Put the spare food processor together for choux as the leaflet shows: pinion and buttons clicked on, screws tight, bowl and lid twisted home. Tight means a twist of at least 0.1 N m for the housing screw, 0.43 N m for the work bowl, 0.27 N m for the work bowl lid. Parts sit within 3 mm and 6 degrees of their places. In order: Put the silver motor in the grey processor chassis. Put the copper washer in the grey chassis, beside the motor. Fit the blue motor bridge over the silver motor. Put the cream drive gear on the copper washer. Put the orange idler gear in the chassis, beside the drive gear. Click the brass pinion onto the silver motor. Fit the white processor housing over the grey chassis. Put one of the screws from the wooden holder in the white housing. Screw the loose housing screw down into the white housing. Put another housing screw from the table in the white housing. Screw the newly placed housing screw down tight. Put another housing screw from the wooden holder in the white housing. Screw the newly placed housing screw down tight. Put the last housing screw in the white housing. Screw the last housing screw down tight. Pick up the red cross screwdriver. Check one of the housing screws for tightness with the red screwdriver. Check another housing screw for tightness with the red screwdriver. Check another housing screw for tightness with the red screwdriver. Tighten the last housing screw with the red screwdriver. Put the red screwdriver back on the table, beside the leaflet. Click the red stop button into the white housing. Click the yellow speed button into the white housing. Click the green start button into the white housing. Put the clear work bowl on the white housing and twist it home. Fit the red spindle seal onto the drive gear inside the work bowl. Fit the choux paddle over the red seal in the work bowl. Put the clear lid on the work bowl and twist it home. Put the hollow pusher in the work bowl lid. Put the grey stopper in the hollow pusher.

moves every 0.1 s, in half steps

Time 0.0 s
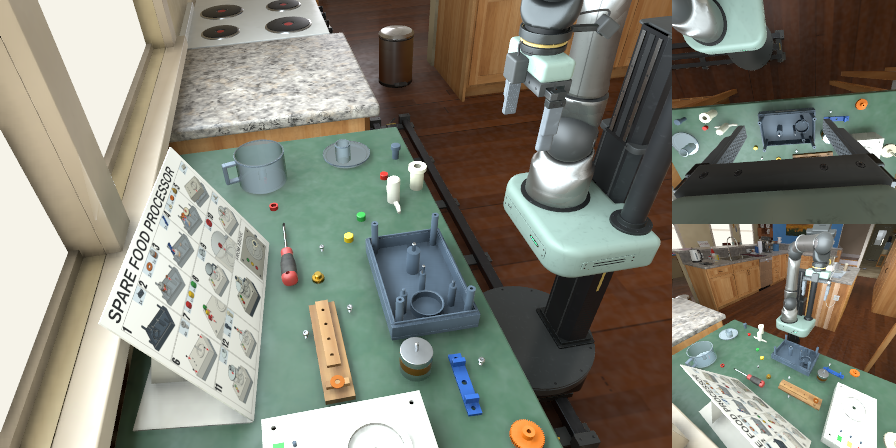C540 R570603427500600500515500401110e623559498

hold
R499500502
R498500503 B500501502
R497500505500502500500 B500501503
R496500507 B500501505
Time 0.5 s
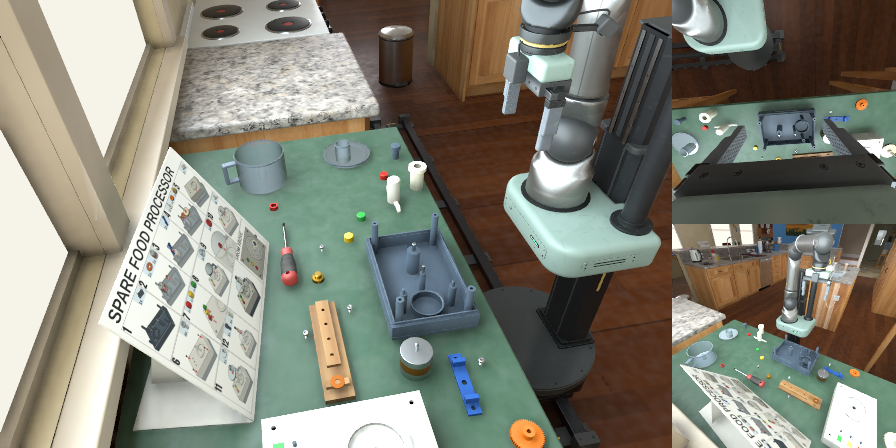C540 R570603427500600500515500401110e623559498

R492500512500502500500 B500502507
R489500512500504500500 B500503508
R488500514500504500500 B500503509
R487500520500504500500 B500503511
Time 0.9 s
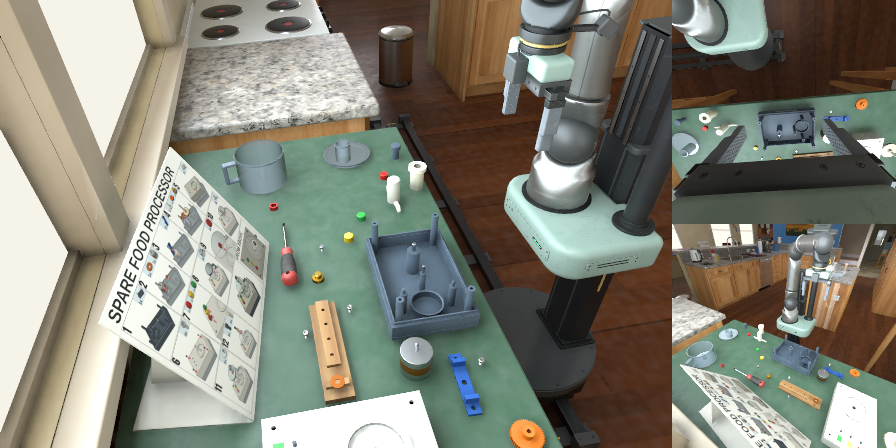C540 R570603427500600500515500401110e624559498

R485500522500506500500 B500504513
R484500520500506500500 B500505514
R483500522500506500500 B500505515
R482500527500506500500 B501505516
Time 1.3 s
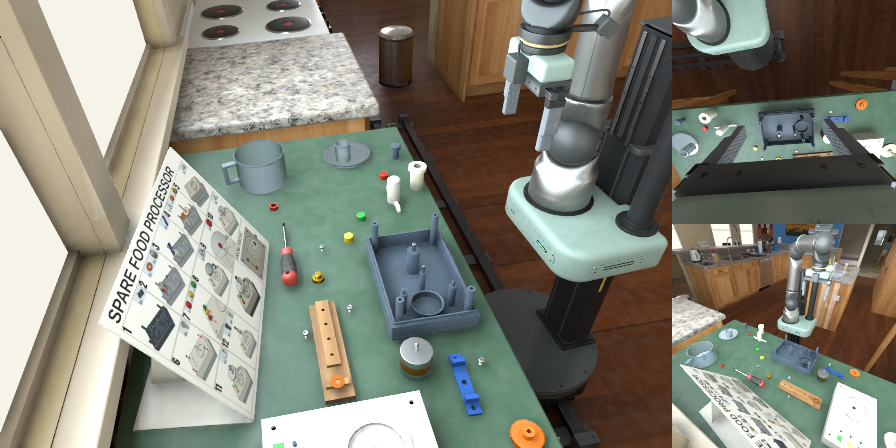C540 R570603427501600500515500401110e625559497

R480500530500506500500 B501505517
R479500531500508500500 B500506518
R482500531500508500500 B500507520
R477500530500508500500 B501507521
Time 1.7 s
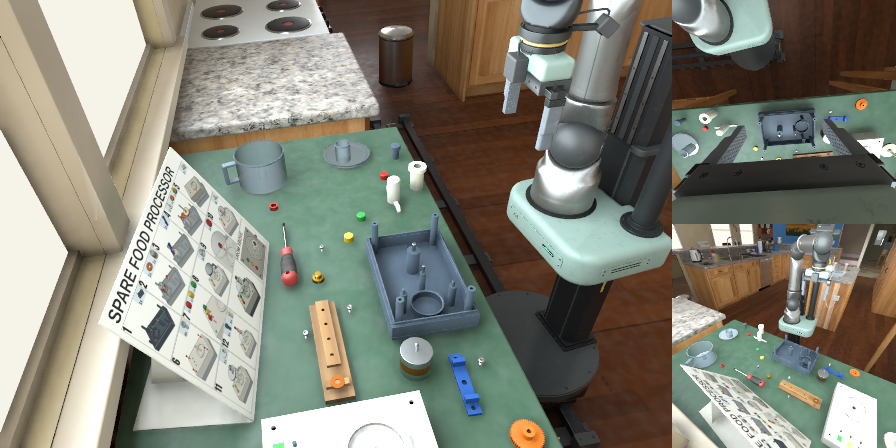C540 R570603427501600500515500401110e627559496

R477500535502508501500 B501507521
R477500538502508501500 B501507522
R478500536500508500500 B501507522
R473500537500510500500 B501507523
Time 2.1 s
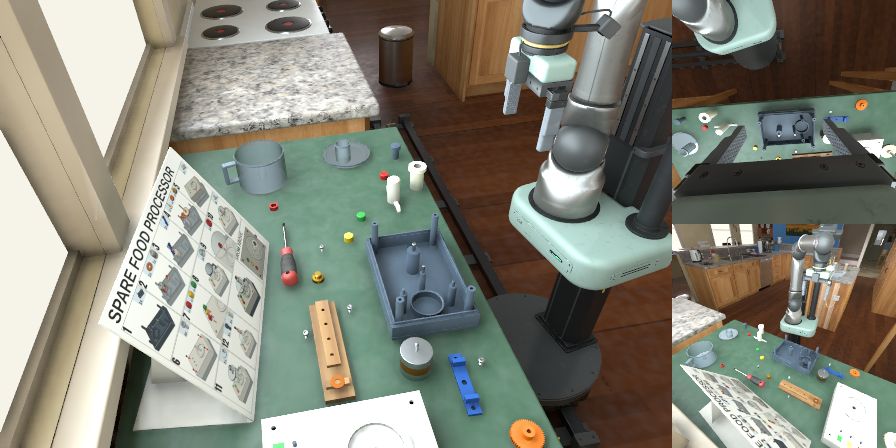C540 R570603427500600500516500401110e629559494

R476498539500510500500 B502507524
R476500539500510500500 B502508524
R476500539500510500500 B502508524
R478500540500510500500 B502508524
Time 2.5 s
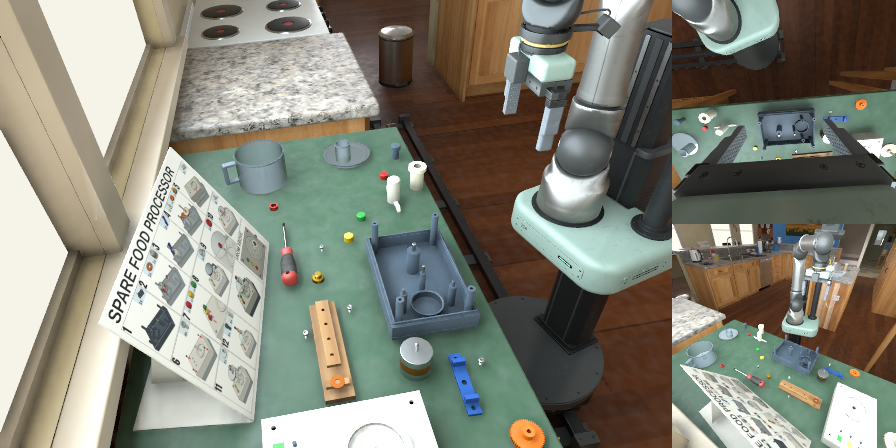C540 R570602427500600500515500401110e630559493

R475502541500510500500 B502507524
R479500539500508500500 B502507524
R477500538500508500500 B502508524
R479498539500510500500 B503508523
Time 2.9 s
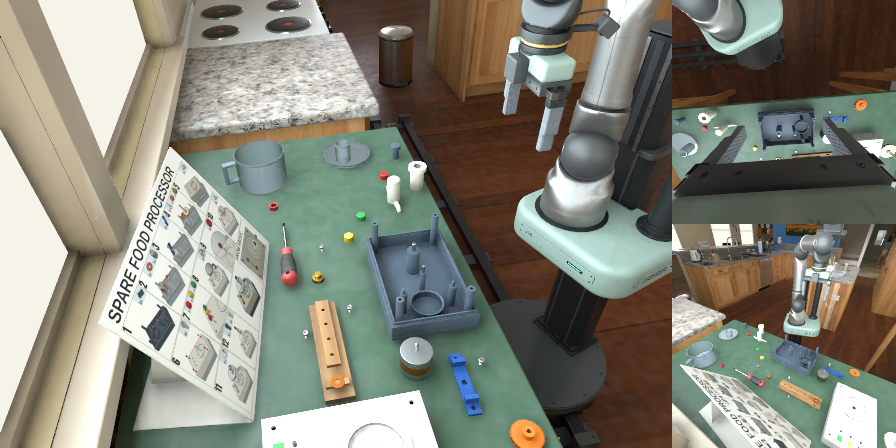C540 R570603427500600500516499401110e632559491

R478500536502510501500 B503507523
R478500536502508501500 B502506522
R481500535500508500500 B502506521
R481500535500508500500 B503506521
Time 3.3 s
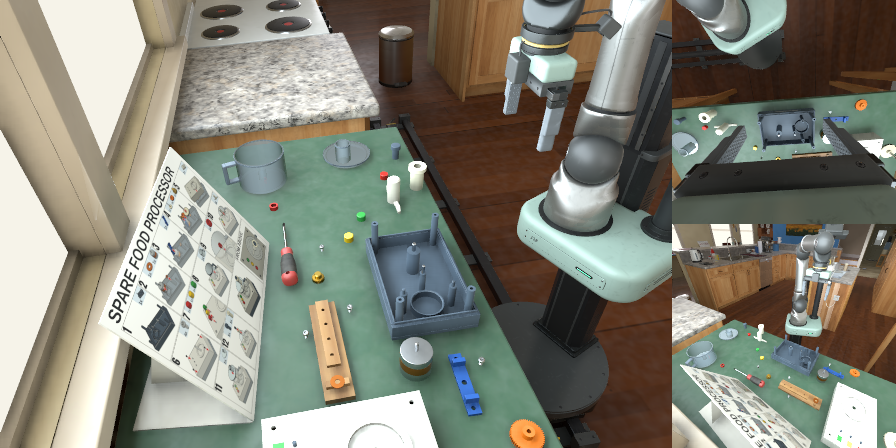C540 R570603427500600500516500401110e633559490

R480500533500508500500 B503506520
R482500531500508500500 B502506519
R485500529500508500500 B502506518
R487500527500506500500 B503505517
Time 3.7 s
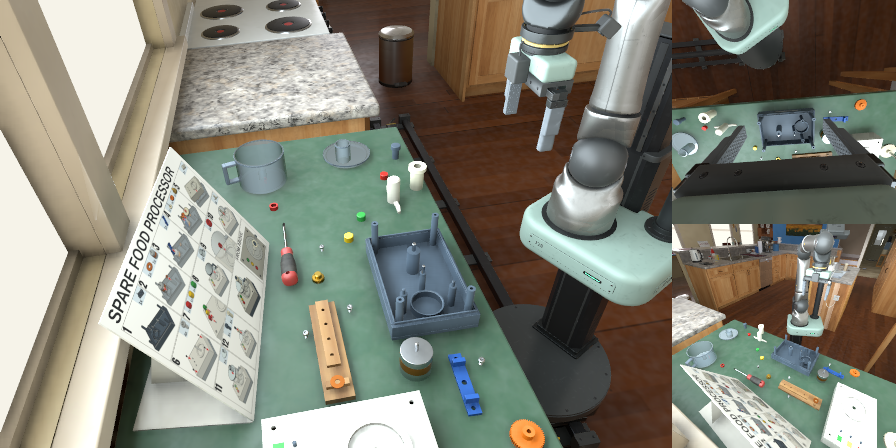C540 R570603427500600500516500401110e635559489

R486500524500506500500 B503504516
R486500524500506500500 B502504515
R490500522500504500500 B502504513
R489500519500504500500 B502503512
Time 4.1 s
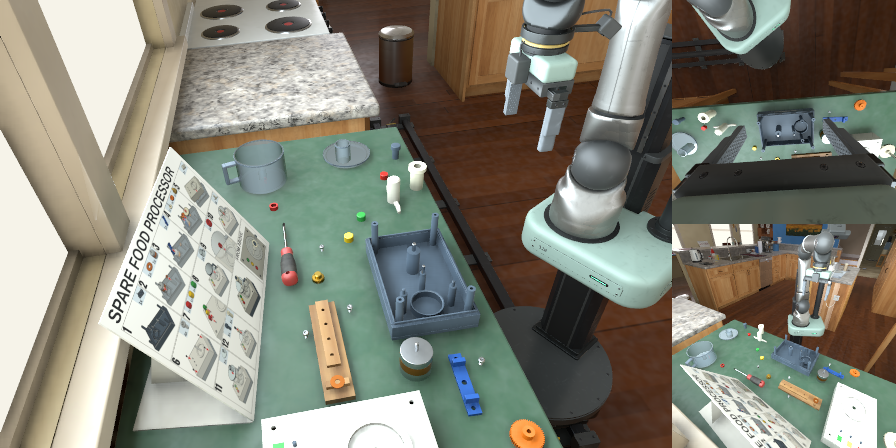C540 R570603427500600500516500401110e635559488

R492500516500504500500 B501503510
R493500514500504500500 B501503509
R495500511 B502502507
R493500507500502500500 B501501506
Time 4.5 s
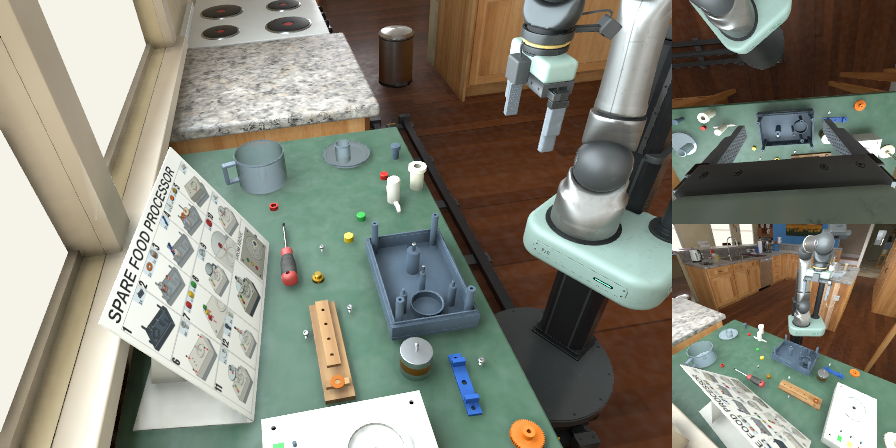C540 R570603426501600500516500401110e636560487

R497498508 B500501504
R498500506502502501500 B500501503
hold
hold
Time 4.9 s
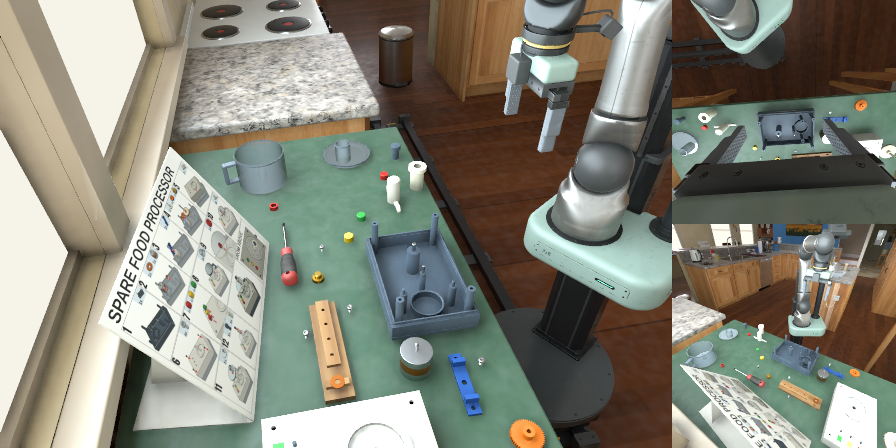C540 R570603427500600500516500401110e636560487

hold
hold
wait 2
R500502500e501492503
Re501482503
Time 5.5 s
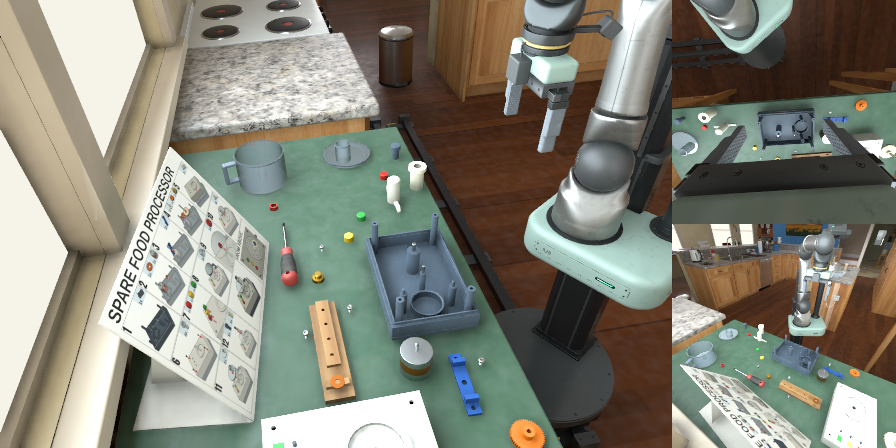C540 R570603426500600500516500401110e636559487

Re502476504
Re502474504
Re502470504
Re502466504
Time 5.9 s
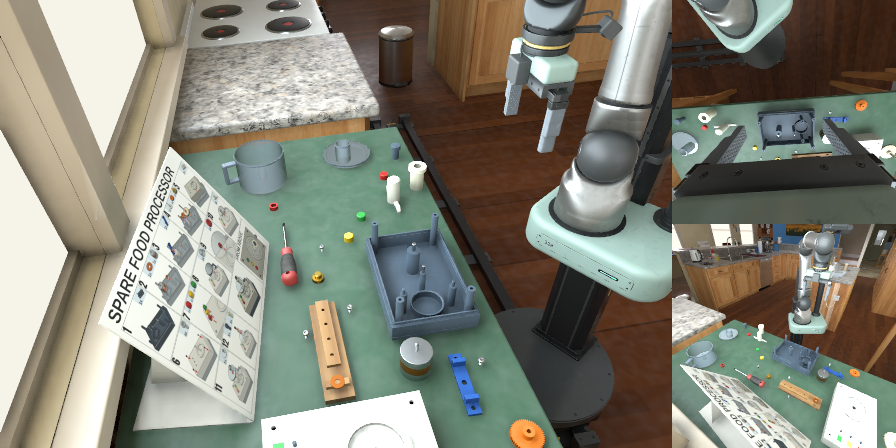C540 R570603427500600500516500401110e637553488

Re502462504
Re501460503
Re501460503
Re500460500
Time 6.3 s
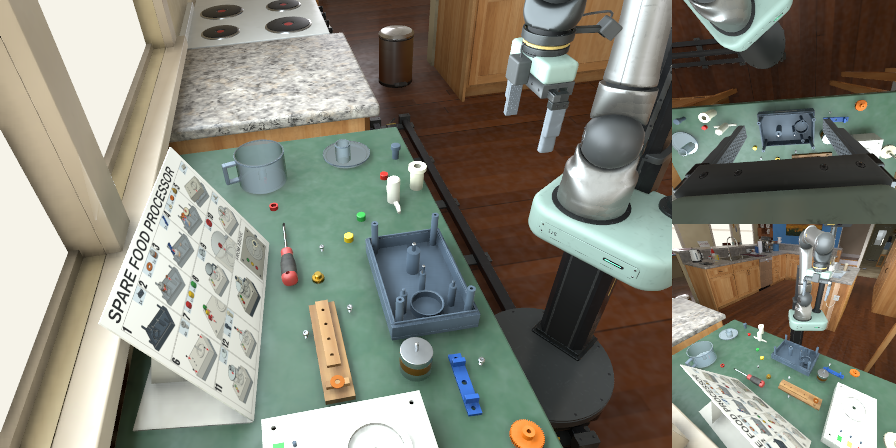C540 R570603427500600500516500401110e637544488

Re500460500
Re498460499
Re499462497
Re499466497
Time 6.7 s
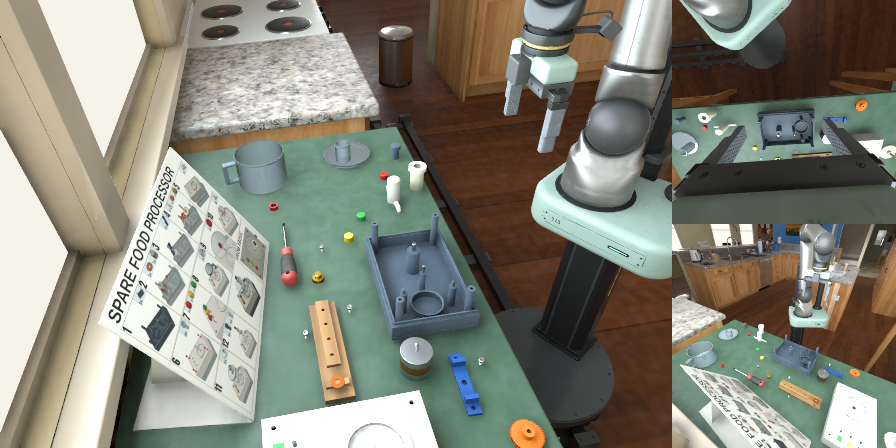C540 R570603427500600500516500401110e637536488

Re499470497
R500498500e499476497
Re498482499
hold
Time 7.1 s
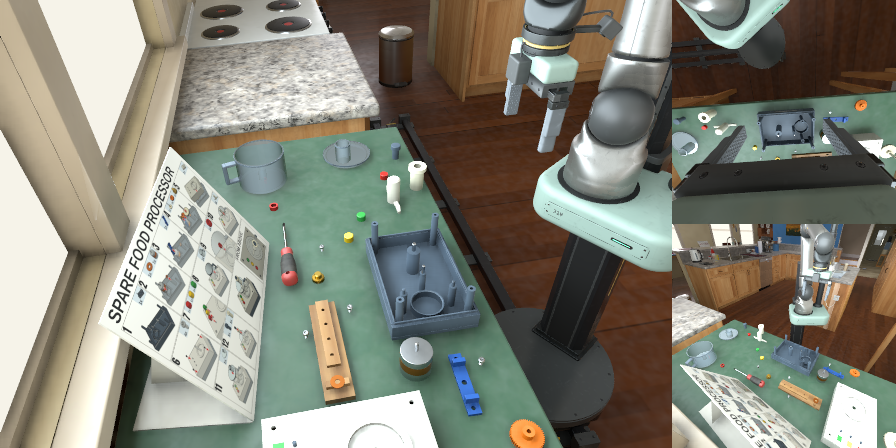C540 R570603427500600500516500401110e636530487

hold
hold
hold
hold
R493506493500498500460
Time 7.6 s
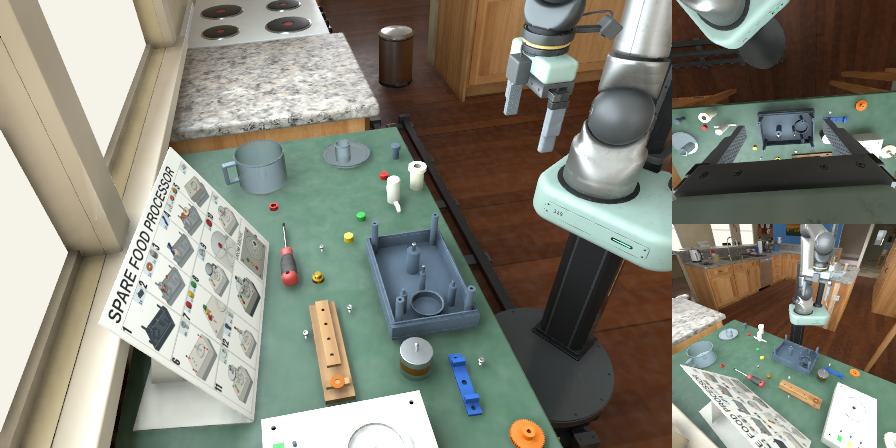C540 R570603426500600500516500401110e636530487

R485516483500496500500
R472532469500492500500
R461544457500488500500
R452556446500484500500
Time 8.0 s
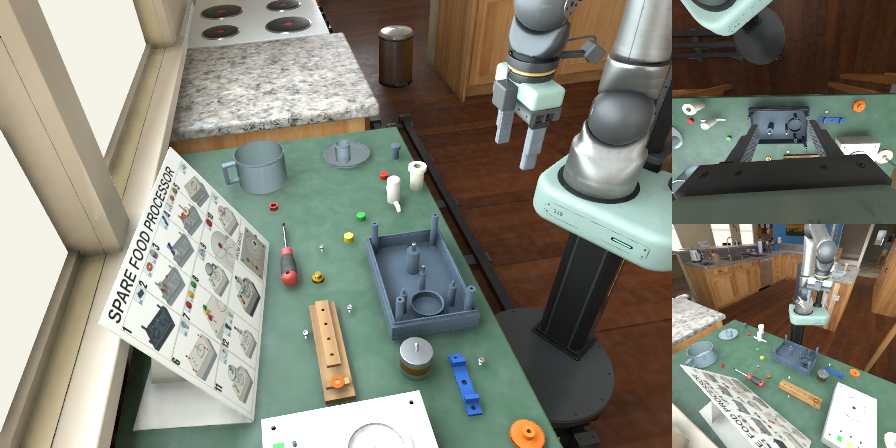C540 R563611419500600501524500403070e632529477

R447562440499482502500
R445566439499482502500
R443566438500482500500
R442566436500482500500
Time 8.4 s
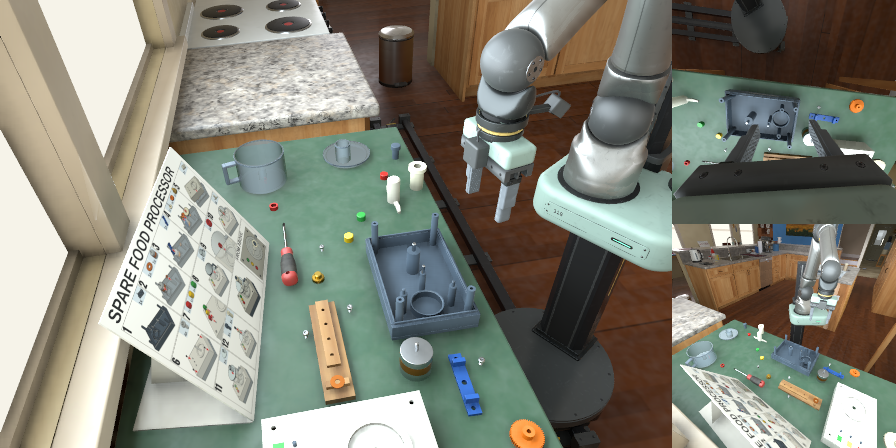C540 R551625405501600501537501407070e621532456

R443566438497482501500
R446566437497482501500
R445566439499482502500
R445566439499484502500
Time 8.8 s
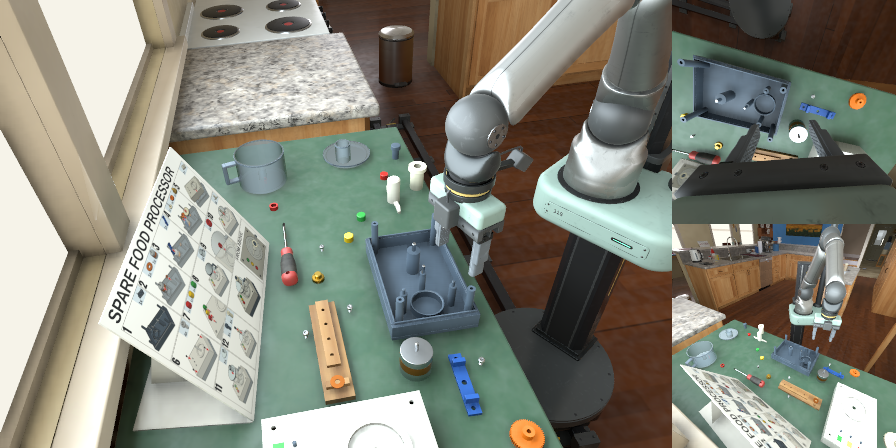C540 R539640391501600501549500413070e609541438

R447564440499484502500
R448564441499482502500
R449564444499484502500
R454562450500486500500
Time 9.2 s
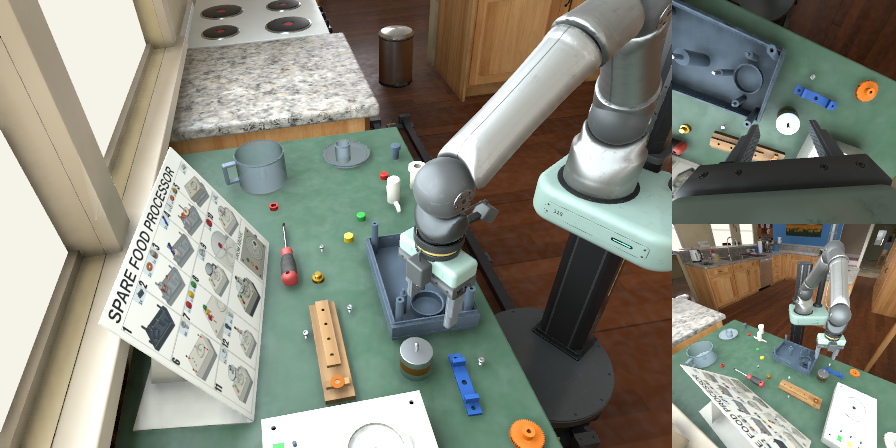C540 R528655379500600501559501420070e597553425

R462556460500488500500
R478544475497492501500
R490528491
R498512496
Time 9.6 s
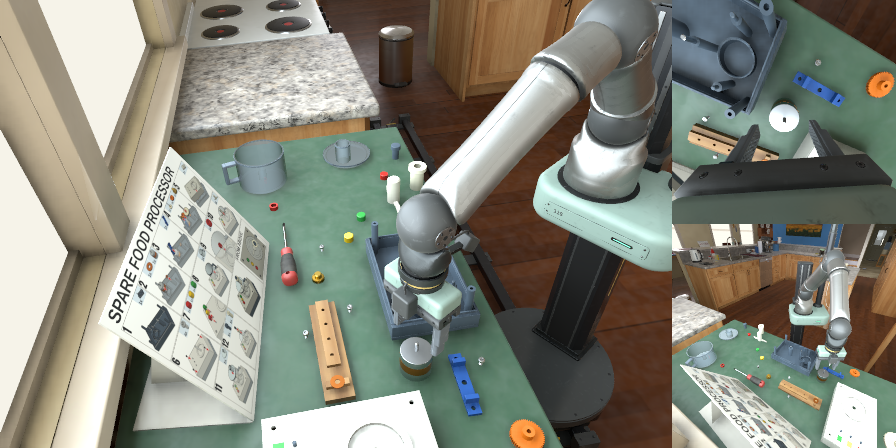C540 R524663374501600500563500423070e590562419

R499504497
hold
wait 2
R500508500
R500520500
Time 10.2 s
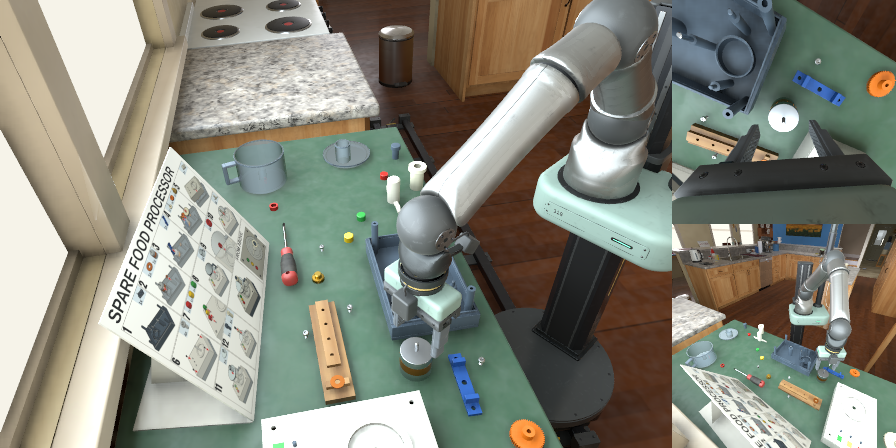C540 R524664374500600500563500423070e590562419

R500534500
R500544500
R500544500
R500540500
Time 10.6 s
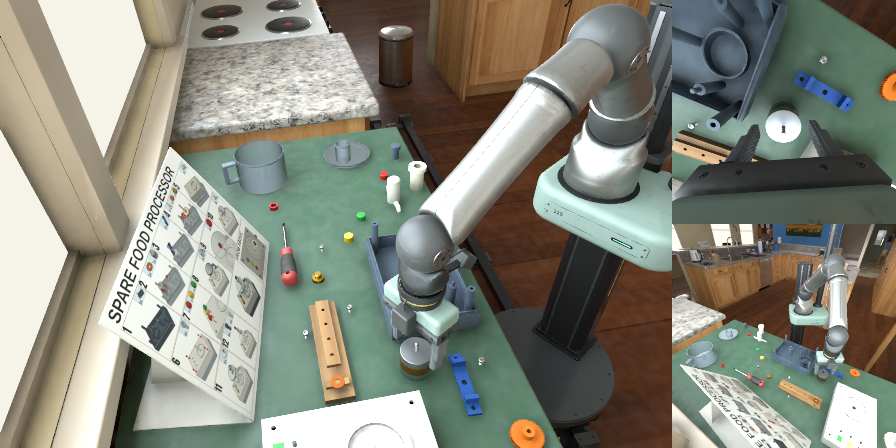C540 R524673374500600500563500423070e587566417

R500528500
R500518500
hold
hold
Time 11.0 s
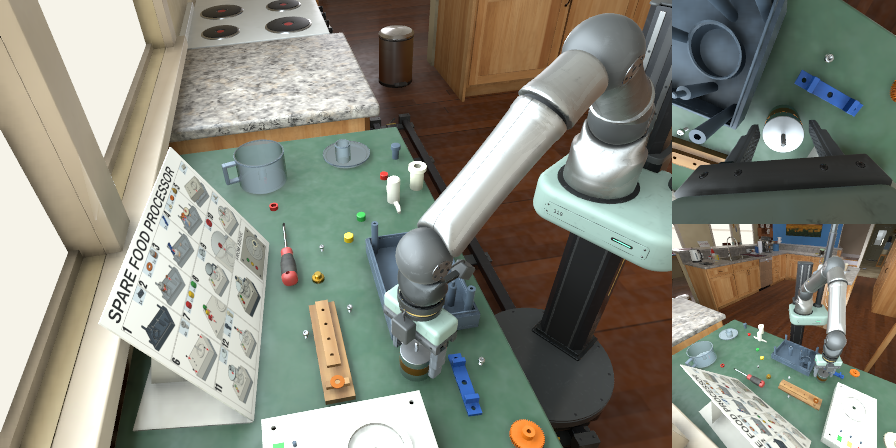C540 R524677374500600500563500423070e586568416

R500500500
hold
R500500500500500500460
R500500500500500500460
R500500500500500500460
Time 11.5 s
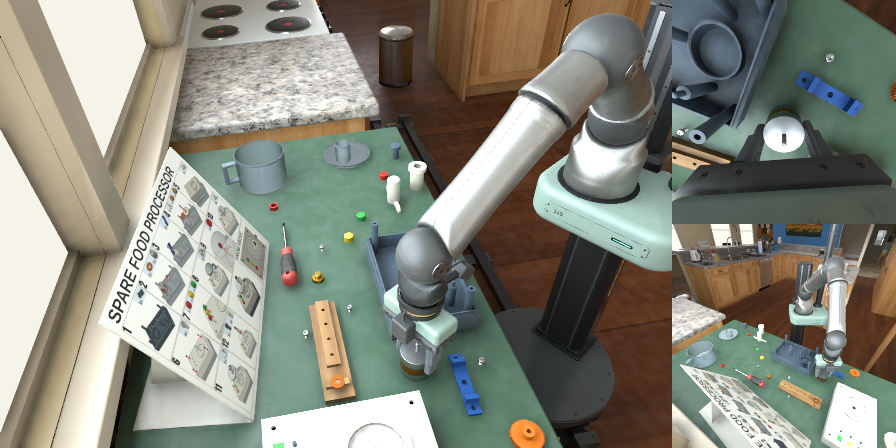C540 R523677374500600500563500422053e586568416

R500500500500500500490
R500498500502500501490
R500488500502500501490
R502474501e512488501
R502446501e517474507
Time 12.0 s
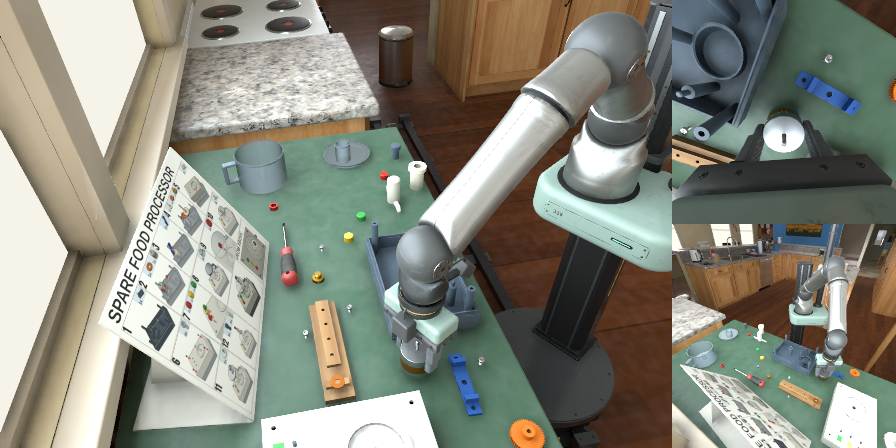C540 R524675374500600501563500422053e587567416

R502422504e519464518
R502408511500498500500e523458527
R506408523500496500500e525454534
R513416542500492500500e529448543
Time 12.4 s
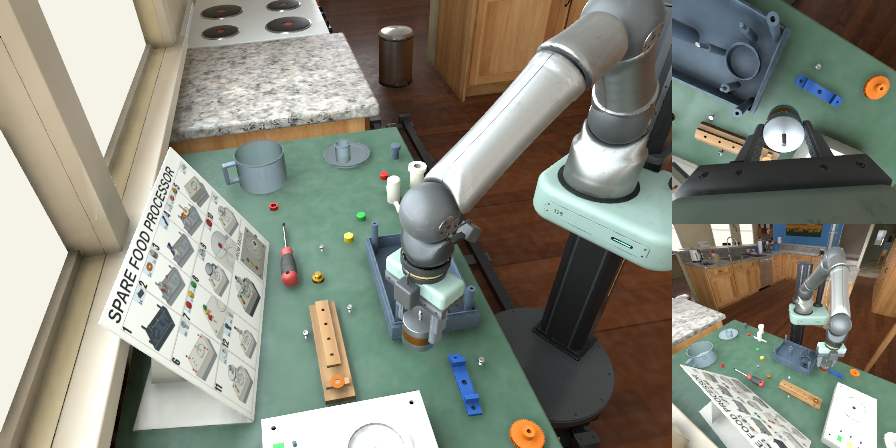C540 R524657377500600501564501424053e592558421

R519428561500490500500
R524452579500488500500
R527474588500486500500
R525508584500486500500
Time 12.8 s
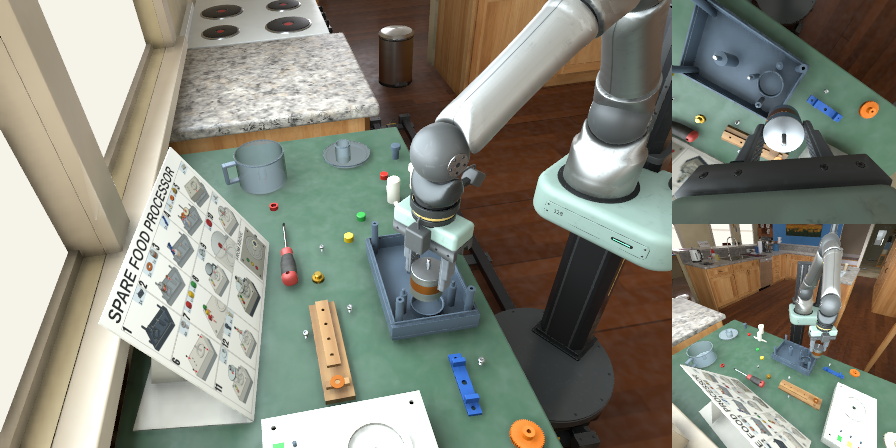C540 R529646393499600500571501430053e599546434

R520536567501488498500
R513554542501492498500
R506560523
R502562511
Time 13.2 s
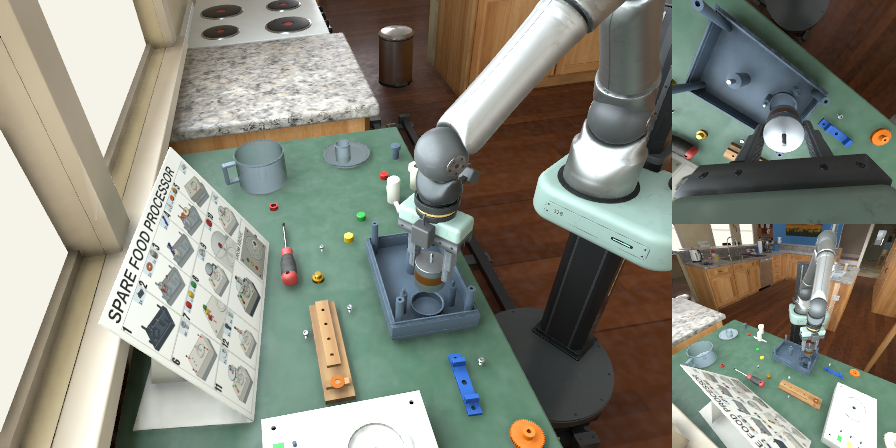C540 R532657404500600500575500434053e598545437

R502558504
R502542501
R503526499
R501512498
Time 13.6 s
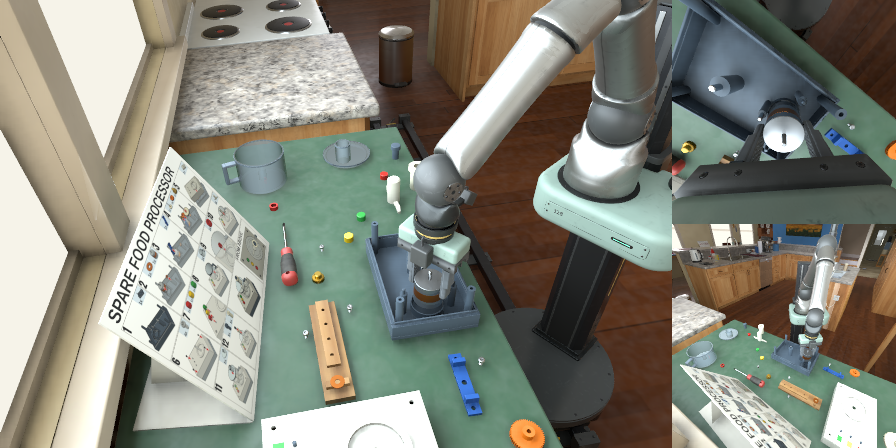C540 R533668404500600500575500434053e594549434

R500502500500498500500
hold
hold
hold
R500498500
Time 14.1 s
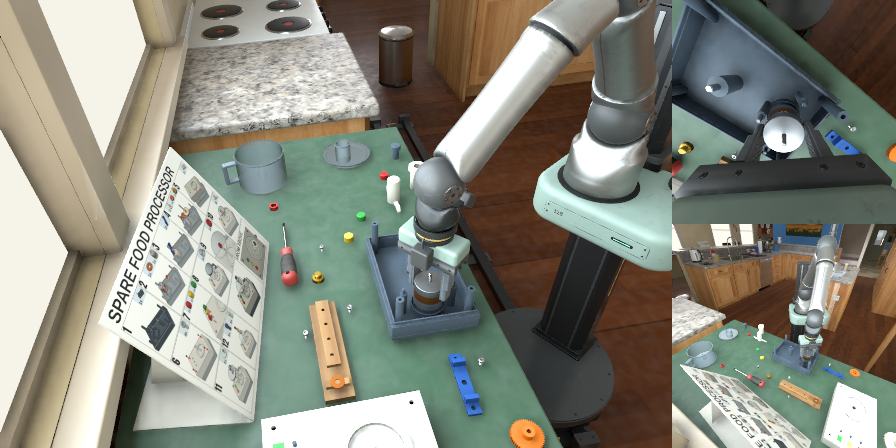C540 R533669404500600500576500435053e594549434

R499502502
R499506502497500501500
R499506502
R499506502
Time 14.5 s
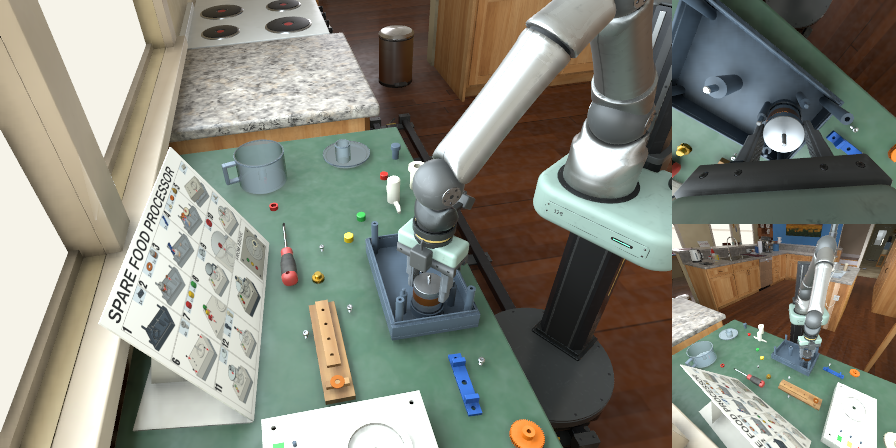C540 R532670404500600499576500435053e593550434

R500508500
R502508501
R502508501
R500508500
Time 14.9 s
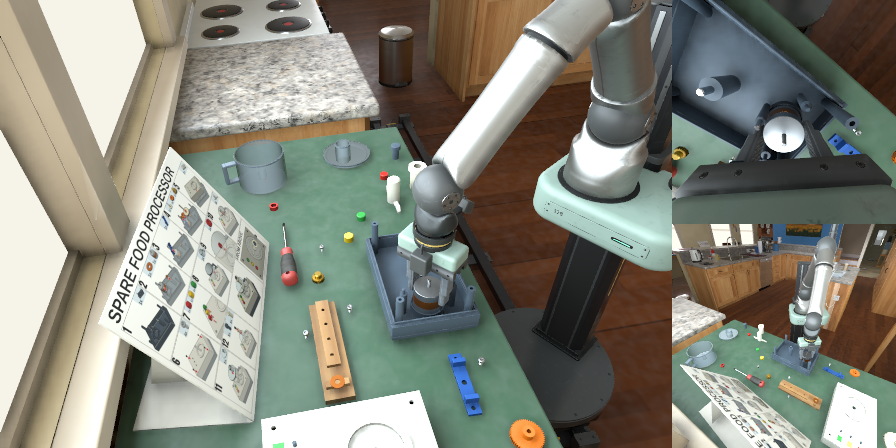C540 R532673404500600499576500435053e592551433

R500508500
R500506500
R500506500
R500504500
hold
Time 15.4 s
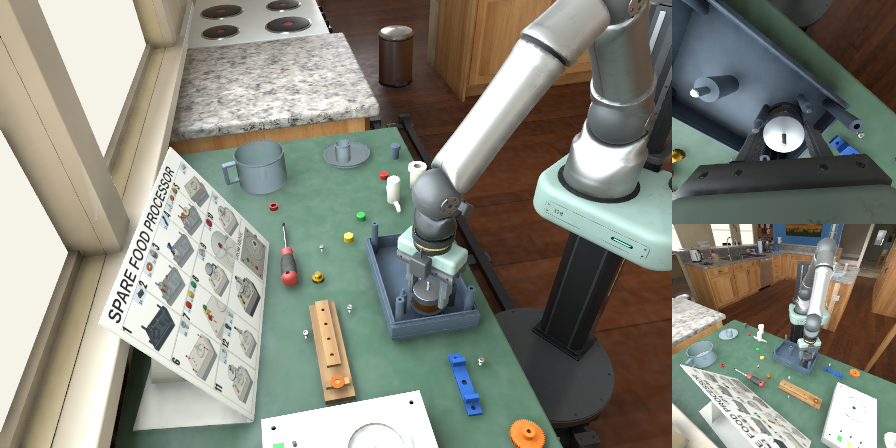C540 R532674404500600500576500435053e591552432

R500498500500500500500
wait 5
R500500500500500500514
R502500501500500500511
hold
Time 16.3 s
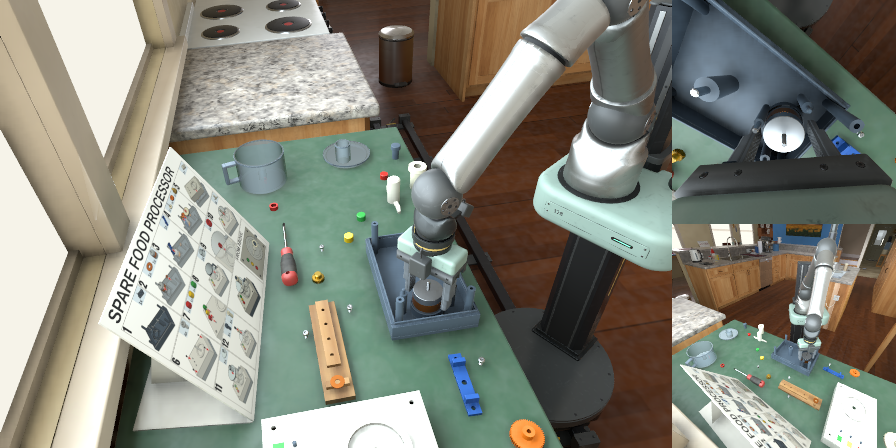C540 R532674404500600500576500435064e591552432

R500500500
hold
R500492500
R502480501
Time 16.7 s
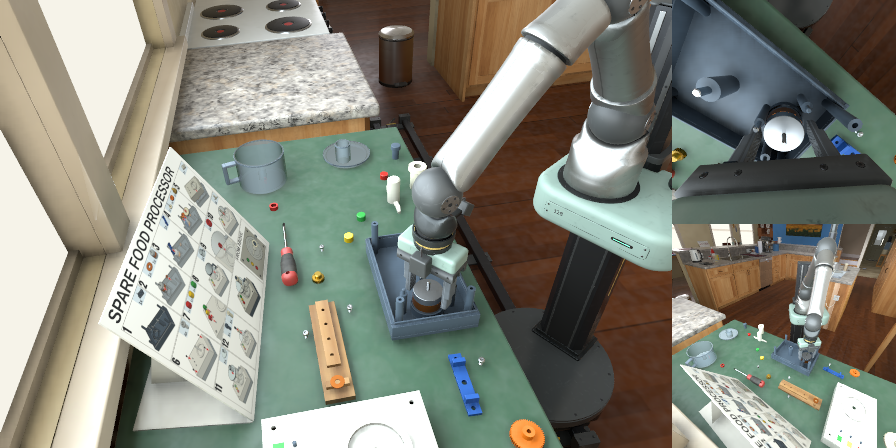C540 R532673404500600500576500435064e591551433

R500460500
R495442497500502500500
R481440482499508502500
R463450465499514502500
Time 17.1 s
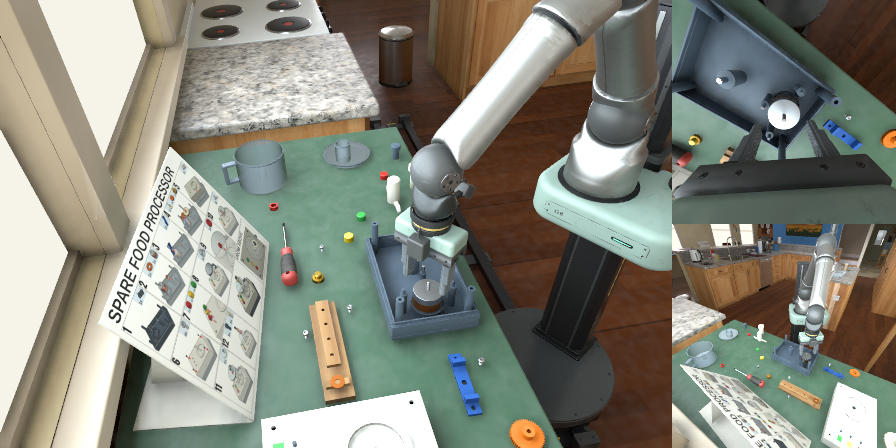C540 R530661402499600499573500432064e595548435

R447474450499520502500
R437496440499524502500
R431512434499526502500
R429522433498526503500
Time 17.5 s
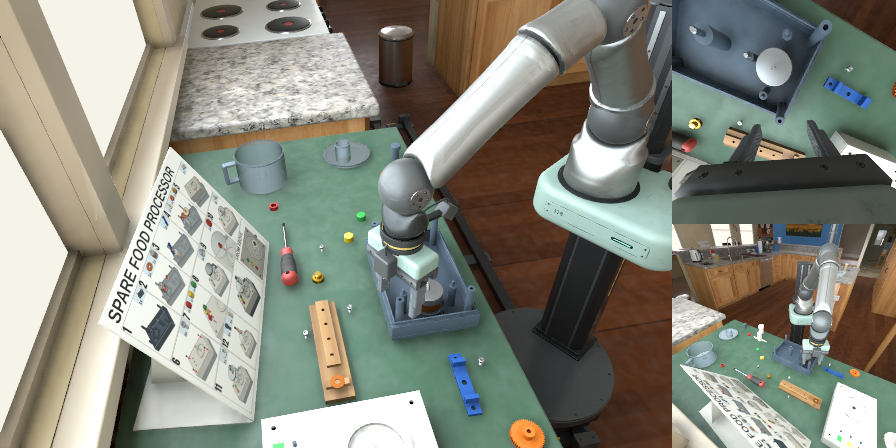C540 R516661388498600499559500420064e589556427

R428526435498526503500
R427528436498526503500
R429530437498526503500
R432532440498526503500
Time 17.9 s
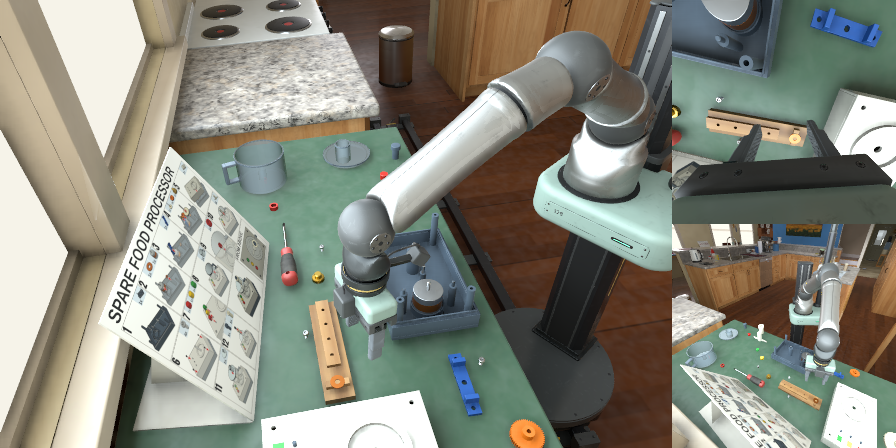C540 R500667374496600498542500409064e578574418

R440534445498522503500
R448536453498518503500
R465532469498512503500
R485526487499506502500
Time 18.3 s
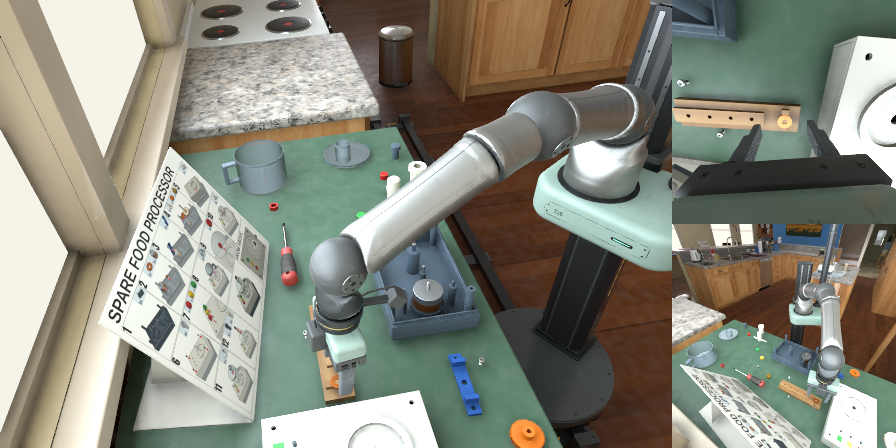C540 R491674366494600498531500405064e570593413

R495514497
hold
hold
hold
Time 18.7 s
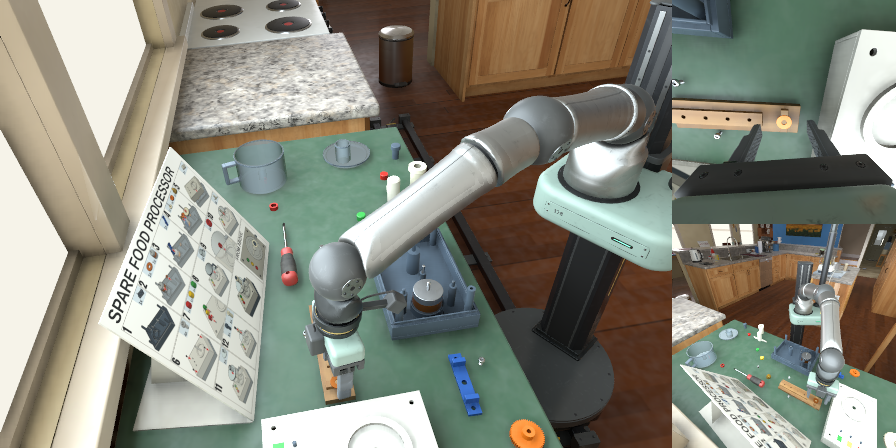C540 R490675365494600498531500405064e569595413

hold
R500500500500500500472
hold
hold
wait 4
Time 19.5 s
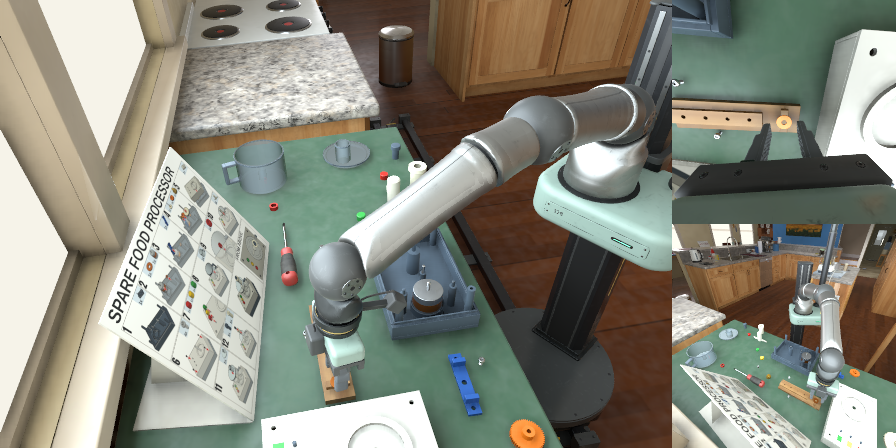C540 R490675365494600498531500405036e569595413

R500508500
R500518500
R500522500
R500518500
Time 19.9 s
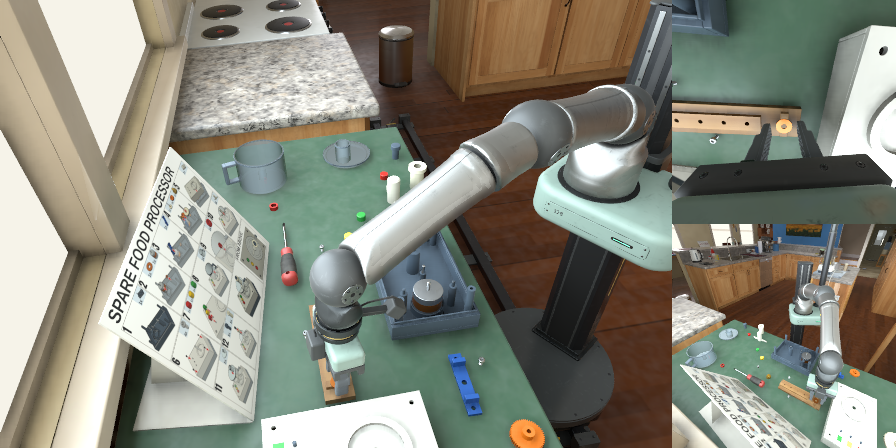C540 R490679365494600498531500405036e569596413

R500510500
R500504500
hold
hold
R500500500500500500464
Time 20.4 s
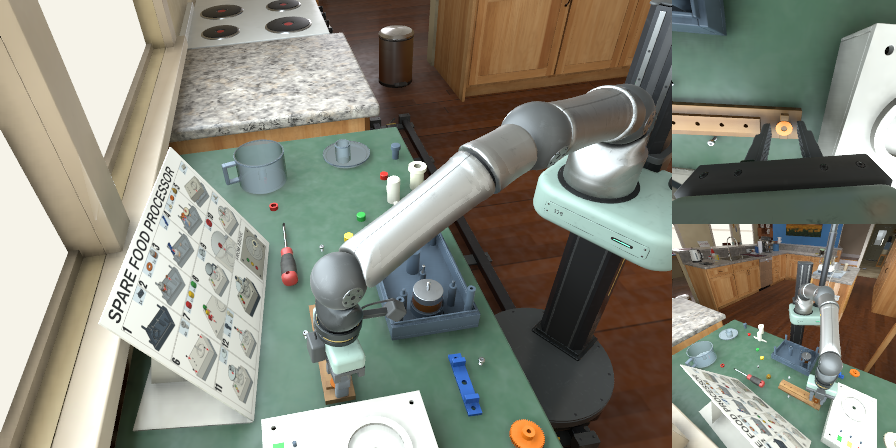C540 R490680365494600498531500405036e568597413

hold
hold
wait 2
R500492500
R500480500
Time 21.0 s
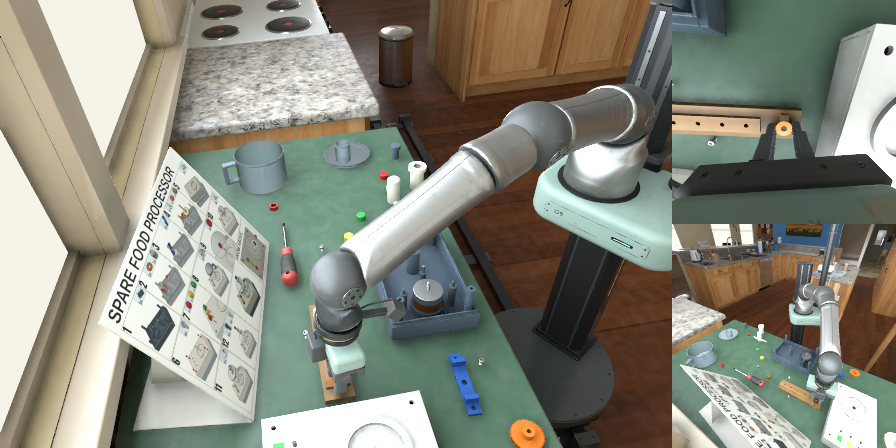C540 R491680365494600498531500405022e569596413

R502460504
R506442509
R516434523
R525438541
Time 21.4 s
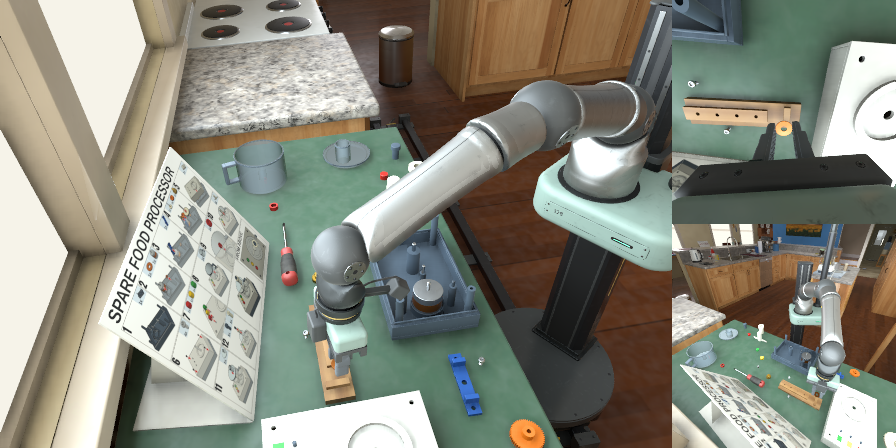C540 R491670367494600498531500405022e571587415

R532448556e543414519
R538458565
R545468573
R548476583
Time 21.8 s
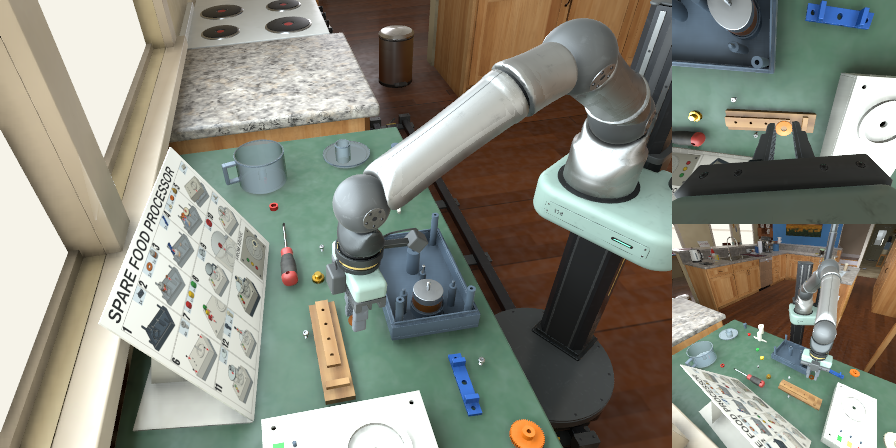C540 R500658382494600498531500405022e581568420

R549484584
R549486584
R551488585
R551490585
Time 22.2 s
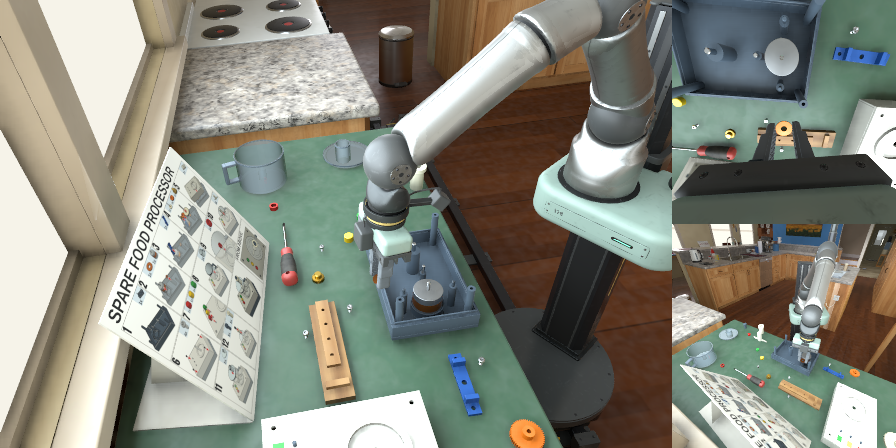C540 R511655401494600498531500405022e590553431

R548492583
R546494579
R543498575
R541504568
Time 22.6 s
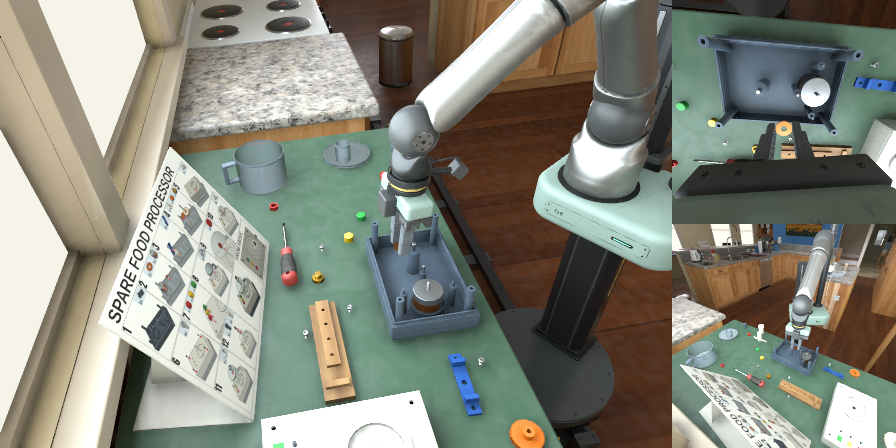C540 R522654419494600498531500405022e597544441

R535518560
R528530548
R517532528
R508526510
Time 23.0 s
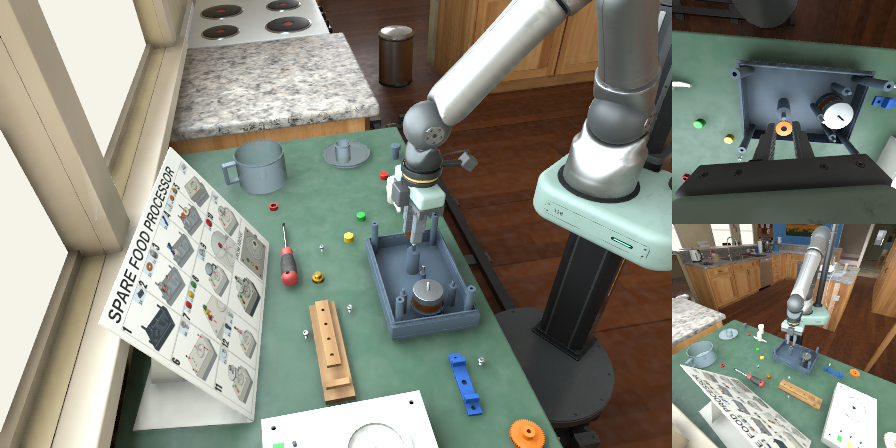C540 R528659429494600498531500405022e599541445

R502516501
hold
hold
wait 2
R501502498
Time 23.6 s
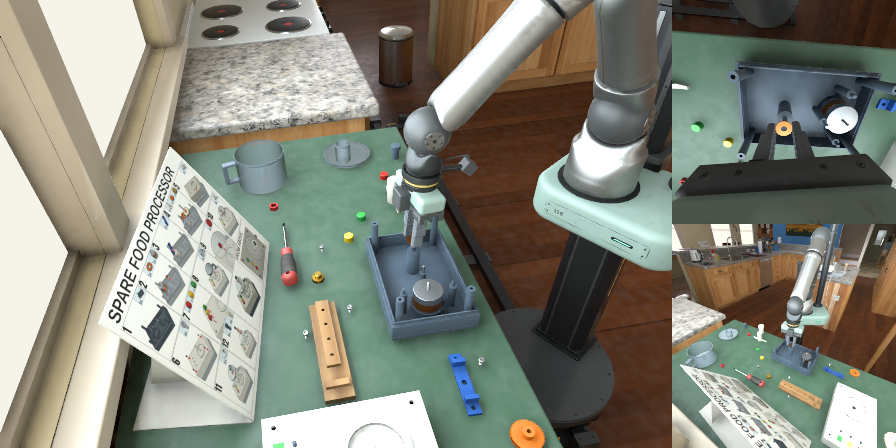C540 R528661429494600498531500405022e598542445

R503504499
R506506499
R504508501
R503510499
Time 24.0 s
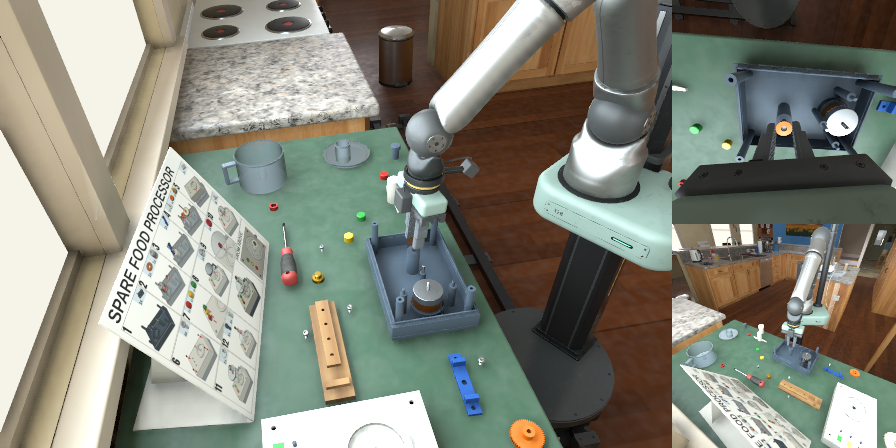C540 R529663429494600498531500405022e598542444

R500510500
R500510500
R500512500
R500512500
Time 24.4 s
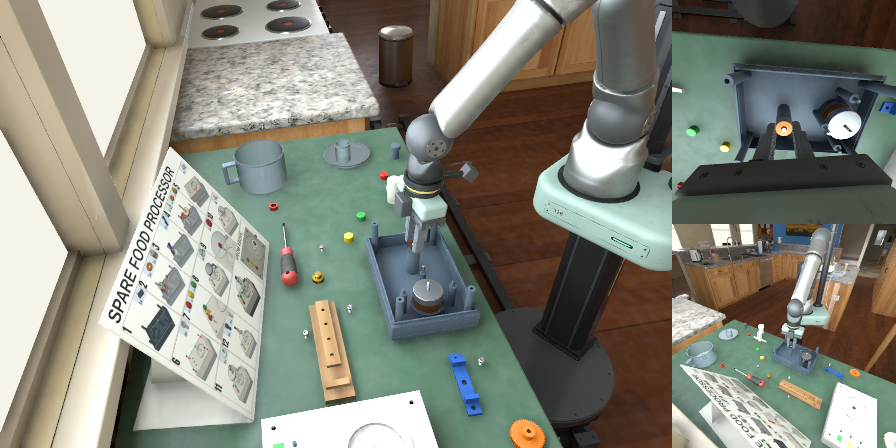C540 R529665429494600498531500405022e596543444

R500510500
R502508501
R502508501
R502508501
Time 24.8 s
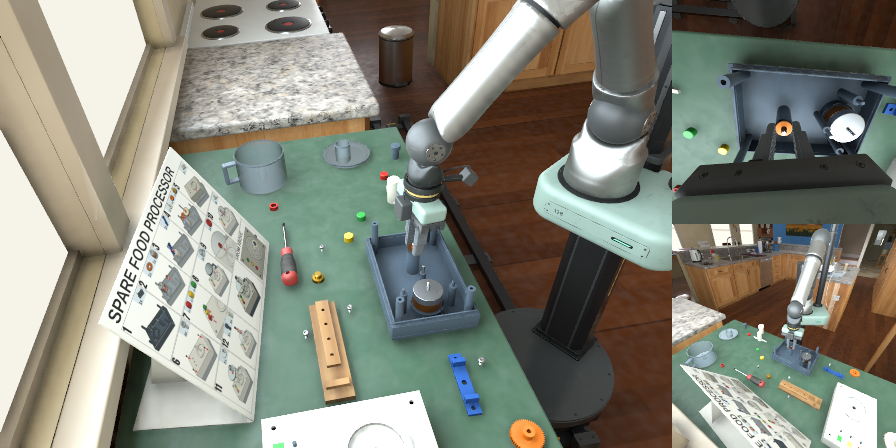C540 R529667429494600498531500405022e595544443

hold
hold
hold
R502500501501500498515
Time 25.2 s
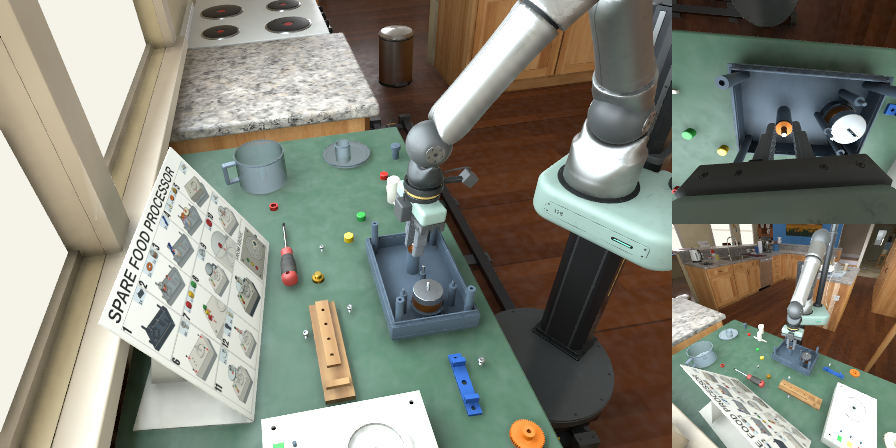C540 R529667429494600498531500405027e595544443

hold
hold
hold
R498496499
R498484499
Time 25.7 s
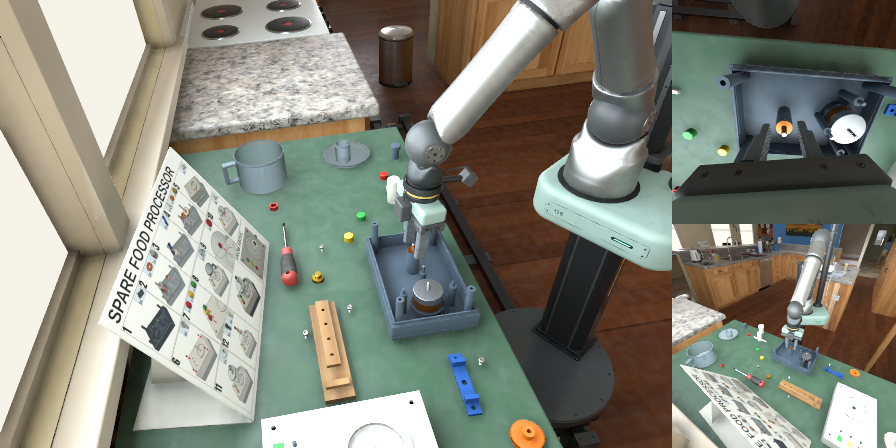C540 R529667429494600498531500405037e595544443

R501468496500498500500
R503446488500492500500e532482510
R507440471500482500500e534482506
R513456441501466498500
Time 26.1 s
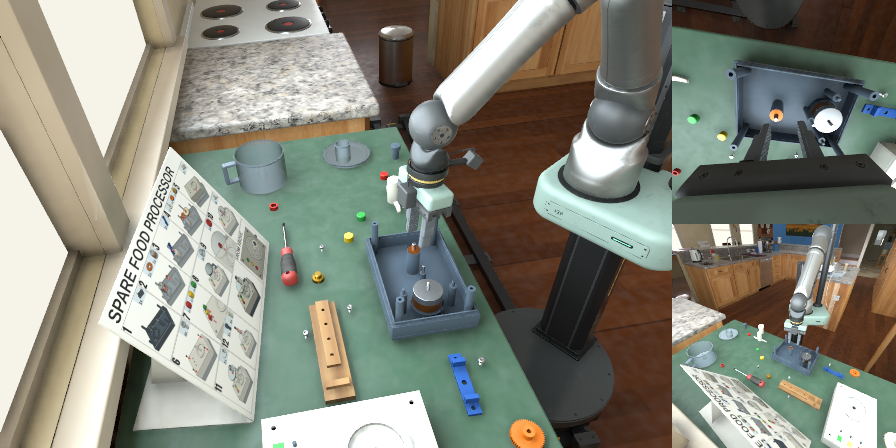C540 R530657426494600498537500407037e601540445

R519480419501450498500
R521504405502442497500
R521520401502440497500
R521530401501438498500
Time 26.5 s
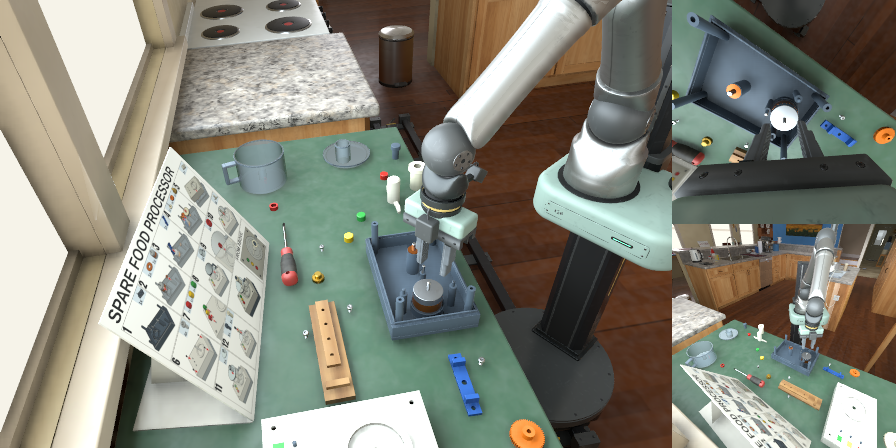C540 R535657403498600498576500435037e600543440

R520534402501438498500
R520536402501440498500
R520538402501440498500
R521536405503442499500
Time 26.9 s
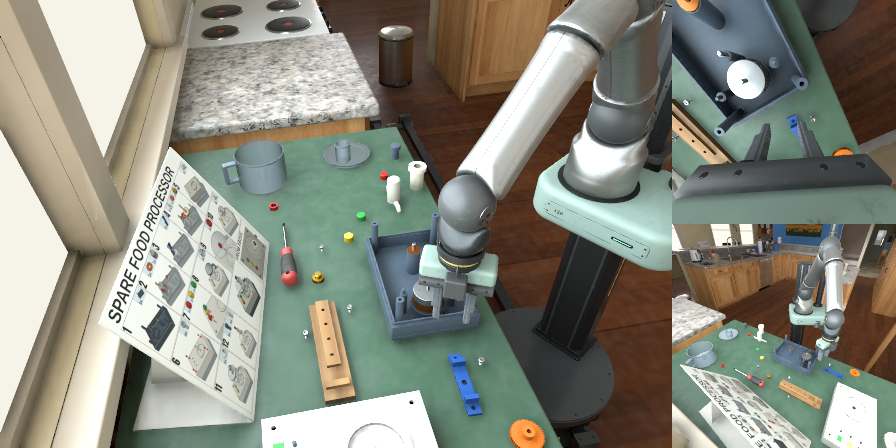C540 R539665382500600499597500477037e596550430

R518538413502446501500
R517540422500452500500
R513540438500462500500
R506534466500478500500
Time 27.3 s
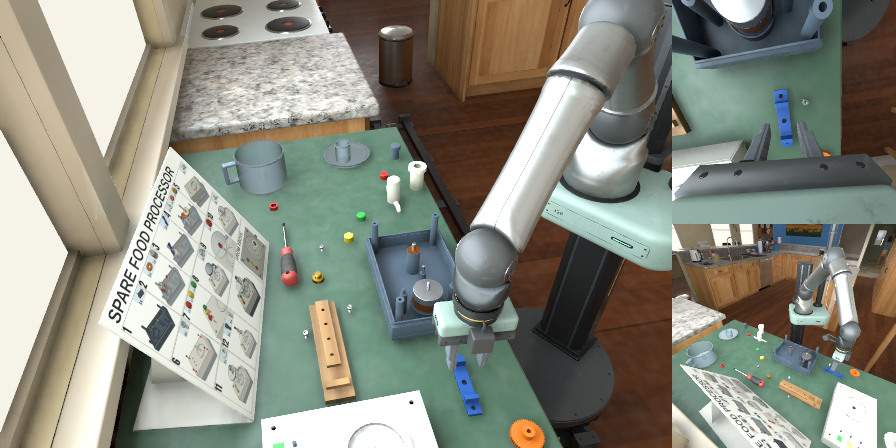C540 R543674366500600501600500509037e592559420

R503524488500490500500
hold
hold
R500500500
hold
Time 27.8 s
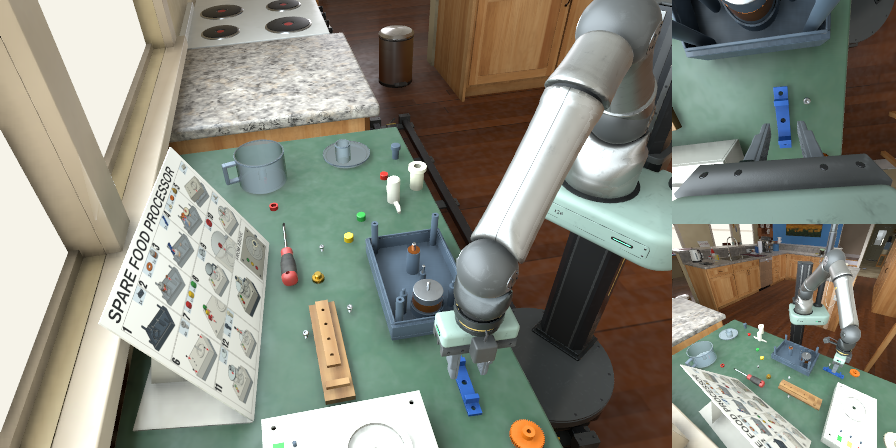C540 R543676365500600500599500512037e591561419

hold
hold
R499508502500502500500
R499518502
R499528502
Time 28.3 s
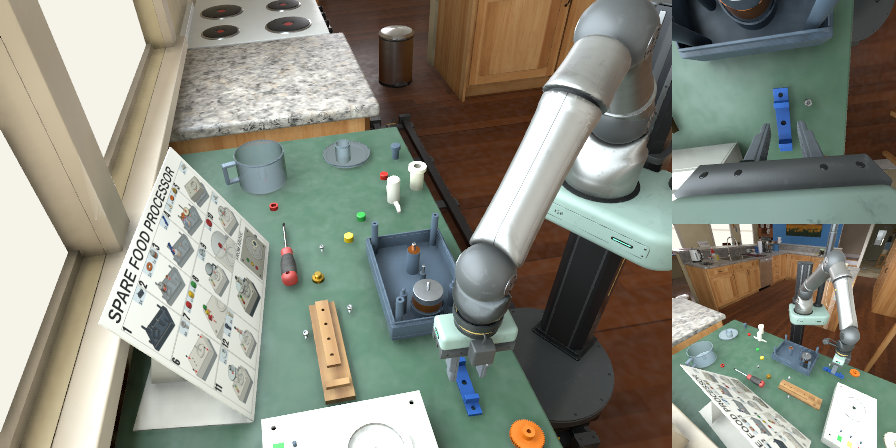C540 R543679366500600500599500511037e590562418

R500532500
R501528498
R499518497
R500510500
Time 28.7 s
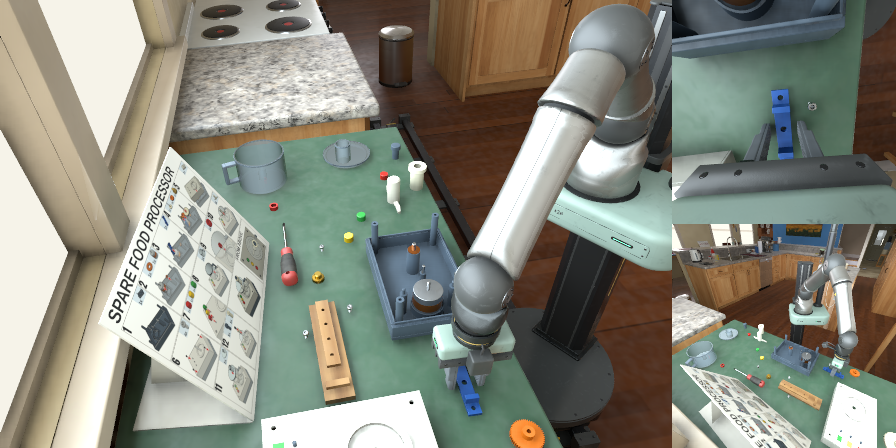C540 R543684365500600500599500511037e588565416

hold
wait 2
R500500500500500500462
hold
hold
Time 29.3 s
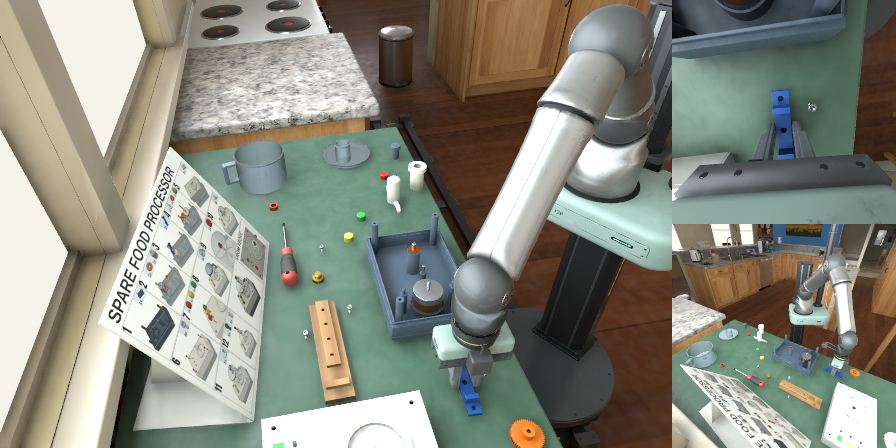C540 R543684366500600500599500511021e588565416

hold
R500492500
R500482500
R500462500500502500500
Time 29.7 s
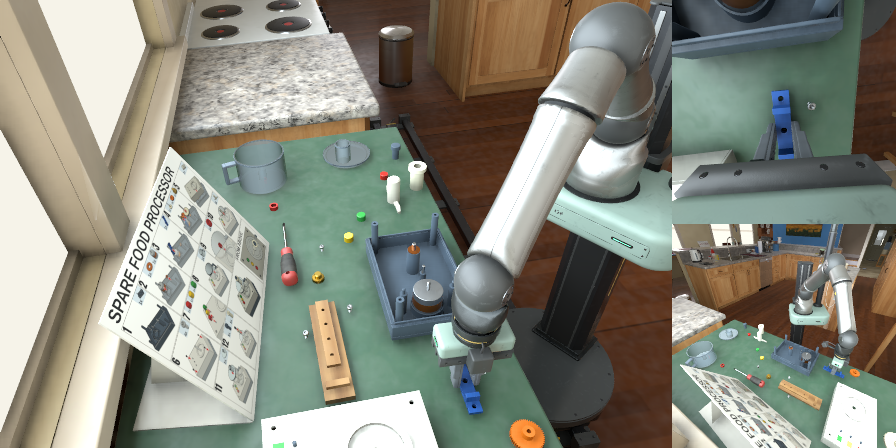C540 R543682366500600500599500511021e589564417

R501438503
R498420511500510500500e530460523
R494414523500524500500e534456528
R492420533500540500500e529458532
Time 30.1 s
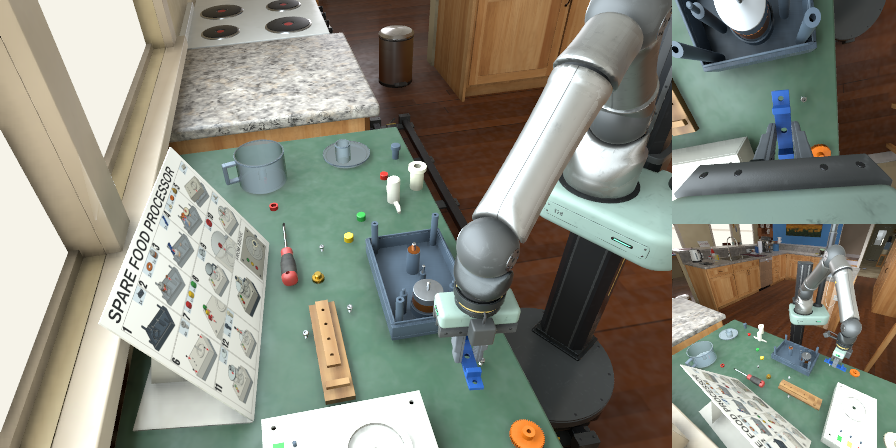C540 R542666368500600500600500501021e594556422

R489436545500552500500
R486456553501560498500
R485470555501562498500
R485482555500562500500
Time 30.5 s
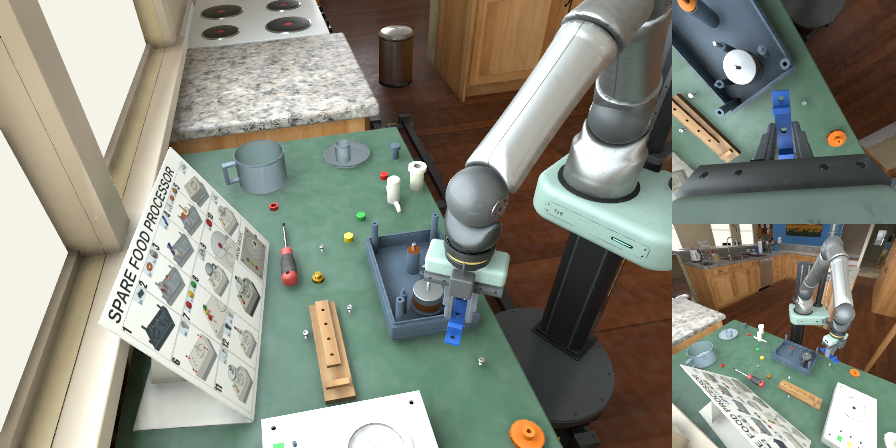C540 R539655379500600500591500459021e599549429

R485490555500562500500
R485494555502562501500
R487496554502562501500
R487498554500562500500
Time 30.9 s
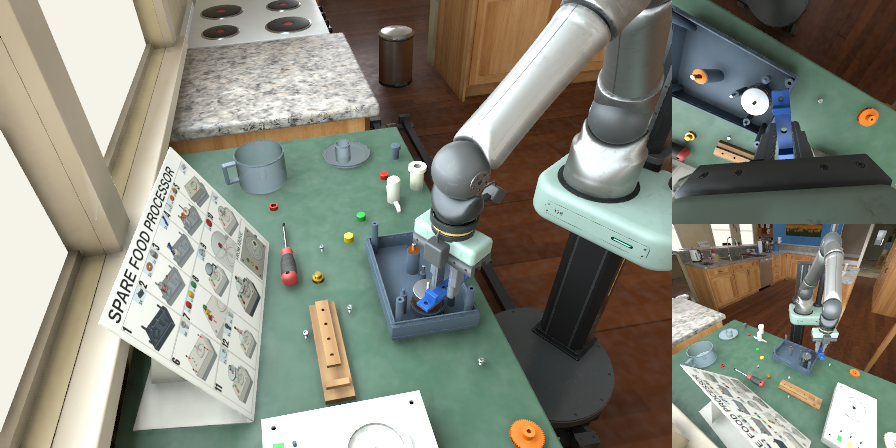C540 R536654392500600500561500421021e601546432

R485502555500562500500
R485514550500558500500
R490528544500550500500
R492536530500534500500
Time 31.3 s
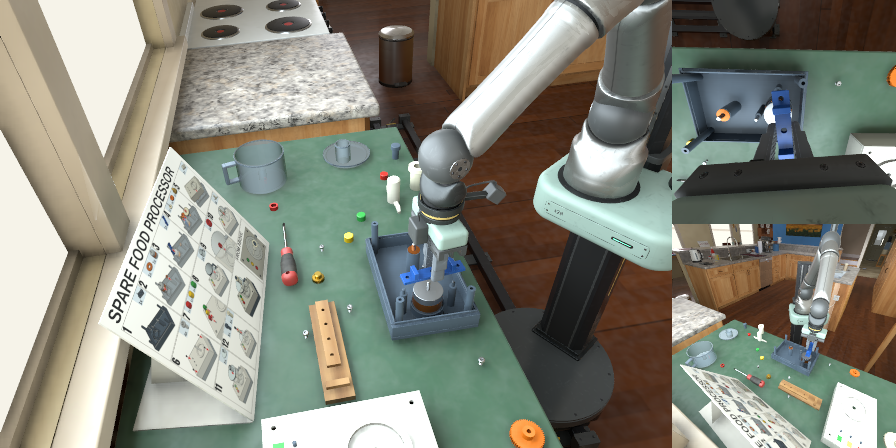C540 R533657403500600500522500402021e601546433

R497532515500514500500
R499522504500504500500
hold
hold
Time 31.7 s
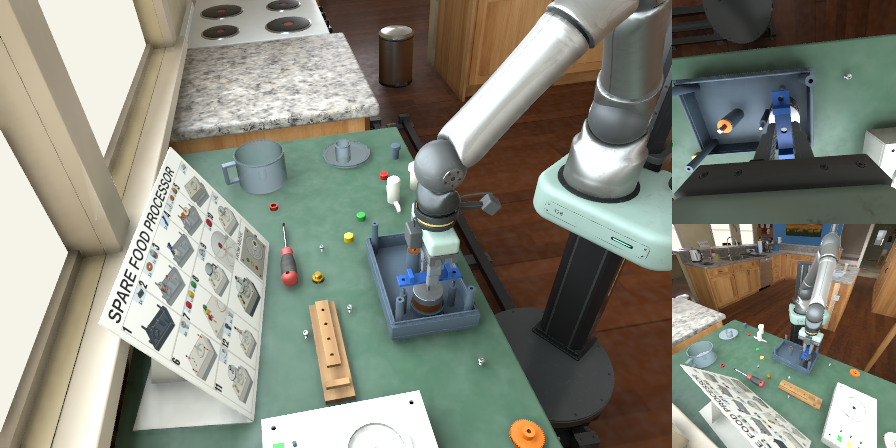C540 R533662405500600500515500401021e599547432

hold
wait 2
R503502499
R503506499
R501510498
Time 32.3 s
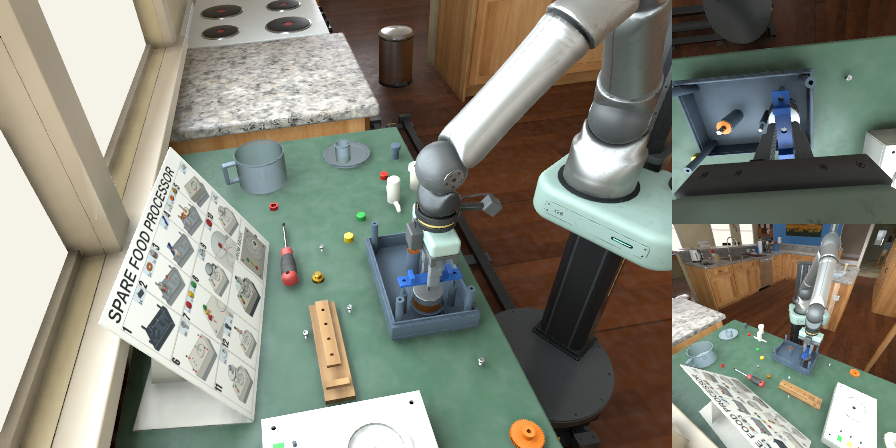C540 R533662405500600500515500401021e599547432

R501512498
R501510498
R500510500
R500512500
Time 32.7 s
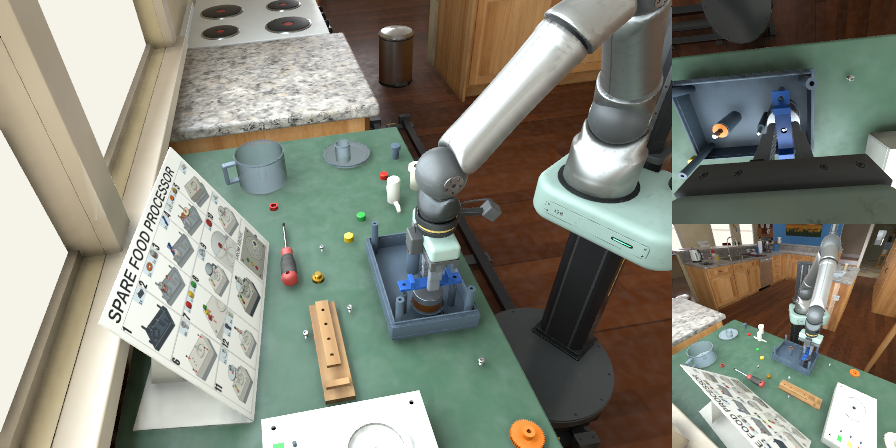C540 R533665404500600500515500401021e598548431

R500512500
R500510500
R500510500
R502512501
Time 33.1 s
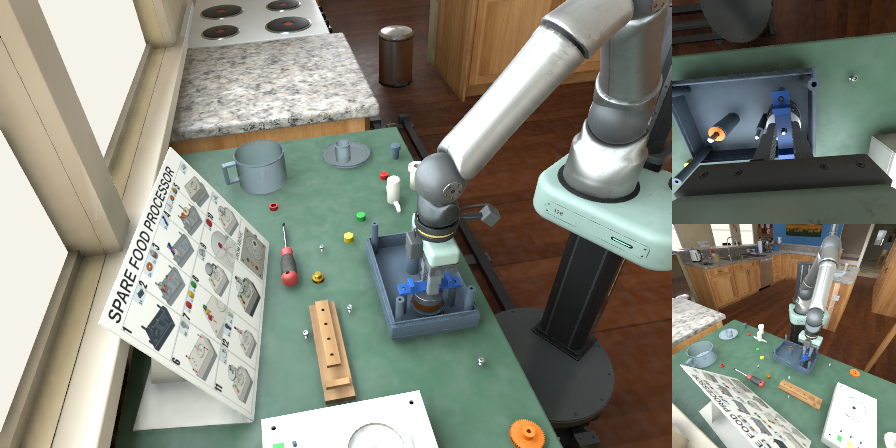C540 R533667404500600500515500401021e597549430

R502510501501500498500
R502512501
R501512498
hold
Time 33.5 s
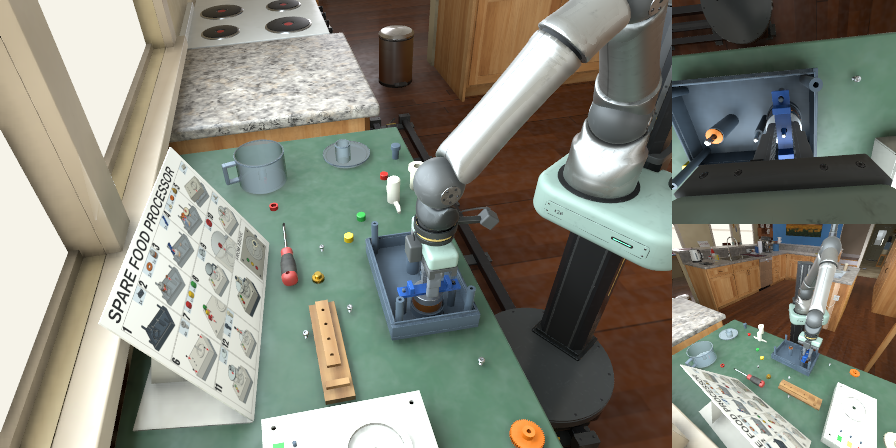C540 R533669404501600500515500401021e596550429

R500500500
hold
hold
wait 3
R503500499500500500514
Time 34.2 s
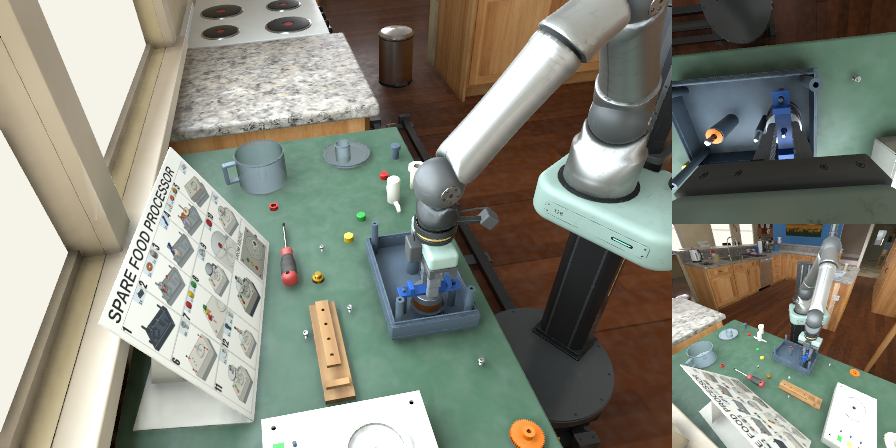C540 R533669404501600500515500401021e596550429

R503500499500500500508
hold
hold
R498494499
R498482499
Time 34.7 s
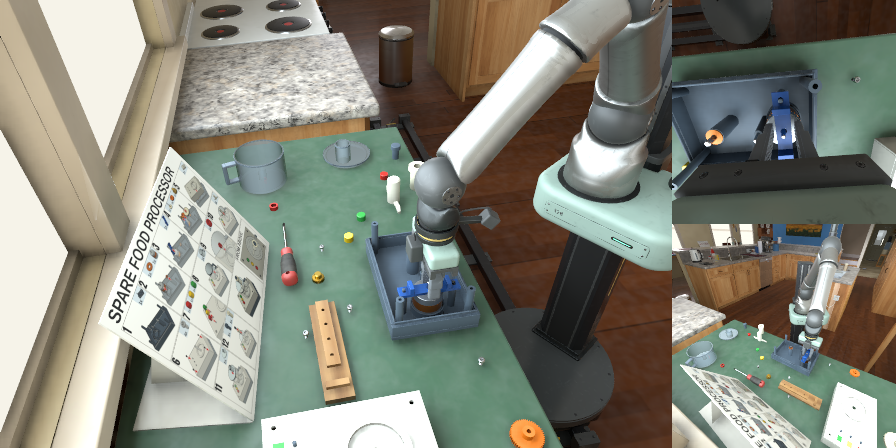C540 R533668404501600500515500401029e597550429

R496466495499500502500
R496450485499498504500
R490448464499494509500
R483462440498488513500
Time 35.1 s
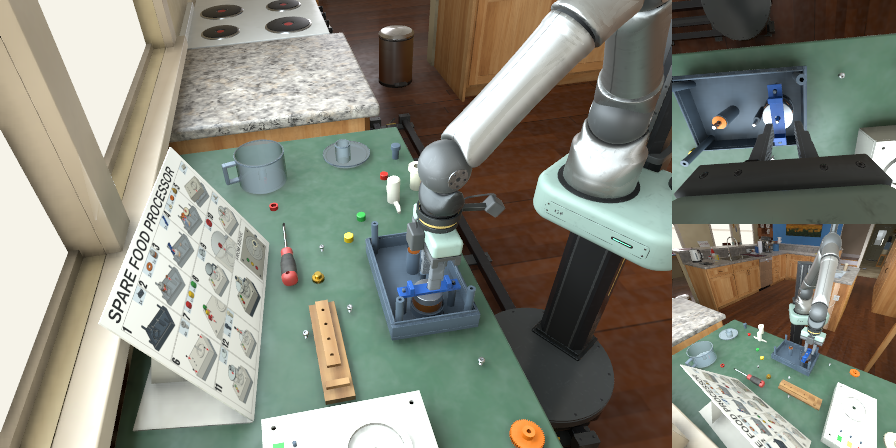C540 R532659400497600499517500401029e601547431

R476476421496486517500
R474484410494484520500
R472490402494482523500
R473494397494482523500
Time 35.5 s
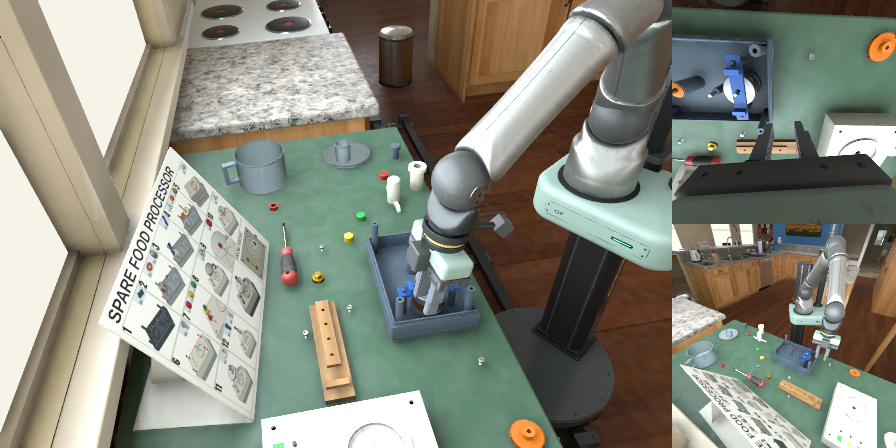C540 R526655381483598495529500404029e603550425

R472496394492482523500
R471498393489482524500
R472498392489482524500
R471496389489482524500
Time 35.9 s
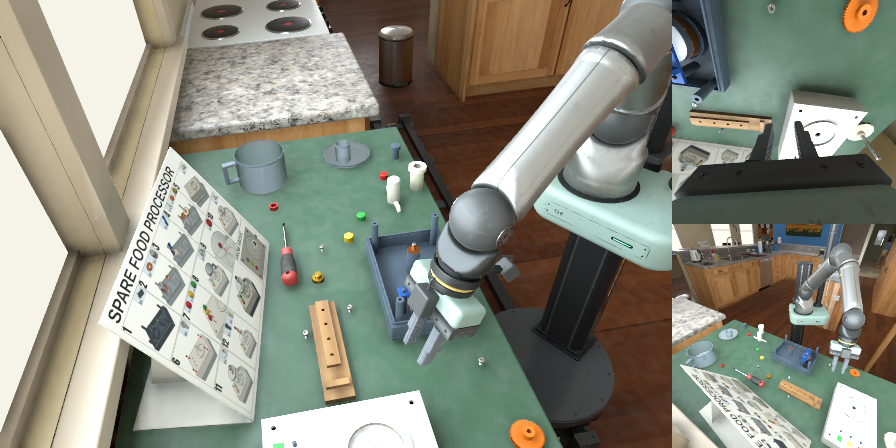C540 R520654357468593485542500409029e603557416

R471494389487480523500
R471496393487480523500
R471496393487482523500
R470496391485482522500
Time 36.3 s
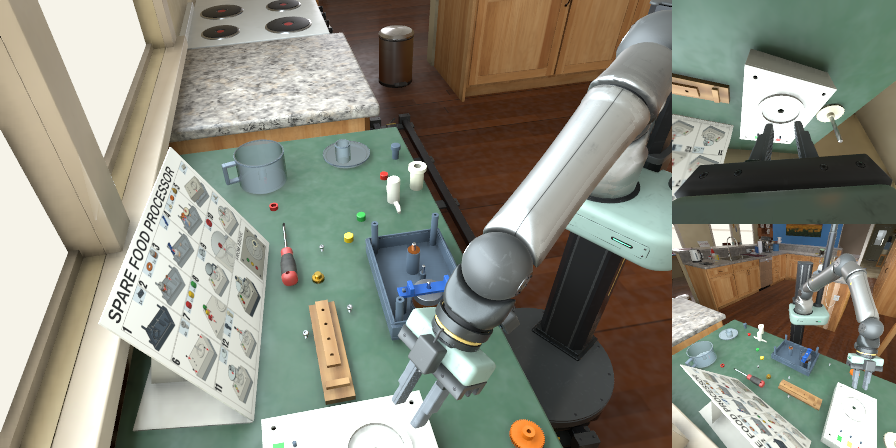C540 R514653333456585472554500416029e601567407

R470494391484480520500
R471494393485480519500
R474496396485482519500
R475500398482482519500
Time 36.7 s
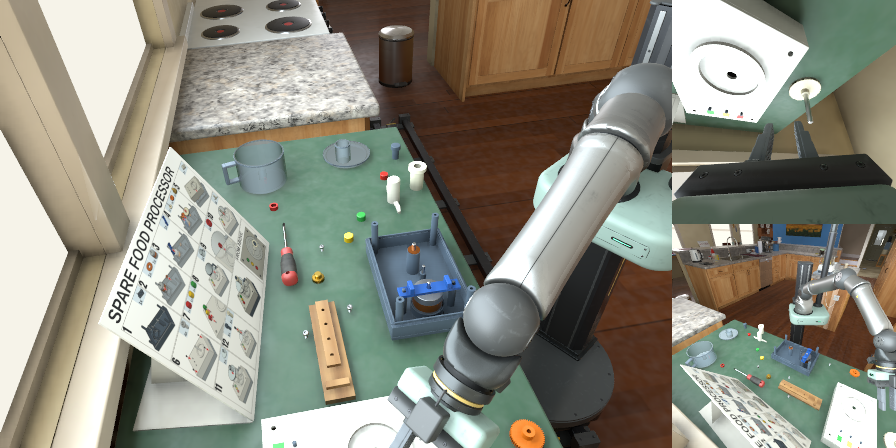C540 R508652309450574456566500425029e595581400

R476502404483482518500
R476506411484484516500
R482514434488490511500
R490518464491494506500
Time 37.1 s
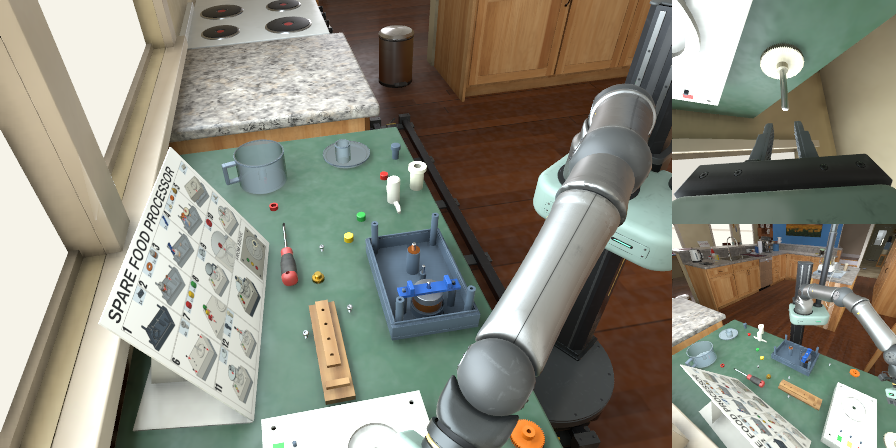C540 R504653290448564443574500432029e589601395

R495514487
hold
R498502499
hold
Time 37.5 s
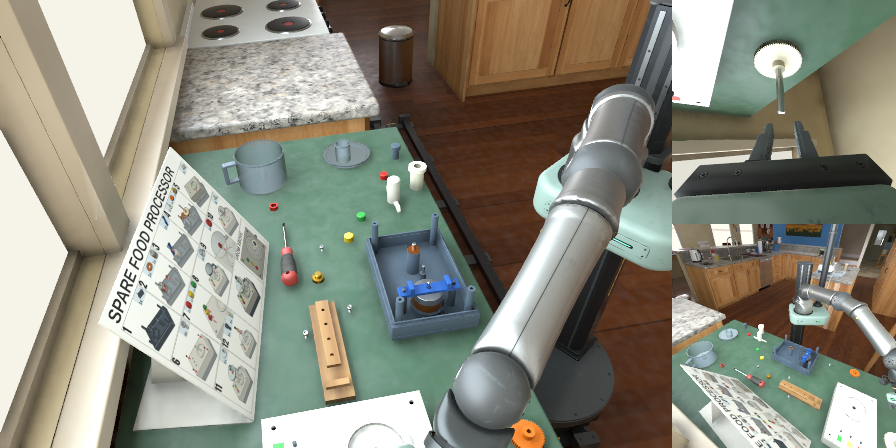C540 R503655288448562441575500433029e587604395

hold
hold
R499512502
R499526502
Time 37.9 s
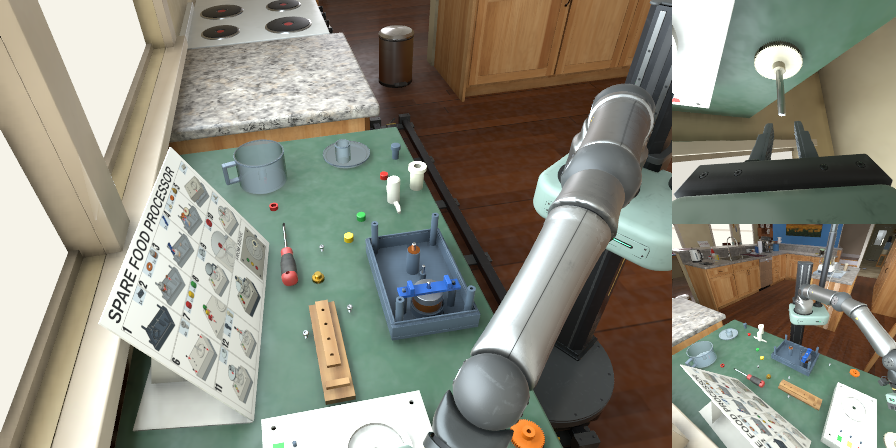C540 R503657289448562441575500433029e587605395

R499540502
R500546500
R500538500
R500524500
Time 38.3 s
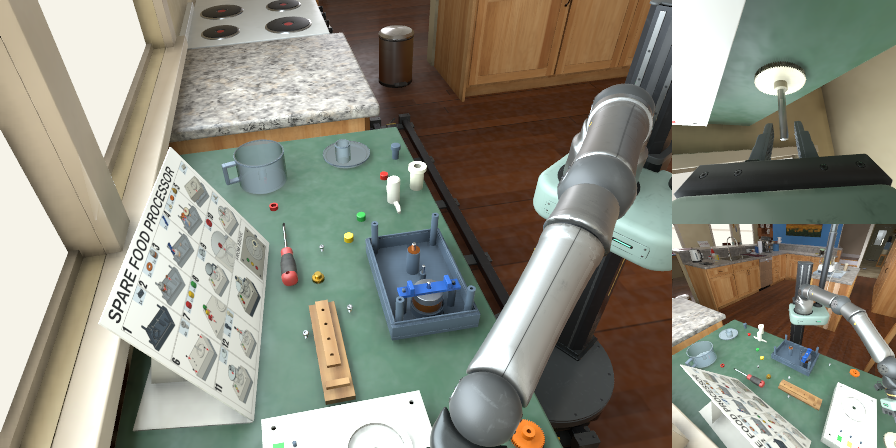C540 R503665289448562441575499433029e587609394

R500510500
hold
hold
R500500500502500501471
hold
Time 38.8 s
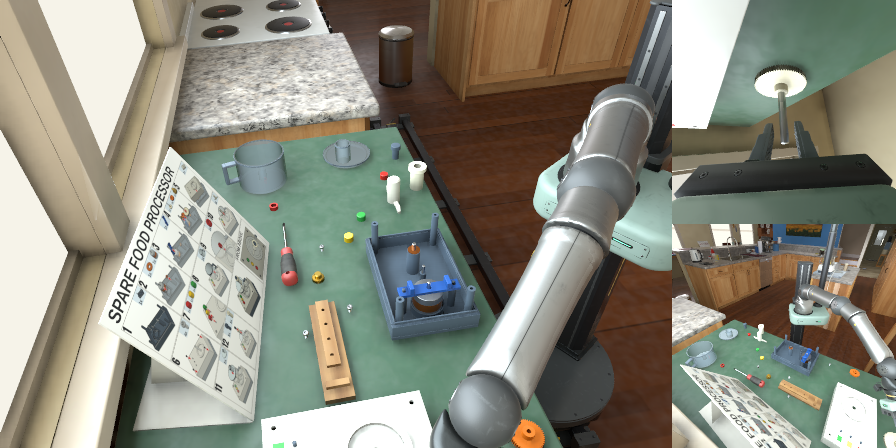C540 R503666289448562441575500433024e587610394

hold
hold
R500498500
R500488500
R500472500
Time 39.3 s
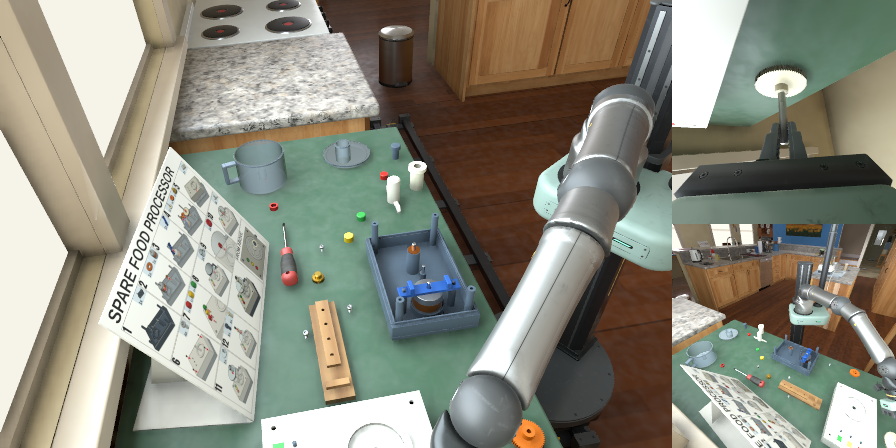C540 R503665289448562442575500433011e587610394

R502446501
R503426507
R505418525
R506420545
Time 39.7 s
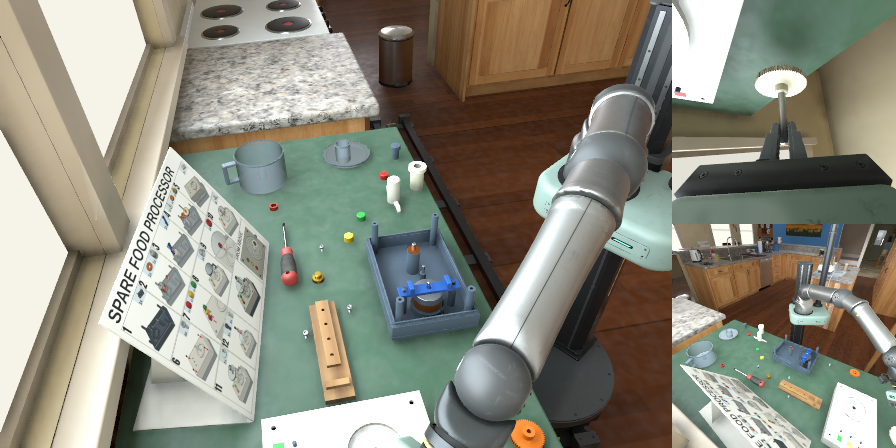C540 R504651291447562441575500433011e589597396

R511432566
R515450582
R517468593
R517482600
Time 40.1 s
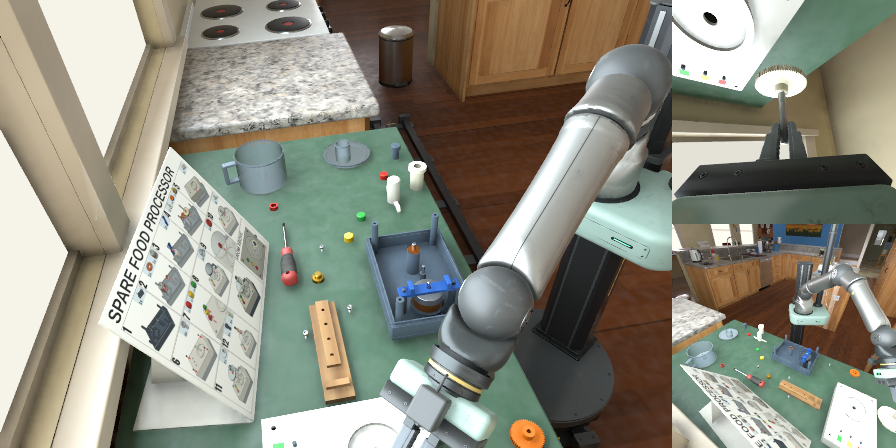C540 R506640305447561441575500433011e593572407

R519492604
R520498606
R518500606
R517502608
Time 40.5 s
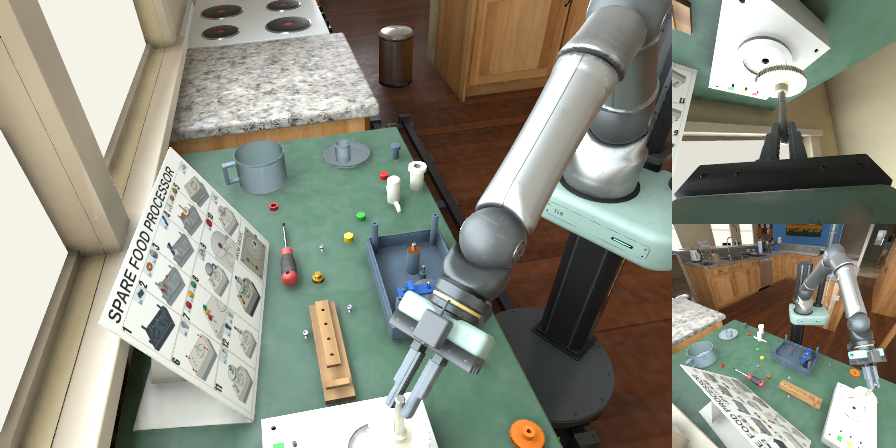C540 R511638331447562441575500433011e594555424

R518500606
R519500604
R518500606
R518500606
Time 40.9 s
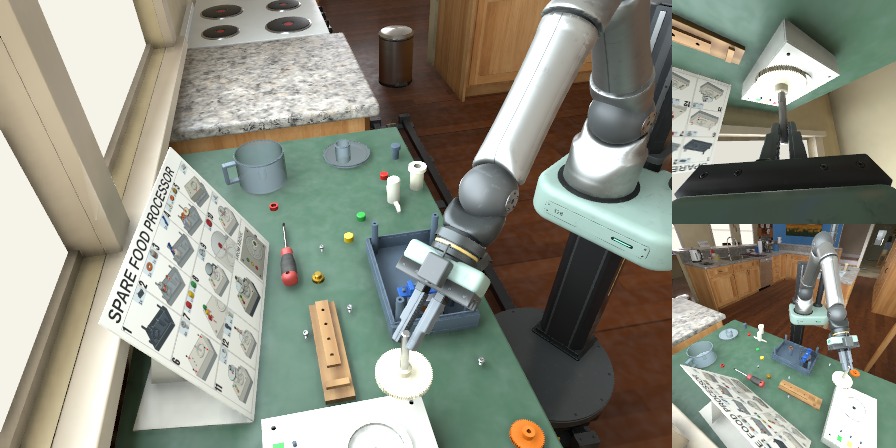C540 R515638355447562442575501433011e594545442

R518498606
R516498605
R517500608
R517500608
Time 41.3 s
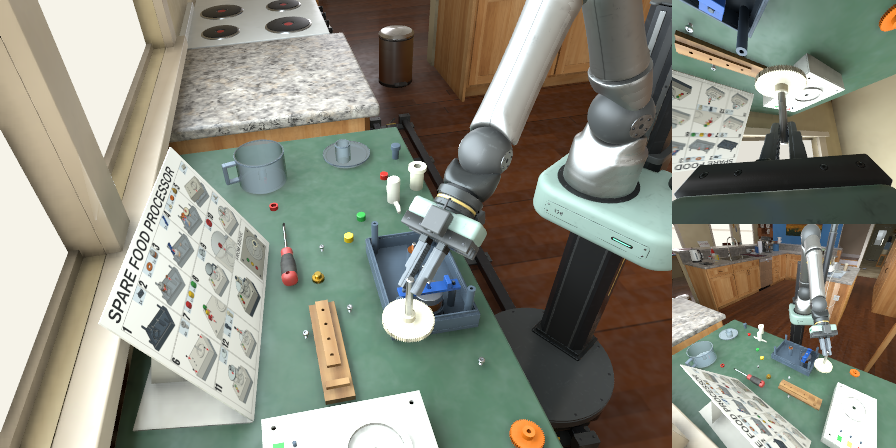C540 R520638379447562442575501433011e596539460

R516498605e512486590
R516500605e517488586
R514500604498500499500e523490576
R516500598
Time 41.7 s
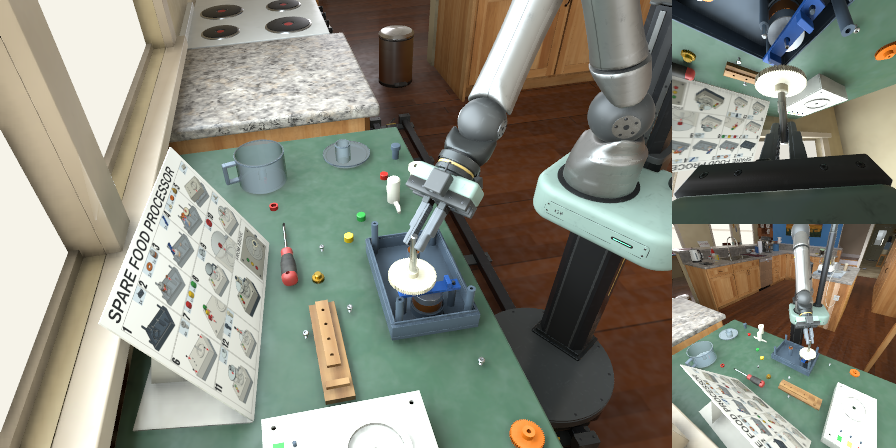C540 R524637402448562441575500434011e600535478

R513504595
R512504590
R512508583
R512514571
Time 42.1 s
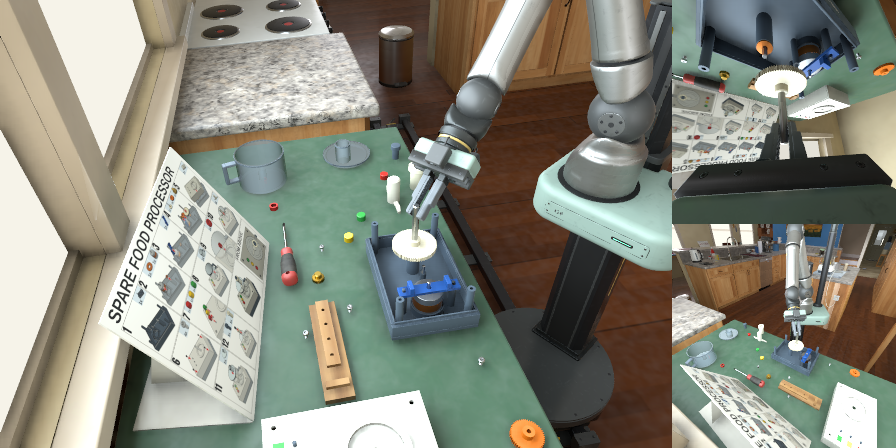C540 R527639422448562441575500433011e607534491

R508518546
R503520521
R500514507
hold
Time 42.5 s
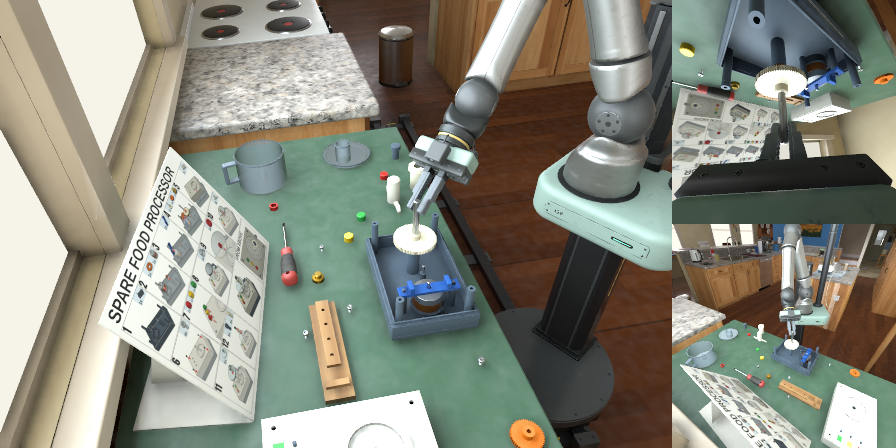C540 R528642428448562441575500434011e606535494

hold
R498500499
hold
hold
hold
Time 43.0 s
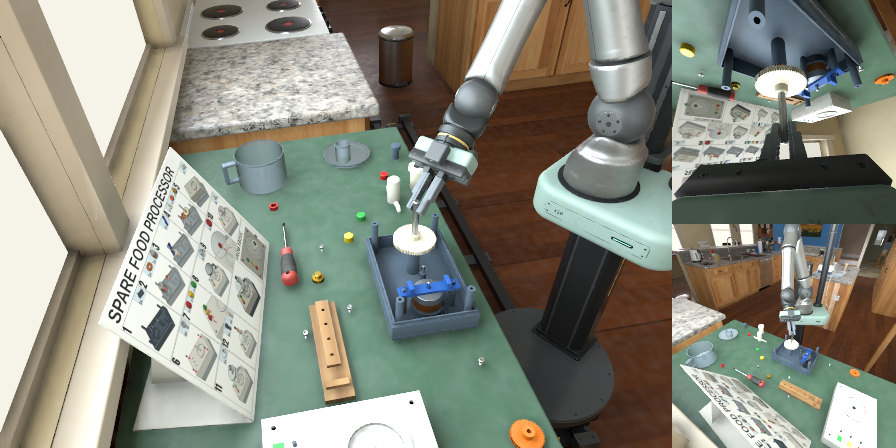C540 R528643428448562441575500433011e606535494

R500502500
R500504500
R500508500
R500510500
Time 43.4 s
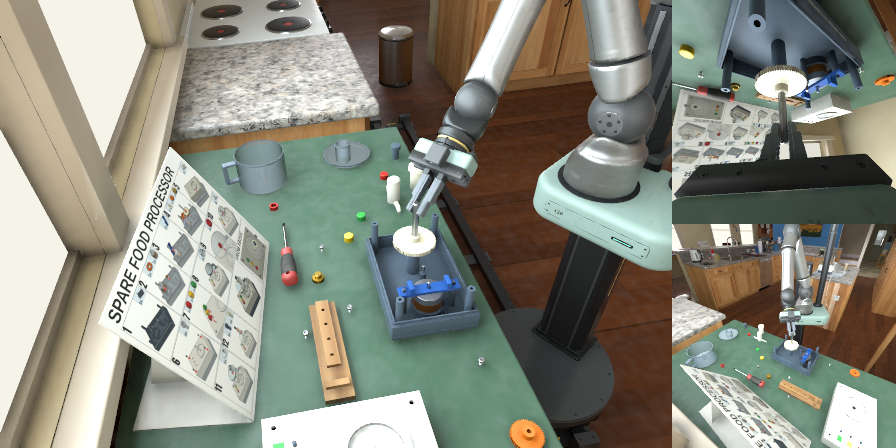C540 R528644428448562441575500433011e604536494

R500510500
R500510500
R500510500
R498510499
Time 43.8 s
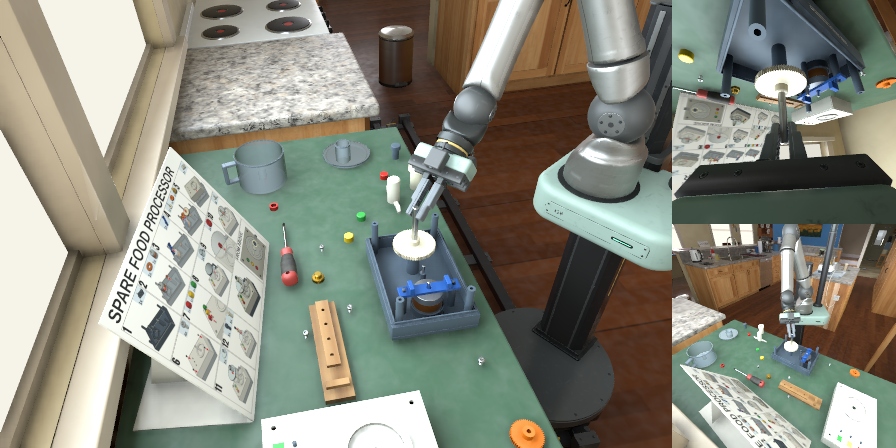C540 R528646428448562441575500433011e602537494

R500510500
R500510500
R500510500
R500508500
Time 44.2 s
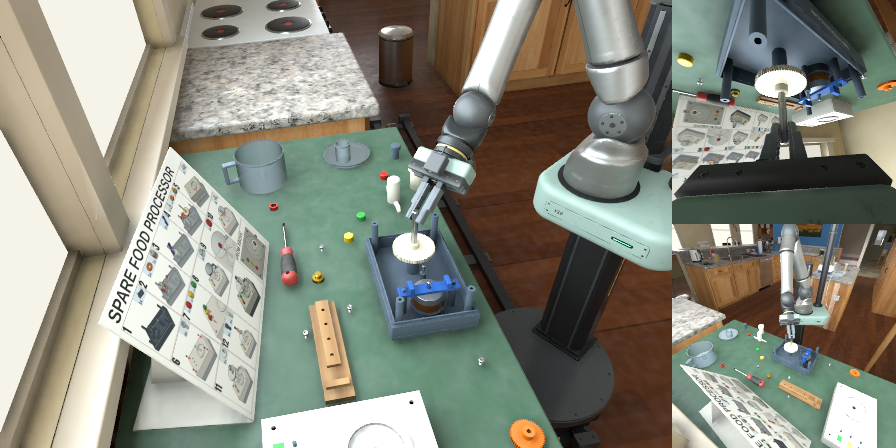C540 R528649428448562441575500433011e600538494

R501506498
hold
hold
R500500500
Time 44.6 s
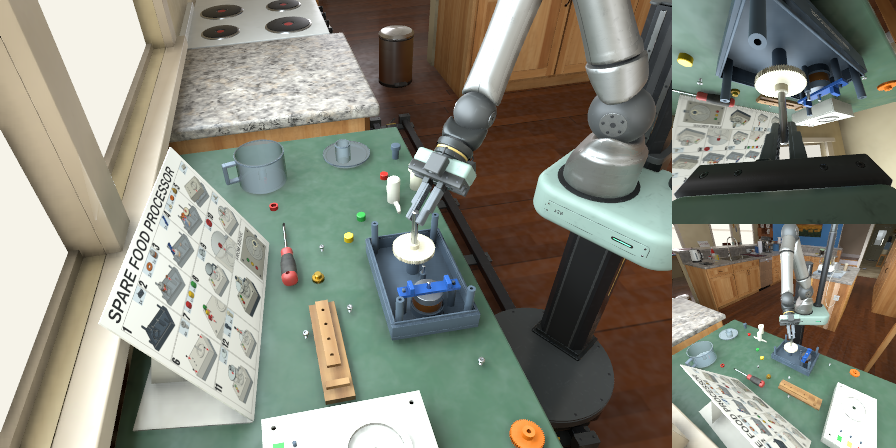C540 R528649428447562441575500433011e599538494

hold
hold
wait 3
R500500500500500500523
hold
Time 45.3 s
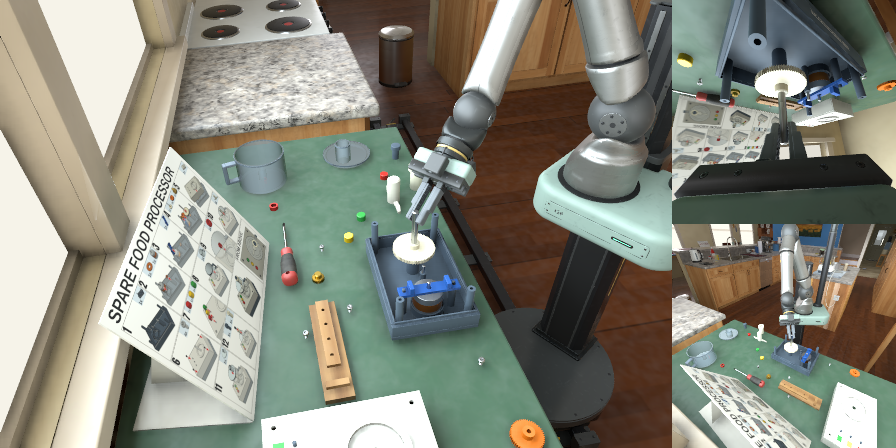C540 R528649428448562441575500433022e599538494

hold
hold
R500494500
R500482500
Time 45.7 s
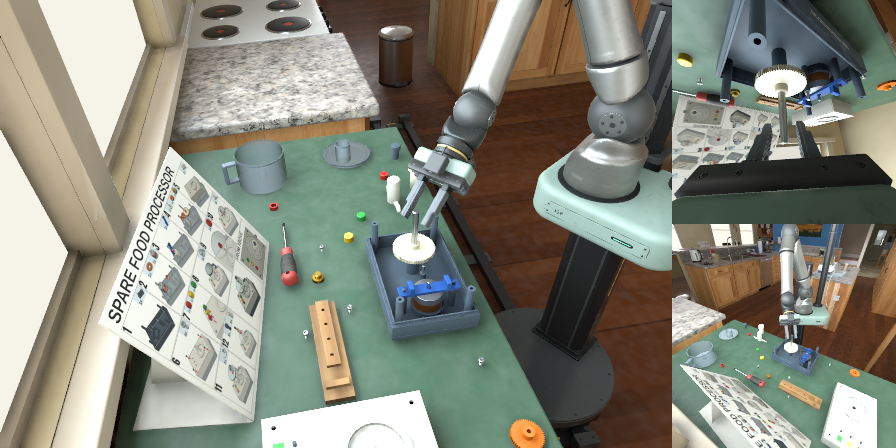C540 R528648428448562441575500433034e600537494

R499462497
R502442494
R510444475505500496500
R520464449512500489500
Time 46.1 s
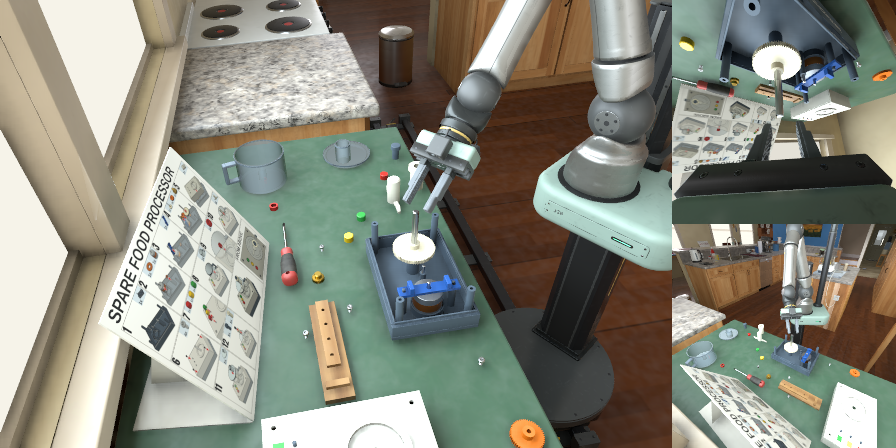C540 R529638426448563442575500433034e611534492

R529490425517500485500
R532514418518500483500
R531530415518498483500
R529534418518498483500e444512458
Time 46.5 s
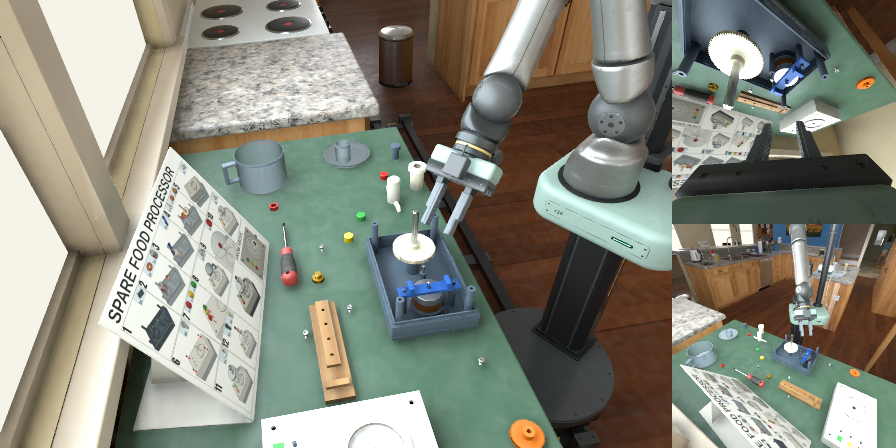C540 R535639408457576452575500434034e607534485

R530536424517500485500e436518462
R531540422518502483500e428528456
R535544413520500482500
R537544409520498482500
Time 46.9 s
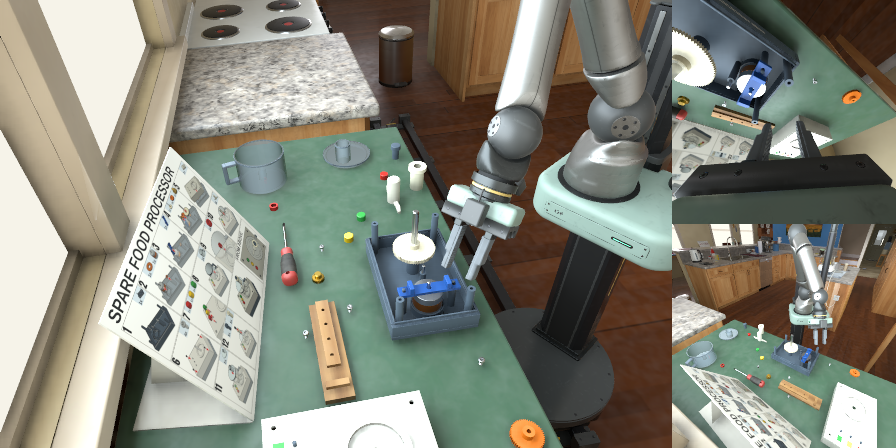C540 R542648390467587464575500433034e591540476

R534544410520500482500
R534544410521500480500
R536544411521500480500e428568417
R535542413520500482500e441572412
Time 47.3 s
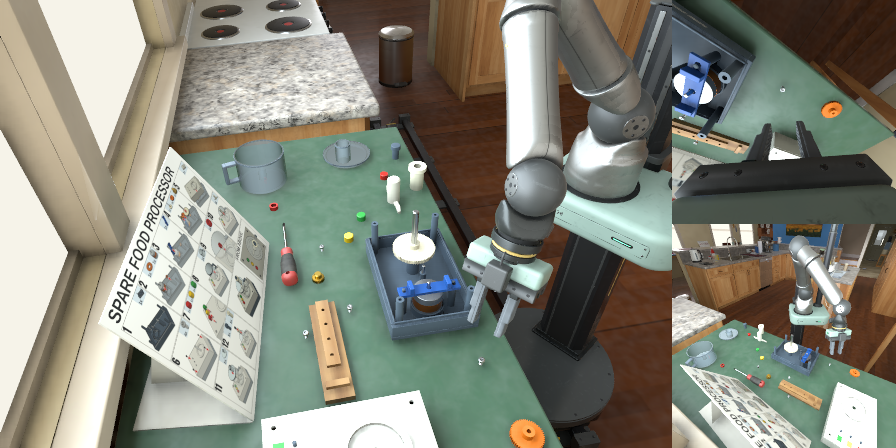C540 R549657373479595476575500434034e574553459

R535542413520500485500e456574405
R535544415518500483500
R533546419518500483500
R529546428516500487500
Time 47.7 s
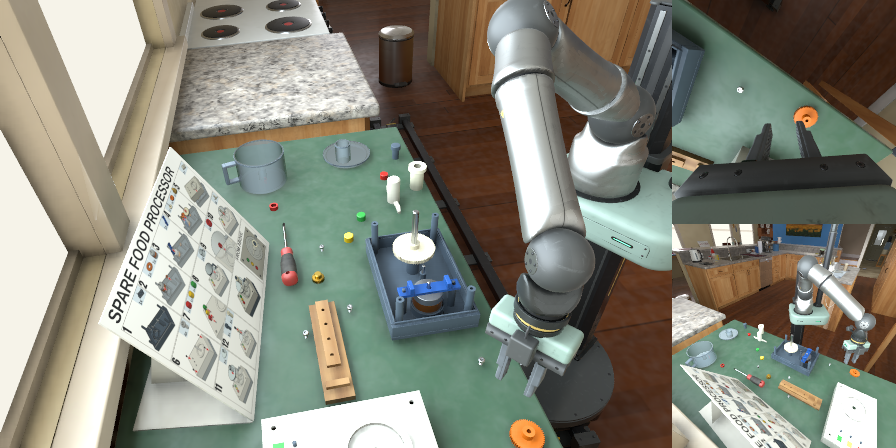C540 R558668352494600493575500433034e566570437

R525544437512500489500
R516536462507500493500
R507526483503500495500
R501514496
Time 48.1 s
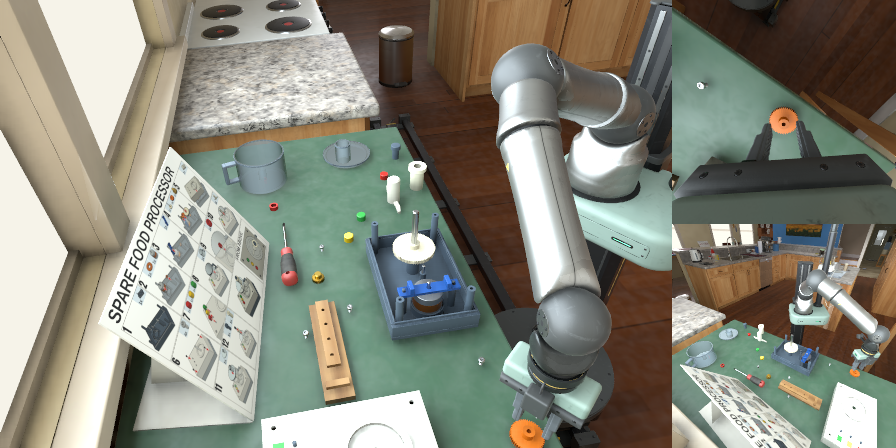C540 R562676343500600501575500433034e566581425

hold
R500500500
hold
hold
R500506500
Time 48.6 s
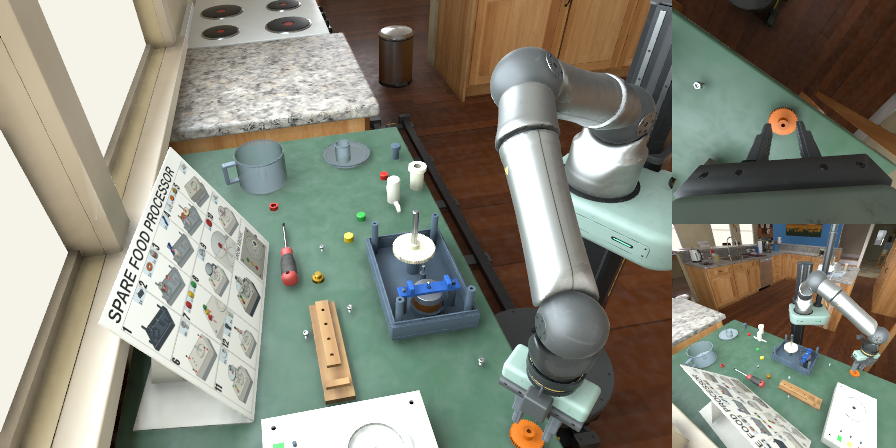C540 R562677342501600500575500434034e566581425

R498512499e496510499
R498518499e494514498
R499522502e495512497
R500520500e498508496
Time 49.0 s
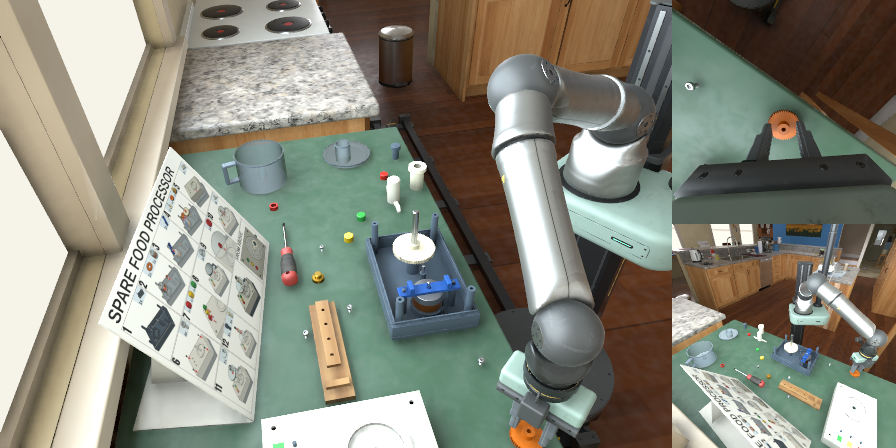C540 R561681342501600500575500434034e565584425

R500514500e498506496
R500506500e498504499
Re500502500
hold
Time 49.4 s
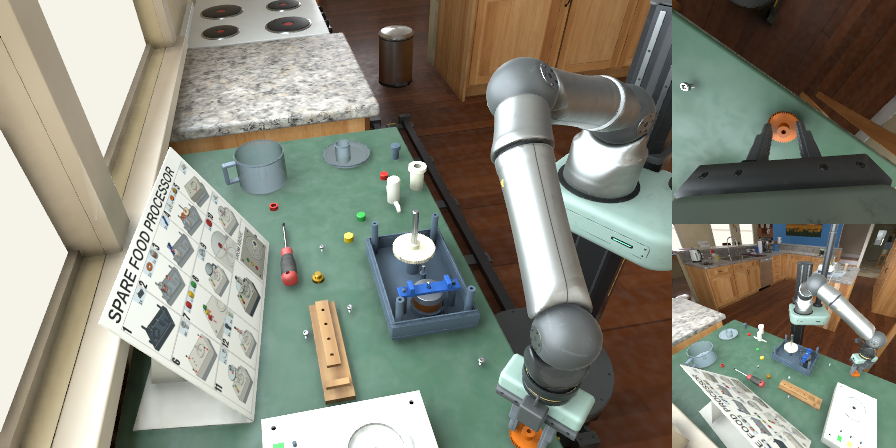C540 R561682342501600500575500434034e565585424

hold
R500500500500500500466
hold
hold
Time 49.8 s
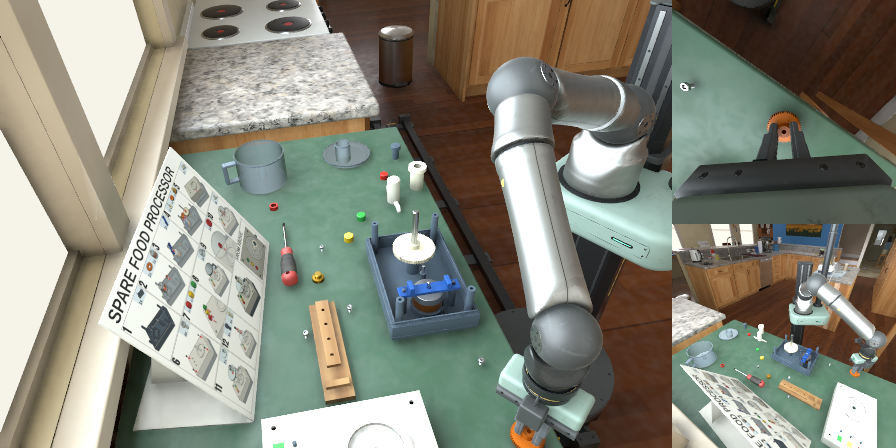C540 R561682342501600500575500434016e565585424

hold
R500498500
R500490500
R501478503
R497460512
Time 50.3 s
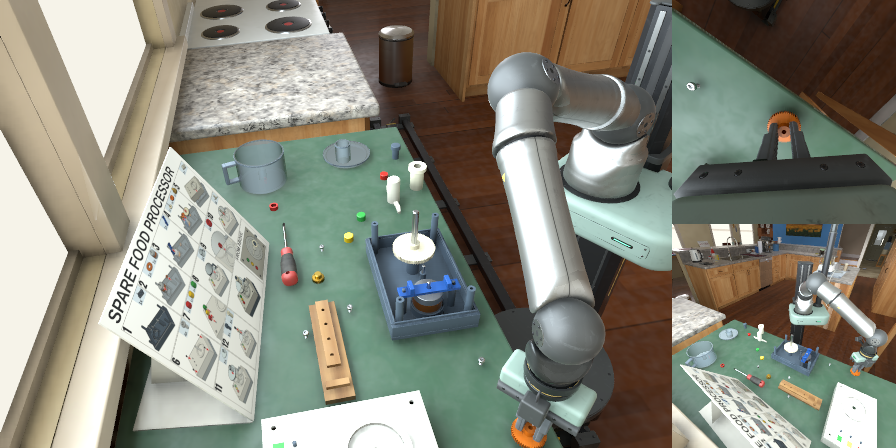C540 R561679343500600500575500434016e565583425

R490446522
R483446539e495462543
R477452555502500501500e492460555
R471458568e492458565
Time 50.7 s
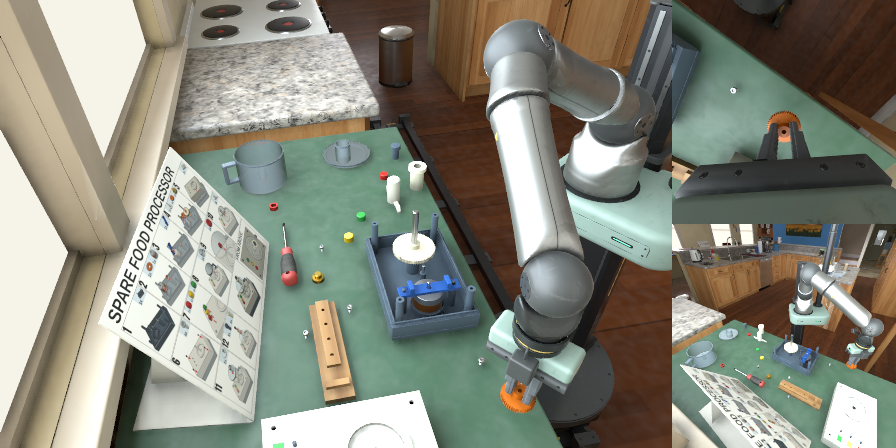C540 R557667353500600500575501433016e565574434

R467462574e495460569
R465468580e497462573
R463470584e500464575
R463472586e502466576
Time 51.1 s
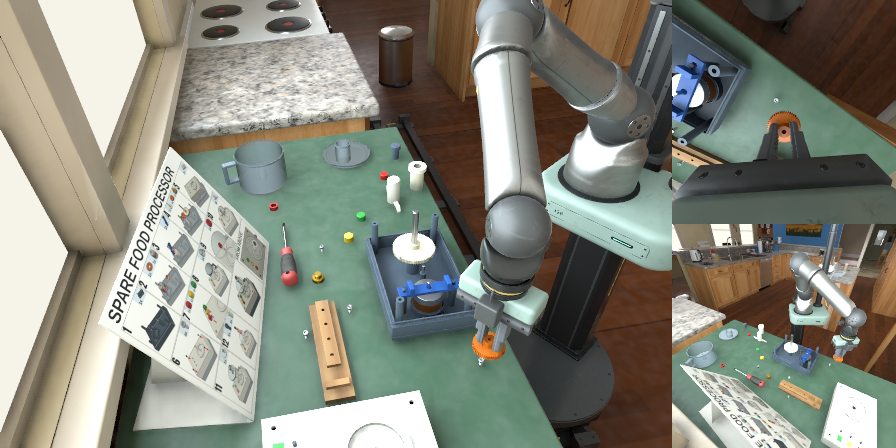C540 R549660371500600500575501434016e564566450

R463474591
R463474591
R464476589
R463478586e512480571
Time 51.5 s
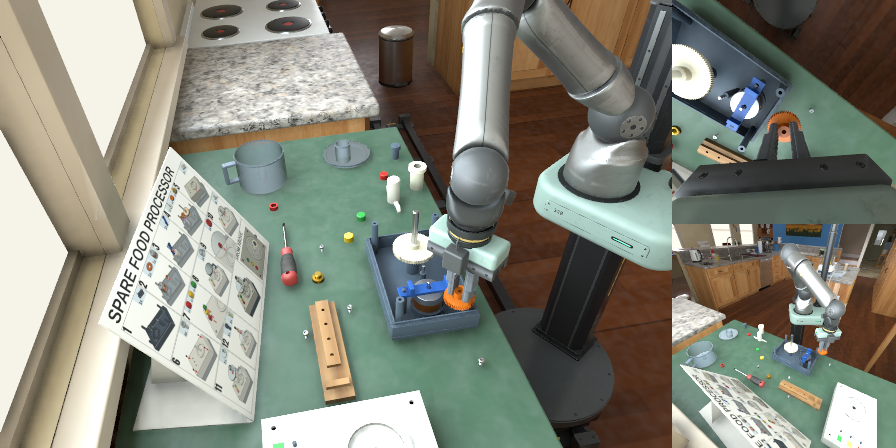C540 R541655391500600500575500434016e567558467

R463482584e510486567
R465488580e513488559
R470496574e511490551
R472510563
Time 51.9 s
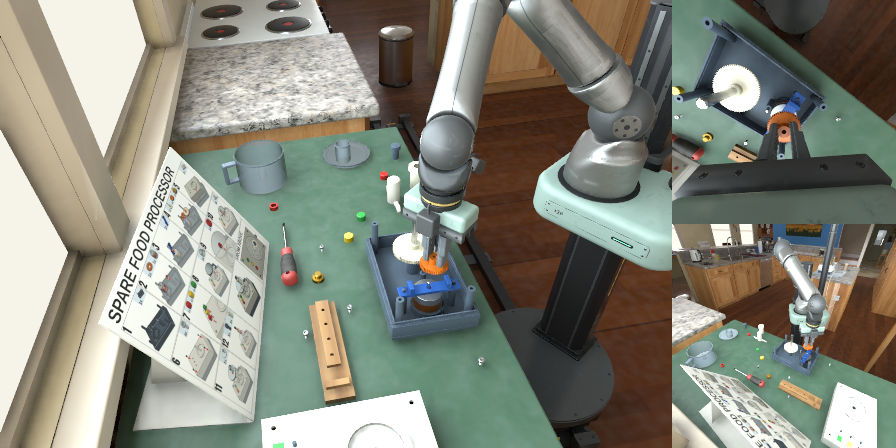C540 R534653408500600500575500434016e569555480

R478524550
R488528528
R496524509
R500514500
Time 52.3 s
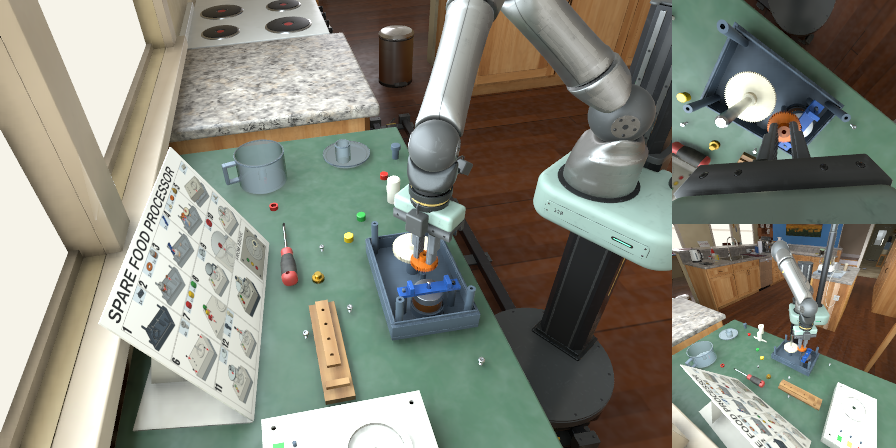C540 R531658413500600501575501434016e568557484

hold
R500500500
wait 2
R502502501
R501506503
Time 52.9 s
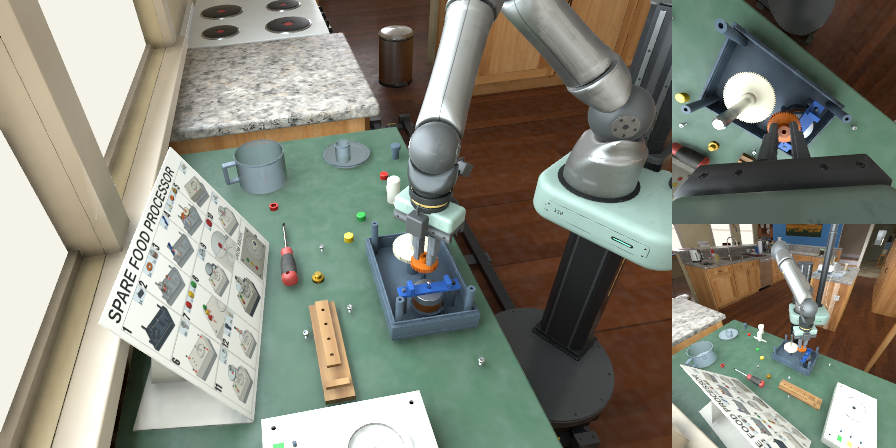C540 R531659413500600501575501434016e568557484

R499508502
R500508500
R500510500
R500510500
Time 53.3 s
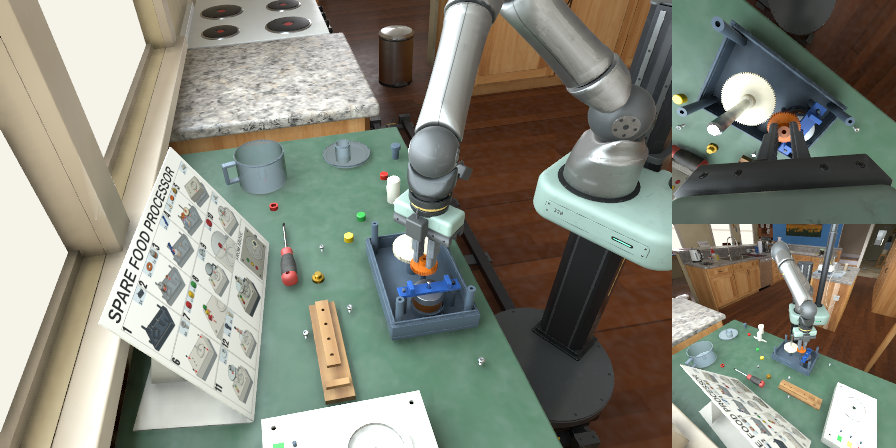C540 R531661413500600501575501433016e567557483

R500510500
R500510500
R500510500
R500510500
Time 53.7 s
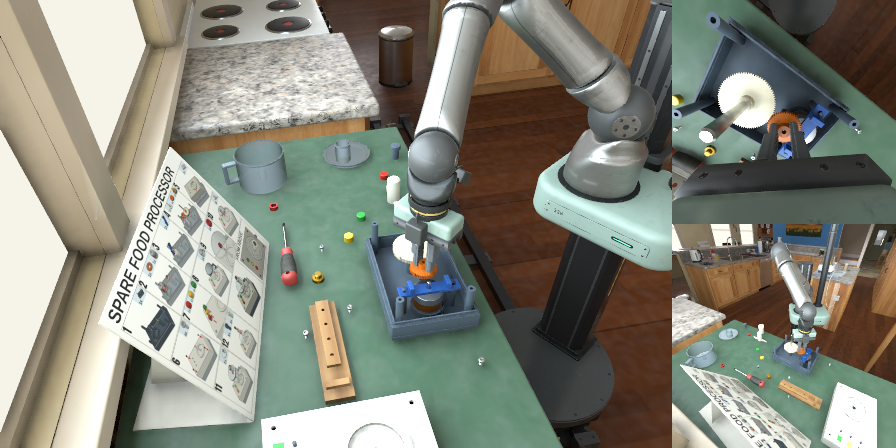C540 R531663413500600501575501433016e566558483

R500510500
R500508500
R501508498
R501508498
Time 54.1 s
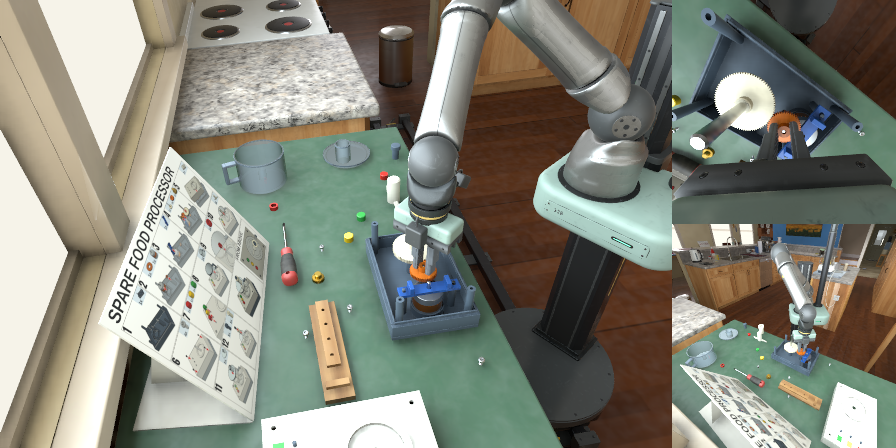C540 R531665413500600501575501433016e566559482

R501506498
Re493510507
R500500500e499500502
Re502496497
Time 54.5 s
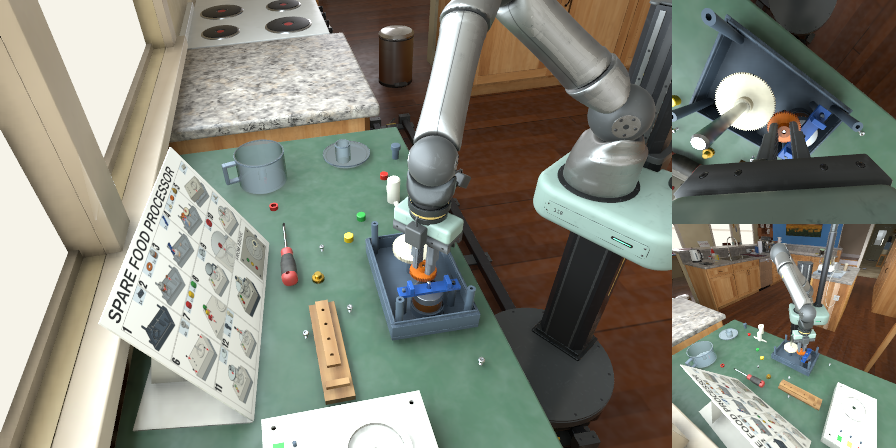C540 R531665413500600501575501434016e565559483

hold
hold
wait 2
R500500500498500499515
hold
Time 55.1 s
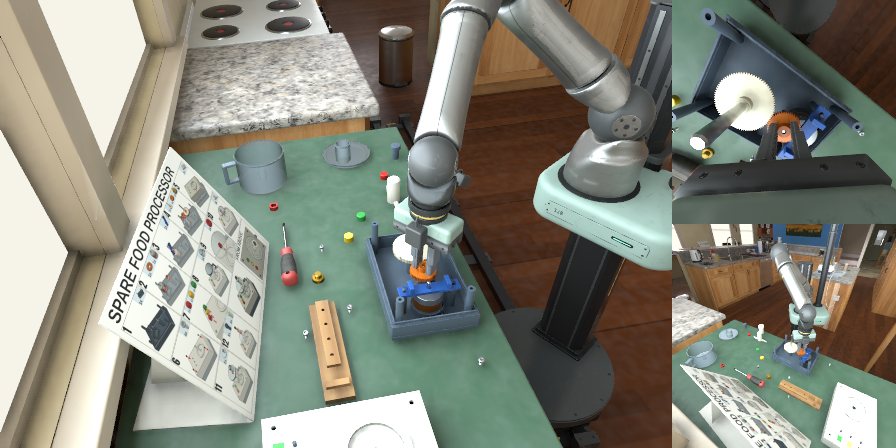C540 R531665413500600500575500434031e566559483

R500500500500500500500
hold
R500496500
R500484500
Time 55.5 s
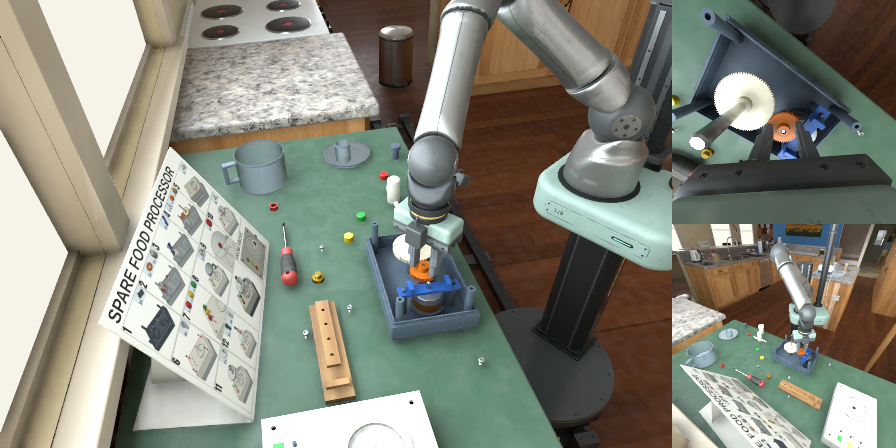C540 R531665413500600500575500434031e566559483

R493470503
R478458507
R458462513
R436484520
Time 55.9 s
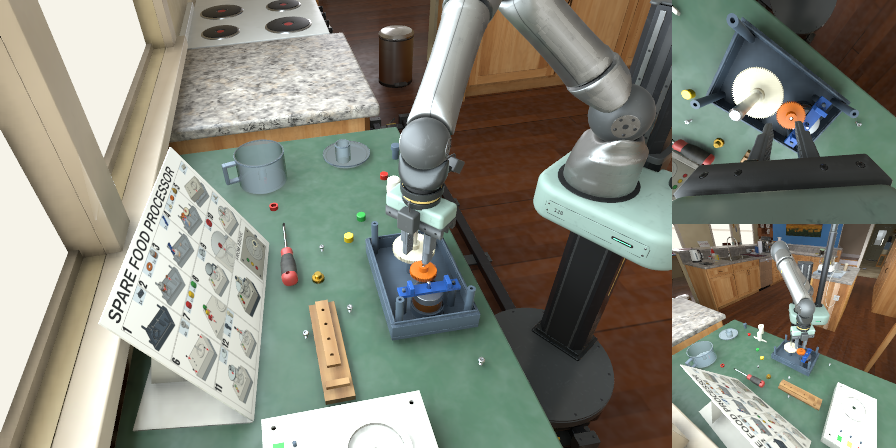C540 R527657415500600500575500434031e568557485

R418508524
R409524528e458550508
R407532527e455558506
R407536527e457558500
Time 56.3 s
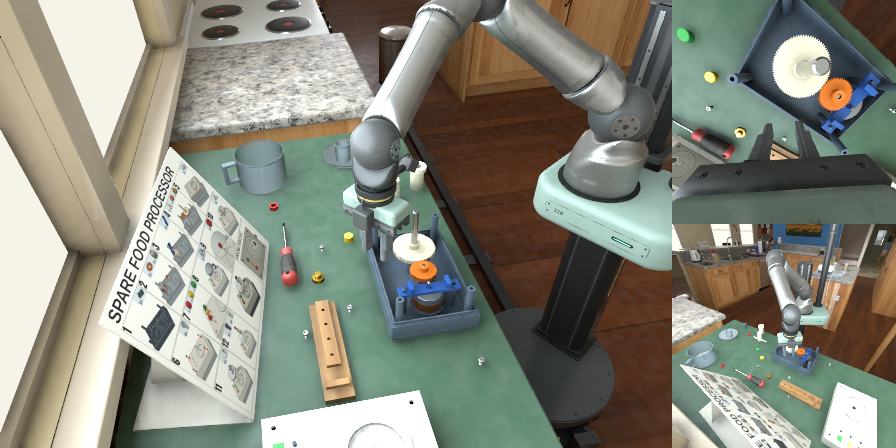C540 R507661420501600500575500434031e559567486

R408536525e460558495
R412540527e461560493
R418542524e465560491
R431542521
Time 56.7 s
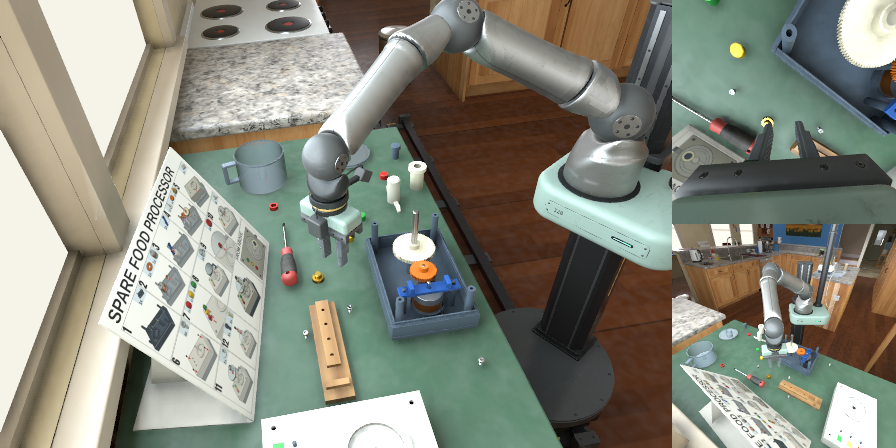C540 R488669426501600500575500434031e550581485

R448538513
R473532508
R491520503
R498508499
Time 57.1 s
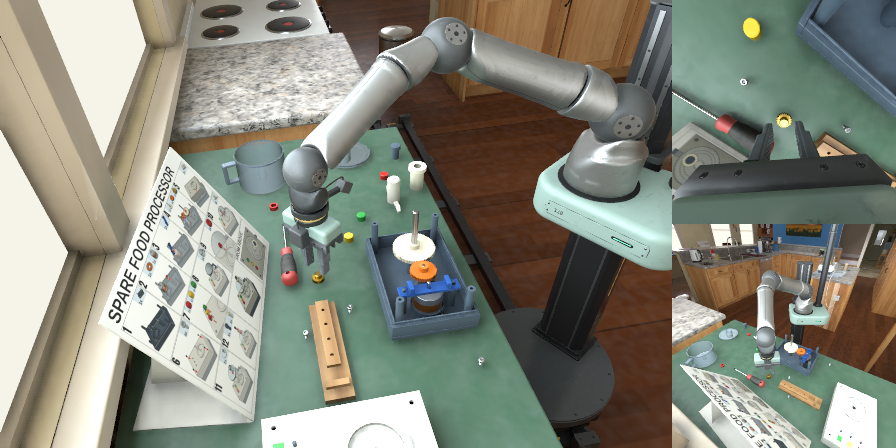C540 R481676428501600500575500434031e547588483

R498502499
hold
hold
hold
R503506499
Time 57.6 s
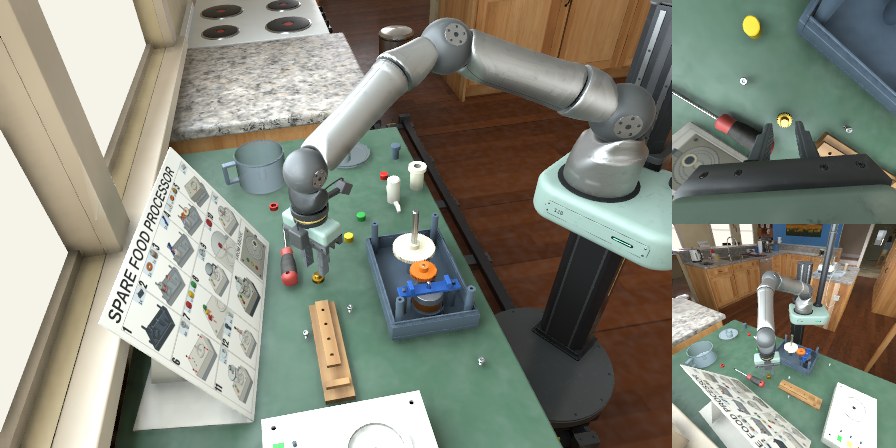C540 R481677428500600500575500434031e547588482

R503514499
R500520500
R500522500
R500518500
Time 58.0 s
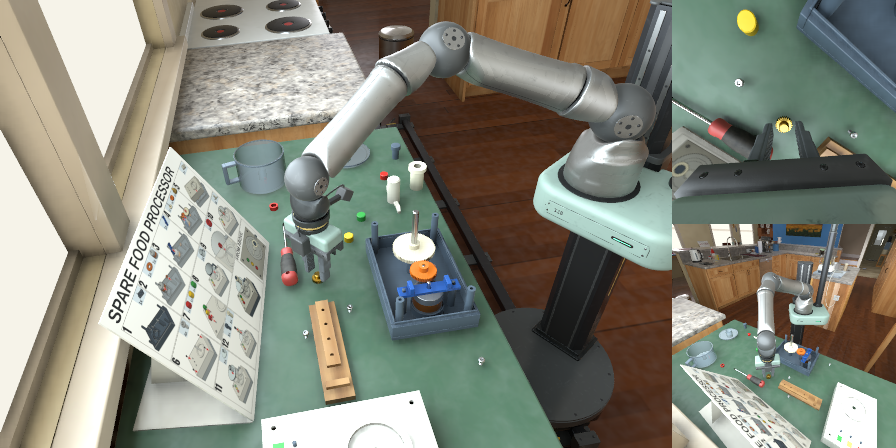C540 R481681428500600500575500434031e546590482

R500514500
hold
hold
hold
R500500500500500500469
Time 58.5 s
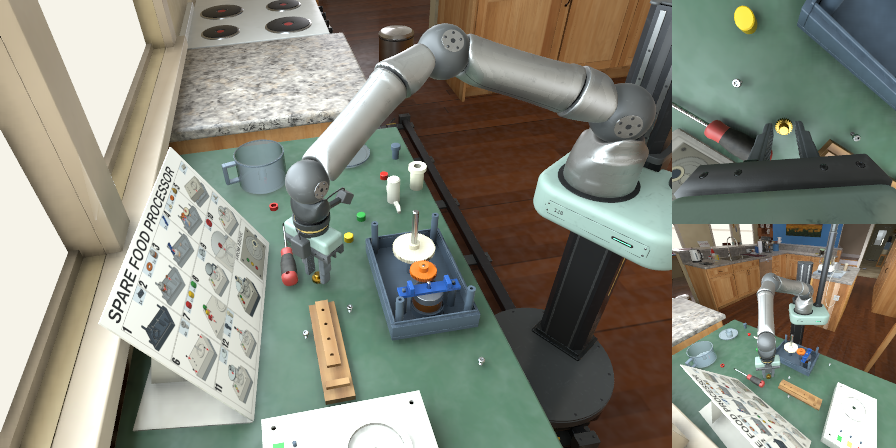C540 R481682428500600500575500434031e546591482

hold
hold
hold
R503494499
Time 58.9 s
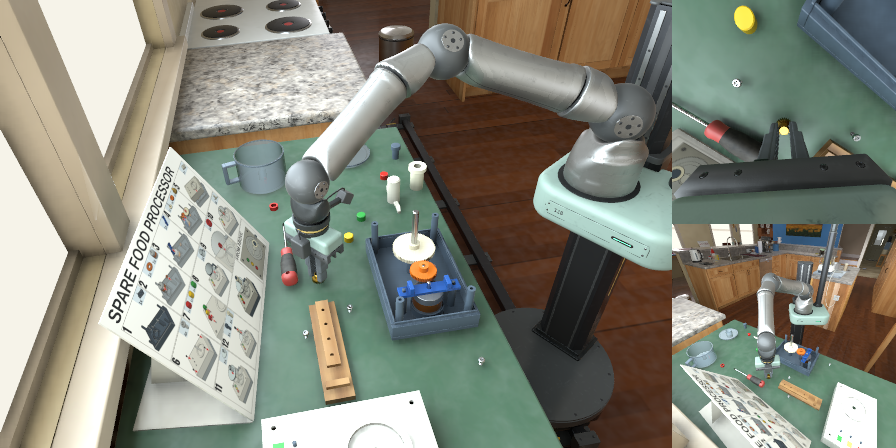C540 R481682428500600500575500434014e546591482

R503482499
R517468492
R541460482e518462510
R561452471e523450508
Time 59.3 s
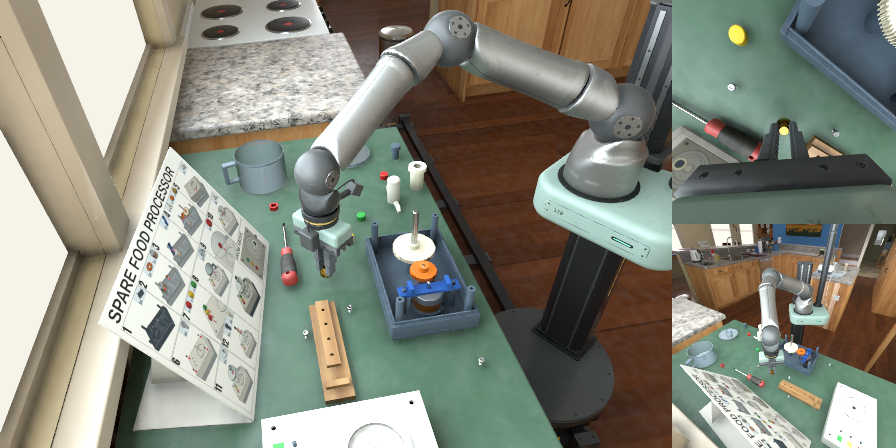C540 R487675425500600500575500434014e548585483

R572452464e529444503
R580452460e533442498
R587452460e534442496
R588452458
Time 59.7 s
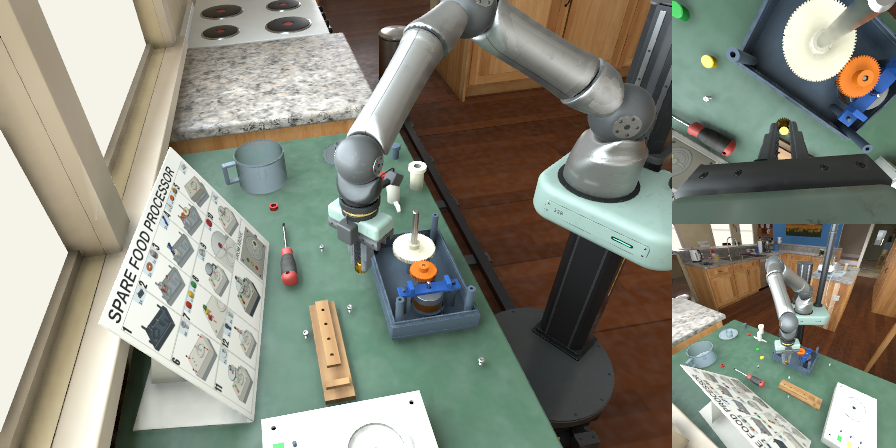C540 R505664417500600500575501433014e556572483

R588454458
R586458459
R583464462e534460489
R577480465e527470489
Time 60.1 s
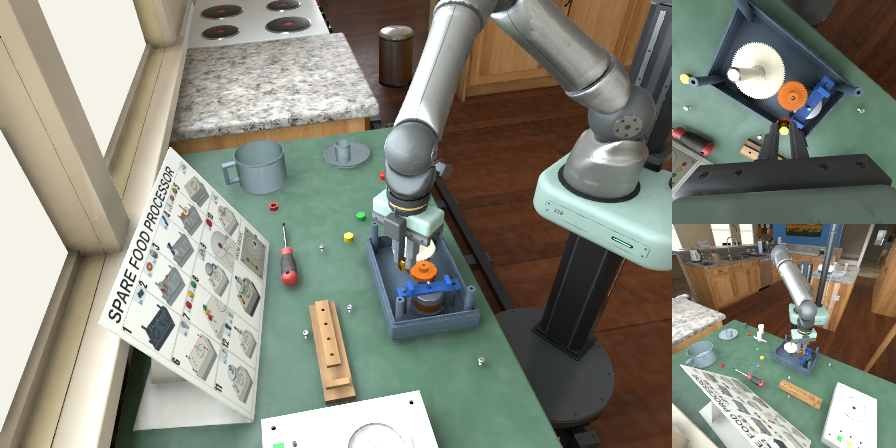C540 R524656408500600500575501434014e564561480

R569500469e517480485
R549514478
R522524488
R504522498
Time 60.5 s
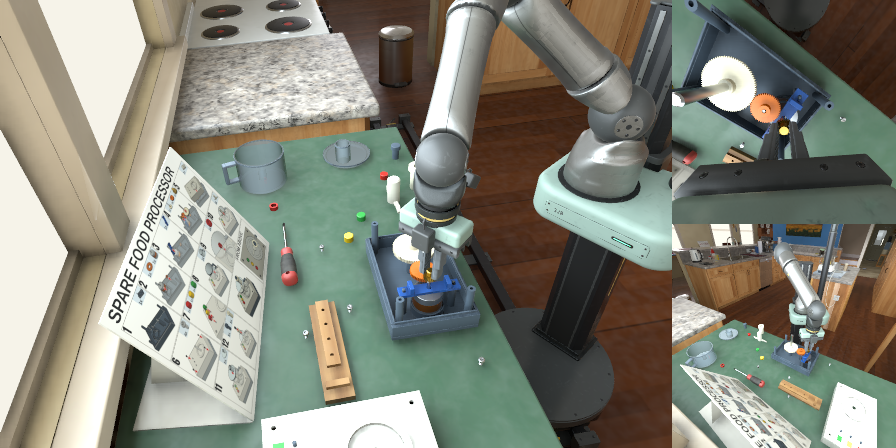C540 R533659404500600501575500434014e566558477

hold
hold
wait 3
R500502500
R500506500501500498500
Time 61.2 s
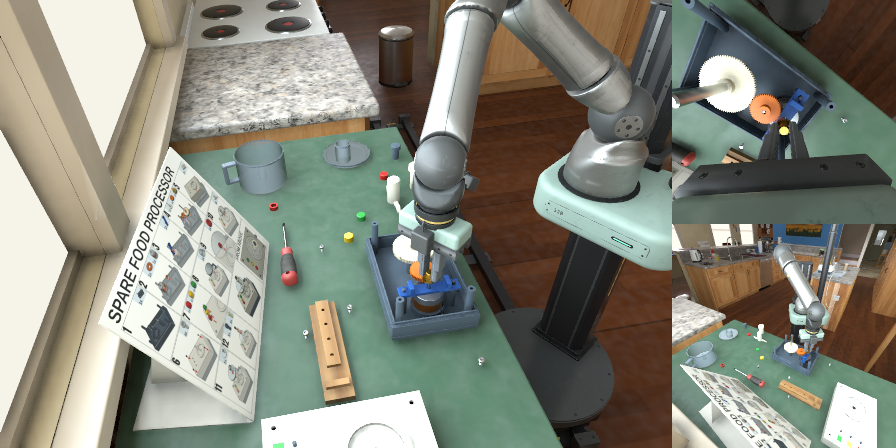C540 R532660404500600500575500434014e565559477

R500510500
R500510500
R500510500
R500512500
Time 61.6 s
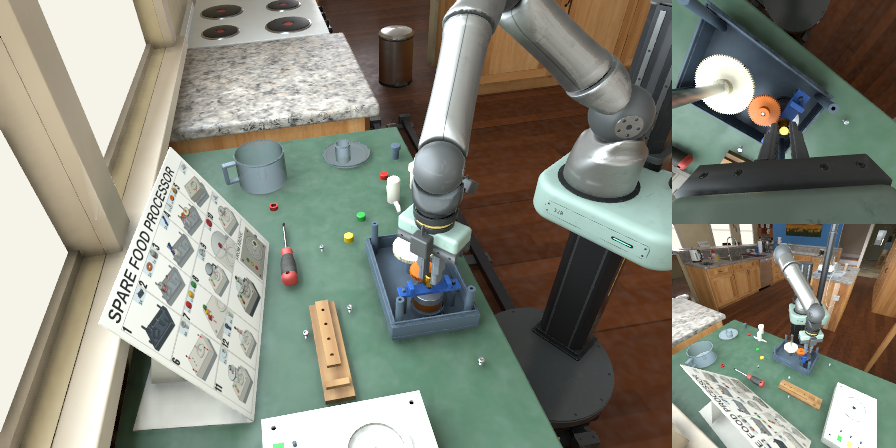C540 R533662404501600501575500434014e564560477

R500512500
R500512500
R500510500
R500508500
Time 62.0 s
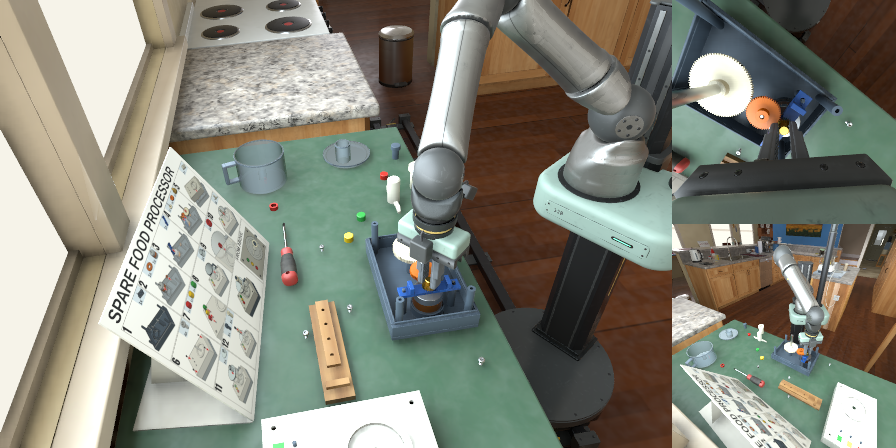C540 R532665404501600501575500434014e564561476

R500508500
R500508500
R500510500
R500514500
R500516500
R500500500
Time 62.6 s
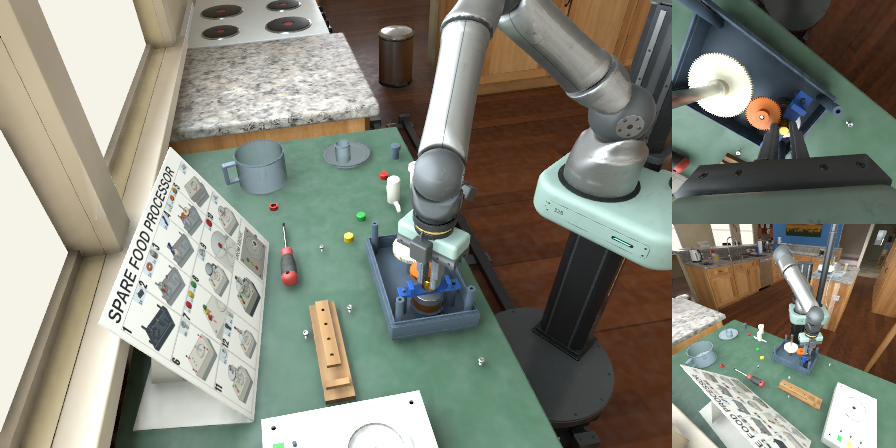C540 R532665404501600501575500434014e563561476

hold
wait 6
R502498501
hold
R500500500
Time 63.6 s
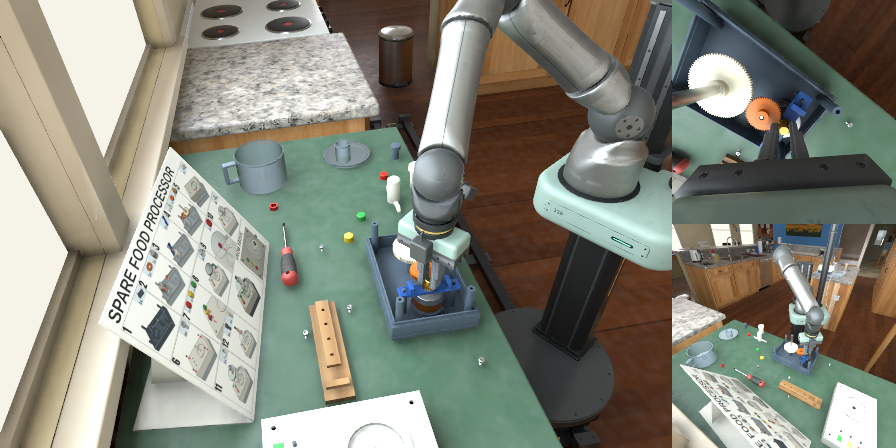C540 R533665404501600501575500434014e564561476

hold
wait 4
R500500500500500500540
R500500500500500500540
R500500500500500500540
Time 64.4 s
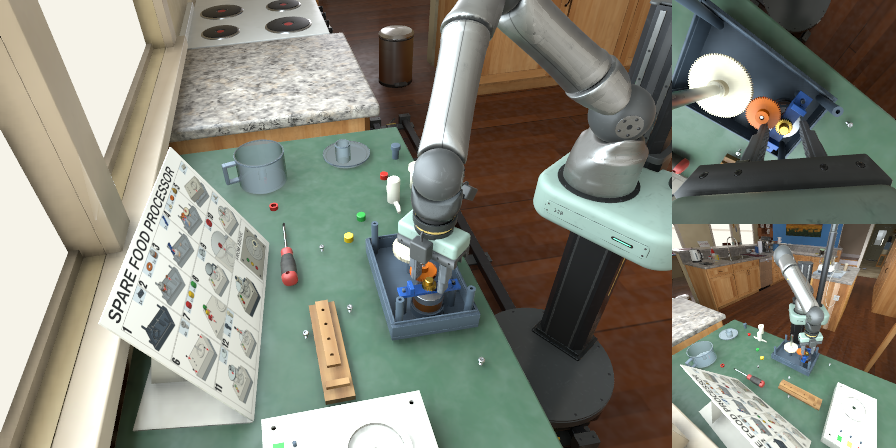C540 R533665404501600501575500434054e564561476

R500500500500500500540
R500500500500500500540
R500500500500500500515
hold
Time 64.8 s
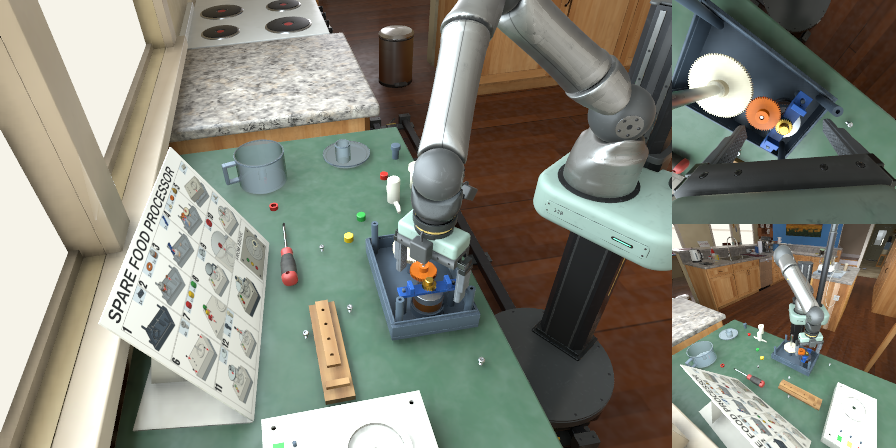C540 R532665404501600501575500434109e564561476

R500490500
R499480497
R493472481499496502500
R484468460496492502500
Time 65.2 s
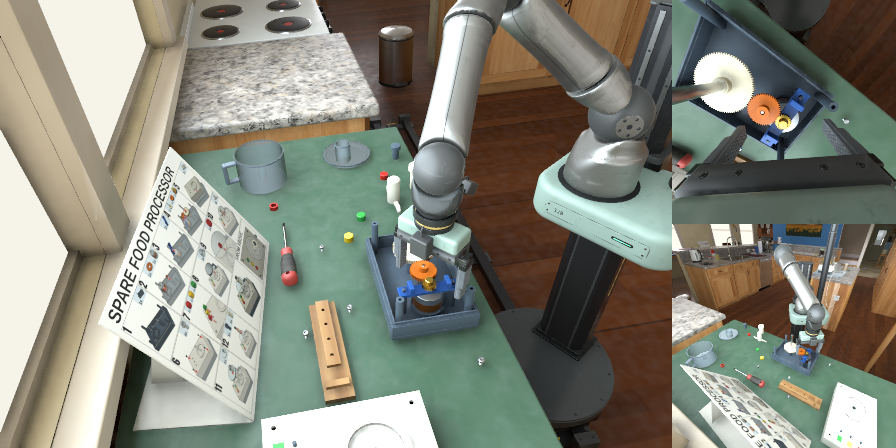C540 R532662404501600501575500434109e565560475

R476476438494488506500
R471488425491484506500
R467496417491482506500e474536460
R464498413490482508500e471542457
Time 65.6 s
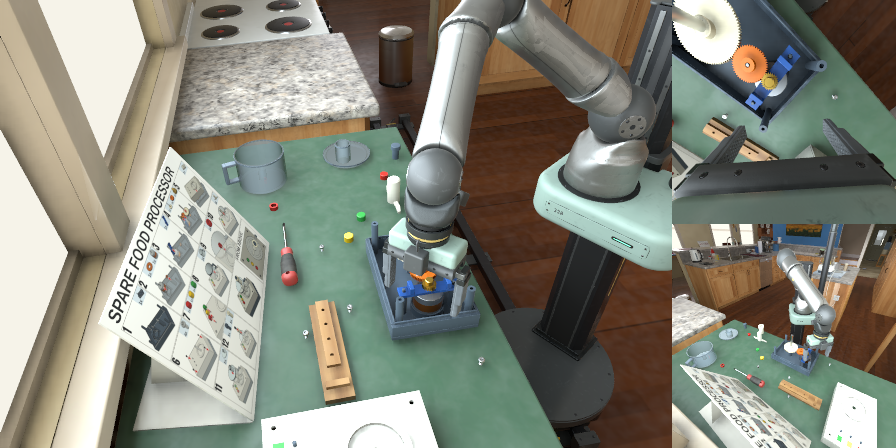C540 R526657387497600495582500443109e561565468

R465500409487480508500
R464502406487480508500
R462504402488480507500
R463506400488480507500
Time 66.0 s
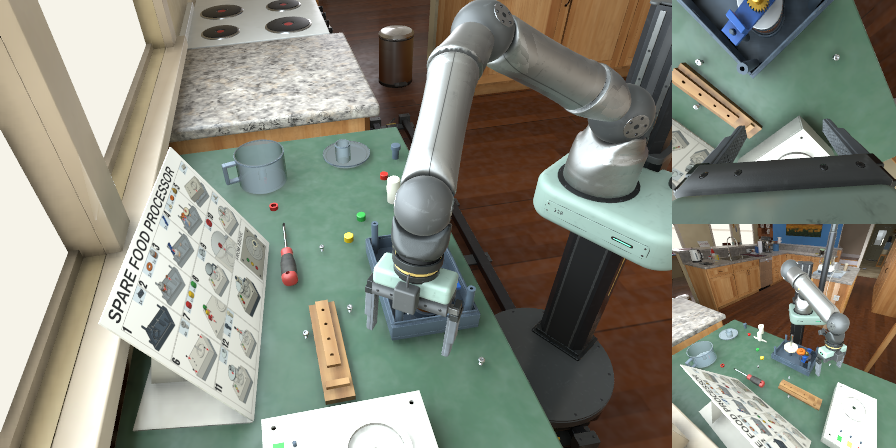C540 R518657366493599485590499457109e556575455

R464506403487480505500e483562440
R463506405486480507500e485566439
R462510407487480505500
R466510407487482505500
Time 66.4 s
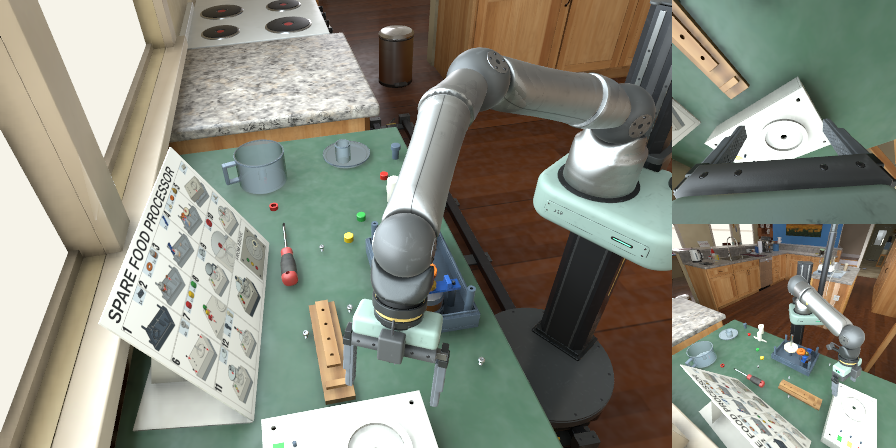C540 R510659345493597475596499471109e553590441

R468512418488484504500
R474516432488486504500
R484520456493490503500
R493520478496496502500
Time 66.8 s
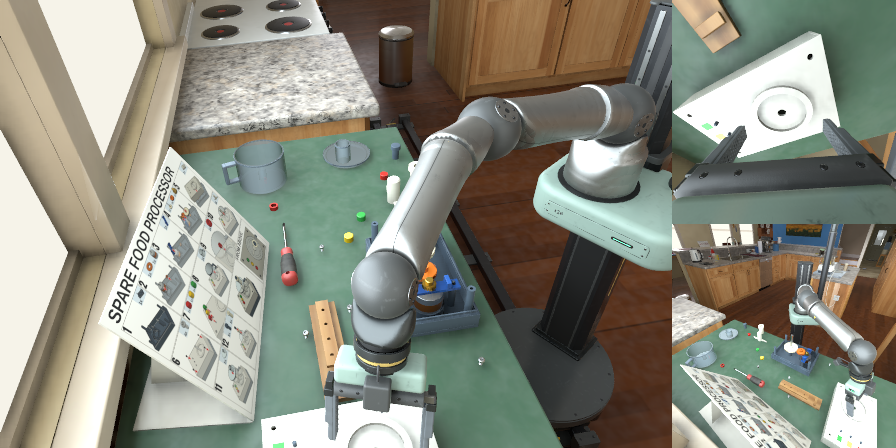C540 R505663330495595468598499481109e556602427

R496512492
hold
hold
hold
hold
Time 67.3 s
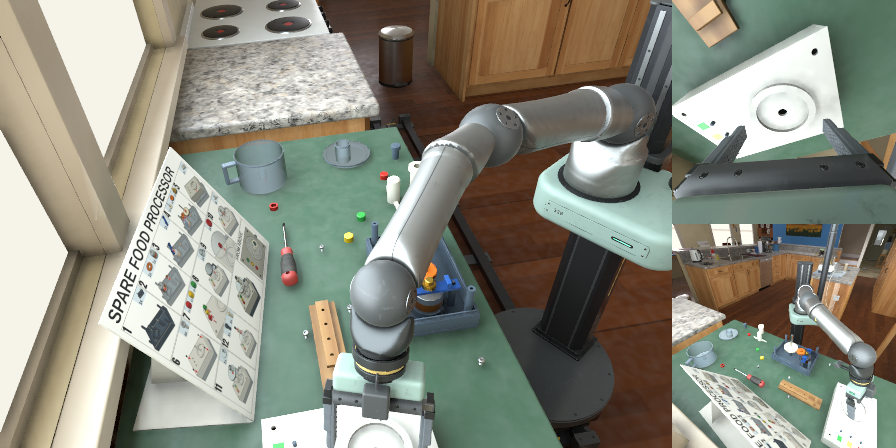C540 R504664329494594467598500482109e556604426

R500512500
R497522501
R497526501
R500520500
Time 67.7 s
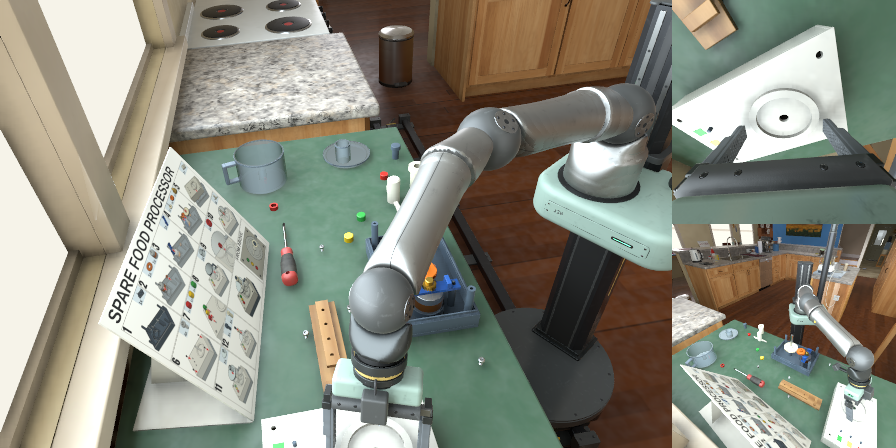C540 R504668329494594467598500482109e556605426

R500510500
R500502500500502500500
R500500500
hold
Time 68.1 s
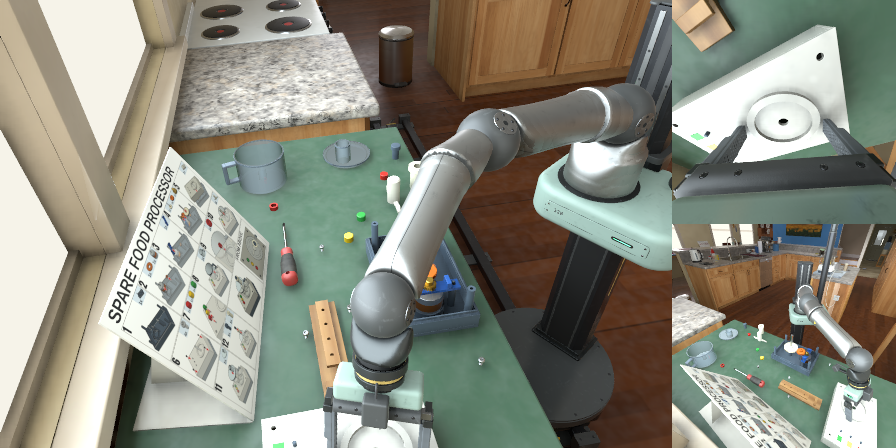C540 R504669329494594467598500481109e555606426

R500500500500500500460
R500500500500500500460
R500500500500500500460
R500500500500500500490
R500498500500500500490
R500488500500500500490
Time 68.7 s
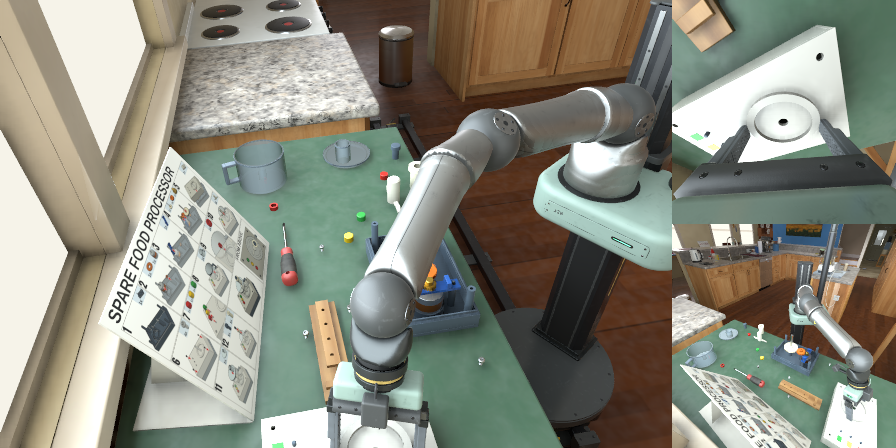C540 R504670330494594467598500481099e555606426

R500472500
R500446500
R499422504499498502500
R503406514499494502500e501462513
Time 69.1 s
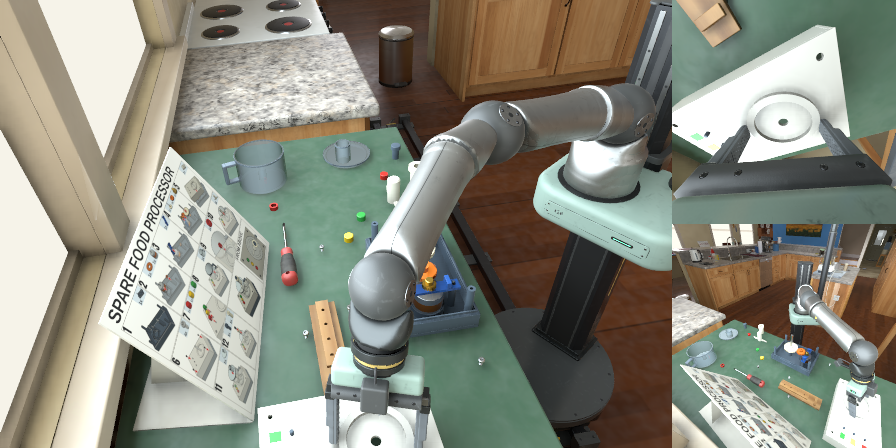C540 R504659330494594467598499481099e557601426

R506400523499488502500e499456523
R511406541500480500500
R517414557502474501500
R522426575500468500500
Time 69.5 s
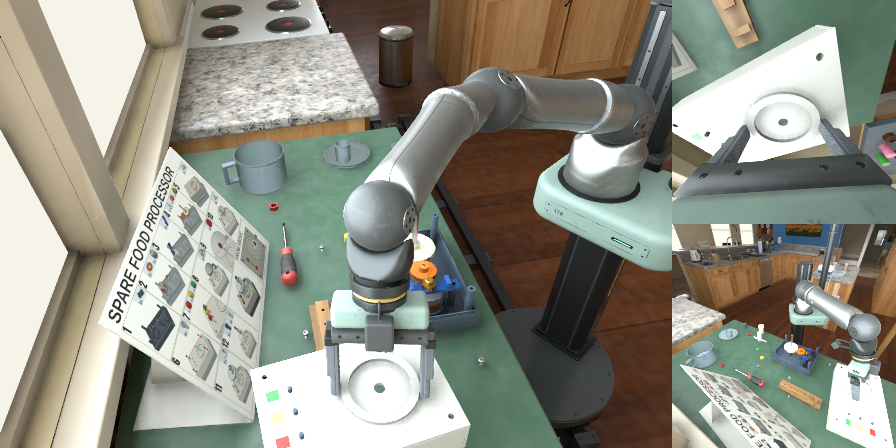C540 R506639338499594466600500495099e556590435

R527438586500462500500
R528454594500458500500
R531466598500456500500e483474600
R528474601500454500500
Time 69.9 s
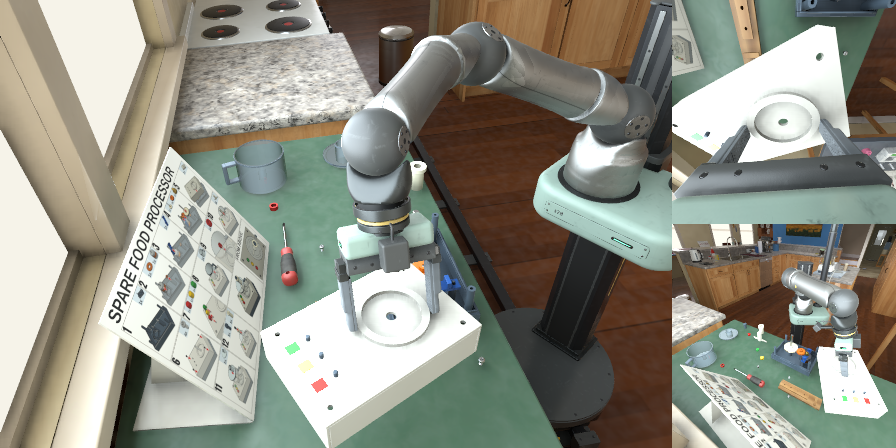C540 R513628358509594468596500527099e552581456

R527478603500454500500
R529480604500454500500
R528480606500454500500
R528478606501454498500e504496580
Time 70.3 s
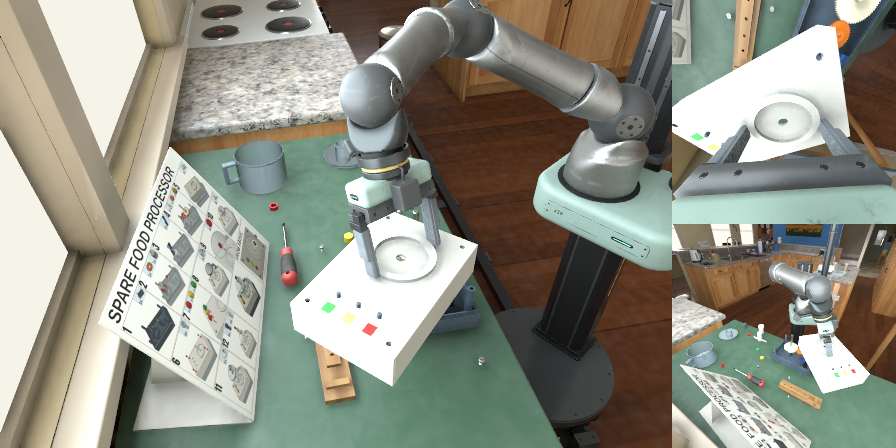C540 R519623381519594472581501559099e552577476

R530478605501452498500e506500577
R529480604500454500500e509500576
R527482603498456499500
R526488597499456497500
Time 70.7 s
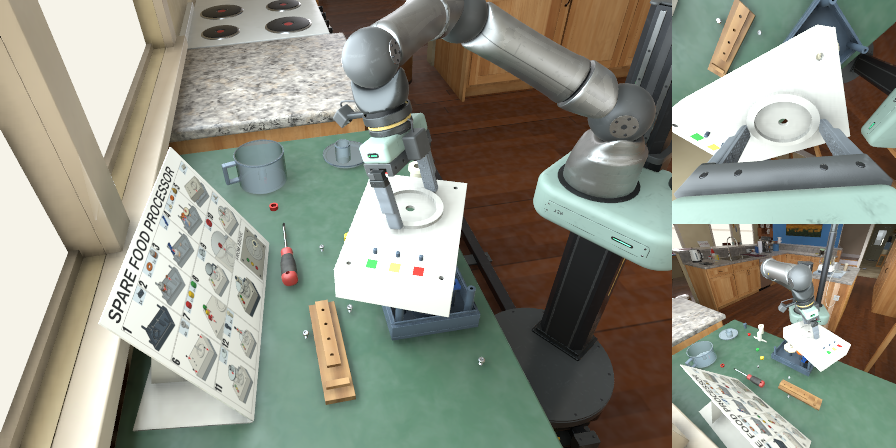C540 R525619404528594481556500583099e554577492

R524498593501458498500
R522514585500462500500
R519528576500466500500
R514544558498474499500e502528547
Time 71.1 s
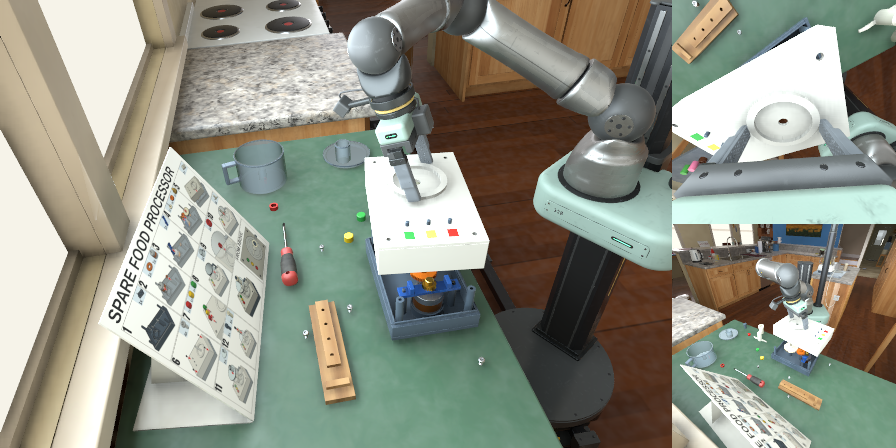C540 R530622423532594491529500596099e557578505

R510554538498484499500e496534538
R505558521500492500500e493532524
R503556507500496500500
R502546501
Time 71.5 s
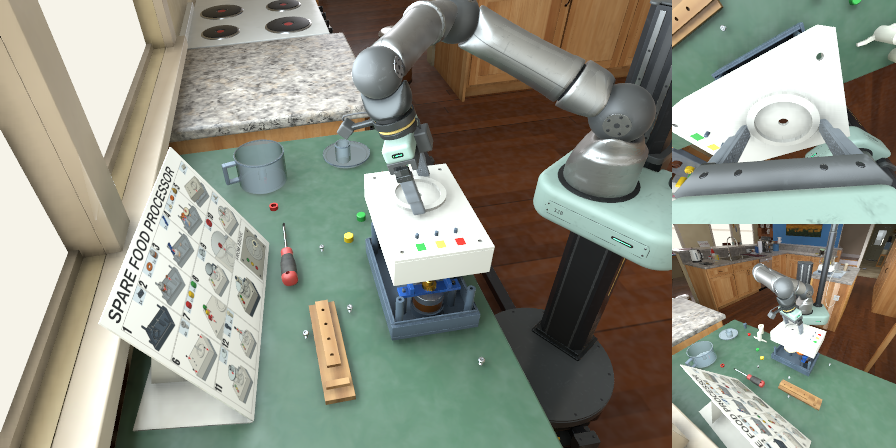C540 R531635428533594494521499598099e556585511

R499530502
R500512500
R500502500
hold
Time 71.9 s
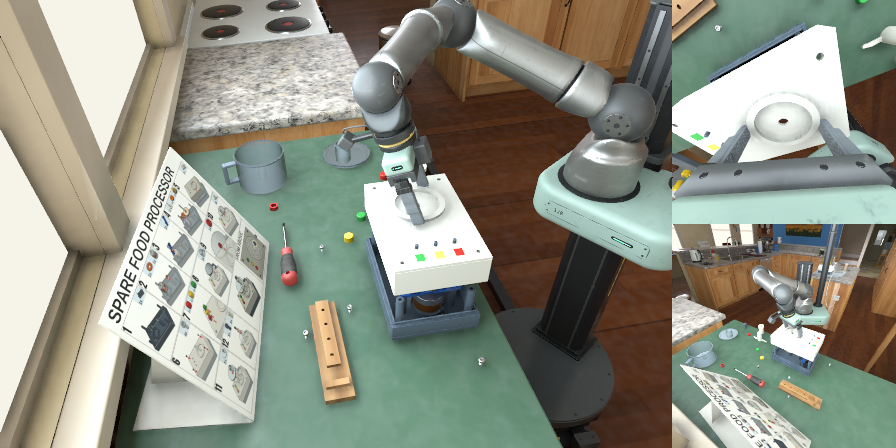C540 R531639428533594493520500598099e555587512

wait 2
R500500500
R498504499498502499500
R497508501
R497508501
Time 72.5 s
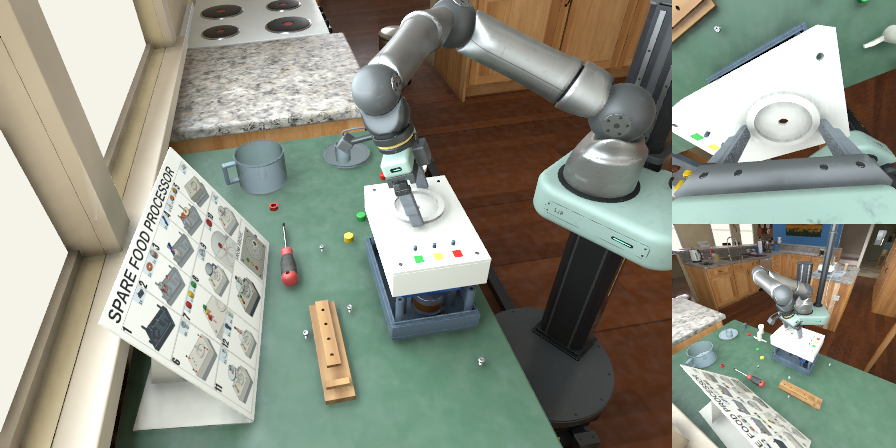C540 R531640428533594493521500598099e555588512

R499508502
R500508500
R500508500
R500508500
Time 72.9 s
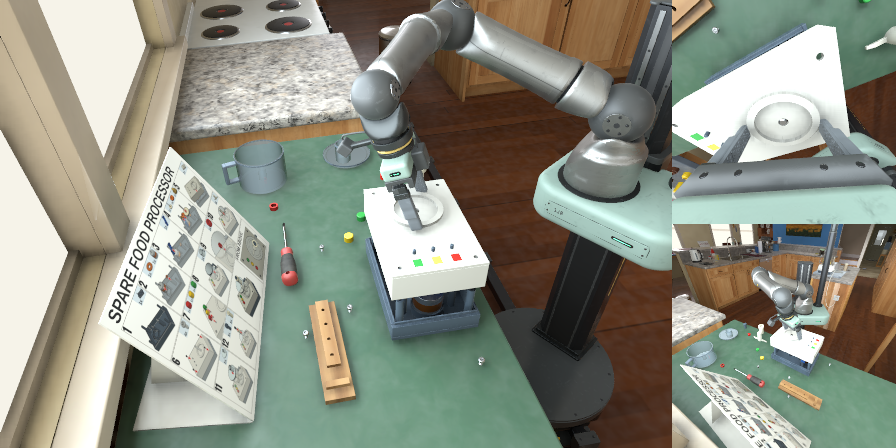C540 R531642428533594493521500598099e555589512

R500508500
R500508500
R500508500
R500510500
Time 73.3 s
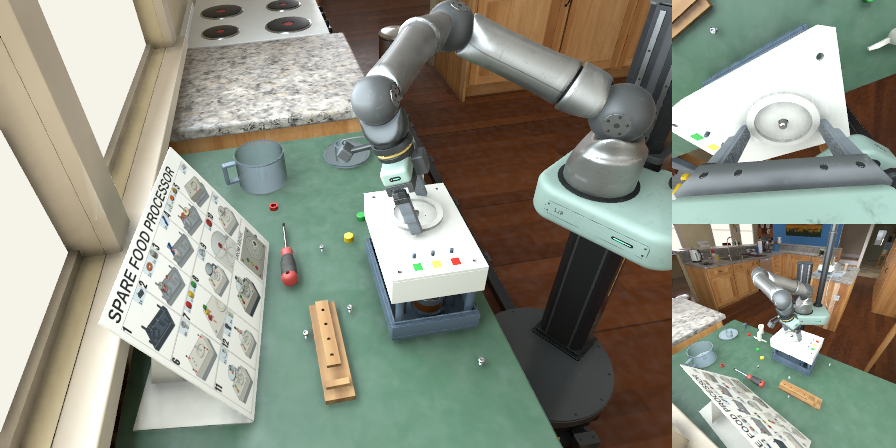C540 R531645428533594493521500598099e554589512

R500510500
R500508500
R500508500
R500508500
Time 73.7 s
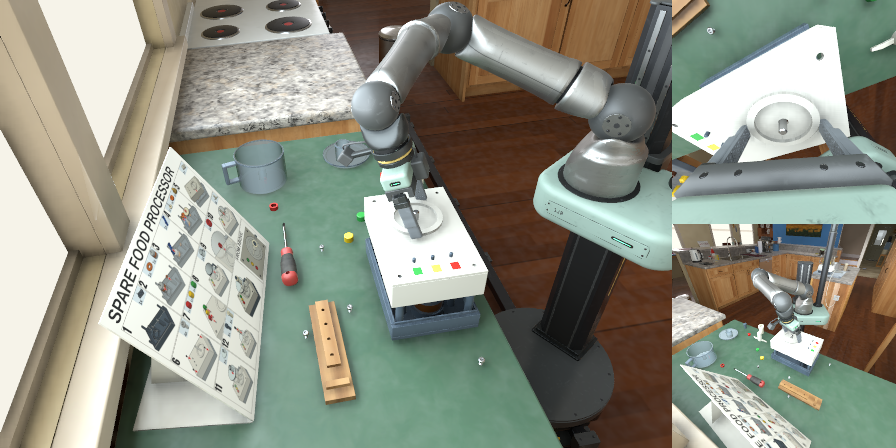C540 R531647428533594493521500598099e554590513

R500508500
R500510500
R499510502
R499508502
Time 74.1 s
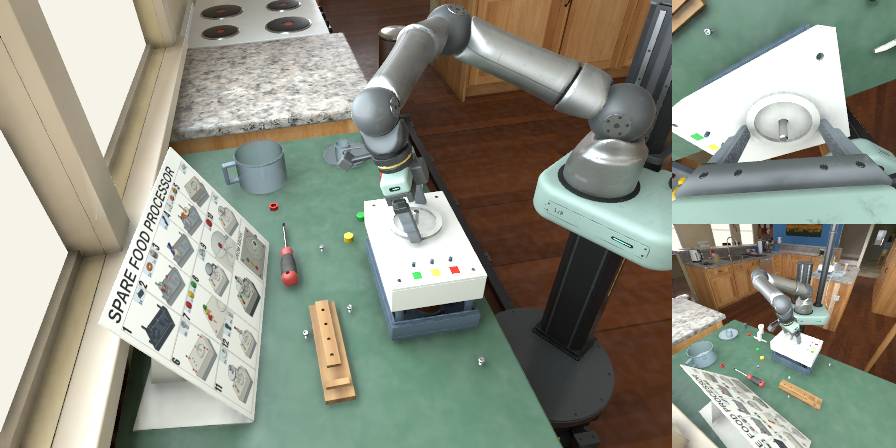C540 R531650429533594493521500598099e554592513

R500508500
R500508500
R500508500e496512502
R500508500
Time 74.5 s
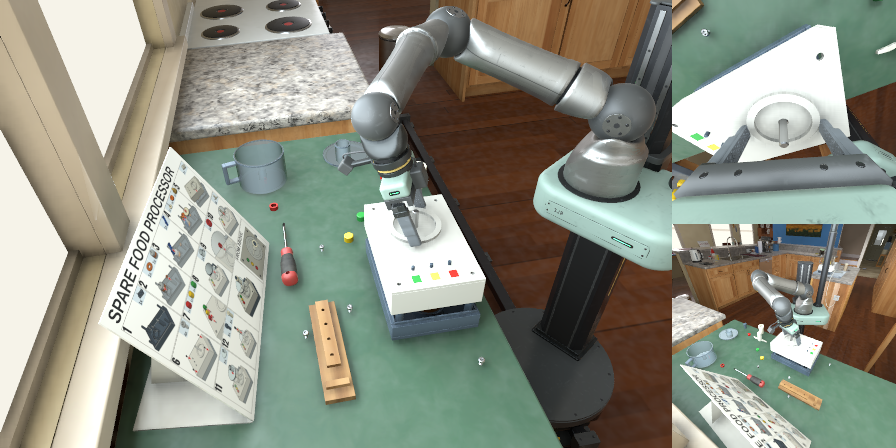C540 R531652429533594493521500598099e553593513

R500510500
R500510500
R500508500
R500508500
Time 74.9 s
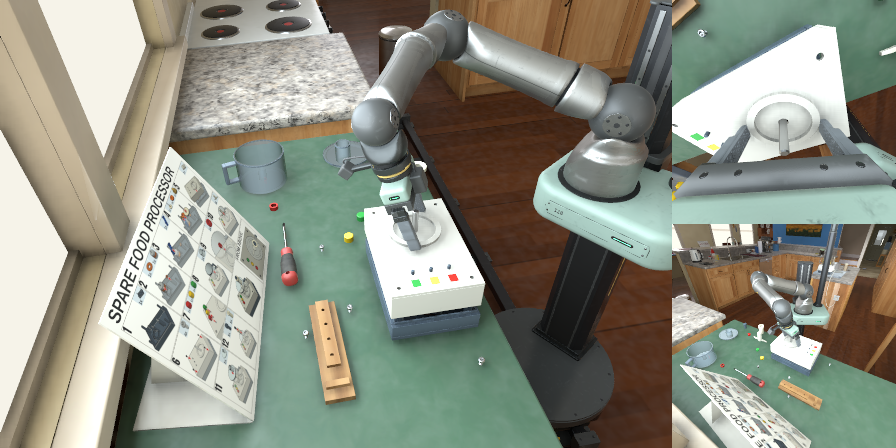C540 R531654429533594493521500598099e553594513

R500508500
R500508500
R499508502
R499510502
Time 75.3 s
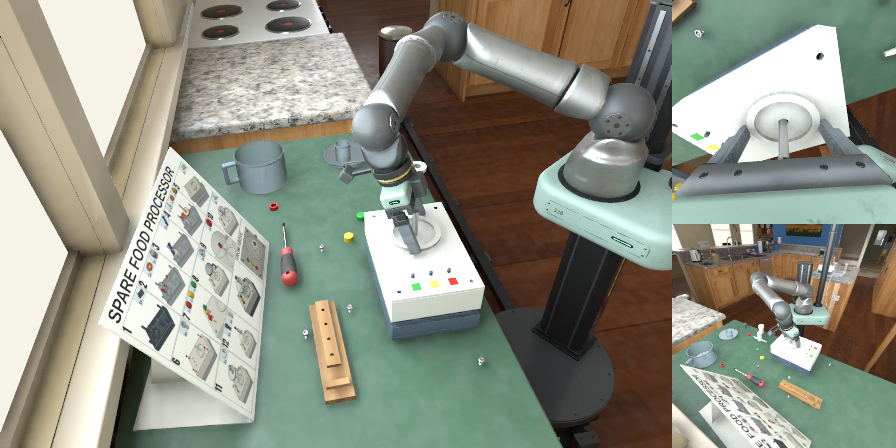C540 R531657429533594493521500598099e552595513

R500510500
R500508500
R500508500
R500510500
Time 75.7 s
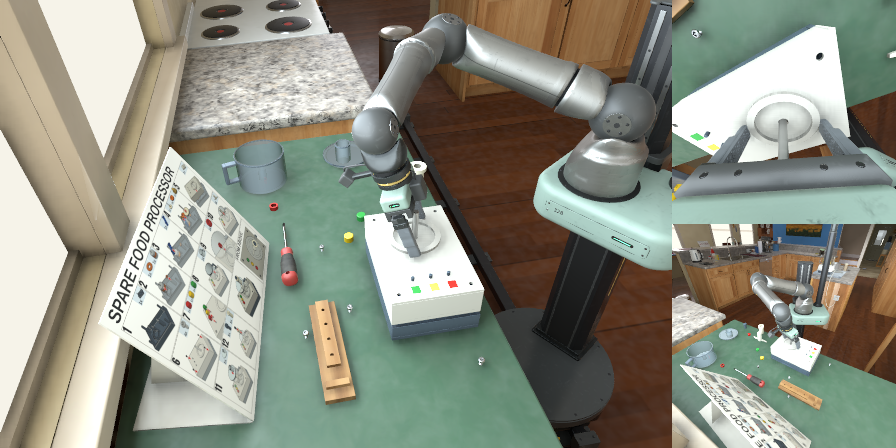C540 R531659429533594492521501598099e552597514

R498510499
R498508499
hold
R499498502
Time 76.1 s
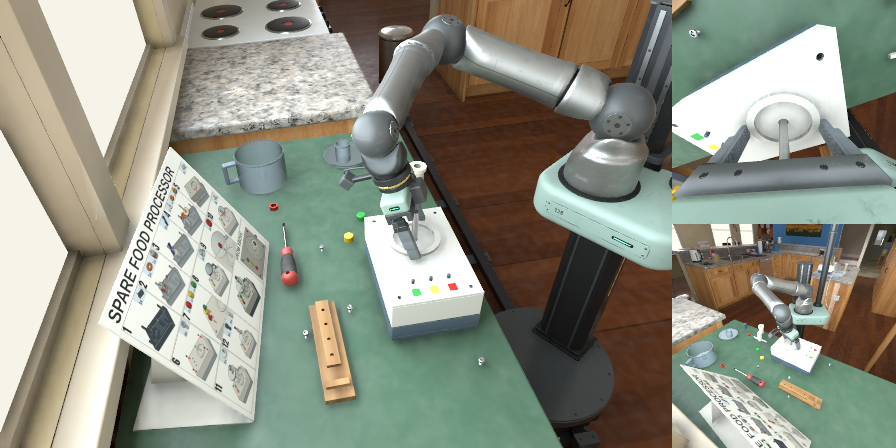C540 R531659428534594493521500598099e552597513

hold
hold
hold
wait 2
R499500502500500500514
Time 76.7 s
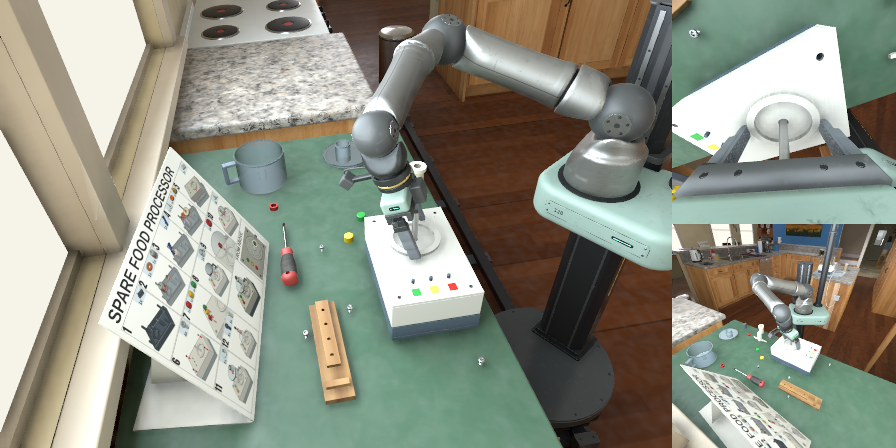C540 R531659428534594493521500598099e552597513

hold
hold
hold
R500494500
R499482497
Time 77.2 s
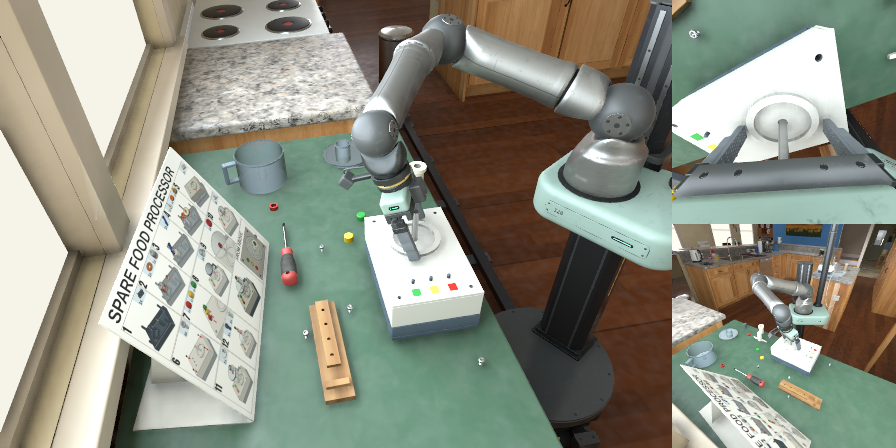C540 R531659429534594493521500598110e552596513

R483472489501504506500
R460466473504506512500
R439464459505508518500
R421466449504512522500e485478437
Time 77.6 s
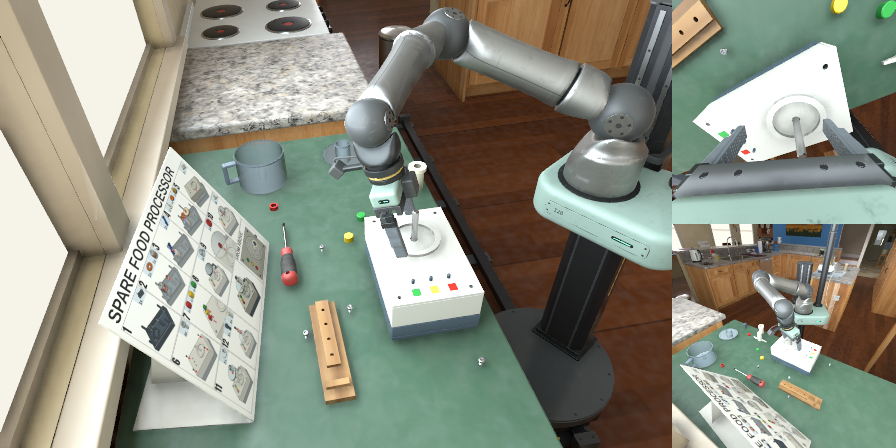C540 R523652423526596494525500597110e551591506

R413470446508514524500e483484426
R409480441509512526500e484486417
R417506444508512524500e485498422
R433542457505510521500e484516438
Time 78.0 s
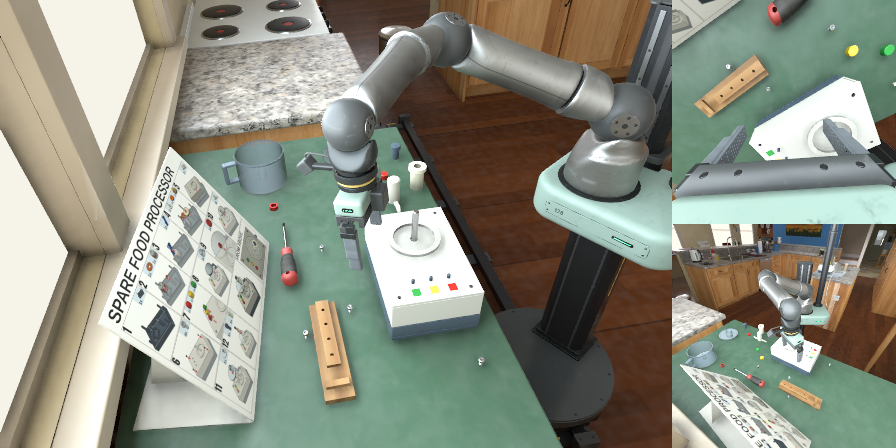C540 R504648411508600498534500594110e547589489

R451572472504506515500e484530460
R471586483503504509500e485538480
R487590491e487540491
R495586497e488542499
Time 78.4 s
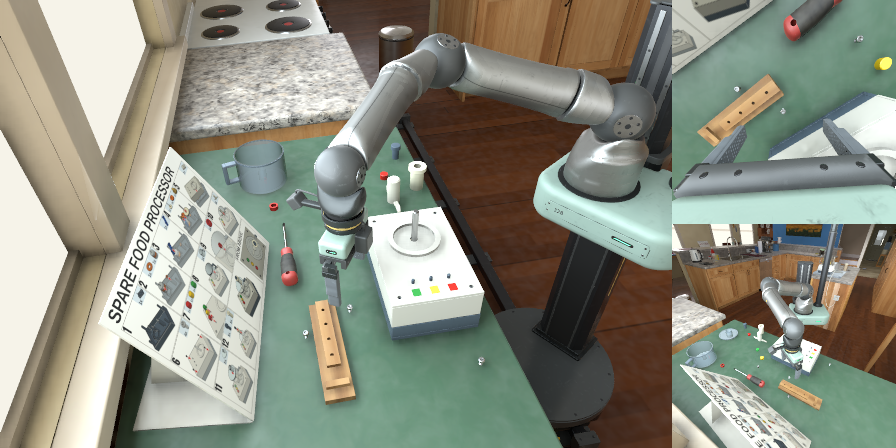C540 R496666406501600500538500593110e544596483

R500570500501500503500
R503548499
R501526498
hold
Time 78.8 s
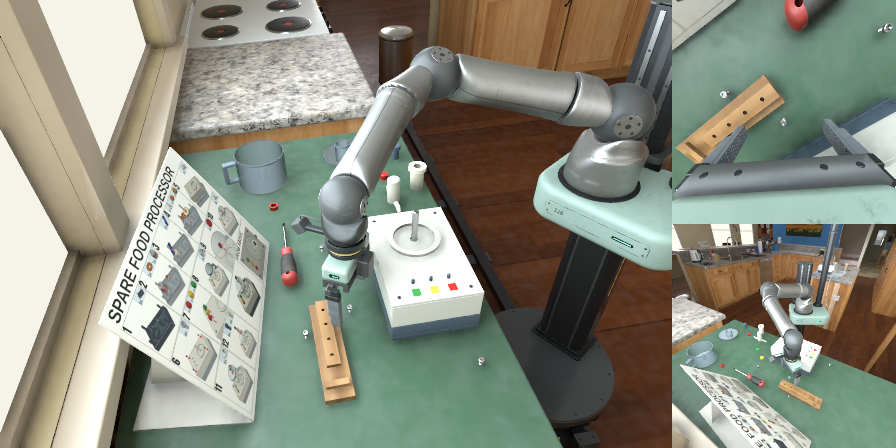C540 R497677406499600500538500593110e543601482

hold
hold
hold
hold
Re503486495
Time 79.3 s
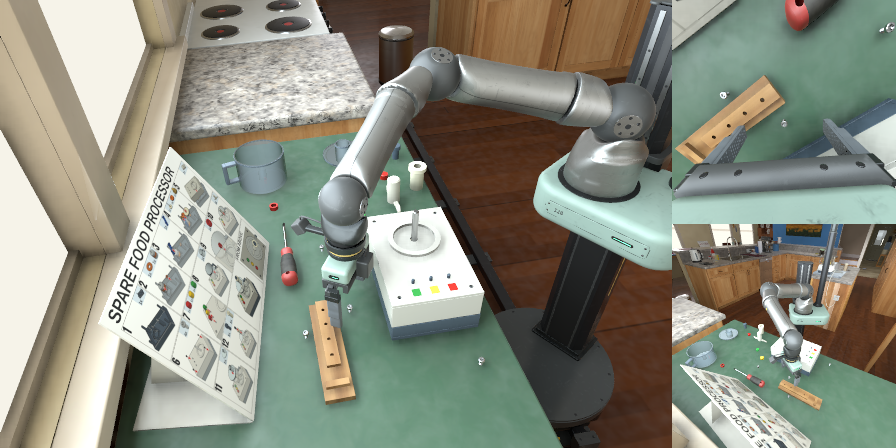C540 R496677406499600500538500593110e543602482

Re510460485
Re516440472
Re520438467
R500500500e520442463
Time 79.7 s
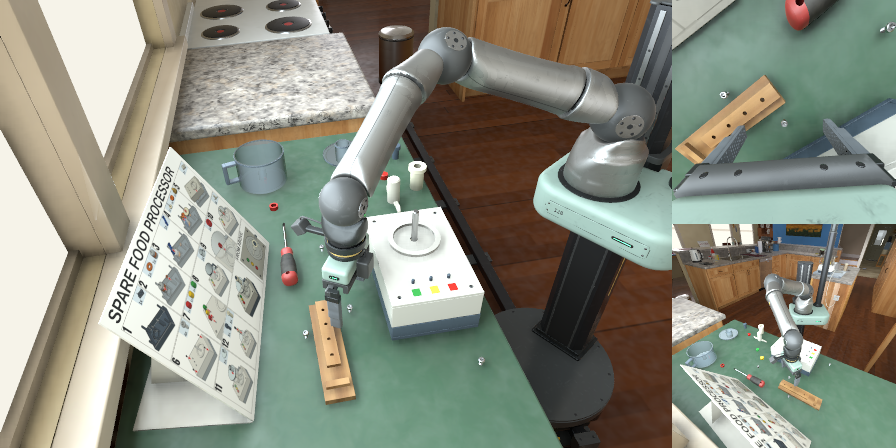C540 R496677406499600500538500593110e546591477

Re522446460
Re525450459
Re525456456
Re524462454
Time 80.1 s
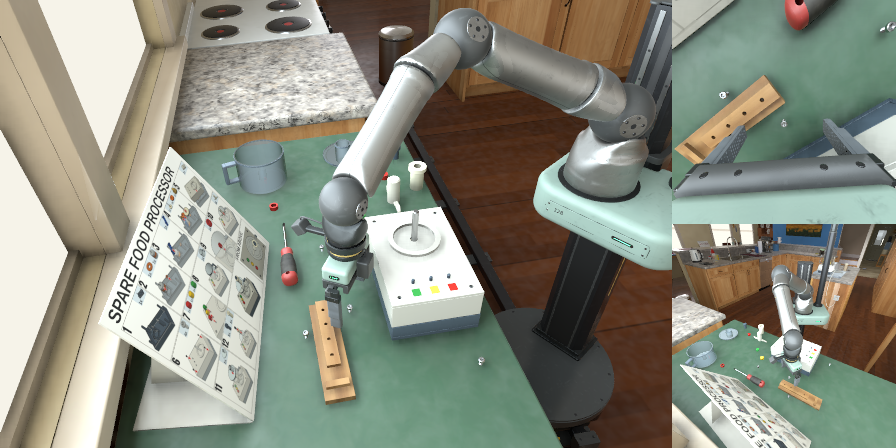C540 R497677406499600500538500593110e551580468

Re524466454
Re524470454
Re524476454
Re523480455
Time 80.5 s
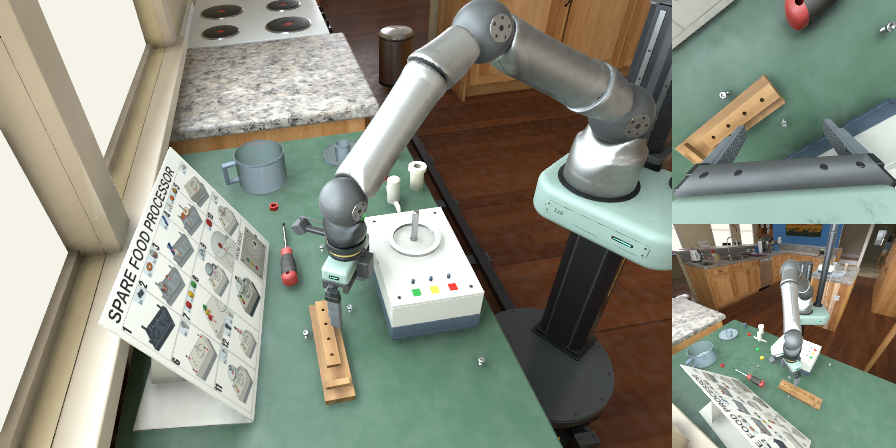C540 R497677406499600500538500593110e556573458

R500498500
hold
hold
hold
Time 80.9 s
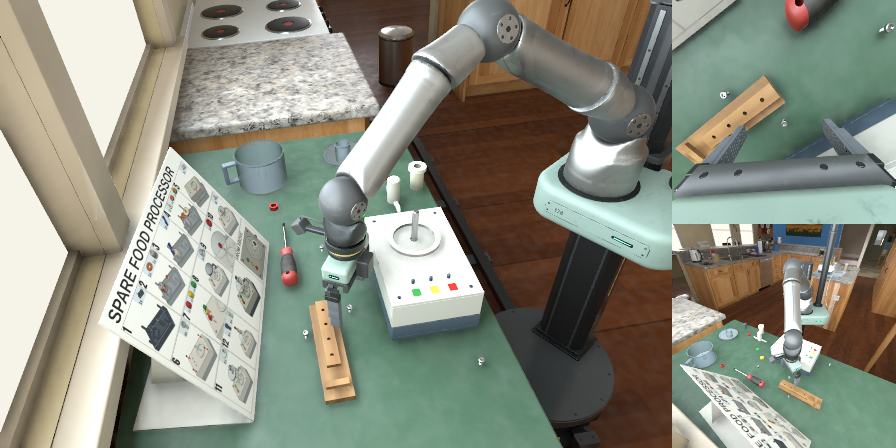C540 R496677406499600500538500593110e558572455

R500500500500500500460
R500500500500500500460
R500500500500500500460
R500500500500500500460
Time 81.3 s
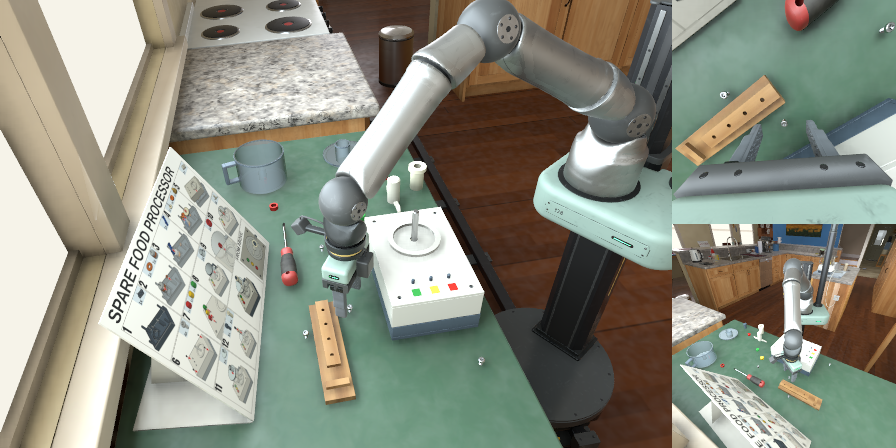C540 R496677406499600500538500593048e558572455

R500500500500500500461
hold
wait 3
R500508500
R502520501
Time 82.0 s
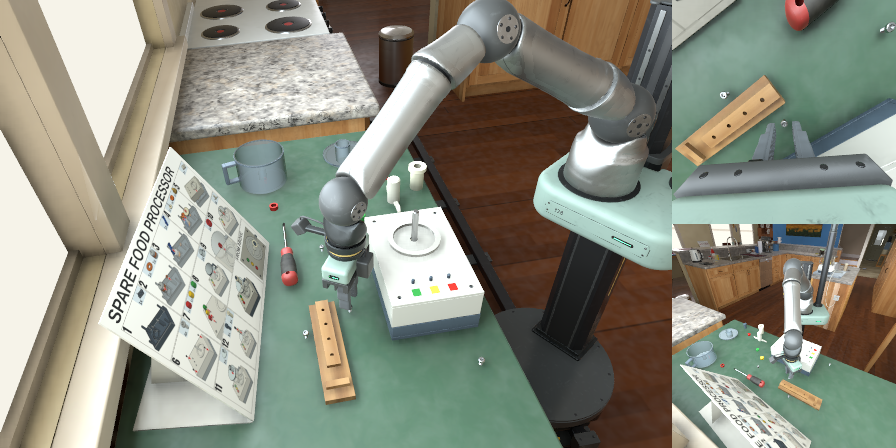C540 R496678406499600500538500593023e557572455

R502524501
R499520502
R499512502
R500506500
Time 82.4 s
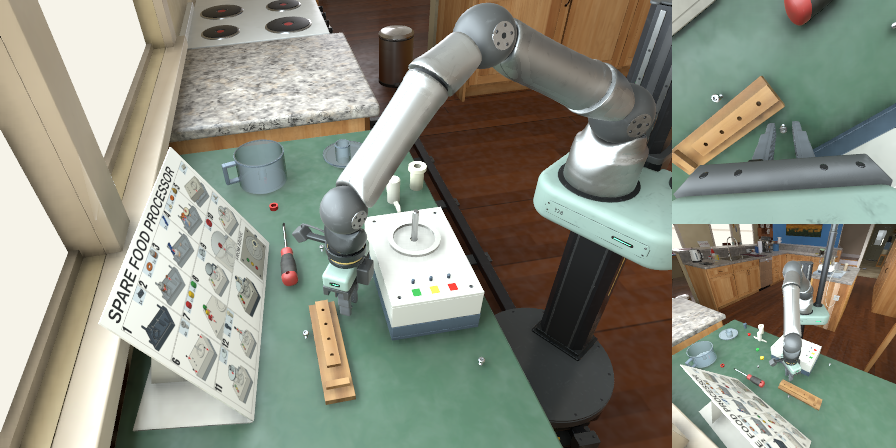C540 R496682406499600500538500593023e556574454

hold
hold
R500500500498500499477
hold
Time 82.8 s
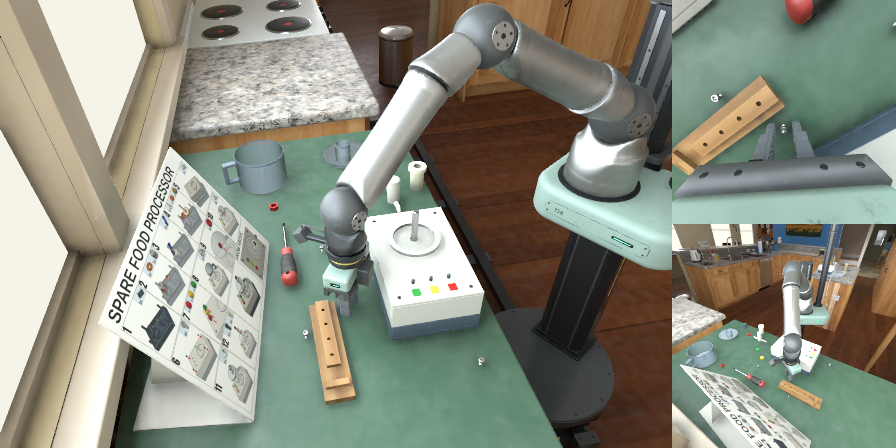C540 R497682406500600500538500593019e556574454

hold
hold
hold
R500492500
R500482500
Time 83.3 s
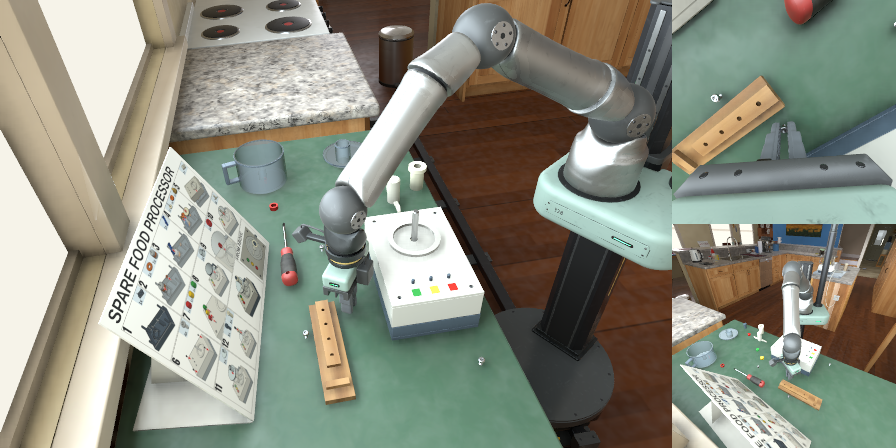C540 R497682406500600500538501593009e556574455

R500462500
R500442500
R504426498
R510418492
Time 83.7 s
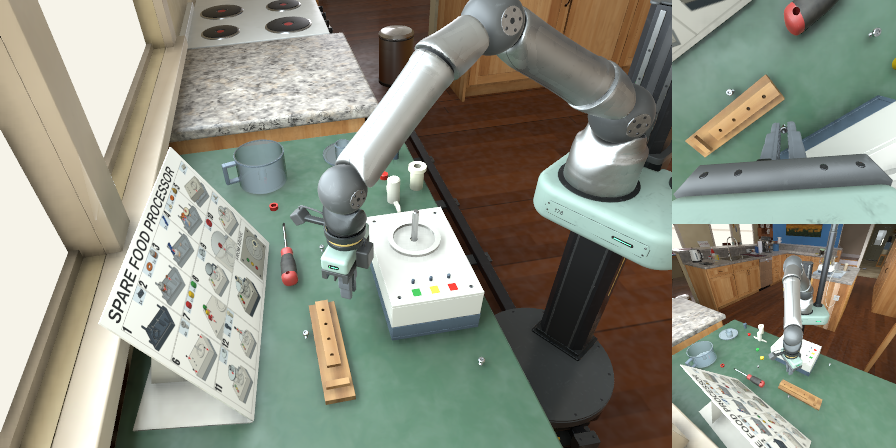C540 R497670406500600499538501593009e560568456

R523418484
R537424477
R554444466
R569468455
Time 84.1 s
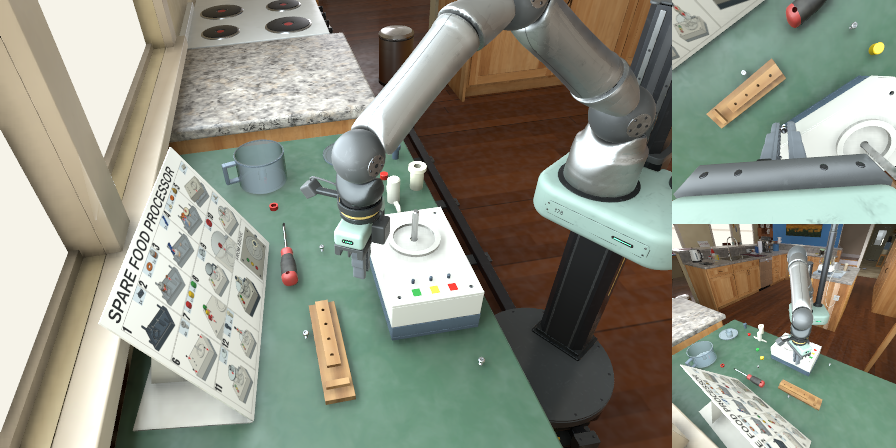C540 R505654401499600499538501593009e568559456

R569490455
R563506460
R541516475
R518520488
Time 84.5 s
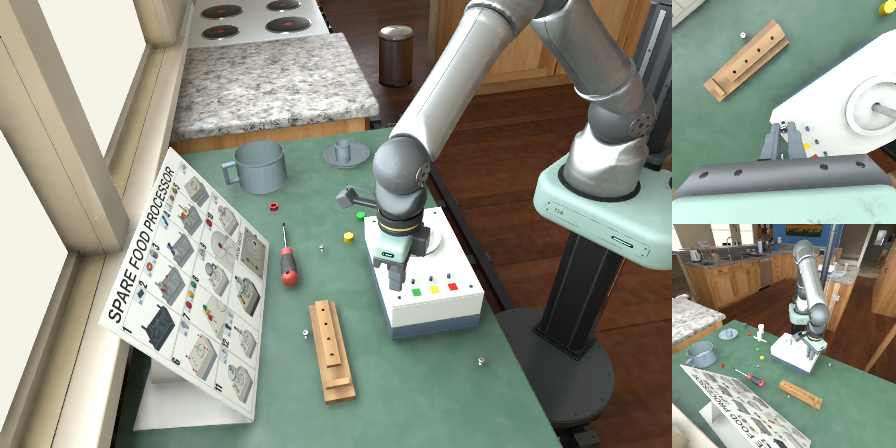C540 R518654393499600500538501593009e573555452

R503516499
hold
R500500500
R498500499502500501500
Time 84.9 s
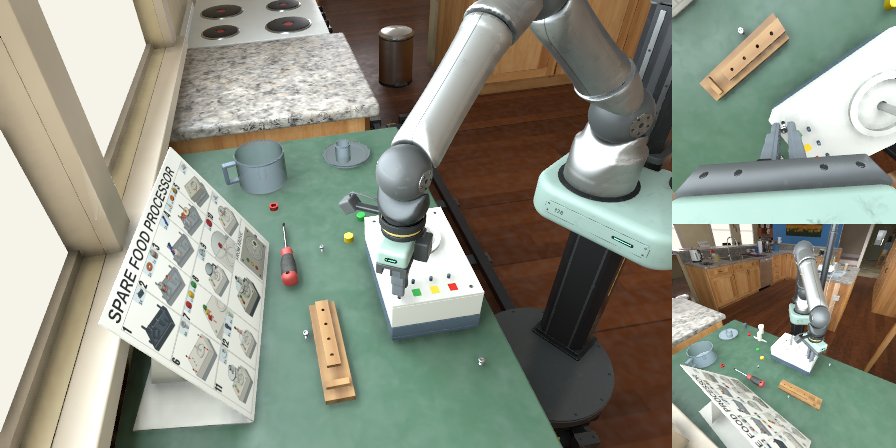C540 R518656393500600500538501593009e573555452

hold
hold
hold
hold
R500502500
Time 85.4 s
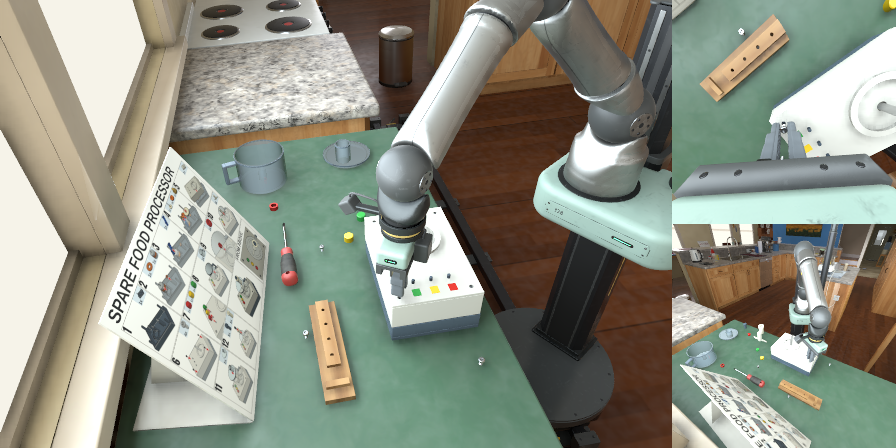C540 R518656393499600500538500593009e573555452

R497506501
R497508501
R498508499
R500510500
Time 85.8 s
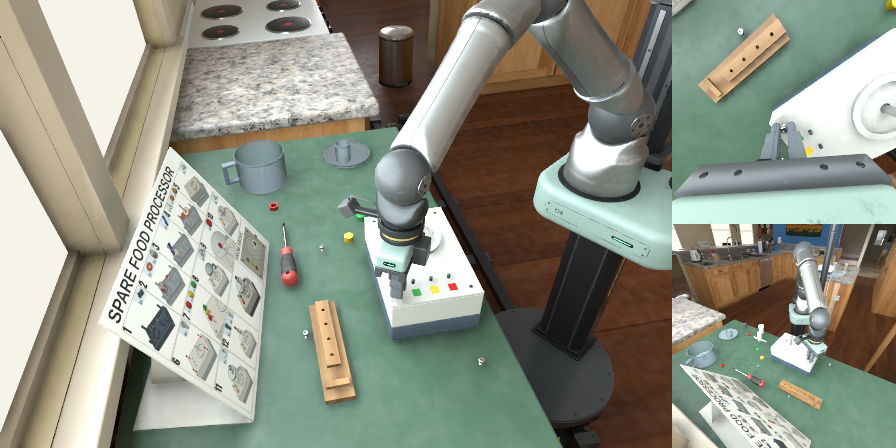C540 R518658393499600500538500593009e572556451

R500510500
R500508500
R500508500
hold
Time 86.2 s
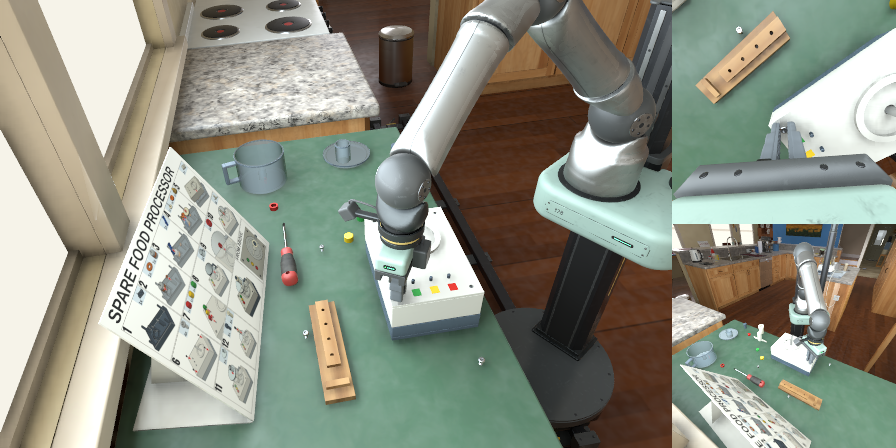C540 R518659393499600500538500593009e572557451

R500500500
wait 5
R500500500500546500500
R500500500500592500500
R500500500500604500500
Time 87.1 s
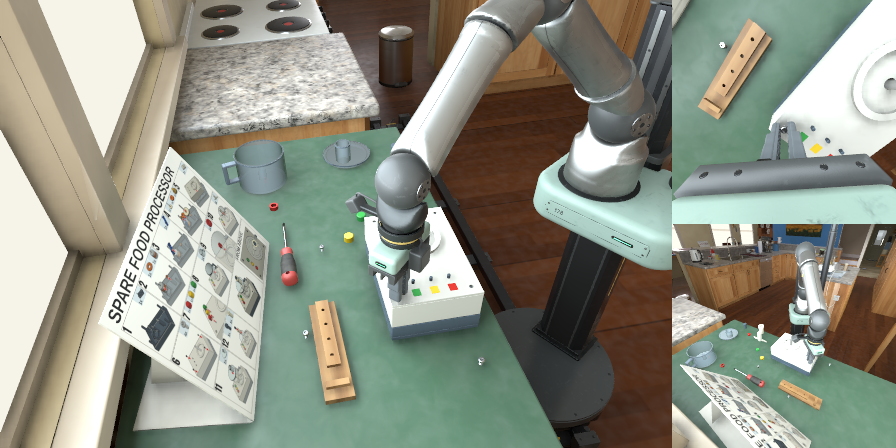C540 R518659393500600500567500574009e574556449

R500500500500604500500
R498500499500606500500
R498500499500606500500
R497500501500606500500
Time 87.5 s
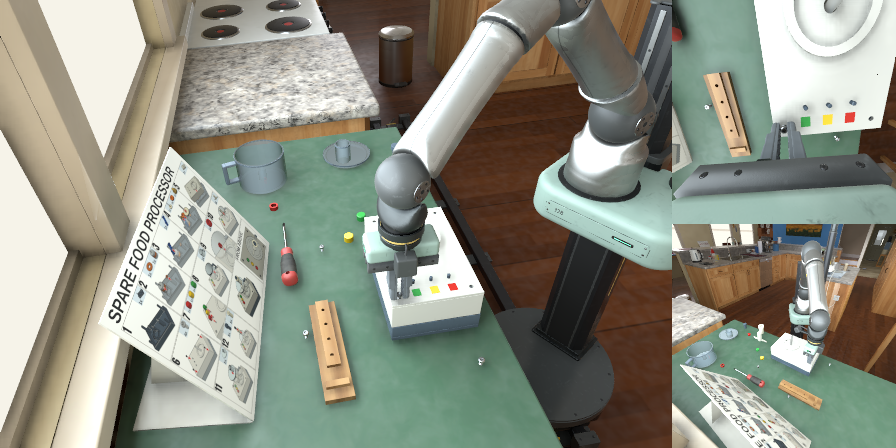C540 R518659393500600500600500503009e578555443

R497500501502606501500
R497500501502606501500
R497500501501606503500
R496500502499606502500
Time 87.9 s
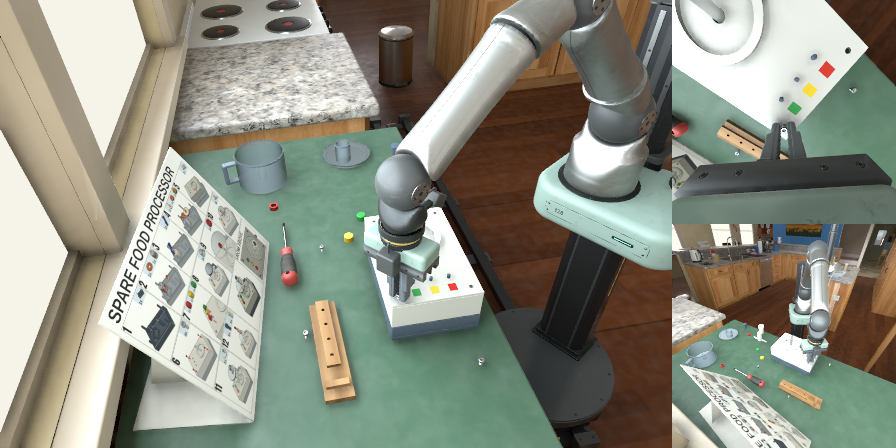C540 R518659393501600501571500429009e582554437

R496500502499606502500
R496500502502606501500
R496500502502606501500
R494500501501606503500
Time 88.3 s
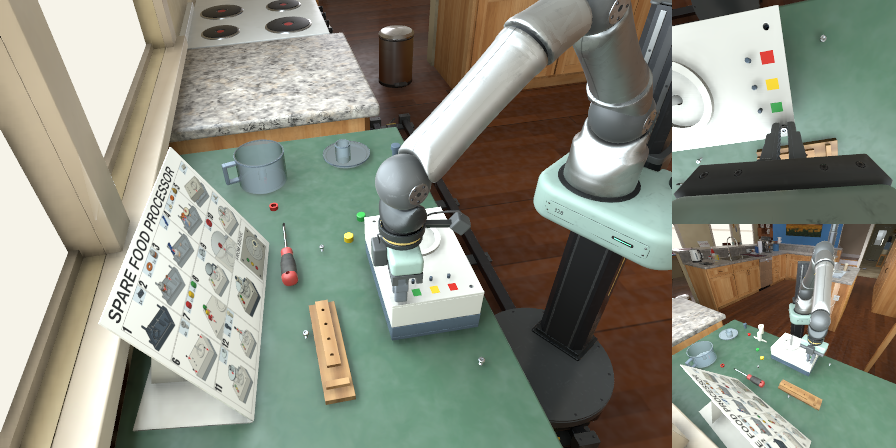C540 R518659393501600500497500400009e585555432

R495500504501606503500
R496500502500606500500
R496502502500606500500
R497502501501606503500
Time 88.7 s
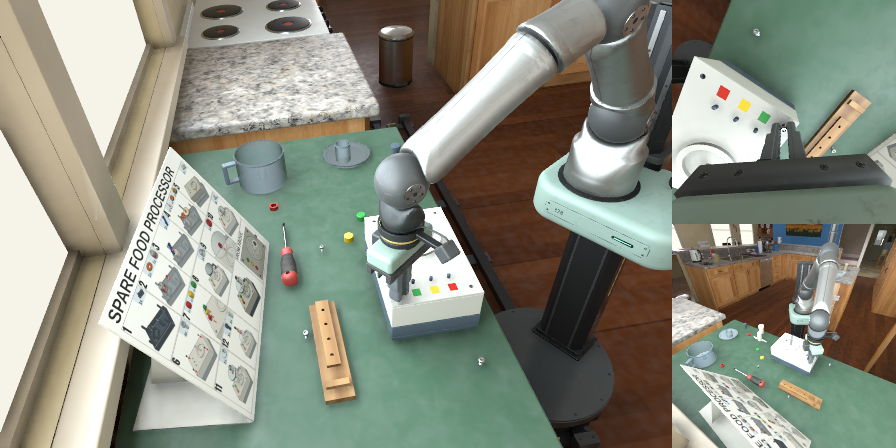C540 R518659393501600500425501433009e589556426

R497502501501608503500
R497500501500606500500
R496500502500606500500
R496502502502606501500
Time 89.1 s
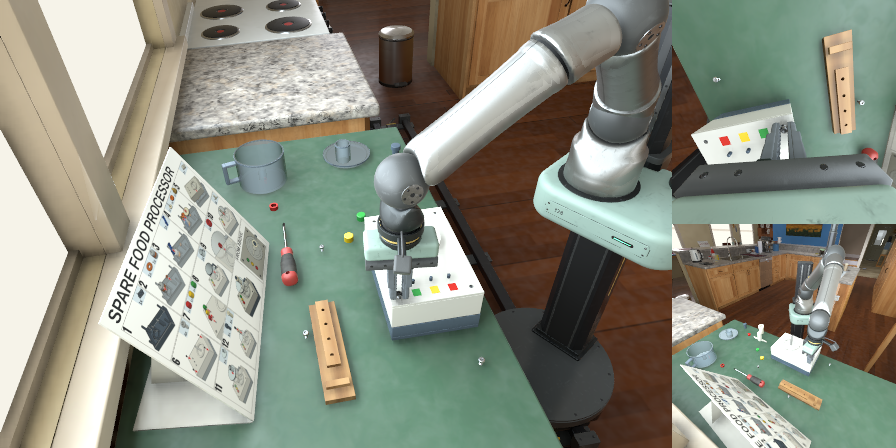C540 R518659393501600499400501509009e593558420

R497500501502598501500
R497500501502562501500
hold
hold
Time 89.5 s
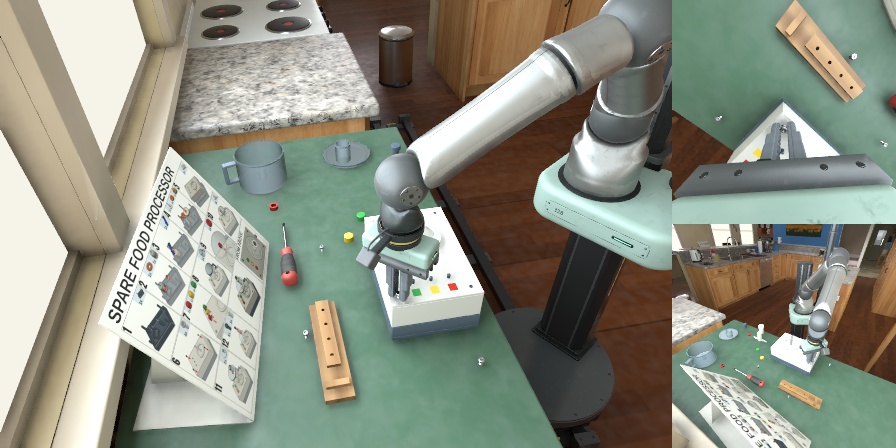C540 R518659393500600500416500554009e595560416

hold
R499504502499500502514
R500506500499492502507
R502506501500456500500
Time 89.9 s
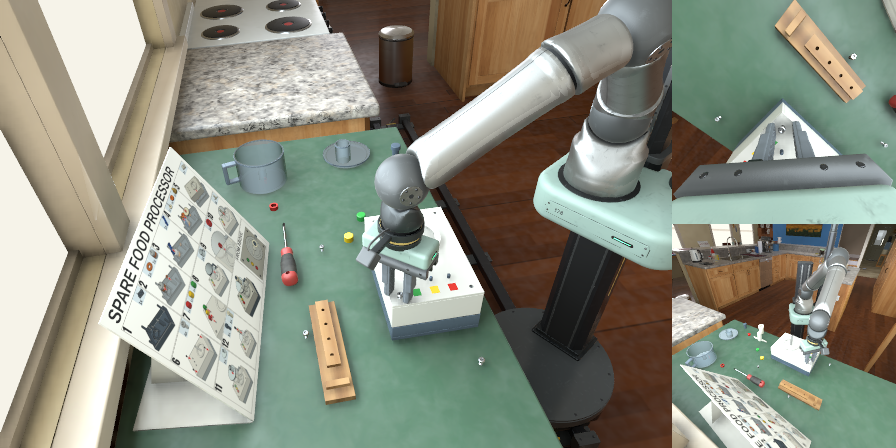C540 R518660393500600499415500552016e595560417

R502502501500418500500
R500500500500400500500
R500500500500398500500
R498500499500398500500
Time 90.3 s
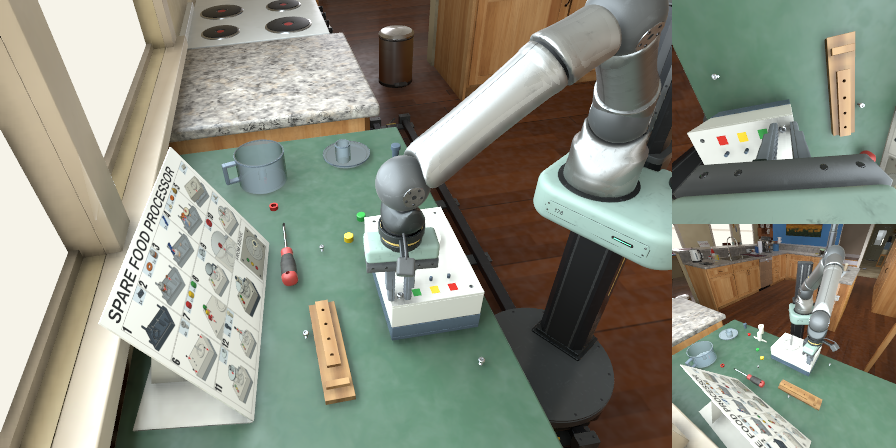C540 R518660393500600500401500485016e592557422

R500498500500398500500
R500500500500400500500
R500500500500400500500
R500500500500398500500
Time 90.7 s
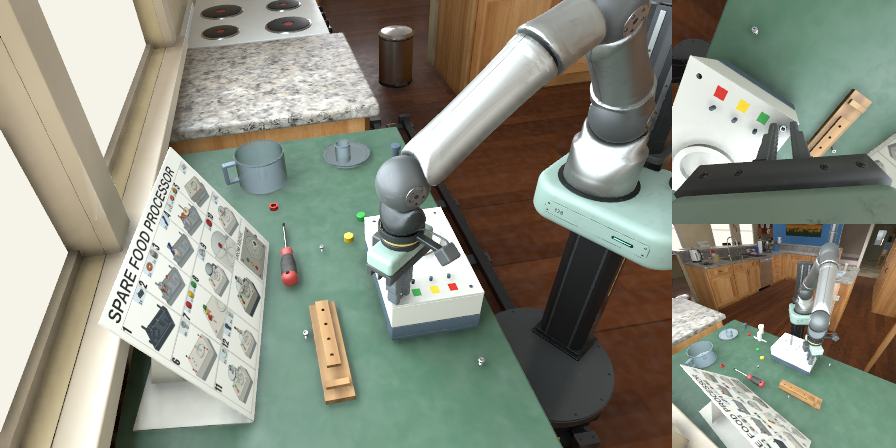C540 R518660393500600500440500420016e588556428

R502500501500398500500
R500500500500400500500
R500500500500400500500
R500500500500398500500
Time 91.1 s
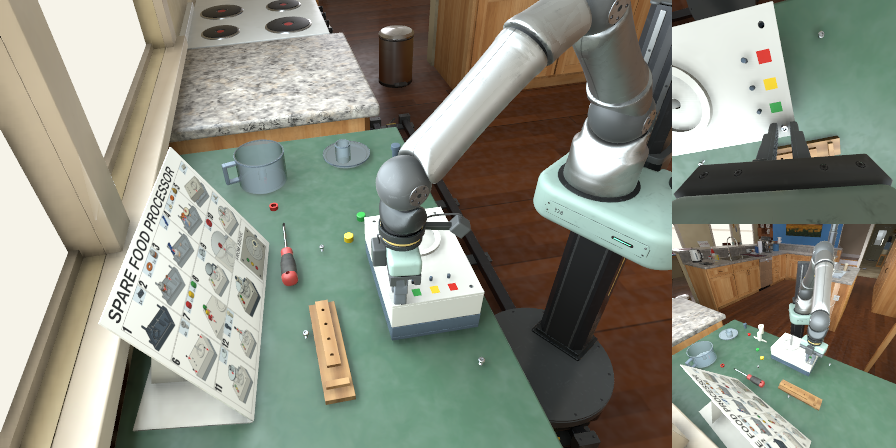C540 R518660393500600500513500401016e585554433

R500500500500398500500
R500500500500398500500
R500500500500400500500
R500500500500400500500
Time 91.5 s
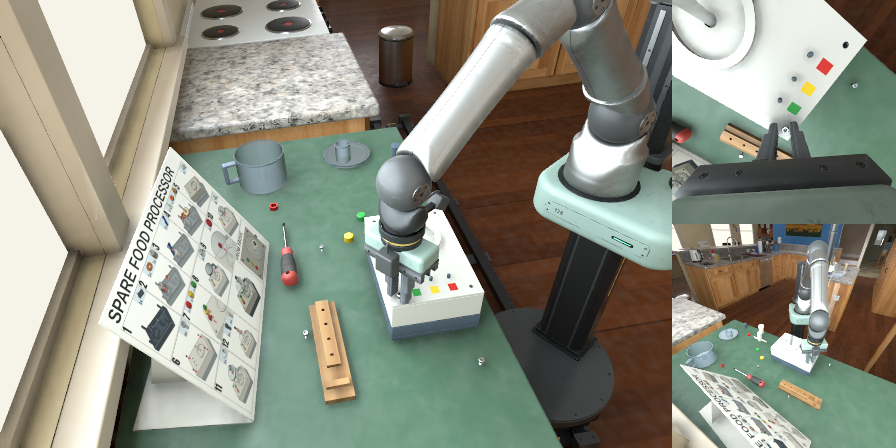C540 R518660393500600500579500439016e581554439

R500500500500398500500
R500500500500398500500
R500500500500398500500
R500500500500400500500
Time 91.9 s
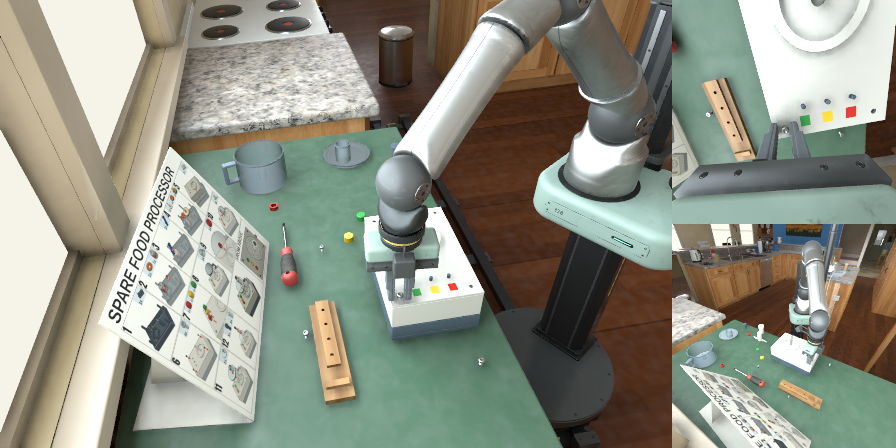C540 R518660392500600500599500513016e577555444

R499500502500400500500
R499500502500398500500
R500500500500398500500
R500500500500400500500
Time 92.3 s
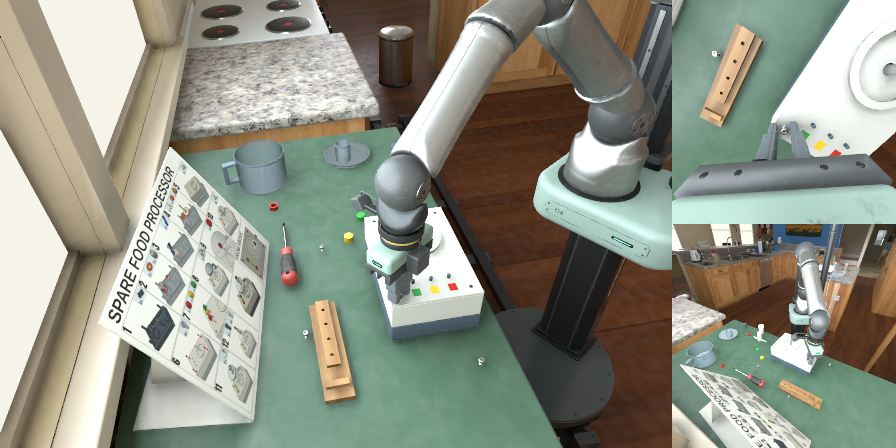C540 R518660393500600500562500579016e573556450

R500500500500400500500
R500500500500398500500
R500500500500406500500
R500500500500442500500
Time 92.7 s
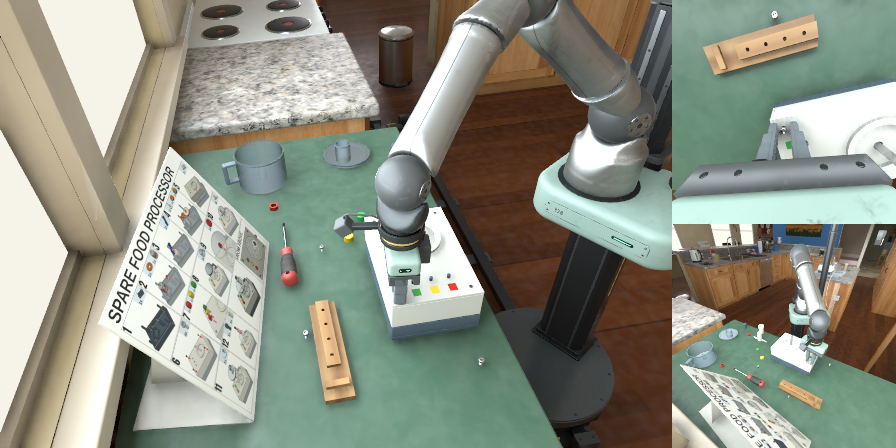C540 R518660393500600500491500600016e569558455

hold
hold
hold
R500500500500546500483
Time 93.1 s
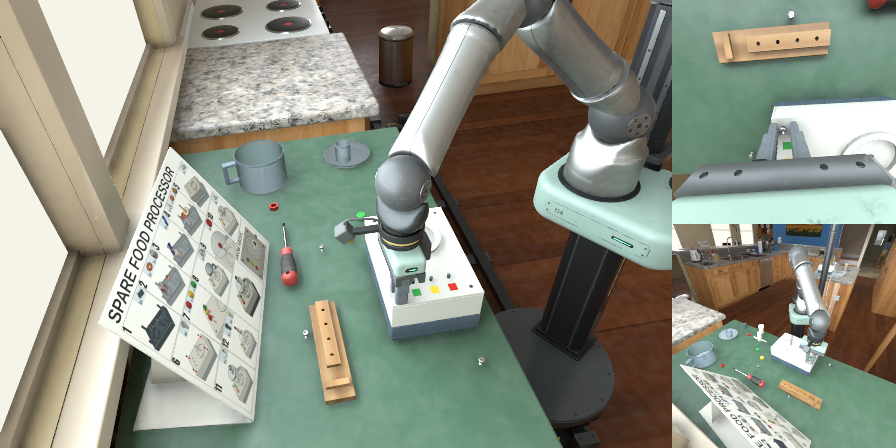C540 R518660393500600500482500598016e568559455

R500500500500592500500
R499500502500608500500
R499500502500610500500
R500500500500608500500
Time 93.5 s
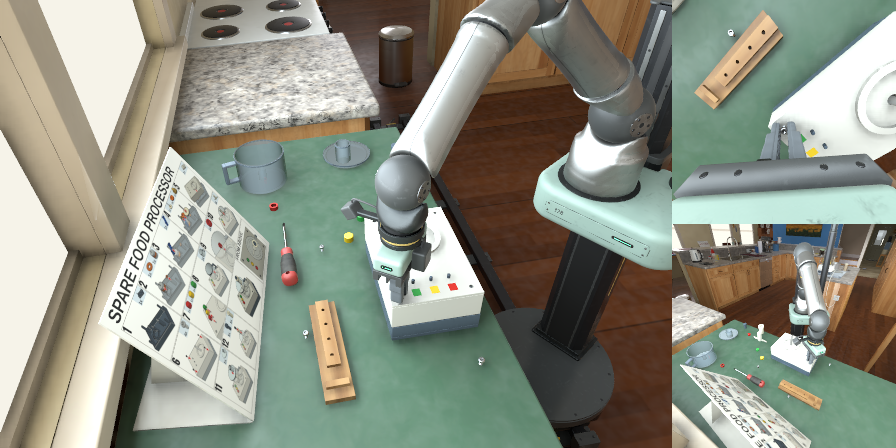C540 R518660392500600500555500583009e572556450

R498500499500608500500
R498500499502610501500
R498500499502610501500
R497500498500608500500
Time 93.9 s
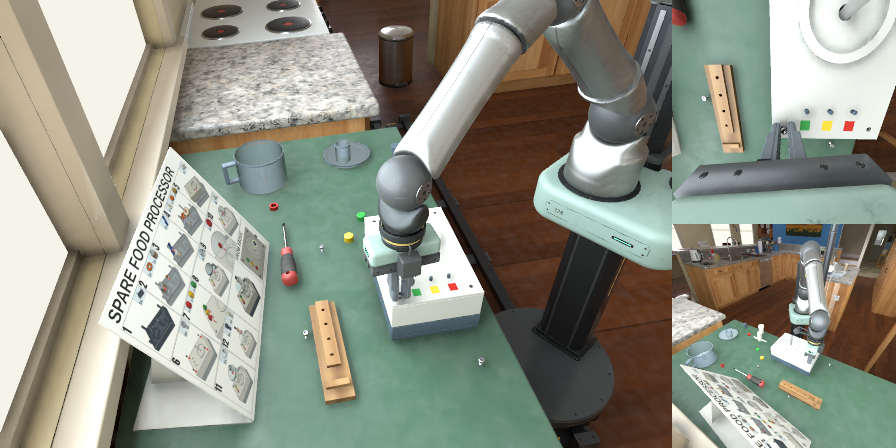C540 R518660393500600501599500515009e577555444

R497500498500608500500
R497500498500608500500
R494500498500608500500
R494500498501608503500
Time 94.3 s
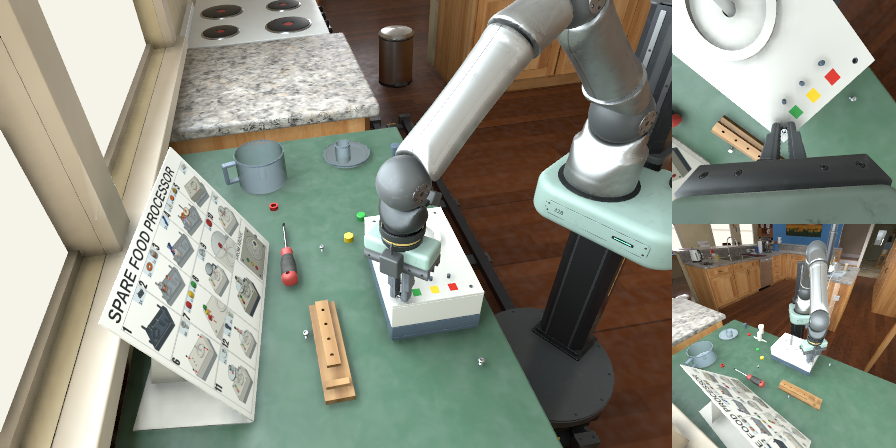C540 R519660393502600500578499437009e581554438

R493500500501608503500
R493500500501608503500
R493500500501610503500
R493500500501610503500
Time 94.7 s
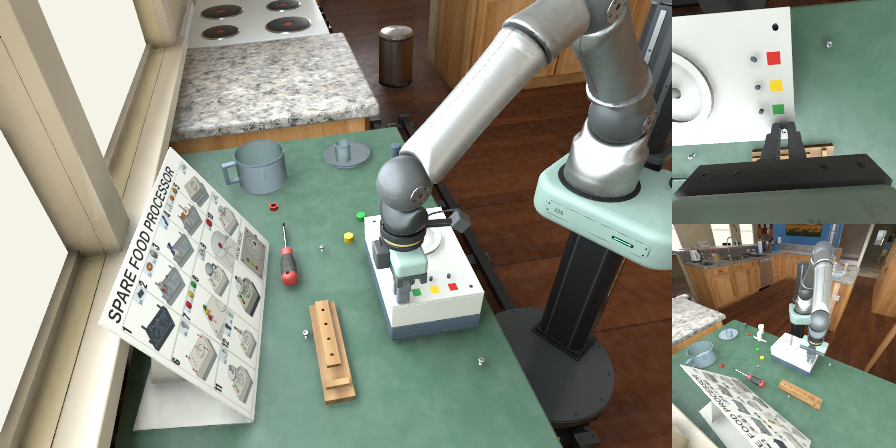C540 R519660393501600500506500400009e585555433

R492500502502608501500
R492500502500608500500
R493500503501610503500
R492498504502608504500
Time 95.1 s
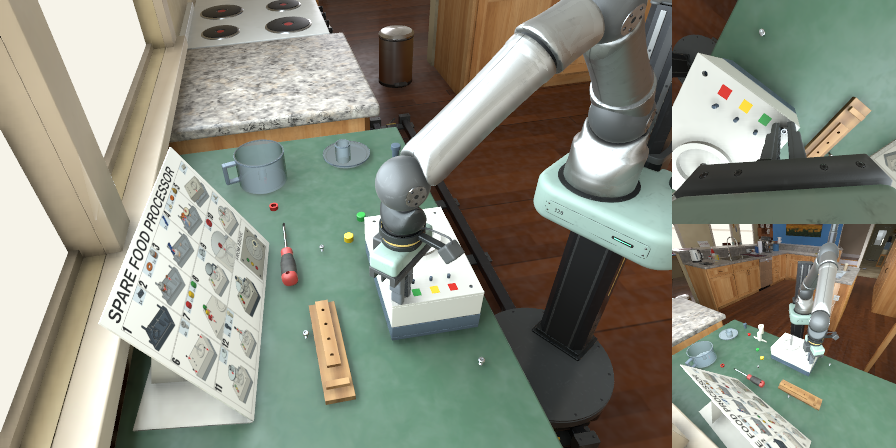C540 R519660392502600499430500429009e589556427

R492498504502608501500
R494498506502610501500
R494498506502608501500
R494498506502608501500
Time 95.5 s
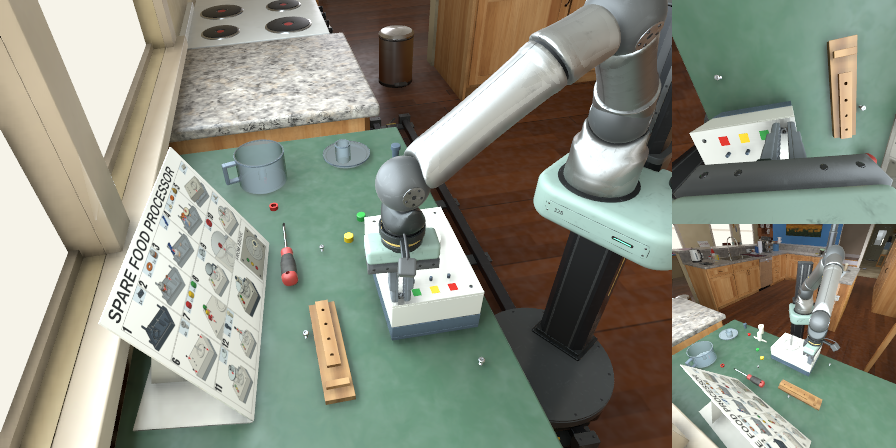C540 R519660392501600499400501504009e592558421

R497498505502602501500
R497498505502564501500
hold
hold
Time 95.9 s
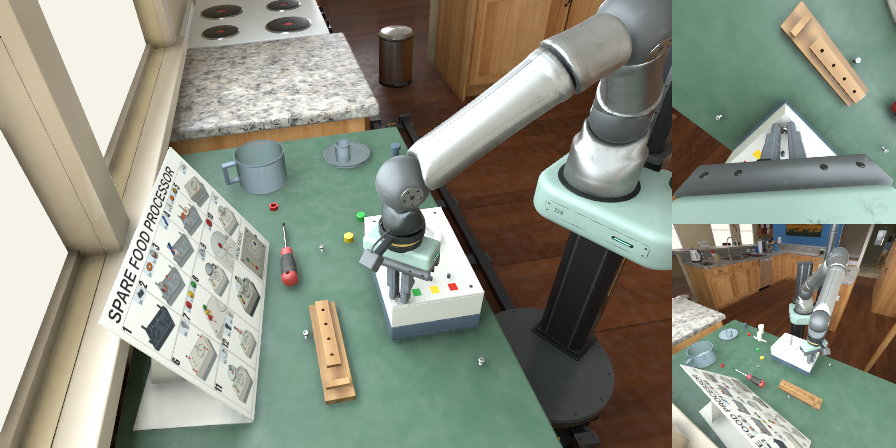C540 R519660392500600498414501551009e595560417

hold
R500500500500500500500
hold
hold
hold
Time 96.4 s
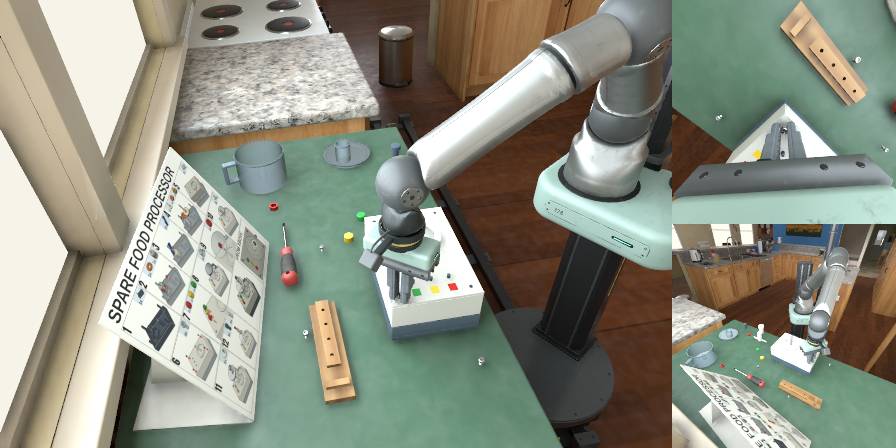C540 R519660392500600498414501551009e595560417

R498500503502452501514
R498498506502406501507
R498498503502392501500
R500500500500392500500
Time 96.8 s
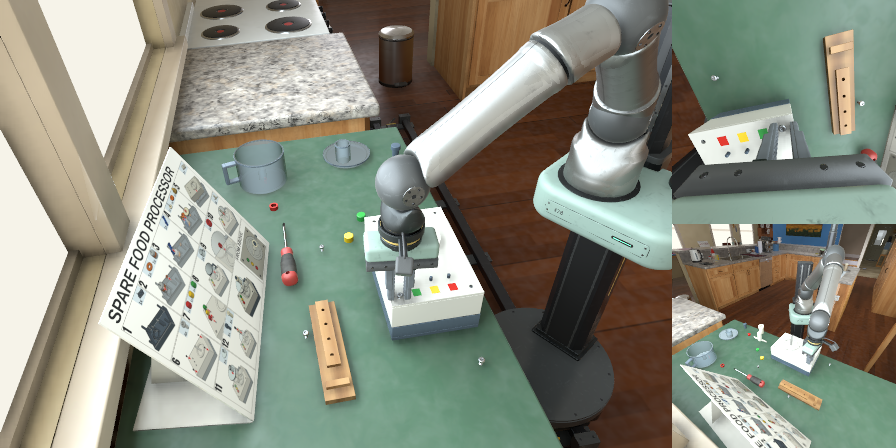C540 R518660393500600499400500497016e592558421

R500500500500392500500
R500500500500390500500
R501500498500392500500
R500500500500392500500
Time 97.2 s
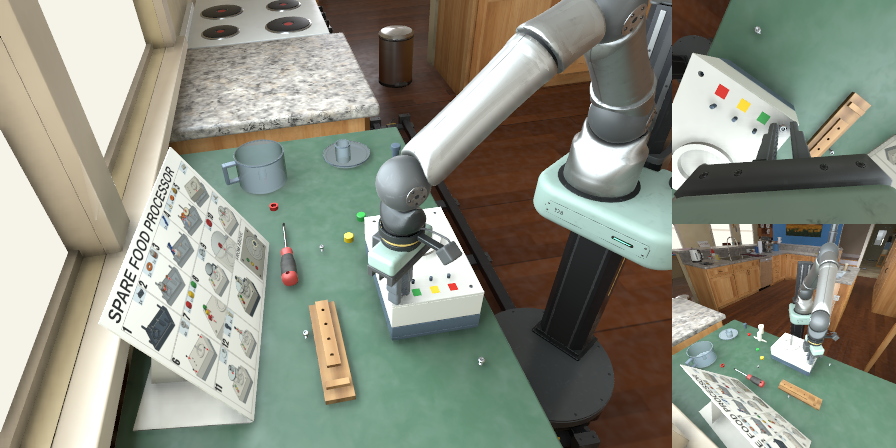C540 R518660393500600500443500418016e588556427

R499500502500392500500
R500500500500392500500
R500500500500392500500
R500500500500392500500
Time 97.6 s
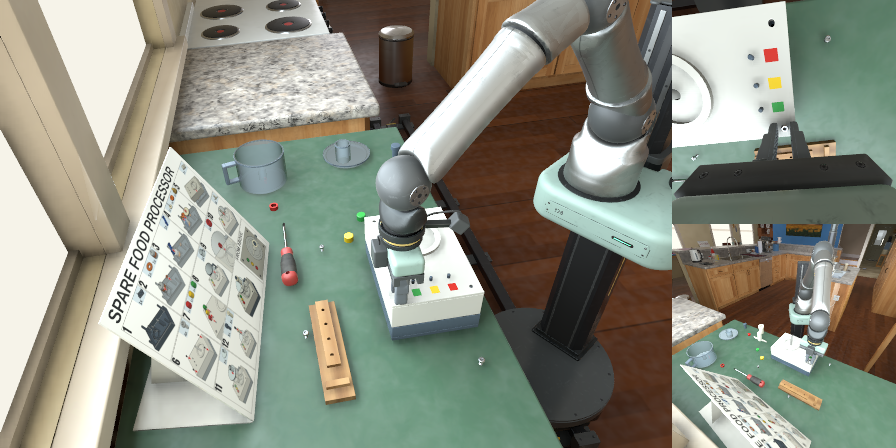C540 R518660393500600500522500403016e584554433

R500500500500392500500
R500500500500392500500
R500500500500392500500
R500500500500392500500
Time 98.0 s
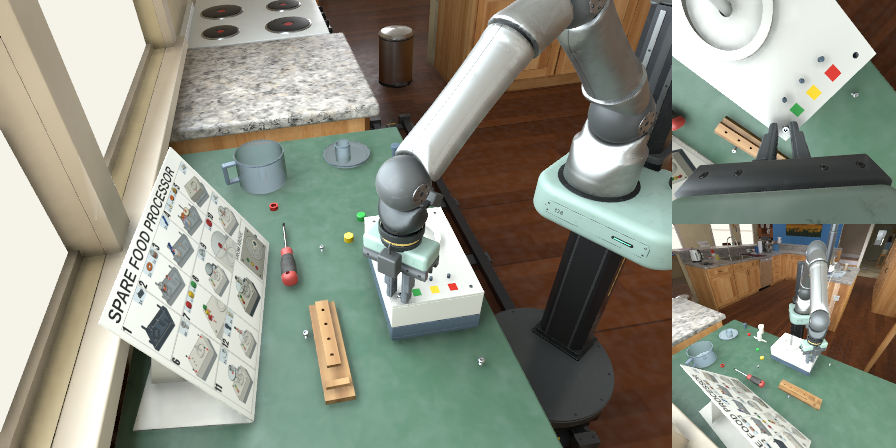C540 R518660393500600500587500451016e580554439

R500500500500390500500
R500500500500390500500
R500500500500392500500
R500500500500392500500
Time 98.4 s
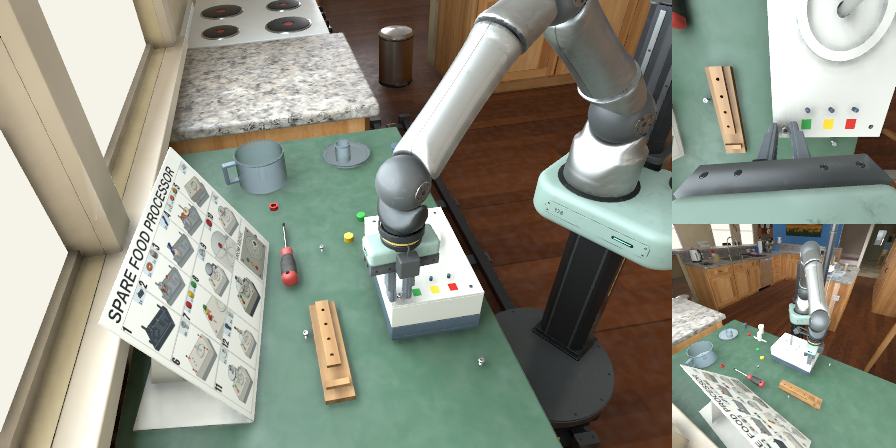C540 R518660392500600500595500532016e576555445

R500500500500392500500
R502502501500392500500
R500502500500392500500
R500500500500392500500
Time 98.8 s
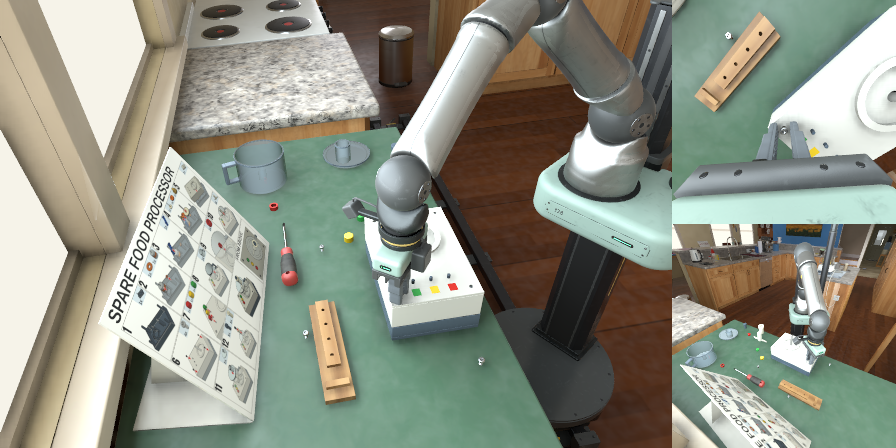C540 R518660392500600500540500592016e572557451

R500500500500392500500
R500500500500400500500
R500500500500438500500
R500500500
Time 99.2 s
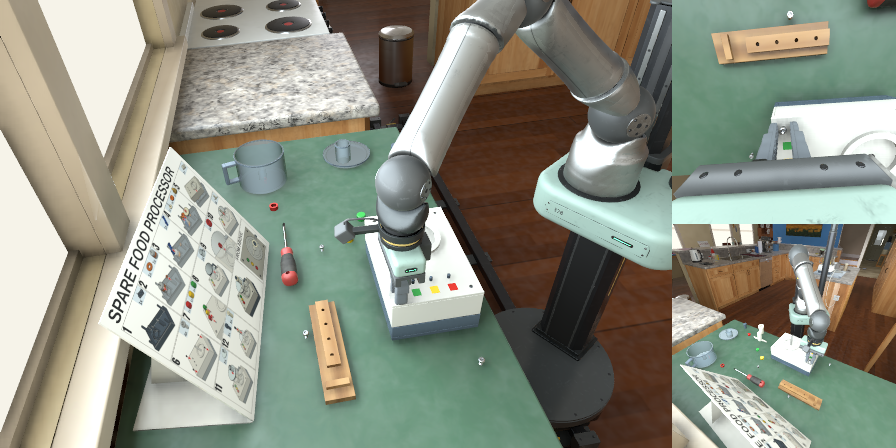C540 R518660393500600500482500598016e568559455

hold
R500500500498500499500
hold
hold
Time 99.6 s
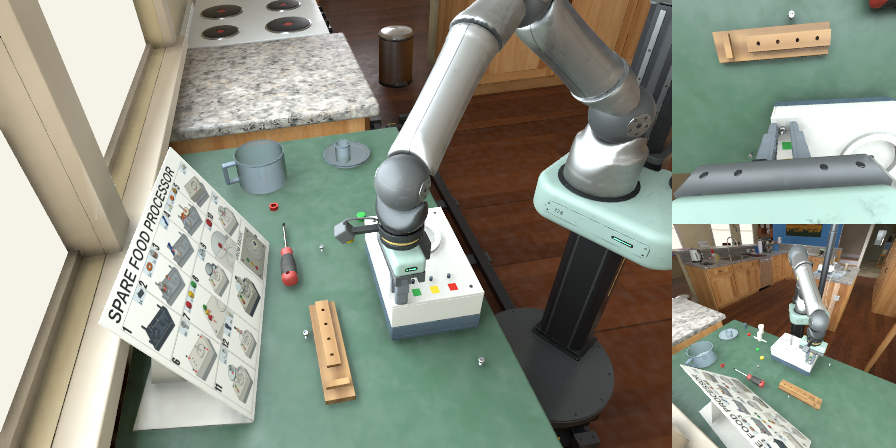C540 R518660393500600499482501598016e568559456

R501500498500546500483
R500500500500594500500
R499500502503608499500
R499500502503608499500
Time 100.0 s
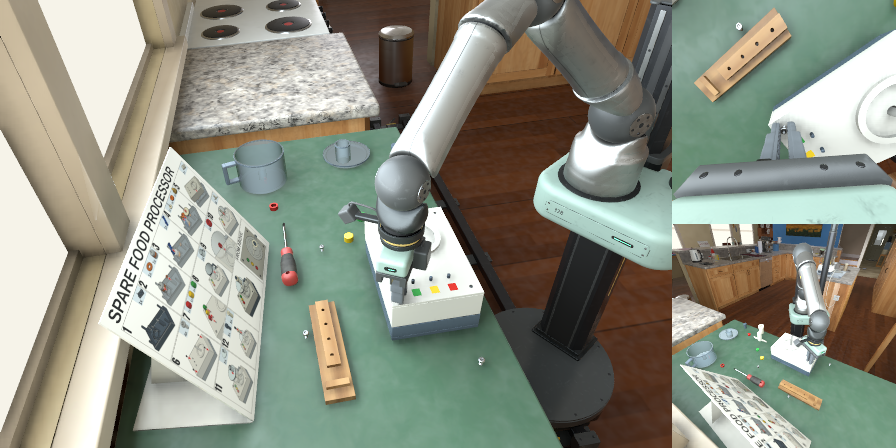C540 R518660392500600500546500589009e571557452

R499500502500610500500
R499500502500608500500
R497500501502608501500
R498500499502610501500
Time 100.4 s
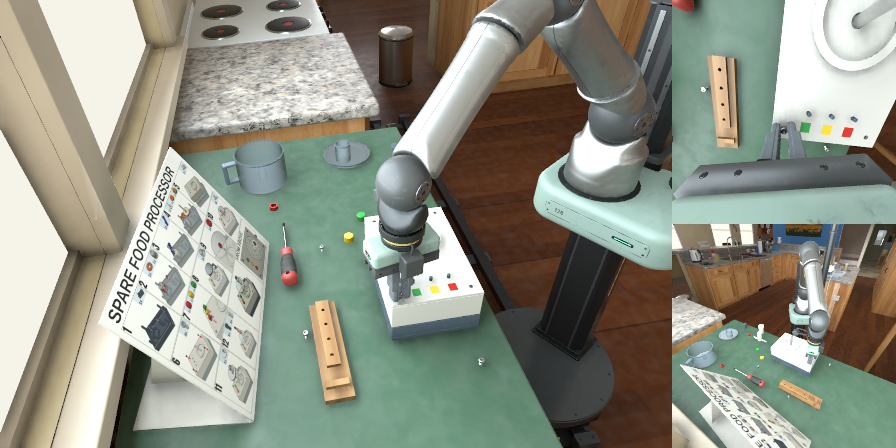C540 R518660393500600500597500525009e575555446

R498500499500608500500
R496500499500608500500
R496500499500608500500
R496500499502608501500
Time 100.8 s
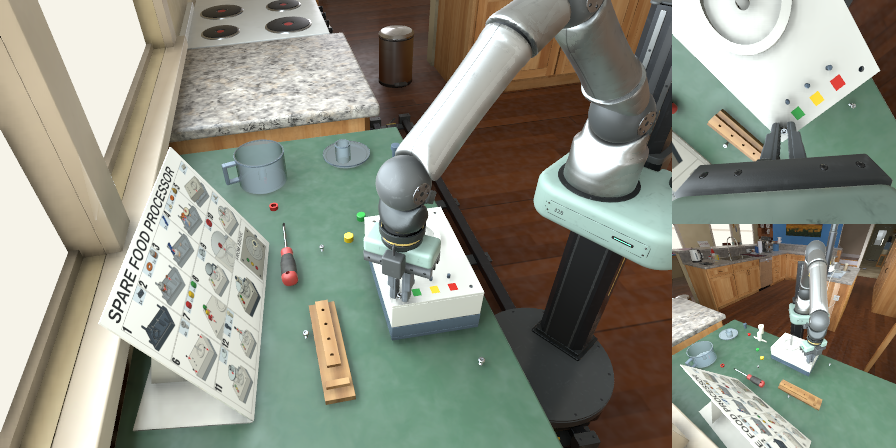C540 R519660393501600500584499446009e580554440

R496500499502608501500
R494498501502610501500
R494498501501610503500
R494498501501608503500
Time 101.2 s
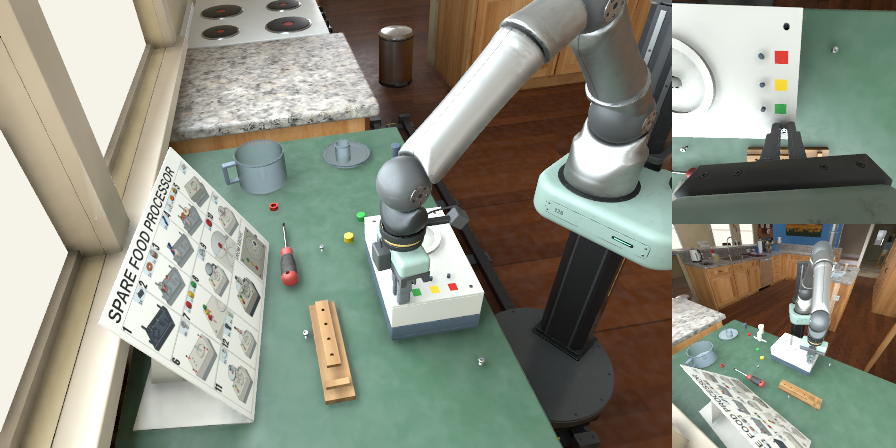C540 R519660393501600500516500401009e584554434

R494498501501608503500
R493498503502608501500
R493498503502608501500
R493498503502610501500
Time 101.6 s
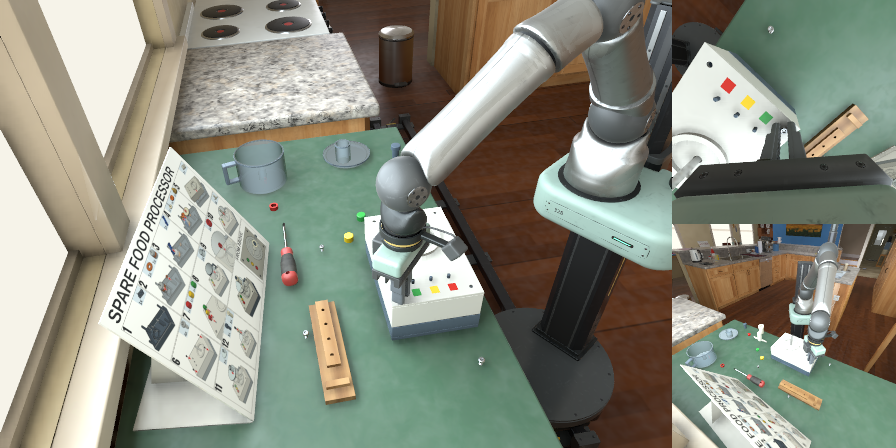C540 R519660393502600499438500422009e588555428

R493498503502610501500
R495498504502608501500
R495498504502608501500
R494498506502610501500
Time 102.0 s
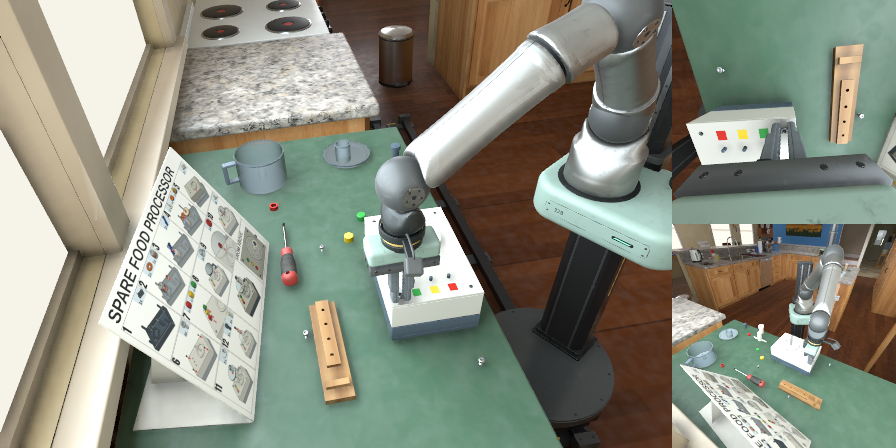C540 R519660392501600499400501494009e591557422

R497498505503608502500
R497498505503600502500
R497498505502564501500
hold
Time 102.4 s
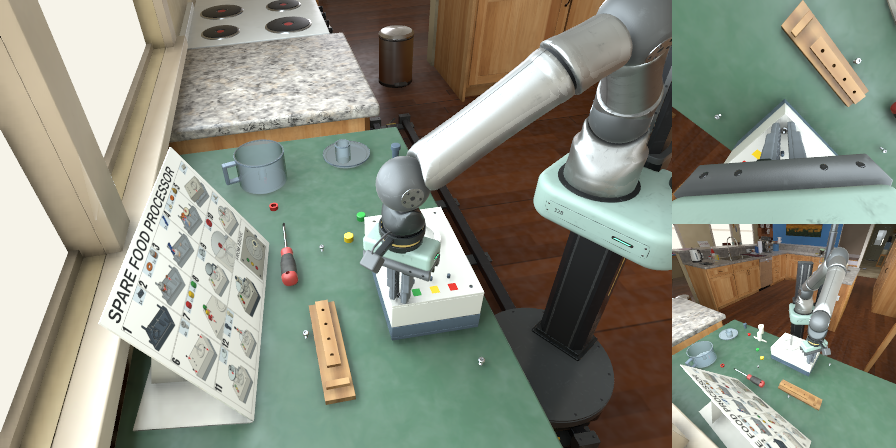C540 R519660392500600499414501551009e595560417

hold
hold
R500500500500500500500
hold
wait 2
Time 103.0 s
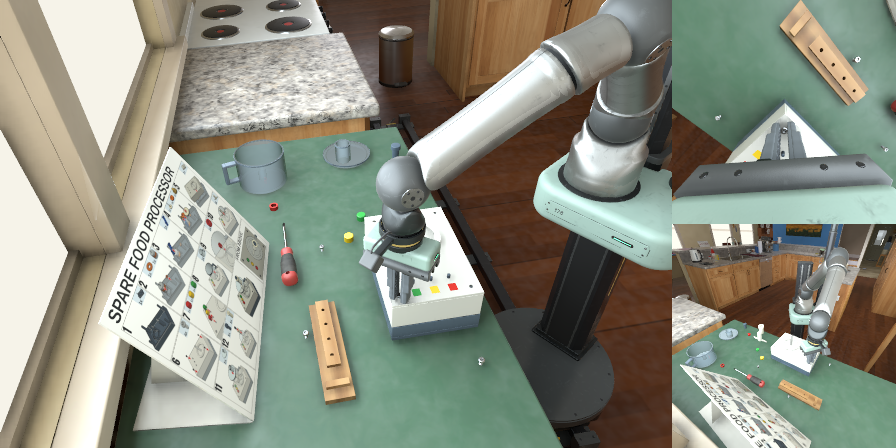C540 R519660392500600499414501551009e595560417

R499500502500498500514
R499498504502492501507
R499498504502454501500
R500500500500412500500
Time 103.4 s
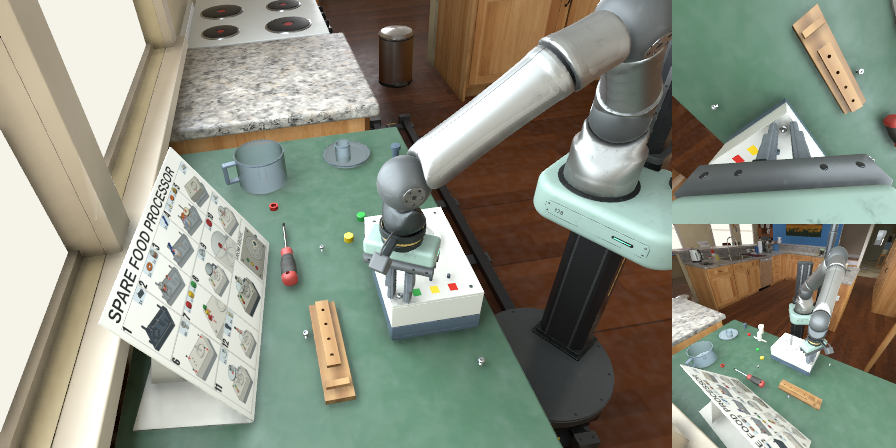C540 R519660393500600499404500528016e595559418

R499500502500394500500
R500500500500390500500
R500500500500392500500
R500500500500392500500
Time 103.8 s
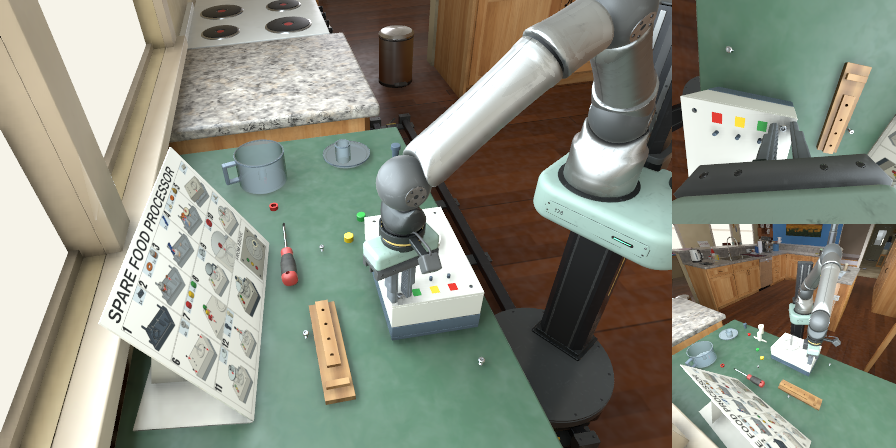C540 R518660393500600500415500448016e590556424

R500500500500392500500
R500500500500392500500
R500500500500392500500
R500500500500390500500
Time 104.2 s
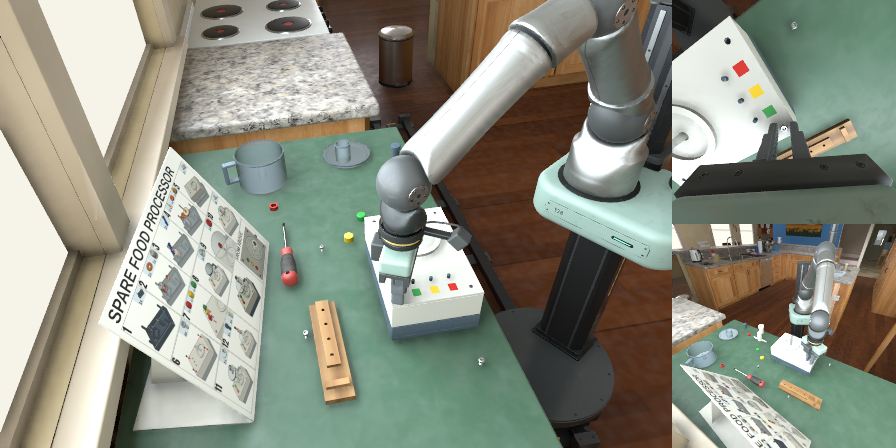C540 R518660393500600500481500402016e587555430

R500500500500392500500
R500500500500392500500
R500500500500392500500
R500500500500392500500
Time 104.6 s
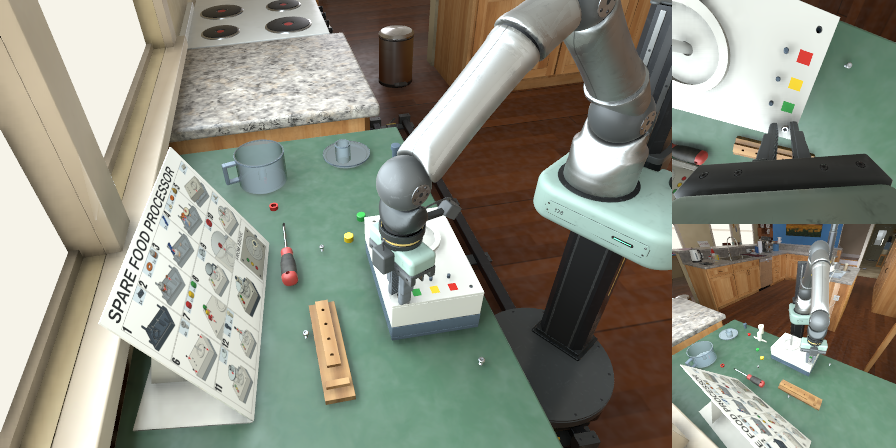C540 R518660393500600500560500420016e582554436

R500500500500392500500
R500500500500392500500
R500500500500392500500
R498500499500392500500
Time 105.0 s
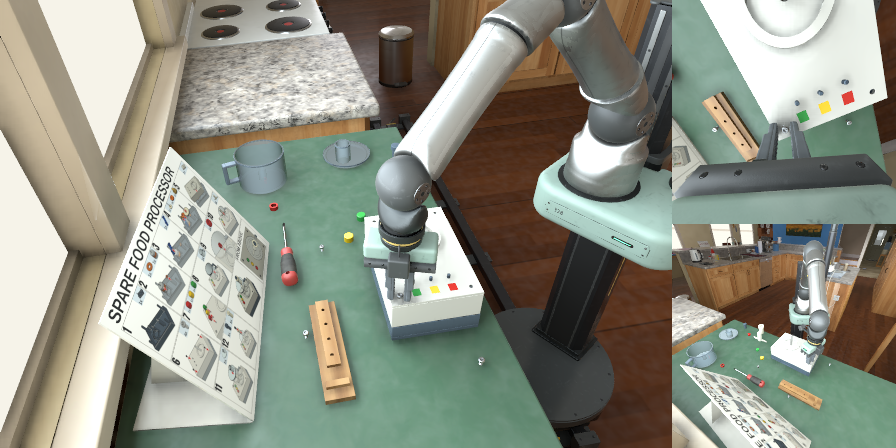C540 R518660393500600500600500491016e578555442

R500500500500392500500
R500500500500390500500
R500500500500390500500
R500500500500392500500
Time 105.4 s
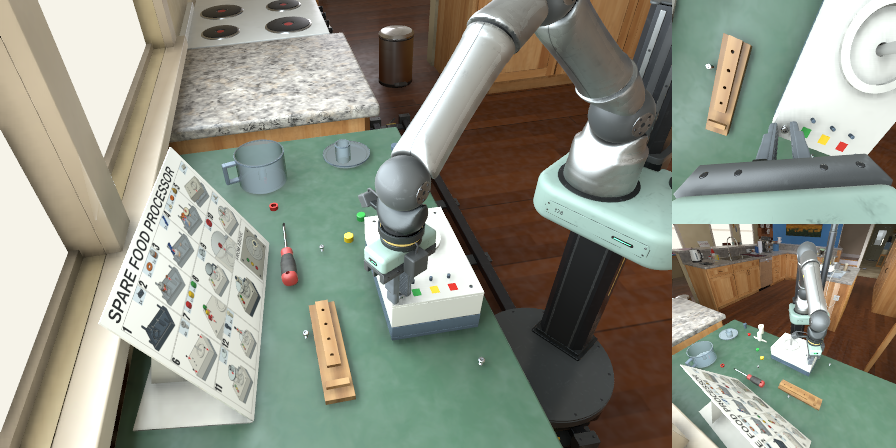C540 R518660392500600500573500568016e574556448

R500500500500392500500
R500500500500392500500
R500500500500392500500
R500500500500400500500
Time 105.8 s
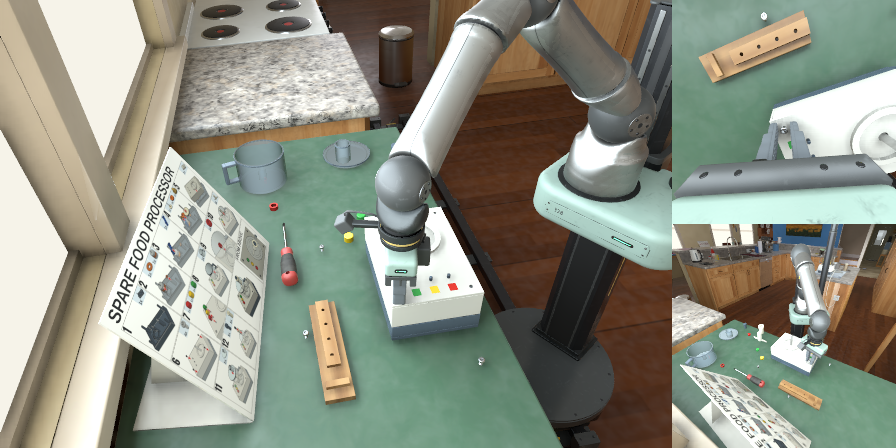C540 R518660392500600500510500600016e569558453

R500500500500438500500
R500500500498478499500
hold
hold
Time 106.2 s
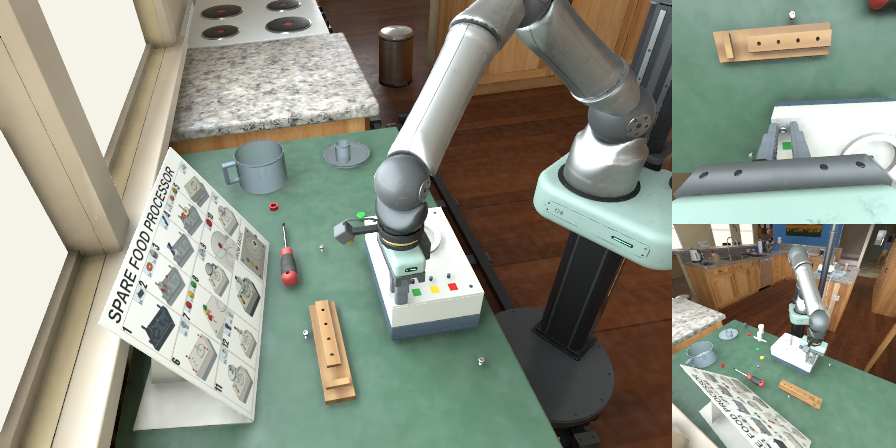C540 R518660393500600500481500598016e568559456

R501502498500548500483
R501502498500594500500
R502500501502608501500
R502500501502608501500
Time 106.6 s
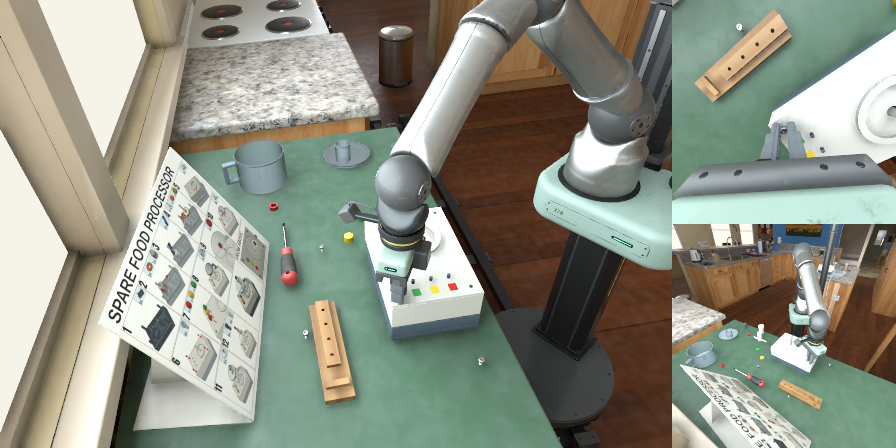C540 R518660392500600500546500589010e571557452

R500500500500608500500
R500500500501610498500
R498500499501608498500
R498500499500608500500
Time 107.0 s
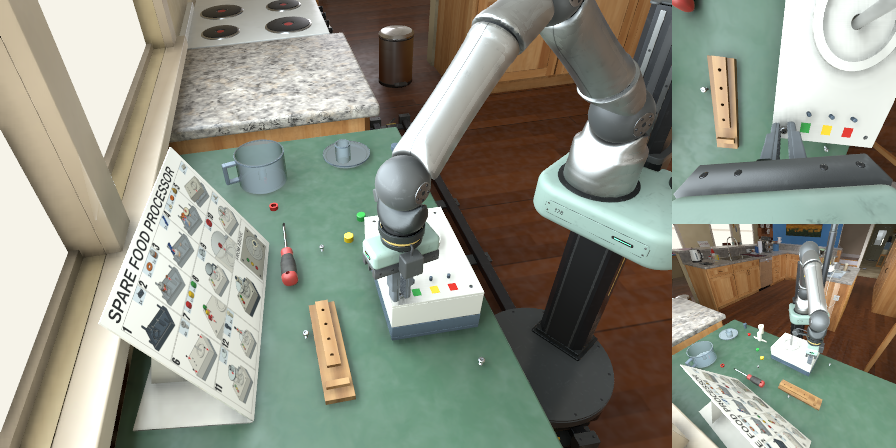C540 R518660393501600500597499526010e575555446

R498500499499608502500
R497500498500608500500
R497500498502610501500
R496500499502610501500
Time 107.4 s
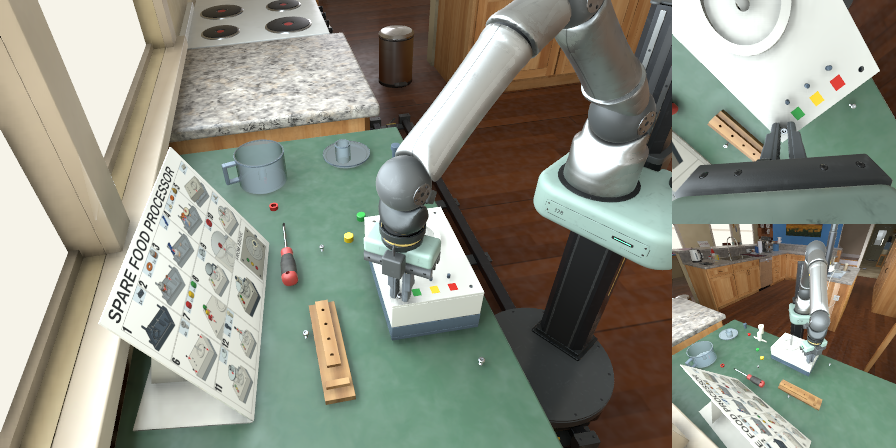C540 R519660393501600501584500446010e580554440

R494500498499608502500
R494500498499608502500
R494500498501608503500
R493500500501610503500
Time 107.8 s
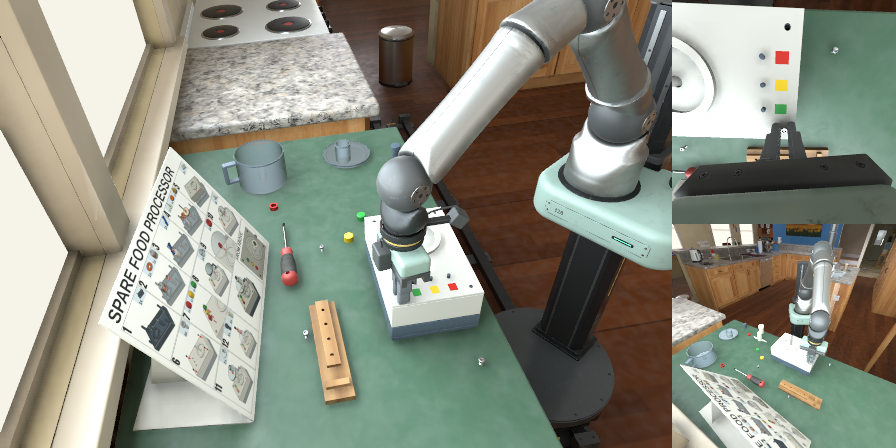C540 R519660393501600500516500401010e584554434

R493500500501610503500
R493500500502608501500
R493500503502608501500
R493500503501610503500
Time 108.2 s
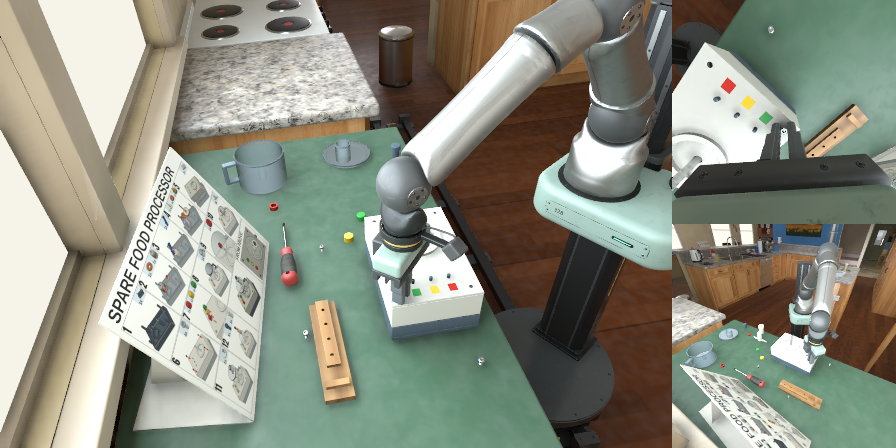C540 R519660392501600499438500422010e588556428

R493500503501610503500
R495500504502608501500
R495500504502608501500
R495500504502608501500
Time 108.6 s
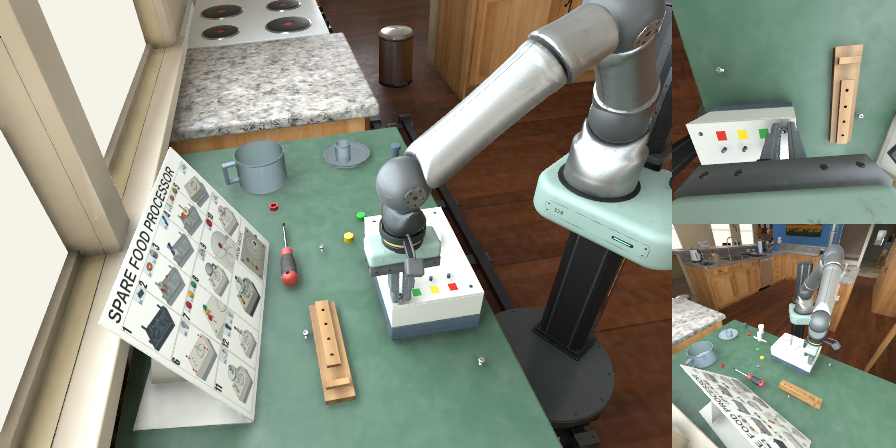C540 R519660392501600499400501493010e592557422

R497500505502608501500
R497500505502602501500
R498498506503564499500
hold
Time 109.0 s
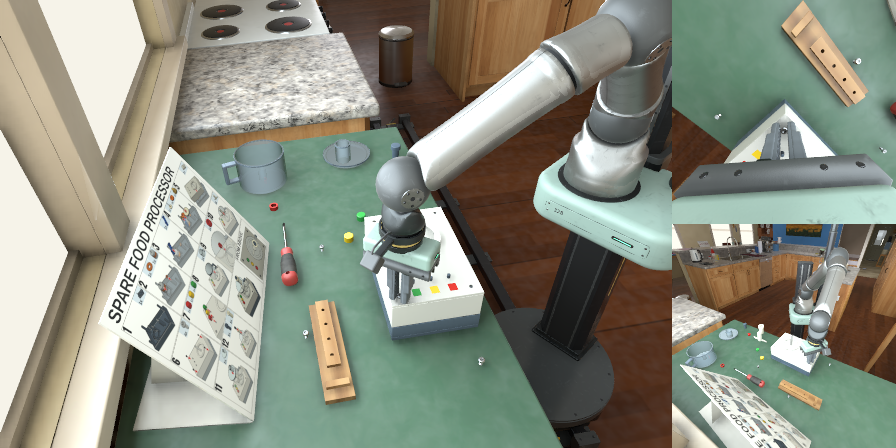C540 R519660392500600499414501550010e595560417

hold
hold
R500500500500500500500
hold
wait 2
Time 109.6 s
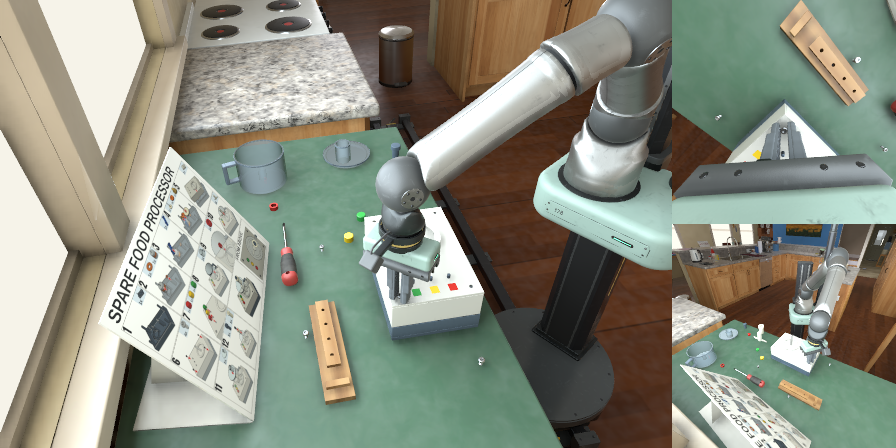C540 R519660392500600499414501551010e595560417

R501500503500498500514
R499500504502492501507
R499500504502454501500
R499500502500412500500
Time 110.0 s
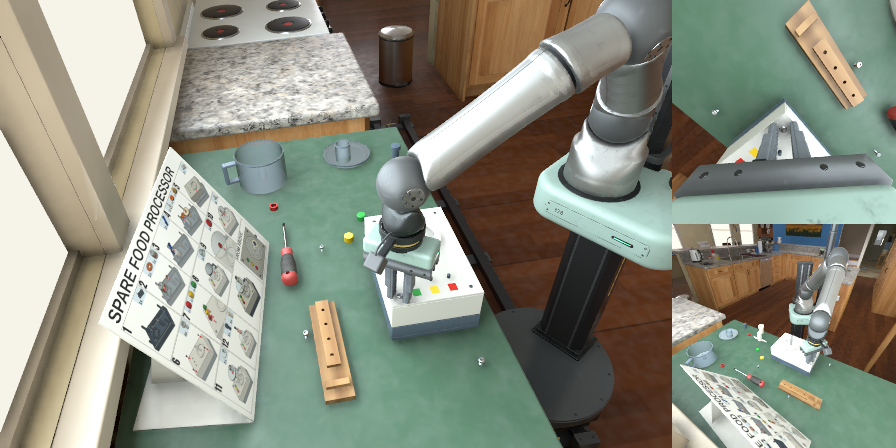C540 R519660393500600500407500537017e594559418

R499500502500394500500
R500500500500392500500
R501500498500392500500
R500500500500392500500
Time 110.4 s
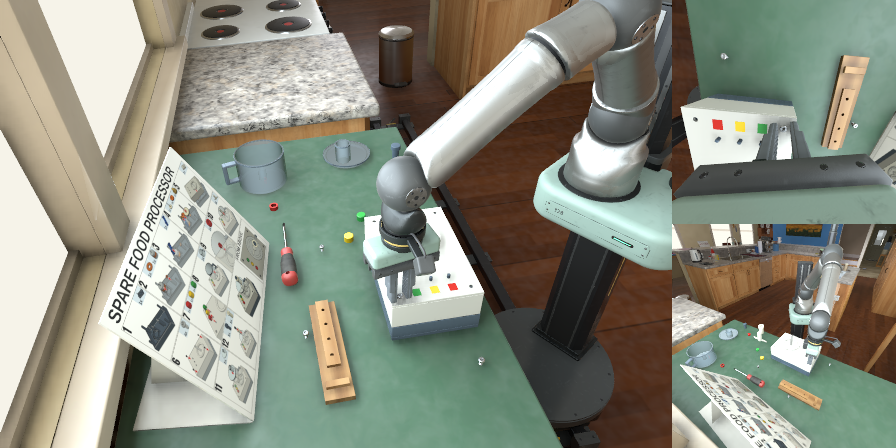C540 R518660393500600500410500457017e591556424

R500500500500392500500
R500500500500392500500
R500500500501392498500
R500500500501392498500
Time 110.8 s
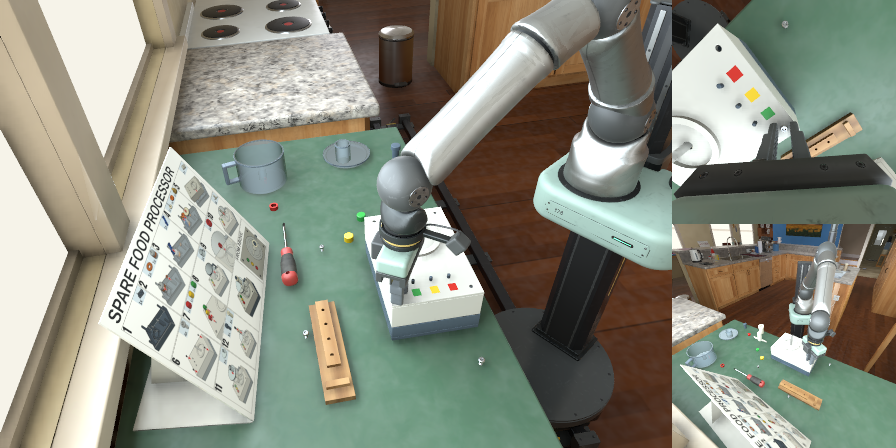C540 R518660393500600500471500404017e586555430

R500500500500390500500
R500500500500390500500
R500500500500392500500
R500500500500392500500
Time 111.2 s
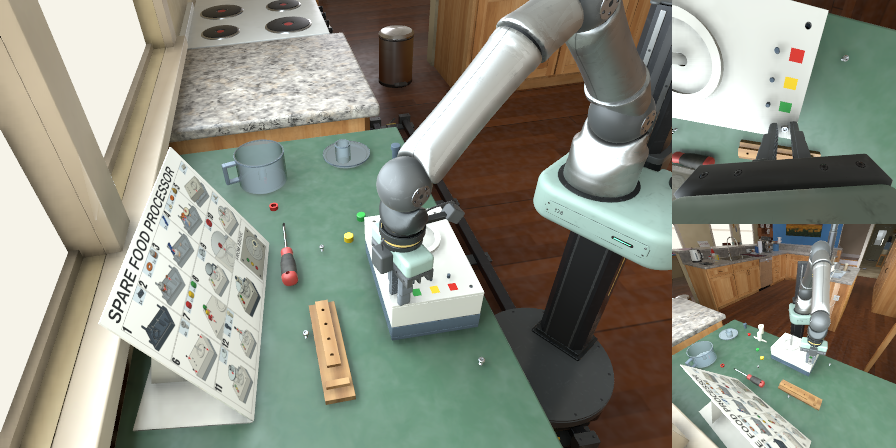C540 R518660393500600500552500414017e582554436

R500500500500392500500
R500500500500392500500
R500500500501392498500
R500500500501392498500
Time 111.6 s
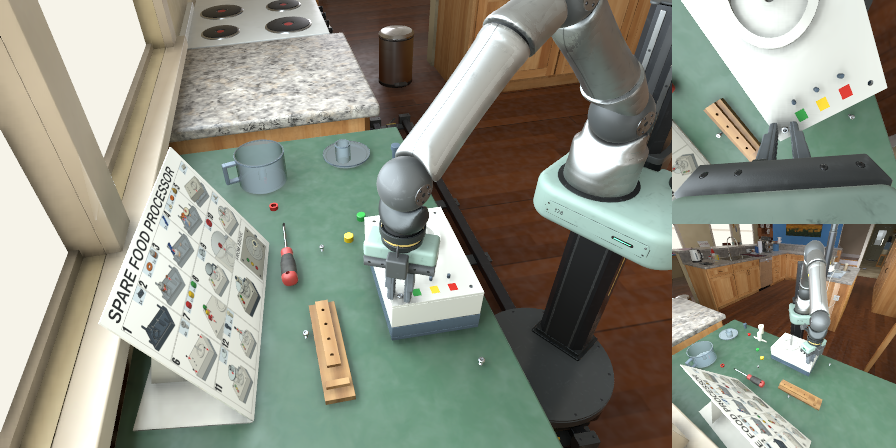C540 R518660393500600500596500471017e578555442

R500500500500392500500
R500500500500392500500
R500500500500392500500
R500500500500392500500
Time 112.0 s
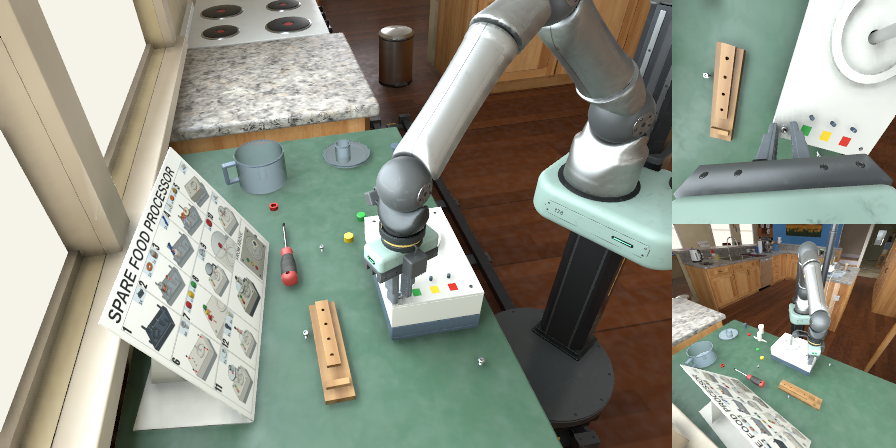C540 R518660392500600501580500559017e574556448

R500500500500392500500
R500500500498392499500
R500500500498392499500
R500500500500400500500
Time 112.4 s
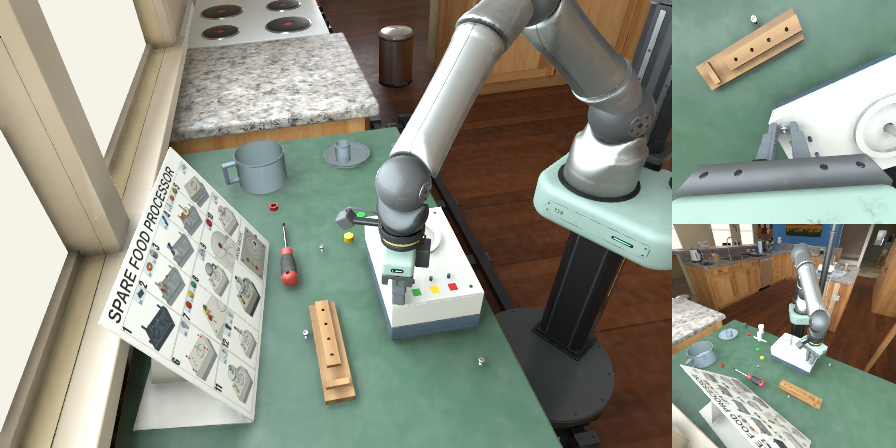C540 R518660393500600500510500599017e569558454

R500500500500438500500
R500500500500478500500
hold
hold
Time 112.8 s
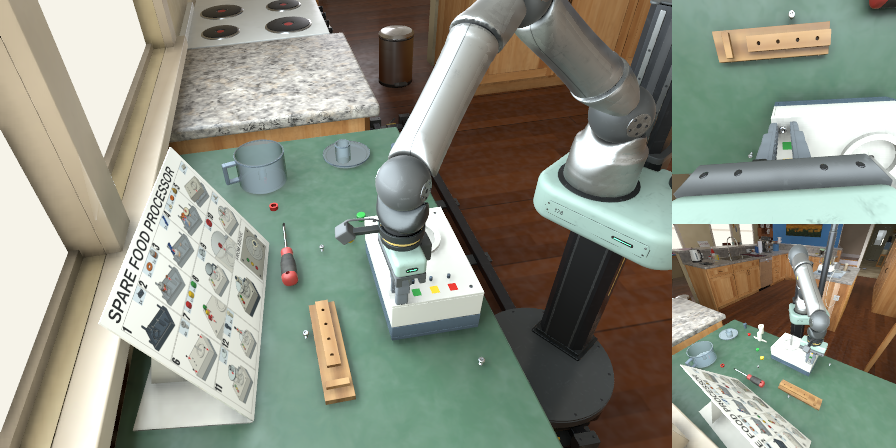C540 R518660393500600500482500598017e568559456

R501500498500548500483
R500500500500594500500
R499500502500608500500
R499500502500608500500
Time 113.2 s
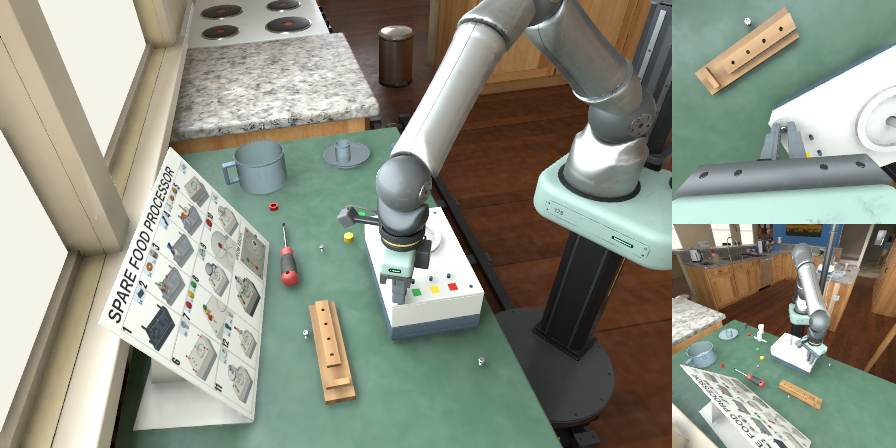C540 R518660392500600500537500593009e571557452

R500500500500608500500
R500500500500610500500
R498500499503608499500
R498500499501608498500
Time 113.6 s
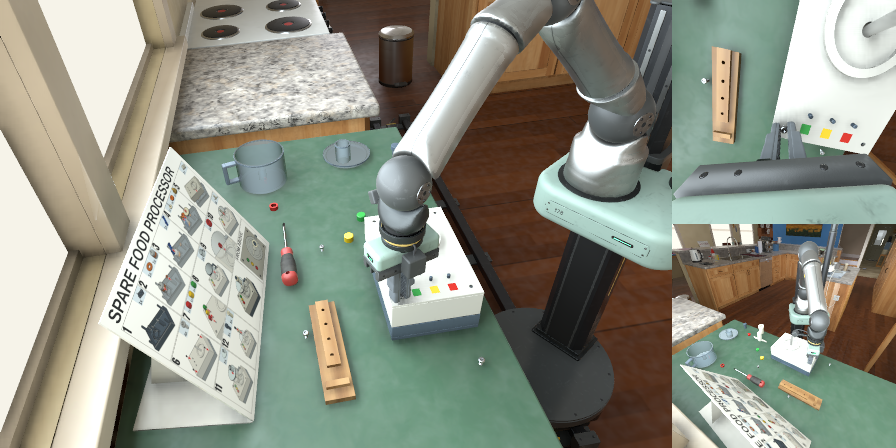C540 R518660393500600500593500536009e575555446

R498500499500610500500
R497500501499610502500
R497500501502608501500
R497500501502608501500
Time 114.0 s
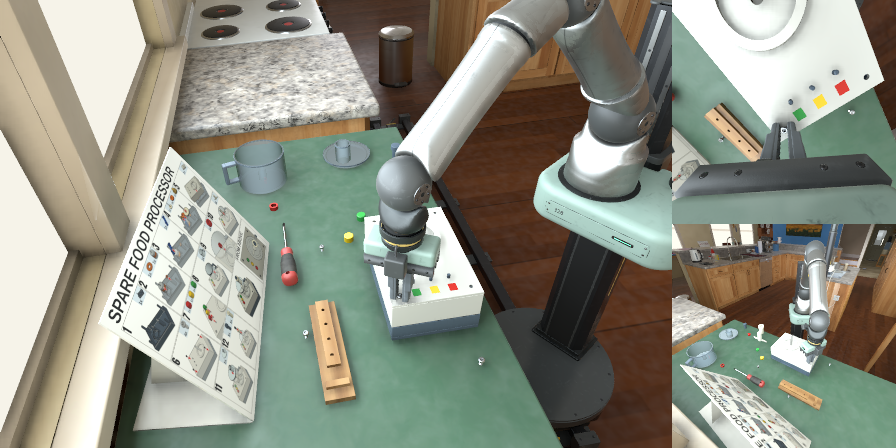C540 R518660393501600500589499454009e580554440

R497500501500608500500
R496500499499608502500
R496500499502608501500
R496500499502608501500
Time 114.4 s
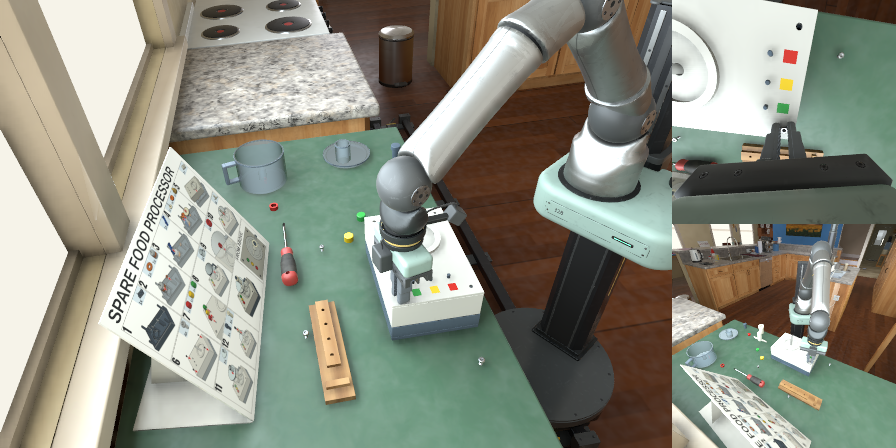C540 R519660393501600500526500404009e584555434

R496500502501610503500
R496500502501610503500
R496500502500608500500
R496500502500608500500
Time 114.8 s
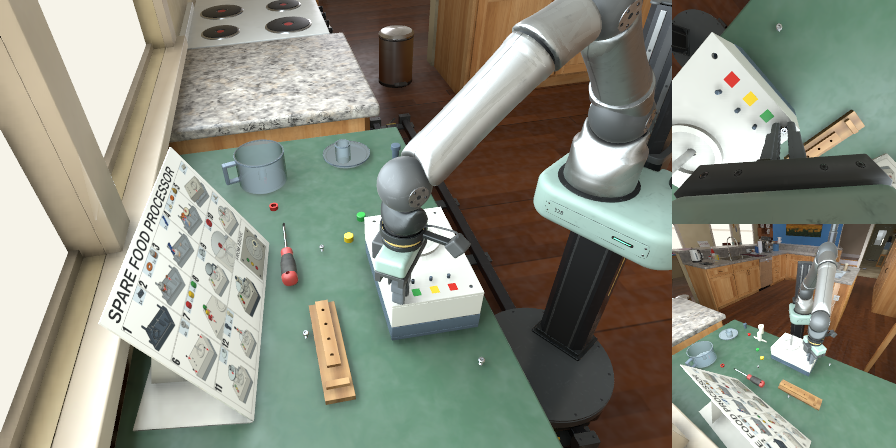C540 R519660393501600499446500416009e588555428

R496500502502610501500
R496498502502608501500
R496498502502608501500
R496498502502608501500
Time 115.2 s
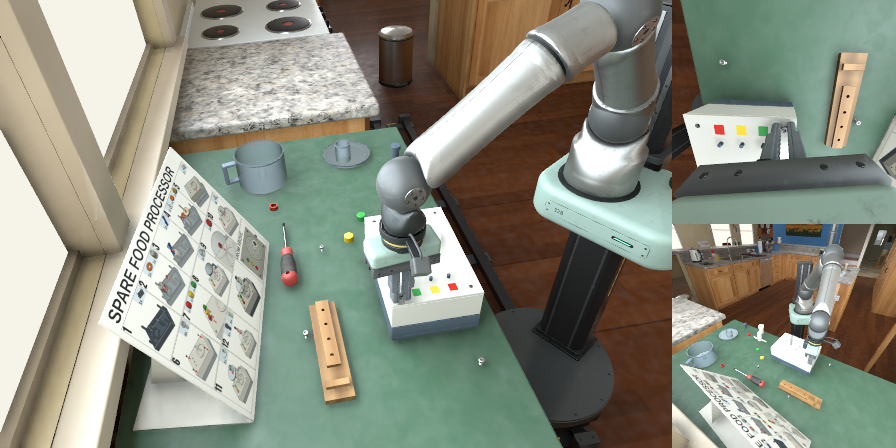C540 R519660392501600499401500483009e592557422

R498498503502608501500
R498498503502602501500
R498498503502564501500
hold
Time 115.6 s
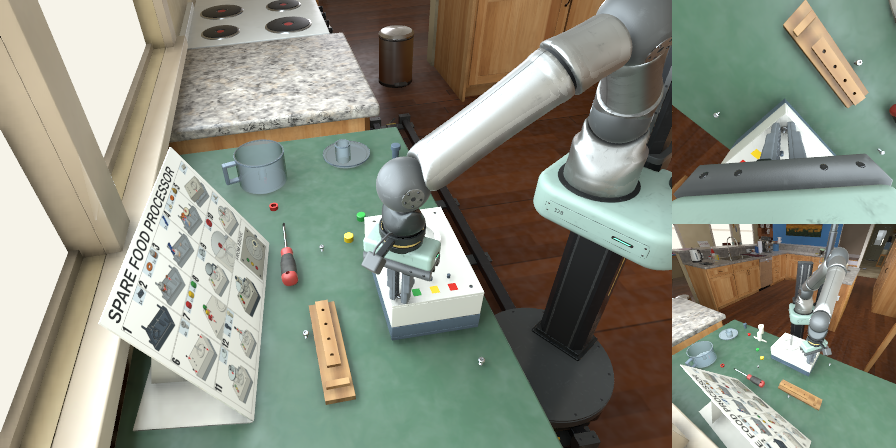C540 R519660392500600499413500550009e595560417

R498498503500502500500
hold
R500500500500500500500
hold
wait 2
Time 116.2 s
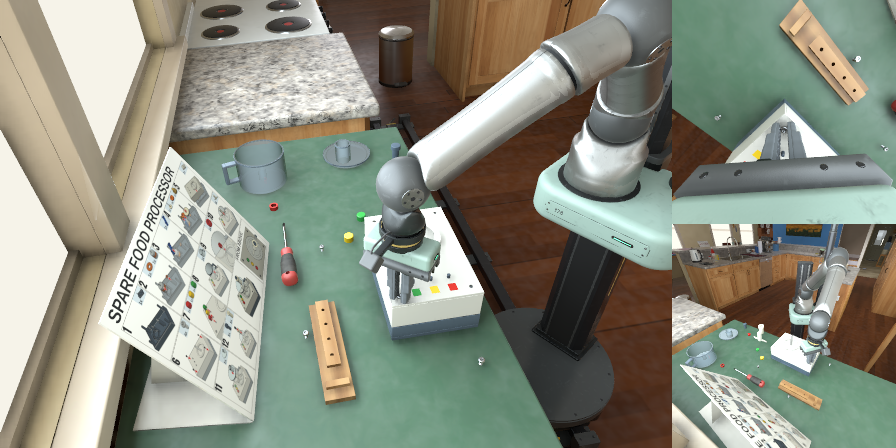C540 R519660392500600499414500551009e595560417

R499500502502452501515
R498500503502406501507
R498500503500392500500
R500500500500392500500
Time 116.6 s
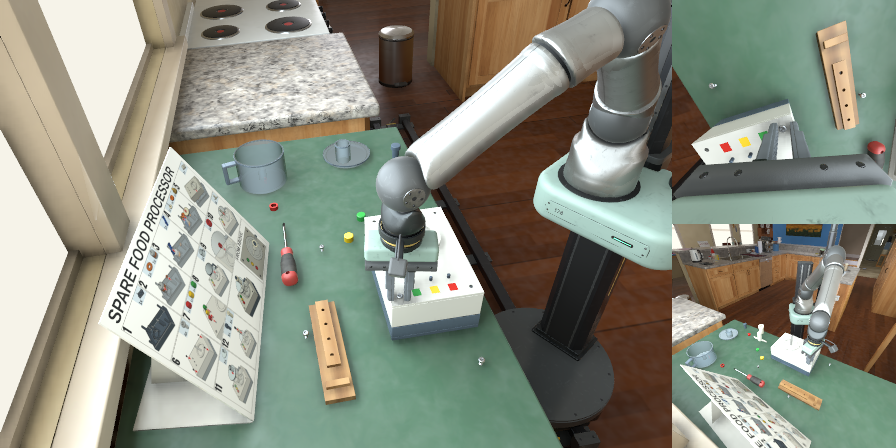C540 R518660393500600500400500497016e592558421

R501500498500392500500
R501500498500390500500
R500500500500390500500
R500498500501392498500
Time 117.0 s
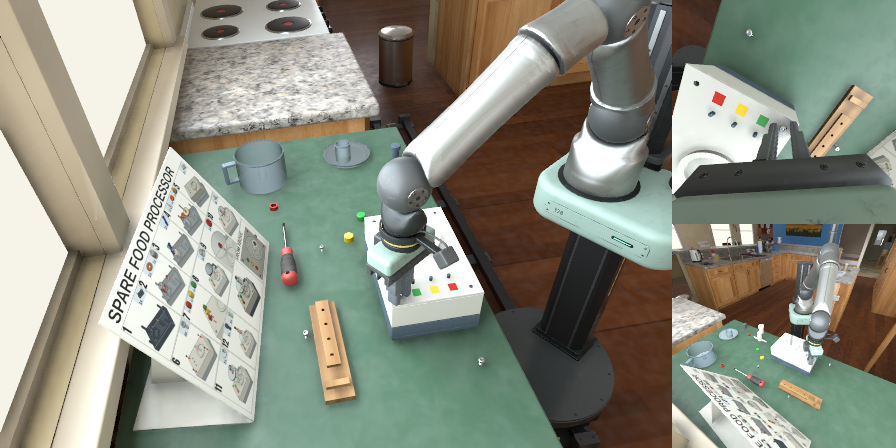C540 R518660393500600500435500424016e589556427

R500498500501392498500
R500500500498392499500
R502500501498392499500
R499500502500392500500
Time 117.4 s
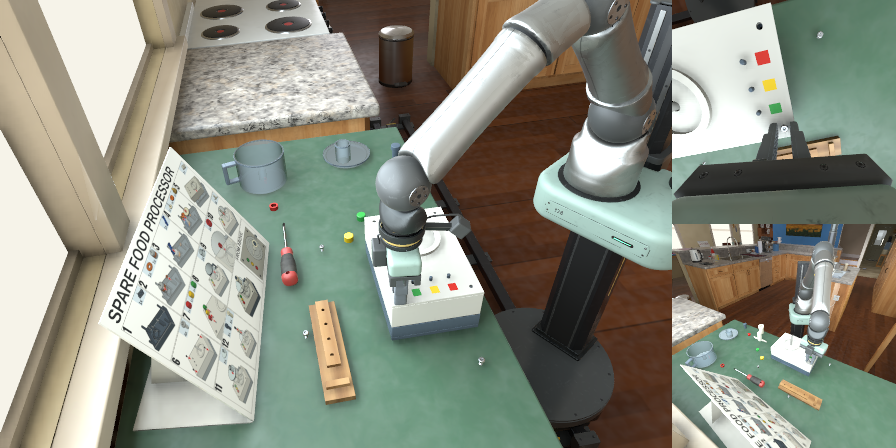C540 R518660393501600500513500401016e584555433

R500500500500392500500
R500500500500392500500
R500500500500392500500
R500500500500392500500
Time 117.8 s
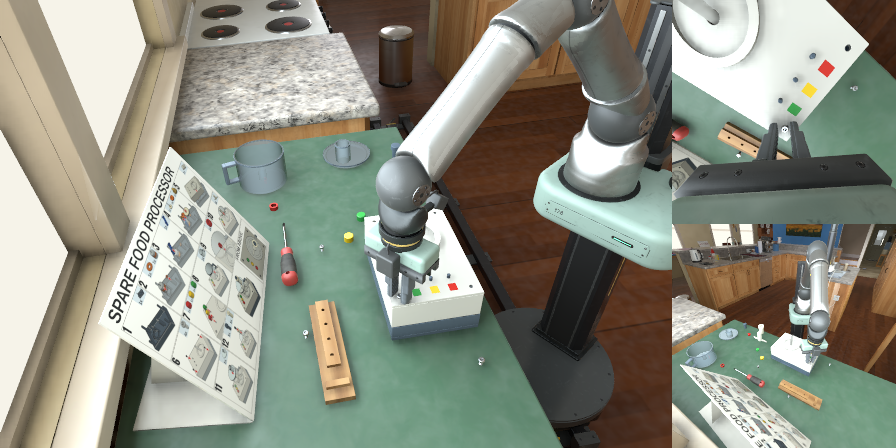C540 R518660393500600500575500434016e580554439

R500500500500392500500
R500500500500392500500
R500500500500392500500
R500500500500392500500
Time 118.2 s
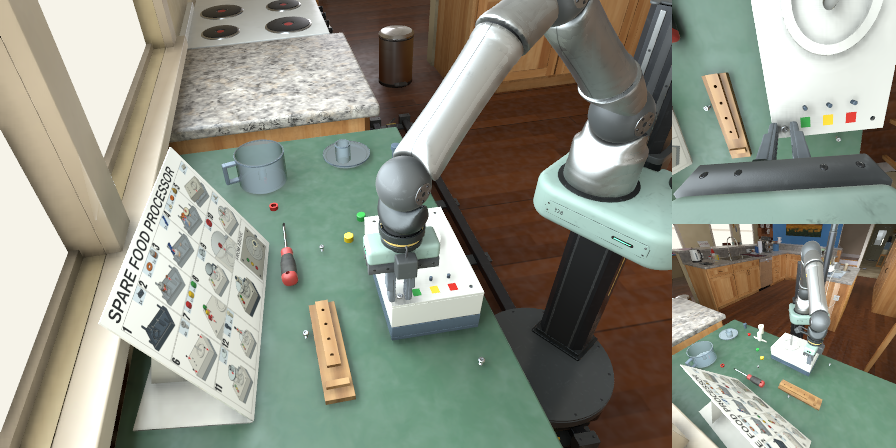C540 R518660392500600500599500512016e576555445

R500500500500392500500
R500502500500392500500
R500502500500390500500
R500500500500392500500
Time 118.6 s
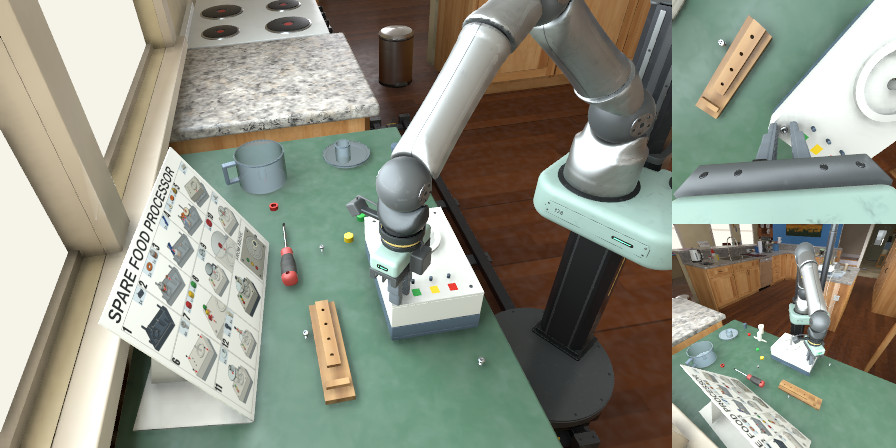C540 R518660392500600501549500587016e572557450

R500500500500392500500
R500500500500400500500
R500500500498438499500
R500500500498478499500
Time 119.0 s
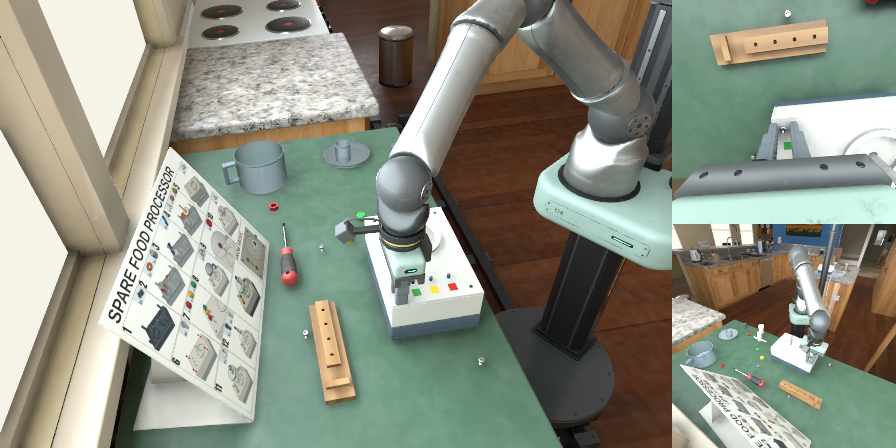C540 R518660393500600500484500599016e568559455

hold
hold
R500500500500548500483
R500500500500594500500
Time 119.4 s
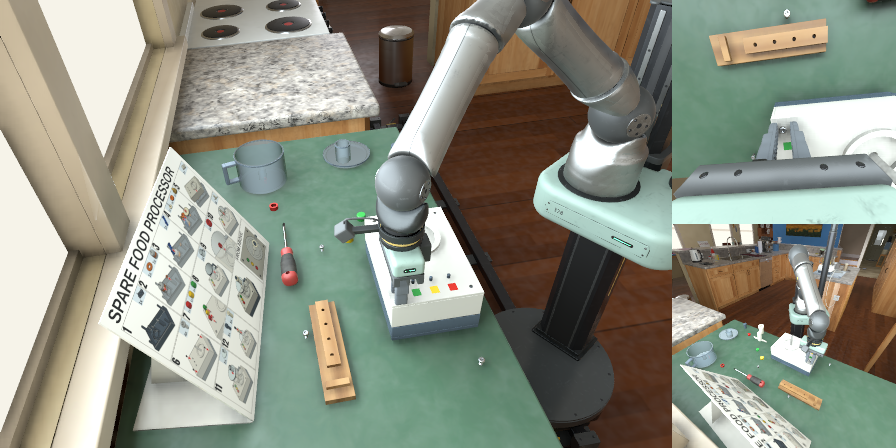C540 R518660393500600500496500600012e569558455

R501500498502608501500
R500500500500608500500
R500500500500608500500
R500500500500608500500
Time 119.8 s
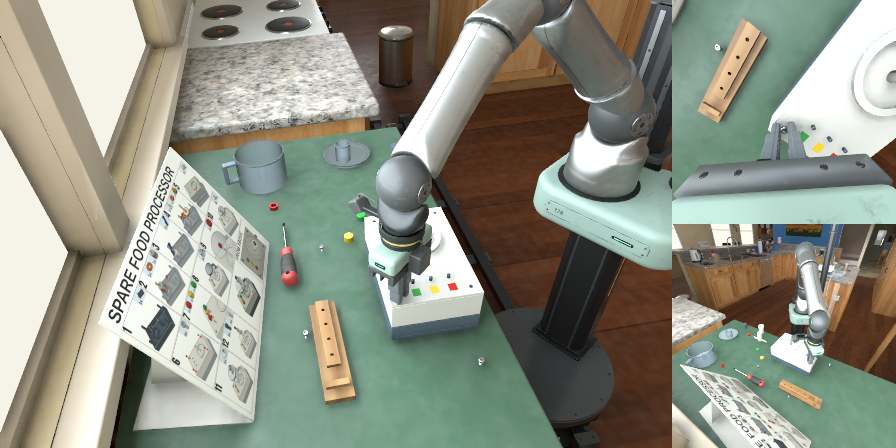C540 R518660393500600500571500570009e573556449

R500500500500608500500
R498500499500610500500
R498500499500610500500
R498500499500608500500
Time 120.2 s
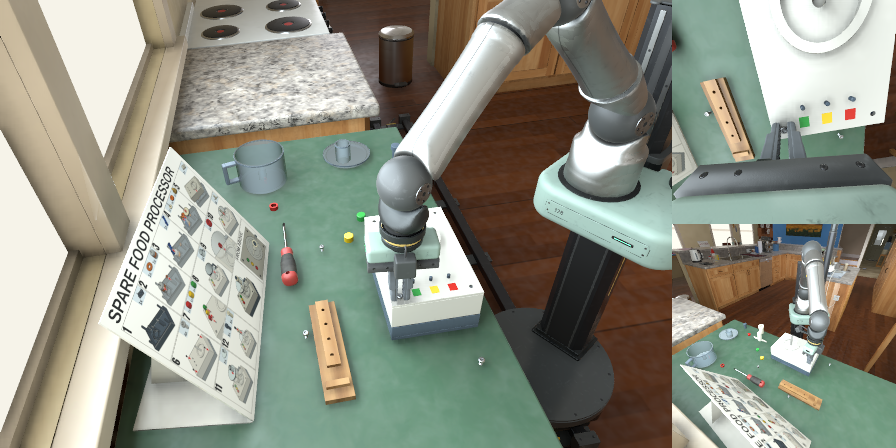C540 R518660393500600500600500494009e578555443

R497500498500608500500
R497500498500608500500
R497500498500608500500
R496500499501608503500
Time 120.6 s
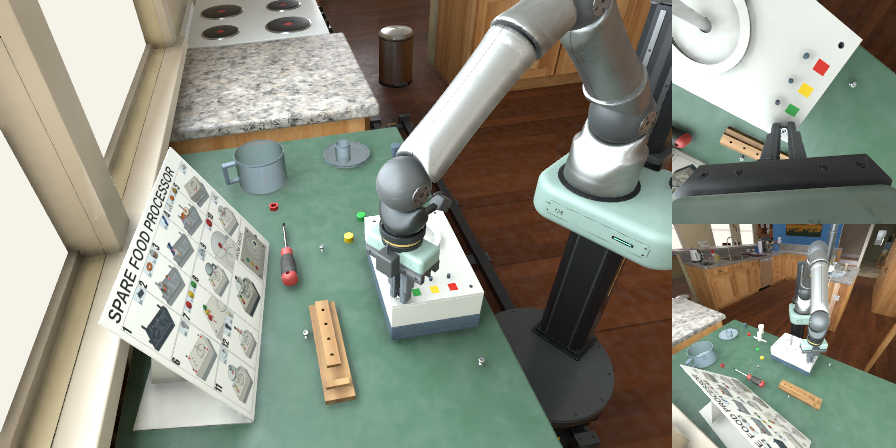C540 R519660393501600500563499422009e582554437

R496500499501608503500
R496500499500608500500
R494500501500610500500
R494500501501610503500
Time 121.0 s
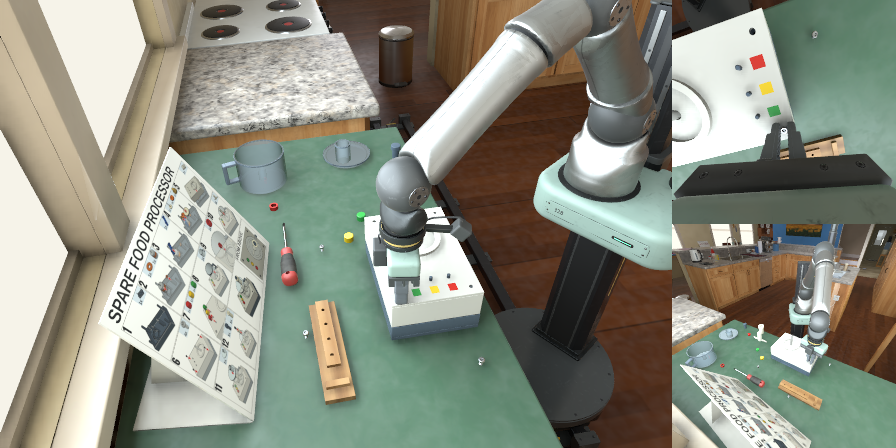C540 R519660393502600500485500401009e586555431

R494500501501608503500
R496500502502608501500
R496500502502610501500
R496500502502610501500
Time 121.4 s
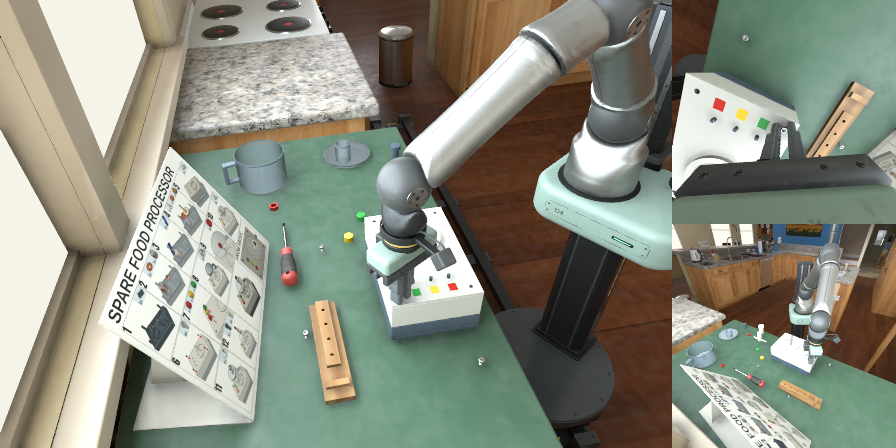C540 R519660393501600499423500436009e590556425

R496498502500608500500
R498498503500608500500
R497498505502608501500
R498498503502602501500
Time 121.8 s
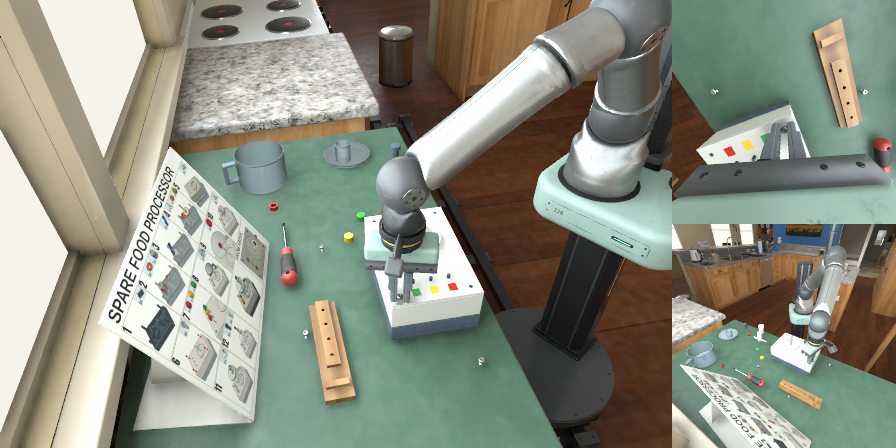C540 R519660392500600499403500524009e594559419

R499498504502564501500
R499498504
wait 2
R500500500500500500500
hold
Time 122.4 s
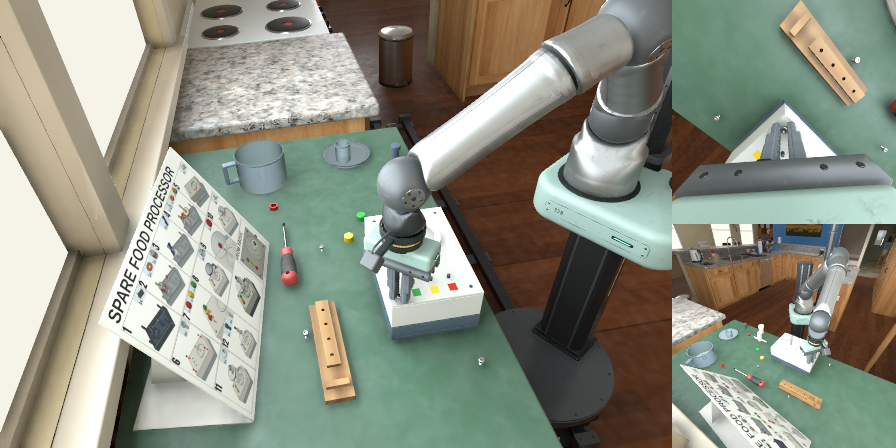C540 R519660392499600499414500551009e595560417

hold
hold
R500500500500500500515
R500500500500500500513
hold
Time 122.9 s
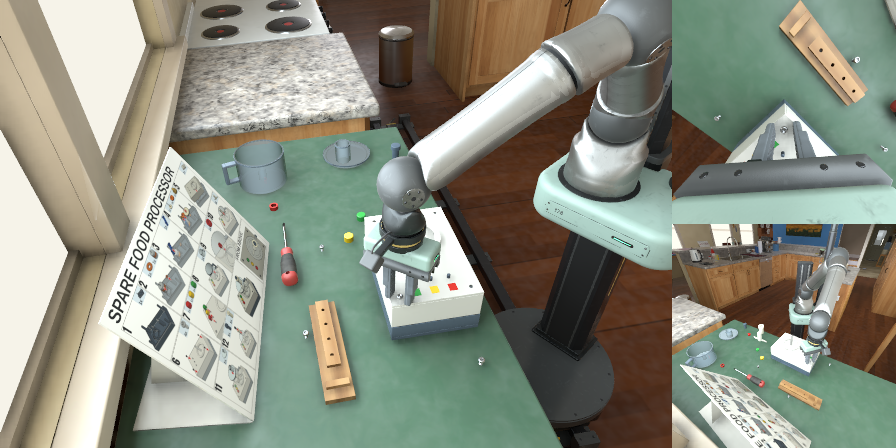C540 R519660392499600499414500551022e595560417

hold
R502496501
R501484503501498498500
R508474498501492498500
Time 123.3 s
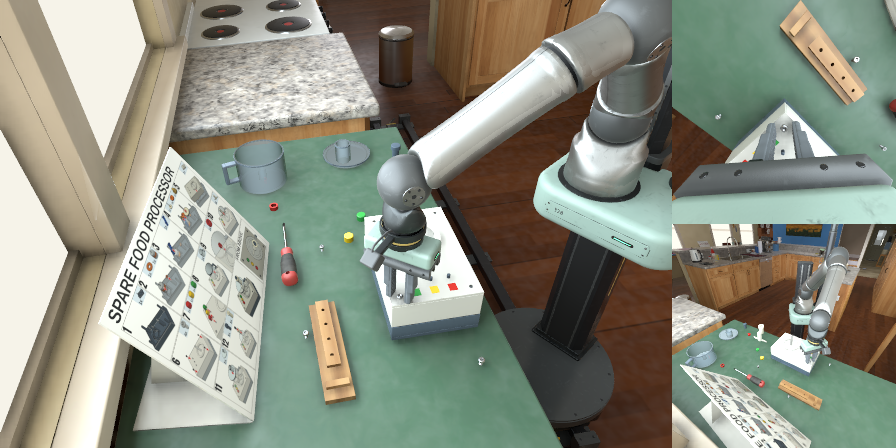C540 R519659392500600499414500550022e595559417

R532470485500476500500
R556478470500458500500
R573496460502446501500
R581512456502440501500
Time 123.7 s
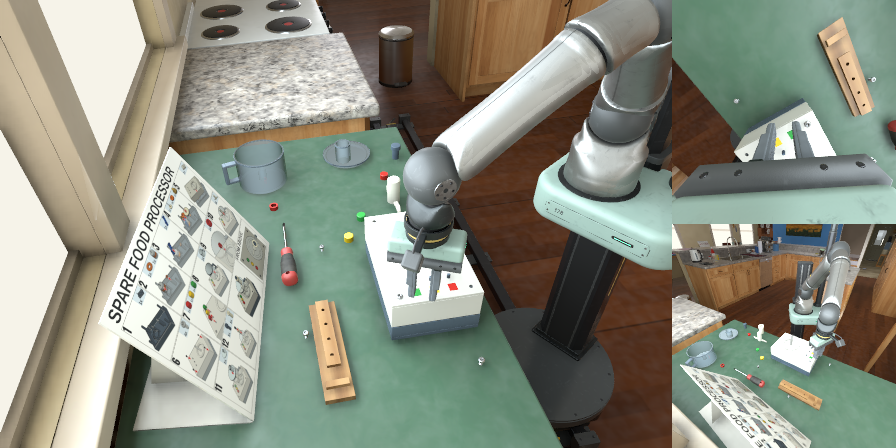C540 R529655387500600500403500524022e603553419

R585522453500438500500
R580532457500440500500
R569548462501446498500
R555562469499458497500
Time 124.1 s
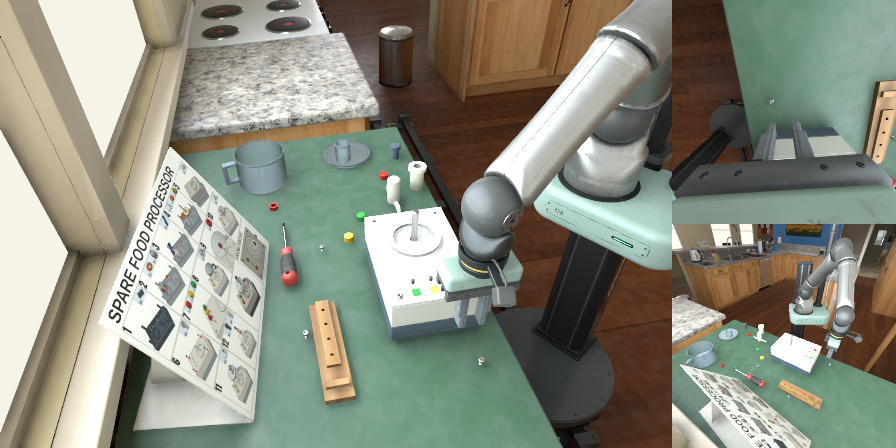C540 R547662378500600500402500479022e608552419

R534572482498474499500
R518568491500488500500
R507550497500496500500
R500528500
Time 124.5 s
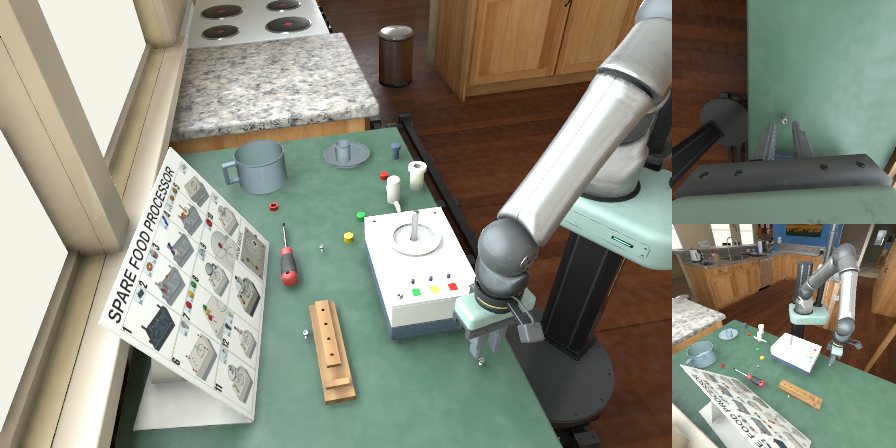C540 R552676375500600500406500466022e606557414

R499510502
hold
hold
hold
hold
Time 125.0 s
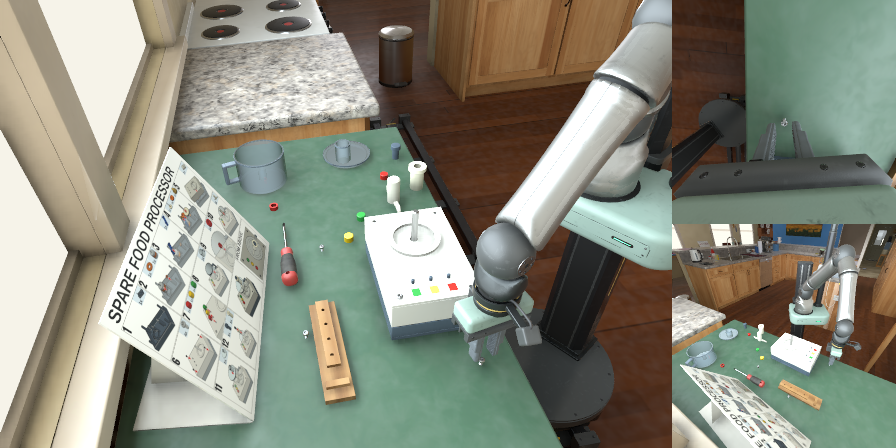C540 R552677375500600500406500466022e606557413

R499510497
R499520497
R501524498
R501518498
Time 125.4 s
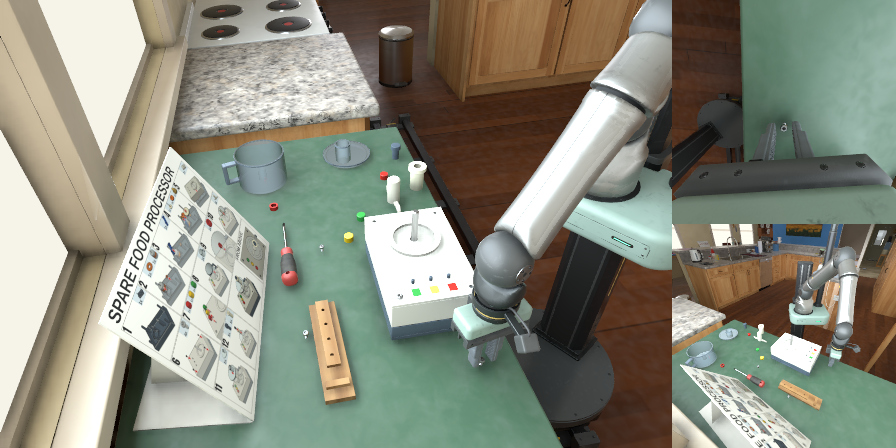C540 R552681375500600500406500466022e605559412

R500510500
hold
hold
hold
R500500500500500500477
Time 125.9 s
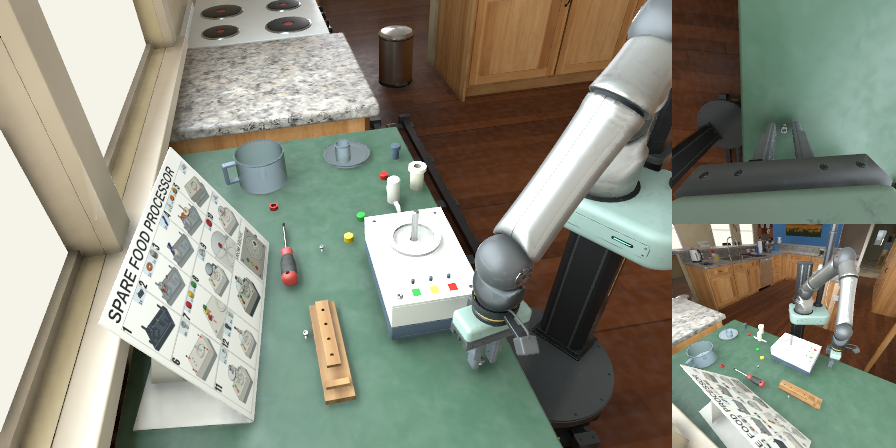C540 R552682375500600500406500466022e604560411

hold
hold
hold
R500492500
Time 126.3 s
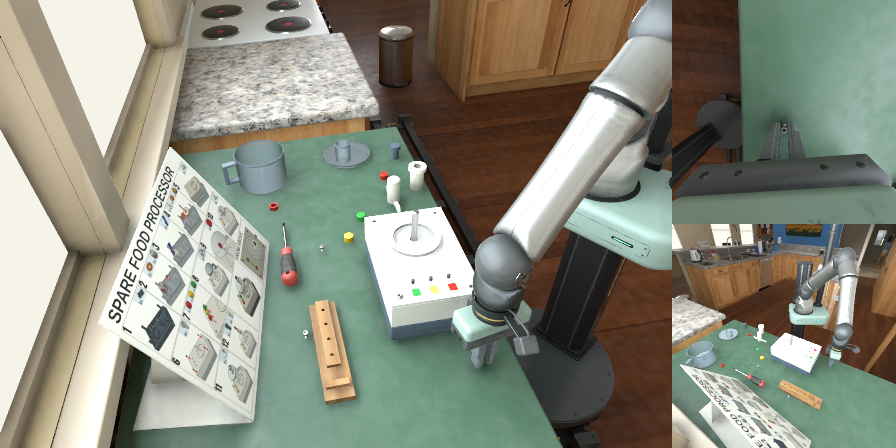C540 R552682375500600500406500466009e604560411

R500480500
R500460500
R500436500
R500416507
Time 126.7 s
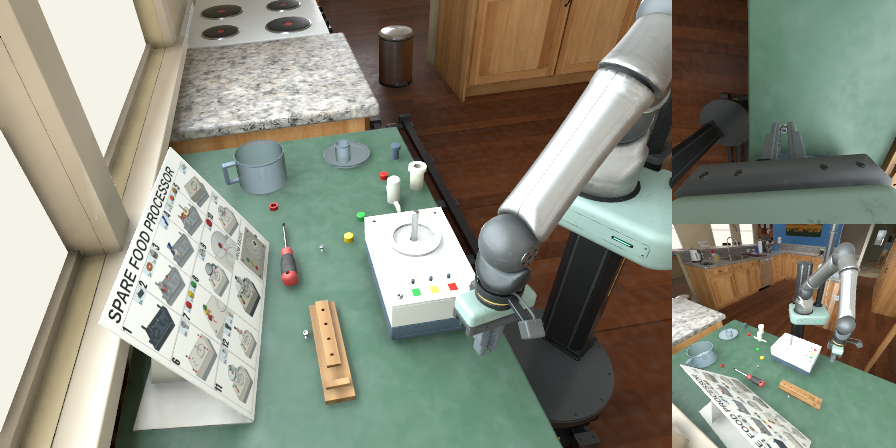C540 R552671375500600499406500466009e607555415

R498408518
R497414537
R495430562
R493454582
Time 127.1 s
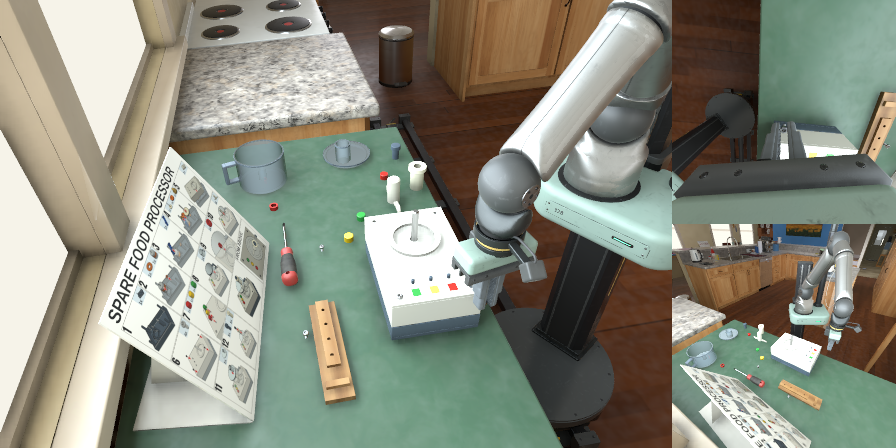C540 R551654385500600499406500467009e612545426

R492482586
R494506566
R496520534
R499520512
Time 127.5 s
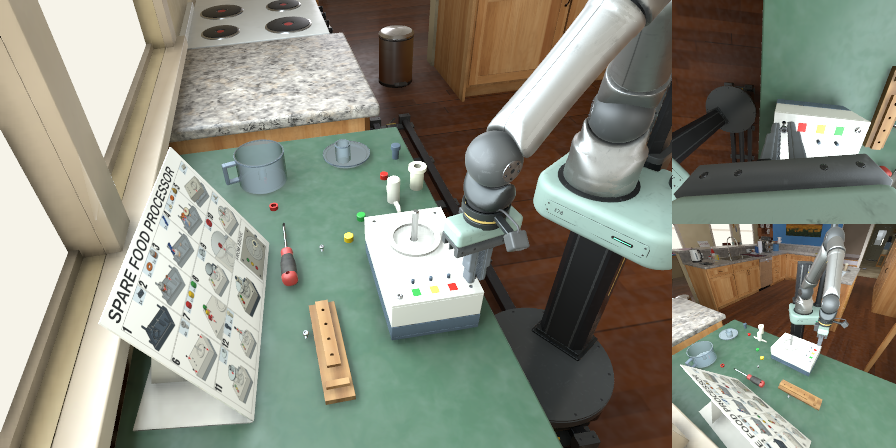C540 R550655397500600500406500466009e612541433

hold
hold
hold
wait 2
R500502500498500499500
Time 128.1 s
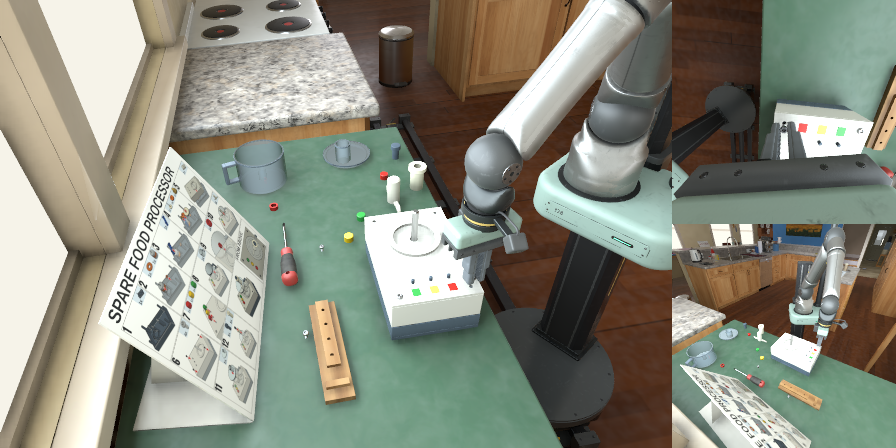C540 R550656397500600499406500466009e612541433

R498504499494500498500
R498508499492500497500
R501508498494500498500
R500510500496498499500
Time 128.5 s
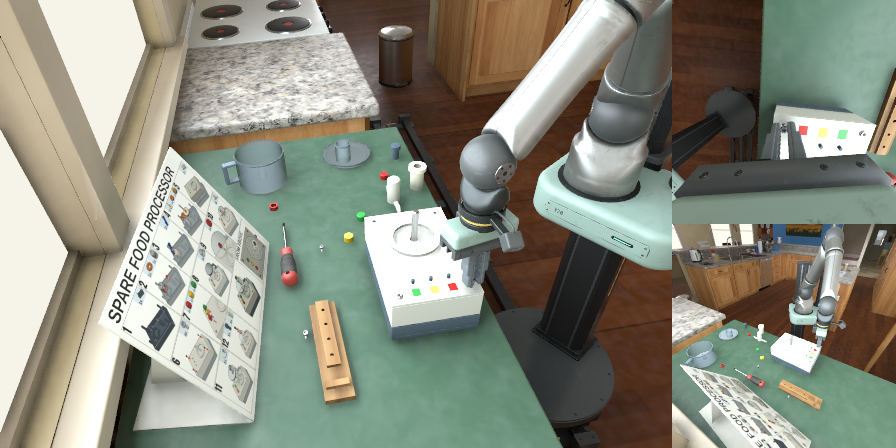C540 R550657397502600495406500466009e610541434

R500510500
R500510500
R501510498
hold
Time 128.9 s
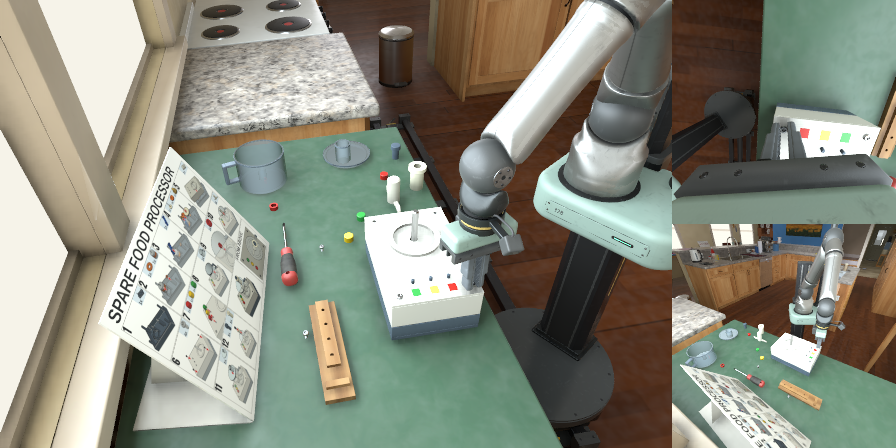C540 R550659397502600494406500466009e609542433

R500502500
hold
hold
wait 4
R500500500500500500514
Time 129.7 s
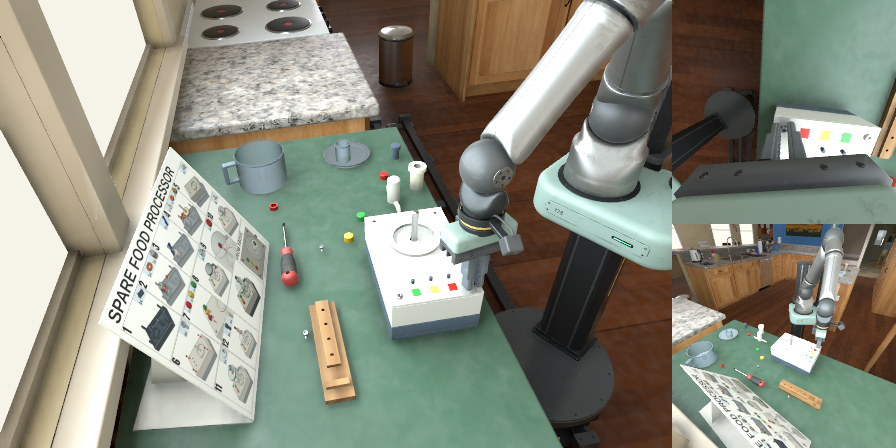C540 R550659397502600494406500466009e609542433

R500500500500500500507
hold
hold
R500500500503500502500
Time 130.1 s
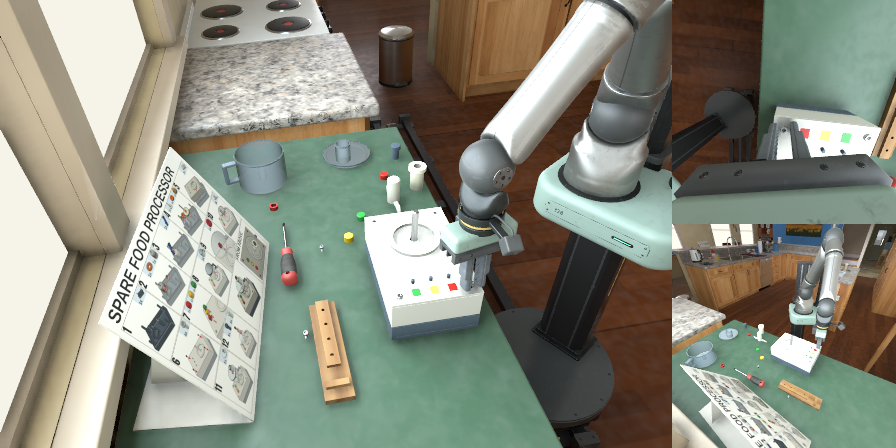C540 R550659397502600494406500466016e609542433

R499500502508500503500
R500500500511500502500
R500500500
hold
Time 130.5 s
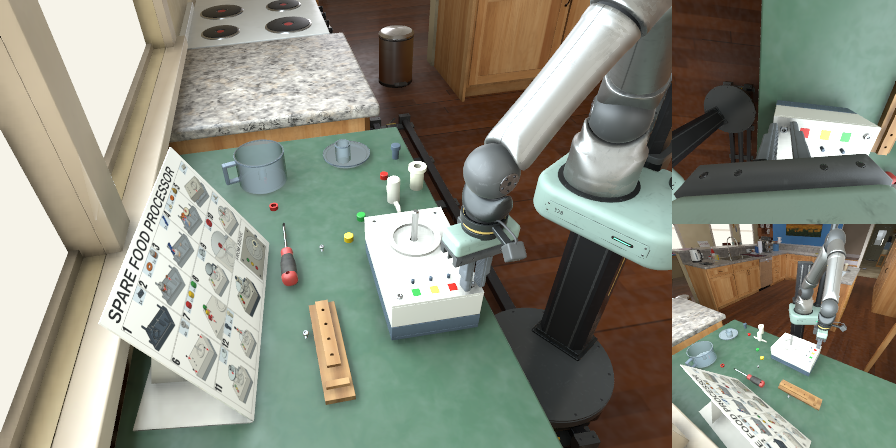C540 R550660397500600500406500466016e610543431

hold
R500502500
R500504500500494500500
R500502500500458500500
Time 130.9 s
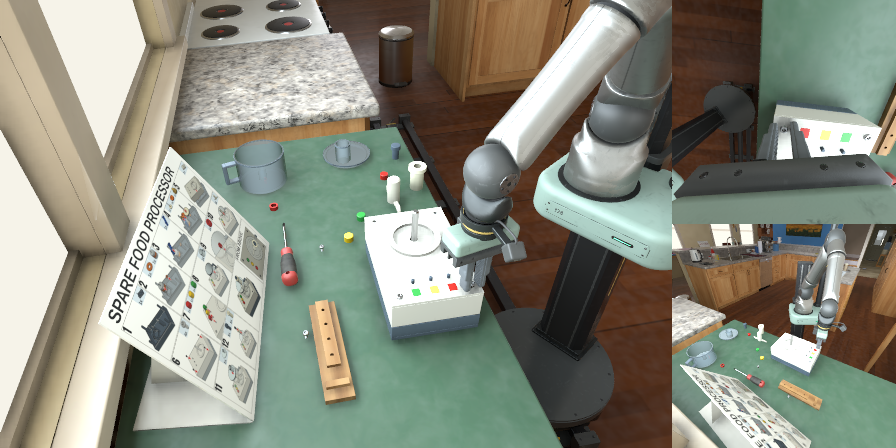C540 R550660397500600500407500464016e610543431

R500500500500418500500
R499500502500402500500
R498502499500400500500
R498500499500400500500
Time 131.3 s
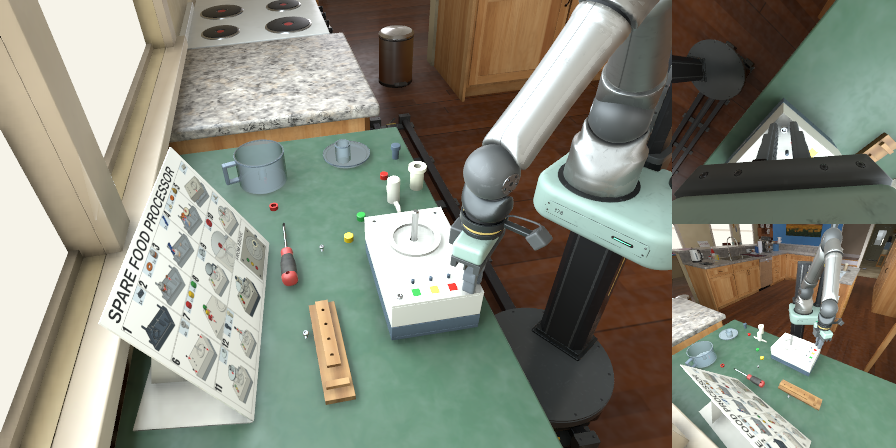C540 R550660397500600500451500413016e607542435

R500500500500400500500
R502500501500400500500
R500500500500400500500
R500500500500400500500
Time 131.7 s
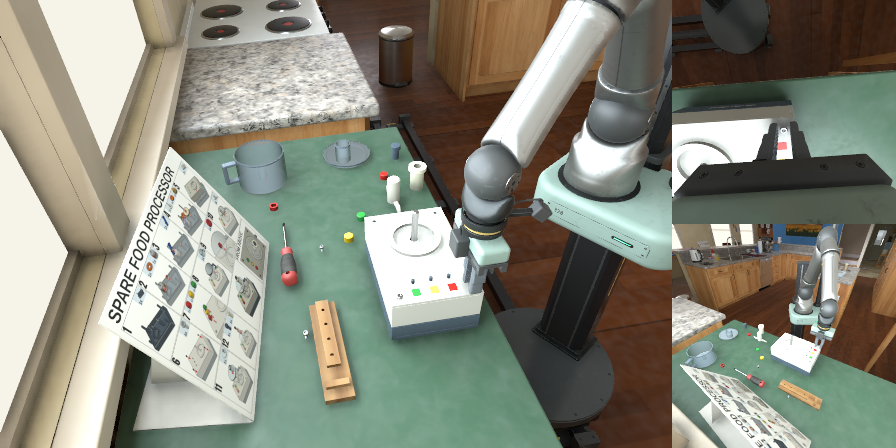C540 R549660397500600500525500403016e603541439

R500500500500400500500
R500500500500400500500
R500500500501400498500
R500500500501400498500
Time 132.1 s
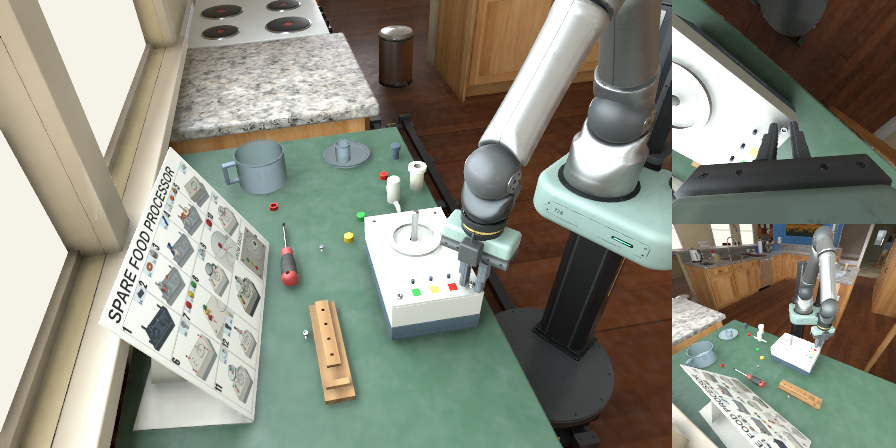C540 R549660397500600500586500448016e599541443

R500500500500400500500
R500500500500400500500
R500500500500400500500
R500500500500400500500
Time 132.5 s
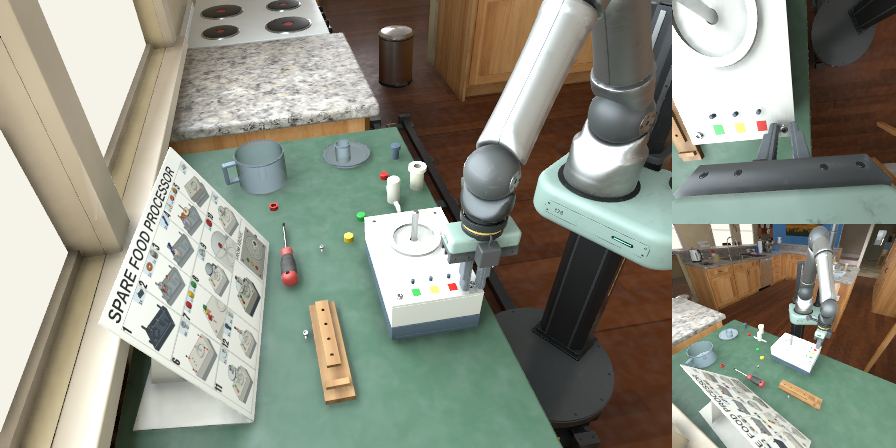C540 R549660397500600501597500523016e595541447

R500500500500400500500
R500500500500400500500
R500500500500400500500
R500500500500400500500
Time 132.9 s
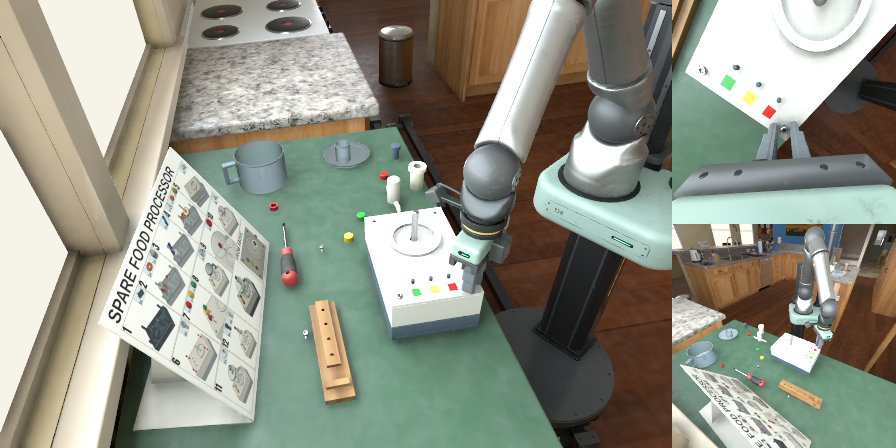C540 R550660397499600500554500584016e592542451

R500500500500400500500
R500500500500400500500
R500500500500406500500
R500500500500442500500
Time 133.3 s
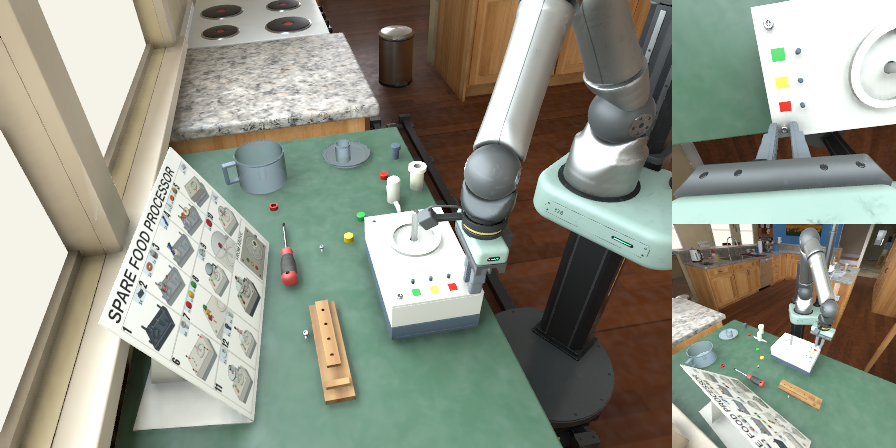C540 R550660397499600500482500598016e587543456

hold
hold
hold
R500500500500546500483
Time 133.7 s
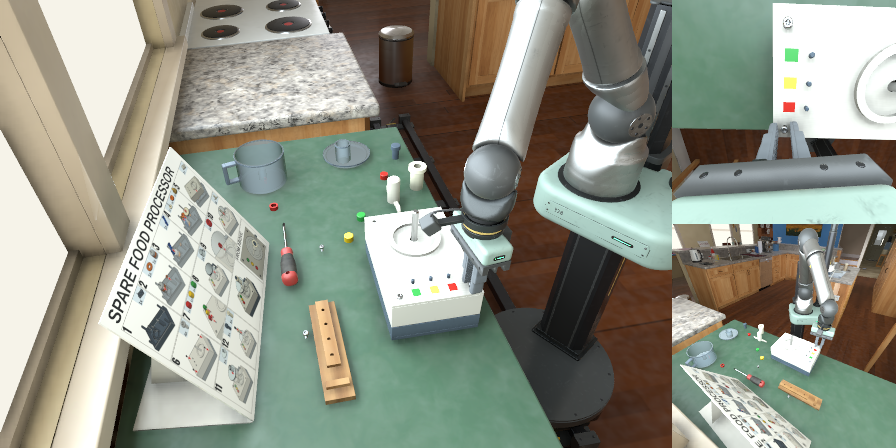C540 R550660397499600500474500597016e587544456

R500500500500590500500
R500500500500606500500
R500500500500608500500
R500500500500606500500
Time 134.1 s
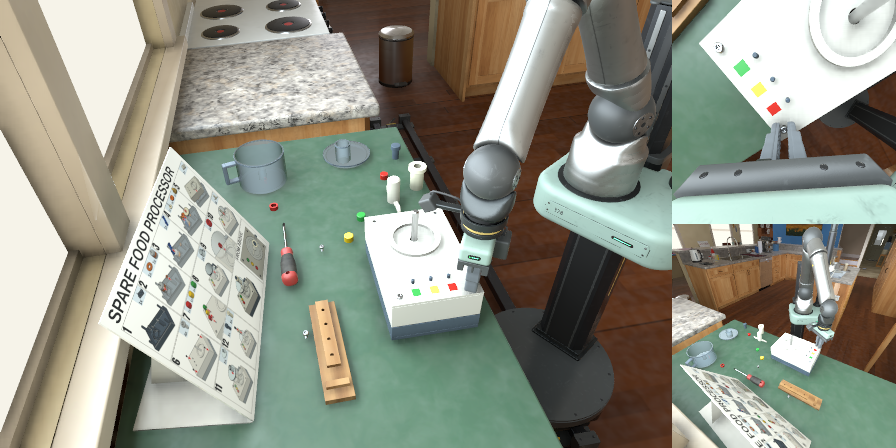C540 R550660397500600500547500588009e591542452

R500500500500606500500
R500500500500608500500
R500500500500606500500
R500500500500606500500
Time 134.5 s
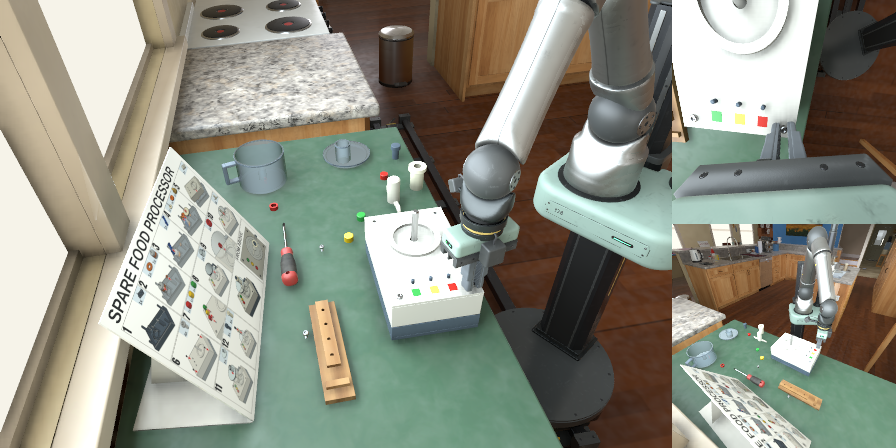C540 R549660397500600500597500526009e595542448

R500500500500606500500
R500500500500606500500
R498500499500606500500
R498500499500608500500
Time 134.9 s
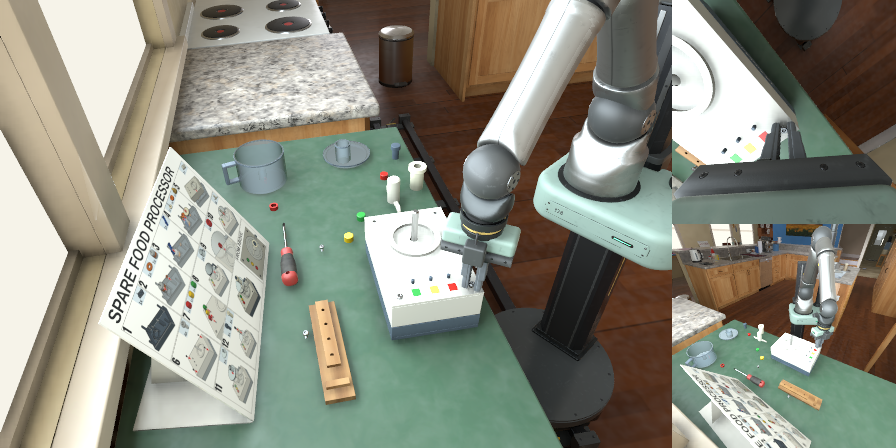C540 R549660397500600500585500447009e599541444

R498500499502608501500
R498500499502608501500
R498500499499606502500
R498498499499606502500
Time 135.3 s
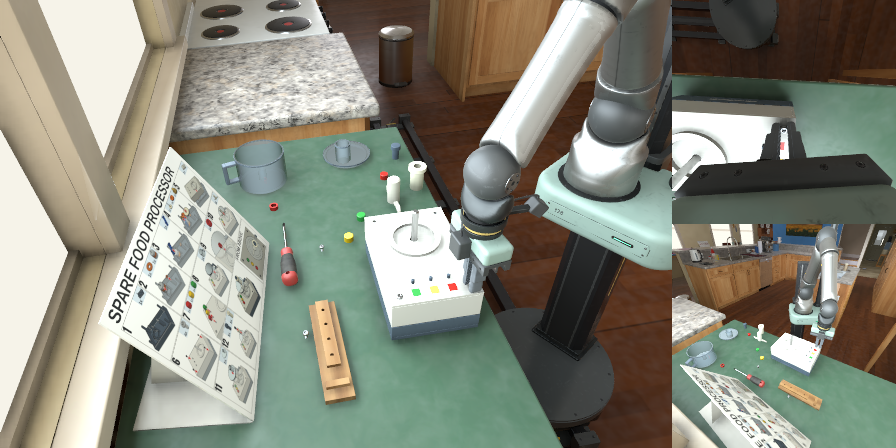C540 R549660397500600500519500402009e603541439

R498498499500606500500
R498500499500606500500
R498500499499608502500
R500500500499608502500
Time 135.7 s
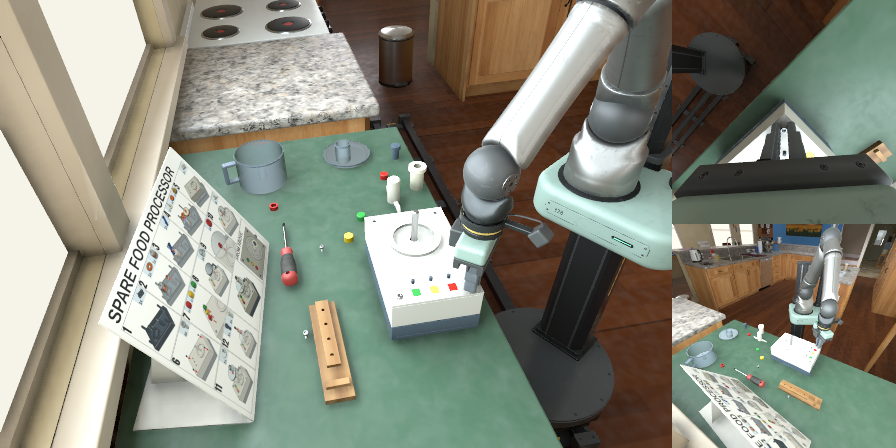C540 R550660397500600500441500419009e607542435

R500500500500606500500
R500500500500606500500
R500498500500606500500
R500498500500606500500
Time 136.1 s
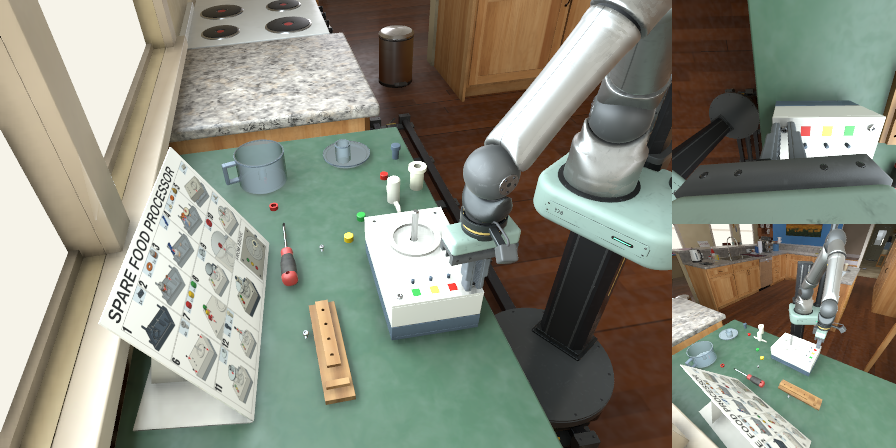C540 R550660397500600500401500488009e611543430

R500498500500600500500
R500498500500562500500
hold
R500498500500502500500
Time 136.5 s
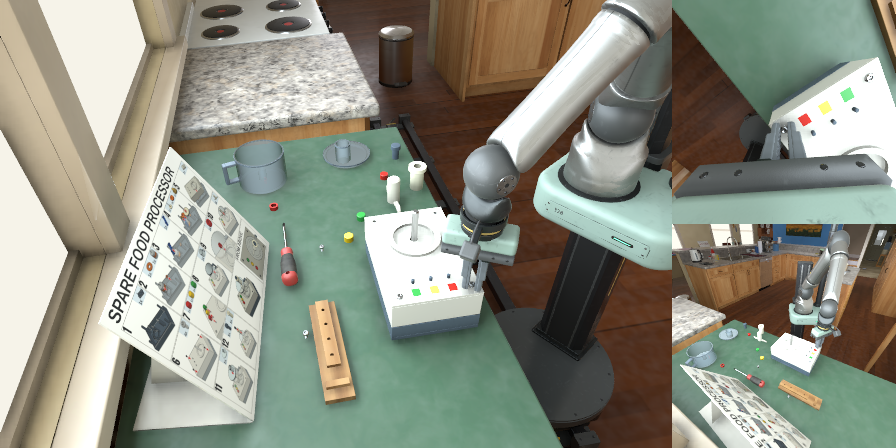C540 R550660397500600499406500535009e614544427

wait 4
R500496500
hold
hold
R500496500500456500514
R500496500500410500507
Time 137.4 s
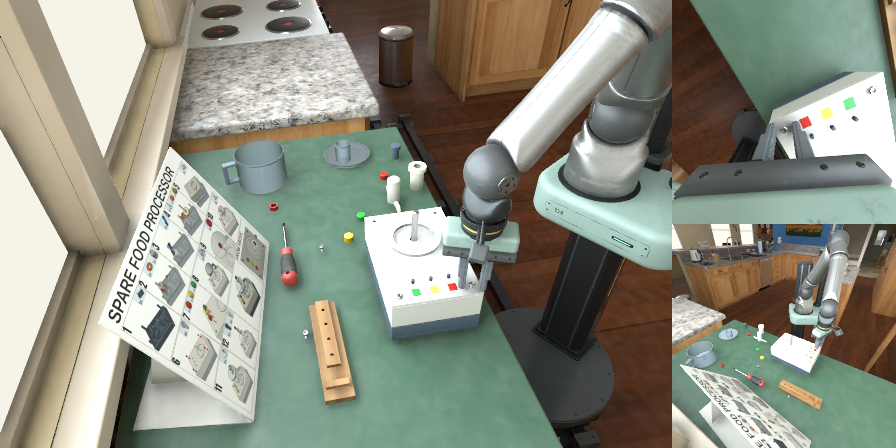C540 R550660397500600500401500512021e613544428

R500498500500394500500
R500502500500392500500
R500500500500392500500
R500500500500394500500
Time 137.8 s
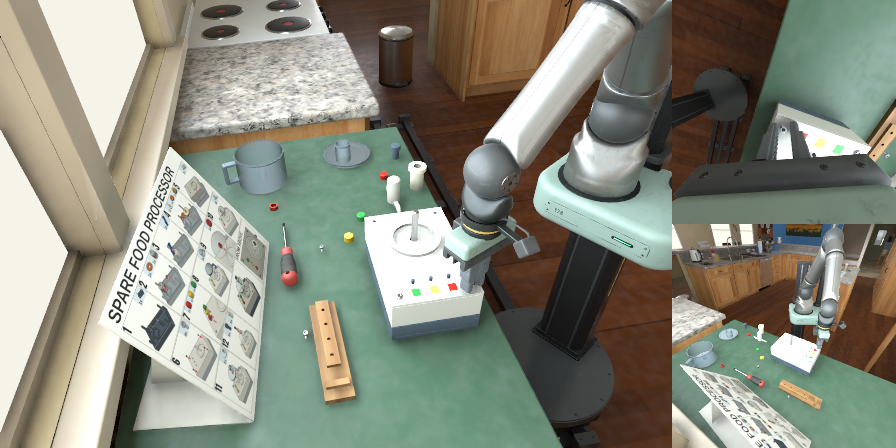C540 R550660397500600500424500435016e609542433

R500500500500394500500
R500500500500394500500
R502500501500394500500
R500500500500392500500
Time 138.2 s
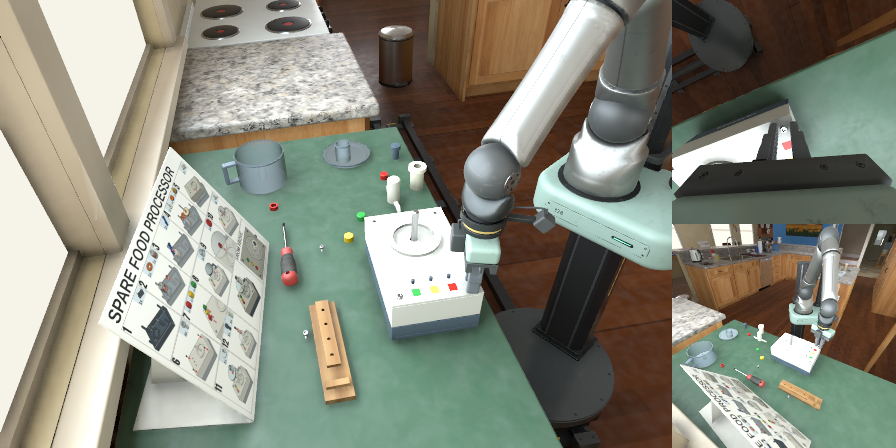C540 R549660397500600500495500400016e605541438

R500500500500392500500
R500500500502394501500
R500500500502394501500
R500500500501394498500
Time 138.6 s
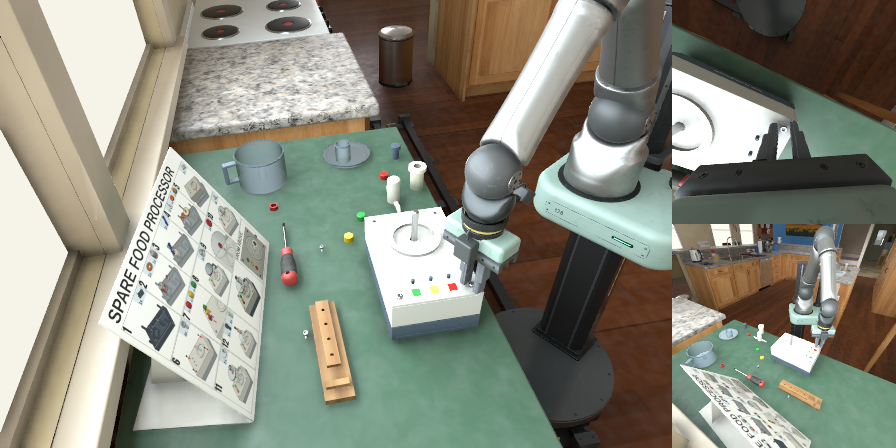C540 R549660397500600500570500428016e601541442

R500500500501394498500
R500500500500394500500
R500500500500392500500
R500500500500392500500
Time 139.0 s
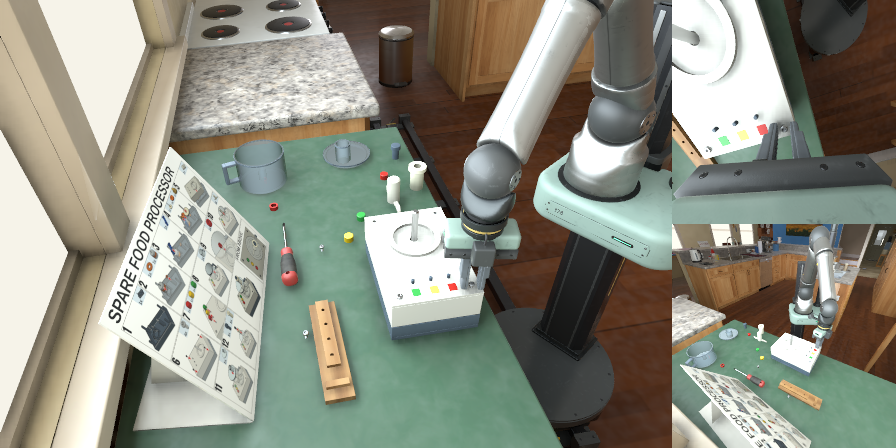C540 R549660397500600501600500502016e597541446

R500500500500394500500
R500500500500394500500
R500500500500394500500
R500500500500394500500
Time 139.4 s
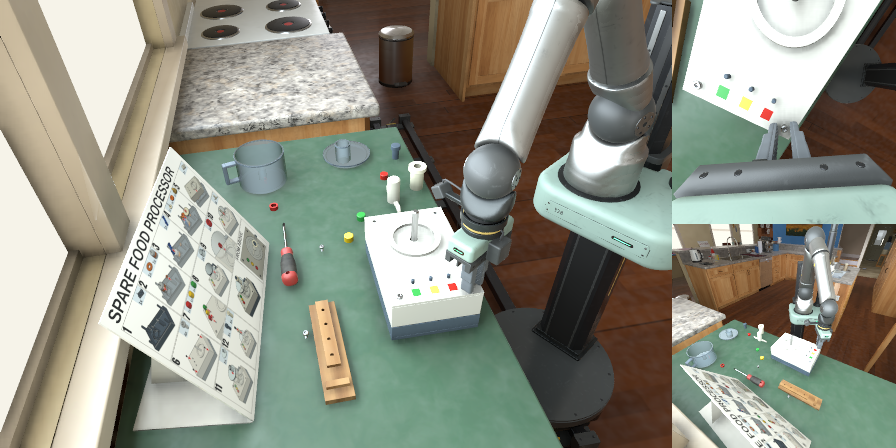C540 R549660397499600500567500574016e593542450

R500500500500392500500
R500500500500392500500
R500500500500394500500e484504516
R500500500500402500500
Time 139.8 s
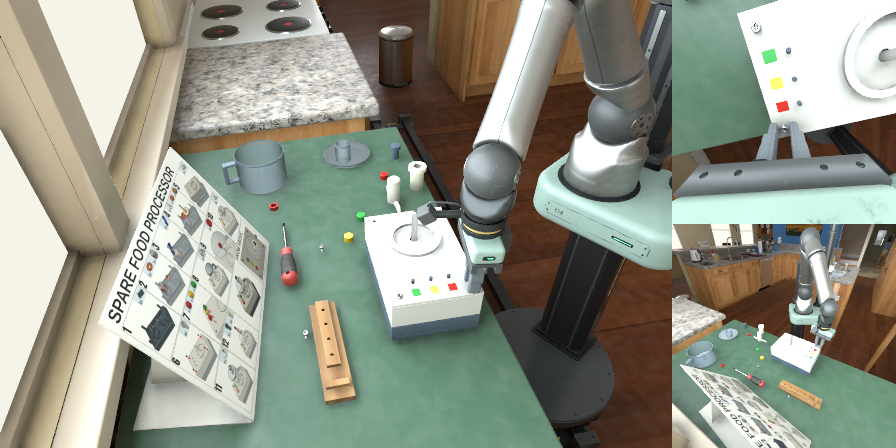C540 R550660397499600500492500600016e589543455

R500500500500440500500
R499500502500480500500
hold
R500500500500500500500
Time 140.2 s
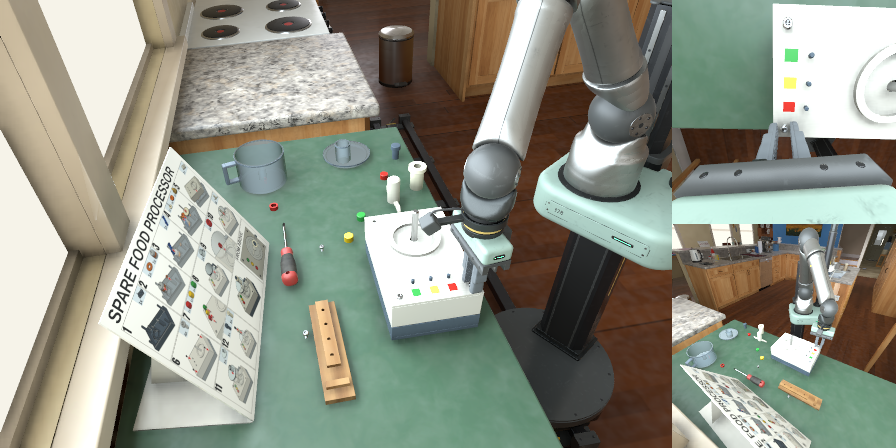C540 R550660397499600500474500597016e587543456

R500500500500508500483
R500500500500546500500
R500502500500586500500
R500502500500604500500
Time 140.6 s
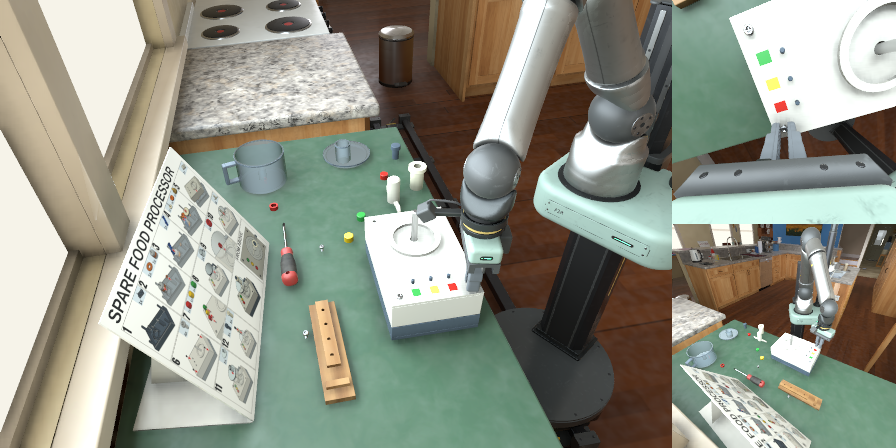C540 R550660397499600500518500598009e589543454

R501502498500608500500
R501502498500608500500
R501500498500606500500
R501500498500606500500
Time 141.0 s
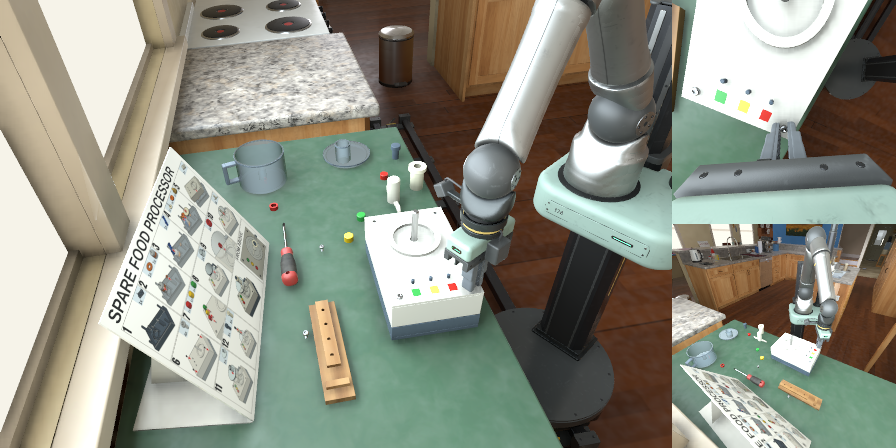C540 R549660397500600501584500554009e594542450

R501500498500606500500
R499500497500608500500
R498500499499608502500
R498500499499606502500
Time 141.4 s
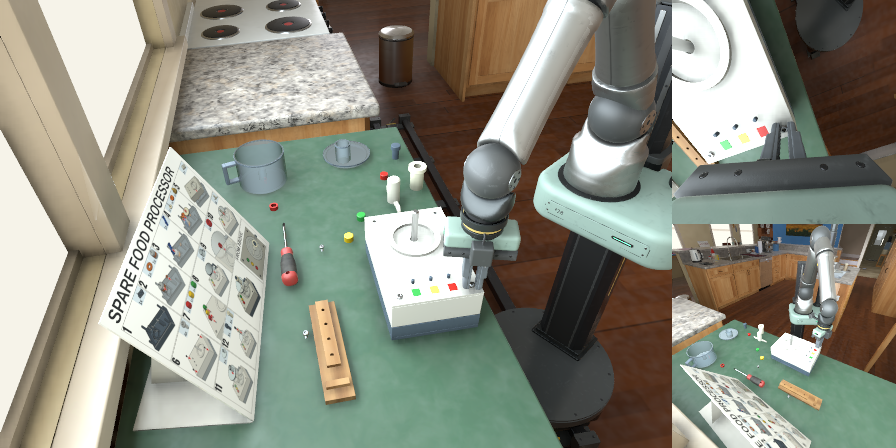C540 R549660397500600500597500475009e598541445

R498500499500606500500
R499500497500608500500
R498500499500606500500
R498500499499606502500
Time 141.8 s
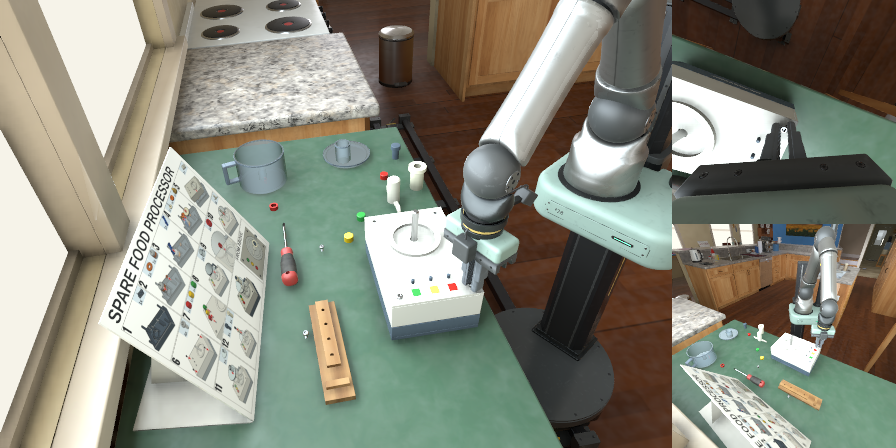C540 R549660397501600500548500412009e601541441

R498500499499608502500
R498500499500606500500
R498500499500606500500
R498500499499608502500
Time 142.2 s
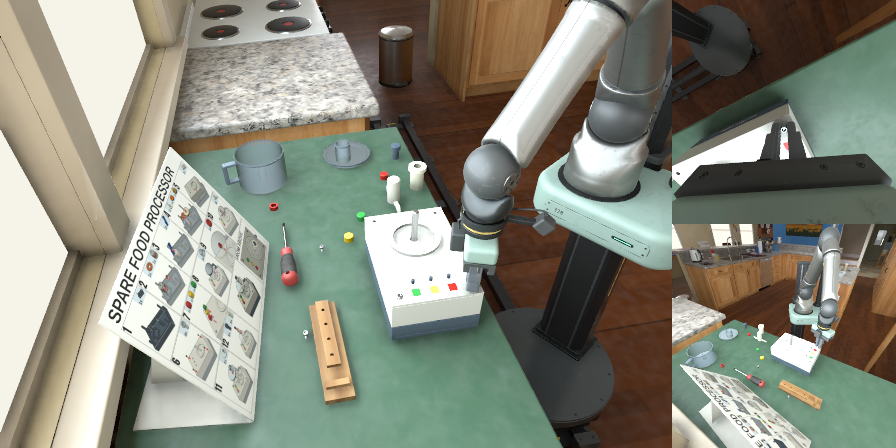C540 R550660397500600500468500405009e605542437

R498500499499608502500
R498500499500606500500
R498500499500606500500
R498500499499606502500
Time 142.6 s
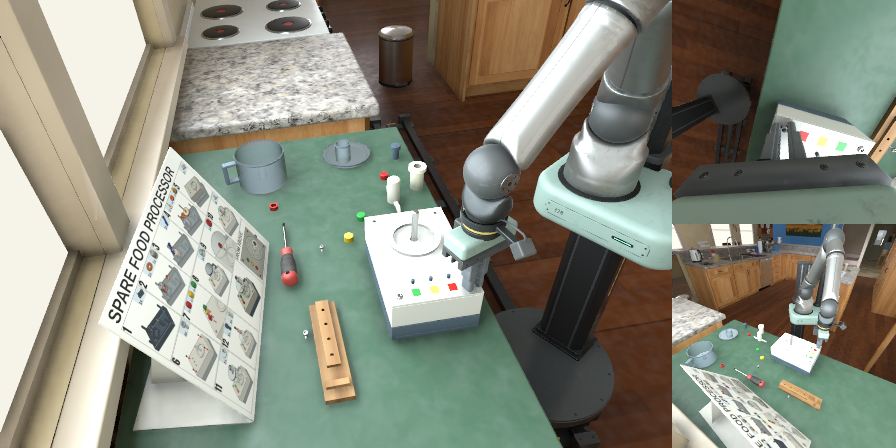C540 R550660397500600500409500459009e609543432

R498500499499606502500
R500500500500606500500
R500498500500600500500
R500498500500562500500
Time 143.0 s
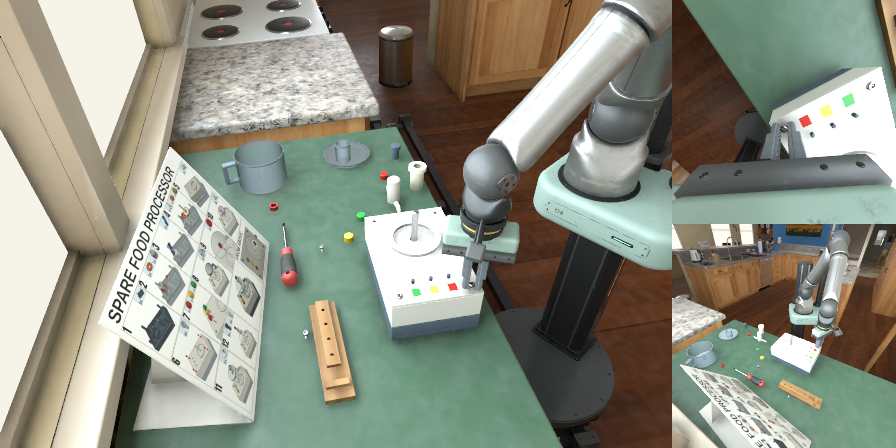C540 R550660397500600499405500532009e613544427

hold
R500498500500502500500
hold
R500498500500500500515
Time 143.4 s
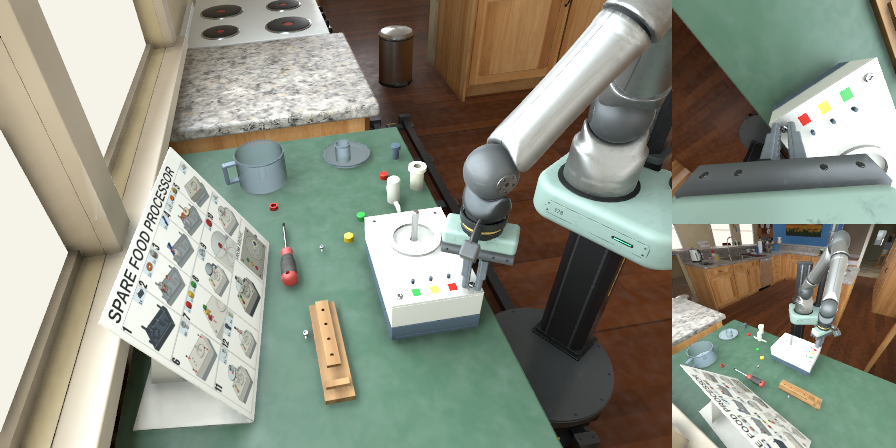C540 R550660397500600499406500535012e614544427

R500500500500500500507
R500500500500492500500
R500502500500454500500
R500500500500414500500
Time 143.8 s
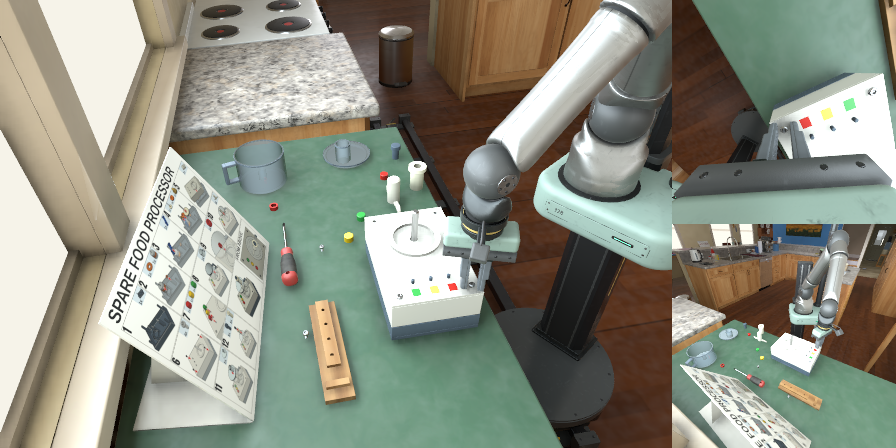C540 R550660397500600499401500512016e613544428

R499500502500398500500
R500500500500394500500
R500500500500392500500
R500500500500392500500
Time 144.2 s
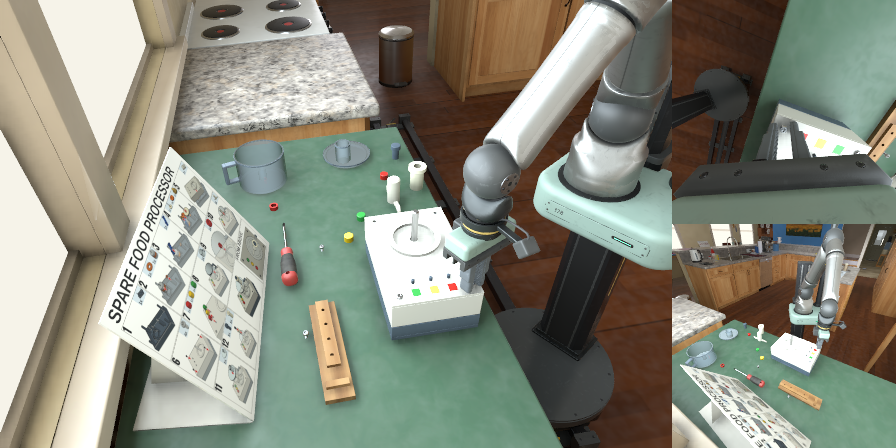C540 R550660397500600500424500435016e609542433

R500500500500394500500
R500500500500394500500
R500500500500394500500
R500500500500394500500
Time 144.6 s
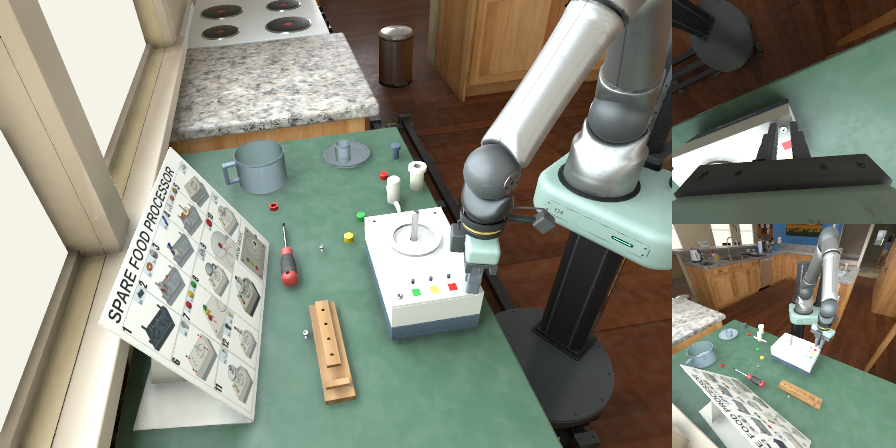C540 R549660397500600500495500400016e605541438

R500500500500394500500
R502500501500394500500
R502500501500392500500
R500500500500392500500
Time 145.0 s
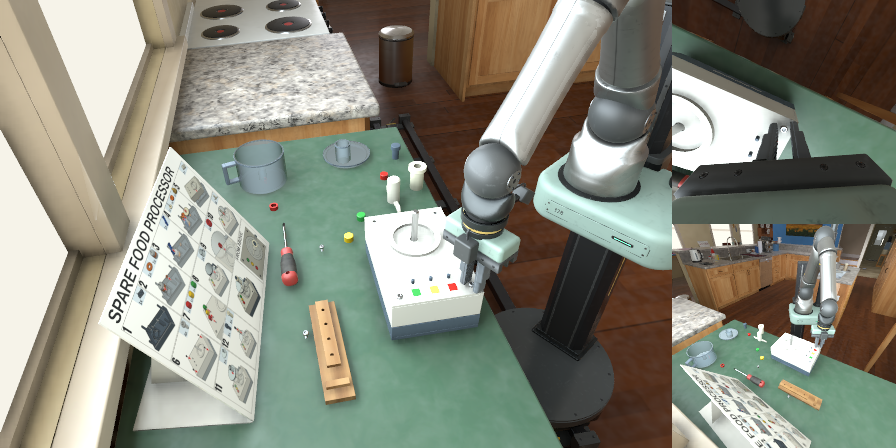C540 R549660397500600500570500428016e601541442

R500500500500394500500
R500500500500394500500
R500500500502394501500
R500500500502394501500
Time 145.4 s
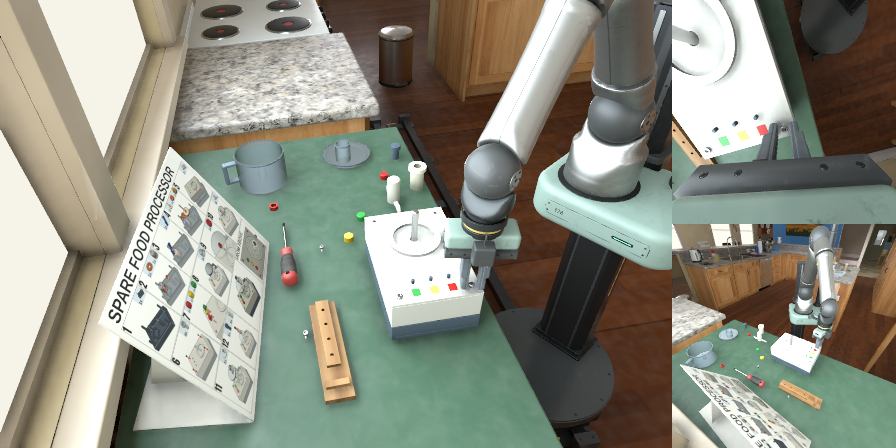C540 R549660397499600500600501502016e597541446

R500500500500394500500
R499500502500392500500
R500500500500392500500
R500500500500394500500
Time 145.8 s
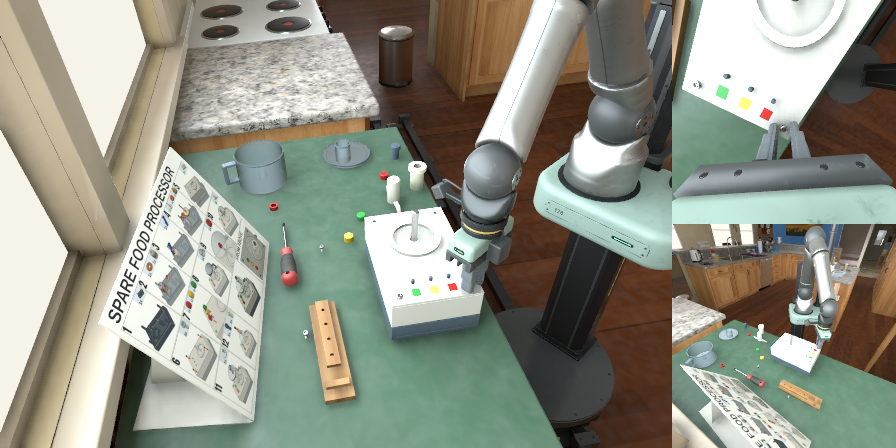C540 R550660397499600500567500575016e593542450

R500500500500394500500
R500500500500394500500
R500502500500394500500
R500500500500400500500
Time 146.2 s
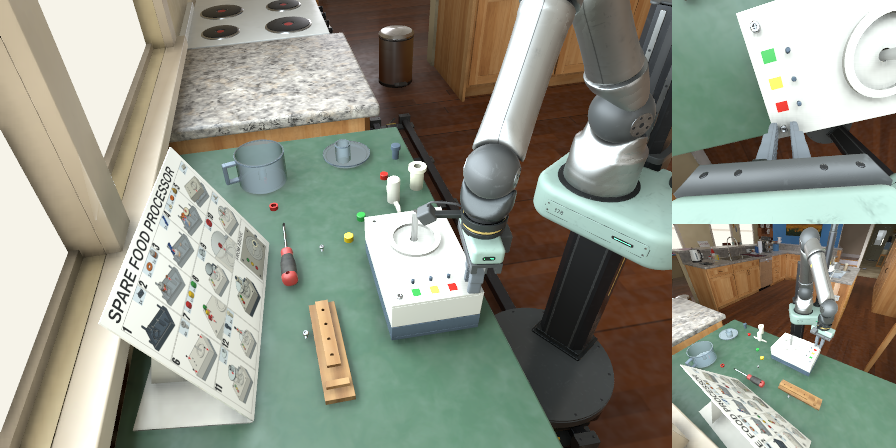C540 R550660397499600500502500600016e588543455

R500500500500438500500
hold
R500500500500498500500
R500500500
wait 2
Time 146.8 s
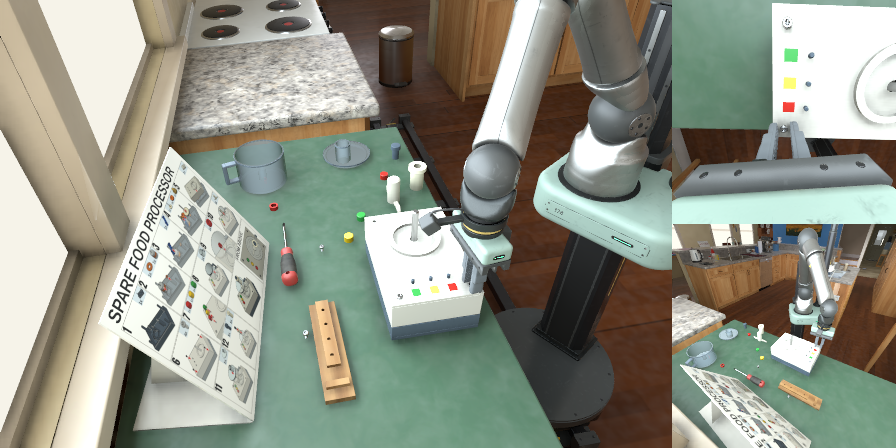C540 R550660397499600500474500597016e587544457

hold
R500502500
hold
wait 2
R500500500500546500483
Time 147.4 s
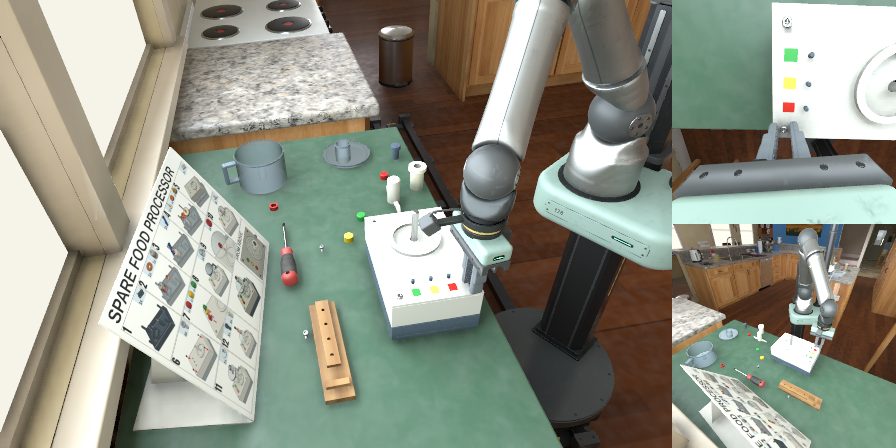C540 R550660397499600500474500597016e586544457

R500500500500590500500
R500500500500604500500
R500500500500606500500
R501500498500608500500
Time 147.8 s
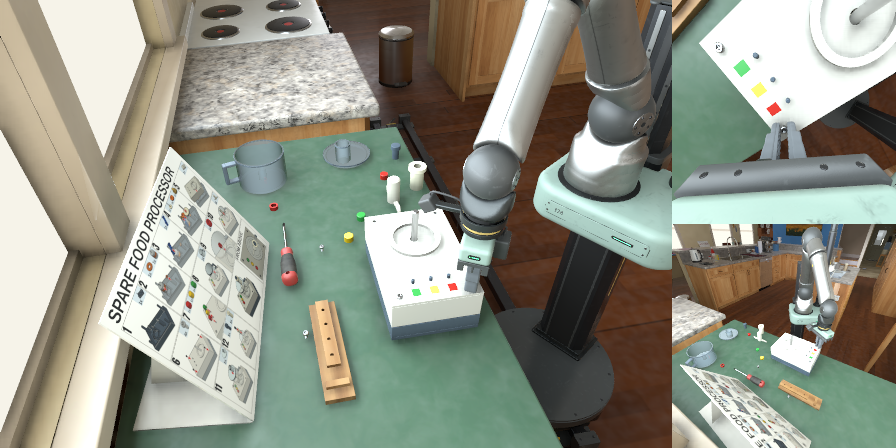C540 R550660397500600500547500588009e591542452

R501500498500608500500
R501500498500606500500
R501500498500606500500
R499500497500606500500
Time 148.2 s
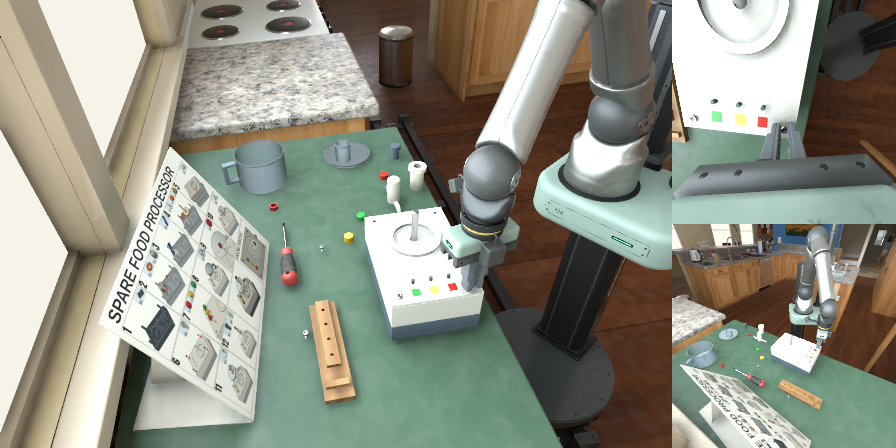C540 R549660397500600501597500526009e595541448

R499498497500606500500
R498498499500608500500
R498498499500608500500
R498498499499606502500
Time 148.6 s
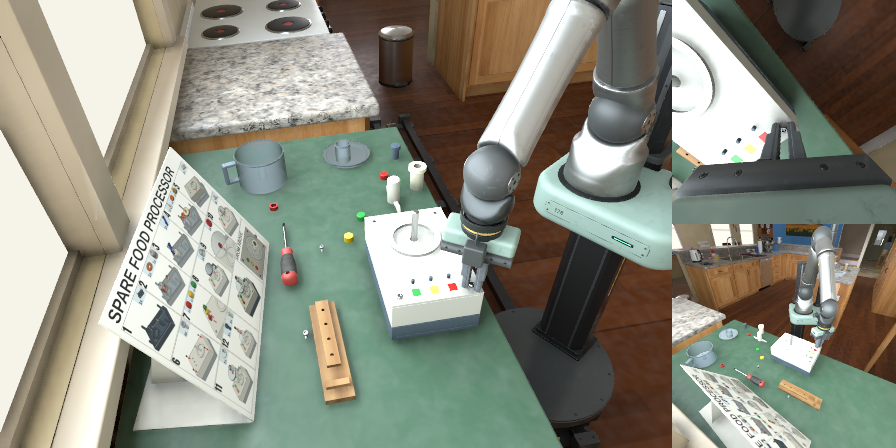C540 R549660397500600501585500447009e599541443

R498498499499606502500
R498498499499606502500
R498498499500608500500
R498498499500608500500
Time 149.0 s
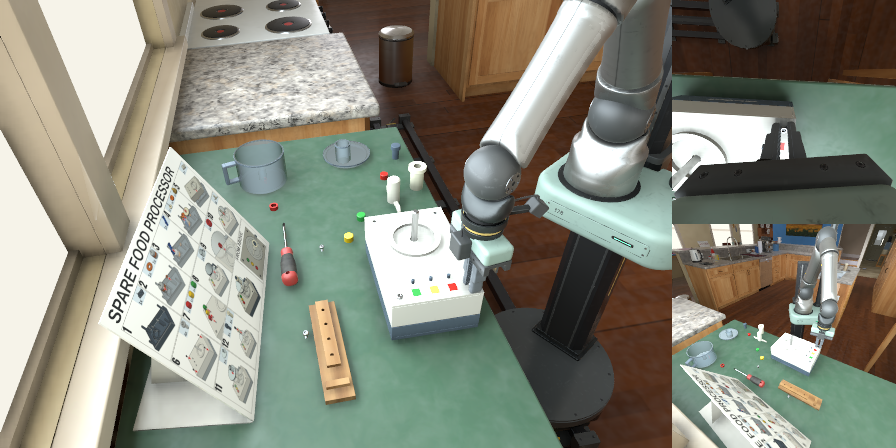C540 R550660397501600500518500402009e603541439

R498498499499606502500
R498498499499606502500
R498498499500606500500
R498498499500606500500
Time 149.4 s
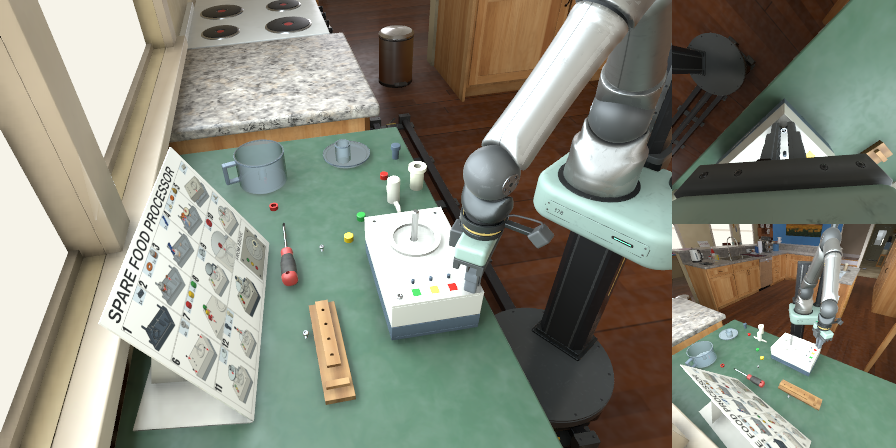C540 R550660397501600500441500419009e606542435

R497498501499606502500e525506474
R497498501499608502500
R498498499502608501500
R498498499502608501500
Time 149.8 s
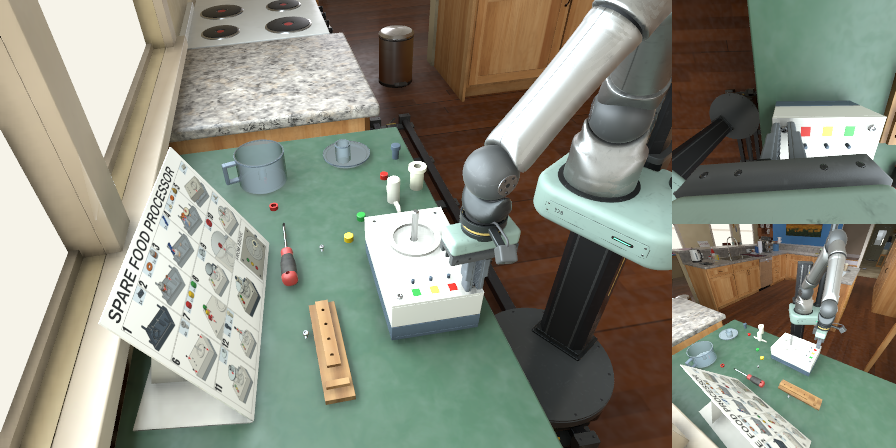C540 R550660397500600500401500489009e612544429

R498498499499598502500
R500498500499560502500
R500498500500520500500
R500498500500504500500
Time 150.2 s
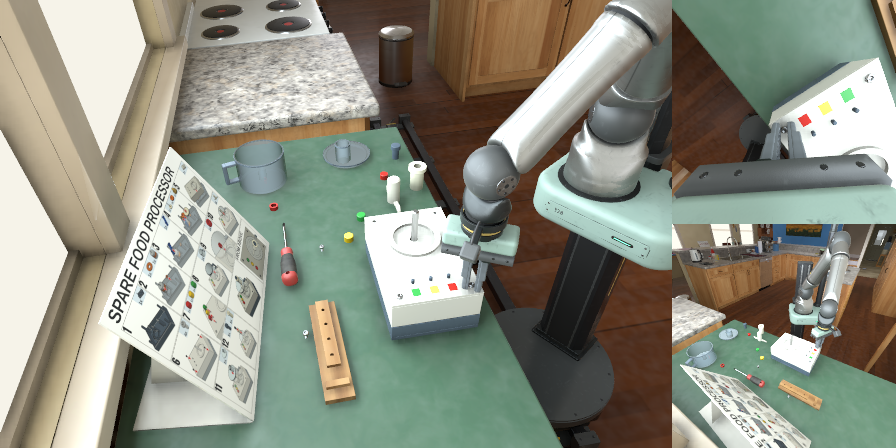C540 R550660397500600500406500535009e614545426

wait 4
R500496500
hold
hold
R500496500500454500514
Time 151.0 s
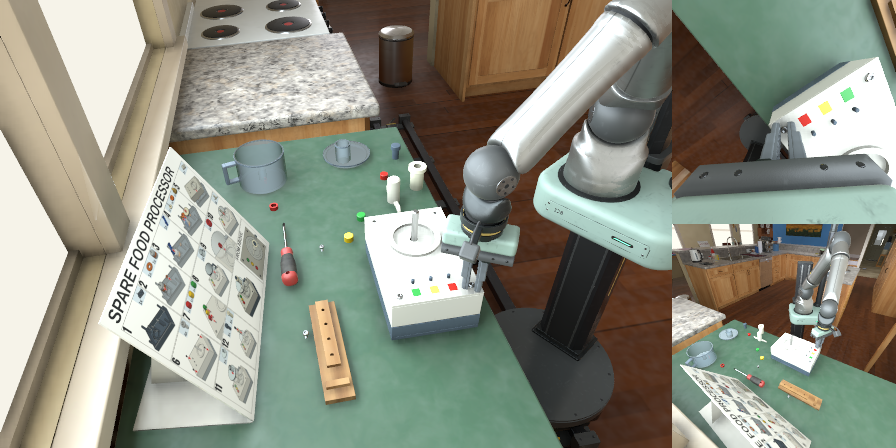C540 R550660397500600500405500531009e614545426

R500496500500408500507
R499496502500394500500
R500500500500394500500
R500502500500394500500
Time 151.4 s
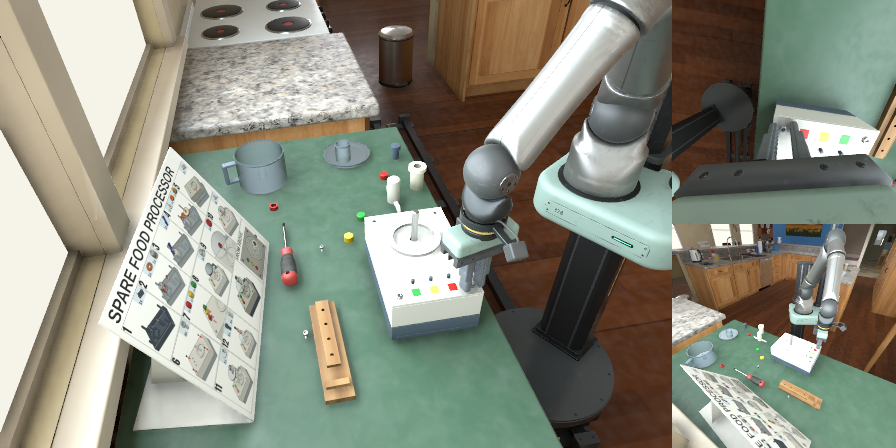C540 R550660397500600500412500453016e610543431

R502500501500394500500
R502500501500394500500
R500500500500394500500
R500500500500394500500
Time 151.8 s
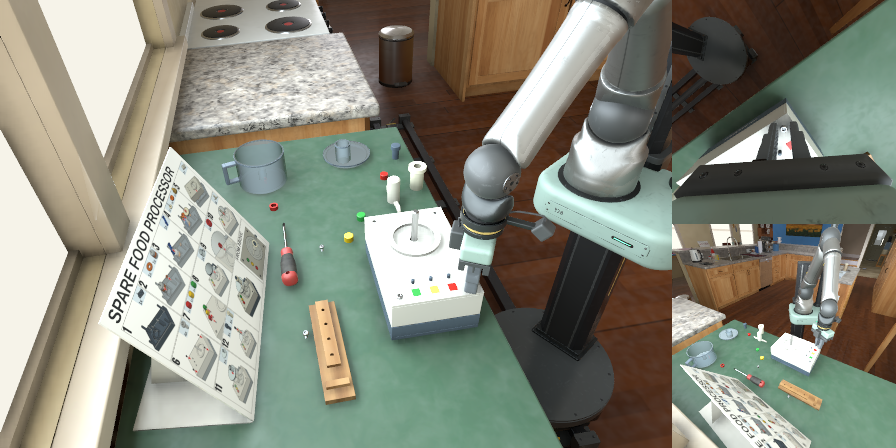C540 R549660397500600500474500403016e606542436

R500498500500394500500
R500500500501392498500
R500500500501392498500
R500500500500394500500
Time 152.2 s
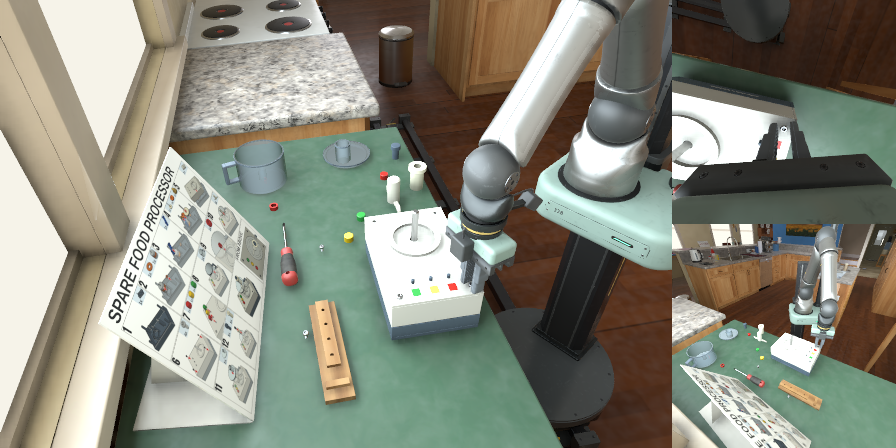C540 R549660397501600500554500416016e602541440

R500500500500394500500
R500500500500394500500
R500500500500394500500
R500500500500392500500
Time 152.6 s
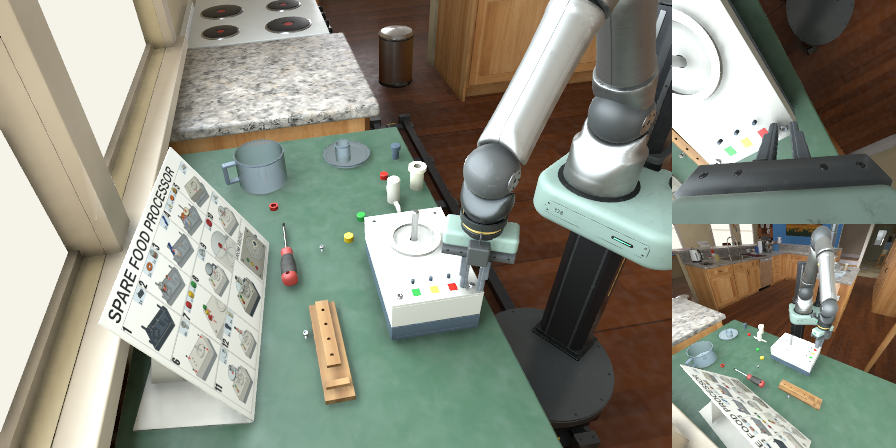C540 R549660397500600500596500471016e598541445

R500500500500392500500
R500500500500394500500
R502500501500394500500
R500502500500394500500
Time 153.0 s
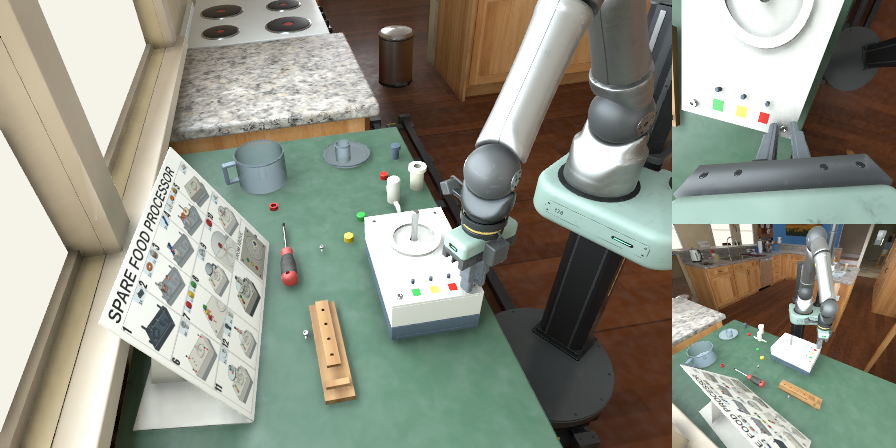C540 R550660397500600500581500559016e594542449

R500500500500394500500
R500500500500394500500
R500500500500394500500
R500500500500392500500
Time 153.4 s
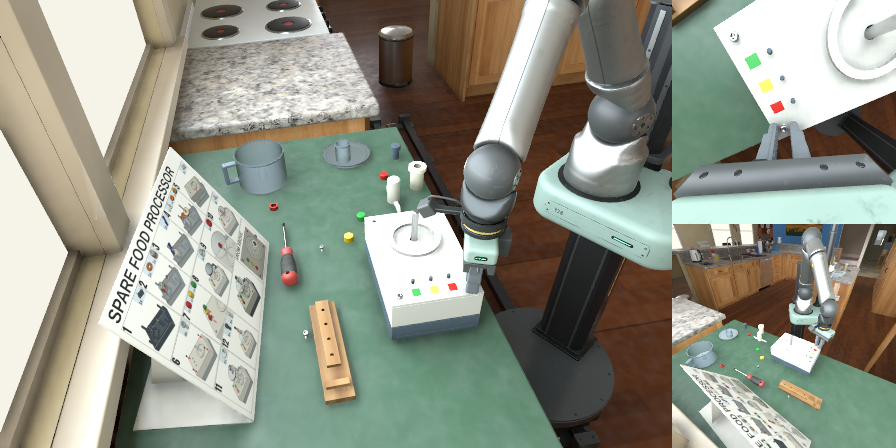C540 R550660397499600500512500599016e590543453

R500500500500400500500
R500500500500440500500
R500500500500480500500
hold
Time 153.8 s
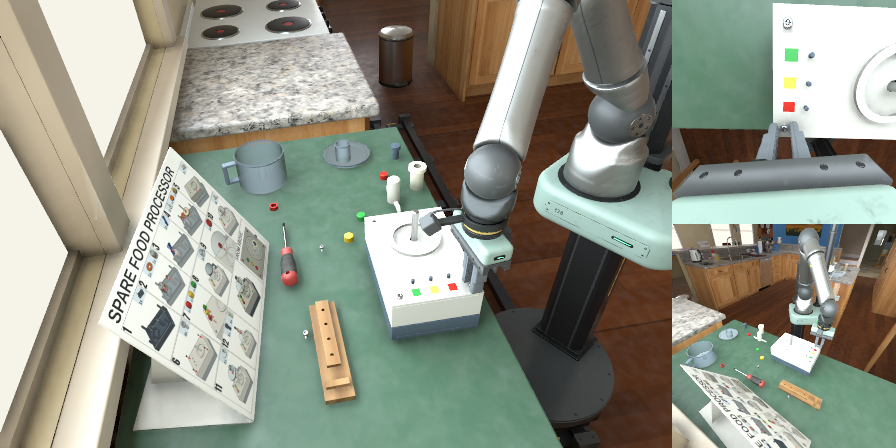C540 R550660397499600500474500597016e587543456

hold
hold
hold
R500502500
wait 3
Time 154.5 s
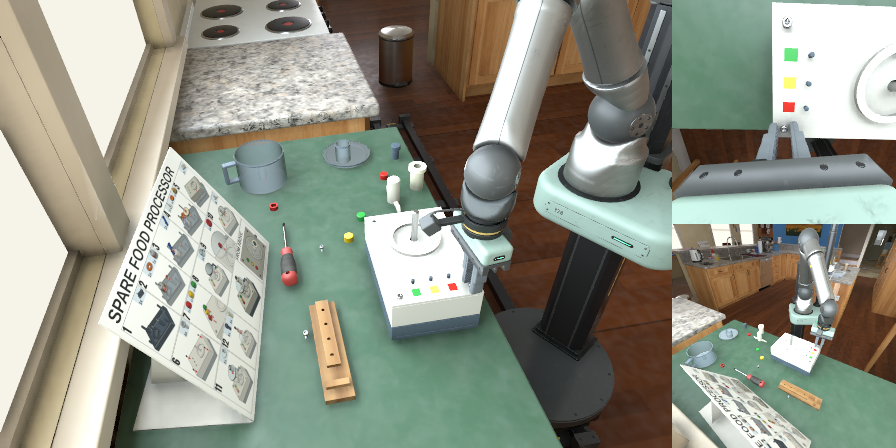C540 R550660397499600500474500597016e587543456

R500500500500546500483
R500500500500590500500
R501500498500606500500
R500500500498608499500
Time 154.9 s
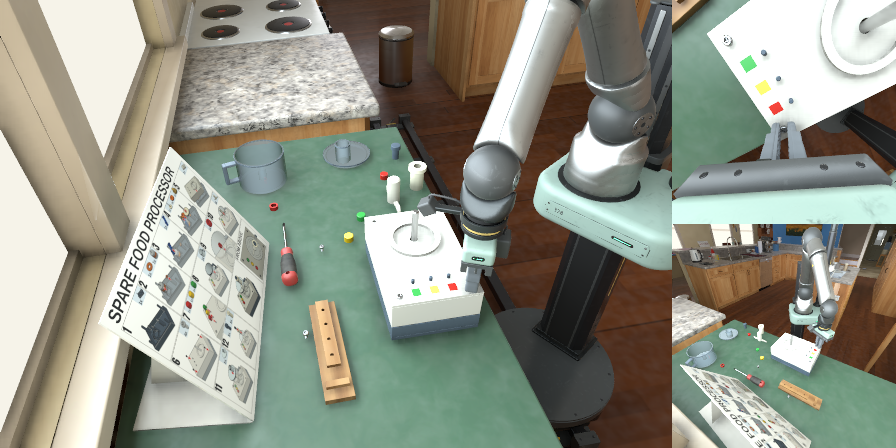C540 R550660397500600500538500592010e590543453

R500498500500606500500
R500498500500606500500
R500498500500608500500
R500498500500606500500
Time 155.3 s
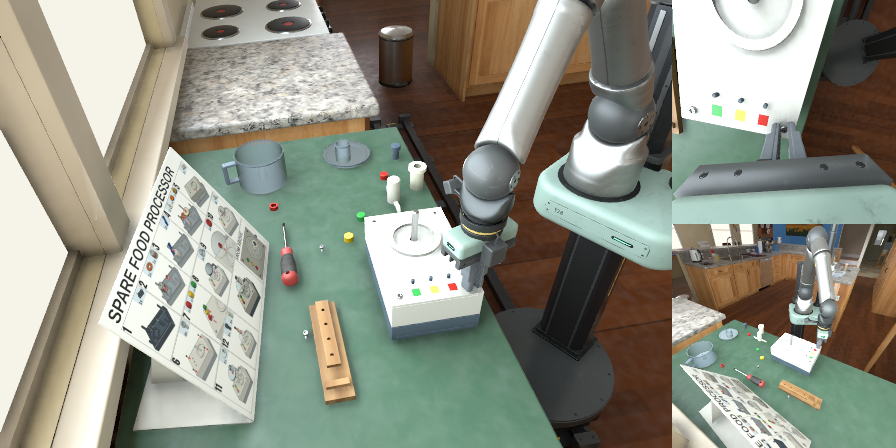C540 R549660397500600500594500535010e594542449

R500498500500606500500
R498498499500608500500
R498498499500606500500
R498498499500606500500
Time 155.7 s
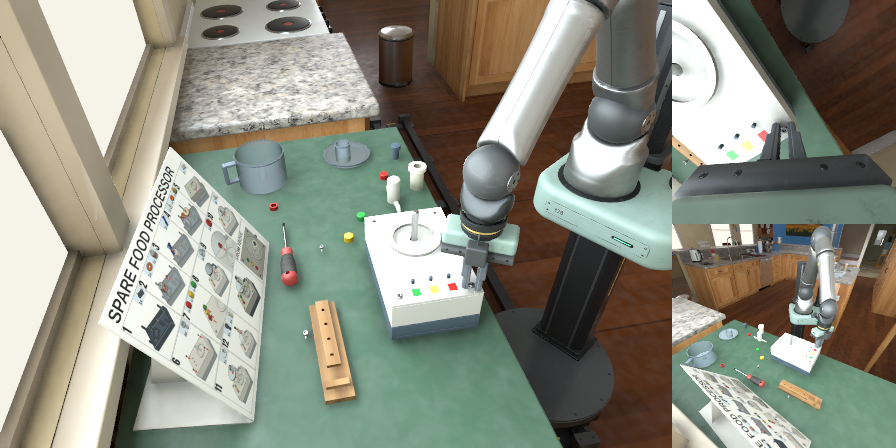C540 R549660397500600500590500456010e598541444

R498498499500606500500
R498498499500606500500
R498498499500606500500
R498498499502608501500
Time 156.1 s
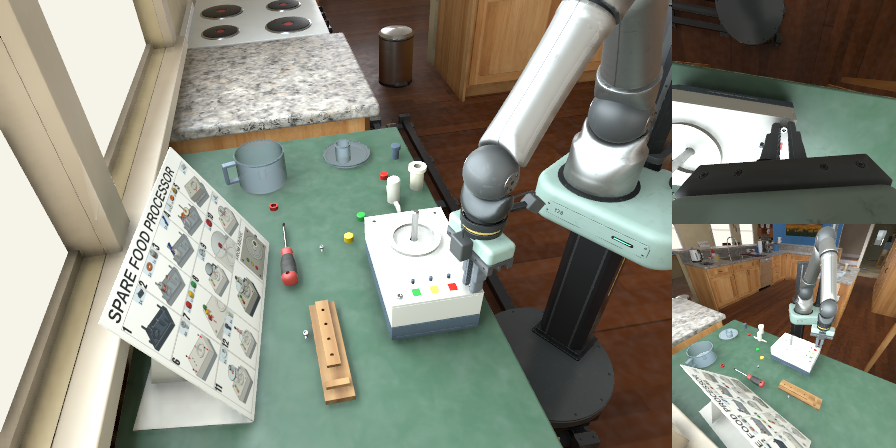C540 R550660397501600500529500404010e602541440

R498498499502608501500
R498498499499606502500
R497498501499606502500
R497498501500606500500
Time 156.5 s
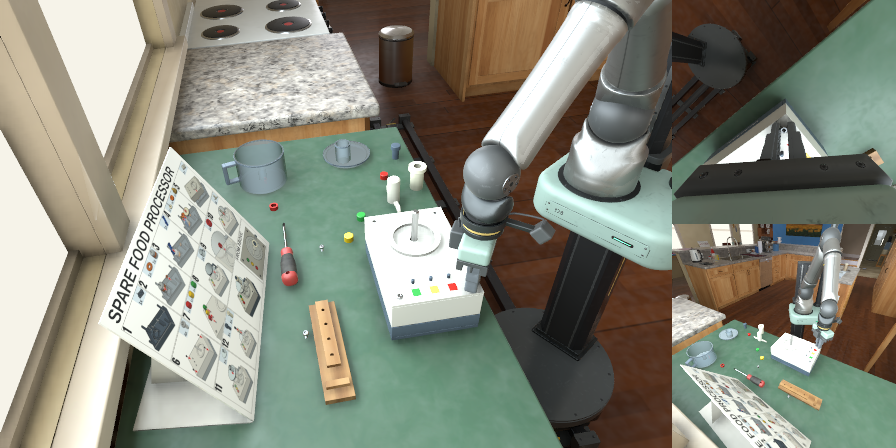C540 R550660397501600500450500414010e606542436

R497498501500608500500
R497498501502608501500
R497498501502606501500
R497498501499606502500
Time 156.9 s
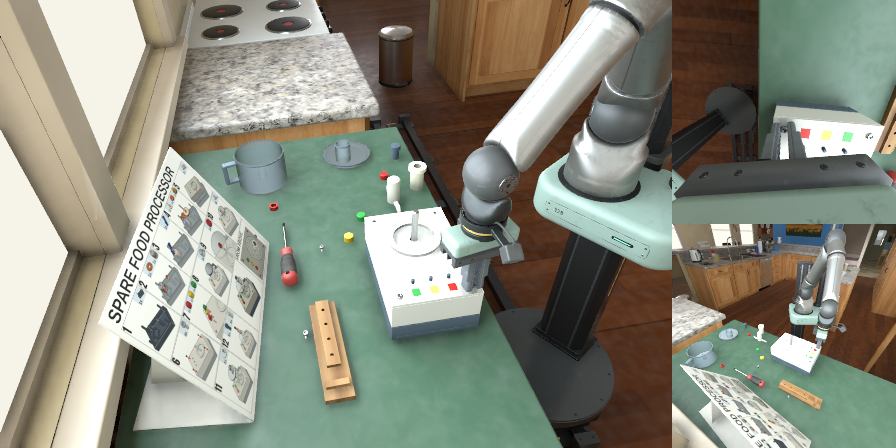C540 R550660397501600500402501478010e610543431

R498498499499606502500
R498498499502600501500
R500498500502562501500
hold
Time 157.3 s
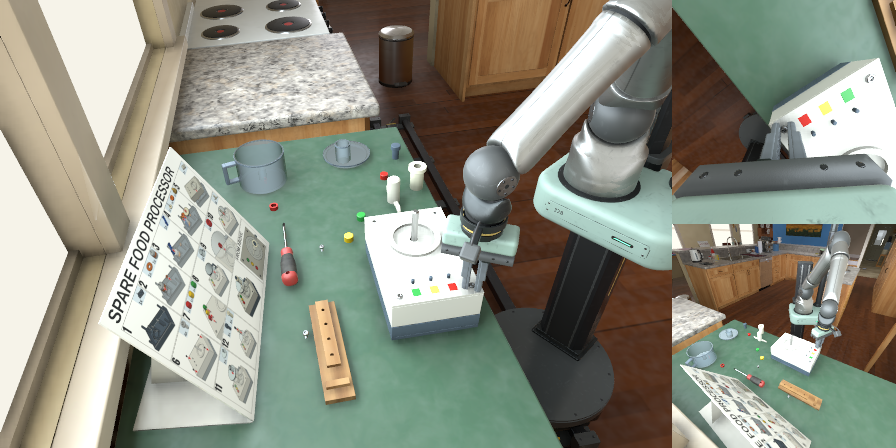C540 R550660397500600500406500535010e614545426

hold
R500498500500500500500
R500498500500492500514
R500498500500454500507
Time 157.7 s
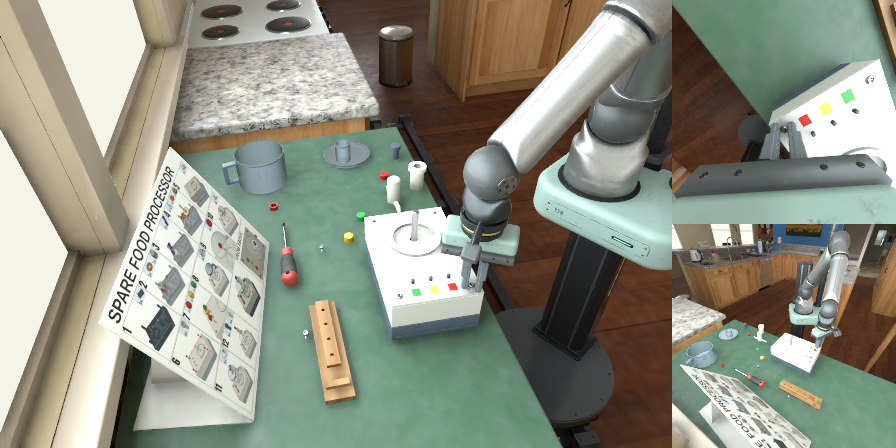C540 R550660397500600500404500528023e614545426

R500498500500414500500
R499500502500396500500
R500500500500394500500
R500500500500394500500
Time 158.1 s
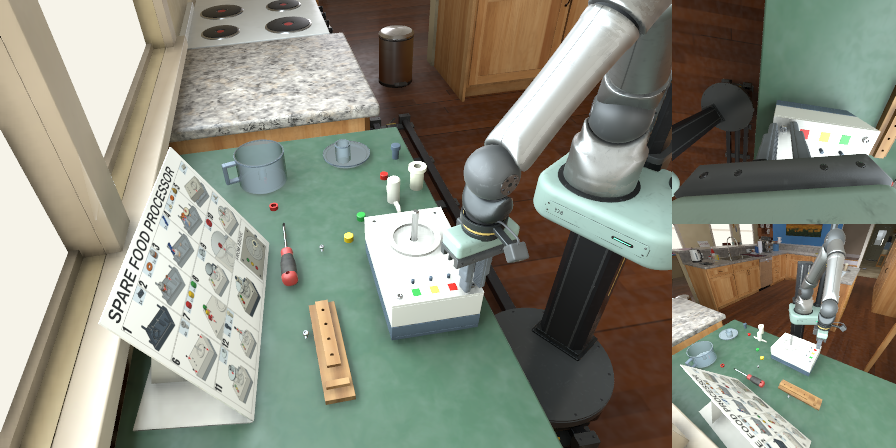C540 R550660397500600500412500453017e610543431

R500500500500394500500
R500500500501392498500
R502500501501392498500
R500500500500394500500
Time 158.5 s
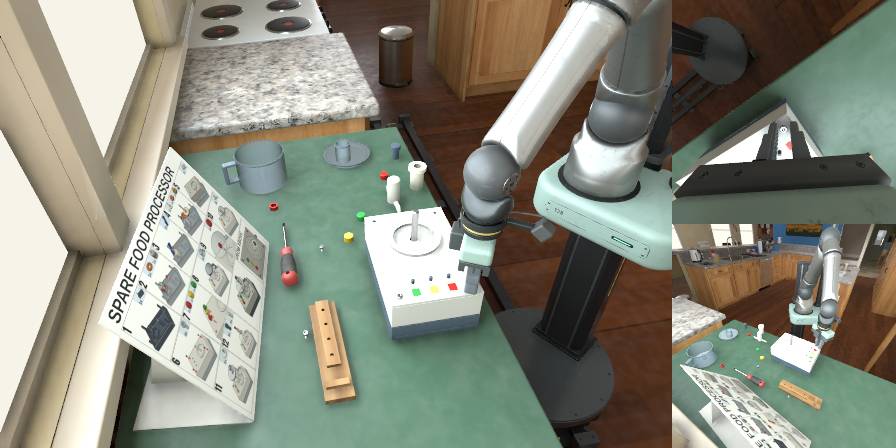C540 R549660397500600500475500403017e605542436

R499500502500394500500
R500500500500394500500
R500500500500392500500
R500500500500392500500
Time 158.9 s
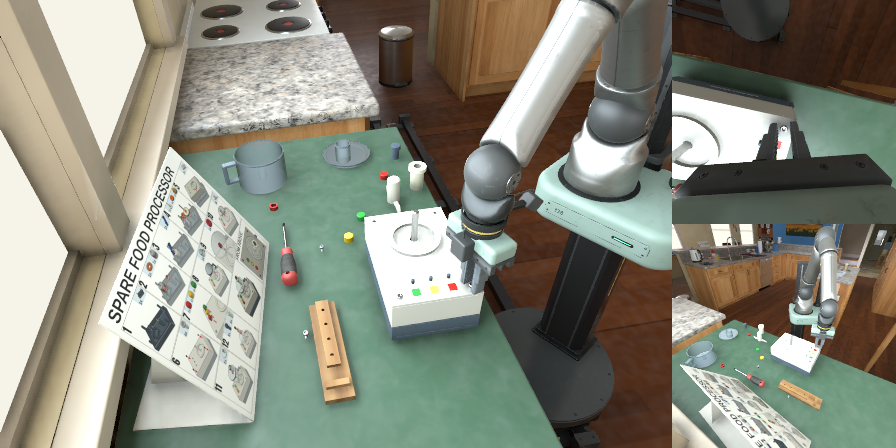C540 R549660397500600500554500416017e602541441

R500500500501394498500
R500500500501394498500
R500500500500394500500
R500500500500394500500
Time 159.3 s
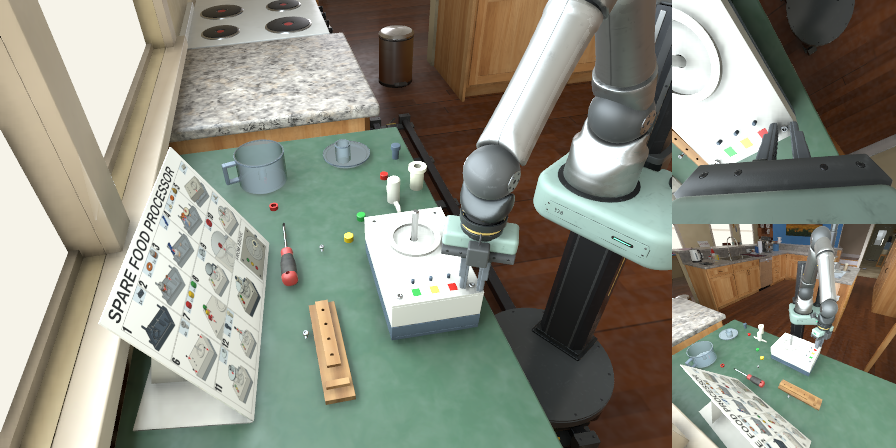C540 R549660397500600501598500481017e598541445

R500500500500392500500
R500500500500392500500
R500500500500394500500
R500500500500394500500
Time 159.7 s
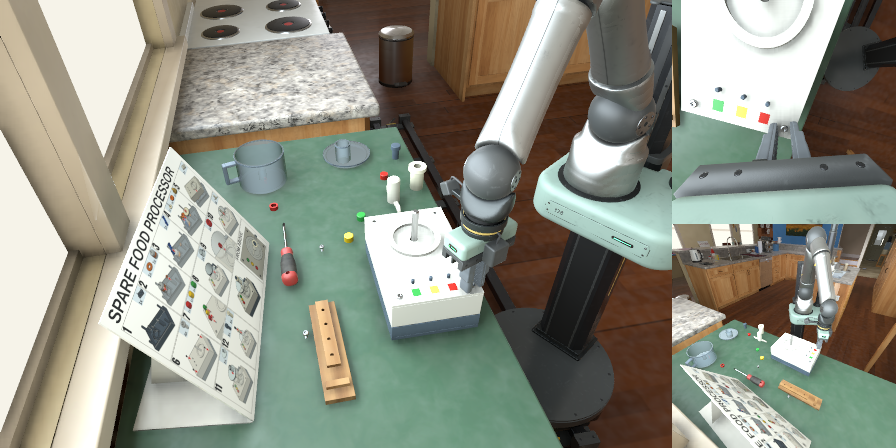C540 R549660397500600501581500559017e594542449

R500500500500394500500
R500500500500392500500e485504514
R500500500500394500500
R500500500500394500500
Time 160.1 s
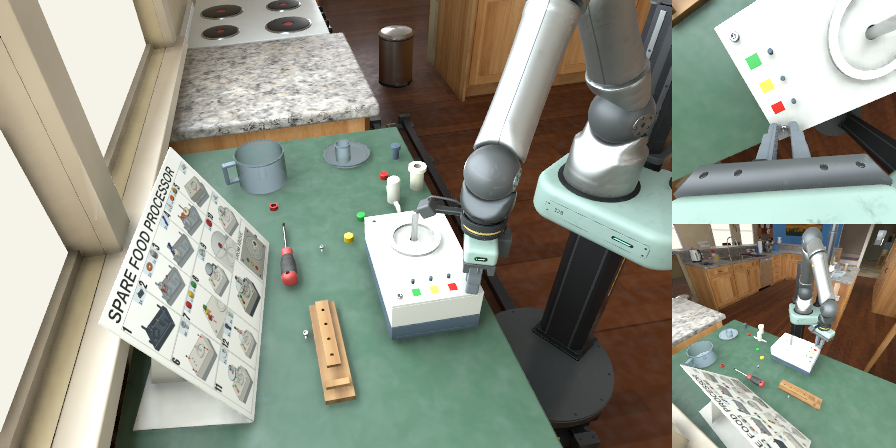C540 R550660397499600500512500599017e590543453

R499500502500400500500
R500500500500438500500
R500500500500480500500
hold
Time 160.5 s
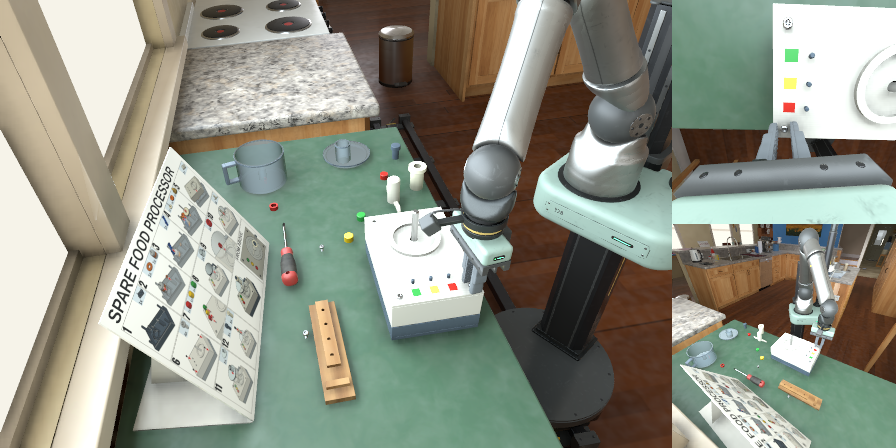C540 R550660397499600500474500597017e587543456

hold
R500500500500546500483
R500500500500592500500
R501500498500606500500
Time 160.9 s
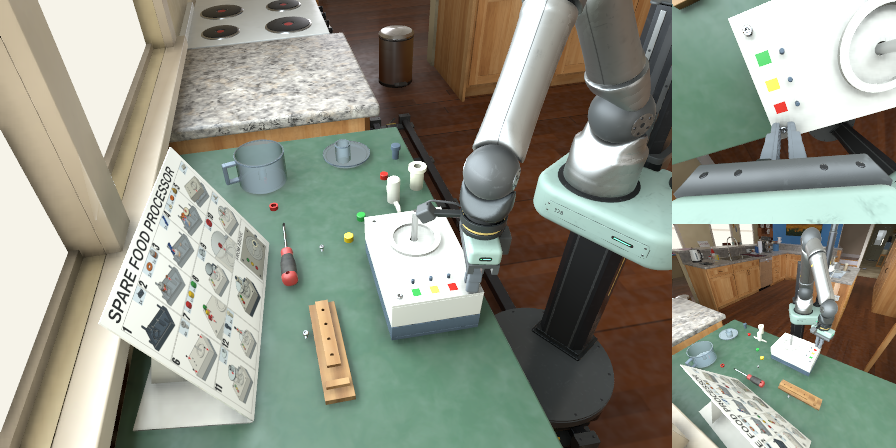C540 R549660397499600500518500598009e589543454

R501500498500606500500
R501500498500606500500
R501500498500608500500
R501500498500608500500
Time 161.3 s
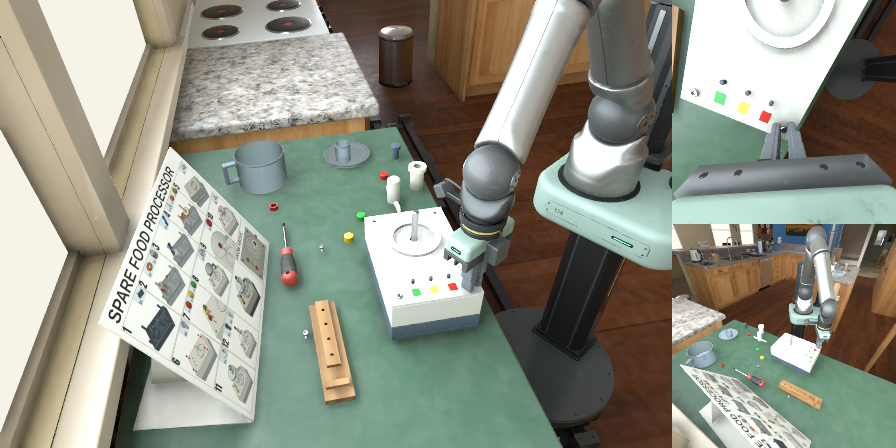C540 R549660397500600501585500553009e594542449

R501500498499606502500
R499500497499606502500
R499500497500606500500
R499500497498608499500
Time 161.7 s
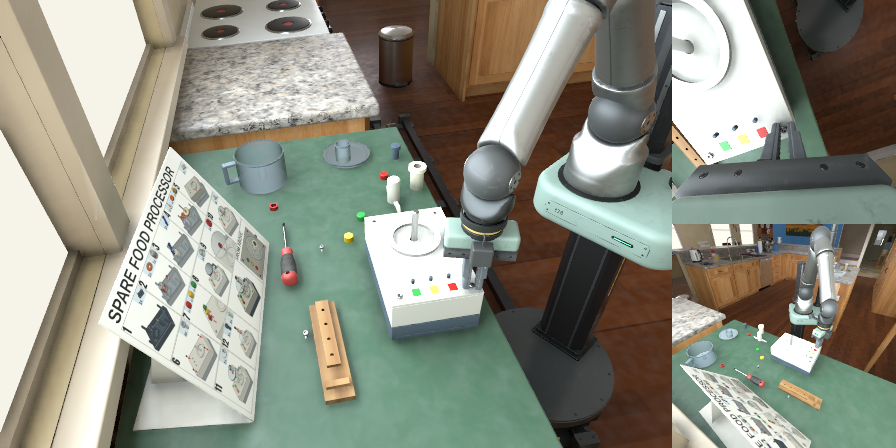C540 R549660397500600501597500475009e598541445

R499500497499608502500
R498500496499606502500
R497500498500606500500
R497498498500606500500
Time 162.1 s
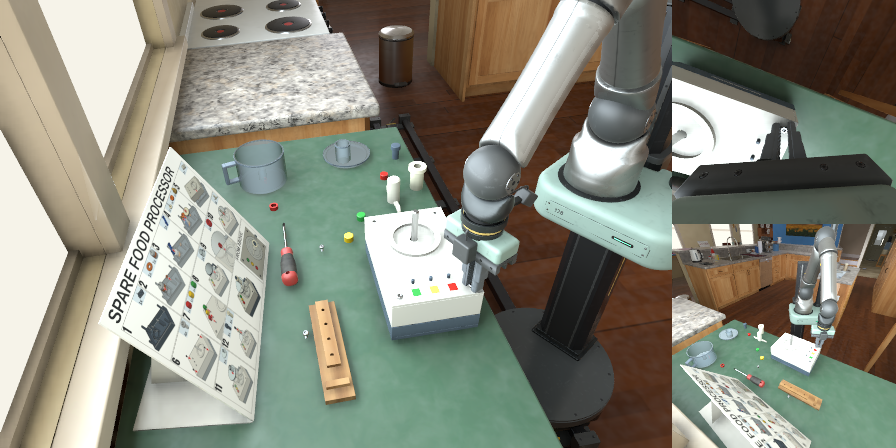C540 R550660397501600501548500412009e601541441

R497500498499608502500
R497500498499608502500
R497500498499606502500
R496498499499606502500
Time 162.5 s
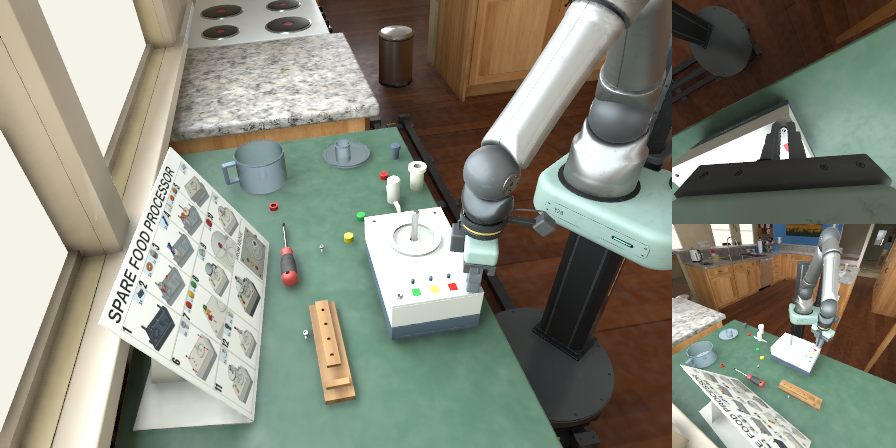C540 R550660397501600500468500405009e605542437

R497498501501608503500
R497498501502606501500
R497498501500606500500
R497498501500608500500
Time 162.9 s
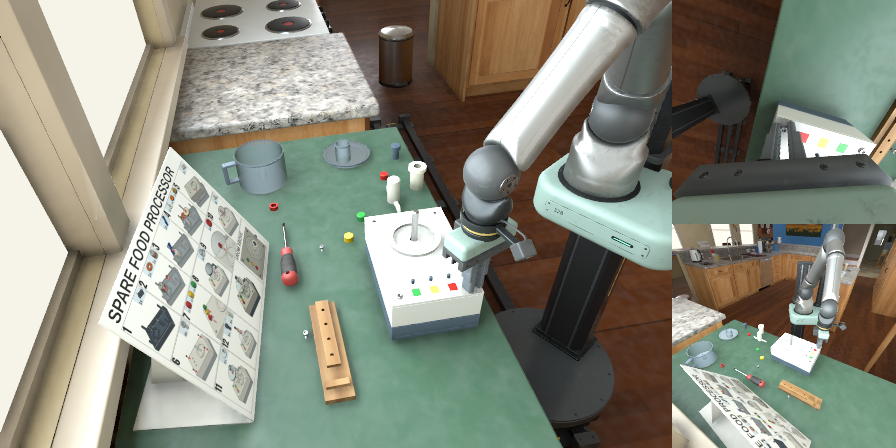C540 R550660397501600499409500459009e609543432

R499498502502608501500
R499498502502606501500
R499498502499600502500
R499498502499562502500
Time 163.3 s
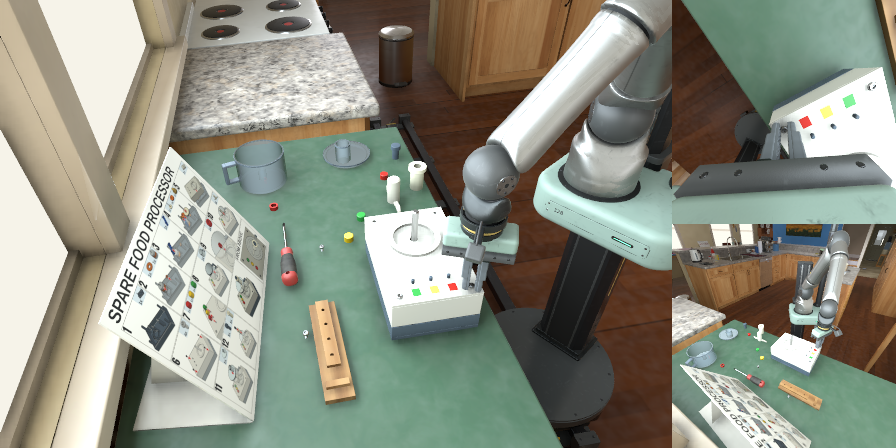C540 R550660397500600499405500532009e613544427

R499498502502520501500
hold
hold
R501498503500454500514
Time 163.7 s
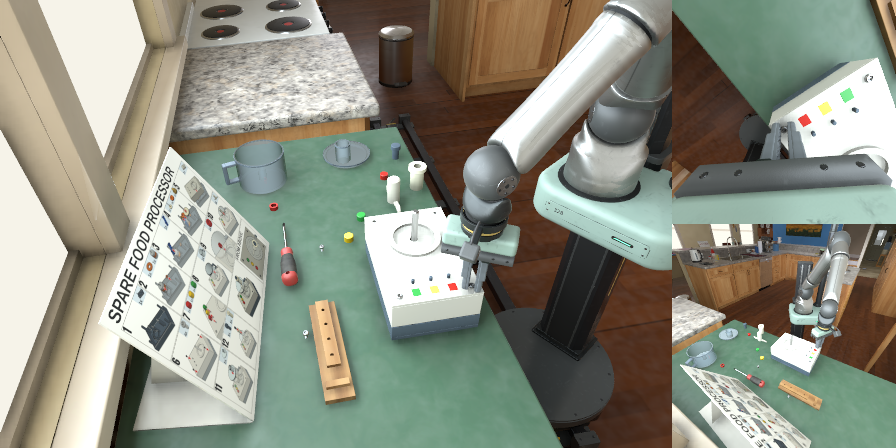C540 R550660397500600500405500531011e614545426

R501498503500408500508
R499500502500394500500
R501502498500394500500
R501500498500394500500
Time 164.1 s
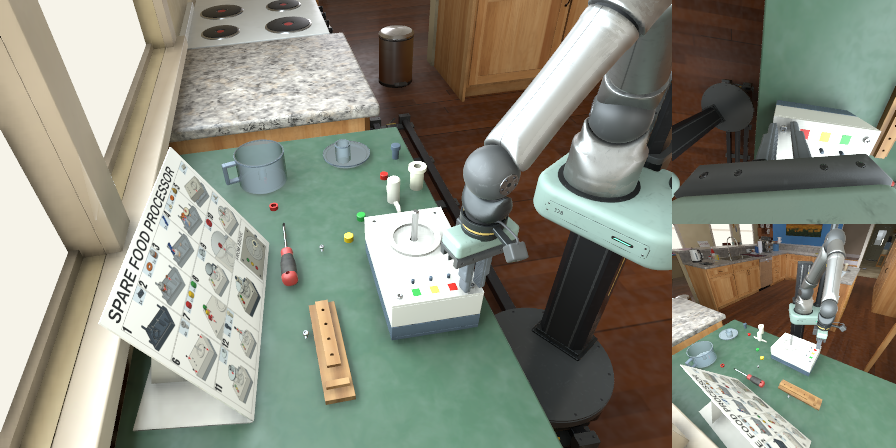C540 R550660397500600499412500453017e610543431

R500498500500392500500
R500500500500392500500
R500500500500394500500
R500500500501394498500
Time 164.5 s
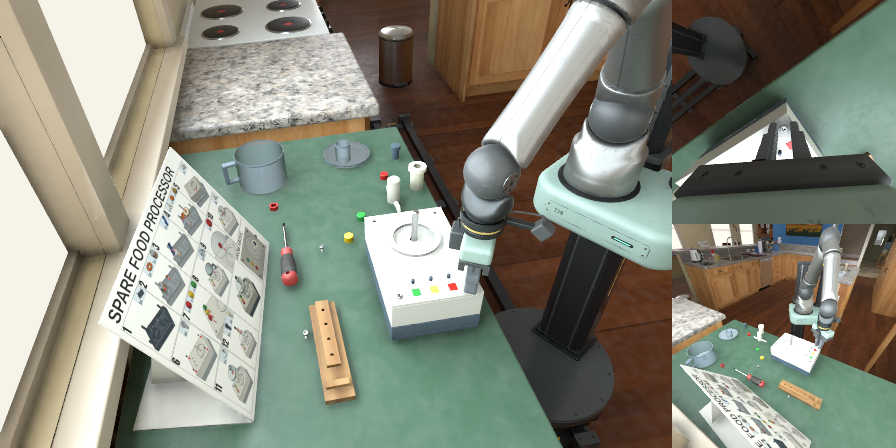C540 R549660397500600500475500403017e606542436

R500500500501394498500
R500500500500394500500
R500498500500394500500
R500500500500394500500
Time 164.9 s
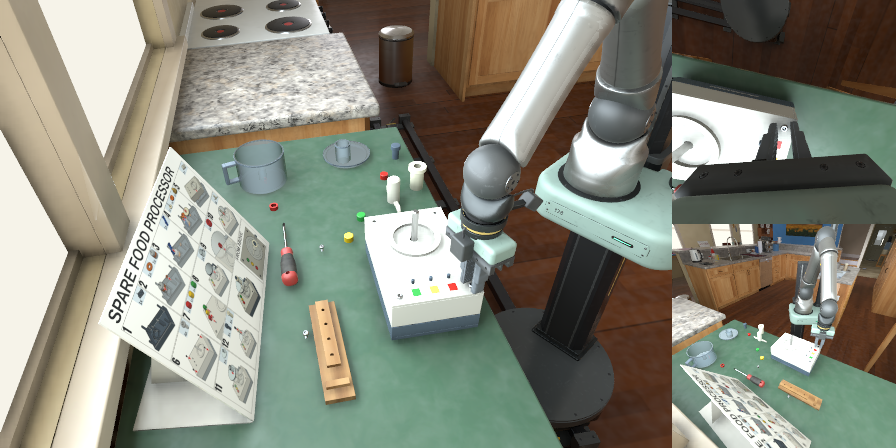C540 R549660397500600500553500415017e602541441

R500500500500394500500
R500500500500394500500
R500500500500392500500
R500500500500392500500
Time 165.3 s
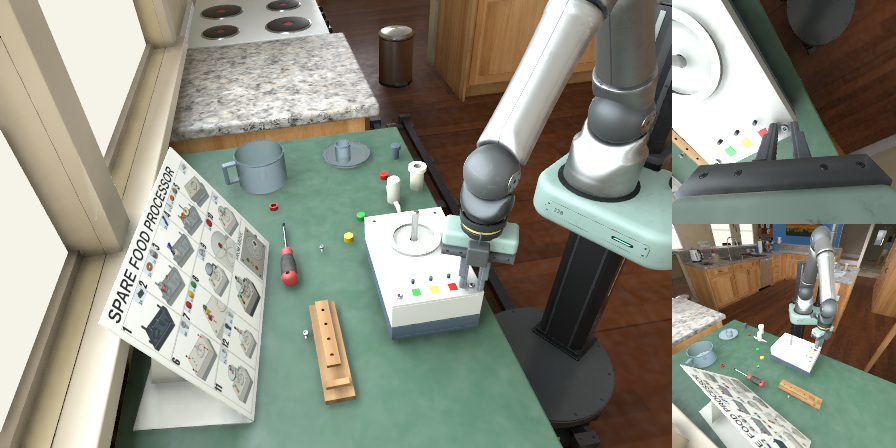C540 R549660397500600500598500481017e598541445

R500500500500394500500
R500502500500394500500
R500500500500392500500
R502500501500392500500
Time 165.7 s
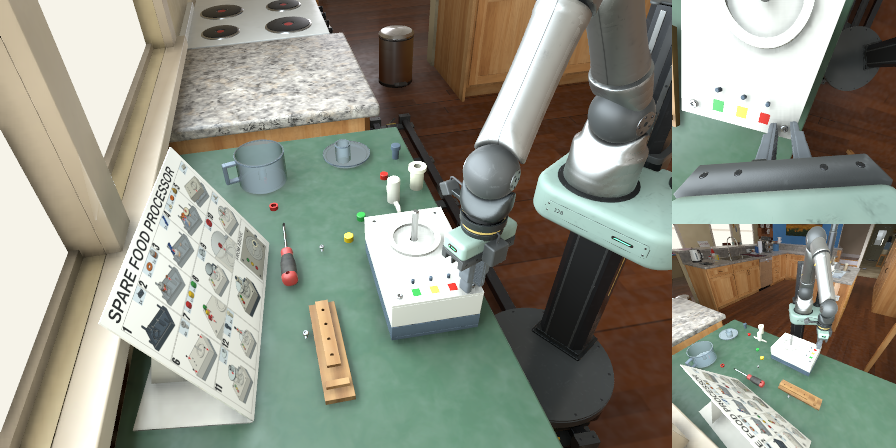C540 R549660397500600500580500559017e594542449

R500500500500394500500
R500500500500394500500
R500500500500394500500
R500500500500394500500
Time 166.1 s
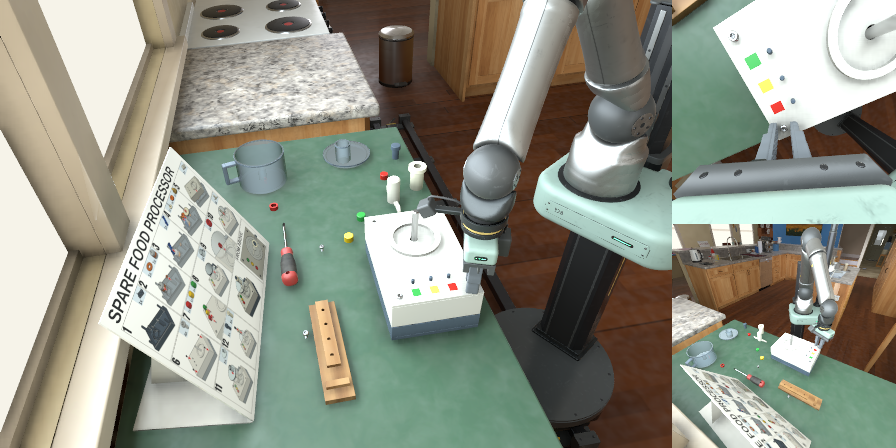C540 R550660397500600500512500599017e589543454

R498500499500402500500
R500500500500438500500
hold
hold
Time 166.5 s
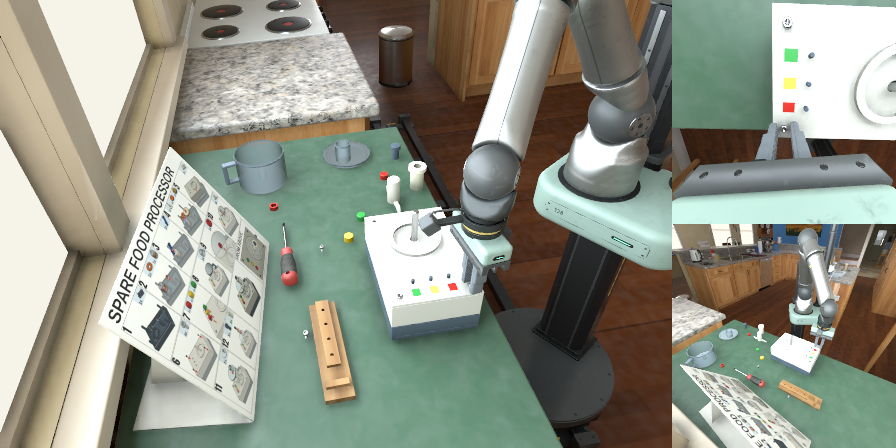C540 R550660397499600500474500597017e587544457

hold
R500500500500546500482
R500500500500592500500
R500500500500606500500
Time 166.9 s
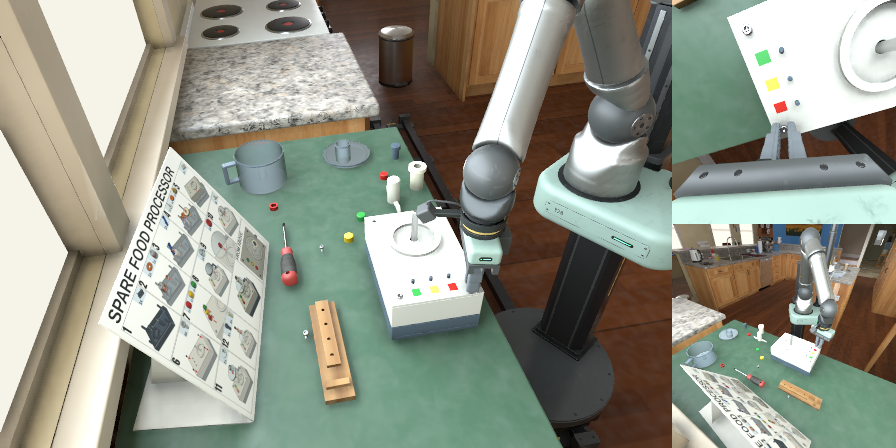C540 R550660397500600500519500598010e589543455

R500500500500606500500
R500500500500606500500
R500500500500608500500
R500500500500608500500
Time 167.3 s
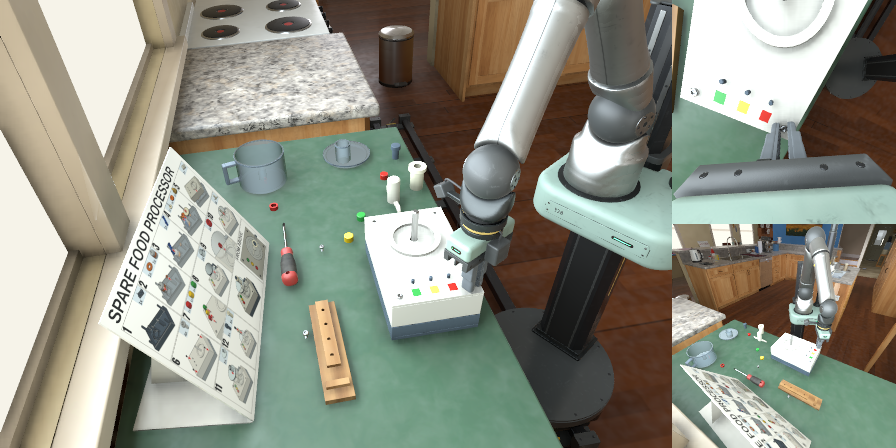C540 R549660397500600500585500553009e593542450

R500500500500606500500
R498500499500606500500
R498500499500606500500
R498498499500606500500
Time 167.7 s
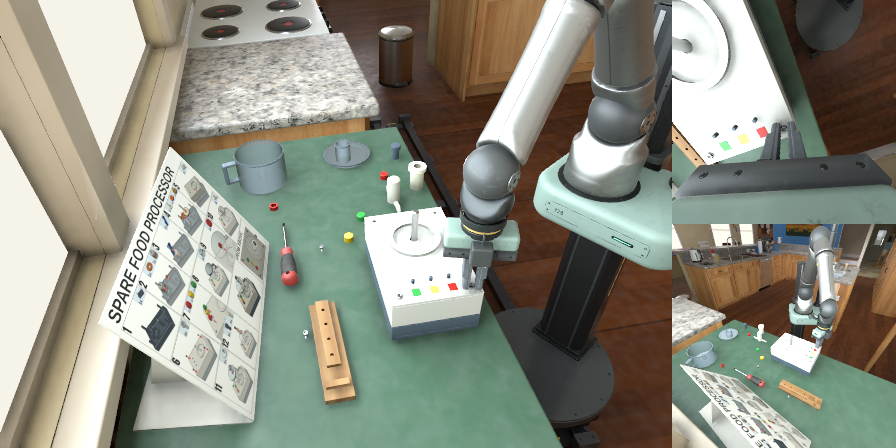C540 R549660397500600500597500475009e597541446

R498498499500606500500
R498498499500608500500
R498498499500608500500
R498498499502606501500
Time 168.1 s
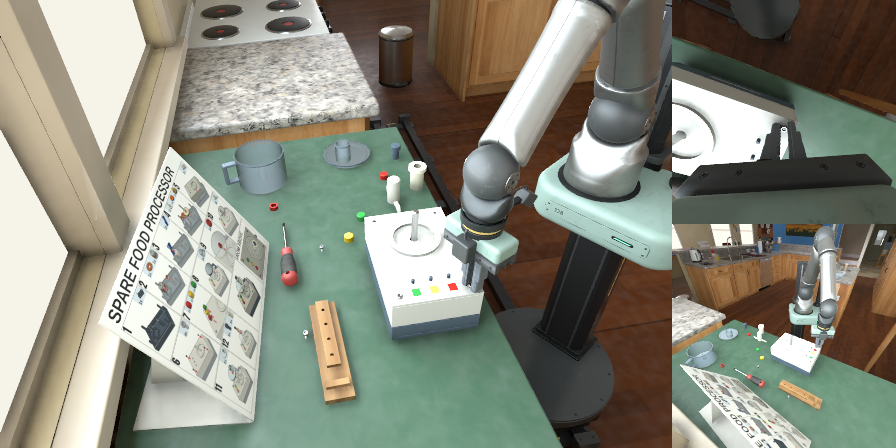C540 R550660397501600500547500412009e601541442

R498498499502606501500
R498498499499606502500
R498498499499606502500e524502475
R498498499500608500500
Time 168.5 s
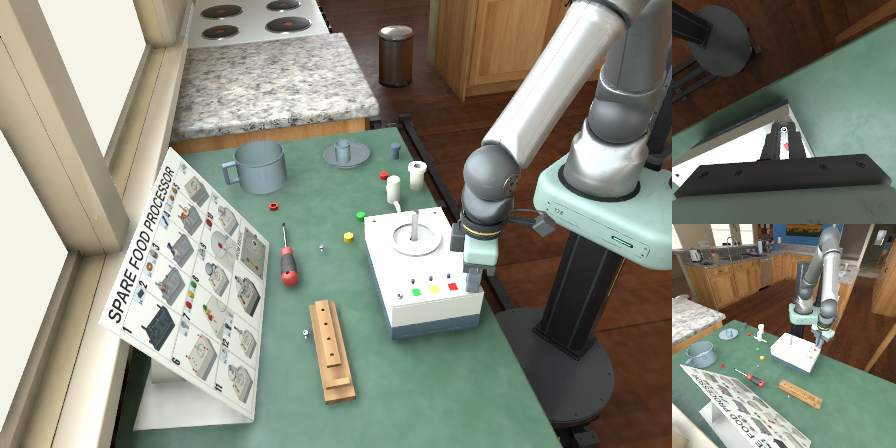C540 R550660397501600500468500405009e605542437

R498498499500606500500
R498498499499606502500
R498498499499608502500
R498498499500608500500
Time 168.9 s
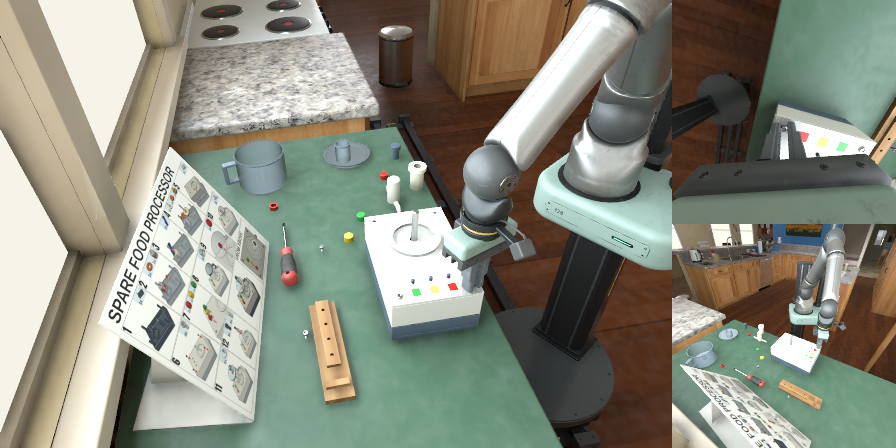C540 R550660397500600499409500459009e609543432

R498498499500606500500
R500498500502606501500
R500498500502598501500
R500498500499560502500
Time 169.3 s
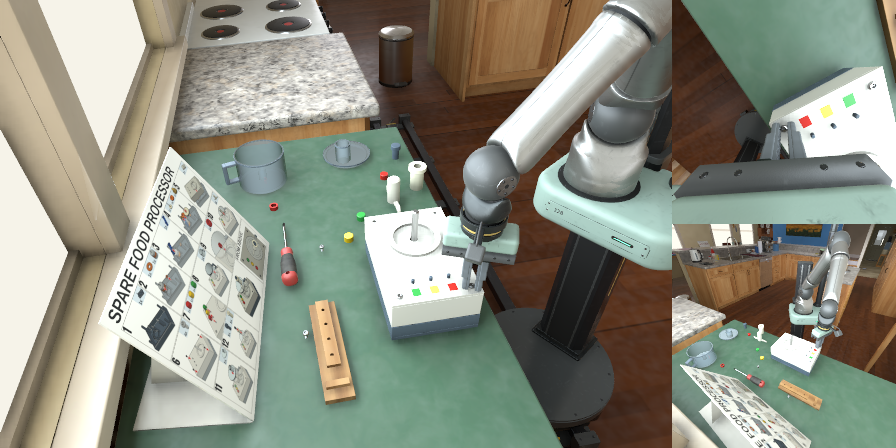C540 R550660397500600500405500532009e614545426

R500498500499520502500
hold
hold
R500498500500500500500
R500498500500500500514
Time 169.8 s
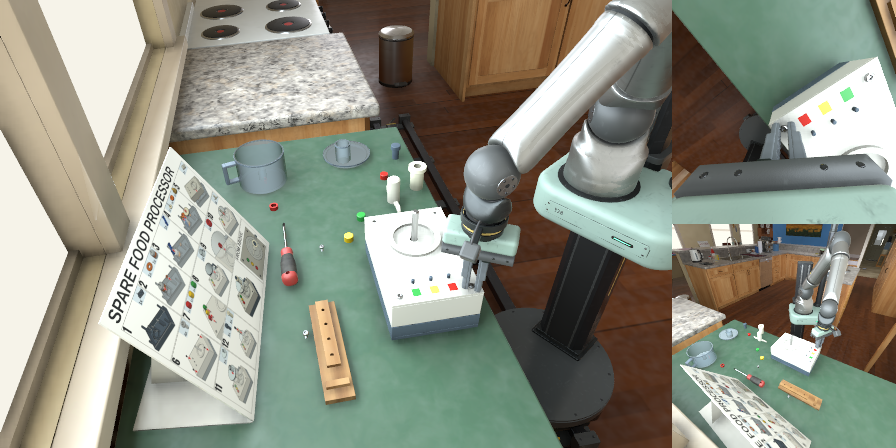C540 R550660397499600500407500536009e614545426

R500498500500500500513
hold
hold
R500498500
R500488500
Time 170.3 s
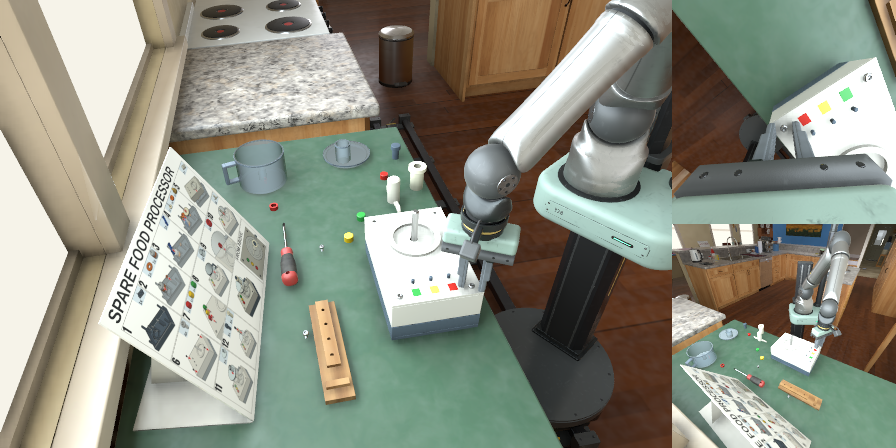C540 R550660397499600500407500536022e615545426

R497476501501498498500
R484462499501486498500
R465456498500472500500
R446466497500456500500
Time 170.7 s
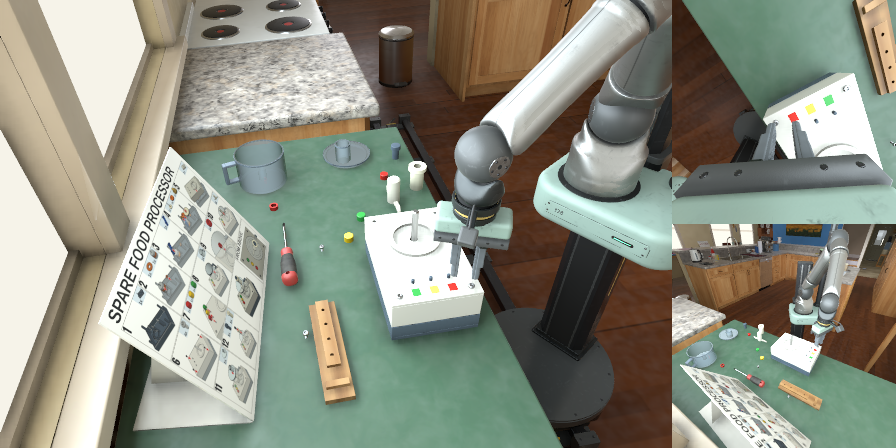C540 R546652397500600500403500525022e614543429

R431482495500444500500
R424496495500440500500
R425504497500438500500
R426508496498438499500
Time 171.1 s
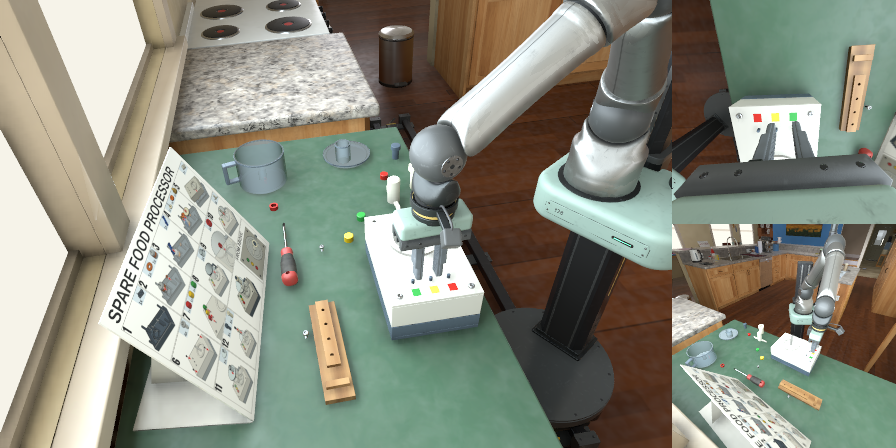C540 R528651396500600500403500475022e603548427

R426510496498438499500
R424512495499438502500
R426514496499438502500
R424514495500438500500
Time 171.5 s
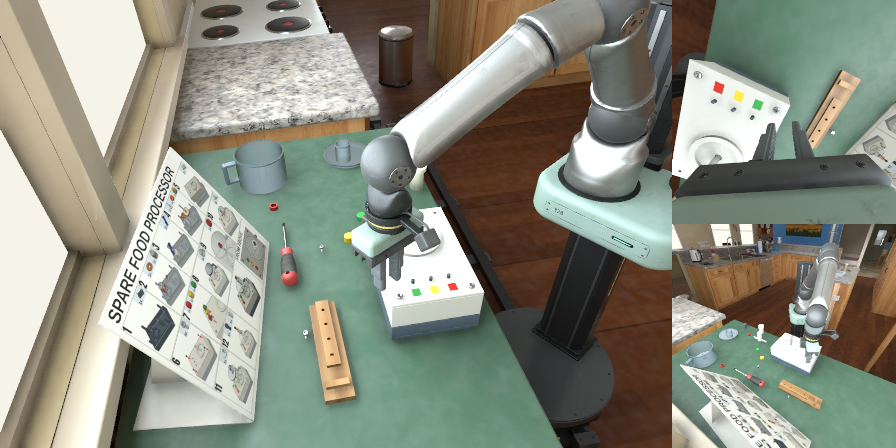C540 R511653395501600500426500433022e589556427

R423514496500438500500
R426518496500438500500
R426520496499438502500
R424524495499438502500
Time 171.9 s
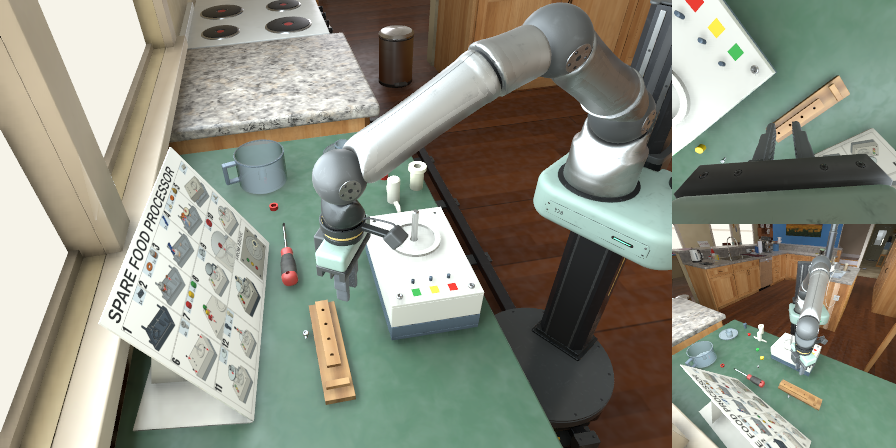C540 R494657394501600500465500406022e574567428

R426530496500438500500
R426542496500440500500
R431554495497444501500
R450564495497460501500
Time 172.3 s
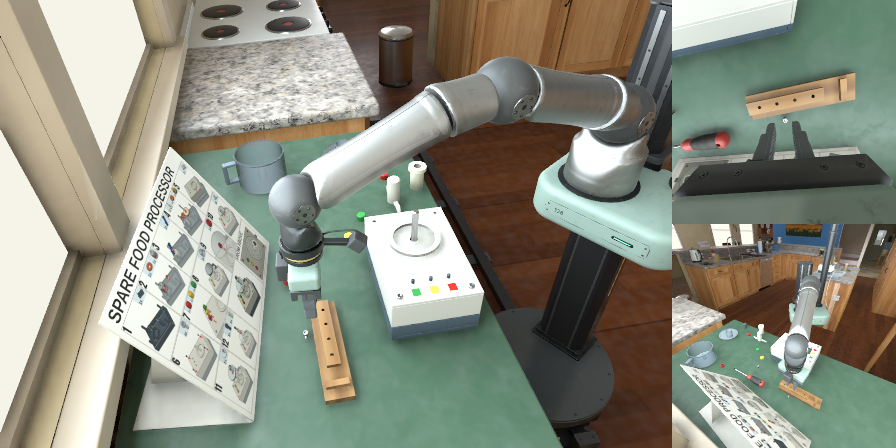C540 R479667393501600500508500400022e560586430

R471566497499476502500
R487552498501488503500
R497534501
R500514500500500500500
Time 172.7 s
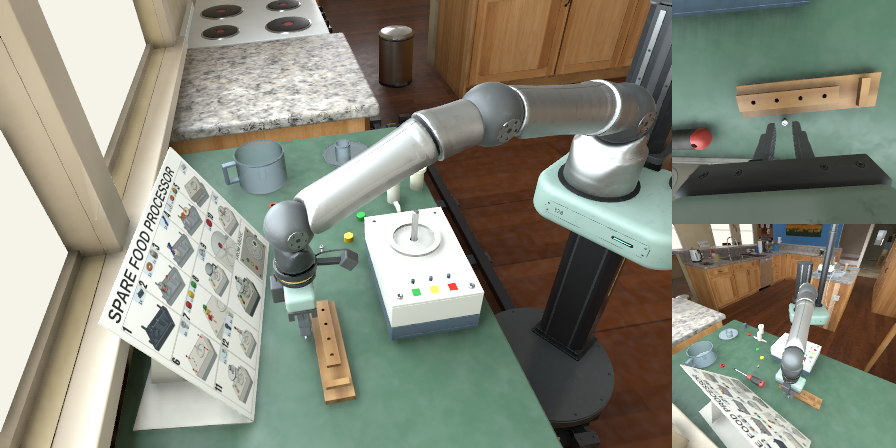C540 R476677392500600500516500401022e556596430

hold
R500500500
hold
hold
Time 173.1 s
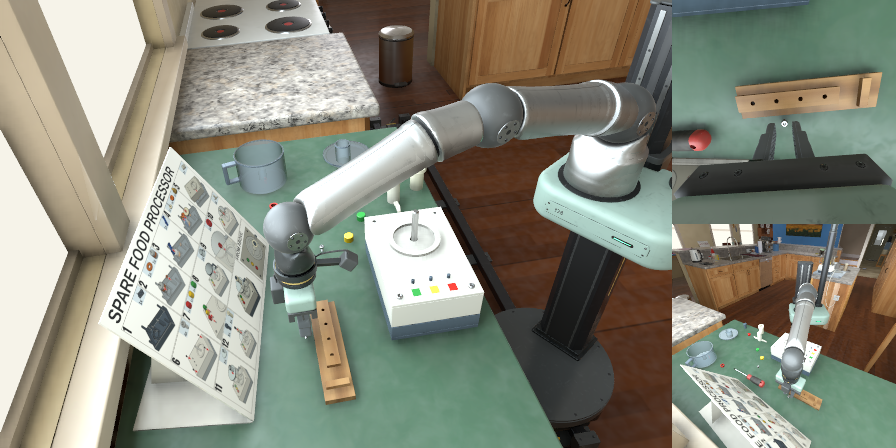C540 R476677392501600500516500401022e556597429

R500512500
R503522499
R503524499
R500518500
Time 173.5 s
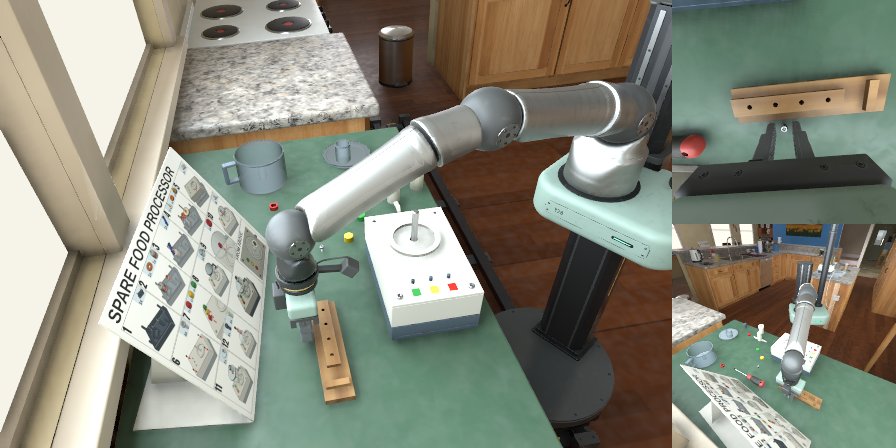C540 R477681392501600500516500401022e556598429

hold
hold
hold
hold
R500502500500500500477
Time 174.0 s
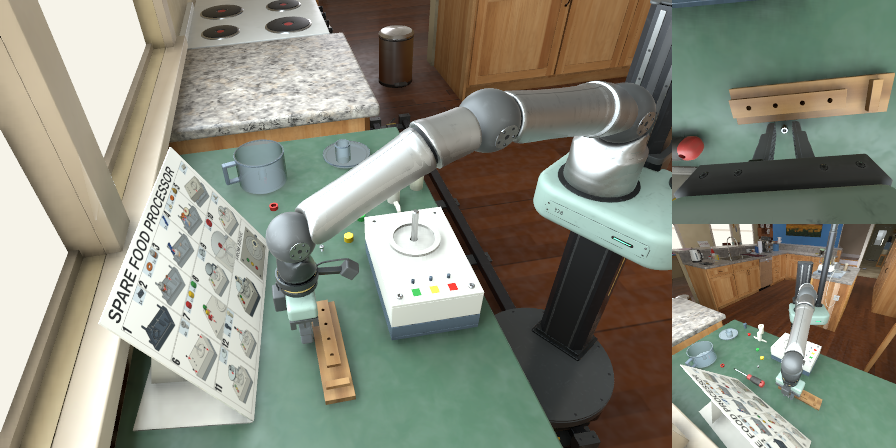C540 R476682392501600500516500401022e555599429

hold
hold
hold
R500498500
R502488501500498500500
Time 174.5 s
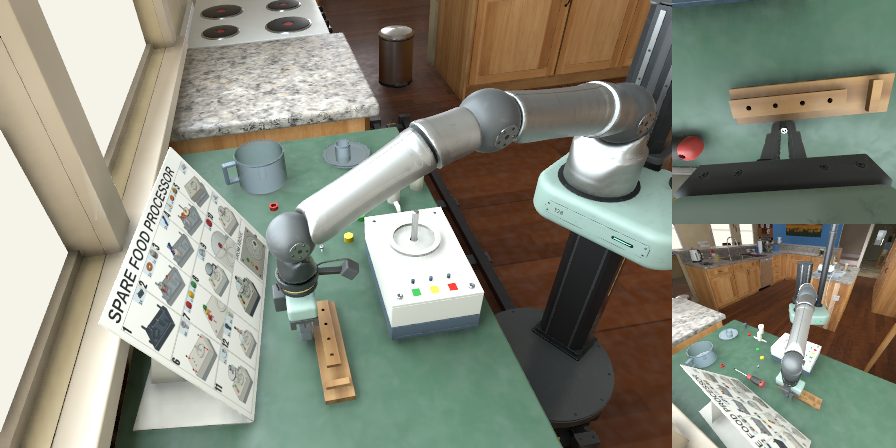C540 R477682392501600500516500401009e555599429

R504474505500496500500
R514458519500484500500
R526446537500468500500
R536444553500454500500
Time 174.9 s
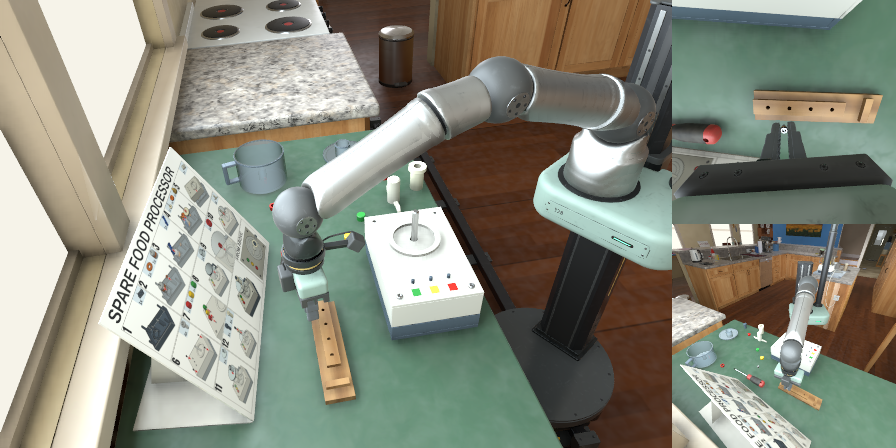C540 R481672398500600500533500406009e558587432

R541448564500444500500
R547452570501438498500
R550454572501436498500
R550460572501436498500
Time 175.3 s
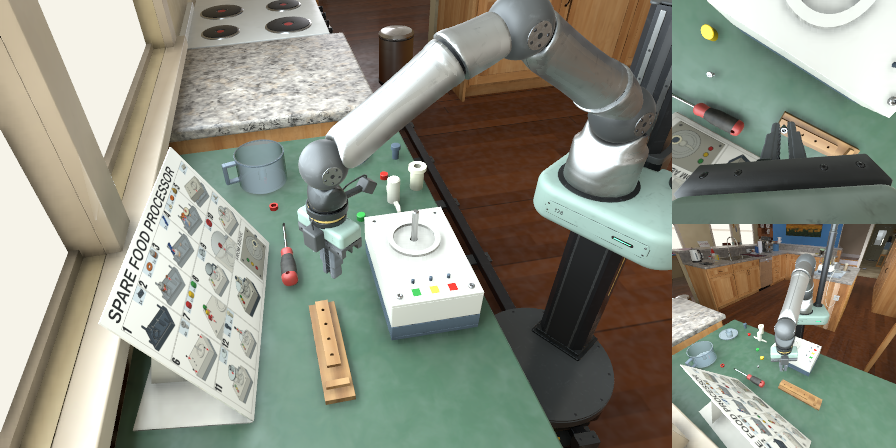C540 R491662414500600500573500431009e566566443

R549462574501436498500
R549462574500436500500
R549464574500434500500
R549468574501434498500
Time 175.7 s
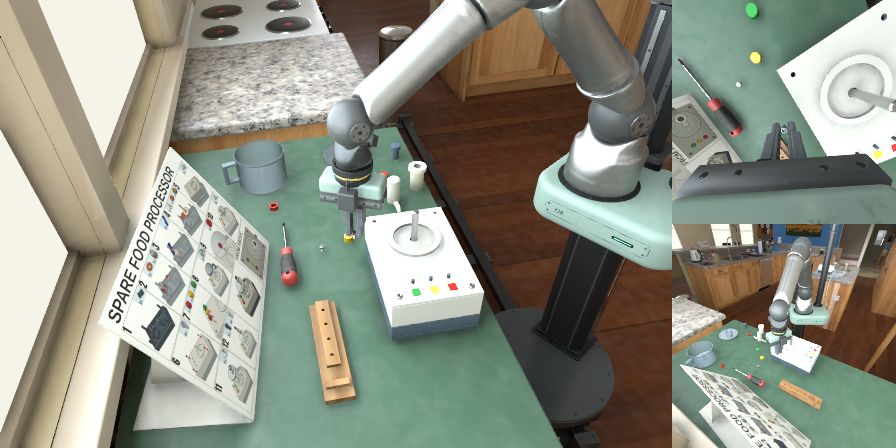C540 R502654430500600500597501475009e575552456

R546474572501436498500
R543490565501442498500
R536508553500454500500
R520522531500472500500
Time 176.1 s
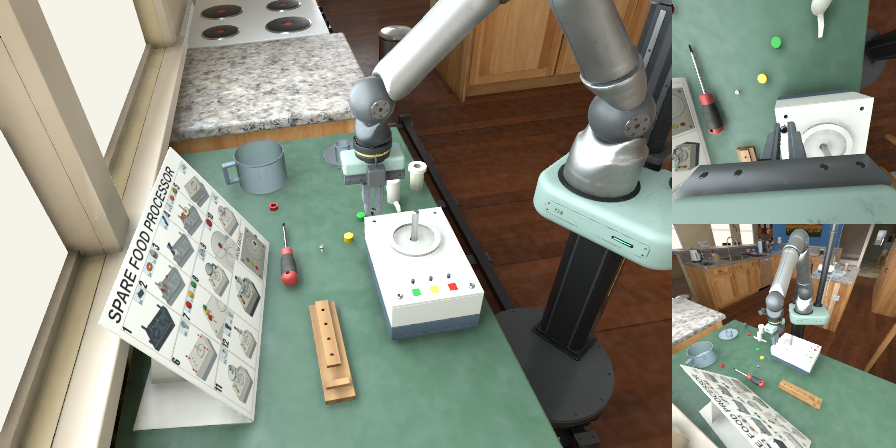C540 R510653443499600500599500514009e582545466

R507524512
R500518500
hold
R500500500500500500500
hold
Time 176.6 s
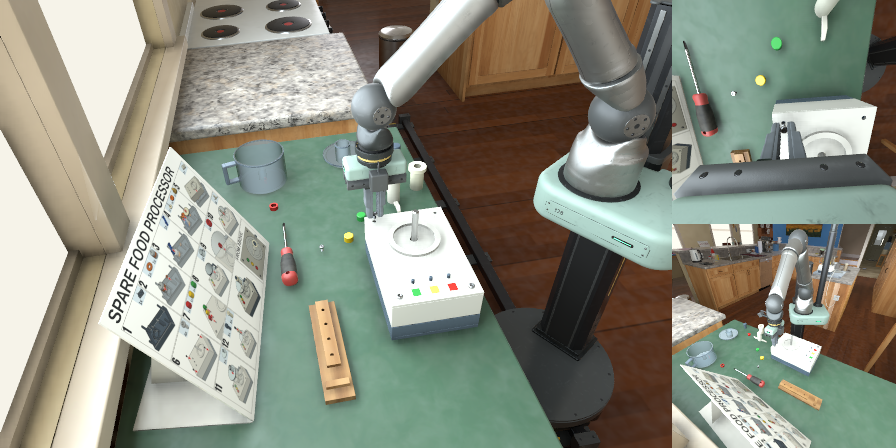C540 R511656444500600501599500516009e581545467

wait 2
R499502502
R499506502
R499508502
R500510500
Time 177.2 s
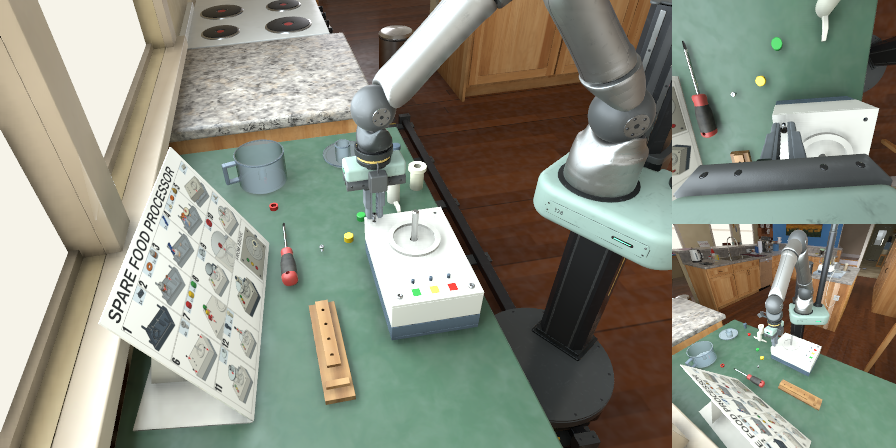C540 R510657444500600500599500516009e581546467

R500510500
R500510500
R500508500
R500506500
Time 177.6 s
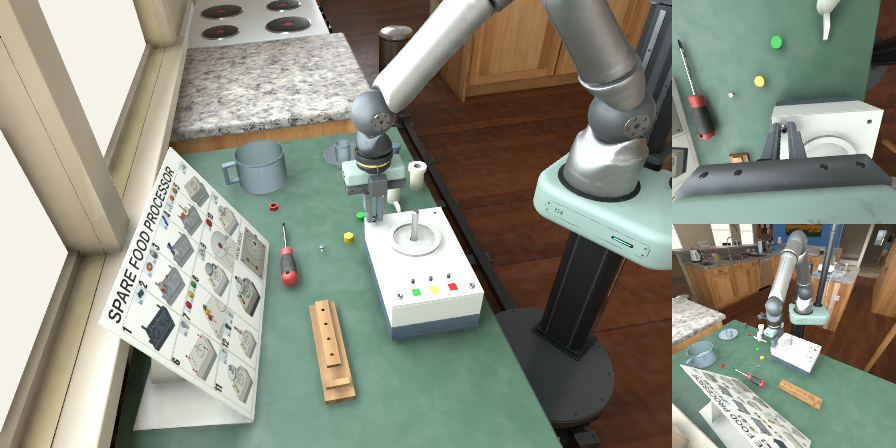C540 R511659444500600501599500516010e580546467

R500504500
R500500500
hold
hold
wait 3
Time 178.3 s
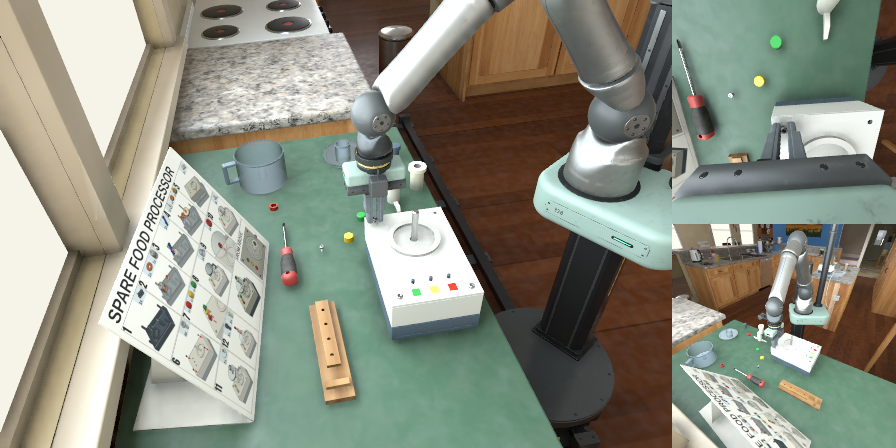C540 R511660444500600501599500516009e580547467

R500500500500542500500
R500500500500586500500
R500500500500600500500
R499500502500600500500
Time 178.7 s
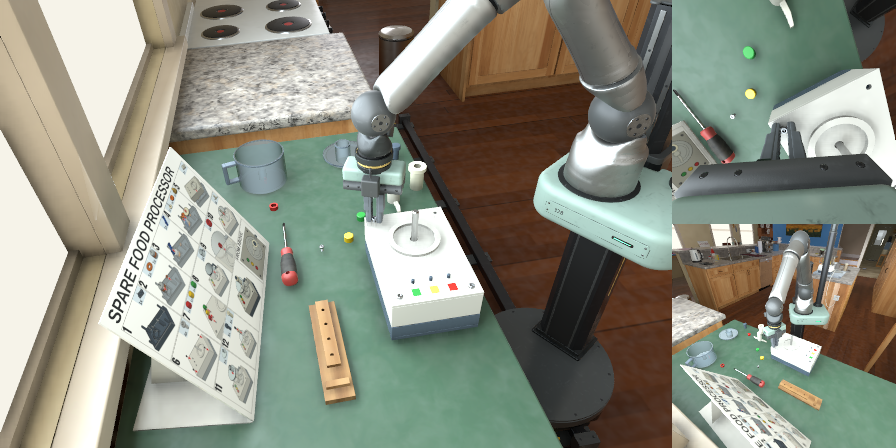C540 R511660444500600500594500466009e581546463

R497500501502600501500
R497500501502600501500
R497500501500600500500
R496500502499600502500
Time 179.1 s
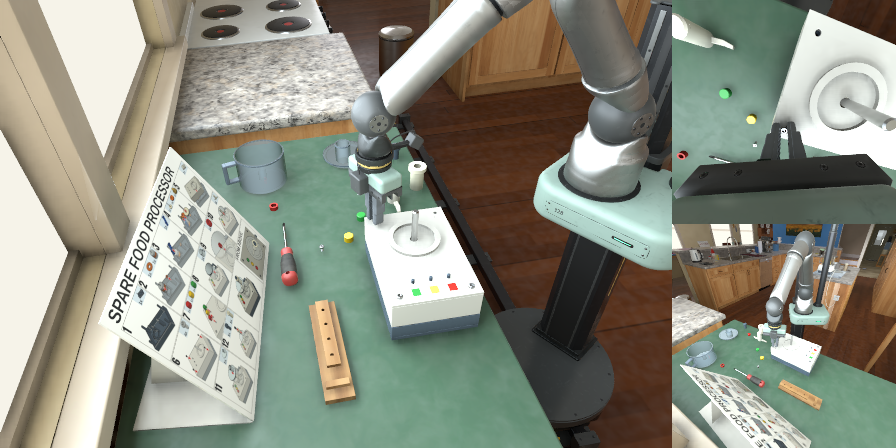C540 R511660444501600500544500410009e582547457

R496500502501600503500
R496500502502600501500
R495500504500602500500
R495500504502602501500
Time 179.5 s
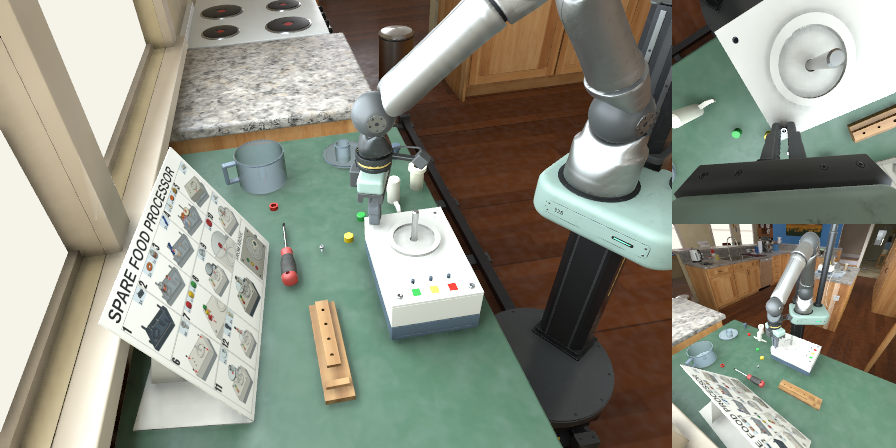C540 R511660444501600499468500405009e583547451

R497500505502600501500
R497500505502600501500
R497500505502600501500
R497500505502600501500
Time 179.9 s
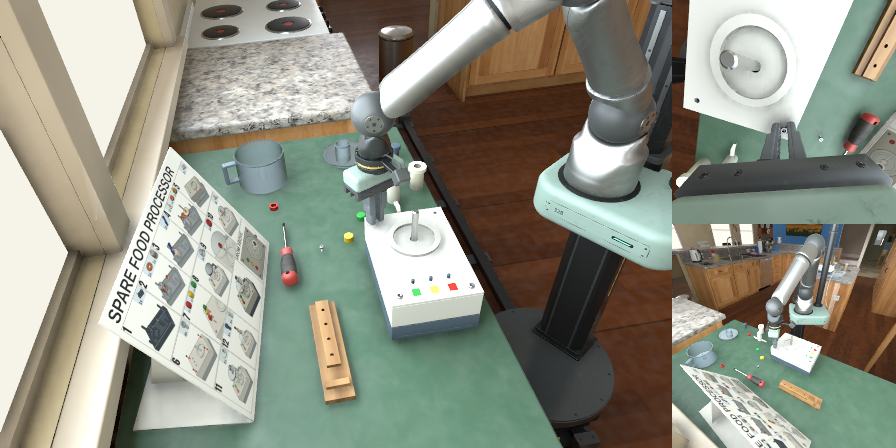C540 R511660443501600499411500454009e585549444

R497500505502602501500
R497500505502600501500
R498500506502600501500
R498500506502600501500
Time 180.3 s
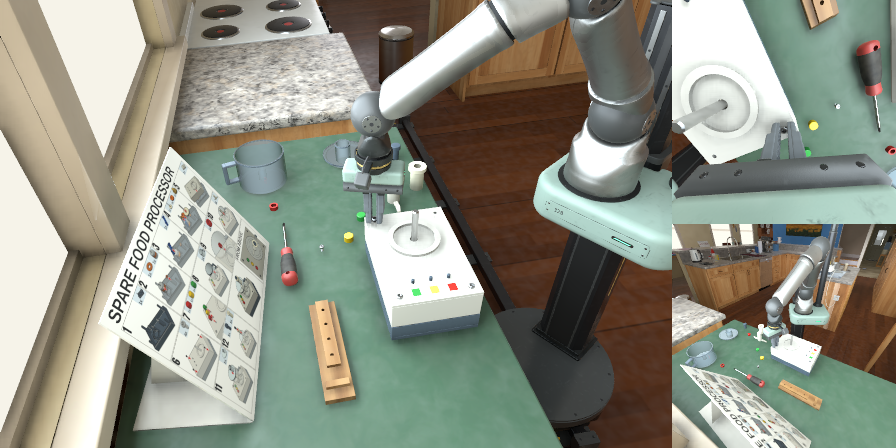C540 R511660443500600499404500528009e586551438

R498500506503600499500
R499498504503594499500
R499498504502558501500
R499498504502520501500
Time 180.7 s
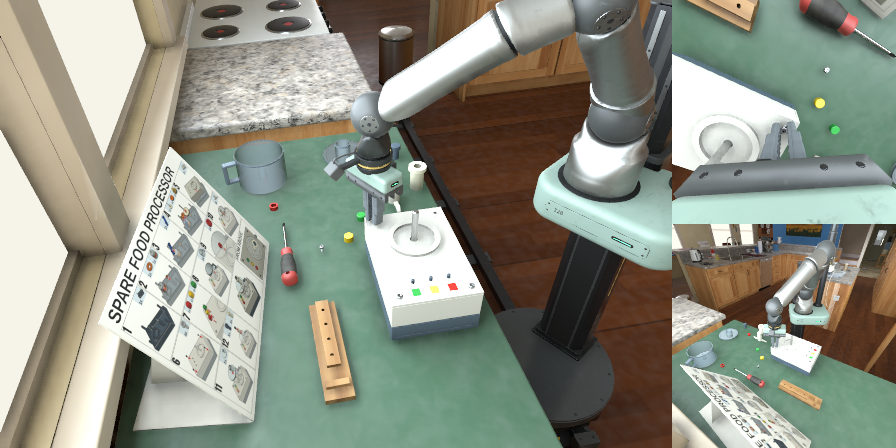C540 R511660443500600499439500580009e587554431

hold
hold
R499500504500498500514
R501502503500492500507
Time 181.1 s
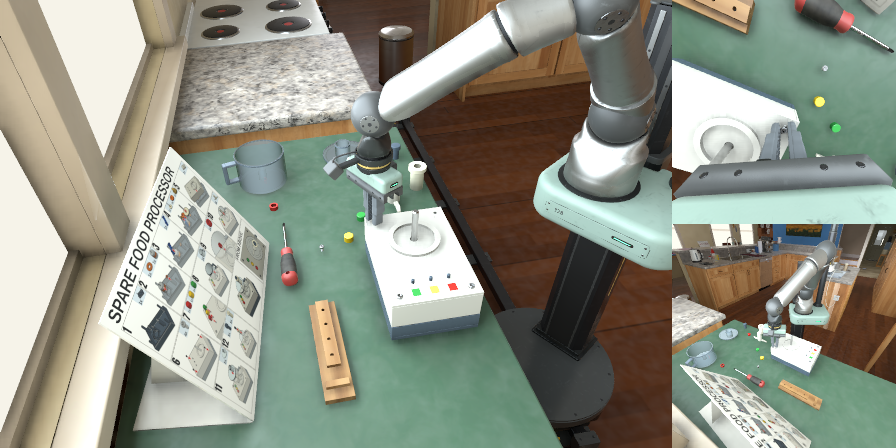C540 R511660444499600499441500581023e587554431

R502502501501456498500
R503502499501416498500
R500500500500400500500
R500498500499398502500
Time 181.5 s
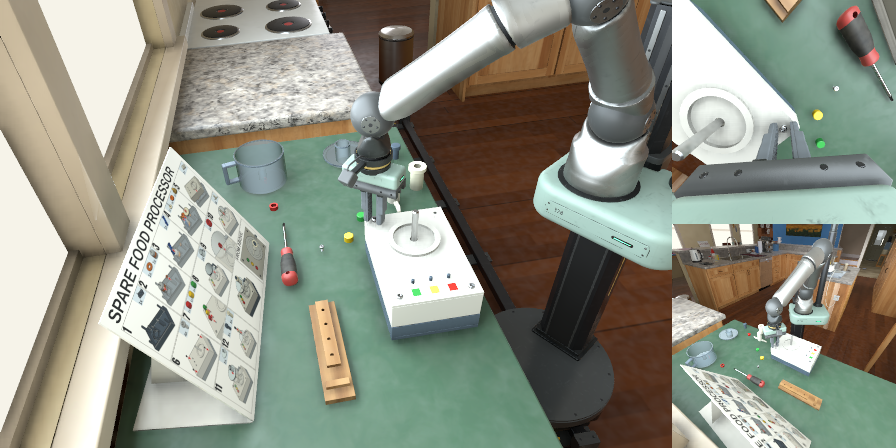C540 R511660444500600500413500549016e586552436

R500500500500398500500
R499500502500398500500
R500500500500398500500
R502500501500398500500
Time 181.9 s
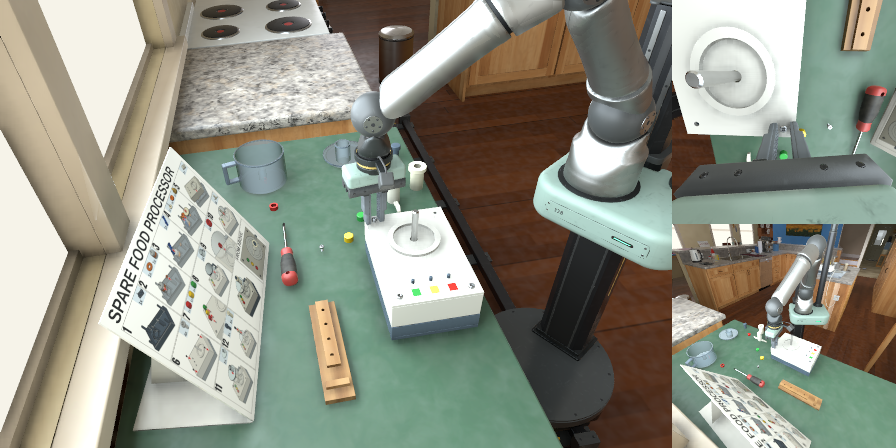C540 R511660444500600500407500463016e585549444

R500500500500398500500
R500500500500398500500
R500500500500398500500
R500500500500398500500
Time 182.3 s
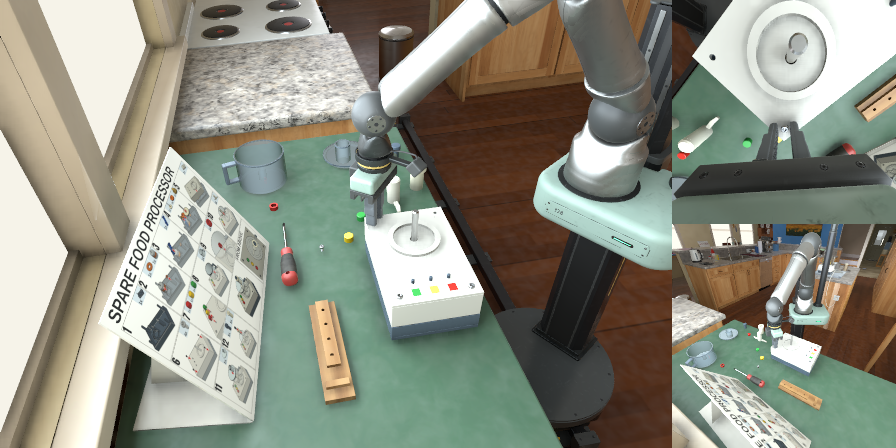C540 R511660444500600500460500408016e584547450

R500500500500398500500
R500500500500398500500
R500500500500398500500
R500500500500398500500
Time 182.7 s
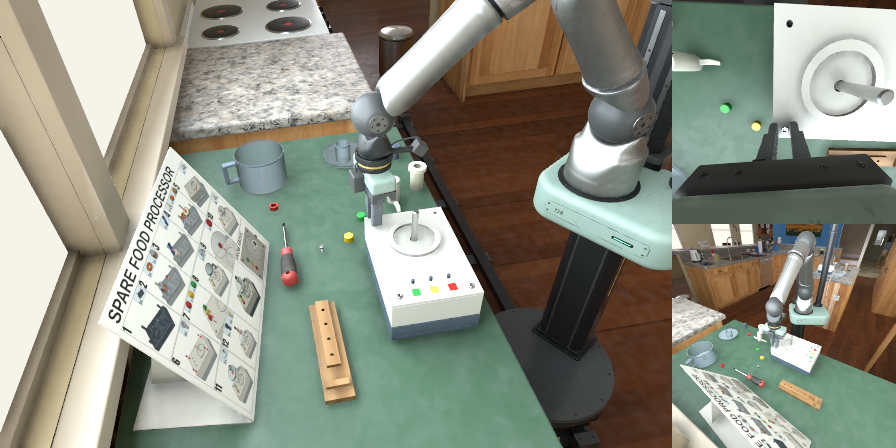C540 R511660444500600500537500407016e582547457

R500500500500398500500
R500500500500398500500
R500500500500398500500
R500500500500398500500
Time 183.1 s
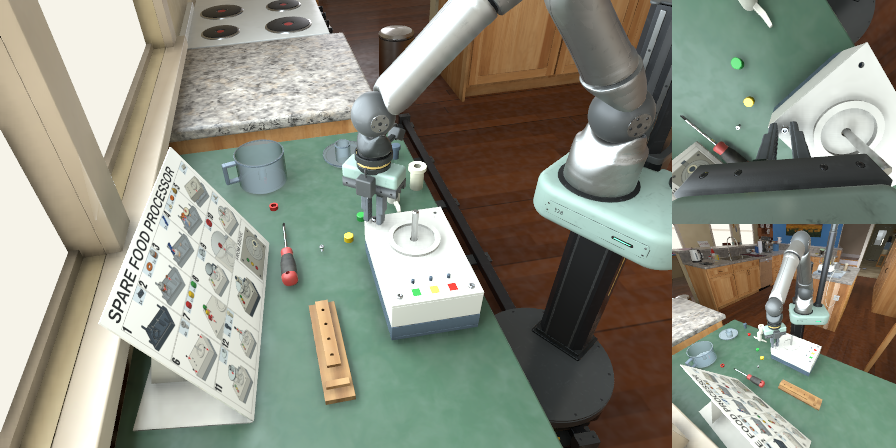C540 R511660444500600500592500460016e580546463

R500500500500398500500
R500500500500398500500
R500500500500398500500
R500500500500398500500
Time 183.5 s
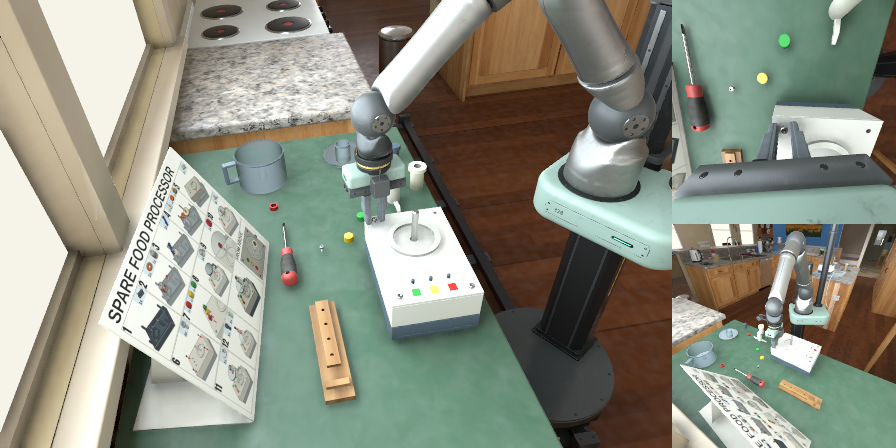C540 R511660444500600500593500537016e579547469

R500500500500398500500
R500500500500398500500
R500500500500398500500
R500500500500404500500
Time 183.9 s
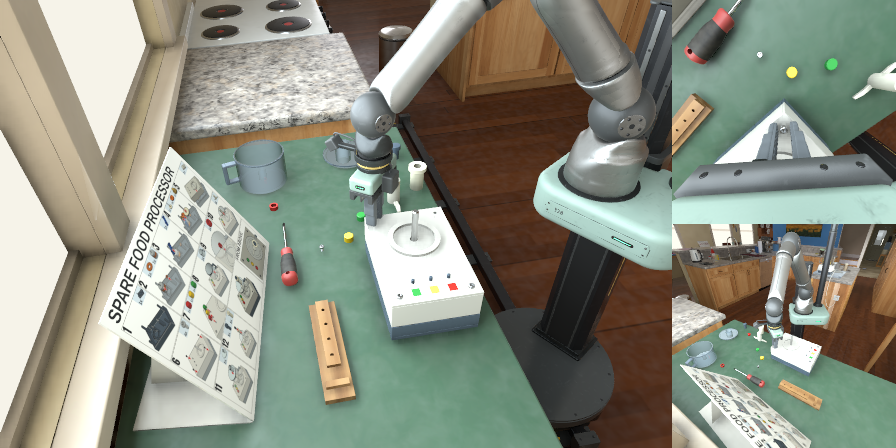C540 R511660443500600500539500592016e577548475

R500500500499442502500
hold
R500500500500498500500
hold
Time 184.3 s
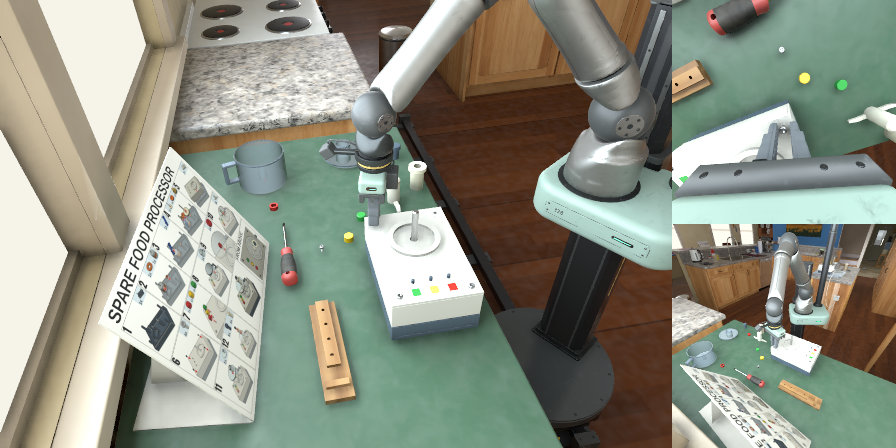C540 R511660444499600500514500599016e576548478

R500500500500508500483
R501500498500544500500
R502500501500582500500
R502500501500600500500
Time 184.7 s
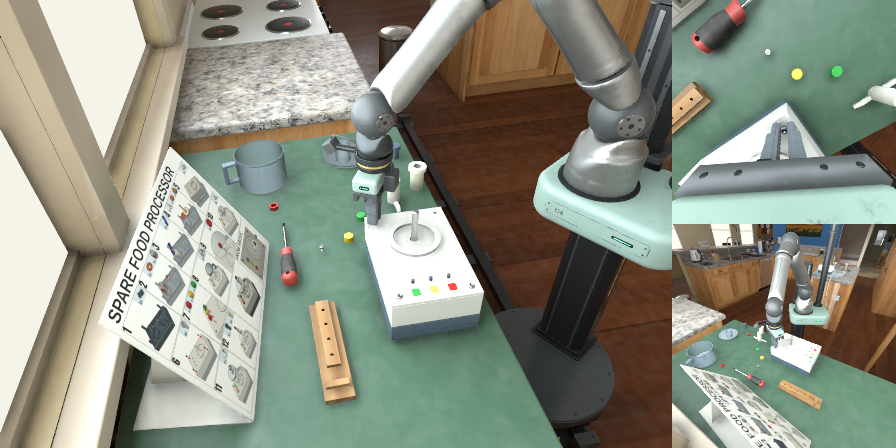C540 R511660443499600500545500589009e577548475

R502500501500602500500
R500500500500602500500
R500500500500602500500
R500500500500602500500
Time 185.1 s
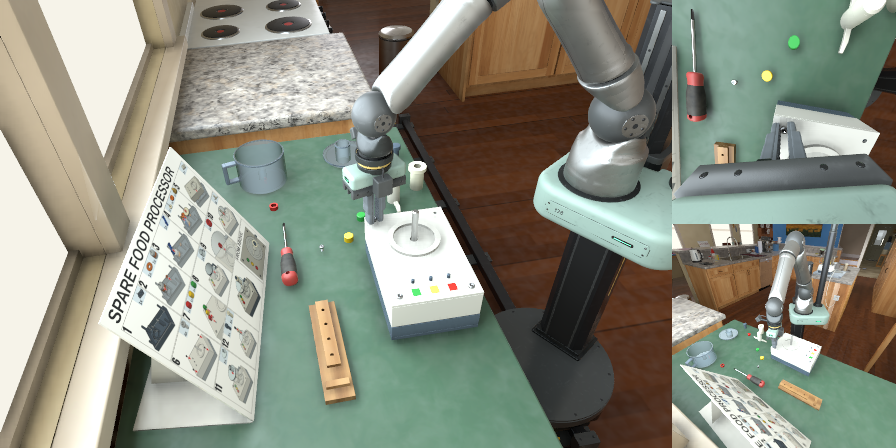C540 R511660444499600500595500531009e579547469

R498500499500602500500
R498500499500602500500
R498500499500602500500
R498500499500602500500
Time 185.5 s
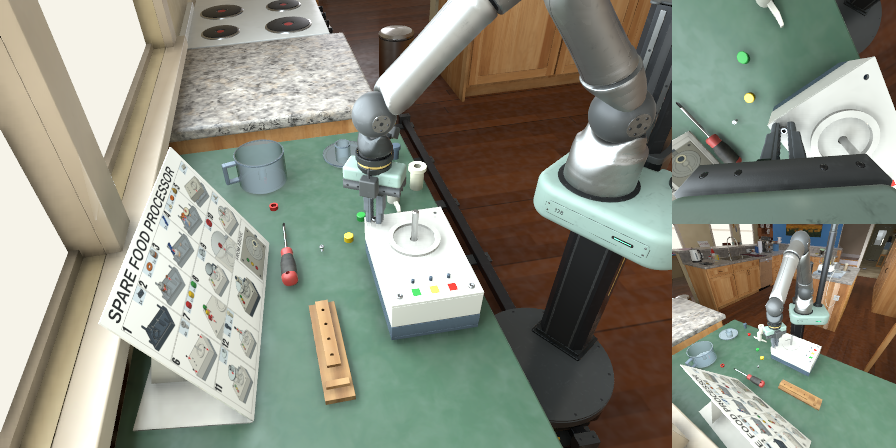C540 R511660444500600501589500455009e581546462

R498500499500604500500
R498500499500602500500
R497500501499602502500
R497500501499602502500
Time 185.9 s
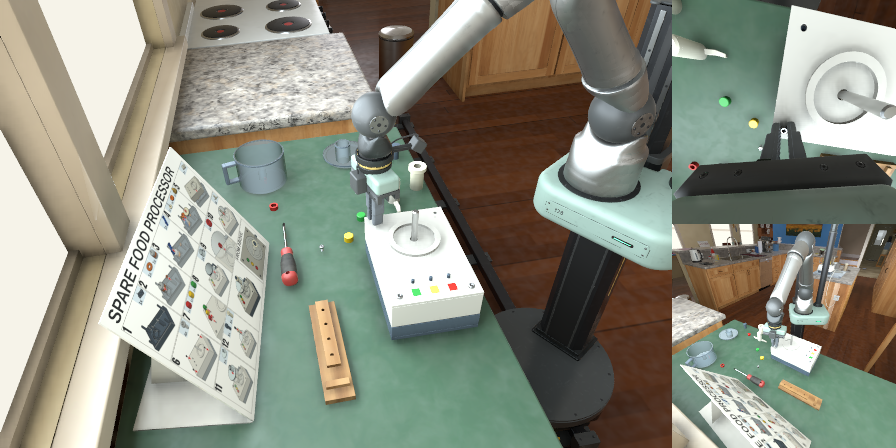C540 R511660444501600500531500405009e582547456

R497500501500602500500
R497500501500602500500
R496500502500602500500
R496500502500602500500
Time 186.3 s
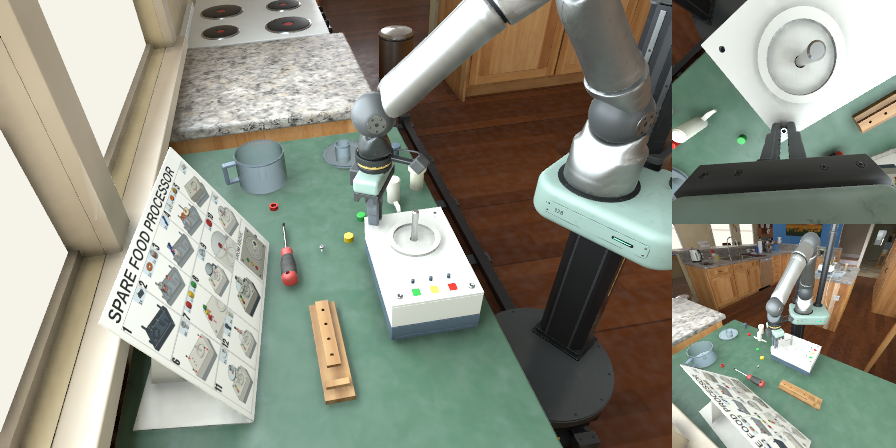C540 R511660444501600499454500411009e583548450

R496500502502602501500
R498500503502604501500
R498500503502602501500
R498500503502602501500
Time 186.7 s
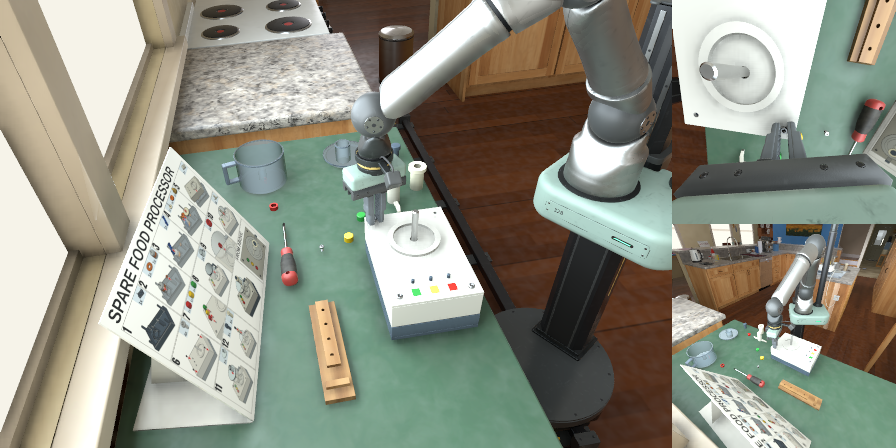C540 R511660444500600499405500469009e585549443

R498500503502602501500e508514460
R499500504500602500500
R499500504500602500500
R499500504503602499500
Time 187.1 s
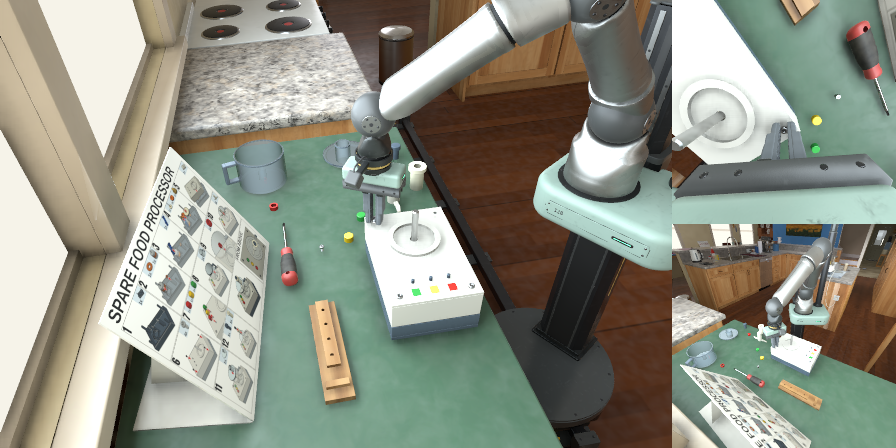C540 R511660443500600499411500546009e586552436

R501500503503596499500
R501500503500558500500
R501500503500520500500
hold
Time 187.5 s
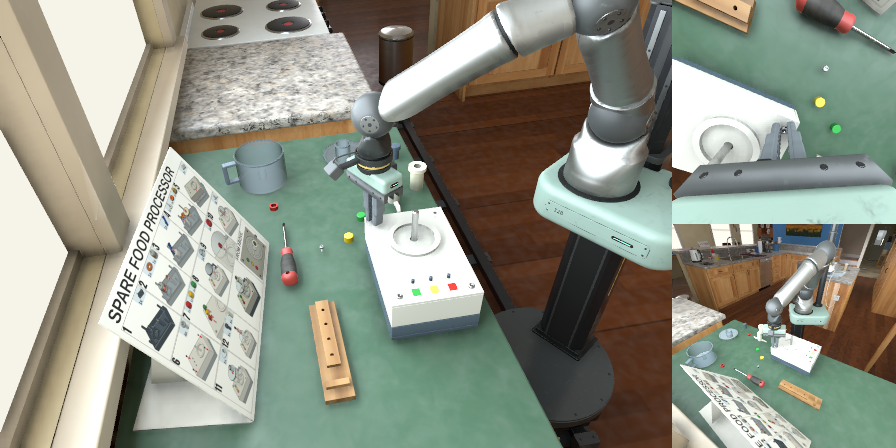C540 R511660443499600499441500581009e587554431

hold
R501500503501456498514
R501500503501412498507
R502500501500398500500
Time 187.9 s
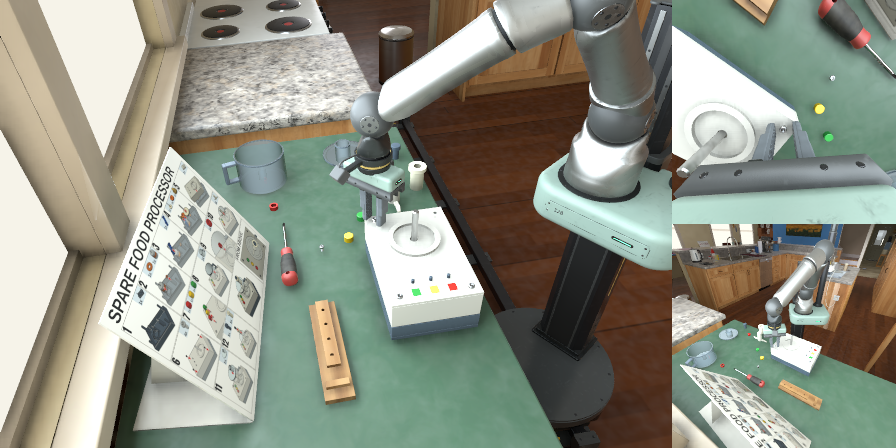C540 R511660444500600500418501558019e586553434

R501498498499396502500
R500500500500396500500
R499500502500398500500
R500500500500398500500
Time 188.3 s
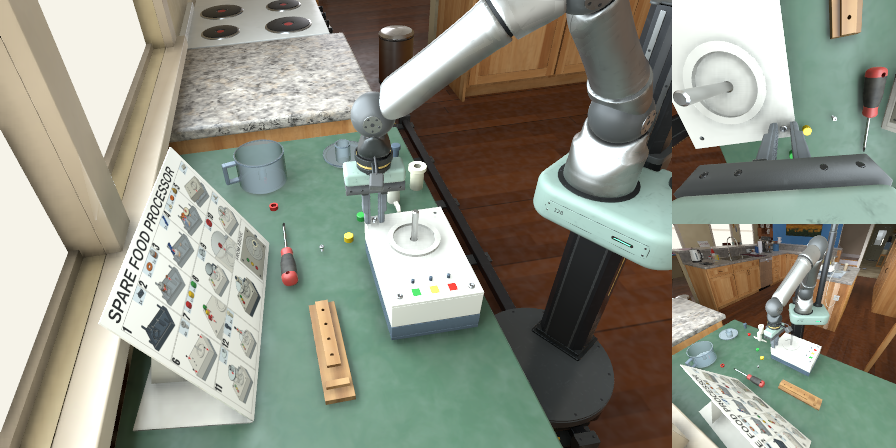C540 R511660444500600500402500482016e585550442

R501498498500398500500
R500500500500398500500
R500500500500398500500
R500500500500398500500
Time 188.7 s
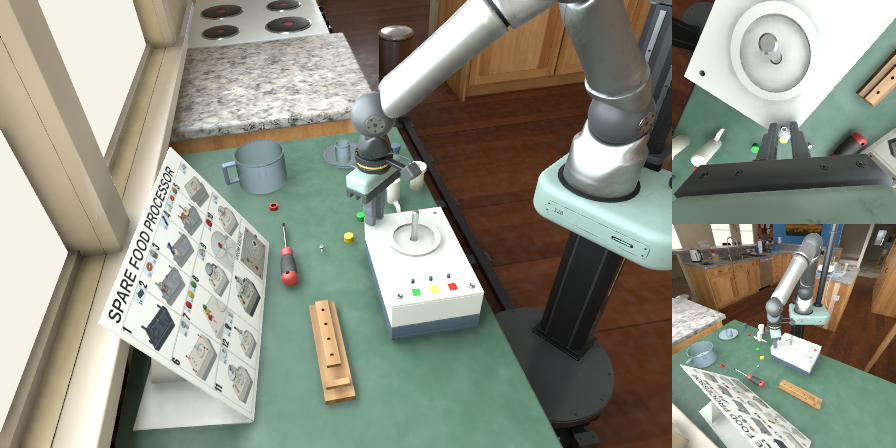C540 R511660444500600500435500424016e584548449

R500500500500398500500
R500500500500398500500
R500500500500398500500
R500500500500398500500
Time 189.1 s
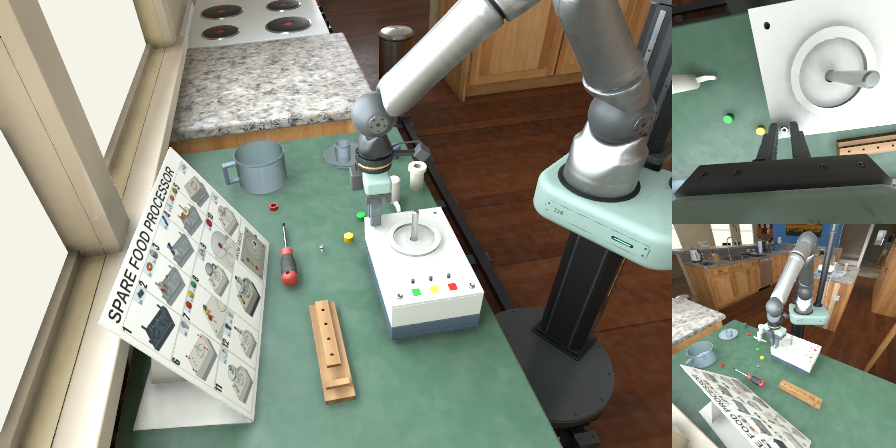C540 R511660444500600500518500402016e583547455

R500500500500398500500
R500500500500398500500
R500500500500398500500
R500500500500398500500
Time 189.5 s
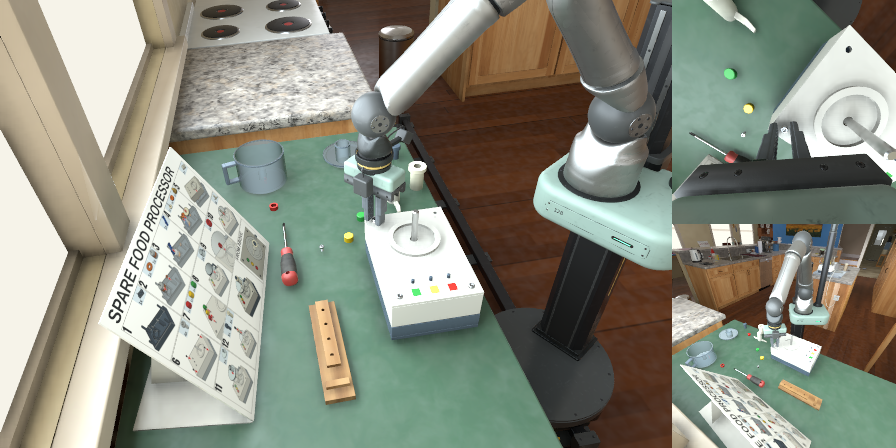C540 R511660444500600500582500443016e581546461

R500500500500398500500
R500500500500398500500
R500500500500398500500
R500500500500398500500
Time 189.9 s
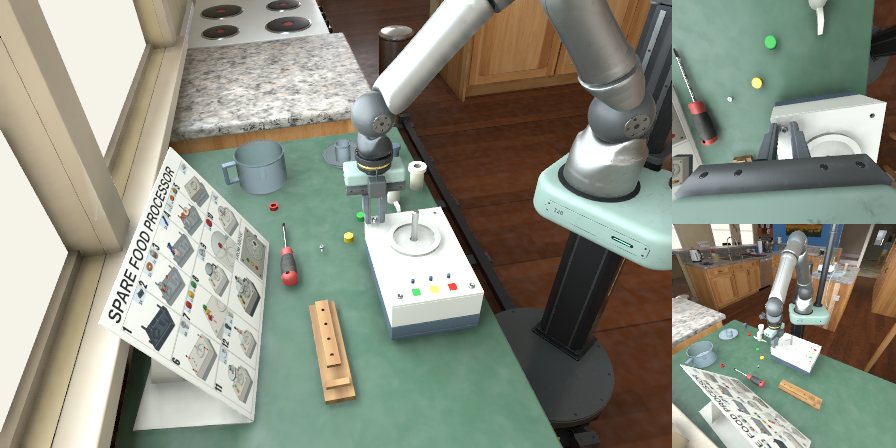C540 R511660443500600500598500518016e579547467

R499500502500398500500
R499500502500398500500
R500500500500398500500
R500500500500398500500
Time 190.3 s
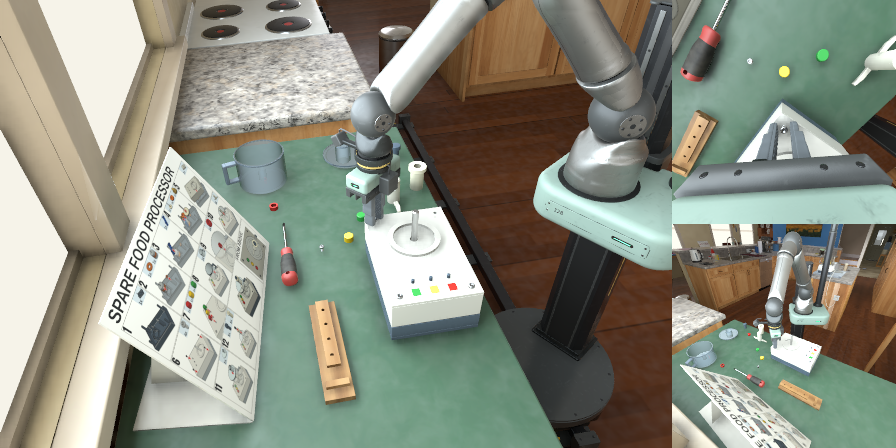C540 R511660444500600500557500583016e578548474

R500500500500406500500
R500500500500442500500
hold
R500500500500498500500
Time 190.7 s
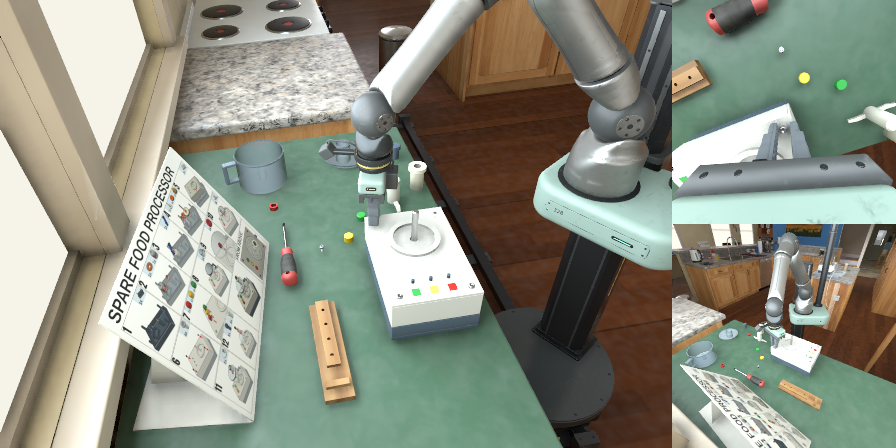C540 R511660444500600500515500599016e576549477

hold
R500500500500508500483
R500500500500544500500
R500500500500582500500
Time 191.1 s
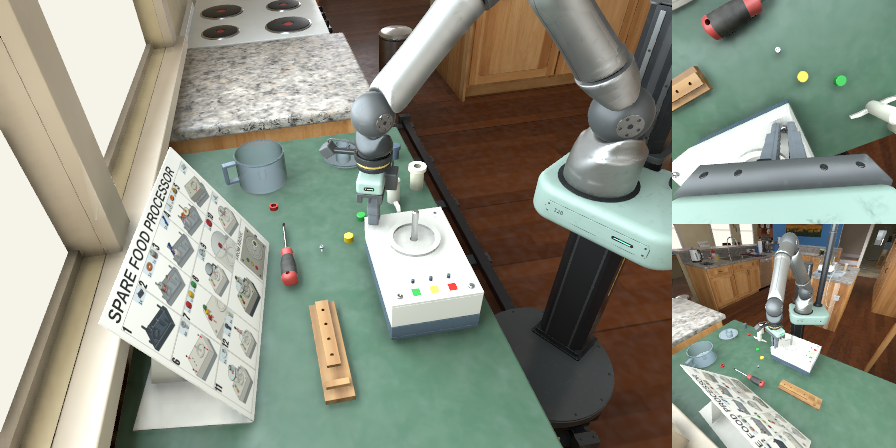C540 R511660443500600500528500596009e577548476

R502500501500600500500
R502500501500602500500
R500500500500602500500
R500500500500602500500
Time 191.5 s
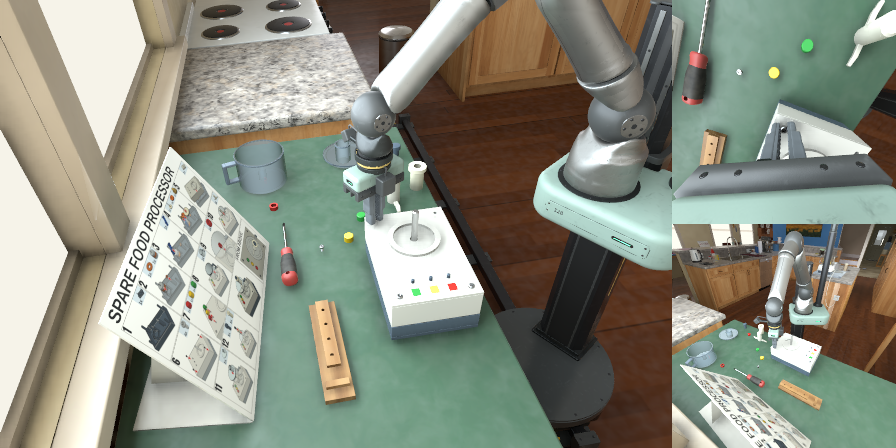C540 R511660444500600500587500549009e579547470

R500500500500602500500
R500500500500602500500
R498500499500602500500
R498500499500602500500
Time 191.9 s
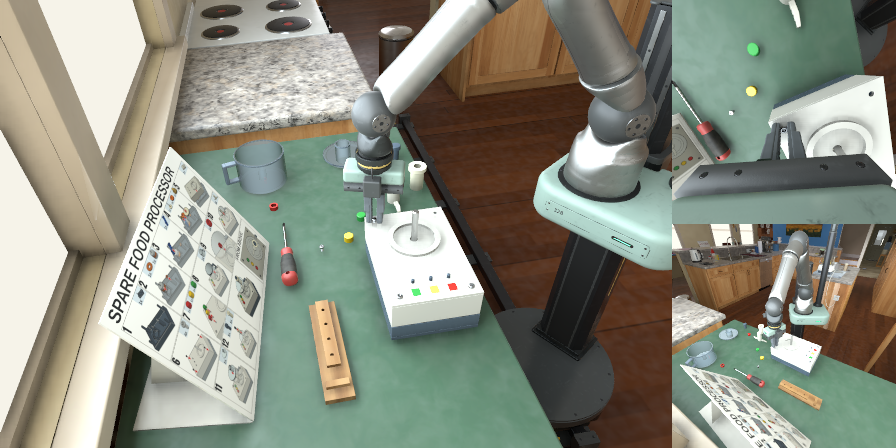C540 R511660444500600500596500473009e580546464

R498500499500602500500
R498500499500602500500
R498500499500602500500
R497500501500602500500
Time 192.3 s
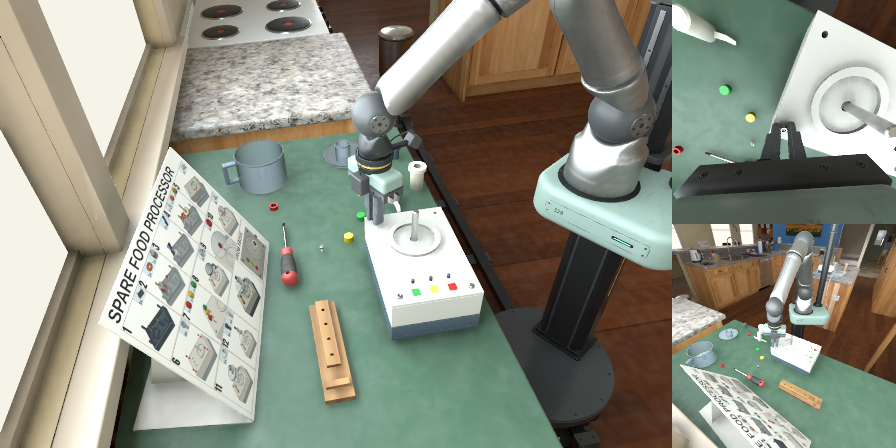C540 R511660444500600500549500413009e582547458

R497500501500602500500
R497500501500602500500
R497500501500602500500
R497500501502602501500
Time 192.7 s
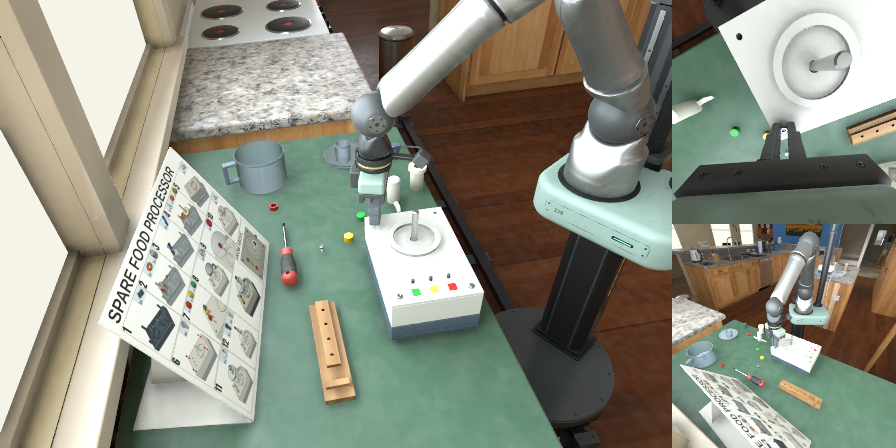C540 R511660444501600499473500404009e583547452

R497500501502602501500
R497500501500602500500
R497500501500602500500
R499500502502602501500
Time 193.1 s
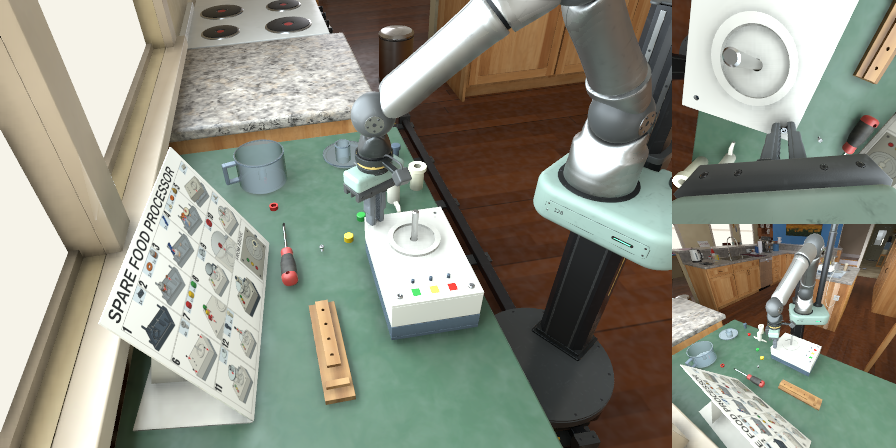C540 R511660444501600499413500451009e585549445

R498500503502602501500
R499500502500604500500
R499500502500602500500
R499500502500602500500
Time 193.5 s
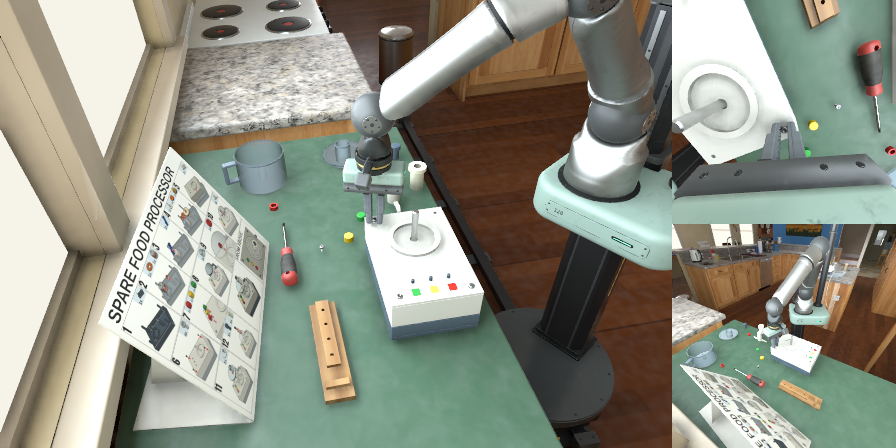C540 R511660443500600499404500528009e586551438

R499500502502602501500
R499498502503594499500e506518458
R501498503500558500500
R501498503500520500500
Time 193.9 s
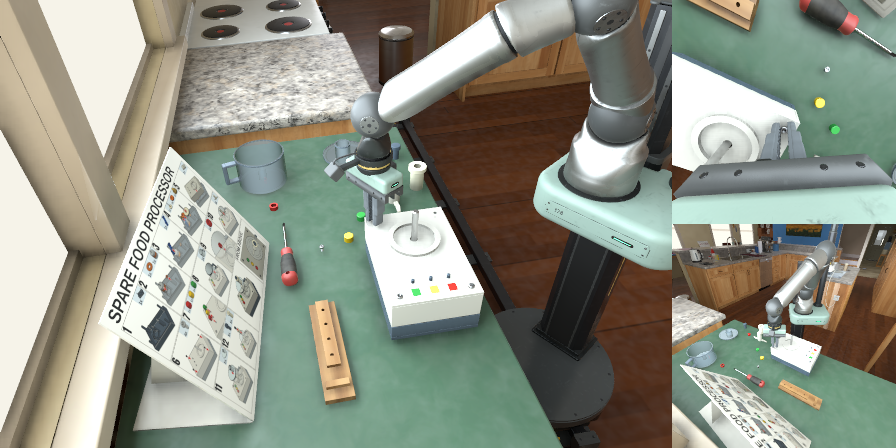C540 R511660443500600499439500580009e587554431

hold
hold
R501500503500456500514
R501500503500412500507
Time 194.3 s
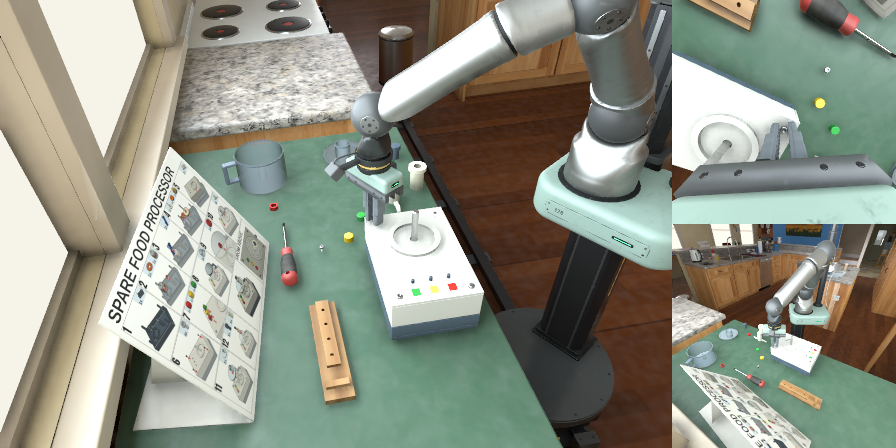C540 R511660444500600499431500572024e587553432

R500500500500398500500
R499500497500398500500
R501500498500398500500
R500498500500398500500
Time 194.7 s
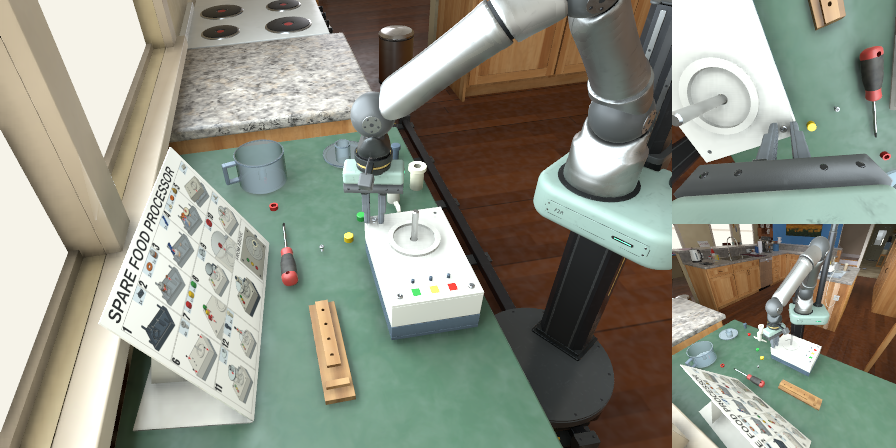C540 R511660444500600499400500502016e585550440

R502500501500398500500
R500500500500398500500
R500500500500398500500
R500500500500398500500
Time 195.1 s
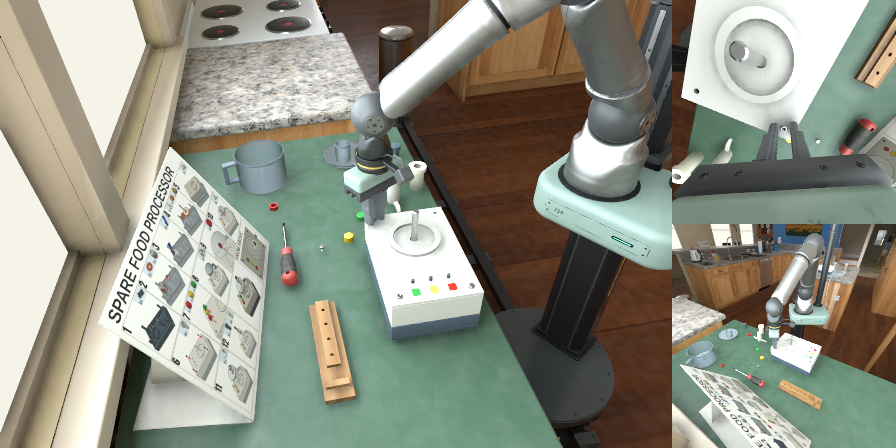C540 R511660444500600500428500431016e584548447

R500500500500398500500
R500500500500398500500
R500500500500398500500
R500500500500398500500
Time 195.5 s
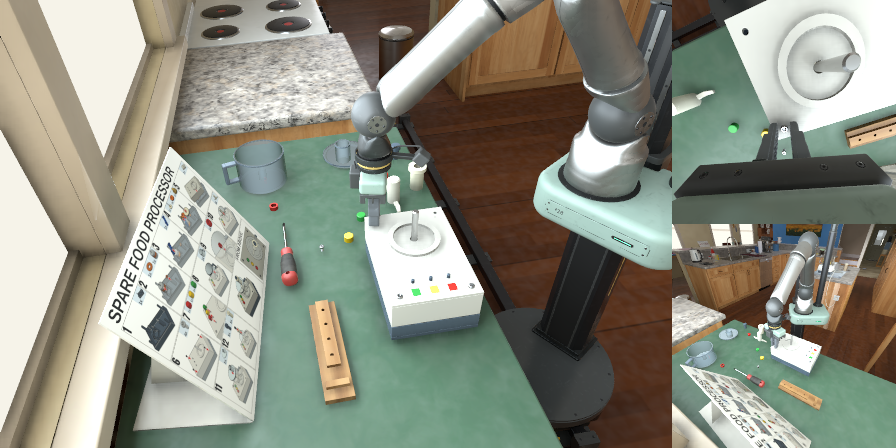C540 R511660444500600500498500400016e583547453

R500498500500398500500
R500498500500398500500
R500500500500398500500
R500500500500398500500
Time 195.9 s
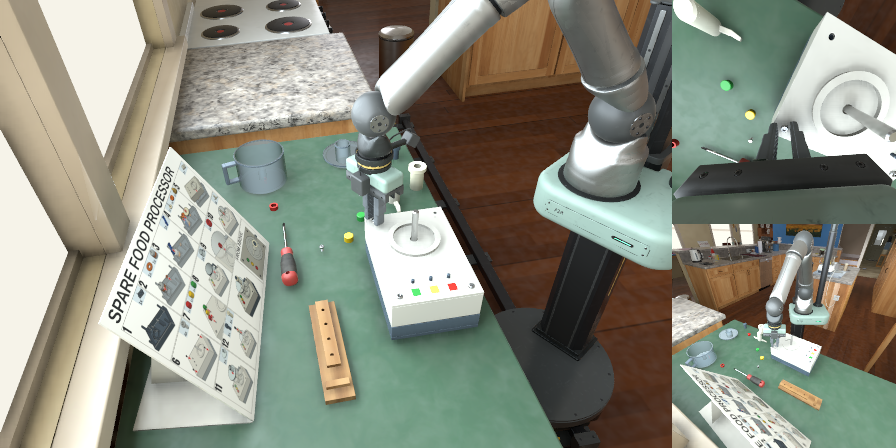C540 R511660444500600500570500428016e581546460

R500500500500398500500
R500500500500398500500
R500502500500398500500
R500500500500398500500
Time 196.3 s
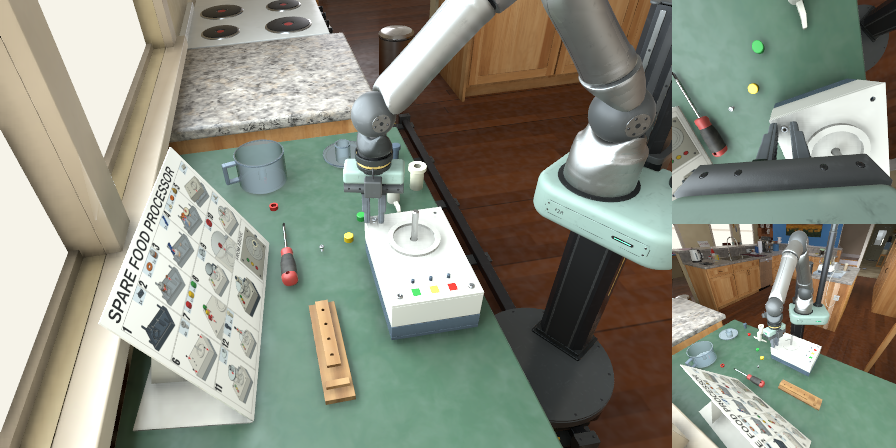C540 R511660443500600500600500499016e580546466

R500500500500398500500
R500500500500398500500
R500500500500398500500
R500500500500398500500
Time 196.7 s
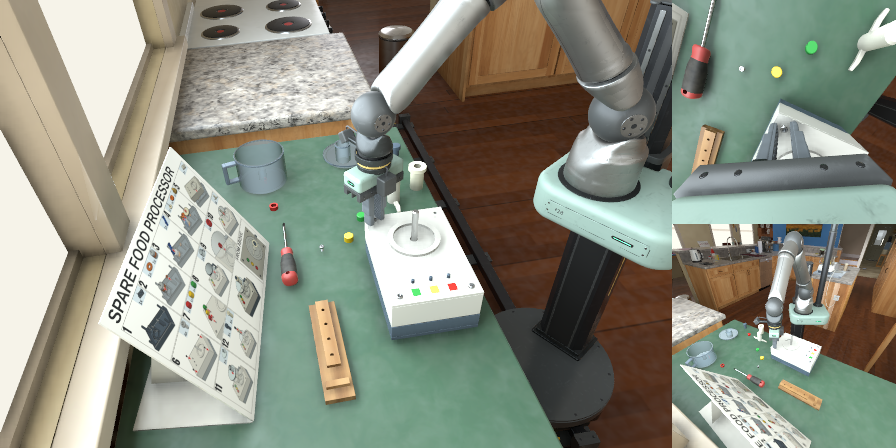C540 R511660443500600500572500570016e578547472

R500502500500400500500
R500502500500406500500
R500500500500440500500
hold
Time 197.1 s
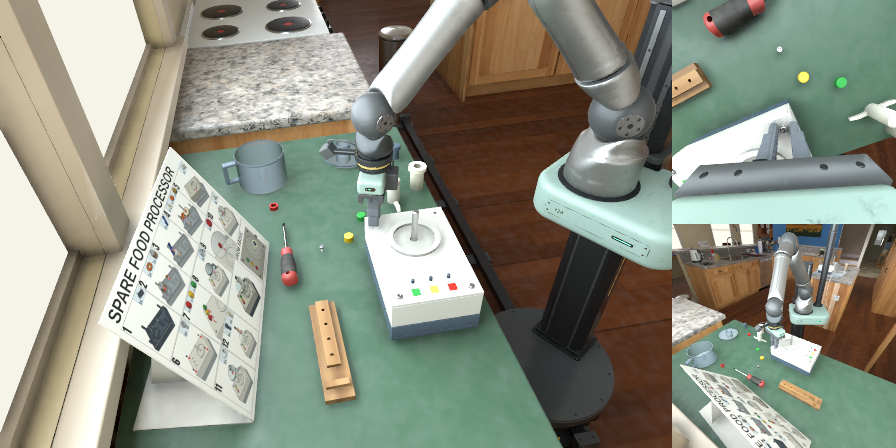C540 R511660444500600500515500599016e576548477

R500500500
hold
R500500500500508500483
R500500500500544500500
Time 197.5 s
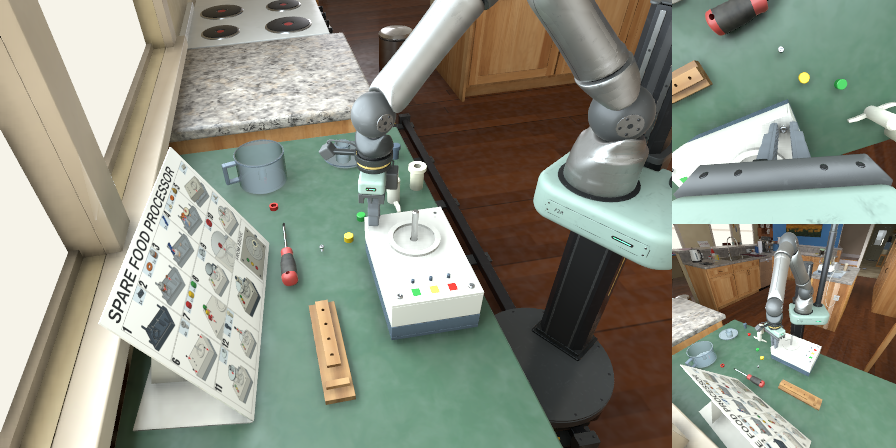C540 R511660443500600500517500599010e576548477

R500500500500582500500
R500500500500600500500
R500500500500602500500
R500500500500602500500
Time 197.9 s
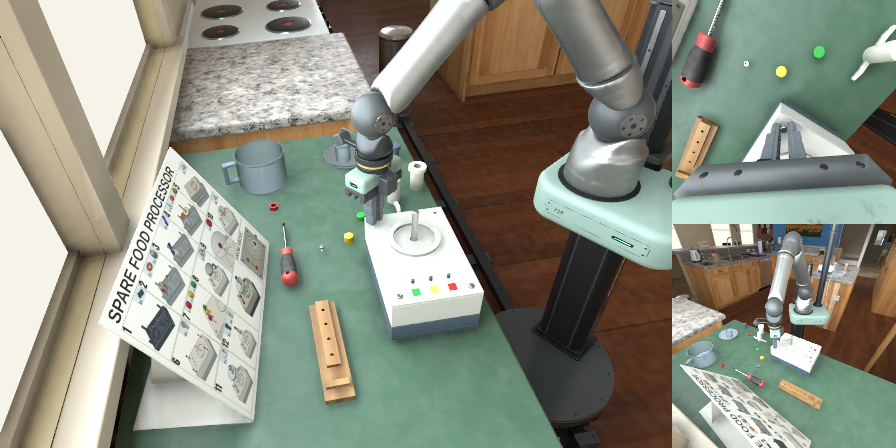C540 R511660444500600500576500565009e578547472

R500500500500602500500
R500500500500602500500
R498500499500602500500
R498500499500602500500
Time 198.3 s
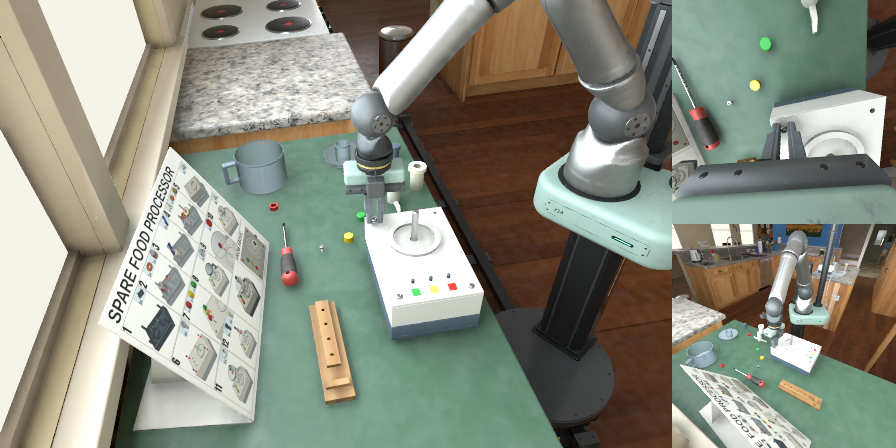C540 R511660444500600500600500492009e580547465

R498500499500602500500
R498500499500602500500
R498500499502602501500
R498500499502602501500
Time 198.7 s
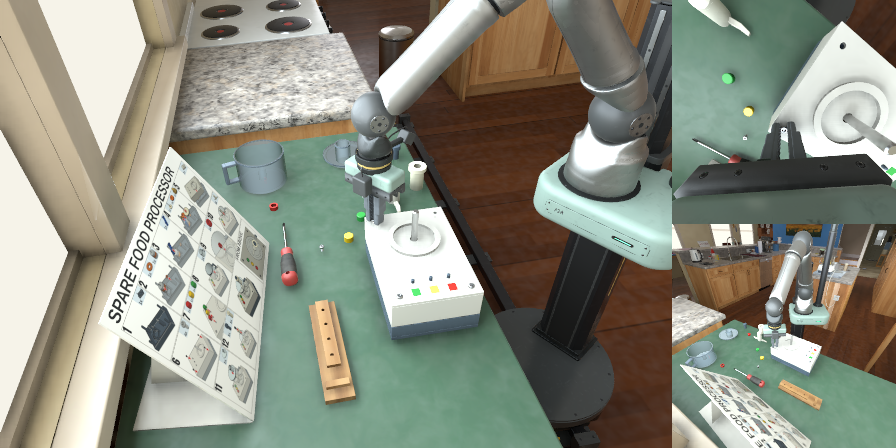C540 R511660444501600500565500424009e581546459

R497498501500602500500
R497498501499602502500
R497498501501602503500
R497498501500602500500
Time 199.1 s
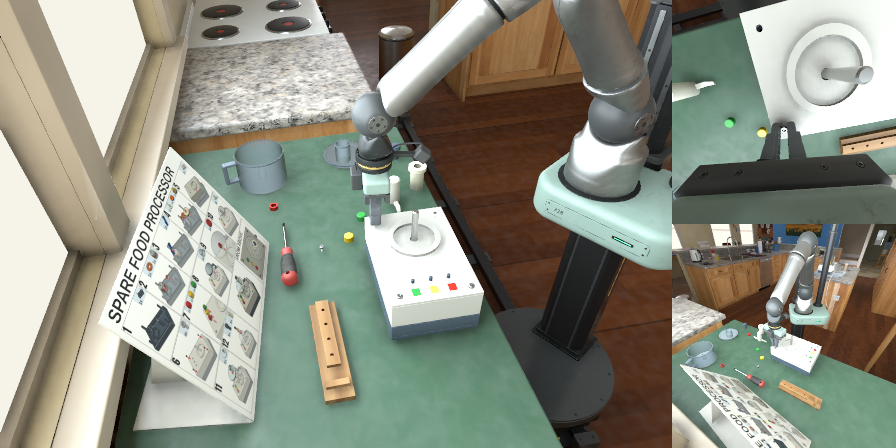C540 R511660444500600500492500400009e583547453

R497498501500602500500
R496498502502602501500
R496498502502602501500
R496498502502602501500
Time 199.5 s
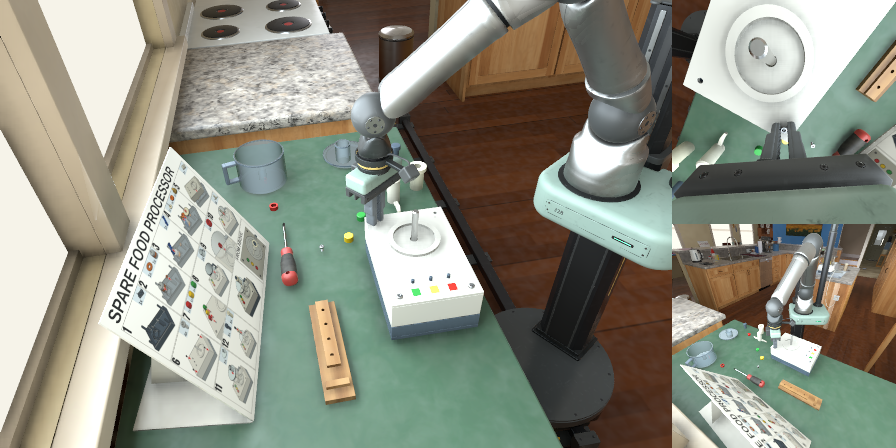C540 R511660444501600499424500435009e584548447

R498498503502602501500
R498498503502602501500
R498498503500602500500
R499498502500602500500
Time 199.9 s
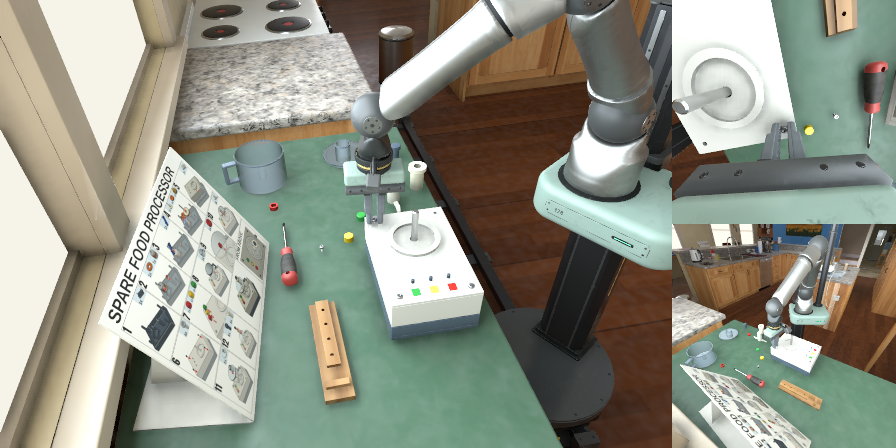C540 R511660444501600499400501508009e585550440

R499498502502604501500e509516458
R499498502502604501500
R499498502502594501500
R499498502502558501500
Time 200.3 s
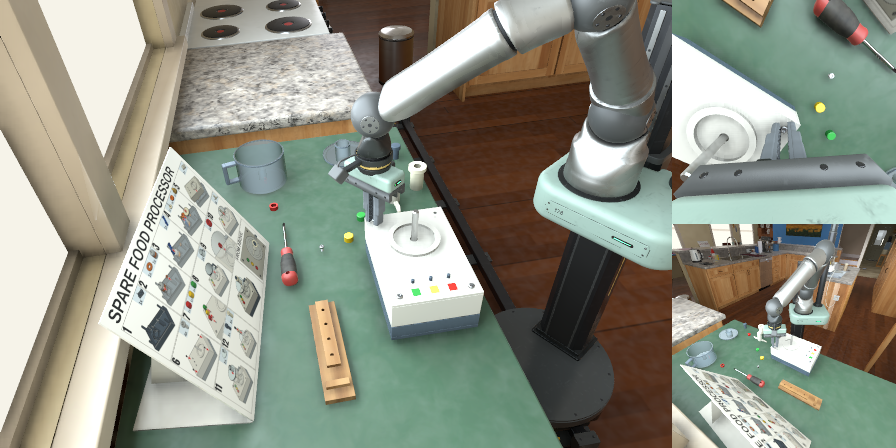C540 R511660443500600499434500575009e587554432

hold
R499498502500502500500
hold
R499498502500492500515
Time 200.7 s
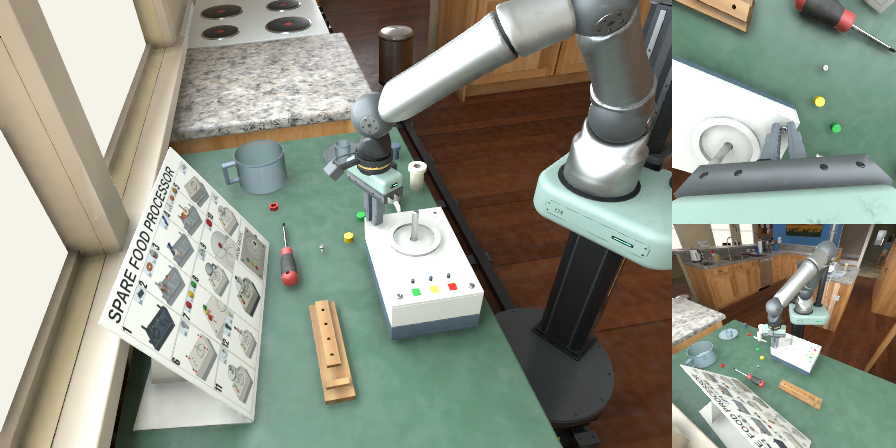C540 R511660443500600500441500580009e587554431

R499498502500456500507
R501498503500418500500
R503500499500400500500
R501500498500398500500
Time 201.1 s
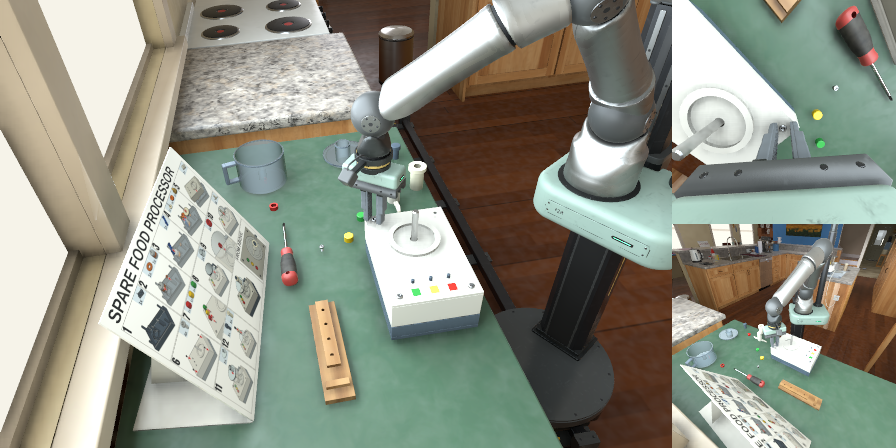C540 R511660444500600499408500540016e586552436

R500500500500398500500
R500500500500398500500
R500500500500398500500
R500500500500398500500
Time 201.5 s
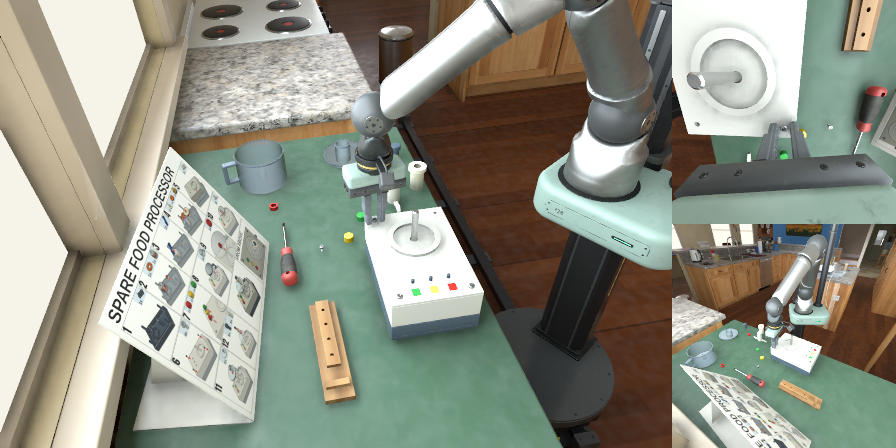C540 R511660444500600500407500463016e585549443

R500500500500398500500
R500500500500398500500
R500500500500398500500
R500500500500398500500
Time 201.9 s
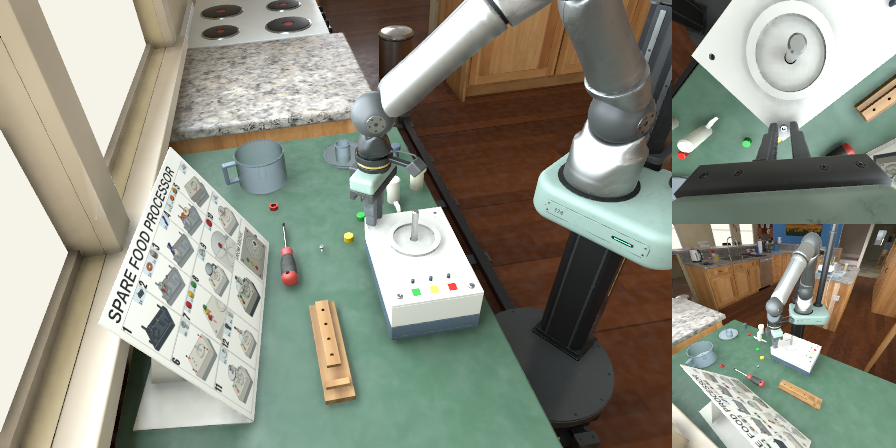C540 R511660444500600500460500408016e584547450

R500500500500398500500
R500500500500398500500
R500500500500398500500
R500500500500398500500
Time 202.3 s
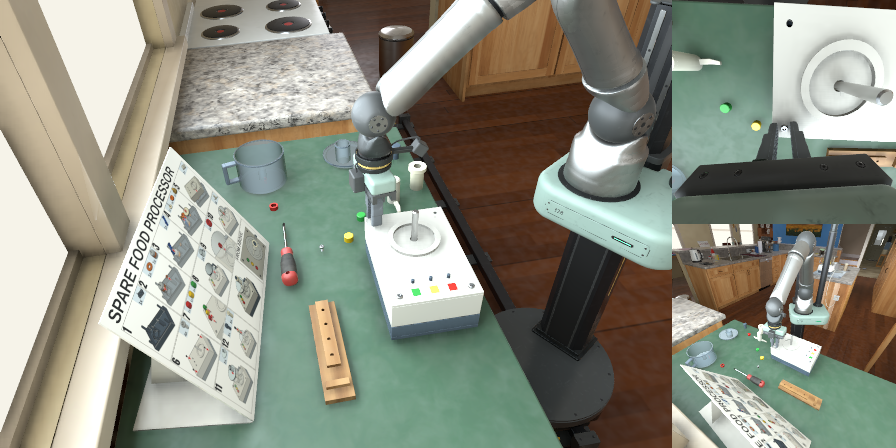C540 R511660444500600500537500407016e582547457

R500500500500398500500
R500500500500398500500
R500500500500398500500
R502500501500398500500
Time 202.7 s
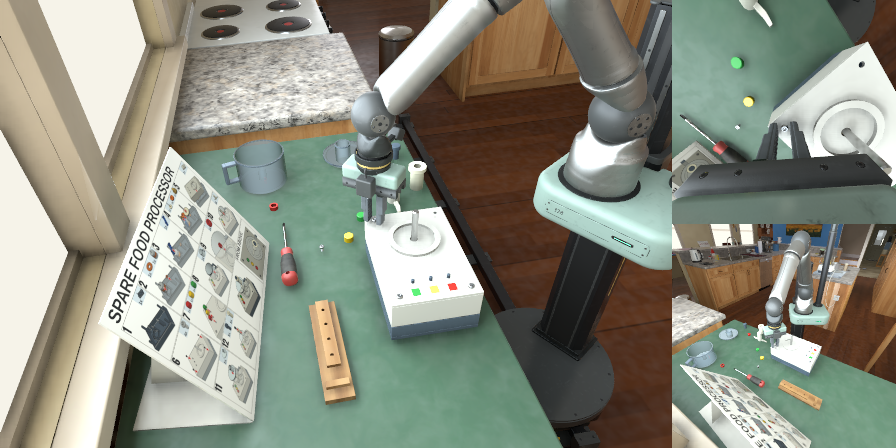C540 R510660444500600500592500460016e580546463

R502500501500398500500
R500500500500398500500
R498500499500398500500
R500500500500398500500
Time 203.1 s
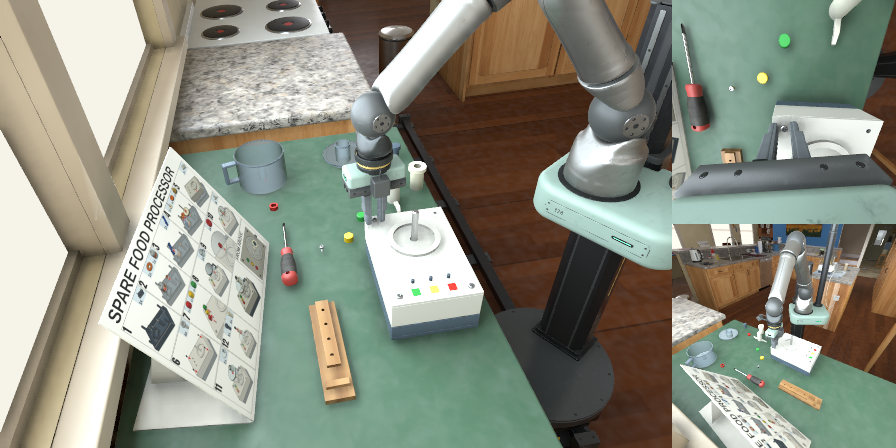C540 R511660443500600500593500537016e579547469

R500500500500398500500
R500500500500398500500
R500500500500398500500
R500500500500406500500
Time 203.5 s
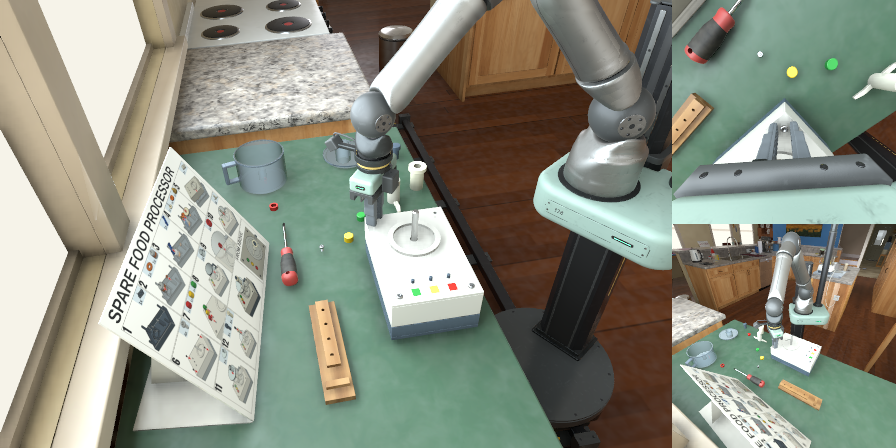C540 R511660443500600500539500592016e577548475

R500500500499442502500
hold
R500500500500498500500
hold
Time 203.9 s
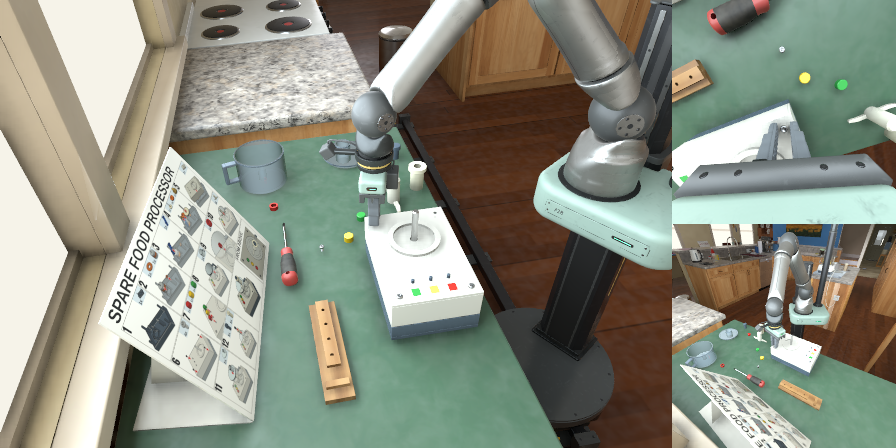C540 R511660443499600500514500599016e576548477

R500500500500508500483
R502500501500544500500
R502500501500582500500
R502500501500600500500
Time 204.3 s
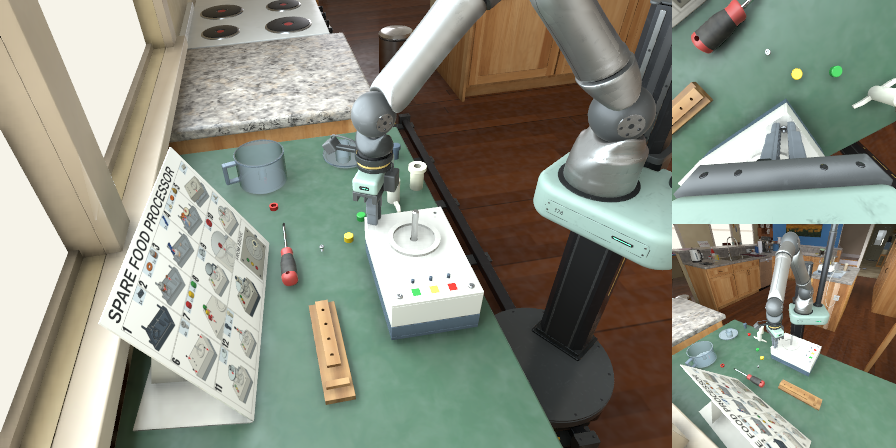C540 R511660443499600500545500589009e577548475

R500500500500602500500
R500500500500602500500
R500500500500602500500
R500500500500602500500
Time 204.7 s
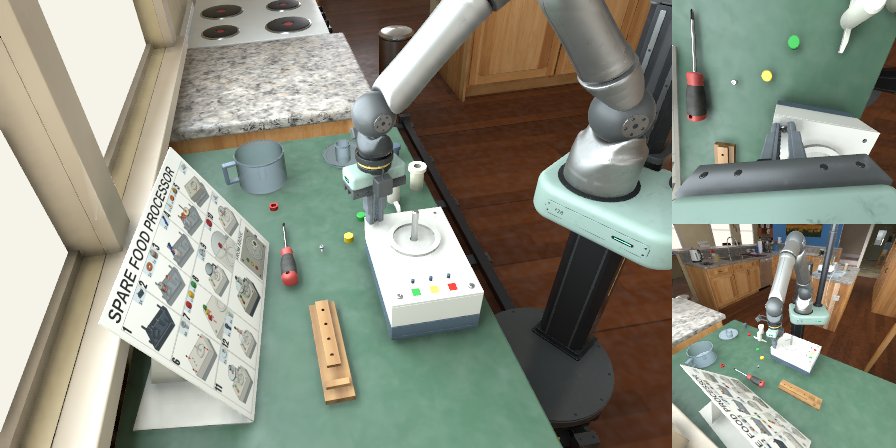C540 R511660444500600500595500531009e579547468

R498500499500602500500
R498500499500602500500
R498500499500602500500
R498500499500602500500
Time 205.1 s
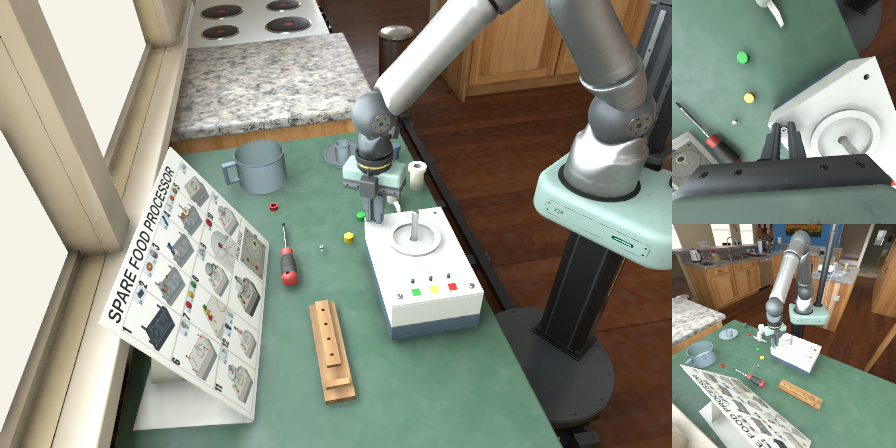C540 R511660444500600501589500455009e581546462

R498500499500602500500
R498500499500602500500
R498500499500602500500
R497500501499604502500
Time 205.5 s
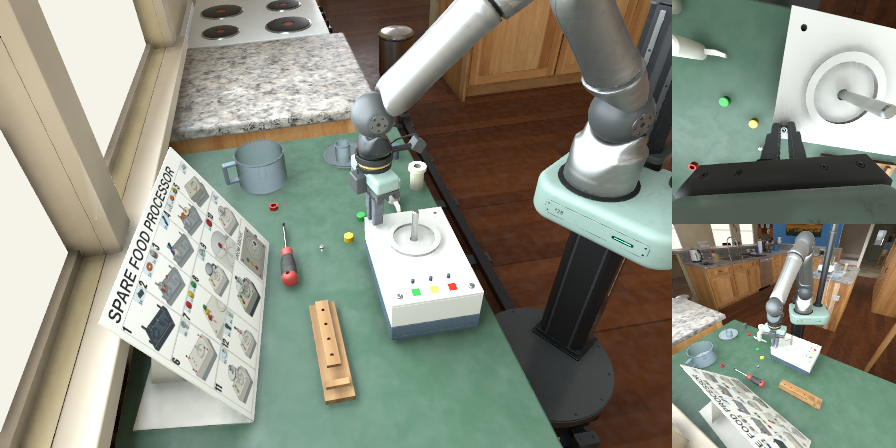C540 R511660444501600500540500408009e582547456

R497500501499602502500
R497500501502602501500
R497500501502602501500
R497500501500602500500
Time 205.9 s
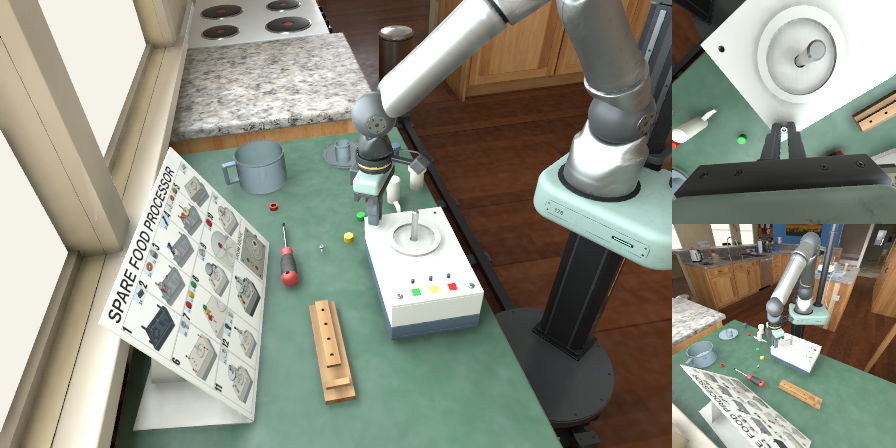C540 R511660444500600500454500411009e584547450

R497500501500602500500
R499500502500602500500
R499500502502602501500
R499500502502602501500
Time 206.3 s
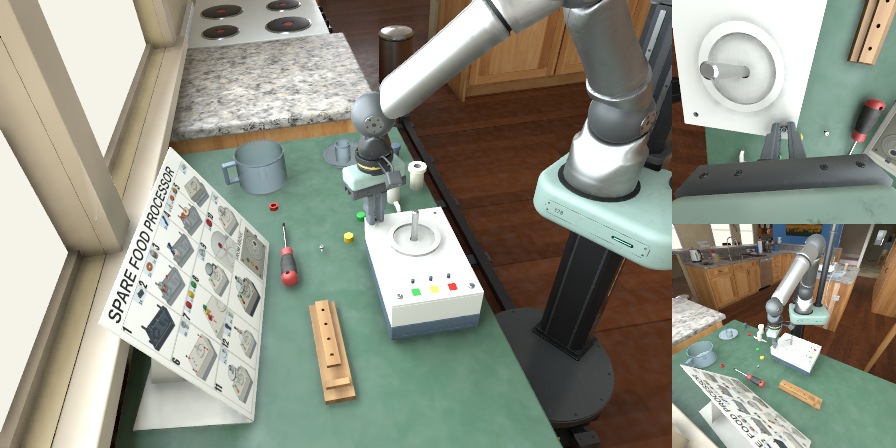C540 R511660444500600499405500469009e585549443

R499498502500602500500
R499498502500602500500
R501498503500602500500
R501498503502602501500
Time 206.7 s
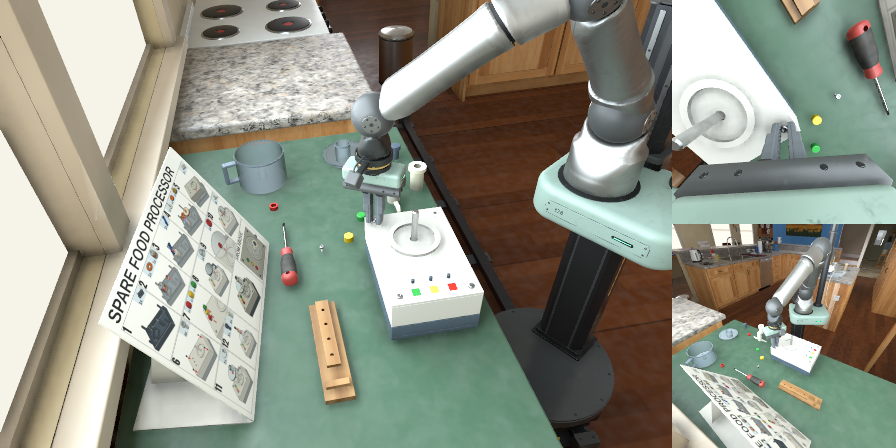C540 R511660443500600499411500546009e586551436

R501498503503596499500e506520458
R501498503501558498500
R501498503500520500500
hold
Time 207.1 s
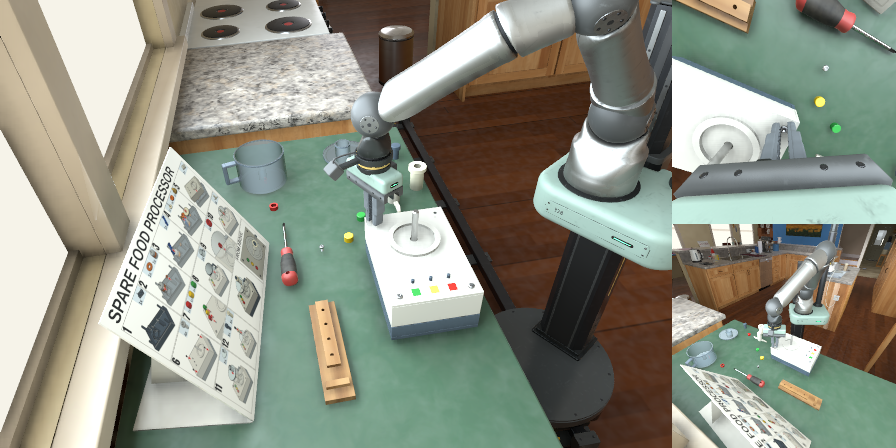C540 R511660443500600499441500581009e587554431

hold
R501500503501498498514
R502500501501492498508
R500500500500456500500
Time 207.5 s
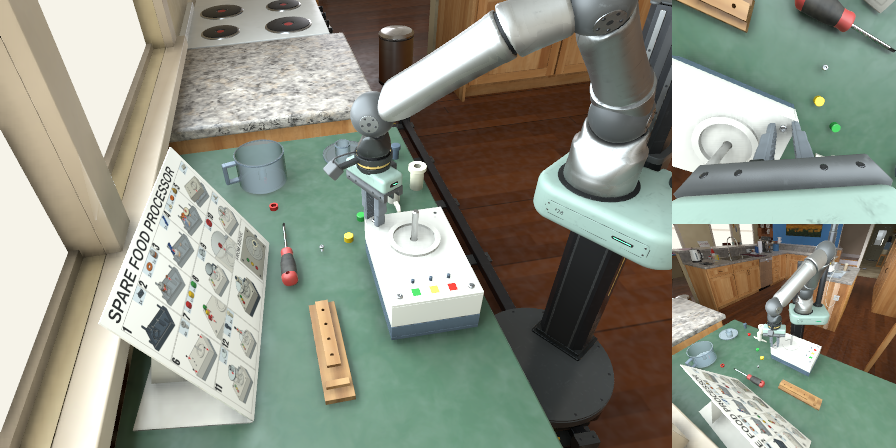C540 R511660444500600499439501579017e587554431

R500500500500416500500
R500500500500400500500
R501500498500398500500
R503500499500398500500
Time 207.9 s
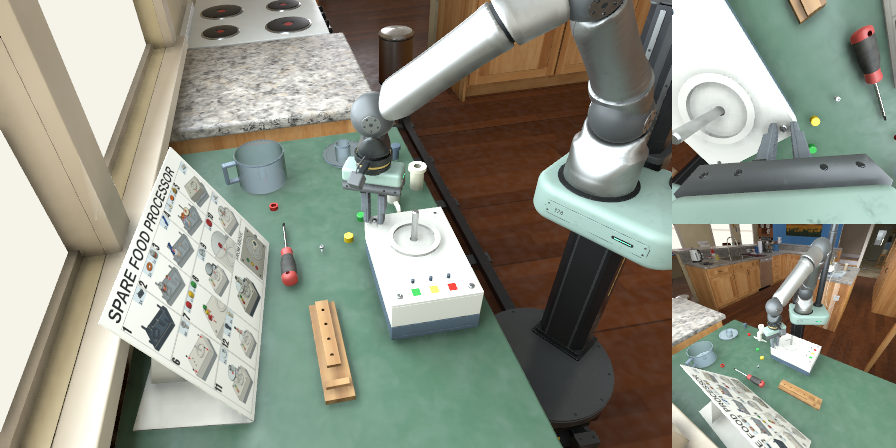C540 R511660444500600500402500521017e586551438

R500500500500398500500
R499500502500398500500
R500500500500398500500
R500500500498398499500
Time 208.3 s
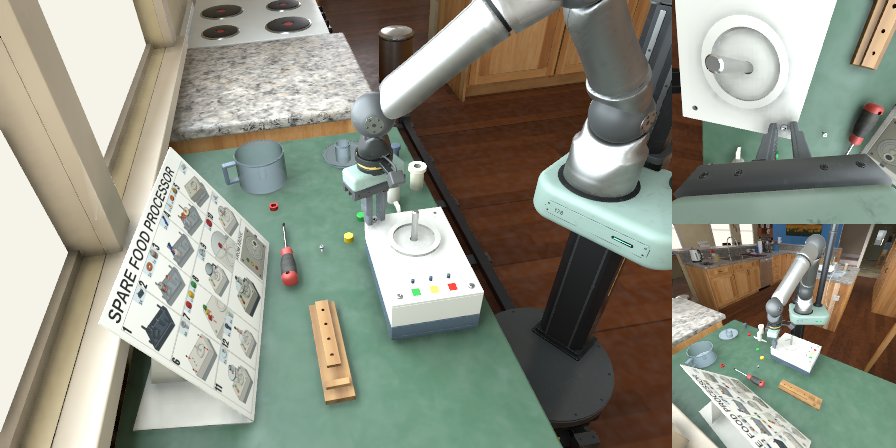C540 R511660444500600500416500446017e585548445

R500500500498398499500
R500500500500398500500
R501500498500398500500
R500500500500398500500
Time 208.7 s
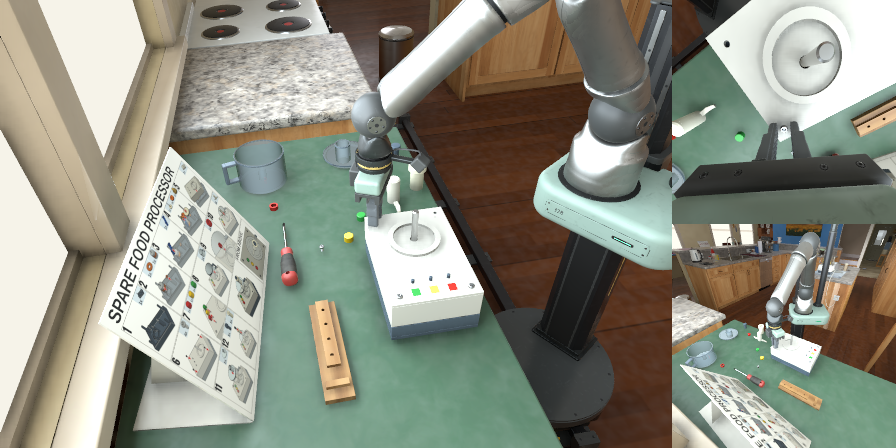C540 R511660444501600500479500402017e583547452

R499500502500398500500
R500500500500398500500
R498500499500398500500
R500500500500398500500
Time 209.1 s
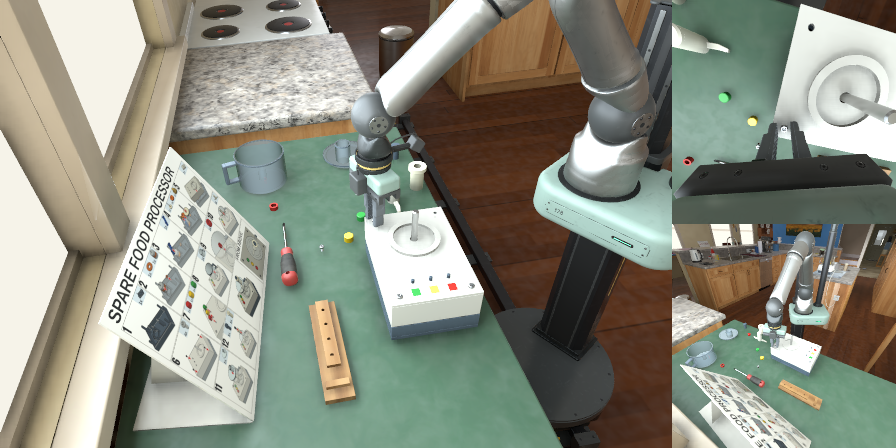C540 R511660444500600501554500416017e581547458

R500500500500398500500
R500500500498398499500
R500500500498398499500
R500500500500398500500
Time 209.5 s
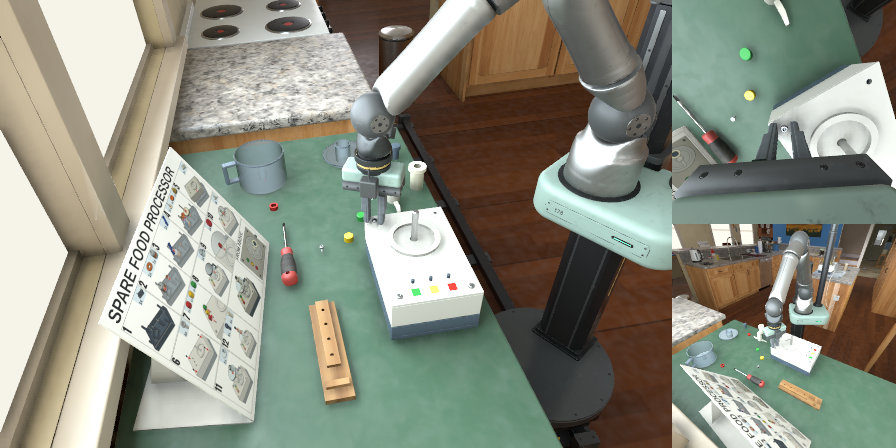C540 R511660444501600500598499479017e580547464

R500500500500398500500
R500500500500398500500
R500500500500398500500
R500500500500398500500
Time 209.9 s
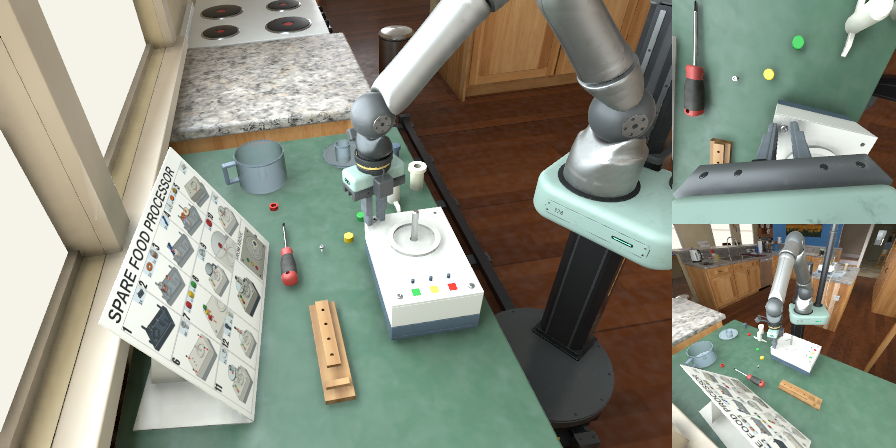C540 R511660443500600501584499554017e578547470

R500500500500398500500
R500500500498398499500
R500500500498406499500
R499500502499442502500
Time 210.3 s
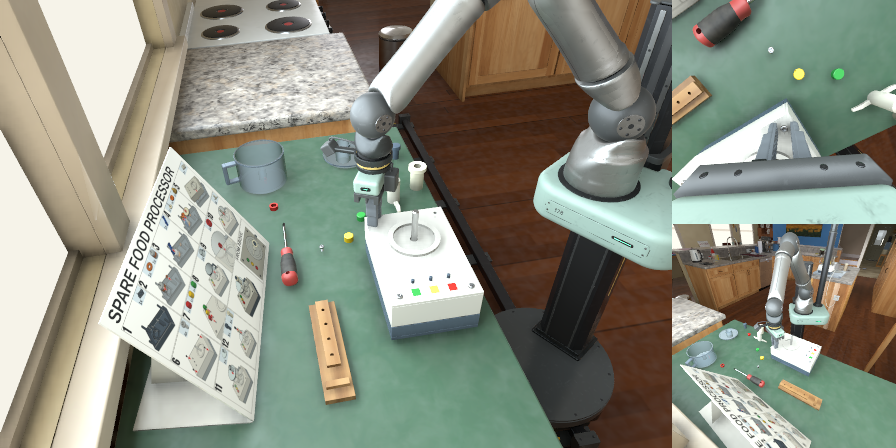C540 R511660443500600500523500597017e576549477

R500500500499480502500
hold
hold
R502500501500544500482
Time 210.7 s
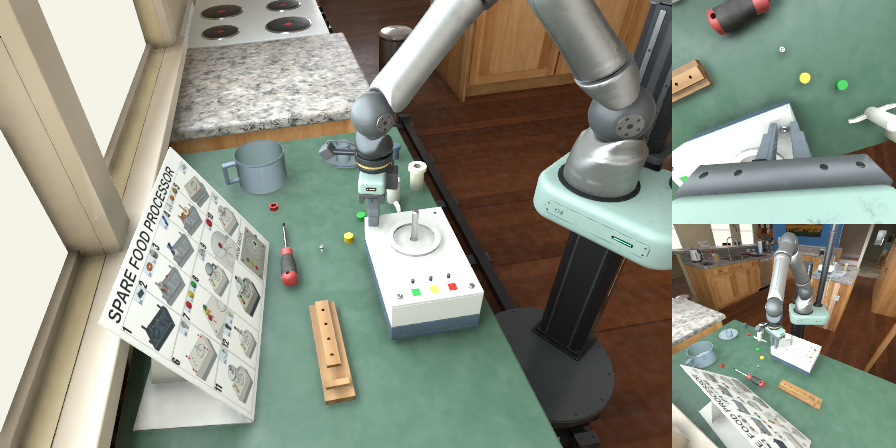C540 R511660443500600500514500599017e576549478

R502500501500588500500
R501500498501602498500
R501500498501602498500
R501500498500602500500
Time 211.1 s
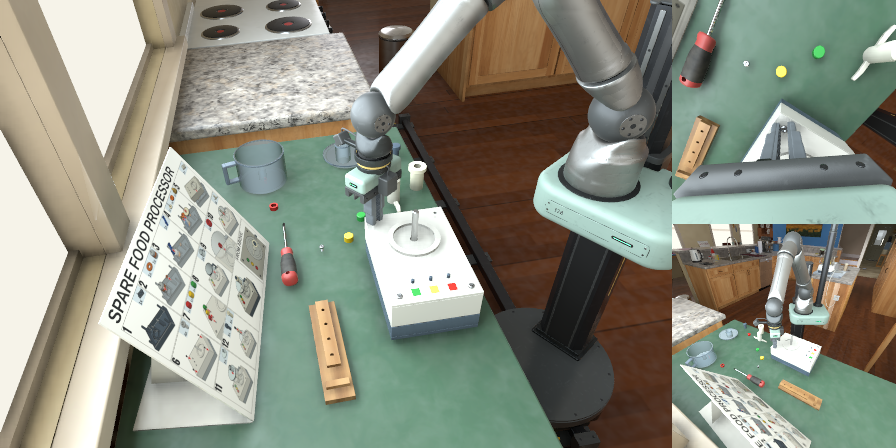C540 R511660444500600500576500565009e578547472

R501500498500602500500
R501500498500602500500
R499500497500602500500
R498500499500602500500
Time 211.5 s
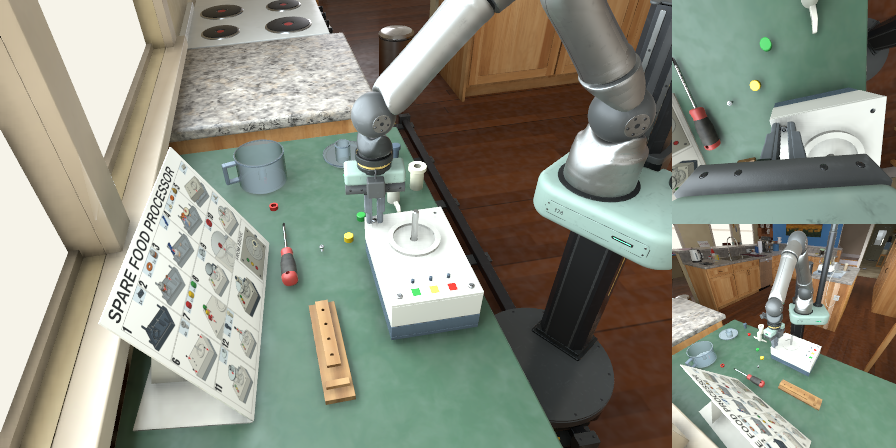C540 R511660444500600500600500492009e580547465

R498500499500602500500
R498500499500602500500
R498498499500602500500
R498498499500602500500
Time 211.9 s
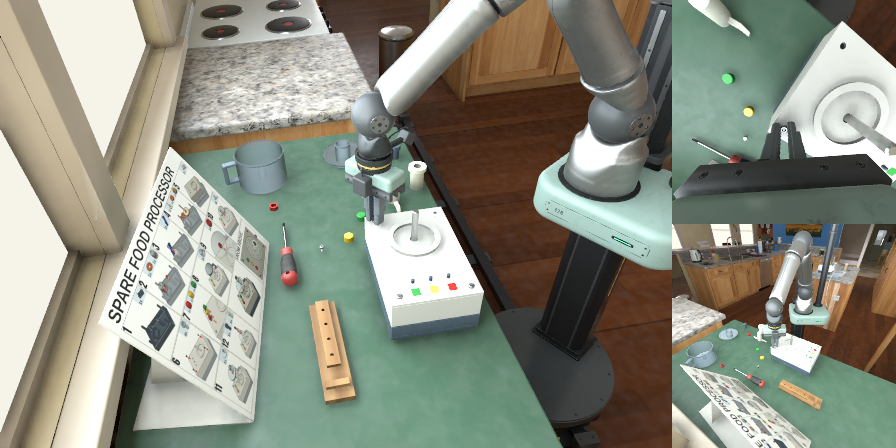C540 R511660444501600500565500424009e581546459

R498498499500602500500
R498498499502602501500
R497498501502602501500
R497498501500602500500
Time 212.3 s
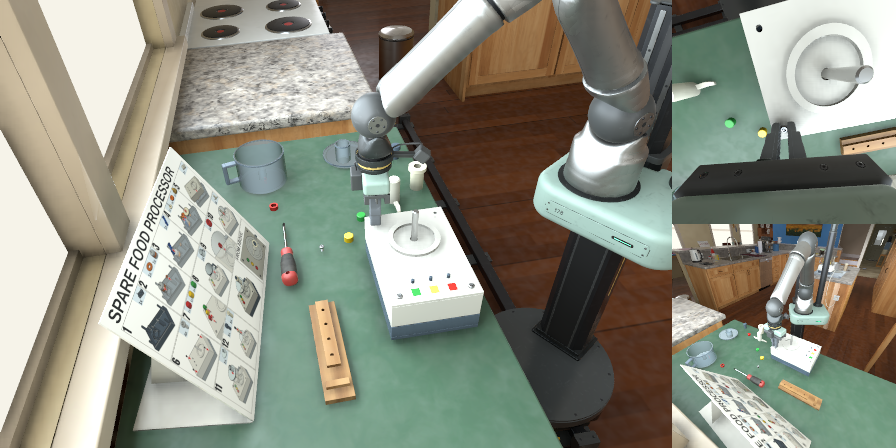C540 R511660444501600500492500400009e583547453

R497498501500602500500
R497498501502602501500
R497498501502602501500
R497498501502602501500
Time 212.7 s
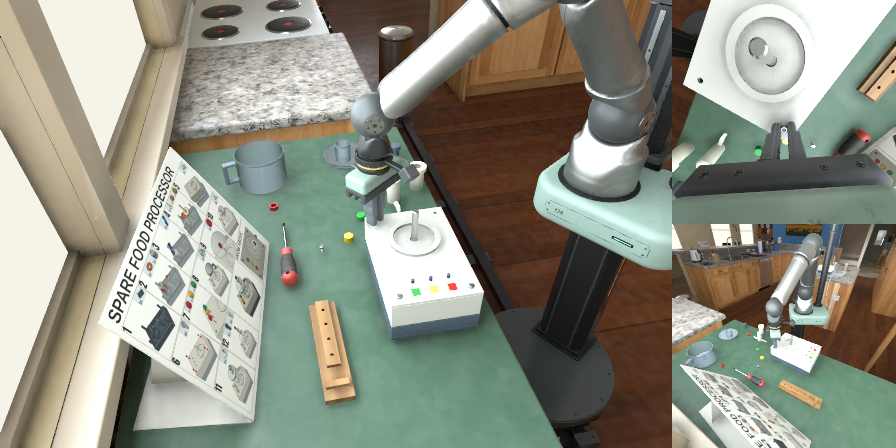C540 R511660444501600500424501435009e584548447

R499498502502602501500
R499498502502602501500
R499498502502602501500
R499498502502602501500
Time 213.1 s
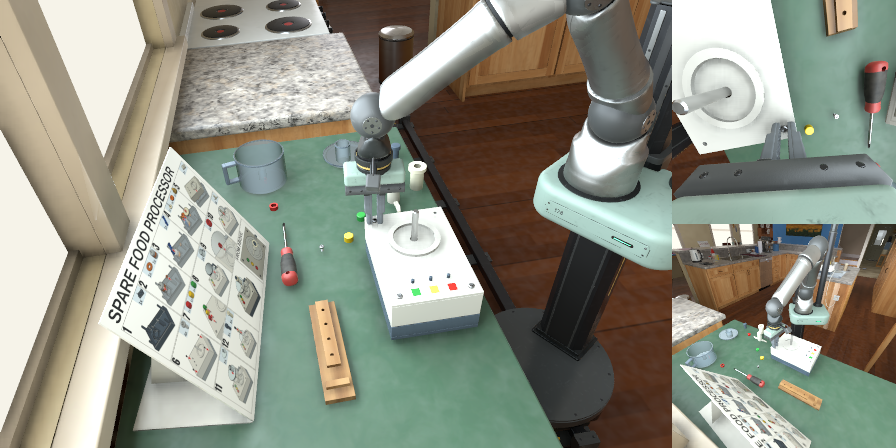C540 R511660444501600500400501508009e585550440

R499498502500602500500
R499498502500602500500
R499498502502596501500e508518460
R500498500502560501500
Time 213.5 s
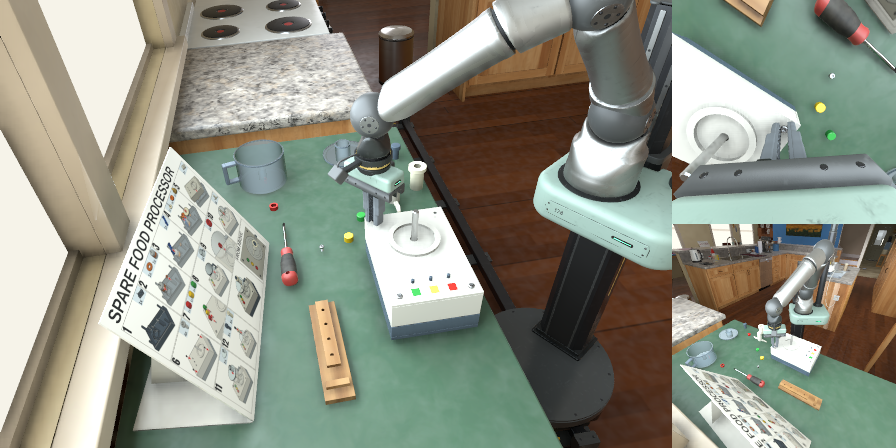C540 R511660443500600499434501575009e587554432

hold
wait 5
R502496501
hold
hold
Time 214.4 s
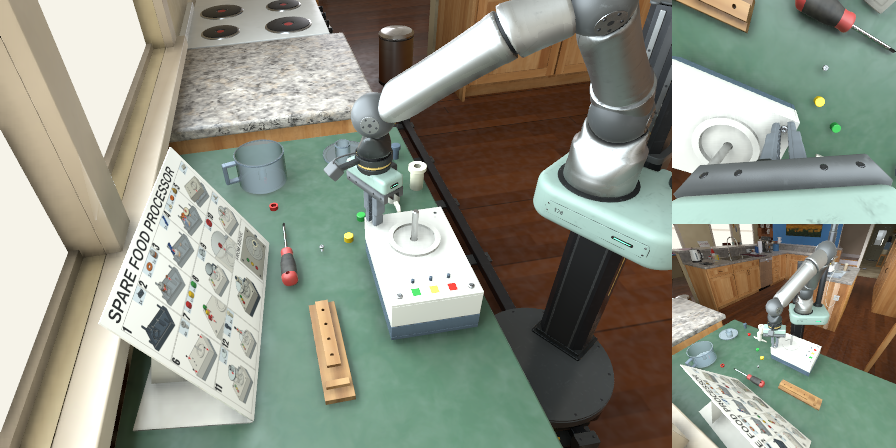C540 R511660443500600500440500580009e587554431

R500496500500500500514
hold
hold
hold
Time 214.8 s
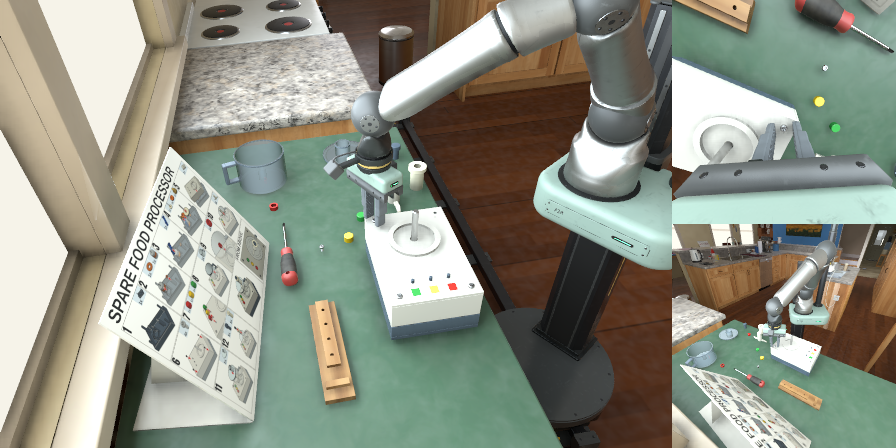C540 R511660443500600500440500580023e587554431

R500496500
R502486501
R492476502500494500500
R471470504500480500500
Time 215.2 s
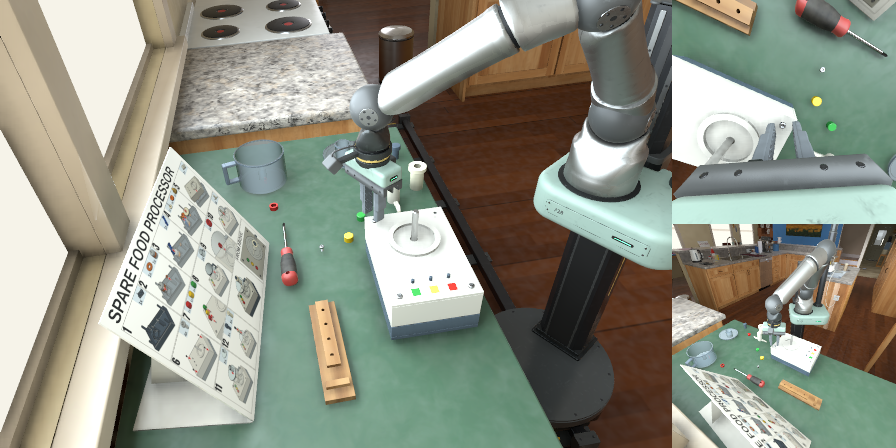C540 R510656444499600500437500578023e588553432

R448480509500466500500
R432498515500452500500
R424516516500446500500
R420530518500444500500
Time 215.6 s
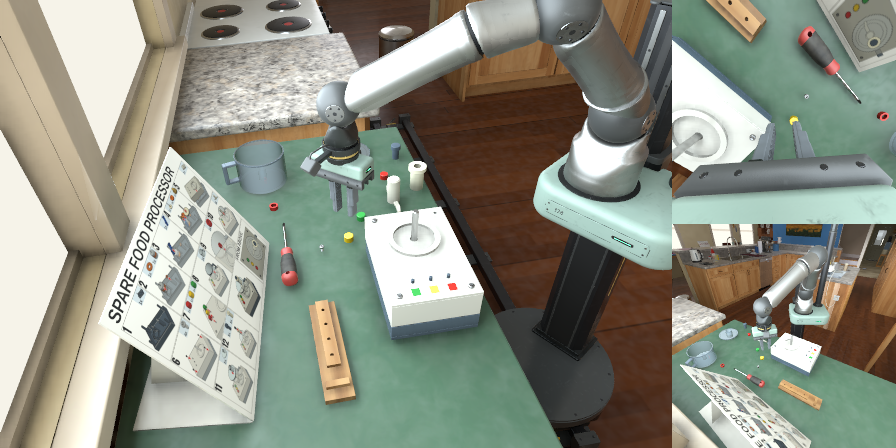C540 R494656447500600500413500550023e578559436

R429544515500450500500
R443558512500460500500
R461568508499472502500
R479570503499486502500
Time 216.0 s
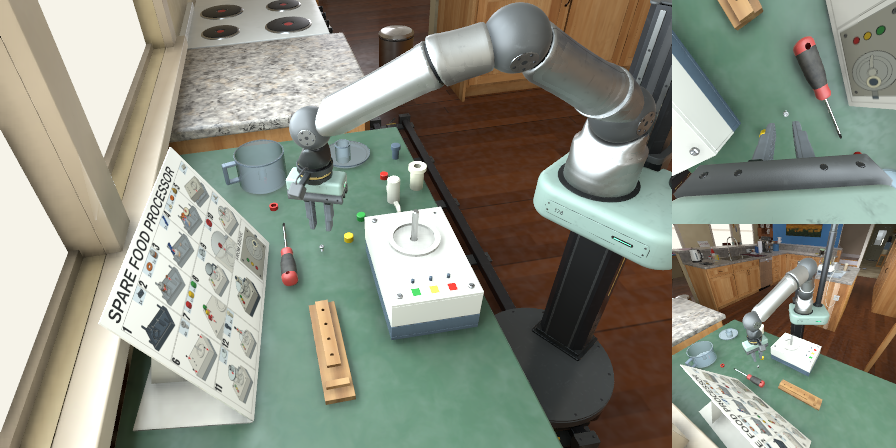C540 R483670449501600500403501525023e565570440

R493558500499494502500
R497538501
R500520500
hold
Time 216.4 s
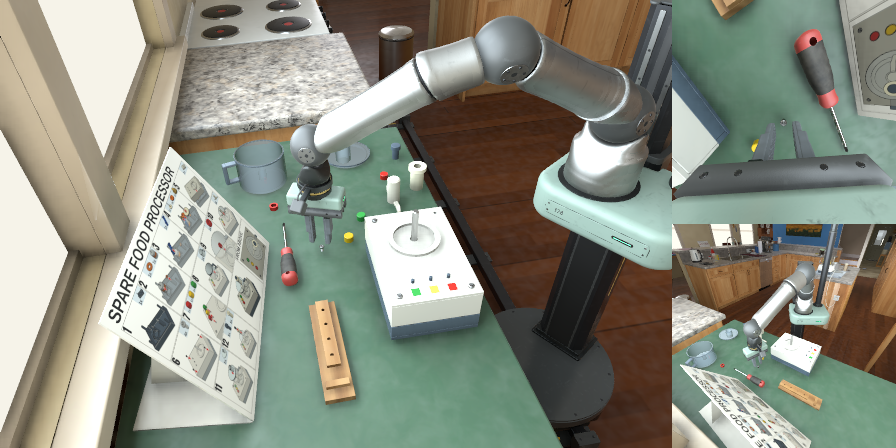C540 R483677449500600499403500523023e561575440

hold
R500500500
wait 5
R500502500
hold
hold
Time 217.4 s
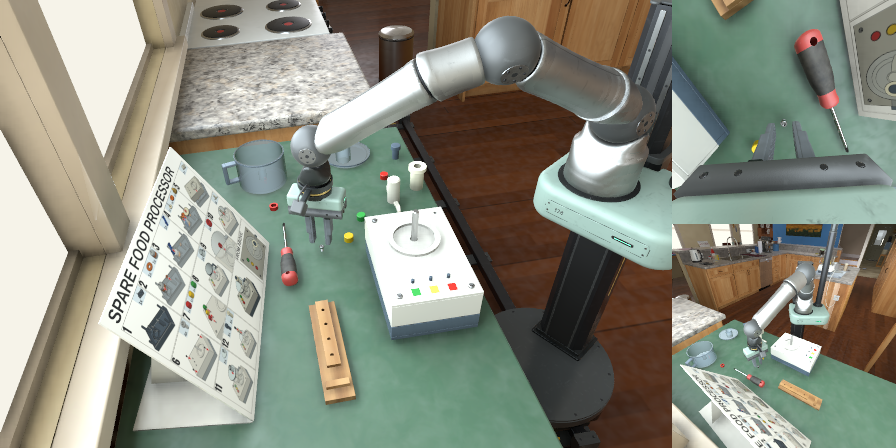C540 R483677449500600499403500523023e561575440

hold
R500510500
R500520500
R500524500
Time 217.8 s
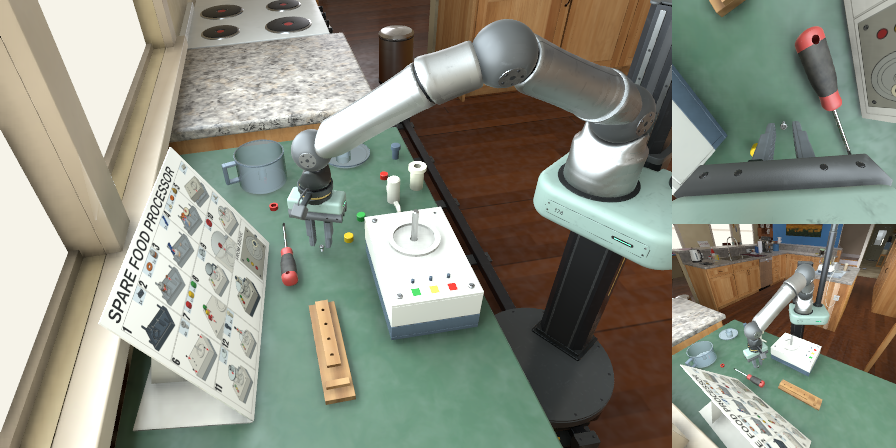C540 R483680449500600499403500523023e561576439

R502518501
R500510500
hold
R500500500
hold
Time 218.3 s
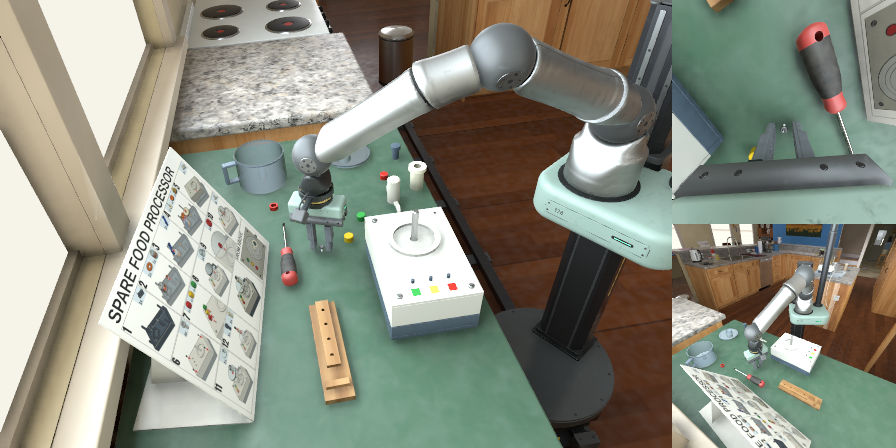C540 R483682449500600499403500523023e560577439

R500500500501500498476
R500500500
hold
hold
R500498500
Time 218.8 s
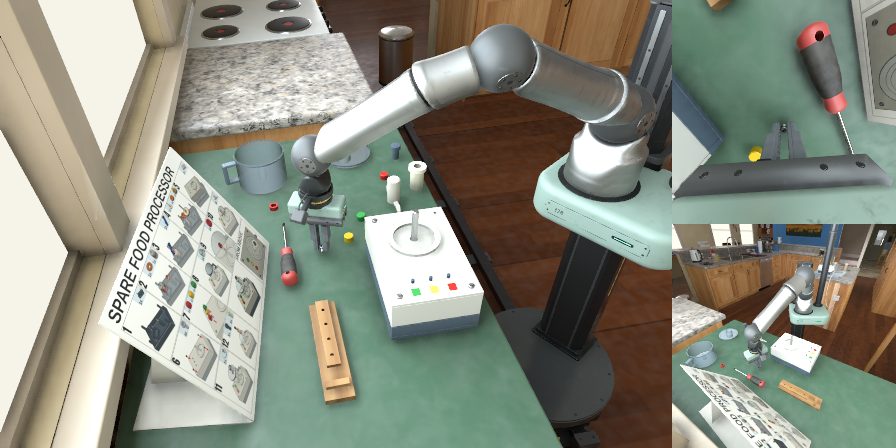C540 R483682449501600500403501523009e560578439

R500488500
R500472500
R503448499
R508428498
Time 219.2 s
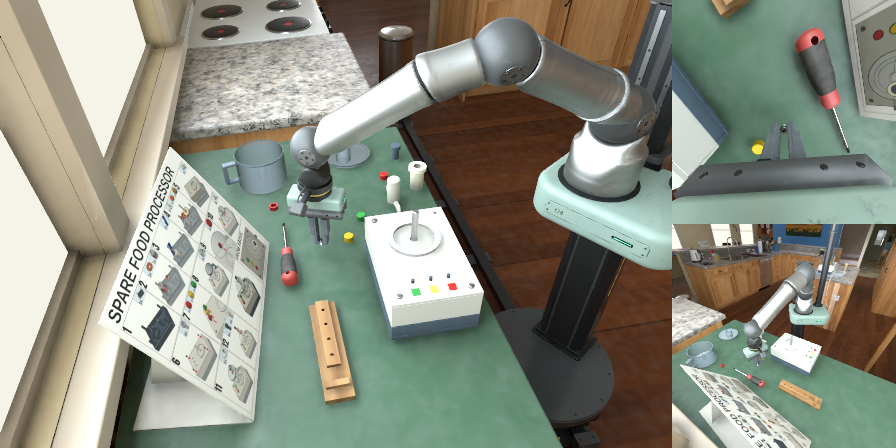C540 R483676449500600500403500523009e562574439

R524420500
R542420499500500500500
R564430498
R584446497
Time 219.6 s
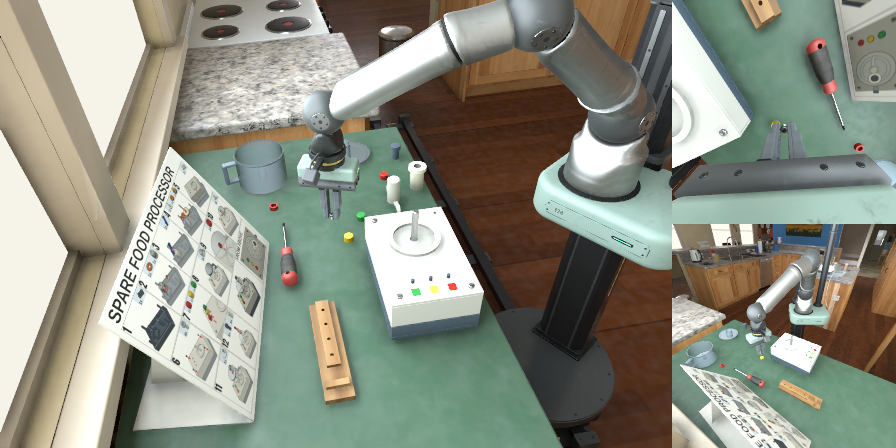C540 R492659449500600500403500523009e573560440

R598464498
R604480500
R605488498
R606492497
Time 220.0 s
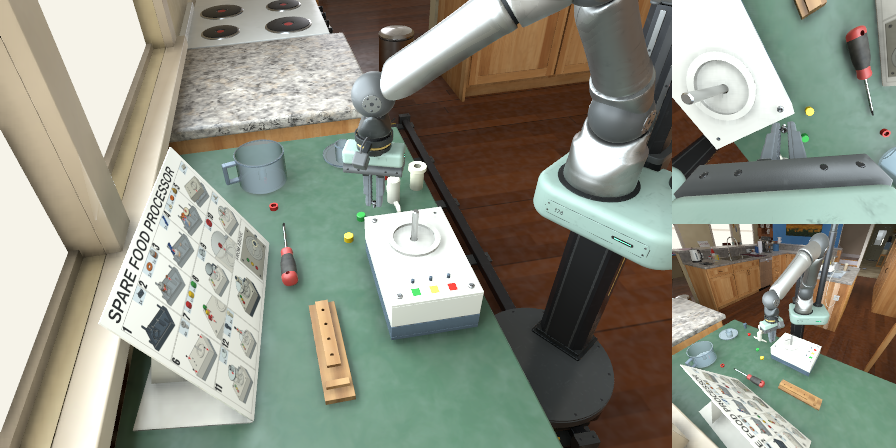C540 R514653449500600499403500523009e591546442

R603496497
R598498498
R586504498
R574510497
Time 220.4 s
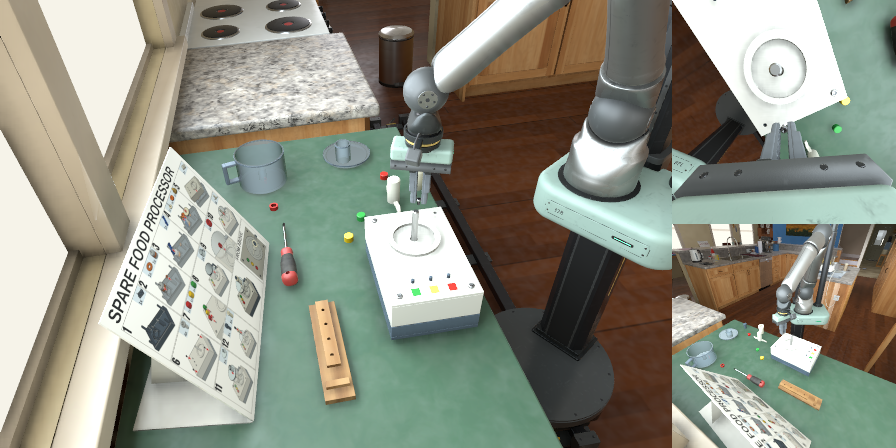C540 R536653448500600500403500523009e606537448

R547516498
R522518500
R506512499
hold
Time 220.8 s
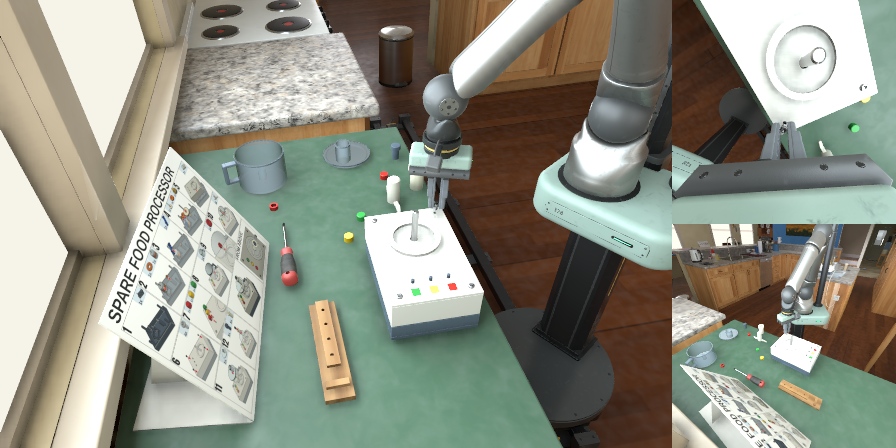C540 R542656448500600500403500523009e609536449

hold
hold
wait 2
R500504500
R499508502
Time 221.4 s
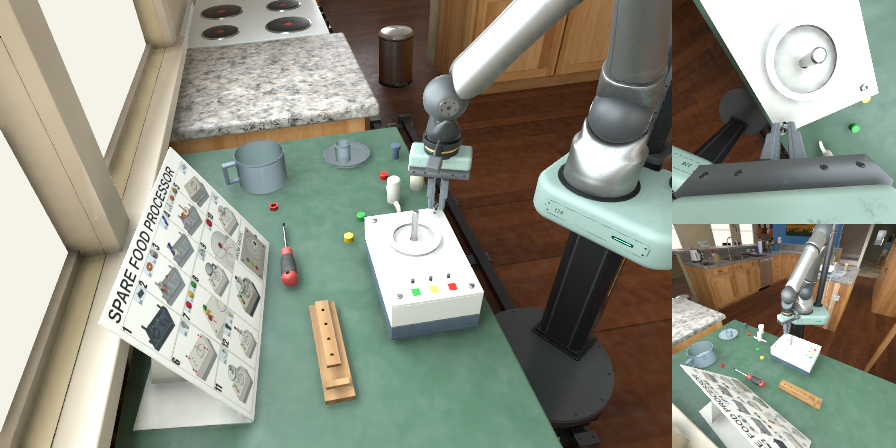C540 R542656448500600500403500523009e608536449

R499508502
R500508500
R500508500
R500508500
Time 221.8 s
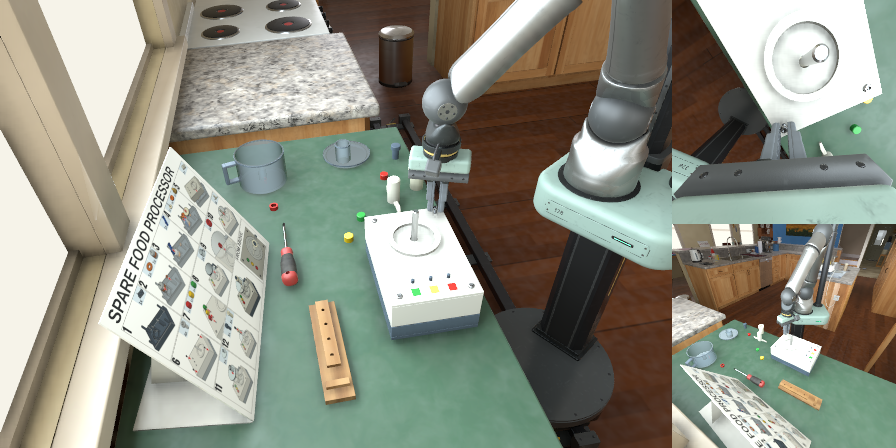C540 R542658448500600500403500523009e607537448

R500508500
R500508500
hold
R500500500
hold
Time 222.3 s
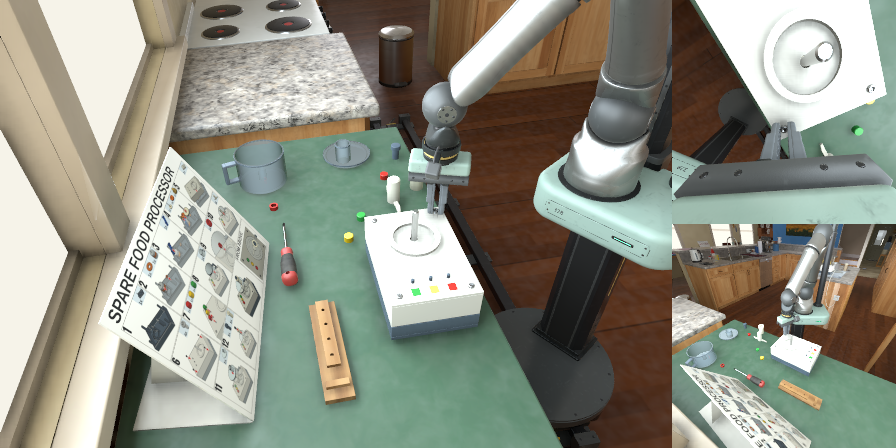C540 R542660448500600500403500523009e606537447

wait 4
R500500500500500500515
R498500499500500500507
hold
hold
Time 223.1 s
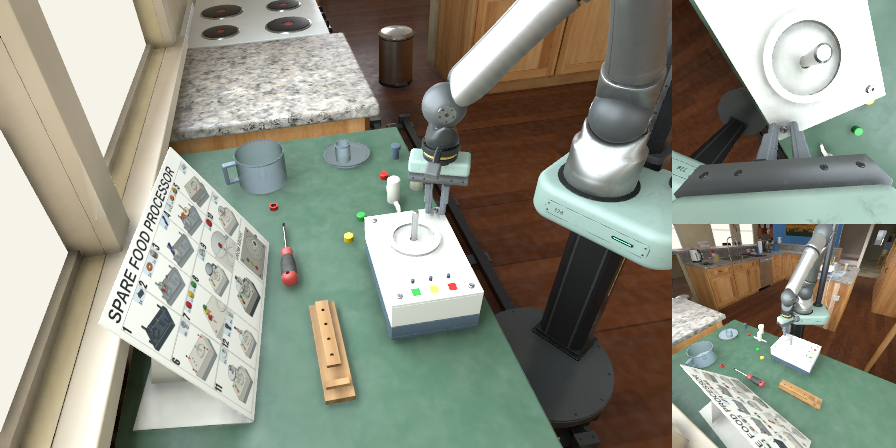C540 R542660448500600500403500523016e606537447

R502502501
R502502501500472500500
R500502500500430500500
R499500502500404500500
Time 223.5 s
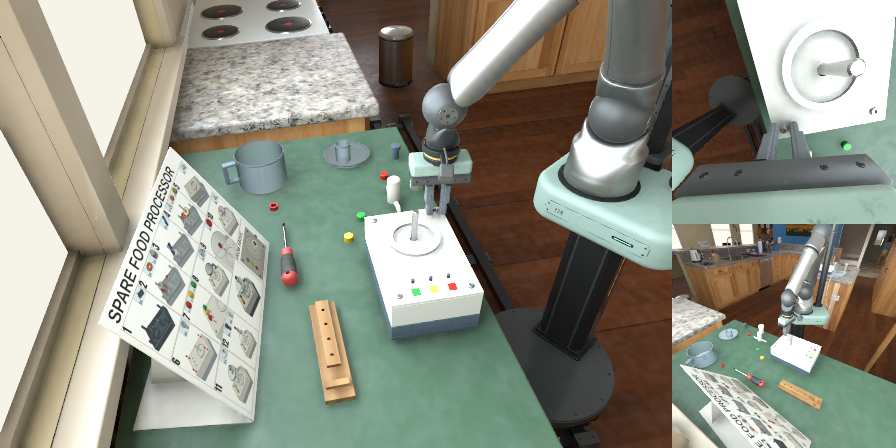C540 R542660448500600500401500489016e606537449

R500500500500398500500
R500500500500398500500
R500500500500398500500
R500500500500396500500
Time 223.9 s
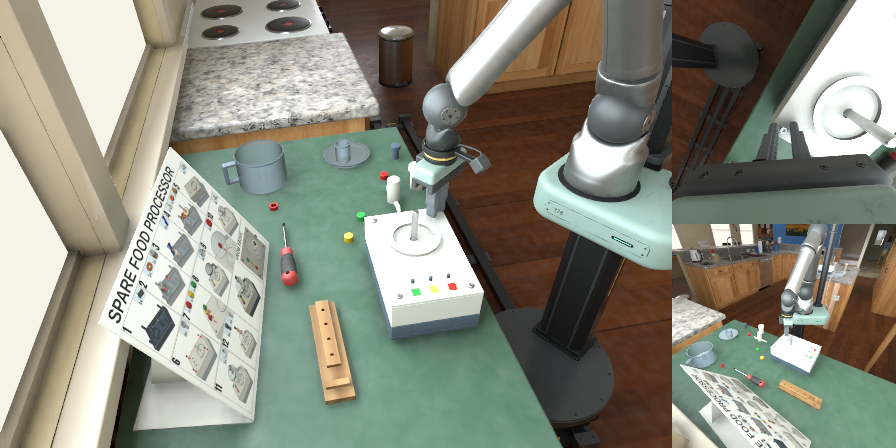C540 R542660448500600500438500421016e604536454

R500500500500396500500
R500500500498398499500
R500500500498398499500
R499500502500396500500
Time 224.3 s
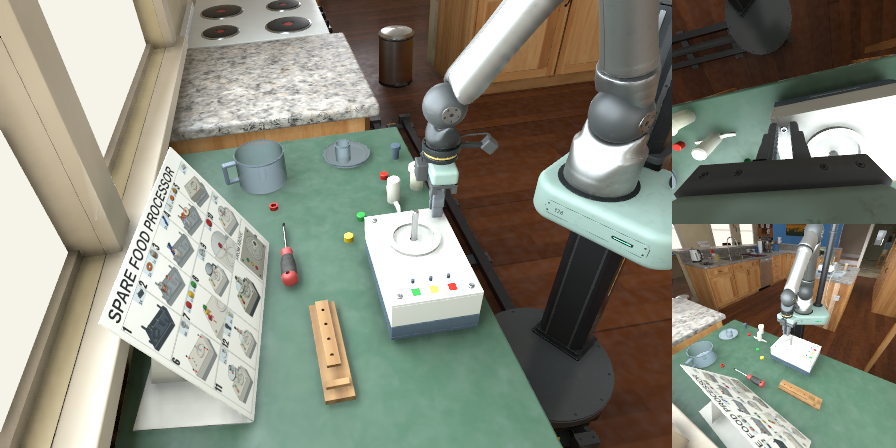C540 R542660448500600500513500401016e603535458

R500500500500396500500
R500500500500398500500
R500500500500398500500
R500500500500396500500
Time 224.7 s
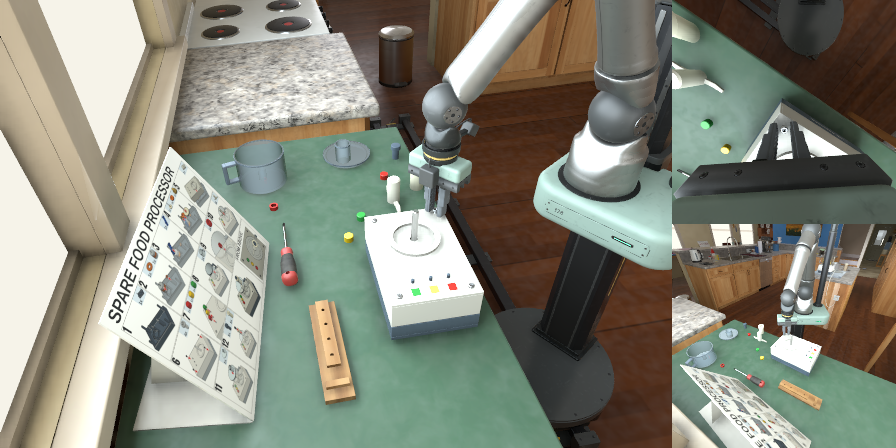C540 R542660448500600500580500439016e602535462

R500498500500396500500
R500498500500398500500
R500500500500398500500
R500500500500398500500
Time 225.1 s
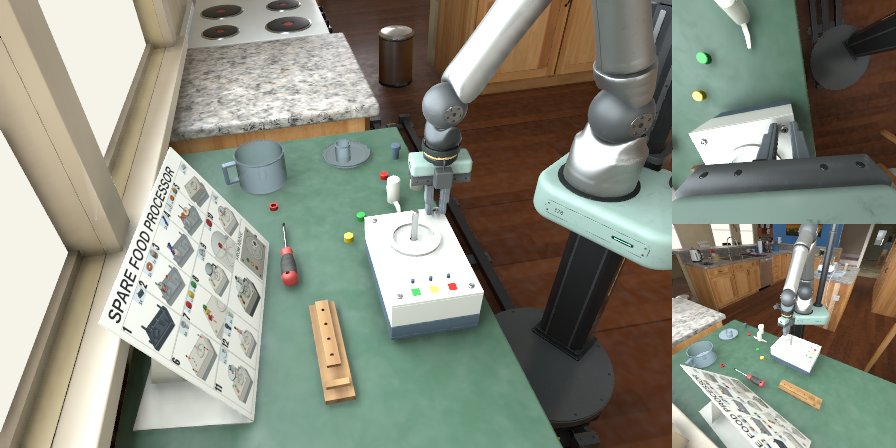C540 R542660448500600500599500514016e601535465

R500500500500396500500
R500500500500396500500
R500500500500398500500
R500500500500398500500
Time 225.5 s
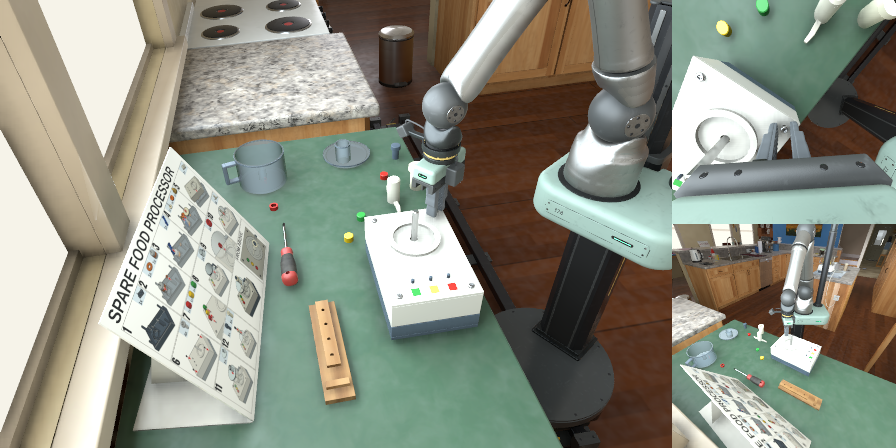C540 R542660448500600501560500580016e600535469

R500500500500398500500
R500500500500424500500
R500500500500466500500
hold
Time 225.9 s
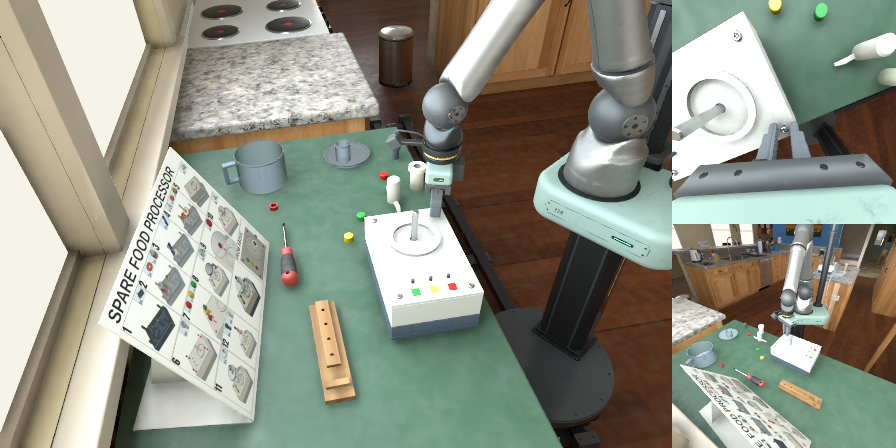C540 R542660448500600501519499598016e600535471

hold
R500500500500546500483
R500500500500592500500
R500500500500606500500
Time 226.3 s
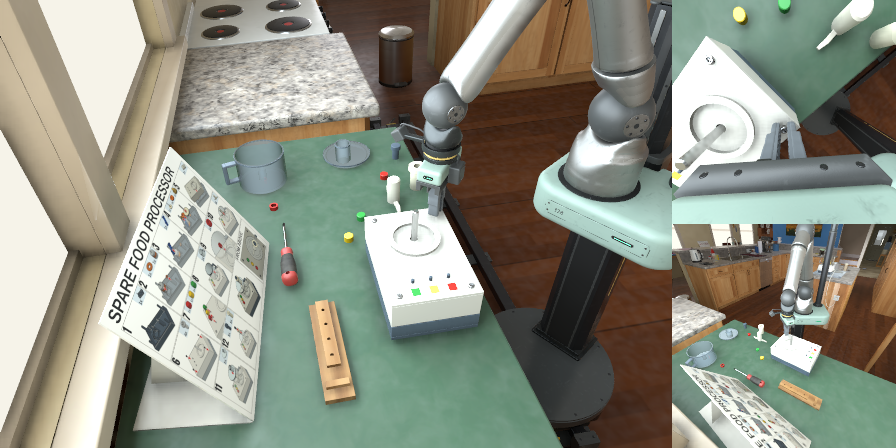C540 R542660448500600501560500580009e600535470

R500500500499608502500
R500500500500608500500
R498500499500606500500
R498500499500606500500
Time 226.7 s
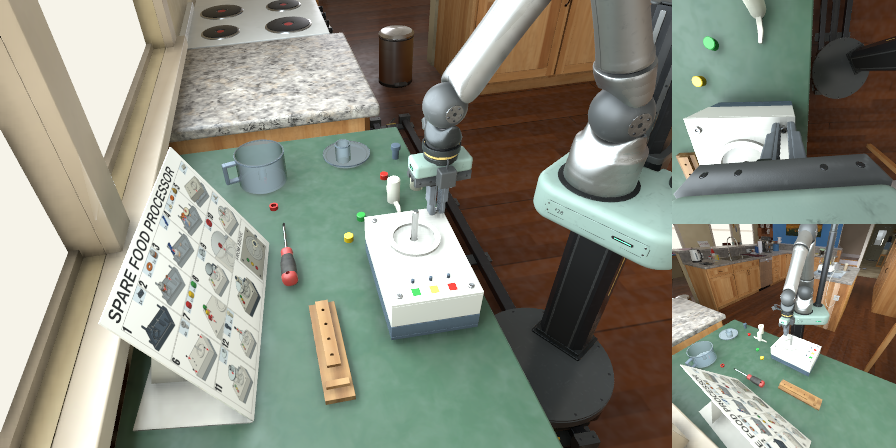C540 R542660448500600500599500511009e601535466

R498500499500606500500
R498500499500608500500
R498500499500608500500
R498500499502606501500
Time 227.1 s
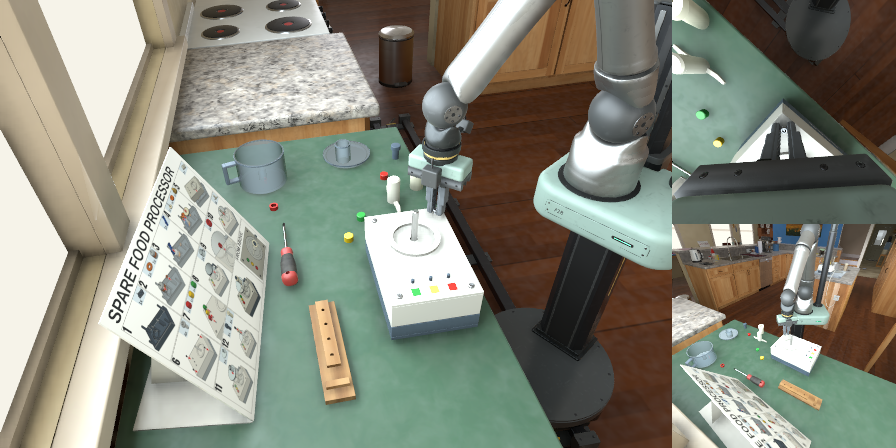C540 R542660448501600500576500435009e602535463

R498500499502606501500
R498500499499606502500
R498500499499608502500
R498500499500608500500
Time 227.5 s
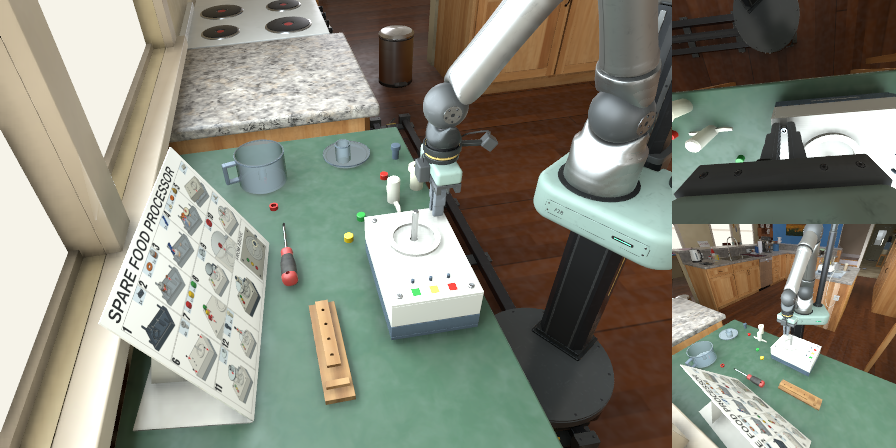C540 R542660448501600500504500400009e603535459

R497500501500606500500
R497500501500606500500
R497500501502608501500
R497500501502608501500e509504472
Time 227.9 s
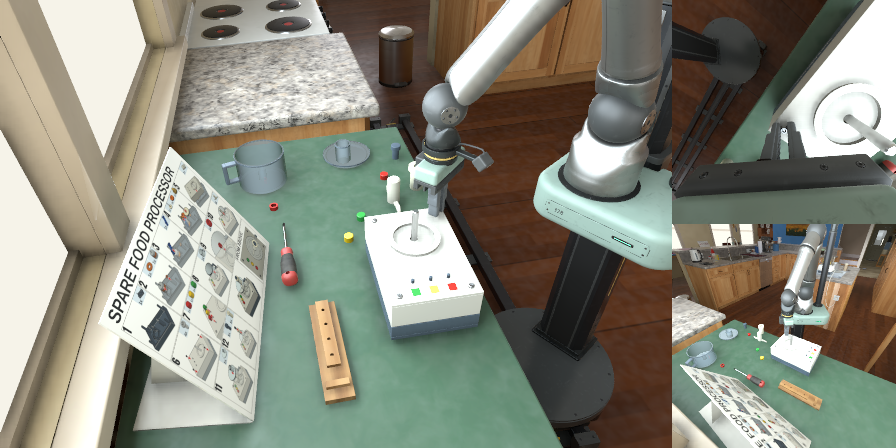C540 R542660448501600500429501429009e604536455

R497500501501606503500
R497500501501606503500
R499500502500606500500
R499500502500608500500
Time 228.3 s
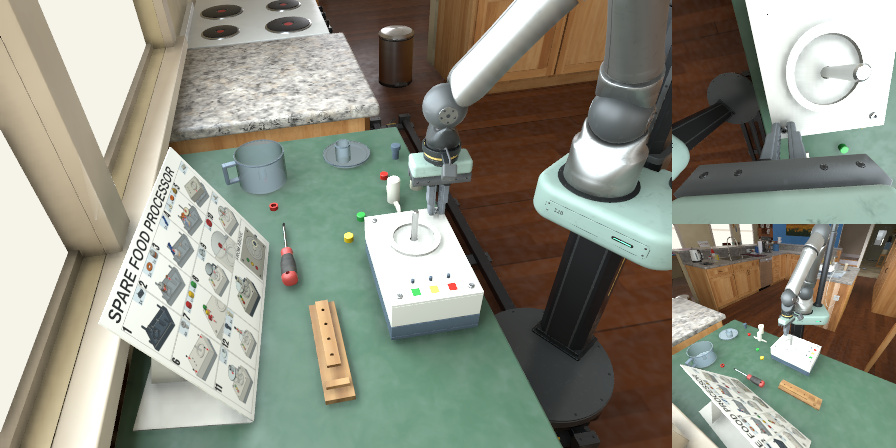C540 R542660448500600499400500503009e606537450

R499500502500608500500
R499500502500606500500
R499498502502598501500
R499498502502562501500
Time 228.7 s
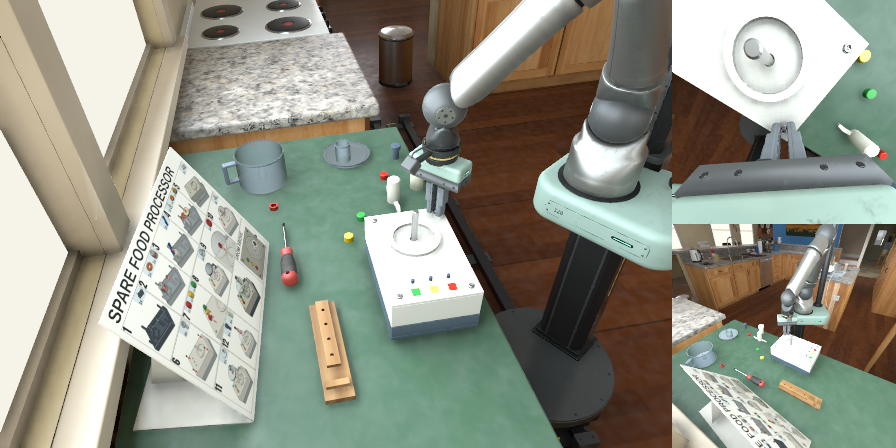C540 R542660448500600500429500570009e607538444

hold
hold
R500498500500500500500
R500498500500492500514
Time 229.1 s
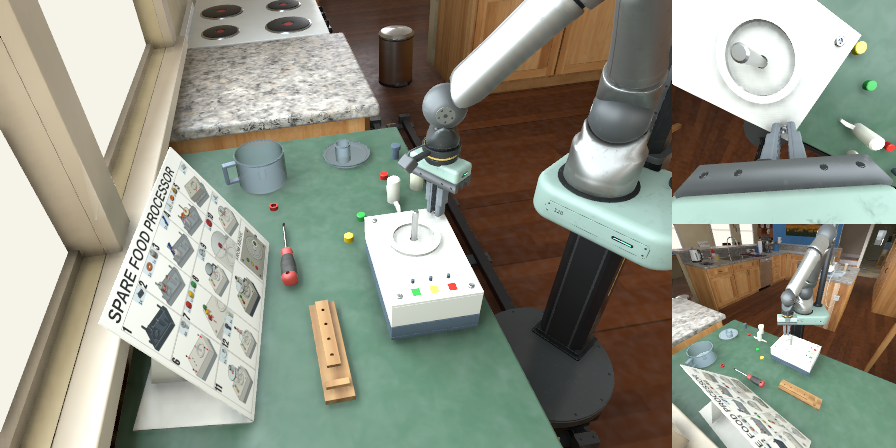C540 R542660448500600500431500573009e607539443

R500498500500454500507
R500500500500414500500
R502500501500396500500
R500500500500394500500
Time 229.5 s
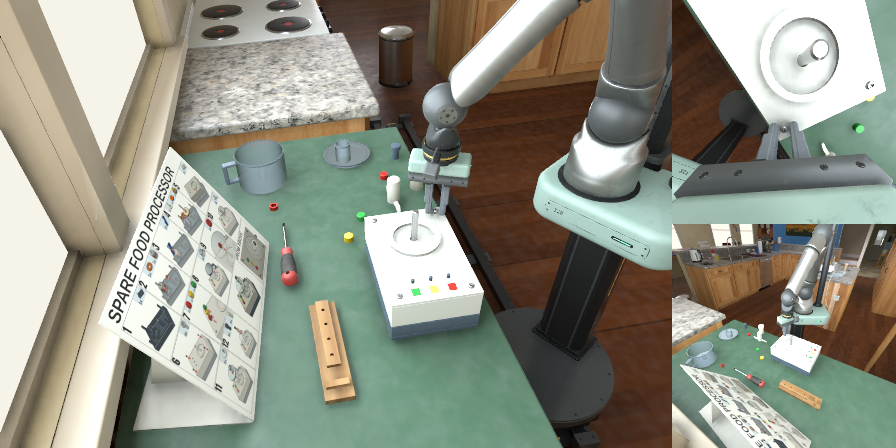C540 R542660448500600500401500517016e606537448

R500500500500394500500
R500500500500394500500
R500500500500394500500
R500500500500394500500
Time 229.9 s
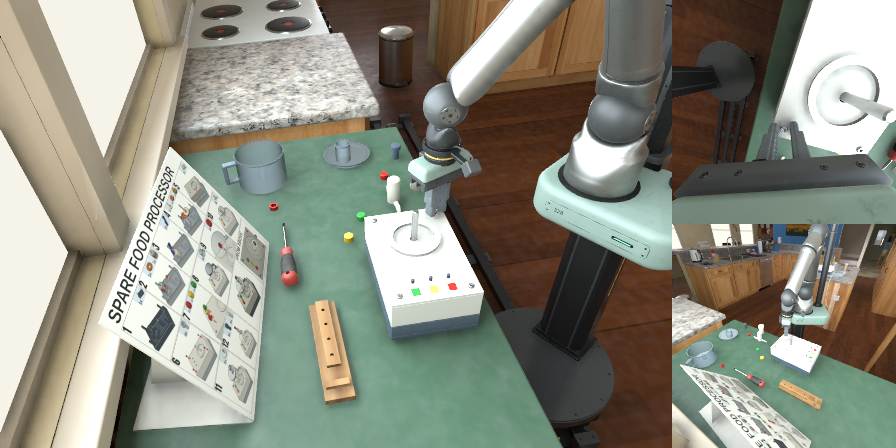C540 R542660448500600500420500440016e605536453

R500500500500392500500
R500500500501392498500
R500500500501394498500
R500500500500394500500
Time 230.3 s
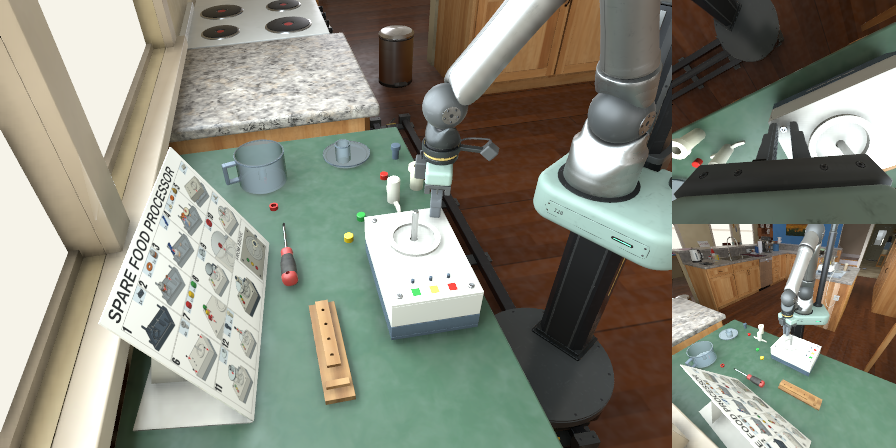C540 R542660448500600500490500401016e604535457

R502500501500394500500
R500500500500394500500
R500500500500392500500
R500500500500392500500
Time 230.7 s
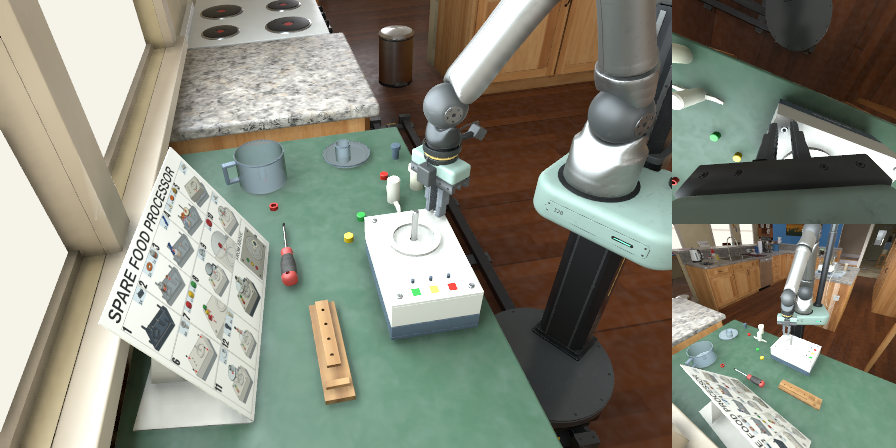C540 R542660448500600500566500425016e603535461

R500500500501394498500
R500500500501394498500
R500500500500394500500
R500500500500394500500
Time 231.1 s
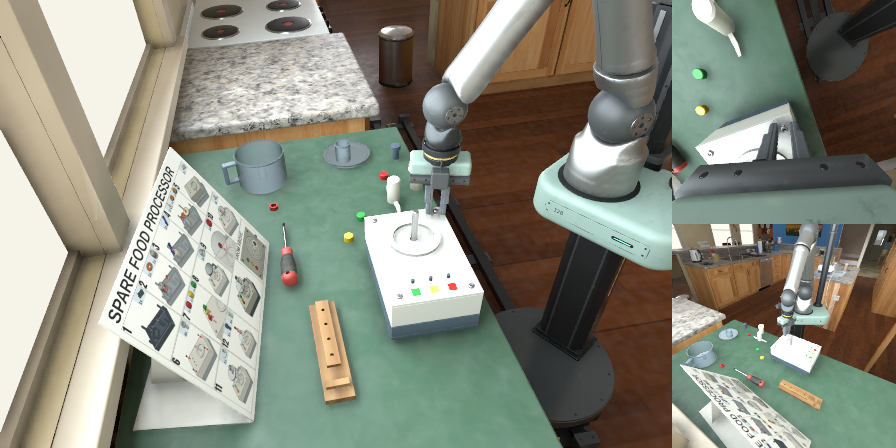C540 R542660448500600501600500497016e602535465

R500500500500392500500
R500500500500392500500
R500500500500394500500
R500500500500394500500
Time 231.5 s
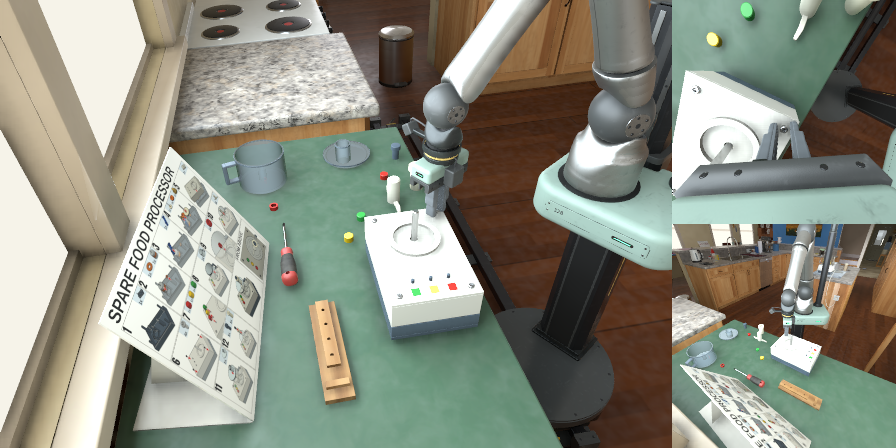C540 R542660448499600501570500571016e601535468

R500500500500394500500
R500500500500400500500
R500500500500438500500
R500500500500480500500
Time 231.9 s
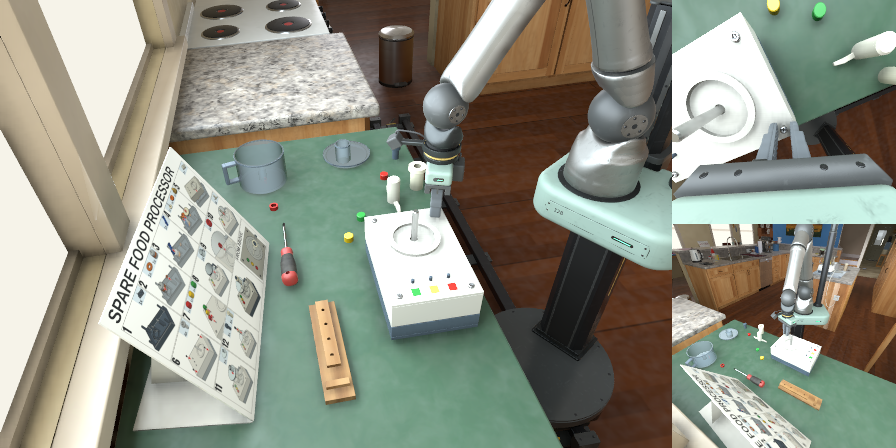C540 R542660448499600500520500598016e600535471

hold
hold
R500500500500546500483
R500500500500592500500
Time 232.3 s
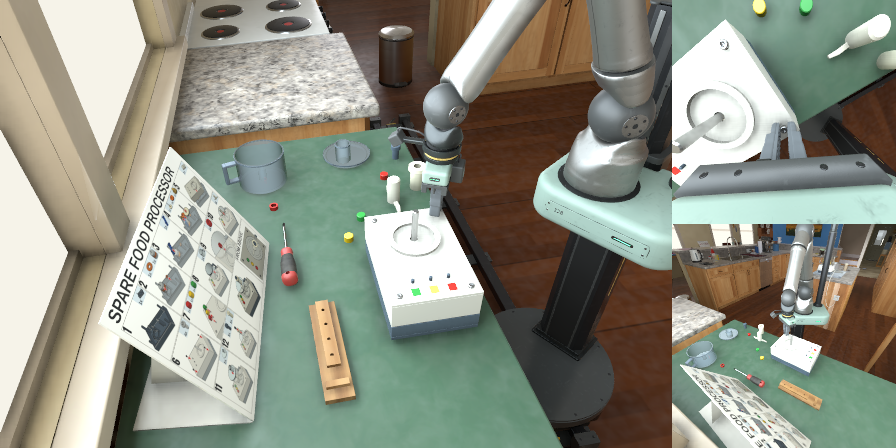C540 R542660448499600501543500591010e600535470

R498498499500606500500
R498498499500606500500
R498498499500606500500
R498498499499608502500
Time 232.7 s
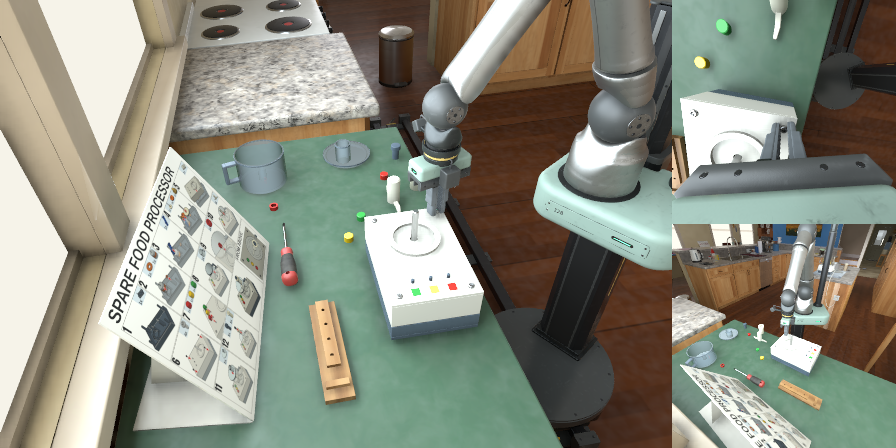C540 R542660448500600501595500531009e601535467

R498498499499608502500
R498498499500606500500
R498498499500606500500
R498498499500606500500
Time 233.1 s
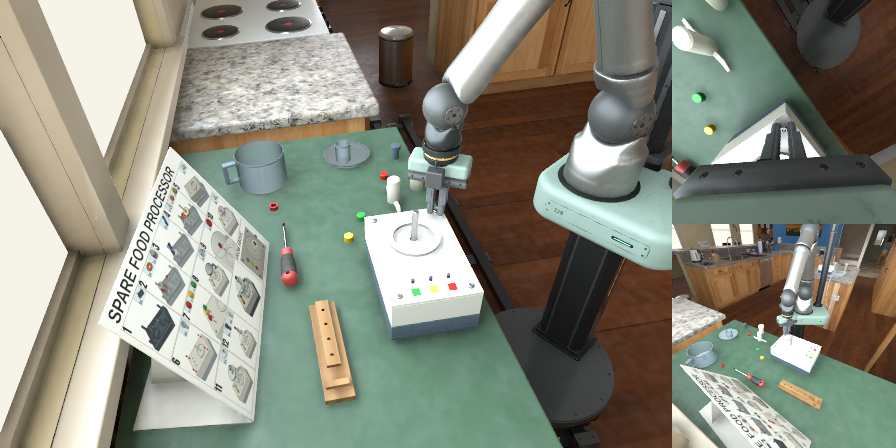C540 R542660448500600501587500452009e602535464

R498498499500608500500
R497498501500608500500
R497498501499606502500
R497498501501606503500
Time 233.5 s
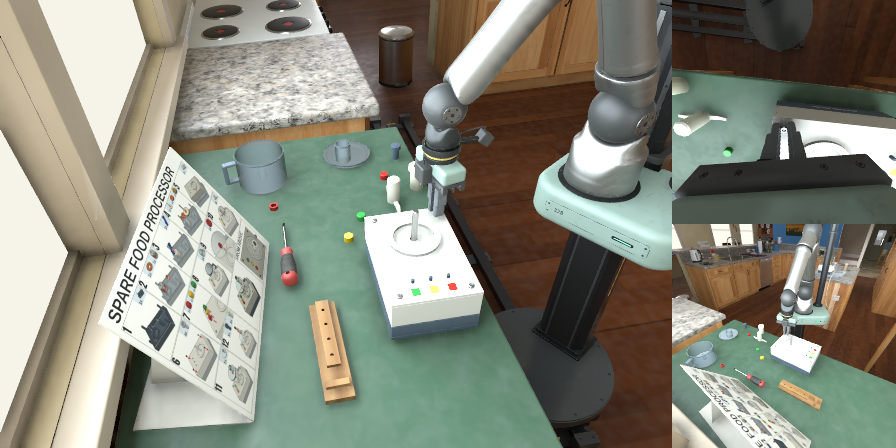C540 R542660448501600500524500403009e603535461

R497498501502608501500
R497498501500608500500
R499498502499606502500e507502476
R499498502499606502500
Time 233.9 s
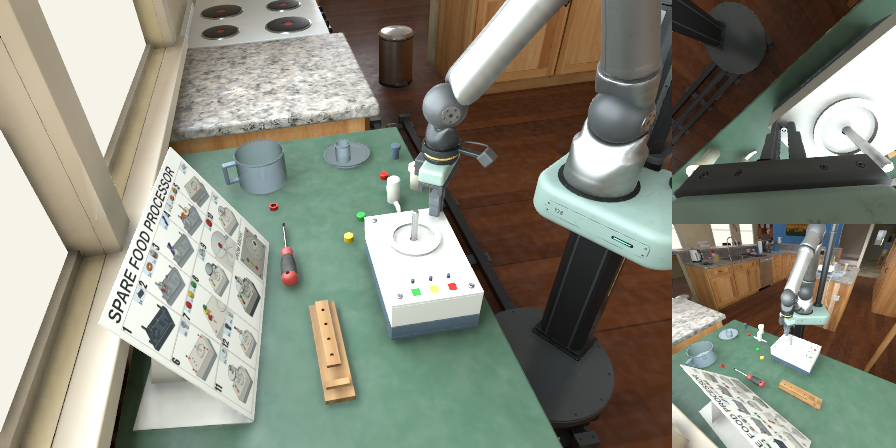C540 R542660448500600500445500416009e604536456

R499498502500606500500
R499498502500608500500
R499498502502608501500
R499498502502606501500
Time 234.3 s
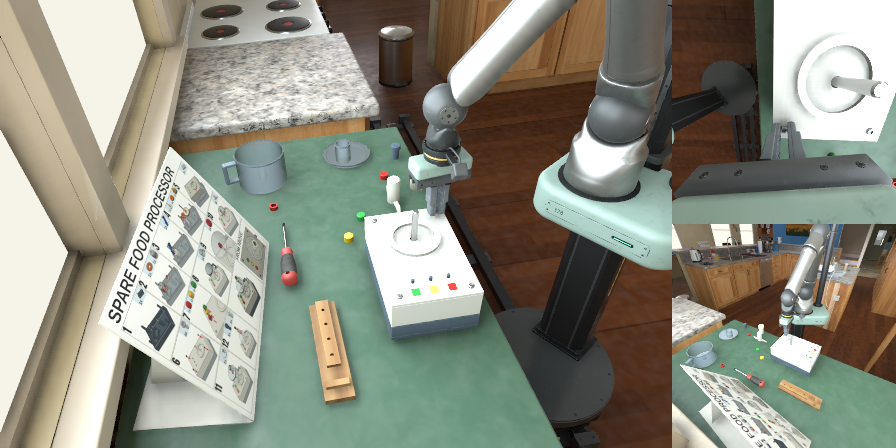C540 R542660448500600499404500473009e605536451

R499498502500606500500
R499498502500606500500
R499498502500608500500
R499498502502600501500
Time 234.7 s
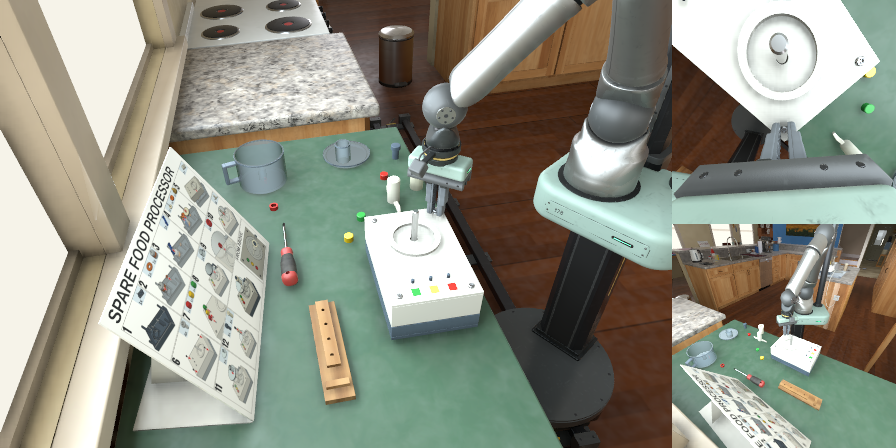C540 R542660448500600499420500560009e607538445

R499498502502560501500
R499498502500520500500
hold
hold
R500500500
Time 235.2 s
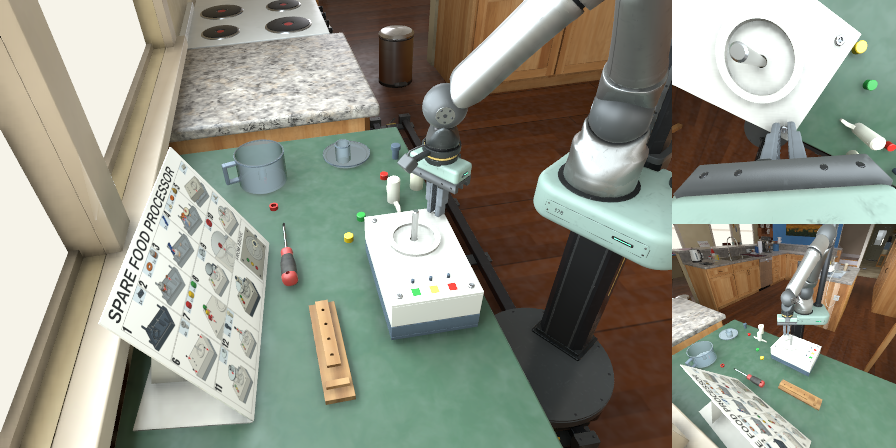C540 R542660448500600499432500573009e607538443

hold
hold
R500500500500500500500
R500500500500482500514
R500498500500440500507
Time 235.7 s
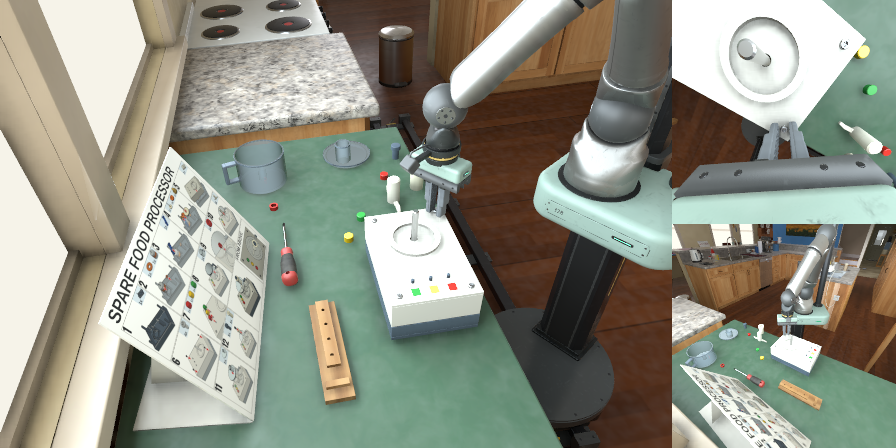C540 R542660448500600500424500565024e607538443

R500498500500406500500
R499500502500396500500
R500500500500394500500
R500498500500394500500
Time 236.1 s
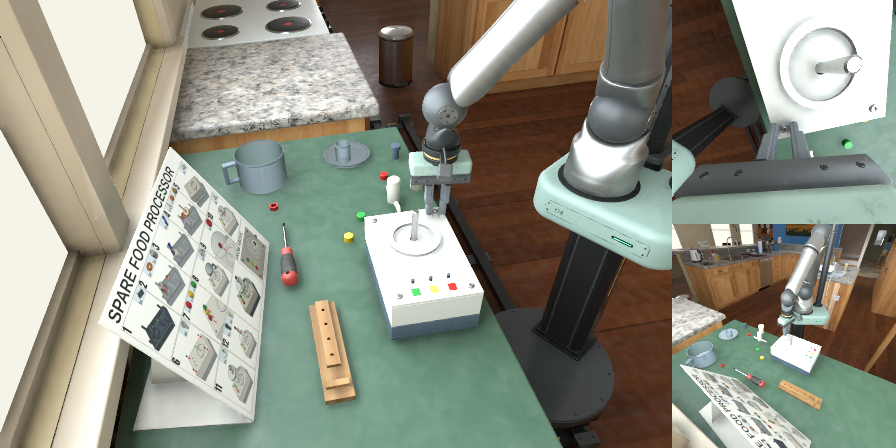C540 R542660448500600500400500491016e606537449

R500498500500394500500
R500500500500392500500
R500500500500392500500
R500500500500394500500
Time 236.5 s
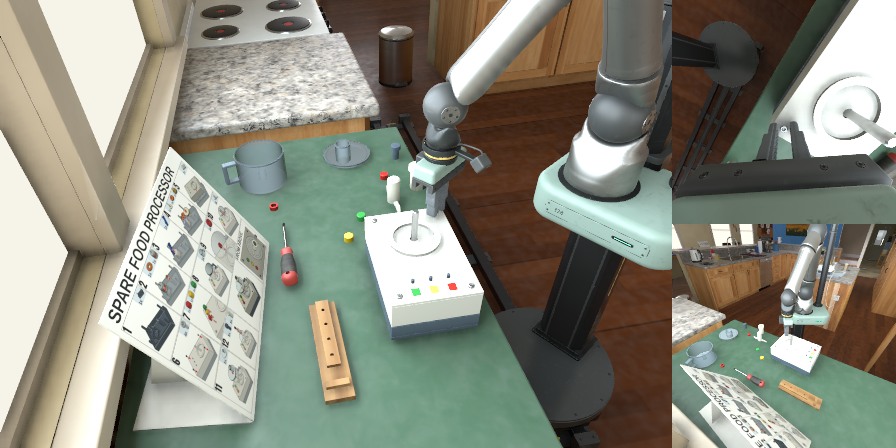C540 R542660449500600500439500421016e605536455

R500500500500394500500
R500500500501394498500
R500500500501394498500
R498500499500394500500
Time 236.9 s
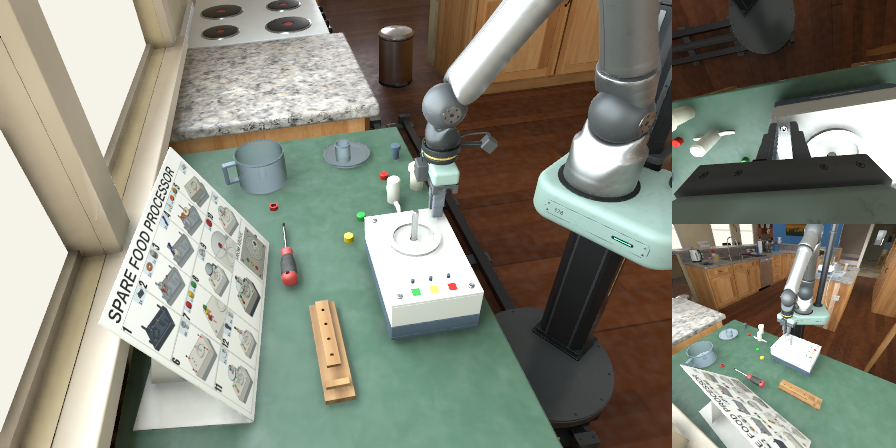C540 R542660448500600501516500401016e603535459

R500500500500394500500
R502500501500394500500
R500500500500394500500
R500500500500392500500
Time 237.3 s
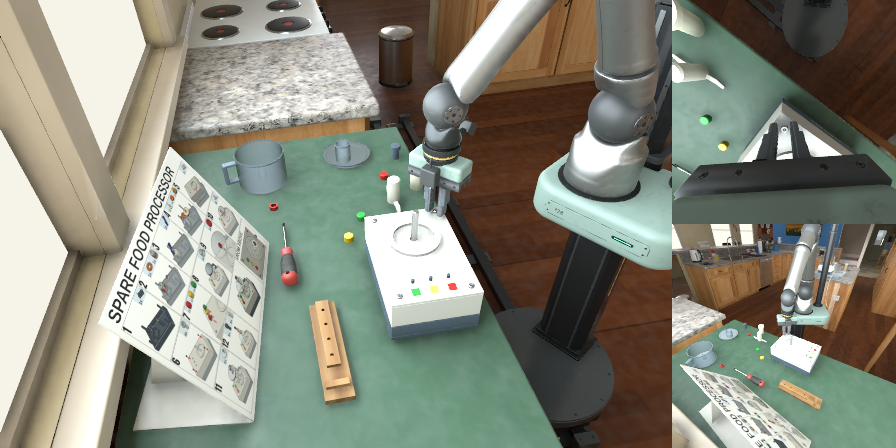C540 R542660448500600501583500445016e602535462

R500500500500392500500
R500500500500394500500
R500500500500394500500
R500500500500394500500
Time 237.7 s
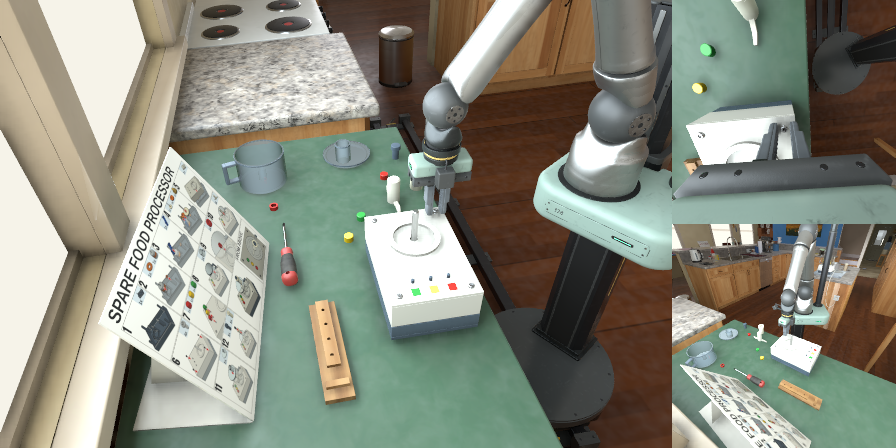C540 R542660448500600500597500523016e601535466

R500500500500394500500
R500500500500392500500
R500500500500392500500
R500500500500394500500
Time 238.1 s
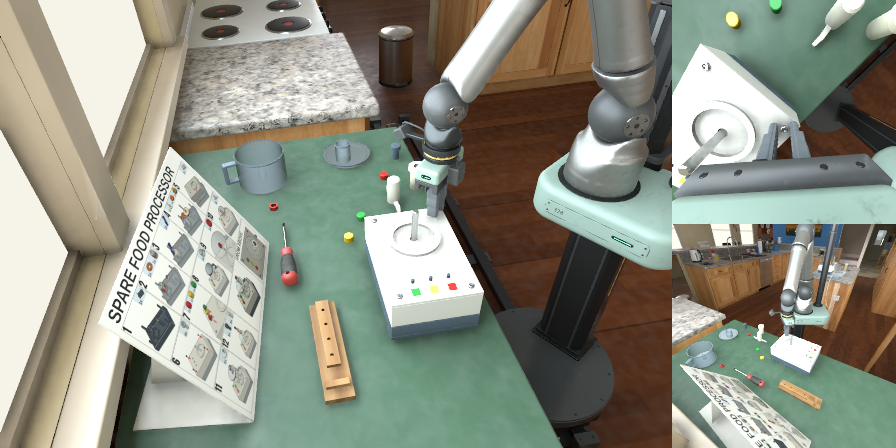C540 R542660448500600500549500587016e600535469

R500500500500410500500
R500500500500452500500
hold
hold
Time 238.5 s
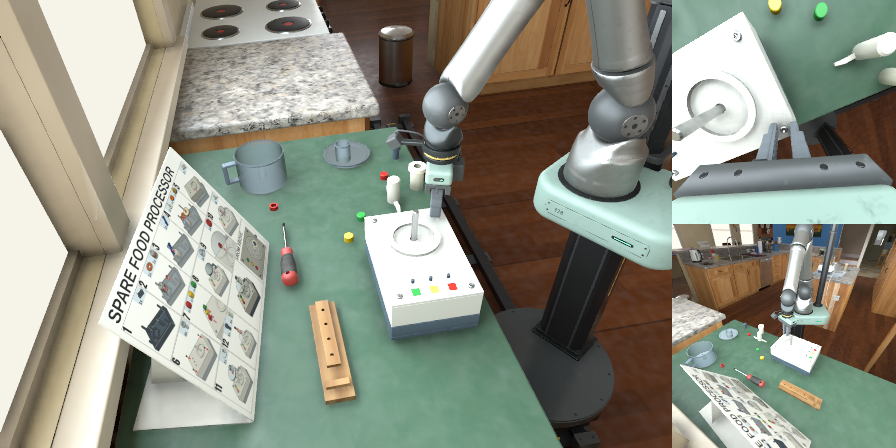C540 R542660448499600500520500598016e600535471

R500500500500546500483
R500500500500592500500
R500500500500606500500
R501500498500606500500
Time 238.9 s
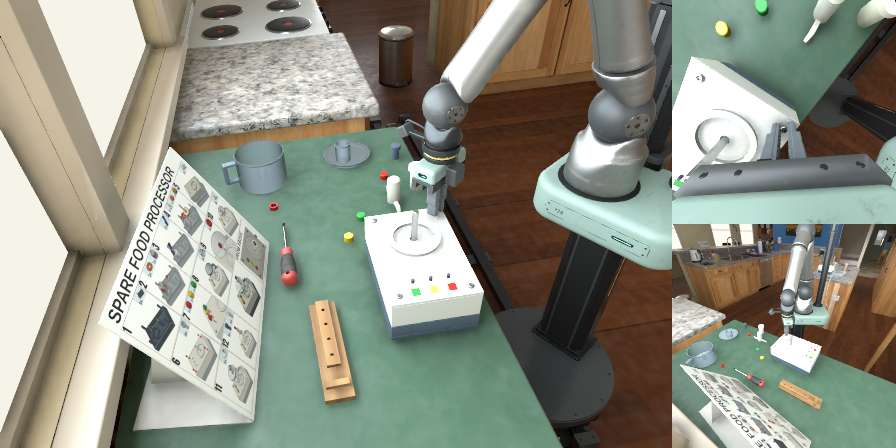C540 R542660448500600500575500566009e600535469

R499500497500608500500
R499500497500608500500
R498500499500606500500
R498500499500606500500
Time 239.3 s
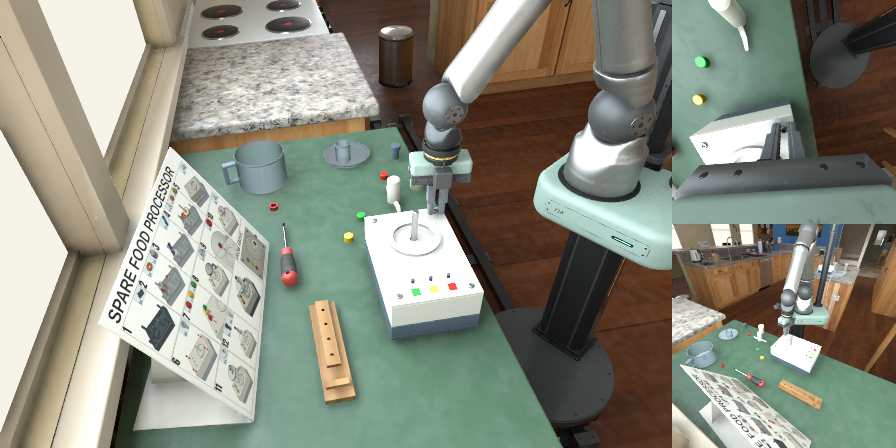C540 R542660448500600501600500490009e601535465

R498500499500606500500
R498498499500608500500
R498498499500608500500
R497498498499606502500
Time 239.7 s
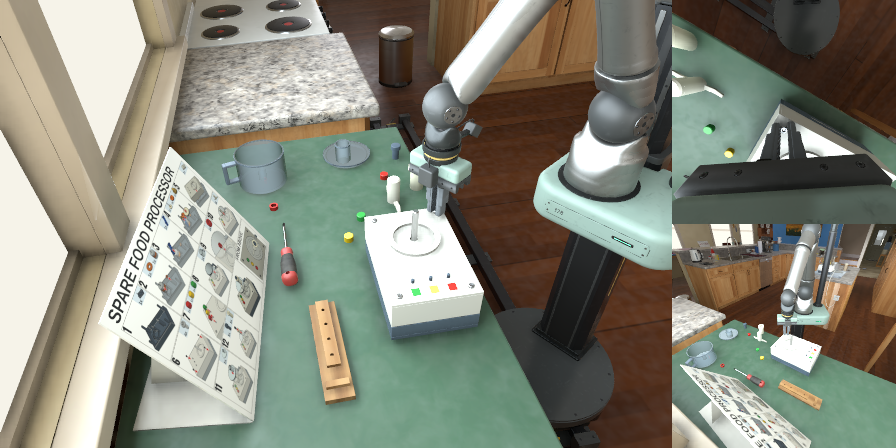C540 R542660448501600500561500420009e602535462

R497498498499606502500
R497498498500608500500
R497498498502608501500
R496498499501606503500
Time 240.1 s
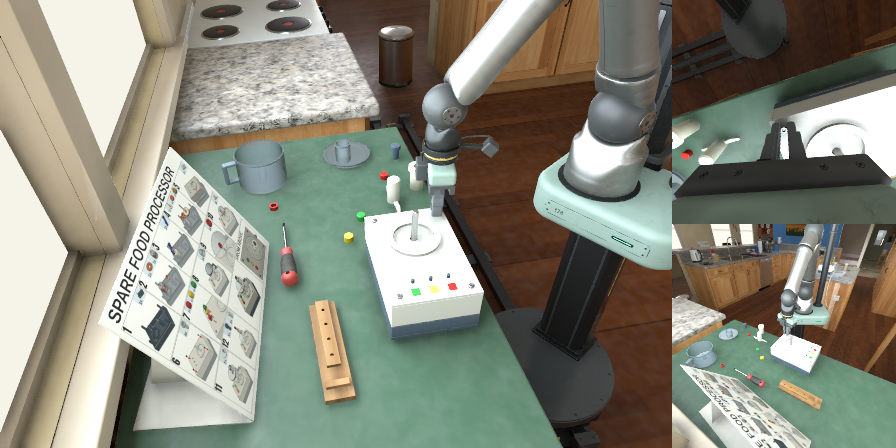C540 R542660448501600501483501401009e603535458

R496498499499606502500
R496498499499608502500
R497498501502608501500
R497498501502606501500e507504471
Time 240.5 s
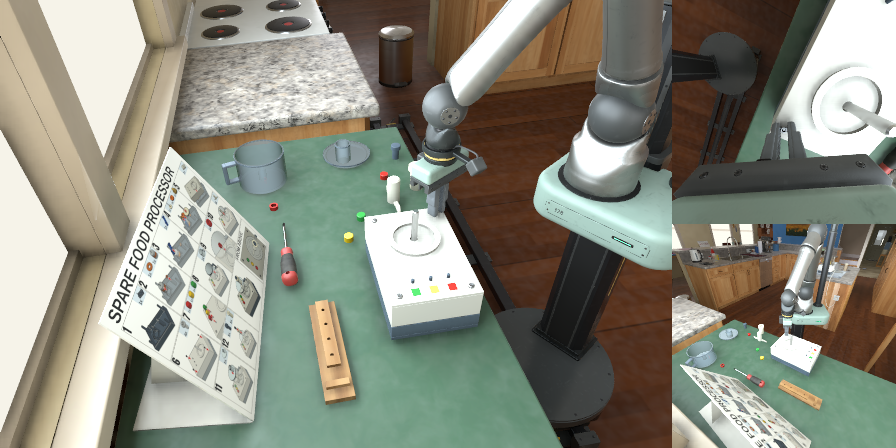C540 R542660448501600500416501445009e604536454

R497498501499606502500
R497498501499606502500
R497498501502608501500
R499498502502608501500
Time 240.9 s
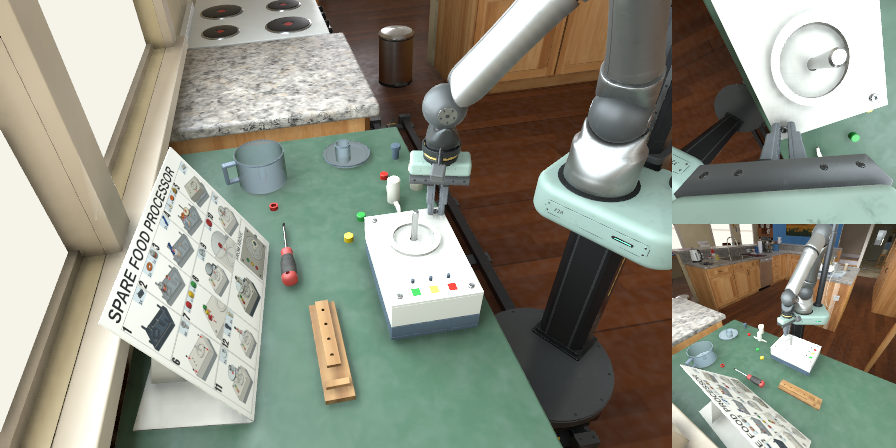C540 R542660448500600500403500524009e606537448

R499498502500606500500
R499498502500598500500
R499498502502560501500
R499498502502522501500
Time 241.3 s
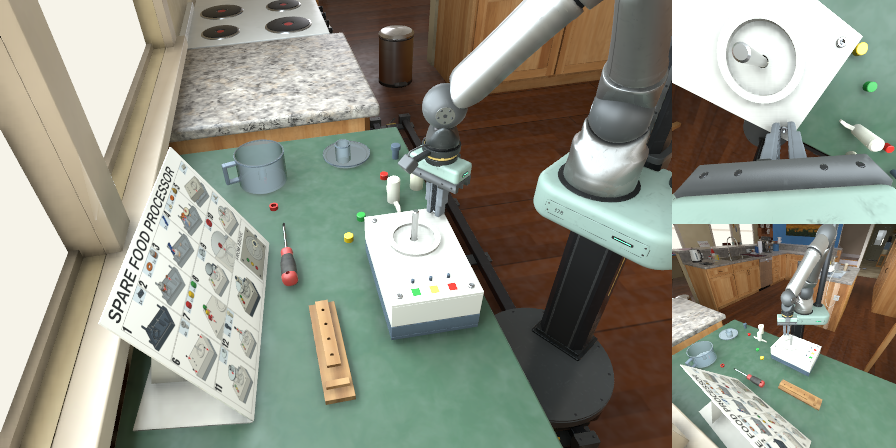C540 R542660448500600500432500573009e607538443

hold
hold
R500498500500454500515
R500498500500408500507
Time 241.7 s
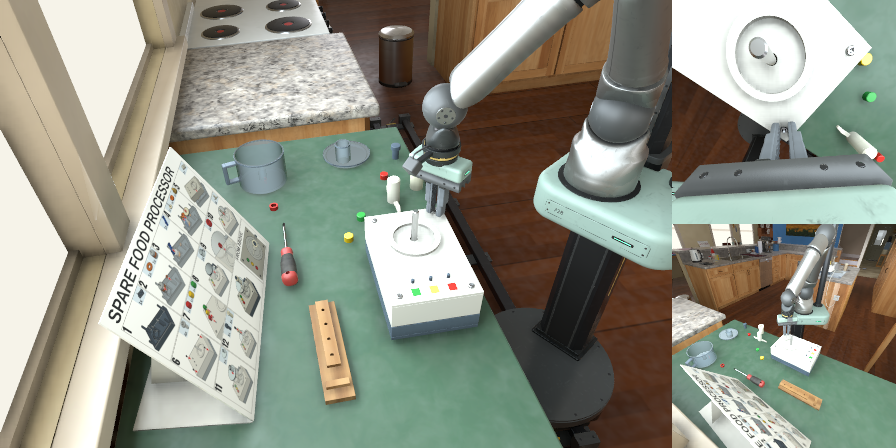C540 R542660448500600500417500556024e607538444

R499498502500392500500
R500500500500392500500
R501500498500394500500
R503500499500394500500
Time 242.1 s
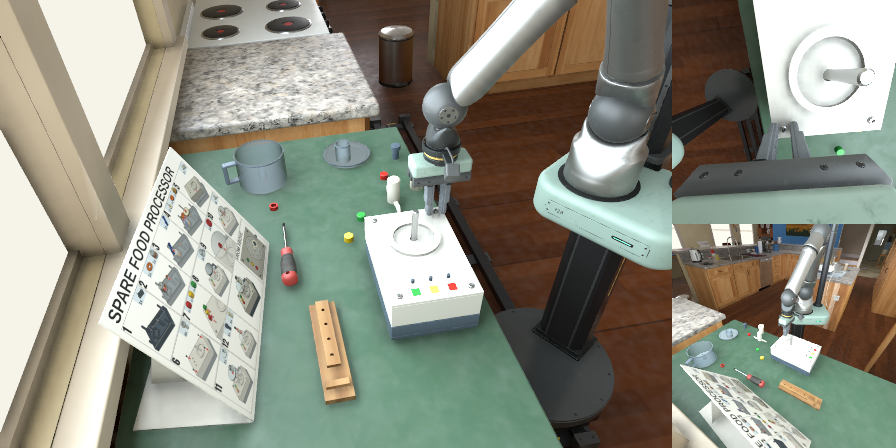C540 R542660448500600500403500477016e605536450

R502500501500394500500
R500500500500394500500
R498500499500394500500
R500500500500392500500
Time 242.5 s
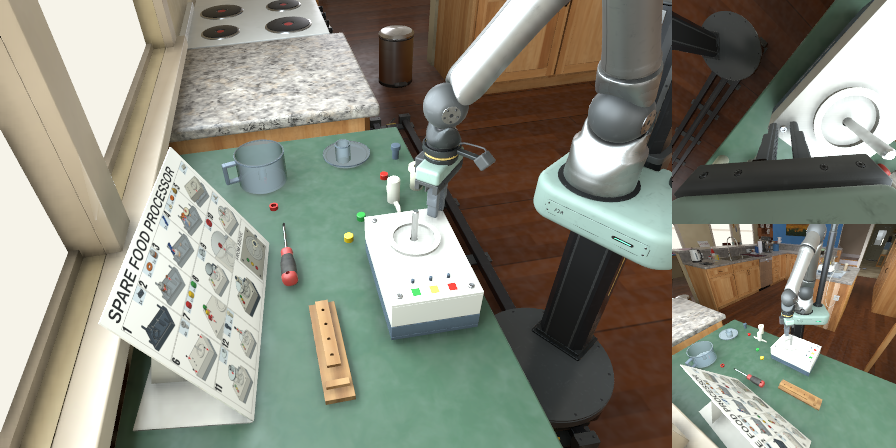C540 R542660448500600500451500413016e604535455

R500500500501392498500
R500500500501394498500
R500500500500394500500
R500500500500394500500
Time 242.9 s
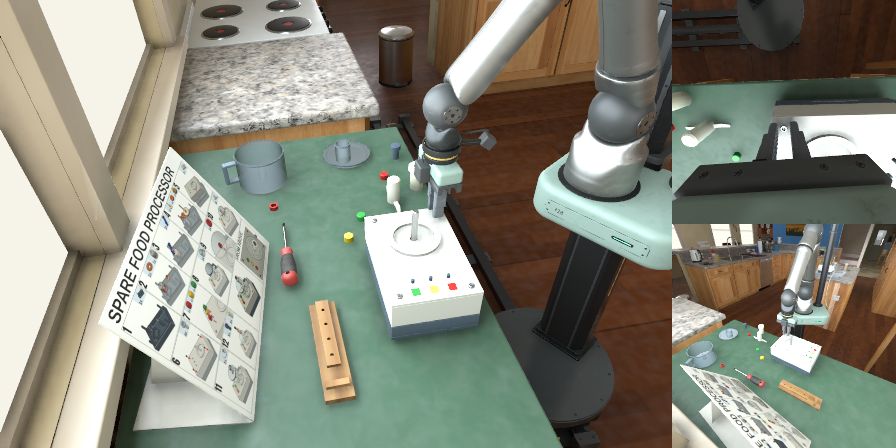C540 R542660448500600500530500405016e603535459

R500500500500394500500
R500500500500392500500
R501500503500392500500
R500500500500394500500
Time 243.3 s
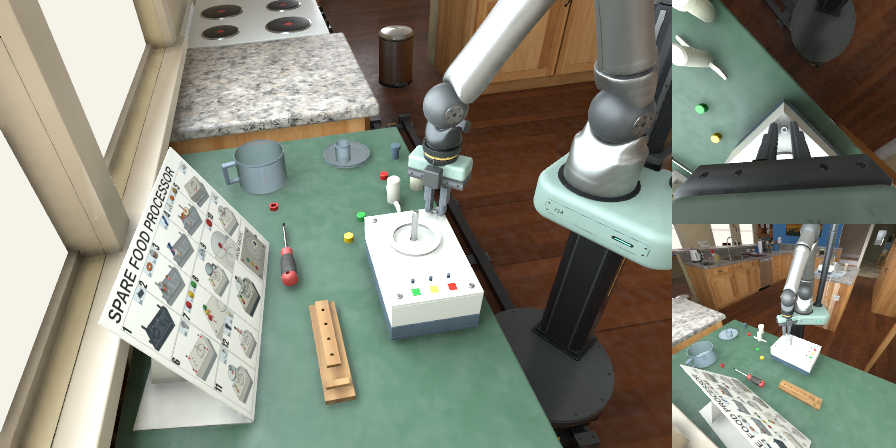C540 R542660448500600501590500457016e602535463

R500500500500394500500
R500500500500394500500
R500500500500394500500
R500500500500392500500
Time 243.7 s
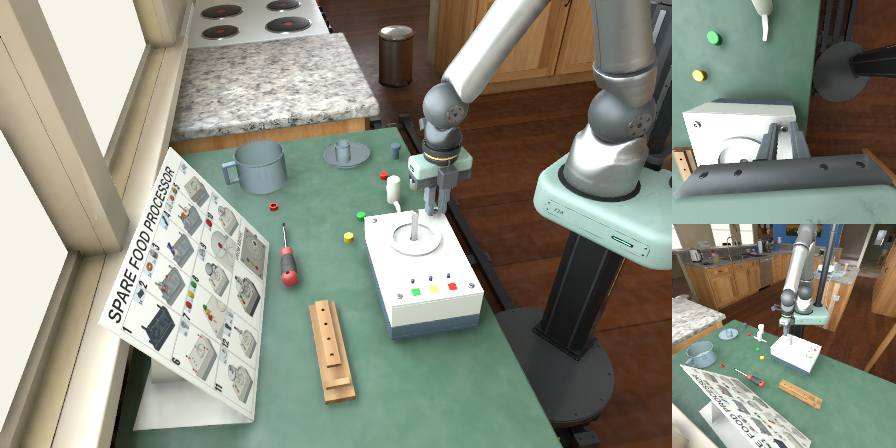C540 R542660448500600500593500537016e601535467

R500500500500392500500
R500500500500394500500
R500500500500394500500
R500500500500400500500
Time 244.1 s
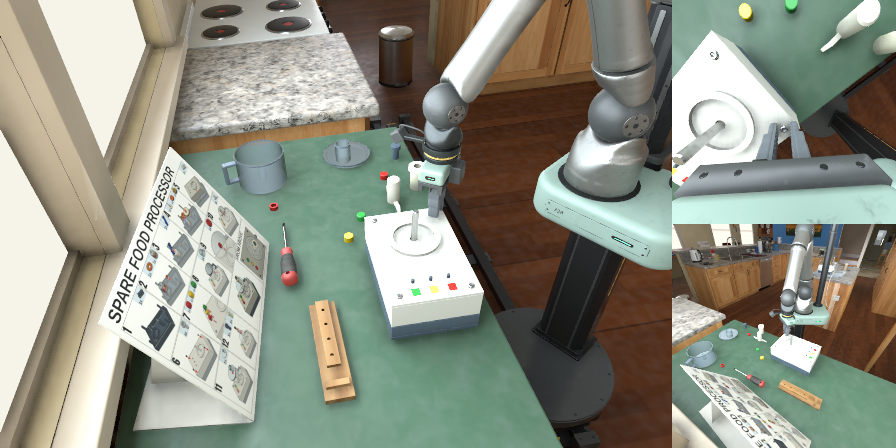C540 R542660448500600500537500593016e600535470

R500500500500438500500
hold
R500500500500498500500
hold
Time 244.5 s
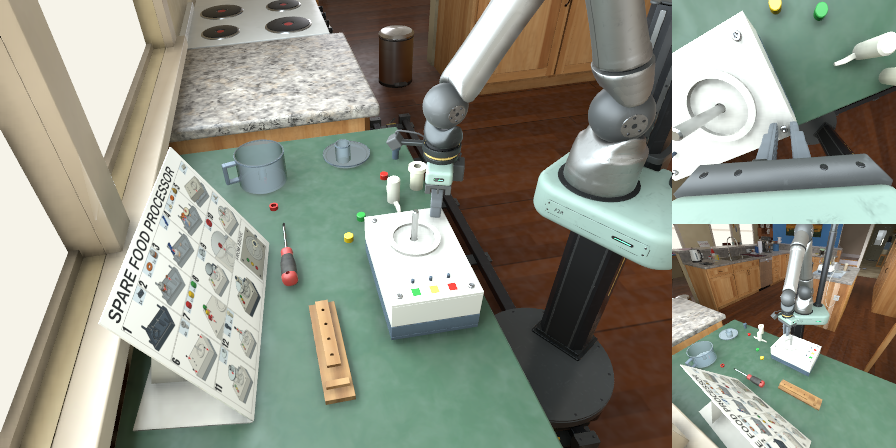C540 R542660448499600500520500598016e600535471

R500500500500508500483
R500500500500546500500
R500500500500586500500
R500500500500604500500
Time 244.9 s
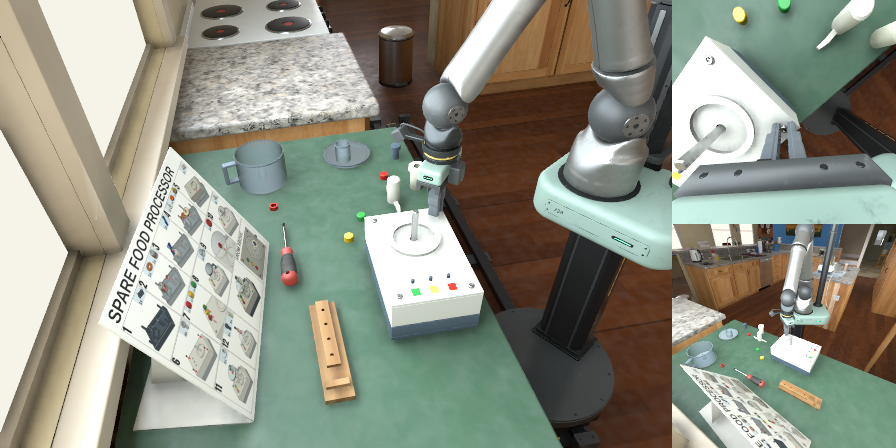C540 R542660448500600500560500580009e600535470

R500500500500608500500
R498500499500606500500
R498500499500606500500
R498500499500608500500
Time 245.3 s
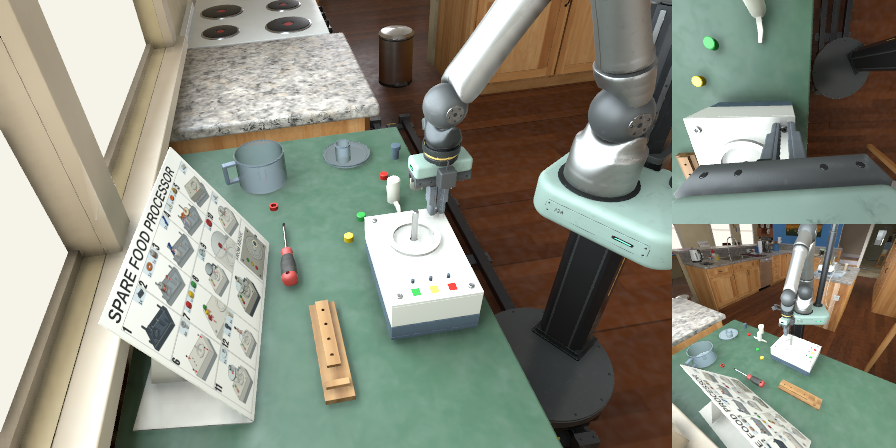C540 R542660448500600500599500511009e601535466

R498500499500608500500
R498500499500606500500
R498500499500606500500
R498498499500606500500
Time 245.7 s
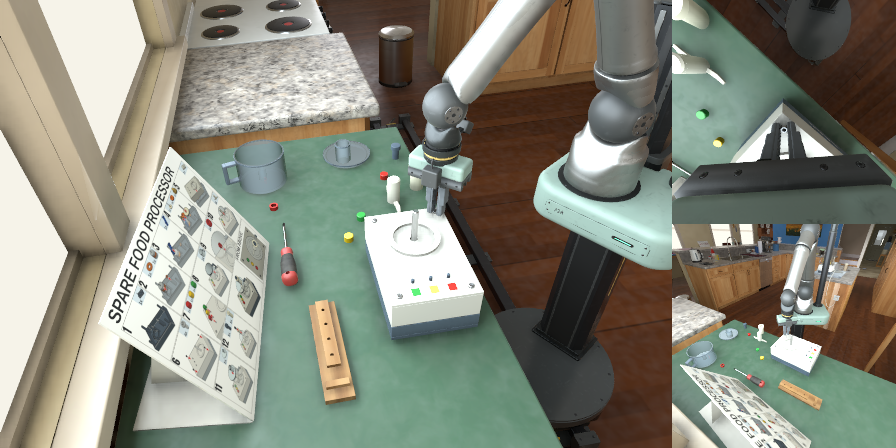C540 R542660448501600500576500435009e602535463

R498498499500608500500
R498498499500608500500
R498498499502606501500
R498498499502606501500
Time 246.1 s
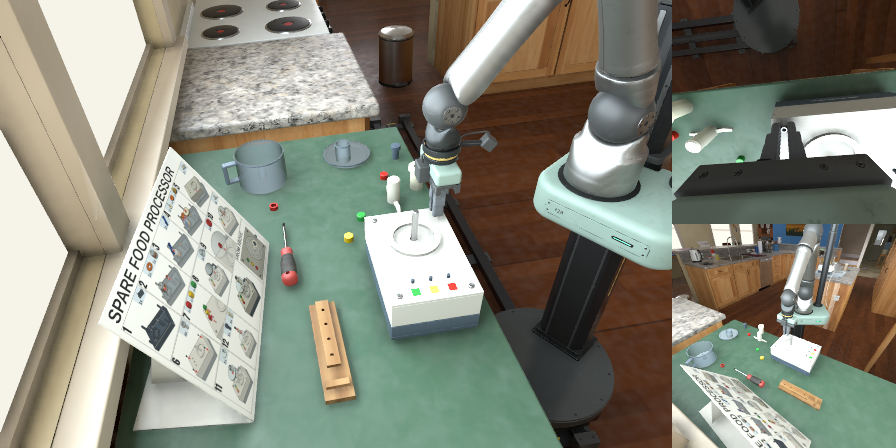C540 R542660448501600501504501400009e603535459

R497498501499606502500
R497498501499608502500
R497498501500608500500
R497498501502606501500e508504474
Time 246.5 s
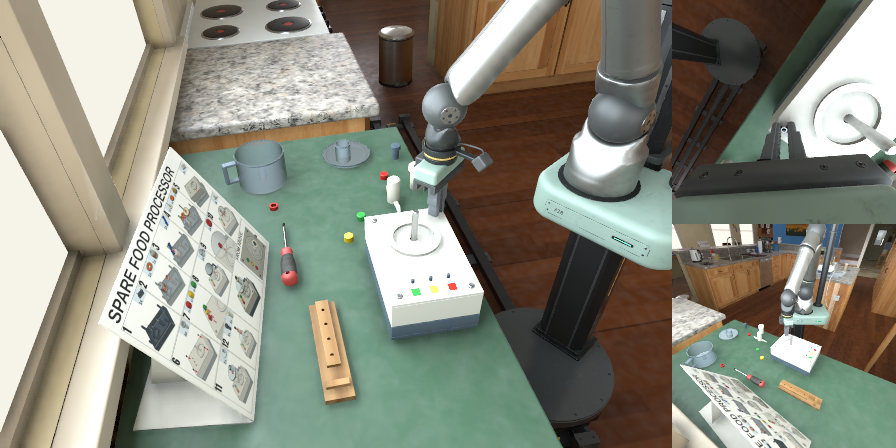C540 R542660448501600500429501429009e604536456

R497498501502606501500
R497498501501608503500
R497498501499608502500
R499498502500606500500
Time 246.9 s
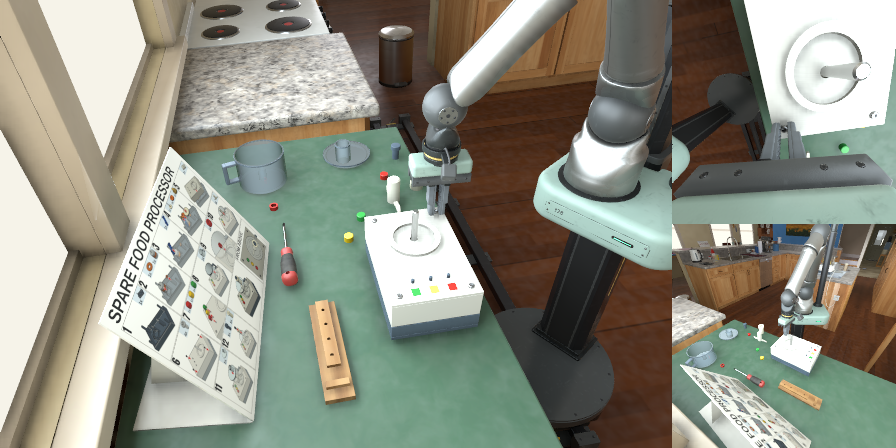C540 R542660448500600499400500494009e605537450

R499498502502606501500
R499498502502608501500
R499498502500600500500
R500498500500560500500
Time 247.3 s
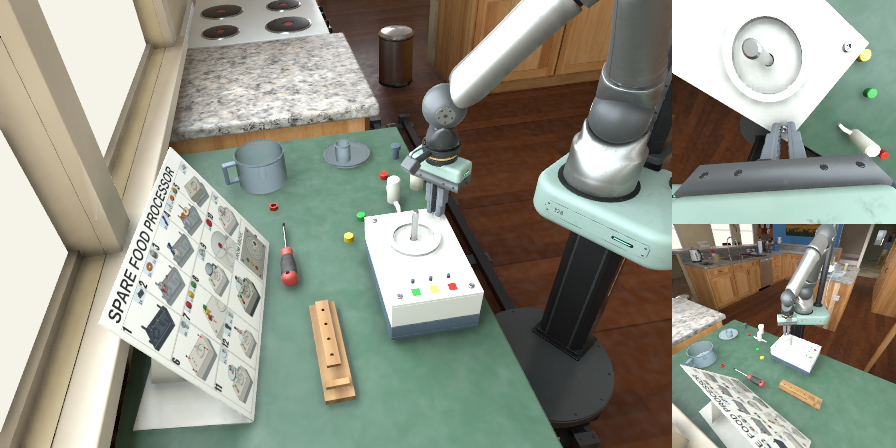C540 R542660448500600499429500571009e607538444

R500498500502520501500
hold
R500498500500500500500
hold
R500498500500500500515
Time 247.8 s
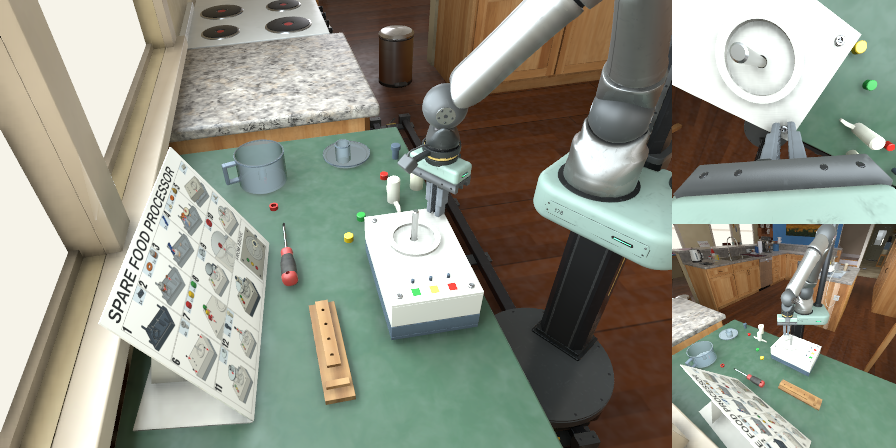C540 R542660448500600500432500573009e607538443

R500498500500500500508
R500500500500492500500
R500502500500454500500
R500502500500414500500
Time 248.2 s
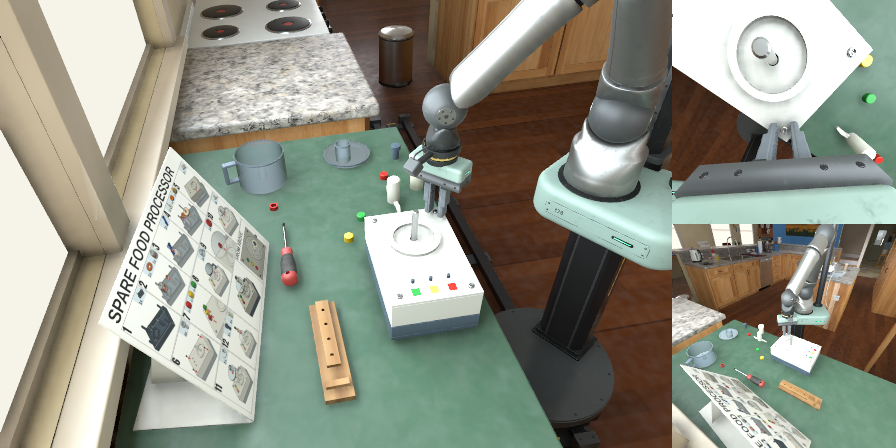C540 R542660448500600500422500562017e607538444

R501500503500396500500
R502498501500394500500
R500500500500394500500
R500500500500394500500
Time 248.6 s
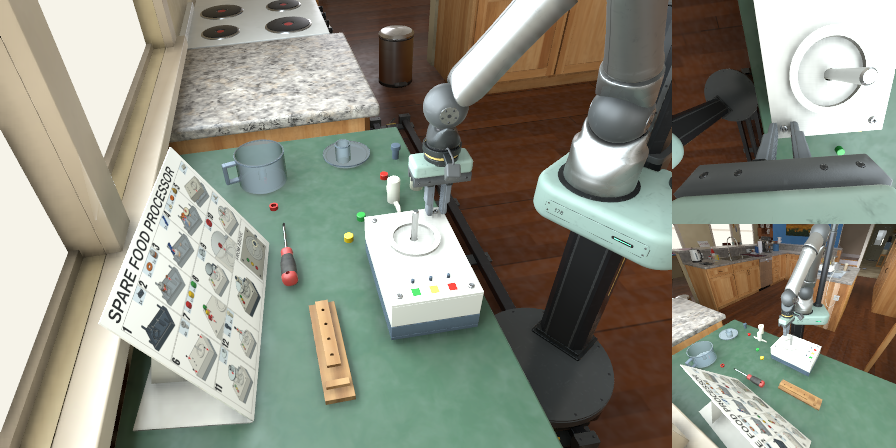C540 R542660448500600500403500477017e605536451

R500500500500394500500
R500500500498392499500
R500500500499392497500
R500500500500394500500
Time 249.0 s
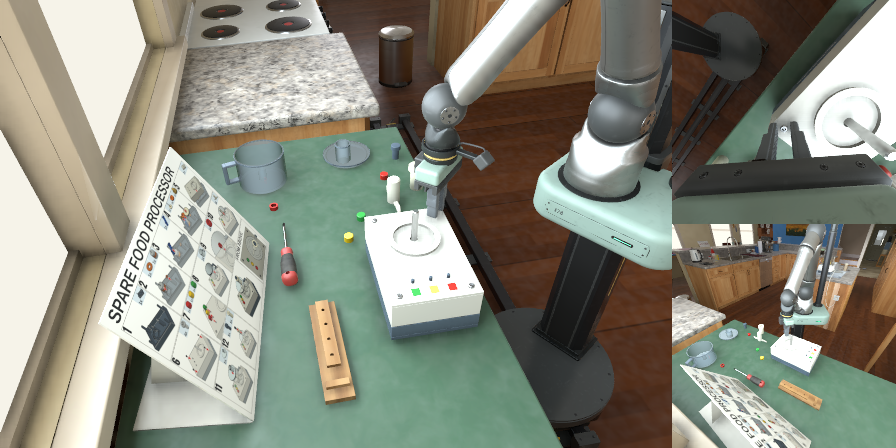C540 R542660449501600500451500413017e604536456

R500500500500394500500
R500500500500394500500
R500500500500394500500
R502498501500394500500
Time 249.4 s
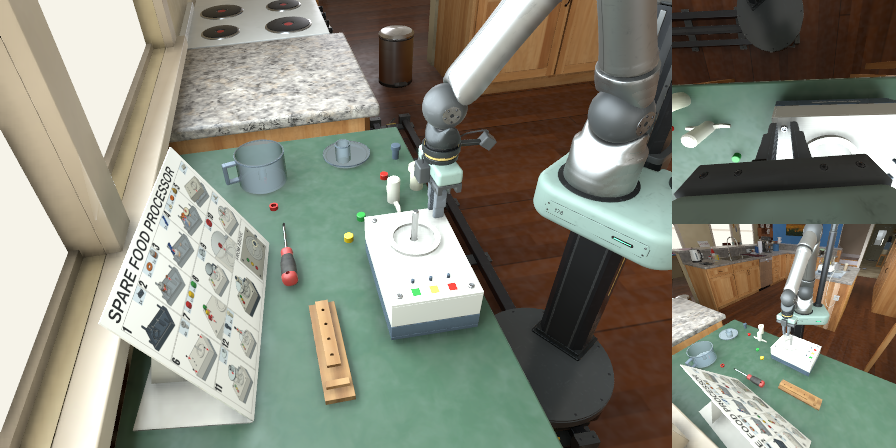C540 R542660448501600500530500405017e603535460

R500498500500394500500
R500500500500394500500
R500500500500392500500
R500500500500392500500
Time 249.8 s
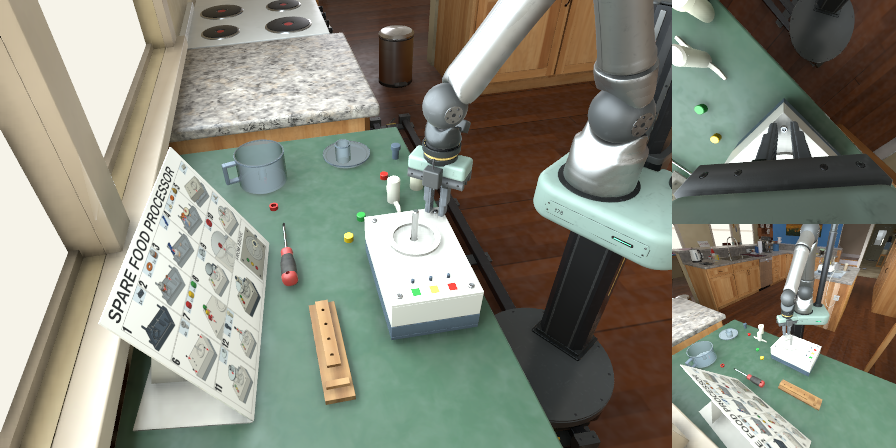C540 R542660448500600501590500457017e602535463

R500500500500394500500
R498500499500394500500
R500500500500392500500
R500500500500394500500
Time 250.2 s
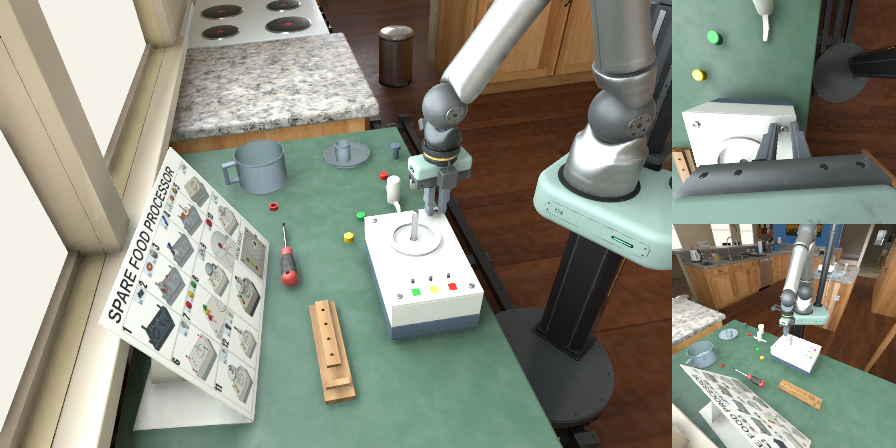C540 R542660448500600501593500537017e601535467

R500500500500394500500
R500500500500392500500
R500500500498394499500
R500500500498402499500
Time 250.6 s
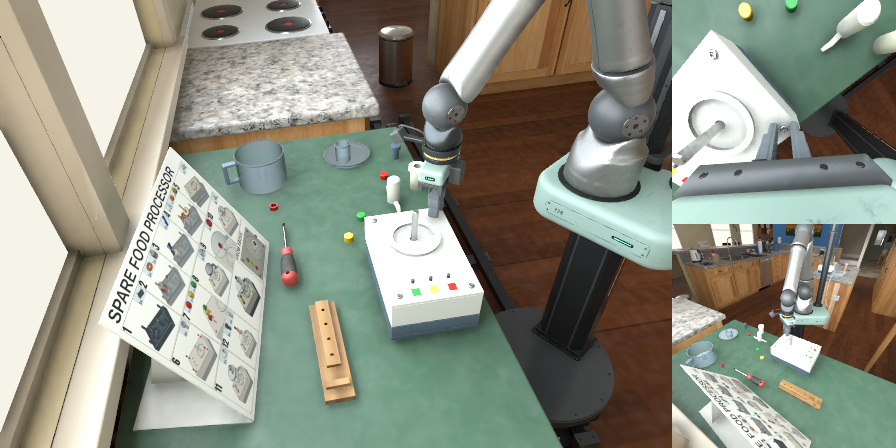C540 R542660448500600500537500593017e600535470

R500500500500438500500
hold
hold
hold
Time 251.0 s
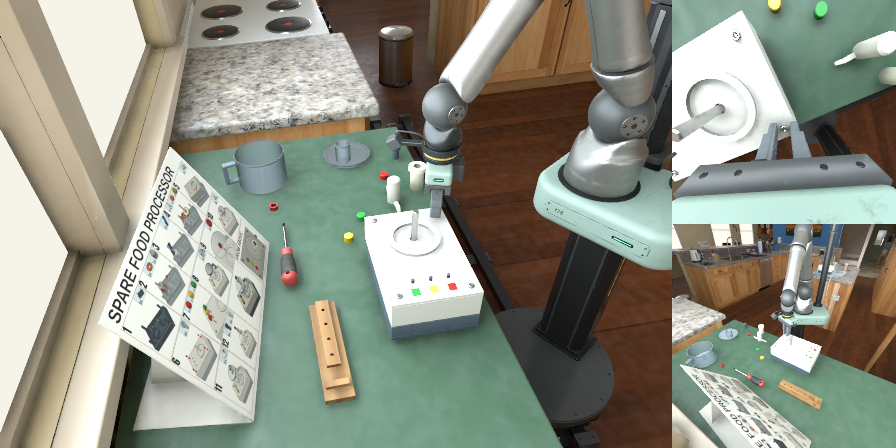C540 R542660448500600500520500598017e599535472

R500500500500546500482
R500500500500592500500
R500500500500606500500
R500500500500606500500
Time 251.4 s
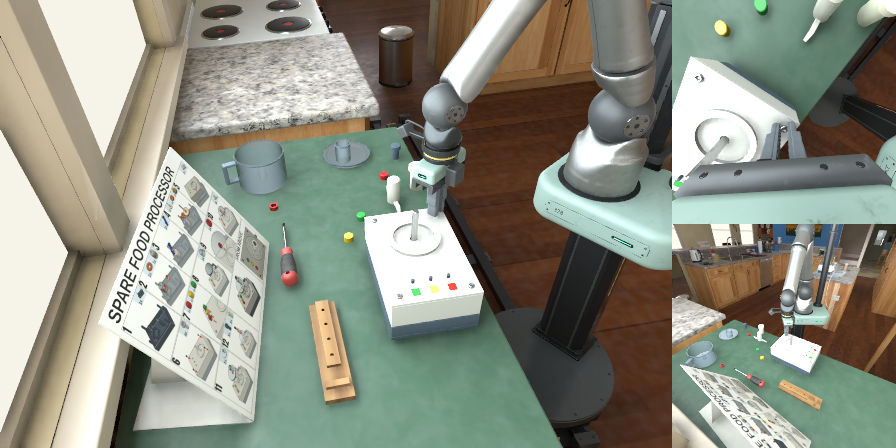C540 R542660448500600500575500566010e600535469

R500500500500606500500
R500500500500606500500
R498500499500608500500
R498500499500608500500
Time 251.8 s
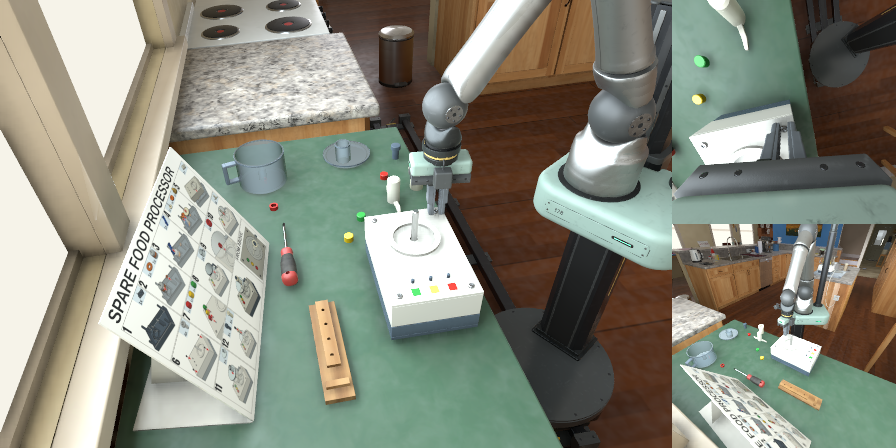C540 R542660448500600500599500490010e601535466

R498500499500606500500
R498500499500606500500
R498500499500606500500
R498500499500606500500
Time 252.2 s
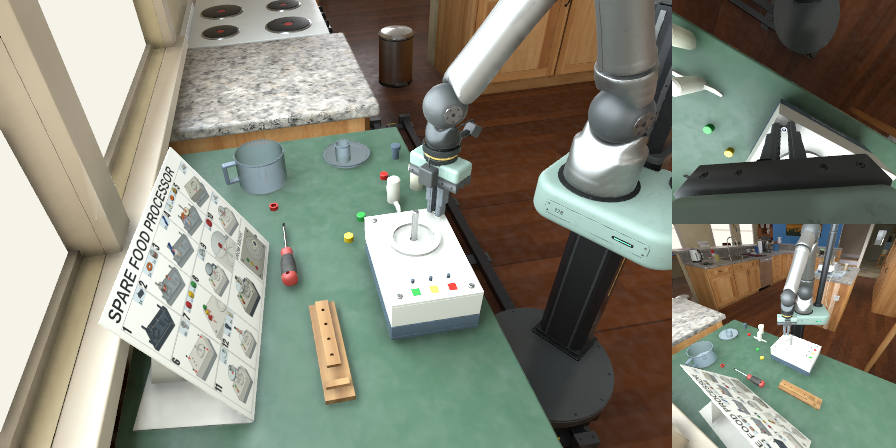C540 R542660448501600500561500421010e602535463

R498500499500608500500
R498500499500608500500
R498500499500606500500
R497500501500606500500
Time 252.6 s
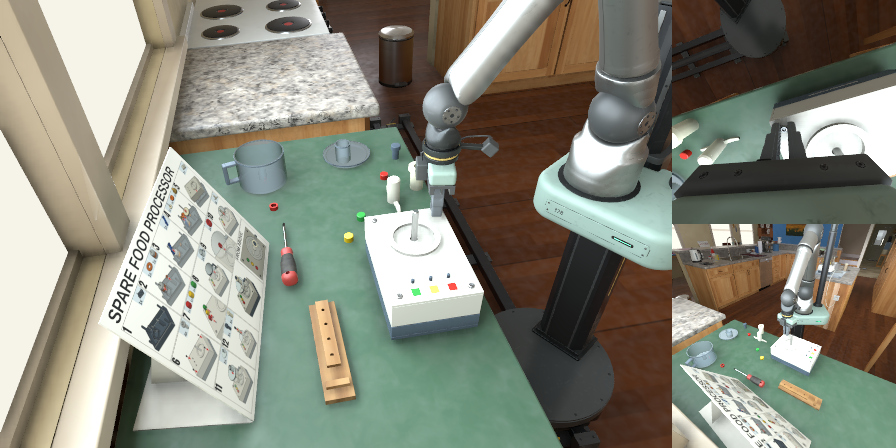C540 R542660448501600500483500401010e603535459

R497500501500606500500
R497500501500606500500e506502473
R497500501502608501500
R497500501502608501500
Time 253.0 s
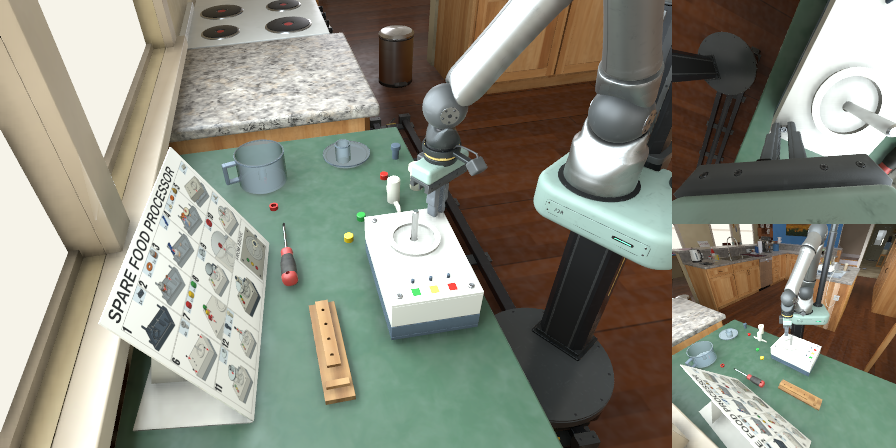C540 R542660448500600500416500445010e604536454

R499500502500606500500
R499498502500606500500
R499498502500608500500
R499498502502606501500
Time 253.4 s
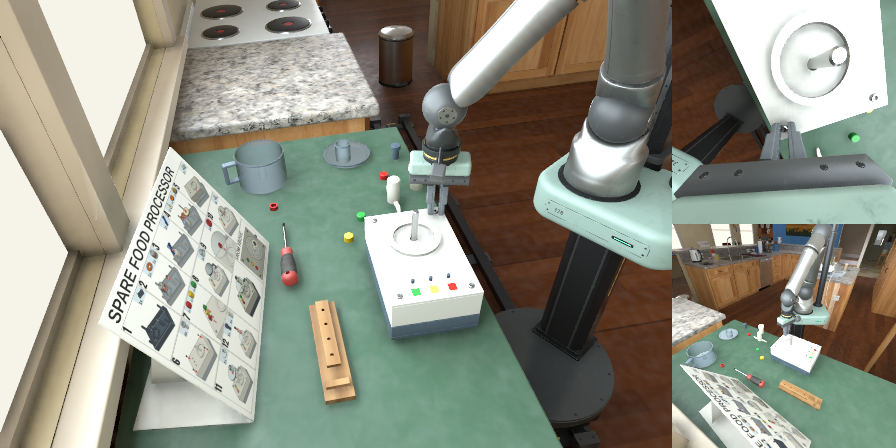C540 R542660448500600499403500524010e606537449

R499498502502606501500
R499498502500600500500
R499498502500562500500
hold
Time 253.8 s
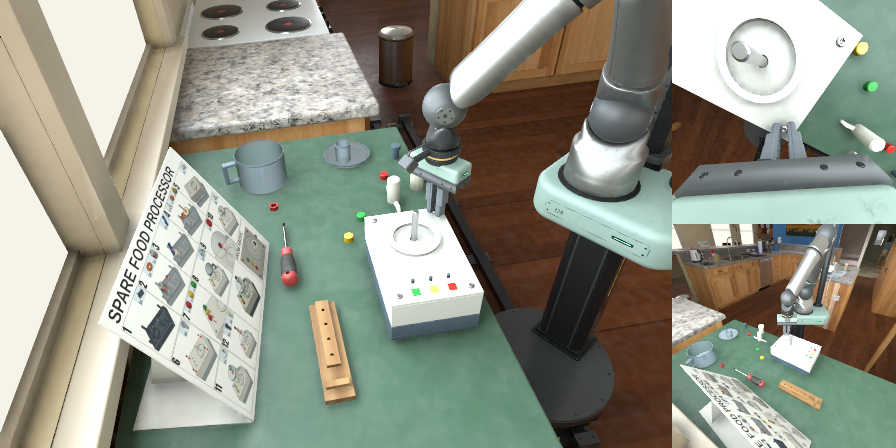C540 R542660448500600499432500573010e607538443

hold
hold
R499498502500454500514
R499498502500408500507
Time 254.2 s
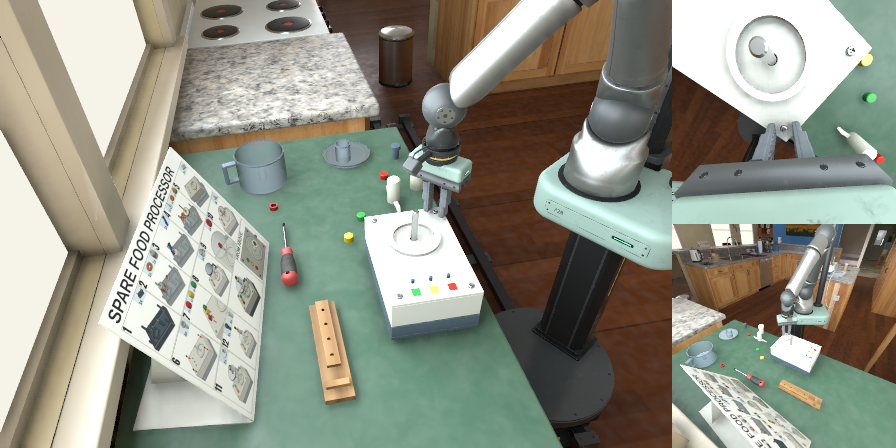C540 R542660448500600499417500555024e606538444

R500500500500394500500
R501500498500394500500
R500500500500394500500
R500500500500392500500
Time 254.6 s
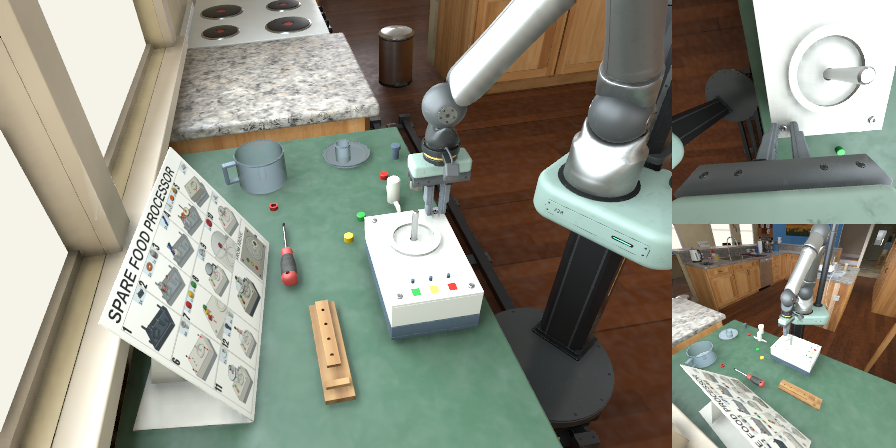C540 R542660449500600499403500477017e605536451

R500500500500392500500
R500500500500394500500
R500500500500394500500
R501500498500394500500
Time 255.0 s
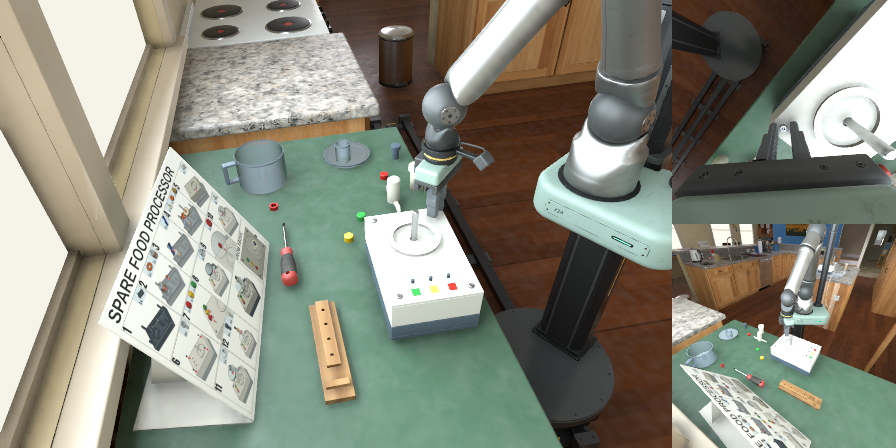C540 R542660448500600500451500413017e604536455

R503500499500394500500
R502500501500392500500
R500500500500392500500
R498500499500394500500
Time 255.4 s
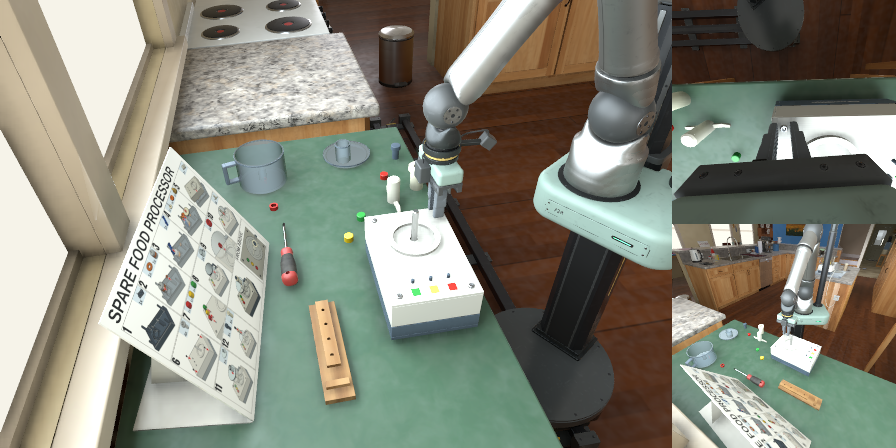C540 R542660448500600500530500405017e603535460

R498500499500394500500
R500500500500394500500
R500500500500394500500
R500500500500394500500
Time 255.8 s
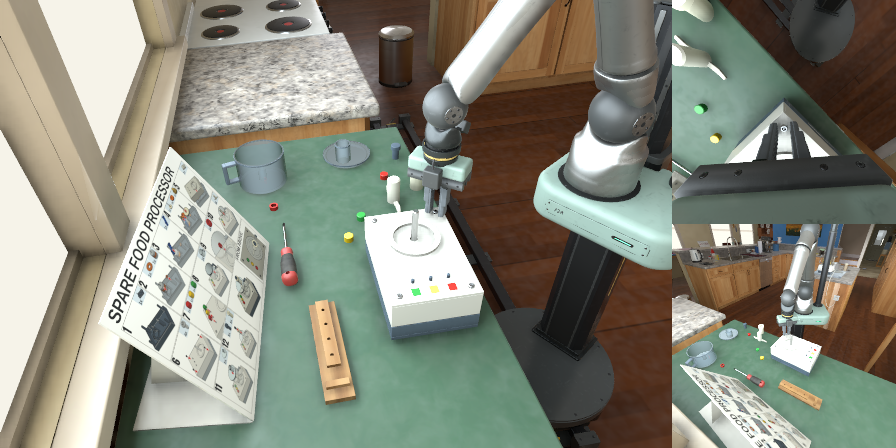C540 R542660448500600500590500457017e602535463

R499500502500392500500
R500498500500392500500
R500498500500394500500
R500500500500394500500
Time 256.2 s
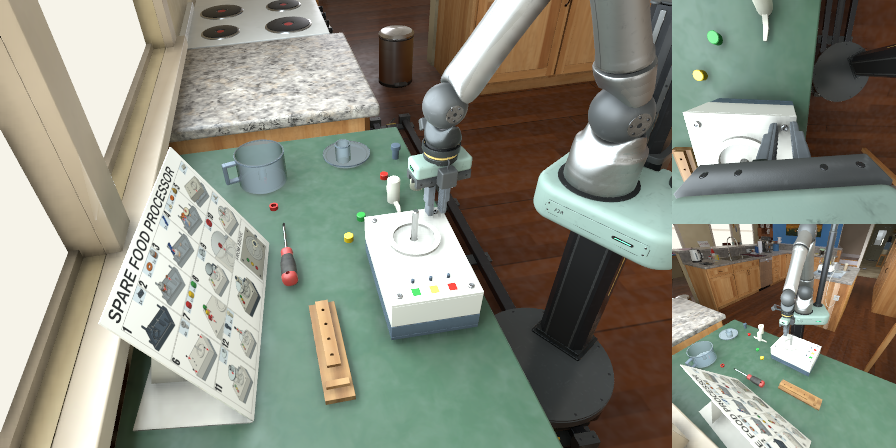C540 R542660448500600500593500537017e601535467

R502502501500392500500
R502500501500394500500
R500500500500394500500
R498500499500400500500
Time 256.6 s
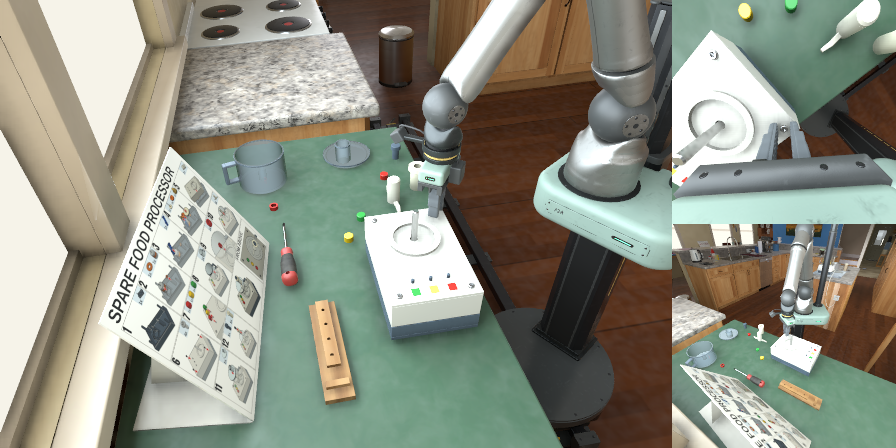C540 R542660448500600500537500593017e600535470

R500500500500438500500
hold
R500500500500498500500
hold
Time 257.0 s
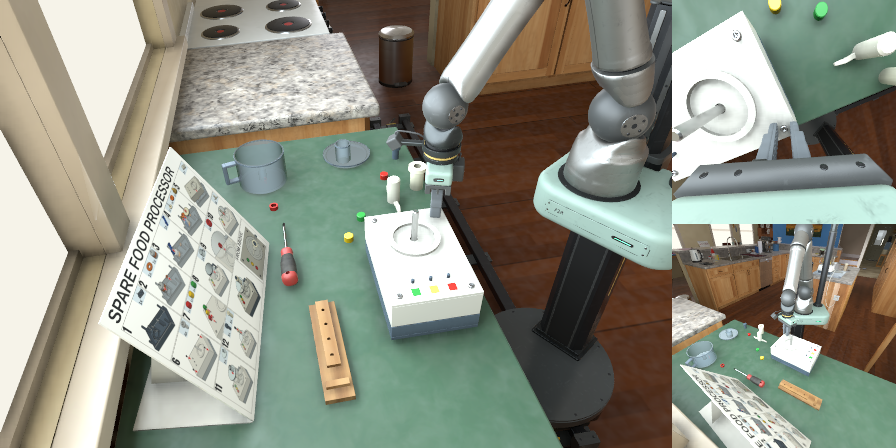C540 R542660448500600500520500598017e599535471

R500500500500508500483
R500500500500546500500
R500500500500586500500
R500500500500604500500
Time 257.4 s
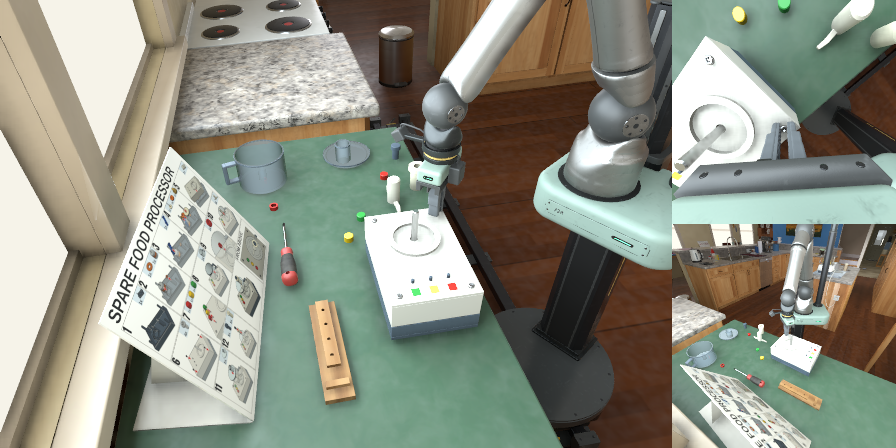C540 R542660448500600500560500580009e600535470

R500500500500608500500
R500500500500606500500
R500500500500606500500
R500500500500608500500
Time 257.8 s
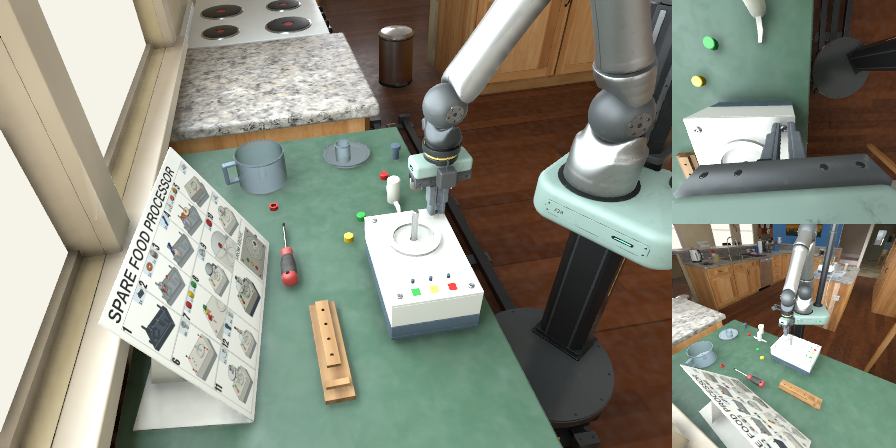C540 R542660448500600500598500521009e601535467

R500500500500608500500
R498500499500606500500
R498500499500606500500
R498500499500606500500
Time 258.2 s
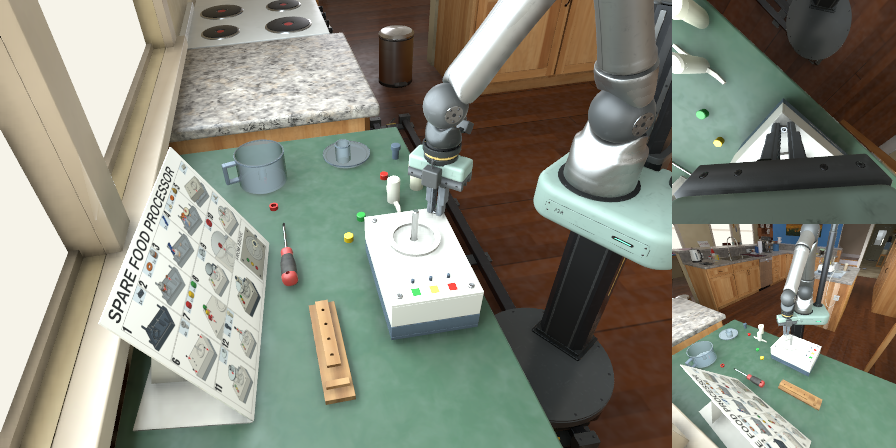C540 R542660448500600500576500435009e602535463

R498500499500608500500
R498500499500608500500
R497500501500606500500
R497500501500606500500
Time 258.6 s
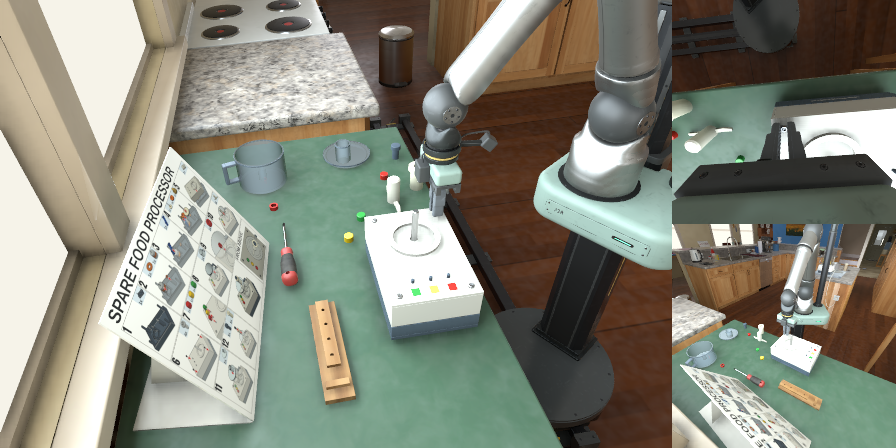C540 R542660448501600500504500400009e603535460

R497500501500608500500
R497500501500608500500
R497500501502606501500
R497500501502606501500
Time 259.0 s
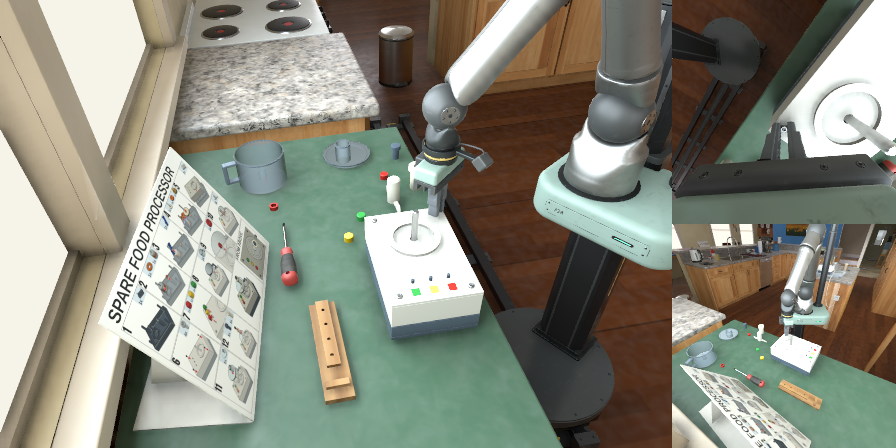C540 R542660448501600500429500429009e604536456

R497500501502606501500
R499500502500608500500
R499500502500608500500
R499500502502606501500e510506468
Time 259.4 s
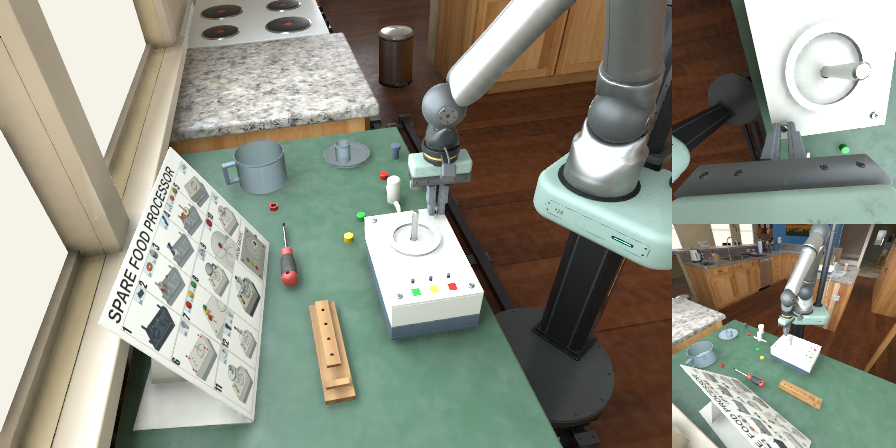C540 R542660448501600499400501504009e605536451

R499500502502606501500
R499500502502606501500
R499500502500600500500
R499500502500562500500
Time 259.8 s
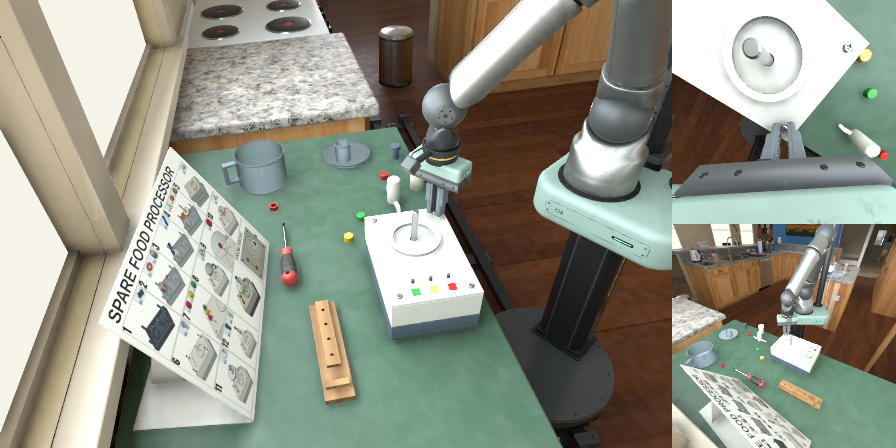C540 R542660448500600499426500567009e607538444

hold
hold
R500500500502500501500
hold
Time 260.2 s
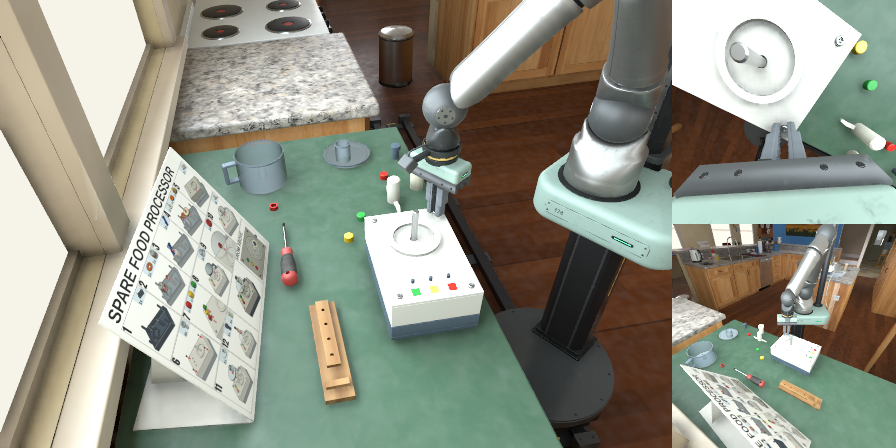C540 R542660448500600500432500573009e607538443

hold
R500500500500500500540
R500500500500500500540
R500500500500500500524
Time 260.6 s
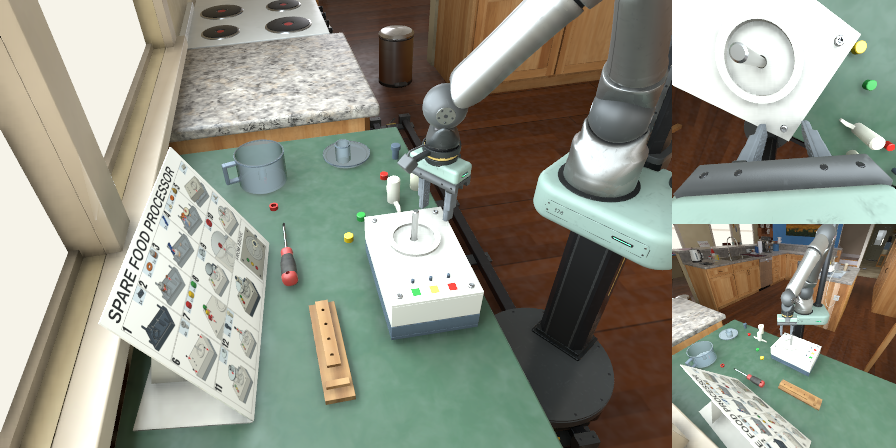C540 R542660448500600500432500574049e607538443

hold
R500498500
R500488500
R500476500
R496456499501496498500
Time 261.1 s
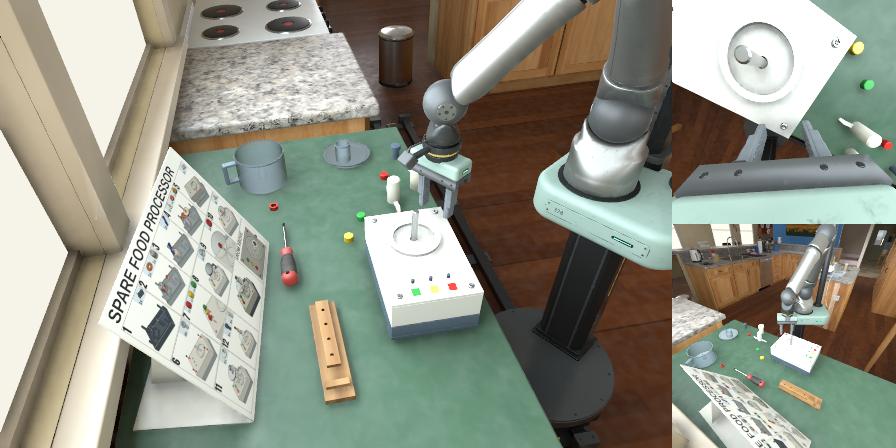C540 R542657448500600500432500573050e609537444

R485442497502492497500
R461448490506486494500
R438462485508478491500
R420484480512470489500
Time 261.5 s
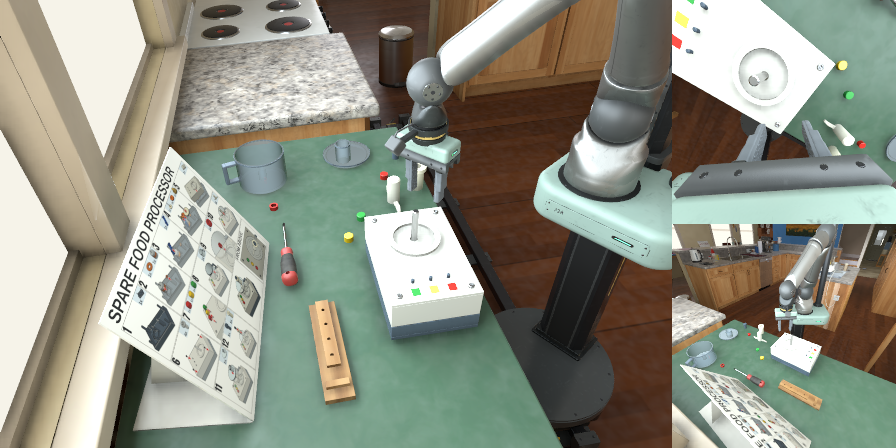C540 R534646446504600504424500566050e607538443

R412500480515468488500
R409514477517466490500
R406522478516464491500
R405526479516466494500
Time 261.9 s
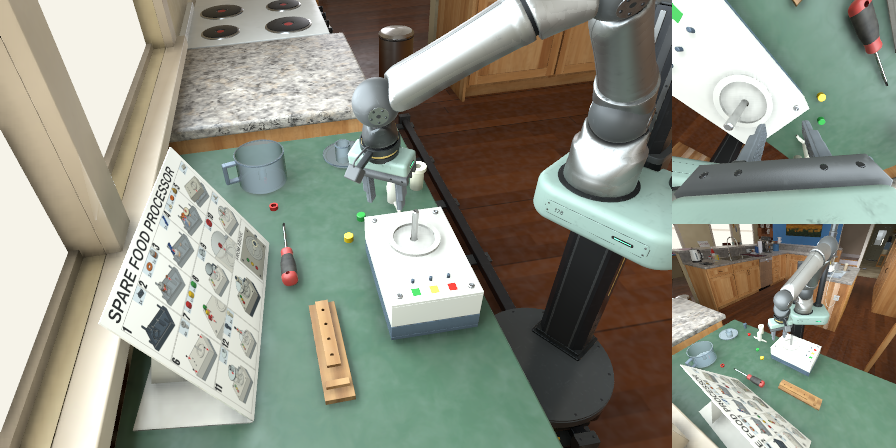C540 R514648441509598518410500544050e590552431

R405528479516466494500
R404528478518466495500
R402528480518466498500
R405530479518466498500
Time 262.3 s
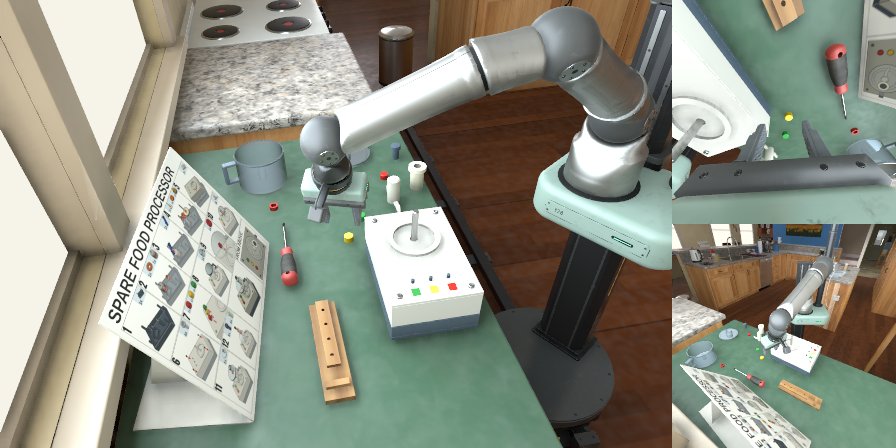C540 R493654437507594533402500519050e574570425

R407532481517466500500
R410536483516468501500
R417538483514470500500
R432546483513476502500
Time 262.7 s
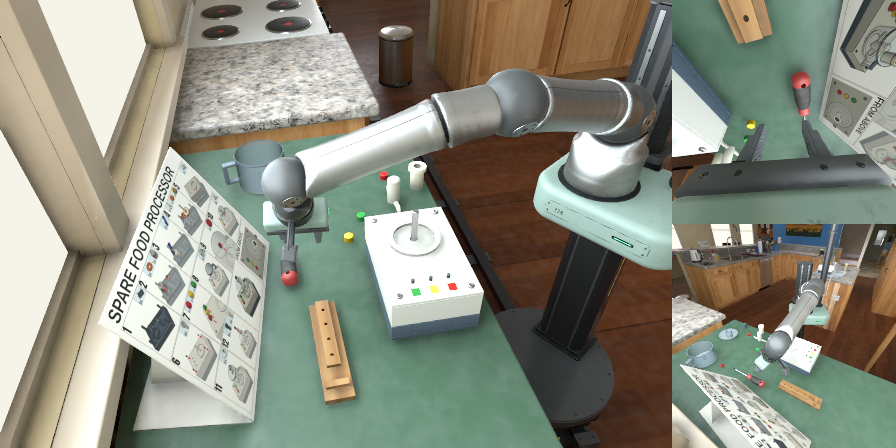C540 R473662433498589545400501495050e561592425

R448550487509482504500
R471542493505488503500
R489528498
R498514496
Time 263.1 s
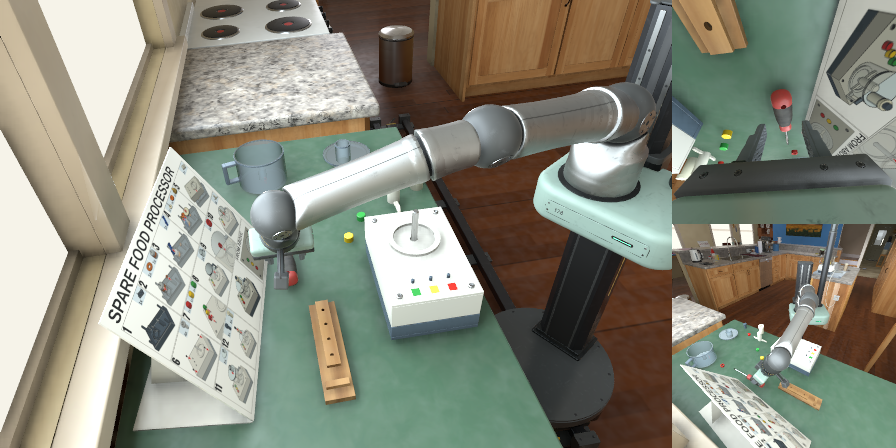C540 R466671431493587549401500486050e556604426

hold
hold
hold
hold
R501512498
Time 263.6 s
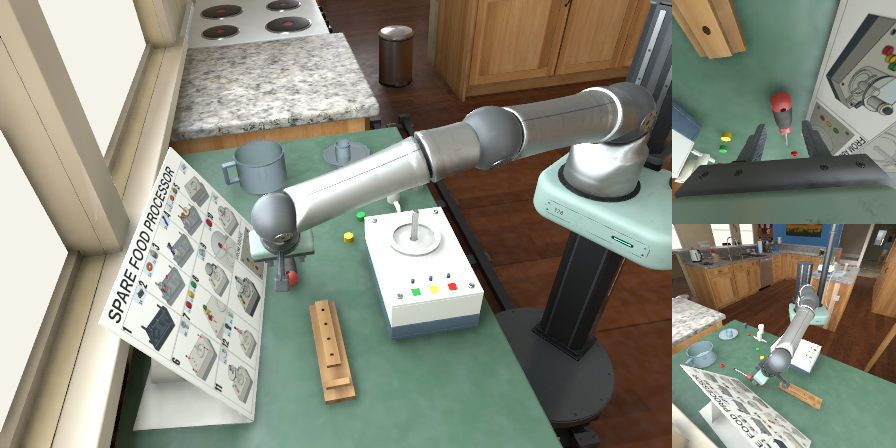C540 R466672431493587549401500486050e556604426

R502526494
R502540494
R502546497
R503538499
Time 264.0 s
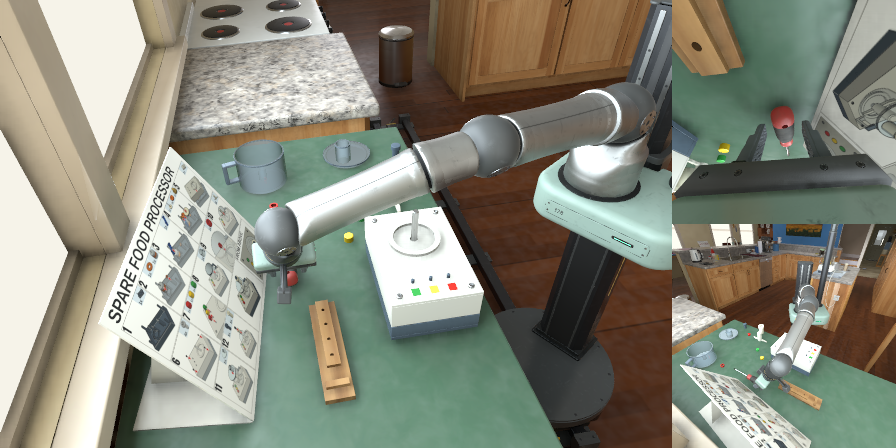C540 R466678430493587549401500486050e555608425

R500524500
R500512500
hold
hold
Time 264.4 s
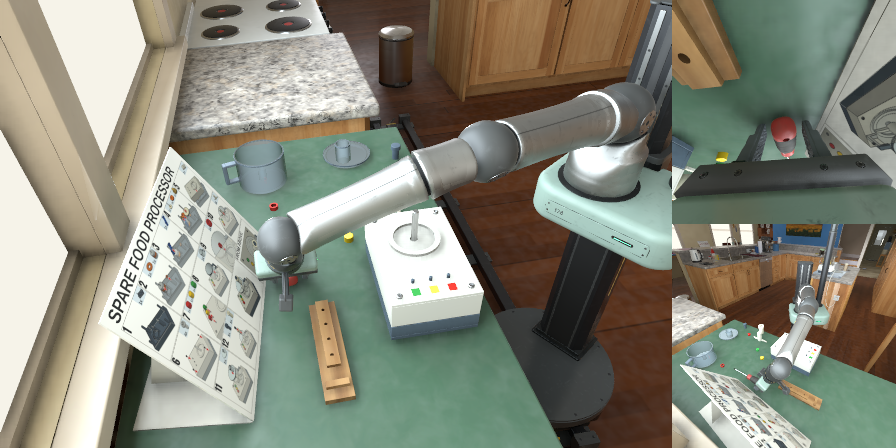C540 R467683430493587549401500486050e555610425

hold
R500500500500498500494
hold
R500500500500500500494
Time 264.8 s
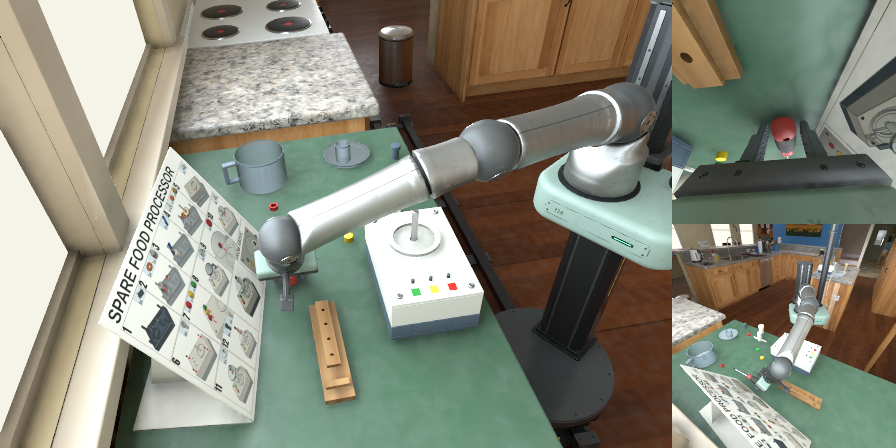C540 R467683430492587549401500485044e556610424

hold
R499500502500500500494
hold
R500500500500500500494
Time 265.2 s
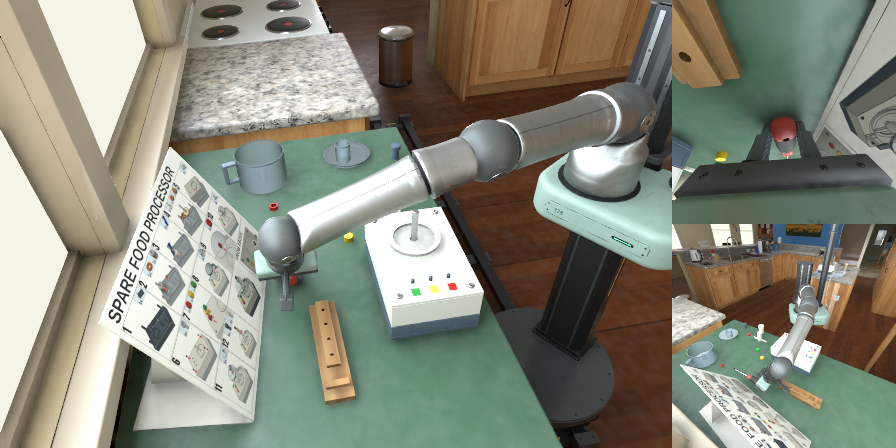C540 R467683430492587549401500485033e555610425

hold
R500498500500500500494
R500488500
R500470500
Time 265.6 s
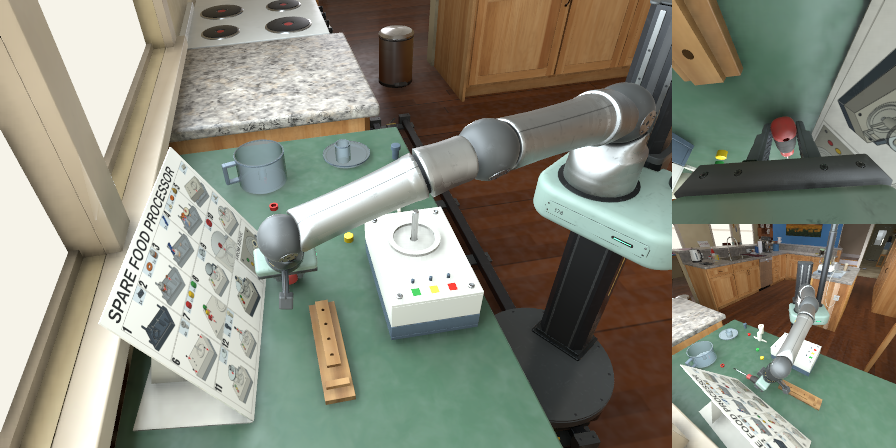C540 R467682430492587549401500485033e555609425

R500444500
R500422500498500499500
R506406502489500498500
R513402506479502495500
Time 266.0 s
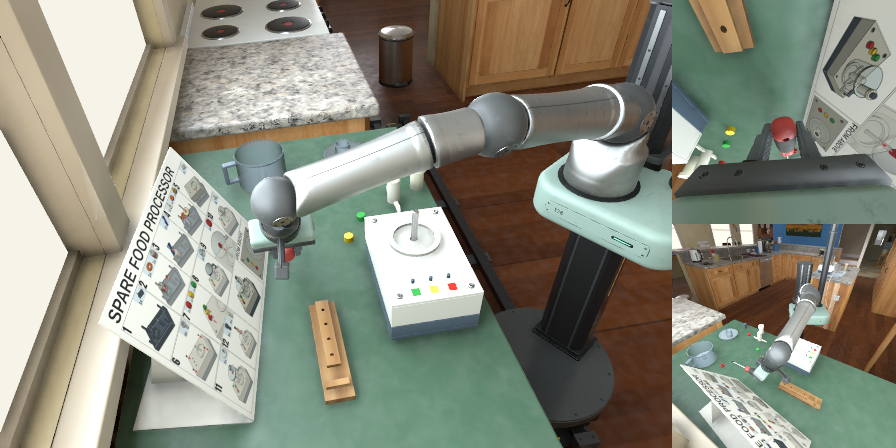C540 R467663430493590543401500485033e557599426

R523406508463502494500
R532416510448502491500
R539436510441502491500
R539456510438502492500
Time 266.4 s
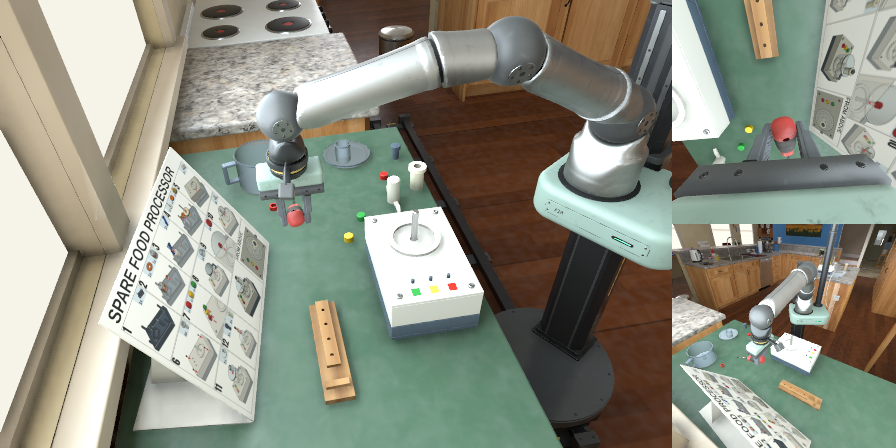C540 R475647432499600505401500486033e563574438

R539472510436502491500
R538476511436502491500
R537480510436502491500
R538482511436500491500
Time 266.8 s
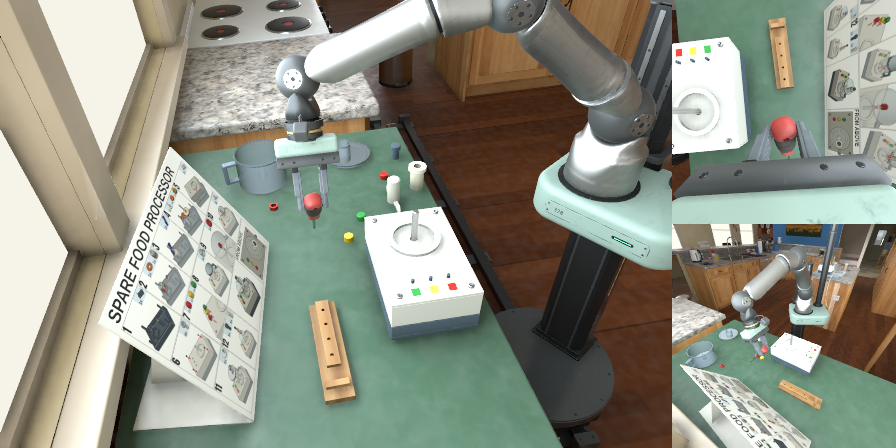C540 R483642434505591458401500488033e566561456

R539482514435500492500
R539482514435502492500
R538482516436502491500
R535486516439502490500e485514562
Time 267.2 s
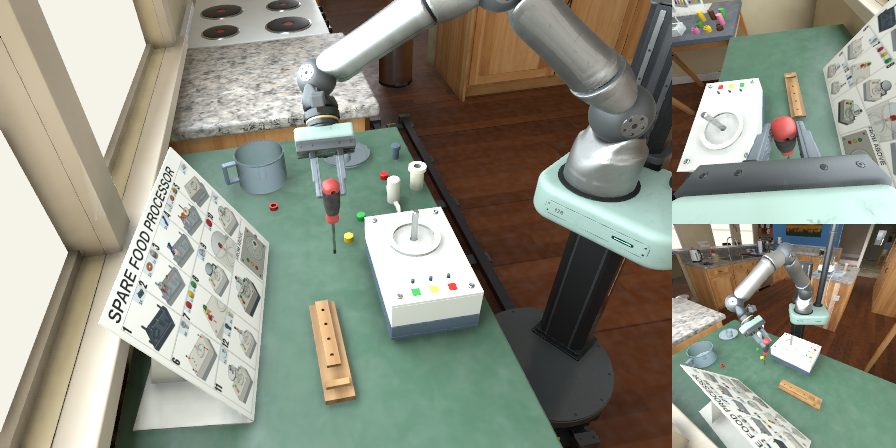C540 R492638437509560421401500489033e566558474

R527500513450500493500
R519514511463500497500
R510520507482500498500
R503518502
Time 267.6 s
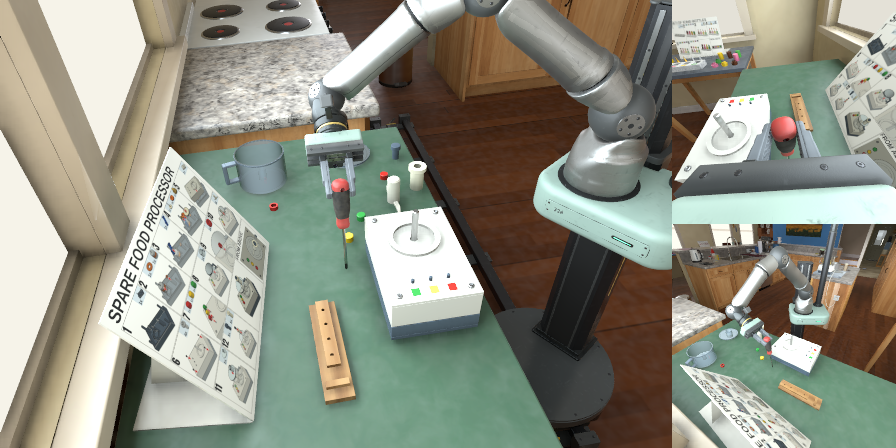C540 R495640439510541409401500489033e562562482

R501512498
R500506500500500500500
hold
hold
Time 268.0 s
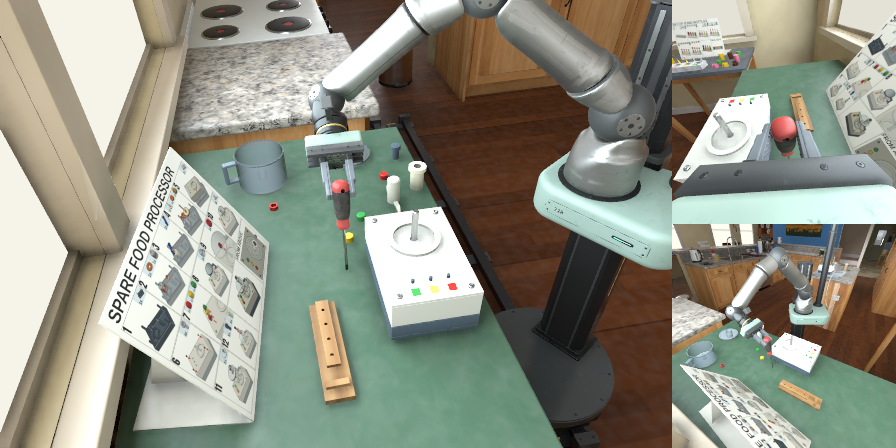C540 R495640439510540409401500489033e562563482

R498512518
R496516538
R494520544504502501500
R495520533511500502500
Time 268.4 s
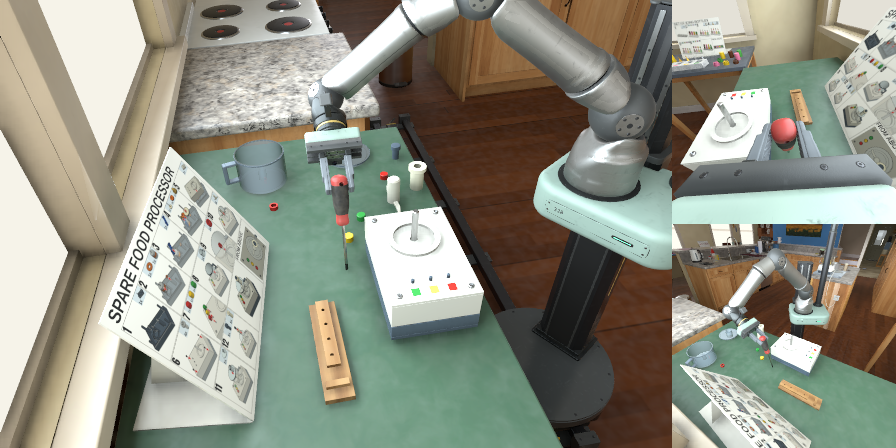C540 R495642446510541409401501489033e560565485

R495520528522500503500
R497520527531502504500
R496520524535502505500
R497516527535500505500
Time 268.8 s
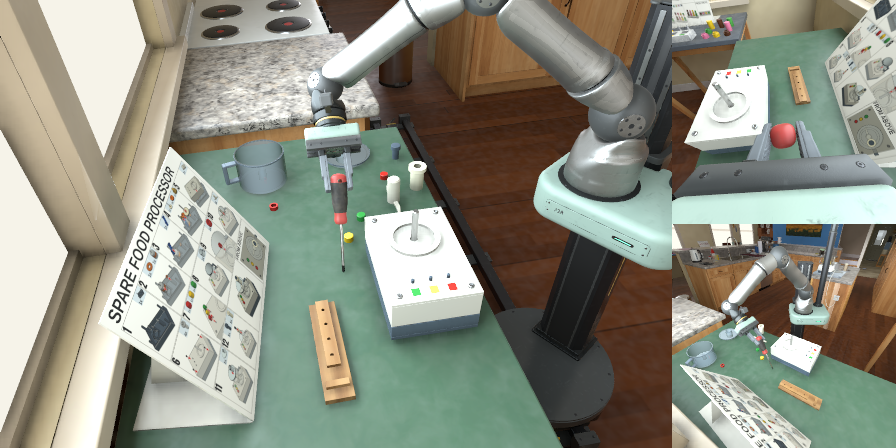C540 R494646452509560420401500489033e562562482

R495514525534500504500
R497514522534500504500
R498514521534500504500
R498514521532500502500
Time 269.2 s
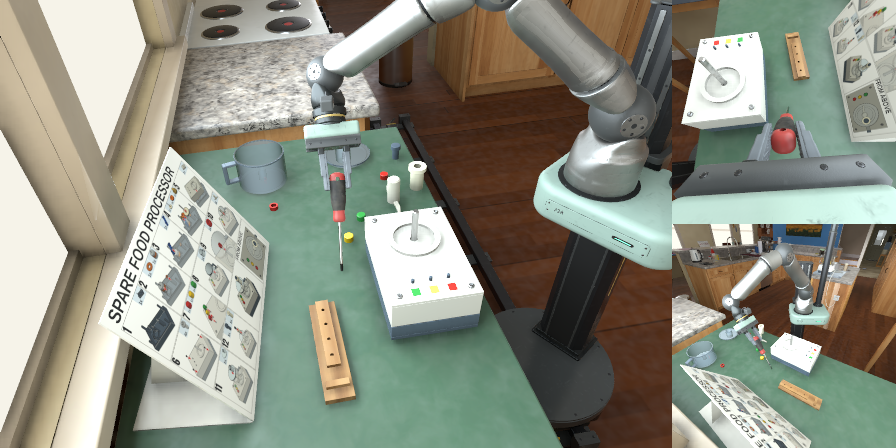C540 R494649457507578438401500489032e565558476

R500510514521500502500
R499502504509500501504
hold
hold
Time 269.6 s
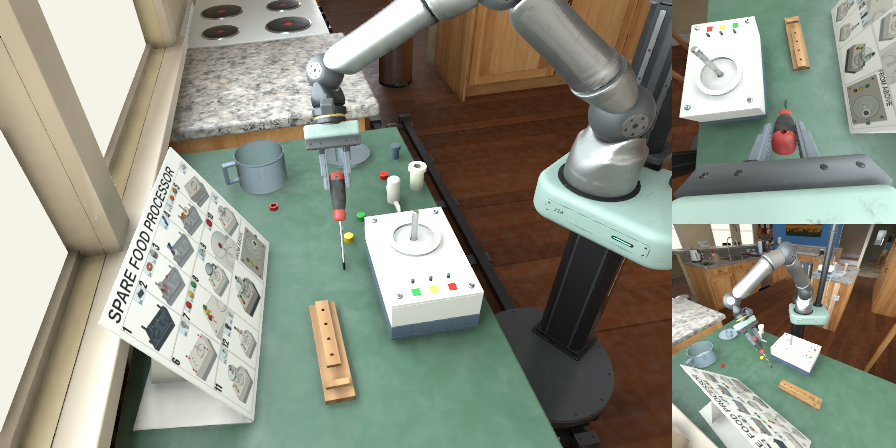C540 R493650458506582443401500489031e566557474

R500502500
hold
hold
hold
R500490500500498500490
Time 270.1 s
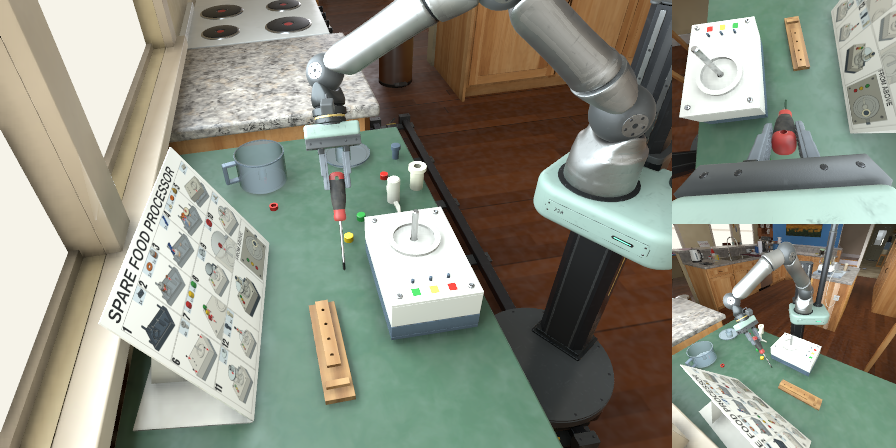C540 R493650458507582443401501489031e566557474

R500474500
R500450500
R503428499500496500500
R506410499502486501500
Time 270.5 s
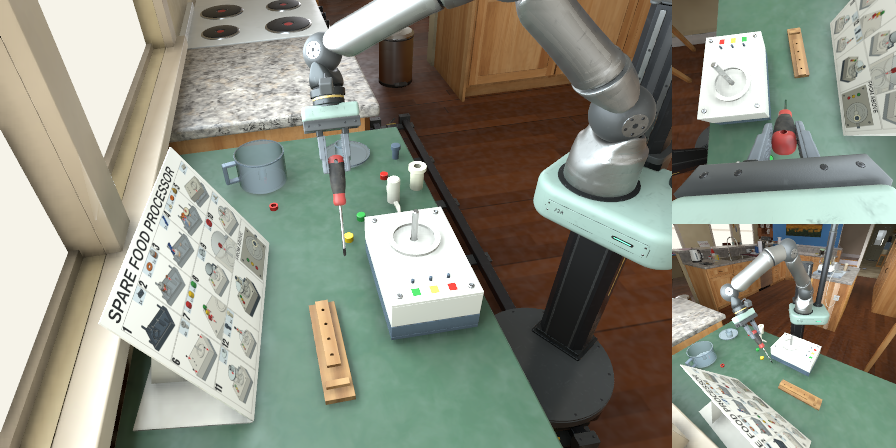C540 R494637458508582444401500486031e570554474

R511404495506472502500
R518410491512450503500
R523424487515432506500
R524444485518422510500
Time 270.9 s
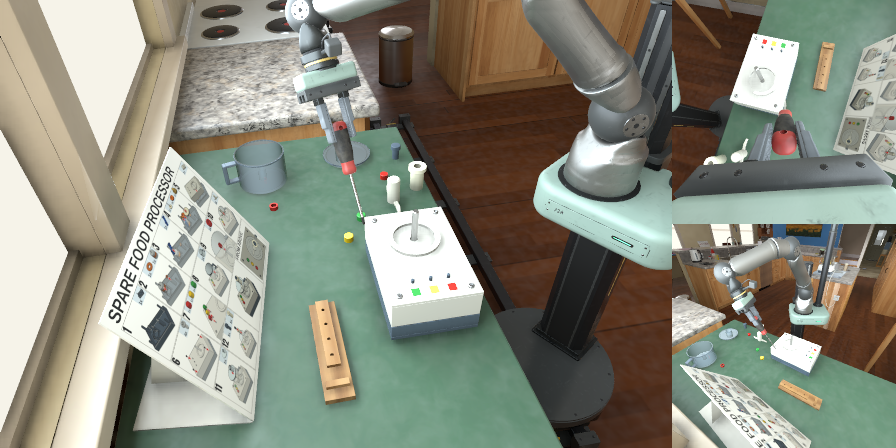C540 R498619456525588459415500447031e572552471

R524462485515418513500
R524476485514418515500
R523486487512418515500
R522492486508418517500
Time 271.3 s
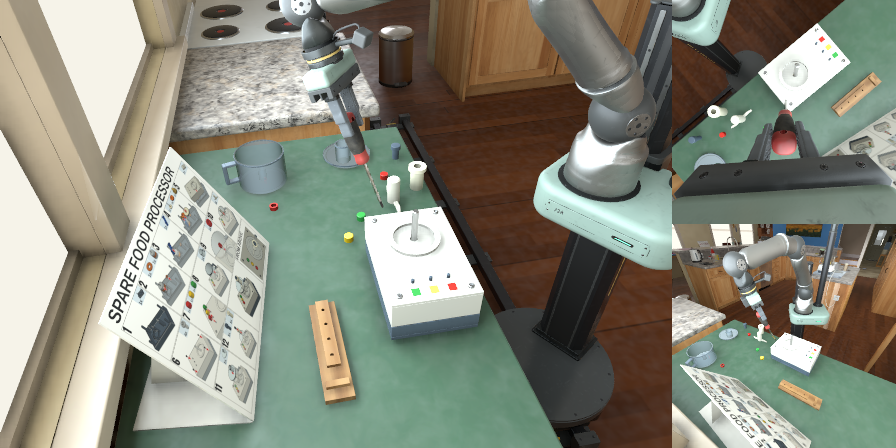C540 R503614453531594487463500407031e574551465

R517496485505420521500
R517496485503420521500
R517496482500418522500
R515496481497418519500
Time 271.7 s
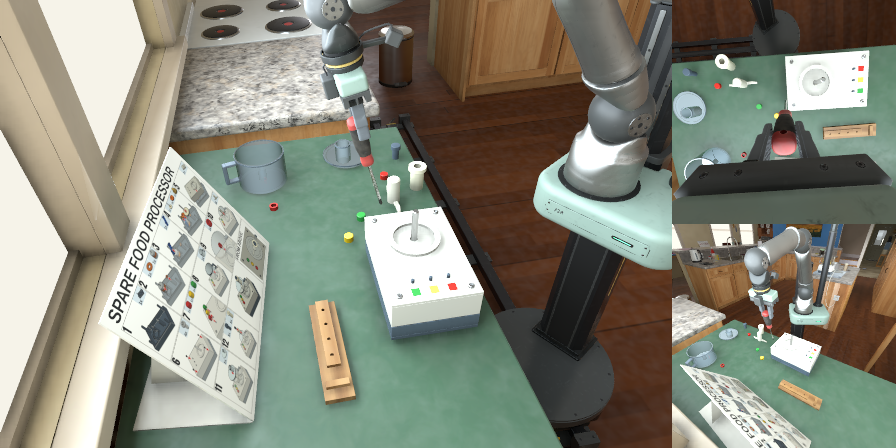C540 R506613450518598504524500403031e583544463

R515494478492420519500
R515494478490424518500
R516494480490430515500
R512498482491444510500
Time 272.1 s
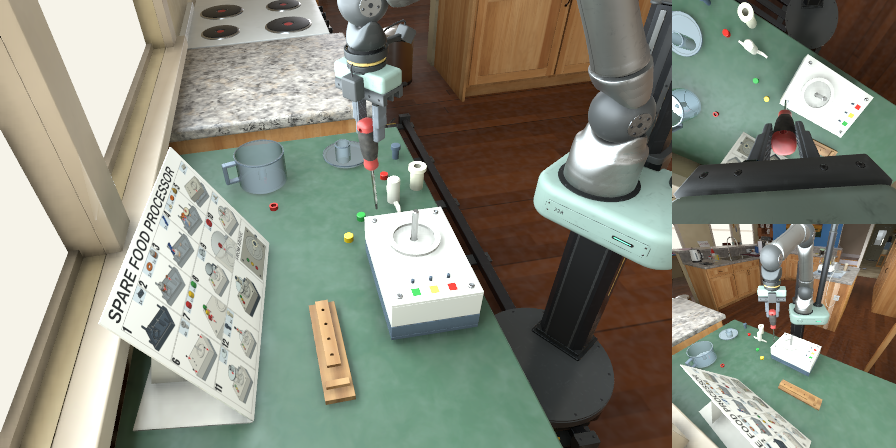C540 R510612445503600503572500431031e594538465

R508502488493460507500
R503506495495478504500
R501508498
hold
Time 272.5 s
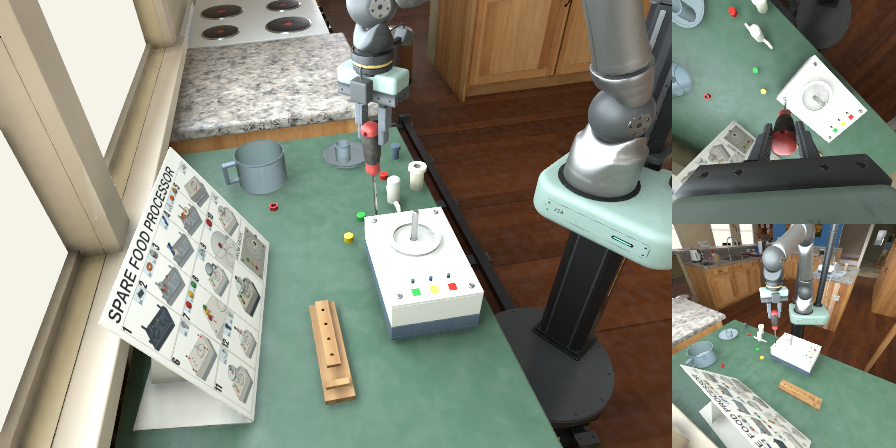C540 R510614444500600500581500442031e597537467

hold
hold
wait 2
R499506504499500502500
R499510509496500502500
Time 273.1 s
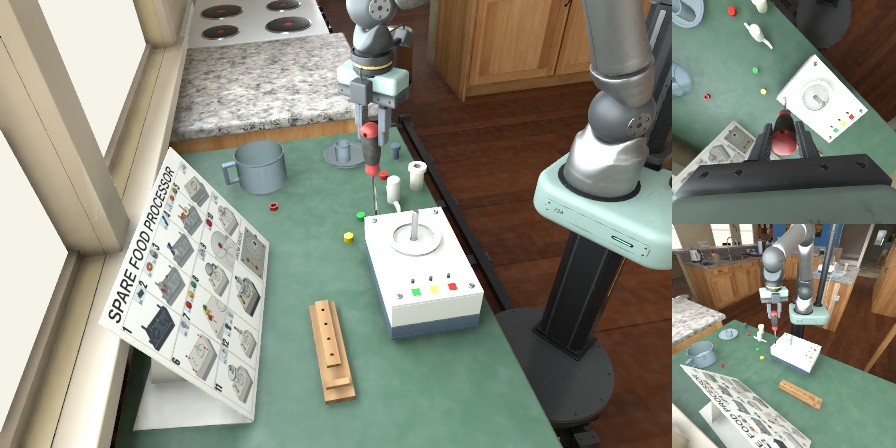C540 R510614444500600500581500442031e597537467

R499512509
R499510504
R499506502
hold
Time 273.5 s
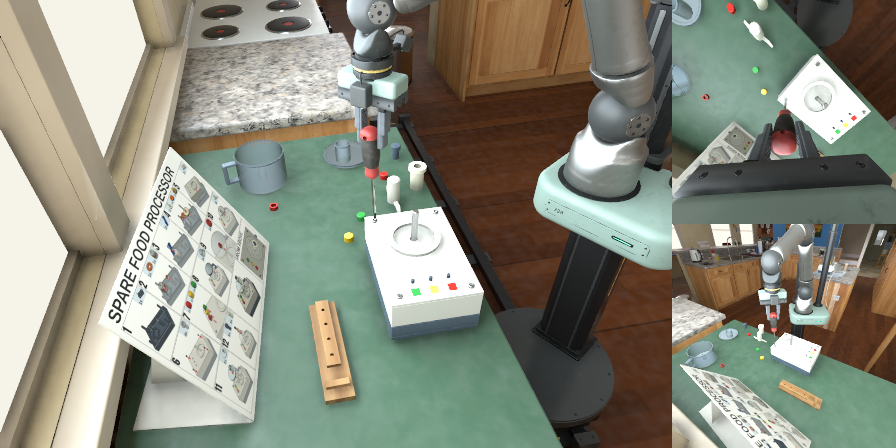C540 R510617445499600498581500442031e596537467

hold
hold
R500500500500502500500
R503504499500516500500
R503510499500530500500
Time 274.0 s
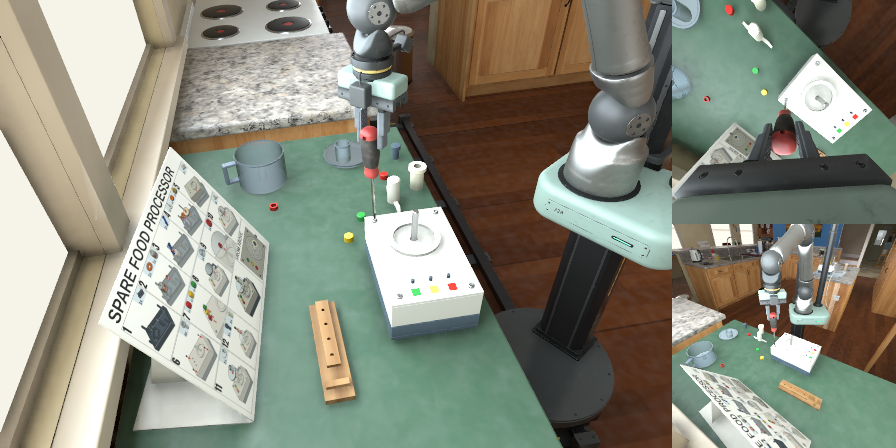C540 R510617446499600498578500437031e597537467

R503510499499536502500
R502508501500538500500
R502510501500538500500
R500508500500538500500
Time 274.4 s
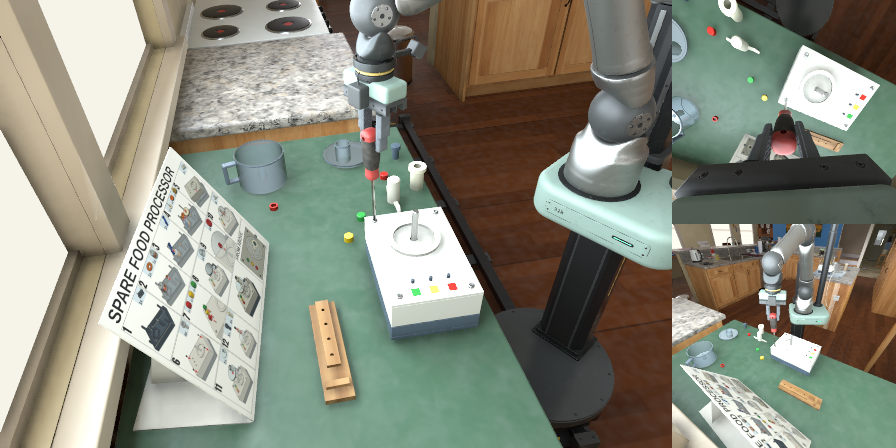C540 R511618446498600498557500418031e597536466

R502508501500536500500
R503506499503536499500
R503506499502538501500
R502508501500538500500
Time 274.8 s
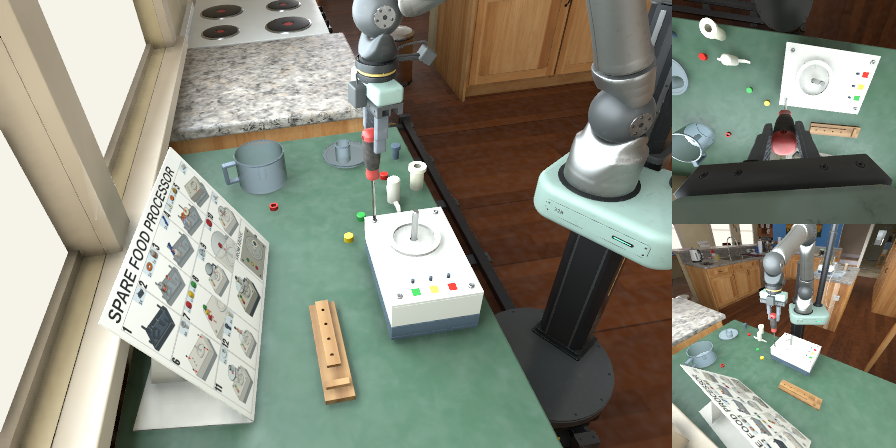C540 R511618445498600499532500405031e598536465

R502508501501538498500
R500506500501538498500
R502506501501538498500
R502506501500536500500
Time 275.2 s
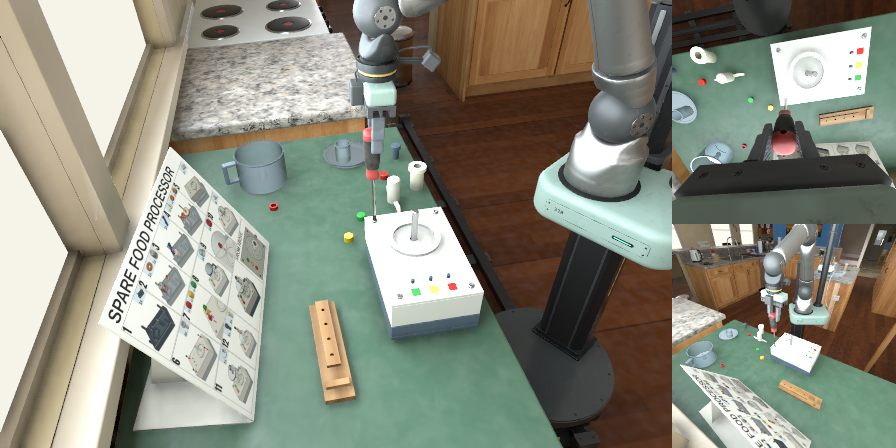C540 R512618445498600499505499400031e599536464

R502508501500528500500
R498500499500490500500
hold
hold
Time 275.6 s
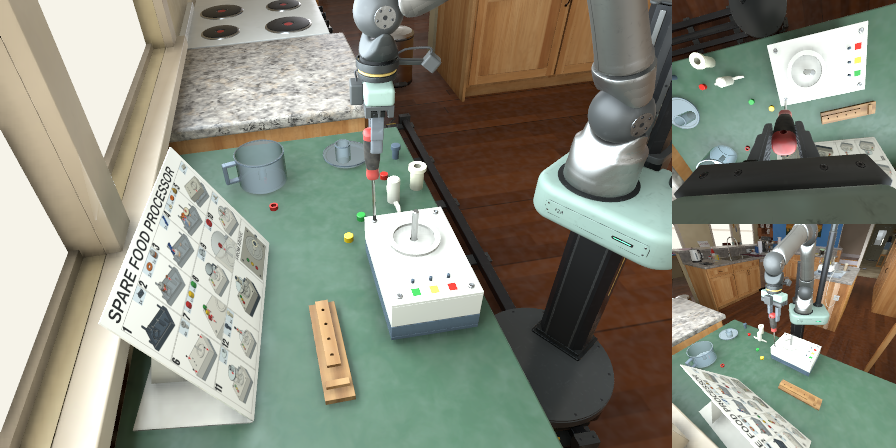C540 R512618445498600499503499400031e599536464

hold
hold
R502488501500498500500
R508476503500494500500
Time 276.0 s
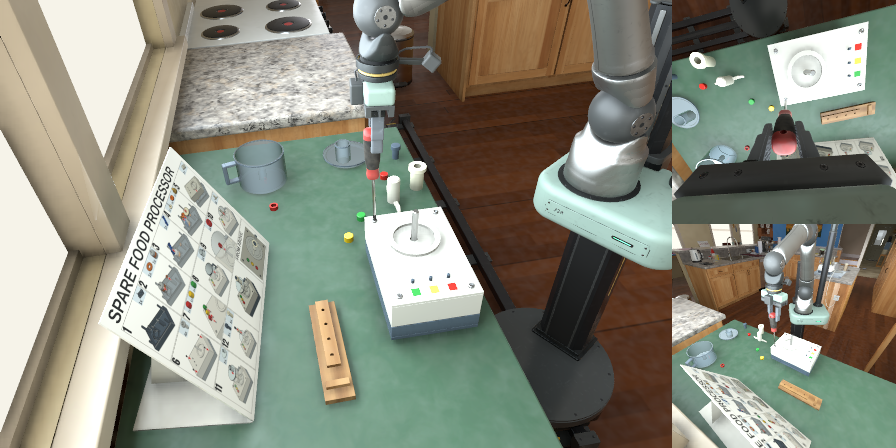C540 R512618445498600499503499400031e599536464

R531472504500472500500
R557476509500446500500
R578480514500430500500
R588484513500420500500
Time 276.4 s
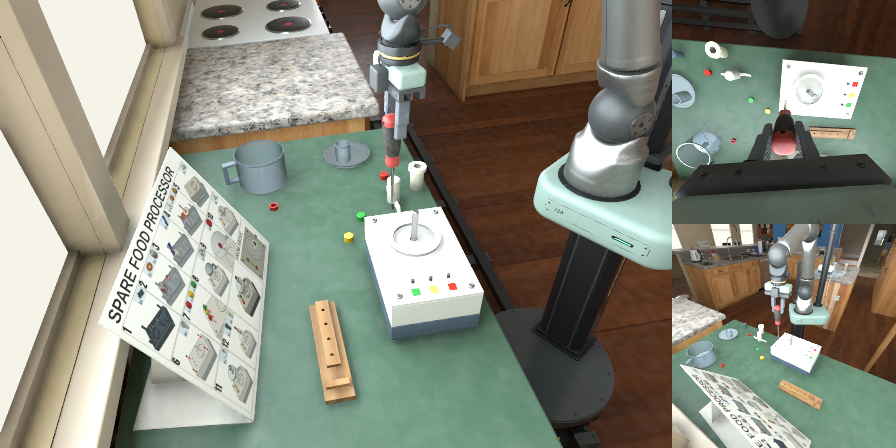C540 R523612447498600498538499408031e610532468

R588492513501420498500
R581502512501426498500
R555516508501448498500
R529526503500470500500
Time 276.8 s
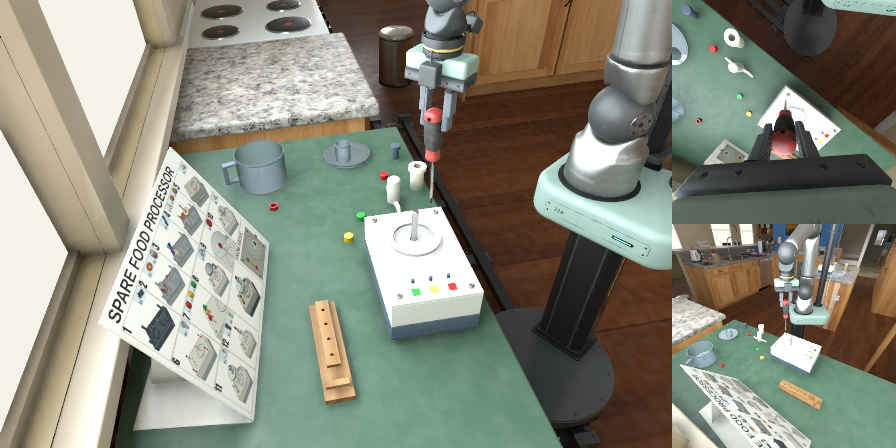C540 R540612450499600498579500439031e625529472

R510524500
R504514501
R500506500500500500500
hold
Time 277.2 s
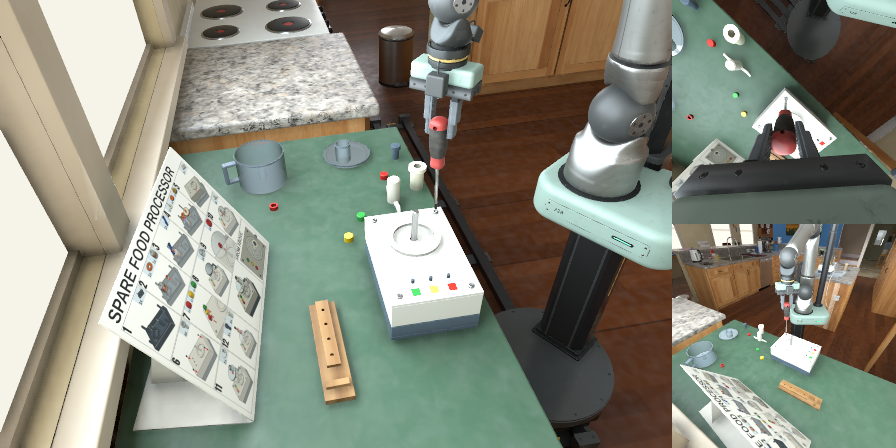C540 R541616450499600498583500444031e625529473

R500500500
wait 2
R500500500
R500506500
R500514500500502500500
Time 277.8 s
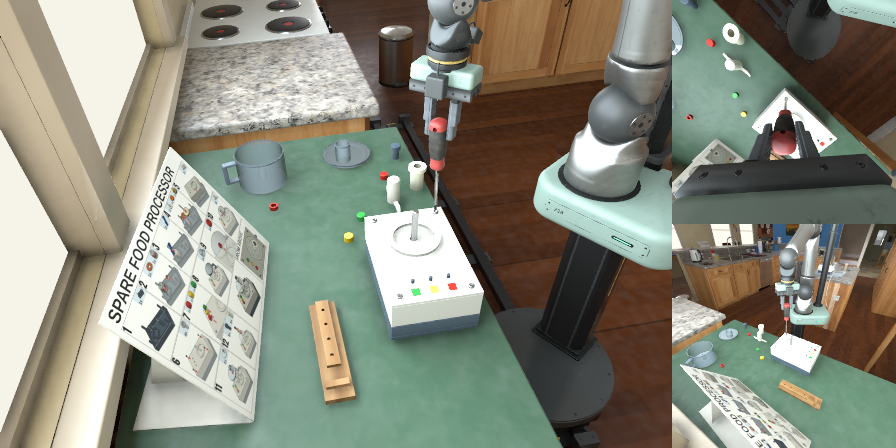C540 R541617450499600498583500444031e625529473

R502514501500516500500
R502508501500530500500
R502508501500536500500
R502508501500538500500
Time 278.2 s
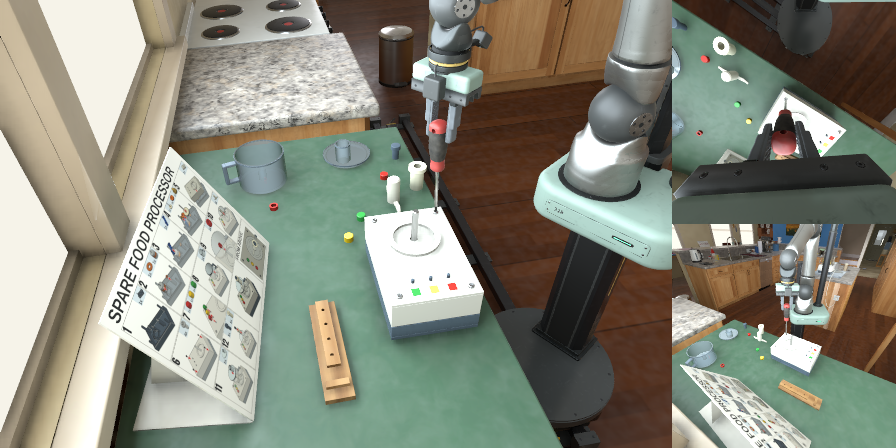C540 R541618450499600498568499427031e625529473

R502508501502538501500
R502506501502538501500
R502506501500538500500
R502506501500538500500
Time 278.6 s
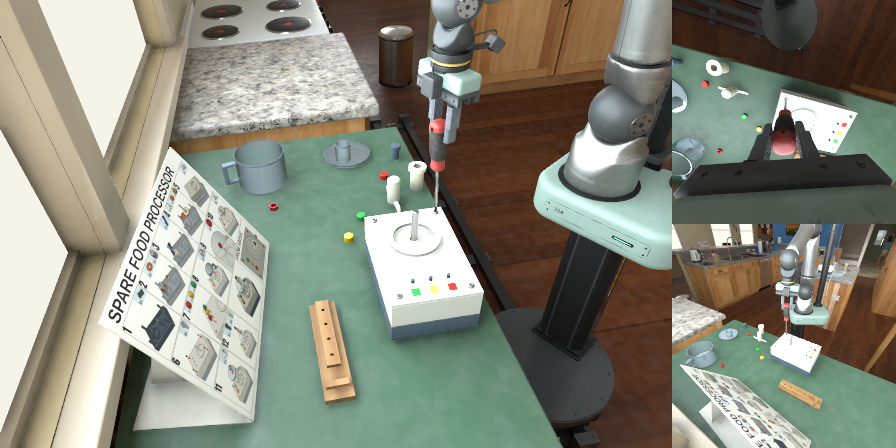C540 R542618450498600498545499411031e626529473

R502506501502538501500
R502506501502538501500
R502506501500538500500
R500506500500538500500
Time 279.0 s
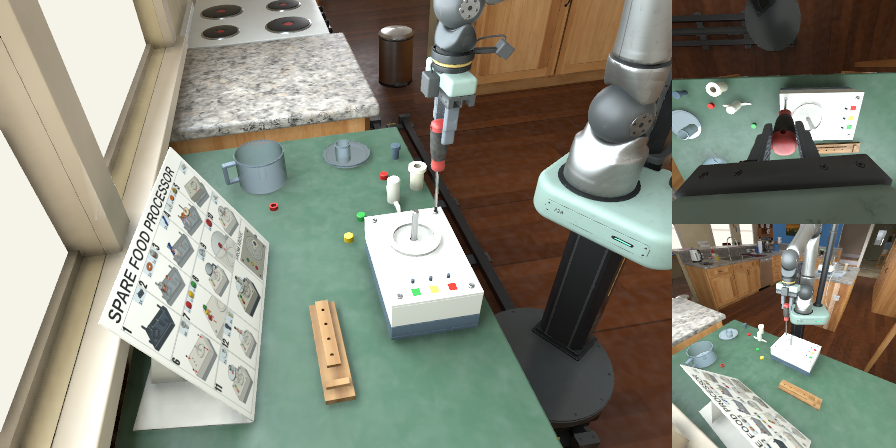C540 R542618450498600499518499402031e626529473

R501504498503538499500
R501506498503538499500
R502506501500538500500
R502506501500538500500
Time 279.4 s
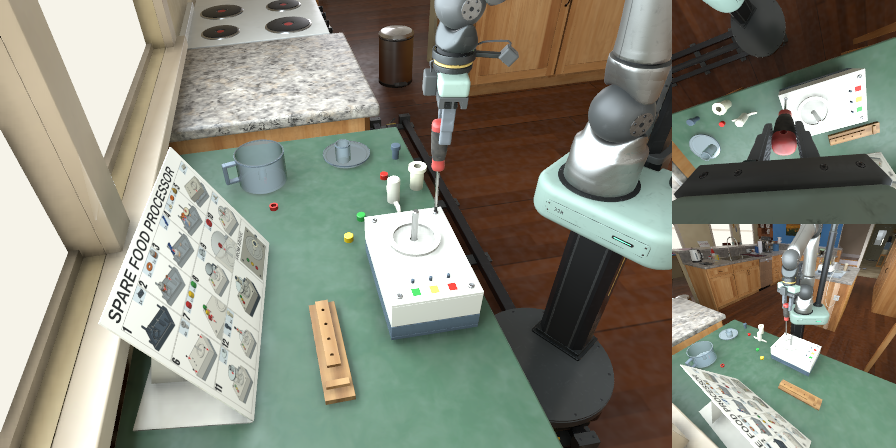C540 R543618450498600500489499401031e626528473

R501506498502538501500
R501506498502538501500
R500506500502538501500
R500506500500538500500
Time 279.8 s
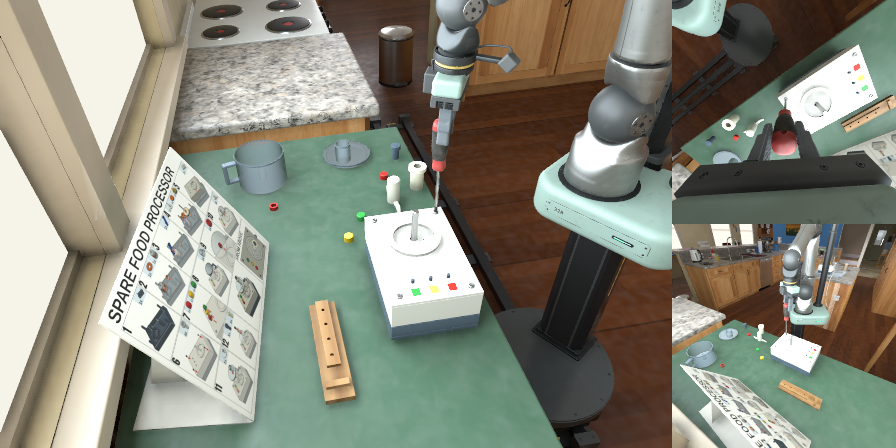C540 R543618450498600501462500408031e627528473

R500506500500528500500
R500506500502518501500
R500500500500496500500
hold
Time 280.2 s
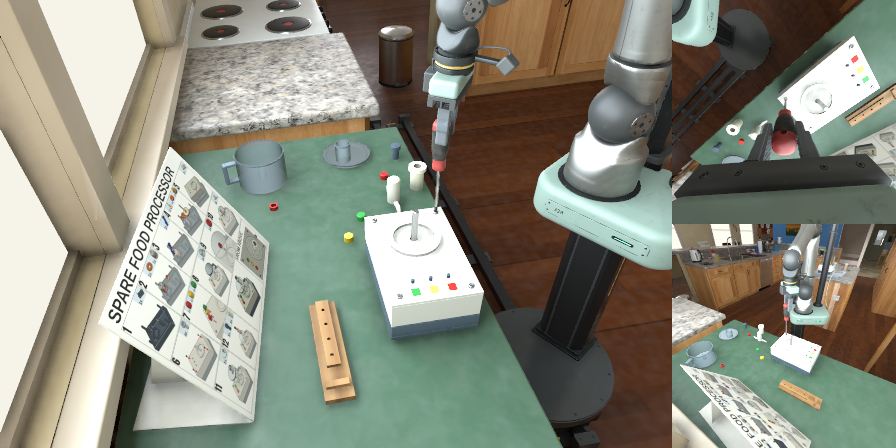C540 R543618450498600501457500410031e627529473

hold
hold
hold
R500490500500498500500
R502478494501492498500
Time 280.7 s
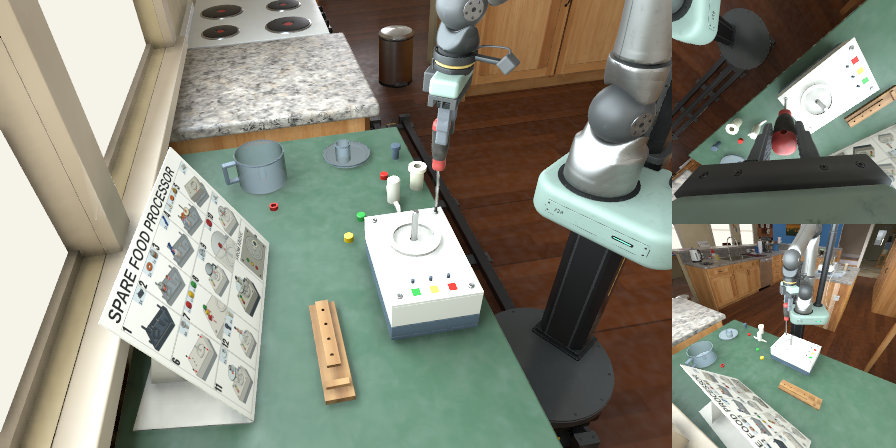C540 R543617450498600501457499410031e627528473

R503476473501472498500
R505480450500448500500
R506484434500430500500
R509488426500422500500
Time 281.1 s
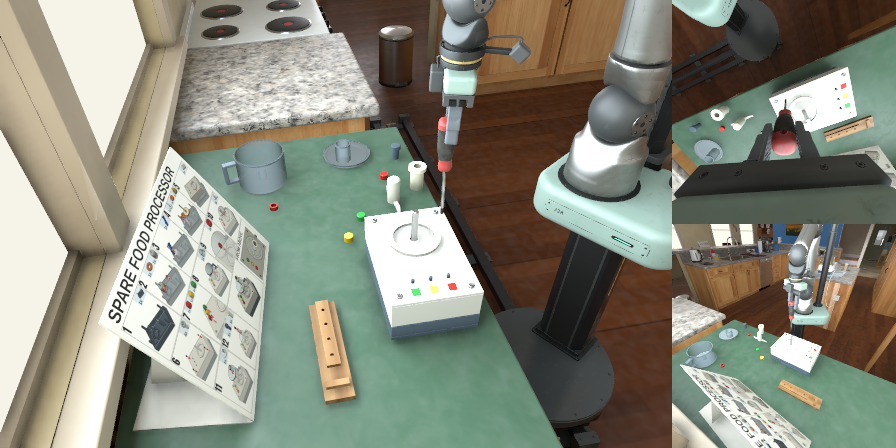C540 R544613440498600500492500400031e627529472

R507492422500418500500
R507492422499418502500
R507494422499418502500
R507494422500418500500
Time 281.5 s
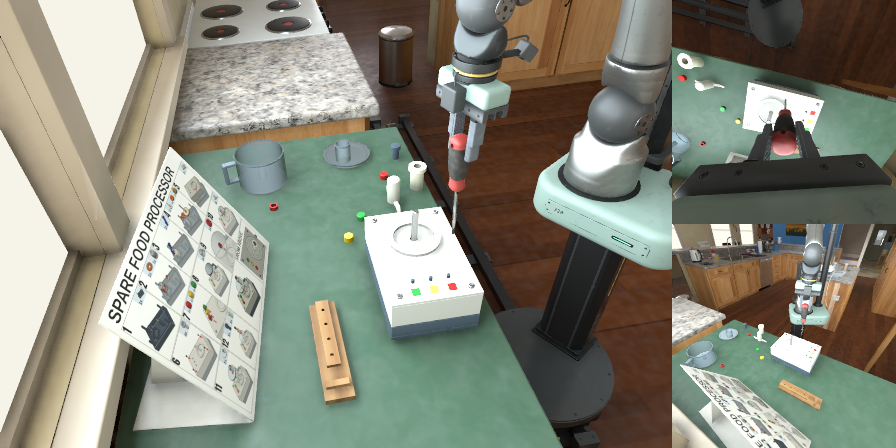C540 R546611423498600499553500415031e623529468

R507496422498418499500
R507498425498418499500
R508502428500422500500
R506508434500430500500
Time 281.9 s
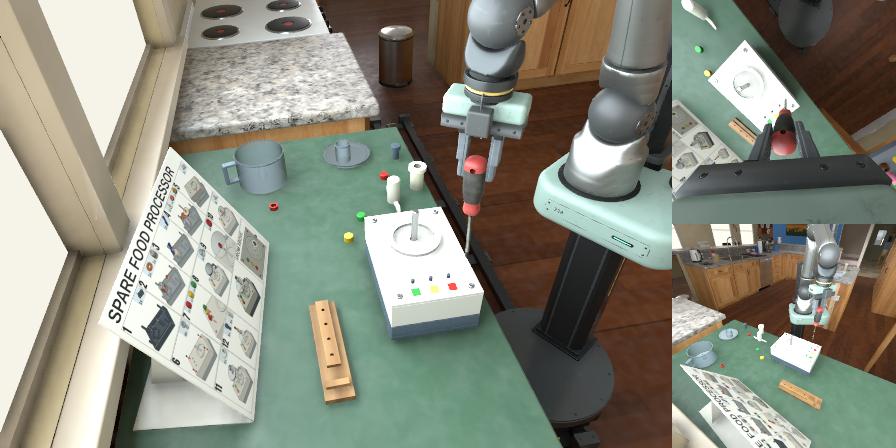C540 R547610406499600498592500461031e616531463

R505518453500450500500
R503524473497472501500
R501522488497488501500
R499514497
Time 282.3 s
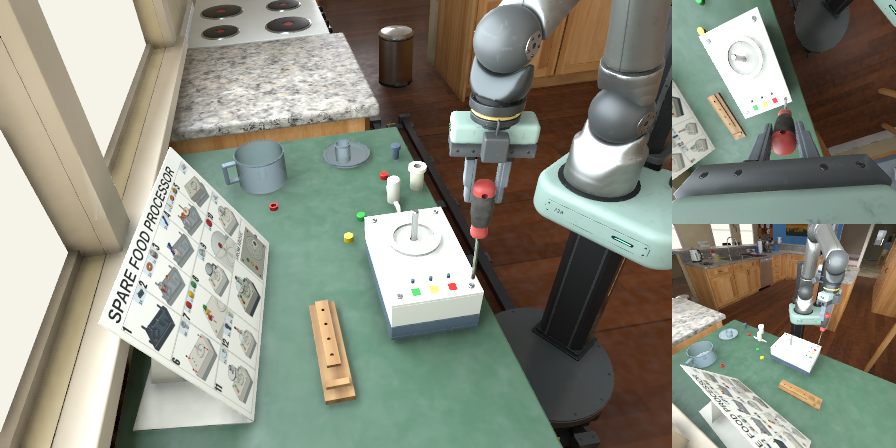C540 R548615398500600497599500487031e612532460

hold
hold
hold
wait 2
R500504500
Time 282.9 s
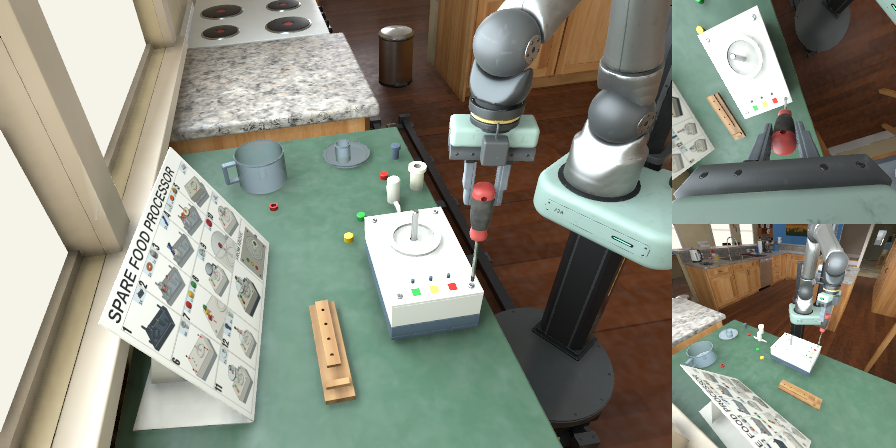C540 R548616398500600497599500487031e612532460

R499510497
R499514497500508500500
R501512503497522501500
R501508506497534501500
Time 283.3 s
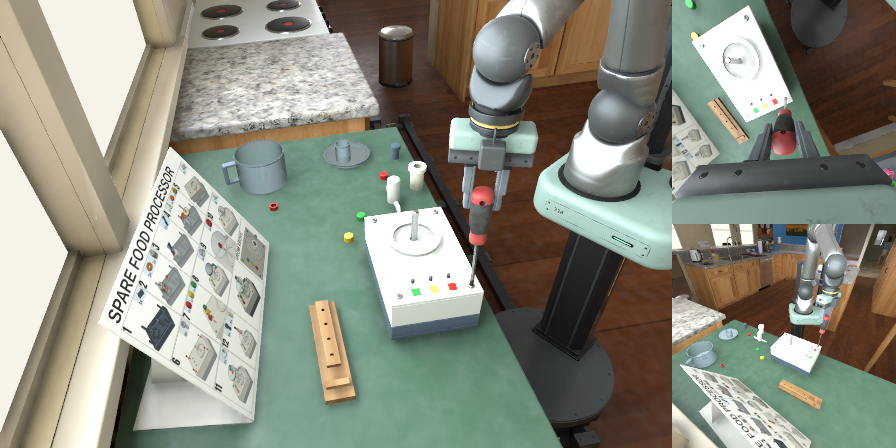C540 R548618399499600496597500475031e612532460

R502508504499538502500
R502508501500538500500
R502508501500538500500
R500508500500538500500
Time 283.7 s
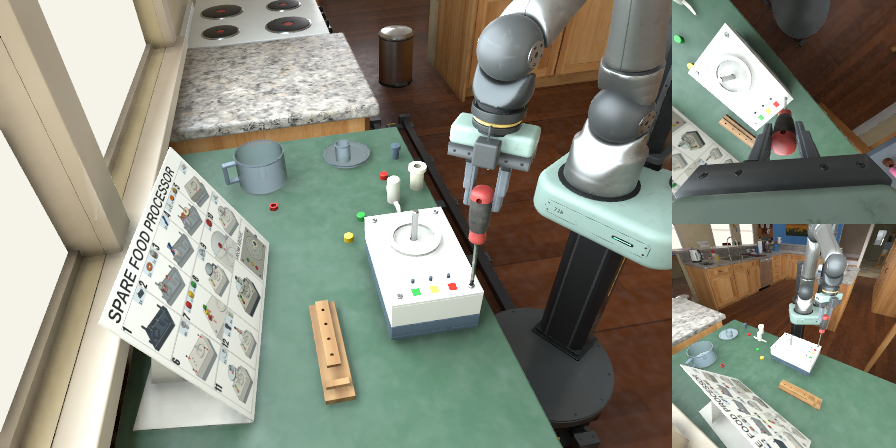C540 R549618399498600496586500449031e614532460

R500506500502538501500
R502506501502538501500
R501508503500538500500
R501506503500538500500
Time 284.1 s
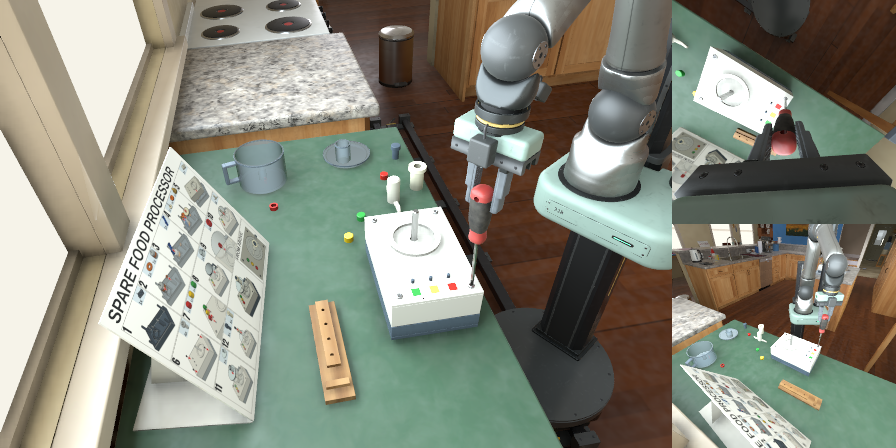C540 R549618399497600496568499427031e615532460

R500506500502538501500
R500508500502538501500
R499508502502538501500
R499506502502538501500
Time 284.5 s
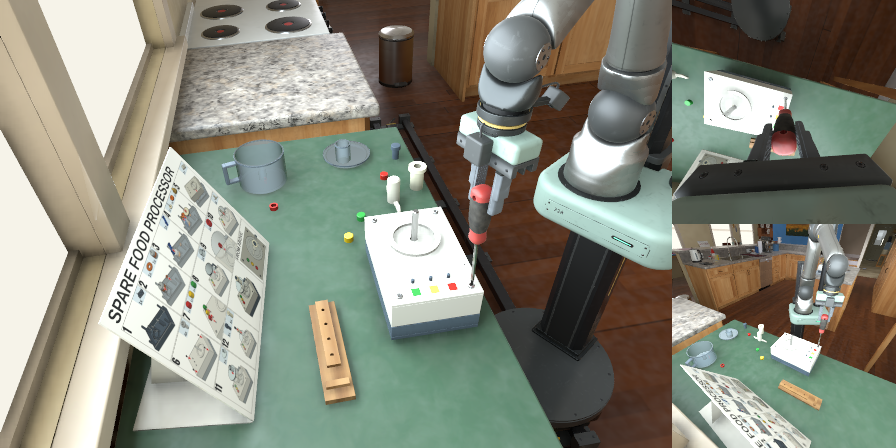C540 R550618399497600497548499412031e615532459

R502506501502538501500
R501506503502538501500
R499506502502538501500
R500506500502538501500
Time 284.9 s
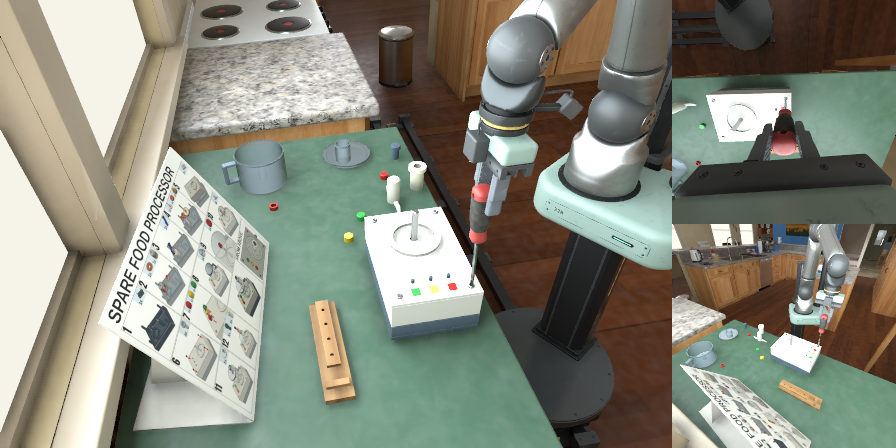C540 R550618399496600498517499402031e616531459

R500506500502538501500
R500508500502538501500
R499508502502538501500
R499506502503538499500
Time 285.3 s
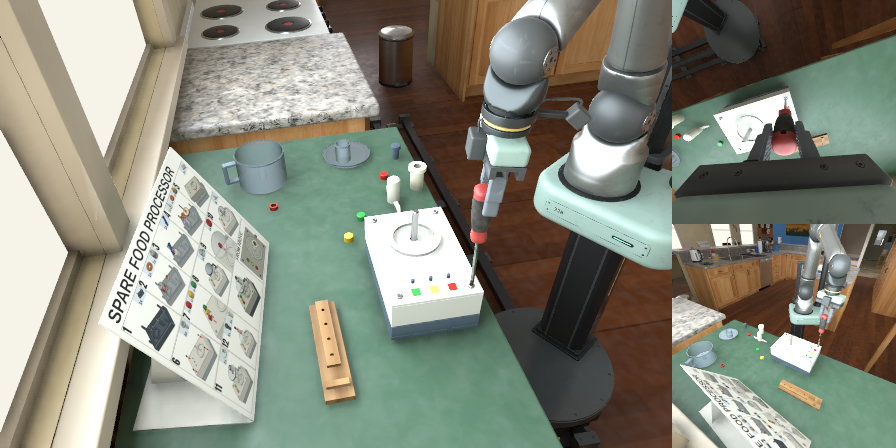C540 R551618399496600500489499401031e616532458

R499506502503540499500
R500508500503540499500
R502508501502540501500
R499506502502534501500
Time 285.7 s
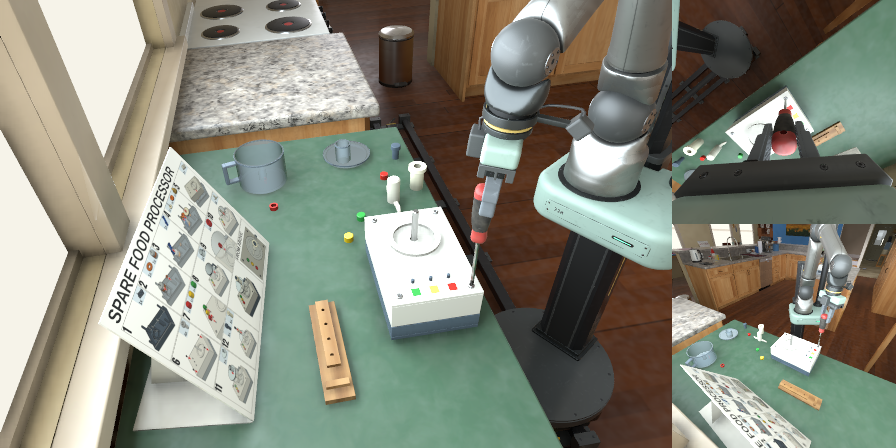C540 R551618399496600501462499408031e616532458

R498500499500494500500
hold
R500500500
hold
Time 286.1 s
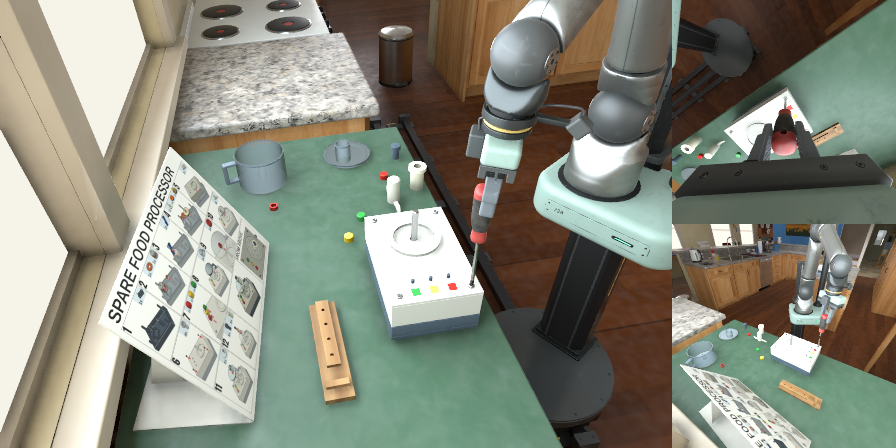C540 R551618399496600501467499406031e616532458

hold
R498488499500498500500
R494476498501490498500
R478474497501468498500
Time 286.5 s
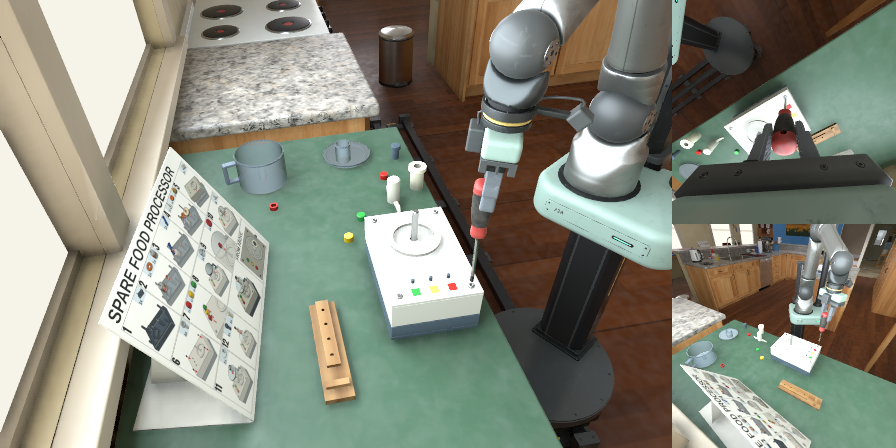C540 R550615398496600501470500405031e616532458

R459480496502446501500
R447484493500428500500
R442488492500418500500
R440492493499416502500
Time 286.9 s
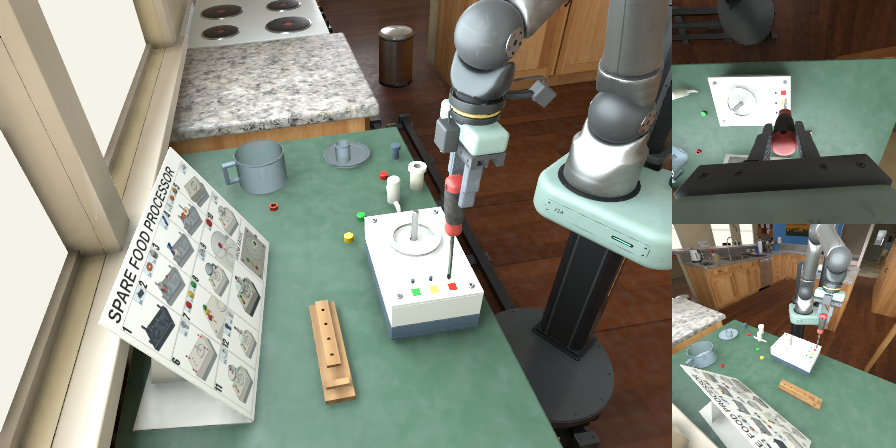C540 R538612397496600499529500404031e609534455

R441492491499414502500
R441494491500414500500
R441498491500416500500
R442500492499418502500
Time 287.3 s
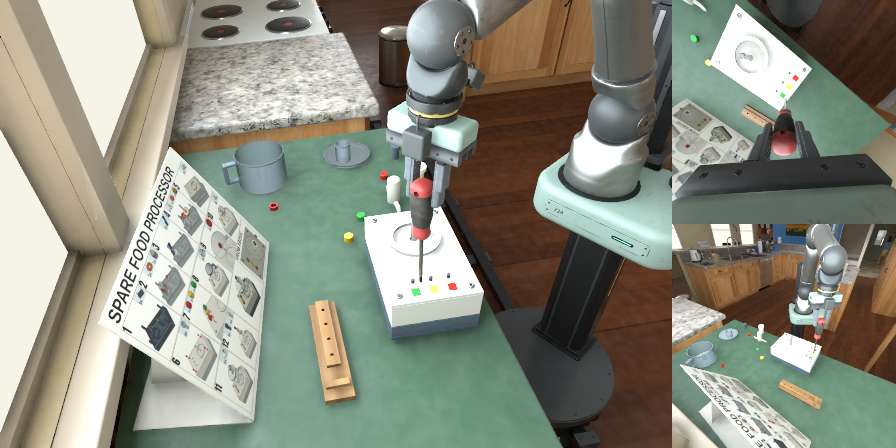C540 R524610395498600497581500441031e598539452

R447504493499424502500
R462518496499446502500
R478528497500468500500
R494522498500484500500
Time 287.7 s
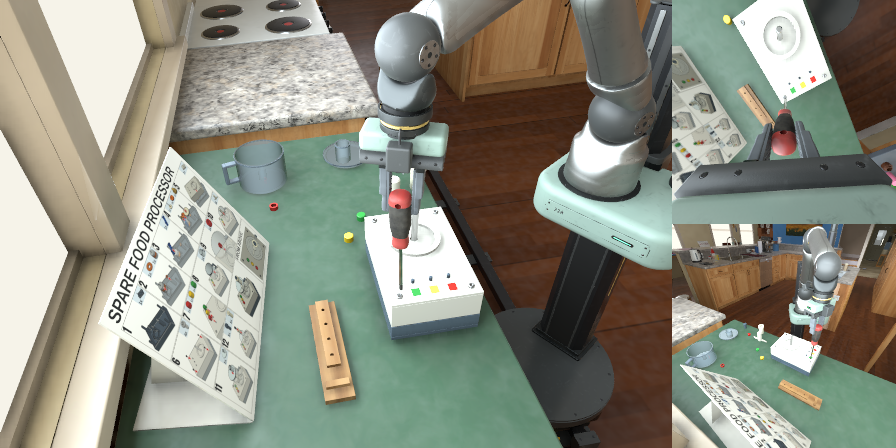C540 R517615394499600496597500474031e590543451

R497514501
hold
R500502500
hold
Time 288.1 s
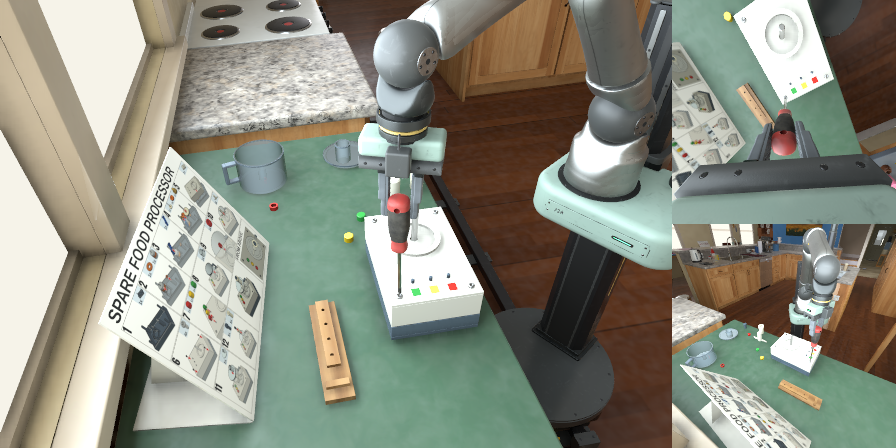C540 R517616394499600496597500475031e589543451

hold
hold
R502504501
R502512501
R499516502500510500500
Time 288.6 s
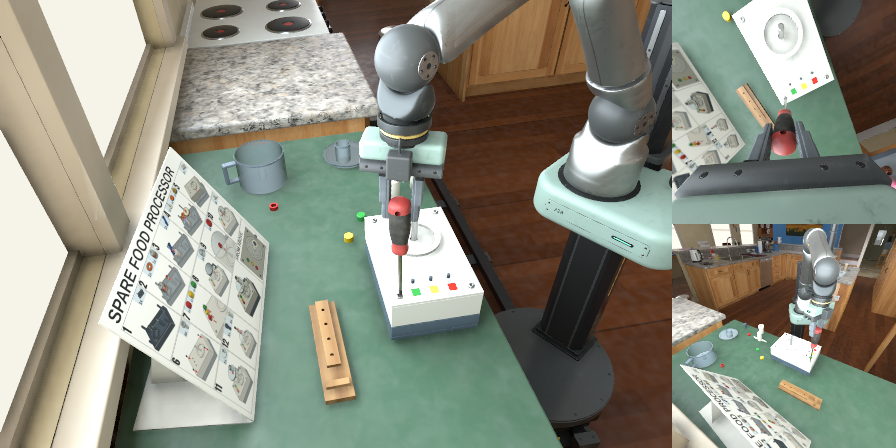C540 R517617394499600496597500475031e589543451

R499512502500524500500
R502512501500534500500
R503512499502538501500
R501510498502538501500
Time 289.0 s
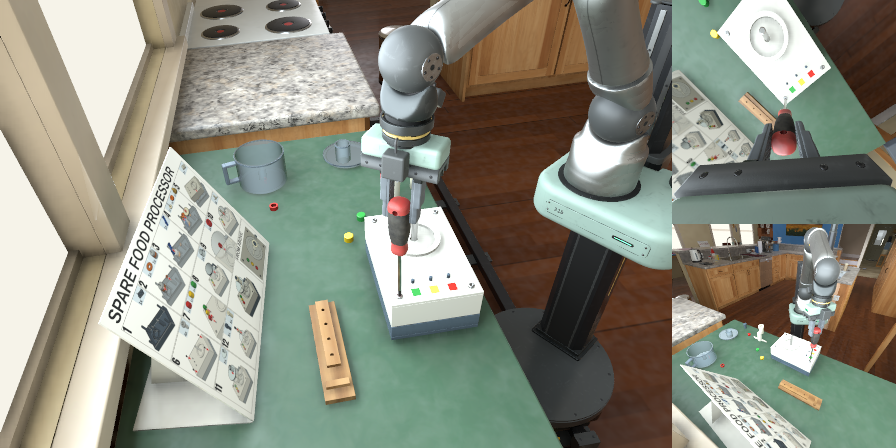C540 R518618394497600496587500450031e591543450

R500508500500538500500
R500508500500538500500
R502508501500538500500
R502508501500538500500
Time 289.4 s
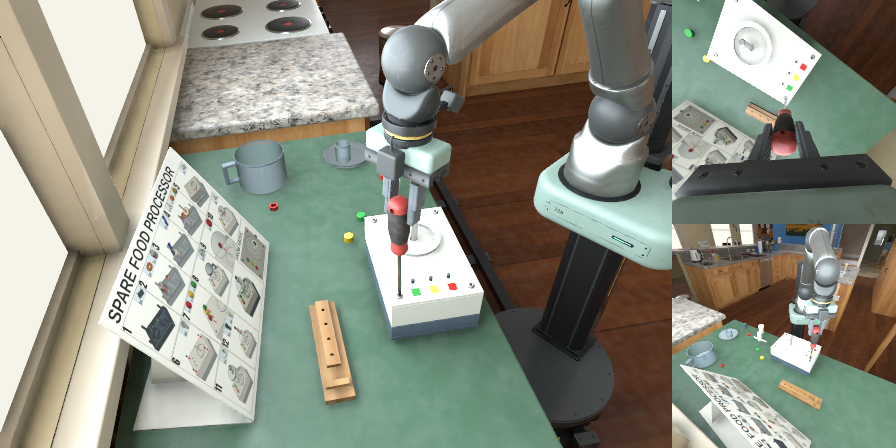C540 R518618394497600496572500430031e592542449

R500508500500538500500
R501508498503538499500
R501508498503538499500
R502508501500538500500
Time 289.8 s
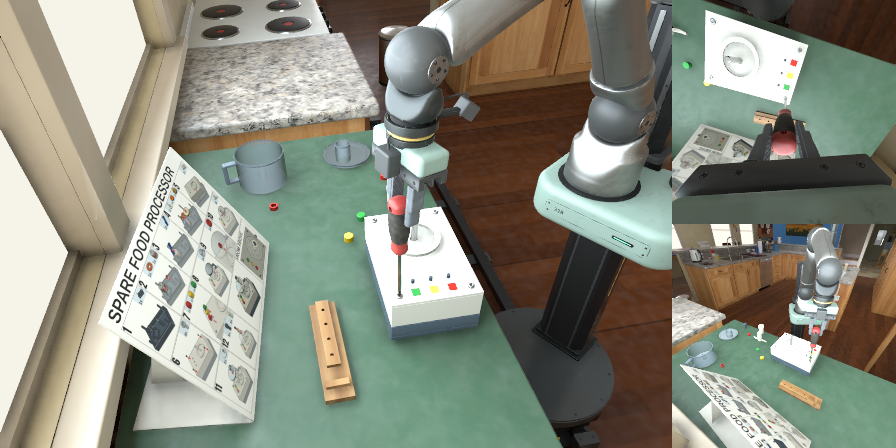C540 R518618394496600498546500411031e593542448

R502508501500538500500
R501508498502538501500
R501508498503538499500
R500510500500538500500
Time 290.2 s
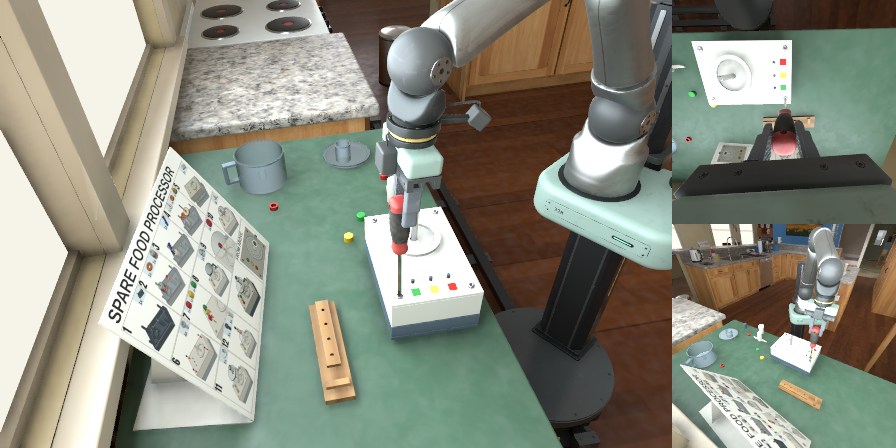C540 R519618394496600499518500402031e594542446

R502508501500536500500
R503506499503536499500
R501508498503538499500
R503508499501538498500
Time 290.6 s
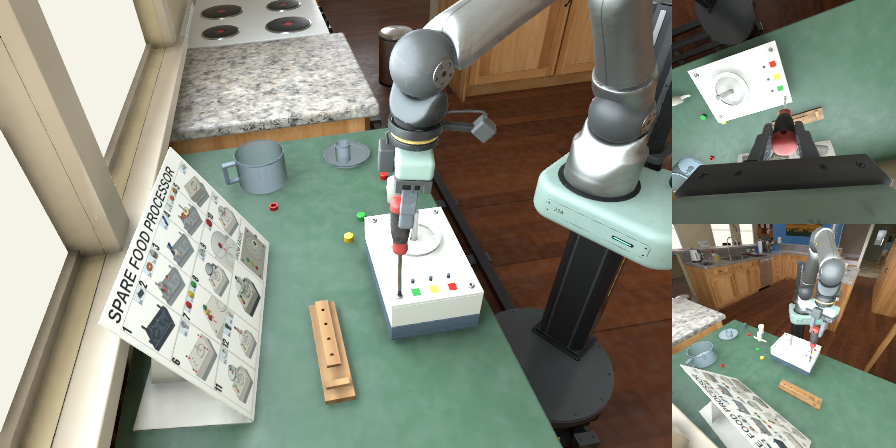C540 R519618394495600500490500400031e596542445

R502508501501538498500
R501508498501538498500
R501508498501538498500
R501508498501538498500
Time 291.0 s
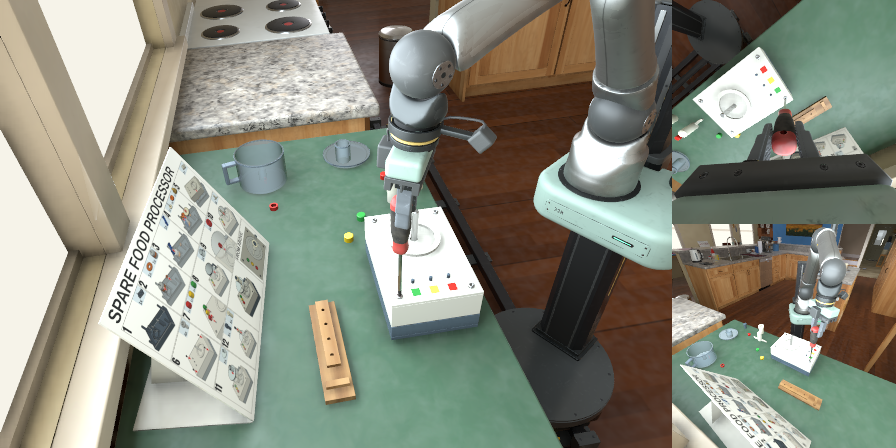C540 R519618394496600501462499407031e596543443

R501510498503538499500
R503508499501538498500
R503508499501538498500
R501508498501538498500
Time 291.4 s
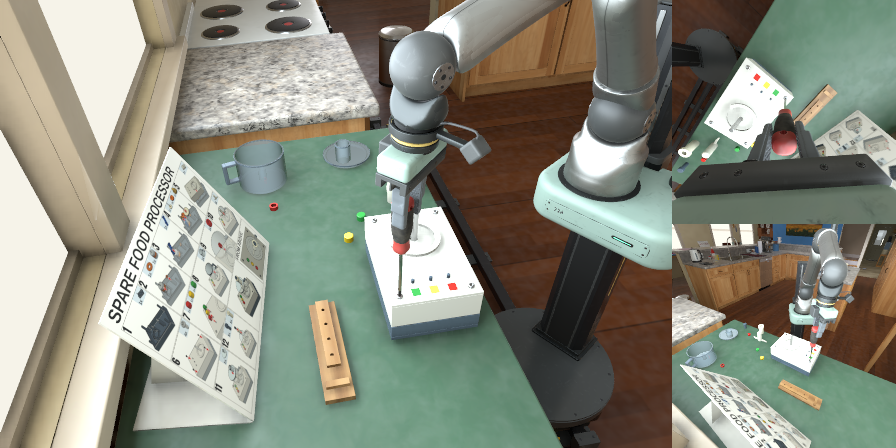C540 R520618394496600502438499422031e597543441

R501508498501538498500
R501508498501538498500
R502508497501538498500
R501508498501538498500
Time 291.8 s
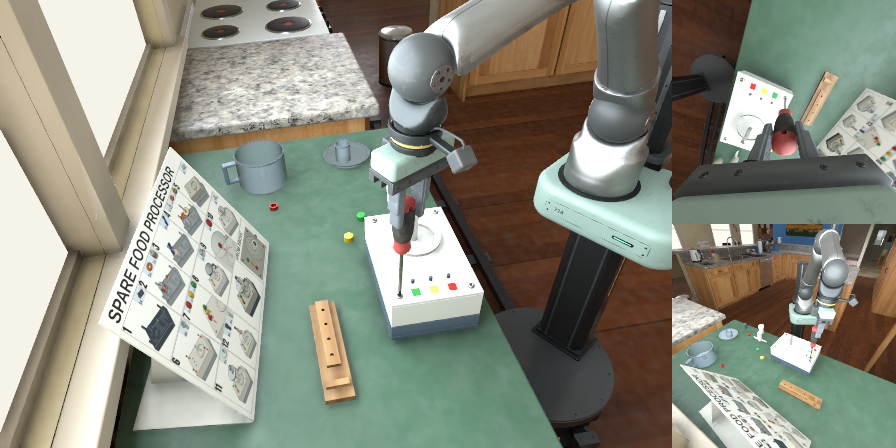C540 R520618393497600503418499443031e597544439

R501508498501538498500
R501508498501536498500
R501508498501538498500
R501508498501538498500
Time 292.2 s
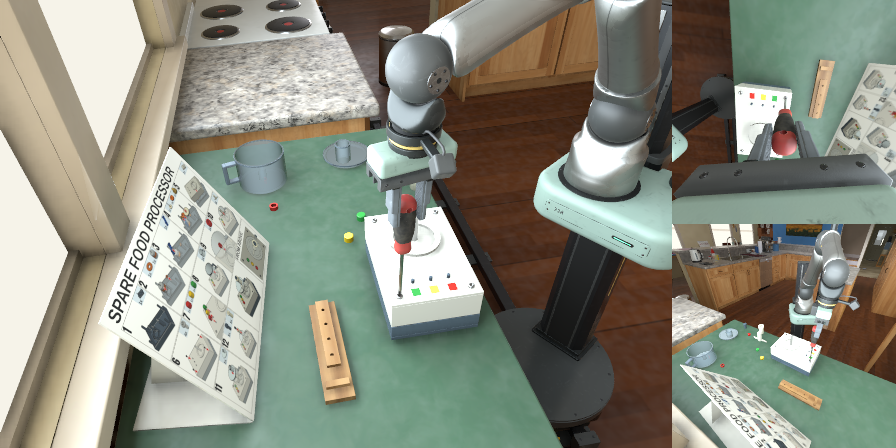C540 R520618393498600504405500469031e597545437

R501508498501538498500
R501508498501538498500
R499508497501538498500
R499508497501538498500
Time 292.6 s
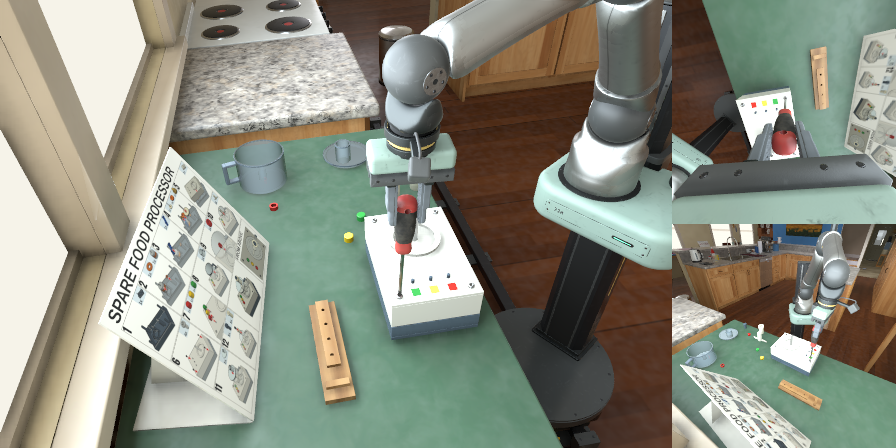C540 R520618392500600504400500497031e597546435

R499508497501538498500
R501508498500538500500
R501508498500536500500
R499508497501538498500
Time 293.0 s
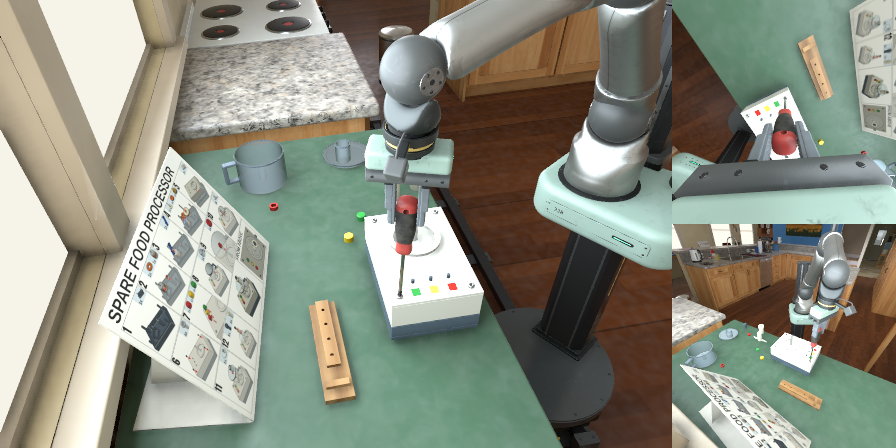C540 R520618392501600504403500525031e597546434

R499508497501538498500
R499508497501538498500
R499508497500538500500
R498508499501528498500
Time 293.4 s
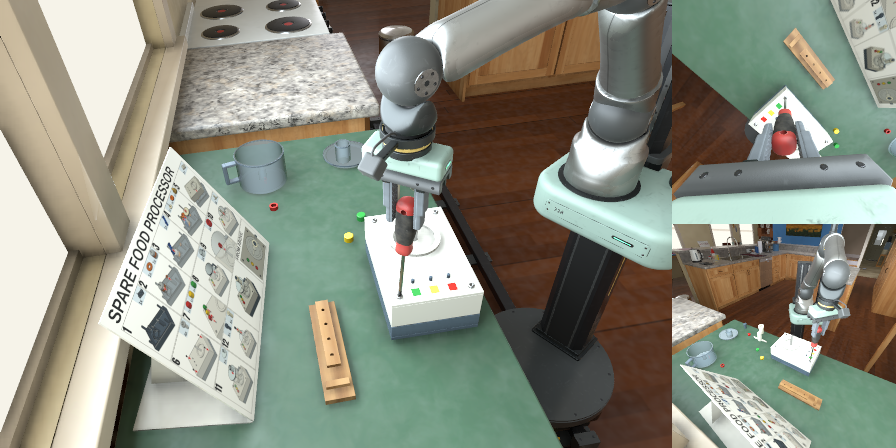C540 R519618392502600504414500551031e597548432

R500508500500514500500
R501508498500504500500
R501508498
hold
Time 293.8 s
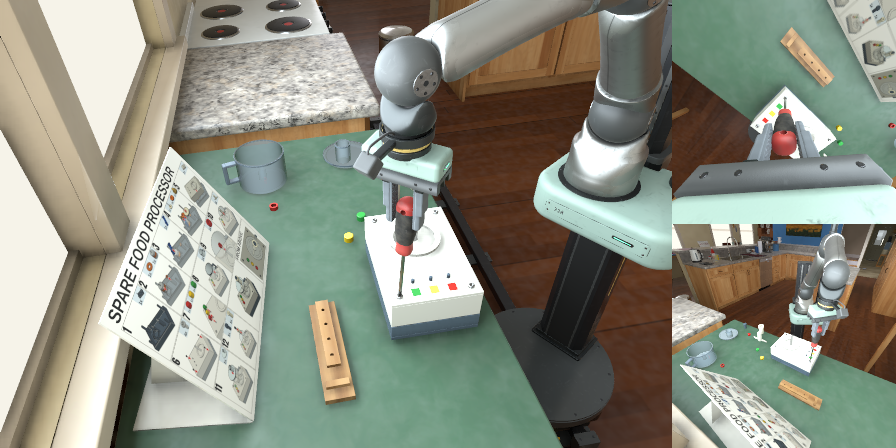C540 R519618392502600504416500554031e597548431

R500496500
R500490500
R500488500499500497500
hold
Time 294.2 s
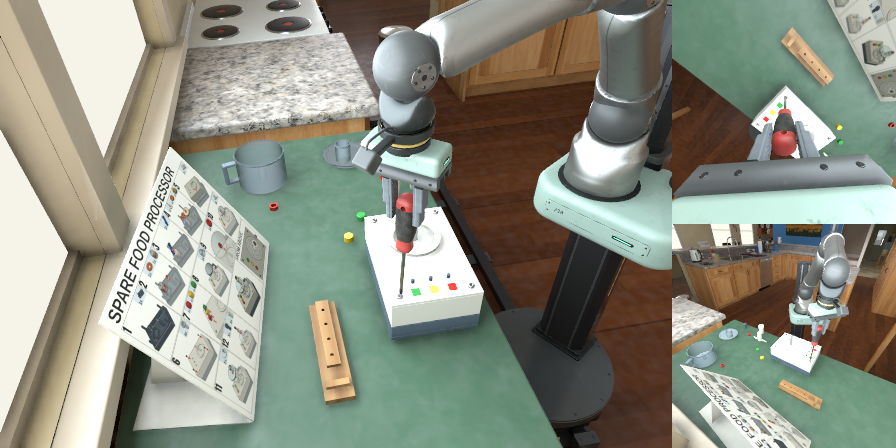C540 R519616392503600504416500554031e597548432

R500498500500478500500
R503500502500438500500
R505498503500410500500
R502500504498404499500
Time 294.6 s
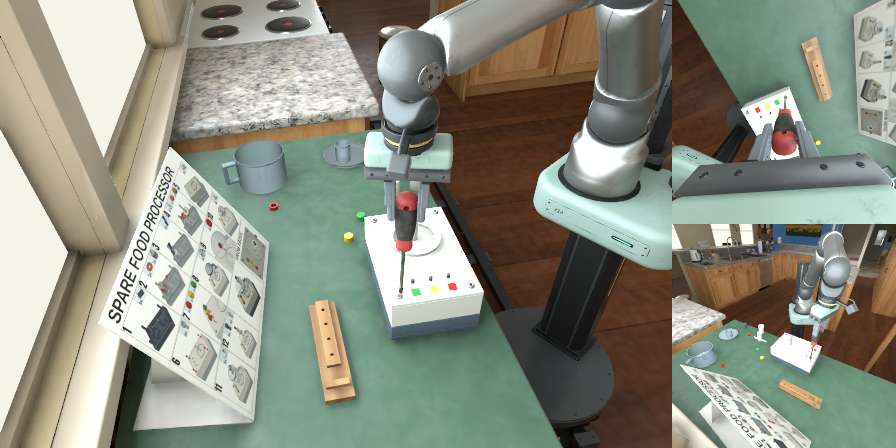C540 R520616392501600505401501516031e597547434

R502500504498404499500
R500500507498402499500
R501498506499402502500
R499500504500404500500
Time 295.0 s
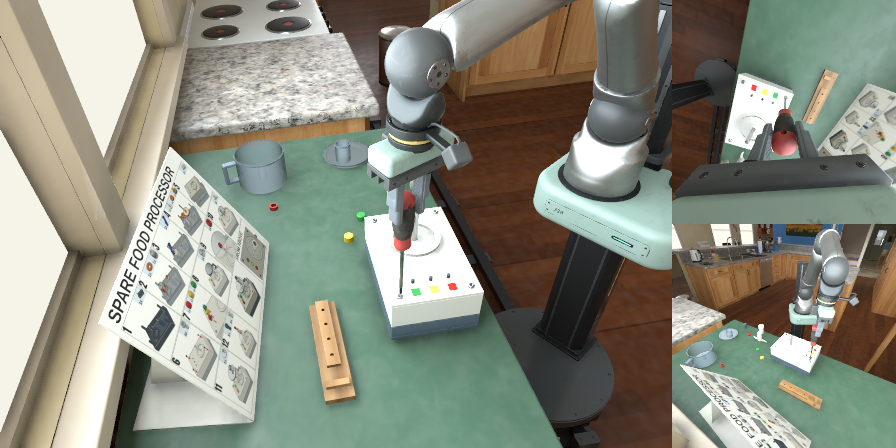C540 R520616393498600503422500437031e597544439

R498500503500402500500
R497502505498402499500
R497498505498402499500
R496498502500402500500
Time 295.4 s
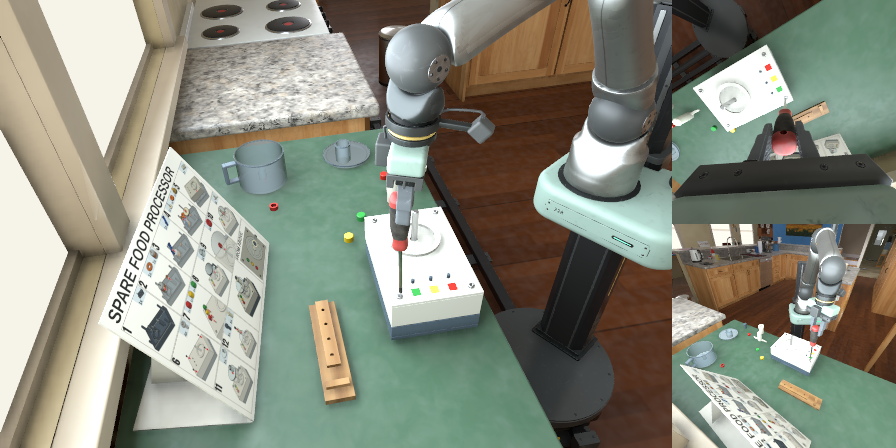C540 R519616394497600500486500401031e595543443

R494500501500404500500
R494500501500404500500
R494500501498402499500
R496500499498402499500
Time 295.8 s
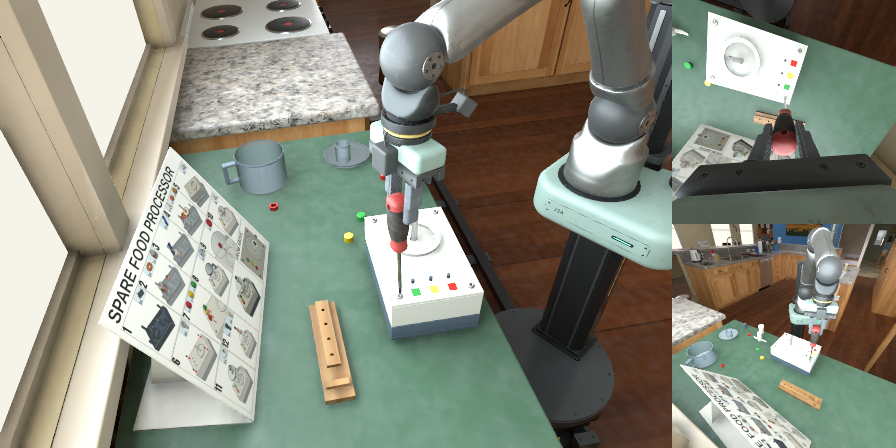C540 R518616394498600498557499418031e593543447

R495500497499402502500
R495500497499402502500
R497498498500404500500
R497500498500404500500
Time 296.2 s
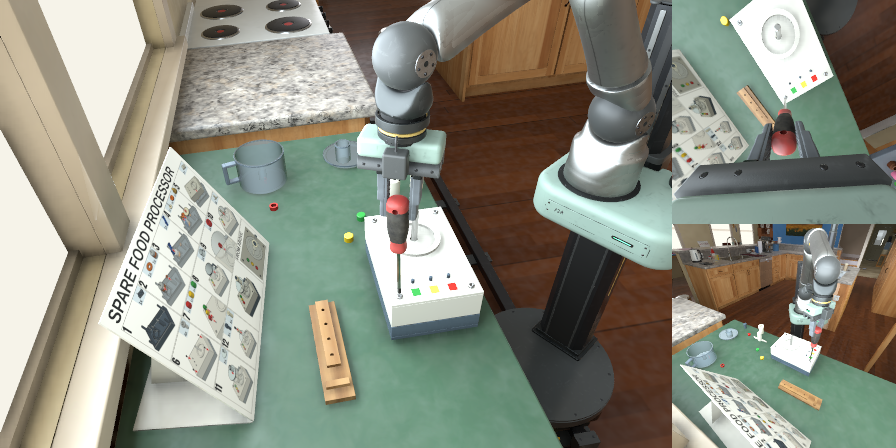C540 R517616393500600496598499479031e589544450

R498500496500424500500
R499500497498464499500
hold
R500500500500500500500
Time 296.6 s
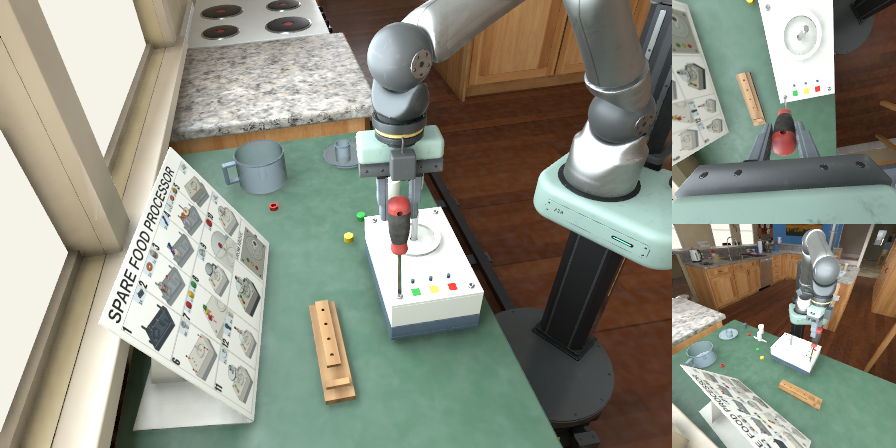C540 R517616393501600496600499504031e587545451

hold
hold
hold
R501500506497500501500
R502500508
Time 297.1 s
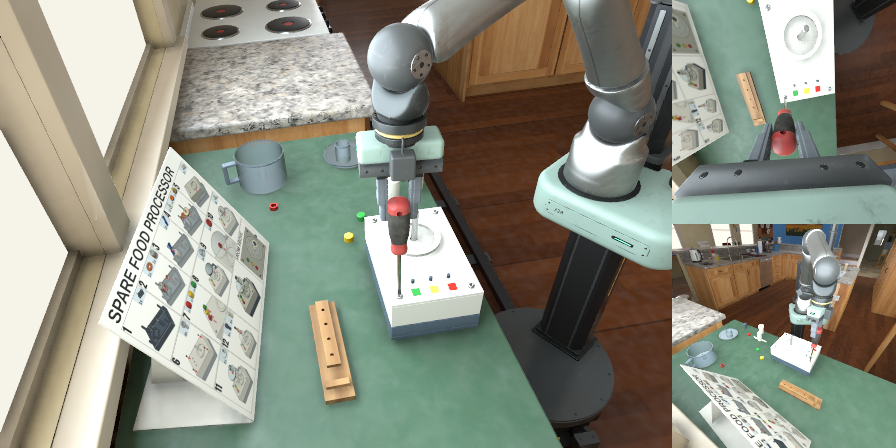C540 R517616393501600495600499504031e587544451

R503500507497500501500
R502504501
hold
R499502502
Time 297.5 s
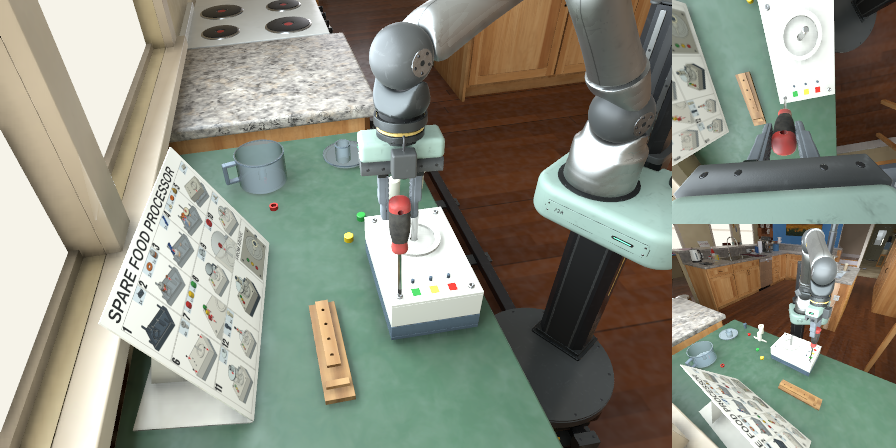C540 R517617394501600494600500504031e588544452

hold
hold
R500500500500502500500
R500504500500516500500
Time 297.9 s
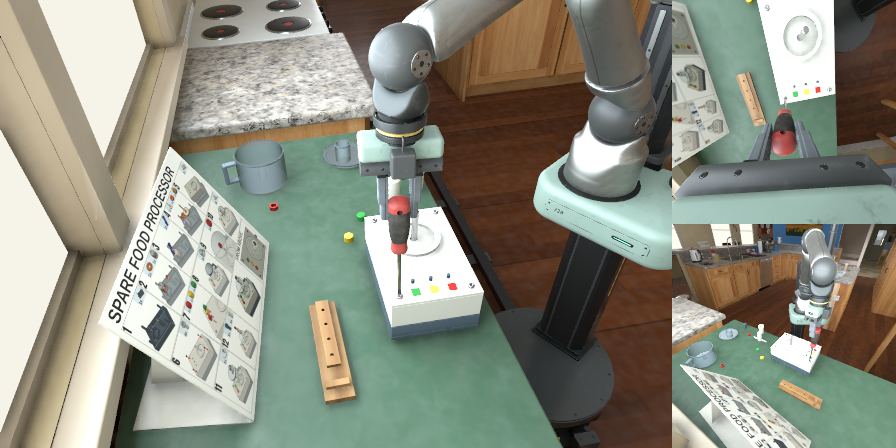C540 R517617394501600494600499502031e588544452

R502508501500530500500
R503510502500536500500
R502510501502536501500
R502510501502538501500
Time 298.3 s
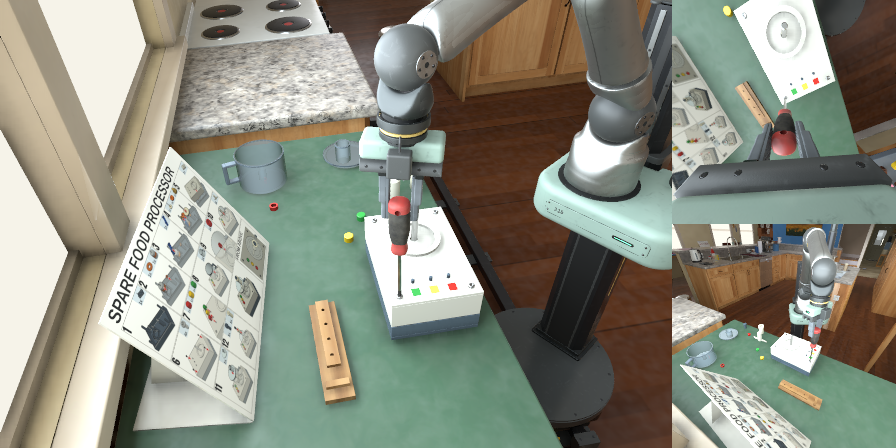C540 R517618394499600493597500475031e590543451

R502508501503538499500
R502508501500538500500
R502508501502538501500
R500508500503538499500
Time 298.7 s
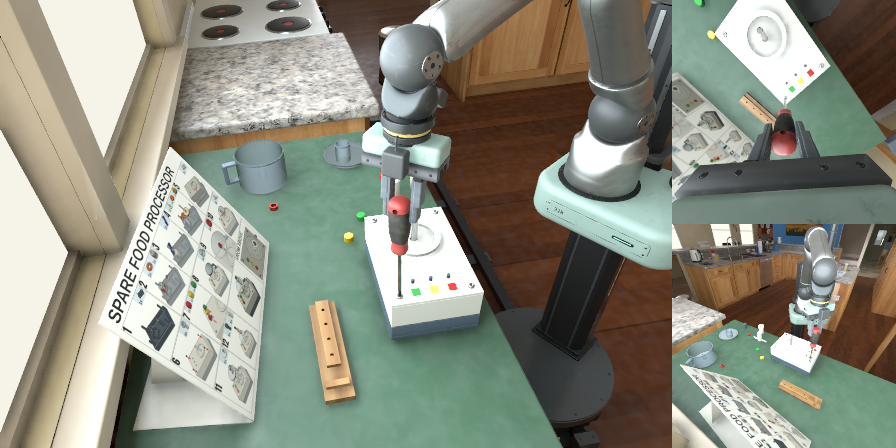C540 R518618395497600494585500448031e592542451

R500508500503538499500
R502508501500538500500
R502508501502536501500
R500508500502536501500
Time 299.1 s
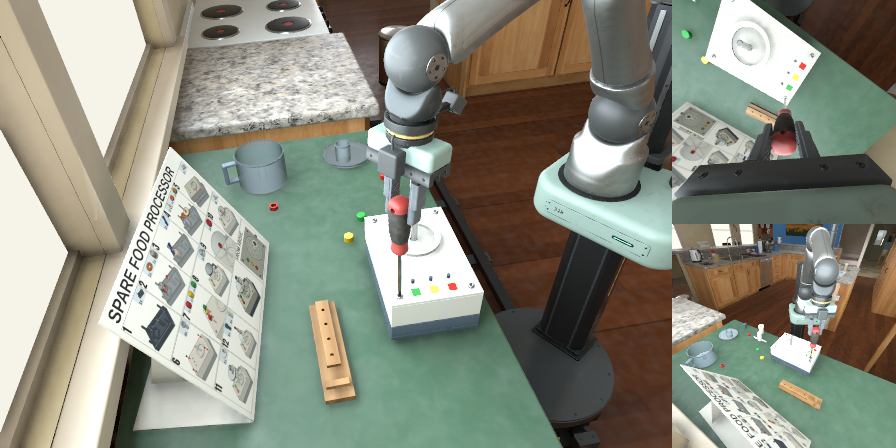C540 R518618395496600495567499426031e593542449

R500508500502538501500
R502508501502538501500
R500506500502538501500
R500506500503538499500
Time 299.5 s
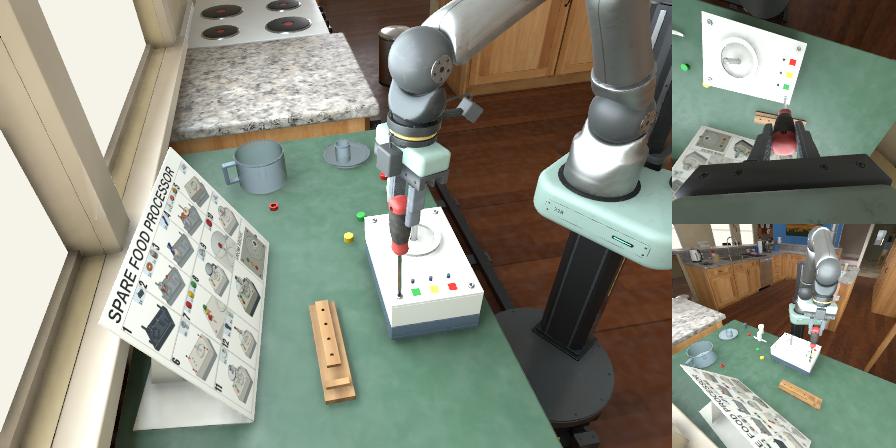C540 R519618395495600497543499410031e595541448

R500508500503538499500
R502508501502538501500
R502508501502538501500
R500506500503538499500
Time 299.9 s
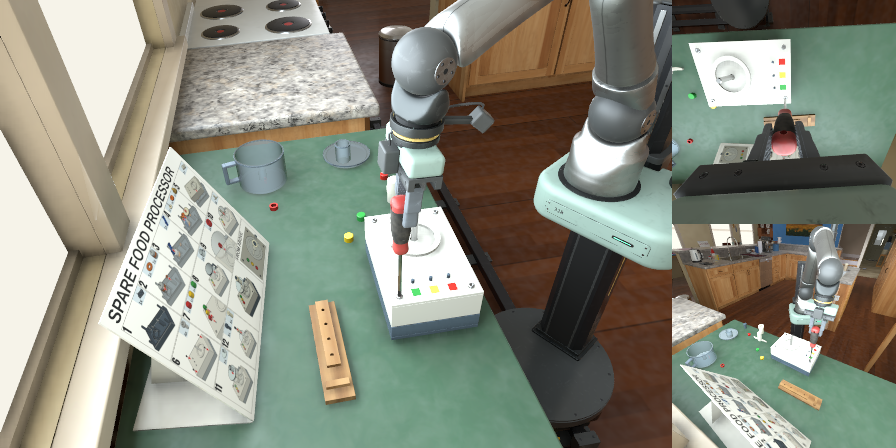C540 R519618395494600498516499401031e596541446

R500508500503538499500
R500508500502538501500
R500508500502538501500
R500508500503538499500
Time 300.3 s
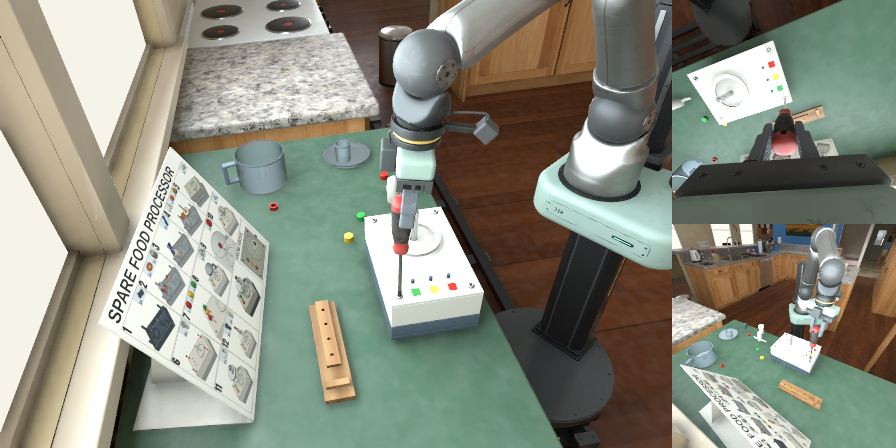C540 R520618394494600500487499401031e597542444

R500506500503538499500
R500508500503536499500
R500508500503536499500
R500508500503538499500
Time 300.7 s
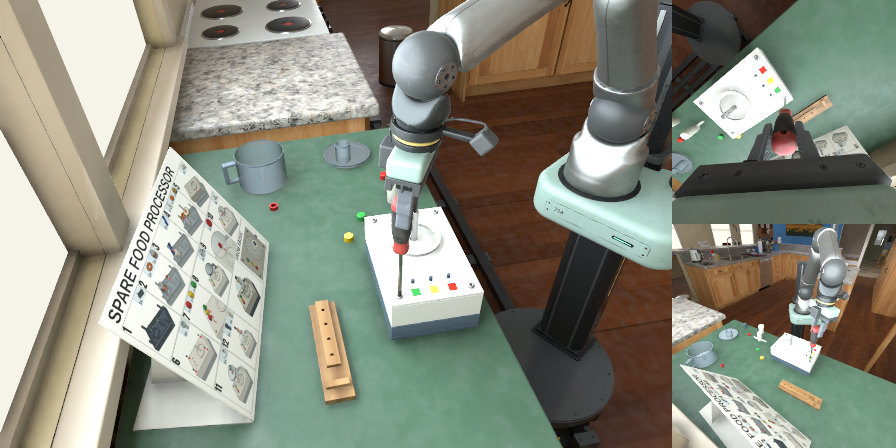C540 R520618394495600502460499408031e597542442

R500508500503538499500
R500508500503538499500
R500508500503538499500
R500508500503538499500
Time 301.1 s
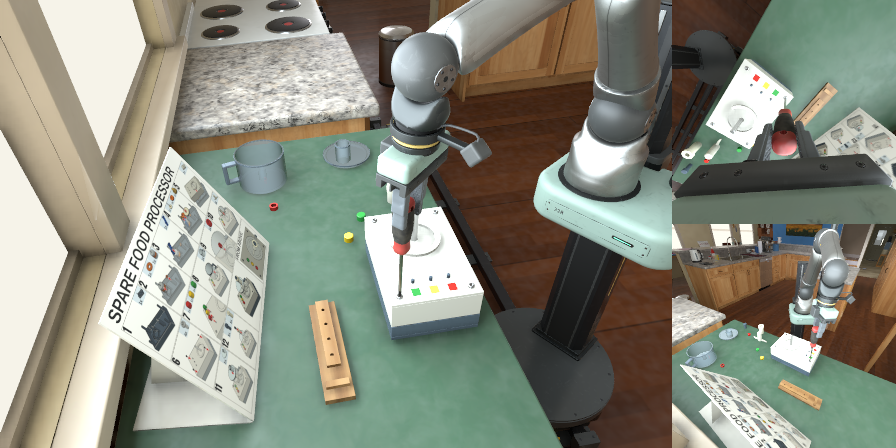C540 R520618393496600503435499424031e597543440

R500508500503538499500
R500508500503538499500
R500508500503538499500
R498508499503538499500
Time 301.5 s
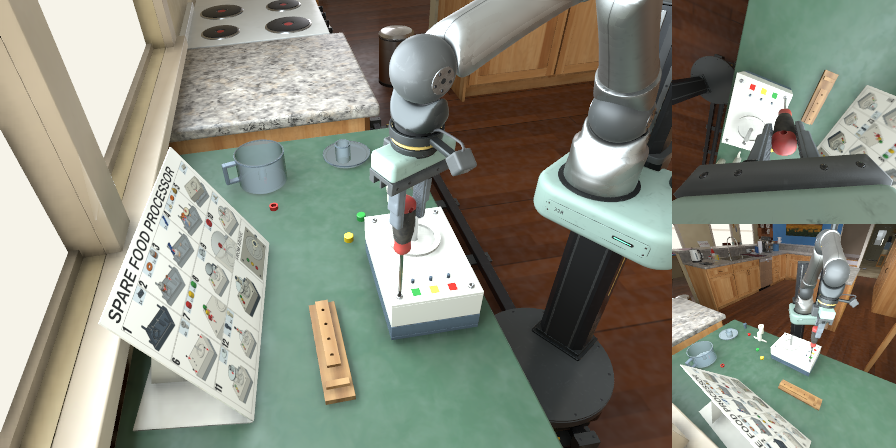C540 R520618393497600504416499446031e598544438

R498508499503538499500
R498508499503538499500
R500508500503538499500
R500508500503538499500
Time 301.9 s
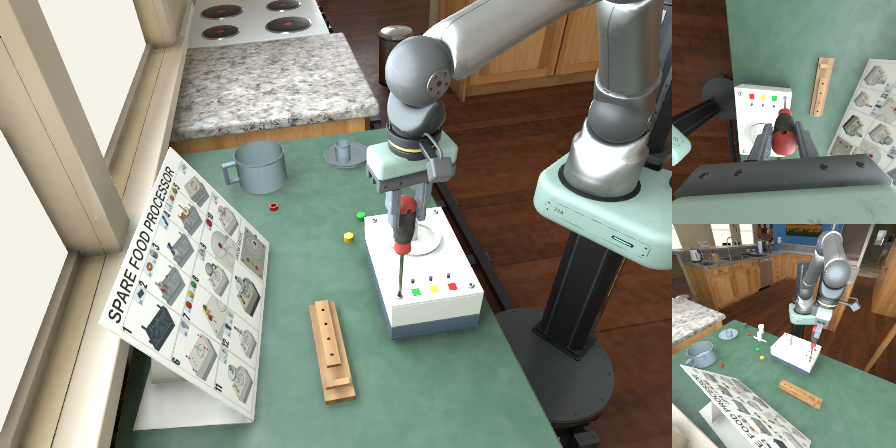C540 R520618393498600505404500472031e597545436

R500508500503536499500
R498508499503536499500
R498508499501538498500
R498508499501538498500
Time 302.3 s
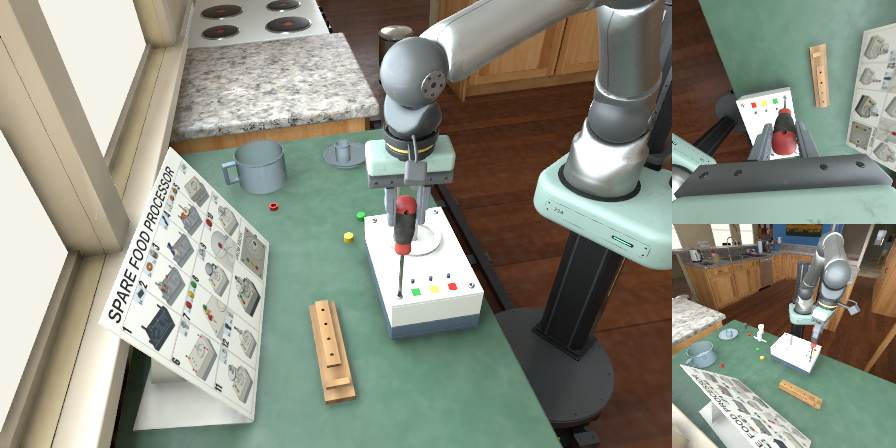C540 R520618392500600506400500500031e597547434

R500508500503538499500
R498508499503538499500
R498508499501538498500
R498508499500538500500
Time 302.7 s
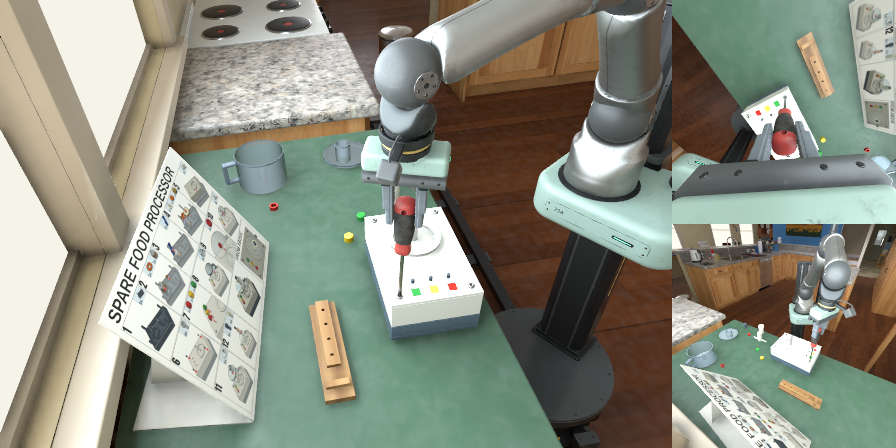C540 R519618392502600505404501529031e596548432

R500508500502538501500
R498506499503538499500
R497508501501534498500
R499508502500520500500
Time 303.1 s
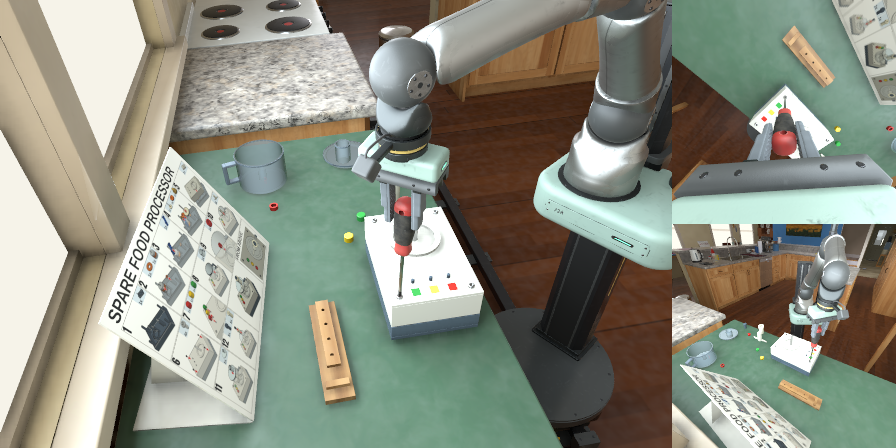C540 R519618392504600505415501552031e596549430

R500508500502508501500
hold
hold
R500494500500500500500
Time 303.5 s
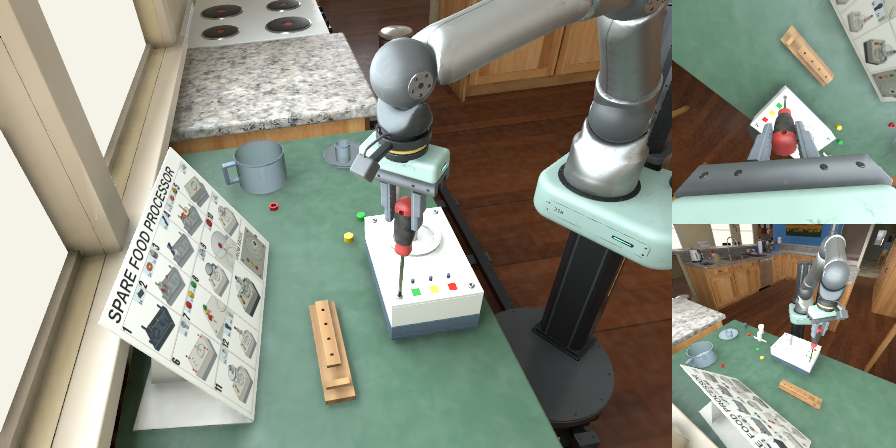C540 R519618392504600505416500554031e596549430

R500488500
R500486500
R502492501502492501500
R502500501500458500500
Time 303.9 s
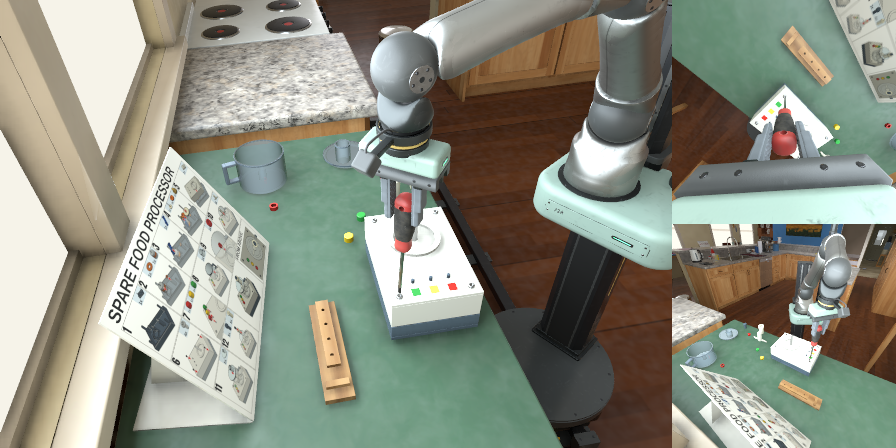C540 R519616392503600506412500548031e596549430

R505500503500422500500
R504498505500406500500
R505500503500402500500
R504500505500402500500
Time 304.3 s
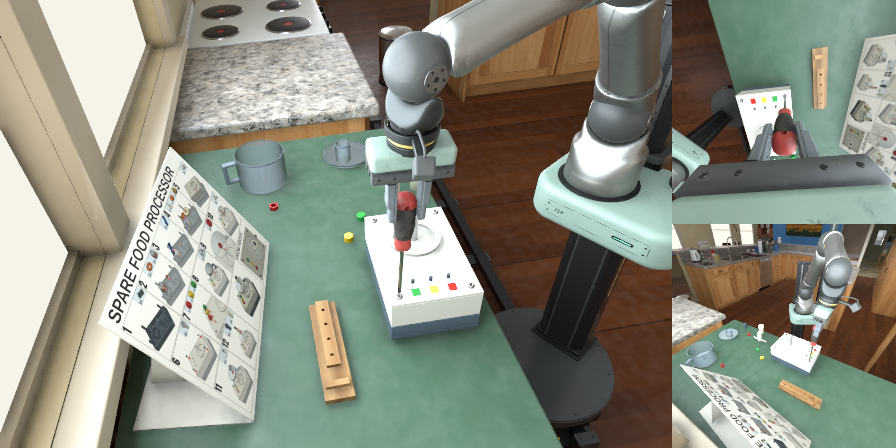C540 R520616393498600506402500478031e597546434

R504498505501404498500
R501500506501404498500
R498500506498402499500
R498498506498402499500
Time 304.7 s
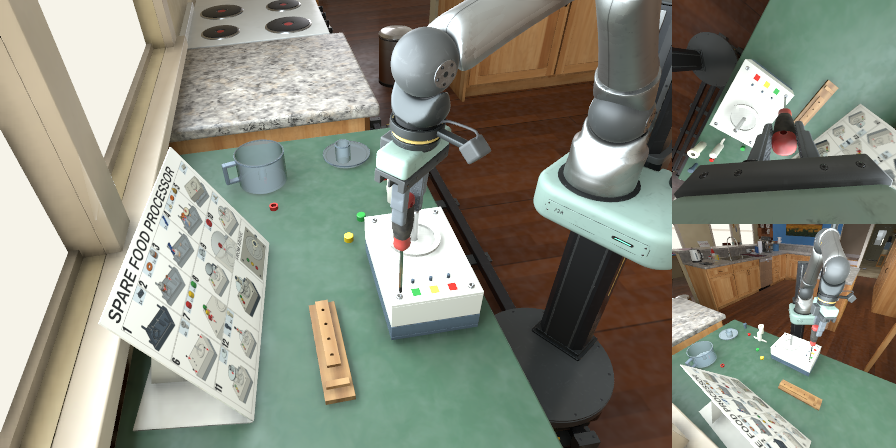C540 R520616394495600504443500418031e598543440

R497500505500404500500
R498500503500404500500
R497500505500402500500
R495500504500402500500
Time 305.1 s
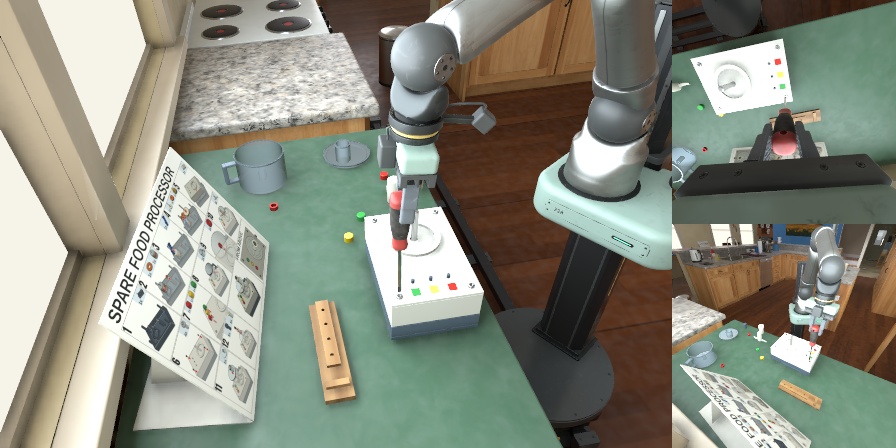C540 R519616395494600499514500401031e597542445

R496500502500402500500
R496500502500402500500
R494500501500402500500
R494500498500404500500
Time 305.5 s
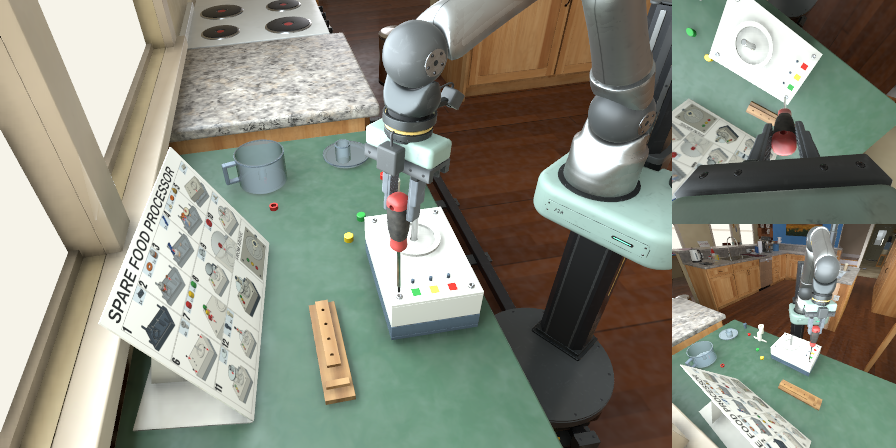C540 R518616395496600496572500430031e594542449

R494500498500404500500
R495498497500402500500
R497500498500408500500
R498500499500444500500
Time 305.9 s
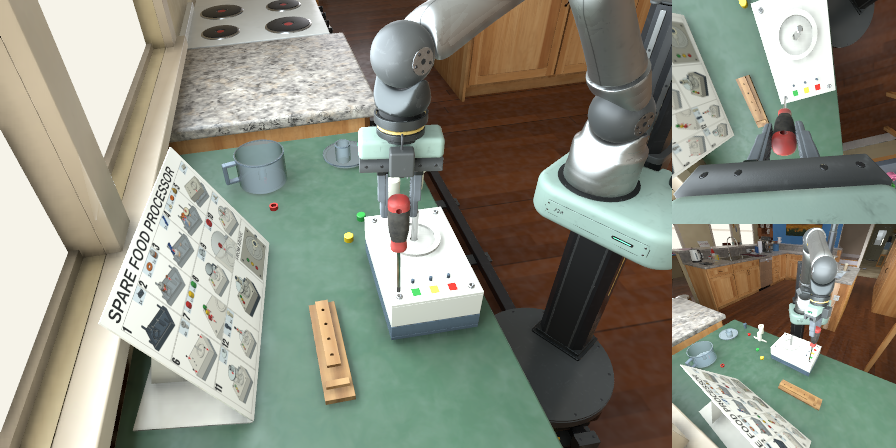C540 R517616394500600494600500501031e589543451

R498500499500482500500
R500500500
hold
hold
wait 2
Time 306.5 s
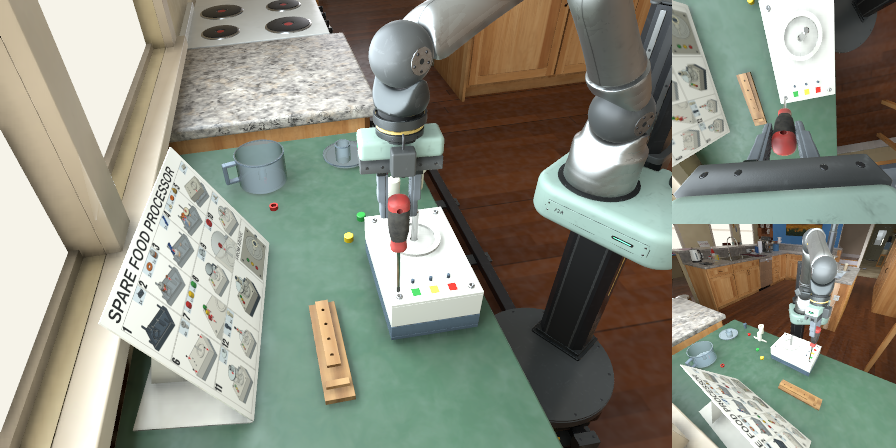C540 R517616394500600494600500504031e589544451

R502506497
R504512493500502500500
R503512499497516501500
R501510506494530501500
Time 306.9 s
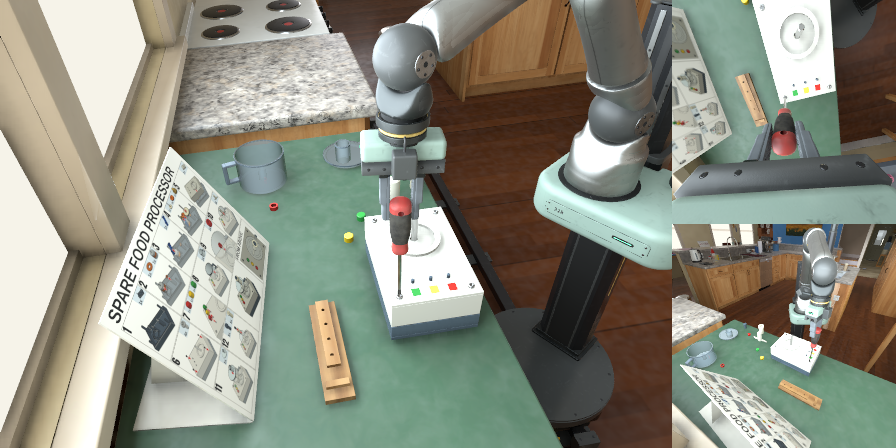C540 R517617394499600493600500495031e589543451

R501510506496536499500
R501508503498538499500
R502508501500538500500
R503508499500538500500
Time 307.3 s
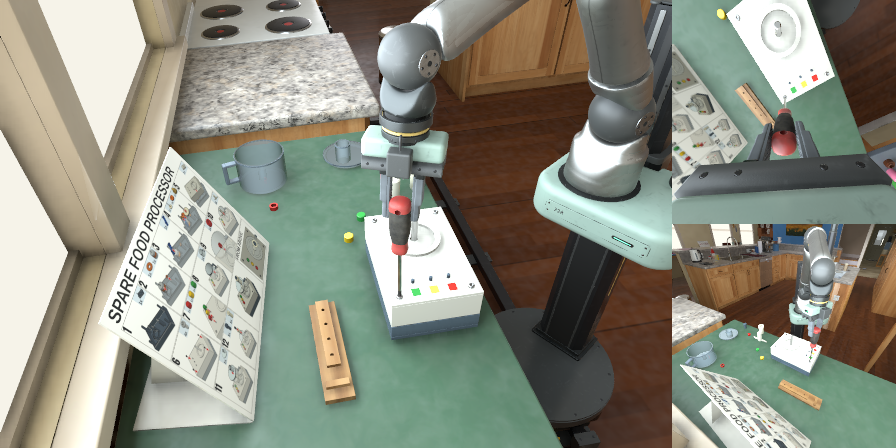C540 R518618395497600491595500468031e592542452

R500506500500538500500
R500506500500538500500
R500504500500538500500
R502506501502538501500
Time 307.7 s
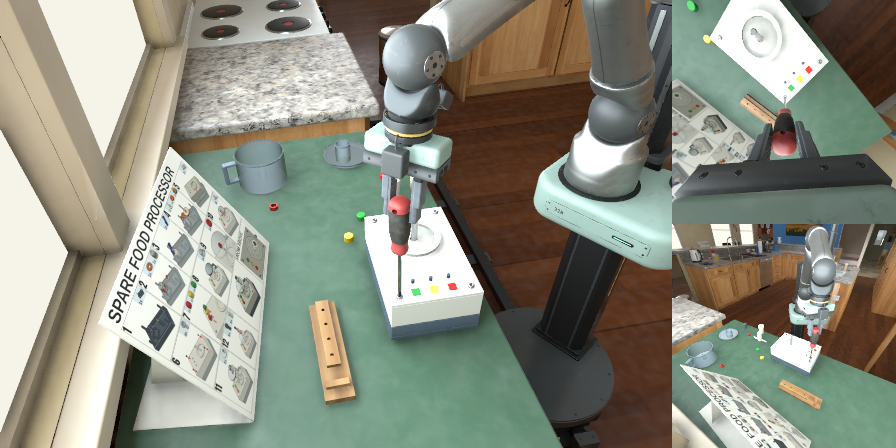C540 R518618395496600492582499442031e594541450

R500506500502538501500
R500506500502536501500
R500508500500528500500
R499508502500520500500
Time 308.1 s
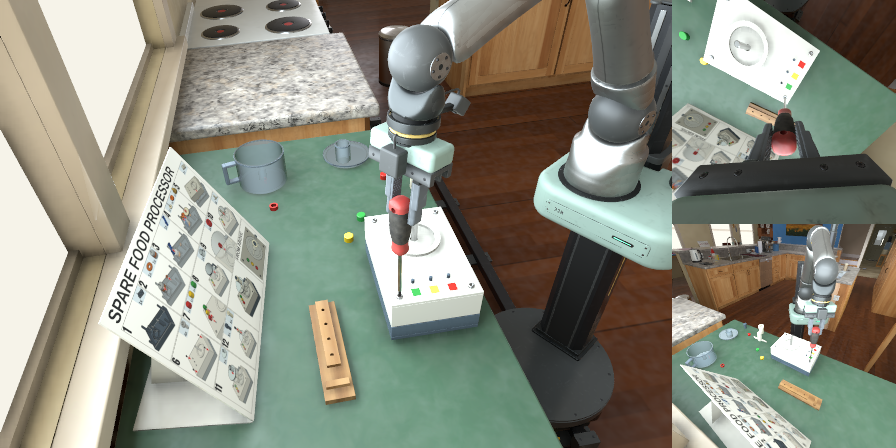C540 R519618395494600494567499425031e595541449

R500500500500500500500
R498500499
hold
hold
hold
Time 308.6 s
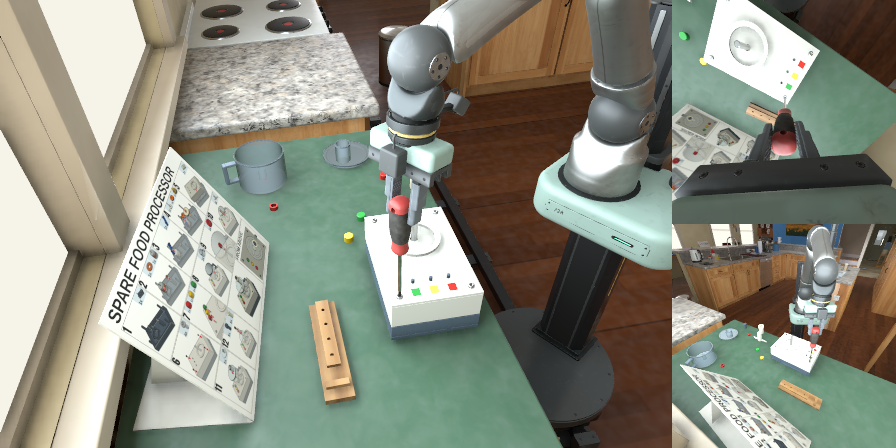C540 R518618395494600494568499426031e595541449

R499488502500500500504
R495476504501504503500
R480476518498520506500
R464484531494540508500
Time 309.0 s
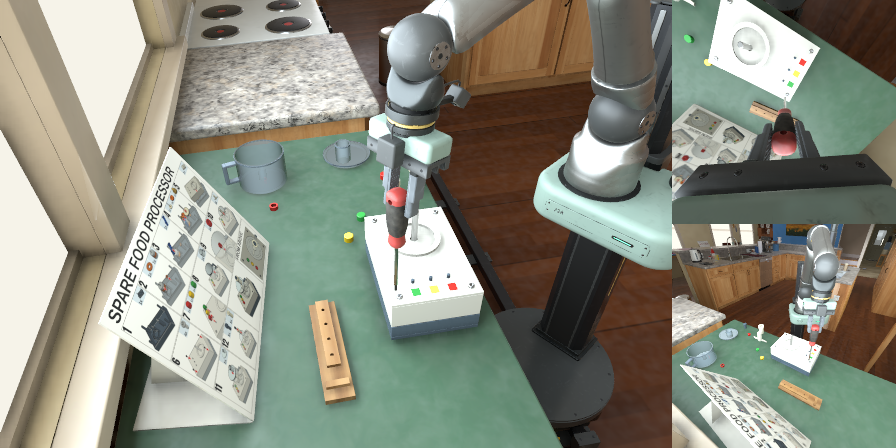C540 R517614397492599494563500422031e596540450

R448498545493552510500
R442510550494558513500
R440520553494562515500
R441522555496562517500
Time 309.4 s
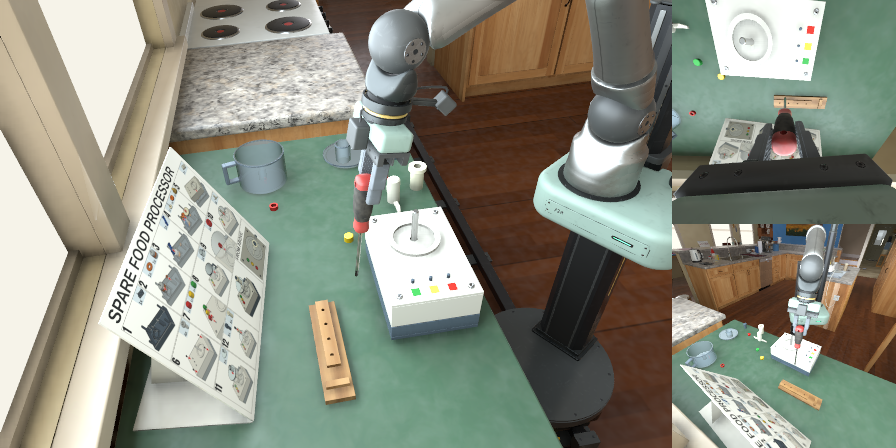C540 R504616407480598495523500403031e595540451

R443522553499562516500
R443524553500562514500
R441526555503560514500
R442526557504560515500
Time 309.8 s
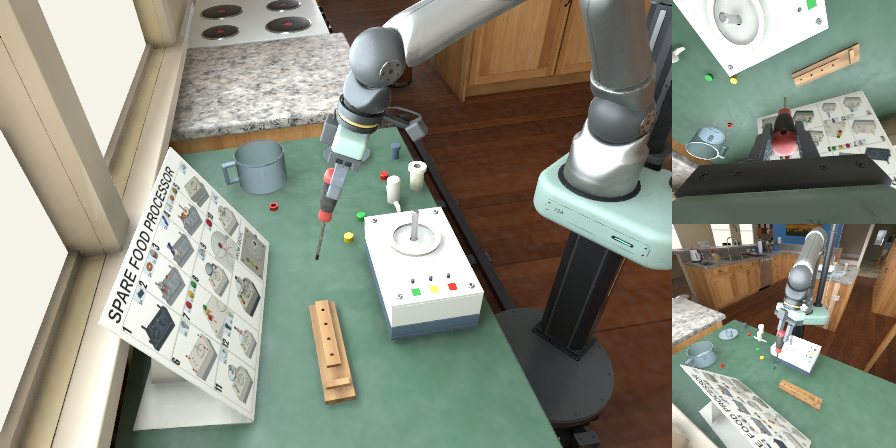C540 R491622420470595507476500403031e592544446

R442526557506562516500
R445524557507562514500
R446526558508562513500
R448528556511562512500
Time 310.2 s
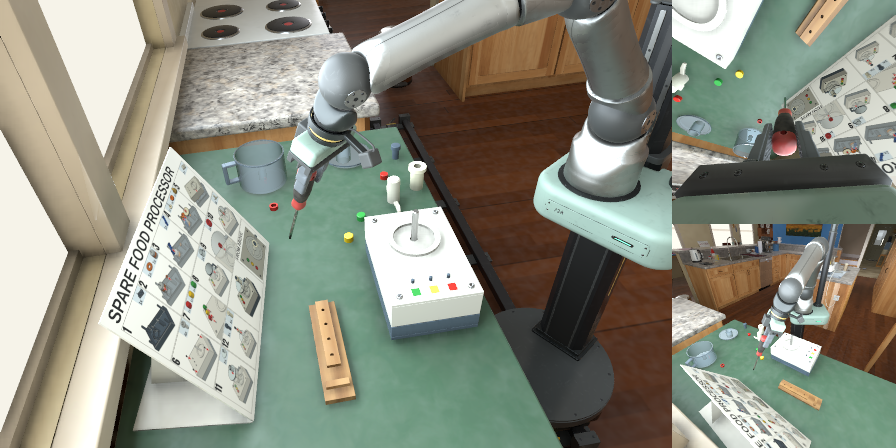C540 R479627433468591528434500425031e583553438

R448530556512562511500
R449532557513560509500
R454538558514558507500
R458544551513554506500
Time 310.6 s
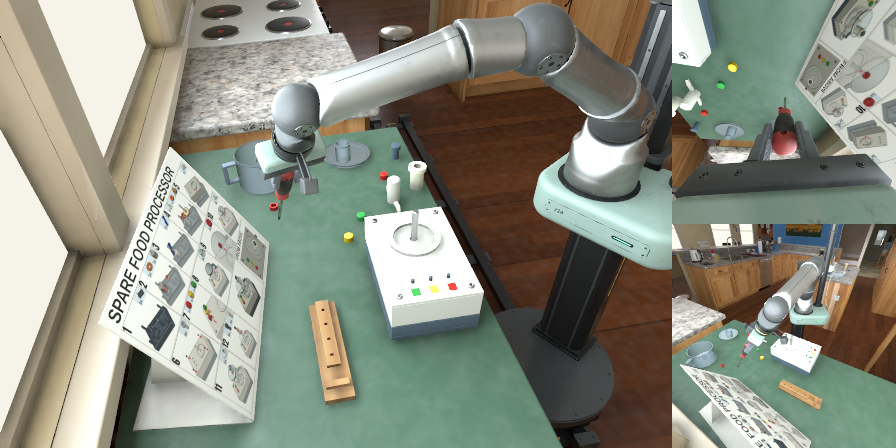C540 R468634445480585549407500463031e568571432

R467552538509542504500
R480558523506526502500
R494552498504512501500
R501544477
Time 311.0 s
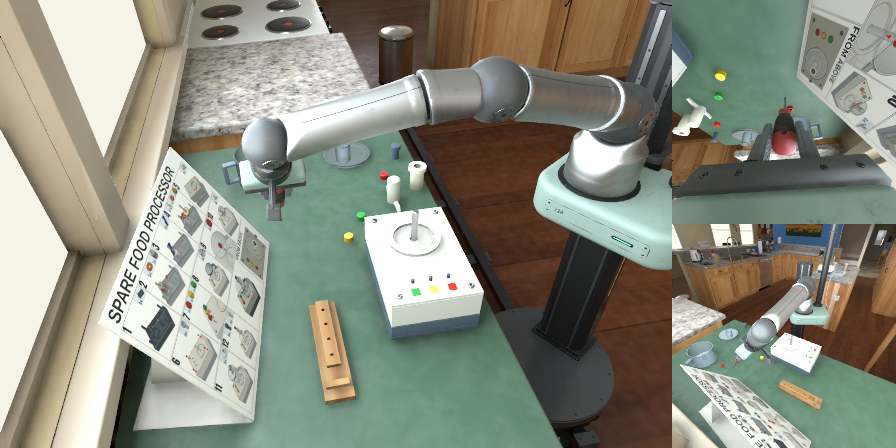C540 R463646450491582557401500485031e557589433

R504538462497500501500
R505536460
R504540462496500499504
R506542463494500498500
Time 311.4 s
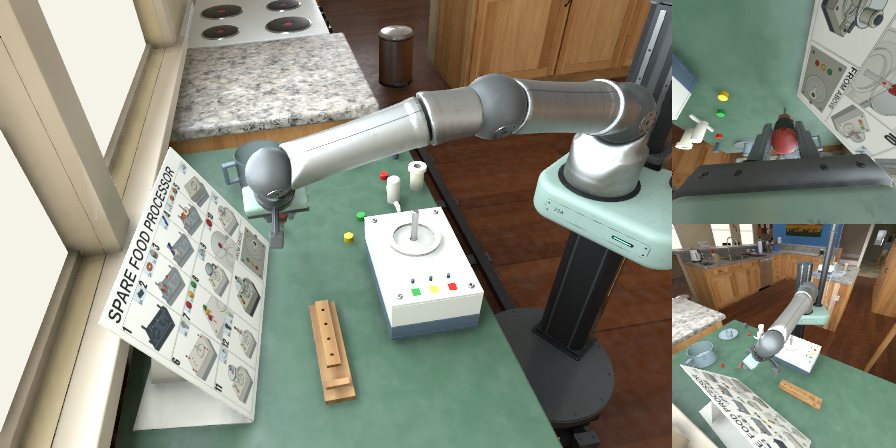C540 R464655442491582556401499485032e557594430

R506542466
R507546468496500499500
R505546472494500498500
R504548476494500498500
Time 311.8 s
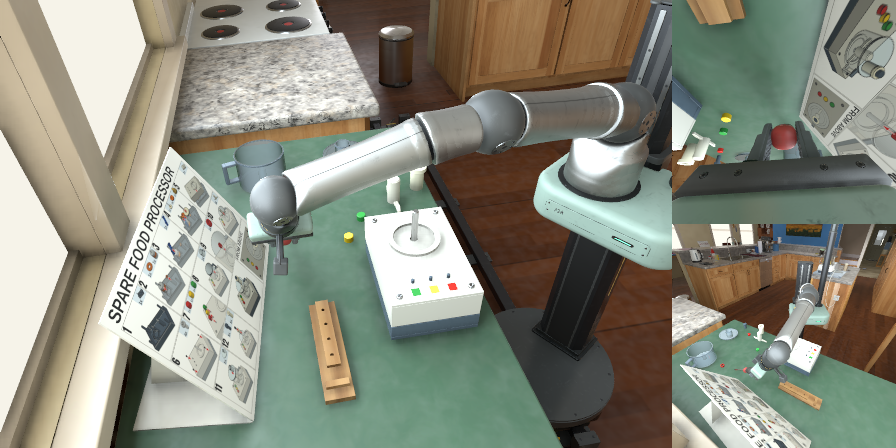C540 R466664434492584553401500485031e556599427

R502548479496500499500
R501550481496500499500
R500548486496500499500
R502544489496500499500
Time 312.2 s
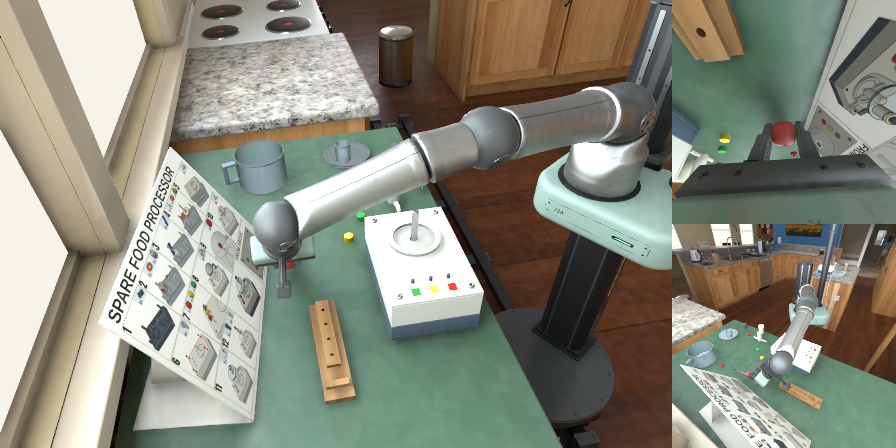C540 R466675430492585551401500485031e555606426

R501534491496500499500
R501526496496500499500
R499520497496500499500
R501518498
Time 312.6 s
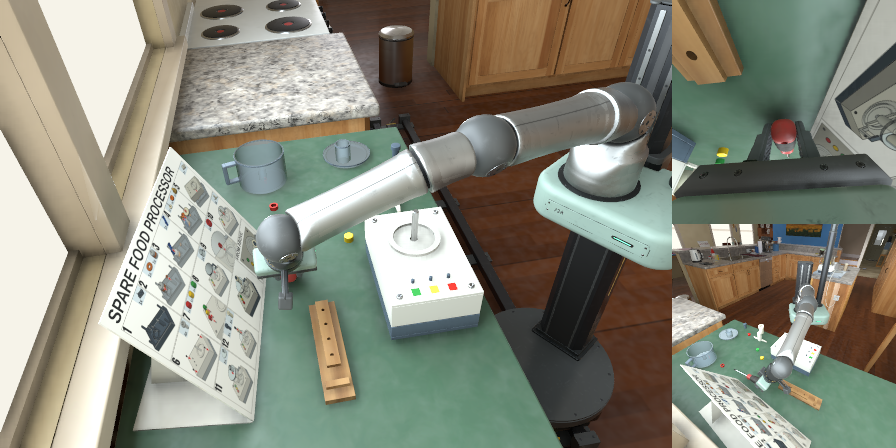C540 R466681429492586550401500485032e554609426

R501512498
hold
hold
R500500500498500499519
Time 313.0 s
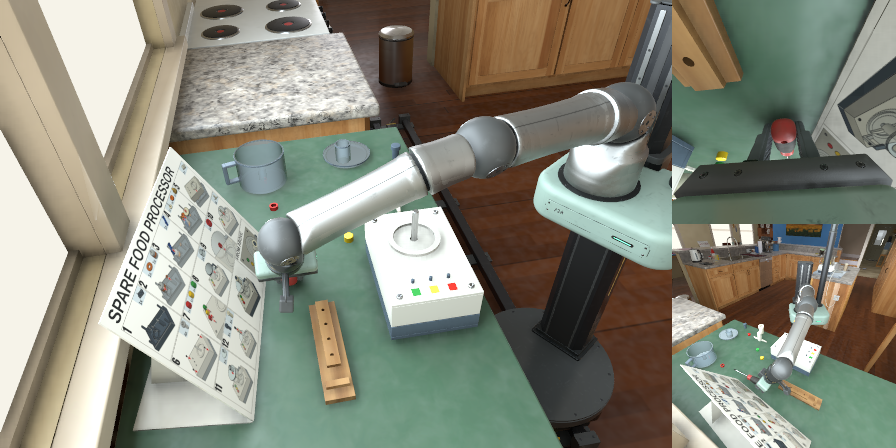C540 R467682429492587549401500485031e554609426

hold
hold
hold
R500498500
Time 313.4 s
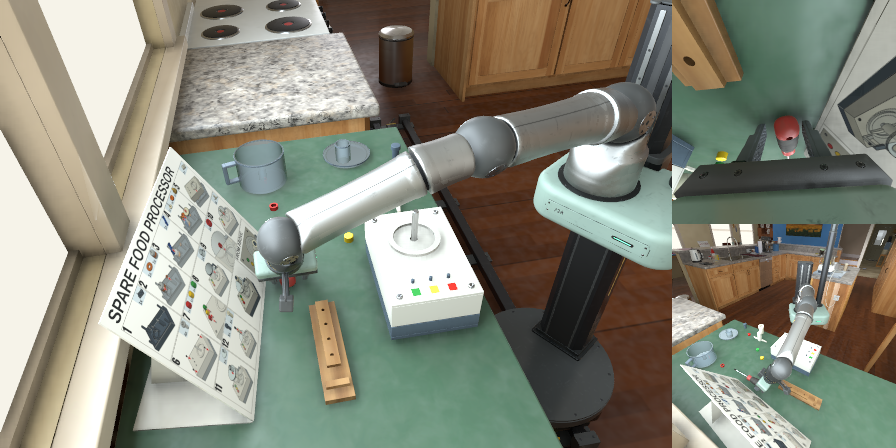C540 R467682429493587549401500485050e554609426

R500488500
R500474500
R503454507499498502500
R508444517497494501500
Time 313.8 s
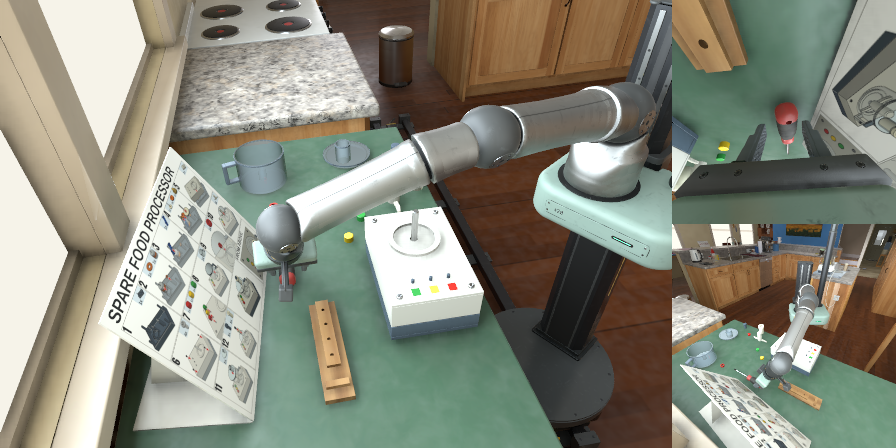C540 R467675430491587548401499483050e556604426

R521454536494488498500
R534476557489480498500
R546488572488476497500
R550494580486474495500
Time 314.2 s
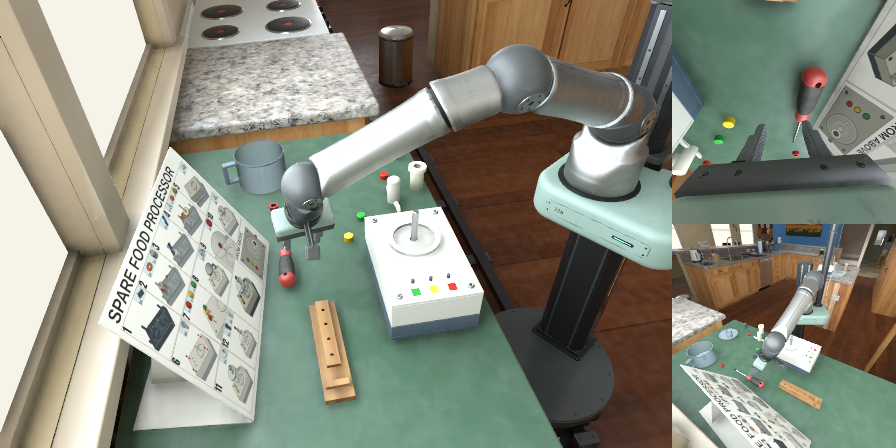C540 R475670443486591539405500468050e563581428

R553500586487470494500
R558502590487470494500
R557504587486470493500
R556506589487468491500
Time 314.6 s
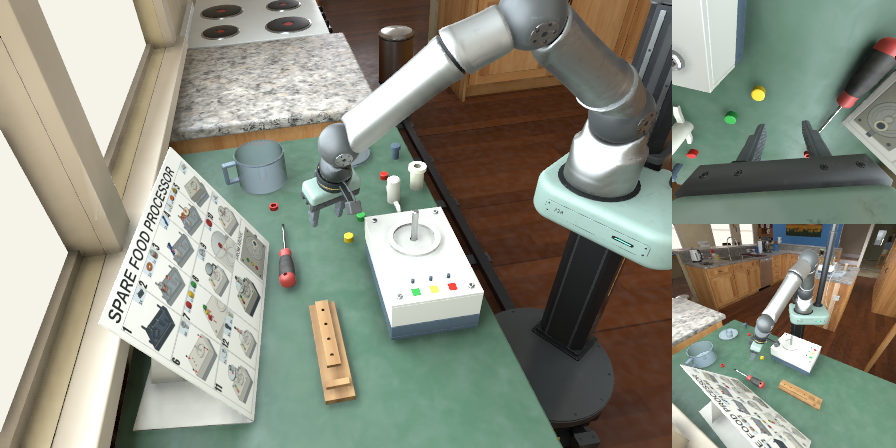C540 R487671463483595526416499446050e569563442

R555506590488468489500
R556504589488470489500
R558502590488470489500
R559502591489468488500
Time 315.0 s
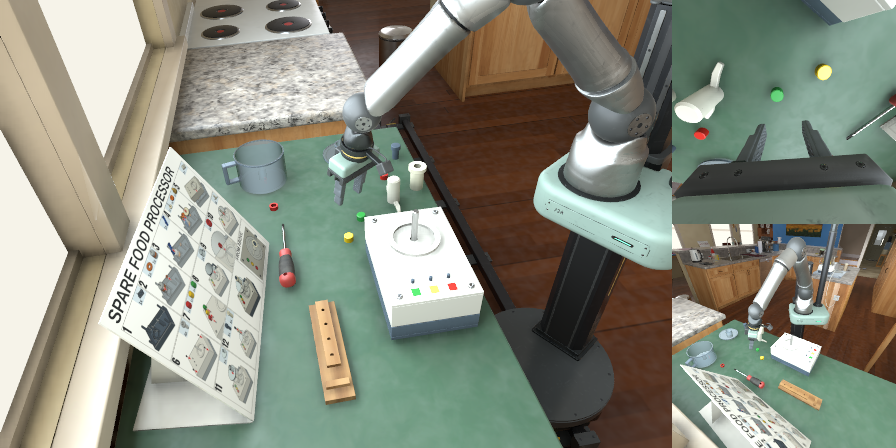C540 R498672480485598515429499430050e573552463

R558504590490470486500
R558504590490470486500
R556504589490470486500
R556508586492470487500
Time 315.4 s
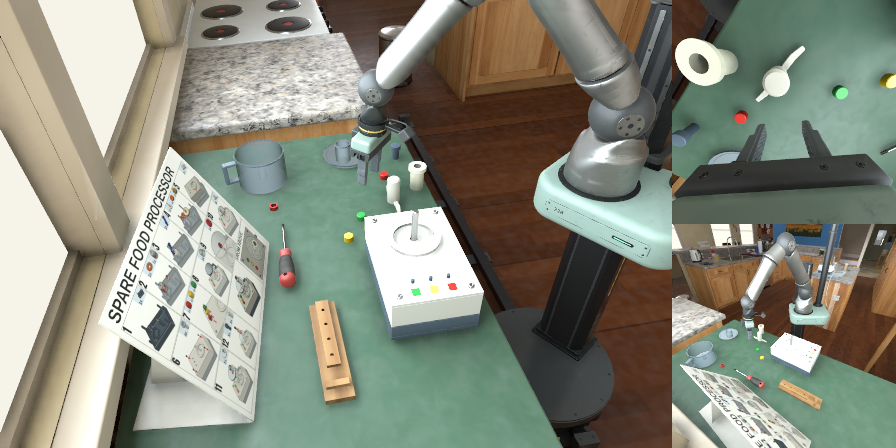C540 R512673503493600504449500414050e576549482

R550512580493472488500e513502574
R547516570493476488500
R532522548496484492500
R514524522498492496500
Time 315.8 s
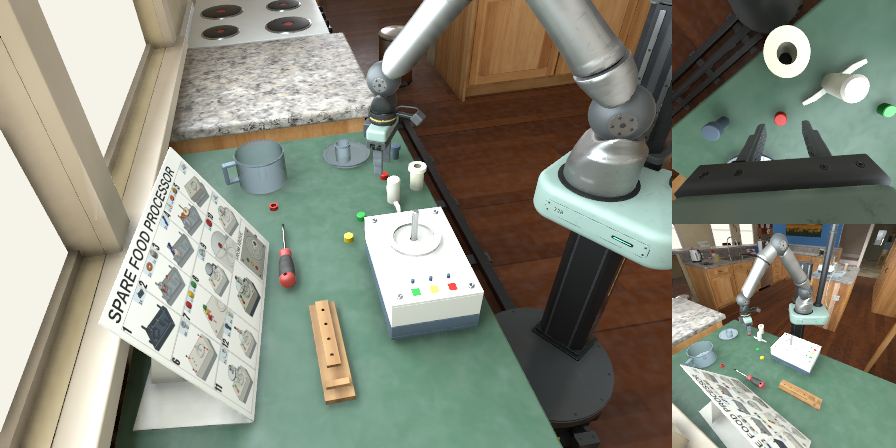C540 R520677515500600499463499407050e578550496

R506514506
R501504503
hold
hold
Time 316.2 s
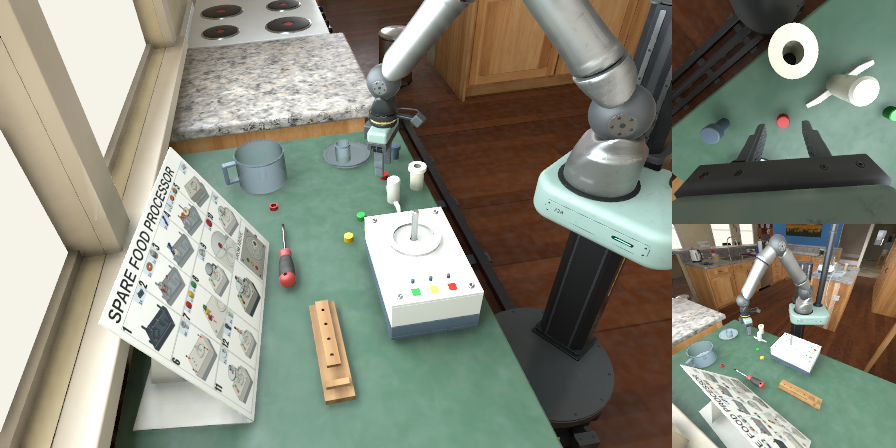C540 R521678516500600499464499407050e577551497

hold
R503506499501500498486
R504512501
R504520501
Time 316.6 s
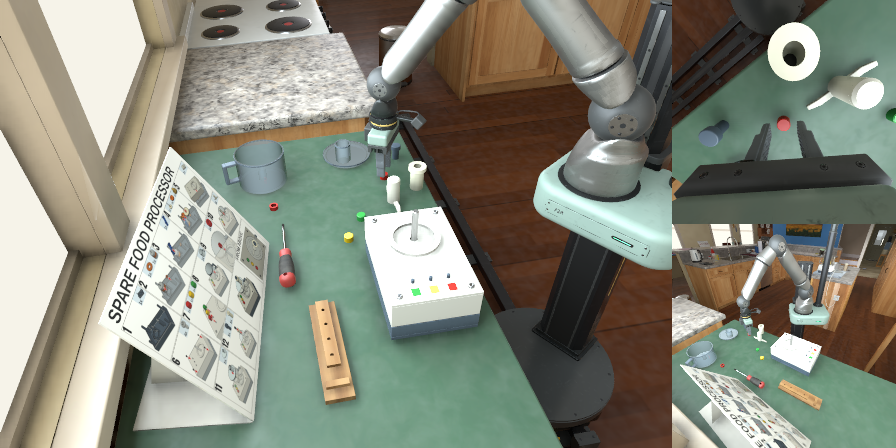C540 R521679516501600500464500407036e576551496

R504524501
R502520501
R500512500
R500506500
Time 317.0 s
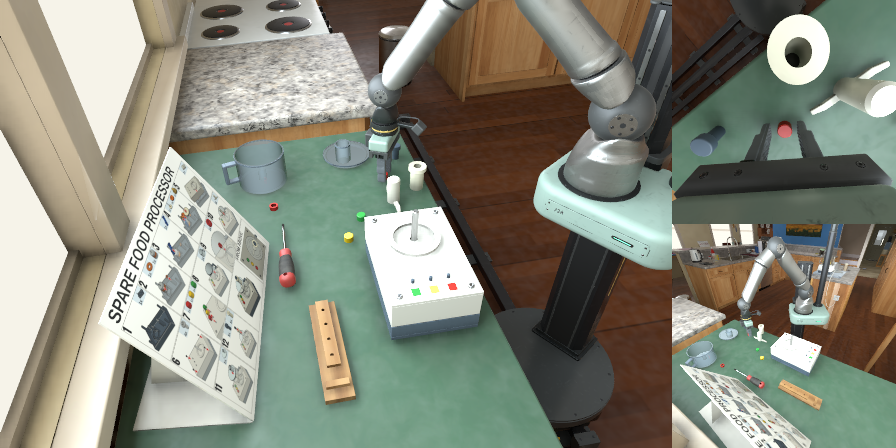C540 R522683516501600500464500407036e574553497

hold
hold
R500500500500500500464
hold
hold
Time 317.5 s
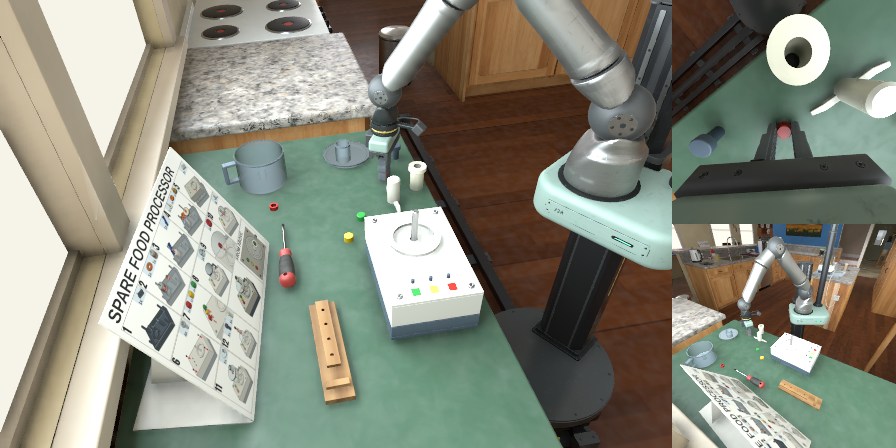C540 R522684516501600500464500407020e574553497

hold
R500498500
R500488500
R500474500
R499452497
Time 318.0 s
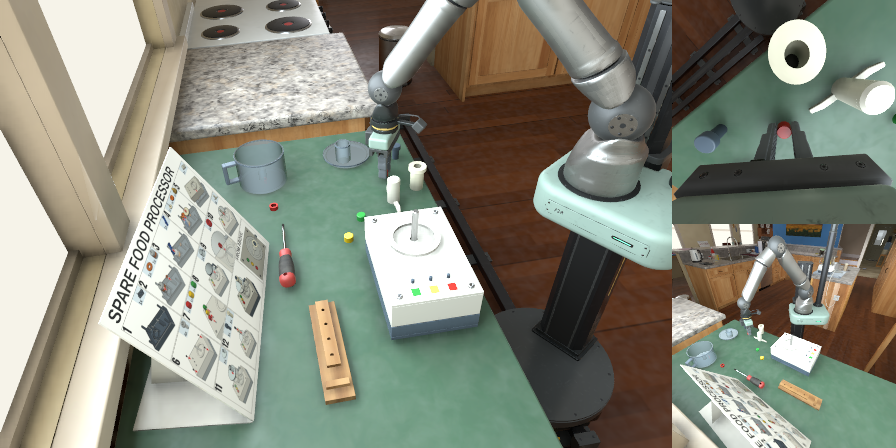C540 R522681516501600500464500407020e576552497

R500430493
R503420481500498500500
R507418464
R510424446500496500500
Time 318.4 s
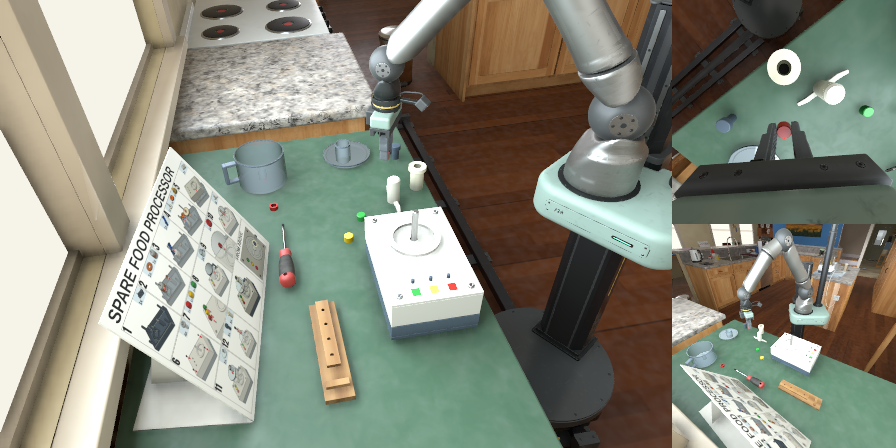C540 R522664512500600500465500406020e586543491

R513434431500494500500
R514448418500492500500
R513458410501492498500
R516468405499492497500
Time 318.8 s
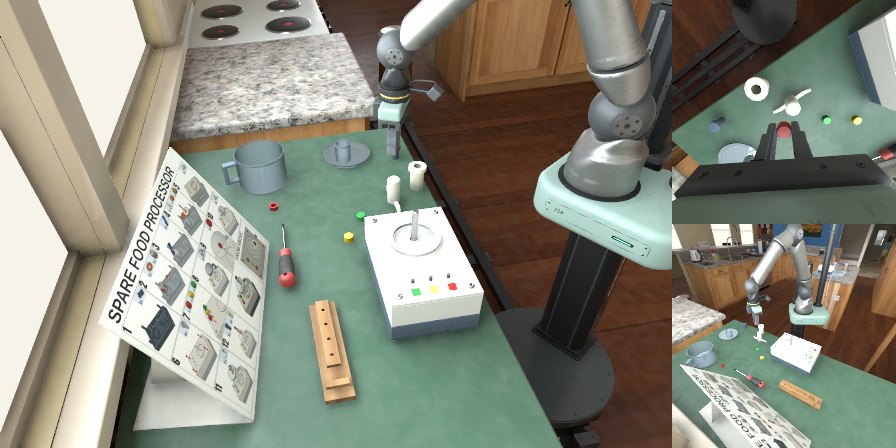C540 R525652494500600500470500405020e596537483

R516474402498490499500
R517476400500490500500
R515478399500492500500
R515478399498492499500
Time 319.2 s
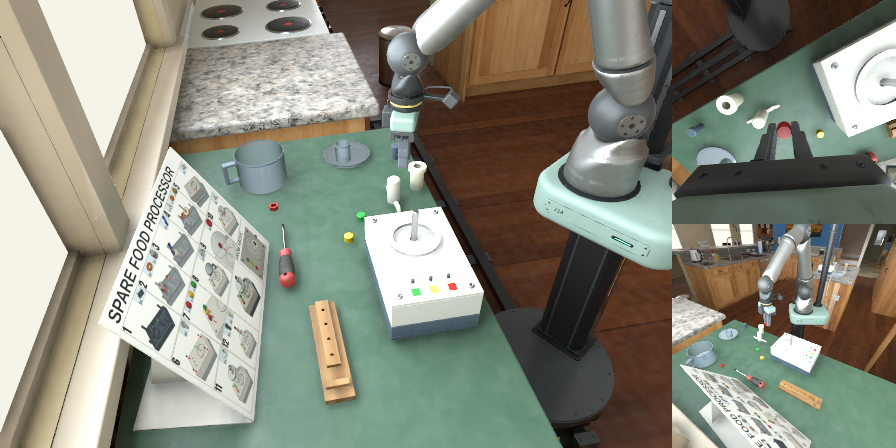C540 R529646472500600501476501403020e602534476

R517478400498490499500
R517478400500490500500
R518478399500492500500
R517478400498492499500
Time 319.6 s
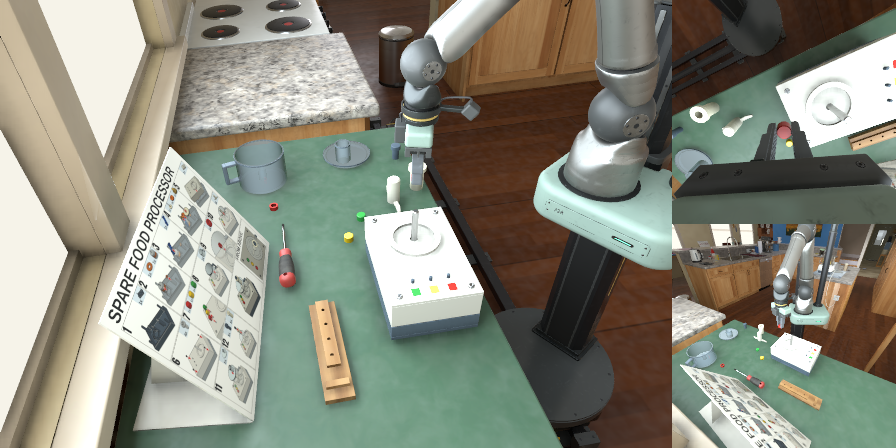C540 R533641450501600501483501401020e606533470

R517476400498490499500
R517478400500490500500
R516482402500492500500
R516490405498492499500e485506480
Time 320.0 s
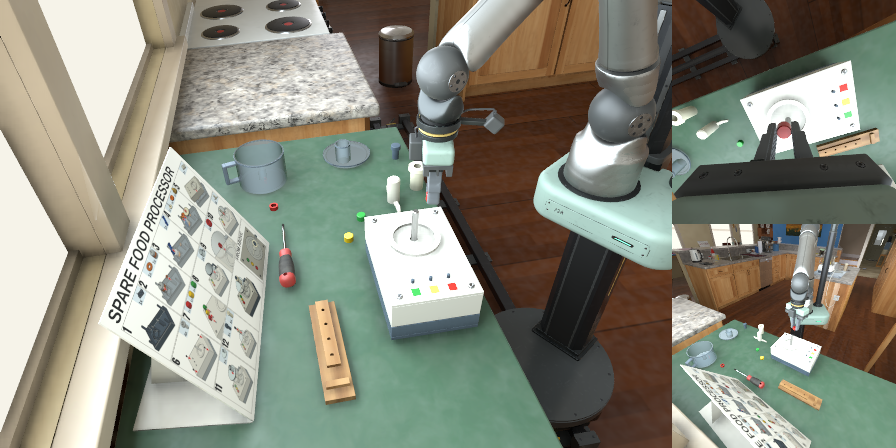C540 R537636428501600501490501400020e606533465

R515500409498492499500e479510481
R513514420499492502500
R512528429499494502500
R508542445500496500500
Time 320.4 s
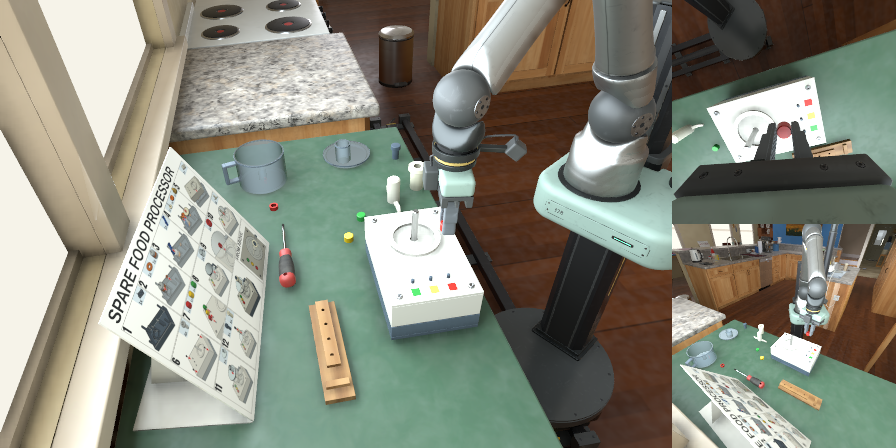C540 R539638411501600500495500400020e600536460

R506554463500496500500
R503560478
R501558491
R500546500
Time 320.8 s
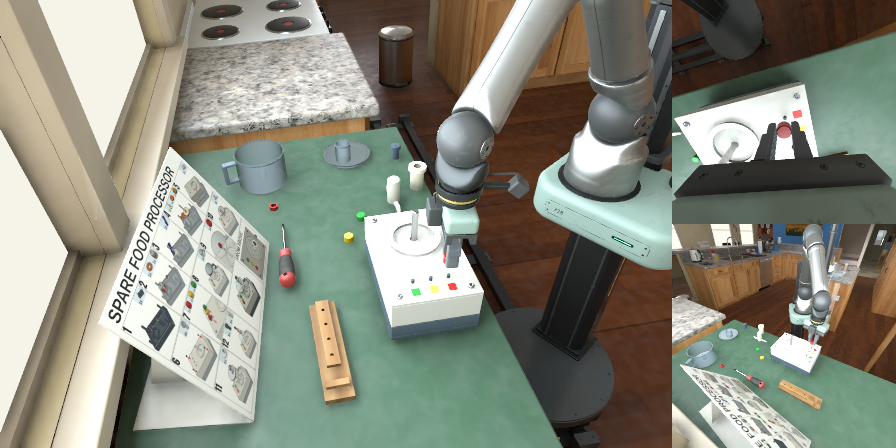C540 R541650404501600500498500400020e594540454

R500530500
R500514500
hold
hold
hold
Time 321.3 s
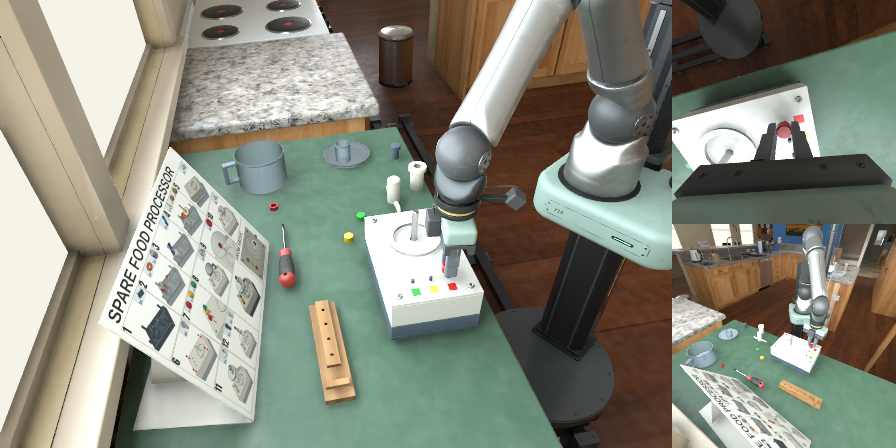C540 R540656404501600500497500400020e592541453

hold
R502502501
R503506499501500503500
R502508497499500504500
R502510497
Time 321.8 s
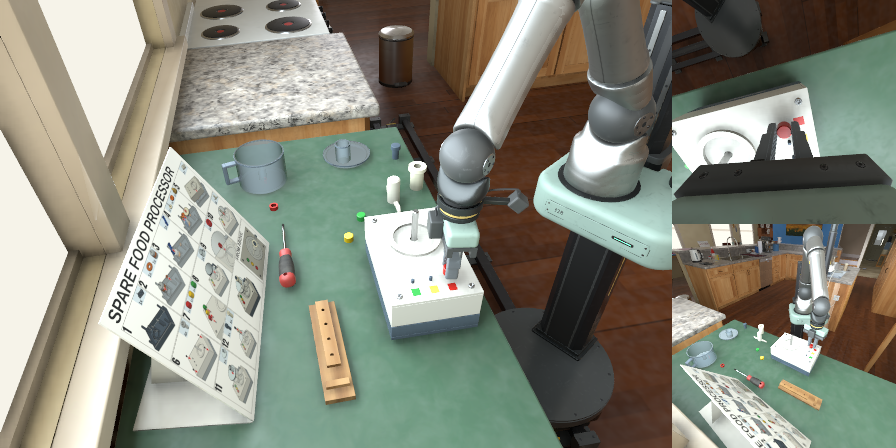C540 R541657404499600500498500400020e592541453

R500510500
R500512500
R500512500
R500508500
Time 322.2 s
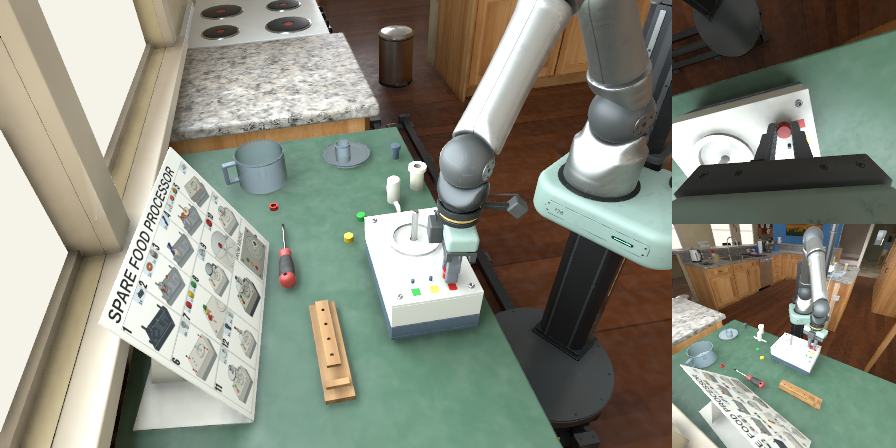C540 R541659404499600500498500400020e591542452

R502506501
R502510501
R502512501
R502512501
R502514501
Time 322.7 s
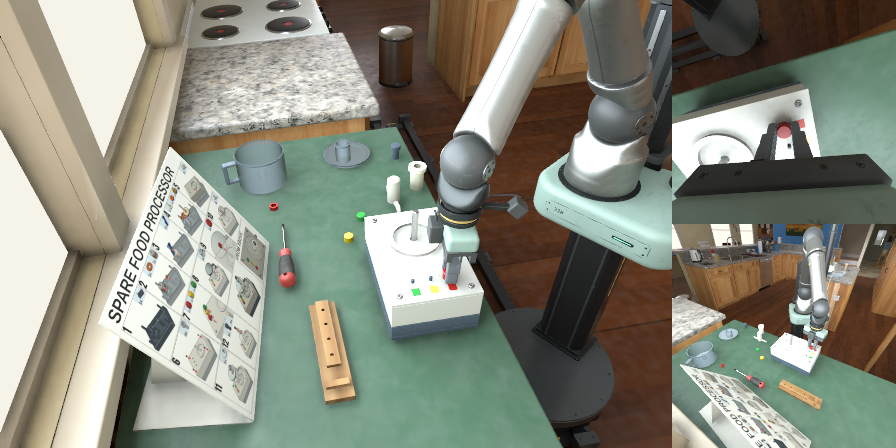C540 R541659403498600500497499400020e591542452

R502516501
R500500500
hold
hold
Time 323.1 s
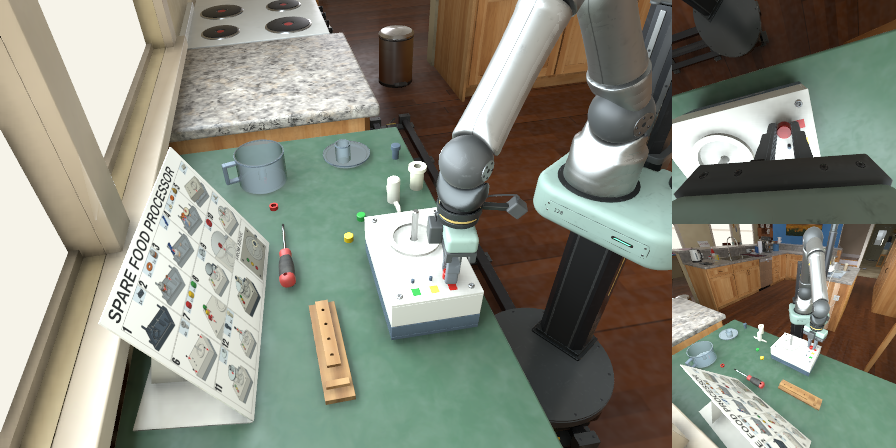C540 R541659403499600500497500400020e591542452

hold
hold
hold
R502500501
hold
R500500500
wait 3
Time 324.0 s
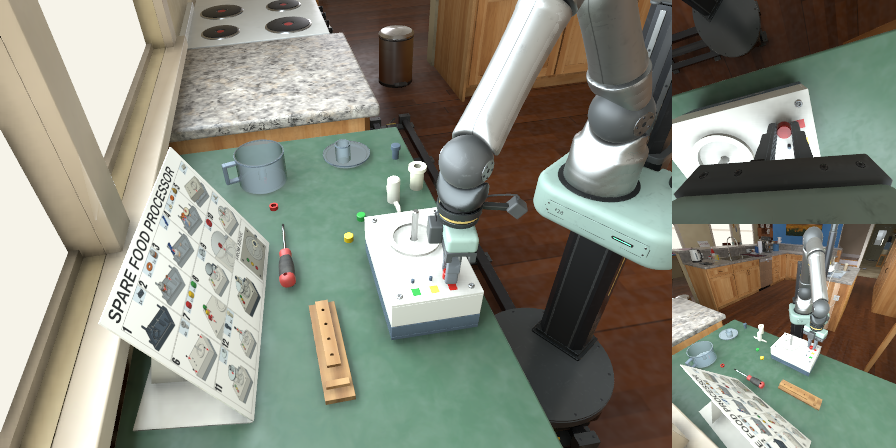C540 R541659403499600500497500400020e591542452

hold
hold
R502500501502500501517
hold
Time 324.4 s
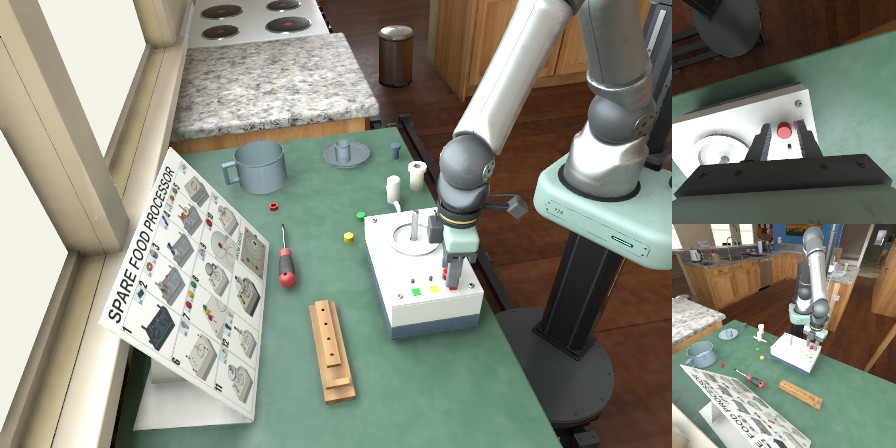C540 R541659403499600500497500400037e591542452

hold
R500492500
R500480500
R499458502
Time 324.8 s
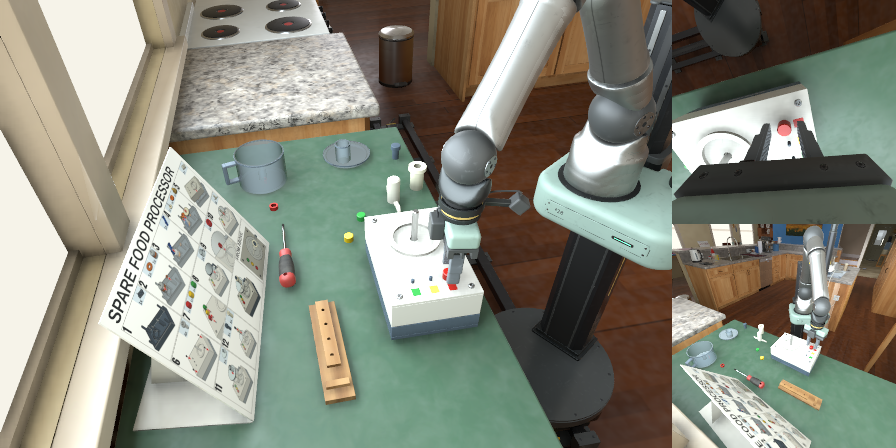C540 R541657403498600500497500400037e592541453

R497436505
R488424514
R474422528
R458436549
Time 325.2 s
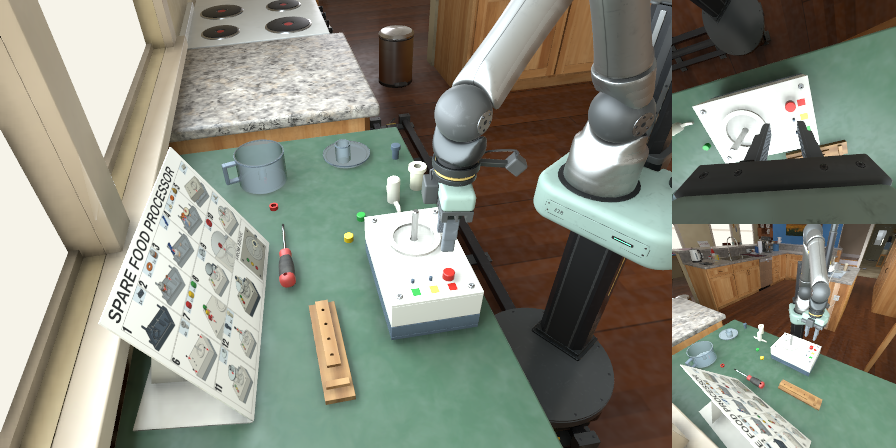C540 R537640408498600500498500400037e599537458

R446458565
R440480575499500497500
R436496580
R435506582
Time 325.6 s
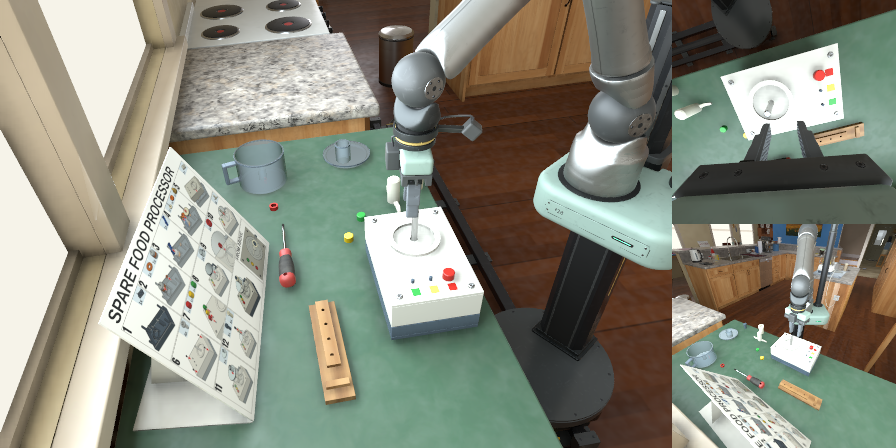C540 R524636425500600500498500400037e597537463

R434512583
R434518581
R435524579
R439536572e449528526
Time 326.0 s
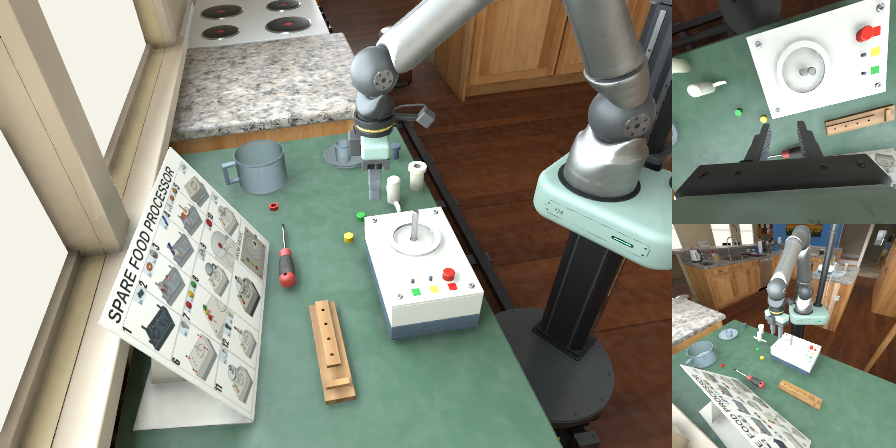C540 R509641443500600500497500400037e588541467

R444550568501500498500
R453562560
R460572548
R469580535
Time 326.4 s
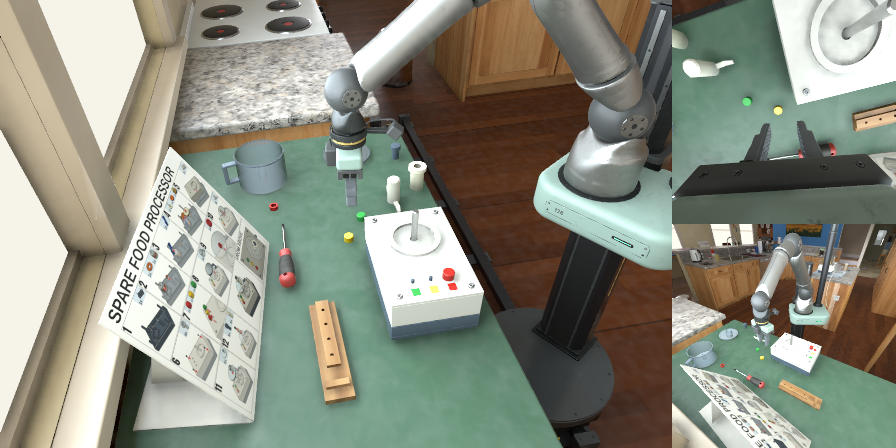C540 R499655455501600500498500400037e576549472

R480586523
R489584512
R497578505
R501564503
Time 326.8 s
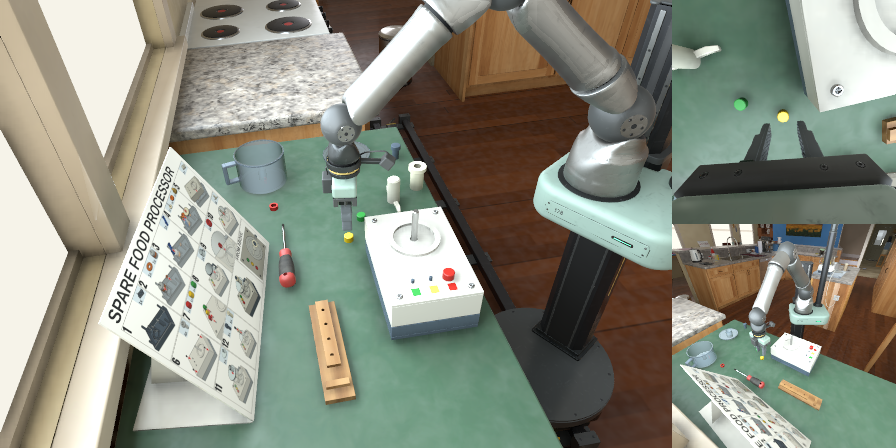C540 R497673457501600500498500400037e567557472

R502544501
R500522500
hold
hold
hold
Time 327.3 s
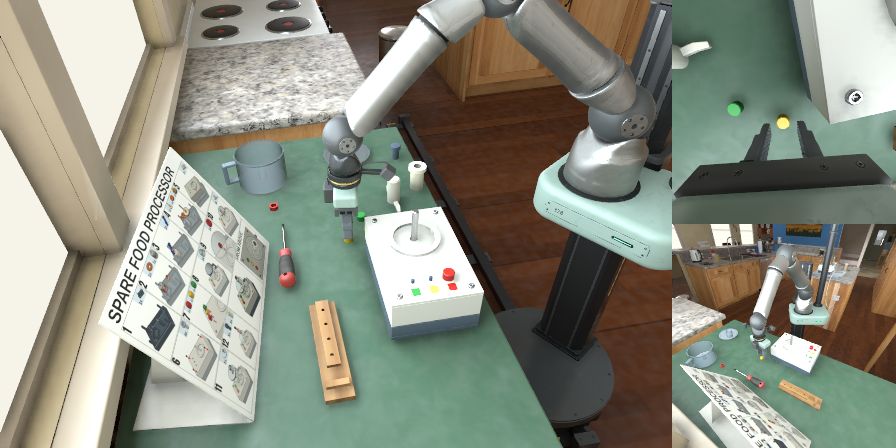C540 R497677457501600500498500400037e564560472

hold
R502506501
R502514501
R502520501
R502522501
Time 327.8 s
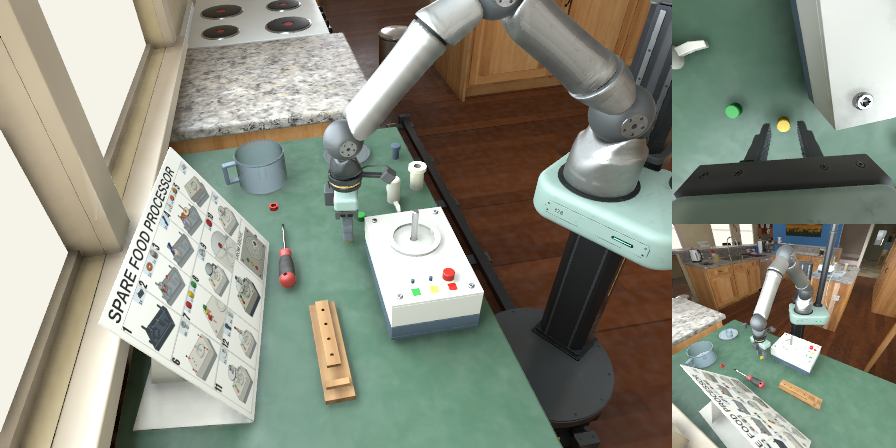C540 R497680458501600500498500400037e563561472

R500518500
R500514500
R500508500
hold
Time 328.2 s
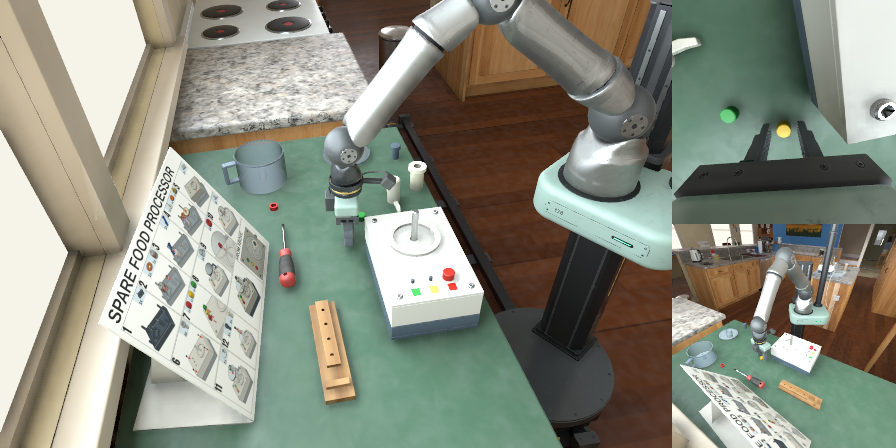C540 R497683458501600500498500400037e562562472

hold
R500500500500500500463
hold
hold
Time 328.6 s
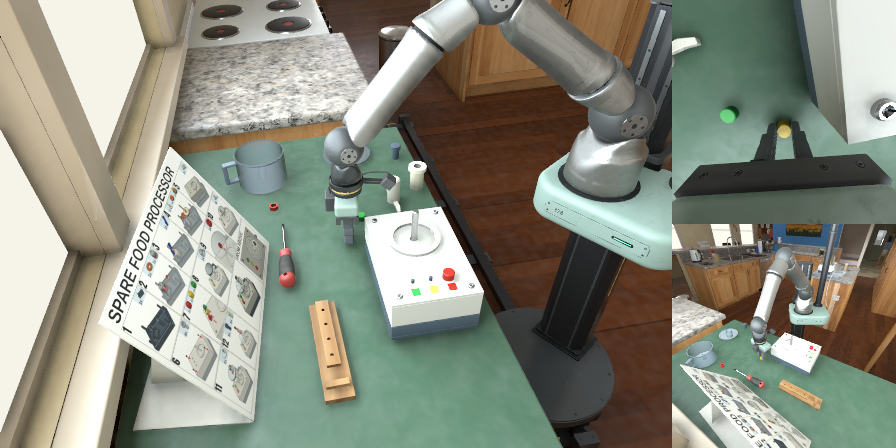C540 R497683458501600500498500400020e562562471

hold
R500498500
R500488500
R502474501
R502448501
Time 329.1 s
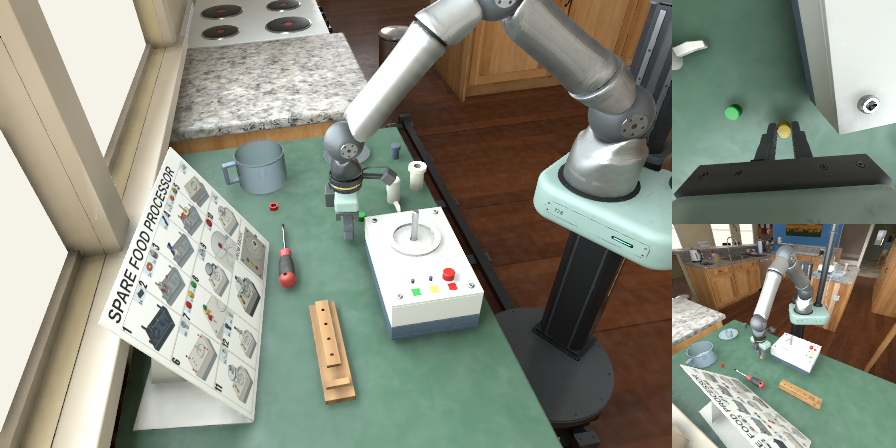C540 R498679458501600500498500400020e563561472

R502426497
R507410486
R515406474e546456500
R526414457
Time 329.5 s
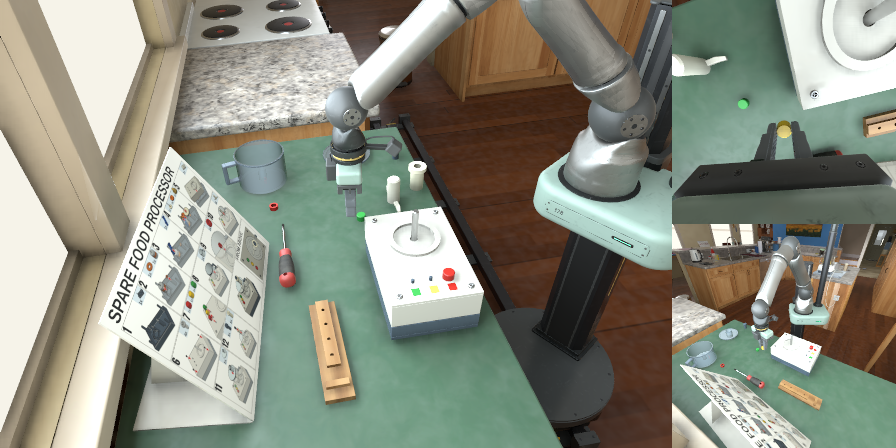C540 R500659454500600500497500400020e572552472

R539428442
R549450424
R554468416
R557486413
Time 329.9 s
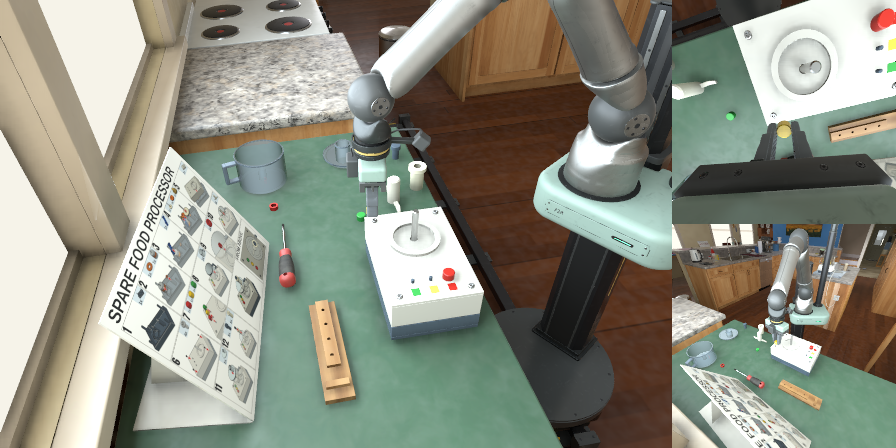C540 R511649437500600500497500400020e582545466

R558496411
R555502414
R552504417
R549506420
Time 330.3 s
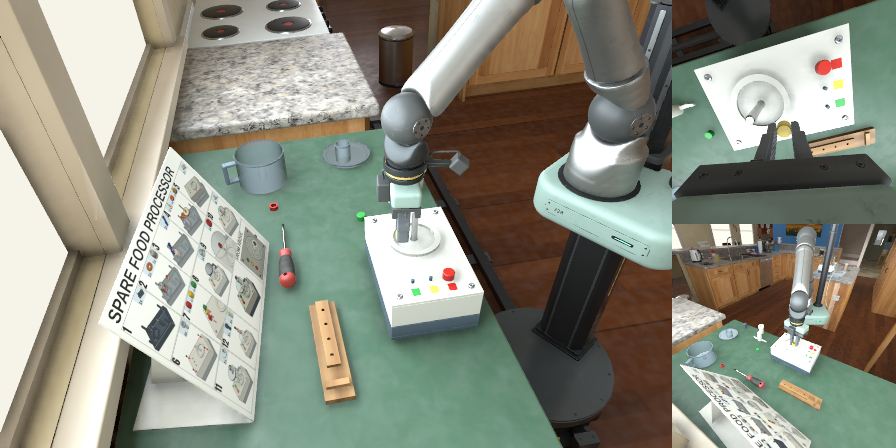C540 R523650418500600500498500400020e588542459

R549510424
R544512431
R538516441
R525520464
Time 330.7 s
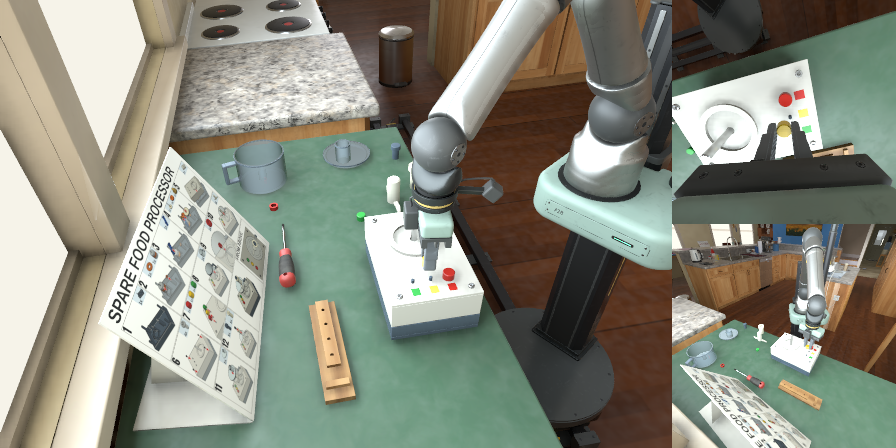C540 R532653404501600500498500400020e590543452

R510520485
R502512497
hold
hold
hold
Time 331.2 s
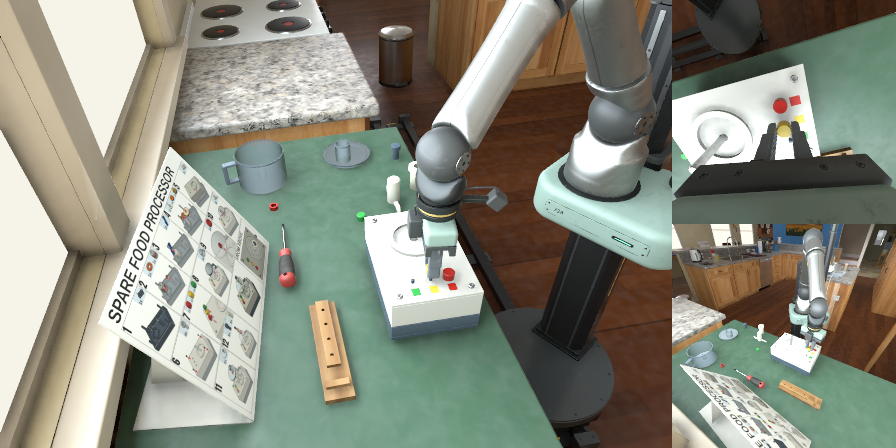C540 R533655403501600500498500400020e589544451

hold
R500502500
R499506497499500502500
R499510497
R500512500
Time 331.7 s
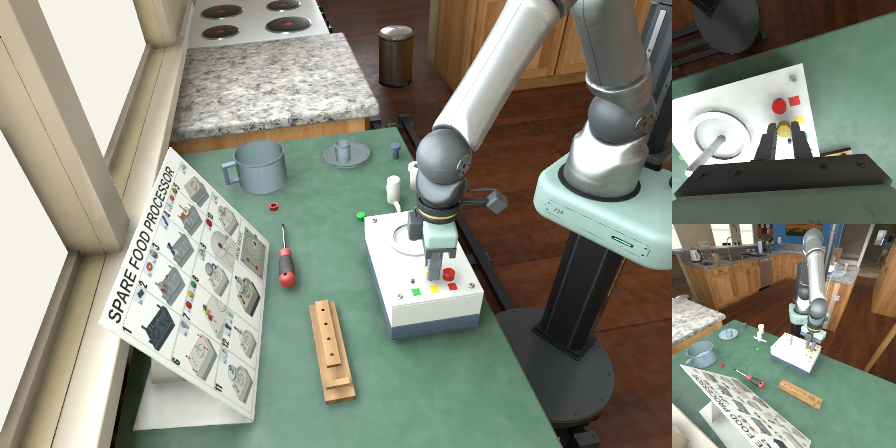C540 R533656403500600500497500400020e589544450

R500512500
R500510500e493504503
R502512501502500501500e493504503
R501512503
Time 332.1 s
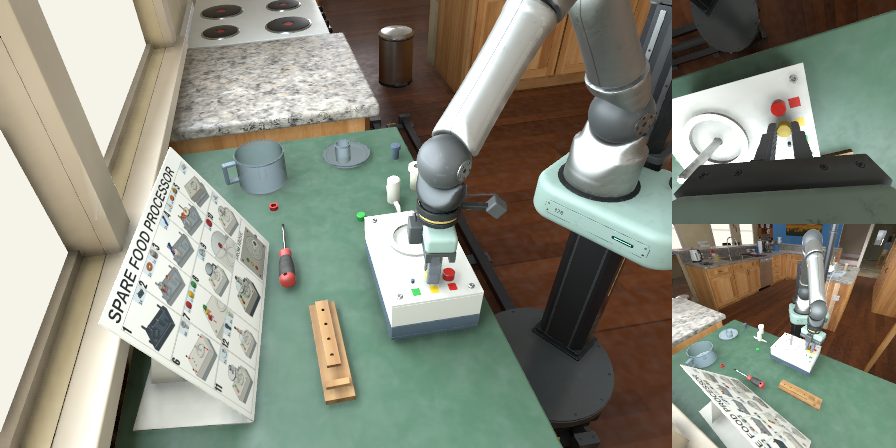C540 R533659402499600500498500400020e587545451

R502508501
R502508501
R502510501
R502514501
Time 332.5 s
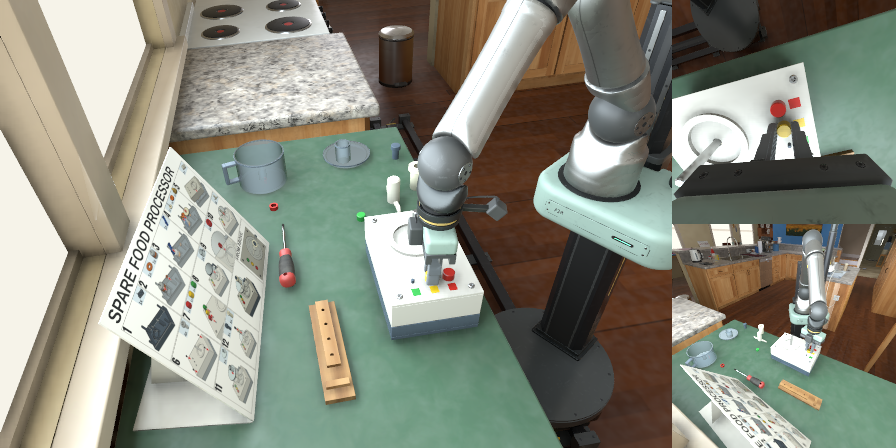C540 R533659402499600500497500400020e587545450

R502514504
R500500500500500500500
R502500501
hold
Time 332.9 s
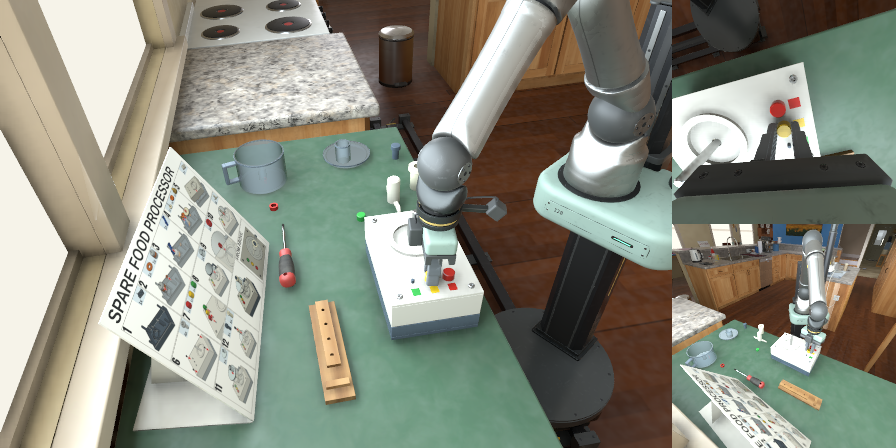C540 R533659402499600500498500400020e587545450

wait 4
R503500502
hold
R500500500
R502500501
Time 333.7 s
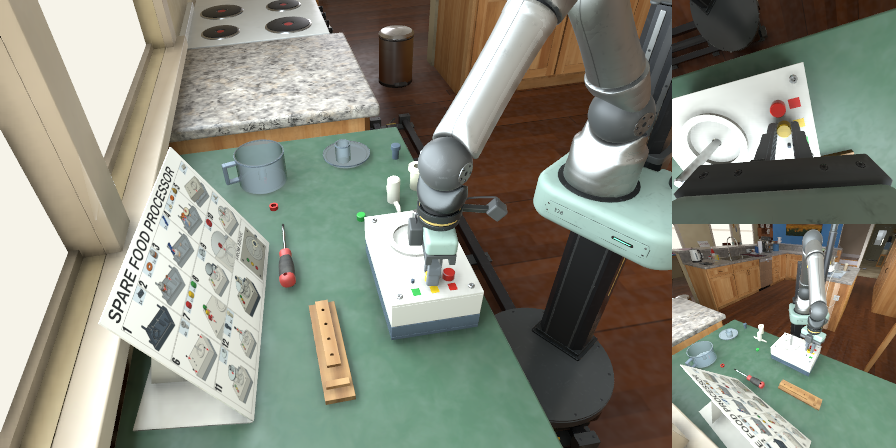C540 R533659402499600500498500400020e587545450

hold
hold
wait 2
R502500501500500500517
R503500502
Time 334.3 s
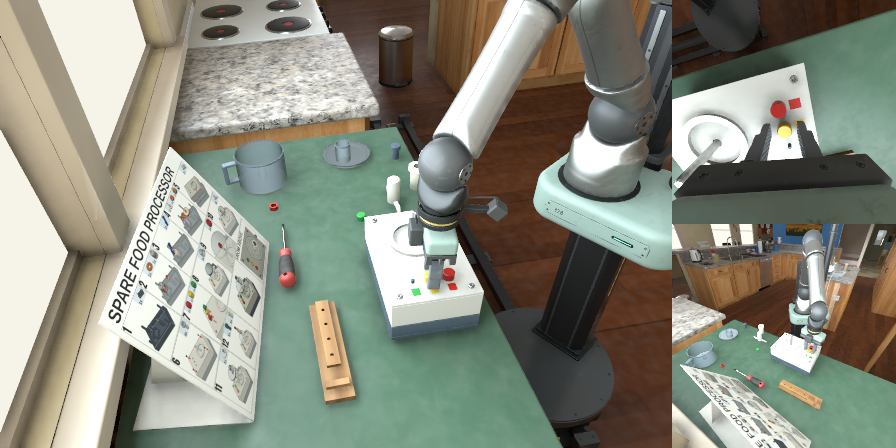C540 R533659403499600500498500400037e587545450

hold
R500490500
R498478499
R499458502
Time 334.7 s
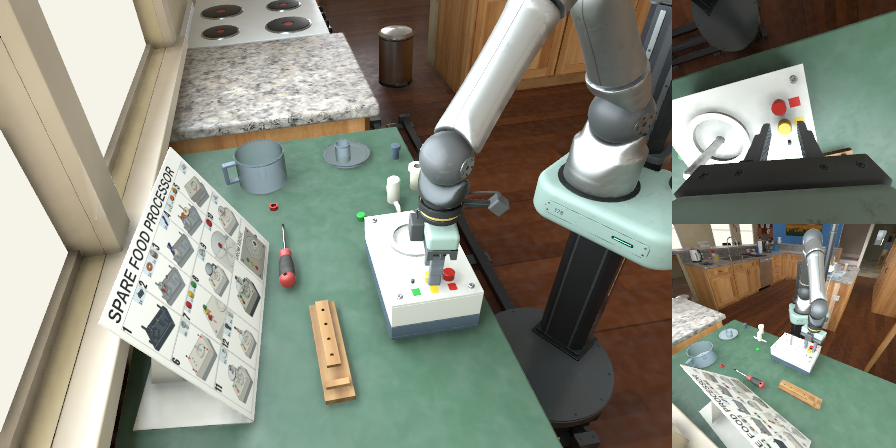C540 R533656403499600500498500400037e589544451

R498436506
R493424522
R484426542501500498500
R474444564
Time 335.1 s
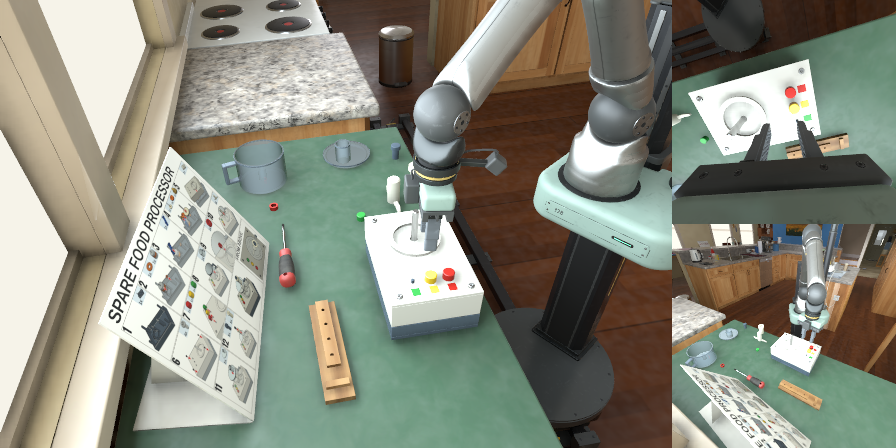C540 R530640409499600500498500400037e595539456

R467470584
R463496594
R461512597
R460522596
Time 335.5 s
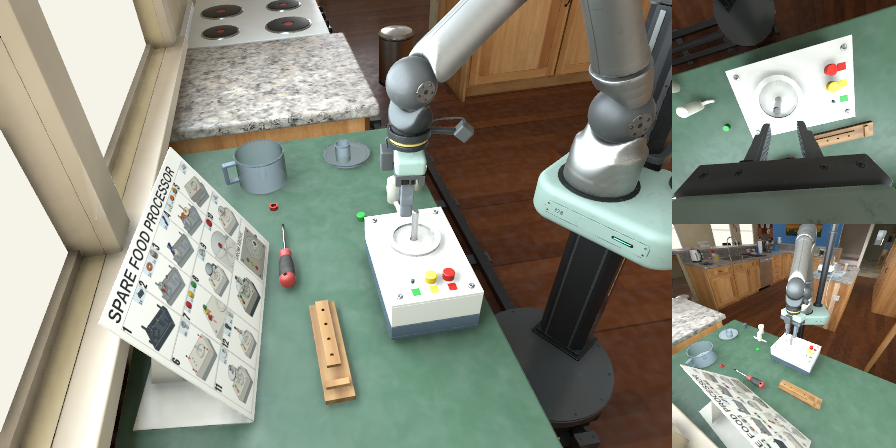C540 R522640430499600500498500400037e595538463

R461526597499500497500
R462530595
R461530597
R463532594
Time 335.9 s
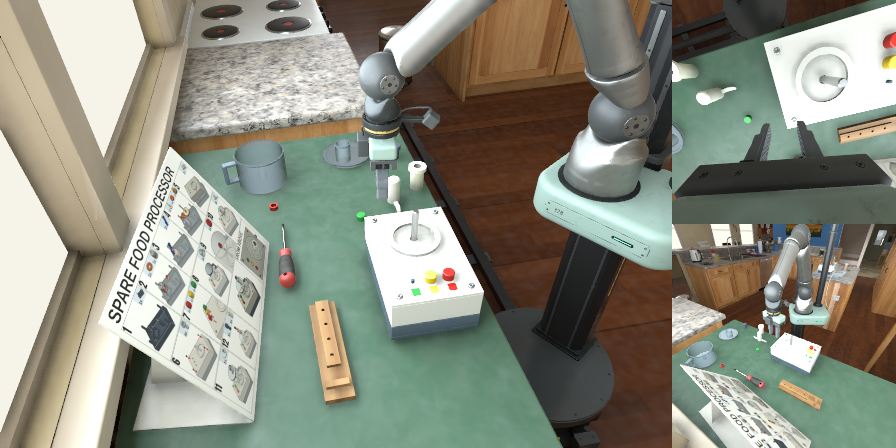C540 R515645449501600500498500400037e590540469

R465538592e467518535
R467546584
R472554577
R476564564
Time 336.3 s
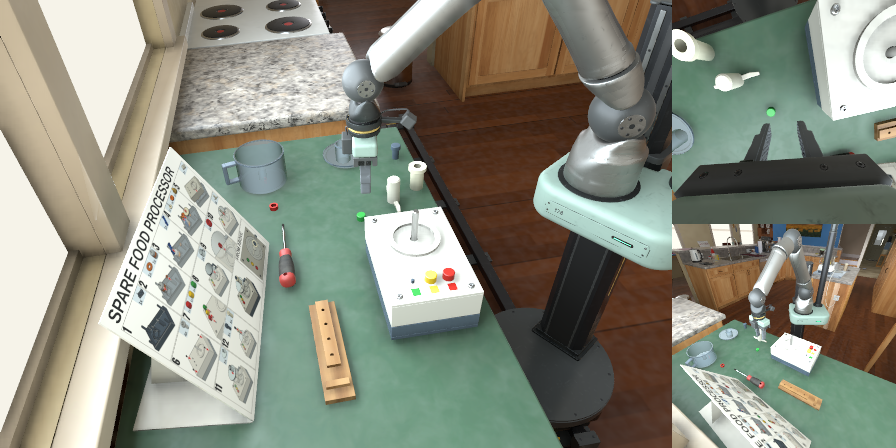C540 R507657469501600500498500400037e581545476

R481574550
R486578532
R492576516
R497562508
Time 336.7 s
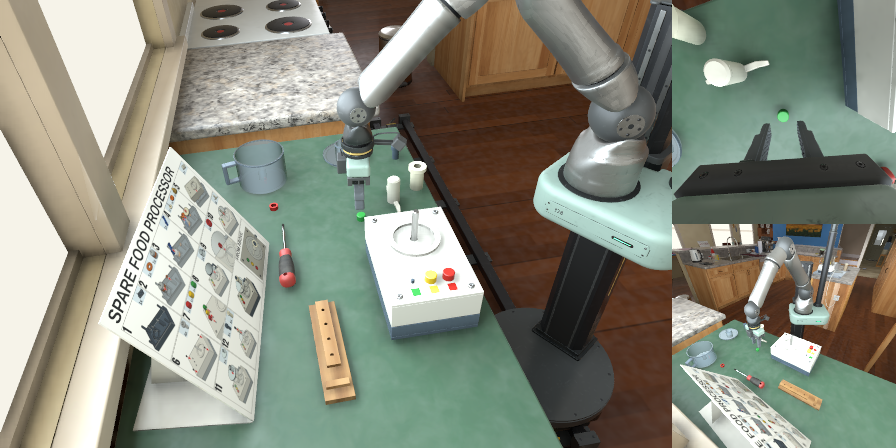C540 R504674475501600500498500400037e572553479

R501542503
R503520499
R501506498
hold
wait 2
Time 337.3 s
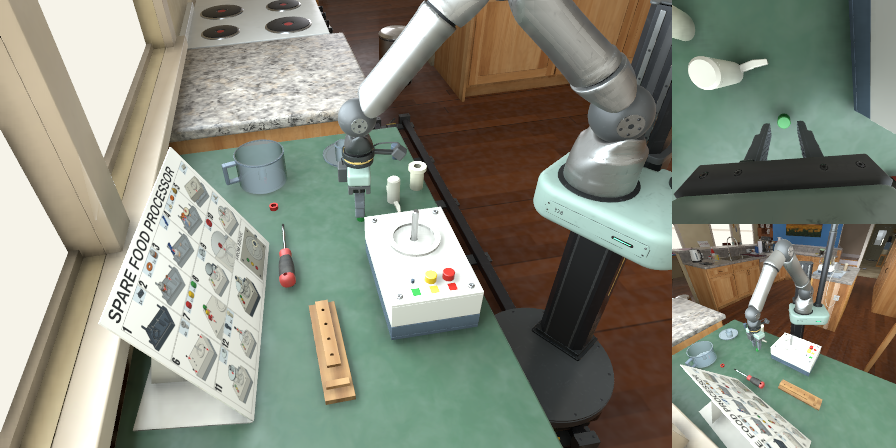C540 R504678476500600500498500400037e569555479

R503506499
R506512499
R504520501
R503524499
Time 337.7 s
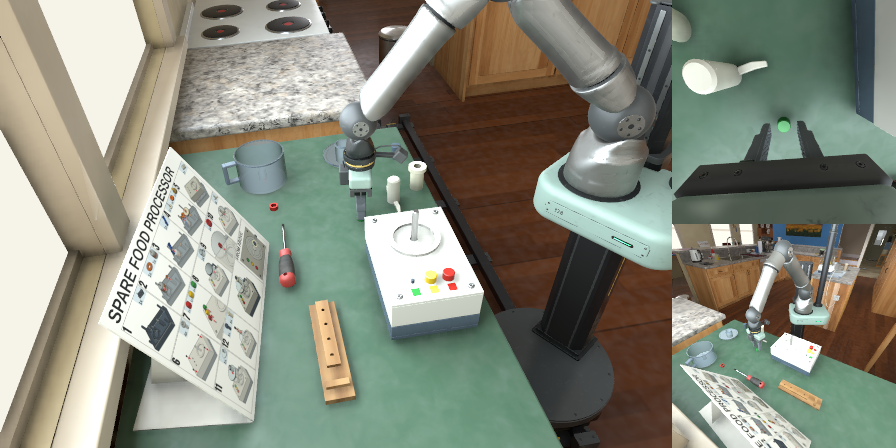C540 R505680475500600500498500400037e568556479

R500520500
R500512500
R500506500
R500504500
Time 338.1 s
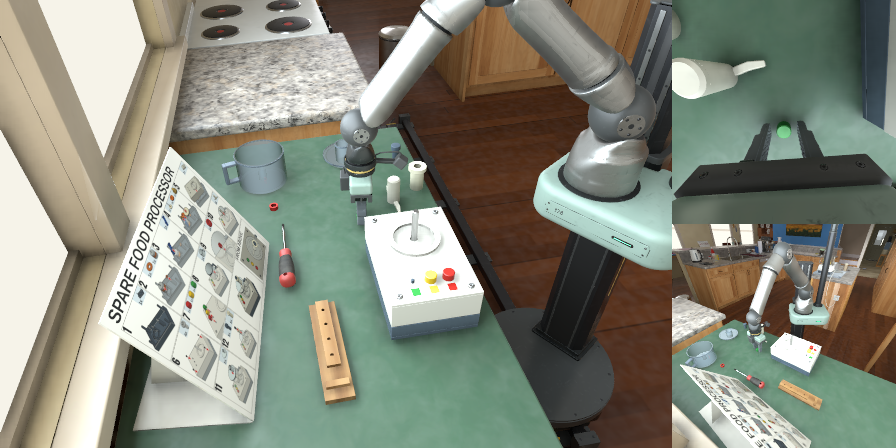C540 R505684475500600500498500400037e566558479

hold
hold
R500498500500500500463
hold
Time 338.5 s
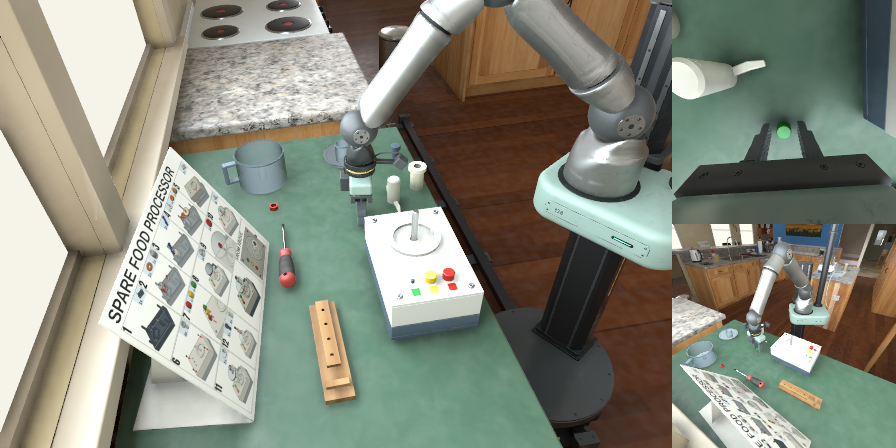C540 R505684475500600500498500400026e566558479

R500500500
hold
R500498500
R500490500
R500476500
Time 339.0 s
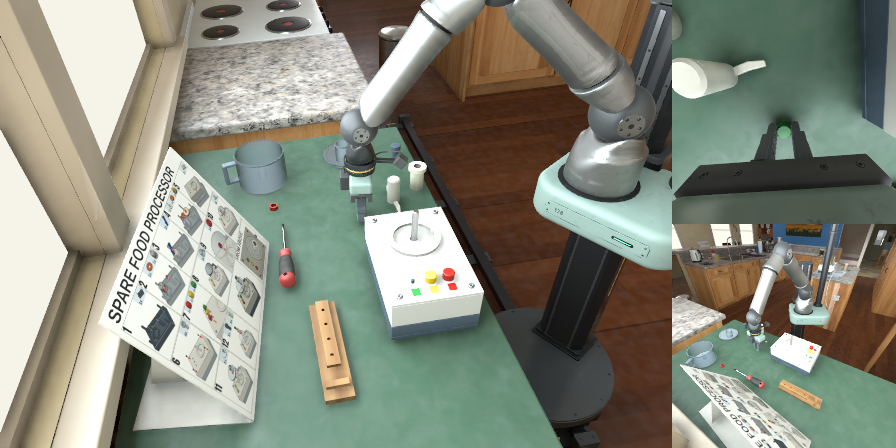C540 R505683475500600500498500400019e567557479

R499452497
R500430493
R506422480
R510422463
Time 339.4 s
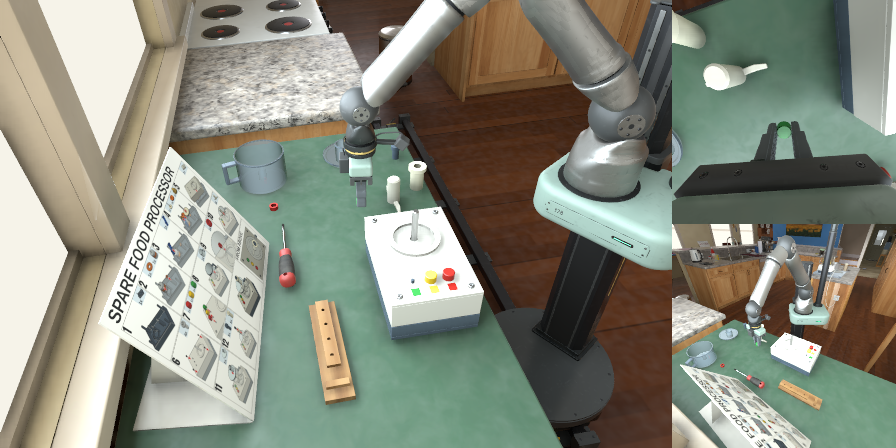C540 R506669473500600500498500400019e574551478

R516432444
R519444429
R523460416e527482475
R524472407
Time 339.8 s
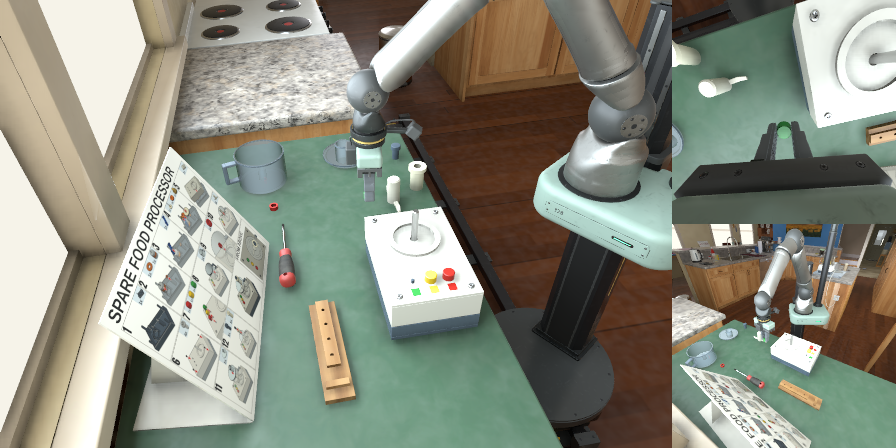C540 R510656458500600500498500400019e582544472

R524482403
R524490400
R524492400
R526492401
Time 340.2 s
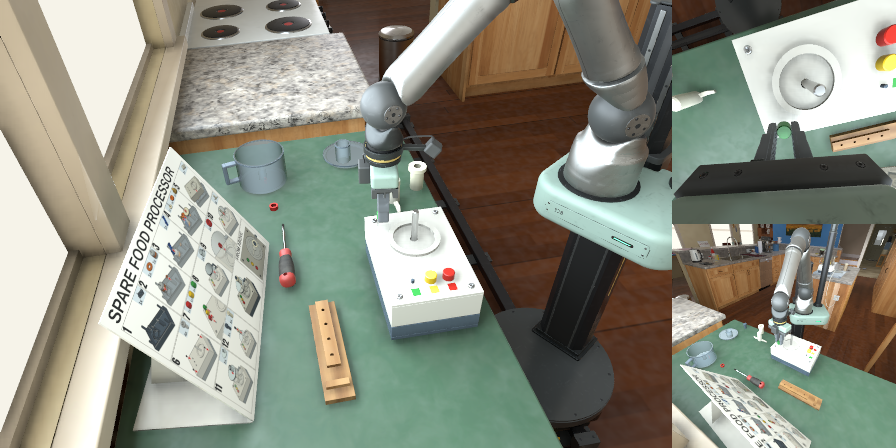C540 R515653436500600500498500400019e585543464

R527494403
R527496407
R525498413
R522500418
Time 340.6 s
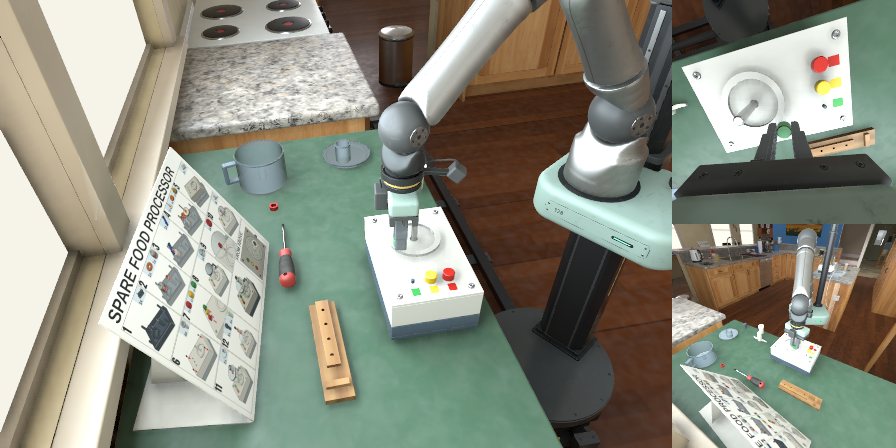C540 R521652416500600500498500400019e586544456

R520506427
R519510436
R514514458
R505518482
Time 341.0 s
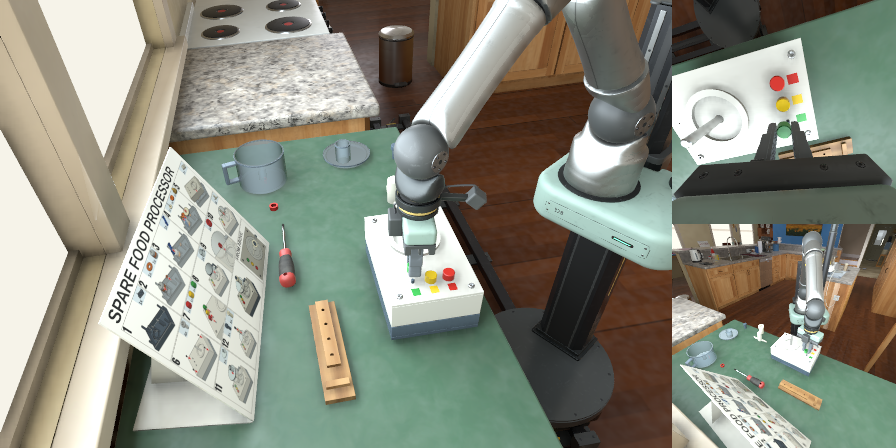C540 R525654402500600500498500400019e585547449

R501512496
hold
hold
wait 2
R500502500
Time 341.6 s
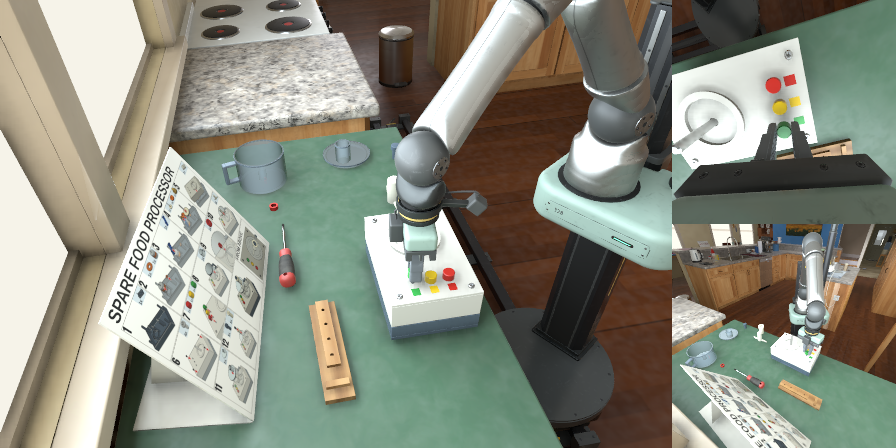C540 R525656402500600500498500400019e585547449

R499506497501500503500
R499510497
R501510498
R500512500
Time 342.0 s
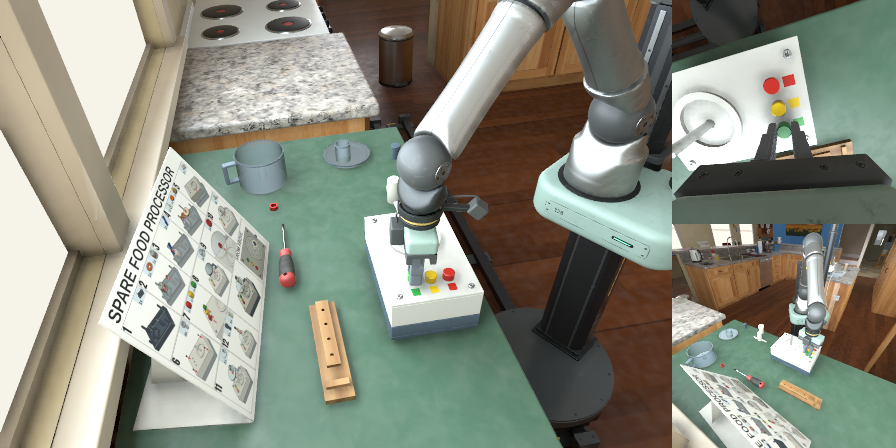C540 R525658401499600500498500400019e585548448

R500512500
R502512501
R502508501
R502508501
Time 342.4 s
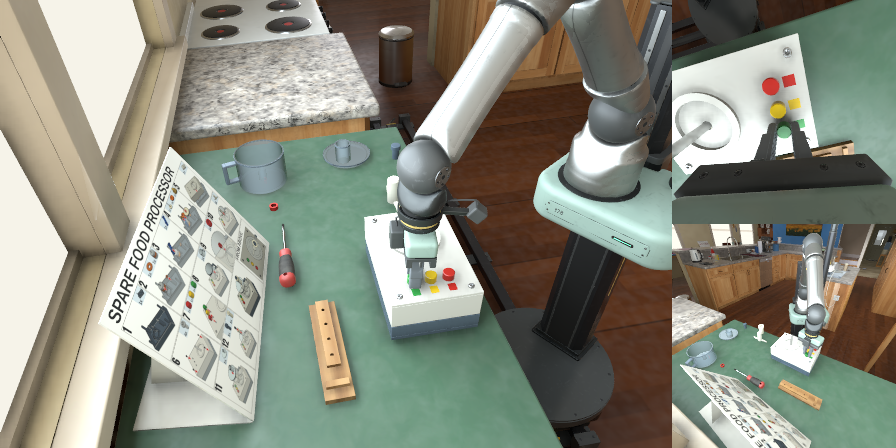C540 R525659401499600500498500400019e584548447

R502512501
R502514501
R502516501
R502518501
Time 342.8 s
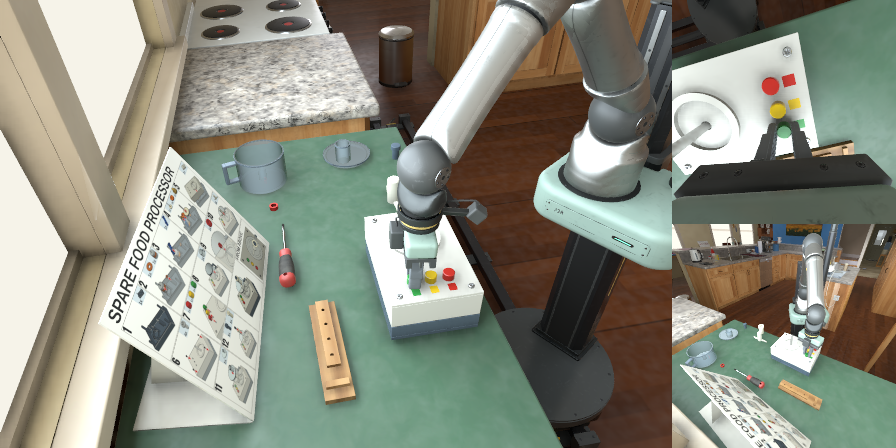C540 R525659401499600500498500400019e584548447

R500500500500500500500
hold
hold
hold
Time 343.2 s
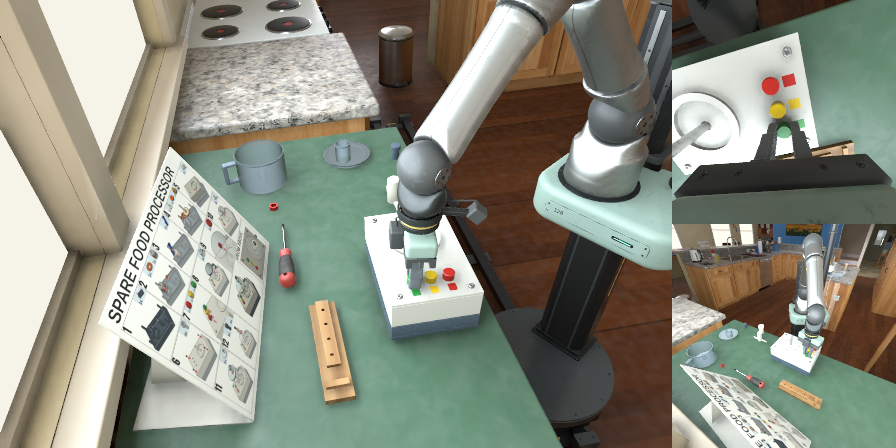C540 R525659401499600500498500400019e584548447

hold
hold
R502500501
hold
R500500500
R502500501
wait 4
R502500501501500498514
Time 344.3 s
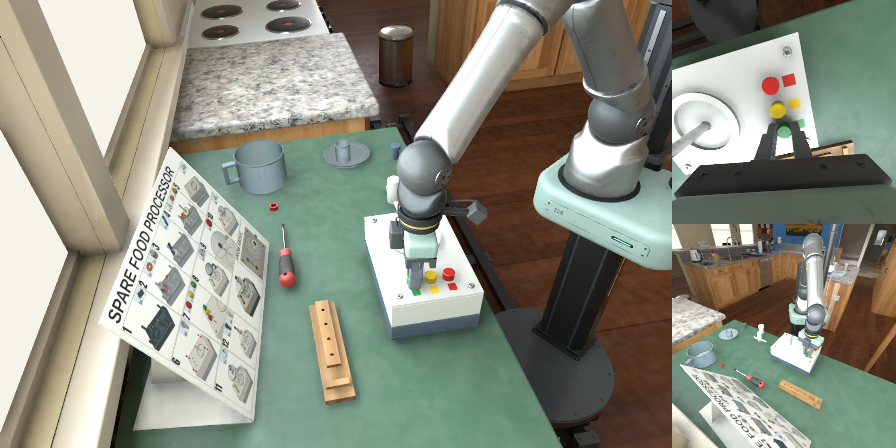C540 R525659401498600500498500400019e584548447

R502500501501500498511
hold
hold
R500498500
R500488500
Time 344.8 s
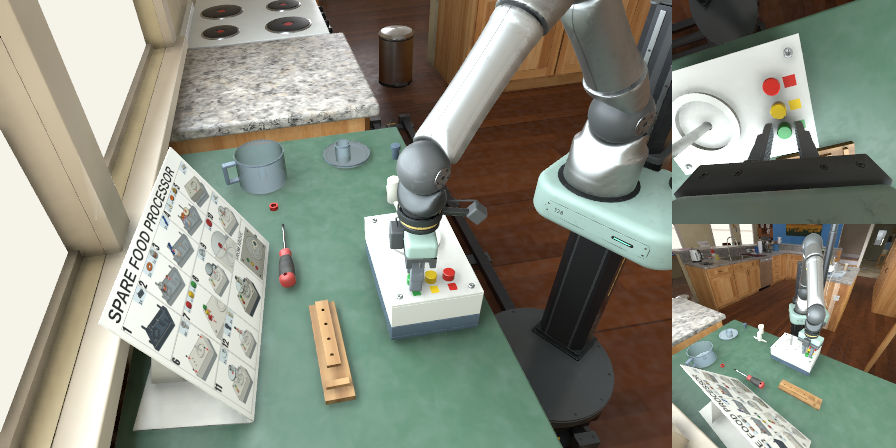C540 R525659401499600500498500400030e584548447

R498478503
R487470520500494500500
R474466543500488500500
R461472561499482502500
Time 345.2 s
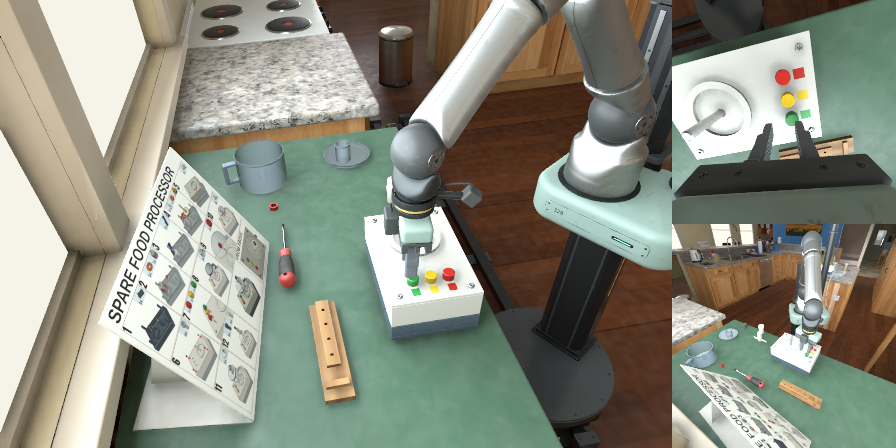C540 R522653406499600500502500400030e585546451

R456482572499478502500
R451490580500476500500
R447494585500476500500
R443496587501474503500
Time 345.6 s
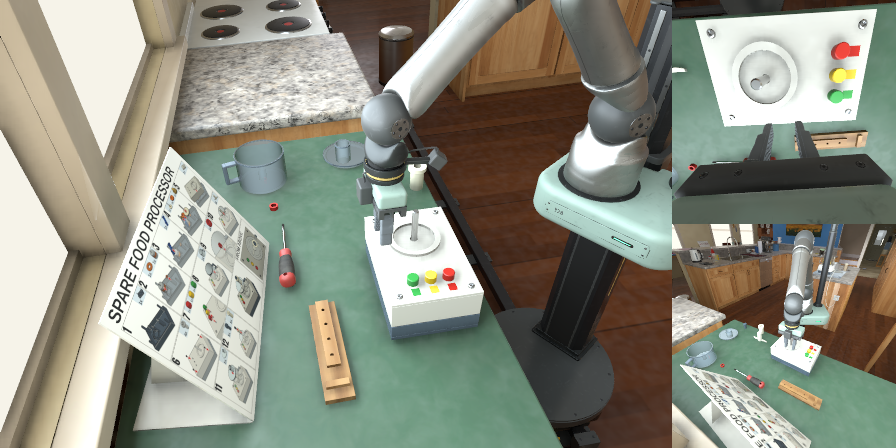C540 R512650423498600499520500402030e582546460

R442498589501474503500
R441498591499474502500
R443498592500474500500
R443500592502474501500
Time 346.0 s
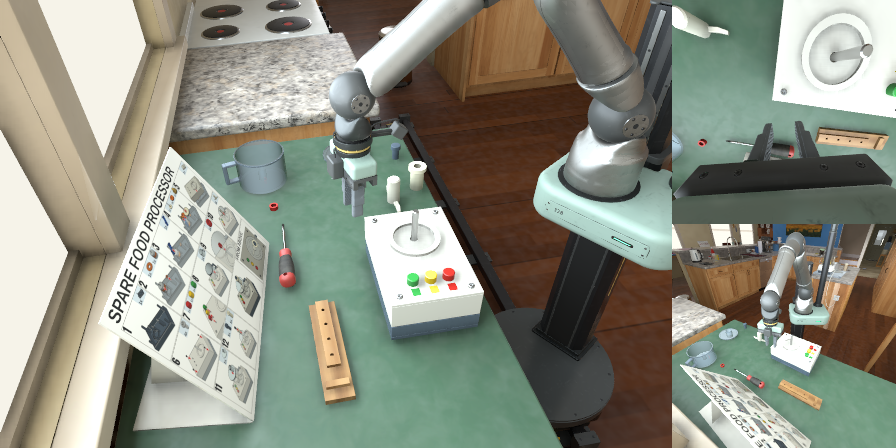C540 R499650443498600498540499408030e577549469

R441500591501472503500
R443500592499472502500
R443498592499474502500e468530555
R441500591499474502500
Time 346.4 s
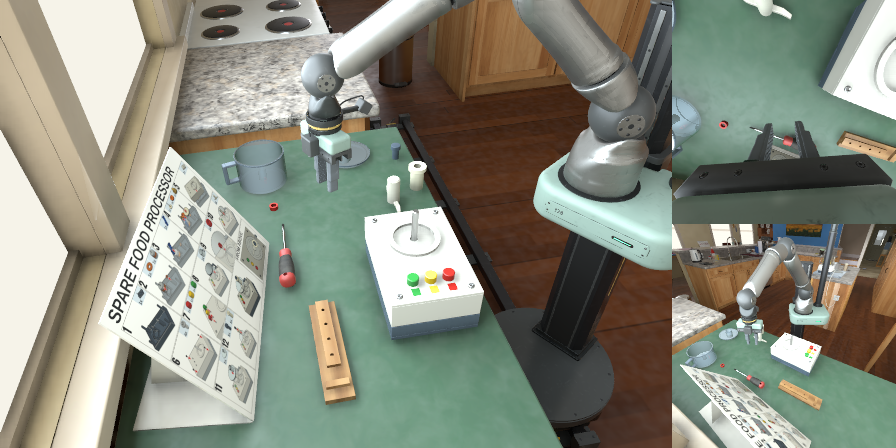C540 R486649463497600497558500418030e570554480

R441500591499474502500
R442498589499474502500
R442498589499472502500
R443500592501474503500
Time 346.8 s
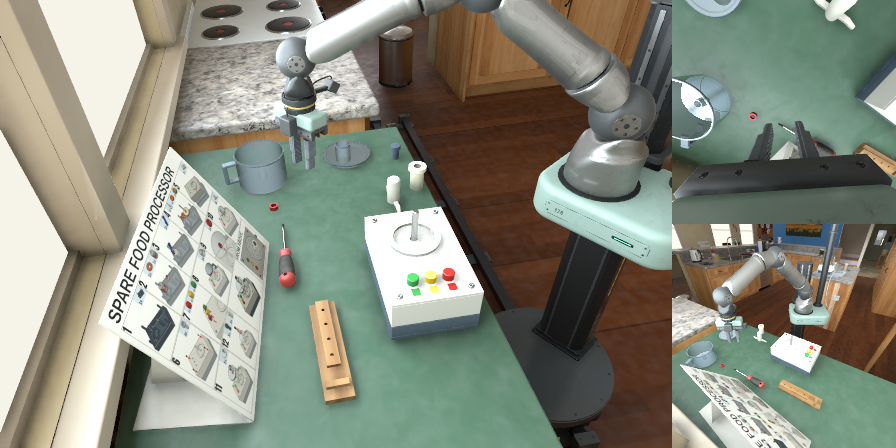C540 R473649483497600496574499432030e562565490

R444504590501474503500
R446508587499474502500
R448514581500476500500
R453526570500480500500
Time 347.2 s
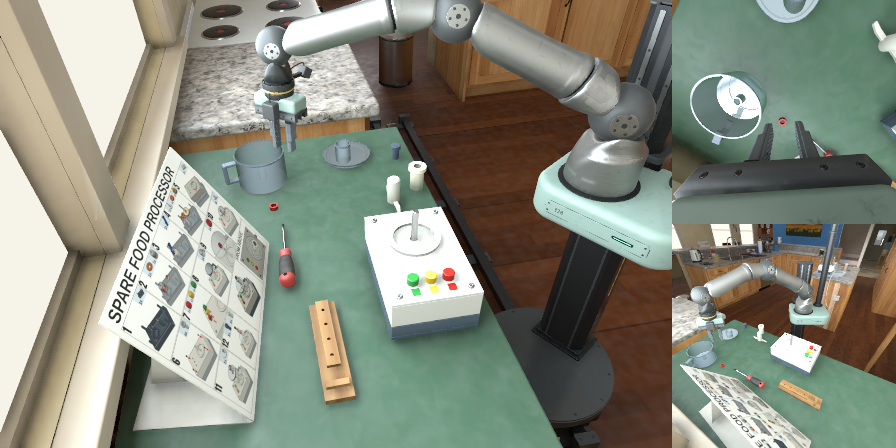C540 R461651503498600495585499448030e552582498

R462536556499482502500
R477538535
R491530513
R497514501502500501500
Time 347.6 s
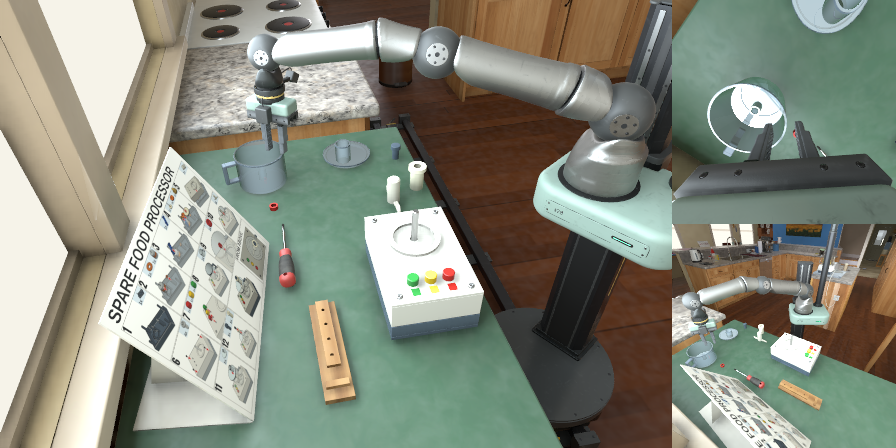C540 R455658511497600494589499455030e546598499

R500504500
hold
hold
hold
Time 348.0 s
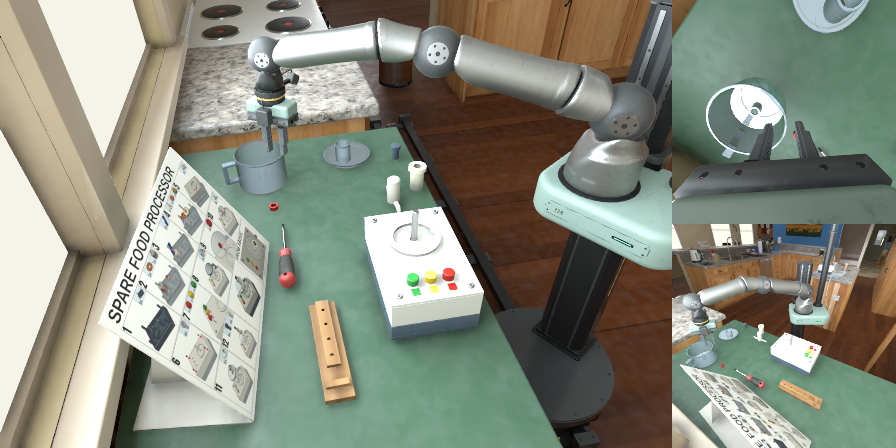C540 R455659511497600494589500455030e547597499

R503508499500500500503
R506516502500502500500
R506528502500502500496
R503536502500502500500
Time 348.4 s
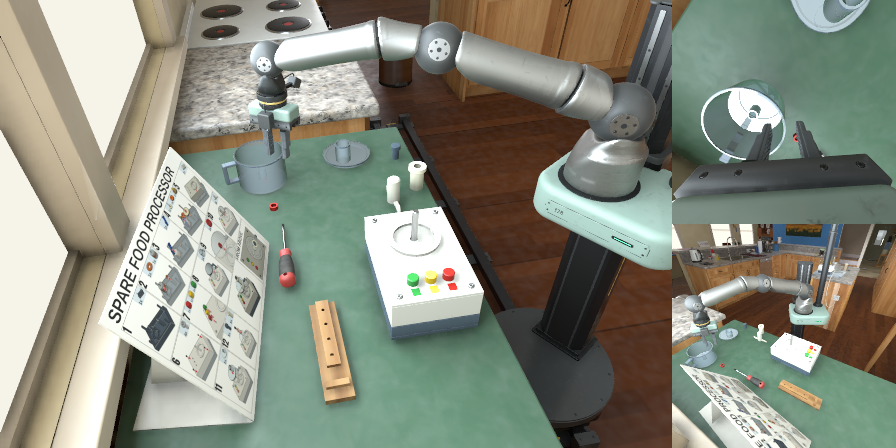C540 R456662511497600494589500454029e547596500

R502538501
R500534500
R500524500
R500514500
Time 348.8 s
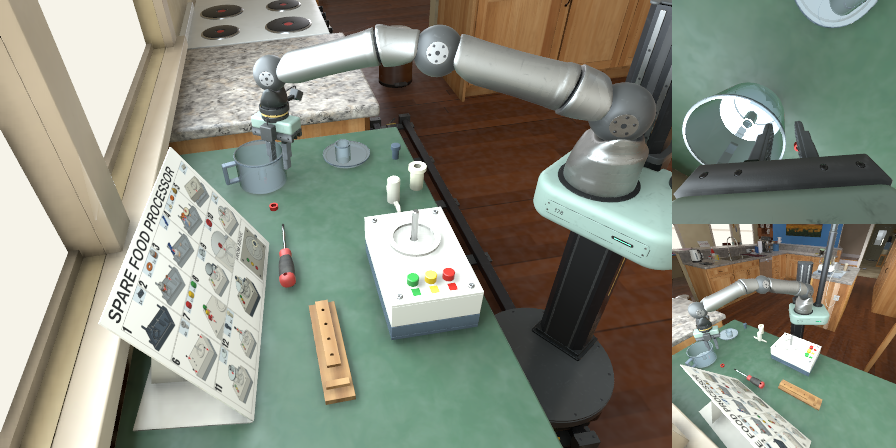C540 R456669511497600494589500454030e547598501

R500506500
hold
hold
R500500500
R500500500500500500470
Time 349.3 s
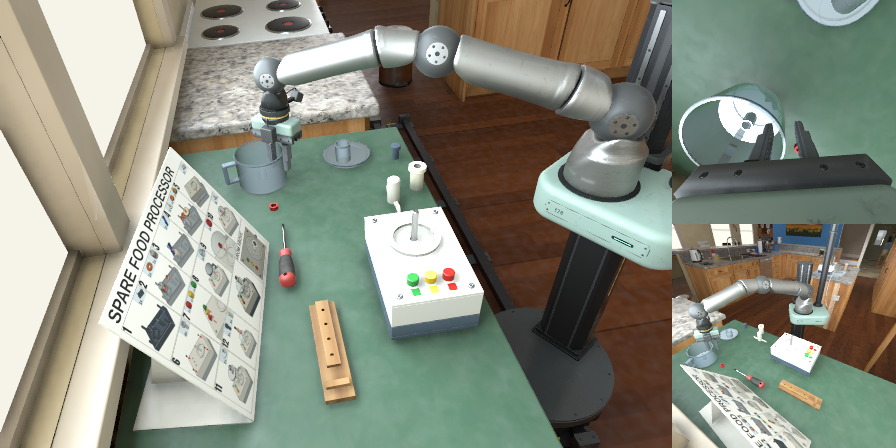C540 R456670511497600494589500454030e547598501

hold
hold
hold
R502498501
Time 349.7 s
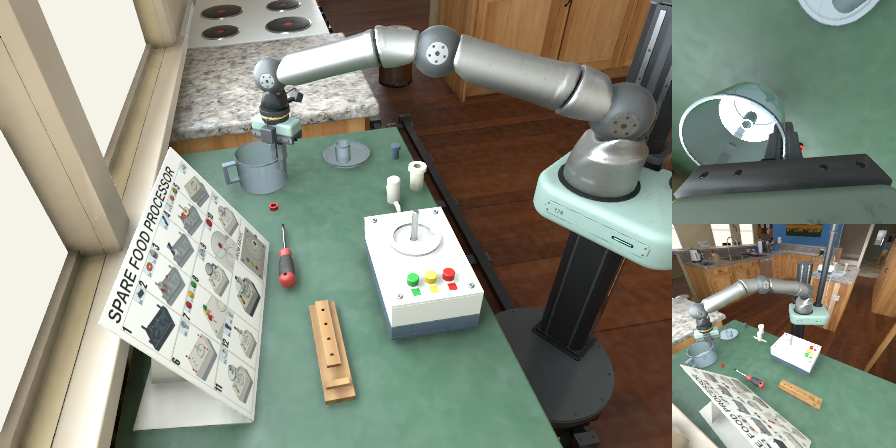C540 R456670511497600494589500454003e547598501

R502488501
R505476496500502500500
R517466475501506503500
R533458455501512503500
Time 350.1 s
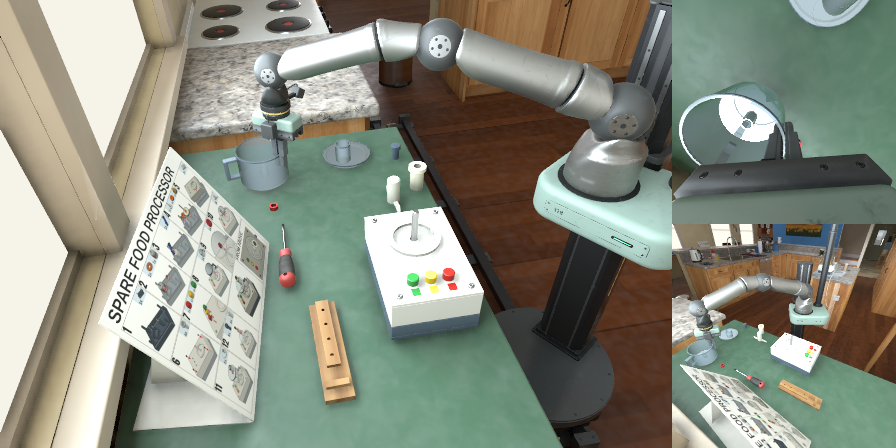C540 R458666509497600494588500452003e549592501

R546454439500516500500
R552458434500516500500
R555460429500518500500
R559458427500518500500e547422474
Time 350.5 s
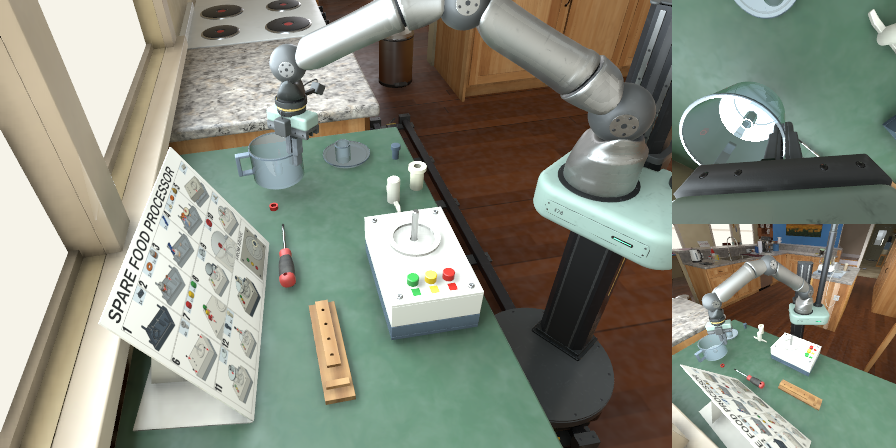C540 R469657495496600495581500441003e558571496

R561458423500518500500
R561458423500520500500
R561456420500520500500
R558458421500520500500
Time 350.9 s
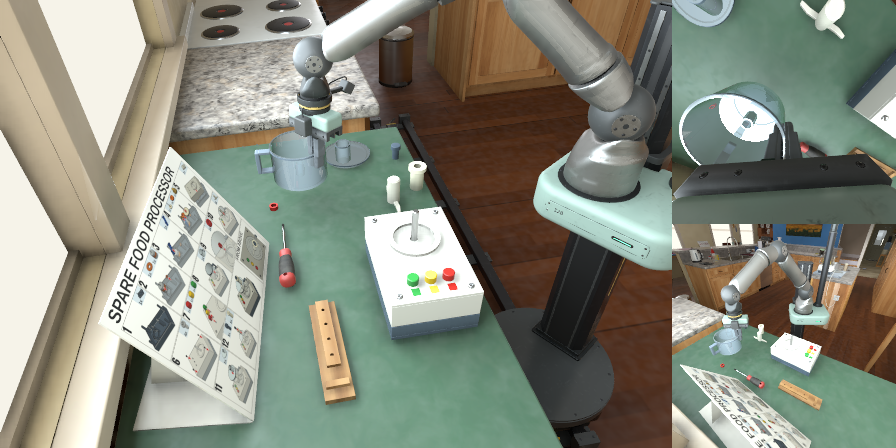C540 R483648477495600495571500429003e570555488

R560458422500520500500
R561460420500520500500
R561460420500520500500
R560458422500520500500
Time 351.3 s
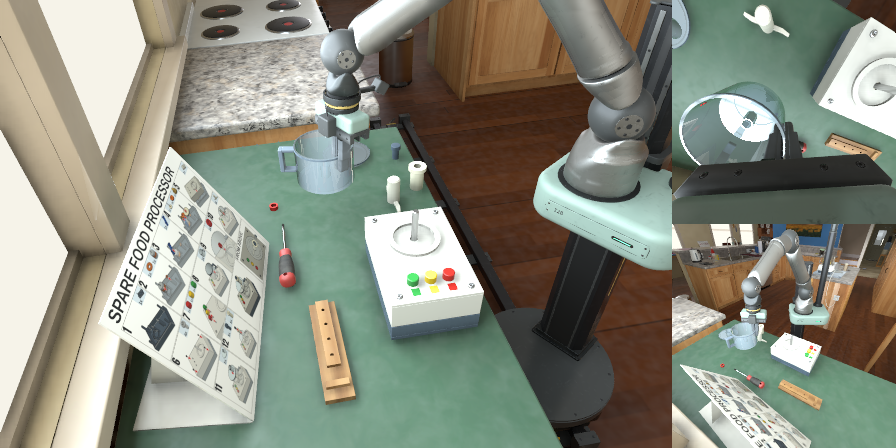C540 R497639460494600496558500419003e582545479

R560458422500520500500
R561458420500520500500
R561460420500520500500
R561460420500520500500
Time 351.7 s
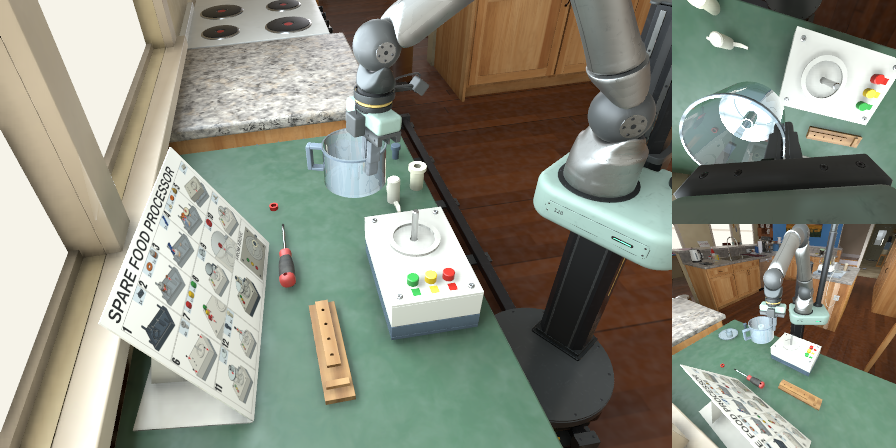C540 R510630442494600497545500411003e594538472

R560462422500518500500
R559464427500518500500
R557470430500518500500
R553478432500518500500
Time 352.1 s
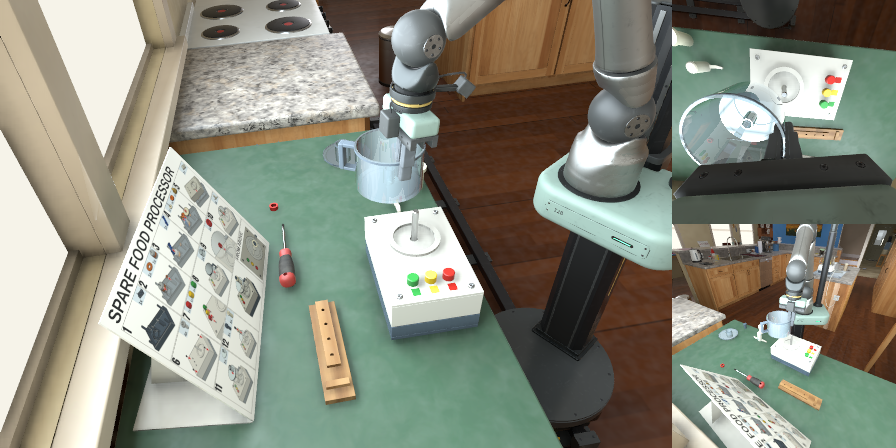C540 R524623426493600498531500405003e604534467

R546496439501516498500
R538510451500512500500
R522522471500506500500
R508524491
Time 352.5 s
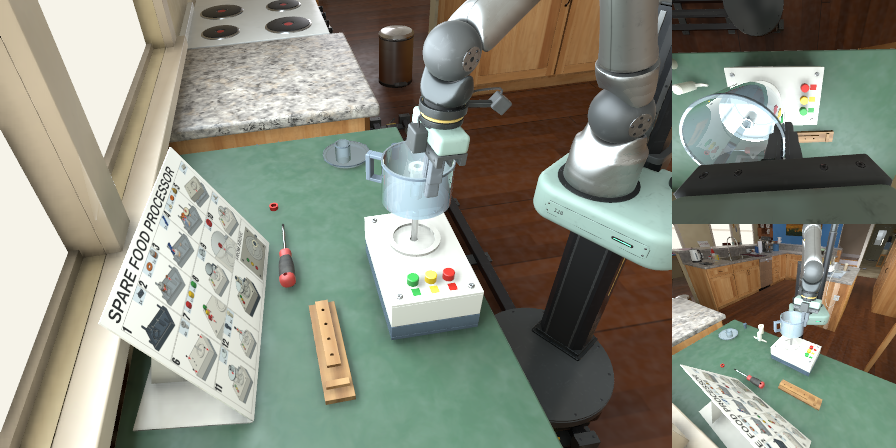C540 R532624415494600498522500402003e606534464

R500516500
hold
R500498500
hold
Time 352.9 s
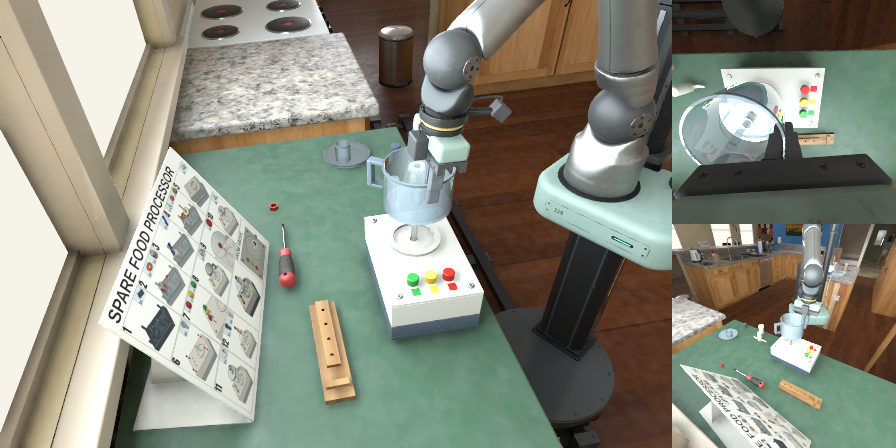C540 R532626415494600498522500402003e605534464

hold
hold
R500500500502498501500
R502504501502494501500
R503506499502494501500
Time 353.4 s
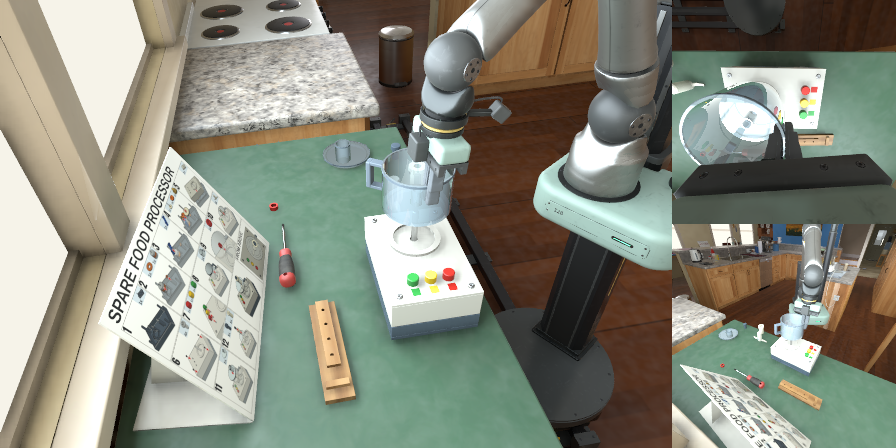C540 R532627415493600498525500403003e605534464

R503508499502496501500
R503510499500496500500
R500508500500498500500
R499508502
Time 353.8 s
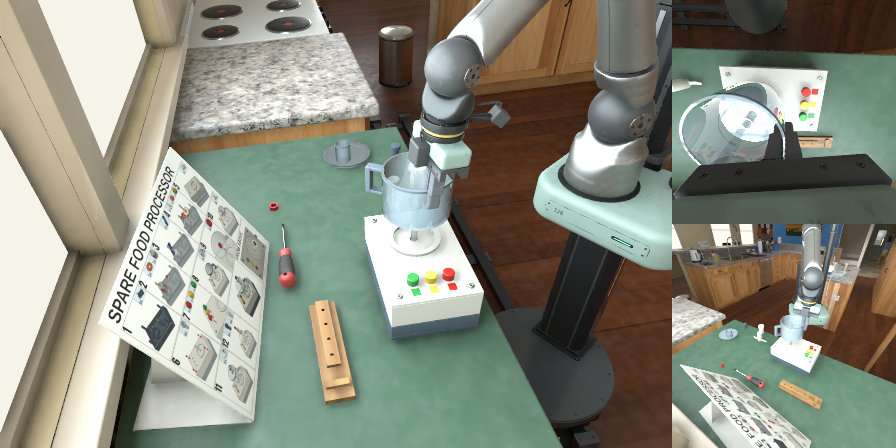C540 R532629415493600498527500404003e605534464

R500510500
R500510500e492502504
R500510500
R500510500
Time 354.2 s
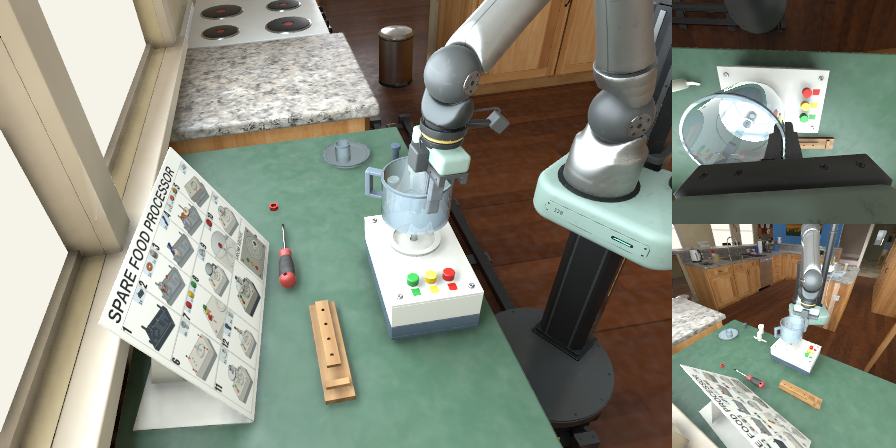C540 R532632415493600498526500404003e603535464

R503510499
R502510501
R499510502
R500510500
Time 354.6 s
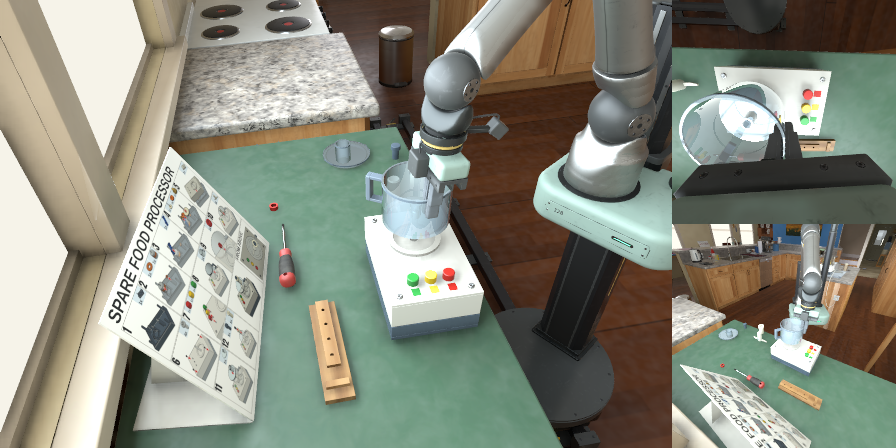C540 R532634415493600498527500404003e602535464

R500508500
R500508500
R500508500
R500510500
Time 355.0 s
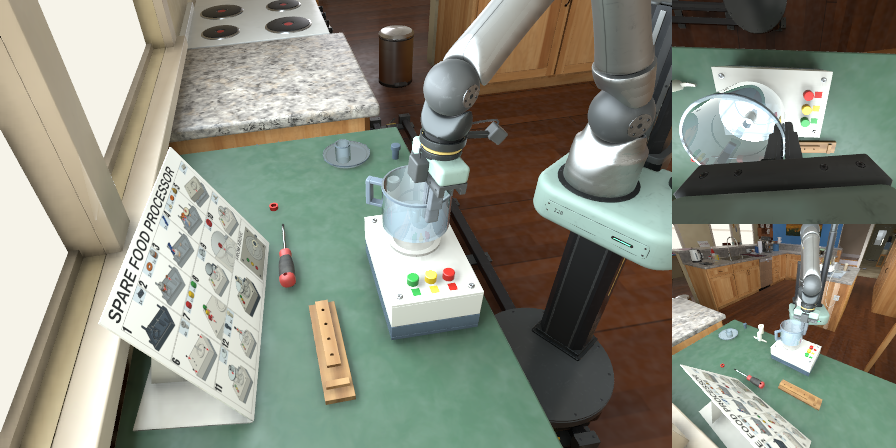C540 R532636415493600498527500404003e601535463

R500510500
R500510500
R502510501
R502510501
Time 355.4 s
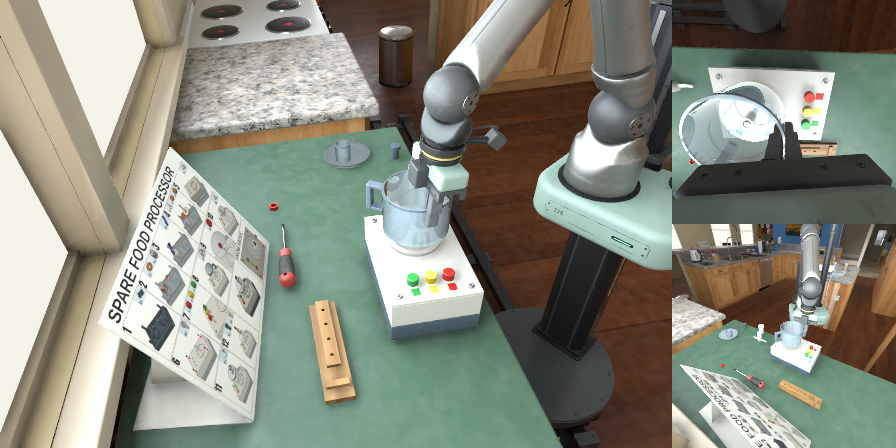C540 R533639415493600498527500404003e600536463

R499508502
R499508502
R500510500
R500510500
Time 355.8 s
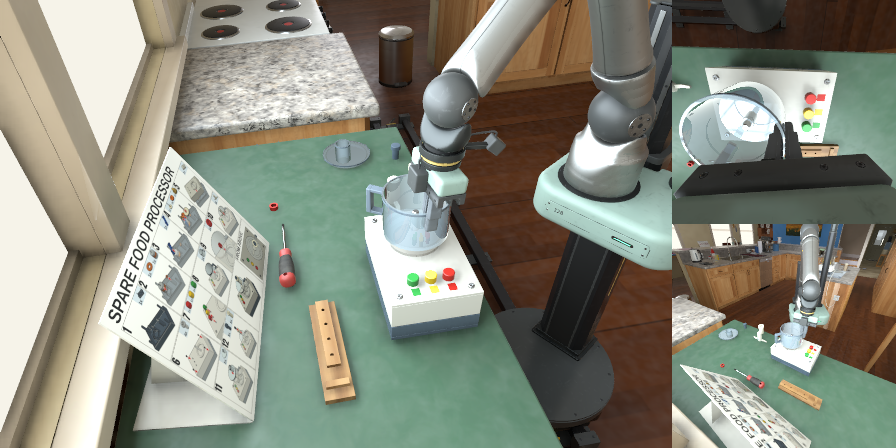C540 R532641415493600498527500404003e599536463

R500508500
R500508500
R500510500
R500510500
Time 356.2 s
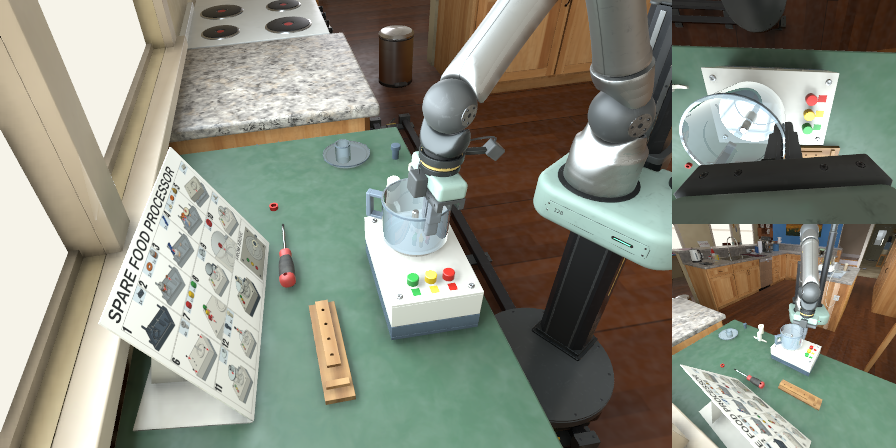C540 R532644415493600498527500404003e598537462

R502510501
R502510501
R500508500
R500506500
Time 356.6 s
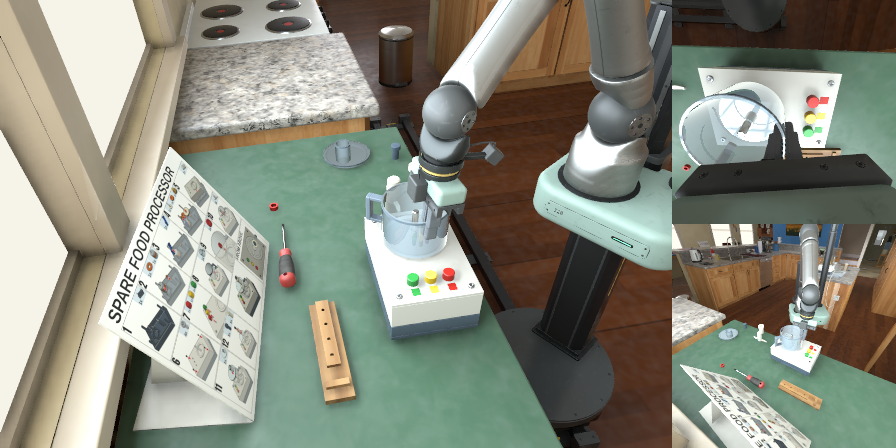C540 R532646415493600499527500404003e597537462

R500506500
R502508501
R500500500
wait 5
R500500500500502500500
R493500500500516500500
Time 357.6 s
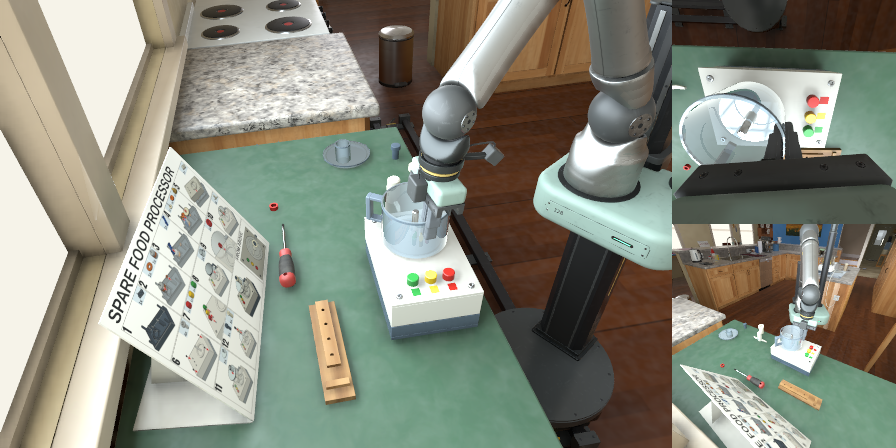C540 R532646415493600499527500404003e597537462

R485498497500532500500
R481500499500536500500
R483500500500536500500
R482500502500538500500
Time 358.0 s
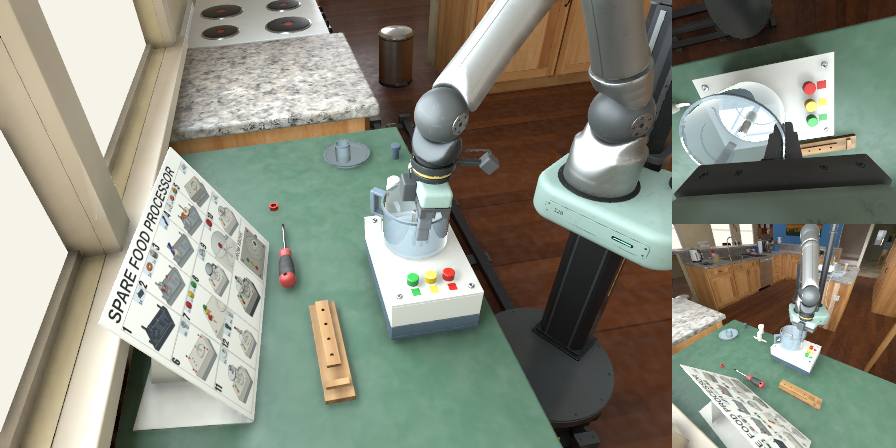C540 R529646415493600500501500400003e595539459

R481500504500538500500
R482500505500536500500
R483500508500536500500
R483500508500538500500
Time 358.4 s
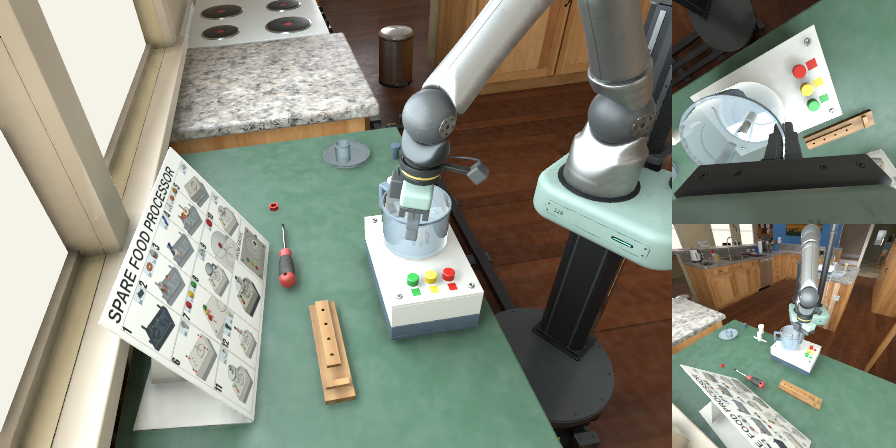C540 R525646415493600502473500404003e593540457

R484500509502538501500
R485500512502538501500
R484500513502536501500
R487500513502534501500
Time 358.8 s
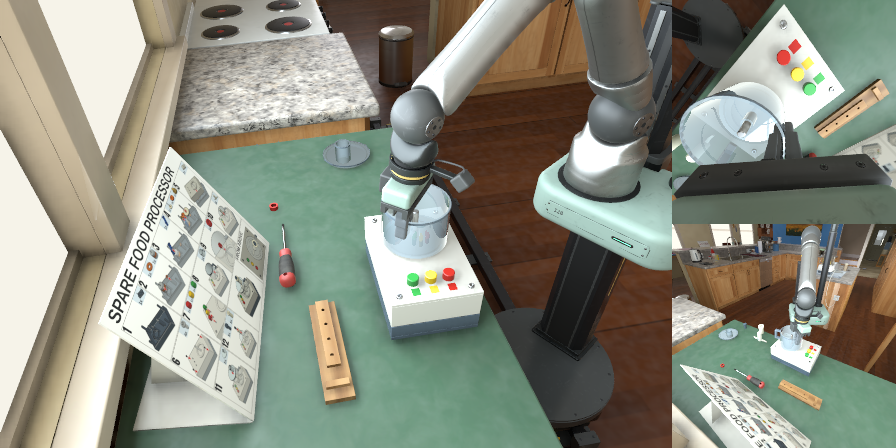C540 R521646417494600504448500414003e591541455

R488500514502530501500
R492500512502524501500
R495500511502516501500
R497500508502510501500
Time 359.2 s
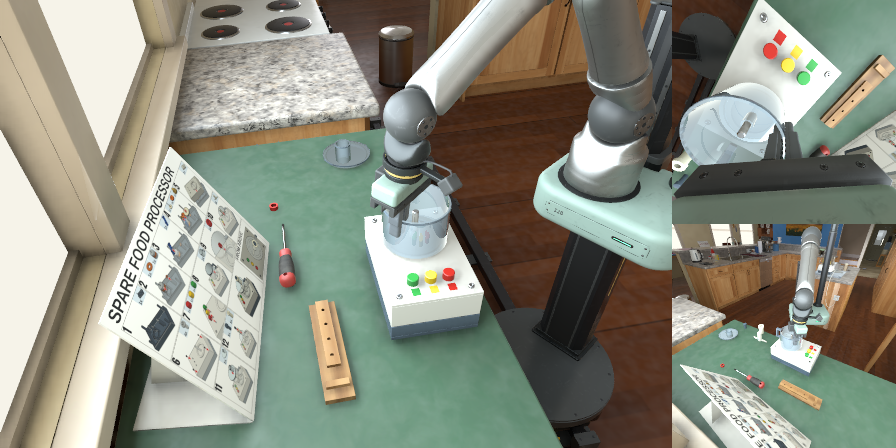C540 R519646418495600505435500424003e591542454

hold
hold
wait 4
R500498500500500500500
hold
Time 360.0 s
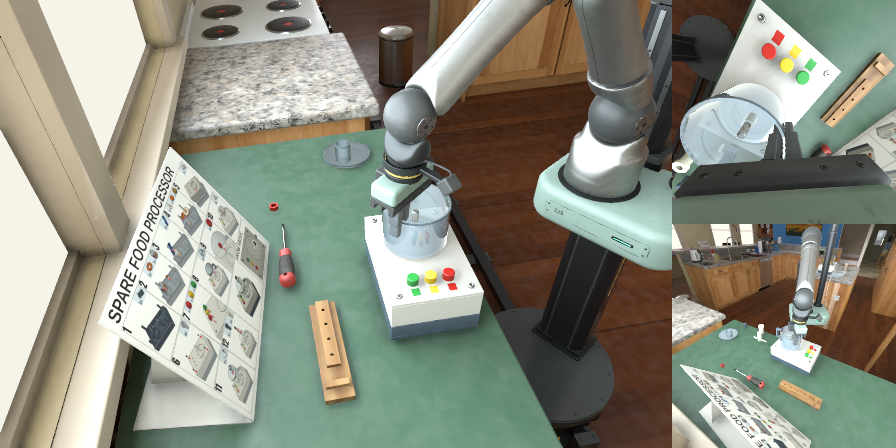C540 R519646418495600504434500425003e591542454

hold
hold
R499500502500502500533
hold
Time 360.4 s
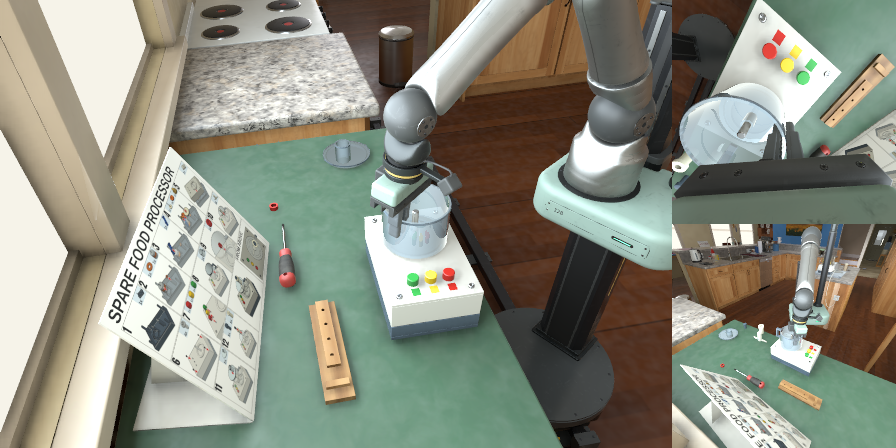C540 R519646418495600504435500424020e591542454

hold
hold
R500496500500502500500
R499484504500504500500
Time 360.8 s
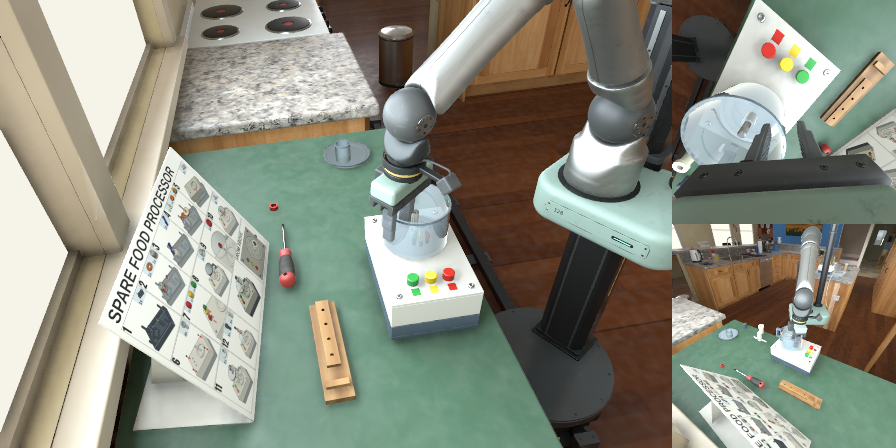C540 R519645418495600504433500425036e591542454

R498466506
R496444507
R487438513500496500500
R468452534500492500500
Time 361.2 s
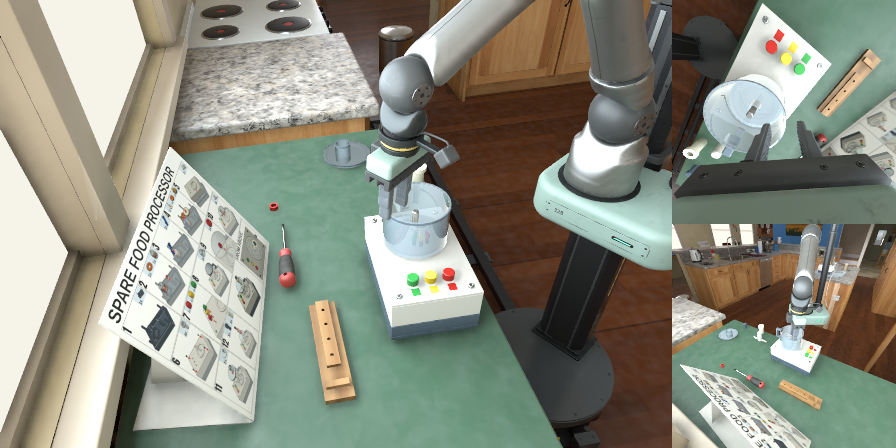C540 R517633421494600504435499424036e594540456

R449476555500488500500
R437500568501486498500
R435518572501486498500
R432528572500486500500
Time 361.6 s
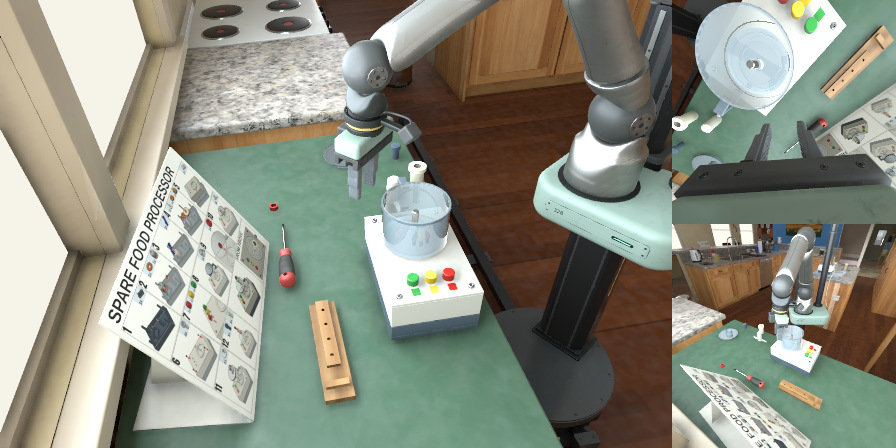C540 R503634436495600504443500418036e587543460

R429532573499484502500
R428536574499484502500
R430538576502484501500
R431538574502484501500
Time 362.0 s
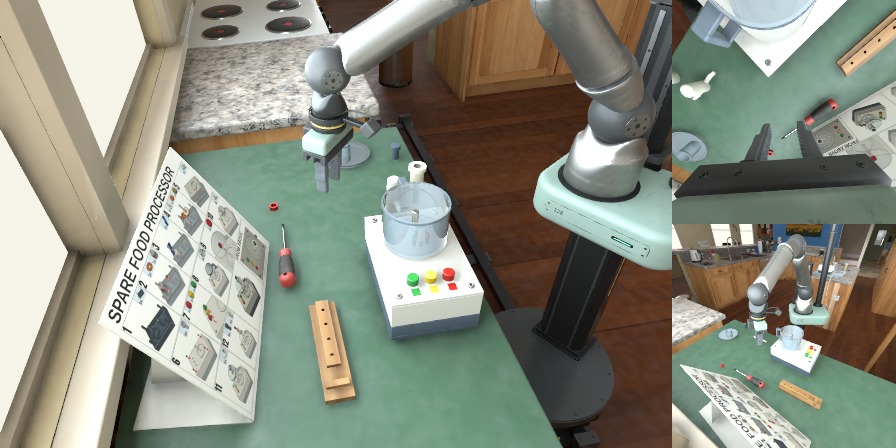C540 R487642452494600503453500412036e575550465

R429536573500484500500e443548539
R428538574500484500500
R430538576499484502500
R432538572499486502500
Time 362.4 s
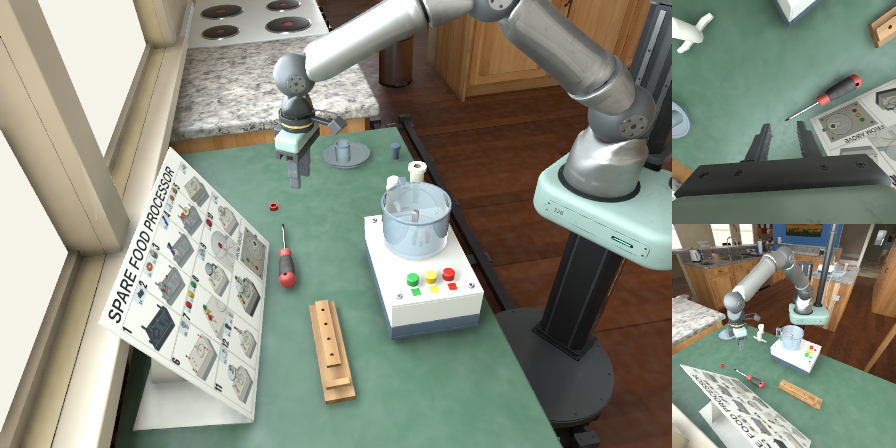C540 R471650469494600502465500407036e562562473

R433540571502486501500
R434546569502486501500
R440552563500486500500
R448560556499488502500
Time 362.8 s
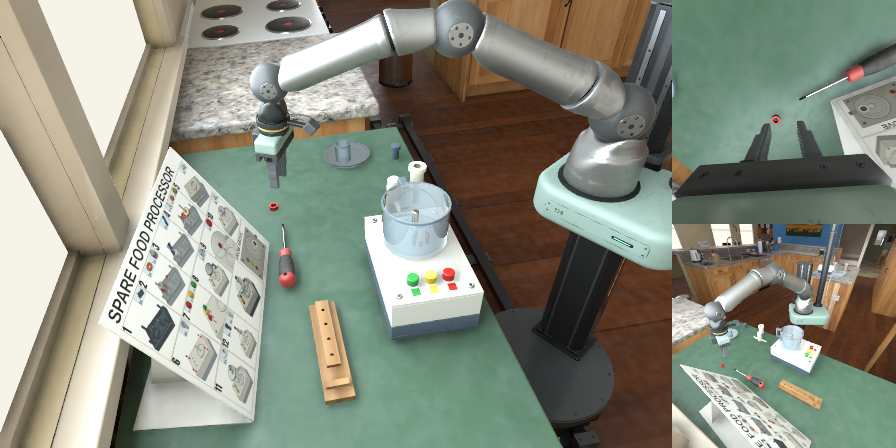C540 R458661483494600502475500403036e551580481

R455568545501490503500
R470572530502494501500
R483568515500496500500
R492548504
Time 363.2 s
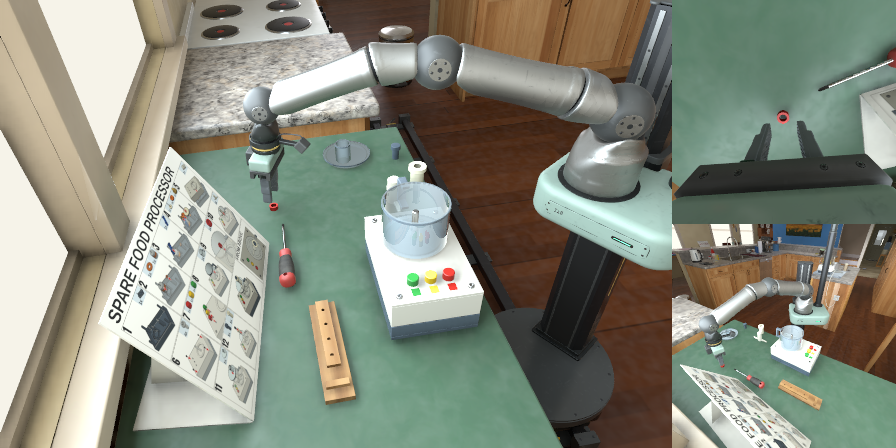C540 R452676489494600501479500402036e544596484

R497526501
R500510500
hold
hold
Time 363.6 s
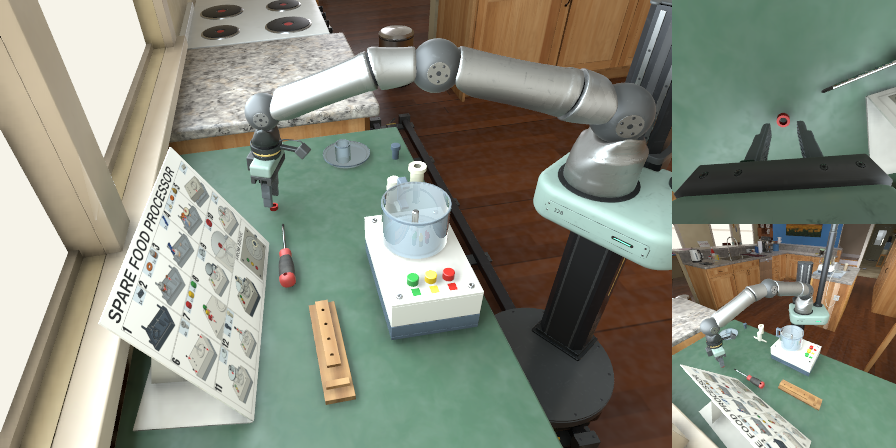C540 R452678489494600501479500402036e544598484

hold
hold
R500506500
R502514501
R502520501
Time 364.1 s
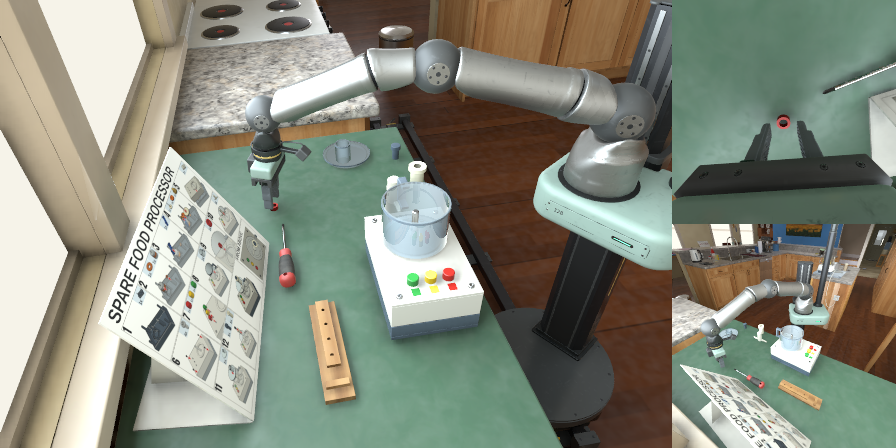C540 R452680489494600501479500402036e544598484

R502522501
R500520500
R500514500
R501506498
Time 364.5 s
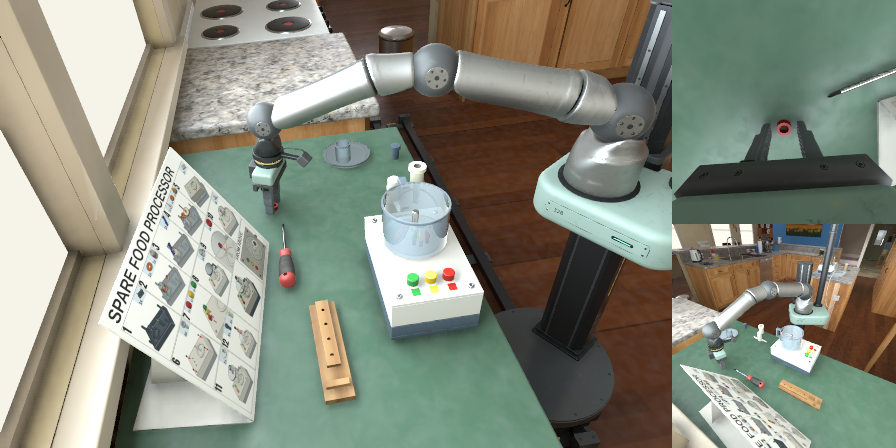C540 R452684489494600501479500402036e543600484

hold
R500500500
hold
R500500500500500500464
hold
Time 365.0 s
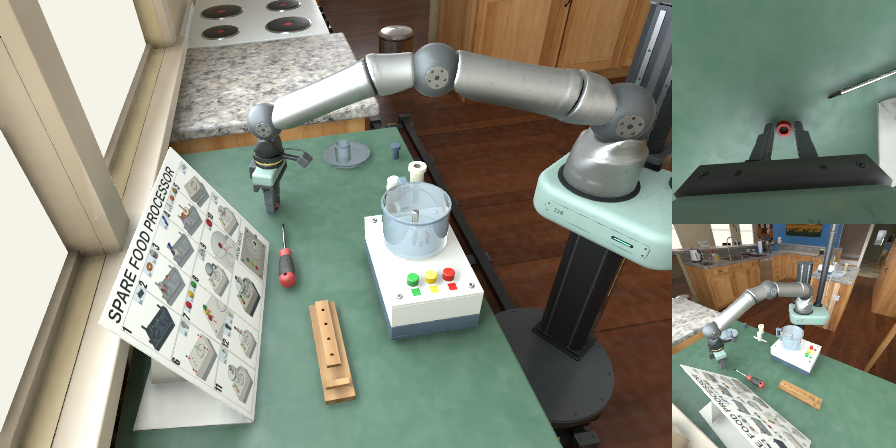C540 R452684489494600501479500402028e543600484

hold
hold
R500498500
R500488500
R503472499
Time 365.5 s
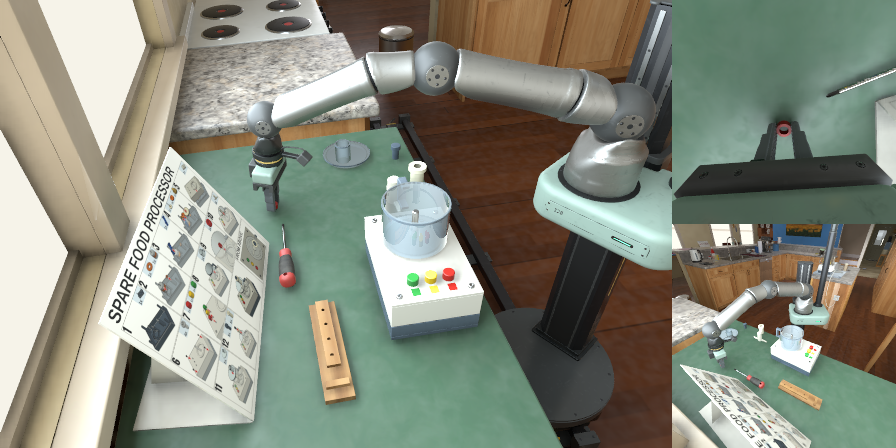C540 R452682489494600501479500402020e543599484

R512452493
R521440483
R535436470
R547438462
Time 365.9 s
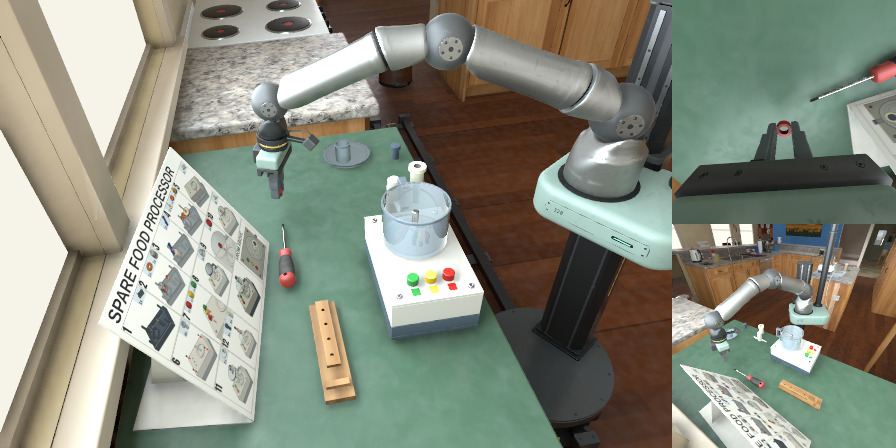C540 R458669484493600501479500402020e548586483

R559442455
R565446450e552412484
R571448444e554416484
R575450442e559422480
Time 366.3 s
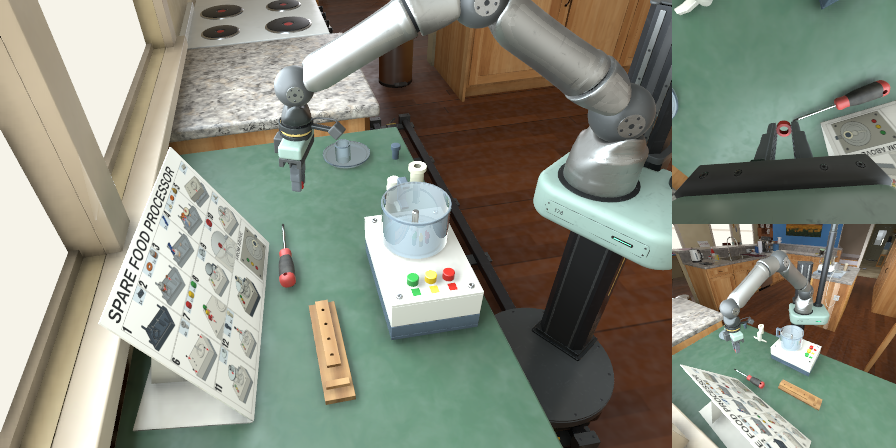C540 R473657473493600501479500402020e559566479

R576450441
R577450439
R577450439
R577450439
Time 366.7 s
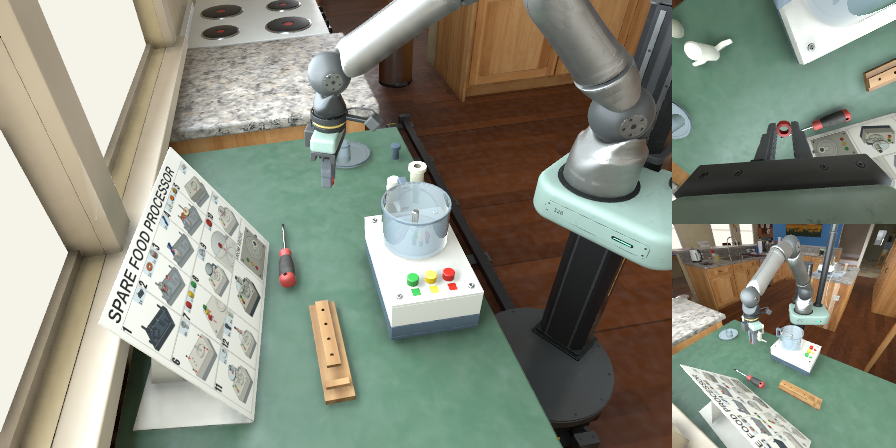C540 R488648461493600501479500402020e574551473

R576452441
R576452438
R576454438
R577456439
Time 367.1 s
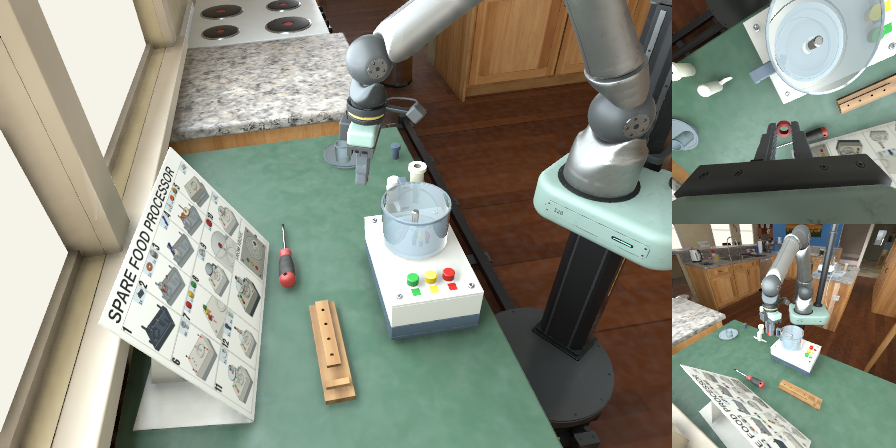C540 R507636446493600501479500402020e589541469

R576460441
R574468444
R570484446
R562500450
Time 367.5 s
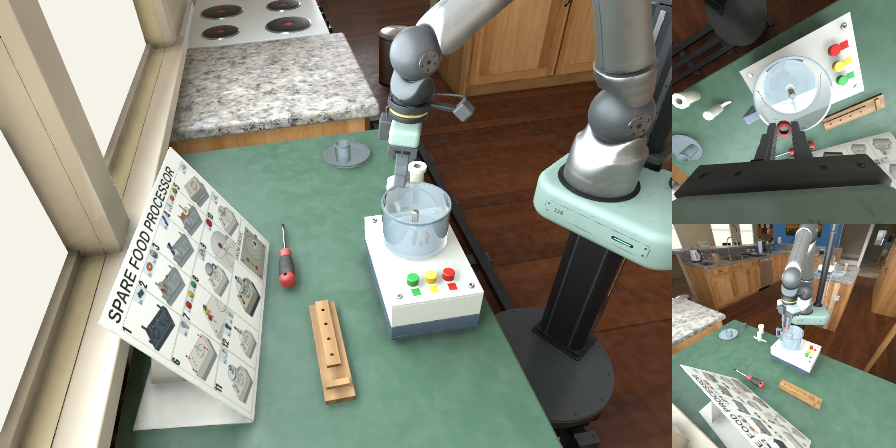C540 R524631434493600501479500402020e602535466

R543526464
R526546479
R511546491
R504532498
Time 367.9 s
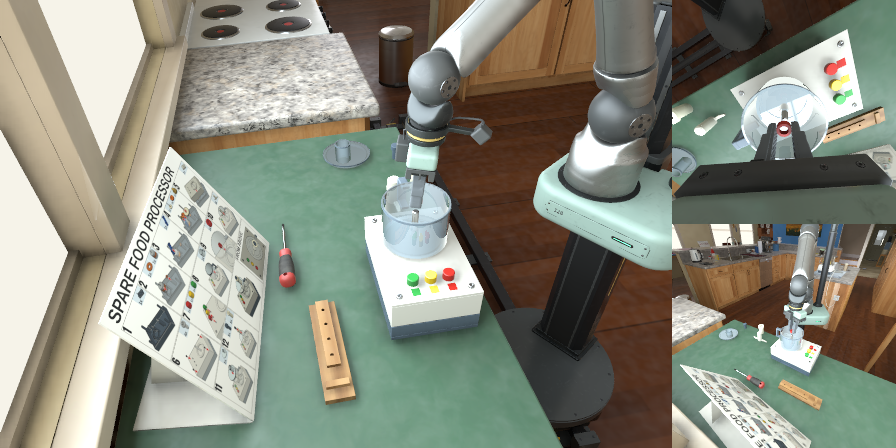C540 R529639430494600501479500402020e603535465

R502518501
hold
hold
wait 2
R498502499
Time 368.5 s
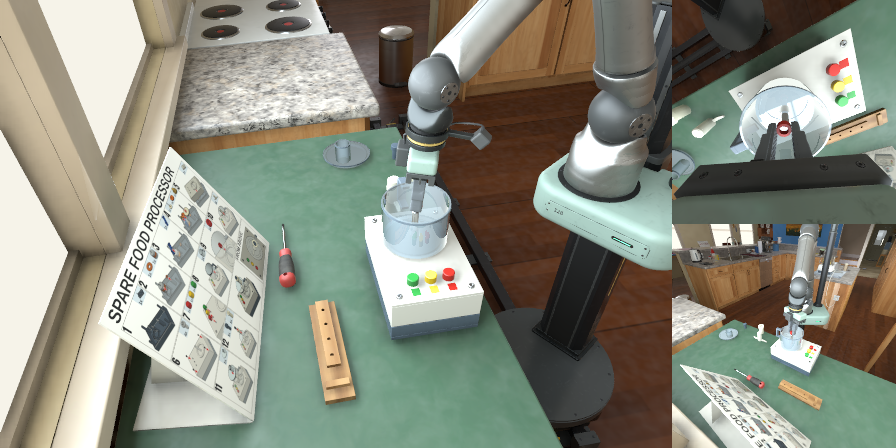C540 R529640430494600501479500402020e602535464

R498506499
R498508499
R498510499499500497500
R498512499
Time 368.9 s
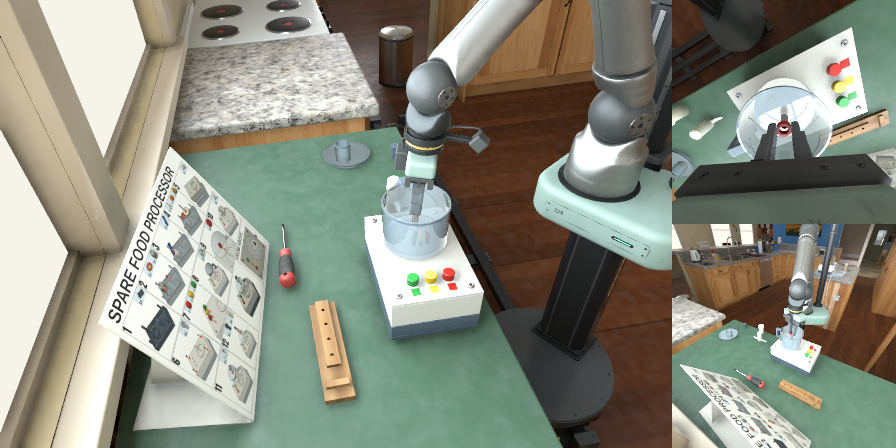C540 R529642430495600501479500402020e601536464

R500512500500500500500
R502510501
R500510500
R500512500
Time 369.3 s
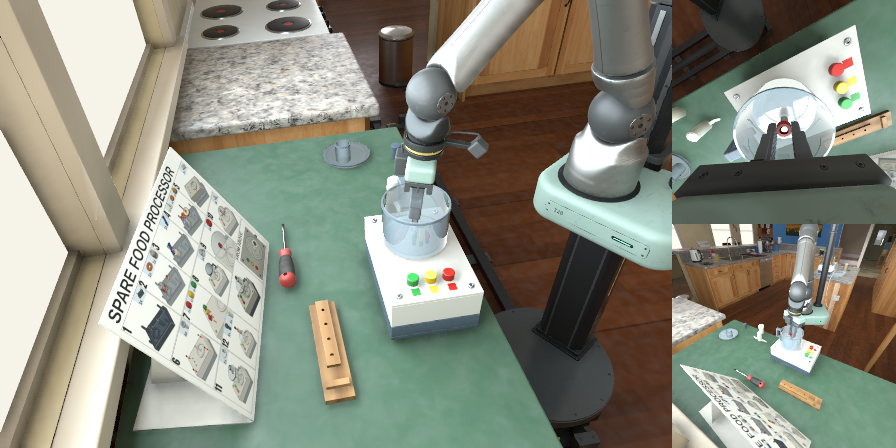C540 R529645430495600501479500402020e599536464

R500512500
R500510500
R500512500
R500512500
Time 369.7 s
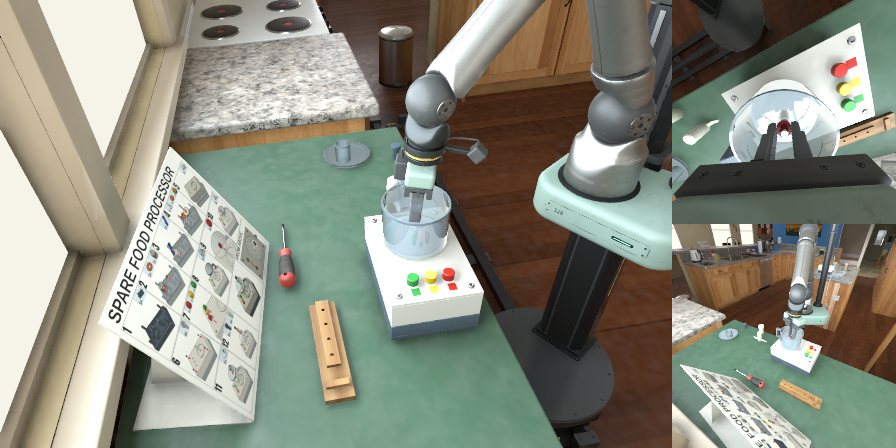C540 R529647430495600501479500402020e598537463

R500510500
R500510500
R500512500
R500512500
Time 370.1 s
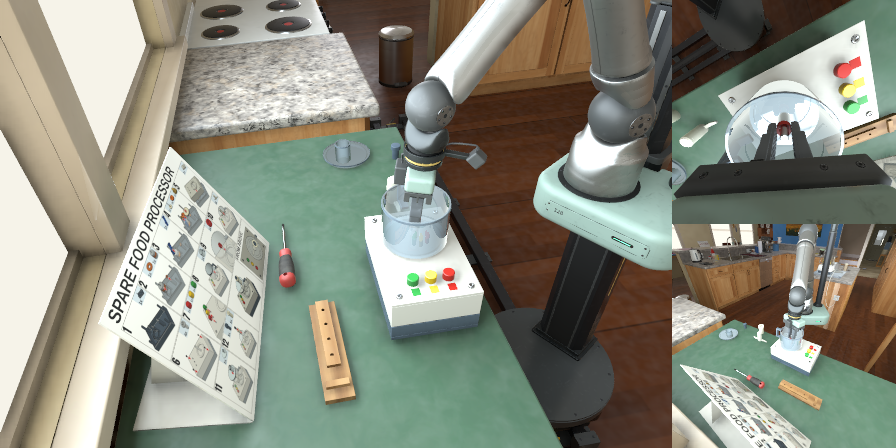C540 R529650430495600501479500402020e597537463

R500508500
R500508500e492502504
R500500500
hold
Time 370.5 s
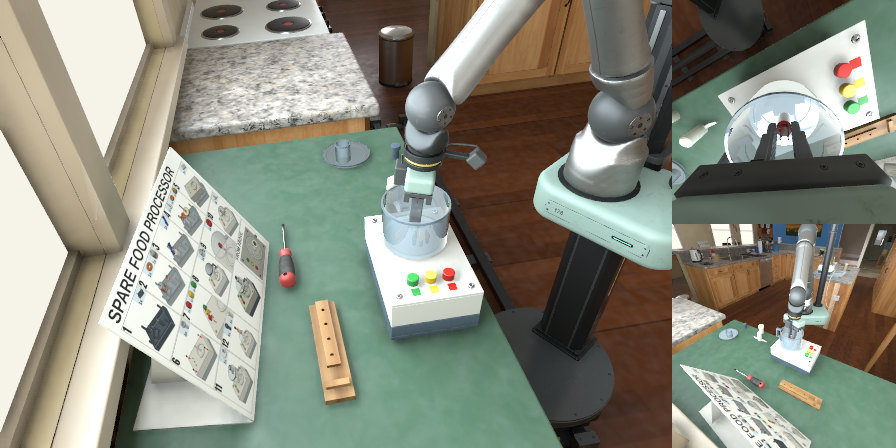C540 R529650430495600501479500402020e596537463

hold
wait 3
R500500500500500500526
hold
hold
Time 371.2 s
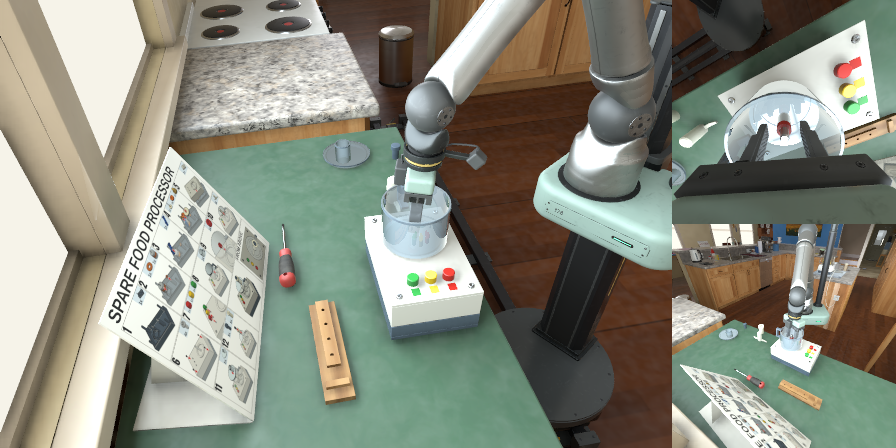C540 R529650430495600501479500402046e596537463

hold
R500498500
R500488500
R500472500
R500450500
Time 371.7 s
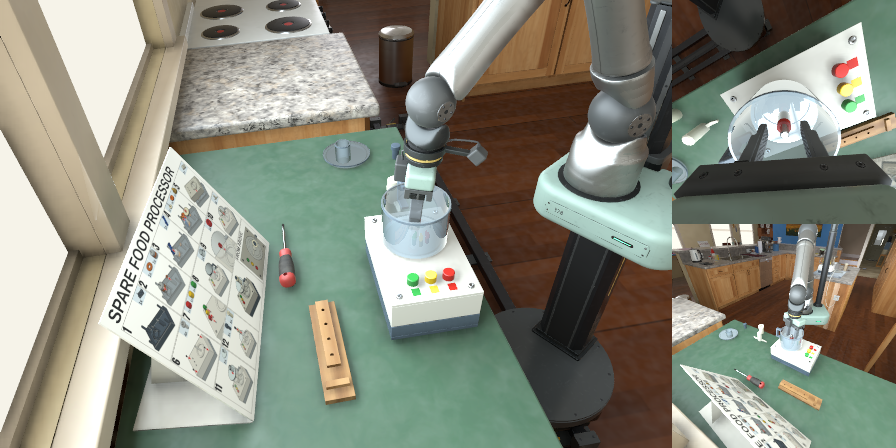C540 R529647430495600501479500402046e598537464

R501434506
R502426523500498500500
R499434545501496498500
R496458567499494497500
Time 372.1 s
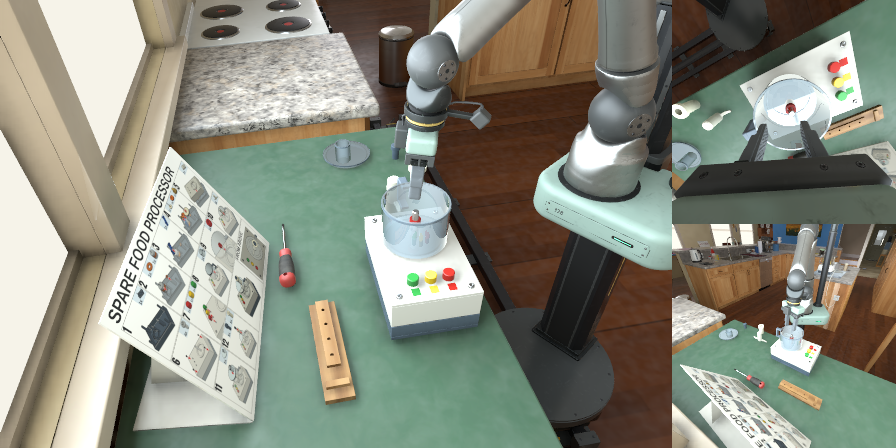C540 R529632435495600501481500402046e606533467

R493486585499494497500
R494510595499494497500
R494526595499492497500
R495532593499492497500
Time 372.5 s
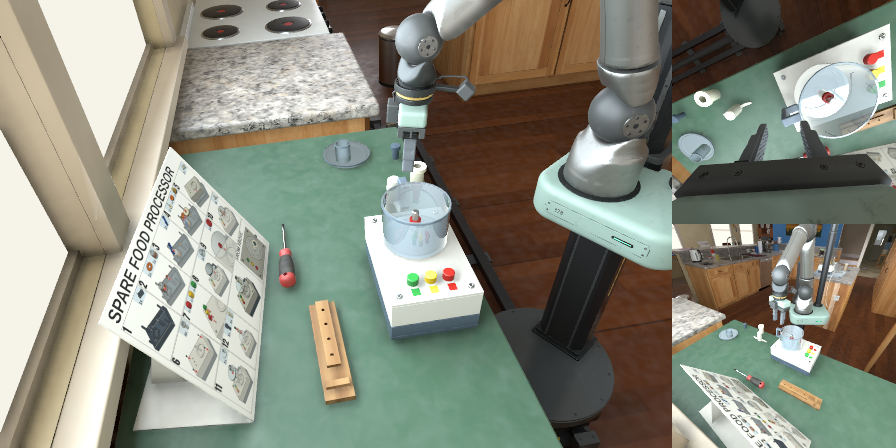C540 R527632452496600500485500401046e608532472

R495536593501492498500
R494540590501494498500
R496544589499494497500
R496546584499494497500
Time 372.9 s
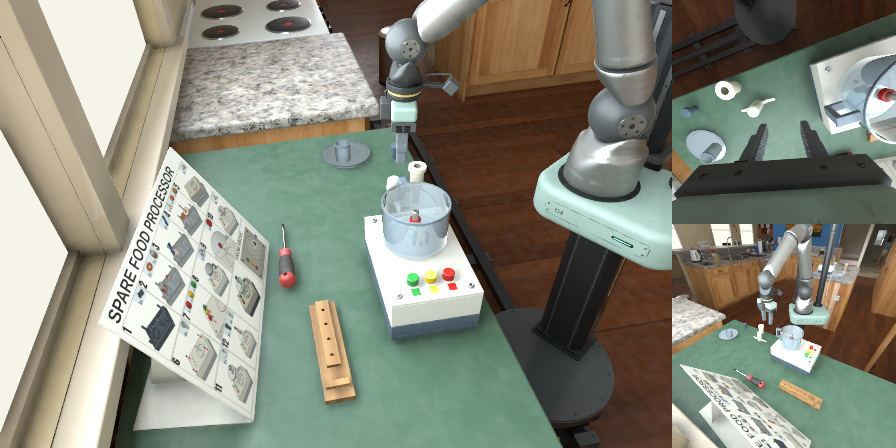C540 R526641475499600500491499400046e604534476

R495550576501494498500
R494558566501494498500
R497564554501496498500
R498568535501498498500
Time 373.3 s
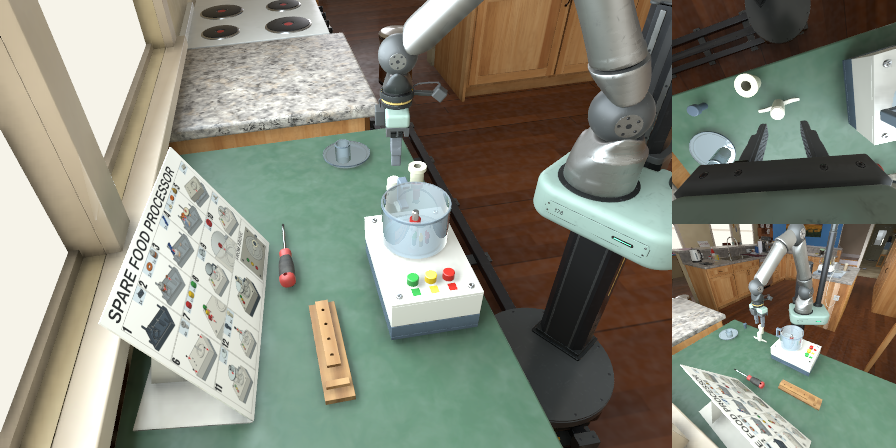C540 R525654490500600500496500400046e595537481

R499562519
R500546507
R499526502
R498512499
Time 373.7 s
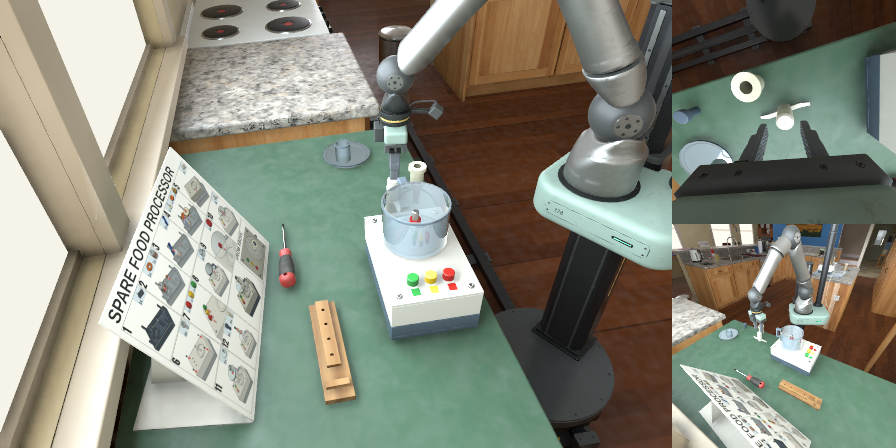C540 R525664492501600500496500400046e588541483

hold
hold
hold
hold
R503508499
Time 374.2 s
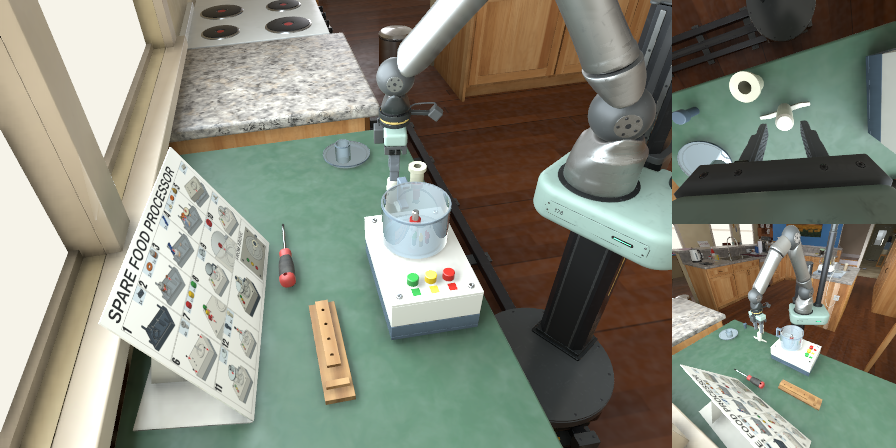C540 R525665492500600500496500400046e588541483

R506520499500498500500
R506534499
R503538499
R500532500
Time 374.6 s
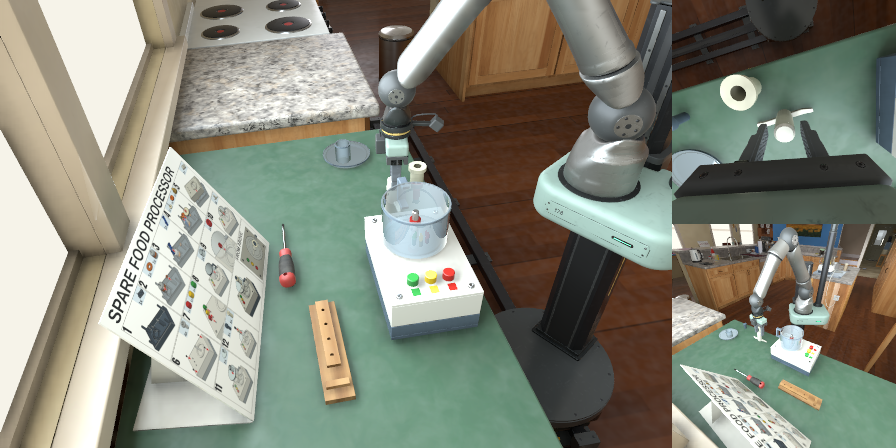C540 R526672492501600500497500400046e584544484

R498520499
hold
R500502500
hold
hold
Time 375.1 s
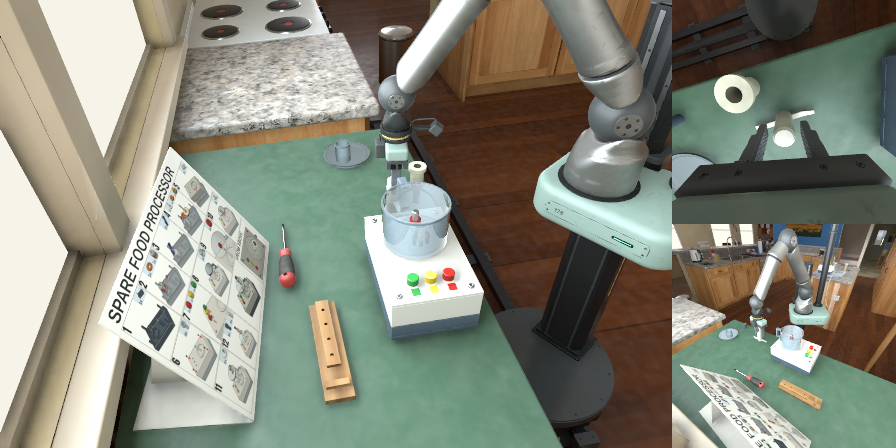C540 R526674492501600500497500400046e582545484

R500500500500500500460
R500500500500500500460
R500500500500500500460
R500500500500500500490
R500498500500500500490
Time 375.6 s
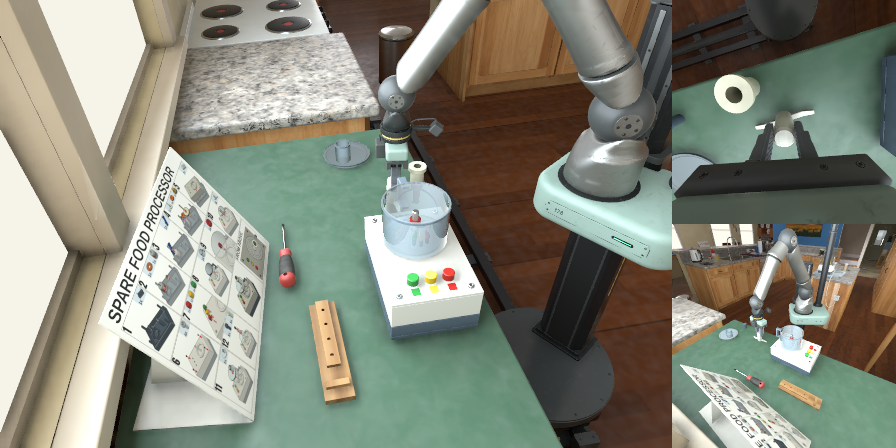C540 R526674492501600500497500400028e582545484

R500488500500500500490
R500474500
R500452500
R499428497
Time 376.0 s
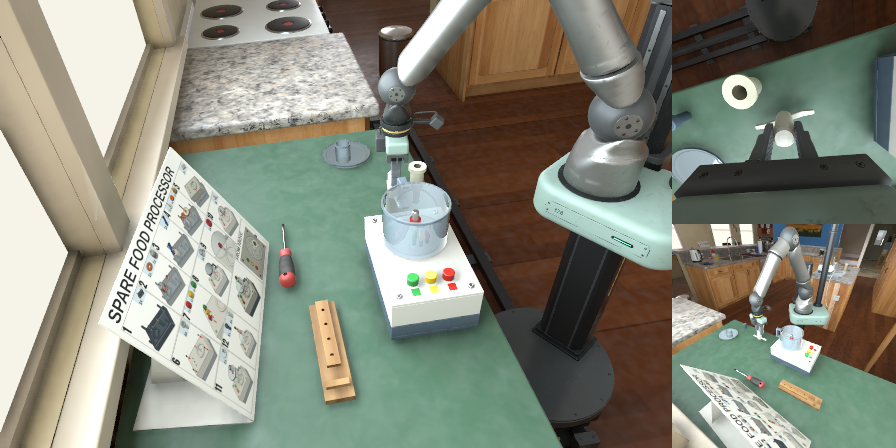C540 R526668492500600500497500400028e586542483

R500408493
R501396488500502500500
R501392477
R502394461500502500500
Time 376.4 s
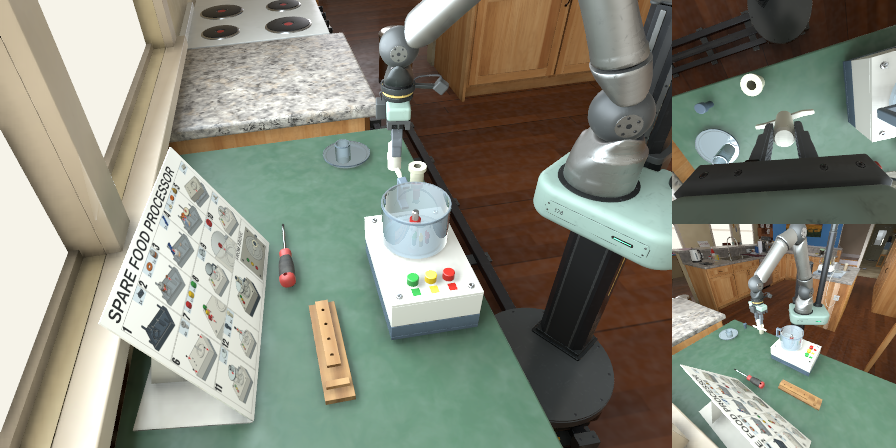C540 R526646489500600500496500400028e600535480

R505406443500504500500
R505418431498504499500
R504434418498504499500
R506450410501504498500
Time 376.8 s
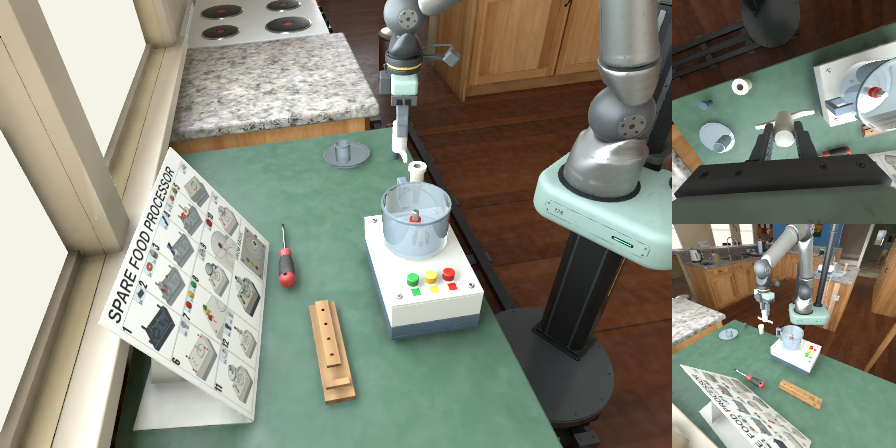C540 R527627474500600500493500400028e610532476

R506466402501506498500
R504476401498506499500
R506480402497506501500
R506484405499506502500
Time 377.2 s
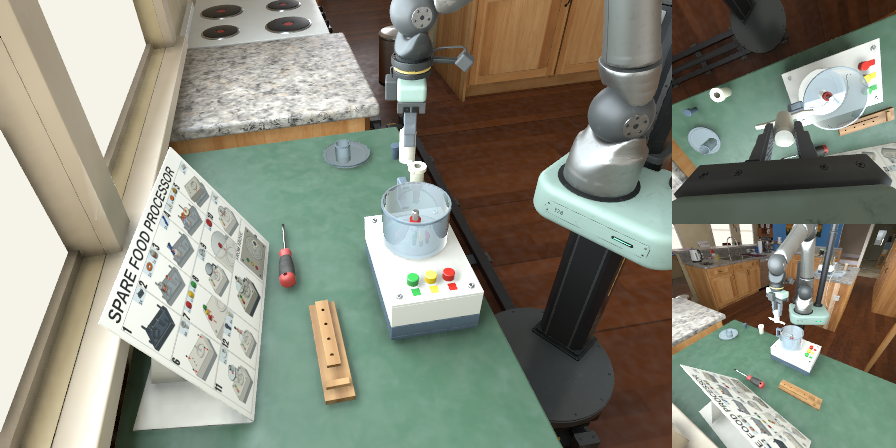C540 R528621452500600500488500401028e611531472

R504490408500506500500
R501498416
R502512429500504500500
R504524445
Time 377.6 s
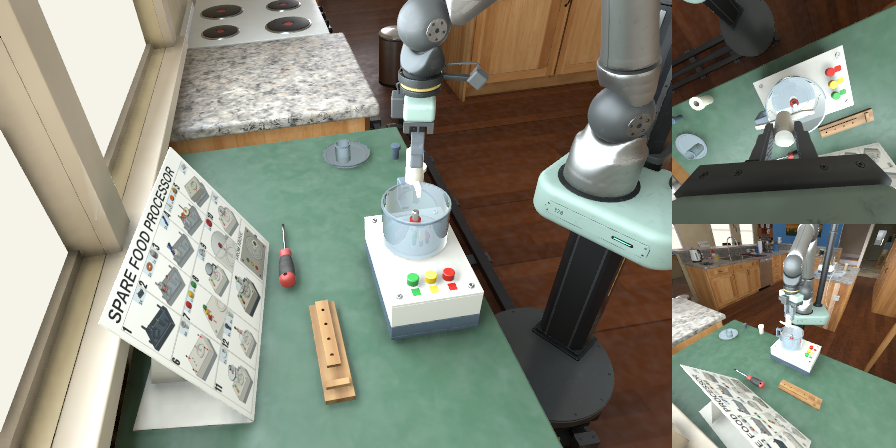C540 R529621434501600500485501401028e608533467

R502530468
R500526490
R500514500
hold
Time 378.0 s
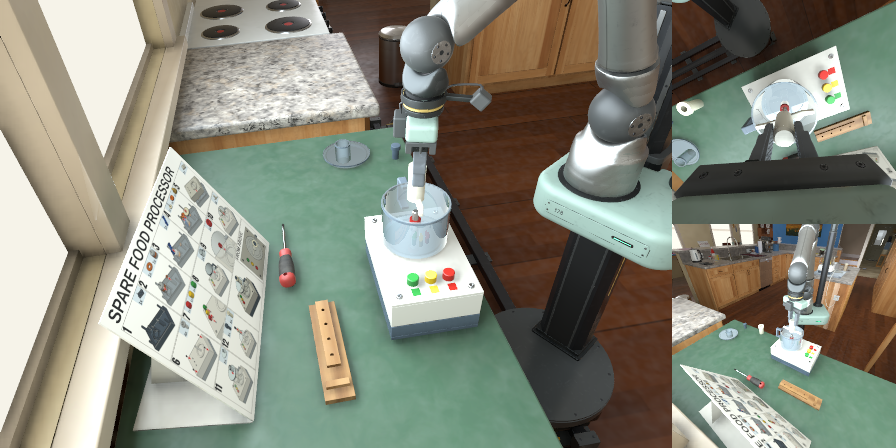C540 R529626430500600500484500401028e605534466

hold
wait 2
R500502500500502500500
R501504498499502502500
R504508498
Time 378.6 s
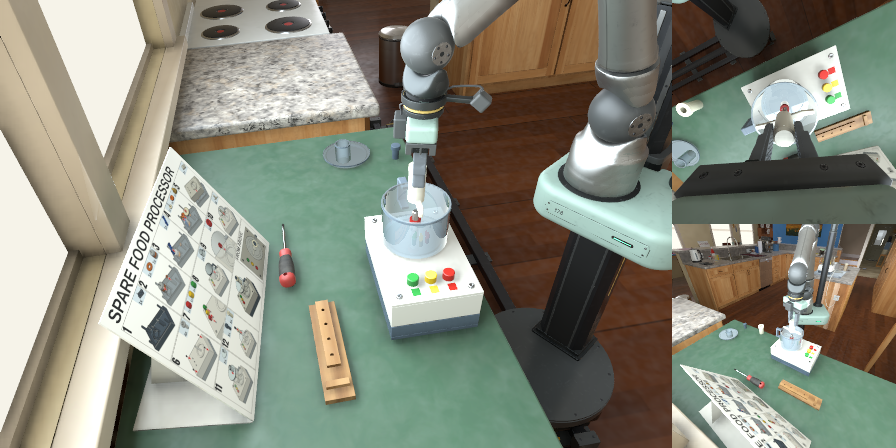C540 R529626430500600500483500401028e606533466

R504510498501500503500
R501510498
R500510500
R500510500
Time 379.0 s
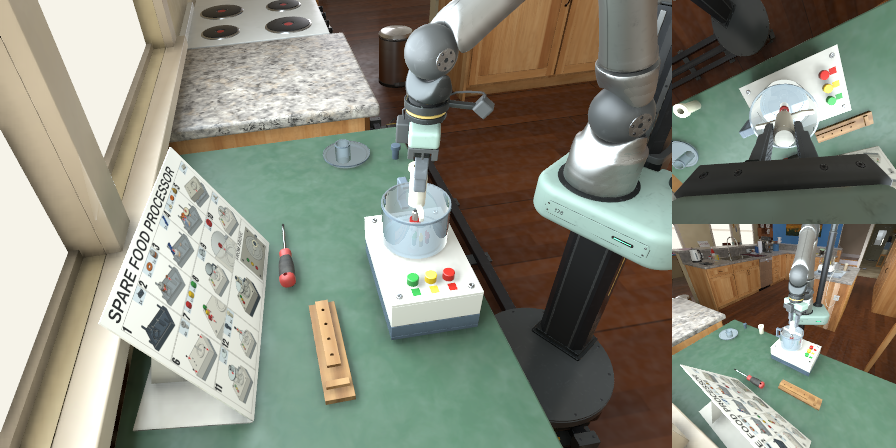C540 R530629429499600500483500401028e606533465

R500510500
R500510500
R500512500
R500512500
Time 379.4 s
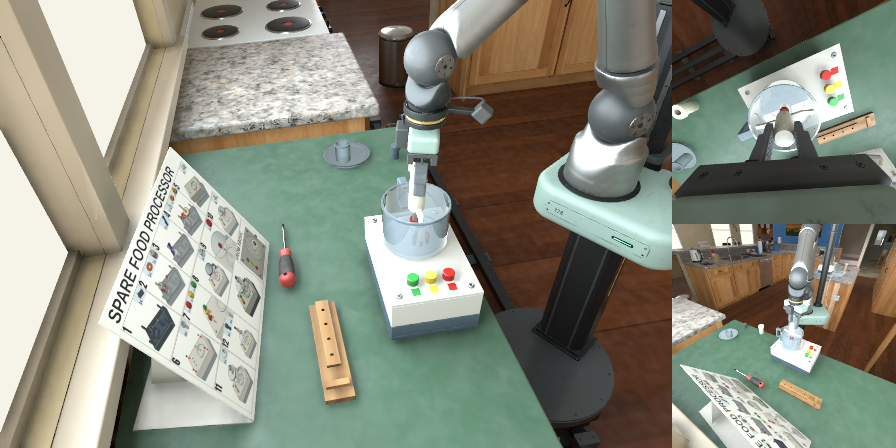C540 R530631430499600500483500401028e605534465

R500510500
R500508500
R501510498
R500512500
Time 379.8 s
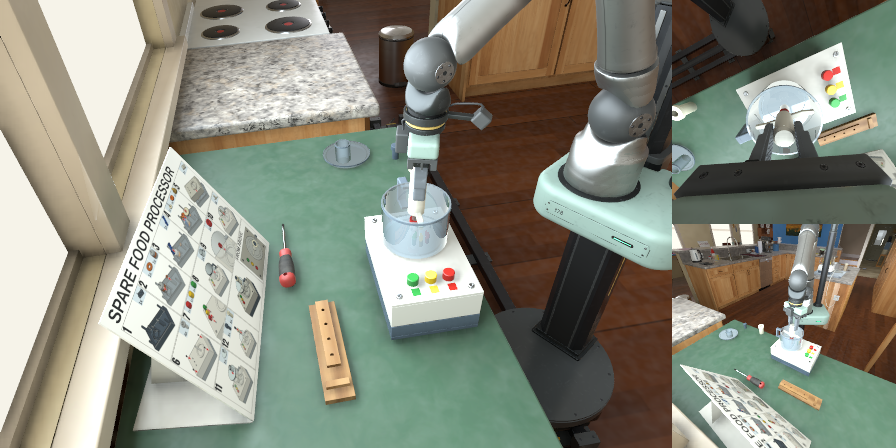C540 R530633429499600500483500401028e604534465

R500510500
R500510500
R500510500
R500510500
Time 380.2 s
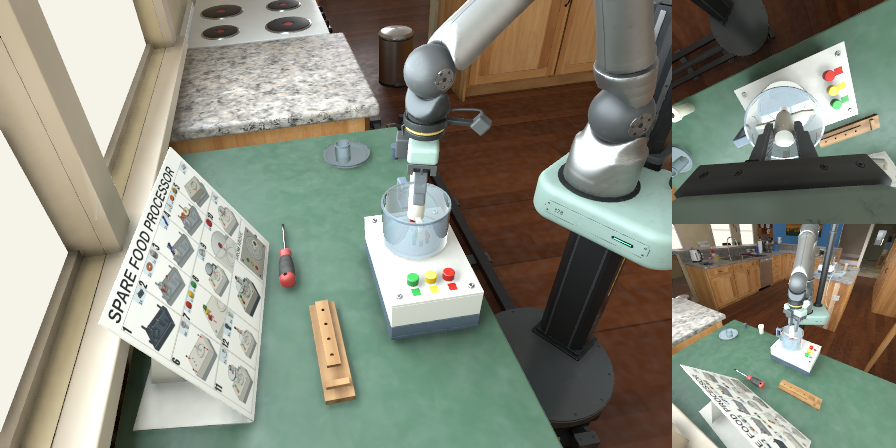C540 R530636429499600500483500401028e603535465

R500510500e491504506
R500510500
R500510500
R501510498
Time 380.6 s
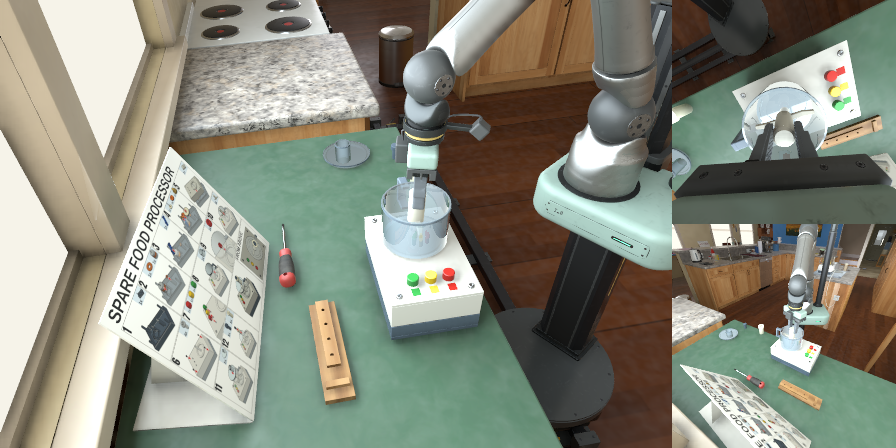C540 R530638429499600500483500401028e601535465

R500510500
R500510500
R500510500
R500512500
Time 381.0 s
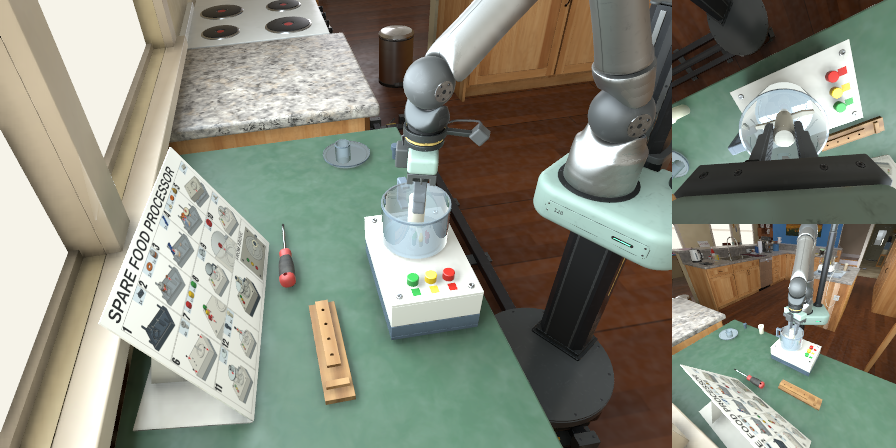C540 R530640429498600500483500401028e600536465

R502512501
R502512501
R501512498
R501510498
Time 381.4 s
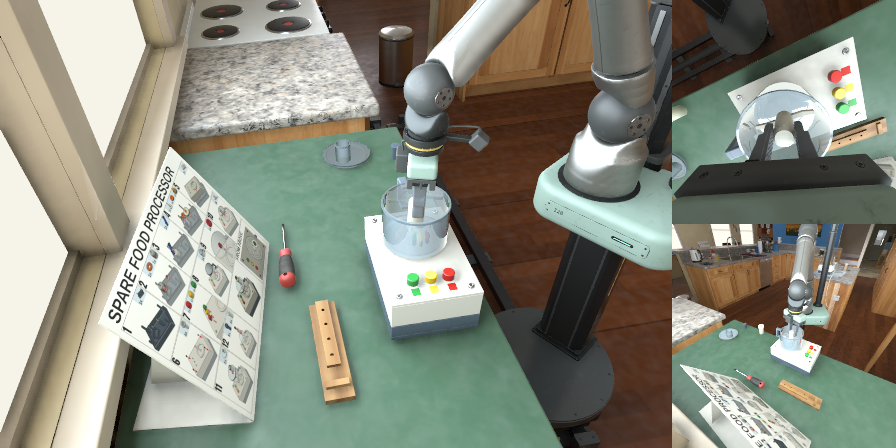C540 R530643429498600500483500401028e599536464

R502510501
R502510501
R503512499
R501512498
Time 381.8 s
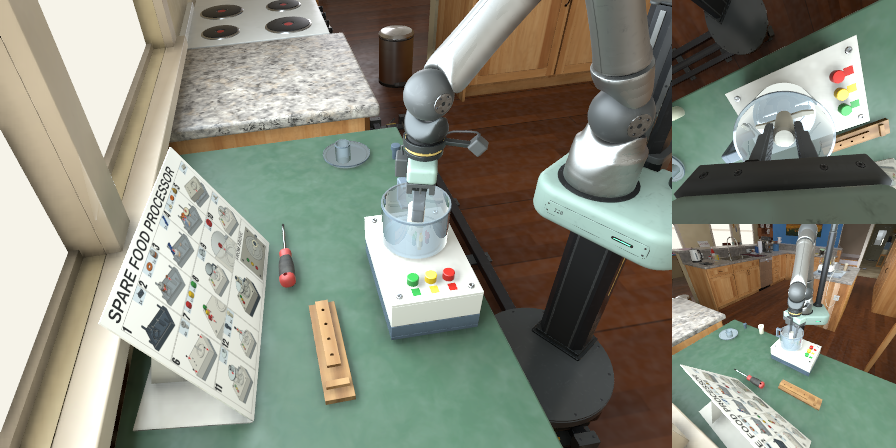C540 R530645429498600500483500401028e598537464

R503510499
R502508501
R502508501
hold
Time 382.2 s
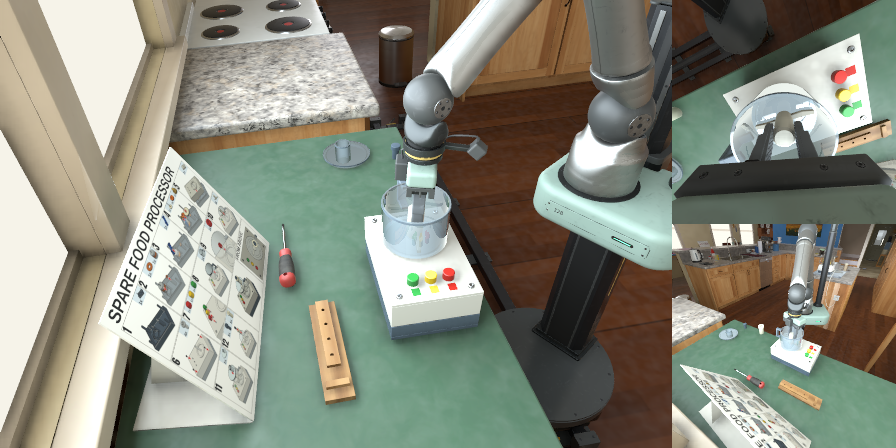C540 R530647429498600500483500401028e597537464

hold
R500500500500500500500
hold
hold
hold
R500500500500500500527
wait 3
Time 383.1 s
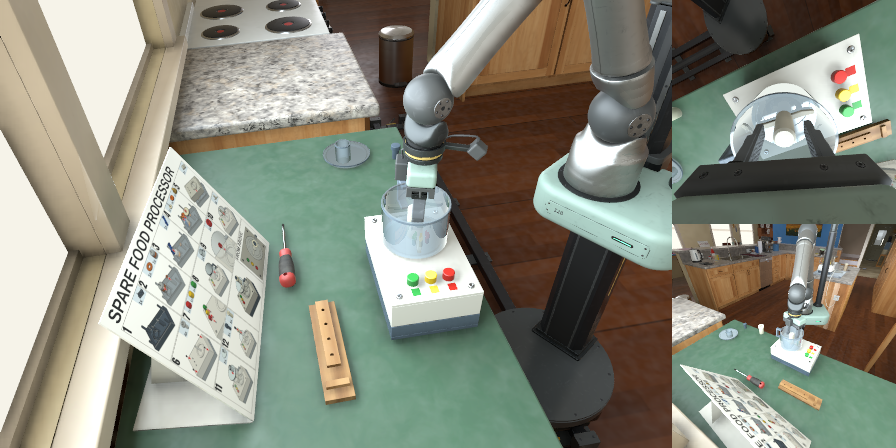C540 R530647429498600500483500401055e597537464

R500496500
R500488500
R502472501501500498500
R501448503
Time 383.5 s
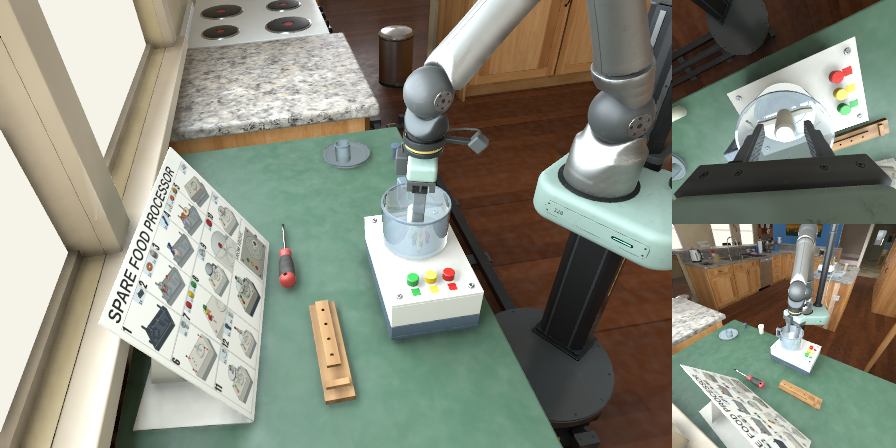C540 R530642430499600501483500401055e599536464

R495436514500494500500
R488444540498484499500
R477460566498472499500
R472482585500464500500
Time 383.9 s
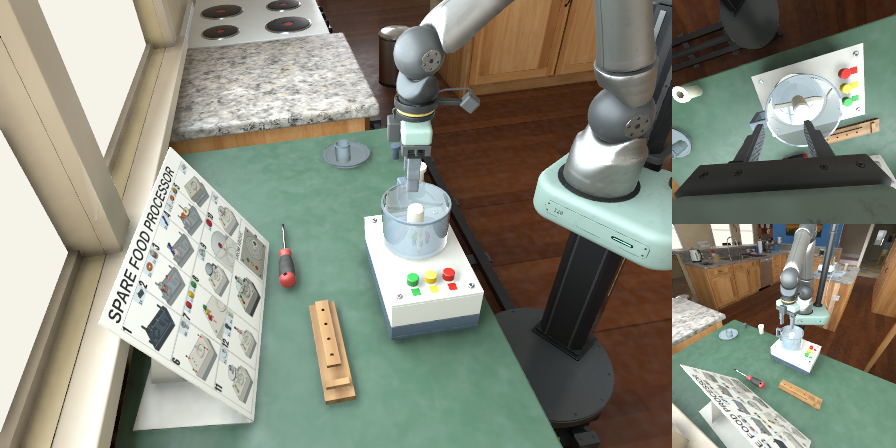C540 R526631440499600499499499400055e604534468

R472498592500462500500
R468510597501460498500
R467516599503458499500
R467520599502458501500
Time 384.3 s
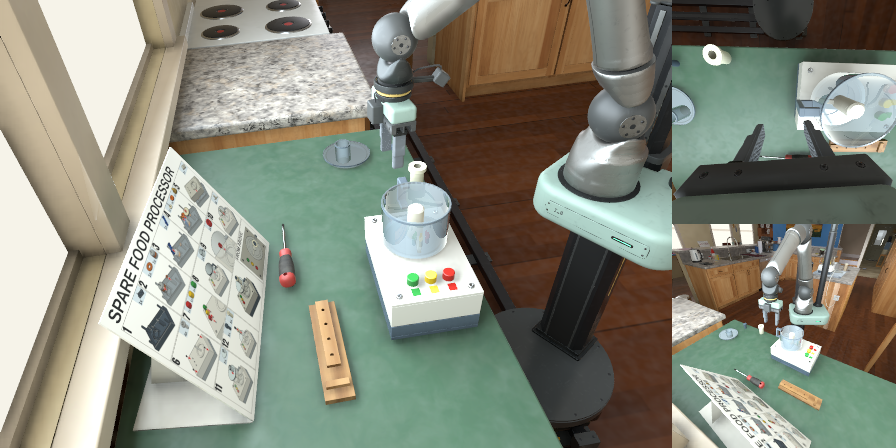C540 R519634461499600500530500405055e601535474

R467520599500456500500
R465520602500456500500
R467520603500458500500
R468518601500458500500
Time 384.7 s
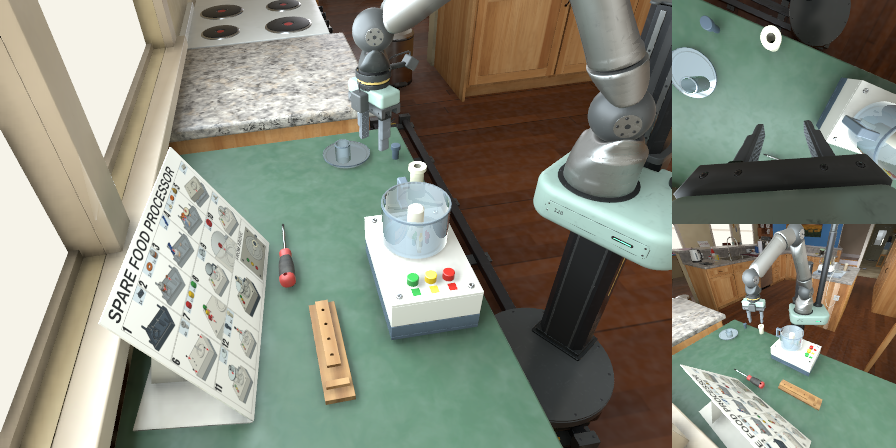C540 R512638484500600499559499419055e594538481

R466518600502456501500e466522550
R466520600502456501500
R468520601502458501500
R467520599502458501500
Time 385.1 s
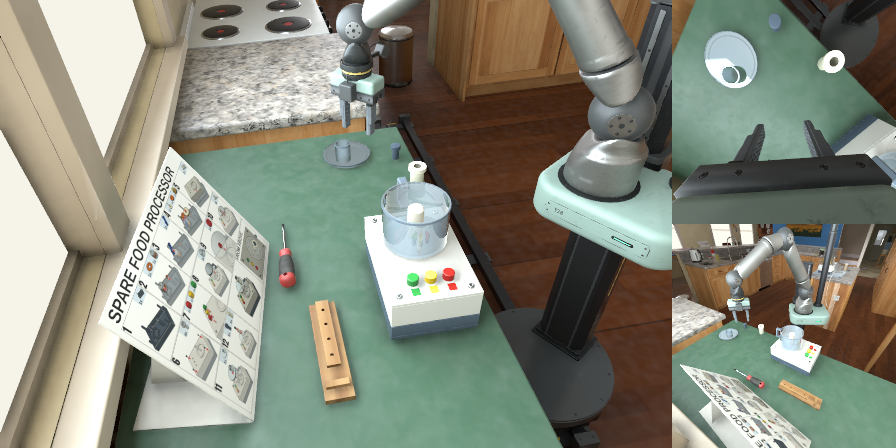C540 R505642503500600500580500440055e586544493

R467524599502458501500
R468530594500460500500
R471536586500462500500
R475546580502466501500
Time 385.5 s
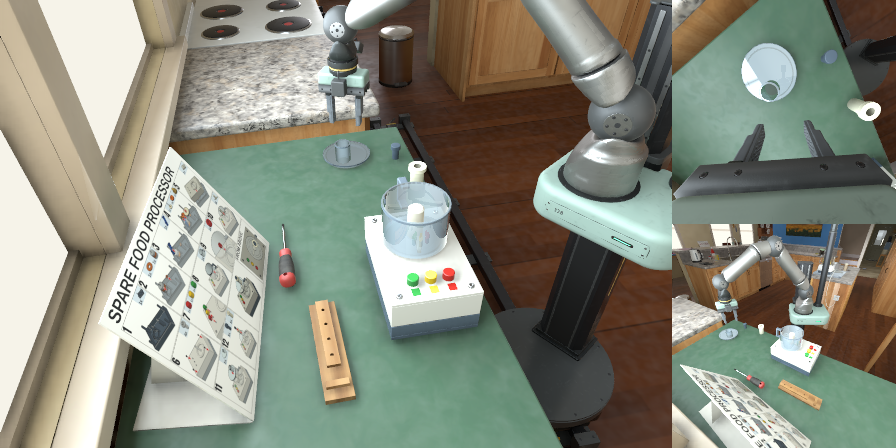C540 R497650526500600500596500470055e579553504

R480558569502472501500
R485568548502480501500
R490564525502490501500
R496546509
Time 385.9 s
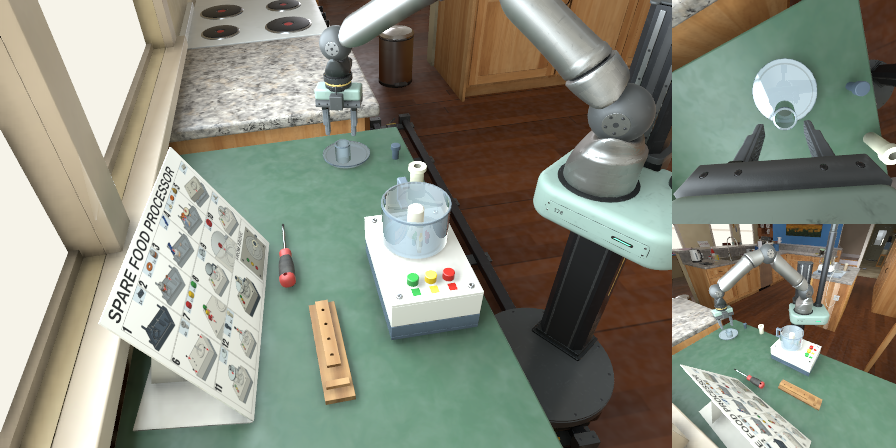C540 R495662535500600500598500483055e572562512

R501526503
R501512498500500500500
hold
hold
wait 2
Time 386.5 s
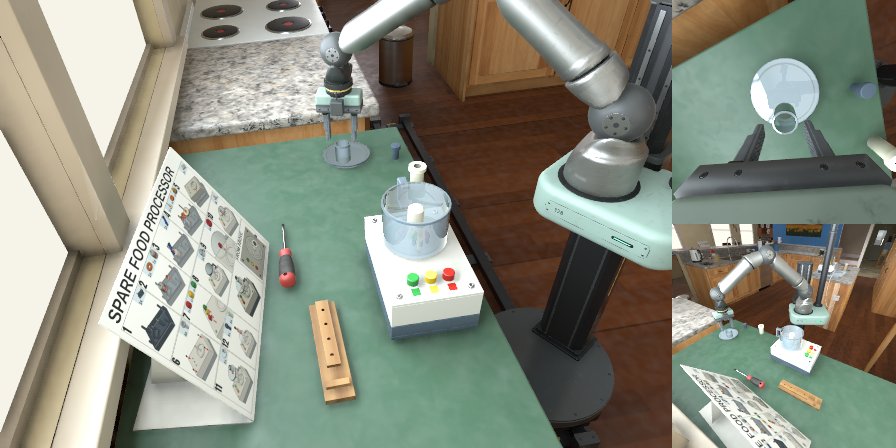C540 R495666535500600500599500483055e571564513

R502510501
R503522502
R501536503
R500542500
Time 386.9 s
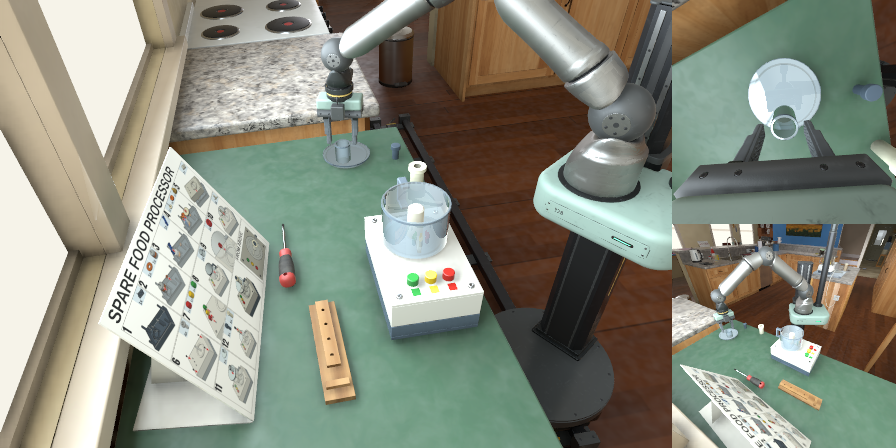C540 R495670535500600500599500483055e570565513

R500534500
R500520500
R500510500
hold
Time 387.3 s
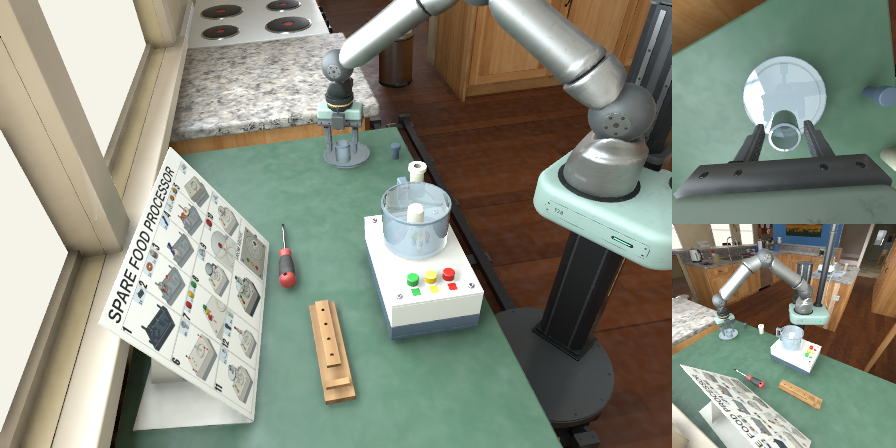C540 R495676535500600500599500483055e568568514

hold
R500498500500500500460
R500500500500500500460
R500500500500500500460
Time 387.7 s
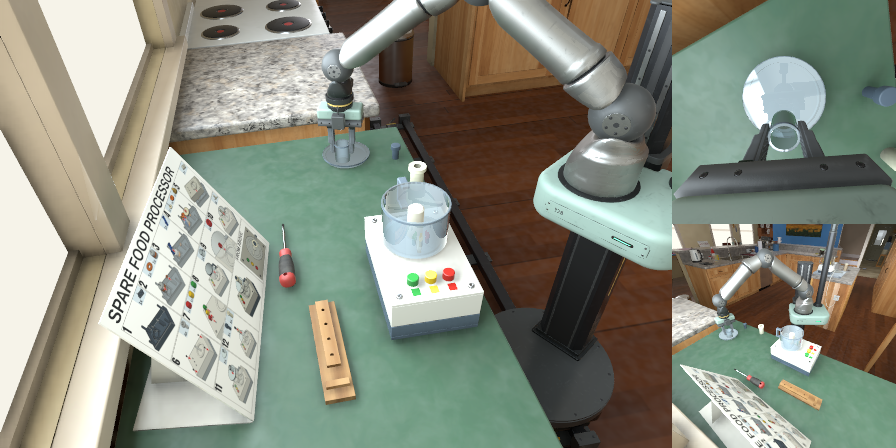C540 R495675535500600500599500483039e568568514

hold
R500498500
R500488500
R501472498
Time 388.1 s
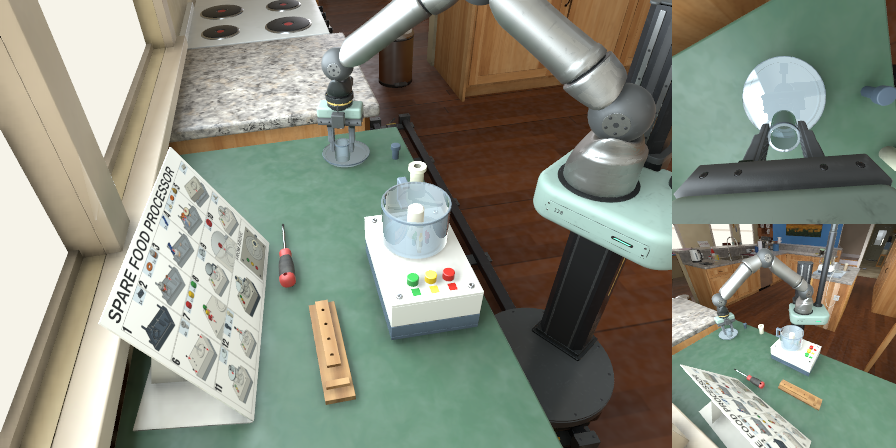C540 R495674535500600500599500483039e569567514

R505454489500506500500
R508442474500512500500
R512436457500520500500
R515438442500528500500
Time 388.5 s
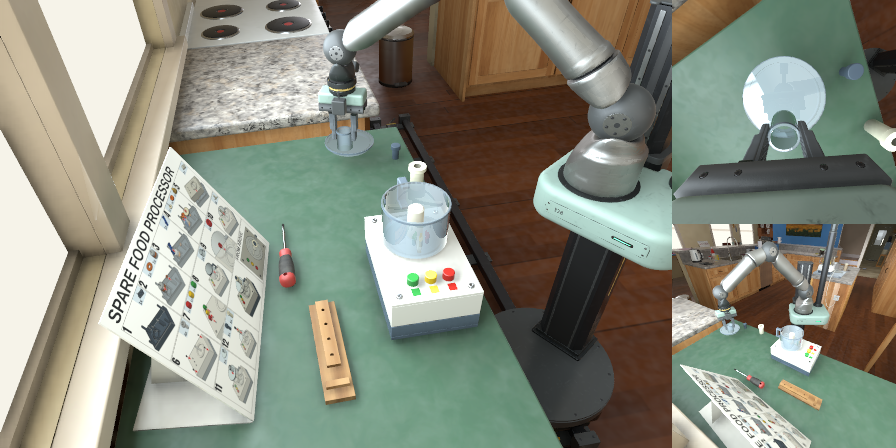C540 R497661528500600500596500471039e573559509

R515442431500534500500
R519444421500538500500
R522448414500542500500
R523450409499544497500
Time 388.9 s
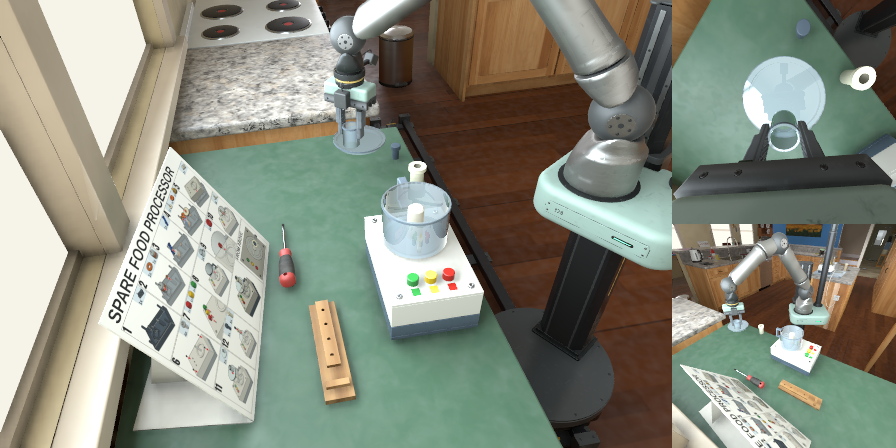C540 R502649510499600501583501443039e580549497

R524452407499546497500
R524452407500546500500
R525450406500546500500
R524450407498546499500
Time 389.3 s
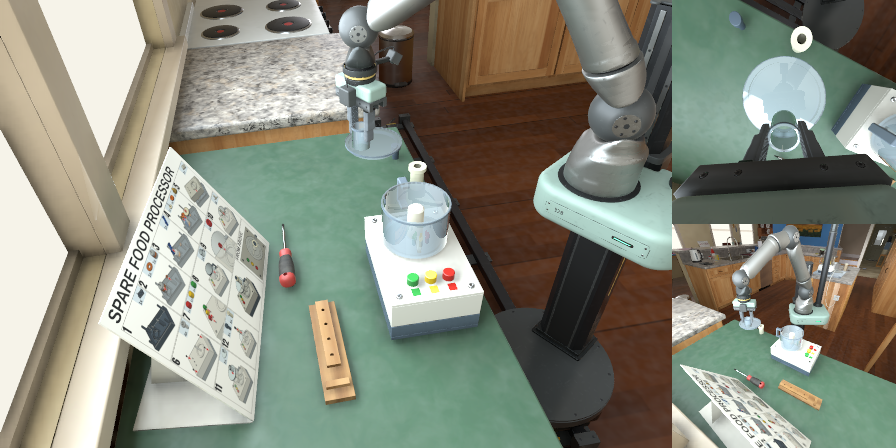C540 R507638490500600501558500418039e588541485

R525450406498548499500
R525450406500548500500
R525452406500546500500
R524452407498546499500
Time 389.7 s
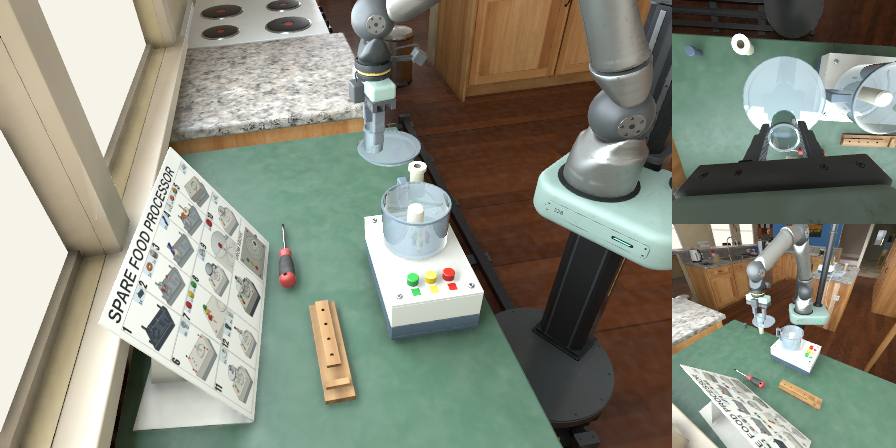C540 R513627469500600500525500403039e597536476

R521452408498546499500
R521454408500546500500
R523460409500546500500
R523468412498544499500
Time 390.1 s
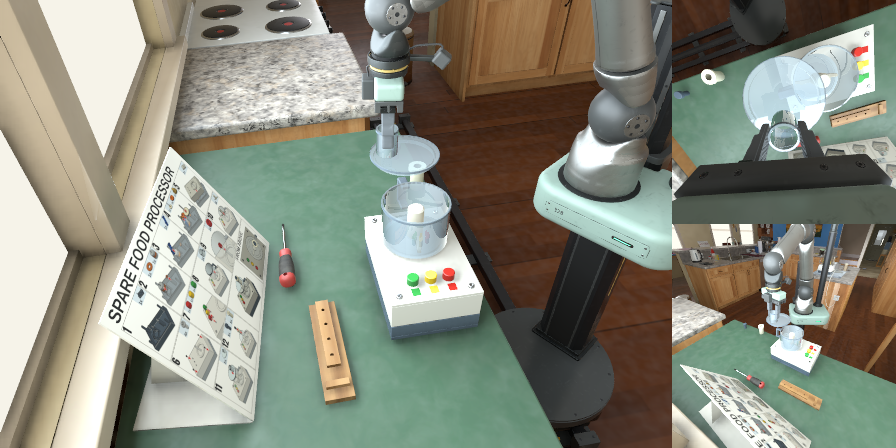C540 R518618449500600500490500401039e602534470

R521482415498542499500
R518500423500538500500e497502486
R514526444500526500500
R508546467500516500500
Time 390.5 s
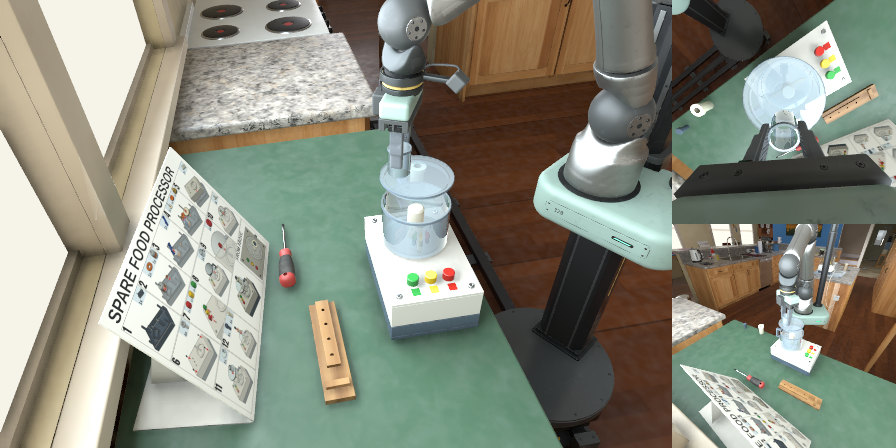C540 R522620434500600500466500406039e603534467

R505546486500508500500
R502534497
R502516501
R500504500
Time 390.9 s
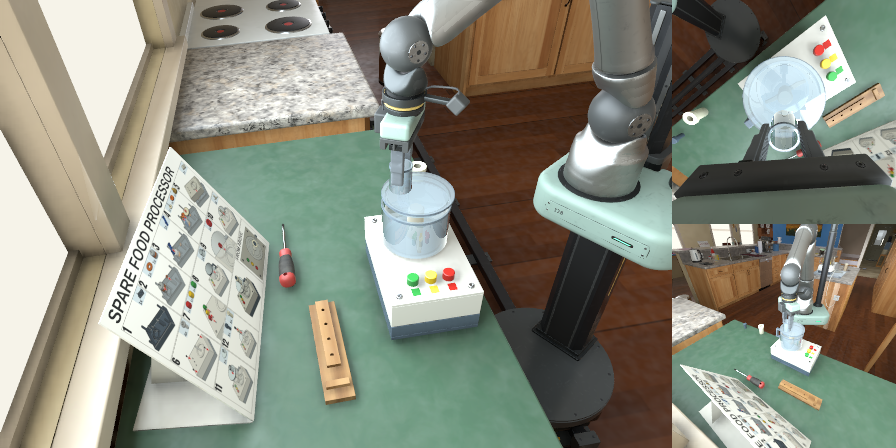C540 R522627433500600500464500407039e601535465

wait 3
R500502500
R498504499500502500500
R498508499
R500510500
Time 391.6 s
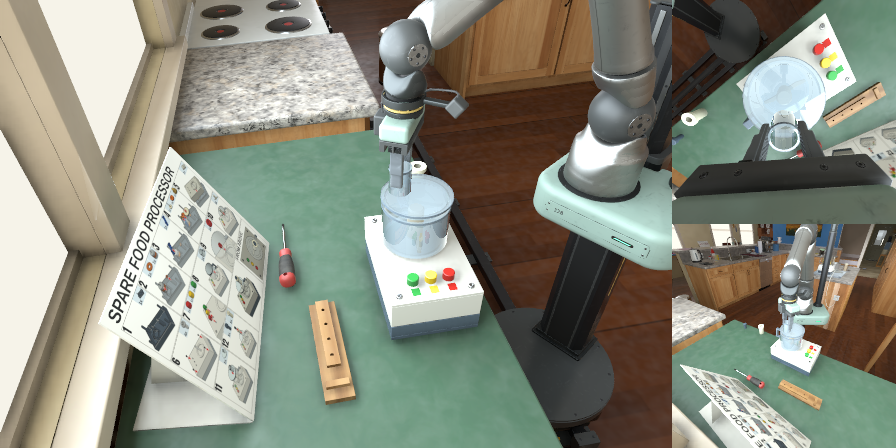C540 R522628433500600500463500407039e600536465

R500510500
R500510500
R500510500
R500510500
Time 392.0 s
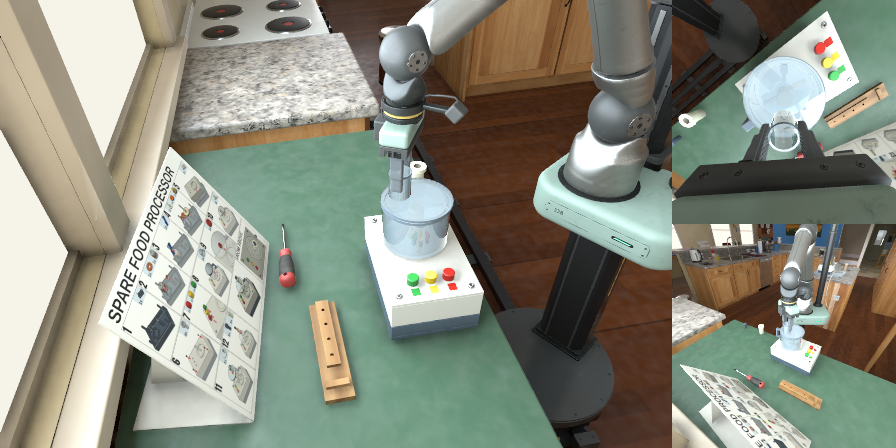C540 R522630433500600500463500407039e599536465

R500508500
R503508499
R501500498
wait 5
R505500503500516500500
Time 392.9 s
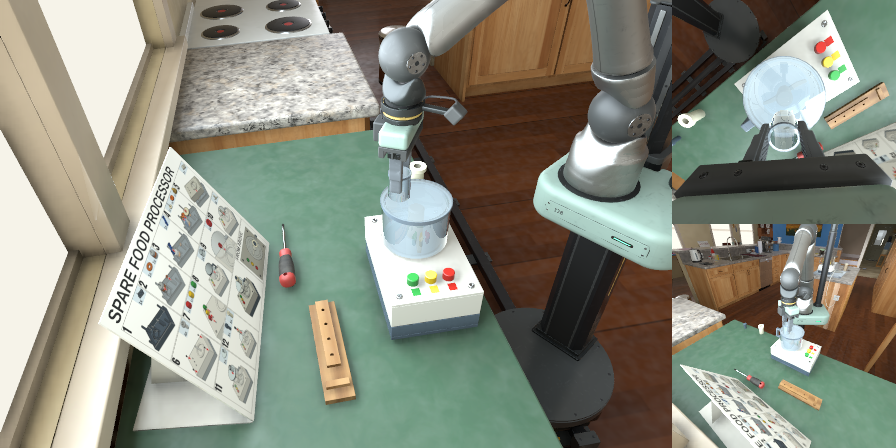C540 R522630433500600500463500407039e599536465

R507500507500532500500
R509500508500538500500
R510500507500538500500
R510500507500538500500
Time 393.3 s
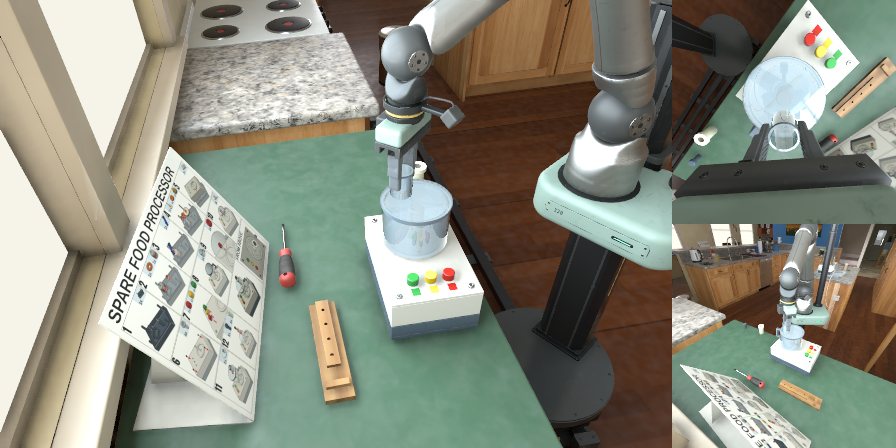C540 R523631435500600500440500420039e601535465

R510500507500538500500
R510500507500536500500
R510498507500536500500
R511500505500538500500
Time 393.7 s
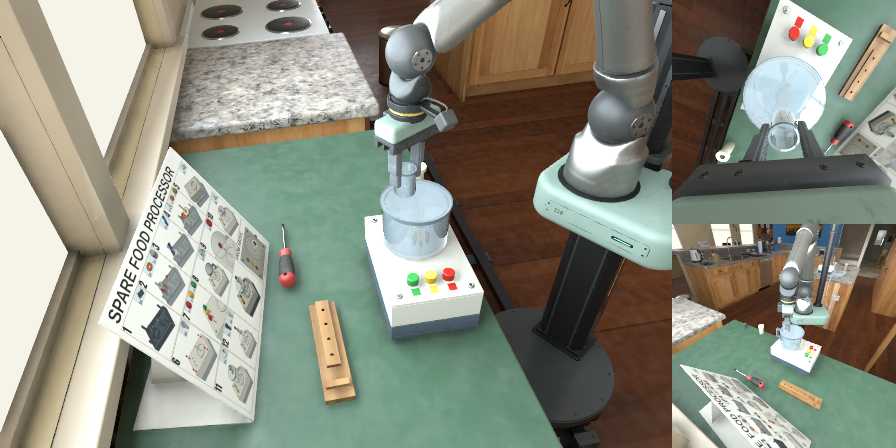C540 R525631437500600500420500440039e603535464

R511500505500538500500
R512500503500538500500
R512500503500538500500
R512500503500534500500
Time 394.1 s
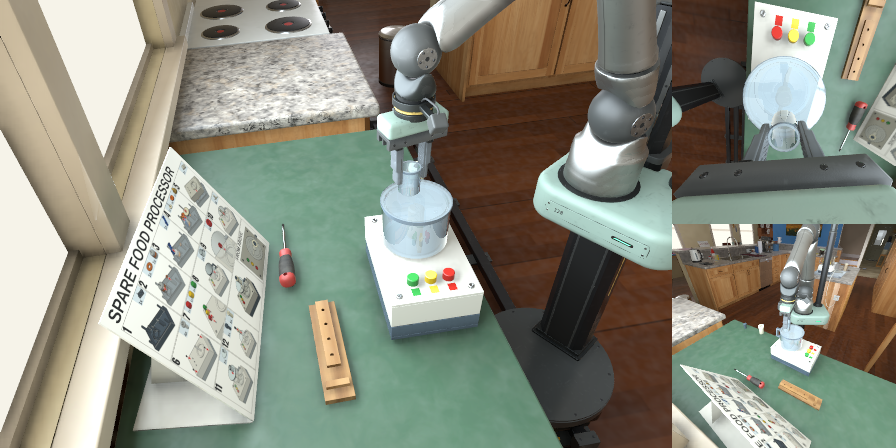C540 R527631437500600500406500465039e605534464

R511500502500528500500
R509500501500522500500
R506498502500516500500
R508500503500514500500
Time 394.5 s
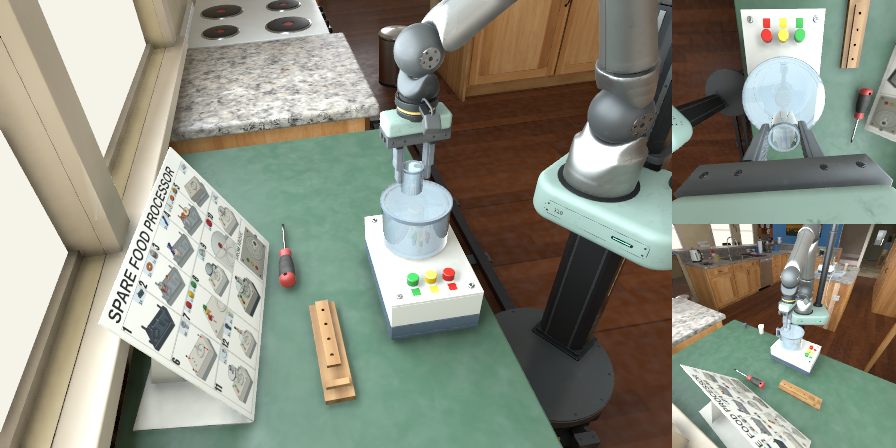C540 R528631437500600500402500479039e606534464

hold
hold
R505500503
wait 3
R502498501500500500500
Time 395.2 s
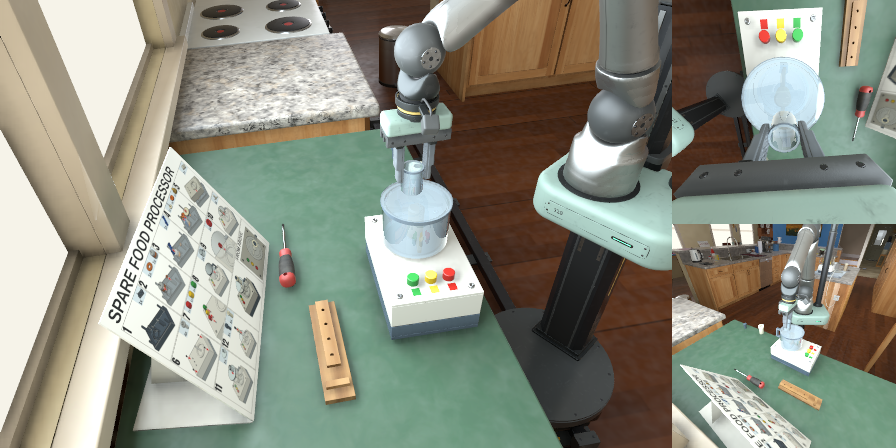C540 R528631437500600500402500481039e606534464

hold
hold
hold
R500500500
hold
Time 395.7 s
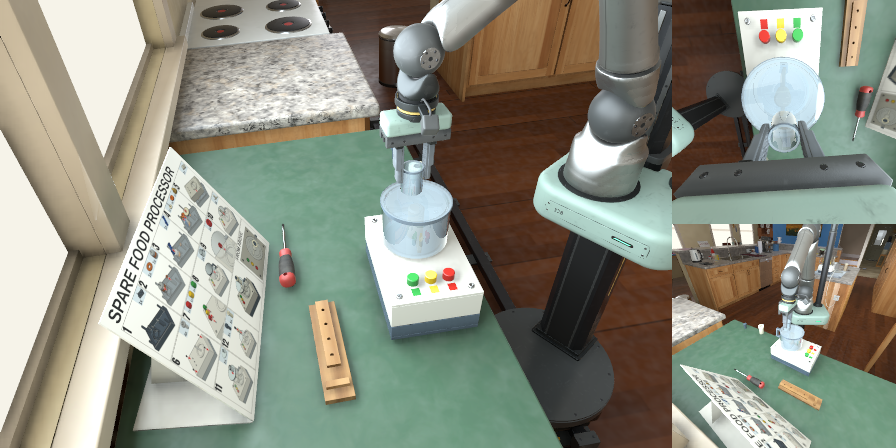C540 R528631437500600500402500481039e605534464

hold
hold
R500500500500500500520
hold
hold
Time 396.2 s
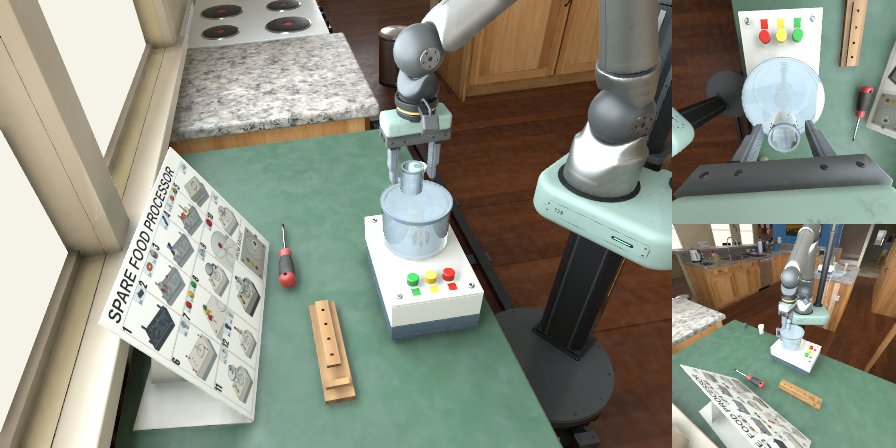C540 R528631437500600500402500481059e605534464

hold
R502496501
R503486502500504500500
R507472504
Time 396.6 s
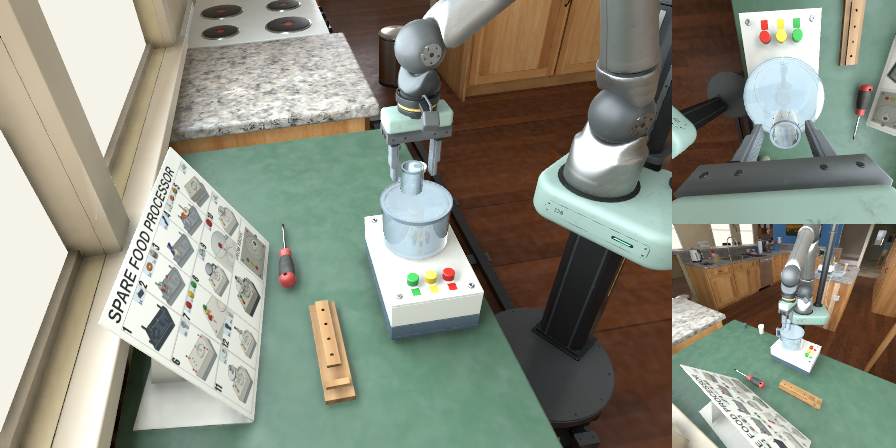C540 R529628438500600500401500483059e606533464

R504450508500500500500
R504440519500492500500
R510466550500478500500
R515502578500464500500
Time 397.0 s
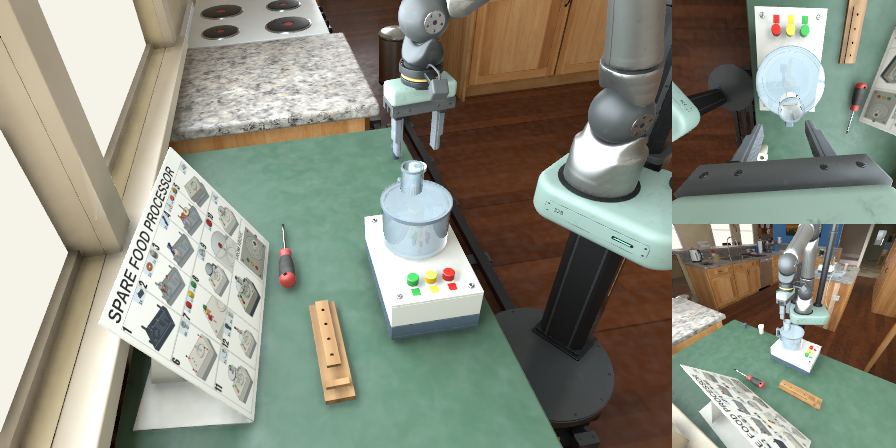C540 R530620446500600500404500471059e612531467

R516530588500460500500
R516548588501460498500
R516560588501460498500
R516564588500460500500
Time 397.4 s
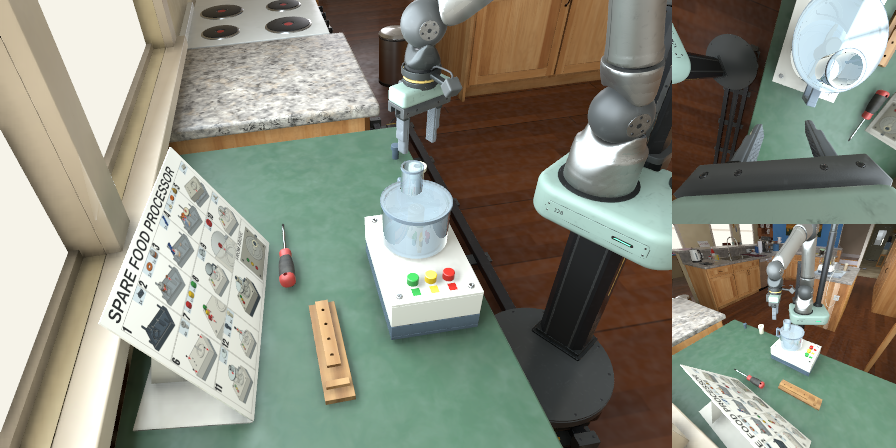C540 R534631465500600500418500443059e614531472

R516566588500460500500
R514566587500460500500
R514566587500462500500
R515564585500462500500
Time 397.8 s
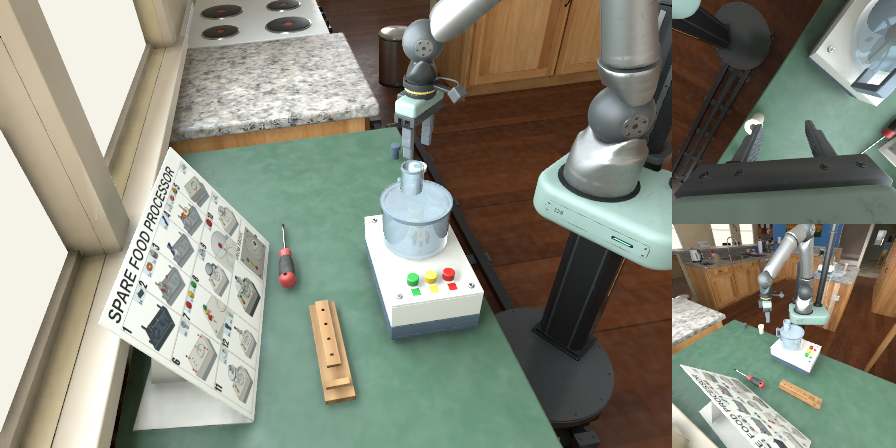C540 R537646484500600499438500422059e609532475

R515564582500462500500
R514564579502464501500
R512562571502468501500
R512556557500474500500
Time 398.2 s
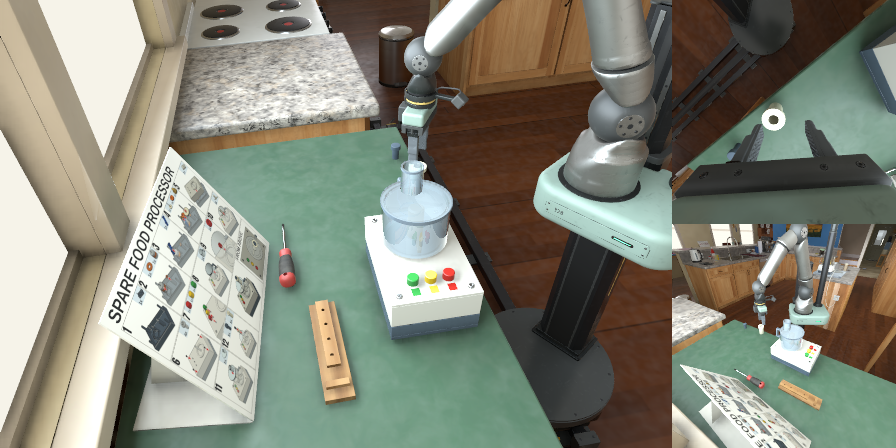C540 R539658499500600499458500409059e600535480

R508544534501484498500
R504530515
R501514503502498501500
hold
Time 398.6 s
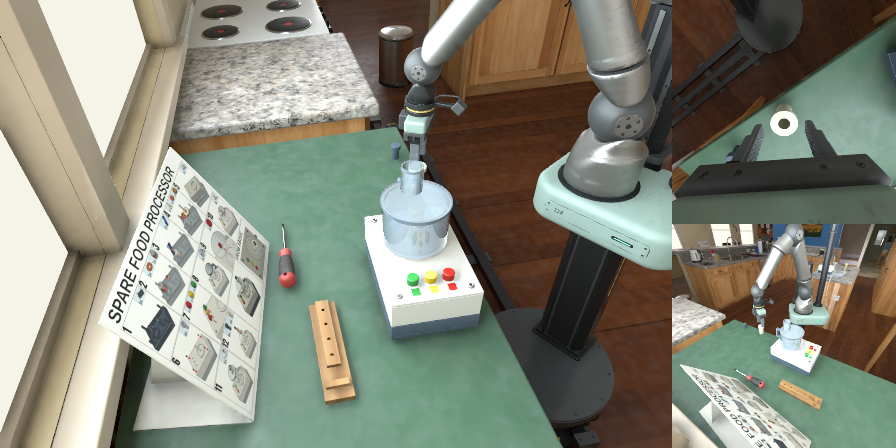C540 R540665504501600500465500406059e595537483

hold
R500500500
hold
hold
R500508500
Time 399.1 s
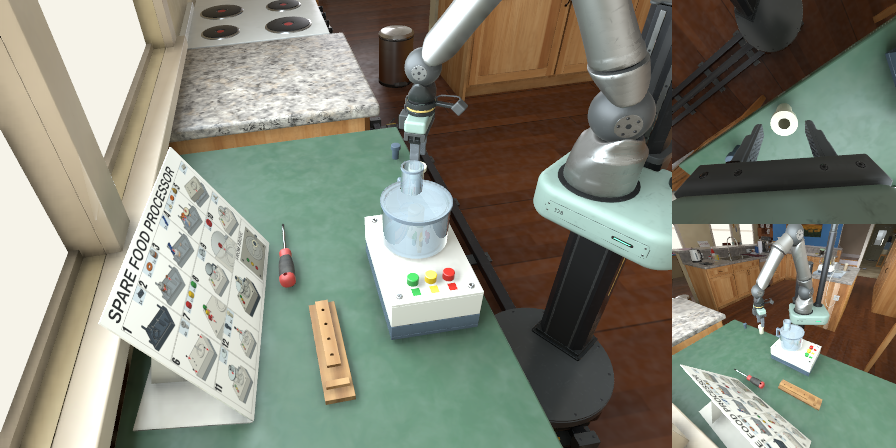C540 R540665504500600500465500406059e595537483

R501518498
R501528498
R501532498
R500526500
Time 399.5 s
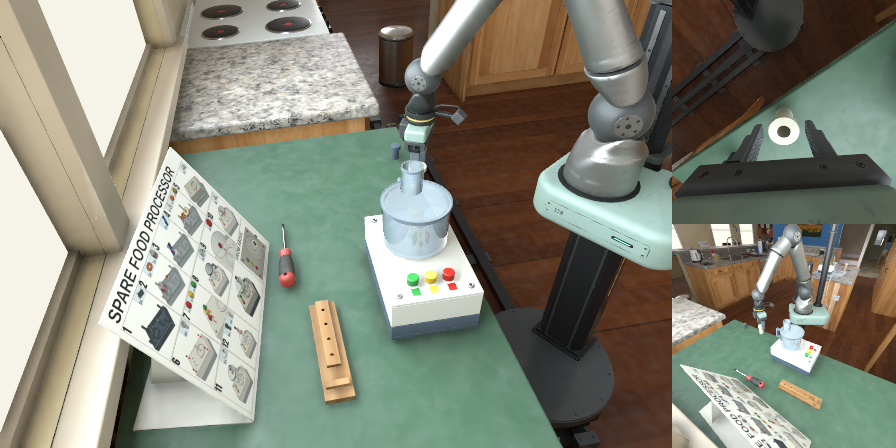C540 R541672504501600500465500406059e591539484

R500518500
hold
hold
hold
hold
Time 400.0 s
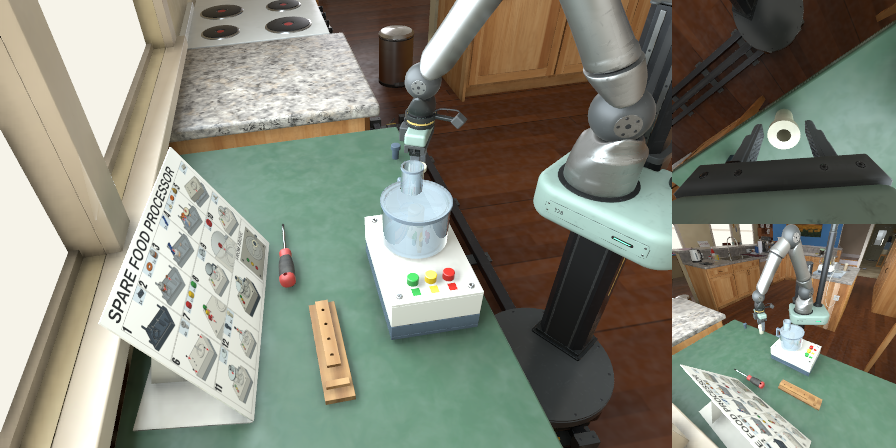C540 R541673504500600500465500406059e590540484

R500500500500500500460
R500500500500500500460
R500500500500500500460
R500500500500500500490
R500498500500500500490
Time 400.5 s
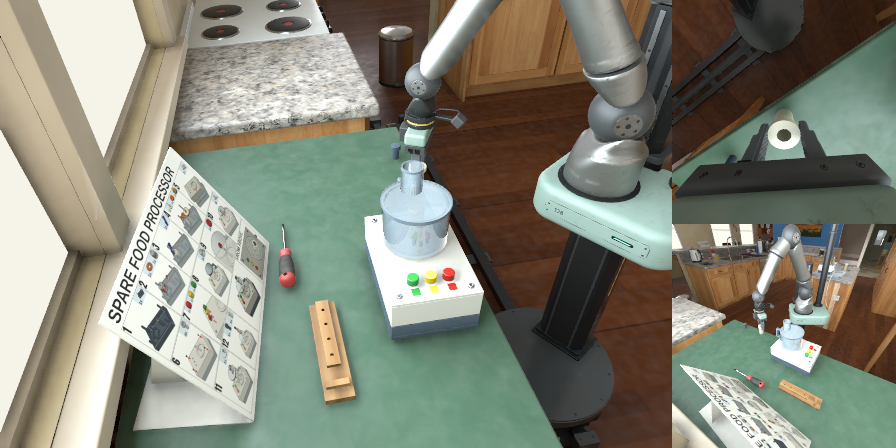C540 R541673504500600500465500406041e590540484

R499490502500500500490
R499476502
R500454500
R499432497
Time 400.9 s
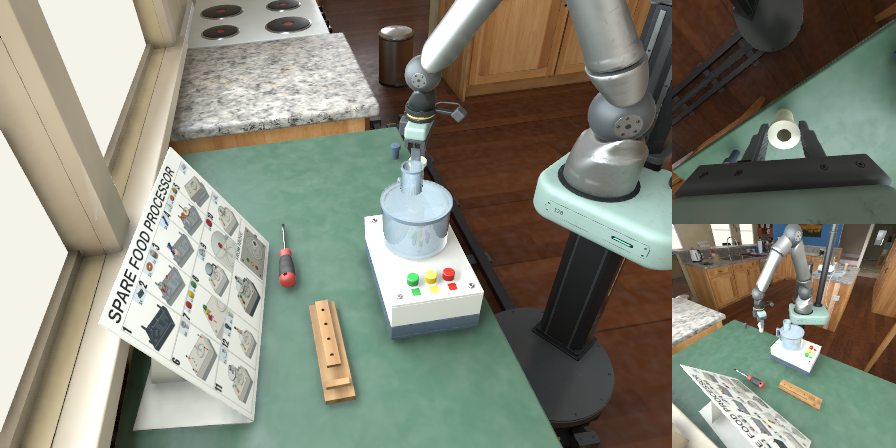C540 R540668504500600500465500406041e594538483

R498414492
R497406483
R493406471
R492410461
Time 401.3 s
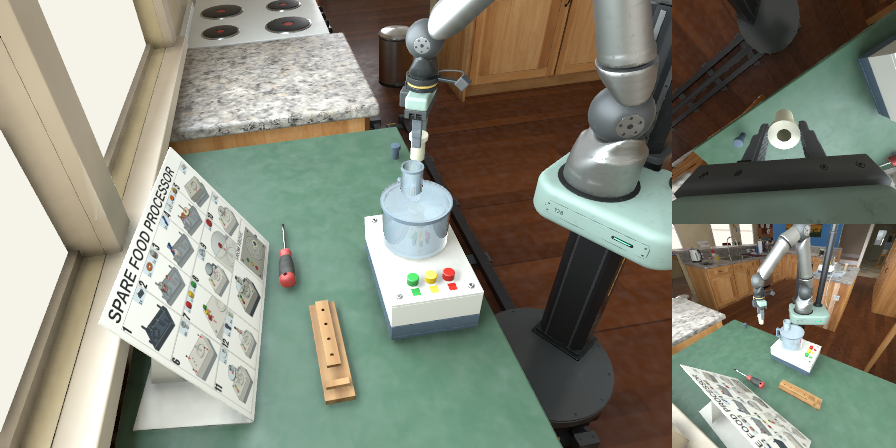C540 R540647500500600500465500406041e608532479

R491416448
R491422438
R488430432
R485438425
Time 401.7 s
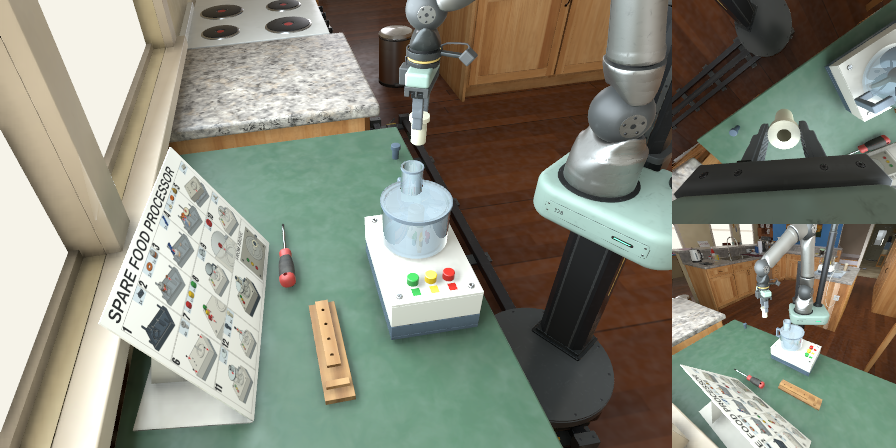C540 R538630487500600500465500406041e618530476

R483444418
R483450414
R483454414
R483454414
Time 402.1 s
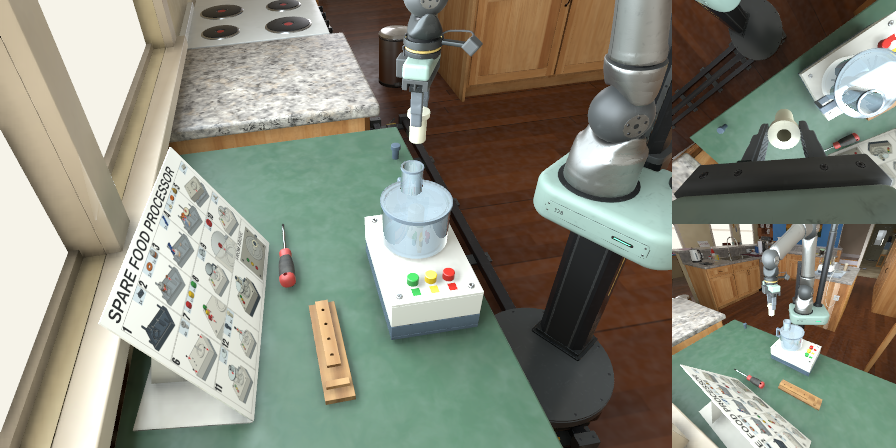C540 R534618469500600500465501406041e619530474

R483454414
R484458417
R485464422
R485472425
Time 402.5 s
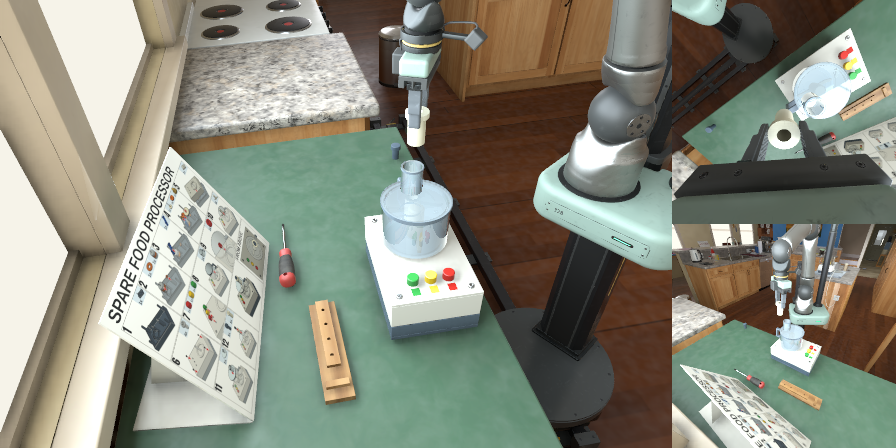C540 R531609450500600500465500406041e616530471

R487488431
R487506441
R492518466
R498522489
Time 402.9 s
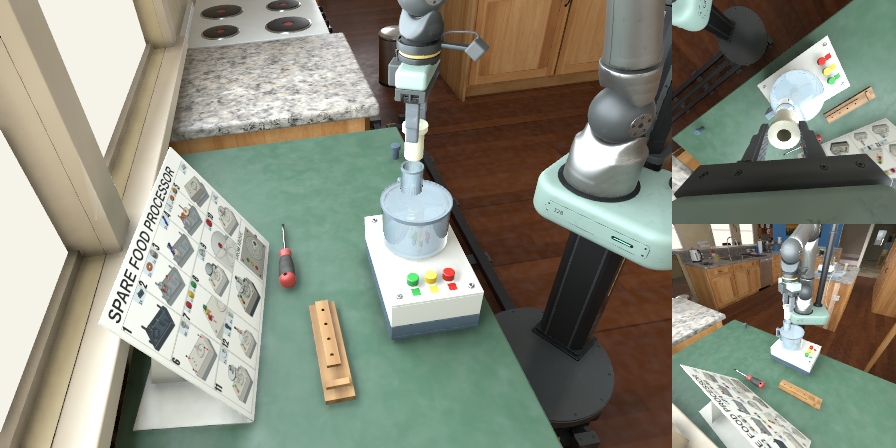C540 R528609438501600500465501406041e611532468

R500514500
hold
hold
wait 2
R500502500
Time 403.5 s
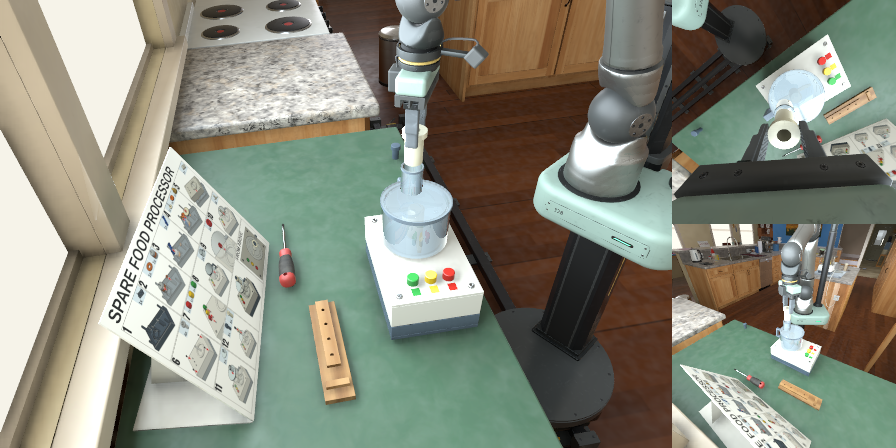C540 R528611438500600500465500406041e611532468

R498506499
R498510499
R500512500
R500512500
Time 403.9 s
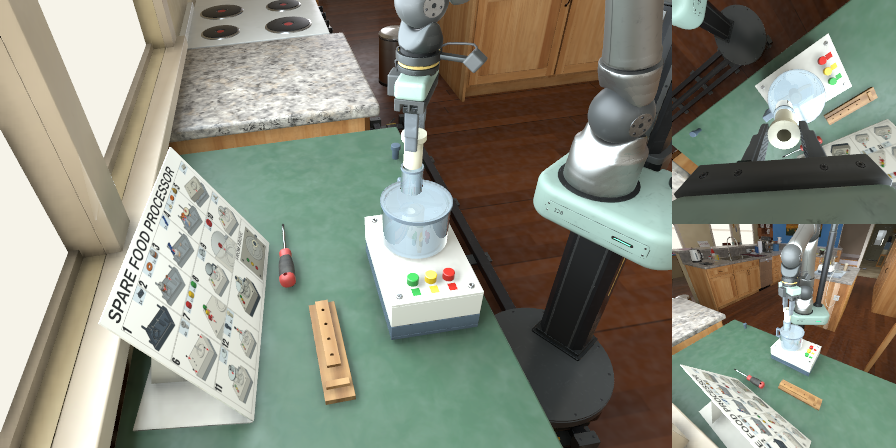C540 R528613438501600500465500406041e611532467

R500510500
R500510500
R500510500
R500510500
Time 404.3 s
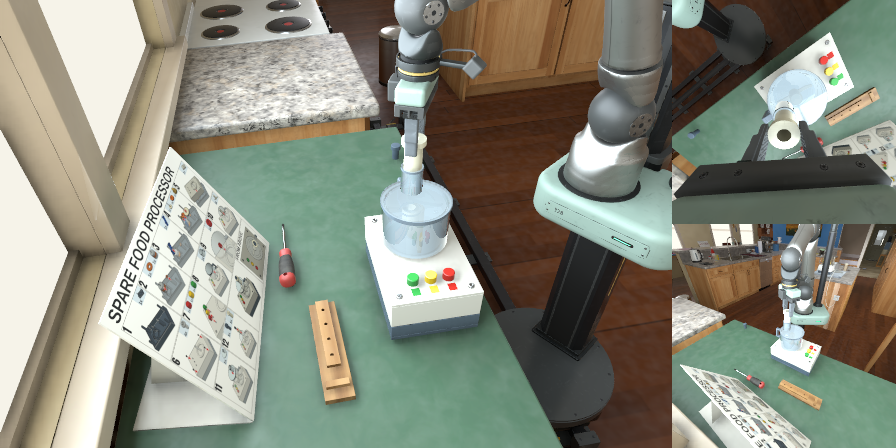C540 R528615438501600500465500406041e610532467

R500512500
R500512500
R500510500
R500510500
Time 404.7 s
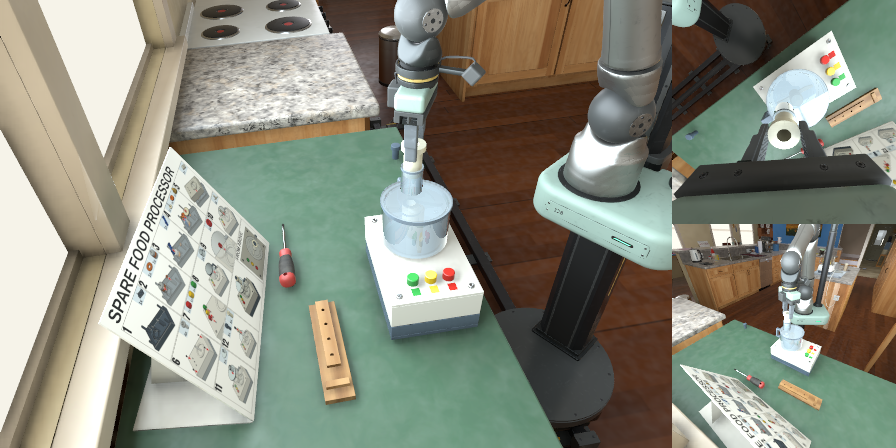C540 R528618438501600500465500406041e609532467

R500512500
R500512500e496500507
R500510500
R499510502
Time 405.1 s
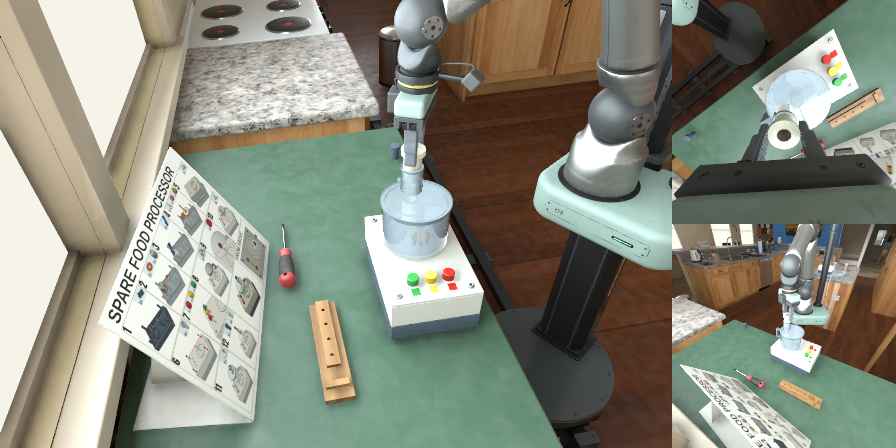C540 R528620438500600500465500406041e608532468

R500512500
R500512500
R500510500
R500510500
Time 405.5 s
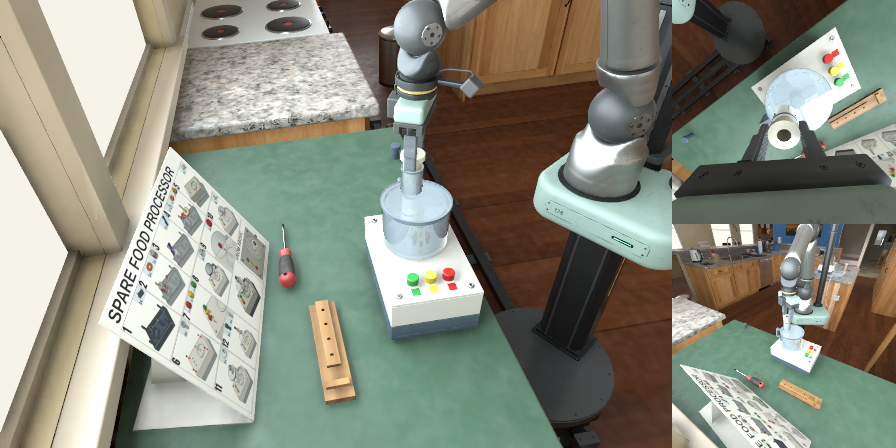C540 R528623438500600500465500406041e607533467

R500510500
R500512500
R500512500
R500512500
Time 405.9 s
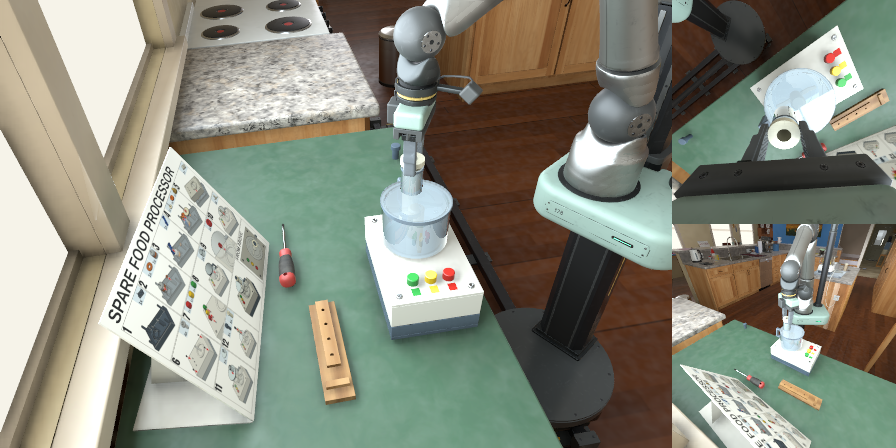C540 R528625438501600500465500406041e607533467

R500510500
R501508498
R500506500
R500508500
R500500500
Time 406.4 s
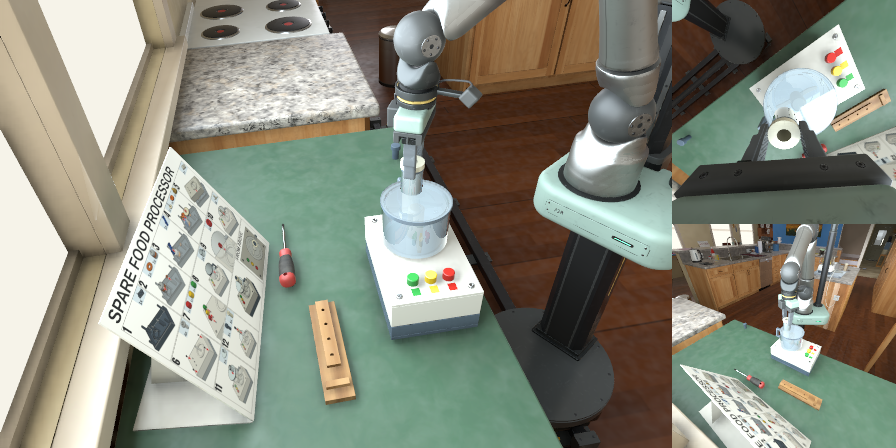C540 R528626438500600500465500406041e606533467

hold
hold
hold
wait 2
R500500500500500500514
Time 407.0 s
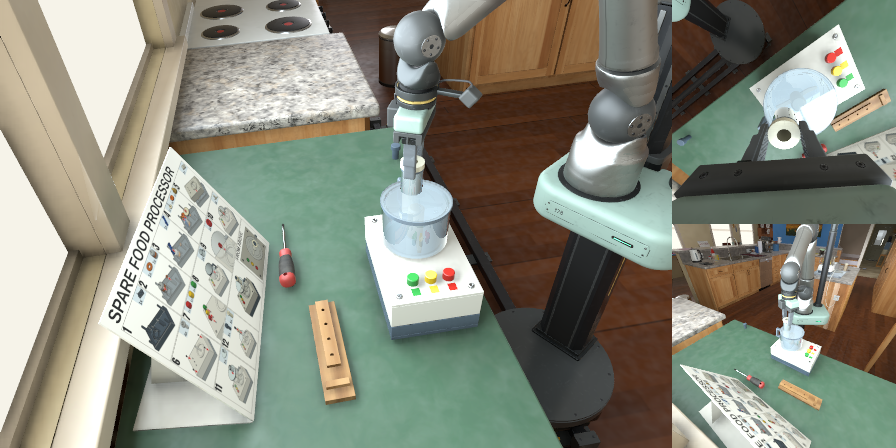C540 R528626438500600500465500406041e606533467

R500500500500500500511
hold
hold
R500498500
R500486500
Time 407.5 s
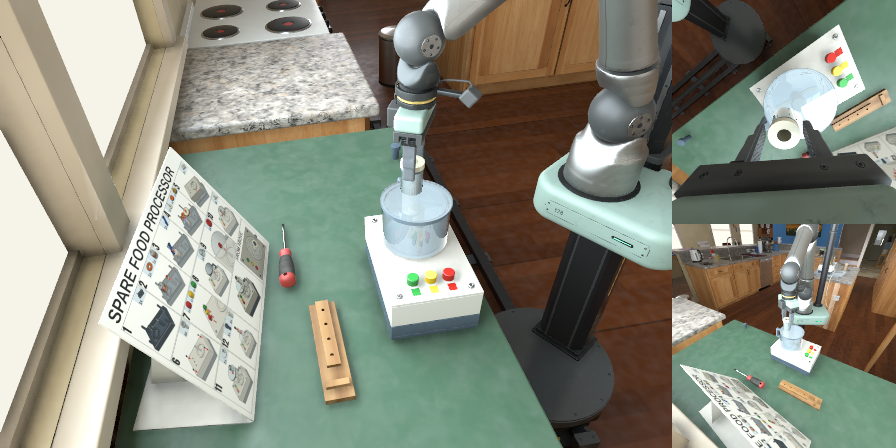C540 R528626438500600500465500406052e606533467

R500472500
R500452510
R500442524
R501462552
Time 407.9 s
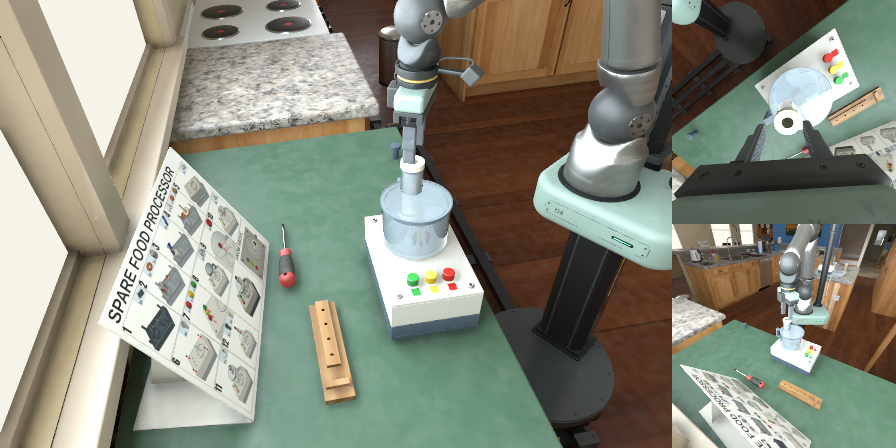C540 R528617440500600500465500406052e610532468

R502492576
R503518592
R504536594
R503548592
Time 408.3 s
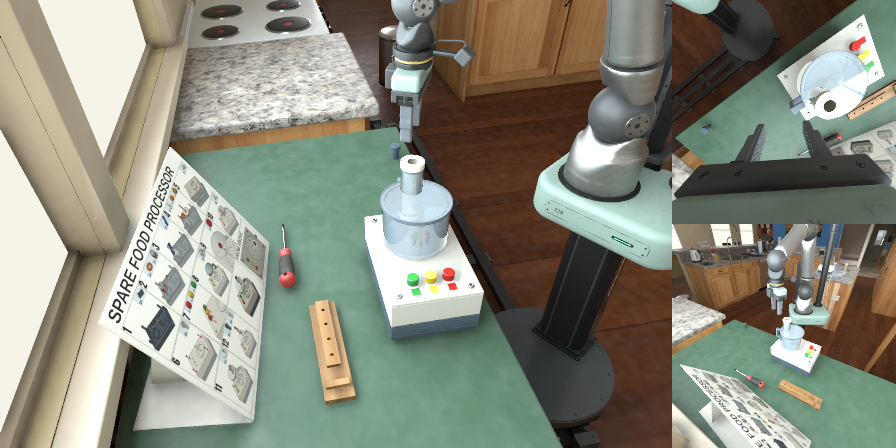C540 R529619459500600500465500406052e613531472

R502554590
R502556590
R503556592
R502554593
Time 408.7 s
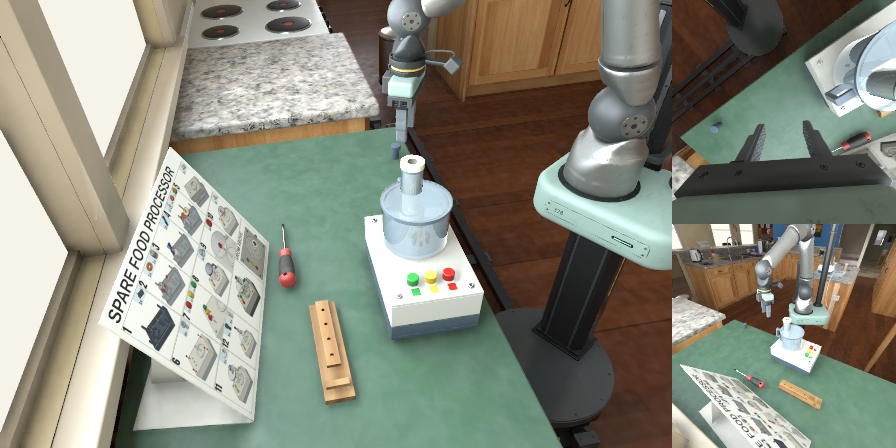C540 R529631479501600500465500406052e610532475

R501554595
R502554593
R502554593
R502554593
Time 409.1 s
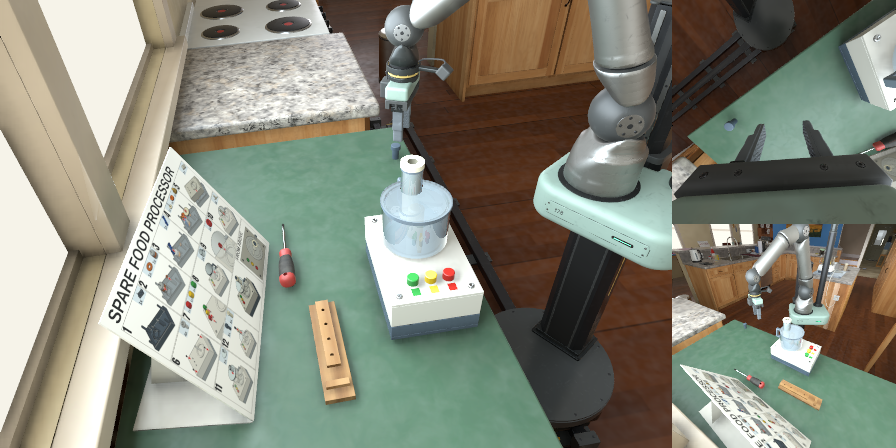C540 R529644500501600500465500406052e602534481

R502554593
R502554593
R500554589
R501554585
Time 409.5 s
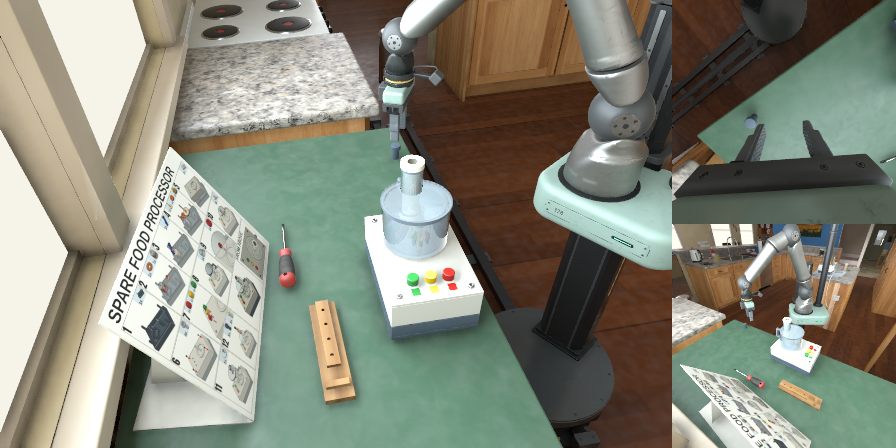C540 R530656520501600500465500406052e592540489

R503554582
R502552572
R501550559
R500540536
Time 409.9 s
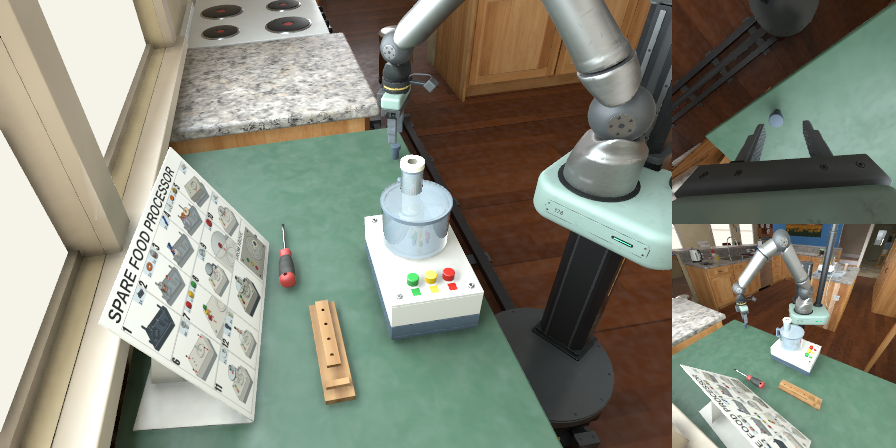C540 R530668536501600500465500406052e584547498

R502526516
R501512503
R500504500
hold
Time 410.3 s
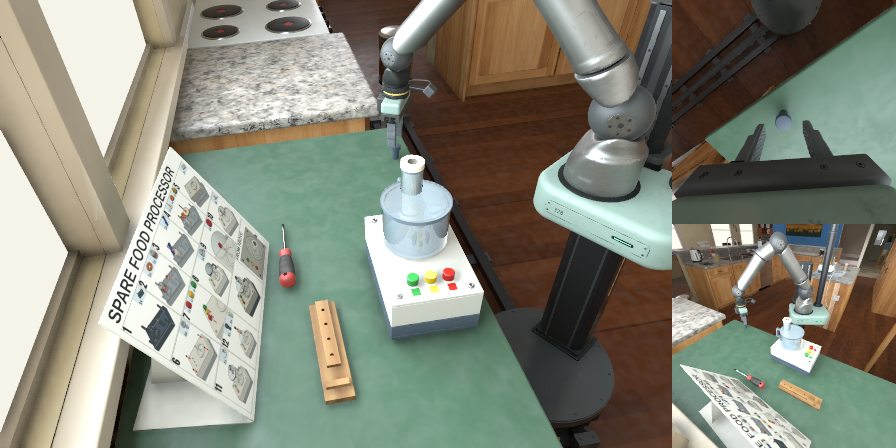C540 R530671538500600500465500406052e582548500

hold
hold
R503506499500500500489
R506512499
R503520499
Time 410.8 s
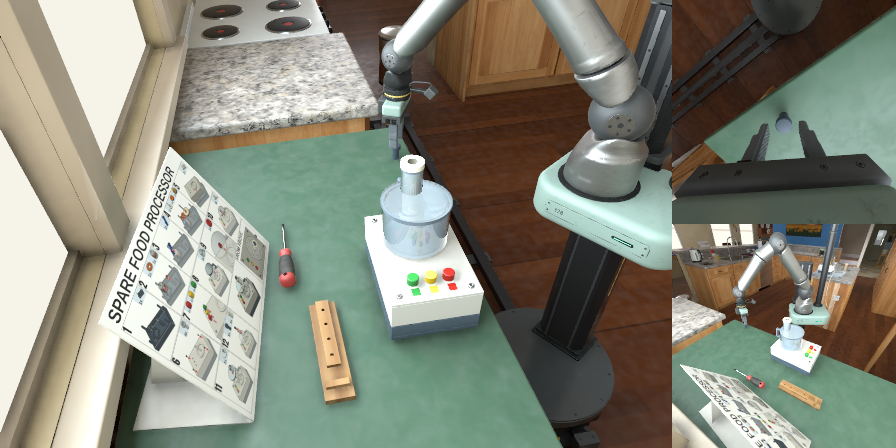C540 R531673538500600500465500406041e582549501

R500522500
R501520498
R501514498
R500506500
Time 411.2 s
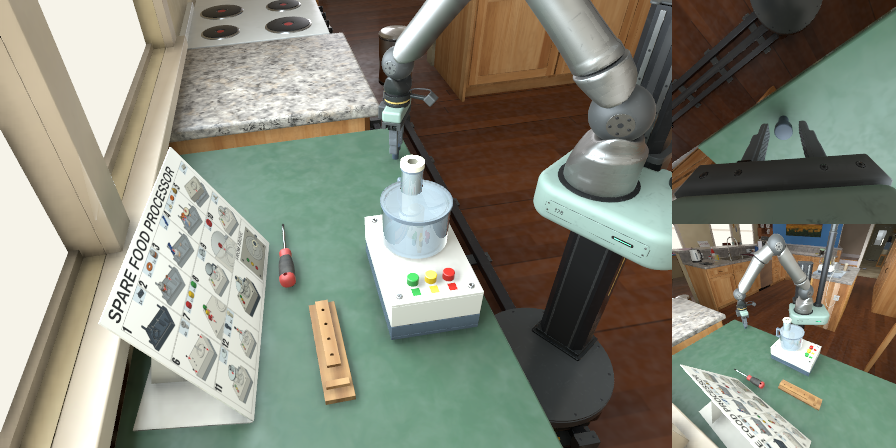C540 R531677538500600500465500406041e580551502

hold
hold
R500500500500500500460
R500500500500500500460
R500500500500500500470
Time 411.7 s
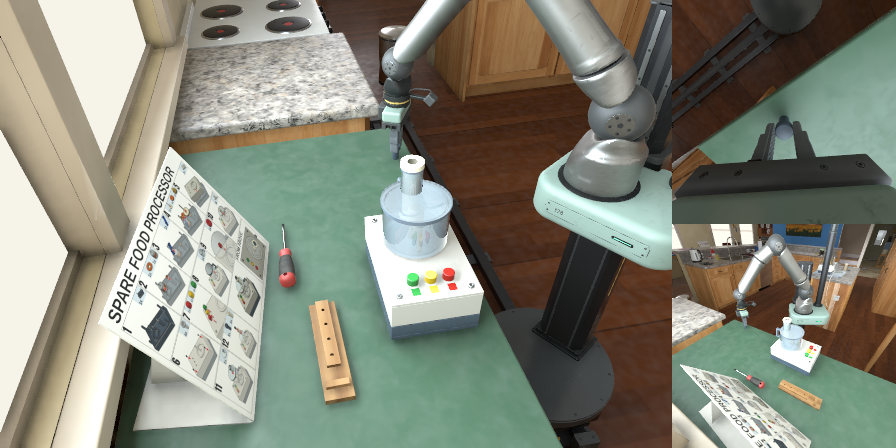C540 R531677538500600500465500406024e580551502

hold
hold
R500490500
R500476500
R499452494e527478492
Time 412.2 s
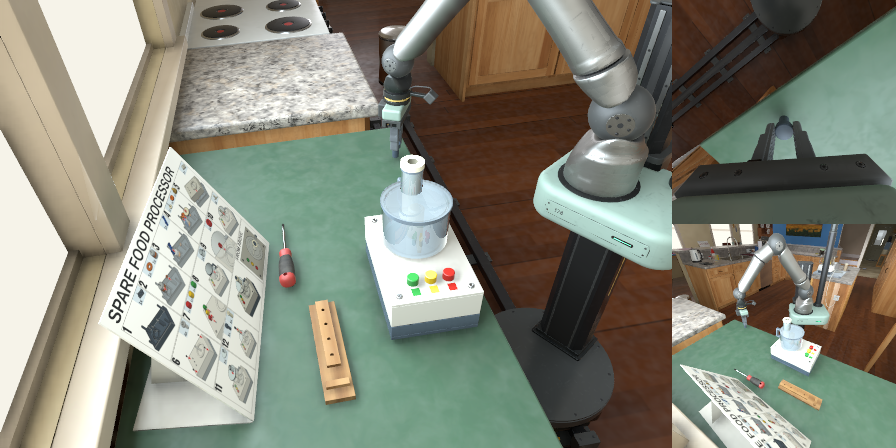C540 R531675538500600500465500406024e581549501

R499434487
R501428474
R499428458
R499430444
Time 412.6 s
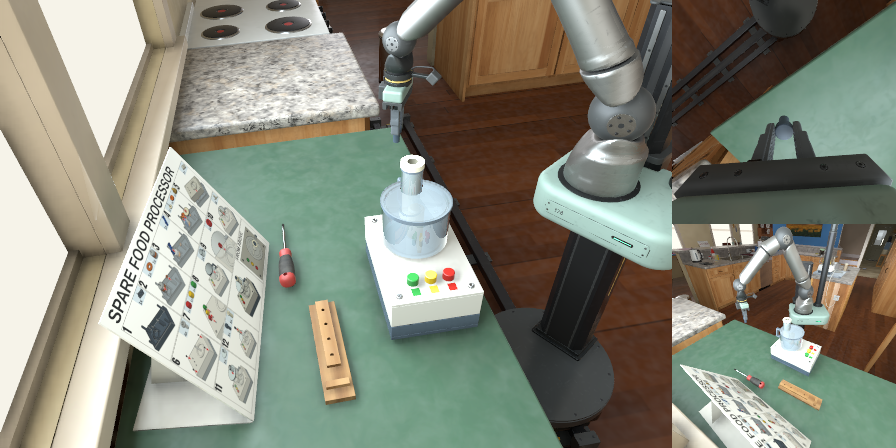C540 R531659532500600500465500406024e590542495

R500434435498500499500
R498438424
R497442418
R499448412
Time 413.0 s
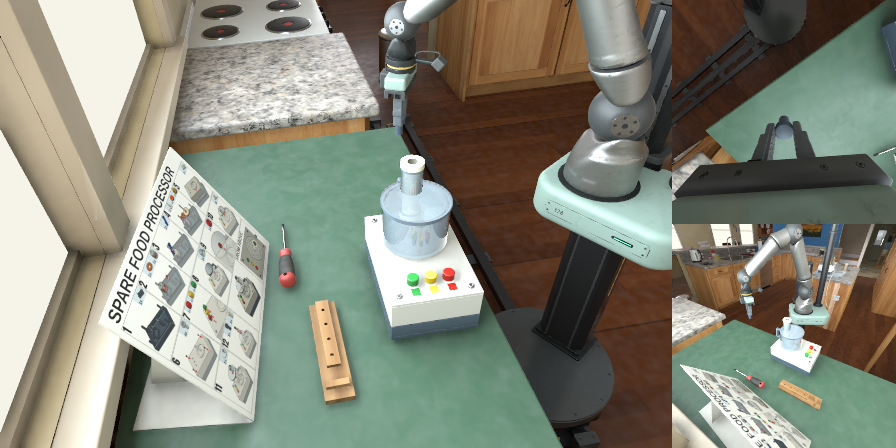C540 R530645516500600500465500406024e600536486

R498450410
R497450408
R497450408
R497450408
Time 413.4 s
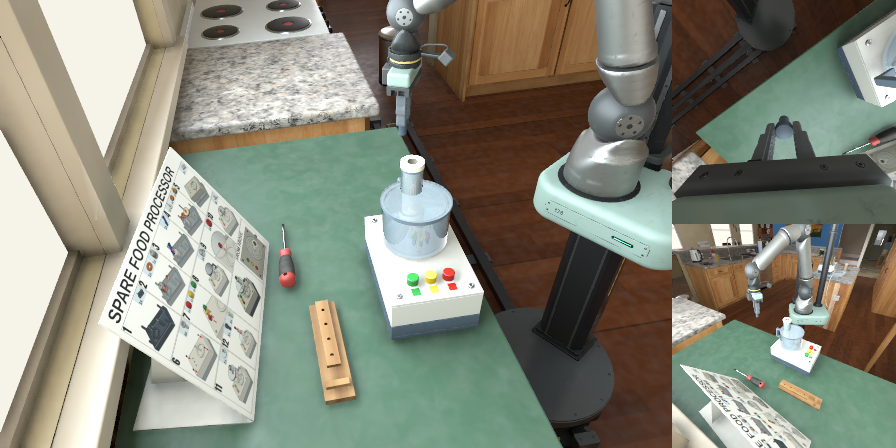C540 R530634496500600500465500406024e608532479

R498450407
R495450407
R495450407
R497450408
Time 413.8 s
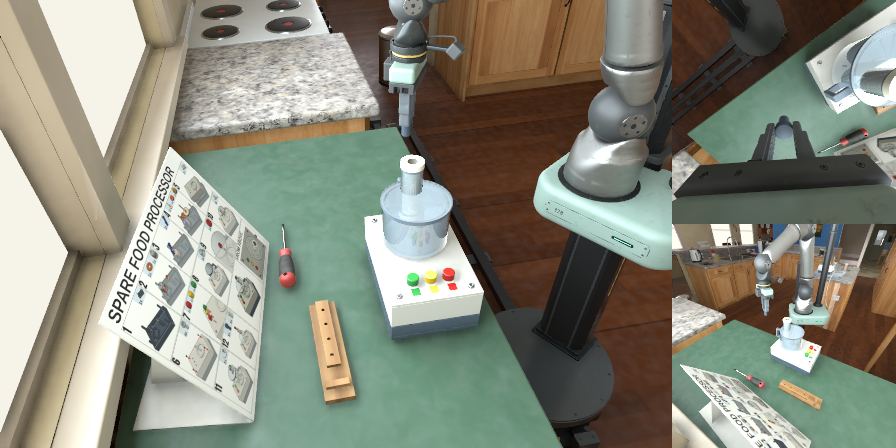C540 R529623475500600500465500406024e614531475

R497450408
R496452410
R494456412
R497462416
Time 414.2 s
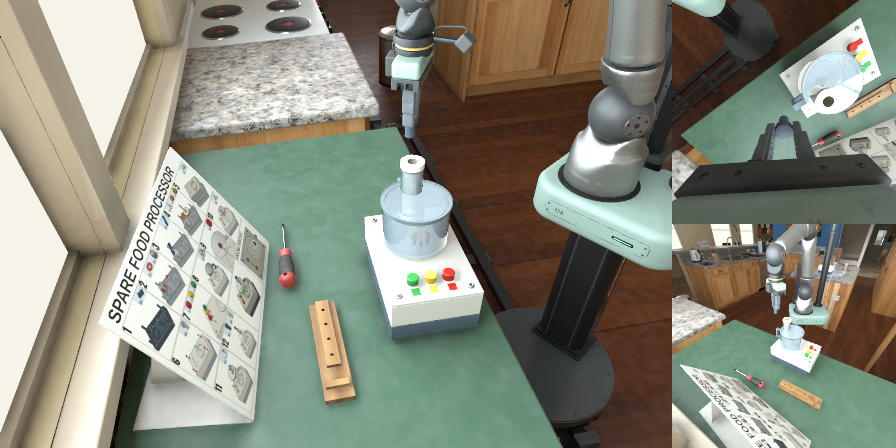C540 R528612455501600500465500406024e615531472

R497470418
R496488427
R498506438
R500518464
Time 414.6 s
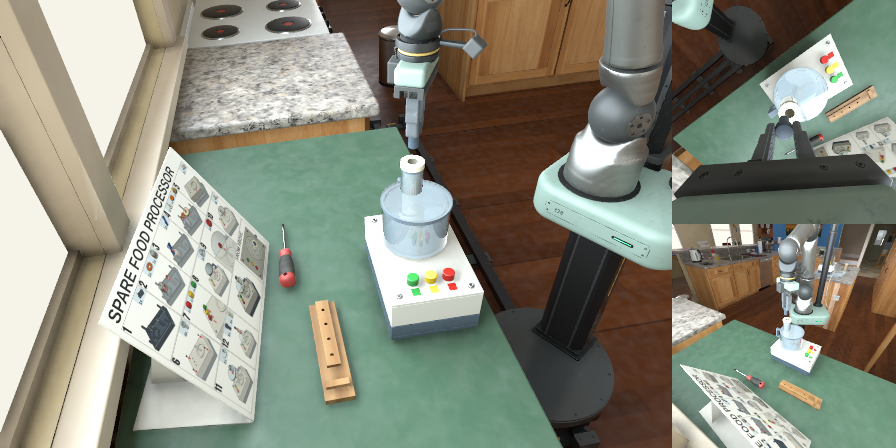C540 R528609439501600500465500406024e611531469

R501522488
R500516500
hold
hold
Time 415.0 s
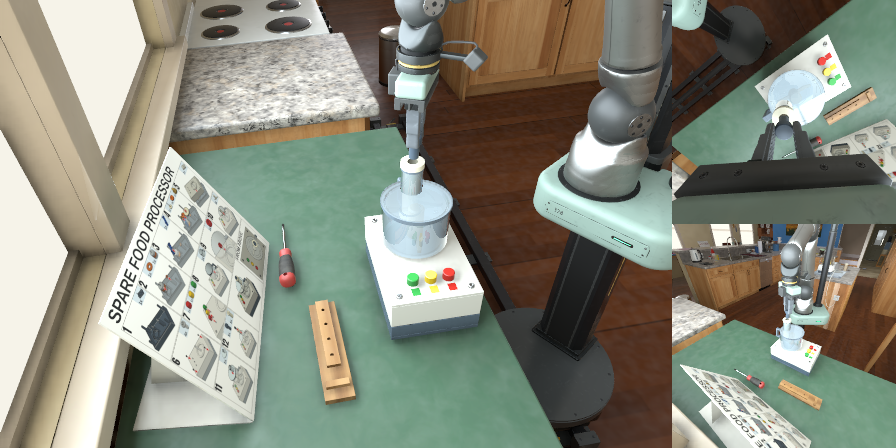C540 R528612438501600499465500406024e611532468

hold
hold
R500500500502500504500
R497504501503500509500
R497506501503500509500
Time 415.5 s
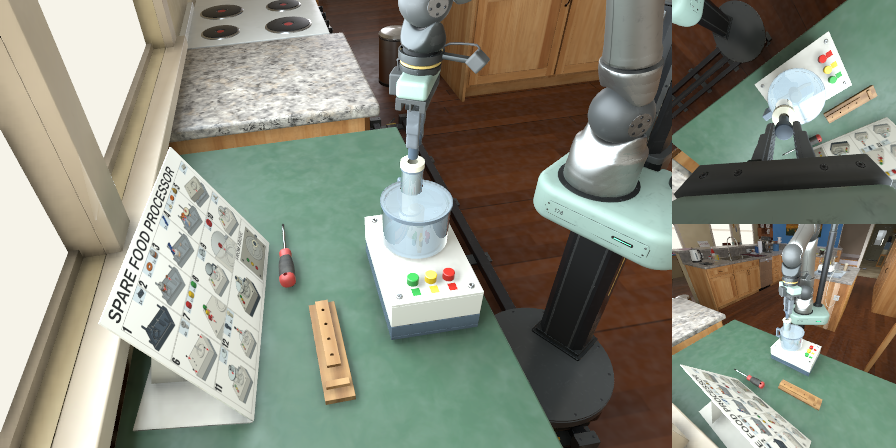C540 R528612438497600501465500406024e612531468

R497508501503500509500
R500510500503500507500
R503510499
R500510500
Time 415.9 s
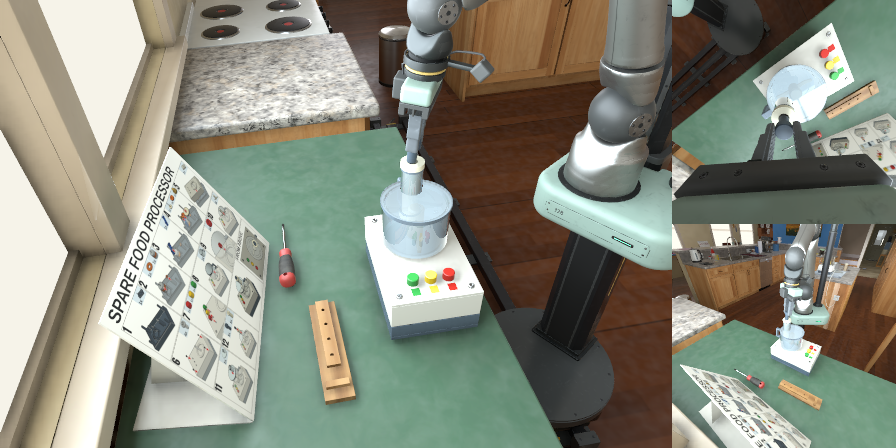C540 R528614438493600502465500406024e613531468

R497510501
R497514501
R498500499
hold
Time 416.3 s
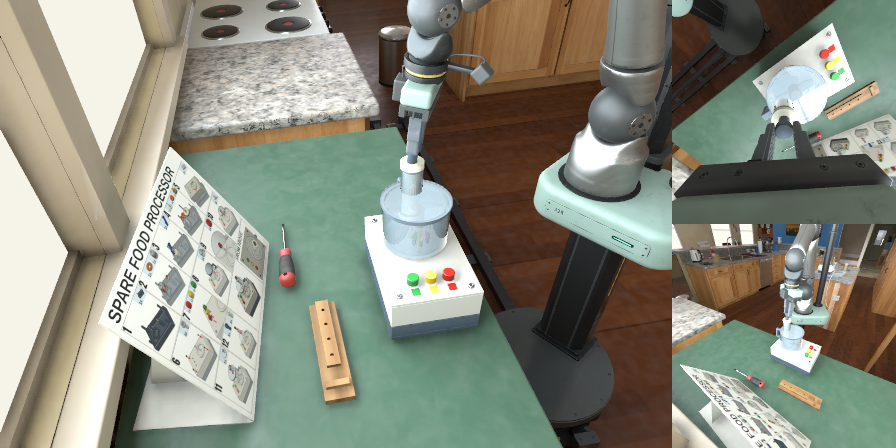C540 R528615438493600502465500406024e613531468

R499498502
hold
hold
hold
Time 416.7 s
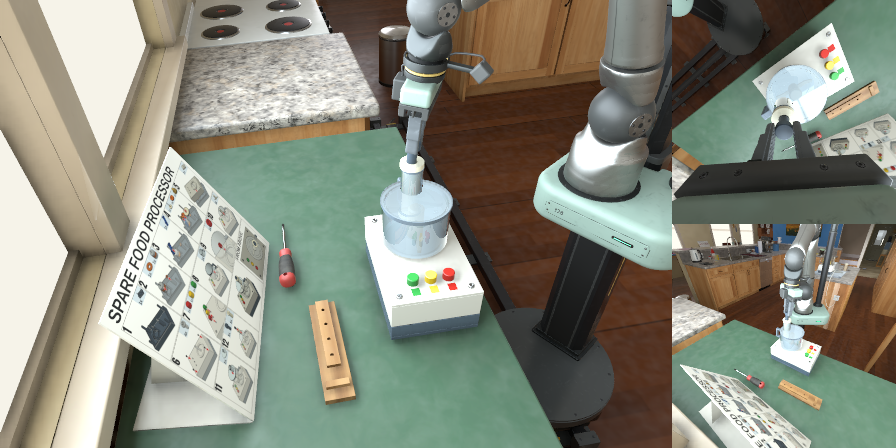C540 R528615438493600502465500406024e613531468

R499494502
R499488502
R500490500
hold
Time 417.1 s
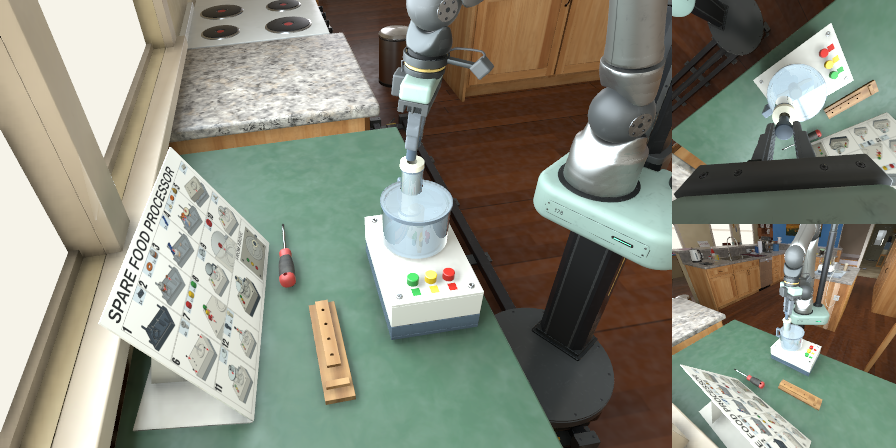C540 R528613438493600502465500406024e614531468

hold
R500500500
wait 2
R500502500502500504500
R500502500503500509500
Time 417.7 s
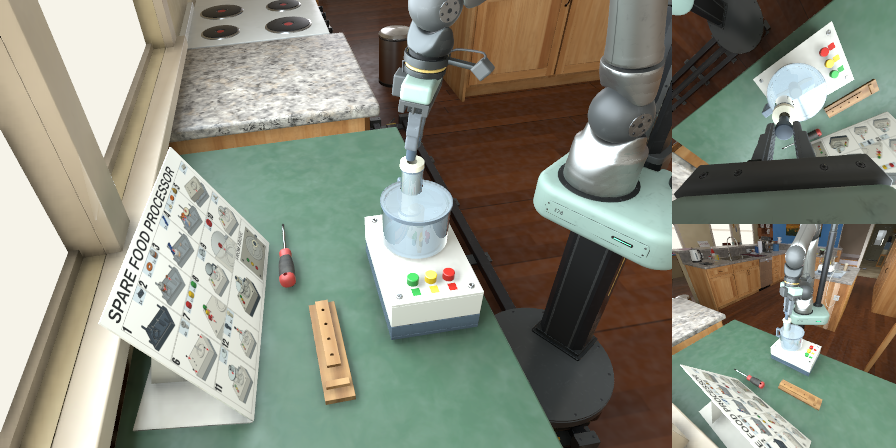C540 R527613438491600504465500406024e614531468

R500504500504500512500
R500506500504500512500
R500508500
R500510500
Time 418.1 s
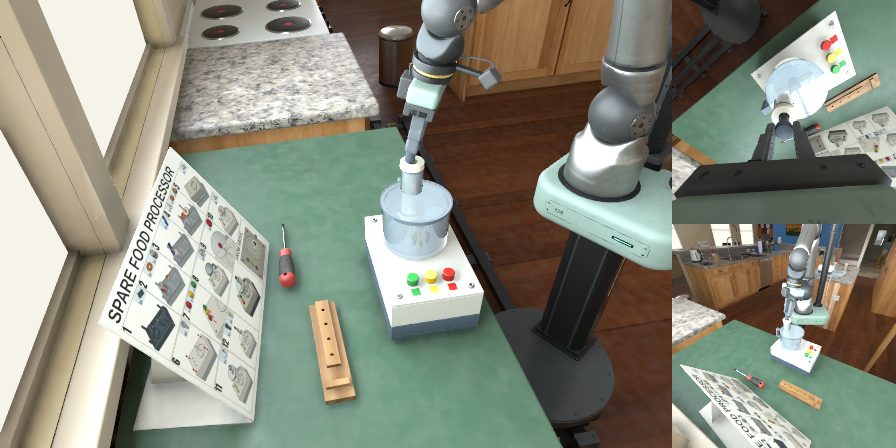C540 R528614438484599505465500406024e617530469

R499512502
R500500500
hold
R499500502500500500500
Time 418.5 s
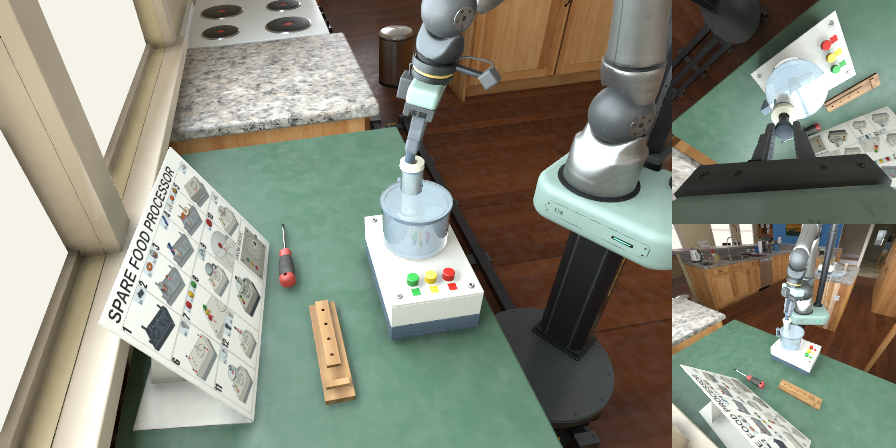C540 R527614438484599505465500406024e617530469

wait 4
R498504499
R498506499
R498508499
hold
hold
R497506501
R499506502
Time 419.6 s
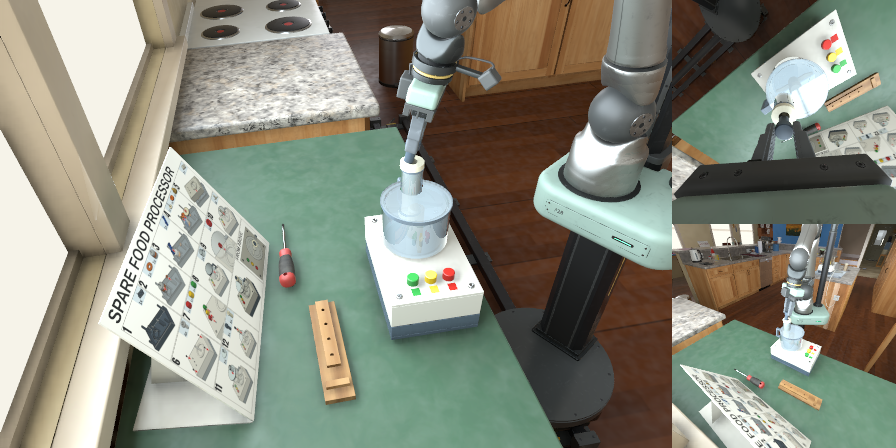C540 R527614438484599506465500406024e617530469

R500508500
hold
R499506497
R498506499
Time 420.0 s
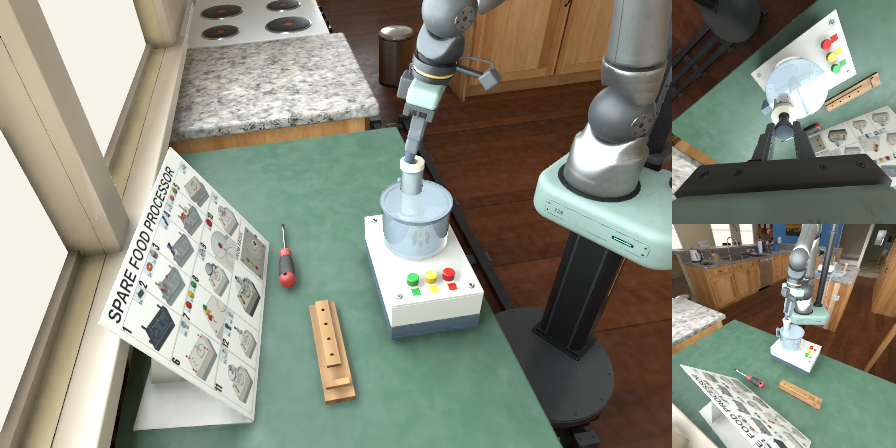C540 R527614438484598506465500406024e617530469

hold
R496506499
hold
R498506503
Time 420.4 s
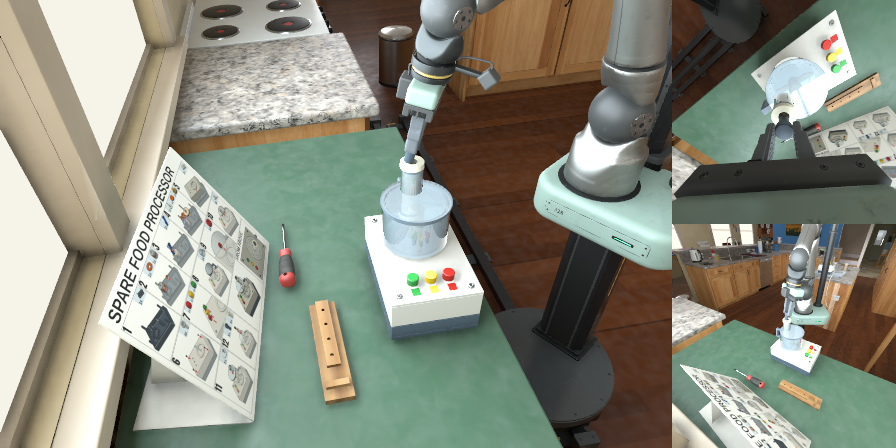C540 R527614438484599506465500406024e616530468

hold
R497506505
R499508504
R501508506
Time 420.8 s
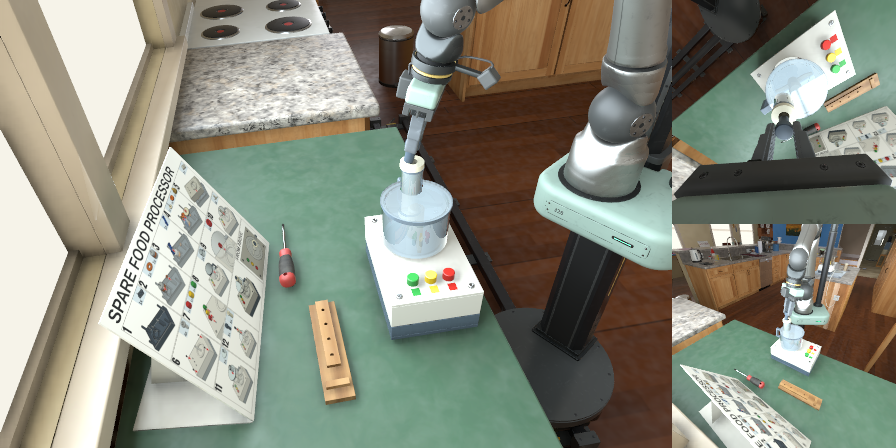C540 R527614438484599505465499406024e617530469

hold
R504508505
hold
R503508502
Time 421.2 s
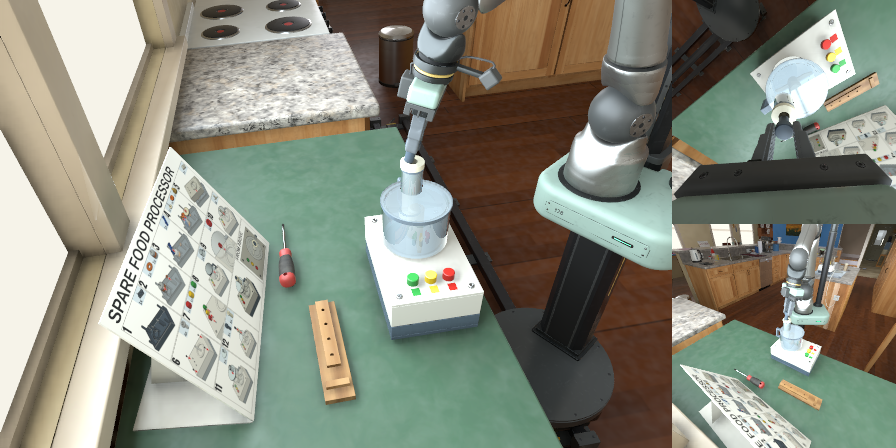C540 R527614438483598505466499406024e618530469

R504508501
R504508498
hold
R501506496
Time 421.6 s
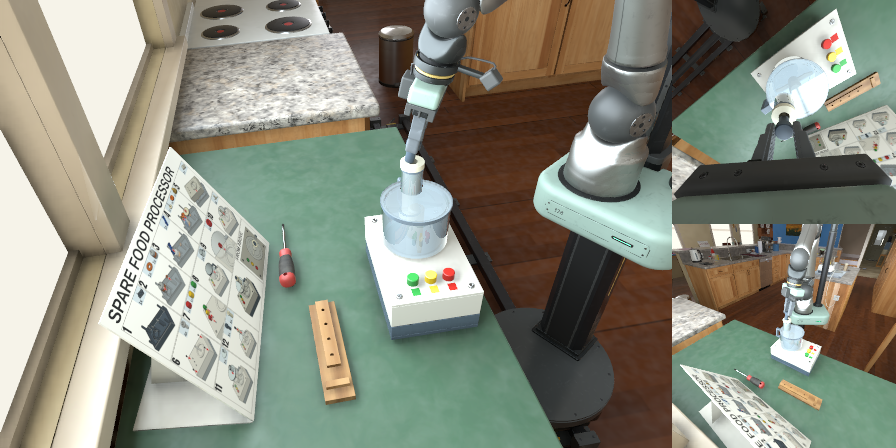C540 R528614438483598506465499406024e618530469

hold
R499508494
R496506495
hold
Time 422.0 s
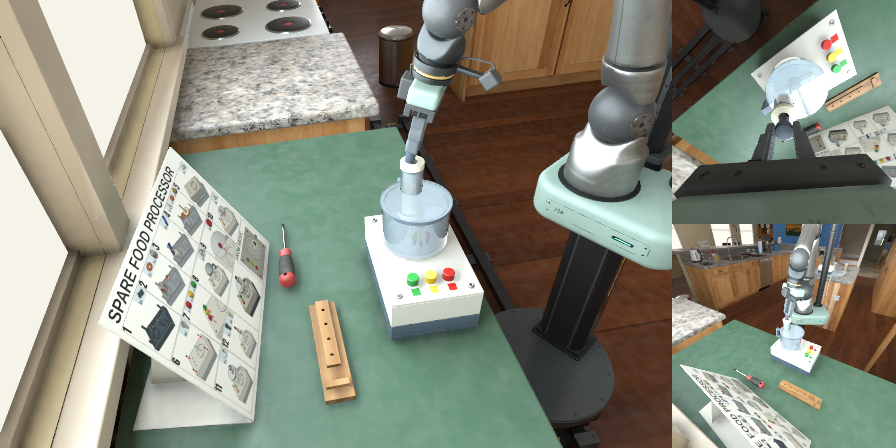C540 R527614438484598506465500406024e617530468

R494506498
hold
R493506500
R492506504
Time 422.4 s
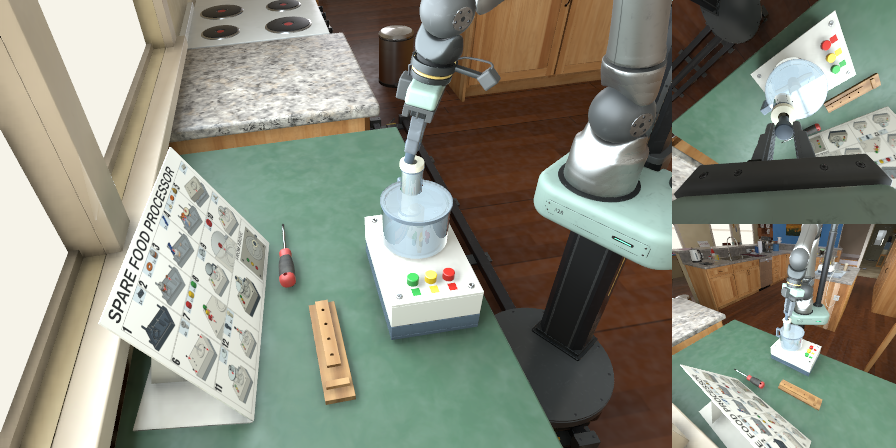C540 R527614438485599506465500406024e616530468

hold
R494504506
R496504507
R497506508
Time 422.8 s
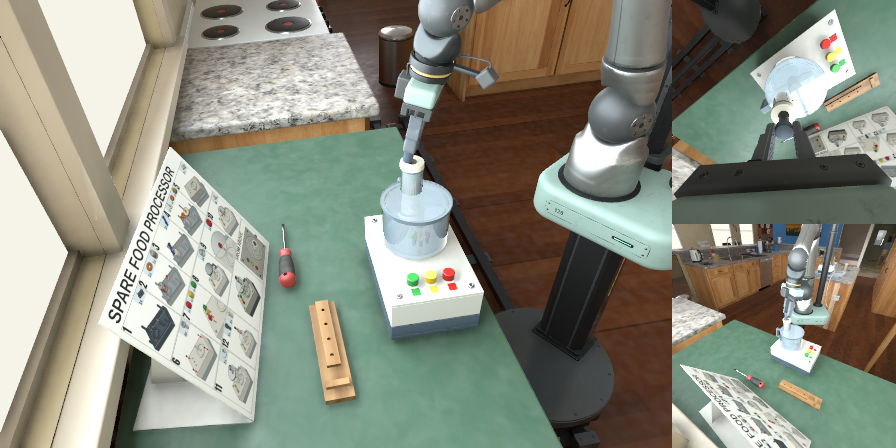C540 R527614438484599505465499406024e616530468

R500506510
R502506508
R504508505
R506508506
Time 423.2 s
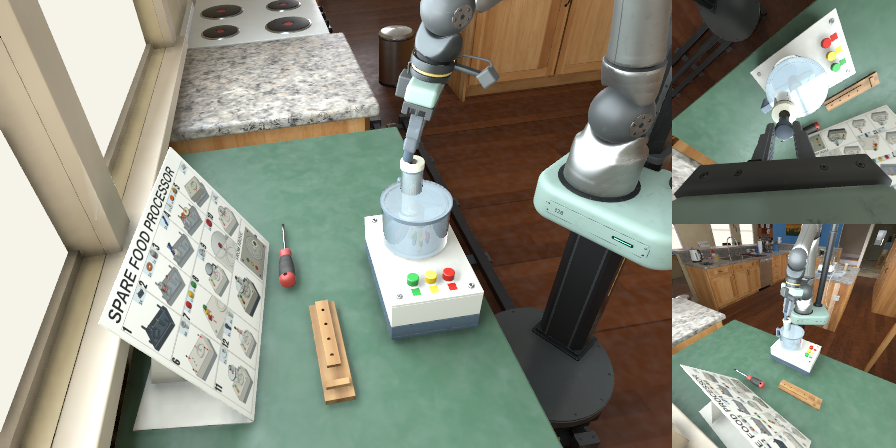C540 R527614439483598505465499406024e617530469

R508508506
R508510503
R509510504
R511508502
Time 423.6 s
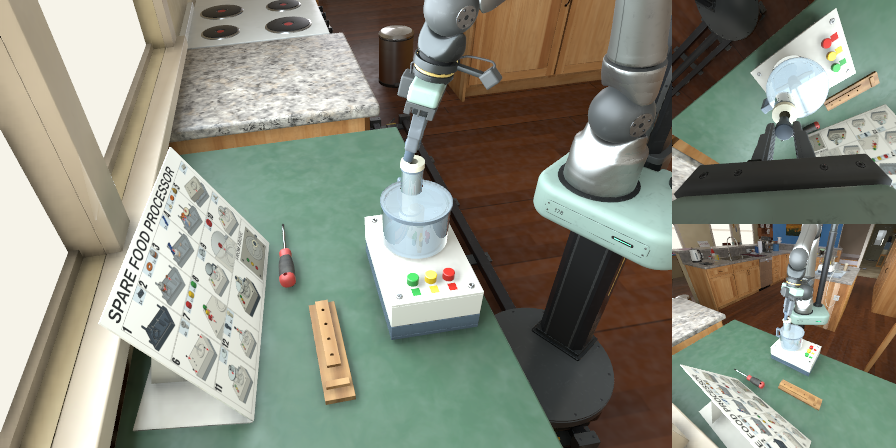C540 R528614439482598505466498406024e618530469

R509508501
R506510499
R504508498
R503508495
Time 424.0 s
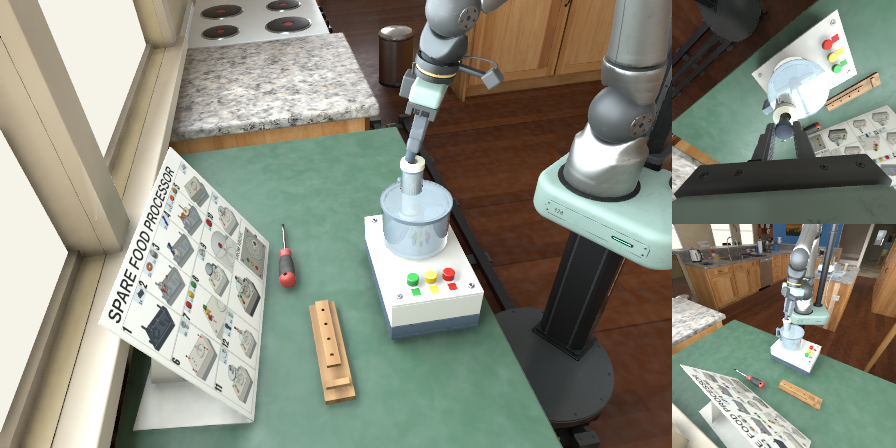C540 R528614439483598506465499406024e618530469

R502508494
R502508494
R499506494
R499506497
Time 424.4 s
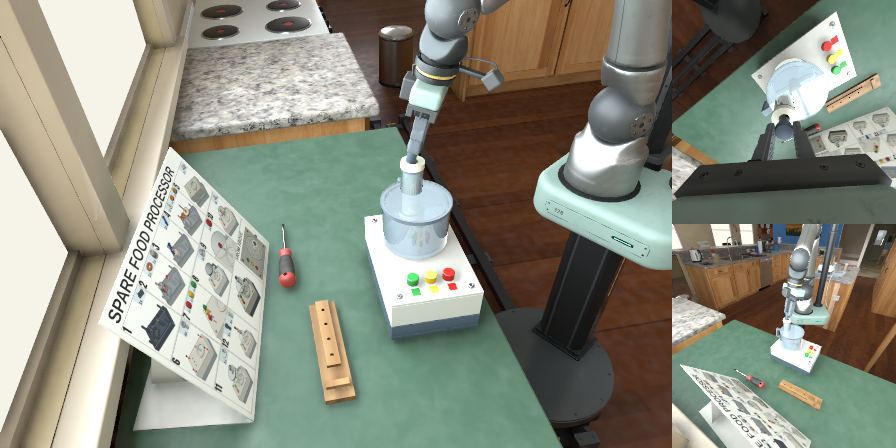C540 R528615438484598506465500406024e617530469

R500506500
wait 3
R499508502
hold
R500506500
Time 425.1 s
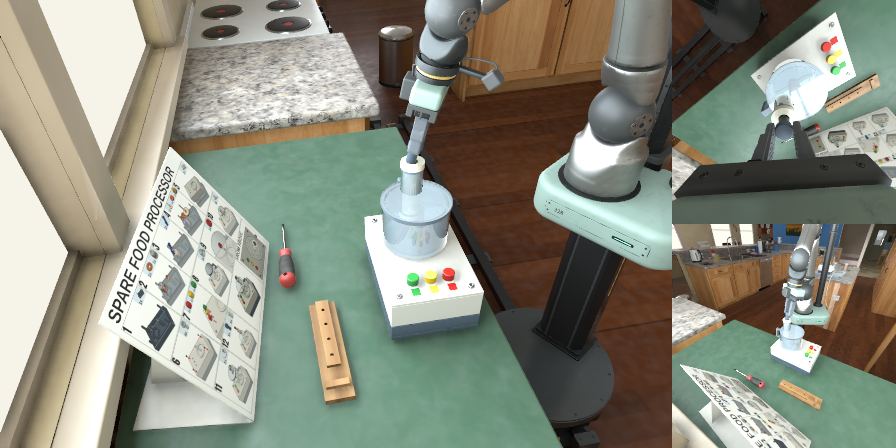C540 R528615438484598505465499406024e618530469

hold
R497506501
R493506500
R491506499
R492504497
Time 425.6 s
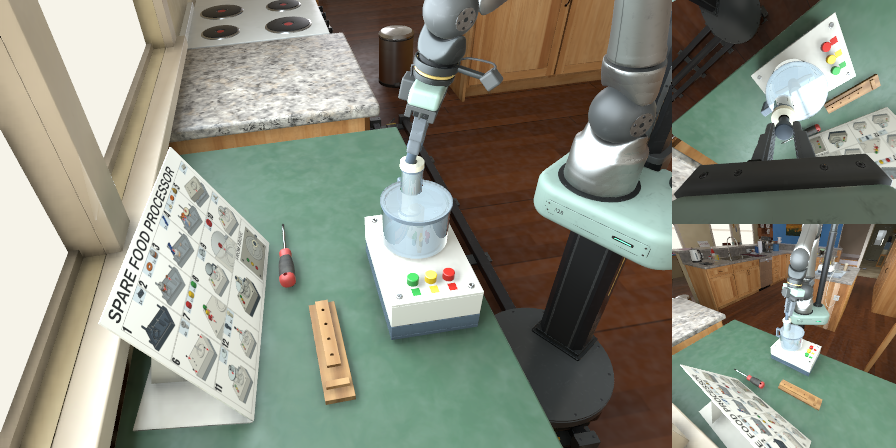C540 R528615438485599506465500406024e617530468

R491506499
R488506499
R488504499
hold
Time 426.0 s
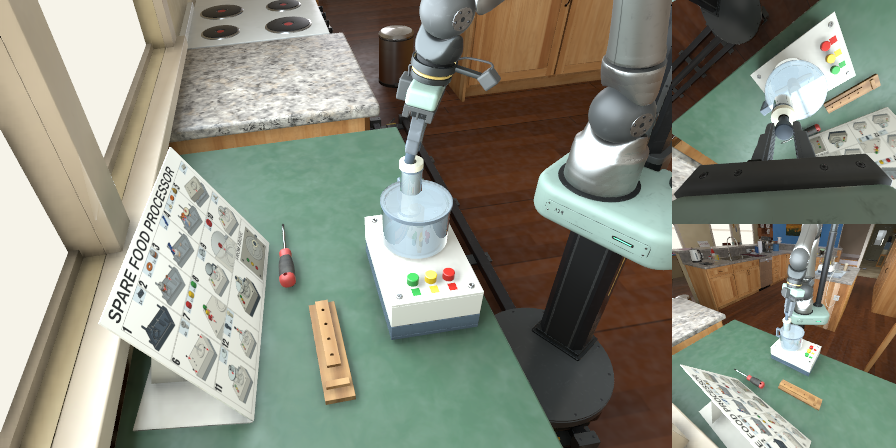C540 R527614437485599506465500406024e616531468

R492506502
R491506503
R491504503
R491504503
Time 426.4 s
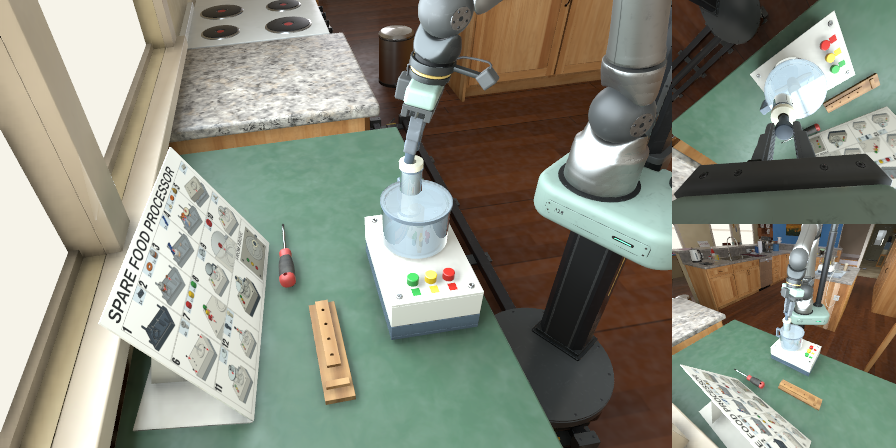C540 R527614438485599505465500406024e616531468

R492504504
R496506507
R496506507
R496504509
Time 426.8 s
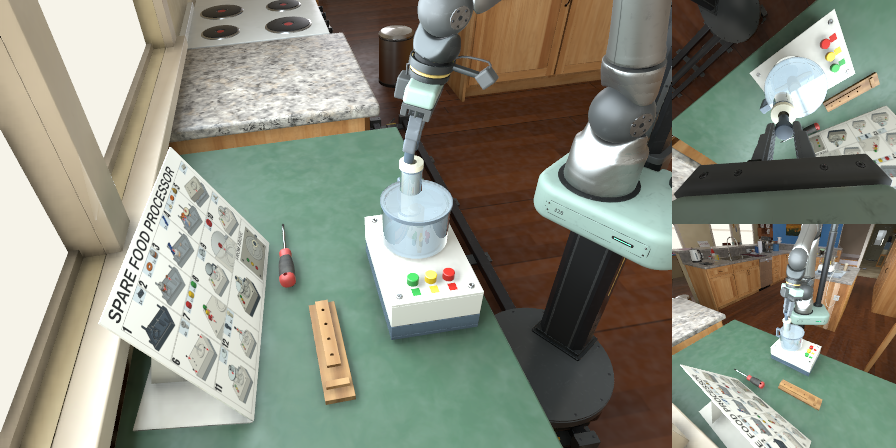C540 R526614438484599505465499406024e616530468

R500506507
R501506506
R503506507
R506508506
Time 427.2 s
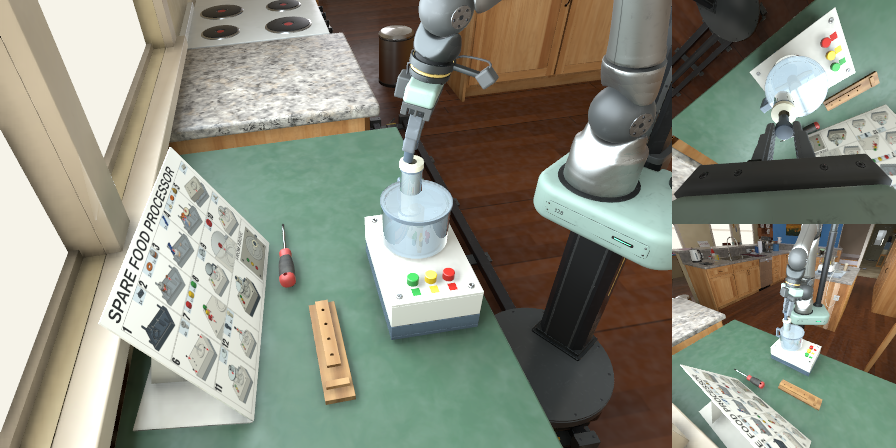C540 R526614439483598505466499406024e617530469

R507508507
R507508507
R508510506
R508510503
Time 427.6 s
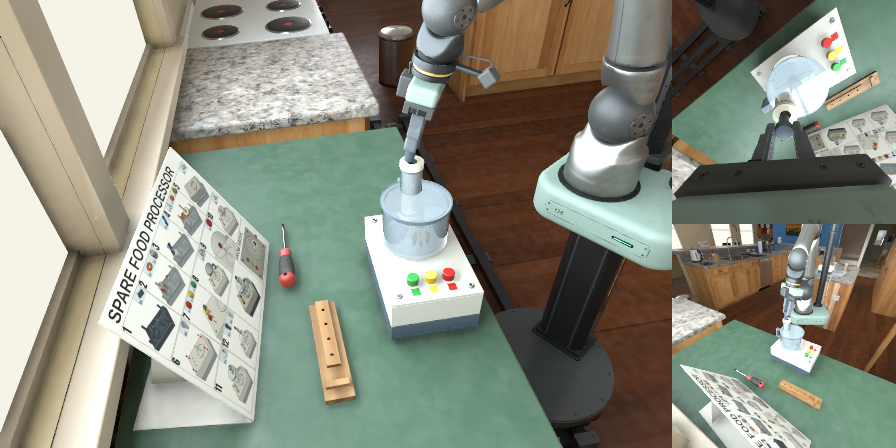C540 R527614439482598505466498406024e618530469

R508508503
R509508501
R509510501
R508510498
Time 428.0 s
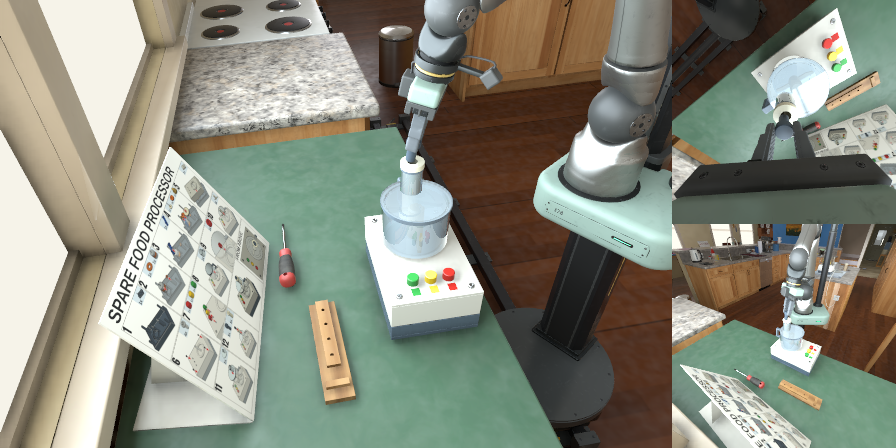C540 R528614439482598505465499406024e618530469

R507510497
R508508496
R506508494
R503508495
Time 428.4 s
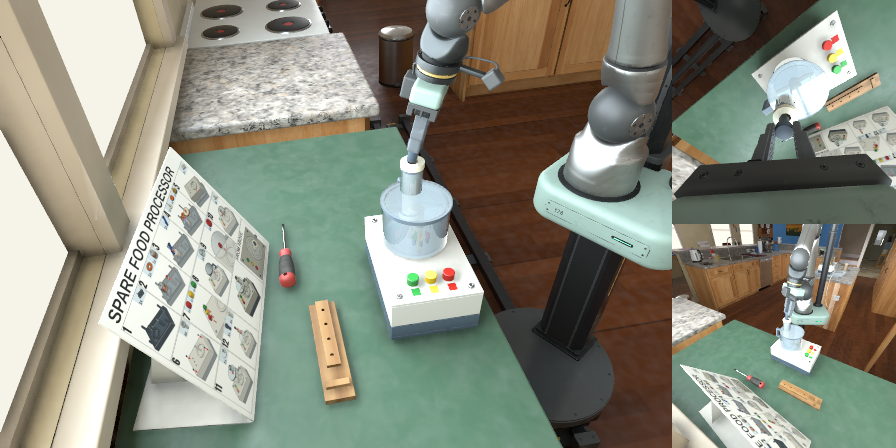C540 R528614438483598506465499406024e618530469

R499508494
R499506502
hold
R502502504
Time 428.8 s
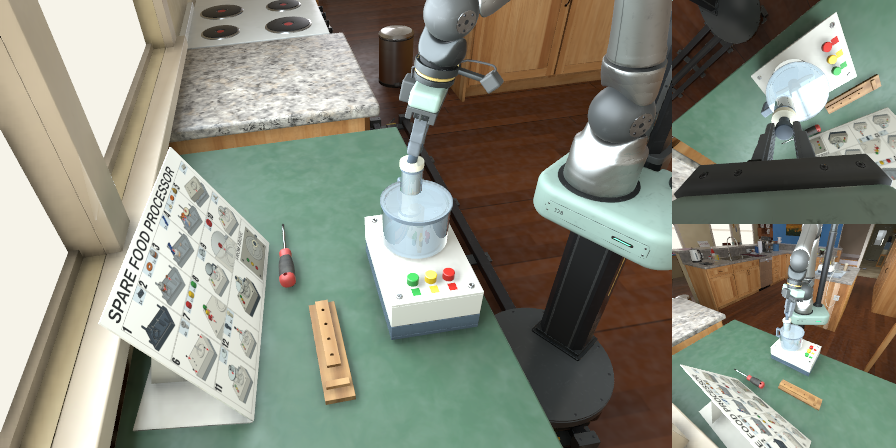C540 R528616438484599505465499406024e617530469

R501504503
R499506502
R499508502
R499508502
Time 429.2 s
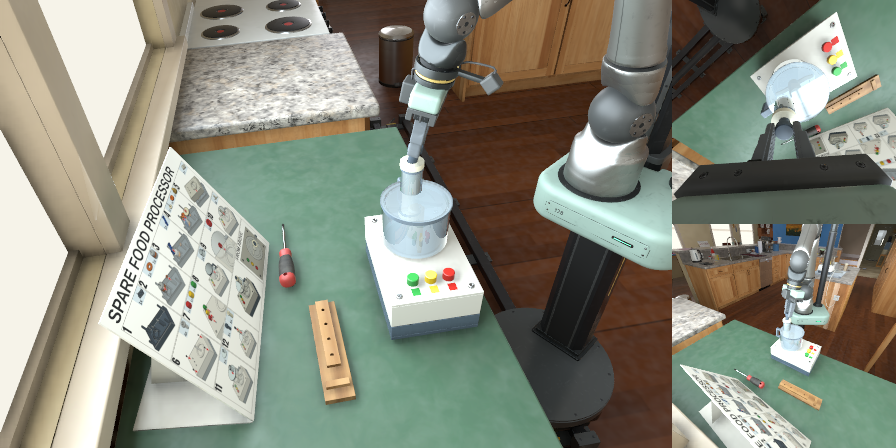C540 R528616438484599505465499406024e617530469

R499506502500500500500
hold
R499504502
R500504500500500500500
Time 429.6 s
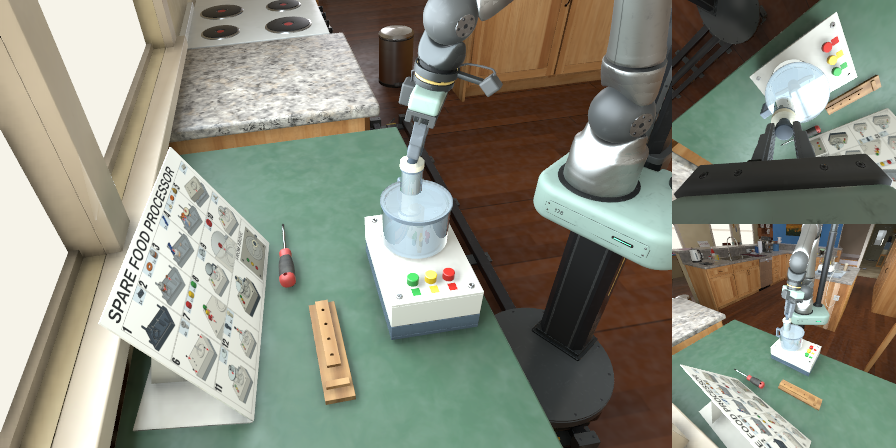C540 R528617438484599505465499406024e617530469

R500506500
hold
R499504502500500500500
R497506501
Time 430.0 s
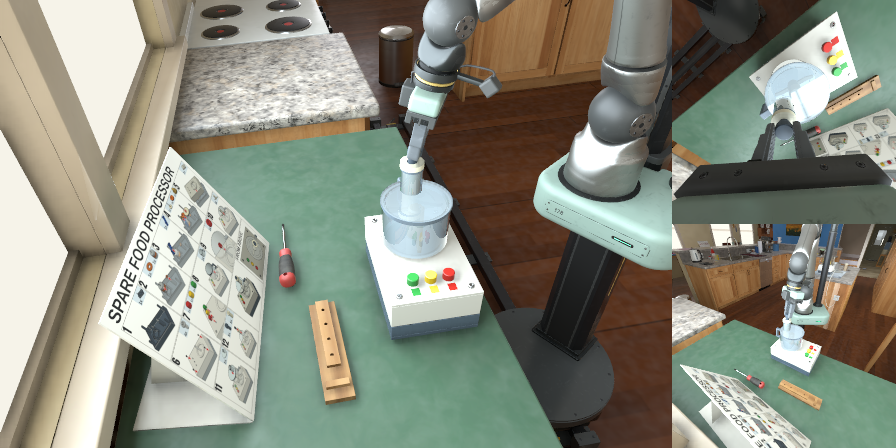C540 R528618438484599504465498406024e617530469

hold
R498506499500500500500
hold
R498506499498500499500
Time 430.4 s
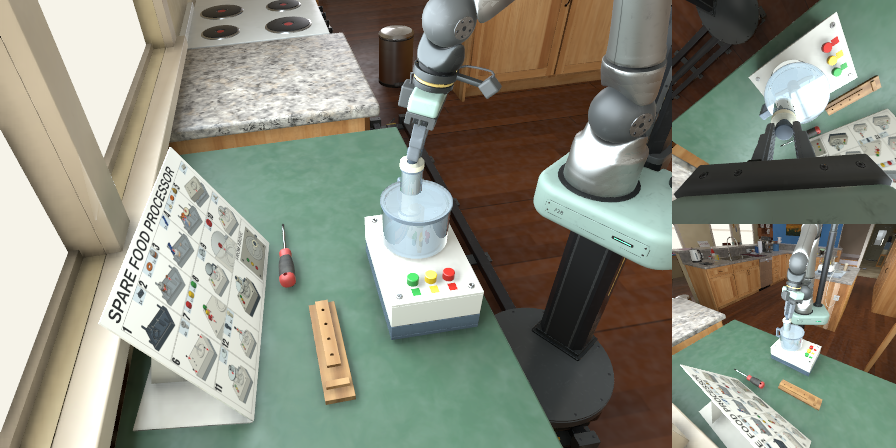C540 R528618438484599504466498406024e616530468

R498508499
R500508500
R500508500
R500508500501500498500
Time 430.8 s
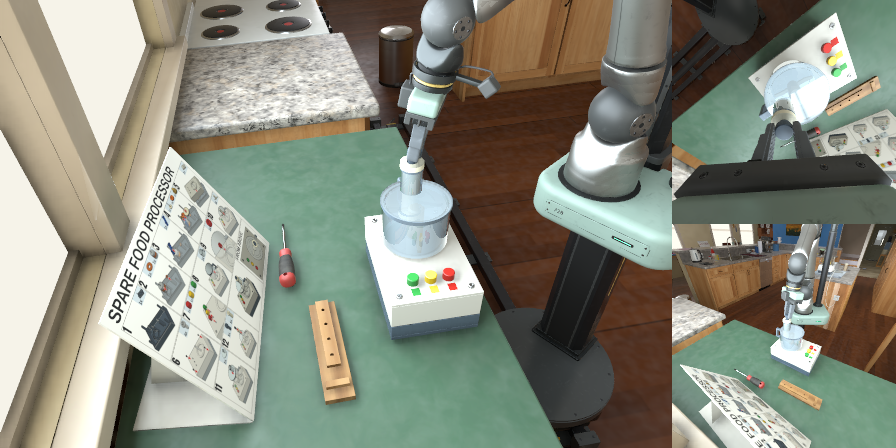C540 R528618438485599503465498406024e616530468

hold
R500506500
hold
R500506500
R500500500
hold
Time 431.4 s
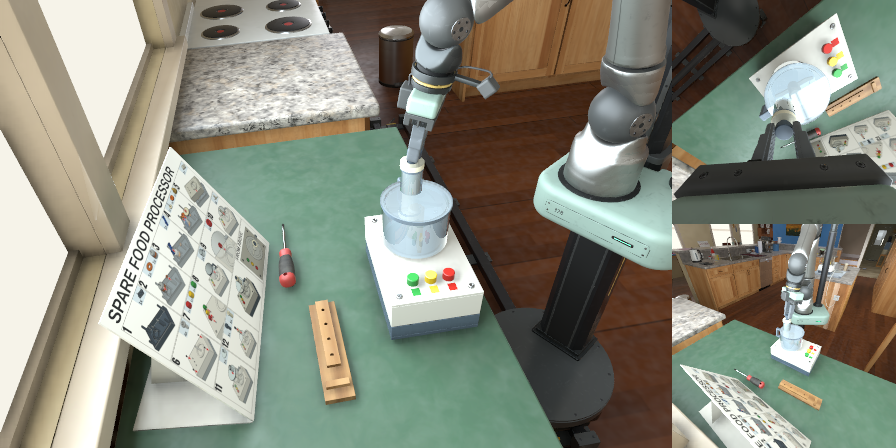C540 R528619438486599504465498406024e616531468

hold
hold
hold
R500494500
R500488500503500499500
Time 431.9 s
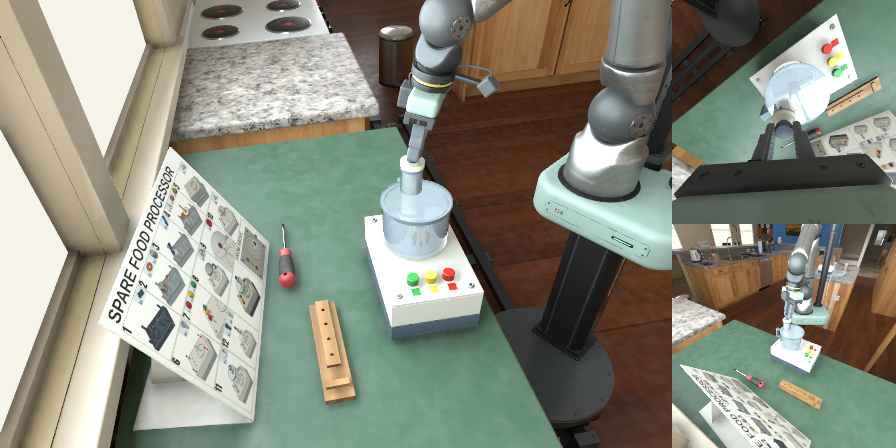C540 R528618438486599504465499406024e616530468

R500480500
R499478502
R499480502
R499486502
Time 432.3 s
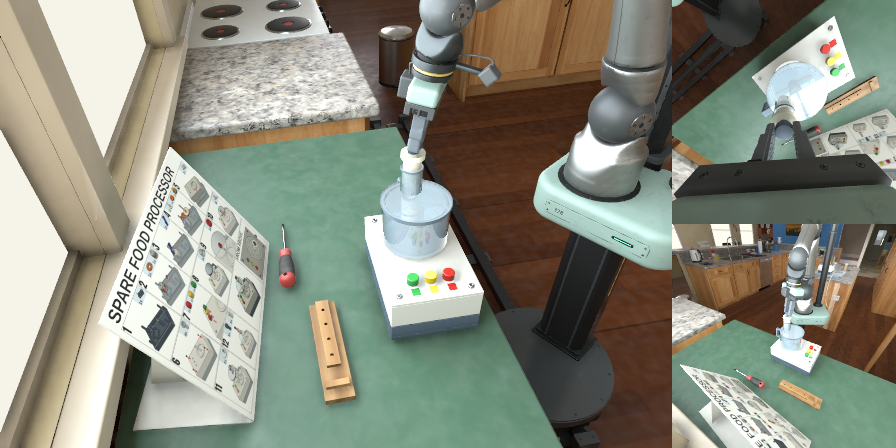C540 R528614438486599505465500406024e617530469

hold
hold
R498498499
hold
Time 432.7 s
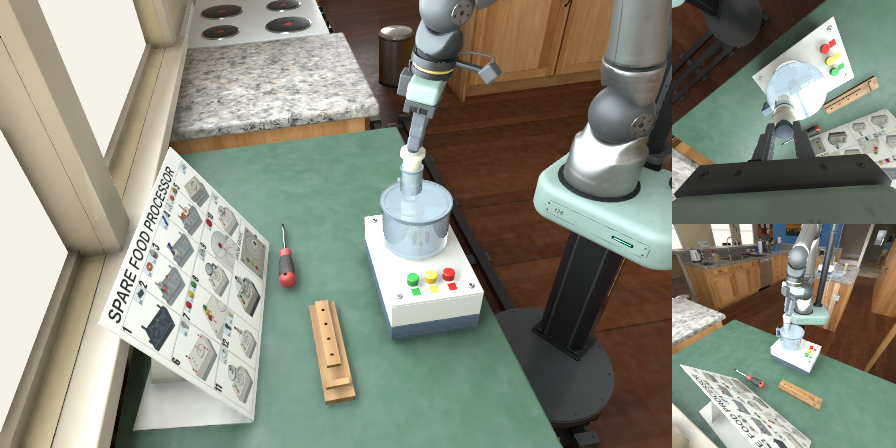C540 R528613438486599505465500406024e617530469

hold
hold
R499500502499500497500
R499498502497500491500
R500494500493500478500
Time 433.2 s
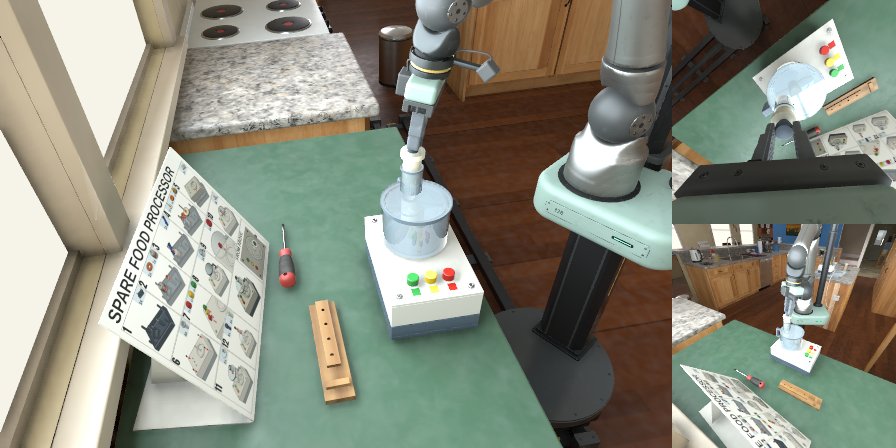C540 R528613438488599504465500406024e615531468

R498492499490500469500
R497490501485500461500
R497490501483500454500
R497498501485500458500
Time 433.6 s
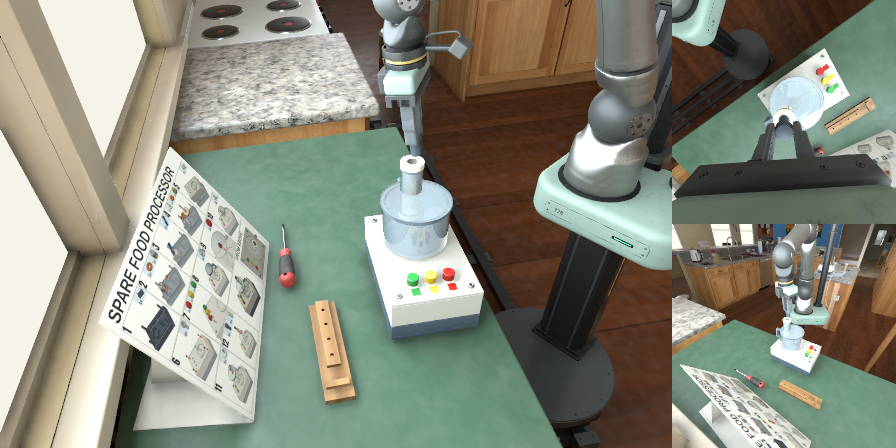C540 R528610438518598493465500406024e602534467

R497508501488500468500
R500514500492500480500
R500518500
R501512498
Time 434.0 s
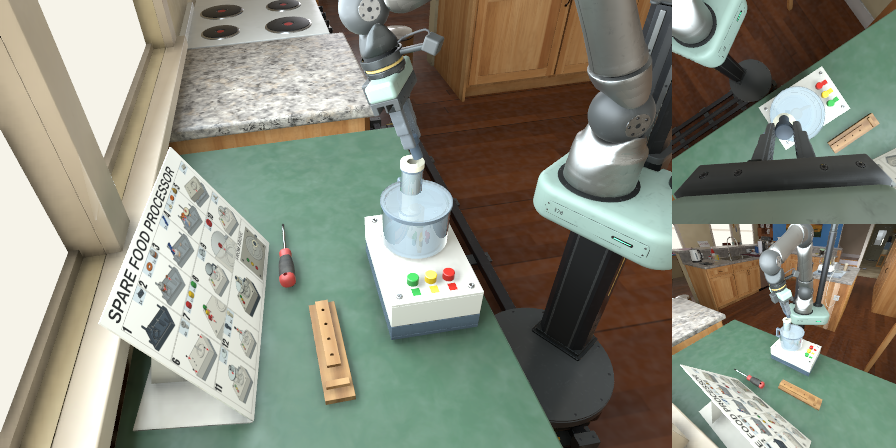C540 R527613438534593487465500406024e593538467

R501504498500500500500
hold
hold
hold
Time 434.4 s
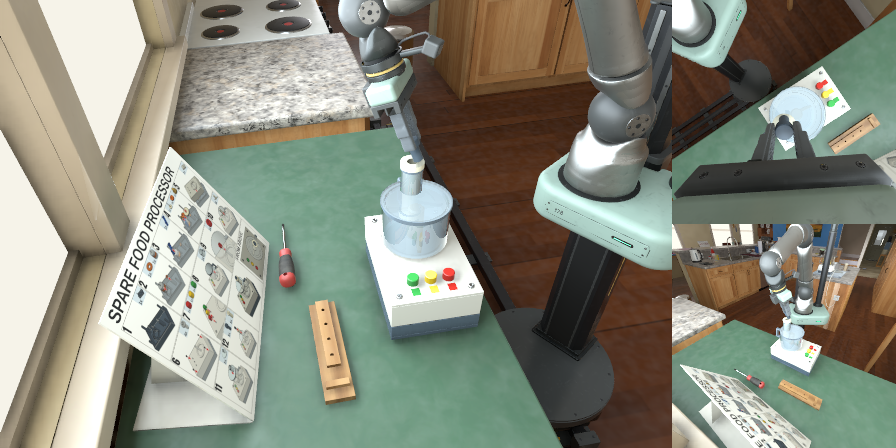C540 R528613438534593487465500406024e593538467

R500500500499500494500
R500500500496500488500
R501500498492500480500
R503500499491500474500
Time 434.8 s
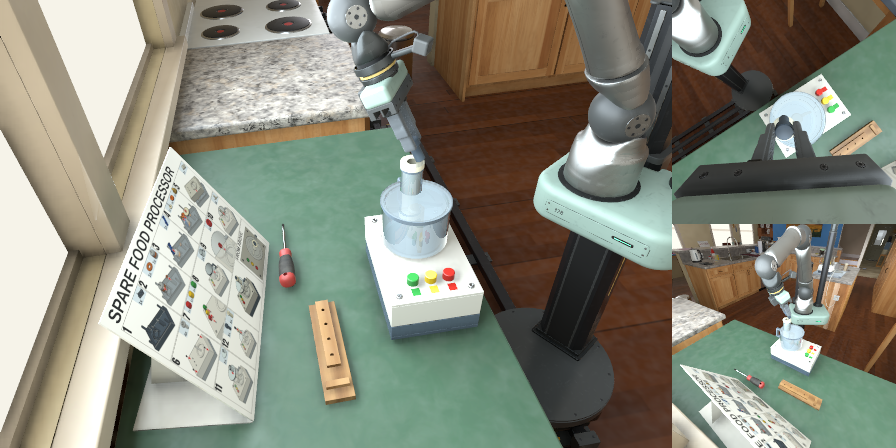C540 R528613438544588484466500406024e589540467

R501500498491500477500
R501500498494500484500
hold
hold
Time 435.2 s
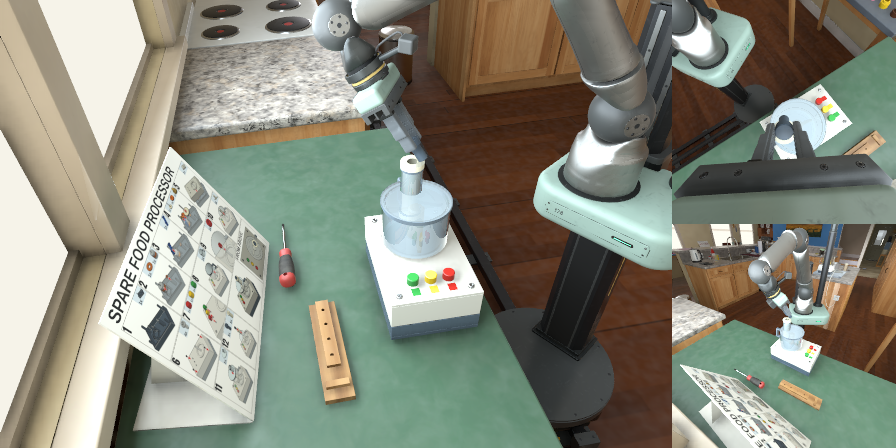C540 R528613437553583481466500406024e583544467

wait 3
R500502500
R502506501
R502510501
R501510503
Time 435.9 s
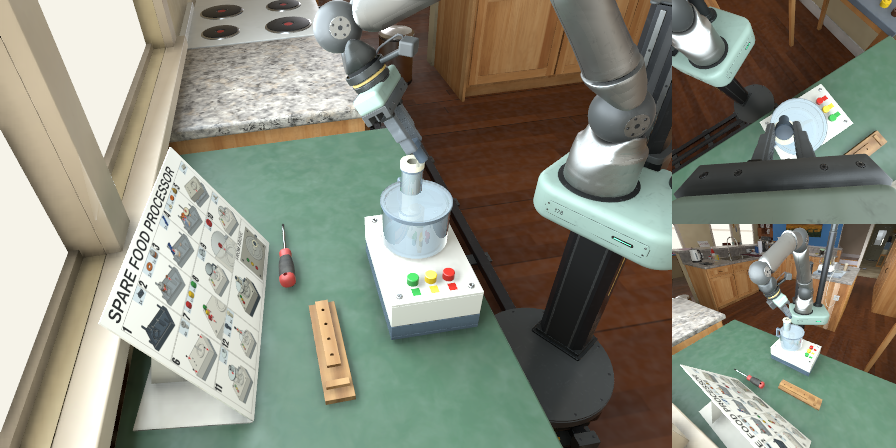C540 R528614437552583481465500406024e583544467

R499510502
R500500500
hold
hold
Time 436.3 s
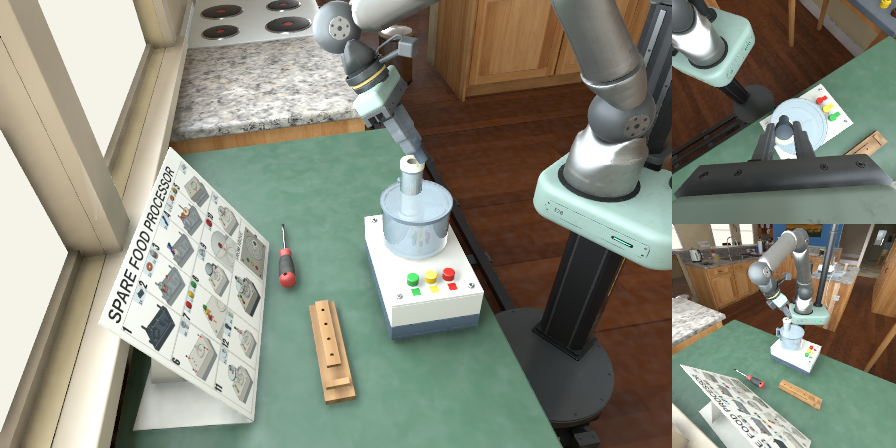C540 R528614438553583481465500406024e583544467

hold
hold
hold
hold
R502502501
R502504501
R503506499
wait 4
R503506502
R503506499
R504504498
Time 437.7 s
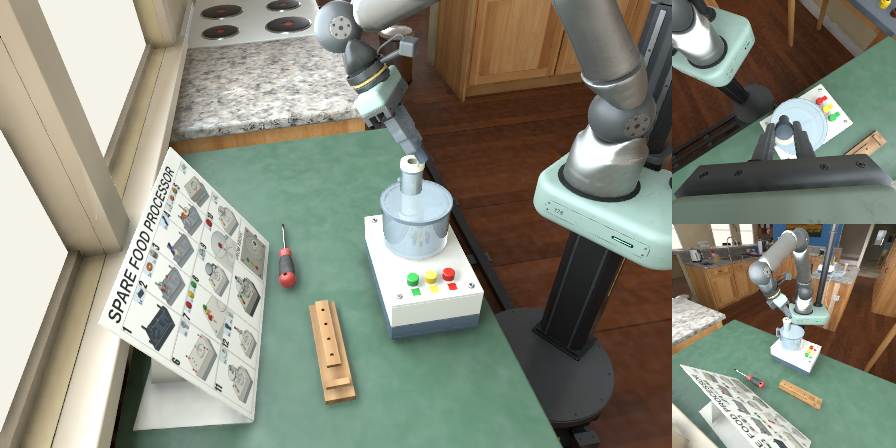C540 R528615438552583480465500406024e584544468

R502506497
R501506498
hold
hold
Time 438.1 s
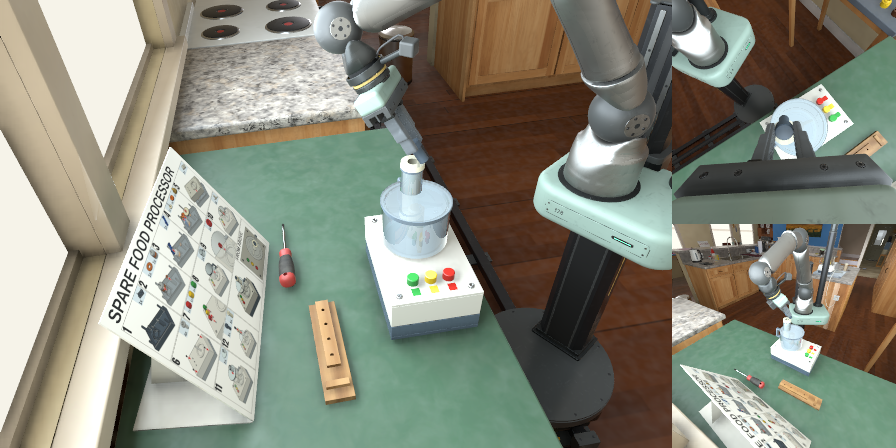C540 R529615437553583481465500406024e583544467

R503506499
hold
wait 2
R500506500
R499508502
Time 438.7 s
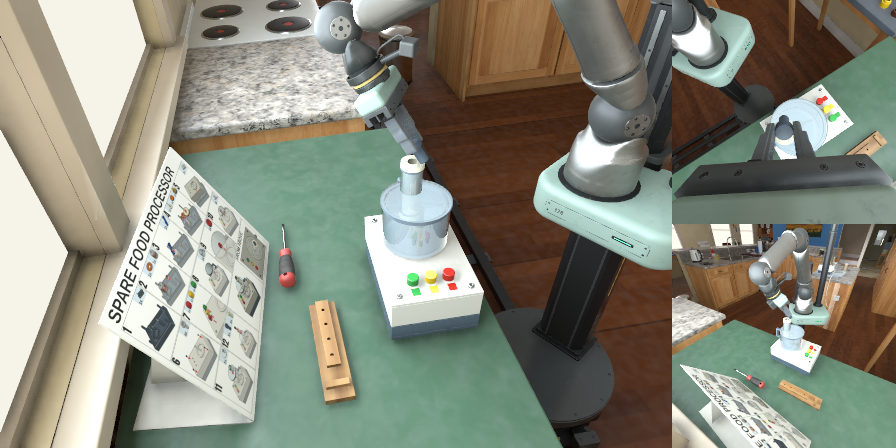C540 R529615437553583481465500406024e584544467

hold
R501508503
R499508504
R501508506
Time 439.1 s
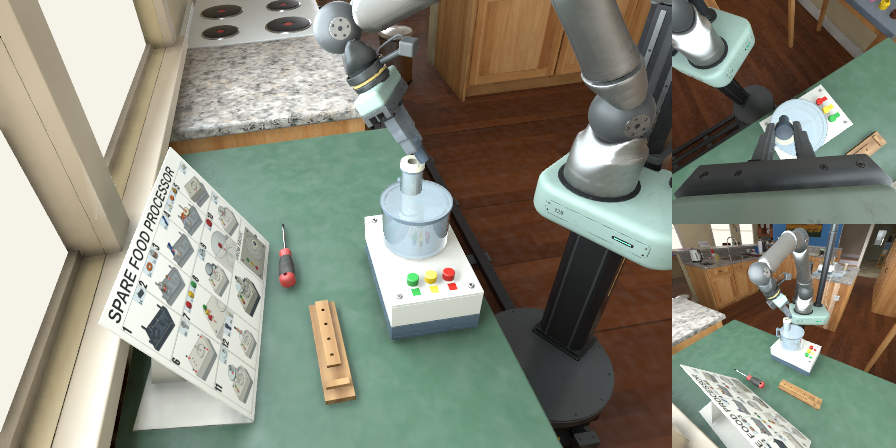C540 R529615438553583480465499406024e583544468

hold
R502506504
R505506503
hold
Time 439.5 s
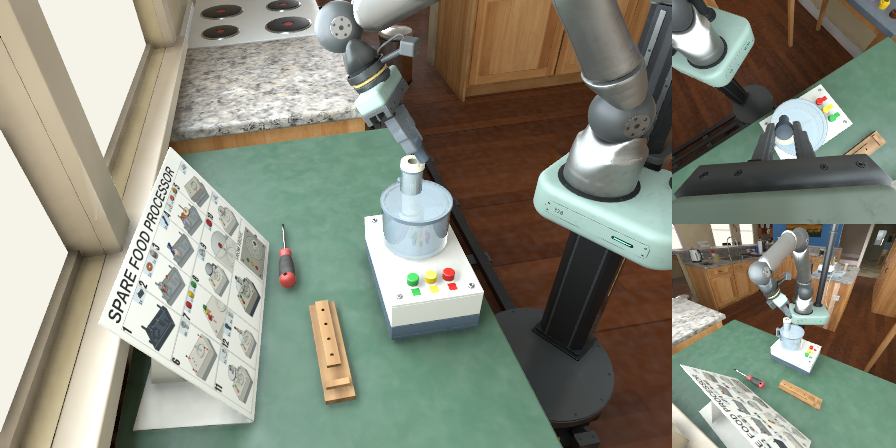C540 R529615438552583480465499406024e584543468

R503504502
hold
R503506499
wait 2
R504506498
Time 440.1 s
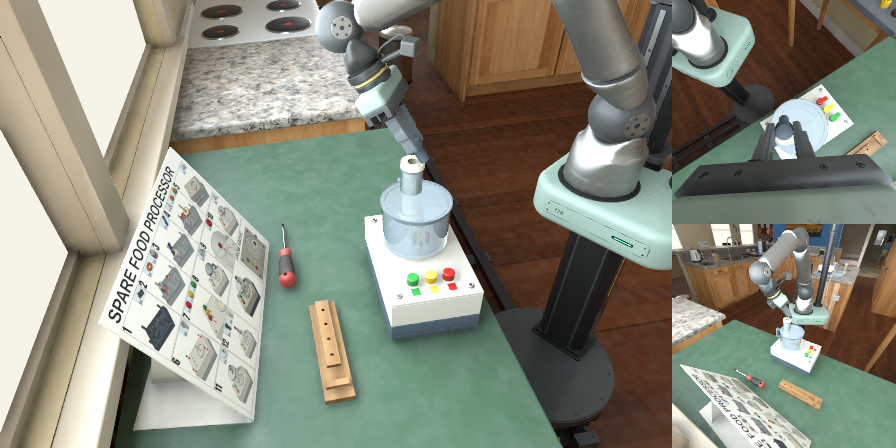C540 R529615438552583480465500406024e584543468

hold
R501506496
R500506493
R500506493
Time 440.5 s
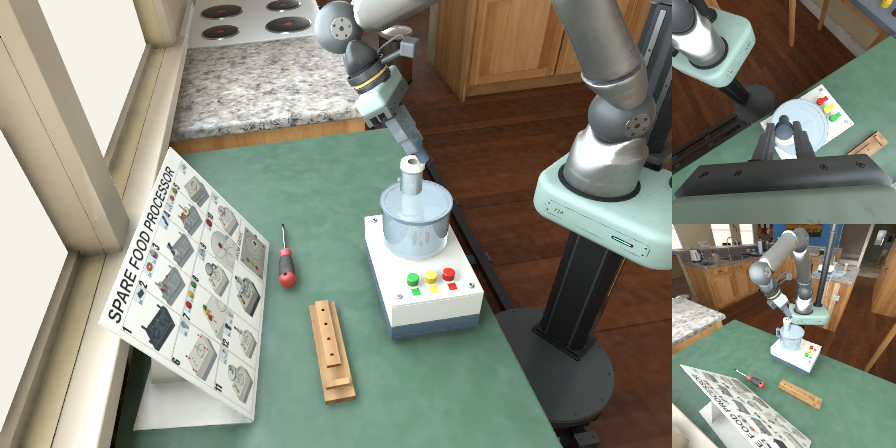C540 R529615437553583481466501406024e584544467

R501506496
R501506498
R503506499
hold
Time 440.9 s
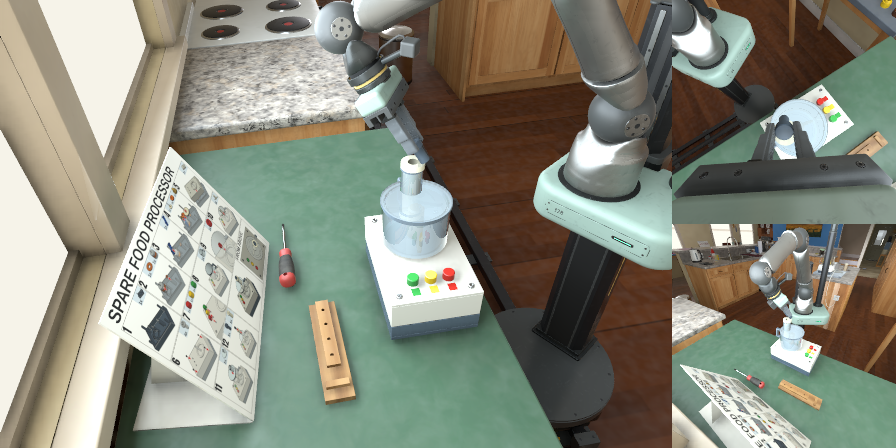C540 R529615437553583481466500406024e584544467

hold
hold
hold
R504506498
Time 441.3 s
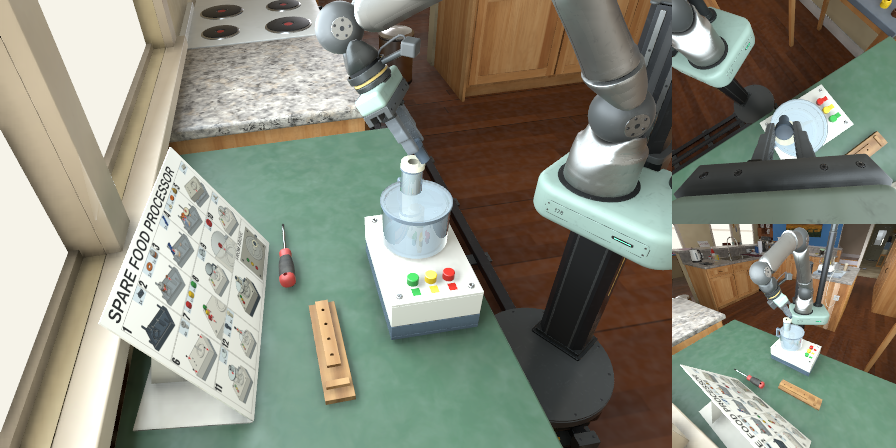C540 R529615437553583481465500406024e584544467

hold
R501506498
R499508497
R495508497
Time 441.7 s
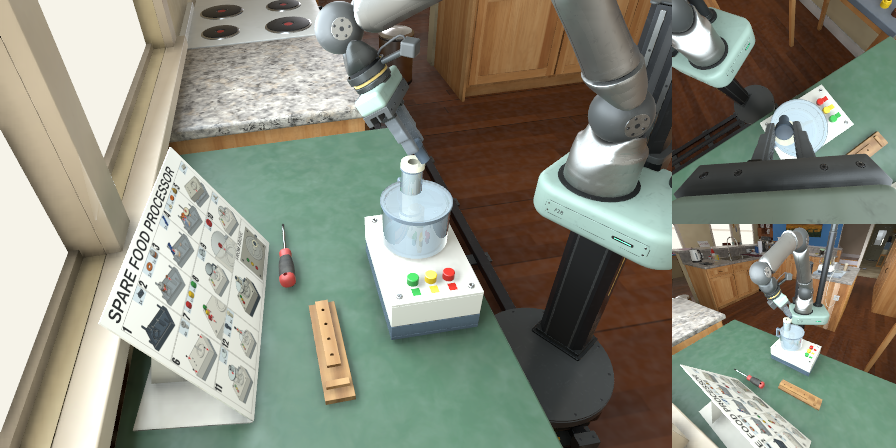C540 R529615437553583481466500406024e584544467

R495510497
R495512497
R496512499
R496510499
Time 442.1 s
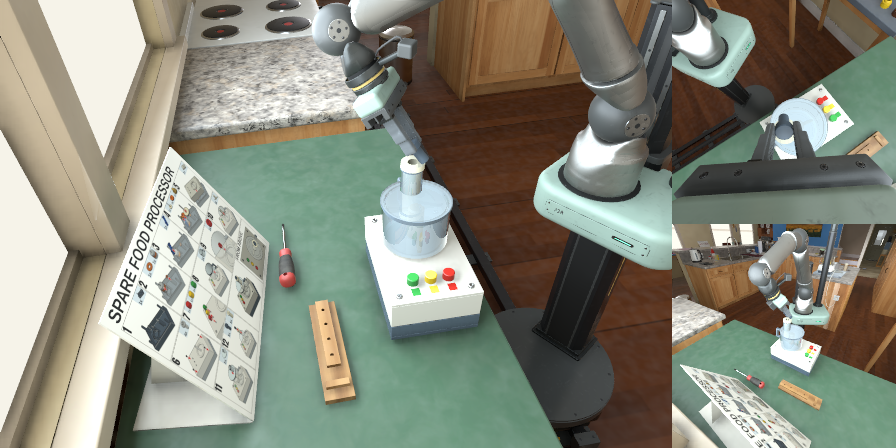C540 R528615437553582481466500406024e583544467

hold
R499508502
R501508503
R503506502
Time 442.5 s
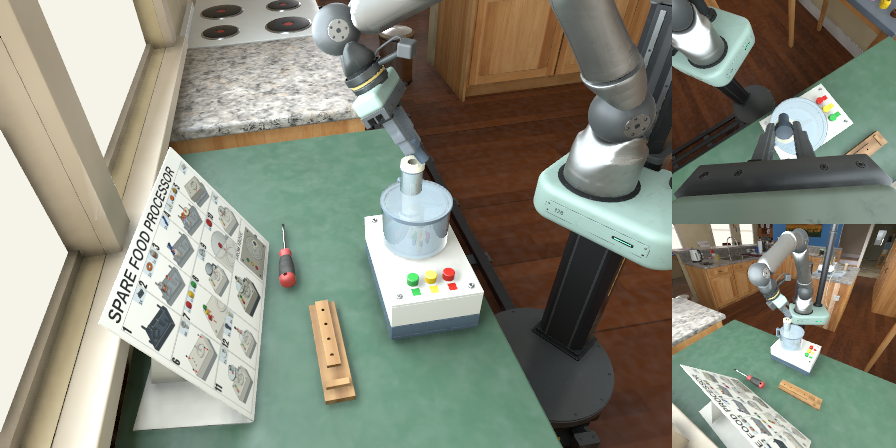C540 R528615438553583480465500406024e583544467

R504506505
R504506505
R506506506
R503504502
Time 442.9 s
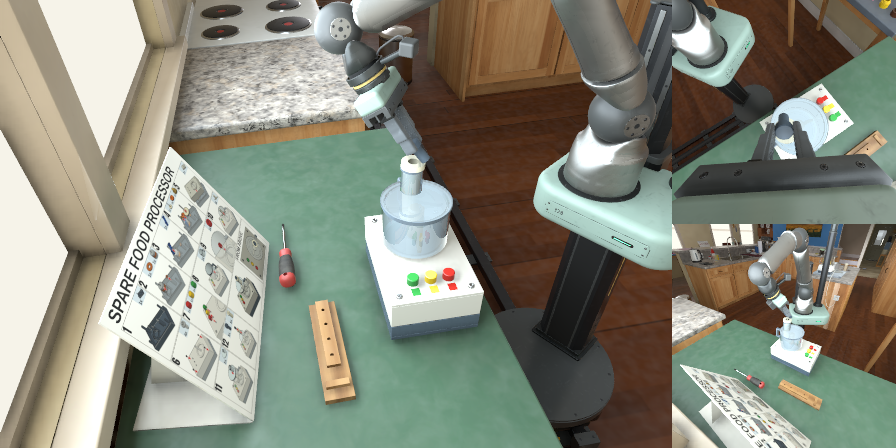C540 R529615438552583480465499406024e584544468

hold
R501506498
hold
R504508498
hold
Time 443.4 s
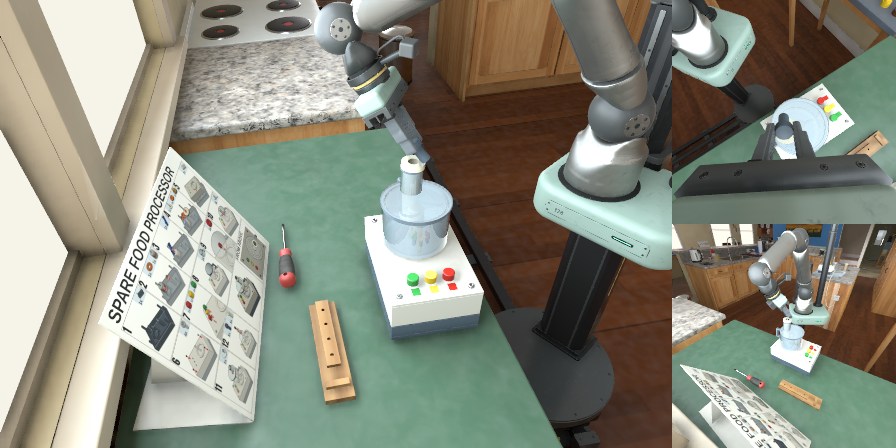C540 R529615438553583481465500406024e584544468

R503506499
hold
R504506498
hold
R504504501
R506504499
R507502497
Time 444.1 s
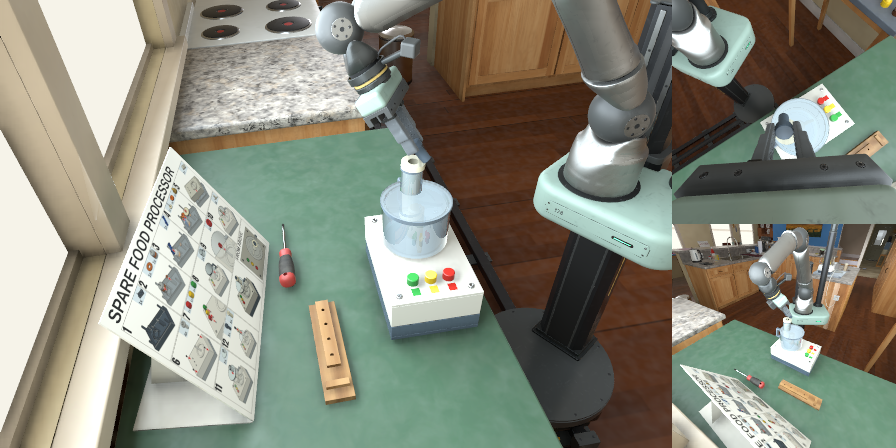C540 R529615438552583481465500406024e584543468

hold
hold
R502504497
R503504495
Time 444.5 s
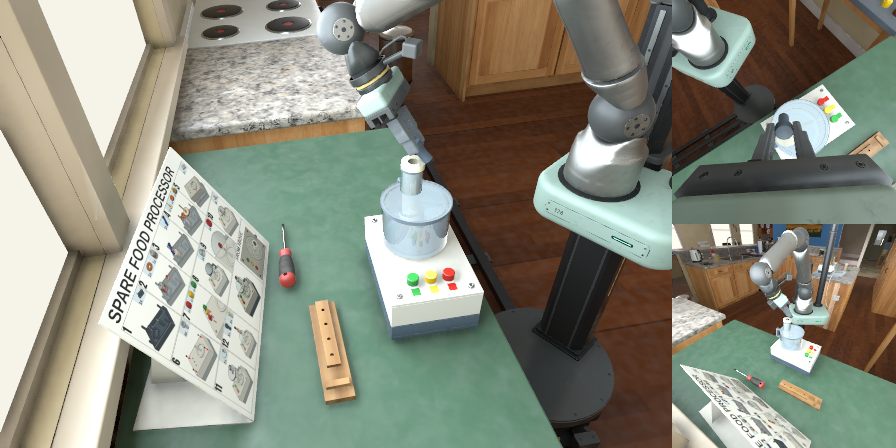C540 R530615438552583481465500406024e584543467

hold
R503504495
hold
R504506498
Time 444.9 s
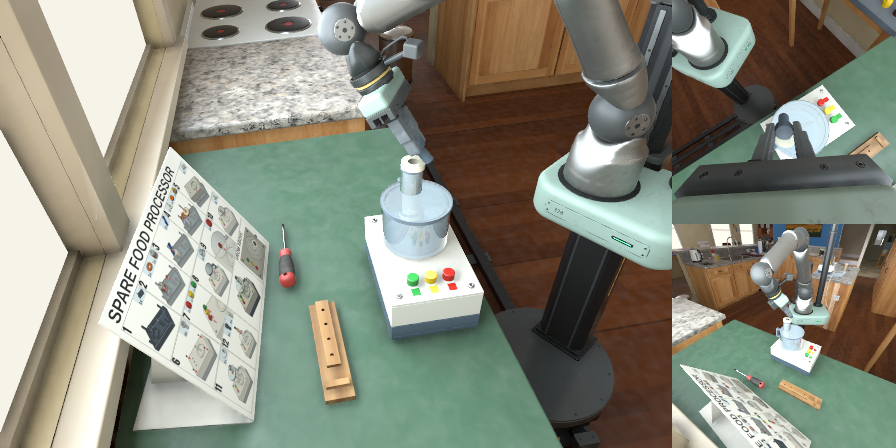C540 R530615437553583481465500406024e585543467

R504506498
R503502499501500498500
R501502498
R501506498
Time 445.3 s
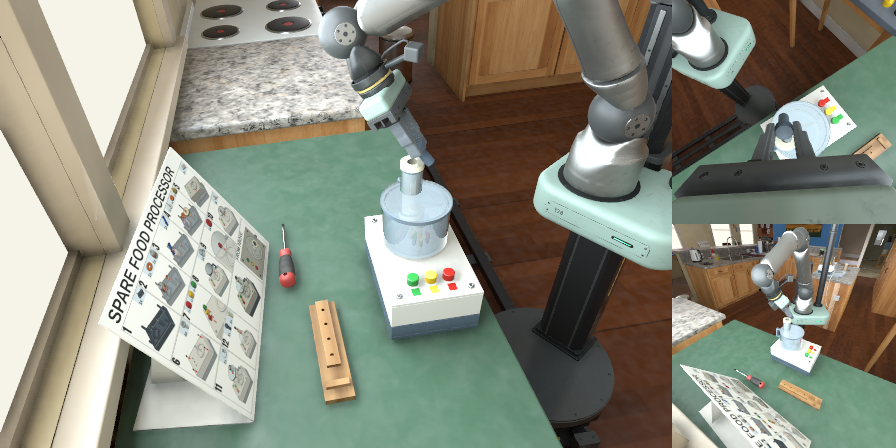C540 R531616437553583481465501406024e585543467

R504506498
R504504498
R503504499
R503506499
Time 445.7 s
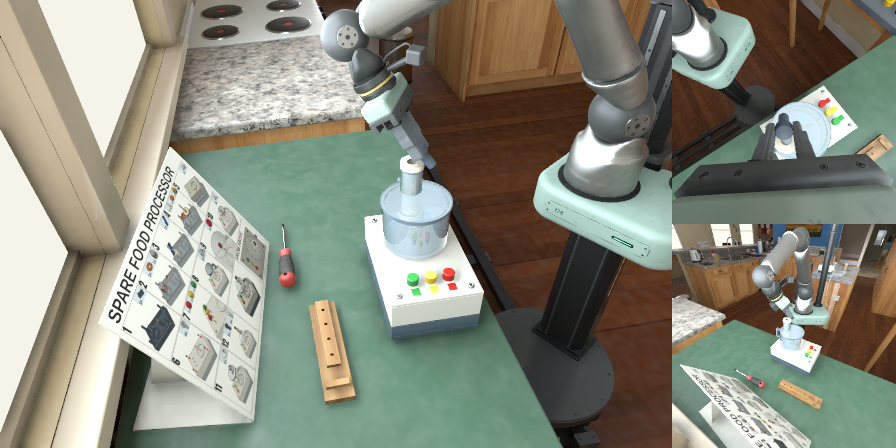C540 R531617437553583481465501406024e585543467

R503506499
R503506499
R503506499
R503506499
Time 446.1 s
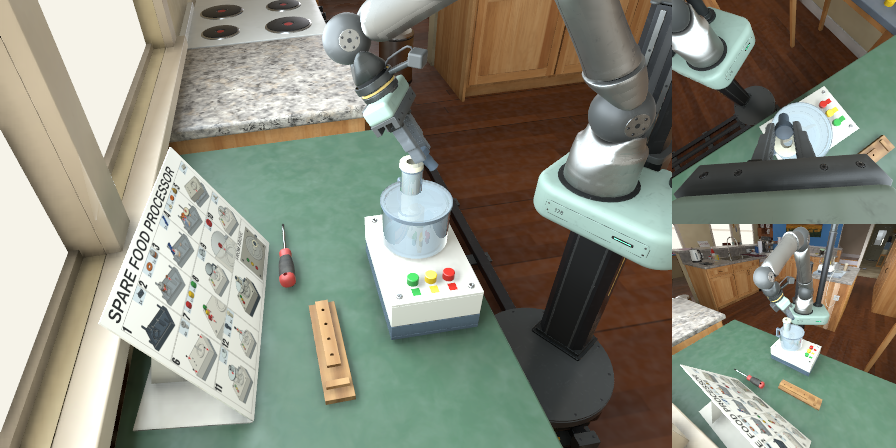C540 R532618436553582481466501406024e585543467

R503506499
R503506499
R503506499
R501504498
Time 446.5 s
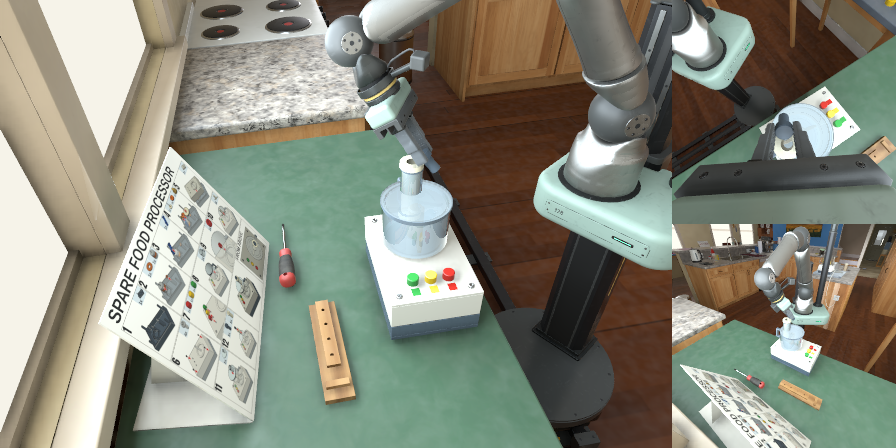C540 R533619436553582481466501406024e585543467

R501504498500500500500
hold
R503504499
R503504499
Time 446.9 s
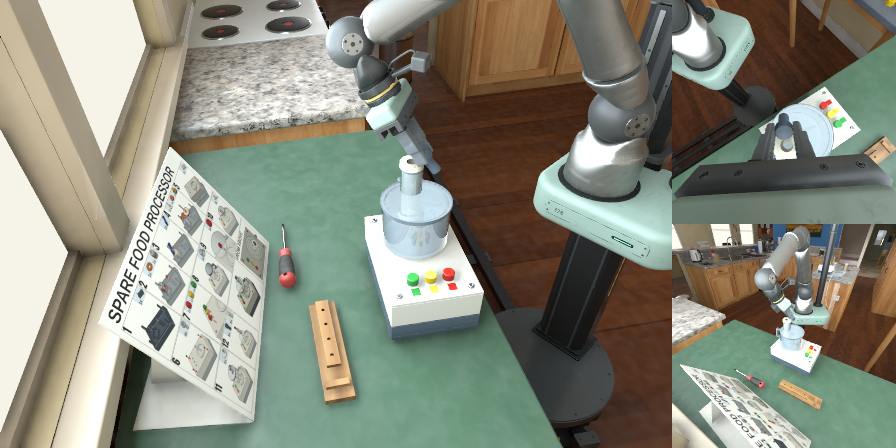C540 R533620436553583481465501406024e586542467

R503506499499500497500
R504506498
hold
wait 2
R504506498500500500500
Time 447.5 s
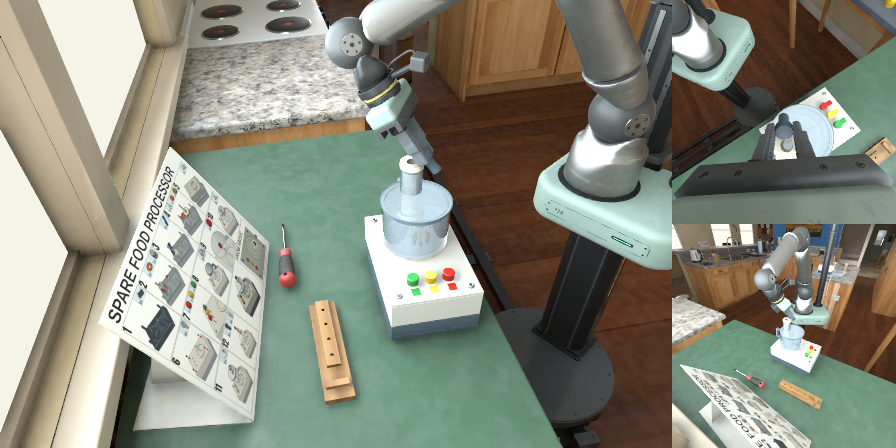C540 R533620436554582481465501406024e585543467

hold
R500500500
hold
hold
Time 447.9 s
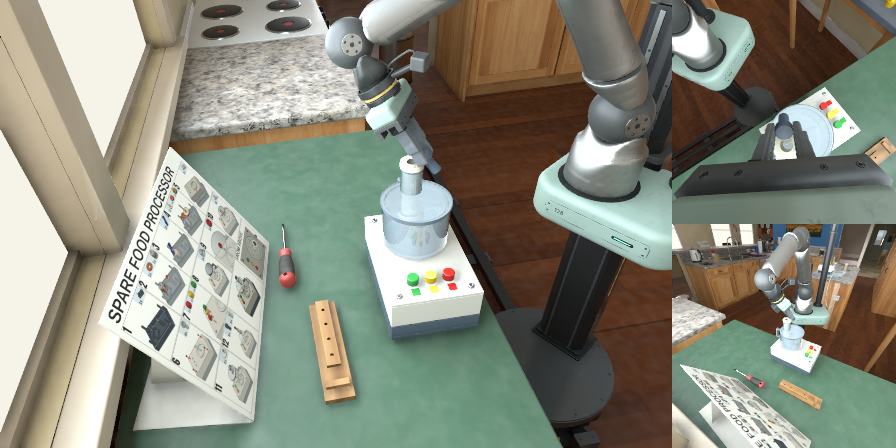C540 R533620436554582481465501406024e585543467

hold
hold
R500490500
R500478500
R500474500
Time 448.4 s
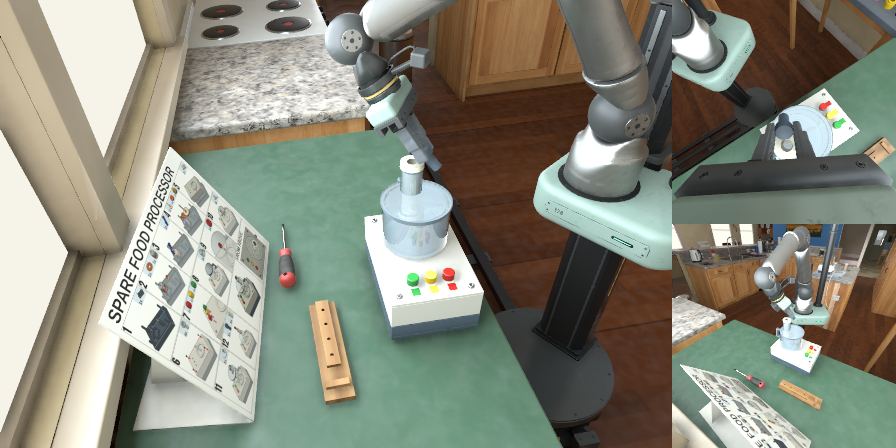C540 R533617436554582481465501406024e586542467

R500476500
R500486500
hold
hold
hold
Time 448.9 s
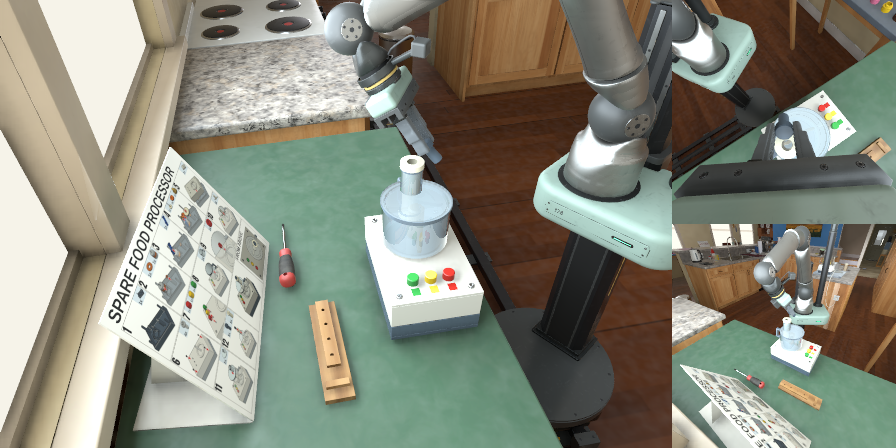C540 R533614436554582481465501406024e587542467

R500498500
hold
hold
hold
R494494501499500502500
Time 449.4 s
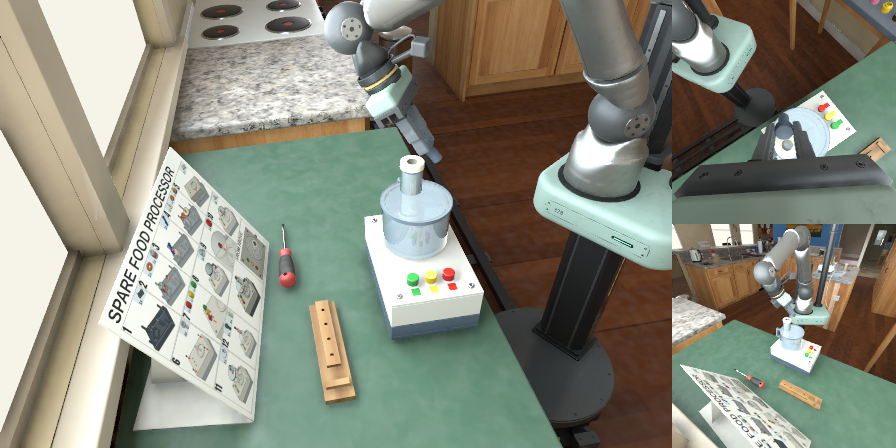C540 R533614436554582481465501406024e587542467

R486488503
R478486507499500502500
R474490509501500503500
R481502507
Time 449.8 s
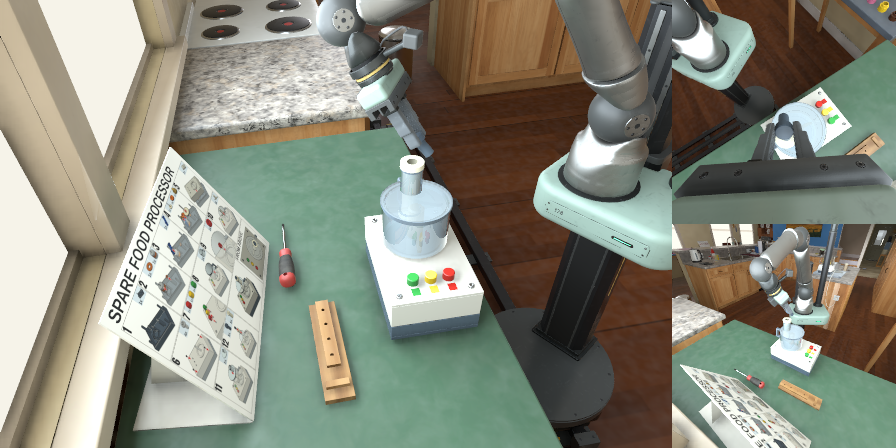C540 R529611437552583480465500406024e585543467

R493514503
R500512500
hold
hold
hold
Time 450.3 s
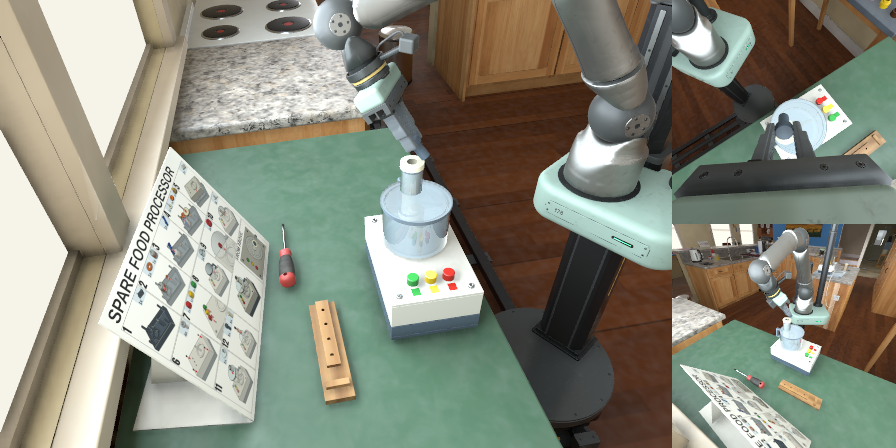C540 R528613438552583481465500406024e584544467

hold
R500502500
R500506500
R500510500
R500512500
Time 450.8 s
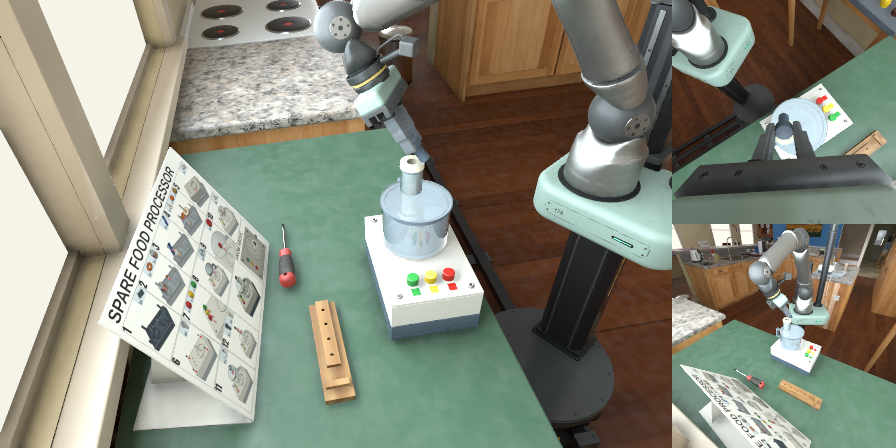C540 R528614438552583481465500406024e584544467

R500512500
R500512500
R500500500
hold
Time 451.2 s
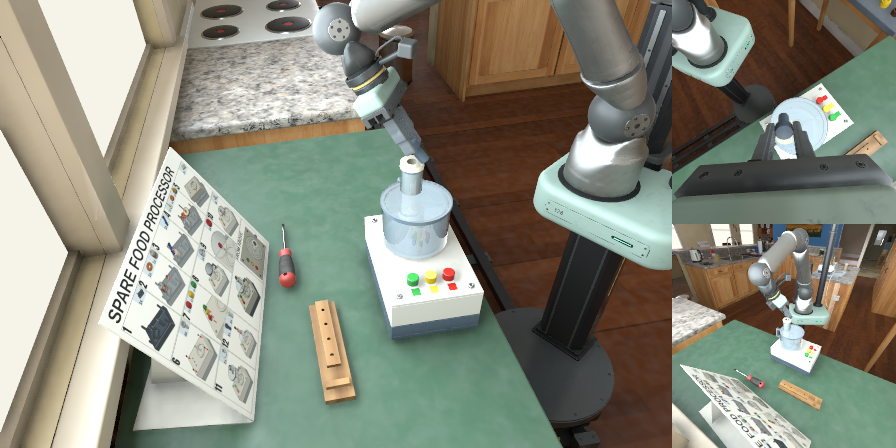C540 R528615438552583481465500406024e583544467

hold
hold
hold
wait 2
R501502498
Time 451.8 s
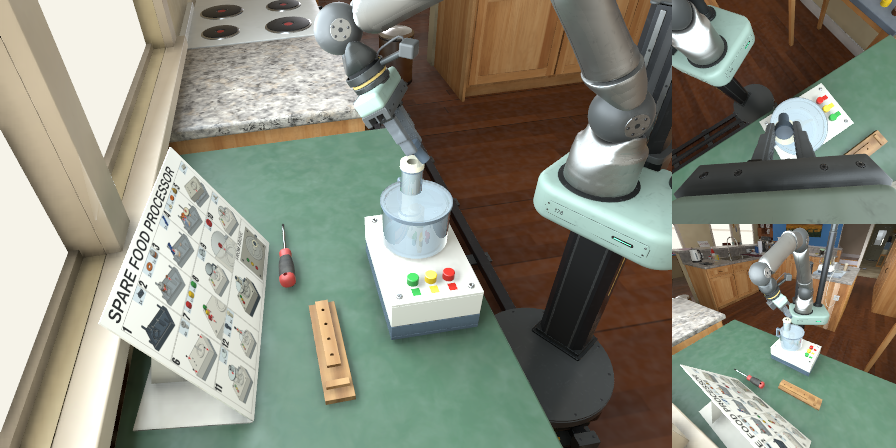C540 R528615438552583481465500406024e584544467

R503504499
R504506498
hold
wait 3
R503506499
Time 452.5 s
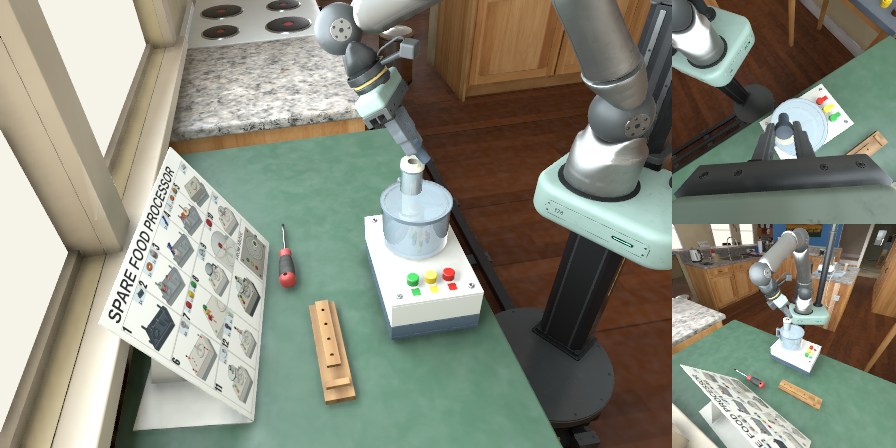C540 R529615437552583481465500406024e584544467

hold
R504506498
R502506497
R501506498
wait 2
R503506499
hold
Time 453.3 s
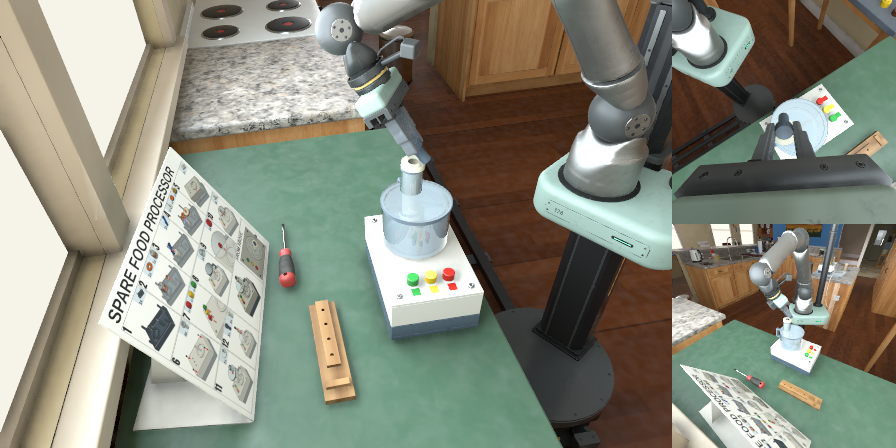C540 R529615437552583480465500406024e584544467

hold
R499508497
R498508499
R499508502
hold
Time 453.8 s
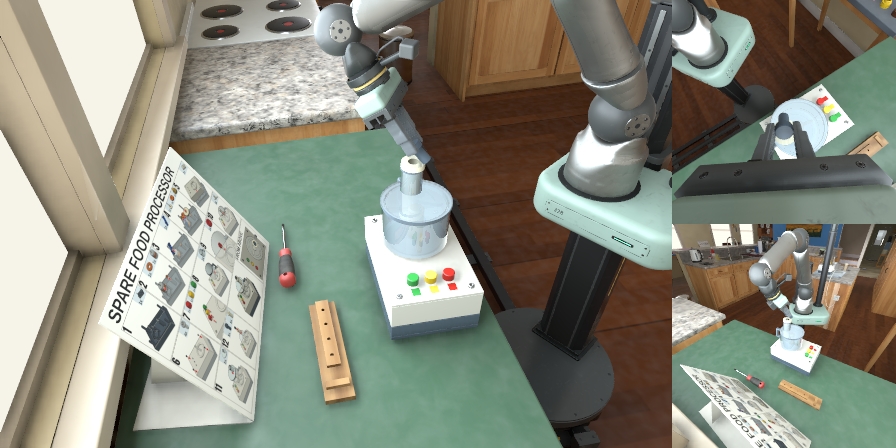C540 R529615437553583480466500406024e583544467

R499510502
R499508504
R502508504
R503506502
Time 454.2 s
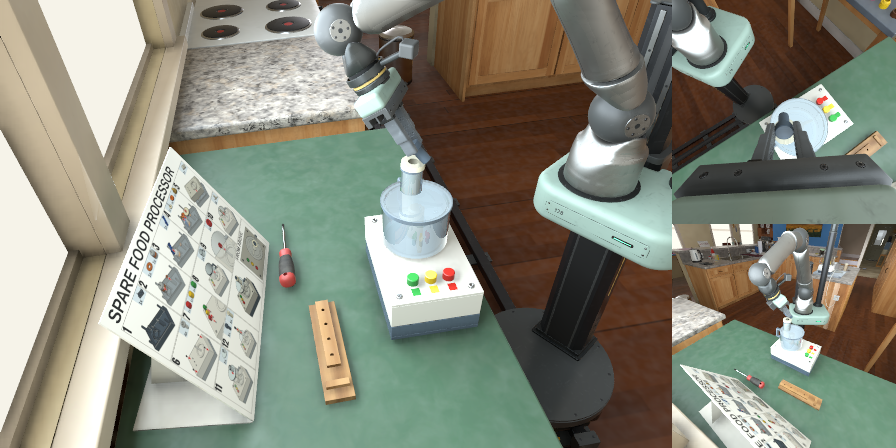C540 R529615438553583480465499406024e584544467

R503504502
R506504502
R506504499
hold
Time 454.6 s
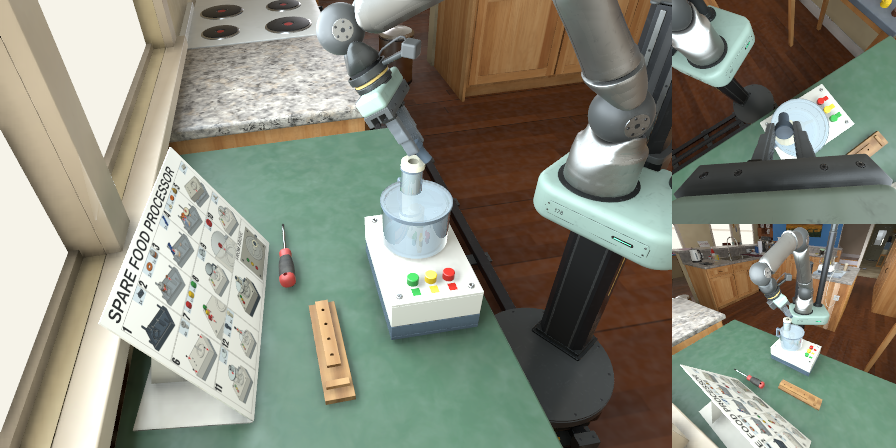C540 R529615438552583480465500406024e584543467

R500506500
R501506498
R503508499
R503506499
hold
R503506499501500498500
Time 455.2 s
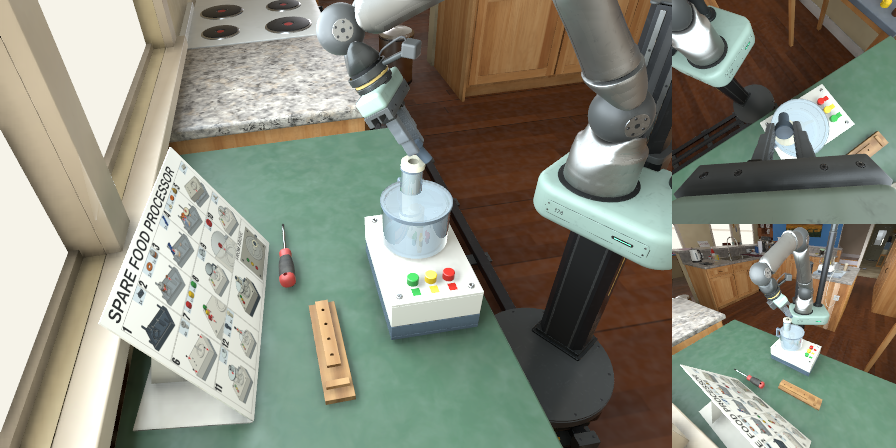C540 R529615438552583480465500406024e584543467

R504504498
R501506498
R503506499
R504504501
R503504499
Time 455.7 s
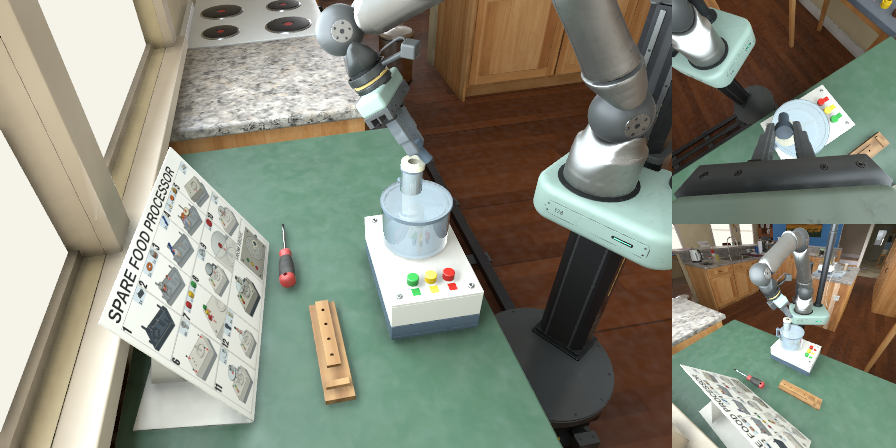C540 R530615438553582480465500406024e584543467

R501504498500500500500
R501506498
R504506498
hold
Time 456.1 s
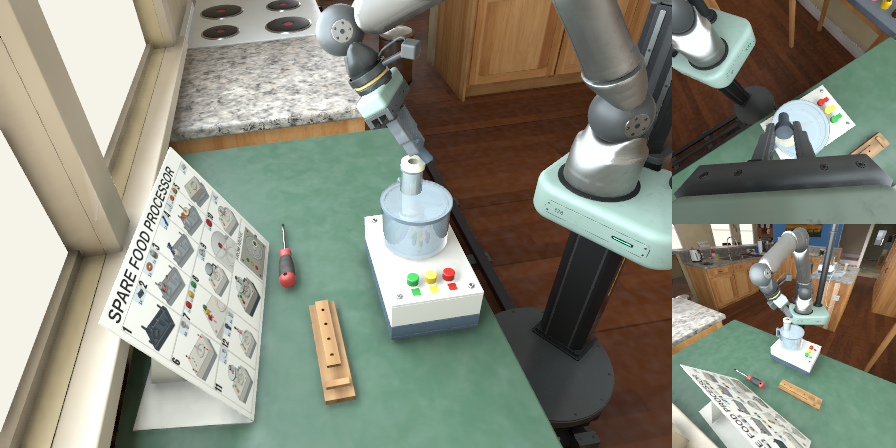C540 R530615438553582480465500406024e584543467

hold
hold
R500502500
R501504498
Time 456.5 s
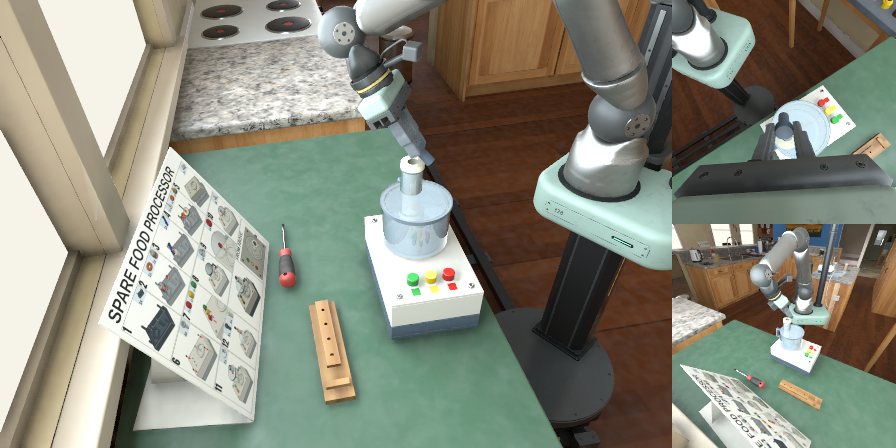C540 R530616437553582480465500406024e584543467

R503504499
R503506499
R503504499500500500500
R501504498
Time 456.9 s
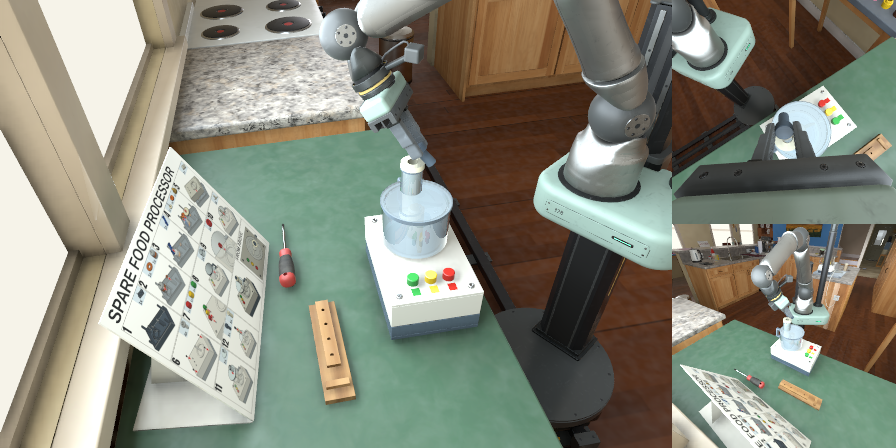C540 R531617437553582480465500406024e585543467

R501504498498500499500
hold
R501502498
R503504499
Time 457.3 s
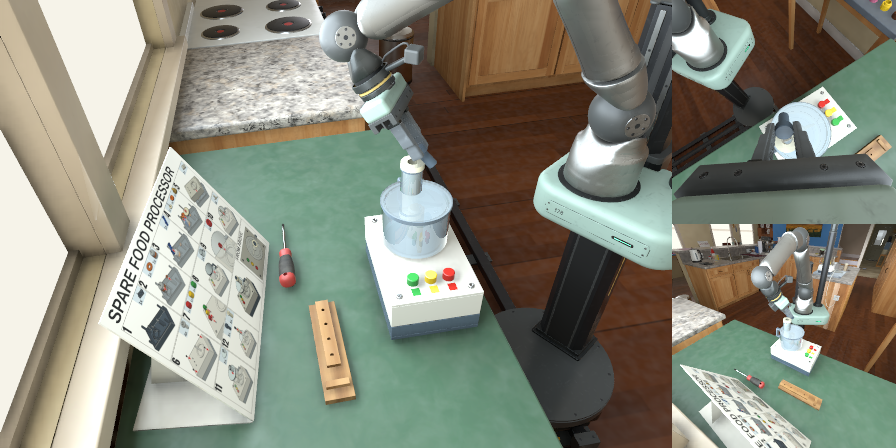C540 R531618437554582480465500406024e584543467

hold
R503502499
R503504499501500498500
R503504499
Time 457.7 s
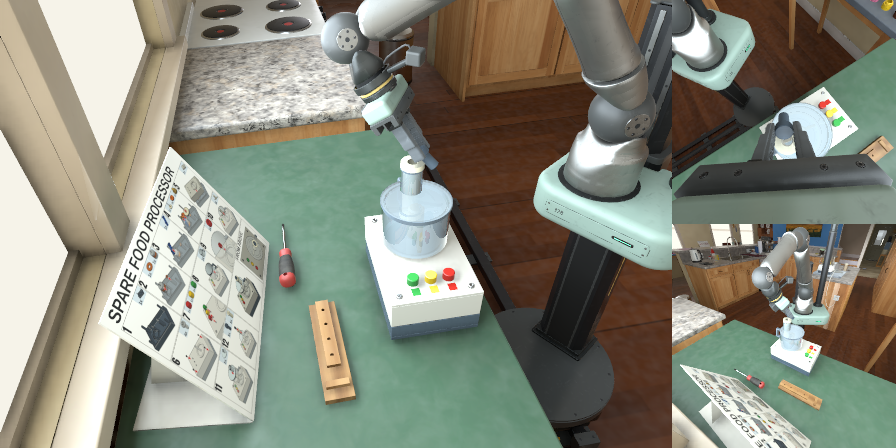C540 R532618437554581480465500406024e585543467

R501504498
R504506498
hold
R503504499
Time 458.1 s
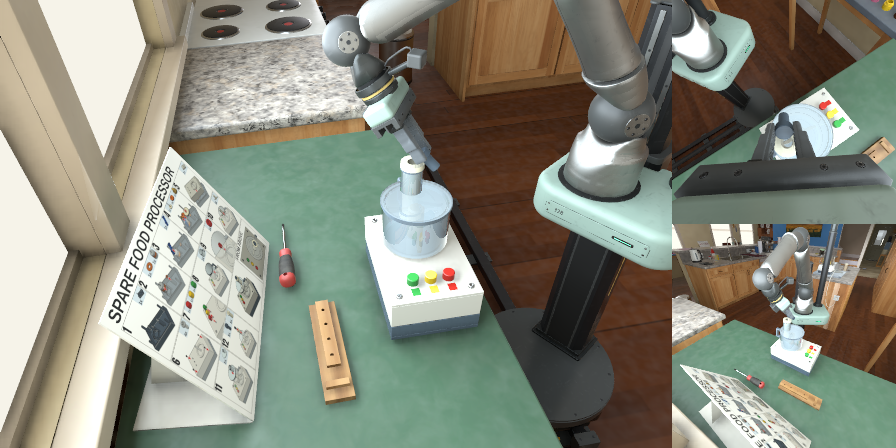C540 R533619437555581480465500406024e585543467

hold
R500504500498500499500
R501504498
R503504499
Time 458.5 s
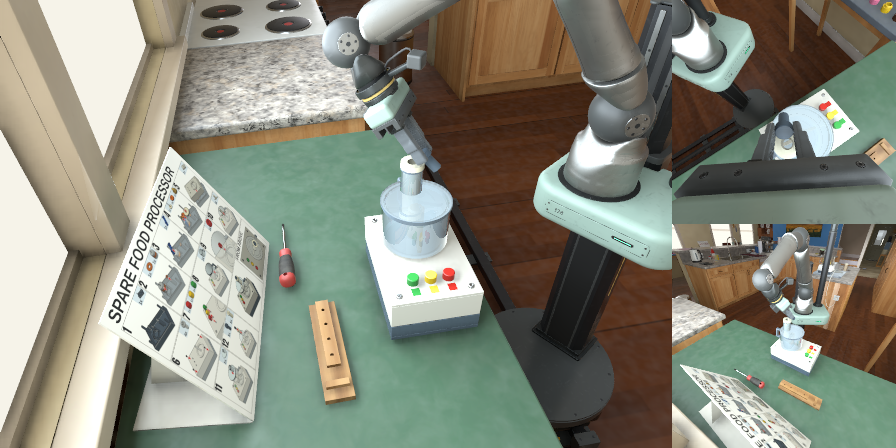C540 R533619436555581479465500406024e584543467

R503504499
R501504498
hold
R501504498
R503504499
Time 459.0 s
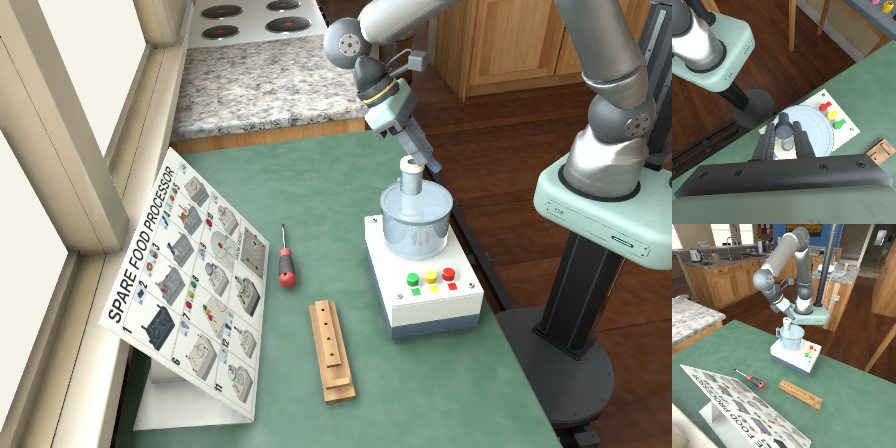C540 R533620436555581479465500406024e585543467

R503506499
R504506498
hold
hold
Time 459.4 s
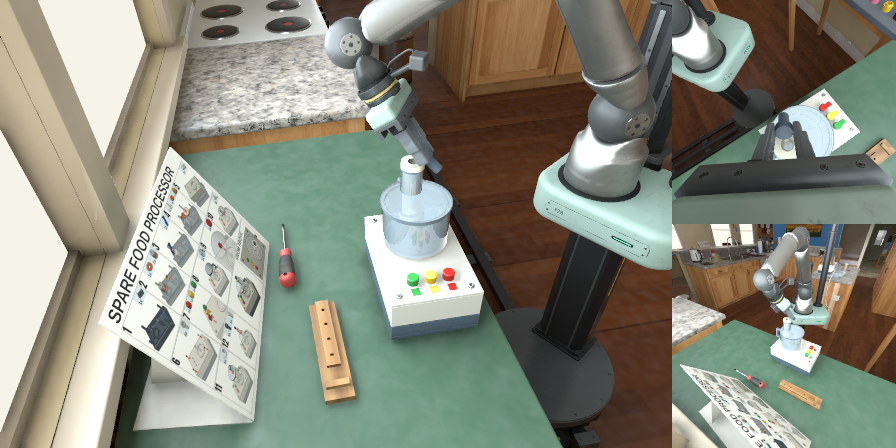C540 R534620436555581479465500406024e585543467

hold
R504506498
R500500500
hold
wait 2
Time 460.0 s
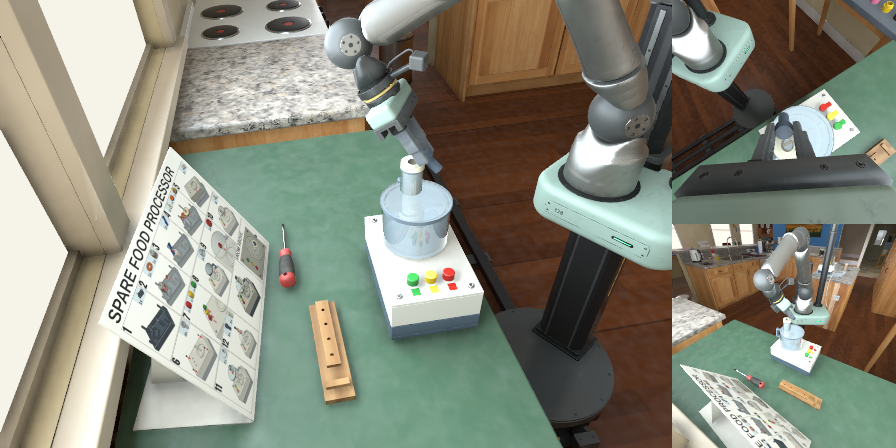C540 R534620436555581479465500406024e585543467

hold
R500494500
R500488500
R500480500
R500476500
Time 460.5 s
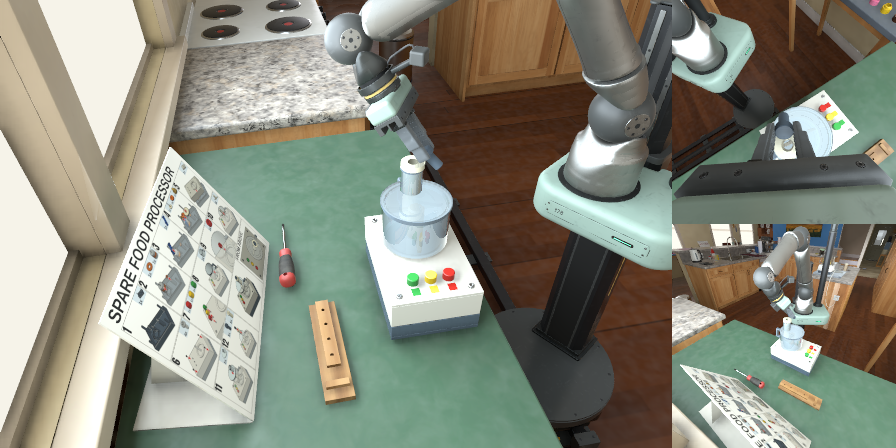C540 R534617436555581479465500406024e586542467

R500480500
R500486500
R500492500
hold
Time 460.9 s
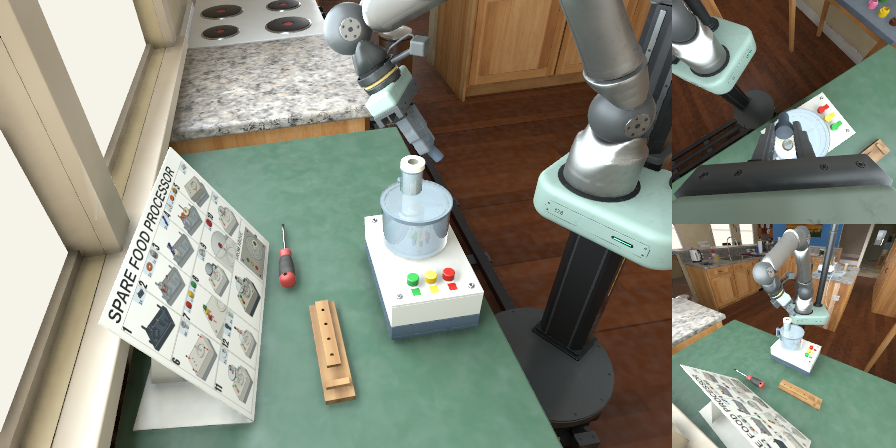C540 R534614436555581479465500406024e587542467

hold
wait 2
R494494501502500501500
R488488504502500504500
R478486507502500504500
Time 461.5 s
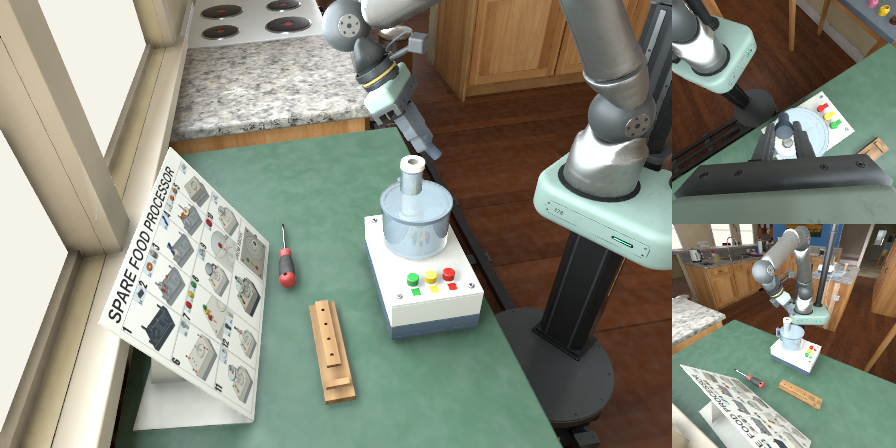C540 R532612437554582480465500406024e586542467

R474490509502500504500
R482504505
R494514501
R498512499
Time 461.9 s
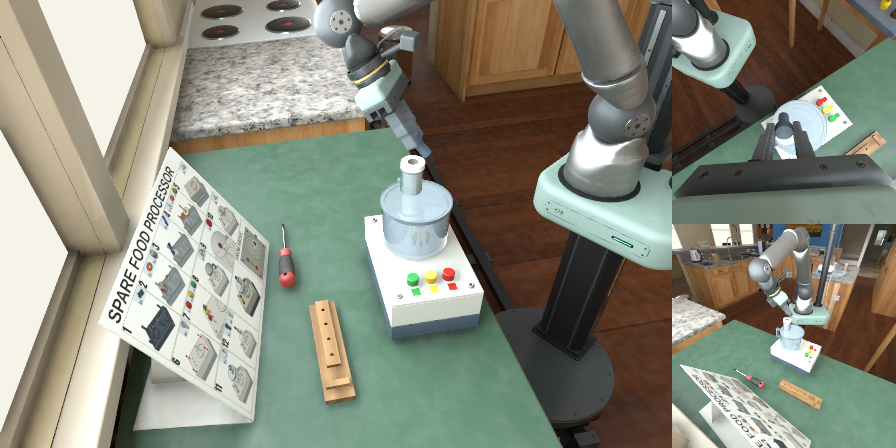C540 R529613438553583481465500406024e584543467

hold
R500500500
hold
hold
R500500500502500508500
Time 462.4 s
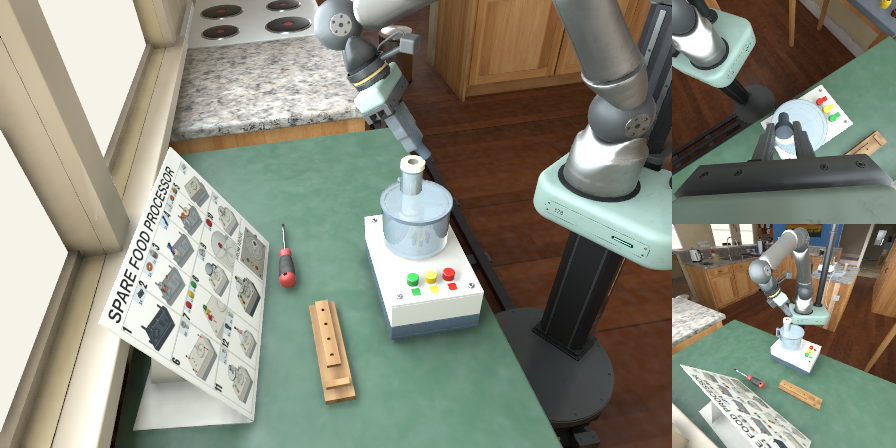C540 R529613438553583481465500406024e584543467

R500500500505500518500
R500498500511500529500
R497498501517500543500
R498496499520500552500
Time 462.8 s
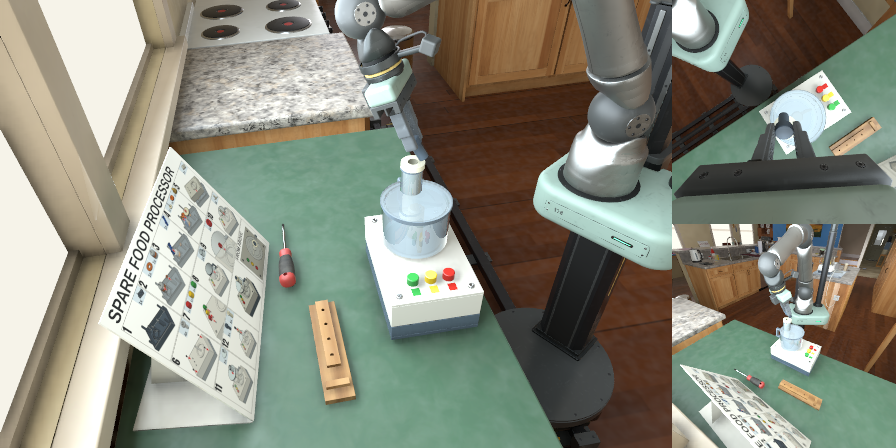C540 R528613438533594488465500406024e595538466

R497492501521500558500
R494492501520500557500
R497494501518500548500
R498500499514500533500
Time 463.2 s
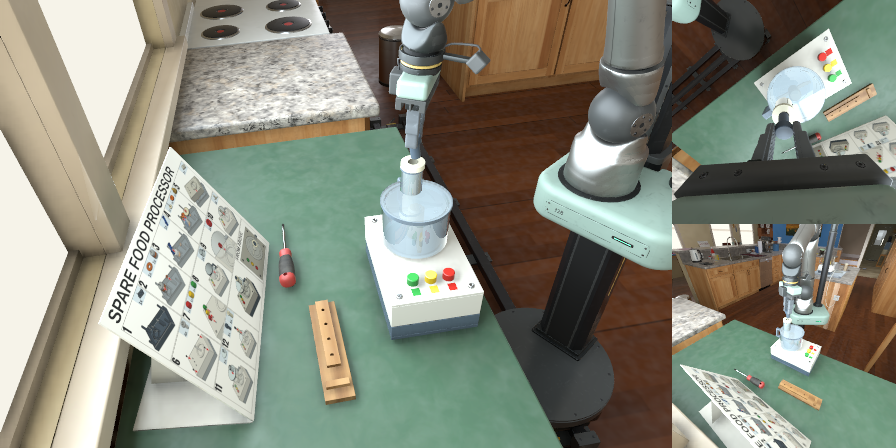C540 R527612438493600502465500406024e614531468

R498504499507500519500
R497504501502500508500
R500502500
hold
hold
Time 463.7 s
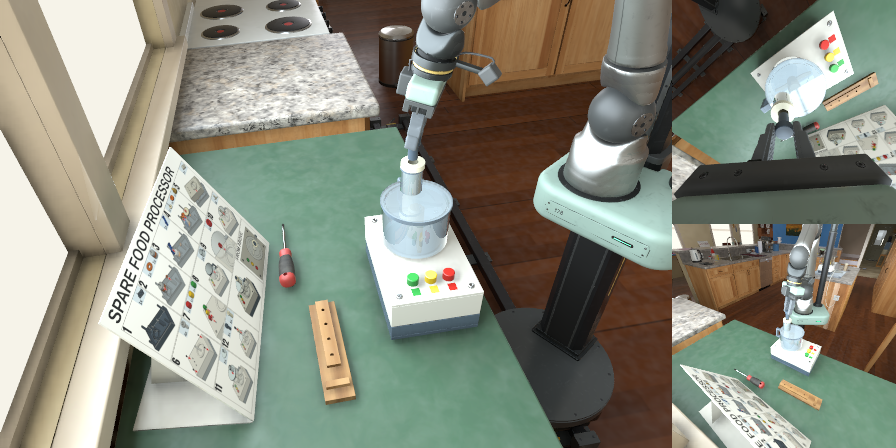C540 R527613438484599505465499406024e617530468

hold
R500502500502500501500
R502506501502500504500
R502510501502500504500
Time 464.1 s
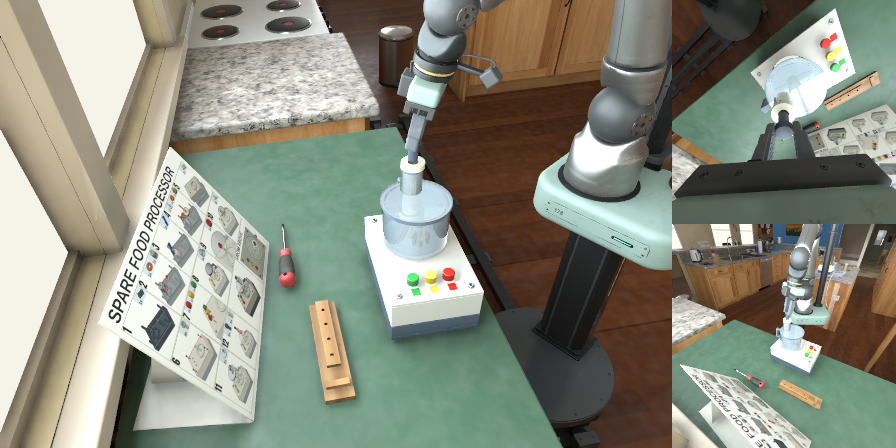C540 R527613438482598506465500406024e618530468

R501510498
R501510498
R500510500
R499510502
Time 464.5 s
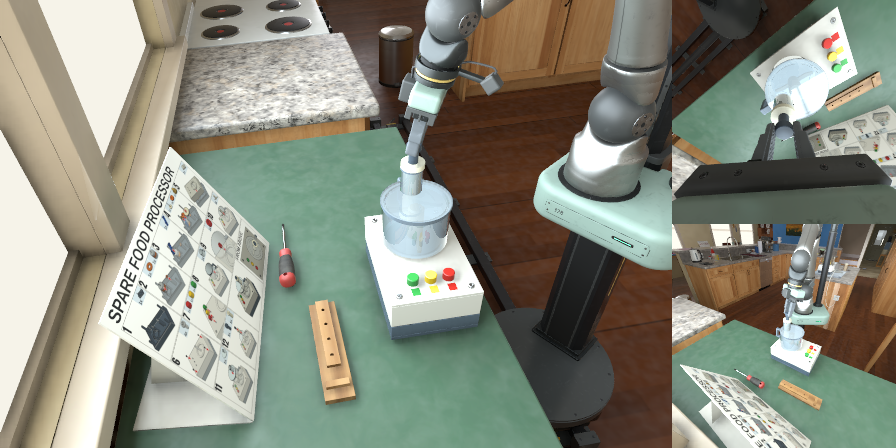C540 R527616438482598507465500406024e618530468

R499512502
R500510500
R500510500
R500510500
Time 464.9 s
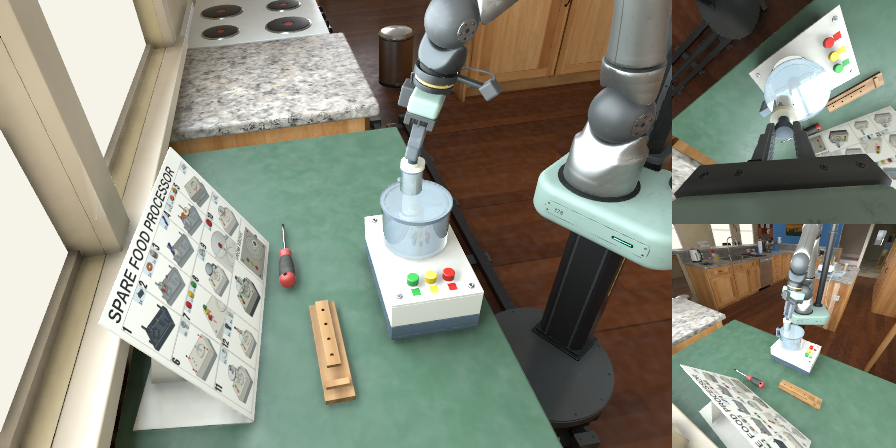C540 R527618438482598507465500406024e617530468

R500510500
R500510500
R500510500
R500510500
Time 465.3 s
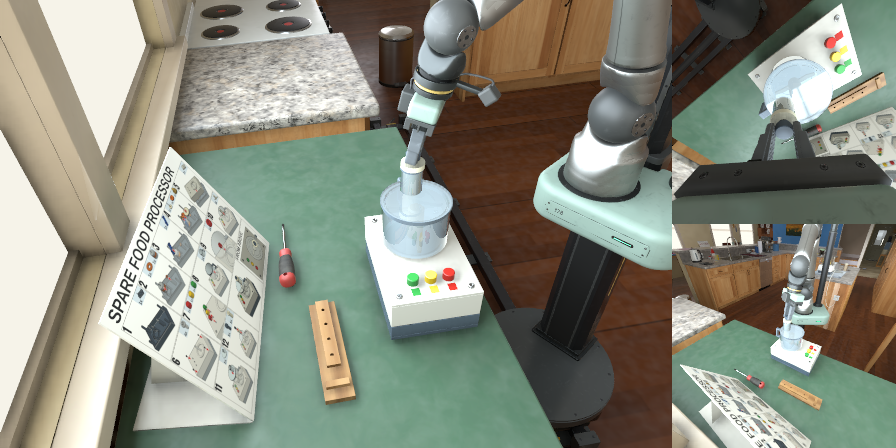C540 R527620438482598507465500406024e616530467

R500510500
R500510500
R500510500
hold
R500500500
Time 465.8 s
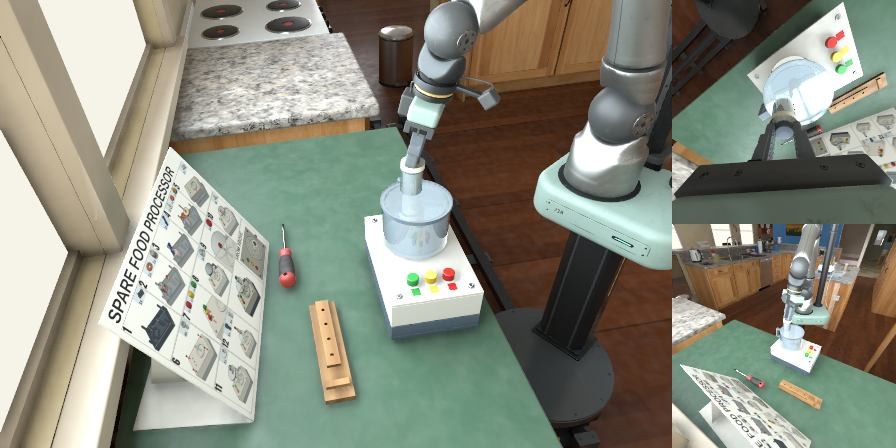C540 R527621438482598507465500406024e616531467

hold
hold
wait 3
R500500500500500500540
R500500500500500500540
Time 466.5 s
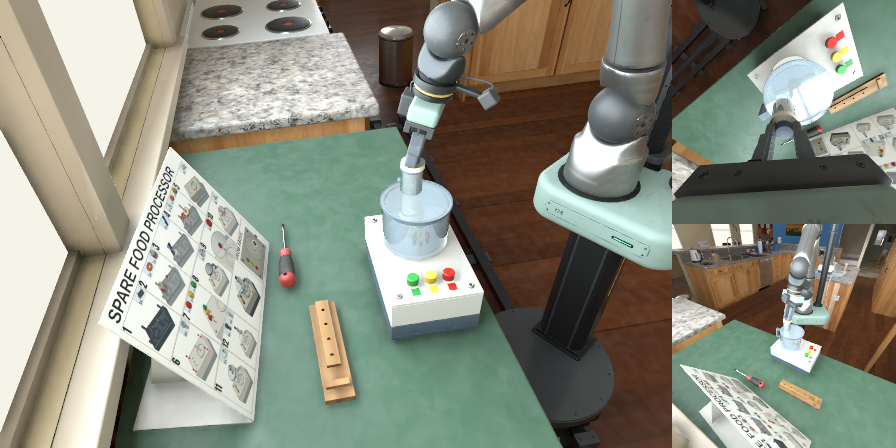C540 R527621438482598507465500406038e616531467

R500500500500500500540
R500500500500500500516
hold
hold
R500496500
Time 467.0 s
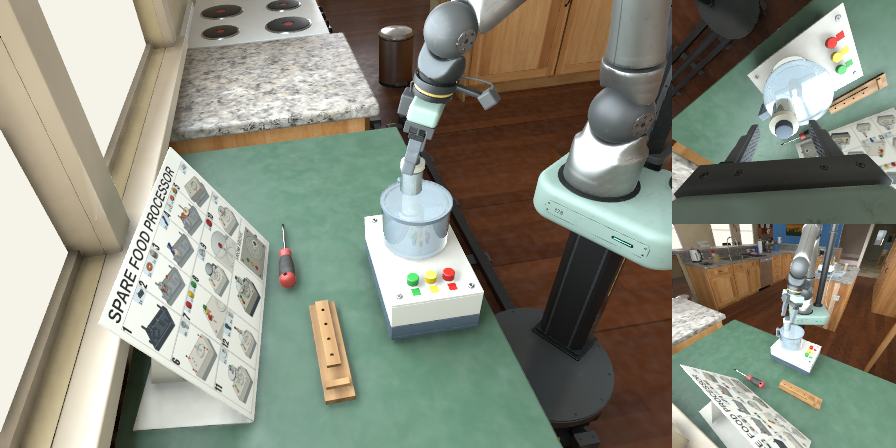C540 R527621438482598507465500406070e616531467

R501488498
R503474499
R504454501499500497500
R514440505499500494500
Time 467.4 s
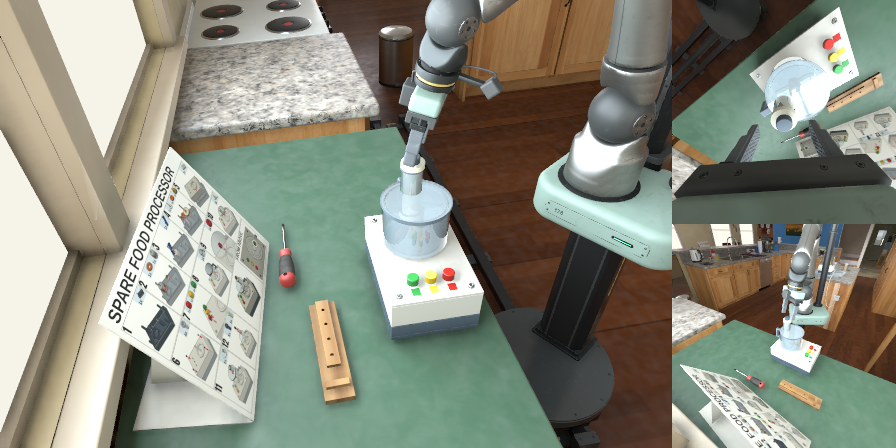C540 R528615438482598507465500406070e618530468

R530434508496500488500
R545434511492500483500
R547440512492500480500
R543452512493500481500
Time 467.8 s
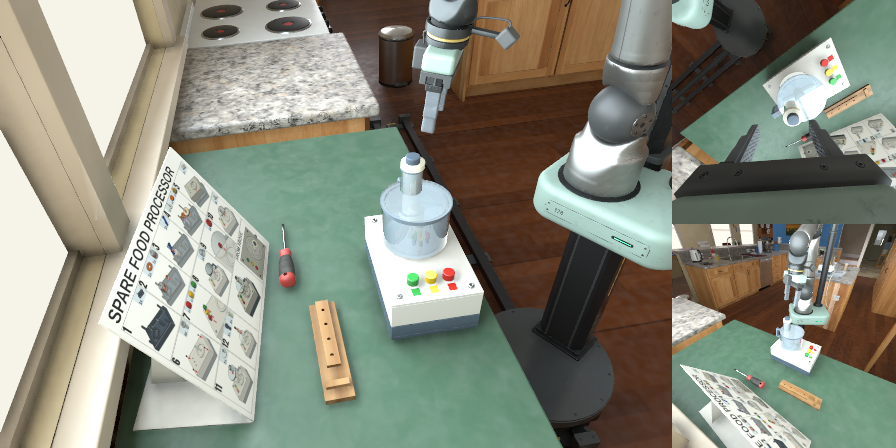C540 R537601440494600502466500406070e624529471

R530468508496500488500
R517484507498500492500
R508494503
hold
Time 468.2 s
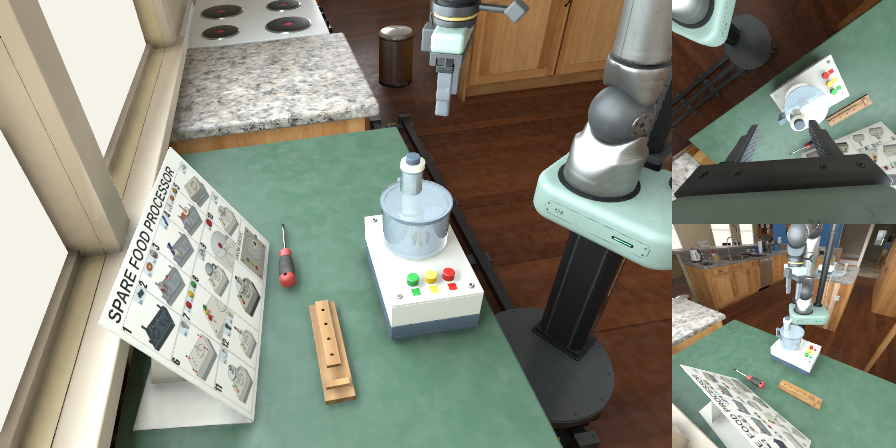C540 R541596442500600500466500406070e626529472

hold
hold
hold
hold
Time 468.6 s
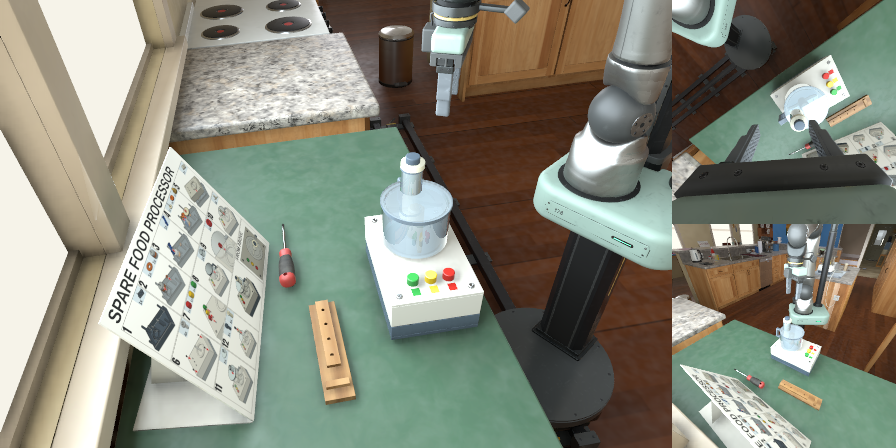C540 R541597441500600500466500406070e626529472

hold
hold
hold
hold
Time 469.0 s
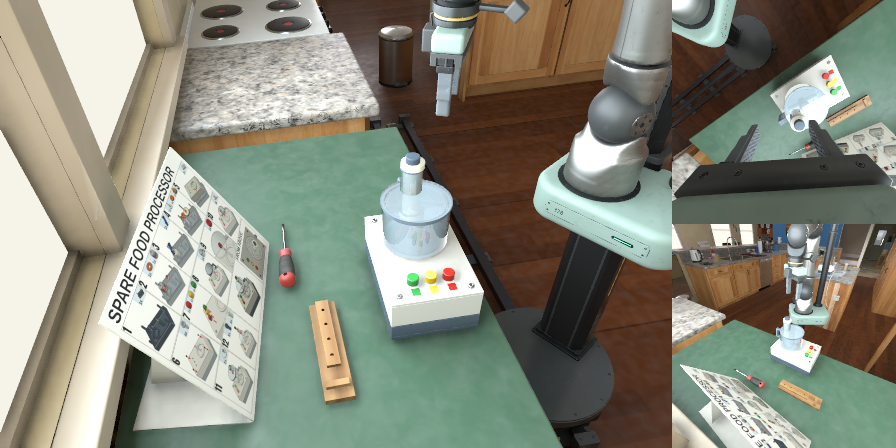C540 R541597441500600500466500406070e626529472

done
